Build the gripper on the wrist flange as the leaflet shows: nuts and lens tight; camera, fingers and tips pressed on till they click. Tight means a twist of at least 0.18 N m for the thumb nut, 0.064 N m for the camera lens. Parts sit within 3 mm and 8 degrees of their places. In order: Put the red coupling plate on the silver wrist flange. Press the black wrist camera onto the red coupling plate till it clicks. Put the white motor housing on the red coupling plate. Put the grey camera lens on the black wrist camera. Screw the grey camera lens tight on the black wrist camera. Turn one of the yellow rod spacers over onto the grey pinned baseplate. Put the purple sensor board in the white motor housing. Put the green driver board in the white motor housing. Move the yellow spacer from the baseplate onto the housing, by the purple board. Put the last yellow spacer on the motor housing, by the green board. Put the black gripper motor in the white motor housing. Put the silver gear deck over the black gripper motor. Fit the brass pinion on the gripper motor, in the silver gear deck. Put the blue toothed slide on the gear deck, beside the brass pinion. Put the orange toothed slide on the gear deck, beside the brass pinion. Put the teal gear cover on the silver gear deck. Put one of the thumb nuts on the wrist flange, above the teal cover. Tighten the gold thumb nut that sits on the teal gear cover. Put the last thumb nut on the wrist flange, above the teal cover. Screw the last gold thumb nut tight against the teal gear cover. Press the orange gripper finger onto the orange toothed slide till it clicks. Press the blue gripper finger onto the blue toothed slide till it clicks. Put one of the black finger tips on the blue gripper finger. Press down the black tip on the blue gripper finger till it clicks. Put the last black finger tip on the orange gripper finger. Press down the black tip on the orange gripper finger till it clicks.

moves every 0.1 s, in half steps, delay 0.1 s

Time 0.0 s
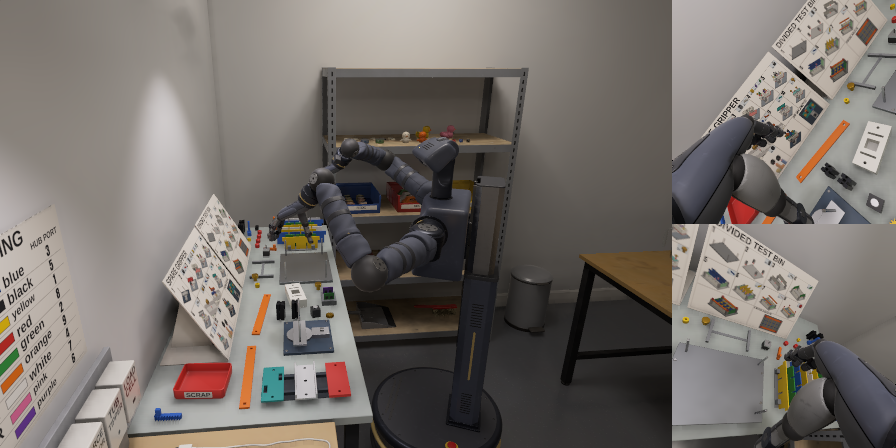C520 R488625674500600500405500531096t515488623i521606624m504606625r487607622l472604602e554600731 L467628566500600500595500469096t515512623i521394624m504394625r487393622l472396602e523628503

hold
R500496500 L500496500
R500486500e500486500 L500486500e500486500
R500472500e500472500 L500474500e501472498
R502460501e500462500 L502462501e500462500
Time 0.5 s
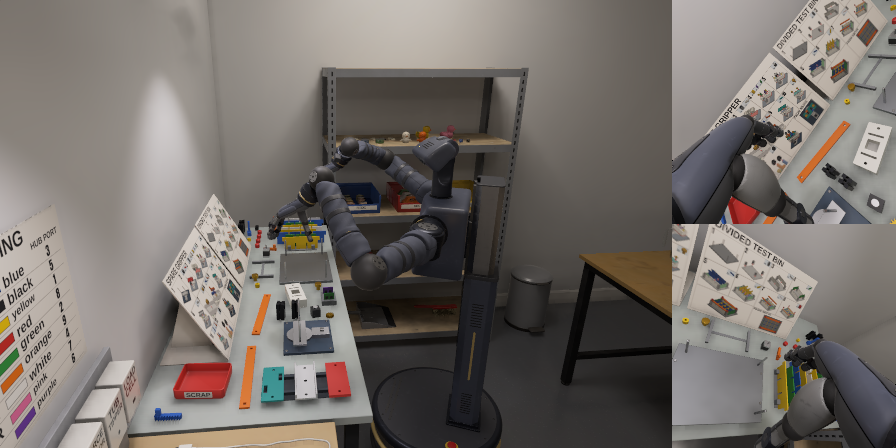C520 R488623674500600500405500531096t515488623i521606624m504606625r487607622l472604602e554599731 L467626566500600500595500469096t515512623i521394624m504394625r487393622l472396602e522627503

R503452500e501456498 L503452500e496458502
R500448500e500454497 L502446501e495456504
R500454500e498456499 L500452500e498456503
R500456500e500456500 L500456500e500456500
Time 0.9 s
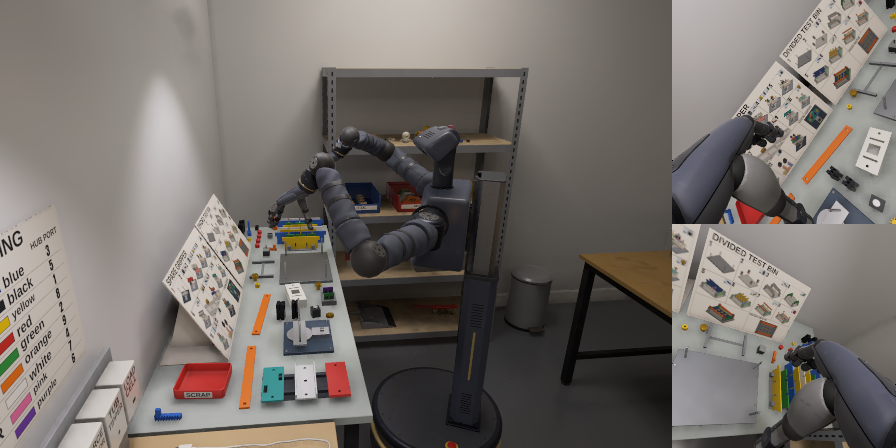C520 R488612674500600500405500531096t515488623i521606624m504606625r487607622l472604602e554590731 L467616566500600500595500469096t515512623i521394624m504394625r487393622l472396602e522618503

R500458500e500456500 L500458500e500456500
R500458500e500456500 L500456500e500456500
R500458500e500458500 L500458500e501456498
R502458501e500460500 L500460500e501458498
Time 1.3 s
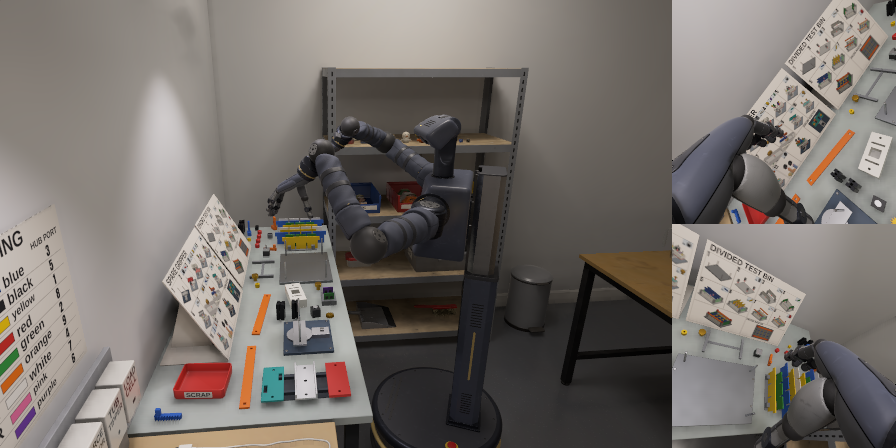C520 R488603674500600500405500531096t515488623i521606624m504606625r487607622l472604602e554581731 L467607566500600500595500469096t515512623i521394624m504394625r487393622l472396602e522609503

R502458501e500458500 L500458500e500460500
R500458500e500456500 L500456500e500458500
R500458500e500456500 L502456501e500456500
R500458500e500458500 L502458501e500456500
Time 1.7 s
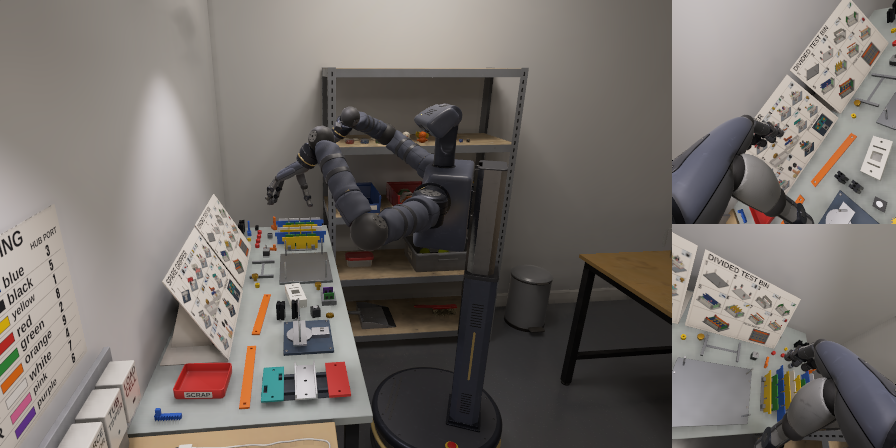C520 R488594674500600500405500531096t515488623i521606624m504606625r487607622l472604602e555572731 L467598566500600500595500469096t515512623i521394624m504394625r487393622l472396602e522600503

R500462500e499460502 L500462500e501460498
R500472500e500466503 L500472500e506464495
R500486500e500480503 L500486500e506478495
hold
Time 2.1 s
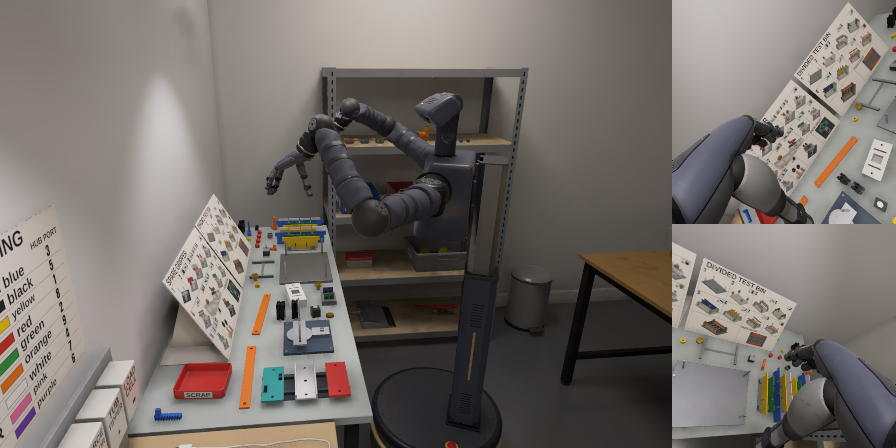C520 R488587674500600500405500531096t515488623i521606624m504606625r487607622l472604602e554562731 L467591566500600500595500469096t515512623i521394624m504394625r487393622l472396602e523590502

hold
hold
B501500503
B502500511
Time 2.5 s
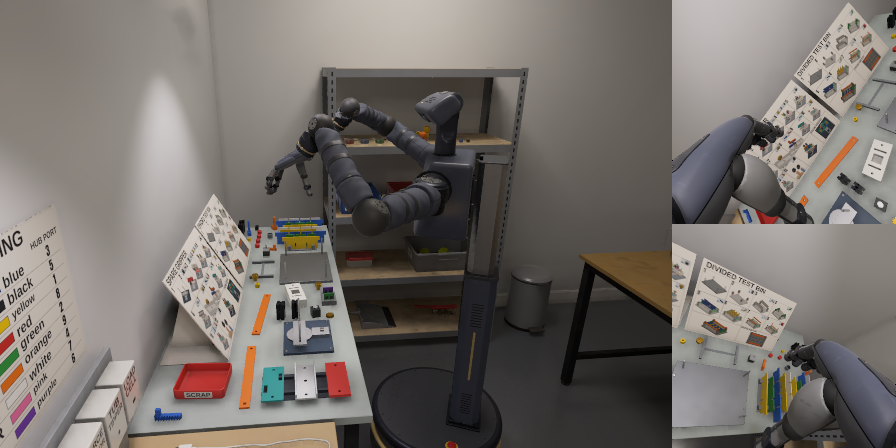C520 R488587673500600500405500531096t515488623i521606624m504606625r487607622l472604602e554562731 L467591566500600500595500469096t515512623i521394624m504394625r487393622l472396602e523590502

B504500522
L500500497 B507500532
R498500496 B509500541
L498502496 B511500550
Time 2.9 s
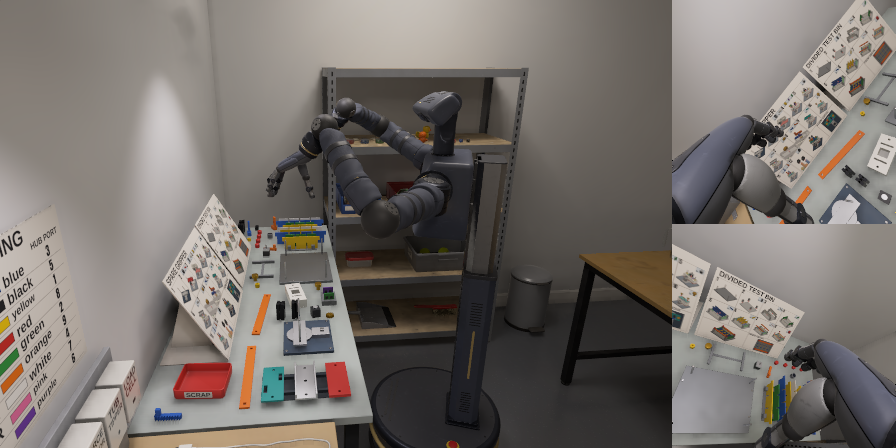C520 R482587666500600500403500524096t515488623i521606624m504606625r487607622l472604602e546562728 L469590557500600500597500476096t515512623i521394624m504394625r487393622l472396602e528590499

R500500497 B513501559
B514501566
L501500498 B515501570
R500498497 L502500497 B516501574
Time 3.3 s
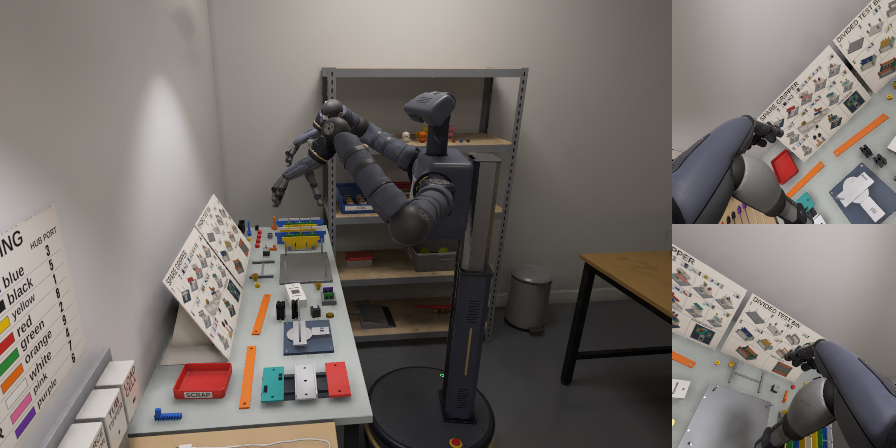C520 R469587641500600500400500504096t515488623i521606624m504606625r487607622l472604602e517562714 L478591532500600500600500496096t515512623i521394624m504394625r487393622l472396602e549590486

B517501579
B518501582
R501500498 B518501582
B517501582
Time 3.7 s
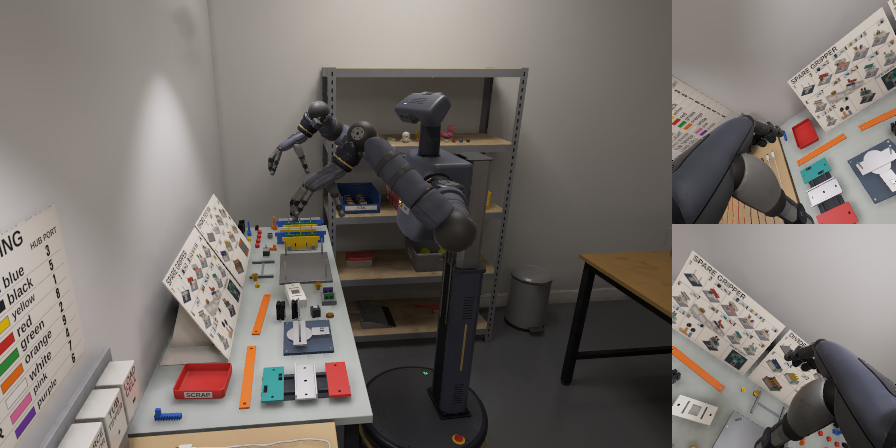C520 R459587609500600500402500480096t515488623i521606624m504606625r487607622l472604602e489562692 L495591505500600500598500520096t515512623i521394624m504394625r487393622l472396602e575590477

B517501580
B517501577
B516501572
B514501567
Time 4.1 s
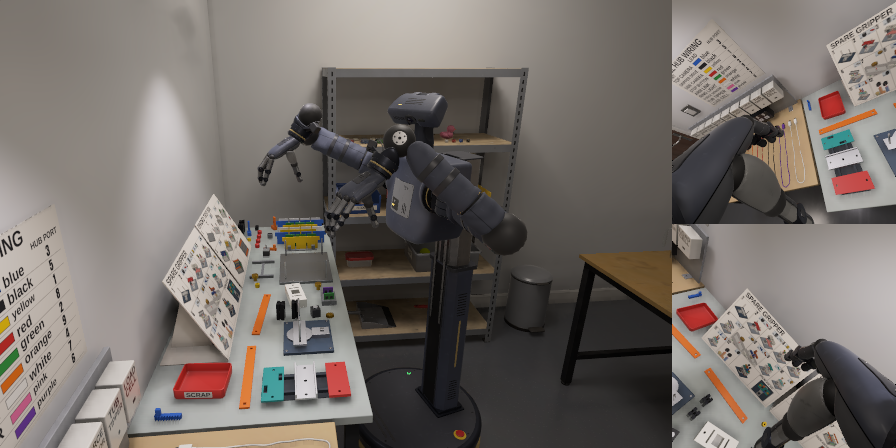C520 R458587577500600500409500458096t515488623i521606624m504606625r487607622l472604602e468562664 L516591484500600500591500542096t515512623i521394624m504394625r487393622l472396602e600590476

B513501560
L500498503 B511501552
R500498503 B509501543
R499498504 B507501533
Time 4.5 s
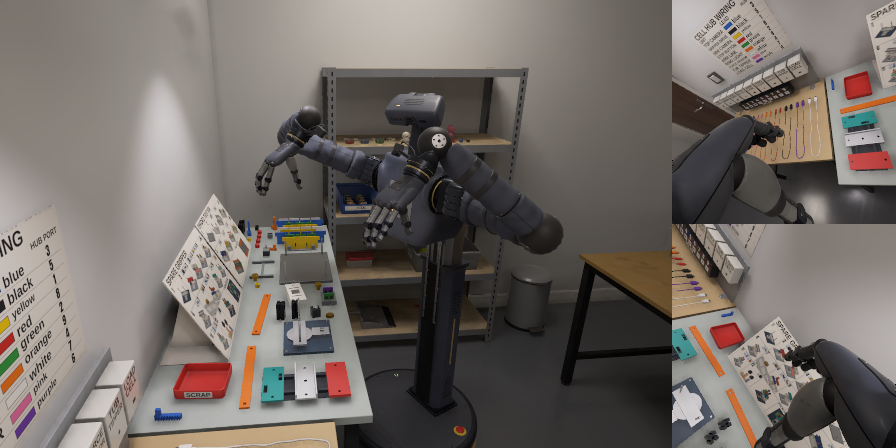C520 R462587555500600500417500444096t515488623i521606624m504606625r487607622l472604602e458562643 L534591473500600500583500556096t515512623i521394624m504394625r487393622l472396602e618590478

B506501523
R499500504 L498498503 B504500513
hold
R498500503 L498500503
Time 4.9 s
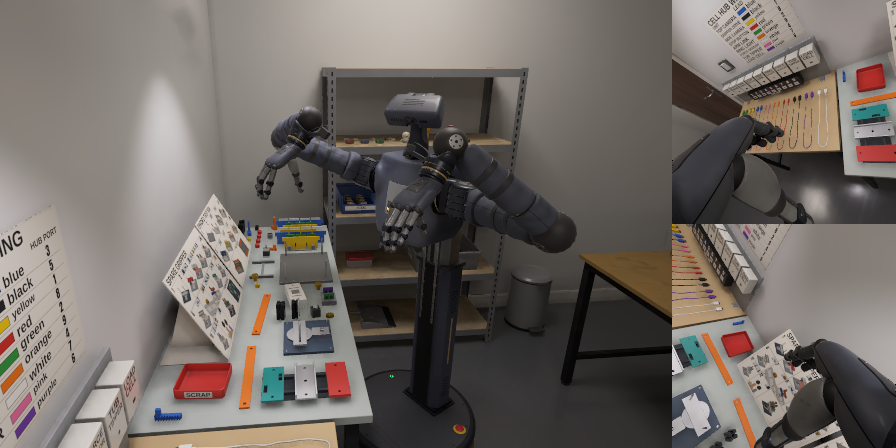C520 R463587549500600500420500441096t515488623i521606624m504606625r487607622l472604602e455562637 L538591470500600500580500560096t515512623i521394624m504394625r487393622l472396602e623590479

hold
hold
hold
hold
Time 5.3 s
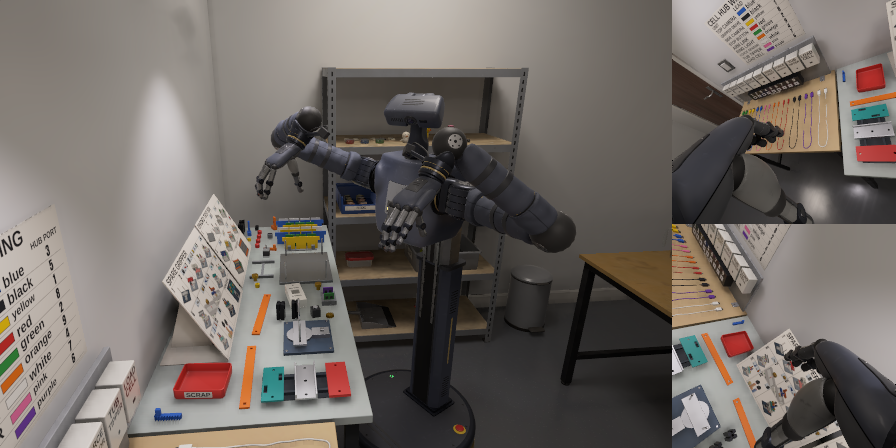C520 R463587550500600500420500441096t515488623i521606624m504606625r487607622l472604602e455562637 L538591471500600500580500559096t515512623i521394624m504394625r487393622l472396602e623590479

hold
R503502500500500497500
R512506497496500492500
R520512493492500484500
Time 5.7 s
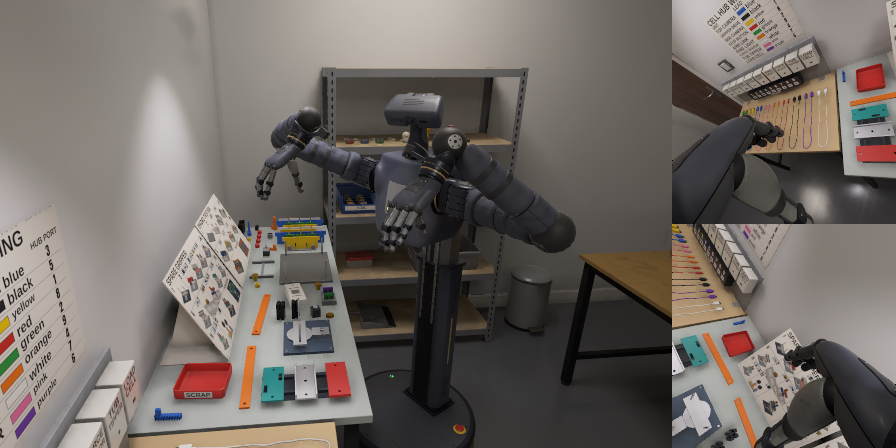C520 R464588550502600500419501441096t515488623i521606624m504606625r487607622l472604602e455563637 L538591471500600500580500559096t515512623i521394624m504394625r487393622l472396602e623590479

R528516489491498476500e494514505
R537518488488500466500e494514508
R548516486486500459500e491520508
R558514486484502451500e488528509
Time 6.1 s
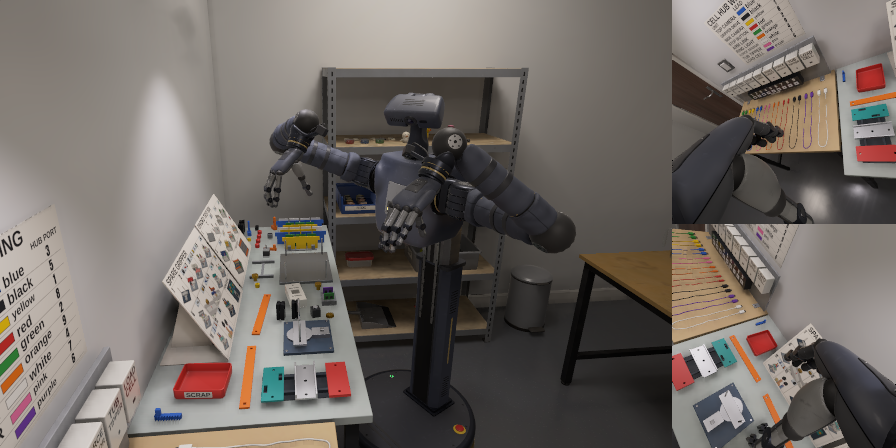C520 R473591546526596490422515440096t515488623i521606624m504606625r487607622l472604602e453567638 L538591471500600500580500559096t515512623i521394624m504394625r487393622l472396602e622590479

R567510488483504442500e487532510
R572502487483508432500e486536515
R576490489485510424500e487538518
R576476492486514415500e487544518
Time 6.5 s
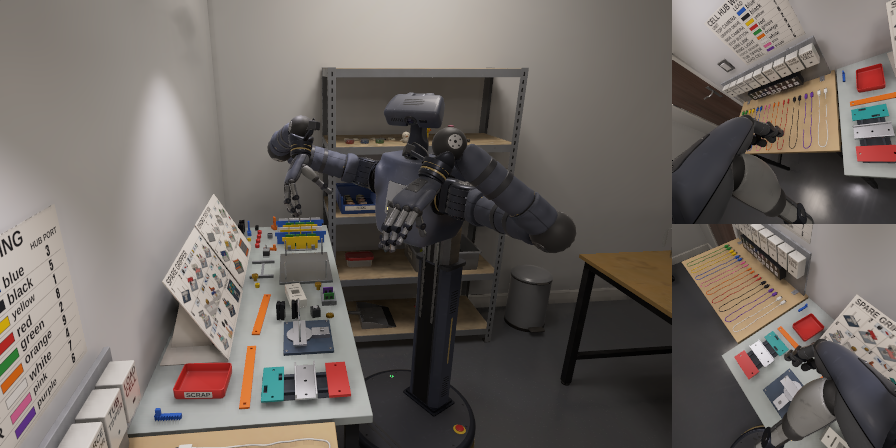C520 R487591543560577479430539440096t515488623i521606624m504606625r487607622l472604602e451572640 L538591471500600500580500559096t515512623i521394624m504394625r487393622l472396602e623590479

R571458496490518407500e487548520
R561442498494520401500e489548522
R546426502498522393500e491550526
R525414504504524385500e493550530
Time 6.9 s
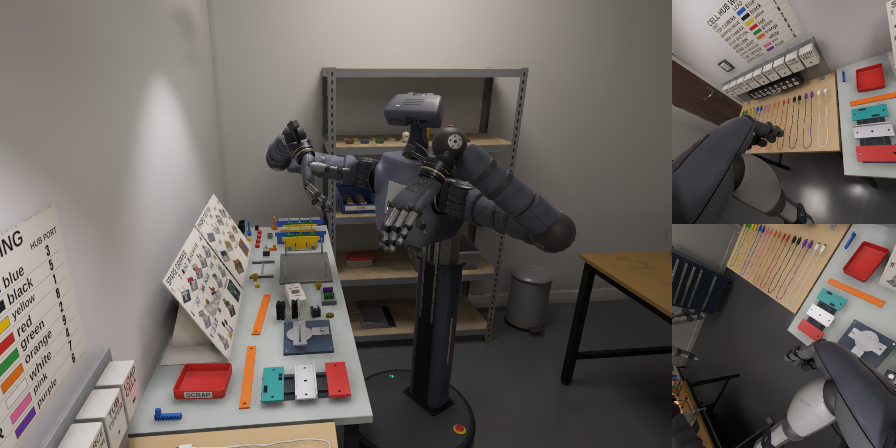C520 R503579541591520465462574444096t515488623i521606624m504606625r487607622l472604602e449581644 L538591471500600500580500559096t515512623i521394624m504394625r487393622l472396602e623590479

R499406504510524380500e494550531
R471402506514524375500e496550535
R442404507519524372500e500542537
R415414506521524368500e500538540
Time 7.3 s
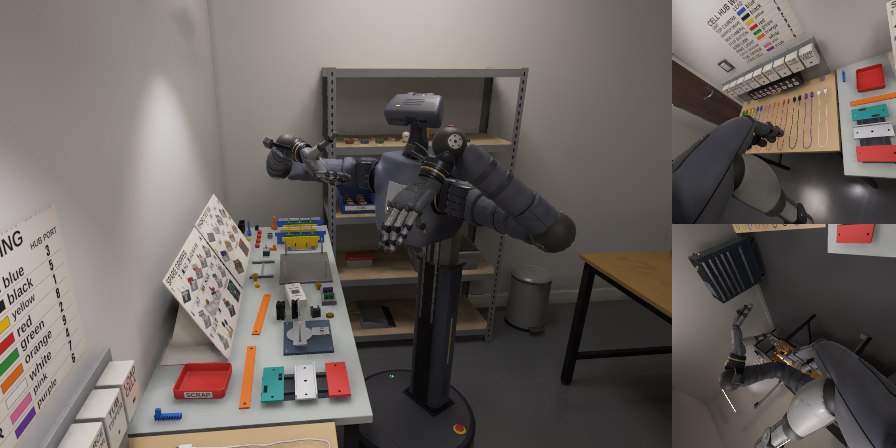C520 R500557542568448447526584452096t515488623i521606624m504606625r487607622l472604602e447591651 L538591471500600500580500559096t515512623i521394624m504394625r487393622l472396602e623590479

R391430508524524365500e504532545
R374452511525522366500
R366476512525522371500
R367502517523522372500
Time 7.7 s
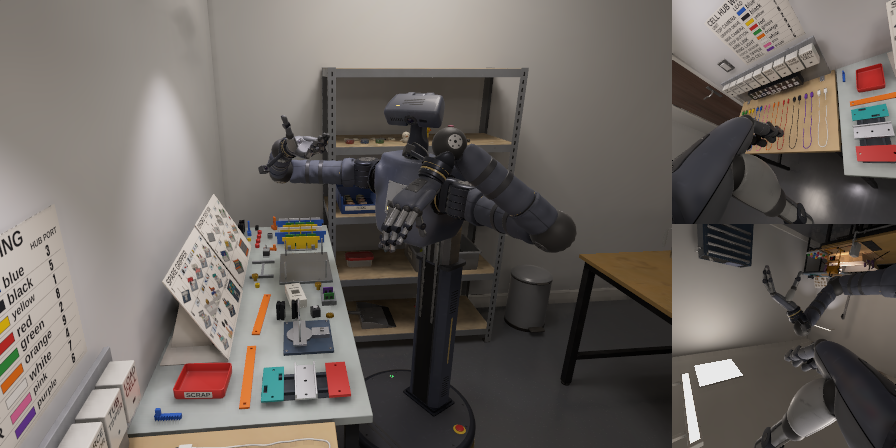C520 R474543543491430430581536454096t515488623i521606624m504606625r487607622l472604602e448597660 L538591471500600500580500559096t515512623i521394624m504394625r487393622l472396602e623590479

R372526524523522377500
R382548531522522381500
R397566538519524384500e511506538
R413582542519526389500
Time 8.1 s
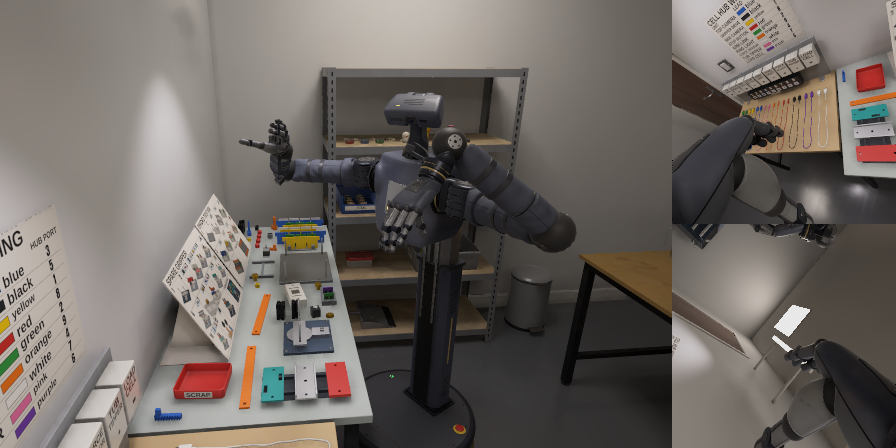C520 R445551548434478428575470441096t515488623i521606624m504606625r487607622l472604602e450598670 L538591471500600500580500559096t515512623i521394624m504394625r487393622l472396602e623590479

R431596548519528394500
R446602555520530400500
R464606561520530407500
R478606566519532414500
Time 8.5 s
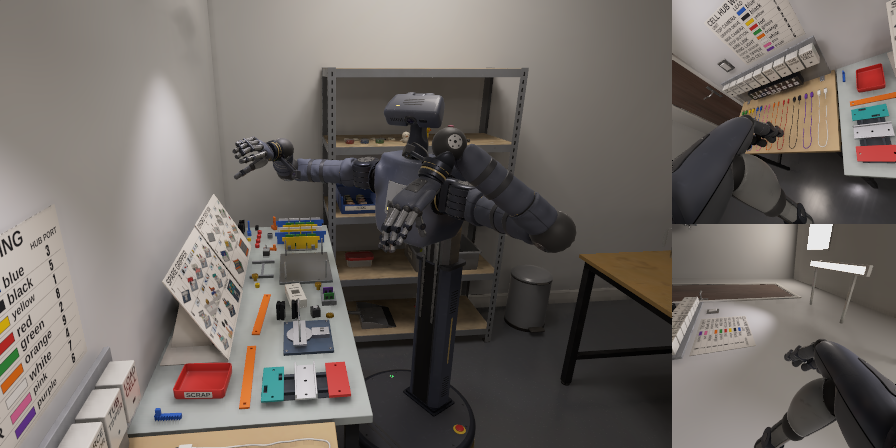C520 R431575559429543445523439424096t515488623i521606624m504606625r487607622l472604602e453599677 L538591471500600500580500559096t515512623i521394624m504394625r487393622l472396602e623590479

R490602567520534420500
R498598569522534427500
R507590568522532437500
R512582567522530444500
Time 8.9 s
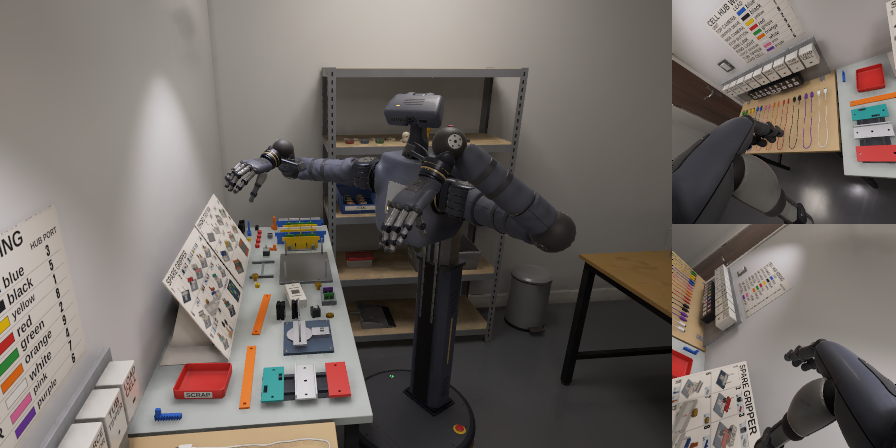C520 R431600577459587471466456417096t515488623i521606624m504606625r487607622l472604602e457599686 L538591471500600500580500559096t515512623i521394624m504394625r487393622l472396602e623590479

R516570565522530451500
R517560560521526458500
R519550554519522464500
R518540546517520470500
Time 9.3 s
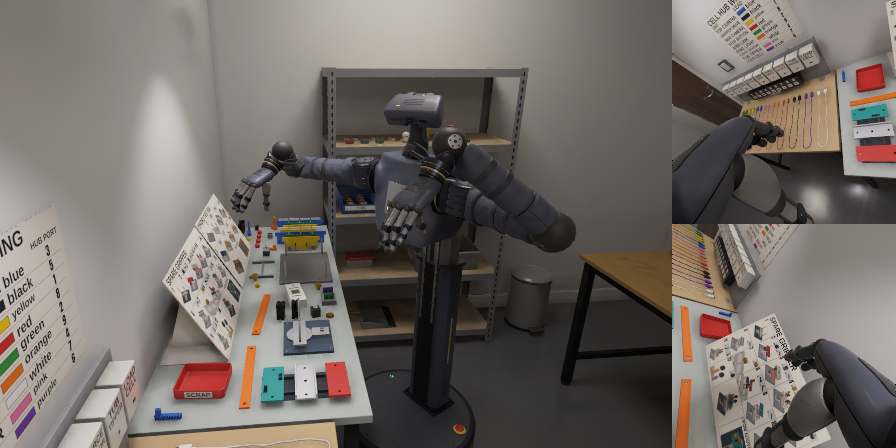C520 R436614591486598490440483422096t515488623i521606624m504606625r487607622l472604602e459599691 L538591471500600500580500559096t515512623i521394624m504394625r487393622l472396602e623590479

R515530536515516476500e502506501
R511522528512512481500
R508514519508508489500
R504508511504504495500
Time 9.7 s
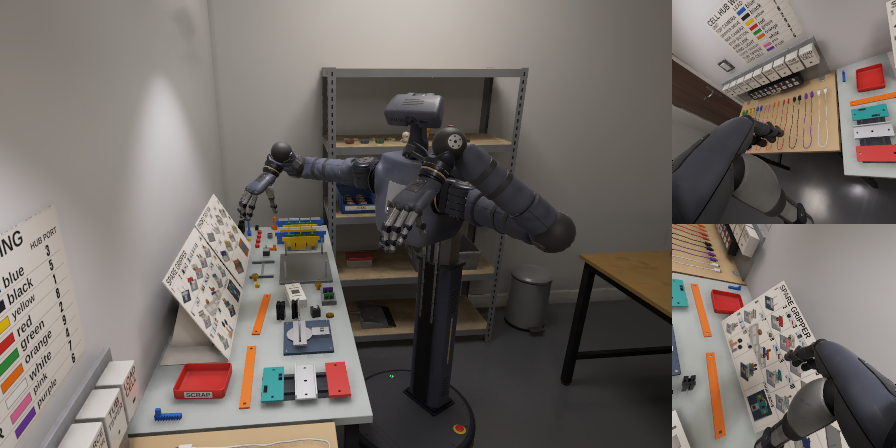C520 R439619597499600499432498427096t515488623i521606624m504606625r487607622l472604602e460600691 L538591471500600500580500559096t515512623i521394624m504394625r487393622l472396602e623590479

R502502504501502498500
R502500501
hold
hold
hold
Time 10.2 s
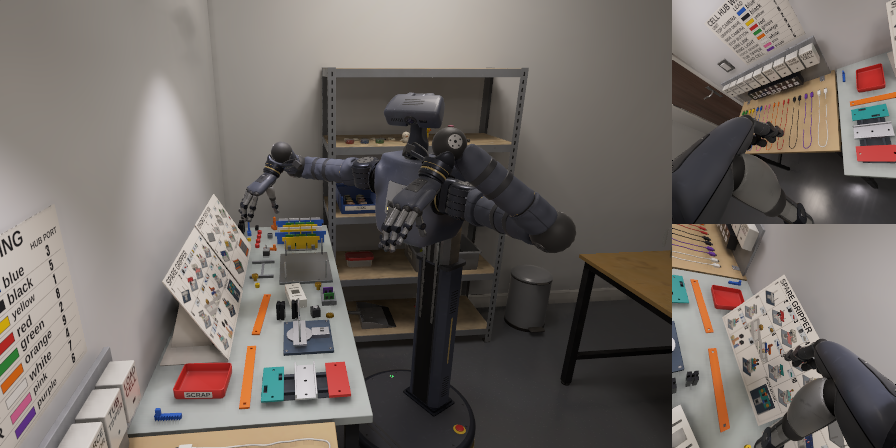C520 R439620598500600500431500428096t515488623i521606624m504606625r487607622l472604602e460599692 L538591471500600500580500559096t515512623i521394624m504394625r487393622l472396602e623590479

Lr500504501
R500500500 Li501500500m501500500r500524499l501512505
Li502500500m502500500r501557481l504543504
Li502500500r502558455l507562480
Lr503535451l505548455
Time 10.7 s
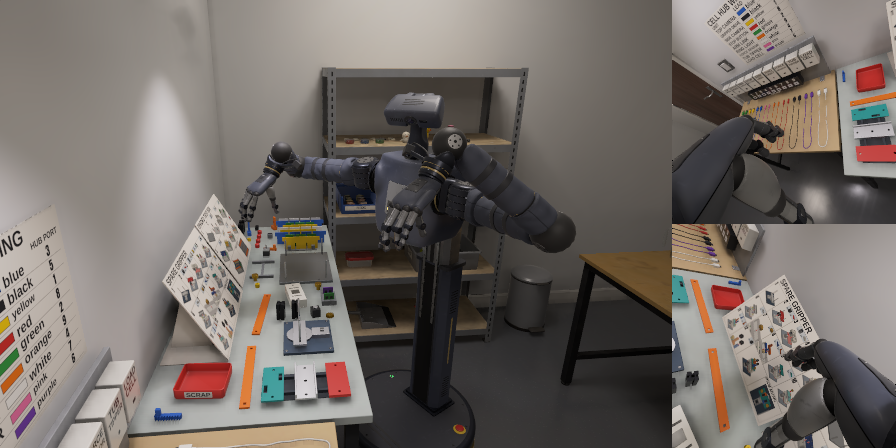C520 R439620598500600500431500428096t515488623i521606624m504606625r487607622l472604602e460599692 L538591471500600500580500559096t515512623i523395624m505394625r488440611l475428608e623590479

Lr501509469l502519458
Ll500500478
Lr500500498l501499496
L496508502500502500500t500495501i500509501m500506500r500500496l501500497
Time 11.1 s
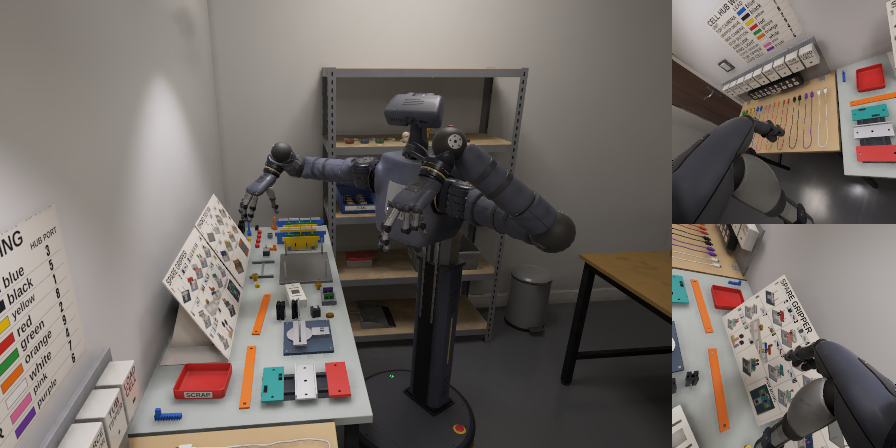C520 R439620598500600500431500428096t515488623i521606624m504606625r487607622l472604602e460599692 L538591471500600500580500559096t515512623i523394624m506394625r490460569l478461562e623590479

L487534508500506500500t500488501i500515501m500512500
L476560512500510500500t500488501i501513500m500512500
L468580516500514500500t500487500i501504500m500512500
L461592518500516500500t500495500i500504500m500505500
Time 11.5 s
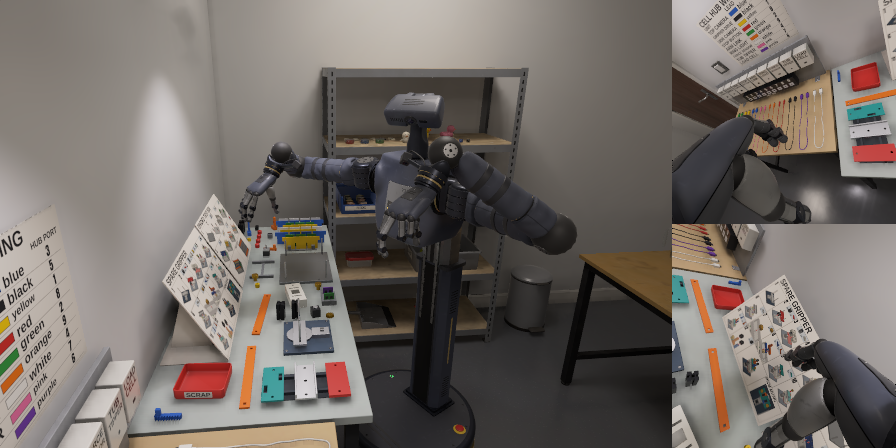C520 R439620598500600500431500428096t515488623i521606624m504606625r487607622l472604602e460599692 L536598472500600500583500556080t515501624i523409625m506405625r490460566l479461559e624592479

L460598520500516500500t500495500m500505500
L460596520499516502500t500495500i500504500m500502500
L462596521500518503500t500499500i500501500m500501500
L462598521502518501500t500499500m500501500
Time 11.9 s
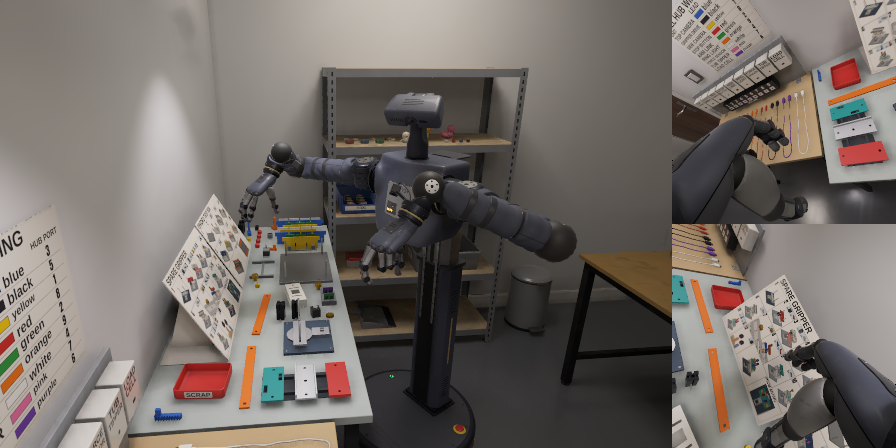C520 R439620598500600500431500428096t515488623i521606624m504606625r487607622l472604602e460599692 L527618476500600500589500546066t515494624i524413625m506412625r490460566l479461559e624597479

L463598520500516500500t500501500
L460598520500516500500e482522494
L460598520500516500500
L460596520499518502500
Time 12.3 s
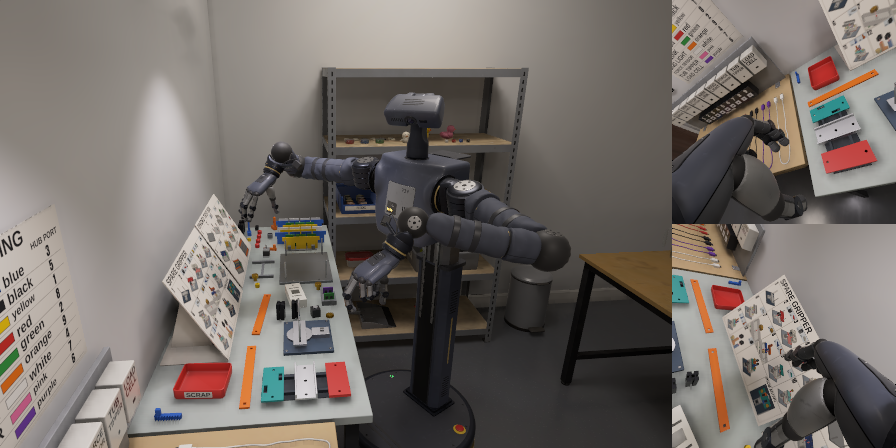C520 R439620598500600500431500428096t515488623i521606624m504606625r487607622l472604602e460599692 L519639480500600500594499534065t515493624i524413625m506413625r490460566l479461559e621602478

L460596520499518502500
L461596518499516502500
L463596520500516500500
L467594518500516500500
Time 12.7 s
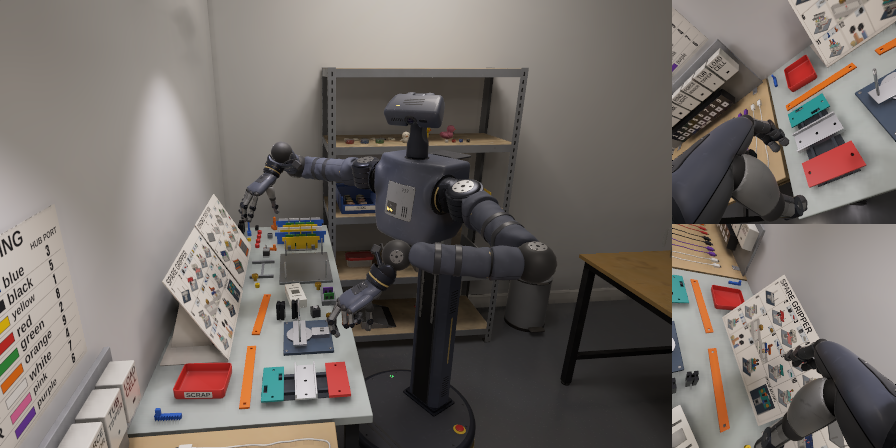C520 R439620598500600500431500428096t515488623i521606624m504606625r487607622l472604602e460599692 L510660485500600500598500522066t515493624i524413625m506413625r490460566l479461559e614610477

L472588514499514502500e469532502
L477576510499510502500
L485564506
L494550505
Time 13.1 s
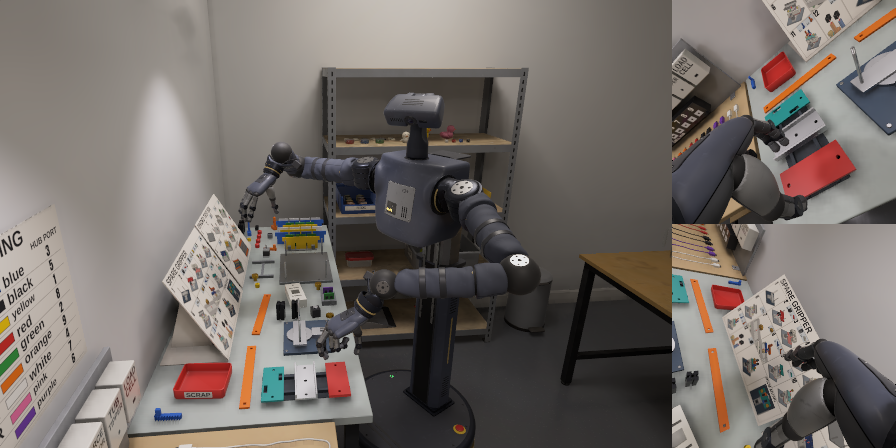C520 R439620598500600500431500428096t515488623i521606624m504606625r487607622l472604602e460600692 L504678488500600500599500512066t515493624i524413625m506413625r490460566l479461559e606617478

L499528502
hold
hold
hold
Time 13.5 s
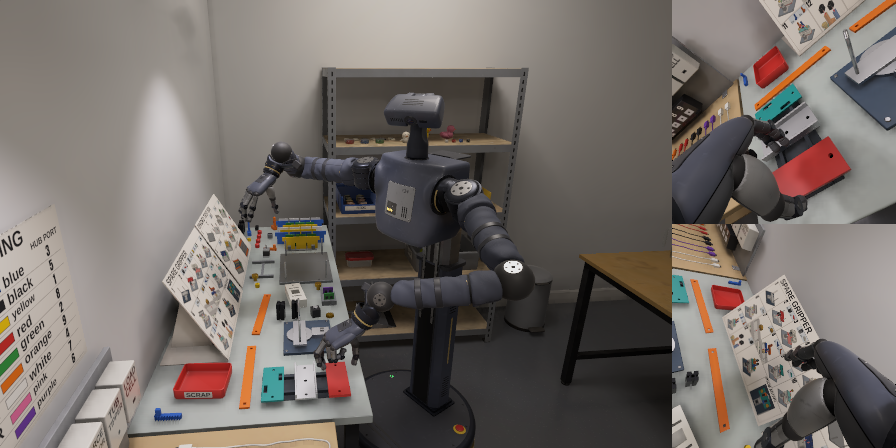C520 R439620598500600500431500428096t515488623i521606624m504606625r487607622l472604602e460599692 L503685489500600500599500511066t515493624i524413625m506413625r490460566l479461559e605620478

hold
L497518498
L494534495
L494542498
L496538499
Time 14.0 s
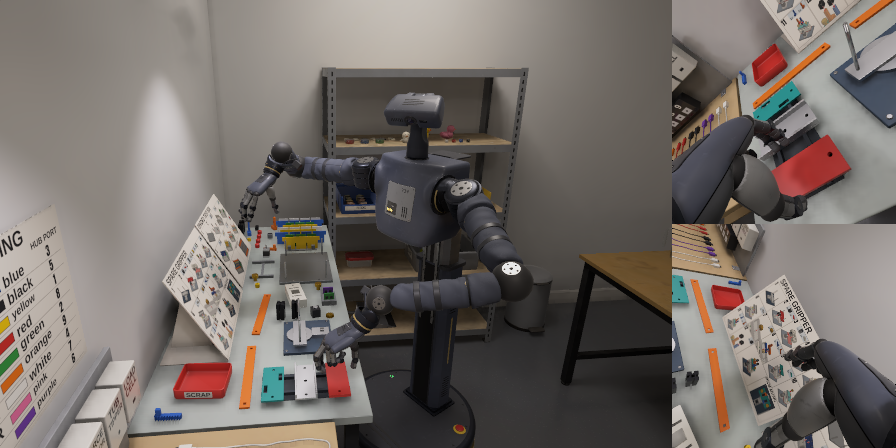C520 R439620598500600500431500428096t515488623i521606624m504606625r487607622l472604602e460599692 L502689488500600500599500512066t515493624i524413625m506413625r490460566l479461559e604622479

L498532499500502500500
L500524500
hold
L502508501
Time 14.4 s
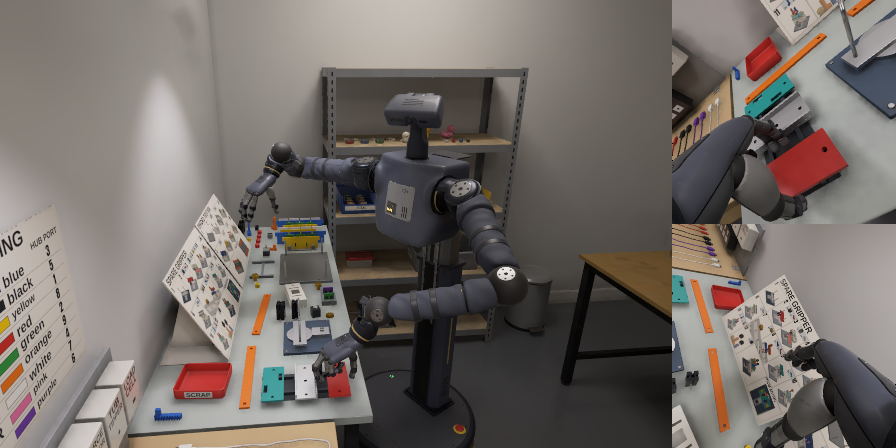C520 R439620598500600500431500428096t515488623i521606624m504606625r487607622l472604602e460599692 L501695488500600500599500511065t515493624i524413625m506414625r490460566l479461559e602625480

Lm501500500
hold
hold
L502510501
L500512503m501499501
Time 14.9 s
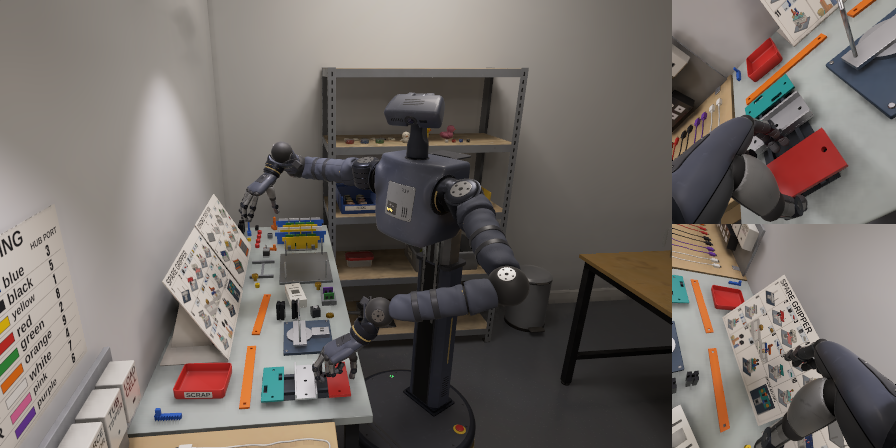C520 R439620598500600500431500428096t515488623i521606624m504606625r487607622l472604602e460599692 L502696488499600499599501511065t515493624i524413625m506414625r490460566l479461559e603625480

hold
hold
hold
L502512501t500495500i500505500m500505500
hold
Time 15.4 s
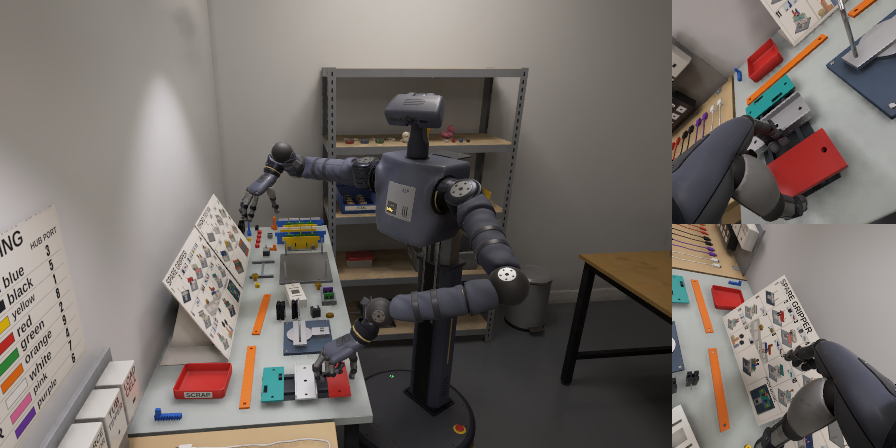C520 R439620598500600500431500428096t515488623i521606624m504606625r487607622l472604602e460599692 L501696488498600499599502511065t515493624i524413625m506414625r490460566l479461559e603625480

Lt500495500i500505500m500505500
L497502500501500498500t500496500i500505500m500505500
Lt500501500i500505500m500505500
Li500505500m500499500
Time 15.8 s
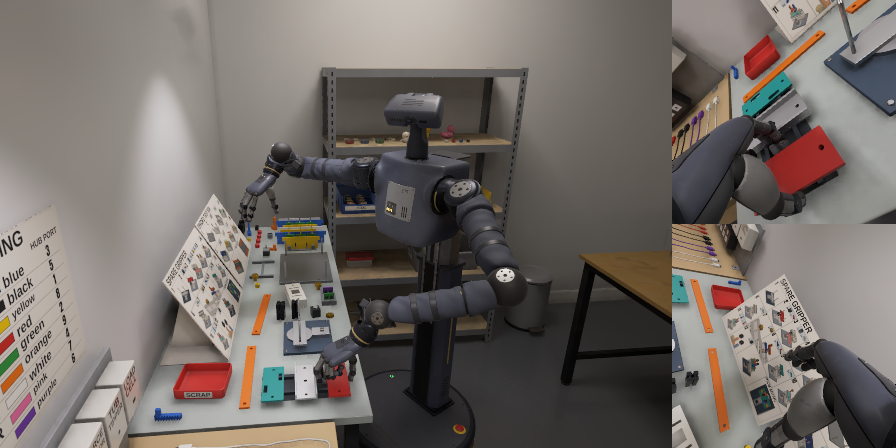C520 R439620598500600500431500428096t515488623i521606624m504606625r487607622l472604602e460600692 L501697488500600500599500511054t515489624i524420625m506421625r490460566l479461559e602626480

Lt500496500i500501500m500501500
Lt501485499i500503500m500505499r500499498l500499498
Lt501477497i499507499m500510498r500500497l501500497
Lt501477496i499510498m500511497r500500497l501500497
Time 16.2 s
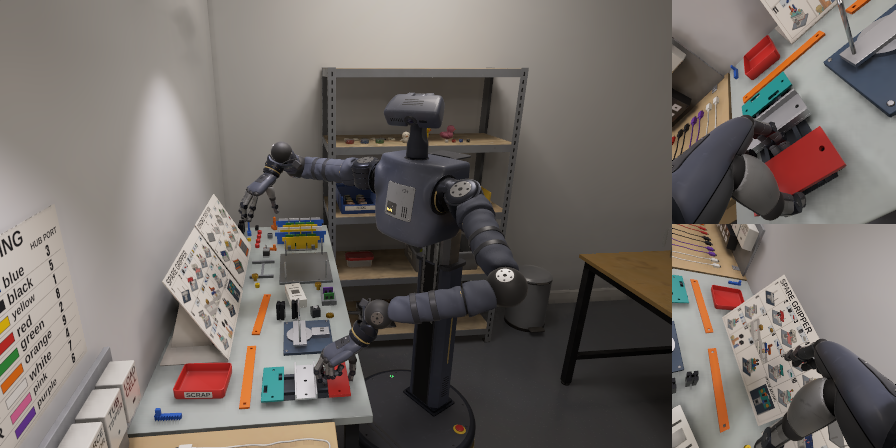C520 R439620598500600500431500428096t515488623i521606624m504606625r487607622l472604602e460599692 L501697488500600500599500511053t515489624i524421626m506421625r490460565l479461559e602626480

L500496500t501477496i499512498m500513497r500500497l501500497
L500490500r500500497
L500480500r500500497l500500498
L500472500r500500497l500500498
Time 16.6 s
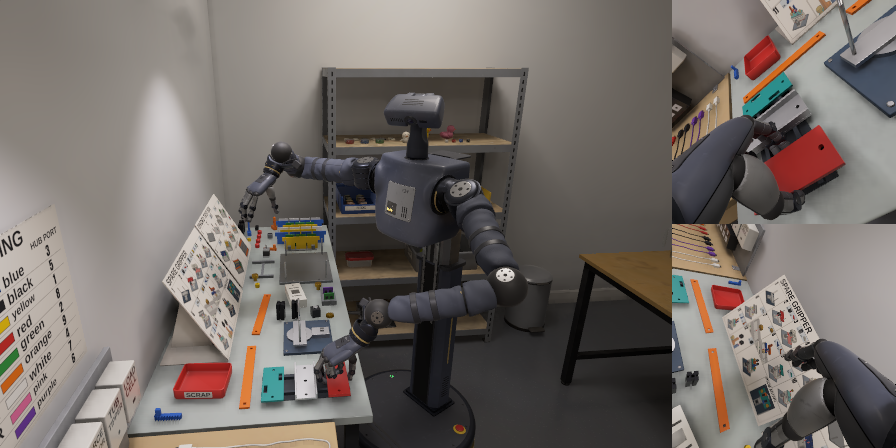C520 R439620598500600500431500428096t515488623i521606624m504606625r487607622l472604602e460599692 L502697488500600500599500511051t515487624i524422625m507422625r490460561l479461555e602625480

L500466500
L500460500r500499498l500499498
L500468500
L500484500
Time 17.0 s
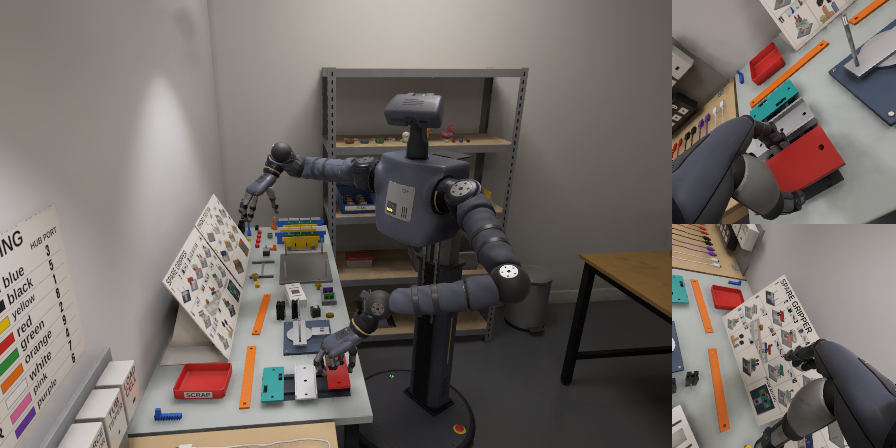C520 R439620598500600500431500428096t515488623i521606624m504606625r487607622l472604602e460599692 L502690488500600500599500511051t515487624i524422625m507422625r490460559l479460553e603623479

Lr500499499l500499499
hold
hold
L502466501r500499499l500499500
L499432504500500497500
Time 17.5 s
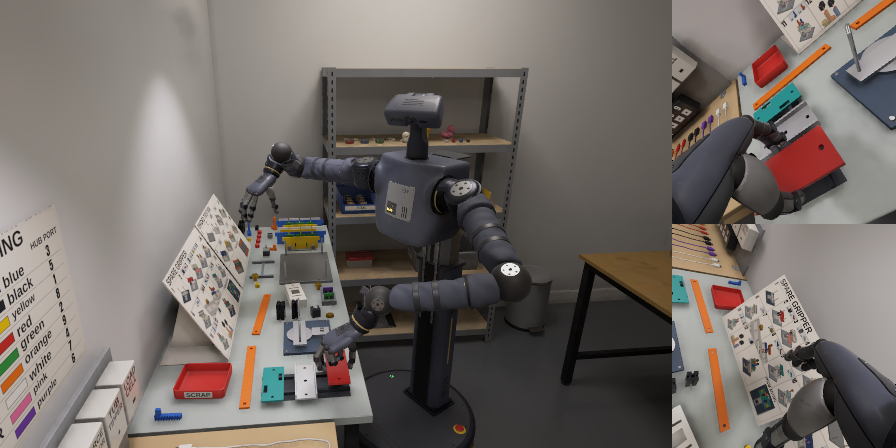C520 R439620598500600500431500428096t515488623i521606624m504606625r487607622l472604602e460599692 L502688488500600500599500511051t515487624i524422625m507422625r490459557l478459551e603622479

L492408514e493466490
L483406532r499499499e478464489
L468422559500500497500e458484493
L456450582e433502500
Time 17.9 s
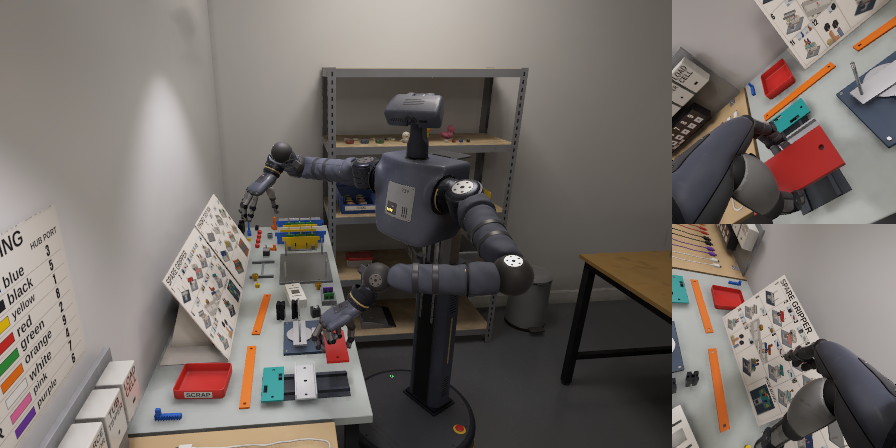C520 R439620598500600500431500428096t515488623i521606624m504606625r487607622l472604602e460599692 L500671491501600500599499511051t515487624i524422625m507422625r490458556l478458551e602616477

L446476595500500497500e416512505
L446490599500500497500
L444498601500500497500
L447500600500500497500
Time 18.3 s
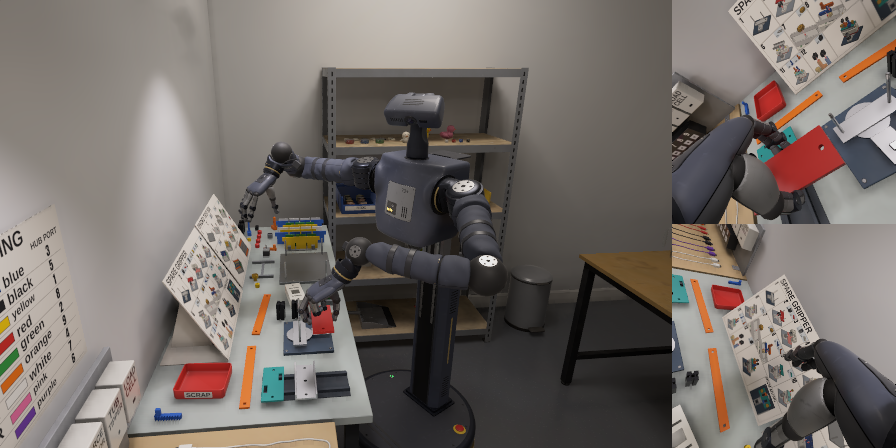C520 R439620598500600500431500428096t515488623i521606624m504606625r487607622l472604602e460599692 L490664510503600499599497511051t515487624i524422625m507422625r490457556l478458551e586618478

L448502596
L451502588e414512535
L460508577501500498500e426508535
L468516563
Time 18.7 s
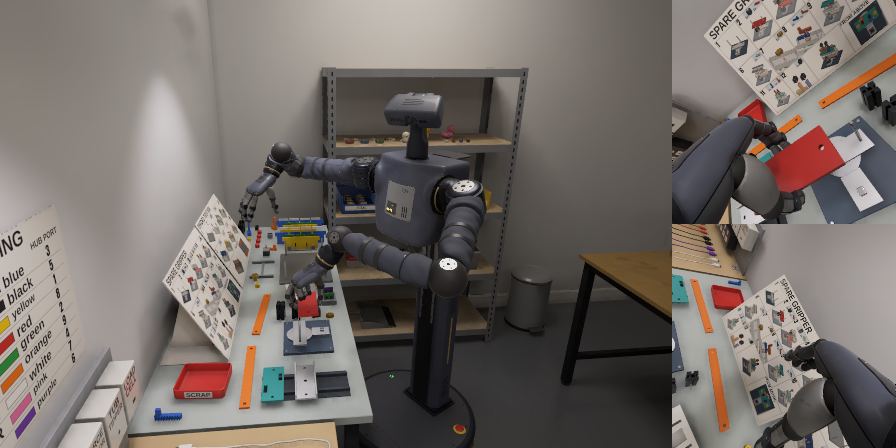C520 R439620598500600500431500428096t515488623i521606624m504606625r487607622l472604602e460599692 L479664531504600499599496511051t515487624i524422625m507422625r490457556l478458551e566622485

L479526542500500500500
L489530522
L497520508
hold
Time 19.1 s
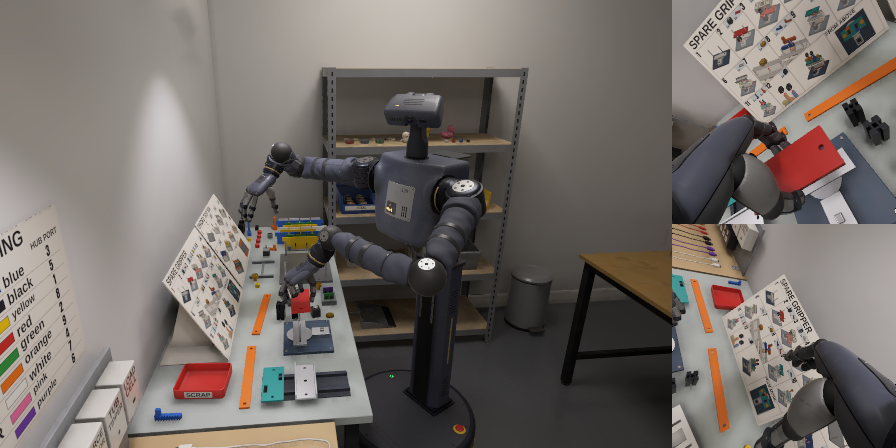C520 R439620598500600500431500428096t515488623i521606624m504606625r487607622l472604602e460599692 L473670541505600499599495511051t515487624i524422625m507422625r490457556l478458551e557625491

hold
hold
L496502499498500503500
L493504500495498506500
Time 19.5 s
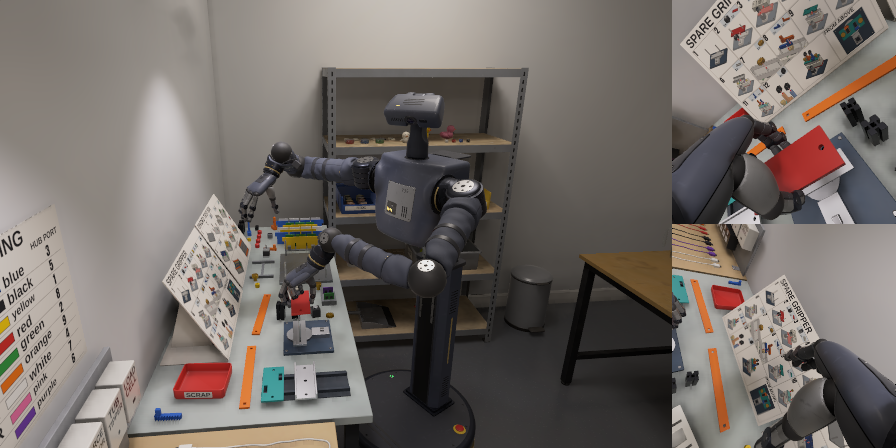C520 R439620598500600500431500428096t515488623i521606624m504606625r487607622l472604602e460599692 L473670541504600499599496511051t515487624i524422625m507422625r490457556l478458551e557626491

L496508499
L500510500
L500512500
L500512500
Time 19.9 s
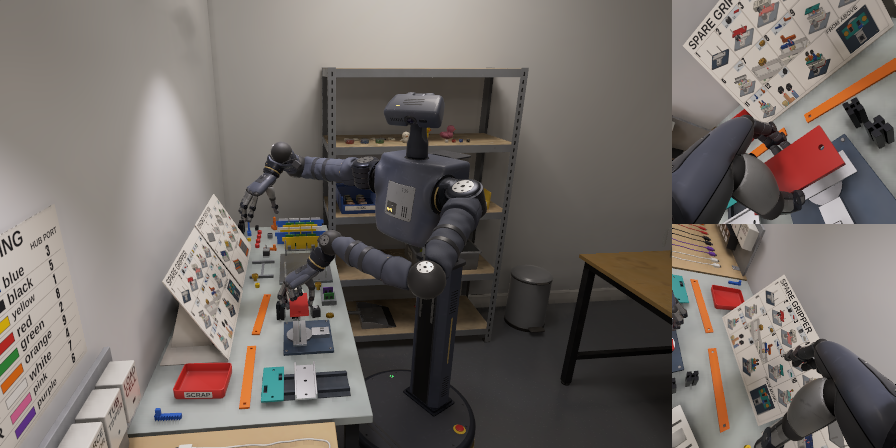C520 R439620598500600500431500428096t515488623i521606624m504606625r487607622l472604602e460599692 L472672541502600497599498512051t515487624i524422625m507422625r490457556l478458551e557627491

hold
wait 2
L500498500
L500494500
L500490500
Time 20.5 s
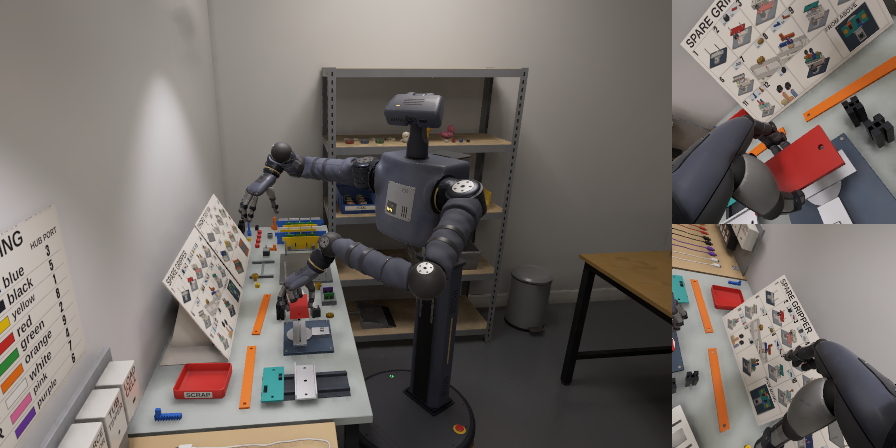C520 R439620598500600500431500428096t515488623i521606624m504606625r487607622l472604602e460599692 L472673541502600497599498512051t515487624i524422625m507422625r490457556l478458551e557627492

L500490500t502477496m499513497
hold
hold
L502498501
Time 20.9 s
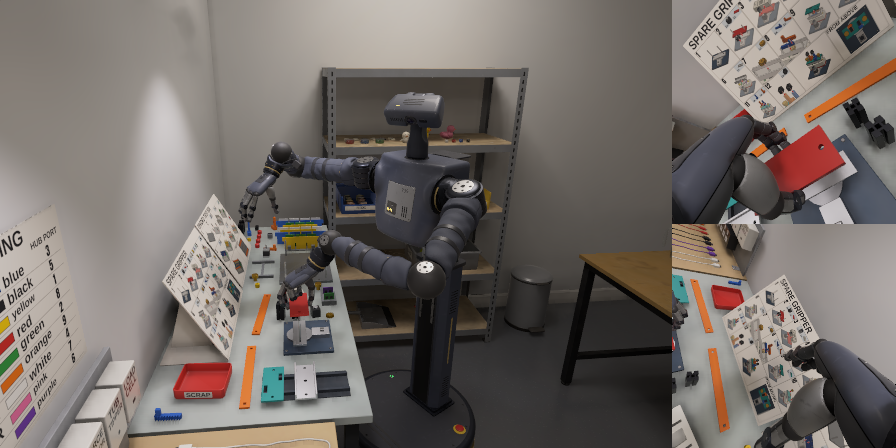C520 R439620598500600500431500428096t515488623i521606624m504606625r487607622l472604602e460599692 L472672541502600497599498512051t516487624i524422625m506422625r490457556l478458551e557627491

hold
L501498498
L501502496500504503500
L501504496504506505500
L501506498
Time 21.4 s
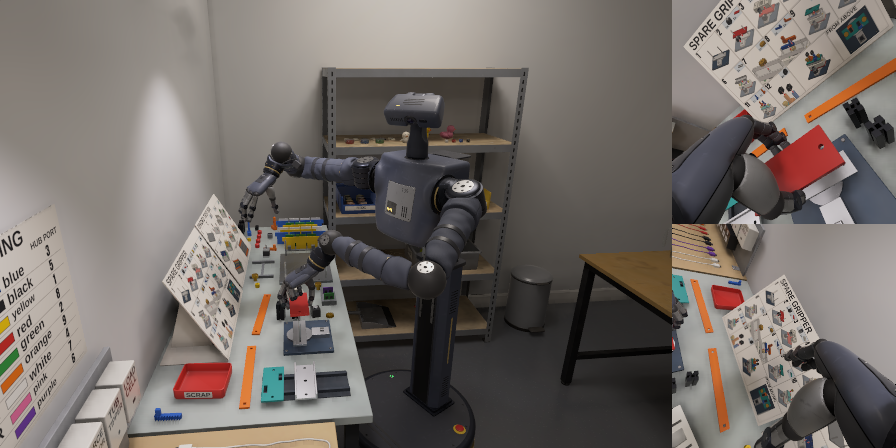C520 R439620598500600500431500428096t515488623i521606624m504606625r487607622l472604602e460599692 L472671540502600497599499511051t516487624i524422625m506422625r490457556l478458551e558627491

L500508500502502501500
L500508500
L500508500
hold
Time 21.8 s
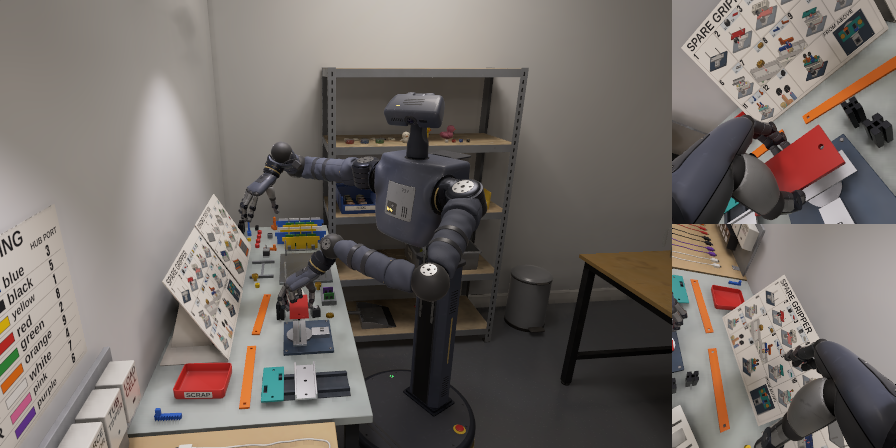C520 R439620598500600500431500428096t515488623i521606624m504606625r487607622l472604602e460599692 L472673540500600499600500509051t516487624i524422625m506422625r490457556l478458551e559628491

hold
hold
L502504501
L500510500
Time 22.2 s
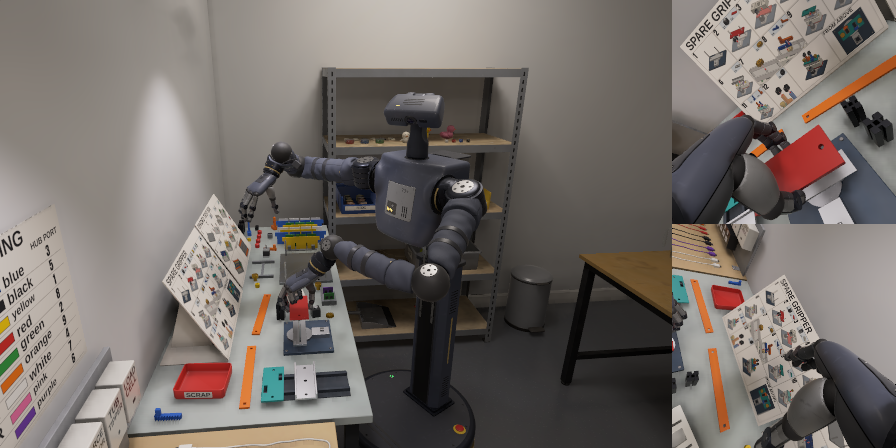C520 R439620598500600500431500428096t515488623i521606624m504606625r487607622l472604602e460599692 L472674540500600499600500509051t516487624i524422625m506422625r490457556l478458551e559628491

L500514500
L500514500
Lt500477496m500512497
hold
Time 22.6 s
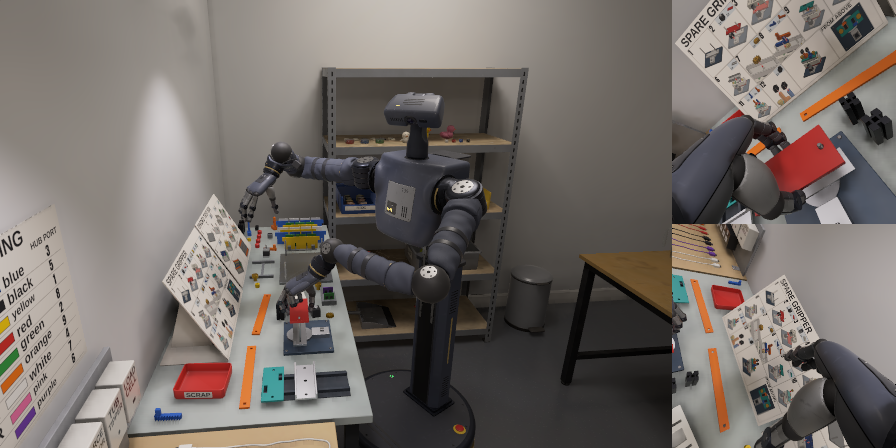C520 R439620598500600500431500428096t515488623i521606624m504606625r487607622l472604602e460599692 L472677540500600499600500509051t516487624i524422625m506422625r490457556l478458551e560630491

hold
L500498500499498502500
L500502500
L502522501e502504501
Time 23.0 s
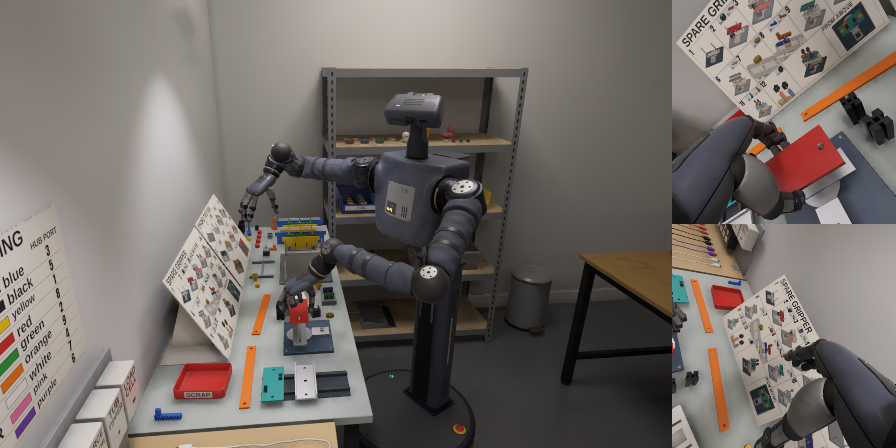C520 R439620598500600500431500428096t515488623i521606624m504606625r487607622l472604602e460599692 L472677540499600498600501510051t516487624i524422625m506422625r490457556l478458551e560630491

L500540500
L500550500
L500550500
L500550500
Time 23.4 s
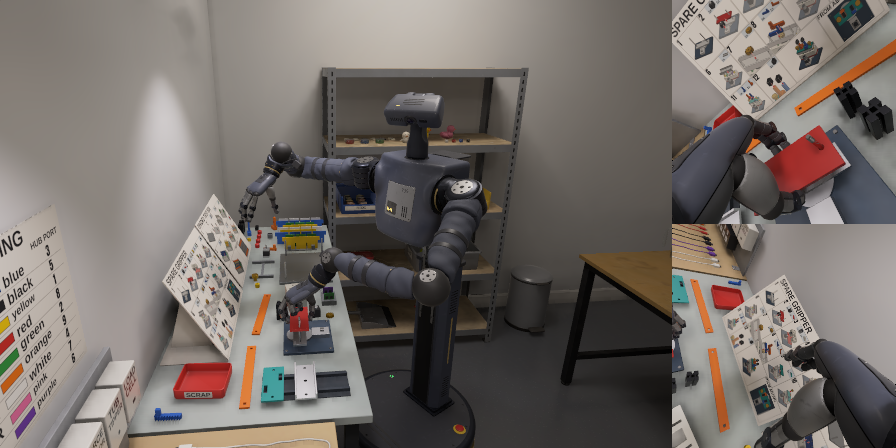C520 R439620598500600500431500428096t515488623i521606624m504606625r487607622l472604602e460599692 L472685540500600498600501510051t515487624i524422625m506422625r490457556l478458551e560632492

L502548501
L502536501
L500518500
L500506500
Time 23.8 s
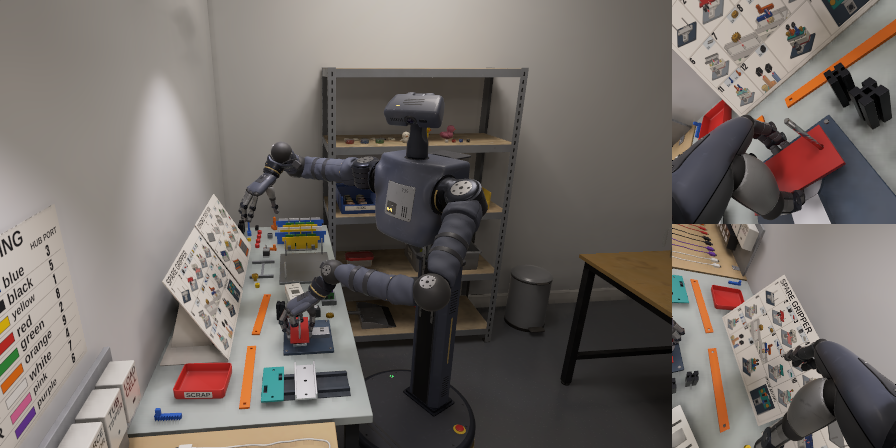C520 R439620598500600500431500428096t515488623i521606624m504606625r487607622l472604602e460599692 L472694540499600498600501510050t516487624i524422625m506422625r490457556l478458551e562637495

hold
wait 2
Lt500488499i500506500m500506499
Lt500499500i500500501m500501500
Lt500502500i500499500m500499500
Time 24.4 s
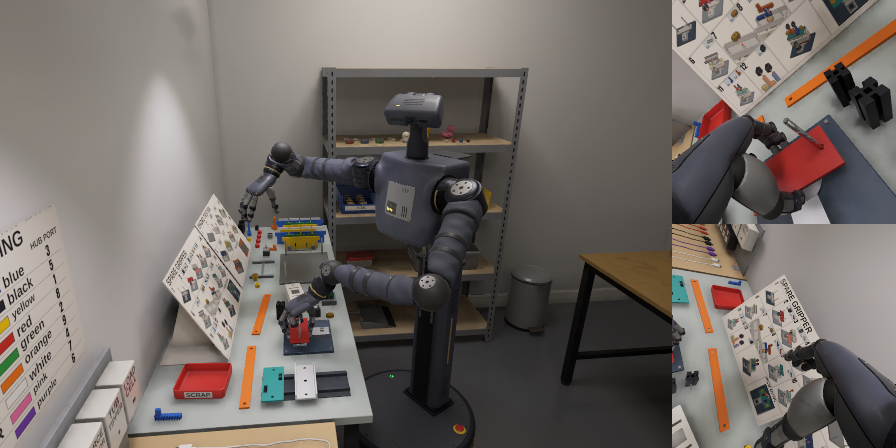C520 R439620598500600500431500428096t515488623i521606624m504606625r487607622l472604602e460599692 L472694540500600498599501510051t516487624i524421626m506421626r490457556l478458551e562637495

Lt500503500i500498500m500497500
Lt500505500i500496499m500496500
Lt500507500i500494500m500494500r500501502l500501501
Lr501503503l501502505
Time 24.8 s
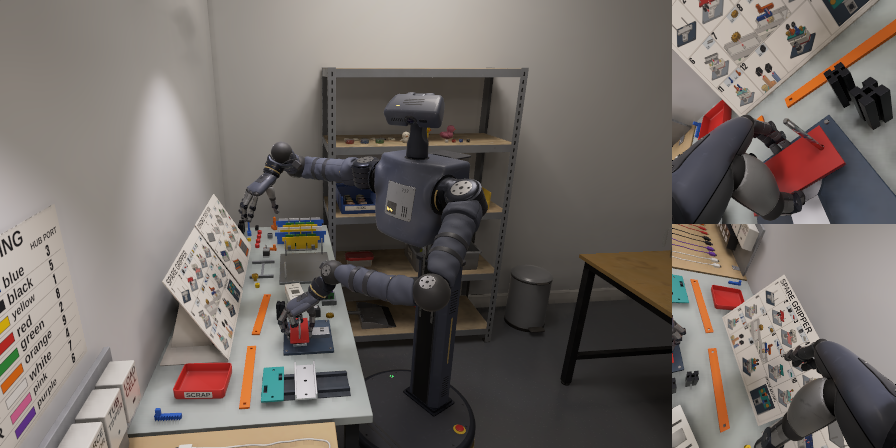C520 R439620598500600500431500428096t515488623i521606624m504606625r487607622l472604602e460599692 L472694540499600498599501510057t515488624i524416625m507417626r490458556l478458551e562637495

Lt500508500r500502506l500501503
Lt499509500r500501504l501502503
Lt499509500l501502503
L503498500t499510500r500500502
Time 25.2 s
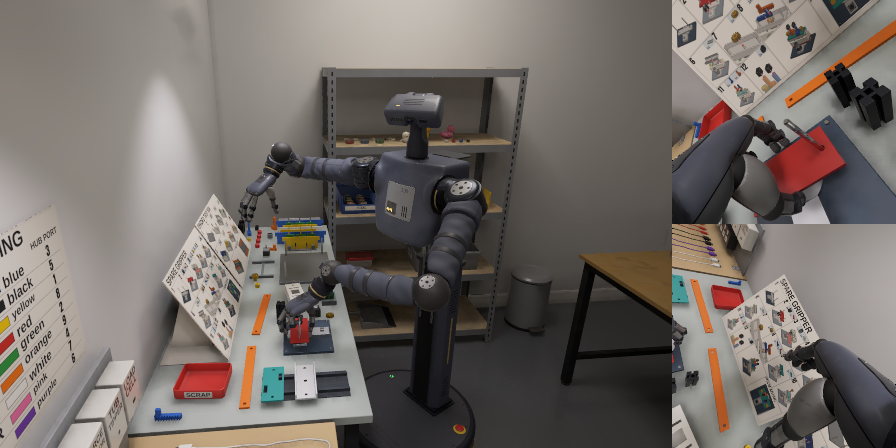C520 R439620598500600500431500428096t515488623i521606624m504606625r487607622l472604602e460599692 L472694540499600498599501510060t515489624i524414626m507414626r490460562l478461556e562637495

L506486499t499510500r500500502
L506468502t499511500r500500502l500500502
L505450506500498500500t500503500r500500502e491476488
L505432516500496500500t501496500r500500502
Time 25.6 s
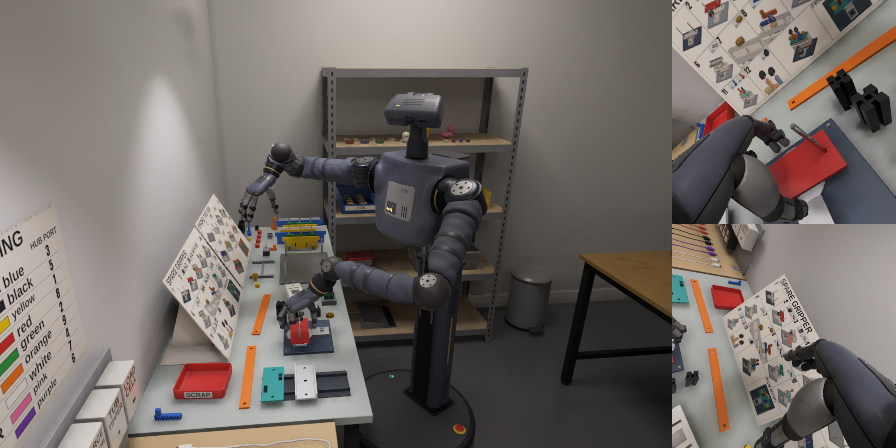C520 R439620598500600500431500428096t515488623i521606624m504606625r487607622l472604602e460599692 L472689540499600498599501510070t514499624i524414626m507414626r490460564l479462558e562636494

L508418529500492500500t501494500l500499501
L512410541501488498500
L516410552501488498500
L520428567501488498500t500499500e450480523
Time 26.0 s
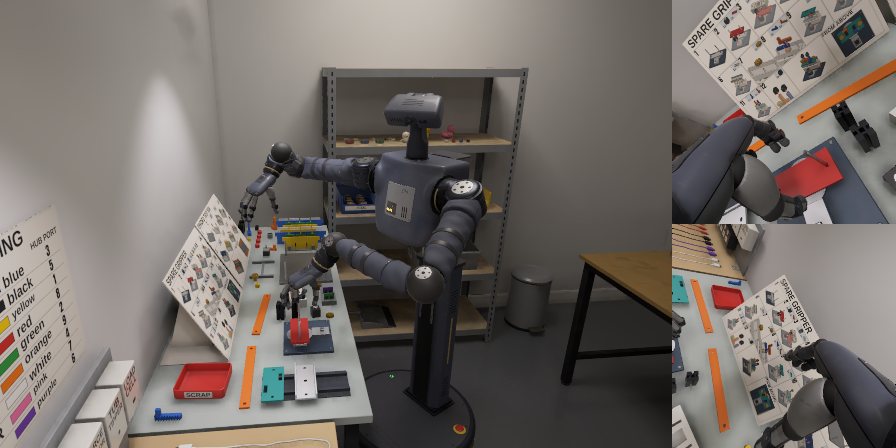C520 R439620598500600500431500428096t515488623i521606624m504606625r487607622l472604602e460600692 L475672547499600499599501517064t515493624i524414626m507414626r490460566l478461560e557631493

L525460584501488498500e445494536
L528500589500488500500e450516550
L526540585500488500500
L521564568501488498500
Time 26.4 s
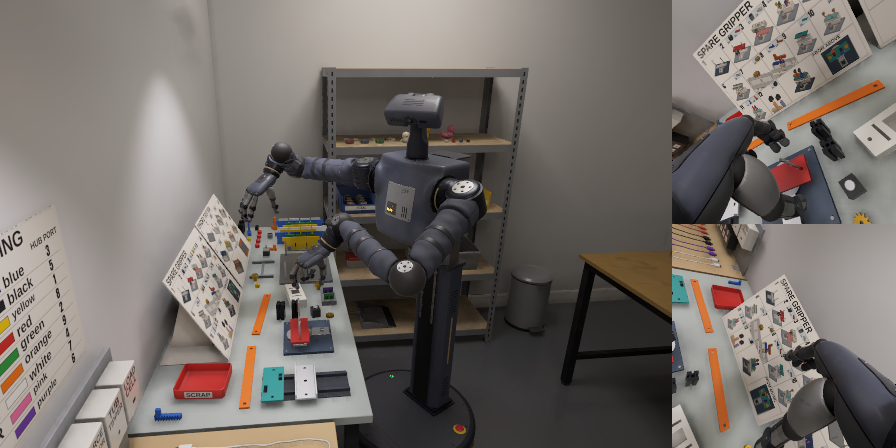C520 R439620598500600500431500428096t515488623i521606624m504606625r487607622l472604602e460600692 L480667565499600499597501526064t515493624i524414626m507414626r490460566l478461560e547630500

L516574549501490498500
L510570530500494500500
L505562516e508526516
L504546508e508514506
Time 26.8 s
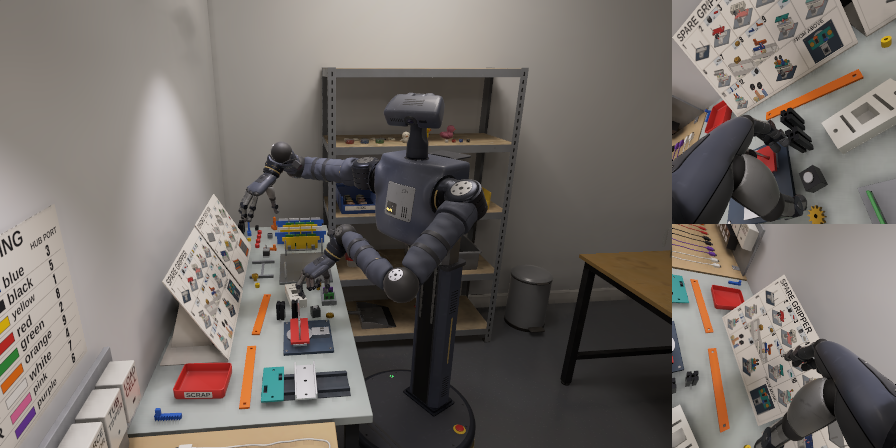C520 R439620598500600500431500428096t515488623i521606624m504606625r487607622l472604602e460600692 L483681574500600500595500532064t515493624i524414626m507414626r490460566l478461560e545640510

L502522501
hold
hold
hold
Lt500495500i500507500m500505500
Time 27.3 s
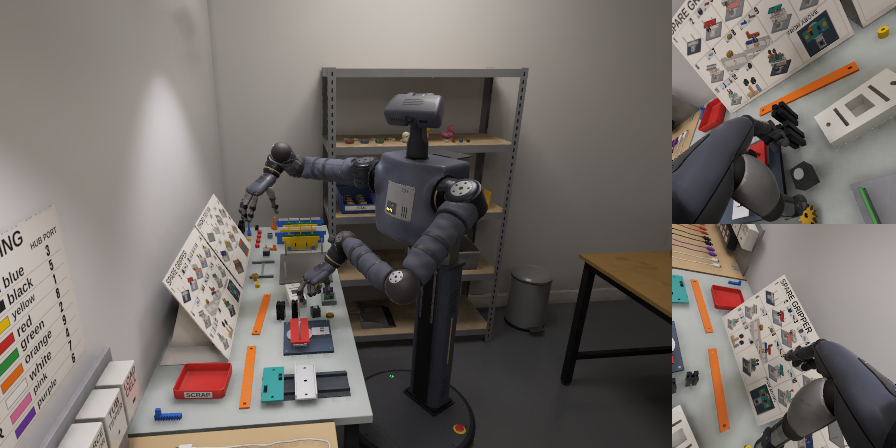C520 R439620598500600500431500428096t515488623i521606624m504606625r487607622l472604602e460599692 L483686574500600500595500532064t515493624i524414626m507414626r490460566l478461560e546642511

Li500509500
Lt500495500i500504500m500505500
Lt500495500i500503500m500505500
hold
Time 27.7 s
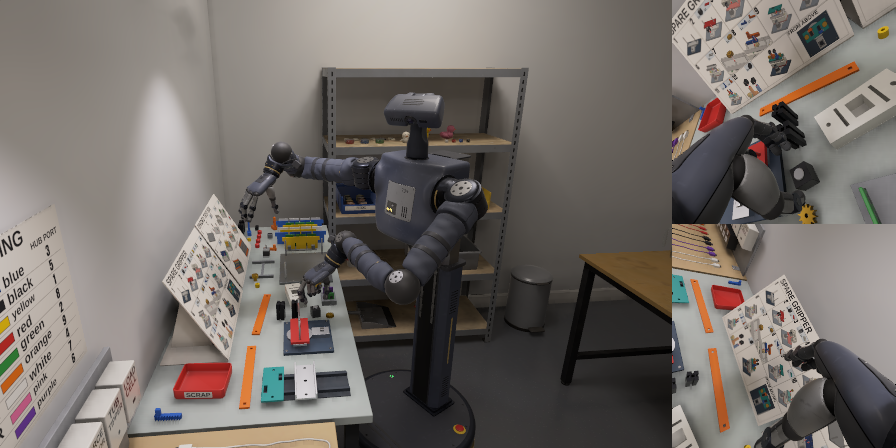C520 R439620598500600500431500428096t515488623i521606624m504606625r487607622l472604602e460599692 L483686574500600500595500532052t515487624i524421626m506419626r490460566l478461560e546642511

Lt500498500m500502499
Lt500491499i499506499m500505499r500499499l501500498
Lt500498500i500502500m500502500r500499500l501500500
L500510500i500499500m500499500r500500501
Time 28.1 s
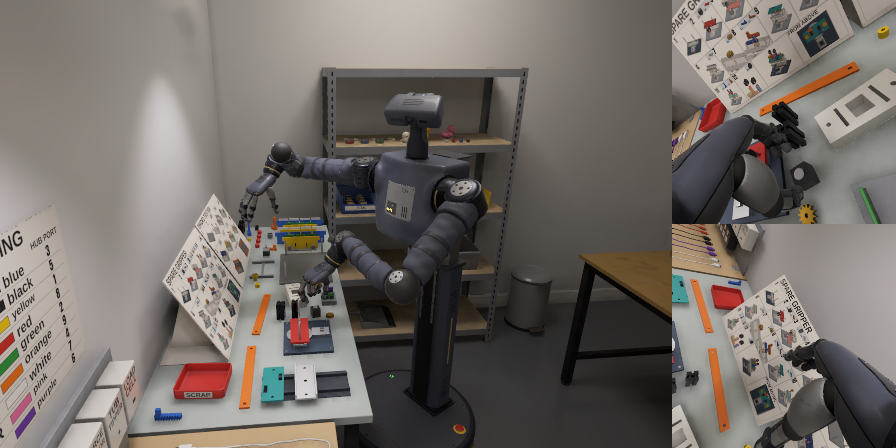C520 R439620598500600500431500428096t515488623i521606624m504606625r487607622l472604602e460599692 L483686574500600500595500532041t515481624i523426625m506425625r490460565l479461559e546642511

L500526497l500500501
L501538496m500499500
L501540498
L500534500
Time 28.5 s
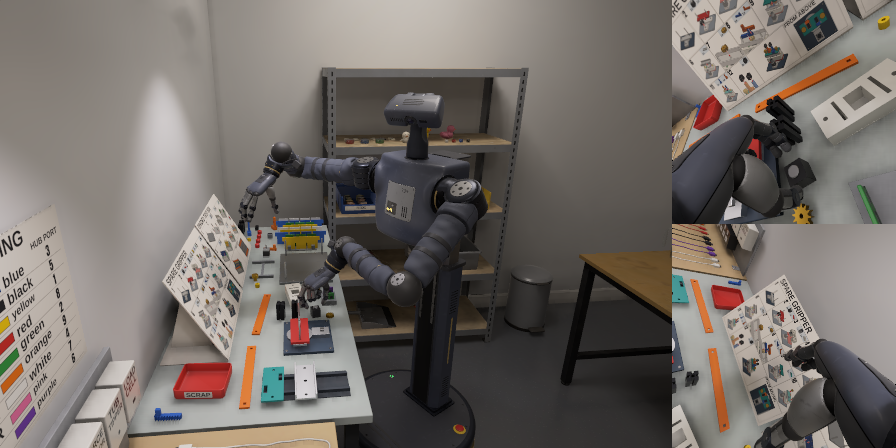C520 R439620598500600500431500428096t515488623i521606624m504606625r487607622l472604602e460599692 L483693574500600500595500532044t515483624i524423626m506423625r490460566l479461560e548645511

L500528500
L500518500
hold
hold
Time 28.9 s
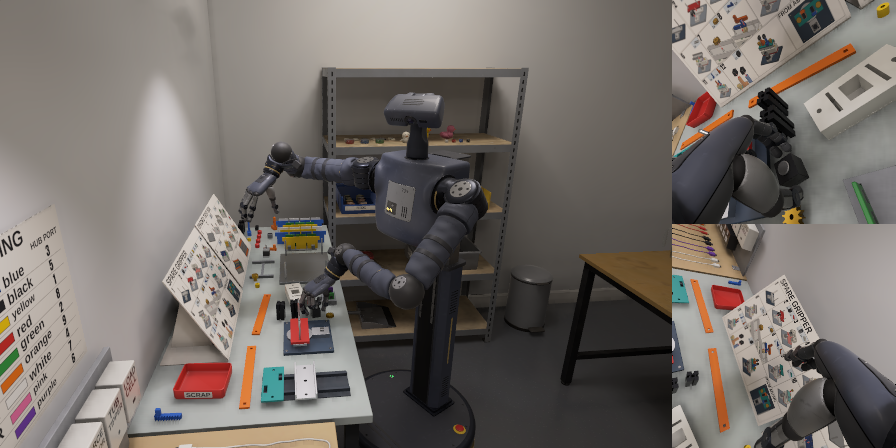C520 R439620598500600500431500428096t515488623i521606624m504606625r487607622l472604602e460599692 L483697574500600500595500532044t515483624i524423626m506423625r490460566l479461560e549646512

L500500500
hold
Lt500495500i500505500m500505500
hold
Lt500495500i500505500m500505500
Lt500496500i500506500m500505500
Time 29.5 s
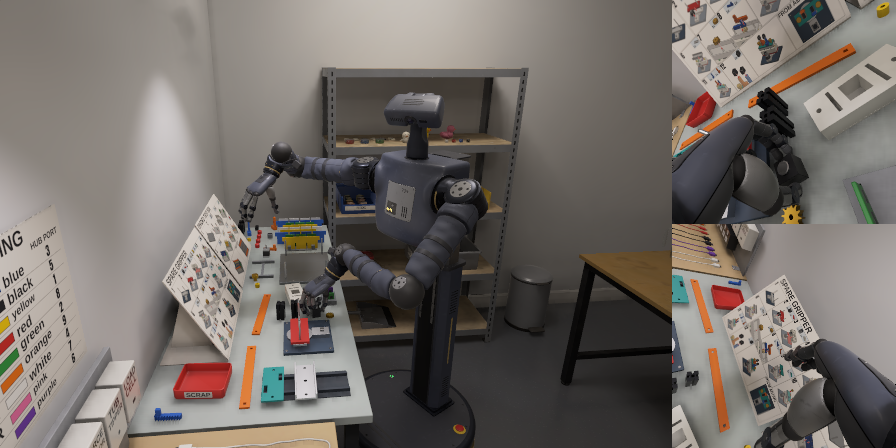C520 R439620598500600500431500428096t515488623i521606624m504606625r487607622l472604602e460599692 L483697574500600500595500532035t515478624i524428626m506428625r490460566l479461560e549646512

Lt500496500i500506500m500504500
Lt500496500i500506500m500505500
Lt500496500i500506500m500505500
Lt500501500i500501500m500505500
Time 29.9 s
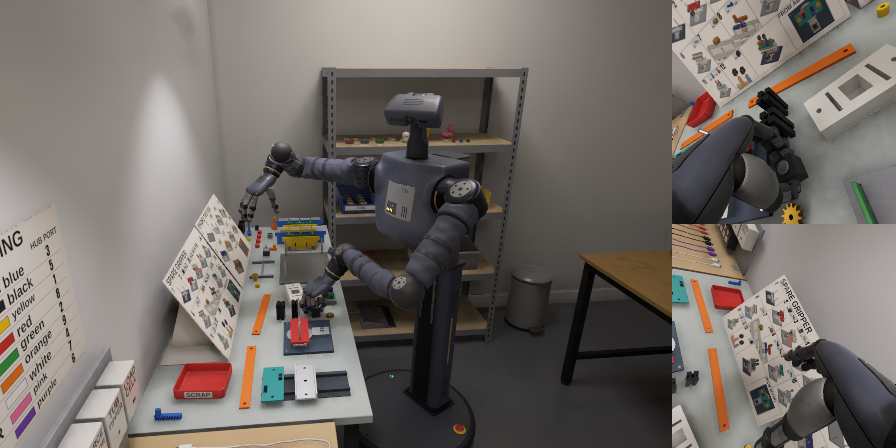C520 R439620598500600500431500428096t515488623i521606624m504606625r487607622l472604602e460599692 L483697574500600500595500532027t515475625i524434626m506433625r490460566l479461560e549646512

Lt500494499i499503499m500501499r500500499
Lt501483495i499507497m500505497r500500497l500500498
Lt502474492i498512496m499509496l501500497
Lt503474492i498513496m499511496r500500497
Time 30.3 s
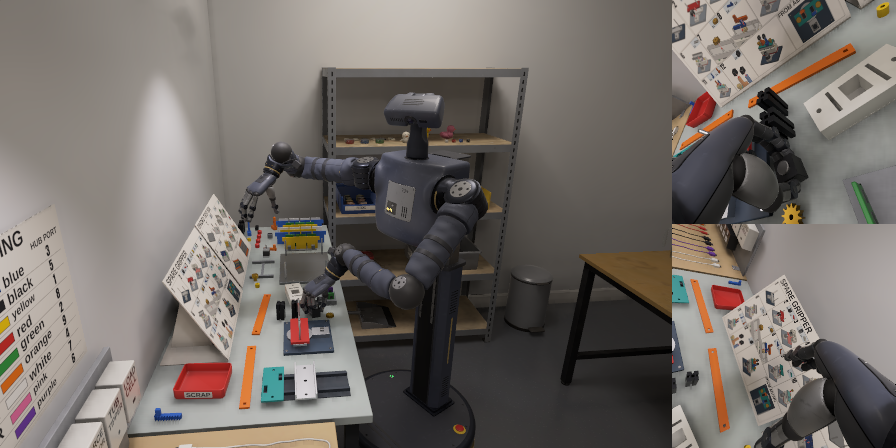C520 R439620598500600500431500428096t515488623i521606624m504606625r487607622l472604602e460599692 L483697574500600500595500532024t515474624i524435625m507434625r490460564l479461559e549646512

L500496500i498514496r500500497l501499497
L500490500r500500497
L500482500r500500497l500500498
L500474500r500500497l500500498e490486493
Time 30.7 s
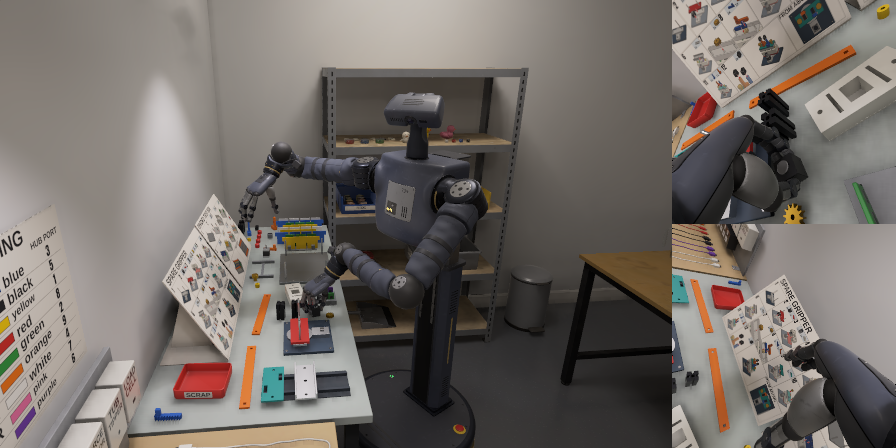C520 R439620598500600500431500428096t515488623i521606624m504606625r487607622l472604602e460599692 L483695574500600500595500532024t515473624i523435626m506435625r490460561l479460555e549646512

L500466500
L500462500r500499498l500499498
L502468501
hold
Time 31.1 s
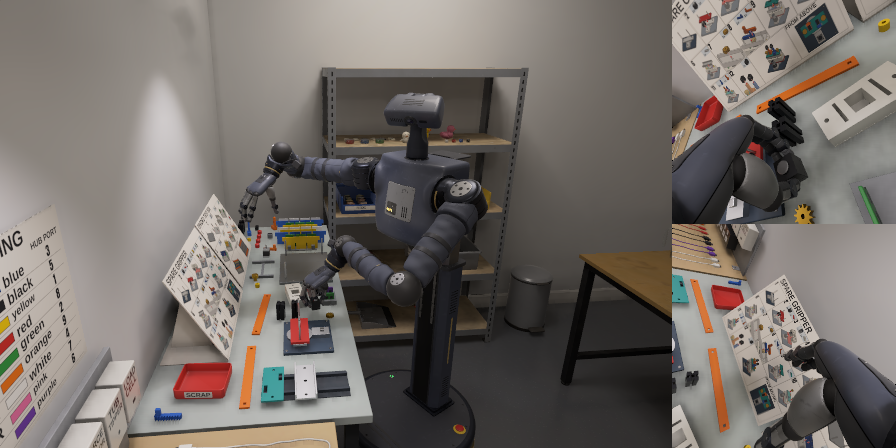C520 R439620598500600500431500428096t515488623i521606624m504606625r487607622l472604602e460600692 L483688574500600500595500532024t515473624i523435626m506435625r490460558l479459553e547643511

L501496498r499499499l500499499
hold
hold
L504476485500506500500t502475492r500499499l500500499
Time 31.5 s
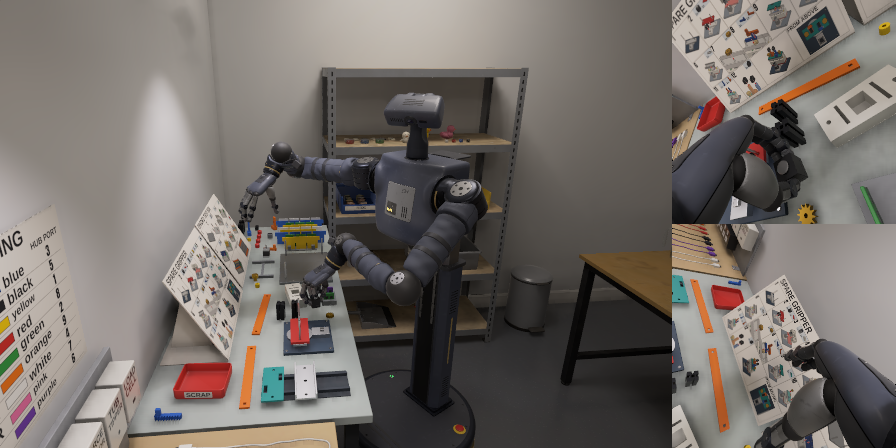C520 R439620598500600500431500428096t515488623i521606624m504606625r487607622l472604602e460600692 L483687574500600500595500532024t515473624i523435626m506435625r490459557l478458552e547643511

L507452468500510500500
L510438450502512501500e522458444
L514440438503512500500e534452435
L518458423503514500500
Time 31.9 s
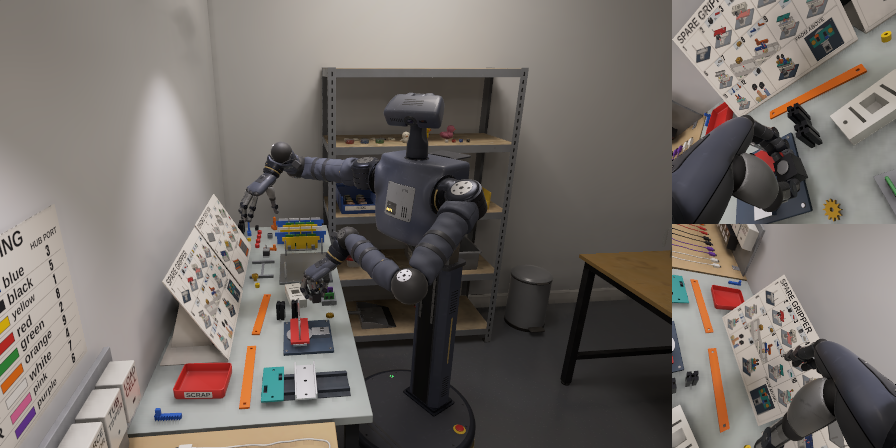C520 R439620598500600500431500428096t515488623i521606624m504606625r487607622l472604602e460600692 L485676564499600501597500524023t515473624i523435626m506435625r490458556l478458551e551635500

L521484416501516498500
L518510419500514500500
L514528431502512501500
L513542450503508500500
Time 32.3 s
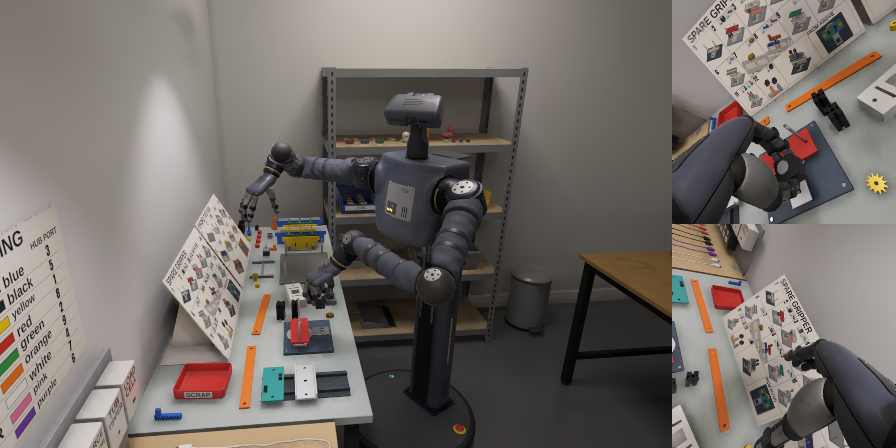C520 R439620598500600500431500428096t515488623i521606624m504606625r487607622l472604602e460599692 L488675549500600501599500514023t515473624i523435626m506435625r490458556l478458551e563631490

L508546466500506500500
L504542481
L503536492e510508500
L501522498
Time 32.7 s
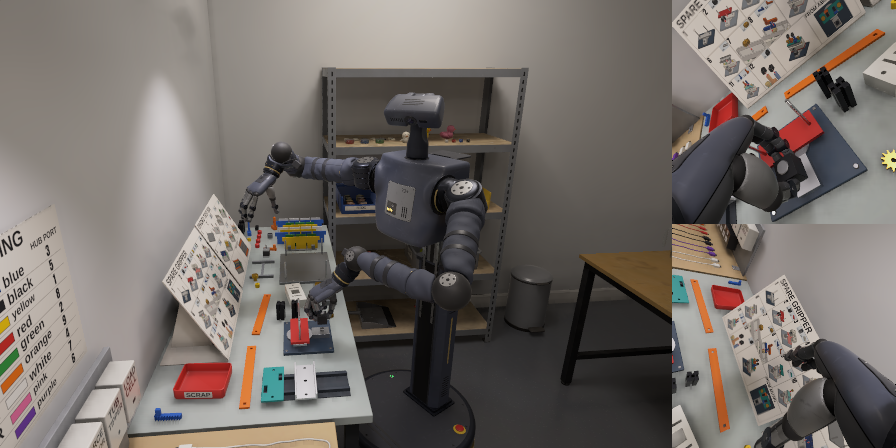C520 R439620598500600500431500428096t515488623i521606624m504606625r487607622l472604602e460599692 L490685543500600502599500511023t515473624i523435626m506435625r490458556l478458551e572632487

hold
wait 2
L498502499
L498504496
L500506497
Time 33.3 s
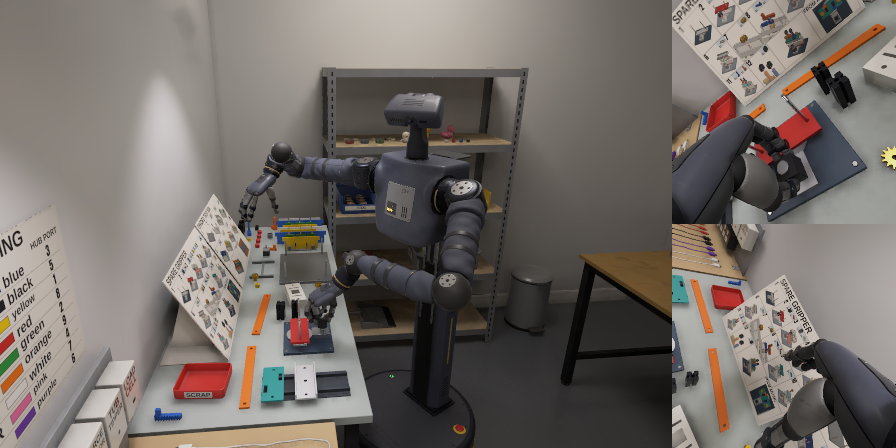C520 R439620598500600500431500428096t515488623i521606624m504606625r487607622l472604602e460600692 L490687543500600501599500511023t515473624i523435626m506435625r490458556l478458551e572633487

L501508498
L500510500
L500510500
hold
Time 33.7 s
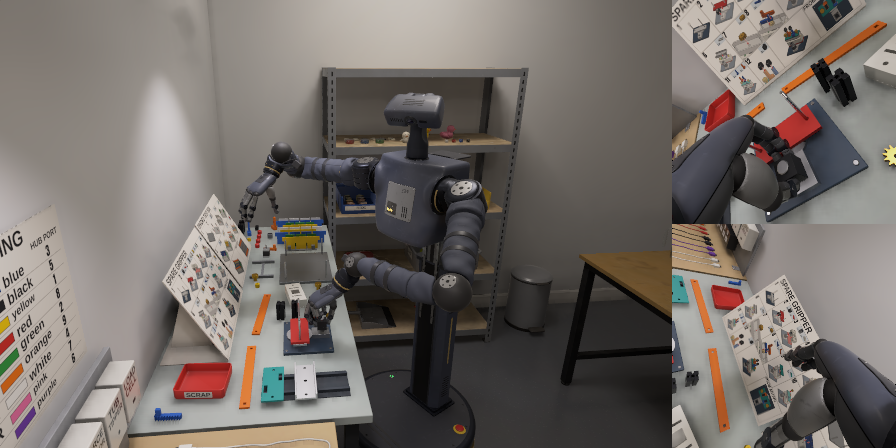C520 R439620598500600500431500428096t515488623i521606624m504606625r487607622l472604602e460600692 L490688542500600501599500511023t515473624i523435626m506435625r490458556l478458551e573633487

hold
hold
L500502500502498501500
L500504500
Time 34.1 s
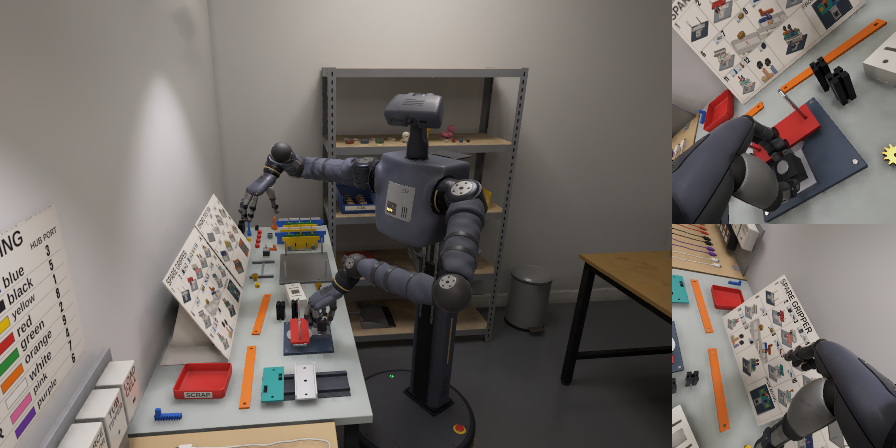C520 R439620598500600500431500428096t515488623i521606624m504606625r487607622l472604602e460600692 L490689542499600502599500511023t515473624i523435626m506435625r490458556l478458551e573634488

L501506498
L500506500
L500508500
L502510501
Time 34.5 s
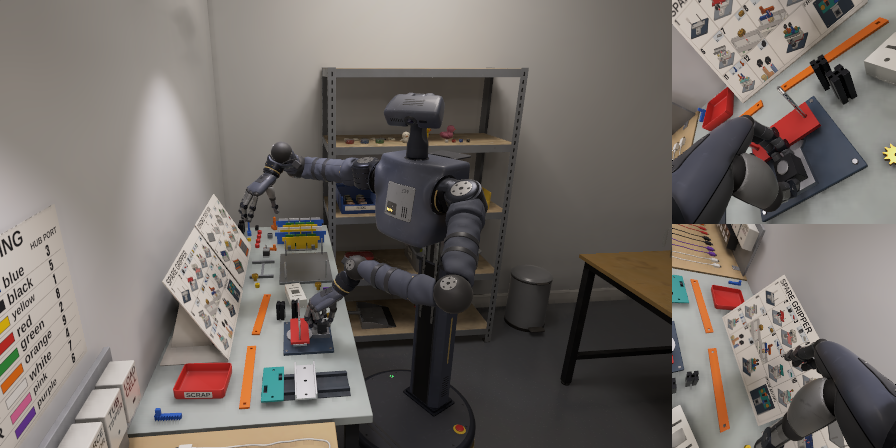C520 R439620598500600500431500428096t515488623i521606624m504606625r487607622l472604602e460600692 L490690542499600502599501512023t515473624i523435626m506435625r490458556l478458551e573635488

L502512501
L500516500
L501520498
L501524498
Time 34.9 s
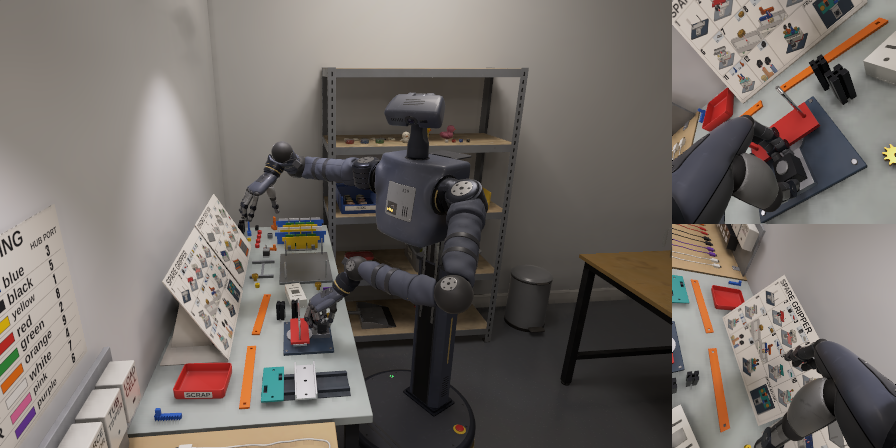C520 R440620598500600500431500428096t515488623i521606624m504606625r487607622l472604602e460600692 L489691542498600502599502511023t514474624i523436625m506435624r490458556l478458551e573635488

L501528498
L501530498
L501530498
L503528500
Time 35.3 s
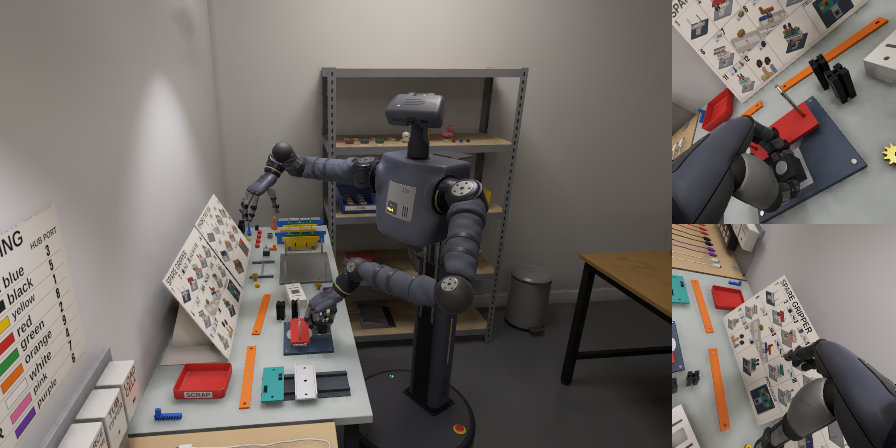C520 R440620598500600500431500428096t515488623i521606624m504606625r487607622l472604602e460600692 L489692542498600502599502511023t514474624i523436625m506436624r490458556l478458551e574636488

L503520500
L503512500
L503508500
L503504500
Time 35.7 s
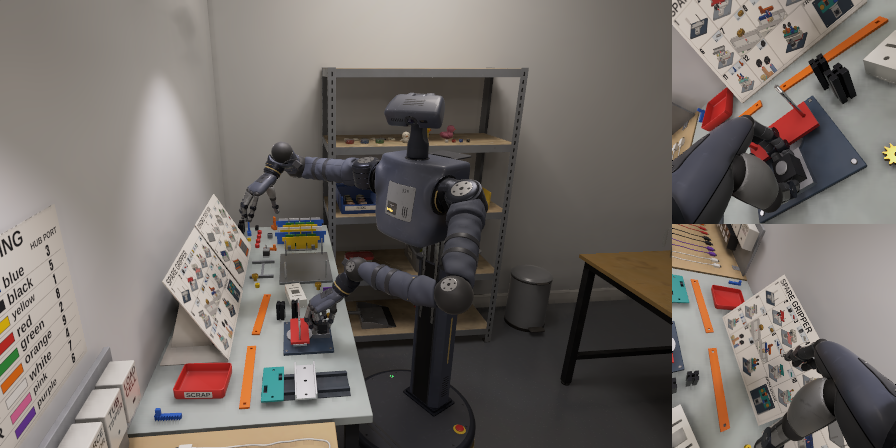C520 R439620598500600500431500428096t515488623i521606624m504606625r487607622l472604602e460600692 L489691542498600502599501512023t514474624i523436625m506436624r490458556l478458551e574636488

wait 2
Lt503476492i499512496r500499499
L501504498t502480494i499510497m500508497
L500502500t502482495i499509498m500507498
L502500501t502484496i499508498m500506498
L502498501t501485496m500505498
L502496501t501486496
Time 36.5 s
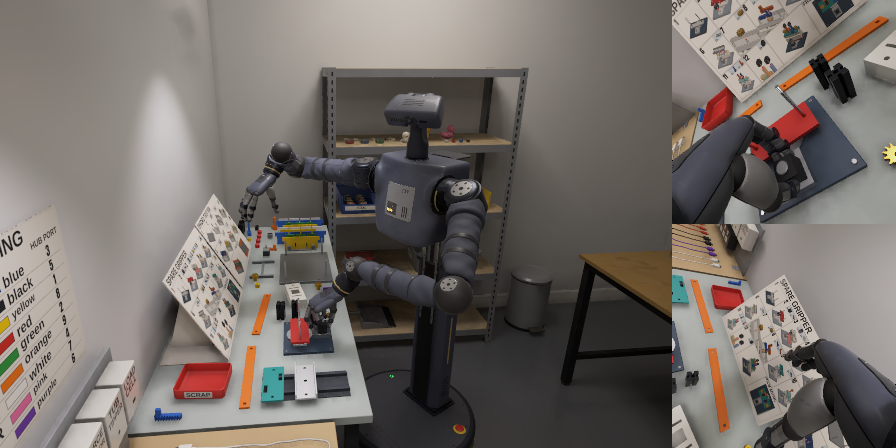C520 R439620598500600500431500428096t515488623i521606624m504606625r487607622l472604602e460600692 L490691542499600502599501512024t515474624i523436626m506435625r490457555l478458551e574636488

L502494501t501487497i499507498
L500492500
Lt501488497
Lm500505498
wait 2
L502492501t500494499i500503499m500503499
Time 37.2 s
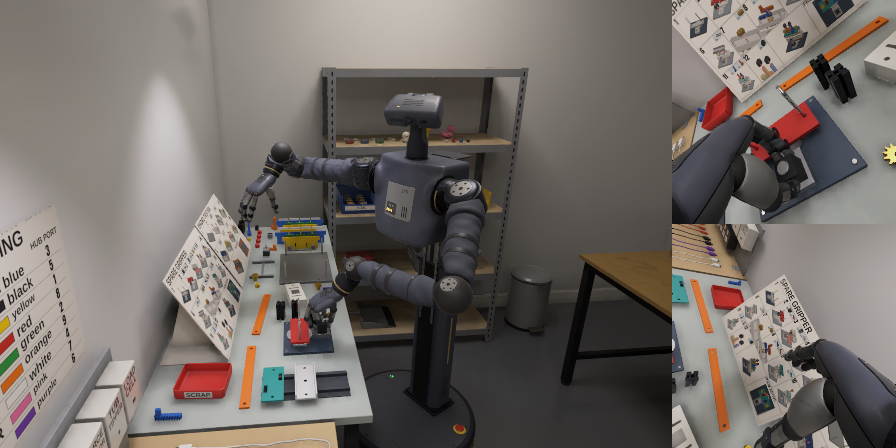C520 R439620598500600500431500428096t515488623i521606624m504606625r487607622l472604602e460600692 L490691542499600502599501512025t515475624i523435626m506435625r490457555l478458551e574635488

Lt499500500i500499500m499500500
L502492501t500502500i500499500m500499500
L503494500t500502500i500497500m500497500
L501496498t501503500i500496500m500496500
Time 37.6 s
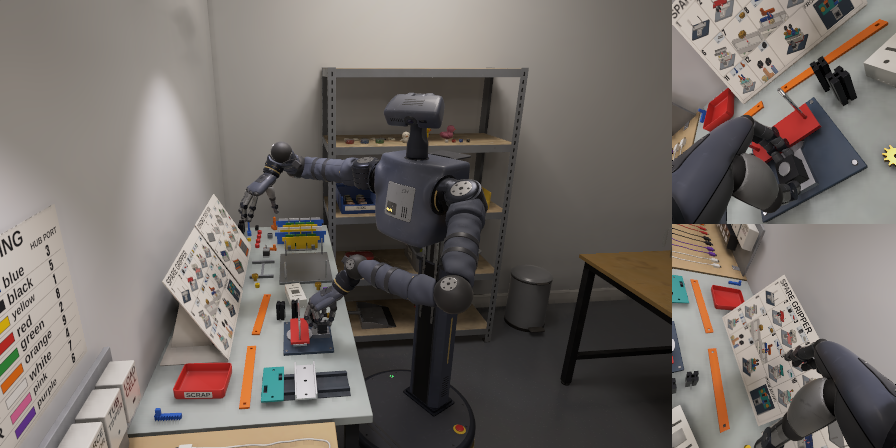C520 R439620598500600500431500428096t515488623i521606624m504606625r487607622l472604602e460600692 L490689542499600502599501512028t514476625i524433626m506433625r490457555l478458551e573635488

L500496500t500507500i500491500m500492500r500501502l500501501
L500492500t500514500i500484500m500485501r500502506l501503503
L502484501t500516499i500483499m500483500r500501504l501502505
L508470513500498500500t501511500m500488500r500503504e490486497
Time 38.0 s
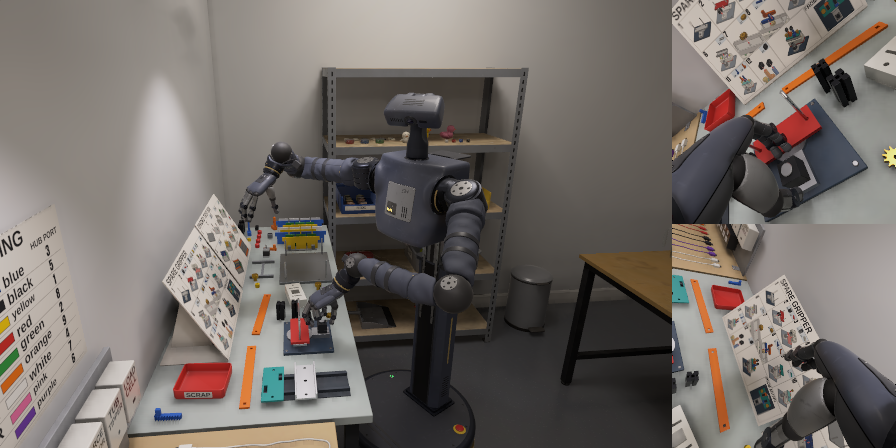C520 R439620598500600500431500428096t515488623i521606624m504606625r487607622l472604602e460600692 L490688542499600502599501512052t514487625i524420626m506420626r490459559l478461553e573634488

L514458531i500495500r500501505
L522452554498496499500l500499503
L528450573498494499500r500499503
L530452587498494499500l500500502
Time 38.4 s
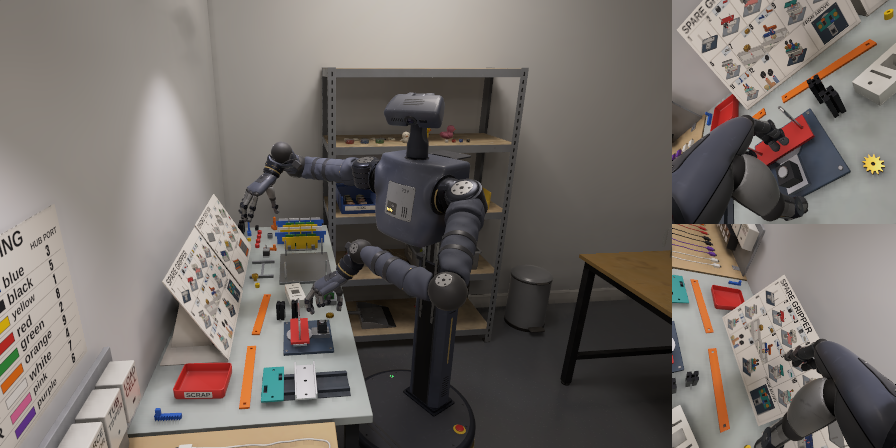C520 R439620598500600500431500428096t515488623i521606624m504606625r487607622l472604602e460599692 L494678553499600502599501515068t515495625i524412626m506412625r490460565l478460558e567634490

L526458595498494499500r500500501e425514546
L510466600498494499500l500500501e410514563
L492474604498494499500l501500501e404516581
L472488601498494499500e410516593
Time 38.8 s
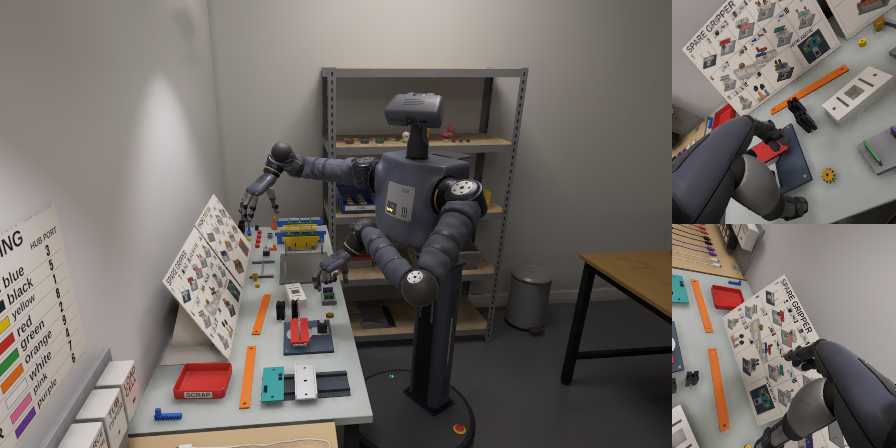C520 R439620598500600500431500428096t515488623i521606624m504606625r487607622l472604602e460599692 L497670571499600501598501519068t515495625i524412626m506412625r490460566l478460559e555636498

L455498596500494500500e421512596
L438508586500494500500e434506591
L425514574500494500500e444500585
L416520559500494500500e456496575
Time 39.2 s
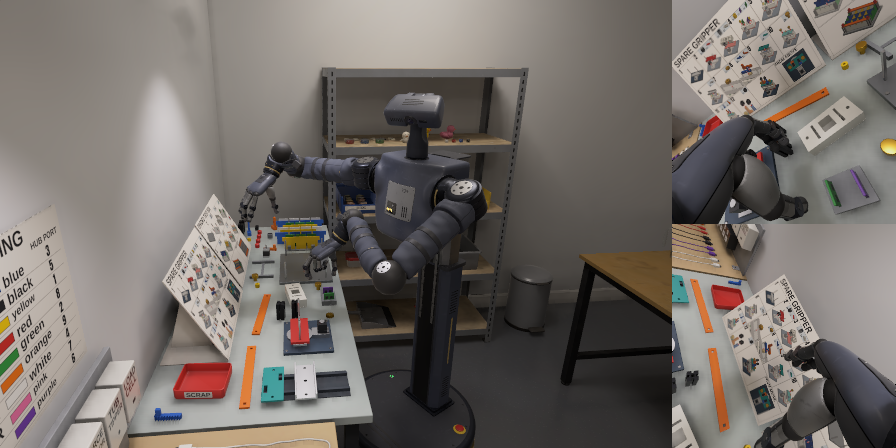C520 R439620598500600500431500428096t515488623i521606624m504606625r487607622l472604602e460599692 L486671590500600500597500523068t515495625i524412626m506412625r490460566l479460559e537639518

L411526546500494500500e465494566
L418532533500494500500e474496558
L431540526e482500547
L454546515500498503500
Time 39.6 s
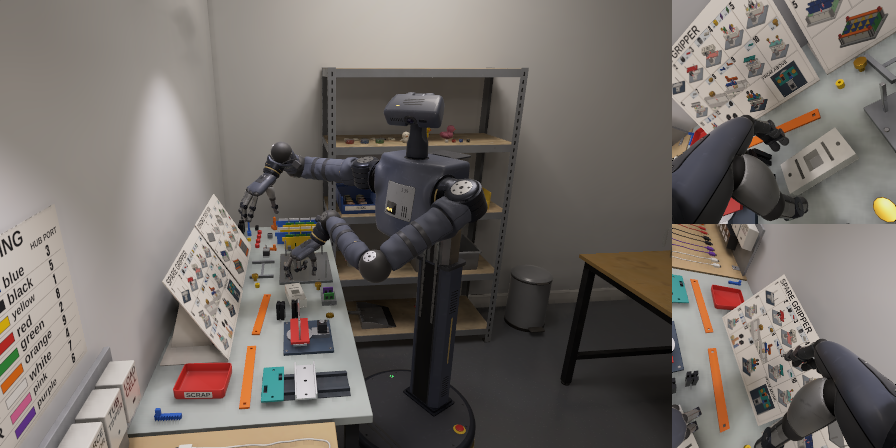C520 R439620598500600500431500428096t515488623i521606624m504606625r487607622l472604602e460599692 L469677600501600500596499528068t515495625i524412626m506412625r490460566l479460559e529637533

L474546508
L490530500
L497510498
L500502497
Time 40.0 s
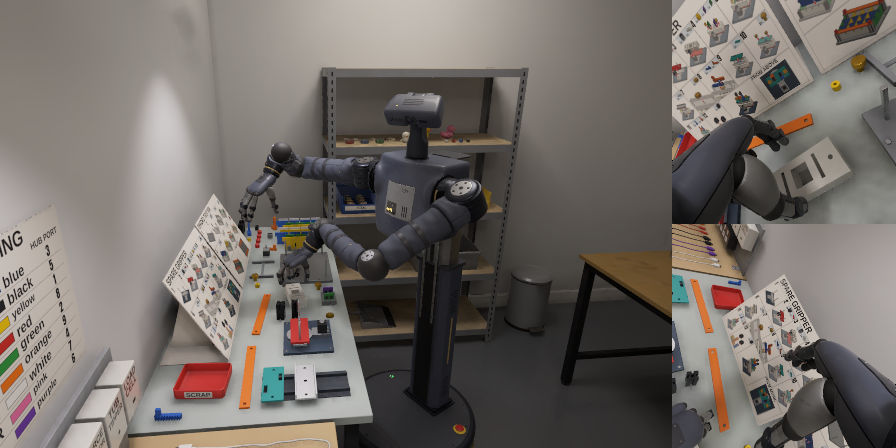C520 R439620598500600500431500428096t515488623i521606624m504606625r487607622l472604602e460599692 L464684602500600500596500528068t515495625i524412626m506412625r490460566l479460559e529639539

hold
L500504500
L501518498
L502534497
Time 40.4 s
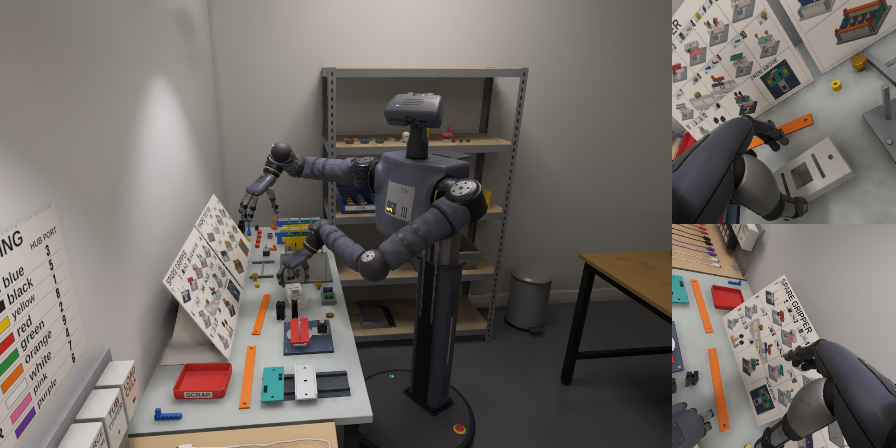C520 R439620598500600500431500428096t515488623i521606624m504606625r487607622l472604602e460599692 L463685602500600500596500528068t515495625i524412626m506412625r490460566l479460559e529639538

L502542497
L501538498
L500532500e516526509
L500524500e517526510
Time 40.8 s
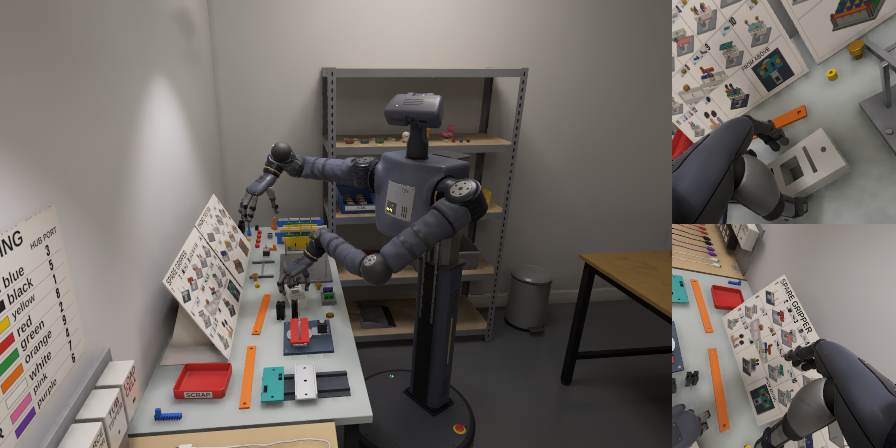C520 R439620598500600500431500428096t515488623i521606624m504606625r487607622l472604602e460599692 L464693601500600500596500528068t515495625i524412626m506412625r490460566l479460559e531643539

L500514500
hold
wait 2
Lt500496500i500504500m500505500
hold
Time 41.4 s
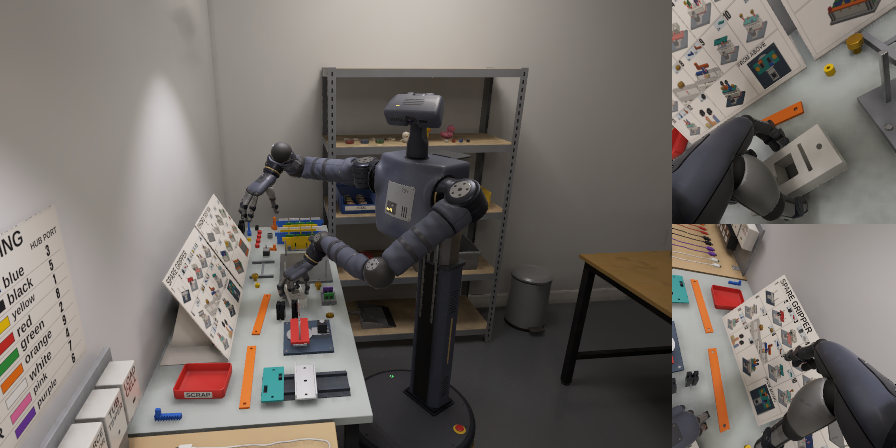C520 R439620598500600500431500428096t515488623i521606624m504606625r487607622l472604602e460599692 L464696601500600500596500528068t515495625i524412626m506412625r490460566l479460559e533646540

Li500504500m500505500
Lt500497500i500504500m500505500
Lt500497500i500504500m500505500
Lt500496500i500505500m500505500
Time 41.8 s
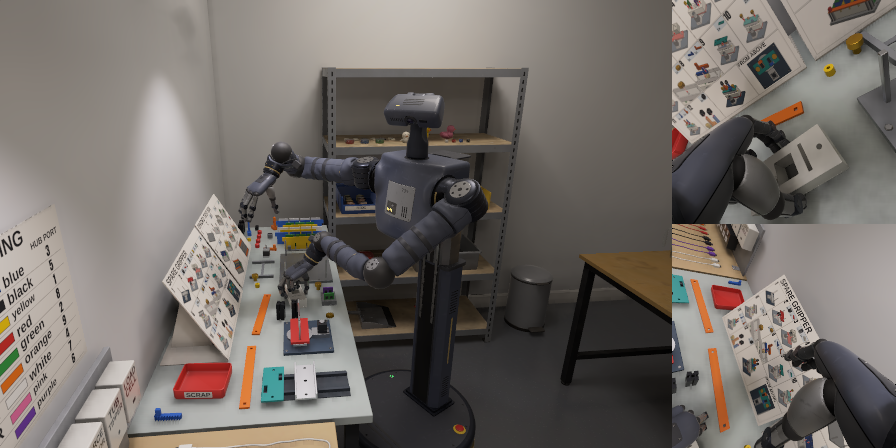C520 R439620598500600500431500428096t515488623i521606624m504606625r487607622l472604602e460599692 L464696601500600500596500528057t516490625i524418626m506419625r490460566l479460559e533646540

Li500505500m500501500
Lt499501500i500505500
Lt500496499i500502499m500503499
Lt500486499i499505499m500507499r500500498l500500498
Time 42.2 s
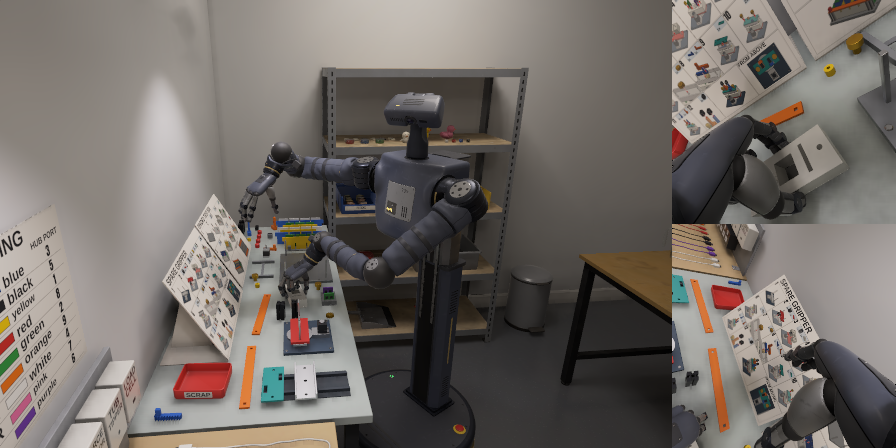C520 R439620598500600500431500428096t515488623i521606624m504606625r487607622l472604602e460599692 L464696601500600500596500528054t515490625i524421626m506421626r490460566l479460559e533646540

Lt501478497i499508499m500510498r500500497
Lt501477497i499510499m500510498r500500497l500500497
L500496500t502477496i499512498m500512497r500500497
L500490500r500500497l501499498
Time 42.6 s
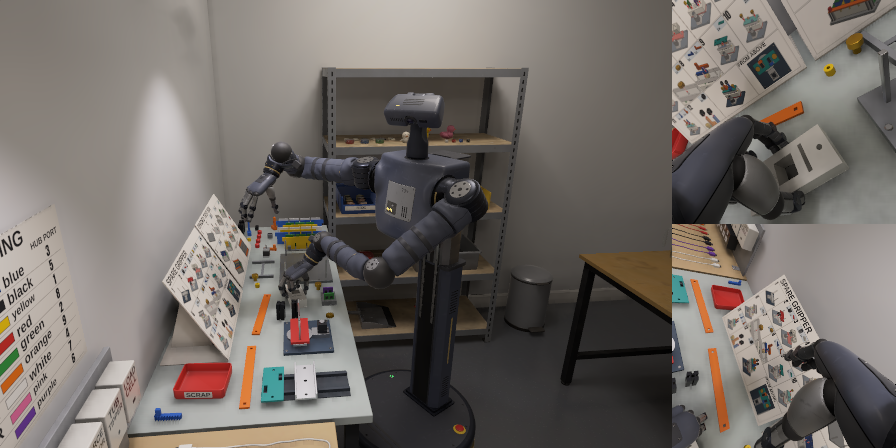C520 R439620598500600500431500428096t515488623i521606624m504606625r487607622l472604602e460599692 L464696601500600500596500528051t515488624i523422625m506422625r490460563l479460556e533646540

L500482500r500500497l501499498
L500474500r500500497l500499498
L501464498
L501458498m499512497r500499497l500500498
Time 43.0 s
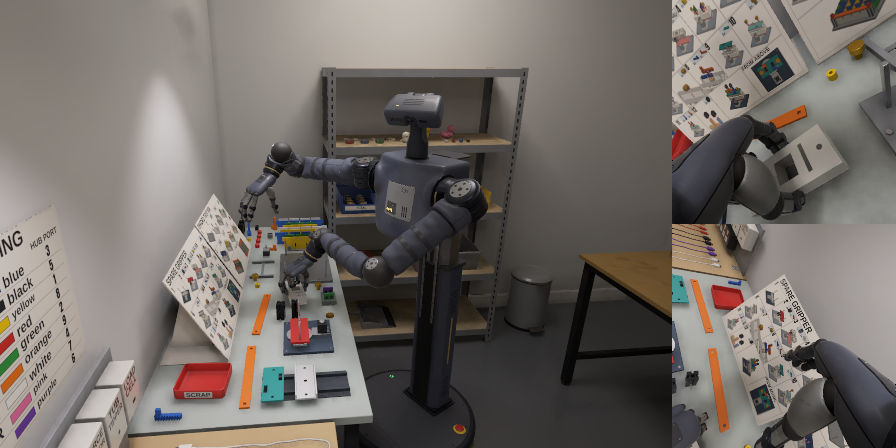C520 R439620598500600500431500428096t515488623i521606624m504606625r487607622l472604602e460599692 L464692601500600500596500528051t516488624i523422625m507422625r490460559l479459554e533645540

L500466500
Ll500499498
L500496500
Lr499499499
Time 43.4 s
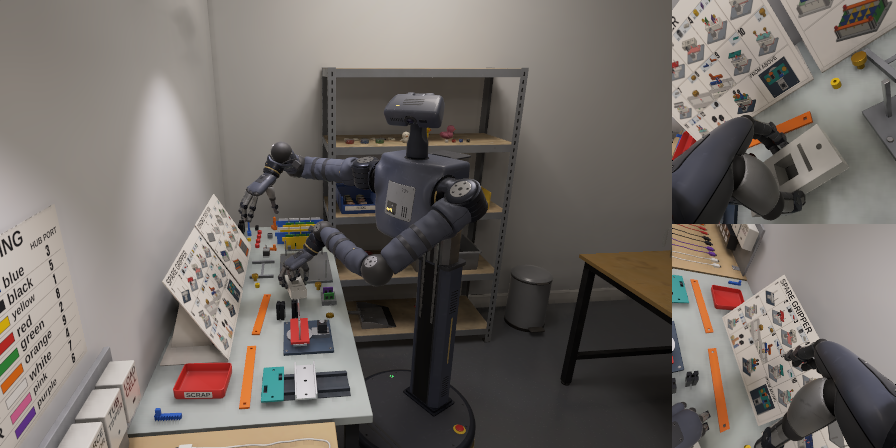C520 R439620598500600500431500428096t515488623i521606624m504606625r487607622l472604602e460599692 L464686601500600500596500528051t516488624i523422625m506422625r490459557l478458551e531643539

hold
L502484491
L504460478500502500500r500498499
L506434465500506500500e488460453
L506418455500506500500e480436437
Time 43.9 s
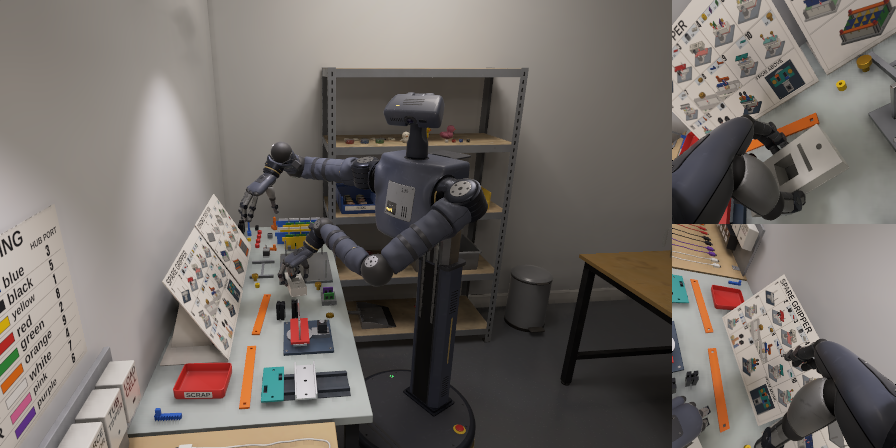C520 R439620598500600500431500428096t515488623i521606624m504606625r487607622l472604602e460599692 L464681598500600500596500527051t516488624i523422625m506422625r490457556l478458551e531642537

L507412448500506500500e478414429
L508410446498508499500e485402426
L510416437498508499500e503428432
L512428427498508499500
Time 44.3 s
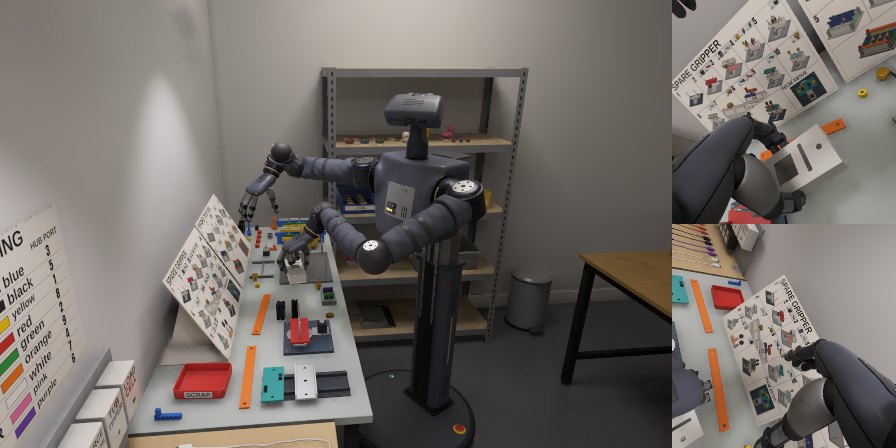C520 R439620598500600500431500428096t515488623i521606624m504606625r487607622l472604602e460599692 L466660585499600499598501521051t516488624i523422625m506422625r490457556l478458551e528623519

L513448412501506498500
L513470402500506500500
L515492396498508499500
L515506396498508499500
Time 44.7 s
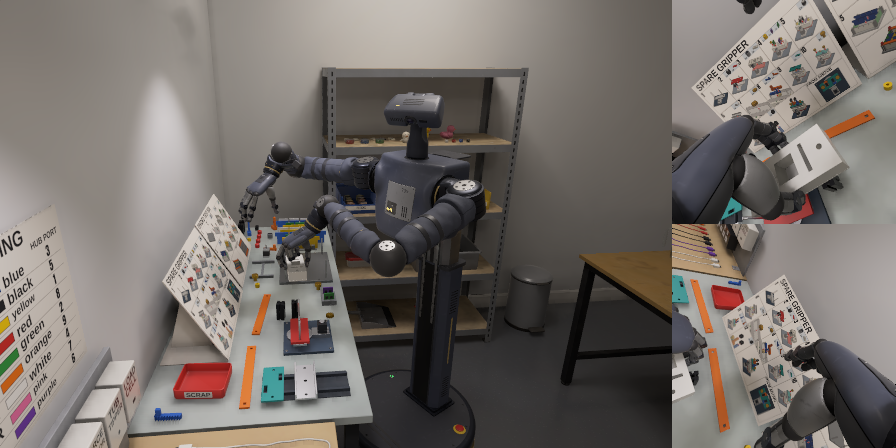C520 R439620598500600500431500428096t515488623i521606624m504606625r487607622l472604602e460599692 L468653568499600499599501517051t516488624i523422625m506422625r490457556l478458551e535620507

L515516404500506500500
L514526411500506500500
L512532424500506500500t500477497e560504457
L509536442500504500500
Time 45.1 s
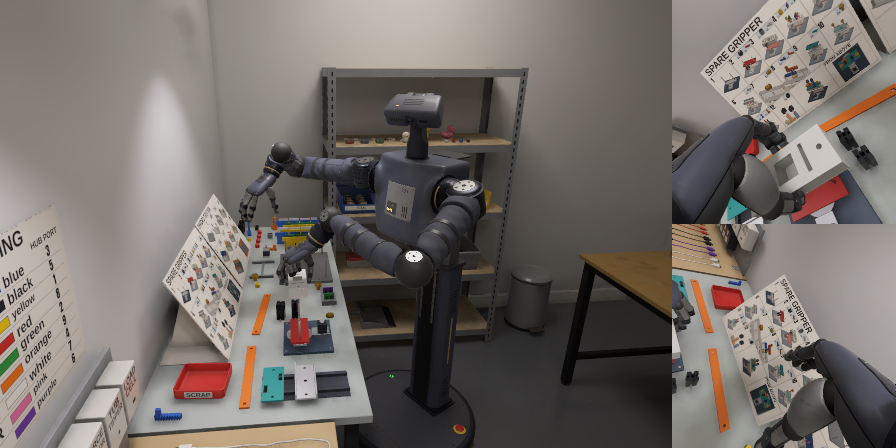C520 R439620598500600500431500428096t515488623i521606624m504606625r487607622l472604602e460599692 L471657548500600499599501512051t516488624i523422625m506422625r490457556l478458551e549621494

L507538460
L504538478
L502528491
L500514500
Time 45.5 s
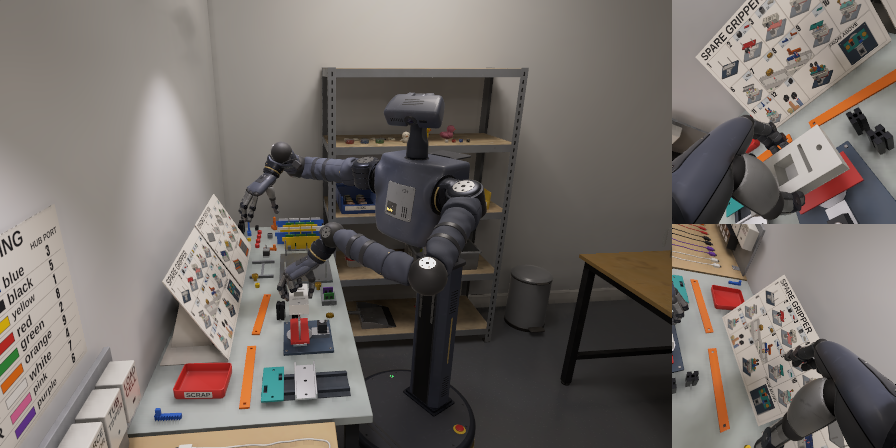C520 R439620598500600500431500428096t515488623i521606624m504606625r487607622l472604602e460599692 L472666541500600499599500510051t515488625i523422625m506422625r490457556l478458551e557623490

L500502500
hold
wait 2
L500500500
L499504502500500497500
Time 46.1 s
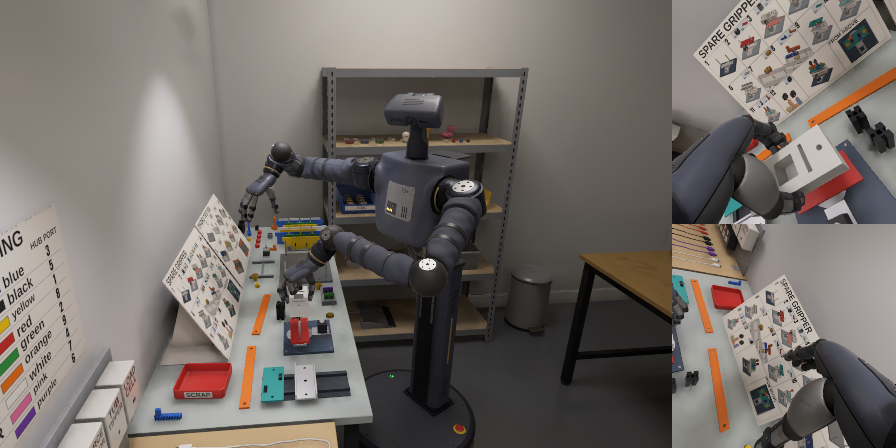C520 R439620598500600500431500428096t515488623i521606624m504606625r487607622l472604602e460599692 L472667540500600499599500511051t515488625i523422625m506422625r490457556l478458551e558624490

L499506502
L499508502
L500510500
L501508498
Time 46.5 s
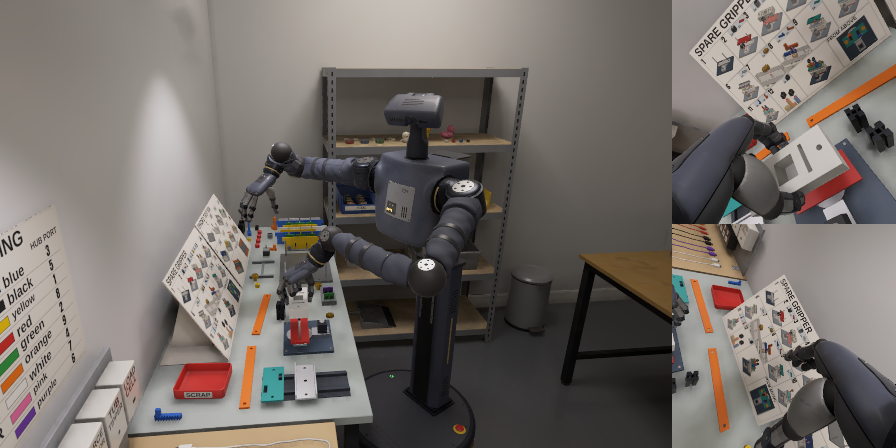C520 R439620598500600500431500428096t515488623i521606624m504606625r487607622l472604602e460599692 L472668541501600498599499510051t515488625i523422625m506422625r490457556l478458551e557625490

L501504498
hold
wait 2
Lt502477496
L502500501502498501500
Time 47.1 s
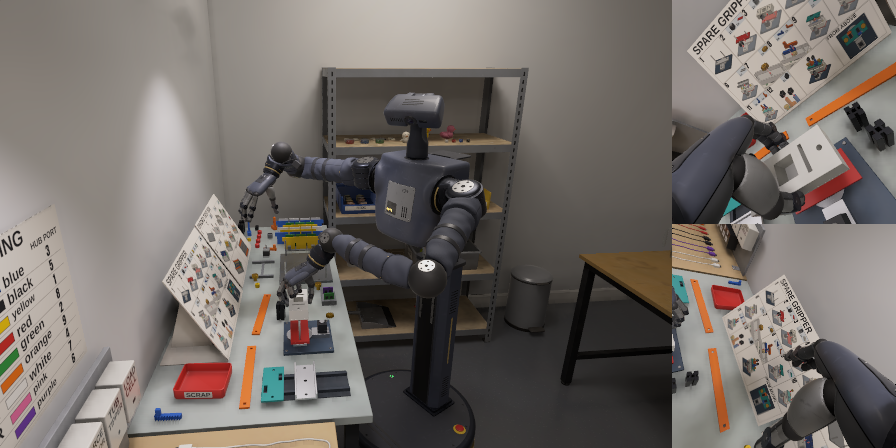C520 R439620598500600500431500428096t515488623i521606624m504606625r487607622l472604602e460599692 L472669540501600498599499511051t515488625i523423625m506422625r490457556l478458551e557625490

L502504501
L502510501
L500512500
L499512502
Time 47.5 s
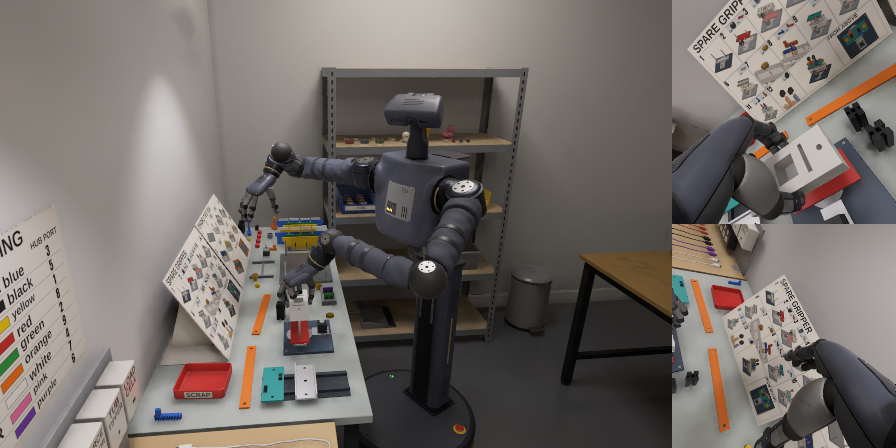C520 R439620598500600500431500428096t515488623i521606624m504606625r487607622l472604602e460599692 L472670541500600499599500511051t515488624i523422625m506422625r490457556l478458551e558626491

hold
L502504501
hold
hold
L503500500500502500500
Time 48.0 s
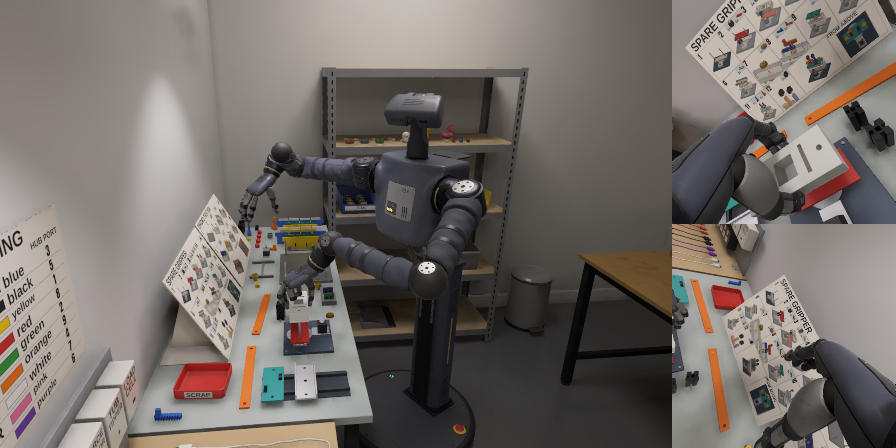C520 R439620598500600500431500428096t515488623i521606624m504606625r487607622l472604602e460599692 L472671541500600499599500511051t515488624i523423625m506423625r490457556l478458551e558627491

L503496500
hold
hold
L500502500
L500506500
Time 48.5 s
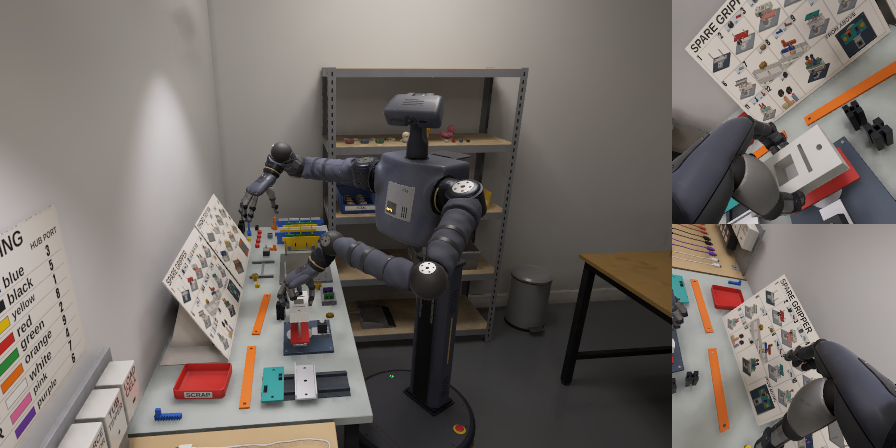C520 R439620598500600500431500428096t515488623i521606624m504606625r487607622l472604602e460599692 L472671541500600499599500511051t515488624i523423625m506423625r490457556l478458551e558627490

hold
hold
hold
hold
L500502500500502500500
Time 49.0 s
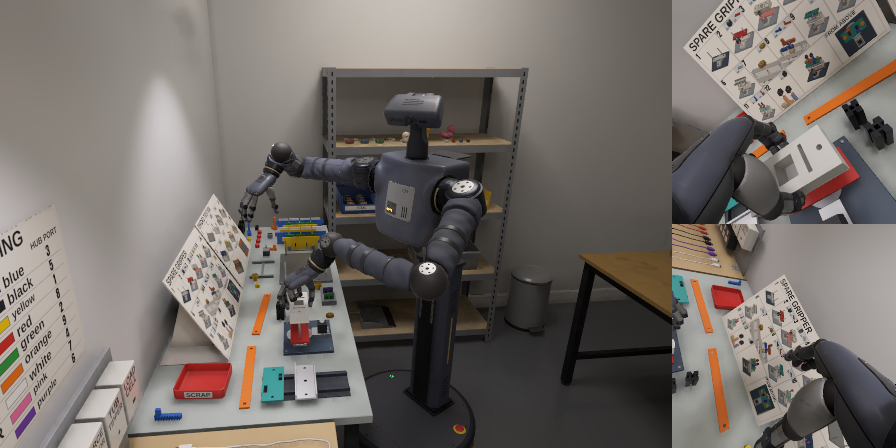C520 R439620598500600500431500428096t515488623i521606624m504606625r487607622l472604602e460599692 L472672541500600499599500511051t515488624i523423625m506423625r490457556l478458551e558627491

L500518500
L501536498
L500544500e504514505
L500544500
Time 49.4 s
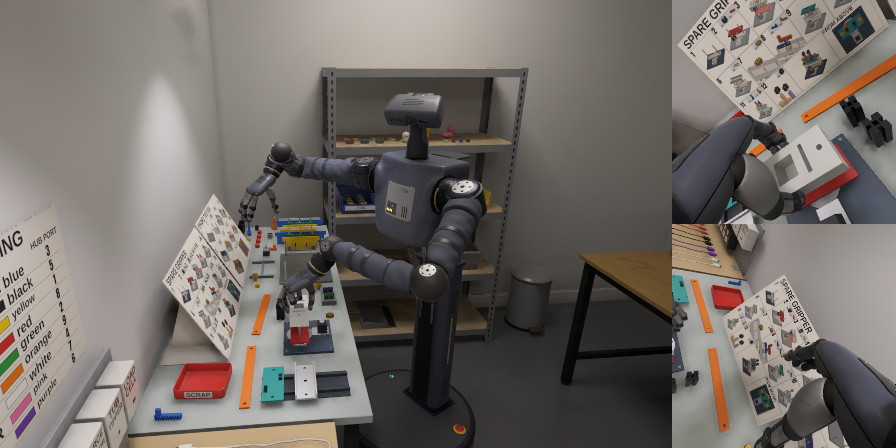C520 R439620598500600500431500428096t515488623i521606624m504606625r487607622l472604602e460599692 L472676540500600499600500510051t515488624i523423625m506423625r490457556l478458551e559629491

L500544500
L502542501
L500530500
L500516500
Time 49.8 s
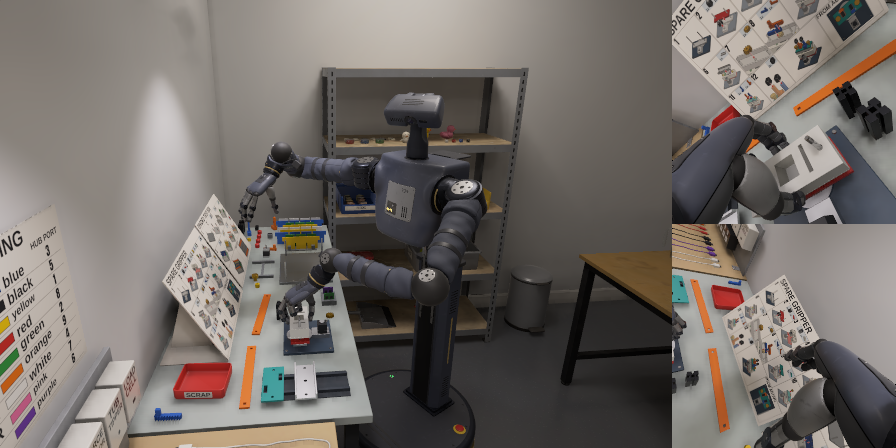C520 R439620598500600500431500428096t515488623i521606624m504606625r487607622l472604602e460599692 L472686540500600499600500510051t515488624i523423625m506423625r490457556l478458551e560633493

L501508498
Li500510499
hold
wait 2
Ri501500500r500492501l500498501
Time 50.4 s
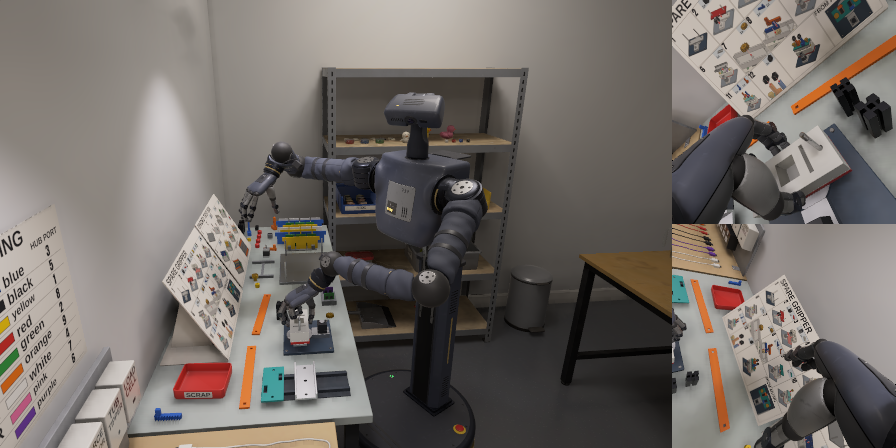C520 R439620598500600500431500428096t515488623i521606624m504606625r487607622l472604602e460599692 L472687540500600499600500510051t515488624i524423625m506423625r490457556l478458551e560634493

Ri502500500m501500500r500462496l502480507
Ri502500500m502500500r502438471l505449498
Rm502500500r502449450l507439471
Rr503477453l505461452
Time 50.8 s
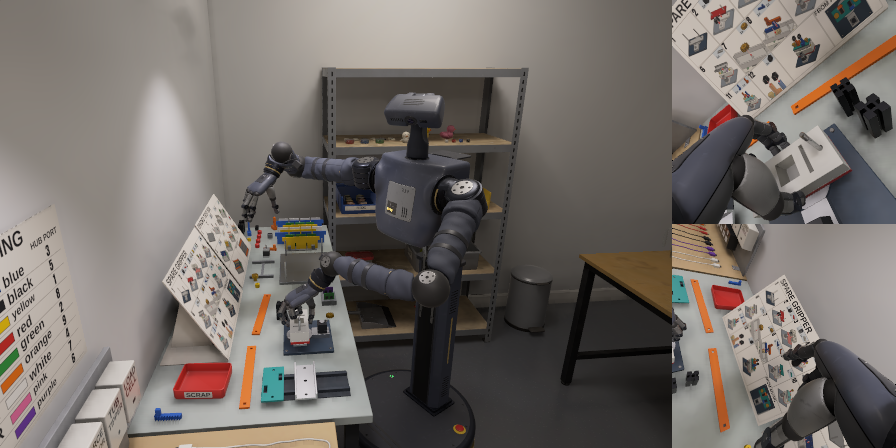C520 R439620598500600500431500428096t515488623i523606624m505606625r488551604l475563606e460599692 L472687540500600499600500510051t515488624i524423625m506423625r490457556l478458551e560634493

Rr501496475l502488465
Rl500501484
Rr500500498
R496506515500506500500t500508501i500489501m500492500r500500499l500501497 Lt501488499i499505500m500506499
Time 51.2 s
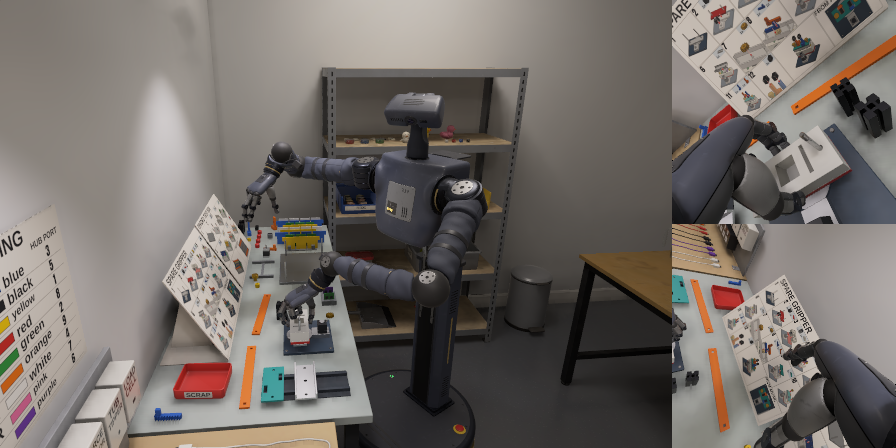C520 R439620598500600500431500428096t515488623i523606624m506606625r490540567l478539561e460599692 L472687540500600499600500510051t515488624i524423625m506423625r490457556l478458551e560634493

R492516544500516500500t500512501i500485501m500488500 Lt499500500i500501500m500501500
R489526572500526500500t500513501i501487500m500488500 L503502500t500501500i500498500m500498500
R486532589500532500500t500512500i501489500m500488500 L503490500t500502500i500497500m500497500
R487536598500536500500t500513500i500488500m500488500 L502474491t500503500i500496500m500496500
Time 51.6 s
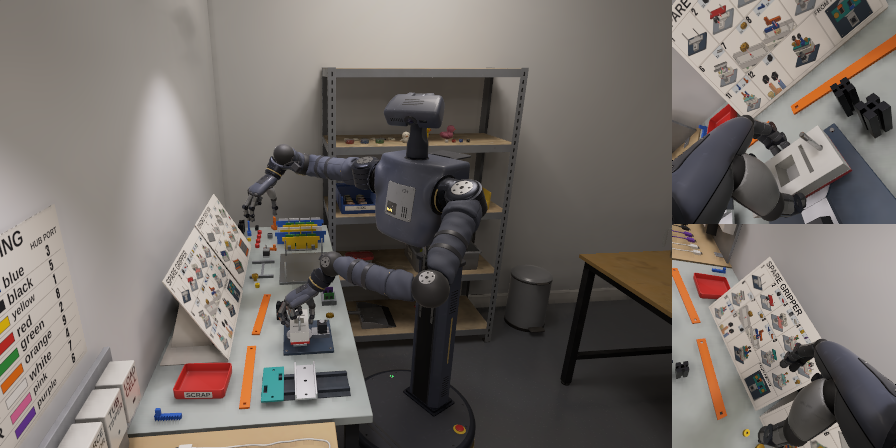C520 R437624609500600500421500438076t515501624i524590625m506593625r490540566l478539560e466598699 L472687541500600499600500510055t515491624i524421625m506421625r490457556l478458551e560634493

R487536600500538500500t500512500i500488500m500488500 L502458474t500505500i500494500m500494500r500501502l500501501
R487536600500538500500t500512500i500495500m500488500 L506454452500498500500t500502500r500504503l500500503
R486536599500538500500t500503500i500495500m500495500 L508454429500496500500t500499500r500501505l500501504
R486536599501538498500t500502500m500495500 L508456413500496500500r500501504e536458465
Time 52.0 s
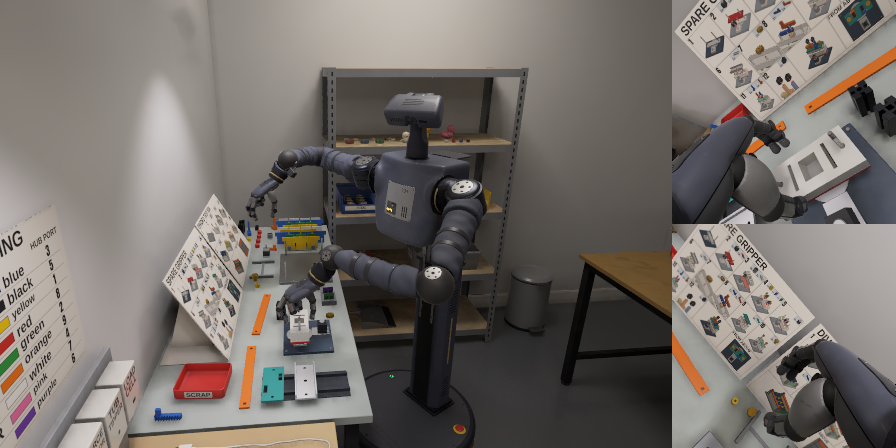C520 R434633633500600499406500465046t515516624i524577625m506577625r490540566l478539560e486590718 L473677531500600499599500511064t515494624i524415625m506415625r490460559l478459554e564628488

R486536599501536498500t500499500i500499500m500499500 L506456405500496500500m500499500r500499505l501503504e538456466
R486536599502536501500t500508499i500497499m500495499r500500498l501500499e564476528 L513456402500496500500l501502503e544460468
R486536599502538501500t500503500i500499500m500499500r500500499l501500500 L522452404500496500500r500500503l501501503
R486536599500538500500t500506500i500497500m500497500 L536448412500496500500r500500502
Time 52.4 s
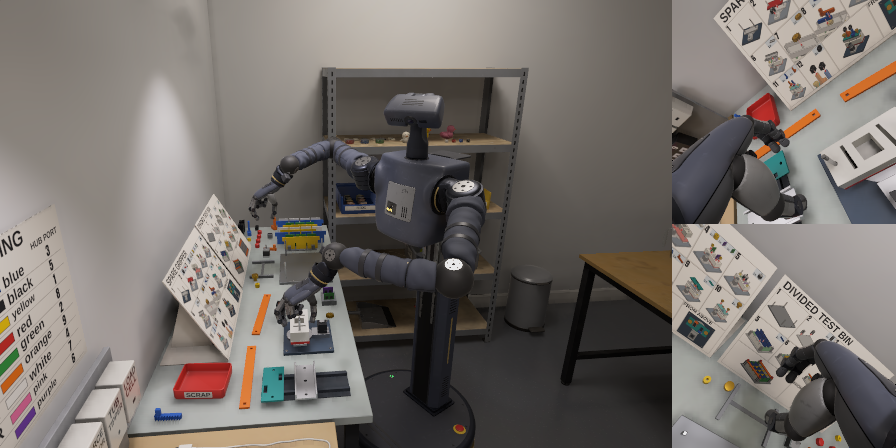C520 R431640652500600500401500489040t515519624i524574625m506574625r490540565l479539559e497585723 L475669513500600499599500514063t515492624i524415625m506414625r490459564l479461558e571621483

R484536601500538500500t500499500i500501500m500501500r500500501 L552448424500496500500
R487536600500538500500t500498500i500501500 L566448439502496501500r500501501l500500501
R487536600502538501500 L576448455503496500500
R484536601502538501500e522498507 L580452467501496498500
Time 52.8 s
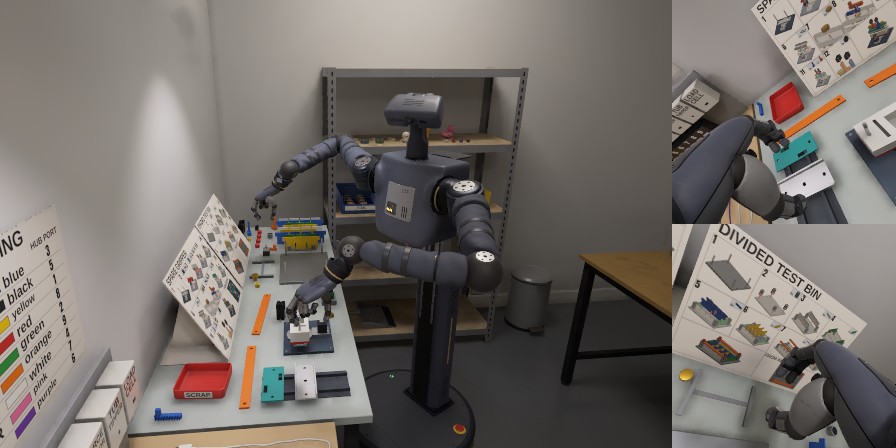C520 R428648673500600499401500517040t515519624i524574625m506574625r490540566l479539560e507581726 L487658498499600500599501517063t515492624i524415625m506414625r490460566l479461559e586614477

R484536601500538500500 L575456474
R484536601500538500500 L566464479500496500500
R486538599501536498500 L555470484
R486538599503536500500 L537480488501498498500
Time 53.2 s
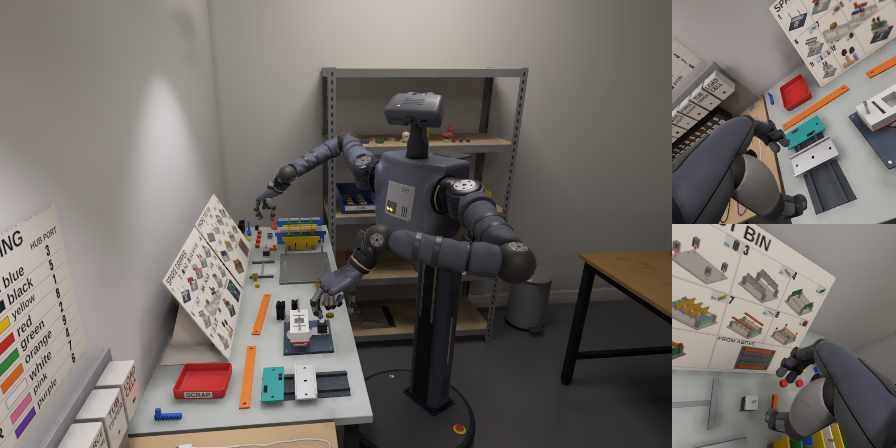C520 R425657697500600499411501546041t515519624i524574625m506575625r490540566l479539560e511580727 L503648492499600500598501519063t515492624i524415625m506414625r490460566l479461560e605607476

R486536599503538500500 L515490494
R484536598502538501500 L503498500
R483538600500538500500
R484536601500538500500e480518497
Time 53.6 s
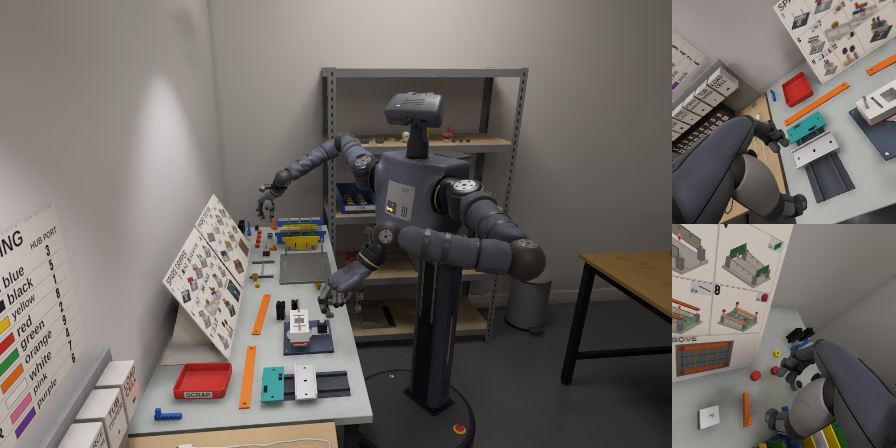C520 R422664716500600500425500567041t515519624i524574625m506575625r490540566l479539560e510580726 L505647492500600500598500520063t515492624i524415625m506414625r490460566l479461560e607606476

R487536600502538501500
R487536598502536501500
R485538596500536500500
R486540592500534500500
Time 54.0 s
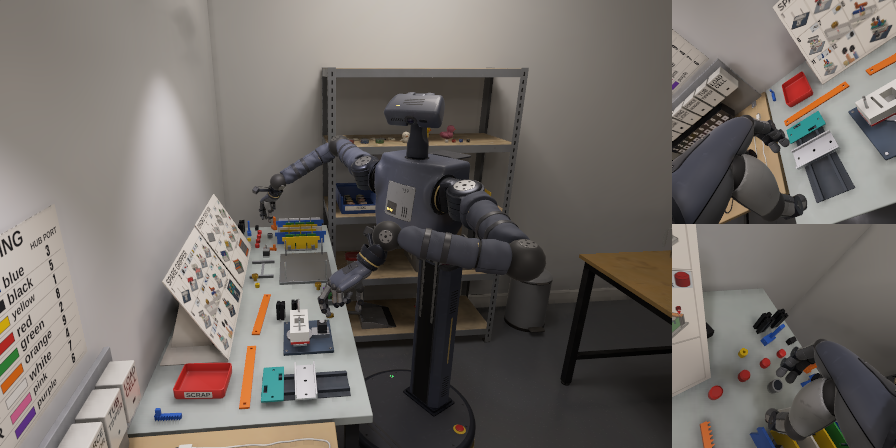C520 R419672737500600499446501584041t515519624i524574625m506575625r490540566l479539560e504584725 L506647492500600500598500520063t515492624i524415625m506414625r490460566l479461560e607606476

R487542580502530501500
R491544558503522500500
R495548536
R497538518
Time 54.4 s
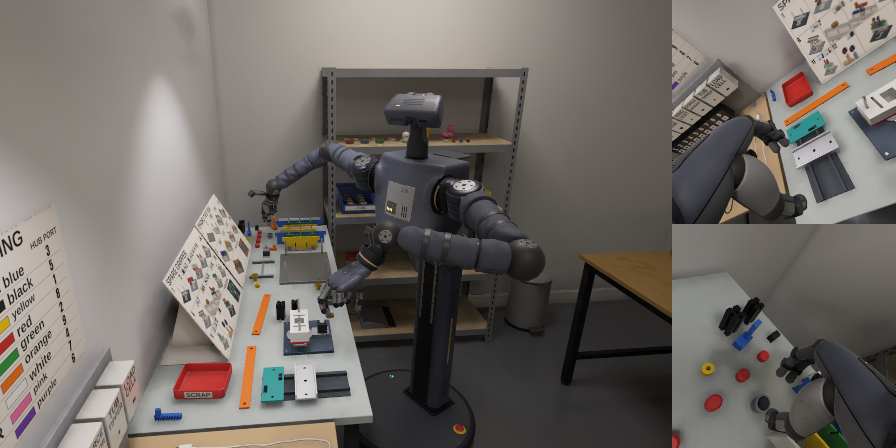C520 R417682753501600499464501593041t515519624i524574625m506575625r490540566l479539560e493590721 L505647492500600500598500520063t515492624i524415625m506414625r490460566l479461560e607606476

R501518506
R502504501
hold
hold
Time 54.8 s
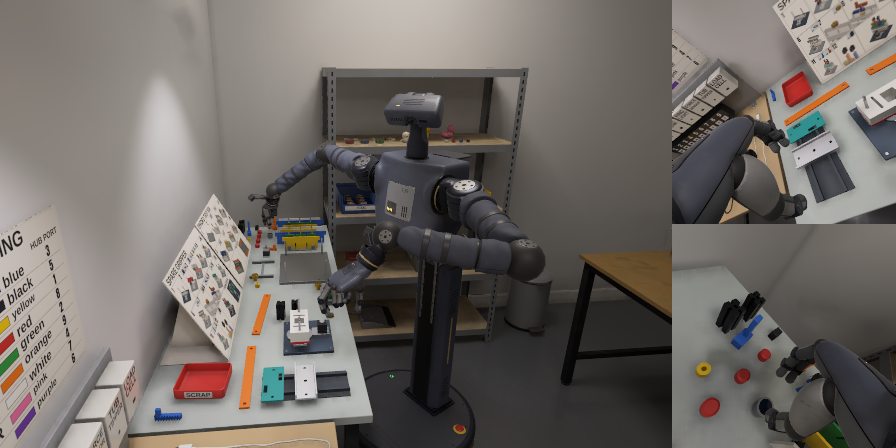C520 R417685754501600500464500593041t515519624i524574625m506575625r490540566l479539560e492591721 L505647492500600500598500520063t515492624i524415625m506414625r490460566l479461560e607606476

R506518495
R513536492
R512542491
R509538494
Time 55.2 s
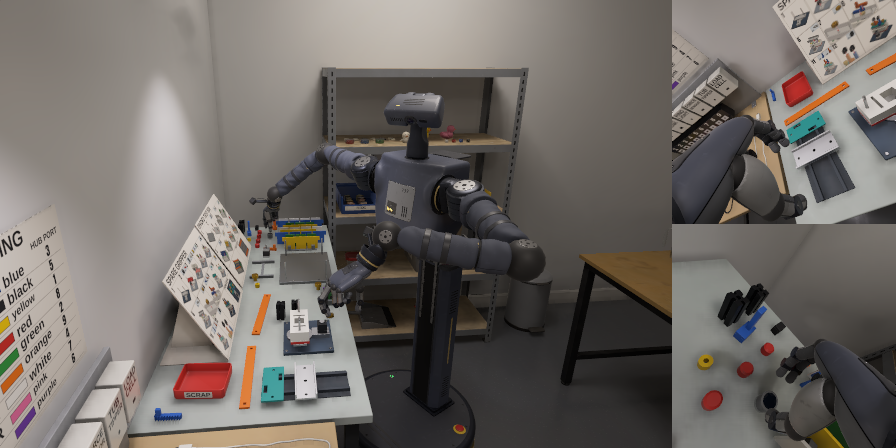C520 R418691753500600500463500593041t515519624i524574625m506575625r490540566l479539560e490592720 L505647492500600500598500520063t515492624i524415625m506414625r490460566l479461560e607606476

R505532496
R501522498
R502512501
R500504500
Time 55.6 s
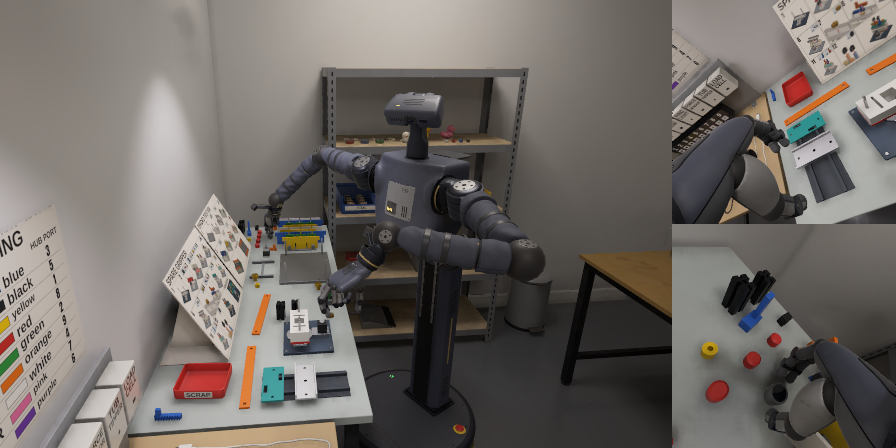C520 R419696753501600500463500593041t515519624i524574625m506575625r490540566l479539560e487593718 L505647492500600500598500520063t515492624i524415625m506414625r490460566l479461560e607606476

hold
hold
Rt500504500i500496500m500496500
Rt500505500
Rt500505500i500496500m500496500
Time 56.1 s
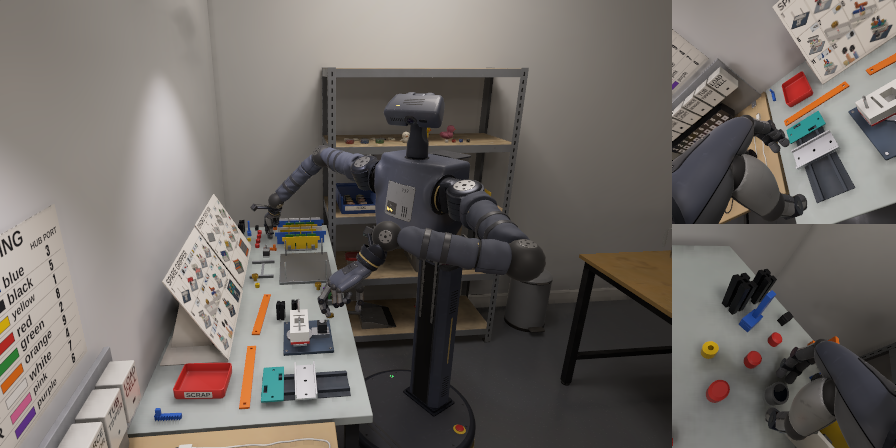C520 R419696753501600500463500593035t515522624i524571625m506572625r490540566l479539560e487594718 L505647492500600500598500520063t515492624i524415625m506414625r490460566l479461560e607606476

Rt500504500i500496500m500496500
Rt500504500i500496500m500496500
Rt500504500i500496500m500496500
Rt500504500i500496500m500496500
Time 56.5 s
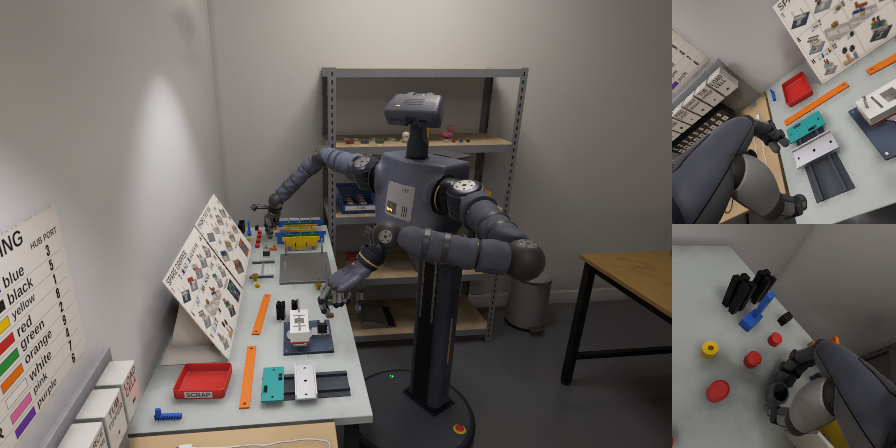C520 R419696753501600500463500593026t515526624i524567625m506567625r490540566l479539560e487594718 L505647492500600500598500520063t515492624i524415625m506414625r490460566l479461560e607606476

Rt500504500i500495500m500496500
Rt500499500i500501500m500496500
Rt500503499i500499499m500500499
Rt500508498i499497499m500499499r500501498l500500499
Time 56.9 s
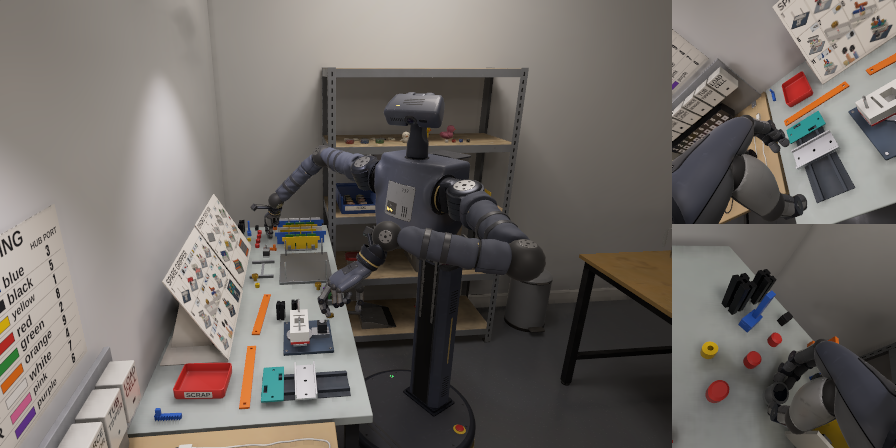C520 R419696753501600500463500593024t515526625i524566625m506564625r490540566l479539560e487594718 L505647492500600500598500520063t515492624i524415625m506414625r490460566l479461560e607606476

Rt500510498i499496499m500498499r500500497l500500497
Rt501508498r500500497
R500494500i499495499m500496499r500500497l501500497
R500488500r500500497
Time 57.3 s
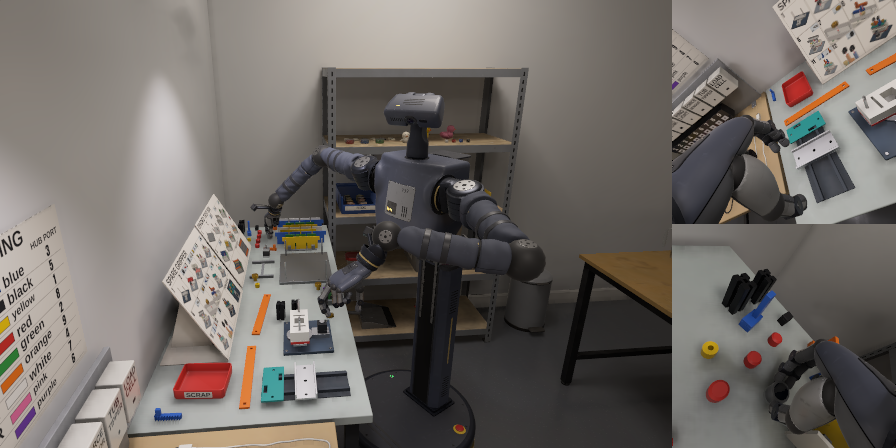C520 R419696753501600500463500593022t515529624i524566625m506565625r490540563l479539557e487594718 L505647492500600500598500520063t515492624i524415625m506414625r490460566l479461560e607606476

R500478500r500500497l501500498
R500470500t501508498r500500497l500500498
R502462501l500500498
R500462500r500501497l500500498e528490513
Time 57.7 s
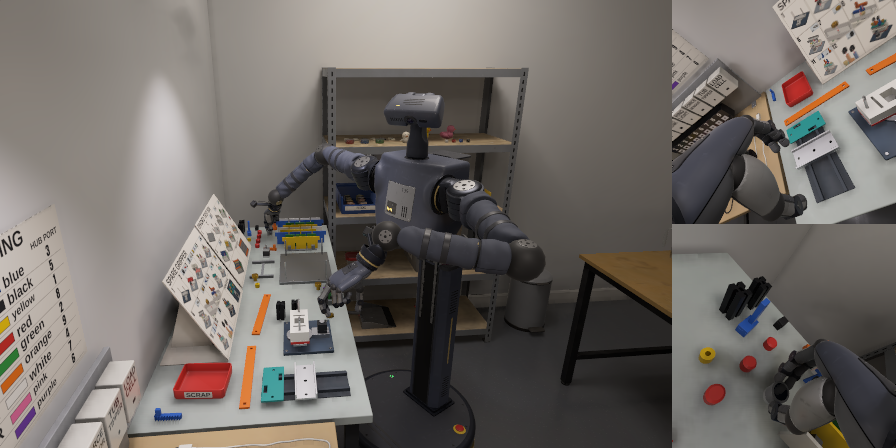C520 R419691753501600500463500593022t515528624i523565625m506564625r491540560l479540554e489592719 L505647492500600500598500520063t515492624i524415625m506414625r490460566l479461560e607606476

R500474500t500509498l500501498
hold
Ri500495499r499501499l500501499
Rt501509498l500501499
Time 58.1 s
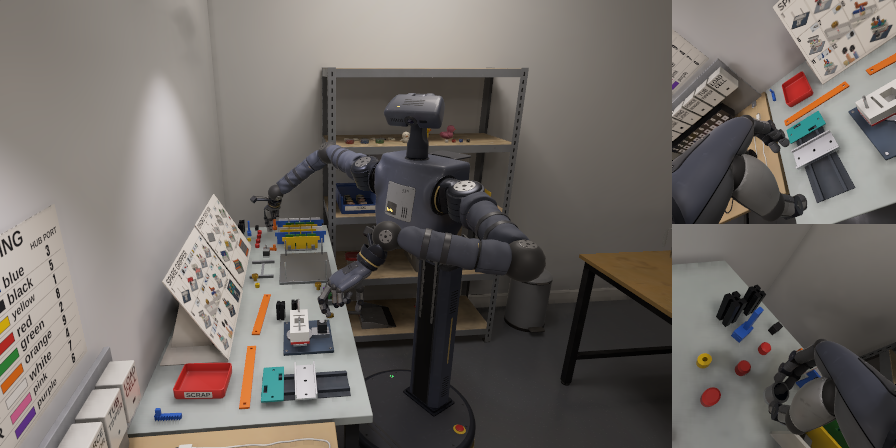C520 R419686753500600500463500593021t515529624i523565625m506565625r491541557l479540552e493590721 L505647492500600500598500520063t515492624i524415625m506414625r490460566l479461560e607607476

R500496500500498500500r499501499
R501468498500484500500i499494498m500496498r500502499l500501499
R502436494499468502500t501510497
R510416477499458502500m500495498
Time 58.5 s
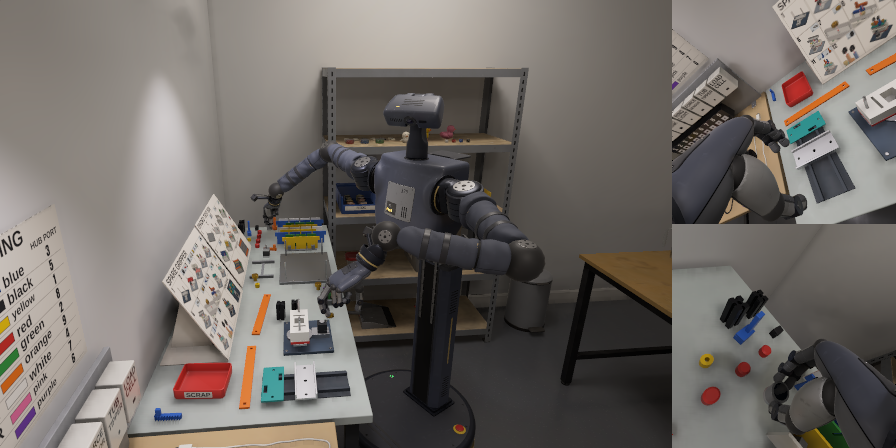C520 R419680752500600500453500588021t515529624i524565625m506564625r490543556l478542551e498587723 L505647492500600500598500520063t515492624i524415625m506414625r490460566l479461560e607607476

R518414456500450500500m500496499
R526436429500446500500e575464516
R531462408500446500500
R534484395498446499500
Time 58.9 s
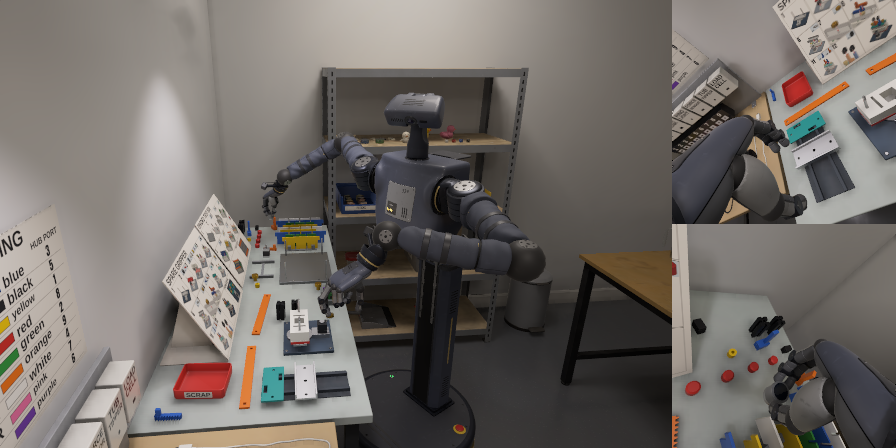C520 R423667741500600501427500568021t515529624i524565625m506564625r490543556l478542551e510581726 L506647491500600500598500520063t515492624i524415625m506414625r490460566l479461560e607607476

R536496395498444499500
R538502393497444500500
R538502393498446499500
R536502392498446499500e518486499
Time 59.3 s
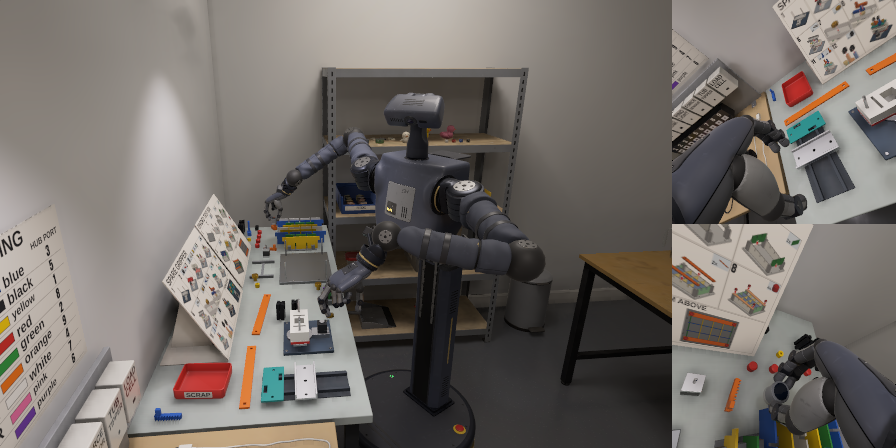C520 R431665719500600501406500534021t515529624i524565625m506564625r490543556l478542551e520575727 L505647492500600500598500520063t515492624i524415625m506414625r490460566l479461560e607607476

R536502392498446499500
R536502395498446499500
R536502395498444499500
R538502393498444499500
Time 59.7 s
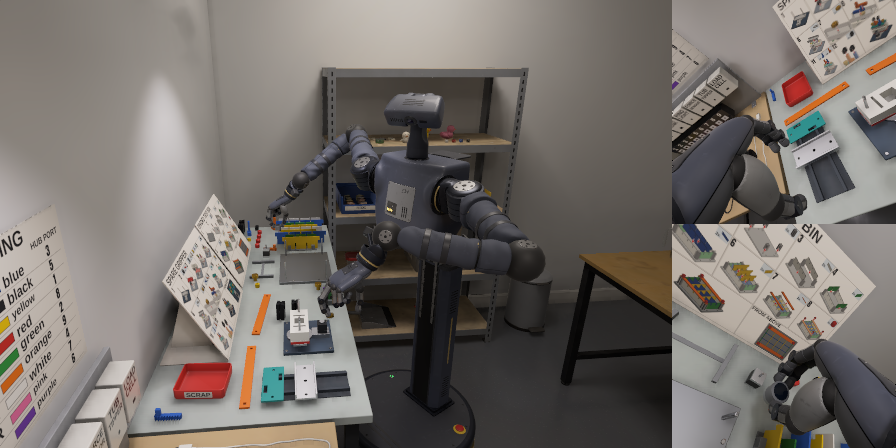C520 R438665696500600501400500494021t515529624i524565625m506564625r490543556l478542551e522572726 L505647492500600500598500520063t515492624i524415625m506414625r490460566l479461560e607607476

R536502392498446499500
R536502392498446499500
R536502395498446499500
R536500395498446499500
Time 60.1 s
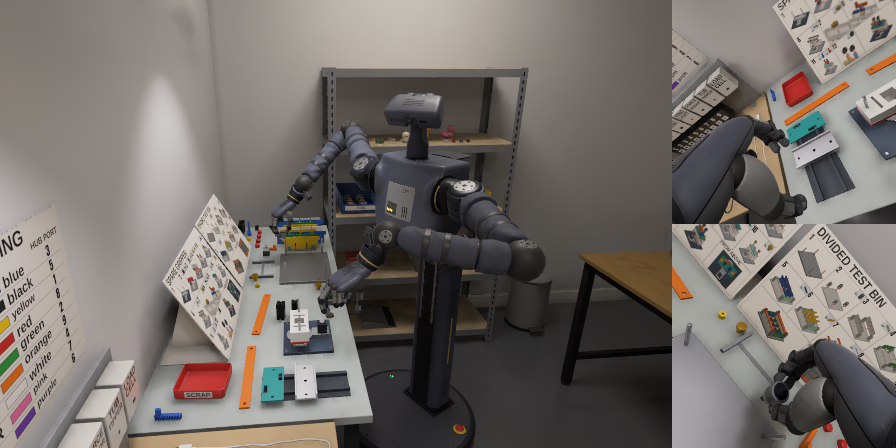C520 R447666671500600501413501450021t515529624i524565625m506564625r490543556l478542551e514567723 L505647492500600500598500520063t515492624i524415625m506414625r490460566l479461560e607607476

R536500395497446500500t502510498m500495498
R536500395497446500500e437498478
R536500395500446500500e431504476
R536500395500446500500e424510471
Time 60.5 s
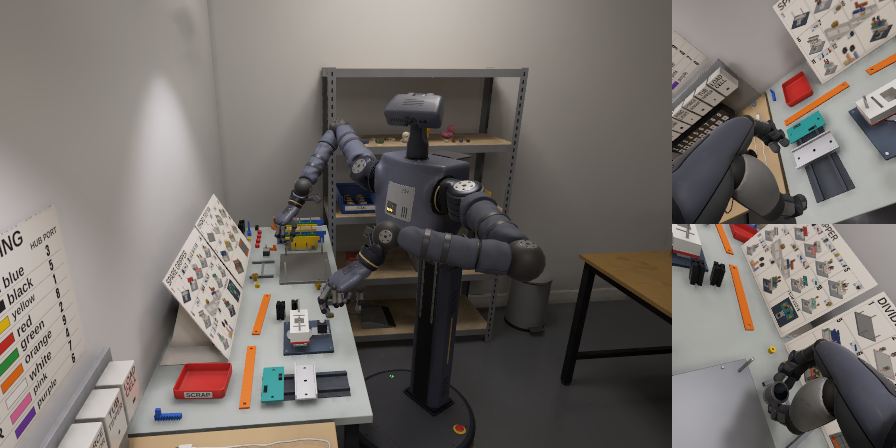C520 R454666648500600501440500420021t516528624i524565625m506564625r490543556l478542551e501565719 L505647492500600500598500520063t515492624i524415625m506414625r490460566l479461560e607607476

R536502395498446499500e423522470
R536500395498446499500e426546475
R535500394500446500500
R535500394500444500500
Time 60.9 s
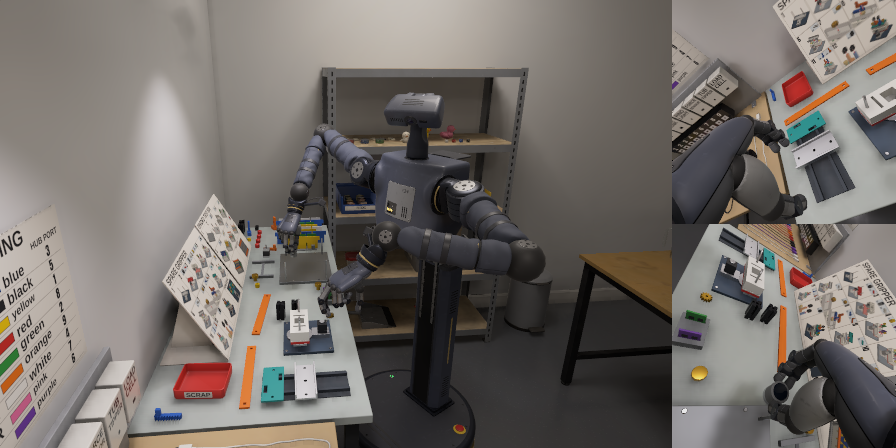C520 R461666628500600501471501404021t516528624i524565625m506564625r490543556l478542551e488571715 L505647491500600500598500520063t515492624i524415625m506414625r490460566l479461560e607607476

R536500395497446500500
R535498396497446500500
R535498394499446502500
R536498392500446500500e449670392
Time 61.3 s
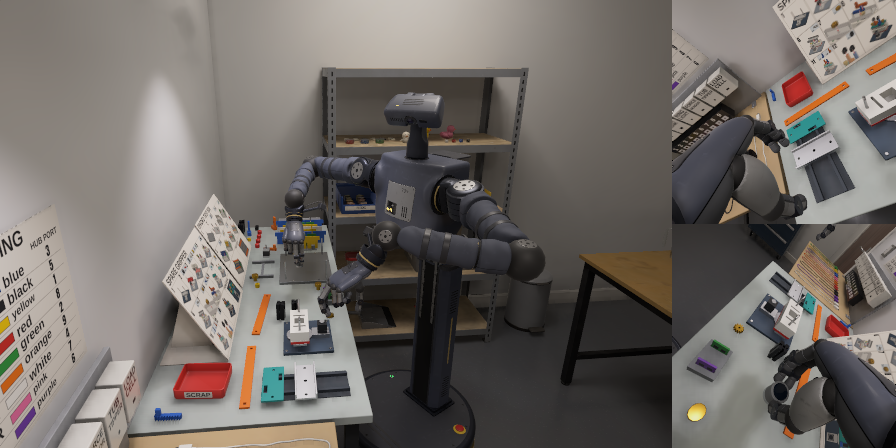C520 R469666606500600500511500401021t516528624i524565625m506564625r490543556l478542551e476603710 L505647492500600500598500520063t515492624i524415625m506414625r490460566l479461560e607607476

R538500393500446500500
R538498393500446500500
R538498393500446500500
R538498393500444500500
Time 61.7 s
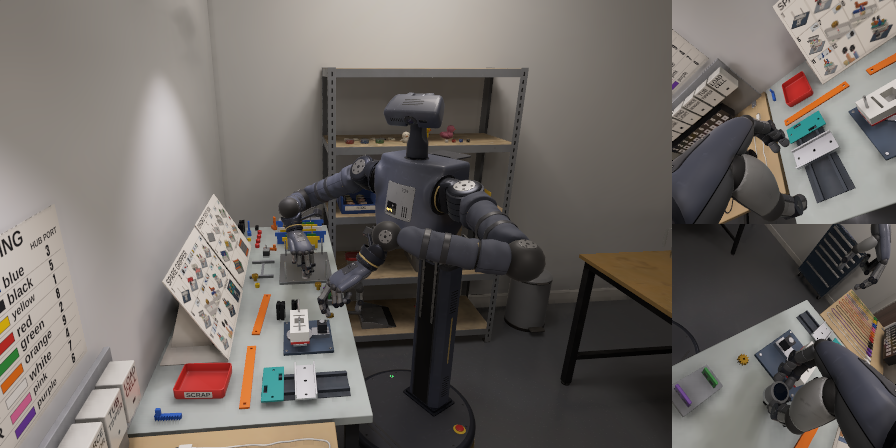C520 R476666583500600500549500413021t516528624i524565625m506564625r490543556l478542551e465633684 L505647491500600500598500520063t515492624i524415625m506414625r490460566l479461560e607607476

R538500393500446500500
R536500395500446500500
R537502398498446499500
R535512404497450500500
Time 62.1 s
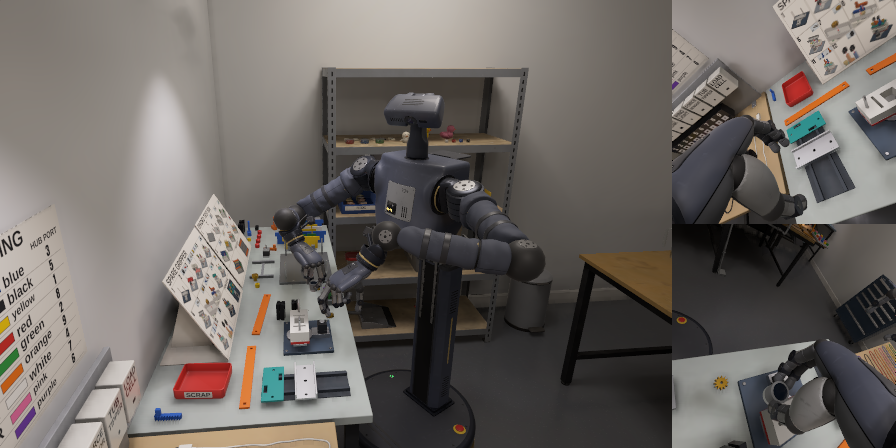C520 R484666560500600501580500440021t516528624i524565625m506564625r490543556l478542551e460640651 L505647491500600500598500520063t515492624i524415625m506414625r490460566l479461560e607607476

R530524413499454502500
R522538437499462502500
R514550461500472500500
R506550482500486500500
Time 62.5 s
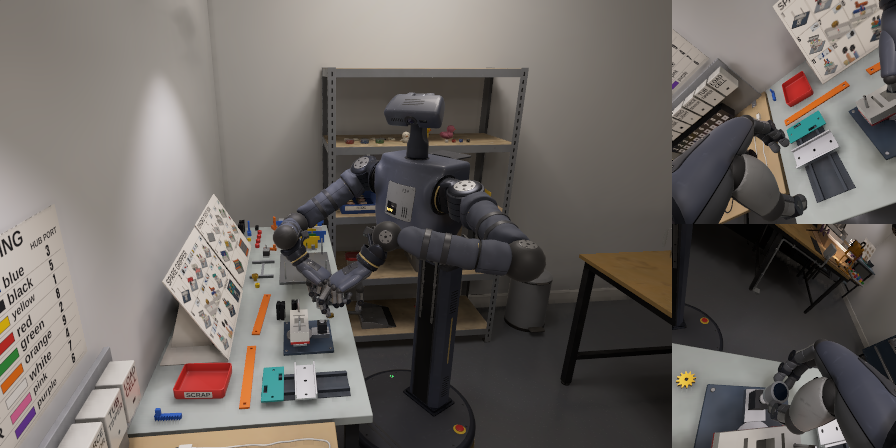C520 R489672544500600500595500468021t516528624i524565625m506564625r490543556l478542551e463640626 L506647491500600500598500520063t515492624i524415625m506414625r490460566l479461560e607607476

R502540494
R500524500497500500500
hold
hold
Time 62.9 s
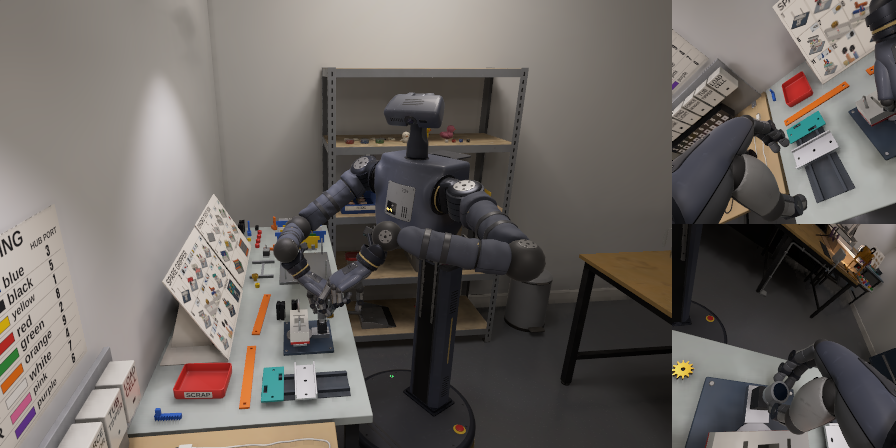C520 R490680542500600500596500472021t516528624i524565625m506564625r490543556l478542551e466642623 L505647492500600500598500520063t515492624i524415625m506414625r490460566l479461560e607607476

hold
R502502501
R503504500
R503508500
R500508500
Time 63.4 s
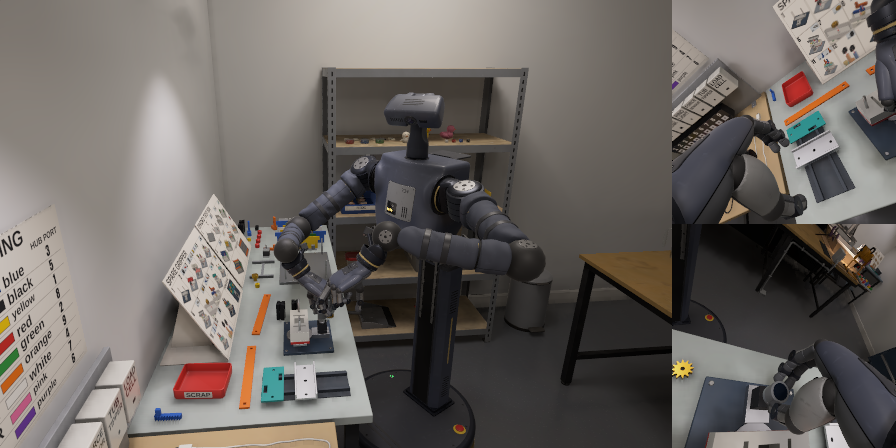C520 R490680542500600499596500472021t516528624i524565625m506564625r490543556l478542551e466643623 L505647491500600500598500520063t515492624i524415625m506414625r490460566l479461560e607607476

R500508500
R500508500
R502506501
hold
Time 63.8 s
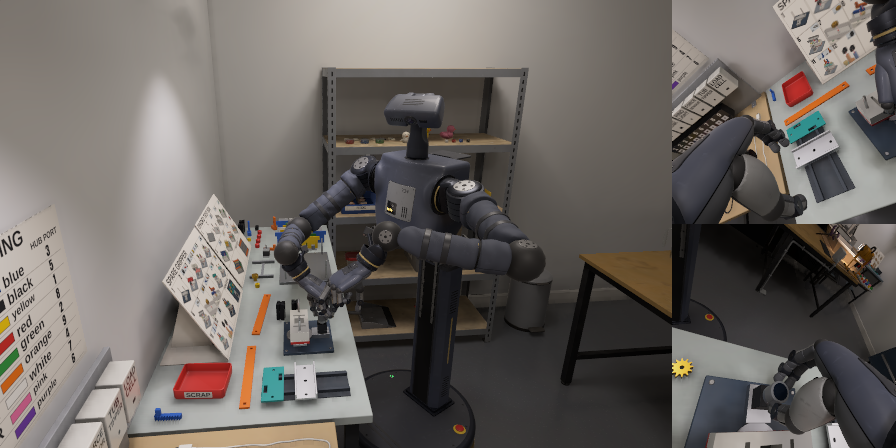C520 R490682542500600499596500472021t516528624i524565625m506564625r490543556l478542551e467643623 L505647491500600500598500520063t515492624i524415625m506414625r490460566l479461560e607607476

hold
Re493490500
Re482476501
Re473464502
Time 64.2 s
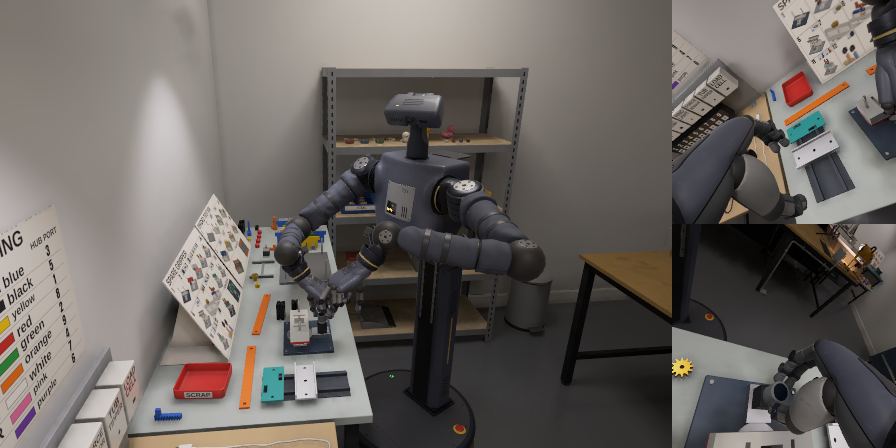C520 R490682542500600499596500472021t516528624i524564625m506564625r490543556l478542551e466643623 L505647491500600500598500520063t515492624i524415625m506414625r490460566l479461560e607607476

Re473460502
Re477462500
R502502501
R502506501500504500500t500511497m500497499
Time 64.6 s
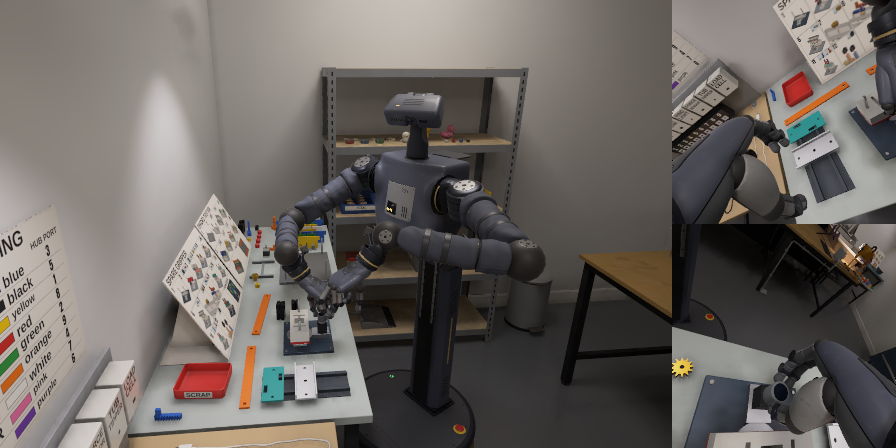C520 R490682542499600500596500472021t516528624i524564625m506564625r490543556l478542551e461635624 L505647491500600500598500520063t515492624i524415625m506414625r490460566l479461560e607607476

R502506501500538500500
R503506502500576500500e488510563
R503504502500594500500e483502572
R503504502498596499500
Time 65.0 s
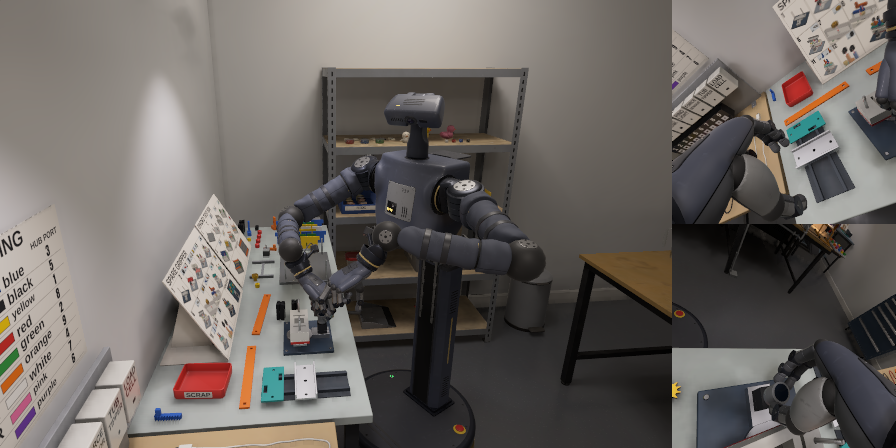C520 R490682542499600500580501440021t513528624i524564625m506564624r490543556l478542551e459635630 L505647492500600500598500520063t515492624i524415625m506414625r490460566l479461560e607607476

R503506502498594499500t504511498
R506506502498594499500
R506506502500596500500
R506506502501598498500
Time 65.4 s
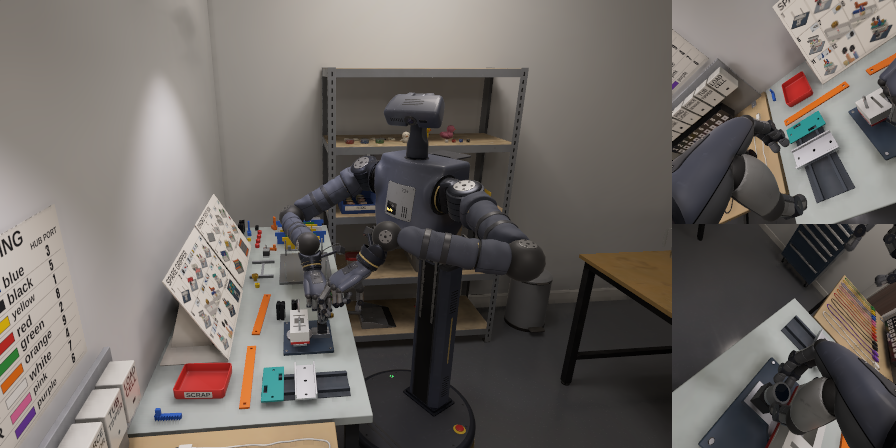C520 R491682542499600500523500403021t513528624i524564625m506565625r490543556l478542551e459637641 L505647492500600500598500520063t515492624i524415625m506414625r490460566l479461560e607607476

R507506500500602500500
R508506499500604500500t505510497m499495498
R507504498500604500500
R507504498500604500500e564550431
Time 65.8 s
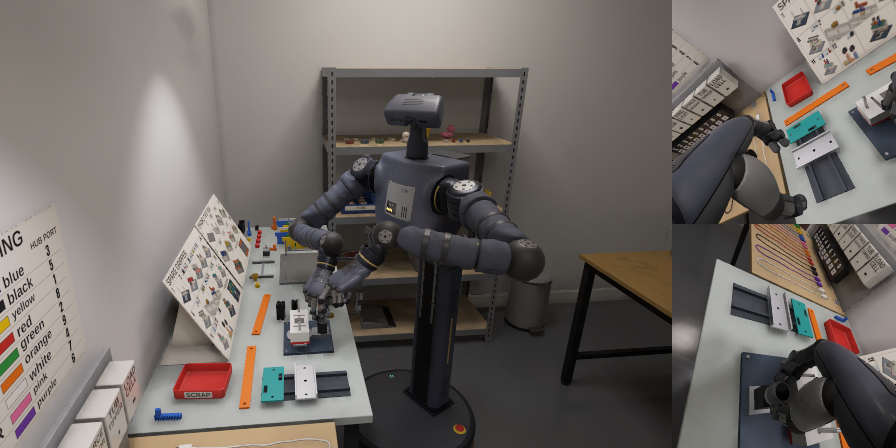C520 R491682542500600500452500412021t513529624i524565625m506565624r490543556l478542551e467649637 L505647492500600500598500520063t515492624i524415625m506414625r490460566l479461560e607607476

R507504498500596500500
R507504498500580500500
R507504498502570501500e546514442
R512502491500558500500e483454432
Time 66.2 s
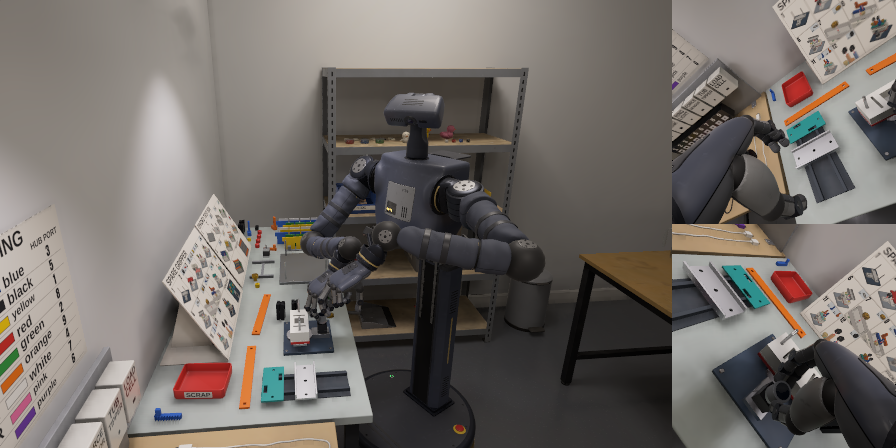C520 R491682542501600500409500459021t514530623i524565625m505565624r490543556l478542551e480657624 L505647492500600500598500520063t515492624i524415625m506414625r490460566l479461560e607607476

R509504494500542500500t505509499e427392430
R503504500503532500500t503506499i499492498e438398446
R502504501501528498500t501505499i499494498e470432460
R504502501501526498500t499506499m501491498e485450466
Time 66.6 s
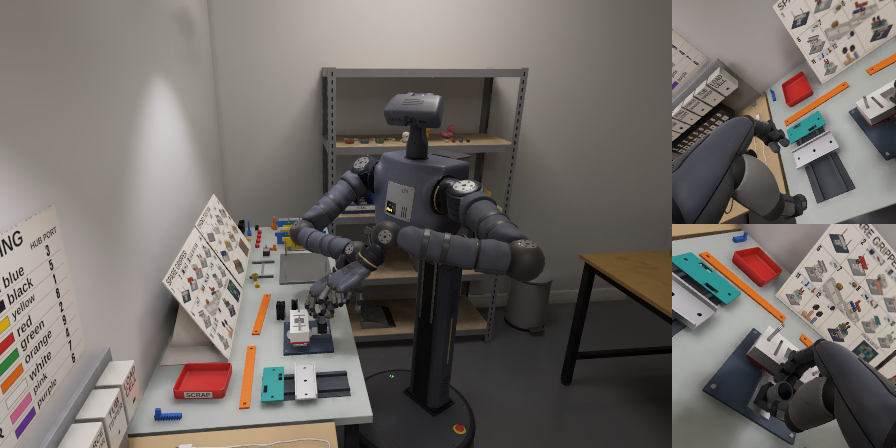C520 R491683541499600500400499491019t518531624i524564625m505567625r490543556l478542551e470639610 L505647491500600500598500520063t515492624i524415625m506414625r490460566l479461560e607607476

R503502502501526498500i499495499e491454466
R504504501501526498500e496460469
R504502501501524498500e500468473
R504502501501522498500t498506498m500493498e501472478
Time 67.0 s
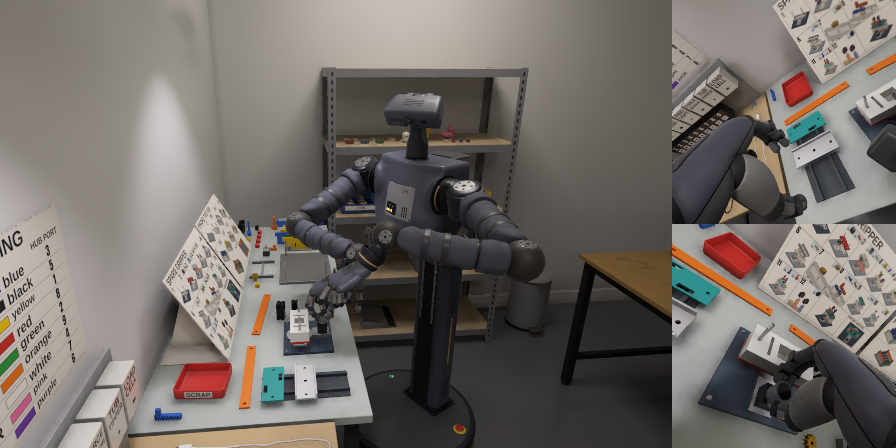C520 R491683541499600500400499507020t518531624i524564625m506567625r490543556l478542551e469632605 L505647491500600500598500520063t515492624i524415625m506414625r490460566l479461560e607607476

Rm500491498
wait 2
Ri499496499m500493498
Rt499503499i500498499m500497499
Rt500499500i500501500m500501500
Rt500498500i500502500m500502500
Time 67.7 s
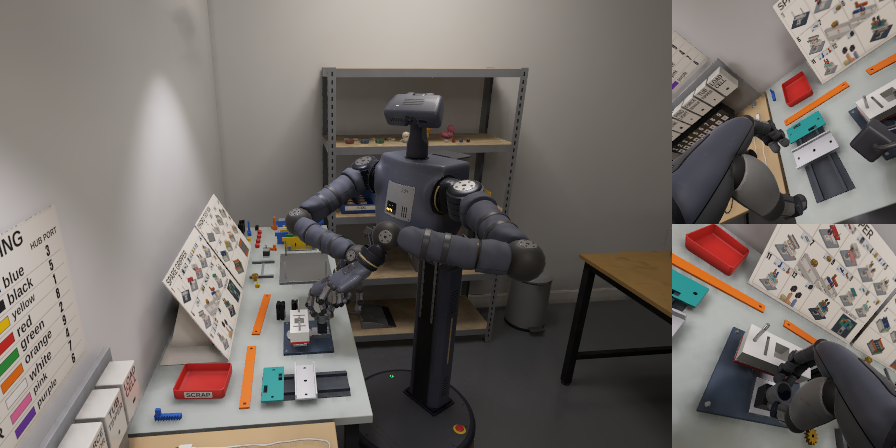C520 R491683541500600500401499514020t518531624i524564625m506567625r490543556l478542551e469628602 L505647491500600500598500520063t515492624i524415625m506414625r490460566l479461560e607607476

Rt500497500i500503500m500502500
Rt500496500i500503500m500503500
hold
Ri499501500
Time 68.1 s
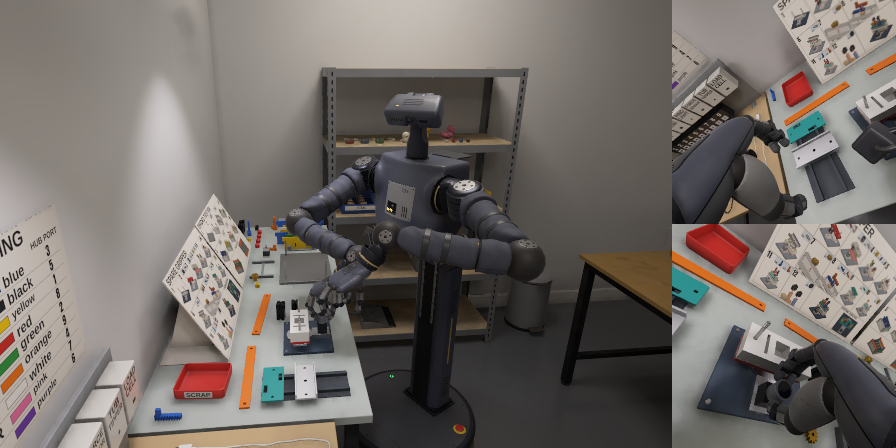C520 R491683542500600501401500514027t518527624i525568625m506571626r490543556l478542551e469628602 L505647491500600500598500520063t515492624i524415625m506414625r490460566l479461560e607607476

Rm500499500
R499498502e497492498
R496498502e491482498
R496496502500468500500e474458508
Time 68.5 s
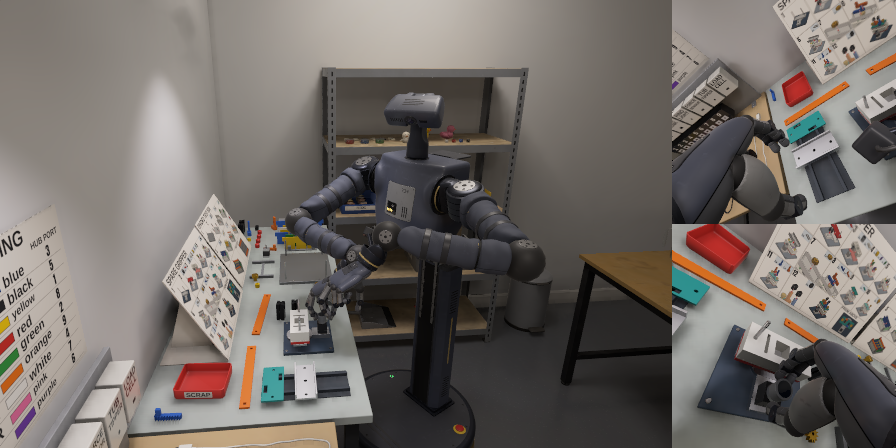C520 R491683542500600500401500514030t518526624i524569625m506571626r490543556l478542551e469628602 L505647491500600500598500520063t515492624i524415625m506414625r490460566l479461560e607607476

R497498500500426500500t500499500r500499501l500500501
R499500502500398500500t499498500i500501500r500498504l500498504
R500500503498390499500t498498500r500499503l500499503
R499498502498390499500r500499506l501498505
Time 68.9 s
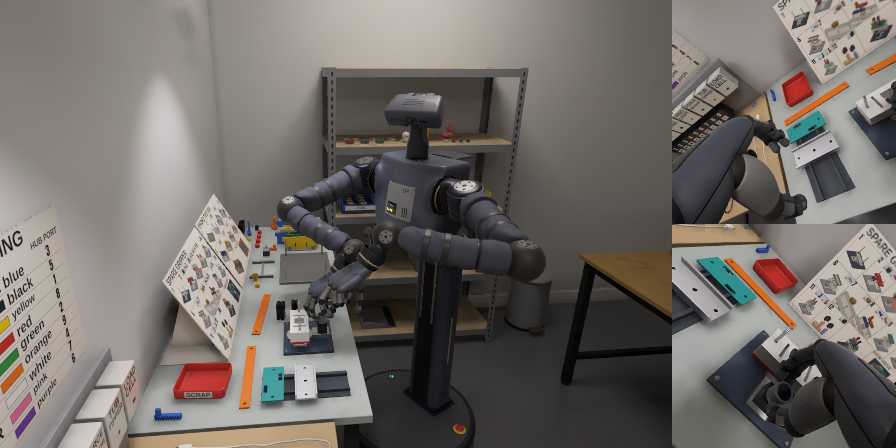C520 R491683542500600501413500451031t517524624i524570625m506571626r490541559l478540554e458617611 L505647491500600500598500520063t515492624i524415625m506414625r490460566l479461560e607607476

R500498500500390500500r500499505l500500503e455450576
R500500500500390500500r500500504l500500503
R500498500498390499500r500500502l500500502e472436557
R500498500500396497500r500500502
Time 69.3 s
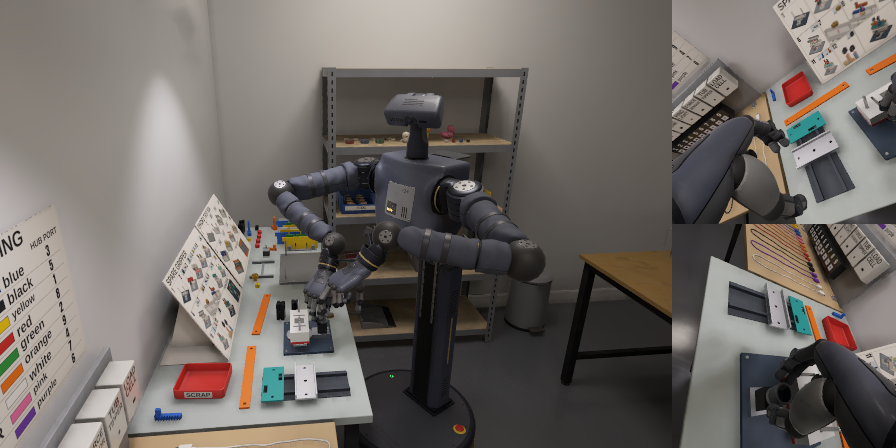C520 R491683542499600501475501403032t516524624i524570625m506571626r490541564l478540558e451605625 L505647491500600500598500520063t515492624i524415625m506414625r490460566l479461560e607607476

R500498500500406497500
R501500498500420497500l501500501e513398462
R498498496498446499500
R496496495498470499500 L501500498
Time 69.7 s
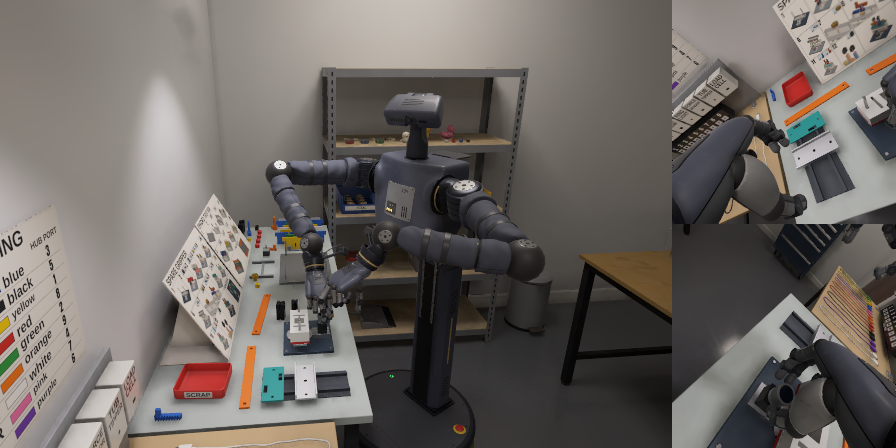C520 R491683542500600501532501405032t516524624i524570625m506571626r490541566l479540559e452586620 L505647491500600500598500520063t515492624i524415625m506414625r490460566l479461560e607607476

R503500500500480497500l500499501
R498498499498484499500
R495500494498486503500e510490483
R496500495500486503500e468558543
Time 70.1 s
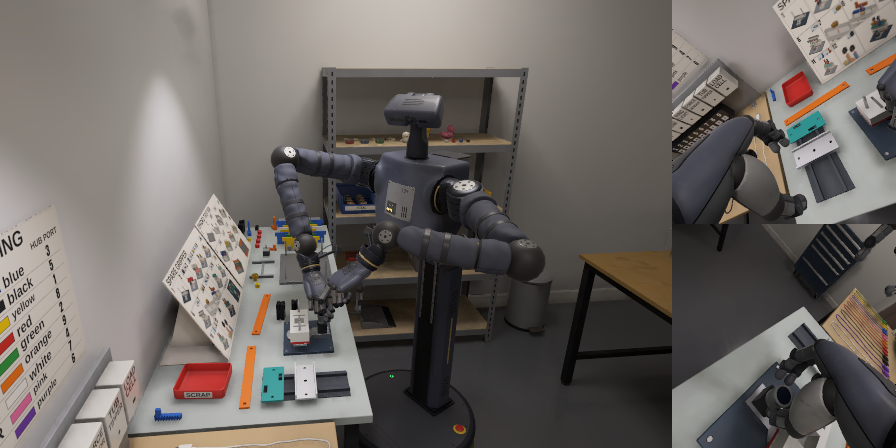C520 R491683541499600499544500410034t516522624i524570625m506571626r490541566l479539560e458576612 L506647491500600500598500520063t515492624i524415625m506414625r490460566l479461560e607607476

R499500504501482498500t499501500
R498498506501480498500t499503500
R500500503500480500500
R503500500500482500500t500501500e489544524
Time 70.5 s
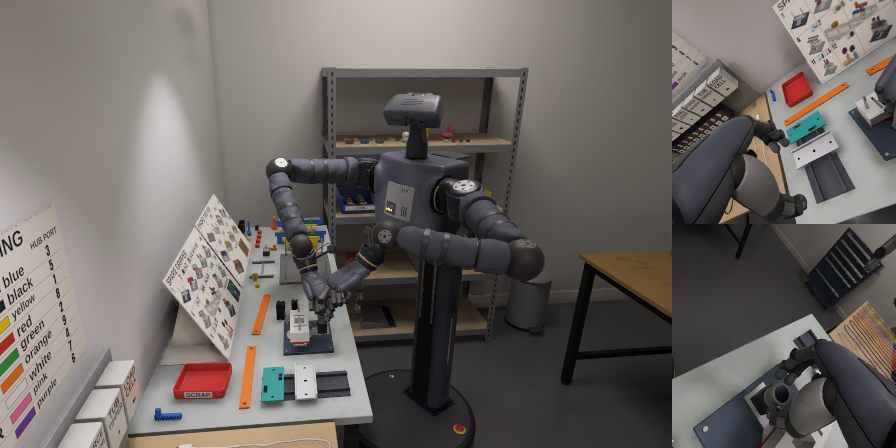C520 R491683542500600500555500417032t515523624i524570625m506571626r490541566l479539560e451590622 L505647492500600500598500520063t515492624i524415625m506414625r490460566l479461560e607607476

R503500500500484500500 Le500496500
R500500500500484500500e495540514 Le500494500
R498500499500466500500e497566518
R500502500500438500500e506598509
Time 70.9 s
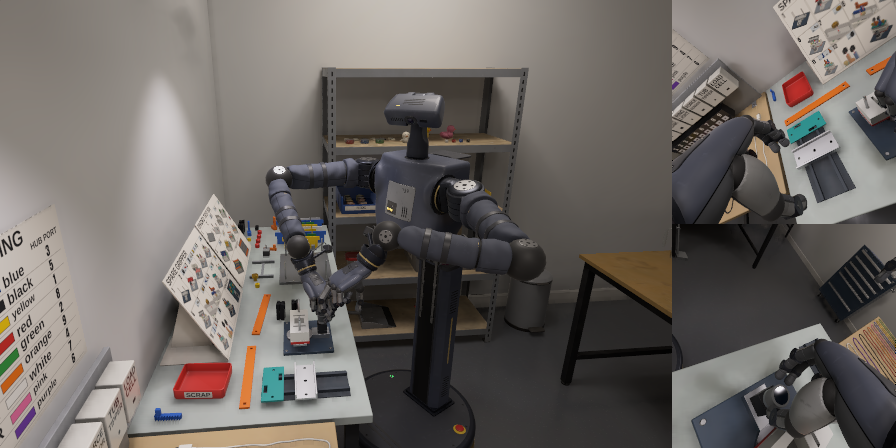C520 R491683542499600500565501424033t515523624i524570625m506571626r490541566l479539560e450596624 L505647491500600500598500520063t515492624i524415625m506414625r490460566l479461560e607606476

R500500500500418500500e518592483
R500502500500404500500
R503500500500394500500
R503498500500390500500e542506407
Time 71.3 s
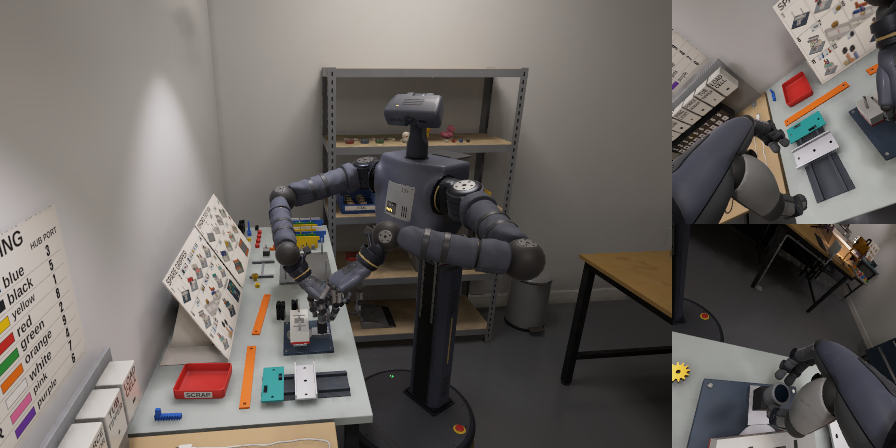C520 R491683542500600500599500486032t515523624i524570625m506571626r490541566l479539560e455615617 L505647491500600500598500520063t515492624i524415625m506414625r490460566l479461560e607606476

R501500498502390501500
R500500500502390501500
R500500500502396501500e554486418
R500498500500434503500
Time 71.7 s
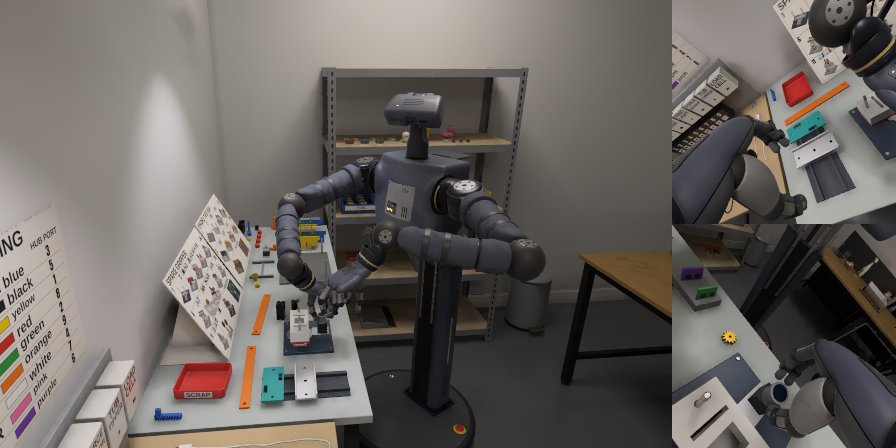C520 R491683542502600500580499561032t515523624i524570625m506571626r490541566l479539560e466614598 L505647491500600500598500520063t515492624i524415625m506414625r490460566l479461560e607606476

hold
R497500500500496503500
hold
hold
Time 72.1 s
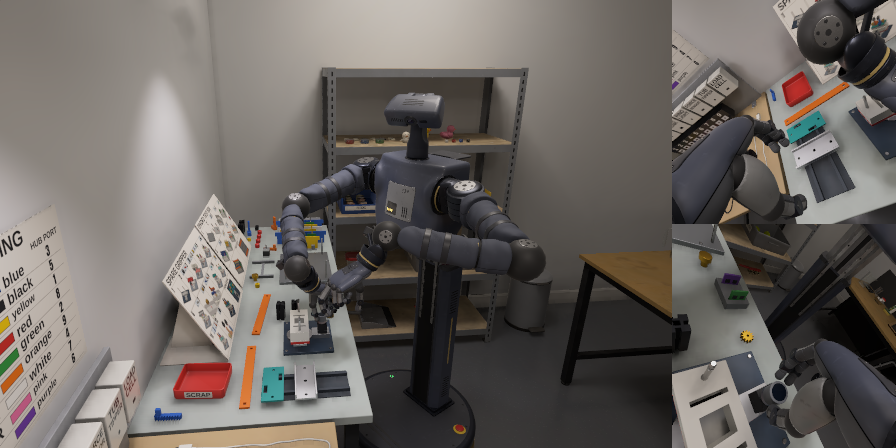C520 R491683542501600500573500569032t515523624i524570625m506571626r490541566l479539560e467613596 L505647491500600500598500520063t515492624i524415625m506414625r490460566l479461560e607606476

Rt500503500i500497500m500495499
Rt500504500i500496500m500494499
Rt500504500i500496500m500495500
Rt500499500i500496500m500496500
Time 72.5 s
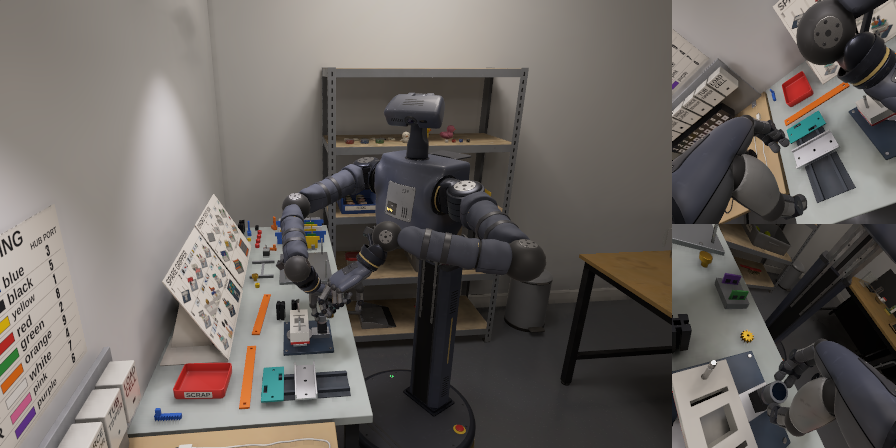C520 R491683542500600500573500569026t515526624i524567625m506566625r490541566l479539560e468613596 L505647491500600500598500520063t515492624i524415625m506414625r490460566l479461560e607606476

Ri500496500m500496500
Ri499500500m500495500
Rm500495500
Ri500501500m500498500
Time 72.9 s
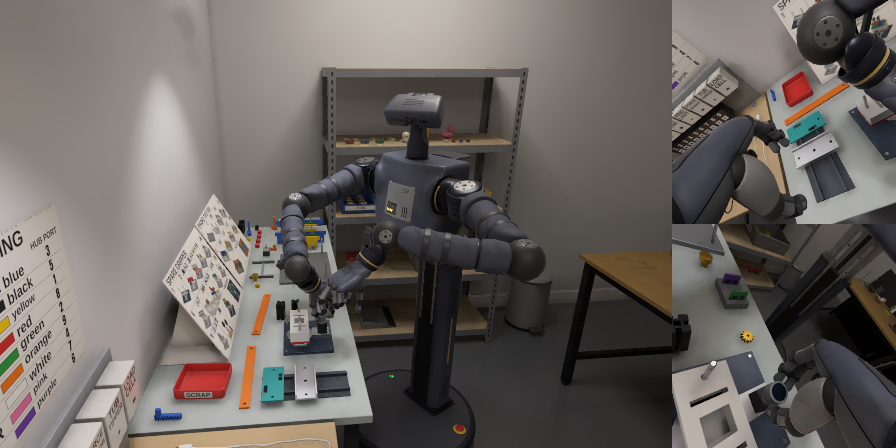C520 R491682542500600500573500569024t515524624i523566625m506561626r490541566l479539560e468613596 L505647491500600500598500520063t515492624i524415625m506414625r490460566l479461560e607606476

Rt500505499i500497499m500499499l500500499
Rt500507499i500495499m500498498r500500497l501500498
R499500502500506500500t500505499i500497499l501500497
R500500500500544500500t500505499i500497500m500497499r500500497
R500500500500586500500t501506499i499496499r500500497l500500497e457508560
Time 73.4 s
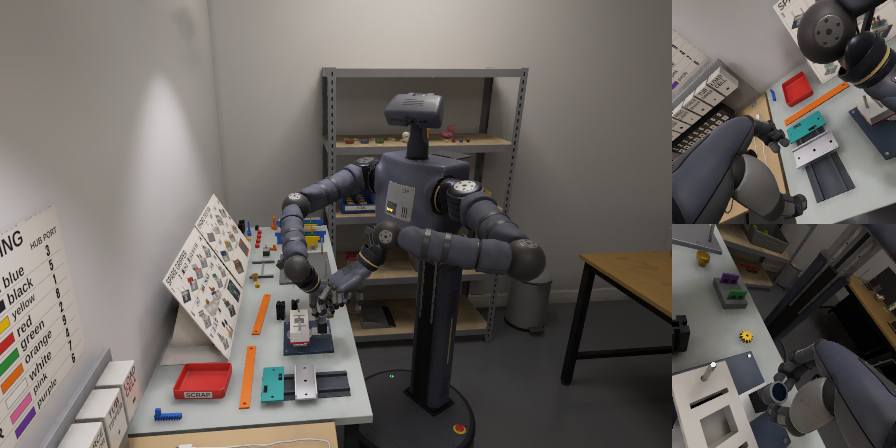C520 R491683542500600500576500565022t515526624i524565625m506561625r490541563l479539557e467613596 L506647491500600500598500520063t515492624i524415625m506414625r490460566l479461560e607606476

R497500500500606500500t501508498r500500497
R499500502498610499500t502509498i499495499m500497499r500500497l501501498e446500595
R499500502498612499500t503510498r500500497l501501498
R502500501500610500500l500501498
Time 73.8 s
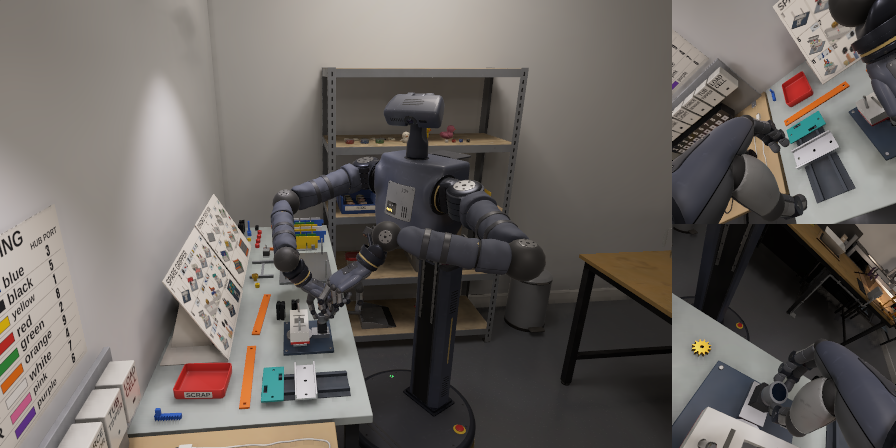C520 R491683541499600500600501494020t514527624i524564625m506560625r490540560l479539554e458614611 L505647491500600500598500520063t515492624i524415625m506414625r490460566l479461560e607606476

R502500501498602499500r500501498l500501498e468478576
R503500502498594499500t504511498e474436548
R504500501498576499500e485414514
R506500502498552499500r499501499l500501499e495418494
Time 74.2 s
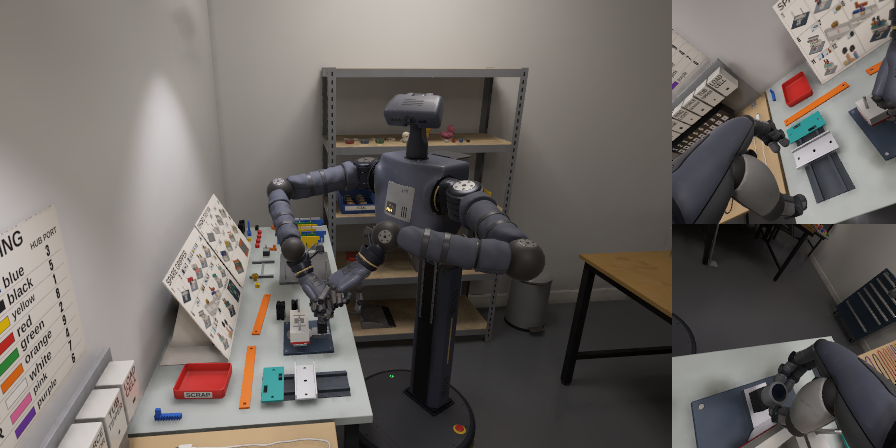C520 R490683541499600500571501430020t514526624i524563625m507560625r490541557l479541552e451607626 L505647492500600500598500520063t515492624i524415625m506414625r490460566l479461560e607606476

R506500502498534499500e504432481
R506500502500528500500
R506500499500528500500e515432466
R507500500500528500500t505511497r500501499e521432458
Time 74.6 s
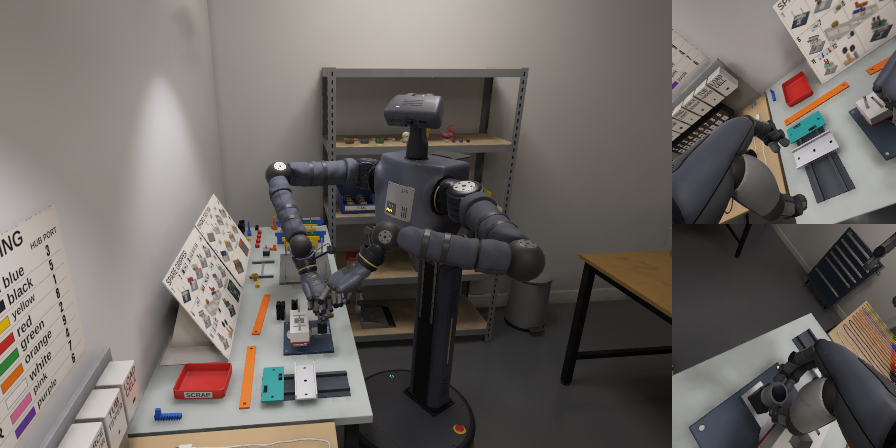C520 R490683541499600500550501413020t513526624i524563625m507560625r490542557l478542551e451592623 L505647491500600500598500520063t515492624i524415625m506414625r490460566l479461560e607606476

R508500503501526498500e515458474
R509500502501526498500e494508511
R509500502501540498500e478570543
R509500502498562499500e476606555 Le500498500
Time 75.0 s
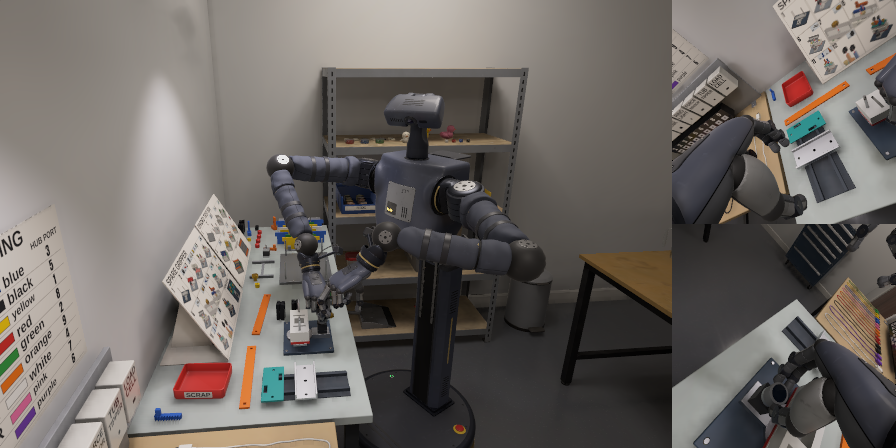C520 R490683541499600501531501405021t513526624i523563625m506559625r490543556l478542551e453585619 L505647491500600500598500520063t515492624i524415625m506414625r490460566l479461560e607606476

R506500502497578500500t507512498e488606539
R507500500499594502500
R508500499500604500500e518576469
R508500496498610499500
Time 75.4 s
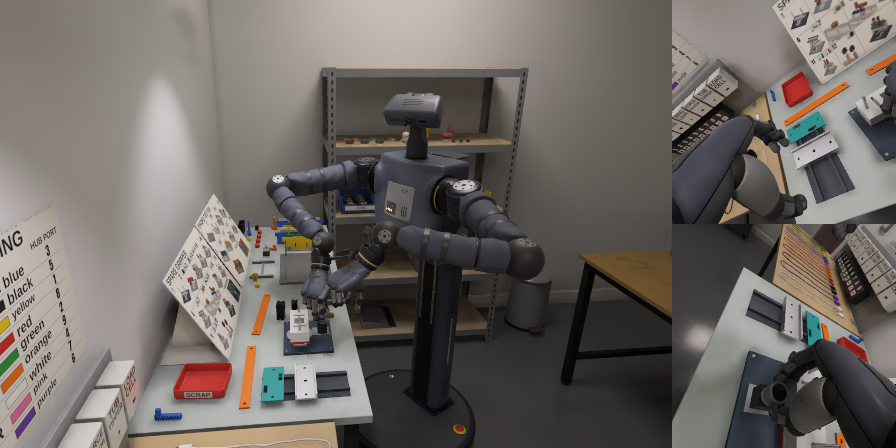C520 R489683542500600501471501404020t514527624i524564625m506560625r490543556l478542551e450605627 L505647492500600500598500520063t515492624i524415625m506414625r490460566l479461560e607606476

R508500496497610500500e540560427
R508498496499610502500e548556419
R508500493502610501500e556554419
R508500493502610501500e559550424
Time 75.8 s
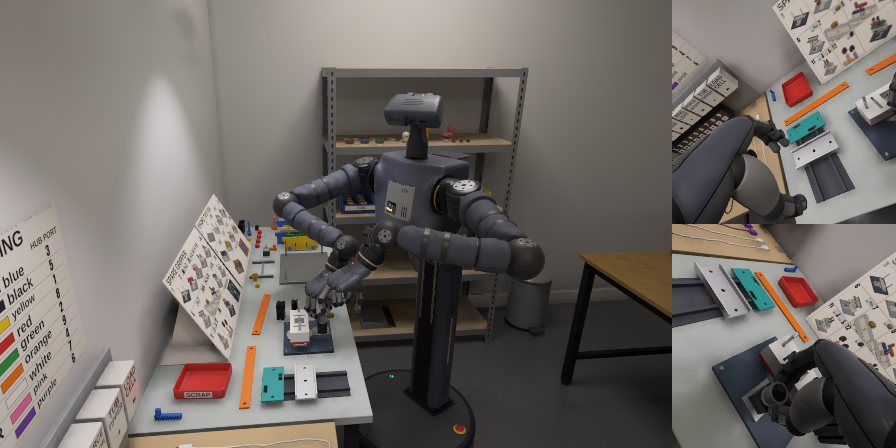C520 R490683543501600500407501464020t514526624i523563625m506560625r490543556l478542551e460620611 L505647492500600500598500520063t515492624i524415625m506414625r490460566l479461560e607606476

R508500493500606500500e555522426
R505498494499570502500t507511497i499495498e534498448
R503498492500528503500
hold
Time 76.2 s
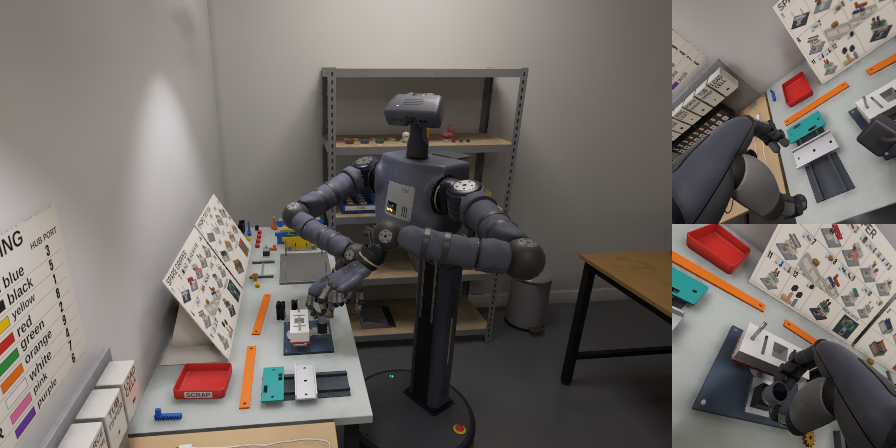C520 R490683543500600500401500514021t514527624i523564625m506561625r490543556l478542551e467623602 L505647492500600500598500520063t515492624i524415625m506414625r490460566l479461560e607606476

hold
Rt505508499
Rt502503500i500498500m500499500
Rt500499500i500501500m500501500
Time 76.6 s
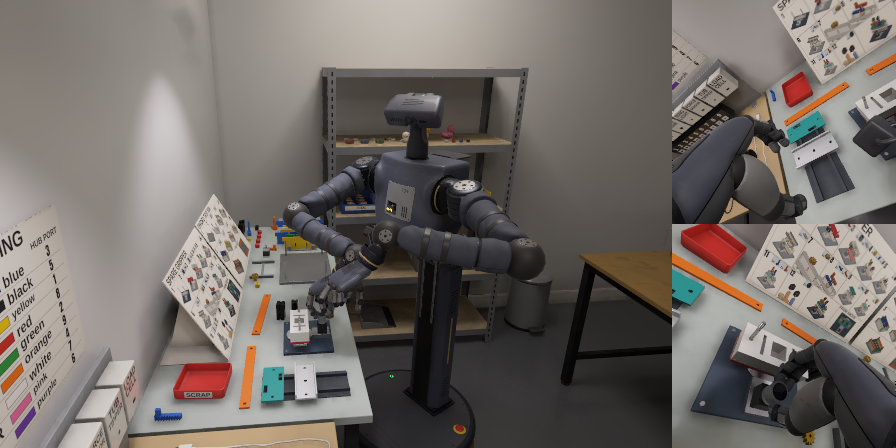C520 R490683543500600501401500515021t515527624i523565625m506561625r490543556l478542551e467623601 L505647492500600500598500520063t515492624i524415625m506414625r490460566l479461560e607606476

Rt500498500i500502500m500502500
Rt500497500i500503500m500503500
Rt500496500i500504500m500503500
Rt500498500
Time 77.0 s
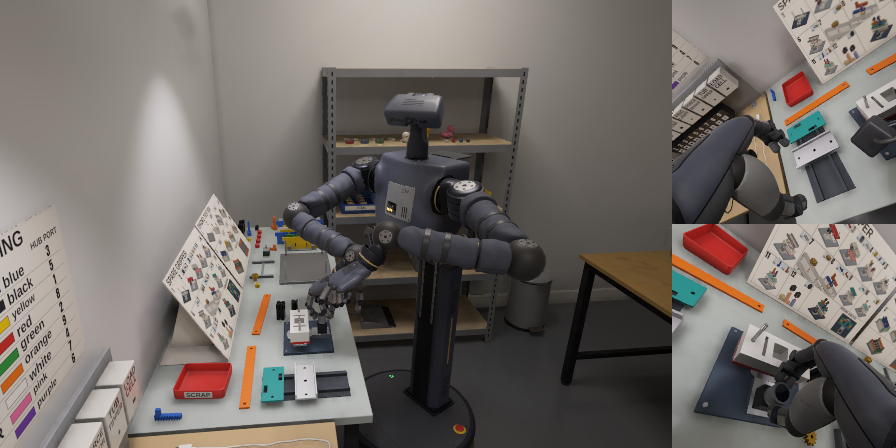C520 R490683542500600500401500515027t515524624i523567625m506566626r490543556l478542551e467623601 L505647491500600500598500520063t515492624i524415625m506414625r490460566l479461560e607606476

Rt500500499m500501499
Rt500501500
Re500492497
R503498500500496500500e496480495
R501498498498460499500e478458509
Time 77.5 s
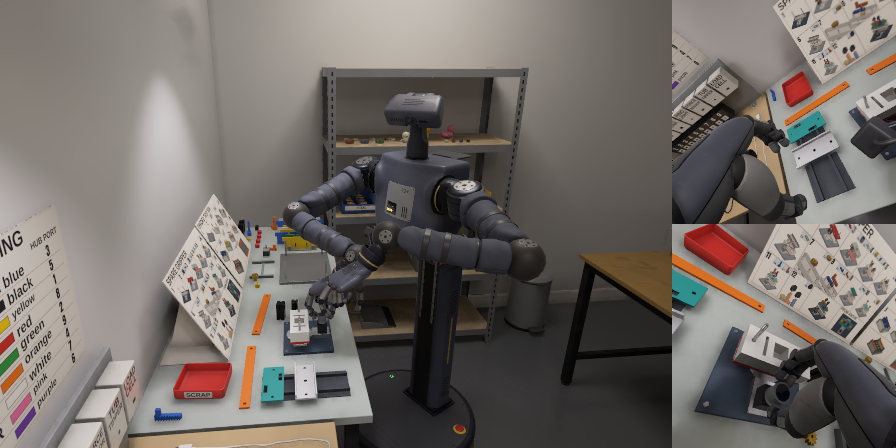C520 R490682542500600500401500514030t515524624i523570625m506567625r490543556l478542551e467622600 L505647491500600500598500520063t515492624i524415625m506414625r490460566l479461560e607606476

R501500498498418499500m500499500
R499500502500396500500
R500498503500390500500
R499498502500390500500
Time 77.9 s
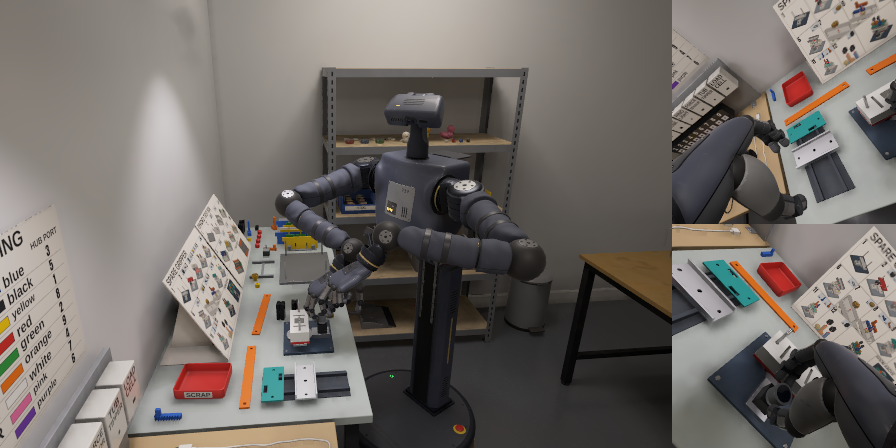C520 R491683542500600500410500457030t515524624i523570625m506567625r490543556l478542551e460613606 L505647491500600500598500520063t515492624i524415625m506414625r490460566l479461560e607606476

R500500500500390500500m500503500r500499502l500499501e458452576
R500500500500390500500m500504500r500498503l501498503e467444568
R500498500500390497500r500498506l500498505
R500498500500398497500i500501500e490424523 Le500500500
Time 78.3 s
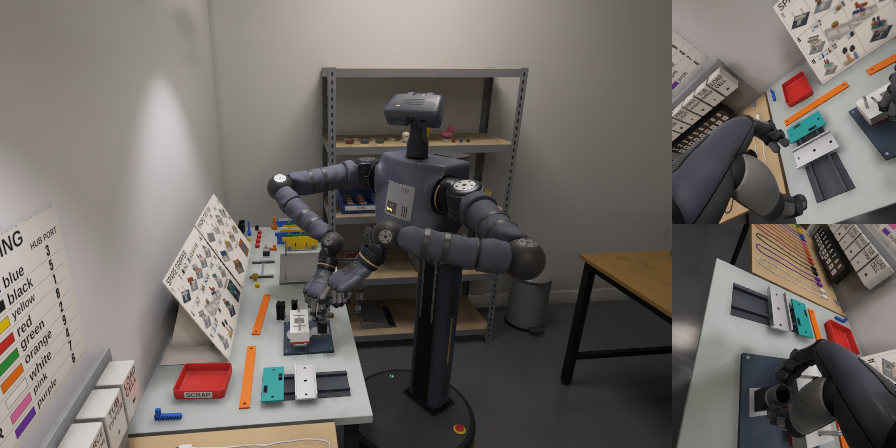C520 R491683542499600501470501405031t515524624i523570625m506570625r490541559l479540553e452603621 L505647491500600500598500520063t515492624i524415625m506414625r490460566l479461560e607606476

R502500501500408497500
R500498497498426499500r500500502l501500502e528392449
R496496495498454499500r500500502
R497496498498474499500r500500502l501500502
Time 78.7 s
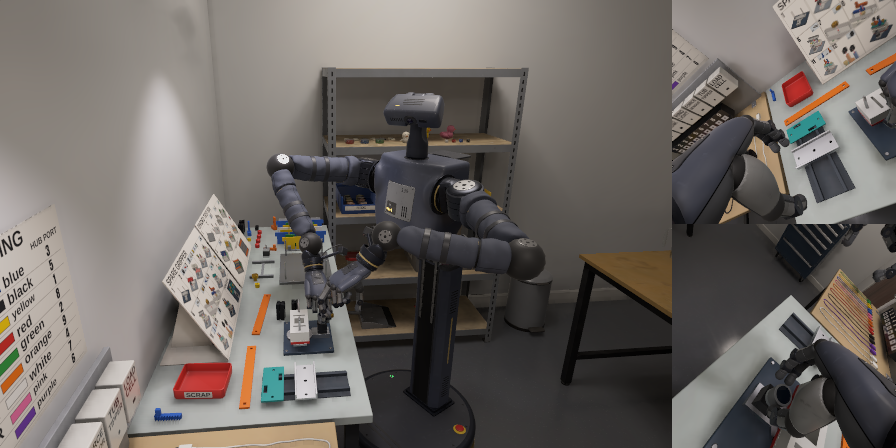C520 R491682542500600500533501405033t515523624i523571625m506571625r490540563l479539557e455580616 L505647491500600500598500520063t515492624i524415625m506414625r490460566l479461560e607606476

R500500500500482500500r500500502l500500502
R498500499500484500500r500500502
R498498496498484499500e526472469
R500498497500484500500e515486484
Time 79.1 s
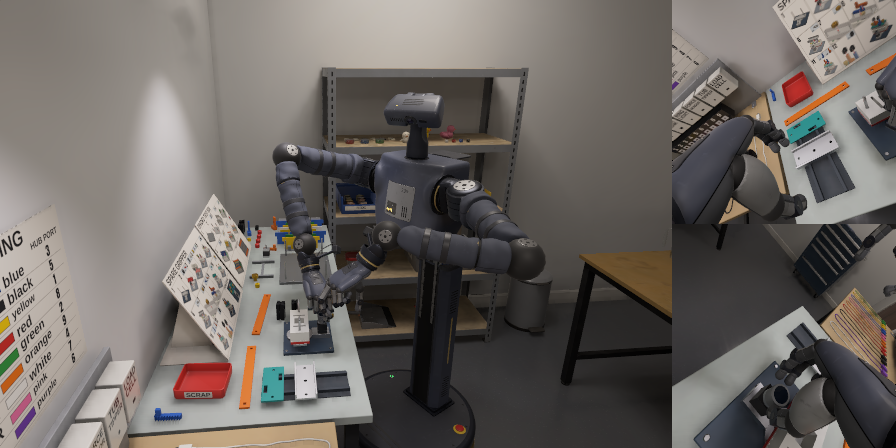C520 R491682542500600500543500410033t515523624i523571625m506571625r490540566l479539559e460573610 L505647492500600500598500520063t515492624i524415625m506414625r490460566l479461560e607606476

R502500501500484500500
R500500503500482500500t500501500e502504494
R499500502502482501500
R499502502502484501500t500501500e503504492
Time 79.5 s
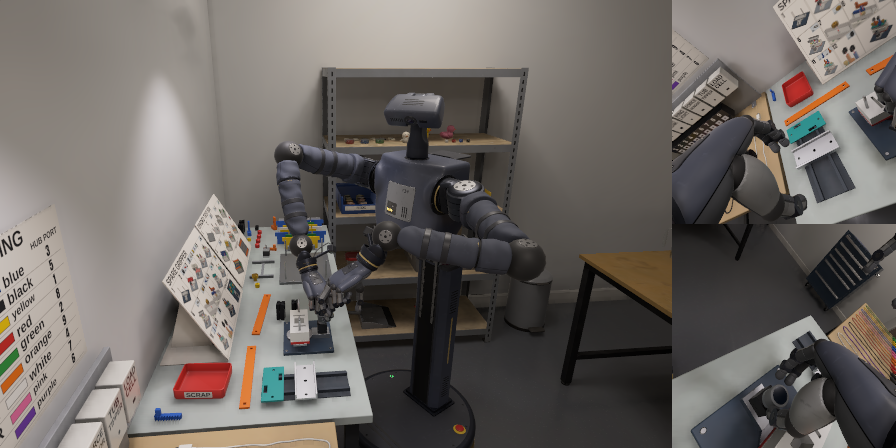C520 R491682542500600500554500416033t515522624i523571625m506571625r490540566l478539559e462572607 L505647491500600500598500520063t515492624i524415625m506414625r490460566l479461560e607606476

R500500500500484500500
R500500500500484500500
R501500498500462500500e503510490
R504500498498426499500e497534488
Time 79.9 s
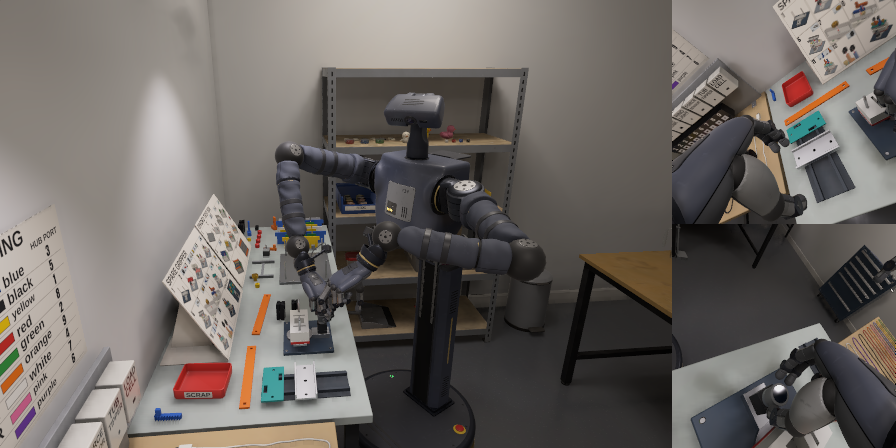C520 R491682542500600500570500428033t515523625i523571625m506571625r490540566l478539559e462573605 L505647491500600500598500520063t515492624i524415625m506414625r490460566l479461560e607606476

R501498498500400500500e490564487
R500500500500390500500e491582486
R497502500502390501500e502592474
R499502502502390501500e515594464
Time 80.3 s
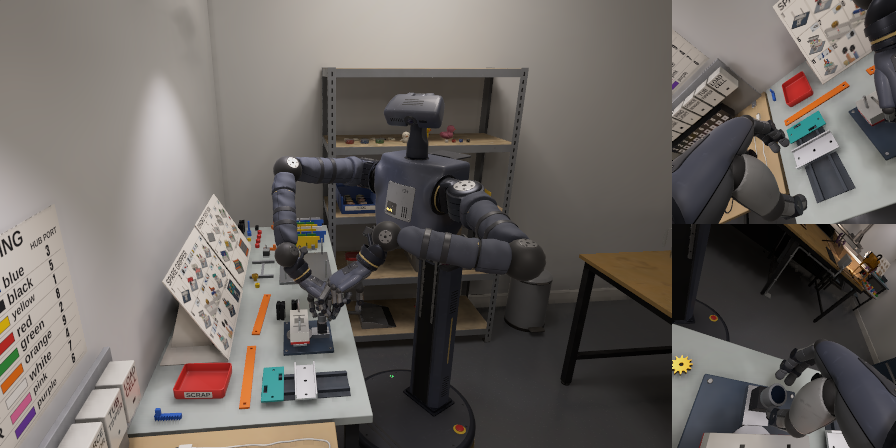C520 R491682542500600499600500497033t515523625i523571625m506571625r490540566l478539559e461588602 L505647491500600500598500520063t515492624i524415625m506414625r490460566l479461560e607606476

R499500502502390501500e529580454 Le500498500
R500500500500390500500e542564447
R503500500501414498500e537546460
R503498500503458500500
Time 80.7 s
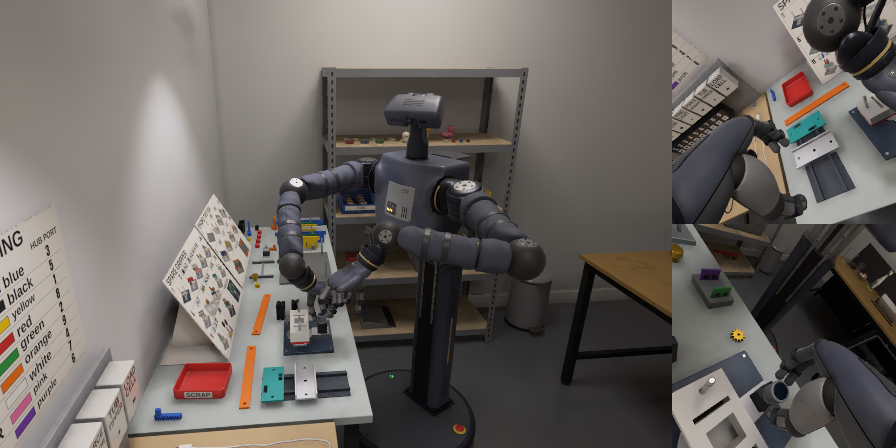C520 R491682542500600499579500561033t515523625i523571625m506571625r490540566l478539559e466600595 L505647491500600500598500520063t515492624i524415625m506414625r490460566l479461560e607606476

hold
hold
hold
Rt500506500i500495500m500496500
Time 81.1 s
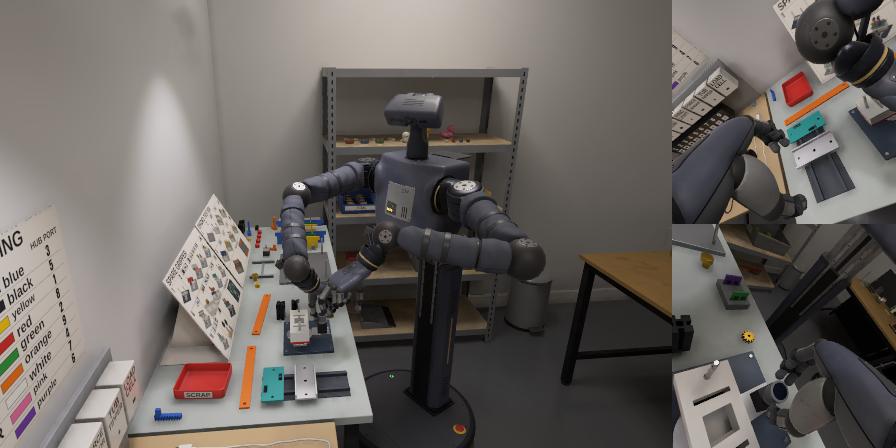C520 R491682542500600500573500569033t515523625i523571625m506571625r490540566l478539559e469603592 L505647491500600500598500520063t515492624i524415625m506414625r490460566l479461560e607606476

hold
Rt500505500i500495500m500495500
Rt500500499m500495500
Ri500500499m500495500
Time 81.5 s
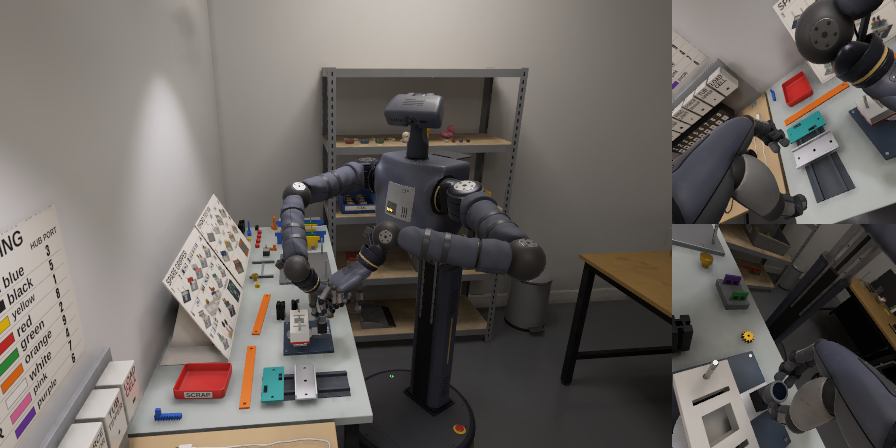C520 R491682542500600500573500569024t515527625i524567626m506565625r490540566l478539559e469603592 L505647491500600500598500520063t515492624i524415625m506414625r490460566l479461560e607606476

Rm500495500
Rt500503500i500497500m500500499
Rt501508499i500495500m500498499r500500498l500500499
Rm500499499r500500497l501500497
Rm500497499r500500497
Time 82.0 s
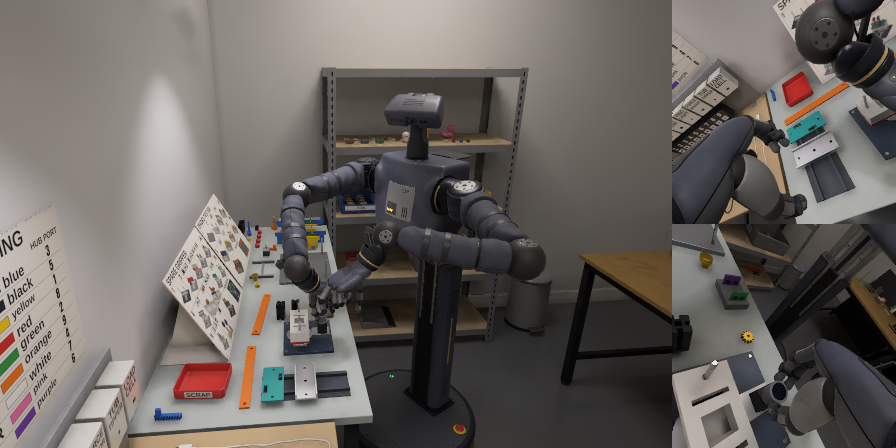C520 R491682542500600500573500569022t515528624i524566626m506564625r490540565l478539559e469603592 L505647491500600500598500520063t515492624i524415625m506414625r490460566l479461560e607606476

R500502500500524500500t500507499i499495499r500500497l501501497
R500502500499566502500t501508498i499494498m500496498r500500497
R499502502497598500500t501509498m500497499r500500497l500500498
R499500502498608499500t501510497i499494498m500497499r500500497l500500498
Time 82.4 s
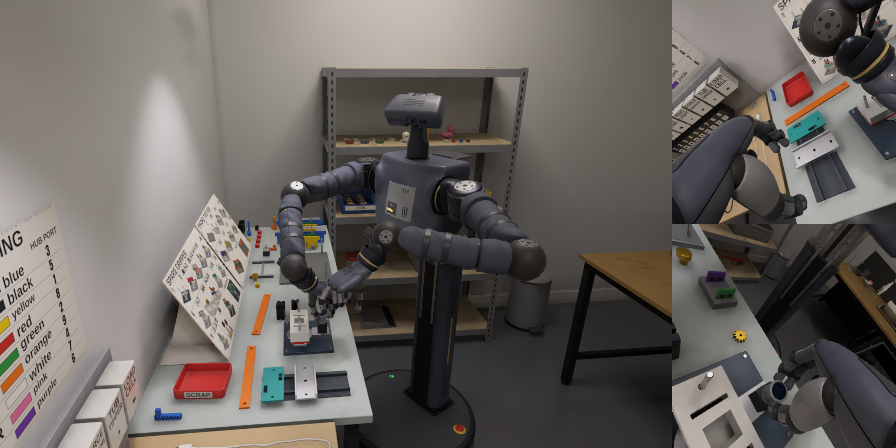C520 R491682541499600500586501551021t515528624i524565626m506562625r490540561l479540555e465602596 L506647491500600500598500520063t515492624i524415625m506414625r490460566l479461560e607606476

R502500501498610499500t502511497l500500498
R502500501498610499500i499493499m500496499r500501497l500501498
R502500501498610499500t503512498l500501498
R504500501498606499500e486430535
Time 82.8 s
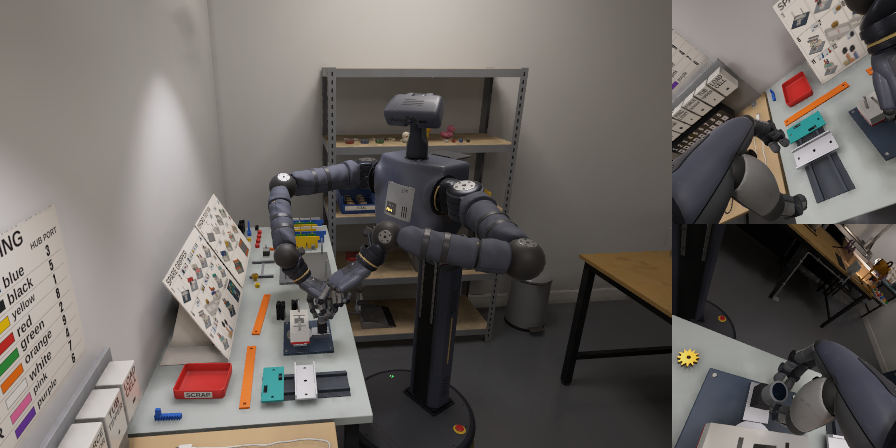C520 R490682542499600500593501464020t514528624i524565625m507562625r490541558l479540552e453596617 L505647491500600500598500520063t515492624i524415625m506414625r490460566l479461560e607606476

R504500501498588499500t503512497r500501499l500501499
R504500501498556499500
R506500499498530499500
R506500499500520500500t505513497i499495498m500498499r499501499
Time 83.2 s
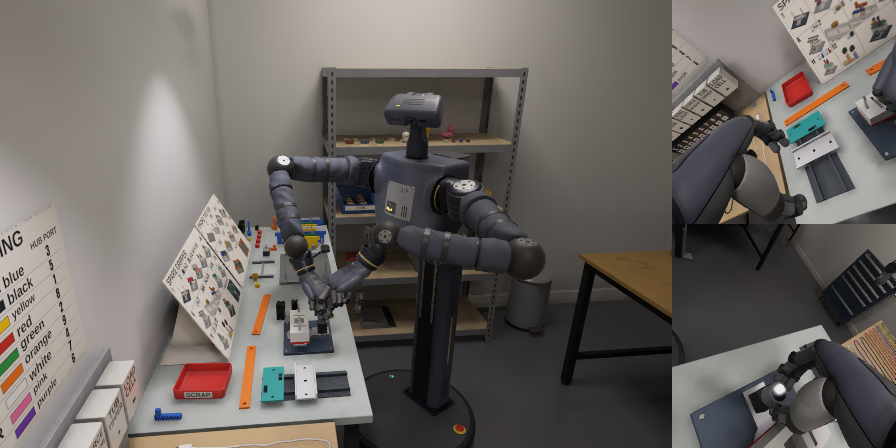C520 R490682542499600500563500422020t513527624i524564626m507561625r490542556l478542551e454584617 L505647492500600500598500520063t515492624i524415625m506414625r490460566l479461560e607606476

R504500501500518500500
R504500501500516500500
R507500500500516500500
R507500500500518500500
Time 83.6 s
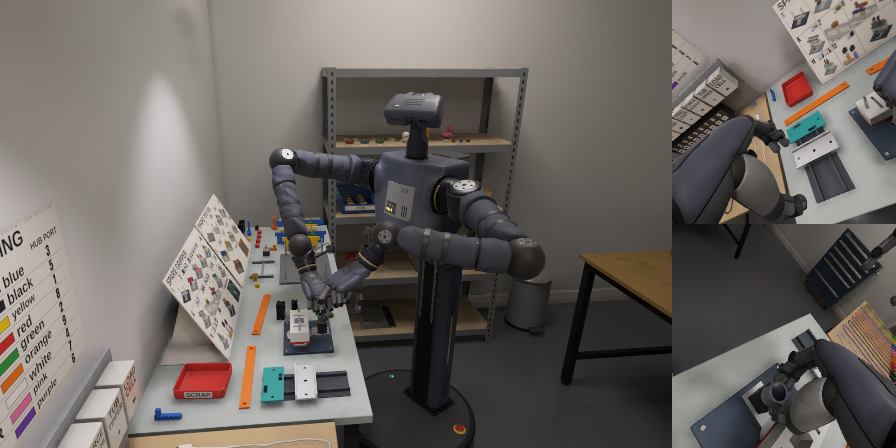C520 R490682542500600500551500414021t514527624i524564625m507561625r490542556l478542551e457577613 L505647491500600500598500520063t515492624i524415625m506414625r490460566l479461560e607606476

R508500499500518500500
R508500499500518500500e524474475
R507498498500518500500e512488487
R507500498500518500500e504496495
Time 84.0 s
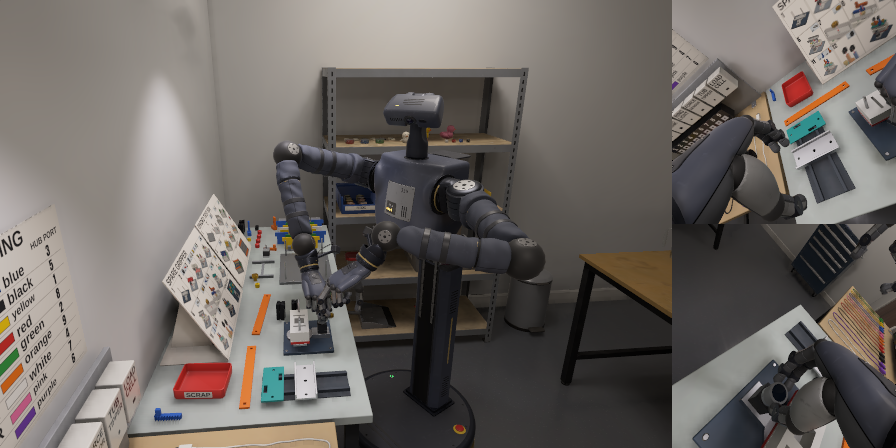C520 R490682542500600500538500408021t513527624i524563625m507561625r490542556l478542551e461571608 L505647491500600500598500520063t515492624i524415625m506414625r490460566l479461560e607606476

R507500498500544500500e506496492
R507500498500580500500t506514497r500501500e503506492
R507500498502602501500i499496499e487540500
R507500498502608501500t507514497m499499500e472584507
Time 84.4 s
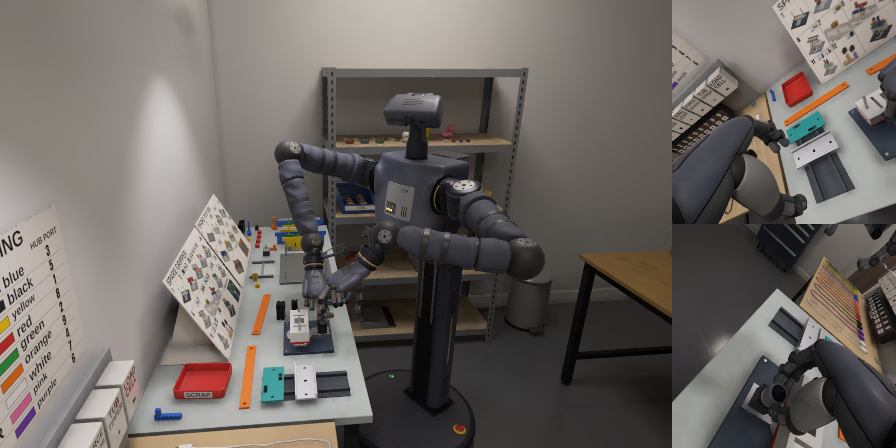C520 R490682542501600499504499400021t513526625i524563625m507561624r490543556l478542551e462571607 L505647492500600500598500520063t515492624i524415625m506414625r490460566l479461560e607606476

R507502498502608501500e472620504
R505502496500610500500e486642492
R504502498500610500500e510636477
R505502496503610500500
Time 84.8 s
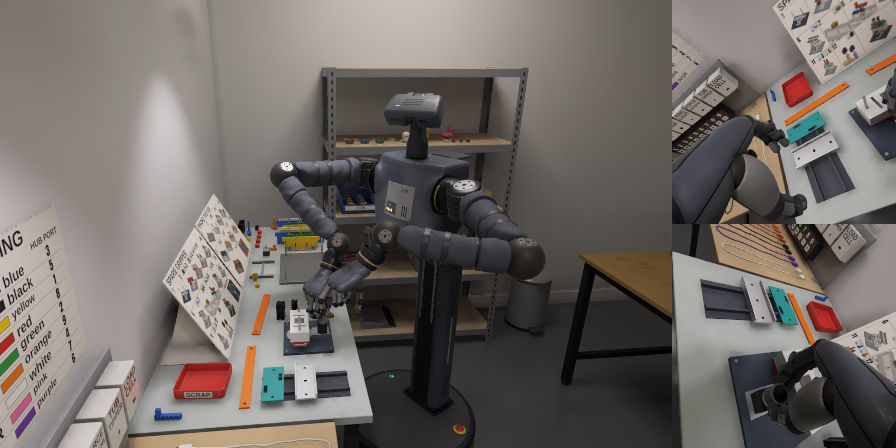C520 R490682542500600499431500428021t515526625i523563625m505562625r490543556l478542551e457593609 L505647492500600500598500520063t515492624i524415625m506414625r490460566l479461560e607606476

R506502495503610500500t504515496e548568439
R506502495502608501500e550546440
R505502496499576502500e536528459
R504502495500534500500
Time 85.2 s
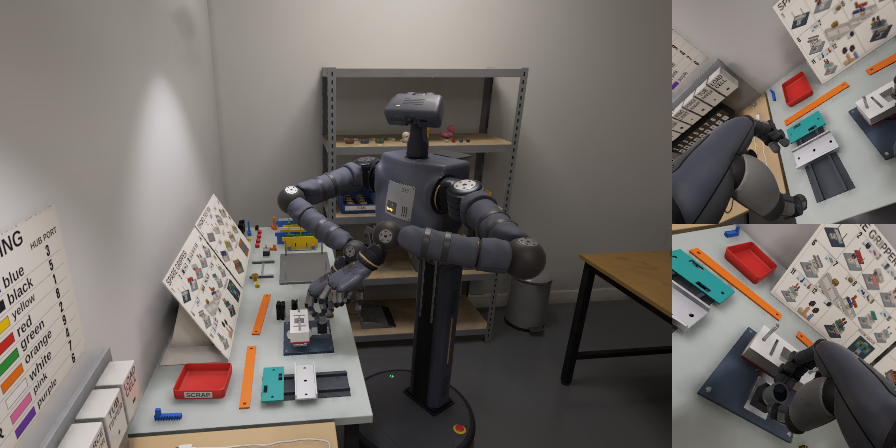C520 R490682542500600500400500507021t516528624i523564625m505563625r490543556l478542551e466610597 L506647492500600500598500520063t515492624i524415625m506414625r490460566l479461560e607606476

Rt503512497m501496499
R502500494500500500500
hold
R502502494t502511497
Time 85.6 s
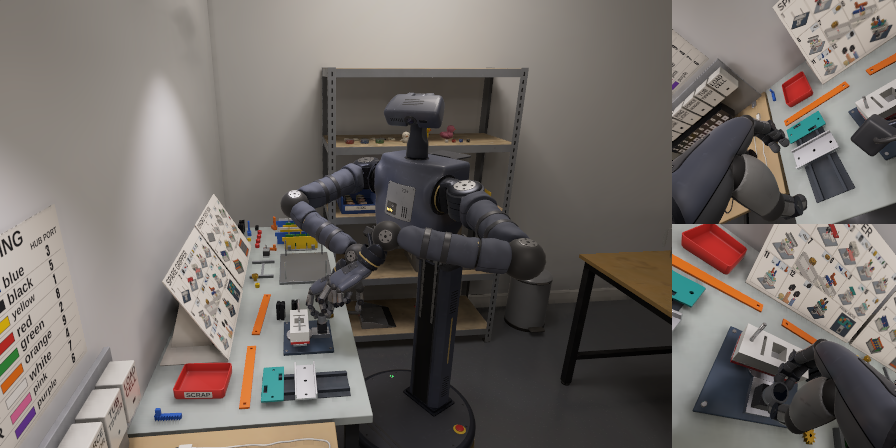C520 R490682543500600500401500515021t516528624i524565625m506563625r490543556l478542551e467611597 L505647492500600500598500520063t515492624i524415625m506414625r490460566l479461560e607606476

Rt501505499i500497499m500498499
Rt500499500i500501500m500501500
Rt500498500i500502500m500502500
Rt500497500i500503500m500503500
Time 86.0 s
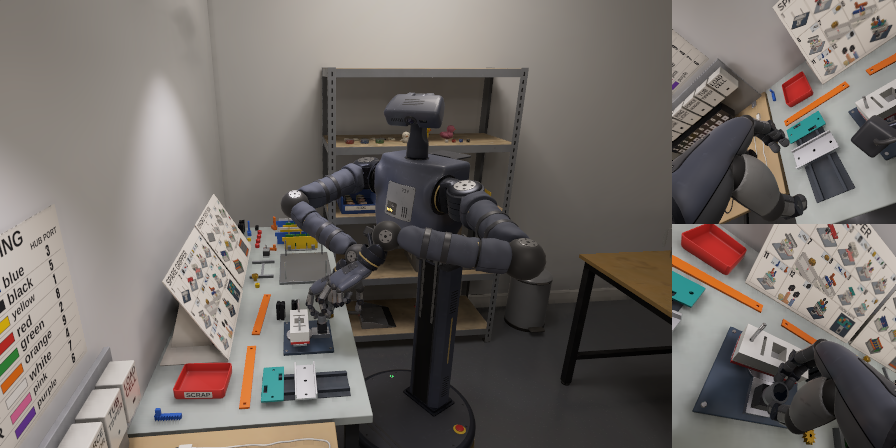C520 R490682542500600501401500515022t516527625i524565625m506564625r490543556l478542551e467611596 L505647492500600500598500520063t515492624i524415625m506414625r490460566l479461560e607606476

Rt501496500i500504500m500504500
Rt500497500m500505500r500499502l500499501
Ri500502500r500498506l500499503
Ri500501500m500502500r500499504l500499503
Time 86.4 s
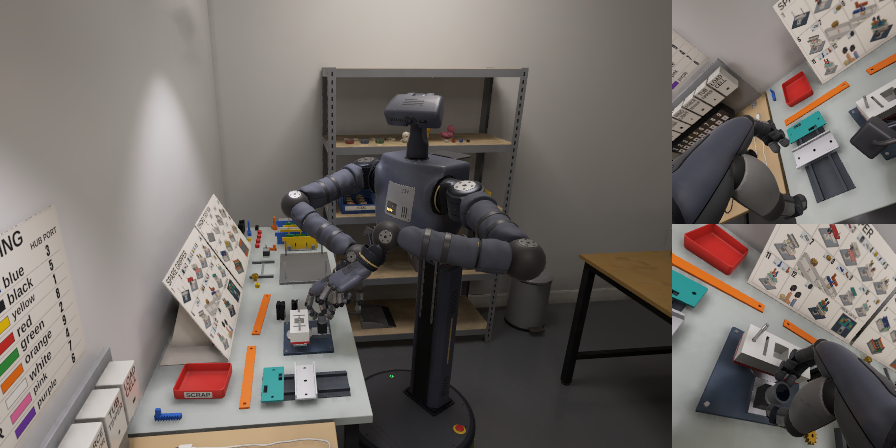C520 R491682542500600500401500515031t516523625i524569625m506569625r490543556l478541551e467611596 L505647491500600500598500520063t515492624i524415625m506414625r490460566l479461560e607606476

Rr500497504l501499506
R500502500r500498504
R500502500500468500500l501499504
R500502500500424500500
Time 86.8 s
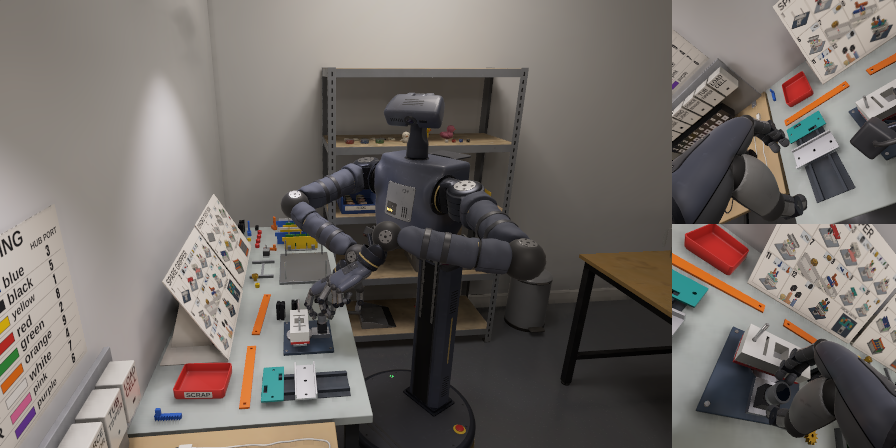C520 R491683542500600500401500515033t516523625i524570625m506571626r490539563l478540557e467611596 L505647491500600500598500520063t515492624i524415625m506414625r490460566l479461560e607606476

R499500502500398500500r500501502e457448548
R500500503500392500500m500499500
R500498503500390500500e450472580
R500500500501390498500
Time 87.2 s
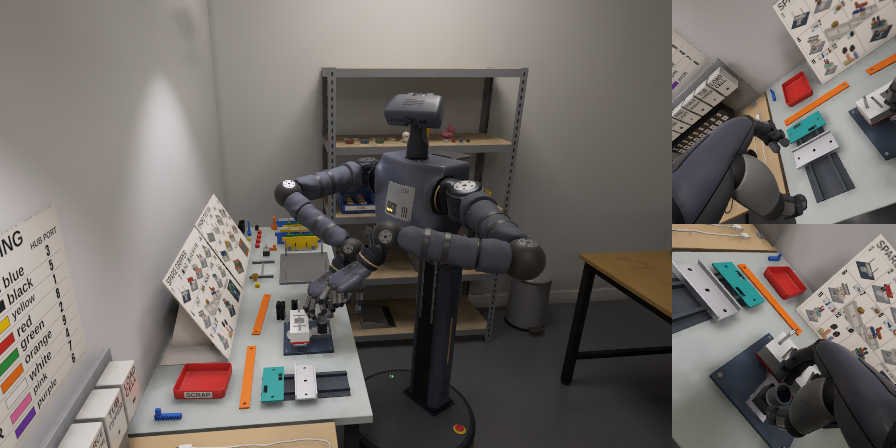C520 R491683542500600501413500451033t516523625i524570625m506571626r490540566l479539559e459603605 L505647491500600500598500520063t515492624i524415625m506414625r490460566l479461560e607606476

R498500499500390497500e464460575
R500498500498390499500
R500498503498396499500e492432527
R500498500498406499500
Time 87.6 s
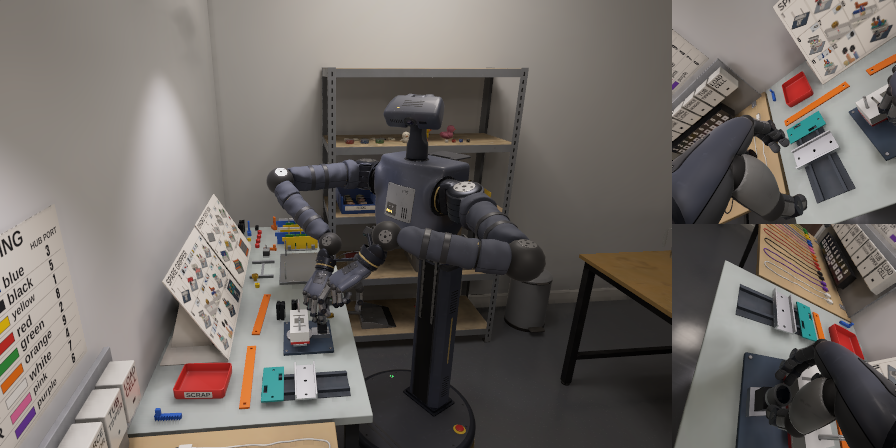C520 R491683542499600501475501403032t516523625i524570625m506570625r490540566l479539559e452595620 L505647491500600500598500520063t515492624i524415625m506414625r490460566l479461560e607607476

R500498497498420499500e534400451
R498498496500444497500
R497498498501466498500
R498498499500476500500t499500500
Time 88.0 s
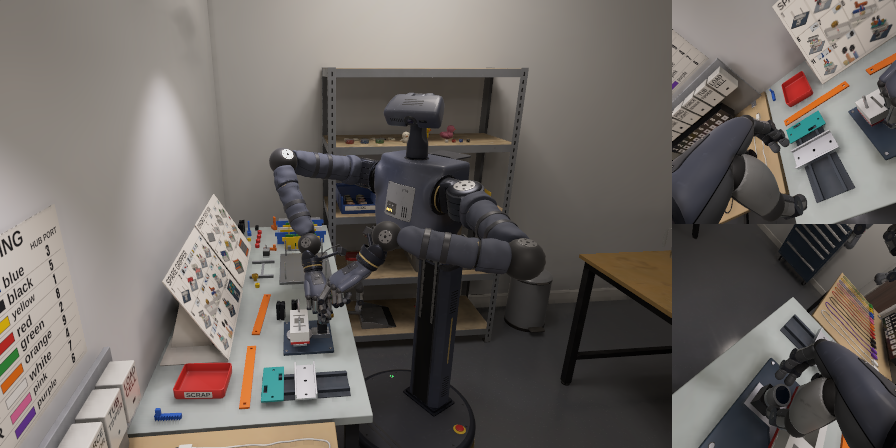C520 R491683542500600500533500405033t516523625i524570625m506570625r490540566l479539559e457577613 L505647491500600500598500520063t515492624i524415625m506414625r490460566l479461560e607606476

R497498500500478500500
R500498500498476499500t499501500e513488482
R501500498500476500500e501504496
R500502503502478501500
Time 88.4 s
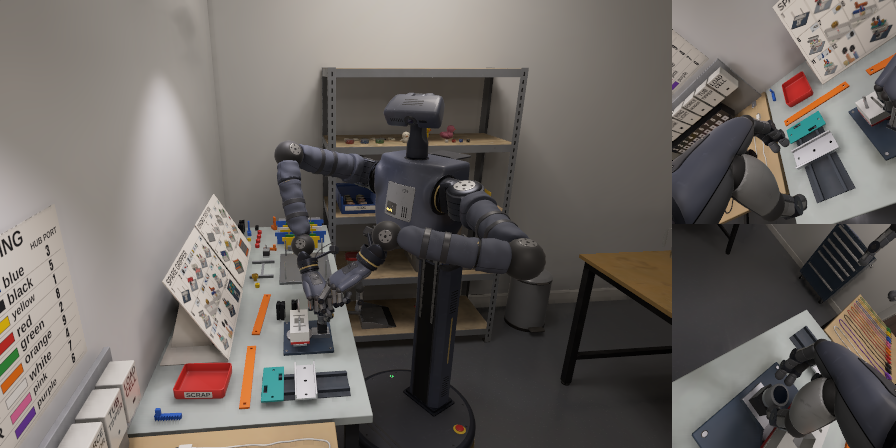C520 R491682541500600499549500413033t515522625i524570625m506570625r490540566l479539559e462571607 L505647491500600500598500520063t515492624i524415625m506414625r490460566l479461560e607606476

R499502502500478500500
R500500500500474500500
R501500498500448500500e499520492
R502498497500414500500e490548493
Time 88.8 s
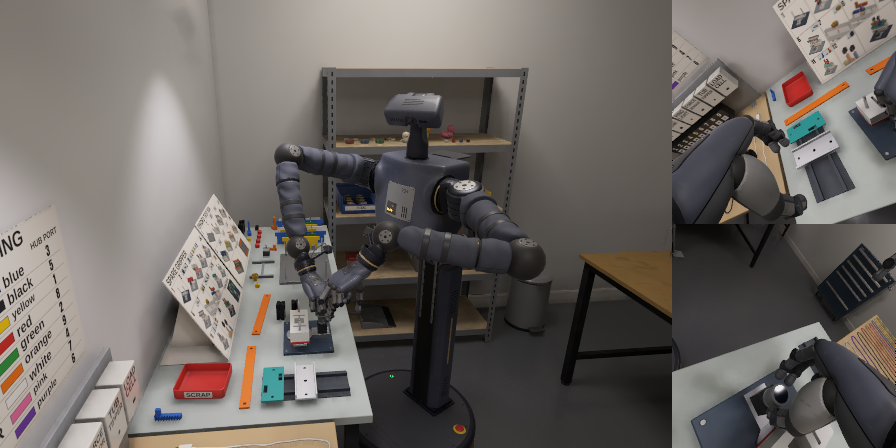C520 R491683542500600500564500423033t515523625i524570625m506570625r490540566l479539559e462573606 L505647491500600500598500520063t515492624i524415625m506414625r490460566l479461560e607606476

R500500500500396500500e487574490
R497502500500390500500e495586484
R497502500500390500500t500502499e506596472
R500500500502390501500e522594461 Le500500500
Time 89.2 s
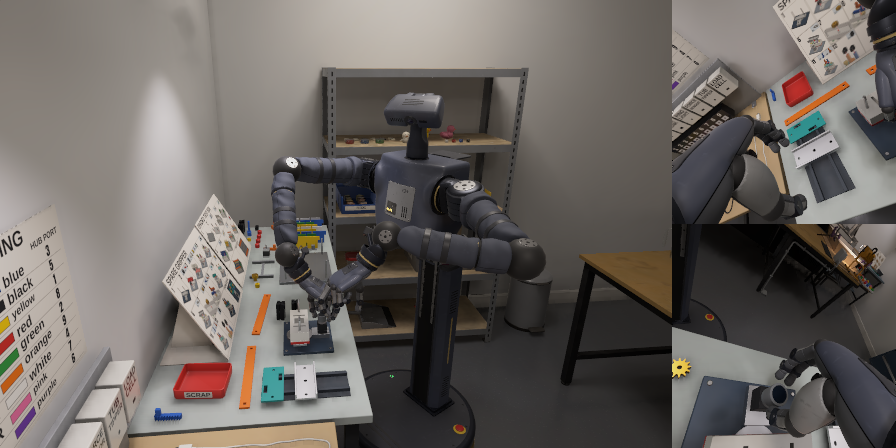C520 R491683542500600499598500483033t515522625i524570625m506570625r490540566l479539559e460586604 L505647491500600500598500520063t515492624i524415625m506414625r490460566l479461560e607606476

R500500500502390501500e538574449
R503500500500394500500e546550445
R503500500501426498500
hold
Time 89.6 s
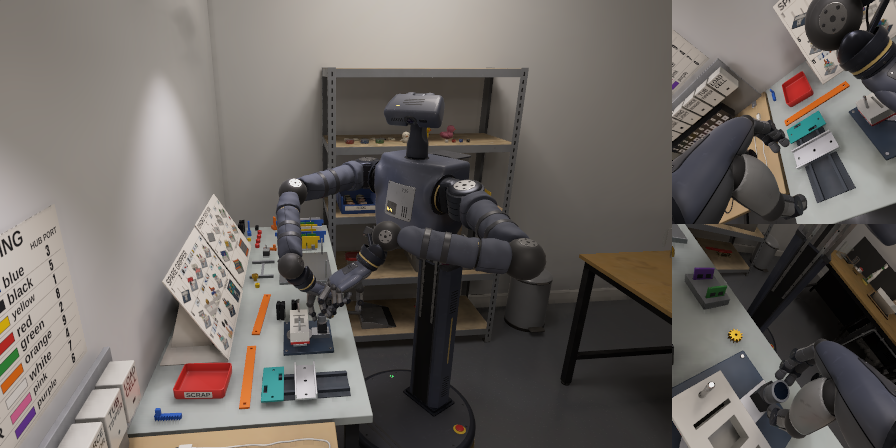C520 R491683542500600499577500564032t515524624i524570625m506570625r490540566l479539559e468602593 L505647491500600500598500520063t515492624i524415625m506414625r490460566l479461560e607606476

R503498500500494500500
hold
Rt500501501i500498500m500497500
Rt500503501i500495500m500495500
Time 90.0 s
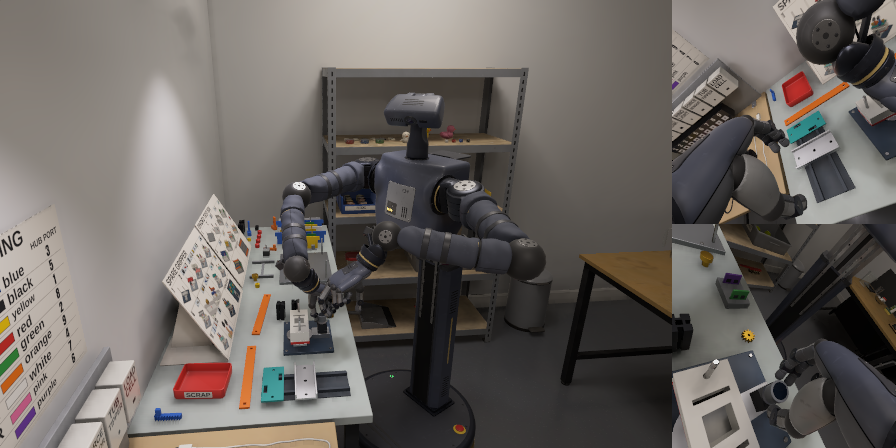C520 R491683542500600500573500569032t515524624i524570625m506570625r490540566l479539559e469602592 L505647491500600500598500520063t515492624i524415625m506414625r490460566l479461560e607606476

Rt500504500m500495500
R500500500t500506500i500495500m500494500
Rt500505500i499500500m500495500
Rt500500499m500494500
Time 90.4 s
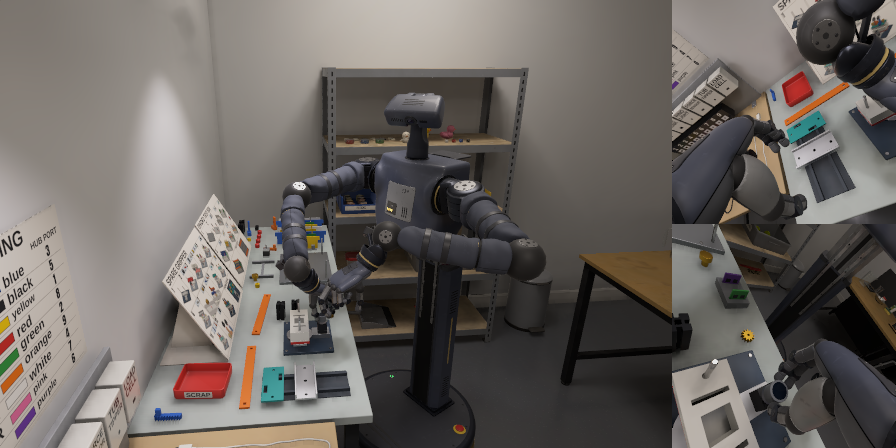C520 R491683542500600500573500569023t515527625i524566626m506564626r490540566l479539559e469602592 L505647491500600500598500520063t515492624i524415625m506414625r490460566l479461560e607606476

Rt500504499i500497499m500498499
Rt501509498i500494499m500497498r500500498l500500498
R500500500500502500500i500494499r500500497
R499500502500536500500t501509498m500496498r500500497l501500497
R499502502500578500500r500500497
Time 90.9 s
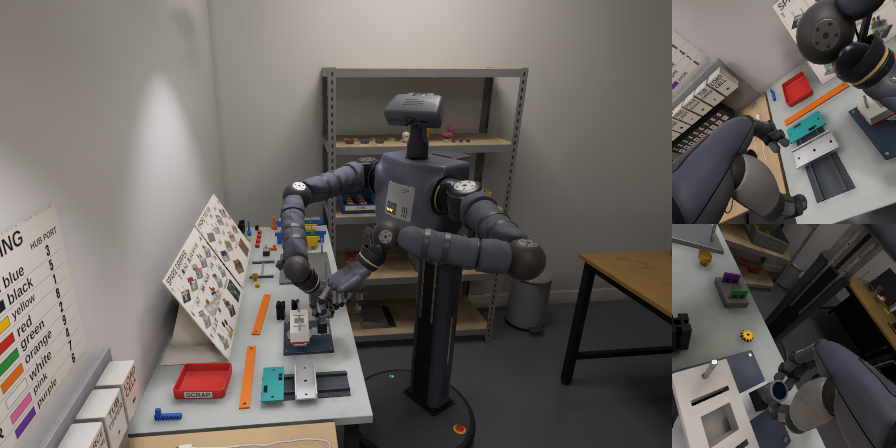C520 R491683542500600500575500566021t515528624i524566626m506562625r490540564l479539557e469602592 L505647491500600500598500520063t515492624i524415625m506414625r490460566l479461560e607606476

R499500502500602500500t501509498i499494499r500500497l501501498
R499500502500610500500t502510498r500500497l500501498
R500500503498612499500t502512497i499493498m500496498r500500497l500500498
R502500501498610499500l500500498
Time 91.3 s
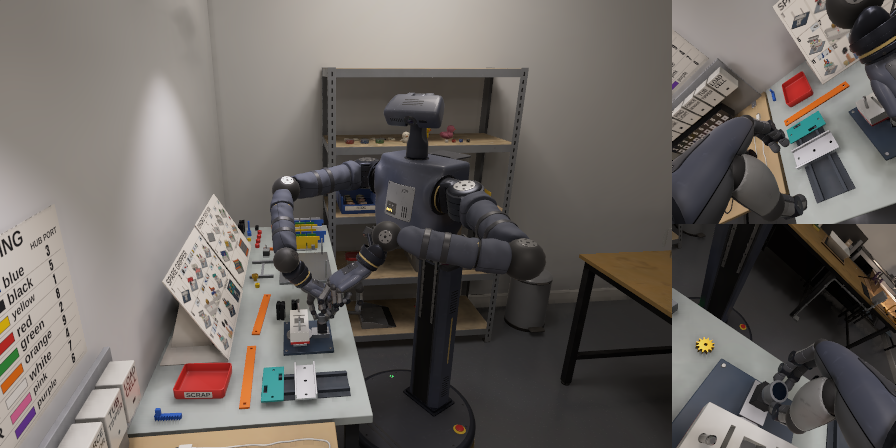C520 R490683541499600500599501488020t514528624i524565626m506562625r490540560l479540554e456599610 L505647491500600500598500520063t515492624i524415625m506414625r490460566l479461560e607606476

R502500501498608499500r500501497l500501498
R504500501498606499500t504512497m500496499l500501498
R504500501498582499500
R506500502498548499500
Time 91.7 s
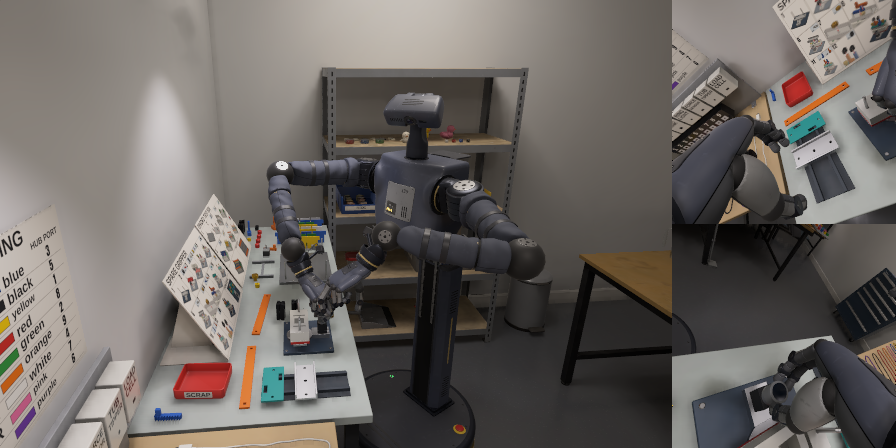C520 R490683542499600500570501429020t513528624i524564625m506561625r490541557l478541552e453590618 L505647492500600500598500520063t515492624i524415625m506414625r490460566l479461560e607606476

R507500500498526499500t504513497i499495499r500501499l500501499
R507500500501520498500
R507500500501518498500
R507500500500520500500t505514497m500497499r499502499
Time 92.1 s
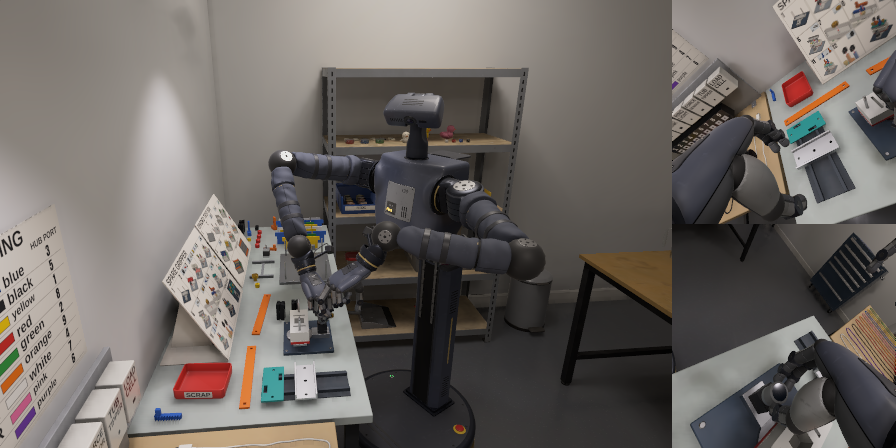C520 R490683542500600500553500415020t513527625i524564625m506561625r490542556l478542551e456579614 L505647492500600500598500520063t515492624i524415625m506414625r490460566l479461560e607606476

R507500500500520500500
R508500499500518500500
R508498499500518500500
R508498499498520499500e515484484
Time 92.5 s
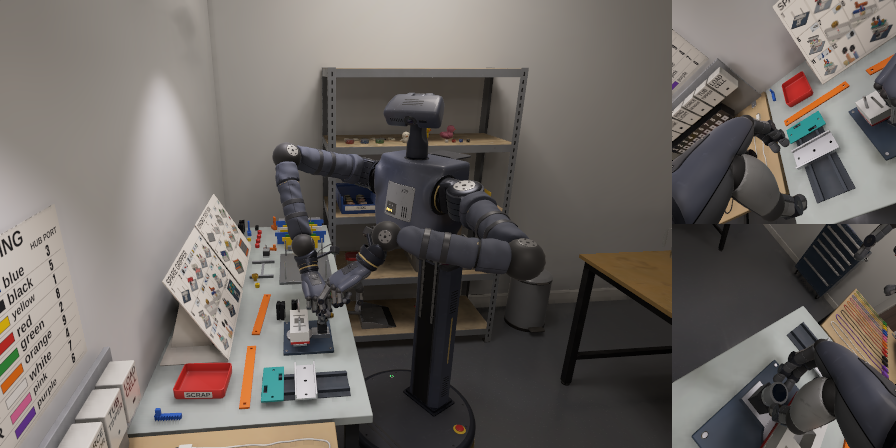C520 R490683542500600500541500409020t513527625i524563625m506561625r490543555l478542551e460573609 L505647491500600500598500520063t515492624i524415625m506414625r490460566l479461560e607606476

R508500499500522500500t507514497e502498497
R508500499500548500500
R507500498500584500500e502510491
R508500499502604501500t507516496i499497499m500499499e487538500
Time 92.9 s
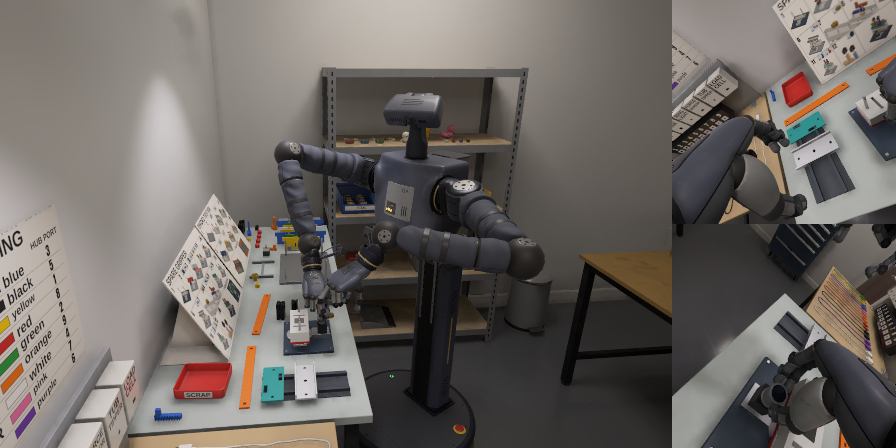C520 R490683541500600499514499401021t514526625i524562625m506560625r490543555l478542551e462571607 L505647492500600500598500520063t515492624i524415625m506414625r490460566l479461560e607606476

R508502499503608500500i499498499e470584510
R508502499501610498500e474622505
R507500498500610500500e488644496 Le500502500
R507500498502610501500e508636479
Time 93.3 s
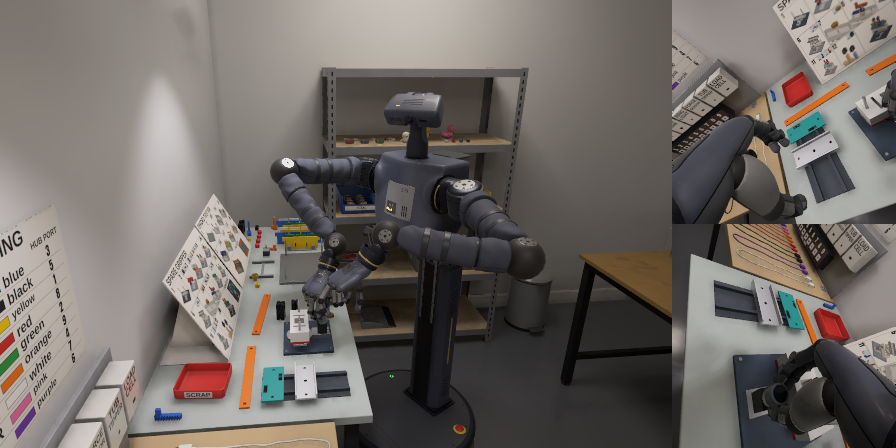C520 R490683542500600499439500421021t514526625i523563625m506561625r490543555l478542551e457586609 L505647492500600500598500520063t515492624i524415625m506414625r490460566l479461560e607606476

R505502496503610500500
R506502495500610500500e548566439
R505500494499608502500e551544438
R505500494500578500500e538526456
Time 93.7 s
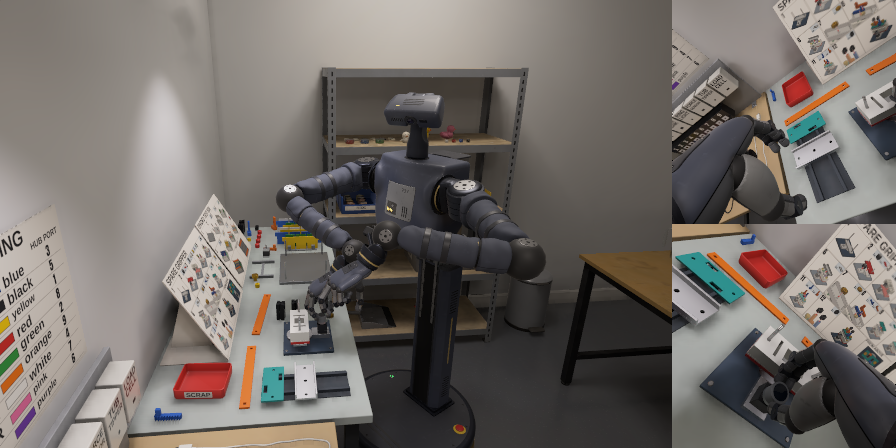C520 R490683543500600500401500489021t515528625i523564625m506563625r490543555l478542551e462608602 L506647492500600500598500520063t515492624i524415625m506414625r490460566l479461560e607606476

R505500494500536500500e517512480
Rt504513497i500494499m499494499e509508492
hold
hold
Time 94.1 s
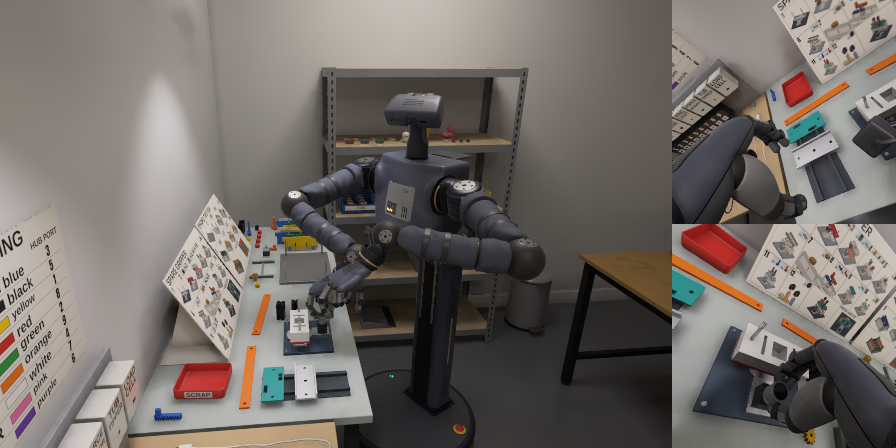C520 R491683543500600500401500515021t516528625i524565626m506563626r490543555l478542551e467611597 L505647492500600500598500520063t515492624i524415625m506414625r490460566l479461560e607606476

Rt503512497m500495498
Rt501505499i499498499m500498499
Rt500499500i500501500m500501500
Rt500498500i500502500m500502500
Rt501497500i500503500m500503500
Rt501496500i500504500m500503500
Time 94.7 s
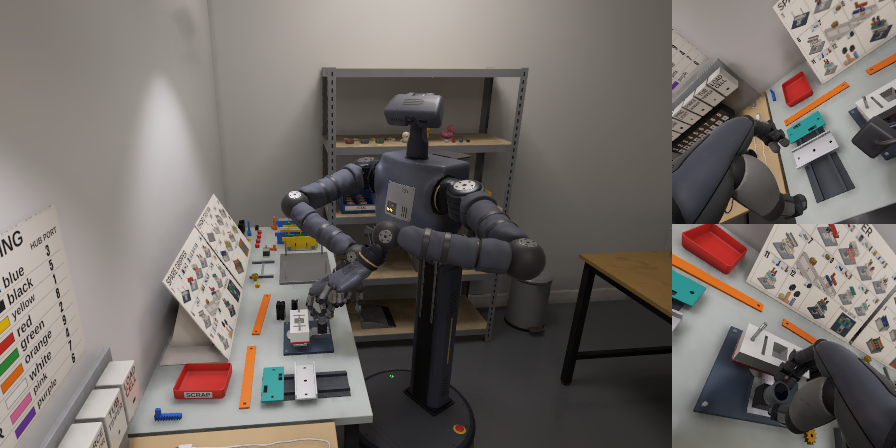C520 R491683542500600500401500515024t515527625i524566626m505565626r490543555l478542551e467611596 L505647492500600500598500520063t515492624i524415625m506414625r490460566l479461560e607606476

Rt500496500i500504500m501506500r500499502l500499501
Rr500498506l501498505
R500500500t499499500i500501500r500499504l500499504
Rm500500499r501497504l501498504
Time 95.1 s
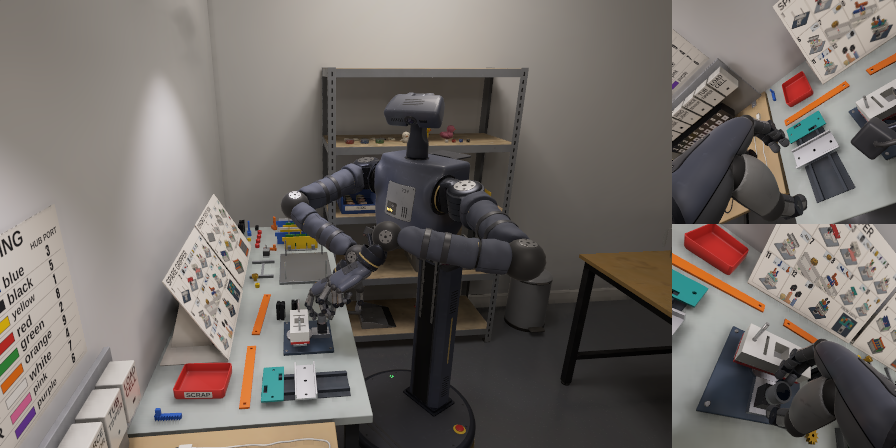C520 R491683542500600500401500515033t516523625i524571626m506571626r490542558l478541553e467611596 L505647491500600500598500520063t515492624i524415625m506414625r490460566l479461560e607606476

R499500502500498500500r501498504l501498503
R500500500500468500500t500501500m500499500l501499503
R498500499500424500500r500500502e471464528
R497500500500398500500r499500502l500500501
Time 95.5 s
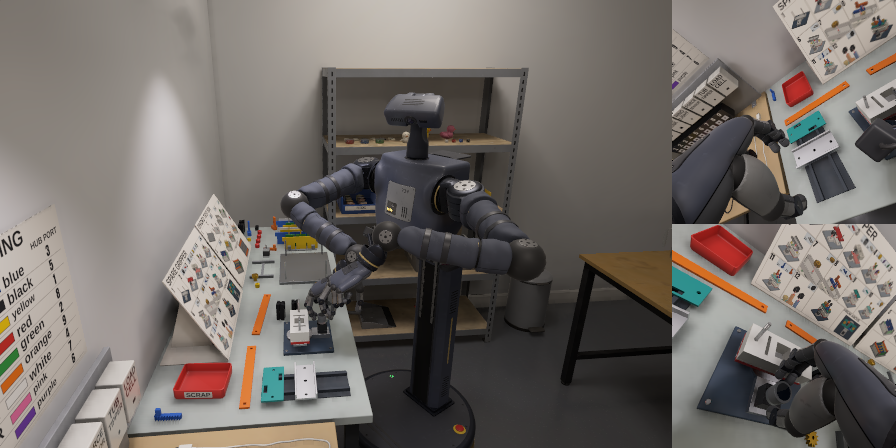C520 R491683542500600500400500506034t515522625i524571626m506571625r491539564l479538558e466611597 L505647491500600500598500520063t515492624i524415625m506414625r490460566l479461560e607606476

R499500504500392500500l500500501
R500500503500390500500r500501501e451470578
R500500500500390500500r500501501l500501501
R500500500500390500500
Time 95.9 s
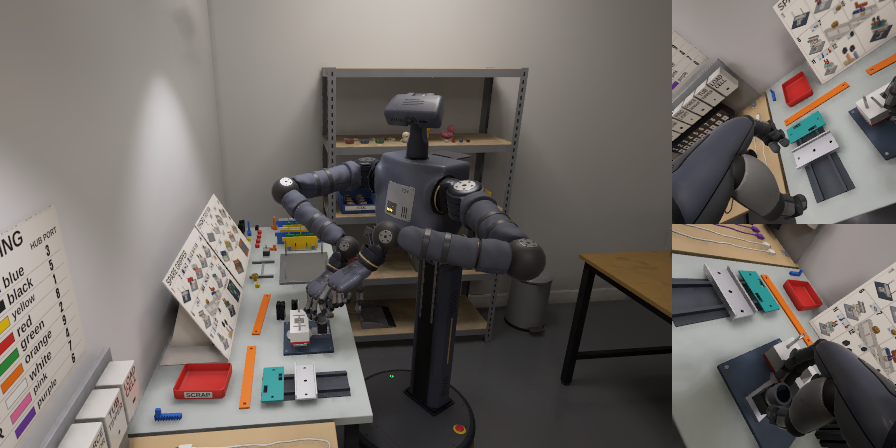C520 R491683542500600501424500435033t515523625i524571626m506571625r490540565l479539559e457602610 L505647491500600500598500520063t515492624i524415625m506414625r490460566l479461560e607606476

R502498501500390497500e478442553 Le500500500
R500498500500396497500
R501498498498406499500e511412488
R501500498498420499500
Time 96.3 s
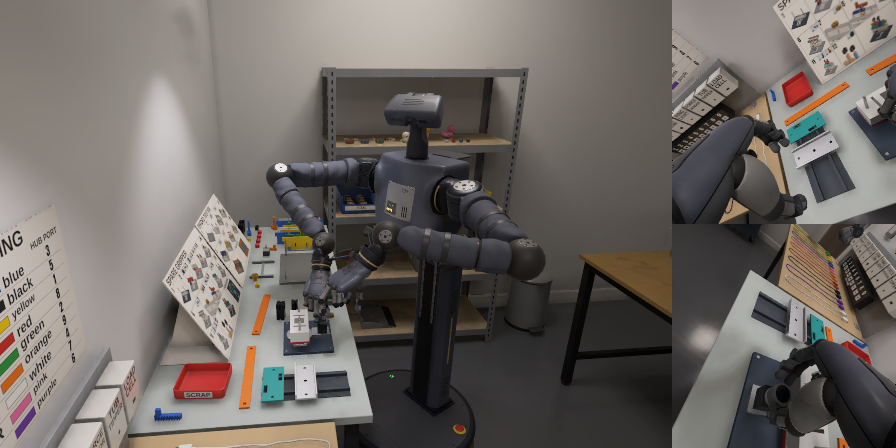C520 R491683542499600501502501400033t515523625i524571626m506571625r490540566l478539560e453586619 L505647492500600500598500520063t515492624i524415625m506414625r490460566l479461560e607606476

R497498498498444499500
R497496498498466499500
R498498499500474500500
R497500500500476500500
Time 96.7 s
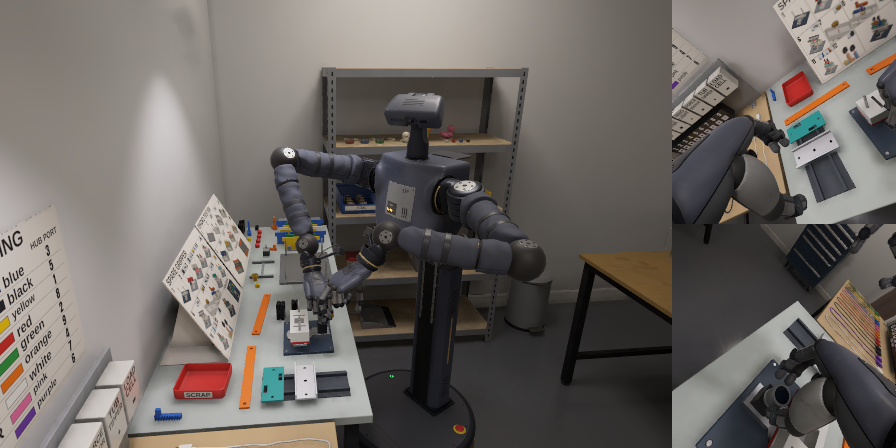C520 R491683542500600500537500407033t515523625i524571626m506571625r490540566l478539560e458576612 L506647491500600500598500520063t515492624i524415625m506414625r490460566l479461560e607606476

R500498500500476500500e518488476
R501498498501478498500e504498495
R499502502503476500500
R499502502500476500500
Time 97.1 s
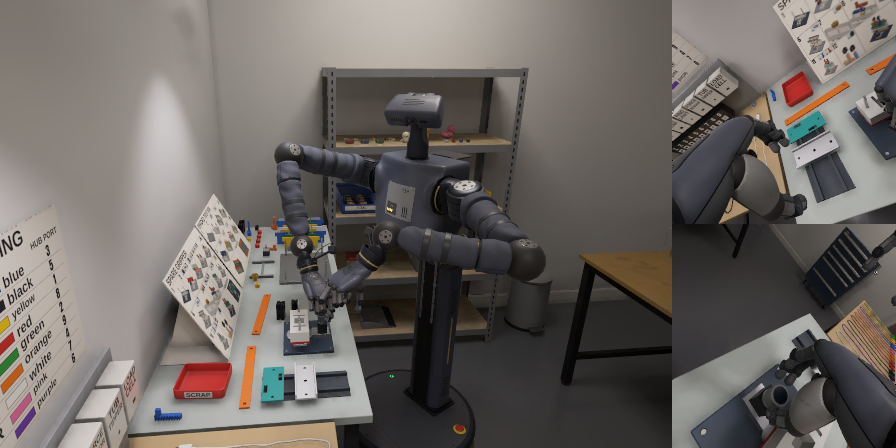C520 R491683542500600500555500416034t515522625i524571626m506571625r490540566l478539560e462572607 L505647491500600500598500520063t515492624i524415625m506414625r490460566l479461560e607606476

R500500500500472500500e498506499
R504498498500446500500e494526495
R501498498500412500500e492548491
R500502500500394500500e491576486
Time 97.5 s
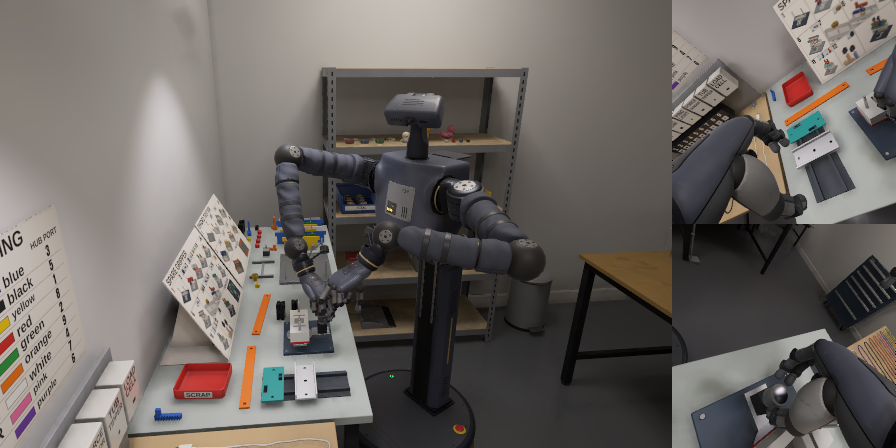C520 R491683542500600500579500439034t515522625i524571626m506571625r490540566l478539560e461578605 L505647491500600500598500520063t515492624i524415625m506414625r490460566l479461560e607606476

R500502500500390500500t499502499e496590482
R500500500500390500500e508592473
R500500500500390500500e523592460 Le500498500
R499502502502390501500e541570446
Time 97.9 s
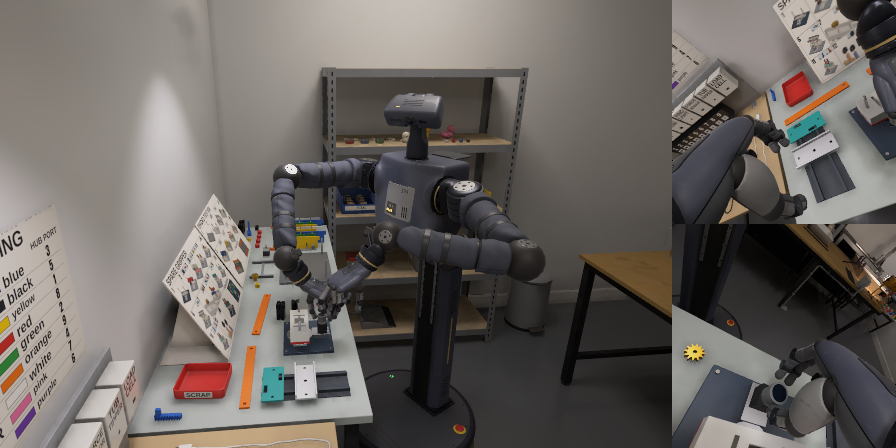C520 R491683542500600499600500505032t515524624i524571626m506571625r490540566l478539560e461592602 L505647491500600500598500520063t515492624i524415625m506414625r490460566l479461560e607606476

R500502500502396501500t500499501e549550442
R502498497500430500500
hold
R502500501500494500500
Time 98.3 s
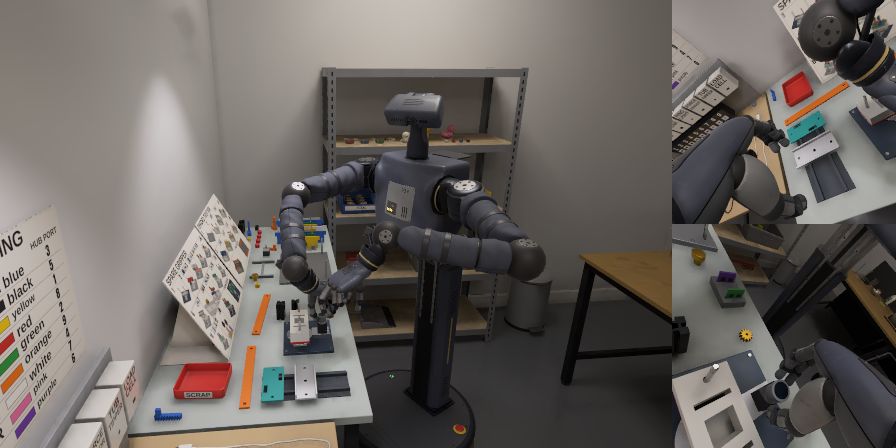C520 R490683542500600500574500567033t515523625i524571626m506571625r490540566l478539560e468603593 L506647491500600500598500520063t515492624i524415625m506414625r490460566l479461560e607606476

R502500501
Rt500506500i500495500m500496500
Rt500507500i500494500m500495500
Rt500507500i500494500m500495500
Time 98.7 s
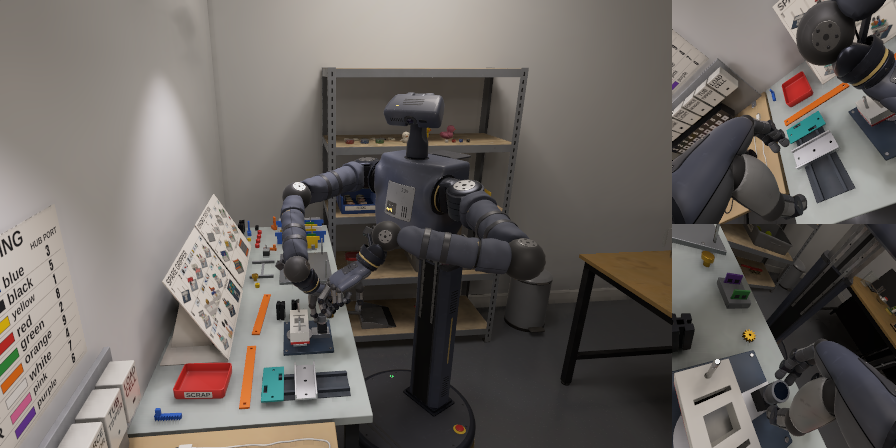C520 R491683542500600500572500569031t515524625i524570626m506570626r490540566l478539560e469603592 L505647491500600500598500520063t515492624i524415625m506414625r490460566l479461560e607606476

Ri500498500m500495500
Rt500501499m500495500
Rm500494500
Rt501508498i499495499m500499499
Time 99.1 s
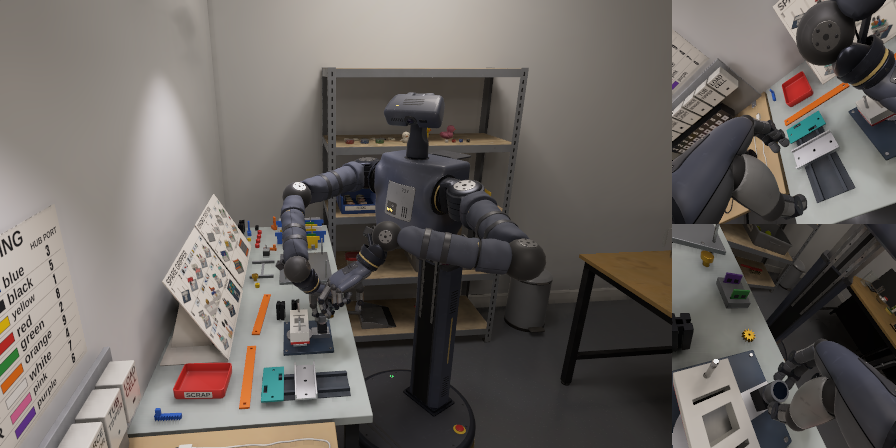C520 R491683542500600500572500569023t515527625i524567626m506563626r490540566l478539560e469603592 L505647491500600500598500520063t515492624i524415625m506414625r490460566l479461560e607606476

Rt501513497i499493498m500498498r500500498l501500498
R500500500500504500500t501513497m500497498r500500497
R500500500500540500500r500500497l501500497
R500500500500582500500r500500497
R500500503498606499500r500500497l500500498
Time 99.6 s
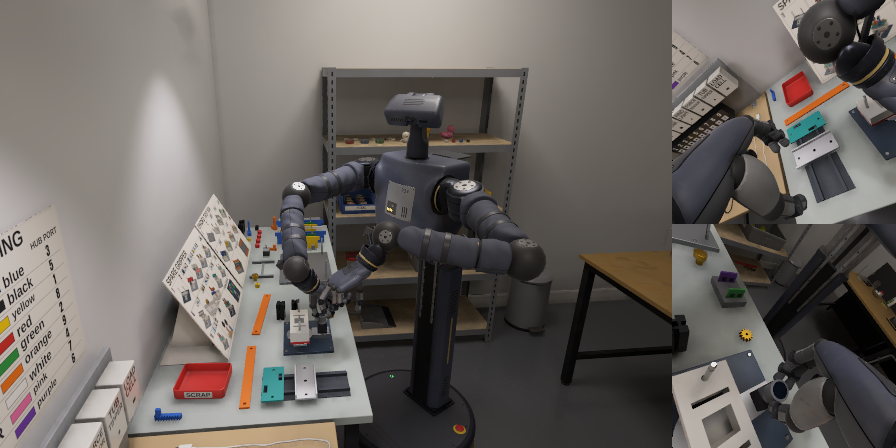C520 R491683541499600500580501560021t515529625i524566626m506563625r490540563l479539557e467603594 L505647491500600500598500520063t515492624i524415625m506414625r490460566l479461560e607606476

R500498503498610499500t501512497r500500497l500500498
R502498501498610499500t502513497i499493498m500496498r500500497l500500498
R503500500498608499500t503515496m500495498r500501497l501501498
R504498501498608499500i498493498l500501498
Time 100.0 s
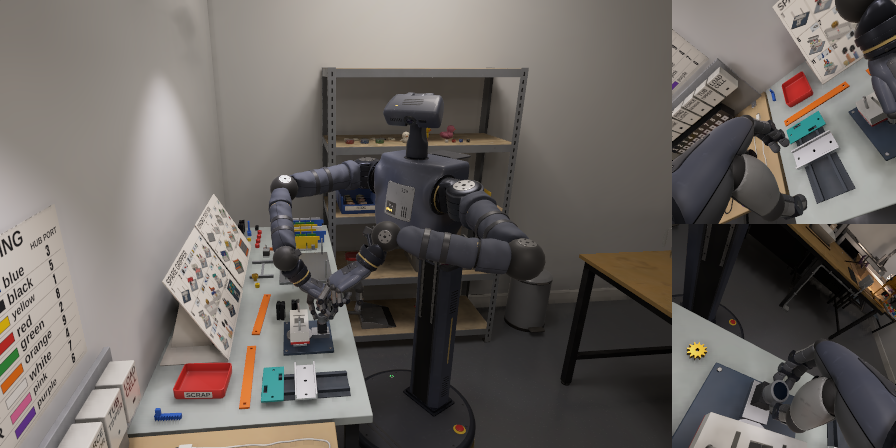C520 R490683542499600500597501475020t514529625i525565625m506563625r490540559l479540554e454598615 L505647491500600500598500520063t515492624i524415625m506414625r490460566l479461560e607606476

R504498501498604499500r500501498l500501498
R506498499498576499500l500501498
R506498499498542499500
R506498499500524500500t505516496r499501499l500501499
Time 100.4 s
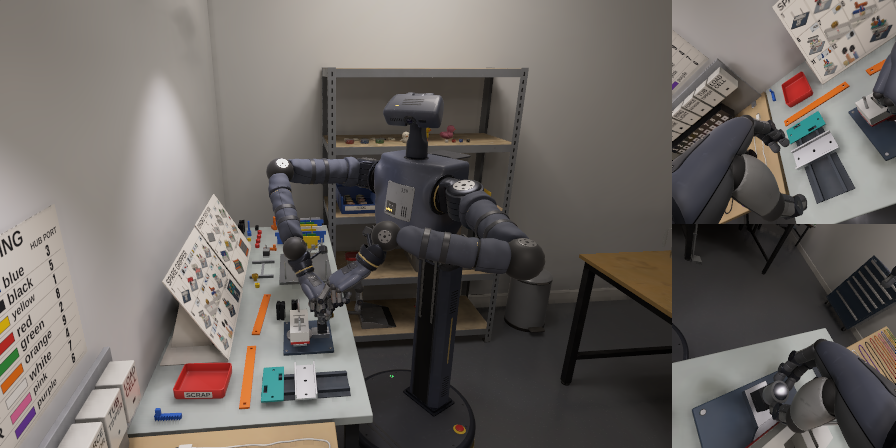C520 R490683542500600500566500425020t513528625i524565625m506562625r490541557l479541552e453586618 L505647492500600500598500520063t515492624i524415625m506414625r490460566l479461560e607606476

R506498499500520500500
R506498499500518500500
R507498498500518500500
R507498498499518502500
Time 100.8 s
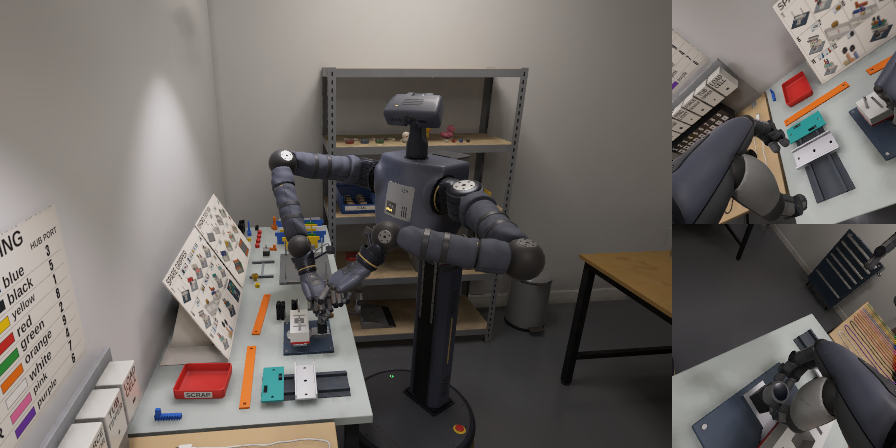C520 R490683542500600500552500414020t513528625i524564625m506562625r490542556l478542551e456579614 L505647491500600500598500520063t515492624i524415625m506414625r490460566l479461560e607606476

R508498499499518502500r500501499
R507498498500518500500e525470474
R505498496500520500500e514486485
R505498496499524502500e505496494
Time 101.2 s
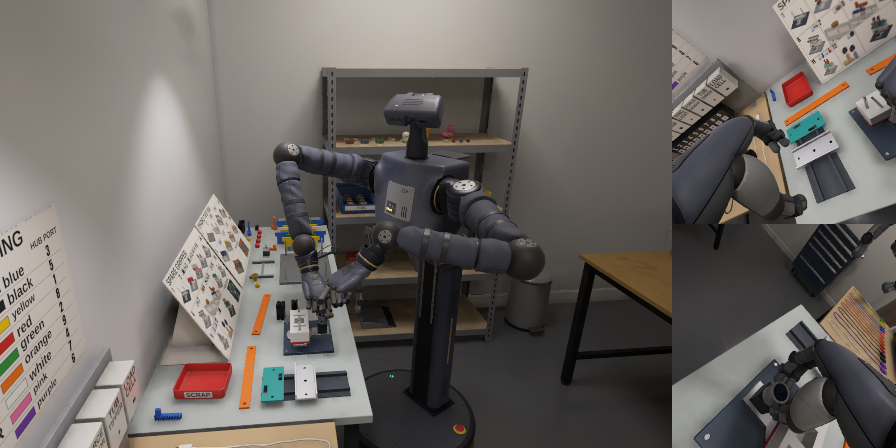C520 R490683542501600500539500408021t513527625i523564625m506562625r490543556l478542551e461572608 L505647491500600500598500520063t515492624i524415625m506414625r490460566l479461560e607606476

R505498496500552503500t507517496i500496499e507496490
R505498496502586501500e502510491
R506500495502604501500e484546501
R508500496500608500500i499496499m500498499e471590508
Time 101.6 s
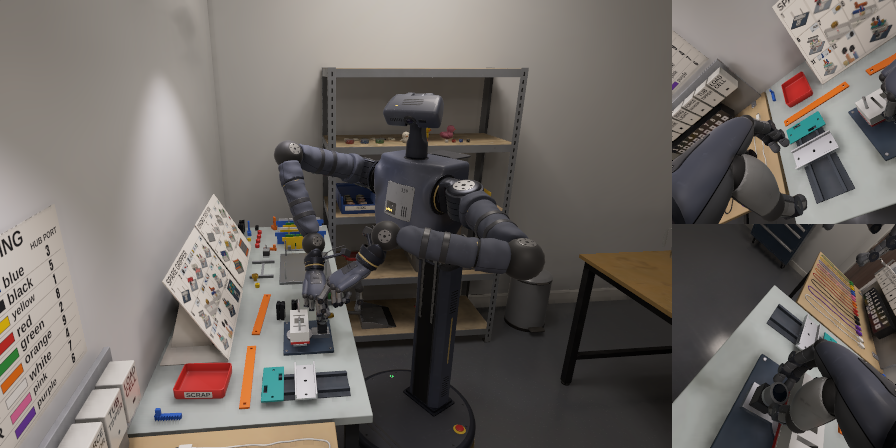C520 R490683542500600500490500401021t514526625i524563625m506561625r490543556l478542551e460575608 L505647492500600500598500520063t515492624i524415625m506414625r490460566l479461560e607606476

R507500498500608500500e478626503
R506500495502608501500e492646494 Le500504500
R506500495502608501500e515634474
R505500494500610500500e536594452
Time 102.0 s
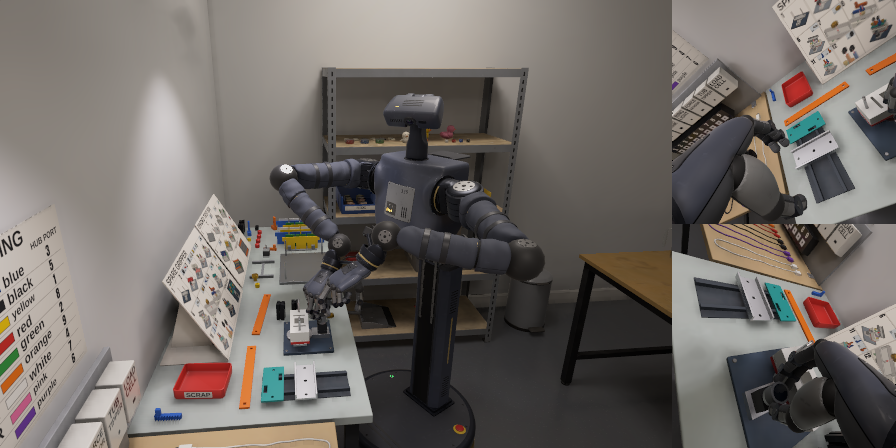C520 R490683542500600500428500431021t513527625i524564625m506562625r490543556l478542551e457595609 L505647492500600500598500520063t515492624i524415625m506414625r490460566l479461560e607607476

R505500494500610500500e547552438
R505500494500604500500e550538440
R503500492502568501500
R503500492500526500500i499494499m499494498
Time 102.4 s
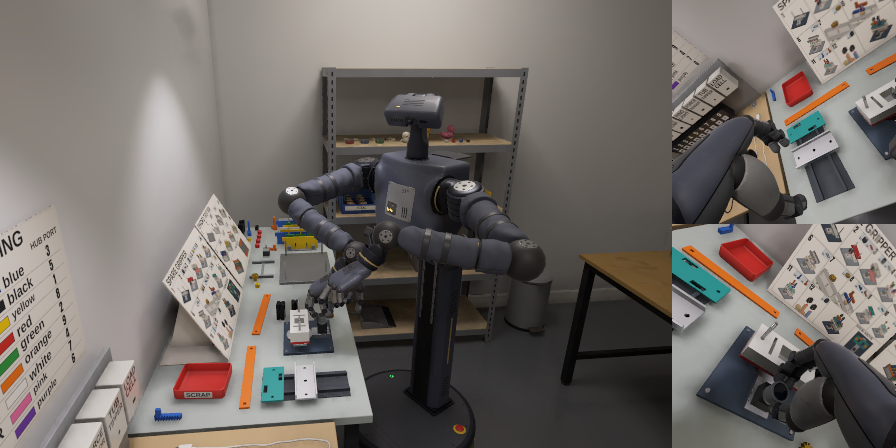C520 R490683543500600500400500503021t514529625i524565625m506563625r490543556l478542551e465610598 L506647492500600500598500520063t515492624i524415625m506414625r490460566l479461560e607607476

hold
R501500496500500500500
hold
hold
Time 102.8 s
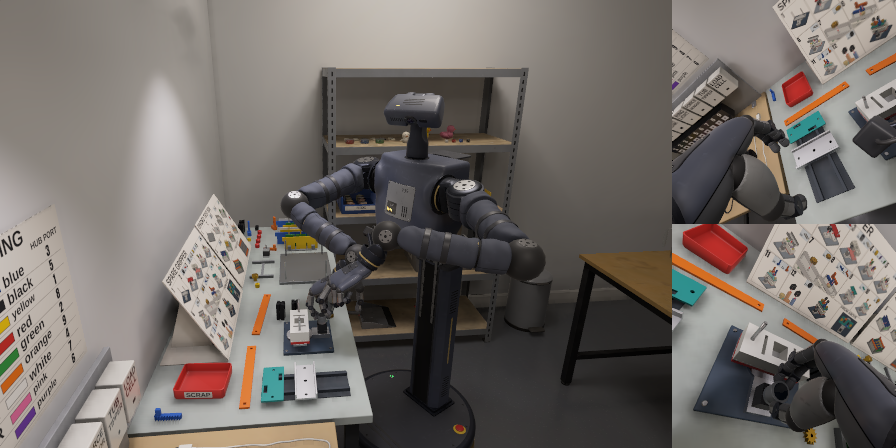C520 R491683543500600501401500515020t514529625i524565626m505564625r490543556l478542551e467612597 L505647492500600500598500520063t515492624i524415625m506414625r490460566l479461560e607606476

Rt506513497i499495498m500495498
Rt502505499i500498499m500498499
Rt500499500i500501500m500501500
Rt500498500i500502500m500502500
Rt501497500i500503500m500503500
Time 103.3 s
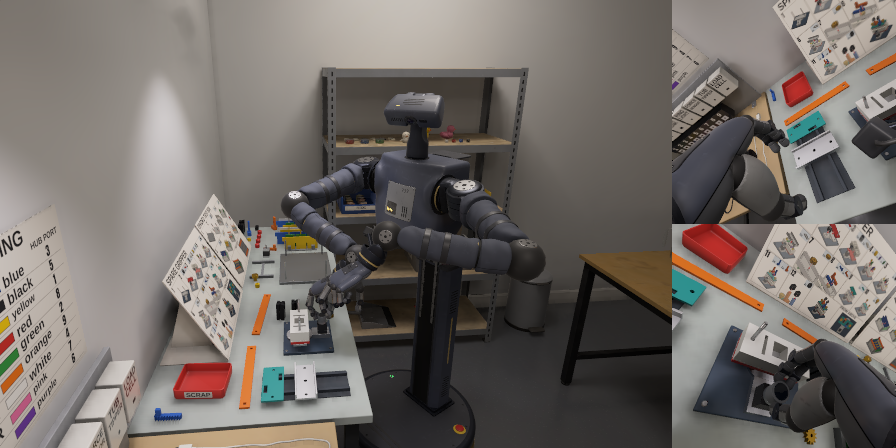C520 R491683542500600501401500515023t513527625i524566626m505565625r490543556l478542551e467612597 L505647491500600500598500520063t515492624i524415625m506414625r490460566l479461560e607606476

Rt501496500i500504500m500504500
R501500498t501495500i500504500m500506500r500498503l500500502
Rt501497499m501504500r500498506l501498505
Rm501501500r500499505l501497505
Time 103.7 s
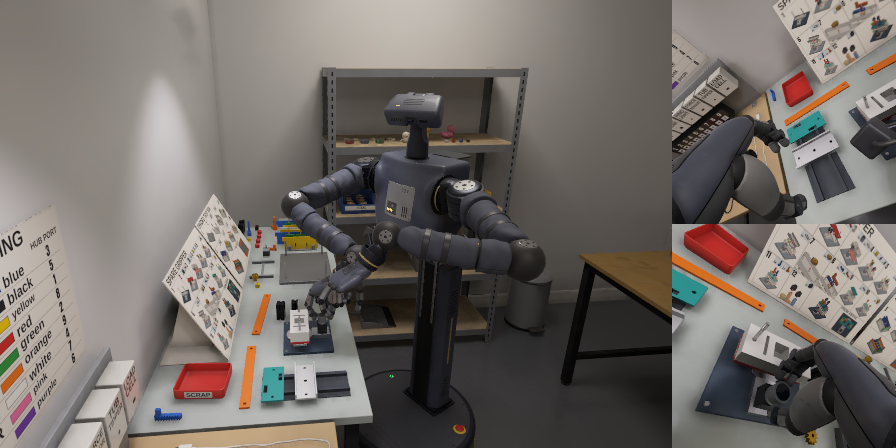C520 R491683542500600501401500515033t514523625i524570626m505571625r490541558l478542552e467611596 L505647491500600500598500520063t515492624i524415625m506414625r490460566l479461560e607606476

Rt501500500l501498504
R500500500500496500500r500500502l500500503
R500500500500462500500t500501500i500499500r500500502l500500502
R498500499500422500500r500500502l500500502e469464532
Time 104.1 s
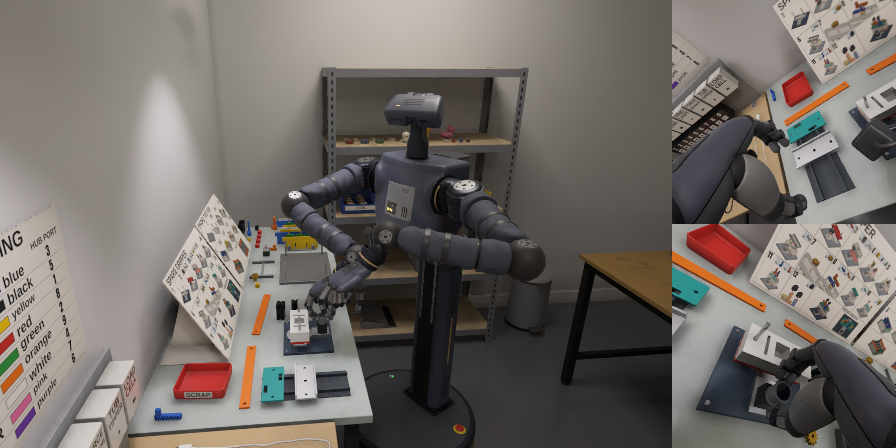C520 R491683542500600500401500511034t515522625i524571626m506571625r490541562l478540558e467611596 L505647491500600500598500520063t515492624i524415625m506414625r490460566l479461560e607606476

R499500502498402499500r500500502
R500500503498398499500r500500502
R500500503500398500500e455476574
R500498500500402500500r500500501
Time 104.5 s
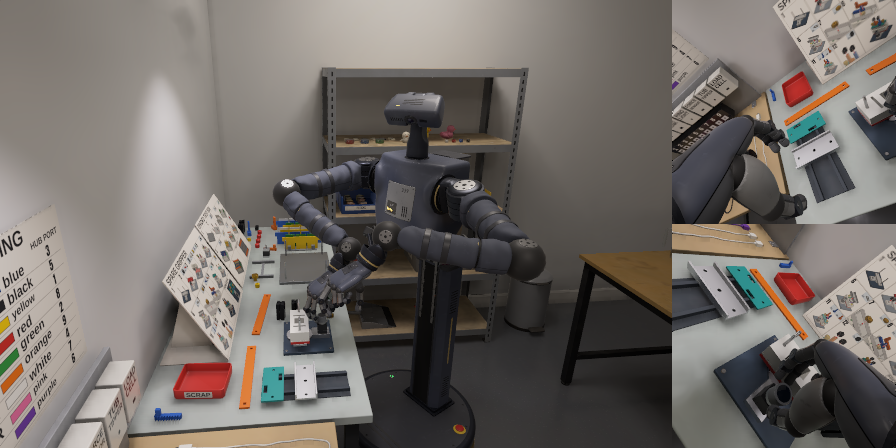C520 R491683542500600501418500443032t515523624i524570626m506571625r490541565l478539559e459604606 L505647491500600500598500520063t515492624i524415625m506414625r490460566l479461560e607606476

R500498500498434499500
R499498502498474499500
R500500500
hold
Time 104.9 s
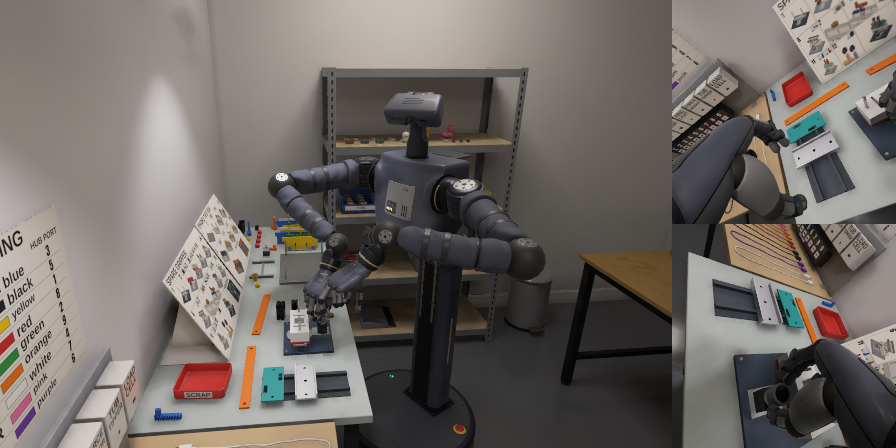C520 R491683542500600500445500416032t515523624i524570626m506571625r490541565l478539559e454600616 L505647492500600500598500520063t515492624i524415625m506414625r490460566l479461560e607606476

hold
hold
R498500503
R498500503
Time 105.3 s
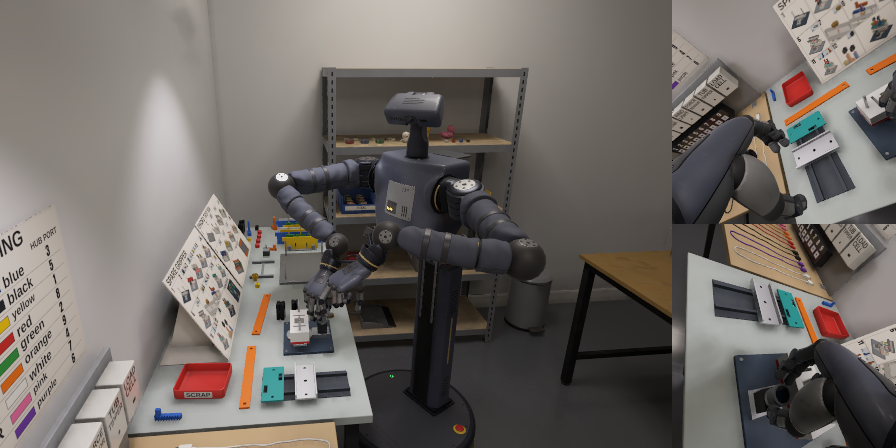C520 R491683542500600500445500417032t515523624i524570626m506571625r490541565l478539559e453600616 L505647491500600500598500520063t515492624i524415625m506414625r490460566l479461560e607606476

R498500503
hold
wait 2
Rt500505500i500494500m500495500
hold
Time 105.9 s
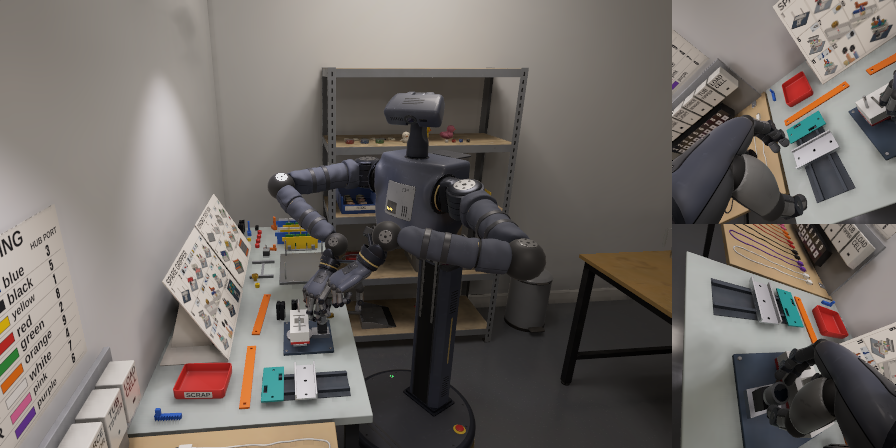C520 R490683542500600500445500417032t515523624i524570626m506570625r490541565l478539559e453600617 L505647491500600500598500520063t515492624i524415625m506414625r490460566l479461560e607606476

Rt500505500i499494500m500495500
Rt500499500i499494500m500495500
Ri500499500m500495500
Rt500503499i500497499m500499499
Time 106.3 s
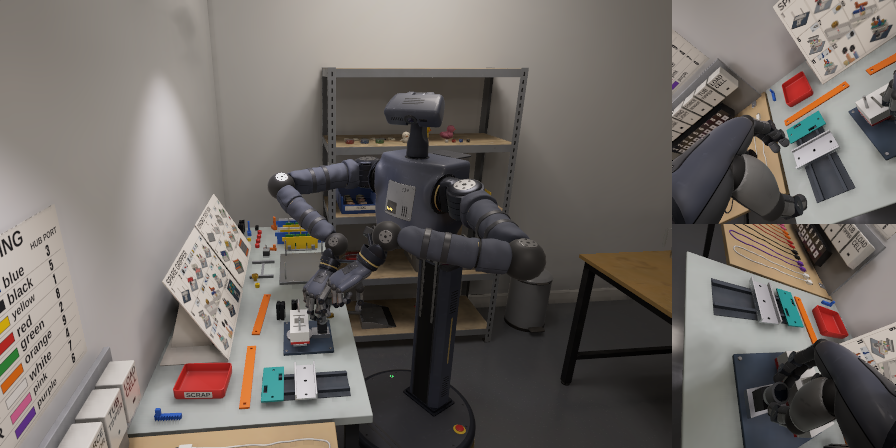C520 R490683542500600500445500417024t515526625i524564626m506565626r490541565l478539559e453600617 L505647491500600500598500520063t515492624i524415625m506414625r490460566l479461560e607606476

Rt501512497i499495498m500498498r500500499
Rt502517496i499492498m500495498r500500497l501500497
R500500500500510500500
R500500500500528500500t501514497m500494498r500500497e510512480
R500500500500546500500r500500497l501501498
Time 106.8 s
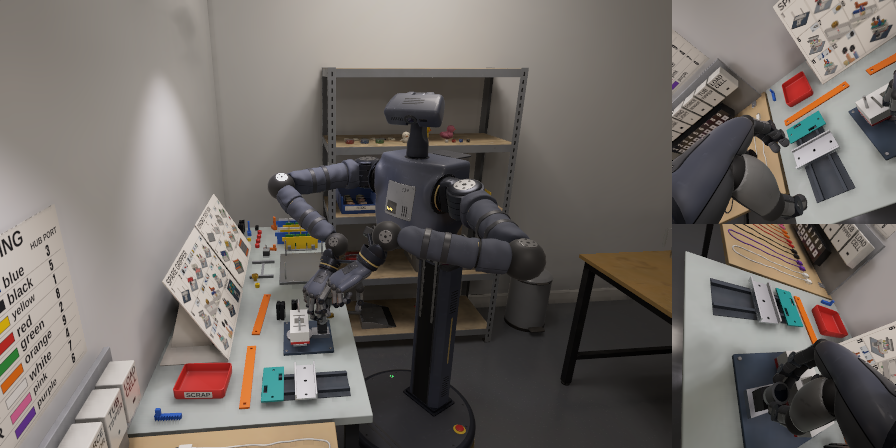C520 R490683542500600500443500418021t515528624i524563626m507564625r490541563l479539557e453601616 L505647491500600500598500520063t515492624i524415625m506414625r490460566l479461560e607606476

R500500500500558500500t503514497l501501498e520522460
R500500500500572500500t505515496r500500497l500500498 Le498496499
R500500500502586501500t507516495i498492497m499493497l500500498
R500500500502594501500t508518495i498491497m499492497r500501497l500500498
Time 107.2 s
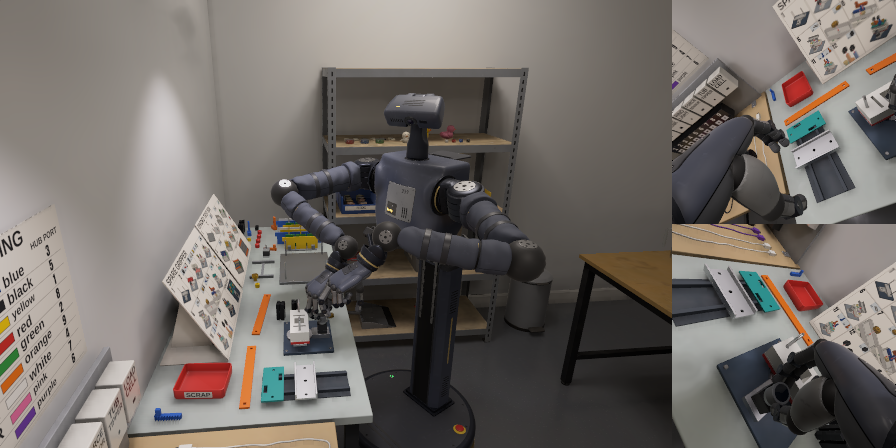C520 R490683542501600500414500448020t511528624i525562626m507564625r490541560l479540554e458606609 L505647491500600500598500520063t515492624i524415625m506414625r490460566l479461560e607606476

R500500500500596500500t510519495m499491497l500501498e544548451
R501500498500576500500i497490497m500493497r500501498
R501500498502538501500t512519495r500501499l500501499
R501500496500512500500t514518495i497489496l500501499
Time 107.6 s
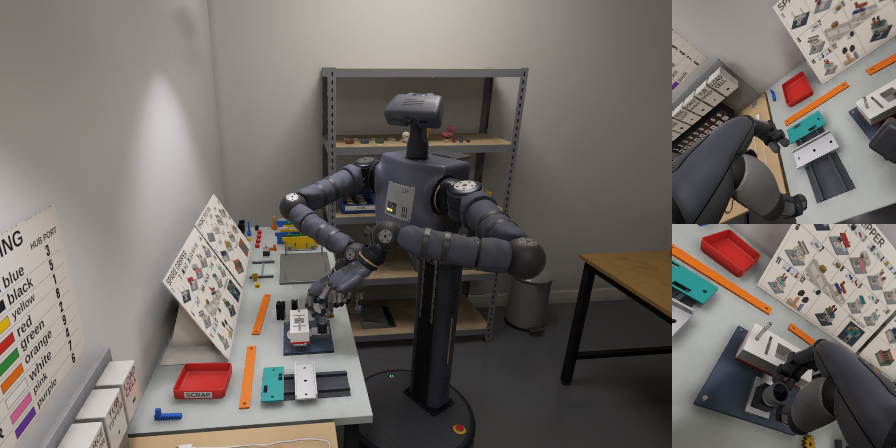C520 R490683543500600500401500513018t508530623i525563626m506562625r490542557l478541552e466616599 L505647491500600500598500520063t515492624i524415625m506414625r490460566l479461560e607605476

hold
Rt516518495m499493497r499501499
Rt508509498i499494498m500497498r500501500 L508500486
Rt499500500i500499500m500501500r500499500 L524500465
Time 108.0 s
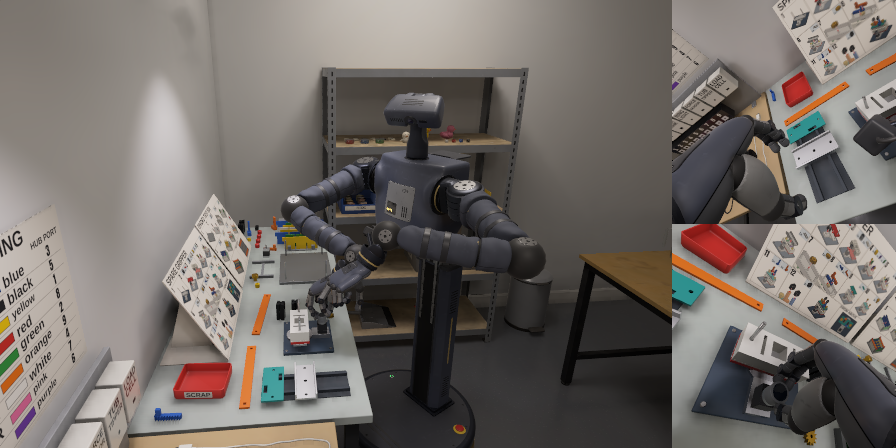C520 R490683543500600500401500515018t508530623i524563626m506562624r490542556l478542551e466616599 L505647492500600500598500520063t515492624i524415625m506414625r490460566l479461560e607605476

R501492496t500498500i500501500m500502500r500499500 L537500448
R501482496t501497500i500503500m500503500 L543502442
R500466500t501497500i500504500m500503500 L540500447
R497450508500500500500t502494500i499508500m500507500r500500502l500499502e487452500 L534500455
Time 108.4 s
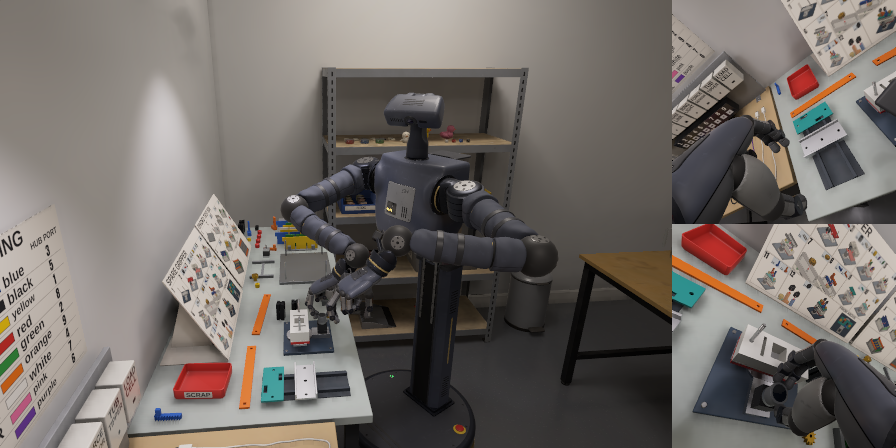C520 R490681542500600500401500515023t507527624i525565626m506565624r490542556l478542551e466615599 L512647482500600500598500520063t515492624i524415625m506414625r490460566l479461560e616604477

R486446529500504500500t504495501i499506500m500506501r500499504l501498503e476432512 L523500470
R470452557500508500500t506497501l501498506e464426535 L511500486
R460468580501510498500r500499506l500500504e454446561
R454484595501510498500t503500500m500501500l500500502e455458574
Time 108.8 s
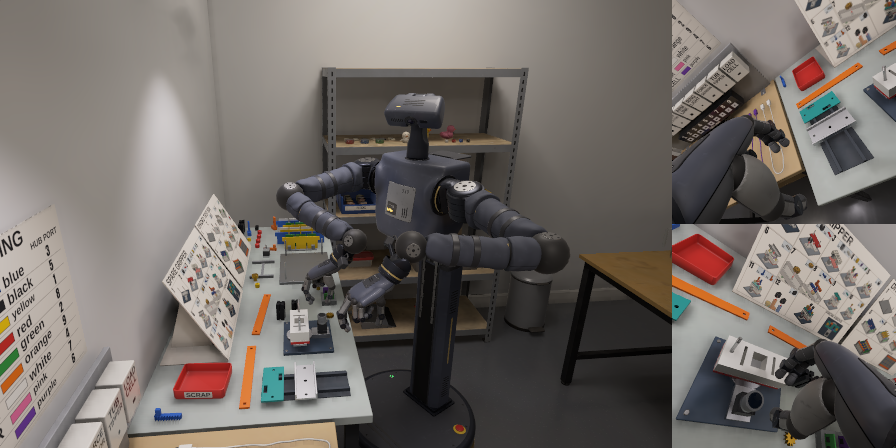C520 R486670550500600499402500519035t512522624i524572626m506571625r490541560l479540556e459601606 L517647475500600500598500520063t515492624i524415625m506414625r490460566l479461560e621603478

R452494601500510500500r500500504l500500502e458460579
R450498600502510501500t501500500r500500502e462470587
R451500598503512500500r500500502l500500502e466486595
R453500600503512500500e470492603 L500500500
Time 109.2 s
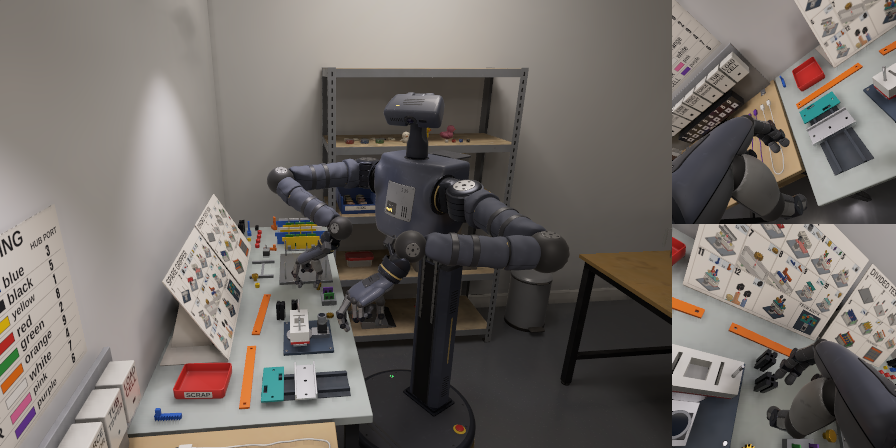C520 R477669569500600499403500525035t514522624i524572626m506572625r490540565l478540558e452595619 L517647475500600500598500520063t515492624i524415625m506414625r490460566l479461560e621602478

R453500600500510500500e479486604
R453500600500510500500l501499501 Le500500500
R451500598502512501500
R453500600503512500500
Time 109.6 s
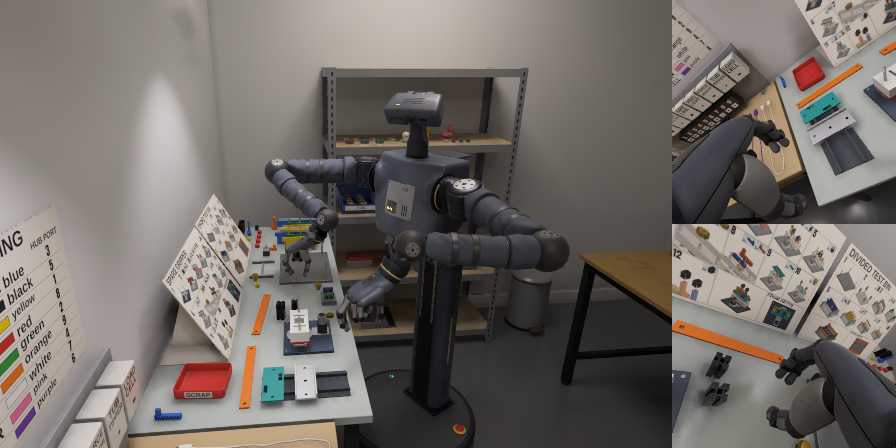C520 R466669593500600499406500534035t515522624i524572626m506572625r490540566l479539560e447593649 L517647475500600500598500520063t515492624i524415625m506414625r490460566l479461560e621603478

R451498598500510500500
R453500600500510500500
R453500600502510501500
R451500598502512501500
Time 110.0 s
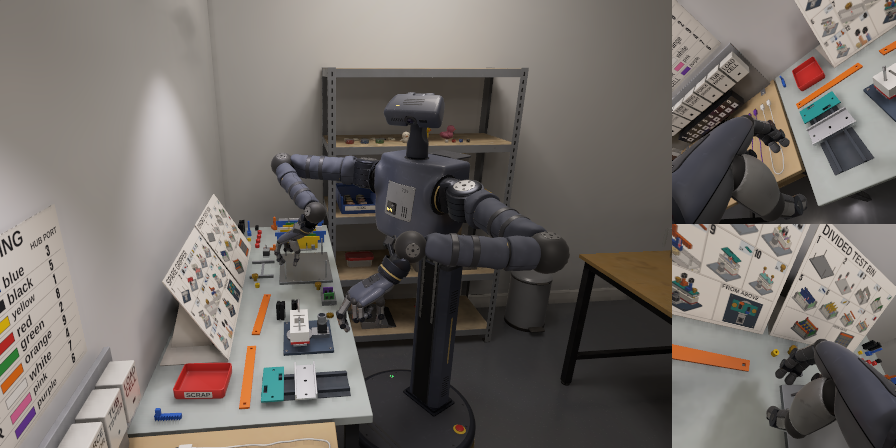C520 R457669611501600500408501540035t515522624i524572626m506572625r490540566l479539560e450593670 L517647475500600500598500520063t515492624i524415625m506414625r490460566l479461560e621603478

R451500598500512500500
R453500600500510500500
R453500600500510500500
R453500600502512501500
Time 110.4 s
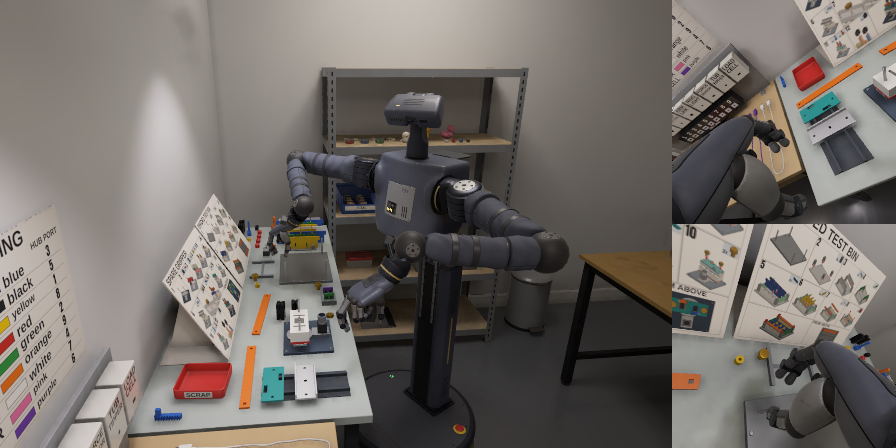C520 R445669635501600500412501548035t515522624i524572626m506572625r490540566l479539560e468596703 L517647475500600500598500520063t515492624i524415625m506414625r490460566l479461560e621603478

R451500598502512501500
R451500598502510501500
R453500600499510502500
R453500600499512502500
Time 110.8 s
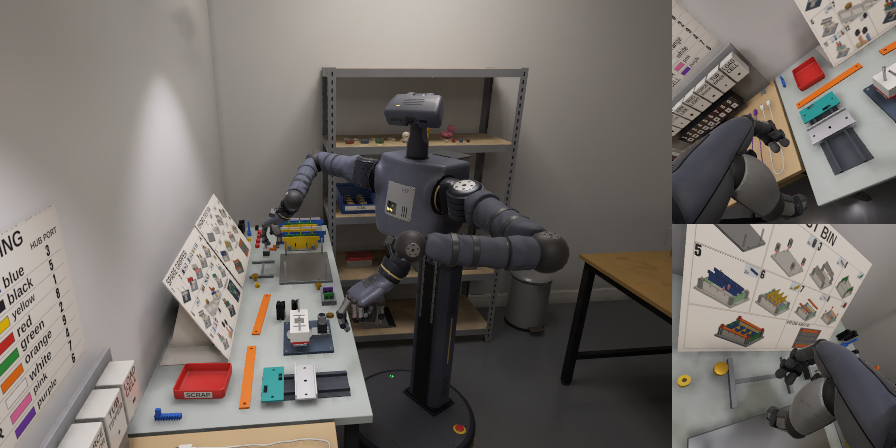C520 R436669654501600500416501554035t515522624i524572626m506572625r490540566l479539560e481598714 L517647475500600500598500520063t515492624i524415625m506414625r490460566l479461560e621603478

R452498601502512501500e559516532
R451498598502510501500
R451500598500510500500
R451500598500510500500
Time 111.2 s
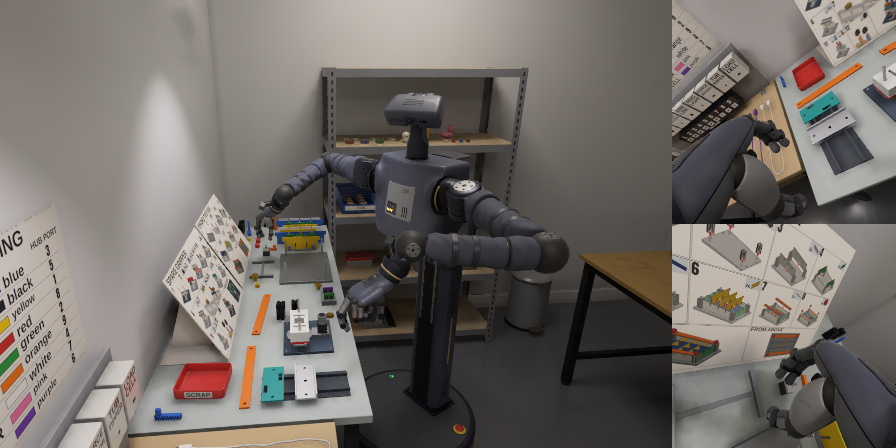C520 R425669678501600500421501561035t515522624i524572626m506572625r490540566l479539560e497601723 L517647475500600500598500520063t515492624i524415625m506414625r490460566l479461560e621603478

R453500600502512501500
R453500600502512501500e514504505
R451500598500510503500e510510503
R451500598500510503500
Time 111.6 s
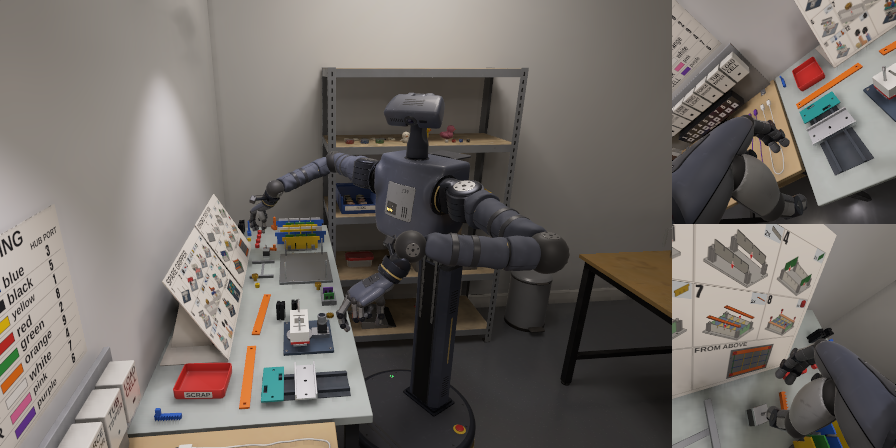C520 R416669697501600500426501567035t515522624i524572626m506572625r490540566l479539560e500601724 L517647475500600500598500520063t515492624i524415625m506414625r490460566l479461560e621603478

R454500598500512500500
R452500597500512500500
R450498597502510501500
R451500598502510501500e468498486
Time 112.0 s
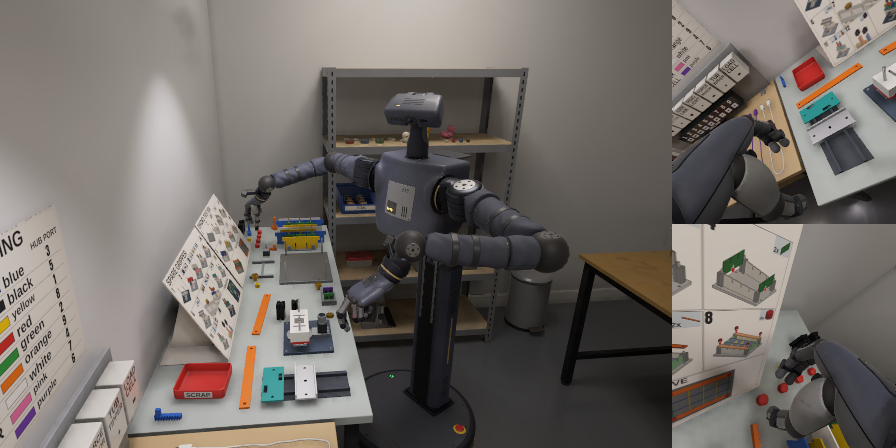C520 R406669718501600499431501573035t515522624i524572626m506572625r490540566l479539560e498601724 L517647475500600500598500520063t515492624i524415625m506414625r490460566l479461560e621602478

R454512595502510501500e460500480
R456530589502512501500
R463548572502510501500
R477564548502508501500
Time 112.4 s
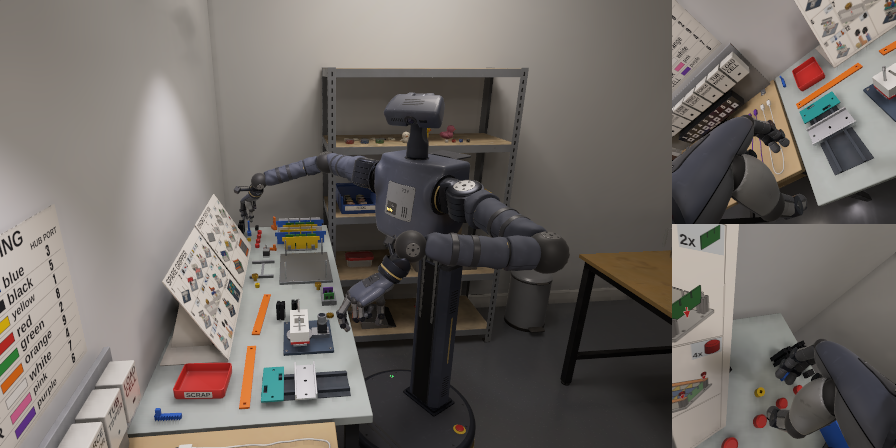C520 R396672738501600499437501578035t515522624i524572626m506572625r490540566l479539560e489600719 L517647475500600500598500520063t515492624i524415625m506414625r490460566l479461560e621603478

R486568525502506501500
R494564508
R499546502
R500522500
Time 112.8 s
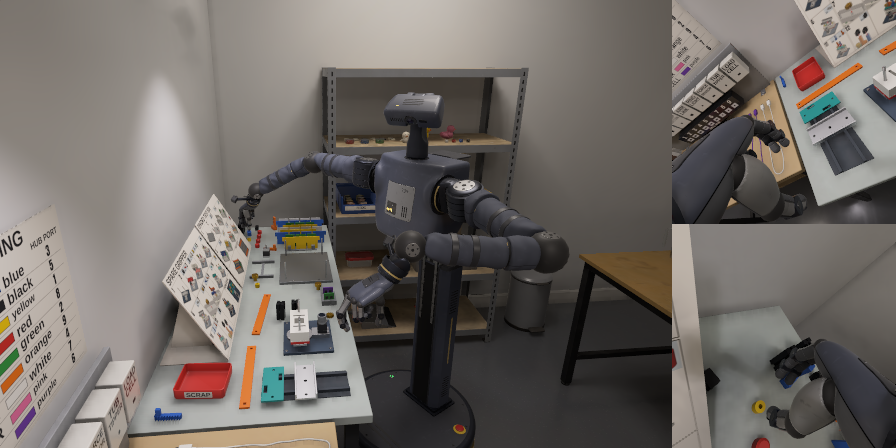C520 R392685745501600500440501580035t515522624i524572626m506572625r490540566l479539560e476599710 L517647475500600500598500520063t515492624i524415625m506414625r490460566l479461560e621603478

hold
hold
R508518496
R514534495
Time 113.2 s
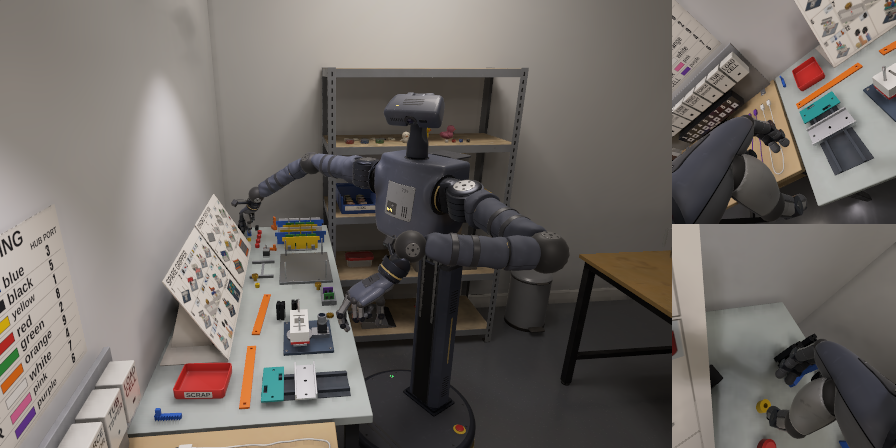C520 R392688745501600500441500580035t515522624i524572626m506572625r490540566l479539560e474599709 L517647475500600500598500520063t515492624i524415625m506414625r490460566l479461560e621603478

R512540497
R507538498e488516486
R504532498e492516487
R501524498
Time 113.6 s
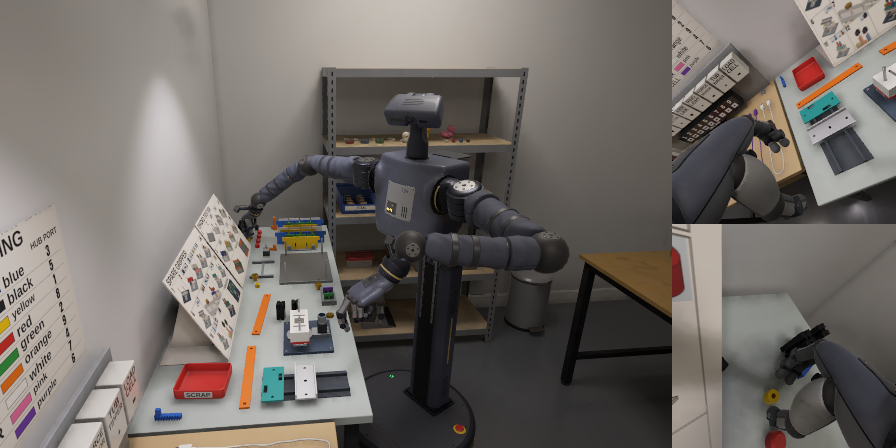C520 R394697744501600500440500580035t515522624i524572626m506572625r490540566l479539560e472602706 L517647475500600500598500520063t515492624i524415625m506414625r490460566l479461560e621603478

R502512501
hold
hold
Rt500504500i500495500m500496500
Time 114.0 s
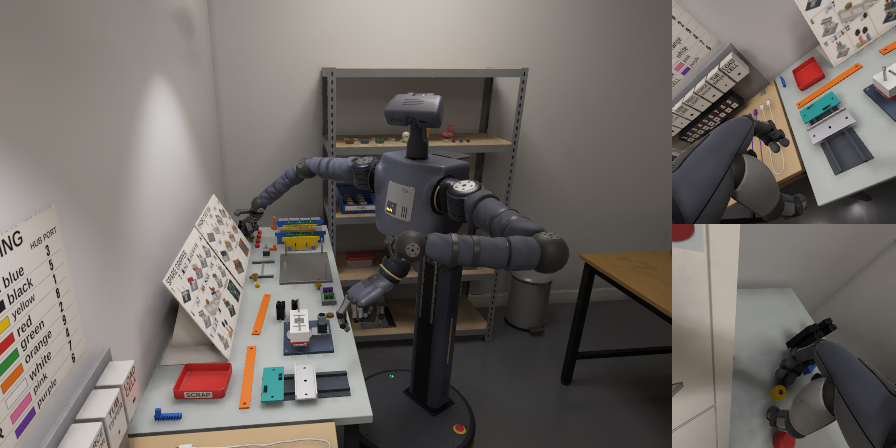C520 R395699744501600500441500580035t515522624i524572626m506572625r490540566l479539560e471603705 L517647475500600500598500520063t515492624i524415625m506414625r490460566l479461560e621603478

Rt500505500i500494500m500495500
Rt500505500i500494500m500495500
Rt500504500i500494500m500495500
Rt500504500i500494500m500495500
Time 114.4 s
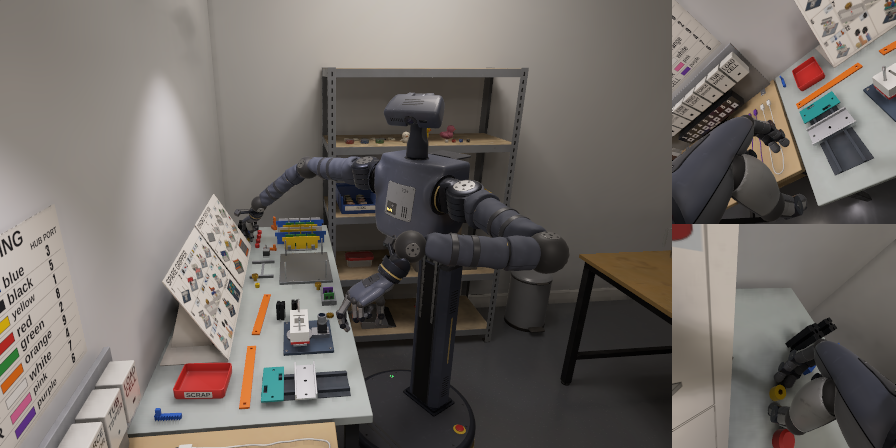C520 R395699745501600500441500580024t515527624i524566626m506567625r490540566l479539560e471603705 L517647475500600500598500520063t515492624i524415625m506414625r490460566l479461560e621603478

Rt500504500i500494500m500495500
Rt500504500i500493500m500495500
Rt500505500i500493500m500495500
Rt501500500i500498499m500495500
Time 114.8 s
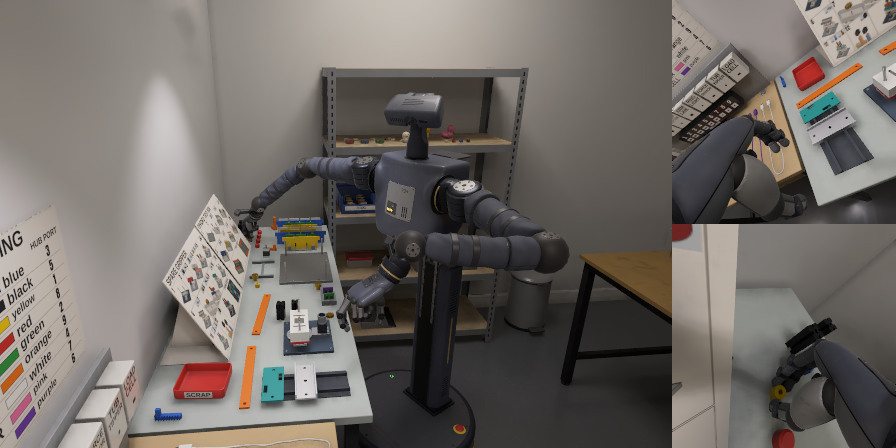C520 R395699745501600500441500580013t515531625i524558626m506559625r490540566l479539560e471603705 L517647475500600500598500520063t515492624i524415625m506414625r490460566l479461560e621603478

Rm500495500
Rt501500499m500495500
Rt500506498i499496499m500500499
Rt500512497i499494498m500499498r500500498l500500498
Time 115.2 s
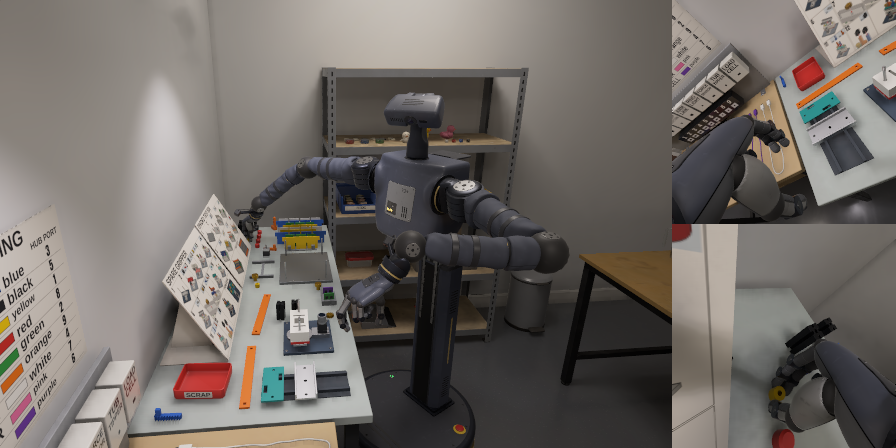C520 R395699745501600500441500580012t515530624i524557625m506556626r490540566l479539560e471603705 L517647475500600500598500520063t515492624i524415625m506414625r490460566l479461560e621603478

R500500500t500512497i499493498m500498498r500500497
Rt501510498r500500497l501500497
R500494500t502509498m500496498r500500497
R500488500r500500497l501501497
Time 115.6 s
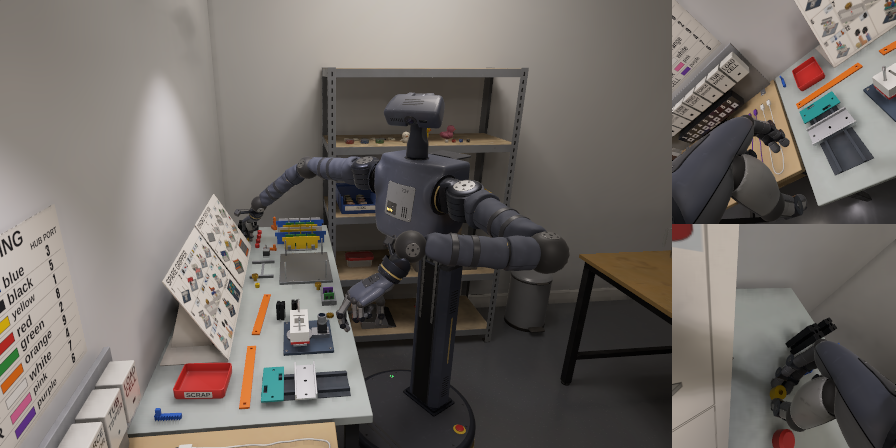C520 R395699745501600500441500580009t514533624i525557625m507557625r490540563l479539557e471603705 L517647475500600500598500520063t515492624i524415625m506414625r490460566l479461560e621603478

R500478500r500500497
R500470500
R502462501t503509498r500500497l500500498
R501462498
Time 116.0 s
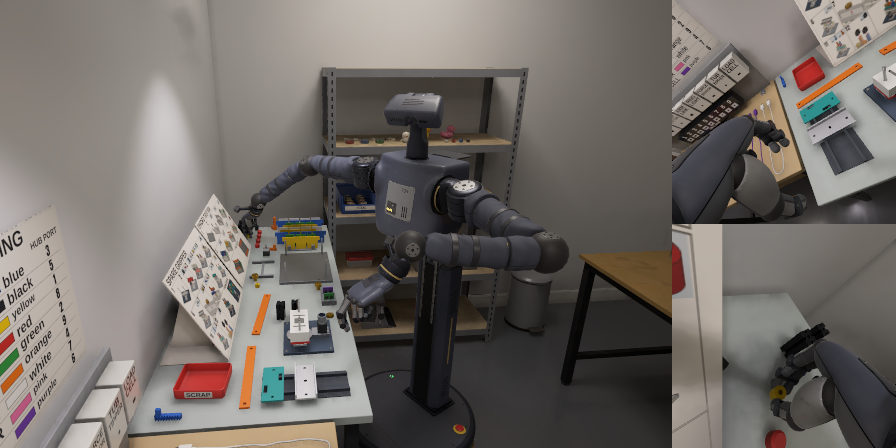C520 R394694745501600500441500580009t514532624i525556625m507556625r490540560l479540554e473601708 L517647475500600500598500520063t515492624i524415625m506414625r490460566l479461560e621603478

R500474500
Rr500501498l500501498
hold
hold
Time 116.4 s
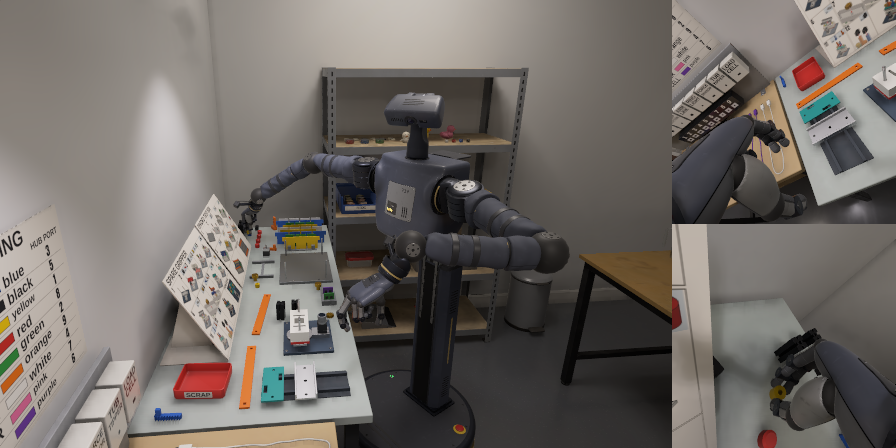C520 R394690745501600500441500580009t514532624i525557625m507556625r491540557l479540552e477599711 L517647475500600500598500520063t515492624i524415625m506414625r490460566l479461560e621603478

Ri498494498r499501499l500501499
R502496501
R501470498
R501440498t503510497r500502499
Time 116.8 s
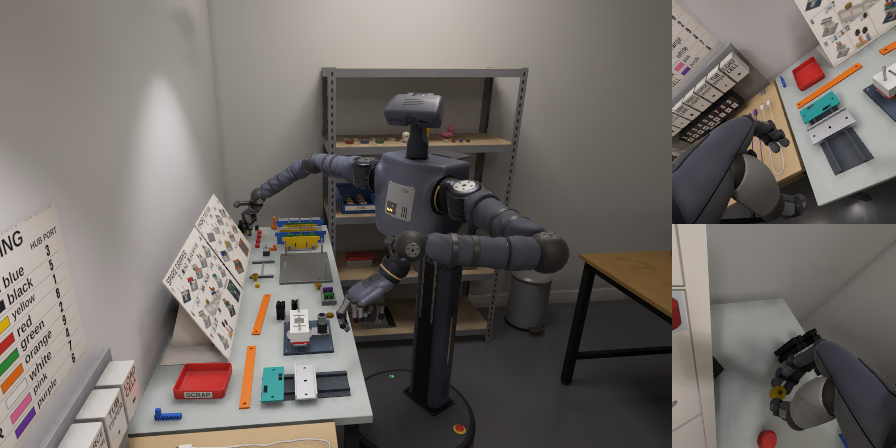C520 R395689745501600500441500580009t514532624i525557625m507556625r490541556l478542551e477599711 L517647475500600500598500520063t515492624i524415625m506414625r490460566l479461560e621603478

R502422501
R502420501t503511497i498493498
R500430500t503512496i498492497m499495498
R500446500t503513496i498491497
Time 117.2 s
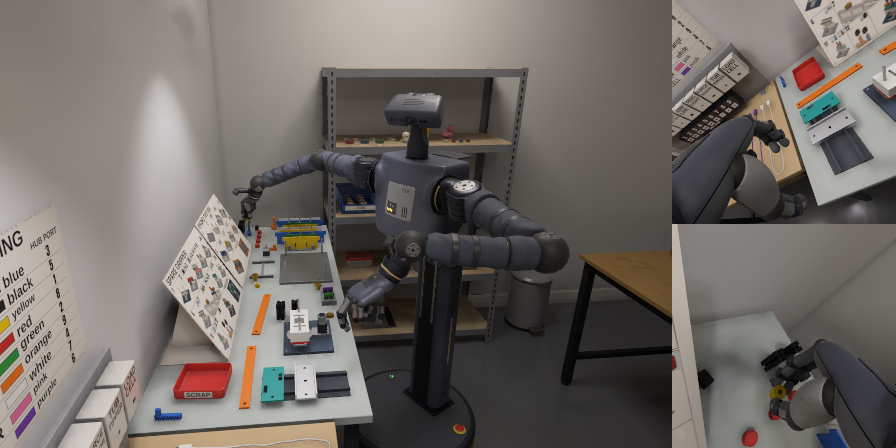C520 R395673745500600500441500581009t515533624i525557626m507556625r490543556l478542551e485598717 L517647475500600500598500520063t515492624i524415625m506414625r490460566l479461560e621603478

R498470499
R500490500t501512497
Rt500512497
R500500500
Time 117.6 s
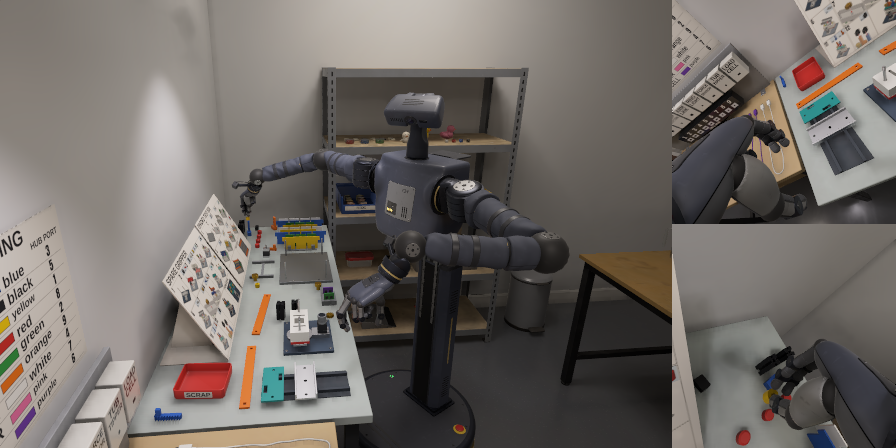C520 R395667745501600500441500580000t517540623i523551624m506553623r490543556l478542551e487598718 L517647475500600500598500520063t515492624i524415625m506414625r490460566l479461560e621603478

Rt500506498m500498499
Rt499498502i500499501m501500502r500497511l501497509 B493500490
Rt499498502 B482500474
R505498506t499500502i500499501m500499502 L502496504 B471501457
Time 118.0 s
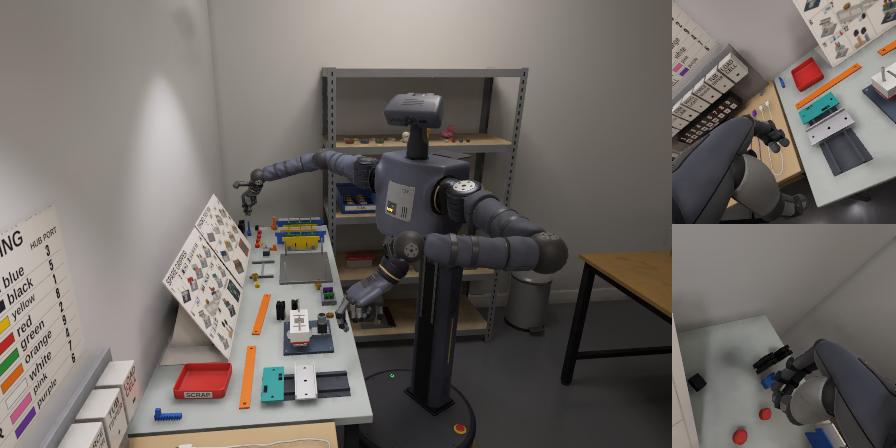C520 R397667748501600500442500581000t516540623i524552625m506552624r490540562l479539556e489597719 L516648477500600500598500518063t515492624i524415625m506414625r490460566l479461560e621603479

R510498513t499503501 L506492509 B467502449
R505500506t500504499i500498500m500498500r500501500 L507494508 B511500516
R495500494t501509497i499495498m500495498r500500498l500501498 L504500498
R475504476t501511495i498494497m500494497r500500497l500500497
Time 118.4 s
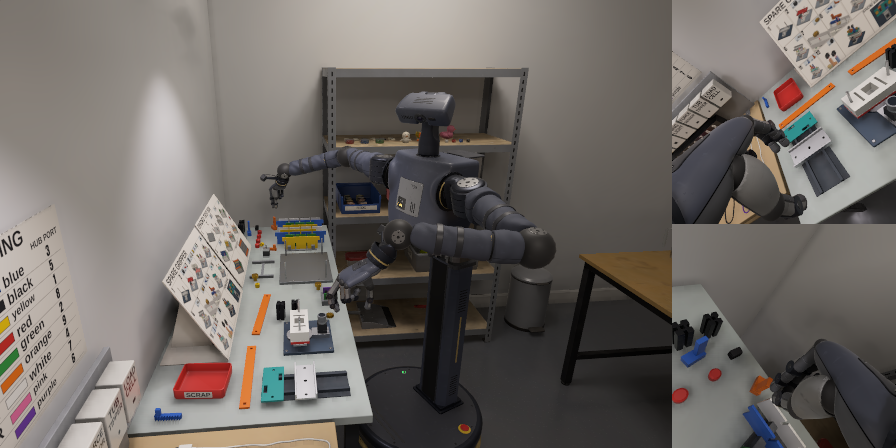C520 R421667773499600498450501587000t515541625i524551626m506551625r490540566l479539559e510598735 L514643491498600498600502509063t515492624i524415625m506414625r490460566l479461560e612603480

Rt501511496m499495497r500500497l501500497
Rt501512496i498494498m499494497r500500497l501500497
R530494530t501512496r500500497 L524478525
Rr500500497l500500498
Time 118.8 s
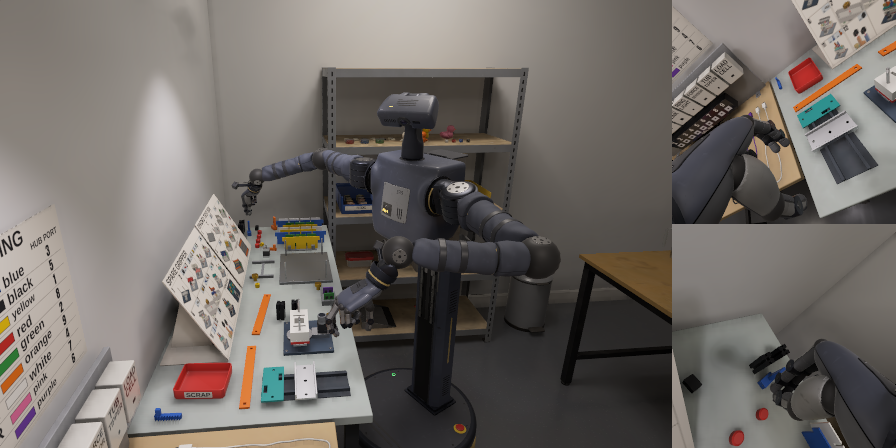C520 R396667747503600502443500582000t515543624i523550625m506550625r490540562l479539555e492598723 L510650475502600502599498517063t515492624i524415625m506414625r490460566l479461560e620603479

Rt501509496i499495498m499496498r500500497l500500498
R512494504t501508496i499496498m499497498l500501498
Rt501509496m499496498r500501498
R472510474t502511496i499495498l500501499 L470522480 B502500501
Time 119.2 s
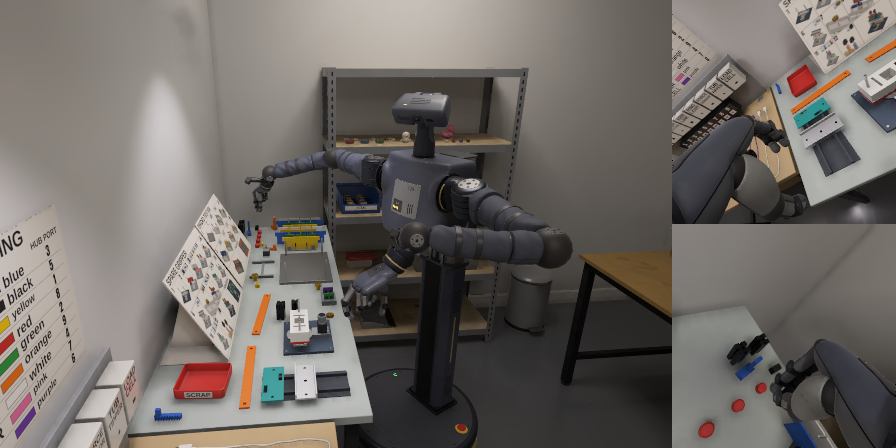C520 R406666755499600499444500583000t515543623i524550625m505550625r490540559l479540553e495597724 L519645482498600499599502516063t515492624i524415625m506414625r490460566l479461560e620602480

Rm500496498r500501498l500501499
Rt501510496l500501499
Rr499501499l500501499
Rr499501499
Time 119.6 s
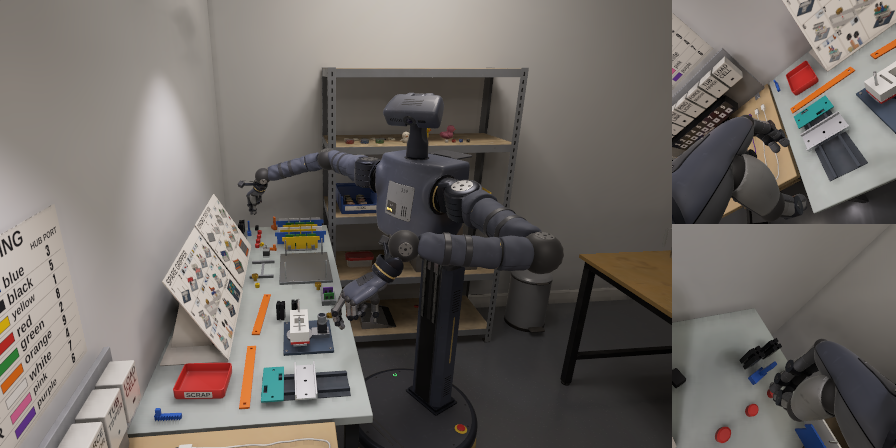C520 R403667753501600500443500582000t515543623i524550625m506550625r490541557l478541551e494597724 L516647480500600500599500516063t515492624i524415625m506414625r490460566l479461560e620603479

Rt501508496i499498499m499497498
Rt500496501i501511503m499493492
Rt500478504i500532504m499488476r500500502l500500501
Rt497456503i494547500m501492461r500499506l500500503
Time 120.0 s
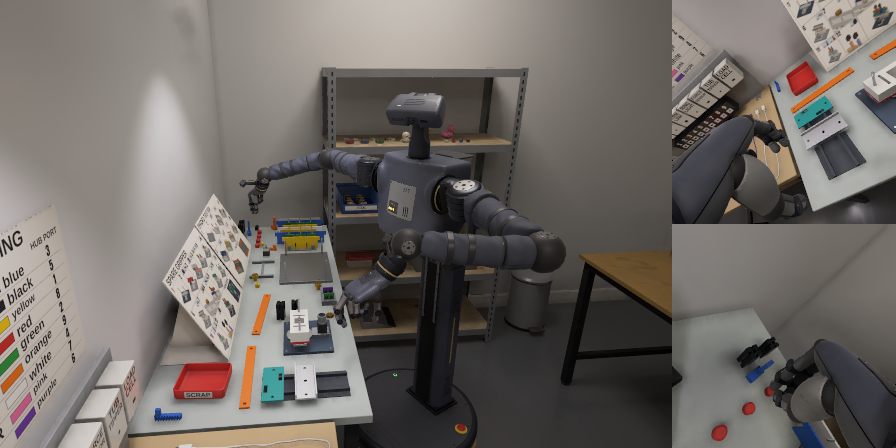C520 R402667753501600500443500582000t516541624i525557627m504546620r490542556l478542551e494597724 L515647479500600500599500516063t515492624i524415625m506414625r490460566l479461560e620603479

Rt498453499i492541496m501502461l501497504
R502498501t500467496i493524495l500499504
Rt502484496i496510497r500500502
Rm500501498r500500502l500500502
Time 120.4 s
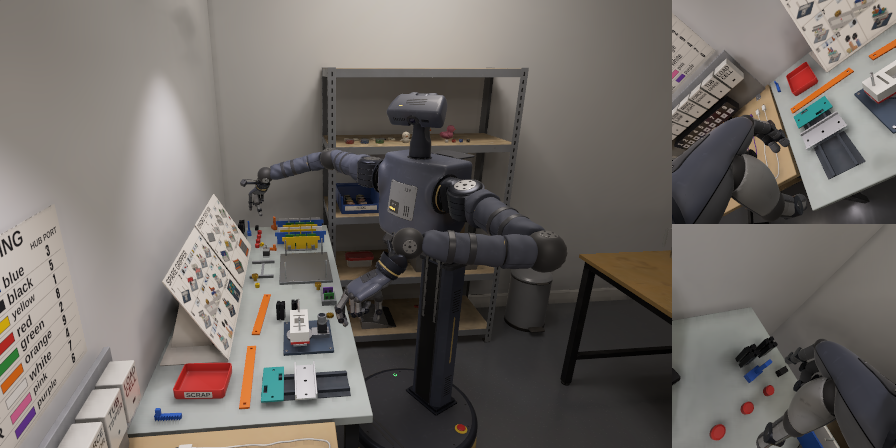C520 R403667753501600500443500582068t514491624i517604625m506544576r490541562l478540556e494597724 L516647480500600500599500516063t515492624i524415625m506414625r490460566l479461560e620603479

Rr500500502
R513498492501498498500t500512501i499494501r500499503l501499503
R532494474505490494500t500517501i499488501
R551488456507484490500t500515501i499488501
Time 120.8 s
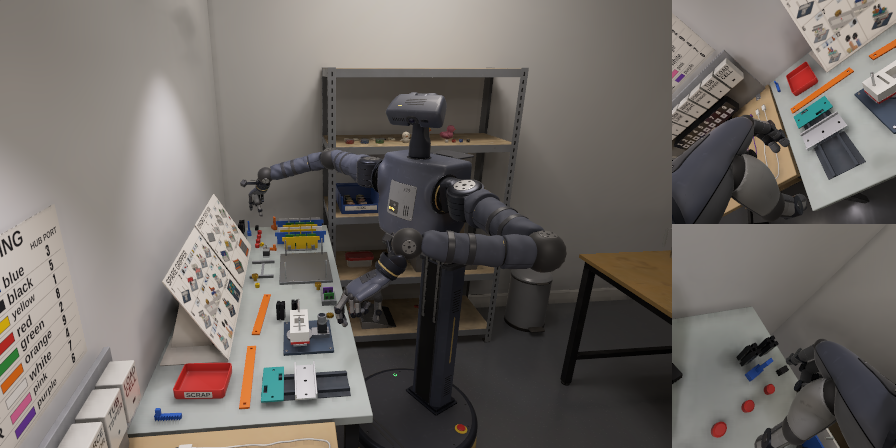C520 R404667752502600501442500582062t515495624i516600626m506544575r490540566l478539559e495597724 L516647480500600500599500516063t515492624i524415625m506414625r490460566l479461560e620603479

R563484440511480488500t500513500i500492499
R572484434512478487500t500514500i500491499
R576484429514476485500t500513500i500490500e557494520
R576484429514476485500t500511500i500488500e554496515
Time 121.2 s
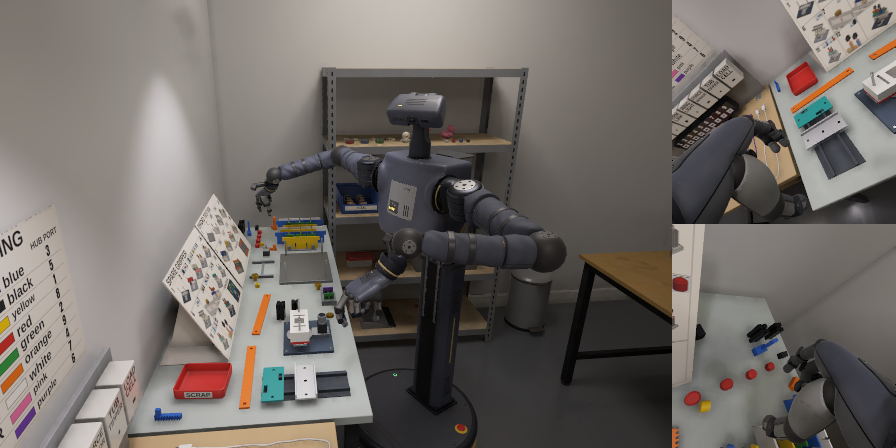C520 R418664739509599510431499572036t515514624i515585625m506544575r490540566l479539560e507596729 L516647480500600500599500516063t515492624i524415625m506414625r490460566l479461560e620603479

R577486428514476485500t500508500i500488500e544494511
R575488426514476485500t500498500i500498500
R572488421515474486500t501508498i501490498m500500498r500501498l500500499
R547500428517474488500t500503500i500495500m500499500r500501500l501500500
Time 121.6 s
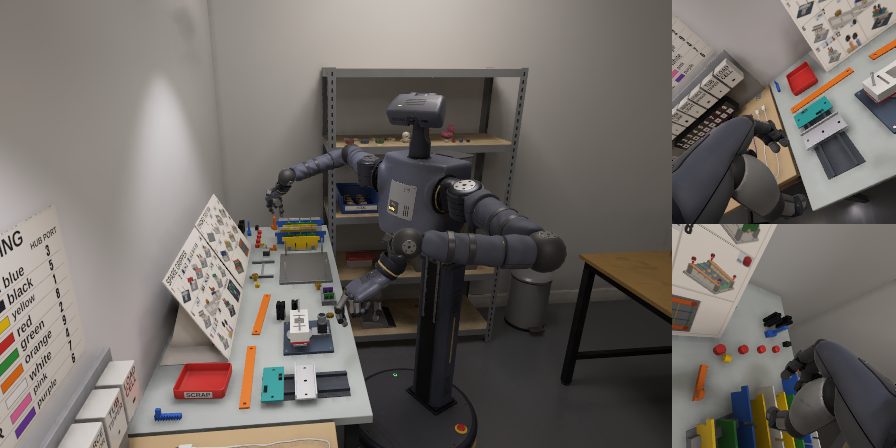C520 R434660724516596524419499558025t515520624i515575626m506544574r490540566l479539560e517594732 L516647480500600500599500516063t515492624i524415625m506414625r490460566l479461560e620603479

R504528448517476488500t500508499i500490499m500499499r500500499l500500499
R462550477517476488500t499498501i499501501m500500501r500500501l500500501
R437560508517476490500t500505499i500494499m500501500r500499500l500500499
R427562528516476492500t500498501i500502501m500501501r500500501l500500501
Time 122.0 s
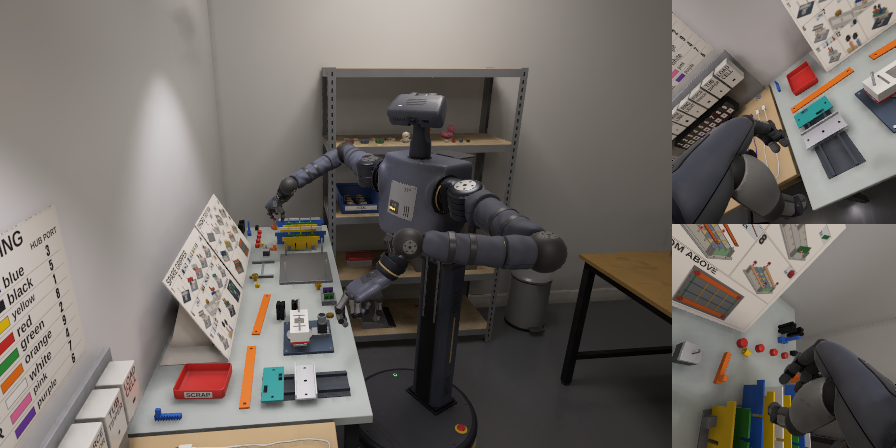C520 R433667716518590539409499542015t515526624i515568625m506543574r490540566l478539559e511592731 L516647480500600500599500516063t515492624i524415625m506414625r490460566l479461560e620603479

R429562534518476493500i500502500
R436560532516478495500
R444558528514482498500
R457556520510486500500t500499500
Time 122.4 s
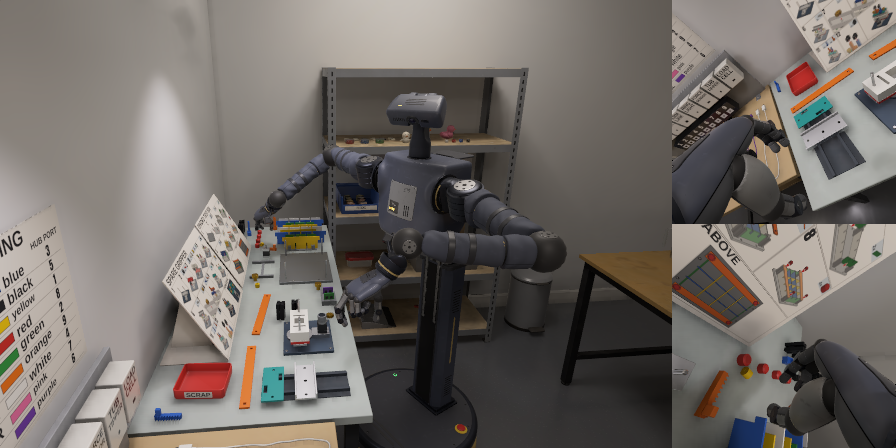C520 R419680724515584552404500527017t515525625i516569625m506544574r490540566l478539560e497594725 L516647480500600500599500516063t515492624i524415625m506414625r490460566l479461560e620603479

R475554514
R488542509
R495520504
R500504500500500500500
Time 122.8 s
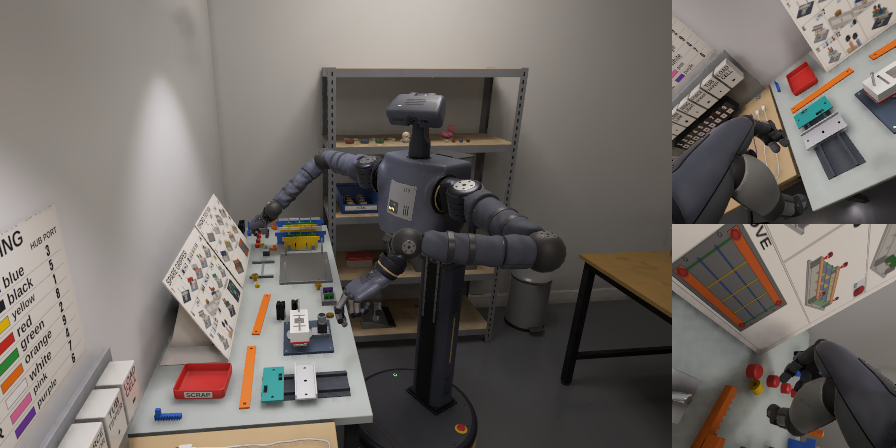C520 R413690726513582555403500523018t515524625i515570625m506544574r490540566l478539560e488597720 L516647480500600500599500516063t515492624i524415625m506414625r490460566l479461560e620603479

hold
hold
R499512502
R499524504
R498530506
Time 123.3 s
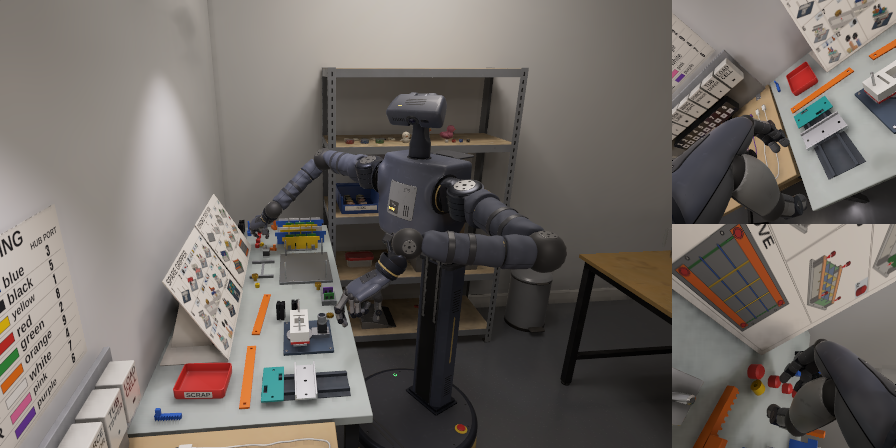C520 R414690726513582555403500523018t515524625i515570625m506544574r490540566l478539560e487598720 L516647480500600500599500516063t515492624i524415625m506414625r490460566l479461560e620603479

R498530506
R499530504
R499526504
R500516503
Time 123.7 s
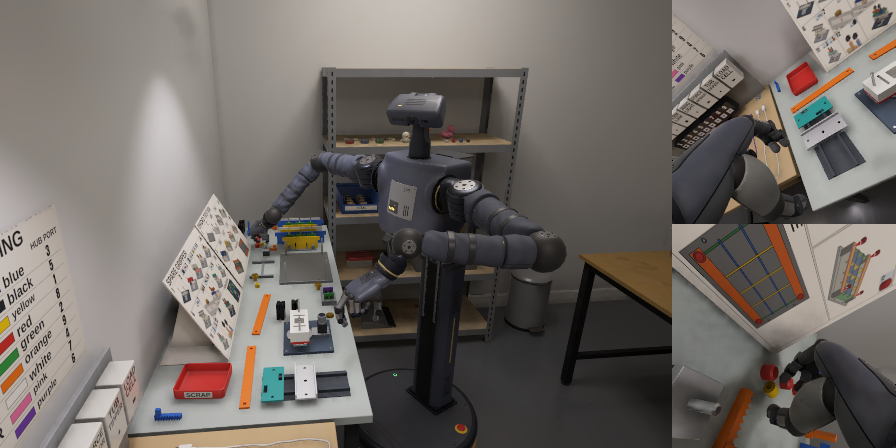C520 R413698728513582555403500523018t515524625i515570625m506544574r490540566l478539560e483600717 L516647480500600500599500516063t515492624i524415625m506414625r490460566l479461560e620603479

hold
R500500500
hold
hold
R495500496
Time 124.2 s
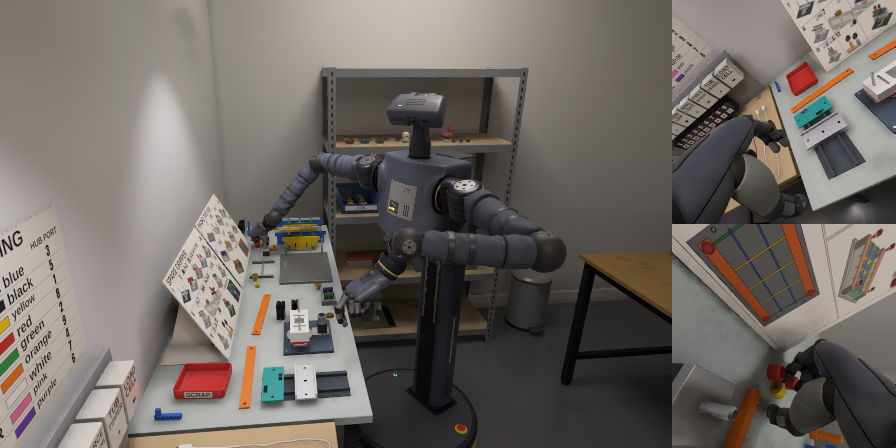C520 R413699728513582555403500523018t515524625i515570625m506544574r490540566l478539560e483600716 L516647480500600500599500516063t515492624i524415625m506414625r490460566l479461560e620603479

R493500492
R495500494
hold
hold
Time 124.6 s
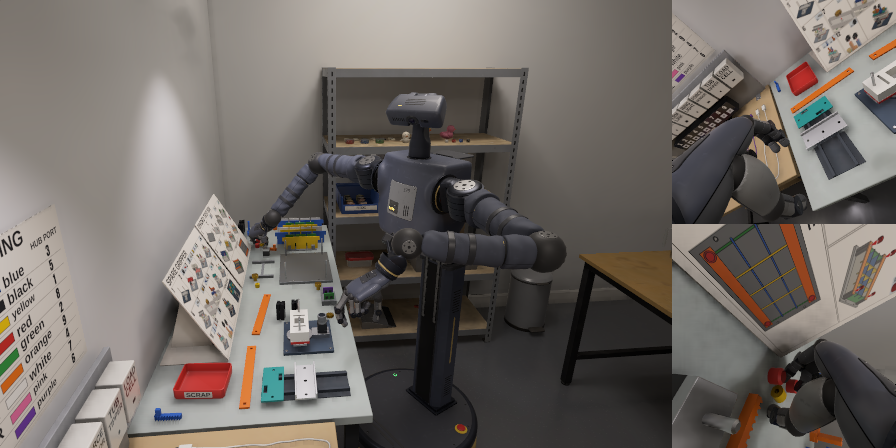C520 R412699727513582555403500523018t515524625i515570625m506544574r490540566l478539560e482601716 L516647480500600500599500516063t515492624i524415625m506414625r490460566l479461560e620603479

hold
Rt500506500i500496500
hold
Rt500506500i500501500
Rt500505500
Rt500505500
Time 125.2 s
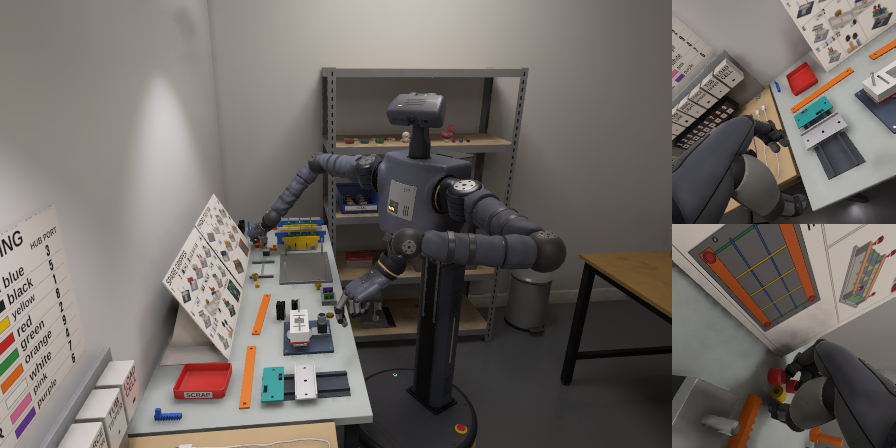C520 R412699727513582555403500523011t515531625i516570625m506544574r490540566l478539560e482601716 L516647480500600500599500516063t515492624i524415625m506414625r490460566l479461560e620603479

Rt500505500
Rt500505500
Rt500505500
Rt500505500
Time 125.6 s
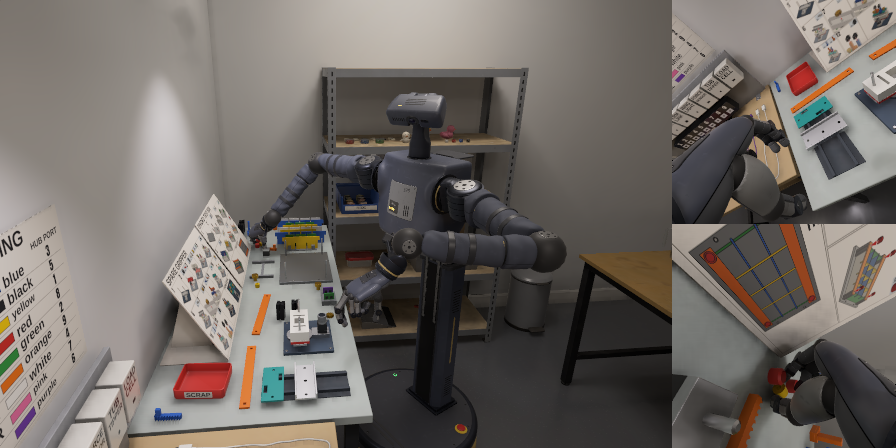C520 R412699727513582555403500523005t515537625i516570625m506544574r490540566l478539560e482601716 L516647480500600500599500516063t515492624i524415625m506414625r490460566l479461560e620603479

Rt500505500
Rt500502499i500498500
Rt500507497i500492498m500499499r500500498l501500499
Rt501511495i501487497m500500497r500500497l501500497
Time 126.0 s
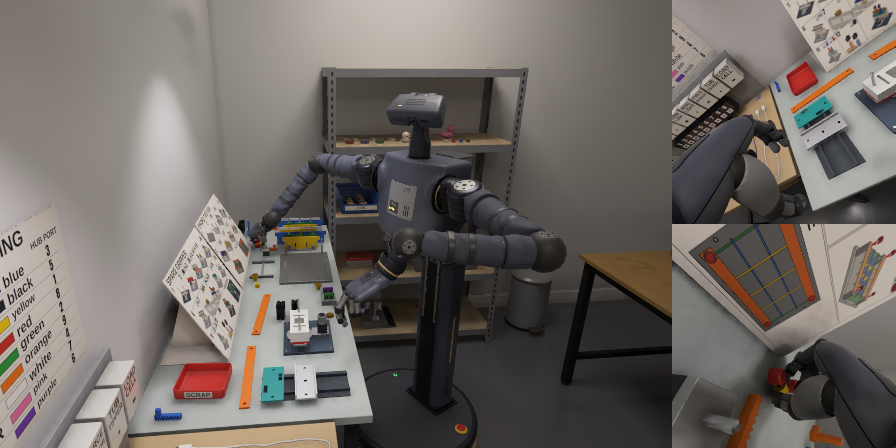C520 R412699727513582555403500523002t515541624i516570625m506544574r490540566l478539560e482601716 L516647480500600500599500516063t515492624i524415625m506414625r490460566l479461560e620603479

Rt501513495i501485497m500500497r500500497
R500496500i502486497m500500497r500500497l501500497
R500492500m500500497r500500497
R500486497m500500497r500500497l501501498
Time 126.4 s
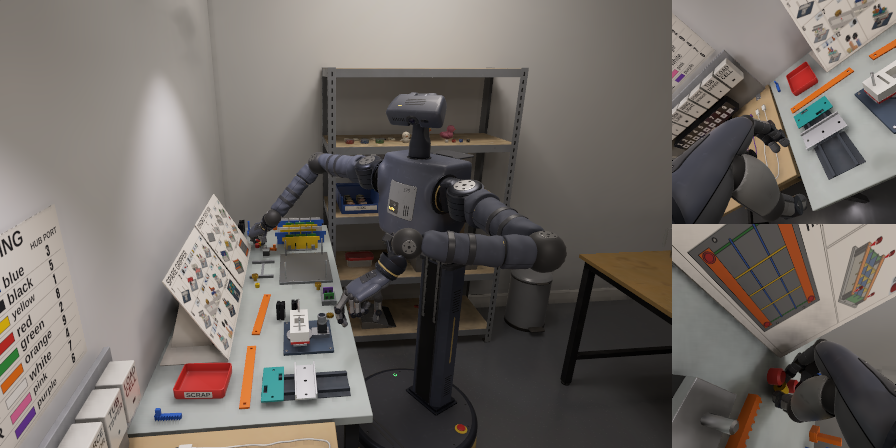C520 R412698727513582555403500523000t515542624i515568625m506544570r490540562l479539556e482600716 L516647480500600500599500516063t515492624i524415625m506414625r490460566l479461560e620603479

R499476494m500500497r500500497l500500498
R498468493
R499460492m500500497r500501497l500500498
R500466493
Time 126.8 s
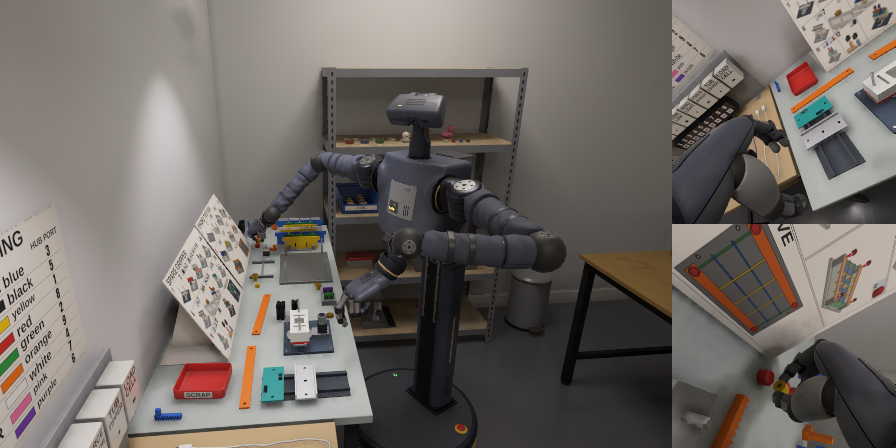C520 R412693726513582555403500523000t515542624i516568625m506544567r490540559l479539554e484599717 L516647480500600500599500516063t515492624i524415625m506414625r490460566l479461560e620603479

R500482497m500500497r500501498l500501498
hold
hold
Rm500501499r500501499l500501499
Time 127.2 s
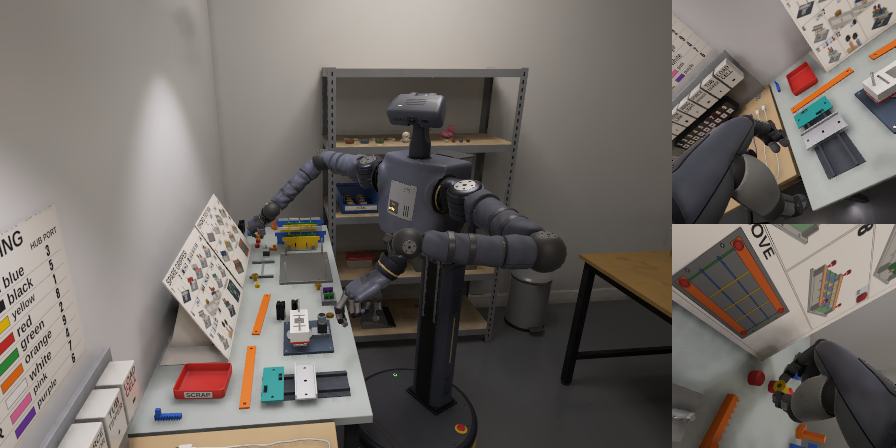C520 R411690725513582555403500523000t515542624i516568625m506544564r490541557l478540552e486598719 L516647480500600500599500516063t515492624i524415625m506414625r490460566l479461560e620603479

R502500501
hold
R503500502r499501499l500501500
hold
hold
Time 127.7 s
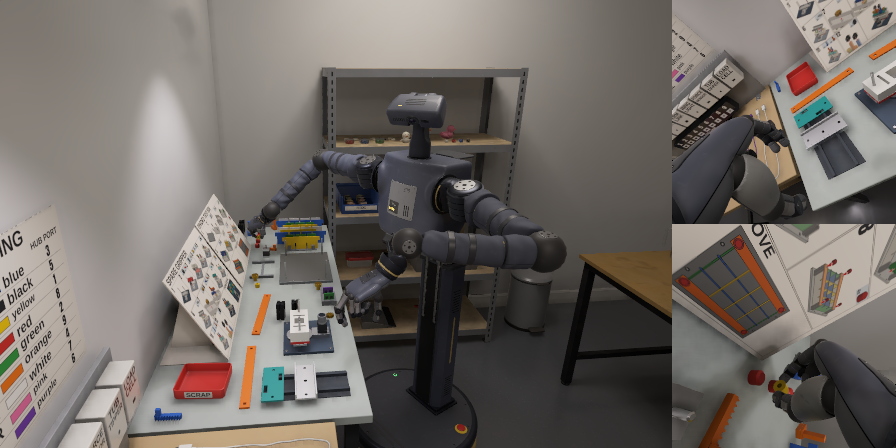C520 R412690725513582555403500523000t515542624i516568625m506545563r490542556l478541551e486598719 L516647480500600500599500516063t515492624i524415625m506414625r490460566l479461560e620603479

hold
R520480487488500503500
R542460474474500505500e570482543 Le502500501
R557450468465500506500
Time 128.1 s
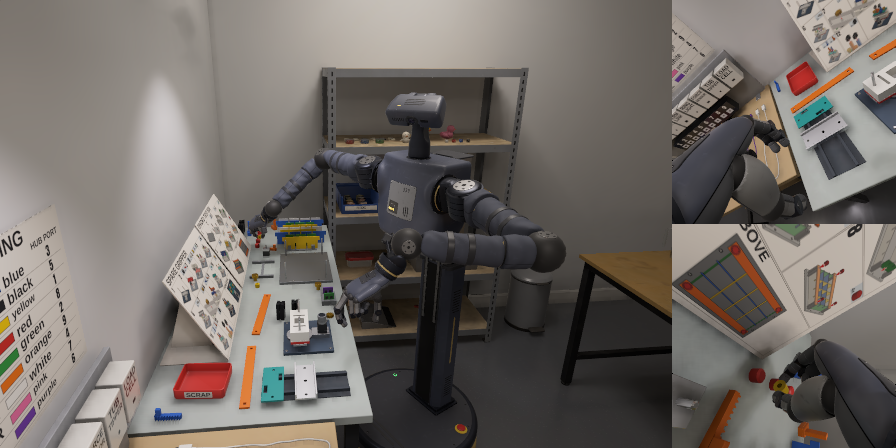C520 R416686723511587548403500523000t515542624i516568625m506545563r490543556l478542551e493596723 L515647480500600500599500516063t515492624i524415625m506414625r490460566l479461560e620603479

R560450463462500507500
R558450463464500508500
R556450462462502507500
R556452462462502507500
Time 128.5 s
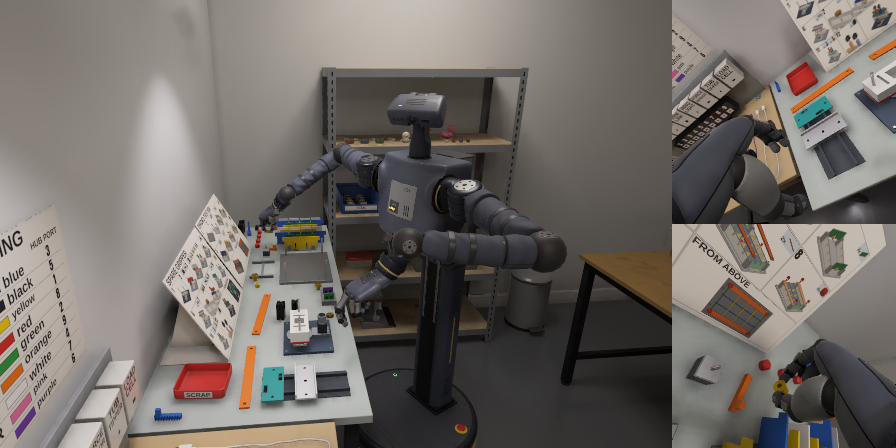C520 R428676714506597523403500523000t515542624i516568625m506545563r490543556l478542551e513592731 L516647480500600500599500516063t515492624i524415625m506414625r490460566l479461560e620603479

R558452463462500507500
R560456460462500507500e592492511
R561460458462502507500t502511496e592496507
R561468456461502508500
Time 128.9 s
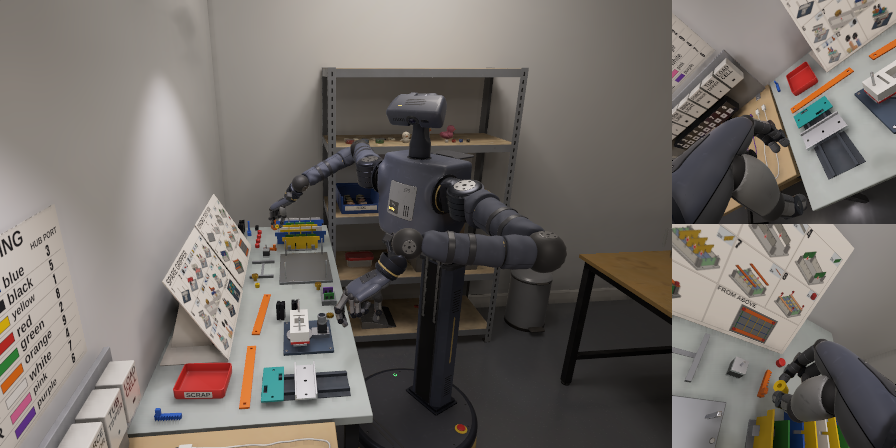C520 R440667704500600497403501524000t515542624i516568625m506545563r490543556l478542551e532590734 L516647480500600500599500516063t515492624i524415625m506414625r490460566l479461560e620603479

R562478454461500508500
R564488451462500507500
R563500450462500507500
R554522451462500507500
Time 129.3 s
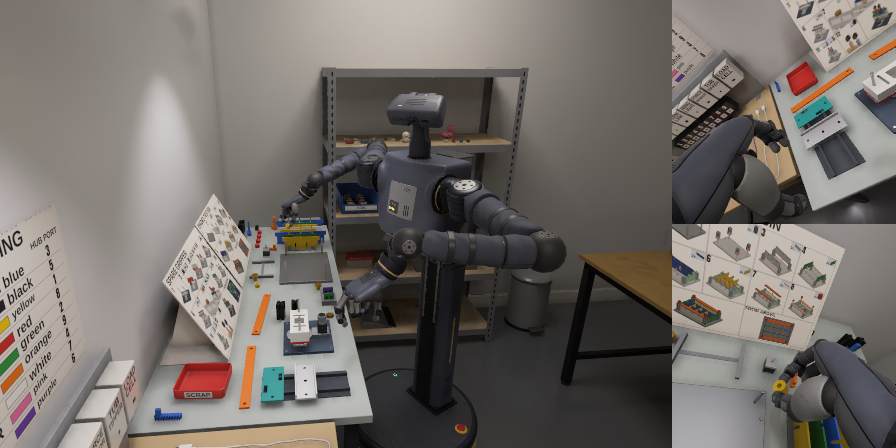C520 R452664695495596474403501524000t516541624i516568625m506545563r490543556l478542551e545589733 L516647480500600500599500516063t515492624i524415625m506414625r490460566l479461560e620603479

R544544455462500507500e534510495
R524564468462500507500e499514502
R508578483462502507500
R496584492464502505500
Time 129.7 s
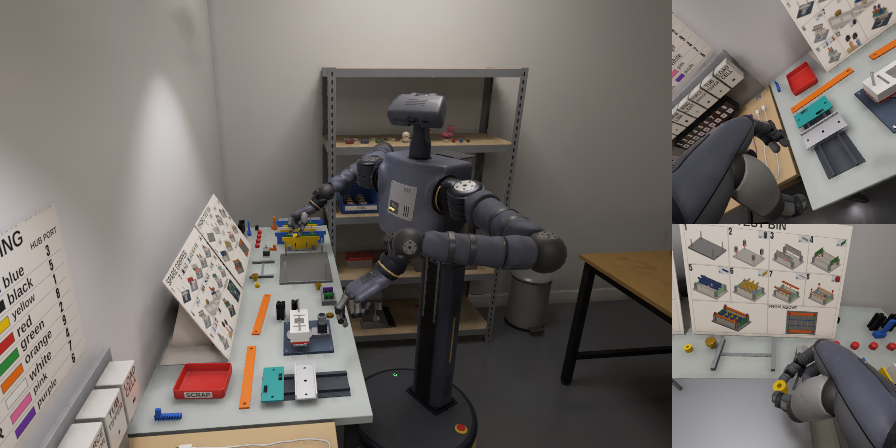C520 R459676685489583445403503524000t516541624i516568625m506545563r490543556l478542551e551594732 L516647480500600500599500516063t515492624i524415625m506414625r490460566l479461560e620603479

R492582497468500506500
R493572500478500506500
R496558499488500503500e449528502
R498532499494500501500e470518500
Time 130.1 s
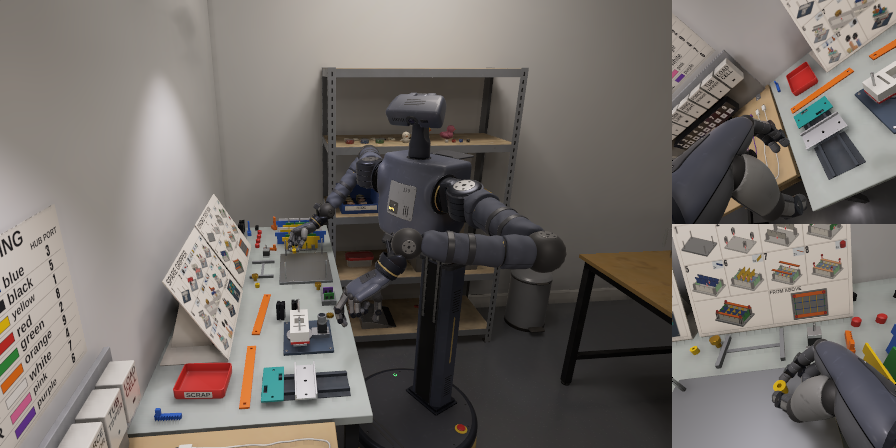C520 R458690684486572432403503523000t516541624i516568625m506545563r490543556l478542551e537595734 L516647480500600500599500516063t515492624i524415625m506414625r490460566l479461560e620603479

Re490504500
hold
hold
hold
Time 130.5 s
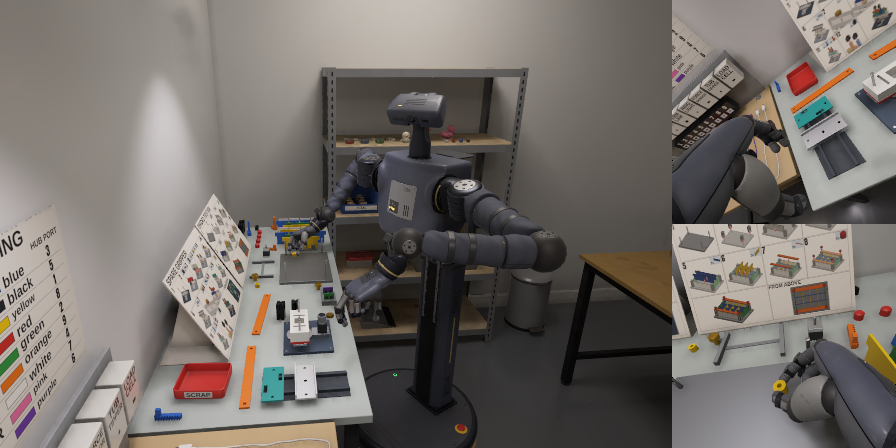C520 R458692684486571431403504523000t516541624i516568625m506545563r490543556l478542551e533598734 L516647480500600500599500516063t515492624i524415625m506414625r490460566l479461560e620603479

hold
R498500499
R497500498
hold
hold
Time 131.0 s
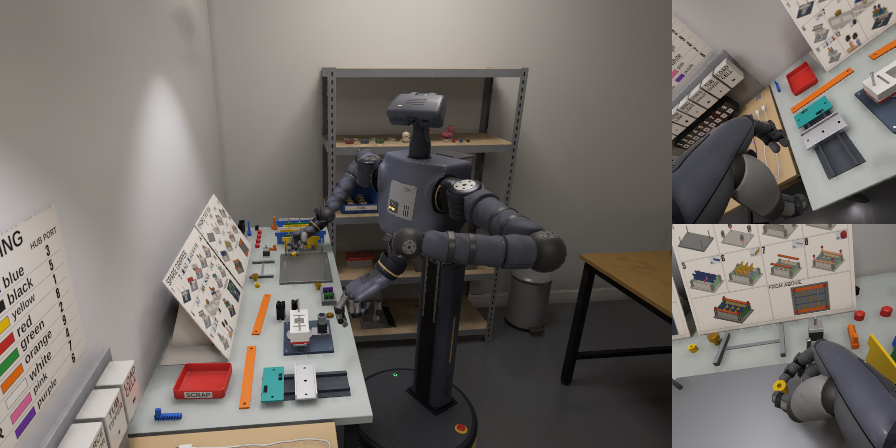C520 R457692683486571431403504523000t516541624i516568625m506545563r490543556l478542551e534598734 L516647480500600500599500516063t515492624i524415625m506414625r490460566l479461560e620603479

hold
R500504500
R500510500
R500512500
R501512498e488508499
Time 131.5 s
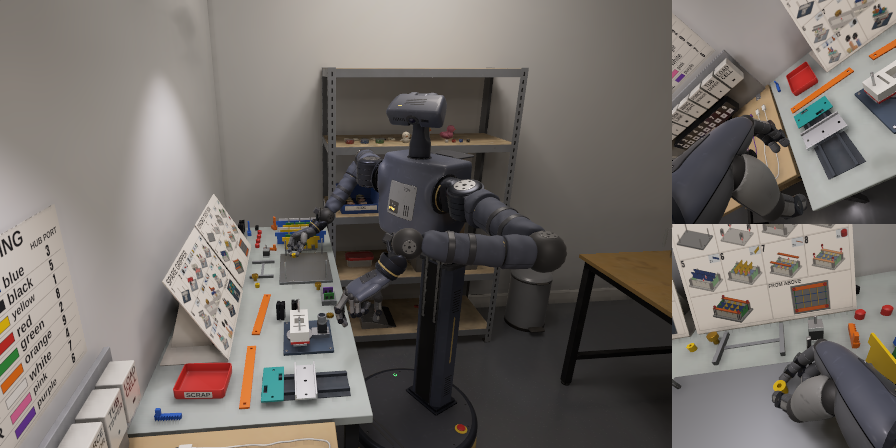C520 R457694684486571431403504523000t516541624i516568625m506545563r490543556l478542551e533599734 L516647480500600500599500516063t515492624i524415625m506414625r490460566l479461560e620603479

R501510498497500500500e448480499
R500512500500500500500e415462494 Le500502500
R499512502e432476491
Re475492496
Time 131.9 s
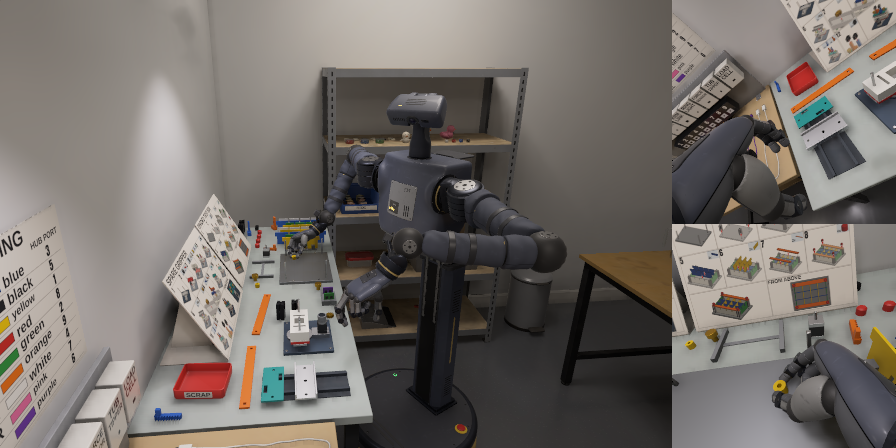C520 R457696683486571431403504523000t516541624i516568625m506545563r490543556l478542551e523595733 L516647480500600500599500516063t515492624i524415625m506414625r490460566l479461560e620603479

hold
hold
hold
hold
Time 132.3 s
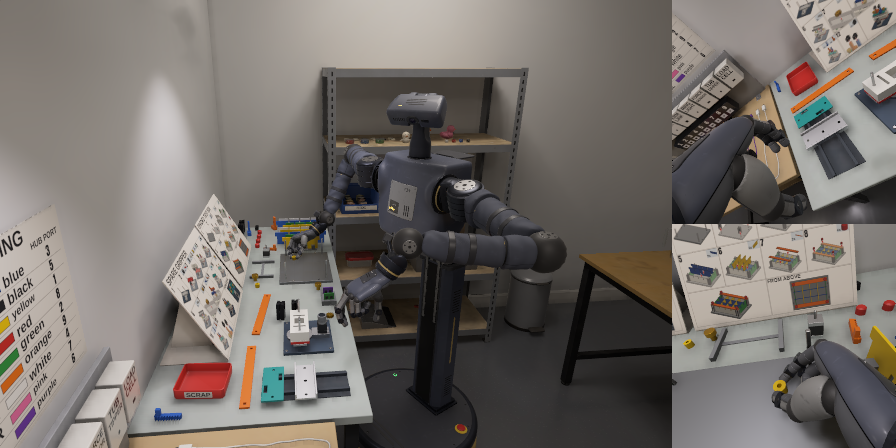C520 R457696684486571431403503523000t516541624i516568625m506545563r490543556l478542551e520594733 L516647480500600500599500516063t515492624i524415625m506414625r490460566l479461560e620603479

Rt500505498i500493498
Rt500501500i500500501
Rt500499500i500502500
Rt500498500i500503500
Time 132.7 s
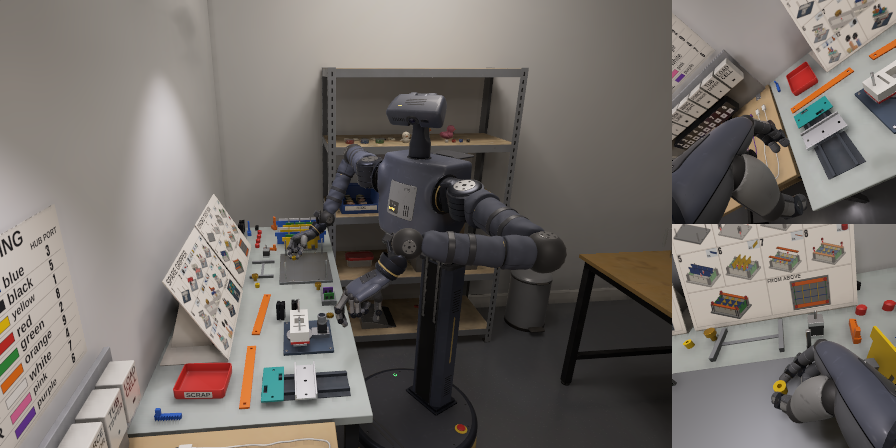C520 R457696684486571431403503523002t516540624i515569626m506545563r490543556l478542551e520594733 L516647480500600500599500516063t515492624i524415625m506414625r490460566l479461560e620603479

Rt500496500i500503500
Ri500503500
Rt500490500i500501500m500499504r500500503l501498502
Rt500491500i500498500m500498507r500499504l500499503
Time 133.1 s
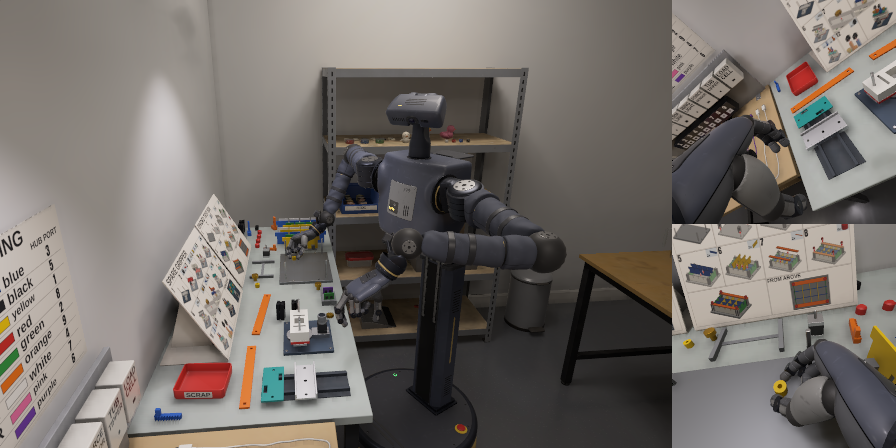C520 R457696684486571431403504523009t516534624i515572626m506544564r490543556l478542551e520594733 L516647480500600500599500516063t515492624i524415625m506414625r490460566l479461560e620603479

Rt500493500i500495500m500498507r500498507l501498505
Rt500496500i500495500m500500506l500499504
R500494500r500501503
R500482500m500500502r500500502l500500502
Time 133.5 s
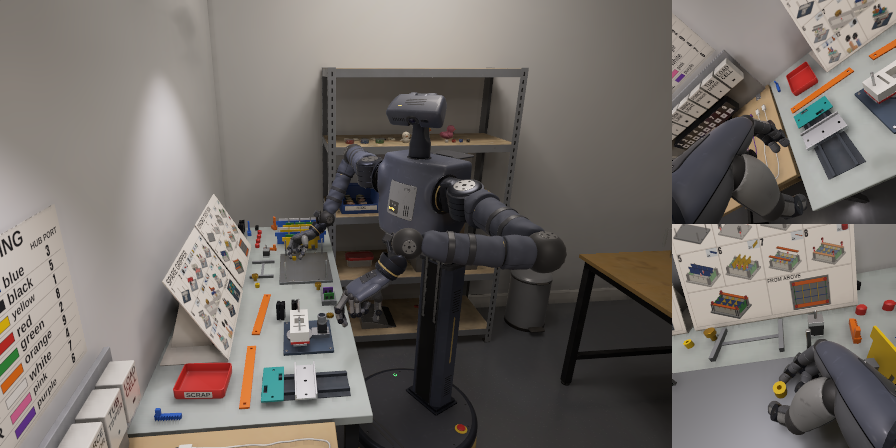C520 R457696683486571431403504523013t515527624i515568626m506543572r490541563l478540557e521594733 L516647480500600500599500516063t515492624i524415625m506414625r490460566l479461560e620603479

R500470500503500500500m500500502r500500502
R500462500508500499500r500499502l501500502
R501464498517502498500m500501501e548484503
R500472497522500497500e524474501
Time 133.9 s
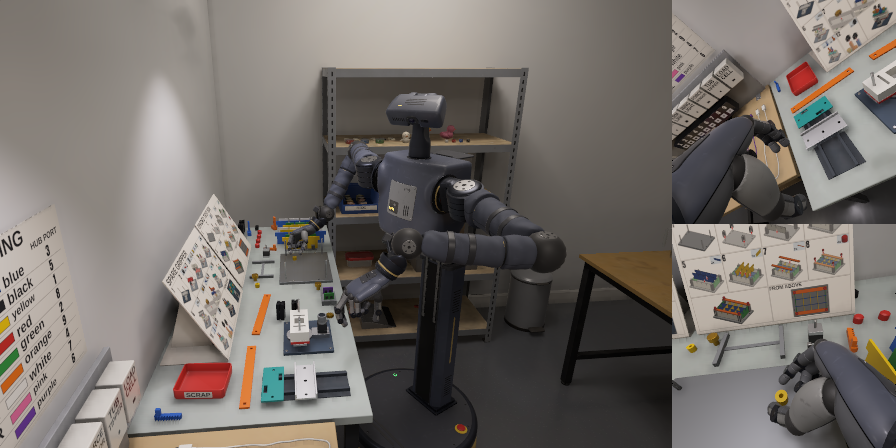C520 R457690684486574434403503524014t515527624i515567626m506543574r490541565l478540559e525591733 L516647480500600500599500516063t515492624i524415625m506414625r490460566l479461560e620603479

R499478494524498495500r500500501e472454491
R499484494526498495500
R498486496529500494500l500499501
R498484496532500494500
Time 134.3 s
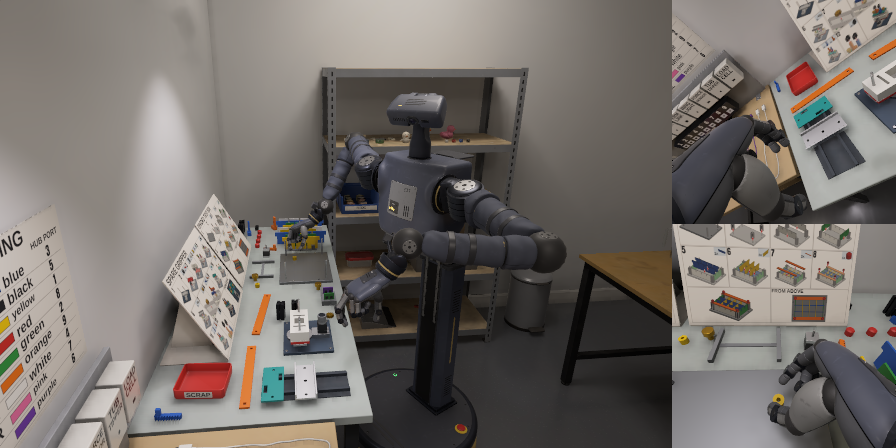C520 R457686683489586449403502524014t515527624i515567626m506544574r490540566l479540559e522581732 L516647480500600500599500516063t515492624i524415625m506414625r490460566l479461560e620603479

R499482494536500492500
R502482494535500494500
R501488496526500495500e453466470
R498492499520500497500e459472474
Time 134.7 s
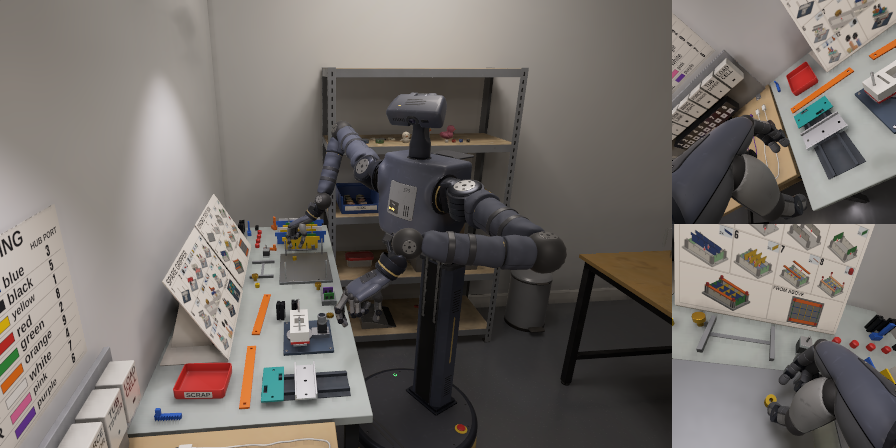C520 R457682683494596472403501524014t515527624i515567626m506544574r490540566l478539560e507568724 L516647480500600500599500516063t515492624i524415625m506414625r490460566l479461560e620603479

R498492499515500496500e462478471
R500490500515500496500e450468460
R500492500515500496500e432462441
R500492497515500496500e419462424
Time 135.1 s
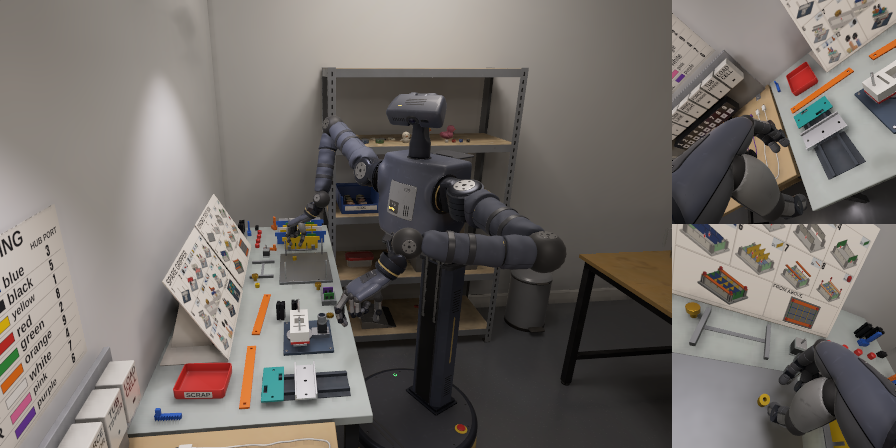C520 R457681684496599483403500524014t515527624i515567626m506544574r490540566l478539560e498562718 L516647480500600500599500516063t515492624i524415625m506414625r490460566l479461560e620603479

R500492497515500496500e415466406
R500492497514500498500e415470394
R501494498514500498500e414480378
R501496496514498498500e423490377
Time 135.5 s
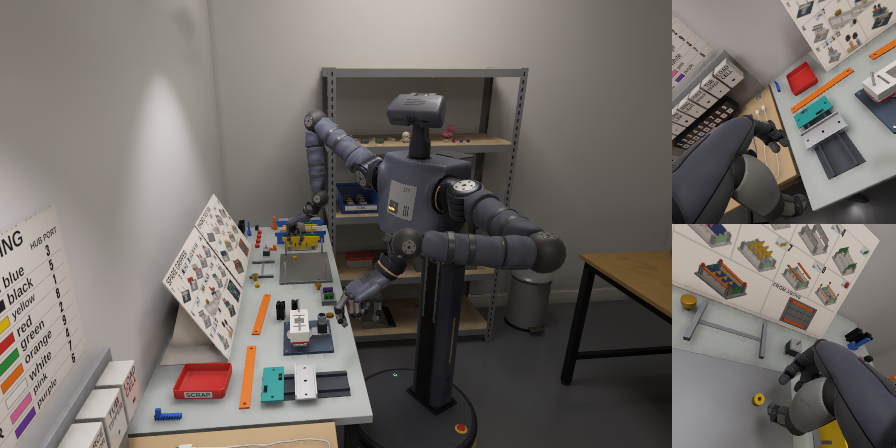C520 R457679683498600494403500524014t515527624i515567626m506544574r490540566l478539560e480555699 L516647480500600500599500516063t515492624i524415625m506414625r490460566l479461560e620603479

R502498494510498497500
Re485500474
hold
hold
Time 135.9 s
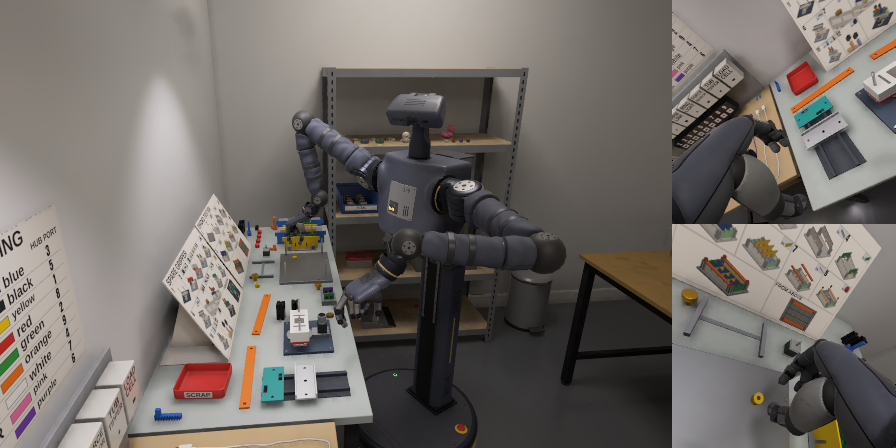C520 R457678683500600500403500524014t515527624i515567626m506544574r490540566l478539560e470554682 L516647479500600500599500516063t515492624i524415625m506414625r490460566l479461560e620603479

hold
R499496502500498500500
R501480508500486500500
R502460517500474500500
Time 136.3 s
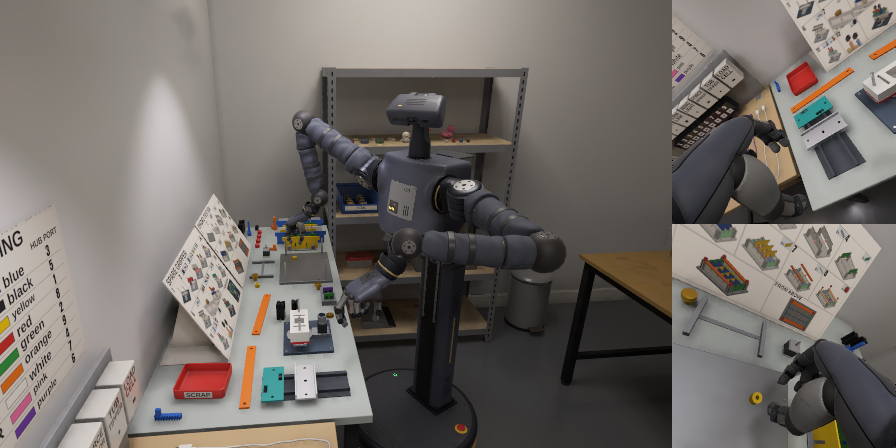C520 R457678683500600500402500522014t515527624i515567626m506544574r490540566l478539560e470553682 L516647480500600500599500516063t515492624i524415625m506414625r490460566l479461560e620603479

R504450521500466500500
R506448522500466500500
R506450522498466499500
R504450521498466499500e557454510
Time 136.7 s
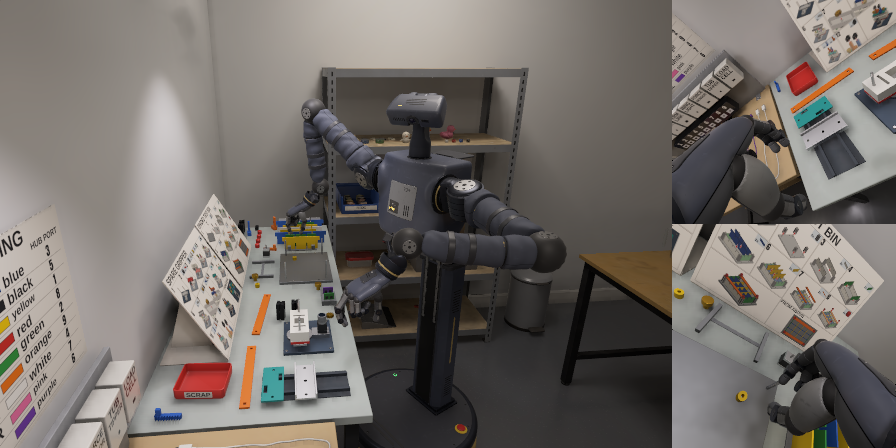C520 R458667688499600499400499498014t515527624i515567626m506544574r490540566l478539560e479543683 L516647480500600500599500516063t515492624i524415625m506414625r490460566l479461560e620603479

R503450522500466500500
R504450521500466500500
R504448521500466500500
R506450519500466500500e564470515
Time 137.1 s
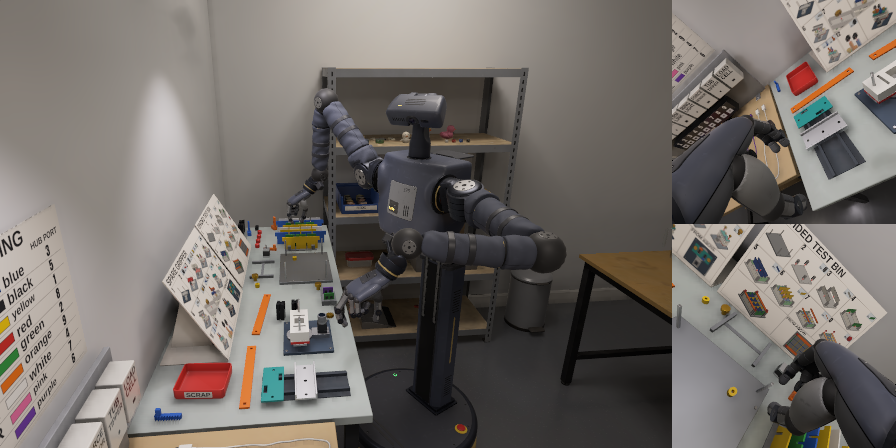C520 R459657692500600499404499473014t515527624i515567626m506544574r490540566l478539560e491534686 L516647480500600500599500516063t515492624i524415625m506414625r490460566l479461560e620603479

R505460514498472499500e585480544
R504470511498478499500e602494567
R504474511498480499500e610510577
R502480514500486500500e587516560
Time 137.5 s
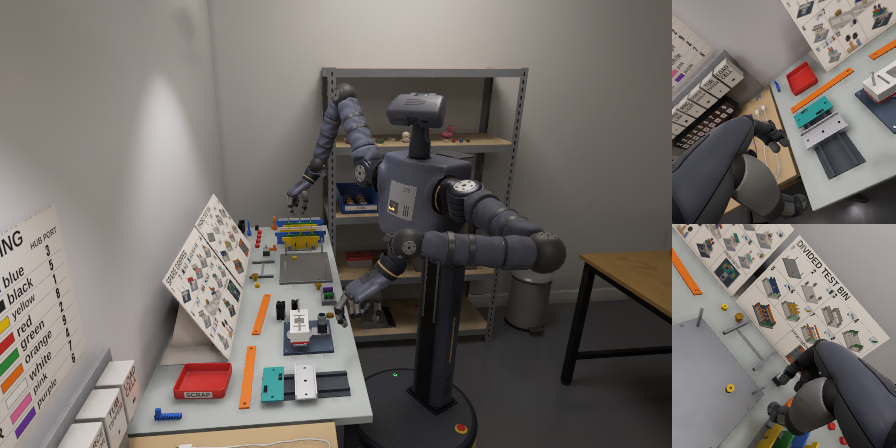C520 R460648695500600498411499455014t515527624i515567626m506544574r490540566l478539560e508530694 L516647480500600500599500516063t515492624i524415625m506414625r490460566l479461560e620603479

R500490510503494500500e543510530
Re511502506
hold
hold
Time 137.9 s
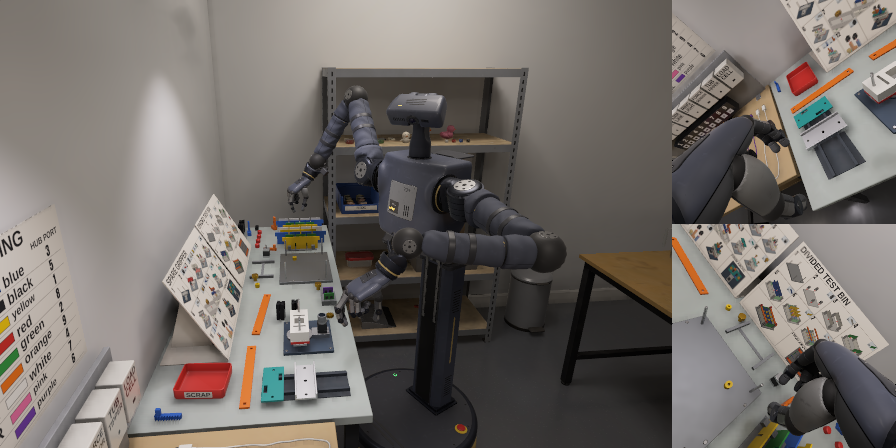C520 R460647696500600499413500451014t515527624i515567626m506544574r490540566l478539560e520532702 L516647480500600500599500516063t515492624i524415625m506414625r490460566l479461560e620603479

R501500498
B499500498
B495500489
B486500472
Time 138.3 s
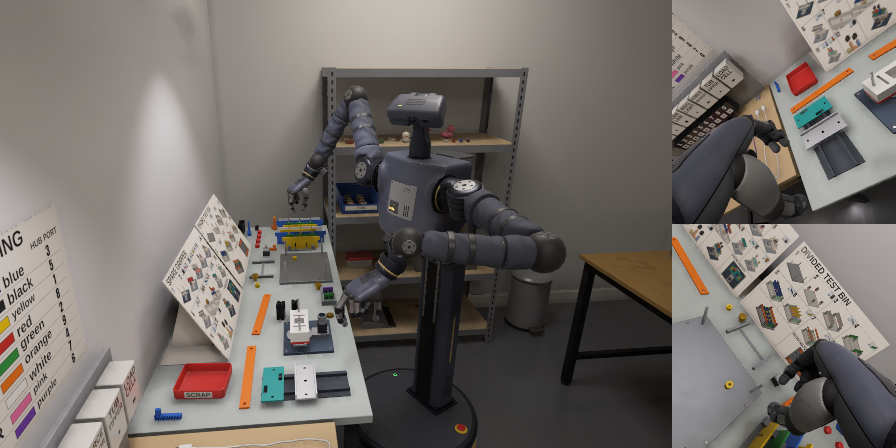C520 R460647697500600499412500452014t515527624i515567626m506544574r490540566l478539560e520532702 L516647480500600500599500516063t515492624i524415625m506414625r490460566l479461560e620603479

R502500504 L499498504 B478501455
B473501444
R508500509 B473501444
B476501453
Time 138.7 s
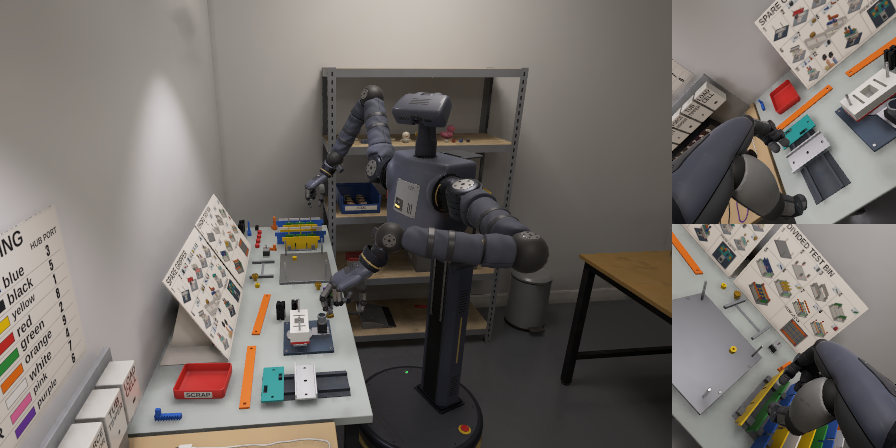C520 R481647717500600499407500464014t515527624i515567626m506544574r490540566l478539560e537532712 L506647495500600500600500503063t515492624i524415625m506414625r490460566l479461560e610603480

B484501469
R493498492
L498504493
L496504495
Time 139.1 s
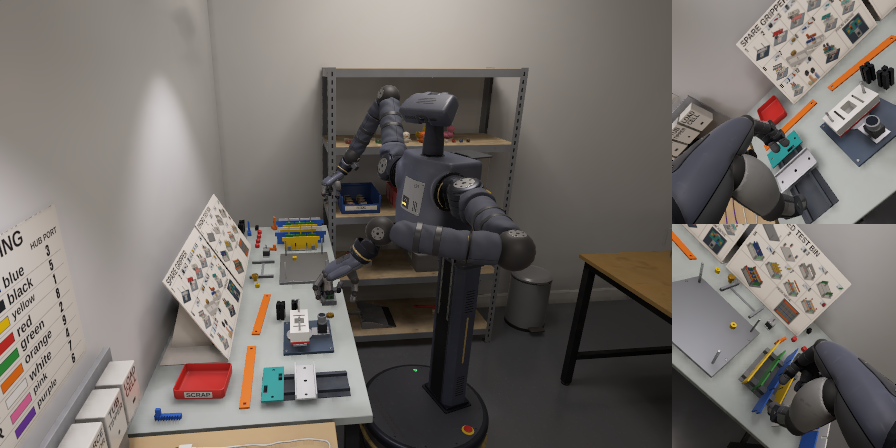C520 R494646728500600499404499471014t515527624i515567626m506544574r490540566l478539560e554532720 L502647504500600500600500495063t515492624i524415625m506414625r490460566l479461560e603603481

R498500499
hold
hold
hold
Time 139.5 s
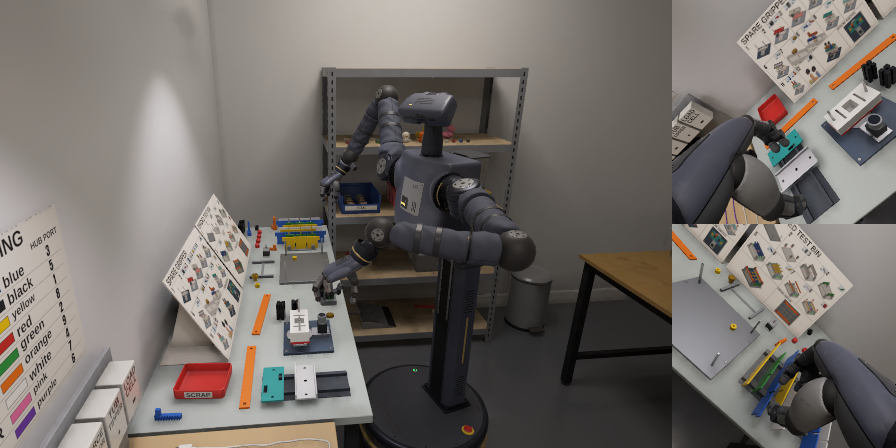C520 R493646727500600499404500471014t515527624i515567626m506544574r490540566l478539560e553532719 L502647504500600500600500495063t515492624i524415625m506414625r490460566l479461560e604603481

hold
Li500499500
Lt500503501i499495501m500508498
Lt500509501i496489501m499523488
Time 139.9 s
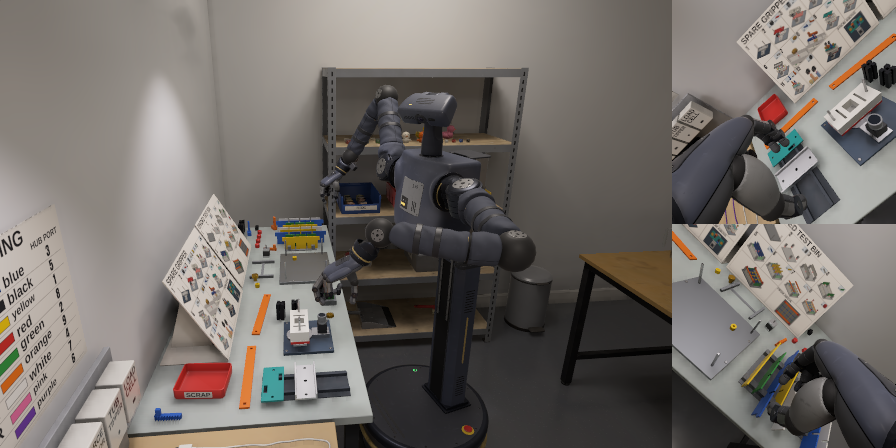C520 R493647727500600499404500471014t515527624i515567626m506544574r490540566l478539560e553532719 L502647503500600500600500495064t515493625i524412626m506416625r490460566l479461560e604603481

Lt500515499i494486499m499538466
Lt500515498i494487497m500530460
Lt500511498i496491498m501515466
hold
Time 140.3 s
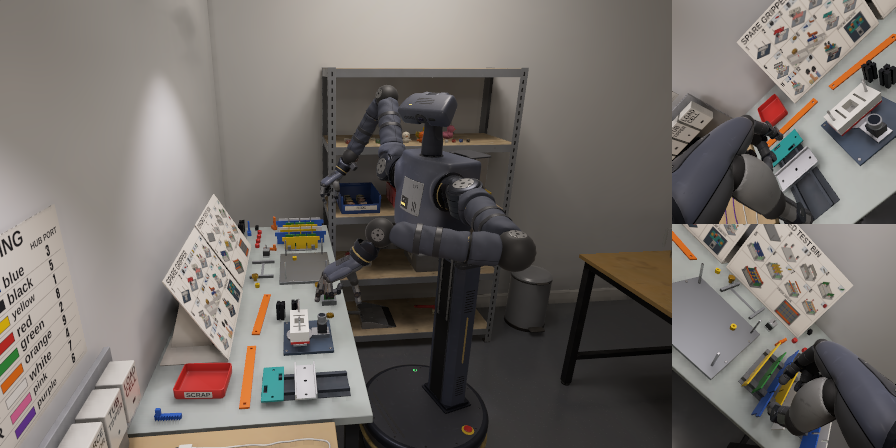C520 R493647727500600499404500471014t515527624i515567626m506544574r490540566l478539560e553532719 L502647504500600500600500495069t515509624i517397624m505454586r490460566l479461560e604603481

Li499499500
Lm500501498
Lm500500499
L498504516t500492502i499512502
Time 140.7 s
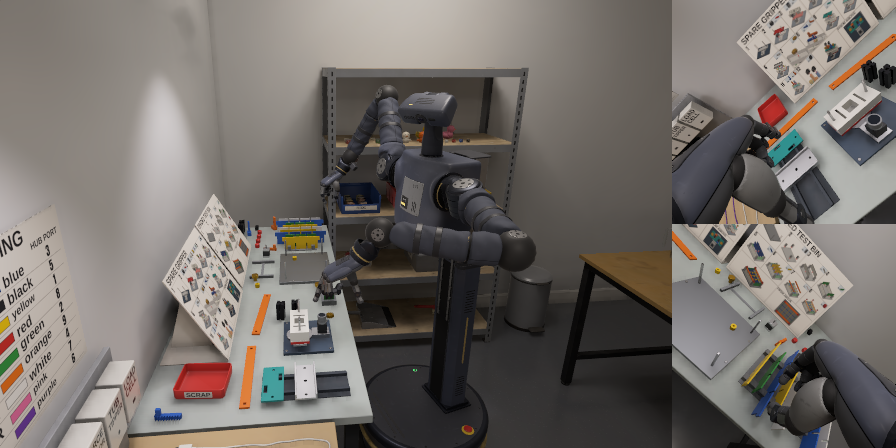C520 R493647727500600499404500471014t515527624i515567626m506544574r490540566l478539560e553532719 L502647504500600500600500495072t515513623i516394624m506457575r490460566l479461560e604603481

L496512549500498500500t500488502
L493520580500496500500t500488501i500512501
L491524598500496500500t500489500i500510500
L490526607500496500500t500491499i500510499
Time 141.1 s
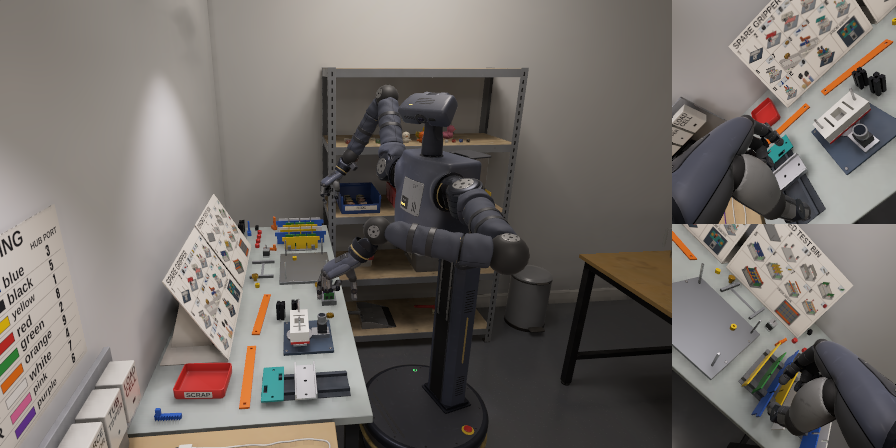C520 R493646727500600499404500471014t515527624i515567626m506544574r490540566l478539560e553532719 L501651518500600500600500497050t515498625i515411626m506456574r490460566l479461560e597606481

L490528610500494500500t500490500i500510500
L490528610500494500500t500490500i500504500
L488528609500496500500t500496500i500504500e410532523
L490528610500496500500t500497500
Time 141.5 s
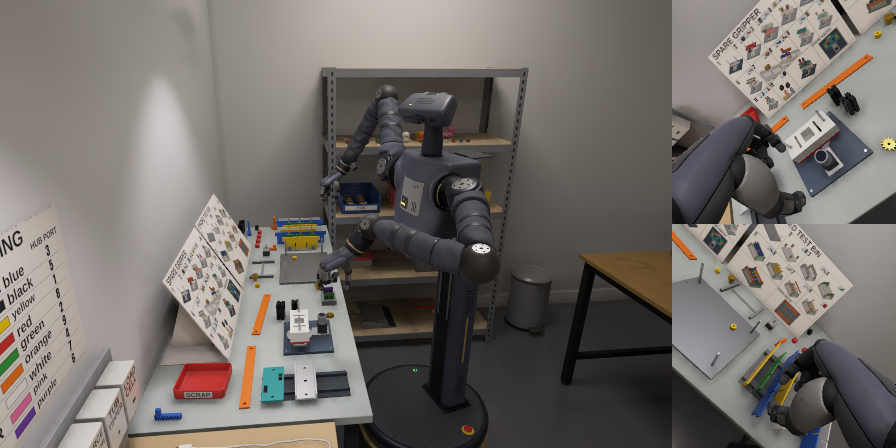C520 R493646727500600499404500471014t515527624i515567626m506544574r490540566l478539560e553532719 L499656539500600500600500501035t515487625i515419626m506456574r490460566l479461560e586612483

L490526610500494500500t500502500i500501500
L490528610t500494499i501507499m500500499r500500499l500500499
L490528610500496500500t500498500i500501500m500501500r500500501l501500500
L490528610500494500500t500493499i500506499m500500499r500499500e404540571
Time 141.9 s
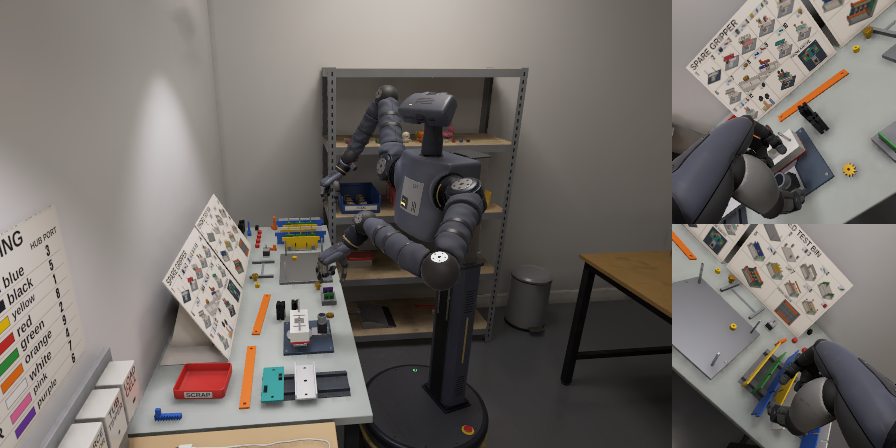C520 R493647727500600499404500471014t515527624i515567626m506544574r490540566l478539560e553532719 L497662562500600500600500504029t515485624i516424625m506456574r490460565l479461559e565621492

L490528610500494500500t499501500i499497500m500500501r500500501
L488526609500496500500
L490528610500496500500
L492532601500496500500t500501500e440530590
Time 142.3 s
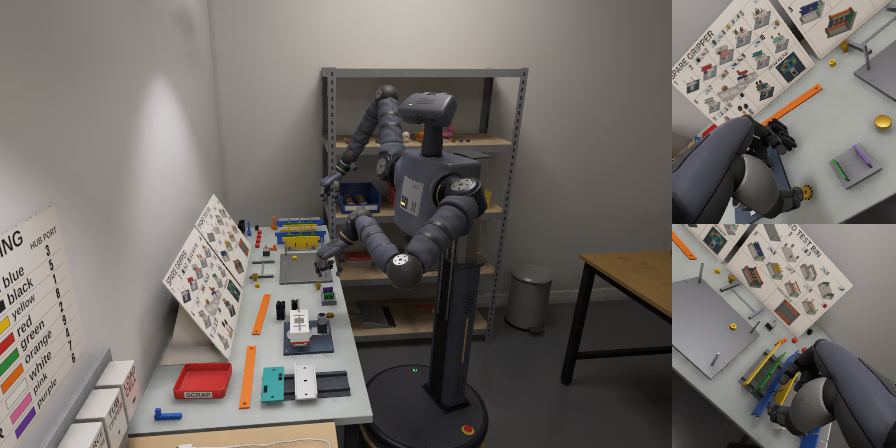C520 R493647727500600499404500471014t515527624i515567626m506544574r490540566l478539560e553532719 L494668586500600500600500508030t515484624i515422625m506457575r490460566l479461560e546630508

L491536588500496500500
L495542566m500500499
L499548542
L498538519
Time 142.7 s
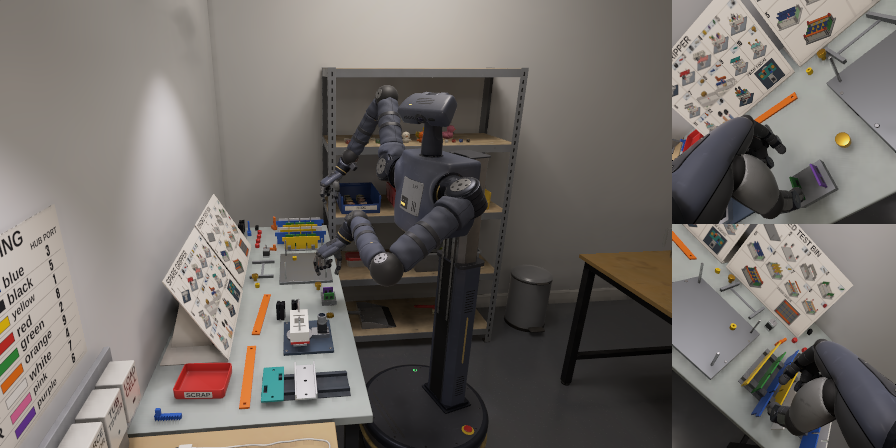C520 R493647727500600499404500471014t515527624i515567626m506544574r490540566l478539560e553532719 L493678604501600500599499511031t515485624i515422625m506456574r490460566l479461560e537638527

L500520507
hold
hold
hold
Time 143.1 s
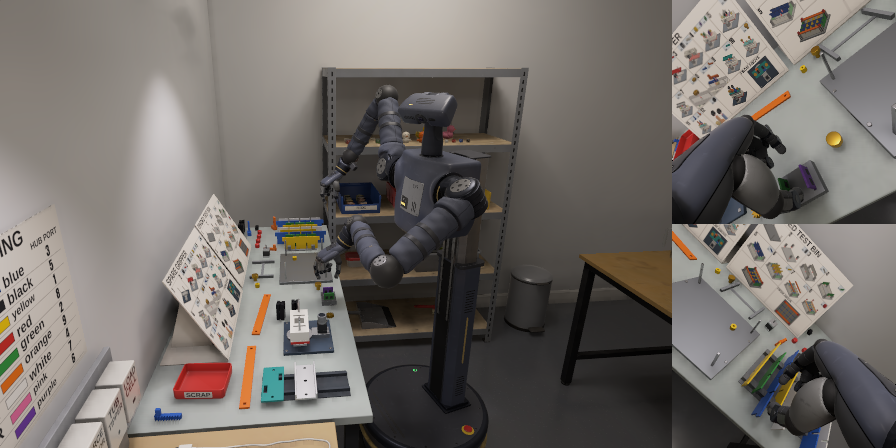C520 R493646727500600499404500471014t515527624i515567626m506544574r490540566l478539560e553532719 L493680605500600500599500511030t515484624i515422625m506456574r490460566l479461560e537639528

L501518498
L501536498
L501542498
L498536499e507508500
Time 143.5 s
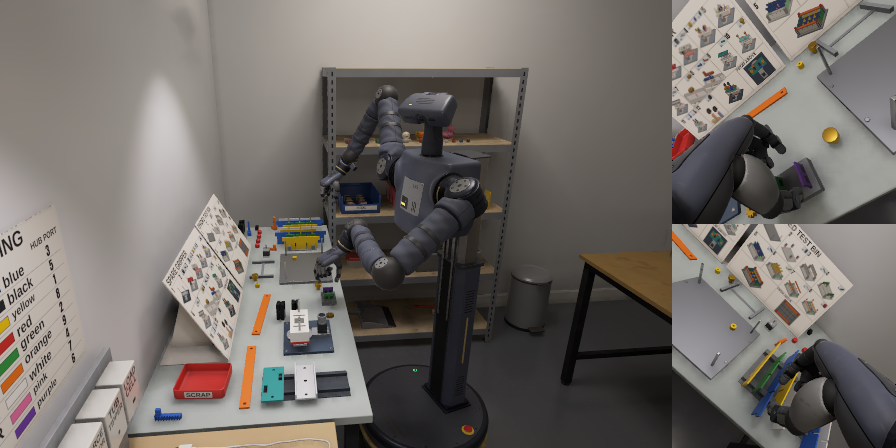C520 R493647727500600499404500471014t515527624i515567626m506544574r490540566l478539560e553532719 L493685605501600500599499510030t515484624i515422625m506456574r490460566l479461560e538641528

L501530498e504506501
L501522498e504506501
L501514498
L500504500
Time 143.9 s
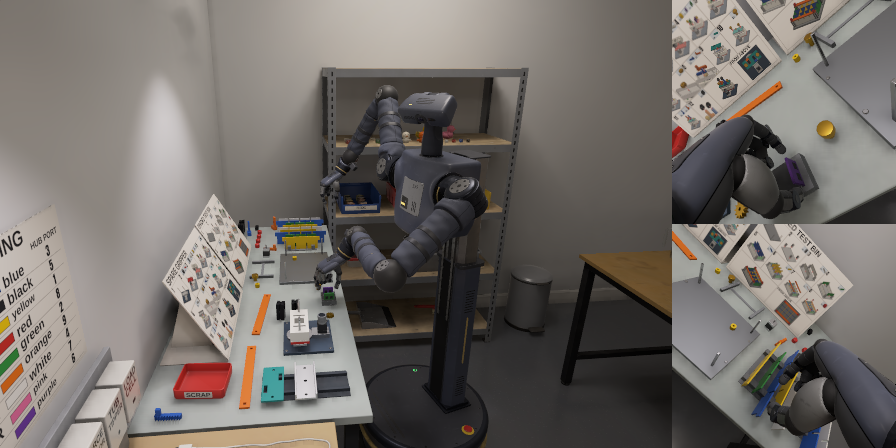C520 R493647727500600499404500471014t515527624i515567626m506544574r490540566l478539560e553532719 L493691604500600500599500511030t515484624i515422625m506456574r490460566l479461560e540643528

hold
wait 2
Lt500496500i500504500
Lt500495500i500505500
hold
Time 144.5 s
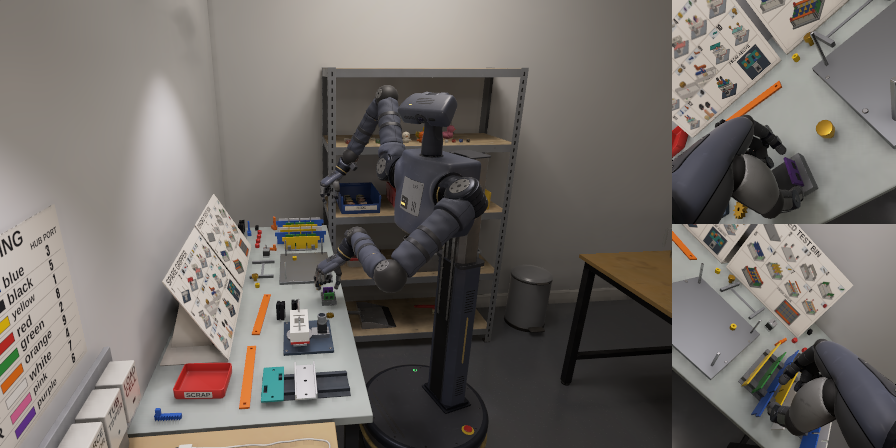C520 R493647727500600499404500471014t515527624i515567626m506544574r490540566l478539560e553532719 L493691605500600500599500511028t515483624i515424625m506457574r490460566l479461560e540643528

Lt500496500i500504500
Lt500497500i500504500
Lt500497500i500504500
Lt500496500i500504500
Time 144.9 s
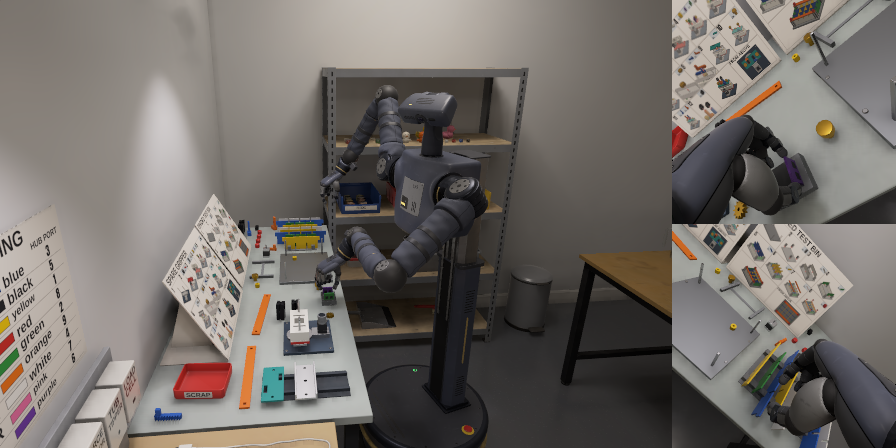C520 R493647727500600499404500471014t515527624i515567626m506544574r490540566l478539560e553532719 L493691605500600500599500511021t515478624i515429625m506457574r490460566l479461560e540643528

Lt500501500i500504500
Lt500497500i500503500r500500499
Lt501493499i501507499m500500498r500500498l500500498
Lt501488498i501509498m500500497r500500497l500500497
L500494500i501510498m500500497r500500497
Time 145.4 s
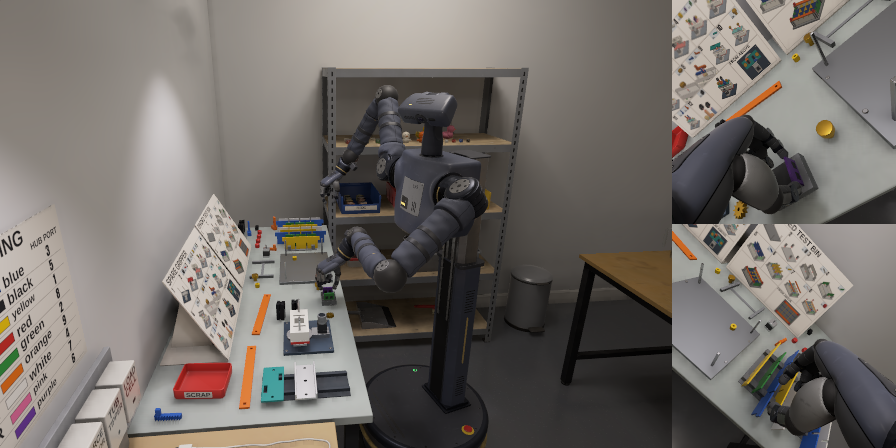C520 R493647727500600499404500471014t515527624i515567626m506544574r490540566l478539560e553532719 L493691605500600500599500511019t515477624i515430625m506457572r490460564l479461558e540643528

L500486500t501488497i502512497m500500497r500500497l501500497
L500480500m500500497r500500497
L500476500i501512497m500500497r500500497l501499498
L500472500m500500497r500500497l500500498
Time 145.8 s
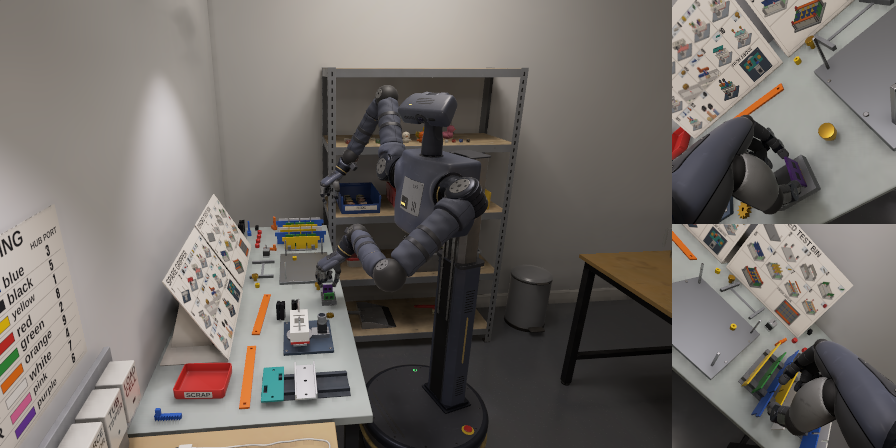C520 R493647727500600499404500471014t515527624i515567626m506544574r490540566l478539560e553532719 L493688605500600500599500511018t515477624i516431625m506457568r491460561l480461555e539642528

L500468500
L501468498m500500497r500499497l500500498
L500470500
L500482500
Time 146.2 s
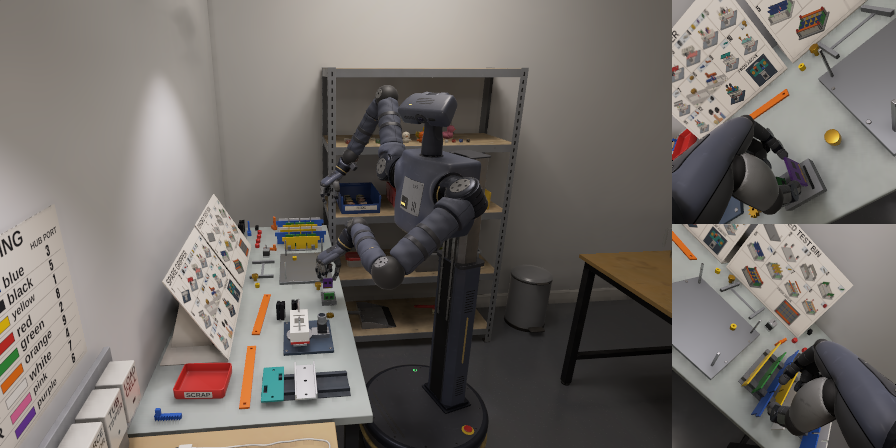C520 R493647727500600499404500471014t515527624i515567626m506544574r490540566l478539560e553532719 L493681605500600500599500511018t515477624i515431625m506457565r491460558l479461553e538640528

Lm500499498r499499499l500499499
hold
hold
L500468500m500499500r500498499l500499499e488482499
L500436500e480470500
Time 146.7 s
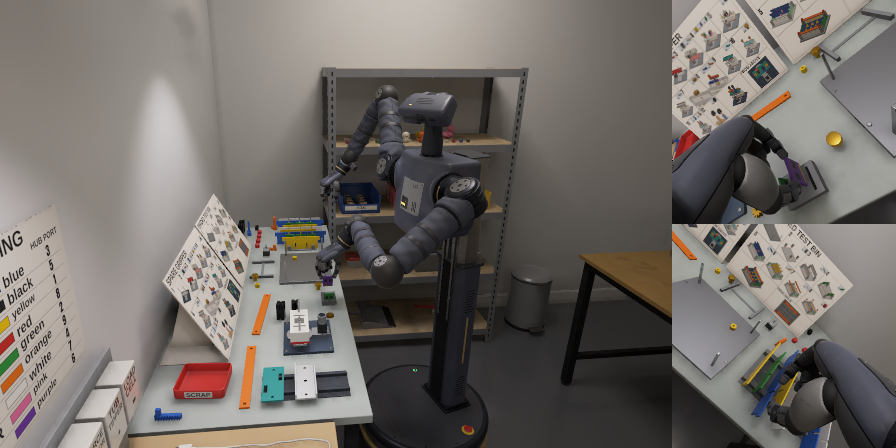C520 R493647727500600499404500471014t515527624i515567626m506544574r490540566l478539560e553532719 L493680605501600500599499511019t515477624i515431625m506455563r490459557l479460551e536638528

L498414493e477460498
L495410484e480458490
L486414459e492456471
L476430435499500502500e509460452
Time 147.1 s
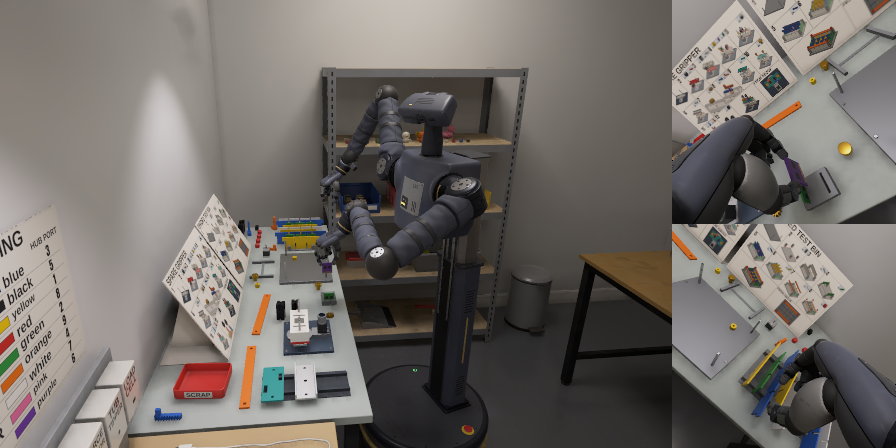C520 R493647727500600499404500471014t515527624i515567626m506544574r490540566l478539560e553532719 L492664603500600500599500510019t515477624i515431625m506455563r490457556l478459551e533632527

L471456416e528468436
L465480406500502500500
L463494402
L463498400
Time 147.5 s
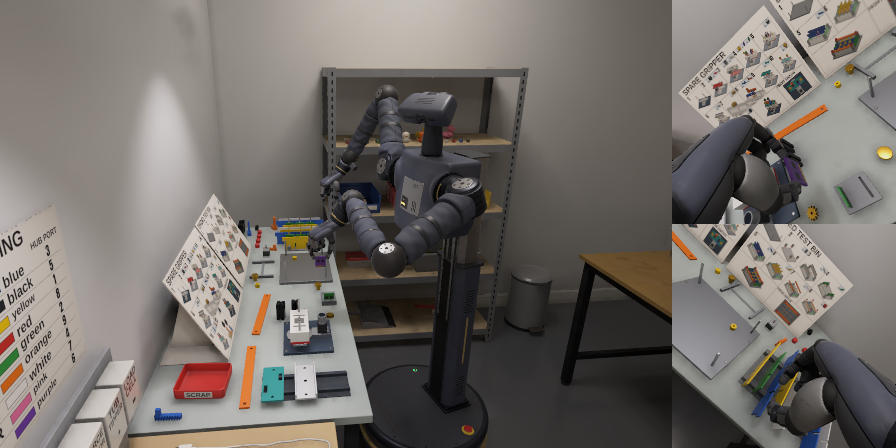C520 R493646727500600499404500471014t515527624i515567626m506544574r490540566l478539560e553532720 L486653587500600500600500510019t515477624i515431625m506455563r490457556l478459551e538625515

L463500400
L464504401
L465512404
L467524408500500503500t500488498l500499500e545492464
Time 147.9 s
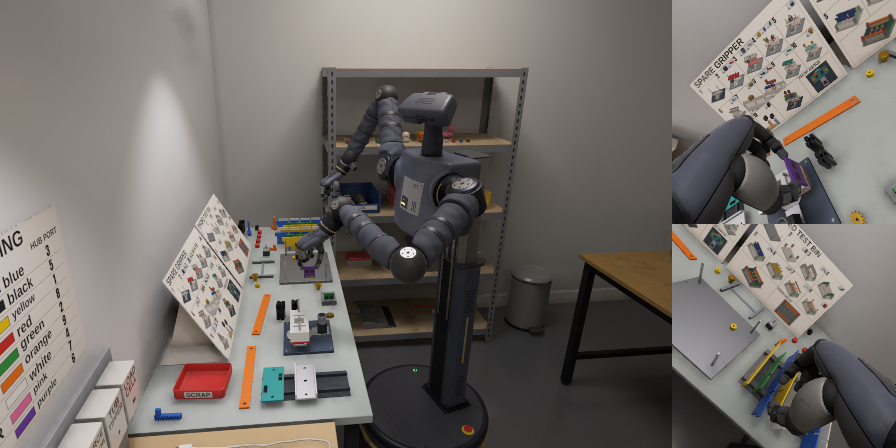C520 R493647727500600499404500471014t515527624i515567626m506544574r490540566l478539560e553532720 L478653566500600500600500510019t515477624i515431625m506455563r490457556l478459551e549622503

L474544425
L481560446
L490566470
L495562486
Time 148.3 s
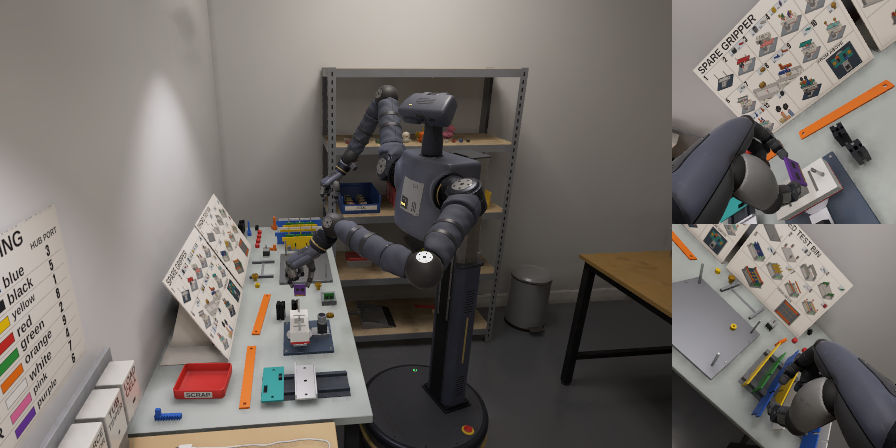C520 R493646727500600499404500471014t515527624i515567626m506544574r490540566l478539560e553532719 L472662549499600500600501509019t515477624i515431625m506455563r490457556l478458551e557623497

L498554496
L500540500
L500522500
hold
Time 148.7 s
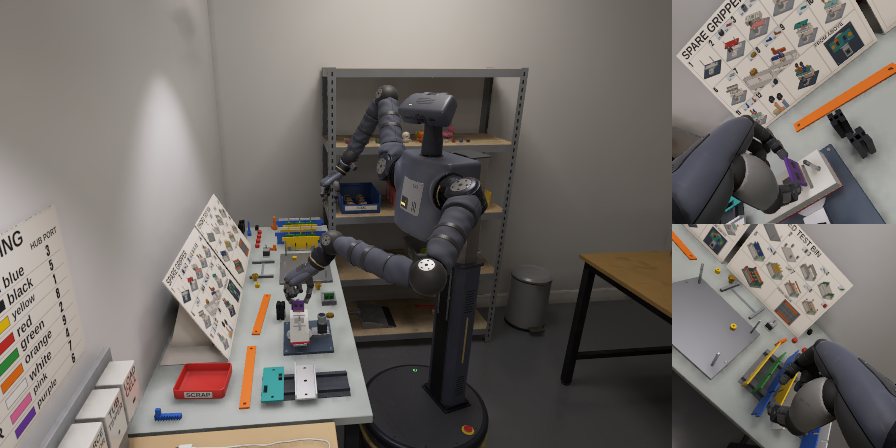C520 R493647727500600499404500471014t515527624i515567626m506544574r490540566l478539560e553532719 L472674548499600500600501509019t515477624i515431625m506455563r490457556l478458551e559629498

hold
L502500501500502500500
hold
hold
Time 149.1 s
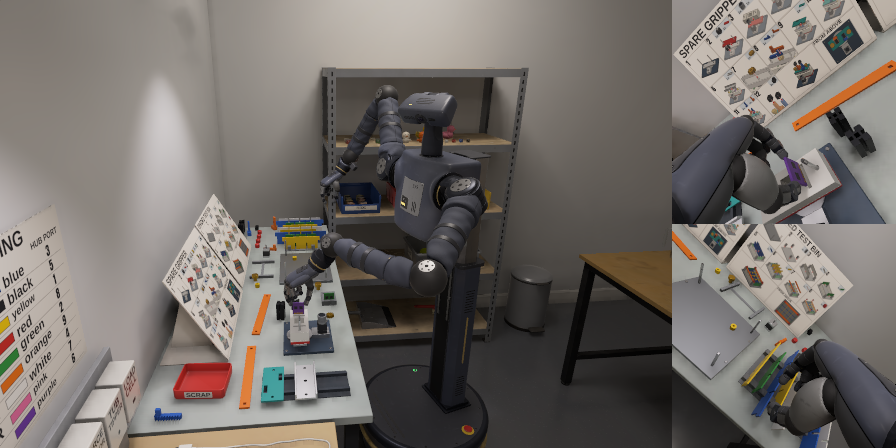C520 R493647727500600499404500471014t515527624i515567626m506544574r490540566l478539560e553532719 L472674548499600500600501509019t515477624i515431625m506455563r490457556l478458551e560629498

L500502500501498498500
L500504503502496497500
L500506503
L500508500
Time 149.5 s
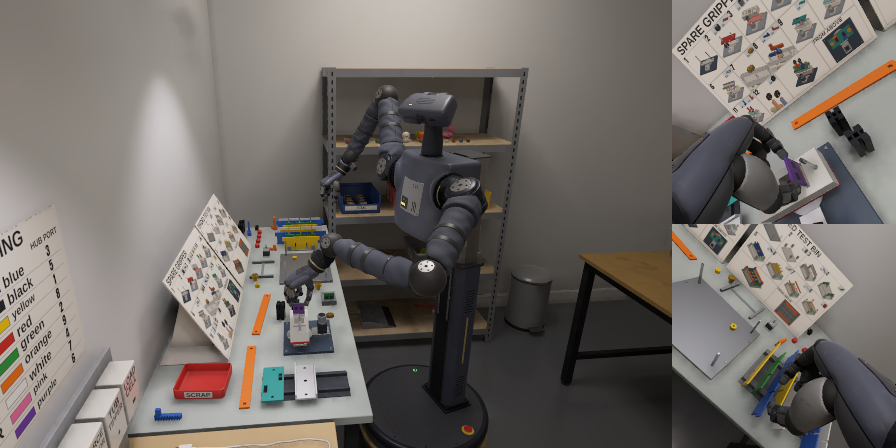C520 R493647727500600499404500471014t515527624i515567626m506544574r490540566l478539560e553532719 L472675548500600501599500510019t515477624i515431625m506455563r490457556l478458551e559629498

L500510500
L500510500
hold
hold
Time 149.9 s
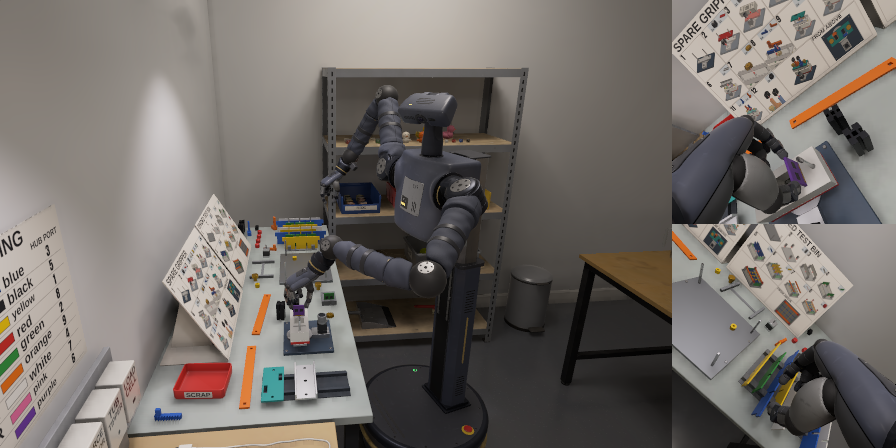C520 R493647727500600499404500471014t515527624i515567626m506544574r490540566l478539560e553532719 L472677548500600501599500510019t515477624i515431625m506455563r490457556l478458551e559630499

hold
L500518500
L500536500
L500534500
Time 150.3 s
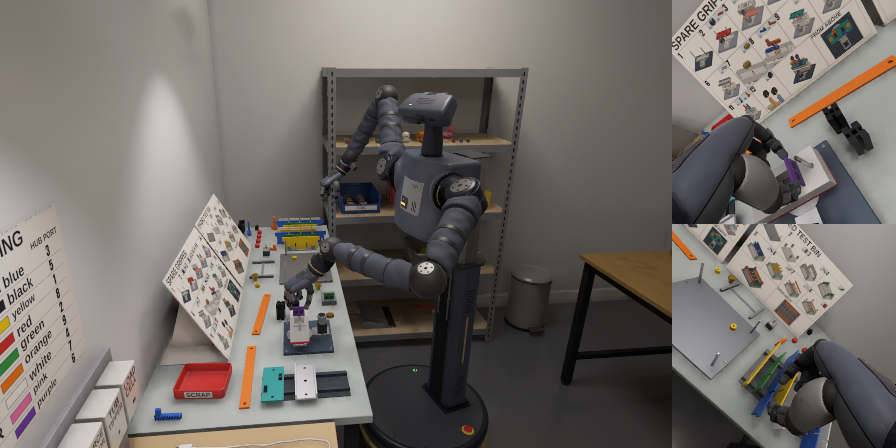C520 R493647727500600499404500471014t515527624i515567626m506544574r490540566l478539560e553532719 L472680548500600501599499510019t515477624i515431625m506455563r490457556l478458551e560631499

L500518500
hold
hold
R491502496 Lt500491498i501509498
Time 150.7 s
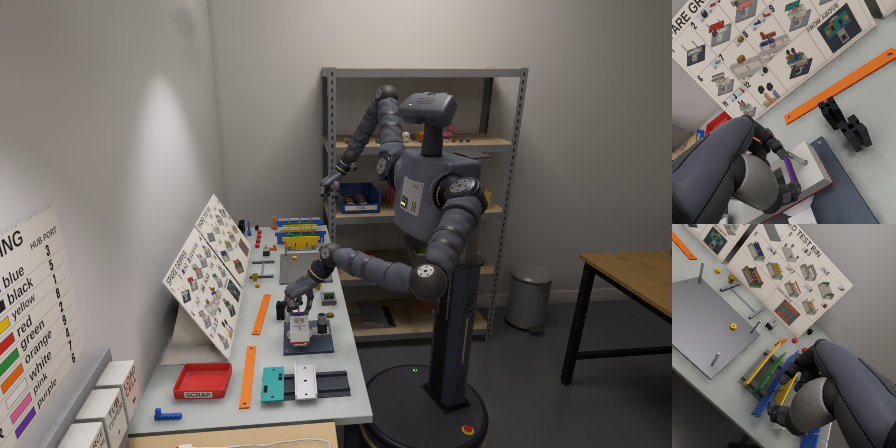C520 R493647727500600499404500471014t515527624i515567626m506544574r490540566l478539560e553532719 L472683548500600501599500510019t515477624i515431625m506455563r490457556l478458551e560633500

R484506491502498501500 Lt500497500i500503500
R488506493 L500490500t500501500i500499500
R495502496 L500476503t500502500i500498500
L494466515t500503500i500497500e482482501
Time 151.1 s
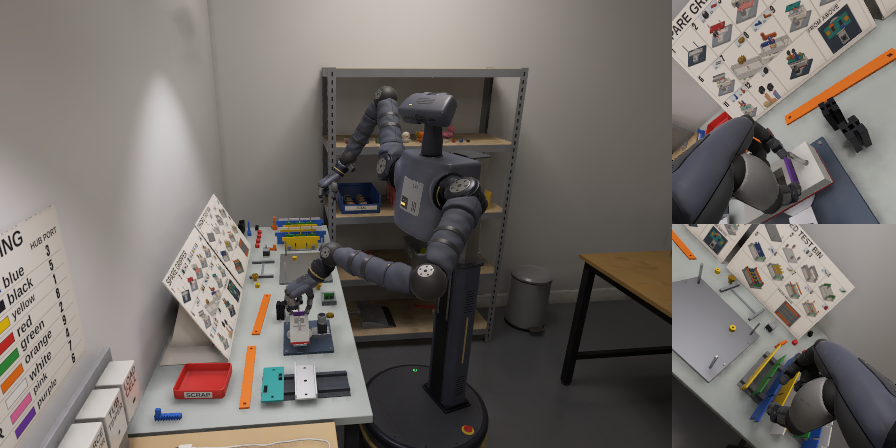C520 R491647726500600500405500470014t515527624i515567626m506544574r490540566l478539560e552533721 L472681548500600501599500510022t514479625i514429625m506455563r490457556l478458551e560632499

L486466532t500504500i500496500
L481472556m500501502r500501502l500501501
L482482577m500501506r500502504l500502504
L507488588i501499500m500502507r500501503l501503504
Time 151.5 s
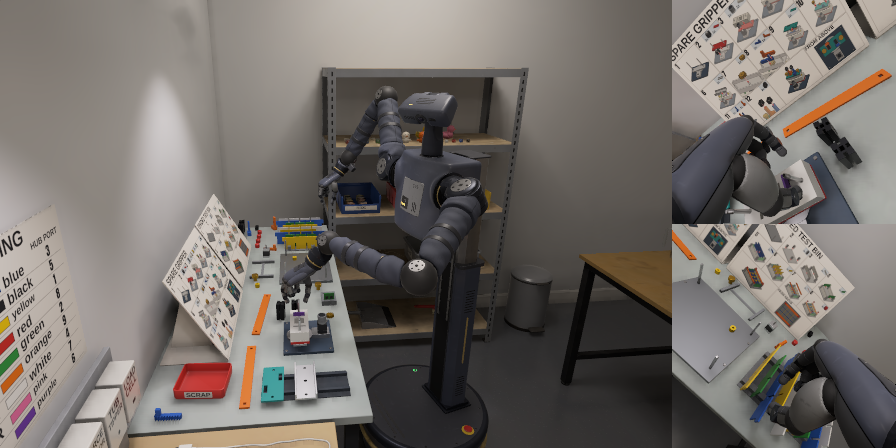C520 R491647726500600500405500470014t515527624i515567626m506544574r490540566l478539560e552533721 L469675557500600501599500510027t514482625i514425625m506455564r490458557l478459551e554630502

L536492589t501500500m500501507r500501506l501501505
L556494585m500500505
L566496579498498499500r500501505l500500503e482516527
L568496576m500500502r500500502e482516531
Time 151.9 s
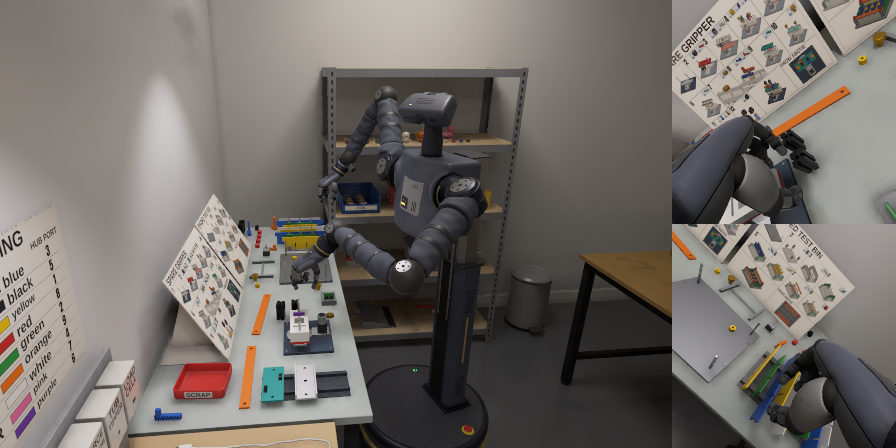C520 R491647726500600500405500470014t515527624i515567626m506544574r490540566l478539560e552533721 L479674577500600501599500511027t515482625i515425625m506456573r490460564l478460557e547635511

L564498571r500500502l500500502e483518532
L559508564500500500500m500500501e488522533
L552516554l501500501
L537528538
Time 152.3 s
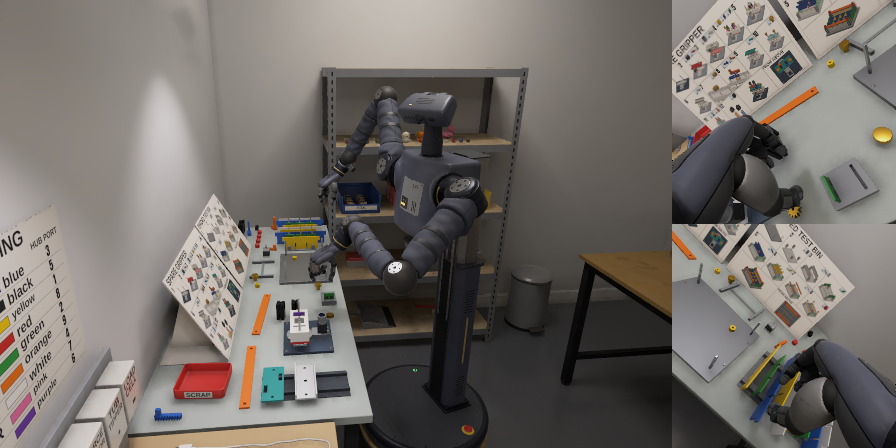C520 R491647726500600500405500470014t515527624i515567626m506544574r490540566l478539560e552533721 L490674590500600500599500512027t515482625i515424625m506457574r490460566l478461559e545638516

L522536521
L508526509
L502510501
hold
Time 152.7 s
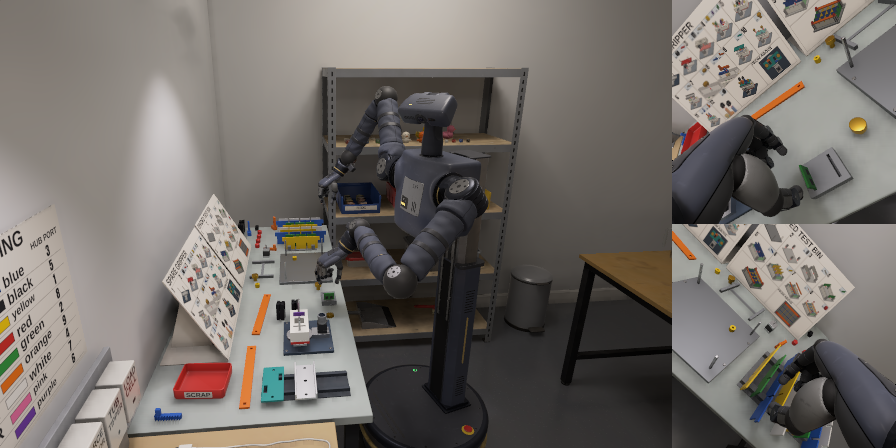C520 R491647726500600500405500470014t515527624i515567626m506544574r490540566l478539560e552533721 L494680594500600500599500512027t515482625i515424625m506457574r490460566l479461559e546643520

hold
L500518500t500502500i500497500
L500536500
L501542498t500502500
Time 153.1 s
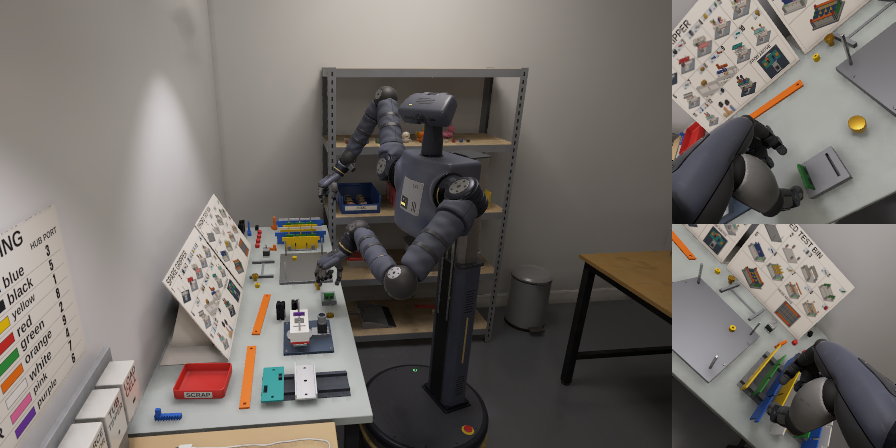C520 R491647726500600500405500470014t515527624i515567626m506544574r490540566l478539560e552533721 L494683594500600500599500511028t515483625i515423625m506457574r490460566l479461559e546643520

L501538498
L500532500
L502524501e503502500
L500512500e498498499
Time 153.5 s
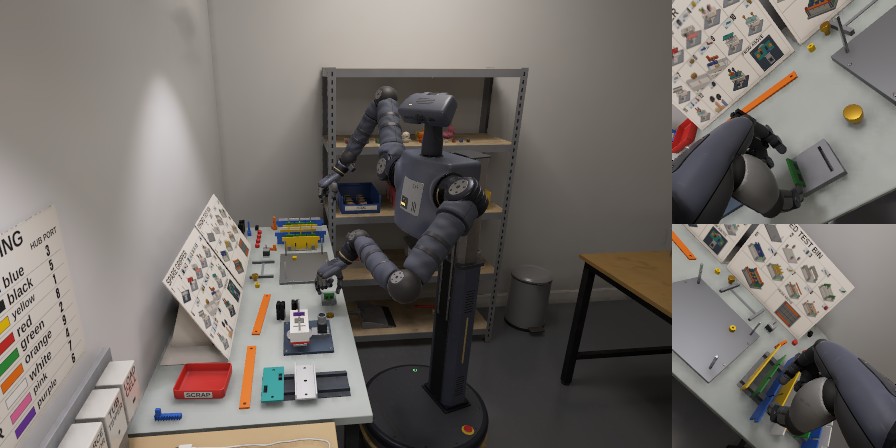C520 R491647726500600500405500470014t515527624i515567626m506544574r490540566l478539560e552533721 L494690594500600500599500511030t515484625i515422625m506457574r490460566l479461559e549647521

hold
hold
hold
Lt500494500i500505500
hold
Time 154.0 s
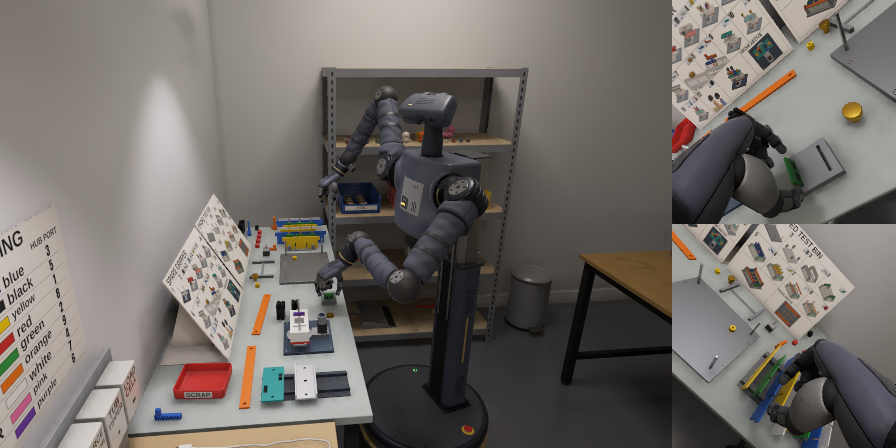C520 R491647726500600500405500470014t515527624i515567626m506544574r490540566l478539560e552533721 L494691594500600500599500511030t515484625i515422625m506457574r490460566l479461559e549646520

Lt500495500i500505500
Lt500495500i500505500
Li500505500
Lt500501500i500505500
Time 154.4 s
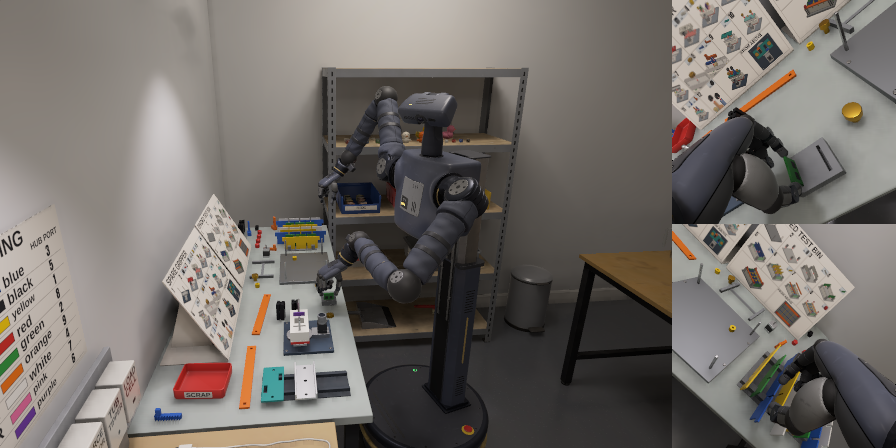C520 R491647726500600500405500470014t515527624i515567626m506544574r490540566l478539560e552533721 L494691594500600500599500511020t515478625i515429625m506457574r490460566l479461559e549646520

Lt500498499i500502499
Lt500492499i500505499m500500499r500500499l500500499
Lt501487497i501508498m500500497r500500497l500500497
Lt501487498i501510498
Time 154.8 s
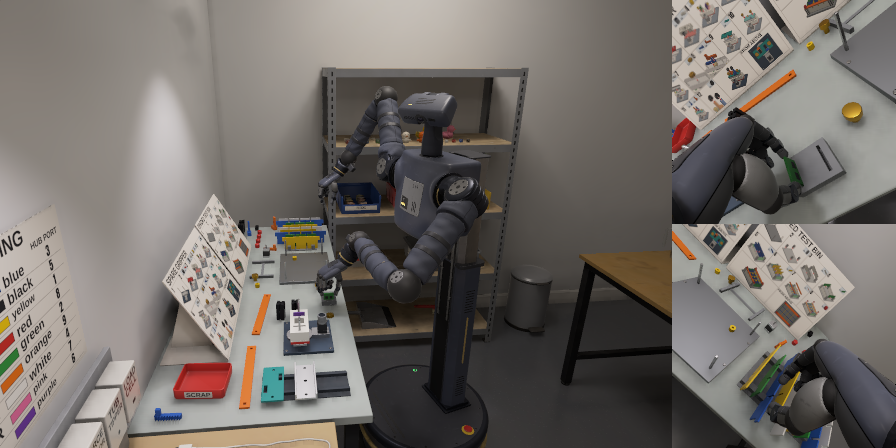C520 R491647726500600500405500470014t515527624i515567626m506544574r490540566l478539560e552533721 L494691594500600500599500511019t515477624i515430625m506457574r490460565l479461559e549646520

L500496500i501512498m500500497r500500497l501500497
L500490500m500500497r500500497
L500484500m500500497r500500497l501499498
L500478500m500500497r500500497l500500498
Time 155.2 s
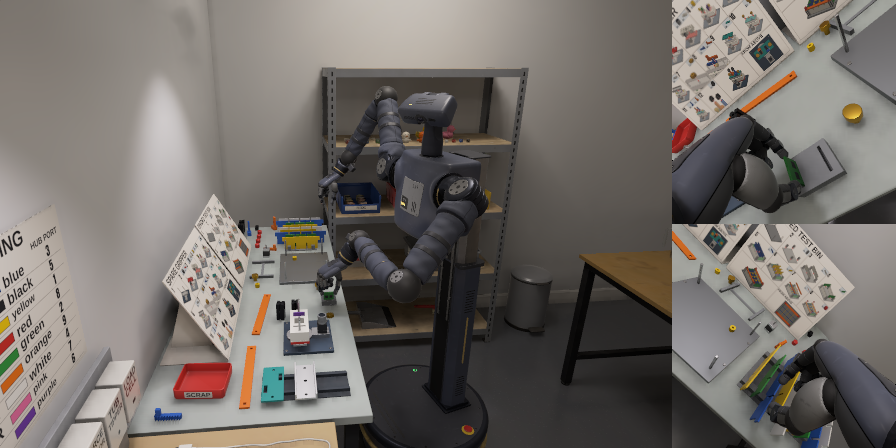C520 R491647726500600500405500470014t515527624i515567626m506544574r490540566l478539560e552533721 L494690594500600500599500511018t515476625i515430626m506456569r490460561l479460555e549646520

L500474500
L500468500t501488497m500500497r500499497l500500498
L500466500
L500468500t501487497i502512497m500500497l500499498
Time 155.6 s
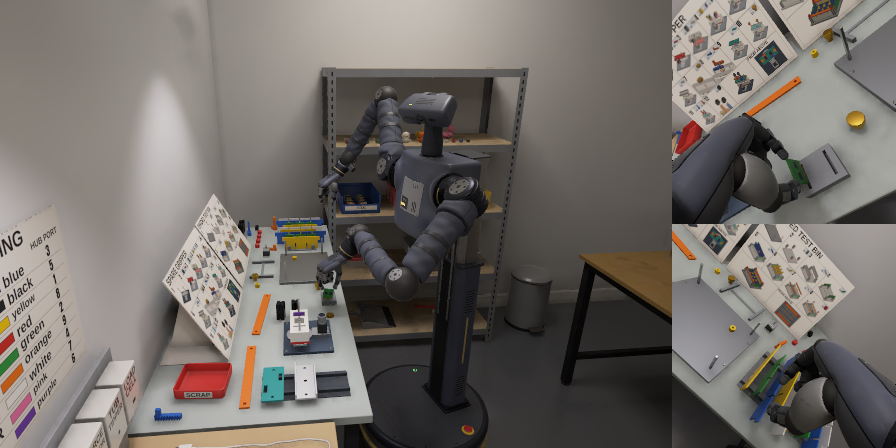C520 R491647726500600500405500470014t515527624i515567626m506544574r490540566l478539560e552533721 L494683594500600501599500511004t516467622i516439624m507456565r491459558l479460552e547644520

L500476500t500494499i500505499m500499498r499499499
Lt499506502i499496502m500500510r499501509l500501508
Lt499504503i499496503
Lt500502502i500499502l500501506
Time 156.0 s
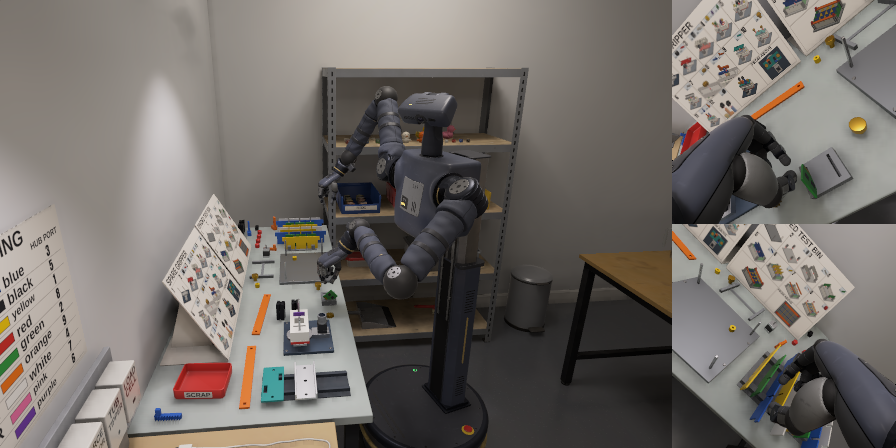C520 R491647726500600500405500470014t515527624i515567626m506544574r490540566l478539560e552533721 L494680594500600501599500511003t515466623i516440625m507457570r490460562l479461556e546643520

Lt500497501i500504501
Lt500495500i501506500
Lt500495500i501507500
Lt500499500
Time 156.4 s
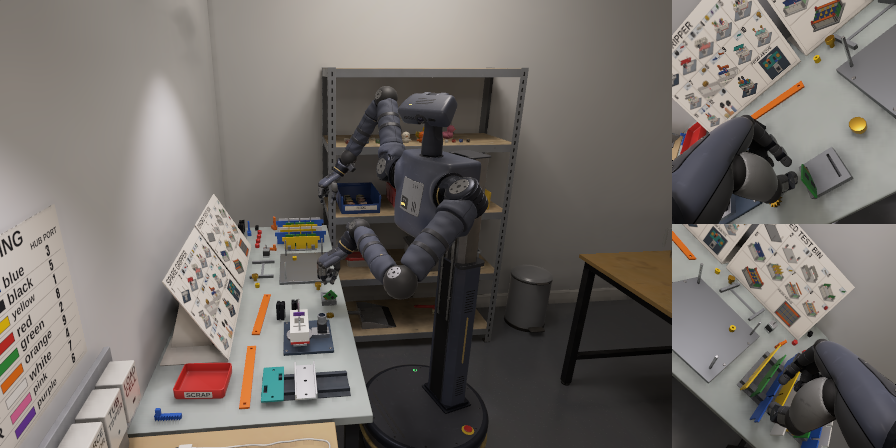C520 R491647726500600500405500470014t515527624i515567626m506544574r490540566l478539560e552533721 L494680594500600500599500511000t515464624i516443626m507457574r490460566l478461560e546643520

L506500499499500512500t500511500i499489499
L514498501497500528500t500520500i498477500
L520498503495500536500t500519500i499478499
L520498503496500539500
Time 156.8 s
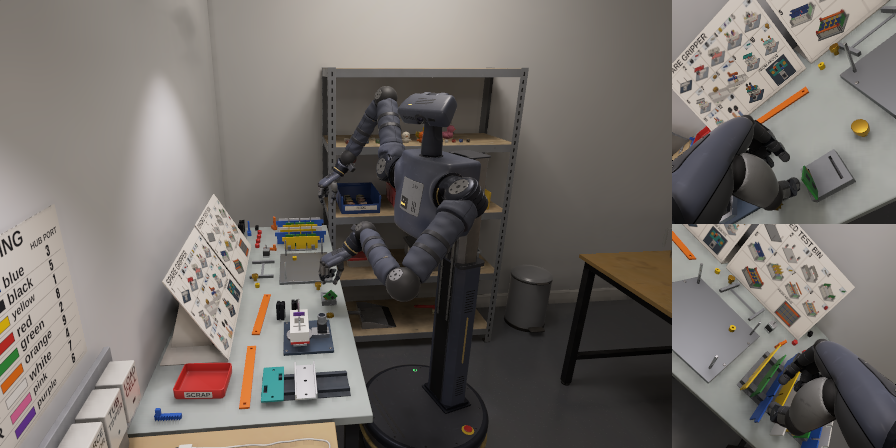C520 R491647726500600500405500470014t515527624i515567626m506544574r490540566l478539560e552533721 L495680594487599499599513511019t515477625i515430626m507456575r490460566l478461560e548644519

L519500502496500539500
L520502503497500538500e521516496
L519502502497500538500t500501500i500499500e518514499
L519502502496500539500e520516500
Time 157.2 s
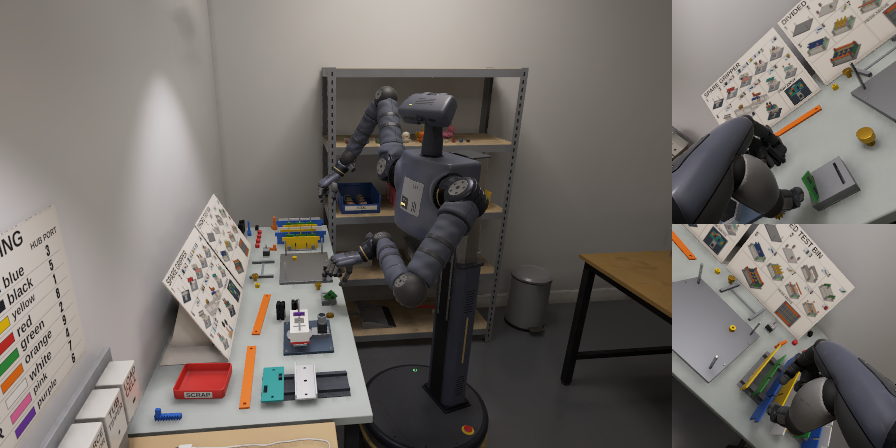C520 R491647726500600500405500470014t515527624i515567626m506544574r490540566l478539560e552533720 L499679594460592496591540511030t515484625i515422625m507456575r490460566l478461560e553648518

L519504502496500539500
L518504503496500539500
L519506502495500536500
L522508504496500535500e514518508
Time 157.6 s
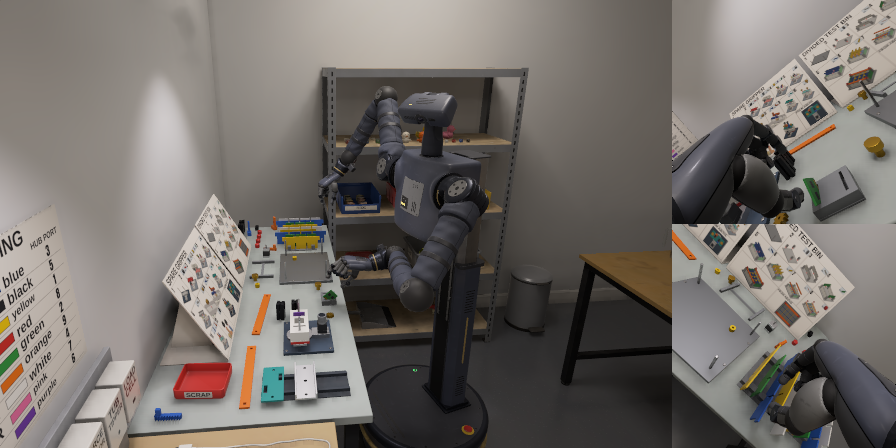C520 R491647726500600500405500470014t515527624i515567626m506544574r490540566l478539560e552533721 L502679594436576493576565509031t515485625i515422625m507456575r490460566l478461560e557652519

L523522502496500525500e513516510
L522538504e516516509
L514534501500500503500e512512507
L507516500
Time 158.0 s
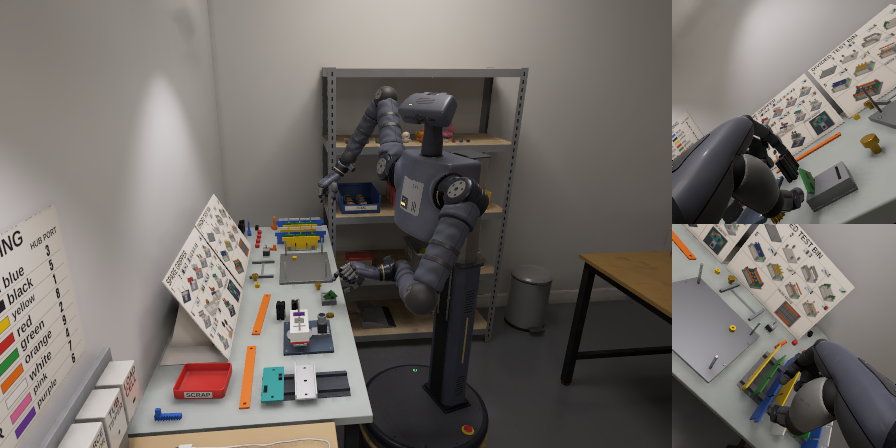C520 R491647726500600500405500470014t515527624i515567626m506544574r490540566l478539560e552533721 L506685595425566492566575507031t515485625i515422625m507456575r490460566l478461560e561656521

hold
hold
L490504497
L482510497
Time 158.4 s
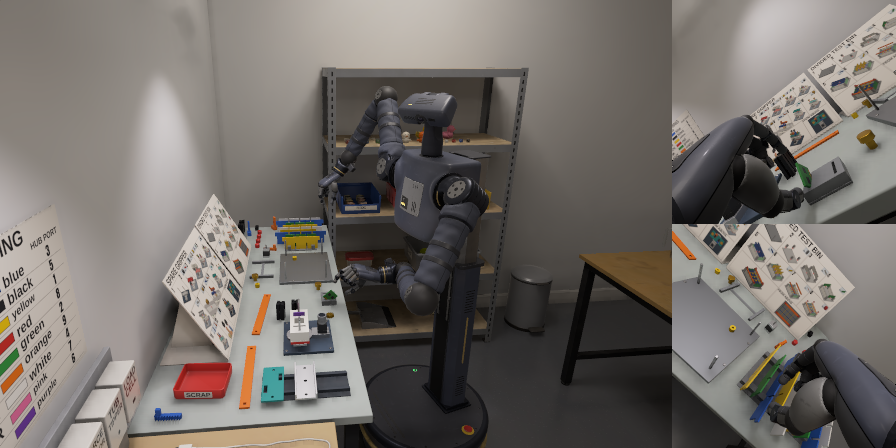C520 R491647726500600500405500470014t515527624i515567626m506544574r490540566l478539560e552533721 L506686595425566492566575508031t515485625i515422625m507456575r490460566l478461560e561657521

L479514494501500498500
L481514496
L482514497
L486512499
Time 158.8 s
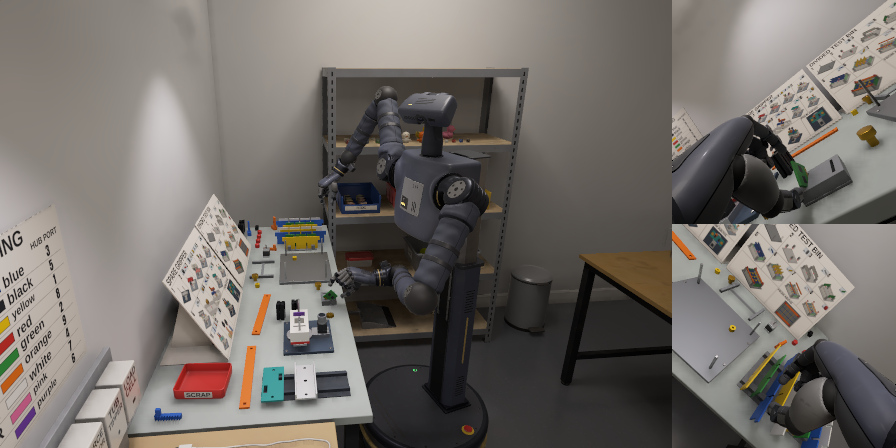C520 R491647726500600500405500470014t515527624i515567626m506544574r490540566l478539560e552533721 L502689594426567493566575508031t515485625i515422625m507456575r490460566l478461560e561656521

L488512499
L490510500
L493506500
hold
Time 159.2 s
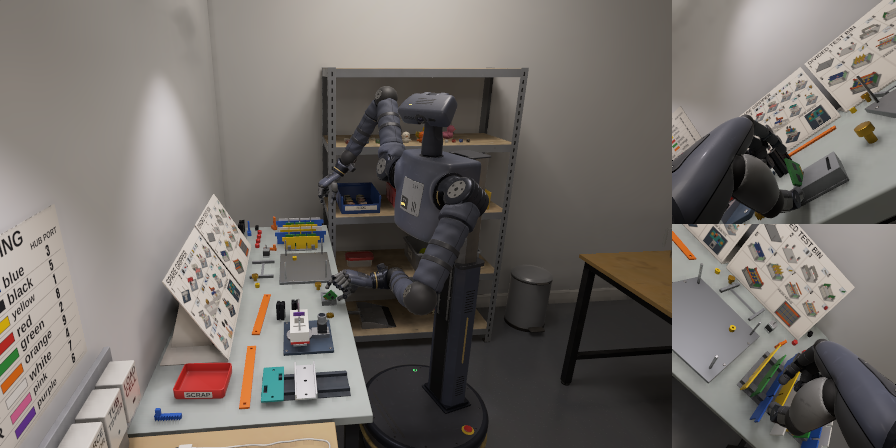C520 R491647726500600500405500470014t515527624i515567626m506544574r490540566l478539560e552533721 L499691594426567493566575508031t515485625i515422625m507456575r490460566l478461560e560657521

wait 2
Lt500494500i500505500
hold
Lt500495500i500505500
Lt500495500i500505500
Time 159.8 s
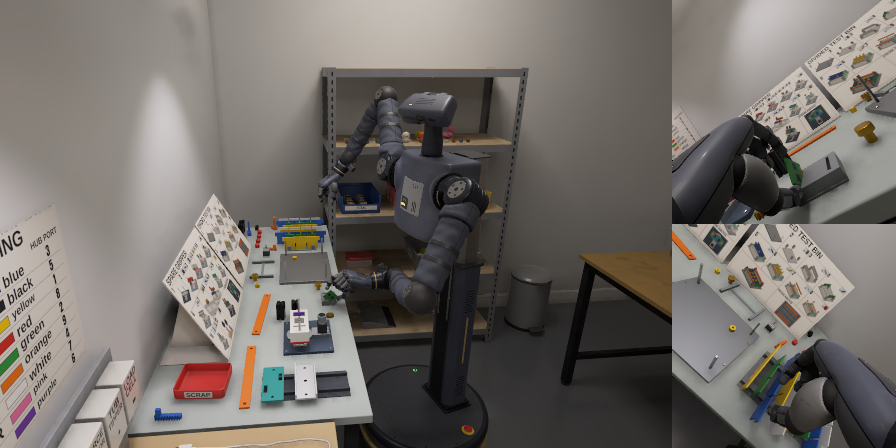C520 R491647726500600500405500470014t515527624i515567626m506544574r490540566l478539560e552533721 L499691594426567493566575508025t515481625i515425625m507456575r490460566l478461560e560656521

Li500505500
Lt500495500i500505500
Lt500498499i500502499
Lt500493499i500506499m500500498r500500499l501500499
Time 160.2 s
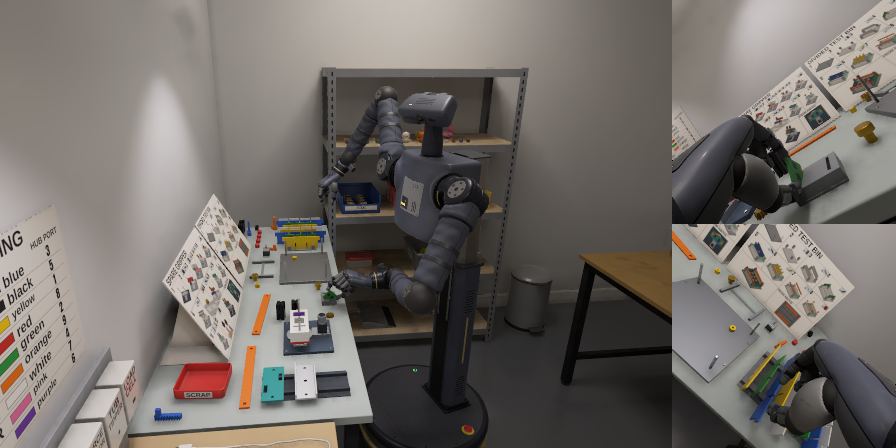C520 R491647726500600500405500470014t515527624i515567626m506544574r490540566l478539560e552533721 L499691594426567493566575508020t515478625i515430626m507456575r490460566l478461560e560656521

Lt501489498i501510498m500500497r500500497l501500497
Lt501488498i501511498m500500497
L500498500t501486497i501511497m500500497r500500497l501500497
L500492500m500500497r500500497l501499497
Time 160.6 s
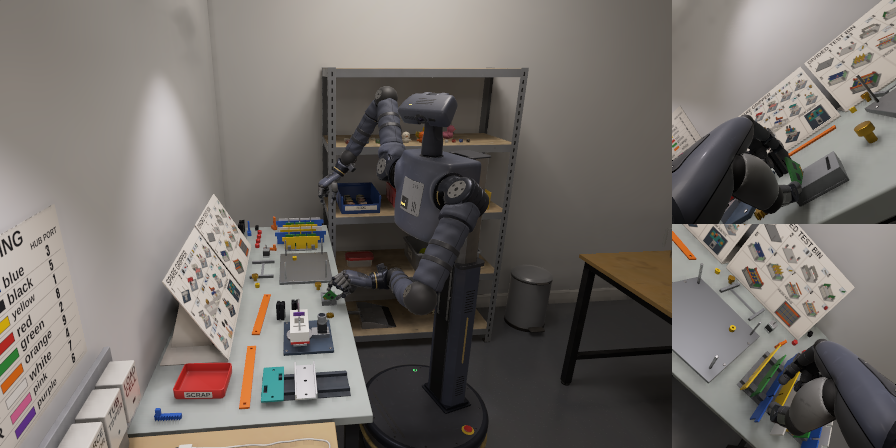C520 R491647726500600500405500470014t515527624i515567626m506544574r490540566l478539560e552533721 L499691594426567493566575508019t515477625i515431625m507456571r490460563l479461557e560657521

L500484500m500500497
L500480500i502511498m500500497r500500497l500500498e491490496
L500476500m500500497l500500498
L499470502m500500497r500499497l500500498
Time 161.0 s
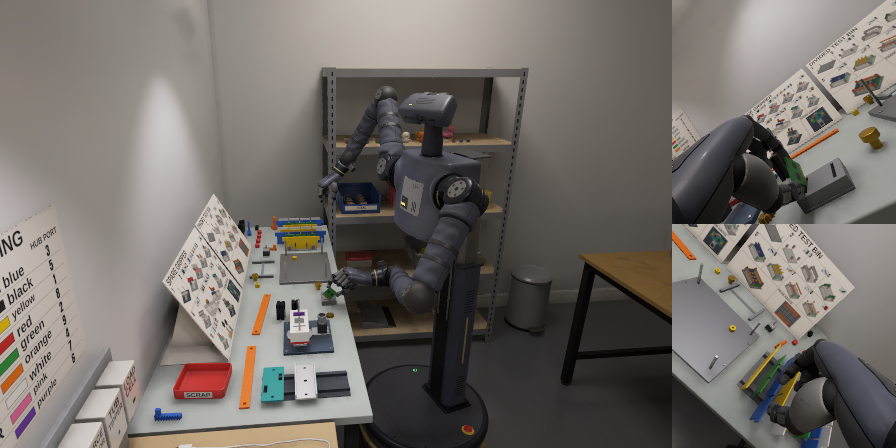C520 R491647726500600500405500470014t515527624i515567626m506544574r490540566l478539560e552533721 L499688594426567493566575508018t515476624i515430625m507456567r490460560l479460554e560656521

L500466500
L500466500t500488497i501512497m500500497r500499498l500499499
L501474498
L500486500
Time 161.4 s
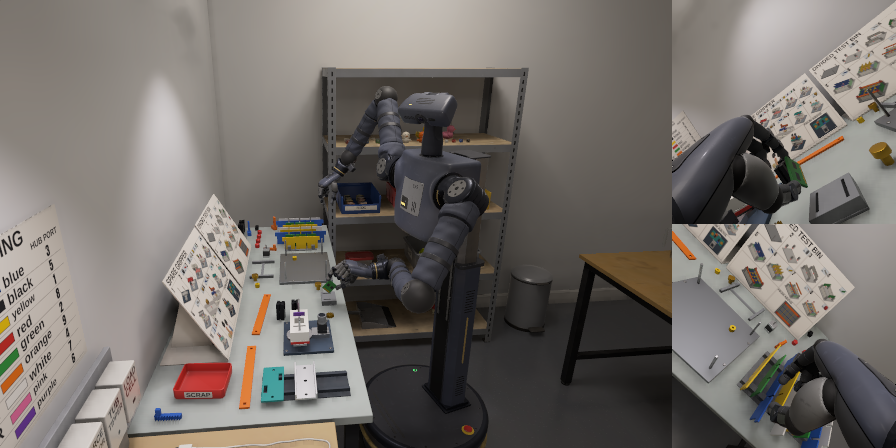C520 R491647726500600500405500470014t515527624i515567626m506544574r490540566l478539560e552533721 L499681594426567493566574508018t515476624i515430625m507456564r490459557l479460552e559654520

Lm500499499r500499499l500499499
L500500500
hold
L494488488499500494500t502488498r500498499e492484487
L485466466501500486500e490464463
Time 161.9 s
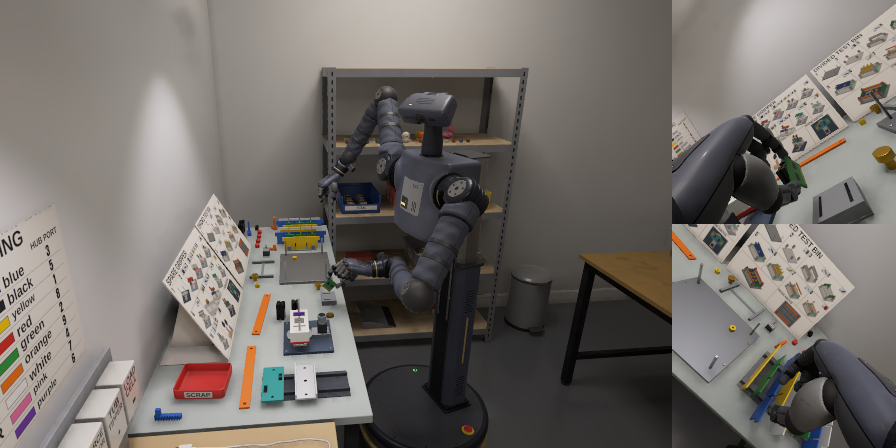C520 R491647726500600500405500470014t515527624i515567626m506544574r490540566l478539560e552533721 L499680594426567493566575508019t514477624i515431625m507455562r490458556l478459551e558654519

L474446445502500477500e494444441
L468434429503500470500e500426427
L466434419505500466500e508412423
L462442411505500466500e516406425
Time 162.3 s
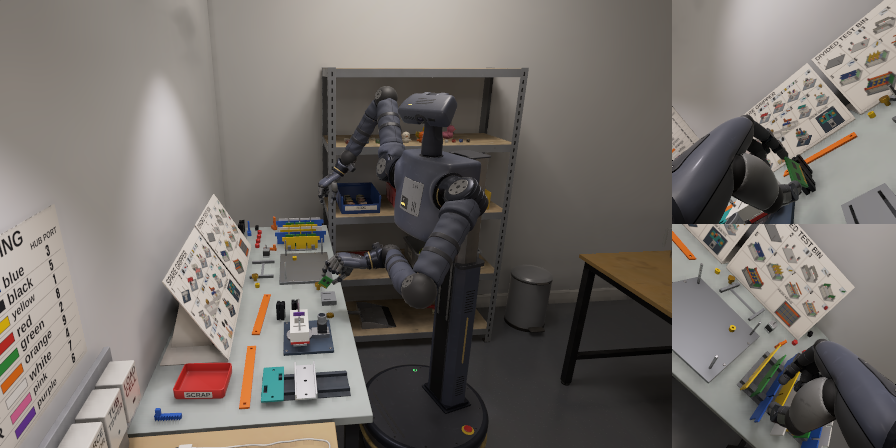C520 R491647726500600500405500470014t515527624i515567626m506544574r490540566l478539560e552533721 L494670584437578493577563509019t515477625i515431625m507455562r490457556l478459551e557643509

L458458406504500465500e527408430
L457476400504500465500e536412439
L457492398505500466500e539424452
L455506396505500466500t500487497e533434462
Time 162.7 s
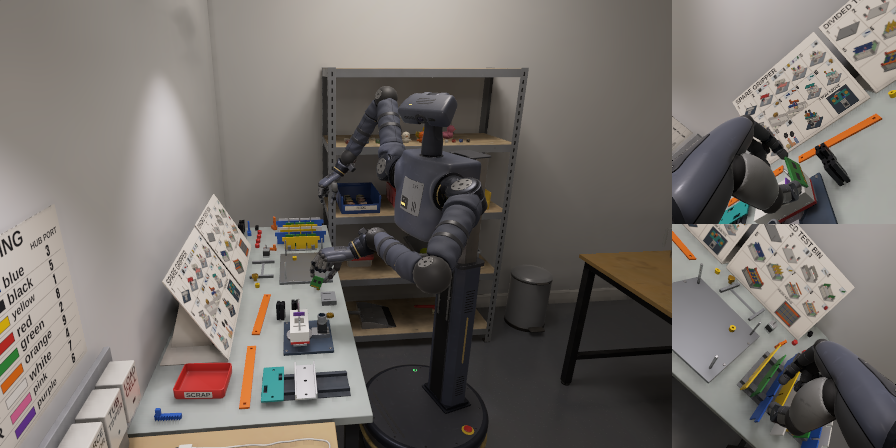C520 R491647726500600500405500470014t515527624i515567626m506544574r490540566l478539560e552533721 L486662564459591496590542510019t515477625i515431625m507455562r490457556l478459551e562623494

L456514402505500466500
L458522409504500468500
L464530421505500474500
L474538435503500480500
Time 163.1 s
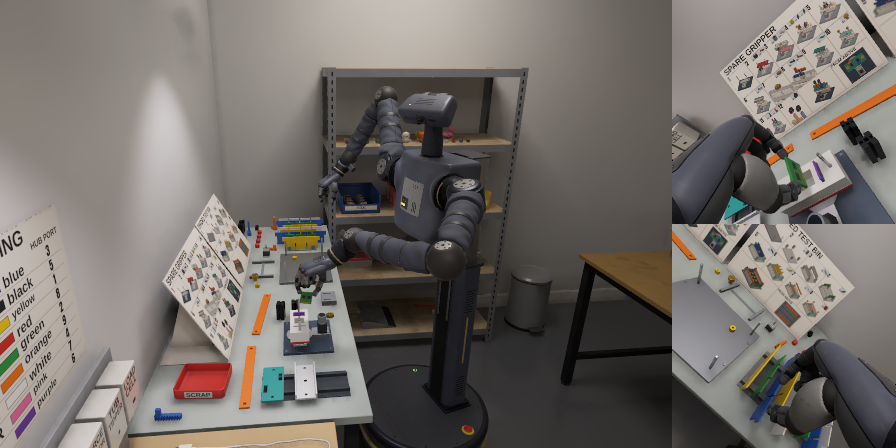C520 R491647726500600500405500470014t515527624i515567626m506544574r490540566l478539560e552533720 L477666541484599500598516511019t515477624i515431625m507455562r490457556l478459551e567611488

L482540457501500486500
L490540477
L497530490
L500516497
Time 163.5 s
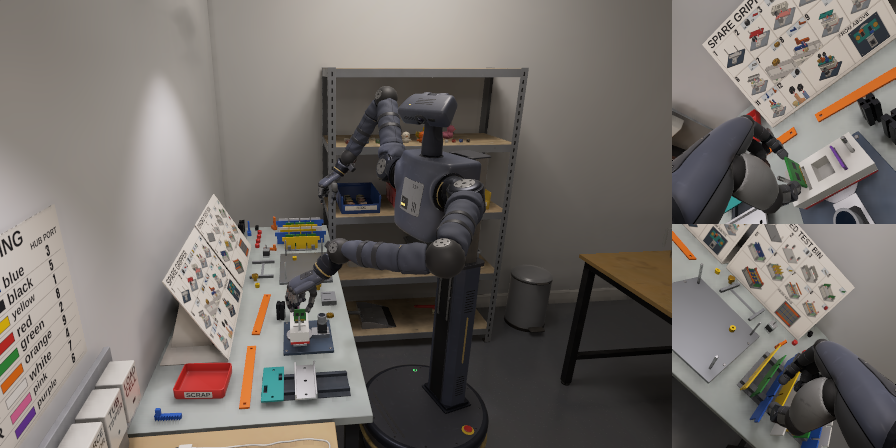C520 R491647726500600500405500470014t515527624i515567626m506544574r490540566l478539560e552533720 L474674533493600501599507511019t515477624i515431625m507455562r490457556l478459551e567612489

hold
hold
hold
L500502500503500500500
L497504500503502500500
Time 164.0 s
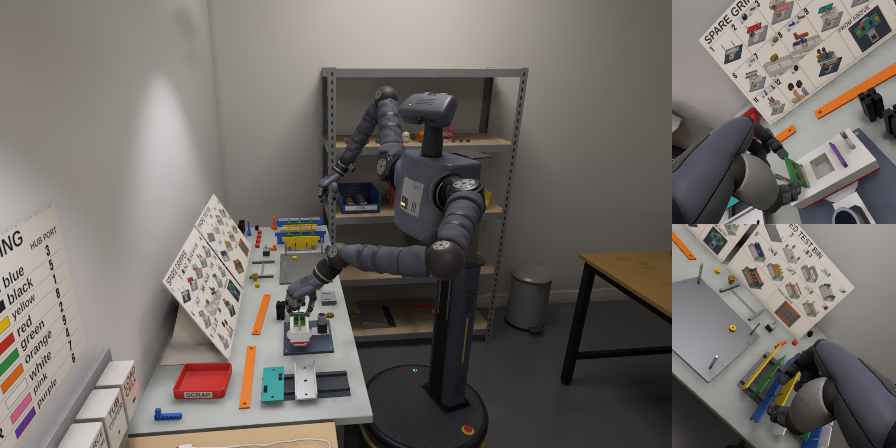C520 R491647726500600500405500470014t515527624i515567626m506544574r490540566l478539560e552533720 L474675533493600500599507511019t515477624i515431625m507455562r490457556l478459551e567613489

L498506499
L500508500
L500508500e497496500
L500508500
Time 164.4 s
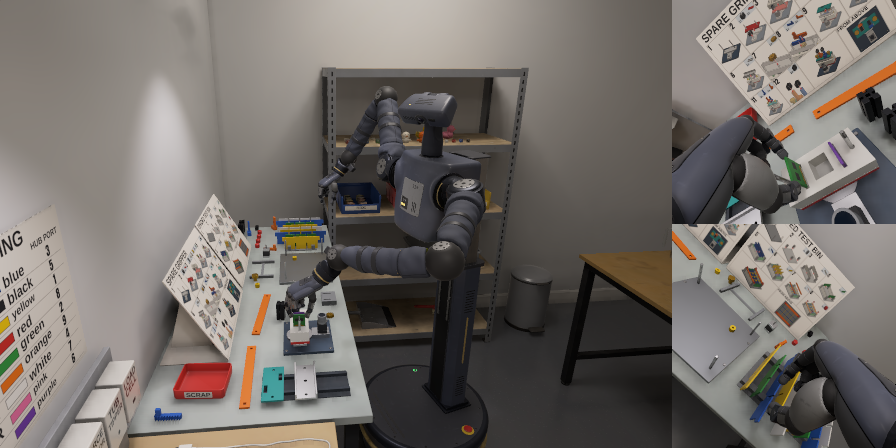C520 R491647726500600500405500470014t515527624i515567626m506544574r490540566l478539560e552533720 L473676533493600502599507510019t515477624i515431625m507455562r490457556l478459551e567613489

hold
L500502500
hold
hold
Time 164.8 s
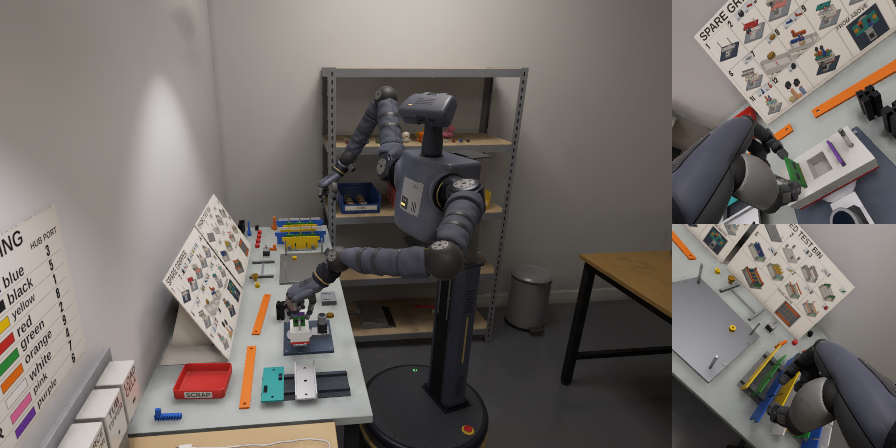C520 R491647726500600500405500470014t515527624i515567626m506544574r490540566l478539560e552533720 L473677533493600502599507510019t515477624i515431625m507455562r490457556l478459551e566613489

L502500501501500498500
L502502501
L500516500
L500532500
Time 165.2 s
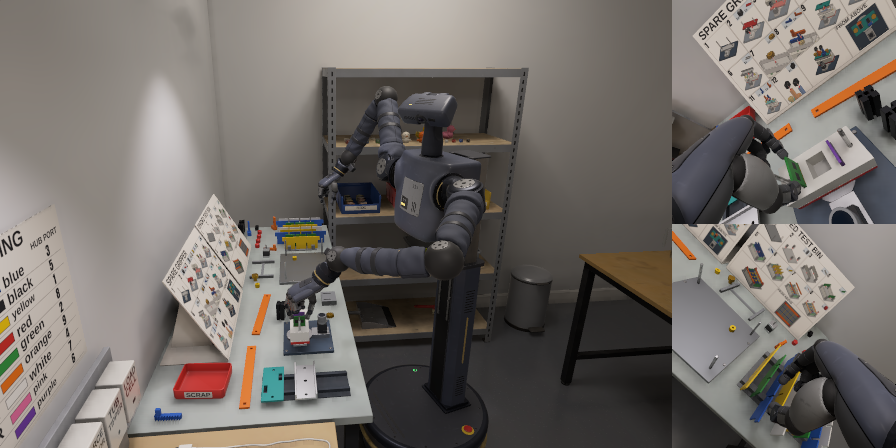C520 R491647726500600500405500470014t515527624i515567626m506544574r490540566l478539560e552533720 L473677533493600502599506510019t515477624i515431625m507455562r490457556l478459551e566613489

L502530501
L500516500
L500506500
hold
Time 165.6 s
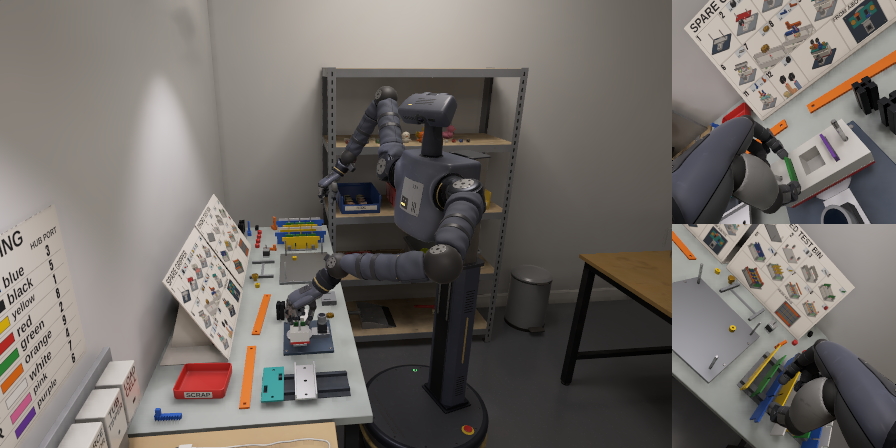C520 R491647726500600500405500470014t515527624i515567626m506544574r490540566l478539560e552533720 L473683533494600502599506510019t515477624i515431625m507455562r490457556l478459551e566615490

hold
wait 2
R498504496501498498500
R492512491504494498500
R485520484508490496500
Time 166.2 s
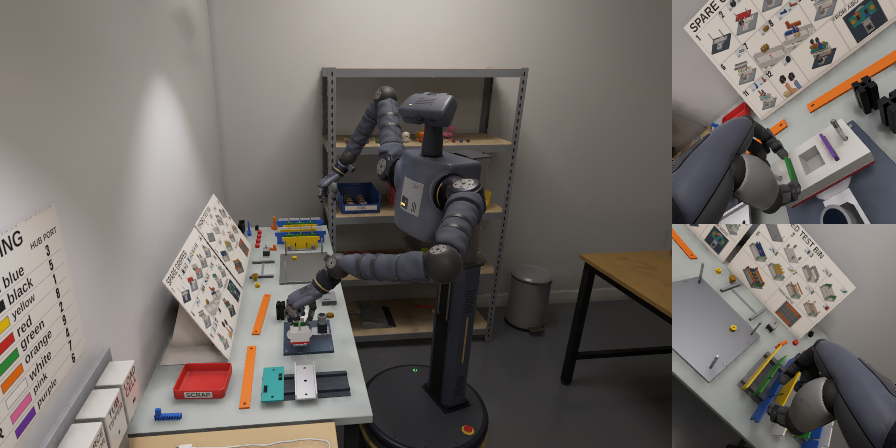C520 R490648725500600501405501469014t515527624i515567626m506544574r490540566l478539560e552533720 L473683533494600502599506510019t514476624i515431625m507455562r490457556l478459551e566615490

R480526477509486494500
R477532470512482494500
R473538462515480494500
R469542454516476495500
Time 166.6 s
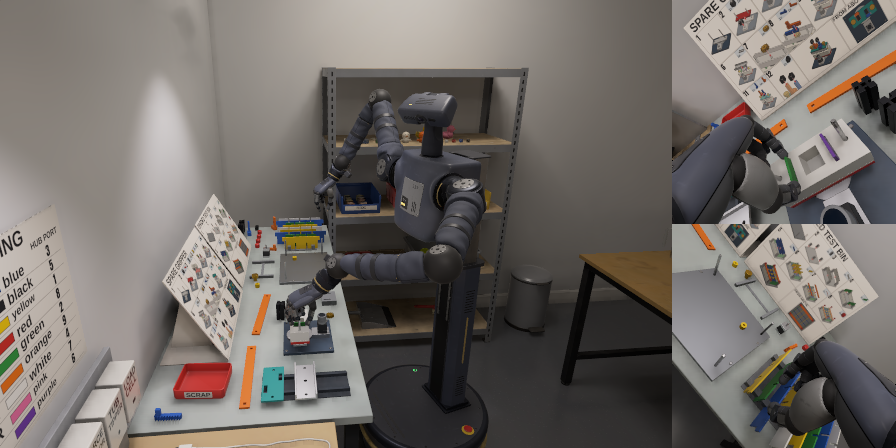C520 R486654720504600509409507459014t515527624i515567626m506544574r490540566l478539560e546536723 L473683533494600502599506510019t514476624i515431625m507455562r490457556l478459551e566616490

R466544449518474496500
R464544441520472497500
R462542434520470500500
R460538427519470504500
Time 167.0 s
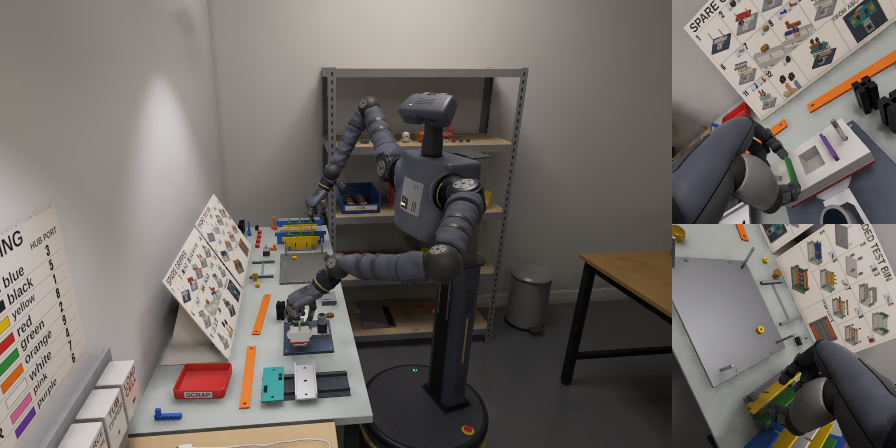C520 R479664709504597523419517443014t515527624i515567626m506544574r490540566l478539560e536544728 L473683533494600502599506510019t514476624i515431625m507455562r490457556l478459551e566616490

R459530424520472507500e456570532
R459522424519474512500e459576532
R459514424516478515500e461580528
R460504420509488514500e465588526
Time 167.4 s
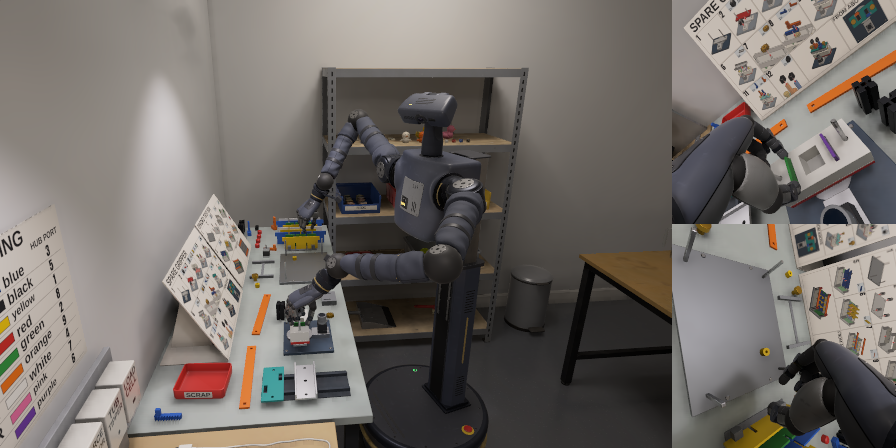C520 R470670694493593536431522431014t515527624i515567626m506544574r490540566l478539560e525557733 L473683533494600502599506510019t514476624i515431625m507455562r490457556l478459551e566615490

R462496417494504511500e474594525
R464490421483516510500e484596525
R467486430477522508500e490596520
R471480446476526505500e498596516
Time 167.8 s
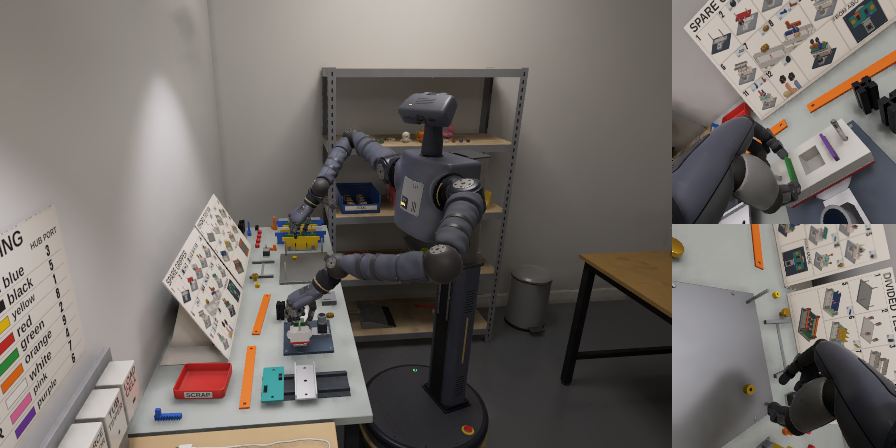C520 R461668677487594532427513433014t515527624i515567626m506544574r490540566l478539560e519577739 L473683533494600502599506510019t514476624i515431625m507455562r490457556l478459551e566615490

R473476462476530505500e508594516
R477472478478532503500e513590510
R482474494479534502500e521584508
R486476509481534498500e527576508
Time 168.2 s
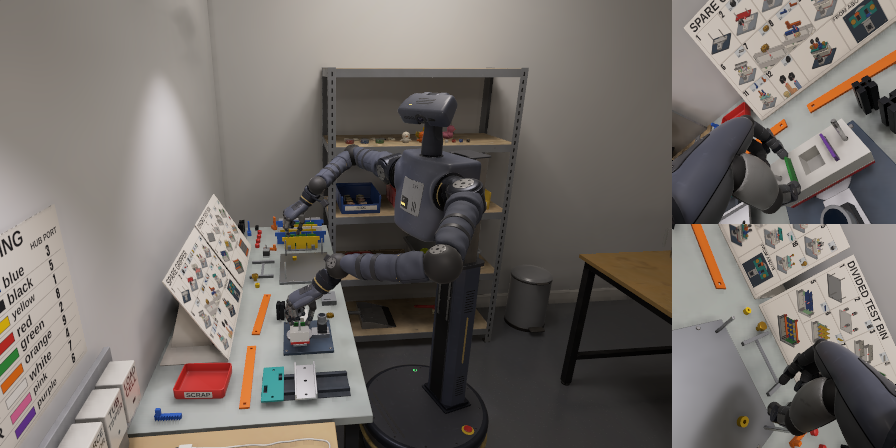C520 R456663669490598518413501450014t515527624i515567626m506544574r490540566l478539560e520597742 L473683533494600502599506510019t514476624i515431625m507455562r490457556l478459551e566615490

R490480523484536498500e531570506
R491480528484534498500
R498484533487532498500
R501488536491528496500
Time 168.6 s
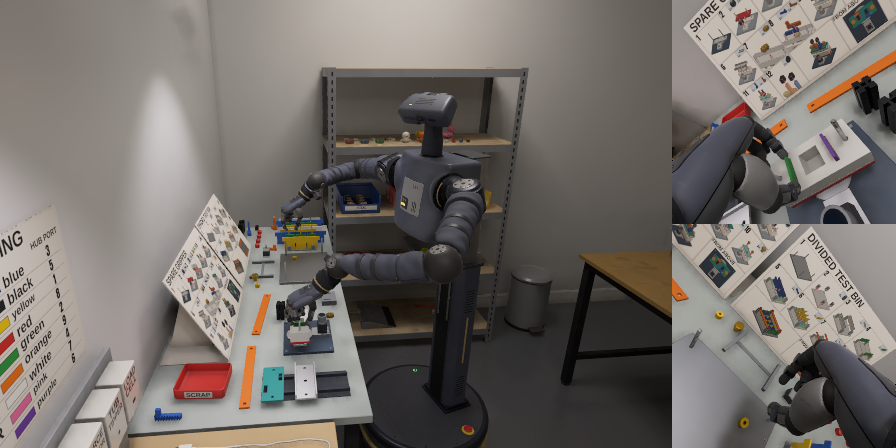C520 R454659674495600507403497474014t515527624i515567626m506544574r490540566l478539560e526613743 L473683533494600502599506510019t514476624i515431625m507455562r490457556l478459551e566615490

R502492534491524496500
R502494531492522497500
R504496525495518496500
R504498518497512498500
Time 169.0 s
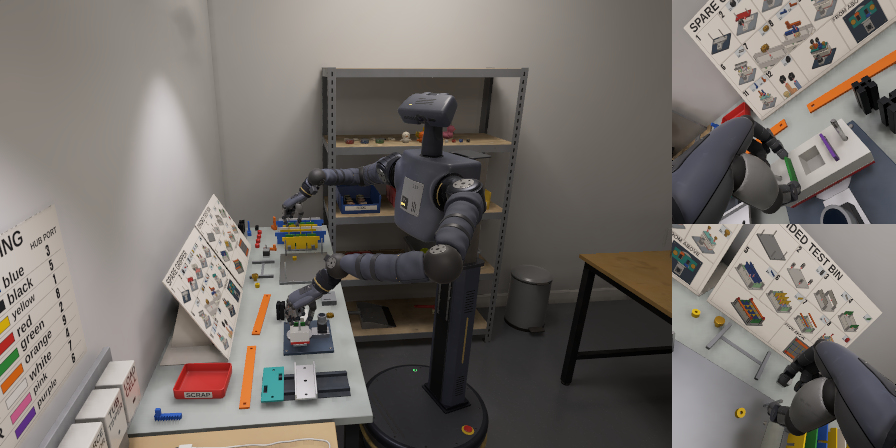C520 R455657681499600501400499492014t515527624i515567626m506544574r490540566l478539560e532622742 L473683533494600502599506510019t514476624i515431625m507455562r490457556l478459551e566615490

R502500511498506499500
hold
hold
hold
Rt500499500i500502500m500500501
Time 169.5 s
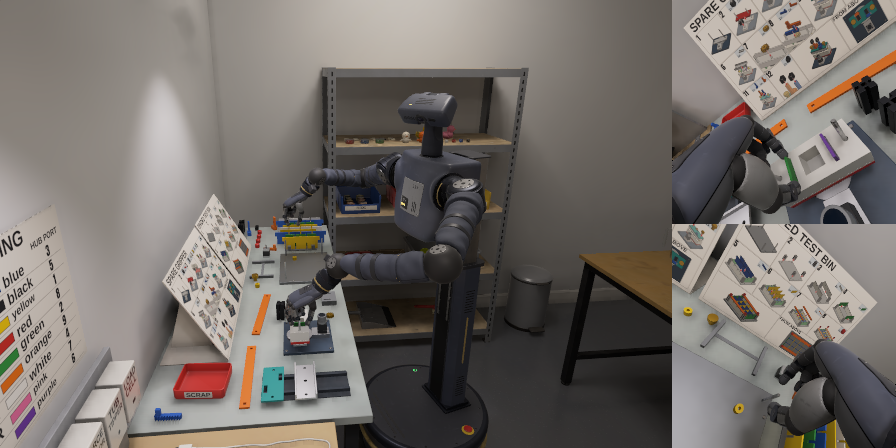C520 R455657683500600500400500496014t515527624i515567626m506544574r490540566l478539560e534624742 L473683533494600502599506510019t514476624i515431625m507455562r490457556l478459551e566615490

Rt499491502i500512502m499501510
Rt499477502i503525502m498514535
Rt500468499i507531499m499536546
Rt501472497i506522497m499557536
Ri505513497m502543515
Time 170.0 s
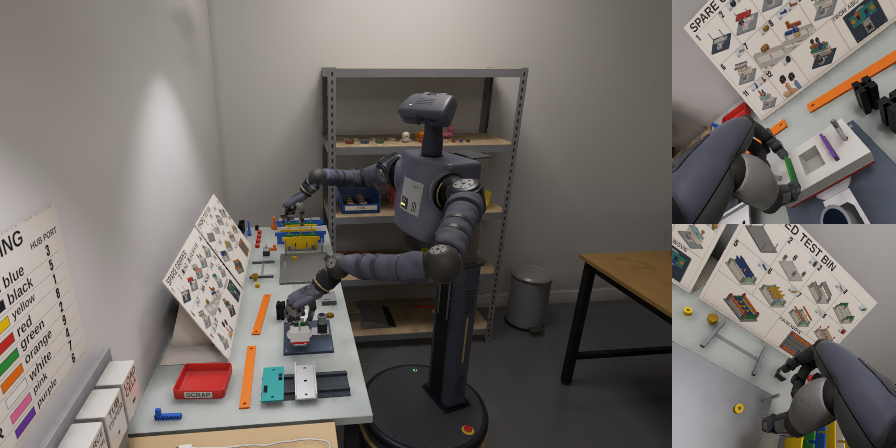C520 R455657683500600500400500496055t514505626i519593628m505557611r490540566l478539560e534624742 L473683533494600502599506510019t514476624i515431625m507455562r490457556l478459551e566615490

Rt500493498m502527501
Rm501511499
hold
R500504500t500508501i500496500m500495500 Lt501491498i502509498
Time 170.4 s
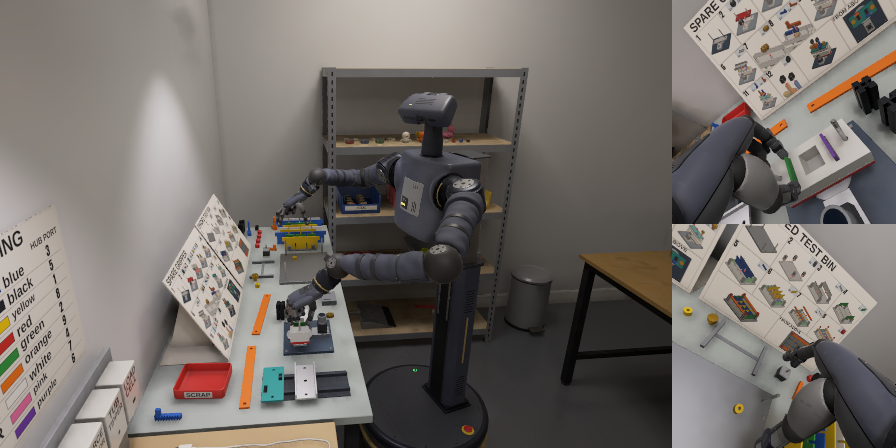C520 R455657683500600500400500496096t515488623i523604625m506605625r490540566l478539560e534624742 L473683533494600502599506510019t514476624i515431625m507455562r490457556l478459551e566615490

R500526500500498500500t500517502i500488501m500488500 Lt500497500i500503500
R501550498500496500500t500516501m500488500e513510500 L500500500t500501500i500499500
R501570498500492500500t500512500i500493499m500488500e516512499 L500490500t500502500i500498500
R500578500500492500500t500511500i500493499m500488500 L501478498t500504500i500497500
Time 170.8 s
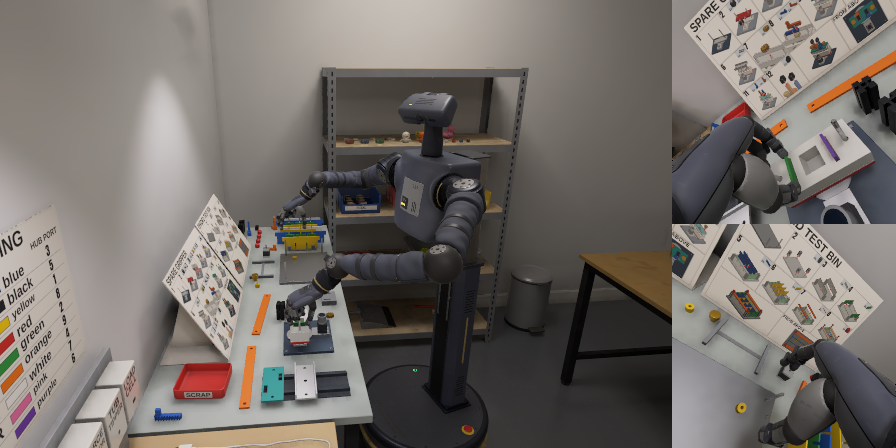C520 R455663683500600500400500495076t515503625i523593626m506595625r490540566l478539560e535625742 L473683533494600502599506510020t514477625i515429626m507455562r490457556l478459551e566615490

R500574500500494500500t500514500i500490500m500488500 L504460495t500504500i500496500
R501566498500496500500t500513500i500489500m500488500 L508446493m500501505r500502504l500501504
R501558498t500510500i500489500m500488500 L514430485498504499500m500501506l500501503
R500548500499498502500t500502500i500489500m500493500 L520420480498506496500t501501500m499500507r500502506l501502506e526452482
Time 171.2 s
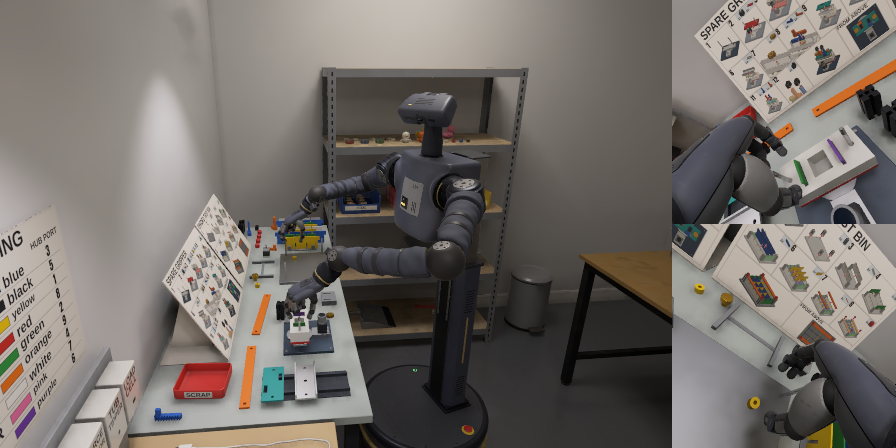C520 R455678682500600501401501490048t515518625i523582626m506580625r490540566l478539560e538629741 L474675532493600502599506511026t514481624i515425625m507456564r490457557l478459552e567612488

R500526500t500502500i500494500m500495500 L525412474498508496500m499500506l500500503e530448483
R502508501500500500500t500499500i500499500m500499500 L528412469498508496500m500500505r500500504l500500503e542452481
Rt500507499i500497499m500496499r500500499l501501499 L538420459500508497500m500500502r500500502l500500502e550456483
Rt500501500i500498500m500499500r500500499l501500500 L547432450501508496500m500500502r500500502
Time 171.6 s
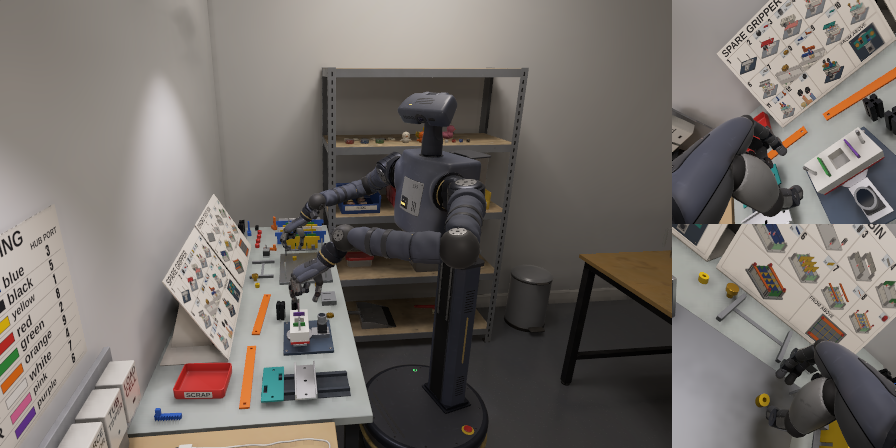C520 R455685682500600500401500489036t515522625i523573626m506572625r490540566l478539560e539631740 L479657527496600501600504505027t515482624i515424625m506456572r490459563l478460557e574602484

R501500498t500506498i500495499m500497499l500500499 L556458439499508494500r500500502
Rt500498500i500499500m500500501r500500501l500500501 L559482434498506496500l501500501
Rl500500501 L558498439500506497500
Rm500501500l501500500 L552500444500506497500r500501501
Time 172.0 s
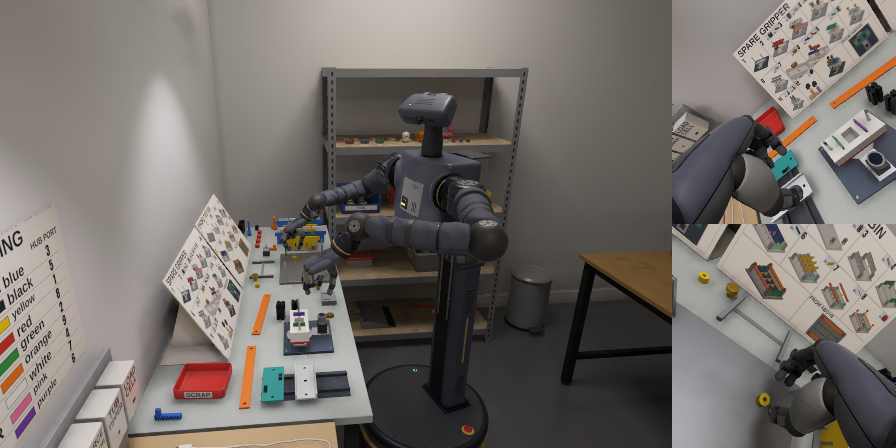C520 R455685682500600500401500489028t515527623i523569625m506569625r490540566l479539559e539632740 L491648514498600500600502500027t515482624i515424625m506457574r490459565l478460559e590597481

L543500452500506497500
L535500464
L520500480498502499500
L508500493
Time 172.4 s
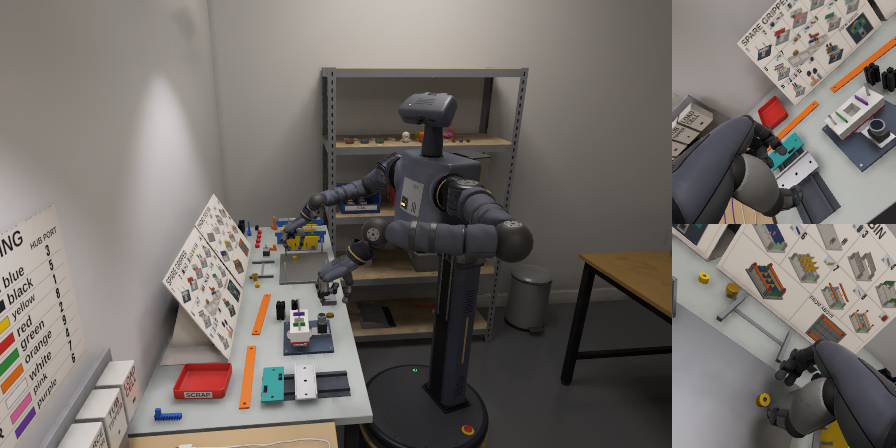C520 R455685682500600500401500489032t515524624i523570625m506570625r490540567l479539560e539632740 L500647504499600500600501496027t515482624i515424625m506457574r490460566l479460559e602597481

hold
hold
R500518500
R500536500
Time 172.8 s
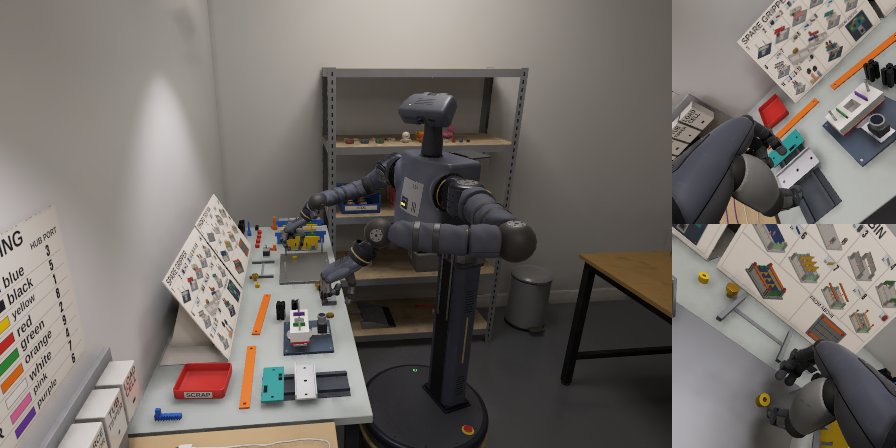C520 R455685682500600500401500489032t515523624i523570625m506570625r490540567l479539560e539632740 L501647503500600499600500496027t515482624i515424625m506457574r490460566l479460559e603597481

R500542500
R499538502
R500534500
R500526500
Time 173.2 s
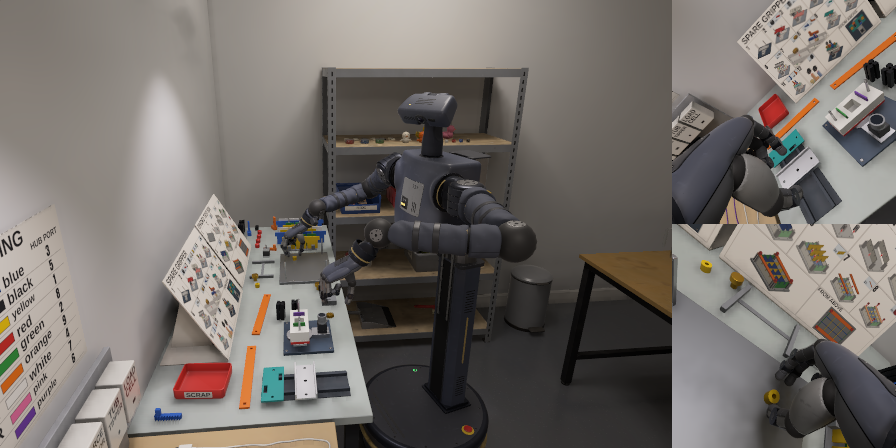C520 R455693682500600500401500489032t515523624i523570625m506570625r490540567l479539560e540635738 L501647503500600499600500496027t515482624i515424625m506457574r490460566l479460559e603597481

hold
R500504500
hold
hold
Rt500504500i500496500m500497500
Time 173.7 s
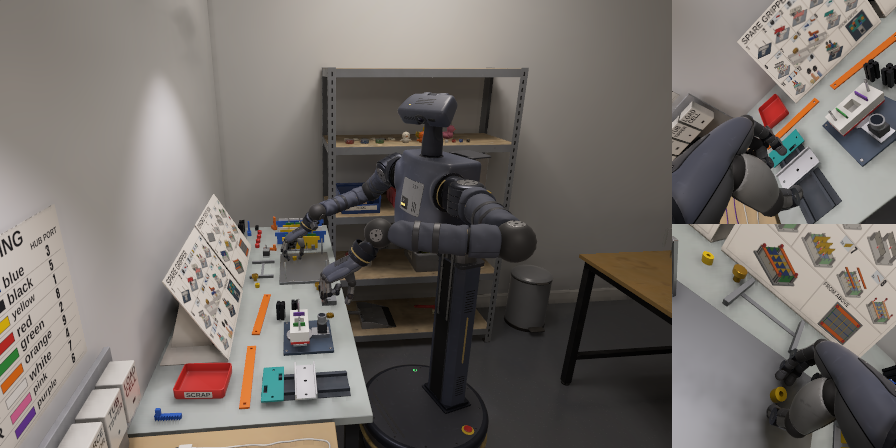C520 R455696682500600500401500489032t515523624i523570625m506570625r490540567l479539560e540637737 L501647503500600499600500496027t515482624i515424625m506457574r490460566l479460559e603597481

Rt500505500m500496500
Ri500495500m500496500
Rt500504500i500495500m500496500
Rt500503500i500495500m500496500
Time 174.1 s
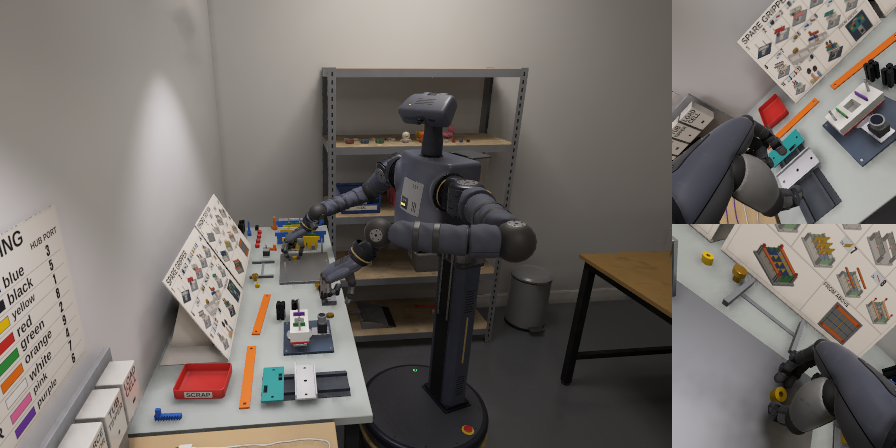C520 R455696682500600500401500489023t515528624i523565625m506566625r490540567l479539560e541637737 L501647503500600499600500496027t515482624i515424625m506457574r490460566l479460559e603597481

Rt500504500i500495500m500496500
Rt500503500i500495500m500496500
Rt500504500i500495500m500496500
Rt500504500i500495500m500496500
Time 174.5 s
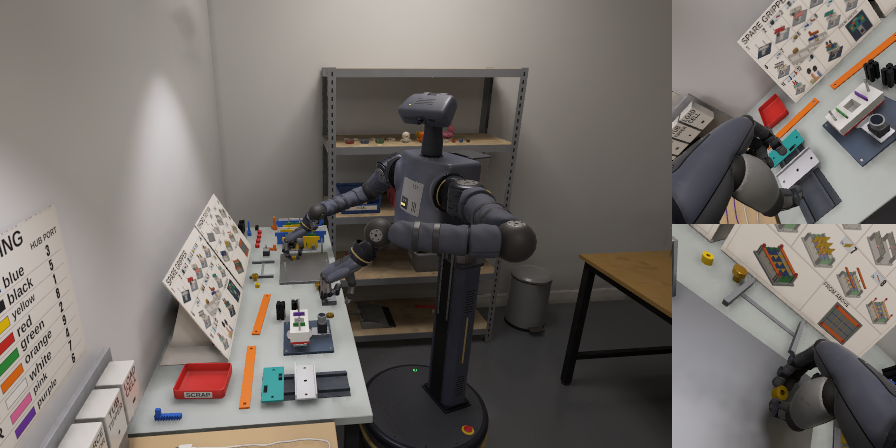C520 R455696682500600500401500489012t515532624i523558626m506561625r490540567l479539560e541637737 L501647503500600499600500496027t515482624i515424625m506457574r490460566l479460559e603597481

Rt500499500i500499500m500498500
Rt500505499i500498499m500499499r500500499
Rt501510497i499496498m500497498r500500497l500500498
Rt501514496i499494498m500495498l500500497
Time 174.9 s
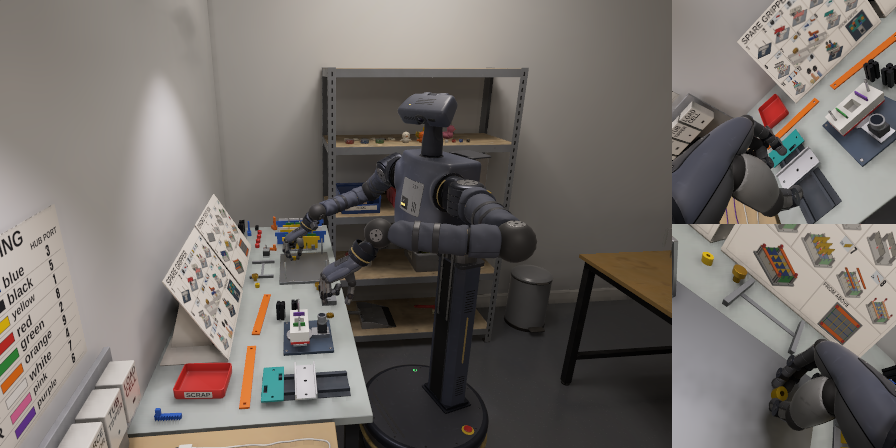C520 R455696682500600500401500489011t515532625i524557625m506560625r490540566l479539559e540637737 L501647503500600499600500496027t515482624i515424625m506457574r490460566l479460559e603597481

R500494500m500495498r500500497
R500486500i499493498m500494498r500500497l501500497
R500476500t501512496m500493497r500500497
R502470501r500500497l501501498
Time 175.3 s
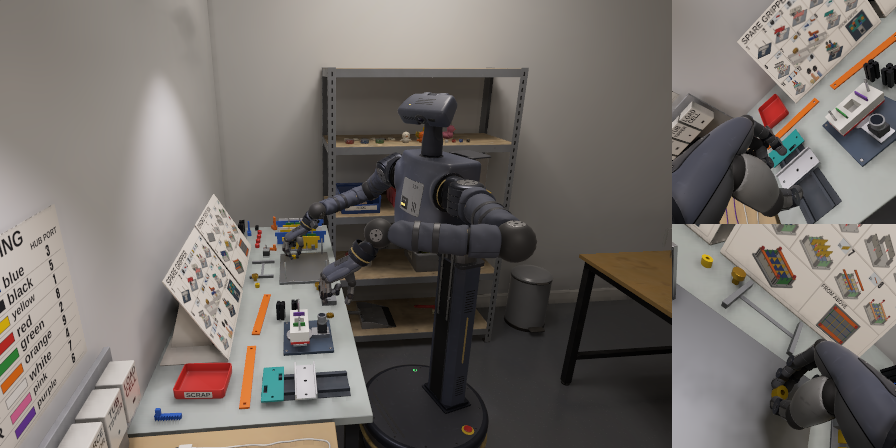C520 R455694682500600500401500489009t515534624i524556626m506560625r490540561l479539555e540636738 L501647503500600499600500496027t515482624i515424625m506457574r490460566l479460559e603597481

R500464500r500500497l500500498
R500464500
R500476500r500501497l500501498
hold
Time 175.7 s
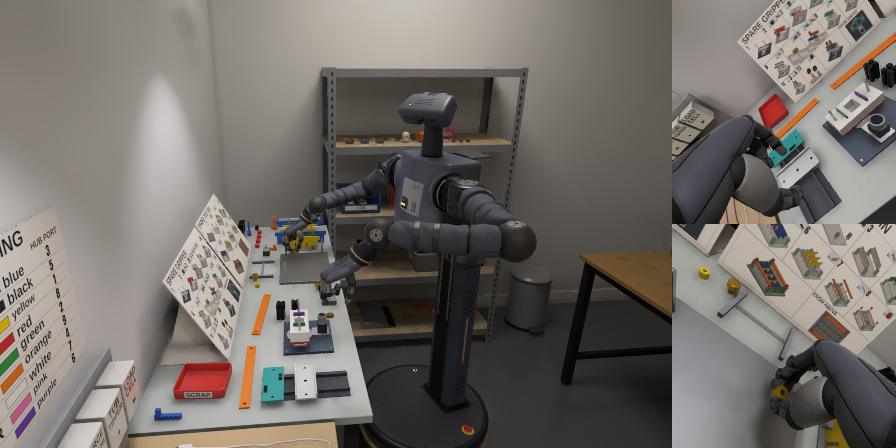C520 R455687682500600500401500489009t515534624i524556626m507560625r490540559l479539553e539633739 L501647503500600499600500496027t515482624i515424625m506457574r490460566l479460559e603597481

R500498500
Rt502512496r500501499l500501499
R501496496
R503484472e482498497
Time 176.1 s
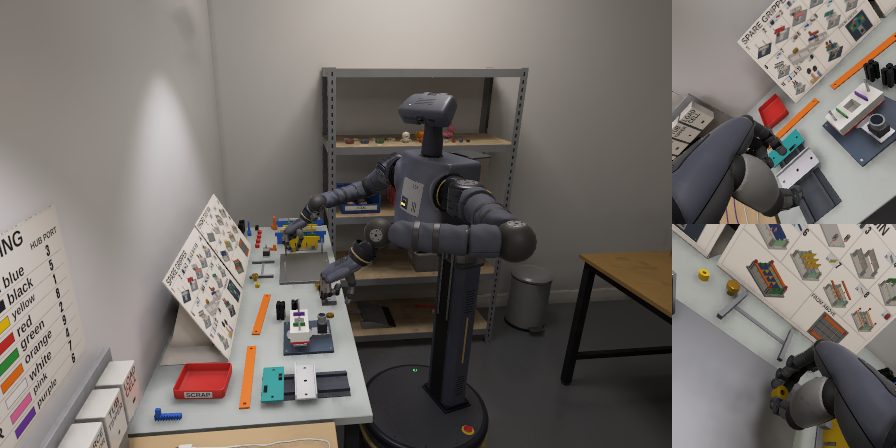C520 R455687682500600500401500489009t515534624i524556626m507560625r490541557l479541552e539633740 L501647503500600499600500496027t515482624i515424625m506457574r490460566l479460559e603597481

R506468445r499501499
R510454423
R513446410
R512444404
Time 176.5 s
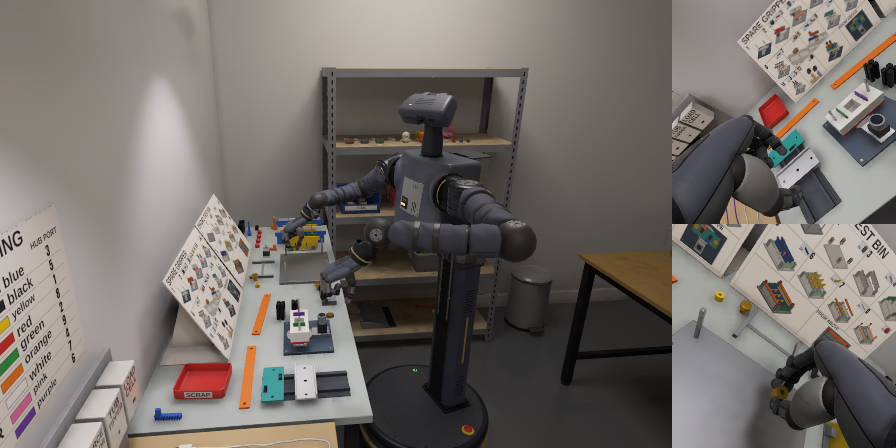C520 R457679670500600500401500489009t516534624i524556626m507560625r490542556l478541551e533634737 L501647503500600499600500496027t515482624i515424625m506457574r490460566l479460559e603597481

R512444404
R513450400
R512456397
R513468392
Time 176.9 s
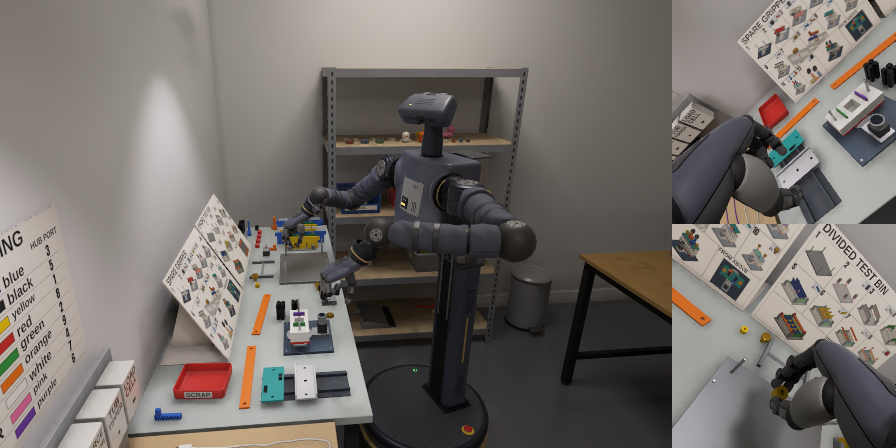C520 R460667646500600500401500489009t516534624i524556626m507560625r490542556l478541551e515647718 L501647503500600499600500496027t515482624i515424625m506457574r490460566l479460559e603597481

R514476391
R516486389
R514494388497500500500
R514498388
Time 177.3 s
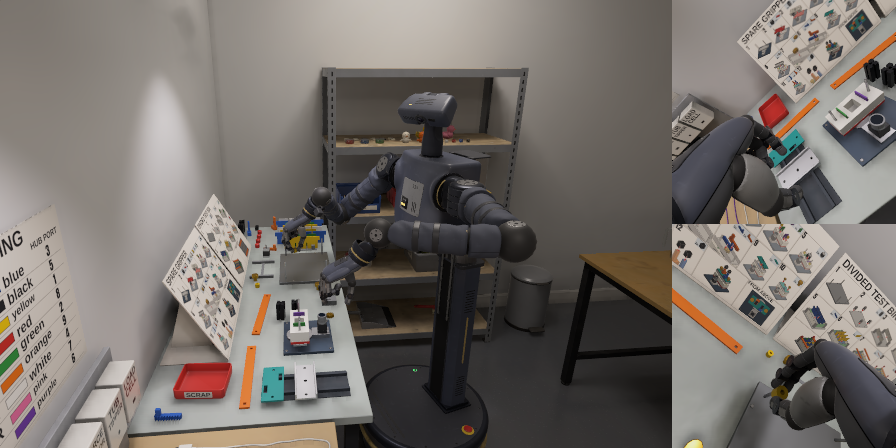C520 R463664625500600500401500489009t516534624i524556626m507560625r490542556l478541551e506654700 L501647503500600499600500496027t515482624i515424625m506457574r490460566l479460559e603597481

R516500389 L500500500
R516500389
R514500388
R514500388e487490398
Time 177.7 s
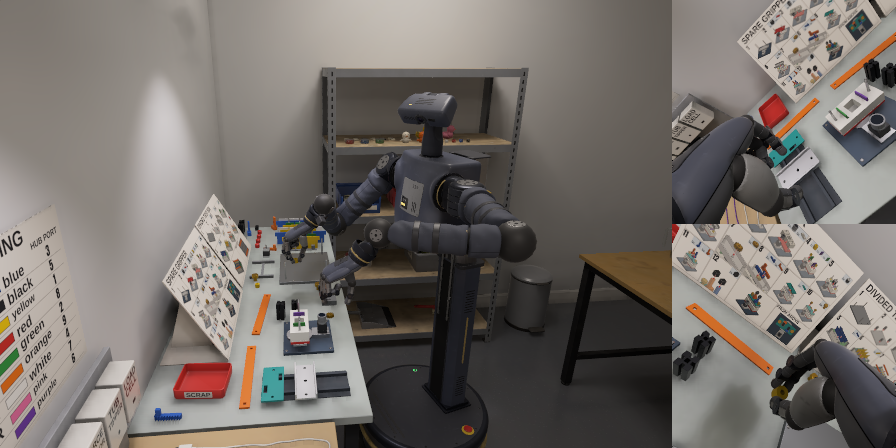C520 R465664601500600499401500489009t516534624i524556626m507560625r490542556l478541551e500657676 L501647503500600499600500496027t515482624i515424625m506457574r490460566l479460559e603597481

R516500389e481476408
R516500389e470458417
R514500391e466444422
R512500397e478448423
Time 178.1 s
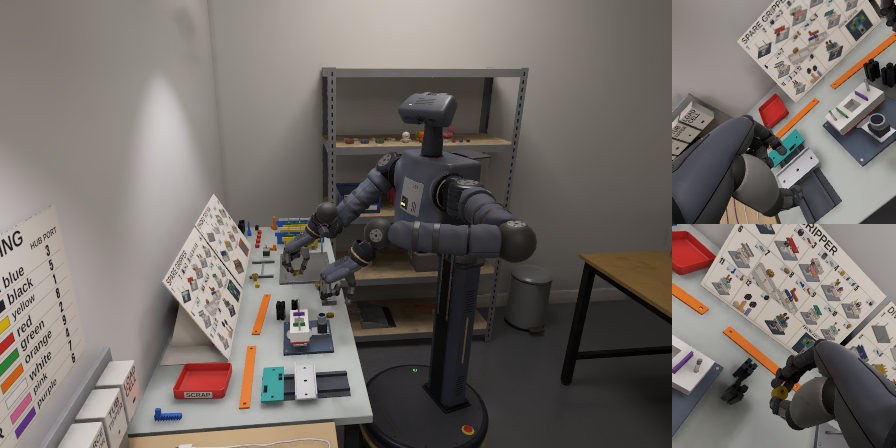C520 R469664577500600500401500489009t516534624i524556626m507560625r490542556l478541551e496652655 L501648503500600499600500496027t515482624i515424625m506457574r490460566l479460559e603597481

R512504404e498464423
R512510417
R509516432e510480447
R506524455e500482470
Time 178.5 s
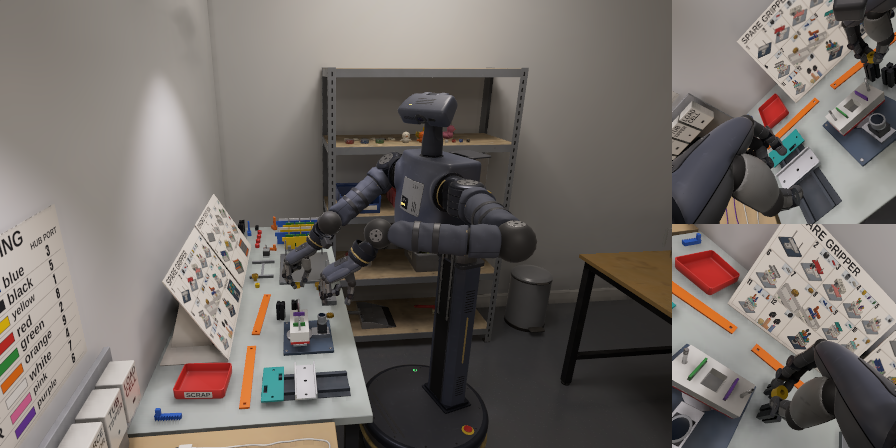C520 R471666556500600500401500489009t516534624i524556626m507560625r490542556l478541551e495642636 L501647503500600499600500496027t515482624i515424625m506457574r490460566l479460559e603597481

R502528477499500502500e501494488
R500520493e501502498
hold
R500500500
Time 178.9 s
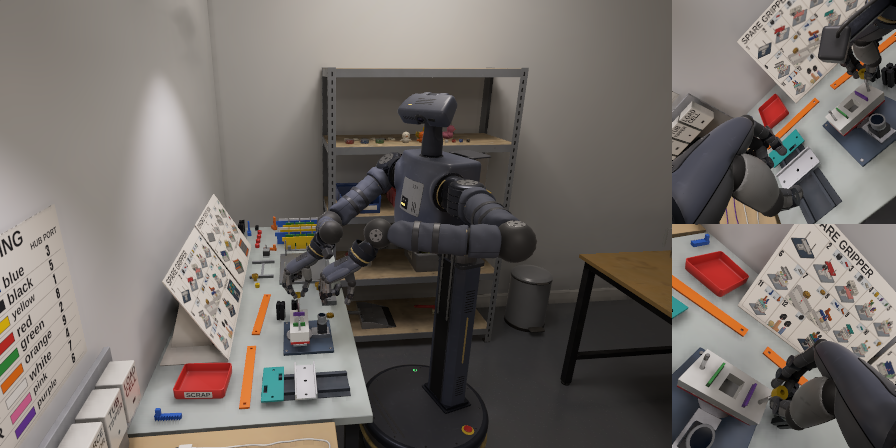C520 R471670553499600500401499489009t516534624i524556626m507560625r490542556l478541551e495641635 L501647503500600499600500496027t515482624i515424625m506457574r490460566l479460559e603597481

hold
hold
R502502501499500502500
R503504502498500503500
R503508502498500503500
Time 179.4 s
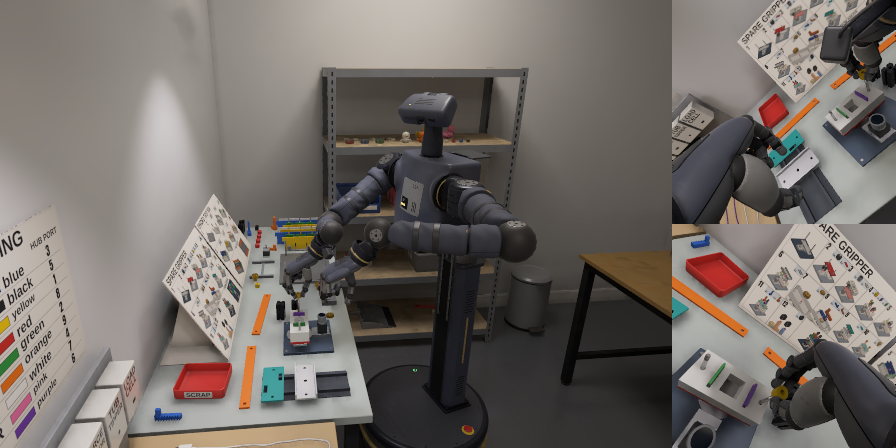C520 R472670553499600499401498489009t516534624i524556626m507560625r490542556l478541551e495642635 L501647503500600499600500496027t515482624i515424625m506457574r490460566l479460559e603597481

R502510501
R499512502t503512496i498493497r500501499
R499510502
R500506500
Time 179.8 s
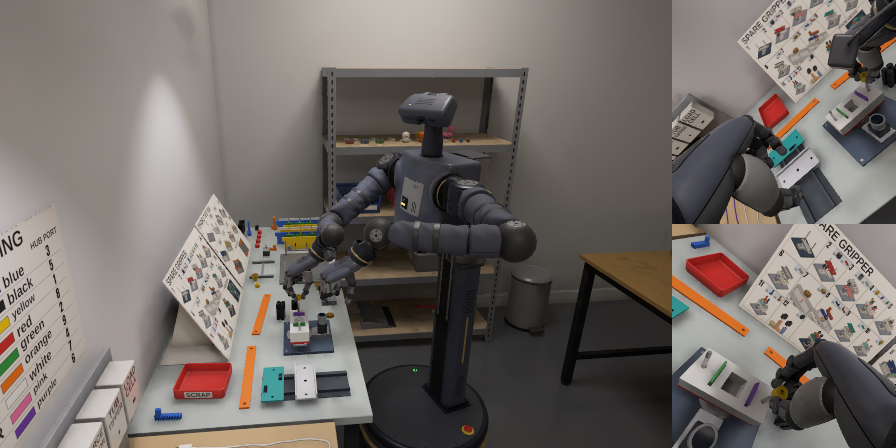C520 R472672553497600498401497489009t516534624i524556625m507559625r490543556l478541551e495643636 L501647503500600499600500496027t515482624i515424625m506457574r490460566l479460559e603597481

hold
hold
R502500501
hold
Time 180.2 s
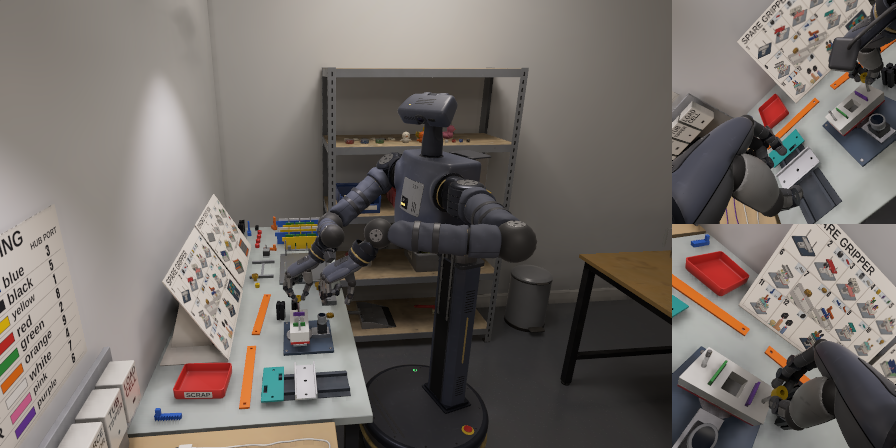C520 R472673553497600498401497489009t517534624i524556625m506559625r490543556l478541551e495643636 L501647503500600499600500496027t515482624i515424625m506457574r490460566l479460559e603597481

hold
R500500500498500499500
R500502500t500512497
R500508500
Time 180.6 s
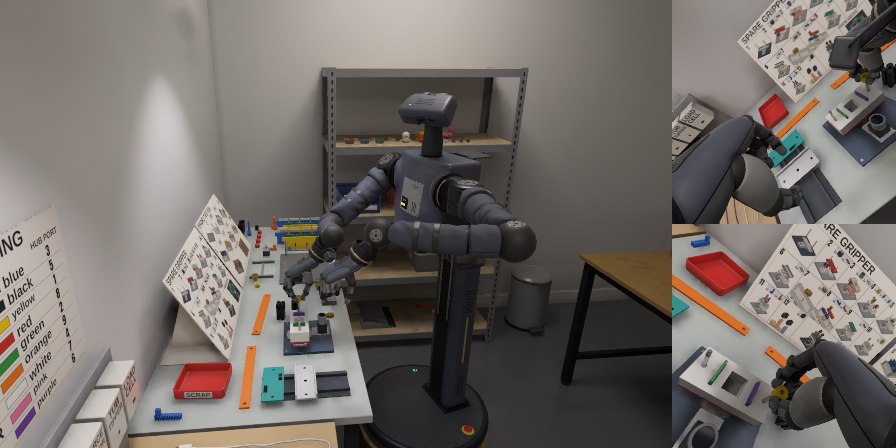C520 R472673553498600498401498489009t517534624i524556625m506559625r490543556l478541551e495643636 L501647503500600499600500496027t515482624i515424625m506457574r490460566l479460559e603597481

R500512500
R500514500
R502510501
hold
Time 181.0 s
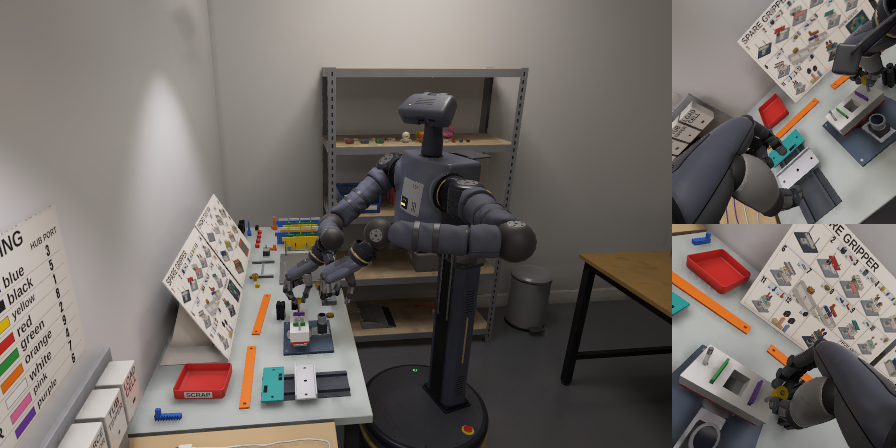C520 R472675553498600498401498489009t516534624i524556625m507559625r490543556l478541551e496644636 L501647503500600499600500496027t515482624i515424625m506457574r490460566l479460559e603597481

hold
R500500500
hold
hold
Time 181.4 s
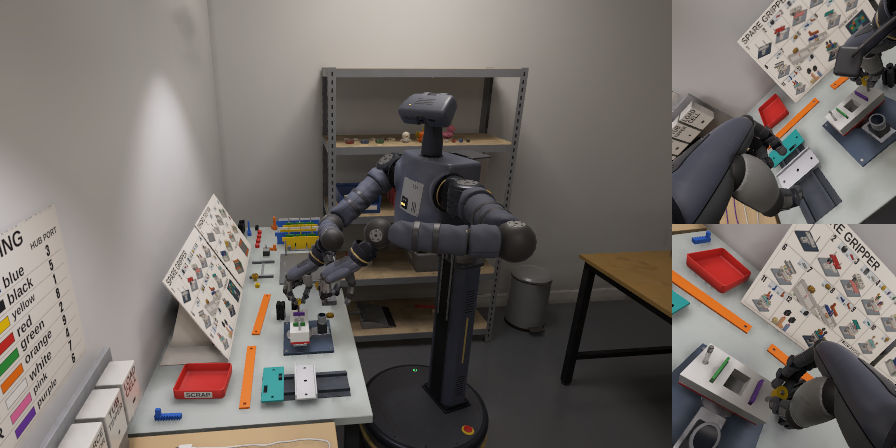C520 R472676553498600498401498489009t516534624i524556625m507559625r490543556l478541551e496644637 L501647503500600499600500496027t515482624i515424625m506457574r490460566l479460559e603597481

R500500500501500498500
R500506500
R500518500
R500528500
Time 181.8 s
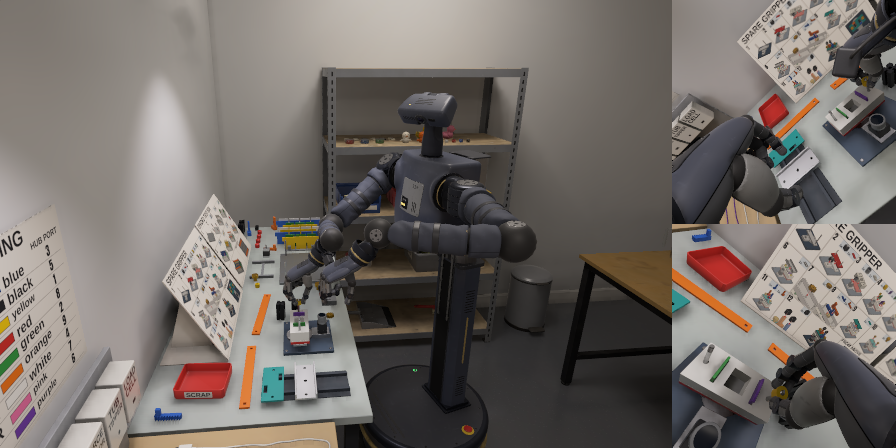C520 R472677553499600498401498489009t516534624i524556625m507559625r490543556l478541551e496644636 L501647503500600499600500496027t515482624i515424625m506457574r490460566l479460559e603597481

R500532500
R500528500
R500518500
R502510501
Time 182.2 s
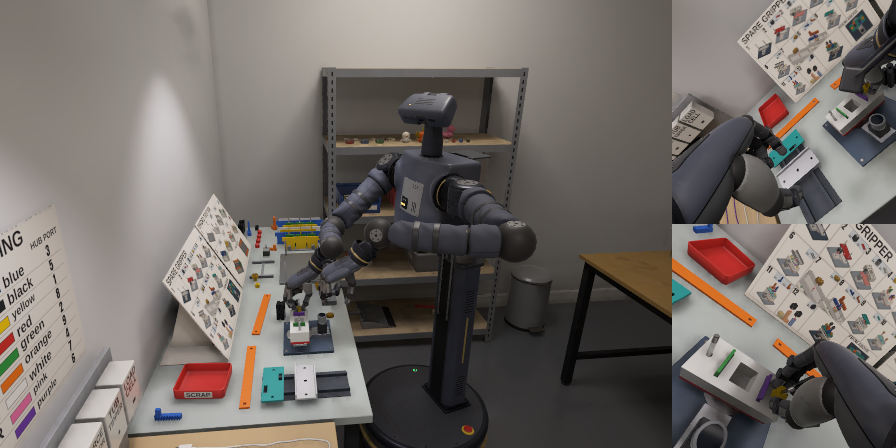C520 R472683553499600498401499489009t516534624i524556625m507559625r490543556l478541551e498647637 L501647503500600499600500496027t515482624i515424625m506457574r490460566l479460559e603597481

hold
hold
Rt501506498i499497499m500497499
Rt500499500i500499500m500499500
Rt500498500i500501500m500501500
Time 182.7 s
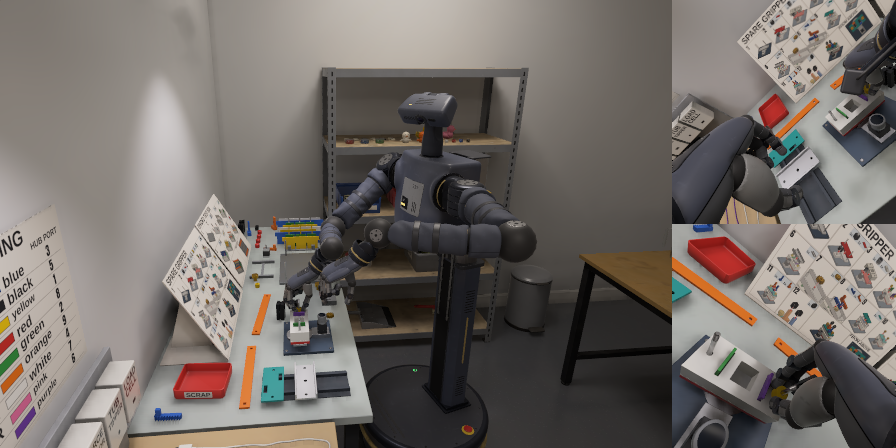C520 R472683553499600498401498489009t516534624i524556625m507559625r490543556l478541551e498647637 L501647503500600499600500496027t515482624i515424625m506457574r490460566l479460559e603597481

Rt500497500i500502500m500503500
Rt500496500i500504500m500504500
Rt500493500i500509500m500507500r500499502l500499502
Rt499492500m500504500r500497503l501497503
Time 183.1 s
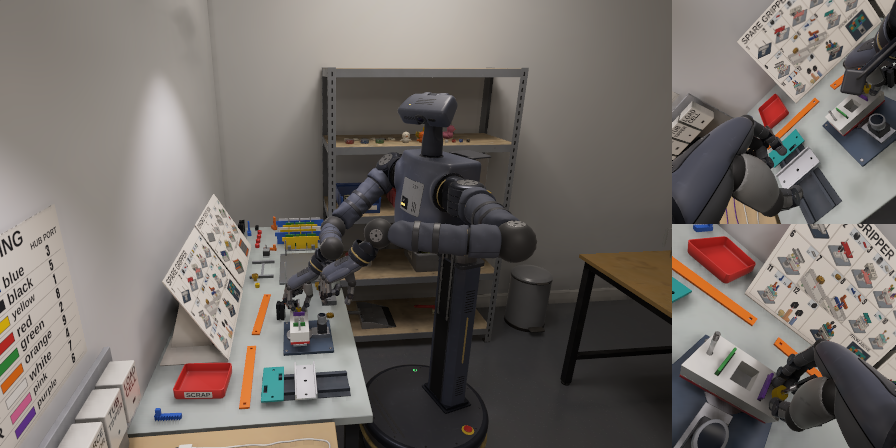C520 R472683553499600498401498489014t516532624i524559625m507563625r490543556l478541551e498647637 L501647503500600499600500496027t515482624i515424625m506457574r490460566l479460559e603597481

Rr500498506l500498505
Rt499495501r500499504
Rl500500502
R500496500r500500502l501500502
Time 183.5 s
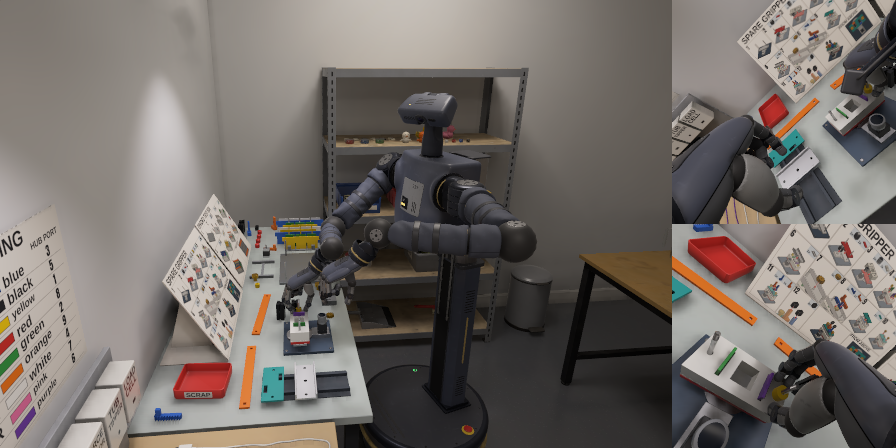C520 R472683553499600498401499489026t515526624i524567626m507567625r490540561l478539556e498647637 L501647503500600499600500496027t515482624i515424625m506457574r490460566l479460559e603597481

R500486500r500500502
R494472508500498500500t499500500r500500502l501500502
R486462522500496500500t500502500r500500502
R473460540500490500500t500503500r500500502l500500502e468484543
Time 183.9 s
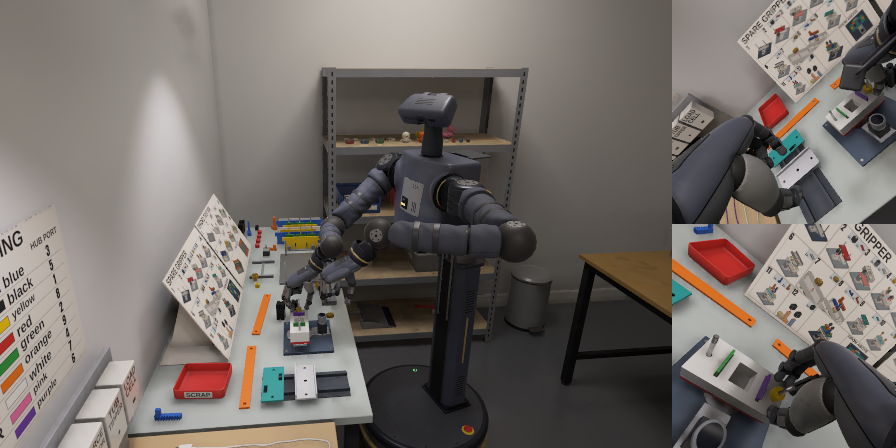C520 R472681553499600498401499489028t515524625i524567626m507567625r490540564l479539558e497646637 L501648503500600499600500496027t515482624i515424625m506457574r490460566l479460559e603597481

R461462558500482500500r500500502
R449470574501476498500
R446476582501474498500
R444480585500472500500
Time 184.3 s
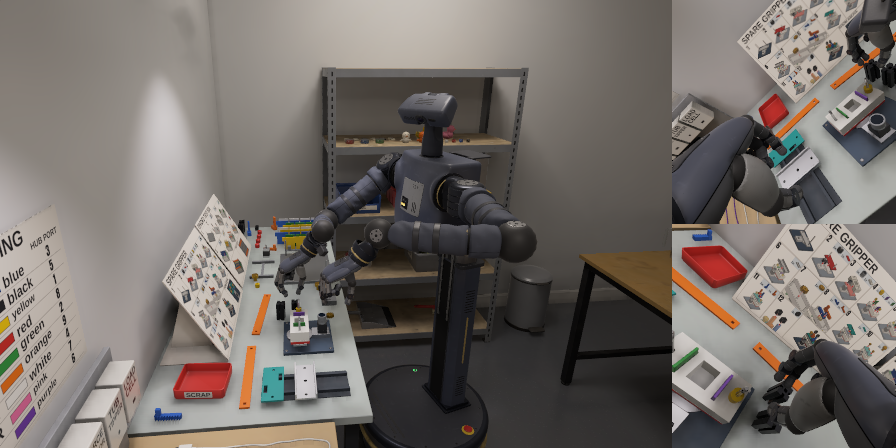C520 R462672567500600499403499475026t515526625i524567626m507567625r490540566l478539560e489643656 L501647503500600499600500496027t515482624i515424625m506457574r490460566l479460559e603597481

R444484585500472500500e479478604
R444490585501472498500
R442494587501472498500
R442502587500474500500
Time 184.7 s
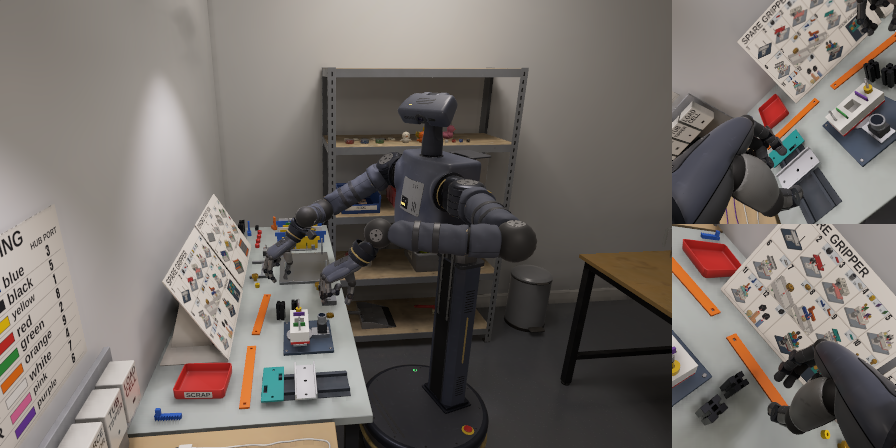C520 R452670583500600499410499457025t515527625i524567626m507567625r490540566l478539560e486640673 L501647503500600499600500496027t515482624i515424625m506457574r490460566l479460559e603597481

R442506587500474500500
R445514586500472500500
R444518585500472500500
R445526584500474500500
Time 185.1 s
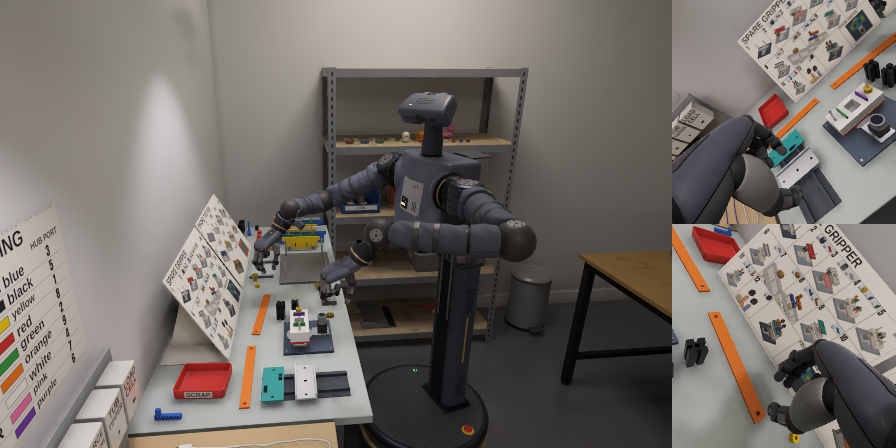C520 R438672604500600499422500438025t515527625i524567626m507567625r490540566l478539560e488635695 L501647503500600499600500496027t515482624i515424625m506457574r490460566l479460559e603597481

R447534580500474500500
R454542571502476501500
R460544560502480501500e508490526
R470546543500486500500
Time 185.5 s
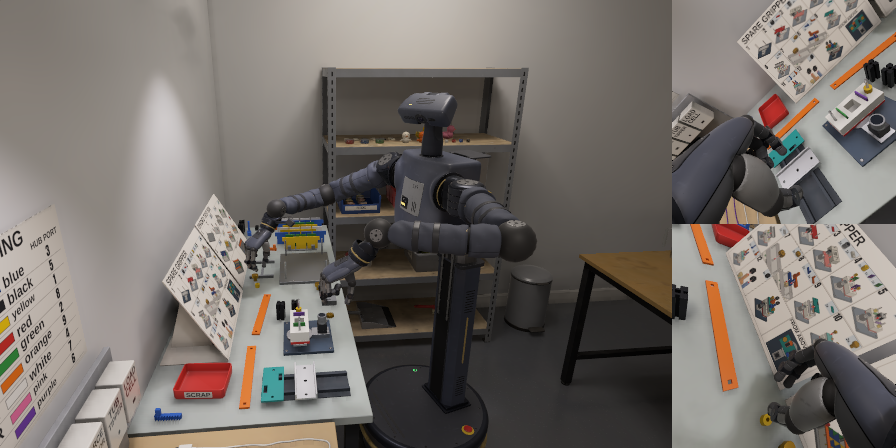C520 R429678618500600500433500426025t515527625i524567626m507567625r490540566l478539560e490633702 L501647503500600499600500496027t515482624i515424625m506457574r490460566l479460559e603597481

R482548527500494500500
R493540512
hold
hold
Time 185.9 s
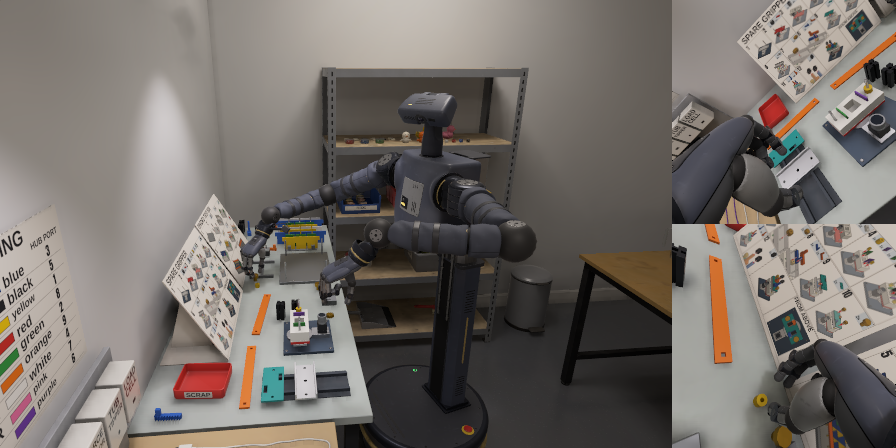C520 R424687625500600500438500422025t515527625i524567626m507567625r490540566l478539560e491633704 L501647503500600499600500496027t515482624i515424625m506457574r490460566l479460559e603597481

hold
R500500500
R500504500t500497500i500503500m500504500
R501518498
R502534497
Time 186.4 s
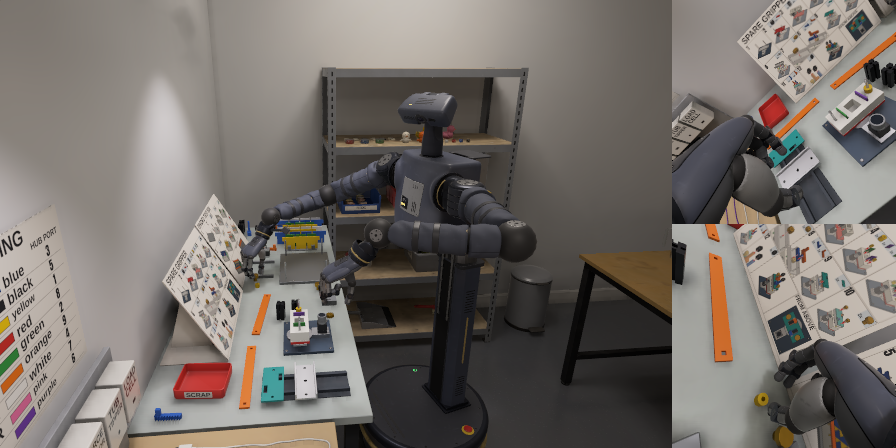C520 R424688625500600500438500422027t515526625i524568626m507568625r490540566l478539560e492634704 L501647503500600499600500496027t515482624i515424625m506457574r490460566l479460559e603597481

R504542498
R504540498
R501532498
R500524500
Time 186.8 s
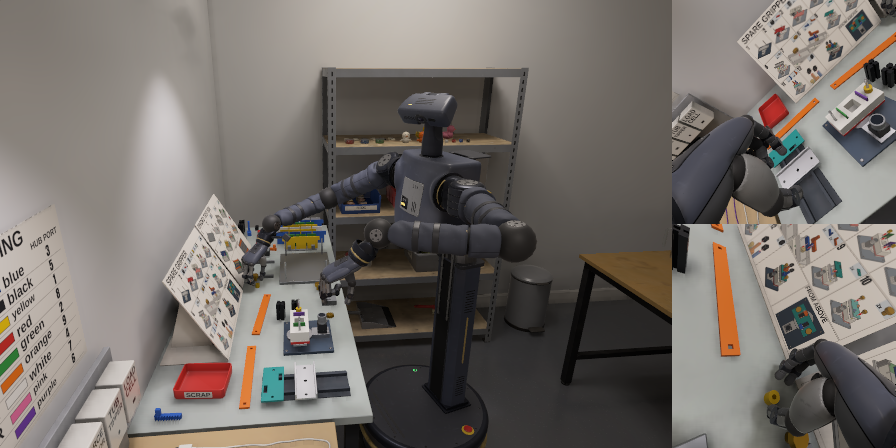C520 R425697625500600500438500422032t515524625i524570626m507571625r490540566l478539560e493637701 L501647503500600499600500496027t515482624i515424625m506457574r490460566l479460559e603597481

R500514500
hold
hold
hold
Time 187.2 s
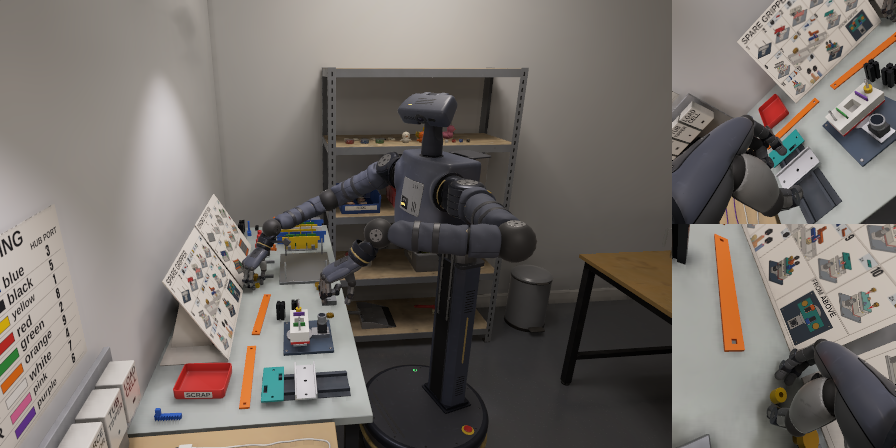C520 R425699624500600500437500422032t515524625i524570626m507571625r490540566l478539560e493638701 L501647503500600499600500496027t515482624i515424625m506457574r490460566l479460559e603597481

Rt500507500i500494500m500495500
hold
Rt500507500i500494500m500495500
Rt500506500i500494500m500495500
Rt500505500i500494500m500495500
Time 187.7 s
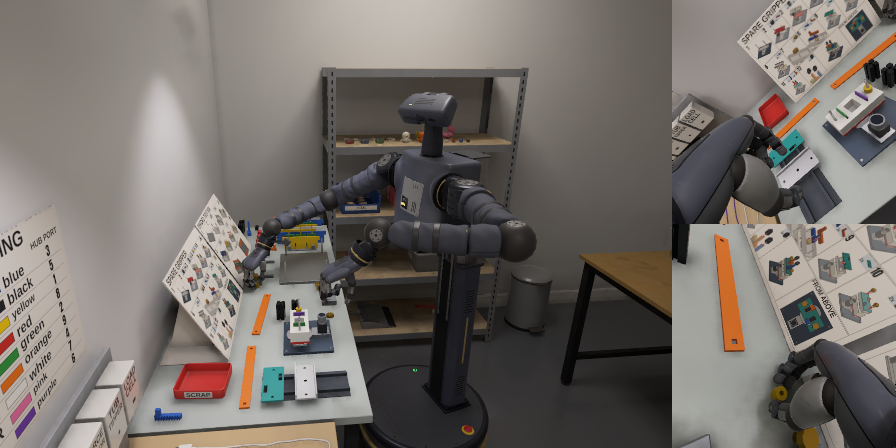C520 R425699624500600500437500422019t515531625i524563626m507565625r490540566l478539560e493638701 L501647503500600499600500496027t515482624i515424625m506457574r490460566l479460559e603597481

Rt500506500i500494500m500495500
Rt500506500i500494500m500495500
Rt500504498i499498499m500499499
Rt501509497i499496498m499497498r500500499l500501498
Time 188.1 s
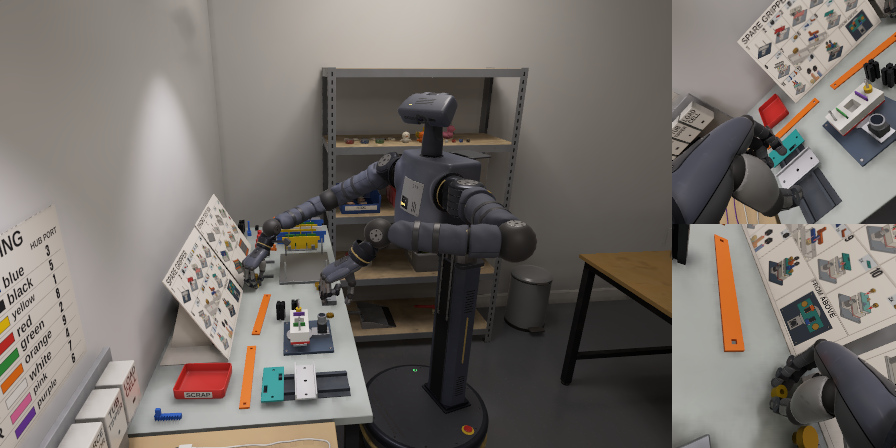C520 R425699624500600500437500422010t515534626i525558626m507561626r490540566l478539560e493638701 L501647503500600499600500496027t515482624i515424625m506457574r490460566l479460559e603597481

Rt502514495i498495497m499495497r500500497l501500497
R500498500t502514495i498493497m500494497l501501497
R500492500m500493498r500500497l501501497
R500482500r500500497
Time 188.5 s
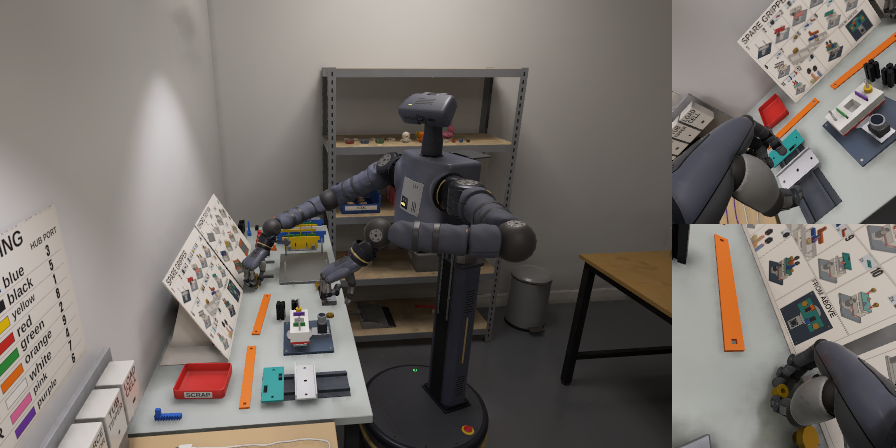C520 R425699624500600500438500422009t515536624i524558625m506561625r490540563l479540557e493638701 L501647503500600499600500496027t515482624i515424625m506457574r490460566l479460559e603597481

R500472500t501513496r500500497l500500498
R500466500
R500462500m500494497r500501497l500500498
R502468501
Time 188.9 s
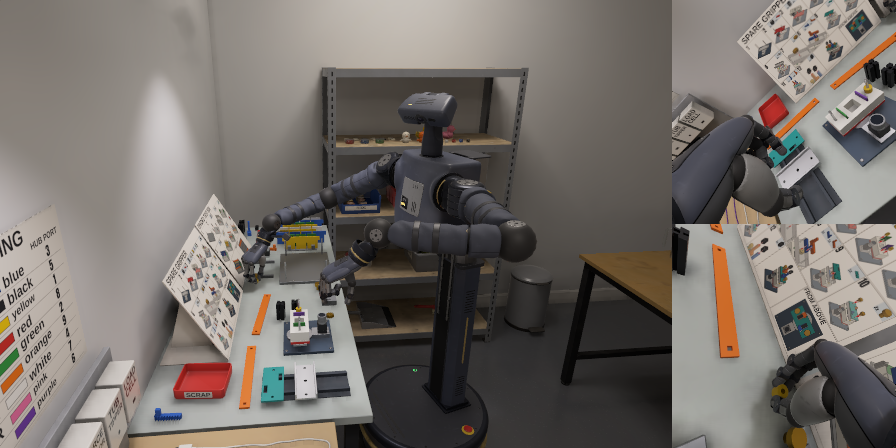C520 R425693624500600500438500422009t515536624i524558625m506560626r490540560l479540554e492636702 L501647503500600499600500496027t515482624i515424625m506457574r490460566l479460559e603597481

R500482500i499493498r500501497l500501498
hold
hold
Rr500501499l500501499
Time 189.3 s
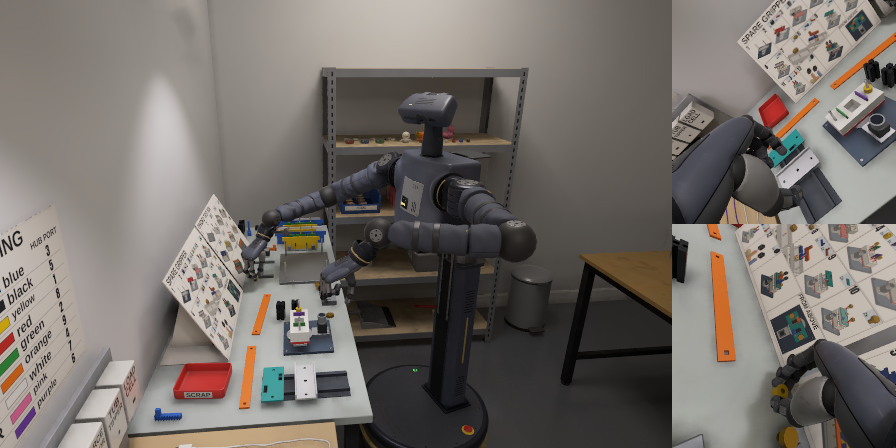C520 R425690624500600500437500422009t515536624i524558625m506561625r490541557l478541552e492635703 L501647503500600499600500496027t515482624i515424625m506457574r490460566l479460559e603597481

hold
R501498496
R504492471
R507486440
R510480417
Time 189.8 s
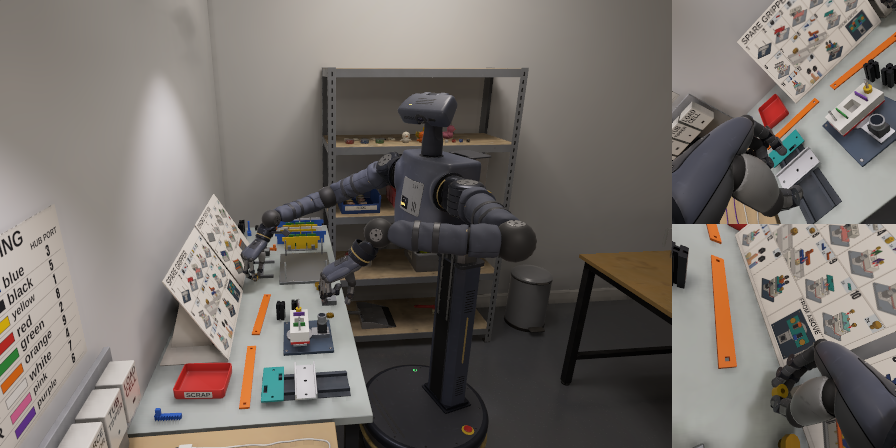C520 R426689620500600500438500422009t515536624i524558625m506560625r490542556l478542551e491635702 L501647503500600499600500496027t515482624i515424625m506457574r490460566l479460559e603597481

R511476406
R511476398e474500428
R512476397e475496424
R512474397
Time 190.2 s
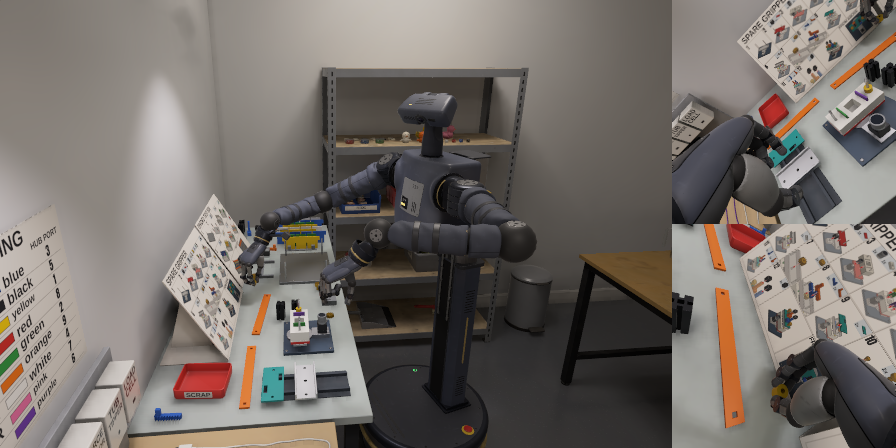C520 R428684600500600500438500422009t515536624i524558625m506560625r490542556l478542551e486636688 L501648503500600499600500496027t515482624i515424625m506457574r490460566l479460559e603597481

R514474398
R520474400
R529474402500500503500
R539474404
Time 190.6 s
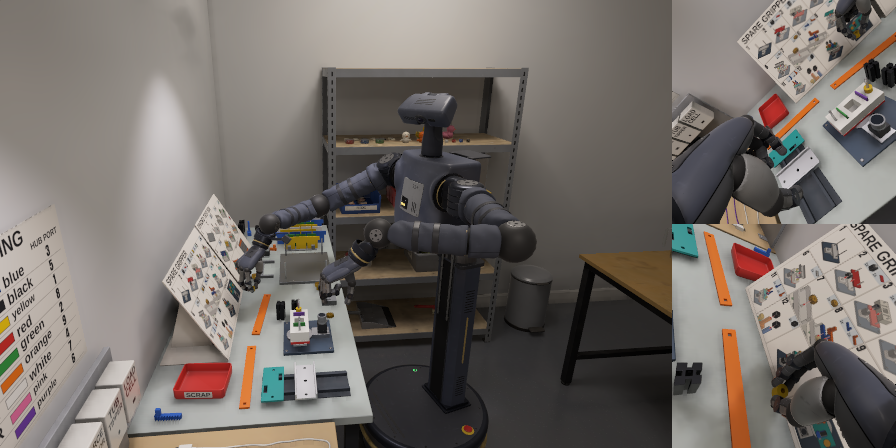C520 R431679578500600500438500422008t515536624i524558625m506560625r490542556l478542551e483635671 L501647503500600499600500496027t515482624i515424625m506457574r490460566l479460559e603597481

R550474410
R560476417
R569478422e508494446
R574478425499500502500e510494447
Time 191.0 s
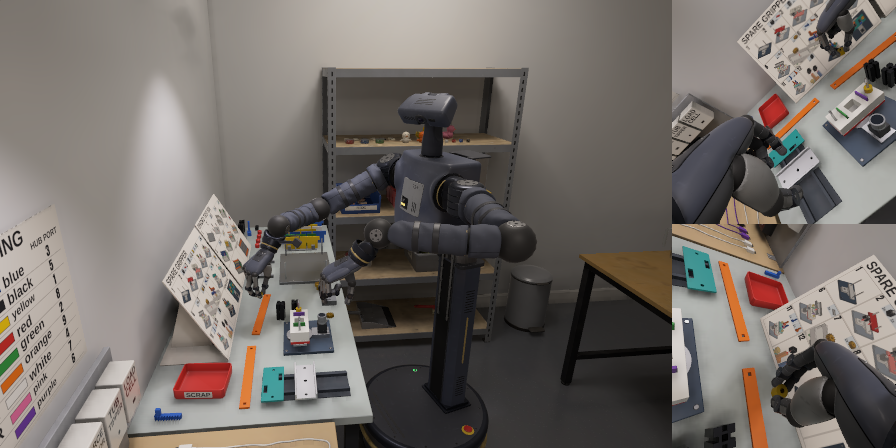C520 R442674559499600500437500422008t515536624i524558625m506560625r490542556l478542551e483634655 L501647503500600499600500496027t515482624i515424625m506457574r490460566l479460559e603597481

R576476429e511494446
R577478430
R576476429
R572480431
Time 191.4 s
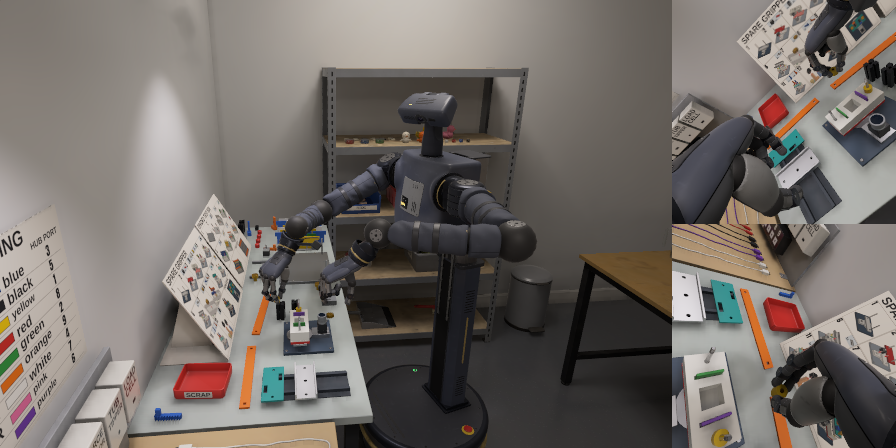C520 R458669544499600500437499422008t515536624i524558625m506560625r490542556l478542551e486633644 L501648503500600499600500496027t515482624i515424625m506457574r490460566l479460559e603597481

R564486438
R555494446e512478454
R548502456e502466464
R532514471e498470479
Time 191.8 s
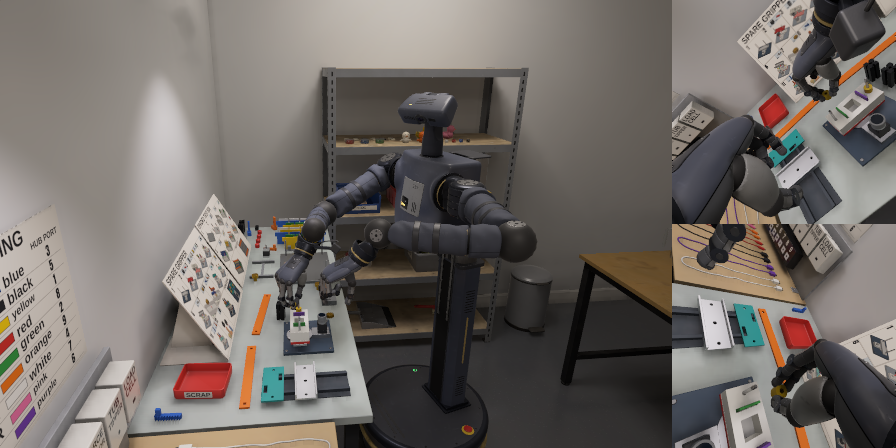C520 R472666531498600500437499422008t515536624i524558625m506560625r490542556l478542551e490631631 L501648503500600499600500496027t515482624i515424625m506457574r490460566l479460559e603597481

R516524485e497482490
R506518495e497492498
hold
hold
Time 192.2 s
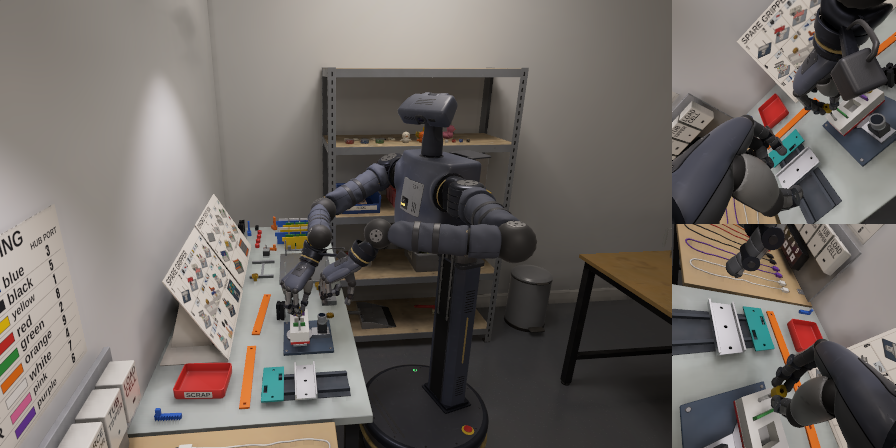C520 R475670528498600500437499422008t515536624i524558625m506560625r490542556l478542551e489626628 L501647503500600499600500496027t515482624i515424625m506457574r490460566l479460559e603597481

hold
R500502503496500499500
R500506503493500500500e492498514
R499508502e491490508
R499506502e493488502
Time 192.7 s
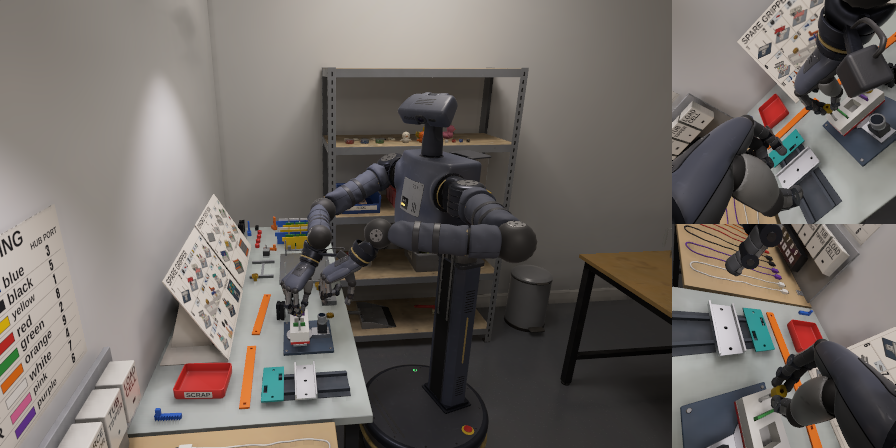C520 R475671528499600497437497422008t515536624i524558625m506560625r490542556l478542551e488626630 L501647503500600499600500496027t515482624i515424625m506457574r490460566l479460559e603597481

R500508500e496490499
R500506500e496490502
hold
hold
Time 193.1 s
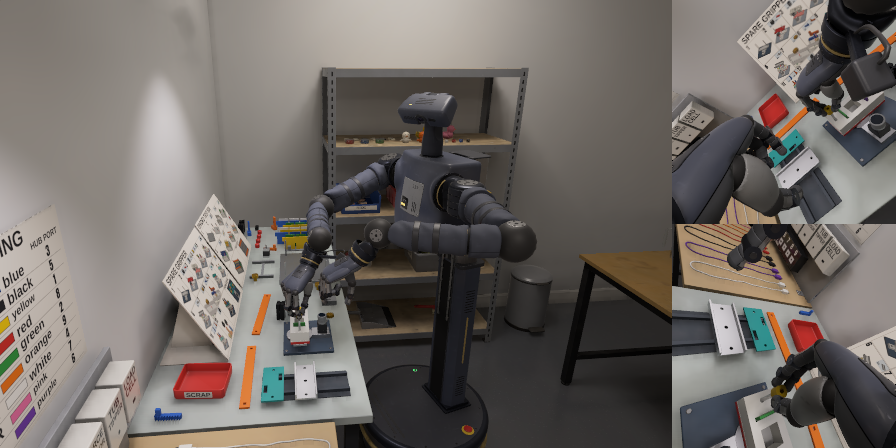C520 R475672528499600497437497422008t515536624i524558625m506560625r490542556l478542551e487624630 L501647503500600499600500496027t515482624i515424625m506457574r490460566l479460559e603597481

hold
hold
R500502500e496490502
R502506501e494486501
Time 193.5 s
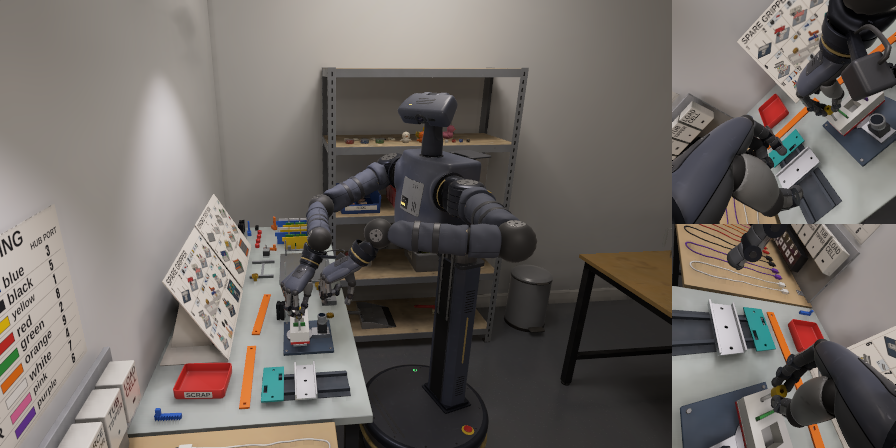C520 R475672528499600497438497422008t515536624i524558625m506560625r490542556l478542551e487624630 L501648503500600499600500496027t515482624i515424625m506457574r490460566l479460559e603597481

R500510500e496488502
R500512500t501512496i498492497r499501499e500498500
R500512500e501502498
hold
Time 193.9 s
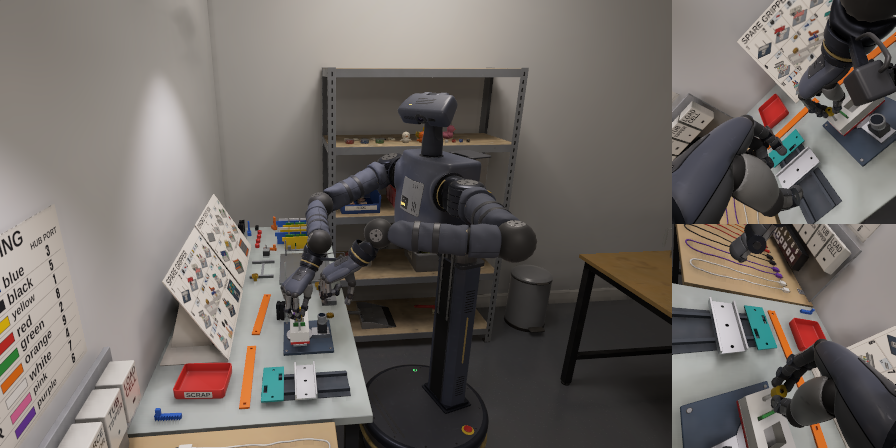C520 R475674528499600497437497422008t514536624i524558625m506560625r490543556l478542551e487622630 L501647503500600499600500496027t515482624i515424625m506457574r490460566l479460559e603597481

hold
hold
R502500501
R503502500499500502500
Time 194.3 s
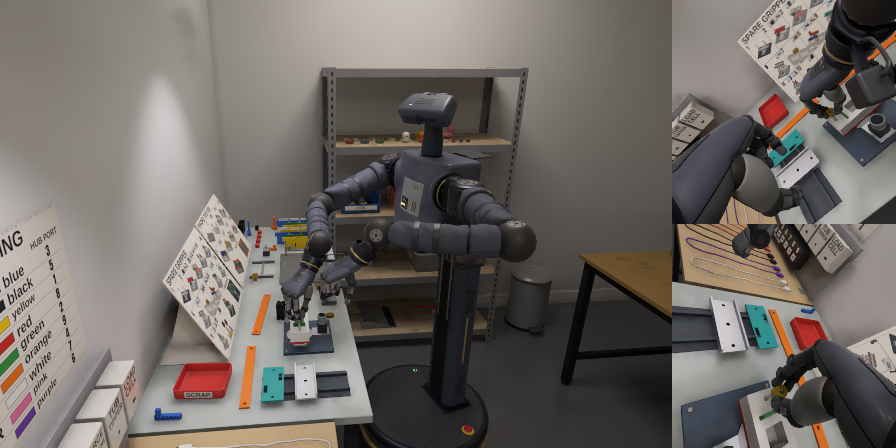C520 R475675528499600497437497422008t514536624i524558625m506560625r489543556l478542551e487622630 L501647503500600499600500496027t515482624i515424625m506457574r490460566l479460559e603597481

R503512500
R502522501
R500530500
R500530500
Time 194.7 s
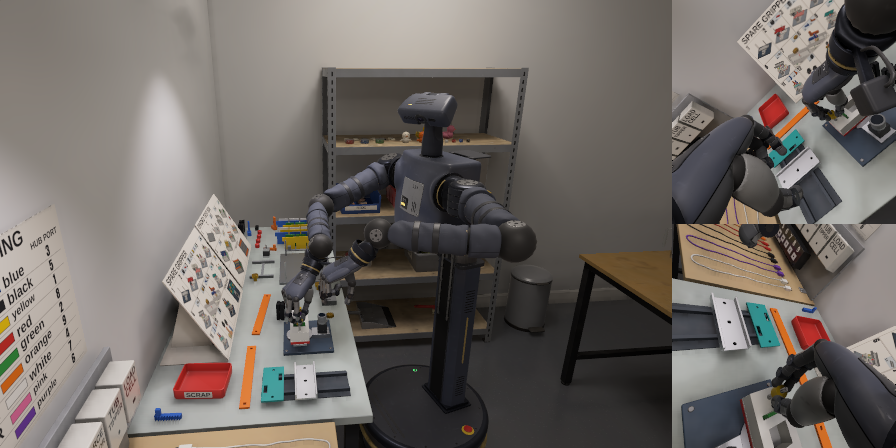C520 R475678528498600496438496422008t514536624i524558625m506561625r489543556l478542551e487623630 L501647503500600499600500496027t515482624i515424625m506457574r490460566l479460559e603597481

R502522501
R502514501t503512496m500493497
hold
hold
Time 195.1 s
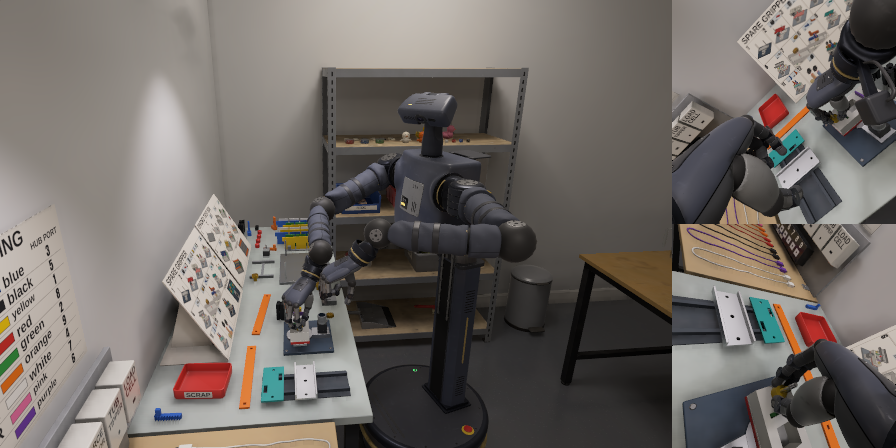C520 R475683528498600496437496422008t514536624i524558625m506560625r489543556l478542551e488626630 L501647503500600499600500496027t515482624i515424625m506457574r490460566l479460559e603597481

hold
Rt501506499i499496499m500496499
Rt499500500i500499500m500499500
Rt500499500i500501500m500501500
Rt500497500i500503500m500503500
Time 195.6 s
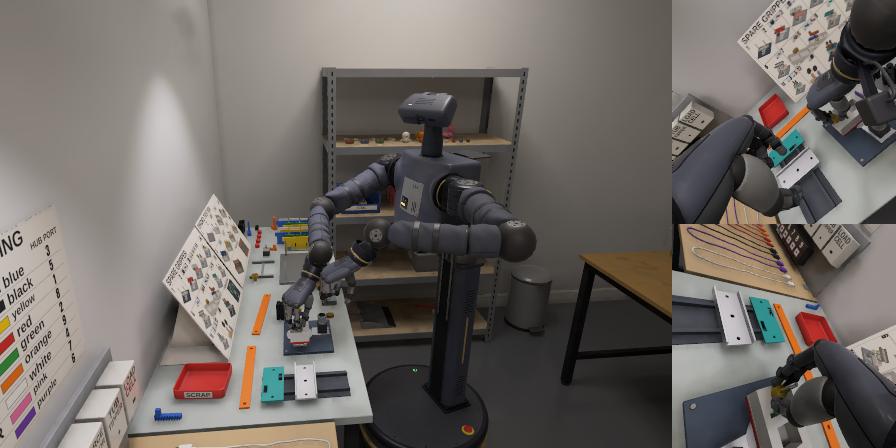C520 R475683528498600496437496422010t514535625i525558626m506561626r489543556l478542551e488626630 L501648503500600499600500496027t515482624i515424625m506457574r490460566l479460559e603597481

Rt501496500i500504500m500504500
R500500500t501493500i500508500m500506500r500499502l500499501
Ri499506500m500505500r501497503l501498505
Rm500501500r500498506l500499503
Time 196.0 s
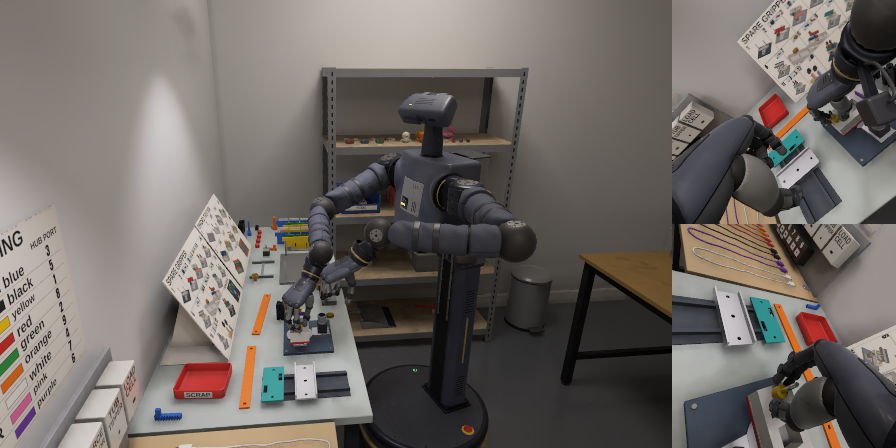C520 R475683528498600496438496422023t515530624i524566626m507568626r490541558l478541553e488626630 L501647503500600499600500496027t515482624i515424625m506457574r490460566l479460559e603597481

Rt500496500r500499504l501498503
Rl501498503
R499494502r500500502
R499482502t499497501r500500502
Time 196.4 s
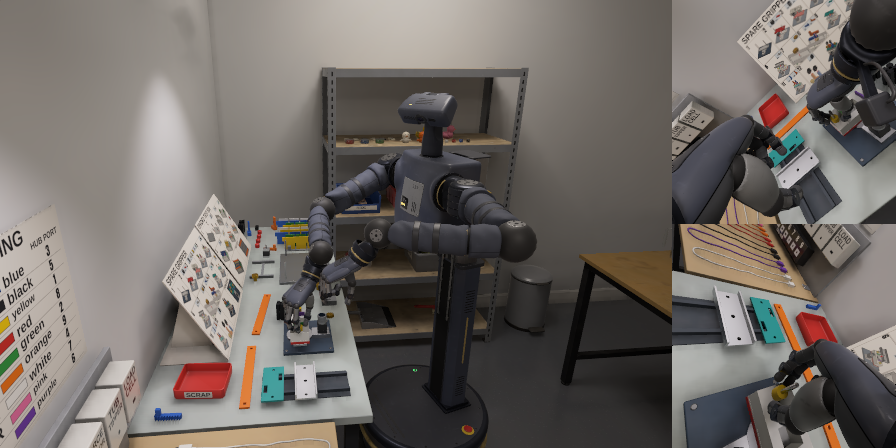C520 R475683528498600496438496422024t516528624i524567626m506567626r490540562l479538557e489626629 L501647503500600499600500496027t515482624i515424625m506457574r490460566l479460559e603597481

R498464503r500500502l500500502
R498448506500502500500t499499500r500500502
R489438522500506500500t500501500r500500502e478468519
R475440546500510500500r500500502l500501501e468466539
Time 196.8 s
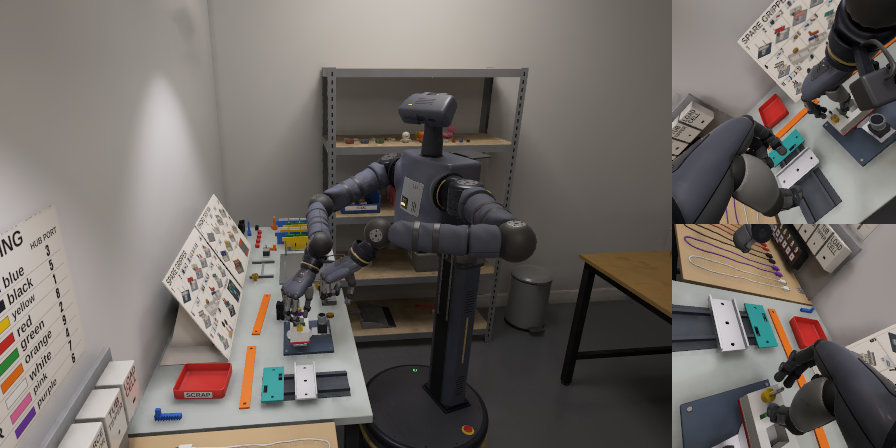C520 R474673530498600496436496423027t515525625i524567626m506567626r490540565l478538559e486621632 L501647503500600499600500496027t515482624i515424625m506457574r490460566l479460559e603597481

R459452572500514500500t500501500
R450474587501516498500
R446490595501514498500
R445500596501514498500e476496585
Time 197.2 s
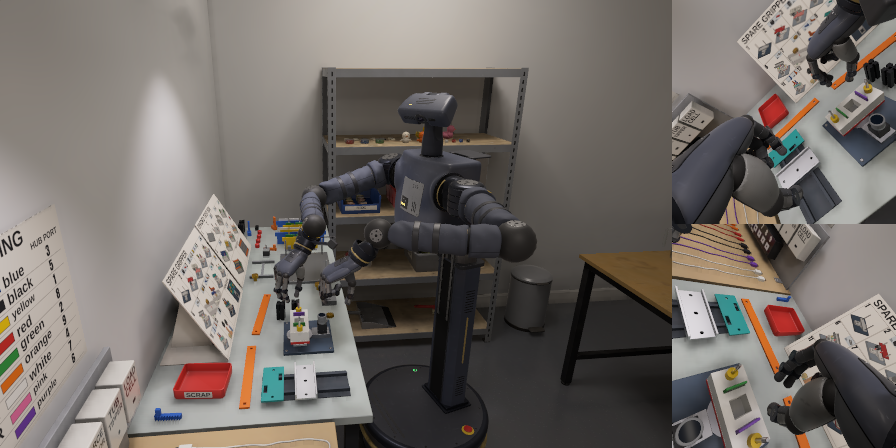C520 R466666544497600497429496430026t515526625i524567626m506567626r490540566l478539560e480619643 L501647503500600499600500496027t515482624i515424625m506457574r490460566l479460559e603597481

R445500596501514498500
R445498596501516498500
R445500596503516500500
R445500596503514500500e497492580
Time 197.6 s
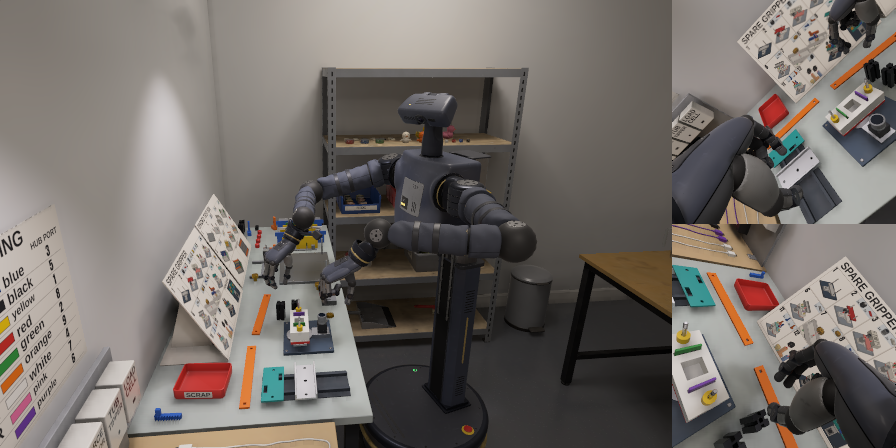C520 R454666565498600497421497438026t515526625i524567626m506567626r490540566l478539560e476618661 L501647503500600499600500496027t515482624i515424625m506457574r490460566l479460559e603597481

R445500596501514498500e500488580
R445500596500514500500e504490578
R446500595501516498500e508490576
R448500596501516498500e512490571
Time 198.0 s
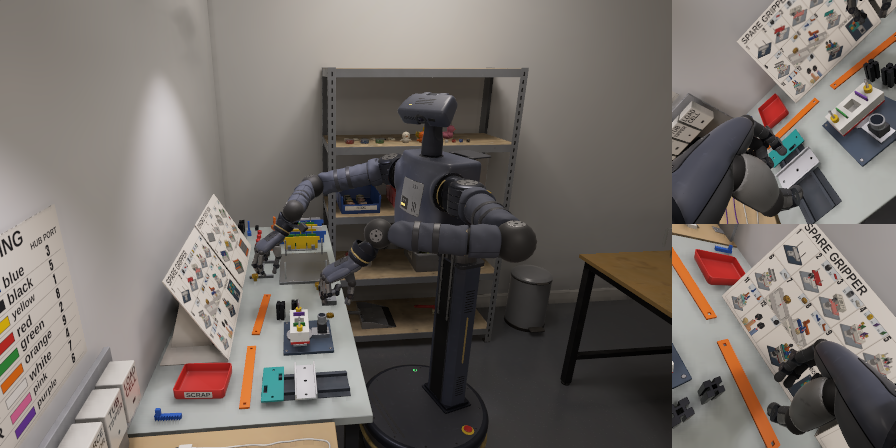C520 R443666586498600498415497447026t515526625i524567626m506567626r490540566l478539560e476617679 L501648503500600499600500496027t515482624i515424625m506457574r490460566l479460559e603597481

R448500599500514500500e516490572
R452502601500514500500e519490572
R459500602501516498500
R466500605501516498500
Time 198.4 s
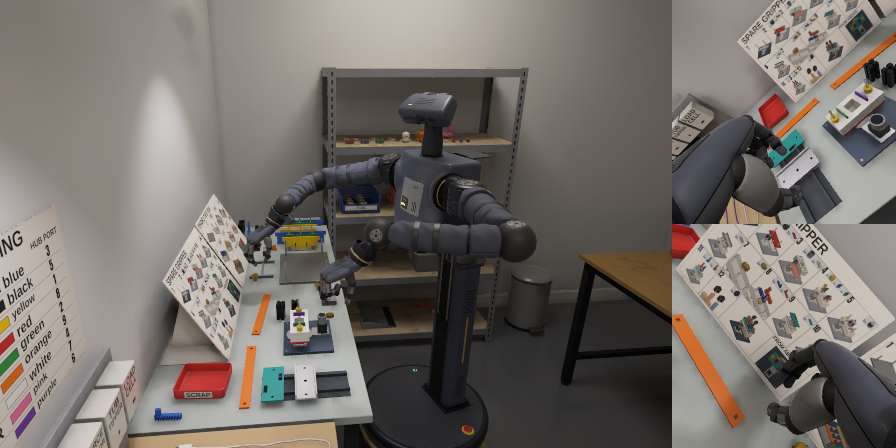C520 R432666607498600498410498457026t515526625i524567626m506567626r490540566l478539560e480614694 L501648503500600499600500496027t515482624i515424625m506457574r490460566l479460559e603597481

R474500608501514498500
R481500608500514500500
R486498609502516501500
R490500610501516498500e541478566
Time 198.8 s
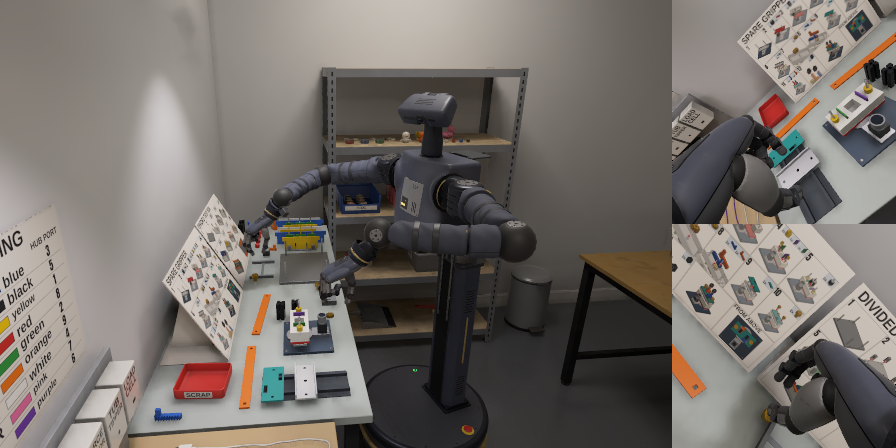C520 R427666630499600499406498467026t515526625i524567626m506567626r490540566l478539560e486613709 L501647503500600499600500496027t515482624i515424625m506457574r490460566l479460559e603597481

R491500608501514498500e542474561
R490500610501514498500
R491500611500514500500
R491500611500516500500
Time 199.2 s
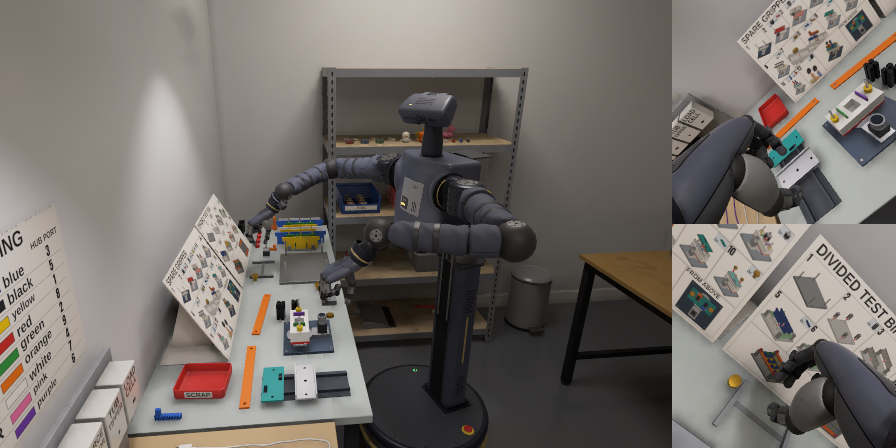C520 R425666657499600499402499479026t515526625i524567626m506567626r490540566l478539560e498607726 L501648503500600499600500496027t515482624i515424625m506457574r490460566l479460559e603597481

R491500611501516498500
R490498610501514498500
R490504610501514498500
R491512606500516500500
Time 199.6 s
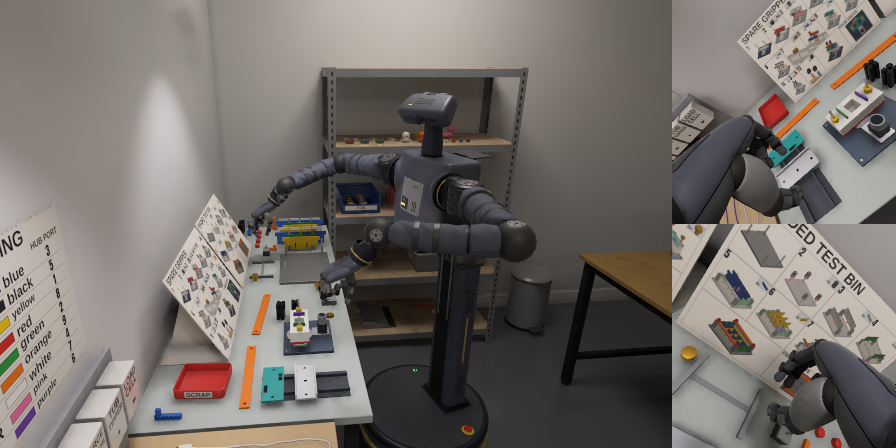C520 R423666677500600500401500488026t515526625i524567626m506567626r490540566l478539560e506604733 L501647503500600499600500496027t515482624i515424625m506457574r490460566l479460559e603597481

R492528594500514500500
R495548574501512498500
R495558546501508498500
R497560520
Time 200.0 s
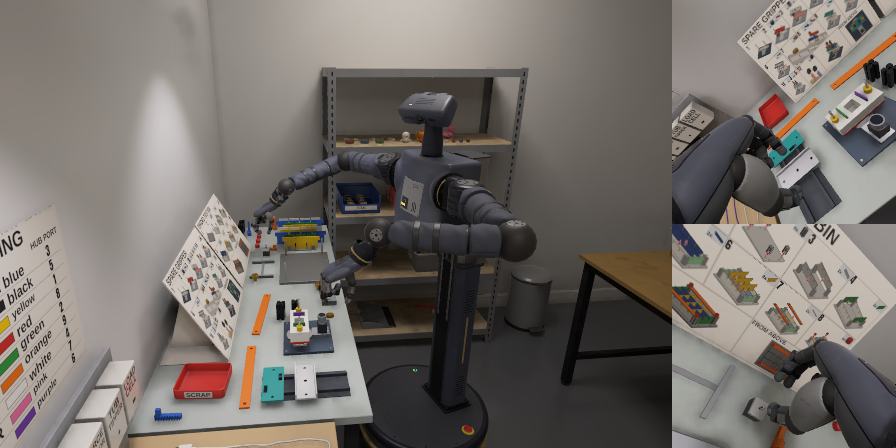C520 R422673696501600500400501498026t515526625i524567626m506567626r490540566l478539560e512602737 L501647503500600499600500496027t515482624i515424625m506457574r490460566l479460559e603597481

R499544504
R500520500
R502504501
hold
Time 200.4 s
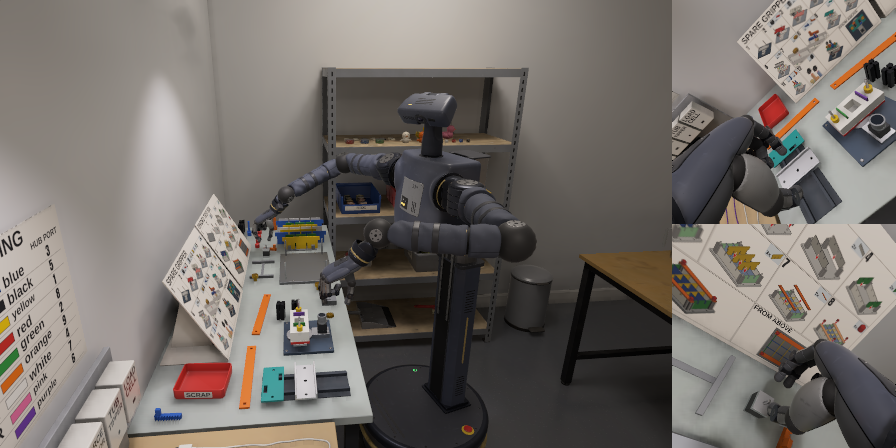C520 R421681697501600500400501498026t515526625i524567626m506567626r490540566l478539560e511604736 L501647503500600499600500496027t515482624i515424625m506457574r490460566l479460559e603597481

hold
Rt500493500i500508500m500508500
Rt500492500i500509500m500509500
hold
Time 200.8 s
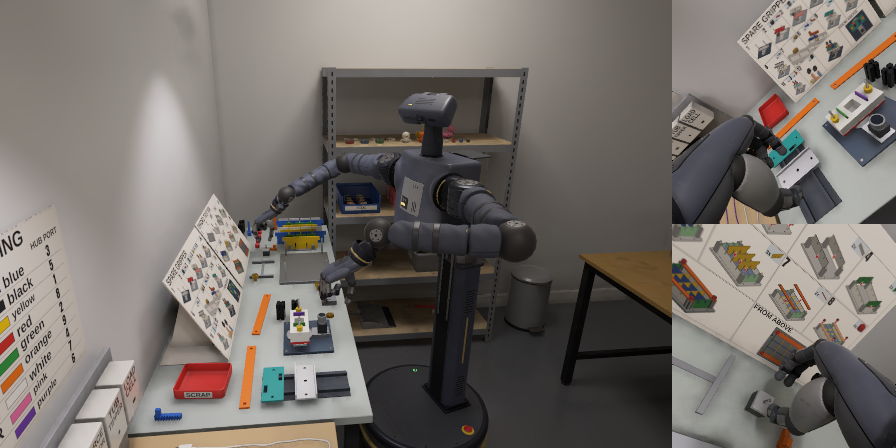C520 R422681697501600500400501498034t515523625i524571626m507571626r490540566l478539560e511604736 L501647503500600499600500496027t515482624i515424625m506457574r490460566l479460559e603597481

hold
hold
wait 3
R501510498
R504528501
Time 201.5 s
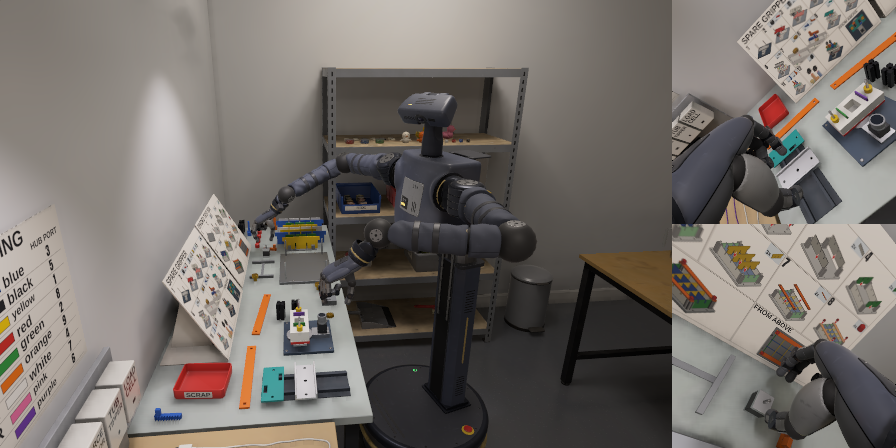C520 R422682697501600500400501498043t515518625i524576626m507576626r490540566l478539560e511605736 L501647503500600499600500496027t515482624i515424625m506457574r490460566l479460559e603597481

R506540502
R505540504499498502500
R502534501
R502528501
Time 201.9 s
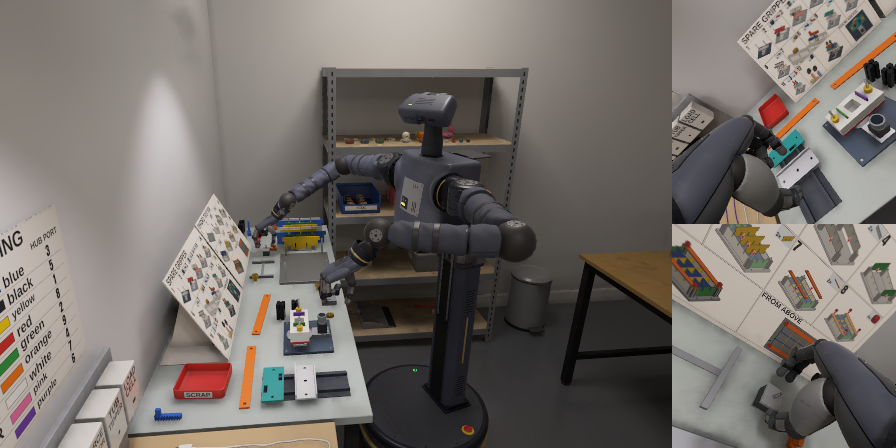C520 R423689698500600500400500498043t515518625i524576626m507576626r490540566l478539560e510606736 L501647503500600499600500496027t515482624i515424625m506457574r490460566l479460559e603597481

R501520498
hold
hold
hold
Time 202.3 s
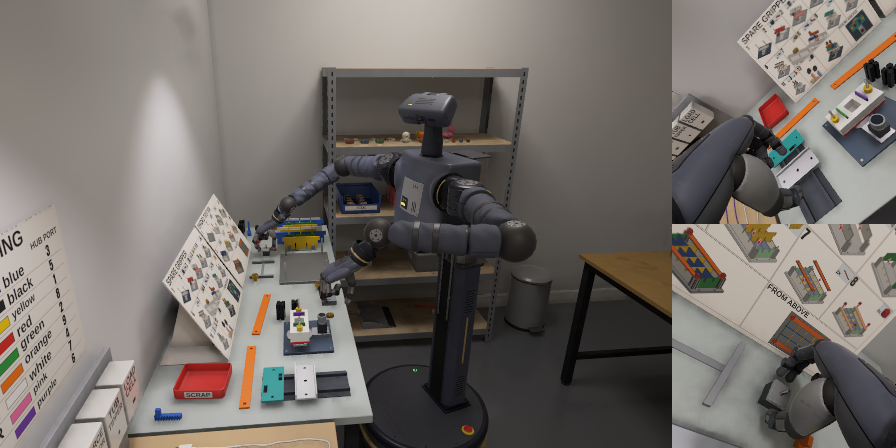C520 R423692697500600500400500498043t515518625i524576626m507576626r490540566l478539560e509608735 L501647503500600499600500496027t515482624i515424625m506457574r490460566l479460559e603597481

Rt500507500i500494500m500494500
hold
Rt500507500i500494500m500494500
Rt500506500i500494500m500494500
Rt500502500i500494500m500494500
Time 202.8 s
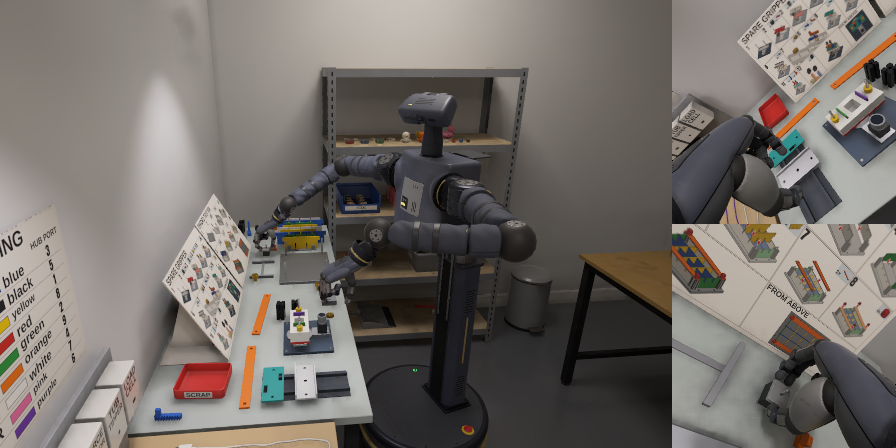C520 R423692697500600500400500498029t515525625i524569626m506569626r490540566l478539560e509608735 L501647503500600499600500496027t515482624i515424625m506457574r490460566l479460559e603597481

Rt500499500i500494500m500494500
Rt500505499i500497499m500498499
Rt501513497i499497499m500498498r500500498l501500498
Rt501519495i499495498m499496497r500500497
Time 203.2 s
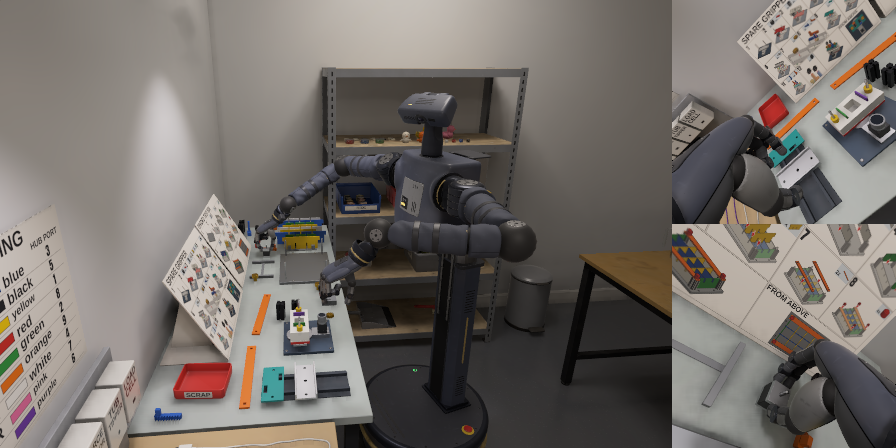C520 R423692697500600500400500498025t515525625i524565626m507565626r490540566l478539560e509608735 L501647503500600499600500496027t515482624i515424625m506457574r490460566l479460559e603597481

Ri499493498m499494497r500500497l501500497
R500496500i499492498m500492498r500500497
R500490500t502515496i499491498r500500497l501500497
R500480500r500500497
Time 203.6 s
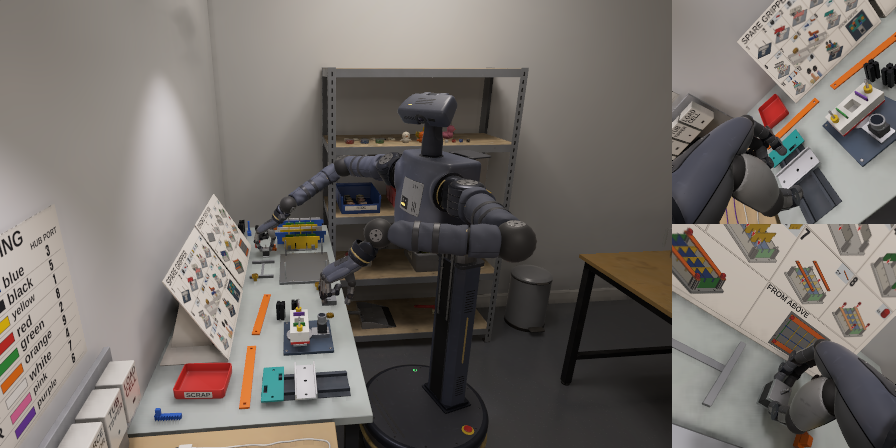C520 R423692697500600500400500498023t515528624i524566626m507566626r490540562l479539556e509608735 L501647503500600499600500496027t515482624i515424625m506457574r490460566l479460559e603597481

R500472500m499492497r500500497l500500498
R500464500r500501497l500500498
R500460500
R500466500r500501498l500501498
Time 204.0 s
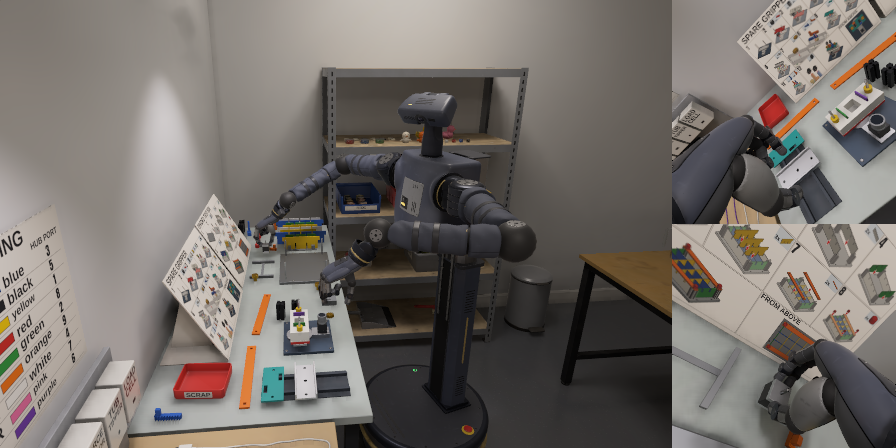C520 R422686698500600500400500498023t515528625i524566626m506566626r490540559l479539553e511606736 L501647503500600499600500496027t515482624i515424625m506457574r490460566l479460559e603597481

hold
R502496501
Rm500493497r499501499l500501499
R500498500
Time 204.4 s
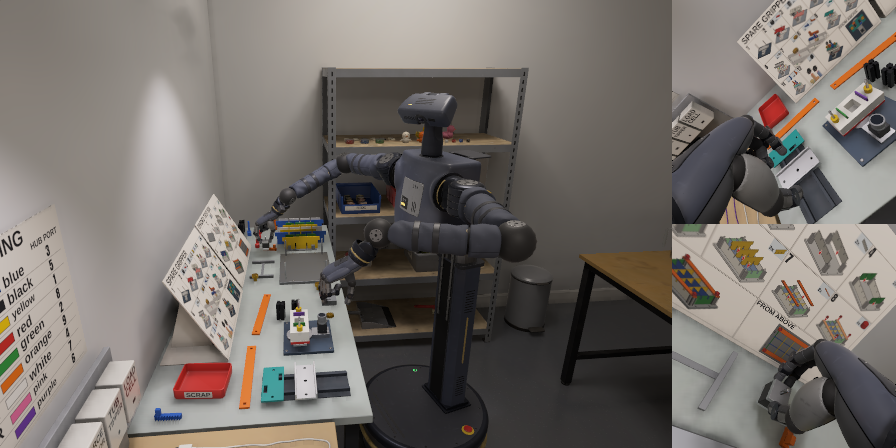C520 R423683698500600500400500498023t515528625i524566626m506566626r490541557l478540552e512605737 L501647503500600499600500496027t515482624i515424625m506457574r490460566l479460559e603597481

R500482500
R500452500r500502499l500501500
R501422498
R502402494
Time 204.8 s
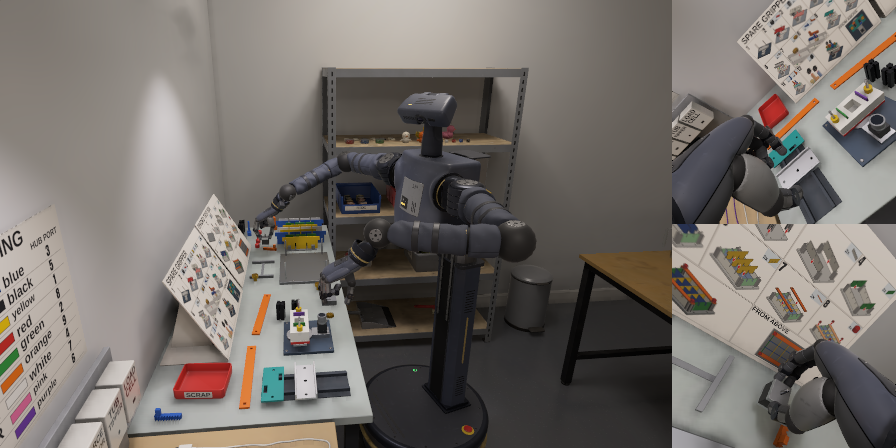C520 R422676698500600500400500498023t515528625i524566626m507566625r490543556l478542551e513603737 L501647503500600499600500496027t515482624i515424625m506457574r490460566l479460559e603597481

R507400480500498500500
R515408456
R523430432501498498500
R526456412e475502486
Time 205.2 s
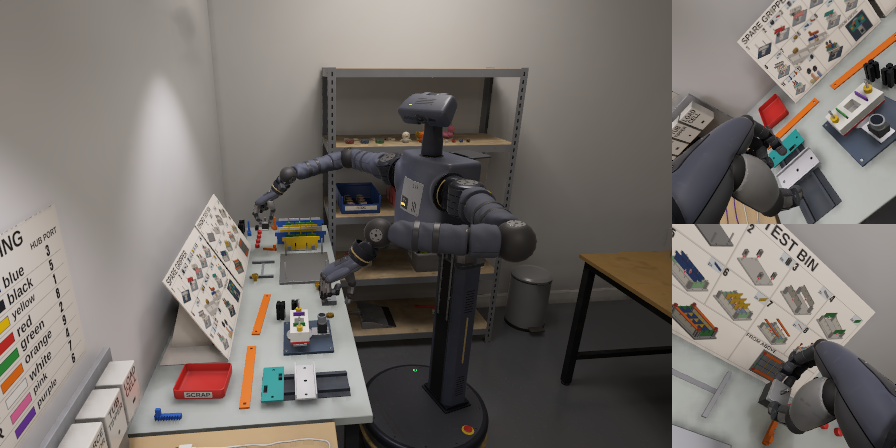C520 R425655689500600500400500497023t515528625i524566626m507566625r490543556l478542551e514599739 L501647503500600499600500496027t515482624i515424625m506457574r490460566l479460559e603597481

R530480400500498500500e466506479
R532494397e460510473
R535500396e455516466
R535500396e450516460
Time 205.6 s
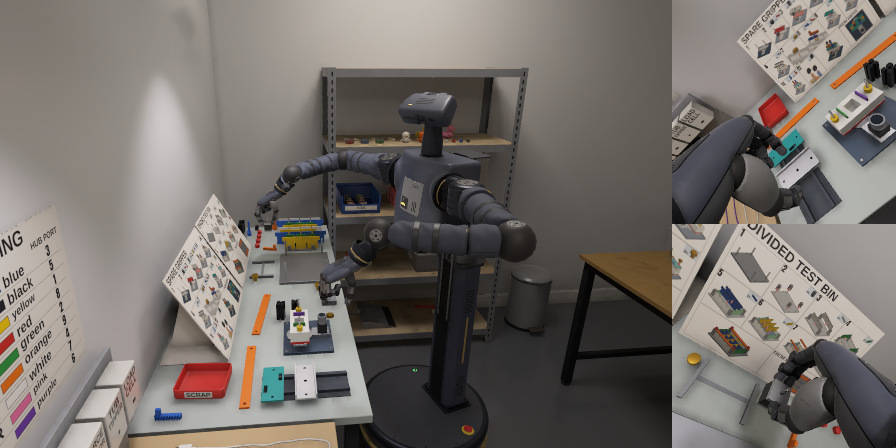C520 R431653670500600500400500496023t515528625i524566626m507566625r490543556l478542551e509601735 L501648503500600499600500496027t515482624i515424625m506457574r490460566l479460559e603597481

R534500395498498499500
R534498395
R534498395500498500500
R534500398
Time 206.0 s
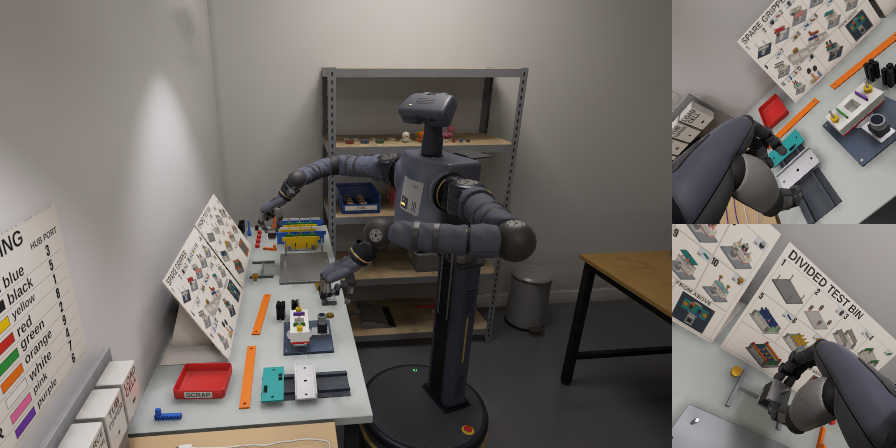C520 R438653648500600500400500495023t515528625i524566626m507566625r490543556l478542551e498605726 L501647503500600499600500496027t515482624i515424625m506457574r490460566l479460559e603597481

R534500398500498500500e445514426
R534498395
R534498395500498500500
R534500395
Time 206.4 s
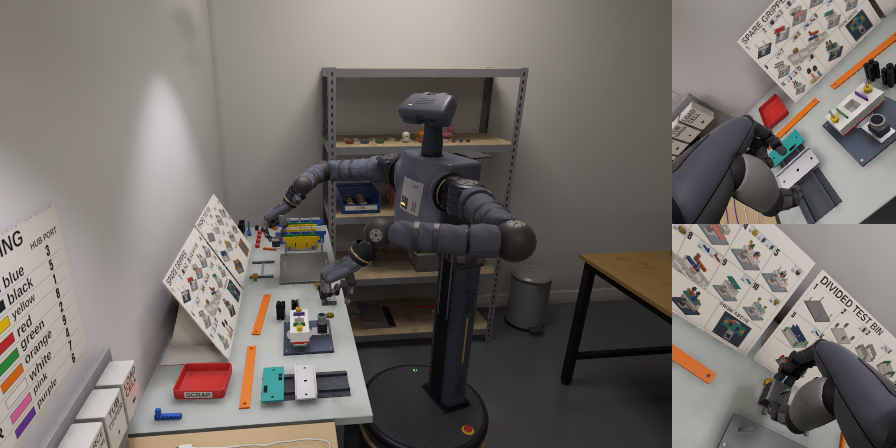C520 R446653623500600500400500494023t515528625i524566626m507566625r490543556l478542551e483610705 L501647503500600499600500496027t515482624i515424625m506457574r490460566l479460559e603597481

R534500398500498500500e462512404
R534498398500498500500e467506400
R534498398500498500500e474506395
R535498396e480506393
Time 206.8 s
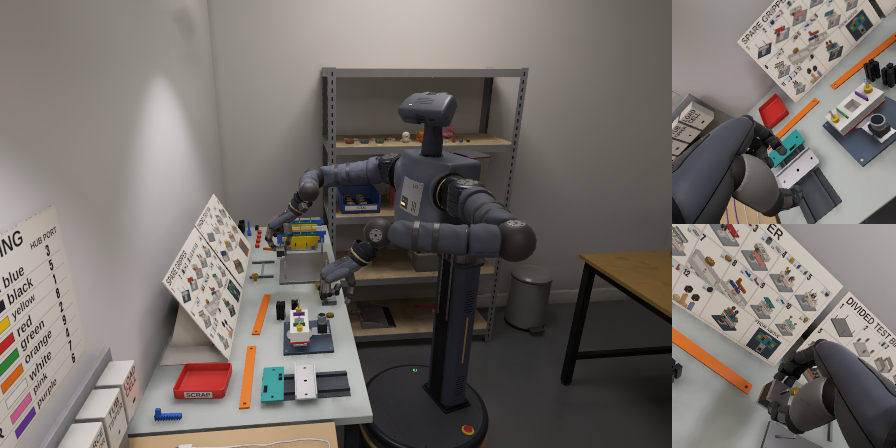C520 R453653601500600500400500493023t515528625i524566626m507566625r490543556l478542551e476612684 L501648503500600499600500496027t515482624i515424625m506457574r490460566l479460559e603597481

R535498396500498500500e488506396
R534498398e495504396
R534500398e502502397
R532498397499498502500e509498394
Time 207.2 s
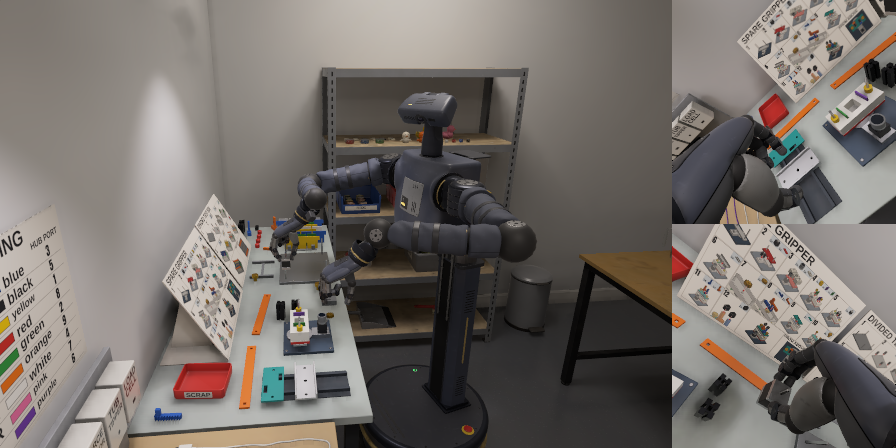C520 R461653579500600500400500492023t515528625i524566626m507566625r490543556l478542551e475613661 L501647503500600499600500496027t515482624i515424625m506457574r490460566l479460559e603597481

R534498395e516498399
R535498396e523498400
R536504399498498499500e529498404
R534512401e535496406
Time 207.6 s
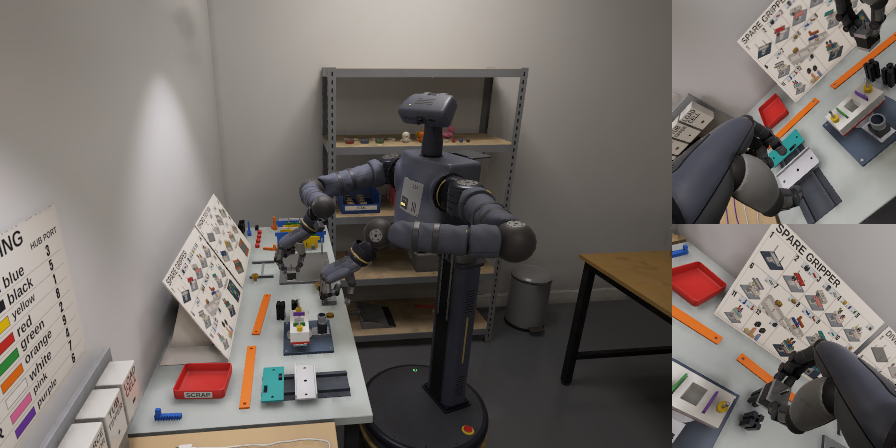C520 R468653557500600500400500490023t515528625i524566626m507566625r490543556l478542551e480612639 L501647503500600499600500496027t515482624i515424625m506457574r490460566l479460559e603597481

R529530412499498502500e535486416
R523550430e534498435
R514564455e528520459
R507568478e520532480
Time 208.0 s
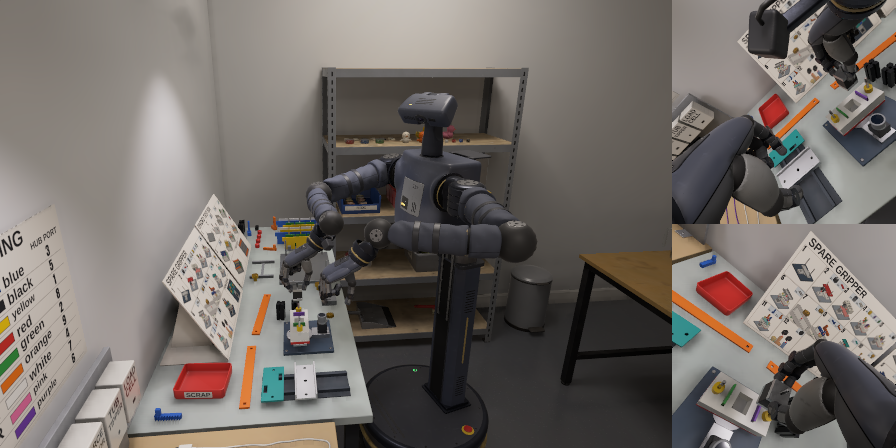C520 R473661542500600500401500490023t515528625i524566626m507566625r490543556l478542551e485611626 L501647503500600499600500496027t515482624i515424625m506457574r490460566l479460559e603597481

R502560491e515536494
R500550500e510536503
R502532501
R502514501
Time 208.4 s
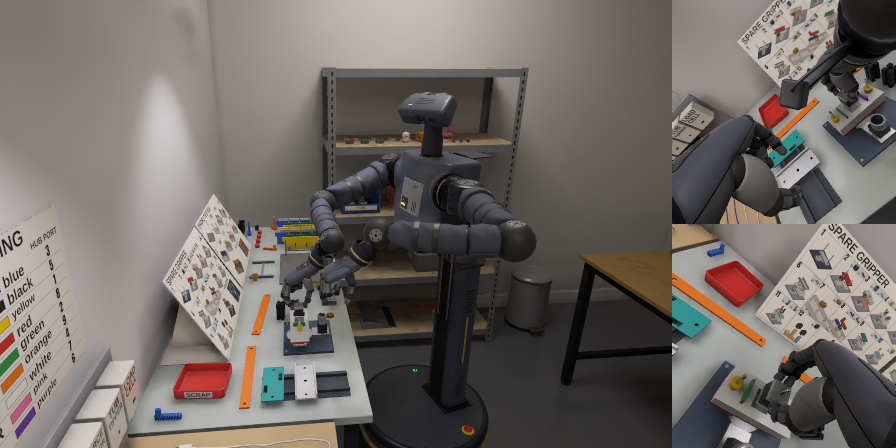C520 R473673540500600500401500490023t515528625i524566626m507566625r490543556l478542551e489618623 L501647503500600499600500496027t515482624i515424625m506457574r490460566l479460559e603597481

hold
hold
hold
R499500504497498500500
R498504506496498499500
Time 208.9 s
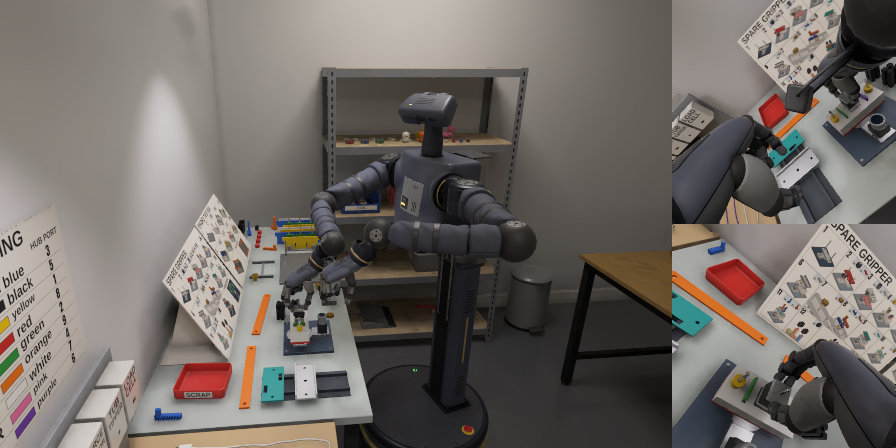C520 R473674540500600500401500490023t515528625i524566626m507566625r490543556l478542551e490619623 L501648503500600499600500496027t515482624i515424625m506457574r490460566l479460559e603597481

R499508504
R499510502
R500510500
R500510500
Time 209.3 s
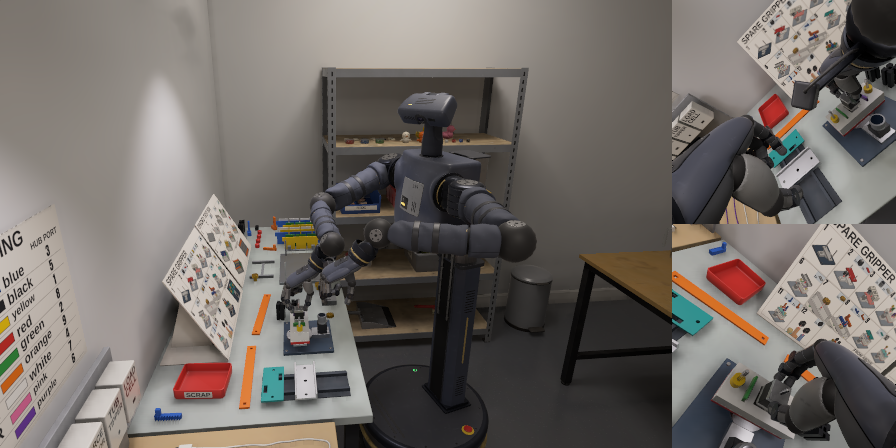C520 R473676540500600498401500489023t515528625i524566626m507566625r490543556l478542551e489621625 L501647503500600499600500496027t515482624i515424625m506457574r490460566l479460559e603597481

R502506501
hold
hold
hold
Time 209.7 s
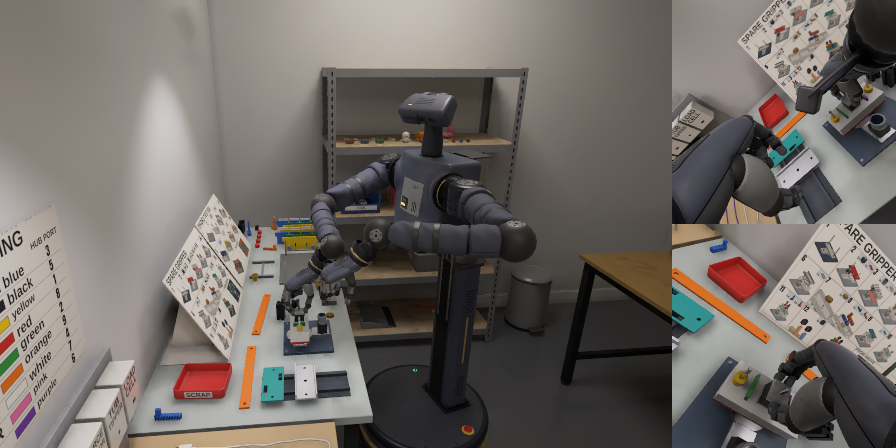C520 R473677540500600498401500489023t515528625i524566626m507566625r490543556l478542551e489622625 L501647503500600499600500496027t515482624i515424625m506457574r490460566l479460559e603597481

hold
R498502499
R498518499
R500534500
R502530501
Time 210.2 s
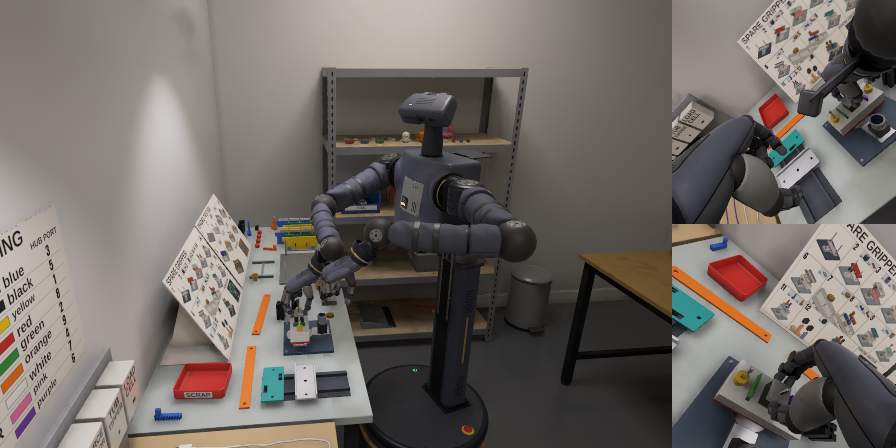C520 R473681540500600498401500489023t515528625i524566626m507566625r490543556l478542551e490623625 L501647503500600499600500496027t515482624i515424625m506457574r490460566l479460559e603597481

R502516501
R500506500
hold
hold
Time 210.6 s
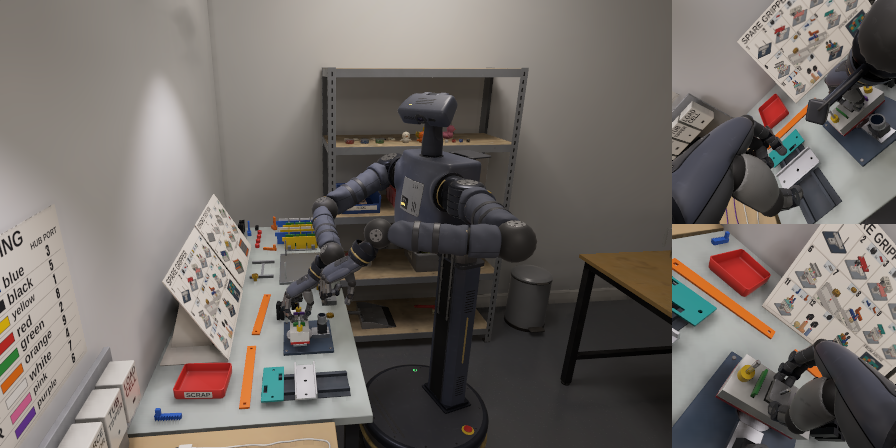C520 R473683540500600498401500489023t515528625i524566626m507566625r490543556l478542551e491625625 L501647503500600499600500496027t515482624i515424625m506457574r490460566l479460559e603597481

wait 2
Lt500503501i501496501m500500505
Lt500512502i502487502m499495523
Lt500522500i505478500m498472543
Lt500524498i504477498m499448543
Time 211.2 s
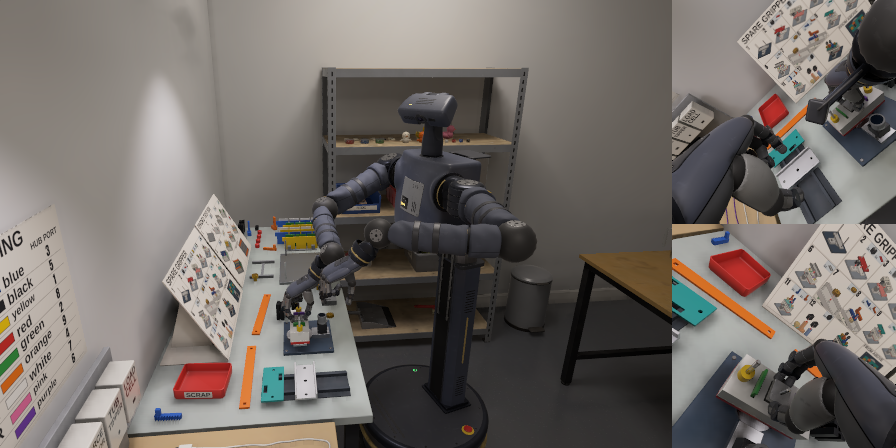C520 R473683540500600498401500489023t515528625i524566626m507566625r490543556l478542551e491625625 L501647503500600499600500496035t515487626i516418627m506457583r490460566l479460559e603597481

Lt500518497i506485497m501446524
Li505492498m502468505
Lm502485499
Li501499500
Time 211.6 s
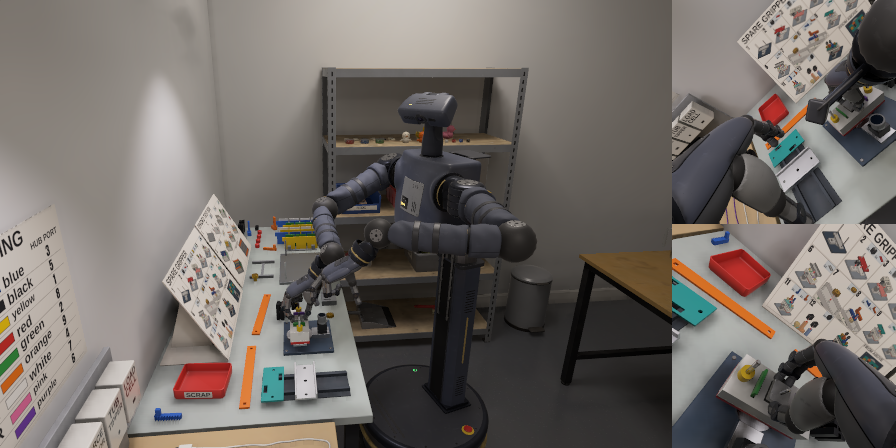C520 R473683540500600498401500489023t515528625i524566626m507566625r490543556l478542551e491625625 L501647503500600499600500496096t515512623i523394624m506398625r490460566l479460559e603597481

hold
Rt501509498i499494498m500496499 Lt500489501i500511501m500509500
Rt500502500i500499500m500499500 Lt500483501i500512501m500513500
Rt500499500i500501500m500501500 Lt500485501i500513500m500513500
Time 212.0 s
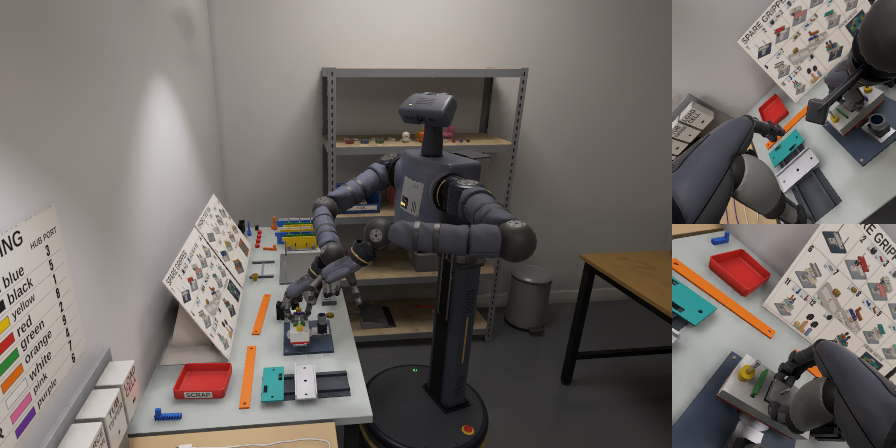C520 R473683540500600498401500489023t515528625i524566626m507566625r490543556l478542551e491625625 L501647503500600499600500496096t515509624i524398625m507397625r490460566l479460559e603597481

Rt500498500i500503500m500503500 Lt500498500i500503500m500502500
Rt500497500i500504500m500504500 Lt500490500i500507500m500506500r500499498l500500499
Rt500495500i500506500m500505500r500499501l500499501 Lt500497500i500505500r499500500l500501500
Ri500504500m500503500r500499502l500500503
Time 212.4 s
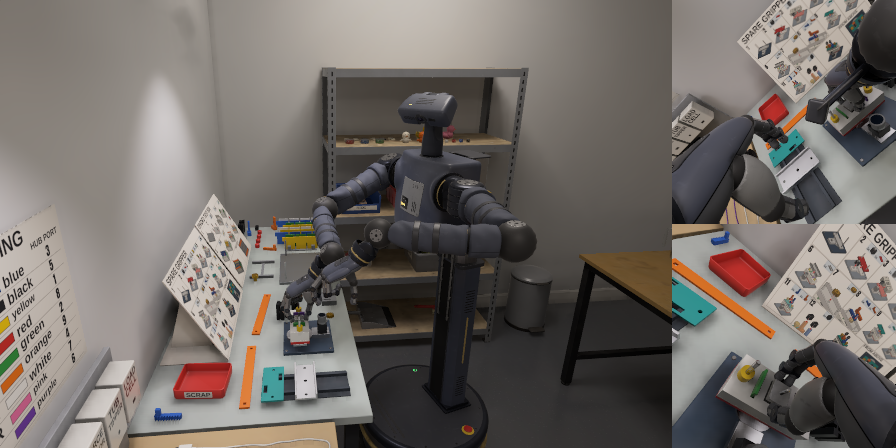C520 R473683540500600498401500489030t515525625i524570626m507570626r490543556l478542551e491625625 L501647503500600499600500496068t515493624i524411625m507410625r490460565l479460559e603597481

Rt500496500i500501500r500498506l500499504 Lm500502500r500500501
Rr500499504l501498506
Rt500499500r500497504
R502496501t500501500r500498503l501500502 L494508495500498500500
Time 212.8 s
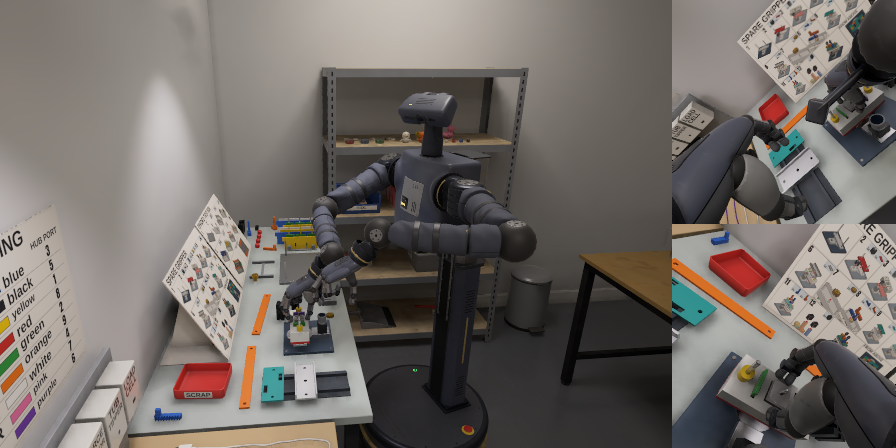C520 R473683540500600498401500489037t515520625i524572626m507572625r490541561l478540557e491625625 L501647503500600499600500496066t515494624i524413625m507413625r490460566l479461559e603597481

R502486501r500499503l501500502 L480530483500496500500
R499470504 L466554469500492500500
R499456512r500500502 L454570458500488500500
R500442523500498500500r500501501e474470525 L448578453500488500500
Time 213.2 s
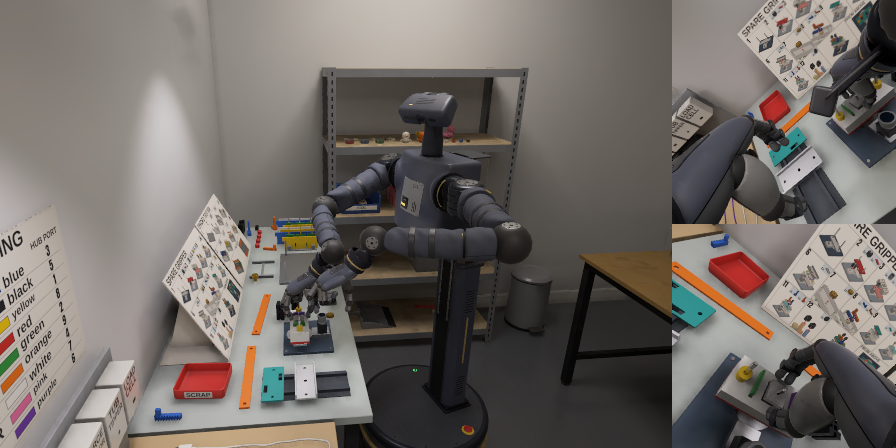C520 R473680541500600498401500489036t515521625i524572626m507572625r490539564l479540559e490623625 L497653500500600499600500499066t515494624i524413625m507413625r490460566l479461559e599599481

R503430540500494500500r500501501e466462539 L448582453500488500500e444520501
R502422554500494500500 L452580457499488502500
R503418562501494498500 L459574464499488502500
R506420569503494500500 L470570473499490502500
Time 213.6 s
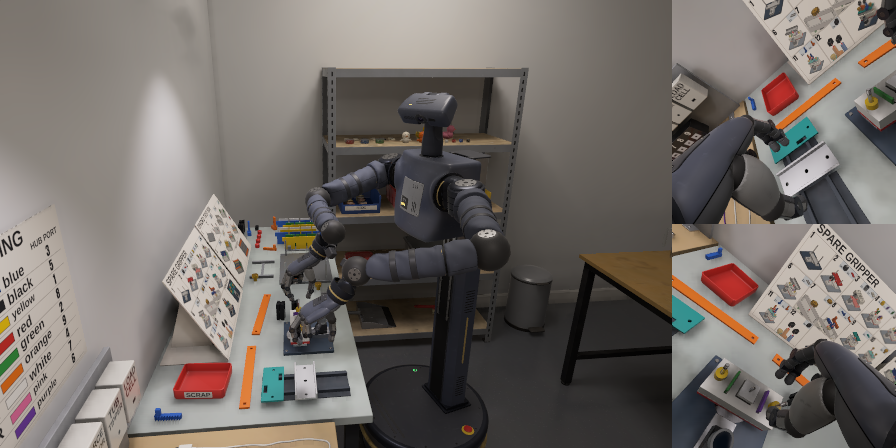C520 R473666548499600497401499486036t515521625i524572626m507572625r490540566l479540559e483617633 L486671490500600500600499507066t515494624i524413625m507413625r490460566l479461559e588603481

R505426576503492500500 L482564481
R506438585503492500500e471468576 L490550490
R506456595503494500500e474476588 L497524498
R508474603503494500500e481490596 L500504500
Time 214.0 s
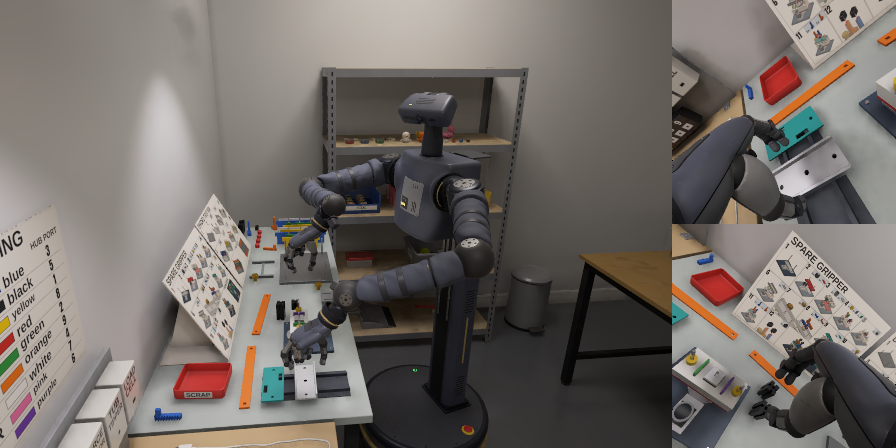C520 R475651564499600498402499481036t515521625i524572626m507572625r490540566l479540559e477610648 L482684486500600500599500512066t515494624i524413625m507413625r490460566l479461559e581609483

R508490606502492497500e488496603
R507498608502492497500
R508500606503494500500
R509502602503494500500
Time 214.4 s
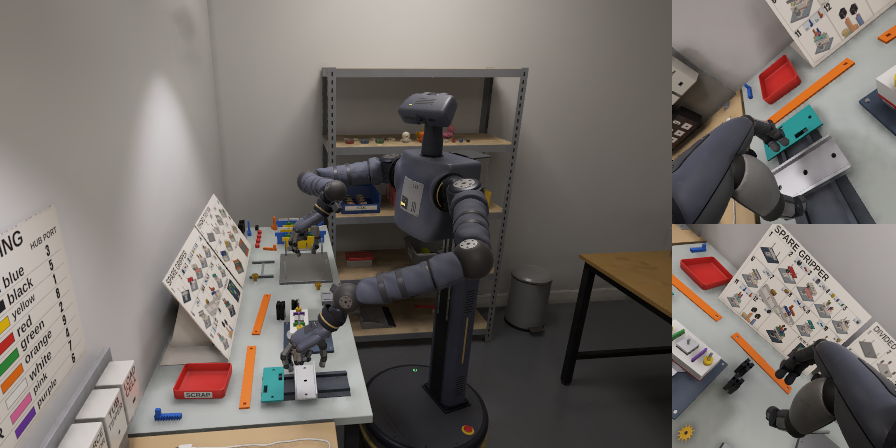C520 R476647586500600499403500476036t515521625i524572626m507572625r490540566l479540559e474609669 L482685486500600500599500512066t515494624i524413625m507413625r490460566l479461559e581609483

R507502590503494500500
R506500579501494498500
R505500566501496498500
R504500551
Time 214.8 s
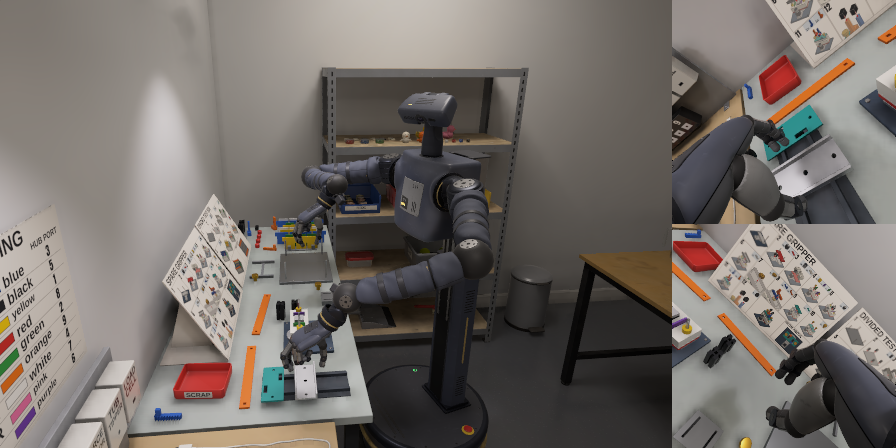C520 R478647606500600499404499471036t515521625i524572626m507572625r490540566l479540559e477609690 L482685486500600500599500512066t515494624i524413625m507413625r490460566l479461559e581609483

R502500524
R501500506
hold
hold
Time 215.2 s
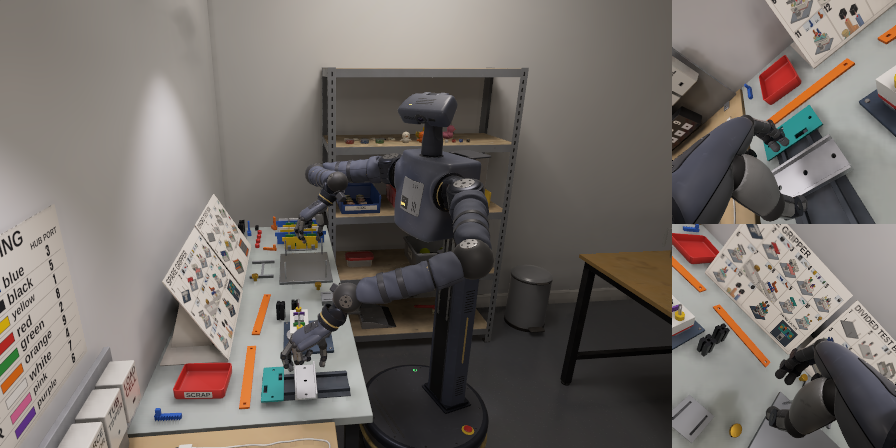C520 R478647612500600500404500471036t515521625i524572626m507572625r490540566l479540559e480609697 L482685486500600500599500512066t515494624i524413625m507413625r490460566l479461559e581609483

L496518502
L493536502
L493542502500502500500
L496538499
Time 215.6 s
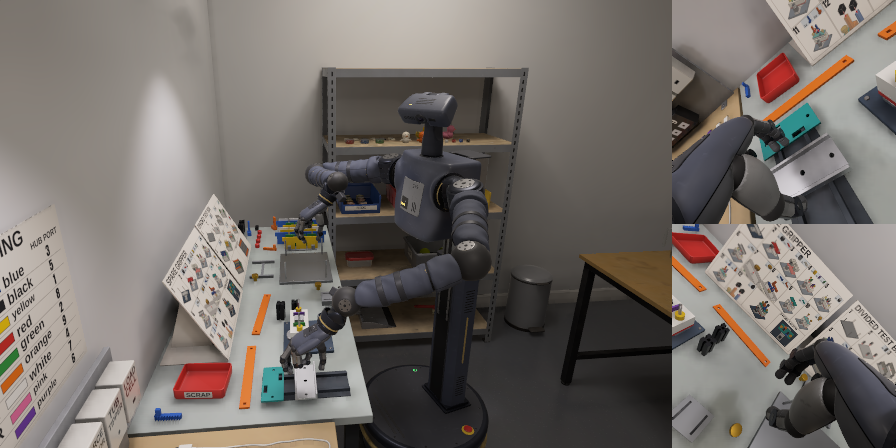C520 R478647612500600500404500471036t515521625i524572626m507572625r490540566l479540559e480609697 L481688486500600500599500512066t515494624i524413625m507413625r490460566l479461559e580611484

R500500500 L498532499
L500522500e490504503
Re499490502 L500512500
hold
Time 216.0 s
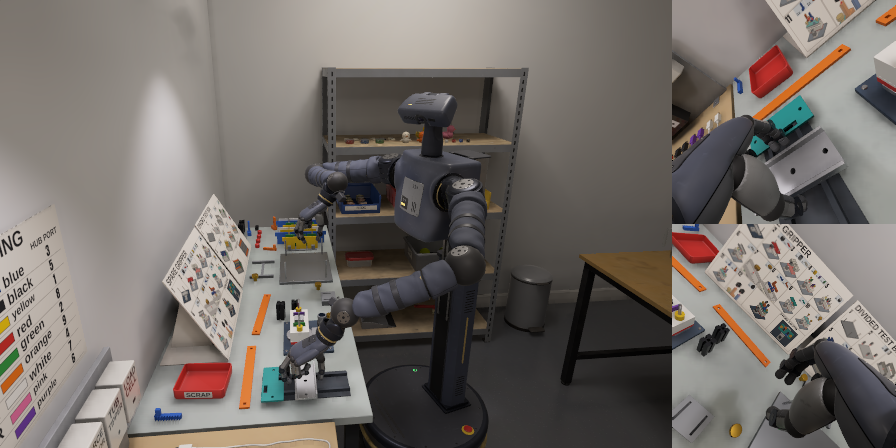C520 R478647612500600500404500471036t515521625i524572626m507572625r490540566l479540559e479608697 L481696486500600500599500511066t515494624i524413625m507413625r490460566l479461559e577614485

hold
hold
Lt500495500i500505500m500505500
hold
Lt500495500i500505500m500505500
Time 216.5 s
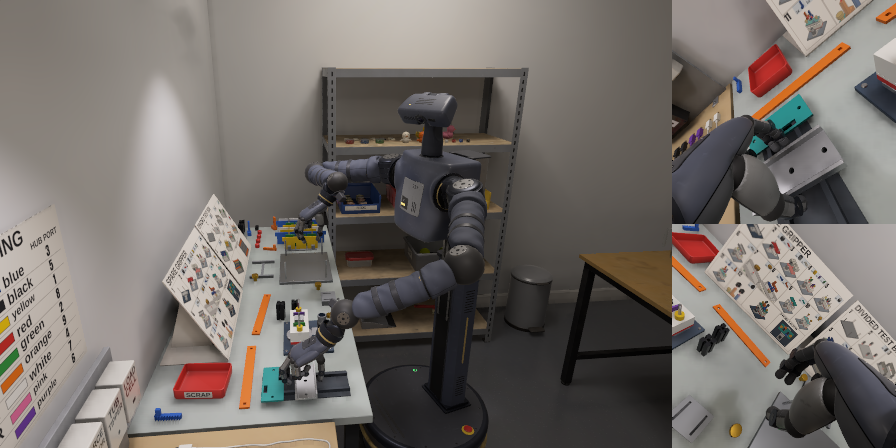C520 R478647612500600500404500471036t515521625i524572626m507572625r490540566l479540559e479607697 L480696486500600500599500511063t515493624i524415625m506414625r490460566l479461559e577614485

Lt500496500i500505500m500505500
Lt500501500i500505500m500505500
Li500505500m500505500
Lt500495500i500501500m500501500r500500499
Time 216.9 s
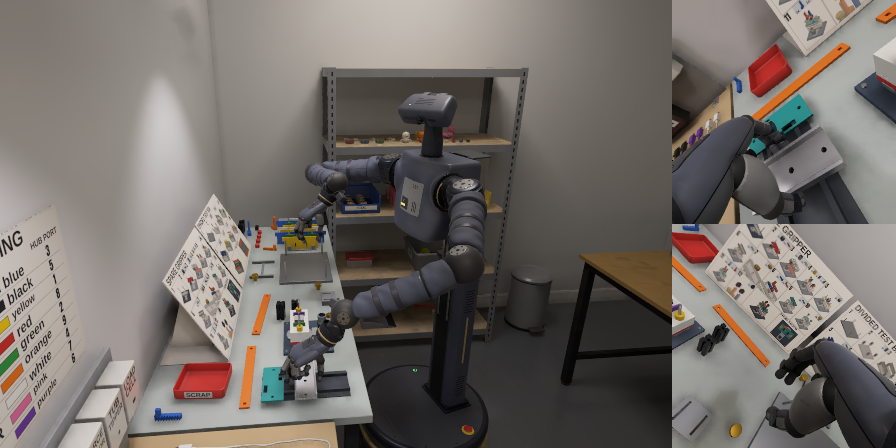C520 R478647612500600500404500471036t515521625i524572626m507572625r490540566l479540559e479607697 L480696486500600500599500511054t515489624i524421625m506420625r490460566l479461559e577614485

Lt501484499i499504500m500503499r500500497l500499498
Lt501476497i499507499m500507498l501500497
Lt501477497i499510499m499509498r500500497l501499497
L500496500t501477496i499513498m499512497r500500497l501499498
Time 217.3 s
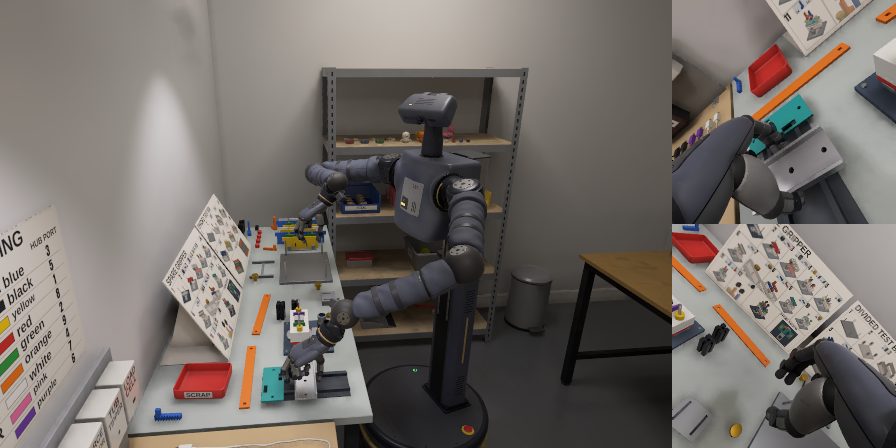C520 R478647612500600500404500471036t515521625i524572626m507572625r490540566l479540559e479607697 L480696486500600500599500511051t515487625i524421626m507421625r490460564l479461557e577614485

L500490500r500500497l500500498
L500482500r500500497l500500498
L500472500r500500497l500500498
L500464500
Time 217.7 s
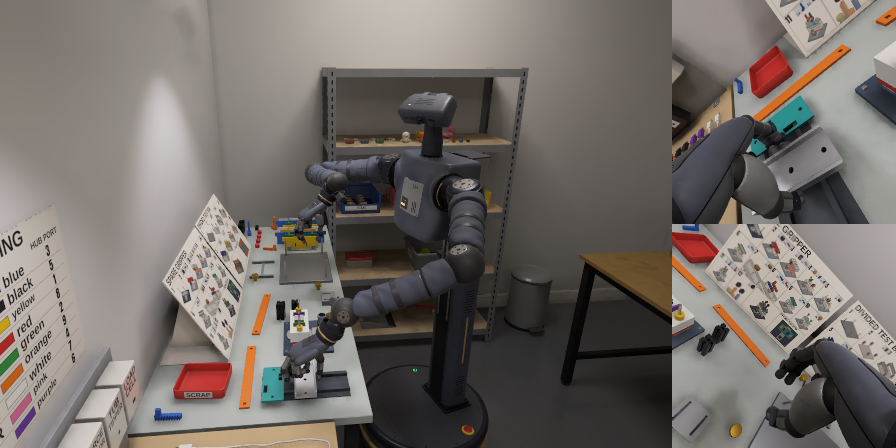C520 R478647612500600500404500471036t515521625i524572626m507572625r490540566l479540559e479607697 L480694486500600500599500511051t515487624i524421625m506421625r490460561l479460555e578613485

L502458501r500499498l500499498
L502466501
hold
Lr499499498l500499499
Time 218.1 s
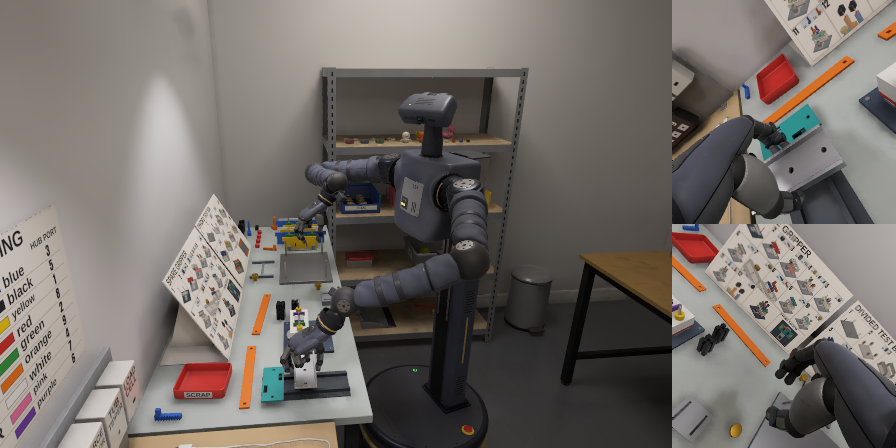C520 R478647612500600500404500471036t515521625i524572626m507572625r490540566l479540559e479607697 L480687486500600500599501511051t515487624i524421625m506421625r491459558l479459552e580610484

L500500500
hold
L499484512r500498499
L496458529
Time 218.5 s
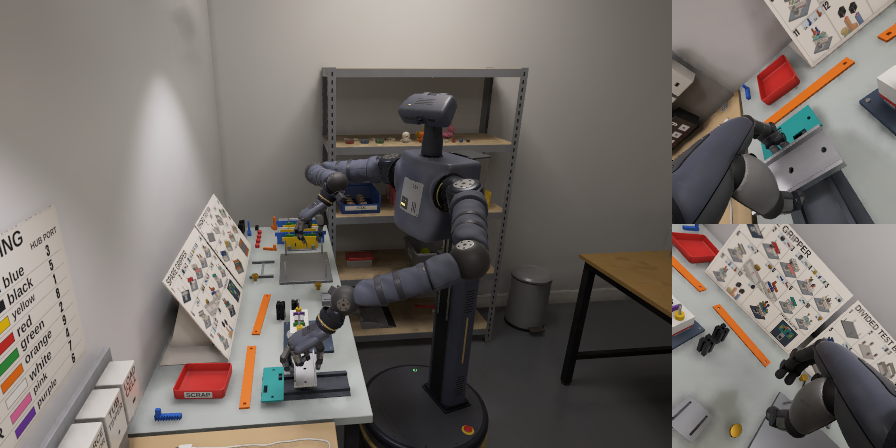C520 R478647612500600500404500471036t515521625i524572626m507572625r490540566l479540559e479607697 L480686486500600500599500511051t515487624i523421625m506421625r490458556l478458551e580610484

L493434550
L492420564
L490424577e488472499
L486434589499500502500e475476504
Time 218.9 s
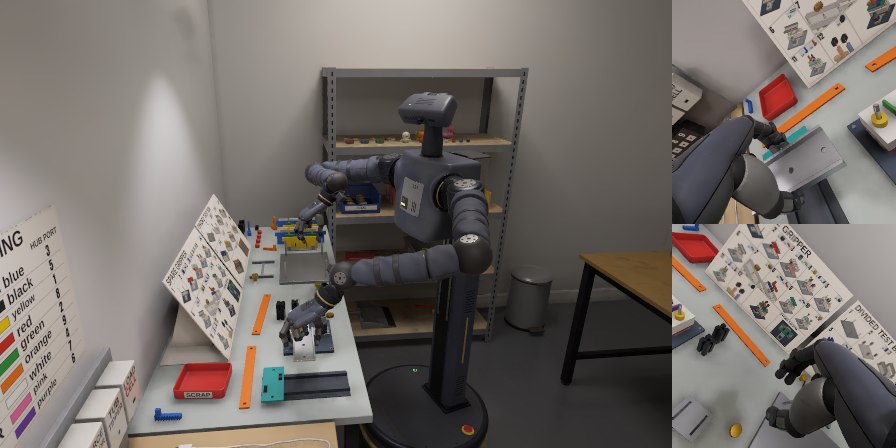C520 R478647612500600500404500471036t515521625i524572626m507572625r490540566l479540559e479607697 L479672497499600499599501511051t515487624i523421625m506421625r490457556l478458551e580606483

L484454601e467488508
L484476608e455502514
L483490610502500501500e447506518
L484498605e444510521
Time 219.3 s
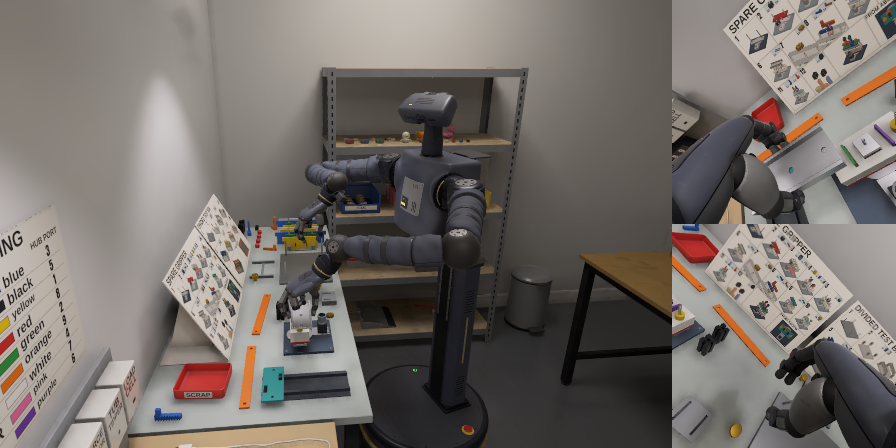C520 R478647612500600500404500471036t515521625i524572626m507572625r490540566l479540559e479607697 L476664519499600499599502511051t515487624i523421625m506421625r490457556l478458551e574604485

L488504593e445510524
L490512580e449512524
L492520557
L496532532
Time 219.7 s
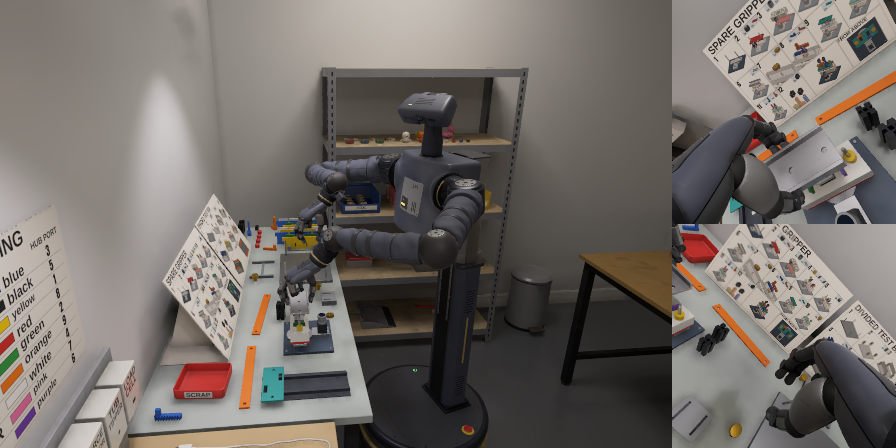C520 R478647612500600500404500471036t515521625i524572626m507572625r490540566l479540559e479607697 L473666537498600499599502511051t515487624i524421625m506421625r490457556l478458551e562606489

L500528513
L502514504
hold
hold
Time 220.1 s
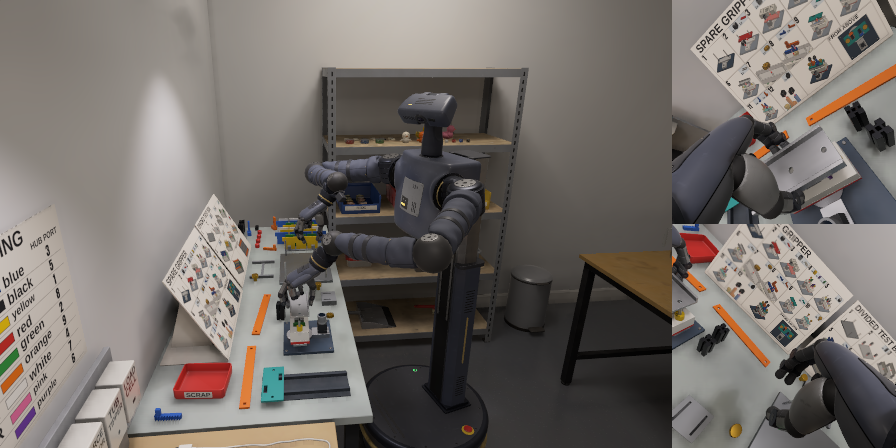C520 R478647612500600500404500471036t515521625i524572626m507572625r490540566l479540559e479607697 L473670540498600500599502511051t515487624i523421625m506421625r490457556l478458551e559609491

L498500499
L496504499501500498500
L497506500
L500506500
L500506500
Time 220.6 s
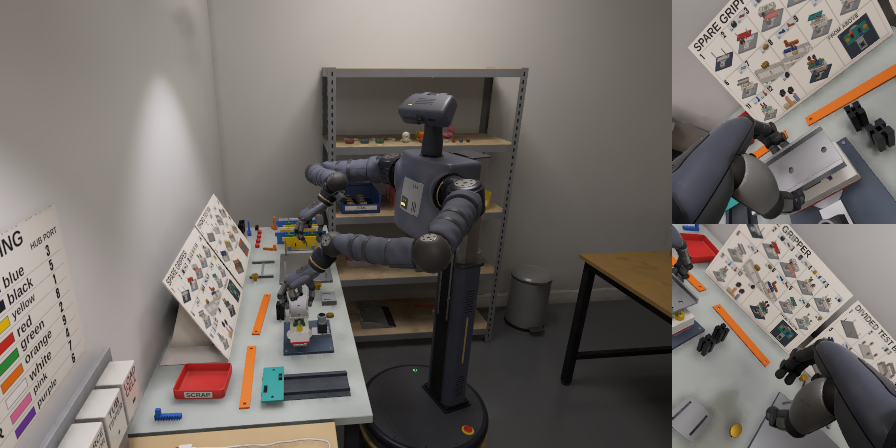C520 R478647612500600500404500471036t515521625i524572626m507572625r490540566l479540559e479607697 L472671540499600500599501511051t515487624i523421625m506421625r490457556l478458551e559609492

L500506500
hold
hold
hold
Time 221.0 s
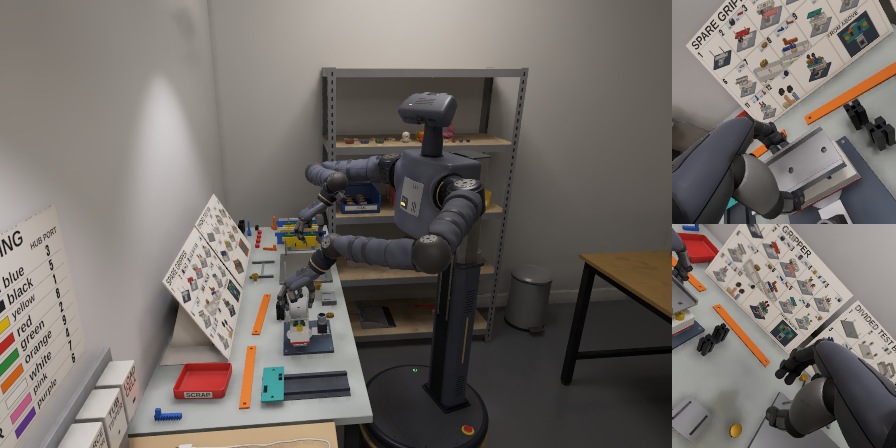C520 R478647612500600500404500471036t515521625i524572626m507572625r490540566l479540559e479607697 L472673540499600500599501511051t515487624i523422625m506421625r490457556l478458551e559610492

L502498501
L502500501
L502504501501500498500
L502510501
L500512500
L500512500
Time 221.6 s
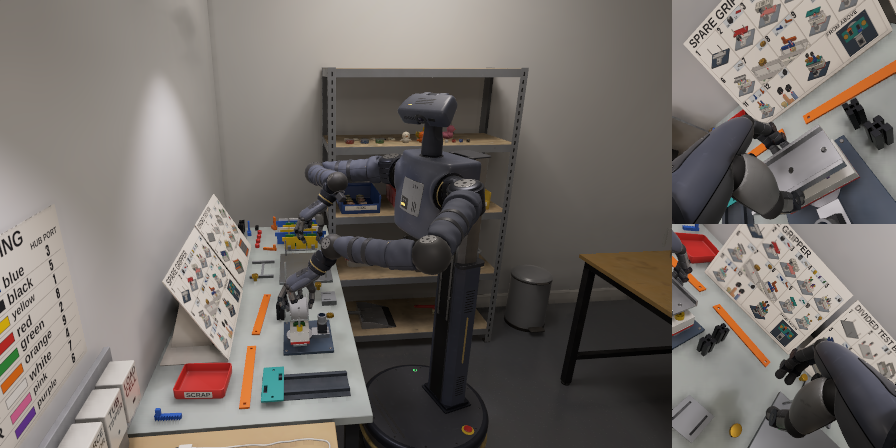C520 R478647612500600500404500471036t515521625i524572626m507572625r490540566l479540559e479607697 L472674540500600501599500511051t515487624i523422625m506421625r490457556l478458551e559611492

hold
hold
L500498500
hold
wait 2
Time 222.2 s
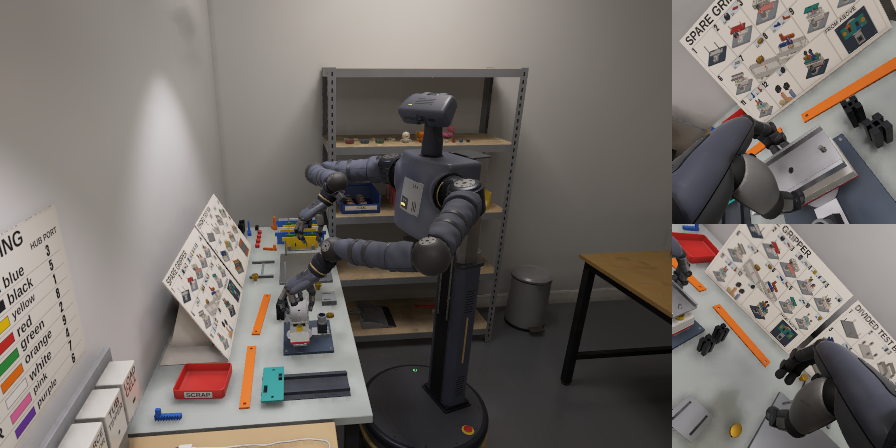C520 R478647612500600500404500471036t515521625i524572626m507572625r490540566l479540559e479607697 L472675540500600501599500511051t515487624i523422625m506421625r490457556l478458551e559611492

L500500500
L500512500
L500522500
L500522500
L500514500
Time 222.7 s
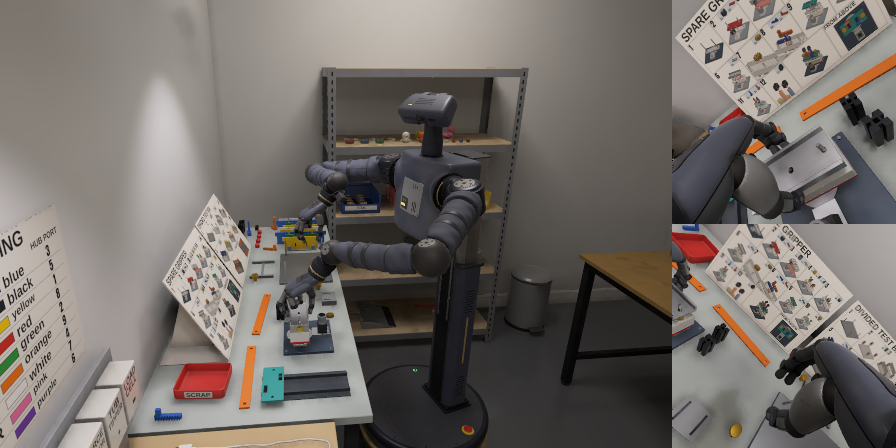C520 R478647612500600500404500471036t515521625i524572626m507572625r490540566l479540559e479607697 L472678540500600501599500511051t515487624i523422625m506421625r490457556l478458551e559613492

hold
hold
R509516482500498500500t500498500i500502500m500503500 Lt501483498i499509499m500508499
R518534459500496500500 Lt500494500i500503500m500503500
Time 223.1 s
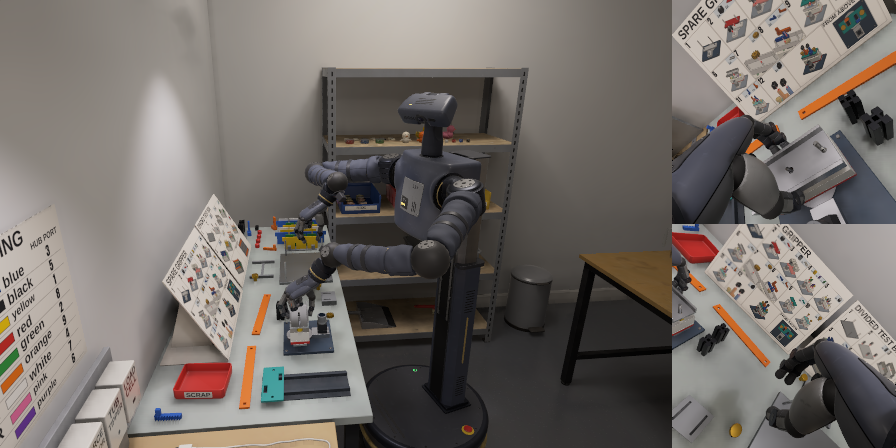C520 R478647612500600500404500471036t515521625i524572626m507572625r490540566l479540559e479607697 L472680540500600501599500511051t515487624i523422625m506421625r490457556l478458551e559614493

R524548441500494500500 L501490498t500501500i500499500m500499500
R528556433500494500500 L504476498500502500500t500502500i500498500m500498500
R532558431500494500500 L512462497t500503500i500497500m500497500e511474488
R533558430500494500500 L528454493500502500500t500504500i500496500m500496500
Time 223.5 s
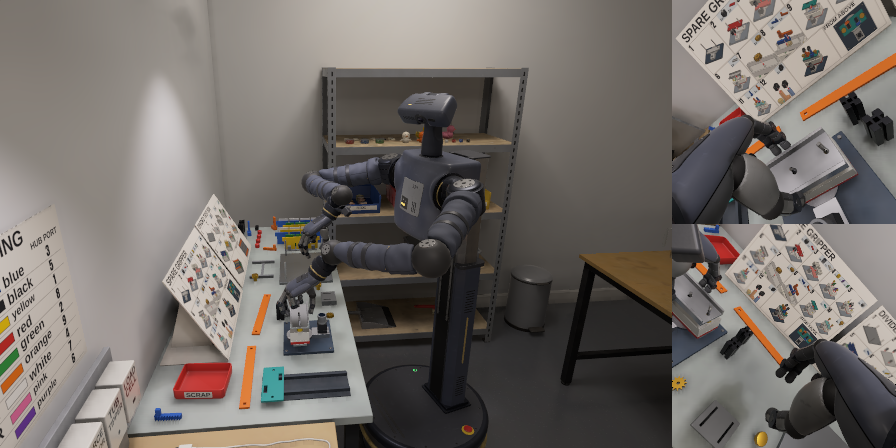C520 R485660597501600501406501466040t515520625i524574626m507575626r490540566l479540559e477616681 L473675540499600501599501511056t515490625i523419626m506419625r490457556l478458551e560611491

R534560428500494500500 L550450487500504500500t500503500i500495500m500495500r500502504l501502502
R534560428499494502500e508536423 L566448482500508500500l501503503
R532558431499494502500e511532428 L576446479500510500500r500502507l500502505
R528558436e515534436 L581446478500510497500r500500504
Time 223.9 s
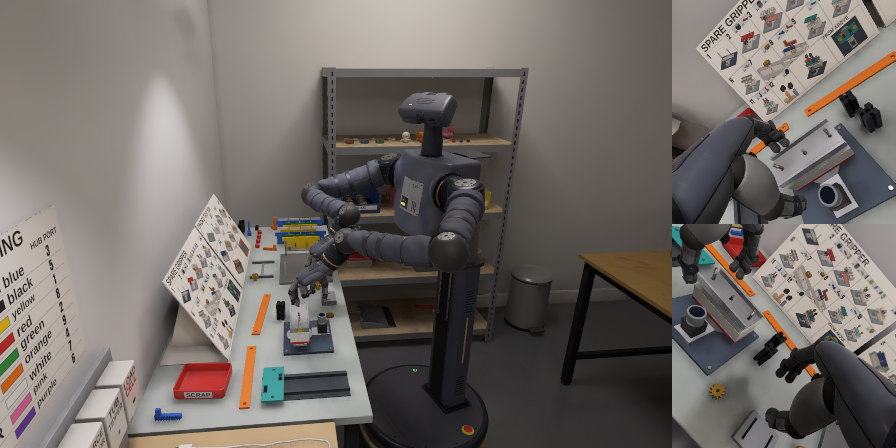C520 R491671584500600501407500462040t515520625i524574626m507575626r490540566l479540559e477623668 L484666537499600500600501507063t515493625i523414626m506414625r490459559l479461554e568606487

R525558446500496500500e517534448 L583448480500508497500r500500504l500501503
R520556460e517530460 L580450480498508499500l501500502
R512552474e515526476 L574454481500508500500r500500502l501500502
R506546485497498500500 L566458482501508498500r500500502
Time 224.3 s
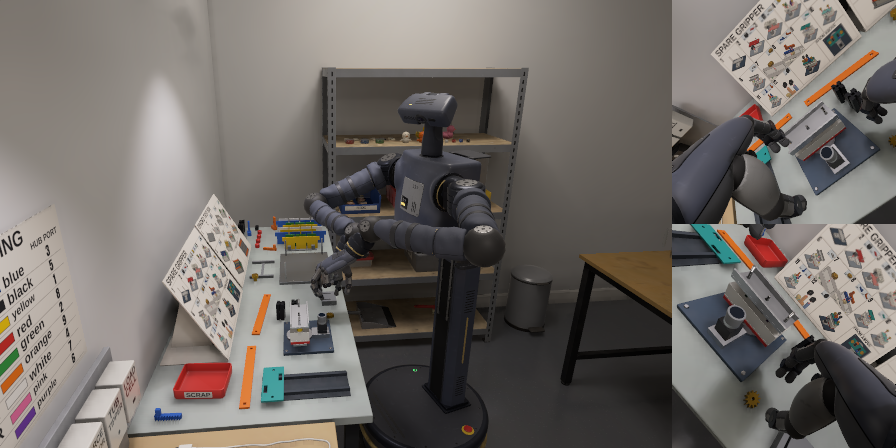C520 R495683573500600501408501460040t515520625i524574626m507575626r490540566l479540559e481629656 L501655532499600499600501500064t515493625i523414626m506414625r490459564l479461558e586600481

R504528495 L555466486501508498500l500500501
R500510500 L543472490500506497500
R499500502 L524484495
L507494498
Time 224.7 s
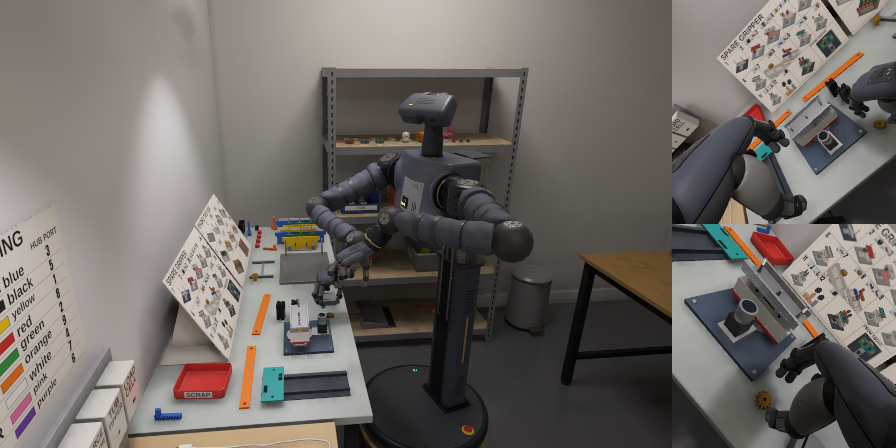C520 R496688572500600500409500459040t515520625i524574626m507575626r490540566l479540559e483633655 L512648529500600499600500496064t515493625i523414626m506414625r490459566l479461559e601597481

hold
hold
R500518500
R498536499
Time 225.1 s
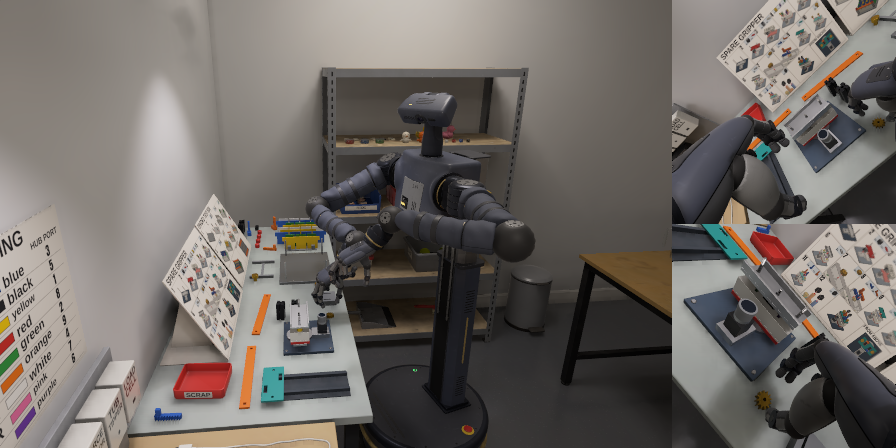C520 R496688572500600500409500459040t515520625i524574626m507575626r490540566l479540559e483633655 L512648529500600500600500496064t515493625i523414626m506414625r490459566l479461559e602597481

R500544500
R497538500
R500532500
R500524500e502504497
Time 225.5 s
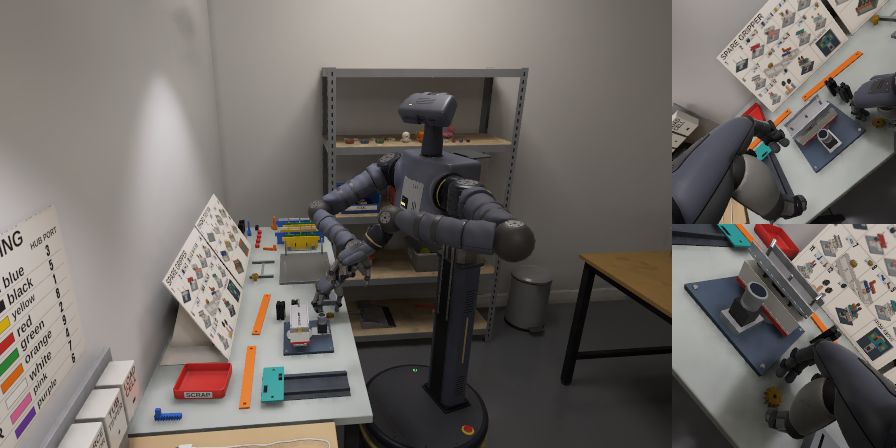C520 R495697572500600500409500460040t515520625i524574626m507575626r490540566l479540559e485636655 L512648529500600500600500496064t515493625i523414626m506414625r490459566l479461559e602597481

R502514501
R500504500
hold
Ri500501500 L500500500
Rt500505500i500494500m500495500
Rt500506500
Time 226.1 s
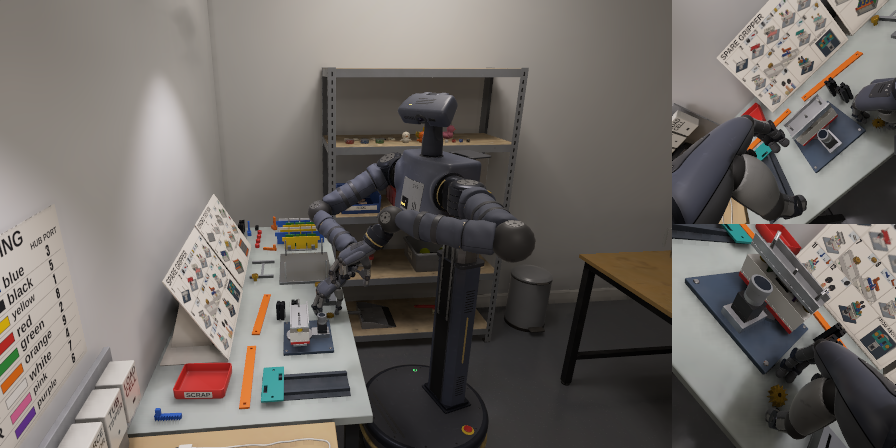C520 R495699572500600500409500459040t515520625i524574626m507575625r490540566l479540559e485637655 L512648529500600500600500496064t515493625i523414626m506414625r490459566l479461559e602597481

Ri500493500m500494500
Rt500506500i500492500m500494500
Rt500506500i500492500m500494500
Rt500506499i500492499m500494499
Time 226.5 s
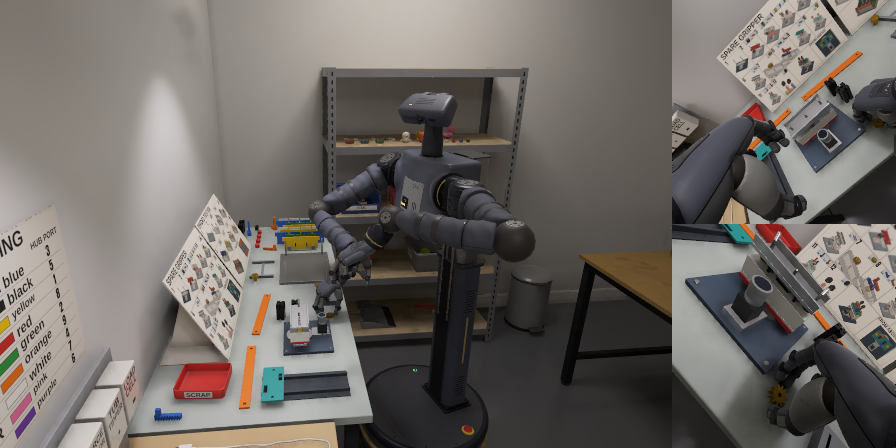C520 R496699572500600500409500459028t515524625i524567626m507568626r490540566l479540559e485637655 L512648529500600500600500496064t515493625i523414626m506414625r490459566l479461559e602597481

Rt500501500i500491499m500499500
Rt500504499i499496499m500498499
Rt501509498i499497499m499496499r500500499l500500499
Rt501513497i499495498m499494498r500500497l500500497
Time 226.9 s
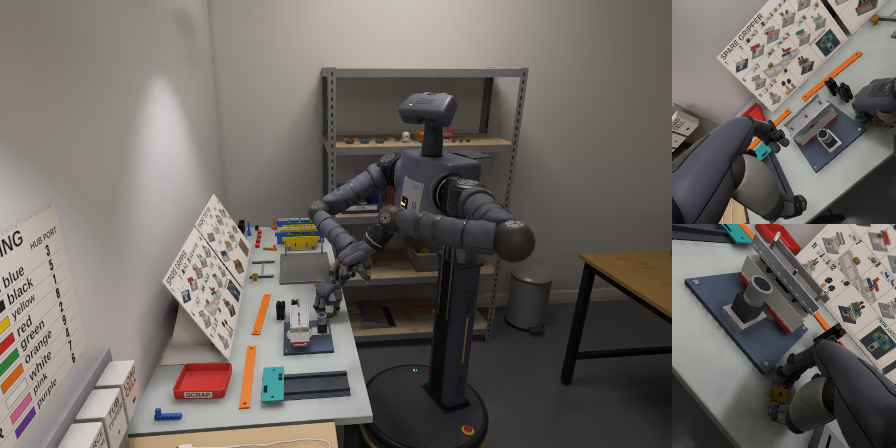C520 R495699572500600500409500459021t515527625i524561626m507564626r490540566l479540559e485637655 L512648529500600500600500496064t515493625i523414626m506414625r490459566l479461559e602597481

Rt501514497i499494498
R500498503i499493498m500493498r500500497l501500497
R499490502r500500497
R498478499t500510497i499496499l501501498
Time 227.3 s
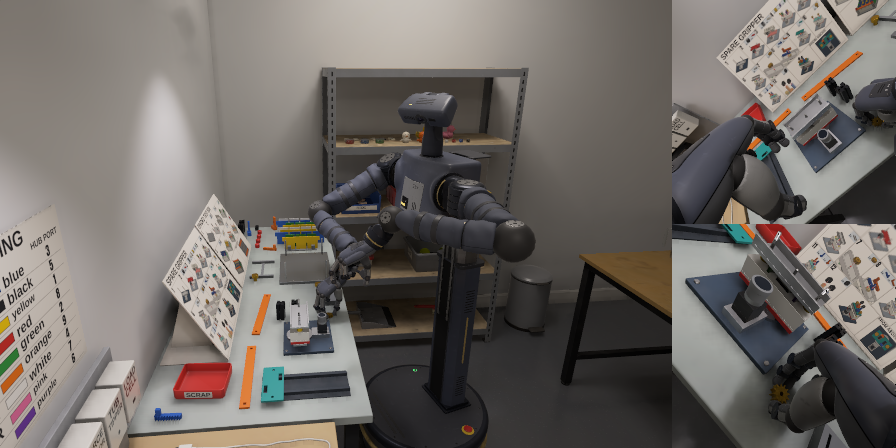C520 R496699572500600500409500459017t515530625i524559625m506564626r490540563l479540556e485637655 L512648529500600500600500496064t515493625i523414626m506414625r490459566l479461559e602597481

R500468500t500508497i499498499m500494497r500500497l500500498
R502462501t500508498l500500498
R502462501r500501497l500500498
R500476500l500501498
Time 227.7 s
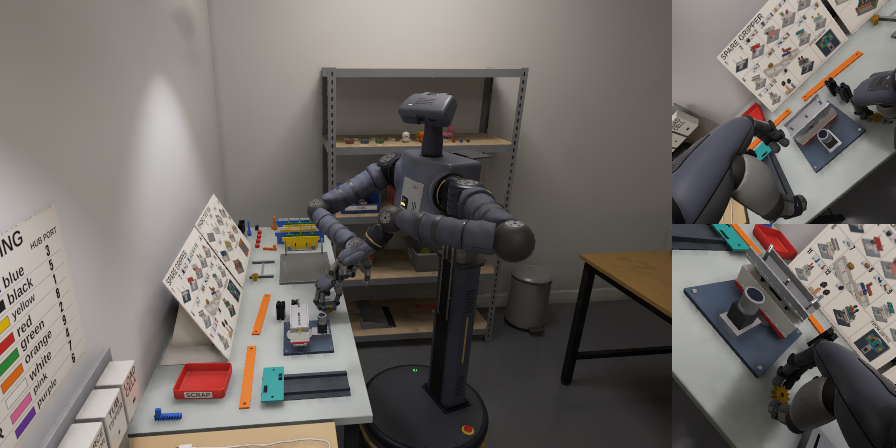C520 R496693572500600500409500460018t515529624i524559625m506564625r490540559l479540554e484635655 L512648529500600500600500496064t515493625i523414626m506414625r490459566l479461559e602597481

hold
R500500500r499501499l500501499
hold
R498494499500496500500
R493472490500478500500r500502499
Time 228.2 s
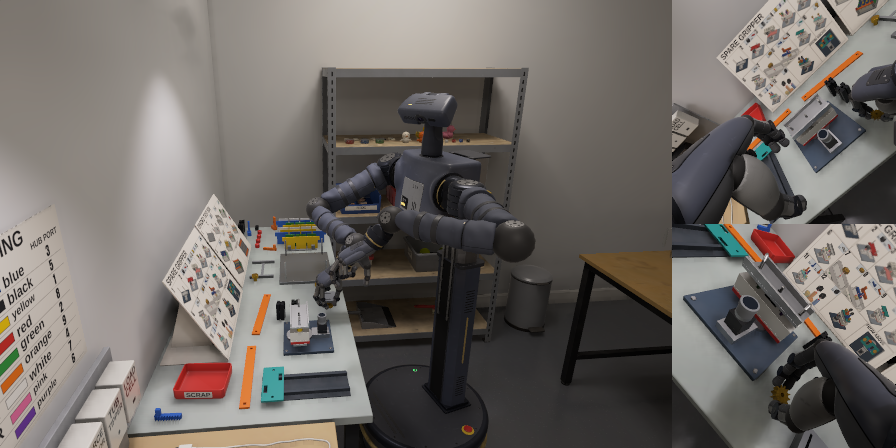C520 R496690572500600500409500459018t515529625i524559625m506564625r490541557l478541552e483634655 L512648529500600500600500496064t515493625i523414626m506414625r490459566l479461559e602597481

R484448478500458500500e473446512
R478434469502444501500e468430516
R476430465502438501500e472430517
R471432458500436500500t500511497m500494498e479434512
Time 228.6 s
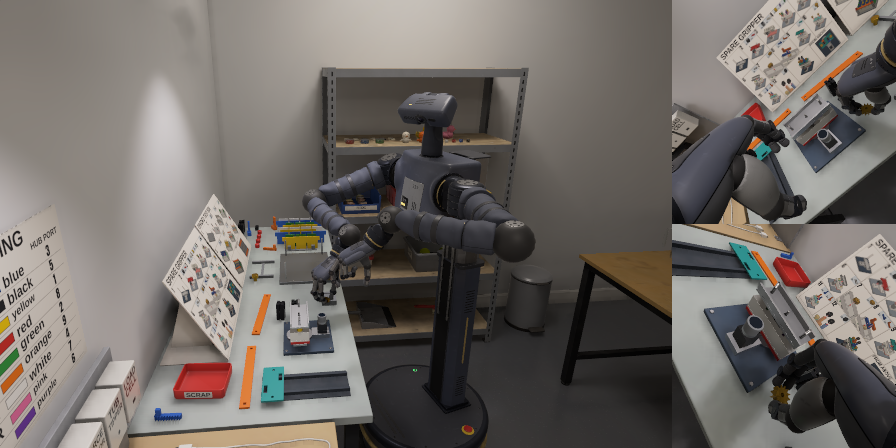C520 R492679567499600501426500432018t515529625i524559625m506564625r490543556l478541551e477621658 L512648529500600500600500496064t515493625i523414626m506414625r490459566l479461559e602597481

R468440453501436498500t500512497i500497500m500493498
R462458444501436498500i500496499
R455476436498436499500i499496499m500492497
R453492432497438500500
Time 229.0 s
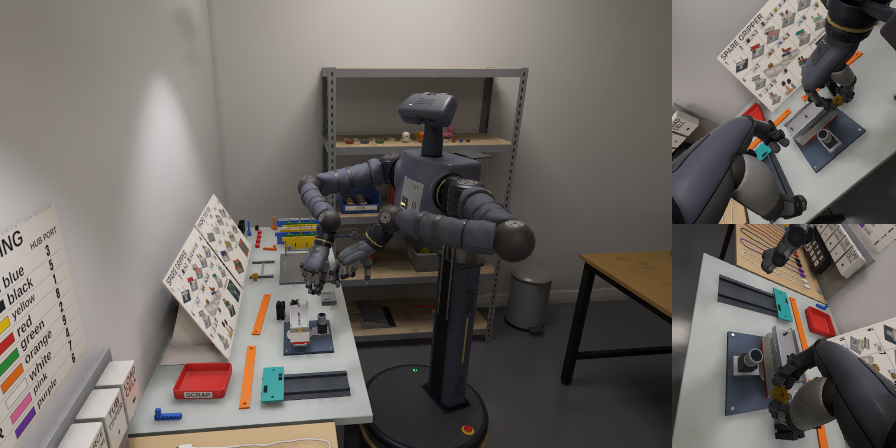C520 R485669556499600502466502406017t515530624i524559626m506564626r490543556l478541551e475610656 L512648529500600500600500496064t515493625i523414626m506414625r490459566l479461559e602597481

R454498435497442500500
R460508443499454502500
R468518453500466500500
R481528468498480499500
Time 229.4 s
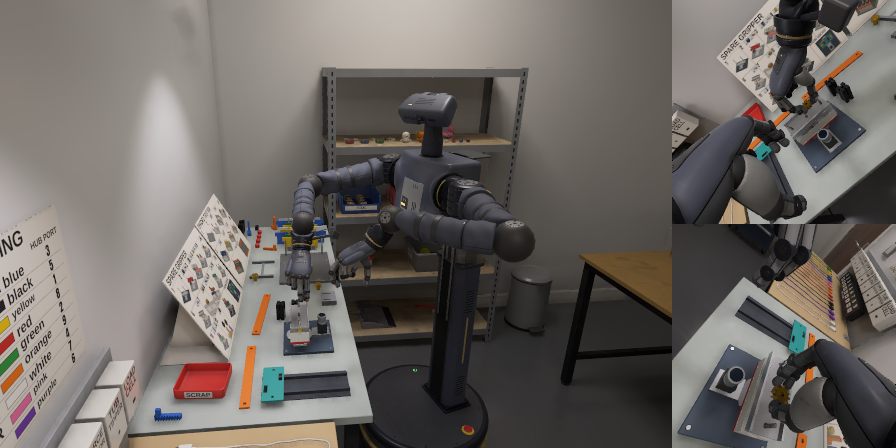C520 R476668545498600501500501400017t515530624i524559626m507564626r490543556l478541551e477610647 L512648529500600500600500496064t515493625i523414626m506414625r490459566l479461559e602597481

R491532486
R497522498499498502500
R500508503
hold
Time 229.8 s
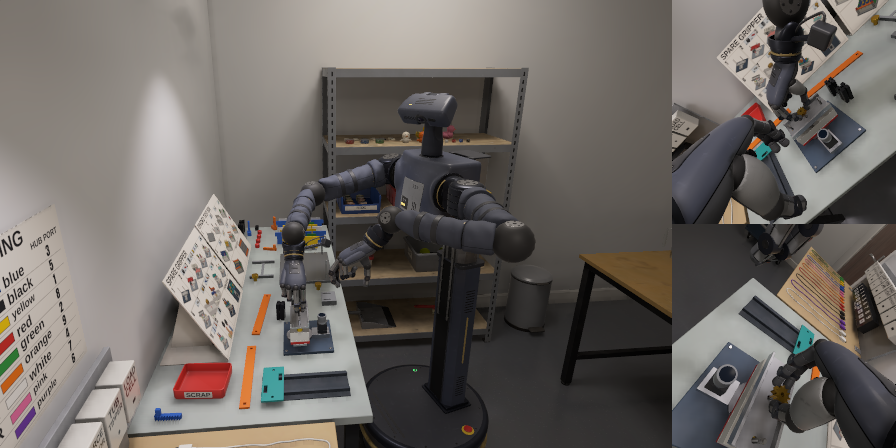C520 R474674540499600500509501400017t515530624i524559626m507564626r490543556l478541551e479615642 L512648529500600500600500496064t515493625i523414626m506414625r490459566l479461559e602597481

hold
R502502501496502499500
R502504501492504497500
R500508503
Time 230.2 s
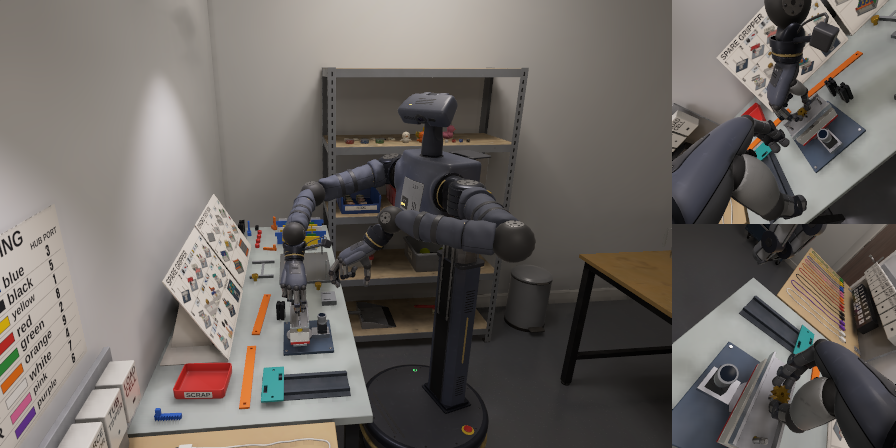C520 R474674540499600499509499400017t515530624i524559626m507564626r490543556l478541551e479615643 L512648529500600500600500496064t515493625i523414626m506414625r490459566l479461559e602597481

R499510502498502499500
R502512501
R503510500e500498497
hold
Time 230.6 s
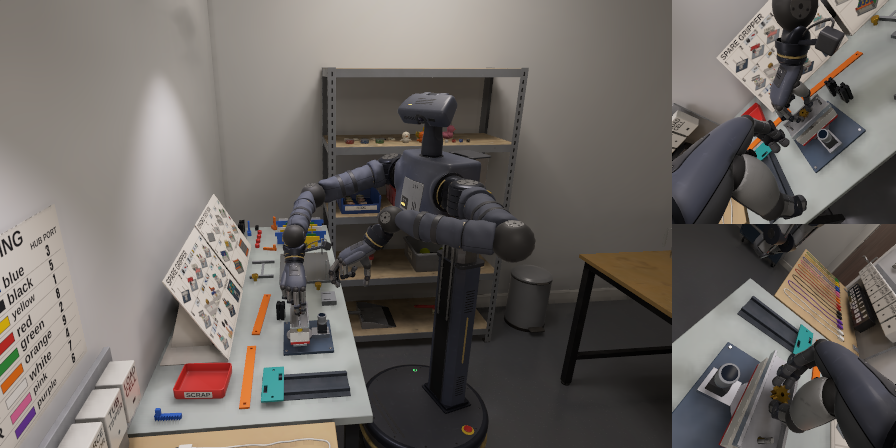C520 R474677541500600497507497400017t515530624i524559626m507564626r490543556l478541551e479617644 L512648529500600500600500496064t515493625i523414626m506414625r490459566l479461559e602597481

hold
hold
hold
R499500502
R499504502
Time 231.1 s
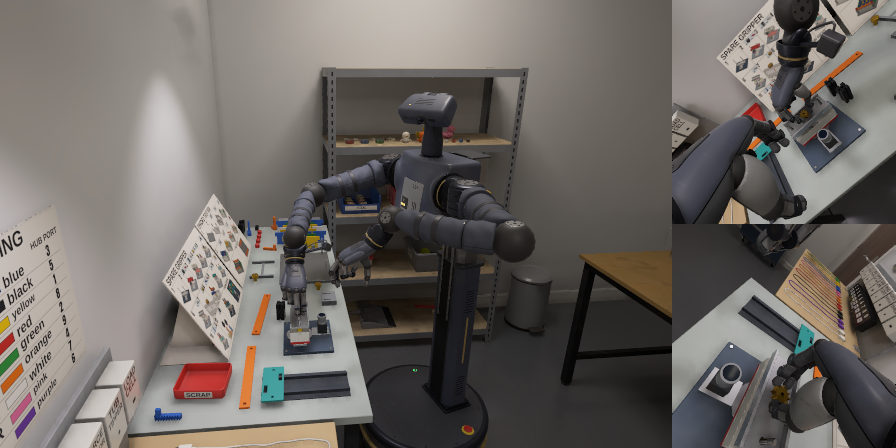C520 R474677540500600497507497400017t515530624i524559626m507564626r490543556l478541551e479616644 L512648529500600500600500496064t515493625i523414626m506414625r490459566l479461559e602597481

R500508500
R500508500
R500508500
hold
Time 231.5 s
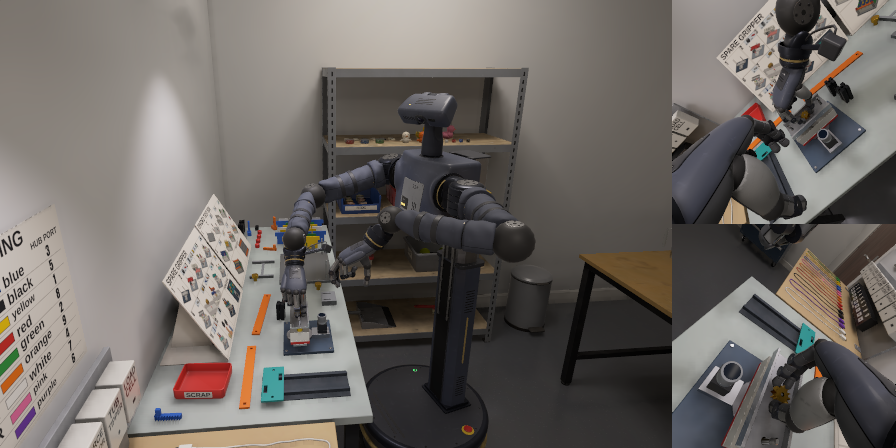C520 R474678541500600497507497400017t515530624i524559626m507564626r490543556l478541551e479617644 L512648529500600500600500496064t515493625i523414626m506414625r490459566l479461559e602597481

hold
hold
Rt500506498i500499499m500495498
Rt501500500i500499500m500499500
Rt500499500i500502500m500502500
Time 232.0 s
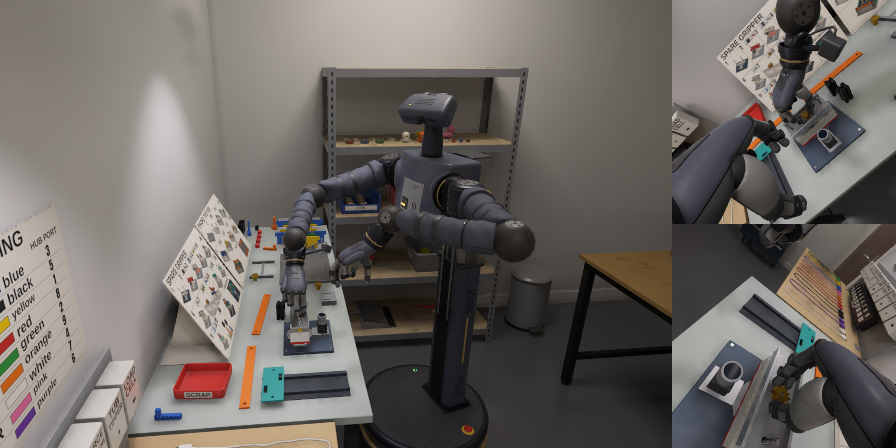C520 R474678540500600497507497400018t515529624i524560625m507565626r490543556l478541551e479617643 L512648529500600500600500496064t515493625i523414626m506414625r490459566l479461559e602597481

Rt500497500i500503500m500503500
Rt500496500i500504500m500504500
Rt500492500i500511500m500507500r500499502l500499502
Rt500491500i500509500m500504499r500500504l500499504
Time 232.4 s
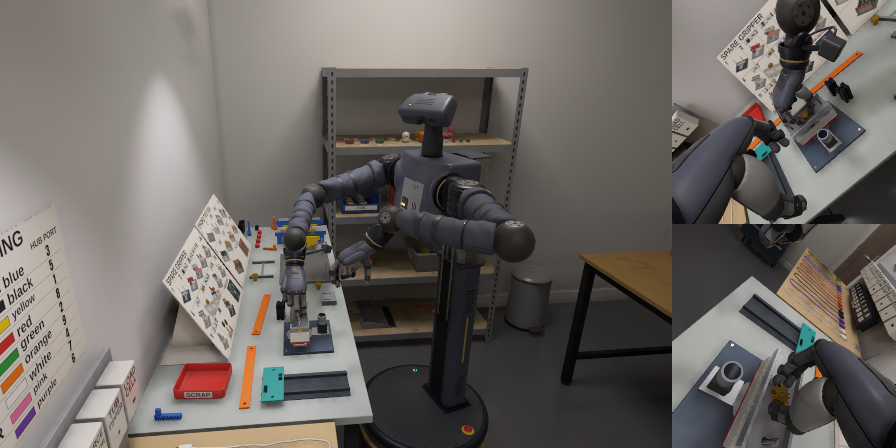C520 R474678540500600497507497400023t515528624i524563625m507568626r490543556l478541551e479617643 L512648529500600500600500496064t515493625i523414626m506414625r490459566l479461559e602597481

Rt500492501r500499504l500499503
Rt500494501r500497504l501499505
Rr500498504
R500496503r500499505l501499503
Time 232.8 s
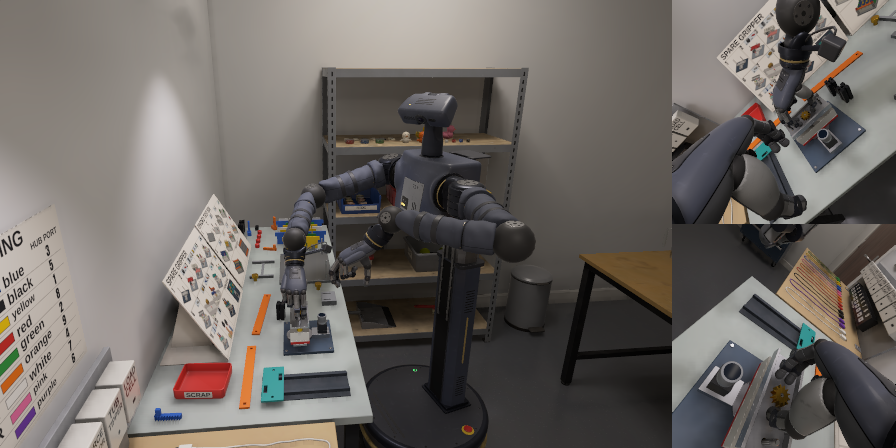C520 R474678540500600497507497400036t515521624i524572625m507572625r490541561l478540556e479617643 L512648529500600500600500496064t515493625i523414626m506414625r490459566l479461559e602597481

R500486503l500500502
R505472504t500501500
R517458510t500504500
R532454521
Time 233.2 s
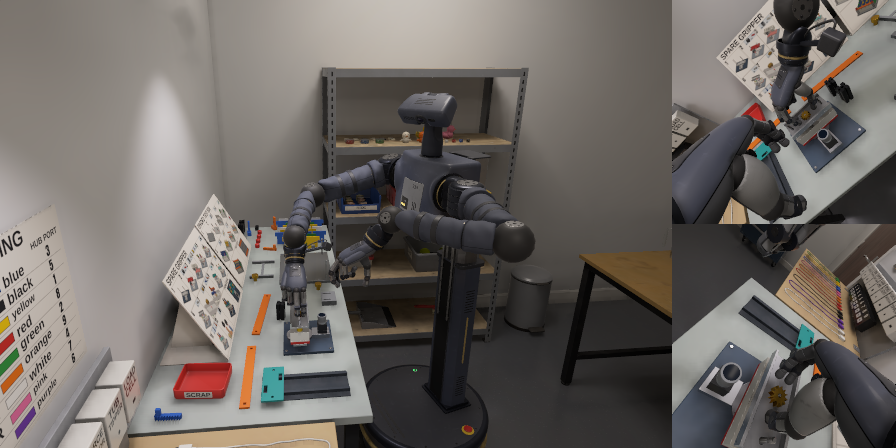C520 R475675541500600497507497400038t515519625i524572625m507572625r490540566l478539559e478615646 L512648529500600500600500496064t515493625i523414626m506414625r490459566l479461559e602597481

R543456530
R546464532e488472533
R543468530e490472527
R529478522
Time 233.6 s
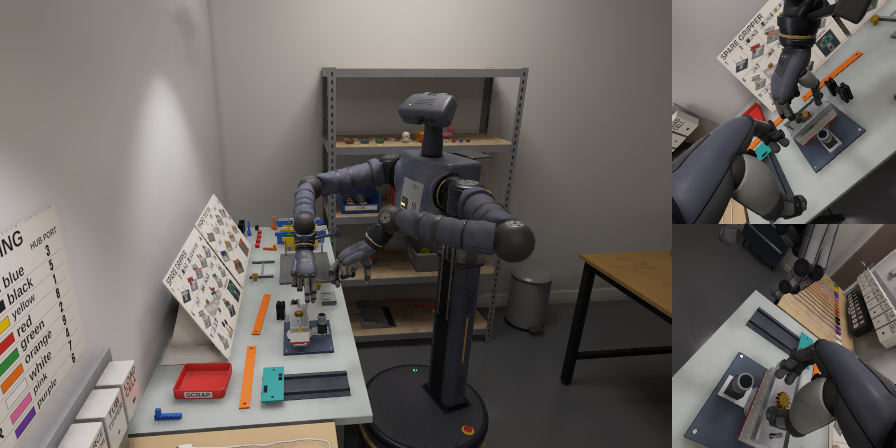C520 R484666547499600497507497400035t515522625i524572625m507572625r490540566l478539560e475609652 L512648529500600500600500496064t515493625i523414626m506414625r490459566l479461559e602597481

R514490511
hold
hold
hold
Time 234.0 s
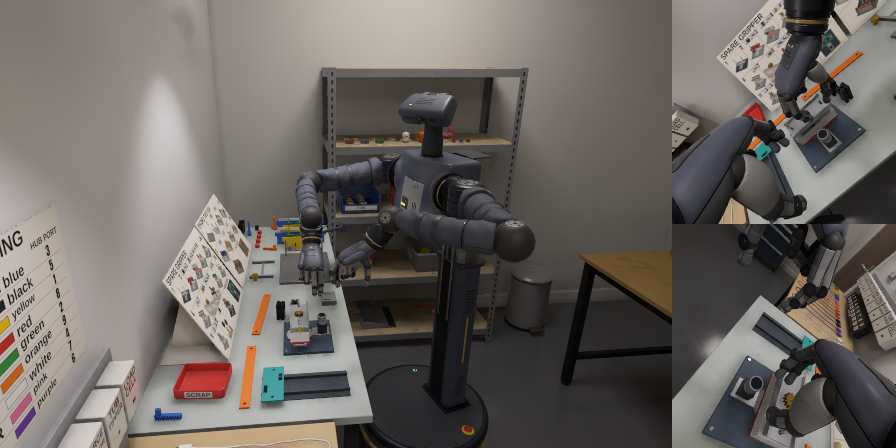C520 R486664549500600497507497400035t515522625i524572625m507572625r490540566l478539560e475608654 L512648529500600500600500496064t515493625i523414626m506414625r490459566l479461559e602597481

B497500505
B490500518
R503500500500498500500 B480499538
L507498500 B471498558
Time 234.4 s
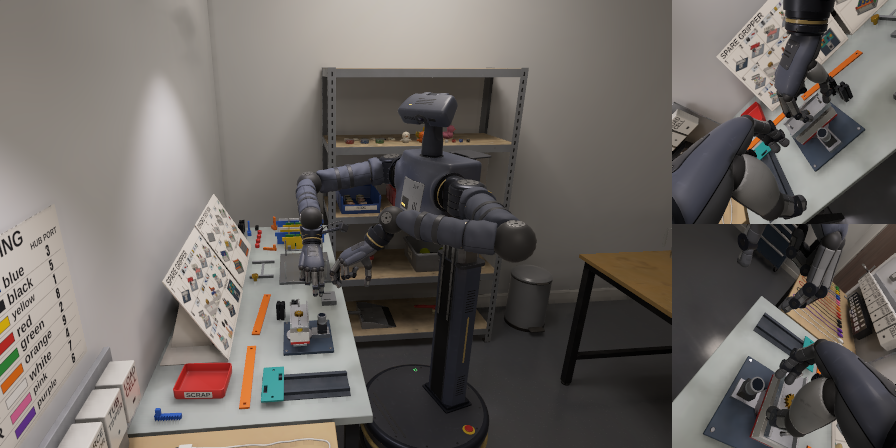C520 R488664549500600497508497400035t515522625i524572625m507572625r490540566l478539560e476608653 L514648529501600500600499497064t515493625i523414626m506414625r490459566l479461559e605597481

R512494497 L511496498 B465497570
R510496497 L511498498 B464497573
B467497567
B473497555
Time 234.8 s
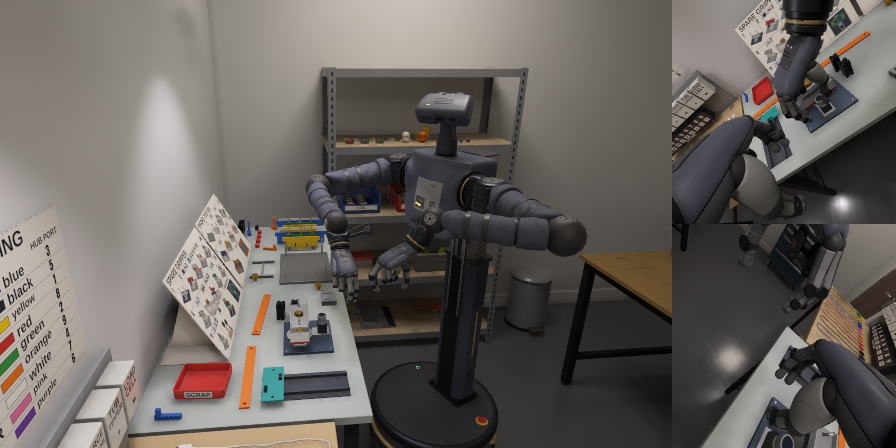C520 R515664538500600497525497403035t515522625i524572625m507572625r490540566l478539560e485608639 L544648523500600500599500513064t515493625i523414626m506414625r490459566l479461559e640597491

L492500501 B482498536
L493500500 B494499517
R493502500 L493502500 B506499510
L491504498 B517499515
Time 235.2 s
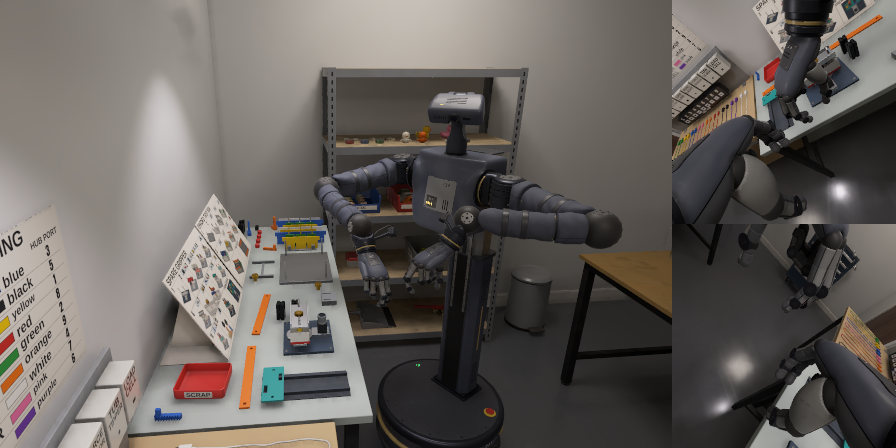C520 R533663533500600497536497407035t515522625i524572625m507572625r490540566l478539560e491608629 L563647521500600500597500524064t515493625i523414626m506414625r490459566l479461559e662597500

B528499527
B539500538
L502502494 B548501550
R501502496 B555501559
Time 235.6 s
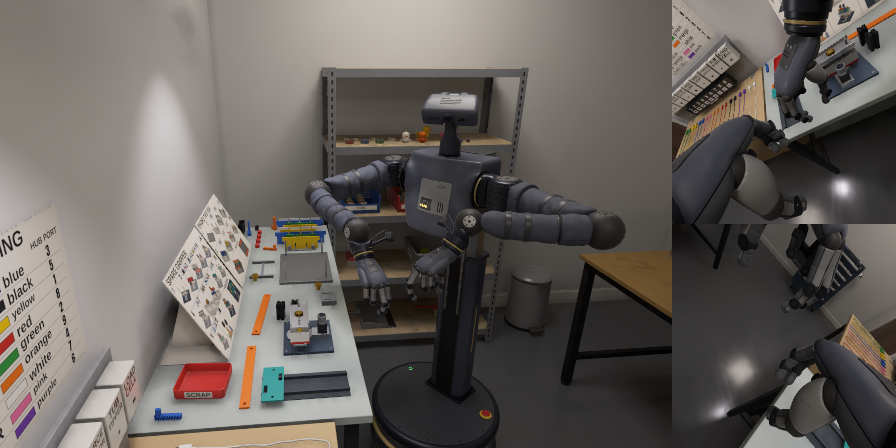C520 R531664520501600497543497410035t515522625i524572625m507572625r490540566l478539560e483608613 L562647511500600499595500532064t515493625i523414626m506414625r490459566l479461559e664597497

R501502496 B561502565
B565503571
L501500498 B568503575
B568504574
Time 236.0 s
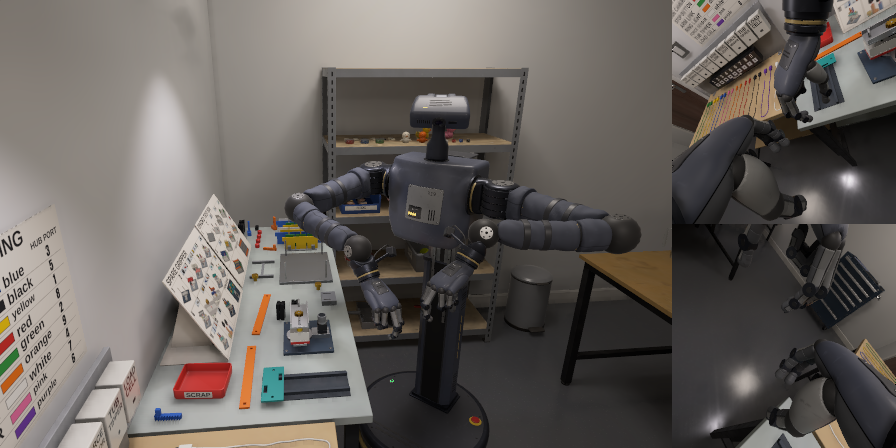C520 R535664489502600497559497419035t515522625i524572625m507572625r490540566l478539560e471608572 L568648486501600500587500549064t515493625i523414626m506414625r490459566l479461559e670597492

R503500500 B567504574
B563504570
B559503563
B552502556
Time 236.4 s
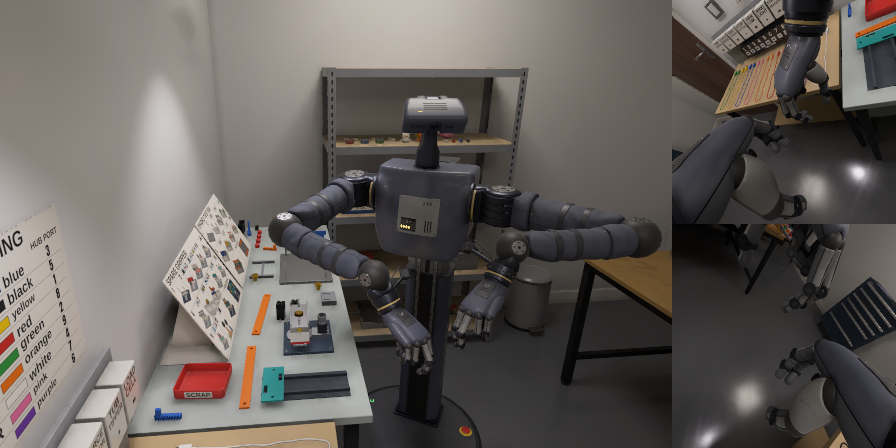C520 R548664456502600498575497434035t515522625i524572625m507572625r490540566l478539560e467608523 L580648459500600500575500566064t515493625i523414626m506414625r490459566l479461559e679597487

B544502548
B534501539
R499496504 L499498504 B524501527
B513500514
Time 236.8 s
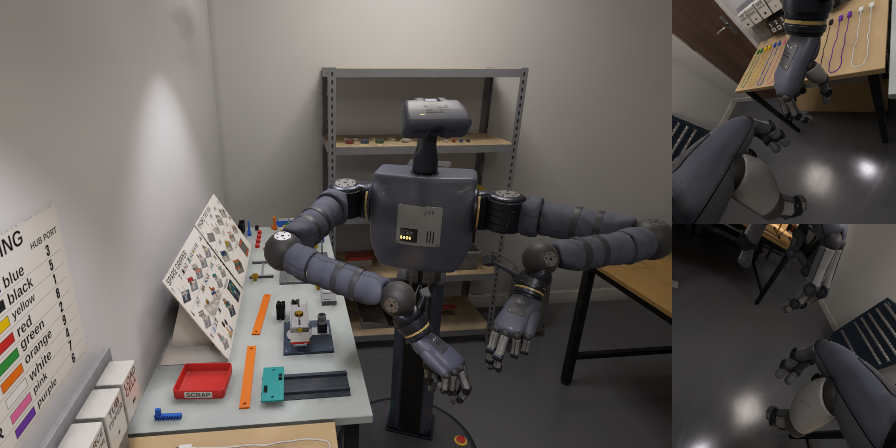C520 R560664435502600498584497445035t515522625i524572625m507572625r490540566l478539560e470608490 L591648443500600500565500576064t515493625i523414626m506414625r490459566l479461559e685597485

R496496505
hold
hold
hold
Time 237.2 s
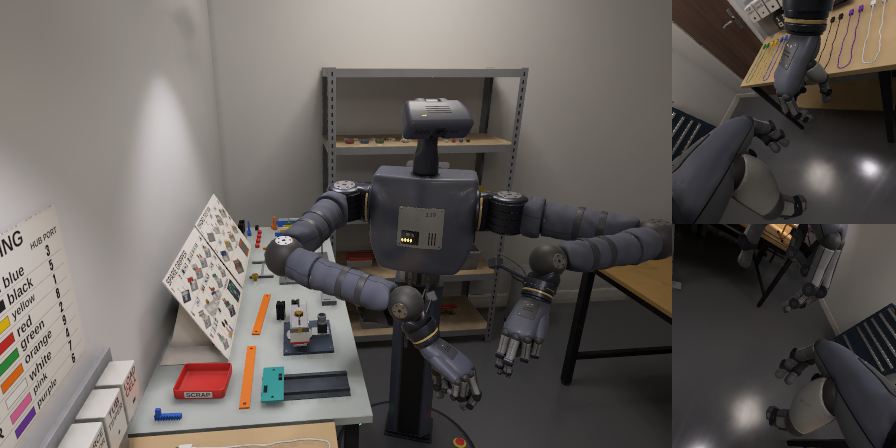C520 R562664432502600498585497447035t515522625i524572625m507572625r490540566l478539560e471608485 L593648441500600500562500578064t515493625i523414626m506414625r490459566l479461559e686597485

hold
L498500499
hold
L499498502
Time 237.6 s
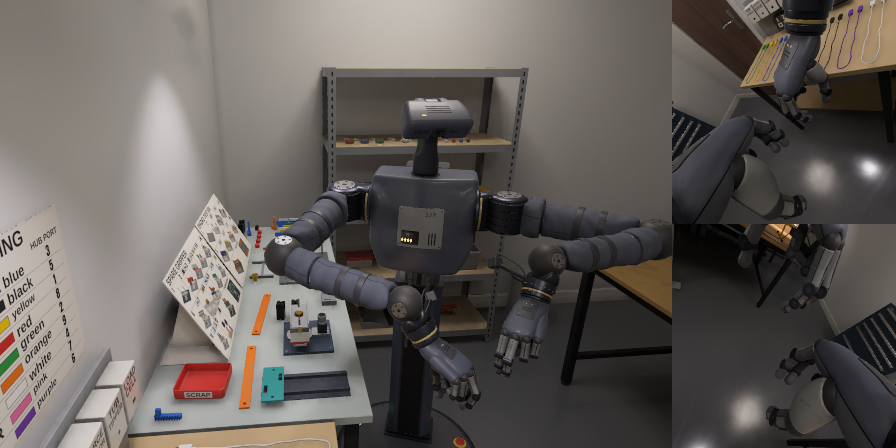C520 R562664432502600498585497447035t515522625i524572625m507572625r490540566l478539560e471608485 L593648441500600500563500578064t515493625i523414626m506414625r490459566l479461559e685597485

hold
hold
hold
Rt500497500i499505501m499496498
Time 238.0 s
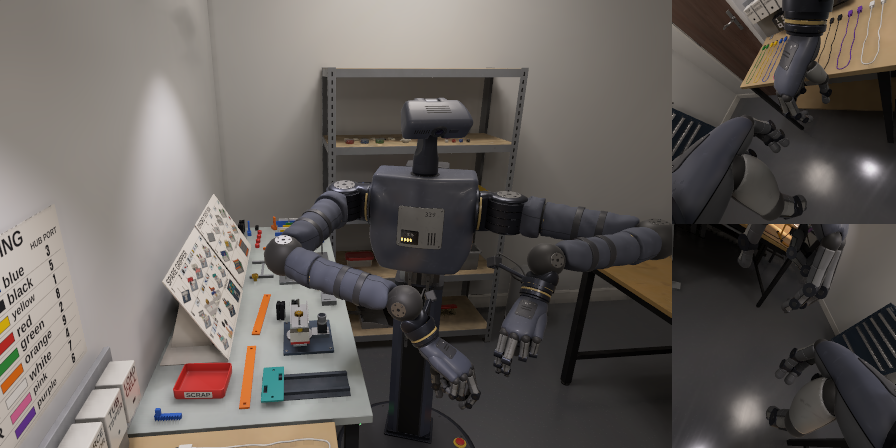C520 R561664432502600498585497447035t515522625i524572625m507572625r490540566l478539560e471608485 L593648441500600500563500578064t515493625i523414626m506414625r490459566l479461559e685597485

Rt500486501i497516502m498484488
Rt500475500i494525500m499473468
Rt500473498i493524497m500478459
Rt500480497i494517496m501490470
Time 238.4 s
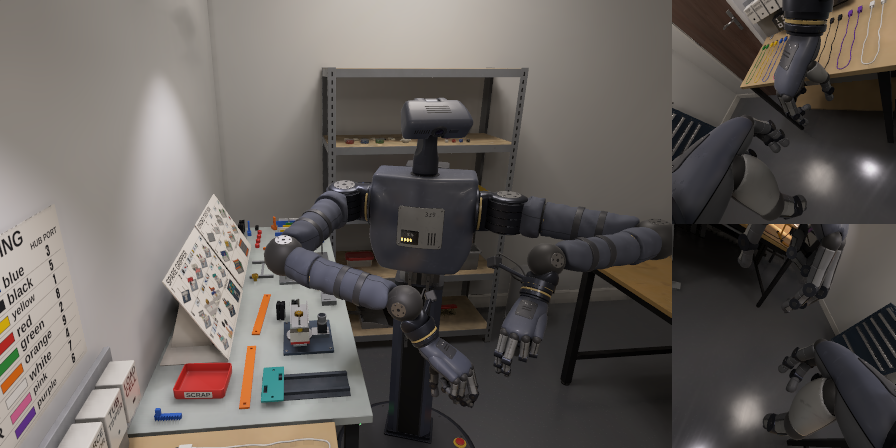C520 R561664432502600498585497447048t515508626i521588627m505553609r490540566l478539560e471608485 L593648441500600500563500578064t515493625i523414626m506414625r490459566l479461559e685597485

Rm501499483
Ri499504499m501500492
hold
hold
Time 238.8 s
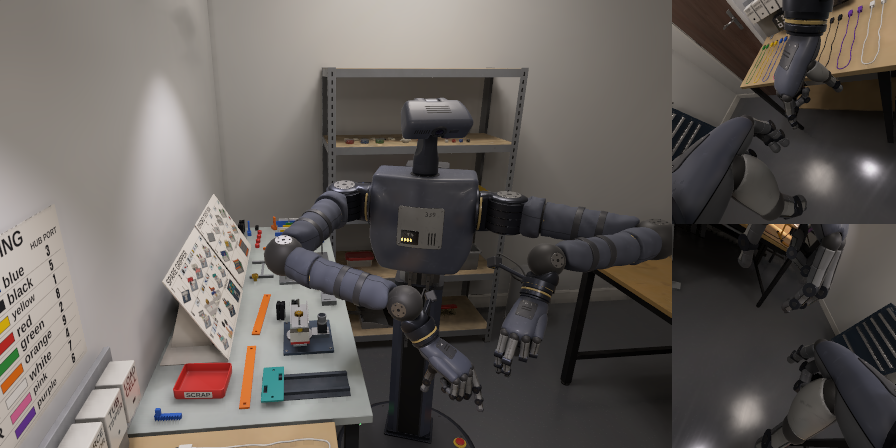C520 R561664432502600498585497447071t515489623i515606623m506543575r490540566l478539560e471608485 L593648441500600500563500578064t515493625i523414626m506414625r490459566l479461559e685597485

R469502504500506500500t500511501i500487502
R436504509500510500500t500517501i500482502
R410508513500514500500t500515501i500484501
R401508516500516500500t500513500i500488500
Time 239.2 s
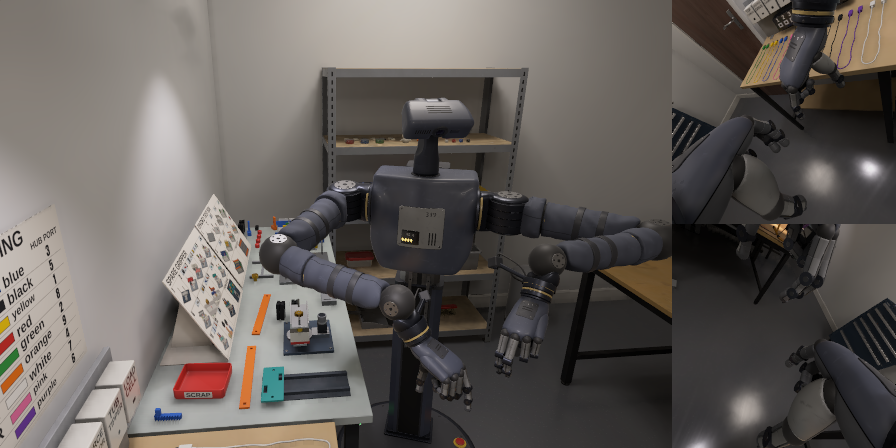C520 R555664433502600498583497444055t515499624i515594625m507543574r490540566l478539560e465608488 L593648441500600500563500578064t515493625i523414626m506414625r490459566l479461559e685597485

R396508515502518501500t500514500i500488500e429496554
R395508514502518501500t500513500i500488500e431490558
R395508514502518501500t500511500i500488500e437492560
R394508515502518501500t500509500i500489500e442498564
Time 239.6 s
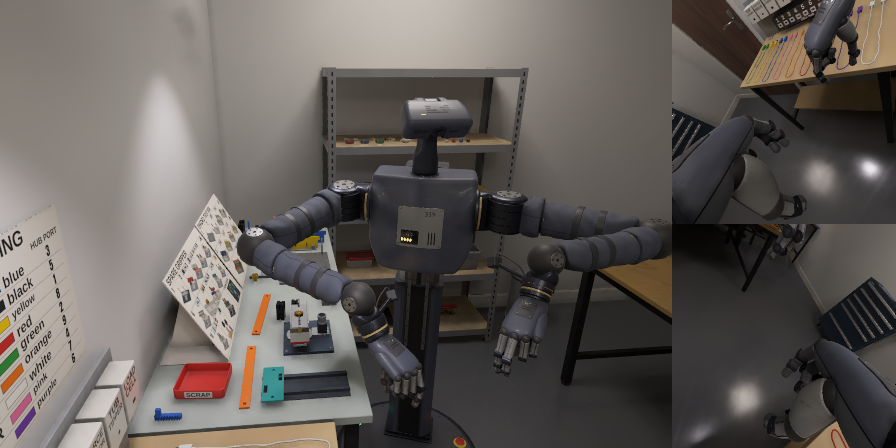C520 R533666436502600498575497434030t515516624i515577625m507543574r490540566l478539560e450608499 L593648441500600500563500578064t515493625i523414626m506414625r490459566l479461559e685597485

R394508515500516500500t500508500i500495500e444492568
R394510515500516500500t500500499i500496499
R394508515502518501500t501509498i501487497m500500498r500500499l501500499
R394508515502518501500t500502500i500498500m500501500r500500501l501500500
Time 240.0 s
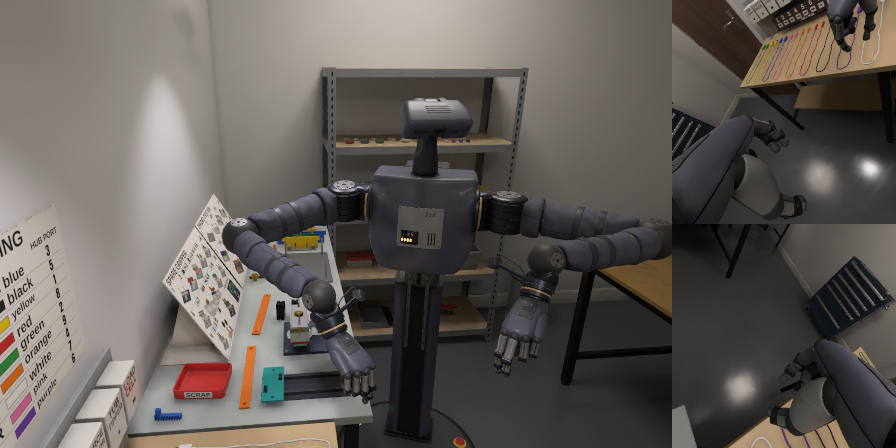C520 R511668439502600498566497425016t515525624i515568625m507543574r490540566l478539560e438606514 L593648441500600500563500578064t515493625i523414626m506414625r490459566l479461559e685597485

R395508514502518501500t501511498i501492498m500500499r500500499l500500499
R394508515502518501500t500498501i499506501m500500501r500500501l500500501
R394508515500518500500
R394508515500518500500e480490557
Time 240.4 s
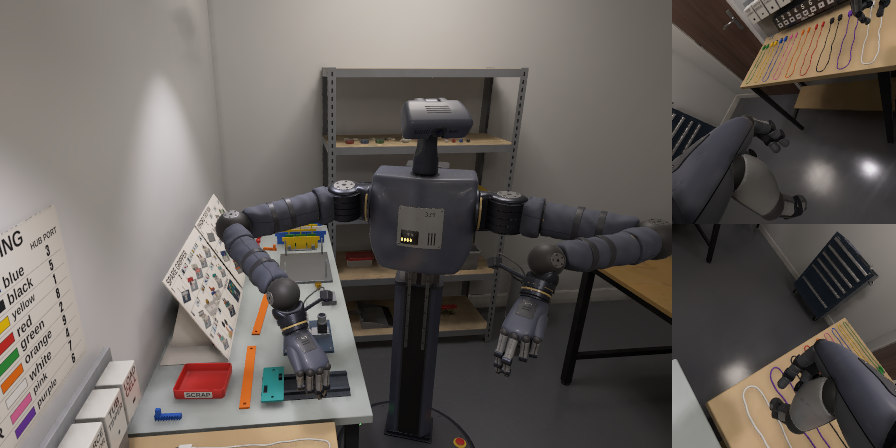C520 R488670443501600499555498417005t515532623i516561624m507543573r490540565l479539559e431606528 L593648441500600500563500578064t515493625i523414626m506414625r490459566l479461559e685597485

R395508514502518501500e483490552
R393508512502518501500e487492548
R394510515500518500500e489492544
R394508515500518500500e492496541
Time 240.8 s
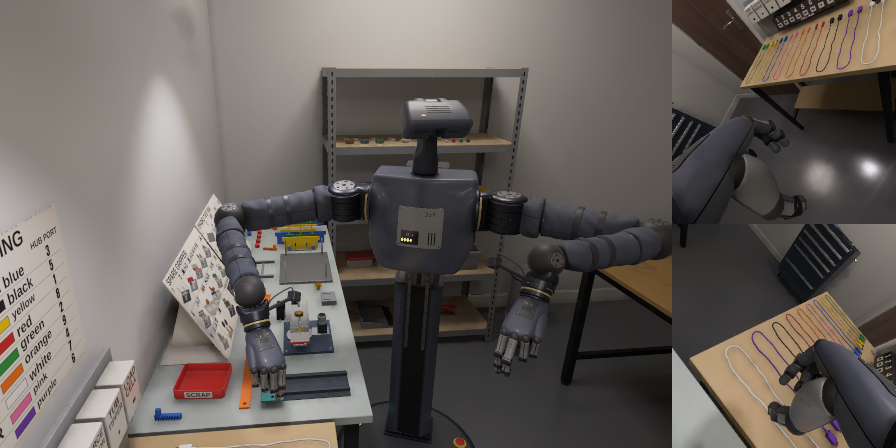C520 R465671446500600499544499410013t515527624i515566625m507543574r490540566l479539560e427604540 L593648441500600500563500578064t515493625i523414626m506414625r490459566l479461559e685597485

R394508515502518501500e494498531
R394508515502518501500
R395508514500516500500
R395508514500518500500
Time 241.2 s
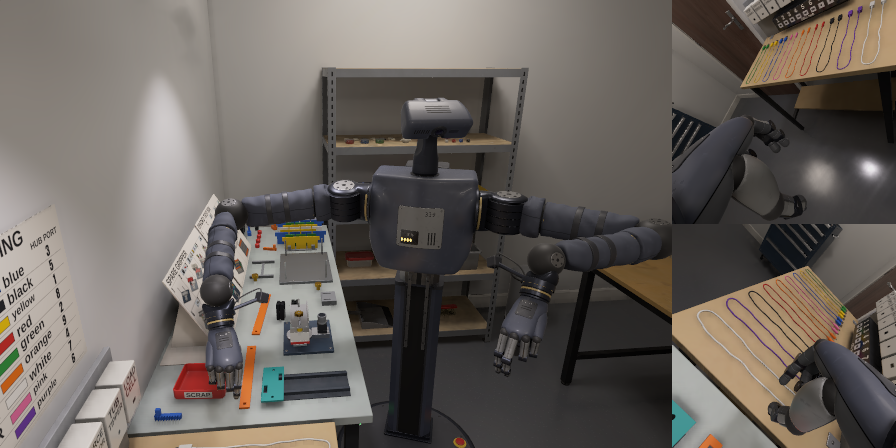C520 R442673449500600499531499405013t515527624i515566625m507543574r490540566l479539560e426603548 L593648441500600500563500578064t515493625i523414626m506414625r490459566l479461559e685597485

R394510515502518501500
R394508515502518501500
R396510515500518500500
R399510512499516502500
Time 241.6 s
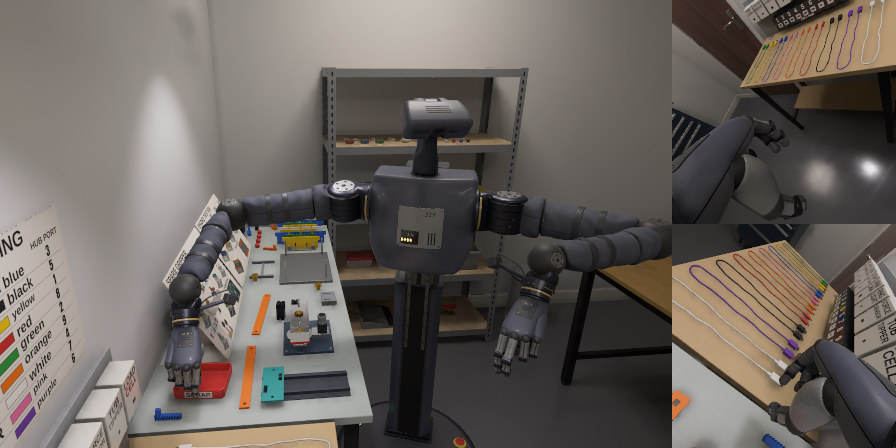C520 R419675452500600500519500402013t515527624i515566625m507543574r490540566l479539560e426605550 L593648441500600500563500578064t515493625i523414626m506414625r490459566l479461559e685597485

R409518512502514501500
R424524511502512501500e504510481
R447536508e506512479
R468540503
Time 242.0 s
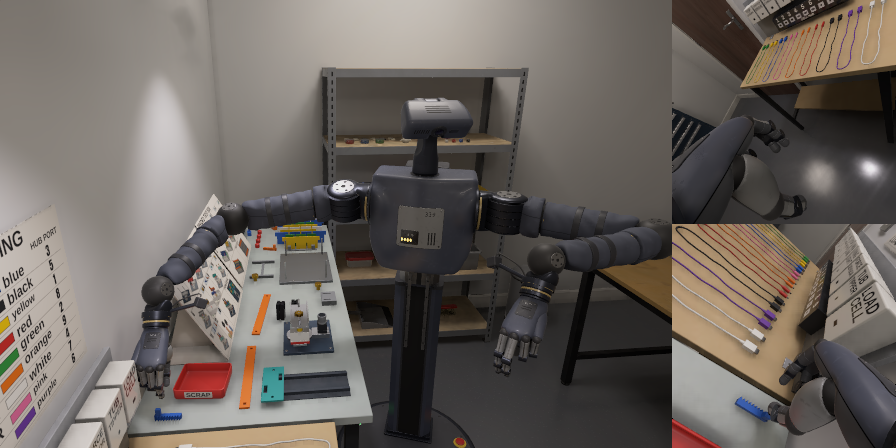C520 R400679455501600500508500400013t515527624i515566625m507543574r490540566l479539560e426607547 L593648441500600500563500578064t515493625i523414626m506414625r490459566l479461559e685597485

R489528502
hold
hold
hold
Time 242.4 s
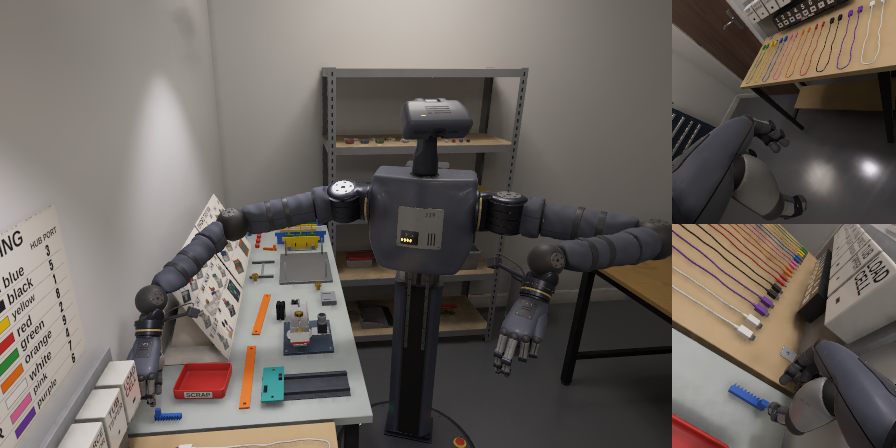C520 R396684455500600500507500400013t515527624i515566625m507543574r490540566l479539560e427610544 L593648441500600500563500578064t515493625i523414626m506414625r490459566l479461559e685597485

R500500500
R497510500
R496528502500502500500
R498540503
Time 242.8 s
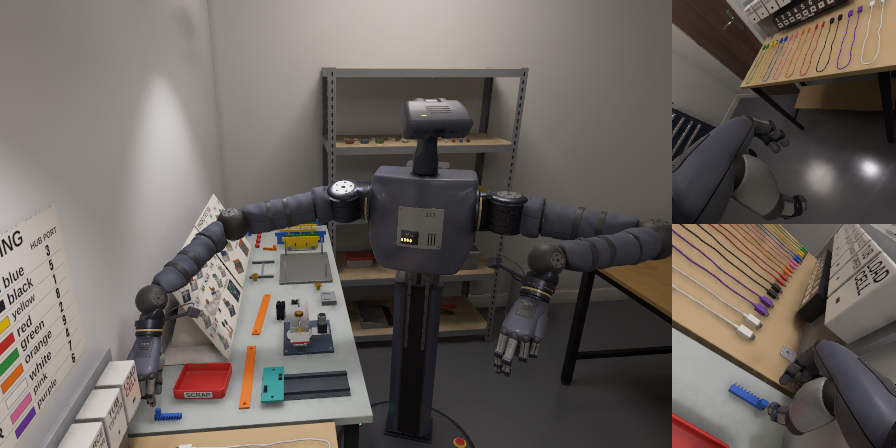C520 R396685456500600500507500400013t515527624i515566625m507543574r490540566l479539560e427610544 L593648441500600500563500578064t515493625i523414626m506414625r490459566l479461559e685597485

R499542502
R500536500
R500528500
R499518502
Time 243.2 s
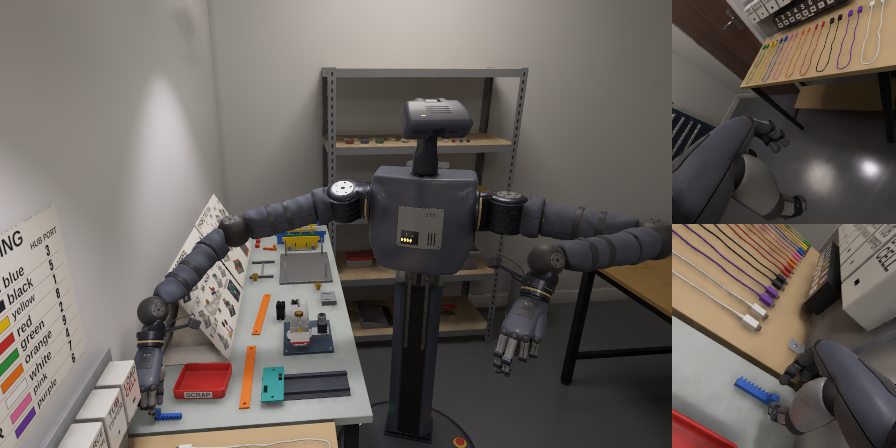C520 R395694456500600500506500400013t515527624i515566625m507543574r490540566l479539560e429615541 L593648441500600500563500578064t515493625i523414626m506414625r490459566l479461559e685597485

hold
hold
hold
hold
Rt500505500i500497500
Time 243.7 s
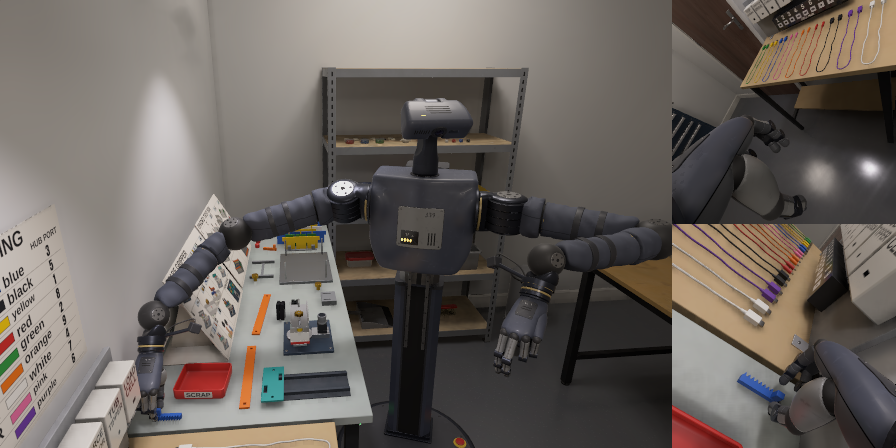C520 R395696456500600500506500400013t515527624i515566625m507543574r490540566l479539560e429616541 L593648441500600500563500578064t515493625i523414626m506414625r490459566l479461559e685597485

hold
Rt500505500i500496500
Rt500504500i501496500
Rt500504500i501496500
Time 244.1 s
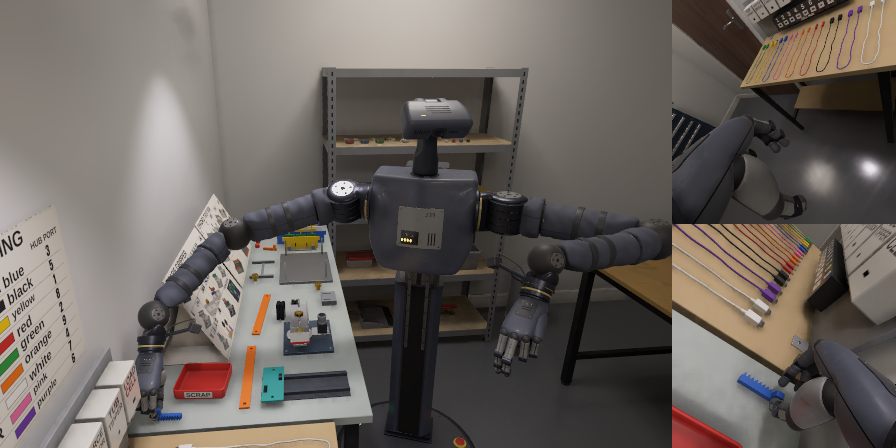C520 R395696456500600500506500400006t515532624i515563625m507543574r490540566l479539560e429616541 L593648441500600500563500578064t515493625i523414626m506414625r490459566l479461559e685597485

Rt500504500i501496500
Rt500504500i500496500
Rt500504500i500496500
Rt500504500i500496500
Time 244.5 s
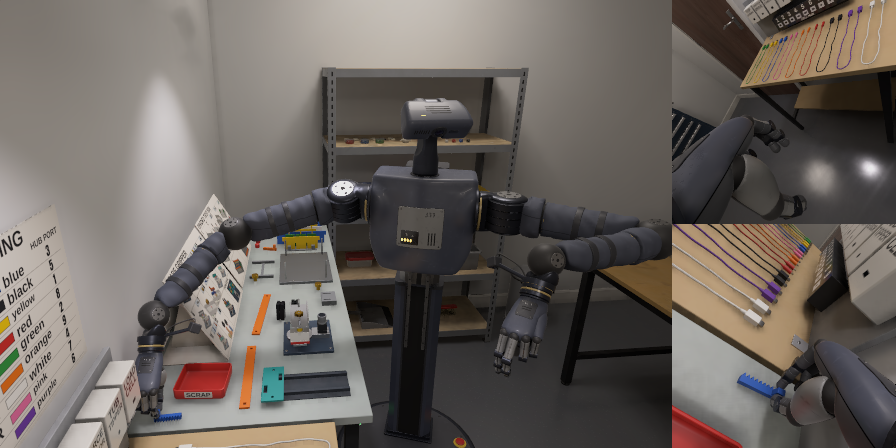C520 R395696456500600500506500400000t515537625i516558625m507543574r490540566l479539560e429616541 L593648441500600500563500578064t515493625i523414626m506414625r490459566l479461559e685597485

Rt500502499i500498499
Rt500506498i501494498m500500499r500500498l500500498
Rt501510496i502490496m500500497r500500497
Rt501511496r500500497l501500497
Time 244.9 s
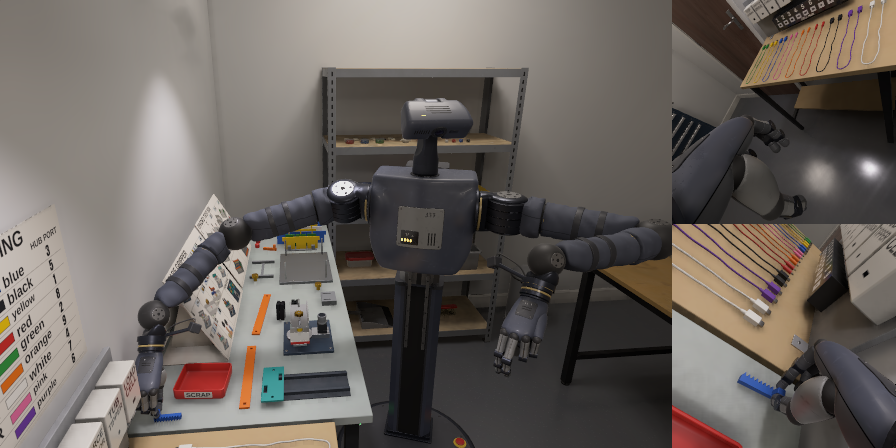C520 R395696456500600500506500400000t515538624i516557625m507543573r490540565l478539558e429616541 L593648441500600500563500578064t515493625i523414626m506414625r490459566l479461559e685597485

R500494500t501511496i502490496m500500497r500500497
R501486498m500500497r500500497l501501497
R500478500m500500497r500500497
R500470500m500500497r500500497l500500498
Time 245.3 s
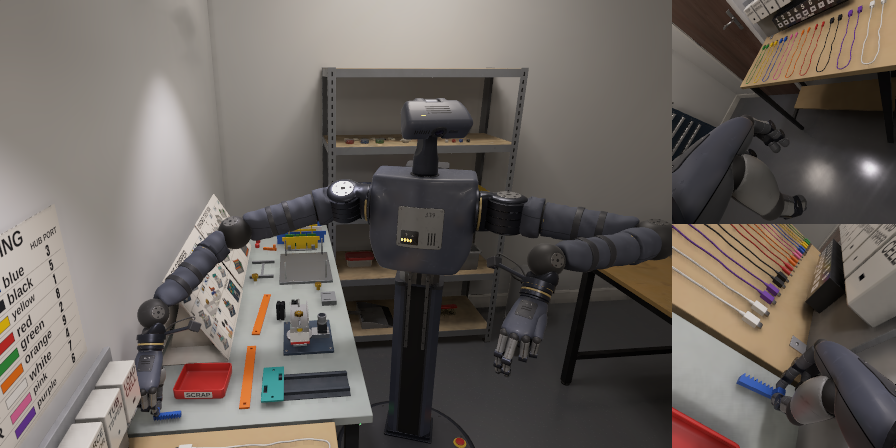C520 R395694456500600500506500400000t515539624i517557625m507543569r490540561l479540556e429615542 L593648441500600500563500578064t515493625i523414626m506414625r490459566l479461559e685597485

R500464500m500500497r500500497l500500498
R500462500
R502476501m500500497r500501498l500501498
hold
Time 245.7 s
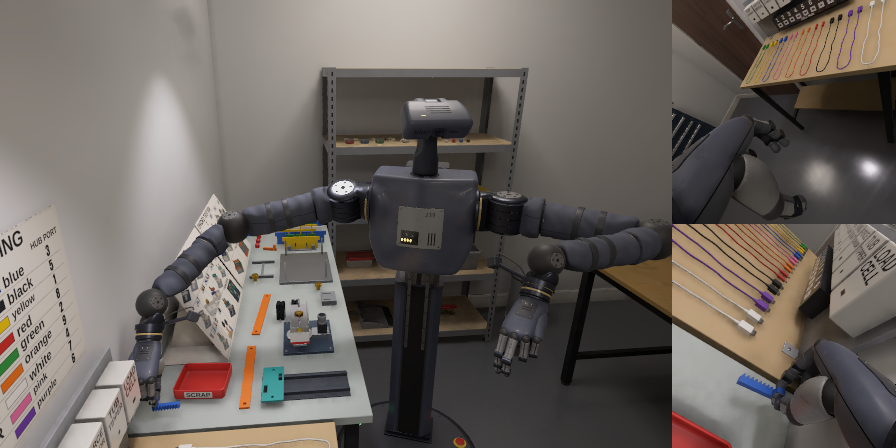C520 R395687456500600500506500400000t515539624i517557625m507544566r490540558l479540553e427612544 L593648441500600500563500578064t515493625i523414626m506414625r490459566l479461559e685597485

hold
Rm500501498r499501499l500501499
R500500500
hold
R510488507r500502499
R525468516
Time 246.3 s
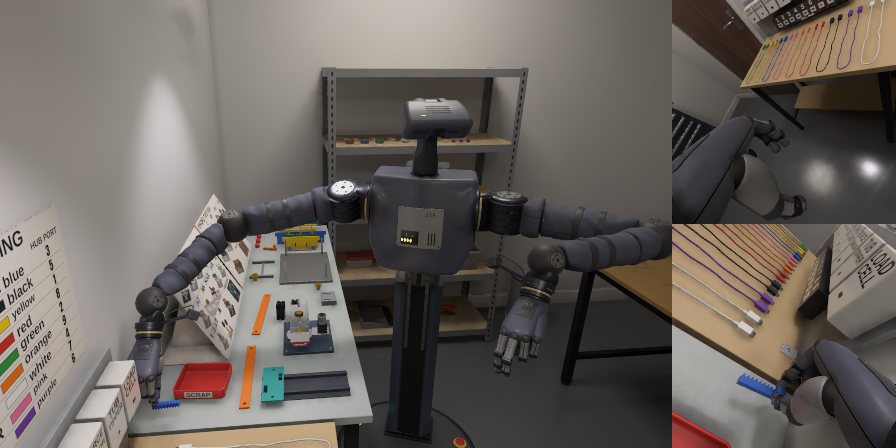C520 R395686456500600500506500400000t515539624i517557625m507545563r490541557l478542551e427611544 L593648441500600500563500578064t515493625i523414626m506414625r490459566l479461559e685597485

R542448527
R555434534
R560430537
R560430537
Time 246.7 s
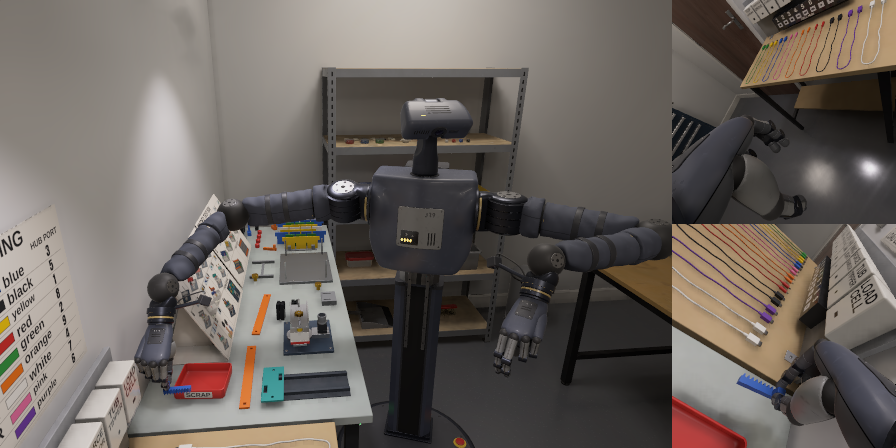C520 R405675462499600500506500400000t515539624i517557625m507545562r490543556l478542551e425603559 L593648441500600500563500578064t515493625i523414626m506414625r490459566l479461559e685597485

R556434535
R550440530
R542448527
R538456523
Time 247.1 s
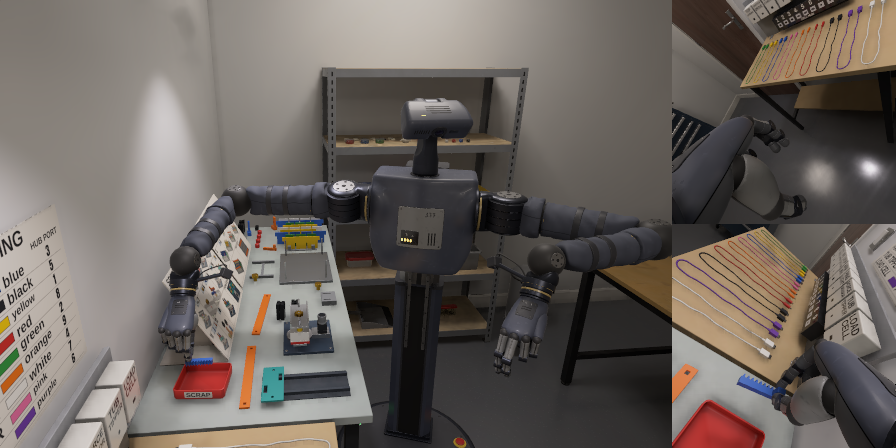C520 R415663468499600500506500400000t515539624i517557625m507545562r490543556l478542551e426599569 L593648441500600500563500578064t515493625i523414626m506414625r490459566l479461559e685597485

R525470516t503510497
R512486507
hold
hold
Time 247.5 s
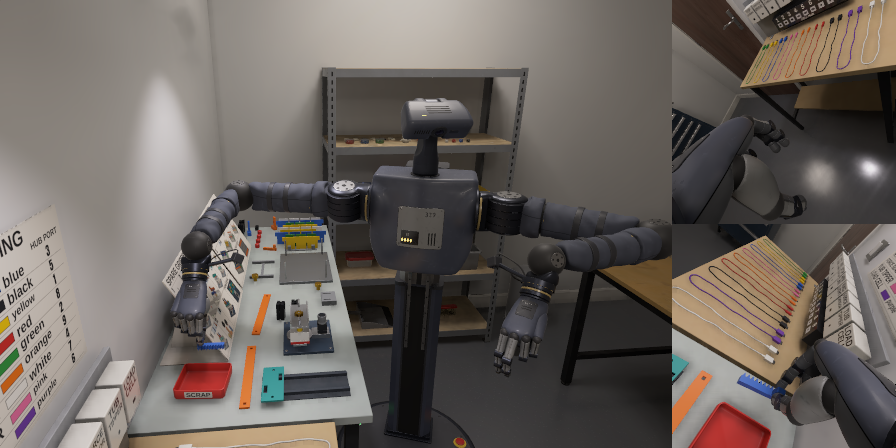C520 R421656472500600500506500400000t516539624i517557625m507545562r490543556l478542551e426597574 L593648441500600500563500578064t515493625i523414626m506414625r490459566l479461559e685597485

hold
B498500498
B490500493
B480500484
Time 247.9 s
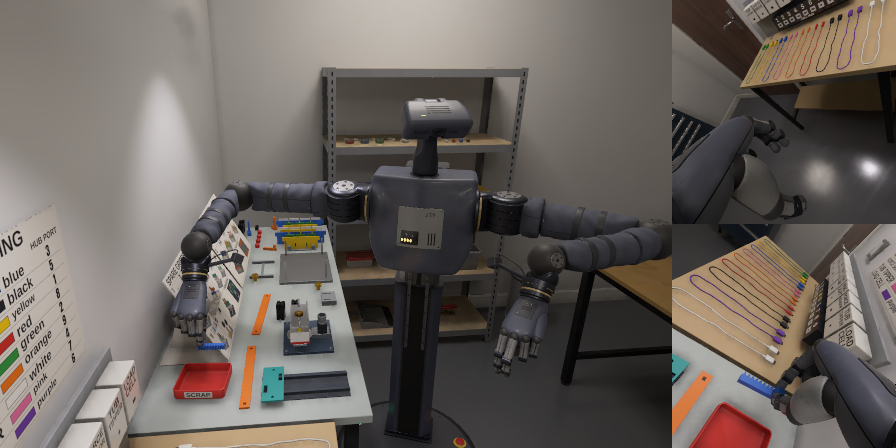C520 R421656472500600500506500400000t516539624i517557625m507545562r490543556l478542551e426597574 L593648441500600500563500578064t515493625i523414626m506414625r490459566l479461559e685597485

B469501474
R499496512 B459502464
L497496508 B450502459
B443503455
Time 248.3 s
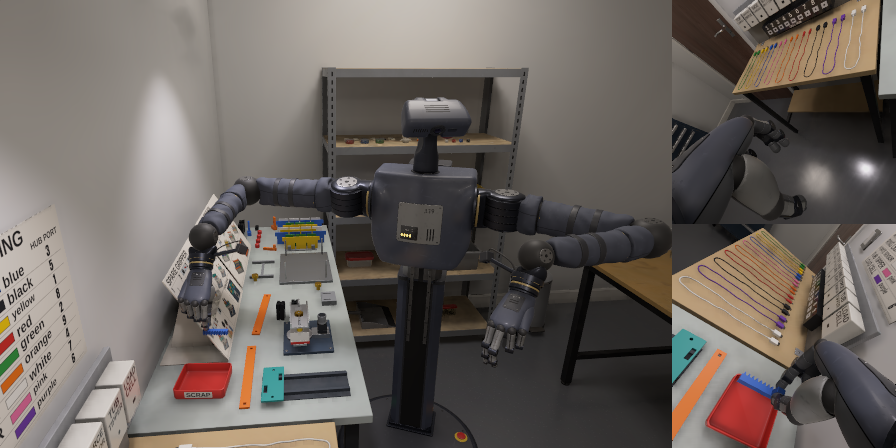C520 R418656493500600501500501400000t516539624i517557625m507545562r490543556l478542551e431597595 L588648451500600500568500574064t515493625i523414626m506414625r490459566l479461559e683597489

B437503451
B434504449
B432504448
R500498503 B431504448
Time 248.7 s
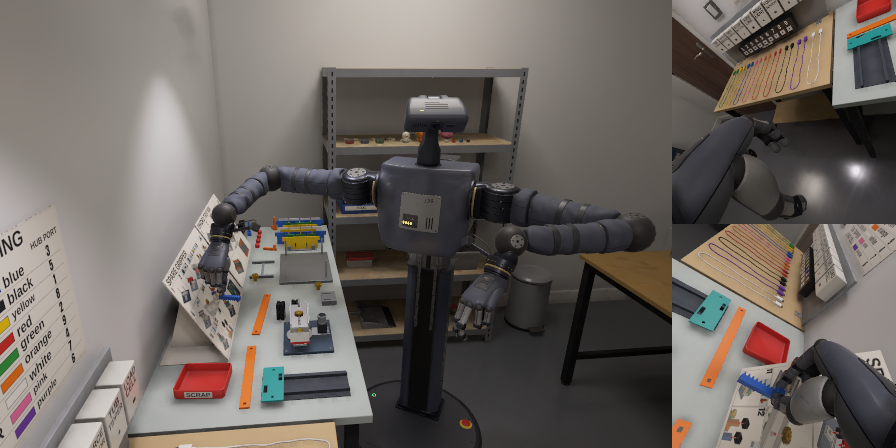C520 R418656539500600500486500401000t516539624i517557625m507545562r490543556l478542551e445597638 L580648474501600500577500563064t515493625i523414626m506414625r490459566l479461559e680597498

B432503451
B436503453
B442503455
B449503461
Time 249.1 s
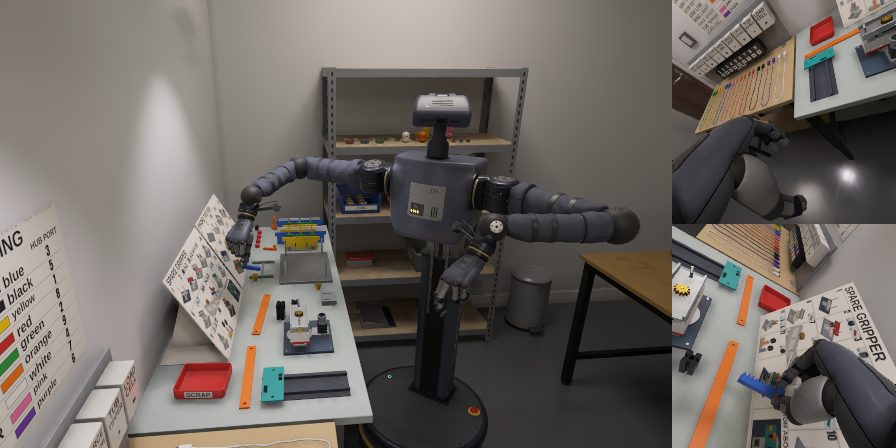C520 R426656590500600500471500404000t516539624i517557625m507545562r490543556l478542551e467597683 L576647501500600500586500551064t515493625i523414626m506414625r490459566l479461559e678597508

B457502469
R499502494 B466501477
L501502496 B476501484
R499500492 L502502494 B487501491
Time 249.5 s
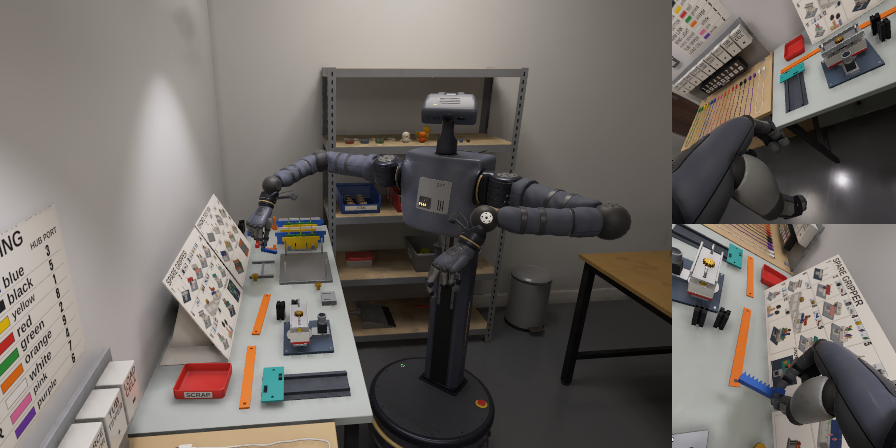C520 R436656624500600500461500408000t516539624i517557625m507545562r490543556l478542551e488597714 L576647520500600499591500541064t515493625i523414626m506414625r490459566l479461559e678597516

B500501494
B515501489
B530500477
R494506495 L492504494 B544499464
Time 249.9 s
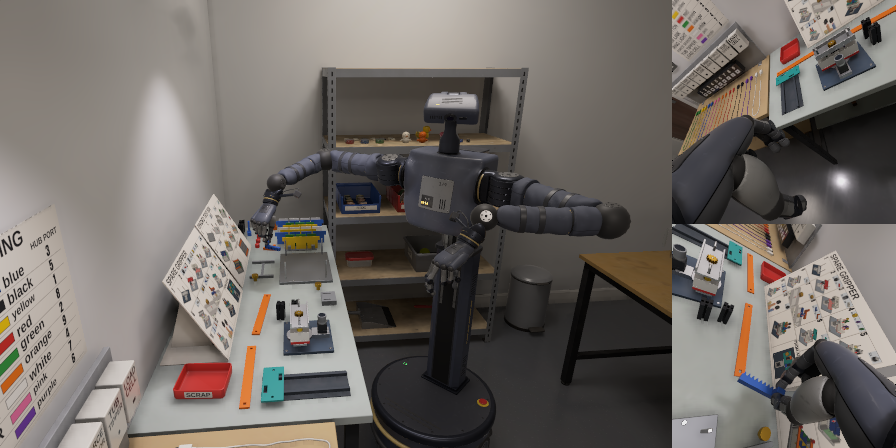C520 R436655626500600500460500409000t516539624i517557625m507545562r490543556l478542551e487597714 L574647520500600499592500540064t515493625i523414626m506414625r490459566l479461559e676597515

R493506500 B553498457
L491502498 B557498455
B556498457
B550498462
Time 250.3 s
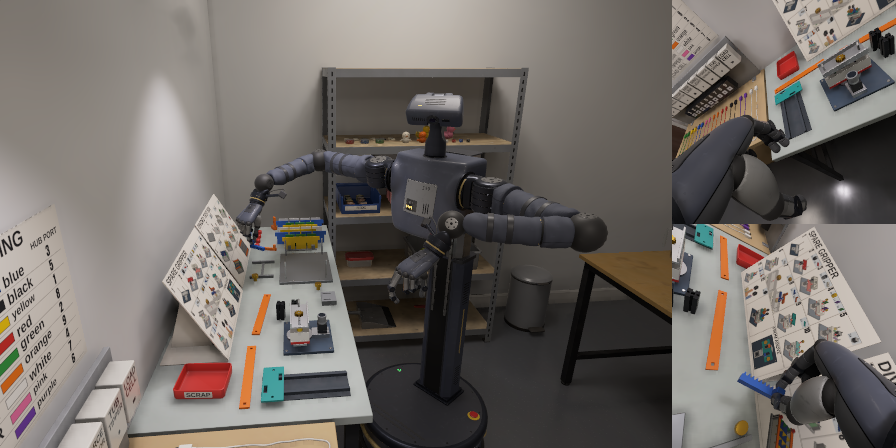C520 R420656630500600500450500414000t516539624i517557625m507545562r490543556l478542551e482597712 L545648508500600500596500530064t515493625i523414626m506414625r490459566l479461559e647597493

B539499470
B524499481
R506496502 L509496504
hold
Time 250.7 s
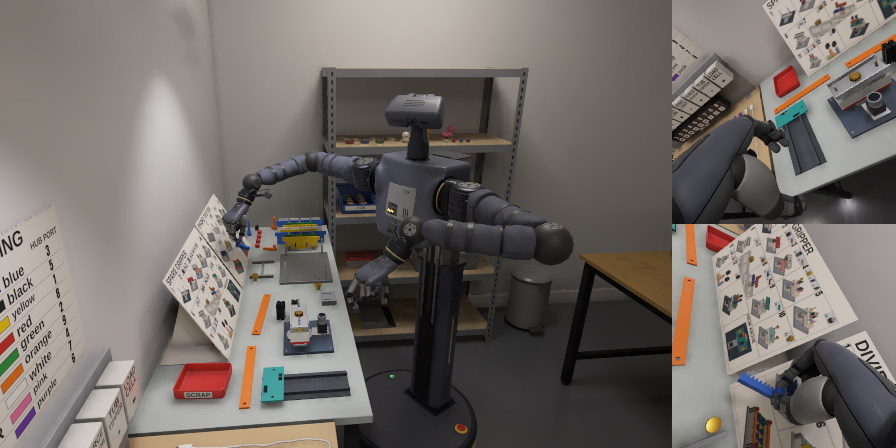C520 R407657635501600501442501419000t516539624i517557625m507545562r490543556l478542551e477597710 L521648502501600500598499520064t515493625i523414626m506414625r490459566l479461559e621597477

hold
hold
hold
hold
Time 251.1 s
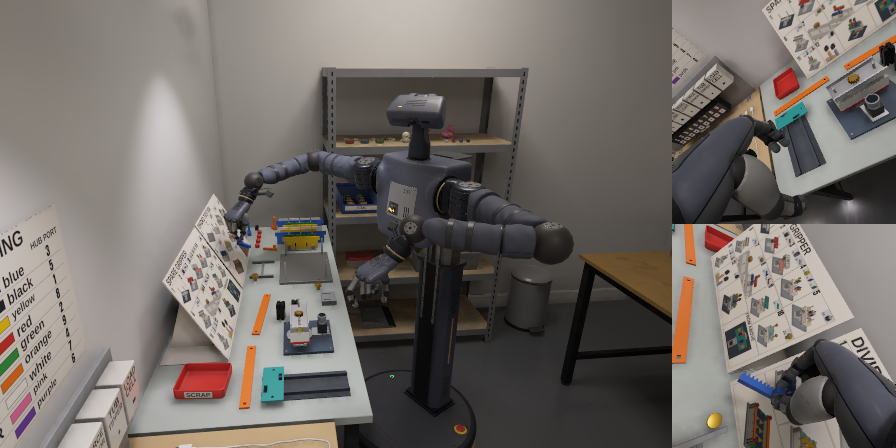C520 R409656635500600500442500419000t516539624i517557625m507545562r490543556l478542551e477597710 L523647503500600499598500521064t515493625i523414626m506414625r490459566l479461559e622597478

hold
hold
R524498475500508500500
R544500445500516500500
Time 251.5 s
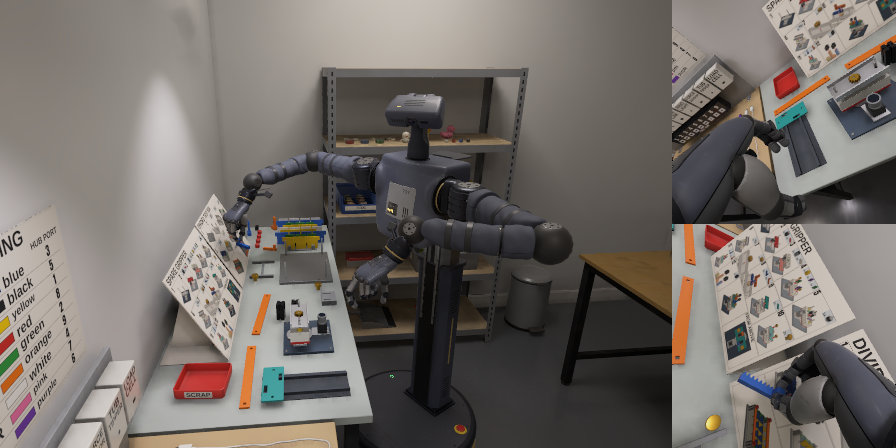C520 R409656635500600500442500418000t516539624i517557625m507545562r490543556l478542551e477597710 L523647502500600500598500521064t515493625i523414626m506414625r490459566l479461559e622597478

R558500423499522502500
R566500415499526502500
R572498411500528500500
R572498411498530499500
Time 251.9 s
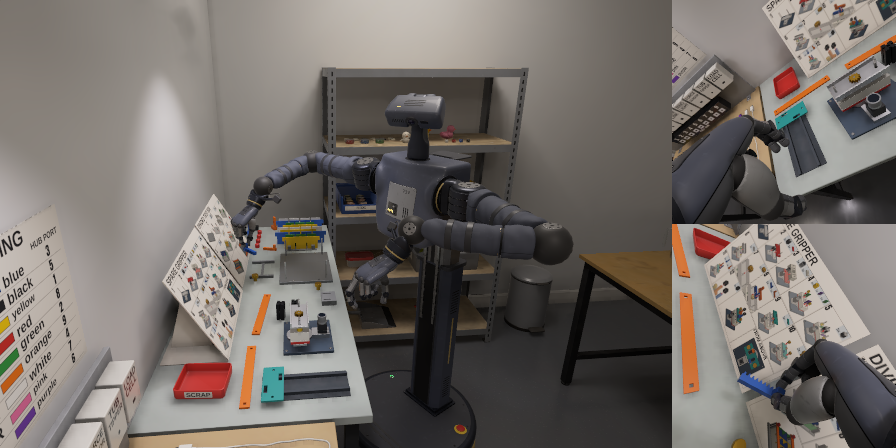C520 R420656620500600500431500428000t516539624i517557625m507545562r490543556l478542551e475598708 L523648502500600500598500521064t515493625i523414626m506414625r490459566l479461559e622597478

R570500410497530500500
R570500410499530502500
R570500410500530500500e436522409
R573500410500528500500
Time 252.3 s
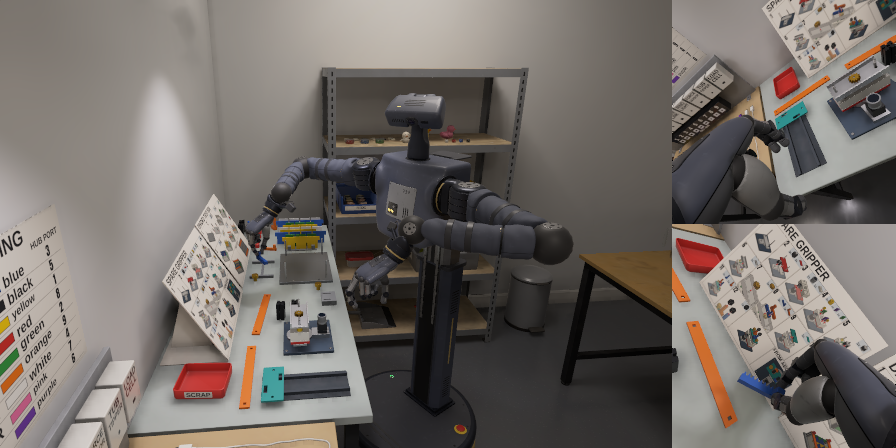C520 R435656601499600499417499444000t516539624i517557625m507545562r490543556l478542551e464603696 L523648502500600500598500521064t515493625i523414626m506414625r490459566l479461559e622597478

R571500408500528500500
R572504411500528500500
R572506411500530500500
R572510411500530500500e479530344
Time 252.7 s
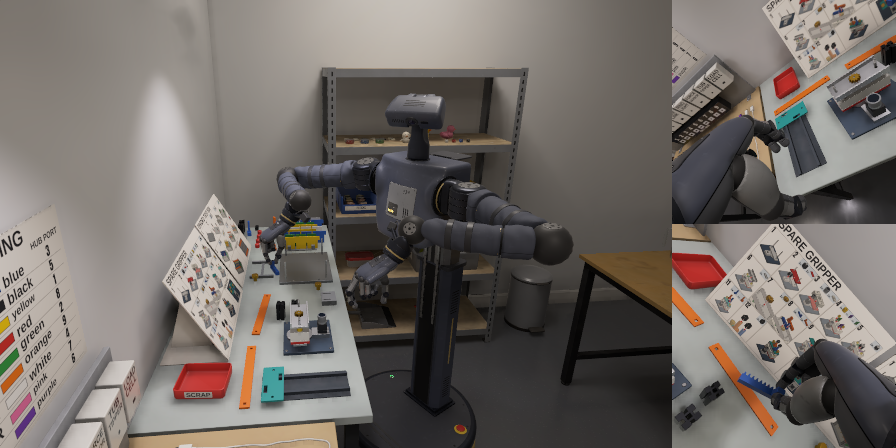C520 R450657582499600499407498463000t516539624i517557625m507545562r490543556l478542551e452609670 L523648502500600500598500521064t515493625i523414626m506414625r490459566l479461559e622597478

R572514411500528500500e495522344
R570518413500528500500e508504346
R568522416500526500500e517482355
R563524422500524503500e524470368
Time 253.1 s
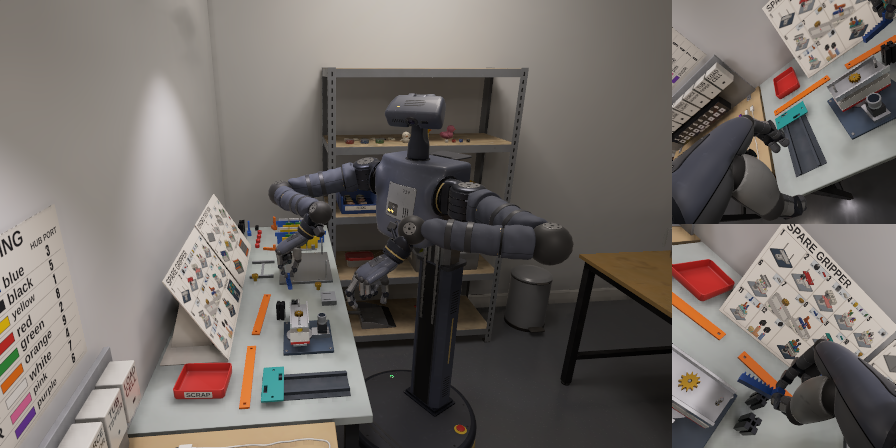C520 R465660563499600499401499484000t516539624i517557625m507545562r490543556l478542551e450613637 L523648502500600500598500521064t515493625i523414626m506414625r490459566l479461559e622597478

R552526437499520502500e530470390
R541530448500516500500e528474416
R525534466e521480446
R513534482500502500500e512480467
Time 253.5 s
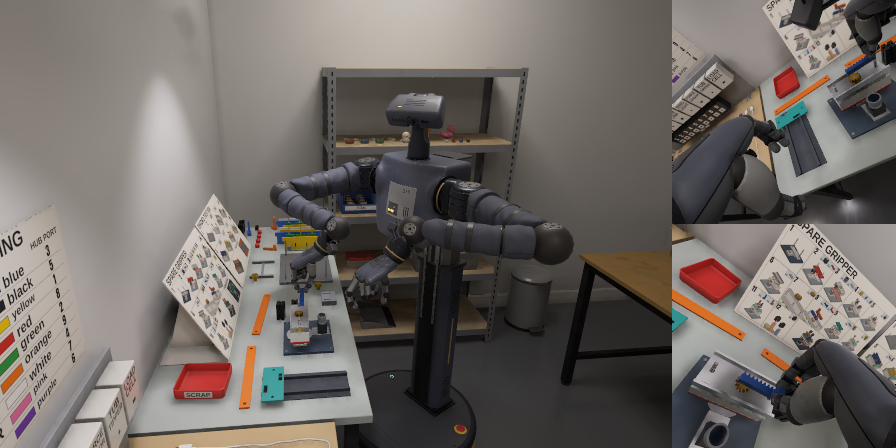C520 R477665549497600500400497499000t516539624i517557625m507545562r490543556l478542551e456607613 L523648502500600500598500521064t515493625i523414626m506414625r490459566l479461559e622597478

R505522496
hold
R500498500
hold
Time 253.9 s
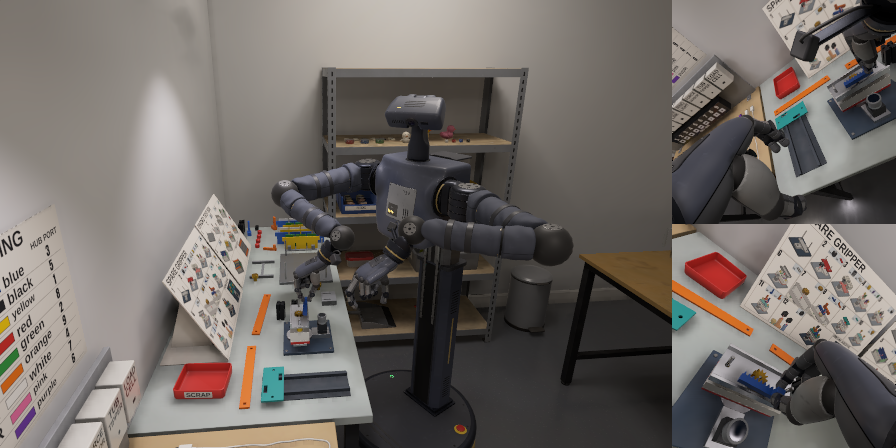C520 R478670546497600500400497500000t516539624i517557625m507545562r490543556l478542551e457605609 L523647502500600500598500521064t515493625i523414626m506414625r490459566l479461559e622598478

R500500500
R497504500496494499500
R493506502494488498500
R495508504
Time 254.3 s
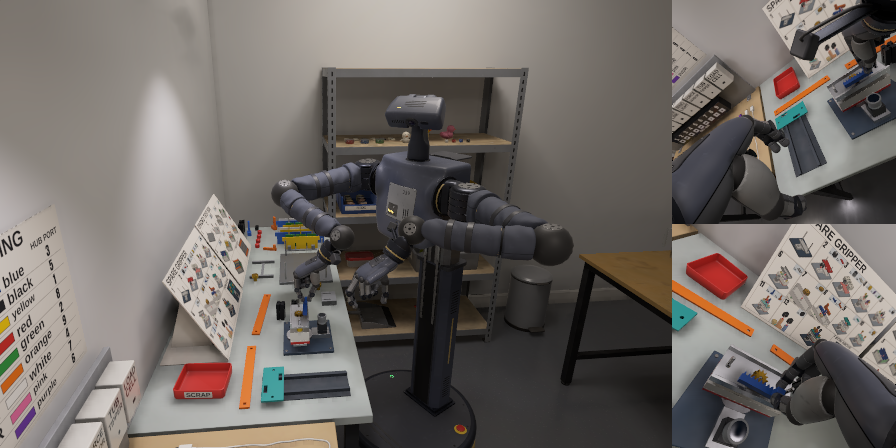C520 R478670546497600498400497498000t516539624i517557625m507545562r490543556l478542551e457605609 L523648502500600500598500521064t515493625i523414626m506414625r490459566l479461559e622598478

R497510500498496499500
R503510500
R503506500
R502504501
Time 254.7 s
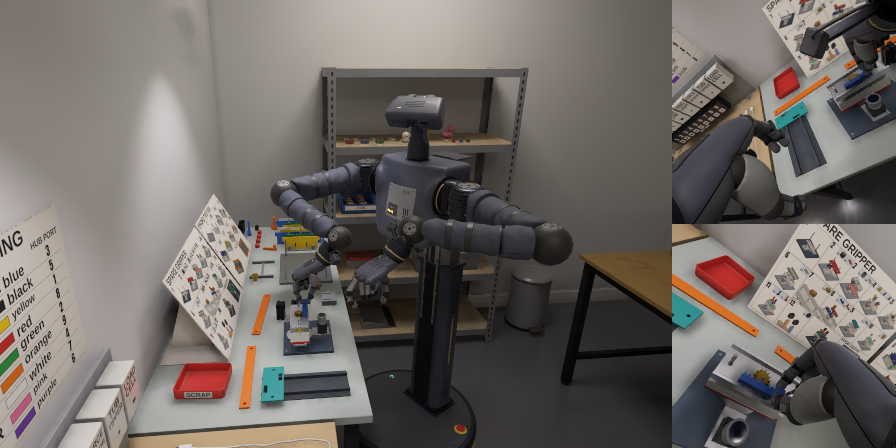C520 R478672546499600497400498494000t516539624i517557625m507545562r490543556l478542551e456606612 L523648502500600500598500521064t515493625i523414626m506414625r490459566l479461559e622598478

R500506500
hold
R500502500
hold
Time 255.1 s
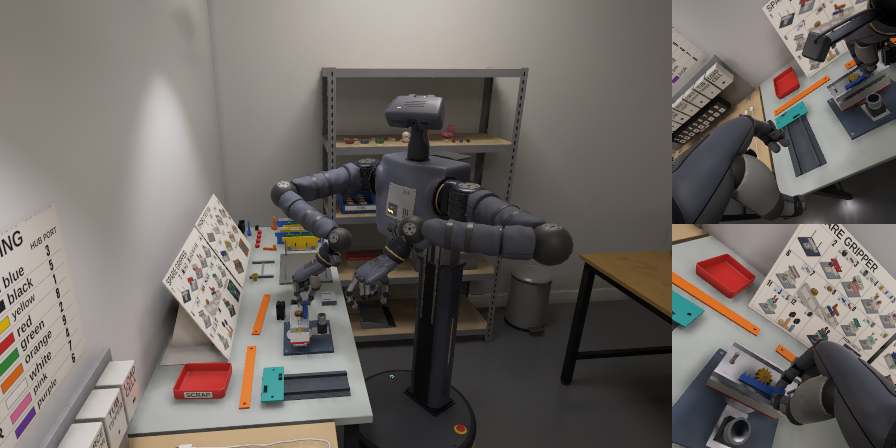C520 R478673546499600497400498494000t516539624i517557625m507545562r490543556l478542551e456607611 L523648502500600500598500521064t515493625i523414626m506414625r490459566l479461559e622598478

hold
R500500503498502499500
hold
R499502502500500497500
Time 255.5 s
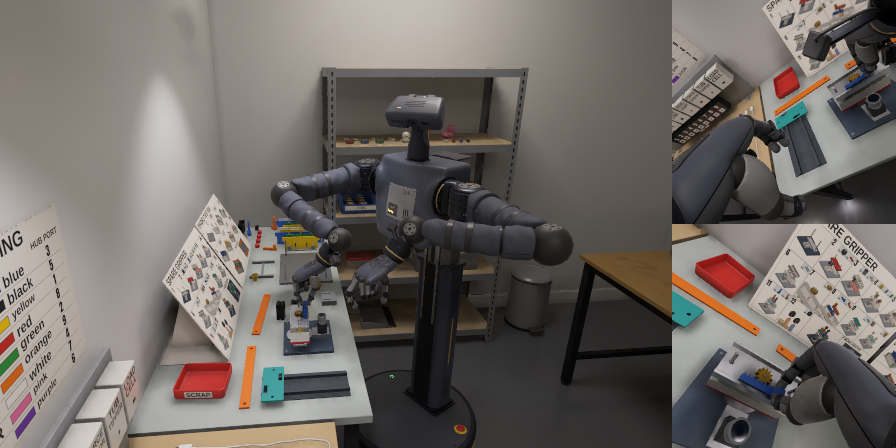C520 R478674547499600496400499495000t516539624i517557625m507545562r490543556l478542551e456607612 L523648502500600500598500521064t515493625i523414626m506414625r490459566l479461559e622598478

R499506502
R500508500
R500506500
R500504500
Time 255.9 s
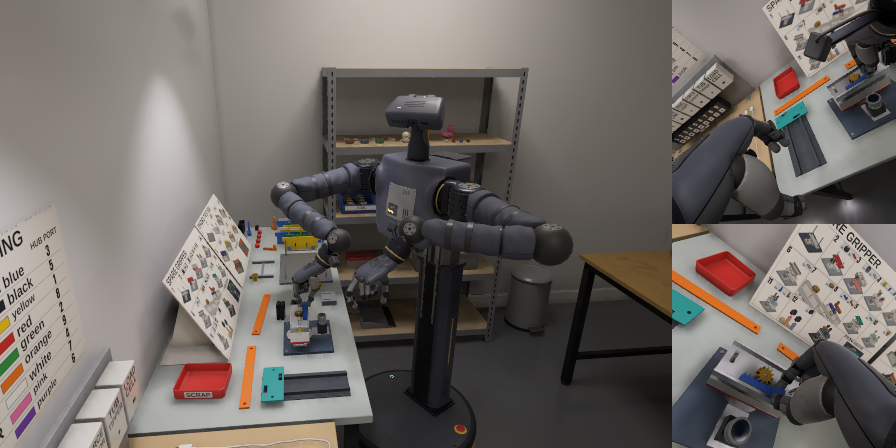C520 R478675547500600496400500495000t516539624i517557625m507545562r490543556l478542551e456608612 L523648502500600500598500521064t515493625i523414626m506414625r490459566l479461559e622598478

hold
hold
hold
Rt501505498i500495498
Rt499500500i500499500
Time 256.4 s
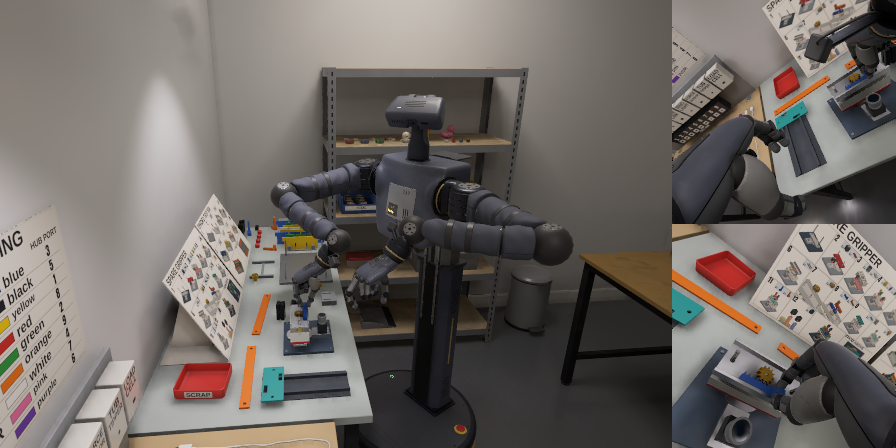C520 R478675547500600496400500495000t516538624i517557625m507545562r490543556l478542551e456608612 L523648502500600500598500521064t515493625i523414626m506414625r490459566l479461559e622598478

Rt500499500i500501500
Rt500497500i500503500
Rt501496500i500504500
Rt500491500i499508500m500500502r500499502l500499501
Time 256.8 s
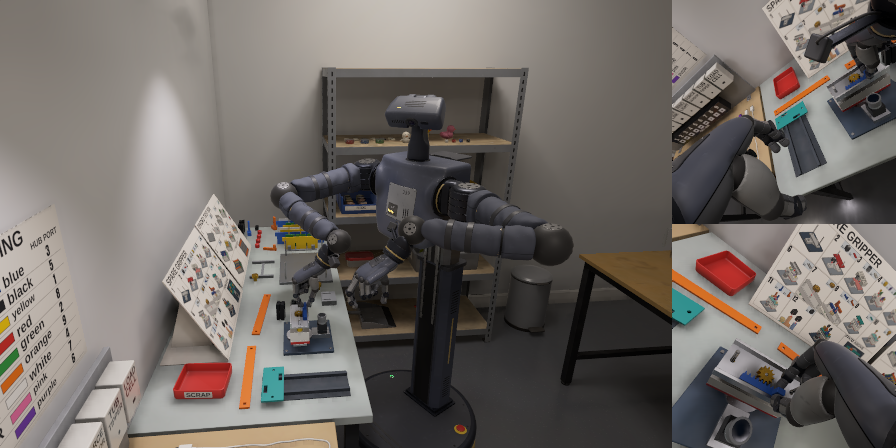C520 R478675547500600496400500495001t516536624i517559625m507545562r490543556l478542551e456608612 L523648502500600500598500521064t515493625i523414626m506414625r490459566l479461559e622598478

Ri499506500m500499507r500500504l501498505
Rm499500507r500499504l500499503
Rm499500506r500497504l501498503
Ri499501500m500501503r500498504l501498503
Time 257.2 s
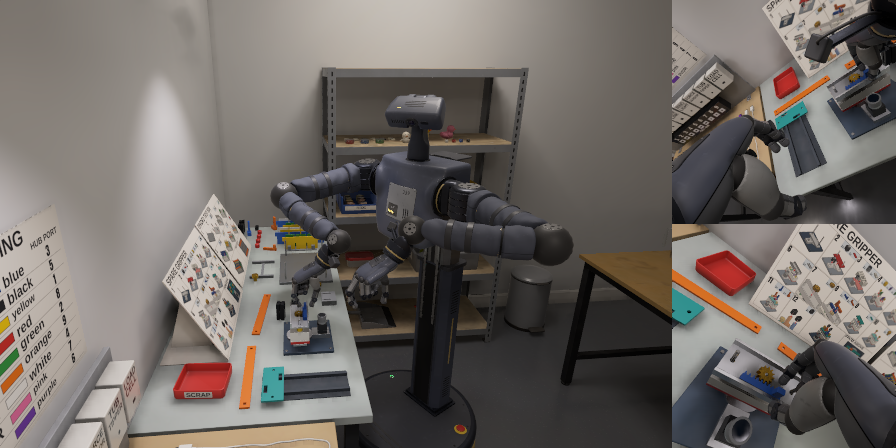C520 R478675547500600496400500495012t516528624i516566625m506544569r490542560l478540555e456608612 L523648502500600500598500521064t515493625i523414626m506414625r490459566l479461559e622598478

R500494500t499499500m500500502r500499505
R500484500m500500502r500501503
R494472511m500500502r500500502l500500501
R482466527500496500500m500500502e482470534
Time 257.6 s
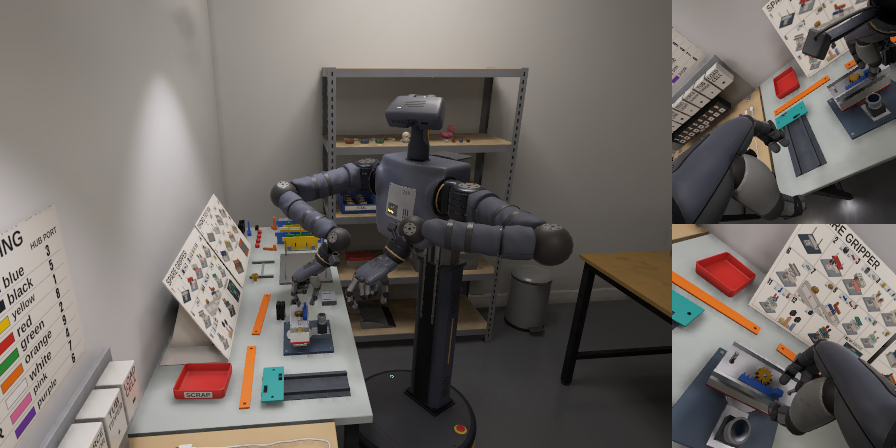C520 R477672547500600496400500495014t515527624i515567625m506544572r490540565l479538558e455606613 L523648502500600500598500521064t515493625i523414626m506414625r490459566l479461559e622598478

R468468549500490500500l500501501e472466564
R453476572500482500500m500500501e468466593
R445482586500478500500m500500501l500501501e468468619
R440484593500476500500
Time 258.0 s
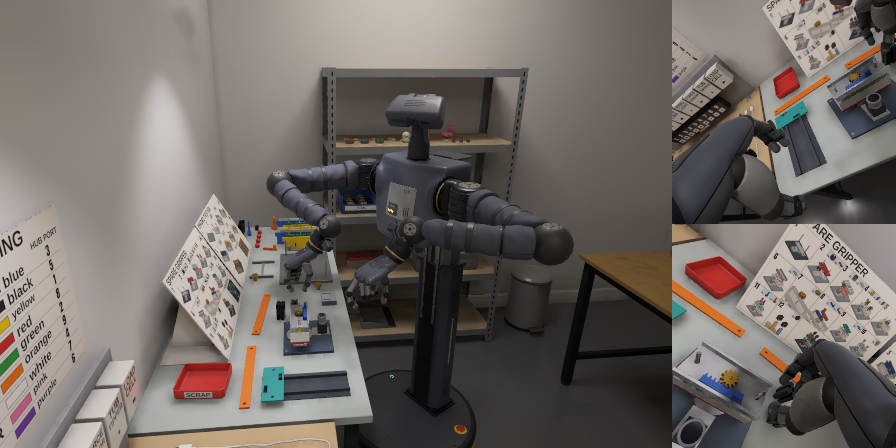C520 R470667559500600496401499485014t515527624i515567625m506544573r490540566l479539559e451601625 L523648502500600500598500521064t515493625i523414626m506414625r490459566l479461559e622597478

R439484594500476500500
R440488597503476500500
R439486594502476501500e519480657
R439488594500474500500e539484652
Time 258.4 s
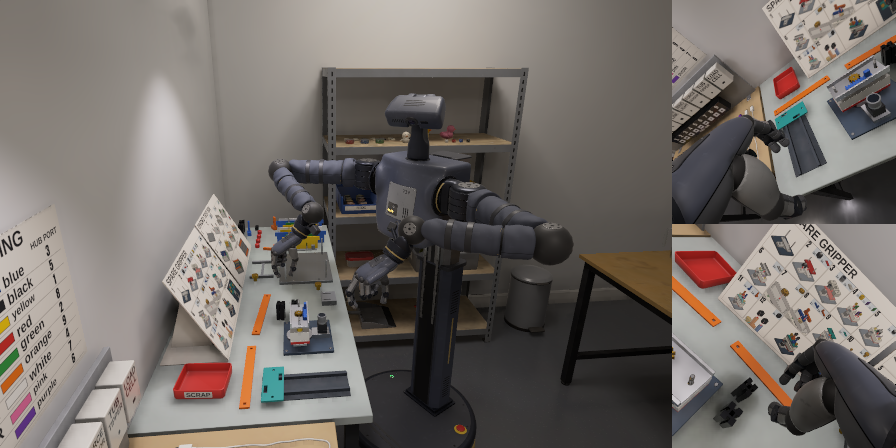C520 R455664581501600497406500466014t515527624i515567625m506544574r490540566l478539559e450595665 L523648502500600500598500521064t515493625i523414626m506414625r490459566l479461559e622597478

R442488597500474500500e555490654
R446490599502476501500
R452492601502476501500
R455494604500476500500
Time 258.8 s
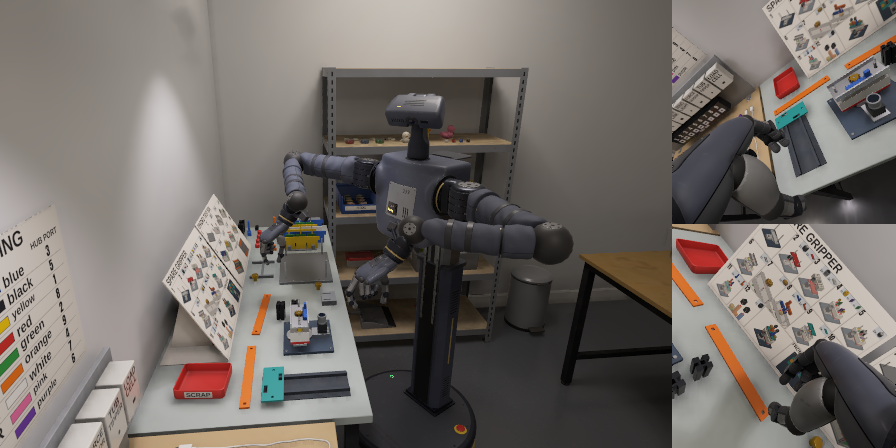C520 R445662599501600498413499451014t515527624i515567625m506544574r490540566l478539559e459594689 L523648502500600500598500521064t515493625i523414626m506414625r490459566l479461559e622597478

R458496606500476500500
R464498608502474501500
R467500608502474501500
R468500609502474501500e590522557
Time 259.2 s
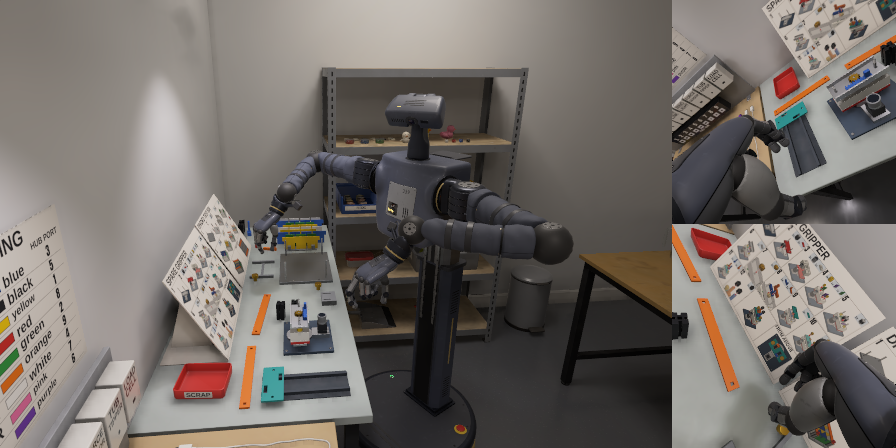C520 R436661625501600498425499434014t515527624i515567625m506544574r490540566l478539559e484599715 L523648502500600500598500521064t515493625i523414626m506414625r490459566l479461559e622597478

R468500609502474501500e579520544
R468500609500474500500e566516532
R468502609500474500500e553512522
R470502607502474501500e542514517
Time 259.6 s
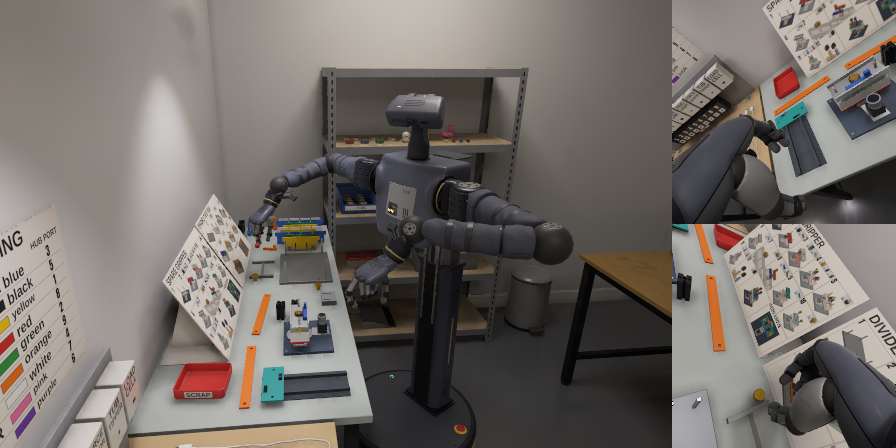C520 R430661646501600498436499423014t515527624i515567625m506544574r490540566l478539559e497602722 L523648502500600500598500521064t515493625i523414626m506414625r490459566l479461559e622597478

R474506608502474501500
R481512611503474500500
R489516612502474501500
R496524609502474501500
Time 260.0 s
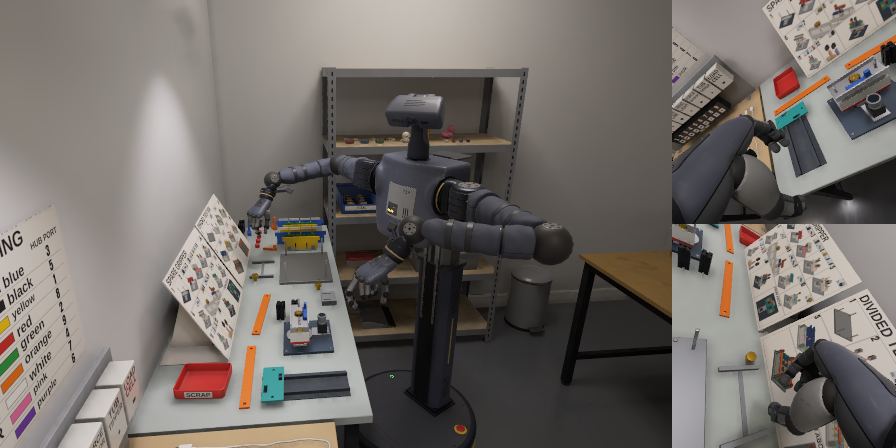C520 R425663669501600499452500412014t515527624i515567625m506544574r490540566l478539559e504604725 L523648502500600500598500521064t515493625i523414626m506414625r490459566l479461559e622597478

R502530607502474501500e512518501
R508532606502474501500e506520499
R510534607502474501500
R511536606502476501500
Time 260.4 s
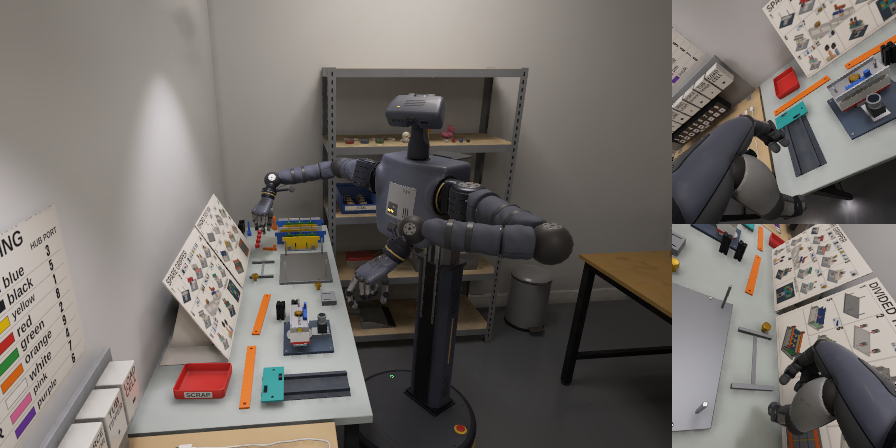C520 R426669692500600499469499405014t515527624i515567625m506544574r490540566l478539559e507608725 L523648502500600500598500521064t515493625i523414626m506414625r490459566l479461559e622597478

R510540597500478500500
R509542584501480498500
R505546564503486500500
R503550540
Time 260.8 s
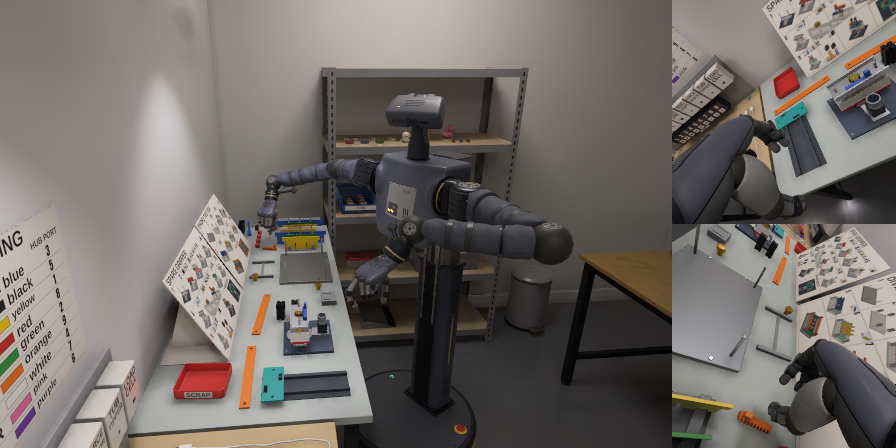C520 R428679713500600499484499401014t515527624i515567625m506544574r490540566l478539559e501609723 L523648502500600500598500521064t515493625i523414626m506414625r490459566l479461559e622597478

R501540518502498501500
R501520508
hold
hold
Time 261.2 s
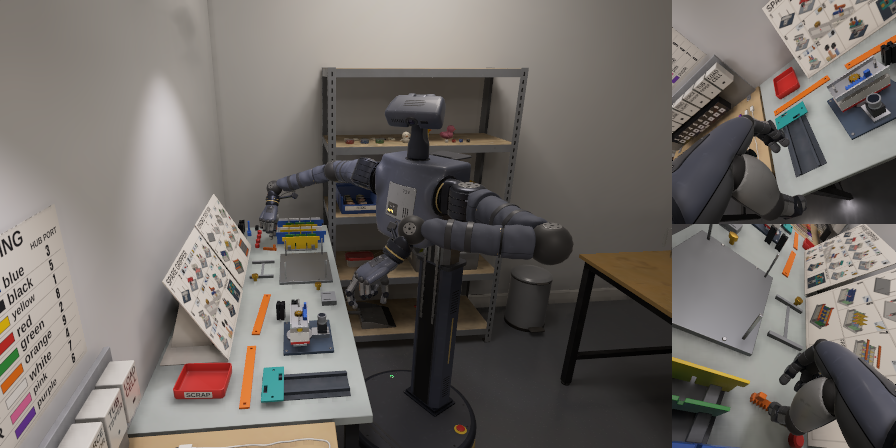C520 R428684716500600500485499401014t515527624i515567625m506544574r490540566l478539559e499610722 L523648502500600500598500521064t515493625i523414626m506414625r490459566l479461559e622597478

hold
hold
R504518495500498500500
R507536490500496500500
R504542491
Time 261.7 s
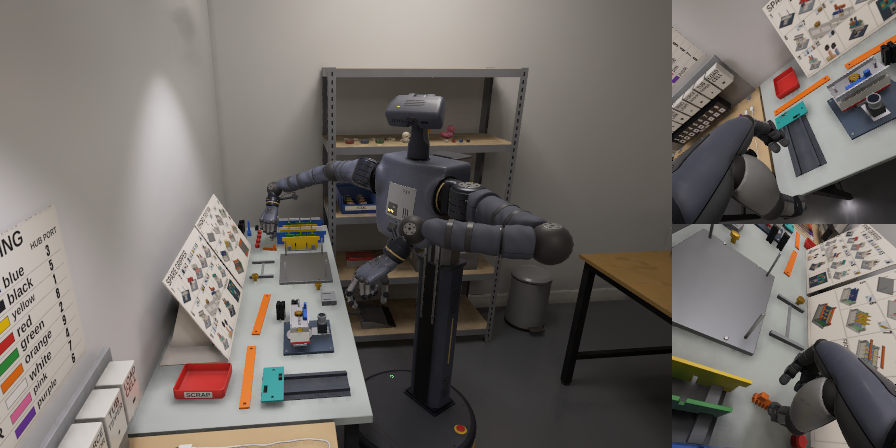C520 R429687715500600500486500401014t515527624i515567625m506544574r490540566l478539559e499611722 L523648502500600500598500521064t515493625i523414626m506414625r490459566l479461559e622597478

R502538494500498500500e493520492
R502530501e504540491
R503524500e511562488
R501514498e510548490
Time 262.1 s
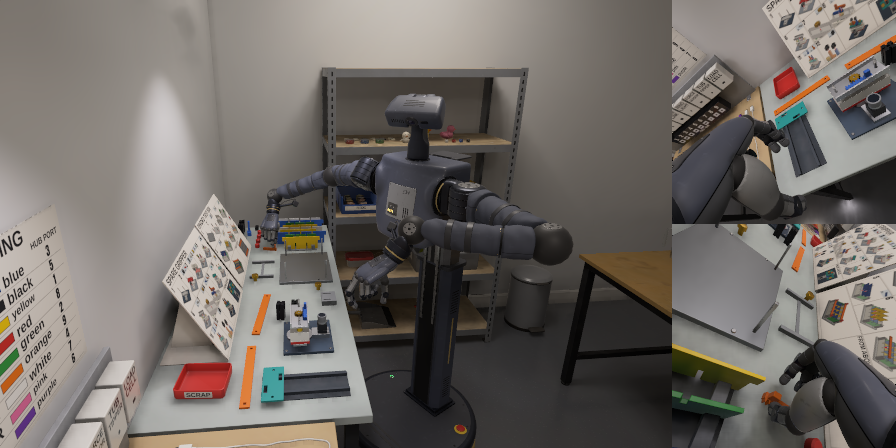C520 R429694715500600500488500401014t515527624i515567625m506544574r490540566l478539559e498616720 L523648502500600500598500521064t515493625i523414626m506414625r490459566l479461559e622597478

R500506497
hold
hold
hold
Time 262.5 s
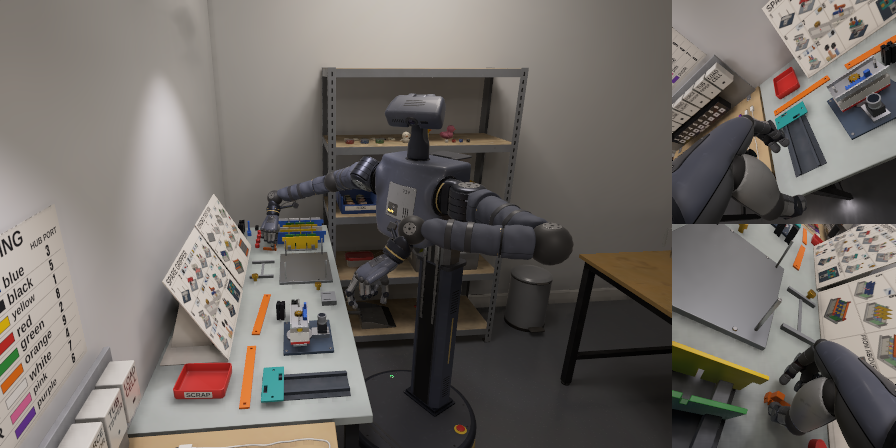C520 R429696714500600500488500401014t515527624i515567625m506544574r490540566l478539559e499622719 L523648502500600500598500521064t515493625i523414626m506414625r490459566l479461559e622597478

hold
Rt500504500i500496500
hold
Rt500504500i500496500
Rt500504500i500496500
Rt500504500i500496500
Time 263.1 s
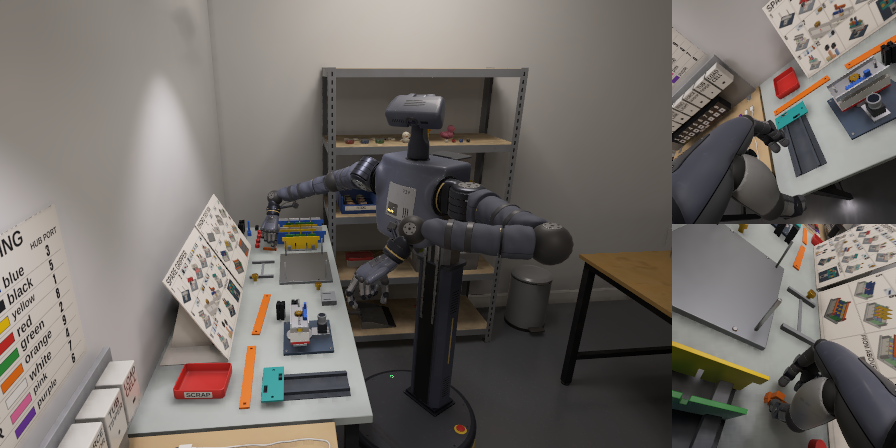C520 R429696714500600500488500401008t515531624i515564625m506544574r490540566l478539559e499622719 L523648502500600500598500521064t515493625i523414626m506414625r490459566l479461559e622597478

Rt500504500i500496500
Rt500504500i501496500
Rt500504500i501496500
Rt500504500i501496500
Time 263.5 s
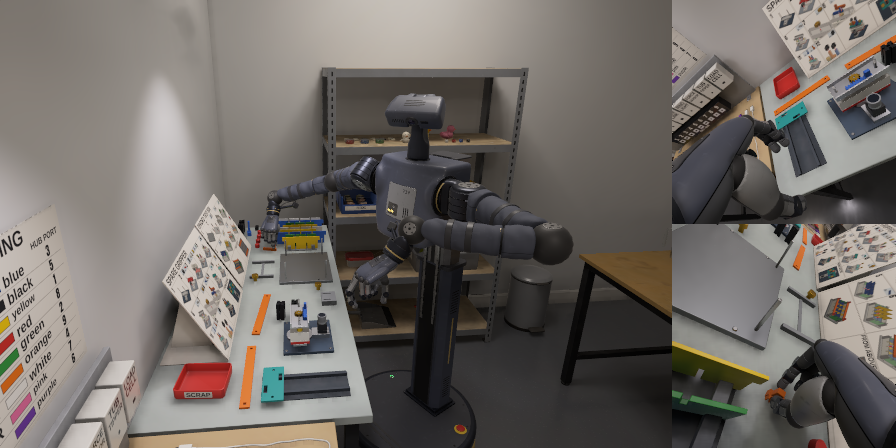C520 R429696714500600500488500401001t515536624i516559625m506544574r490540566l478539559e499622719 L523648502500600500598500521064t515493625i523414626m506414625r490459566l479461559e622597478

Rt500501500i500499500
Rt500505498i500495498m500500499l500500499
Rt501509496i501491496m500500497r500500497l501500497
Rt501511496i502489496
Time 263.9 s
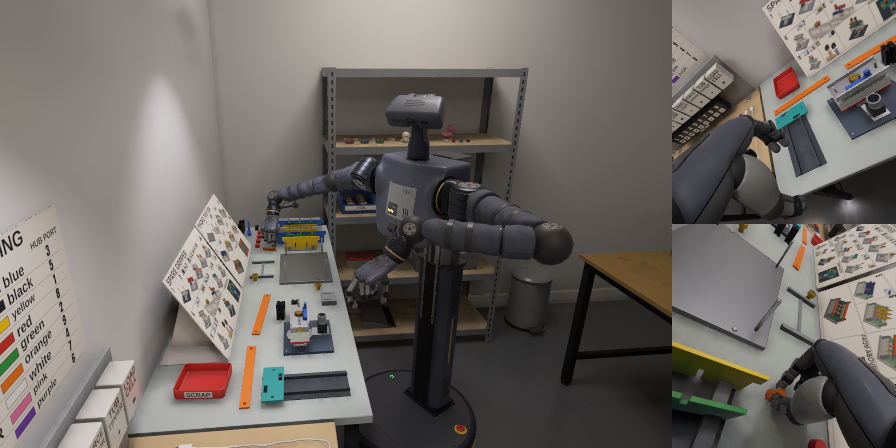C520 R429696714500600500488500401000t515537624i516557626m506544574r490540566l478539559e499622719 L523648502500600500598500521064t515493625i523414626m506414625r490459566l479461559e622597478

Rm500500497r500500497l501501497
R500496500m500500497r500500497l501500498
R500490500m500500497l500500498
R500482500m500500497r500500497l500500498
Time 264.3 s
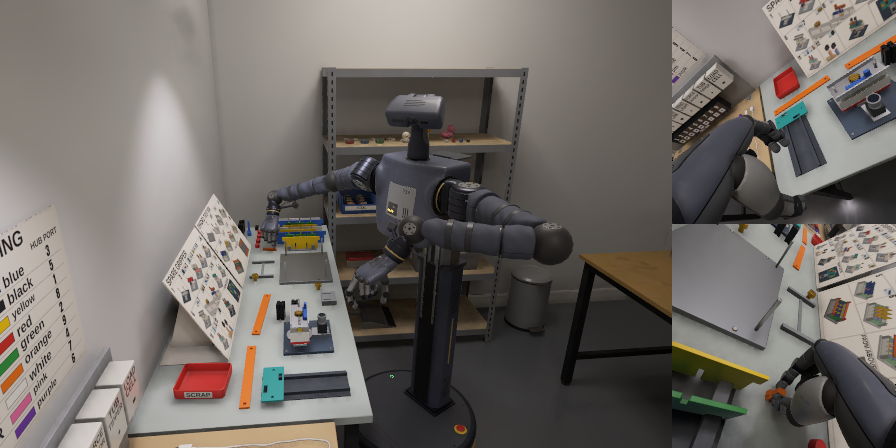C520 R429695714500600500488500401000t515538624i517556625m506544570r490540562l479540556e499622719 L523648502500600500598500521064t515493625i523414626m506414625r490459566l479461559e622597478

R500474500
R500468500t502510497m500500497r500501497l500501498
R500462500
R500468500m500500497l500501498
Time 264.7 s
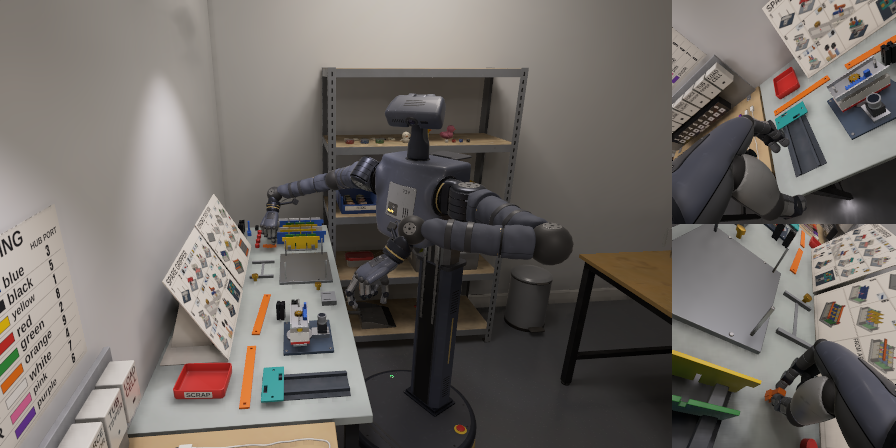C520 R429689714500600500488500401000t515538624i517556625m507544566r490540558l479540553e501619721 L523648502500600500598500521064t515493625i523414626m506414625r490459566l479461559e622597478

R501484498m500500497r500501499
R500496500
hold
R500500500m500501500r499501499l500501499
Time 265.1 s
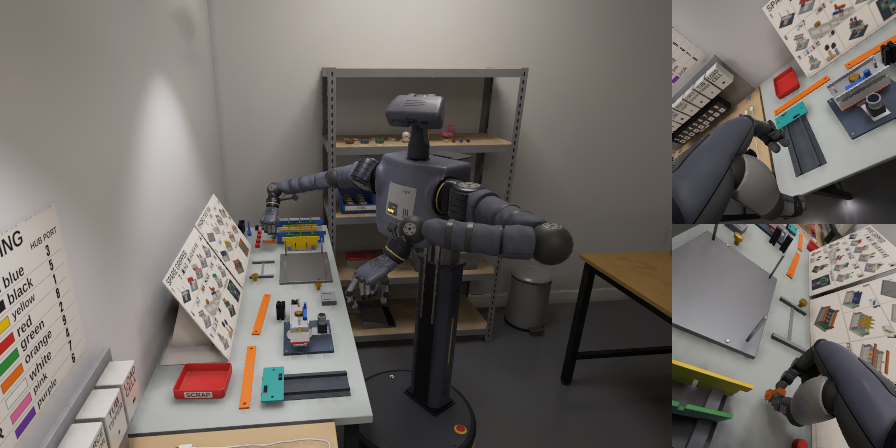C520 R429686714500600500488500401000t515538624i517556625m507544563r490541557l478541551e502618721 L523648502500600500598500521064t515493625i523414626m506414625r490459566l479461559e622597478

R504494485500504500500
R511484458500510500500
R518472433500516500500
R521462416499520502500
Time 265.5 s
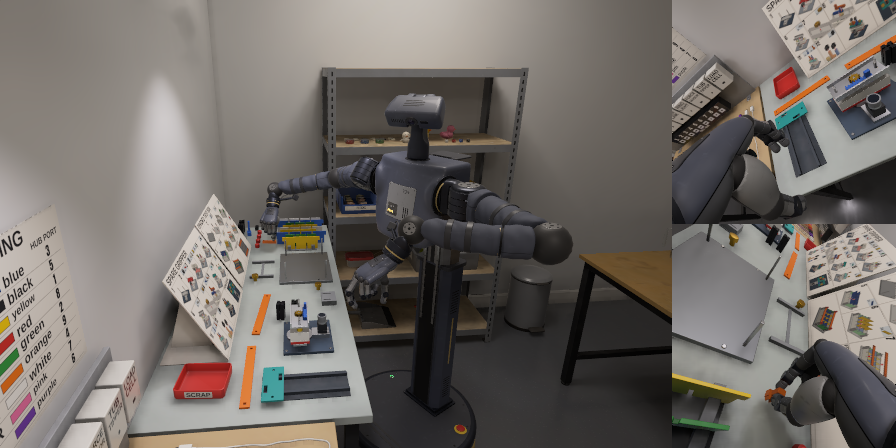C520 R430685710500600500484500401000t515538624i517556625m507545563r490542556l478542551e505618722 L522648502500600500598500521064t515493625i523414626m506414625r490459566l479461559e622597478

R524458405499522502500
R523458402499524502500
R522460401499524502500e537496508
R522460401498524499500e524494505
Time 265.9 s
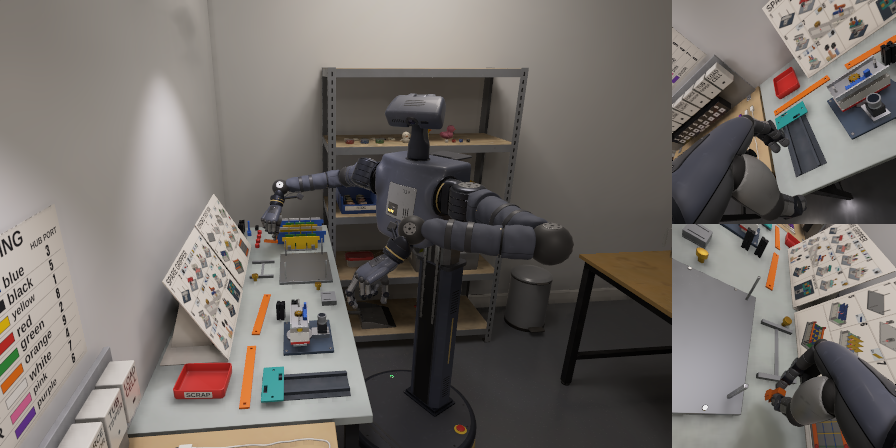C520 R435676691499600500469500405000t515538624i517556625m507545563r490542556l478542551e516617725 L523648502500600500598500521064t515493625i523414626m506414625r490459566l479461559e622597478

R523460400497524500500e516490505
R524464401499524502500e506484505
R526468399499524502500e493482502
R524474398498524499500e482486501
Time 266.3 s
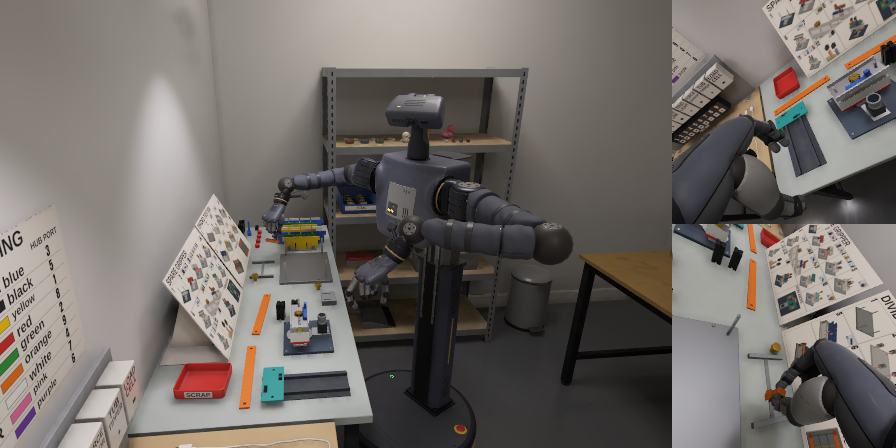C520 R439668670498600500453499412000t515538624i517556625m507545563r490542556l478542551e520615727 L523648502500600500598500521064t515493625i523414626m506414625r490459566l479461559e622597478

R524482395497524500500e465486496
R522490394497524500500e450486493
R525494394500524500500e432488487
R524496395500524500500e413474480
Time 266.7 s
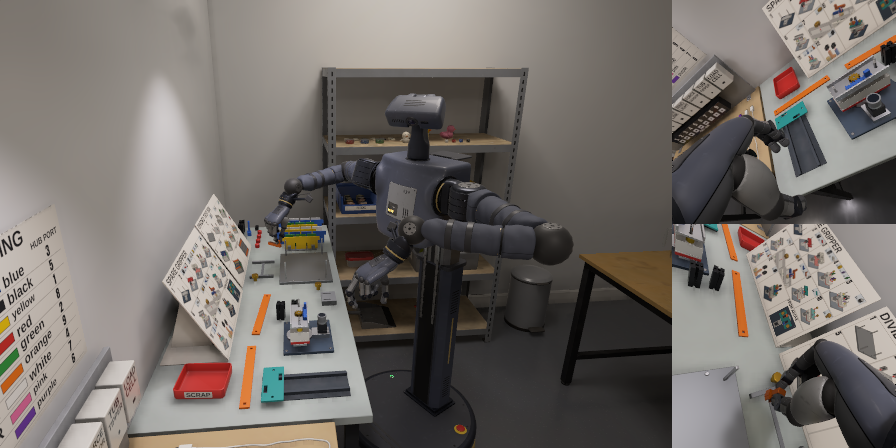C520 R445664645498600500437499423000t515538624i517556625m507545563r490542556l478542551e509611725 L523647502500600500598500521064t515493625i523414626m506414625r490459566l479461559e622597478

R524498395499524502500e391454466
R524500395499526502500e369438444
R525500394499526502500
R523500392499524502500e356448392
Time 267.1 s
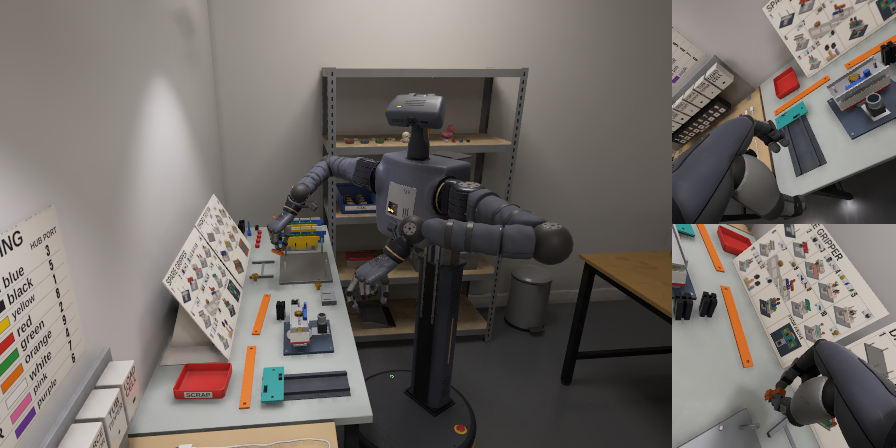C520 R450664625497600501426499433000t515538624i517556625m507545563r490542556l478542551e490603718 L523647502500600500598500521064t515493625i523414626m506414625r490459566l479461559e622597478

R523498392499524502500e365464371
R524498391498526499500
R526500392498526499500
R525500394500524500500
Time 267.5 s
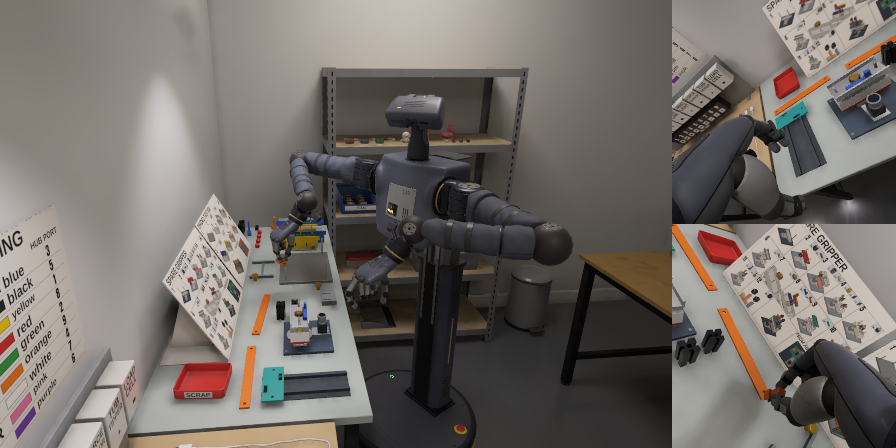C520 R455664599497600501414498450000t515538624i517556625m507545563r490542556l478542551e456593683 L523648502500600500598500521064t515493625i523414626m506414625r490459566l479461559e622597478

R525500394502524501500
R525498394500524503500
R525498394499522502500e485502344
R528500393500522500500e500494347
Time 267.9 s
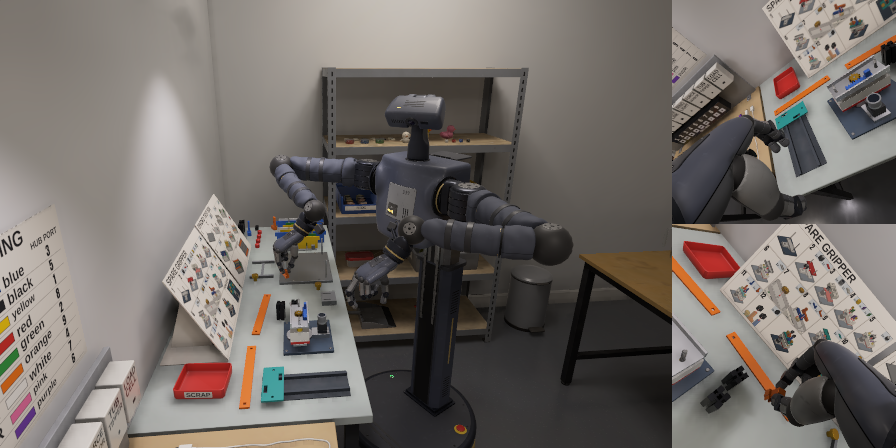C520 R459664580496600502407497464000t515538624i517556625m507545563r490542556l478542551e448594657 L523648502500600500598500521064t515493625i523414626m506414625r490459566l479461559e622597478

R526500395500524500500e514498355
R526500395499524502500e523508370
R524500398499522502500e533512380
R522500404500520500500t503510497r500501500e536512395
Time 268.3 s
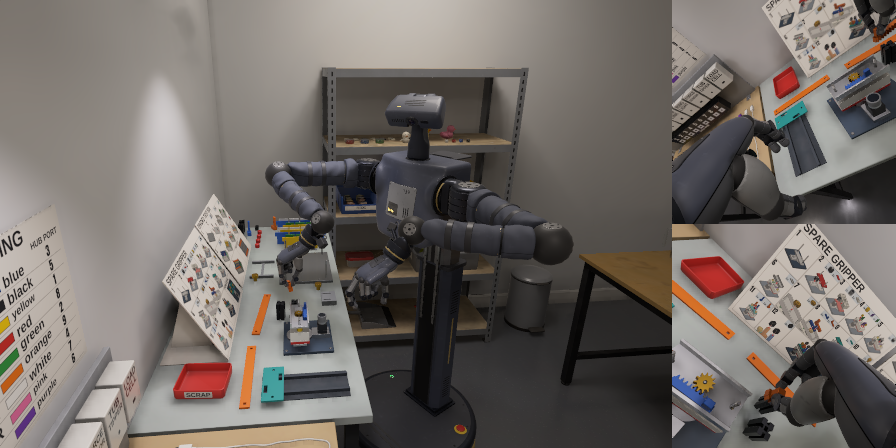C520 R465664557496600502402497481000t515538624i517556625m507545563r490542556l478542551e450594626 L523648502500600500598500521064t515493625i523414626m506414625r490459566l479461559e622597478

R518506416500518500500e537516410
R516514429499514502500
R512520447499508502500
R507528470
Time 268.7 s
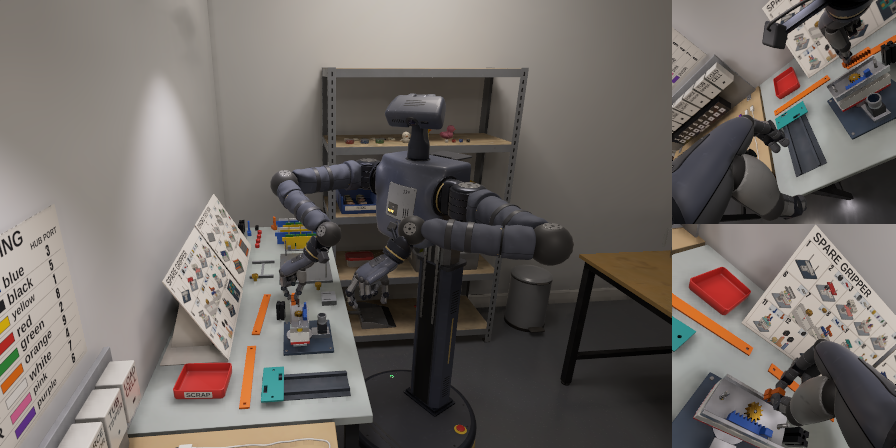C520 R469666537496600503400496495000t516538624i517556625m507545563r490543556l478542550e459598604 L523648502500600500598500521064t515493625i523414626m506414625r490459566l479461559e622597478

R502526487
hold
hold
hold
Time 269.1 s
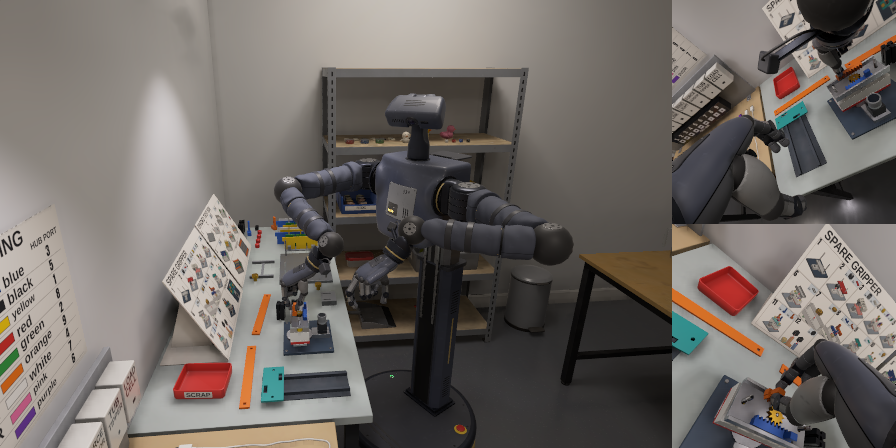C520 R470670534496600503400496495000t516538624i517556625m507545563r490543556l478542550e461601602 L523648502500600500598500521064t515493625i523414626m506414625r490459566l479461559e622597478

hold
R498502503504494501500
R495506504508488503500
R496510502506490502500
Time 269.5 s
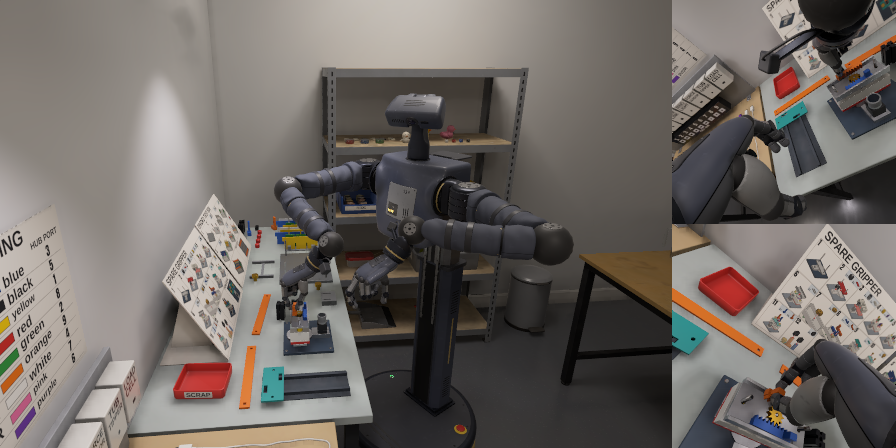C520 R470670534496600505400496492000t516538624i517556625m507545563r490543556l478542550e461600602 L523648502500600500598500521064t515493625i523414626m506414625r490459566l479461559e622597478

R499512502
R500510500
R498506499
R498504499
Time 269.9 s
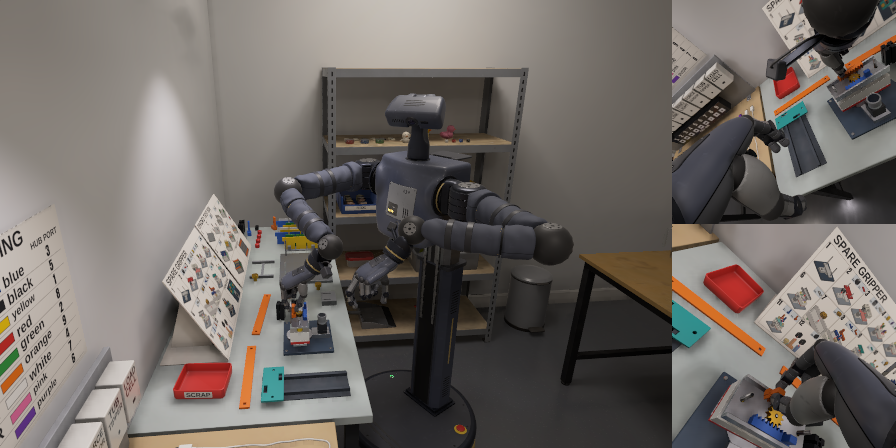C520 R469673535495600507401496489000t516538624i517556625m507545563r490543556l478542550e461601602 L523648502500600500598500521064t515493625i523414626m506414625r490459566l479461559e622597478

R499506502
hold
Rt501510497
hold
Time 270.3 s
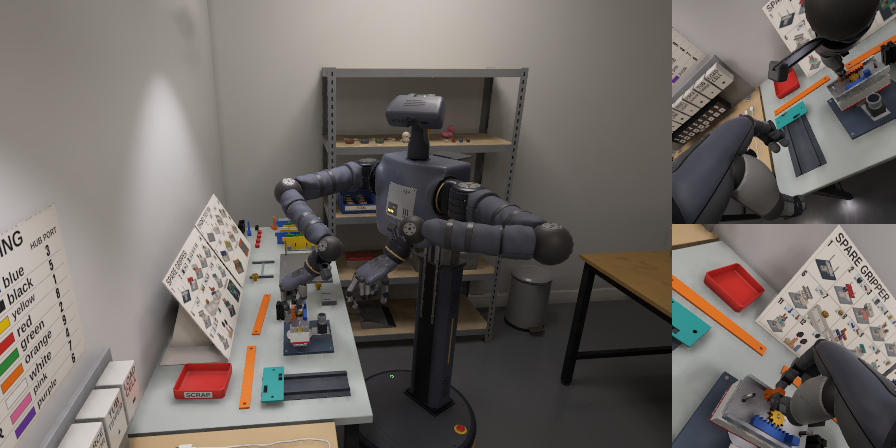C520 R469674535495600507401496489000t516538624i517556625m507545563r490543556l478542550e461602602 L523648502500600500598500521064t515493625i523414626m506414625r490459566l479461559e622597478

hold
R501500498
R501500498502500501500
R501502498
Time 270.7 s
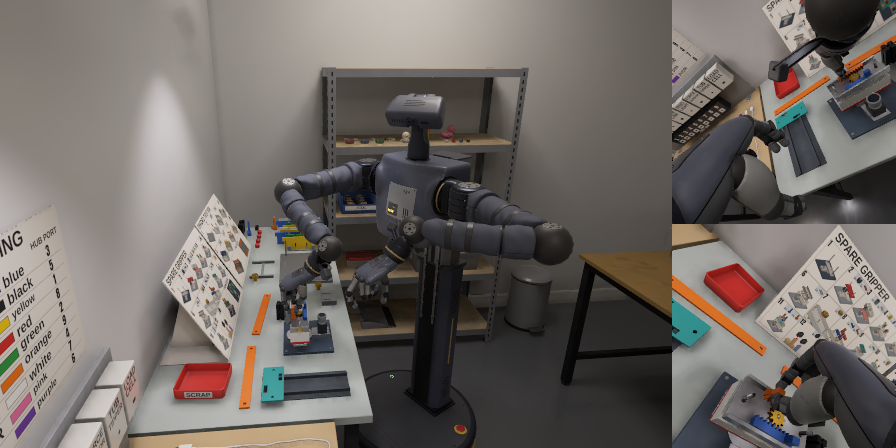C520 R469674534495600507401495489000t516538624i517556625m507545563r490543556l478542550e461602602 L523648502500600500598500521064t515493625i523414626m506414625r490459566l479461559e622597478

R500506500
R502508501
R502508501
hold
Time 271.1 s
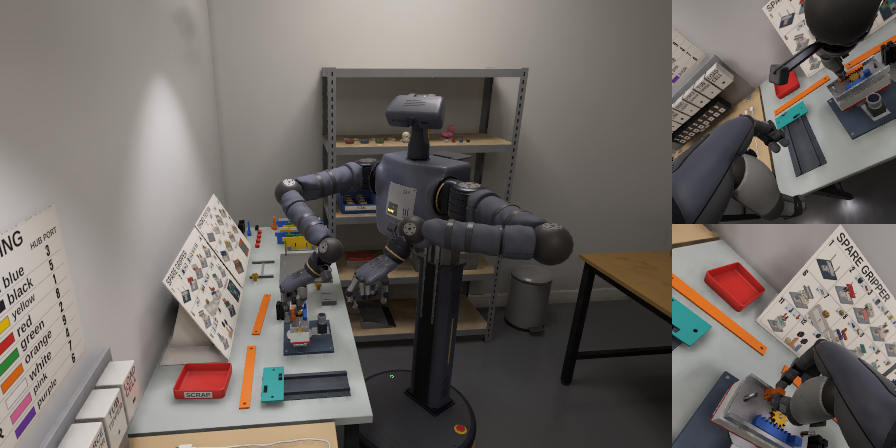C520 R469675534494600507401495489000t516538624i517556625m507545563r490543556l478542550e461603602 L523648502500600500598500521064t515493625i523414626m506414625r490459566l479461559e622597478

hold
hold
Rt500505498i500495498
Rt500499500i500499500
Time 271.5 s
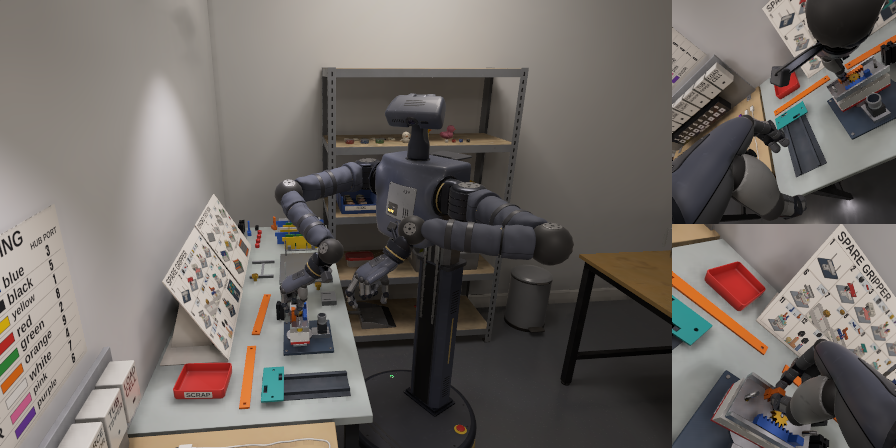C520 R469675534494600507401495489000t516538624i517556625m507545563r490543556l478542550e461603602 L523648502500600500598500521064t515493625i523414626m506414625r490459566l479461559e622597478

Rt500498500i500501500
Rt500498500i500503500
Rt501497500i500503500
Ri500503500
Rt500497500m500498503r500498503l500498503
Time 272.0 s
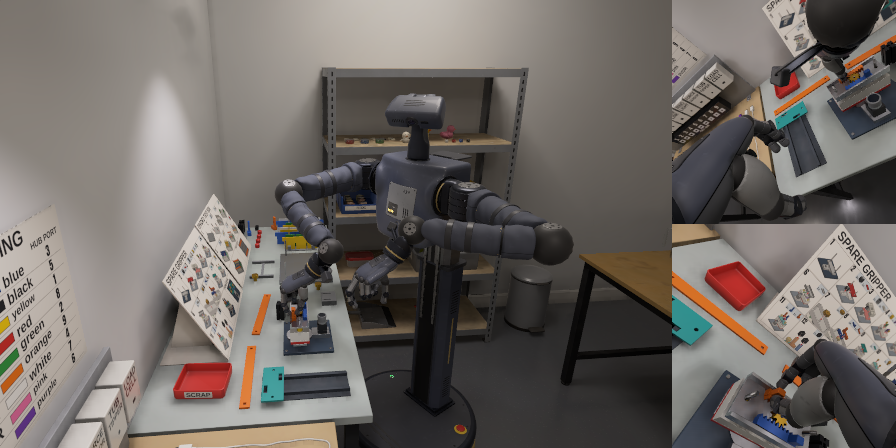C520 R469675534494600507401495489002t516535624i516559625m507545563r490543556l478542550e461603602 L523648502500600500598500521064t515493625i523414626m506414625r490459566l479461559e622597478

Ri499501500m500499503r500497504l500499503
R499494502t499499500i499501500m500499507r500498506l501498506e499492502
R499484502m500500505l501499503e498486503
R496468505500498500500e493478510 L485508496
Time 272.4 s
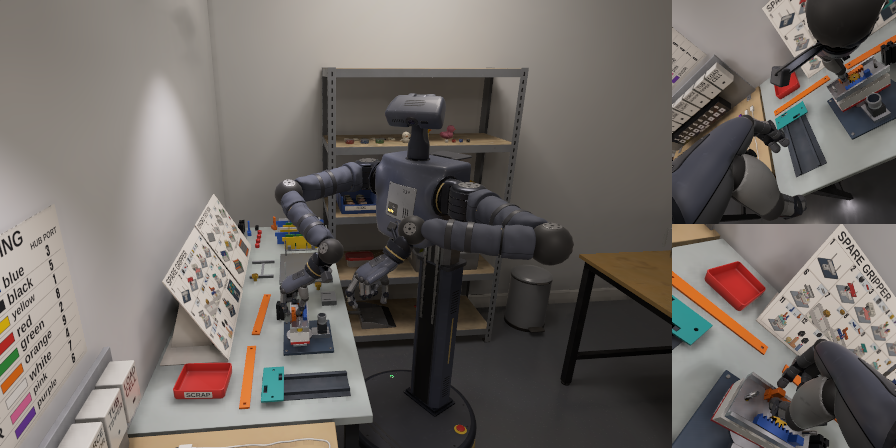C520 R469675535494600507401495489005t516532624i516561625m507544567r490540560l478540554e461603602 L523648502500600500598500521064t515493625i523414626m506414625r490459566l479461559e622597478

R493454512498496499500m500500502r500500502l500500502e486468519 L461520488500502500500
R484440525498490499500m499500502r500500502 L439530482
R476430539497482498500m499500502r500500502 L422538477500504500500
R469422552495476496500m500500502r500500502l500500502 L412542474
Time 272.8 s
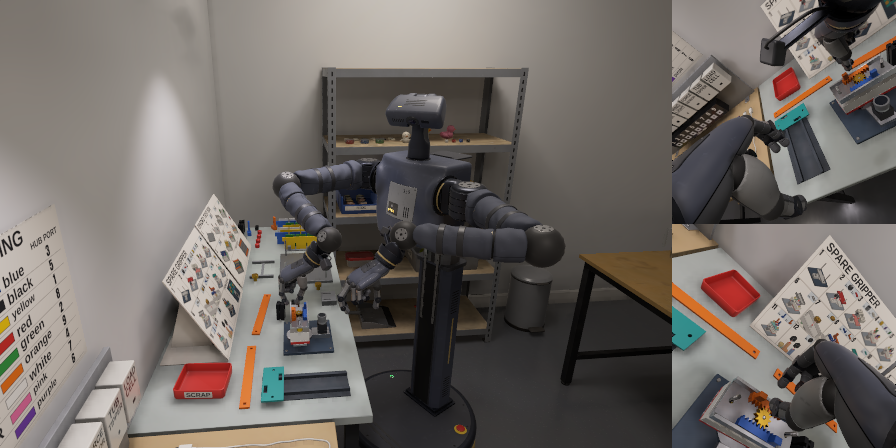C520 R468666537494600506401495485006t515532624i516561625m507543571r490540564l478540557e458596606 L515651500500600500598500520064t515493625i523414626m506414625r490459566l479461559e615598476

R467420558496474495500m500500502 L410544473499504502500
R467420560498472496500m500500502l501500501e472446607 L412544474499504502500
R468420559498472496500 L410544473499504502500e416514502
R469424554498476496500 L412546471499504502500
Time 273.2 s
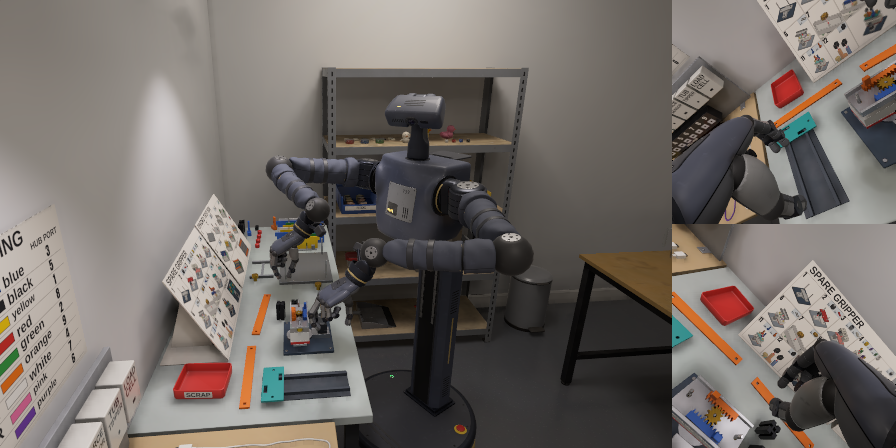C520 R461649549496600502406497467006t515532624i516562625m506543574r490540566l478540559e451585627 L496661494501600500599499517064t515493625i523414626m506414625r490459566l479461559e597603474

R471432548498478496500 L410542470499504502500
R474442541498480496500l500499500 L410546473500504500500
R479450534500484497500 L413546472499504502500
R486466525500488497500 L422548474
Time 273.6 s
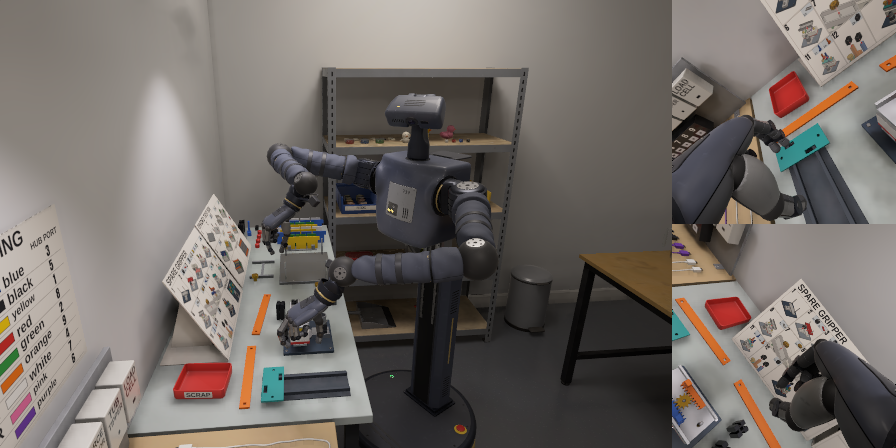C520 R455634559498600500413499452006t515532624i516562625m506543574r490540566l479539559e449579647 L477670489501600500599499514064t515493625i523414626m506414625r490459566l479461559e579607477

R494484511 L432548477500502503500
L450548483
L471550488499502502500
L486538495
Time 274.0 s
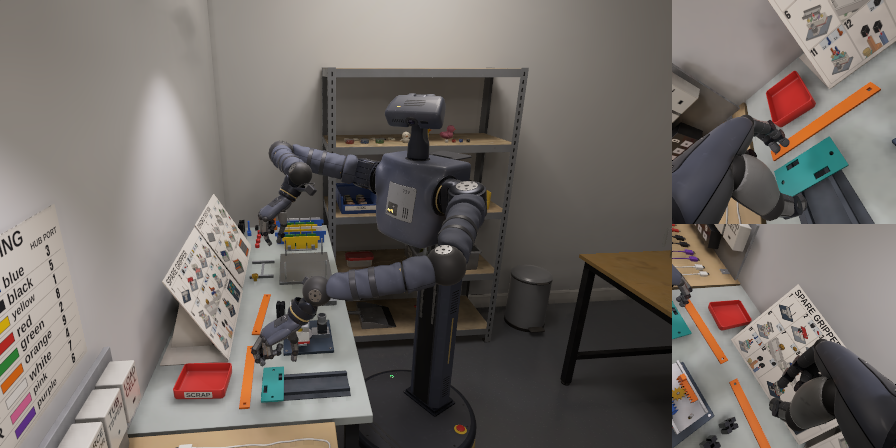C520 R453629562500600500415500447006t515532624i516562625m506543574r490540566l479539559e450579654 L463681484501600501599499512064t515493625i523414626m506414625r490459566l479461559e565614483

L497518498
hold
hold
hold
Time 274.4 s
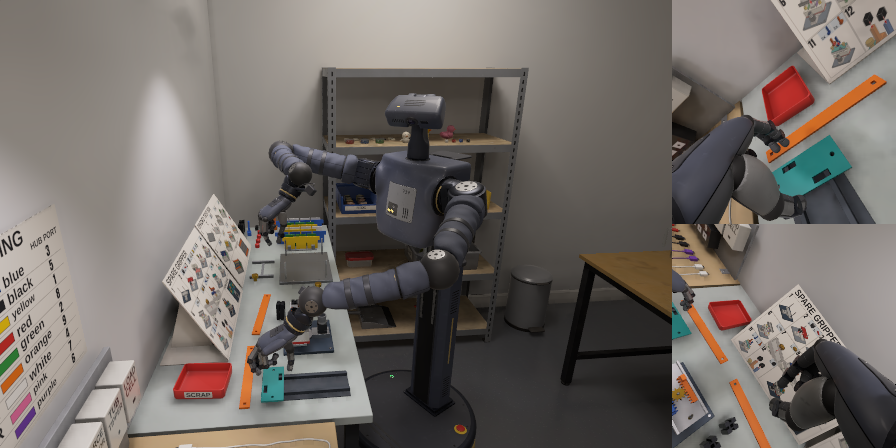C520 R453630562500600500415500447006t515532624i516562625m506543574r490540566l479539559e450579653 L461686483500600500599500511064t515493625i523414626m506414625r490459566l479461559e563617484

L496520499e491502506
L490538500
L490542503
L493538502
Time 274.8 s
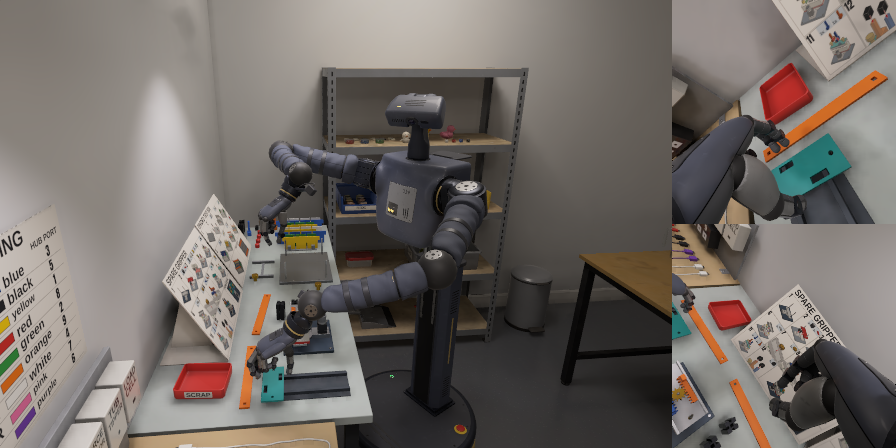C520 R453630562500600500415500447006t515532624i516562625m506543574r490540566l479539559e450579653 L460691484500600500599500511064t515493625i523414626m506414625r490459566l479461559e560619487

L497532500
L500526500
L501512498
hold
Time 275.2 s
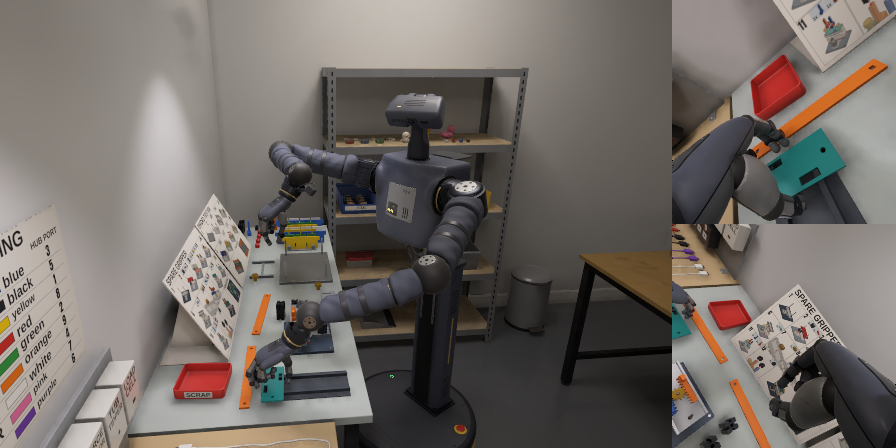C520 R453630562500600500415500447006t515532624i516562625m506543574r490540566l479539559e450579653 L459697483500600500599500511064t515493625i523414626m506414625r490459566l479461559e559622488

hold
Lt500497500i500503500m500504500
L500500500t500496500i500504500m500505500
Li500504500m500505500
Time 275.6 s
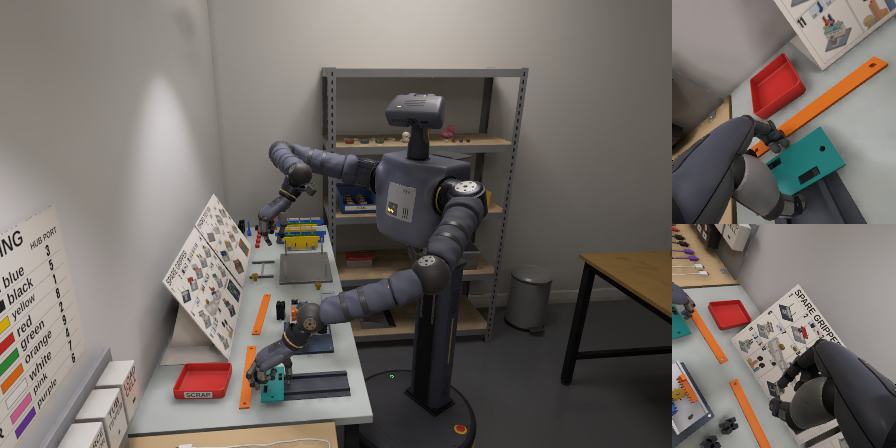C520 R453630562500600500415500447006t515532624i516562625m506543574r490540566l479539559e450579653 L459697484500600500599500511060t515491625i523416626m506416625r490459566l479461559e559622488

Lt500496500i500505500m500505500
Li500505500m500505500
Lt500501500i500505500m500501500
Lt500497500i500501500m500502500
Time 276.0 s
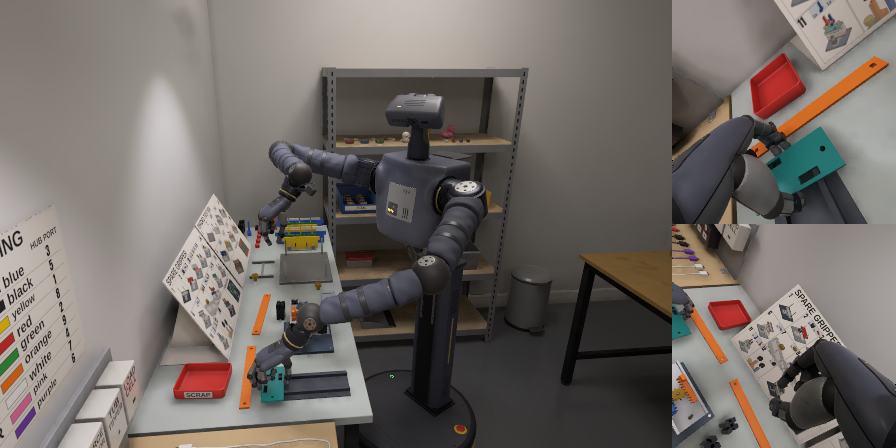C520 R453630562500600500415500447006t515532624i516562625m506543574r490540566l479539559e450579653 L459697484500600500599500511054t515489625i524421626m506421626r490459566l479461559e559622488

Lt501487499i500504500m500505499r500500498l500499499
Lt502479498i499507499m500508498r500500497l501500497
Lt502479497i499509498m500509497r500500497l501499497
Lt501478496i499512498m500512497r500500497
L500494500r500500497l501499498
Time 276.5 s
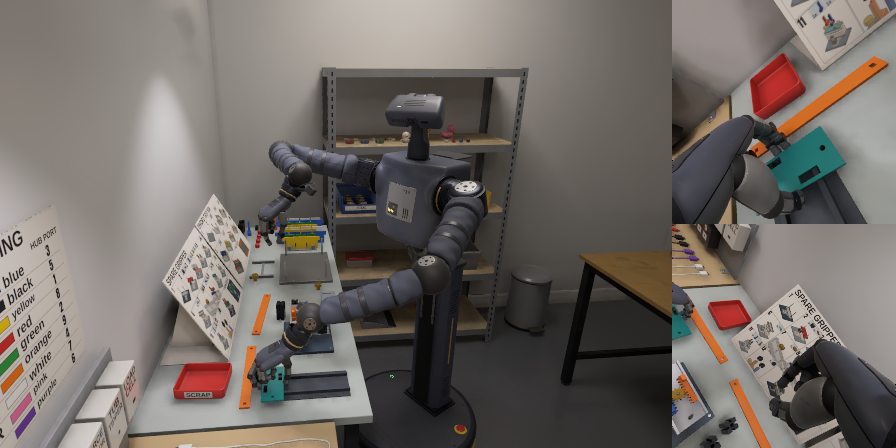C520 R453630562500600500415500447006t515532624i516562625m506543574r490540566l479539559e450579653 L459697484500600500599500511051t515487625i523421625m506421625r490459563l479461557e559622488

L500486500r500500497l500500498
L500476500r500500497l500500498
L500470500
L500462500r500499497l500499498
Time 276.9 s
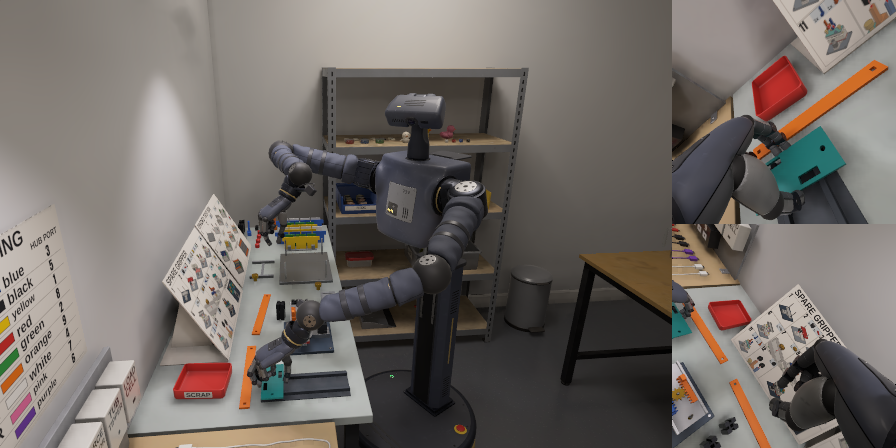C520 R453630562500600500415500447006t515532624i516562625m506543574r490540566l479539559e450579653 L459694484500600500599500511051t515488624i524422625m506422625r490459559l479460554e560620487

L500462500500502500500
L500474500
Lr499499499l500499499
hold
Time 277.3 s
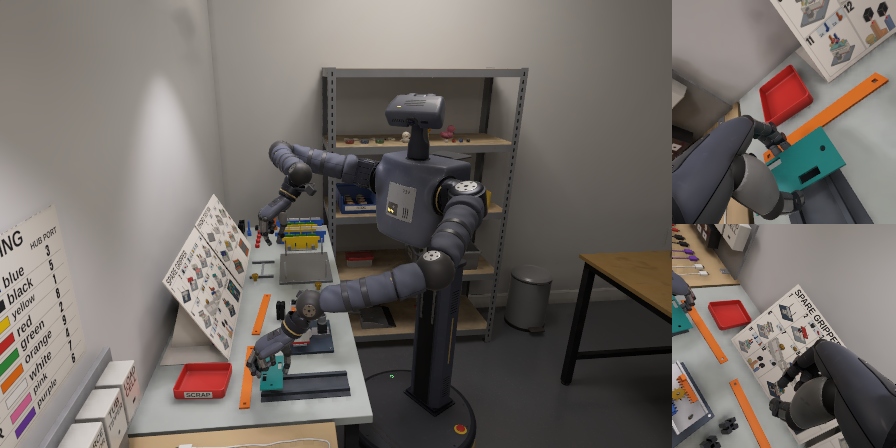C520 R453630562500600500415500447006t515532624i516562625m506543574r490540566l479539559e450579653 L459688484500600500599500510051t515488624i524422625m506422625r490458557l479459552e560618486

hold
L504476518
L510450537e512466484
L514432551
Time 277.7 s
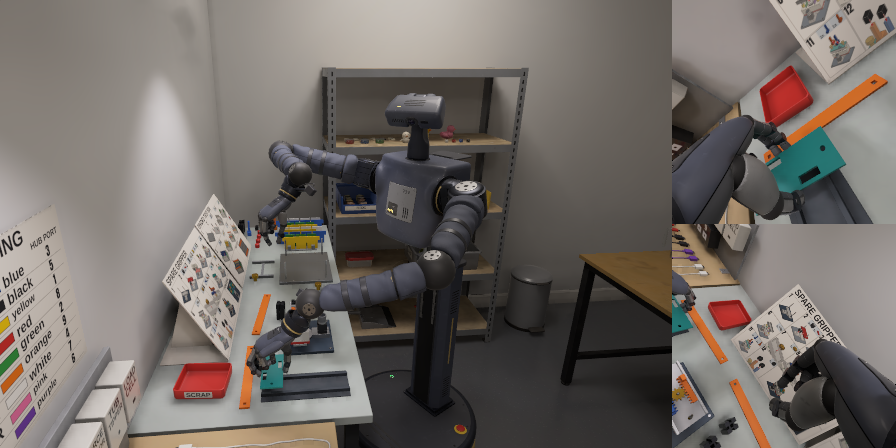C520 R453630562500600500415500447006t515532624i516562625m506543574r490540566l479539559e450579653 L460684486500600500599500510051t515488624i524422625m506422625r490458557l478458551e562614484

L516426559
L517428570
L518436579
L521456588
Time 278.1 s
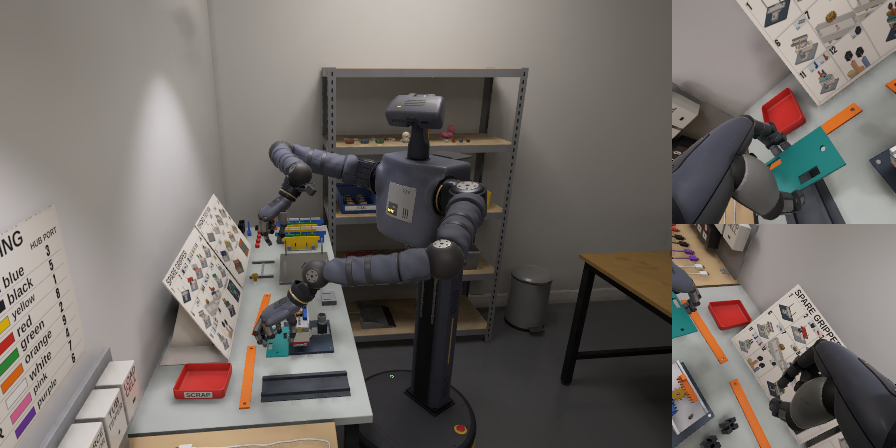C520 R453630562500600500415500447006t515532624i516562625m506543574r490540566l479539559e450579653 L463670499499600500599501510051t515488624i524422625m506422625r490458557l478458551e565607481

L524472595e494486501
L523488600e486492505
L523496600
L522500594
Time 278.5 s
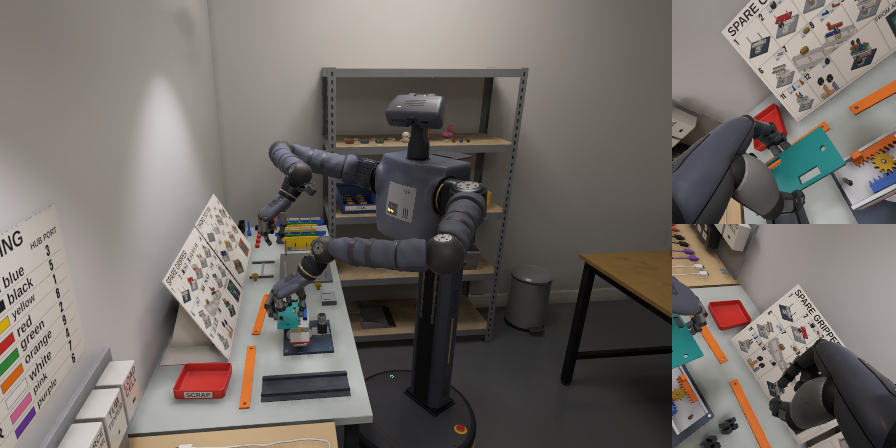C520 R453630562500600500415500447006t515532624i516562625m506543574r490540566l479539559e450579653 L468664517499600500599501511051t515488624i524422625m506422625r490458557l478458551e563606482

L521502586
L518510573
L514518558
L511528536
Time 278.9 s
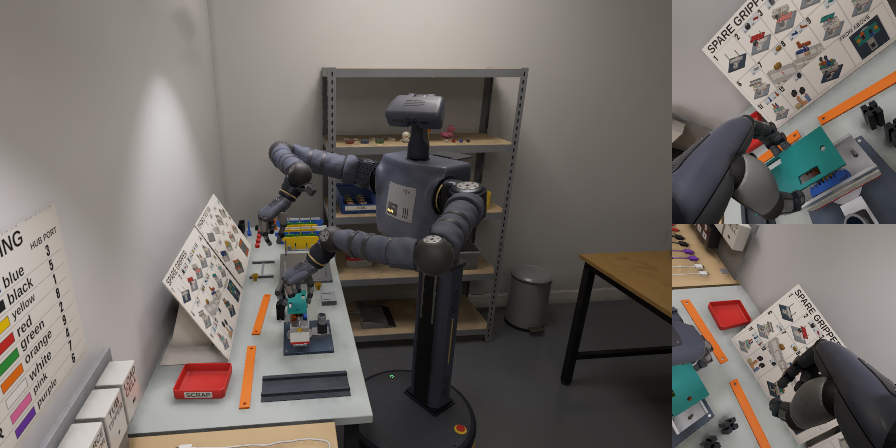C520 R453630562500600500415500447006t515532624i516562625m506543574r490540566l479539559e450579653 L472665535499600500599501511051t515488624i524422625m506422625r490458557l478458551e558608485

L505530516e491514508
R500500500 L502520504e498506503
Le500500500
L500500500
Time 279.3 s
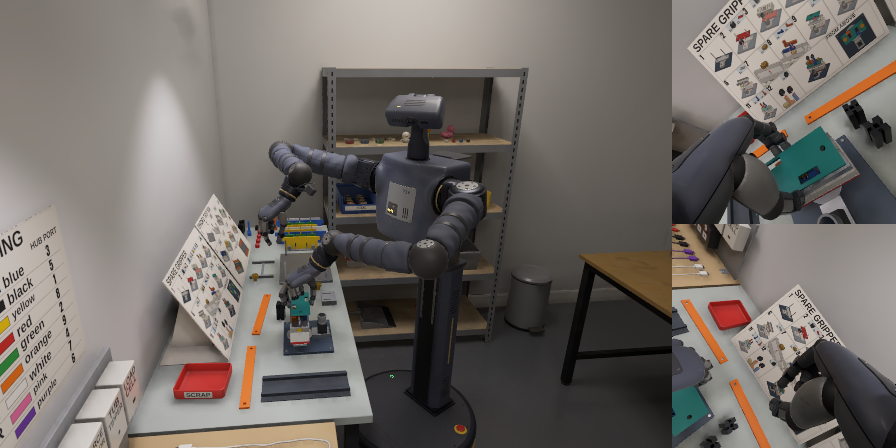C520 R453630562500600500415500447006t515532624i516562625m506543574r490540566l479539559e450579653 L473670540500600500599500510051t515488624i524422625m506422625r490458557l478458551e556611487

hold
hold
L496502499
L490504500500498500500
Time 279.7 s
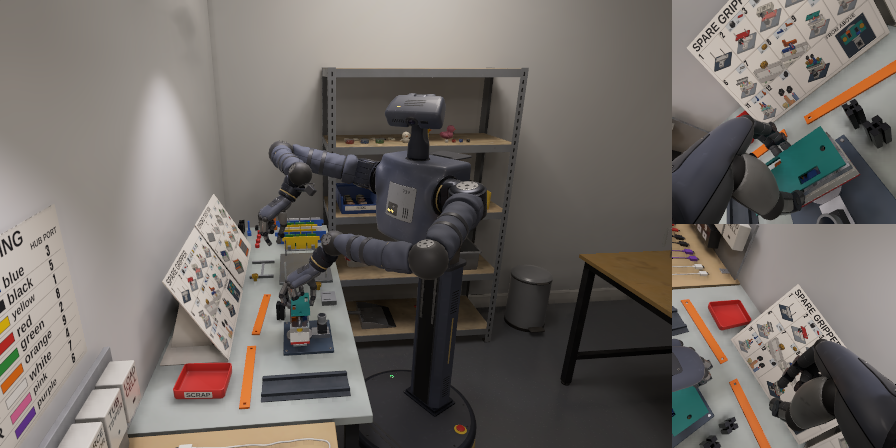C520 R453630562500600500415500447006t515532624i516562625m506543574r490540566l479539559e450579653 L473671540500600500599500510051t515488624i524422625m506422625r490458557l478458551e556611487

L493506500
L497508500
L502508501
L502506501
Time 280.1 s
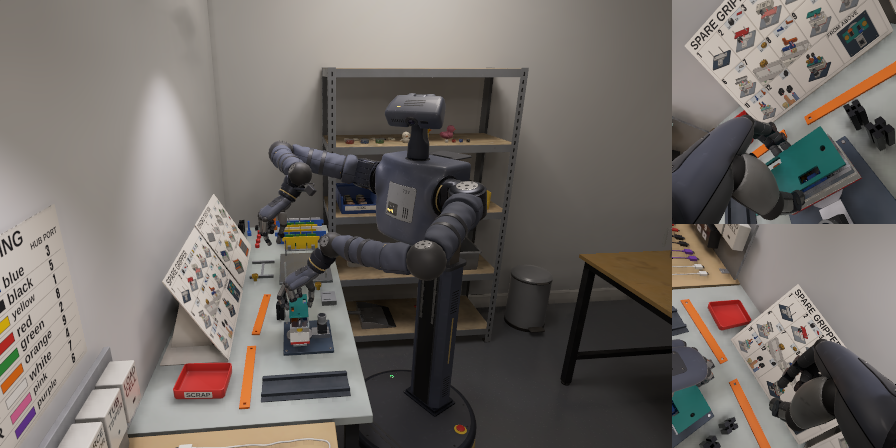C520 R453630562500600500415500447006t515532624i516562625m506543574r490540566l479539559e450579653 L472672540500600500599500511051t515488624i524422625m506422625r490458557l478458551e555612487

hold
L500502500
hold
hold
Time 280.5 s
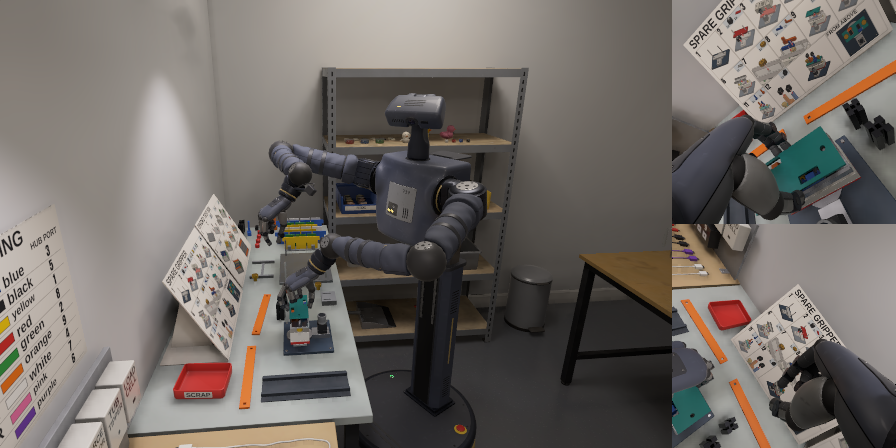C520 R453630562500600500415500447006t515532624i516562625m506543574r490540566l479539559e450579653 L472673540500600500599500511051t515488624i524422625m506422625r490458557l478458551e555613487

hold
hold
hold
L501500498
L501502498
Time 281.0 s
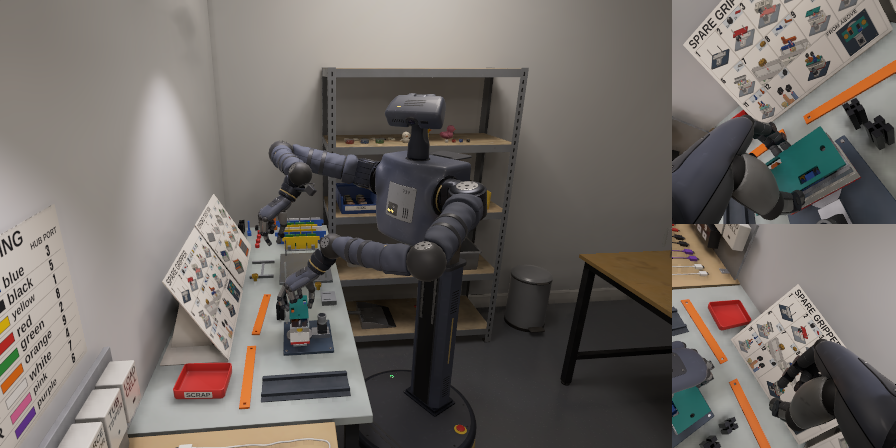C520 R453630562500600500415500447006t515532624i516562625m506543574r490540566l479539559e450579653 L472673540500600500599500511051t515488624i524422625m506422625r490458557l478458551e555613487

L500504500
hold
hold
hold
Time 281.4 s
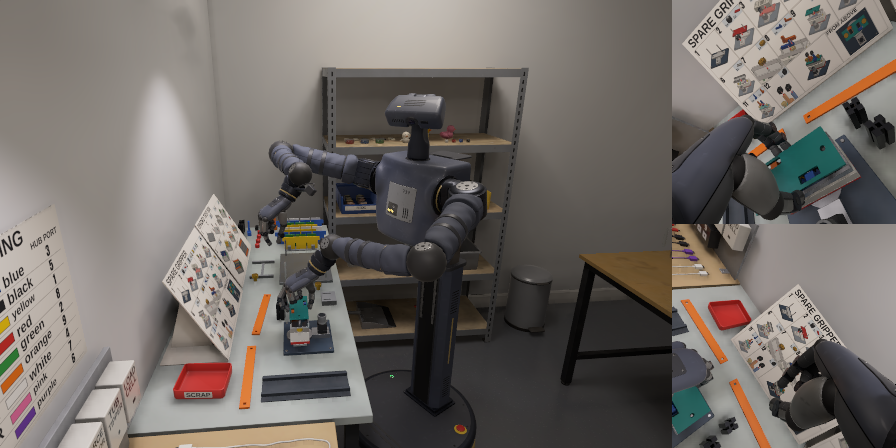C520 R453630562500600500415500447006t515532624i516562625m506543574r490540566l479539559e450579653 L472674540500600500599500511051t515488624i524422625m506422625r490458557l478458551e555613488

hold
L503500500500502497500
L503506500
L500510500500500500500
L500514500
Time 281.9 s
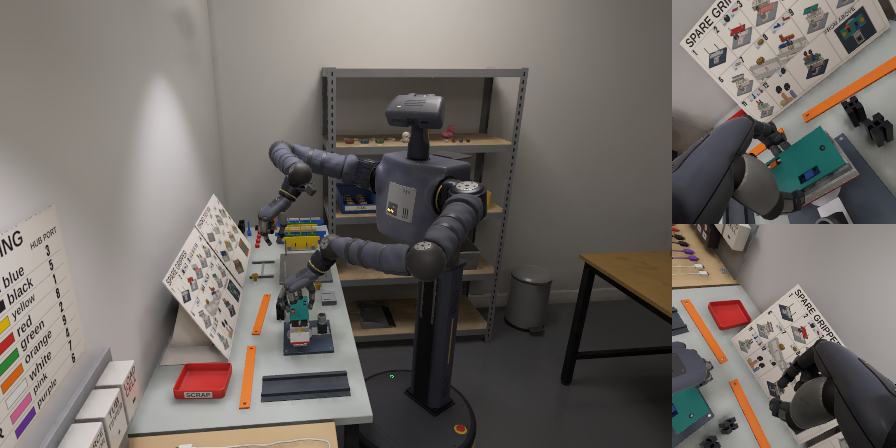C520 R453630562500600500415500447006t515532624i516562625m506543574r490540566l479539559e450579653 L472674540501600500599499510051t515488624i524422625m506422625r490458557l478458551e555613488

L502512501
hold
L500502500
hold
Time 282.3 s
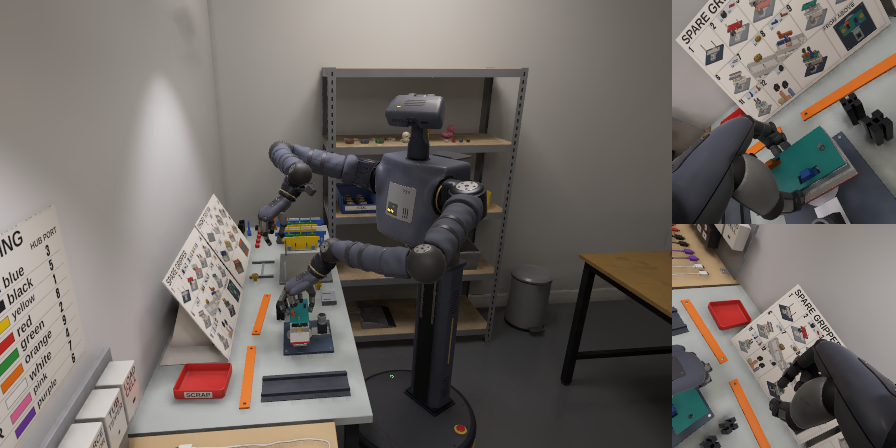C520 R453630562500600500415500447006t515532624i516562625m506543574r490540566l479539559e450579653 L472676540501600500599499511051t515487624i524422625m506422625r490458557l478458551e555615488

hold
L500496500
hold
L497496500
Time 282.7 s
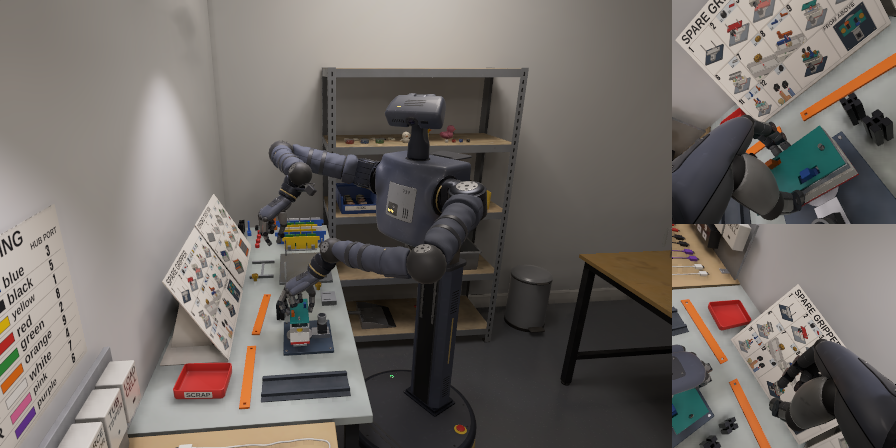C520 R453630562500600500415500447006t515532624i516562625m506543574r490540566l479539559e450579653 L472676540501600500599499511051t515488624i524422625m506422625r490458557l478458551e555614488

hold
L500502500
hold
hold
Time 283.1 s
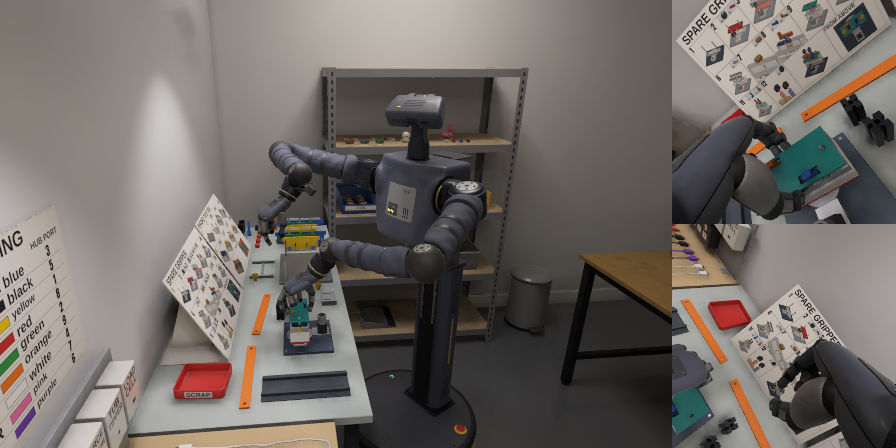C520 R453630562500600500415500447006t515532624i516562625m506543574r490540566l479539559e450579653 L472676540501600500599499511051t515488624i524422625m506422625r490458557l478458551e555615488

L500500500
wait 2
L502502501500498500500
L502504501
hold
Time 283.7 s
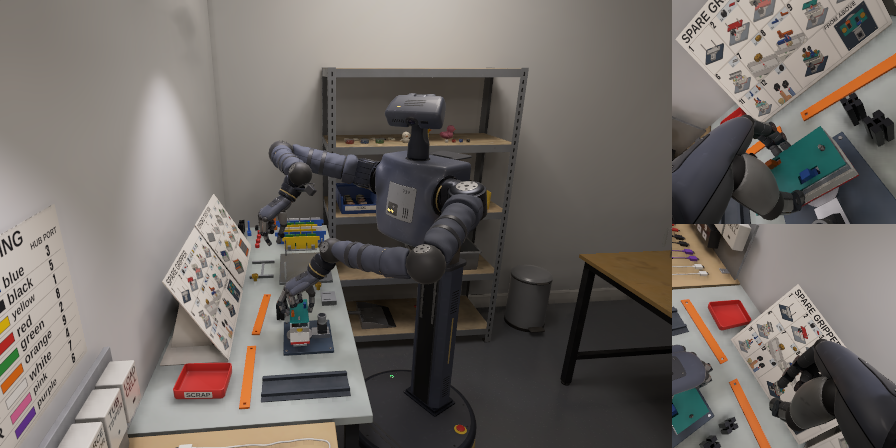C520 R453630562500600500415500447006t515532624i516562625m506543574r490540566l479539559e450579653 L472677540501600500599499512051t515488624i524422625m506422625r490458557l478458551e555615488

hold
Lt501484498i500508499m499508498r500499499
Lt500494500i500503500m500503500r500500499
Lt500501500i500499500m500499500r500501500
Lt500502500i500498500m500498500
Lt500503500i500497500m500497500
Lt500504500i500496500m500496500r500499500
Li500495500m500495500r500502502l500501504
Lt500501500m500496500r500501506l500501503
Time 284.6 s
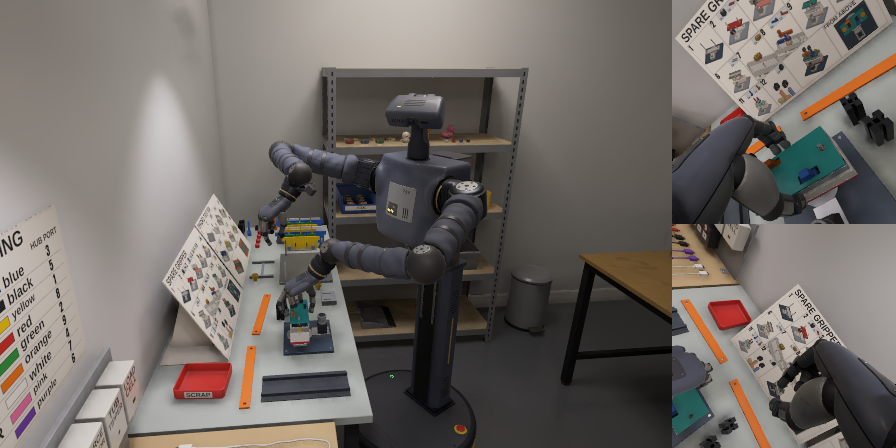C520 R453630562500600500415500447006t515532624i516562625m506543574r490540566l479539559e450579653 L472677540501600500599499512059t515492624i524418625m506418625r490458556l478458551e555615488

L500498500r500501505l501502505
L500488500t500499500i500499500r500500503l501501504
L500474500r500500502l500500503
L500458500r500500502l500500502
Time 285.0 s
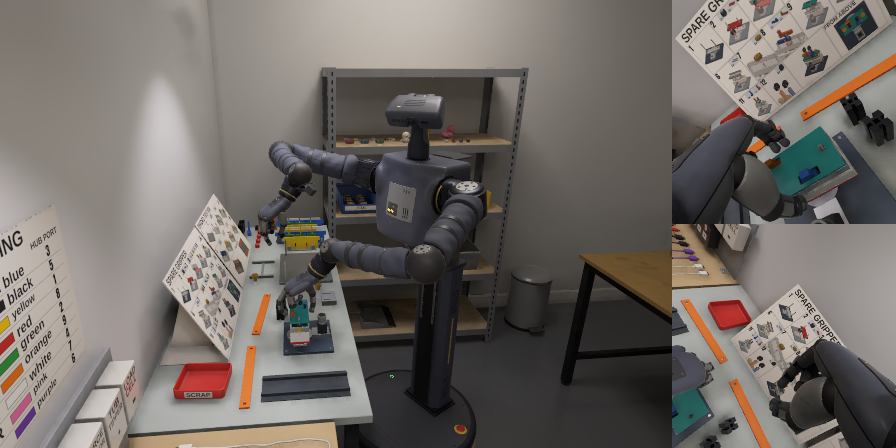C520 R453630562500600500415500447006t515532624i516562625m506543574r490540566l479539559e450579653 L472675540501600500599499512063t515493624i524415625m506414625r490460562l479460557e555614488

L500448500r500500502e496466495
L500444500r500500502e496462495
L500448500r500500502l501500501e499468494
L500468500
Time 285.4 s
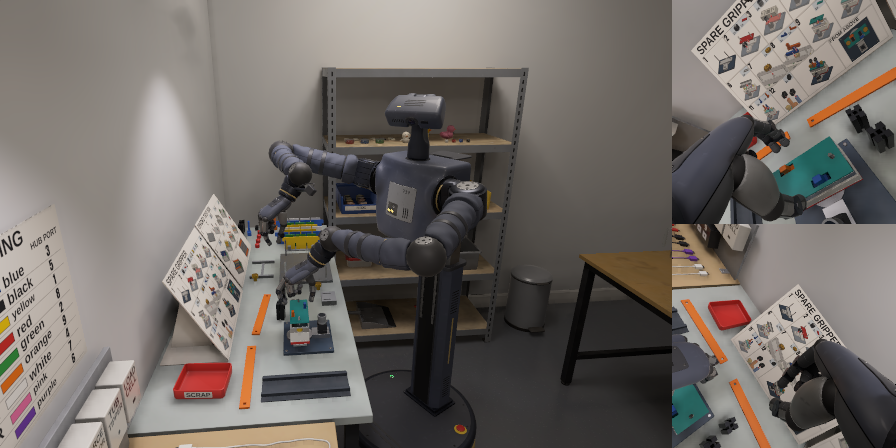C520 R453630562500600500415500447006t515532624i516562625m506543574r490540566l479539559e450579653 L472666540500600500599500512063t515492624i524414625m506414625r490460564l478461559e555609487

hold
hold
hold
B497500497
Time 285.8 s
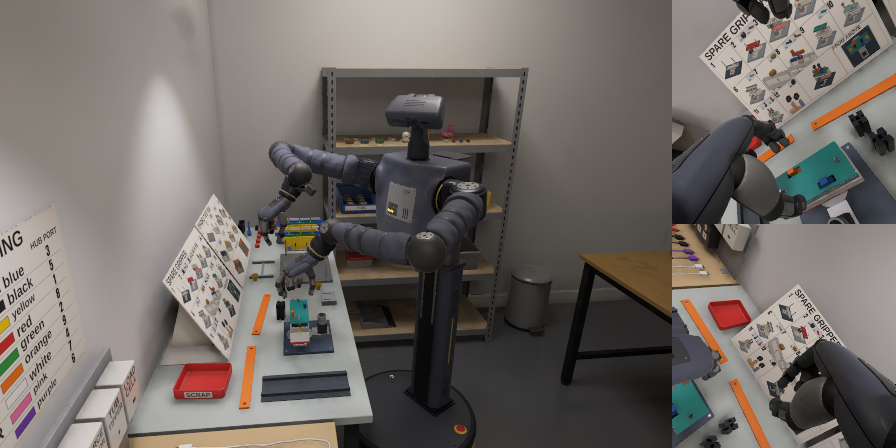C520 R453630562500600500415500447006t515532624i516562625m506543574r490540566l479539559e450579653 L472662540501600500599499512063t515492624i524414625m506414625r490460566l479461559e555606487

B487500488
B473501474
B460502456
R509494514 B450503443
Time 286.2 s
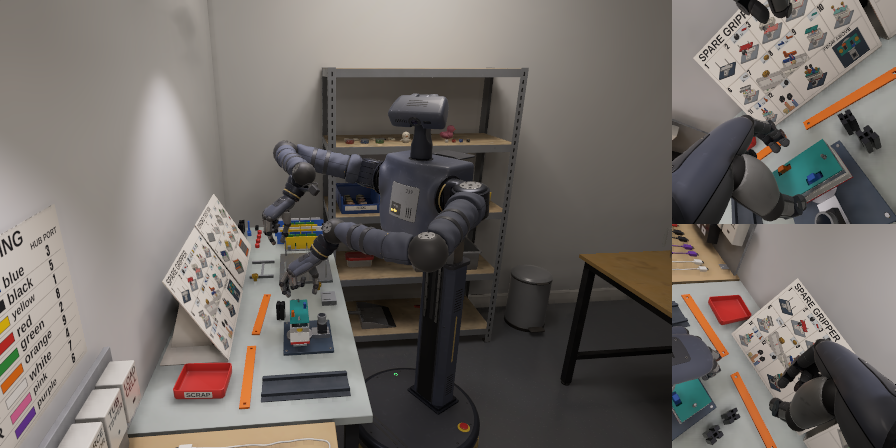C520 R457630569500600501414500450006t515532624i516562625m506543574r490540566l479539559e455579658 L475663546501600501600499509063t515492624i524414625m506414625r490460566l479461559e557606490

R506494515 L505494514 B442504437
B438505434
B437506435
R501500496 B440506440
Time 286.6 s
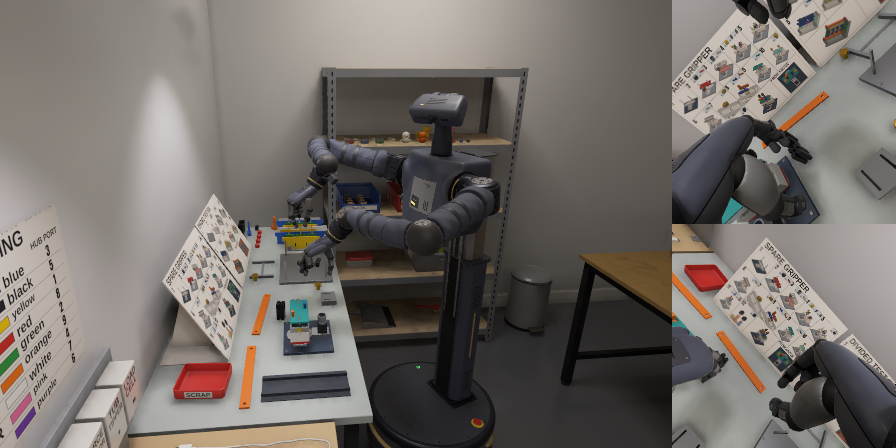C520 R473630605500600500407500464006t515532624i516562625m506543574r490540566l479539559e483579691 L487662580501600500600499492063t515492624i524414625m506414625r490460566l479461559e558606508

B446505449
L500500497 B456504461
R496502495 B469503473
B483503486
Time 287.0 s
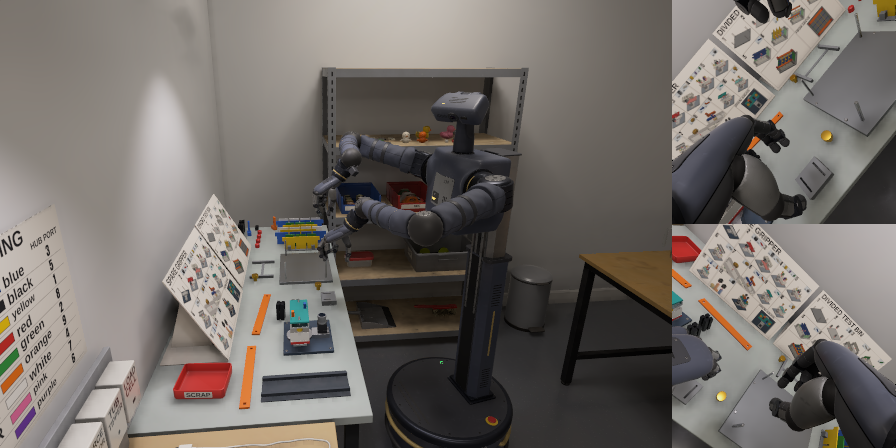C520 R492629633499600499402499478006t515532624i516562625m506543574r490540566l479539559e516579717 L502662605500600499597500478063t515492624i524414625m506414625r490460566l479461559e561606525

R492504491 L494504491 B497503494
R493504492 B509502486
L495502496 B520502467
R495502504 B530501448
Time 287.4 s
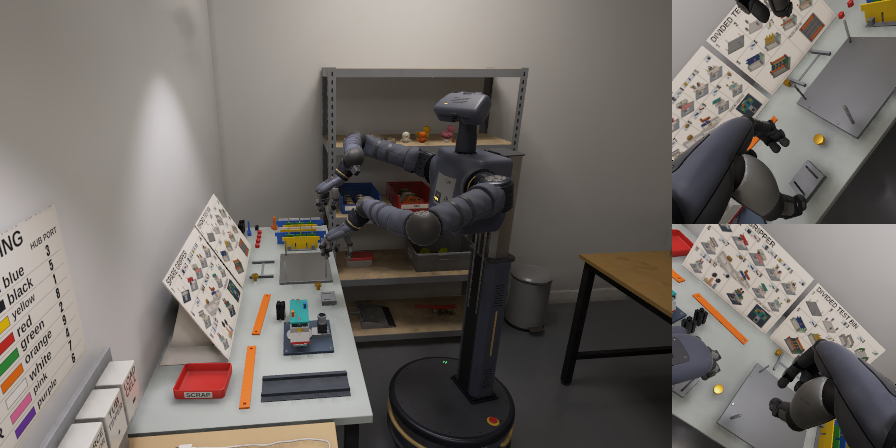C520 R490629637499600500401499483006t515532624i516562625m506543574r490540566l479539559e521579723 L499662609500600500596500473063t515492624i524414625m506414625r490460566l479461559e555606529

L496502509 B537500434
R494504508 L494502508500502500500 B540499425
B540499424
B537499429
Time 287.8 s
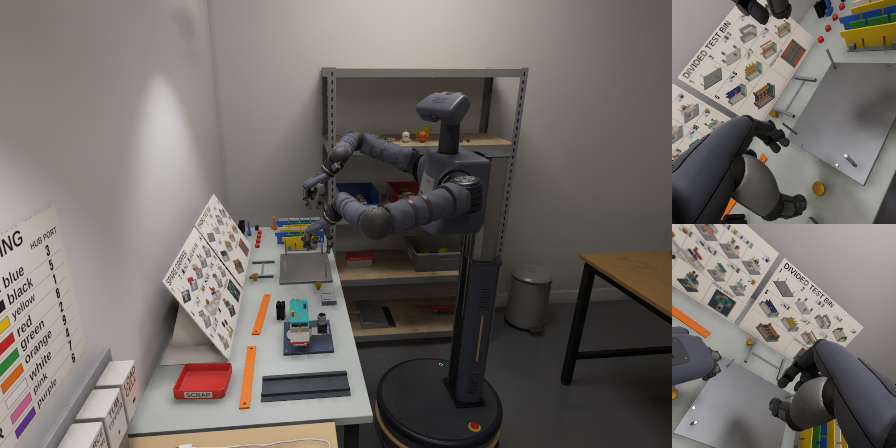C520 R477630657500600500400500499006t515532624i516562625m506543574r490540566l479539559e522579734 L482662628500600500591500458063t515492624i524414625m506414625r490460566l479461559e529606537

B531499439
B522500453
L504498498 B512500471
R505496496 L505498496
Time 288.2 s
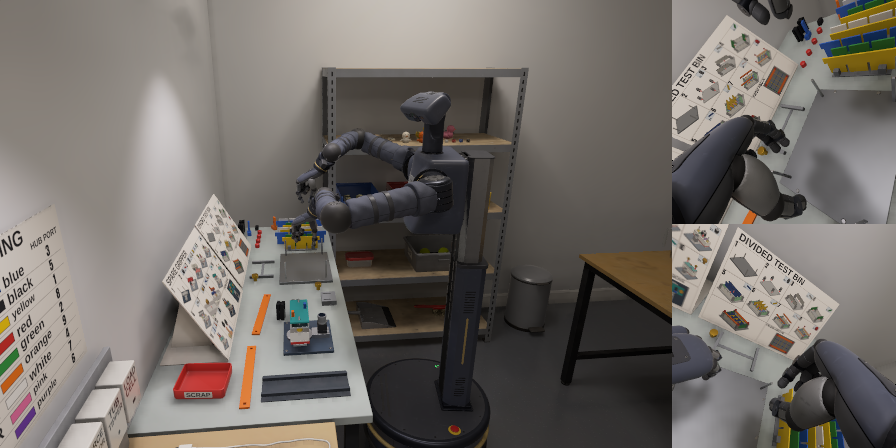C520 R470630677500600500401500514006t515532624i516562625m506543574r490540566l479539559e527579748 L470662648501600500583499444063t515492624i524414625m506414625r490460566l479461559e499606553

R505496494
L504498495500498500500
R500500497
L497502500500500500500
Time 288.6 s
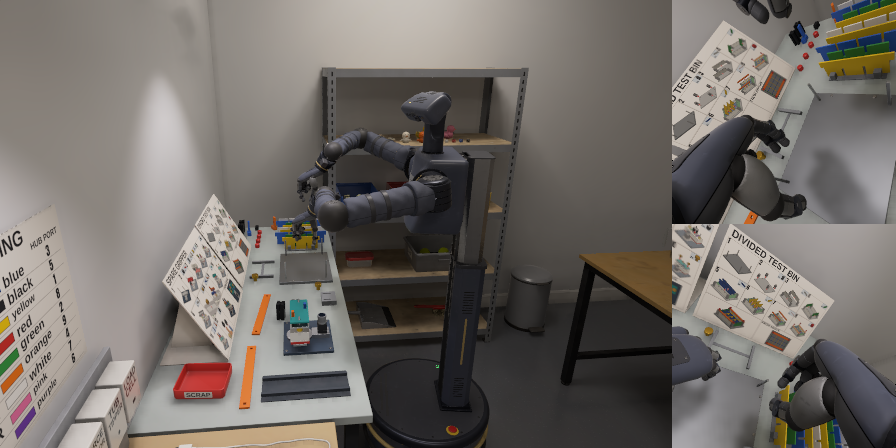C520 R471629677499600500401499515006t515532624i516562625m506543574r490540566l479539559e527579748 L471662647500600500583500444063t515492624i524414625m506414625r490460566l479461559e499606553

hold
hold
hold
hold
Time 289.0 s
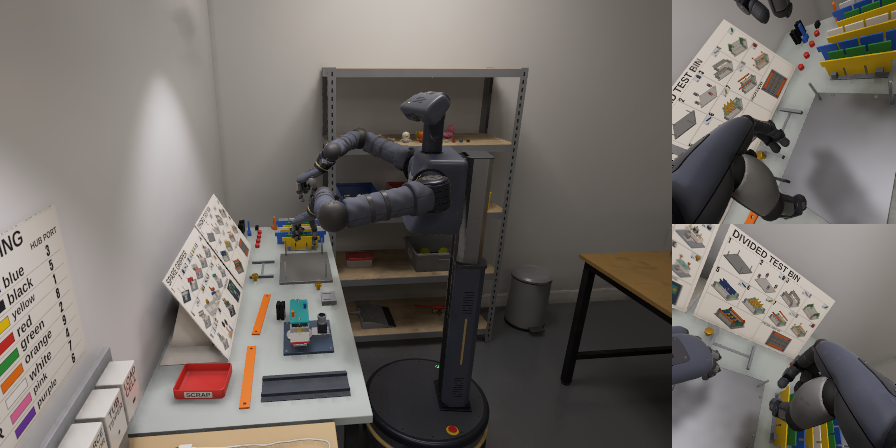C520 R471630677500600500401500514006t515532624i516562625m506543574r490540566l479539559e527579748 L471662647500600500583500444063t515492624i524414625m506414625r490460566l479461559e499607553

hold
L510512480500502500500t500495500i500505500m500505500
L522526457500504500500t500493500i500507500m500508500
L530536437500506500500t501492500i500504500m500504500r500500499
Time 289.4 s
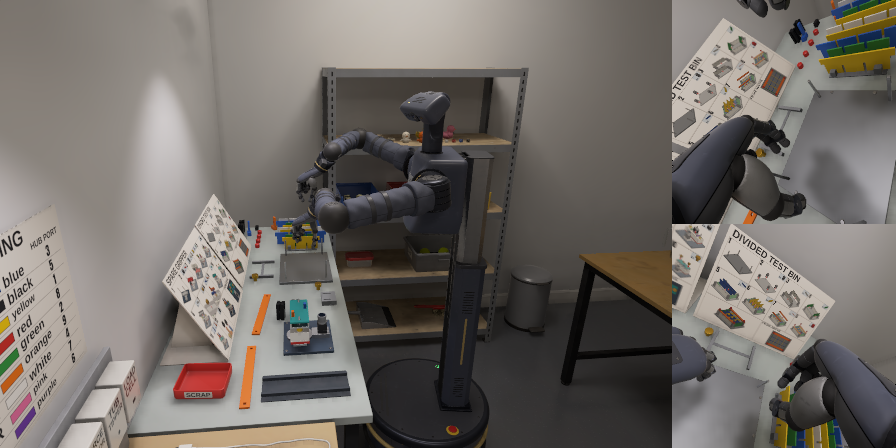C520 R470630677500600500401500514006t515532624i516562625m506543574r490540566l479539559e527579748 L472664644500600499583500444058t515490624i524417625m506417625r490460566l479461559e500607551

L533538430500508500500t500498500i500503500m500503500r500500501
L536542429501508498500t500496500i500505500m500505500
L535546434501506498500r500500501e542514437
L528548443500504500500t500496500i500504500e538510446
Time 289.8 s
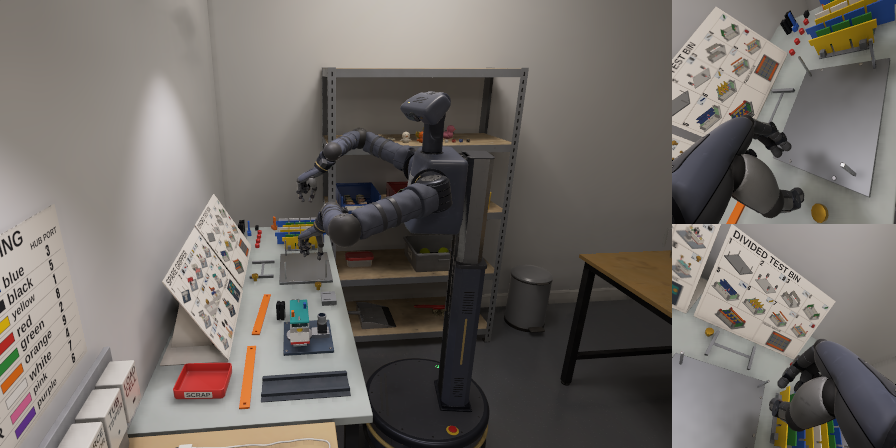C520 R471630676500600500401500514006t515532624i516562625m506543574r490540566l479539559e527579748 L479672630500600500580500439046t515484624i524423625m506424625r490460566l479461559e507611537

L522548454500504500500t500491499i499505499m500505499r500500499l500500499
L514546471t500498500i500501500m500501500l500501500
L509542484t500501500m500499500
L504528495
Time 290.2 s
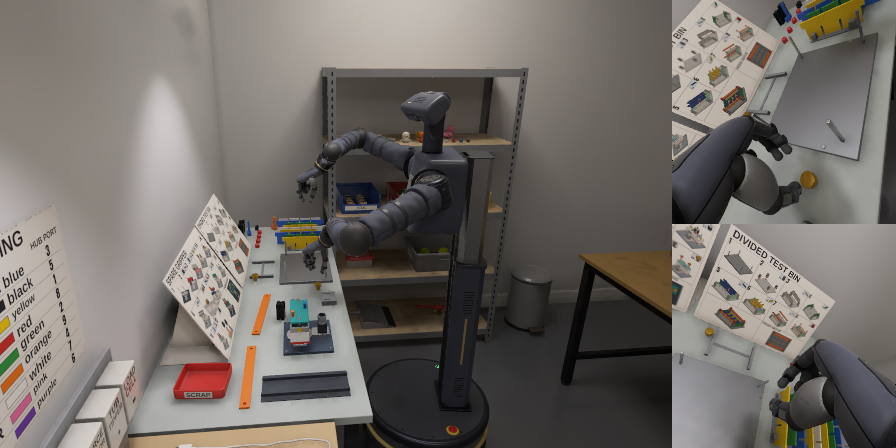C520 R471630676500600500401500514006t515532624i516562625m506543574r490540566l479539559e527579748 L483682622500600500578500438036t515478624i524427625m506427625r490460566l479461559e514614528

L501510498i500499500
hold
hold
L500518500
L500536500
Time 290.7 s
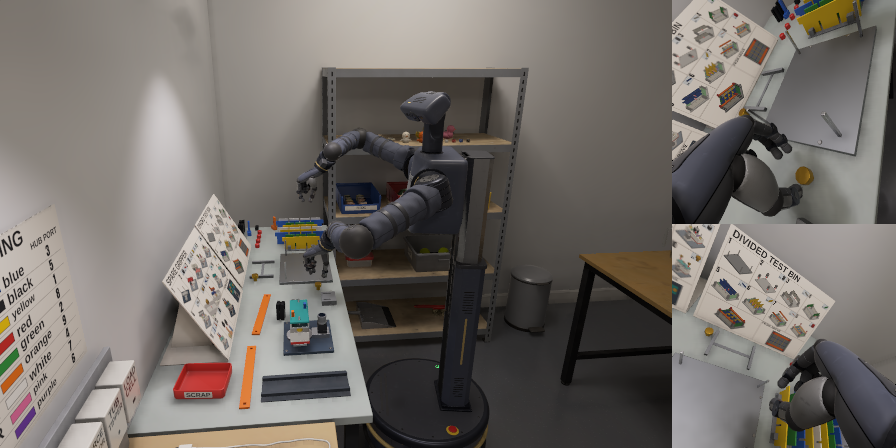C520 R471630677500600500401500514006t515532624i516562625m506543574r490540566l479539559e527579748 L483685621500600500578500438040t515481624i524426625m506426625r490460566l479461559e515616528

L500542500
L500536500
L500530500
L502524501
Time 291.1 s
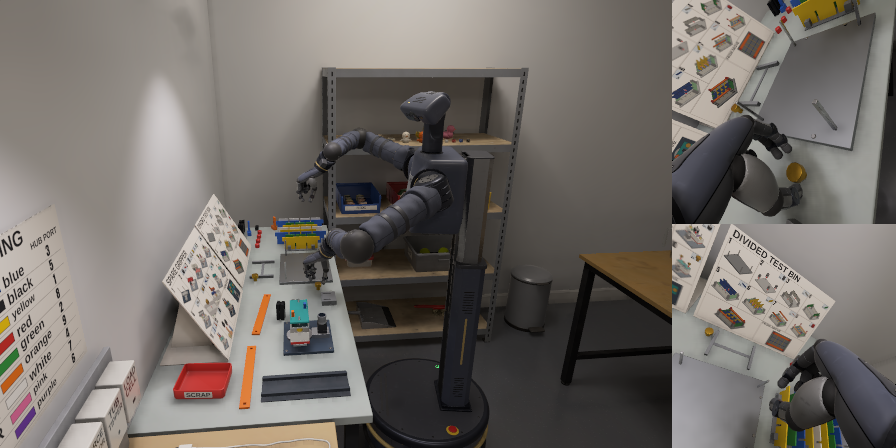C520 R471630676500600500401500514006t515532624i516562625m506543574r490540566l479539559e527579748 L483693621500600500578500438040t515481624i524426625m506426625r490460566l479461559e516622529

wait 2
L500500500
hold
Lt500496500i500504500m500504500
Lt500495500i500505500m500505500
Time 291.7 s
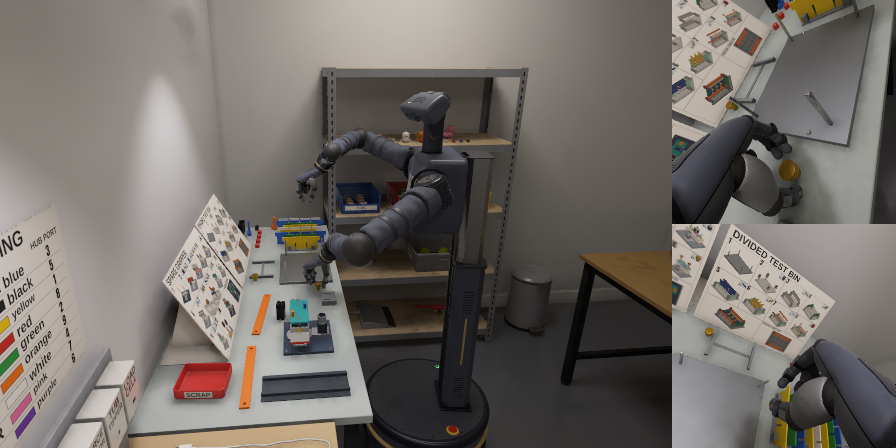C520 R471630676500600500401500514006t515532624i516562625m506543574r490540566l479539559e527579748 L483696621500600500578500438040t515481624i524426625m506426625r490460566l479461559e516623529

Lt500495500i500505500m500505500
Lt500496500i500505500m500505500
Lt500496500i500505500m500505500
Lt500496500i500505500m500505500
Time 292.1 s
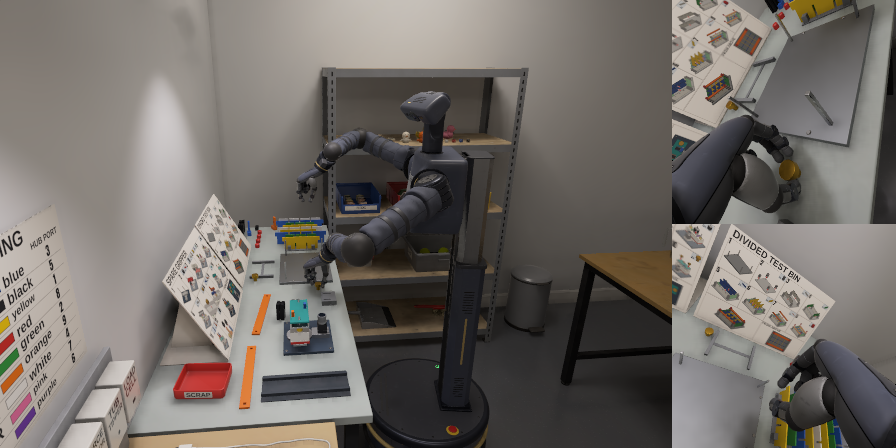C520 R471630676500600500401500514006t515532624i516562625m506543574r490540566l479539559e527579748 L483696621500600500578500438029t515475624i524432625m506432625r490460566l479461559e516623529

Lt500496500i500505500m500505500
Lt500496500i500505500m500505500
Lt500501500i500506500m500501500
Lt500495499i499502499m500502499
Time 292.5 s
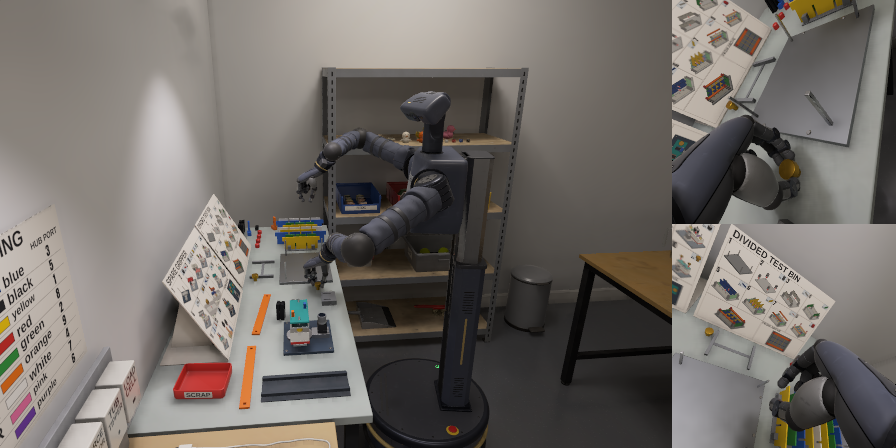C520 R471630676500600500401500514006t515532624i516562625m506543574r490540566l479539559e527579748 L483696621500600500578500438021t515473625i524437626m506437626r490460566l479461559e516623529

Lt501488497i499503498m500504498r500499498l500499498
Lt501487497r500500497l501500497
L500498500t501489497i499504499r500500497l501499497
L500492500i499506499m500506498r500500497l501499497
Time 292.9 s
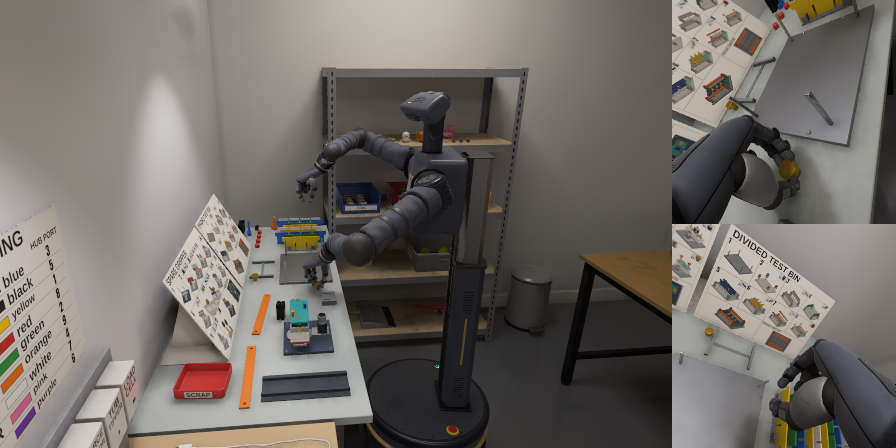C520 R471630676500600500401500514006t515532624i516562625m506543574r490540566l479539559e527579748 L483696621500600500578500438019t515471624i524437625m506437625r490459564l479461558e516623529

L500486500r500500497
L500478500t501489497r500500497l500500498
L500470500i499506498r500500497l500500498e494478495
L500464500l500500498
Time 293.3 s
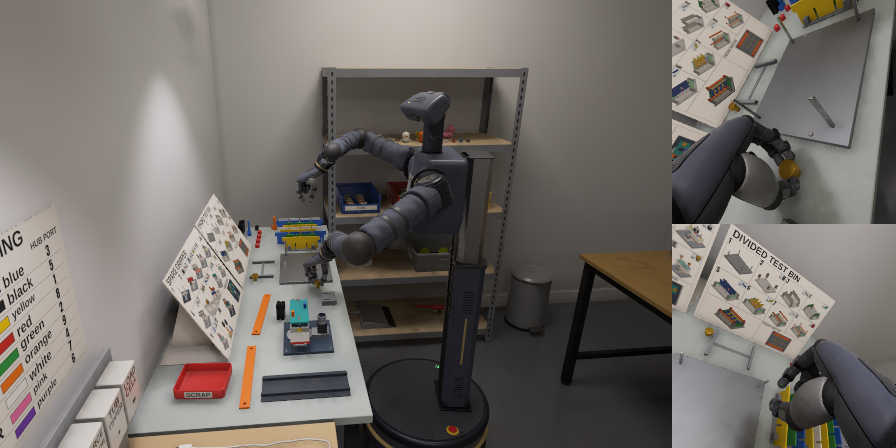C520 R471630676500600500401500514006t515532624i516562625m506543574r490540566l479539559e527579748 L483693621500600500578500438019t515471624i524438626m507437625r490460560l479460554e516622529

L502462501r500499498l500499498
L500474500r500499498
hold
hold
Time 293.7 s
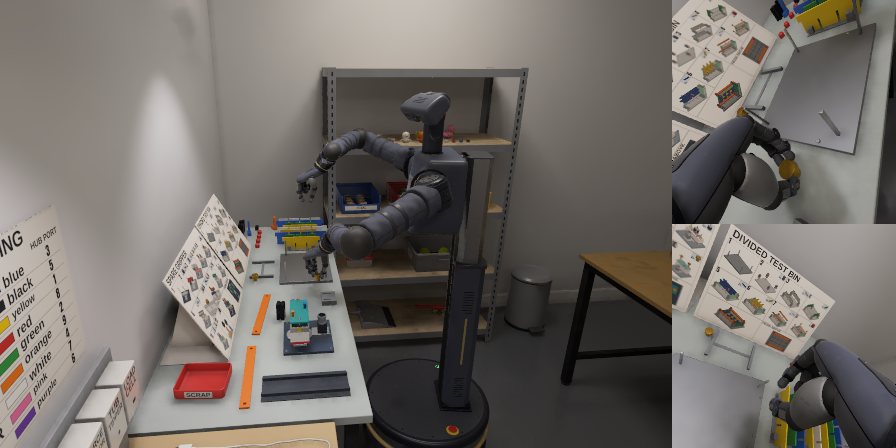C520 R471630677500600500401500514006t515532624i516562625m506543574r490540566l479539559e527579748 L484686621500600500578500438019t515471624i524438625m507437625r490459557l479459552e515617528

Lr499499499l500499499
L499498494
L496488472500492500500
L490476443500482500500
L487468420500474500500
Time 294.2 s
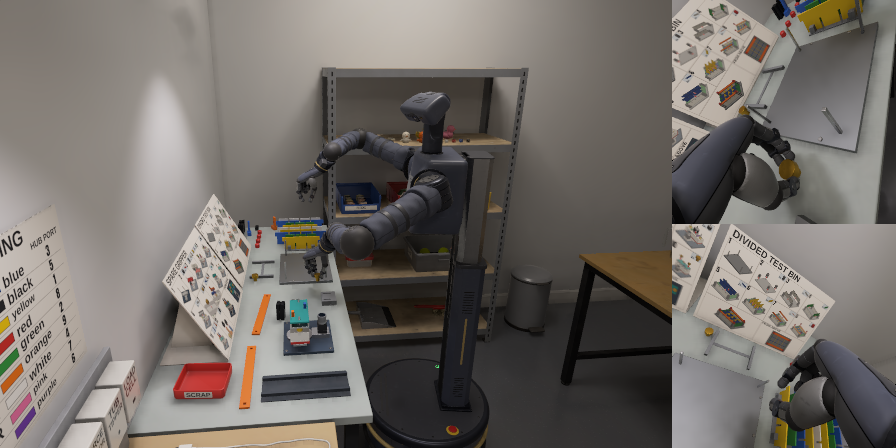C520 R470630677500600500401500514006t515532624i516562625m506543574r490540566l479539559e527579748 L483685617500600500581500441019t515471624i524438625m507437625r490458556l478458551e518616523

L485464406500470500500e552464441
L483462402500470500500t501487497i499506498m499507497r500499500
L482462401500470500500t501486496i499507498
L483462402500468500500t501485496
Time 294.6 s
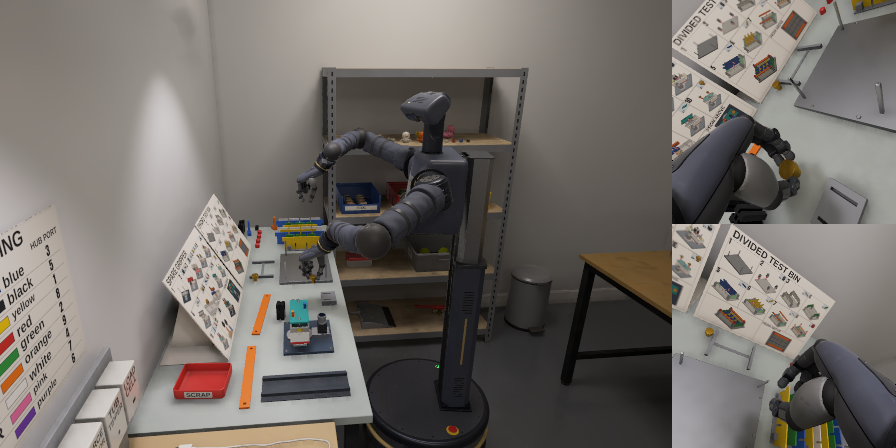C520 R471630676500600500401500514006t515532624i516562625m506543574r490540566l479539559e527579748 L480678600500600500590500457019t515471624i524438625m506438625r490458556l478458551e527610514

L483462400498468499500m500507497
L483460400498468499500
L482462401500470500500
L482464407500472500500
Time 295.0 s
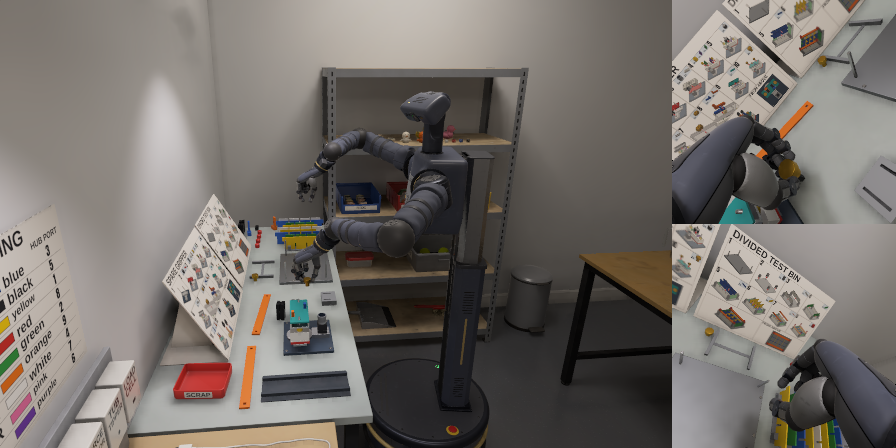C520 R471630676500600500401500514006t515532624i516562625m506543574r490540566l479539559e527579748 L476670578500600500598500479018t515471624i524438625m506438625r490457556l478458551e541604505

L485470414500474500500
L488480423498478499500
L488490436498484499500
L491508456
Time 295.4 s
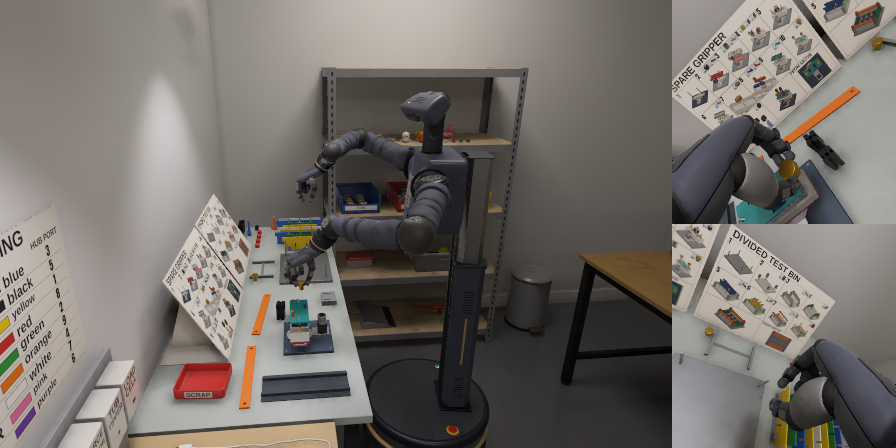C520 R471630676500600500401500514006t515532624i516562625m506543574r490540566l479539559e527579748 L472663558500600500600500500018t515471624i524438625m506438625r490457556l478458551e553601500

L496520475499496502500
L498518489
hold
hold
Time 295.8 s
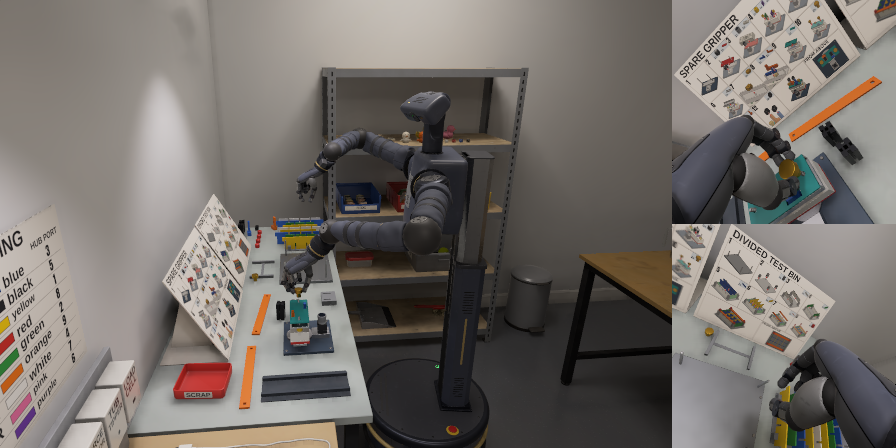C520 R471630676500600500401500514006t515532624i516562625m506543574r490540566l479539559e527579748 L471666553500600500600500503018t515471624i524438625m506438625r490457556l478458551e554601499

hold
hold
L500502503
L500504503
L500508503
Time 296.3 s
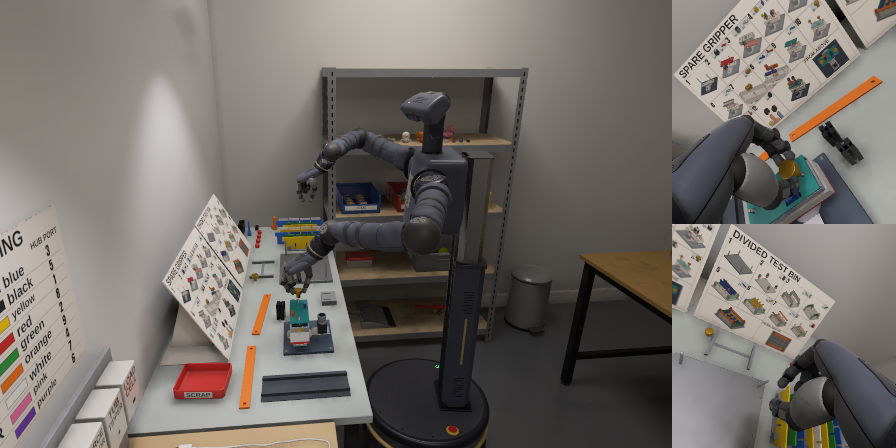C520 R471630676500600500401500514006t515532624i516562625m506543574r490540566l479539559e527579748 L471667553500600500600500503018t515471624i524438625m506438625r490457556l478458551e554601499

L500510500
L500510500
L500508500
L500506500
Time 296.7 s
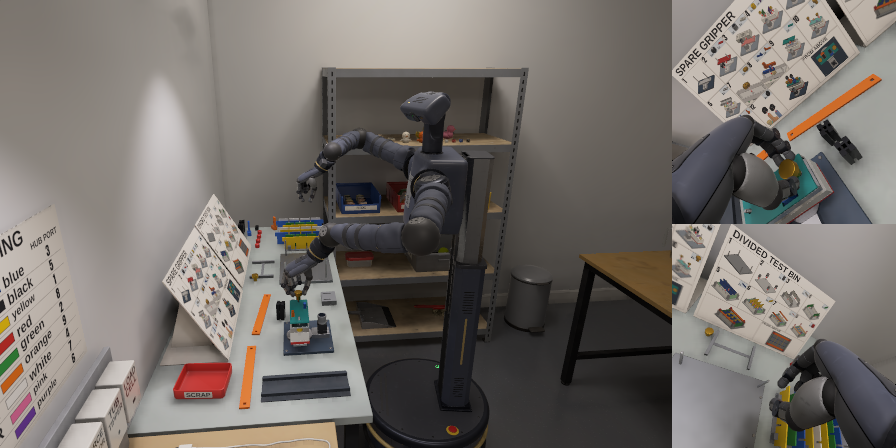C520 R471630676500600500401500514006t515532624i516562625m506543574r490540566l479539559e527579748 L471669554500600500600500503018t515471624i524438625m506438625r490457556l478458551e553602500

hold
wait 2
L500500500
L500502500
L500506500
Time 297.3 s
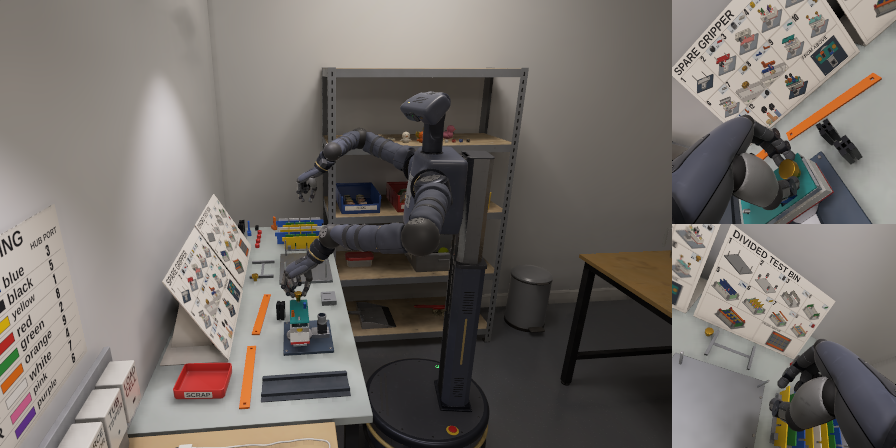C520 R471630676500600500401500514006t515532624i516562625m506543574r490540566l479539559e527579748 L471670553500600500600500503018t515471624i524438625m506438625r490457556l478458551e553602500

L500506500500506500500
L502504501500530500500
L502502501501556498500
L502502501501568498500
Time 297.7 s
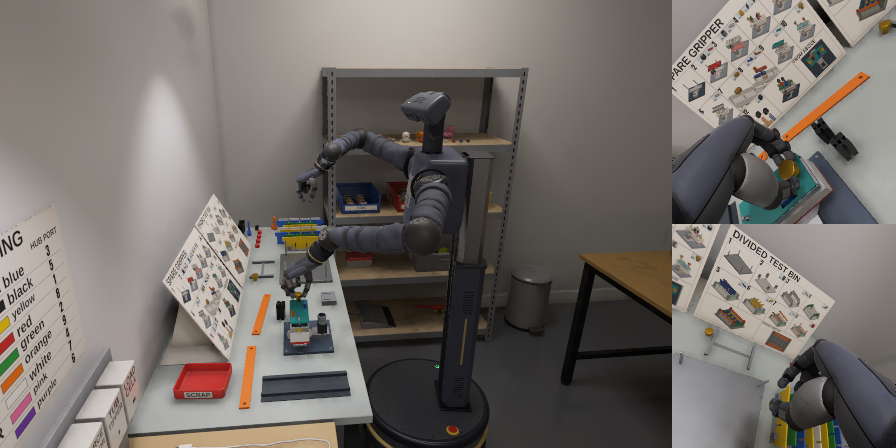C520 R471630677500600500401500514006t515532624i516562625m506543574r490540566l479539559e527579748 L471670554500600500599500488018t515471624i524438625m506438625r490457556l478458551e554602499

L501502498500570500500e505490496
L501502498500568500500
L501502498500566500500
L501502498500568500500
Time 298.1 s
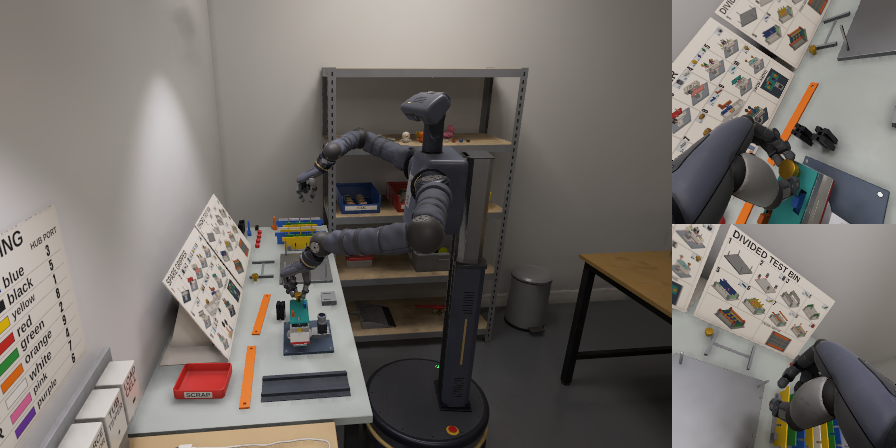C520 R471630677500600500401500514006t515532624i516562625m506543574r490540566l479539559e527579748 L471670554501600500581499442018t515471624i524438625m506438625r490457556l478458551e556600499

L501502498500570500500
L500502500500574500500
L500502500500586500500
L501502498500598500500e431510528
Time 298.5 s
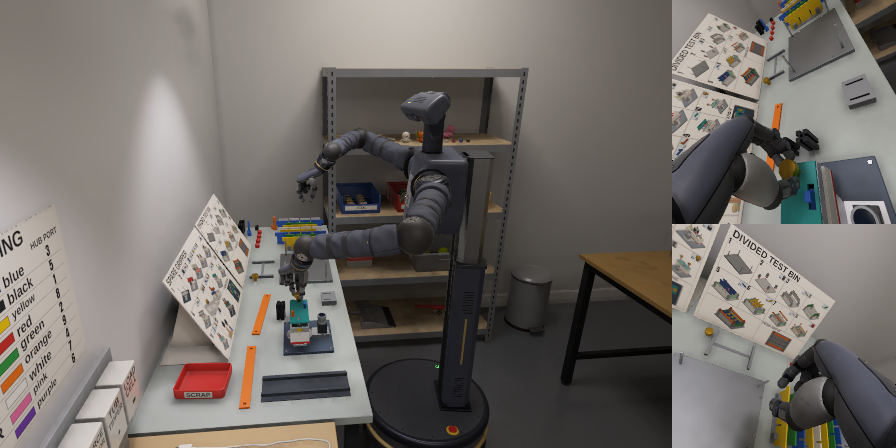C520 R471630676499600500401499514006t515532624i516562625m506543574r490540566l479539559e527579748 L471670554500600500532500405018t516471624i524438626m506438625r490457556l478458551e547602502

L501502498500606500500
L500502497498606499500
L500502497498606499500
L500502497498606499500e420506557
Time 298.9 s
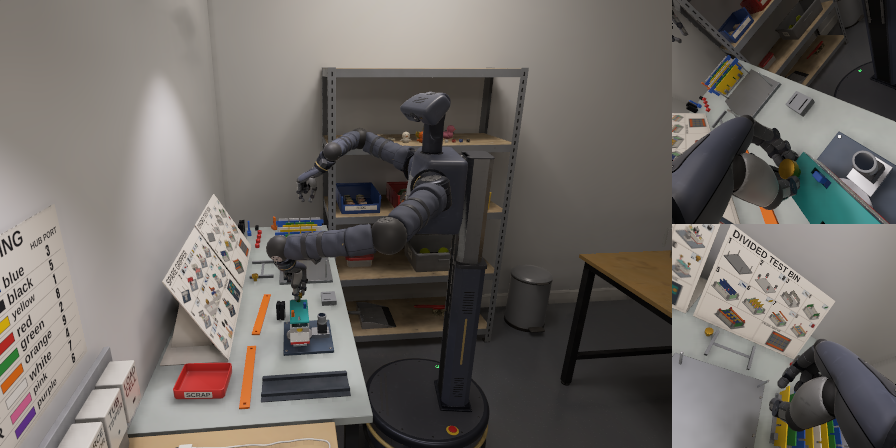C520 R471630677500600500401500514006t515532624i516562625m506543574r490540566l479539559e527579748 L471670553500600500467500406018t516471624i524438626m506438625r490457556l478458551e535604508

L500502497498606499500
L500502497498600499500
L500502497497564500500
hold
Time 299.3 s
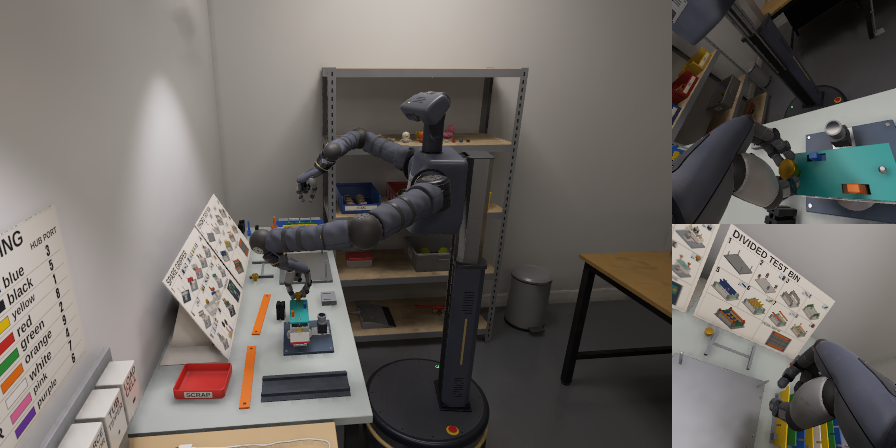C520 R471630677500600500401500514006t515532624i516562625m506543574r490540566l479539559e527579748 L471670554500600501412501452018t516471624i524438626m506438625r490457556l478458551e520606519

L500502497497504500500
hold
Lt500489497i499506498m500505498
Lt500496499i500502499m500502499
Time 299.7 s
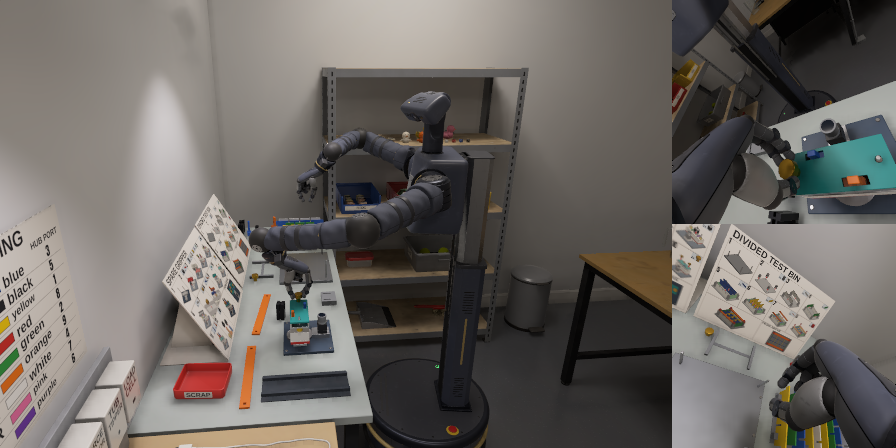C520 R471630677500600500401500514006t515532624i516562625m506543574r490540566l479539559e527579748 L471670553500600500410500455018t516471624i524438626m506437625r490457556l478458551e519606521

Lt500501500i500499500m500499500
Lt500502500i500498500m500498500
Lt500503500i500497500m500497500
Lt500504500i500496500m500496500
Li500495500m500495500r500501502l500502504
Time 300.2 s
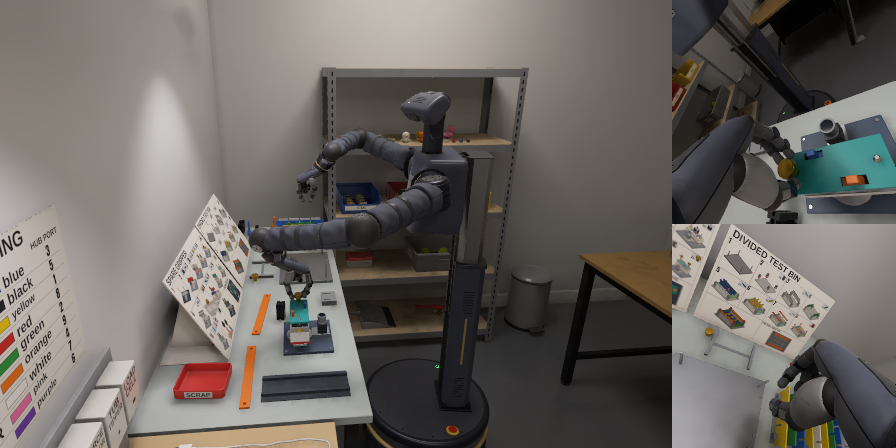C520 R471630676500600500401500514006t515532624i516562625m506543574r490540566l479539559e527579748 L471671553500600500411500455026t515474624i524434626m506433625r490457556l478458551e519606521

Lm500497500r500502506l500501503
Lr500500505l501502505
L500498503r500500503l500500503
L498496503500494500500r500500502l500500503e497492500
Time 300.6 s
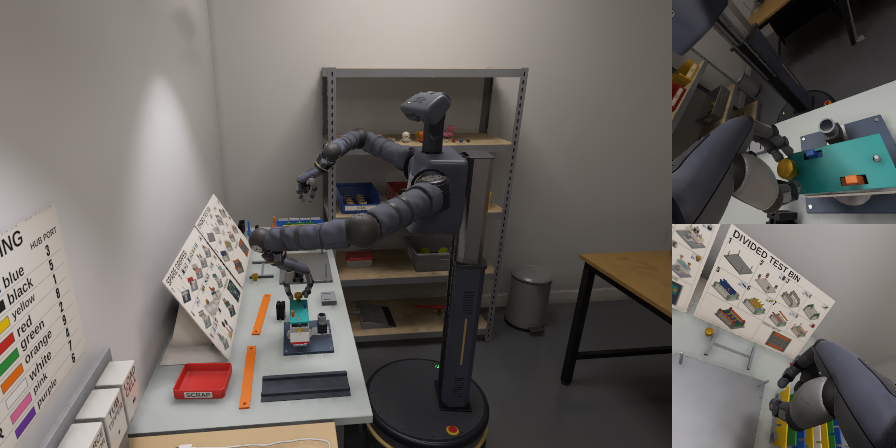C520 R471630676500600500401500514006t515532624i516562625m506543574r490540566l479539559e527579748 L471671553500600500411500455031t515476624i524430626m506430625r490459562l478460556e519606521

L499498502500460500500r500500502l500500502e515494484
L500500500500422500500r500500502
L501500498500402500500r500500502l501500501
L501498498500398500500l501500501e571494446
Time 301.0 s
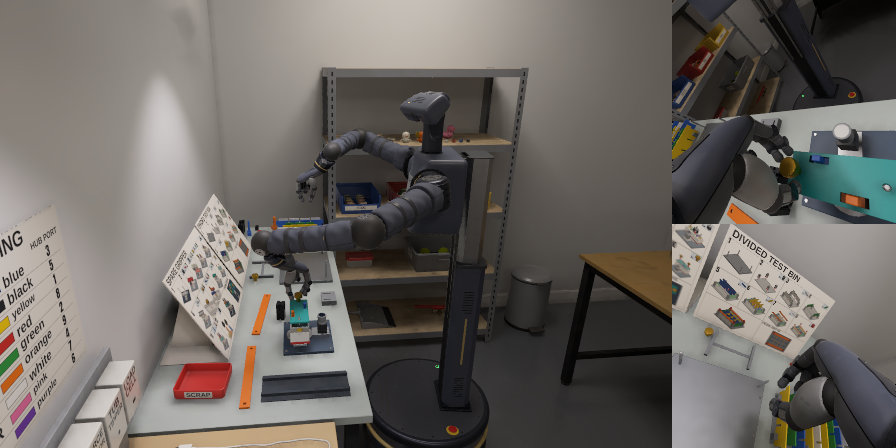C520 R470630677500600500401500514006t515532624i516562625m506543574r490540566l479539559e527579748 L471671554500600499433500426031t515476624i524430626m506430625r490459564l478460558e522605517

L501498498502398501500
L502500501502400501500r500501501l500501501
L502500501502400501500
L500498500502400501500r500501501
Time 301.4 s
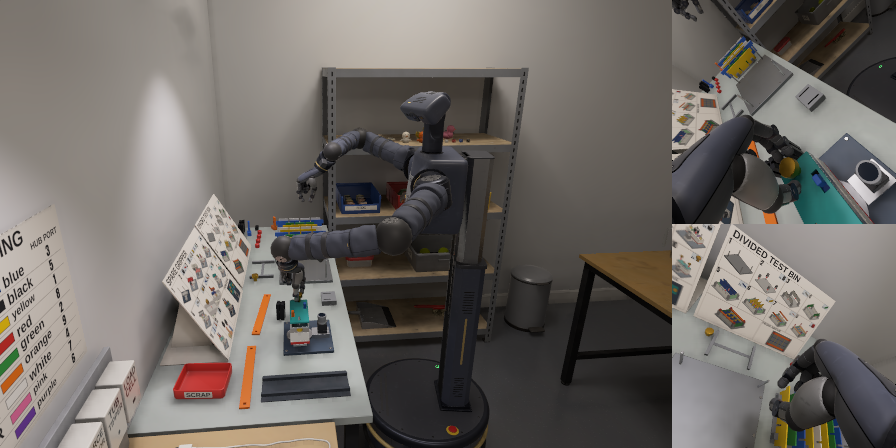C520 R471630676500600500401500514006t515532624i516562625m506543574r490540566l479539559e527579748 L471671553501600499501499400031t515476624i524430626m506430625r490459565l479461559e537604507

L501498498502408501500
L503498500502416501500
L502500501499424502500
L500500503499430502500
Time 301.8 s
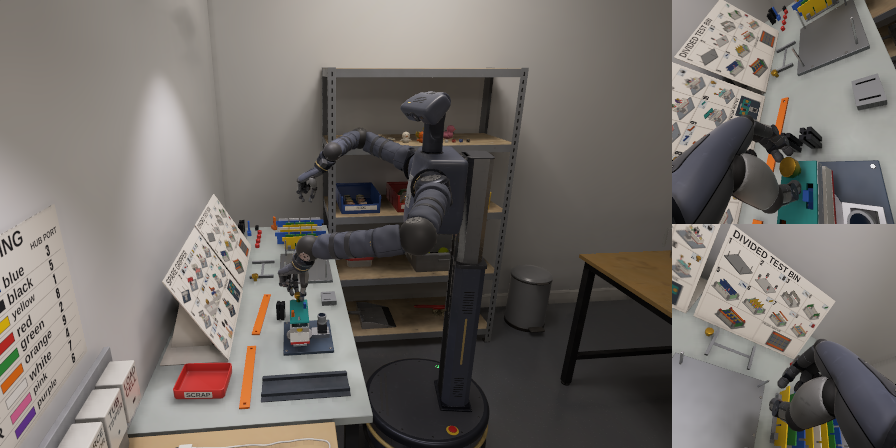C520 R471630676500600500401500514006t515532624i516562625m506543574r490540566l479539559e527579748 L471670553501600500562499422031t515476624i524430626m506430625r490460566l478461560e551601500

L500498503502434501500
L502498501502436501500
L502500501500434500500
L500500500500432500500
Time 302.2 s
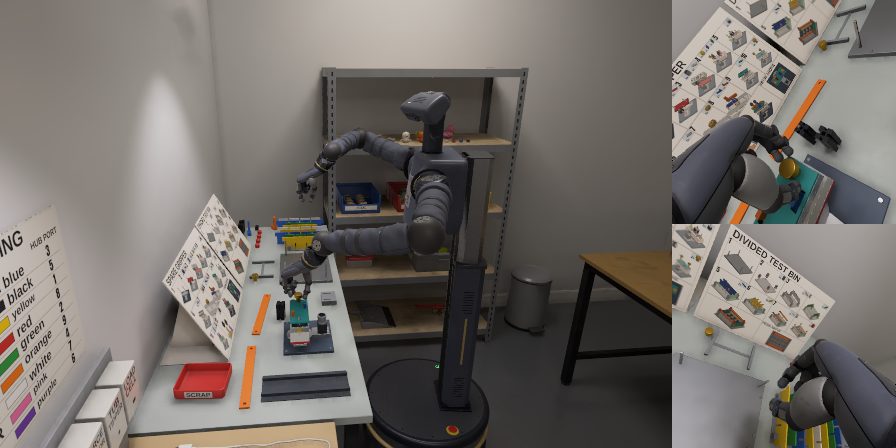C520 R471630676500600500401500514006t515532624i516562625m506543574r490540566l479539559e527579748 L471670553500600500591500459031t515476624i524430626m506430625r490460566l478461560e556600499

L498500499500428500500
L498500499500420500500e464506511
L497500500500412500500
L497498500499404502500
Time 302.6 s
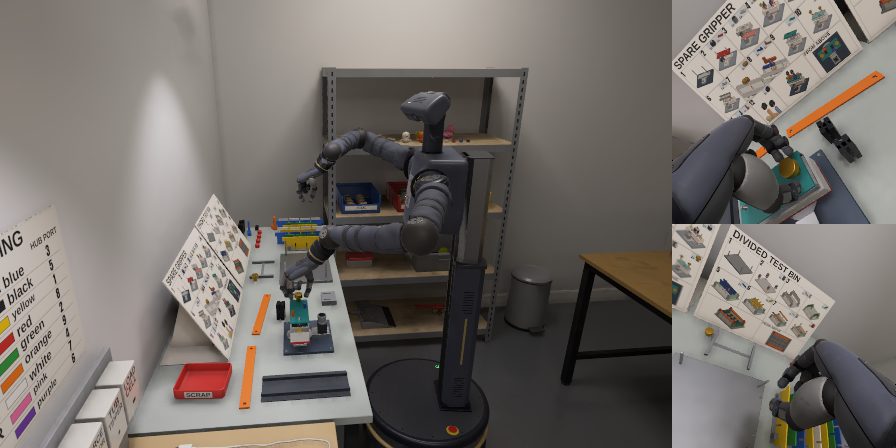C520 R471630676500600500401500514006t515532624i516562625m506543574r490540566l479539559e527579748 L471670553500600501599500514031t515476624i524430626m506430625r490460566l478461560e553602500

L500500500498400499500
L500500500498398499500e411516546
L500500500498408499500
L499500502498444499500
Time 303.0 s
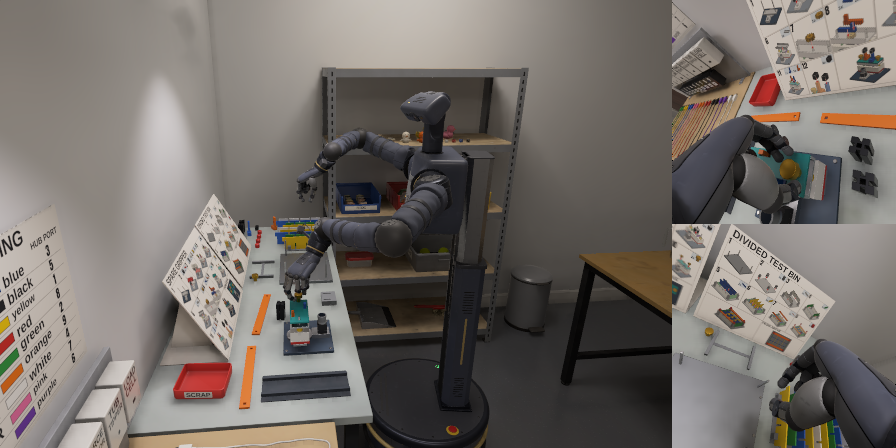C520 R471630676500600500401500514006t515532624i516562625m506543574r490540566l479539559e527579748 L471670553499600501565500576031t515476624i524430626m506430625r490460566l478461560e538605507

L502502501
L503500500
L503500500498500499500
L500500500
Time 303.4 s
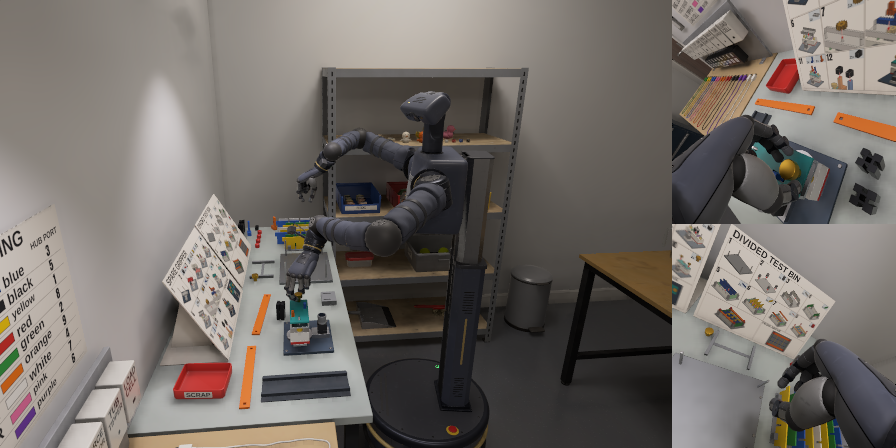C520 R471630676500600500401500514006t515532624i516562625m506543574r490540566l479539559e527579748 L471670553499600500552500585031t515476624i524430626m506430625r490460566l478461560e532607510

hold
hold
Lt500499500i500502500m500501500
Lt500495500i500506500m500505500
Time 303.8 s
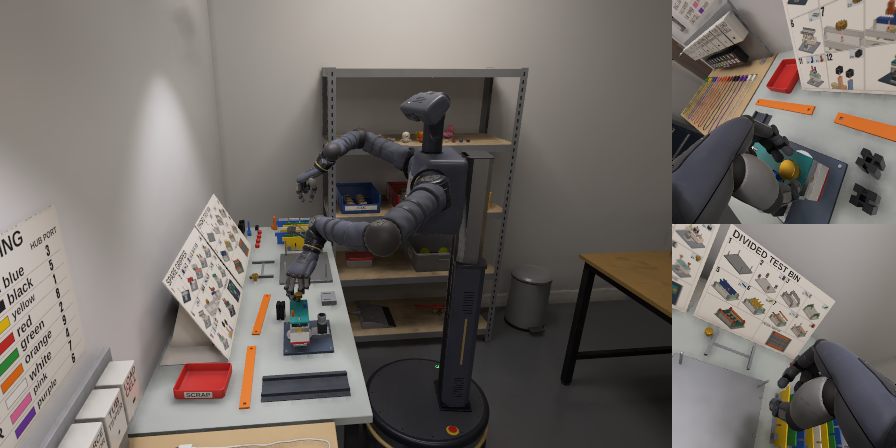C520 R470630677500600500401500514006t515532624i516562625m506543574r490540566l479539559e527579748 L471670553500600500552500585031t515476624i524430626m506430625r490460566l478461560e531607511

hold
Lt500496500i500506500m500505500
Lt500501500i500506500m500505500
Li500506500m500505500
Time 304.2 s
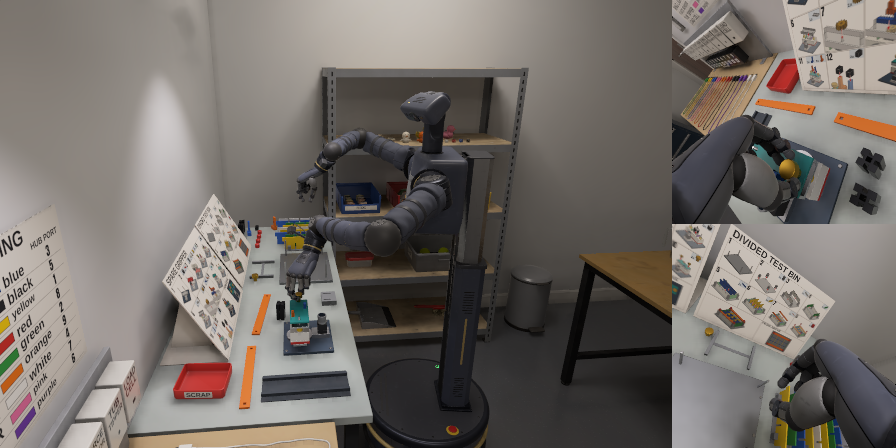C520 R471630677500600500401500514006t515532624i516562625m506543574r490540566l479539559e527579748 L471670553500600500552500585022t515473625i524437626m506436625r490460566l478461560e531607511

Li499501500m500502500
Lt500493499i499503499m500501499r500500499
Lt501487497i499505498m500502498r500500497l501499498
Lt501484496i499507497m500505497
Lt501486497r500500497l501499497
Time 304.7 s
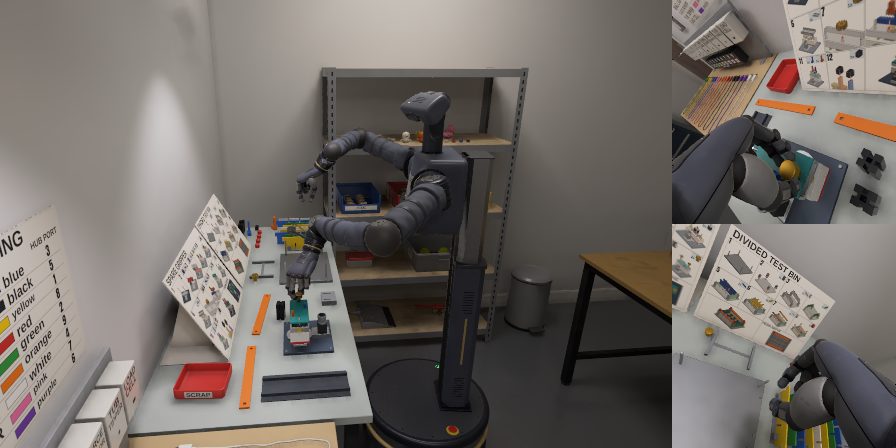C520 R471630677500600500401500514006t515532624i516562625m506543574r490540566l479539559e527579748 L471670553500600500552500585019t515472624i524439626m506438625r490460564l479461558e531607511

L500500500500526500500t501487497i498508498m500506498r500500497
L500500500500564500500i498508498r500500497l500500498
L501500498500592500500t501489497i499507498m500505499r500500497l500500498
L503500500501600498500t501490498i499506498m500503499l500500498
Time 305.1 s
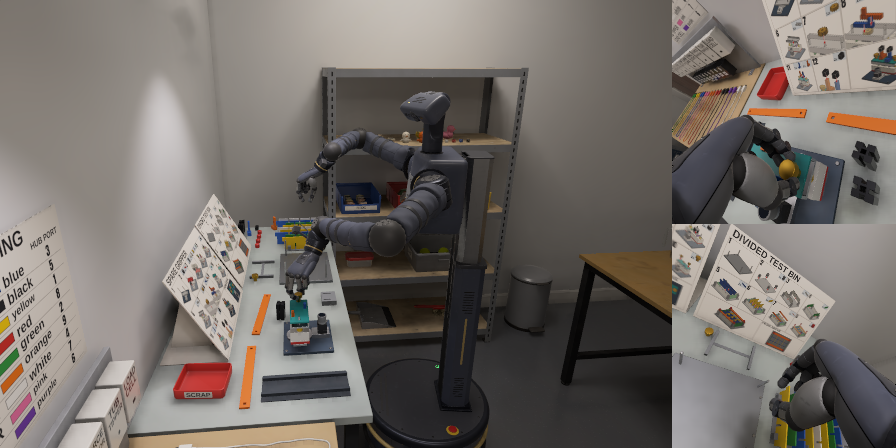C520 R470630677500600500401500514006t515532624i516562625m506543574r490540566l479539559e527579748 L471670553500600500569500572018t515472624i524439626m506438625r490460561l479460556e536606508

L502500501503600500500t501489497i499507498m500504498r500499497l500499498
L502500501502598501500t500488497m500505498l500499498
L503500500502590501500t500487496i498509497m500506498r500499498l500499498
L503500500502580501500r500499498l500499498
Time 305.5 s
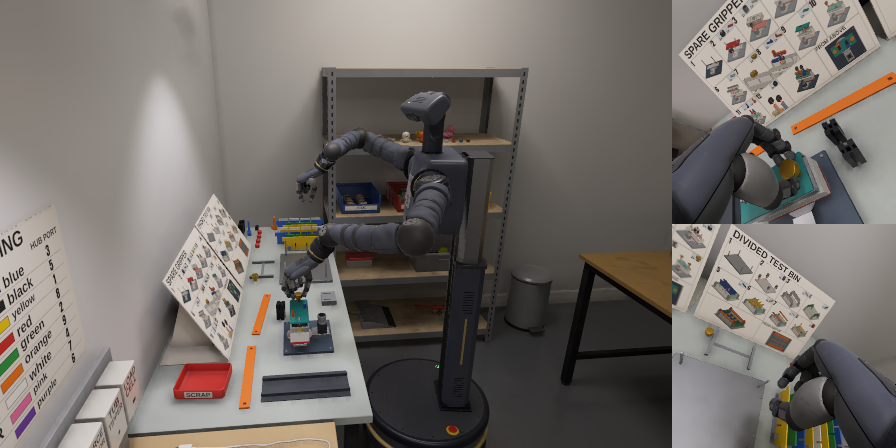C520 R471630676500600500401500514006t515532624i516562625m506543574r490540566l479539559e527579748 L471670553501600500600499508018t516472624i525438626m506438625r490459558l478459553e552602500

L502500501502572501500
L502500501500568500500t500488497r499499499
L501500498501568498500
L501500498501568498500
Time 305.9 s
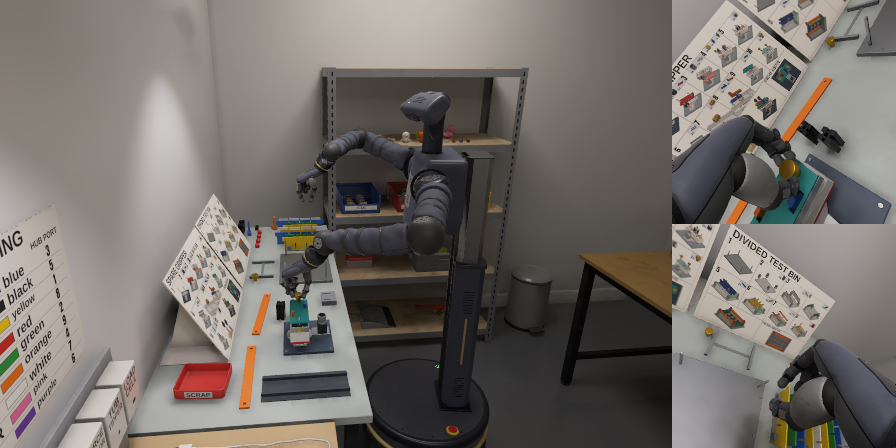C520 R471630676500600500401500514006t515532624i516562625m506543574r490540566l479539559e527579748 L471670553500600499589500454018t515471624i524438626m506438625r490458556l478458551e556601499

L501500498500570500500e476496505
L501500498500576500500
L501500498501582498500
L501500498501590498500
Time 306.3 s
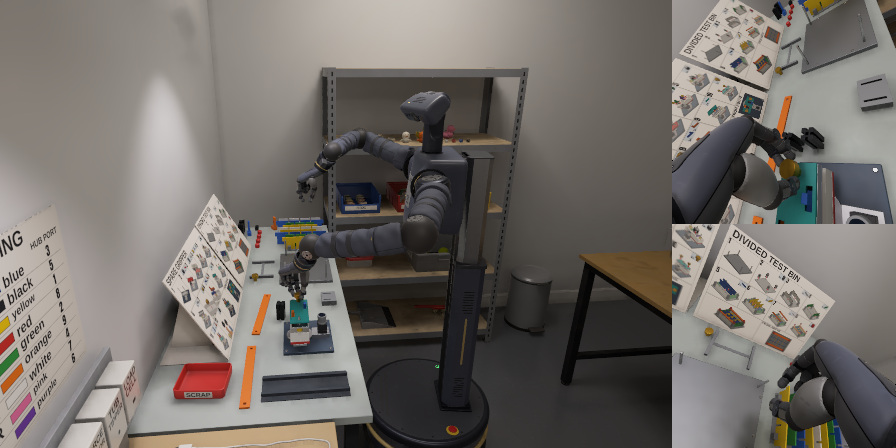C520 R471630677500600500401500514006t515532624i516562625m506543574r490540566l479539559e527579748 L471670553500600499554499416018t516471624i524438626m506438625r490458556l478458551e551601500

L501500498501596498500
L501500498501600498500
L501500498500602497500e420512547
L501500498498602499500
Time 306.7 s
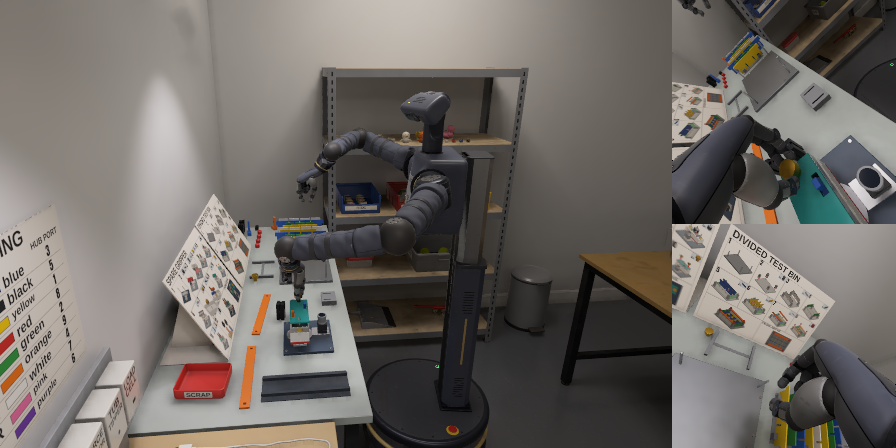C520 R471630677500600500401500514006t515532624i516562625m506543574r490540566l479539559e527579748 L471670554499600500489500401018t516471624i524438626m506438625r490458556l478458551e538604506

L501500498498602499500
L501500498498600499500e432498554
L500500497498590499500t500490497i499508498m500505498r500499500
L500498497498556499500t500491498i499507498
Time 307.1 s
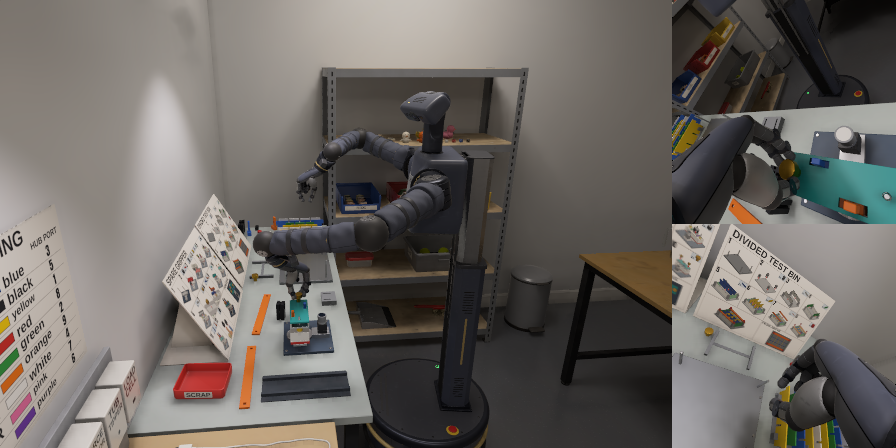C520 R471630677500600500401500514006t515532624i516562625m506543574r490540566l479539559e527579748 L471670554500600500424500435018t515471624i524438626m506438625r490458556l478458551e522605517

hold
Lt501489498
Lt501488497i498508498m500506498
Lt501491497i499506498m500505498
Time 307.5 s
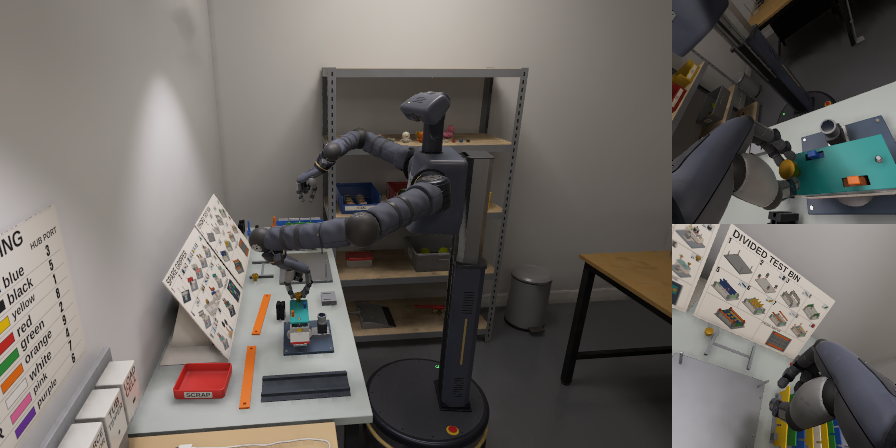C520 R471630677500600500401500514006t515532624i516562625m506543574r490540566l479539559e527579748 L471670553500600500410500456018t514471624i525439626m506438625r490457556l478458551e518605521

L500500500t500498499i500502499m500502499
Lt500501500i500499500m500499500
Lt500502500i500497500m500498500
Lt500503500i500496500m500496500
Lt500504500i500495500m500495500
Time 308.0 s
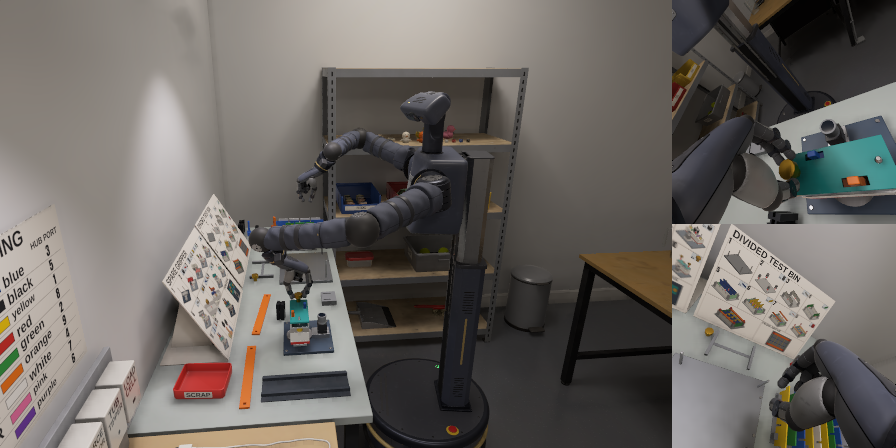C520 R471630676500600500401500514006t515532624i516562625m506543574r490540566l479539559e527579748 L471670553500600500411500455023t514473624i525436626m506435626r490457556l478458551e518605521

Li499494500m500495500r500502503l500500503
Lt501501500m500497500r500502506l501502505
Li499498500r500501504l501503504
Lr500500502l501502504
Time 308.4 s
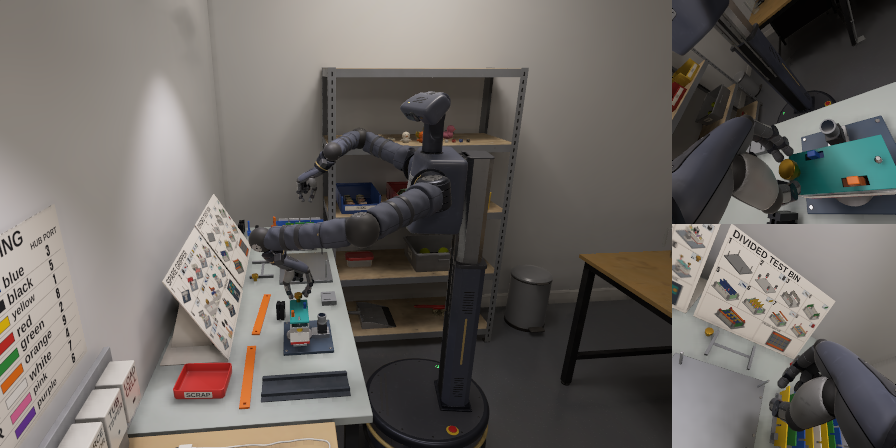C520 R471630676500600500401500514006t515532624i516562625m506543574r490540566l479539559e527579748 L471670553500600500411500455031t515476624i524430626m506430626r490459561l478460555e518605521

L500500500500490500500r500500502l500501504
L500500500500456500500l500500503
L500500500500420500500r500500502
L501500498502402501500r500500502e558496449
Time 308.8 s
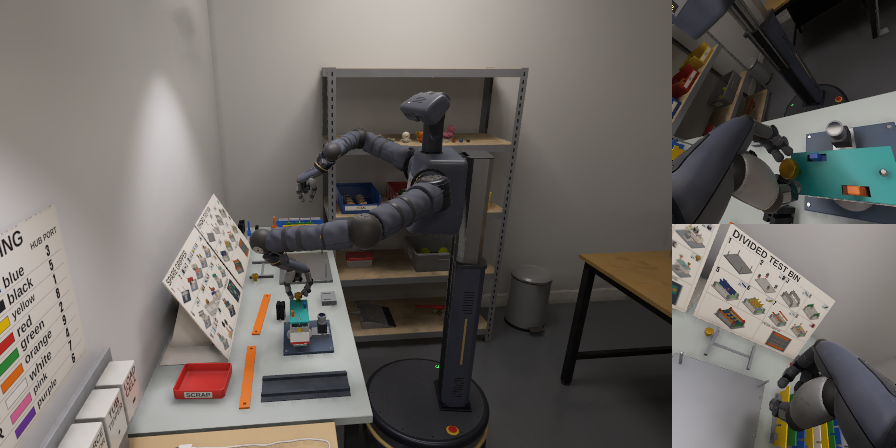C520 R470630677500600500401500514006t515532624i516562625m506543574r490540566l479539559e527579748 L471670554500600499422500437031t515476624i524430626m506430626r490459563l478461559e520606519

L501500498502398501500i500501500r500500502
L500498500502398501500r500500502
L502498501500400500500
L502498501502400501500
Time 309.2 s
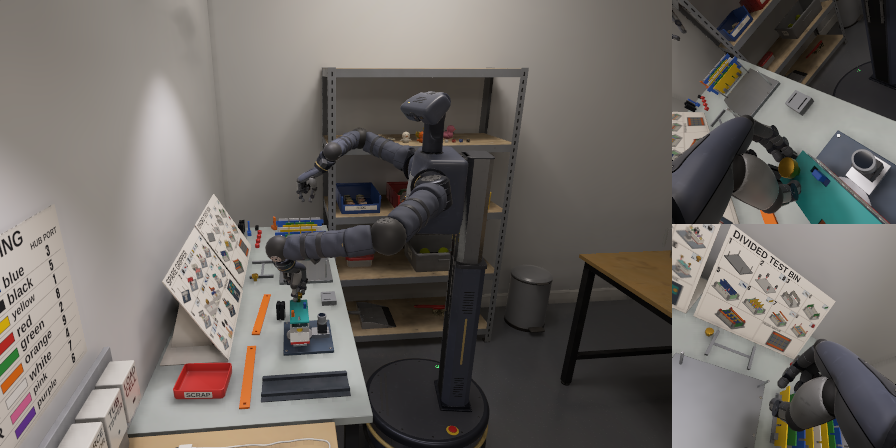C520 R471630676500600500401500514006t515532624i516562625m506543574r490540566l479539559e527579748 L471671553500600499485499401031t515476624i524431626m506430626r490459565l478461559e534605509

L502500501502400501500e578482463
L500498500502408501500
L500498500502418501500
L502500501502424501500
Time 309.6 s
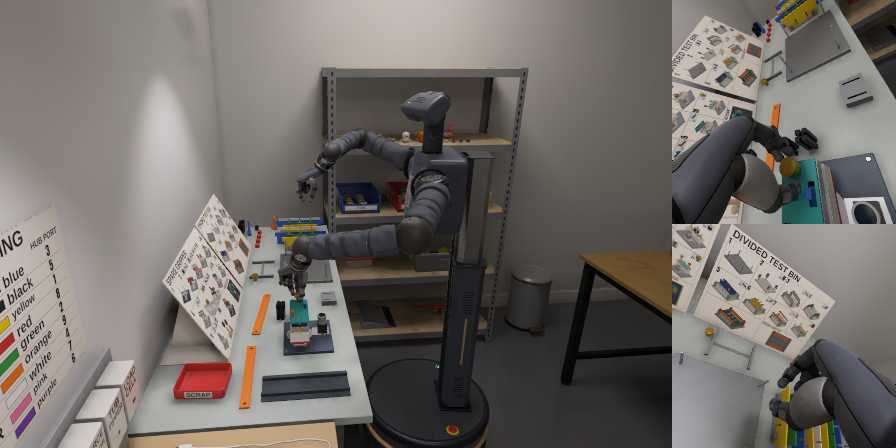C520 R471630676500600500401500514006t515532624i516562625m506543574r490540566l479539559e527579748 L471670553501600500552499414031t515476624i524431626m506430626r490459566l478461559e549602501

L502500501500430500500
L500498503500434500500
L500498503500436500500
L502500501499434502500
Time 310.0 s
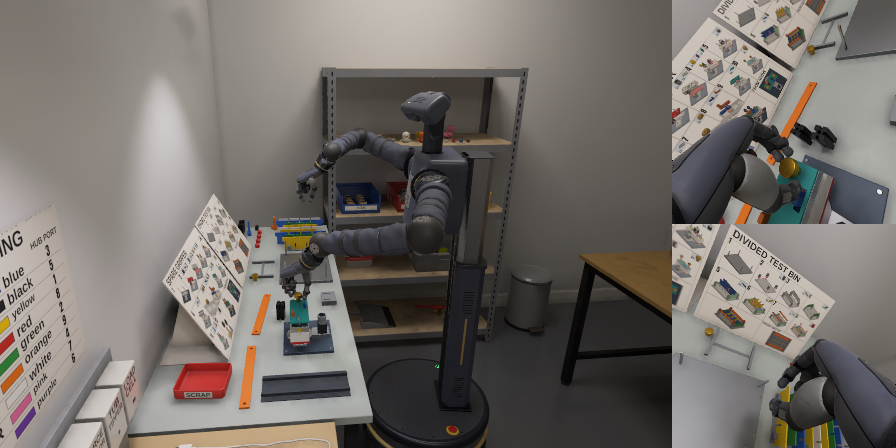C520 R471630676500600500401500514006t515532624i516562625m506543574r490540566l479539559e527579748 L471671553501600500587499450031t515476624i524431626m506430626r490459566l478461559e556600499

L500500500499432502500
L498500499500428500500
L498498499500420500500
L499500502500410500500
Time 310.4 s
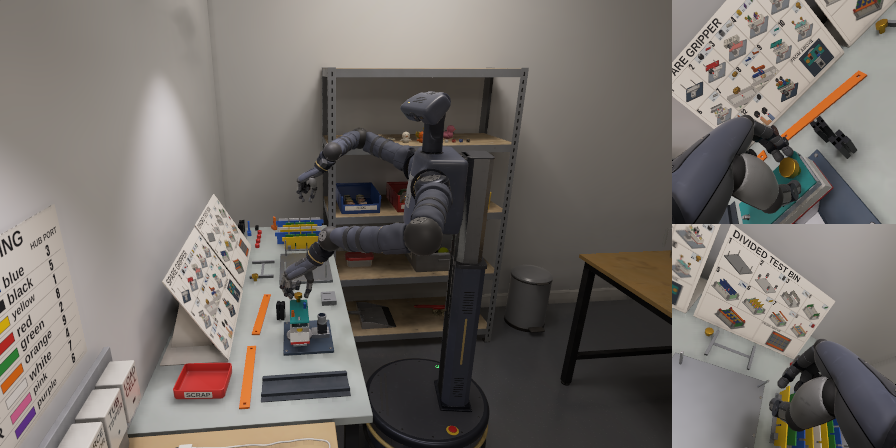C520 R471630676500600500401500514006t515532624i516562625m506543574r490540566l479539559e527579748 L471670553501600500600499499031t515476624i524431626m506430626r490459566l478461559e555601499

L499500502499404502500e431516526
L500500500497400500500
L498498499498398499500
L500500500500410497500e424518545
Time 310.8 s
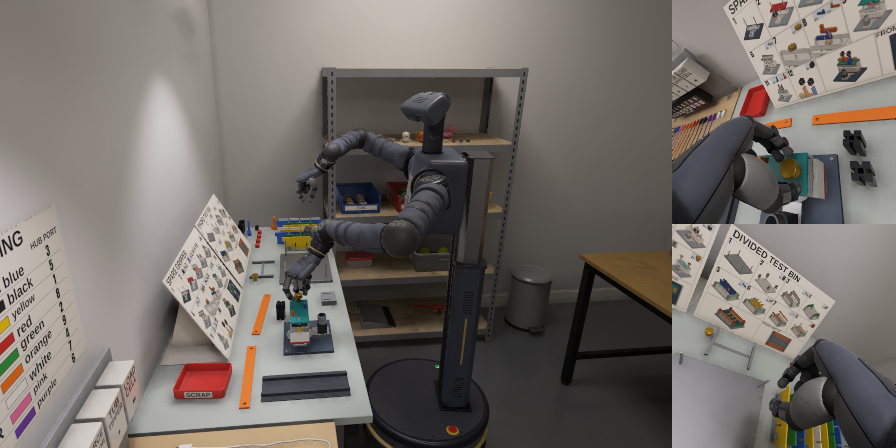C520 R471630676500600500401500514006t515532624i516562625m506543574r490540566l479539559e527579748 L471670553499600501570500571031t515476624i524431626m506430626r490459566l478461559e537606507

L502500501498448499500
hold
hold
hold
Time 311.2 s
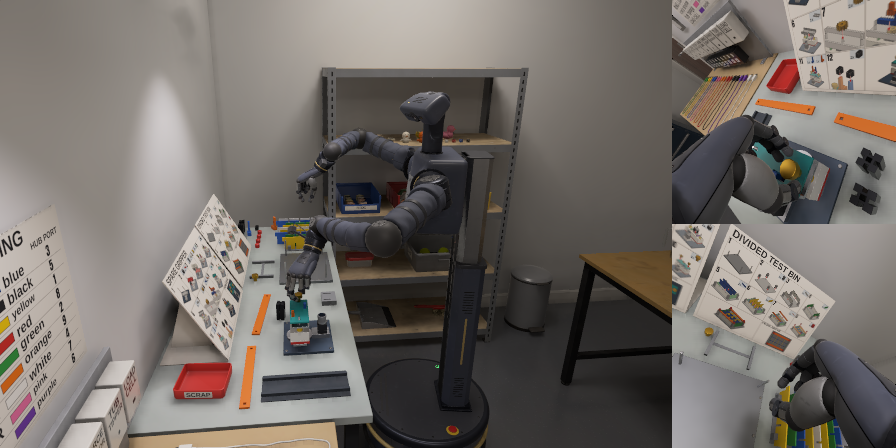C520 R470630677500600500401500514006t515532624i516562625m506543574r490540566l479539559e527579748 L471670553499600500552500585031t515476624i524431626m506430626r490459566l478461559e532607510

Lt500495500i500507500m500506500
hold
Lt500495500i500507499m500506499
L500500500t500501500i500503499m500506499
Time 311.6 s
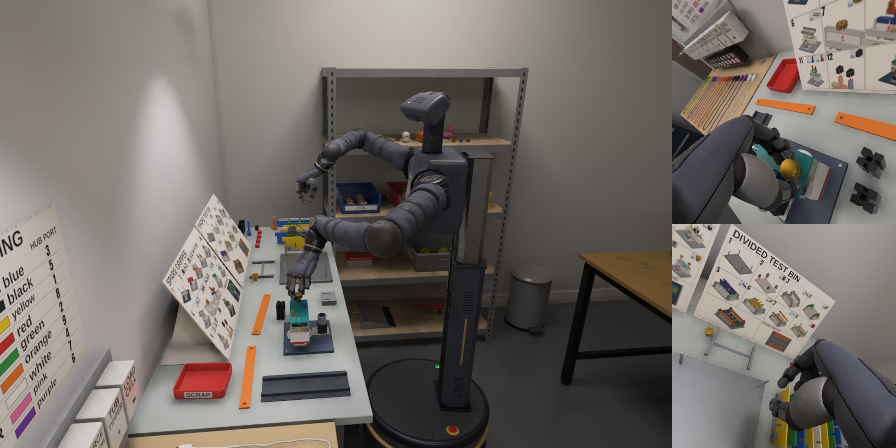C520 R470630676500600500401500514006t515532624i516562625m506543574r490540566l479539559e527579748 L471670553500600500552500585022t515473624i524436626m506435626r490459566l478461559e532607510

Lt500501500m500505500
Lt500499499m500499500
Lt500493498i499503499m500500499
Lt501488497i499505498m500502498r500500497l501500497
L500500500500512500500t501490498m500504499
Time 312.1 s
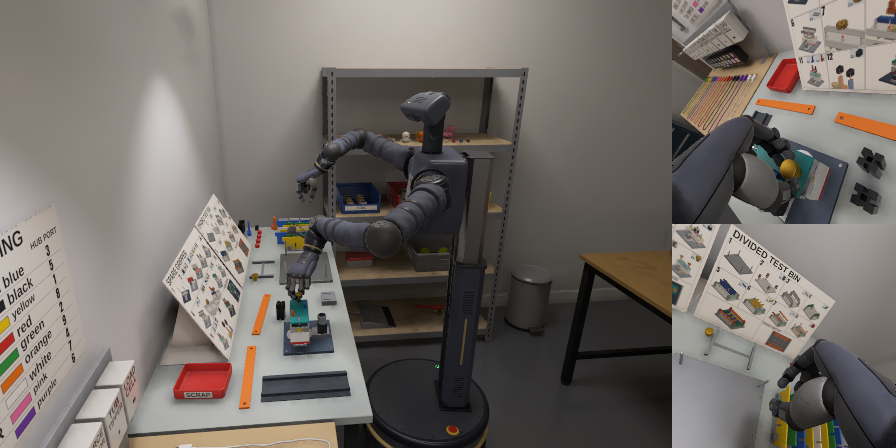C520 R471630676500600500401500514006t515532624i516562625m506543574r490540566l479539559e527579748 L471670553500600500552500585020t515472624i524437625m506437625r490459566l478461559e532607510

L500500500500548500500i499506499r500500497
L500500500500582500500r500500497l501499498
L500500500500598500500t501491498l501499498
L500500500501600498500t501490498i499507498m500504498r500500497l500499498
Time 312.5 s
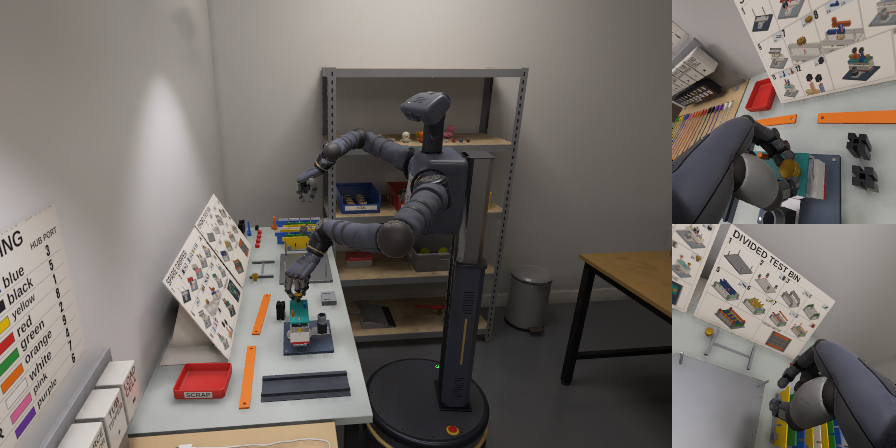C520 R471630676500600500401500514006t515532624i516562625m506543574r490540566l479539559e527579748 L471670553500600500582500557019t515472624i524437626m506438625r490459561l479460555e539606506

L502500501503598500500t501488498m500505498l500500498
L502500501502594501500t500488497i499508498r500499497l500500498
L502500501502584501500l500499498
L502500501502576501500r500499498l500499498
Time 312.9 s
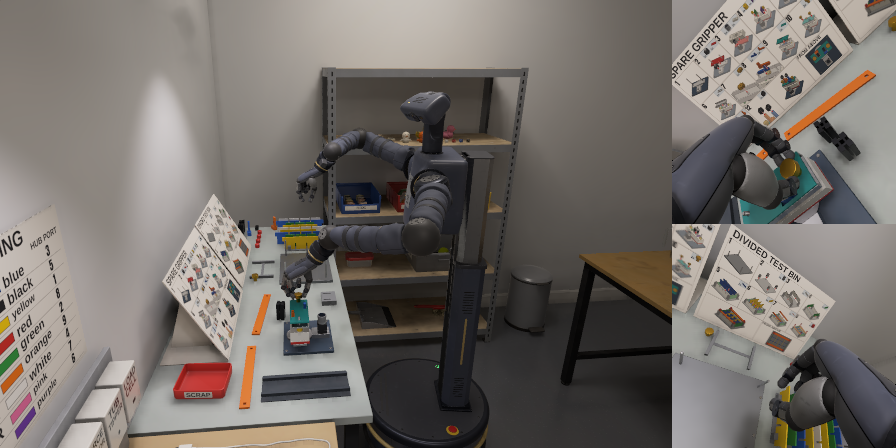C520 R471630676500600500401500514006t515532624i516562625m506543574r490540566l479539559e527579748 L471670553500600499600499490018t515471624i524437626m506438625r490459558l479460553e554602500

L502500501503570500500
L500500500501566498500
L500500500500564500500t502489497i499508497m499506497r500499499l500499499e486494502
L500500500500566500500
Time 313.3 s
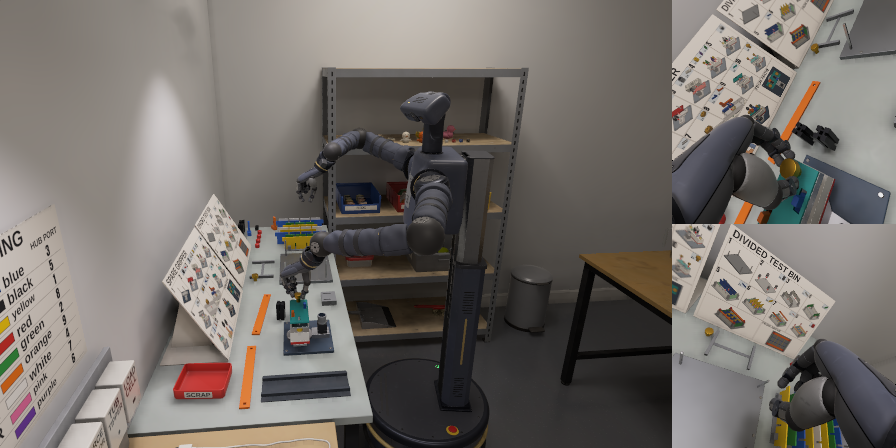C520 R471630676500600500401500514006t515532624i516562625m506543574r490540566l479539559e527579748 L471670553501600500582499443018t515471624i524437626m506438625r490458557l478459551e556601499

L500500500500572500500
L502500501502578501500
L500500500502586501500
L500500500500594500500
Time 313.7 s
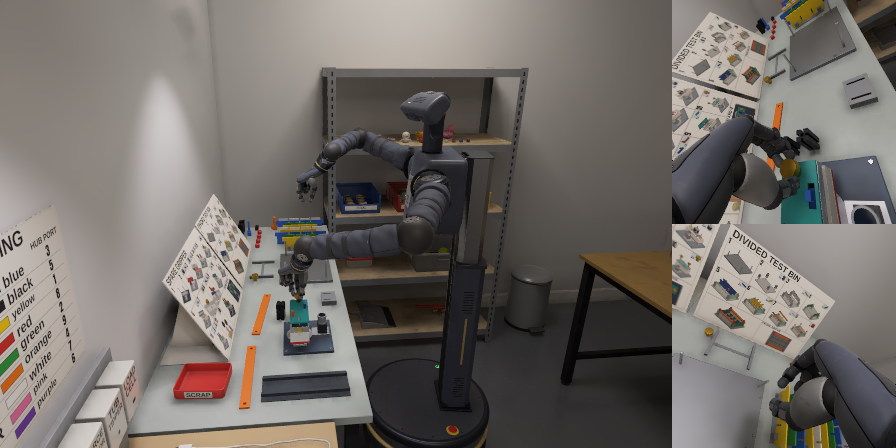C520 R471630676500600500401500514006t515532624i516562625m506543574r490540566l479539559e527579748 L471670553500600500534500406018t516471624i524437625m506438625r490458556l478458551e547602502

L500500500500600500500e422514537
L500500500500602500500
L501500498498602499500
L503500500498600499500t499489497r499499500e423506552
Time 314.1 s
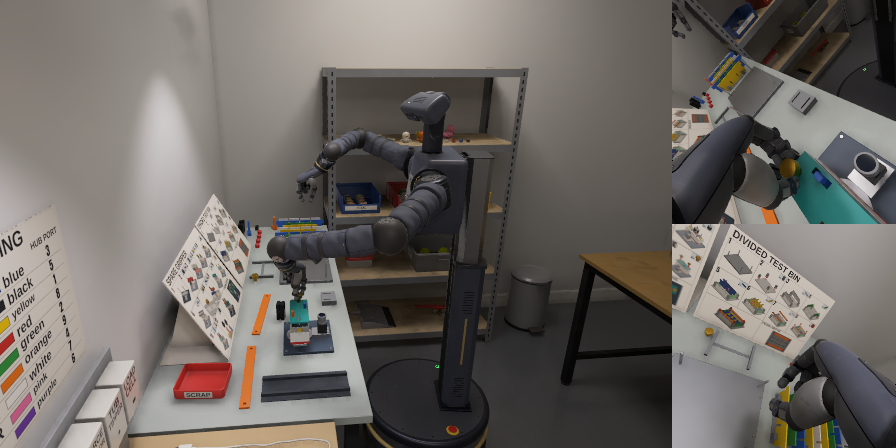C520 R471630677500600500401500514006t515532624i516562625m506543574r490540566l479539559e527579748 L471670553500600500470500405018t516471624i524437625m506438625r490458556l478458551e535605508

L501500498498600499500
L501498498500600500500
L501498498500574500500
L500498500498536499500
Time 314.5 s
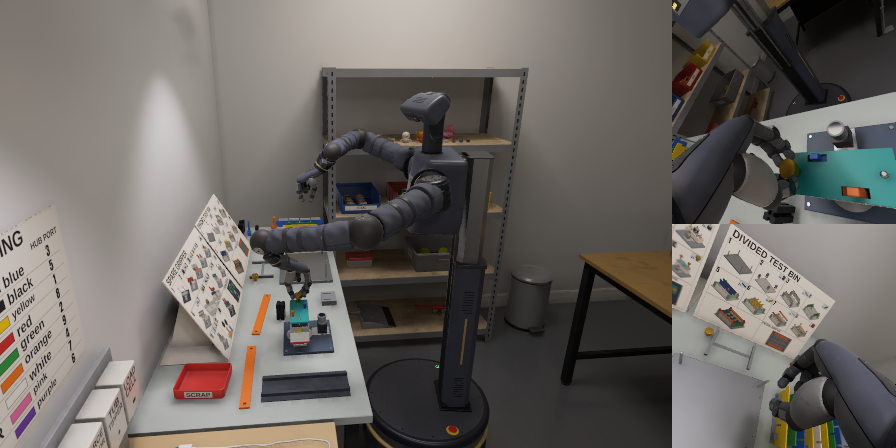C520 R470630677500600500401500514006t515532624i516562625m506543574r490540566l479539559e527579748 L471670554500600501415500448018t514471624i524437625m505438625r490457556l478458551e521606519

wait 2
Lt501490497
Lt501495499i499504499m500503499
Lt500501500i500499500m500499500
Lt500502500i500498500m500498500
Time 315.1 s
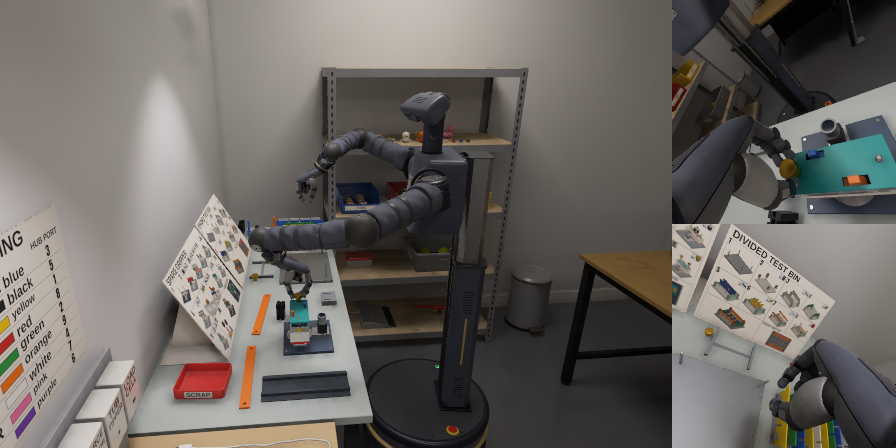C520 R471630676500600500401500514006t515532624i516562625m506543574r490540566l479539559e527579748 L471670554501600500411500455020t514471624i524437626m505437625r489457556l478458551e518606521

L501500498t500503500i500497500m500497500
Lt500503500i500497500m500497500
Lt500503500i500497500m500497500
Li500497500m500497500r500501502l500501501
Lr500502503l500501503
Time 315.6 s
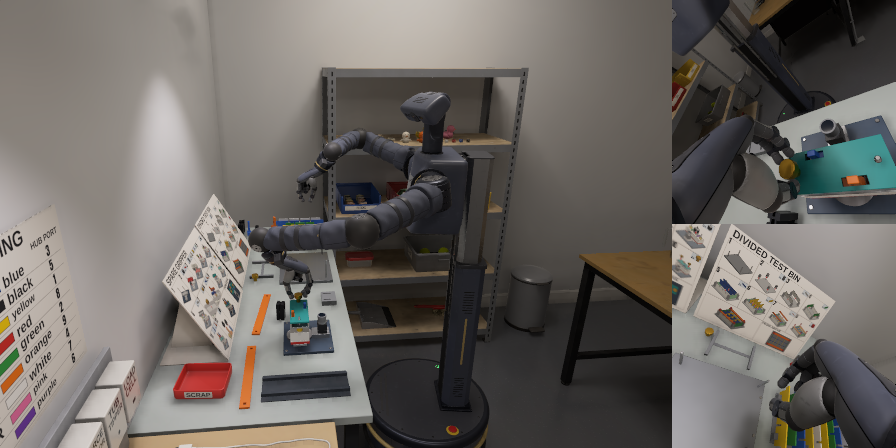C520 R471630676500600500401500514006t515532624i516562625m506543574r490540566l479539559e527579748 L471670553500600500411500455027t514475624i524433625m505433625r489457556l478458551e518606521

Lt501501500m501498500r501503504l501502506
Lt501500500r500501506l501501504
L500500500500474500500r500500504e511492488
L500500500500434500500i499500500r500500504l500500502
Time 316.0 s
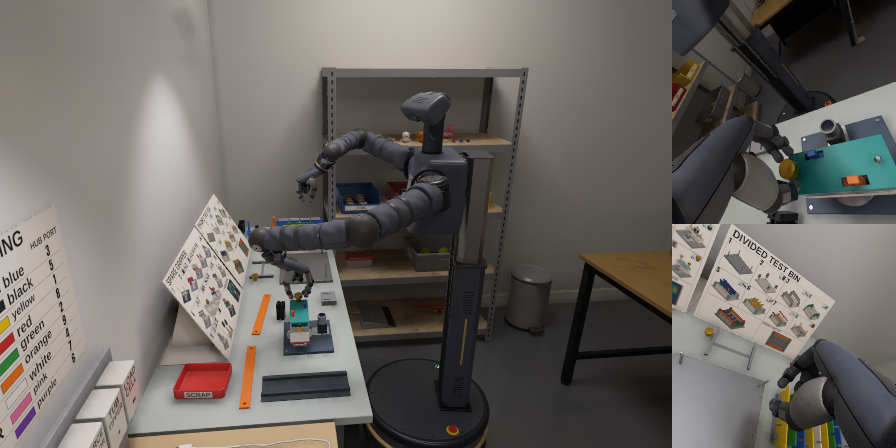C520 R471630676500600500401500514006t515532624i516562625m506543574r490540566l479539559e527579748 L471670553500600500411500455030t515476624i524431626m506431625r490460561l478460556e518606521

L501500498499408502500
L501500498502400501500r500500502l500500502
L501498498502398501500e576490445
L500498500502398501500r500500501
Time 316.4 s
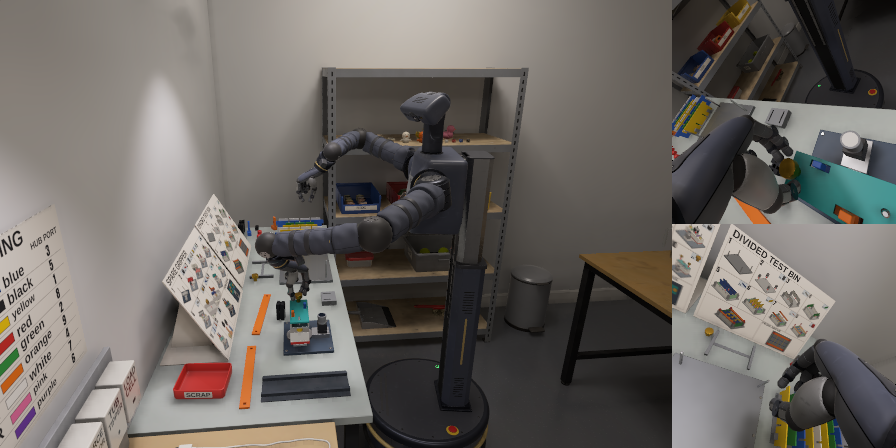C520 R471630676500600500401500514006t515532624i516562625m506543574r490540566l479539559e527579748 L471671553500600499450500414030t515476624i523431626m506430625r490460565l478460558e528606513

L500498500502398501500l501501501
L500500500502400501500
L503500500502406501500
L502500501502414501500
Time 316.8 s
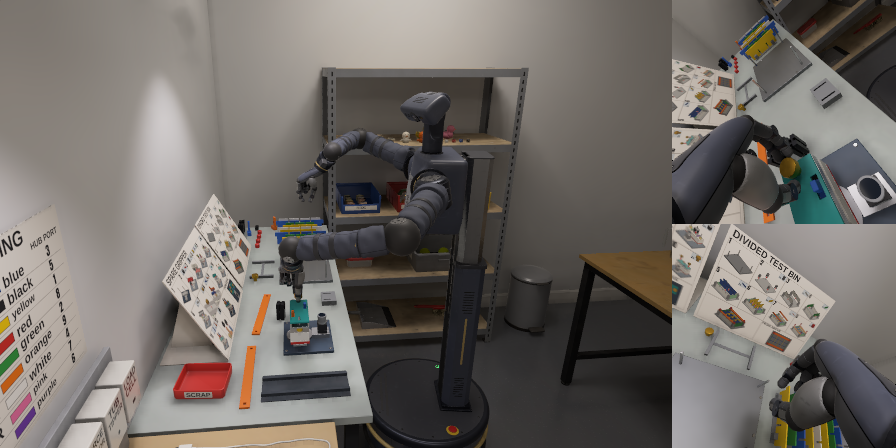C520 R471630676500600500401500514006t515532624i516562625m506543574r490540566l479539559e527579748 L471671553501600500530499404030t515476624i523431626m506430625r490460566l479461559e548602502

L502500501500420500500
L502498501499428502500
L500498500499432502500
L502500501502434501500
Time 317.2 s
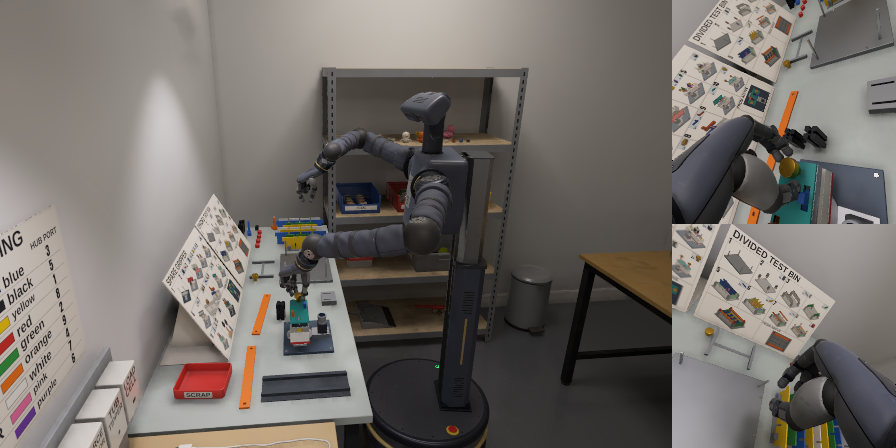C520 R471630676500600500401500514006t515532624i516562625m506543574r490540566l479539559e527579748 L471671553501600499572499431030t515476624i523431626m506430625r490460566l479461559e555601499

L500500503502434501500
L500500500500434500500
L498498499500432500500
L498500499500424500500
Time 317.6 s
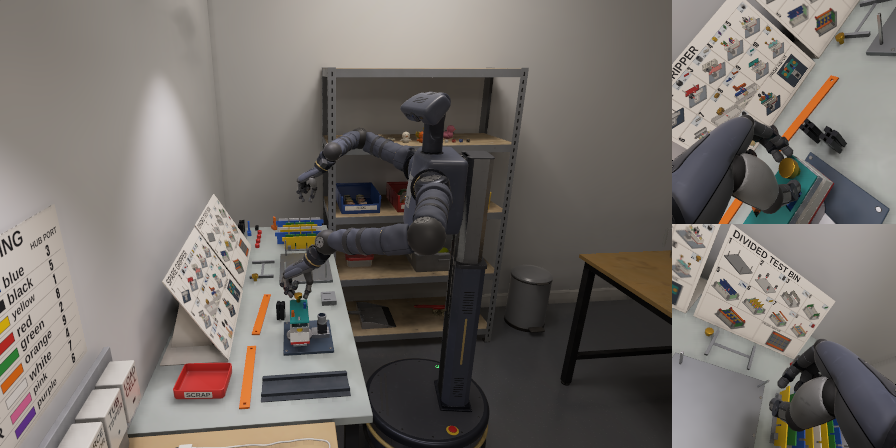C520 R471630676500600500401500514006t515532624i516562625m506543574r490540566l479539559e527579748 L472671553500600500598500478030t515476624i523431626m506430625r490460566l479461559e556601499

L499500502500414500500e455510514
L499500502500406500500
L497498500497402500500
L500500500498400499500e413518542
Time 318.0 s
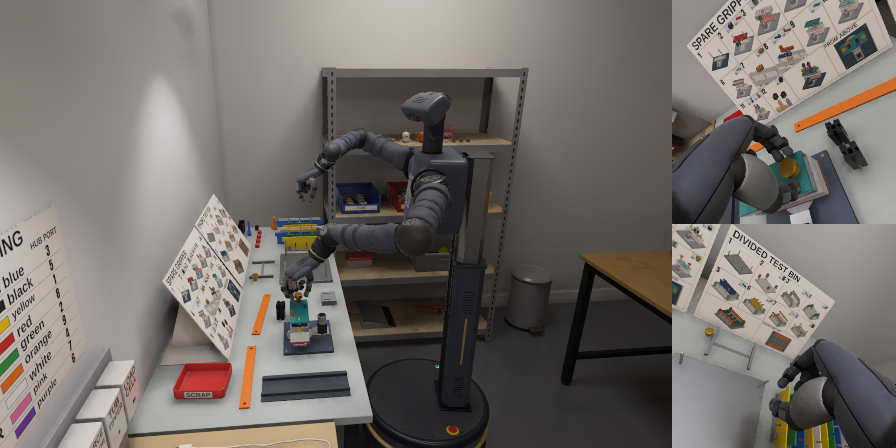C520 R471630676500600500401500514006t515532624i516562625m506543574r490540566l479539559e527579748 L471670553500600501591500541030t515476624i523431626m506430625r490460566l479461559e544605503

L500500500498400499500
L500500500498428499500
L502502501498468499500
L503500500500492497500
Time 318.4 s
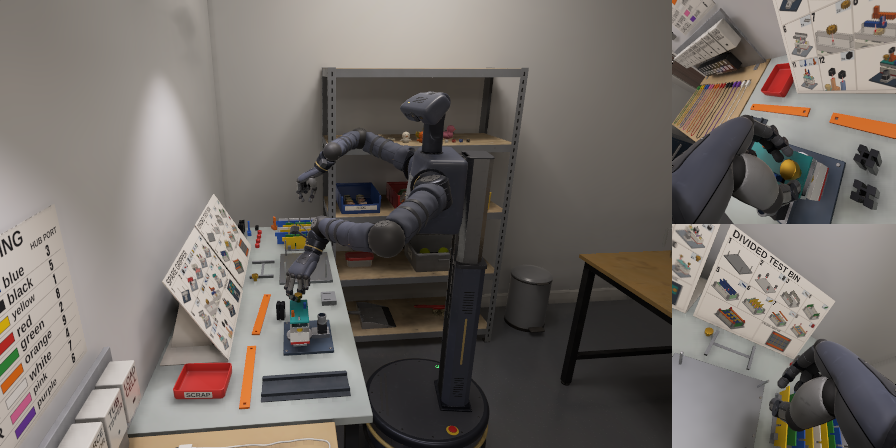C520 R470630677500600500401500514006t515532624i516562625m506543574r490540566l479539559e527579748 L471670553499600500555500583030t515476624i523431626m506430625r490460566l479461559e533607510

hold
hold
Lt500499500i500502500m500501500
Lt500496500i500505500m500504500
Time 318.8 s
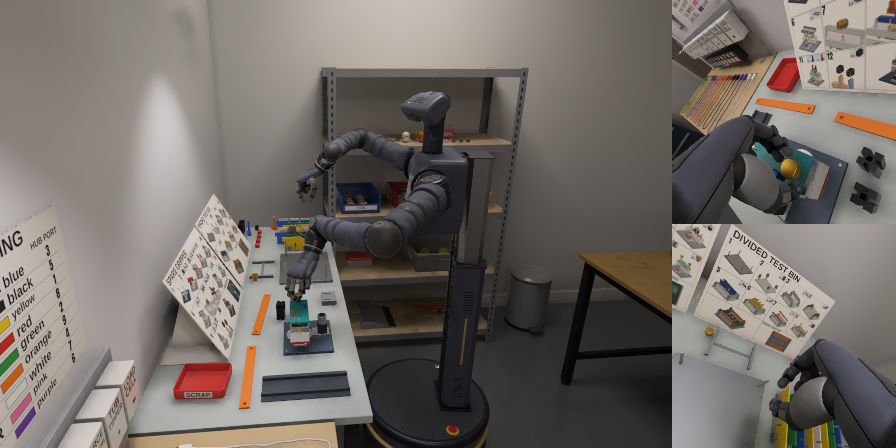C520 R471630676500600500401500514006t515532624i516562625m506543574r490540566l479539559e527579748 L472670553500600500552500585030t515476624i523431626m506430625r490460566l479461559e532607510

L500500500i500505500
Lt500496500i500506500m500504500
Lt500499500i500506500m500504500
Lt500501500i500501499m500504500
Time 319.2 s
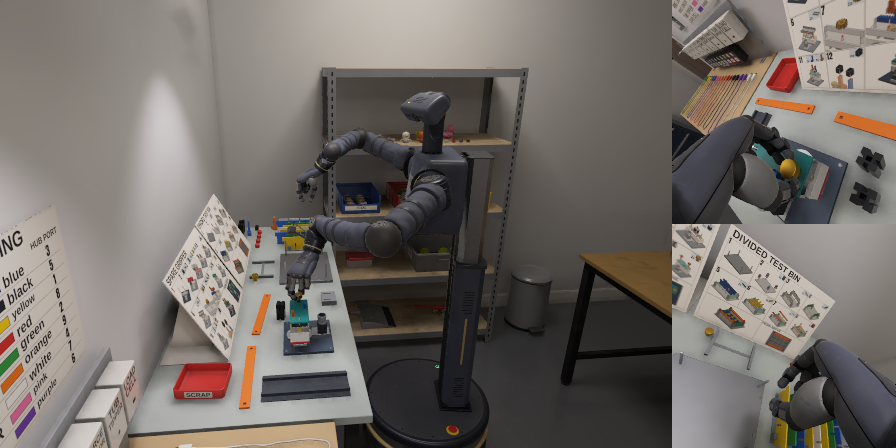C520 R471630676500600500401500514006t515532624i516562625m506543574r490540566l479539559e527579748 L471670553500600500552500585022t515473624i524436626m506435625r490460566l479461559e532607510

Li500500499m500504500
Lt500499500i500502499m500499500
Lt500494499i500505499m500501499r500500499
Lt501490498i499507499m500504499r500500497l500500498
Lm500504499
L500500500500530500500r500500497l501500497
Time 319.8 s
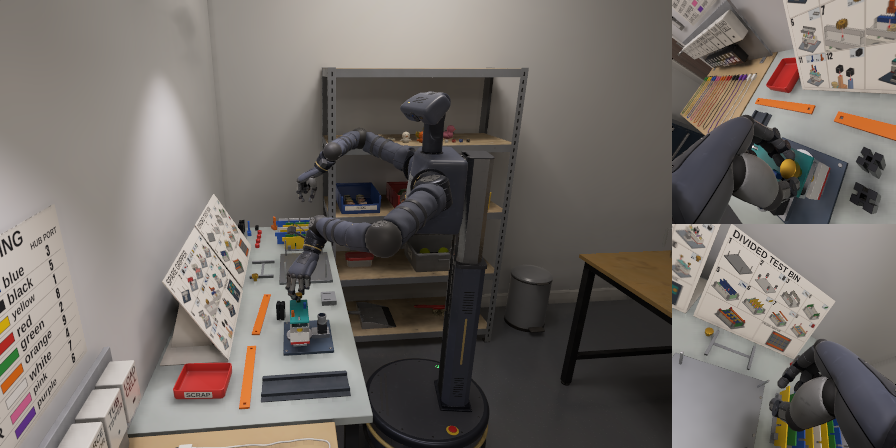C520 R471630676500600500401500514006t515532624i516562625m506543574r490540566l479539559e527579748 L471670553500600500552500585019t515472624i524437626m507438625r490460564l479461558e532607510

L500500500500570500500i499507498r500500497
L502500501500594500500i499506498r500500497l501499498
L502500501502600501500t501491498r500500497l500500498
L502500501502598501500t500490497i499507498m500504498r500500497l500500498
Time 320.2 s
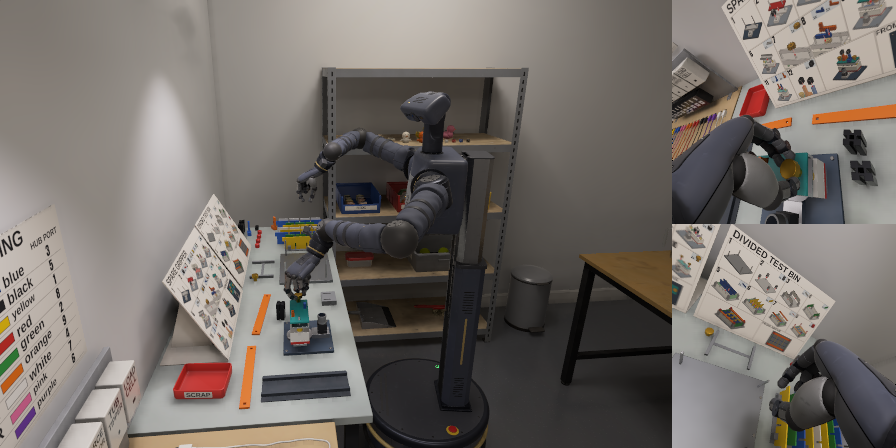C520 R471630676500600500401500514006t515532624i516562625m506543574r490540566l479539559e527579748 L471670553501600500587500549019t515472624i524437626m506438625r490460561l479460555e541605505

L502500501502596501500t500489497i499508498l500500498
L502500501500590500500t500488497i499509498m499505498r500499498l500499498
L502500501502580501500i498509497
L502500501503572500500t501489497r500499498l500499499
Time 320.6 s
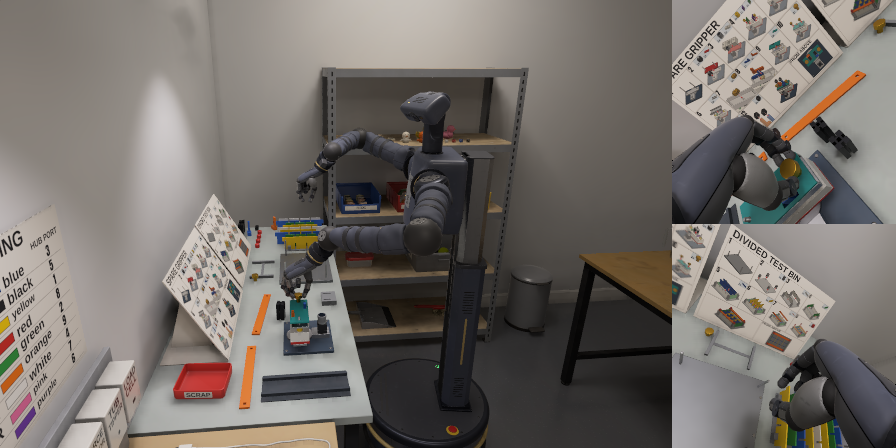C520 R471630676500600500401500514006t515532624i516562625m506543574r490540566l479539559e527579748 L471671553500600499597500476018t515471624i524438626m506438625r490459558l479460552e556601499

L501500498501568498500r499499499l500499499
L501500498500566500500
L501500498502566501500e482498504
L501500498501570498500r500498499
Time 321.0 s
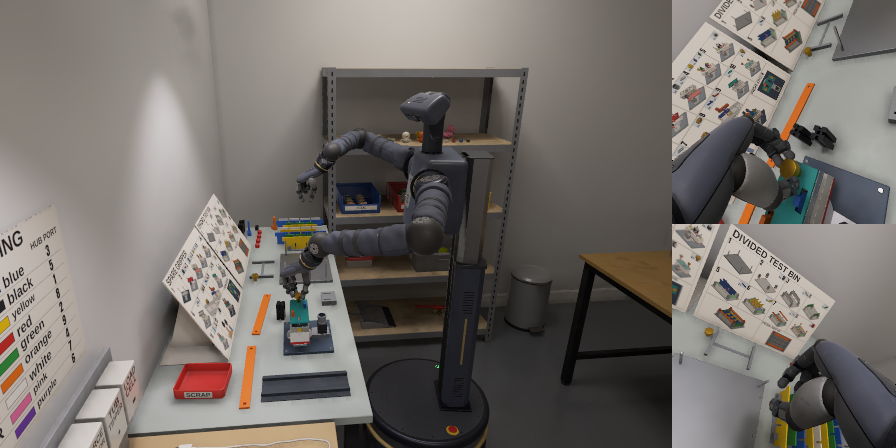C520 R470630677500600500401500514006t515532624i516562625m506543574r490540566l479539559e527579748 L471671553500600499578499438018t515471624i524437626m506438625r490459557l478459551e556601499

L500500500501576498500
L500500500501584498500
L500500500501592498500
L501500498501598498500e425512534
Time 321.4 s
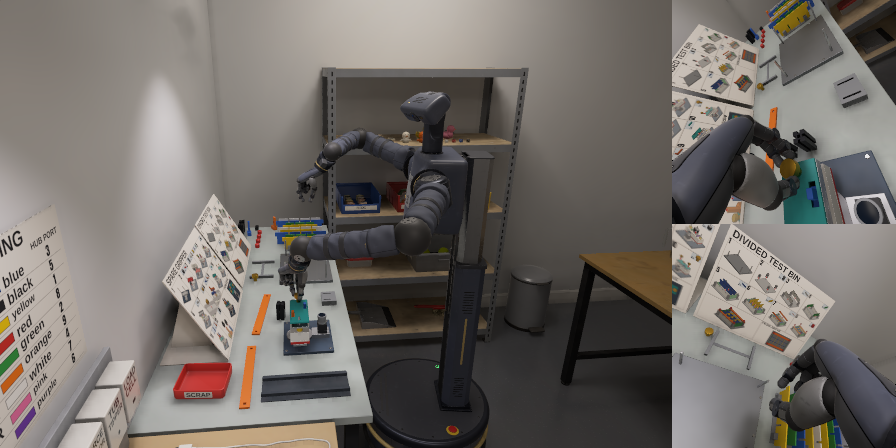C520 R471630677500600500401500514006t515532624i516562625m506543574r490540566l479539559e527579748 L471671553500600500532500405018t516471624i524437626m505438625r490457556l478459551e548602501

L501500498500600500500
L500500500500602500500
L501500498498602499500
L501500498498600499500e424506555
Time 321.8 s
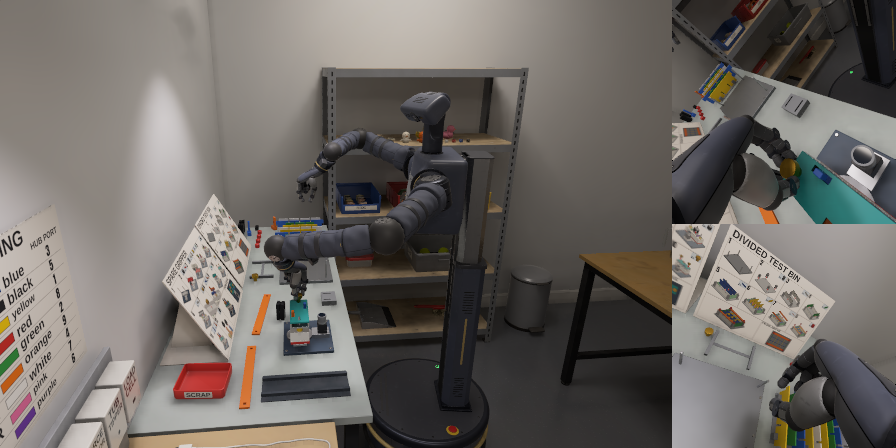C520 R471630677500600500401500514006t515532624i516562625m506543574r490540566l479539559e527579748 L471671554499600501460500409018t516471624i524437626m505438625r490457556l478459551e533605509

L501500498497600498500t499489497i499510497m501505498
L501498498498588499500t499490497m501504498
L501498498498552499500t500492498i499509498m500504499
Lt500493499i498507498m500503499
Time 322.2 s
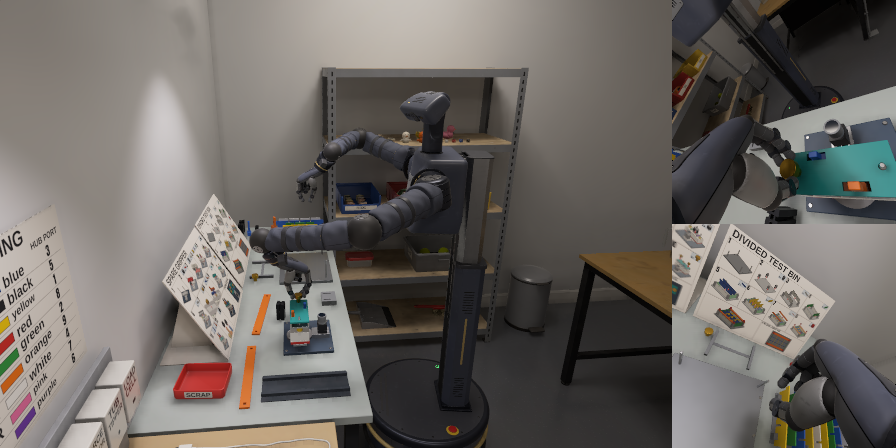C520 R470630677500600500401500514006t515532624i516562625m506543574r490540566l479539559e527579748 L471671554500600500412500453018t514471624i524438626m506438625r490457556l478459551e520606520

Li498507498
Lt501491498i498508498m500504499
L498500499t501493498i499505498m500503499
Lt500498500i500501500m500501500
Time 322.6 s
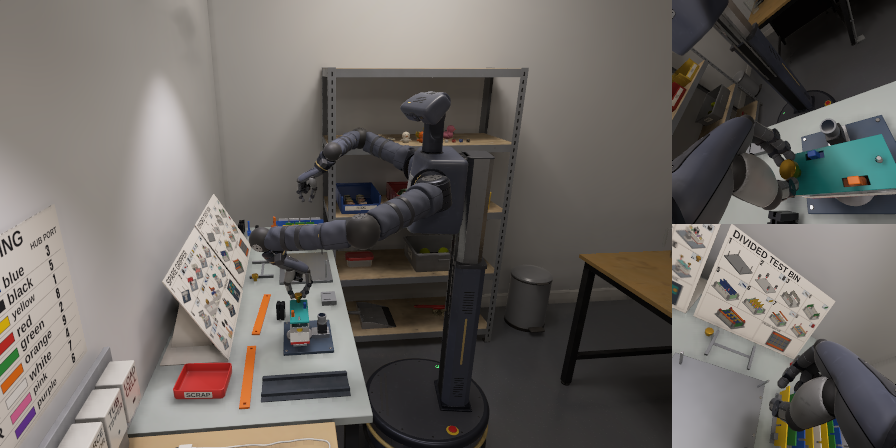C520 R471630676500600500401500514006t515532624i516562625m506543574r490540566l479539559e527579748 L471670554500600500411500455019t514472624i524438626m506437625r490457556l478459551e519606521

Lt500501500i500499500m500499500
Lt500503500i500498500m500498500
Lt500504500i500497500m500497500
Lt501505500i500494500m500495500r500501501l500500501
Lt501502500m500495500r500503503
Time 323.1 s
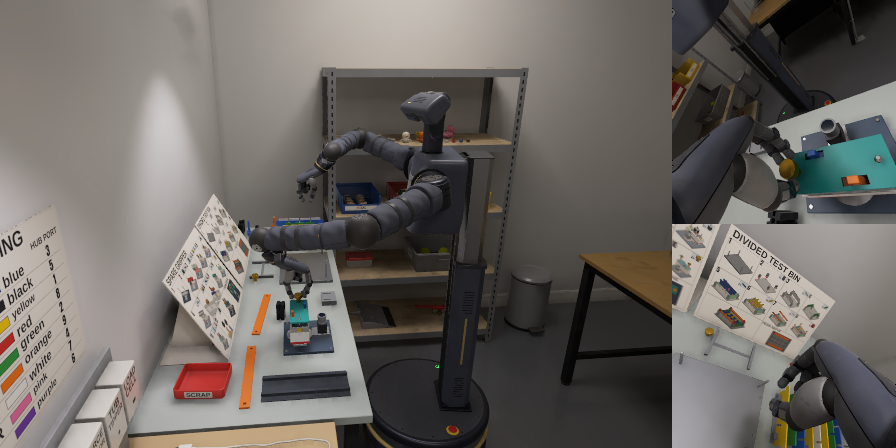C520 R471630676500600500401500514006t515532624i516562625m506543574r490540566l479539559e527579748 L471670553500600500411500455025t513474624i524435626m506435626r490457556l478459551e519606521

Lm500497500r500502506l501502505
Li500499499r500501506l500501503
Li500500499r500500503l501502504
Lt501500500r500500502l501501503
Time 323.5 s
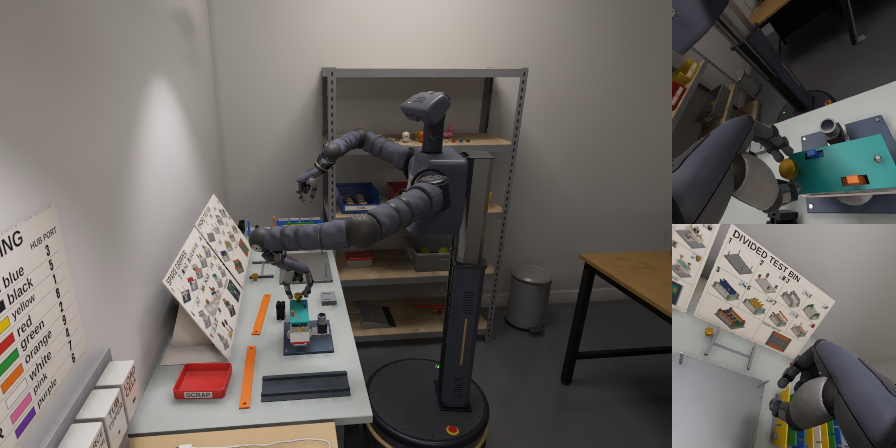C520 R471630676500600500401500514006t515532624i516562625m506543574r490540566l479539559e527579748 L471670553500600500411500455031t514476624i524430625m506430626r490460562l478460555e519606521

Lr500500502
L502502501500488500500r500500502l500500502
L500502500500452500500r500500502e521494478
L500500500500418500500l500500501
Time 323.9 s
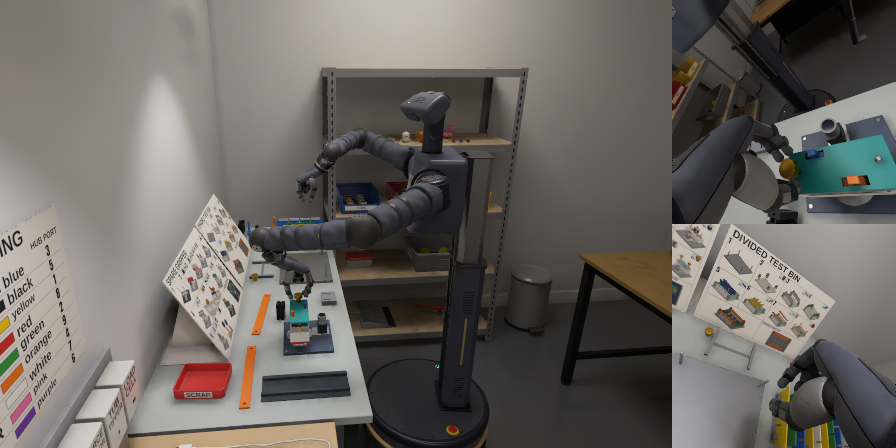C520 R471630677500600500401500514006t515532624i516562625m506543574r490540566l479539559e527579748 L471671553500600500412500452031t515476624i524430625m506430626r490460564l479461558e519606521

L501498498502402501500
L501498498502398501500
L501498498502398501500e577490448
L500500500502398501500
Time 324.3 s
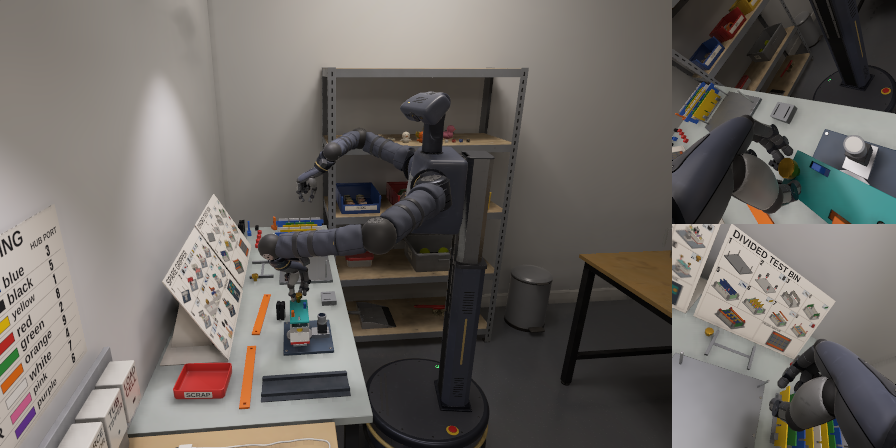C520 R471630676500600500401500514006t515532624i516562625m506543574r490540566l479539559e527579748 L471671553500600499460499408031t515476624i524430625m506430626r490460566l479461559e531606511

L499498502502398501500
L502498501502402501500
L502498501502410501500
L502500501502418501500
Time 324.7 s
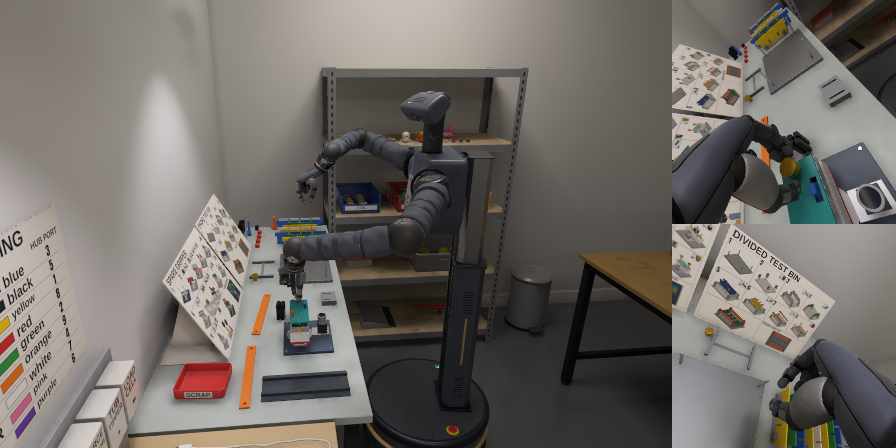C520 R471630676500600500401500514006t515532624i516562625m506543574r490540566l479539559e527579748 L471671553501600499532499405031t515476624i524430625m506430626r490460566l479461559e547603502

L500498500502426501500
L502498501500432500500
L500500503500434500500
L500500503500434500500
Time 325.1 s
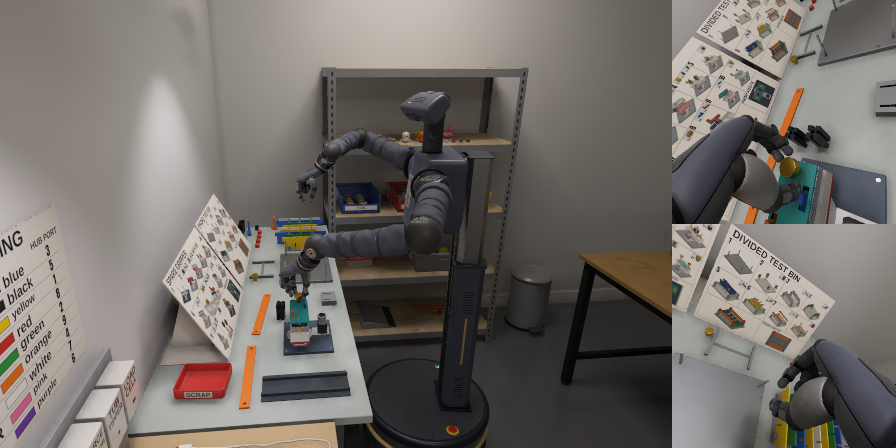C520 R471630676500600500401500514006t515532624i516562625m506543574r490540566l479539559e527579748 L471671553501600500577499436031t515476624i524430625m506430626r490460566l479461559e555601499

L500500500500434500500
L500498500499434502500
L500498500499428502500
L500500500500416500500
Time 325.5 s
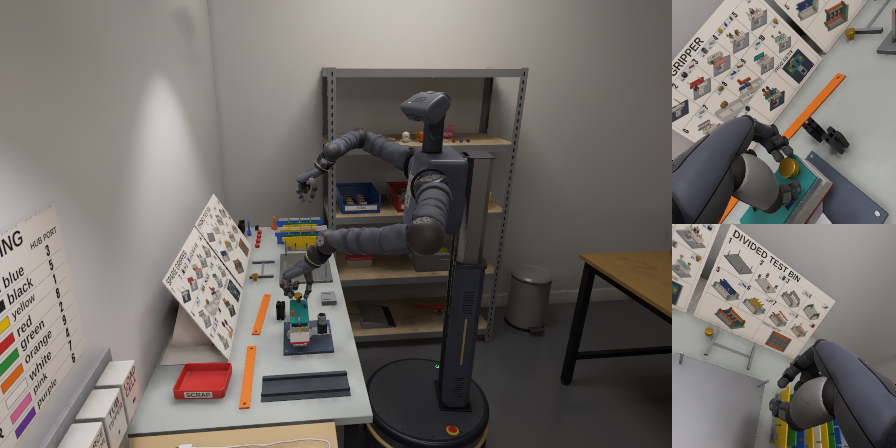C520 R471630676500600500401500514006t515532624i516562625m506543574r490540566l479539559e527579748 L471671553501600500598499479031t515476624i524430625m506430626r490460566l479461559e556601499

L497500500500408500500e444512518
L497500500500404500500
L497500500497400500500
L500502500498398499500
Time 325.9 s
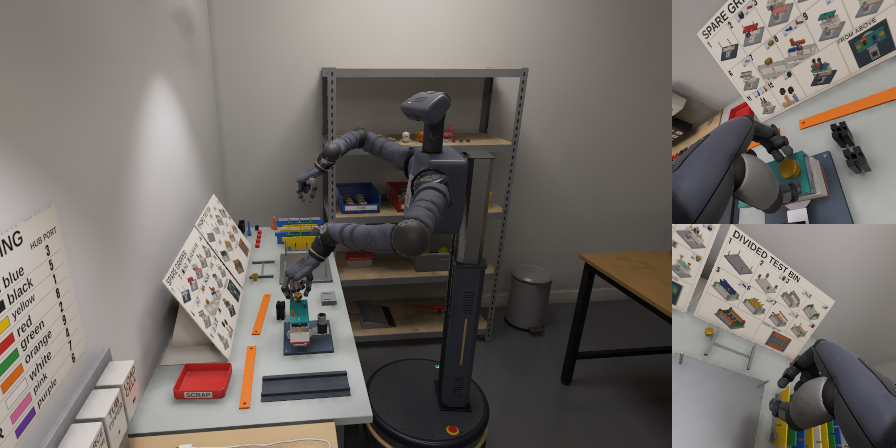C520 R471630676500600500401499514006t515532624i516562625m506543574r490540566l479539559e527579748 L471671553500600501591500542031t515476624i524430625m506430626r490460566l479461559e546604503

L500500500498414499500e429520542
L502500501497452498500
hold
L503500500
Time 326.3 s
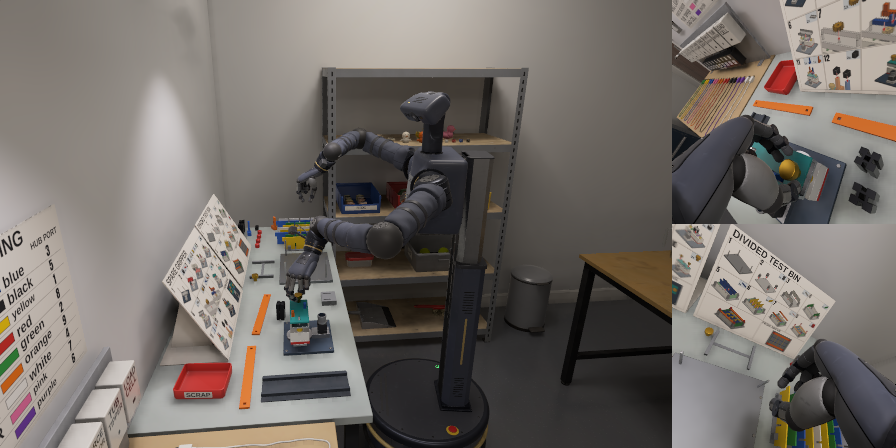C520 R470630677500600500401500514006t515532624i516562625m506543574r490540566l479539559e527579748 L471671553499600500553501585031t515476624i524430625m506430626r490460566l479461559e532608510

L501500498501500498500
hold
hold
Lt500495500i500504500m500506500
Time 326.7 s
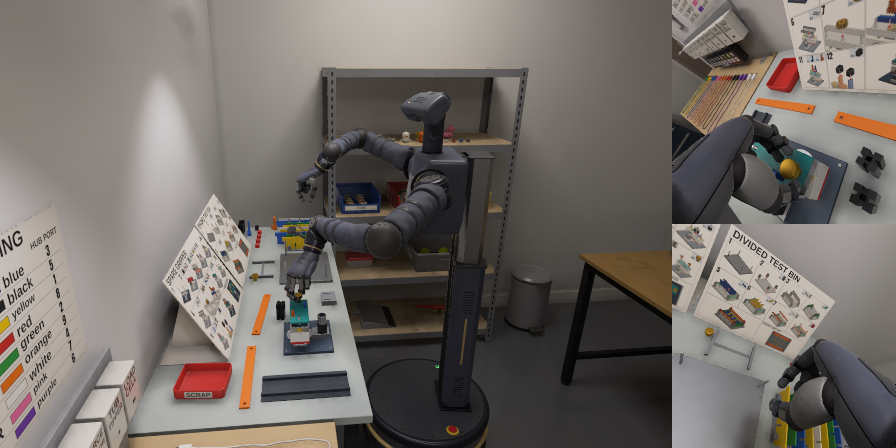C520 R471630676500600500401500514006t515532624i516562625m506543574r490540566l479539559e527579748 L471671553500600500552500585031t515476624i524430625m506430626r490460566l479461559e532608511

hold
Lt500495500i500504500m500506499
Lt500501500i500504500m500506499
Lt500501500i500504500m500505500
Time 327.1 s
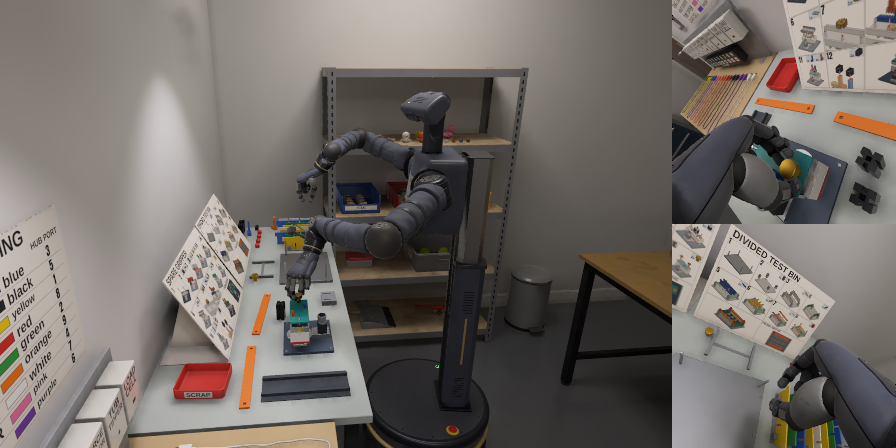C520 R471630676500600500401500514006t515532624i516562625m506543574r490540566l479539559e527579748 L471671553500600500552500585022t515473625i524436625m506437626r490460566l479461559e532608511

Li500505500m500499500
Li500505500m500499500
L502500501t500496499i499501500m500503499
Lt500491498i499502498m500506498r500500499l500499499
Li499503498r500500497l501500497
L500500500500516500500t501491498i499505498m500506498l501500497
L500500500500554500500i499505499r500500497l501499497
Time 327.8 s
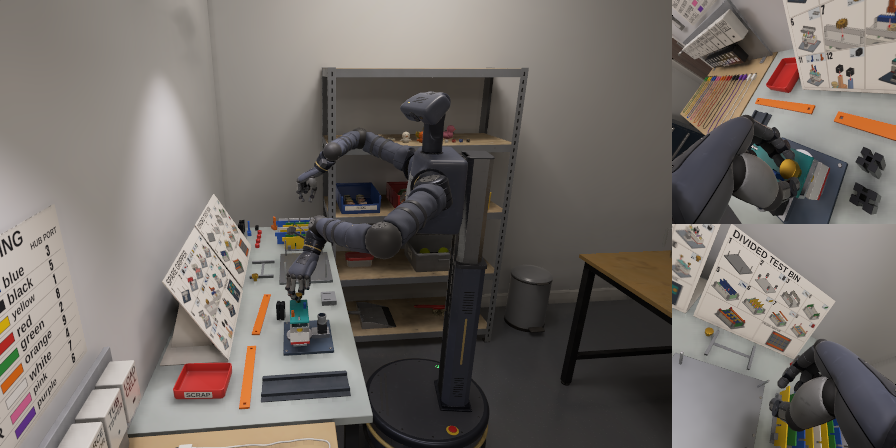C520 R470630676500600500401500514006t515532624i516562625m506543574r490540566l479539559e527579748 L471671553500600500553500585019t515472624i524437625m506438625r490460564l479461557e533608510

L502500501500586500500r500500497l501499498
L502500501502598501500t500491498l500500498
L502500501502600501500t499490498r500500497l500500498
L502500501502598501500t499489497i499506498m499506497l500500498
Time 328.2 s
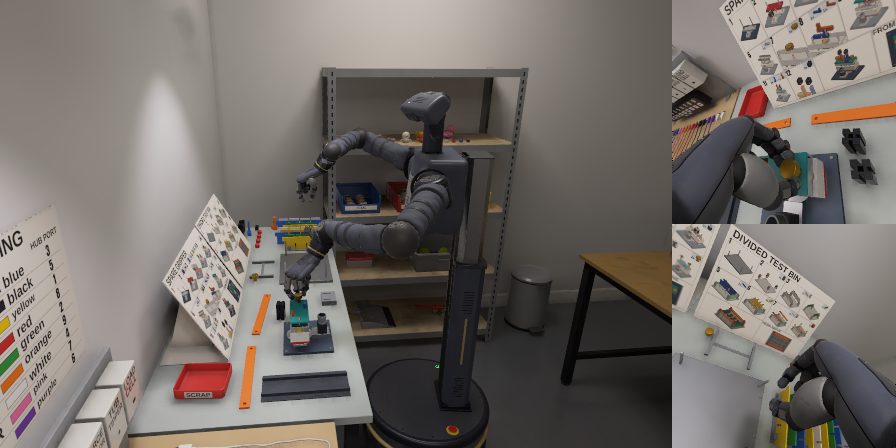C520 R471630676500600500401500514006t515532624i516562625m506543574r490540566l479539559e527579748 L471671553500600500588500547019t516472624i524437625m506439625r490460561l479460555e544605503

L502500501502594501500t499488497i499507498m499507497r500499497l500499498
L502500501502582501500
L503500500500574500500l500499499
L503500500501570498500r499499499l500499499
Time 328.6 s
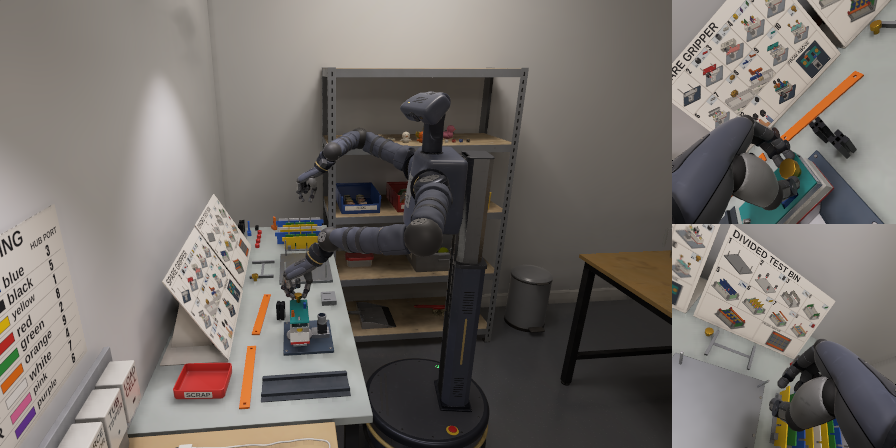C520 R471630676500600500401500514006t515532624i516562625m506543574r490540566l479539559e527579748 L471671553500600500598500482018t516471624i524437625m506439625r490459557l479460552e556602499

L501500498503566500500
L501500498502564501500e486494502
L501500498500566500500t499489497r500499499
L501500498501572498500
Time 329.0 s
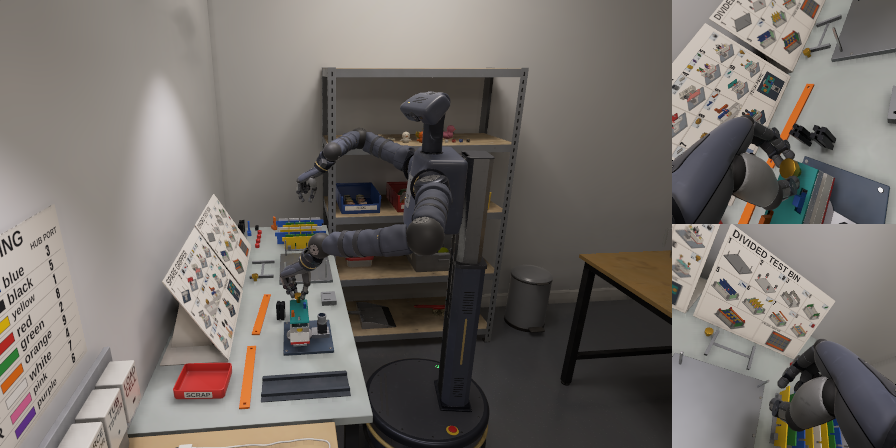C520 R471630677500600500401500514006t515532624i516562625m506543574r490540566l479539559e527579748 L471671553500600500578500437018t515471624i524437625m505438625r490458557l478459551e555601499

L500500500501578498500
L501500498501586498500
L501500498501596498500
L501500498501600498500
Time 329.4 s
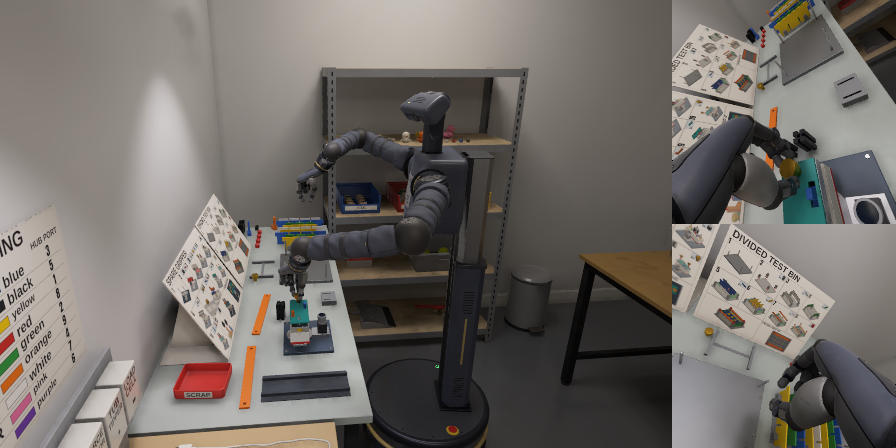C520 R471630677500600500401500514006t515532624i516562625m506543574r490540566l479539559e527579748 L471671553500600500532500405018t515471624i524437625m505438625r490458556l478459551e547603502

L501500498498602499500e419510544
L501500498498602499500
L501500498500600497500
L501500498500600497500e432504554
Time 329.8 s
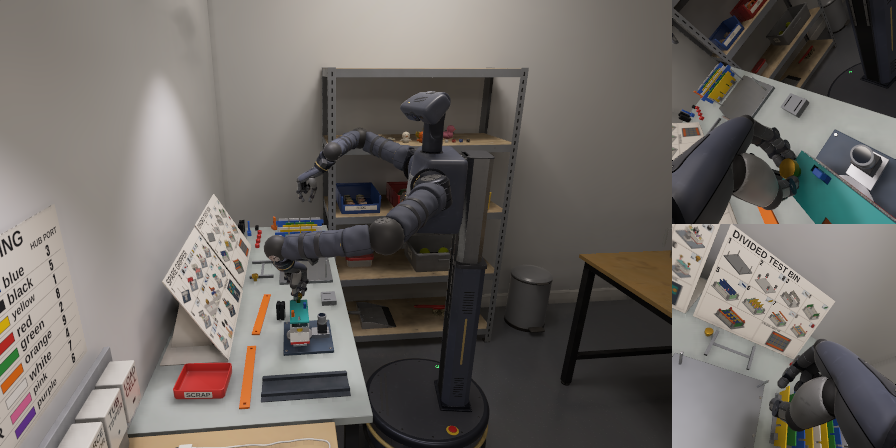C520 R470630677499600500401499514006t515532624i516562625m506543574r490540566l479539559e527579748 L471671553499600500460500409018t515471624i524437625m505438625r490458556l478459551e531605511

L501500498498600499500
L501498498498572499500
L501498498498530499500
hold
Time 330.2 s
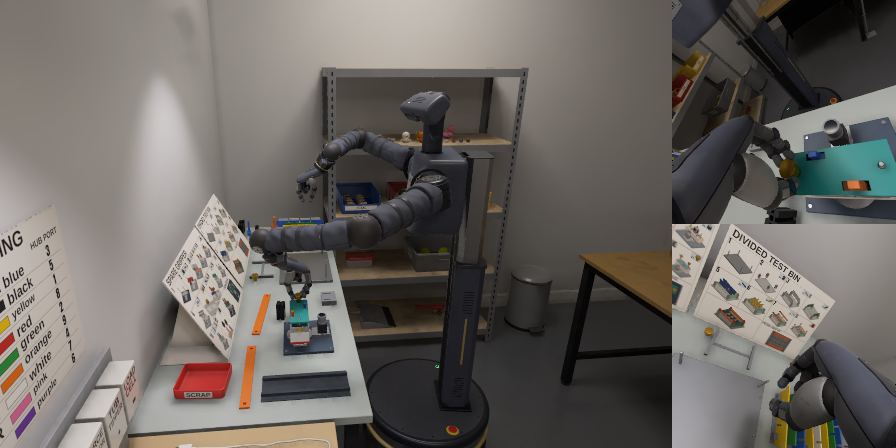C520 R470630677500600500401500514006t515532624i516562625m506543574r490540566l479539559e527579748 L471671554500600500412500453018t514471624i524437625m505438625r490458556l478459551e519606521

L500498497500500500500
hold
Lt500491497i499506498
Lt500496499i500503499m500503499
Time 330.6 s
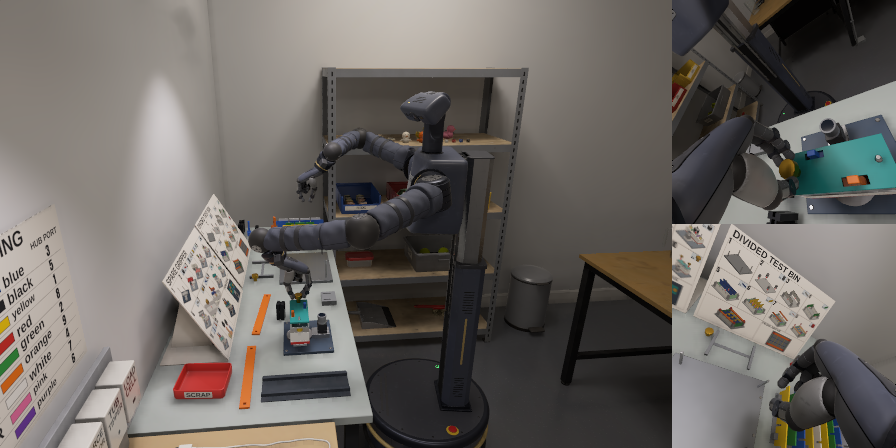C520 R471630677500600500401500514006t515532624i516562625m506543574r490540566l479539559e527579748 L471671553500600500410500455018t514471624i524437625m505438626r490458556l478459551e518606521

Lt500501500i500499500m500499500
Lt500502500i500498500m500498500
Lt500503500i500497500m500497500
L500500500t500504500i500496500m500497500
Li500496500m500495499r500502502l500501502
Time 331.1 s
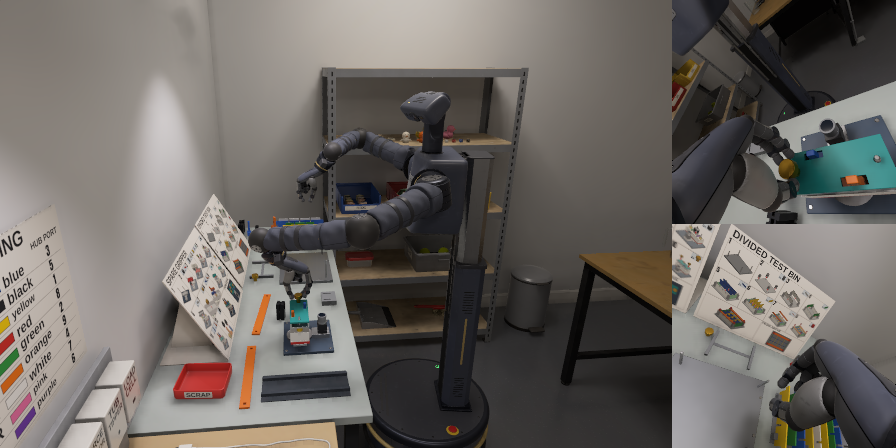C520 R471630676500600500401500514006t515532624i516562625m506543574r490540566l479539559e527579748 L471671553500600500411500455026t514474624i524433625m505434626r490458556l478459551e519606521

Lt501502500m501496499r500502506l501502505
Ll500501504
L502500501500472500500
L502502501500430500500r500500502l500500502e535500466
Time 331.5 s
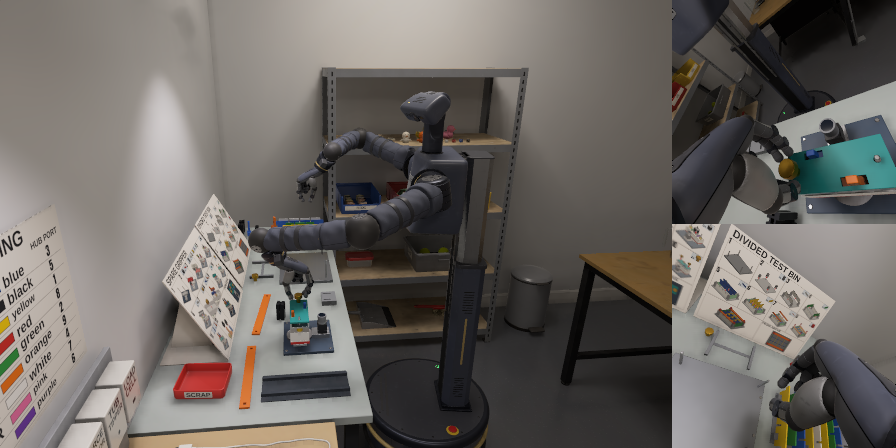C520 R471630676500600500401500514006t515532624i516562625m506543574r490540566l479539559e527579748 L471671553500600500412500453031t515476624i524431625m506430625r490460562l478460555e519606521

L501502498500406500500r500500502
L501498498502400501500r500500502
L500498500500398503500r500500502l500500502e576488445
L500498500500398500500r500500502
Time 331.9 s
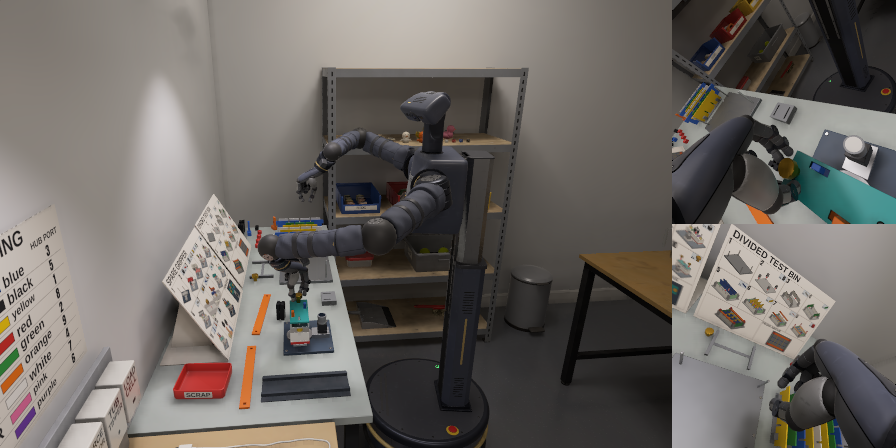C520 R471630676500600500401500514006t515532624i516562625m506543574r490540566l479539559e527579748 L471671553500600500460500409031t515476624i524431625m506430625r490460564l478460557e529606512

L500498500502398501500r500500502
L500498500502398501500l501500501
L500498500502406501500
L502498501502416501500l501501501
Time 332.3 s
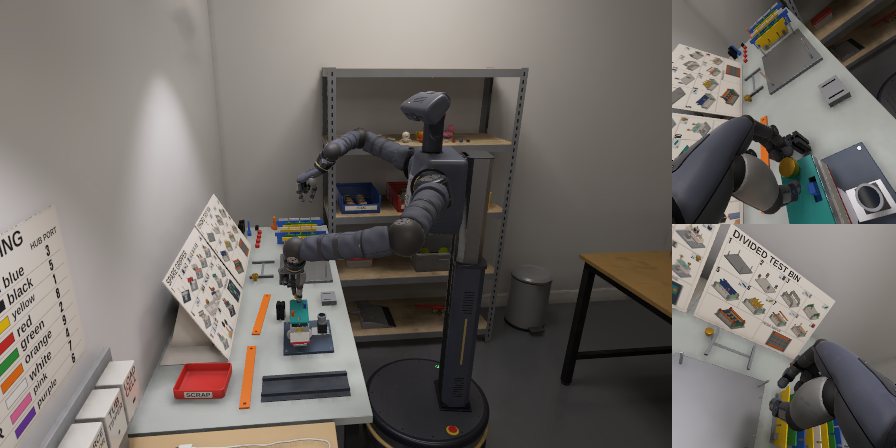C520 R471630676500600500401500514006t515532624i516562625m506543574r490540566l479539559e527579748 L471671553501600499532499405031t515476624i524431625m506430625r490460566l478460559e545603503

L502500501500422503500
L500500500500428503500
L502498501500432500500
L502498501500434500500
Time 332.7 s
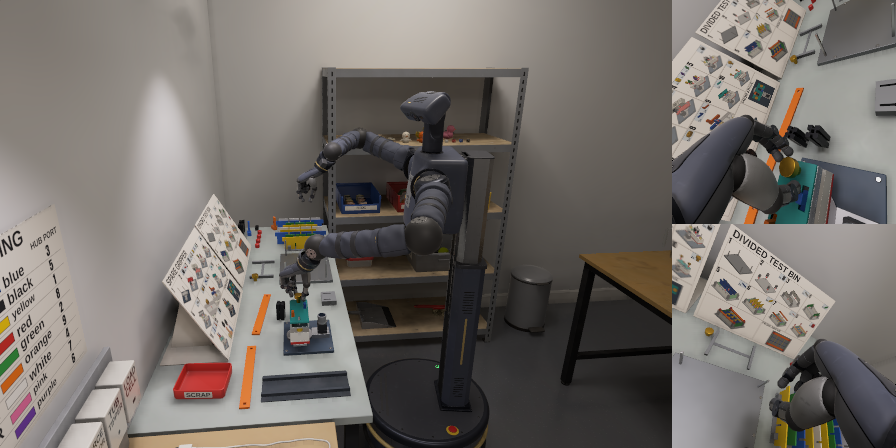C520 R471630677500600500401500514006t515532624i516562625m506543574r490540566l479539559e527579748 L471671553500600500577500436031t515476624i524431625m506430625r490460566l479461560e555601499

L499498502500434500500
L500500500500434500500
L499500502500432500500
L500500500500422500500
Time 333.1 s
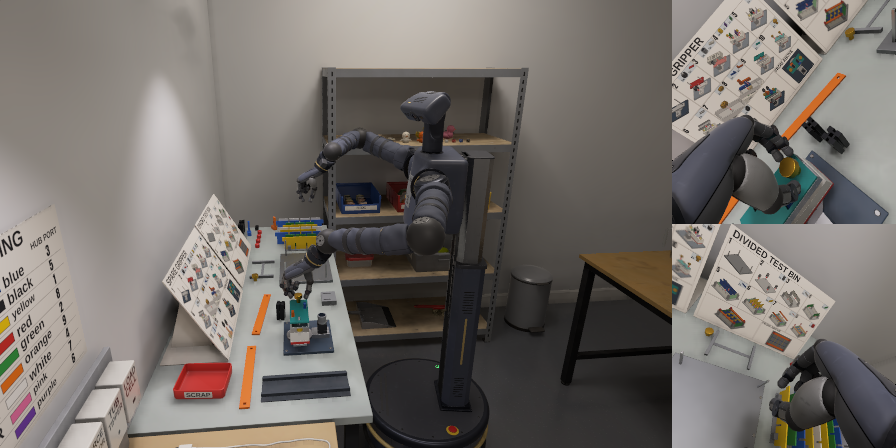C520 R471630676500600500401500514006t515532624i516562625m506543574r490540566l479539559e527579748 L472671553501600500599499486031t515476624i524431625m506430625r490460566l479461560e555601499

L498500499499412502500e454514515
L497500500499406502500
L499498502500402500500
L500500500498400499500e417524540
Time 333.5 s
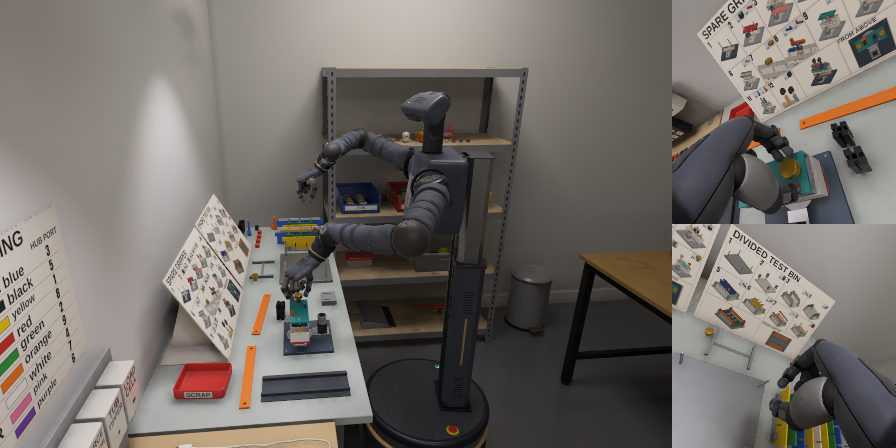C520 R471630676500600500401500514006t515532624i516562625m506543574r490540566l479539559e527579748 L471671553500600501591500542031t515476624i524431625m506430625r490460566l479461560e548604502

L500500500498402499500
L500500500498432499500
L502502501498470499500
hold
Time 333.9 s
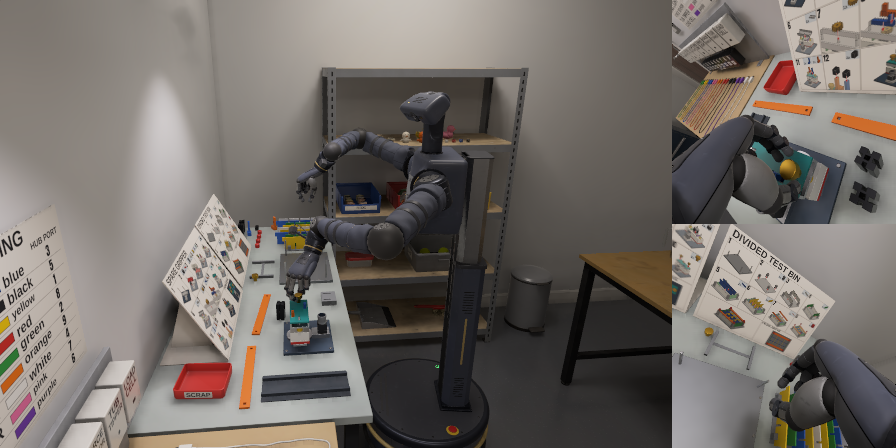C520 R470630677500600500401500514006t515532624i516562625m506543574r490540566l479539559e527579748 L471671553499600500553500585031t515476624i524431625m506430625r490460566l479461560e533609510

L503500500500500497500
hold
hold
Lt500498500i500503500m500502500
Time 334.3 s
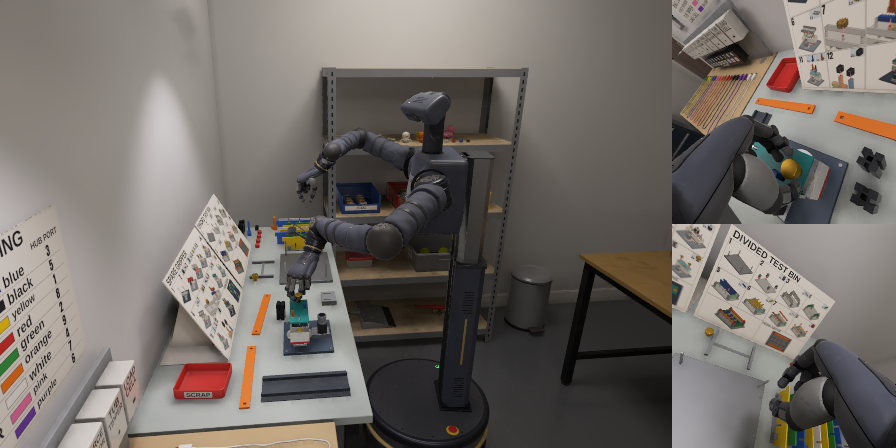C520 R471630676500600500401500514006t515532624i516562625m506543574r490540566l479539559e527579748 L472671553500600500552500585031t515476624i524431625m506430625r490460566l479461560e532609510

Lt500496500i500505500m500504500
Li500505500m500504500
Lt500496500i500505500m500504500
Lt500499500i500505500m500504500
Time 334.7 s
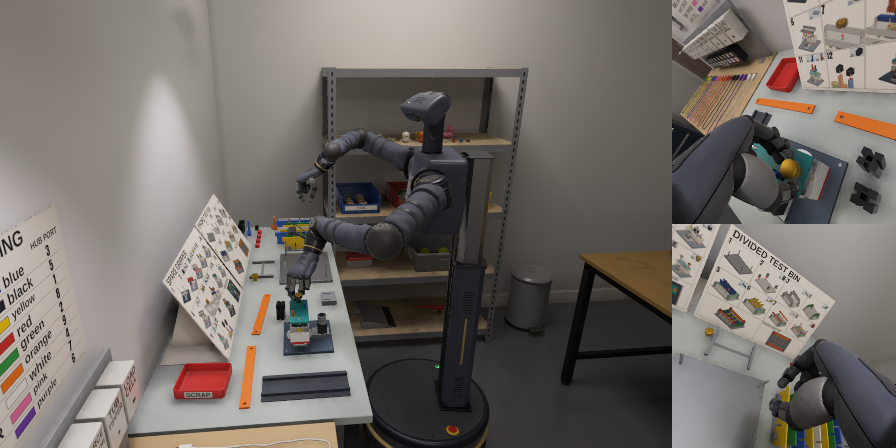C520 R471630676500600500401500514006t515532624i516562625m506543574r490540566l479539559e527579748 L472671553500600500552500585023t515473624i524436625m506434625r490460566l479461560e532609510

Lt500502500i500501500m500504500
Lm500504500
Lt500501500m500504500
Lt500499500i499502499m501500500
Lt501494499i499505499m500502499r500500499l500500499
Lt501490498i499506498m500503498r500500497l500500497
Lt501493499i499505499l501500497
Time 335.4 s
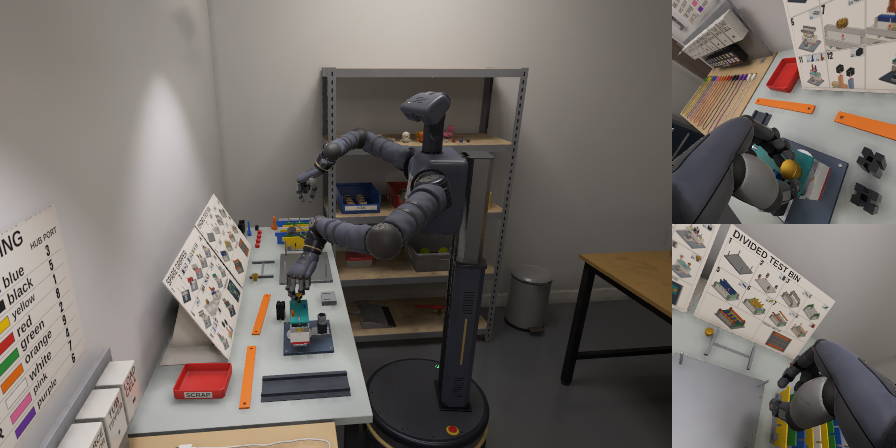C520 R471630676500600500401500514006t515532624i516562625m506543574r490540566l479539559e527579748 L471671553500600500552500585021t515474624i524437625m507438625r490460566l479461560e532609510

L502500501500502500500t500492498i499506498r500500497
L500500500500532500500r500500497l501499497e522486484
L500500500500572500500
L502500501500596500500t501492498m500503499r500500497l500500498
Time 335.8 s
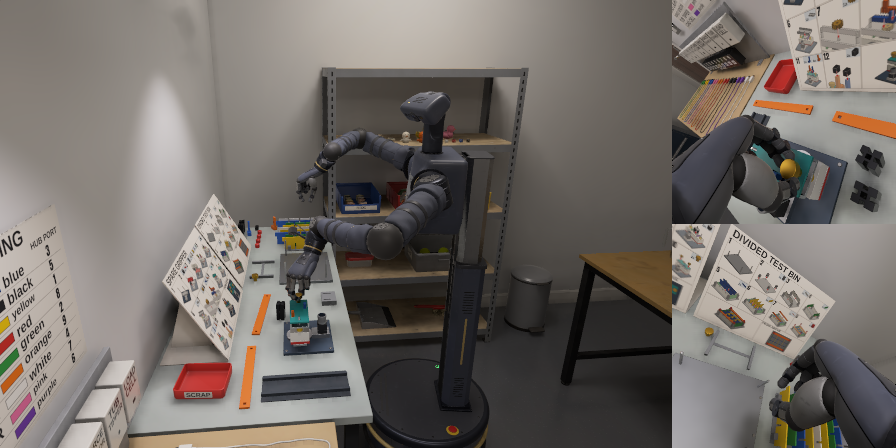C520 R470630677500600500401500514006t515532624i516562625m506543574r490540566l479539559e527579748 L471671553500600500560500580019t515472624i524438625m507439625r490460562l479461556e534608509

L502500501502600501500t501491498m500504499r500500497l500500498
L502500501502600501500t501490497i499507498l500500498
L502500501502598501500t500489497i499508498m499505498r500499497l500499498
L502500501500588500500
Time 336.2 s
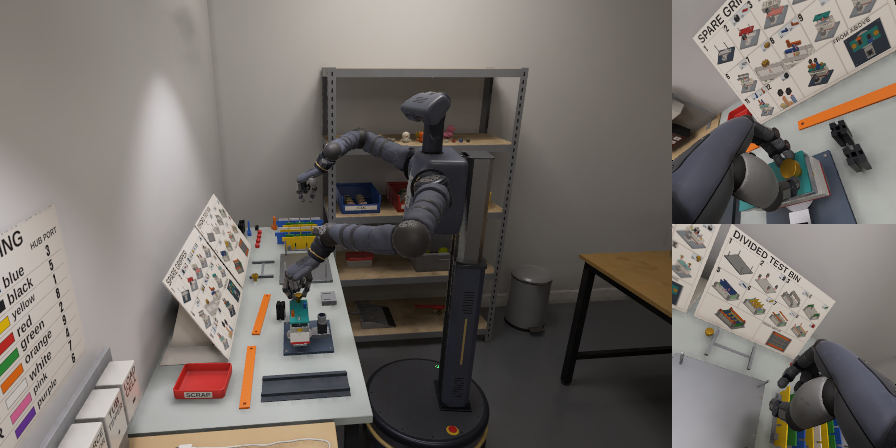C520 R471630676500600500401500514006t515532624i516562625m506543574r490540566l479539559e527579748 L471671553500600500598500522019t516472624i524437625m507439625r490460559l479460553e550603501

L502500501500578500500t499490498l500499499
L502500501503572500500i499509497r499499499l500499499
L503500500503568500500
L503500500502564501500
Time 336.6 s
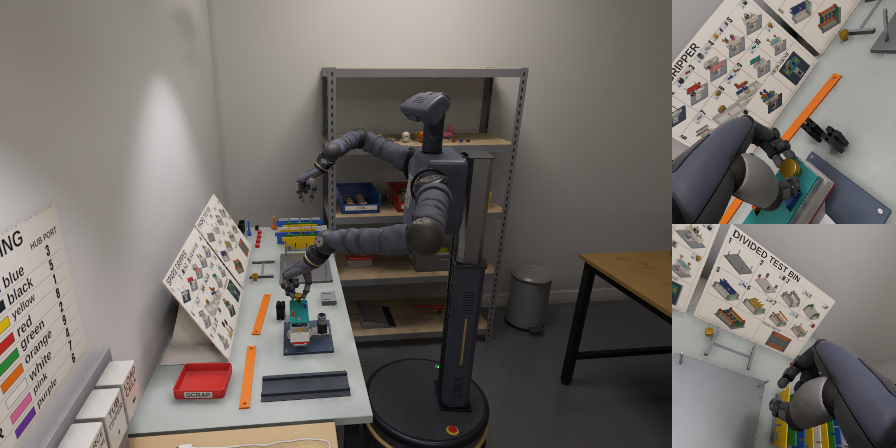C520 R470630676500600500401500514006t515532624i516562625m506543574r490540566l479539559e527579748 L471671553500600499593499463018t516471624i524437626m506439625r490459557l478459551e556601499

L502500501500564500500r500498499l500499500
L502500501501570498500e472500507
L502500501501576498500
L503500500501582498500
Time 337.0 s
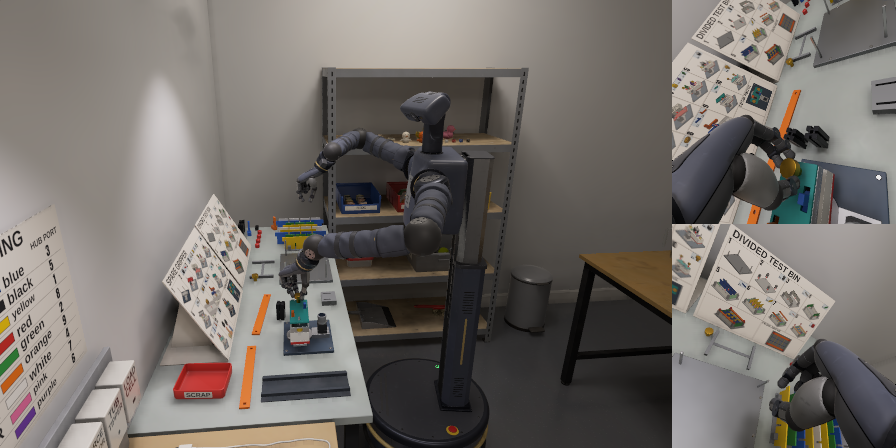C520 R471630677500600500401500514006t515532624i516562625m506543574r490540566l479539559e527579748 L471671553500600500565500424018t516471624i525437625m505439625r490457556l478458551e553601500

L503500500501592498500
L503500500500600500500
L504500501500602500500t497491497i498510497e423510540
L503500500498602499500
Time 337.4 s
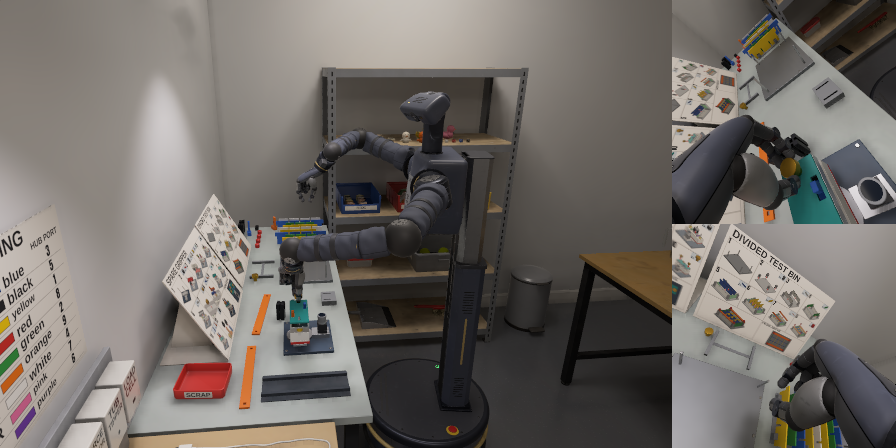C520 R470630677500600500401500514006t515532624i516562625m506543574r490540566l479539559e527579748 L471671553499600500505500400018t517471624i525436625m505440624r490457556l478458551e541605505

L504500498498602499500t496491497m501503499
L504500498498602499500
L505500496498602499500e435500554
L502500497498588499500
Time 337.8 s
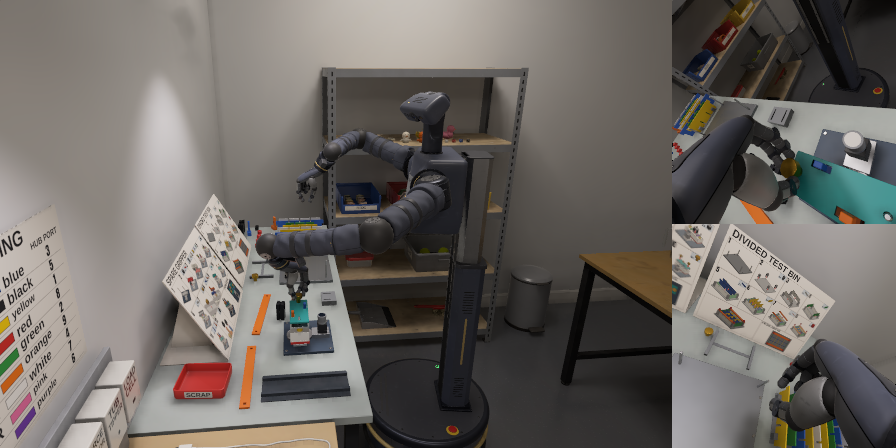C520 R470630677500600500401500514006t515532624i516562625m506543574r490540566l479539559e527579748 L471671554500600501436500423018t515471624i524437625m506440625r490457556l478458551e525607515

L501500496498552499500
hold
hold
L500500497t499491498i499507498m500504499
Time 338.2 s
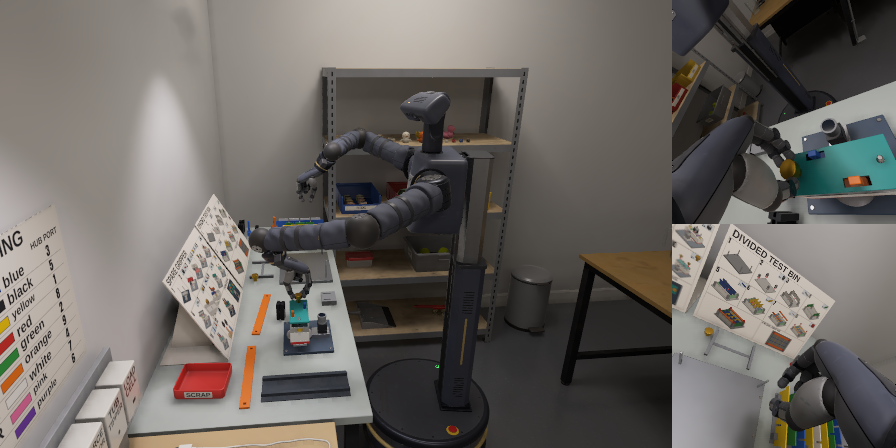C520 R471630677500600500401500514006t515532624i516562625m506543574r490540566l479539559e527579748 L471671554500600501411501455018t514472624i524438625m506439625r490457556l478458551e519606521

Lt500496499i499503499m500502499
Lt500501500i500499500m500500499
Lt500502500i500498500m500498500
Lt500503500i500497500m500497500
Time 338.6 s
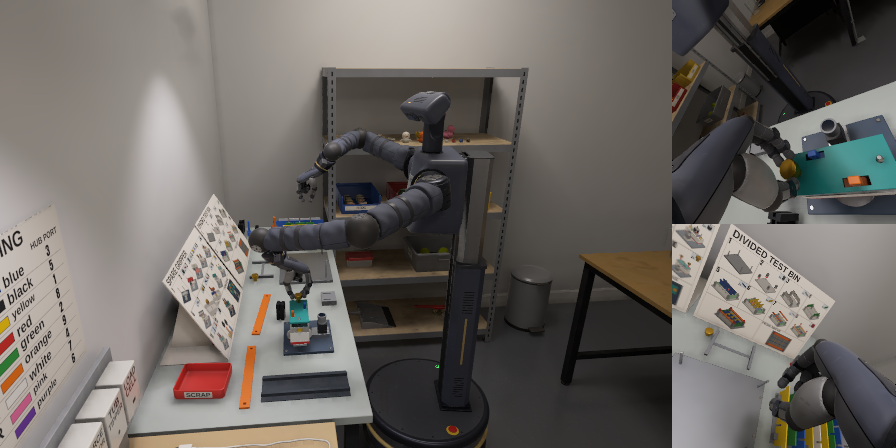C520 R471630677500600500401500514006t515532624i516562625m506543574r490540566l479539559e527579748 L471671554501600500410501455021t514473624i524436625m506437625r490457556l478458551e518606521

Lt500504500i500496500m500497500
Lt500502500i500497500
Lm500498500
Lt500499500m500499500
L500500500499468502500i500498500m500497500r500501502l500501501
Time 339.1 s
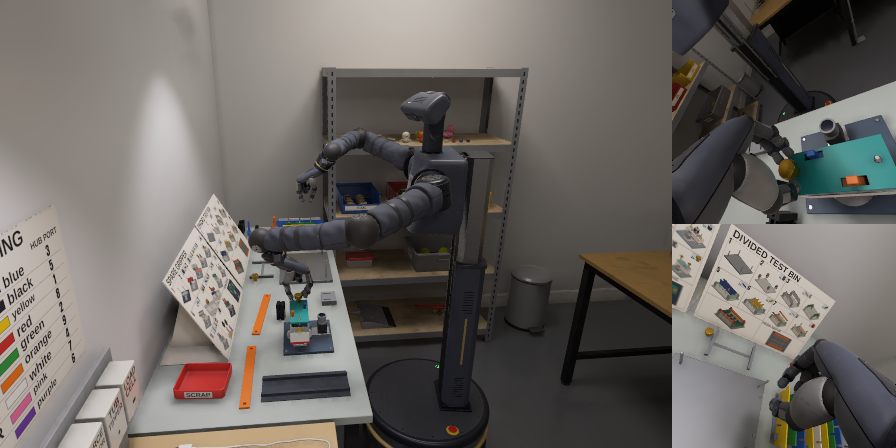C520 R471630676500600500401500514006t515532624i516562625m506543574r490540566l479539559e527579748 L471671553500600500411500455028t514476624i524433625m506434625r490457556l478458551e519606521

L500500500499424502500t501500500r500504503l501502505
L501500498500396500500r500501505l500501503e560496447
L501500498502388501500r500501503l501501505
L501500498502388501500r500499505l501501504
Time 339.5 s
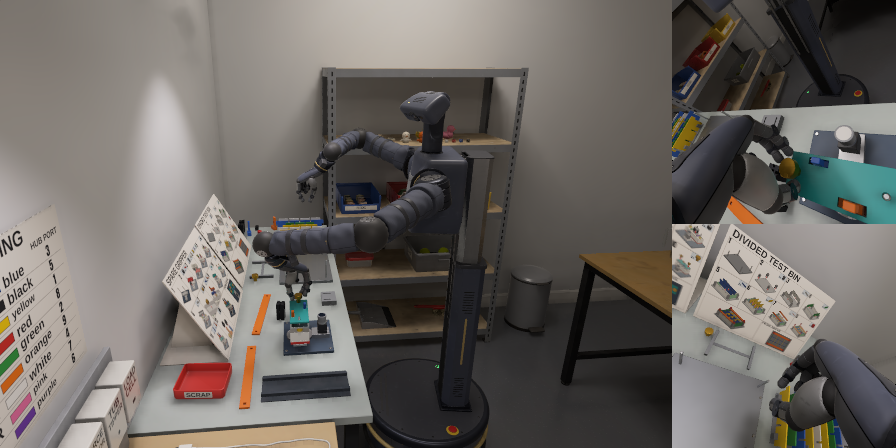C520 R470630677500600500401500514006t515532624i516562625m506543574r490540566l479539559e527579748 L471671553500600499439499421030t515475624i524431625m506431625r490460559l478460554e526606515

L502498501502390501500
L502498501502420501500t500501501l500501502
L500500500502464501500r500500502
Ll500500501
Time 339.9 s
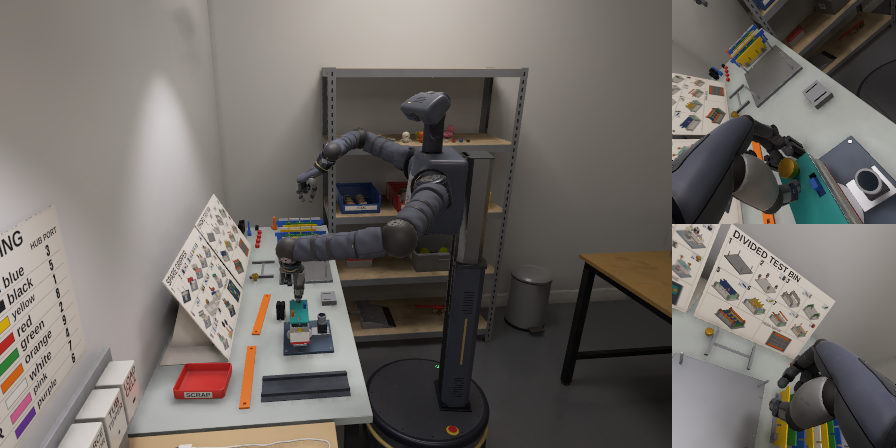C520 R471630676500600500401500514006t515532624i516562625m506543574r490540566l479539559e527579748 L471671553501600499508499400030t515476624i524431625m506431625r490459564l479461559e542605504

L499502502r500501501
Lr500501501
hold
hold
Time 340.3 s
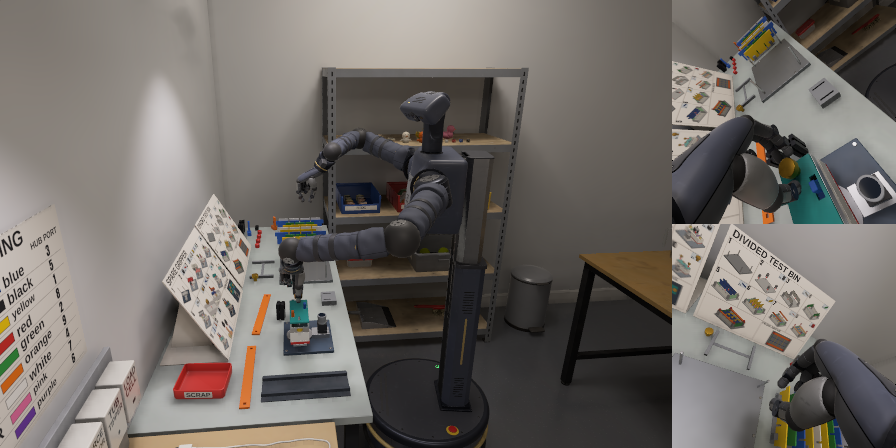C520 R470630676500600500401500514006t515532624i516562625m506543574r490540566l479539559e527579748 L471671553500600500511500401031t515476625i524431625m506431625r490460566l478461559e543605504

hold
hold
L502500501
hold
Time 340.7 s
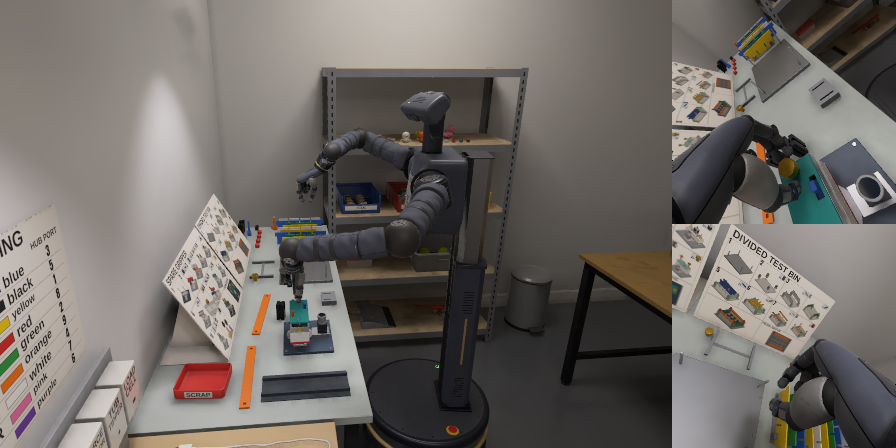C520 R471630676500600500401500514006t515532624i516562625m506543574r490540566l479539559e527579748 L471671553500600500511500401031t515476625i524431625m506431625r490460566l478461560e543605504

hold
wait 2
Lt500494500i500505500m500504500
hold
Lt500494500i500505500m500504500
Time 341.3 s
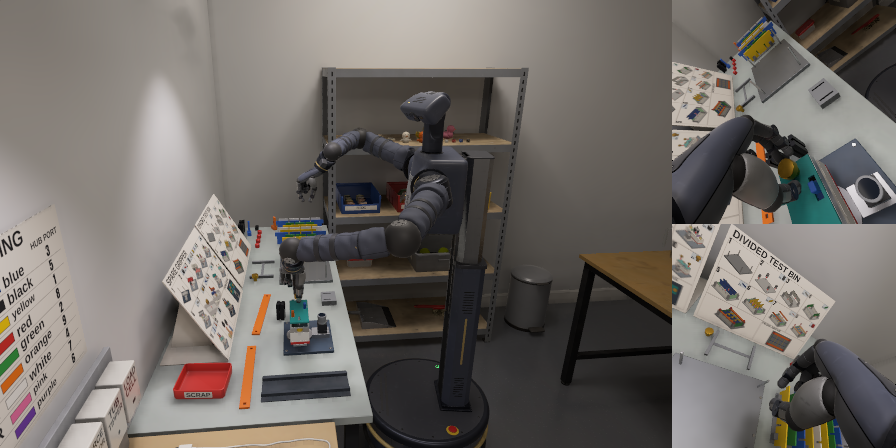C520 R471630676500600500401500514006t515532624i516562625m506543574r490540566l479539559e527579748 L472671553500600500511500401028t515475625i524432625m506432625r490460566l478461560e543605504

Li500505500m500505500
L500500500t500500499i500505500
Lt500492498i499503499m500502499
Lt502477493i498508497m500508496r500500498l501500498
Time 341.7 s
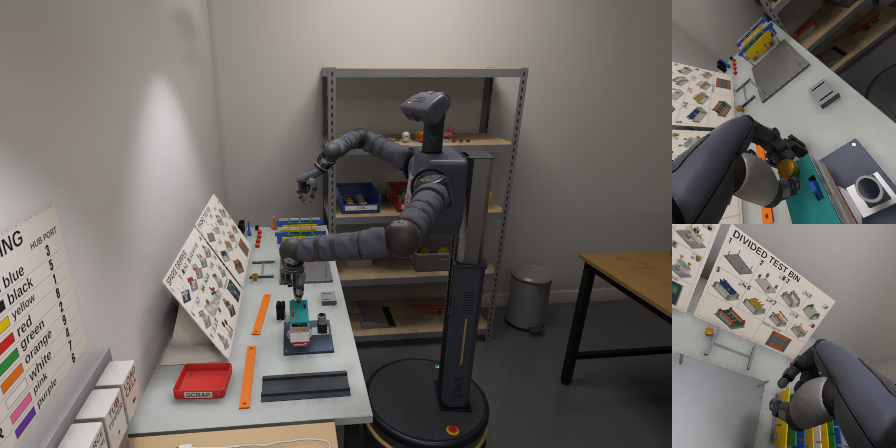C520 R471630677500600500401500514006t515532624i516562625m506543574r490540566l479539559e527579748 L471671554500600500511500401021t515472625i524438626m506436626r490460566l478461560e543605504

Lt504465486i497514494m500514493r500500497
L500500500500506500500t504463483i497517493m499516492r500500497l501500497
L500500500500516500500i497518493m499517492r500500497
L500500503500526500500t504465484r500500497l501500498e477498510
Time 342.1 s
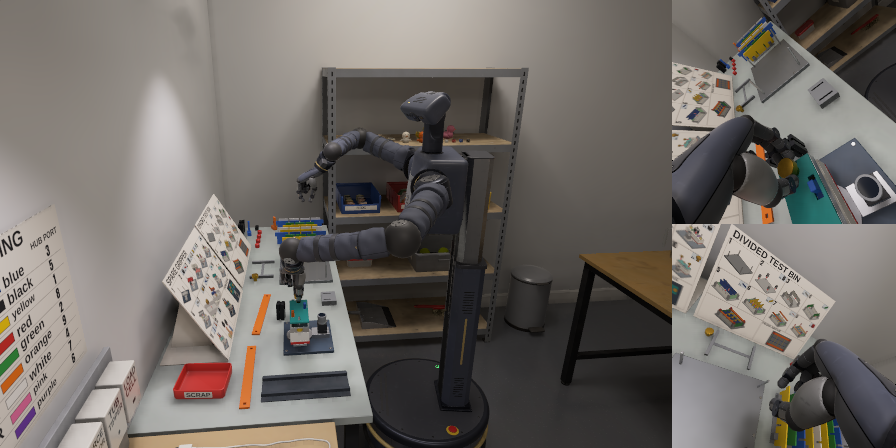C520 R471630676500600500401500514006t515532624i516562625m506543574r490540566l479539559e527579748 L472671553500600500510500400017t515469624i524437625m506436625r490460563l479461557e542605504

L500500503500534500500r500500497l500500498
L500498503500540500500r500500497l500500498
L502500501500542500500
L502500501501542498500t499465483m500514493r500499497l500499498
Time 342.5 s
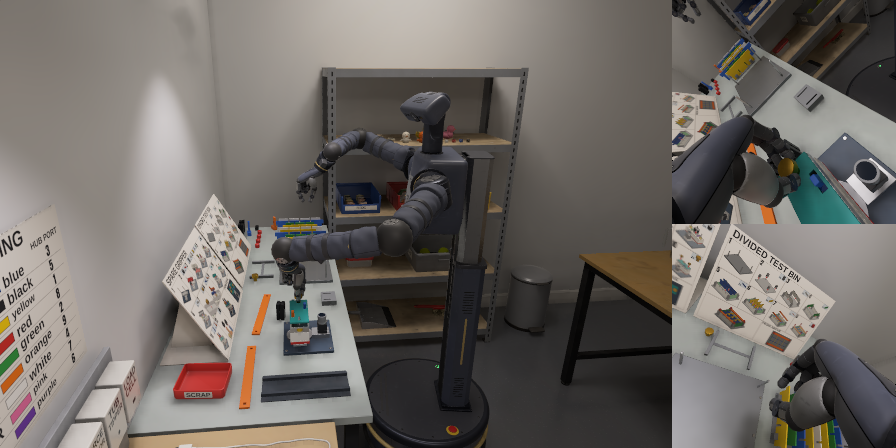C520 R470630676500600500401500514006t515532624i516562625m506543574r490540566l479539559e527579748 L471671553500600500486500401016t519469624i523437625m505438624r490460560l479461554e537605507

L503500500501542498500
L504500501500544500500
L503498502500544500500t495466484r500499499l500499499
L503498502498544499500
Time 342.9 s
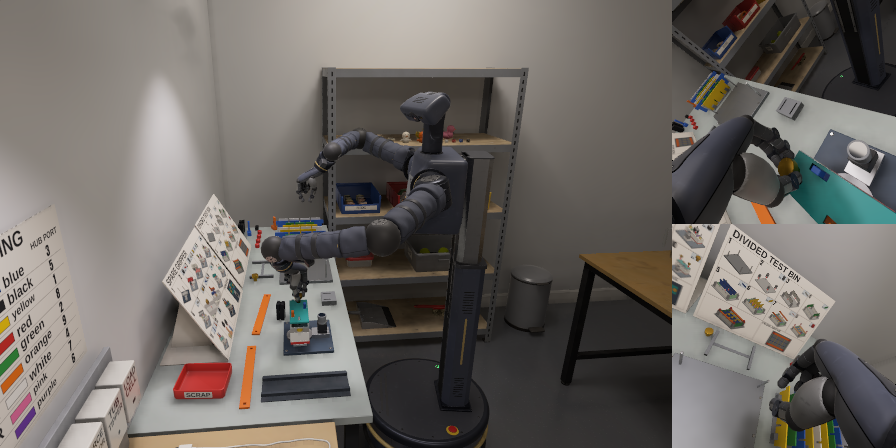C520 R470630676500600500401500514006t515532624i516562625m506543574r490540566l479539559e527579748 L471671553500600500457500410015t521468624i523437625m504439624r490459557l479460552e530607511

L503498502498544499500e469498524
L503498502500546500500t493466484i498519493r499499499l500499499
L503498502500546500500
L504498501500548500500
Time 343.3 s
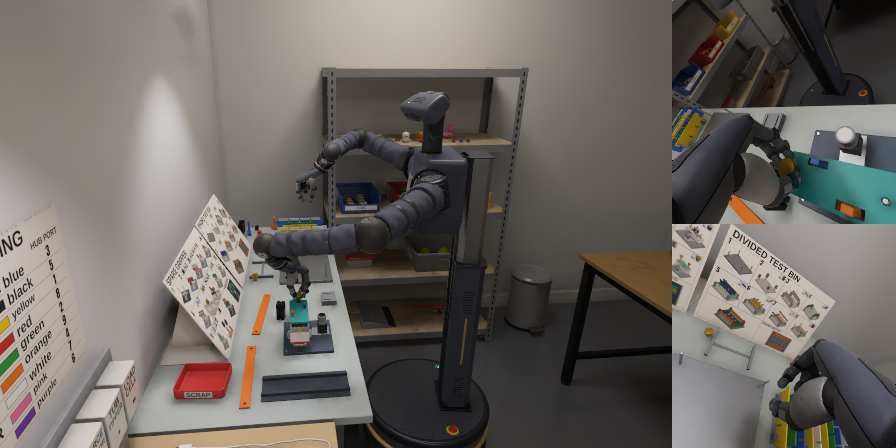C520 R470630676500600500401500514006t515532624i516562625m506543574r490540566l479539559e527579748 L471671553500600500428500430015t521468624i525438625m504439624r490458556l478458551e523607517

L504498501500550500500e476494522
L504498501498540499500t491466484i496517494r500499500
hold
L502500504500506500500
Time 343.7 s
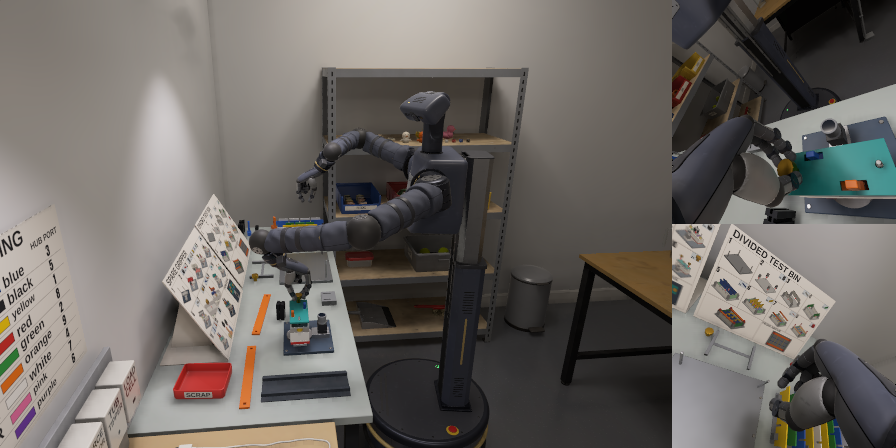C520 R470630676500600500401500514006t515532624i516562625m506543574r490540566l479539559e527579748 L471671553500600500412500453013t521468624i525440625m504438624r490458556l478458551e519606521

hold
Lt489466484i497514494m501515493
Lt496483494i498507497m501508497
Lt501500500i500500501m500501500
Lt500501500i500499500m500498500
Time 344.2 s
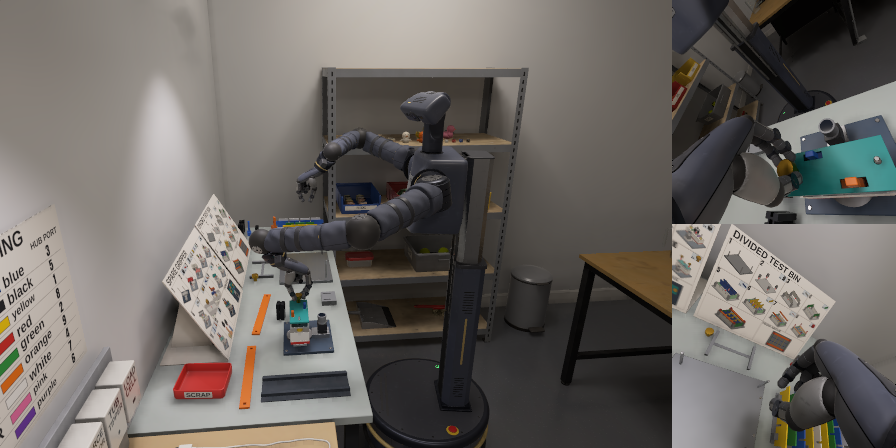C520 R471630676500600500401500514006t515532624i516562625m506543574r490540566l479539559e527579748 L472671553500600500411500455015t522469624i524439625m504438624r490457556l478458551e519606521

Lt499502500i500498500m500497500
Lt498502500i500496500m500496500
Lt496506500i500492500m500494501r500501502l500501501
Lt494506500m501496501r500503503l501502505
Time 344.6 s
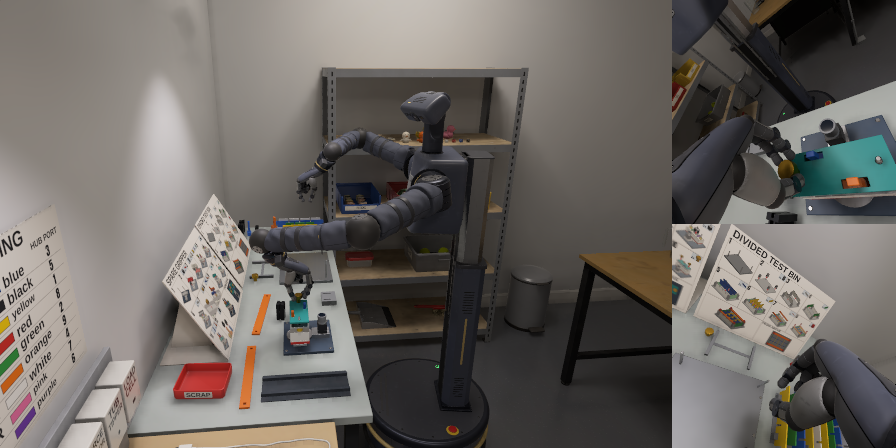C520 R471630676500600500401500514006t515532624i516562625m506543574r490540566l479539559e527579748 L472671553500600500411500455024t521473625i525435625m504433625r490458556l478458551e519606521

L500498500t494504500i499496500r500502506l500501503
Lt496501500m502499500r500501504l501501505
Lr500500503l501501504
L500500500500476500500r500500502
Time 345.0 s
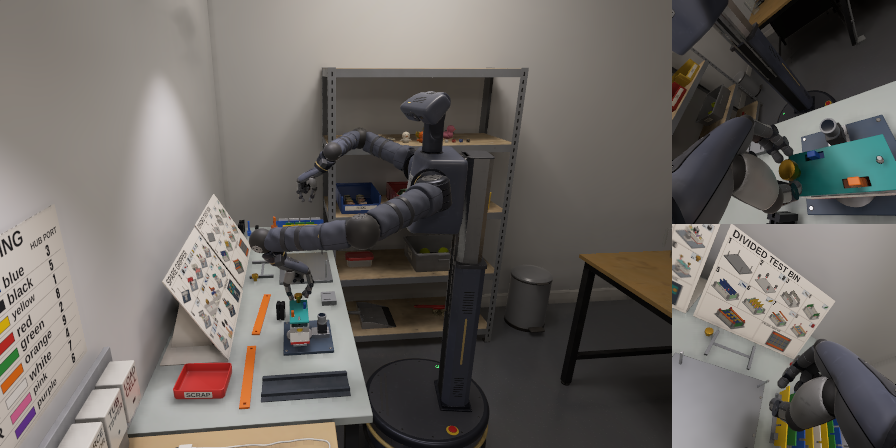C520 R471630677500600500401500514006t515532624i516562625m506543574r490540566l479539559e527579748 L472671554500600500411500455031t515477625i524431625m506431625r490460562l478460556e519606521

L500500500500432500500t500499500r500500502l500500502
L501500498500400500500r500500502e558498449
L502500497500390500500r500500502l500500501
L502500497500390500500r500500502
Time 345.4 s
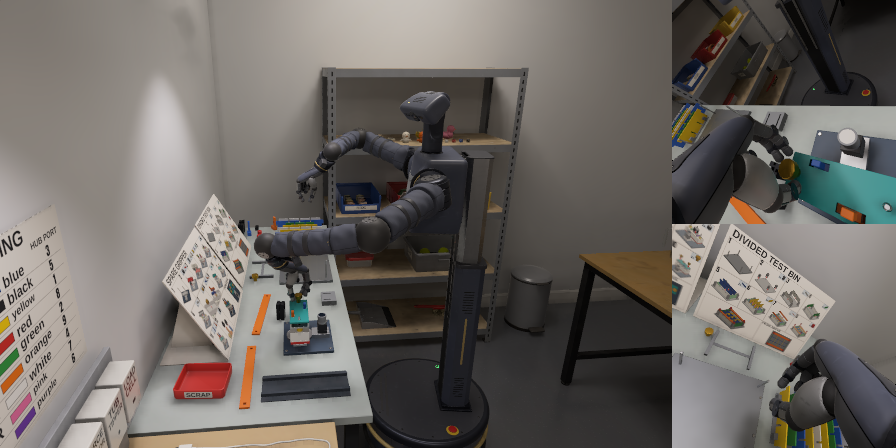C520 R470630677500600500401500514006t515532624i516562625m506543574r490540566l479539559e527579748 L471671554500600500445500417031t515476625i524430625m506431625r490460564l478460559e525607515

L500498500502390501500
L500498503502412501500
L502498501502456501500
hold
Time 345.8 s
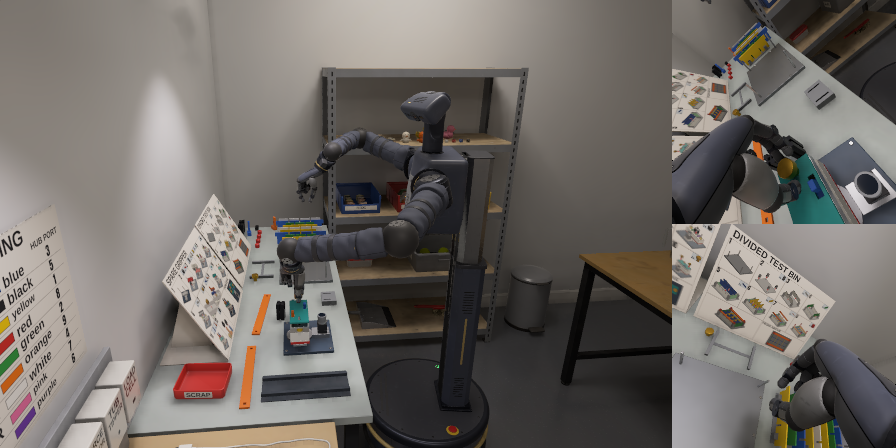C520 R471630676500600500401500514006t515532624i516562625m506543574r490540566l479539559e527579748 L472671553501600500510500401030t515476625i524431625m506431625r490460566l478461559e541605505

hold
hold
Lt500495500i500505500m500505500
hold
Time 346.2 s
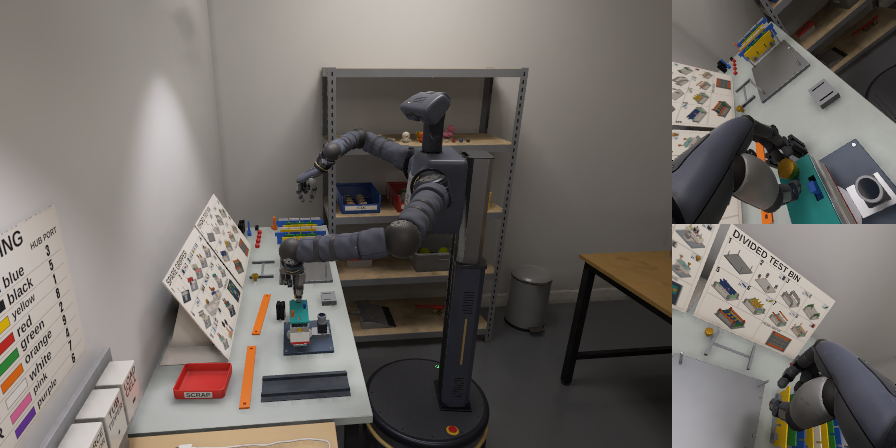C520 R470630676500600500401500514006t515532624i516562625m506543574r490540566l479539559e527579748 L472671553500600500511500401030t515476625i524431625m506431625r490460566l478461559e543605504

Lt500495500i500505500m500505500
Lt500495500i500505500m500502500
Lt499500500i500505500m500500499
Lt500498499i500501499m500502499
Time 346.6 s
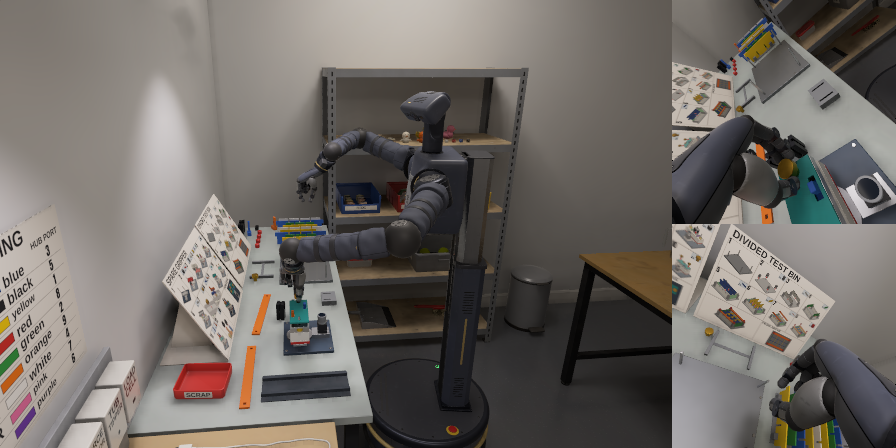C520 R471630677500600500401500514006t515532624i516562625m506543574r490540566l479539559e527579748 L472671553500600500511500401021t515472625i524437626m506435625r490460566l478461559e543605504

L500500500t501485495i499506497m500508497r500500499l501500499
Lt503474491i498511496m499513496r500500497l501500497
L500500500500506500500t503474490i498512496m499513495
L500498500500516500500r500500497l501500497e485498506
L499500502500526500500t503473490i498513496m500513495r500500497
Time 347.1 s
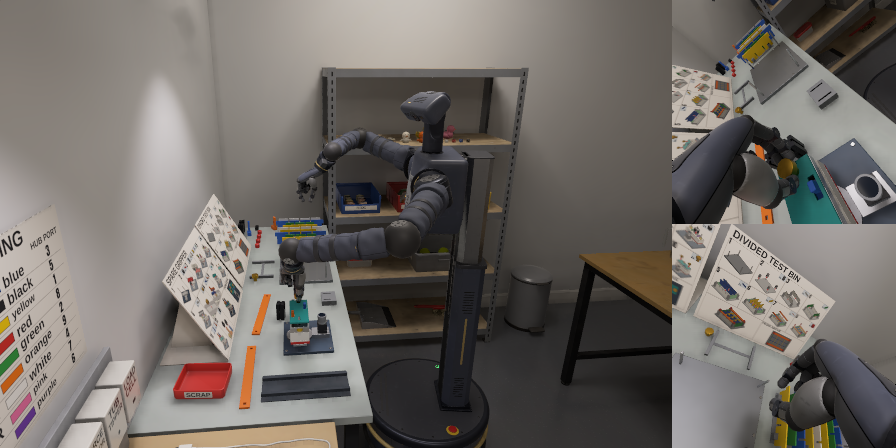C520 R471630676500600500401500514006t515532624i516562625m506543574r490540566l479539559e527579748 L472671553500600500508500400017t516469624i524438625m506436625r490460563l479461557e543605504

L499500502500534500500t502473489m500514494r500500497l500500498
L500500500500538500500t501472489r500500497l500500498
L500500500500540500500t500469486i497516494m499514493r500499497l500500498
L502500501500542500500t499466485i497517493m499515493l500499498
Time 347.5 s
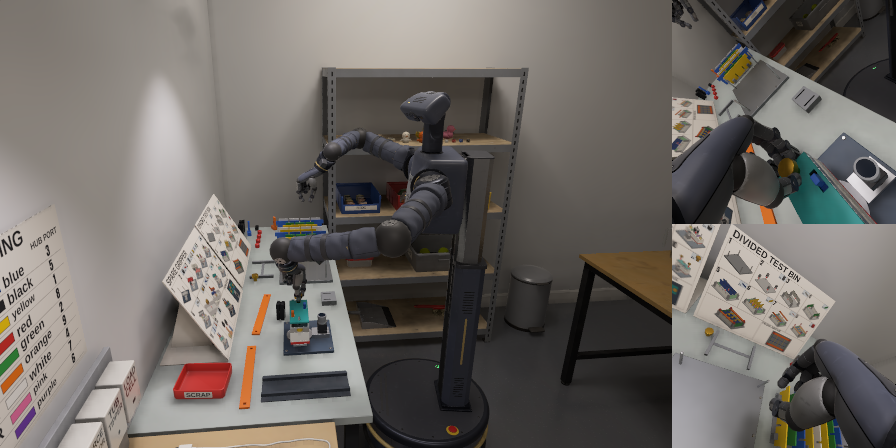C520 R470630676500600500401500514006t515532624i516562625m506543574r490540566l479539559e527579748 L471671553500600501479501402016t520468624i524438625m506438625r490460559l479460554e536606508

L502500501498544499500t497467485i497518493r500499498l500499498e466500522
L502498501498544499500t495468485
L503498500500544500500t493468485r500499499l500499499
L503498500500544500500
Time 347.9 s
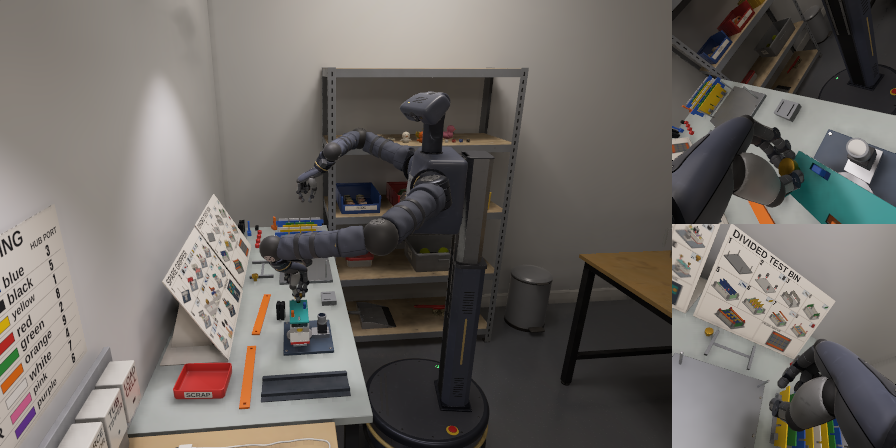C520 R470630677500600500401500514006t515532624i516562625m506543574r490540566l479539559e527579748 L471671553501600500453500411013t524467624i525438625m505439624r490459557l479459552e530606511

L500498500499546502500
L500498500500538500500t489469486i496516494r499499499
L500498500500520500500
Lt487471486i497514494m501515493r499499499
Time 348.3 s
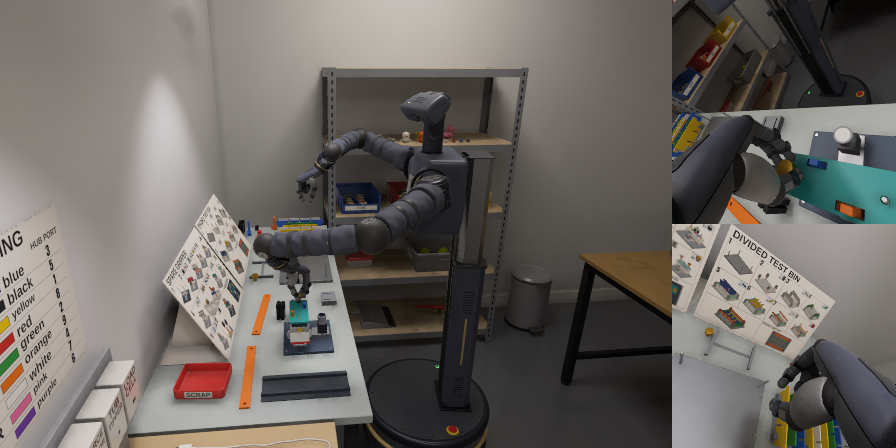C520 R471630676500600500401500514006t515532624i516562625m506543574r490540566l479539559e527579748 L472671553500600501431501428011t525465623i524440625m505438624r490458556l478459551e525607516

hold
Lt486471486
Lt493485495i499507498m500508497
L495496504t501500500i500499501m499501500
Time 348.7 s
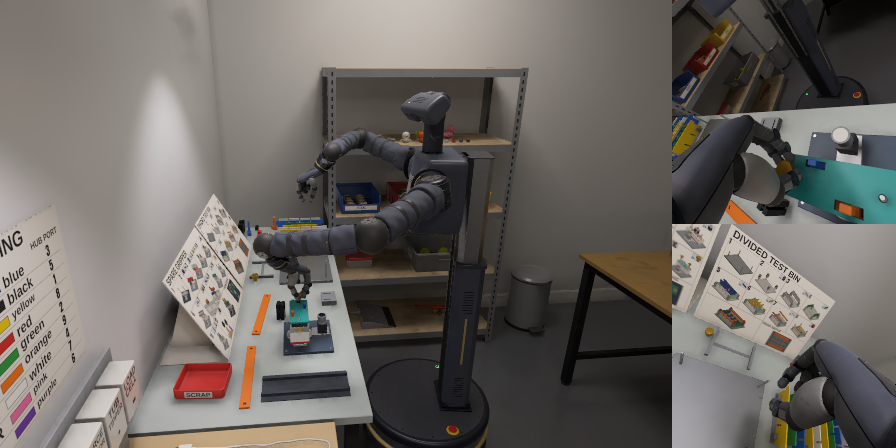C520 R471629676499600500401499514006t515532624i516562625m506543574r490540566l479539559e527579748 L472671553500600500430501428011t522465623i523442624m506437625r489458556l478459551e524607516

Lt502502500i500496501m499500500
L495496504t501502499i500496500m499499499
L496496502t500503500i500496500m500498499
L499494502t497509501i500492500m500493500r500501502l500501502
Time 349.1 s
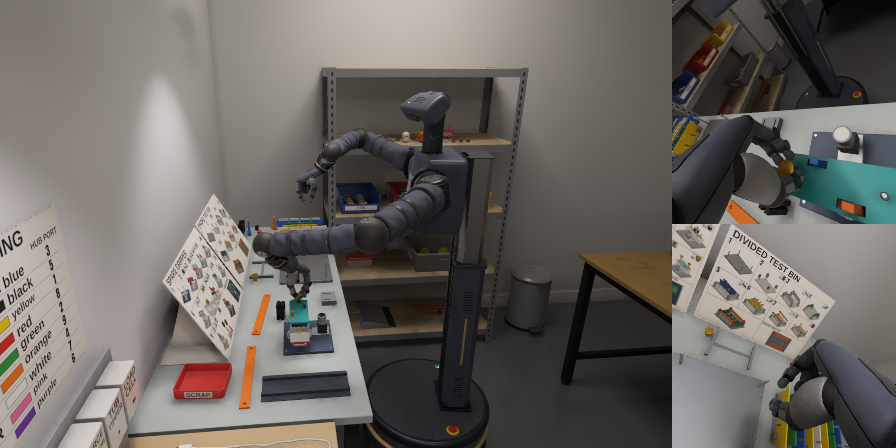C520 R471630676500600500401500514006t515532624i516562625m506543574r490540566l479539559e527579748 L471671553500600500430500429018t525468623i524437625m505435625r489458556l478459551e524607516

L500492500t493514501i500488500m501490501r501503503l500501504
L500488500t492510500i500491500m501493500r500501506l500501503
L494482511500494500500t494505500i500496500m501497500r500501504l501502503e497486500
L483478530498488499500l501502503
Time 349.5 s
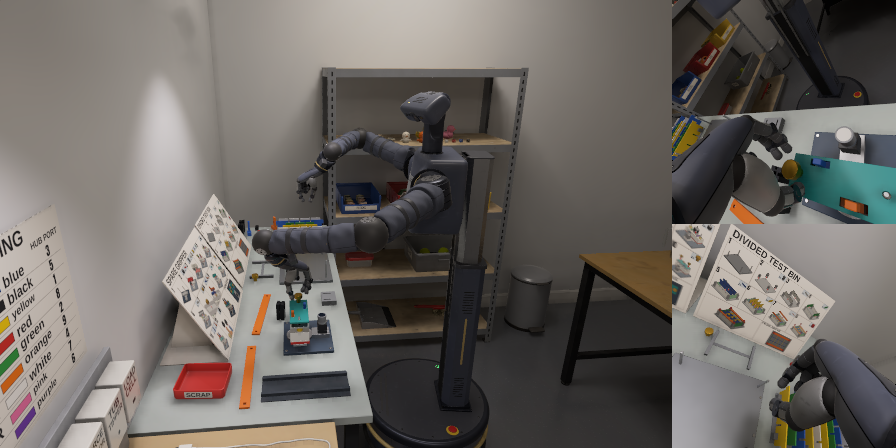C520 R471630677500600500401500514006t515532624i516562625m506543574r490540566l479539559e527579748 L471669554500600500430500428040t518480624i524425625m506426625r490460561l478460555e524607516

L469484554500474500500r500500502l501501503
L456496575500454500500t499500500r500500502
L448508586500440500500r500500502l501500502
L443512592500436500500r500500502
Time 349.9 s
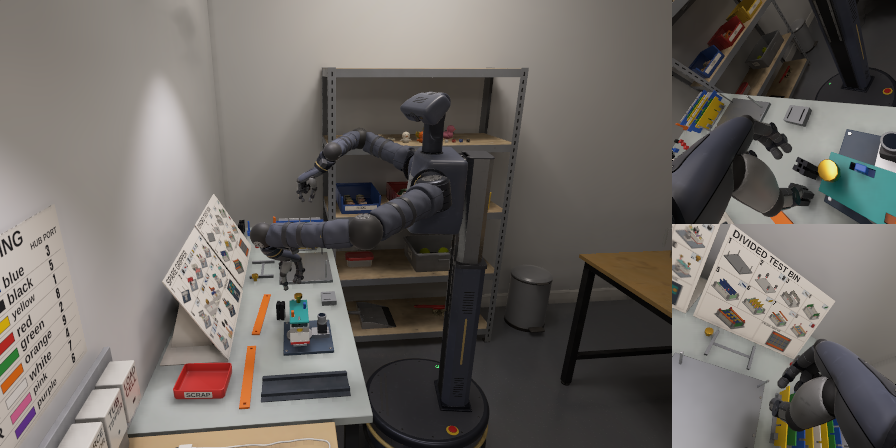C520 R471630677500600500401500514006t515532624i516562625m506543574r490540566l479539559e527579748 L464666566500600500450500413041t516481624i524425625m506426625r490460564l479461558e520606519

L442514597502434501500r500500502e476506525
L442514597500432503500l500499501e476500525
L442514597500432503500e478502526
L444514598500434503500e473498532
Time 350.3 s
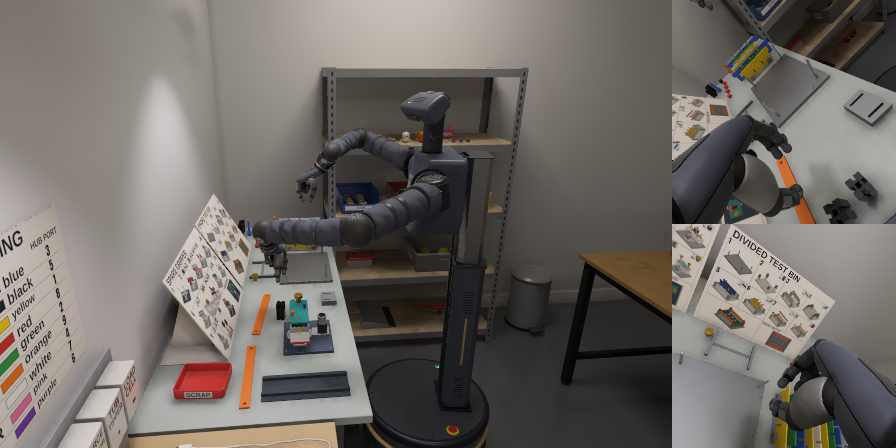C520 R471630676500600500401500514006t515532624i516562625m506543574r490540566l479539559e527579748 L451669586501600499496499400041t515481624i524425625m506426625r490460566l479461560e515607525

L444514598502434501500
L442514597502432501500
L441514596500432503500
L441514598499432502500
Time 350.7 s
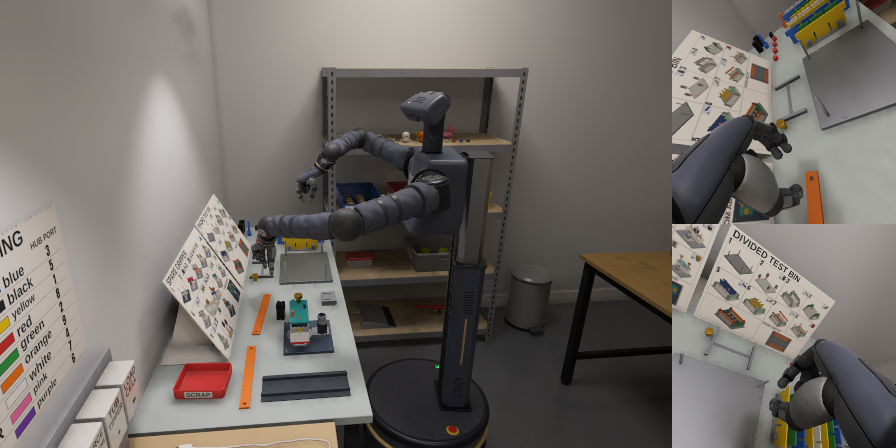C520 R471630676500600500401500514006t515532624i516562625m506543574r490540566l479539559e527579748 L439673607501600500544499410041t515481624i524425625m506426625r490460566l479461560e508606534

L442514597499434502500e450468597
L442516597500434503500e454470611
L446518589499438504500
L450522580499446504500
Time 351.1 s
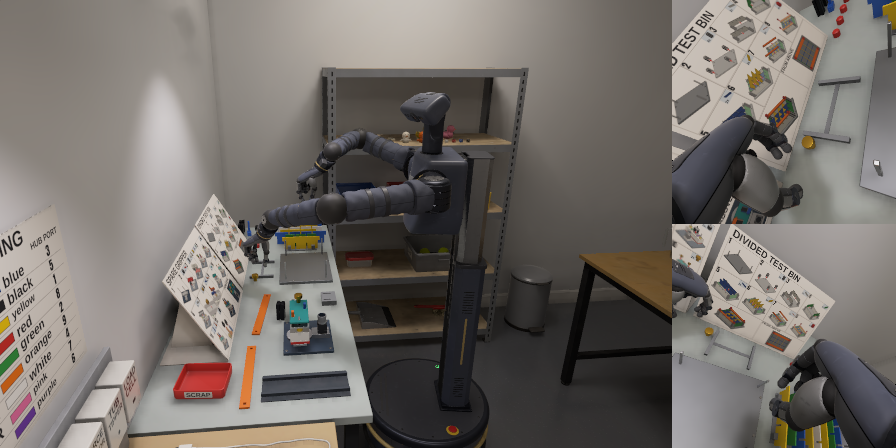C520 R470629677500600500401500514006t515532624i516562625m506543574r490540566l479539559e527579748 L427676627502600500581499441041t515481624i524425625m506426625r490460566l479461560e498601554

L463534560500462503500
L477544538
L487538518
L494520505
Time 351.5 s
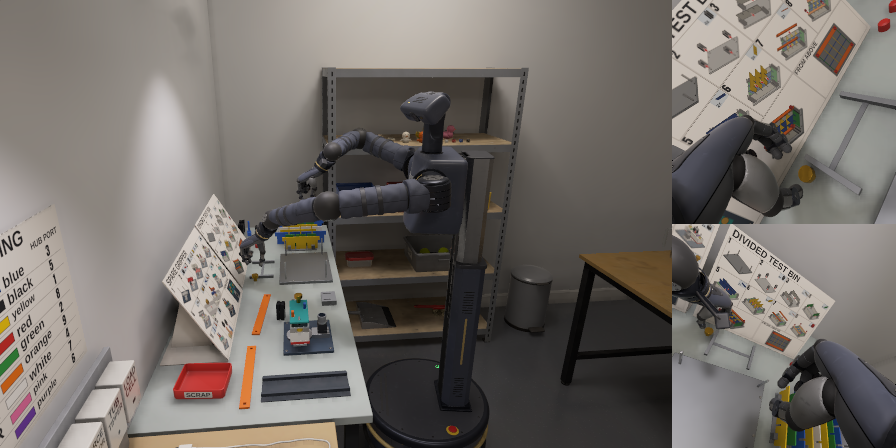C520 R471630677500600500401500514006t515532624i516562625m506543574r490540566l479539559e527579748 L421683639501600500591499460041t515481624i524425625m506426625r490460566l479461560e495605573

hold
hold
hold
L500518500
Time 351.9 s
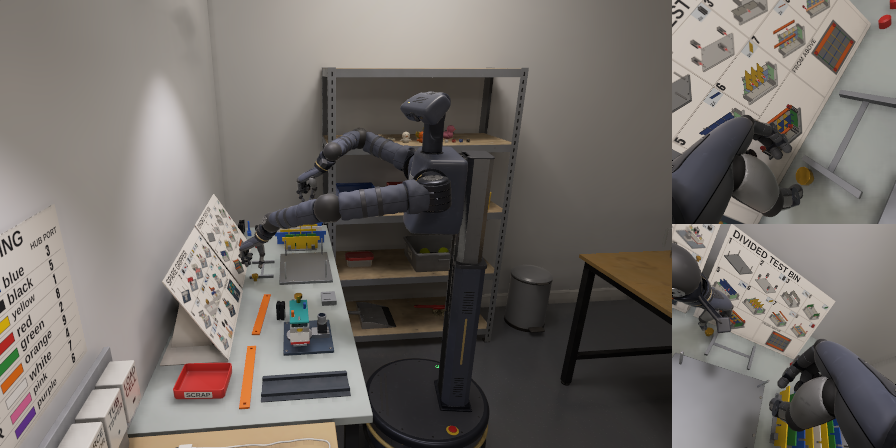C520 R471630676500600500401500514006t515532624i516562625m506543574r490540566l479539559e527579748 L420685639500600501591500460041t515481624i524425625m506426625r490460566l479461560e495607575

L503536500
L504544501
L500538500e502518517
L500532500
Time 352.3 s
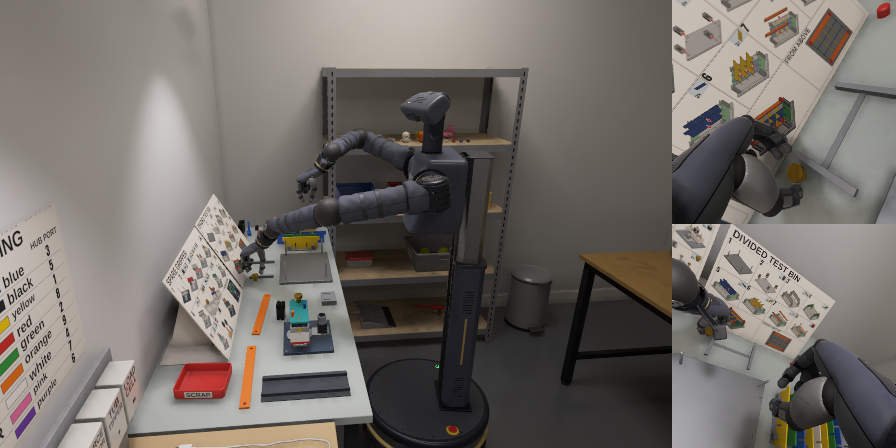C520 R471630676500600500401500514006t515532624i516562625m506543574r490540566l479539559e527579748 L421692639500600501591500460041t515481624i524425625m506426625r490460566l479461560e496611577

L500522500
L501512498
hold
hold
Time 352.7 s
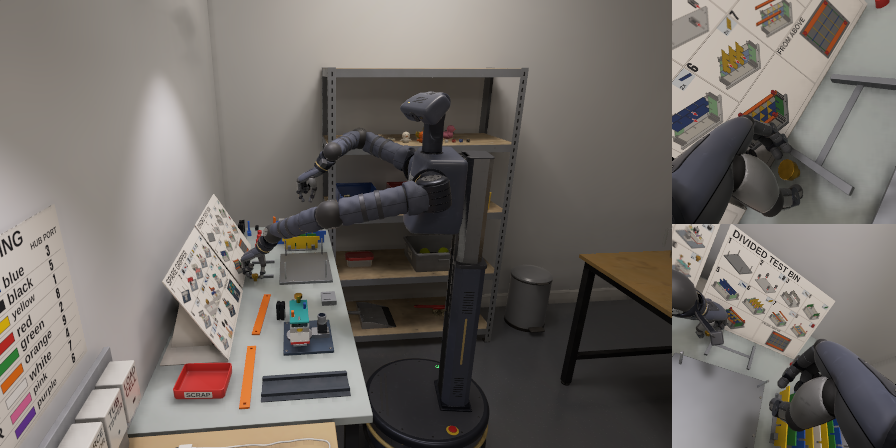C520 R471630676500600500401500514006t515532624i516562625m506543574r490540566l479539559e527579748 L421696639500600500591500460041t515481624i524425625m506426625r490460566l479461560e496614579

hold
Lt500496500i500503500m500504500
Lt500495500i500504500m500505500
L500500500i500504500m500505500
Lt500496500i500504500m500505500
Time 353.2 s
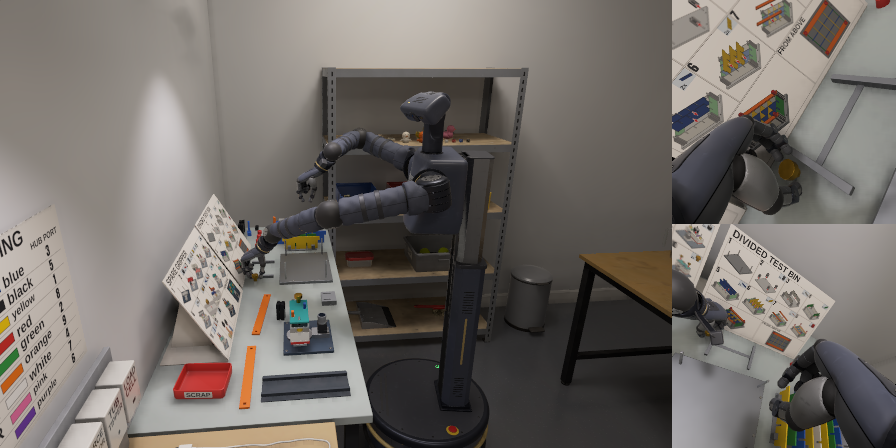C520 R471630677500600500401500514006t515532624i516562625m506543574r490540566l479539559e527579748 L421696639500600500591500460032t515477624i524429625m506430625r490460566l479461560e496614579

Li500504500m500505500
Lt500497500i500504500m500505500
Lt499496500i500504500m500505500
Li500504500m500505500
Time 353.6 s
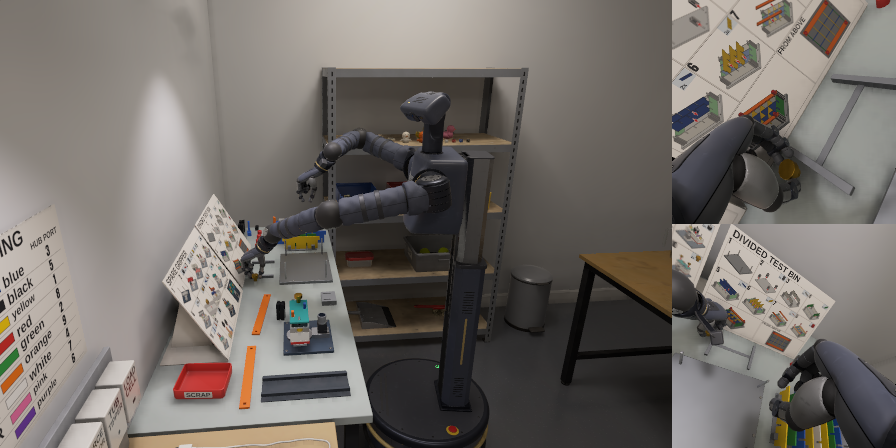C520 R471630677500600500401500514006t515532624i516562625m506543574r490540566l479539559e527579748 L421696639500600500591500460024t516474624i524434625m506436625r490460566l479461560e496614579

Lt500499500i500504500m501500500
Lt500501500i500504500
Li500504500m500500499
Lt500496499i499500500m499503499
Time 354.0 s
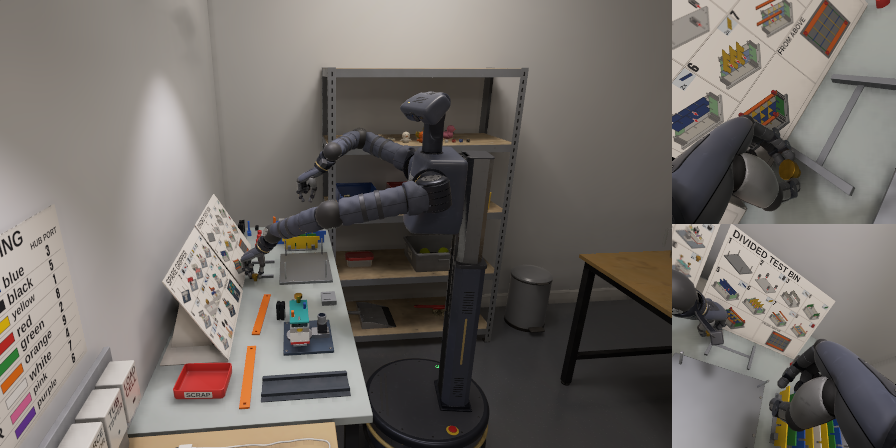C520 R471630677500600500401500514006t515532624i516562625m506543574r490540566l479539559e527579748 L421696639500600500591500460022t515474625i524438625m507436625r490460566l479461560e496614579

Lt501490498i499501499m499505499r500499498l500500498
Lt501491498m500504499r500500497
Lt500492498i500503499r500500497l501500497
L500494500t500491498i500504499m500505498r500500497
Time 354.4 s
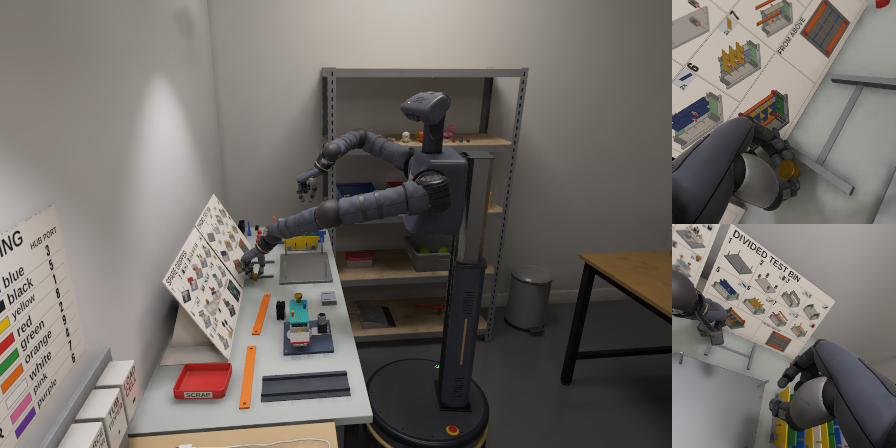C520 R471630676500600500401500514006t515532624i516562625m506543574r490540566l479539559e527579748 L421696639500600500591500460020t515472624i523437625m506437625r490460564l479461558e496614579

L500486500r500500497l501499498
L500476500t500491498i499504499r500500497l500500498
L500470500r500500497l500500498
L500462500l500500498
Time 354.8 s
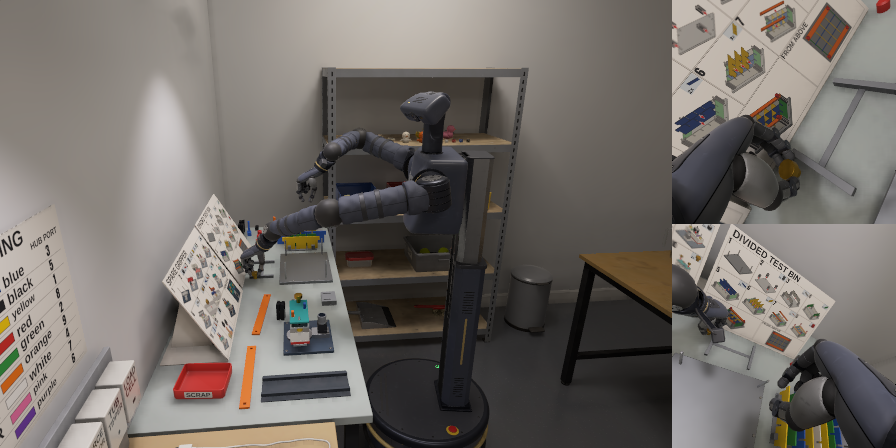C520 R471630677500600500401500514006t515532624i516562625m506543574r490540566l479539559e527579748 L421693639500600500592500460019t515472624i524438625m506437625r490460560l479460555e496612578

L500460500r500499497l500499498
L500474500
Lt500490498m500506498l500499498
hold
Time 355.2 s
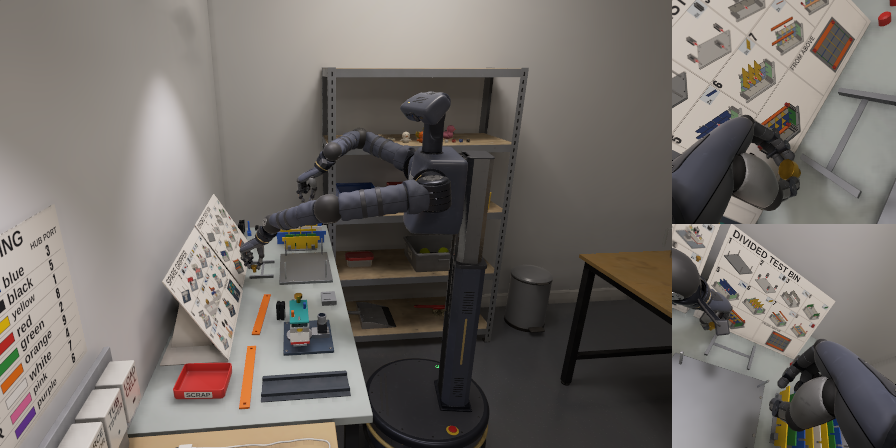C520 R471630676500600500401500514006t515532624i516562625m506543574r490540566l479539559e527579748 L420686639500600500591500460019t515472624i524438625m506437625r490459557l478459552e495608576

Lr500499499
L506496499l500499499
L523480500r499499499
L541458498t500490497r499498499
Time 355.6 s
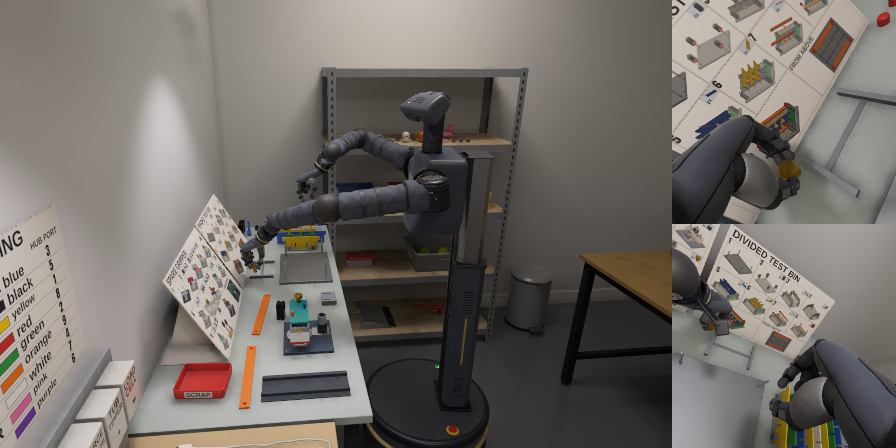C520 R470630677500600500401500514006t515532624i516562625m506543574r490540566l479539559e527579748 L421686639500600500591500460019t515471624i524438625m507437625r490458556l478458551e495608575

L557440498e499436454
L567432498t500488497i499505499m499507497
L571430498t500487496i499506498
L571430498m499508496
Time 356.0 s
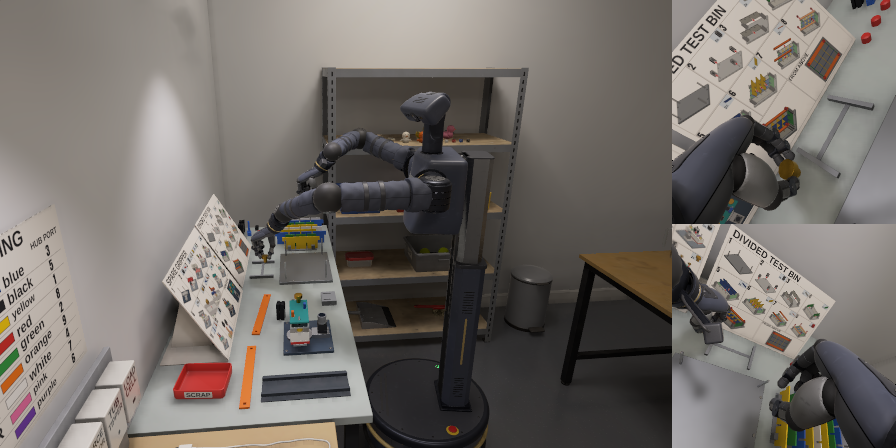C520 R471630676500600500401500514006t515532624i516562625m506543574r490540566l479539559e527579748 L434673639499600501591501460019t515471624i523438625m506437625r490457556l478458551e495596566

L564436498
L557444498
L548452499e510462480
L538460499e508464489
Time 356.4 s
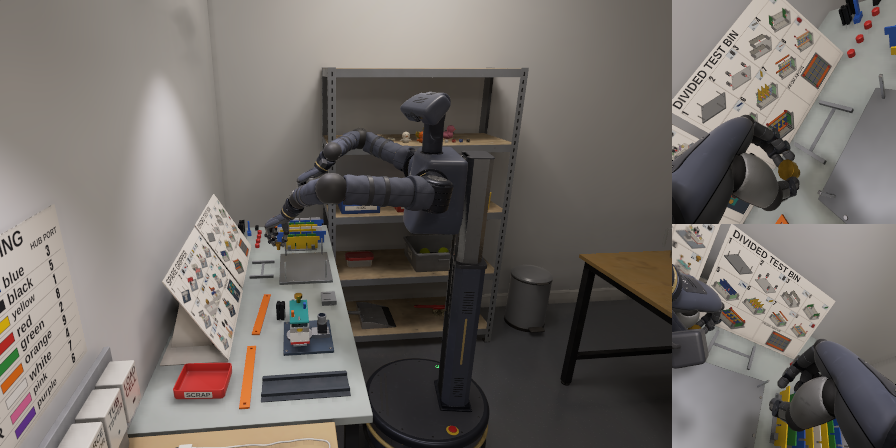C520 R471630676500600500401500514006t515532624i516562625m506543574r490540566l479539559e527579748 L448659638499600501592501460018t515471624i523439625m506438625r490457556l478458551e498585556

L523478500e505480494
hold
hold
hold
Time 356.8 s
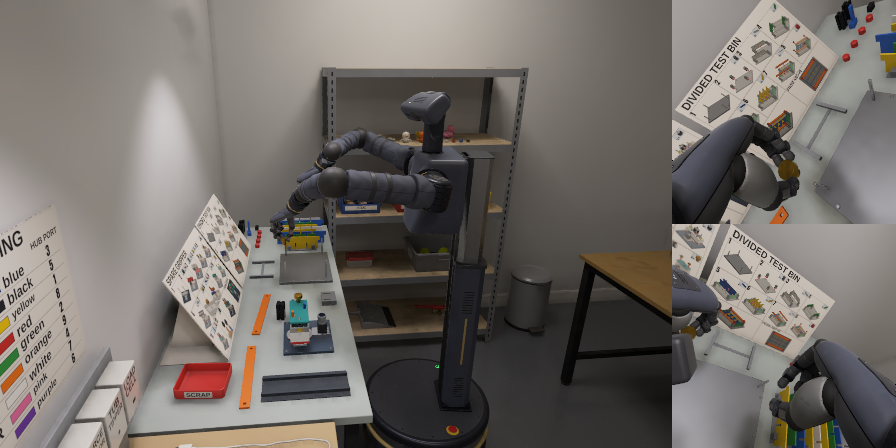C520 R471630677500600500401500514006t515532624i516562625m506543574r490540566l479539559e527579748 L451657638500600500591500460018t515471624i523439625m506438625r490457556l478458551e499582555

L500498500 B500500499
B500500489
B500500472
R502500504 L502500504 B500500455
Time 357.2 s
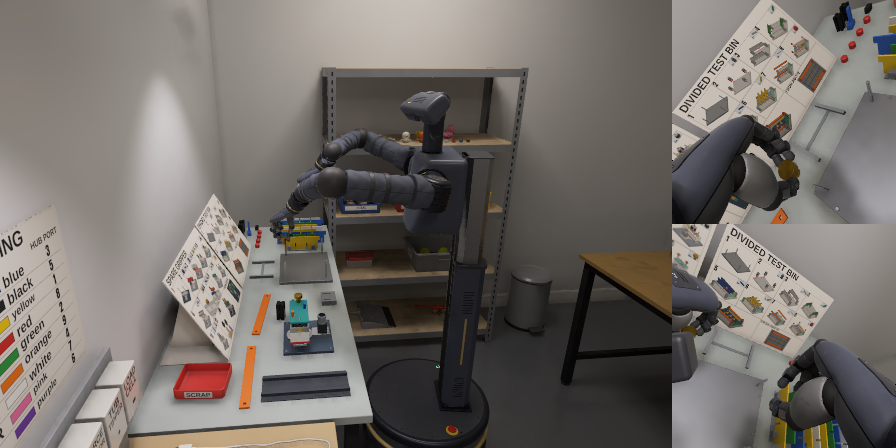C520 R471630679500600500401500516006t515532624i516562625m506543574r490540566l479539559e528579749 L451656641500600501591500458018t515471624i523439625m506438625r490457556l478458551e498582556

L501500508 B500500444
B500500443
B500500450
B500500466
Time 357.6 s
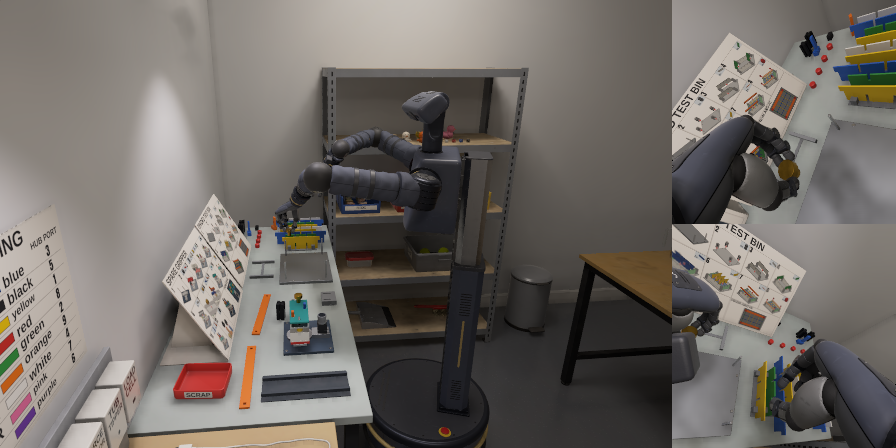C520 R480630699500600500405500532006t515532624i516562625m506543574r490540566l479539559e546579758 L454657665500600500583500444018t515471624i523439625m506438625r490457556l478458551e488582572

R499498494 B501500485
R498498493 L499500492500498500500 B509500498
R496500495 L498500493 B522500502
B536500499
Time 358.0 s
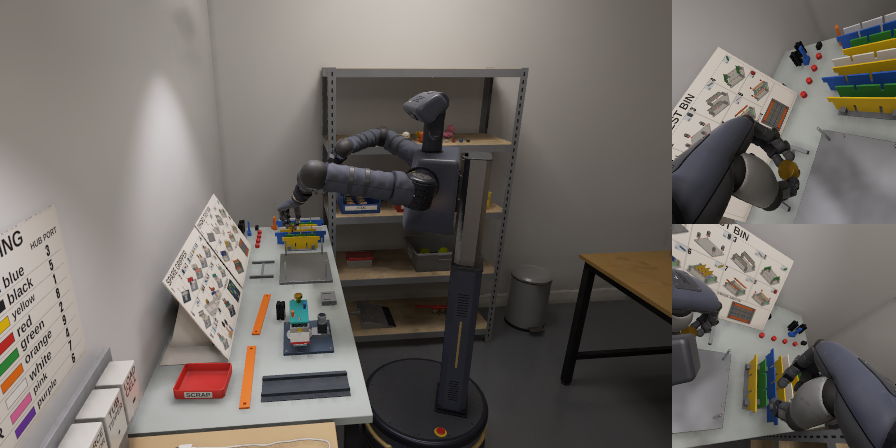C520 R482629703499600500406499535006t515532624i516562625m506543574r490540566l479539559e553579761 L454656670500600500581500442018t515471624i523439625m506438625r490457556l478458551e483582579

B547500496
B555499496
B558499496
B556499498
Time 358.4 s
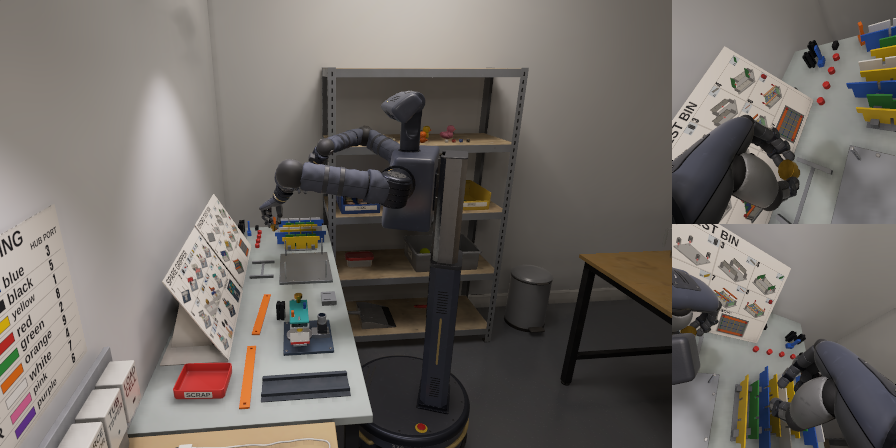C520 R461630710500600500407500536006t515532624i516562625m506543574r490540566l479539559e534579766 L433657676500600500581500441018t515471624i523439625m506438625r490457556l478458551e466582584

B549499500
B539500500
B526500501
B512500501
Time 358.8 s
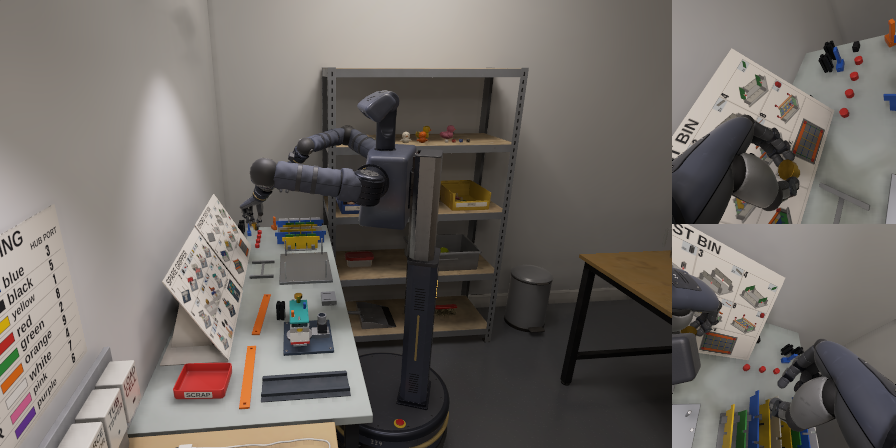C520 R441630715500600500407500535006t515532624i516562625m506543574r490540566l479539559e514579772 L414657682501600500581500441018t515471624i523439625m506438625r490457556l478458551e445582590

B502500505
B499500516
B499500529
R495500496 L495502496t499487497m501507498 B500500539
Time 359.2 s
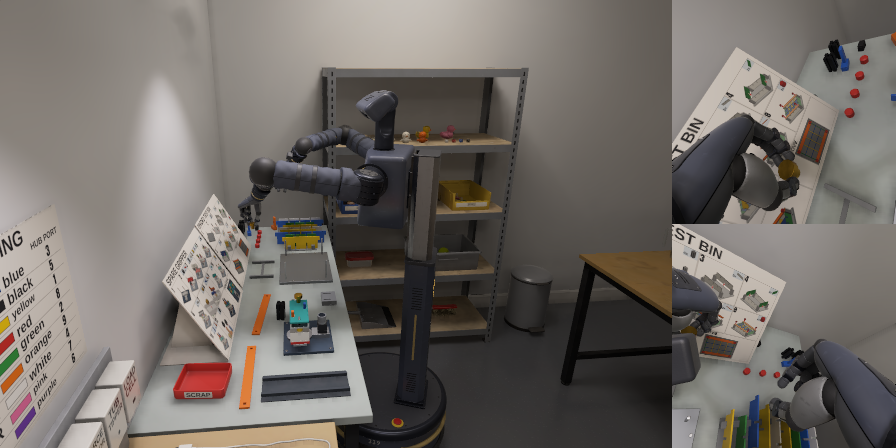C520 R440629713499600500406499533006t515532624i516562625m506543574r490540566l479539559e510579772 L413656679500600500582500443018t515471624i523439625m506438625r490457556l478458551e443582590

L494504495 B500500548
R497500498 L498500496 B500500555
R502498497 B500500563
L504496498 B500500569
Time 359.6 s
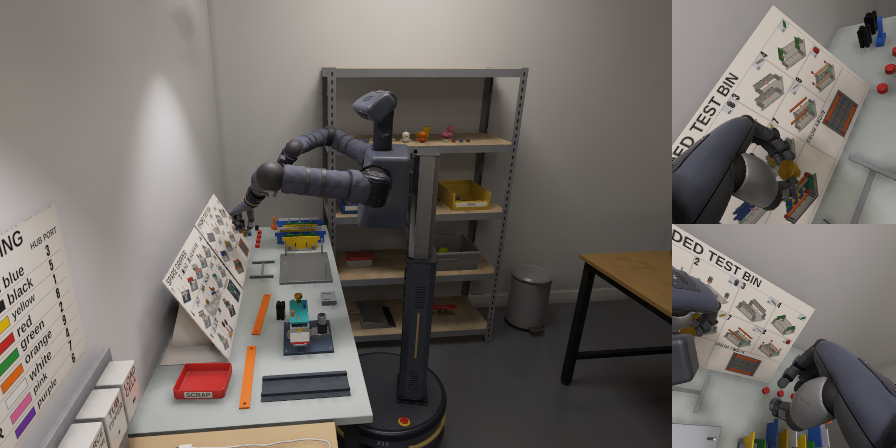C520 R429630691500600500401500517006t515532624i516562625m506543574r490540566l479539559e487579762 L409657654500600500591500458019t514471624i523439625m507437625r490457556l478458551e455582570

B500500574
B500500578
B500500580
R501500498 Lt502487496m499508496 B499500581
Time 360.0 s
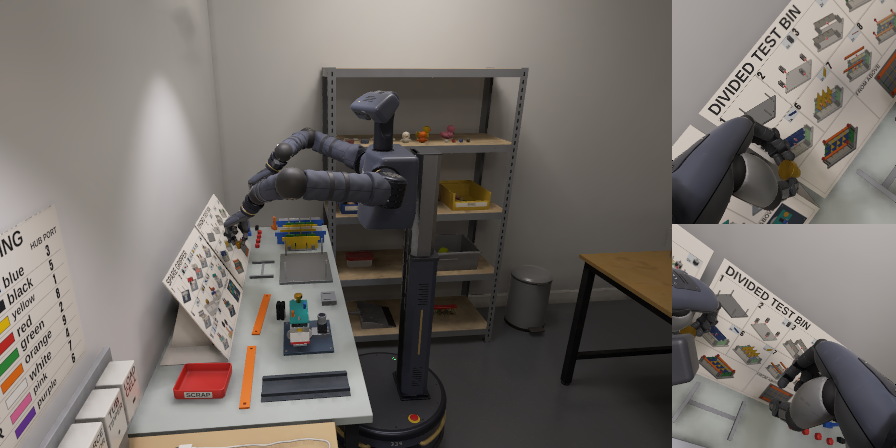C520 R423630665500600500400500497006t515532624i516562625m506543574r490540566l479539559e469579748 L410657624500600500597500477019t513471624i523439625m507437625r490457556l478458551e469582554

L503498500 B499500581
B500500579
B500500576
B500500571
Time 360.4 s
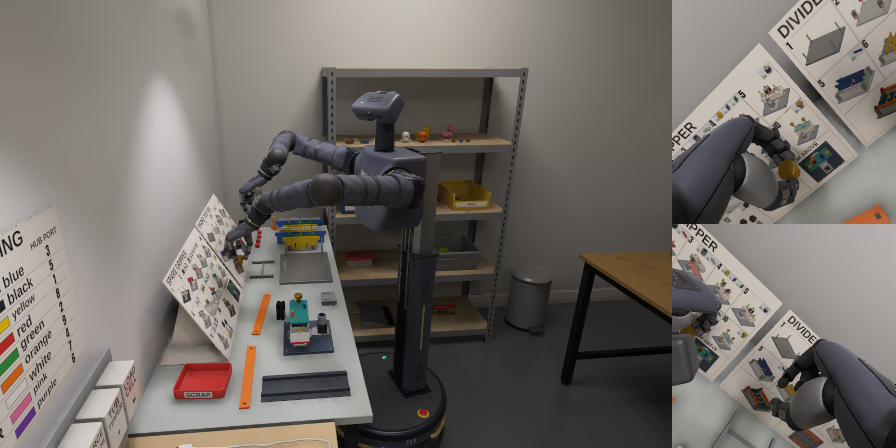C520 R423630630500600500404500471006t515532624i516562625m506543574r490540566l479539559e443579718 L421657586500600500600500503018t514472624i523439625m506438625r490457556l478458551e500582532

B500500565
B500500557
L500498503 B499500548
R500500503 B499500539
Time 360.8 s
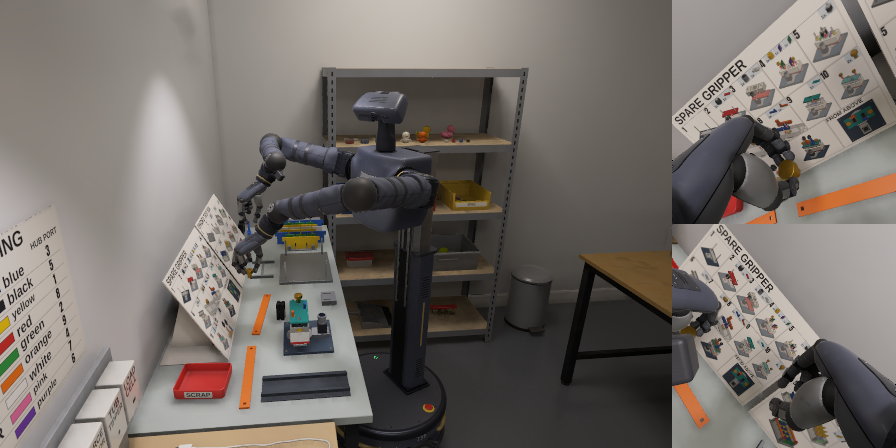C520 R427630609500600500410500456006t515532624i516562625m506543574r490540566l479539559e434579702 L432657566500600500598500519018t514472624i523439625m506438625r490457556l478458551e516582526

R499500504 B500500529
L498498503 B500500519
R498500503 B500500508
L498500503
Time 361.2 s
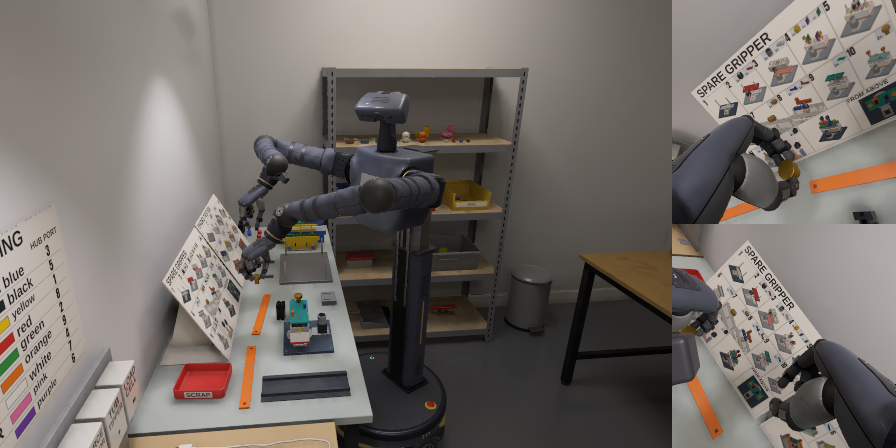C520 R430630599500600500414500449006t515532624i516562625m506543574r490540566l479539559e429579691 L438656557500600500596500526018t514472624i523439625m506438625r490457556l478458551e528582523

hold
hold
hold
hold
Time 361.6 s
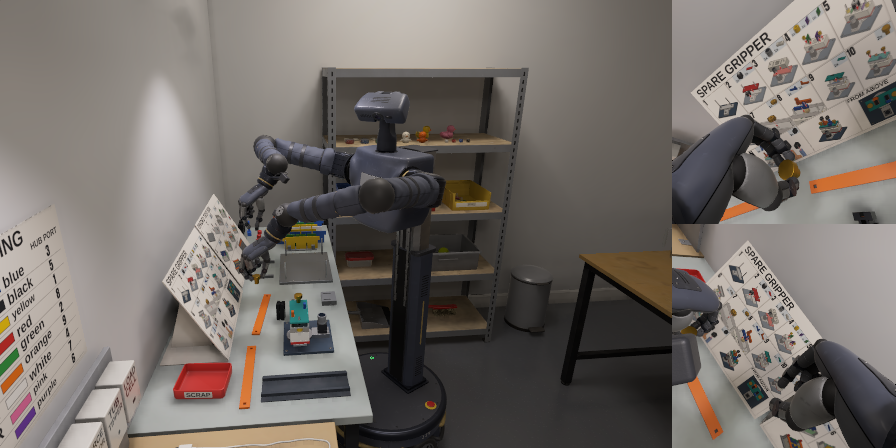C520 R430630599500600500414500449006t515532624i516562625m506543574r490540566l479539559e429579691 L438656557500600500596500526018t515472624i523439625m506438625r490457556l478458551e528582523

L522502481500486500500
L545504464500474500500
L556504455500468500500
L559504452500466500500e538496479
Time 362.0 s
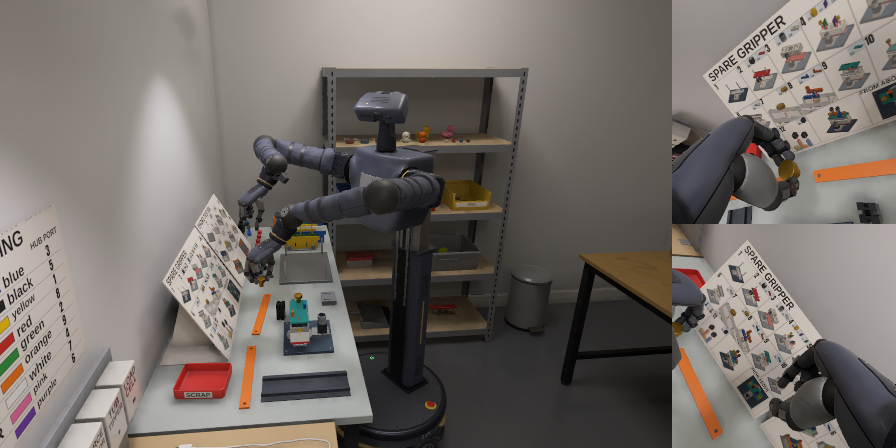C520 R430630600500600500414500449006t515532624i516562625m506543574r490540566l479539559e429579691 L444657552500600500592500538018t515472624i523439625m506438625r490457556l478458551e531582521

L559506452500464500500e540494480
L558506453500464500500e539498482
L558506453500464497500e539502482
L558506453498466499500e536502485
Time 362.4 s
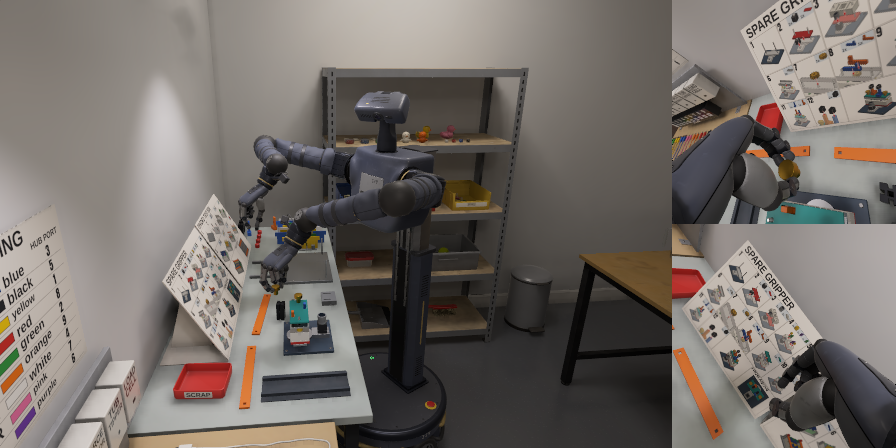C520 R430630599500600500414500449006t515532624i516562625m506543574r490540566l479539559e429579691 L456658542499600500579500561018t515472624i523439625m506438625r490457556l478458551e540582516

L558510453500466500500e539504484
L556512455500466500500e539508484
L551516458500472497500e535508486
L544522465500478497500e527508490
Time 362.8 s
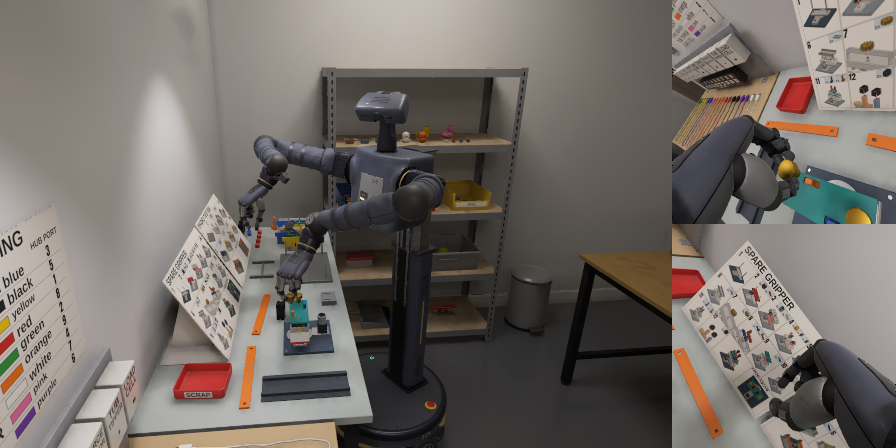C520 R430630599500600500414500449006t515532624i516562625m506543574r490540566l479539559e429579691 L468661532499600500562500579018t515472624i523439625m506438625r490457556l478458551e549583512

L528528476
L514528488500496500500
L506518495
hold
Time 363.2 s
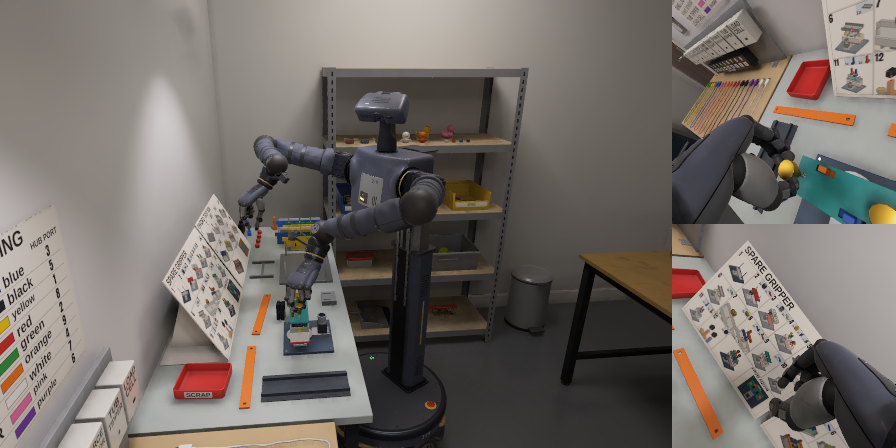C520 R430630599500600500414500449006t515532624i516562625m506543574r490540566l479539559e429579691 L474666527500600500556500583018t515472624i523439625m506438625r490457556l478458551e553586511

hold
hold
L498502503
L496506505
L498508503
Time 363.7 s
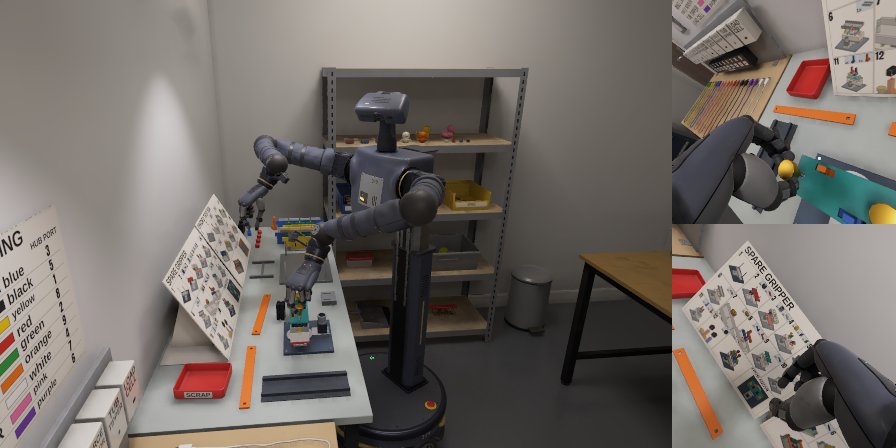C520 R430630599500600500414500449006t515532624i516562625m506543574r490540566l479539559e429579691 L474667527500600500556500583018t515472624i523439625m506438625r490457556l478458551e553586511

L499508502
L502508501
L502508501
hold
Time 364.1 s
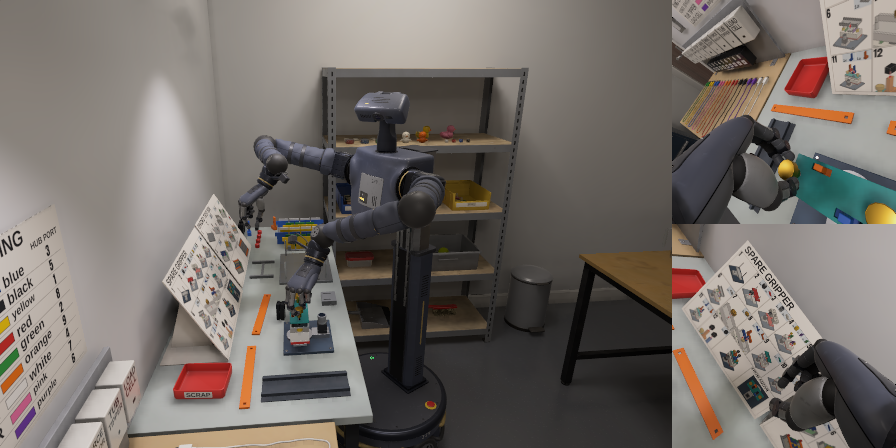C520 R430630599500600500414500449006t515532624i516562625m506543574r490540566l479539559e429579691 L474669528500600500556500583018t515472624i523439625m506438625r490457556l478458551e552588511

hold
L500500500
hold
hold
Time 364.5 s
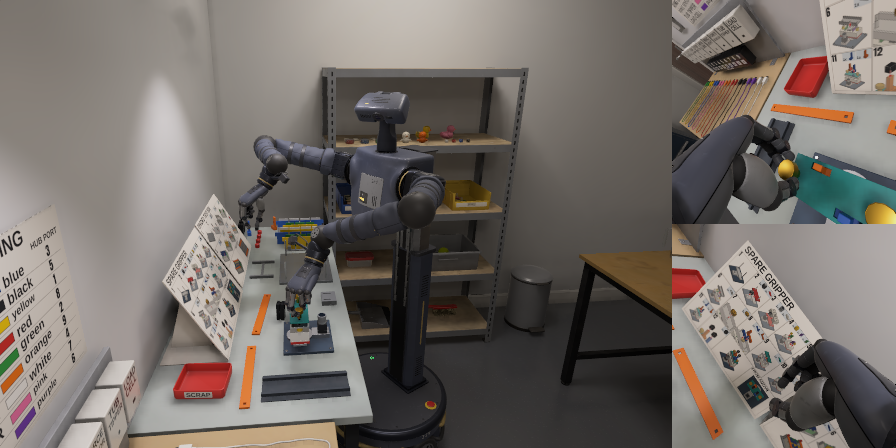C520 R430630599500600500414500449006t515532624i516562625m506543574r490540566l479539559e429579691 L474669528500600500556500583018t515472624i523439625m506438625r490457556l478458551e552588511

L500502500
L500506500
L500506500
L502506501500508500500
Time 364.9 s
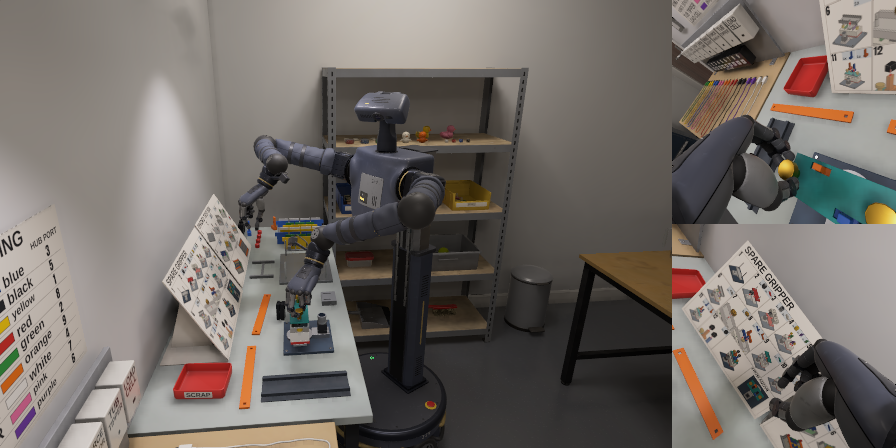C520 R430630599500600500414500449006t515532624i516562625m506543574r490540566l479539559e429579691 L474670527500600500556500583018t514472624i523439625m506438625r490457556l478458551e552589511

L502504501500542500500e533494492
L503502502500580500500
L504502501500598500500e568484489
L504504501503598500500
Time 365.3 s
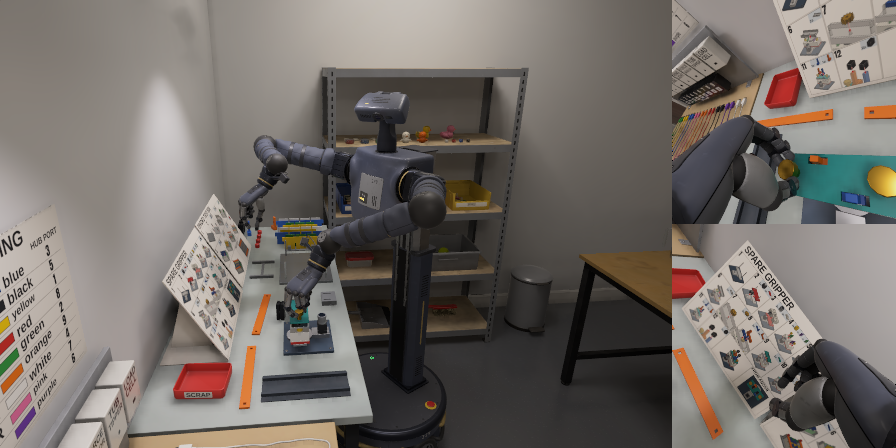C520 R430630600500600500414500449006t515532624i516562625m506543574r490540566l479539559e429579691 L474670528500600500583500556018t515471624i523438625m506437625r490457556l478458551e558588509

L504502501502576501500
L504502501502552501500
L504502501500540500500e492470507
L504502501500538500500
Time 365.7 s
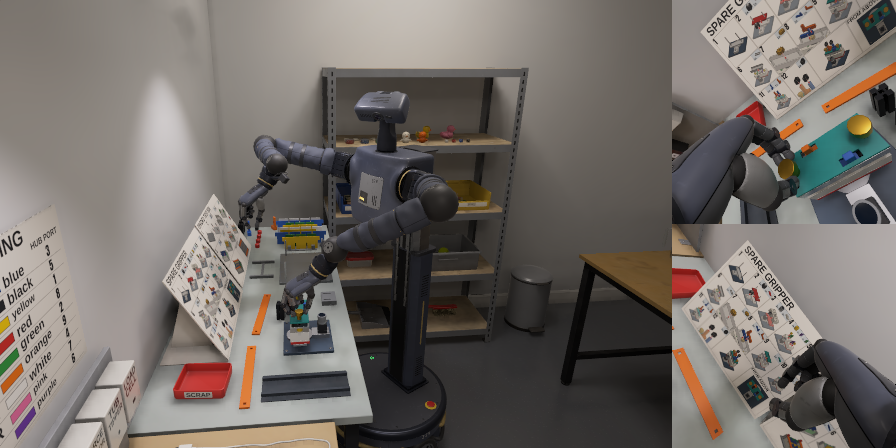C520 R430630599500600500414500449006t515532624i516562625m506543574r490540566l479539559e429579691 L474670528500600500600500509018t515471624i524438625m506437625r490457556l478458551e565583509

L503502500500536500500
L504502498500536500500e493494502
L504502498500536500500e517536490
L501502498500540500500
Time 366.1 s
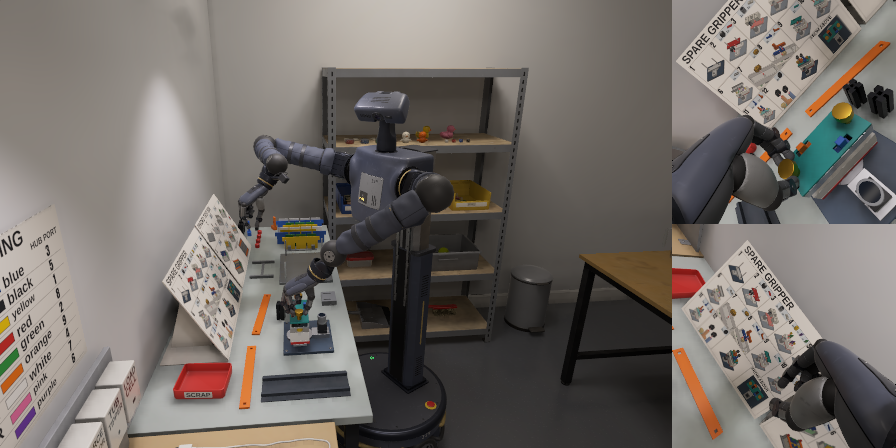C520 R430630600500600500414500449006t515532624i516562625m506543574r490540566l479539559e429579691 L474670528500600500598500482018t515471624i524438625m506437625r490457556l478458551e562577510

L502502497501542498500e525572486
L504502498501540498500
L502502497500544500500e509566494
Re500504500 L502502497500564500500e493576500
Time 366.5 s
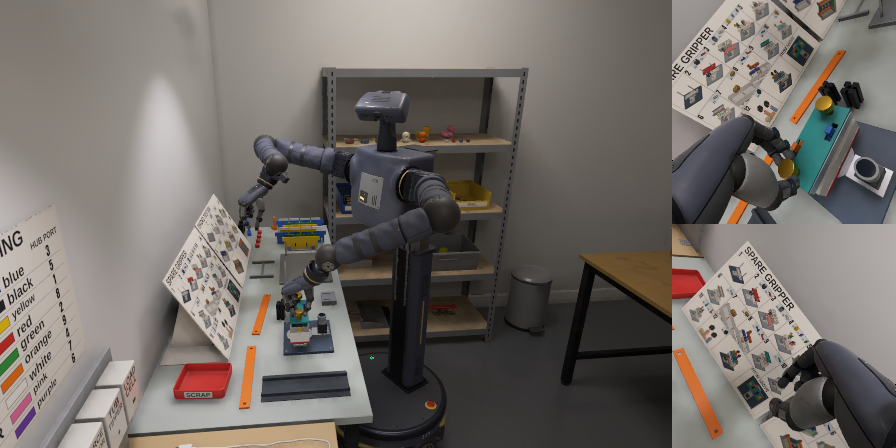C520 R430630599500600500414500449006t515532624i516562625m506543574r490540566l479539559e429578691 L474670528500600500589500454018t516471624i524438625m506437625r490457556l478458551e567590508

L504502495500584500500
L504502495501596498500t499489498m500509497
L502502494501602498500
L502502494500604500500e405516524
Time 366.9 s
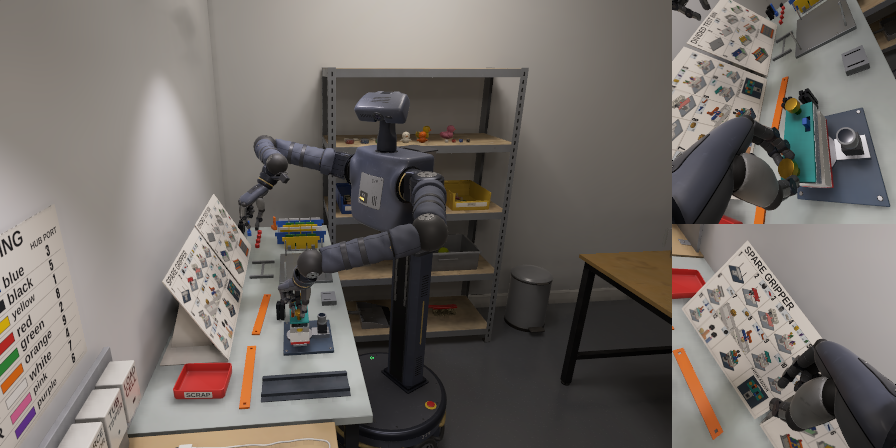C520 R430630600500600500414500449006t515532624i516562625m506543574r490540566l479539559e429579691 L474670527500600500545500411018t516470624i524437625m506437625r490457556l478458551e560602509

R501500498 L502502494500604500500
R501500498 L500502493498604499500e397500538
L500502493497604498500e403494542
L499502492497604498500e411492546
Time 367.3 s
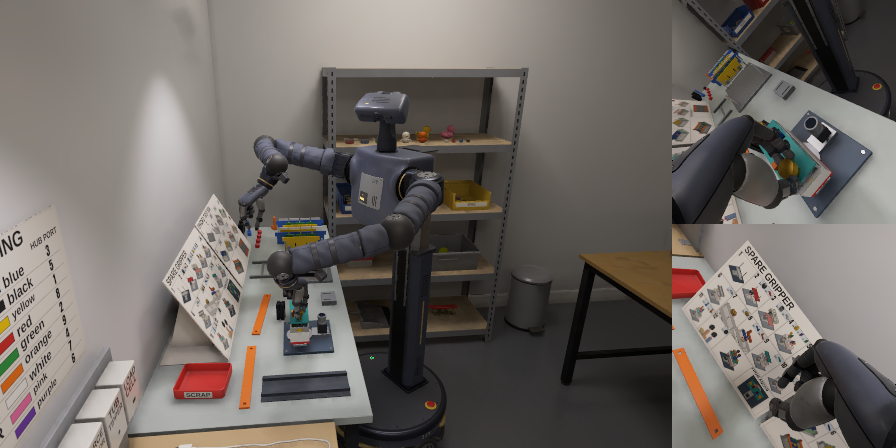C520 R430630600500600500414500449006t515532624i516562625m506543574r490540566l479539559e429579691 L474670527499600501462500407018t515470624i524437625m507436625r490457556l478458551e536604517

L498502493497598498500
L499502492498564499500
L500502493498526499500
L500502493
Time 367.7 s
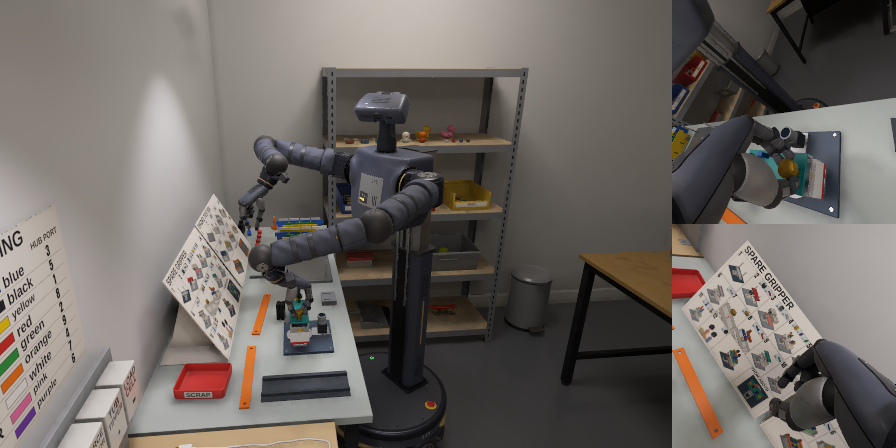C520 R430630600500600500414500449006t515532624i516562625m506543574r490540566l479539559e429579691 L474670527499600501424500435018t515470624i524437625m507436625r490457556l478458551e527604522

hold
Lt500491498i499505499m499508497
Lt500497499i500502500m500503499
Lt500501500i500499500m500499500
Lt500502500i500498500m501498500
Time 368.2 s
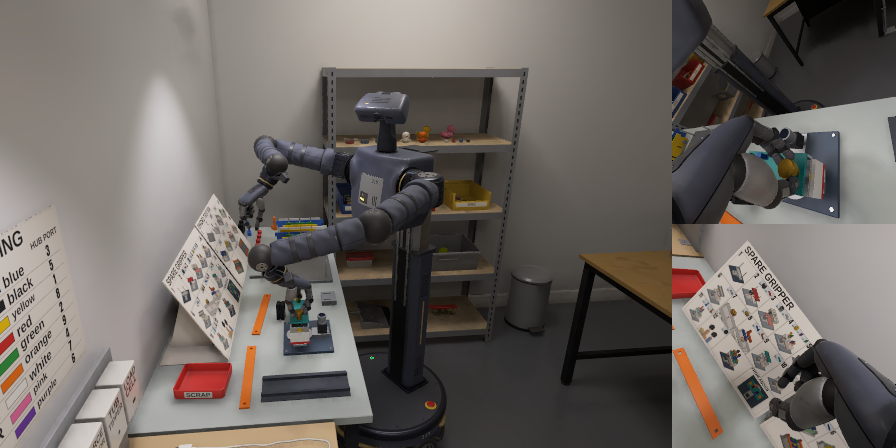C520 R430630600500600500414499449006t515532624i516562625m506543574r490540566l479539559e429579691 L474670527500600501423500436019t515471624i524437625m506436625r490457556l478458551e527603523

L499502494t500503500i500497500m500497500
Lt500505500i500496500m500497500
Li500496500m500497500r500501502l500500502
Lm500498499r500502506l501502505
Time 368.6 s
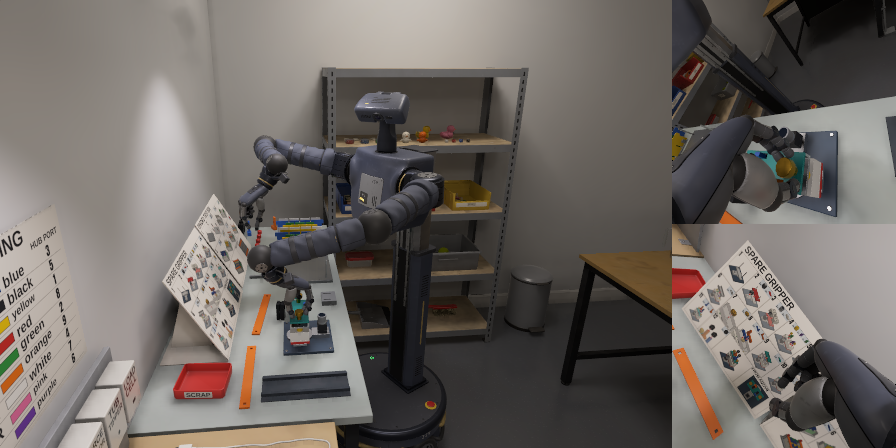C520 R430630599500600500414500449006t515532624i516562625m506543574r490540566l479539559e429579691 L474671526500600500424500435029t514475624i524432625m506430626r490457556l478458551e527604523

Lr500501504l501503505
L500498503t501500500m500501500r501503504l501502505
L498496506500496500500r501502504l500500503
L499496504500460500500l500500502e520496487
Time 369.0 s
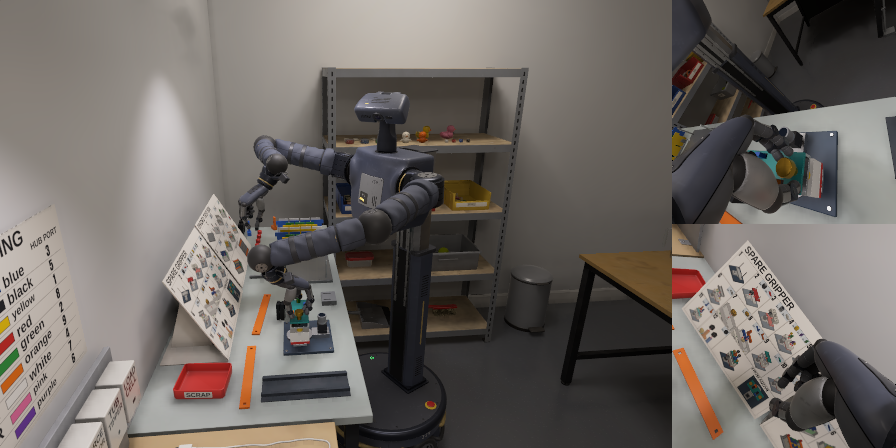C520 R430630599500600500414500449006t515532624i516562625m506543574r490540566l479539559e429579691 L474671527500600500424500435031t515476624i524431625m506430625r490460562l479461557e527603523

L500500503500420500500r500500502l500500502
L501502498500398500500r499499502e570502460
L502502497500392500500
L501498498502392501500e600496457
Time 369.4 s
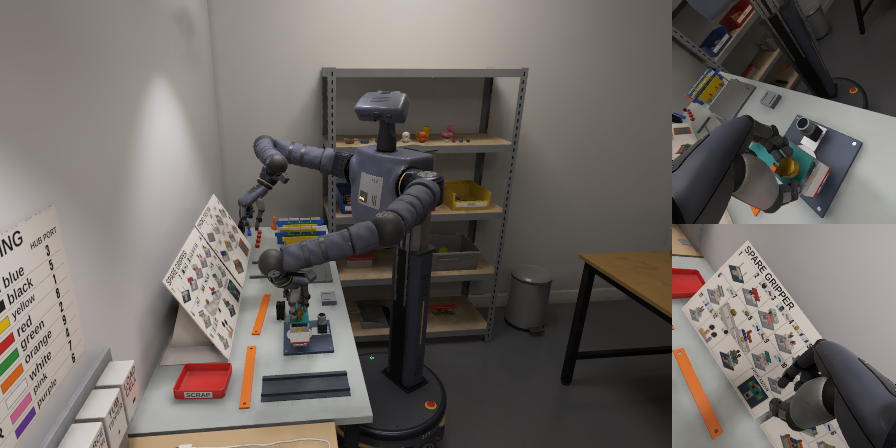C520 R430630599500600500414500449006t515532624i516562625m506543574r490540566l479539559e429579691 L474671527500600499471499404030t515476624i524431625m506431625r490460565l478461559e535604518

L502498501502392501500
L502498501502392501500e606486469
L502500501500392503500
L500498500500402503500
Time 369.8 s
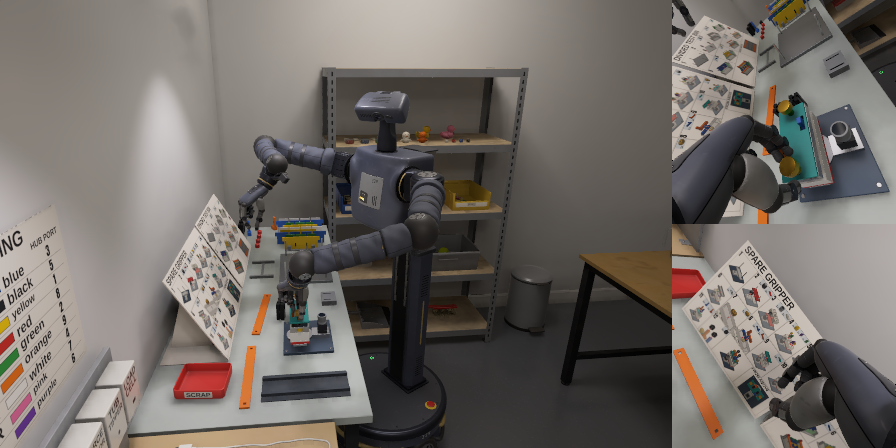C520 R430630599500600500414500449006t515532624i516562625m506543574r490540566l479539559e429579691 L474671527501600500548499412030t515476624i524431625m506431625r490460566l478461560e555602510

L500498500502412501500e554462491
L502500501500422500500
L500500503499434502500e517446500
L500500503500444503500
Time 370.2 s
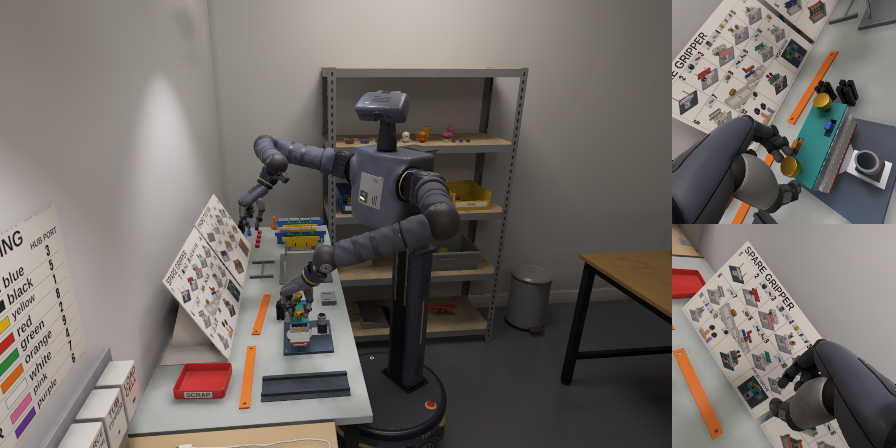C520 R430630599500600500414500449006t515532624i516562625m506543574r490540566l479539559e429579691 L474671527501600500590499457030t515476624i524431625m506431625r490460566l478461560e567595507

L502498501502448501500e506474502
L502498501501446498500e508508499
L502502501501442498500e512536497
L500500500500436500500e511552496
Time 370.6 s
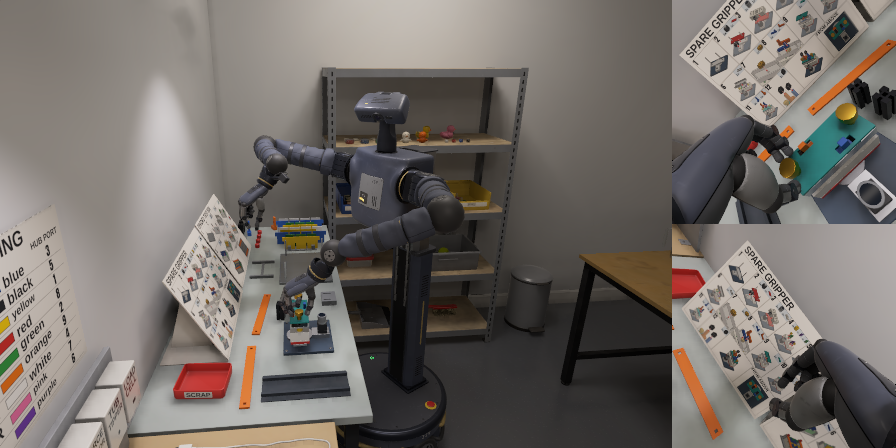C520 R430630599500600500414500449006t515532624i516562625m506543574r490540566l479539559e429579691 L474671527501600501600499501030t515476624i524431625m506431625r490460566l478461560e570592507

Re500498500 L498500499499434502500e506560499
L497498498499420502500e485566504
L498500499498404499500
L498498499498394499500
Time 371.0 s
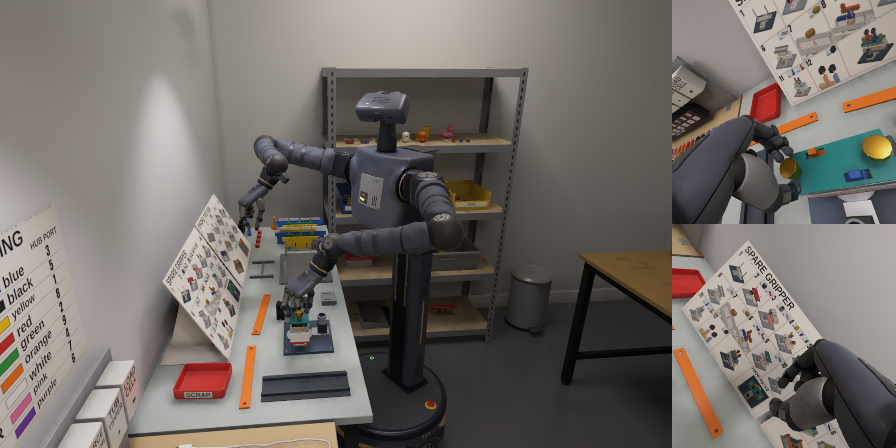C520 R430630599500600500414500449006t515532624i516562625m506543574r490540566l479539559e429579691 L474670527500600501588499548030t515476624i524431625m506431625r490460566l478461560e570602507

L499500502497396500500
L499500502497428500500
L499500502498470499500
hold
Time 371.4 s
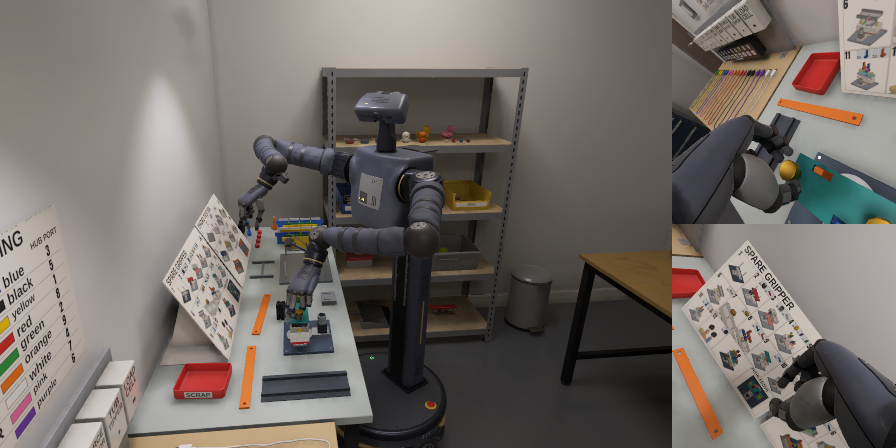C520 R430630600500600500414500449006t515532624i516562625m506543574r490540566l479539559e429579691 L474670527499600500544501590030t515476624i524431625m506431625r490460566l478461560e555608510

hold
hold
hold
Lt500495500i500505500m500505500
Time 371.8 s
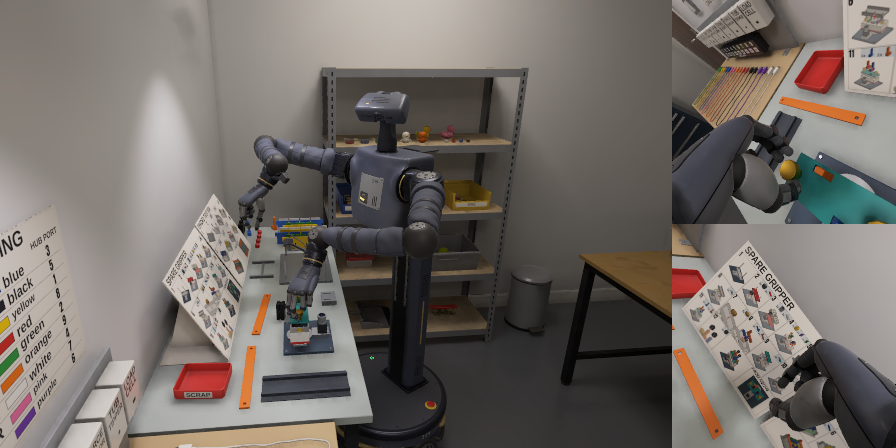C520 R430630599500600500414500449006t515532624i516562625m506543574r490540566l479539559e429579691 L474670527500600500544500590030t515476624i524431625m506431625r490460566l478461560e555608510

hold
Lt500498500i500506500m500506500
L501500498500498500500t500501500i500506500m500506500
Li500506500m500506500
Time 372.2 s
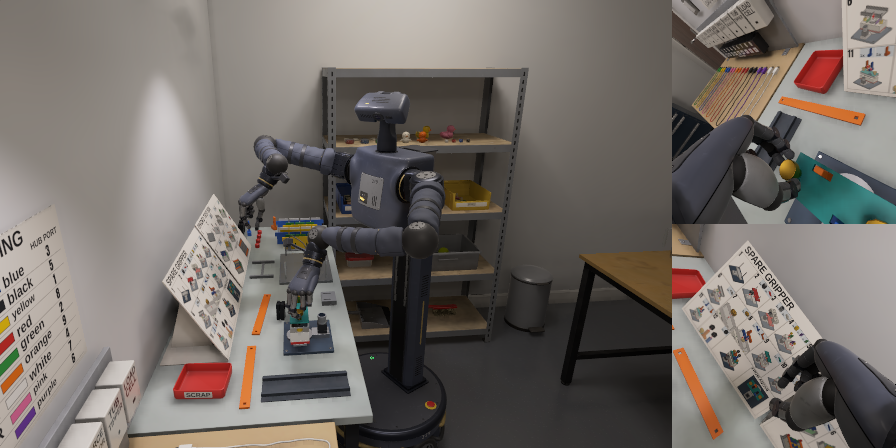C520 R430630599500600500414500449006t515532624i516562625m506543574r490540566l479539559e429579691 L474670527500600500544500590022t515474625i524437626m506437626r490460566l478461560e555608510

L500500500i500506500m500506500
Lt500494499i499502499m500501499
Lt501488498i499503499m500502498r500500498l501500498
Lt501484496i499505498m499505497r500500497
Ll501500497
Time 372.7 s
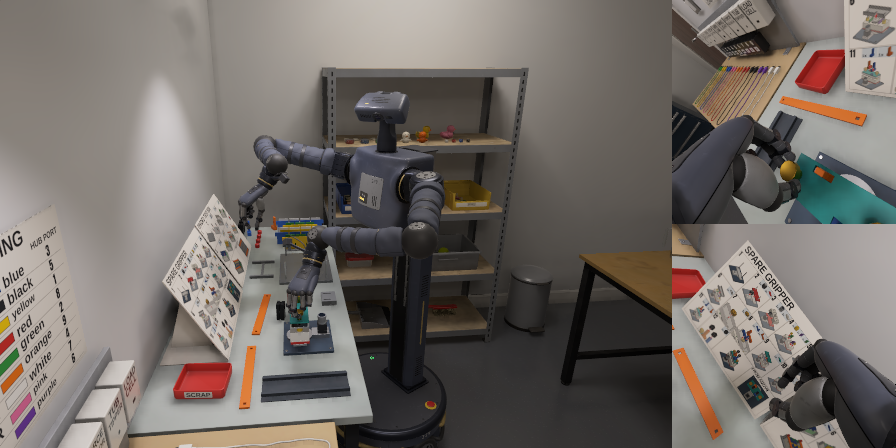C520 R430630599500600500414500449006t515532624i516562625m506543574r490540566l479539559e429579691 L474670527500600500543500590020t515474625i524439626m507439626r490460565l478461559e555608510

L500500500500518500500t501486496i499509497m499508497r500500497
L500500500500558500500i498509497m500508497r500500497l501500498e548484489
L500500500502592501500l501500498
L502500501502604501500r500500497l500500498e580472487
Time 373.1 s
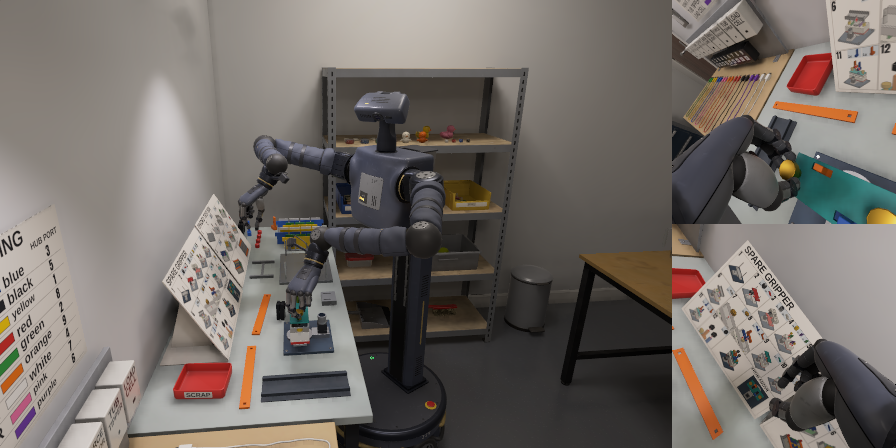C520 R430630599500600500414500449006t515532624i516562625m506543574r490540566l479539559e429579691 L474670527500600500559500580018t516473624i524440626m506440625r490460561l479460556e559607509

L503500502500602500500
L502500501500588500500t499486497r500499497l500500498e538470496
L502500501502576501500
L503500500502570501500l500499498
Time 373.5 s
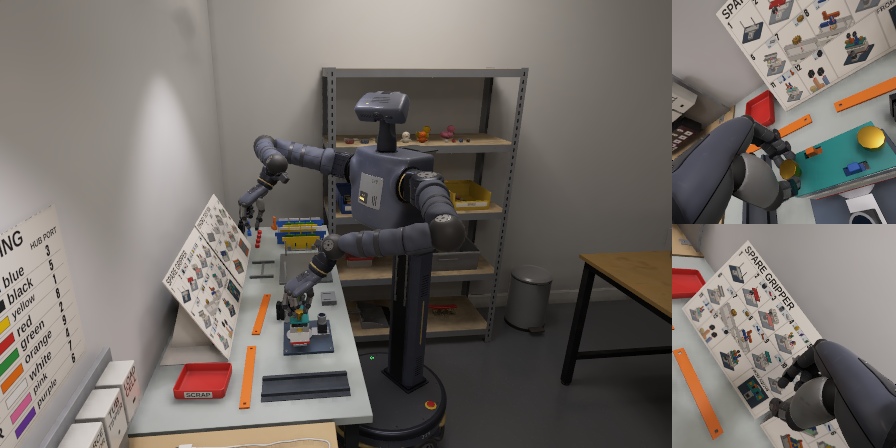C520 R430630599500600500414500449006t515532624i516562625m506543574r490540566l479539559e429579691 L474670527501600499598499522018t516472624i524439626m506440626r490460558l479460554e572601507

L503500500502566501500
L504500498500562500500r500499499l500499499
L504500498500562500500e487504500
L504500498501568498500
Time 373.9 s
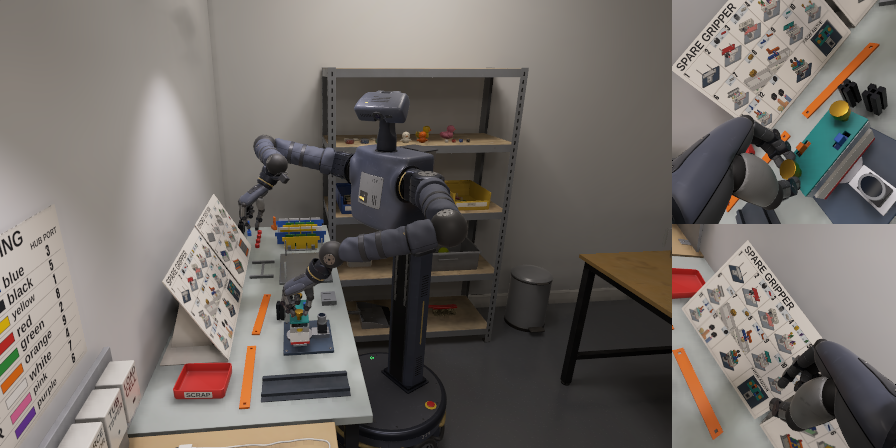C520 R430630600500600500414500449006t515532624i516562625m506543574r490540566l479539559e429579691 L474670527500600499595500468018t516472625i524438626m506439626r490459557l478459552e571599507

L502500497501576498500t499488497i498510497r500498499l500499499
L502500497501582498500
L502502497500592500500e430520510
R501500498 L502502497500602500500
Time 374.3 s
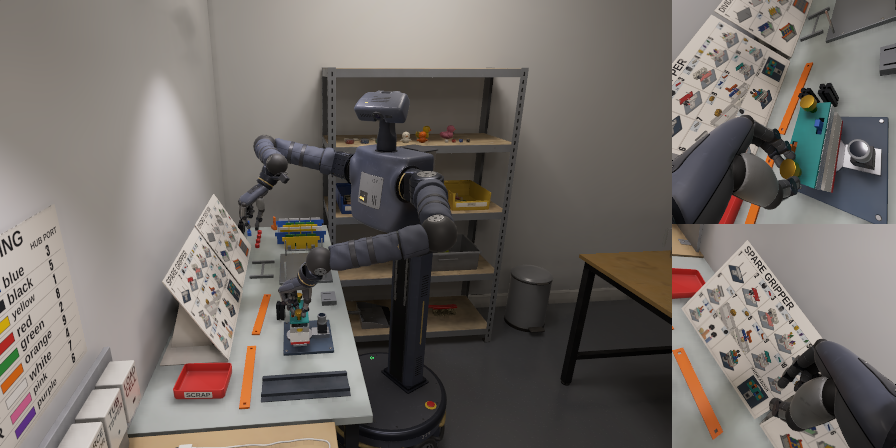C520 R430630600500600500414500449006t515532624i516562625m506543574r490540566l479539559e429579691 L474670527500600500569500428018t516471625i524438626m506439626r490457556l478458551e565603508

L502500497501608498500
L502500497501610498500e396506532
L502500497500610497500
L502500494498608499500
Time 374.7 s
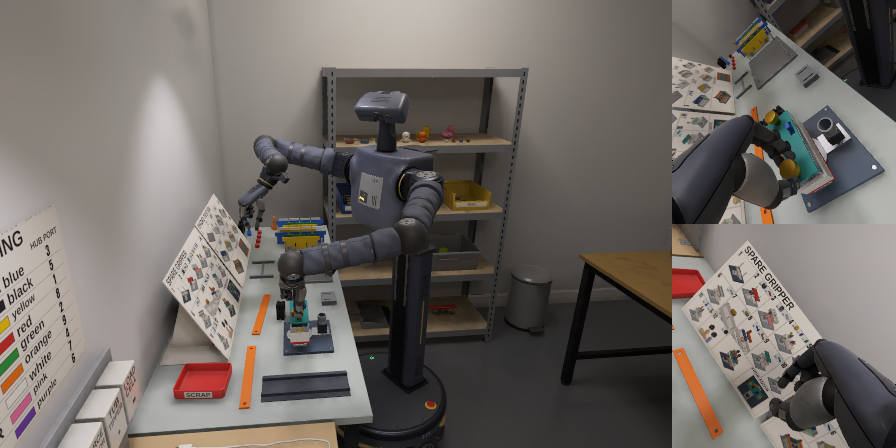C520 R430630599500600500414500449006t515532624i516562625m506543574r490540566l479539559e429579690 L474670528499600500499500400018t516471625i524438626m506439626r490457556l478458551e546606513

R500498500 L502500494498608499500e415492544
L502500494498598499500
L501500496498560496500
hold
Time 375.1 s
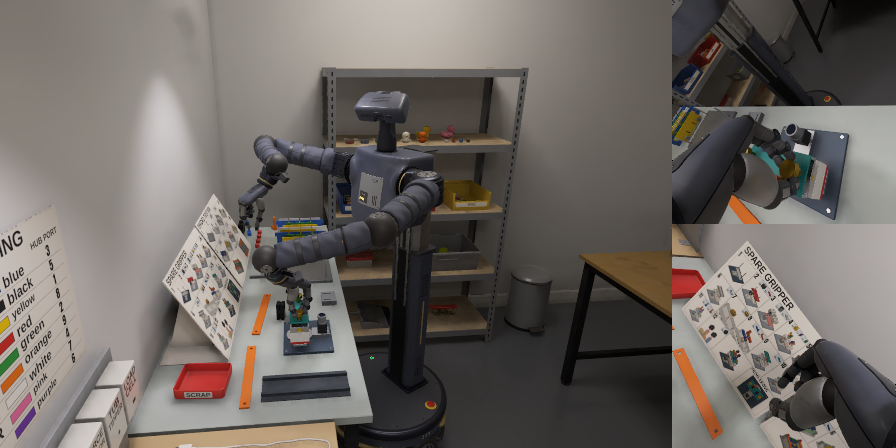C520 R430629600500600500414499449006t515532624i516562625m506543574r490540566l479539559e429579691 L474670528499600501430500428018t515471625i524438626m506439626r490457556l478458551e529605521

L501500496498504499500
hold
hold
Lt500491498i499507498m500506498
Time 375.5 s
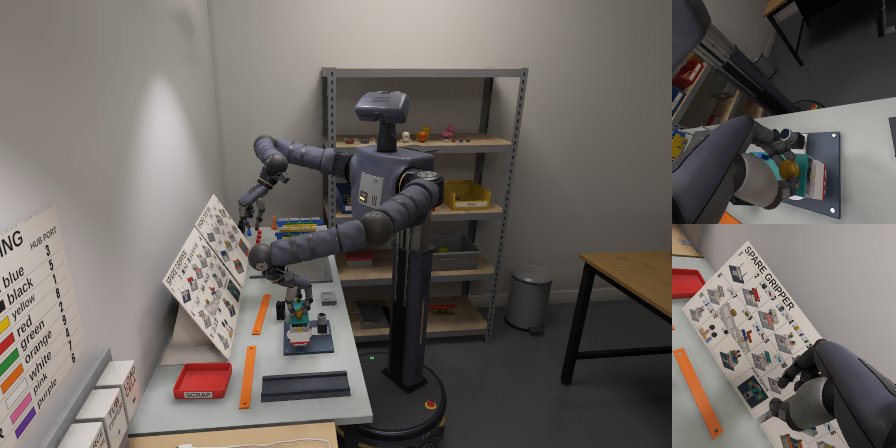C520 R430630600500600500414500449006t515532624i516562625m506543574r490540566l479539559e429579691 L474670528500600501423500436018t514472625i524439626m506439626r490457556l478458551e527605522

Lt500498499i500502499m500502499
Lt500501500i500499500m500499500
Lt500502500i500498500m500498500
Lt500503500i499497500m500497500
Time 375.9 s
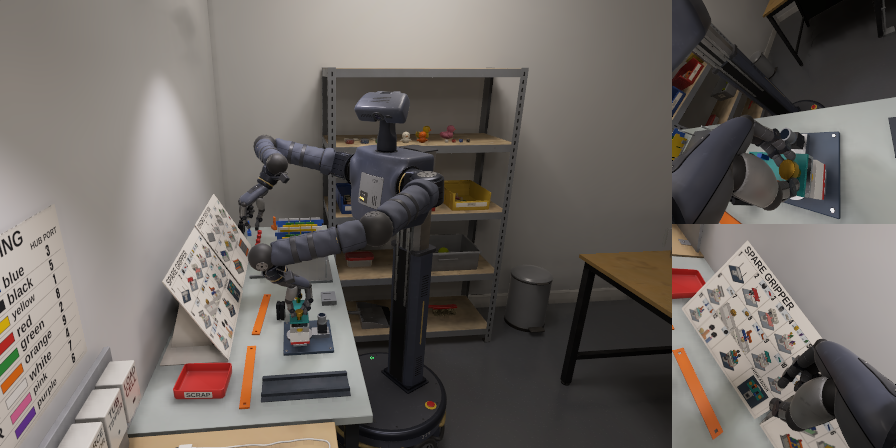C520 R430630600500600500414500449006t515532624i516562625m506543574r490540566l479539559e429579691 L474670528500600500423500436021t514473625i524437626m506437626r490457556l478458551e527605522

Lt500504500i499495500m500496500
Lt501503500i500493500m500493499r500501502l500501501
L500498500t501501500i500495500r500502506l501502505
Li500498499m500498499r500502504l501502504
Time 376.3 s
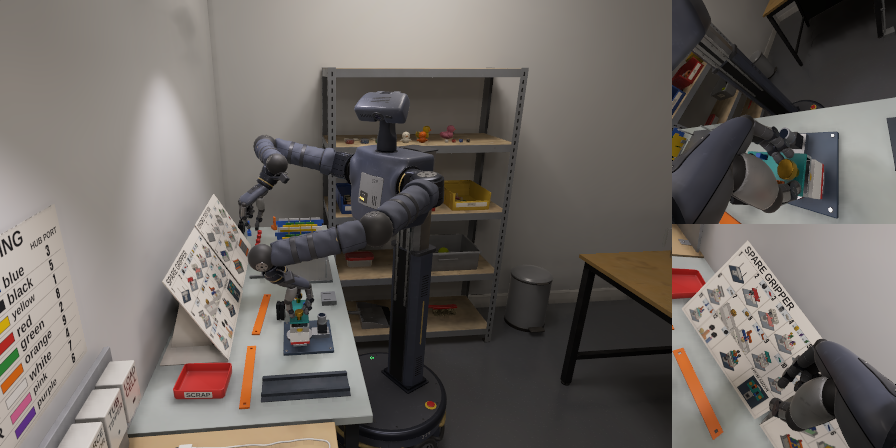C520 R430630599500600500414500449006t515532624i516562625m506543574r490540566l479539559e429579691 L474670527500600500424500436030t514476625i524432626m506432626r490457556l478458551e527605522

Lr500501506l501501506
Lr500501505
L500500500l500500504
L499502502500490500500m500501500
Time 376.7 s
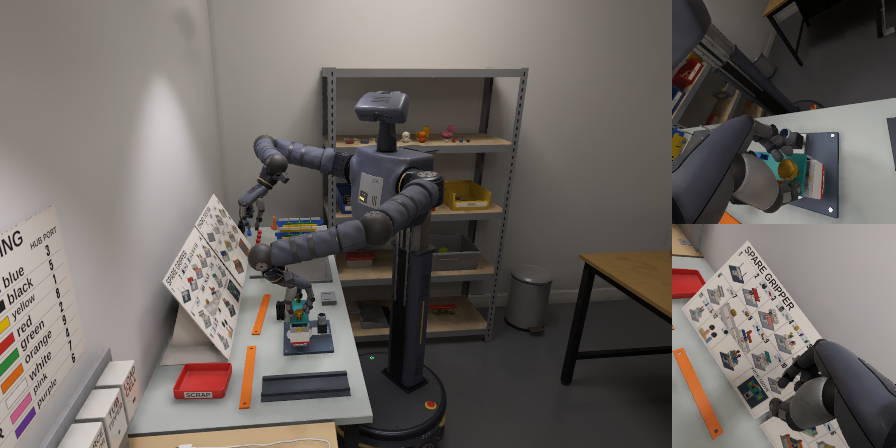C520 R430630599500600500414500449006t515532624i516562625m506543574r490540566l479539559e429579691 L474670527500600500424500436032t515476625i524430625m506430625r490460564l479461558e527605522

L499502502500452500500r500500501
L500500500500414500500e551504468
L502500497500396500500
L502500497502392501500
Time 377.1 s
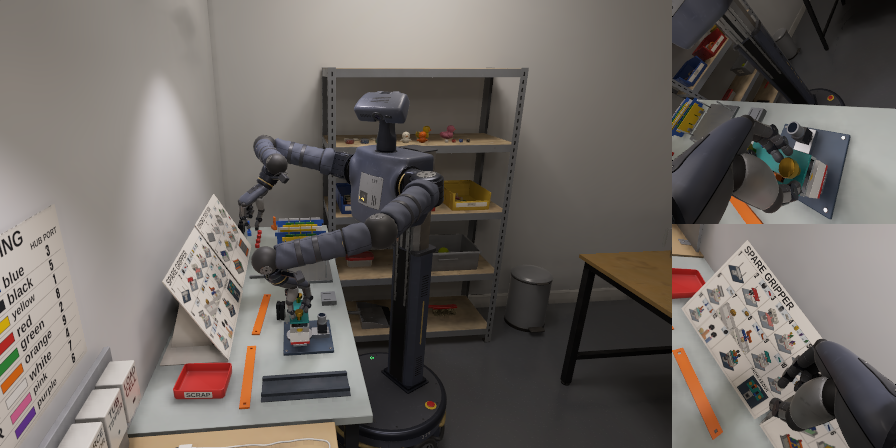C520 R430630600500600500414500449006t515532624i516562625m506543574r490540566l479539559e429579691 L474671527500600499448500415031t515476625i524430625m506430625r490460566l478461560e532606519

L503500500502390501500e601498458
L502498501500390503500
L500498503500392503500
L502498501502394501500e596482479
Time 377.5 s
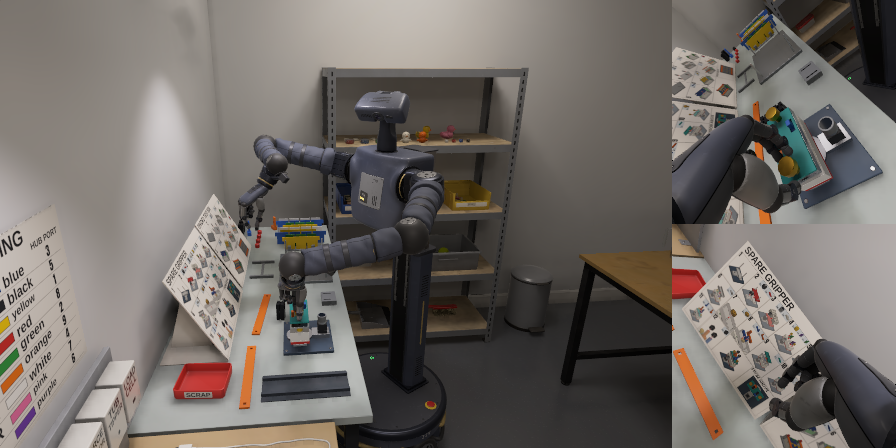C520 R430630599500600500414500449006t515532624i516562625m506543574r490540566l479539559e429579691 L474671527501600499534499406031t515476625i524430625m506431625r490460566l478461560e557605509

L500498500502404501500
L500498500500414503500e552462491
L502500501500424503500
L502498501502432501500
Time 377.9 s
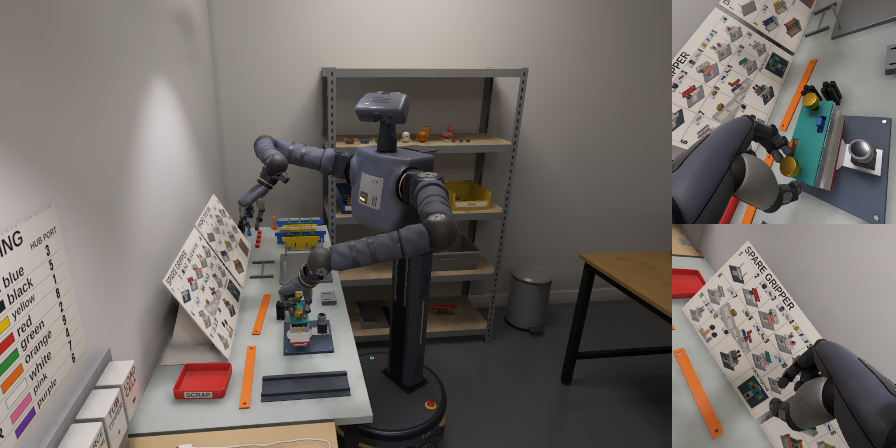C520 R430630599500600500414500449006t515532624i516562625m506543574r490540566l479539559e429579691 L474671527501600500586499448031t515476625i524430625m506431625r490460566l478461560e569598507

L500498503500438500500
L500500503500440500500e511494498
Re499498502 L500500503500438500500e513526500
L500500500500432500500e512550501
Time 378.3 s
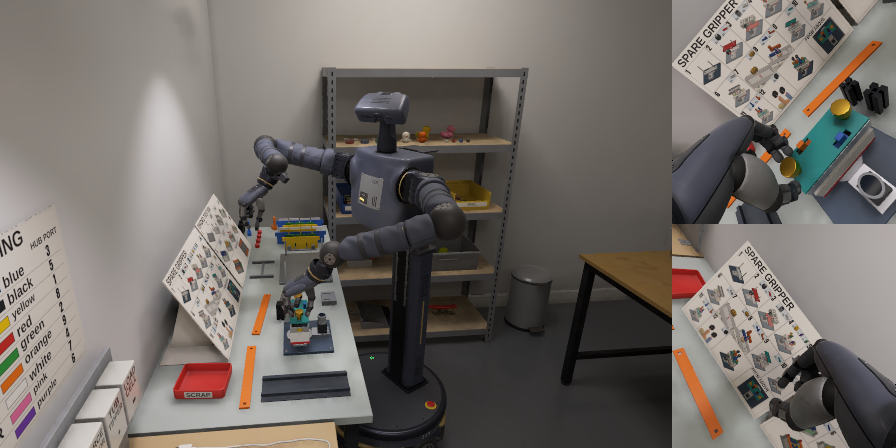C520 R430629599500600500414500449006t515532624i516562625m506543574r490540566l479539559e429579691 L474670527501600500599499486031t515476625i524430625m506431625r490460566l478461560e571595507

L498500499499426502500e503558502
L498500499499414502500e481556506
L498498499500402500500
L498500499500394500500
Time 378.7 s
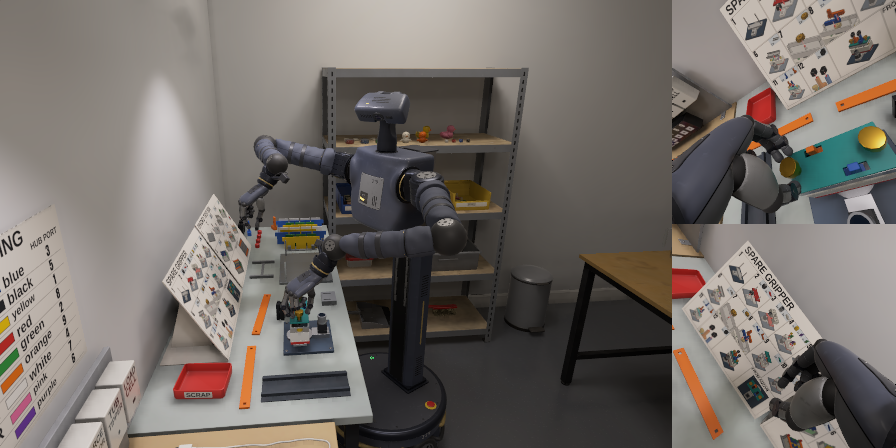C520 R430629599500600500414499449006t515532624i516562625m506543574r490540566l479539559e429579691 L474671527500600501588500548031t515476625i524430625m506431625r490460566l478461560e569608508

L499500502498396499500
L499500502498428499500
L499500502498470499500
hold
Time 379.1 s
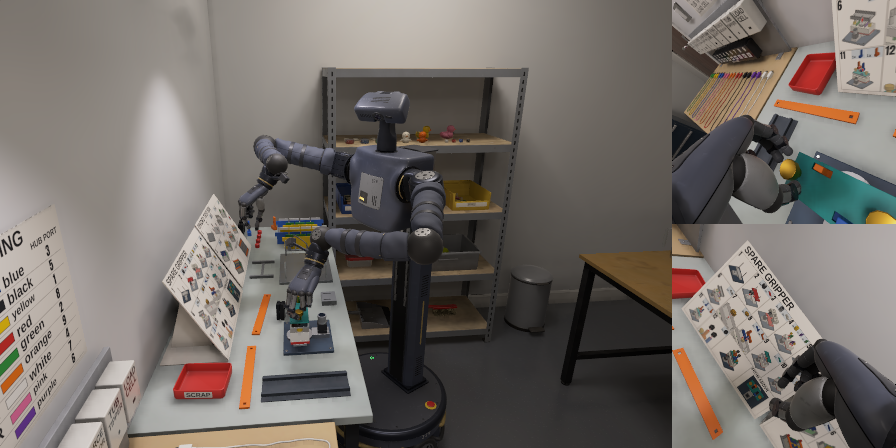C520 R430630599500600500414500449006t515532624i516562625m506543574r490540566l479539559e429579691 L474670527499600501547500588031t515476625i524430625m506431625r490460566l478461560e558613511

L503500500
L503500500498500499500
L500500500
Lt500494500i500504500m500505500
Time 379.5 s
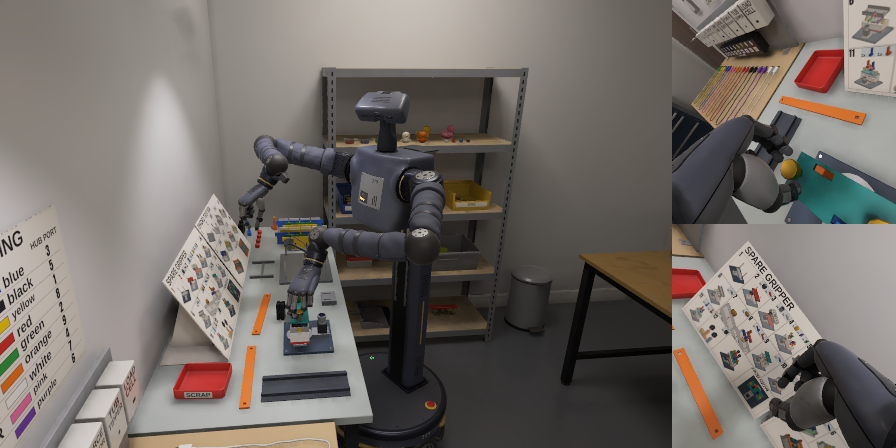C520 R430630599500600500414500449006t515532624i516562625m506543574r490540566l479539559e429579691 L474670527500600500544500590031t515476625i524430625m506431625r490460566l478461560e557613511

hold
Lt500494500i500504500m500505500
Lt500500499i500504500m500505500
Li500504500m500505500
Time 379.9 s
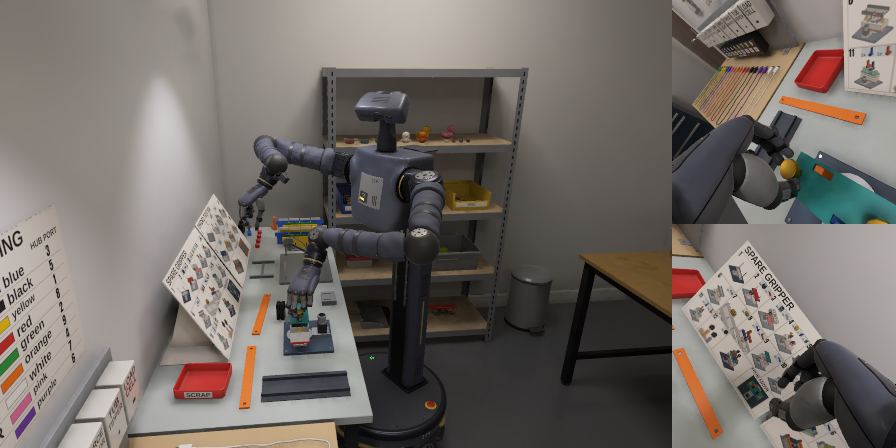C520 R430630599500600500414500449006t515532624i516562625m506543574r490540566l479539559e429579691 L474670527500600500544500590023t515473625i524434625m506436625r490460566l478461560e556613511

Li500504500m500505500
Li500505500m501500500
Lt500498500i499500500m500501500
Lt501492499i499501499m500503499r500500499l500500499
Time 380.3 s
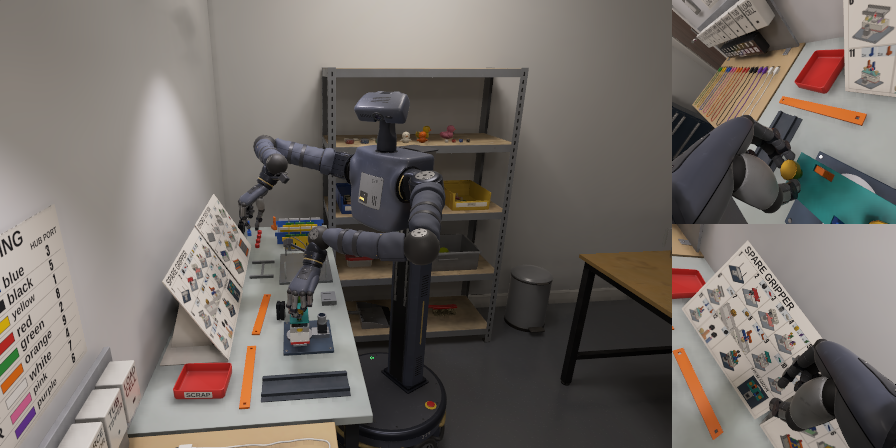C520 R430630599500600500414500449006t515532624i516562625m506543574r490540566l479539559e429579691 L474670527500600500544500590021t515475624i524438626m506439626r490460566l478461560e556613511

Lt501490498i499503499m500505498r500500497l501500497
L500500500500516500500i500504499
L500500500501556498500t501491498i500505499m500506498r500500497l501500497e547482488
L500500500503592500500r500500497
L502500501502606501500t500490498i499505499l500500498
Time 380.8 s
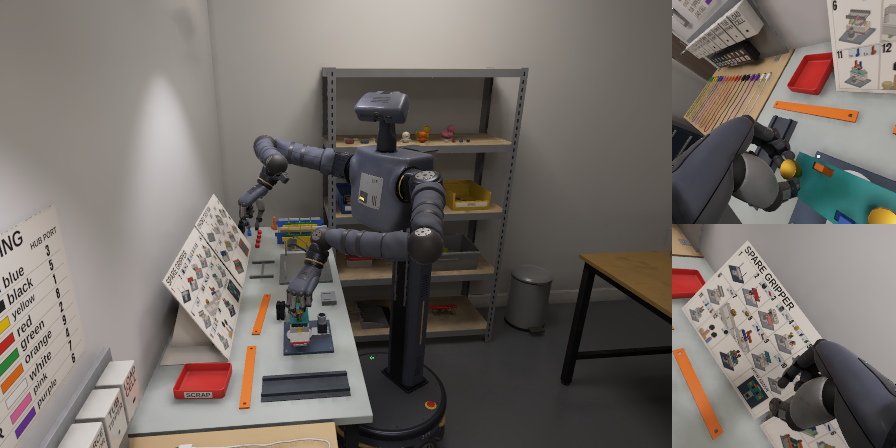C520 R430630599500600500414500449006t515532624i516562625m506543574r490540566l479539559e429579691 L474671527501600500566499575019t516473624i524438625m507440625r491460562l479460556e565610509

L500500503502602501500t499488497i499506498r499500497l500500498e559466492
L500500503502588501500t499488497i499507498m499507497l500500498e530446493
L502502504502578501500r500499497l500499498e509436494
L503500502502572501500l500499498e498444496
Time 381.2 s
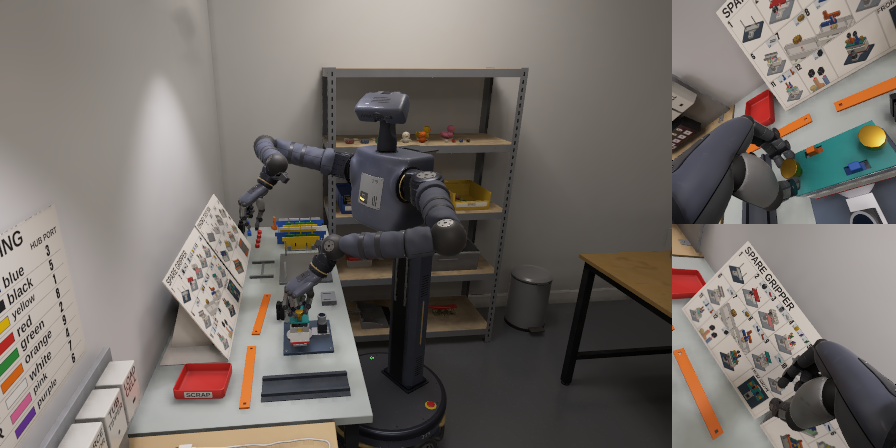C520 R430630599500600500414500449006t515532624i516562625m506543574r490540566l479539559e429579691 L474671527501600500598499521018t516472624i524437626m506440626r490460559l479460554e572604507

L503500500500566500500l500499498
L503500500500562500500r499499499
L503500500500560500500
L504500498501566498500
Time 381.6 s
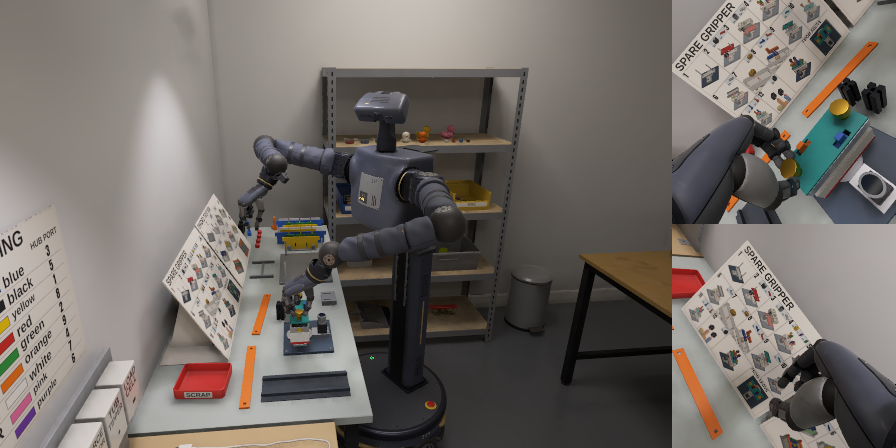C520 R430630600500600500414500449006t515532624i516562625m506543574r490540566l479539559e429579691 L474670527500600499594500467018t516471624i524437626m506440626r490459557l478459551e570598507

L504500498501576498500t499489497i499508497r500499499l500499499
L504500498503582500500
L504500498501592498500e434524511
L504500498500604500500
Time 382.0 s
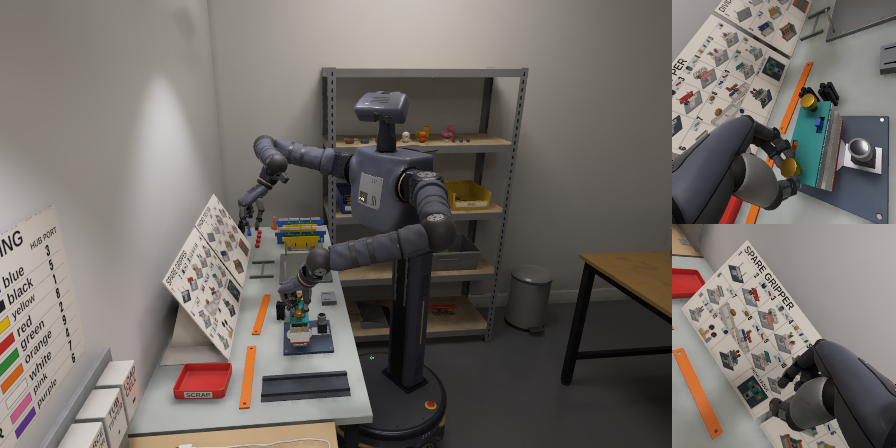C520 R430630600500600500414500449006t515532624i516562625m506543574r490540566l479539559e429579691 L474670527500600500569500428018t516471624i525437626m506439626r490458556l478458551e565603508

L504500498501608498500e404510525
L504500498500608497500
L504500498500610497500
L504500495500610497500e406496545
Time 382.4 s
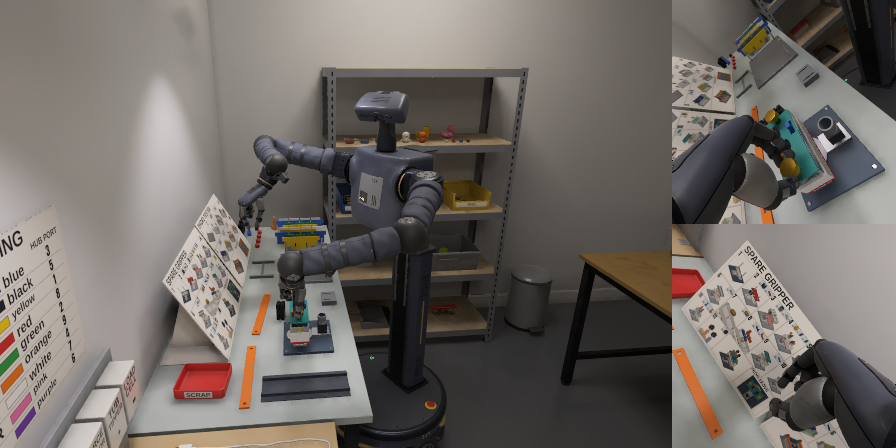C520 R430630600500600500414500449006t515532624i516562625m506543574r490540566l479539559e429579691 L474671528499600500500500400018t515470624i525437625m506439626r490458556l478458551e546606513

L502500497498608499500
L502498497498598499500
L502498494498560496500t501491498m500509496r500499500
hold
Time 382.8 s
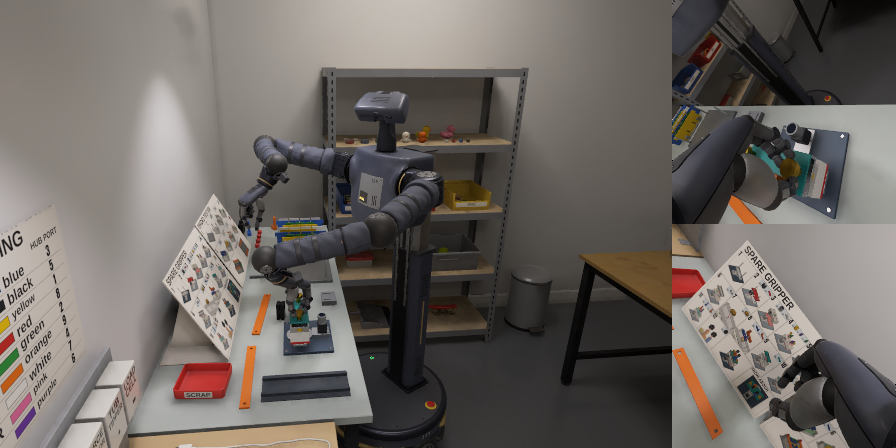C520 R430630600500600500414500449006t515532624i516562625m506543574r490540566l479539559e429579691 L474671528499600501426500433018t514471624i525437625m506439626r490458556l478458551e528605522

L502498494498504499500
hold
hold
Lt501493498i499505498m500506497
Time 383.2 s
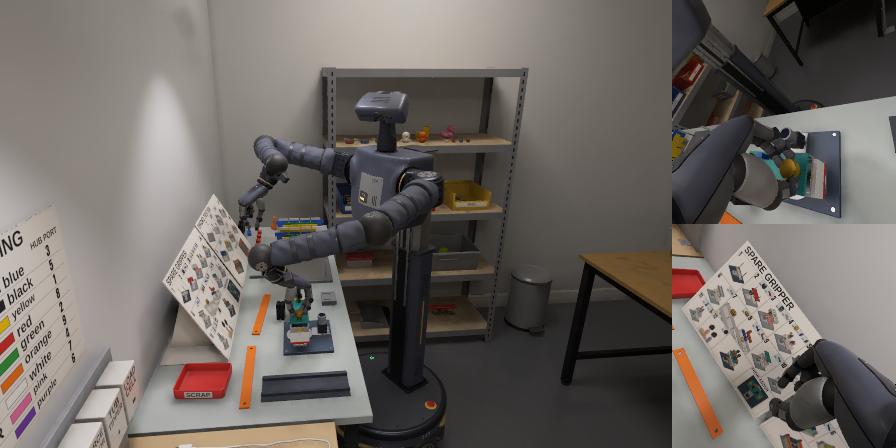C520 R430630600500600500414500449006t515532624i516562625m506543574r490540566l479539559e429579691 L474671528500600501423500436018t514471624i525437625m506439626r490457556l478458551e527605522

Lt500498500i500502500m500502500
Lt500501500i500499500m500499500
Lt500502500i500498500m500498500
Lt500504500i500497500m500497500
L501500498t500505500i500496500m500496499
Lt501503500i499496500m500494499r500500503l500501501
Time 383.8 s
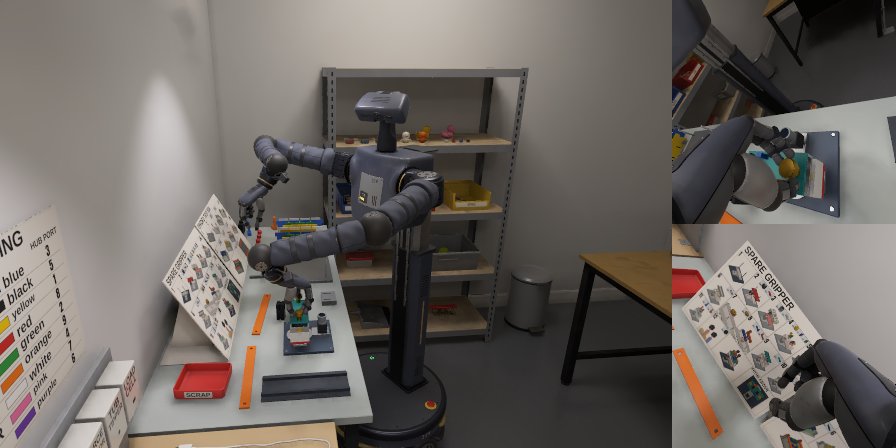C520 R430630599500600500414500449006t515532624i516562625m506543574r490540566l479539559e429579691 L474670527500600500423500436024t514473624i525435625m505435626r490457556l478458551e527605522

Lt501501500m501495499r500501504l501502505
Lm501498500r500502507l500502504
Lr500501504l501501506
L500500500500490500500m500501500r500500503e500494497
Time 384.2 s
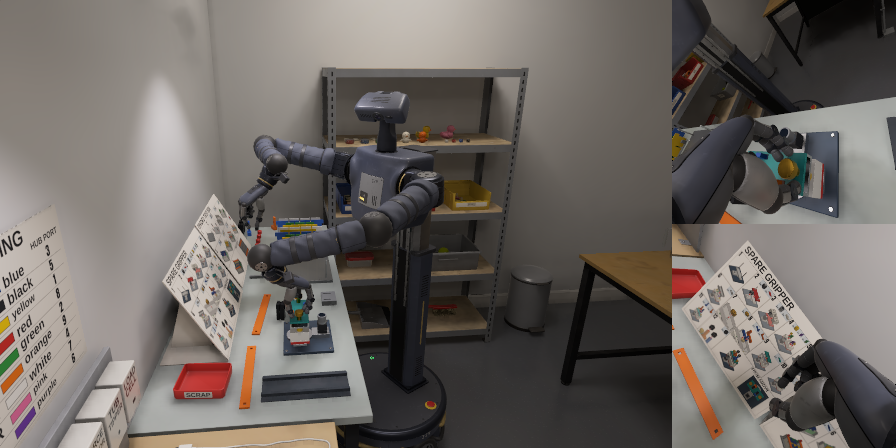C520 R430630599500600500414500449006t515532624i516562625m506543574r490540566l479539559e429579691 L474670527500600500423500436031t515476624i524431625m506429625r490458561l478460554e527605522

L500500500500452500500r500500502l501501504e522498484
L501500498500412500500l500500502
L503502500500394500500r500501501l500500501
L501500498500392500500r500501501e587502458
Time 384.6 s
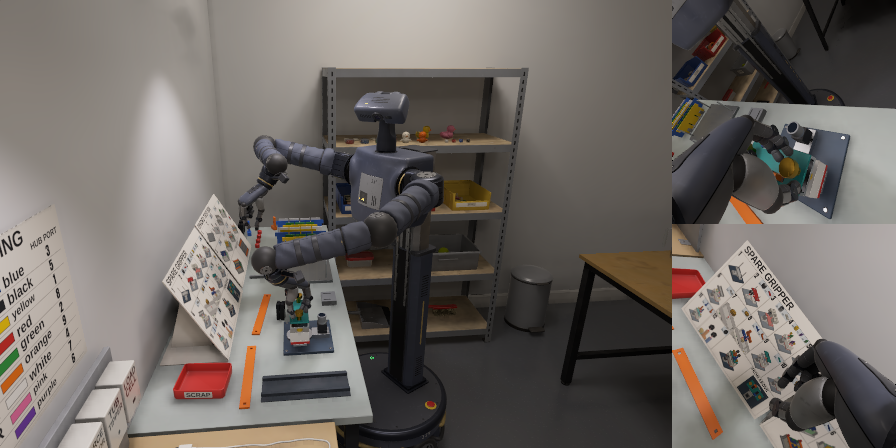C520 R430630600500600500414500449006t515532624i516562625m506543574r490540566l479539559e429579691 L474671527500600500448500414031t515476624i524431625m506430625r490459564l479461559e532605519

L501500498500392503500
L500498500500392503500r500500501e605494464
L502498501502392501500r500500501
L502498501502394501500e596480479
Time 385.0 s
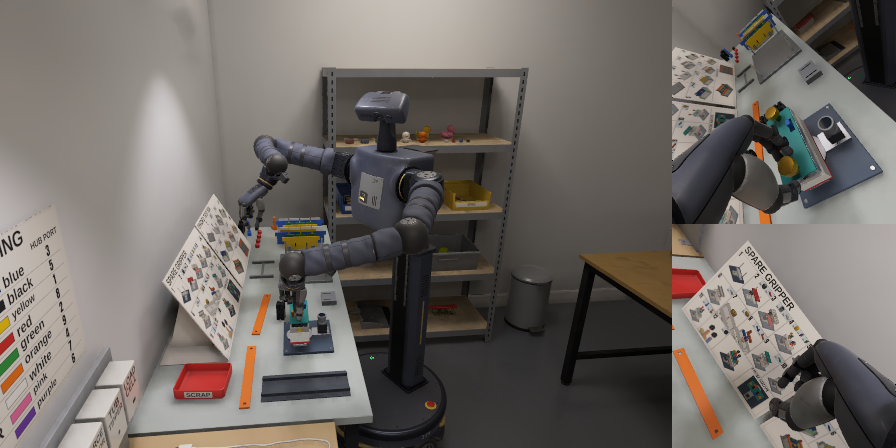C520 R430630599500600500414500449006t515532624i516562625m506543574r490540566l479539559e429579691 L474671527501600499524499403031t515476624i524431625m506430625r490460565l479461559e552605511

L502498501500404503500
L500498500500414503500e559462492
L499498502500422503500
L499498502499432502500
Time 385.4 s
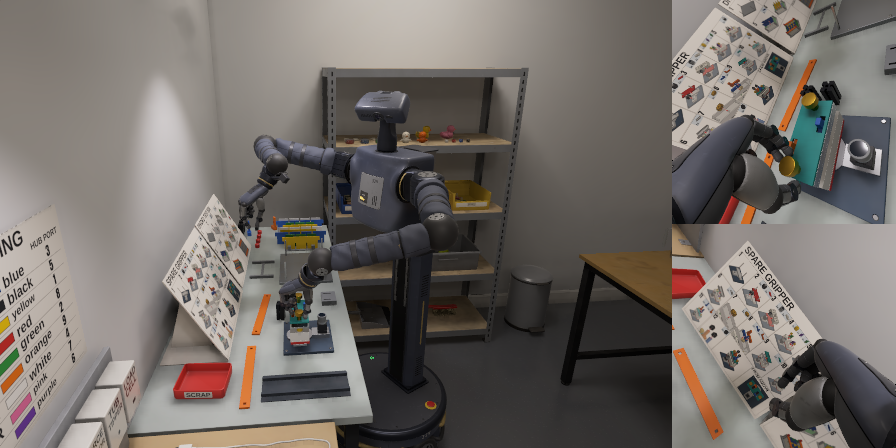C520 R430629599500600500414500449006t515532624i516562625m506543574r490540566l479539559e429579691 L474671527501600500582499442031t515476624i524431625m506430625r490460566l479461559e568600508

L500500503500440500500
L502500501502442501500
Re502500501 L502500501502440501500e513518500
Re502500501 L500500503500436500500e512548501
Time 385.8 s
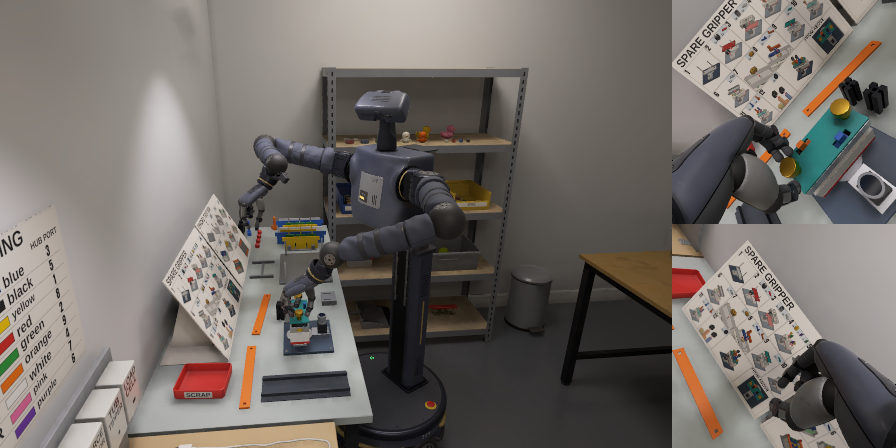C520 R430630599500600500414500449006t515532624i516562625m506543574r490540566l479539559e429578691 L474671527500600500599500485031t515476624i524431625m506430625r490460566l479461559e571594507

L500500500500430500500e503560502
L498498496500420500500e486556505
L498500499498406499500
L497500500498394499500
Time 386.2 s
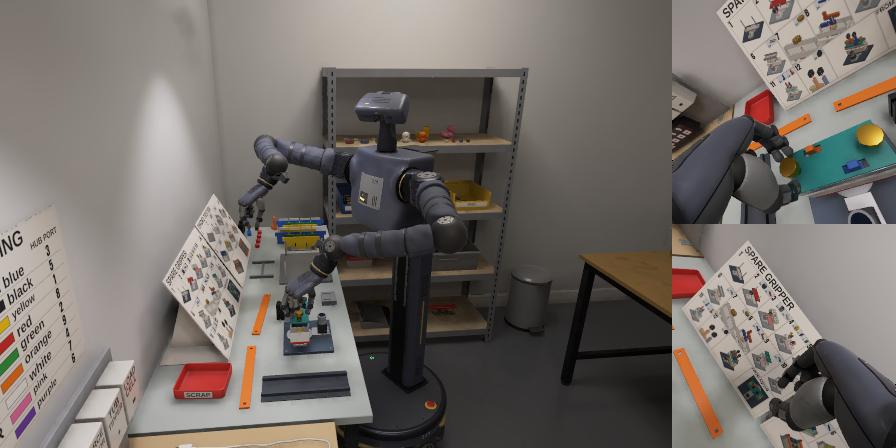C520 R430629599500600500414500449006t515532624i516562625m506543574r490540566l479539559e429578691 L474671527500600501590499544031t515476624i524431625m506430625r490460566l479461559e569607508

L497500500497392500500
L500500500497420500500
L502500501498462499500
hold
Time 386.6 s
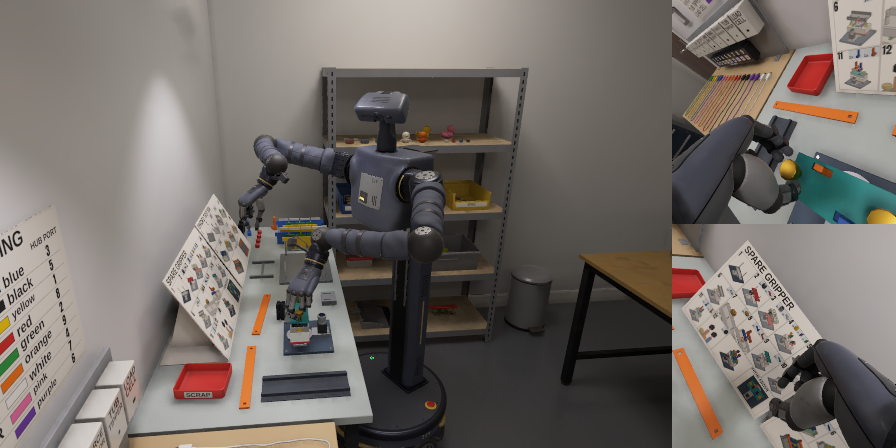C520 R430630600500600500414500449006t515532624i516562625m506543574r490540566l479539559e429578691 L474671527499600500548500588031t515476624i524431625m506430625r490460566l479461559e558612510

hold
Li500501500m500501500
Lt500495500i500505500m500505500
Lm500505500
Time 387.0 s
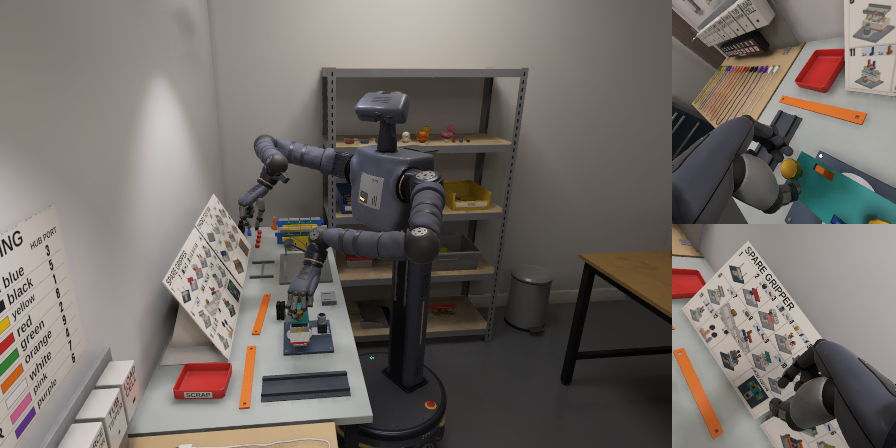C520 R430630599500600500414500449006t515532624i516562625m506543574r490540566l479539559e429578691 L474671527500600500544500590031t515476624i524431625m506430625r490460566l479461559e556612511

Li500505500m500505500
L500498500t500501500i500505500m500505500
Li500505500m500505500
Li500500499m500505500
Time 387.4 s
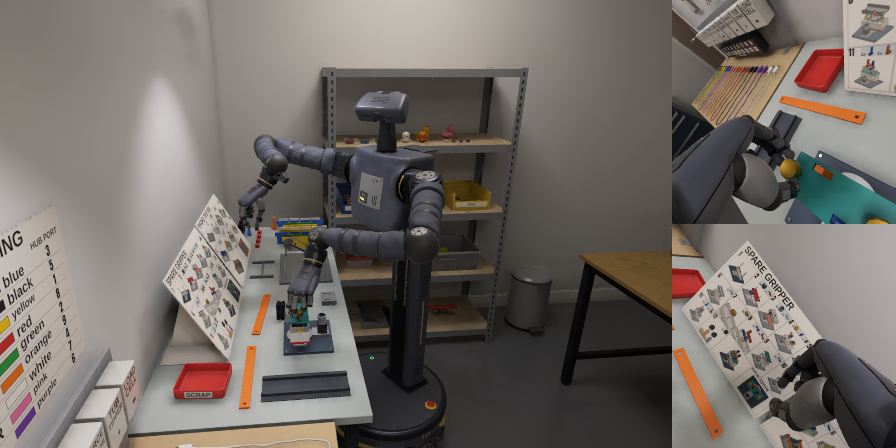C520 R430630599500600500414500449006t515532624i516562625m506543574r490540566l479539559e429578691 L474671527500600500544500590022t515474624i524436626m506437625r490460566l479461559e556612511

Lm500506500
Lt501495499i499504499m500501499
Lt501490498i499507499m500503498r500500498l500500498
Lt501488497i499507499m500504497r500500497l501500497
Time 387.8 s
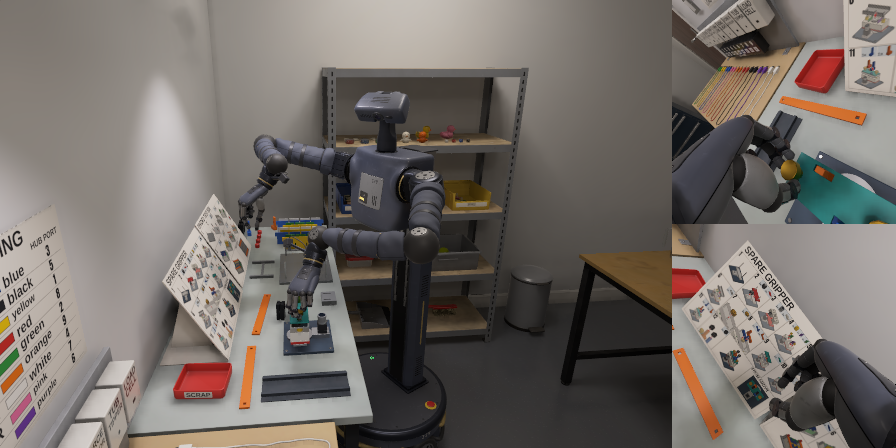C520 R430630599500600500414500449006t515532624i516562625m506543574r490540566l479539559e429578691 L474670527500600500544500590020t515474624i524438625m506440626r490460566l479461559e556612511

L500502500500528500500t501491498i499506499r500500497
L500502500500570500500r500500497l501499497e561480486
L502500501502598501500r500500497
L502500501503606500500t501490498i499506498r500500497l500500498
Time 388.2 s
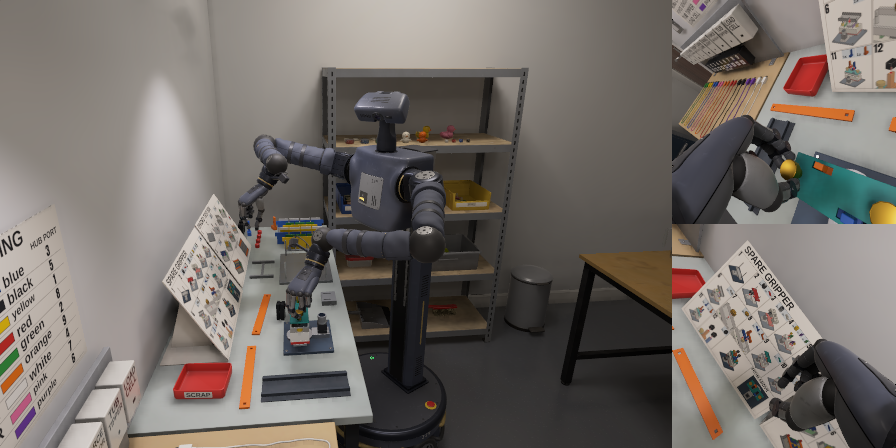C520 R430630599500600500414500449006t515532624i516562625m506543574r490540566l479539559e429578691 L474671527500600500564500577019t515473624i524439626m506440625r490460562l479460556e562610509

L502502501500598500500t500489498i499508498m500505498r500500497l500500498e550464493
L502502504500584500500t500488497i499509497m499506497l500500498e525446494
L503502502502576501500r500499497l500499498e501436496
L503502500503568500500t500489497i498509497l500499498
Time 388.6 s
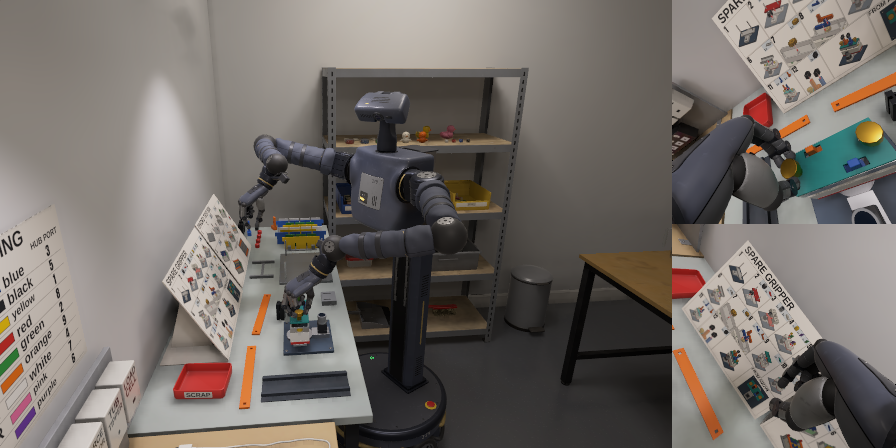C520 R430630599500600500414500449006t515532624i516562625m506543574r490540566l479539559e429578691 L474671527501600499599500517018t515472624i524438626m506440625r490460559l479460553e572602507

L503500500500562500500e491480498
L504500498500560500500r499499499l500499499
L504500498500560500500
R503500500 L504500498501568498500
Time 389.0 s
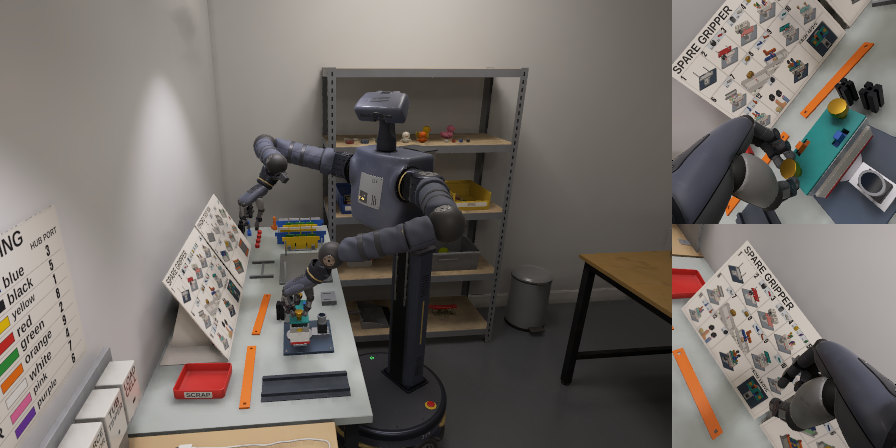C520 R430630600500600500414500449006t515532624i516562625m506543574r490540566l479539559e429578691 L474671527500600499595500470018t515471624i524438626m505440625r490459557l478459551e571596507

L504500498501576498500i498510497m501506498r500498499
L502500497501584498500
L504500498501594498500e429522512
L504500498501604498500
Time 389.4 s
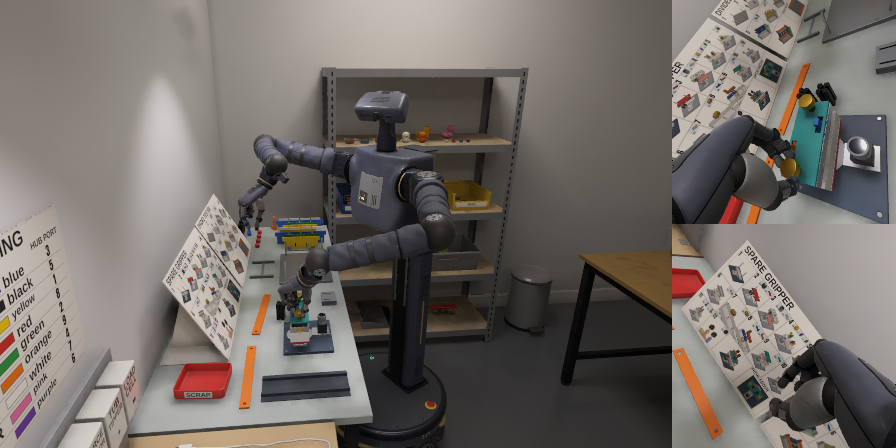C520 R430630600500600500414500449006t515532624i516562625m506543574r490540566l479539559e429578691 L474671527500600499566499425018t515471624i524437626m506439625r490457556l478458551e564603508

L504500498501608498500t500491498i498511496e398510526
L505500496501608498500
L504500495498608499500
L504500495498608499500e408496543
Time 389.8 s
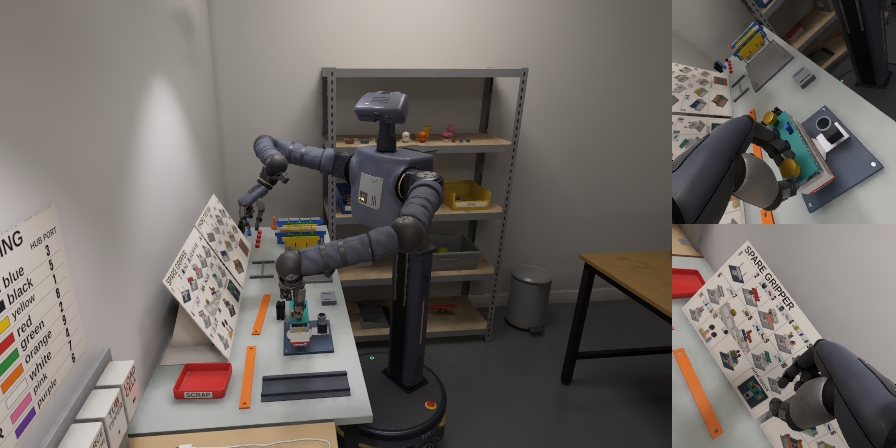C520 R430630600500600500414500449006t515532624i516562625m506543574r490540566l479539559e429578691 L474671528499600500495500400018t515471624i524437626m507439626r490457556l478458551e545606513

R501500498 L504500495498610496500
L502500494498592496500
L502500494498550496500
L502500494498516499500
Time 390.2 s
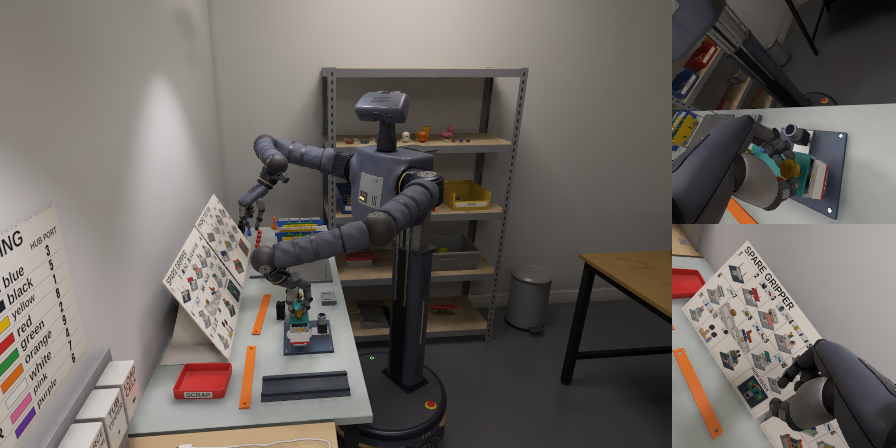C520 R430630600500600500414499449006t515532624i516562625m506543574r490540566l479539559e429578690 L474671528499600501428500430018t514471624i524438625m507439626r490457556l478458551e528605522

hold
hold
Lt501494499i499506499m500504499
Lt500499500i500501500m500501500
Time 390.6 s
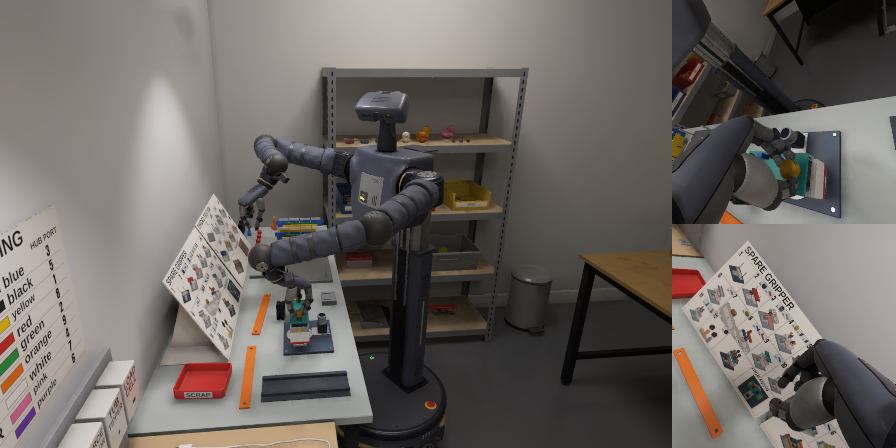C520 R430630600500600500414500449006t515532624i516562625m506543574r490540566l479539559e429578691 L474671528499600501424500436019t514472624i524438626m507439626r490457556l478458551e527605522

Lt500501500i500499500m500499500
Lt500503500i500498500m500498500
L501500496t500504500i500497500m500497500
Lt501504500i500494499m500494499r500501501l500501501
Lt501502500m500494499r500501502
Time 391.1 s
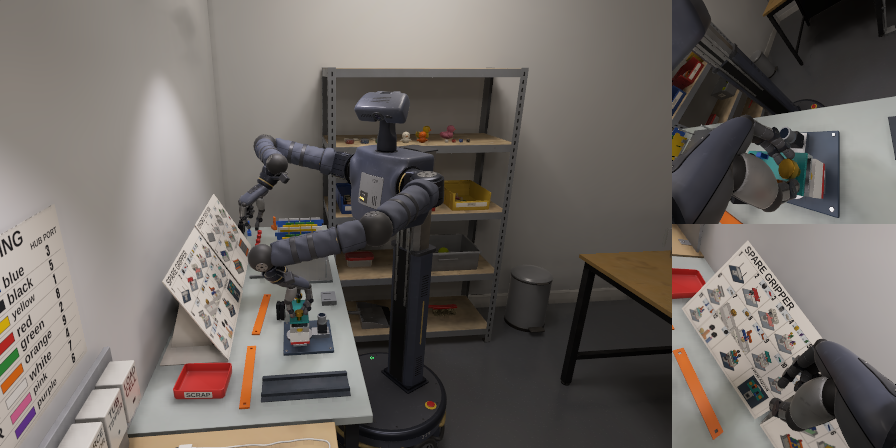C520 R430630599500600500414500449006t515532624i516562625m506543574r490540566l479539559e429578691 L474671527500600500424500435026t514475624i524434626m506434626r490457556l478458551e527605522

Lt501500500i500497500r500502506l501502505
L500500500500484500500m500499500r500501504l501501503
L500500500500444500500r500501507l501501505e532500481
L501502498500408500500m500501500r500501505l500501504
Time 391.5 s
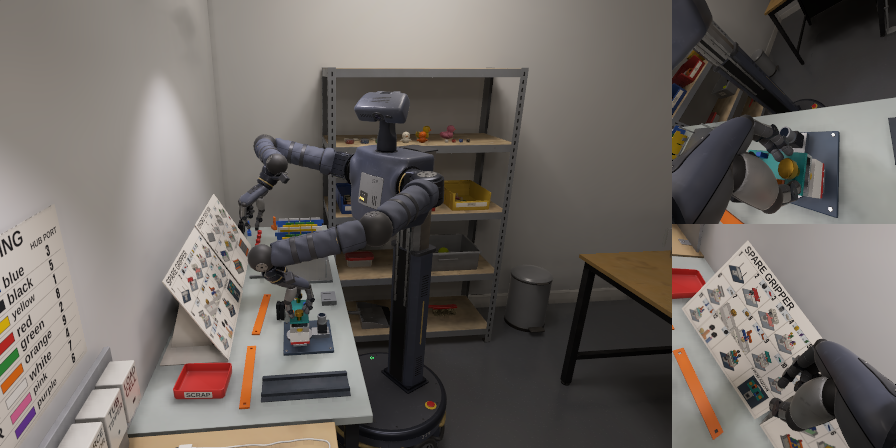C520 R430630599500600500414500449006t515532624i516562625m506543574r490540566l479539559e429578691 L474671527500600500427500432032t515476624i524430626m507429625r490459561l479460555e528605522

L501500498500394500500r500501503l500501504e577502458
L503500500502392501500r500500502l500500502
L502498501502392501500r500500501e603496460
L502498501502392501500
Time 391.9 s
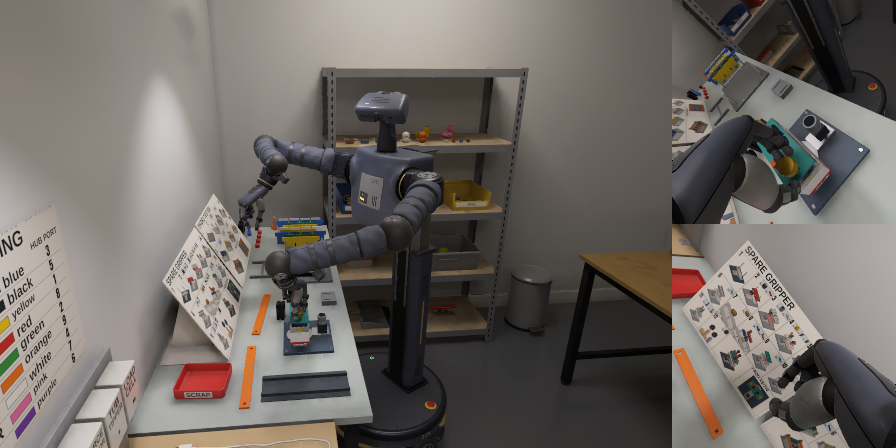C520 R430630599500600500414500449006t515532624i516562625m506543574r490540566l479539559e429579691 L474671527500600499489499401031t515476624i524430626m506430625r490460565l478461559e542606514

L502498501502392501500
L502500501502396501500e592482481
L502500501502406501500e567468488
L502498501499416502500
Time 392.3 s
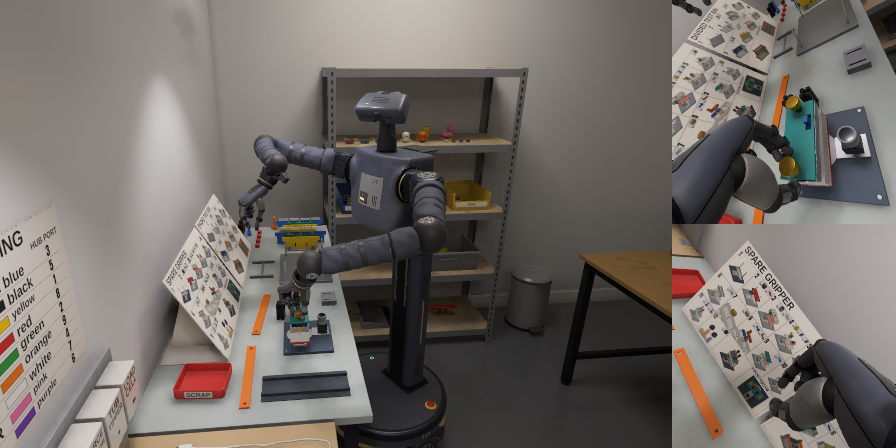C520 R430630599500600500414500449006t515532624i516562625m506543574r490540566l479539559e429578691 L474671527501600500562499422031t515476624i524430626m507430625r490460566l479461560e562603508

L502498501499426502500e534458495
L500498503500434503500
L500500503502440501500
Re501500498 L500502503503442500500e510496500
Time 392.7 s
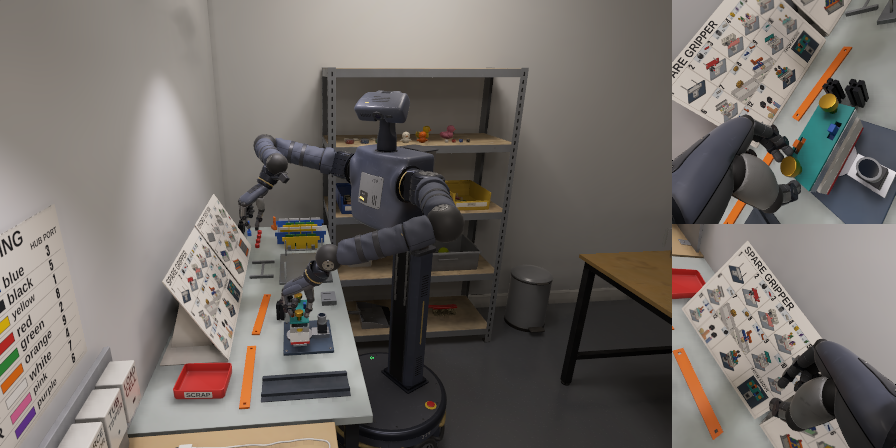C520 R430629599500600500414500449006t515532624i516562625m506543574r490540566l479539559e429578691 L474671527500600499594499467031t515476624i524430626m506430625r490460566l479461560e570595507

Re501500498 L500500503500438500500e513526500
Re501500498 L500500500500434500500e512550501
L498498499499430502500e503560502
L500500497498416499500e482556504
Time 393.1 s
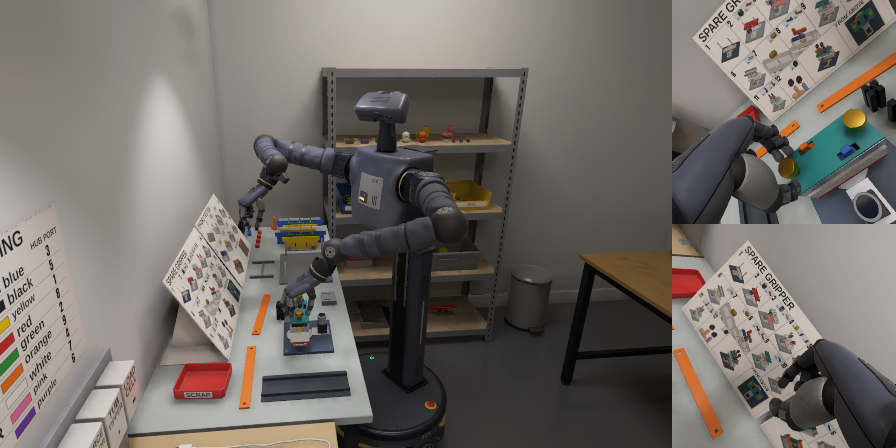C520 R430630599500600500414500449006t515532624i516562625m506543574r490540566l479539559e429578691 L474671527500600501599499511031t515476624i524430626m507430625r490460566l479461560e572599507

L498500499498402499500
L497500500499394502500
L499498502499396502500
L500500500498428499500
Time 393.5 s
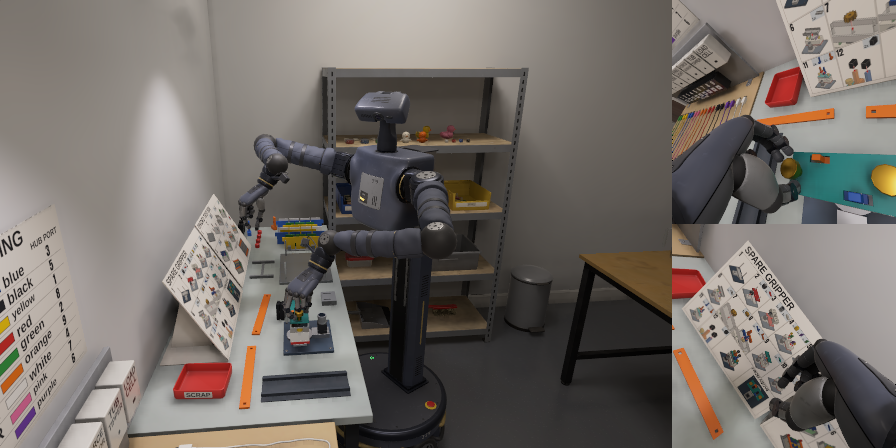C520 R430630599500600500414500449006t515532624i516562625m506543574r490540566l479539559e429578691 L474671527499600501570500571031t515476624i524430626m507430625r490460566l479461560e564609509

L500500500500470497500
L502502501500492497500
L502500501
hold
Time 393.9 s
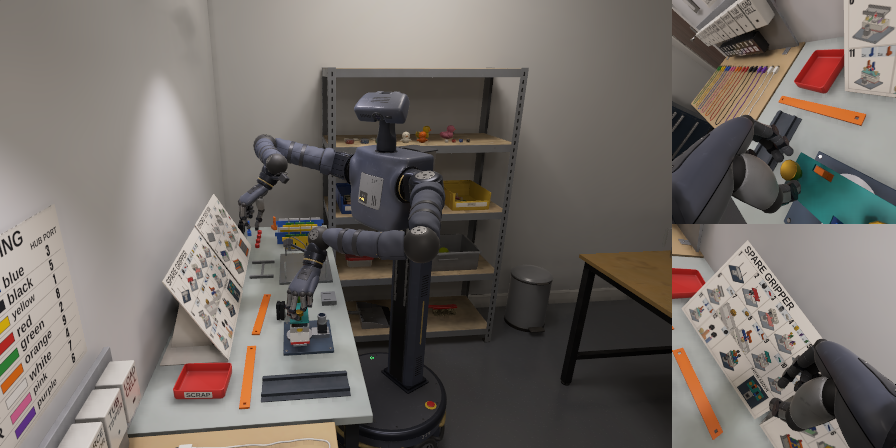C520 R430630599500600500414500449006t515532624i516562625m506543574r490540566l479539559e429578691 L474671527499600500543500590031t515476624i524430626m507430625r490460566l479461560e556611511

Lt500498500i500504500m500503500
Lt500495500i500506500m500505500
Li500506500m500505500
Lt501500500i499506500m500505500
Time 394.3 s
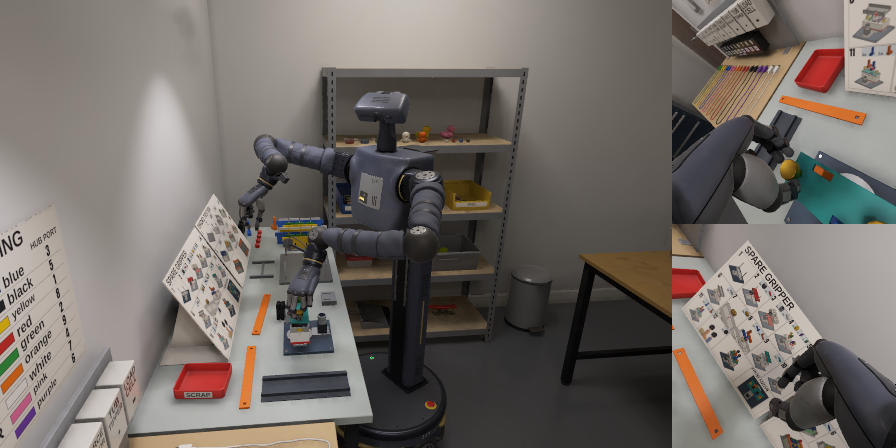C520 R430630599500600500414500449006t515532624i516562625m506543574r490540566l479539559e429578691 L474671527500600500543500590026t515474624i524434626m506433625r490460566l479461560e556611511

Lt500501500i499506500m500505500
Li500502500m500505500
Lm500505500
Lt500496500i500504499m500501500
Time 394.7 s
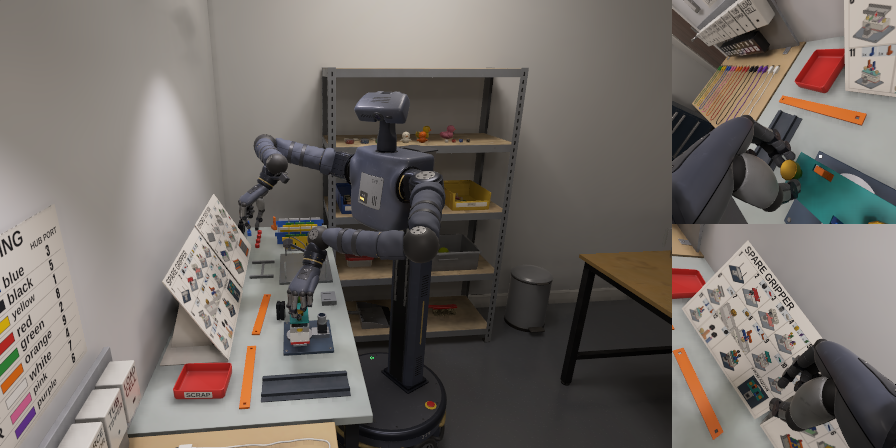C520 R430630599500600500414500449006t515532624i516562625m506543574r490540566l479539559e429578691 L474671527500600500543500590022t515475625i524438626m507439626r490460566l479461560e556611511

Lt501491498i499507498m500502498r500500499l500500499
Lt501488497i499508497m499504497r500500497l501500497
L502500501500504500500i498508498
L502500501500536500500r500500497l501499497e529484492
L500500500500578500500t501491498r500500497
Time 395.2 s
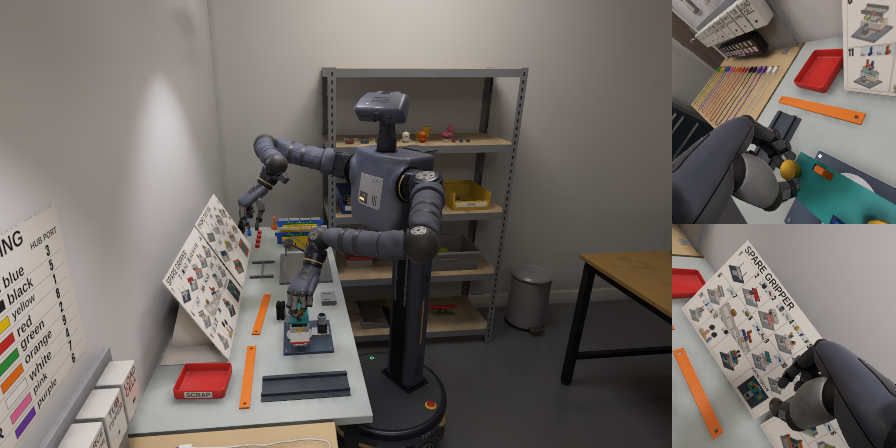C520 R430630599500600500414500449006t515532624i516562625m506543574r490540566l479539559e429578691 L474671527500600500547500588019t515473624i524439626m506440625r490460563l479461557e556611511

L502500501500602500500r500500497l500500498
L502500501502606501500t501489497r500500497l500500498e572476491
L502502501502596501500t500488497i499510496m500505498r500500497l500500498e548460493
L503500502502580501500l500499498e522442494
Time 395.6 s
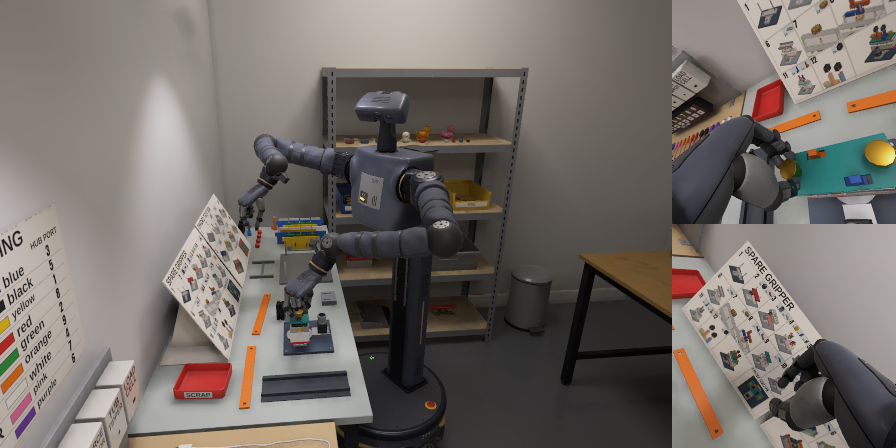C520 R430630599500600500414500449006t515532624i516562625m506543574r490540566l479539559e429578691 L474671527501600500593499536018t516472624i524438626m506440625r490460560l479460554e570606508

Re500502500 L503500502500570500500r500499498l500499498e502444497
L503500500500566500500
L504500498500562500500
L504500498502560501500i497510497r499499499l500499499e491500498
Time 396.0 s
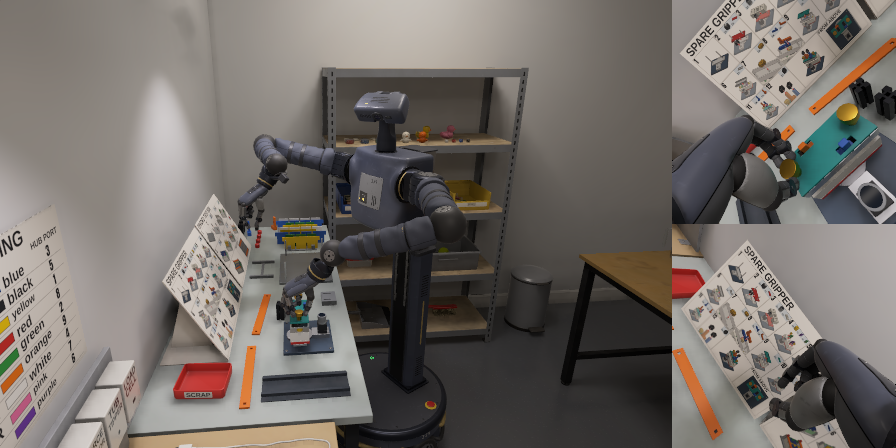C520 R430630600500600500414500449006t515532624i516562625m506543574r490540566l479539559e429578691 L474671527500600500598499480018t515472624i525438626m506439625r490459557l478459552e571596507

L504500498500562500500
L502500497500570500500
L502500497501578498500i498512496r500499499
L504500498501586498500e450526507
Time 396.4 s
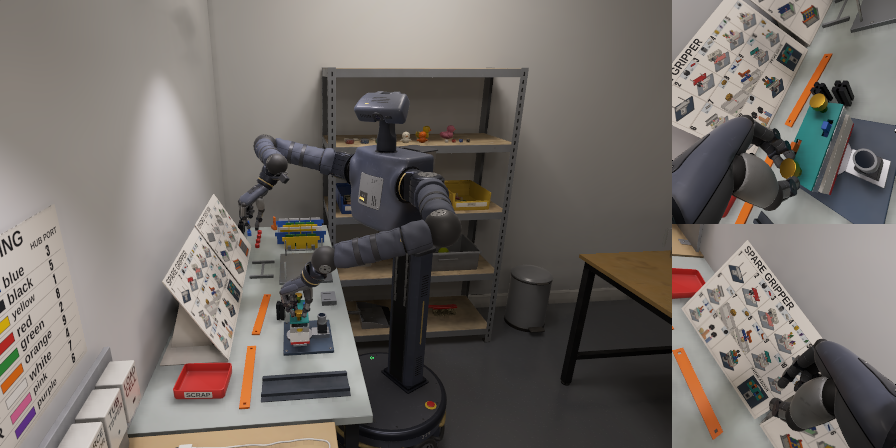C520 R430630600500600500414500449006t515532624i516562625m506543574r490540566l479539559e429578691 L474671527500600500581500441018t515471624i524437626m506439625r490458557l478458551e568599507

L504500498500596500500
L502500497500606500500e413514520
L502500497501608498500
L502500497501608498500
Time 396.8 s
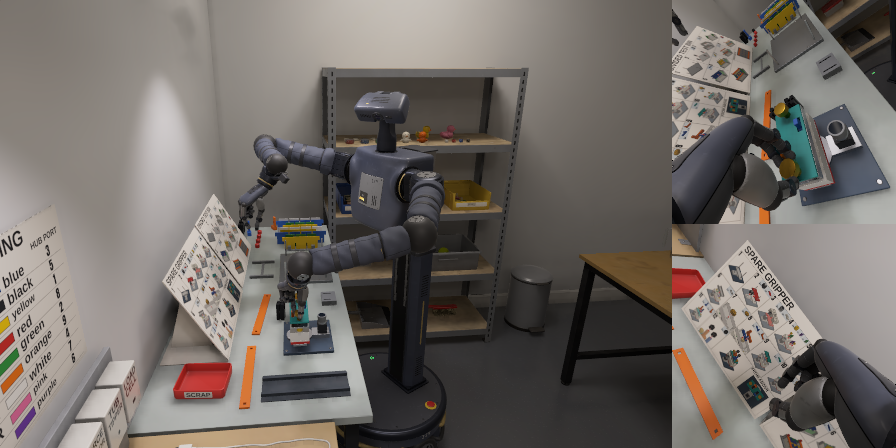C520 R430630600500600500414500449006t515532624i516562625m506543574r490540566l479539559e429578691 L474671528500600500523500403018t515471624i524438626m506439625r490458556l478458551e554604510

L502500497498610499500e404500541
L502500497498610499500
L502500494498608499500
L502498494500588497500e441490536
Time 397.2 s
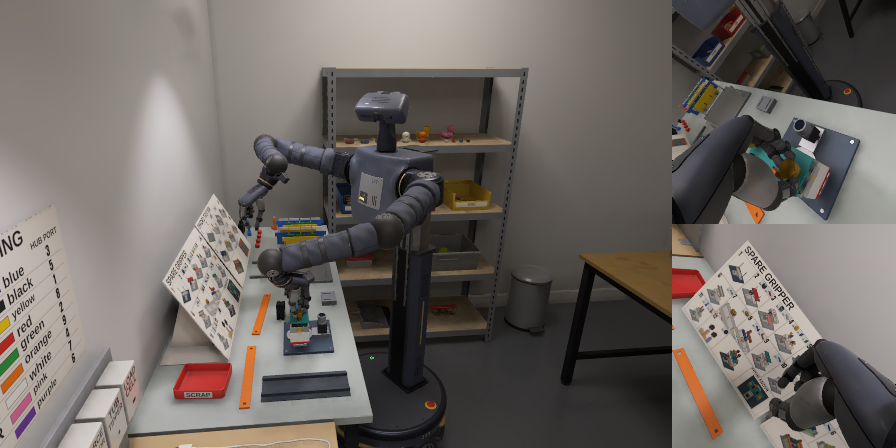C520 R430630600500600500414500449006t515532624i516562625m506543574r490540566l479539559e429578691 L474671528499600501439500421018t514471624i524438626m505439625r490458556l478458551e531605520

L501498496498546499500
L501498496498514499500
hold
hold
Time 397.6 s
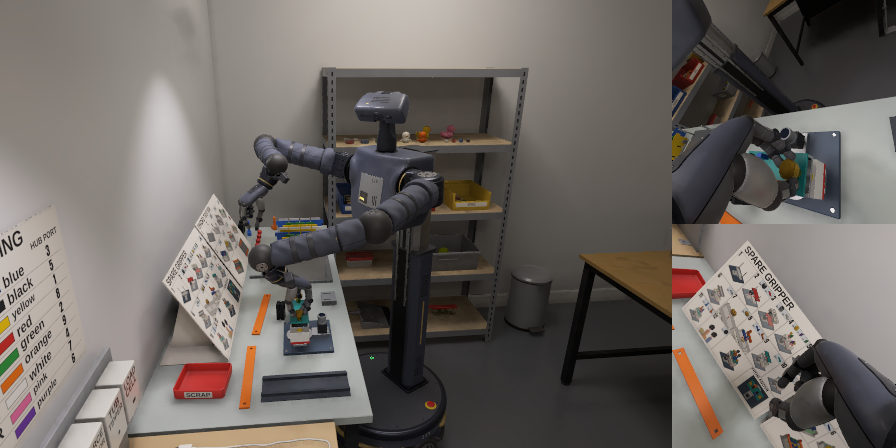C520 R430630599500600500414500449006t515532624i516562625m506543574r490540566l479539559e429578691 L474671528500600501424500436018t514472624i524439626m505439625r490458556l478458551e527604522

Lt501494499i499506499m500504499
Lt500499500i500501500m500501500
Lt500501500i500499500m500499500
Lt500502500i500497500m500497500
Lt500504499i500497499m500496499
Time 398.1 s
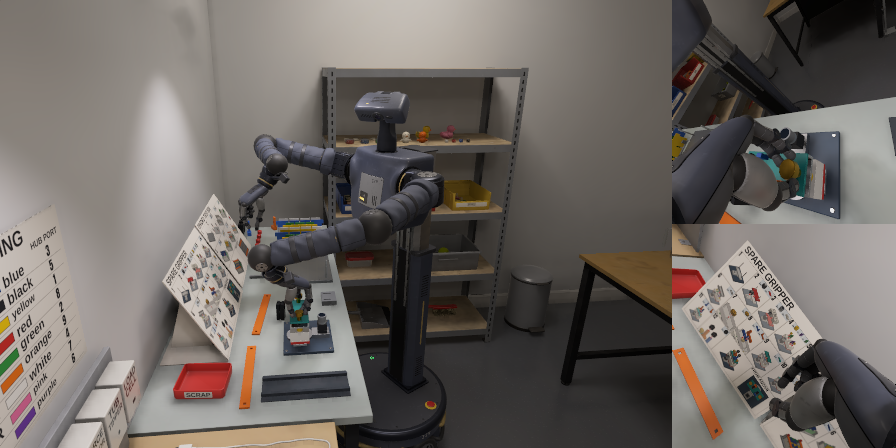C520 R430630600500600500414500449006t515532624i516562625m506543574r490540566l479539559e429578691 L474671528500600500424500436021t513473624i525437626m505437626r490458556l478458551e527604522

Lt501505500i500493500m500494500r500501502l500501501
Lt501502500i499494499m501494499r500501504l500502504
L500500500m501497500l500501503
L500500500500480500500r500501506l501501505
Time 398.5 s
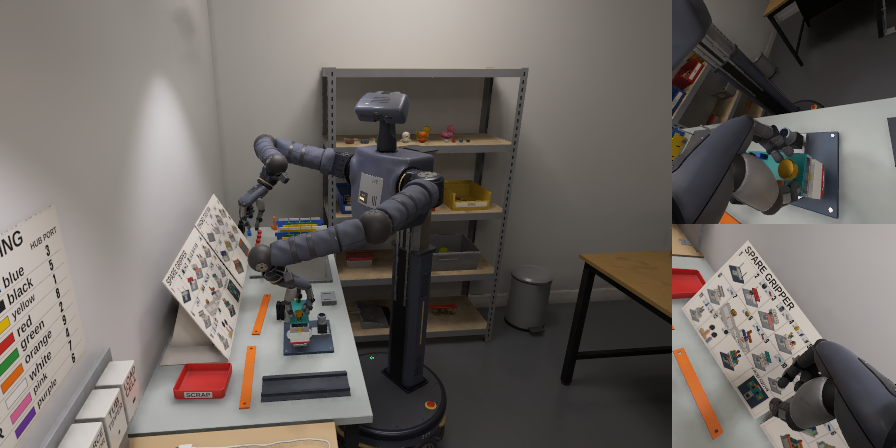C520 R430630599500600500414500449006t515532624i516562625m506543574r490540566l479539559e429578691 L474671527500600500424500435032t514477624i524430625m506430625r490459559l478460553e527604522

L500502500500440500500t501499500i500501500l501501504
L500502500500406500500i500501500r500501505l501501504e559506464
L501500498500394500500r500500502
L501498498499392502500r500500502
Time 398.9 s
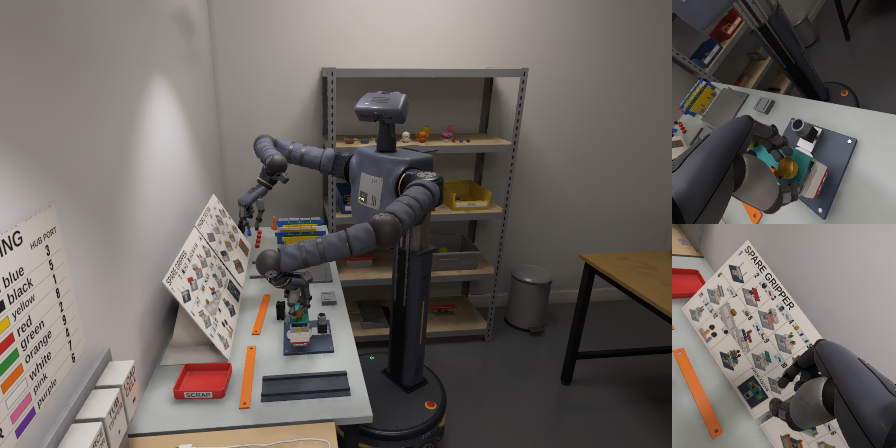C520 R430630599500600500414500449006t515532624i516562625m506543574r490540566l479539559e429578691 L474671527501600499472500404031t515476624i524431625m506430625r490460565l479461559e537605516

L502498501500392503500l500500501e606496459
L502498501502392501500
L502498501502392501500e602482474
L502500501500396503500
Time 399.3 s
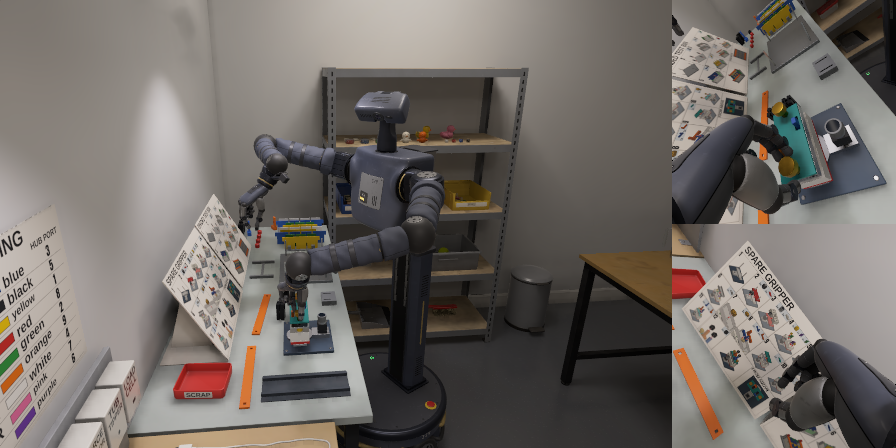C520 R430630599500600500414500449006t515532624i516562625m506543574r490540566l479539559e429578691 L474671527501600500539499408030t515476624i524431625m506430625r490460566l479461560e553604510

L499498502500408503500e571470488
L499498502502416501500e548458493
L500498500502426501500
L502500501499438502500
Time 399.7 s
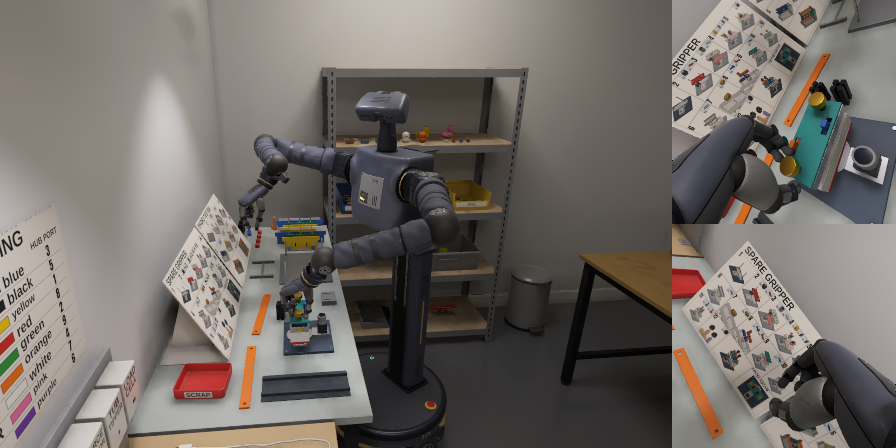C520 R430629599500600500414500449006t515532624i516562625m506543574r490540566l479539559e429578691 L474671527501600500588499452030t515476624i524431625m506430625r490460566l479461560e567598507

L500500503500444500500
L500498503502444501500e504490501
L500500503500440500500e514524498
Re500500500 L500500500500434500500e513550500
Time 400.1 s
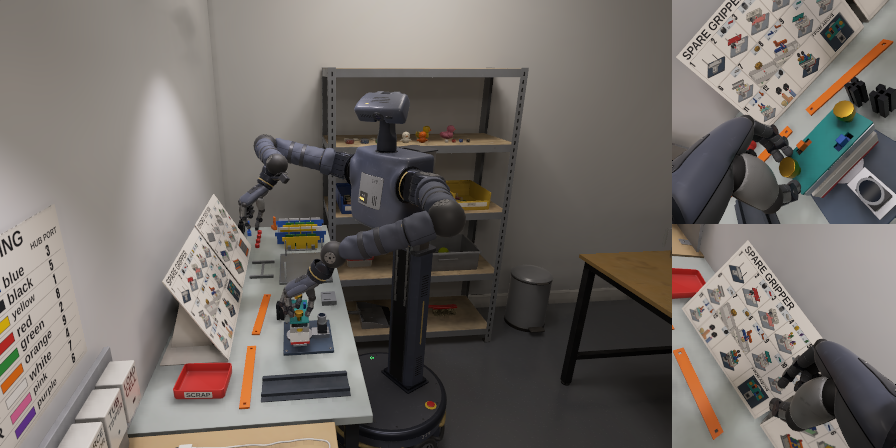C520 R430630599500600500414500449006t515532624i516562625m506543574r490540566l479539559e429578691 L474671527501600500600499498030t515476624i524431625m506430625r490460566l479461560e571594507

L498498499500432500500e504556501
L500498497499420502500e484558505
L500500500498404499500
L499500502500394500500
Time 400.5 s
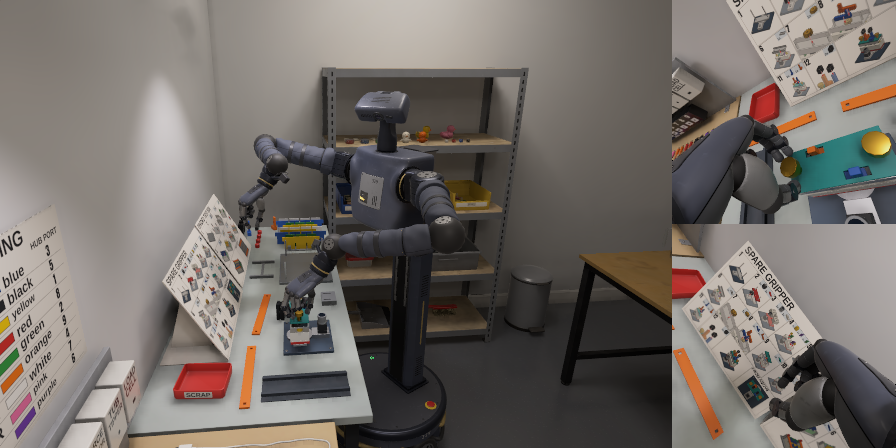C520 R430630599500600500414500449006t515532624i516562625m506543574r490540566l479539559e429578691 L475671527500600501589500546030t515476624i524431625m506430625r490460566l479461560e571603508

L497500500497394500500
L499500502498424499500e432518514
L499500502498466499500
hold
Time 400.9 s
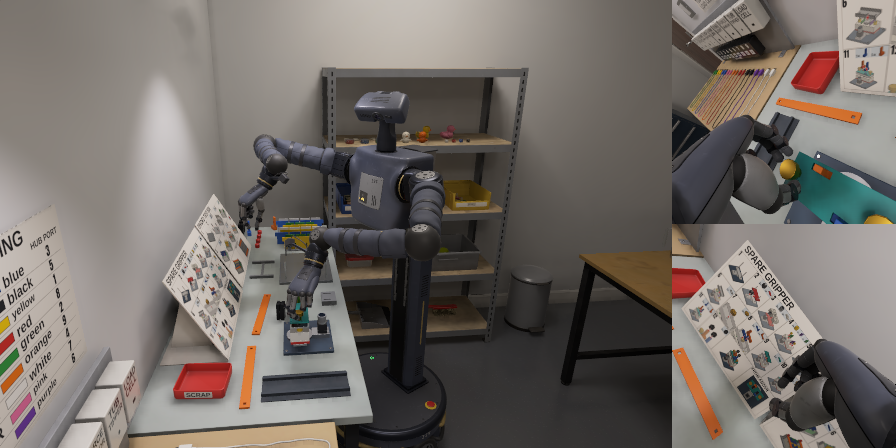C520 R430630600500600500414500449006t515532624i516562625m506543574r490540566l479539559e429578691 L474671527499600500545500589030t515476624i524431625m506430625r490460566l479461560e557610510

hold
hold
hold
Lt500496500i500504500m500505500
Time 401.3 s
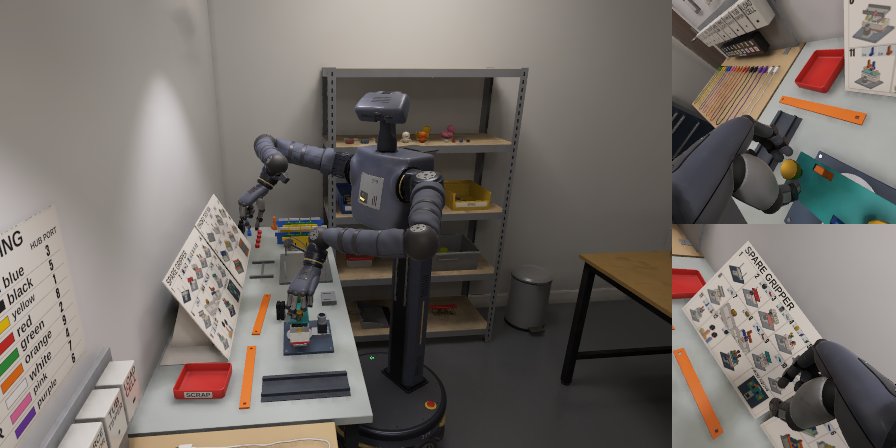C520 R430630599500600500414500449006t515532624i516562625m506543574r490540566l479539559e429578691 L474671527499600500544500590030t515476624i524431625m506430625r490460566l479461560e556610510

hold
Lt500496500i500504500m500505500
Lt500502500i500504500m500505500
Lt500502500i500504500m500505500
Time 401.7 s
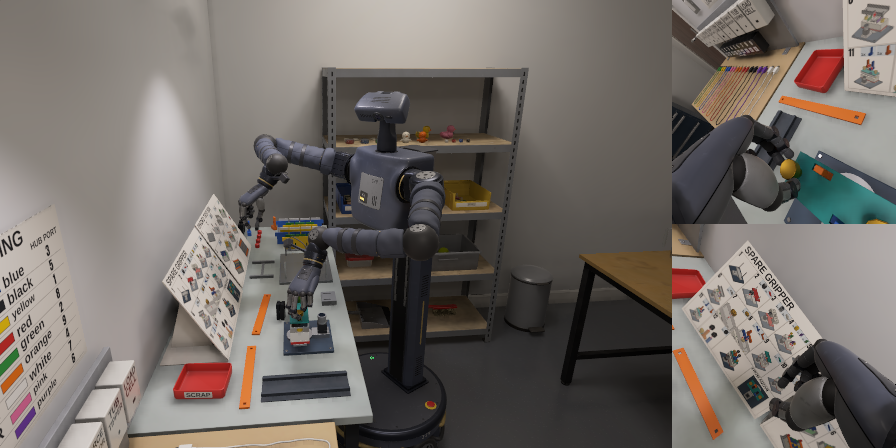C520 R430630599500600500414500449006t515532624i516562625m506543574r490540566l479539559e429578691 L474671527500600500544500590023t515473624i524435625m506436625r490460566l479461560e556610510

Li500504500m500505500
Li500502500m500501500
L502500501t500495499m500501499r500500499
Lt501492498i499502499m500502498r500500497l501500498
Ll501500497
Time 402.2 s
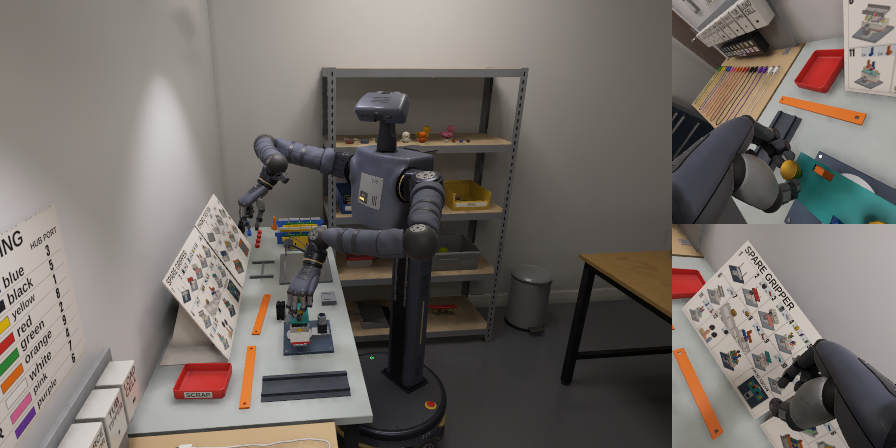C520 R430630599500600500414500449006t515532624i516562625m506543574r490540566l479539559e429578691 L474671527500600500544500590021t515474624i524438625m506439625r490460566l479461560e556610510

L502500501500512500500t500493499i499504499m500504499r500500497
L500500500501552498500t500493499r500500497l501500497
L500500500501590498500t500492499i500505499m500505499r500500497e575474484
L502500501502606501500r500500497l500500498
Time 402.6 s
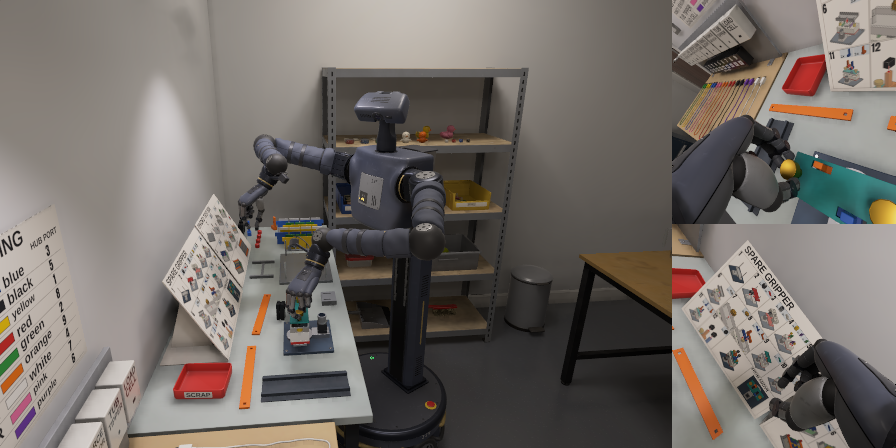C520 R430630599500600500414500449006t515532624i516562625m506543574r490540566l479539559e429578691 L474671527501600500565499576019t515473624i523438625m507440625r490460562l479461556e560609509

L502502501502604501500t500490498i499506498m499505498r500500497l500500498e564466491
L502502501502590501500t500490497m499506497l500500498e536456495
L502502501502578501500i499507497r500499498l500499498e515452496
L502502501502570501500r500499498
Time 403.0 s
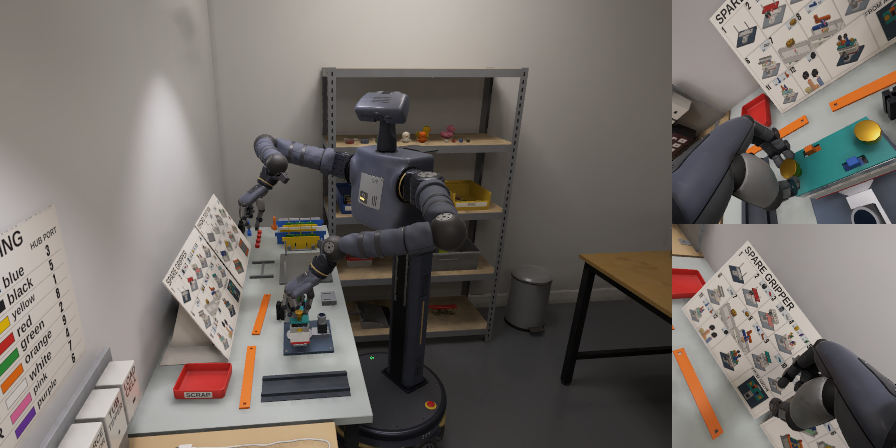C520 R430629599500600500414500449006t515532624i516562625m506543574r490540566l479539559e429578691 L474671527501600500599499516018t516471624i524437625m506439625r490460559l479461553e572601507

Re500504500 L503500500500566500500i499507498l500499499e496478499
L503500500500562500500t499490498r499499499l500499499
L503500500500562500500
L504500498500566500500
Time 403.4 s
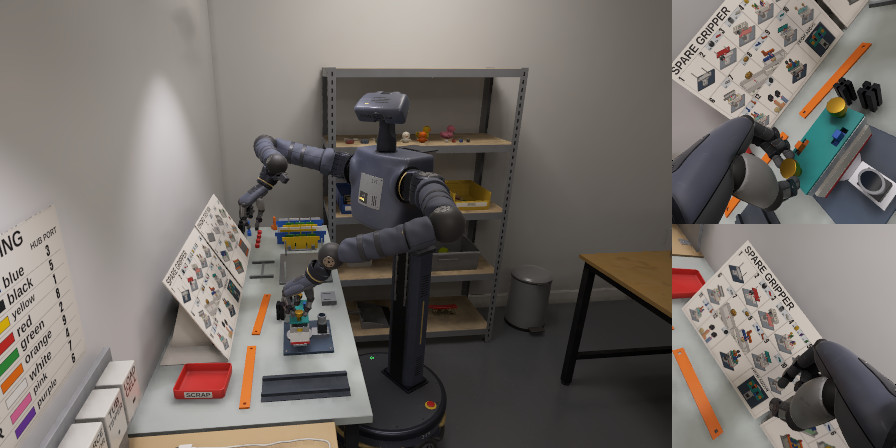C520 R430630599500600500414500449006t515532624i516562625m506543574r490540566l479539559e429578691 L474671527500600500595500469018t516471624i524437625m506439625r490459557l478459552e571596507

L504500498501574498500i499508498r500498499l500499499
L504500498501582498500
L503502500501592498500e437524510
L504502498501602498500
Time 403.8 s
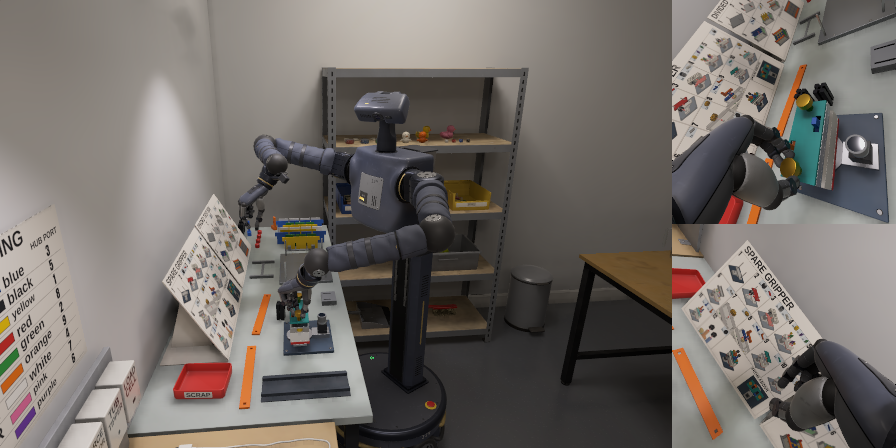C520 R430630600500600500414500449006t515532624i516562625m506543574r490540566l479539559e429578691 L474671527500600499564500423018t516470624i524436626m506439625r490457556l478458551e565603508

L504500498501608498500e402510524
L504500498501608498500
L502500497500608497500
L502500497498610499500t497492497m500507497e405498544
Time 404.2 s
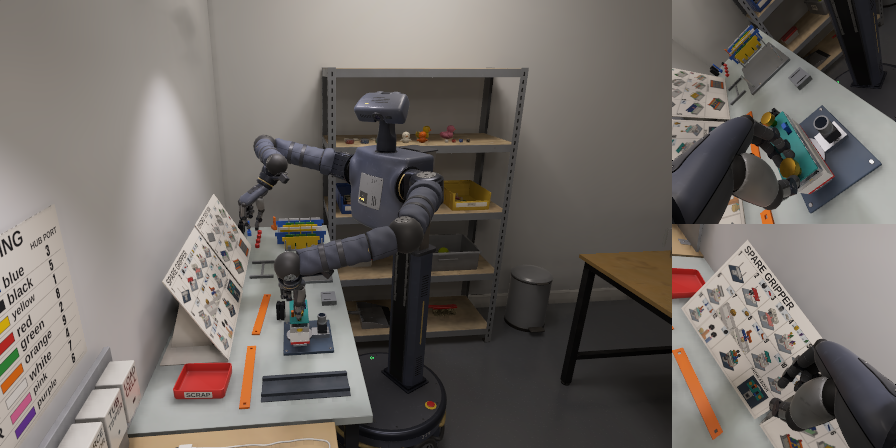C520 R430630600500600500414500449006t515532624i516562625m506543574r490540566l479539559e429578691 L474671528499600500482500402018t517470624i524436626m505439625r490457556l478458551e541606515

L504500498498610499500
L505500496498602496500
L505500494498564496500t499492498i498510497m501503499
L506498492498526496500
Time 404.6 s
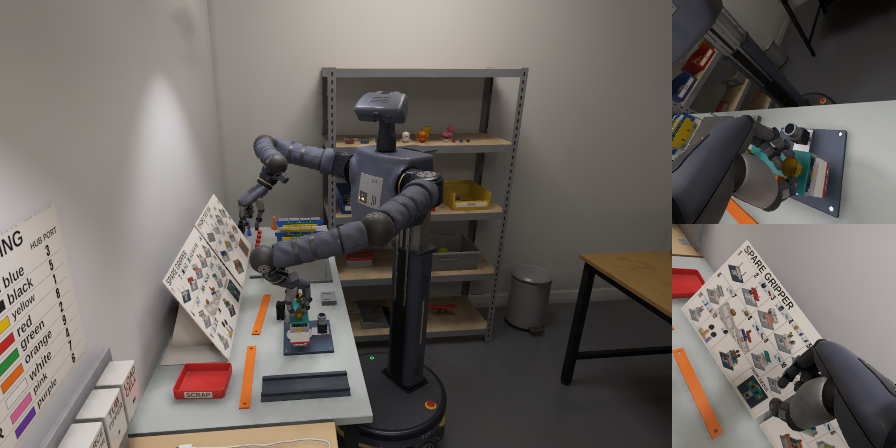C520 R430630600500600500414500449006t515532624i516562625m506543574r490540566l479539559e429578691 L473671529499600501427500432016t514470623i524436626m505443624r490457556l478458551e529605521

hold
L507500490498500499500
hold
hold
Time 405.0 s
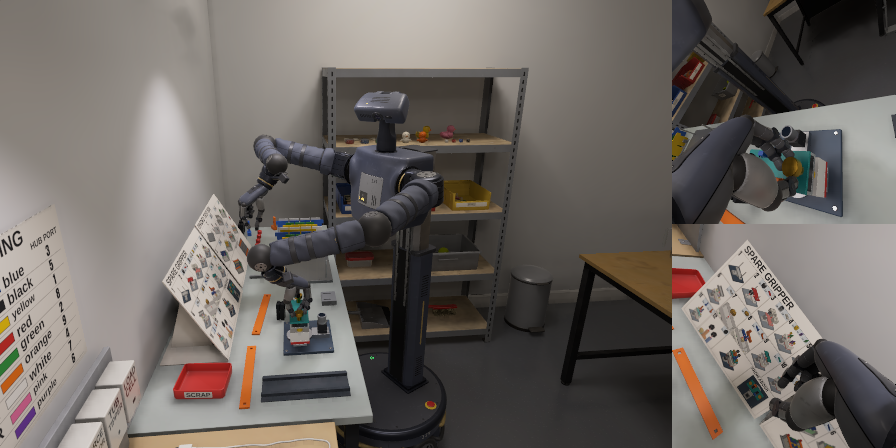C520 R430630600500600500414500449006t515532624i516562625m506543574r490540566l479539559e429578691 L473671529499600501424500435017t514471624i523435626m505443624r490457556l478458551e527605523

Lt500493499m500501500
Lt500498499i500503499
Lt500501500i500499500m500499500
Lt500502500i500498500m500497500
Lt500503500i500497500m500496500
Lt500504500i500496500m500496500
Lt501504500m501492500r500502504l500502504
Lt501501500m501491500r500501503l500501503
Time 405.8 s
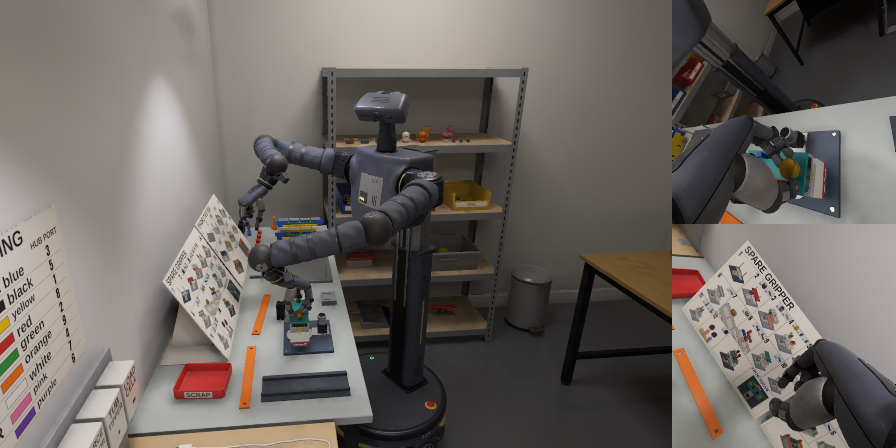C520 R430630599500600500414500449006t515532624i516562625m506543574r490540566l479539559e429578691 L474671528500600501424500435025t514474624i523432626m505437625r490457556l478458551e527605522

L500498497498494499500m501492500r500502506l501502505
L500498500500458500500t501500501m500498501r500500504l501501503e521496486
L500500500500418500500r500500504
L501500498500398500500m500502500r500500502l500500502
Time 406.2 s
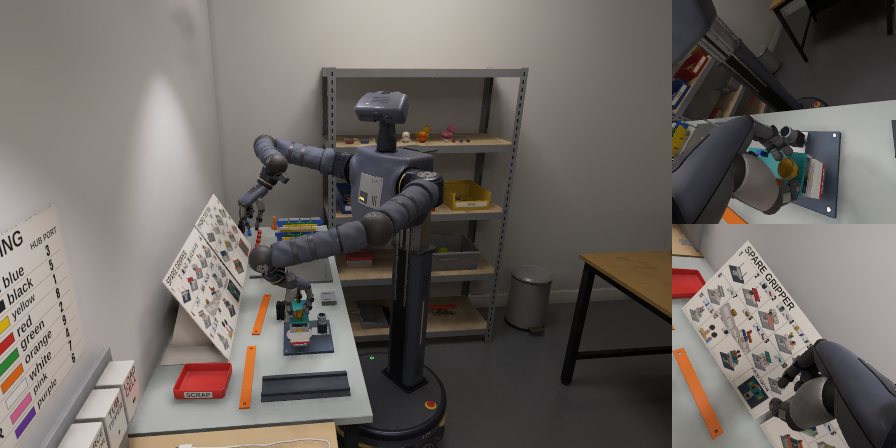C520 R430630599500600500414500449006t515532624i516562625m506543574r490540566l479539559e429578690 L474671527500600500432500426031t515476624i523430626m506428625r490459562l479461556e529605521

L503500500500394500500r500500502e587502458
L502498501502394501500r500500502l500500502
L502498501502394501500e598492463
L502498501502394501500r500501501l501500502
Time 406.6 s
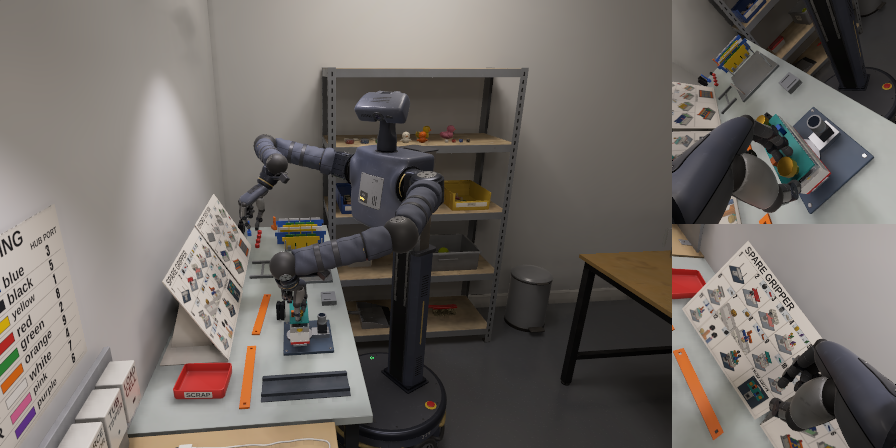C520 R430630599500600500414500449006t515532624i516562625m506543574r490540566l479539559e429578691 L474671527501600499501499400031t515476625i523430626m506430625r490459565l478461558e545606513

L500498500500394503500r500501501
L502498501500402503500e584478485
L500498503502412501500e557462490
L500498503502422501500
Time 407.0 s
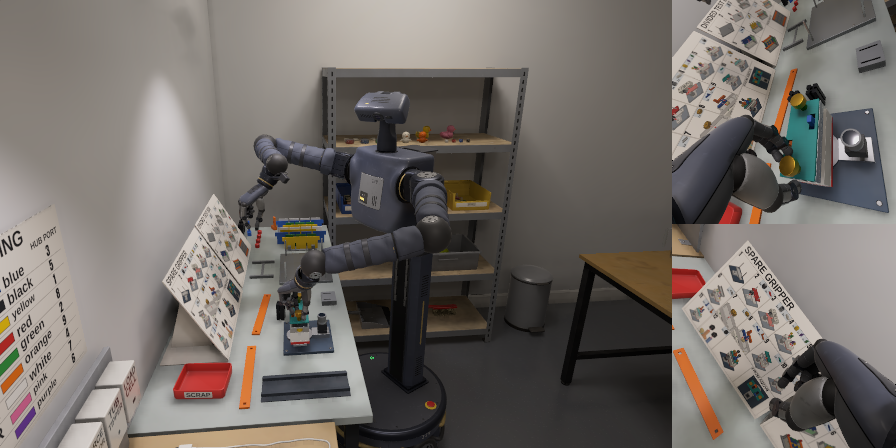C520 R430630599500600500414500449006t515532624i516562625m506543574r490540566l479539559e429578691 L474671527501600499569499428031t515476625i523430626m506430625r490460566l479461560e564602508

L500500503500432500500
L500498503500440500500
Re499500502 L502500501502442501500e511486498
Re499500502 L502500501502440501500e516516499
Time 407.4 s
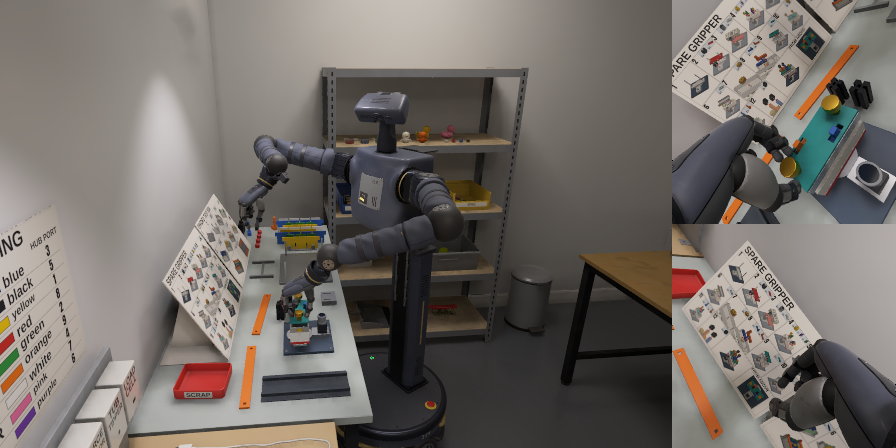C520 R430630599500600500414500449006t515532624i516562625m506543574r490540566l479539559e429579691 L474671527501600500596499471031t515476625i523430626m506430625r490460566l479461560e570595507

Re499500502 L499500502500436500500e513540500
L500500500498434499500e506554502
L500500497497422500500e492556504
L500500497499406502500
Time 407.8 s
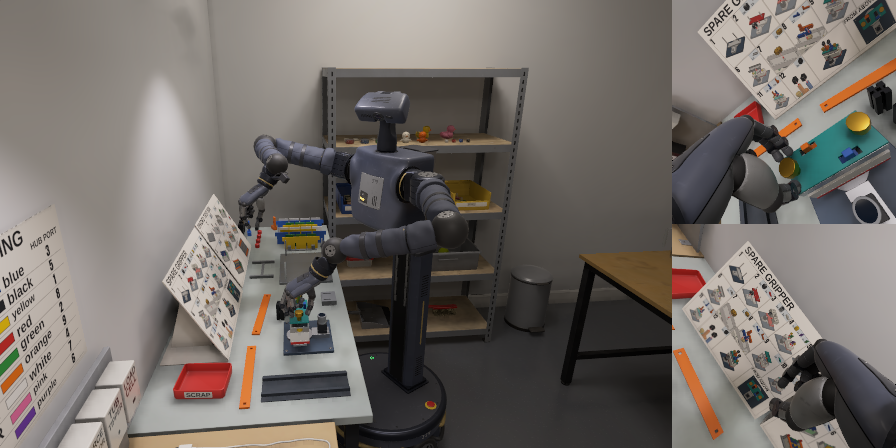C520 R430630599500600500414500449006t515532624i516562625m506543574r490540566l479539559e429579691 L475671527501600500597499523031t515476625i523430626m506430625r490460566l479461560e572604508

L498498499499398502500
L497498500498396499500
L499502502498420499500
L499504502498462499500
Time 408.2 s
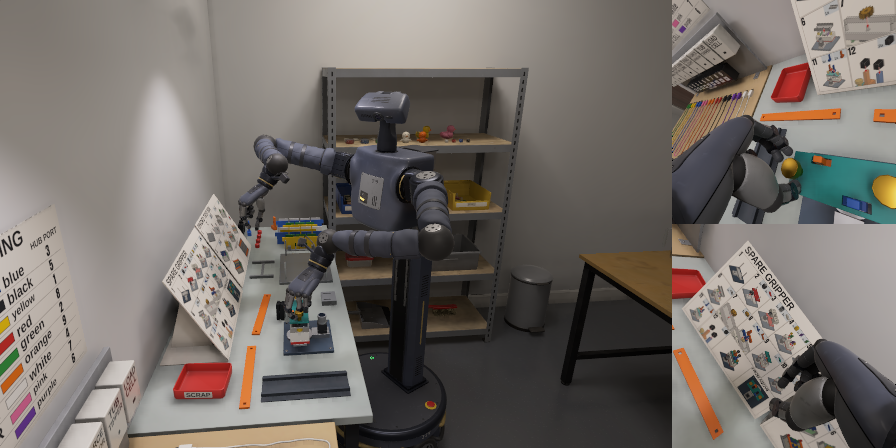C520 R430630599500600500414500449006t515532624i516562625m506543574r490540566l479539559e429579691 L474671527499600501564500577031t515476625i523430626m506430625r490460566l479461560e562610509

hold
hold
hold
hold
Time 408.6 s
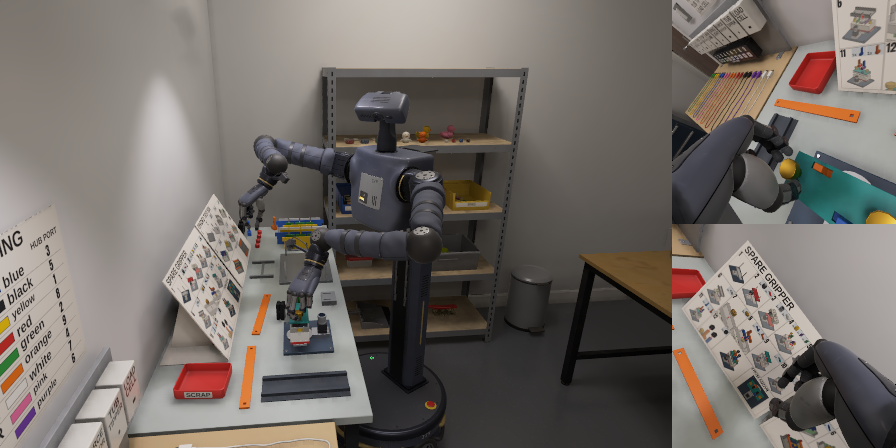C520 R430630599500600500414500449006t515532624i516562625m506543574r490540566l479539559e429579691 L474671527500600500550500587031t515476625i523430626m506430625r490460566l479461560e558612510

Lt500499500i500503500
Lt500495500i500507500m500504501
Lt500495500
Lt500495500i500507499m500505500
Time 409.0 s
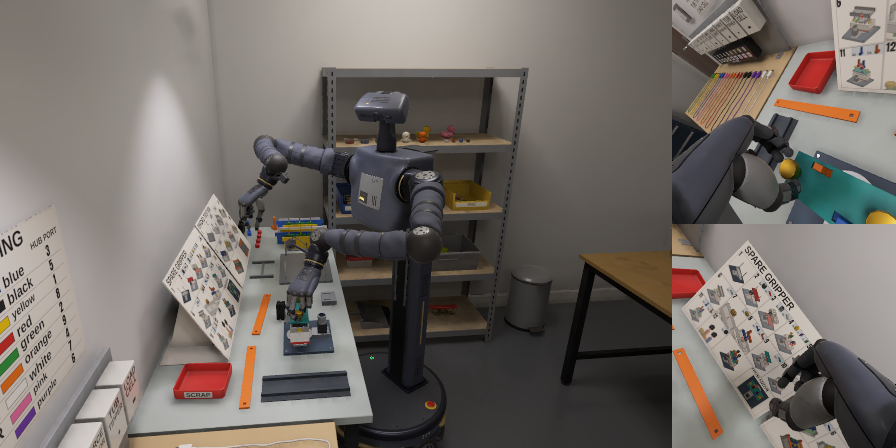C520 R430630599500600500414500449006t515532624i516562625m506543574r490540566l479539559e429579691 L474671527500600500550500587025t515474625i523435626m506432626r490460566l479461560e558611510

Lt500500499i500507499m500506499
Li500502499m500506499
Lm500505500
Lt500499500m500505500
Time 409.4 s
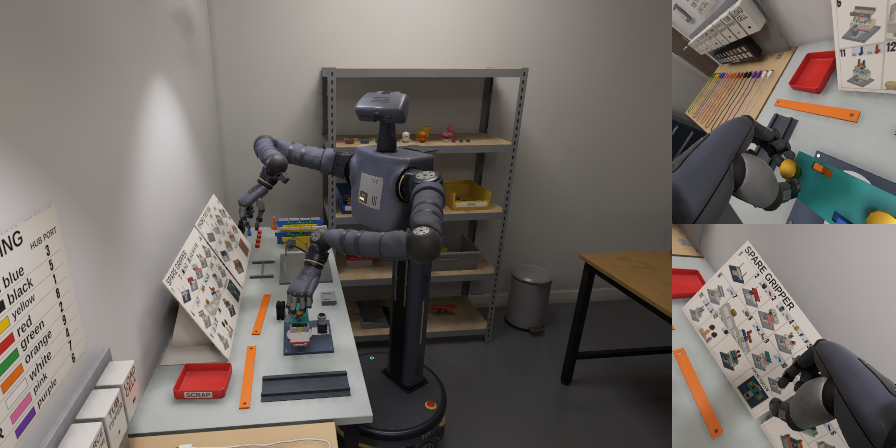C520 R430630599500600500414500449006t515532624i516562625m506543574r490540566l479539559e429579691 L474671527500600500550500587021t515474624i524437626m506439625r490460566l479461560e558611510

Lt500491498i499506498m500503498r500500499l500500499
Lt502478493i498512496m500508495r500500497l500500497
Lt502474491i498515495m499510494
L500500500500506500500r500500497l501500497
L500498500500518500500t503476492m499510495r500500497
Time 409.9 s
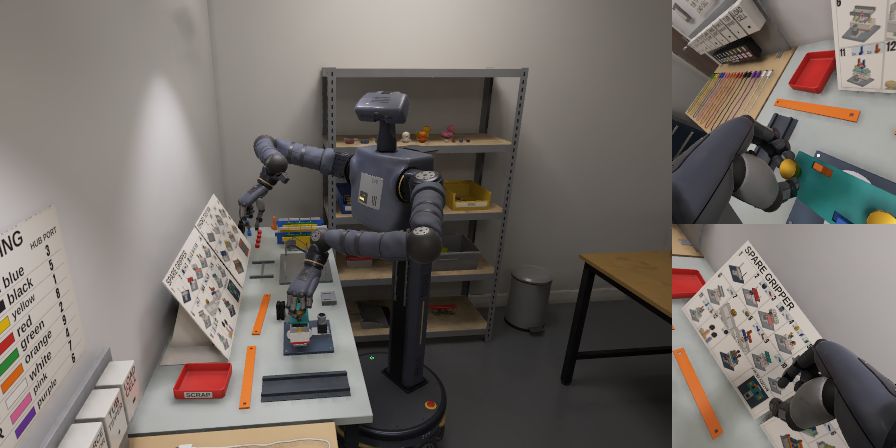C520 R430630599500600500414500449006t515532624i516562625m506543574r490540566l479539559e429579691 L474671527500600500550500587018t515472624i524438625m506440624r490460564l479461557e558612510

L500498500500528500500r500500497l501499498
L500498500500534500500t502473490i497516494m500510495r500500497l500500498e528486493
L499500502500540500500t501469488i496518494m500511495r500500497l500500498
L499500502500542500500t501466485i496520492m500512494l500500498
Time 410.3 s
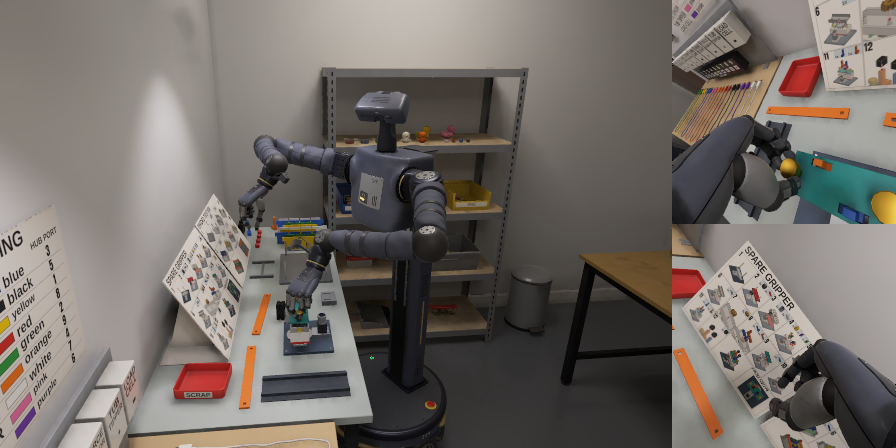C520 R430630599500600500414500449006t515532624i516562625m506543574r490540566l479539559e429579691 L474671527500600500564500576016t518472624i524438625m505442624r490460560l479460555e562610509

L499498502502542501500r500499498l500499498
L499500502502544501500t499467486
L498500503500544500500t497467486r500499498l500499499
L498500503500544500500
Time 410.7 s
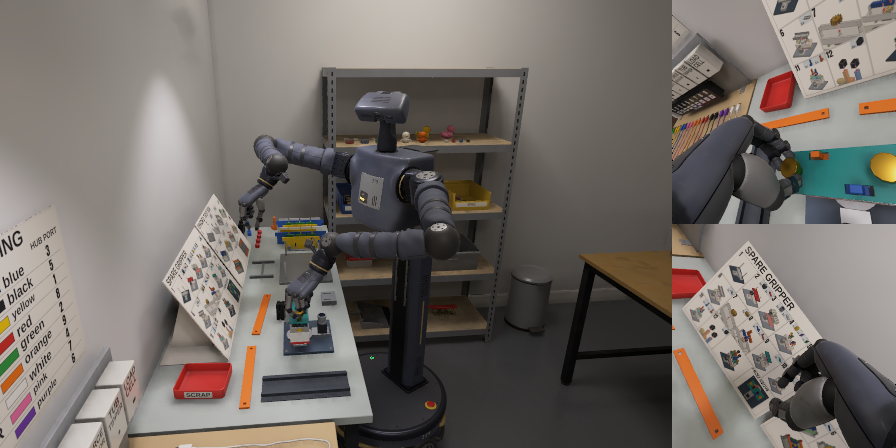C520 R430630599500600500414500449006t515532624i516562625m506543574r490540566l479539559e429579691 L474671526500600500585500553016t520471624i524438626m505443623r490459558l479460552e569608508

L498500503500542500500e518480496
L499500504500542500500t496467486m500510495r499498499l500499499
L499500504500546500500
L500500503503548500500
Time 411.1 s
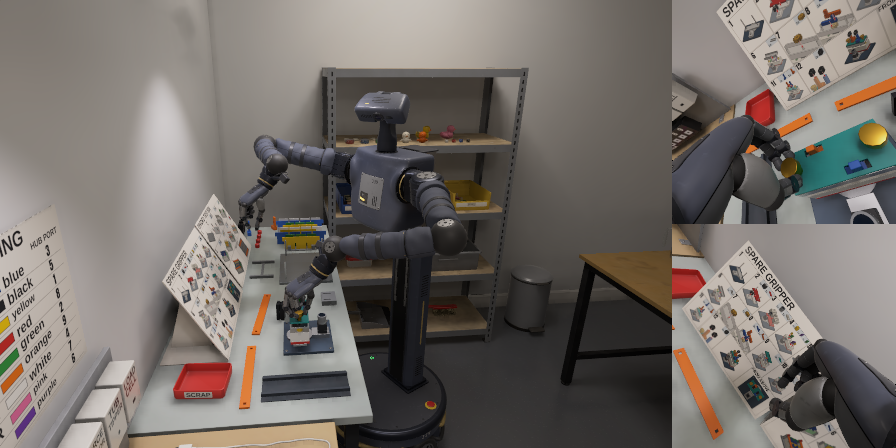C520 R430630599500600500414500449006t515532624i516562625m506543574r490540566l479539559e429579691 L474671526500600500597500525016t520471624i523438626m505443623r490458556l478459551e573605508

L500500503501548498500t493467485
L499500504500548500500
L499498504499536502500t490468486i497522491
L499498504502518501500
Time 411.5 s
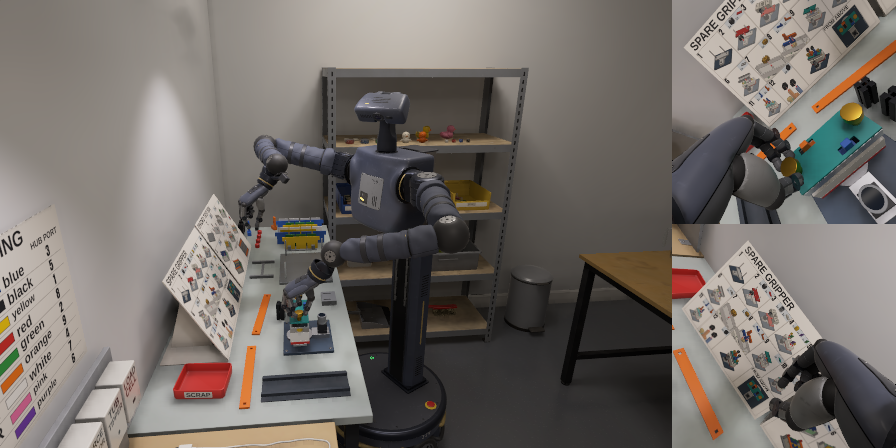C520 R430630599500600500414500449006t515532624i516562625m506543574r490540566l479539559e429579691 L474671526500600500600500491015t521470624i524437626m505444623r490457556l478458551e574603507

Lm501507496
hold
Lt494470487i495521492
Lt495485495i497510497m500503498
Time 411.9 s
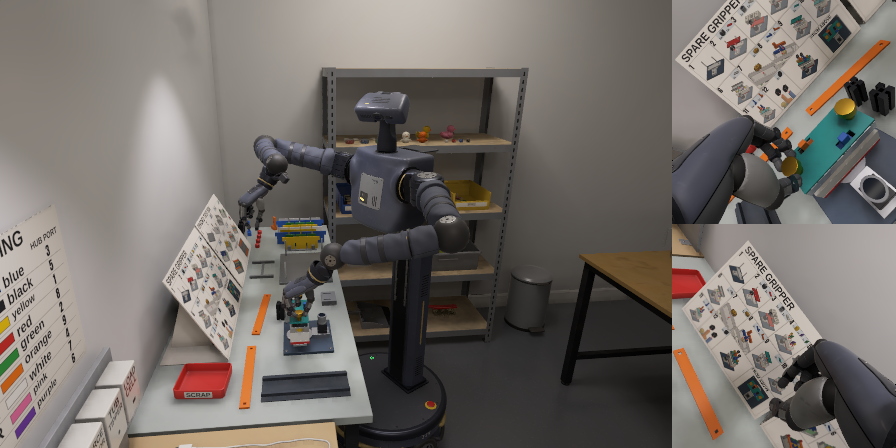C520 R430630599500600500414500449006t515532624i516562625m506543574r490540566l479539559e429579691 L474671526500600501599501484015t520470624i525437626m506445623r490457556l478458551e574603507

Lt500501500i500499500m499500500
Lt500501500i501499500m499499500
Lt500502500i501498500m500497500
Lt500503500i500497500m500496500
Lt498505500i499494500m501490501r500501502l500501502
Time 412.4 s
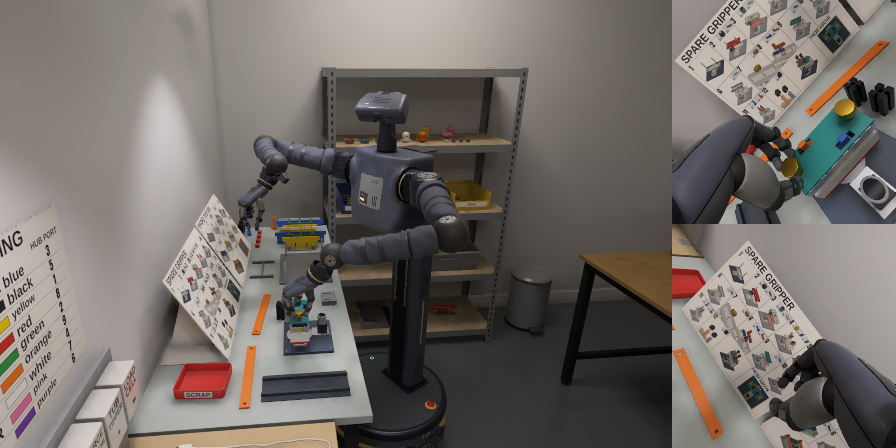C520 R430630599500600500414500449006t515532624i516562625m506543574r490540566l479539559e429579691 L474671526499600501599501483020t520473624i526435626m505443623r490457556l478458551e574603507

L502500501498500499500t496504500i498496499m501489501r500501504l500501503
Lt496501500m501491501r500503505l501502506
Lm500497501r500501506l501501504
Ll500500503
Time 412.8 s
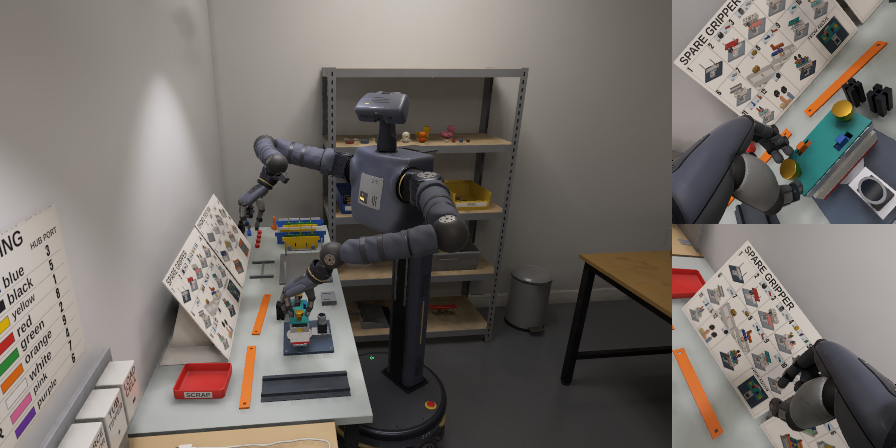C520 R430630599500600500414500449006t515532624i516562625m506543574r490540566l479539559e429579691 L474671527500600500599500483032t517477624i524430625m506431625r490459560l478460554e573603507

L503500500t499499500r500499503l500500502
Lr500500502
L503502502500482500500r500500502e504506501
L500502503501454498500l501500501e508530503
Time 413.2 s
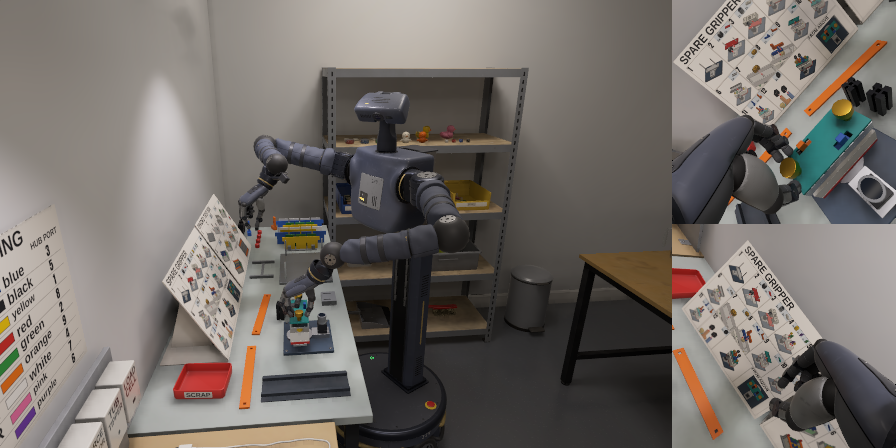C520 R430630599500600500414500449006t515532624i516562625m506543574r490540566l479539559e429579691 L474671527500600500599500483031t515476624i524430625m506431625r490459565l478460558e574603507

L500500503500436500500r500500501e505550506
L499500502500422500500l500501501e492566511
L499498502500404500500l500501501
L498500499498392499500
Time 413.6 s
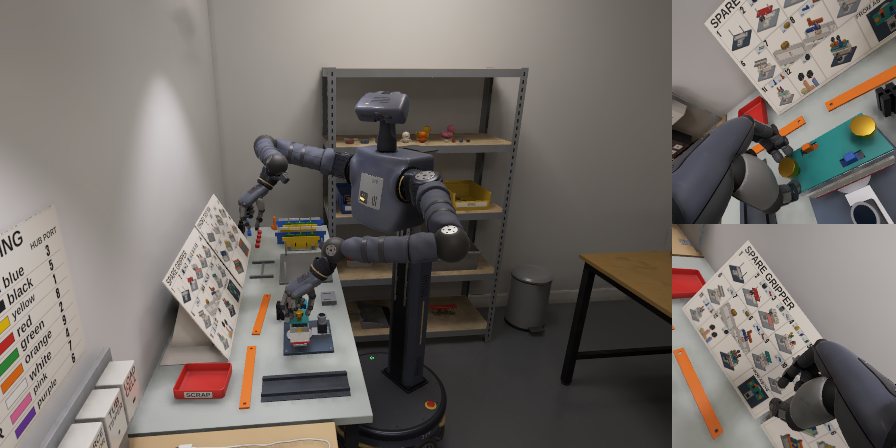C520 R430630599500600500414500449006t515532624i516562625m506543574r490540566l479539559e429579691 L474672527500600501597499526031t515476624i524430625m506431625r490460566l479461559e574612509

L498498499497390500500
L499498502497414500500
L500500503498456499500
L502500501
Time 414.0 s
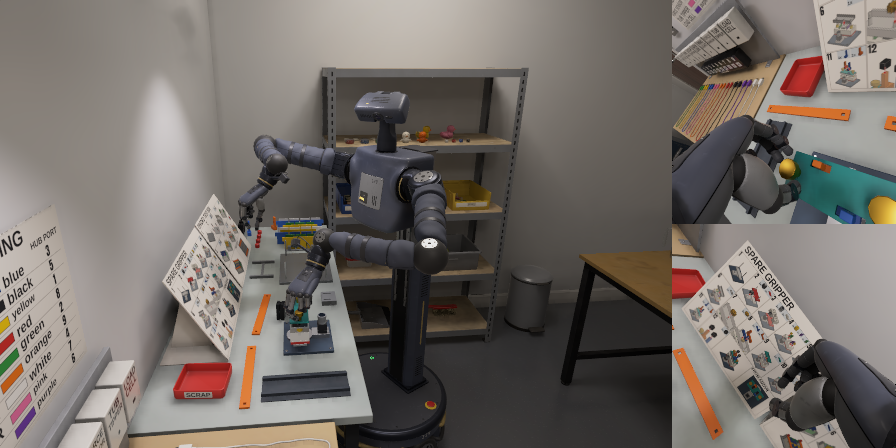C520 R430630599500600500414500449006t515532624i516562625m506543574r490540566l479539559e429579691 L474671527499600501555500584031t515476624i524430625m506431625r490460566l479461560e562620512

hold
hold
hold
Lt500497500i500503500m501504500
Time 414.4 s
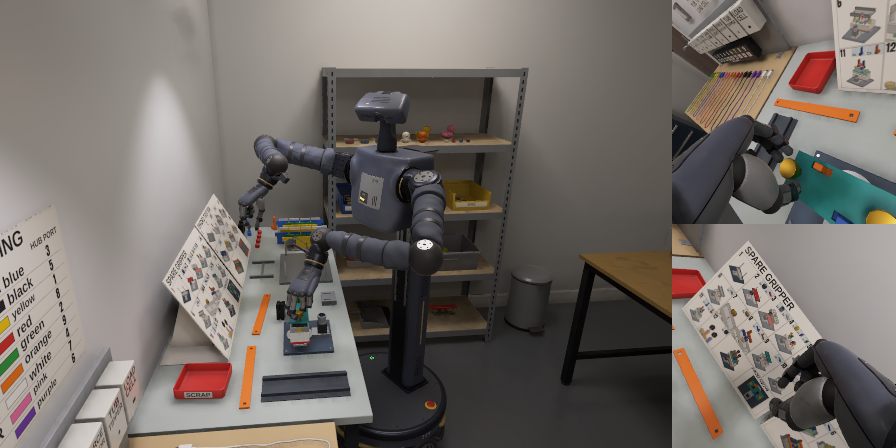C520 R430630599500600500414500449006t515532624i516562625m506543574r490540566l479539559e429579691 L474671527500600500550500587031t515476624i524430625m506431625r490460566l479461560e560621512

Lt500496500i500504500m501505500
L500500500i500504500m500505500
Lt500497500i500504500m500505500
Lt500501500i500504500m500505500
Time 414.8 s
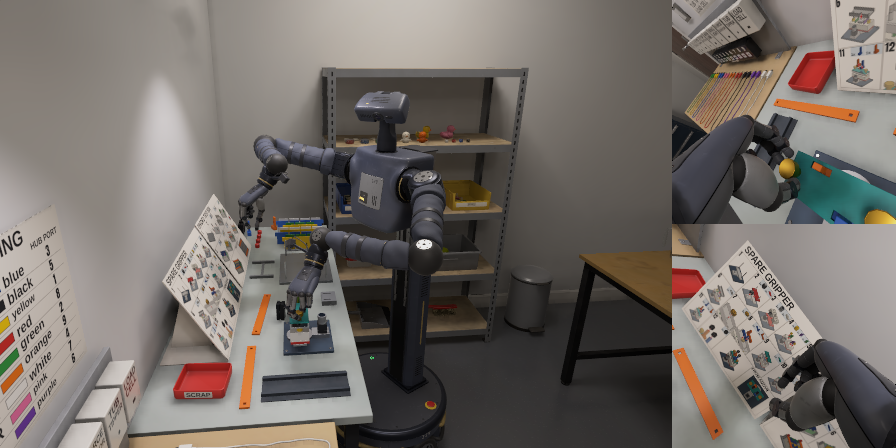C520 R430630599500600500414500449006t515532624i516562625m506543574r490540566l479539559e429579691 L474671527500600500550500587023t515473624i524434625m506436625r490460566l479461560e560621512

Li500504500m500505500
Li500505500m500500499
Lt500494499i499502499m500504498
Lt502480494i498507497m499510495r500500498l500499498
Lt502474491i498511495m499514494r500500497l501500497
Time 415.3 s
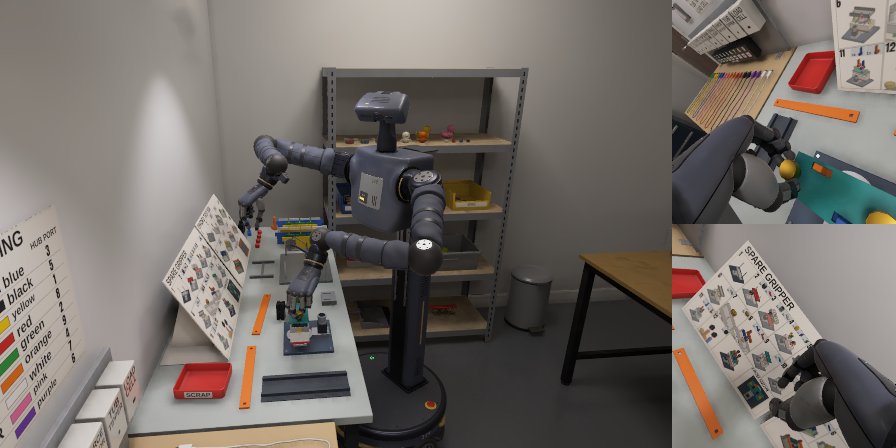C520 R430630599500600500414500449006t515532624i516562625m506543574r490540566l479539559e429579691 L474671527500600500550500587020t515473624i524438625m507439625r490460566l479461560e560621512

Lt502476492i498512496r500500497l501499497
L500500500500510500500r500500497l501499497
L500500500500522500500r500500497
L502498501500532500500r500500497l500500498
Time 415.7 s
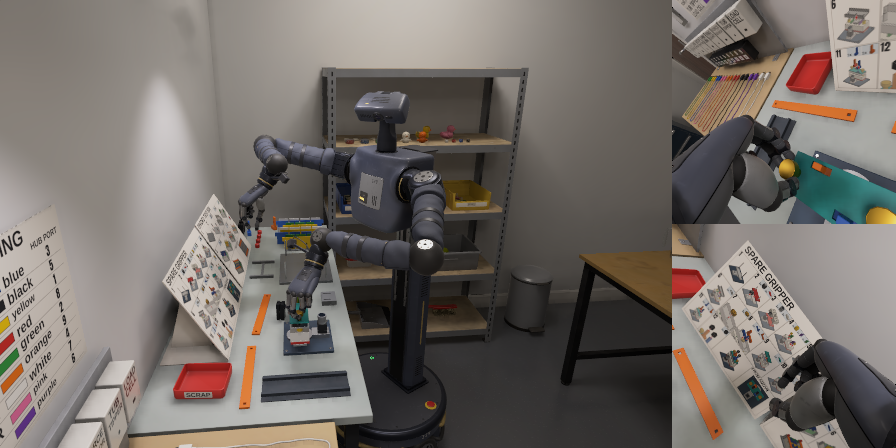C520 R430630599500600500414500449006t515532624i516562625m506543574r490540566l479539559e429579691 L474671527500600500554500584017t515471624i524438625m506440625r490460562l479460556e560621512

L502500501500536500500
L499500502500540500500t500473490i498514495m499513494r500499497l500500498
L500500503500542500500t499470488i498516494m499513494l500499498
L500500503502544501500t498467486i498518493m500514493r500499497l500499498
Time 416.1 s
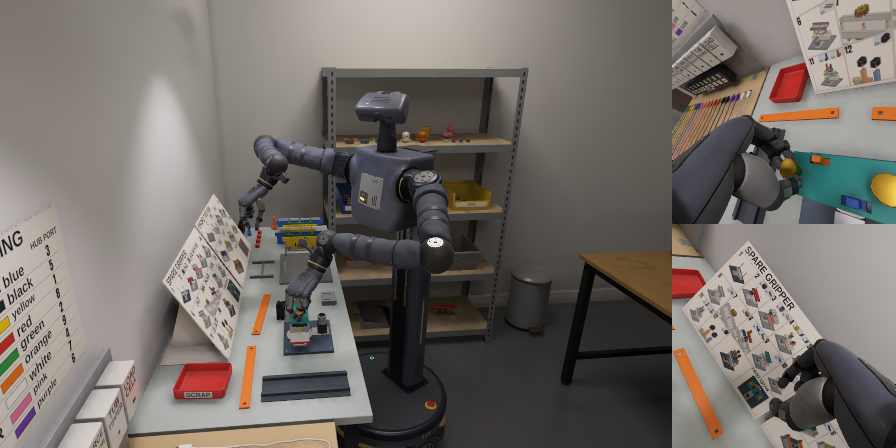C520 R430630599500600500414500449006t515532624i516562625m506543574r490540566l479539559e429579691 L474671527501600500575500566016t519471624i524438625m505441624r490459559l479460553e566619511

L499500502502544501500i497518493l500499498e530480493
L499498502499544502500t495469486r500499498
L499498504499544502500t492468486
L498498506502546501500
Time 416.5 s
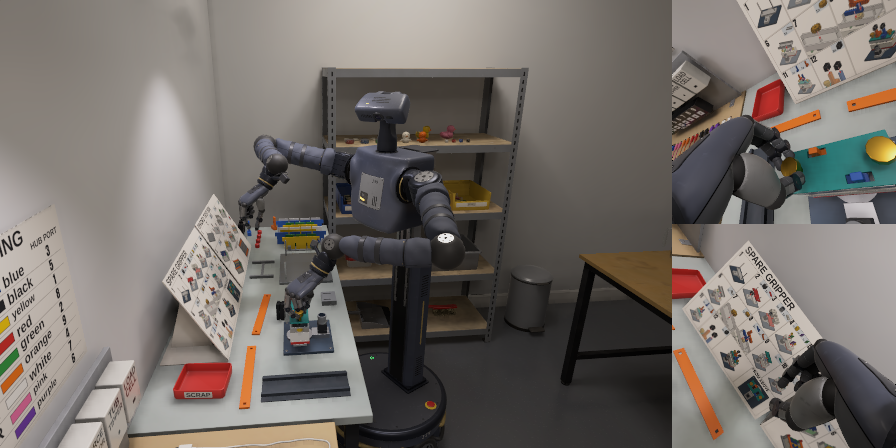C520 R430630599500600500414500449006t515532624i516562625m506543574r490540566l479539559e429579691 L474671526500600499592500540014t525469623i524437625m506444624r490458556l478459551e572615509

L498498506502544501500t487469486i497520492m500510494r499499500
L498498509502530501500
Lt486469486m500509496
L498498509
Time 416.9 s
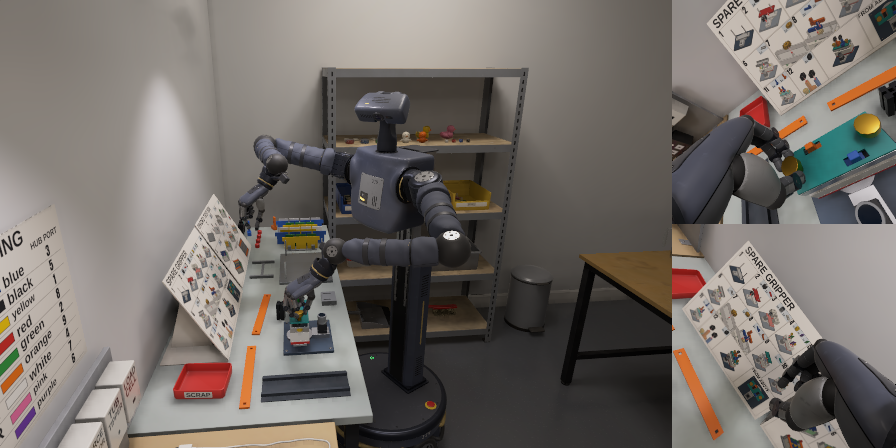C520 R430630599500600500414500449006t515532624i516562625m506543574r490540566l479539559e429579691 L474671526500600500599500517014t525469623i523436625m506445623r490457556l478459551e576613509

Lt484469486m499508496
Ri500501500
Rt500495501i500507502m500500504
Rt499482503i500519503m499505523
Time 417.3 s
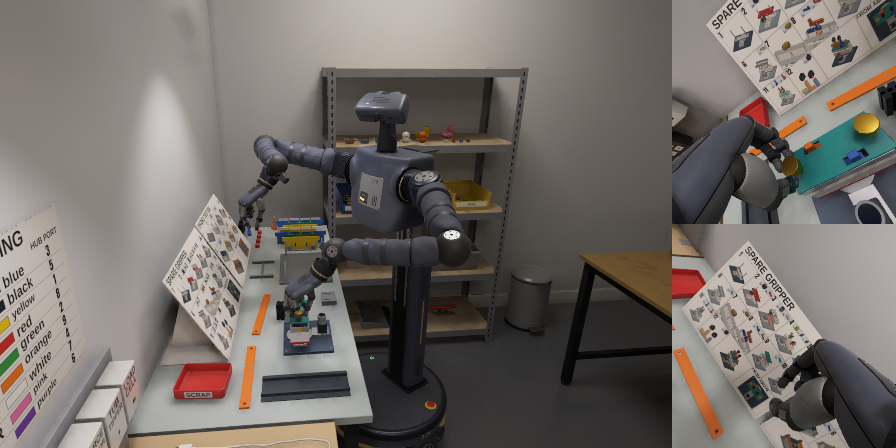C520 R430630599500600500414500449006t515532624i516562625m506543575r490540566l479539559e429579691 L474671526499600500599501517008t508464621i523436625m505446623r489457556l478459551e576613509

Rt500467501i503530501m498528543 Lt513479492i498521493m500512494
Rt500465498i507533498m499551543 Lt514484494m500515493
Rt501474496i507524496m501551524 L510498510t514484494
Ri505513497m502535506 Lt513483493i497518493m500518492
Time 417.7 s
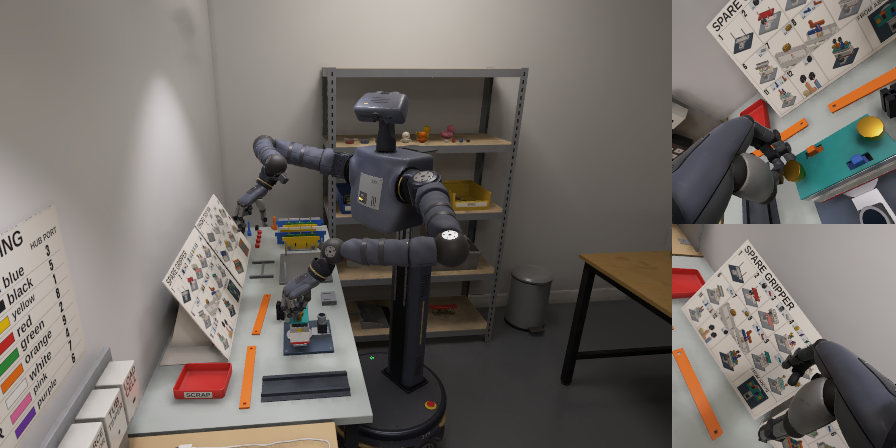C520 R429630599500600500414500449079t515496625i520598626m504581624r490540566l479539559e429579691 L473671526499600500599501516000t505451617i524442625m504444625r489457556l478459551e575613509

R503498502m501517500 Lt513484492i496519492
Lt513484491i496520492
Li496521492m497519490
R502498514500502500500t500510501i500494501m500494499 Lt512486493i496518493m496518491
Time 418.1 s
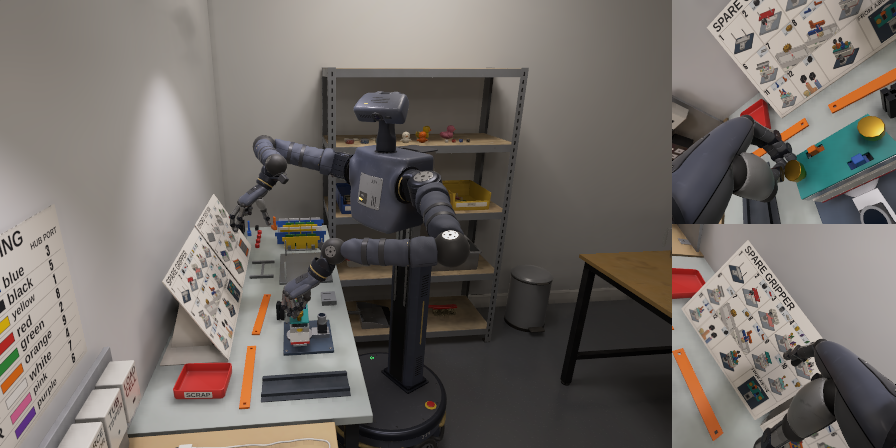C520 R429630599500600500414500449096t515488623i524606624m506606626r490540566l479539559e429579690 L473671525499600500599501516000t507449617i526443625m509445626r489457556l478459551e576613509

R496506542500508500500t500516501i500488501m500488499 Lt509498499i494511495m498509494r500500502l500501501
R487514570500516500500t499514501i500486501m500488500 L512500511t506517505i496494499m500492499r500501504l500501503
R480520593500522500500t499512500i500488500m501487500 L512492511t507528507i498486500m500486500r501502508l500501505
R478522603499524502500t500512500i500488500m501487500 L517480508t508531508i498486500m500487500l501501504
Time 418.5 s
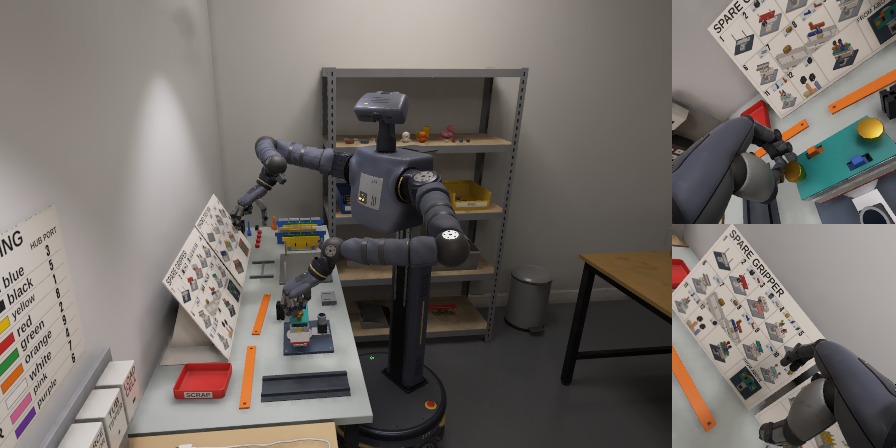C520 R427632609500600500410500456075t515504625i524592626m506594625r490540566l479539559e430580697 L473670526499600500599501516000t506451617i525440625m508440625r490458559l478460553e576613509

R477524608500526500500t500506500i500489500m500488500e526522592 L527468500t511529506m499492500r500501505
R474526608500526500500t500505500i500496500m500495500e534520591 L539458482t506512502i499497500l500500502
R474524605500526500500t500503500i500496500m500496500 L561458468t501500500i500501500l500500502
R475526604503526500500t500505500i500498500m500498500 L581464458500498497500t499495500i500501500r500500501
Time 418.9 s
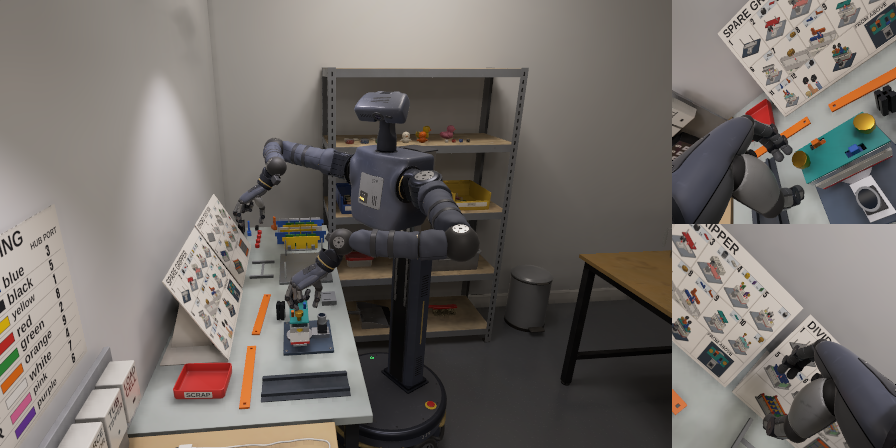C520 R421638634500600499403499477053t515513625i524581626m506581625r490540566l479539559e438587722 L482662523499600500599501516038t517482625i523429625m507429625r490460566l478460557e585608509

R476524605503526500500t500499500i500499500m500499500 L594464455l501500502
R475524606500526500500t500504500i500497500m500497500 L596464455
R472526607500526500500t500499500i500499500m500499500 L594464455
R472528607500526500500 L590466457500498500500l500501501
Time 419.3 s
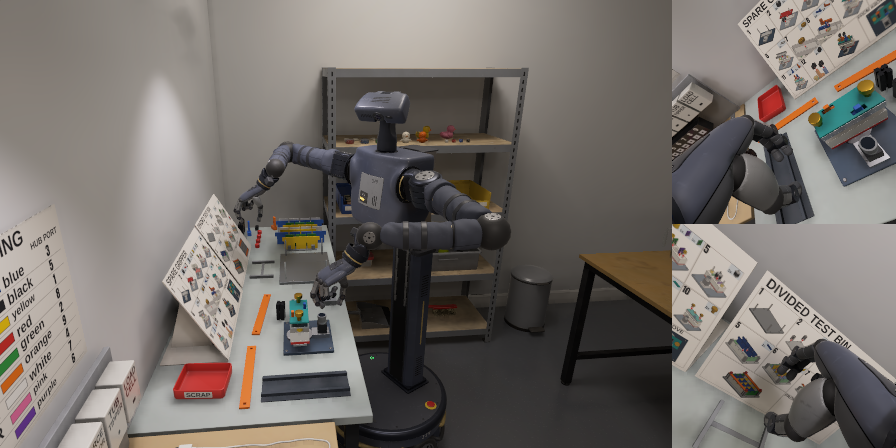C520 R416644657500600499400500496047t515516625i523578626m506578625r490540566l479539559e450594739 L502654514500600500599500517034t516478624i523429625m507429625r490460566l479460559e606601514

R474526605502526501500t500499500i500501500 L583470460
R474526605502526501500 L574474465
R474526605500526500500 L560478470
R474526605501526498500e569522542 L545484476
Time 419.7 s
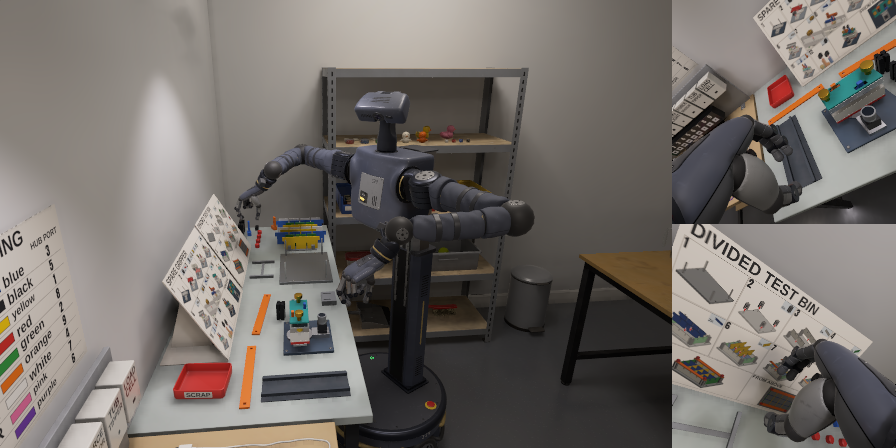C520 R411649677500600500401500513049t515515625i524579626m506579625r490540566l479539559e462597749 L516649507500600500598501517034t516478624i523429625m507429625r490460566l479461560e618596520

R478526606501526498500 L524492488
R481526606502528501500
R490528607502528501500
R497528608500526500500e568512526
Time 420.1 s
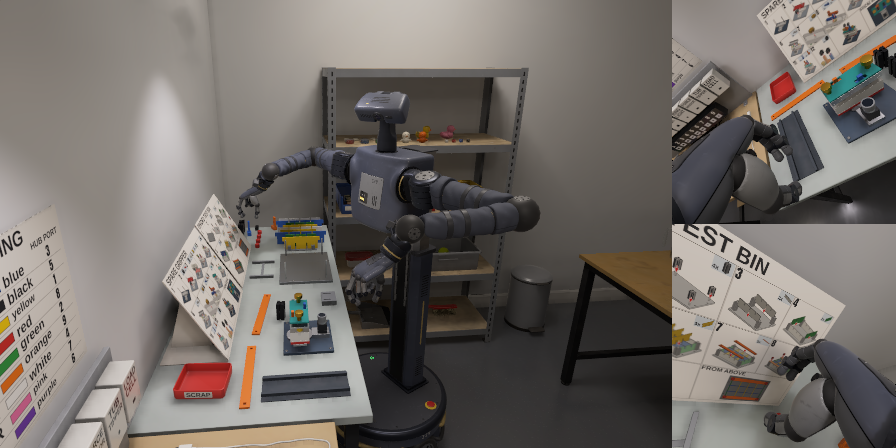C520 R406654700500600500405500532049t515515625i524579626m506579625r490540566l479539559e476601757 L521647505500600500598500517034t516478624i523429625m507429625r490460566l479461560e623594523

R505530606500526500500e569518522 L501500498
R510530607502526501500
R512530607502526501500
R515532606500526500500
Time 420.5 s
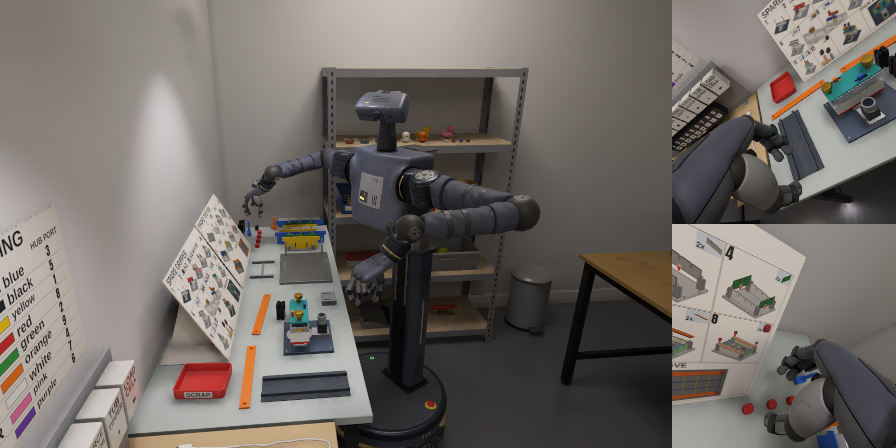C520 R408661723500600500413500549049t515515625i524579626m506579625r490540566l479539559e490604762 L521647504500600500598500517034t516478624i523429625m507429625r490460566l479461560e623594523

R515530606500526500500
R515528606500526500500e548508506
R515528606500526500500e540512503
R515530606502526501500
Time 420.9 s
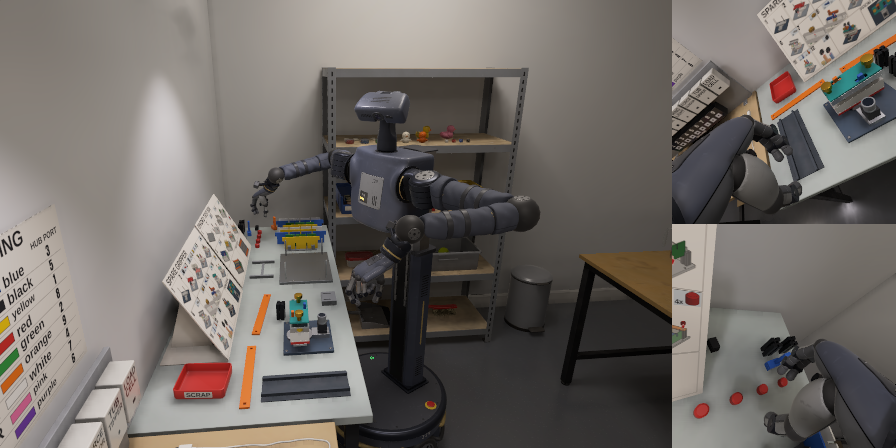C520 R411668748500600499426501567049t515515625i524579626m506579625r490540566l479539559e504606764 L521648504500600500598500517034t516478624i523429625m507429625r490460566l479461560e623595523

R514530605502526501500
R514530605500526500500
R514532605500526500500e513508500 L500500500
R514534601502524501500e504516498
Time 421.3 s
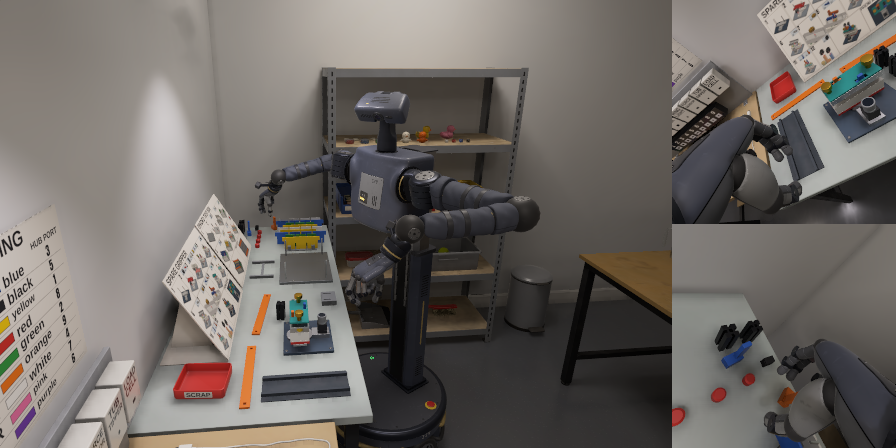C520 R414675771500600499440501580049t515515625i524579626m506579625r490540566l479539559e508606764 L521647504500600500598500517034t516478624i523429625m507429625r490460566l479461560e623595523

R514536588503522500500
R512540571501516498500
R505546546500508500500
R502542524
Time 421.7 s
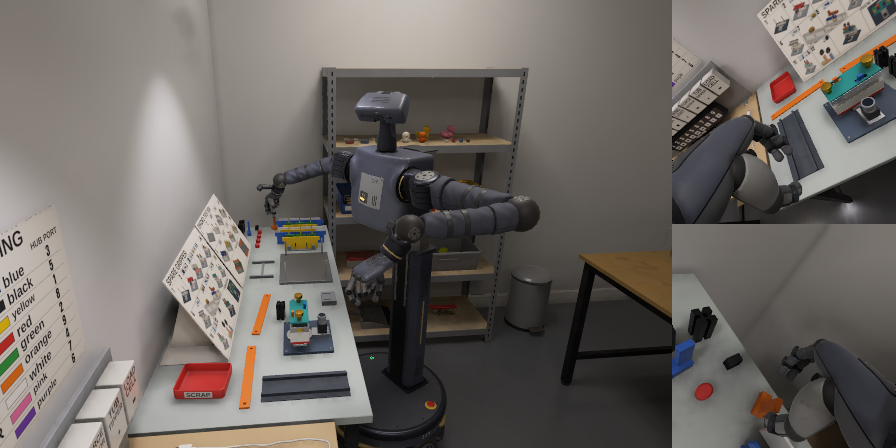C520 R417682786501600500450501586049t515515625i524579626m506579625r490540566l479539559e507608763 L521647504500600500598500517034t516478624i523429625m507429625r490460566l479461560e623594523

R500524510
hold
hold
hold
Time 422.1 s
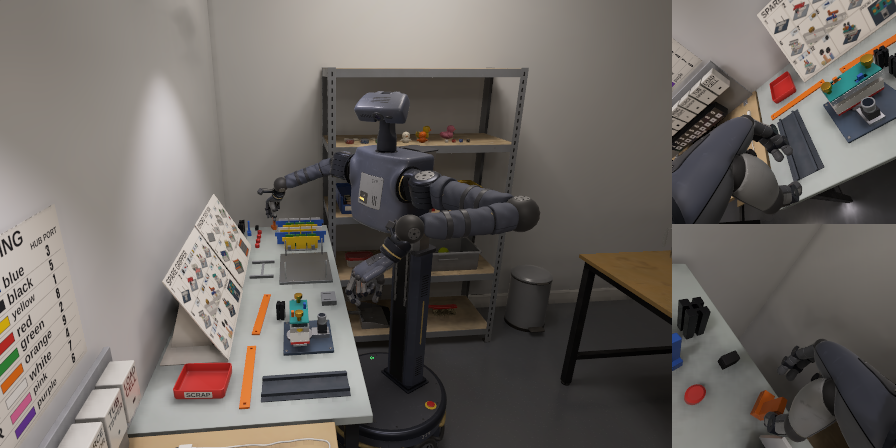C520 R417687788500600500450500586049t515515625i524579626m506579625r490540566l479539559e505610763 L521647504500600500598500517034t516478624i523429625m507429625r490460566l479461560e623594523

hold
R506518499500502500500
R510536497
R510542497500502500500
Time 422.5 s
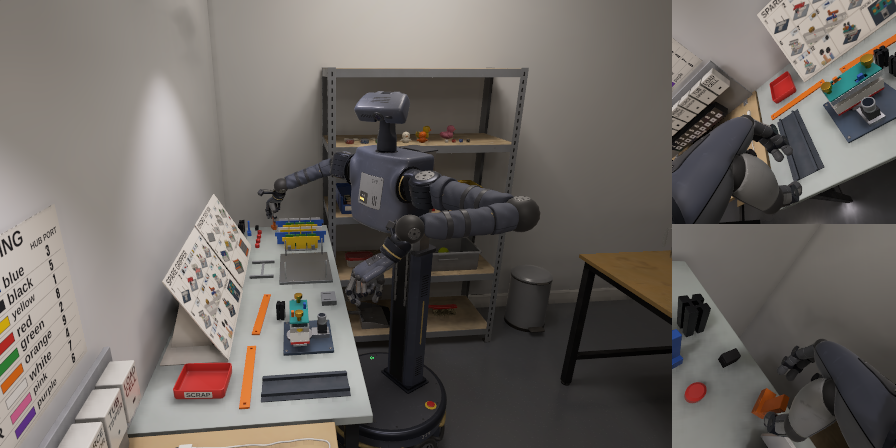C520 R418690788500600500451500587049t515515625i524579626m506579625r490540566l479539559e505611763 L521647504500600500598500517034t516478624i523429625m507429625r490460566l479461560e623594523

R507540498500502500500
R503532500
R503524500
R500514500
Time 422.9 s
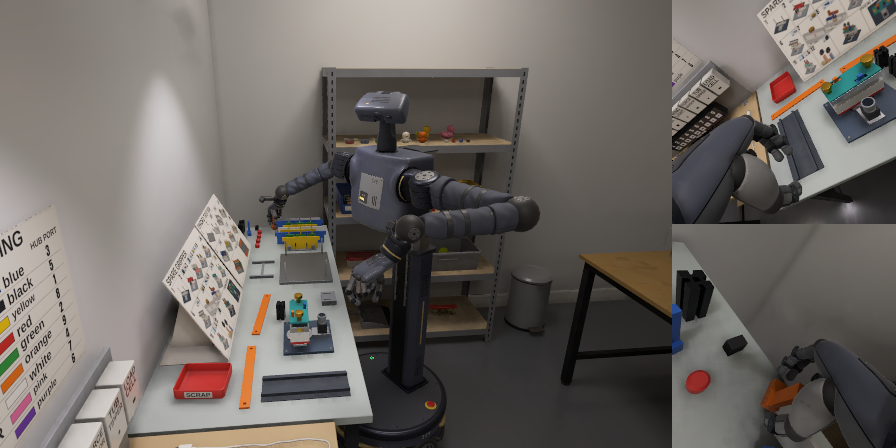C520 R419697787500600500451500587049t515515625i524579626m506579625r490540566l479539559e504613763 L521647504500600500598500517034t516478624i523429625m507429625r490460566l479461560e623594523

hold
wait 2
Rt500505500i500495500m500495500
hold
Rt500505500i500495500m500495500
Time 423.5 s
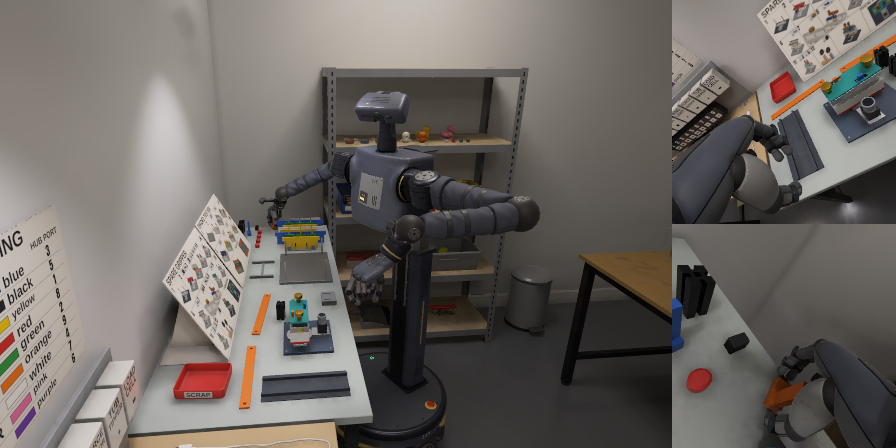C520 R419698787500600500451500587047t515516625i523578626m506578625r490540566l479539559e503613762 L521647504500600500598500517034t516478624i523429625m507429625r490460566l479461560e623594523

Rt500505500i500494500m500495500
Rt500504500i500494500m500495500
Rt500505500i500494500m500495500
Rt500501500i500498500m499500500
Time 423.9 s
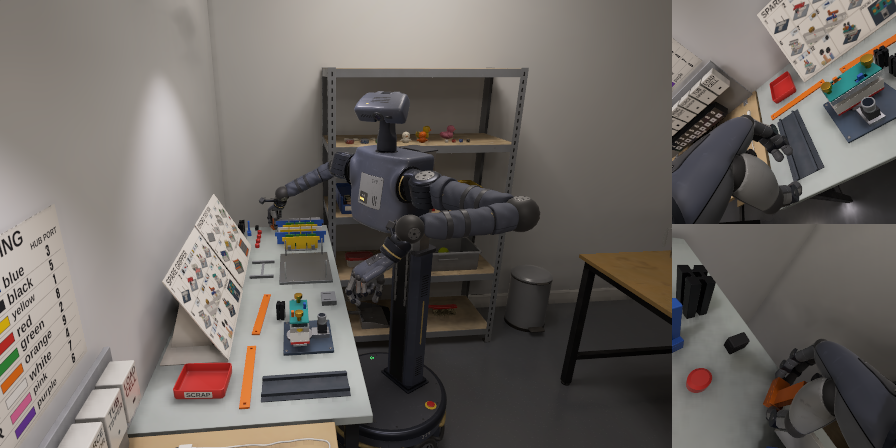C520 R419698787500600500451500587034t515522625i524570626m506571625r490540566l479539559e503613762 L521647504500600500598500517034t516478624i523429625m507429625r490460566l479461560e623594523

Rt501508498i500496499m500498499r500500499
Rt501515496i499494498m500495498r500500497l501501498
Rt502519495i499491497m500492497
R500496500t501517496r500500497l501500497e506506499
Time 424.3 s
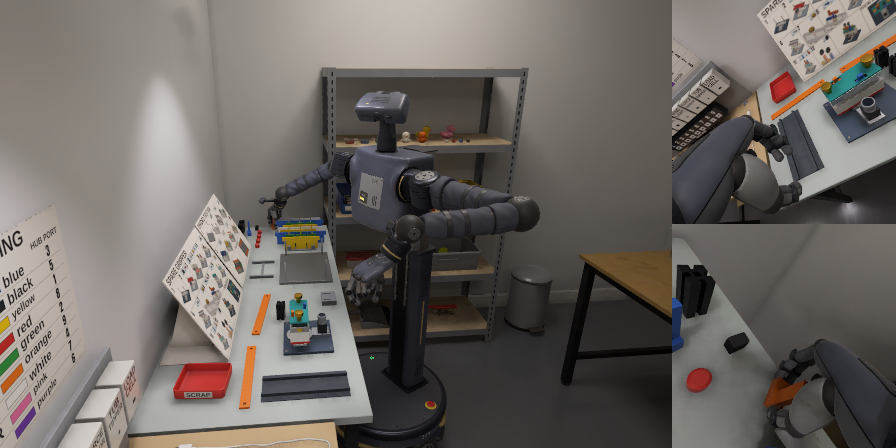C520 R419698787500600500451500587032t515523624i524570626m506570625r490540564l479539558e503613762 L521647504500600500598500517034t516478624i523429625m507429625r490460566l479461560e623594523

R500490500i499490498m500492498r500500497l500500498
R500482500t501517496r500500497l500500498
R500474500t502517496r500500497l500500498
R500468500
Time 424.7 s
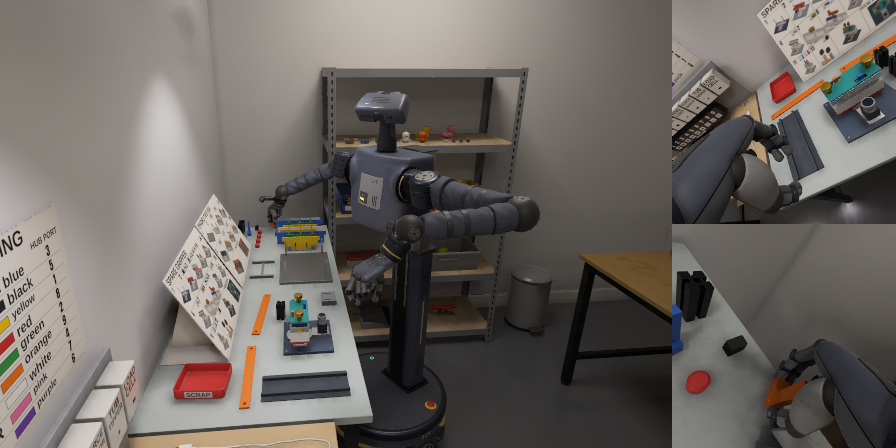C520 R419695787500600500451500587031t515523624i524569626m507570625r490540561l479540555e505614762 L521647504500600500598500517034t516478624i523429625m507429625r490460566l479461560e623595523

R500462500m499492497r500501497l500501498
R500468500
R500482500
Rr500501498l500501498
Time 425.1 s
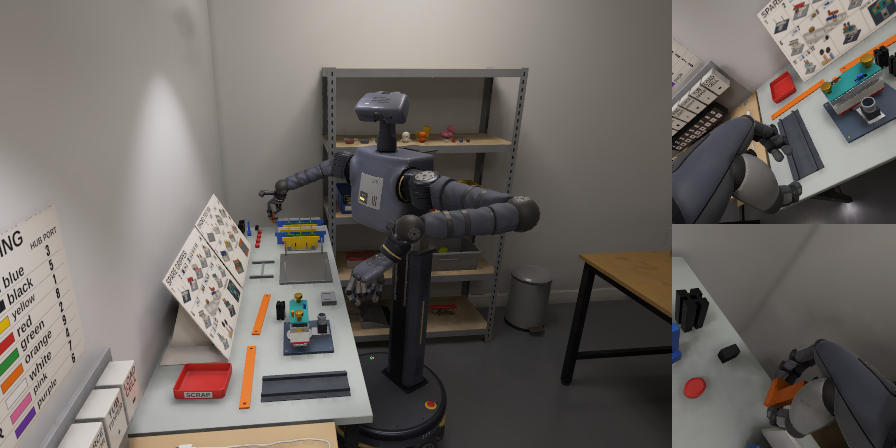C520 R419689787500600500451500587031t515523624i524569626m506569625r490541558l478540553e506611763 L521647504500600500598500517034t516478624i523429625m507429625r490460566l479461560e623595523

R500500500
hold
Rr499502499
R500494500
R500468500500496500500
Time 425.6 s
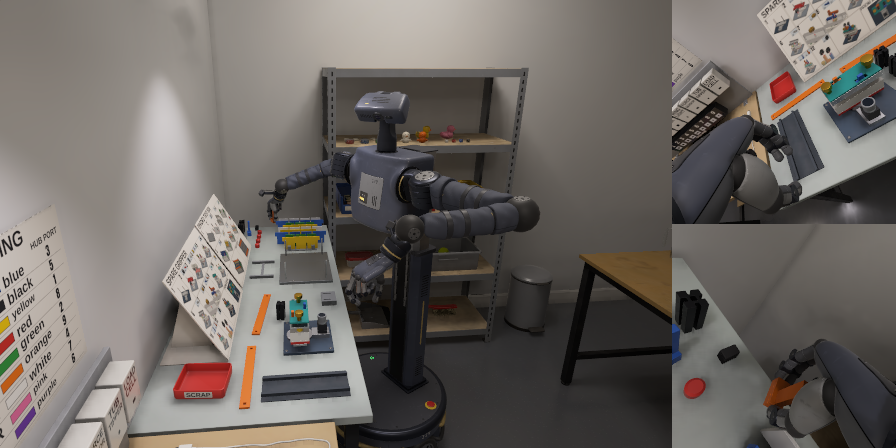C520 R419688787500600500451500587031t515523624i524569626m506569625r490542556l478541551e507610763 L521647504500600500598500517034t516478624i523429625m507429625r490460566l479461560e623595523

R500436500500492500500
R501408498500490500500e528474503
R502396494500488500500
R502396477500488500500
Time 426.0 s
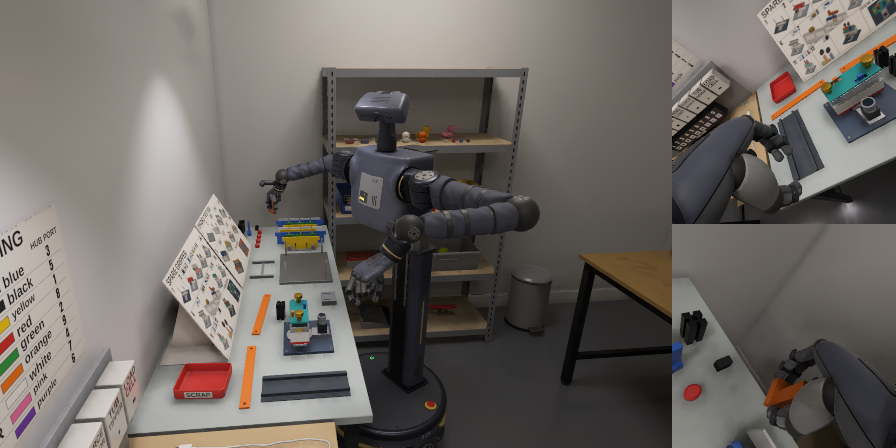C520 R419671787500600500445500584031t515523624i524569626m506569625r490543556l478541551e512605764 L521647504500600500598500517034t516478624i523429625m507429625r490460566l479461560e623594523

R502406457500488500500
R502430427500488500500
R505458404500486500500e510492500
R506480392500486500500e503502500
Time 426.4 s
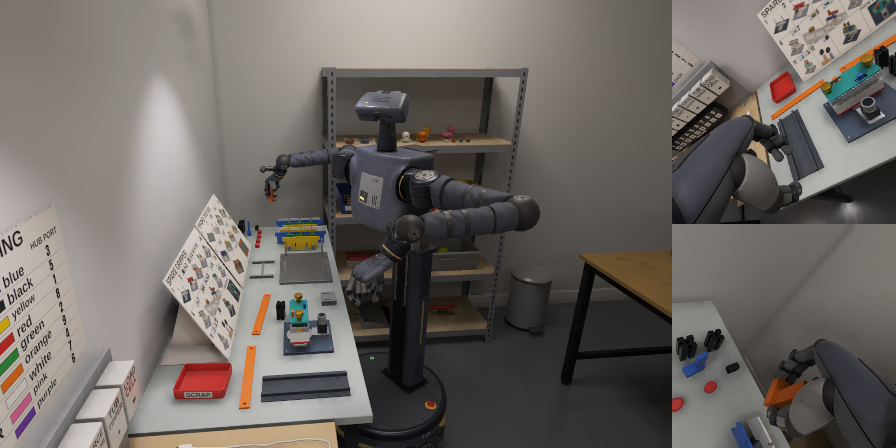C520 R420655773499600500438499578031t515523624i524569626m506569625r490543556l478541551e516600764 L521647504500600500598500517034t516478624i523429625m507429625r490460566l479461560e623594523

R506494389498488499500e492500501
R505502386498488499500e477500500
R505502386498486499500e470502500
R505500386498486499500e466498502
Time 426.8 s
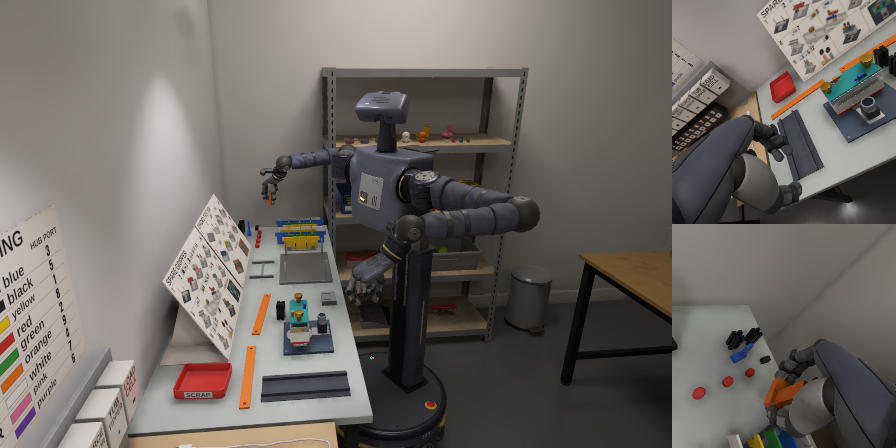C520 R421654752500600500432499573031t515523624i524569626m506569625r490543556l478541551e514600764 L521647504500600500598500517034t516478624i523429625m507429625r490460566l479461560e623595523

R505502386498486499500e453500500
R507502388500488500500e444504498
R507500388500488500500 Le498502499
R504500388498486499500
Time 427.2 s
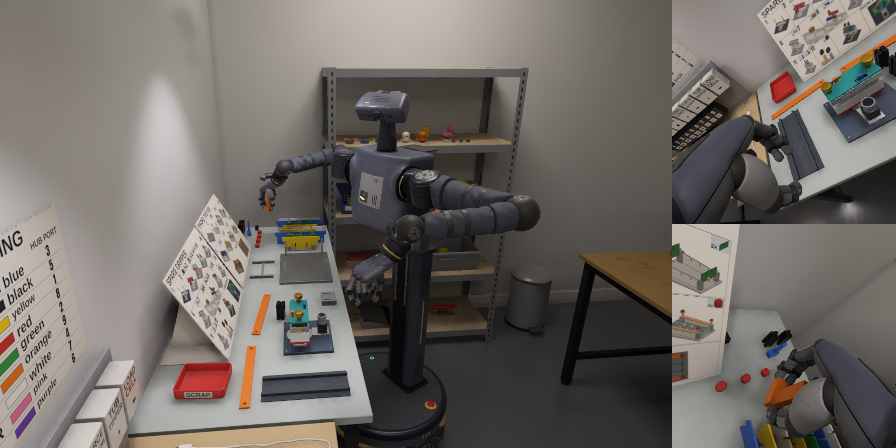C520 R422654727499600500425499566031t515523624i524569626m506569625r490543556l478541551e504600764 L521647504500600500598500517034t516478624i523429625m507429625r490460566l479461560e623594523

R504500388498486499500
R505500386498486499500
R507500388498488499500
R507500388500488500500
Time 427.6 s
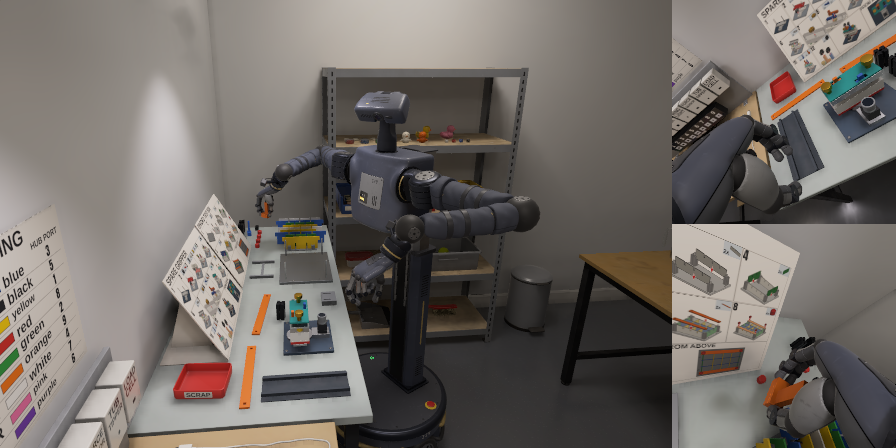C520 R423655703500600500418500558031t515523624i524569626m506569625r490543556l478541551e486600761 L521647504500600500598500517034t516478624i523429625m507429625r490460566l479461560e623595523

R505500386500486500500
R505500386498486499500
R507500388498486499500
R514500388500486500500
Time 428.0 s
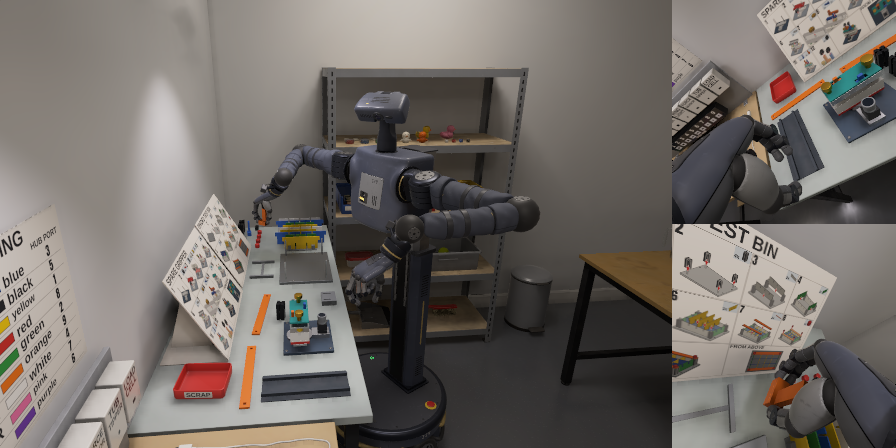C520 R424655679500600499413500550031t515523624i524569626m506569625r490543556l478541551e461597749 L521647504500600500598500517034t516478624i523429625m507429625r490460566l479461560e623595523

R519500389500488500500e404488395
R523498390498488499500e414486388 Le500502500
R527500390498486499500
R533500392500486500500
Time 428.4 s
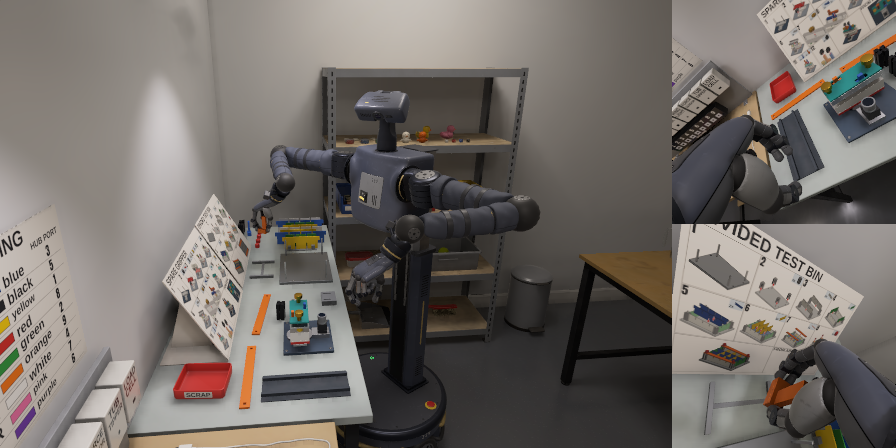C520 R429655653500600499408500540031t515523624i524569626m506569625r490543556l478541551e436595720 L521648504500600500598500517034t516478624i523429625m507429625r490460566l479461560e623595523

R538498393500486500500e451488373
R538500393500486500500e463462367
R538498393498486499500e478442366
R539498394498488499500e491448368
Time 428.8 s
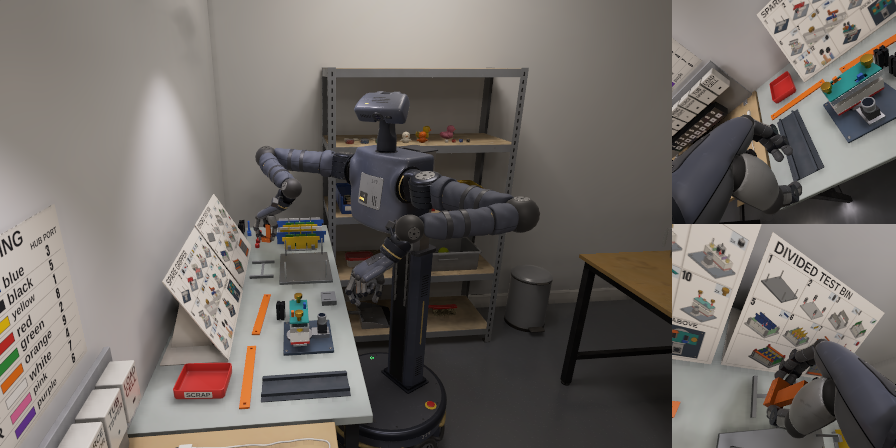C520 R437655629500600500405500531031t515523624i524569626m506569625r490543556l478541551e428588692 L521647504500600500598500517034t516478624i523429625m507429625r490460566l479461560e623595523

R539498394500488500500e501472373
R538500396500486500500e509494382
R536500395498486499500e516498392
R536500395498486499500e528478393
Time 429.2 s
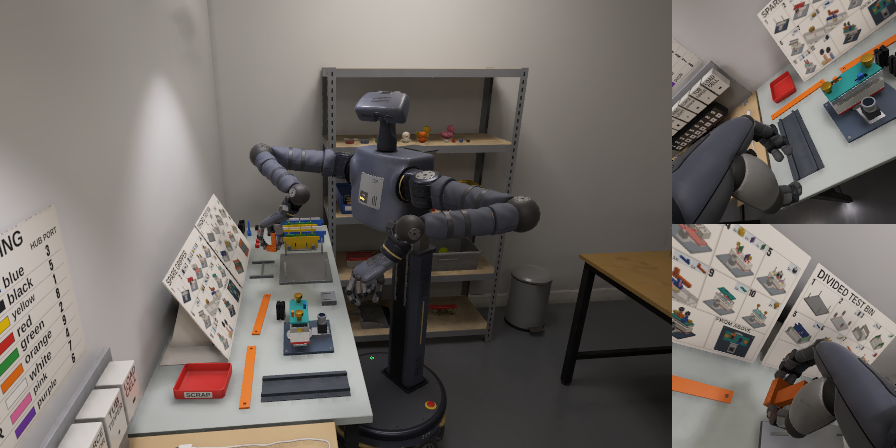C520 R444655610500600500403500523031t515523624i524569626m506569625r490543556l478541551e428584672 L521648504500600500598500517034t516478624i523429625m507429625r490460566l479461560e623595523

R538498393498486499500e535480394
R539498394499488502500e535494404
R539498394497488500500e539504412
R538500396498486499500
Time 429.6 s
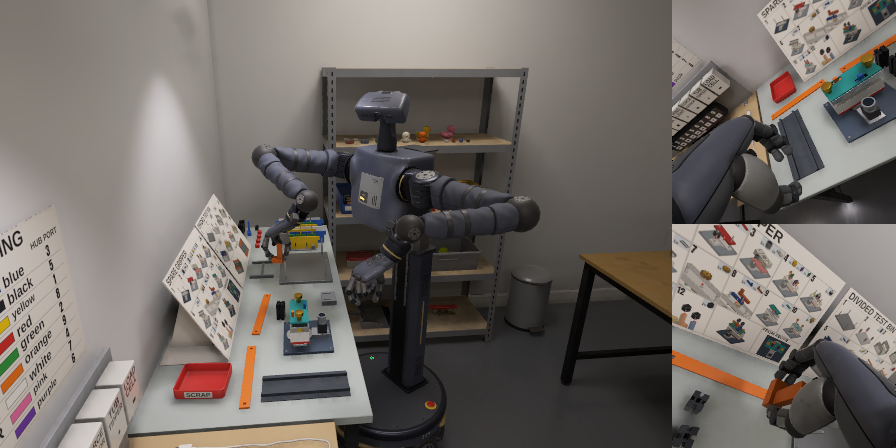C520 R452654587500600500401500514031t515523624i524569626m506569625r490543556l478541551e434582650 L521647504500600500598500517034t516478624i523429625m507429625r490460566l479461560e623594523

R538500396498486499500
R539500394499486502500
R538500393499486502500e551538426
R538498393497486500500e550558433
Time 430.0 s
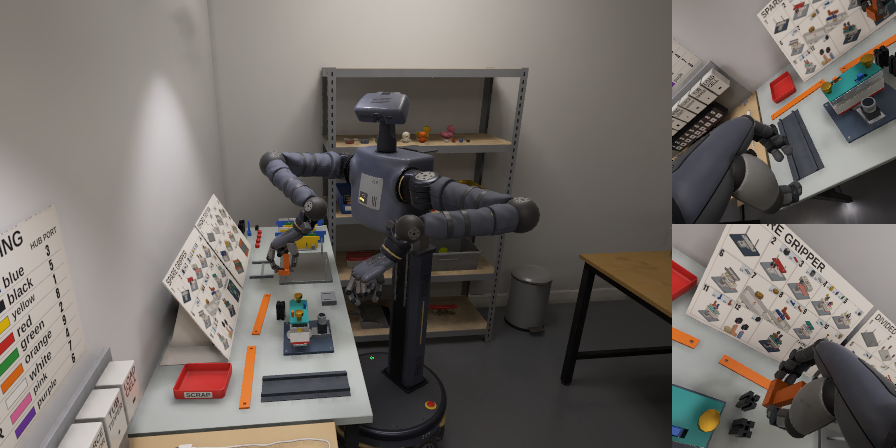C520 R462654561500600500400500502031t515523624i524569626m506569625r490543556l478541551e447587628 L521647504500600500598500517034t516478624i523429625m507429625r490460566l479461560e623595523

R535502396497488500500e555572436
R532514404498488499500e563564442 Le500502500
R529524414500488500500e564554451
R524540435499490502500t501517496i498490497e556556462
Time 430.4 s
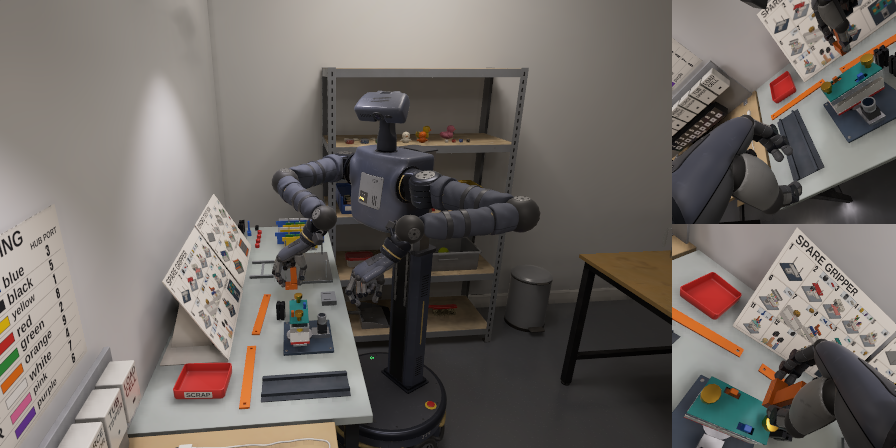C520 R468656542501600500400501495031t515523624i524569626m506569625r490543556l478541551e457597618 L521647504500600500598500517034t516478624i523429625m507429625r490460566l479461560e623595523

R514552458497494500500e541552476
R504552481497496500500e520546493
R499542494e510536500
R499526502
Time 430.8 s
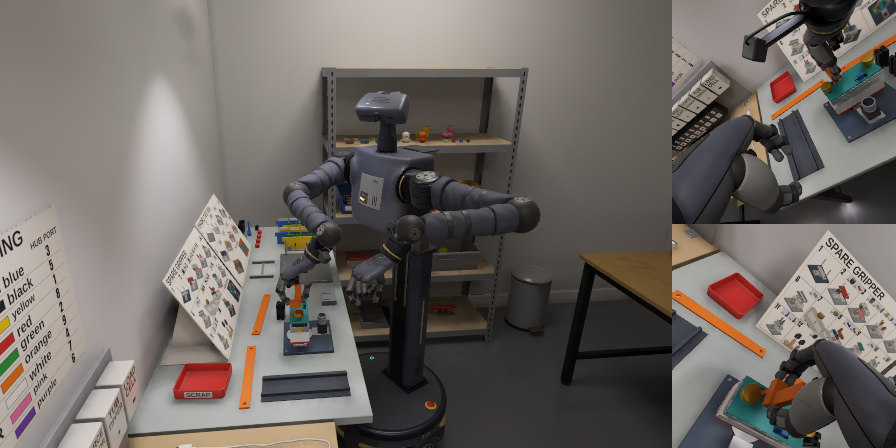C520 R471666534501600500400501490031t515523624i523569625m506569625r490543556l478541551e466608612 L521647504500600500598500517034t516478624i523429625m507429625r490460566l479461560e623595523

hold
R499500502499500502500
hold
hold
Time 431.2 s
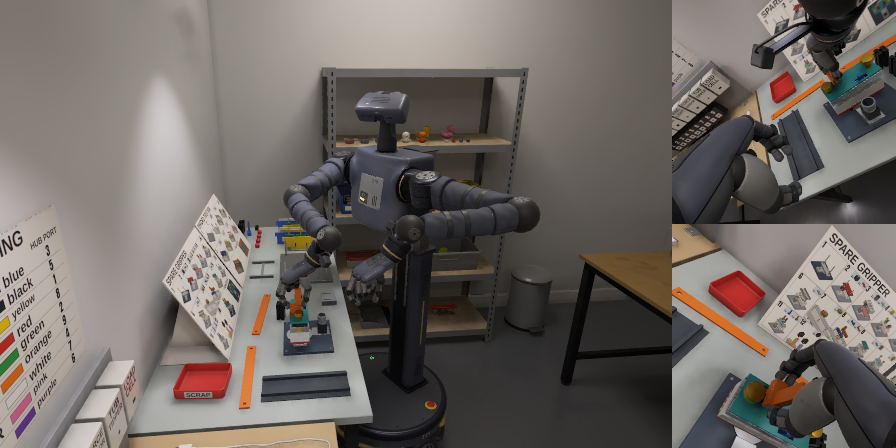C520 R471668534500600499400500490031t515523624i523569625m506569625r490543556l478541551e467610612 L521647504500600500598500517034t516478624i523429625m507429625r490460566l479461560e623595523

R498502503
R499504504502498501500
R502506504
R500506503
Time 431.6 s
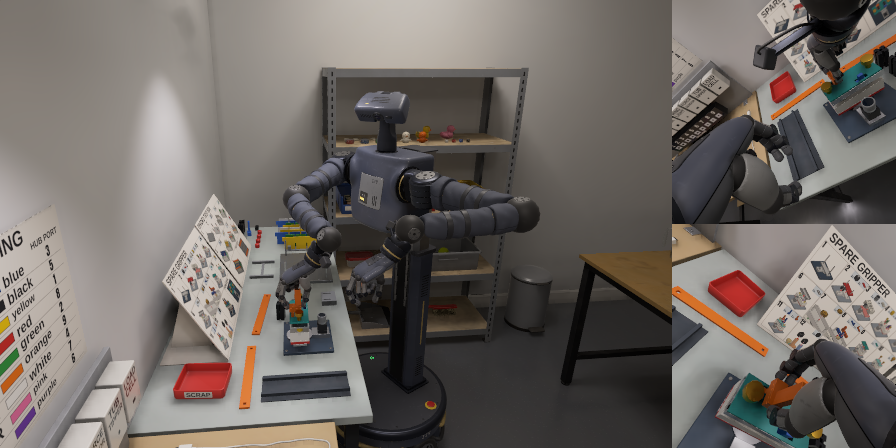C520 R471669535500600500401500489031t515523624i523569625m506569625r490543556l478541551e466611613 L521647504500600500598500517034t516478624i523429625m507429625r490460566l479461560e623595523

R500508500
R500508500e503516502
hold
hold
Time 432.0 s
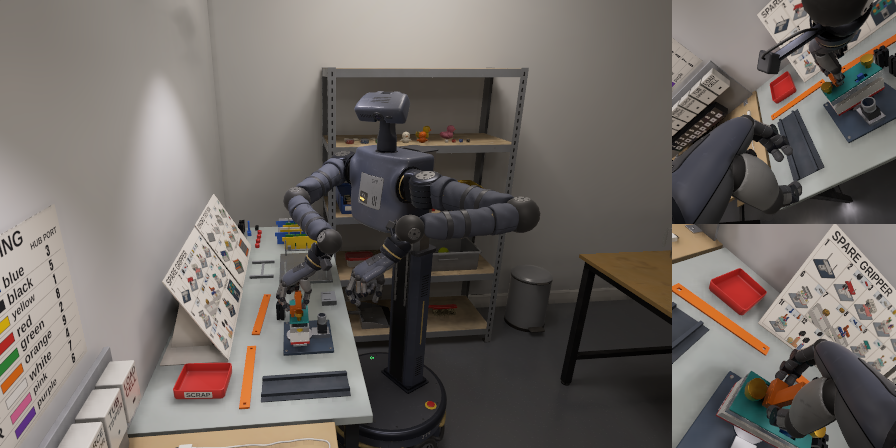C520 R471671535500600500401500489031t515523624i523569625m506569625r490543556l478541551e467612613 L521647504500600500598500517034t516478624i523429625m507429625r490460566l479461560e623595523

hold
R499502502t500520494i499489497m500491497
R499504502t501525493i499486497m500489497
R499506502i499486496m500489496
R500506500502500501500
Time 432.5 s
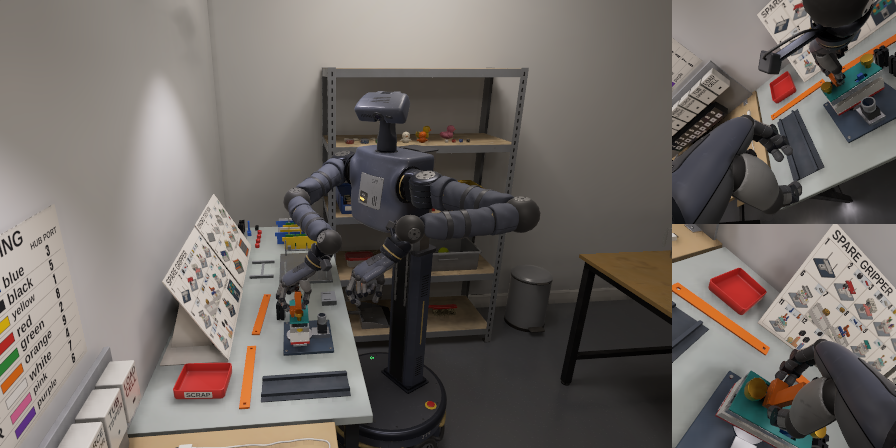C520 R471671535500600500401500489031t514523624i523569625m506569625r490543556l478541551e467613613 L521647504500600500598500517034t516478624i523429625m507429625r490460566l479461560e623595523

R500508500t503526492
R502510501
R500510500
R499514502
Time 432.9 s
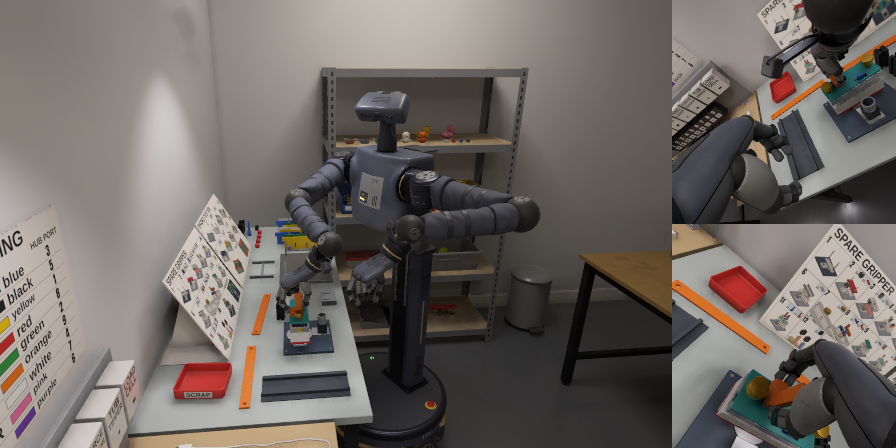C520 R471672535499600500401499489030t514523624i524568625m507569624r490543556l478541551e468614613 L521647504500600500598500517034t516478624i523429625m507429625r490460566l479461560e623595523

R499518502
R500522500
R500524500e506522502
R499526502e505532506
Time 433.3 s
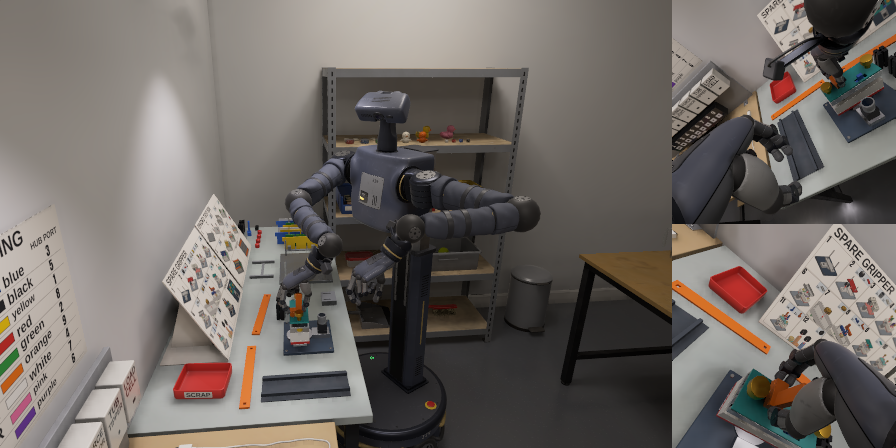C520 R471673535499600500401499489030t513523624i523567625m507568624r490543556l478541551e468615613 L521647505500600500598500517034t516478624i523429625m507429625r490460566l479461560e623595523

R499526502e504524505
hold
R499510502
R499502502
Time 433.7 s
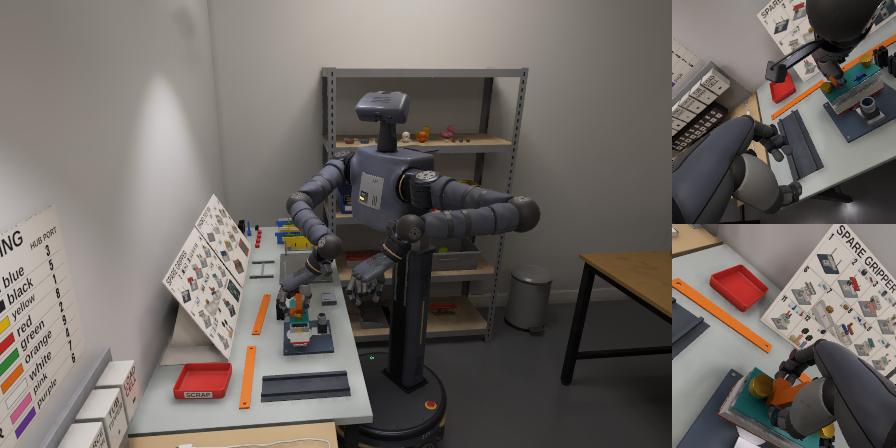C520 R471674535499600500401499489030t513523624i523567625m507568624r490543556l478541551e468617613 L521647505500600500598500517034t516478624i523429625m507429625r490460566l479461560e623595523

R499498502
R499494502
hold
R500496500
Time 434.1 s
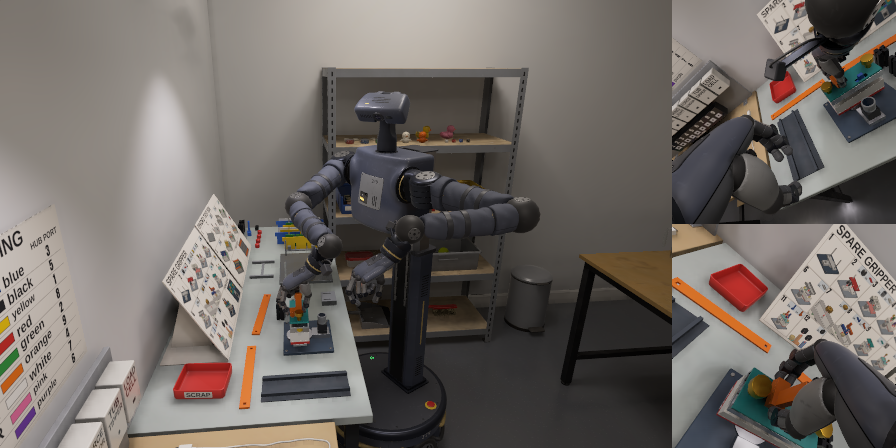C520 R471674535499600501401499489030t513523624i523568625m507569624r490543556l478541551e468617613 L521648504500600500598500517034t516478624i523429625m507429625r490460566l479461560e623595523

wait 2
Rt503523494i499490498m499491497
Rt503520495i499491498m499492498
Rt503518496i499492498m499493498e498484496
Rt503516497m500493498e496474495
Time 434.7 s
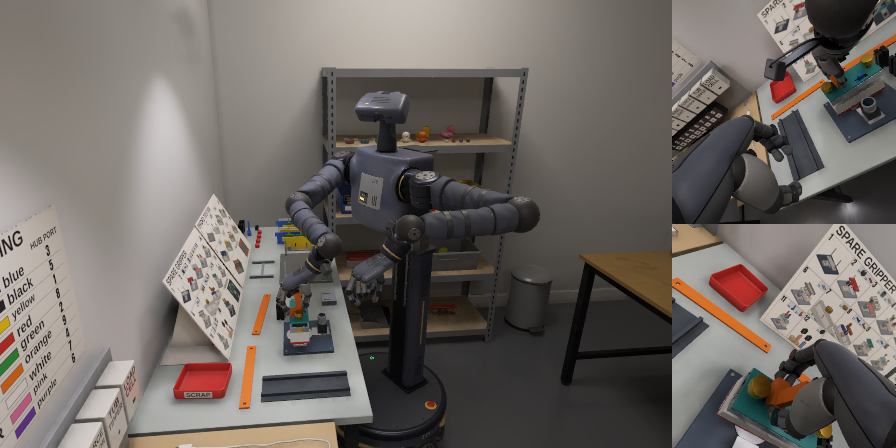C520 R471674535499600501401499489031t513523624i524568625m506569625r490543556l478541551e468616613 L521647504500600500598500517034t516478624i523429625m507429625r490460566l479461560e623595523

Rt502514497i499493498e498472493
R500494500500504500500m500494498
R500492500500506500500t502514497
R500492500500506500500
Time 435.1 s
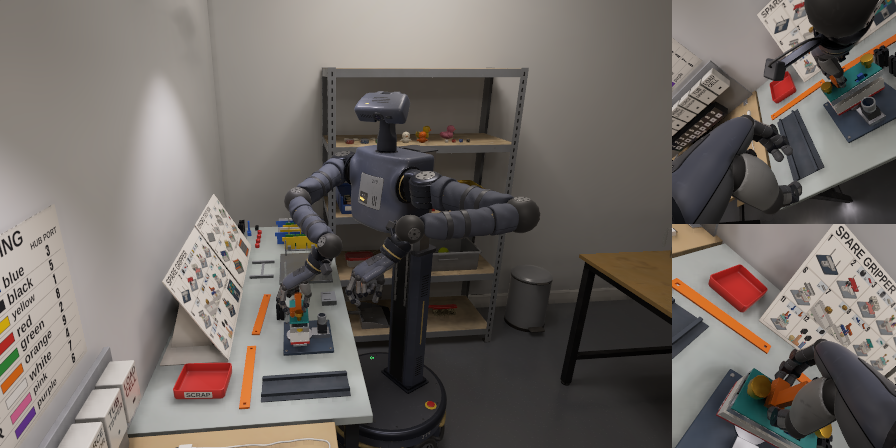C520 R471673535499600501400499491031t514522624i523568625m506569625r490543556l478541551e468613612 L521647504500600500598500517034t516478624i523429625m507429625r490460566l479461560e623595523

R500490500499506502500t502513497i499494499
R500488500
R500488500500502500500
R500488500
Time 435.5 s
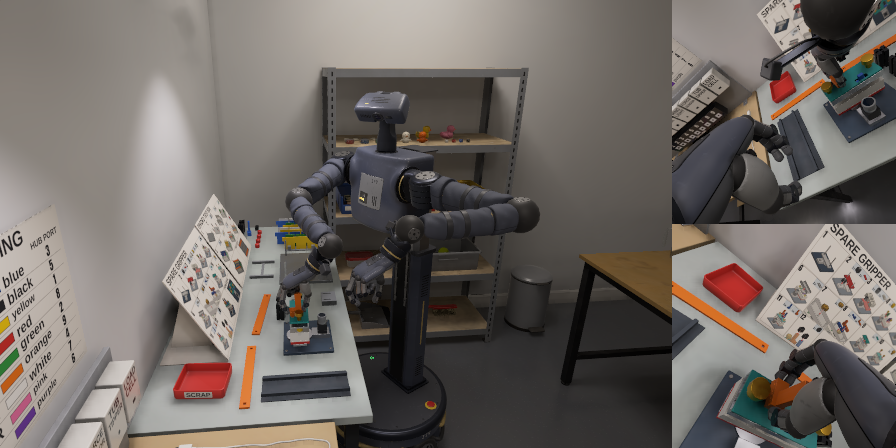C520 R471673535499600500400499494032t513522624i523568626m506570625r490543556l478541551e469612611 L521647504500600500598500517034t516478624i523429625m507429625r490460566l479461560e623595523

hold
hold
hold
Rt502507499i500497499m500497499
Rt500501500i500499500m500499500
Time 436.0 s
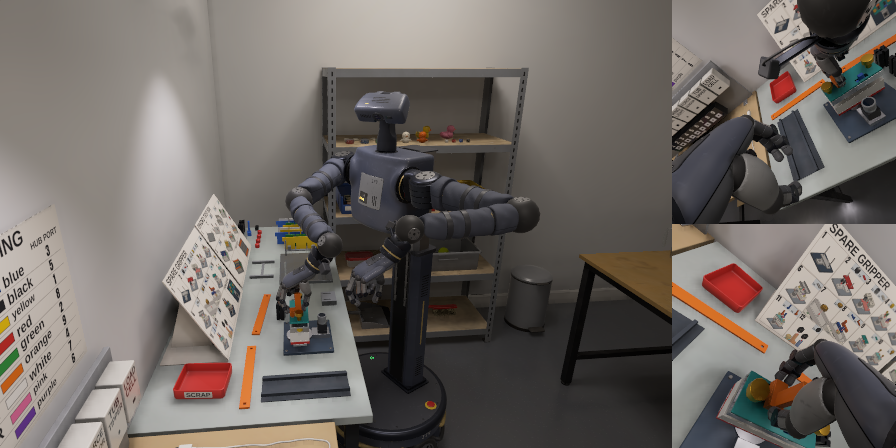C520 R471672535499600501400499494032t513522624i523568626m506570625r490543556l478541551e469612611 L521647504500600500598500517034t516478624i523429625m507429625r490460566l479461560e623595523

Rt500499500i500501500m500501500
Rt500498500i500503500m500503500
Rt500497500i500504500m500504500
Rt500494500i500508500m500507500r500499502l500500501
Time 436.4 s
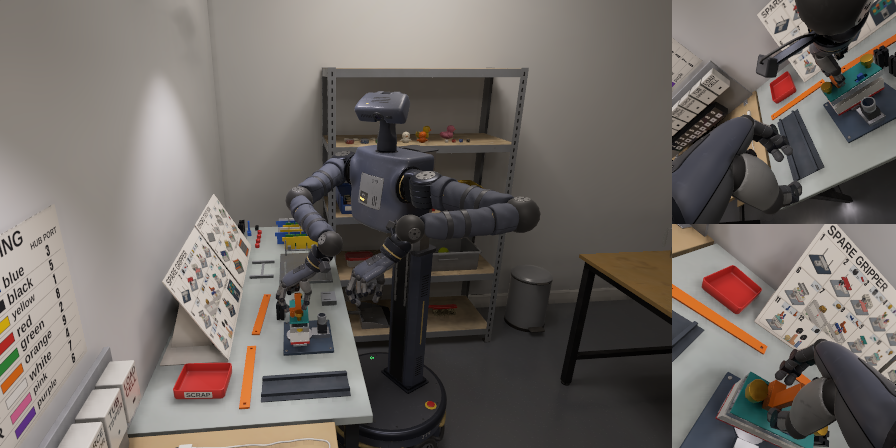C520 R471671535499600500400499494036t513520625i523571626m507572625r490543556l478541551e469612611 L521647504500600500598500517034t516478624i523429625m507429625r490460566l479461560e623595523

Rt501495500i500508500m500506500r500498504l500499503
Rt502497500i500505500r500499503
Rr500499506l501498505
Rl501500503
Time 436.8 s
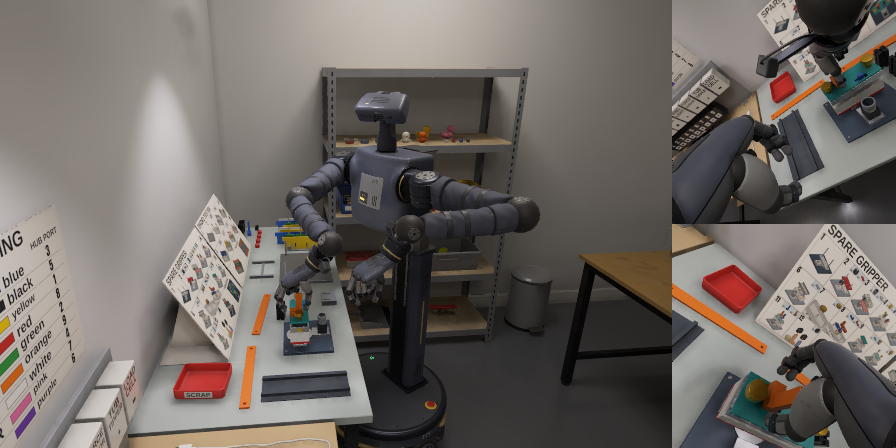C520 R471671535499600501400499494049t514515625i523579626m507579625r490541560l478540555e469612611 L521647504500600500598500517034t516478624i523429625m507429625r490460566l479461560e623595523

R500496500r500500504l500501503
R500484500r500500502l500500502
R502466501500502500500r500500502
R500448503
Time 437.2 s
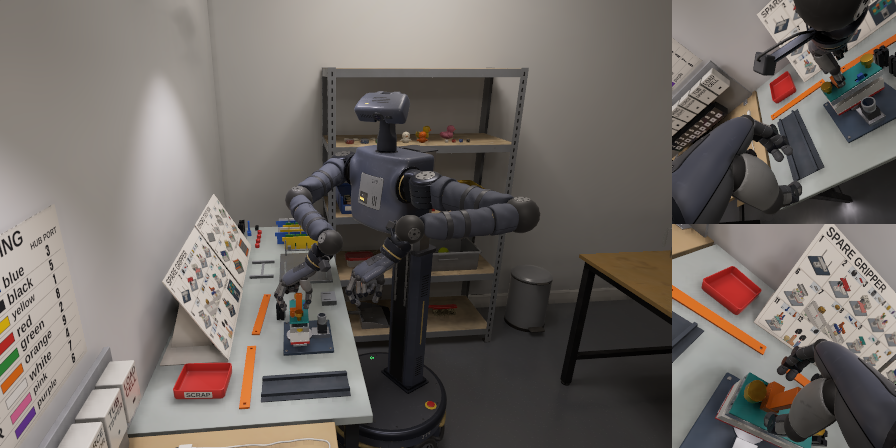C520 R471669535499600501400499494049t515515625i523579626m507579625r490541564l478540558e469611611 L521647504500600500598500517034t516478624i523429625m507429625r490460566l479461560e623595523

R498430503500506500500l501500501
R496412505500510500500
R494406518500514500500r500499501e485446506
R486410542500514500500l500499501e464428518 Le500494500
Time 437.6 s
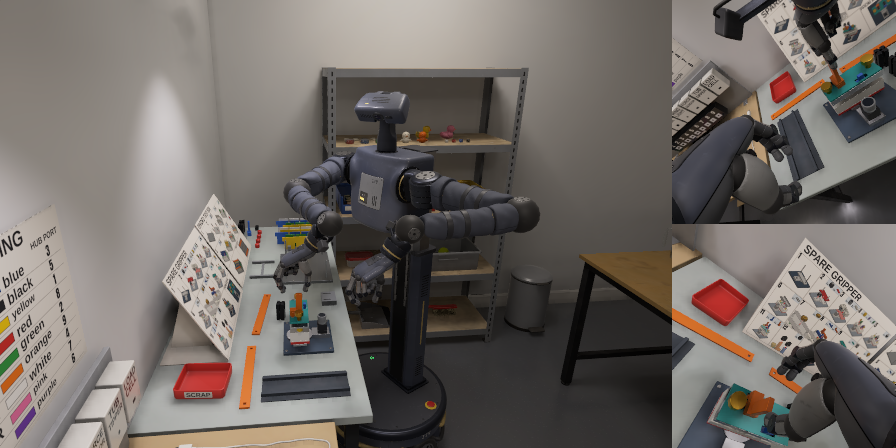C520 R470651536499600500400499501049t515515625i523579626m507579625r490541566l479540559e466601611 L521647504500600500598500517034t516478624i523429625m507429625r490460566l479461560e623595523

R475426566500514500500e445420536
R467456590500516500500e432436554
R463480602501516498500e429464562
R461494606501516498500e430462573
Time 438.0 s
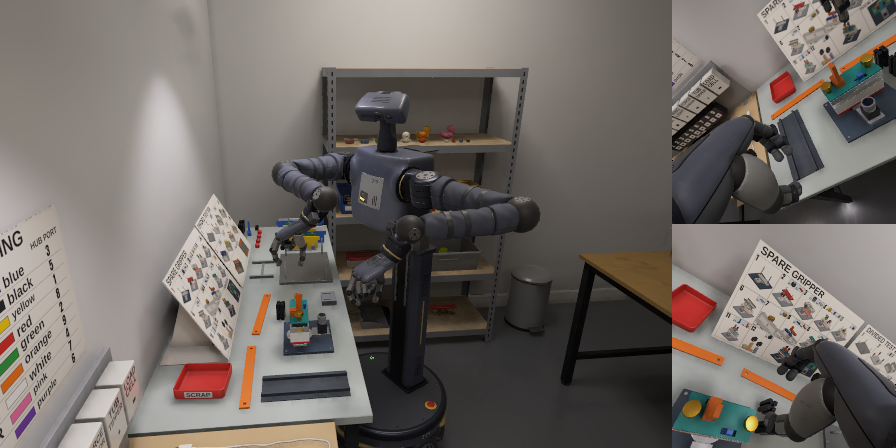C520 R465640551498600499401498511049t515515625i523579626m507579625r490540566l478539560e457590618 L521647504500600500598500517034t516478624i523429625m507429625r490460566l479461560e623595523

R461500606501516498500e441446576
R461502608503516500500e452434577
R462500607503516500500e464424578
R461500608501516498500e473426580
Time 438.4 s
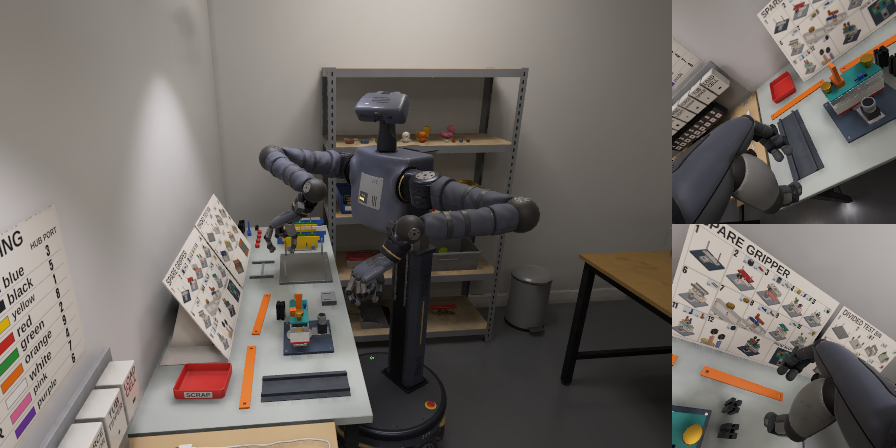C520 R457640573499600499402499522049t515515625i523579626m507579625r490540566l478539560e444579634 L521647504500600500598500517034t516478624i523429625m507429625r490460566l479461560e623595523

R461502608501516498500e478432583
R461502608502516497500e479448584
R461502608501516498500e477470588
R461502606503516500500e473488592
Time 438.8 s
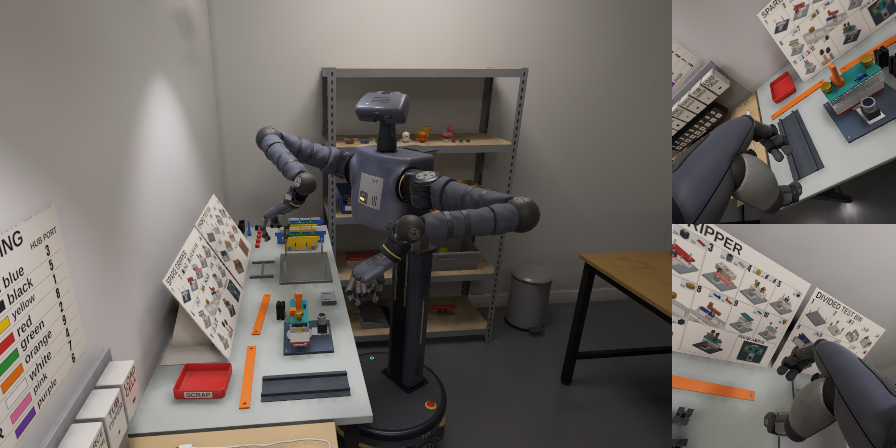C520 R449640596499600500406500533049t515515625i523579626m507579625r490540566l478539560e439565652 L521647504500600500598500517034t516478624i523429625m507429625r490460566l479461560e623595523

R461500606503516500500e475498596
R462500607501516498500e480500603
R462500607500514500500
R462500607502514501500
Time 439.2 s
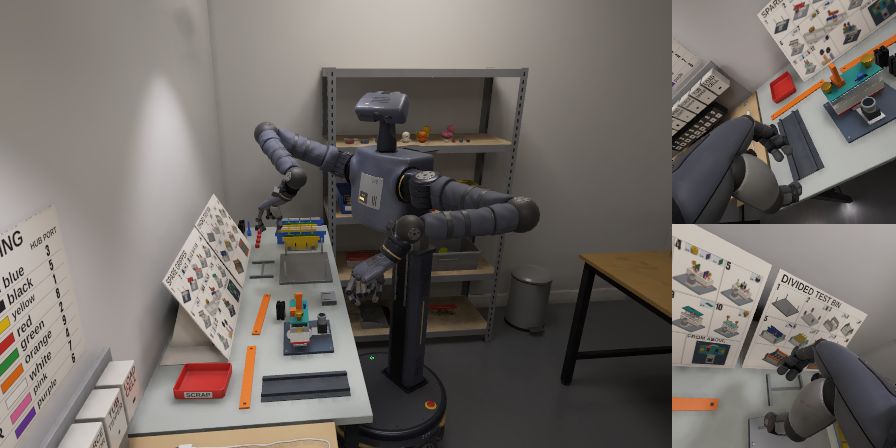C520 R440640621500600499410500544049t515515625i523579626m507579625r490540566l478539560e433564679 L521647504500600500598500517034t516478624i523429625m507429625r490460566l479461560e623595523

R461500606503516500500
R462502604501516498500
R462500604500516500500e518524616
R464500605502514501500e527526618
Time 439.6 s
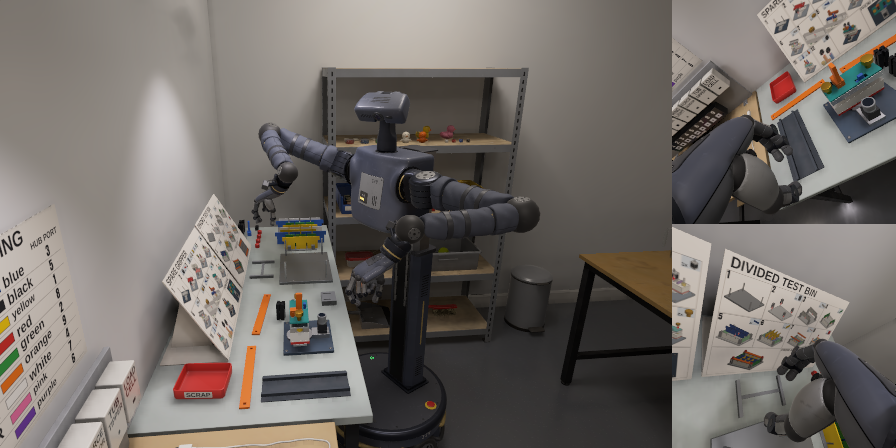C520 R433640641500600500415500553049t515515625i523579626m507579625r490540566l478539560e433568698 L521647504500600500598500517034t516478624i523429625m507429625r490460566l479461560e623595523

R464500605502514501500e534544618
R464500605502516501500
R464500605502516501500
R462500604500516500500
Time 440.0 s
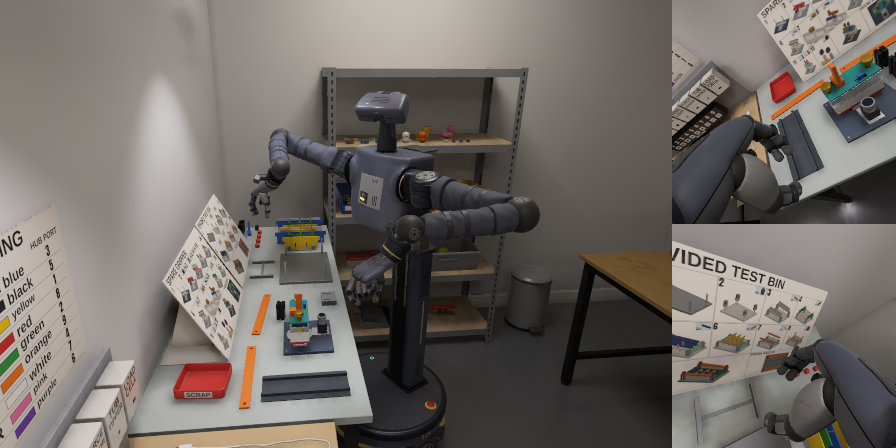C520 R424640666500600500423500563049t515515625i523579626m507579625r490540566l478539560e444580730 L521647504500600500598500517034t516478624i523429625m507429625r490460566l479461560e623595523

R462500604500516500500
R461500606502516501500
R461500606502514501500
R461500606502514501500
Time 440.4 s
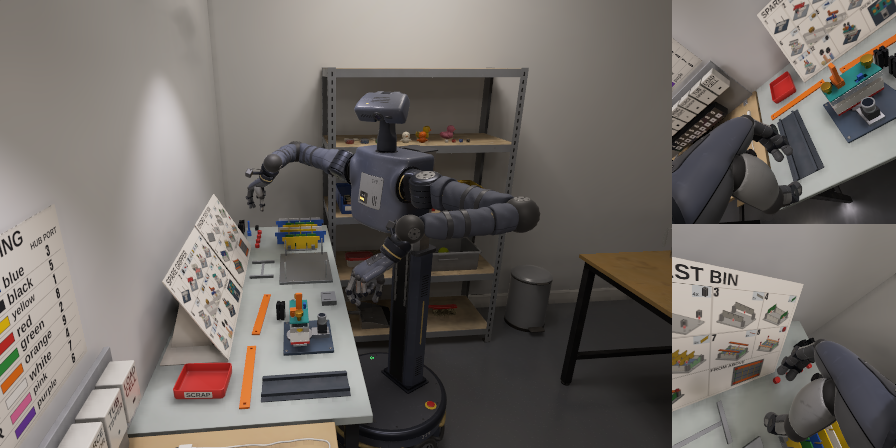C520 R416640689500600499430501571049t515515625i523579626m507579625r490540566l478539560e459597747 L521647504500600500598500517034t516478624i523429625m507429625r490460566l479461560e623595523

R461498606502516501500e563552540
R462498607502516501500e557532530
R461500606502516501500e551518526
R462498604502516501500e544518521
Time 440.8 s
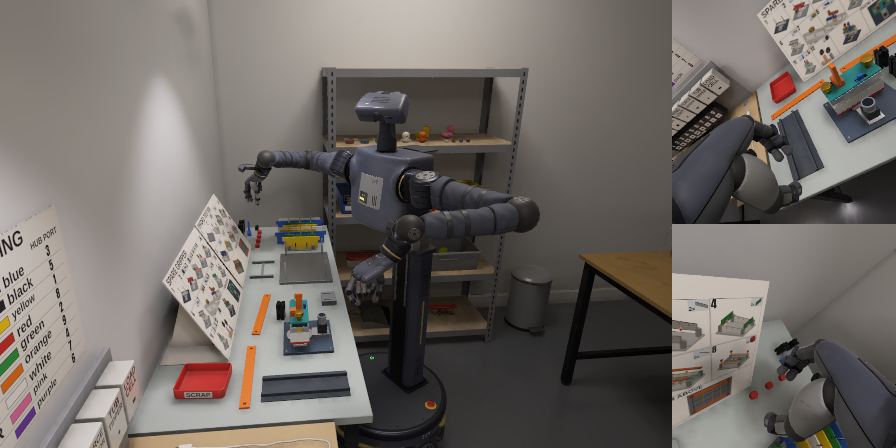C520 R409640709501600499438501578049t515515625i523579626m507579625r490540566l478539560e469605754 L521647504500600500598500517034t516478624i523429625m507429625r490460566l479461560e623595523

R461498606502514501500e538516516
R459498604502514501500e527512510
R459498604502516501500e520510507
R460498603502516501500e512506504
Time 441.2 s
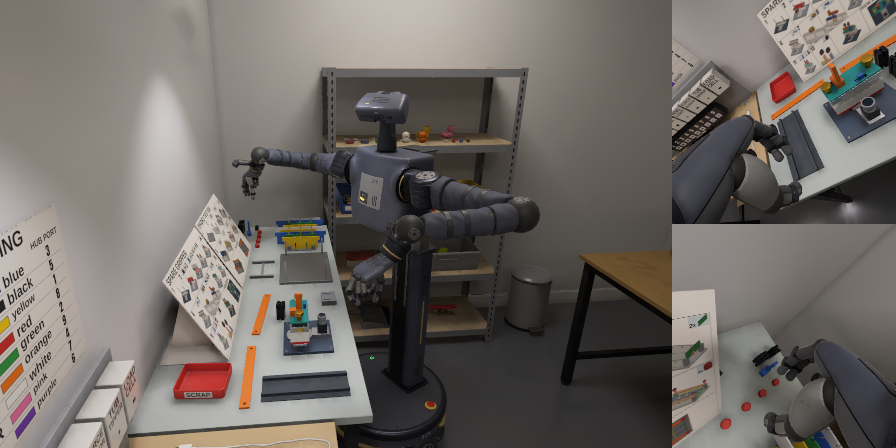C520 R401640731501600500447501585049t515515625i523579626m507579625r490540566l478539560e478608757 L521647504500600500598500517034t516478624i523429625m507429625r490460566l479461560e623595523

R459500604502516501500e506502502
R459504604500514503500e500498500
R461516598500514503500e496496499
R465540586502514501500e494496498
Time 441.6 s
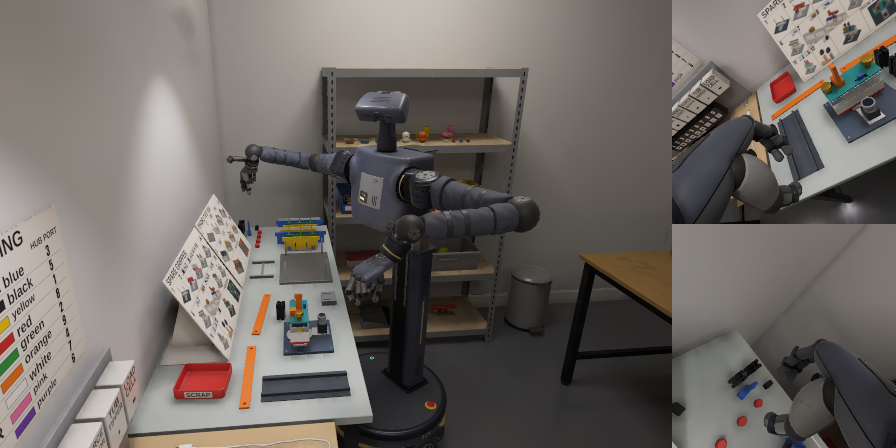C520 R393641754501600499456501590049t515515625i523579626m507579625r490540566l478539560e479609758 L521647504500600500598500517034t516478624i523429625m507429625r490460566l479461560e623595523

R472566567503516502500e488498496
R480590540502516504500
R488604519500514503500
R494606505502514501500
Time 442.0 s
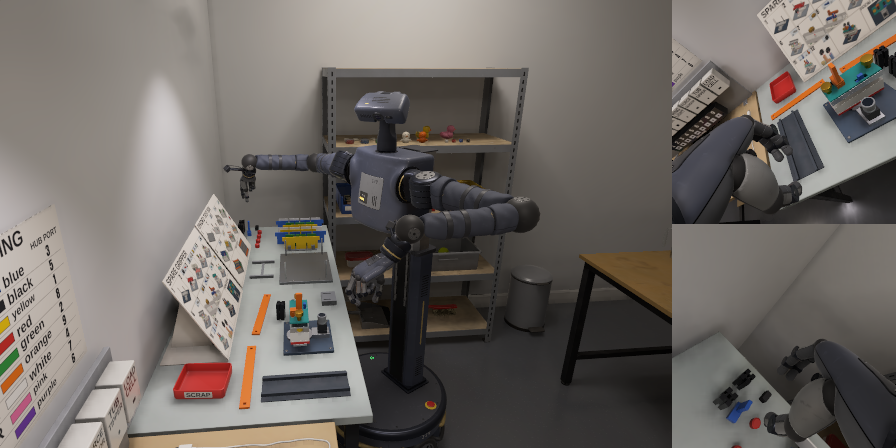C520 R389657766501600500467501594049t515515625i523579626m507579625r490540566l478539560e478609757 L521647504500600500598500517034t516478624i523429625m507429625r490460566l479461560e623595523

R497602498502514501500
R497594498500512503500
R498582499499508502500e462472484
R500568500500504500500e462470481
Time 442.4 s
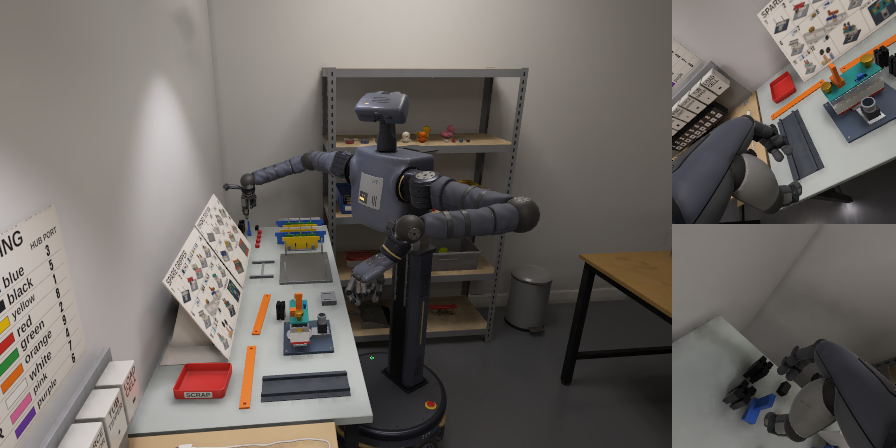C520 R388678767500600500476500597049t515515625i523579626m507579625r490540566l478539560e472606755 L521647504500600500598500517034t516478624i523429625m507429625r490460566l479461560e623595523

R501548498500502500500e469480484
R500522500
Ri501501500
hold
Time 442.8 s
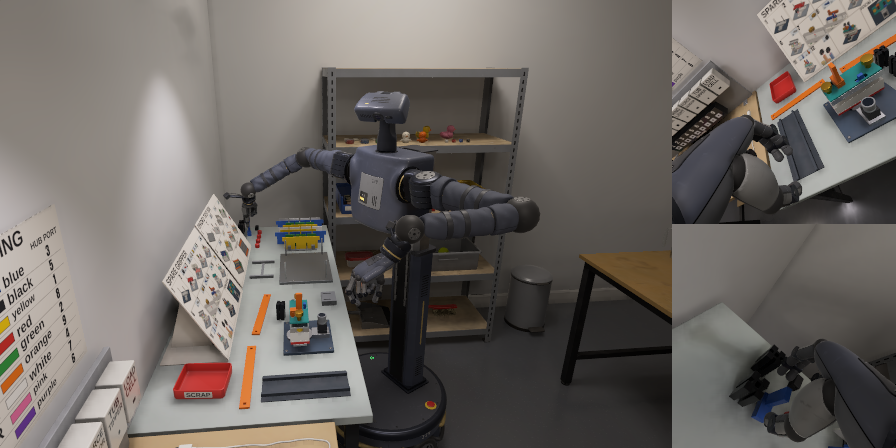C520 R389687767500600500477500597049t515515625i523578626m507579625r490540566l478539560e466601752 L521647504500600500598500517034t516478624i523429625m507429625r490460566l479461560e623595523

hold
R498500499i501502500
R500502497
R506516495
R510532493
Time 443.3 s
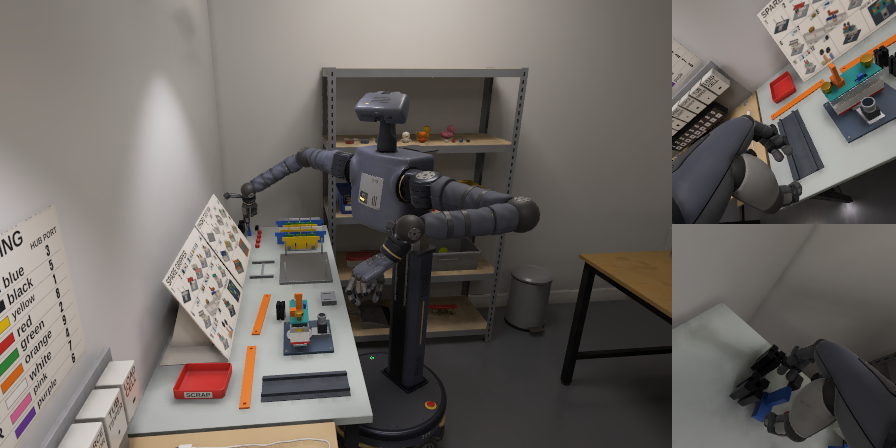C520 R389687766500600500477500597049t515515625i524579625m507579625r490540566l478539560e466601752 L521647504500600500598500517034t516478624i523429625m507429625r490460566l479461560e623595523

R512540494
R508540496500498500500
R504532498i500499500
R503524500
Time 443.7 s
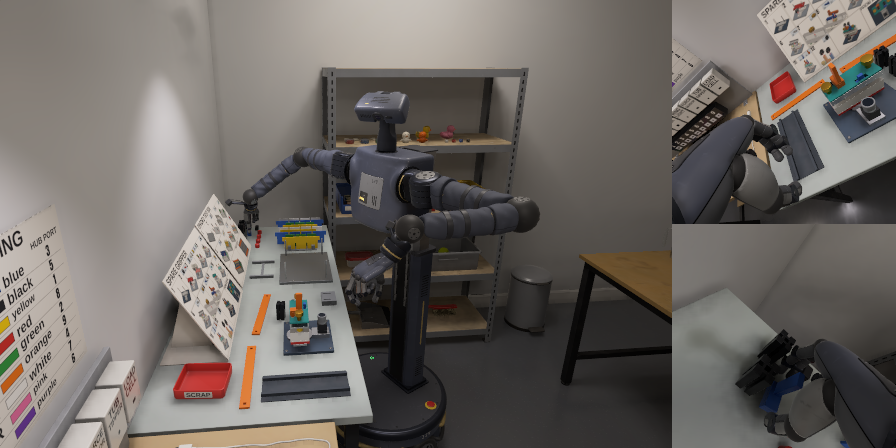C520 R391696765500600500476500597049t515515625i524579626m507579625r490540566l478539560e463601750 L521647504500600500598500517034t516478624i523429625m507429625r490460566l479461560e623595523

R501514498
hold
R500500500
hold
Rt500504500i499496500m500496500
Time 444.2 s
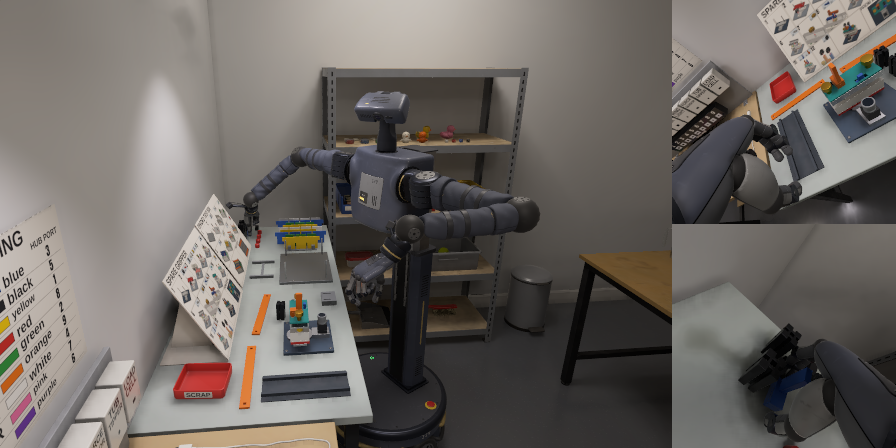C520 R391698765500600500476500597049t515515625i524579626m507579625r490540566l478539560e460600748 L521647504500600500598500517034t516478624i523429625m507429625r490460566l479461560e623595523

Rt500505500i499494500m500495500
Rt500505500m500495500
Rt500505500i500494500m500495500
Rt500504500i500495500m500495500
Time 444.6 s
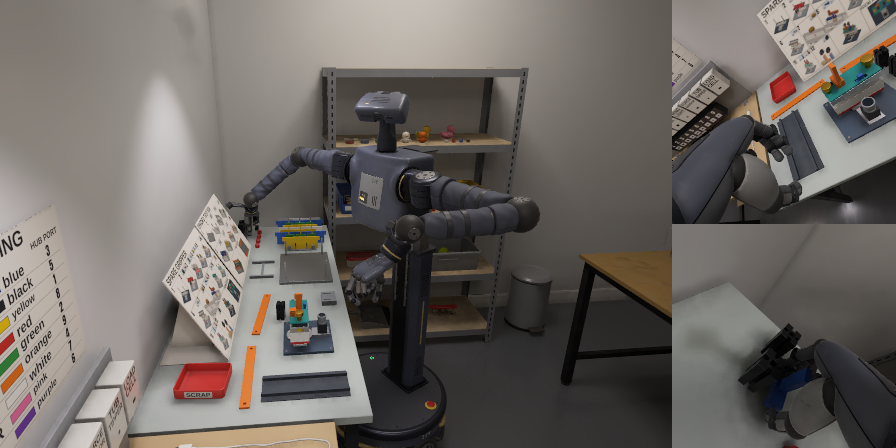C520 R391698765500600500476500597039t515520625i523573626m507573625r490540566l478539560e460600748 L521647504500600500598500517034t516478624i523429625m507429625r490460566l479461560e623595523

Rt500505500i500494500m500495500
Rt500500499i500499500m500494500
Rt501506499i500497499m500498499r500500499l501500499
Rt501514497i500494498m500496498r500500497l501500498
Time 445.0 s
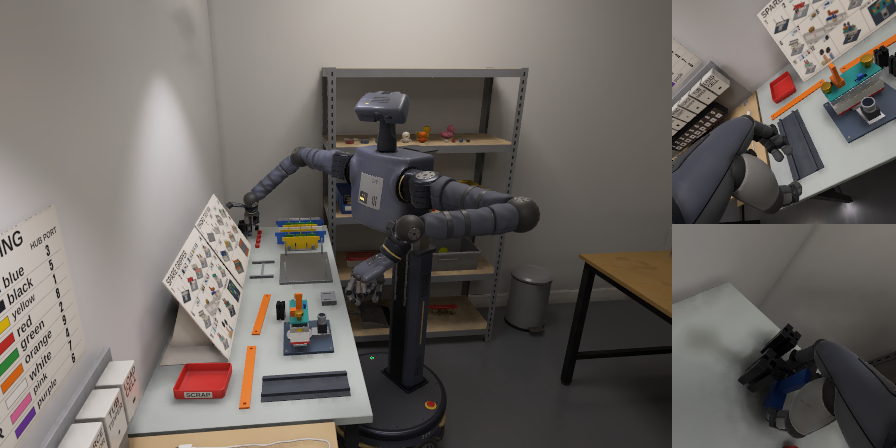C520 R391698765500600500476500597034t515520625i524569626m507568626r490540566l478539560e460600748 L521647504500600500598500517034t516478624i523429625m507429625r490460566l479461560e623595523

Rt502520496i499492498m499494497l501500497
Rm499492497r500500497
R500494500i499491498r500500497l501500497
R500488500t501518496r500500497
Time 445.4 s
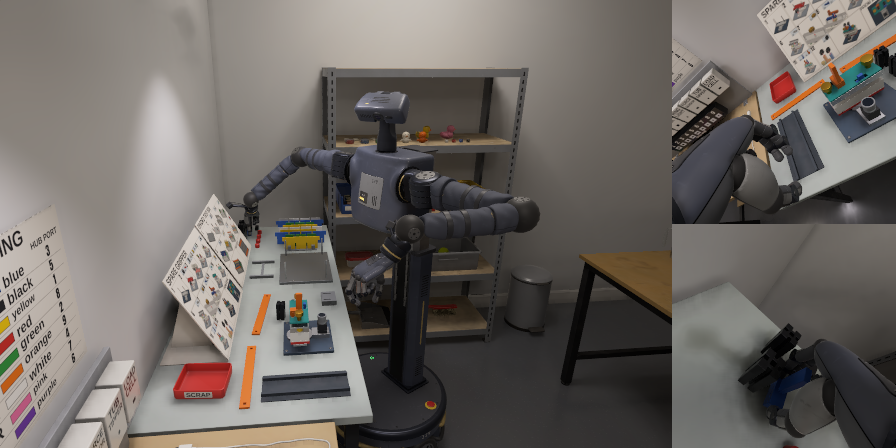C520 R391698765500600500476500597031t515523624i523569625m506569625r490540563l479539557e460600748 L521647504500600500598500517034t516478624i523429625m507429625r490460566l479461560e623595523

R500480500r500500497l501501498
R500472500r500501497l500500498
R500464500e521496516
R502462501r500501497l500501498e519492514
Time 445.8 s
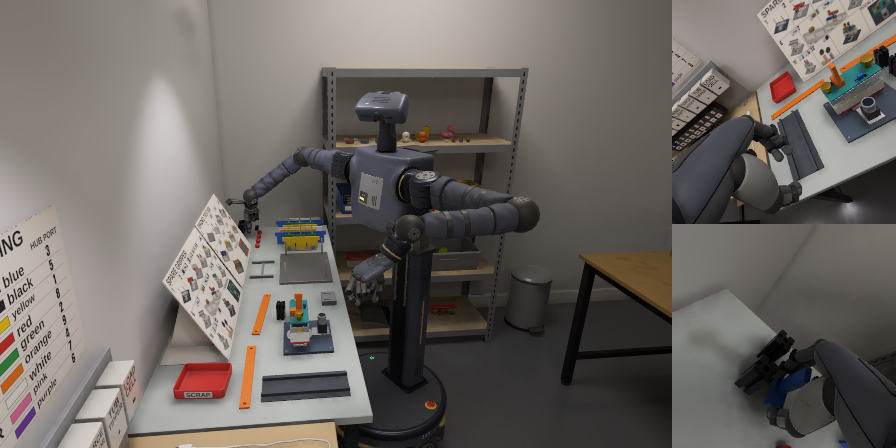C520 R391693765500600500476500597031t515523624i524569625m506569625r490540559l479539554e464601750 L521647504500600500598500517034t516478624i523429625m507429625r490460566l479461560e623595523

R502474501
R500490500
Rr500501499l500501499
hold
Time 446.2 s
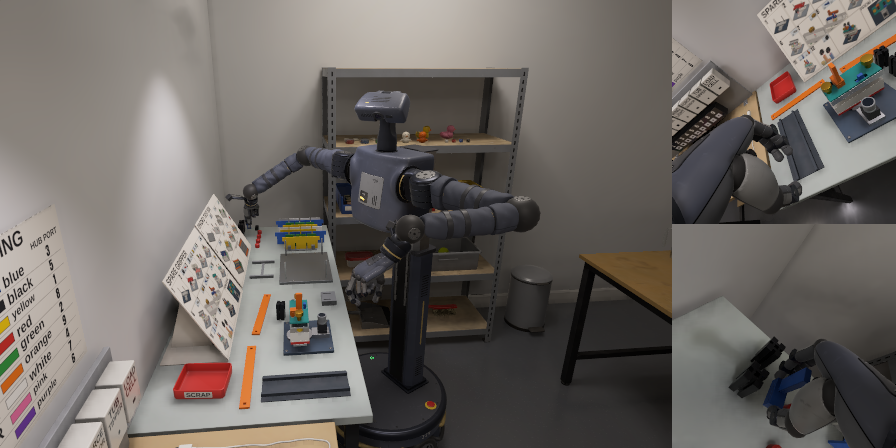C520 R391689765500600500476500597031t515523624i524569625m506569625r490541557l479541552e466600752 L521647504500600500598500517034t516478624i523429625m507429625r490460566l479461560e623595523

hold
Rr499501499l500501499
hold
R501500498
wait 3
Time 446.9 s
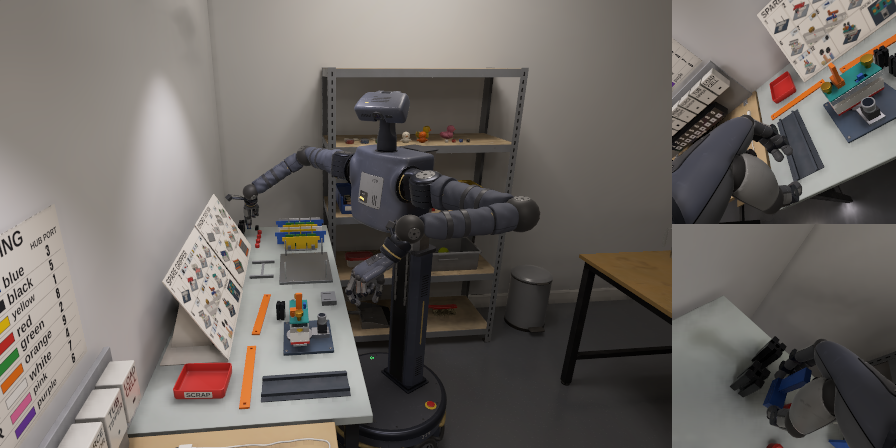C520 R391689765500600500476500597031t515523624i524569625m506569625r490542556l478542551e466600752 L521647504500600500598500517034t516478624i523429625m507429625r490460566l479461560e623595523

R500466500500496500500
R500432500500490500500
R501408498500486500500
R504396495500484500500
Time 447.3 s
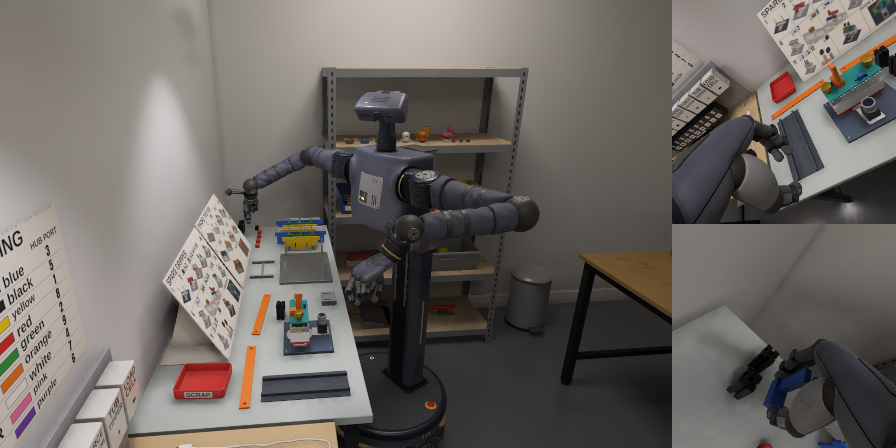C520 R391679765500600500472500596031t515523624i524569625m506569625r490542556l478542551e471600755 L521647504500600500598500517034t516478624i523429625m507429625r490460566l479461560e623595523

R509394482500482500500
R514404461500482500500
R525430434500482500500
R534456411500482500500
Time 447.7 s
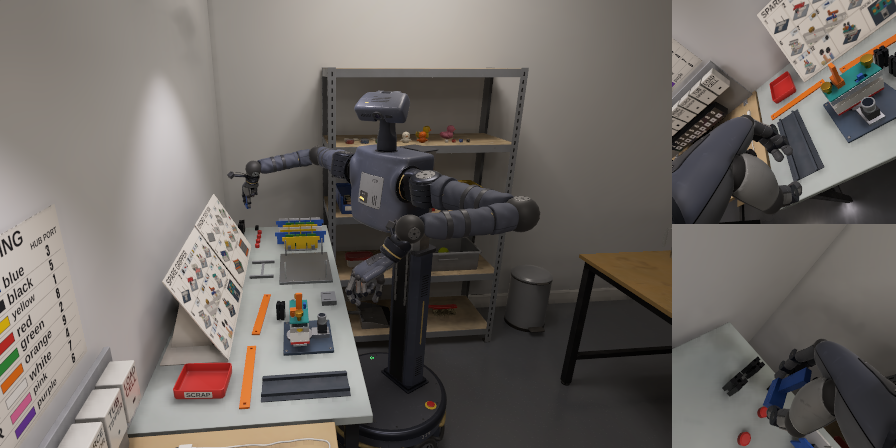C520 R393658759499600500460500592031t515523624i524569625m506569625r490542556l478542551e480600759 L521647504500600500598500517034t516478624i523429625m507429625r490460566l479461560e623595523

R538480399500482497500e512506504
R539494394500482497500
R540500393498482499500
R540502393498484499500
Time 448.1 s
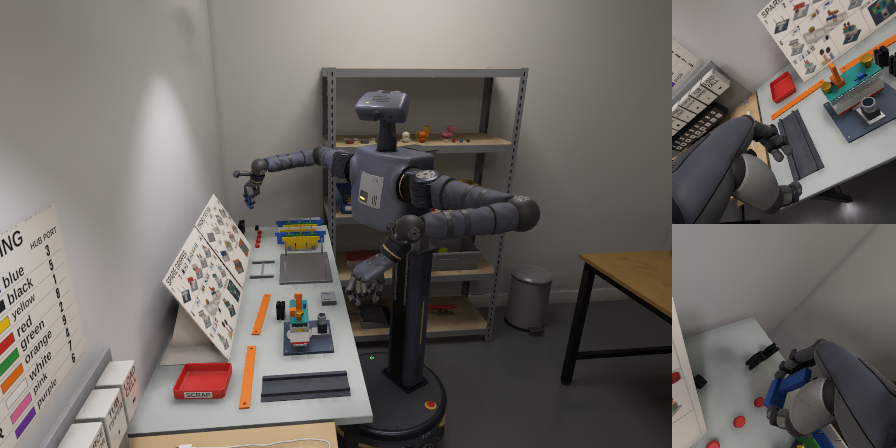C520 R402654735499600500447500585031t515523624i524569625m506569625r490542556l478542551e483601760 L521647504500600500598500517034t516478624i523429625m507429625r490460566l479461560e623594523

R540502393498484499500
R542502391498482499500e468498489
R540500393498482499500e457500480
R541500396500482497500e448496476
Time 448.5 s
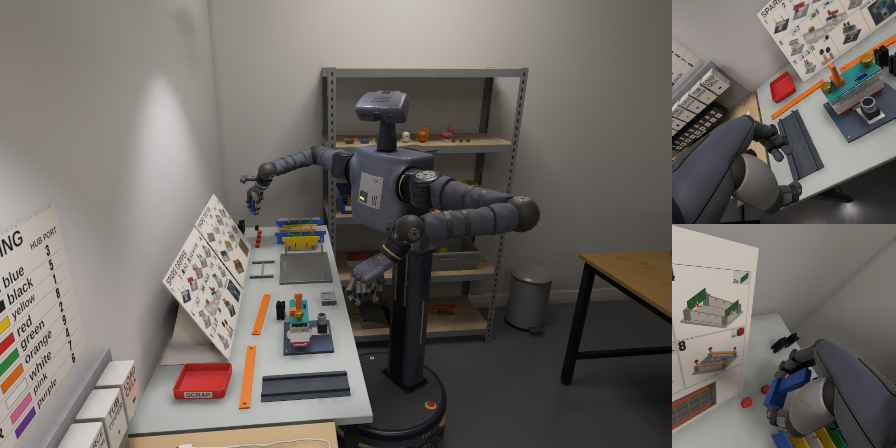C520 R410654715499600500438500578031t515523624i524569625m506569625r490542556l478542551e478600758 L521648504500600500598500517034t516478624i523429625m507429625r490460566l479461560e623595523

R541500396500482497500e440492470
R542502394500482500500
R540502393500482500500
R539500394498482499500
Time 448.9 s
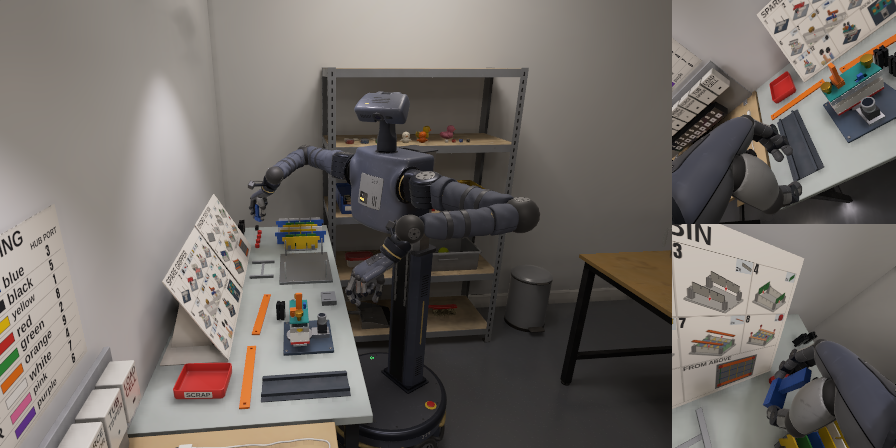C520 R418654692499600500428499570031t515523624i524569625m506569625r490542556l478542551e466598752 L521647504500600500598500517034t516478624i523429625m507429625r490460566l479461560e623595523

R538500396498482499500
R541500396498482499500e417486418
R541500396498484499500e416482402 Le500496500
R539500394500484500500
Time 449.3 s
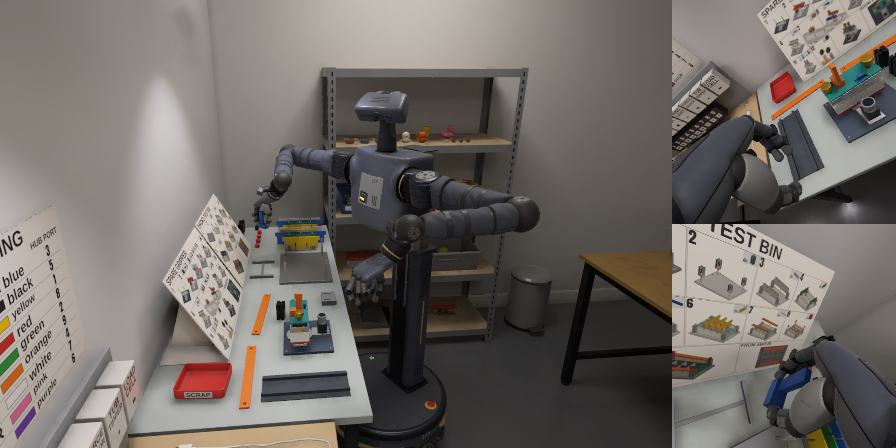C520 R427654670499600499420500560031t515523624i524569625m506569625r490542556l478542551e448596737 L521647504500600500598500517034t516478624i523429625m507429625r490460566l479461560e623595523

R539500394500482500500
R541500396500482497500e443484380
R541500396500482497500e454460368
R539498394498482499500e469442362
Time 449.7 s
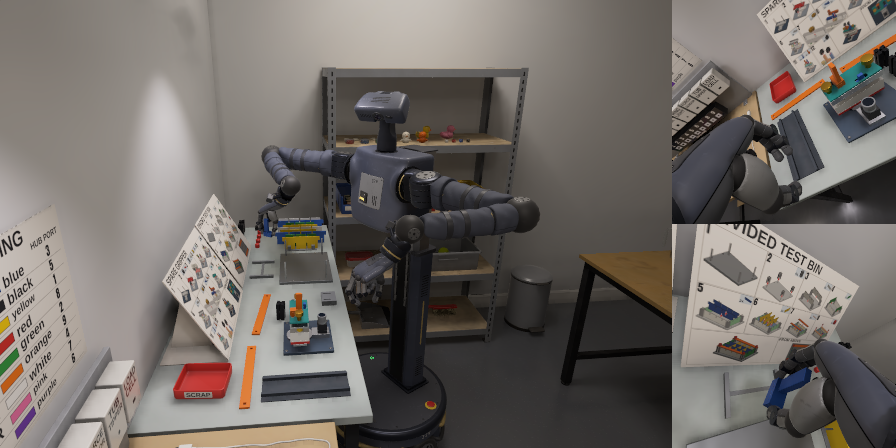C520 R435655648500600500413500549031t515523624i524569625m506569625r490542556l478542551e433593713 L521648504500600500598500517034t516478624i523429625m507429625r490460566l479461560e623595523

R539498394500482500500e480448367
R541498396500482500500e495458366
R541498396498482499500e507462375
R540498397498484499500e513476387
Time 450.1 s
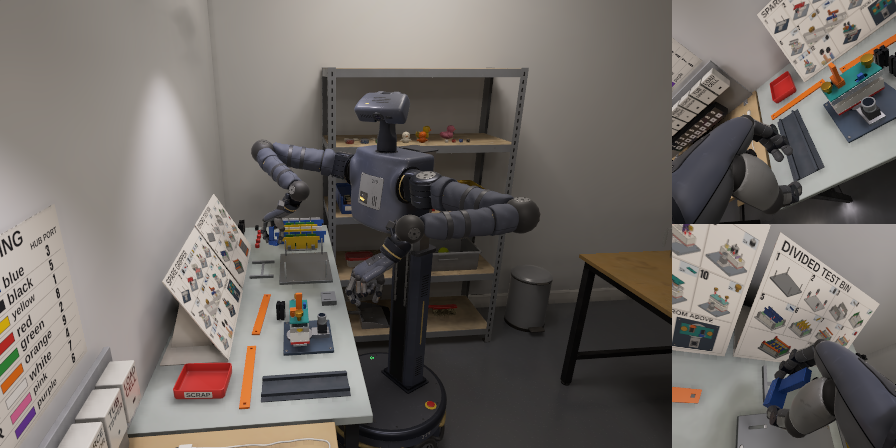C520 R444655625500600500407500537031t515523624i524569625m506569625r490542556l478542551e428583683 L521647504500600500598500517034t516478624i523429625m507429625r490460566l479461560e623595523

R540500397498484499500e518494393
R541500396498482499500i498490498m500492498r500501500
R541500396499482502500
R541500396499482502500
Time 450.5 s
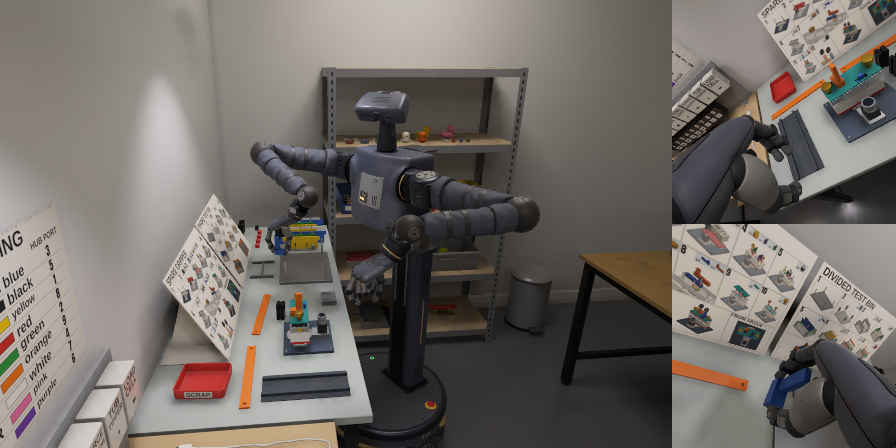C520 R453654600500600500403500524031t515523624i523569626m506569625r490543556l478542551e433580654 L521647504500600500598500517034t516478624i523429625m507429625r490460566l479461560e623595523

R540500397498482499500e538504416
R538498396498482499500e542502421
R540498397497482500500e544508425
R541500396497482500500
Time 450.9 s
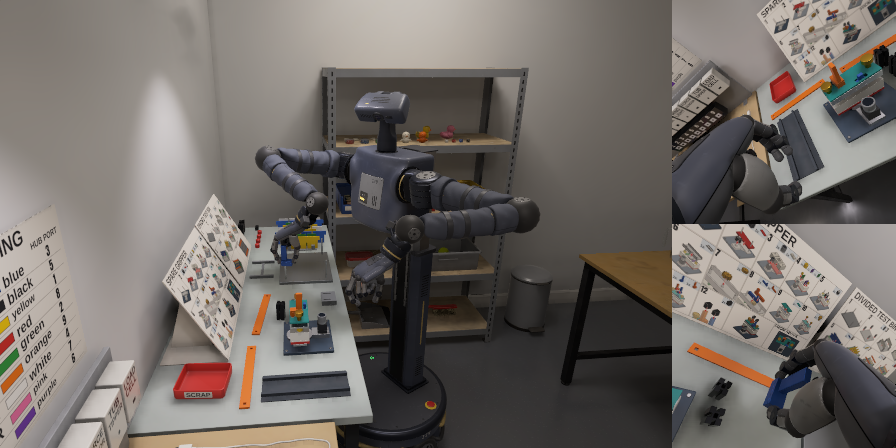C520 R461654580500600500401500513031t515523624i523569626m506569626r490543556l478542551e439581640 L521647504500600500598500517034t516478624i523429625m507429625r490460566l479461560e623595523

R541500396498482499500e546538432
R538502396500482500500e544564438
R535512404499484502500e544578445 Le500500500
R531526416497486500500e545578454 Le499500502
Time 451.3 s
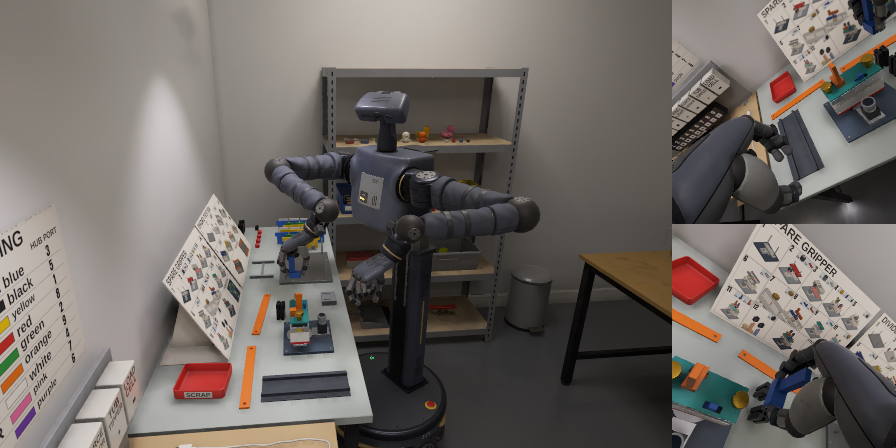C520 R470655557501600500400501499031t515523624i523569626m506569626r490543556l478542551e449589625 L521647504500600500598500517034t516478624i523429625m507429625r490460566l479461560e623595523

R523540440497488500500e536568469
R514550461497490500500e526564482 Le501498498
R504550481e515552494
R499542494e509544502
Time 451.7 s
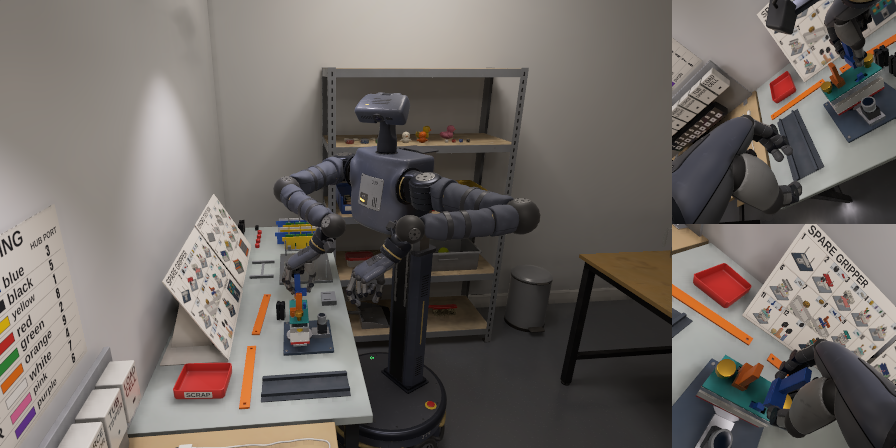C520 R474664545501600500400501492031t515523624i523569626m506569626r490543556l478542551e458604617 L521647504500600500598500517034t516478624i523429625m507429625r490460566l479461560e623596523

R499526502
R499508502
hold
R500500500
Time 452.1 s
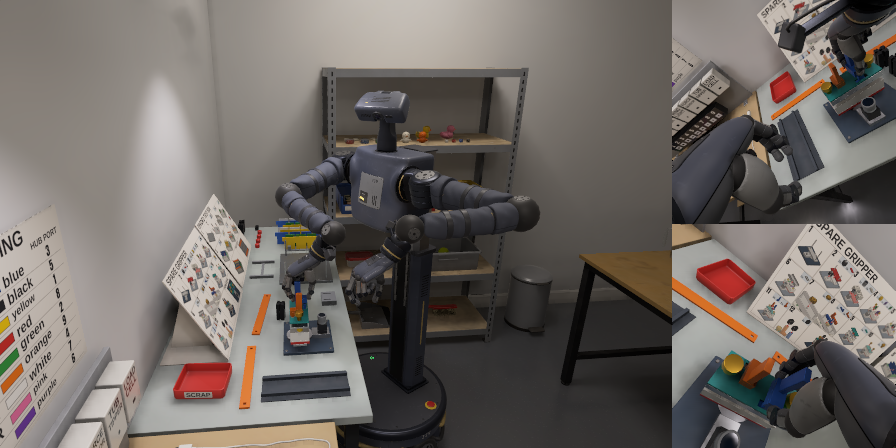C520 R474668545501600499400501491031t515523624i523569626m506569626r490543556l478542551e459610618 L521647504500600500598500517034t516478624i523429625m507429625r490460566l479461560e623594523

hold
R501502506500498503500
R501504508499498504500e496512505
R501506508e498522506
R500510503e502522504
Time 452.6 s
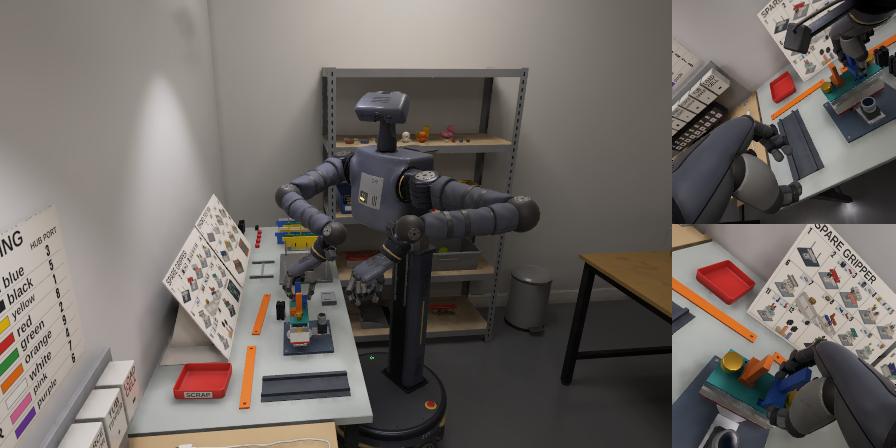C520 R474669546499600498400499491031t515523624i523569626m506569626r490543556l478542551e459611618 L521648504500600500598500517034t516478624i523429625m507429625r490460566l479461560e623595523

R500510500e503516502
R500510500e503508500
hold
hold
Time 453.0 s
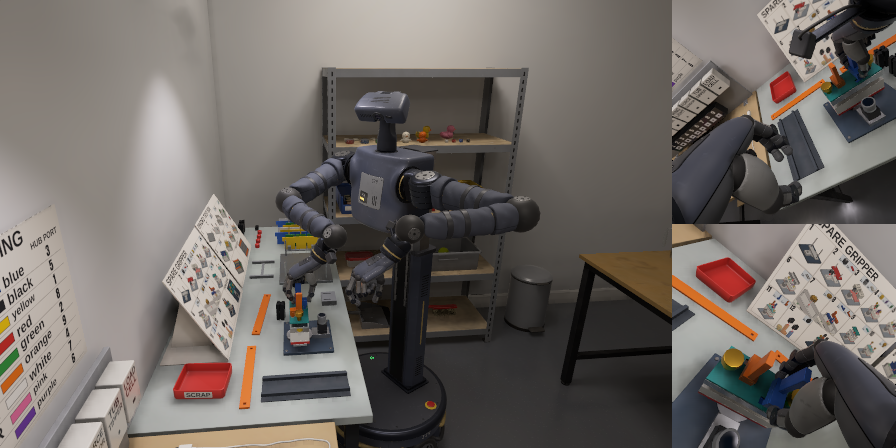C520 R474671546499600499400499491031t515523624i523569626m506569626r490543556l478542551e459614619 L521647504500600500598500517034t516478624i523429625m507429625r490460566l479461560e623595523

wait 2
Rt500518495m500492497
R502500501
hold
R500500503
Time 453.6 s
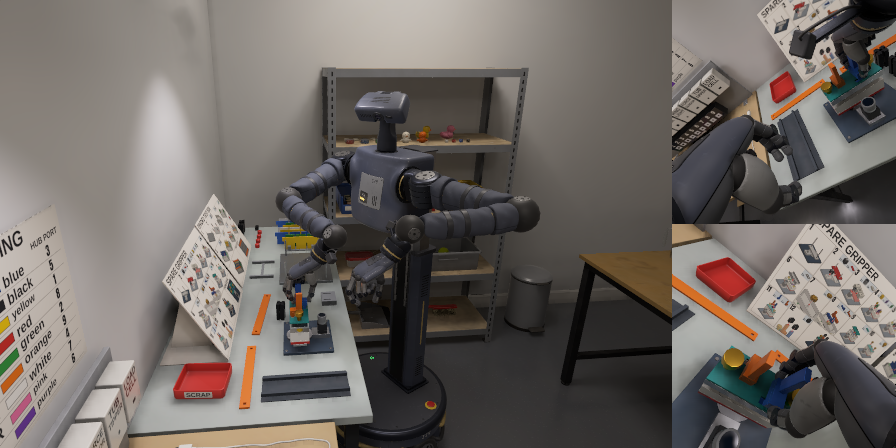C520 R474671546499600498400499491031t513523624i523568626m507569625r490543556l478542551e459614619 L521647504500600500598500517034t516478624i523429625m507429625r490460566l479461560e623595523

hold
hold
Rt503518496
R500500500t503521495i499489497m500490497
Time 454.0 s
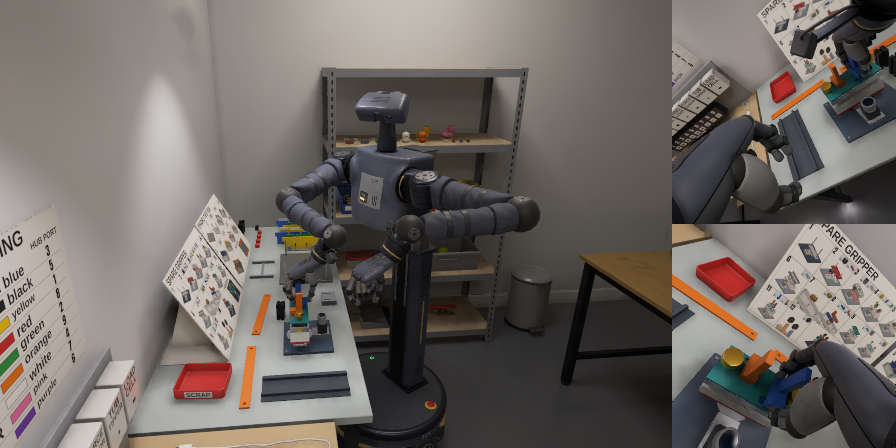C520 R474671547499600498400499491031t513523624i523568626m507569625r490543556l478542551e459614619 L521647504500600500598500517034t516478624i523429625m507429625r490460566l479461560e623595523

R500502500500502500500t503525493i499487496m500488496
R501506498500504500500t503526492
R501506498500506500500i499487496
R500506500500506500500
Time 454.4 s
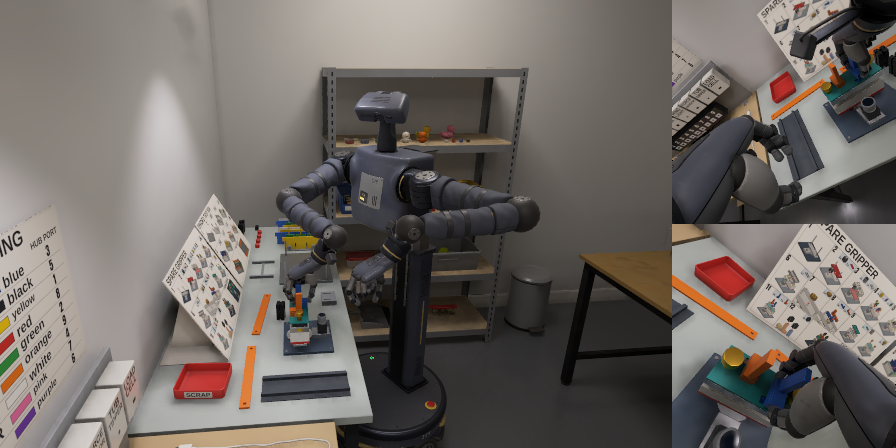C520 R474672546499600498400499492030t514523624i523568625m507569625r490543556l478542551e460615618 L521647504500600500598500517034t516478624i523429625m507429625r490460566l479461560e623595523

R500508500
R500510500
R499512502
R499514502
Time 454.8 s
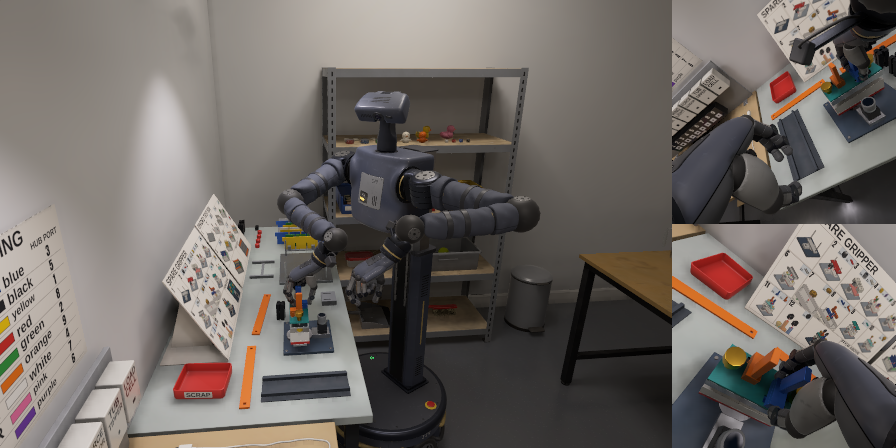C520 R474673546499600498400499495030t514523624i524568625m508569625r490543556l478542551e461616618 L521647504500600500598500517034t516478624i523429625m507429625r490460566l479461560e623595523

R499518502
R500522500t504525492m498487495
R500526500
R499528502e505522504
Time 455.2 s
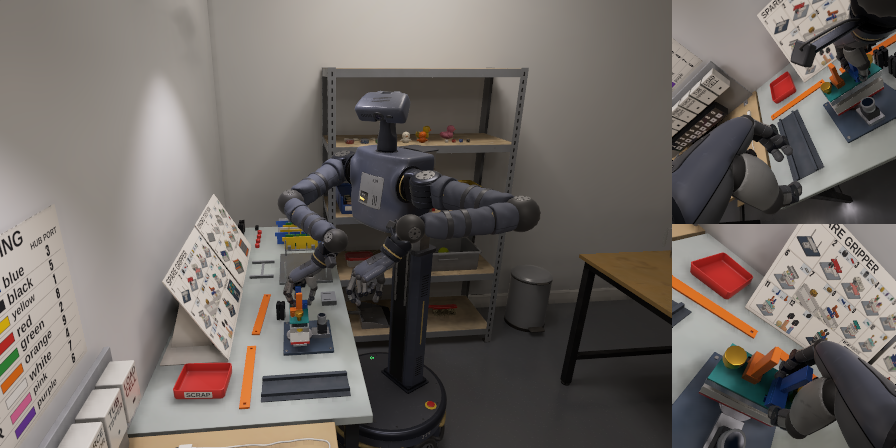C520 R474674546498600498400498495030t514524624i524568625m507569625r490543556l478542551e461616618 L521647505500600500598500517034t516478624i523429625m507429625r490460566l479461560e623595523

Re503518502
R502518501
R502512501e503514502
R500504500e502516504
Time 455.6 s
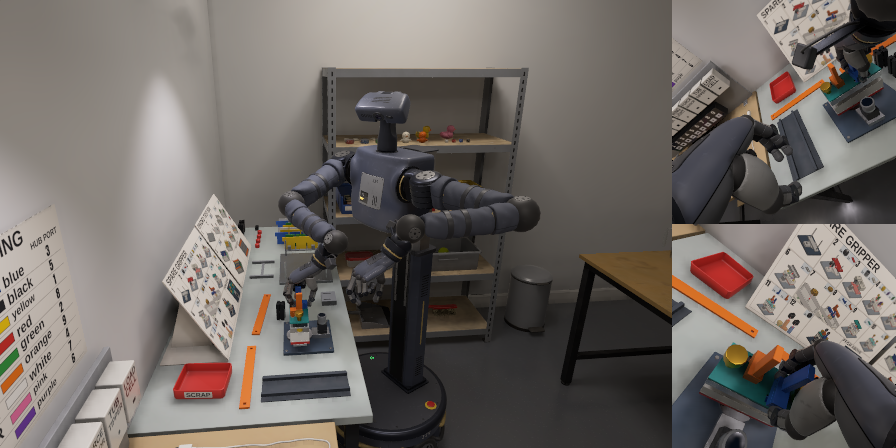C520 R474675546498600498400498495030t514523624i524568625m506569625r490543556l478542551e461618618 L521647505500600500598500517034t516478624i523429625m507429625r490460566l479461560e623595523

R500500500
R502496501
hold
hold
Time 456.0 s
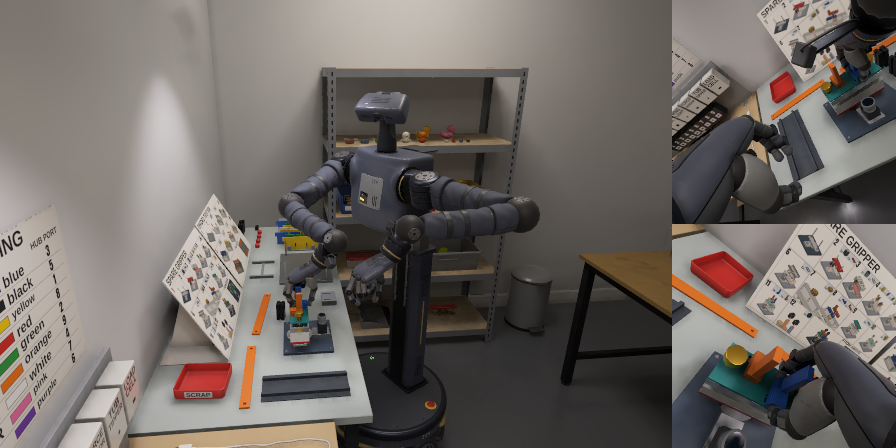C520 R474674546499600499400499495030t514523624i524568625m506569625r490543556l478542551e461619619 L521647504500600500598500517034t516478624i523429625m507429625r490460566l479461560e623595523

hold
Rt502522495i499489498m500490497
R500498500t501519496i499491498m500491497
R500496500t501517496i499491498m500492497
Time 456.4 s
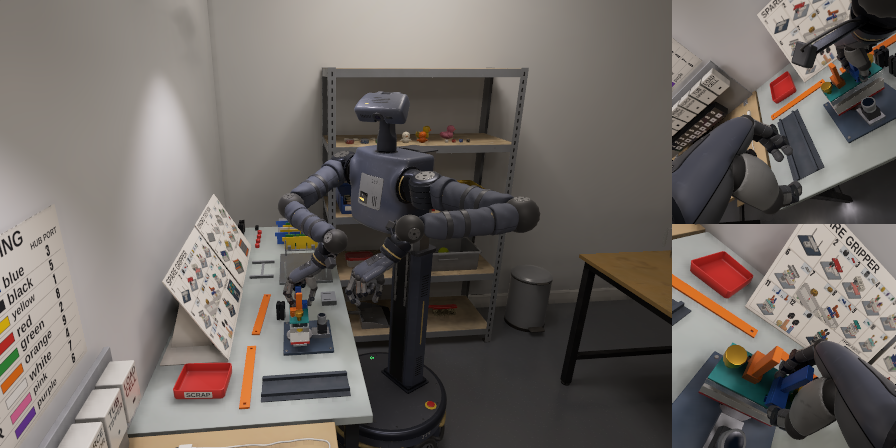C520 R474674546499600499400499495031t515523624i524569626m506569625r490543556l478542551e461619619 L521647504500600500598500517034t516478624i523429625m507429625r490460566l479461560e623595523

R499494502500498500500t501515497i499492498
R499492502m500493498
R500492503500498500500t501514497i499493498
R500490503m499494498
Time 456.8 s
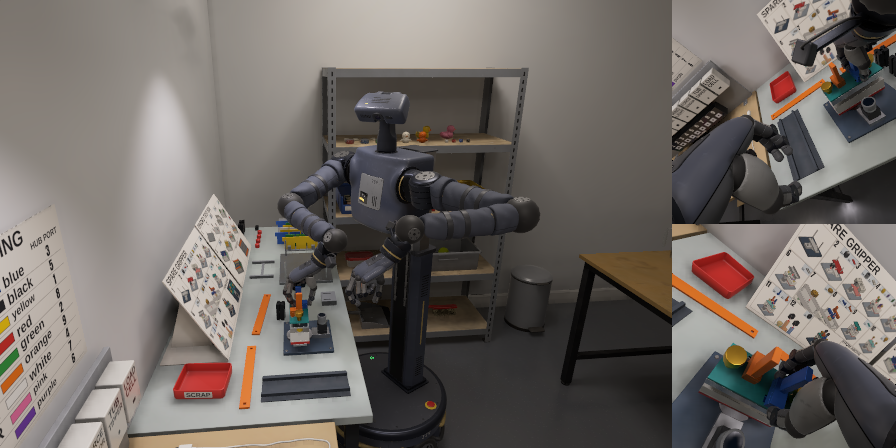C520 R474674546499600499400499493031t515522625i524569626m507569625r490543556l478542551e461619619 L521648504500600500598500517034t516478624i523429625m507429625r490460566l479461560e623595523

Rt501514497
R502490501t500513497
Ri499494499m500494498
hold
hold
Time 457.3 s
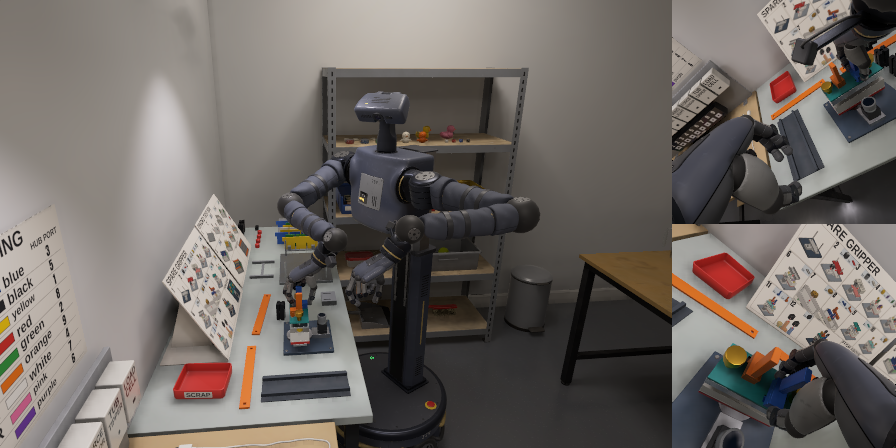C520 R474673546499600499400499493032t515522625i524569626m506569625r490543556l478542551e461619619 L521648504500600500598500517034t516478624i523429625m507429625r490460566l479461560e623595523

Rt500507499i500497499m500497499
Rt500499500i500500499m499500500
Rt500498500i500501500m500501500
Rt500498500i500503500m500503500
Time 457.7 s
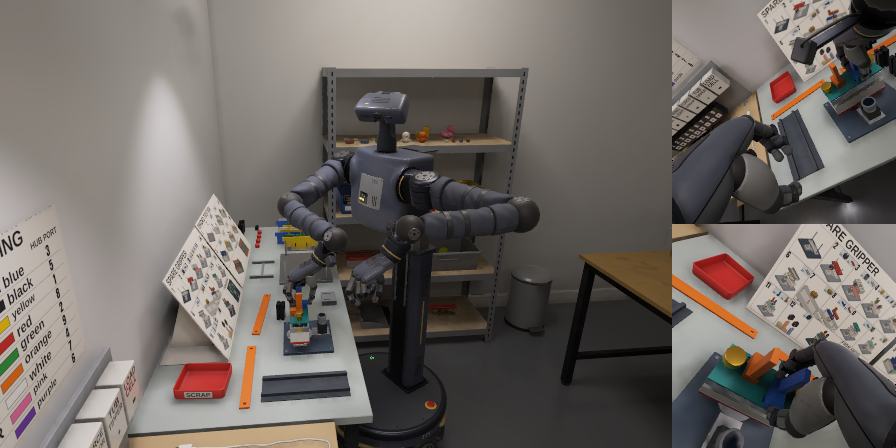C520 R474672546499600499400498493034t514521625i524570625m506570626r490543556l478542551e461618619 L521647504500600500598500517034t516478624i523429625m507429625r490460566l479461560e623595523

R499500502t500497500i500504500m500504500
Rt500496500i500506500m500505500r500499502l500499501
Rt500498500i500504500r500497503l501497503
Rr500498506l500499504
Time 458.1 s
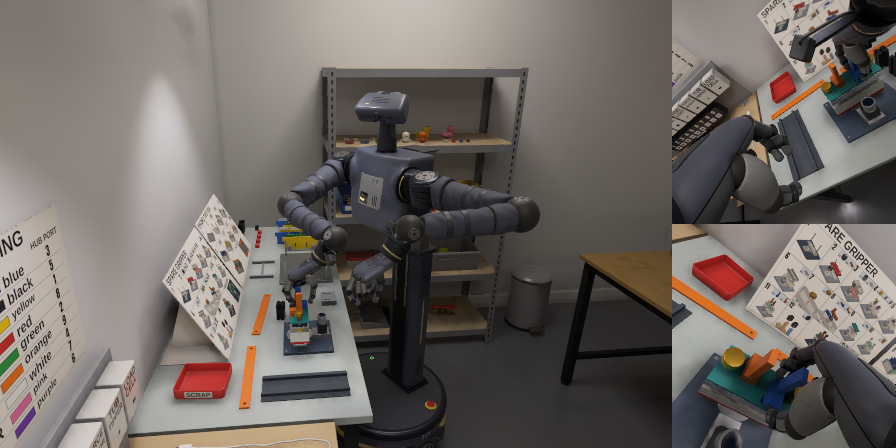C520 R474672546499600499400499493041t514518625i524574625m506574626r490543556l478542551e460618619 L521647504500600500598500517034t516478624i523429625m507429625r490460566l479461560e623595523

Rr500499504l500499503
Rl501499505
R502494501r500500502
R502482501r500500502l501500504
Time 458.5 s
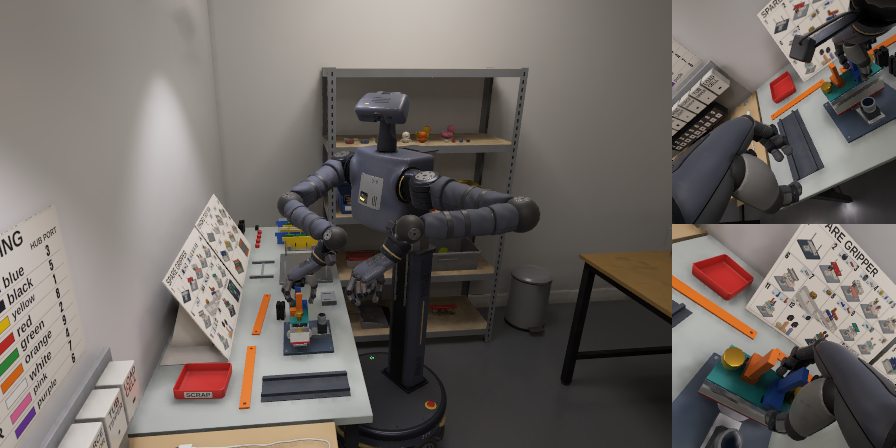C520 R474672546499600499400499493044t514517625i524576625m506576626r490540562l478539556e460618619 L521647504500600500598500517034t516478624i523429625m507429625r490460566l479461560e623595523

R500466500r500500502l500500502
R499448502r500500502
R500428500r500500502e488446496
R500410500498498499500e484416495
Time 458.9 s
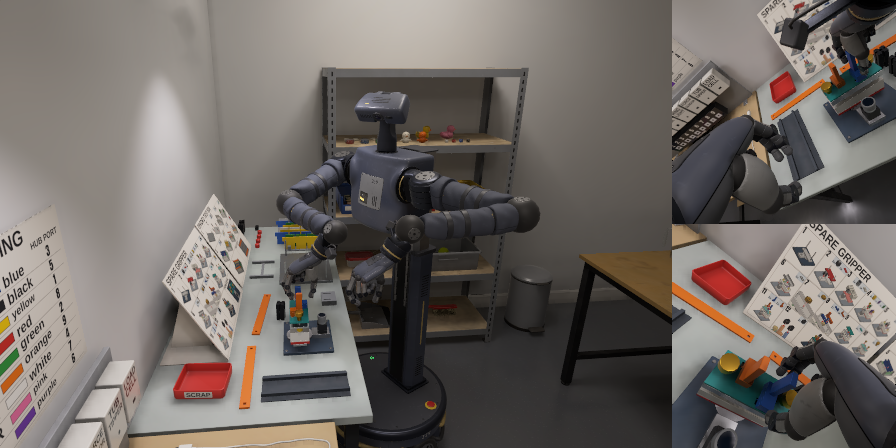C520 R474664547499600499400499493044t514517625i524576625m506576626r490540565l478539559e459612618 L521647504500600500598500517034t516478624i523429625m507429625r490460566l479461560e623595523

R499398502498496499500e485394496
R496392505500496497500e486380505 Le500502500
R490394517500498497500e483386520
R478404539500498497500e470402540
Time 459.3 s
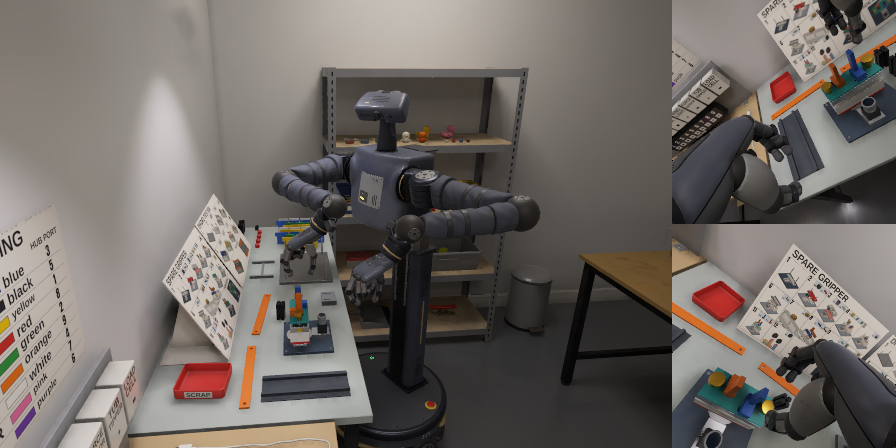C520 R474645547500600498400499491044t514517625i524576625m506576626r490540566l478539560e456594618 L521647504500600500598500517034t516478624i523429625m507429625r490460566l479461560e623594523

R466426562498496499500e454422561
R455454584498496499500e444432581
R449480594500498497500e445436594
R447492598500498497500e446456599
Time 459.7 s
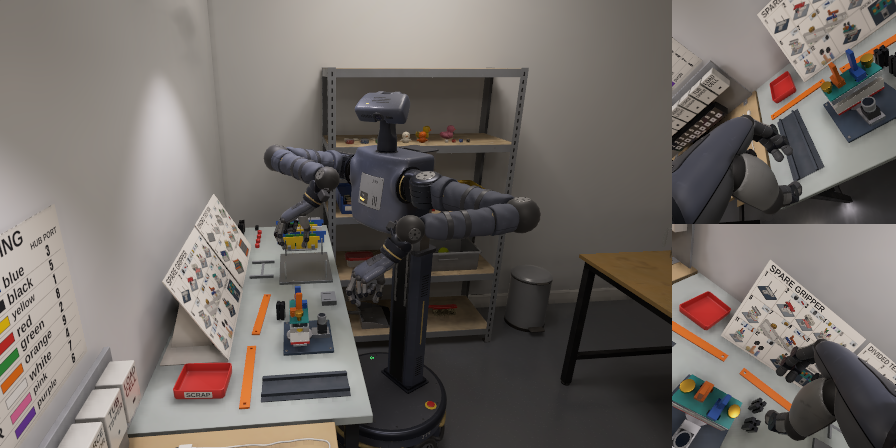C520 R468629559501600496401500489044t514517625i524576625m506576626r490540566l478539560e448576630 L521648504500600500598500517034t516478624i523429625m507429625r490460566l479461560e623595523

R447498600500498497500e445484604
R447500600500496497500e448498609
R446502599500496497500e456504612
R447500598500498497500e463508615
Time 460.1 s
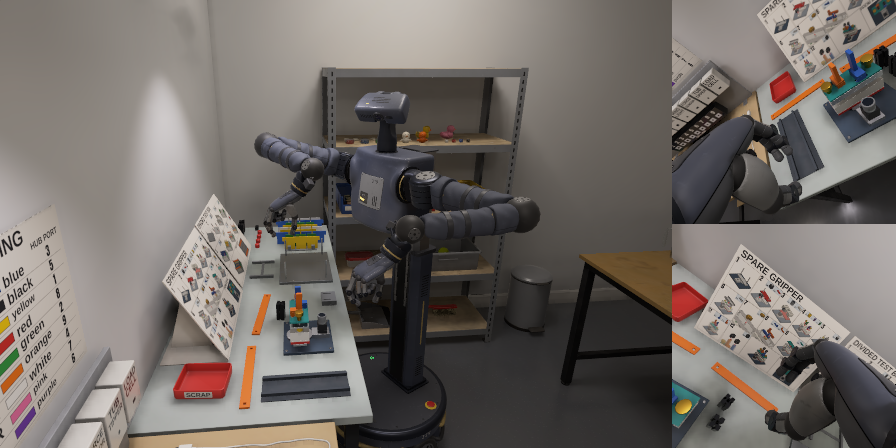C520 R457628580503600495401502487044t514517625i524576625m506576626r490540566l478539560e436571653 L521648504500600500598500517034t516478624i523429625m507429625r490460566l479461560e623595523

R448500599500498497500e473510620
R448500599500496497500e482516624
R448500599e490518630
R447500598500498497500e501524631
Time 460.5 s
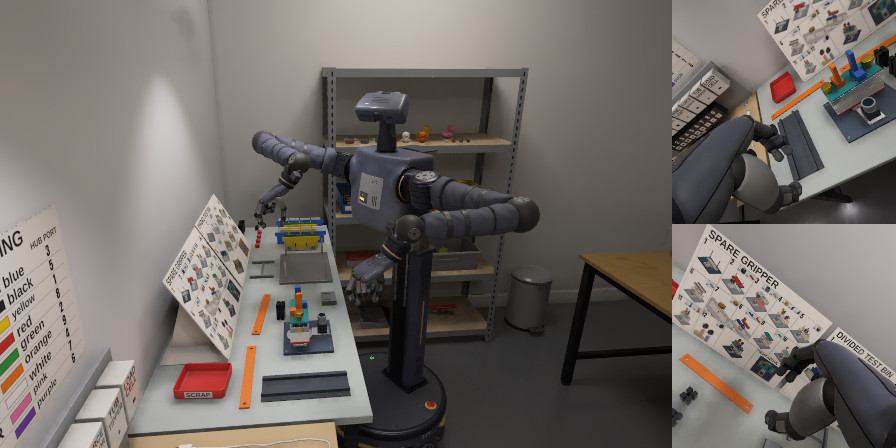C520 R444628603505600494401504484044t514517625i524576625m506576626r490540566l478539560e430574686 L521647504500600500598500517034t516478624i523429625m507429625r490460566l479461560e623595523

R447500598500498497500e513526635
R448500599498496499500e526538632
R448500599
R448500599501498498500
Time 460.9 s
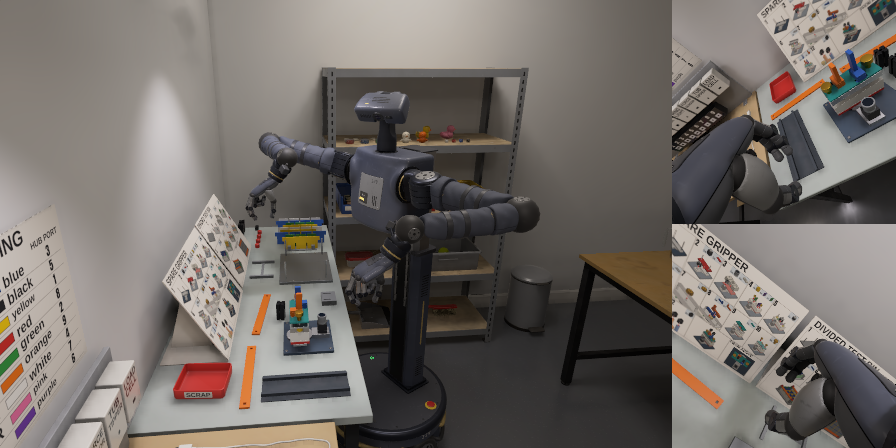C520 R435628622506600493402505482044t514517625i524576625m506576626r490540566l478539560e433579708 L521647504500600500598500517034t516478624i523429625m507429625r490460566l479461560e623595523

R448500599500498497500
R447500598500496497500
R447500598498496499500
R448500599498498499500
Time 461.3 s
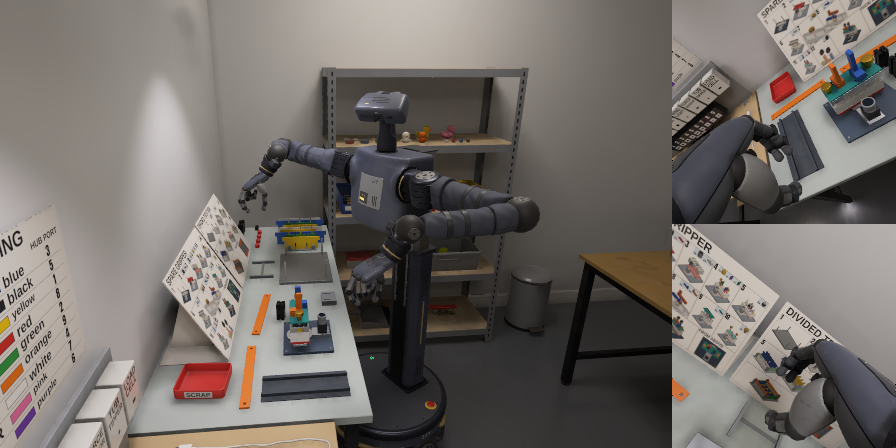C520 R423628643508599492402506480044t514517625i524576625m506576626r490540566l478539560e445589733 L521647504500600500598500517034t516478624i523429625m507429625r490460566l479461560e623595523

R448500599498498499500
R448500599
R447500598500496497500
R447500598
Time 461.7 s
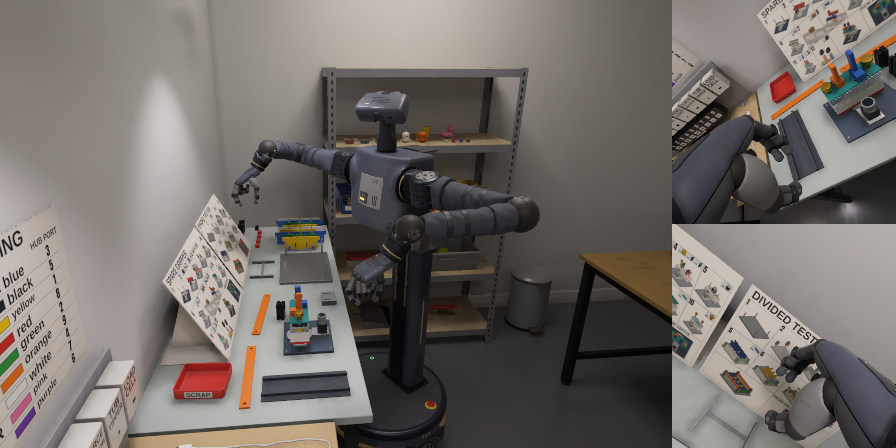C520 R412628664509599491403507478044t514517625i524576625m506576626r490540566l478539560e460596748 L521647504500600500598500517034t516478624i523429625m507429625r490460566l479461560e623595523

R447500598498498499500e545524524
R448500599498498499500e539522522
R448500599498496499500e529516514
R448500599501496498500e518508509
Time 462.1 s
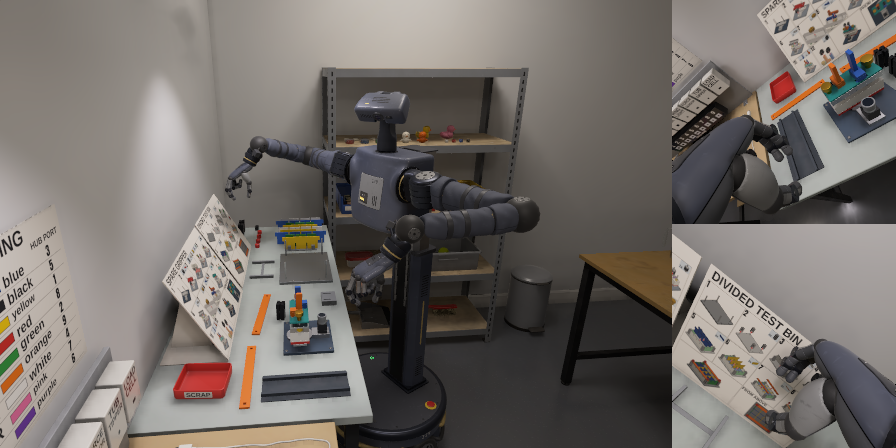C520 R400628688512599490404509475044t514517625i524576625m506576626r490540566l478539560e472601755 L521647504500600500598500517034t516478624i523429625m507429625r490460566l479461560e623595523

R447498598e509506504
R447500598498498499500e506506502
R448502599498496499500
R450506597
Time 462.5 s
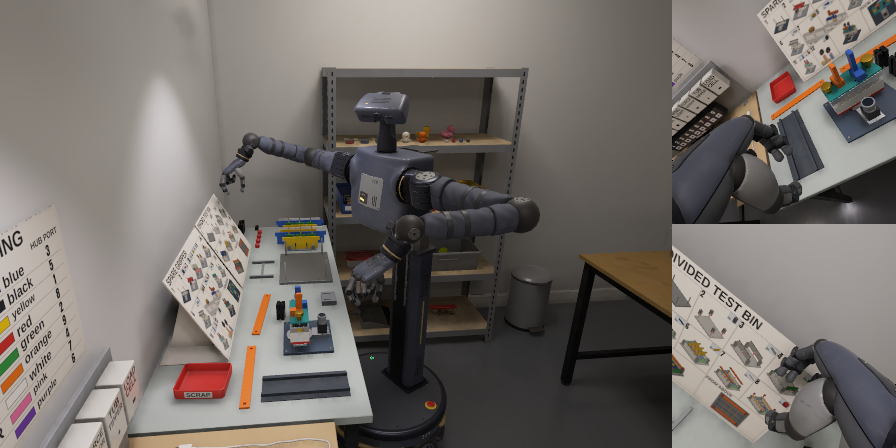C520 R390628706513599489404510473044t514517625i524576625m506576626r490540566l478539560e473602756 L521647504500600500598500517034t516478624i523429625m507429625r490460566l479461560e623595523

R452524591501498498500
R456546579500498497500
R466572559498496499500
R480594537500496500500
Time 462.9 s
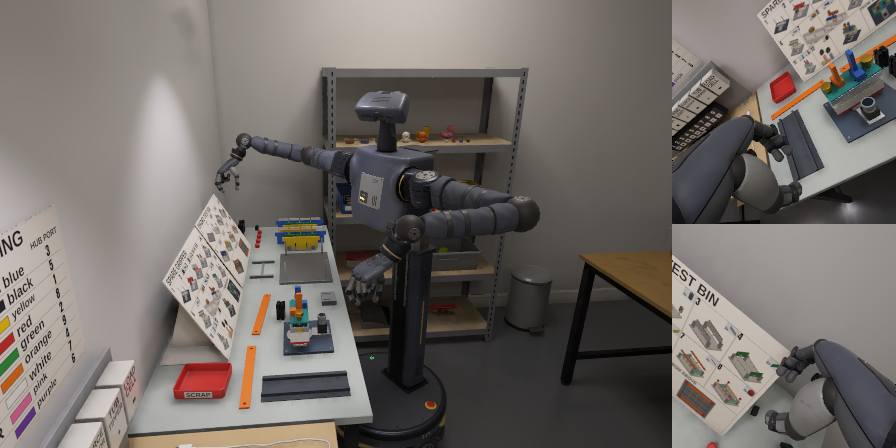C520 R379635727516598489405512471044t514517625i524576625m506576626r490540566l478539560e470601754 L521647504500600500598500517034t516478624i523429625m507429625r490460566l479461560e623595523

R492606517500498500500
R499610504498498499500e497508498
R500610500500498497500
R498608499498498499500
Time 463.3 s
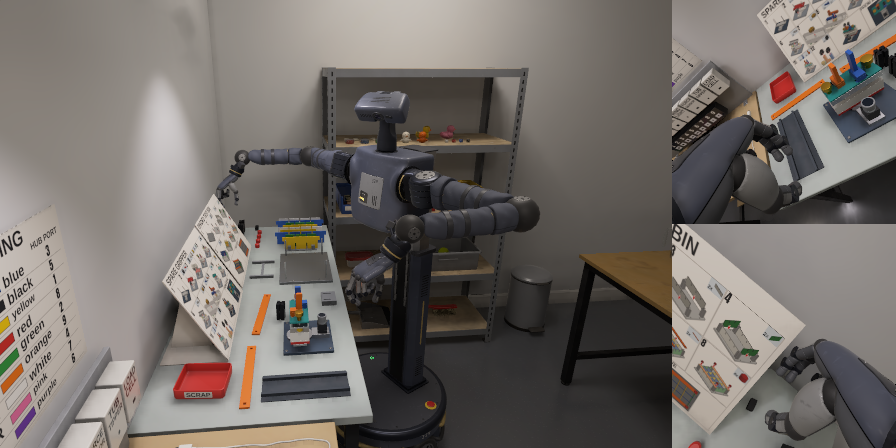C520 R377655731517598488406513468044t514517625i524576625m506576626r490540566l478539560e470601754 L521647504500600500598500517034t516478624i523429625m507429625r490460566l479461560e623595523

R501604498498496499500
R501594498
R500580500
R500568500
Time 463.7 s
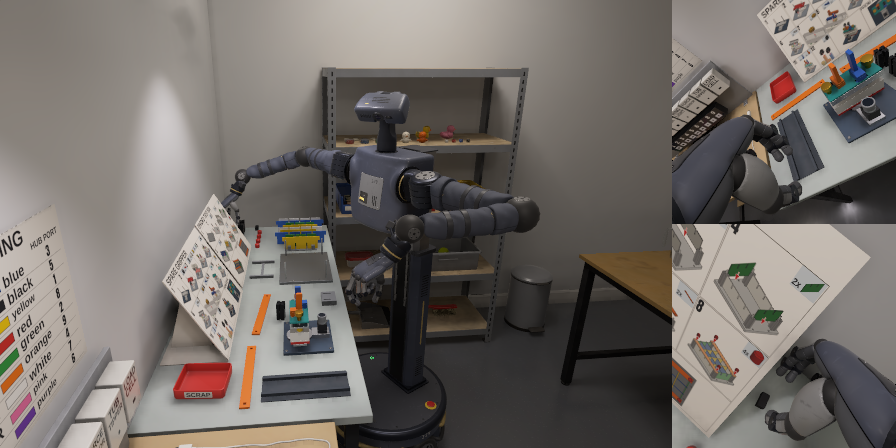C520 R377677731519597488407514466044t514517625i524576625m506576626r490540566l478539560e464600751 L521647504500600500598500517034t516478624i523429625m507429625r490460566l479461560e623595523

R500546500
R500520500
R500504500
hold
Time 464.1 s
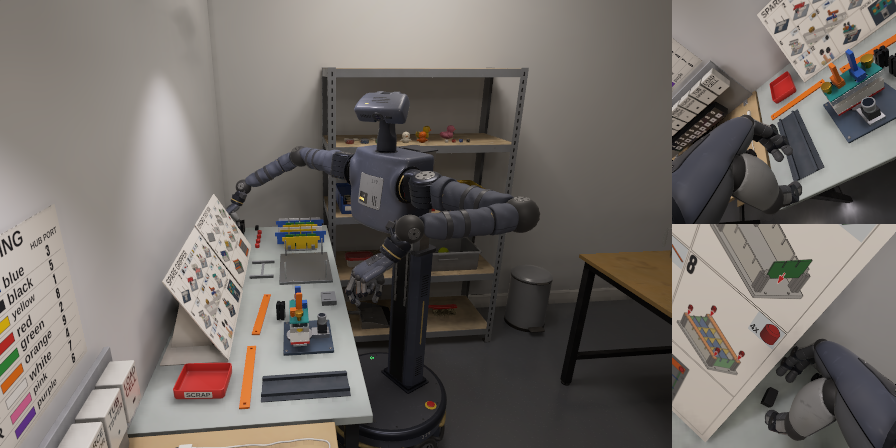C520 R377687731519598488407514466044t514517625i524576625m506576626r490540566l478539560e460599748 L521647504500600500598500517034t516478624i523429625m507429625r490460566l479461560e623595523

hold
hold
hold
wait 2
R498518499t501504499i500498499m500498499
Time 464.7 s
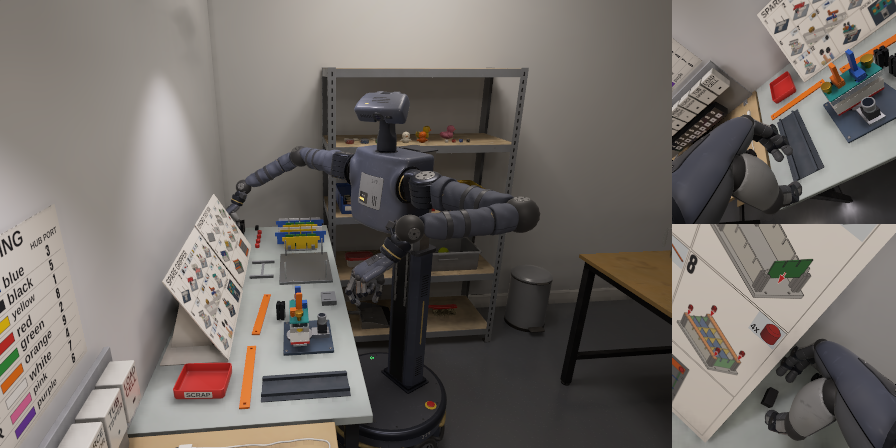C520 R377687731518598488407514466044t514517625i524576625m506576626r490540566l478539560e460599748 L521647504500600500598500517034t516478624i523429625m507429625r490460566l479461560e623595523

R497536498t501510498i499495499m500495498r500500499l500501499
R496542499t501504500i500499500m500498500r500500501l501500500
R496538499t501508499i499496500m500496499r500500498l501500498e479512482 Le500498500
R497532500t500496501i500500501m500501501r500500501l500500501e486514485
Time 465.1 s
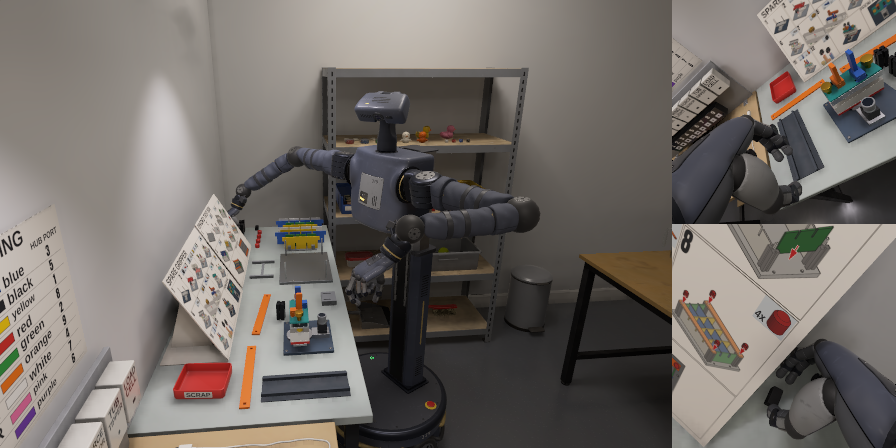C520 R377693730519597488407514466034t515524624i524573625m506573624r490540565l479539559e455599744 L521647504500600500598500517034t516478624i523429625m507429625r490460566l479461560e623595523

R502524501l500500501e491512488
R500512500e498504493
hold
hold
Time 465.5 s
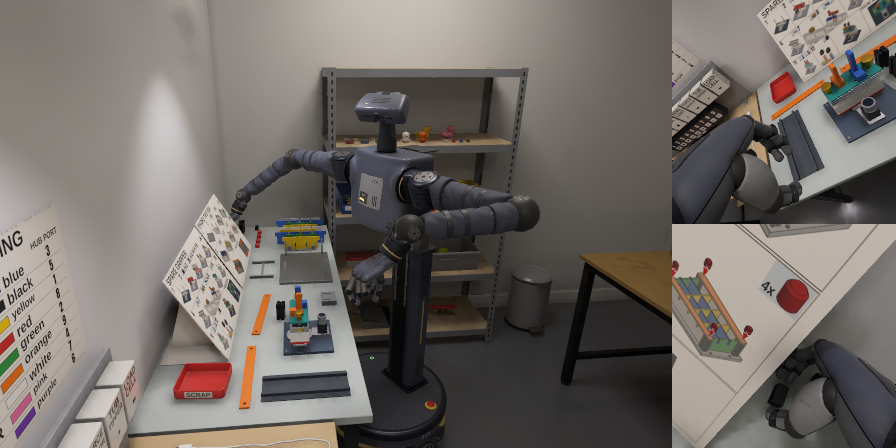C520 R376698730519598488407514466037t515521624i523573626m506573625r490540566l479539560e453602742 L521647504500600500598500517034t516478624i523429625m507429625r490460566l479461560e623594523

hold
Rt500505500i500495500m500496500
Rt500506500i500494500m500495500
Ri500494500m500495500
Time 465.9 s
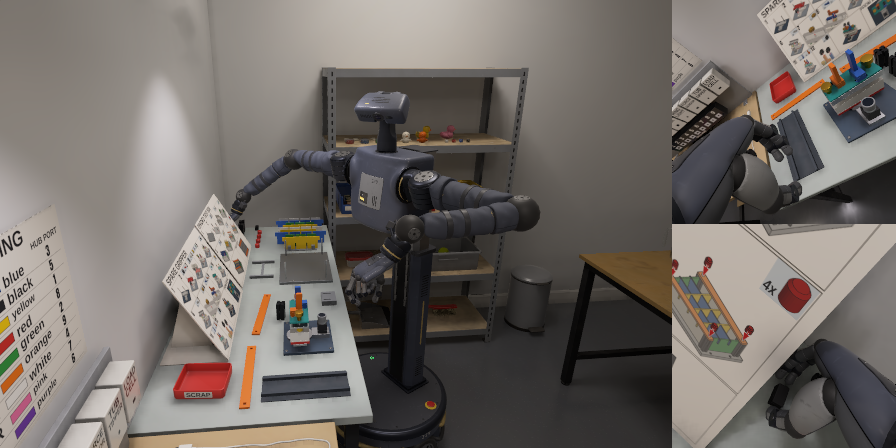C520 R376698730518598488407513466033t515523624i524570626m506571625r490540566l479539560e453602742 L521647504500600500598500517034t516478624i523429625m507429625r490460566l479461560e623594523

Rt500505500i500494500m500495500
Rt500504500i500494500m500495500
Rt500504500i500493500m500495500
Rt500499500i500499499m500497500
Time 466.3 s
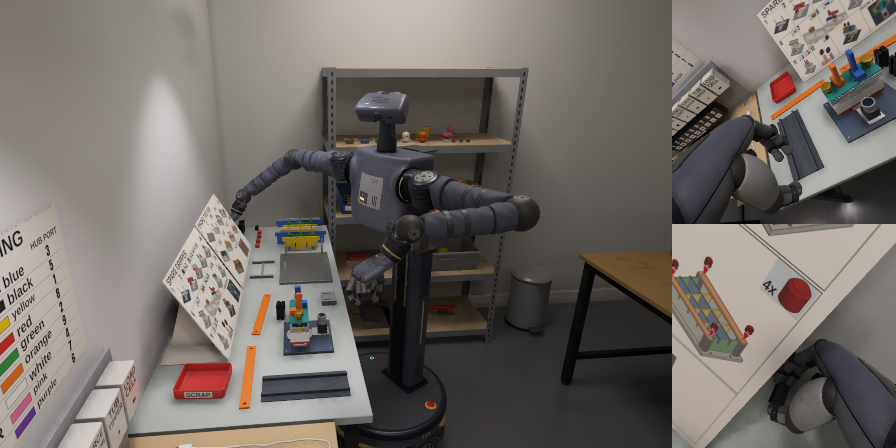C520 R376698730518598488407513466023t515527625i524564626m506565626r490540566l479539560e453602742 L521647504500600500598500517034t516478624i523429625m507429625r490460566l479461560e623594523

Rt500508498i499496498m500498499r500500499l500500499
Rt501515496i499495498m500495497r500500497l500500497
Rt501519494i499492497m500493496l501500497
Rt500515495i499493498m500491496r500500497l501501497
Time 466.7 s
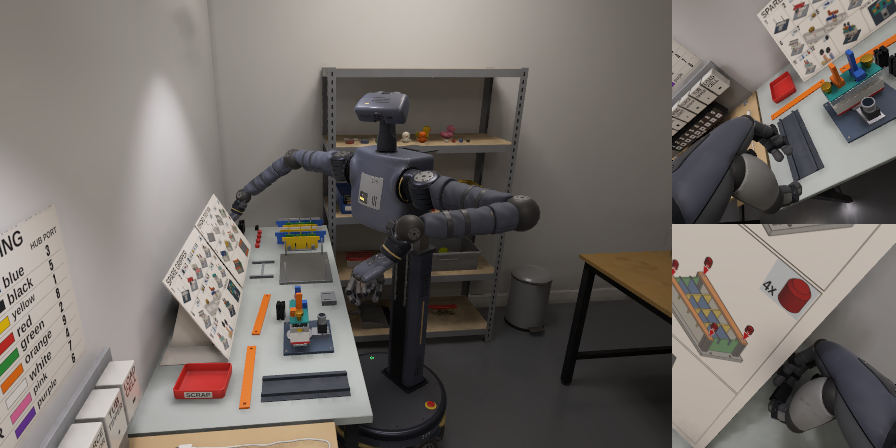C520 R376698730518598488407513466015t516532624i523558624m506566625r490540564l479539557e453602742 L521647504500600500598500517034t516478624i523429625m507429625r490460566l479461560e623594523

R500494500t500513496m500489496r500500497l501501497
R500488500i499497499m500488495r500500497
R500478500i500498500r500500497l500500498
R500470500t499513496i500499500r500501497l500500498
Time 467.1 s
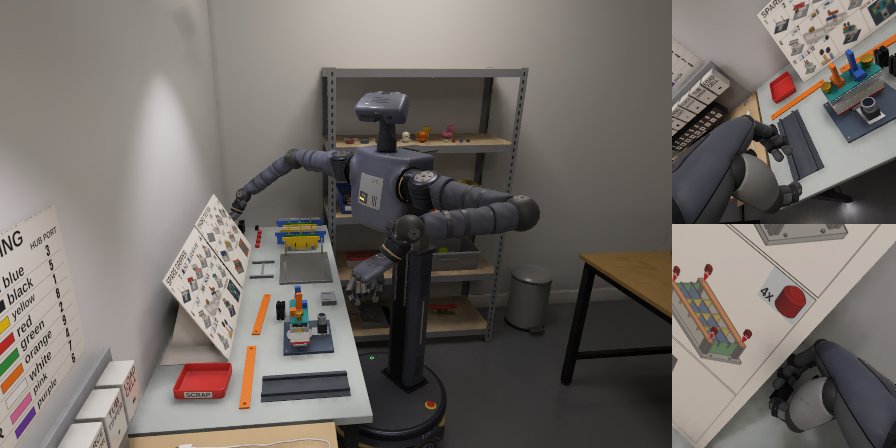C520 R376696730519598488407514466013t516532623i523556623m506566625r490540561l479540555e454601743 L521647504500600500598500517034t516478624i523429625m507429625r490460566l479461560e623594523

R502462501
R500462500r500501498l500501498
R500474500
hold
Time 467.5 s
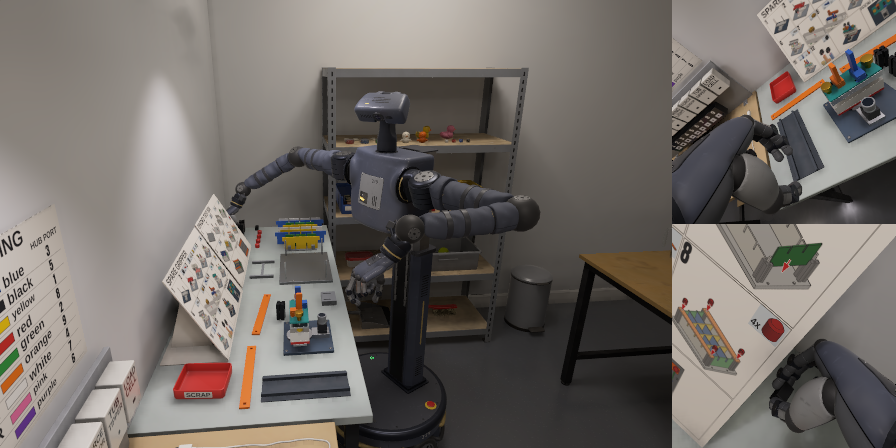C520 R376689730518598488407513466013t516532624i523555624m507566625r490541558l479541552e457600746 L521647504500600500598500517034t516478624i523429625m507429625r490460566l479461560e623594523

Rr500501499l500501499
hold
R499502502503502500500
R491514506508502503500m499487495r499501499
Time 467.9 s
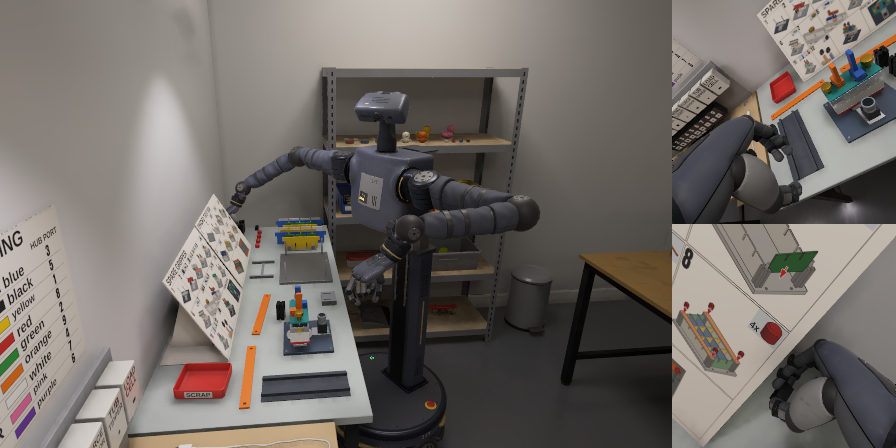C520 R376689730519598488407514466013t516532624i523555624m507566625r490542557l478542551e458599746 L521647504500600500598500517034t516478624i523429625m507429625r490460566l479461560e623594523

R481526508511500508500
R480534510510500507500
R486534509506500505500
R492530507
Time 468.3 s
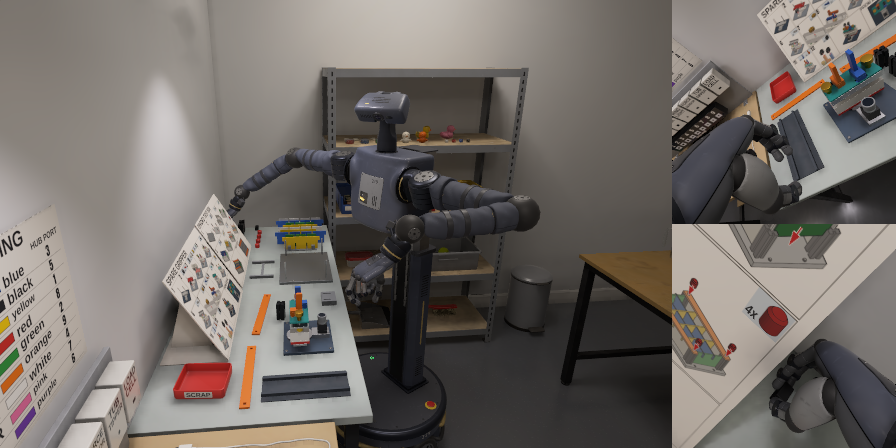C520 R373694732515599494406512468013t516532624i523555624m506565625r490543556l478542551e455600744 L521647504500600500598500517034t516478624i523429625m507429625r490460566l479461560e623594523

R498522503
R500512500t498513496i500501500
hold
hold
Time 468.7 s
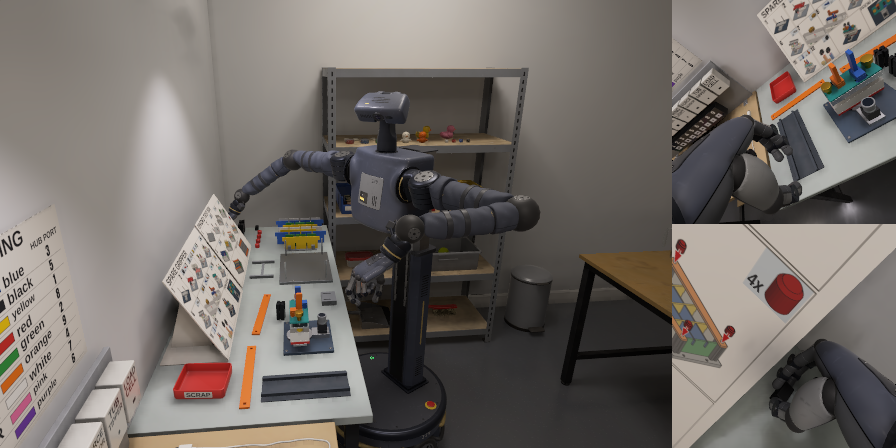C520 R372698733514599495406511468013t516532624i523556624m506565625r490543556l478542551e452602741 L521647504500600500598500517034t516478624i523429625m507429625r490460566l479461560e623594523

R500478500t498509497i500501500m500490496
R500452500500502500500t497508498i500502501
R500426500500512500500
R503410500498522499500t498505499i500499500m500493498
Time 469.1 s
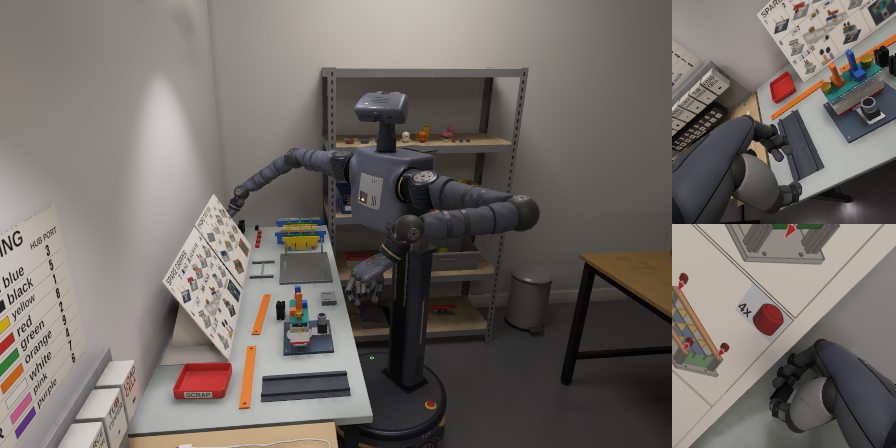C520 R372692733514599495406512469015t515531624i523558625m506565625r490543556l478542551e454601743 L521647504500600500598500517034t516478624i523429625m507429625r490460566l479461560e623594523

R503398500500530500500
R502392501501536498500t500508498i500498499m500492497
R499390502501536498500t500510497i500498499
R499388502500536500500t500512496i500498499m500491496
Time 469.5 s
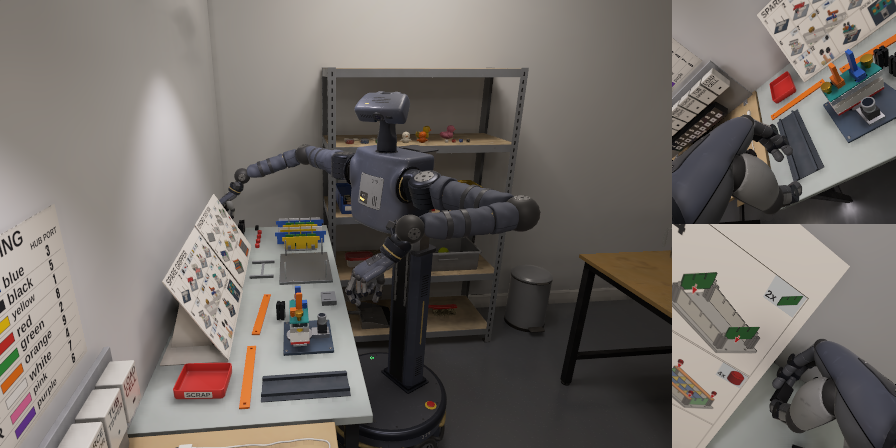C520 R372669733512599492401512492015t514530624i523556624m506565625r490543556l478542551e465598752 L521647504500600500598500517034t516478624i523429625m507429625r490460566l479461560e623594523

R507390498500536500500t500513496i499497499m499490496
R518394489500536500500t500514496i499497499m499488495
R540412473501536498500
R562432457500536497500t501514496m500487495
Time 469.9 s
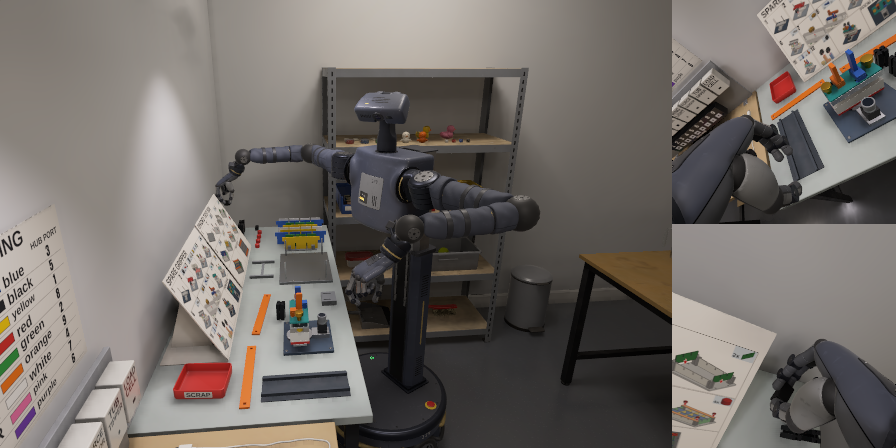C520 R375646731509599489402511518013t514532624i523554623m506565625r490543556l478542551e471597755 L521647504500600500598500517034t516478624i523429625m507429625r490460566l479461560e623594523

R579460444500536497500
R590484437500534497500
R595500434500534497500e526502512
R592508434500534497500e516504509
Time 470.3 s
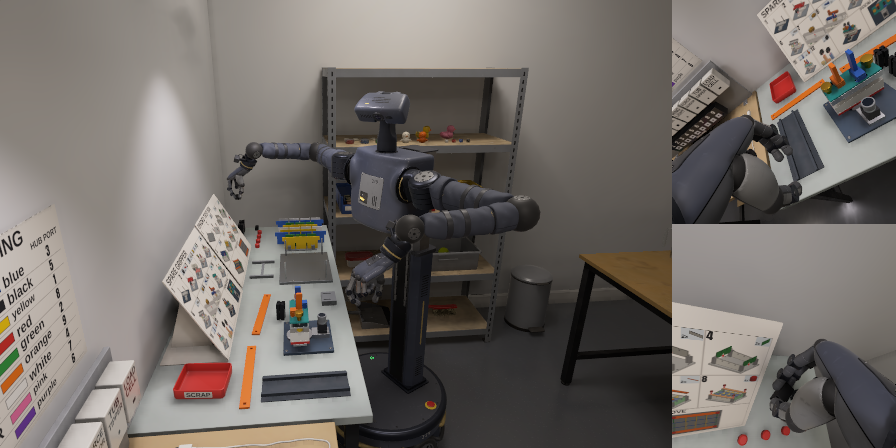C520 R392639719506599487410511543013t515532624i523554623m506565625r490543556l478542551e479597759 L521647504500600500598500517034t516478624i523429625m507429625r490460566l479461560e623594523

R588522436500534497500e505500504
R584540441500534497500e494496501
R566570455500536497500e484496495
R544594468498536496500e468496489
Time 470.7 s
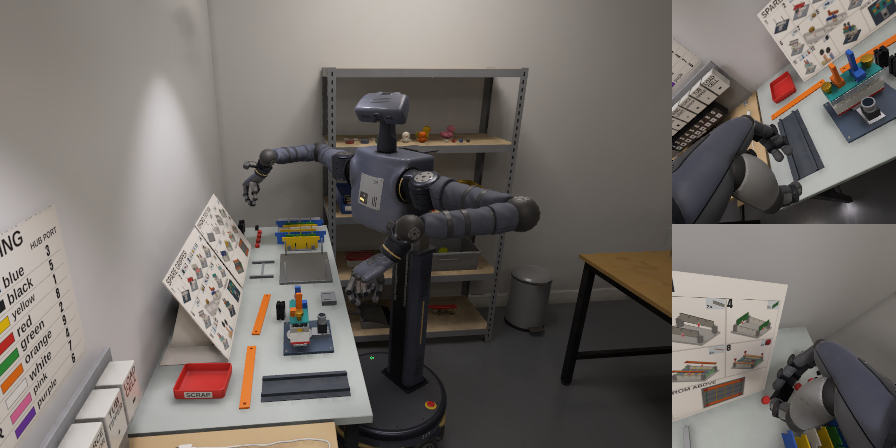C520 R410644707501599486424510565013t515532624i523554623m506565625r490543556l478542551e481597759 L521647504500600500598500517034t516478624i523429625m507429625r490460566l479461560e623594523

R523610482498534496500e459498484
R508614493500534497500e450500480
R503614500501536498500
R503608500500536500500
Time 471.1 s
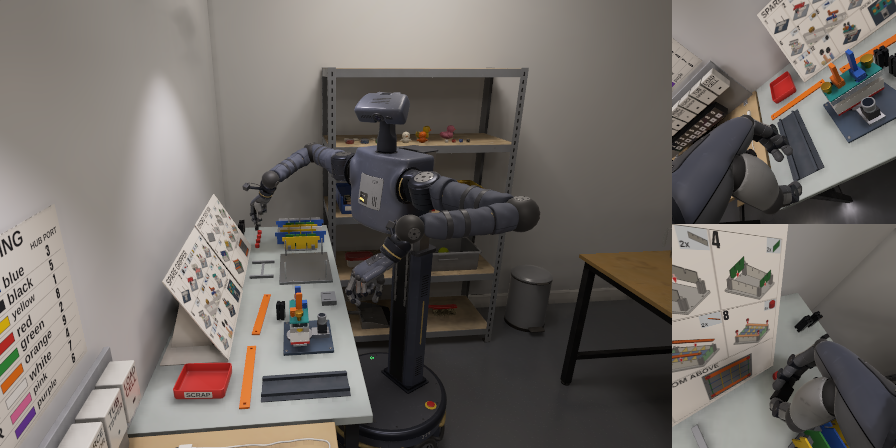C520 R414667704499599486444511582013t515532624i523554623m506565625r490543556l478542551e473596756 L521647504500600500598500517034t516478624i523429625m507429625r490460566l479461560e623595523

R503600500500532500500
R502590501500528500500
R500578500500522500500
R500564500500514500500
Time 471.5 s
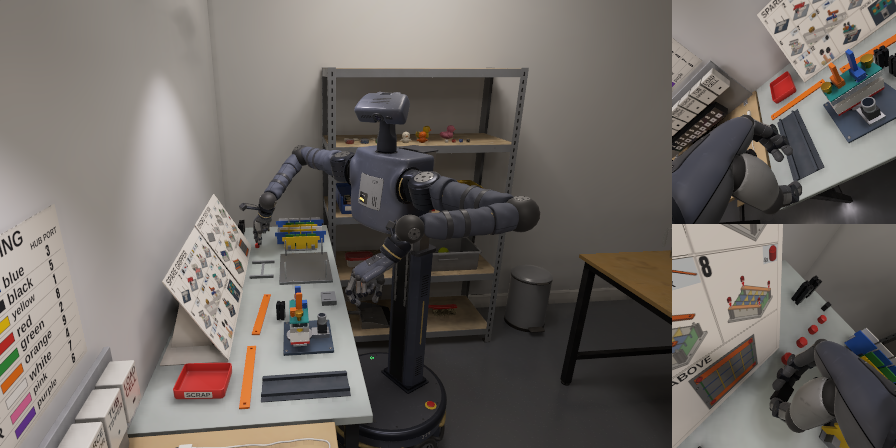C520 R414688704496599486464511593013t515532624i523554623m506565625r490543556l478542551e461599749 L521647504500600500598500517034t516478624i523429625m507429625r490460566l479461560e623594523

R500548500500508500500
R502534501
R503520500
hold
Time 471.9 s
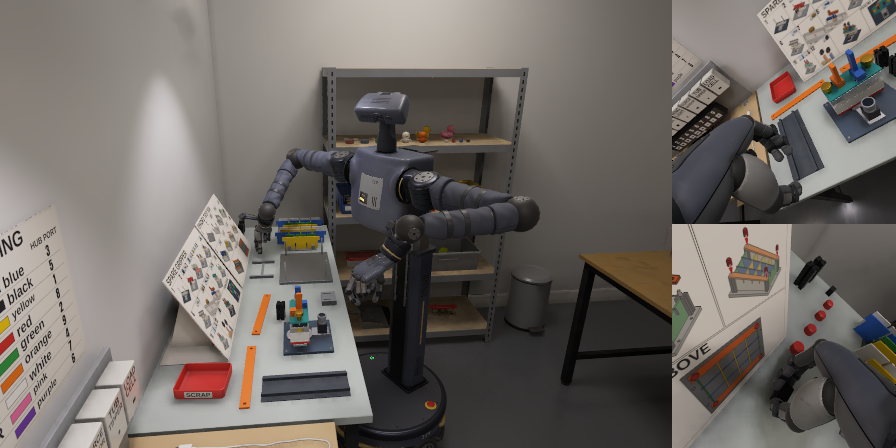C520 R414698704495599487469511594013t515532624i523554623m506565625r490543556l478542551e455601744 L521647504500600500598500517034t516478624i523429625m507429625r490460566l479461560e623594523

hold
Rt500510497i500499500m500490496
Rt500503499m500496499
Rt500499500i500501500m500501500
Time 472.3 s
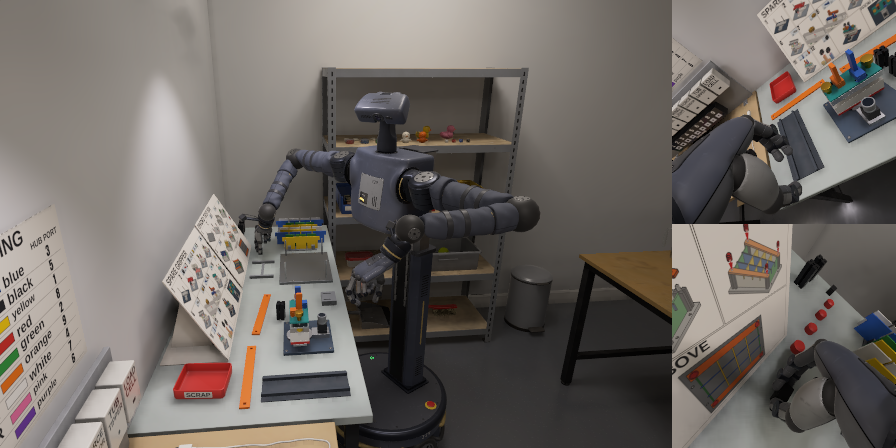C520 R414698704495599487469511594013t515532624i523554623m506565625r490543556l478542551e455602744 L521647504500600500598500517034t516478624i523429625m507429625r490460566l479461560e623594523

Rt500498500i500503500m500502500
Rt500497500i500504500m500503500
Rt500496500i500505500m500504500
Rt500495500i501510501m500505500r500500503l501498502
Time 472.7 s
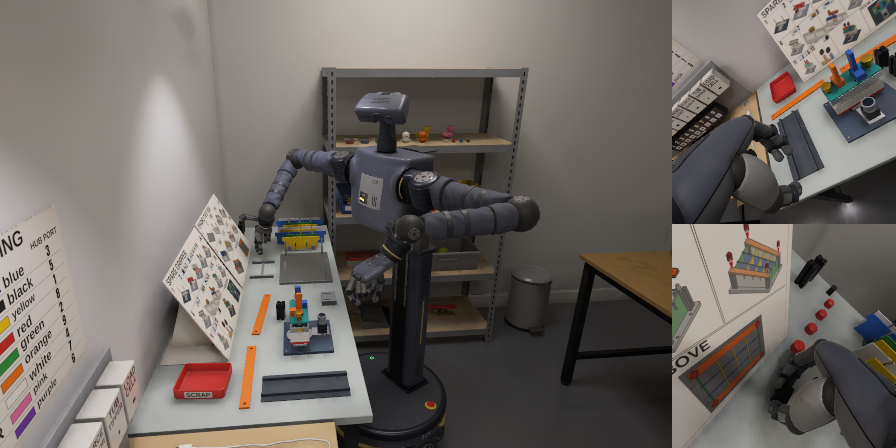C520 R414698704495599487469511594020t515528624i523557623m506568626r490543556l478542551e455602744 L521647504500600500598500517034t516478624i523429625m507429625r490460566l479461560e623594523

Ri501510502m500501500r500499504l501497503
Ri501508502r500498507l500499504
Ri500504501r500499504l500499503
R500498500i500502500r500501503
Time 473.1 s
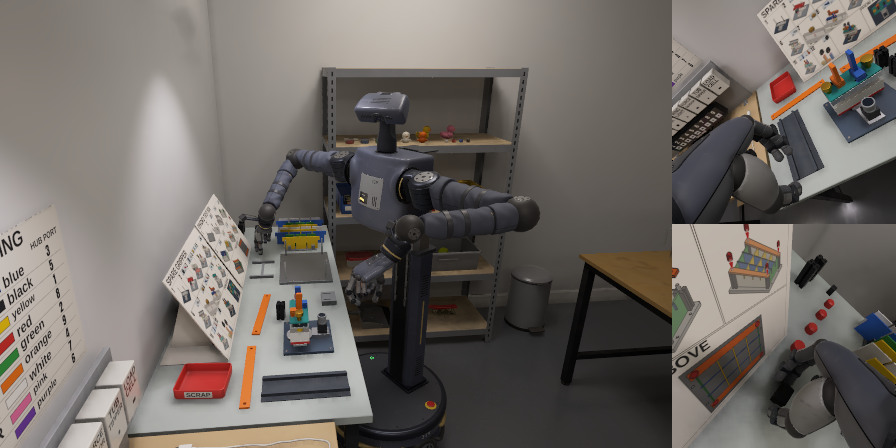C520 R414698704495599487469511594030t515524624i524569625m506570626r490541562l478539555e455602744 L521647504500600500598500517034t516478624i523429625m507429625r490460566l479461560e623594523

R500488500r500500502l501500502
R500476500500498500500i500501500r500500502l501500502
R500466500500488500500
R500464500503476500500t500499500r500499501l500500502
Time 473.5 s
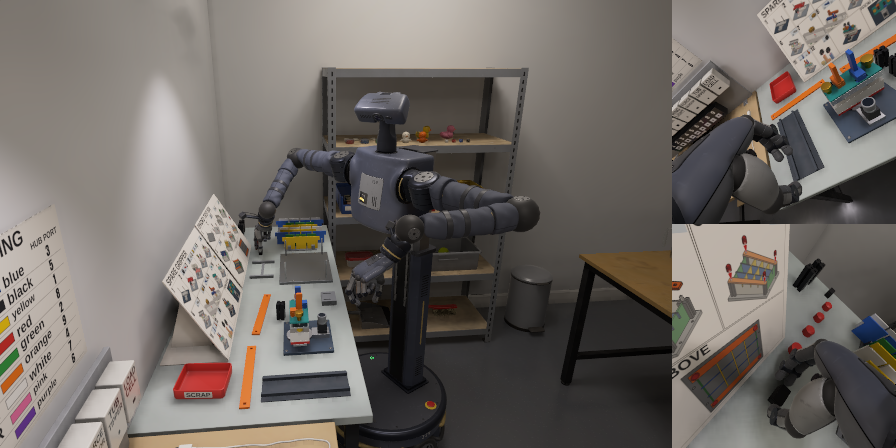C520 R414695704495599487467511594031t515524624i524570625m506570626r490541564l479539557e456601745 L521647504500600500598500517034t516478624i523429625m507429625r490460566l479461560e623594523

R500474500506458499500r500499501
R500484500506442499500
R500490500506434499500r500500501
R500490500507432500500
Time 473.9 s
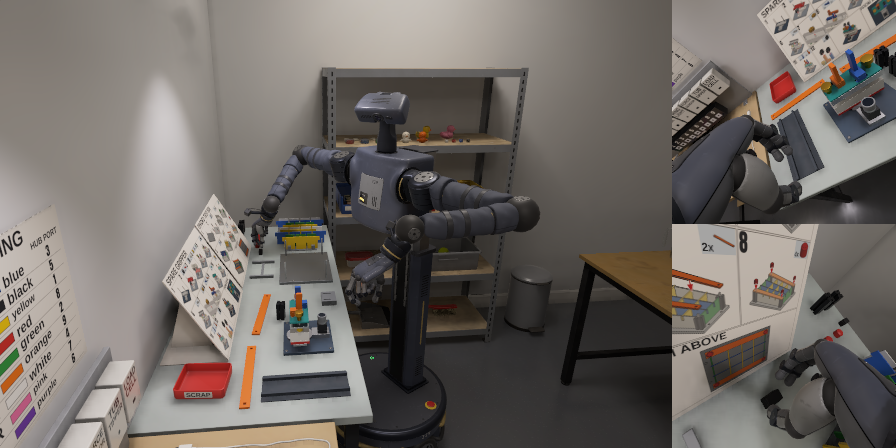C520 R414690704500599489437508578032t515523624i524570625m506570626r490540566l478539559e462598749 L521647504500600500598500517034t516478624i523429625m507429625r490460566l479461560e623594523

R501488498508432503500e544490528 Le501500498
R503488500508434503500
R501490498505434504500
R502490501505434504500
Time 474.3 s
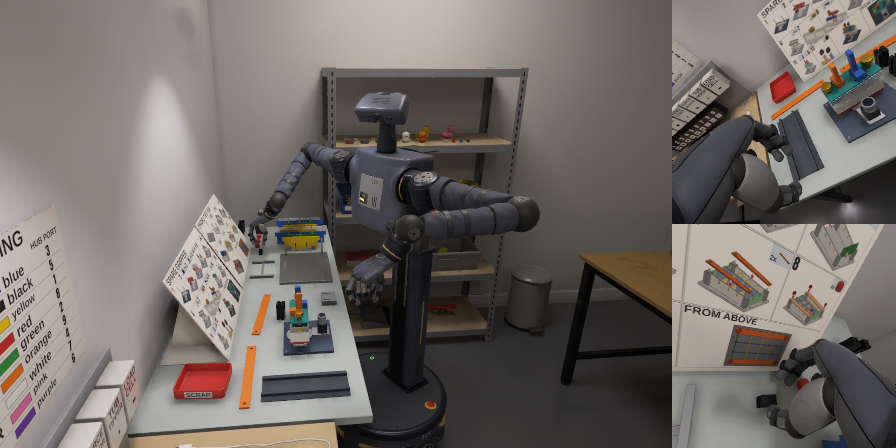C520 R414687704503600496408504539032t515523624i524570625m506570626r490540566l478539559e470596755 L521647504500600500598500517034t516478624i523429625m507429625r490460566l479461560e623595523

R503484500504436505500
R504482501504444505500
R506498502502466504500
R505514504502488501500
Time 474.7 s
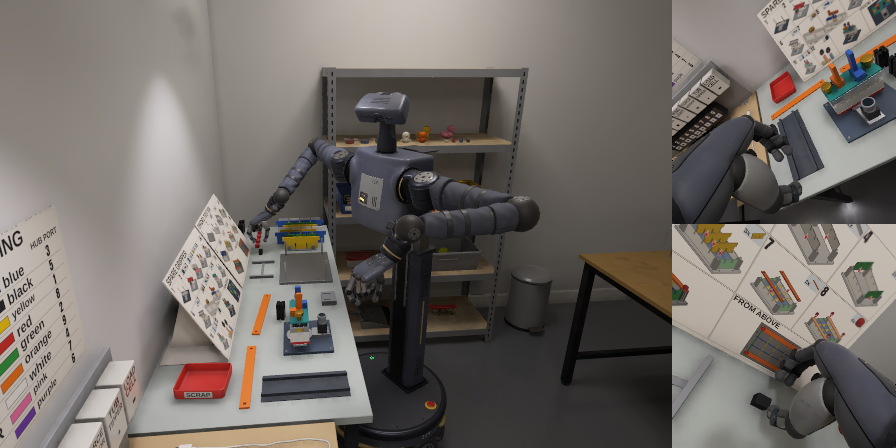C520 R415685704500600500400500495032t515523624i524570625m506570626r490540566l478539559e480591759 L521647504500600500598500517034t516478624i523429625m507429625r490460566l479461560e623594523

R503516500
hold
hold
hold
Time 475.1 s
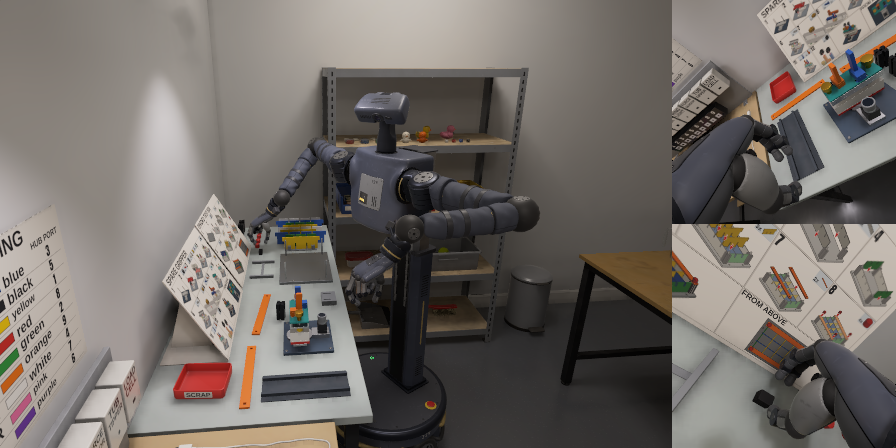C520 R415687704500600500400500494032t515523624i524570625m506570626r490540566l478539559e479591758 L521647504500600500598500517034t516478624i523429625m507429625r490460566l479461560e623594523

R499516502t500502500i500499500m500499499
R496536502t501504500i500498500m500497499r500500499
R496542502500498500500t500501500i500499500m500499500r500499500
R497538500t500504500i500498500m500497500r500500499
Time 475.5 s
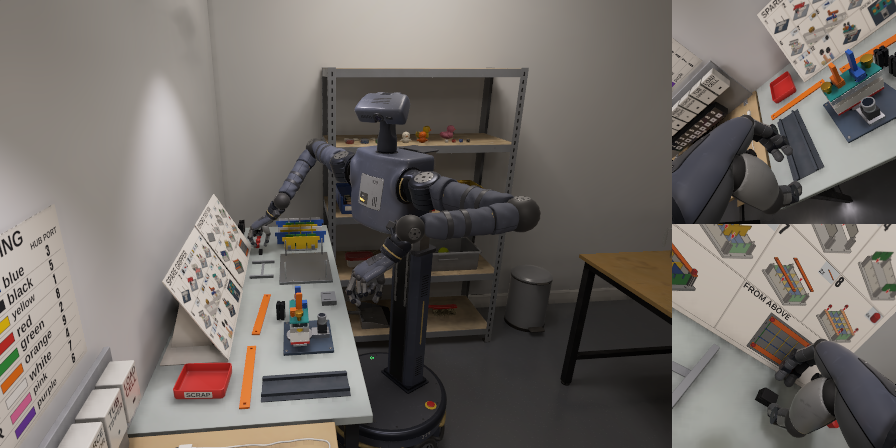C520 R415692704500600500400500494028t515526624i524569625m506568625r490540566l478539559e477592758 L521647504500600500598500517034t516478624i523429625m507429625r490460566l479461560e623594523

R500530500t500499500i500501500m500501500r500500501
R501524498i500501500m500501500
Ri500501500
R500504500
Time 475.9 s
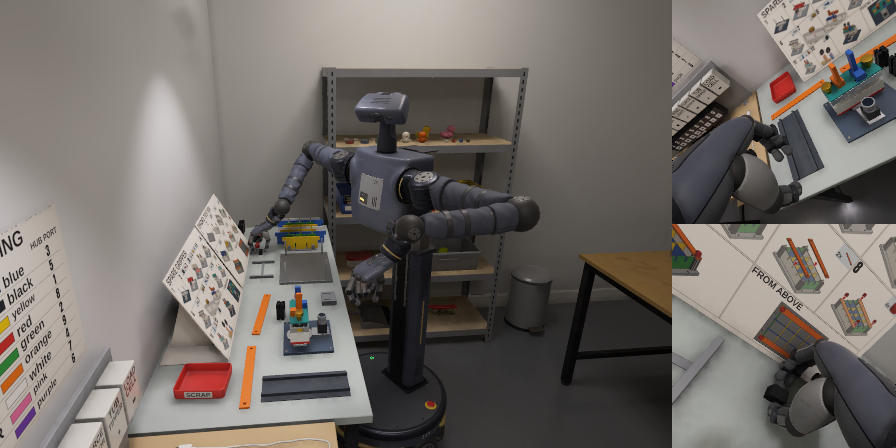C520 R415698704500600500400500493029t515525624i524569625m506569625r490540566l478539559e472595756 L521647504500600500598500517034t516478624i523429625m507429625r490460566l479461560e623594523

hold
hold
Rt500503500i500496500m500497500
Rm500496500
Rt500503500i500495500m500496500
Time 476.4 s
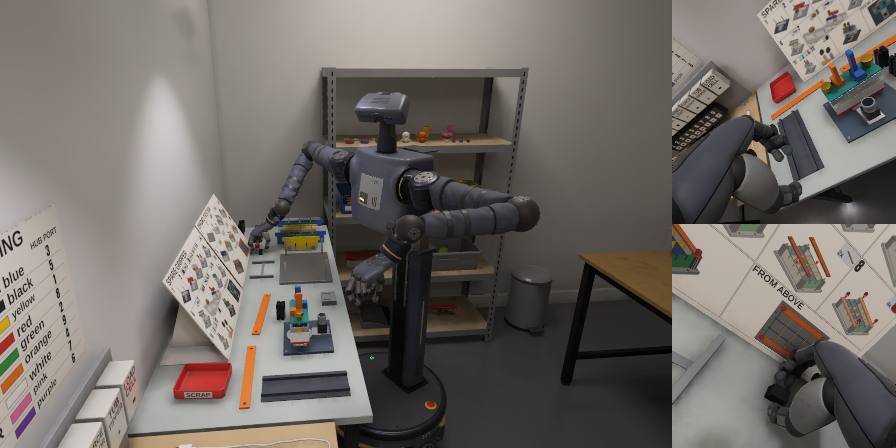C520 R415698704500600500400500493026t515526624i524567625m506567625r490540567l478539559e472595755 L521647504500600500598500517034t516478624i523429625m507429625r490460566l479461560e623594523

Rt500503500i500495500m500496500
Ri500495500m500496500
Rt500503500i500495500m500496500
Rt500503500i500495500m500496500
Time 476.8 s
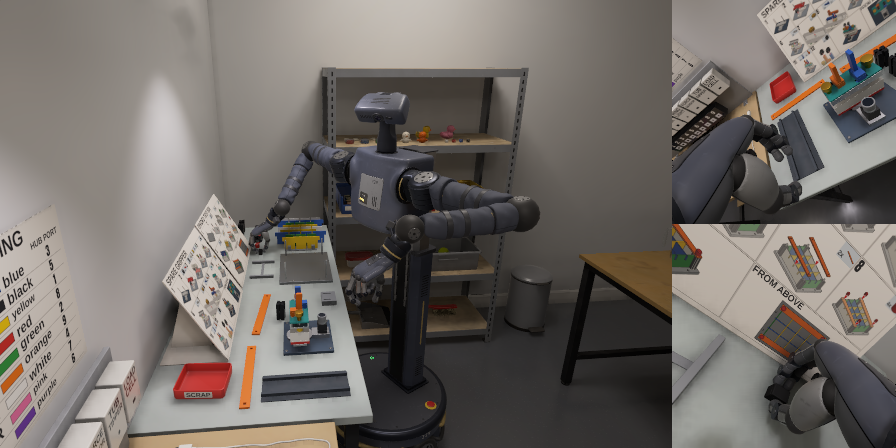C520 R415698704500600500400500493016t515530624i524560625m506561625r490540567l478539559e472595755 L521647504500600500598500517034t516478624i523429625m507429625r490460566l479461560e623594523

Rt500503500i500495500m500496500
Rt500498500i500500499m500495500
Rt500505499i499497499m500498499r500500499
Rt501513497i499495498m500497498r500500497l501501498
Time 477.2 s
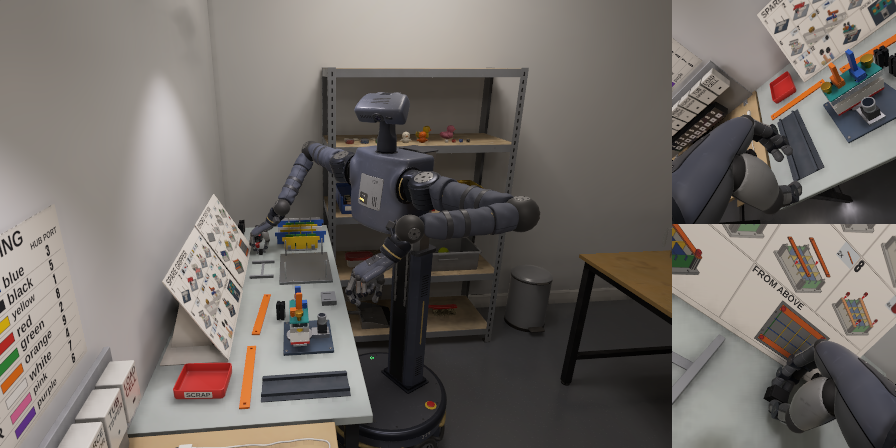C520 R415698704500600500400500493014t515529624i524558625m506558625r490540566l478539559e472595755 L521647504500600500598500517034t516478624i523429625m507429625r490460566l479461560e623594523

Rt502519494i499492497m500495496
Rr500500497l501501497
R500494500i498491497m499492497r500500497
R500488500i498490497r500500497l500500498
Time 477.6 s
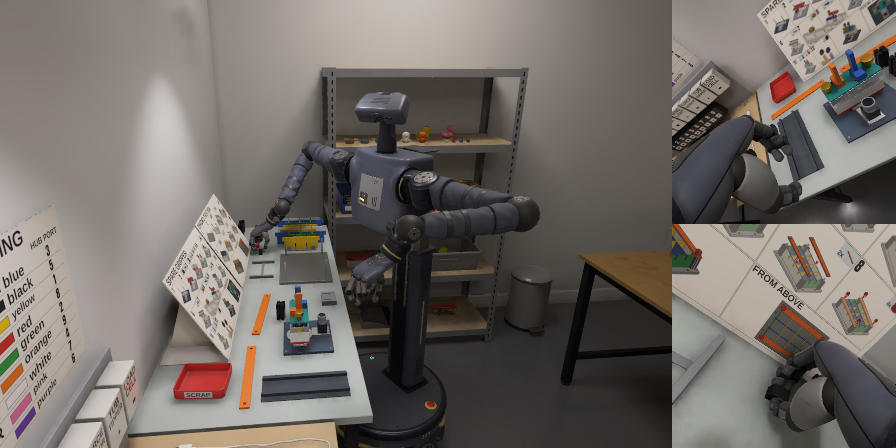C520 R415698704500600500400500493011t515533624i524558625m507559625r490540563l479540556e472595755 L521647504500600500598500517034t516478624i523429625m507429625r490460566l479461560e623594523

R500478500t502515495r500500497l500500498e520498513
R500470500e524496511
R500462500t502516495r500501497l500501498
R502464501
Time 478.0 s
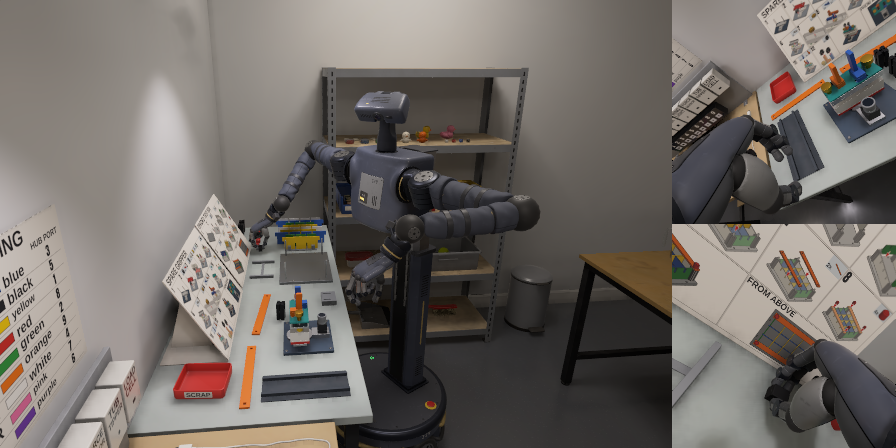C520 R415693704500600500400500493011t515532624i524557625m506558625r490540560l479540554e475594757 L521647504500600500598500517034t516478624i523429625m507429625r490460566l479461560e623594523

R500476500
R500492500r500501498l500501498
hold
hold
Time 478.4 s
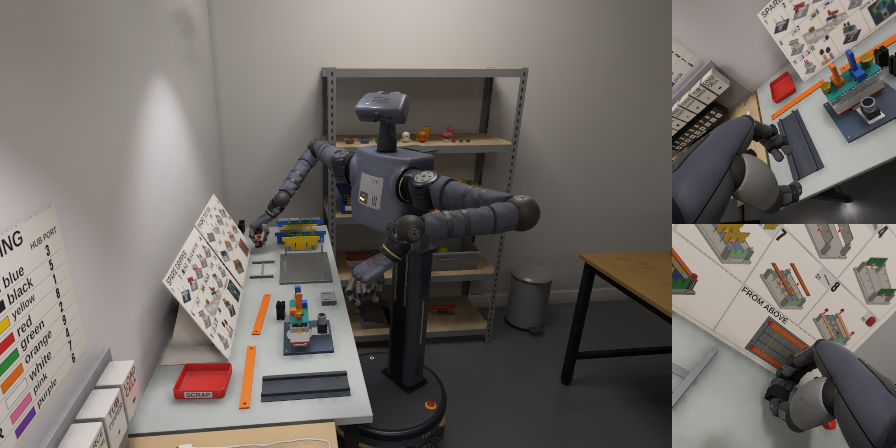C520 R415688704500600500400500493011t515532624i524557625m506558625r490541557l478542552e479592758 L521647504500600500598500517034t516478624i523429625m507429625r490460566l479461560e623594523

R510492470500492500500r500501499
R522482437500482500500
R530476413500476500500
R535476404497472500500
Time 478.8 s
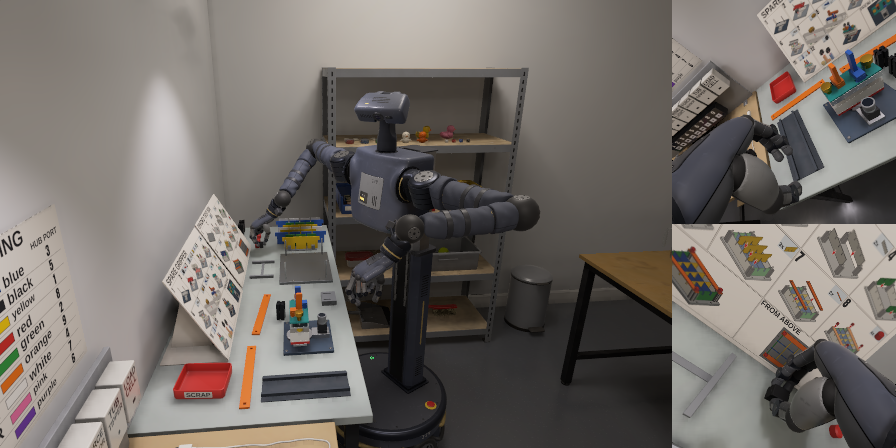C520 R418686696500600500401500485011t515532624i524557625m506558625r490542556l478542551e477592758 L521647505500600500598500517034t516478624i523429625m507429625r490460566l479461560e623594523

R537474398497470500500
R537474398500470500500
R538474396500470500500
R538474396498470499500
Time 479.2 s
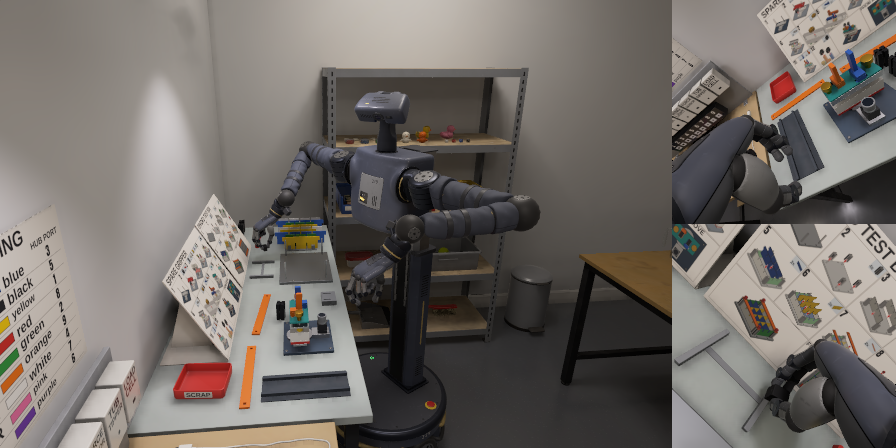C520 R426680674500600500407499464011t515532624i524557625m506558625r490542556l478542551e469595754 L521647504500600500598500517034t516478624i523429625m507429625r490460566l479461560e623594523

R538474396498470499500
R538474396500470500500
R538474396500470500500
R538472396498470499500e432520431
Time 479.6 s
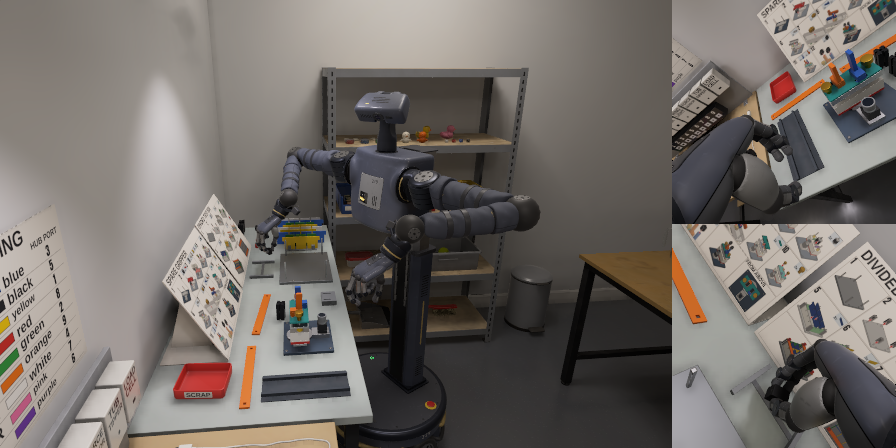C520 R434675652500600499417500444011t515532624i524557625m506558625r490542556l478542551e456600745 L521647504500600500598500517034t516478624i523429625m507429625r490460566l479461560e623594523

R537472398497470500500e433512422
R537472398497470500500e436508412
R537474398500470500500e438506406
R538474396498470499500
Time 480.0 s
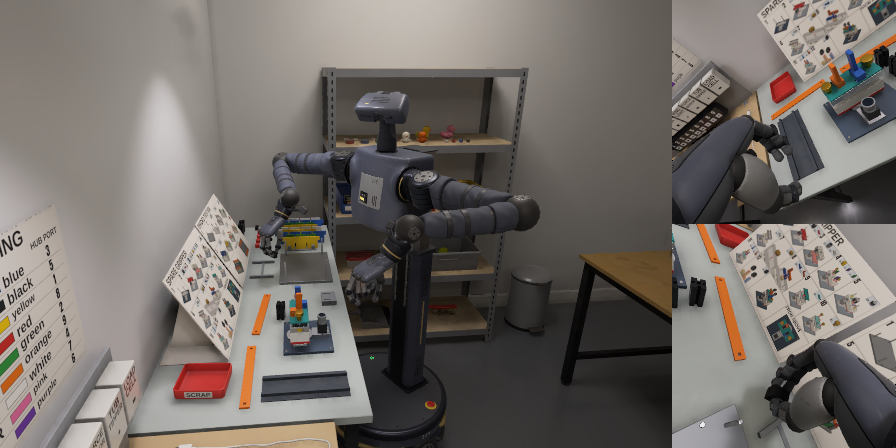C520 R442669630500600498432499427011t515532624i524557625m506558625r490542556l478542551e441603728 L521647504500600500598500517034t516478624i523429625m507429625r490460566l479461560e623594523

R538474396498470499500
R538472396498470499500
R538472396500470500500e466488392
R537472398497470500500e476486395
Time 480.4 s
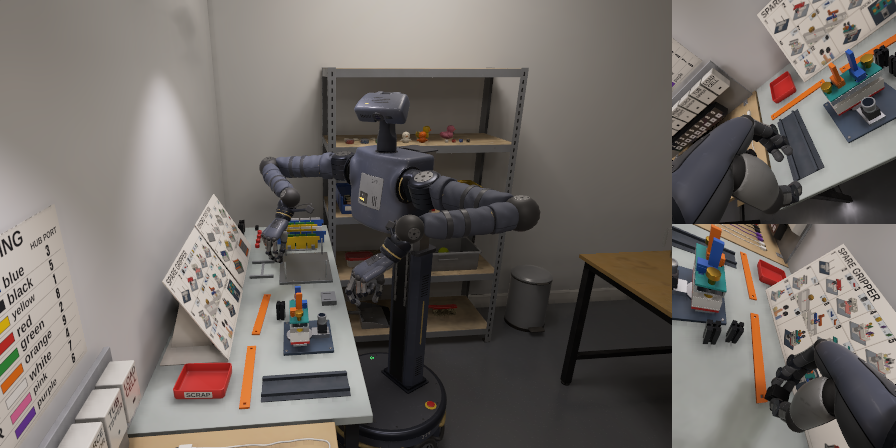C520 R450664607501600499450499414011t515532624i524557625m506558625r490542556l478542551e431604707 L521647504500600500598500517034t516478624i523429625m507429625r490460566l479461560e623594523

R537472398497470500500e485486396
R537474398498470499500e492488397
R538472396498470499500e499482394
R538474399498472499500
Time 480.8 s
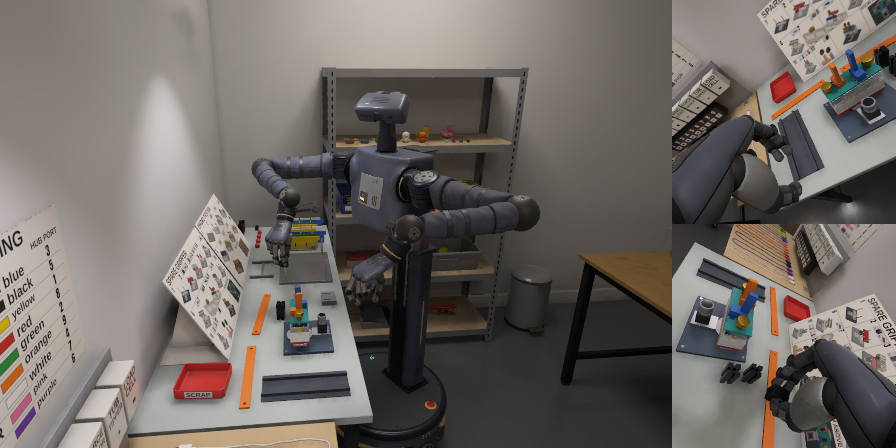C520 R458658585502600498470499405011t515532624i524557625m506558625r490542556l478542551e427601684 L521647504500600500598500517034t516478624i523429625m507429625r490460566l479461560e623594523

R537472398497472500500
R537472398497470500500
R536474402498472499500
R533480410498474499500
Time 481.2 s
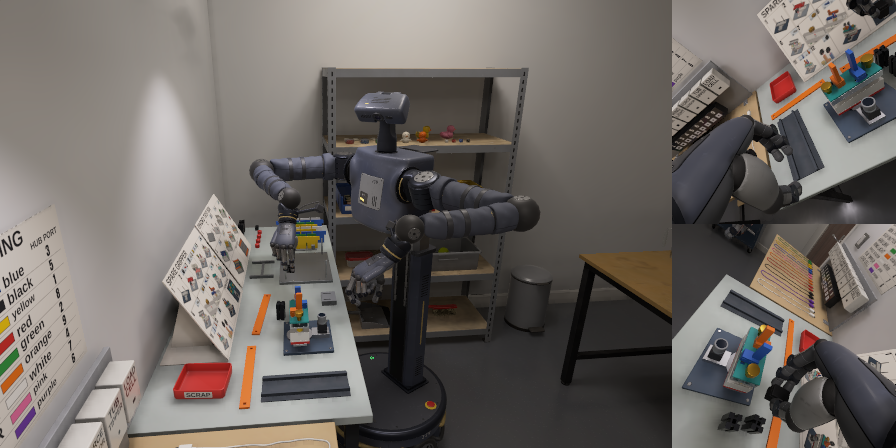C520 R466652563502600498491499400011t515532624i524557625m506558625r490542556l478542551e429598662 L521647504500600500598500517034t516478624i523429625m507429625r490460566l479461560e623594523

R530488420497478500500e526494425
R525498434499484502500
R515514456
R508526476498498499500
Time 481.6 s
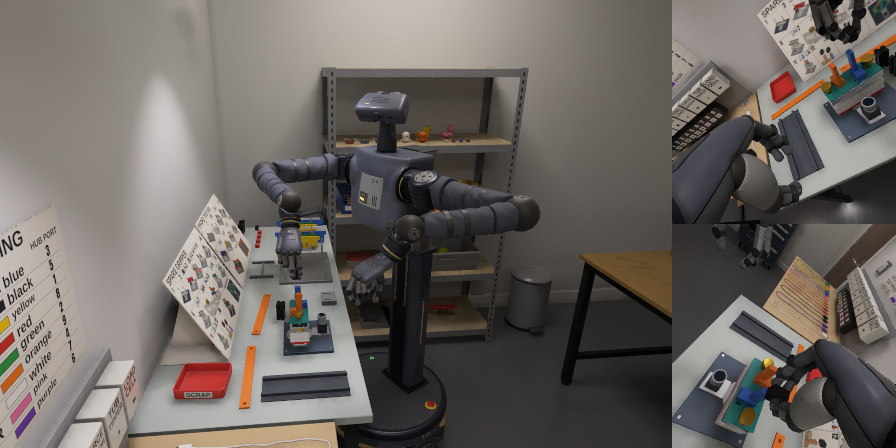C520 R472651546502600499506499400011t515532624i524557625m506558625r490542556l478542551e436597644 L521647504500600500598500517034t516478624i523429625m507429625r490460566l479461560e623594523

R502520491
hold
hold
hold
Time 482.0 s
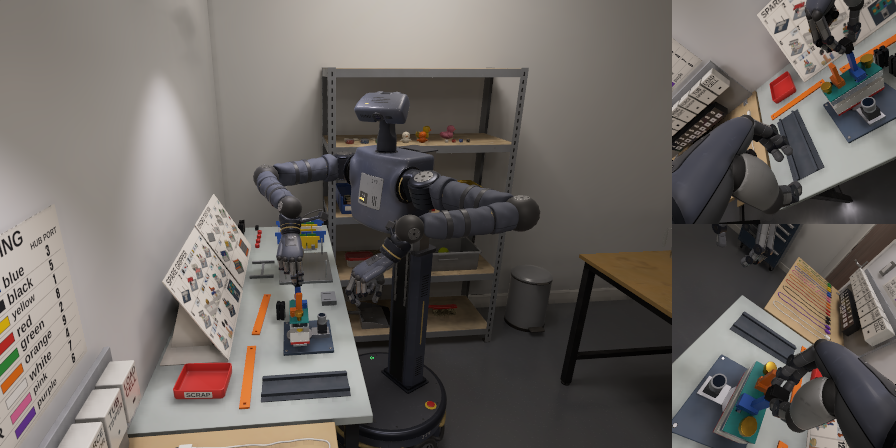C520 R472654545503600498506498400011t515532624i524557625m506558625r490542556l478542551e436599643 L521647504500600500598500517034t516478624i523429625m507429625r490460566l479461560e623594523

hold
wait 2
Rt503517495r499501500
hold
R502500501502500501500
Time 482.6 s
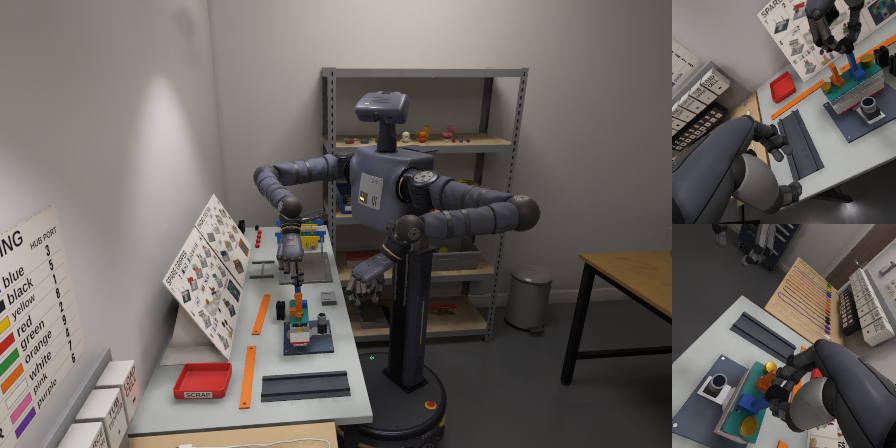C520 R472654545503600498506498400011t515532624i524557625m506558625r490543556l478542551e436599643 L521647504500600500598500517034t516478624i523429625m507429625r490460566l479461560e623594523

hold
hold
R498502503498500499500
R496504505497500498500
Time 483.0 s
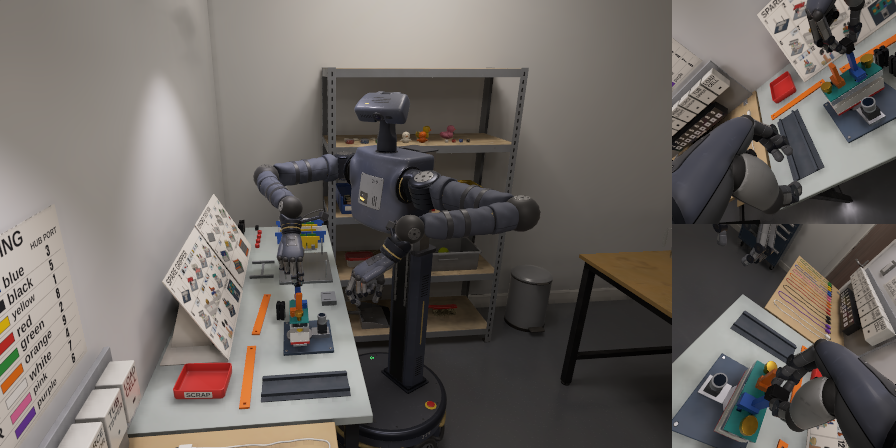C520 R472654545503600498506498400011t515532624i524557625m506558625r490543556l478542551e436599643 L521647504500600500598500517034t516478624i523429625m507429625r490460566l479461560e623594523

R498506503497500498500
R499508502
R500510500
R500508500
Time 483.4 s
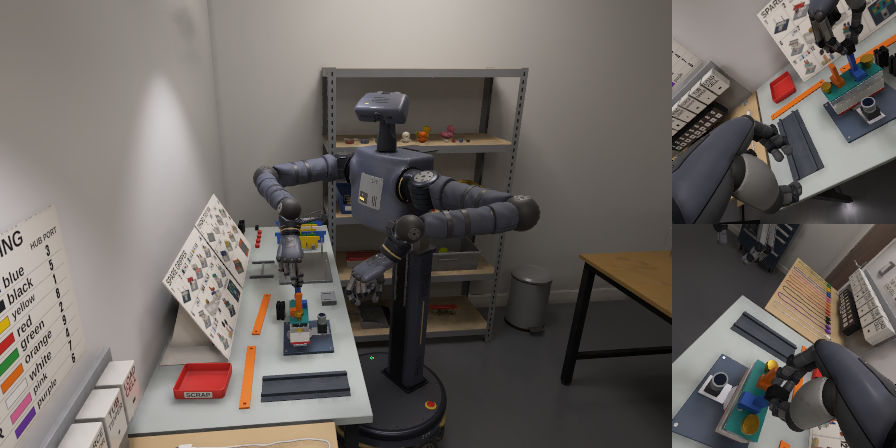C520 R472656545504600497506497400011t515532624i524557625m506558625r490543556l478542551e436601644 L521647504500600500598500517034t516478624i523429625m507429625r490460566l479461560e623594523

R500504500
hold
hold
Rt503522492i497487495m500490495
R502502501t503523491
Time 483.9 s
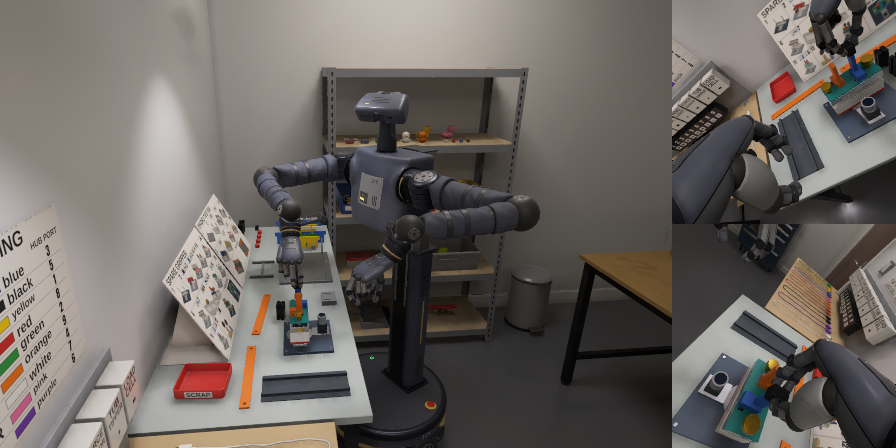C520 R472656545504600497506497400011t516532624i524557625m506558625r490543556l478542551e436601644 L521647504500600500598500517034t516478624i523429625m507429625r490460566l479461560e623594523

R502504501t503524491
R500506500i497487495
R500508500
R500510500500498500500
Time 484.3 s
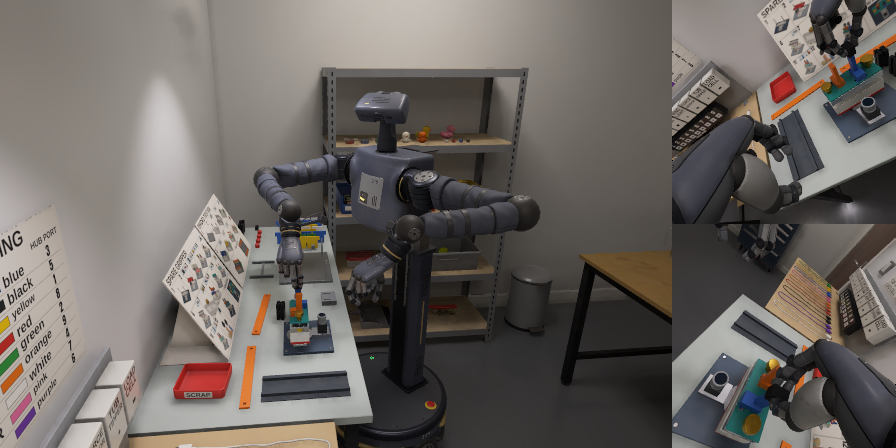C520 R472657545504600497506497400010t516532624i524557625m507558625r490543556l478542551e436601644 L521647504500600500598500517034t516478624i523429625m507429625r490460566l479461560e623594523

R502512501
R502514501500500500500
hold
R499506502
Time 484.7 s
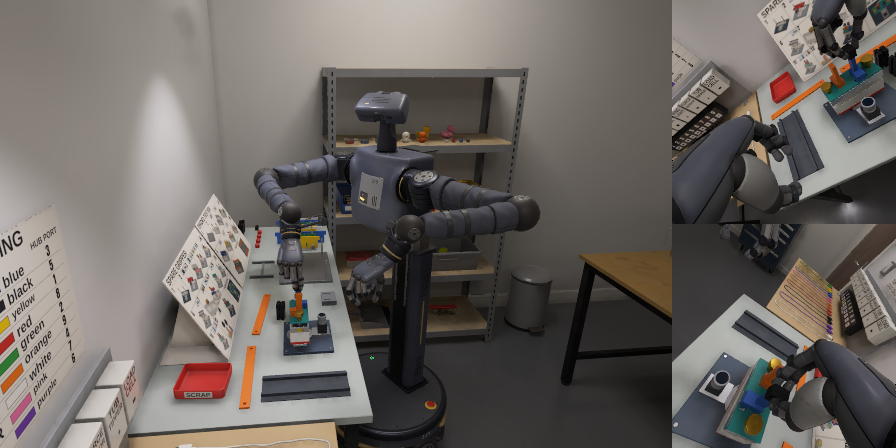C520 R472658545504600496506496400010t515532624i524557625m507558625r490543556l478542551e436602644 L521647504500600500598500517034t516478624i523429625m507429625r490460566l479461560e623594523

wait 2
Rt503518494i498490496m499493497
Rt501506498i499497499m500497499
Rt500499500i500501500m500501500
Rt500498500i500502500m500502500
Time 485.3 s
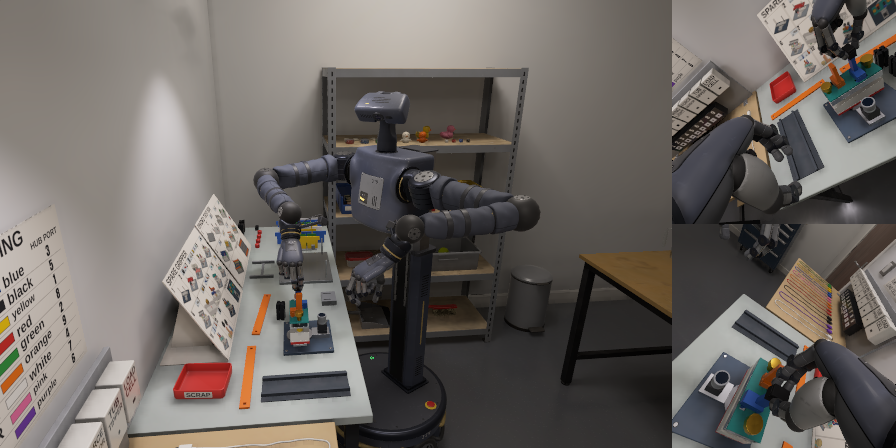C520 R472658545504600496506496400012t515531624i524558626m507558625r490543556l478542551e436603645 L521647504500600500598500517034t516478624i523429625m507429625r490460566l479461560e623594523

Rt500497500i500503500m500503500
Ri500503500m500503500
Ri500503500m500503500
Rt500501500i500503500r500500503l500500503
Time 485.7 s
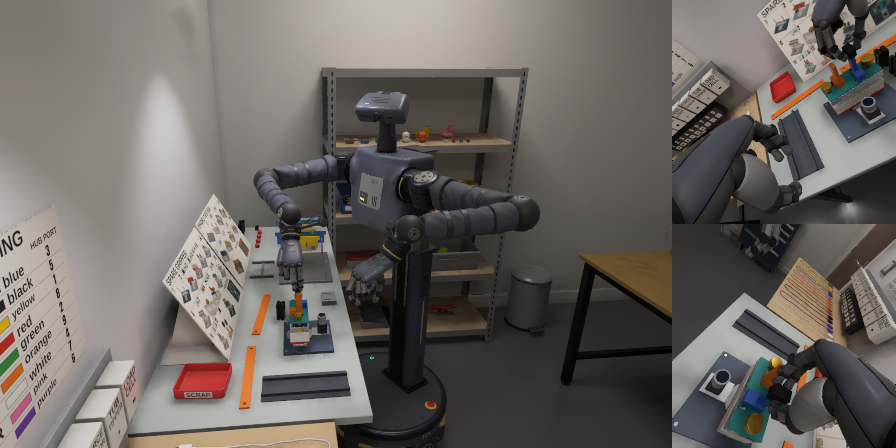C520 R472659545504600497506496400018t515528624i524561626m507562625r490543556l478542551e436603644 L521647504500600500598500517034t516478624i523429625m507429625r490460566l479461560e623594523

R500498500m500502500r500498506l501498505
R501488498502500501500r500499504l501498506
R501476498504500505500r500498505l500499503
R501472498505500506500l500500502
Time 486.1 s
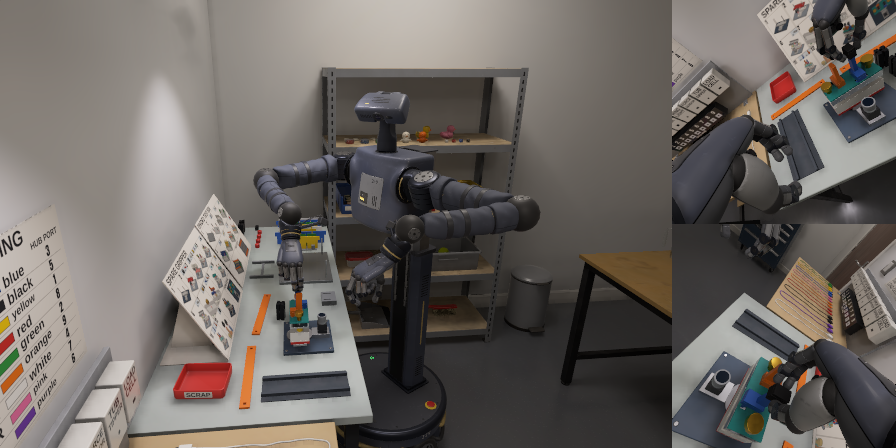C520 R472658545503600497506497400020t515529624i524564626m507564625r490542561l479540556e436602644 L521647504500600500598500517034t516478624i523429625m507429625r490460566l479461560e623594523

R503474500505500504500r500499503l500500502e503474492
R501482498r500500502e503480492
R500494500
Rl501499501
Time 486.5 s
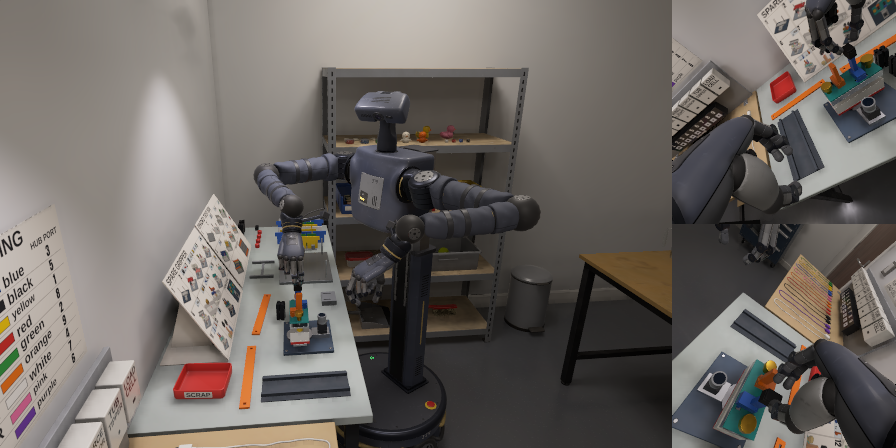C520 R472653545500600500506500400020t515529624i524564626m507564625r490540565l478540558e437597642 L521647504500600500598500517034t516478624i523429625m507429625r490460566l479461560e623594523

hold
Rt500503500i500495500m500496500r500500501
Rt500504500i500494500
Rt500504500i500494499m500495500
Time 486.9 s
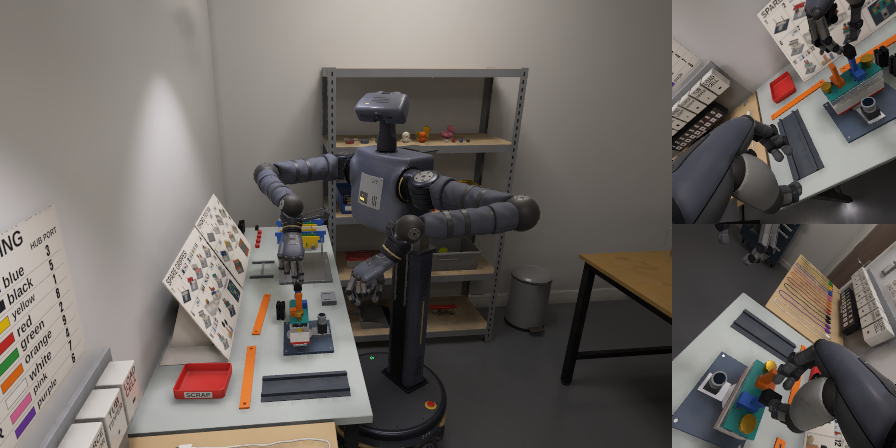C520 R472653545500600500506500400016t515531624i524561626m507562625r490540566l479539559e437597642 L521647504500600500598500517034t516478624i523429625m507429625r490460566l479461560e623594523

Rt499504500i500494499m500495500
Rt499503500i500495500m500495500
Rt500504500i500496500m500495500
Rt500504500i500495500m500495500
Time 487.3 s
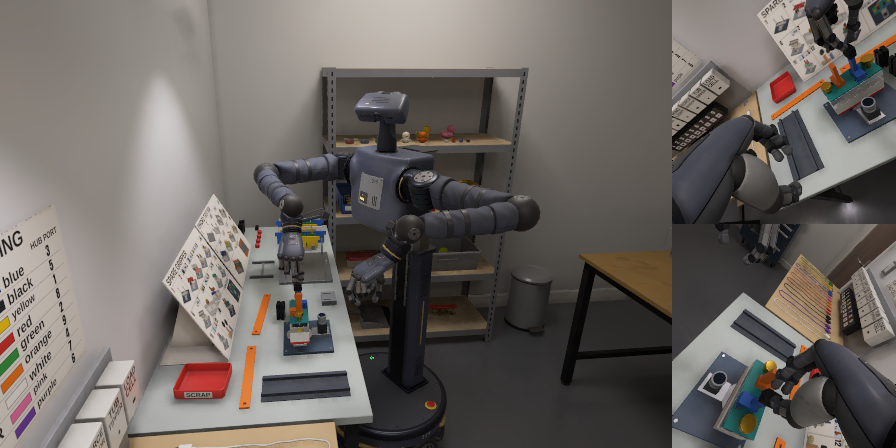C520 R472653545501600500506500400005t515535624i524554625m507556625r490540566l479539560e437597642 L521647504500600500598500517034t516478624i523429625m507429625r490460566l479461560e623594523

Rt500504500m500495500
Rt500504500
R499504502t500504500
R497510500t500502499i499499499m500498499
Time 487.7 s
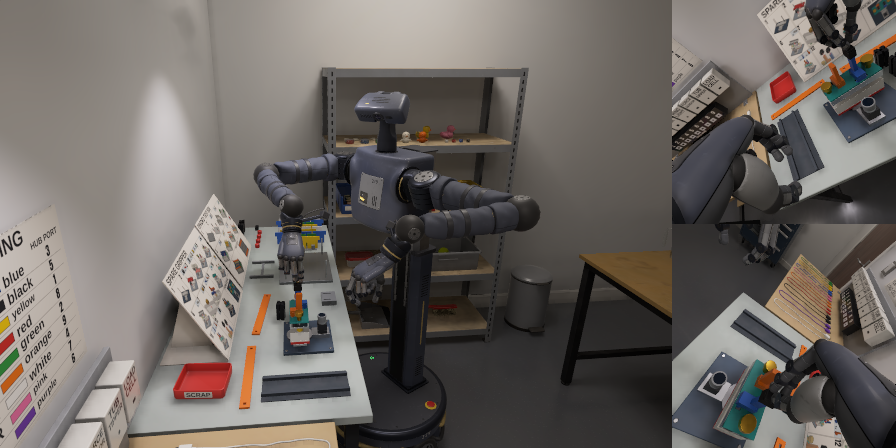C520 R472653545500600500506500400000t515540624i524550625m507551625r490540566l479539560e437597642 L521647504500600500598500517034t516478624i523429625m507429625r490460566l479461560e623594523

R497512500t501511496i498495498m499494497r500500498l500500499
R500512500t501513495i498494498m499493497r500500497l501500497
R500514500t501507498i499496499m499496499
R500520500t501506498r500500497l501500497
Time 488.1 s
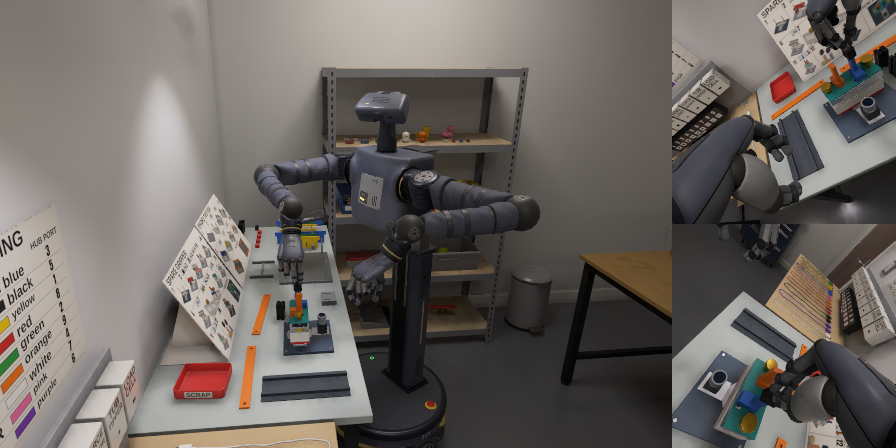C520 R472654545501600500506500400000t515541624i524550625m506549625r490540564l479539558e437598642 L521647505500600500598500517034t516478624i523429625m507429625r490460566l479461560e623594523

R500524500502500501500i499496499l500501498
R499526502m500498499r500501498l500501499
Rr500501500
R499516502l500500501
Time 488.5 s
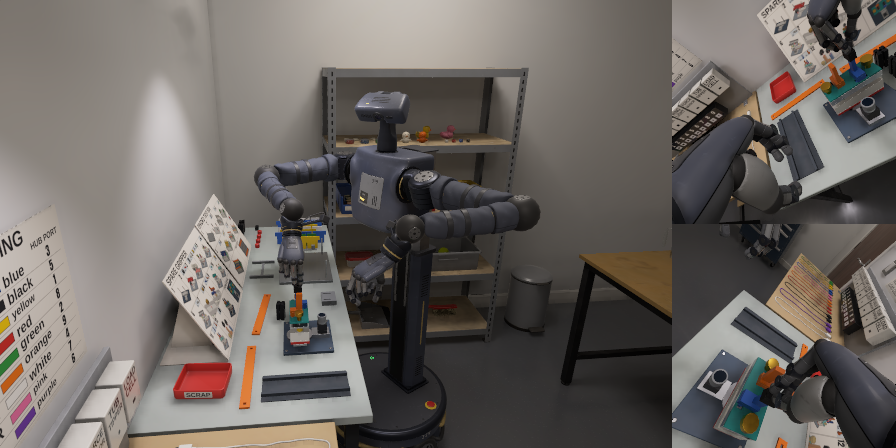C520 R472656545500600499507499400000t515540624i524548625m506548624r490541562l479540555e437599642 L521647505500600500598500517034t516478624i523429625m507429625r490460566l479461560e623594523

R499508502
R499498502
R497488500
R500480500
R502482501t501508498i499498499
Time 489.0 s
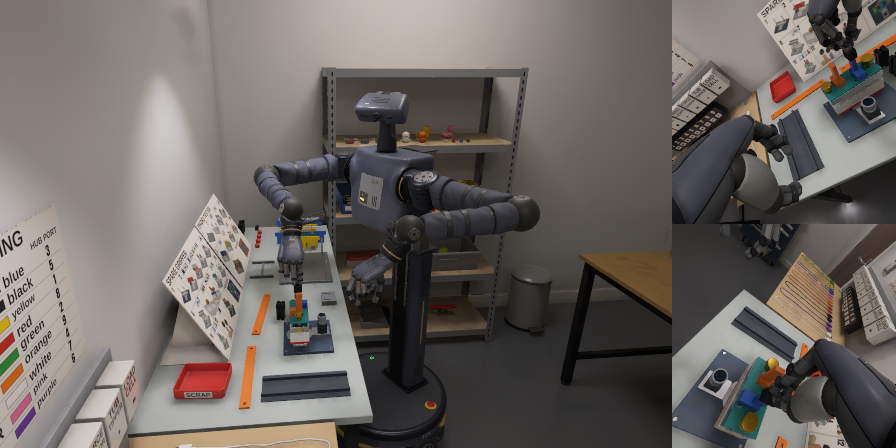C520 R472655545500600500506500400000t515540624i523548625m506549625r490541562l478540556e437599642 L521648504500600500598500517034t516478624i523429625m507429625r490460566l479461560e623594523

Rt501509497m500497498
Rt501510497i499497499r500500499l500500499
Rt502512496i499497499m500496498
R500498500i500499500
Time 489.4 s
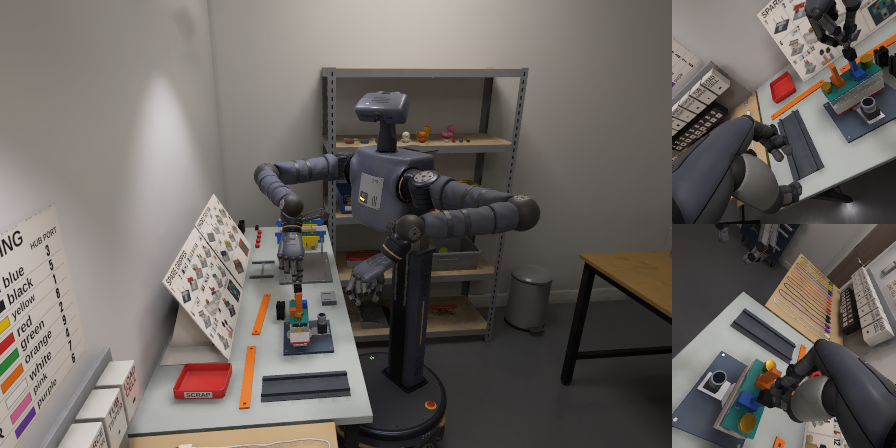C520 R472653545500600500506500400000t514541624i523548625m506549625r490541562l478540556e437598642 L521647504500600500598500517034t516478624i523429625m507429625r490460566l479461560e623594523

R499488502t501505498i500504501m500502499r500500501l501500501
R499476504t500492500i501511501m500512501r500500502
R493474522500502500500t500484500i501518500m500514500r500501503l500500503
R485478544500506500500t500484501i501516500m500516501r500500502l500500502
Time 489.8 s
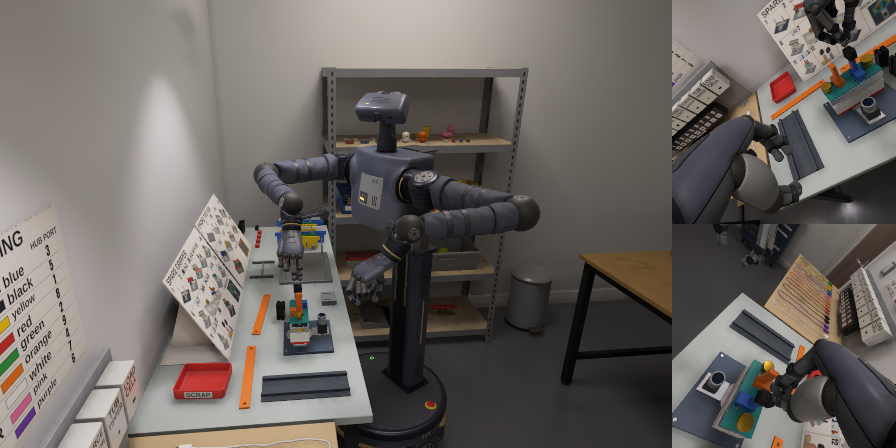C520 R472650546500600500506500400000t515541623i523552626m507553625r490541562l479540556e436596643 L521647504500600500598500517034t516478624i523429625m507429625r490460566l479461560e623594523

R476490569500512500500i500511499r500500502l500500502e471482566
R470502590500516500500
R468512603500518500500r500499501l500499501
R466514605500520500500t500499500r500499501
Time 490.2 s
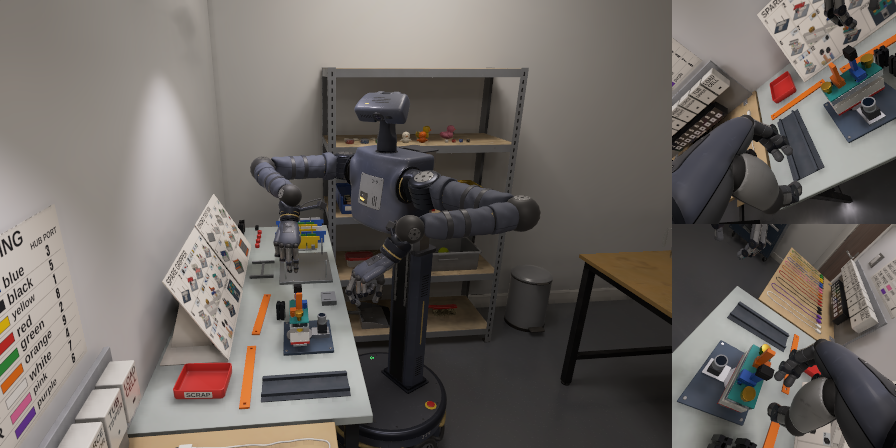C520 R467648559500600500499500400028t515526624i524569625m507569626r490541565l478540559e431594655 L521647504500600500598500517034t516478624i523429625m507429625r490460566l479461560e623594523

R466514605501520498500
R466516605501520498500e489506602
R466516605503520500500e495504606
R466516605502520501500e502506607
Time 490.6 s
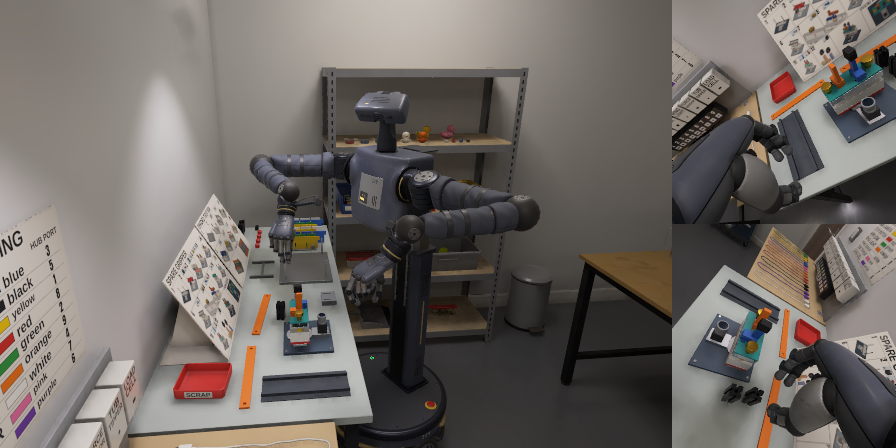C520 R460651581500600499484499401029t515525624i524569625m507569626r490540566l478539559e427596678 L521647504500600500598500517034t516478624i523429625m507429625r490460566l479461560e623594523

R466514605502520501500e509506612
R466514605501520498500e521504616
R465516606501520498500e532506617
R466514605501520498500e541504618
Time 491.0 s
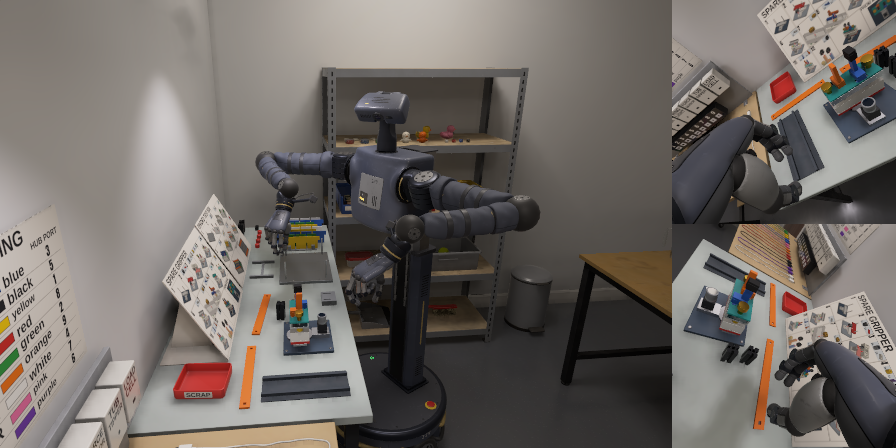C520 R452655607500600499467499406029t515525624i524569625m507569626r490540566l478539559e431597709 L521647504500600500598500517034t516478624i523429625m507429625r490460566l479461560e623594523

R466514605502520501500
R466516605502520501500
R466516605502520501500
R466514605501520498500
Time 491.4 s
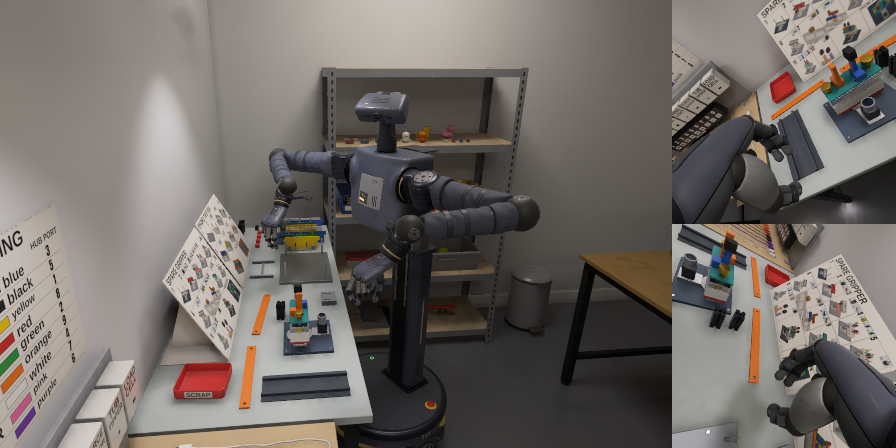C520 R445658629500600500453499412029t515525624i524569625m507569626r490540566l478539559e445598733 L521647504500600500598500517034t516478624i523429625m507429625r490460566l479461560e623594523

R466514605501520498500
R466514605500520500500
R466516605502520501500
R465514604502520501500
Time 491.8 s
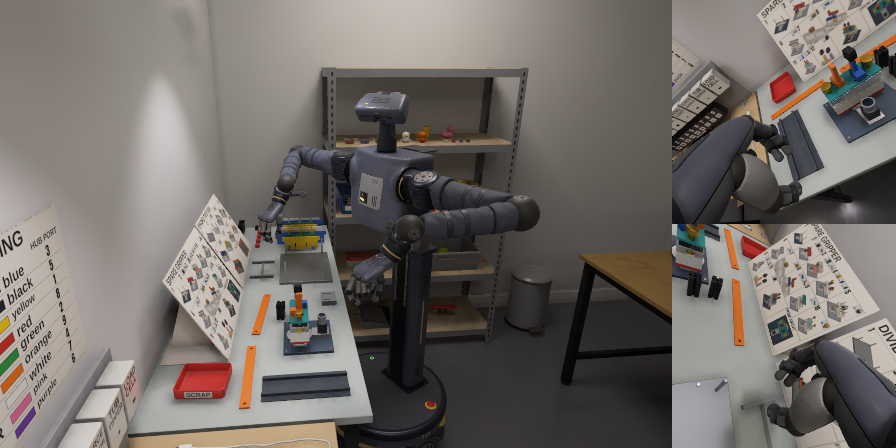C520 R439660649500600499442500418029t515525624i524569625m507569626r490540566l478539559e461598749 L521647504500600500598500517034t516478624i523429625m507429625r490460566l479461560e623594523

R465514604500520500500e597494550
R464514605500520500500e596496542
R466514605500520500500
R466514605501520498500
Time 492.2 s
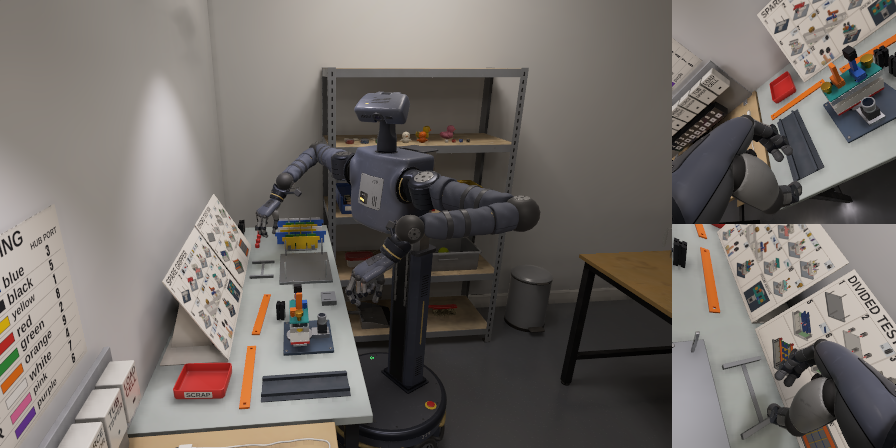C520 R431664671500600500431499428029t515525624i524569625m507569626r490540566l478539559e482596760 L521647504500600500598500517034t516478624i523429625m507429625r490460566l479461560e623594523

R466516605501520498500
R465514604500520500500e553486510
R465514604502522501500e547494508
R465514606502522501500e535490504
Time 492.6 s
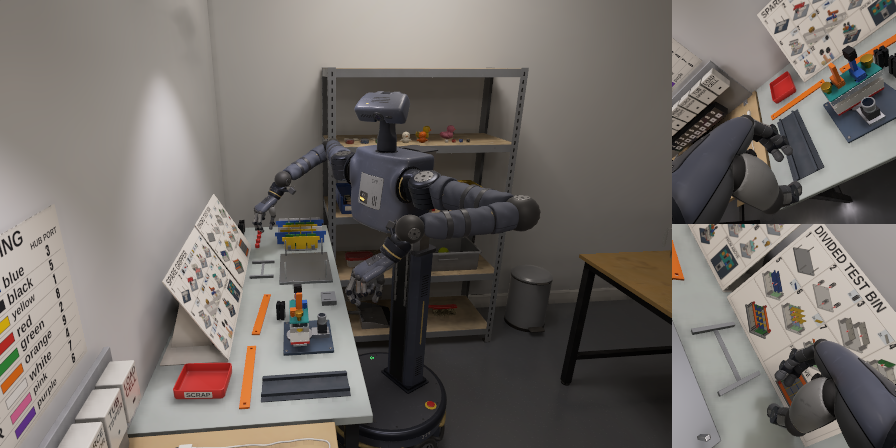C520 R424667694500600500421500439029t515525624i524569625m507569626r490540566l478539559e496592763 L521647504500600500598500517034t516478624i523429625m507429625r490460566l479461560e623594523

R466514605500520500500e526490502
R466514605500520500500e519494502
R466516605500520500500e516504502
R465514606502520501500e507510500
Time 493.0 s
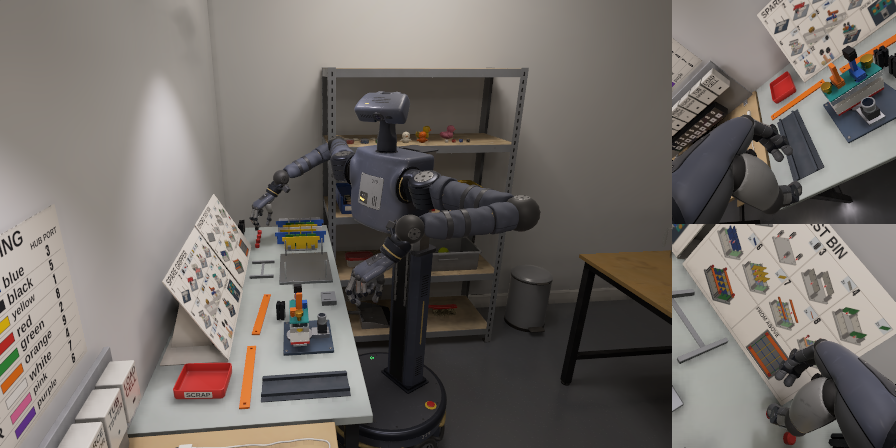C520 R416670719500600500412500453029t515525624i524569625m507569626r490540566l478539559e503591764 L521647504500600500598500517034t516478624i523429625m507429625r490460566l479461560e623594523

R466514605502520501500e500512500
R466514605500520500500e497514500
R466514605500520500500e494522501
R465514604502520501500e487526500
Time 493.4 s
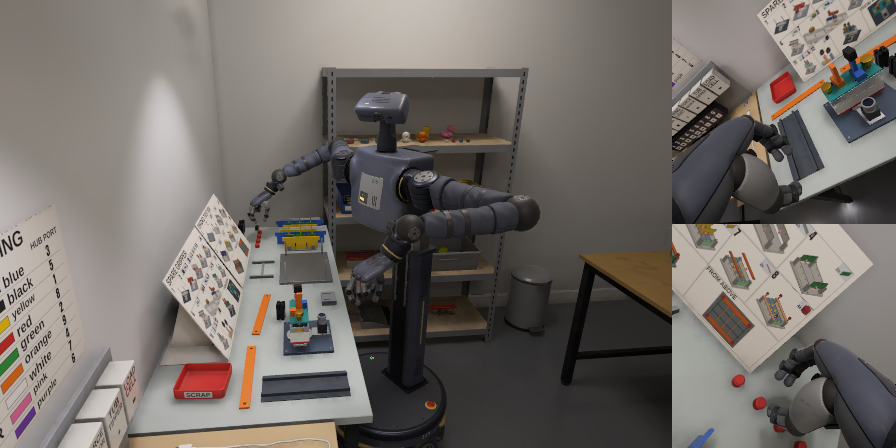C520 R409673742500600499406500467029t515525624i524569625m507569626r490540566l478539559e503595764 L521647504500600500598500517034t516478624i523429625m507429625r490460566l479461560e623594523

R465514604502520501500e480522497
R466516605501520498500e478526496
R468516603501522498500
R467518600502520501500
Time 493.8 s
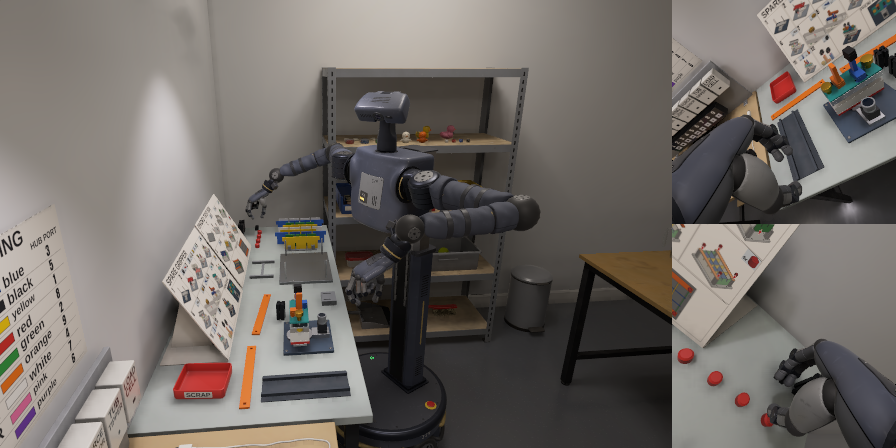C520 R402676761500600499402500479029t515525624i524569625m507569626r490540566l478539559e499599764 L521647504500600500598500517034t516478624i523429625m507429625r490460566l479461560e623594523

R469520592502518501500
R474528578502514501500
R483538552502508501500
R490542530
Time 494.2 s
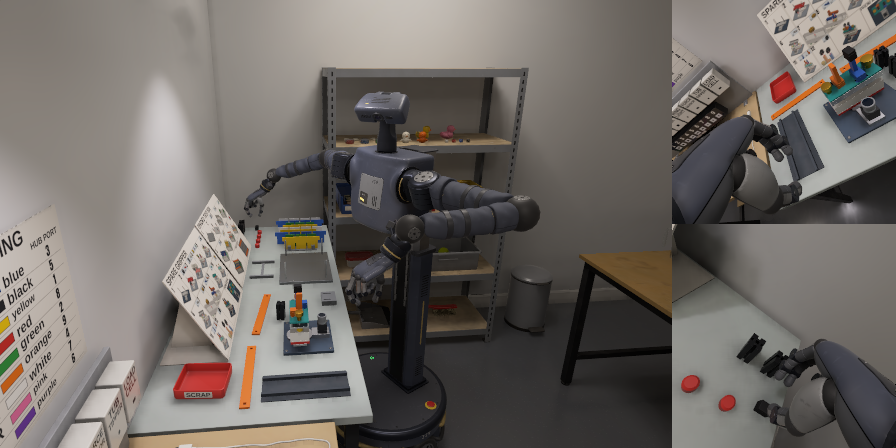C520 R396682782500600499400500493029t515525624i524569625m507569626r490540566l478539559e489608761 L521647504500600500598500517034t516478624i523429625m507429625r490460566l479461560e623594523

R496528512
R499510504
hold
hold
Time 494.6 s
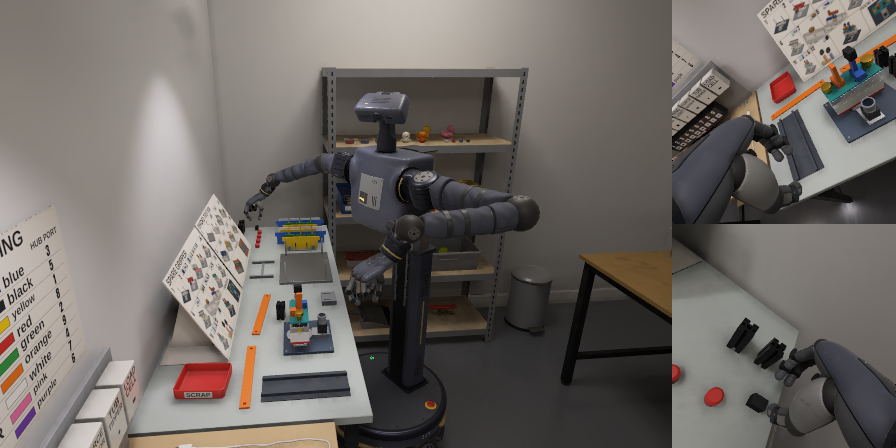C520 R395687785500600500400500494029t515525624i524569625m507569626r490540566l478539559e487610760 L521647504500600500598500517034t516478624i523429625m507429625r490460566l479461560e623594523

hold
hold
R506518495500502500500
R510536490
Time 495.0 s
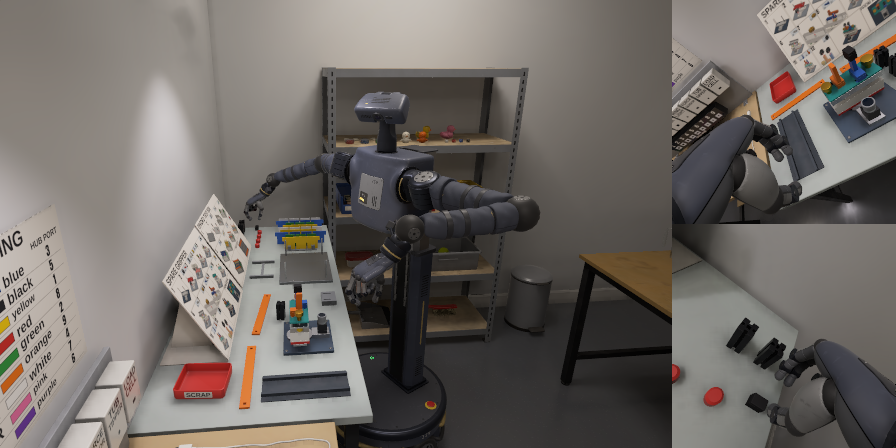C520 R395687785500600500400500494029t515525624i524569625m507569626r490540566l478539559e487610760 L521647504500600500598500517034t516478624i523429625m507429625r490460566l479461560e623594523

R509542492500502500500
R505540496500502500500
R504534498
R501524498
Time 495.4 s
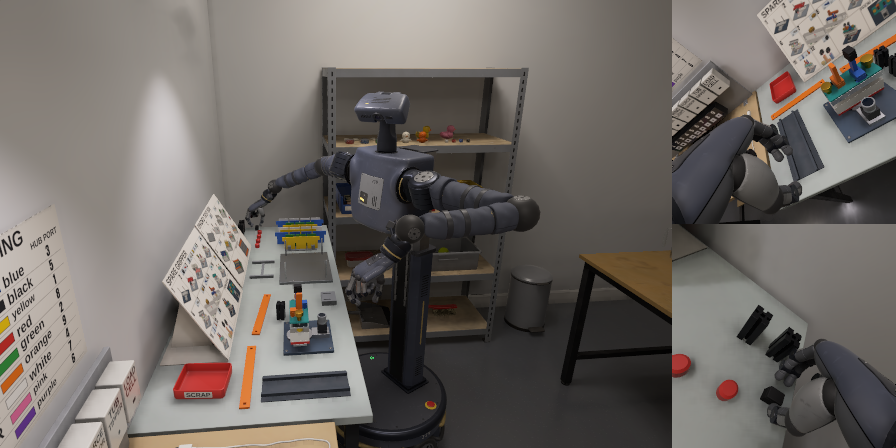C520 R397696783500600500400500495029t515525624i524569625m507569626r490540566l478539559e487613759 L521647504500600500598500517034t516478624i523429625m507429625r490460566l479461560e623594523

R500512500
R500504500
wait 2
Rt500505500i500496500m500494500
hold
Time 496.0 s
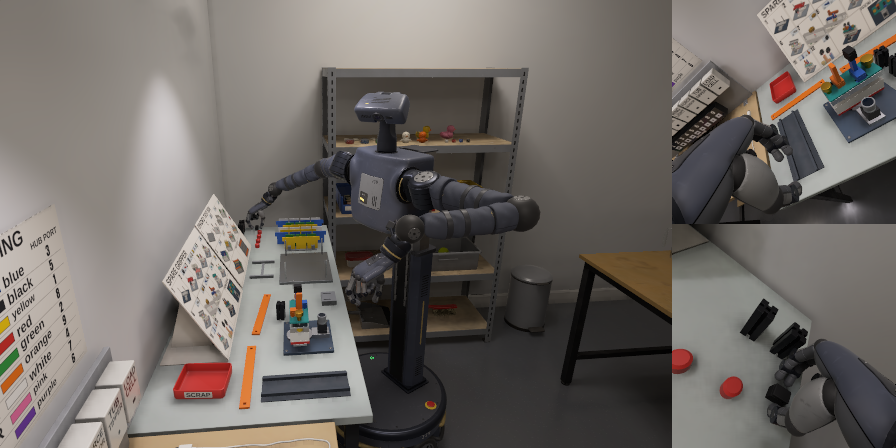C520 R397698783500600500400500495029t515525624i524569625m507569626r490540566l478539559e486616759 L521647504500600500598500517034t516478624i523429625m507429625r490460566l479461560e623594523

Rt500505500i500496500m500494500
Rt500504500i500496500m500494500
Rt500504500i500496500m500494500
Rt500504500i500496500m500494499
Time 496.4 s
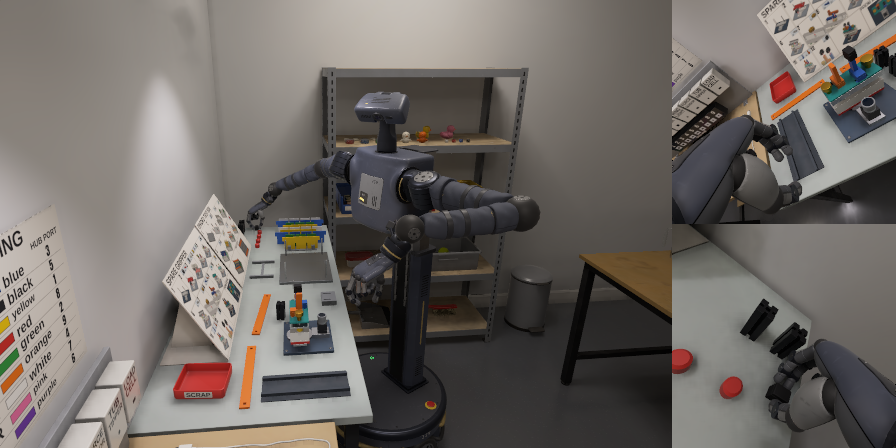C520 R397698783500600500400500495017t515531624i524564625m507561626r490540566l478539559e486616759 L521647504500600500598500517034t516478624i523429625m507429625r490460566l479461560e623594523

Rt499500500i500495500m500499499
Rt500504499i499499500m500497499
Rt501511497i499498499m499495498r500500498l501500499
Rt502518495i499495498m499492497r500500497l501501497
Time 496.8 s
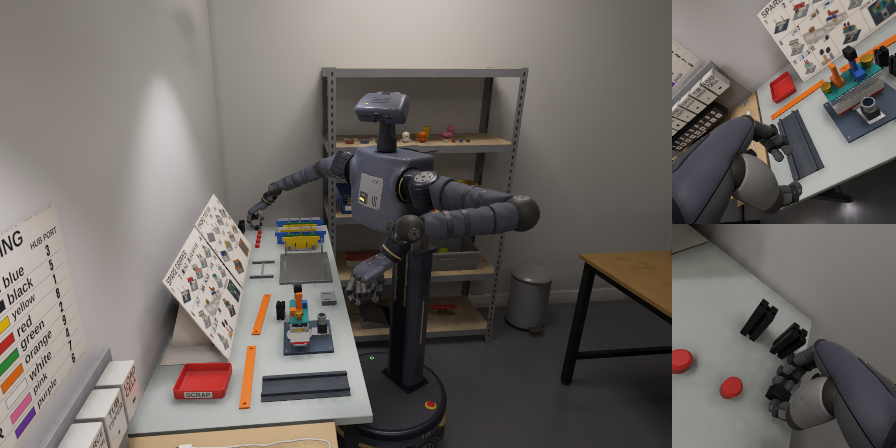C520 R397698783500600500400500495014t515531625i524560626m507559626r490540566l478539559e486616759 L521647504500600500598500517034t516478624i523429625m507429625r490460566l479461560e623594523

R500496500t502518494i499493497m499491496r500500497
R500492500i499492497m499490495r500500497l501500497
R500484500t501517494m499489495r500500497l500500498
R500474500r500500497l500500498
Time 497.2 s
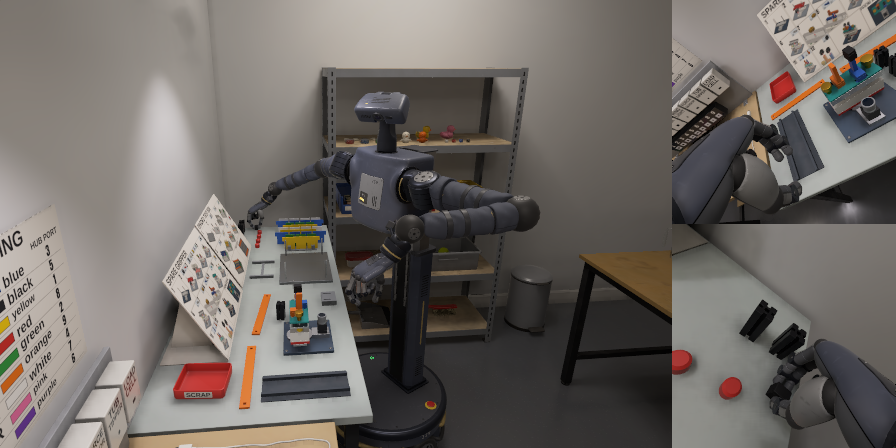C520 R397697783500600500400500495011t515534624i524561625m506558626r490540562l479540556e486615759 L521647504500600500598500517034t516478624i523429625m507429625r490460566l479461560e623594523

R500466500m500490496r500500497l500500498
R500460500
R500468500r500501498l500501498
R501484498
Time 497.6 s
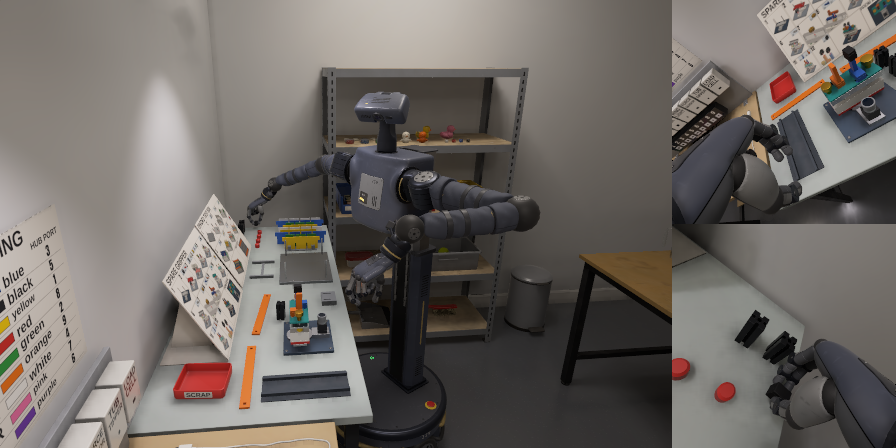C520 R397691783500600500400500495011t515534624i524561625m506558626r490540559l479540553e488611760 L521647504500600500598500517034t516478624i523429625m507429625r490460566l479461560e623594523

hold
Rr499501499l500501499
hold
R504492485500498500500
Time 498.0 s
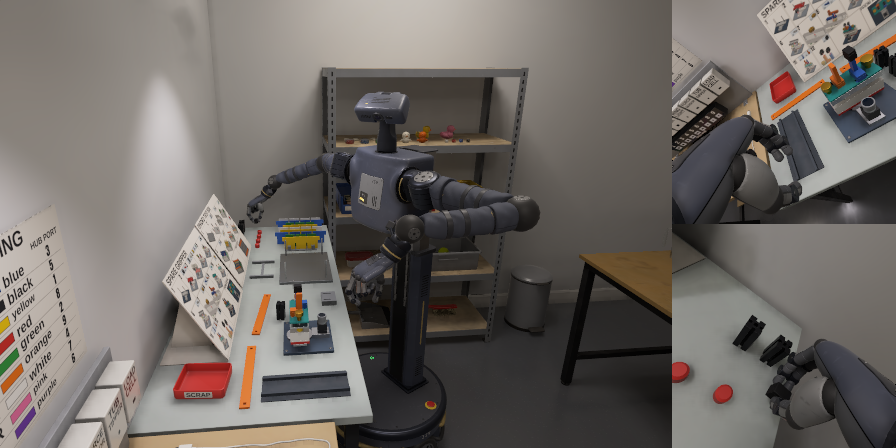C520 R397689783500600500400500495011t515534624i524561625m506558626r490541557l478541552e489610761 L521647504500600500598500517034t516478624i523429625m507429625r490460566l479461560e623594523

R513476460500492500500r500501499
R522462434500484500500
R528452416500480500500
R530448407500478500500
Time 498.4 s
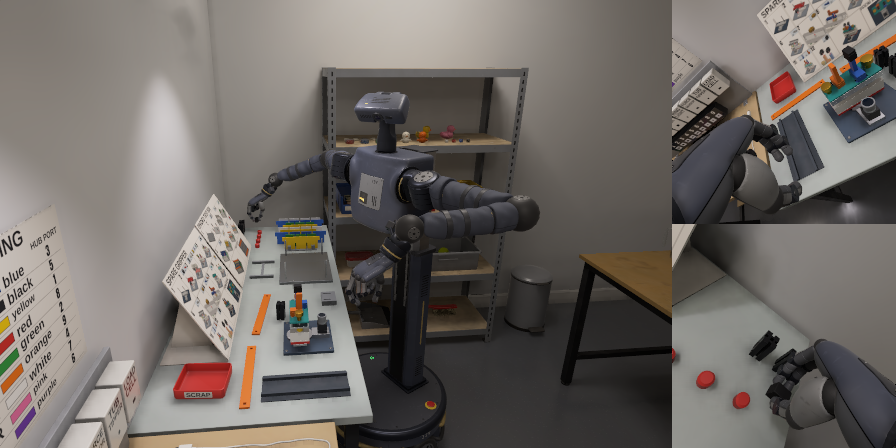C520 R400683773500600500401500487011t515534624i524561625m506558626r490542556l478542551e494605762 L521647504500600500598500517034t516478624i523429625m507429625r490460566l479461560e623594523

R529448404500478500500
R529448404498478499500
R532448404498478499500
R532448404498478499500
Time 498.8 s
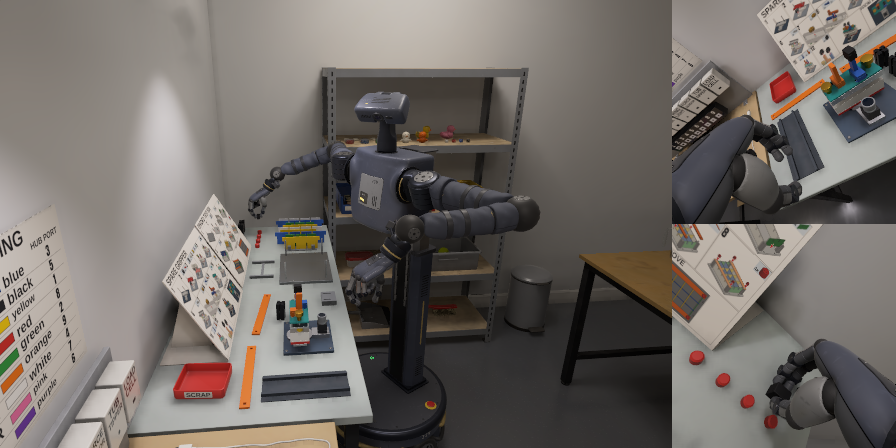C520 R406672753500600501404500472011t515534624i524561625m506558626r490542556l478542551e502596764 L521647504500600500598500517034t516478624i523429625m507429625r490460566l479461560e623594523

R530448403500478500500
R529448404500478500500
R529448404498478499500
R529448404498478499500
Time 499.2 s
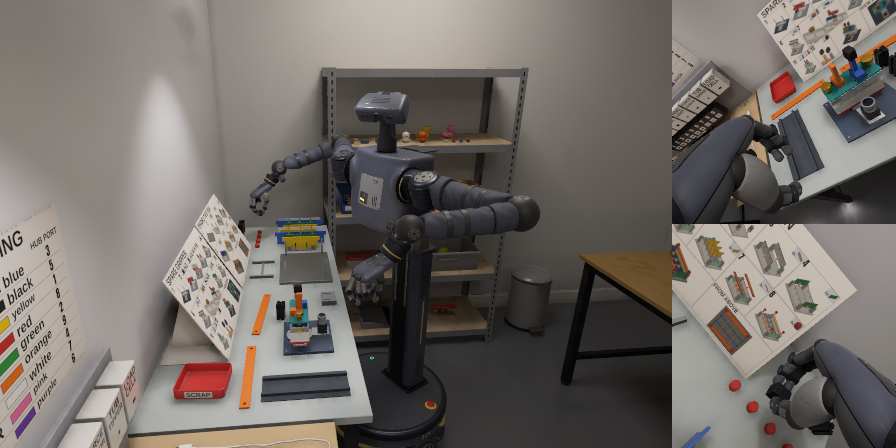C520 R413661732499600501410500457011t515534624i524561625m506558626r490542556l478542551e507589764 L521647504500600500598500517034t516478624i523429625m507429625r490460566l479461560e623594523

R530452403498478499500
R532458401498478499500
R531466398498478499500e483498500
R532474394500478500500e471504498
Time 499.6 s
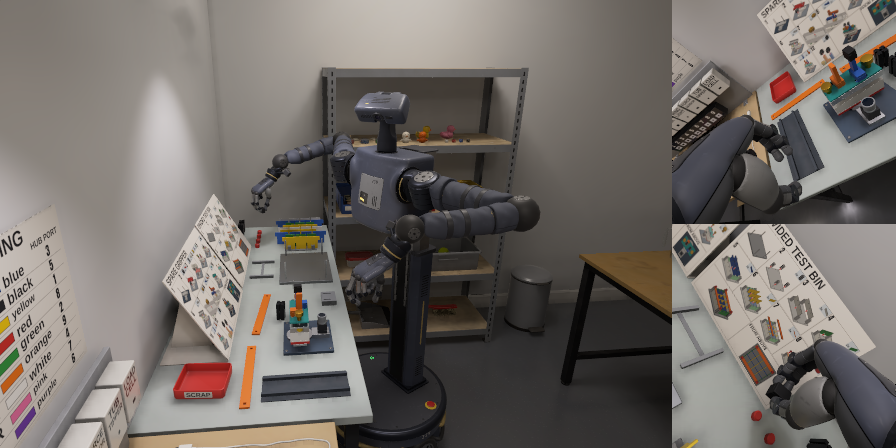C520 R419651711499600501418500443011t515534624i524561625m506558626r490542556l478542551e507585764 L521647504500600500598500517034t516478624i523429625m507429625r490460566l479461560e623594523

R532484394500478500500
R535492394500478500500
R533496392498478499500
R533498392498476499500
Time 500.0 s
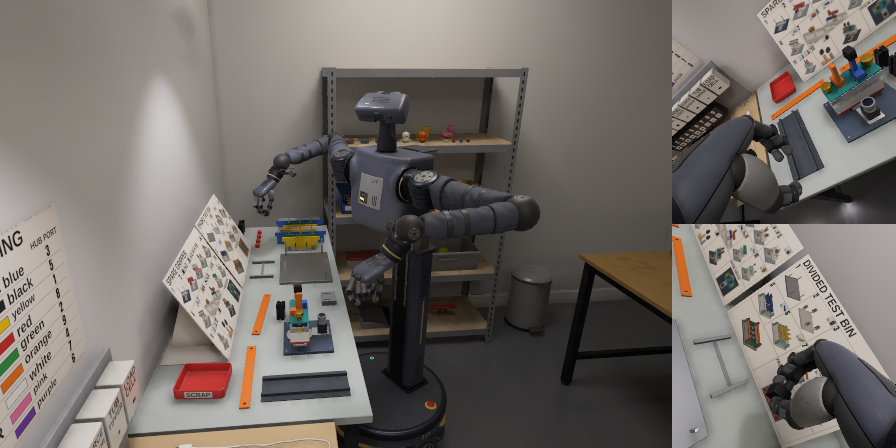C520 R427648686499600501430500429011t515534624i524561625m506558626r490542556l478542551e495586763 L521647504500600500598500517034t516478624i523429625m507429625r490460566l479461560e623594523

R533500392500478500500e419524484
R533502392500478500500
R533500392500478500500
R533500392498478499500
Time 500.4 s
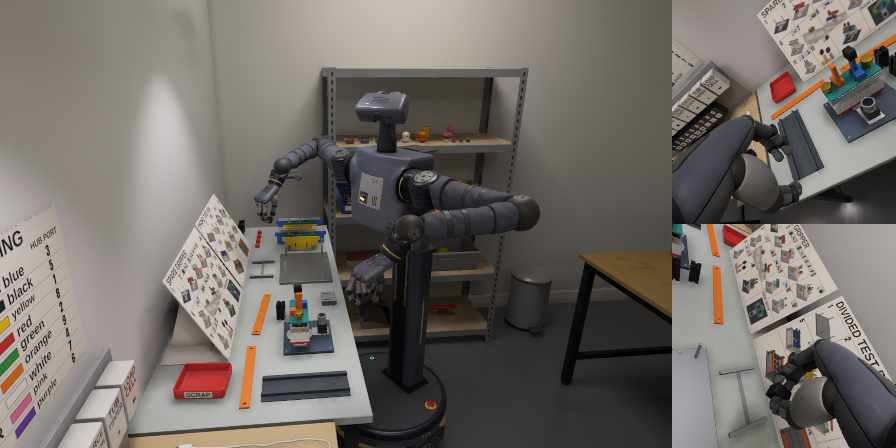C520 R434648663499600501443501418011t515534624i524561625m506558626r490542556l478542551e476591757 L521647504500600500598500517034t516478624i523429625m507429625r490460566l479461560e623594523

R534500391497478500500t500517494r500501499
R534500391499478502500
R536500392500478500500
R535500394500478500500
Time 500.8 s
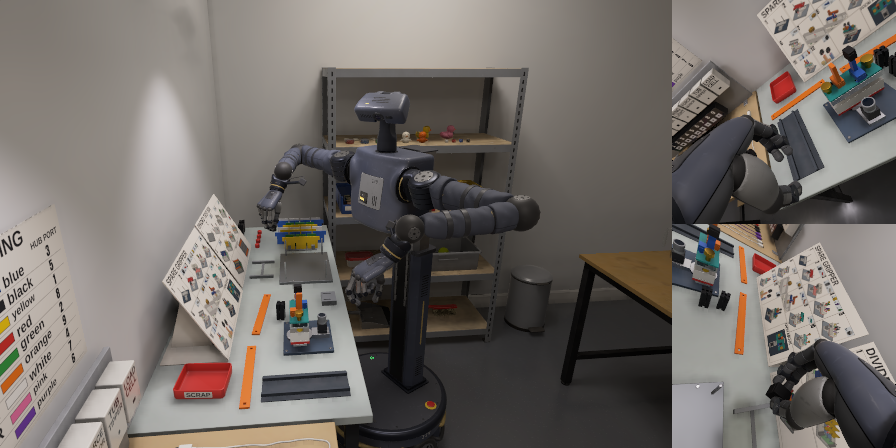C520 R441648642499600501455500411011t515534624i524561625m506558626r490543556l478542551e458596747 L521647504500600500598500517034t516478624i523429625m507429625r490460566l479461560e623594523

R533500392500478500500e410528390
R533498392499478502500
R533498392499478502500
R535500394500478500500
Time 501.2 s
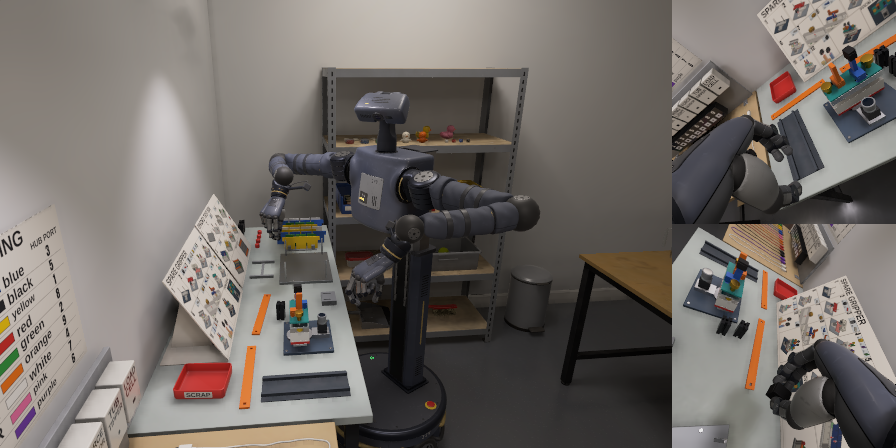C520 R448648619499600501471500404011t515534624i524561625m506558626r490543556l478542551e439603724 L521647504500600500598500517034t516478624i523429625m507429625r490460566l479461560e623594523

R536500392500478500500
R536500392499478502500
R535500394499478502500e480508380
R535498394498478499500e489500384
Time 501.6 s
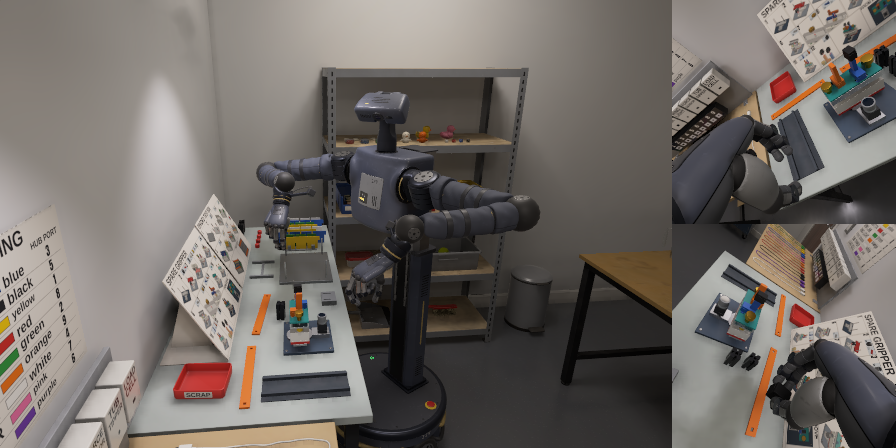C520 R455648596498600501487501401011t515534624i524561625m506558626r490543556l478542551e429608697 L521647504500600500598500517034t516478624i523429625m507429625r490460566l479461560e623594523

R533498392498478499500
R535500394499478502500
R535500394499478502500
R533498392497478500500
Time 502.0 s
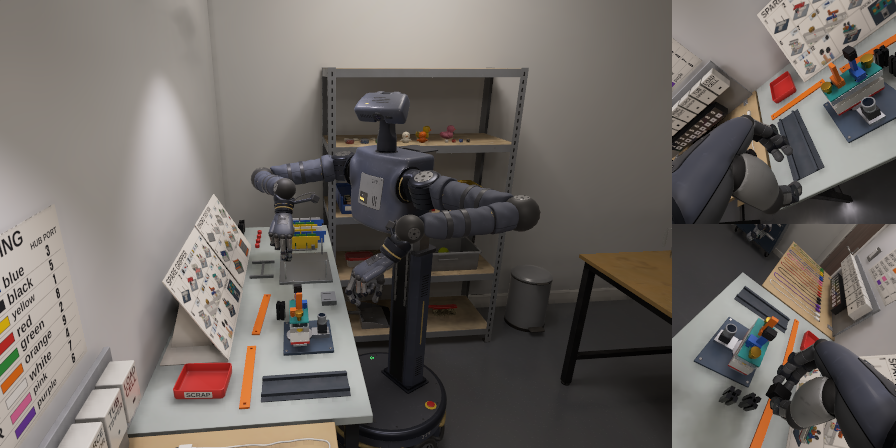C520 R462648573498600501503501400011t515534624i524561625m506558626r490543556l478542551e428608672 L521647504500600500598500517034t516478624i523429625m507429625r490460566l479461560e623594523

R532498394497478500500
R532500397497480500500e534494401
R532502401497480500500
R526506412499482502500
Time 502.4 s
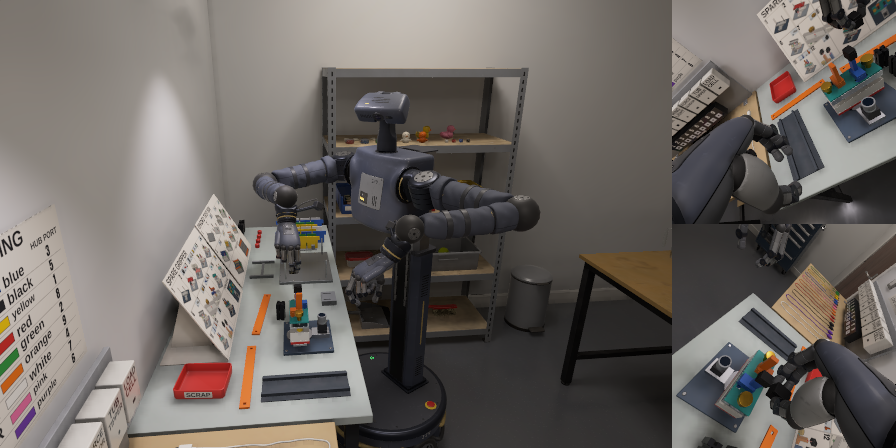C520 R470648548498600500521501402011t515534624i524561625m506558626r490543556l478542551e436608645 L521647504500600500598500517034t516478624i523429625m507429625r490460566l479461560e623594523

R521512426498486499500
R515520446498492499500
R508530469
R502526487
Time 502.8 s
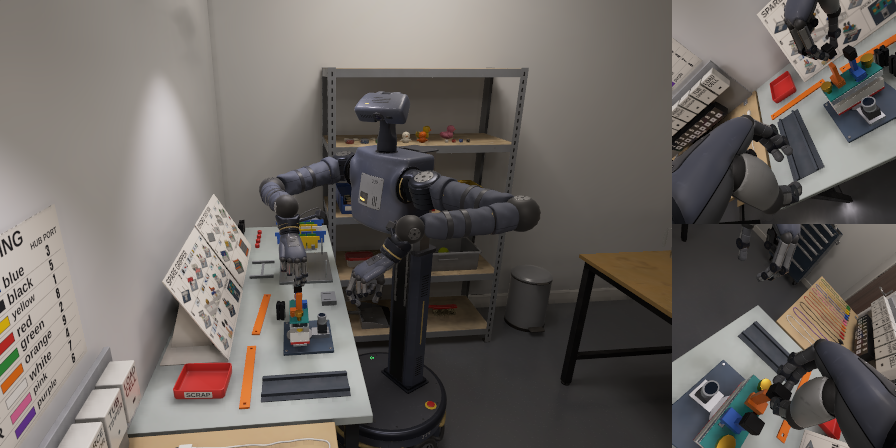C520 R474651536498600500528501404011t515534624i524561625m506558626r490543556l478542551e442609635 L521647504500600500598500517034t516478624i523429625m507429625r490460566l479461560e623594523

R500514497
hold
hold
hold
R499502502494502501500
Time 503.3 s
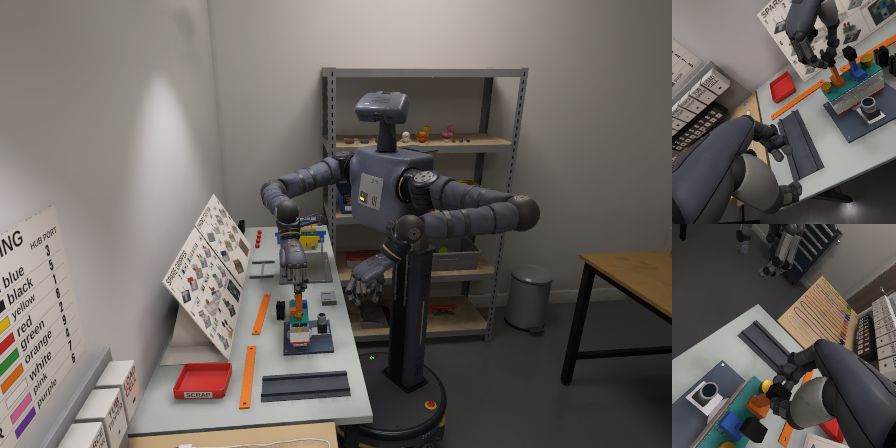C520 R474654535498600500527500404011t515534624i524561625m506558626r490543556l478542551e444611634 L521647504500600500598500517034t516478624i523429625m507429625r490460566l479461560e623594523

R496504505492502501500
R498508506
R500508503
R500510500
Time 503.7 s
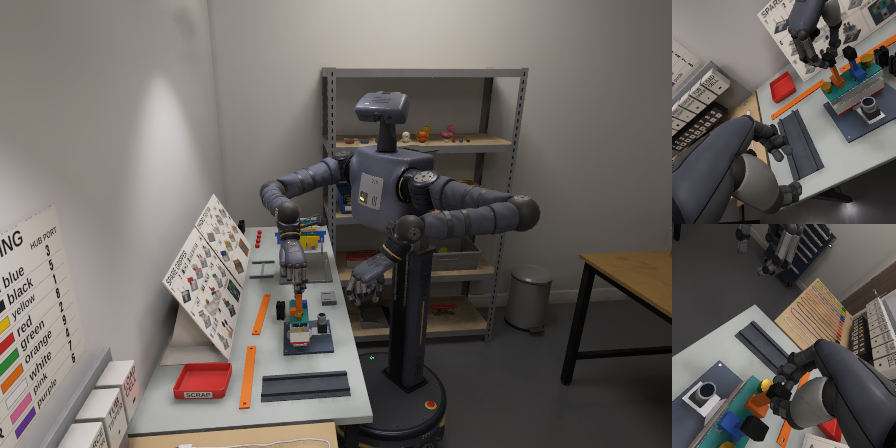C520 R474655535497600496527497404011t515534624i524561625m506558626r490543556l478542551e442612636 L521647504500600500598500517034t516478624i523429625m507429625r490460566l479461560e623594523

R500510500
R500506500
Rm499489495
hold
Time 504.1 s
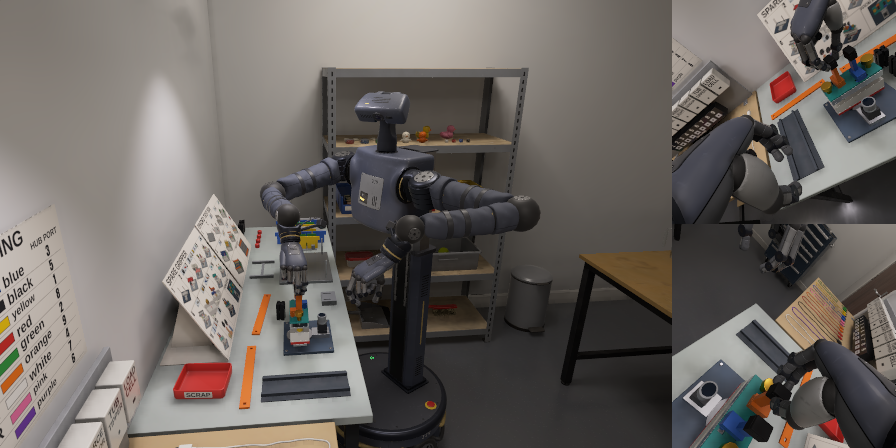C520 R474657535498600496527497404011t515534624i524561625m506558626r490543556l478542551e443613636 L521647504500600500598500517034t516478624i523429625m507429625r490460566l479461560e623594523

hold
R500504500t501520493i498491498m500487494
R500506500t502523491i498490497m500486493
R500508500
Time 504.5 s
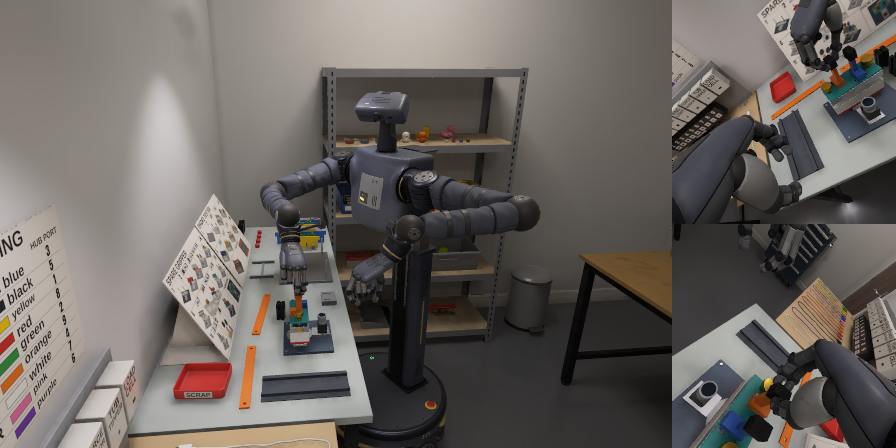C520 R474657535498600496527497404011t515534624i524561625m506558626r490543556l478542551e443613636 L521647504500600500598500517034t516478624i523429625m507429625r490460566l479461560e623594523

R500510500i499490496
R500512500
R500514500
hold
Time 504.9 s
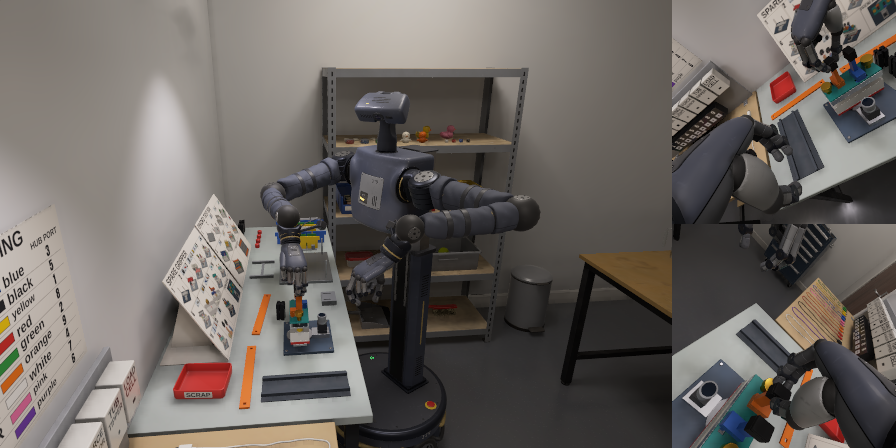C520 R474658535497600496527497404010t515533624i524559625m508558626r490543556l478542551e443614636 L521647504500600500598500517034t516478624i523429625m507429625r490460566l479461560e623594523

hold
hold
Rt501512496i499495499m499493497
Rt500499500i500499500m500499500
Rt500499500i500501500m500501500
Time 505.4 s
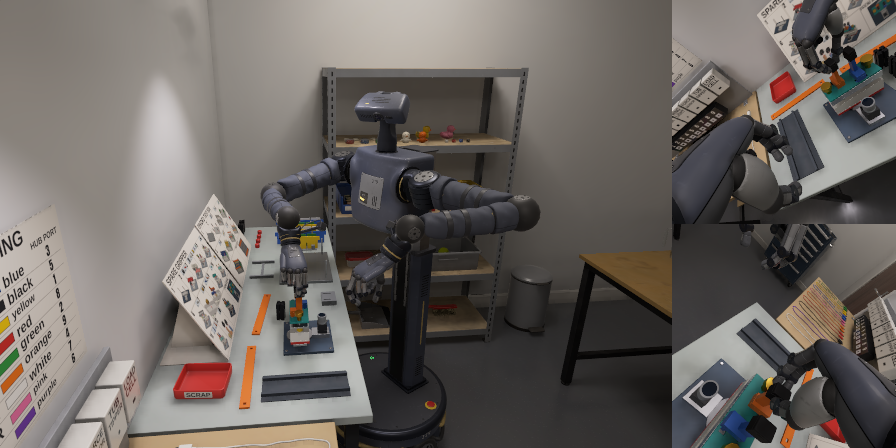C520 R474659535497600496527497404011t515533624i524560625m508558626r490543556l478542551e443614636 L521647504500600500598500517034t516478624i523429625m507429625r490460566l479461560e623594523

Rt500498500i500503500m500503500
Rt500498500i500504500m500504500
hold
Ri500500499m500502500r500500501
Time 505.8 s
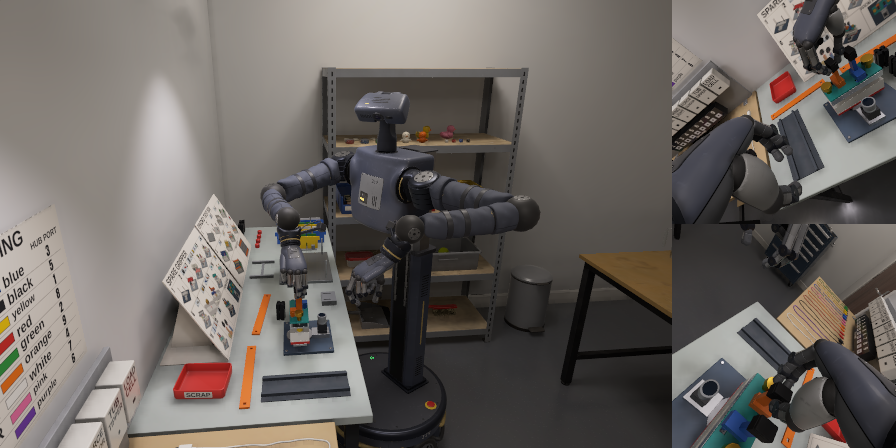C520 R474659535497600496527497404018t515530624i524563625m508562626r490543556l478542551e443615636 L521647504500600500598500517034t516478624i523429625m507429625r490460566l479461560e623594523

Ri500499500m499503499r500499502l500498504
R499494502501500498500i500500501r500498506l500499503
R500486500i500501501m499501500r500499504l501498504
R500480500502500497500r500497504l501498503
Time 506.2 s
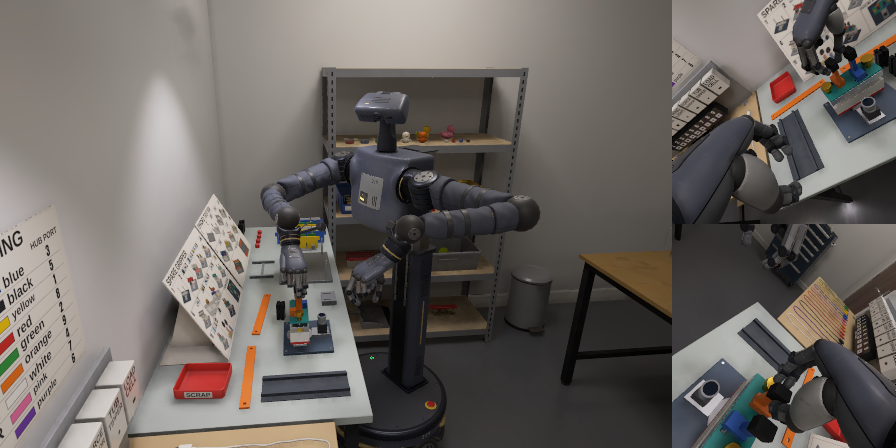C520 R474659535498600497527497404020t515529625i524563625m507565625r490541560l478540554e443614636 L521647504500600500598500517034t516478624i523429625m507429625r490460566l479461560e623594523

R500478500504500498500r500498503l501499503
R498478499504500498500r500499503e500480493
R500480497504500498500l500500502
R500484497r500500502
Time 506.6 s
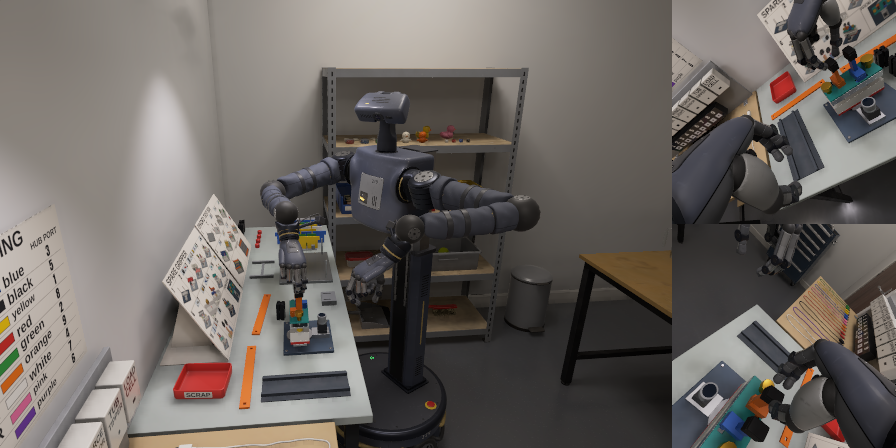C520 R474654535500600499526499404020t515529625i524564626m507565626r490539564l479539558e443612635 L521647504500600500598500517034t516478624i523429625m507429625r490460566l479461560e623594523

R500492500r500501502
Rl500501501
hold
hold
Rt500506500i500494500m500494500
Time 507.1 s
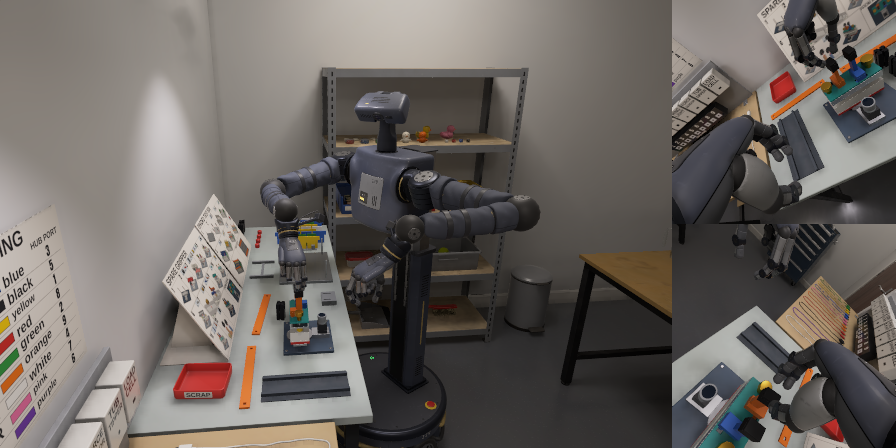C520 R474653535500600500527500404020t515529625i524564626m507565626r490540566l478539560e443610634 L521647504500600500598500517034t516478624i523429625m507429625r490460566l479461560e623594523

hold
Rt500506500i500494500m500494500
Rt500505500i500494500m500494500
Rt500505500i500494500m500494500
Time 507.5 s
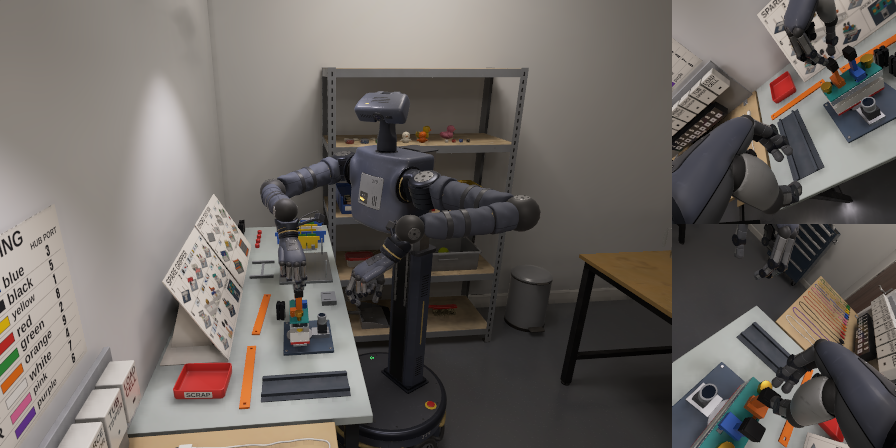C520 R474653535500600500527500404008t515535625i524557626m507558626r490540566l478539560e443610634 L521647504500600500598500517034t516478624i523429625m507429625r490460566l479461560e623594523

Rt500505500i500494500m500494500
R500502500t500505499m500496499
R500508500t500505499i499496499m500497499
R500512500t501513496i498493497m499493497r500500498l501500498
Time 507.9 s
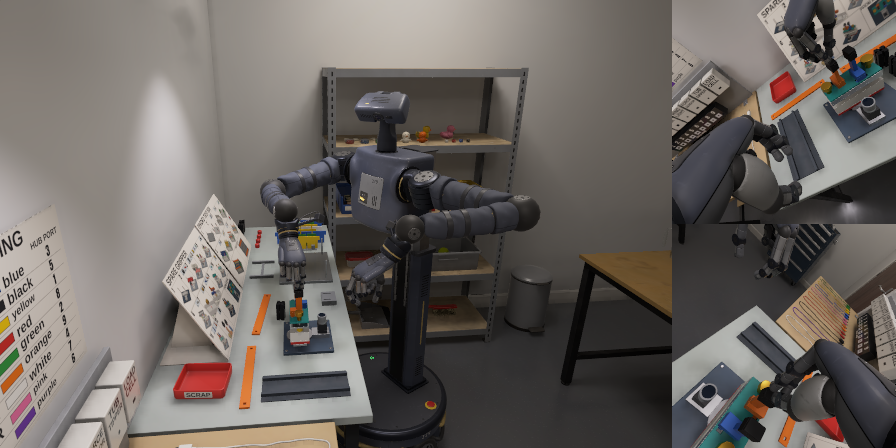C520 R474653535500600500527500404000t515541624i524551626m507551626r490540566l478539560e443611634 L521647504500600500598500517034t516478624i523429625m507429625r490460566l479461560e623594523

R500512500t502521491i497489495m499489494r500500497l501500497
R500512500t502514494i498492497m499492496r500500497
R500516500t501508497i499496499m499496498r500500497l501500497
R501520498t500506498i499498499m498498499r500500497l500500498
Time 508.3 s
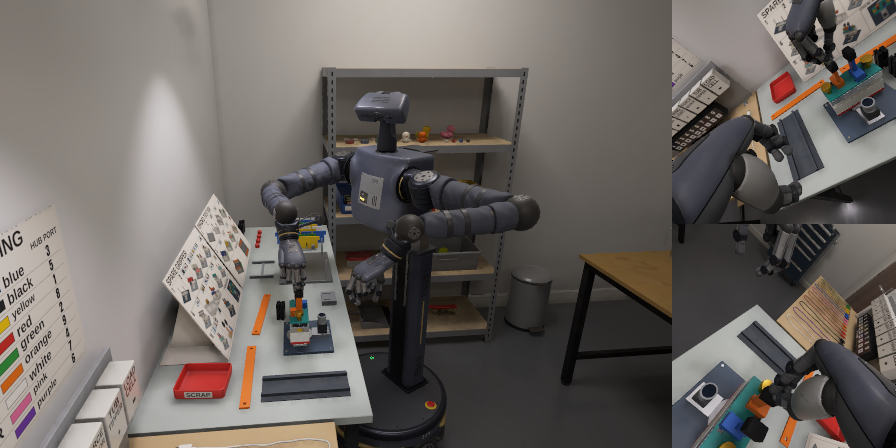C520 R474654535500600499527499404000t515543624i524548625m507549625r490540563l479539556e443611634 L521647505500600500598500517034t516478624i523429625m507429625r490460566l479461560e623594523

R500524500t501507498m499497499r500501498l500501499
R500524500
Ri499499499r500501501
R498512499m500498499l500500501
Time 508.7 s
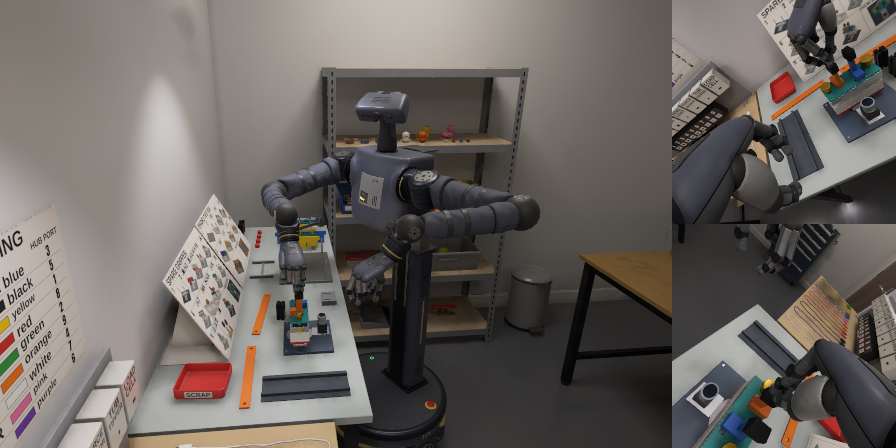C520 R474656535500600499527499404000t514541624i524547625m506549625r490541561l479540555e444612634 L521647505500600500598500517034t516478624i523429625m507429625r490460566l479461560e623594523

R498504499t502509497
R498494499t502511497i499498499m500497498
R498482499t502512496i499497499m500496498r500500499l500500499
R499478502
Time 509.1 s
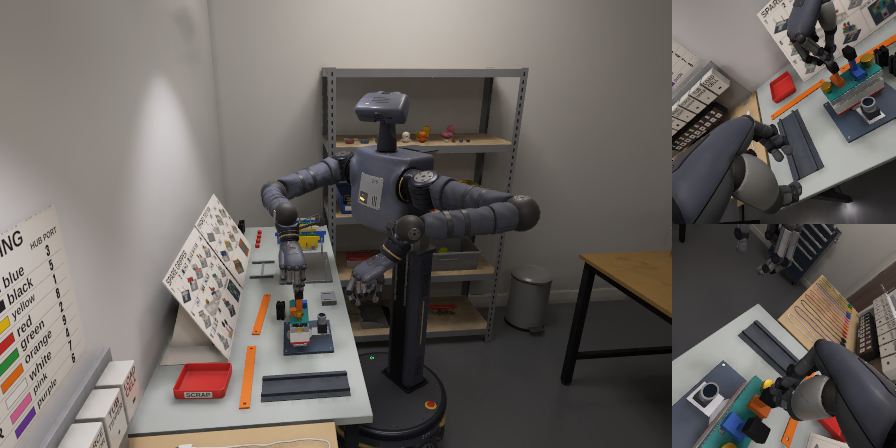C520 R474655535500600500527500404000t514542624i523548625m506549625r490541562l479540556e444612634 L521648504500600500598500517034t516478624i523429625m507429625r490460566l479461560e623594523

hold
Ri499496498
R500500500t502512496
Rm499495497
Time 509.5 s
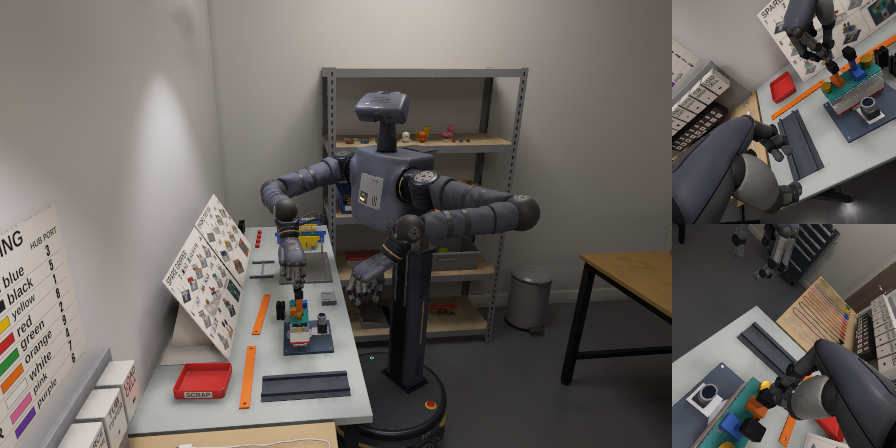C520 R474653535500600500527500404000t514542624i523548625m506550625r490541561l478540555e443611634 L521647504500600500598500517034t516478624i523429625m507429625r490460566l479461560e623594523

Rt502510497i499498499m499496498
Rt502509497m500497498r499501498l500500498
Rt501506498i500500499m500498499r499500497l501501498
Rt500502499i501502500m500501500r500500498
Rt500502499r500500502l500500502
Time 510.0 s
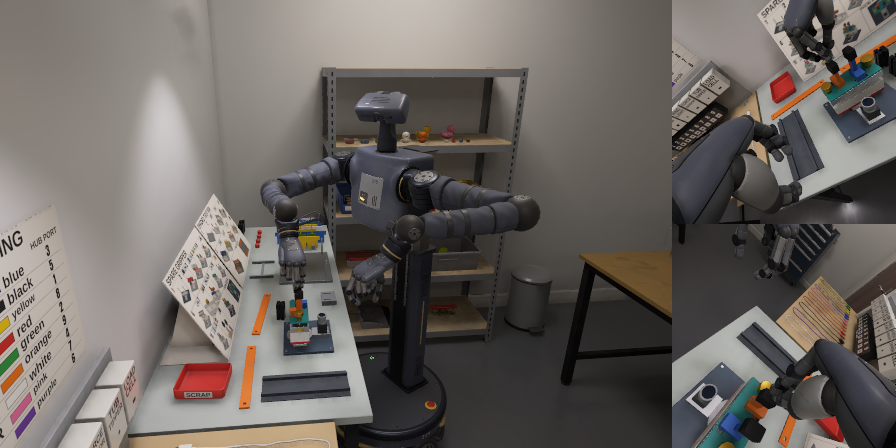C520 R474653535500600500527500404000t514542625i523548625m506550625r490542559l478541553e443611634 L521647504500600500598500517034t516478624i523429625m507429625r490460566l479461560e623594523

Rr500499504l500499503
Rm500499500l500499503
hold
hold
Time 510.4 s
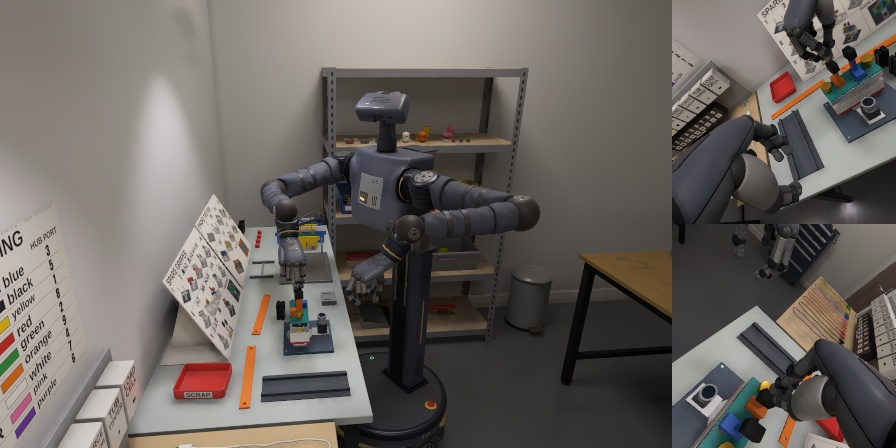C520 R474653535500600500527500404000t514541624i524548625m506550625r490540563l479540557e443611634 L521647504500600500598500517034t516478624i523429625m507429625r490460566l479461560e623594523

Ri501502500
Rr500500501l501500501
Ri501503500
hold
hold
Rm500499499
hold
hold
hold
Ri500502500
hold
hold
Rt501504499m500498500r500500499
Rl500500499
hold
Rt500503499m500499499
Ri501502500r500500501l500500501
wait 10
R500488500t500502499i502506502m501500500
R502474501t500493500i503511502m501509501r500500501
R507462510t500480501i501523502m501523502r500500502l500500501
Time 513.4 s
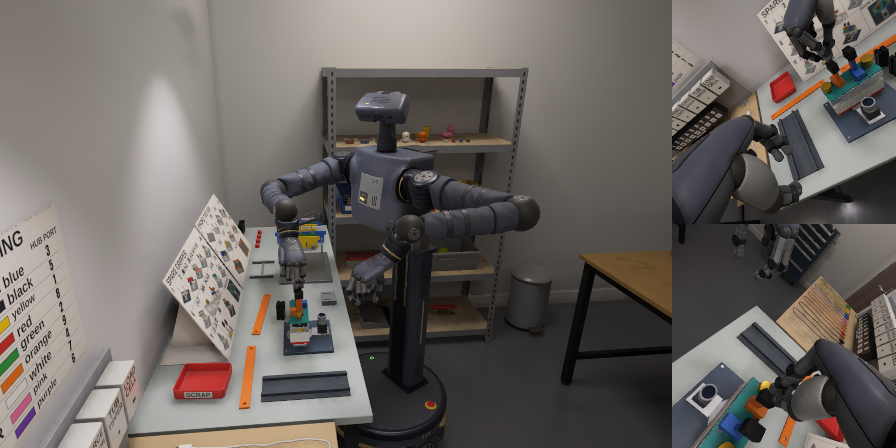C520 R474652535500600500526500404000t514541624i524549625m506550625r490541564l478540558e443610634 L521647504500600500598500517034t516478624i523429625m507429625r490460566l479461560e623594523

R516454522t500474500i500525500m500525500
R527448538t500480500i499519499m499519499l500500501e482466517
R537446550i499511498r500500501
R543446560t501497500
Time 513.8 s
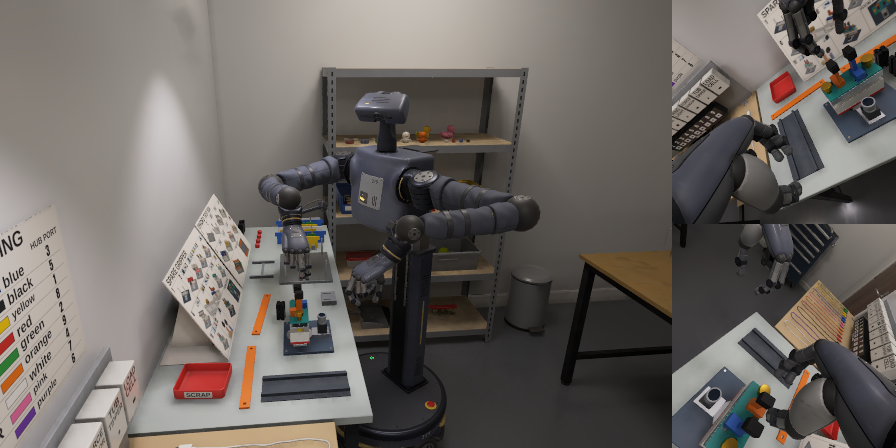C520 R478641541500600499526500404047t514516625i525577627m506578626r490540566l478540559e440603638 L521648504500600500598500517034t516478624i523429625m507429625r490460566l479461560e623594523

R544446561i499502499l501499501
R542450557
R537456550
R532464544
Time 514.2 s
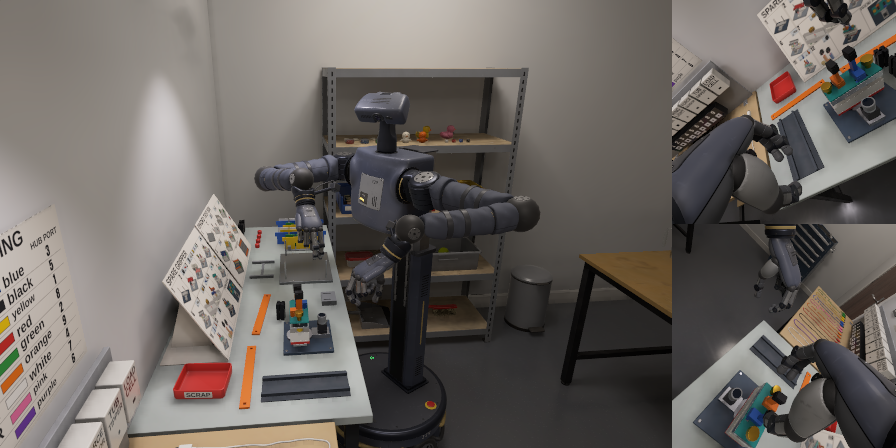C520 R487630553500600499526499404050t515514625i524579626m506579625r490540566l479539560e437598642 L521647504500600500598500517034t516478624i523429625m507429625r490460566l479461560e623594523

R524470535
R516482519
R505494506
hold
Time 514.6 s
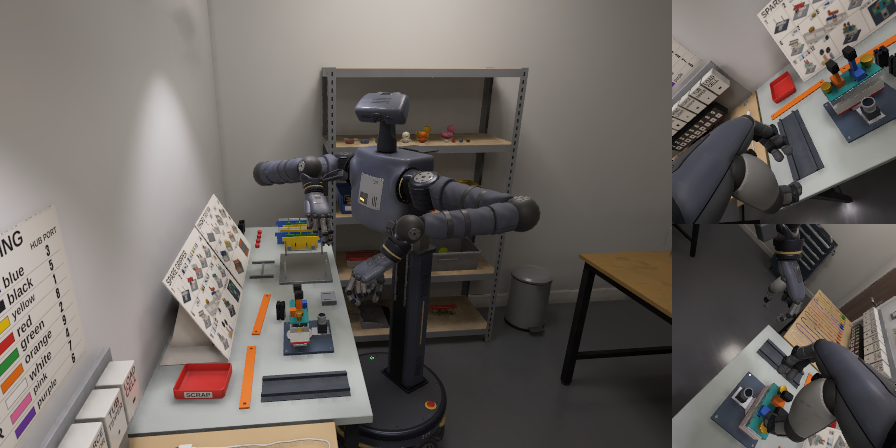C520 R492625559500600500526500404050t515514625i524579626m506579625r490540566l479539560e436596643 L521647504500600500598500517034t516478624i523429625m507429625r490460566l479461560e623594523

hold
R500500500
hold
hold
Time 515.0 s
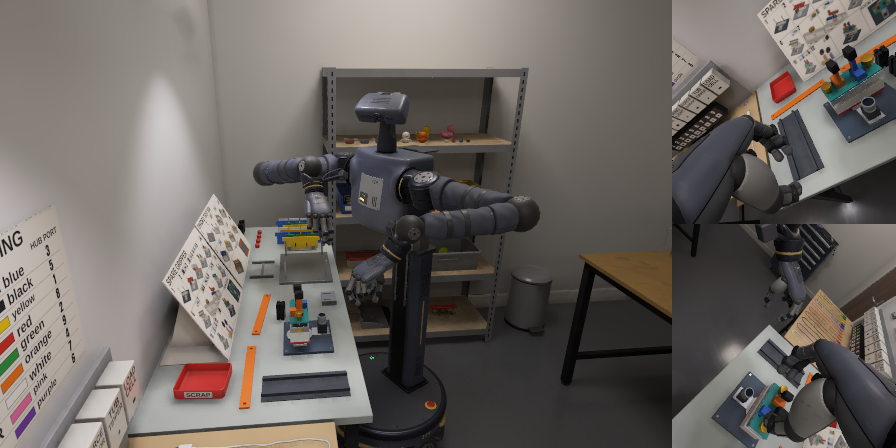C520 R492625559500600500526500404050t515514625i524579626m506579625r490540566l479539560e436596643 L521647504500600500598500517034t516478624i523429625m507429625r490460566l479461560e623594523

hold
hold
hold
hold
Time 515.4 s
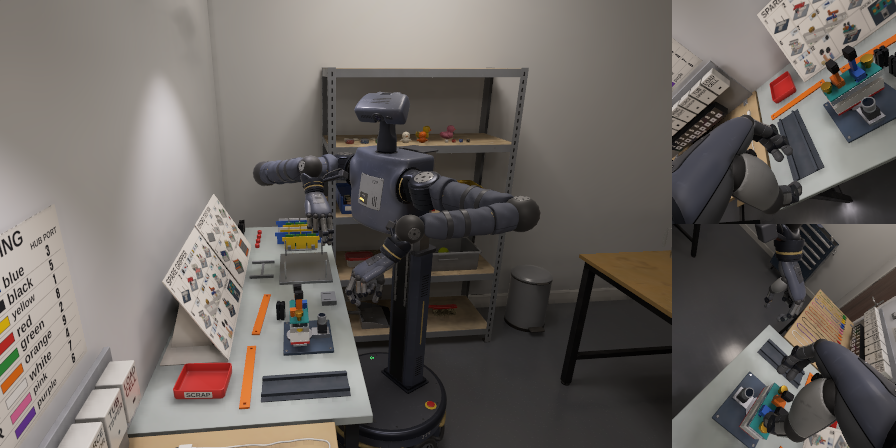C520 R492625559500600500527500404050t515514625i524579626m506579625r490540566l479539560e436596643 L521647504500600500598500517034t516478624i523429625m507429625r490460566l479461560e623594523

hold
hold
hold
hold
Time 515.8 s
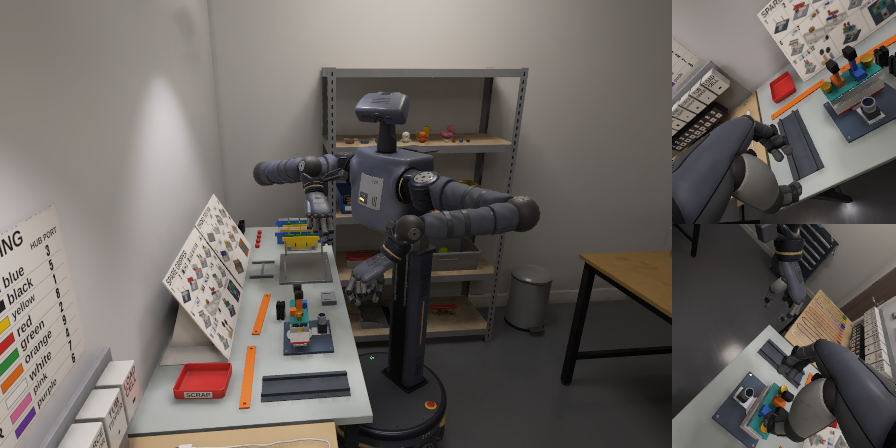C520 R492625559500600500527500404050t515514625i524579626m506579625r490540566l479539560e436596643 L521647504500600500598500517034t516478624i523429625m507429625r490460566l479461560e623594523

done
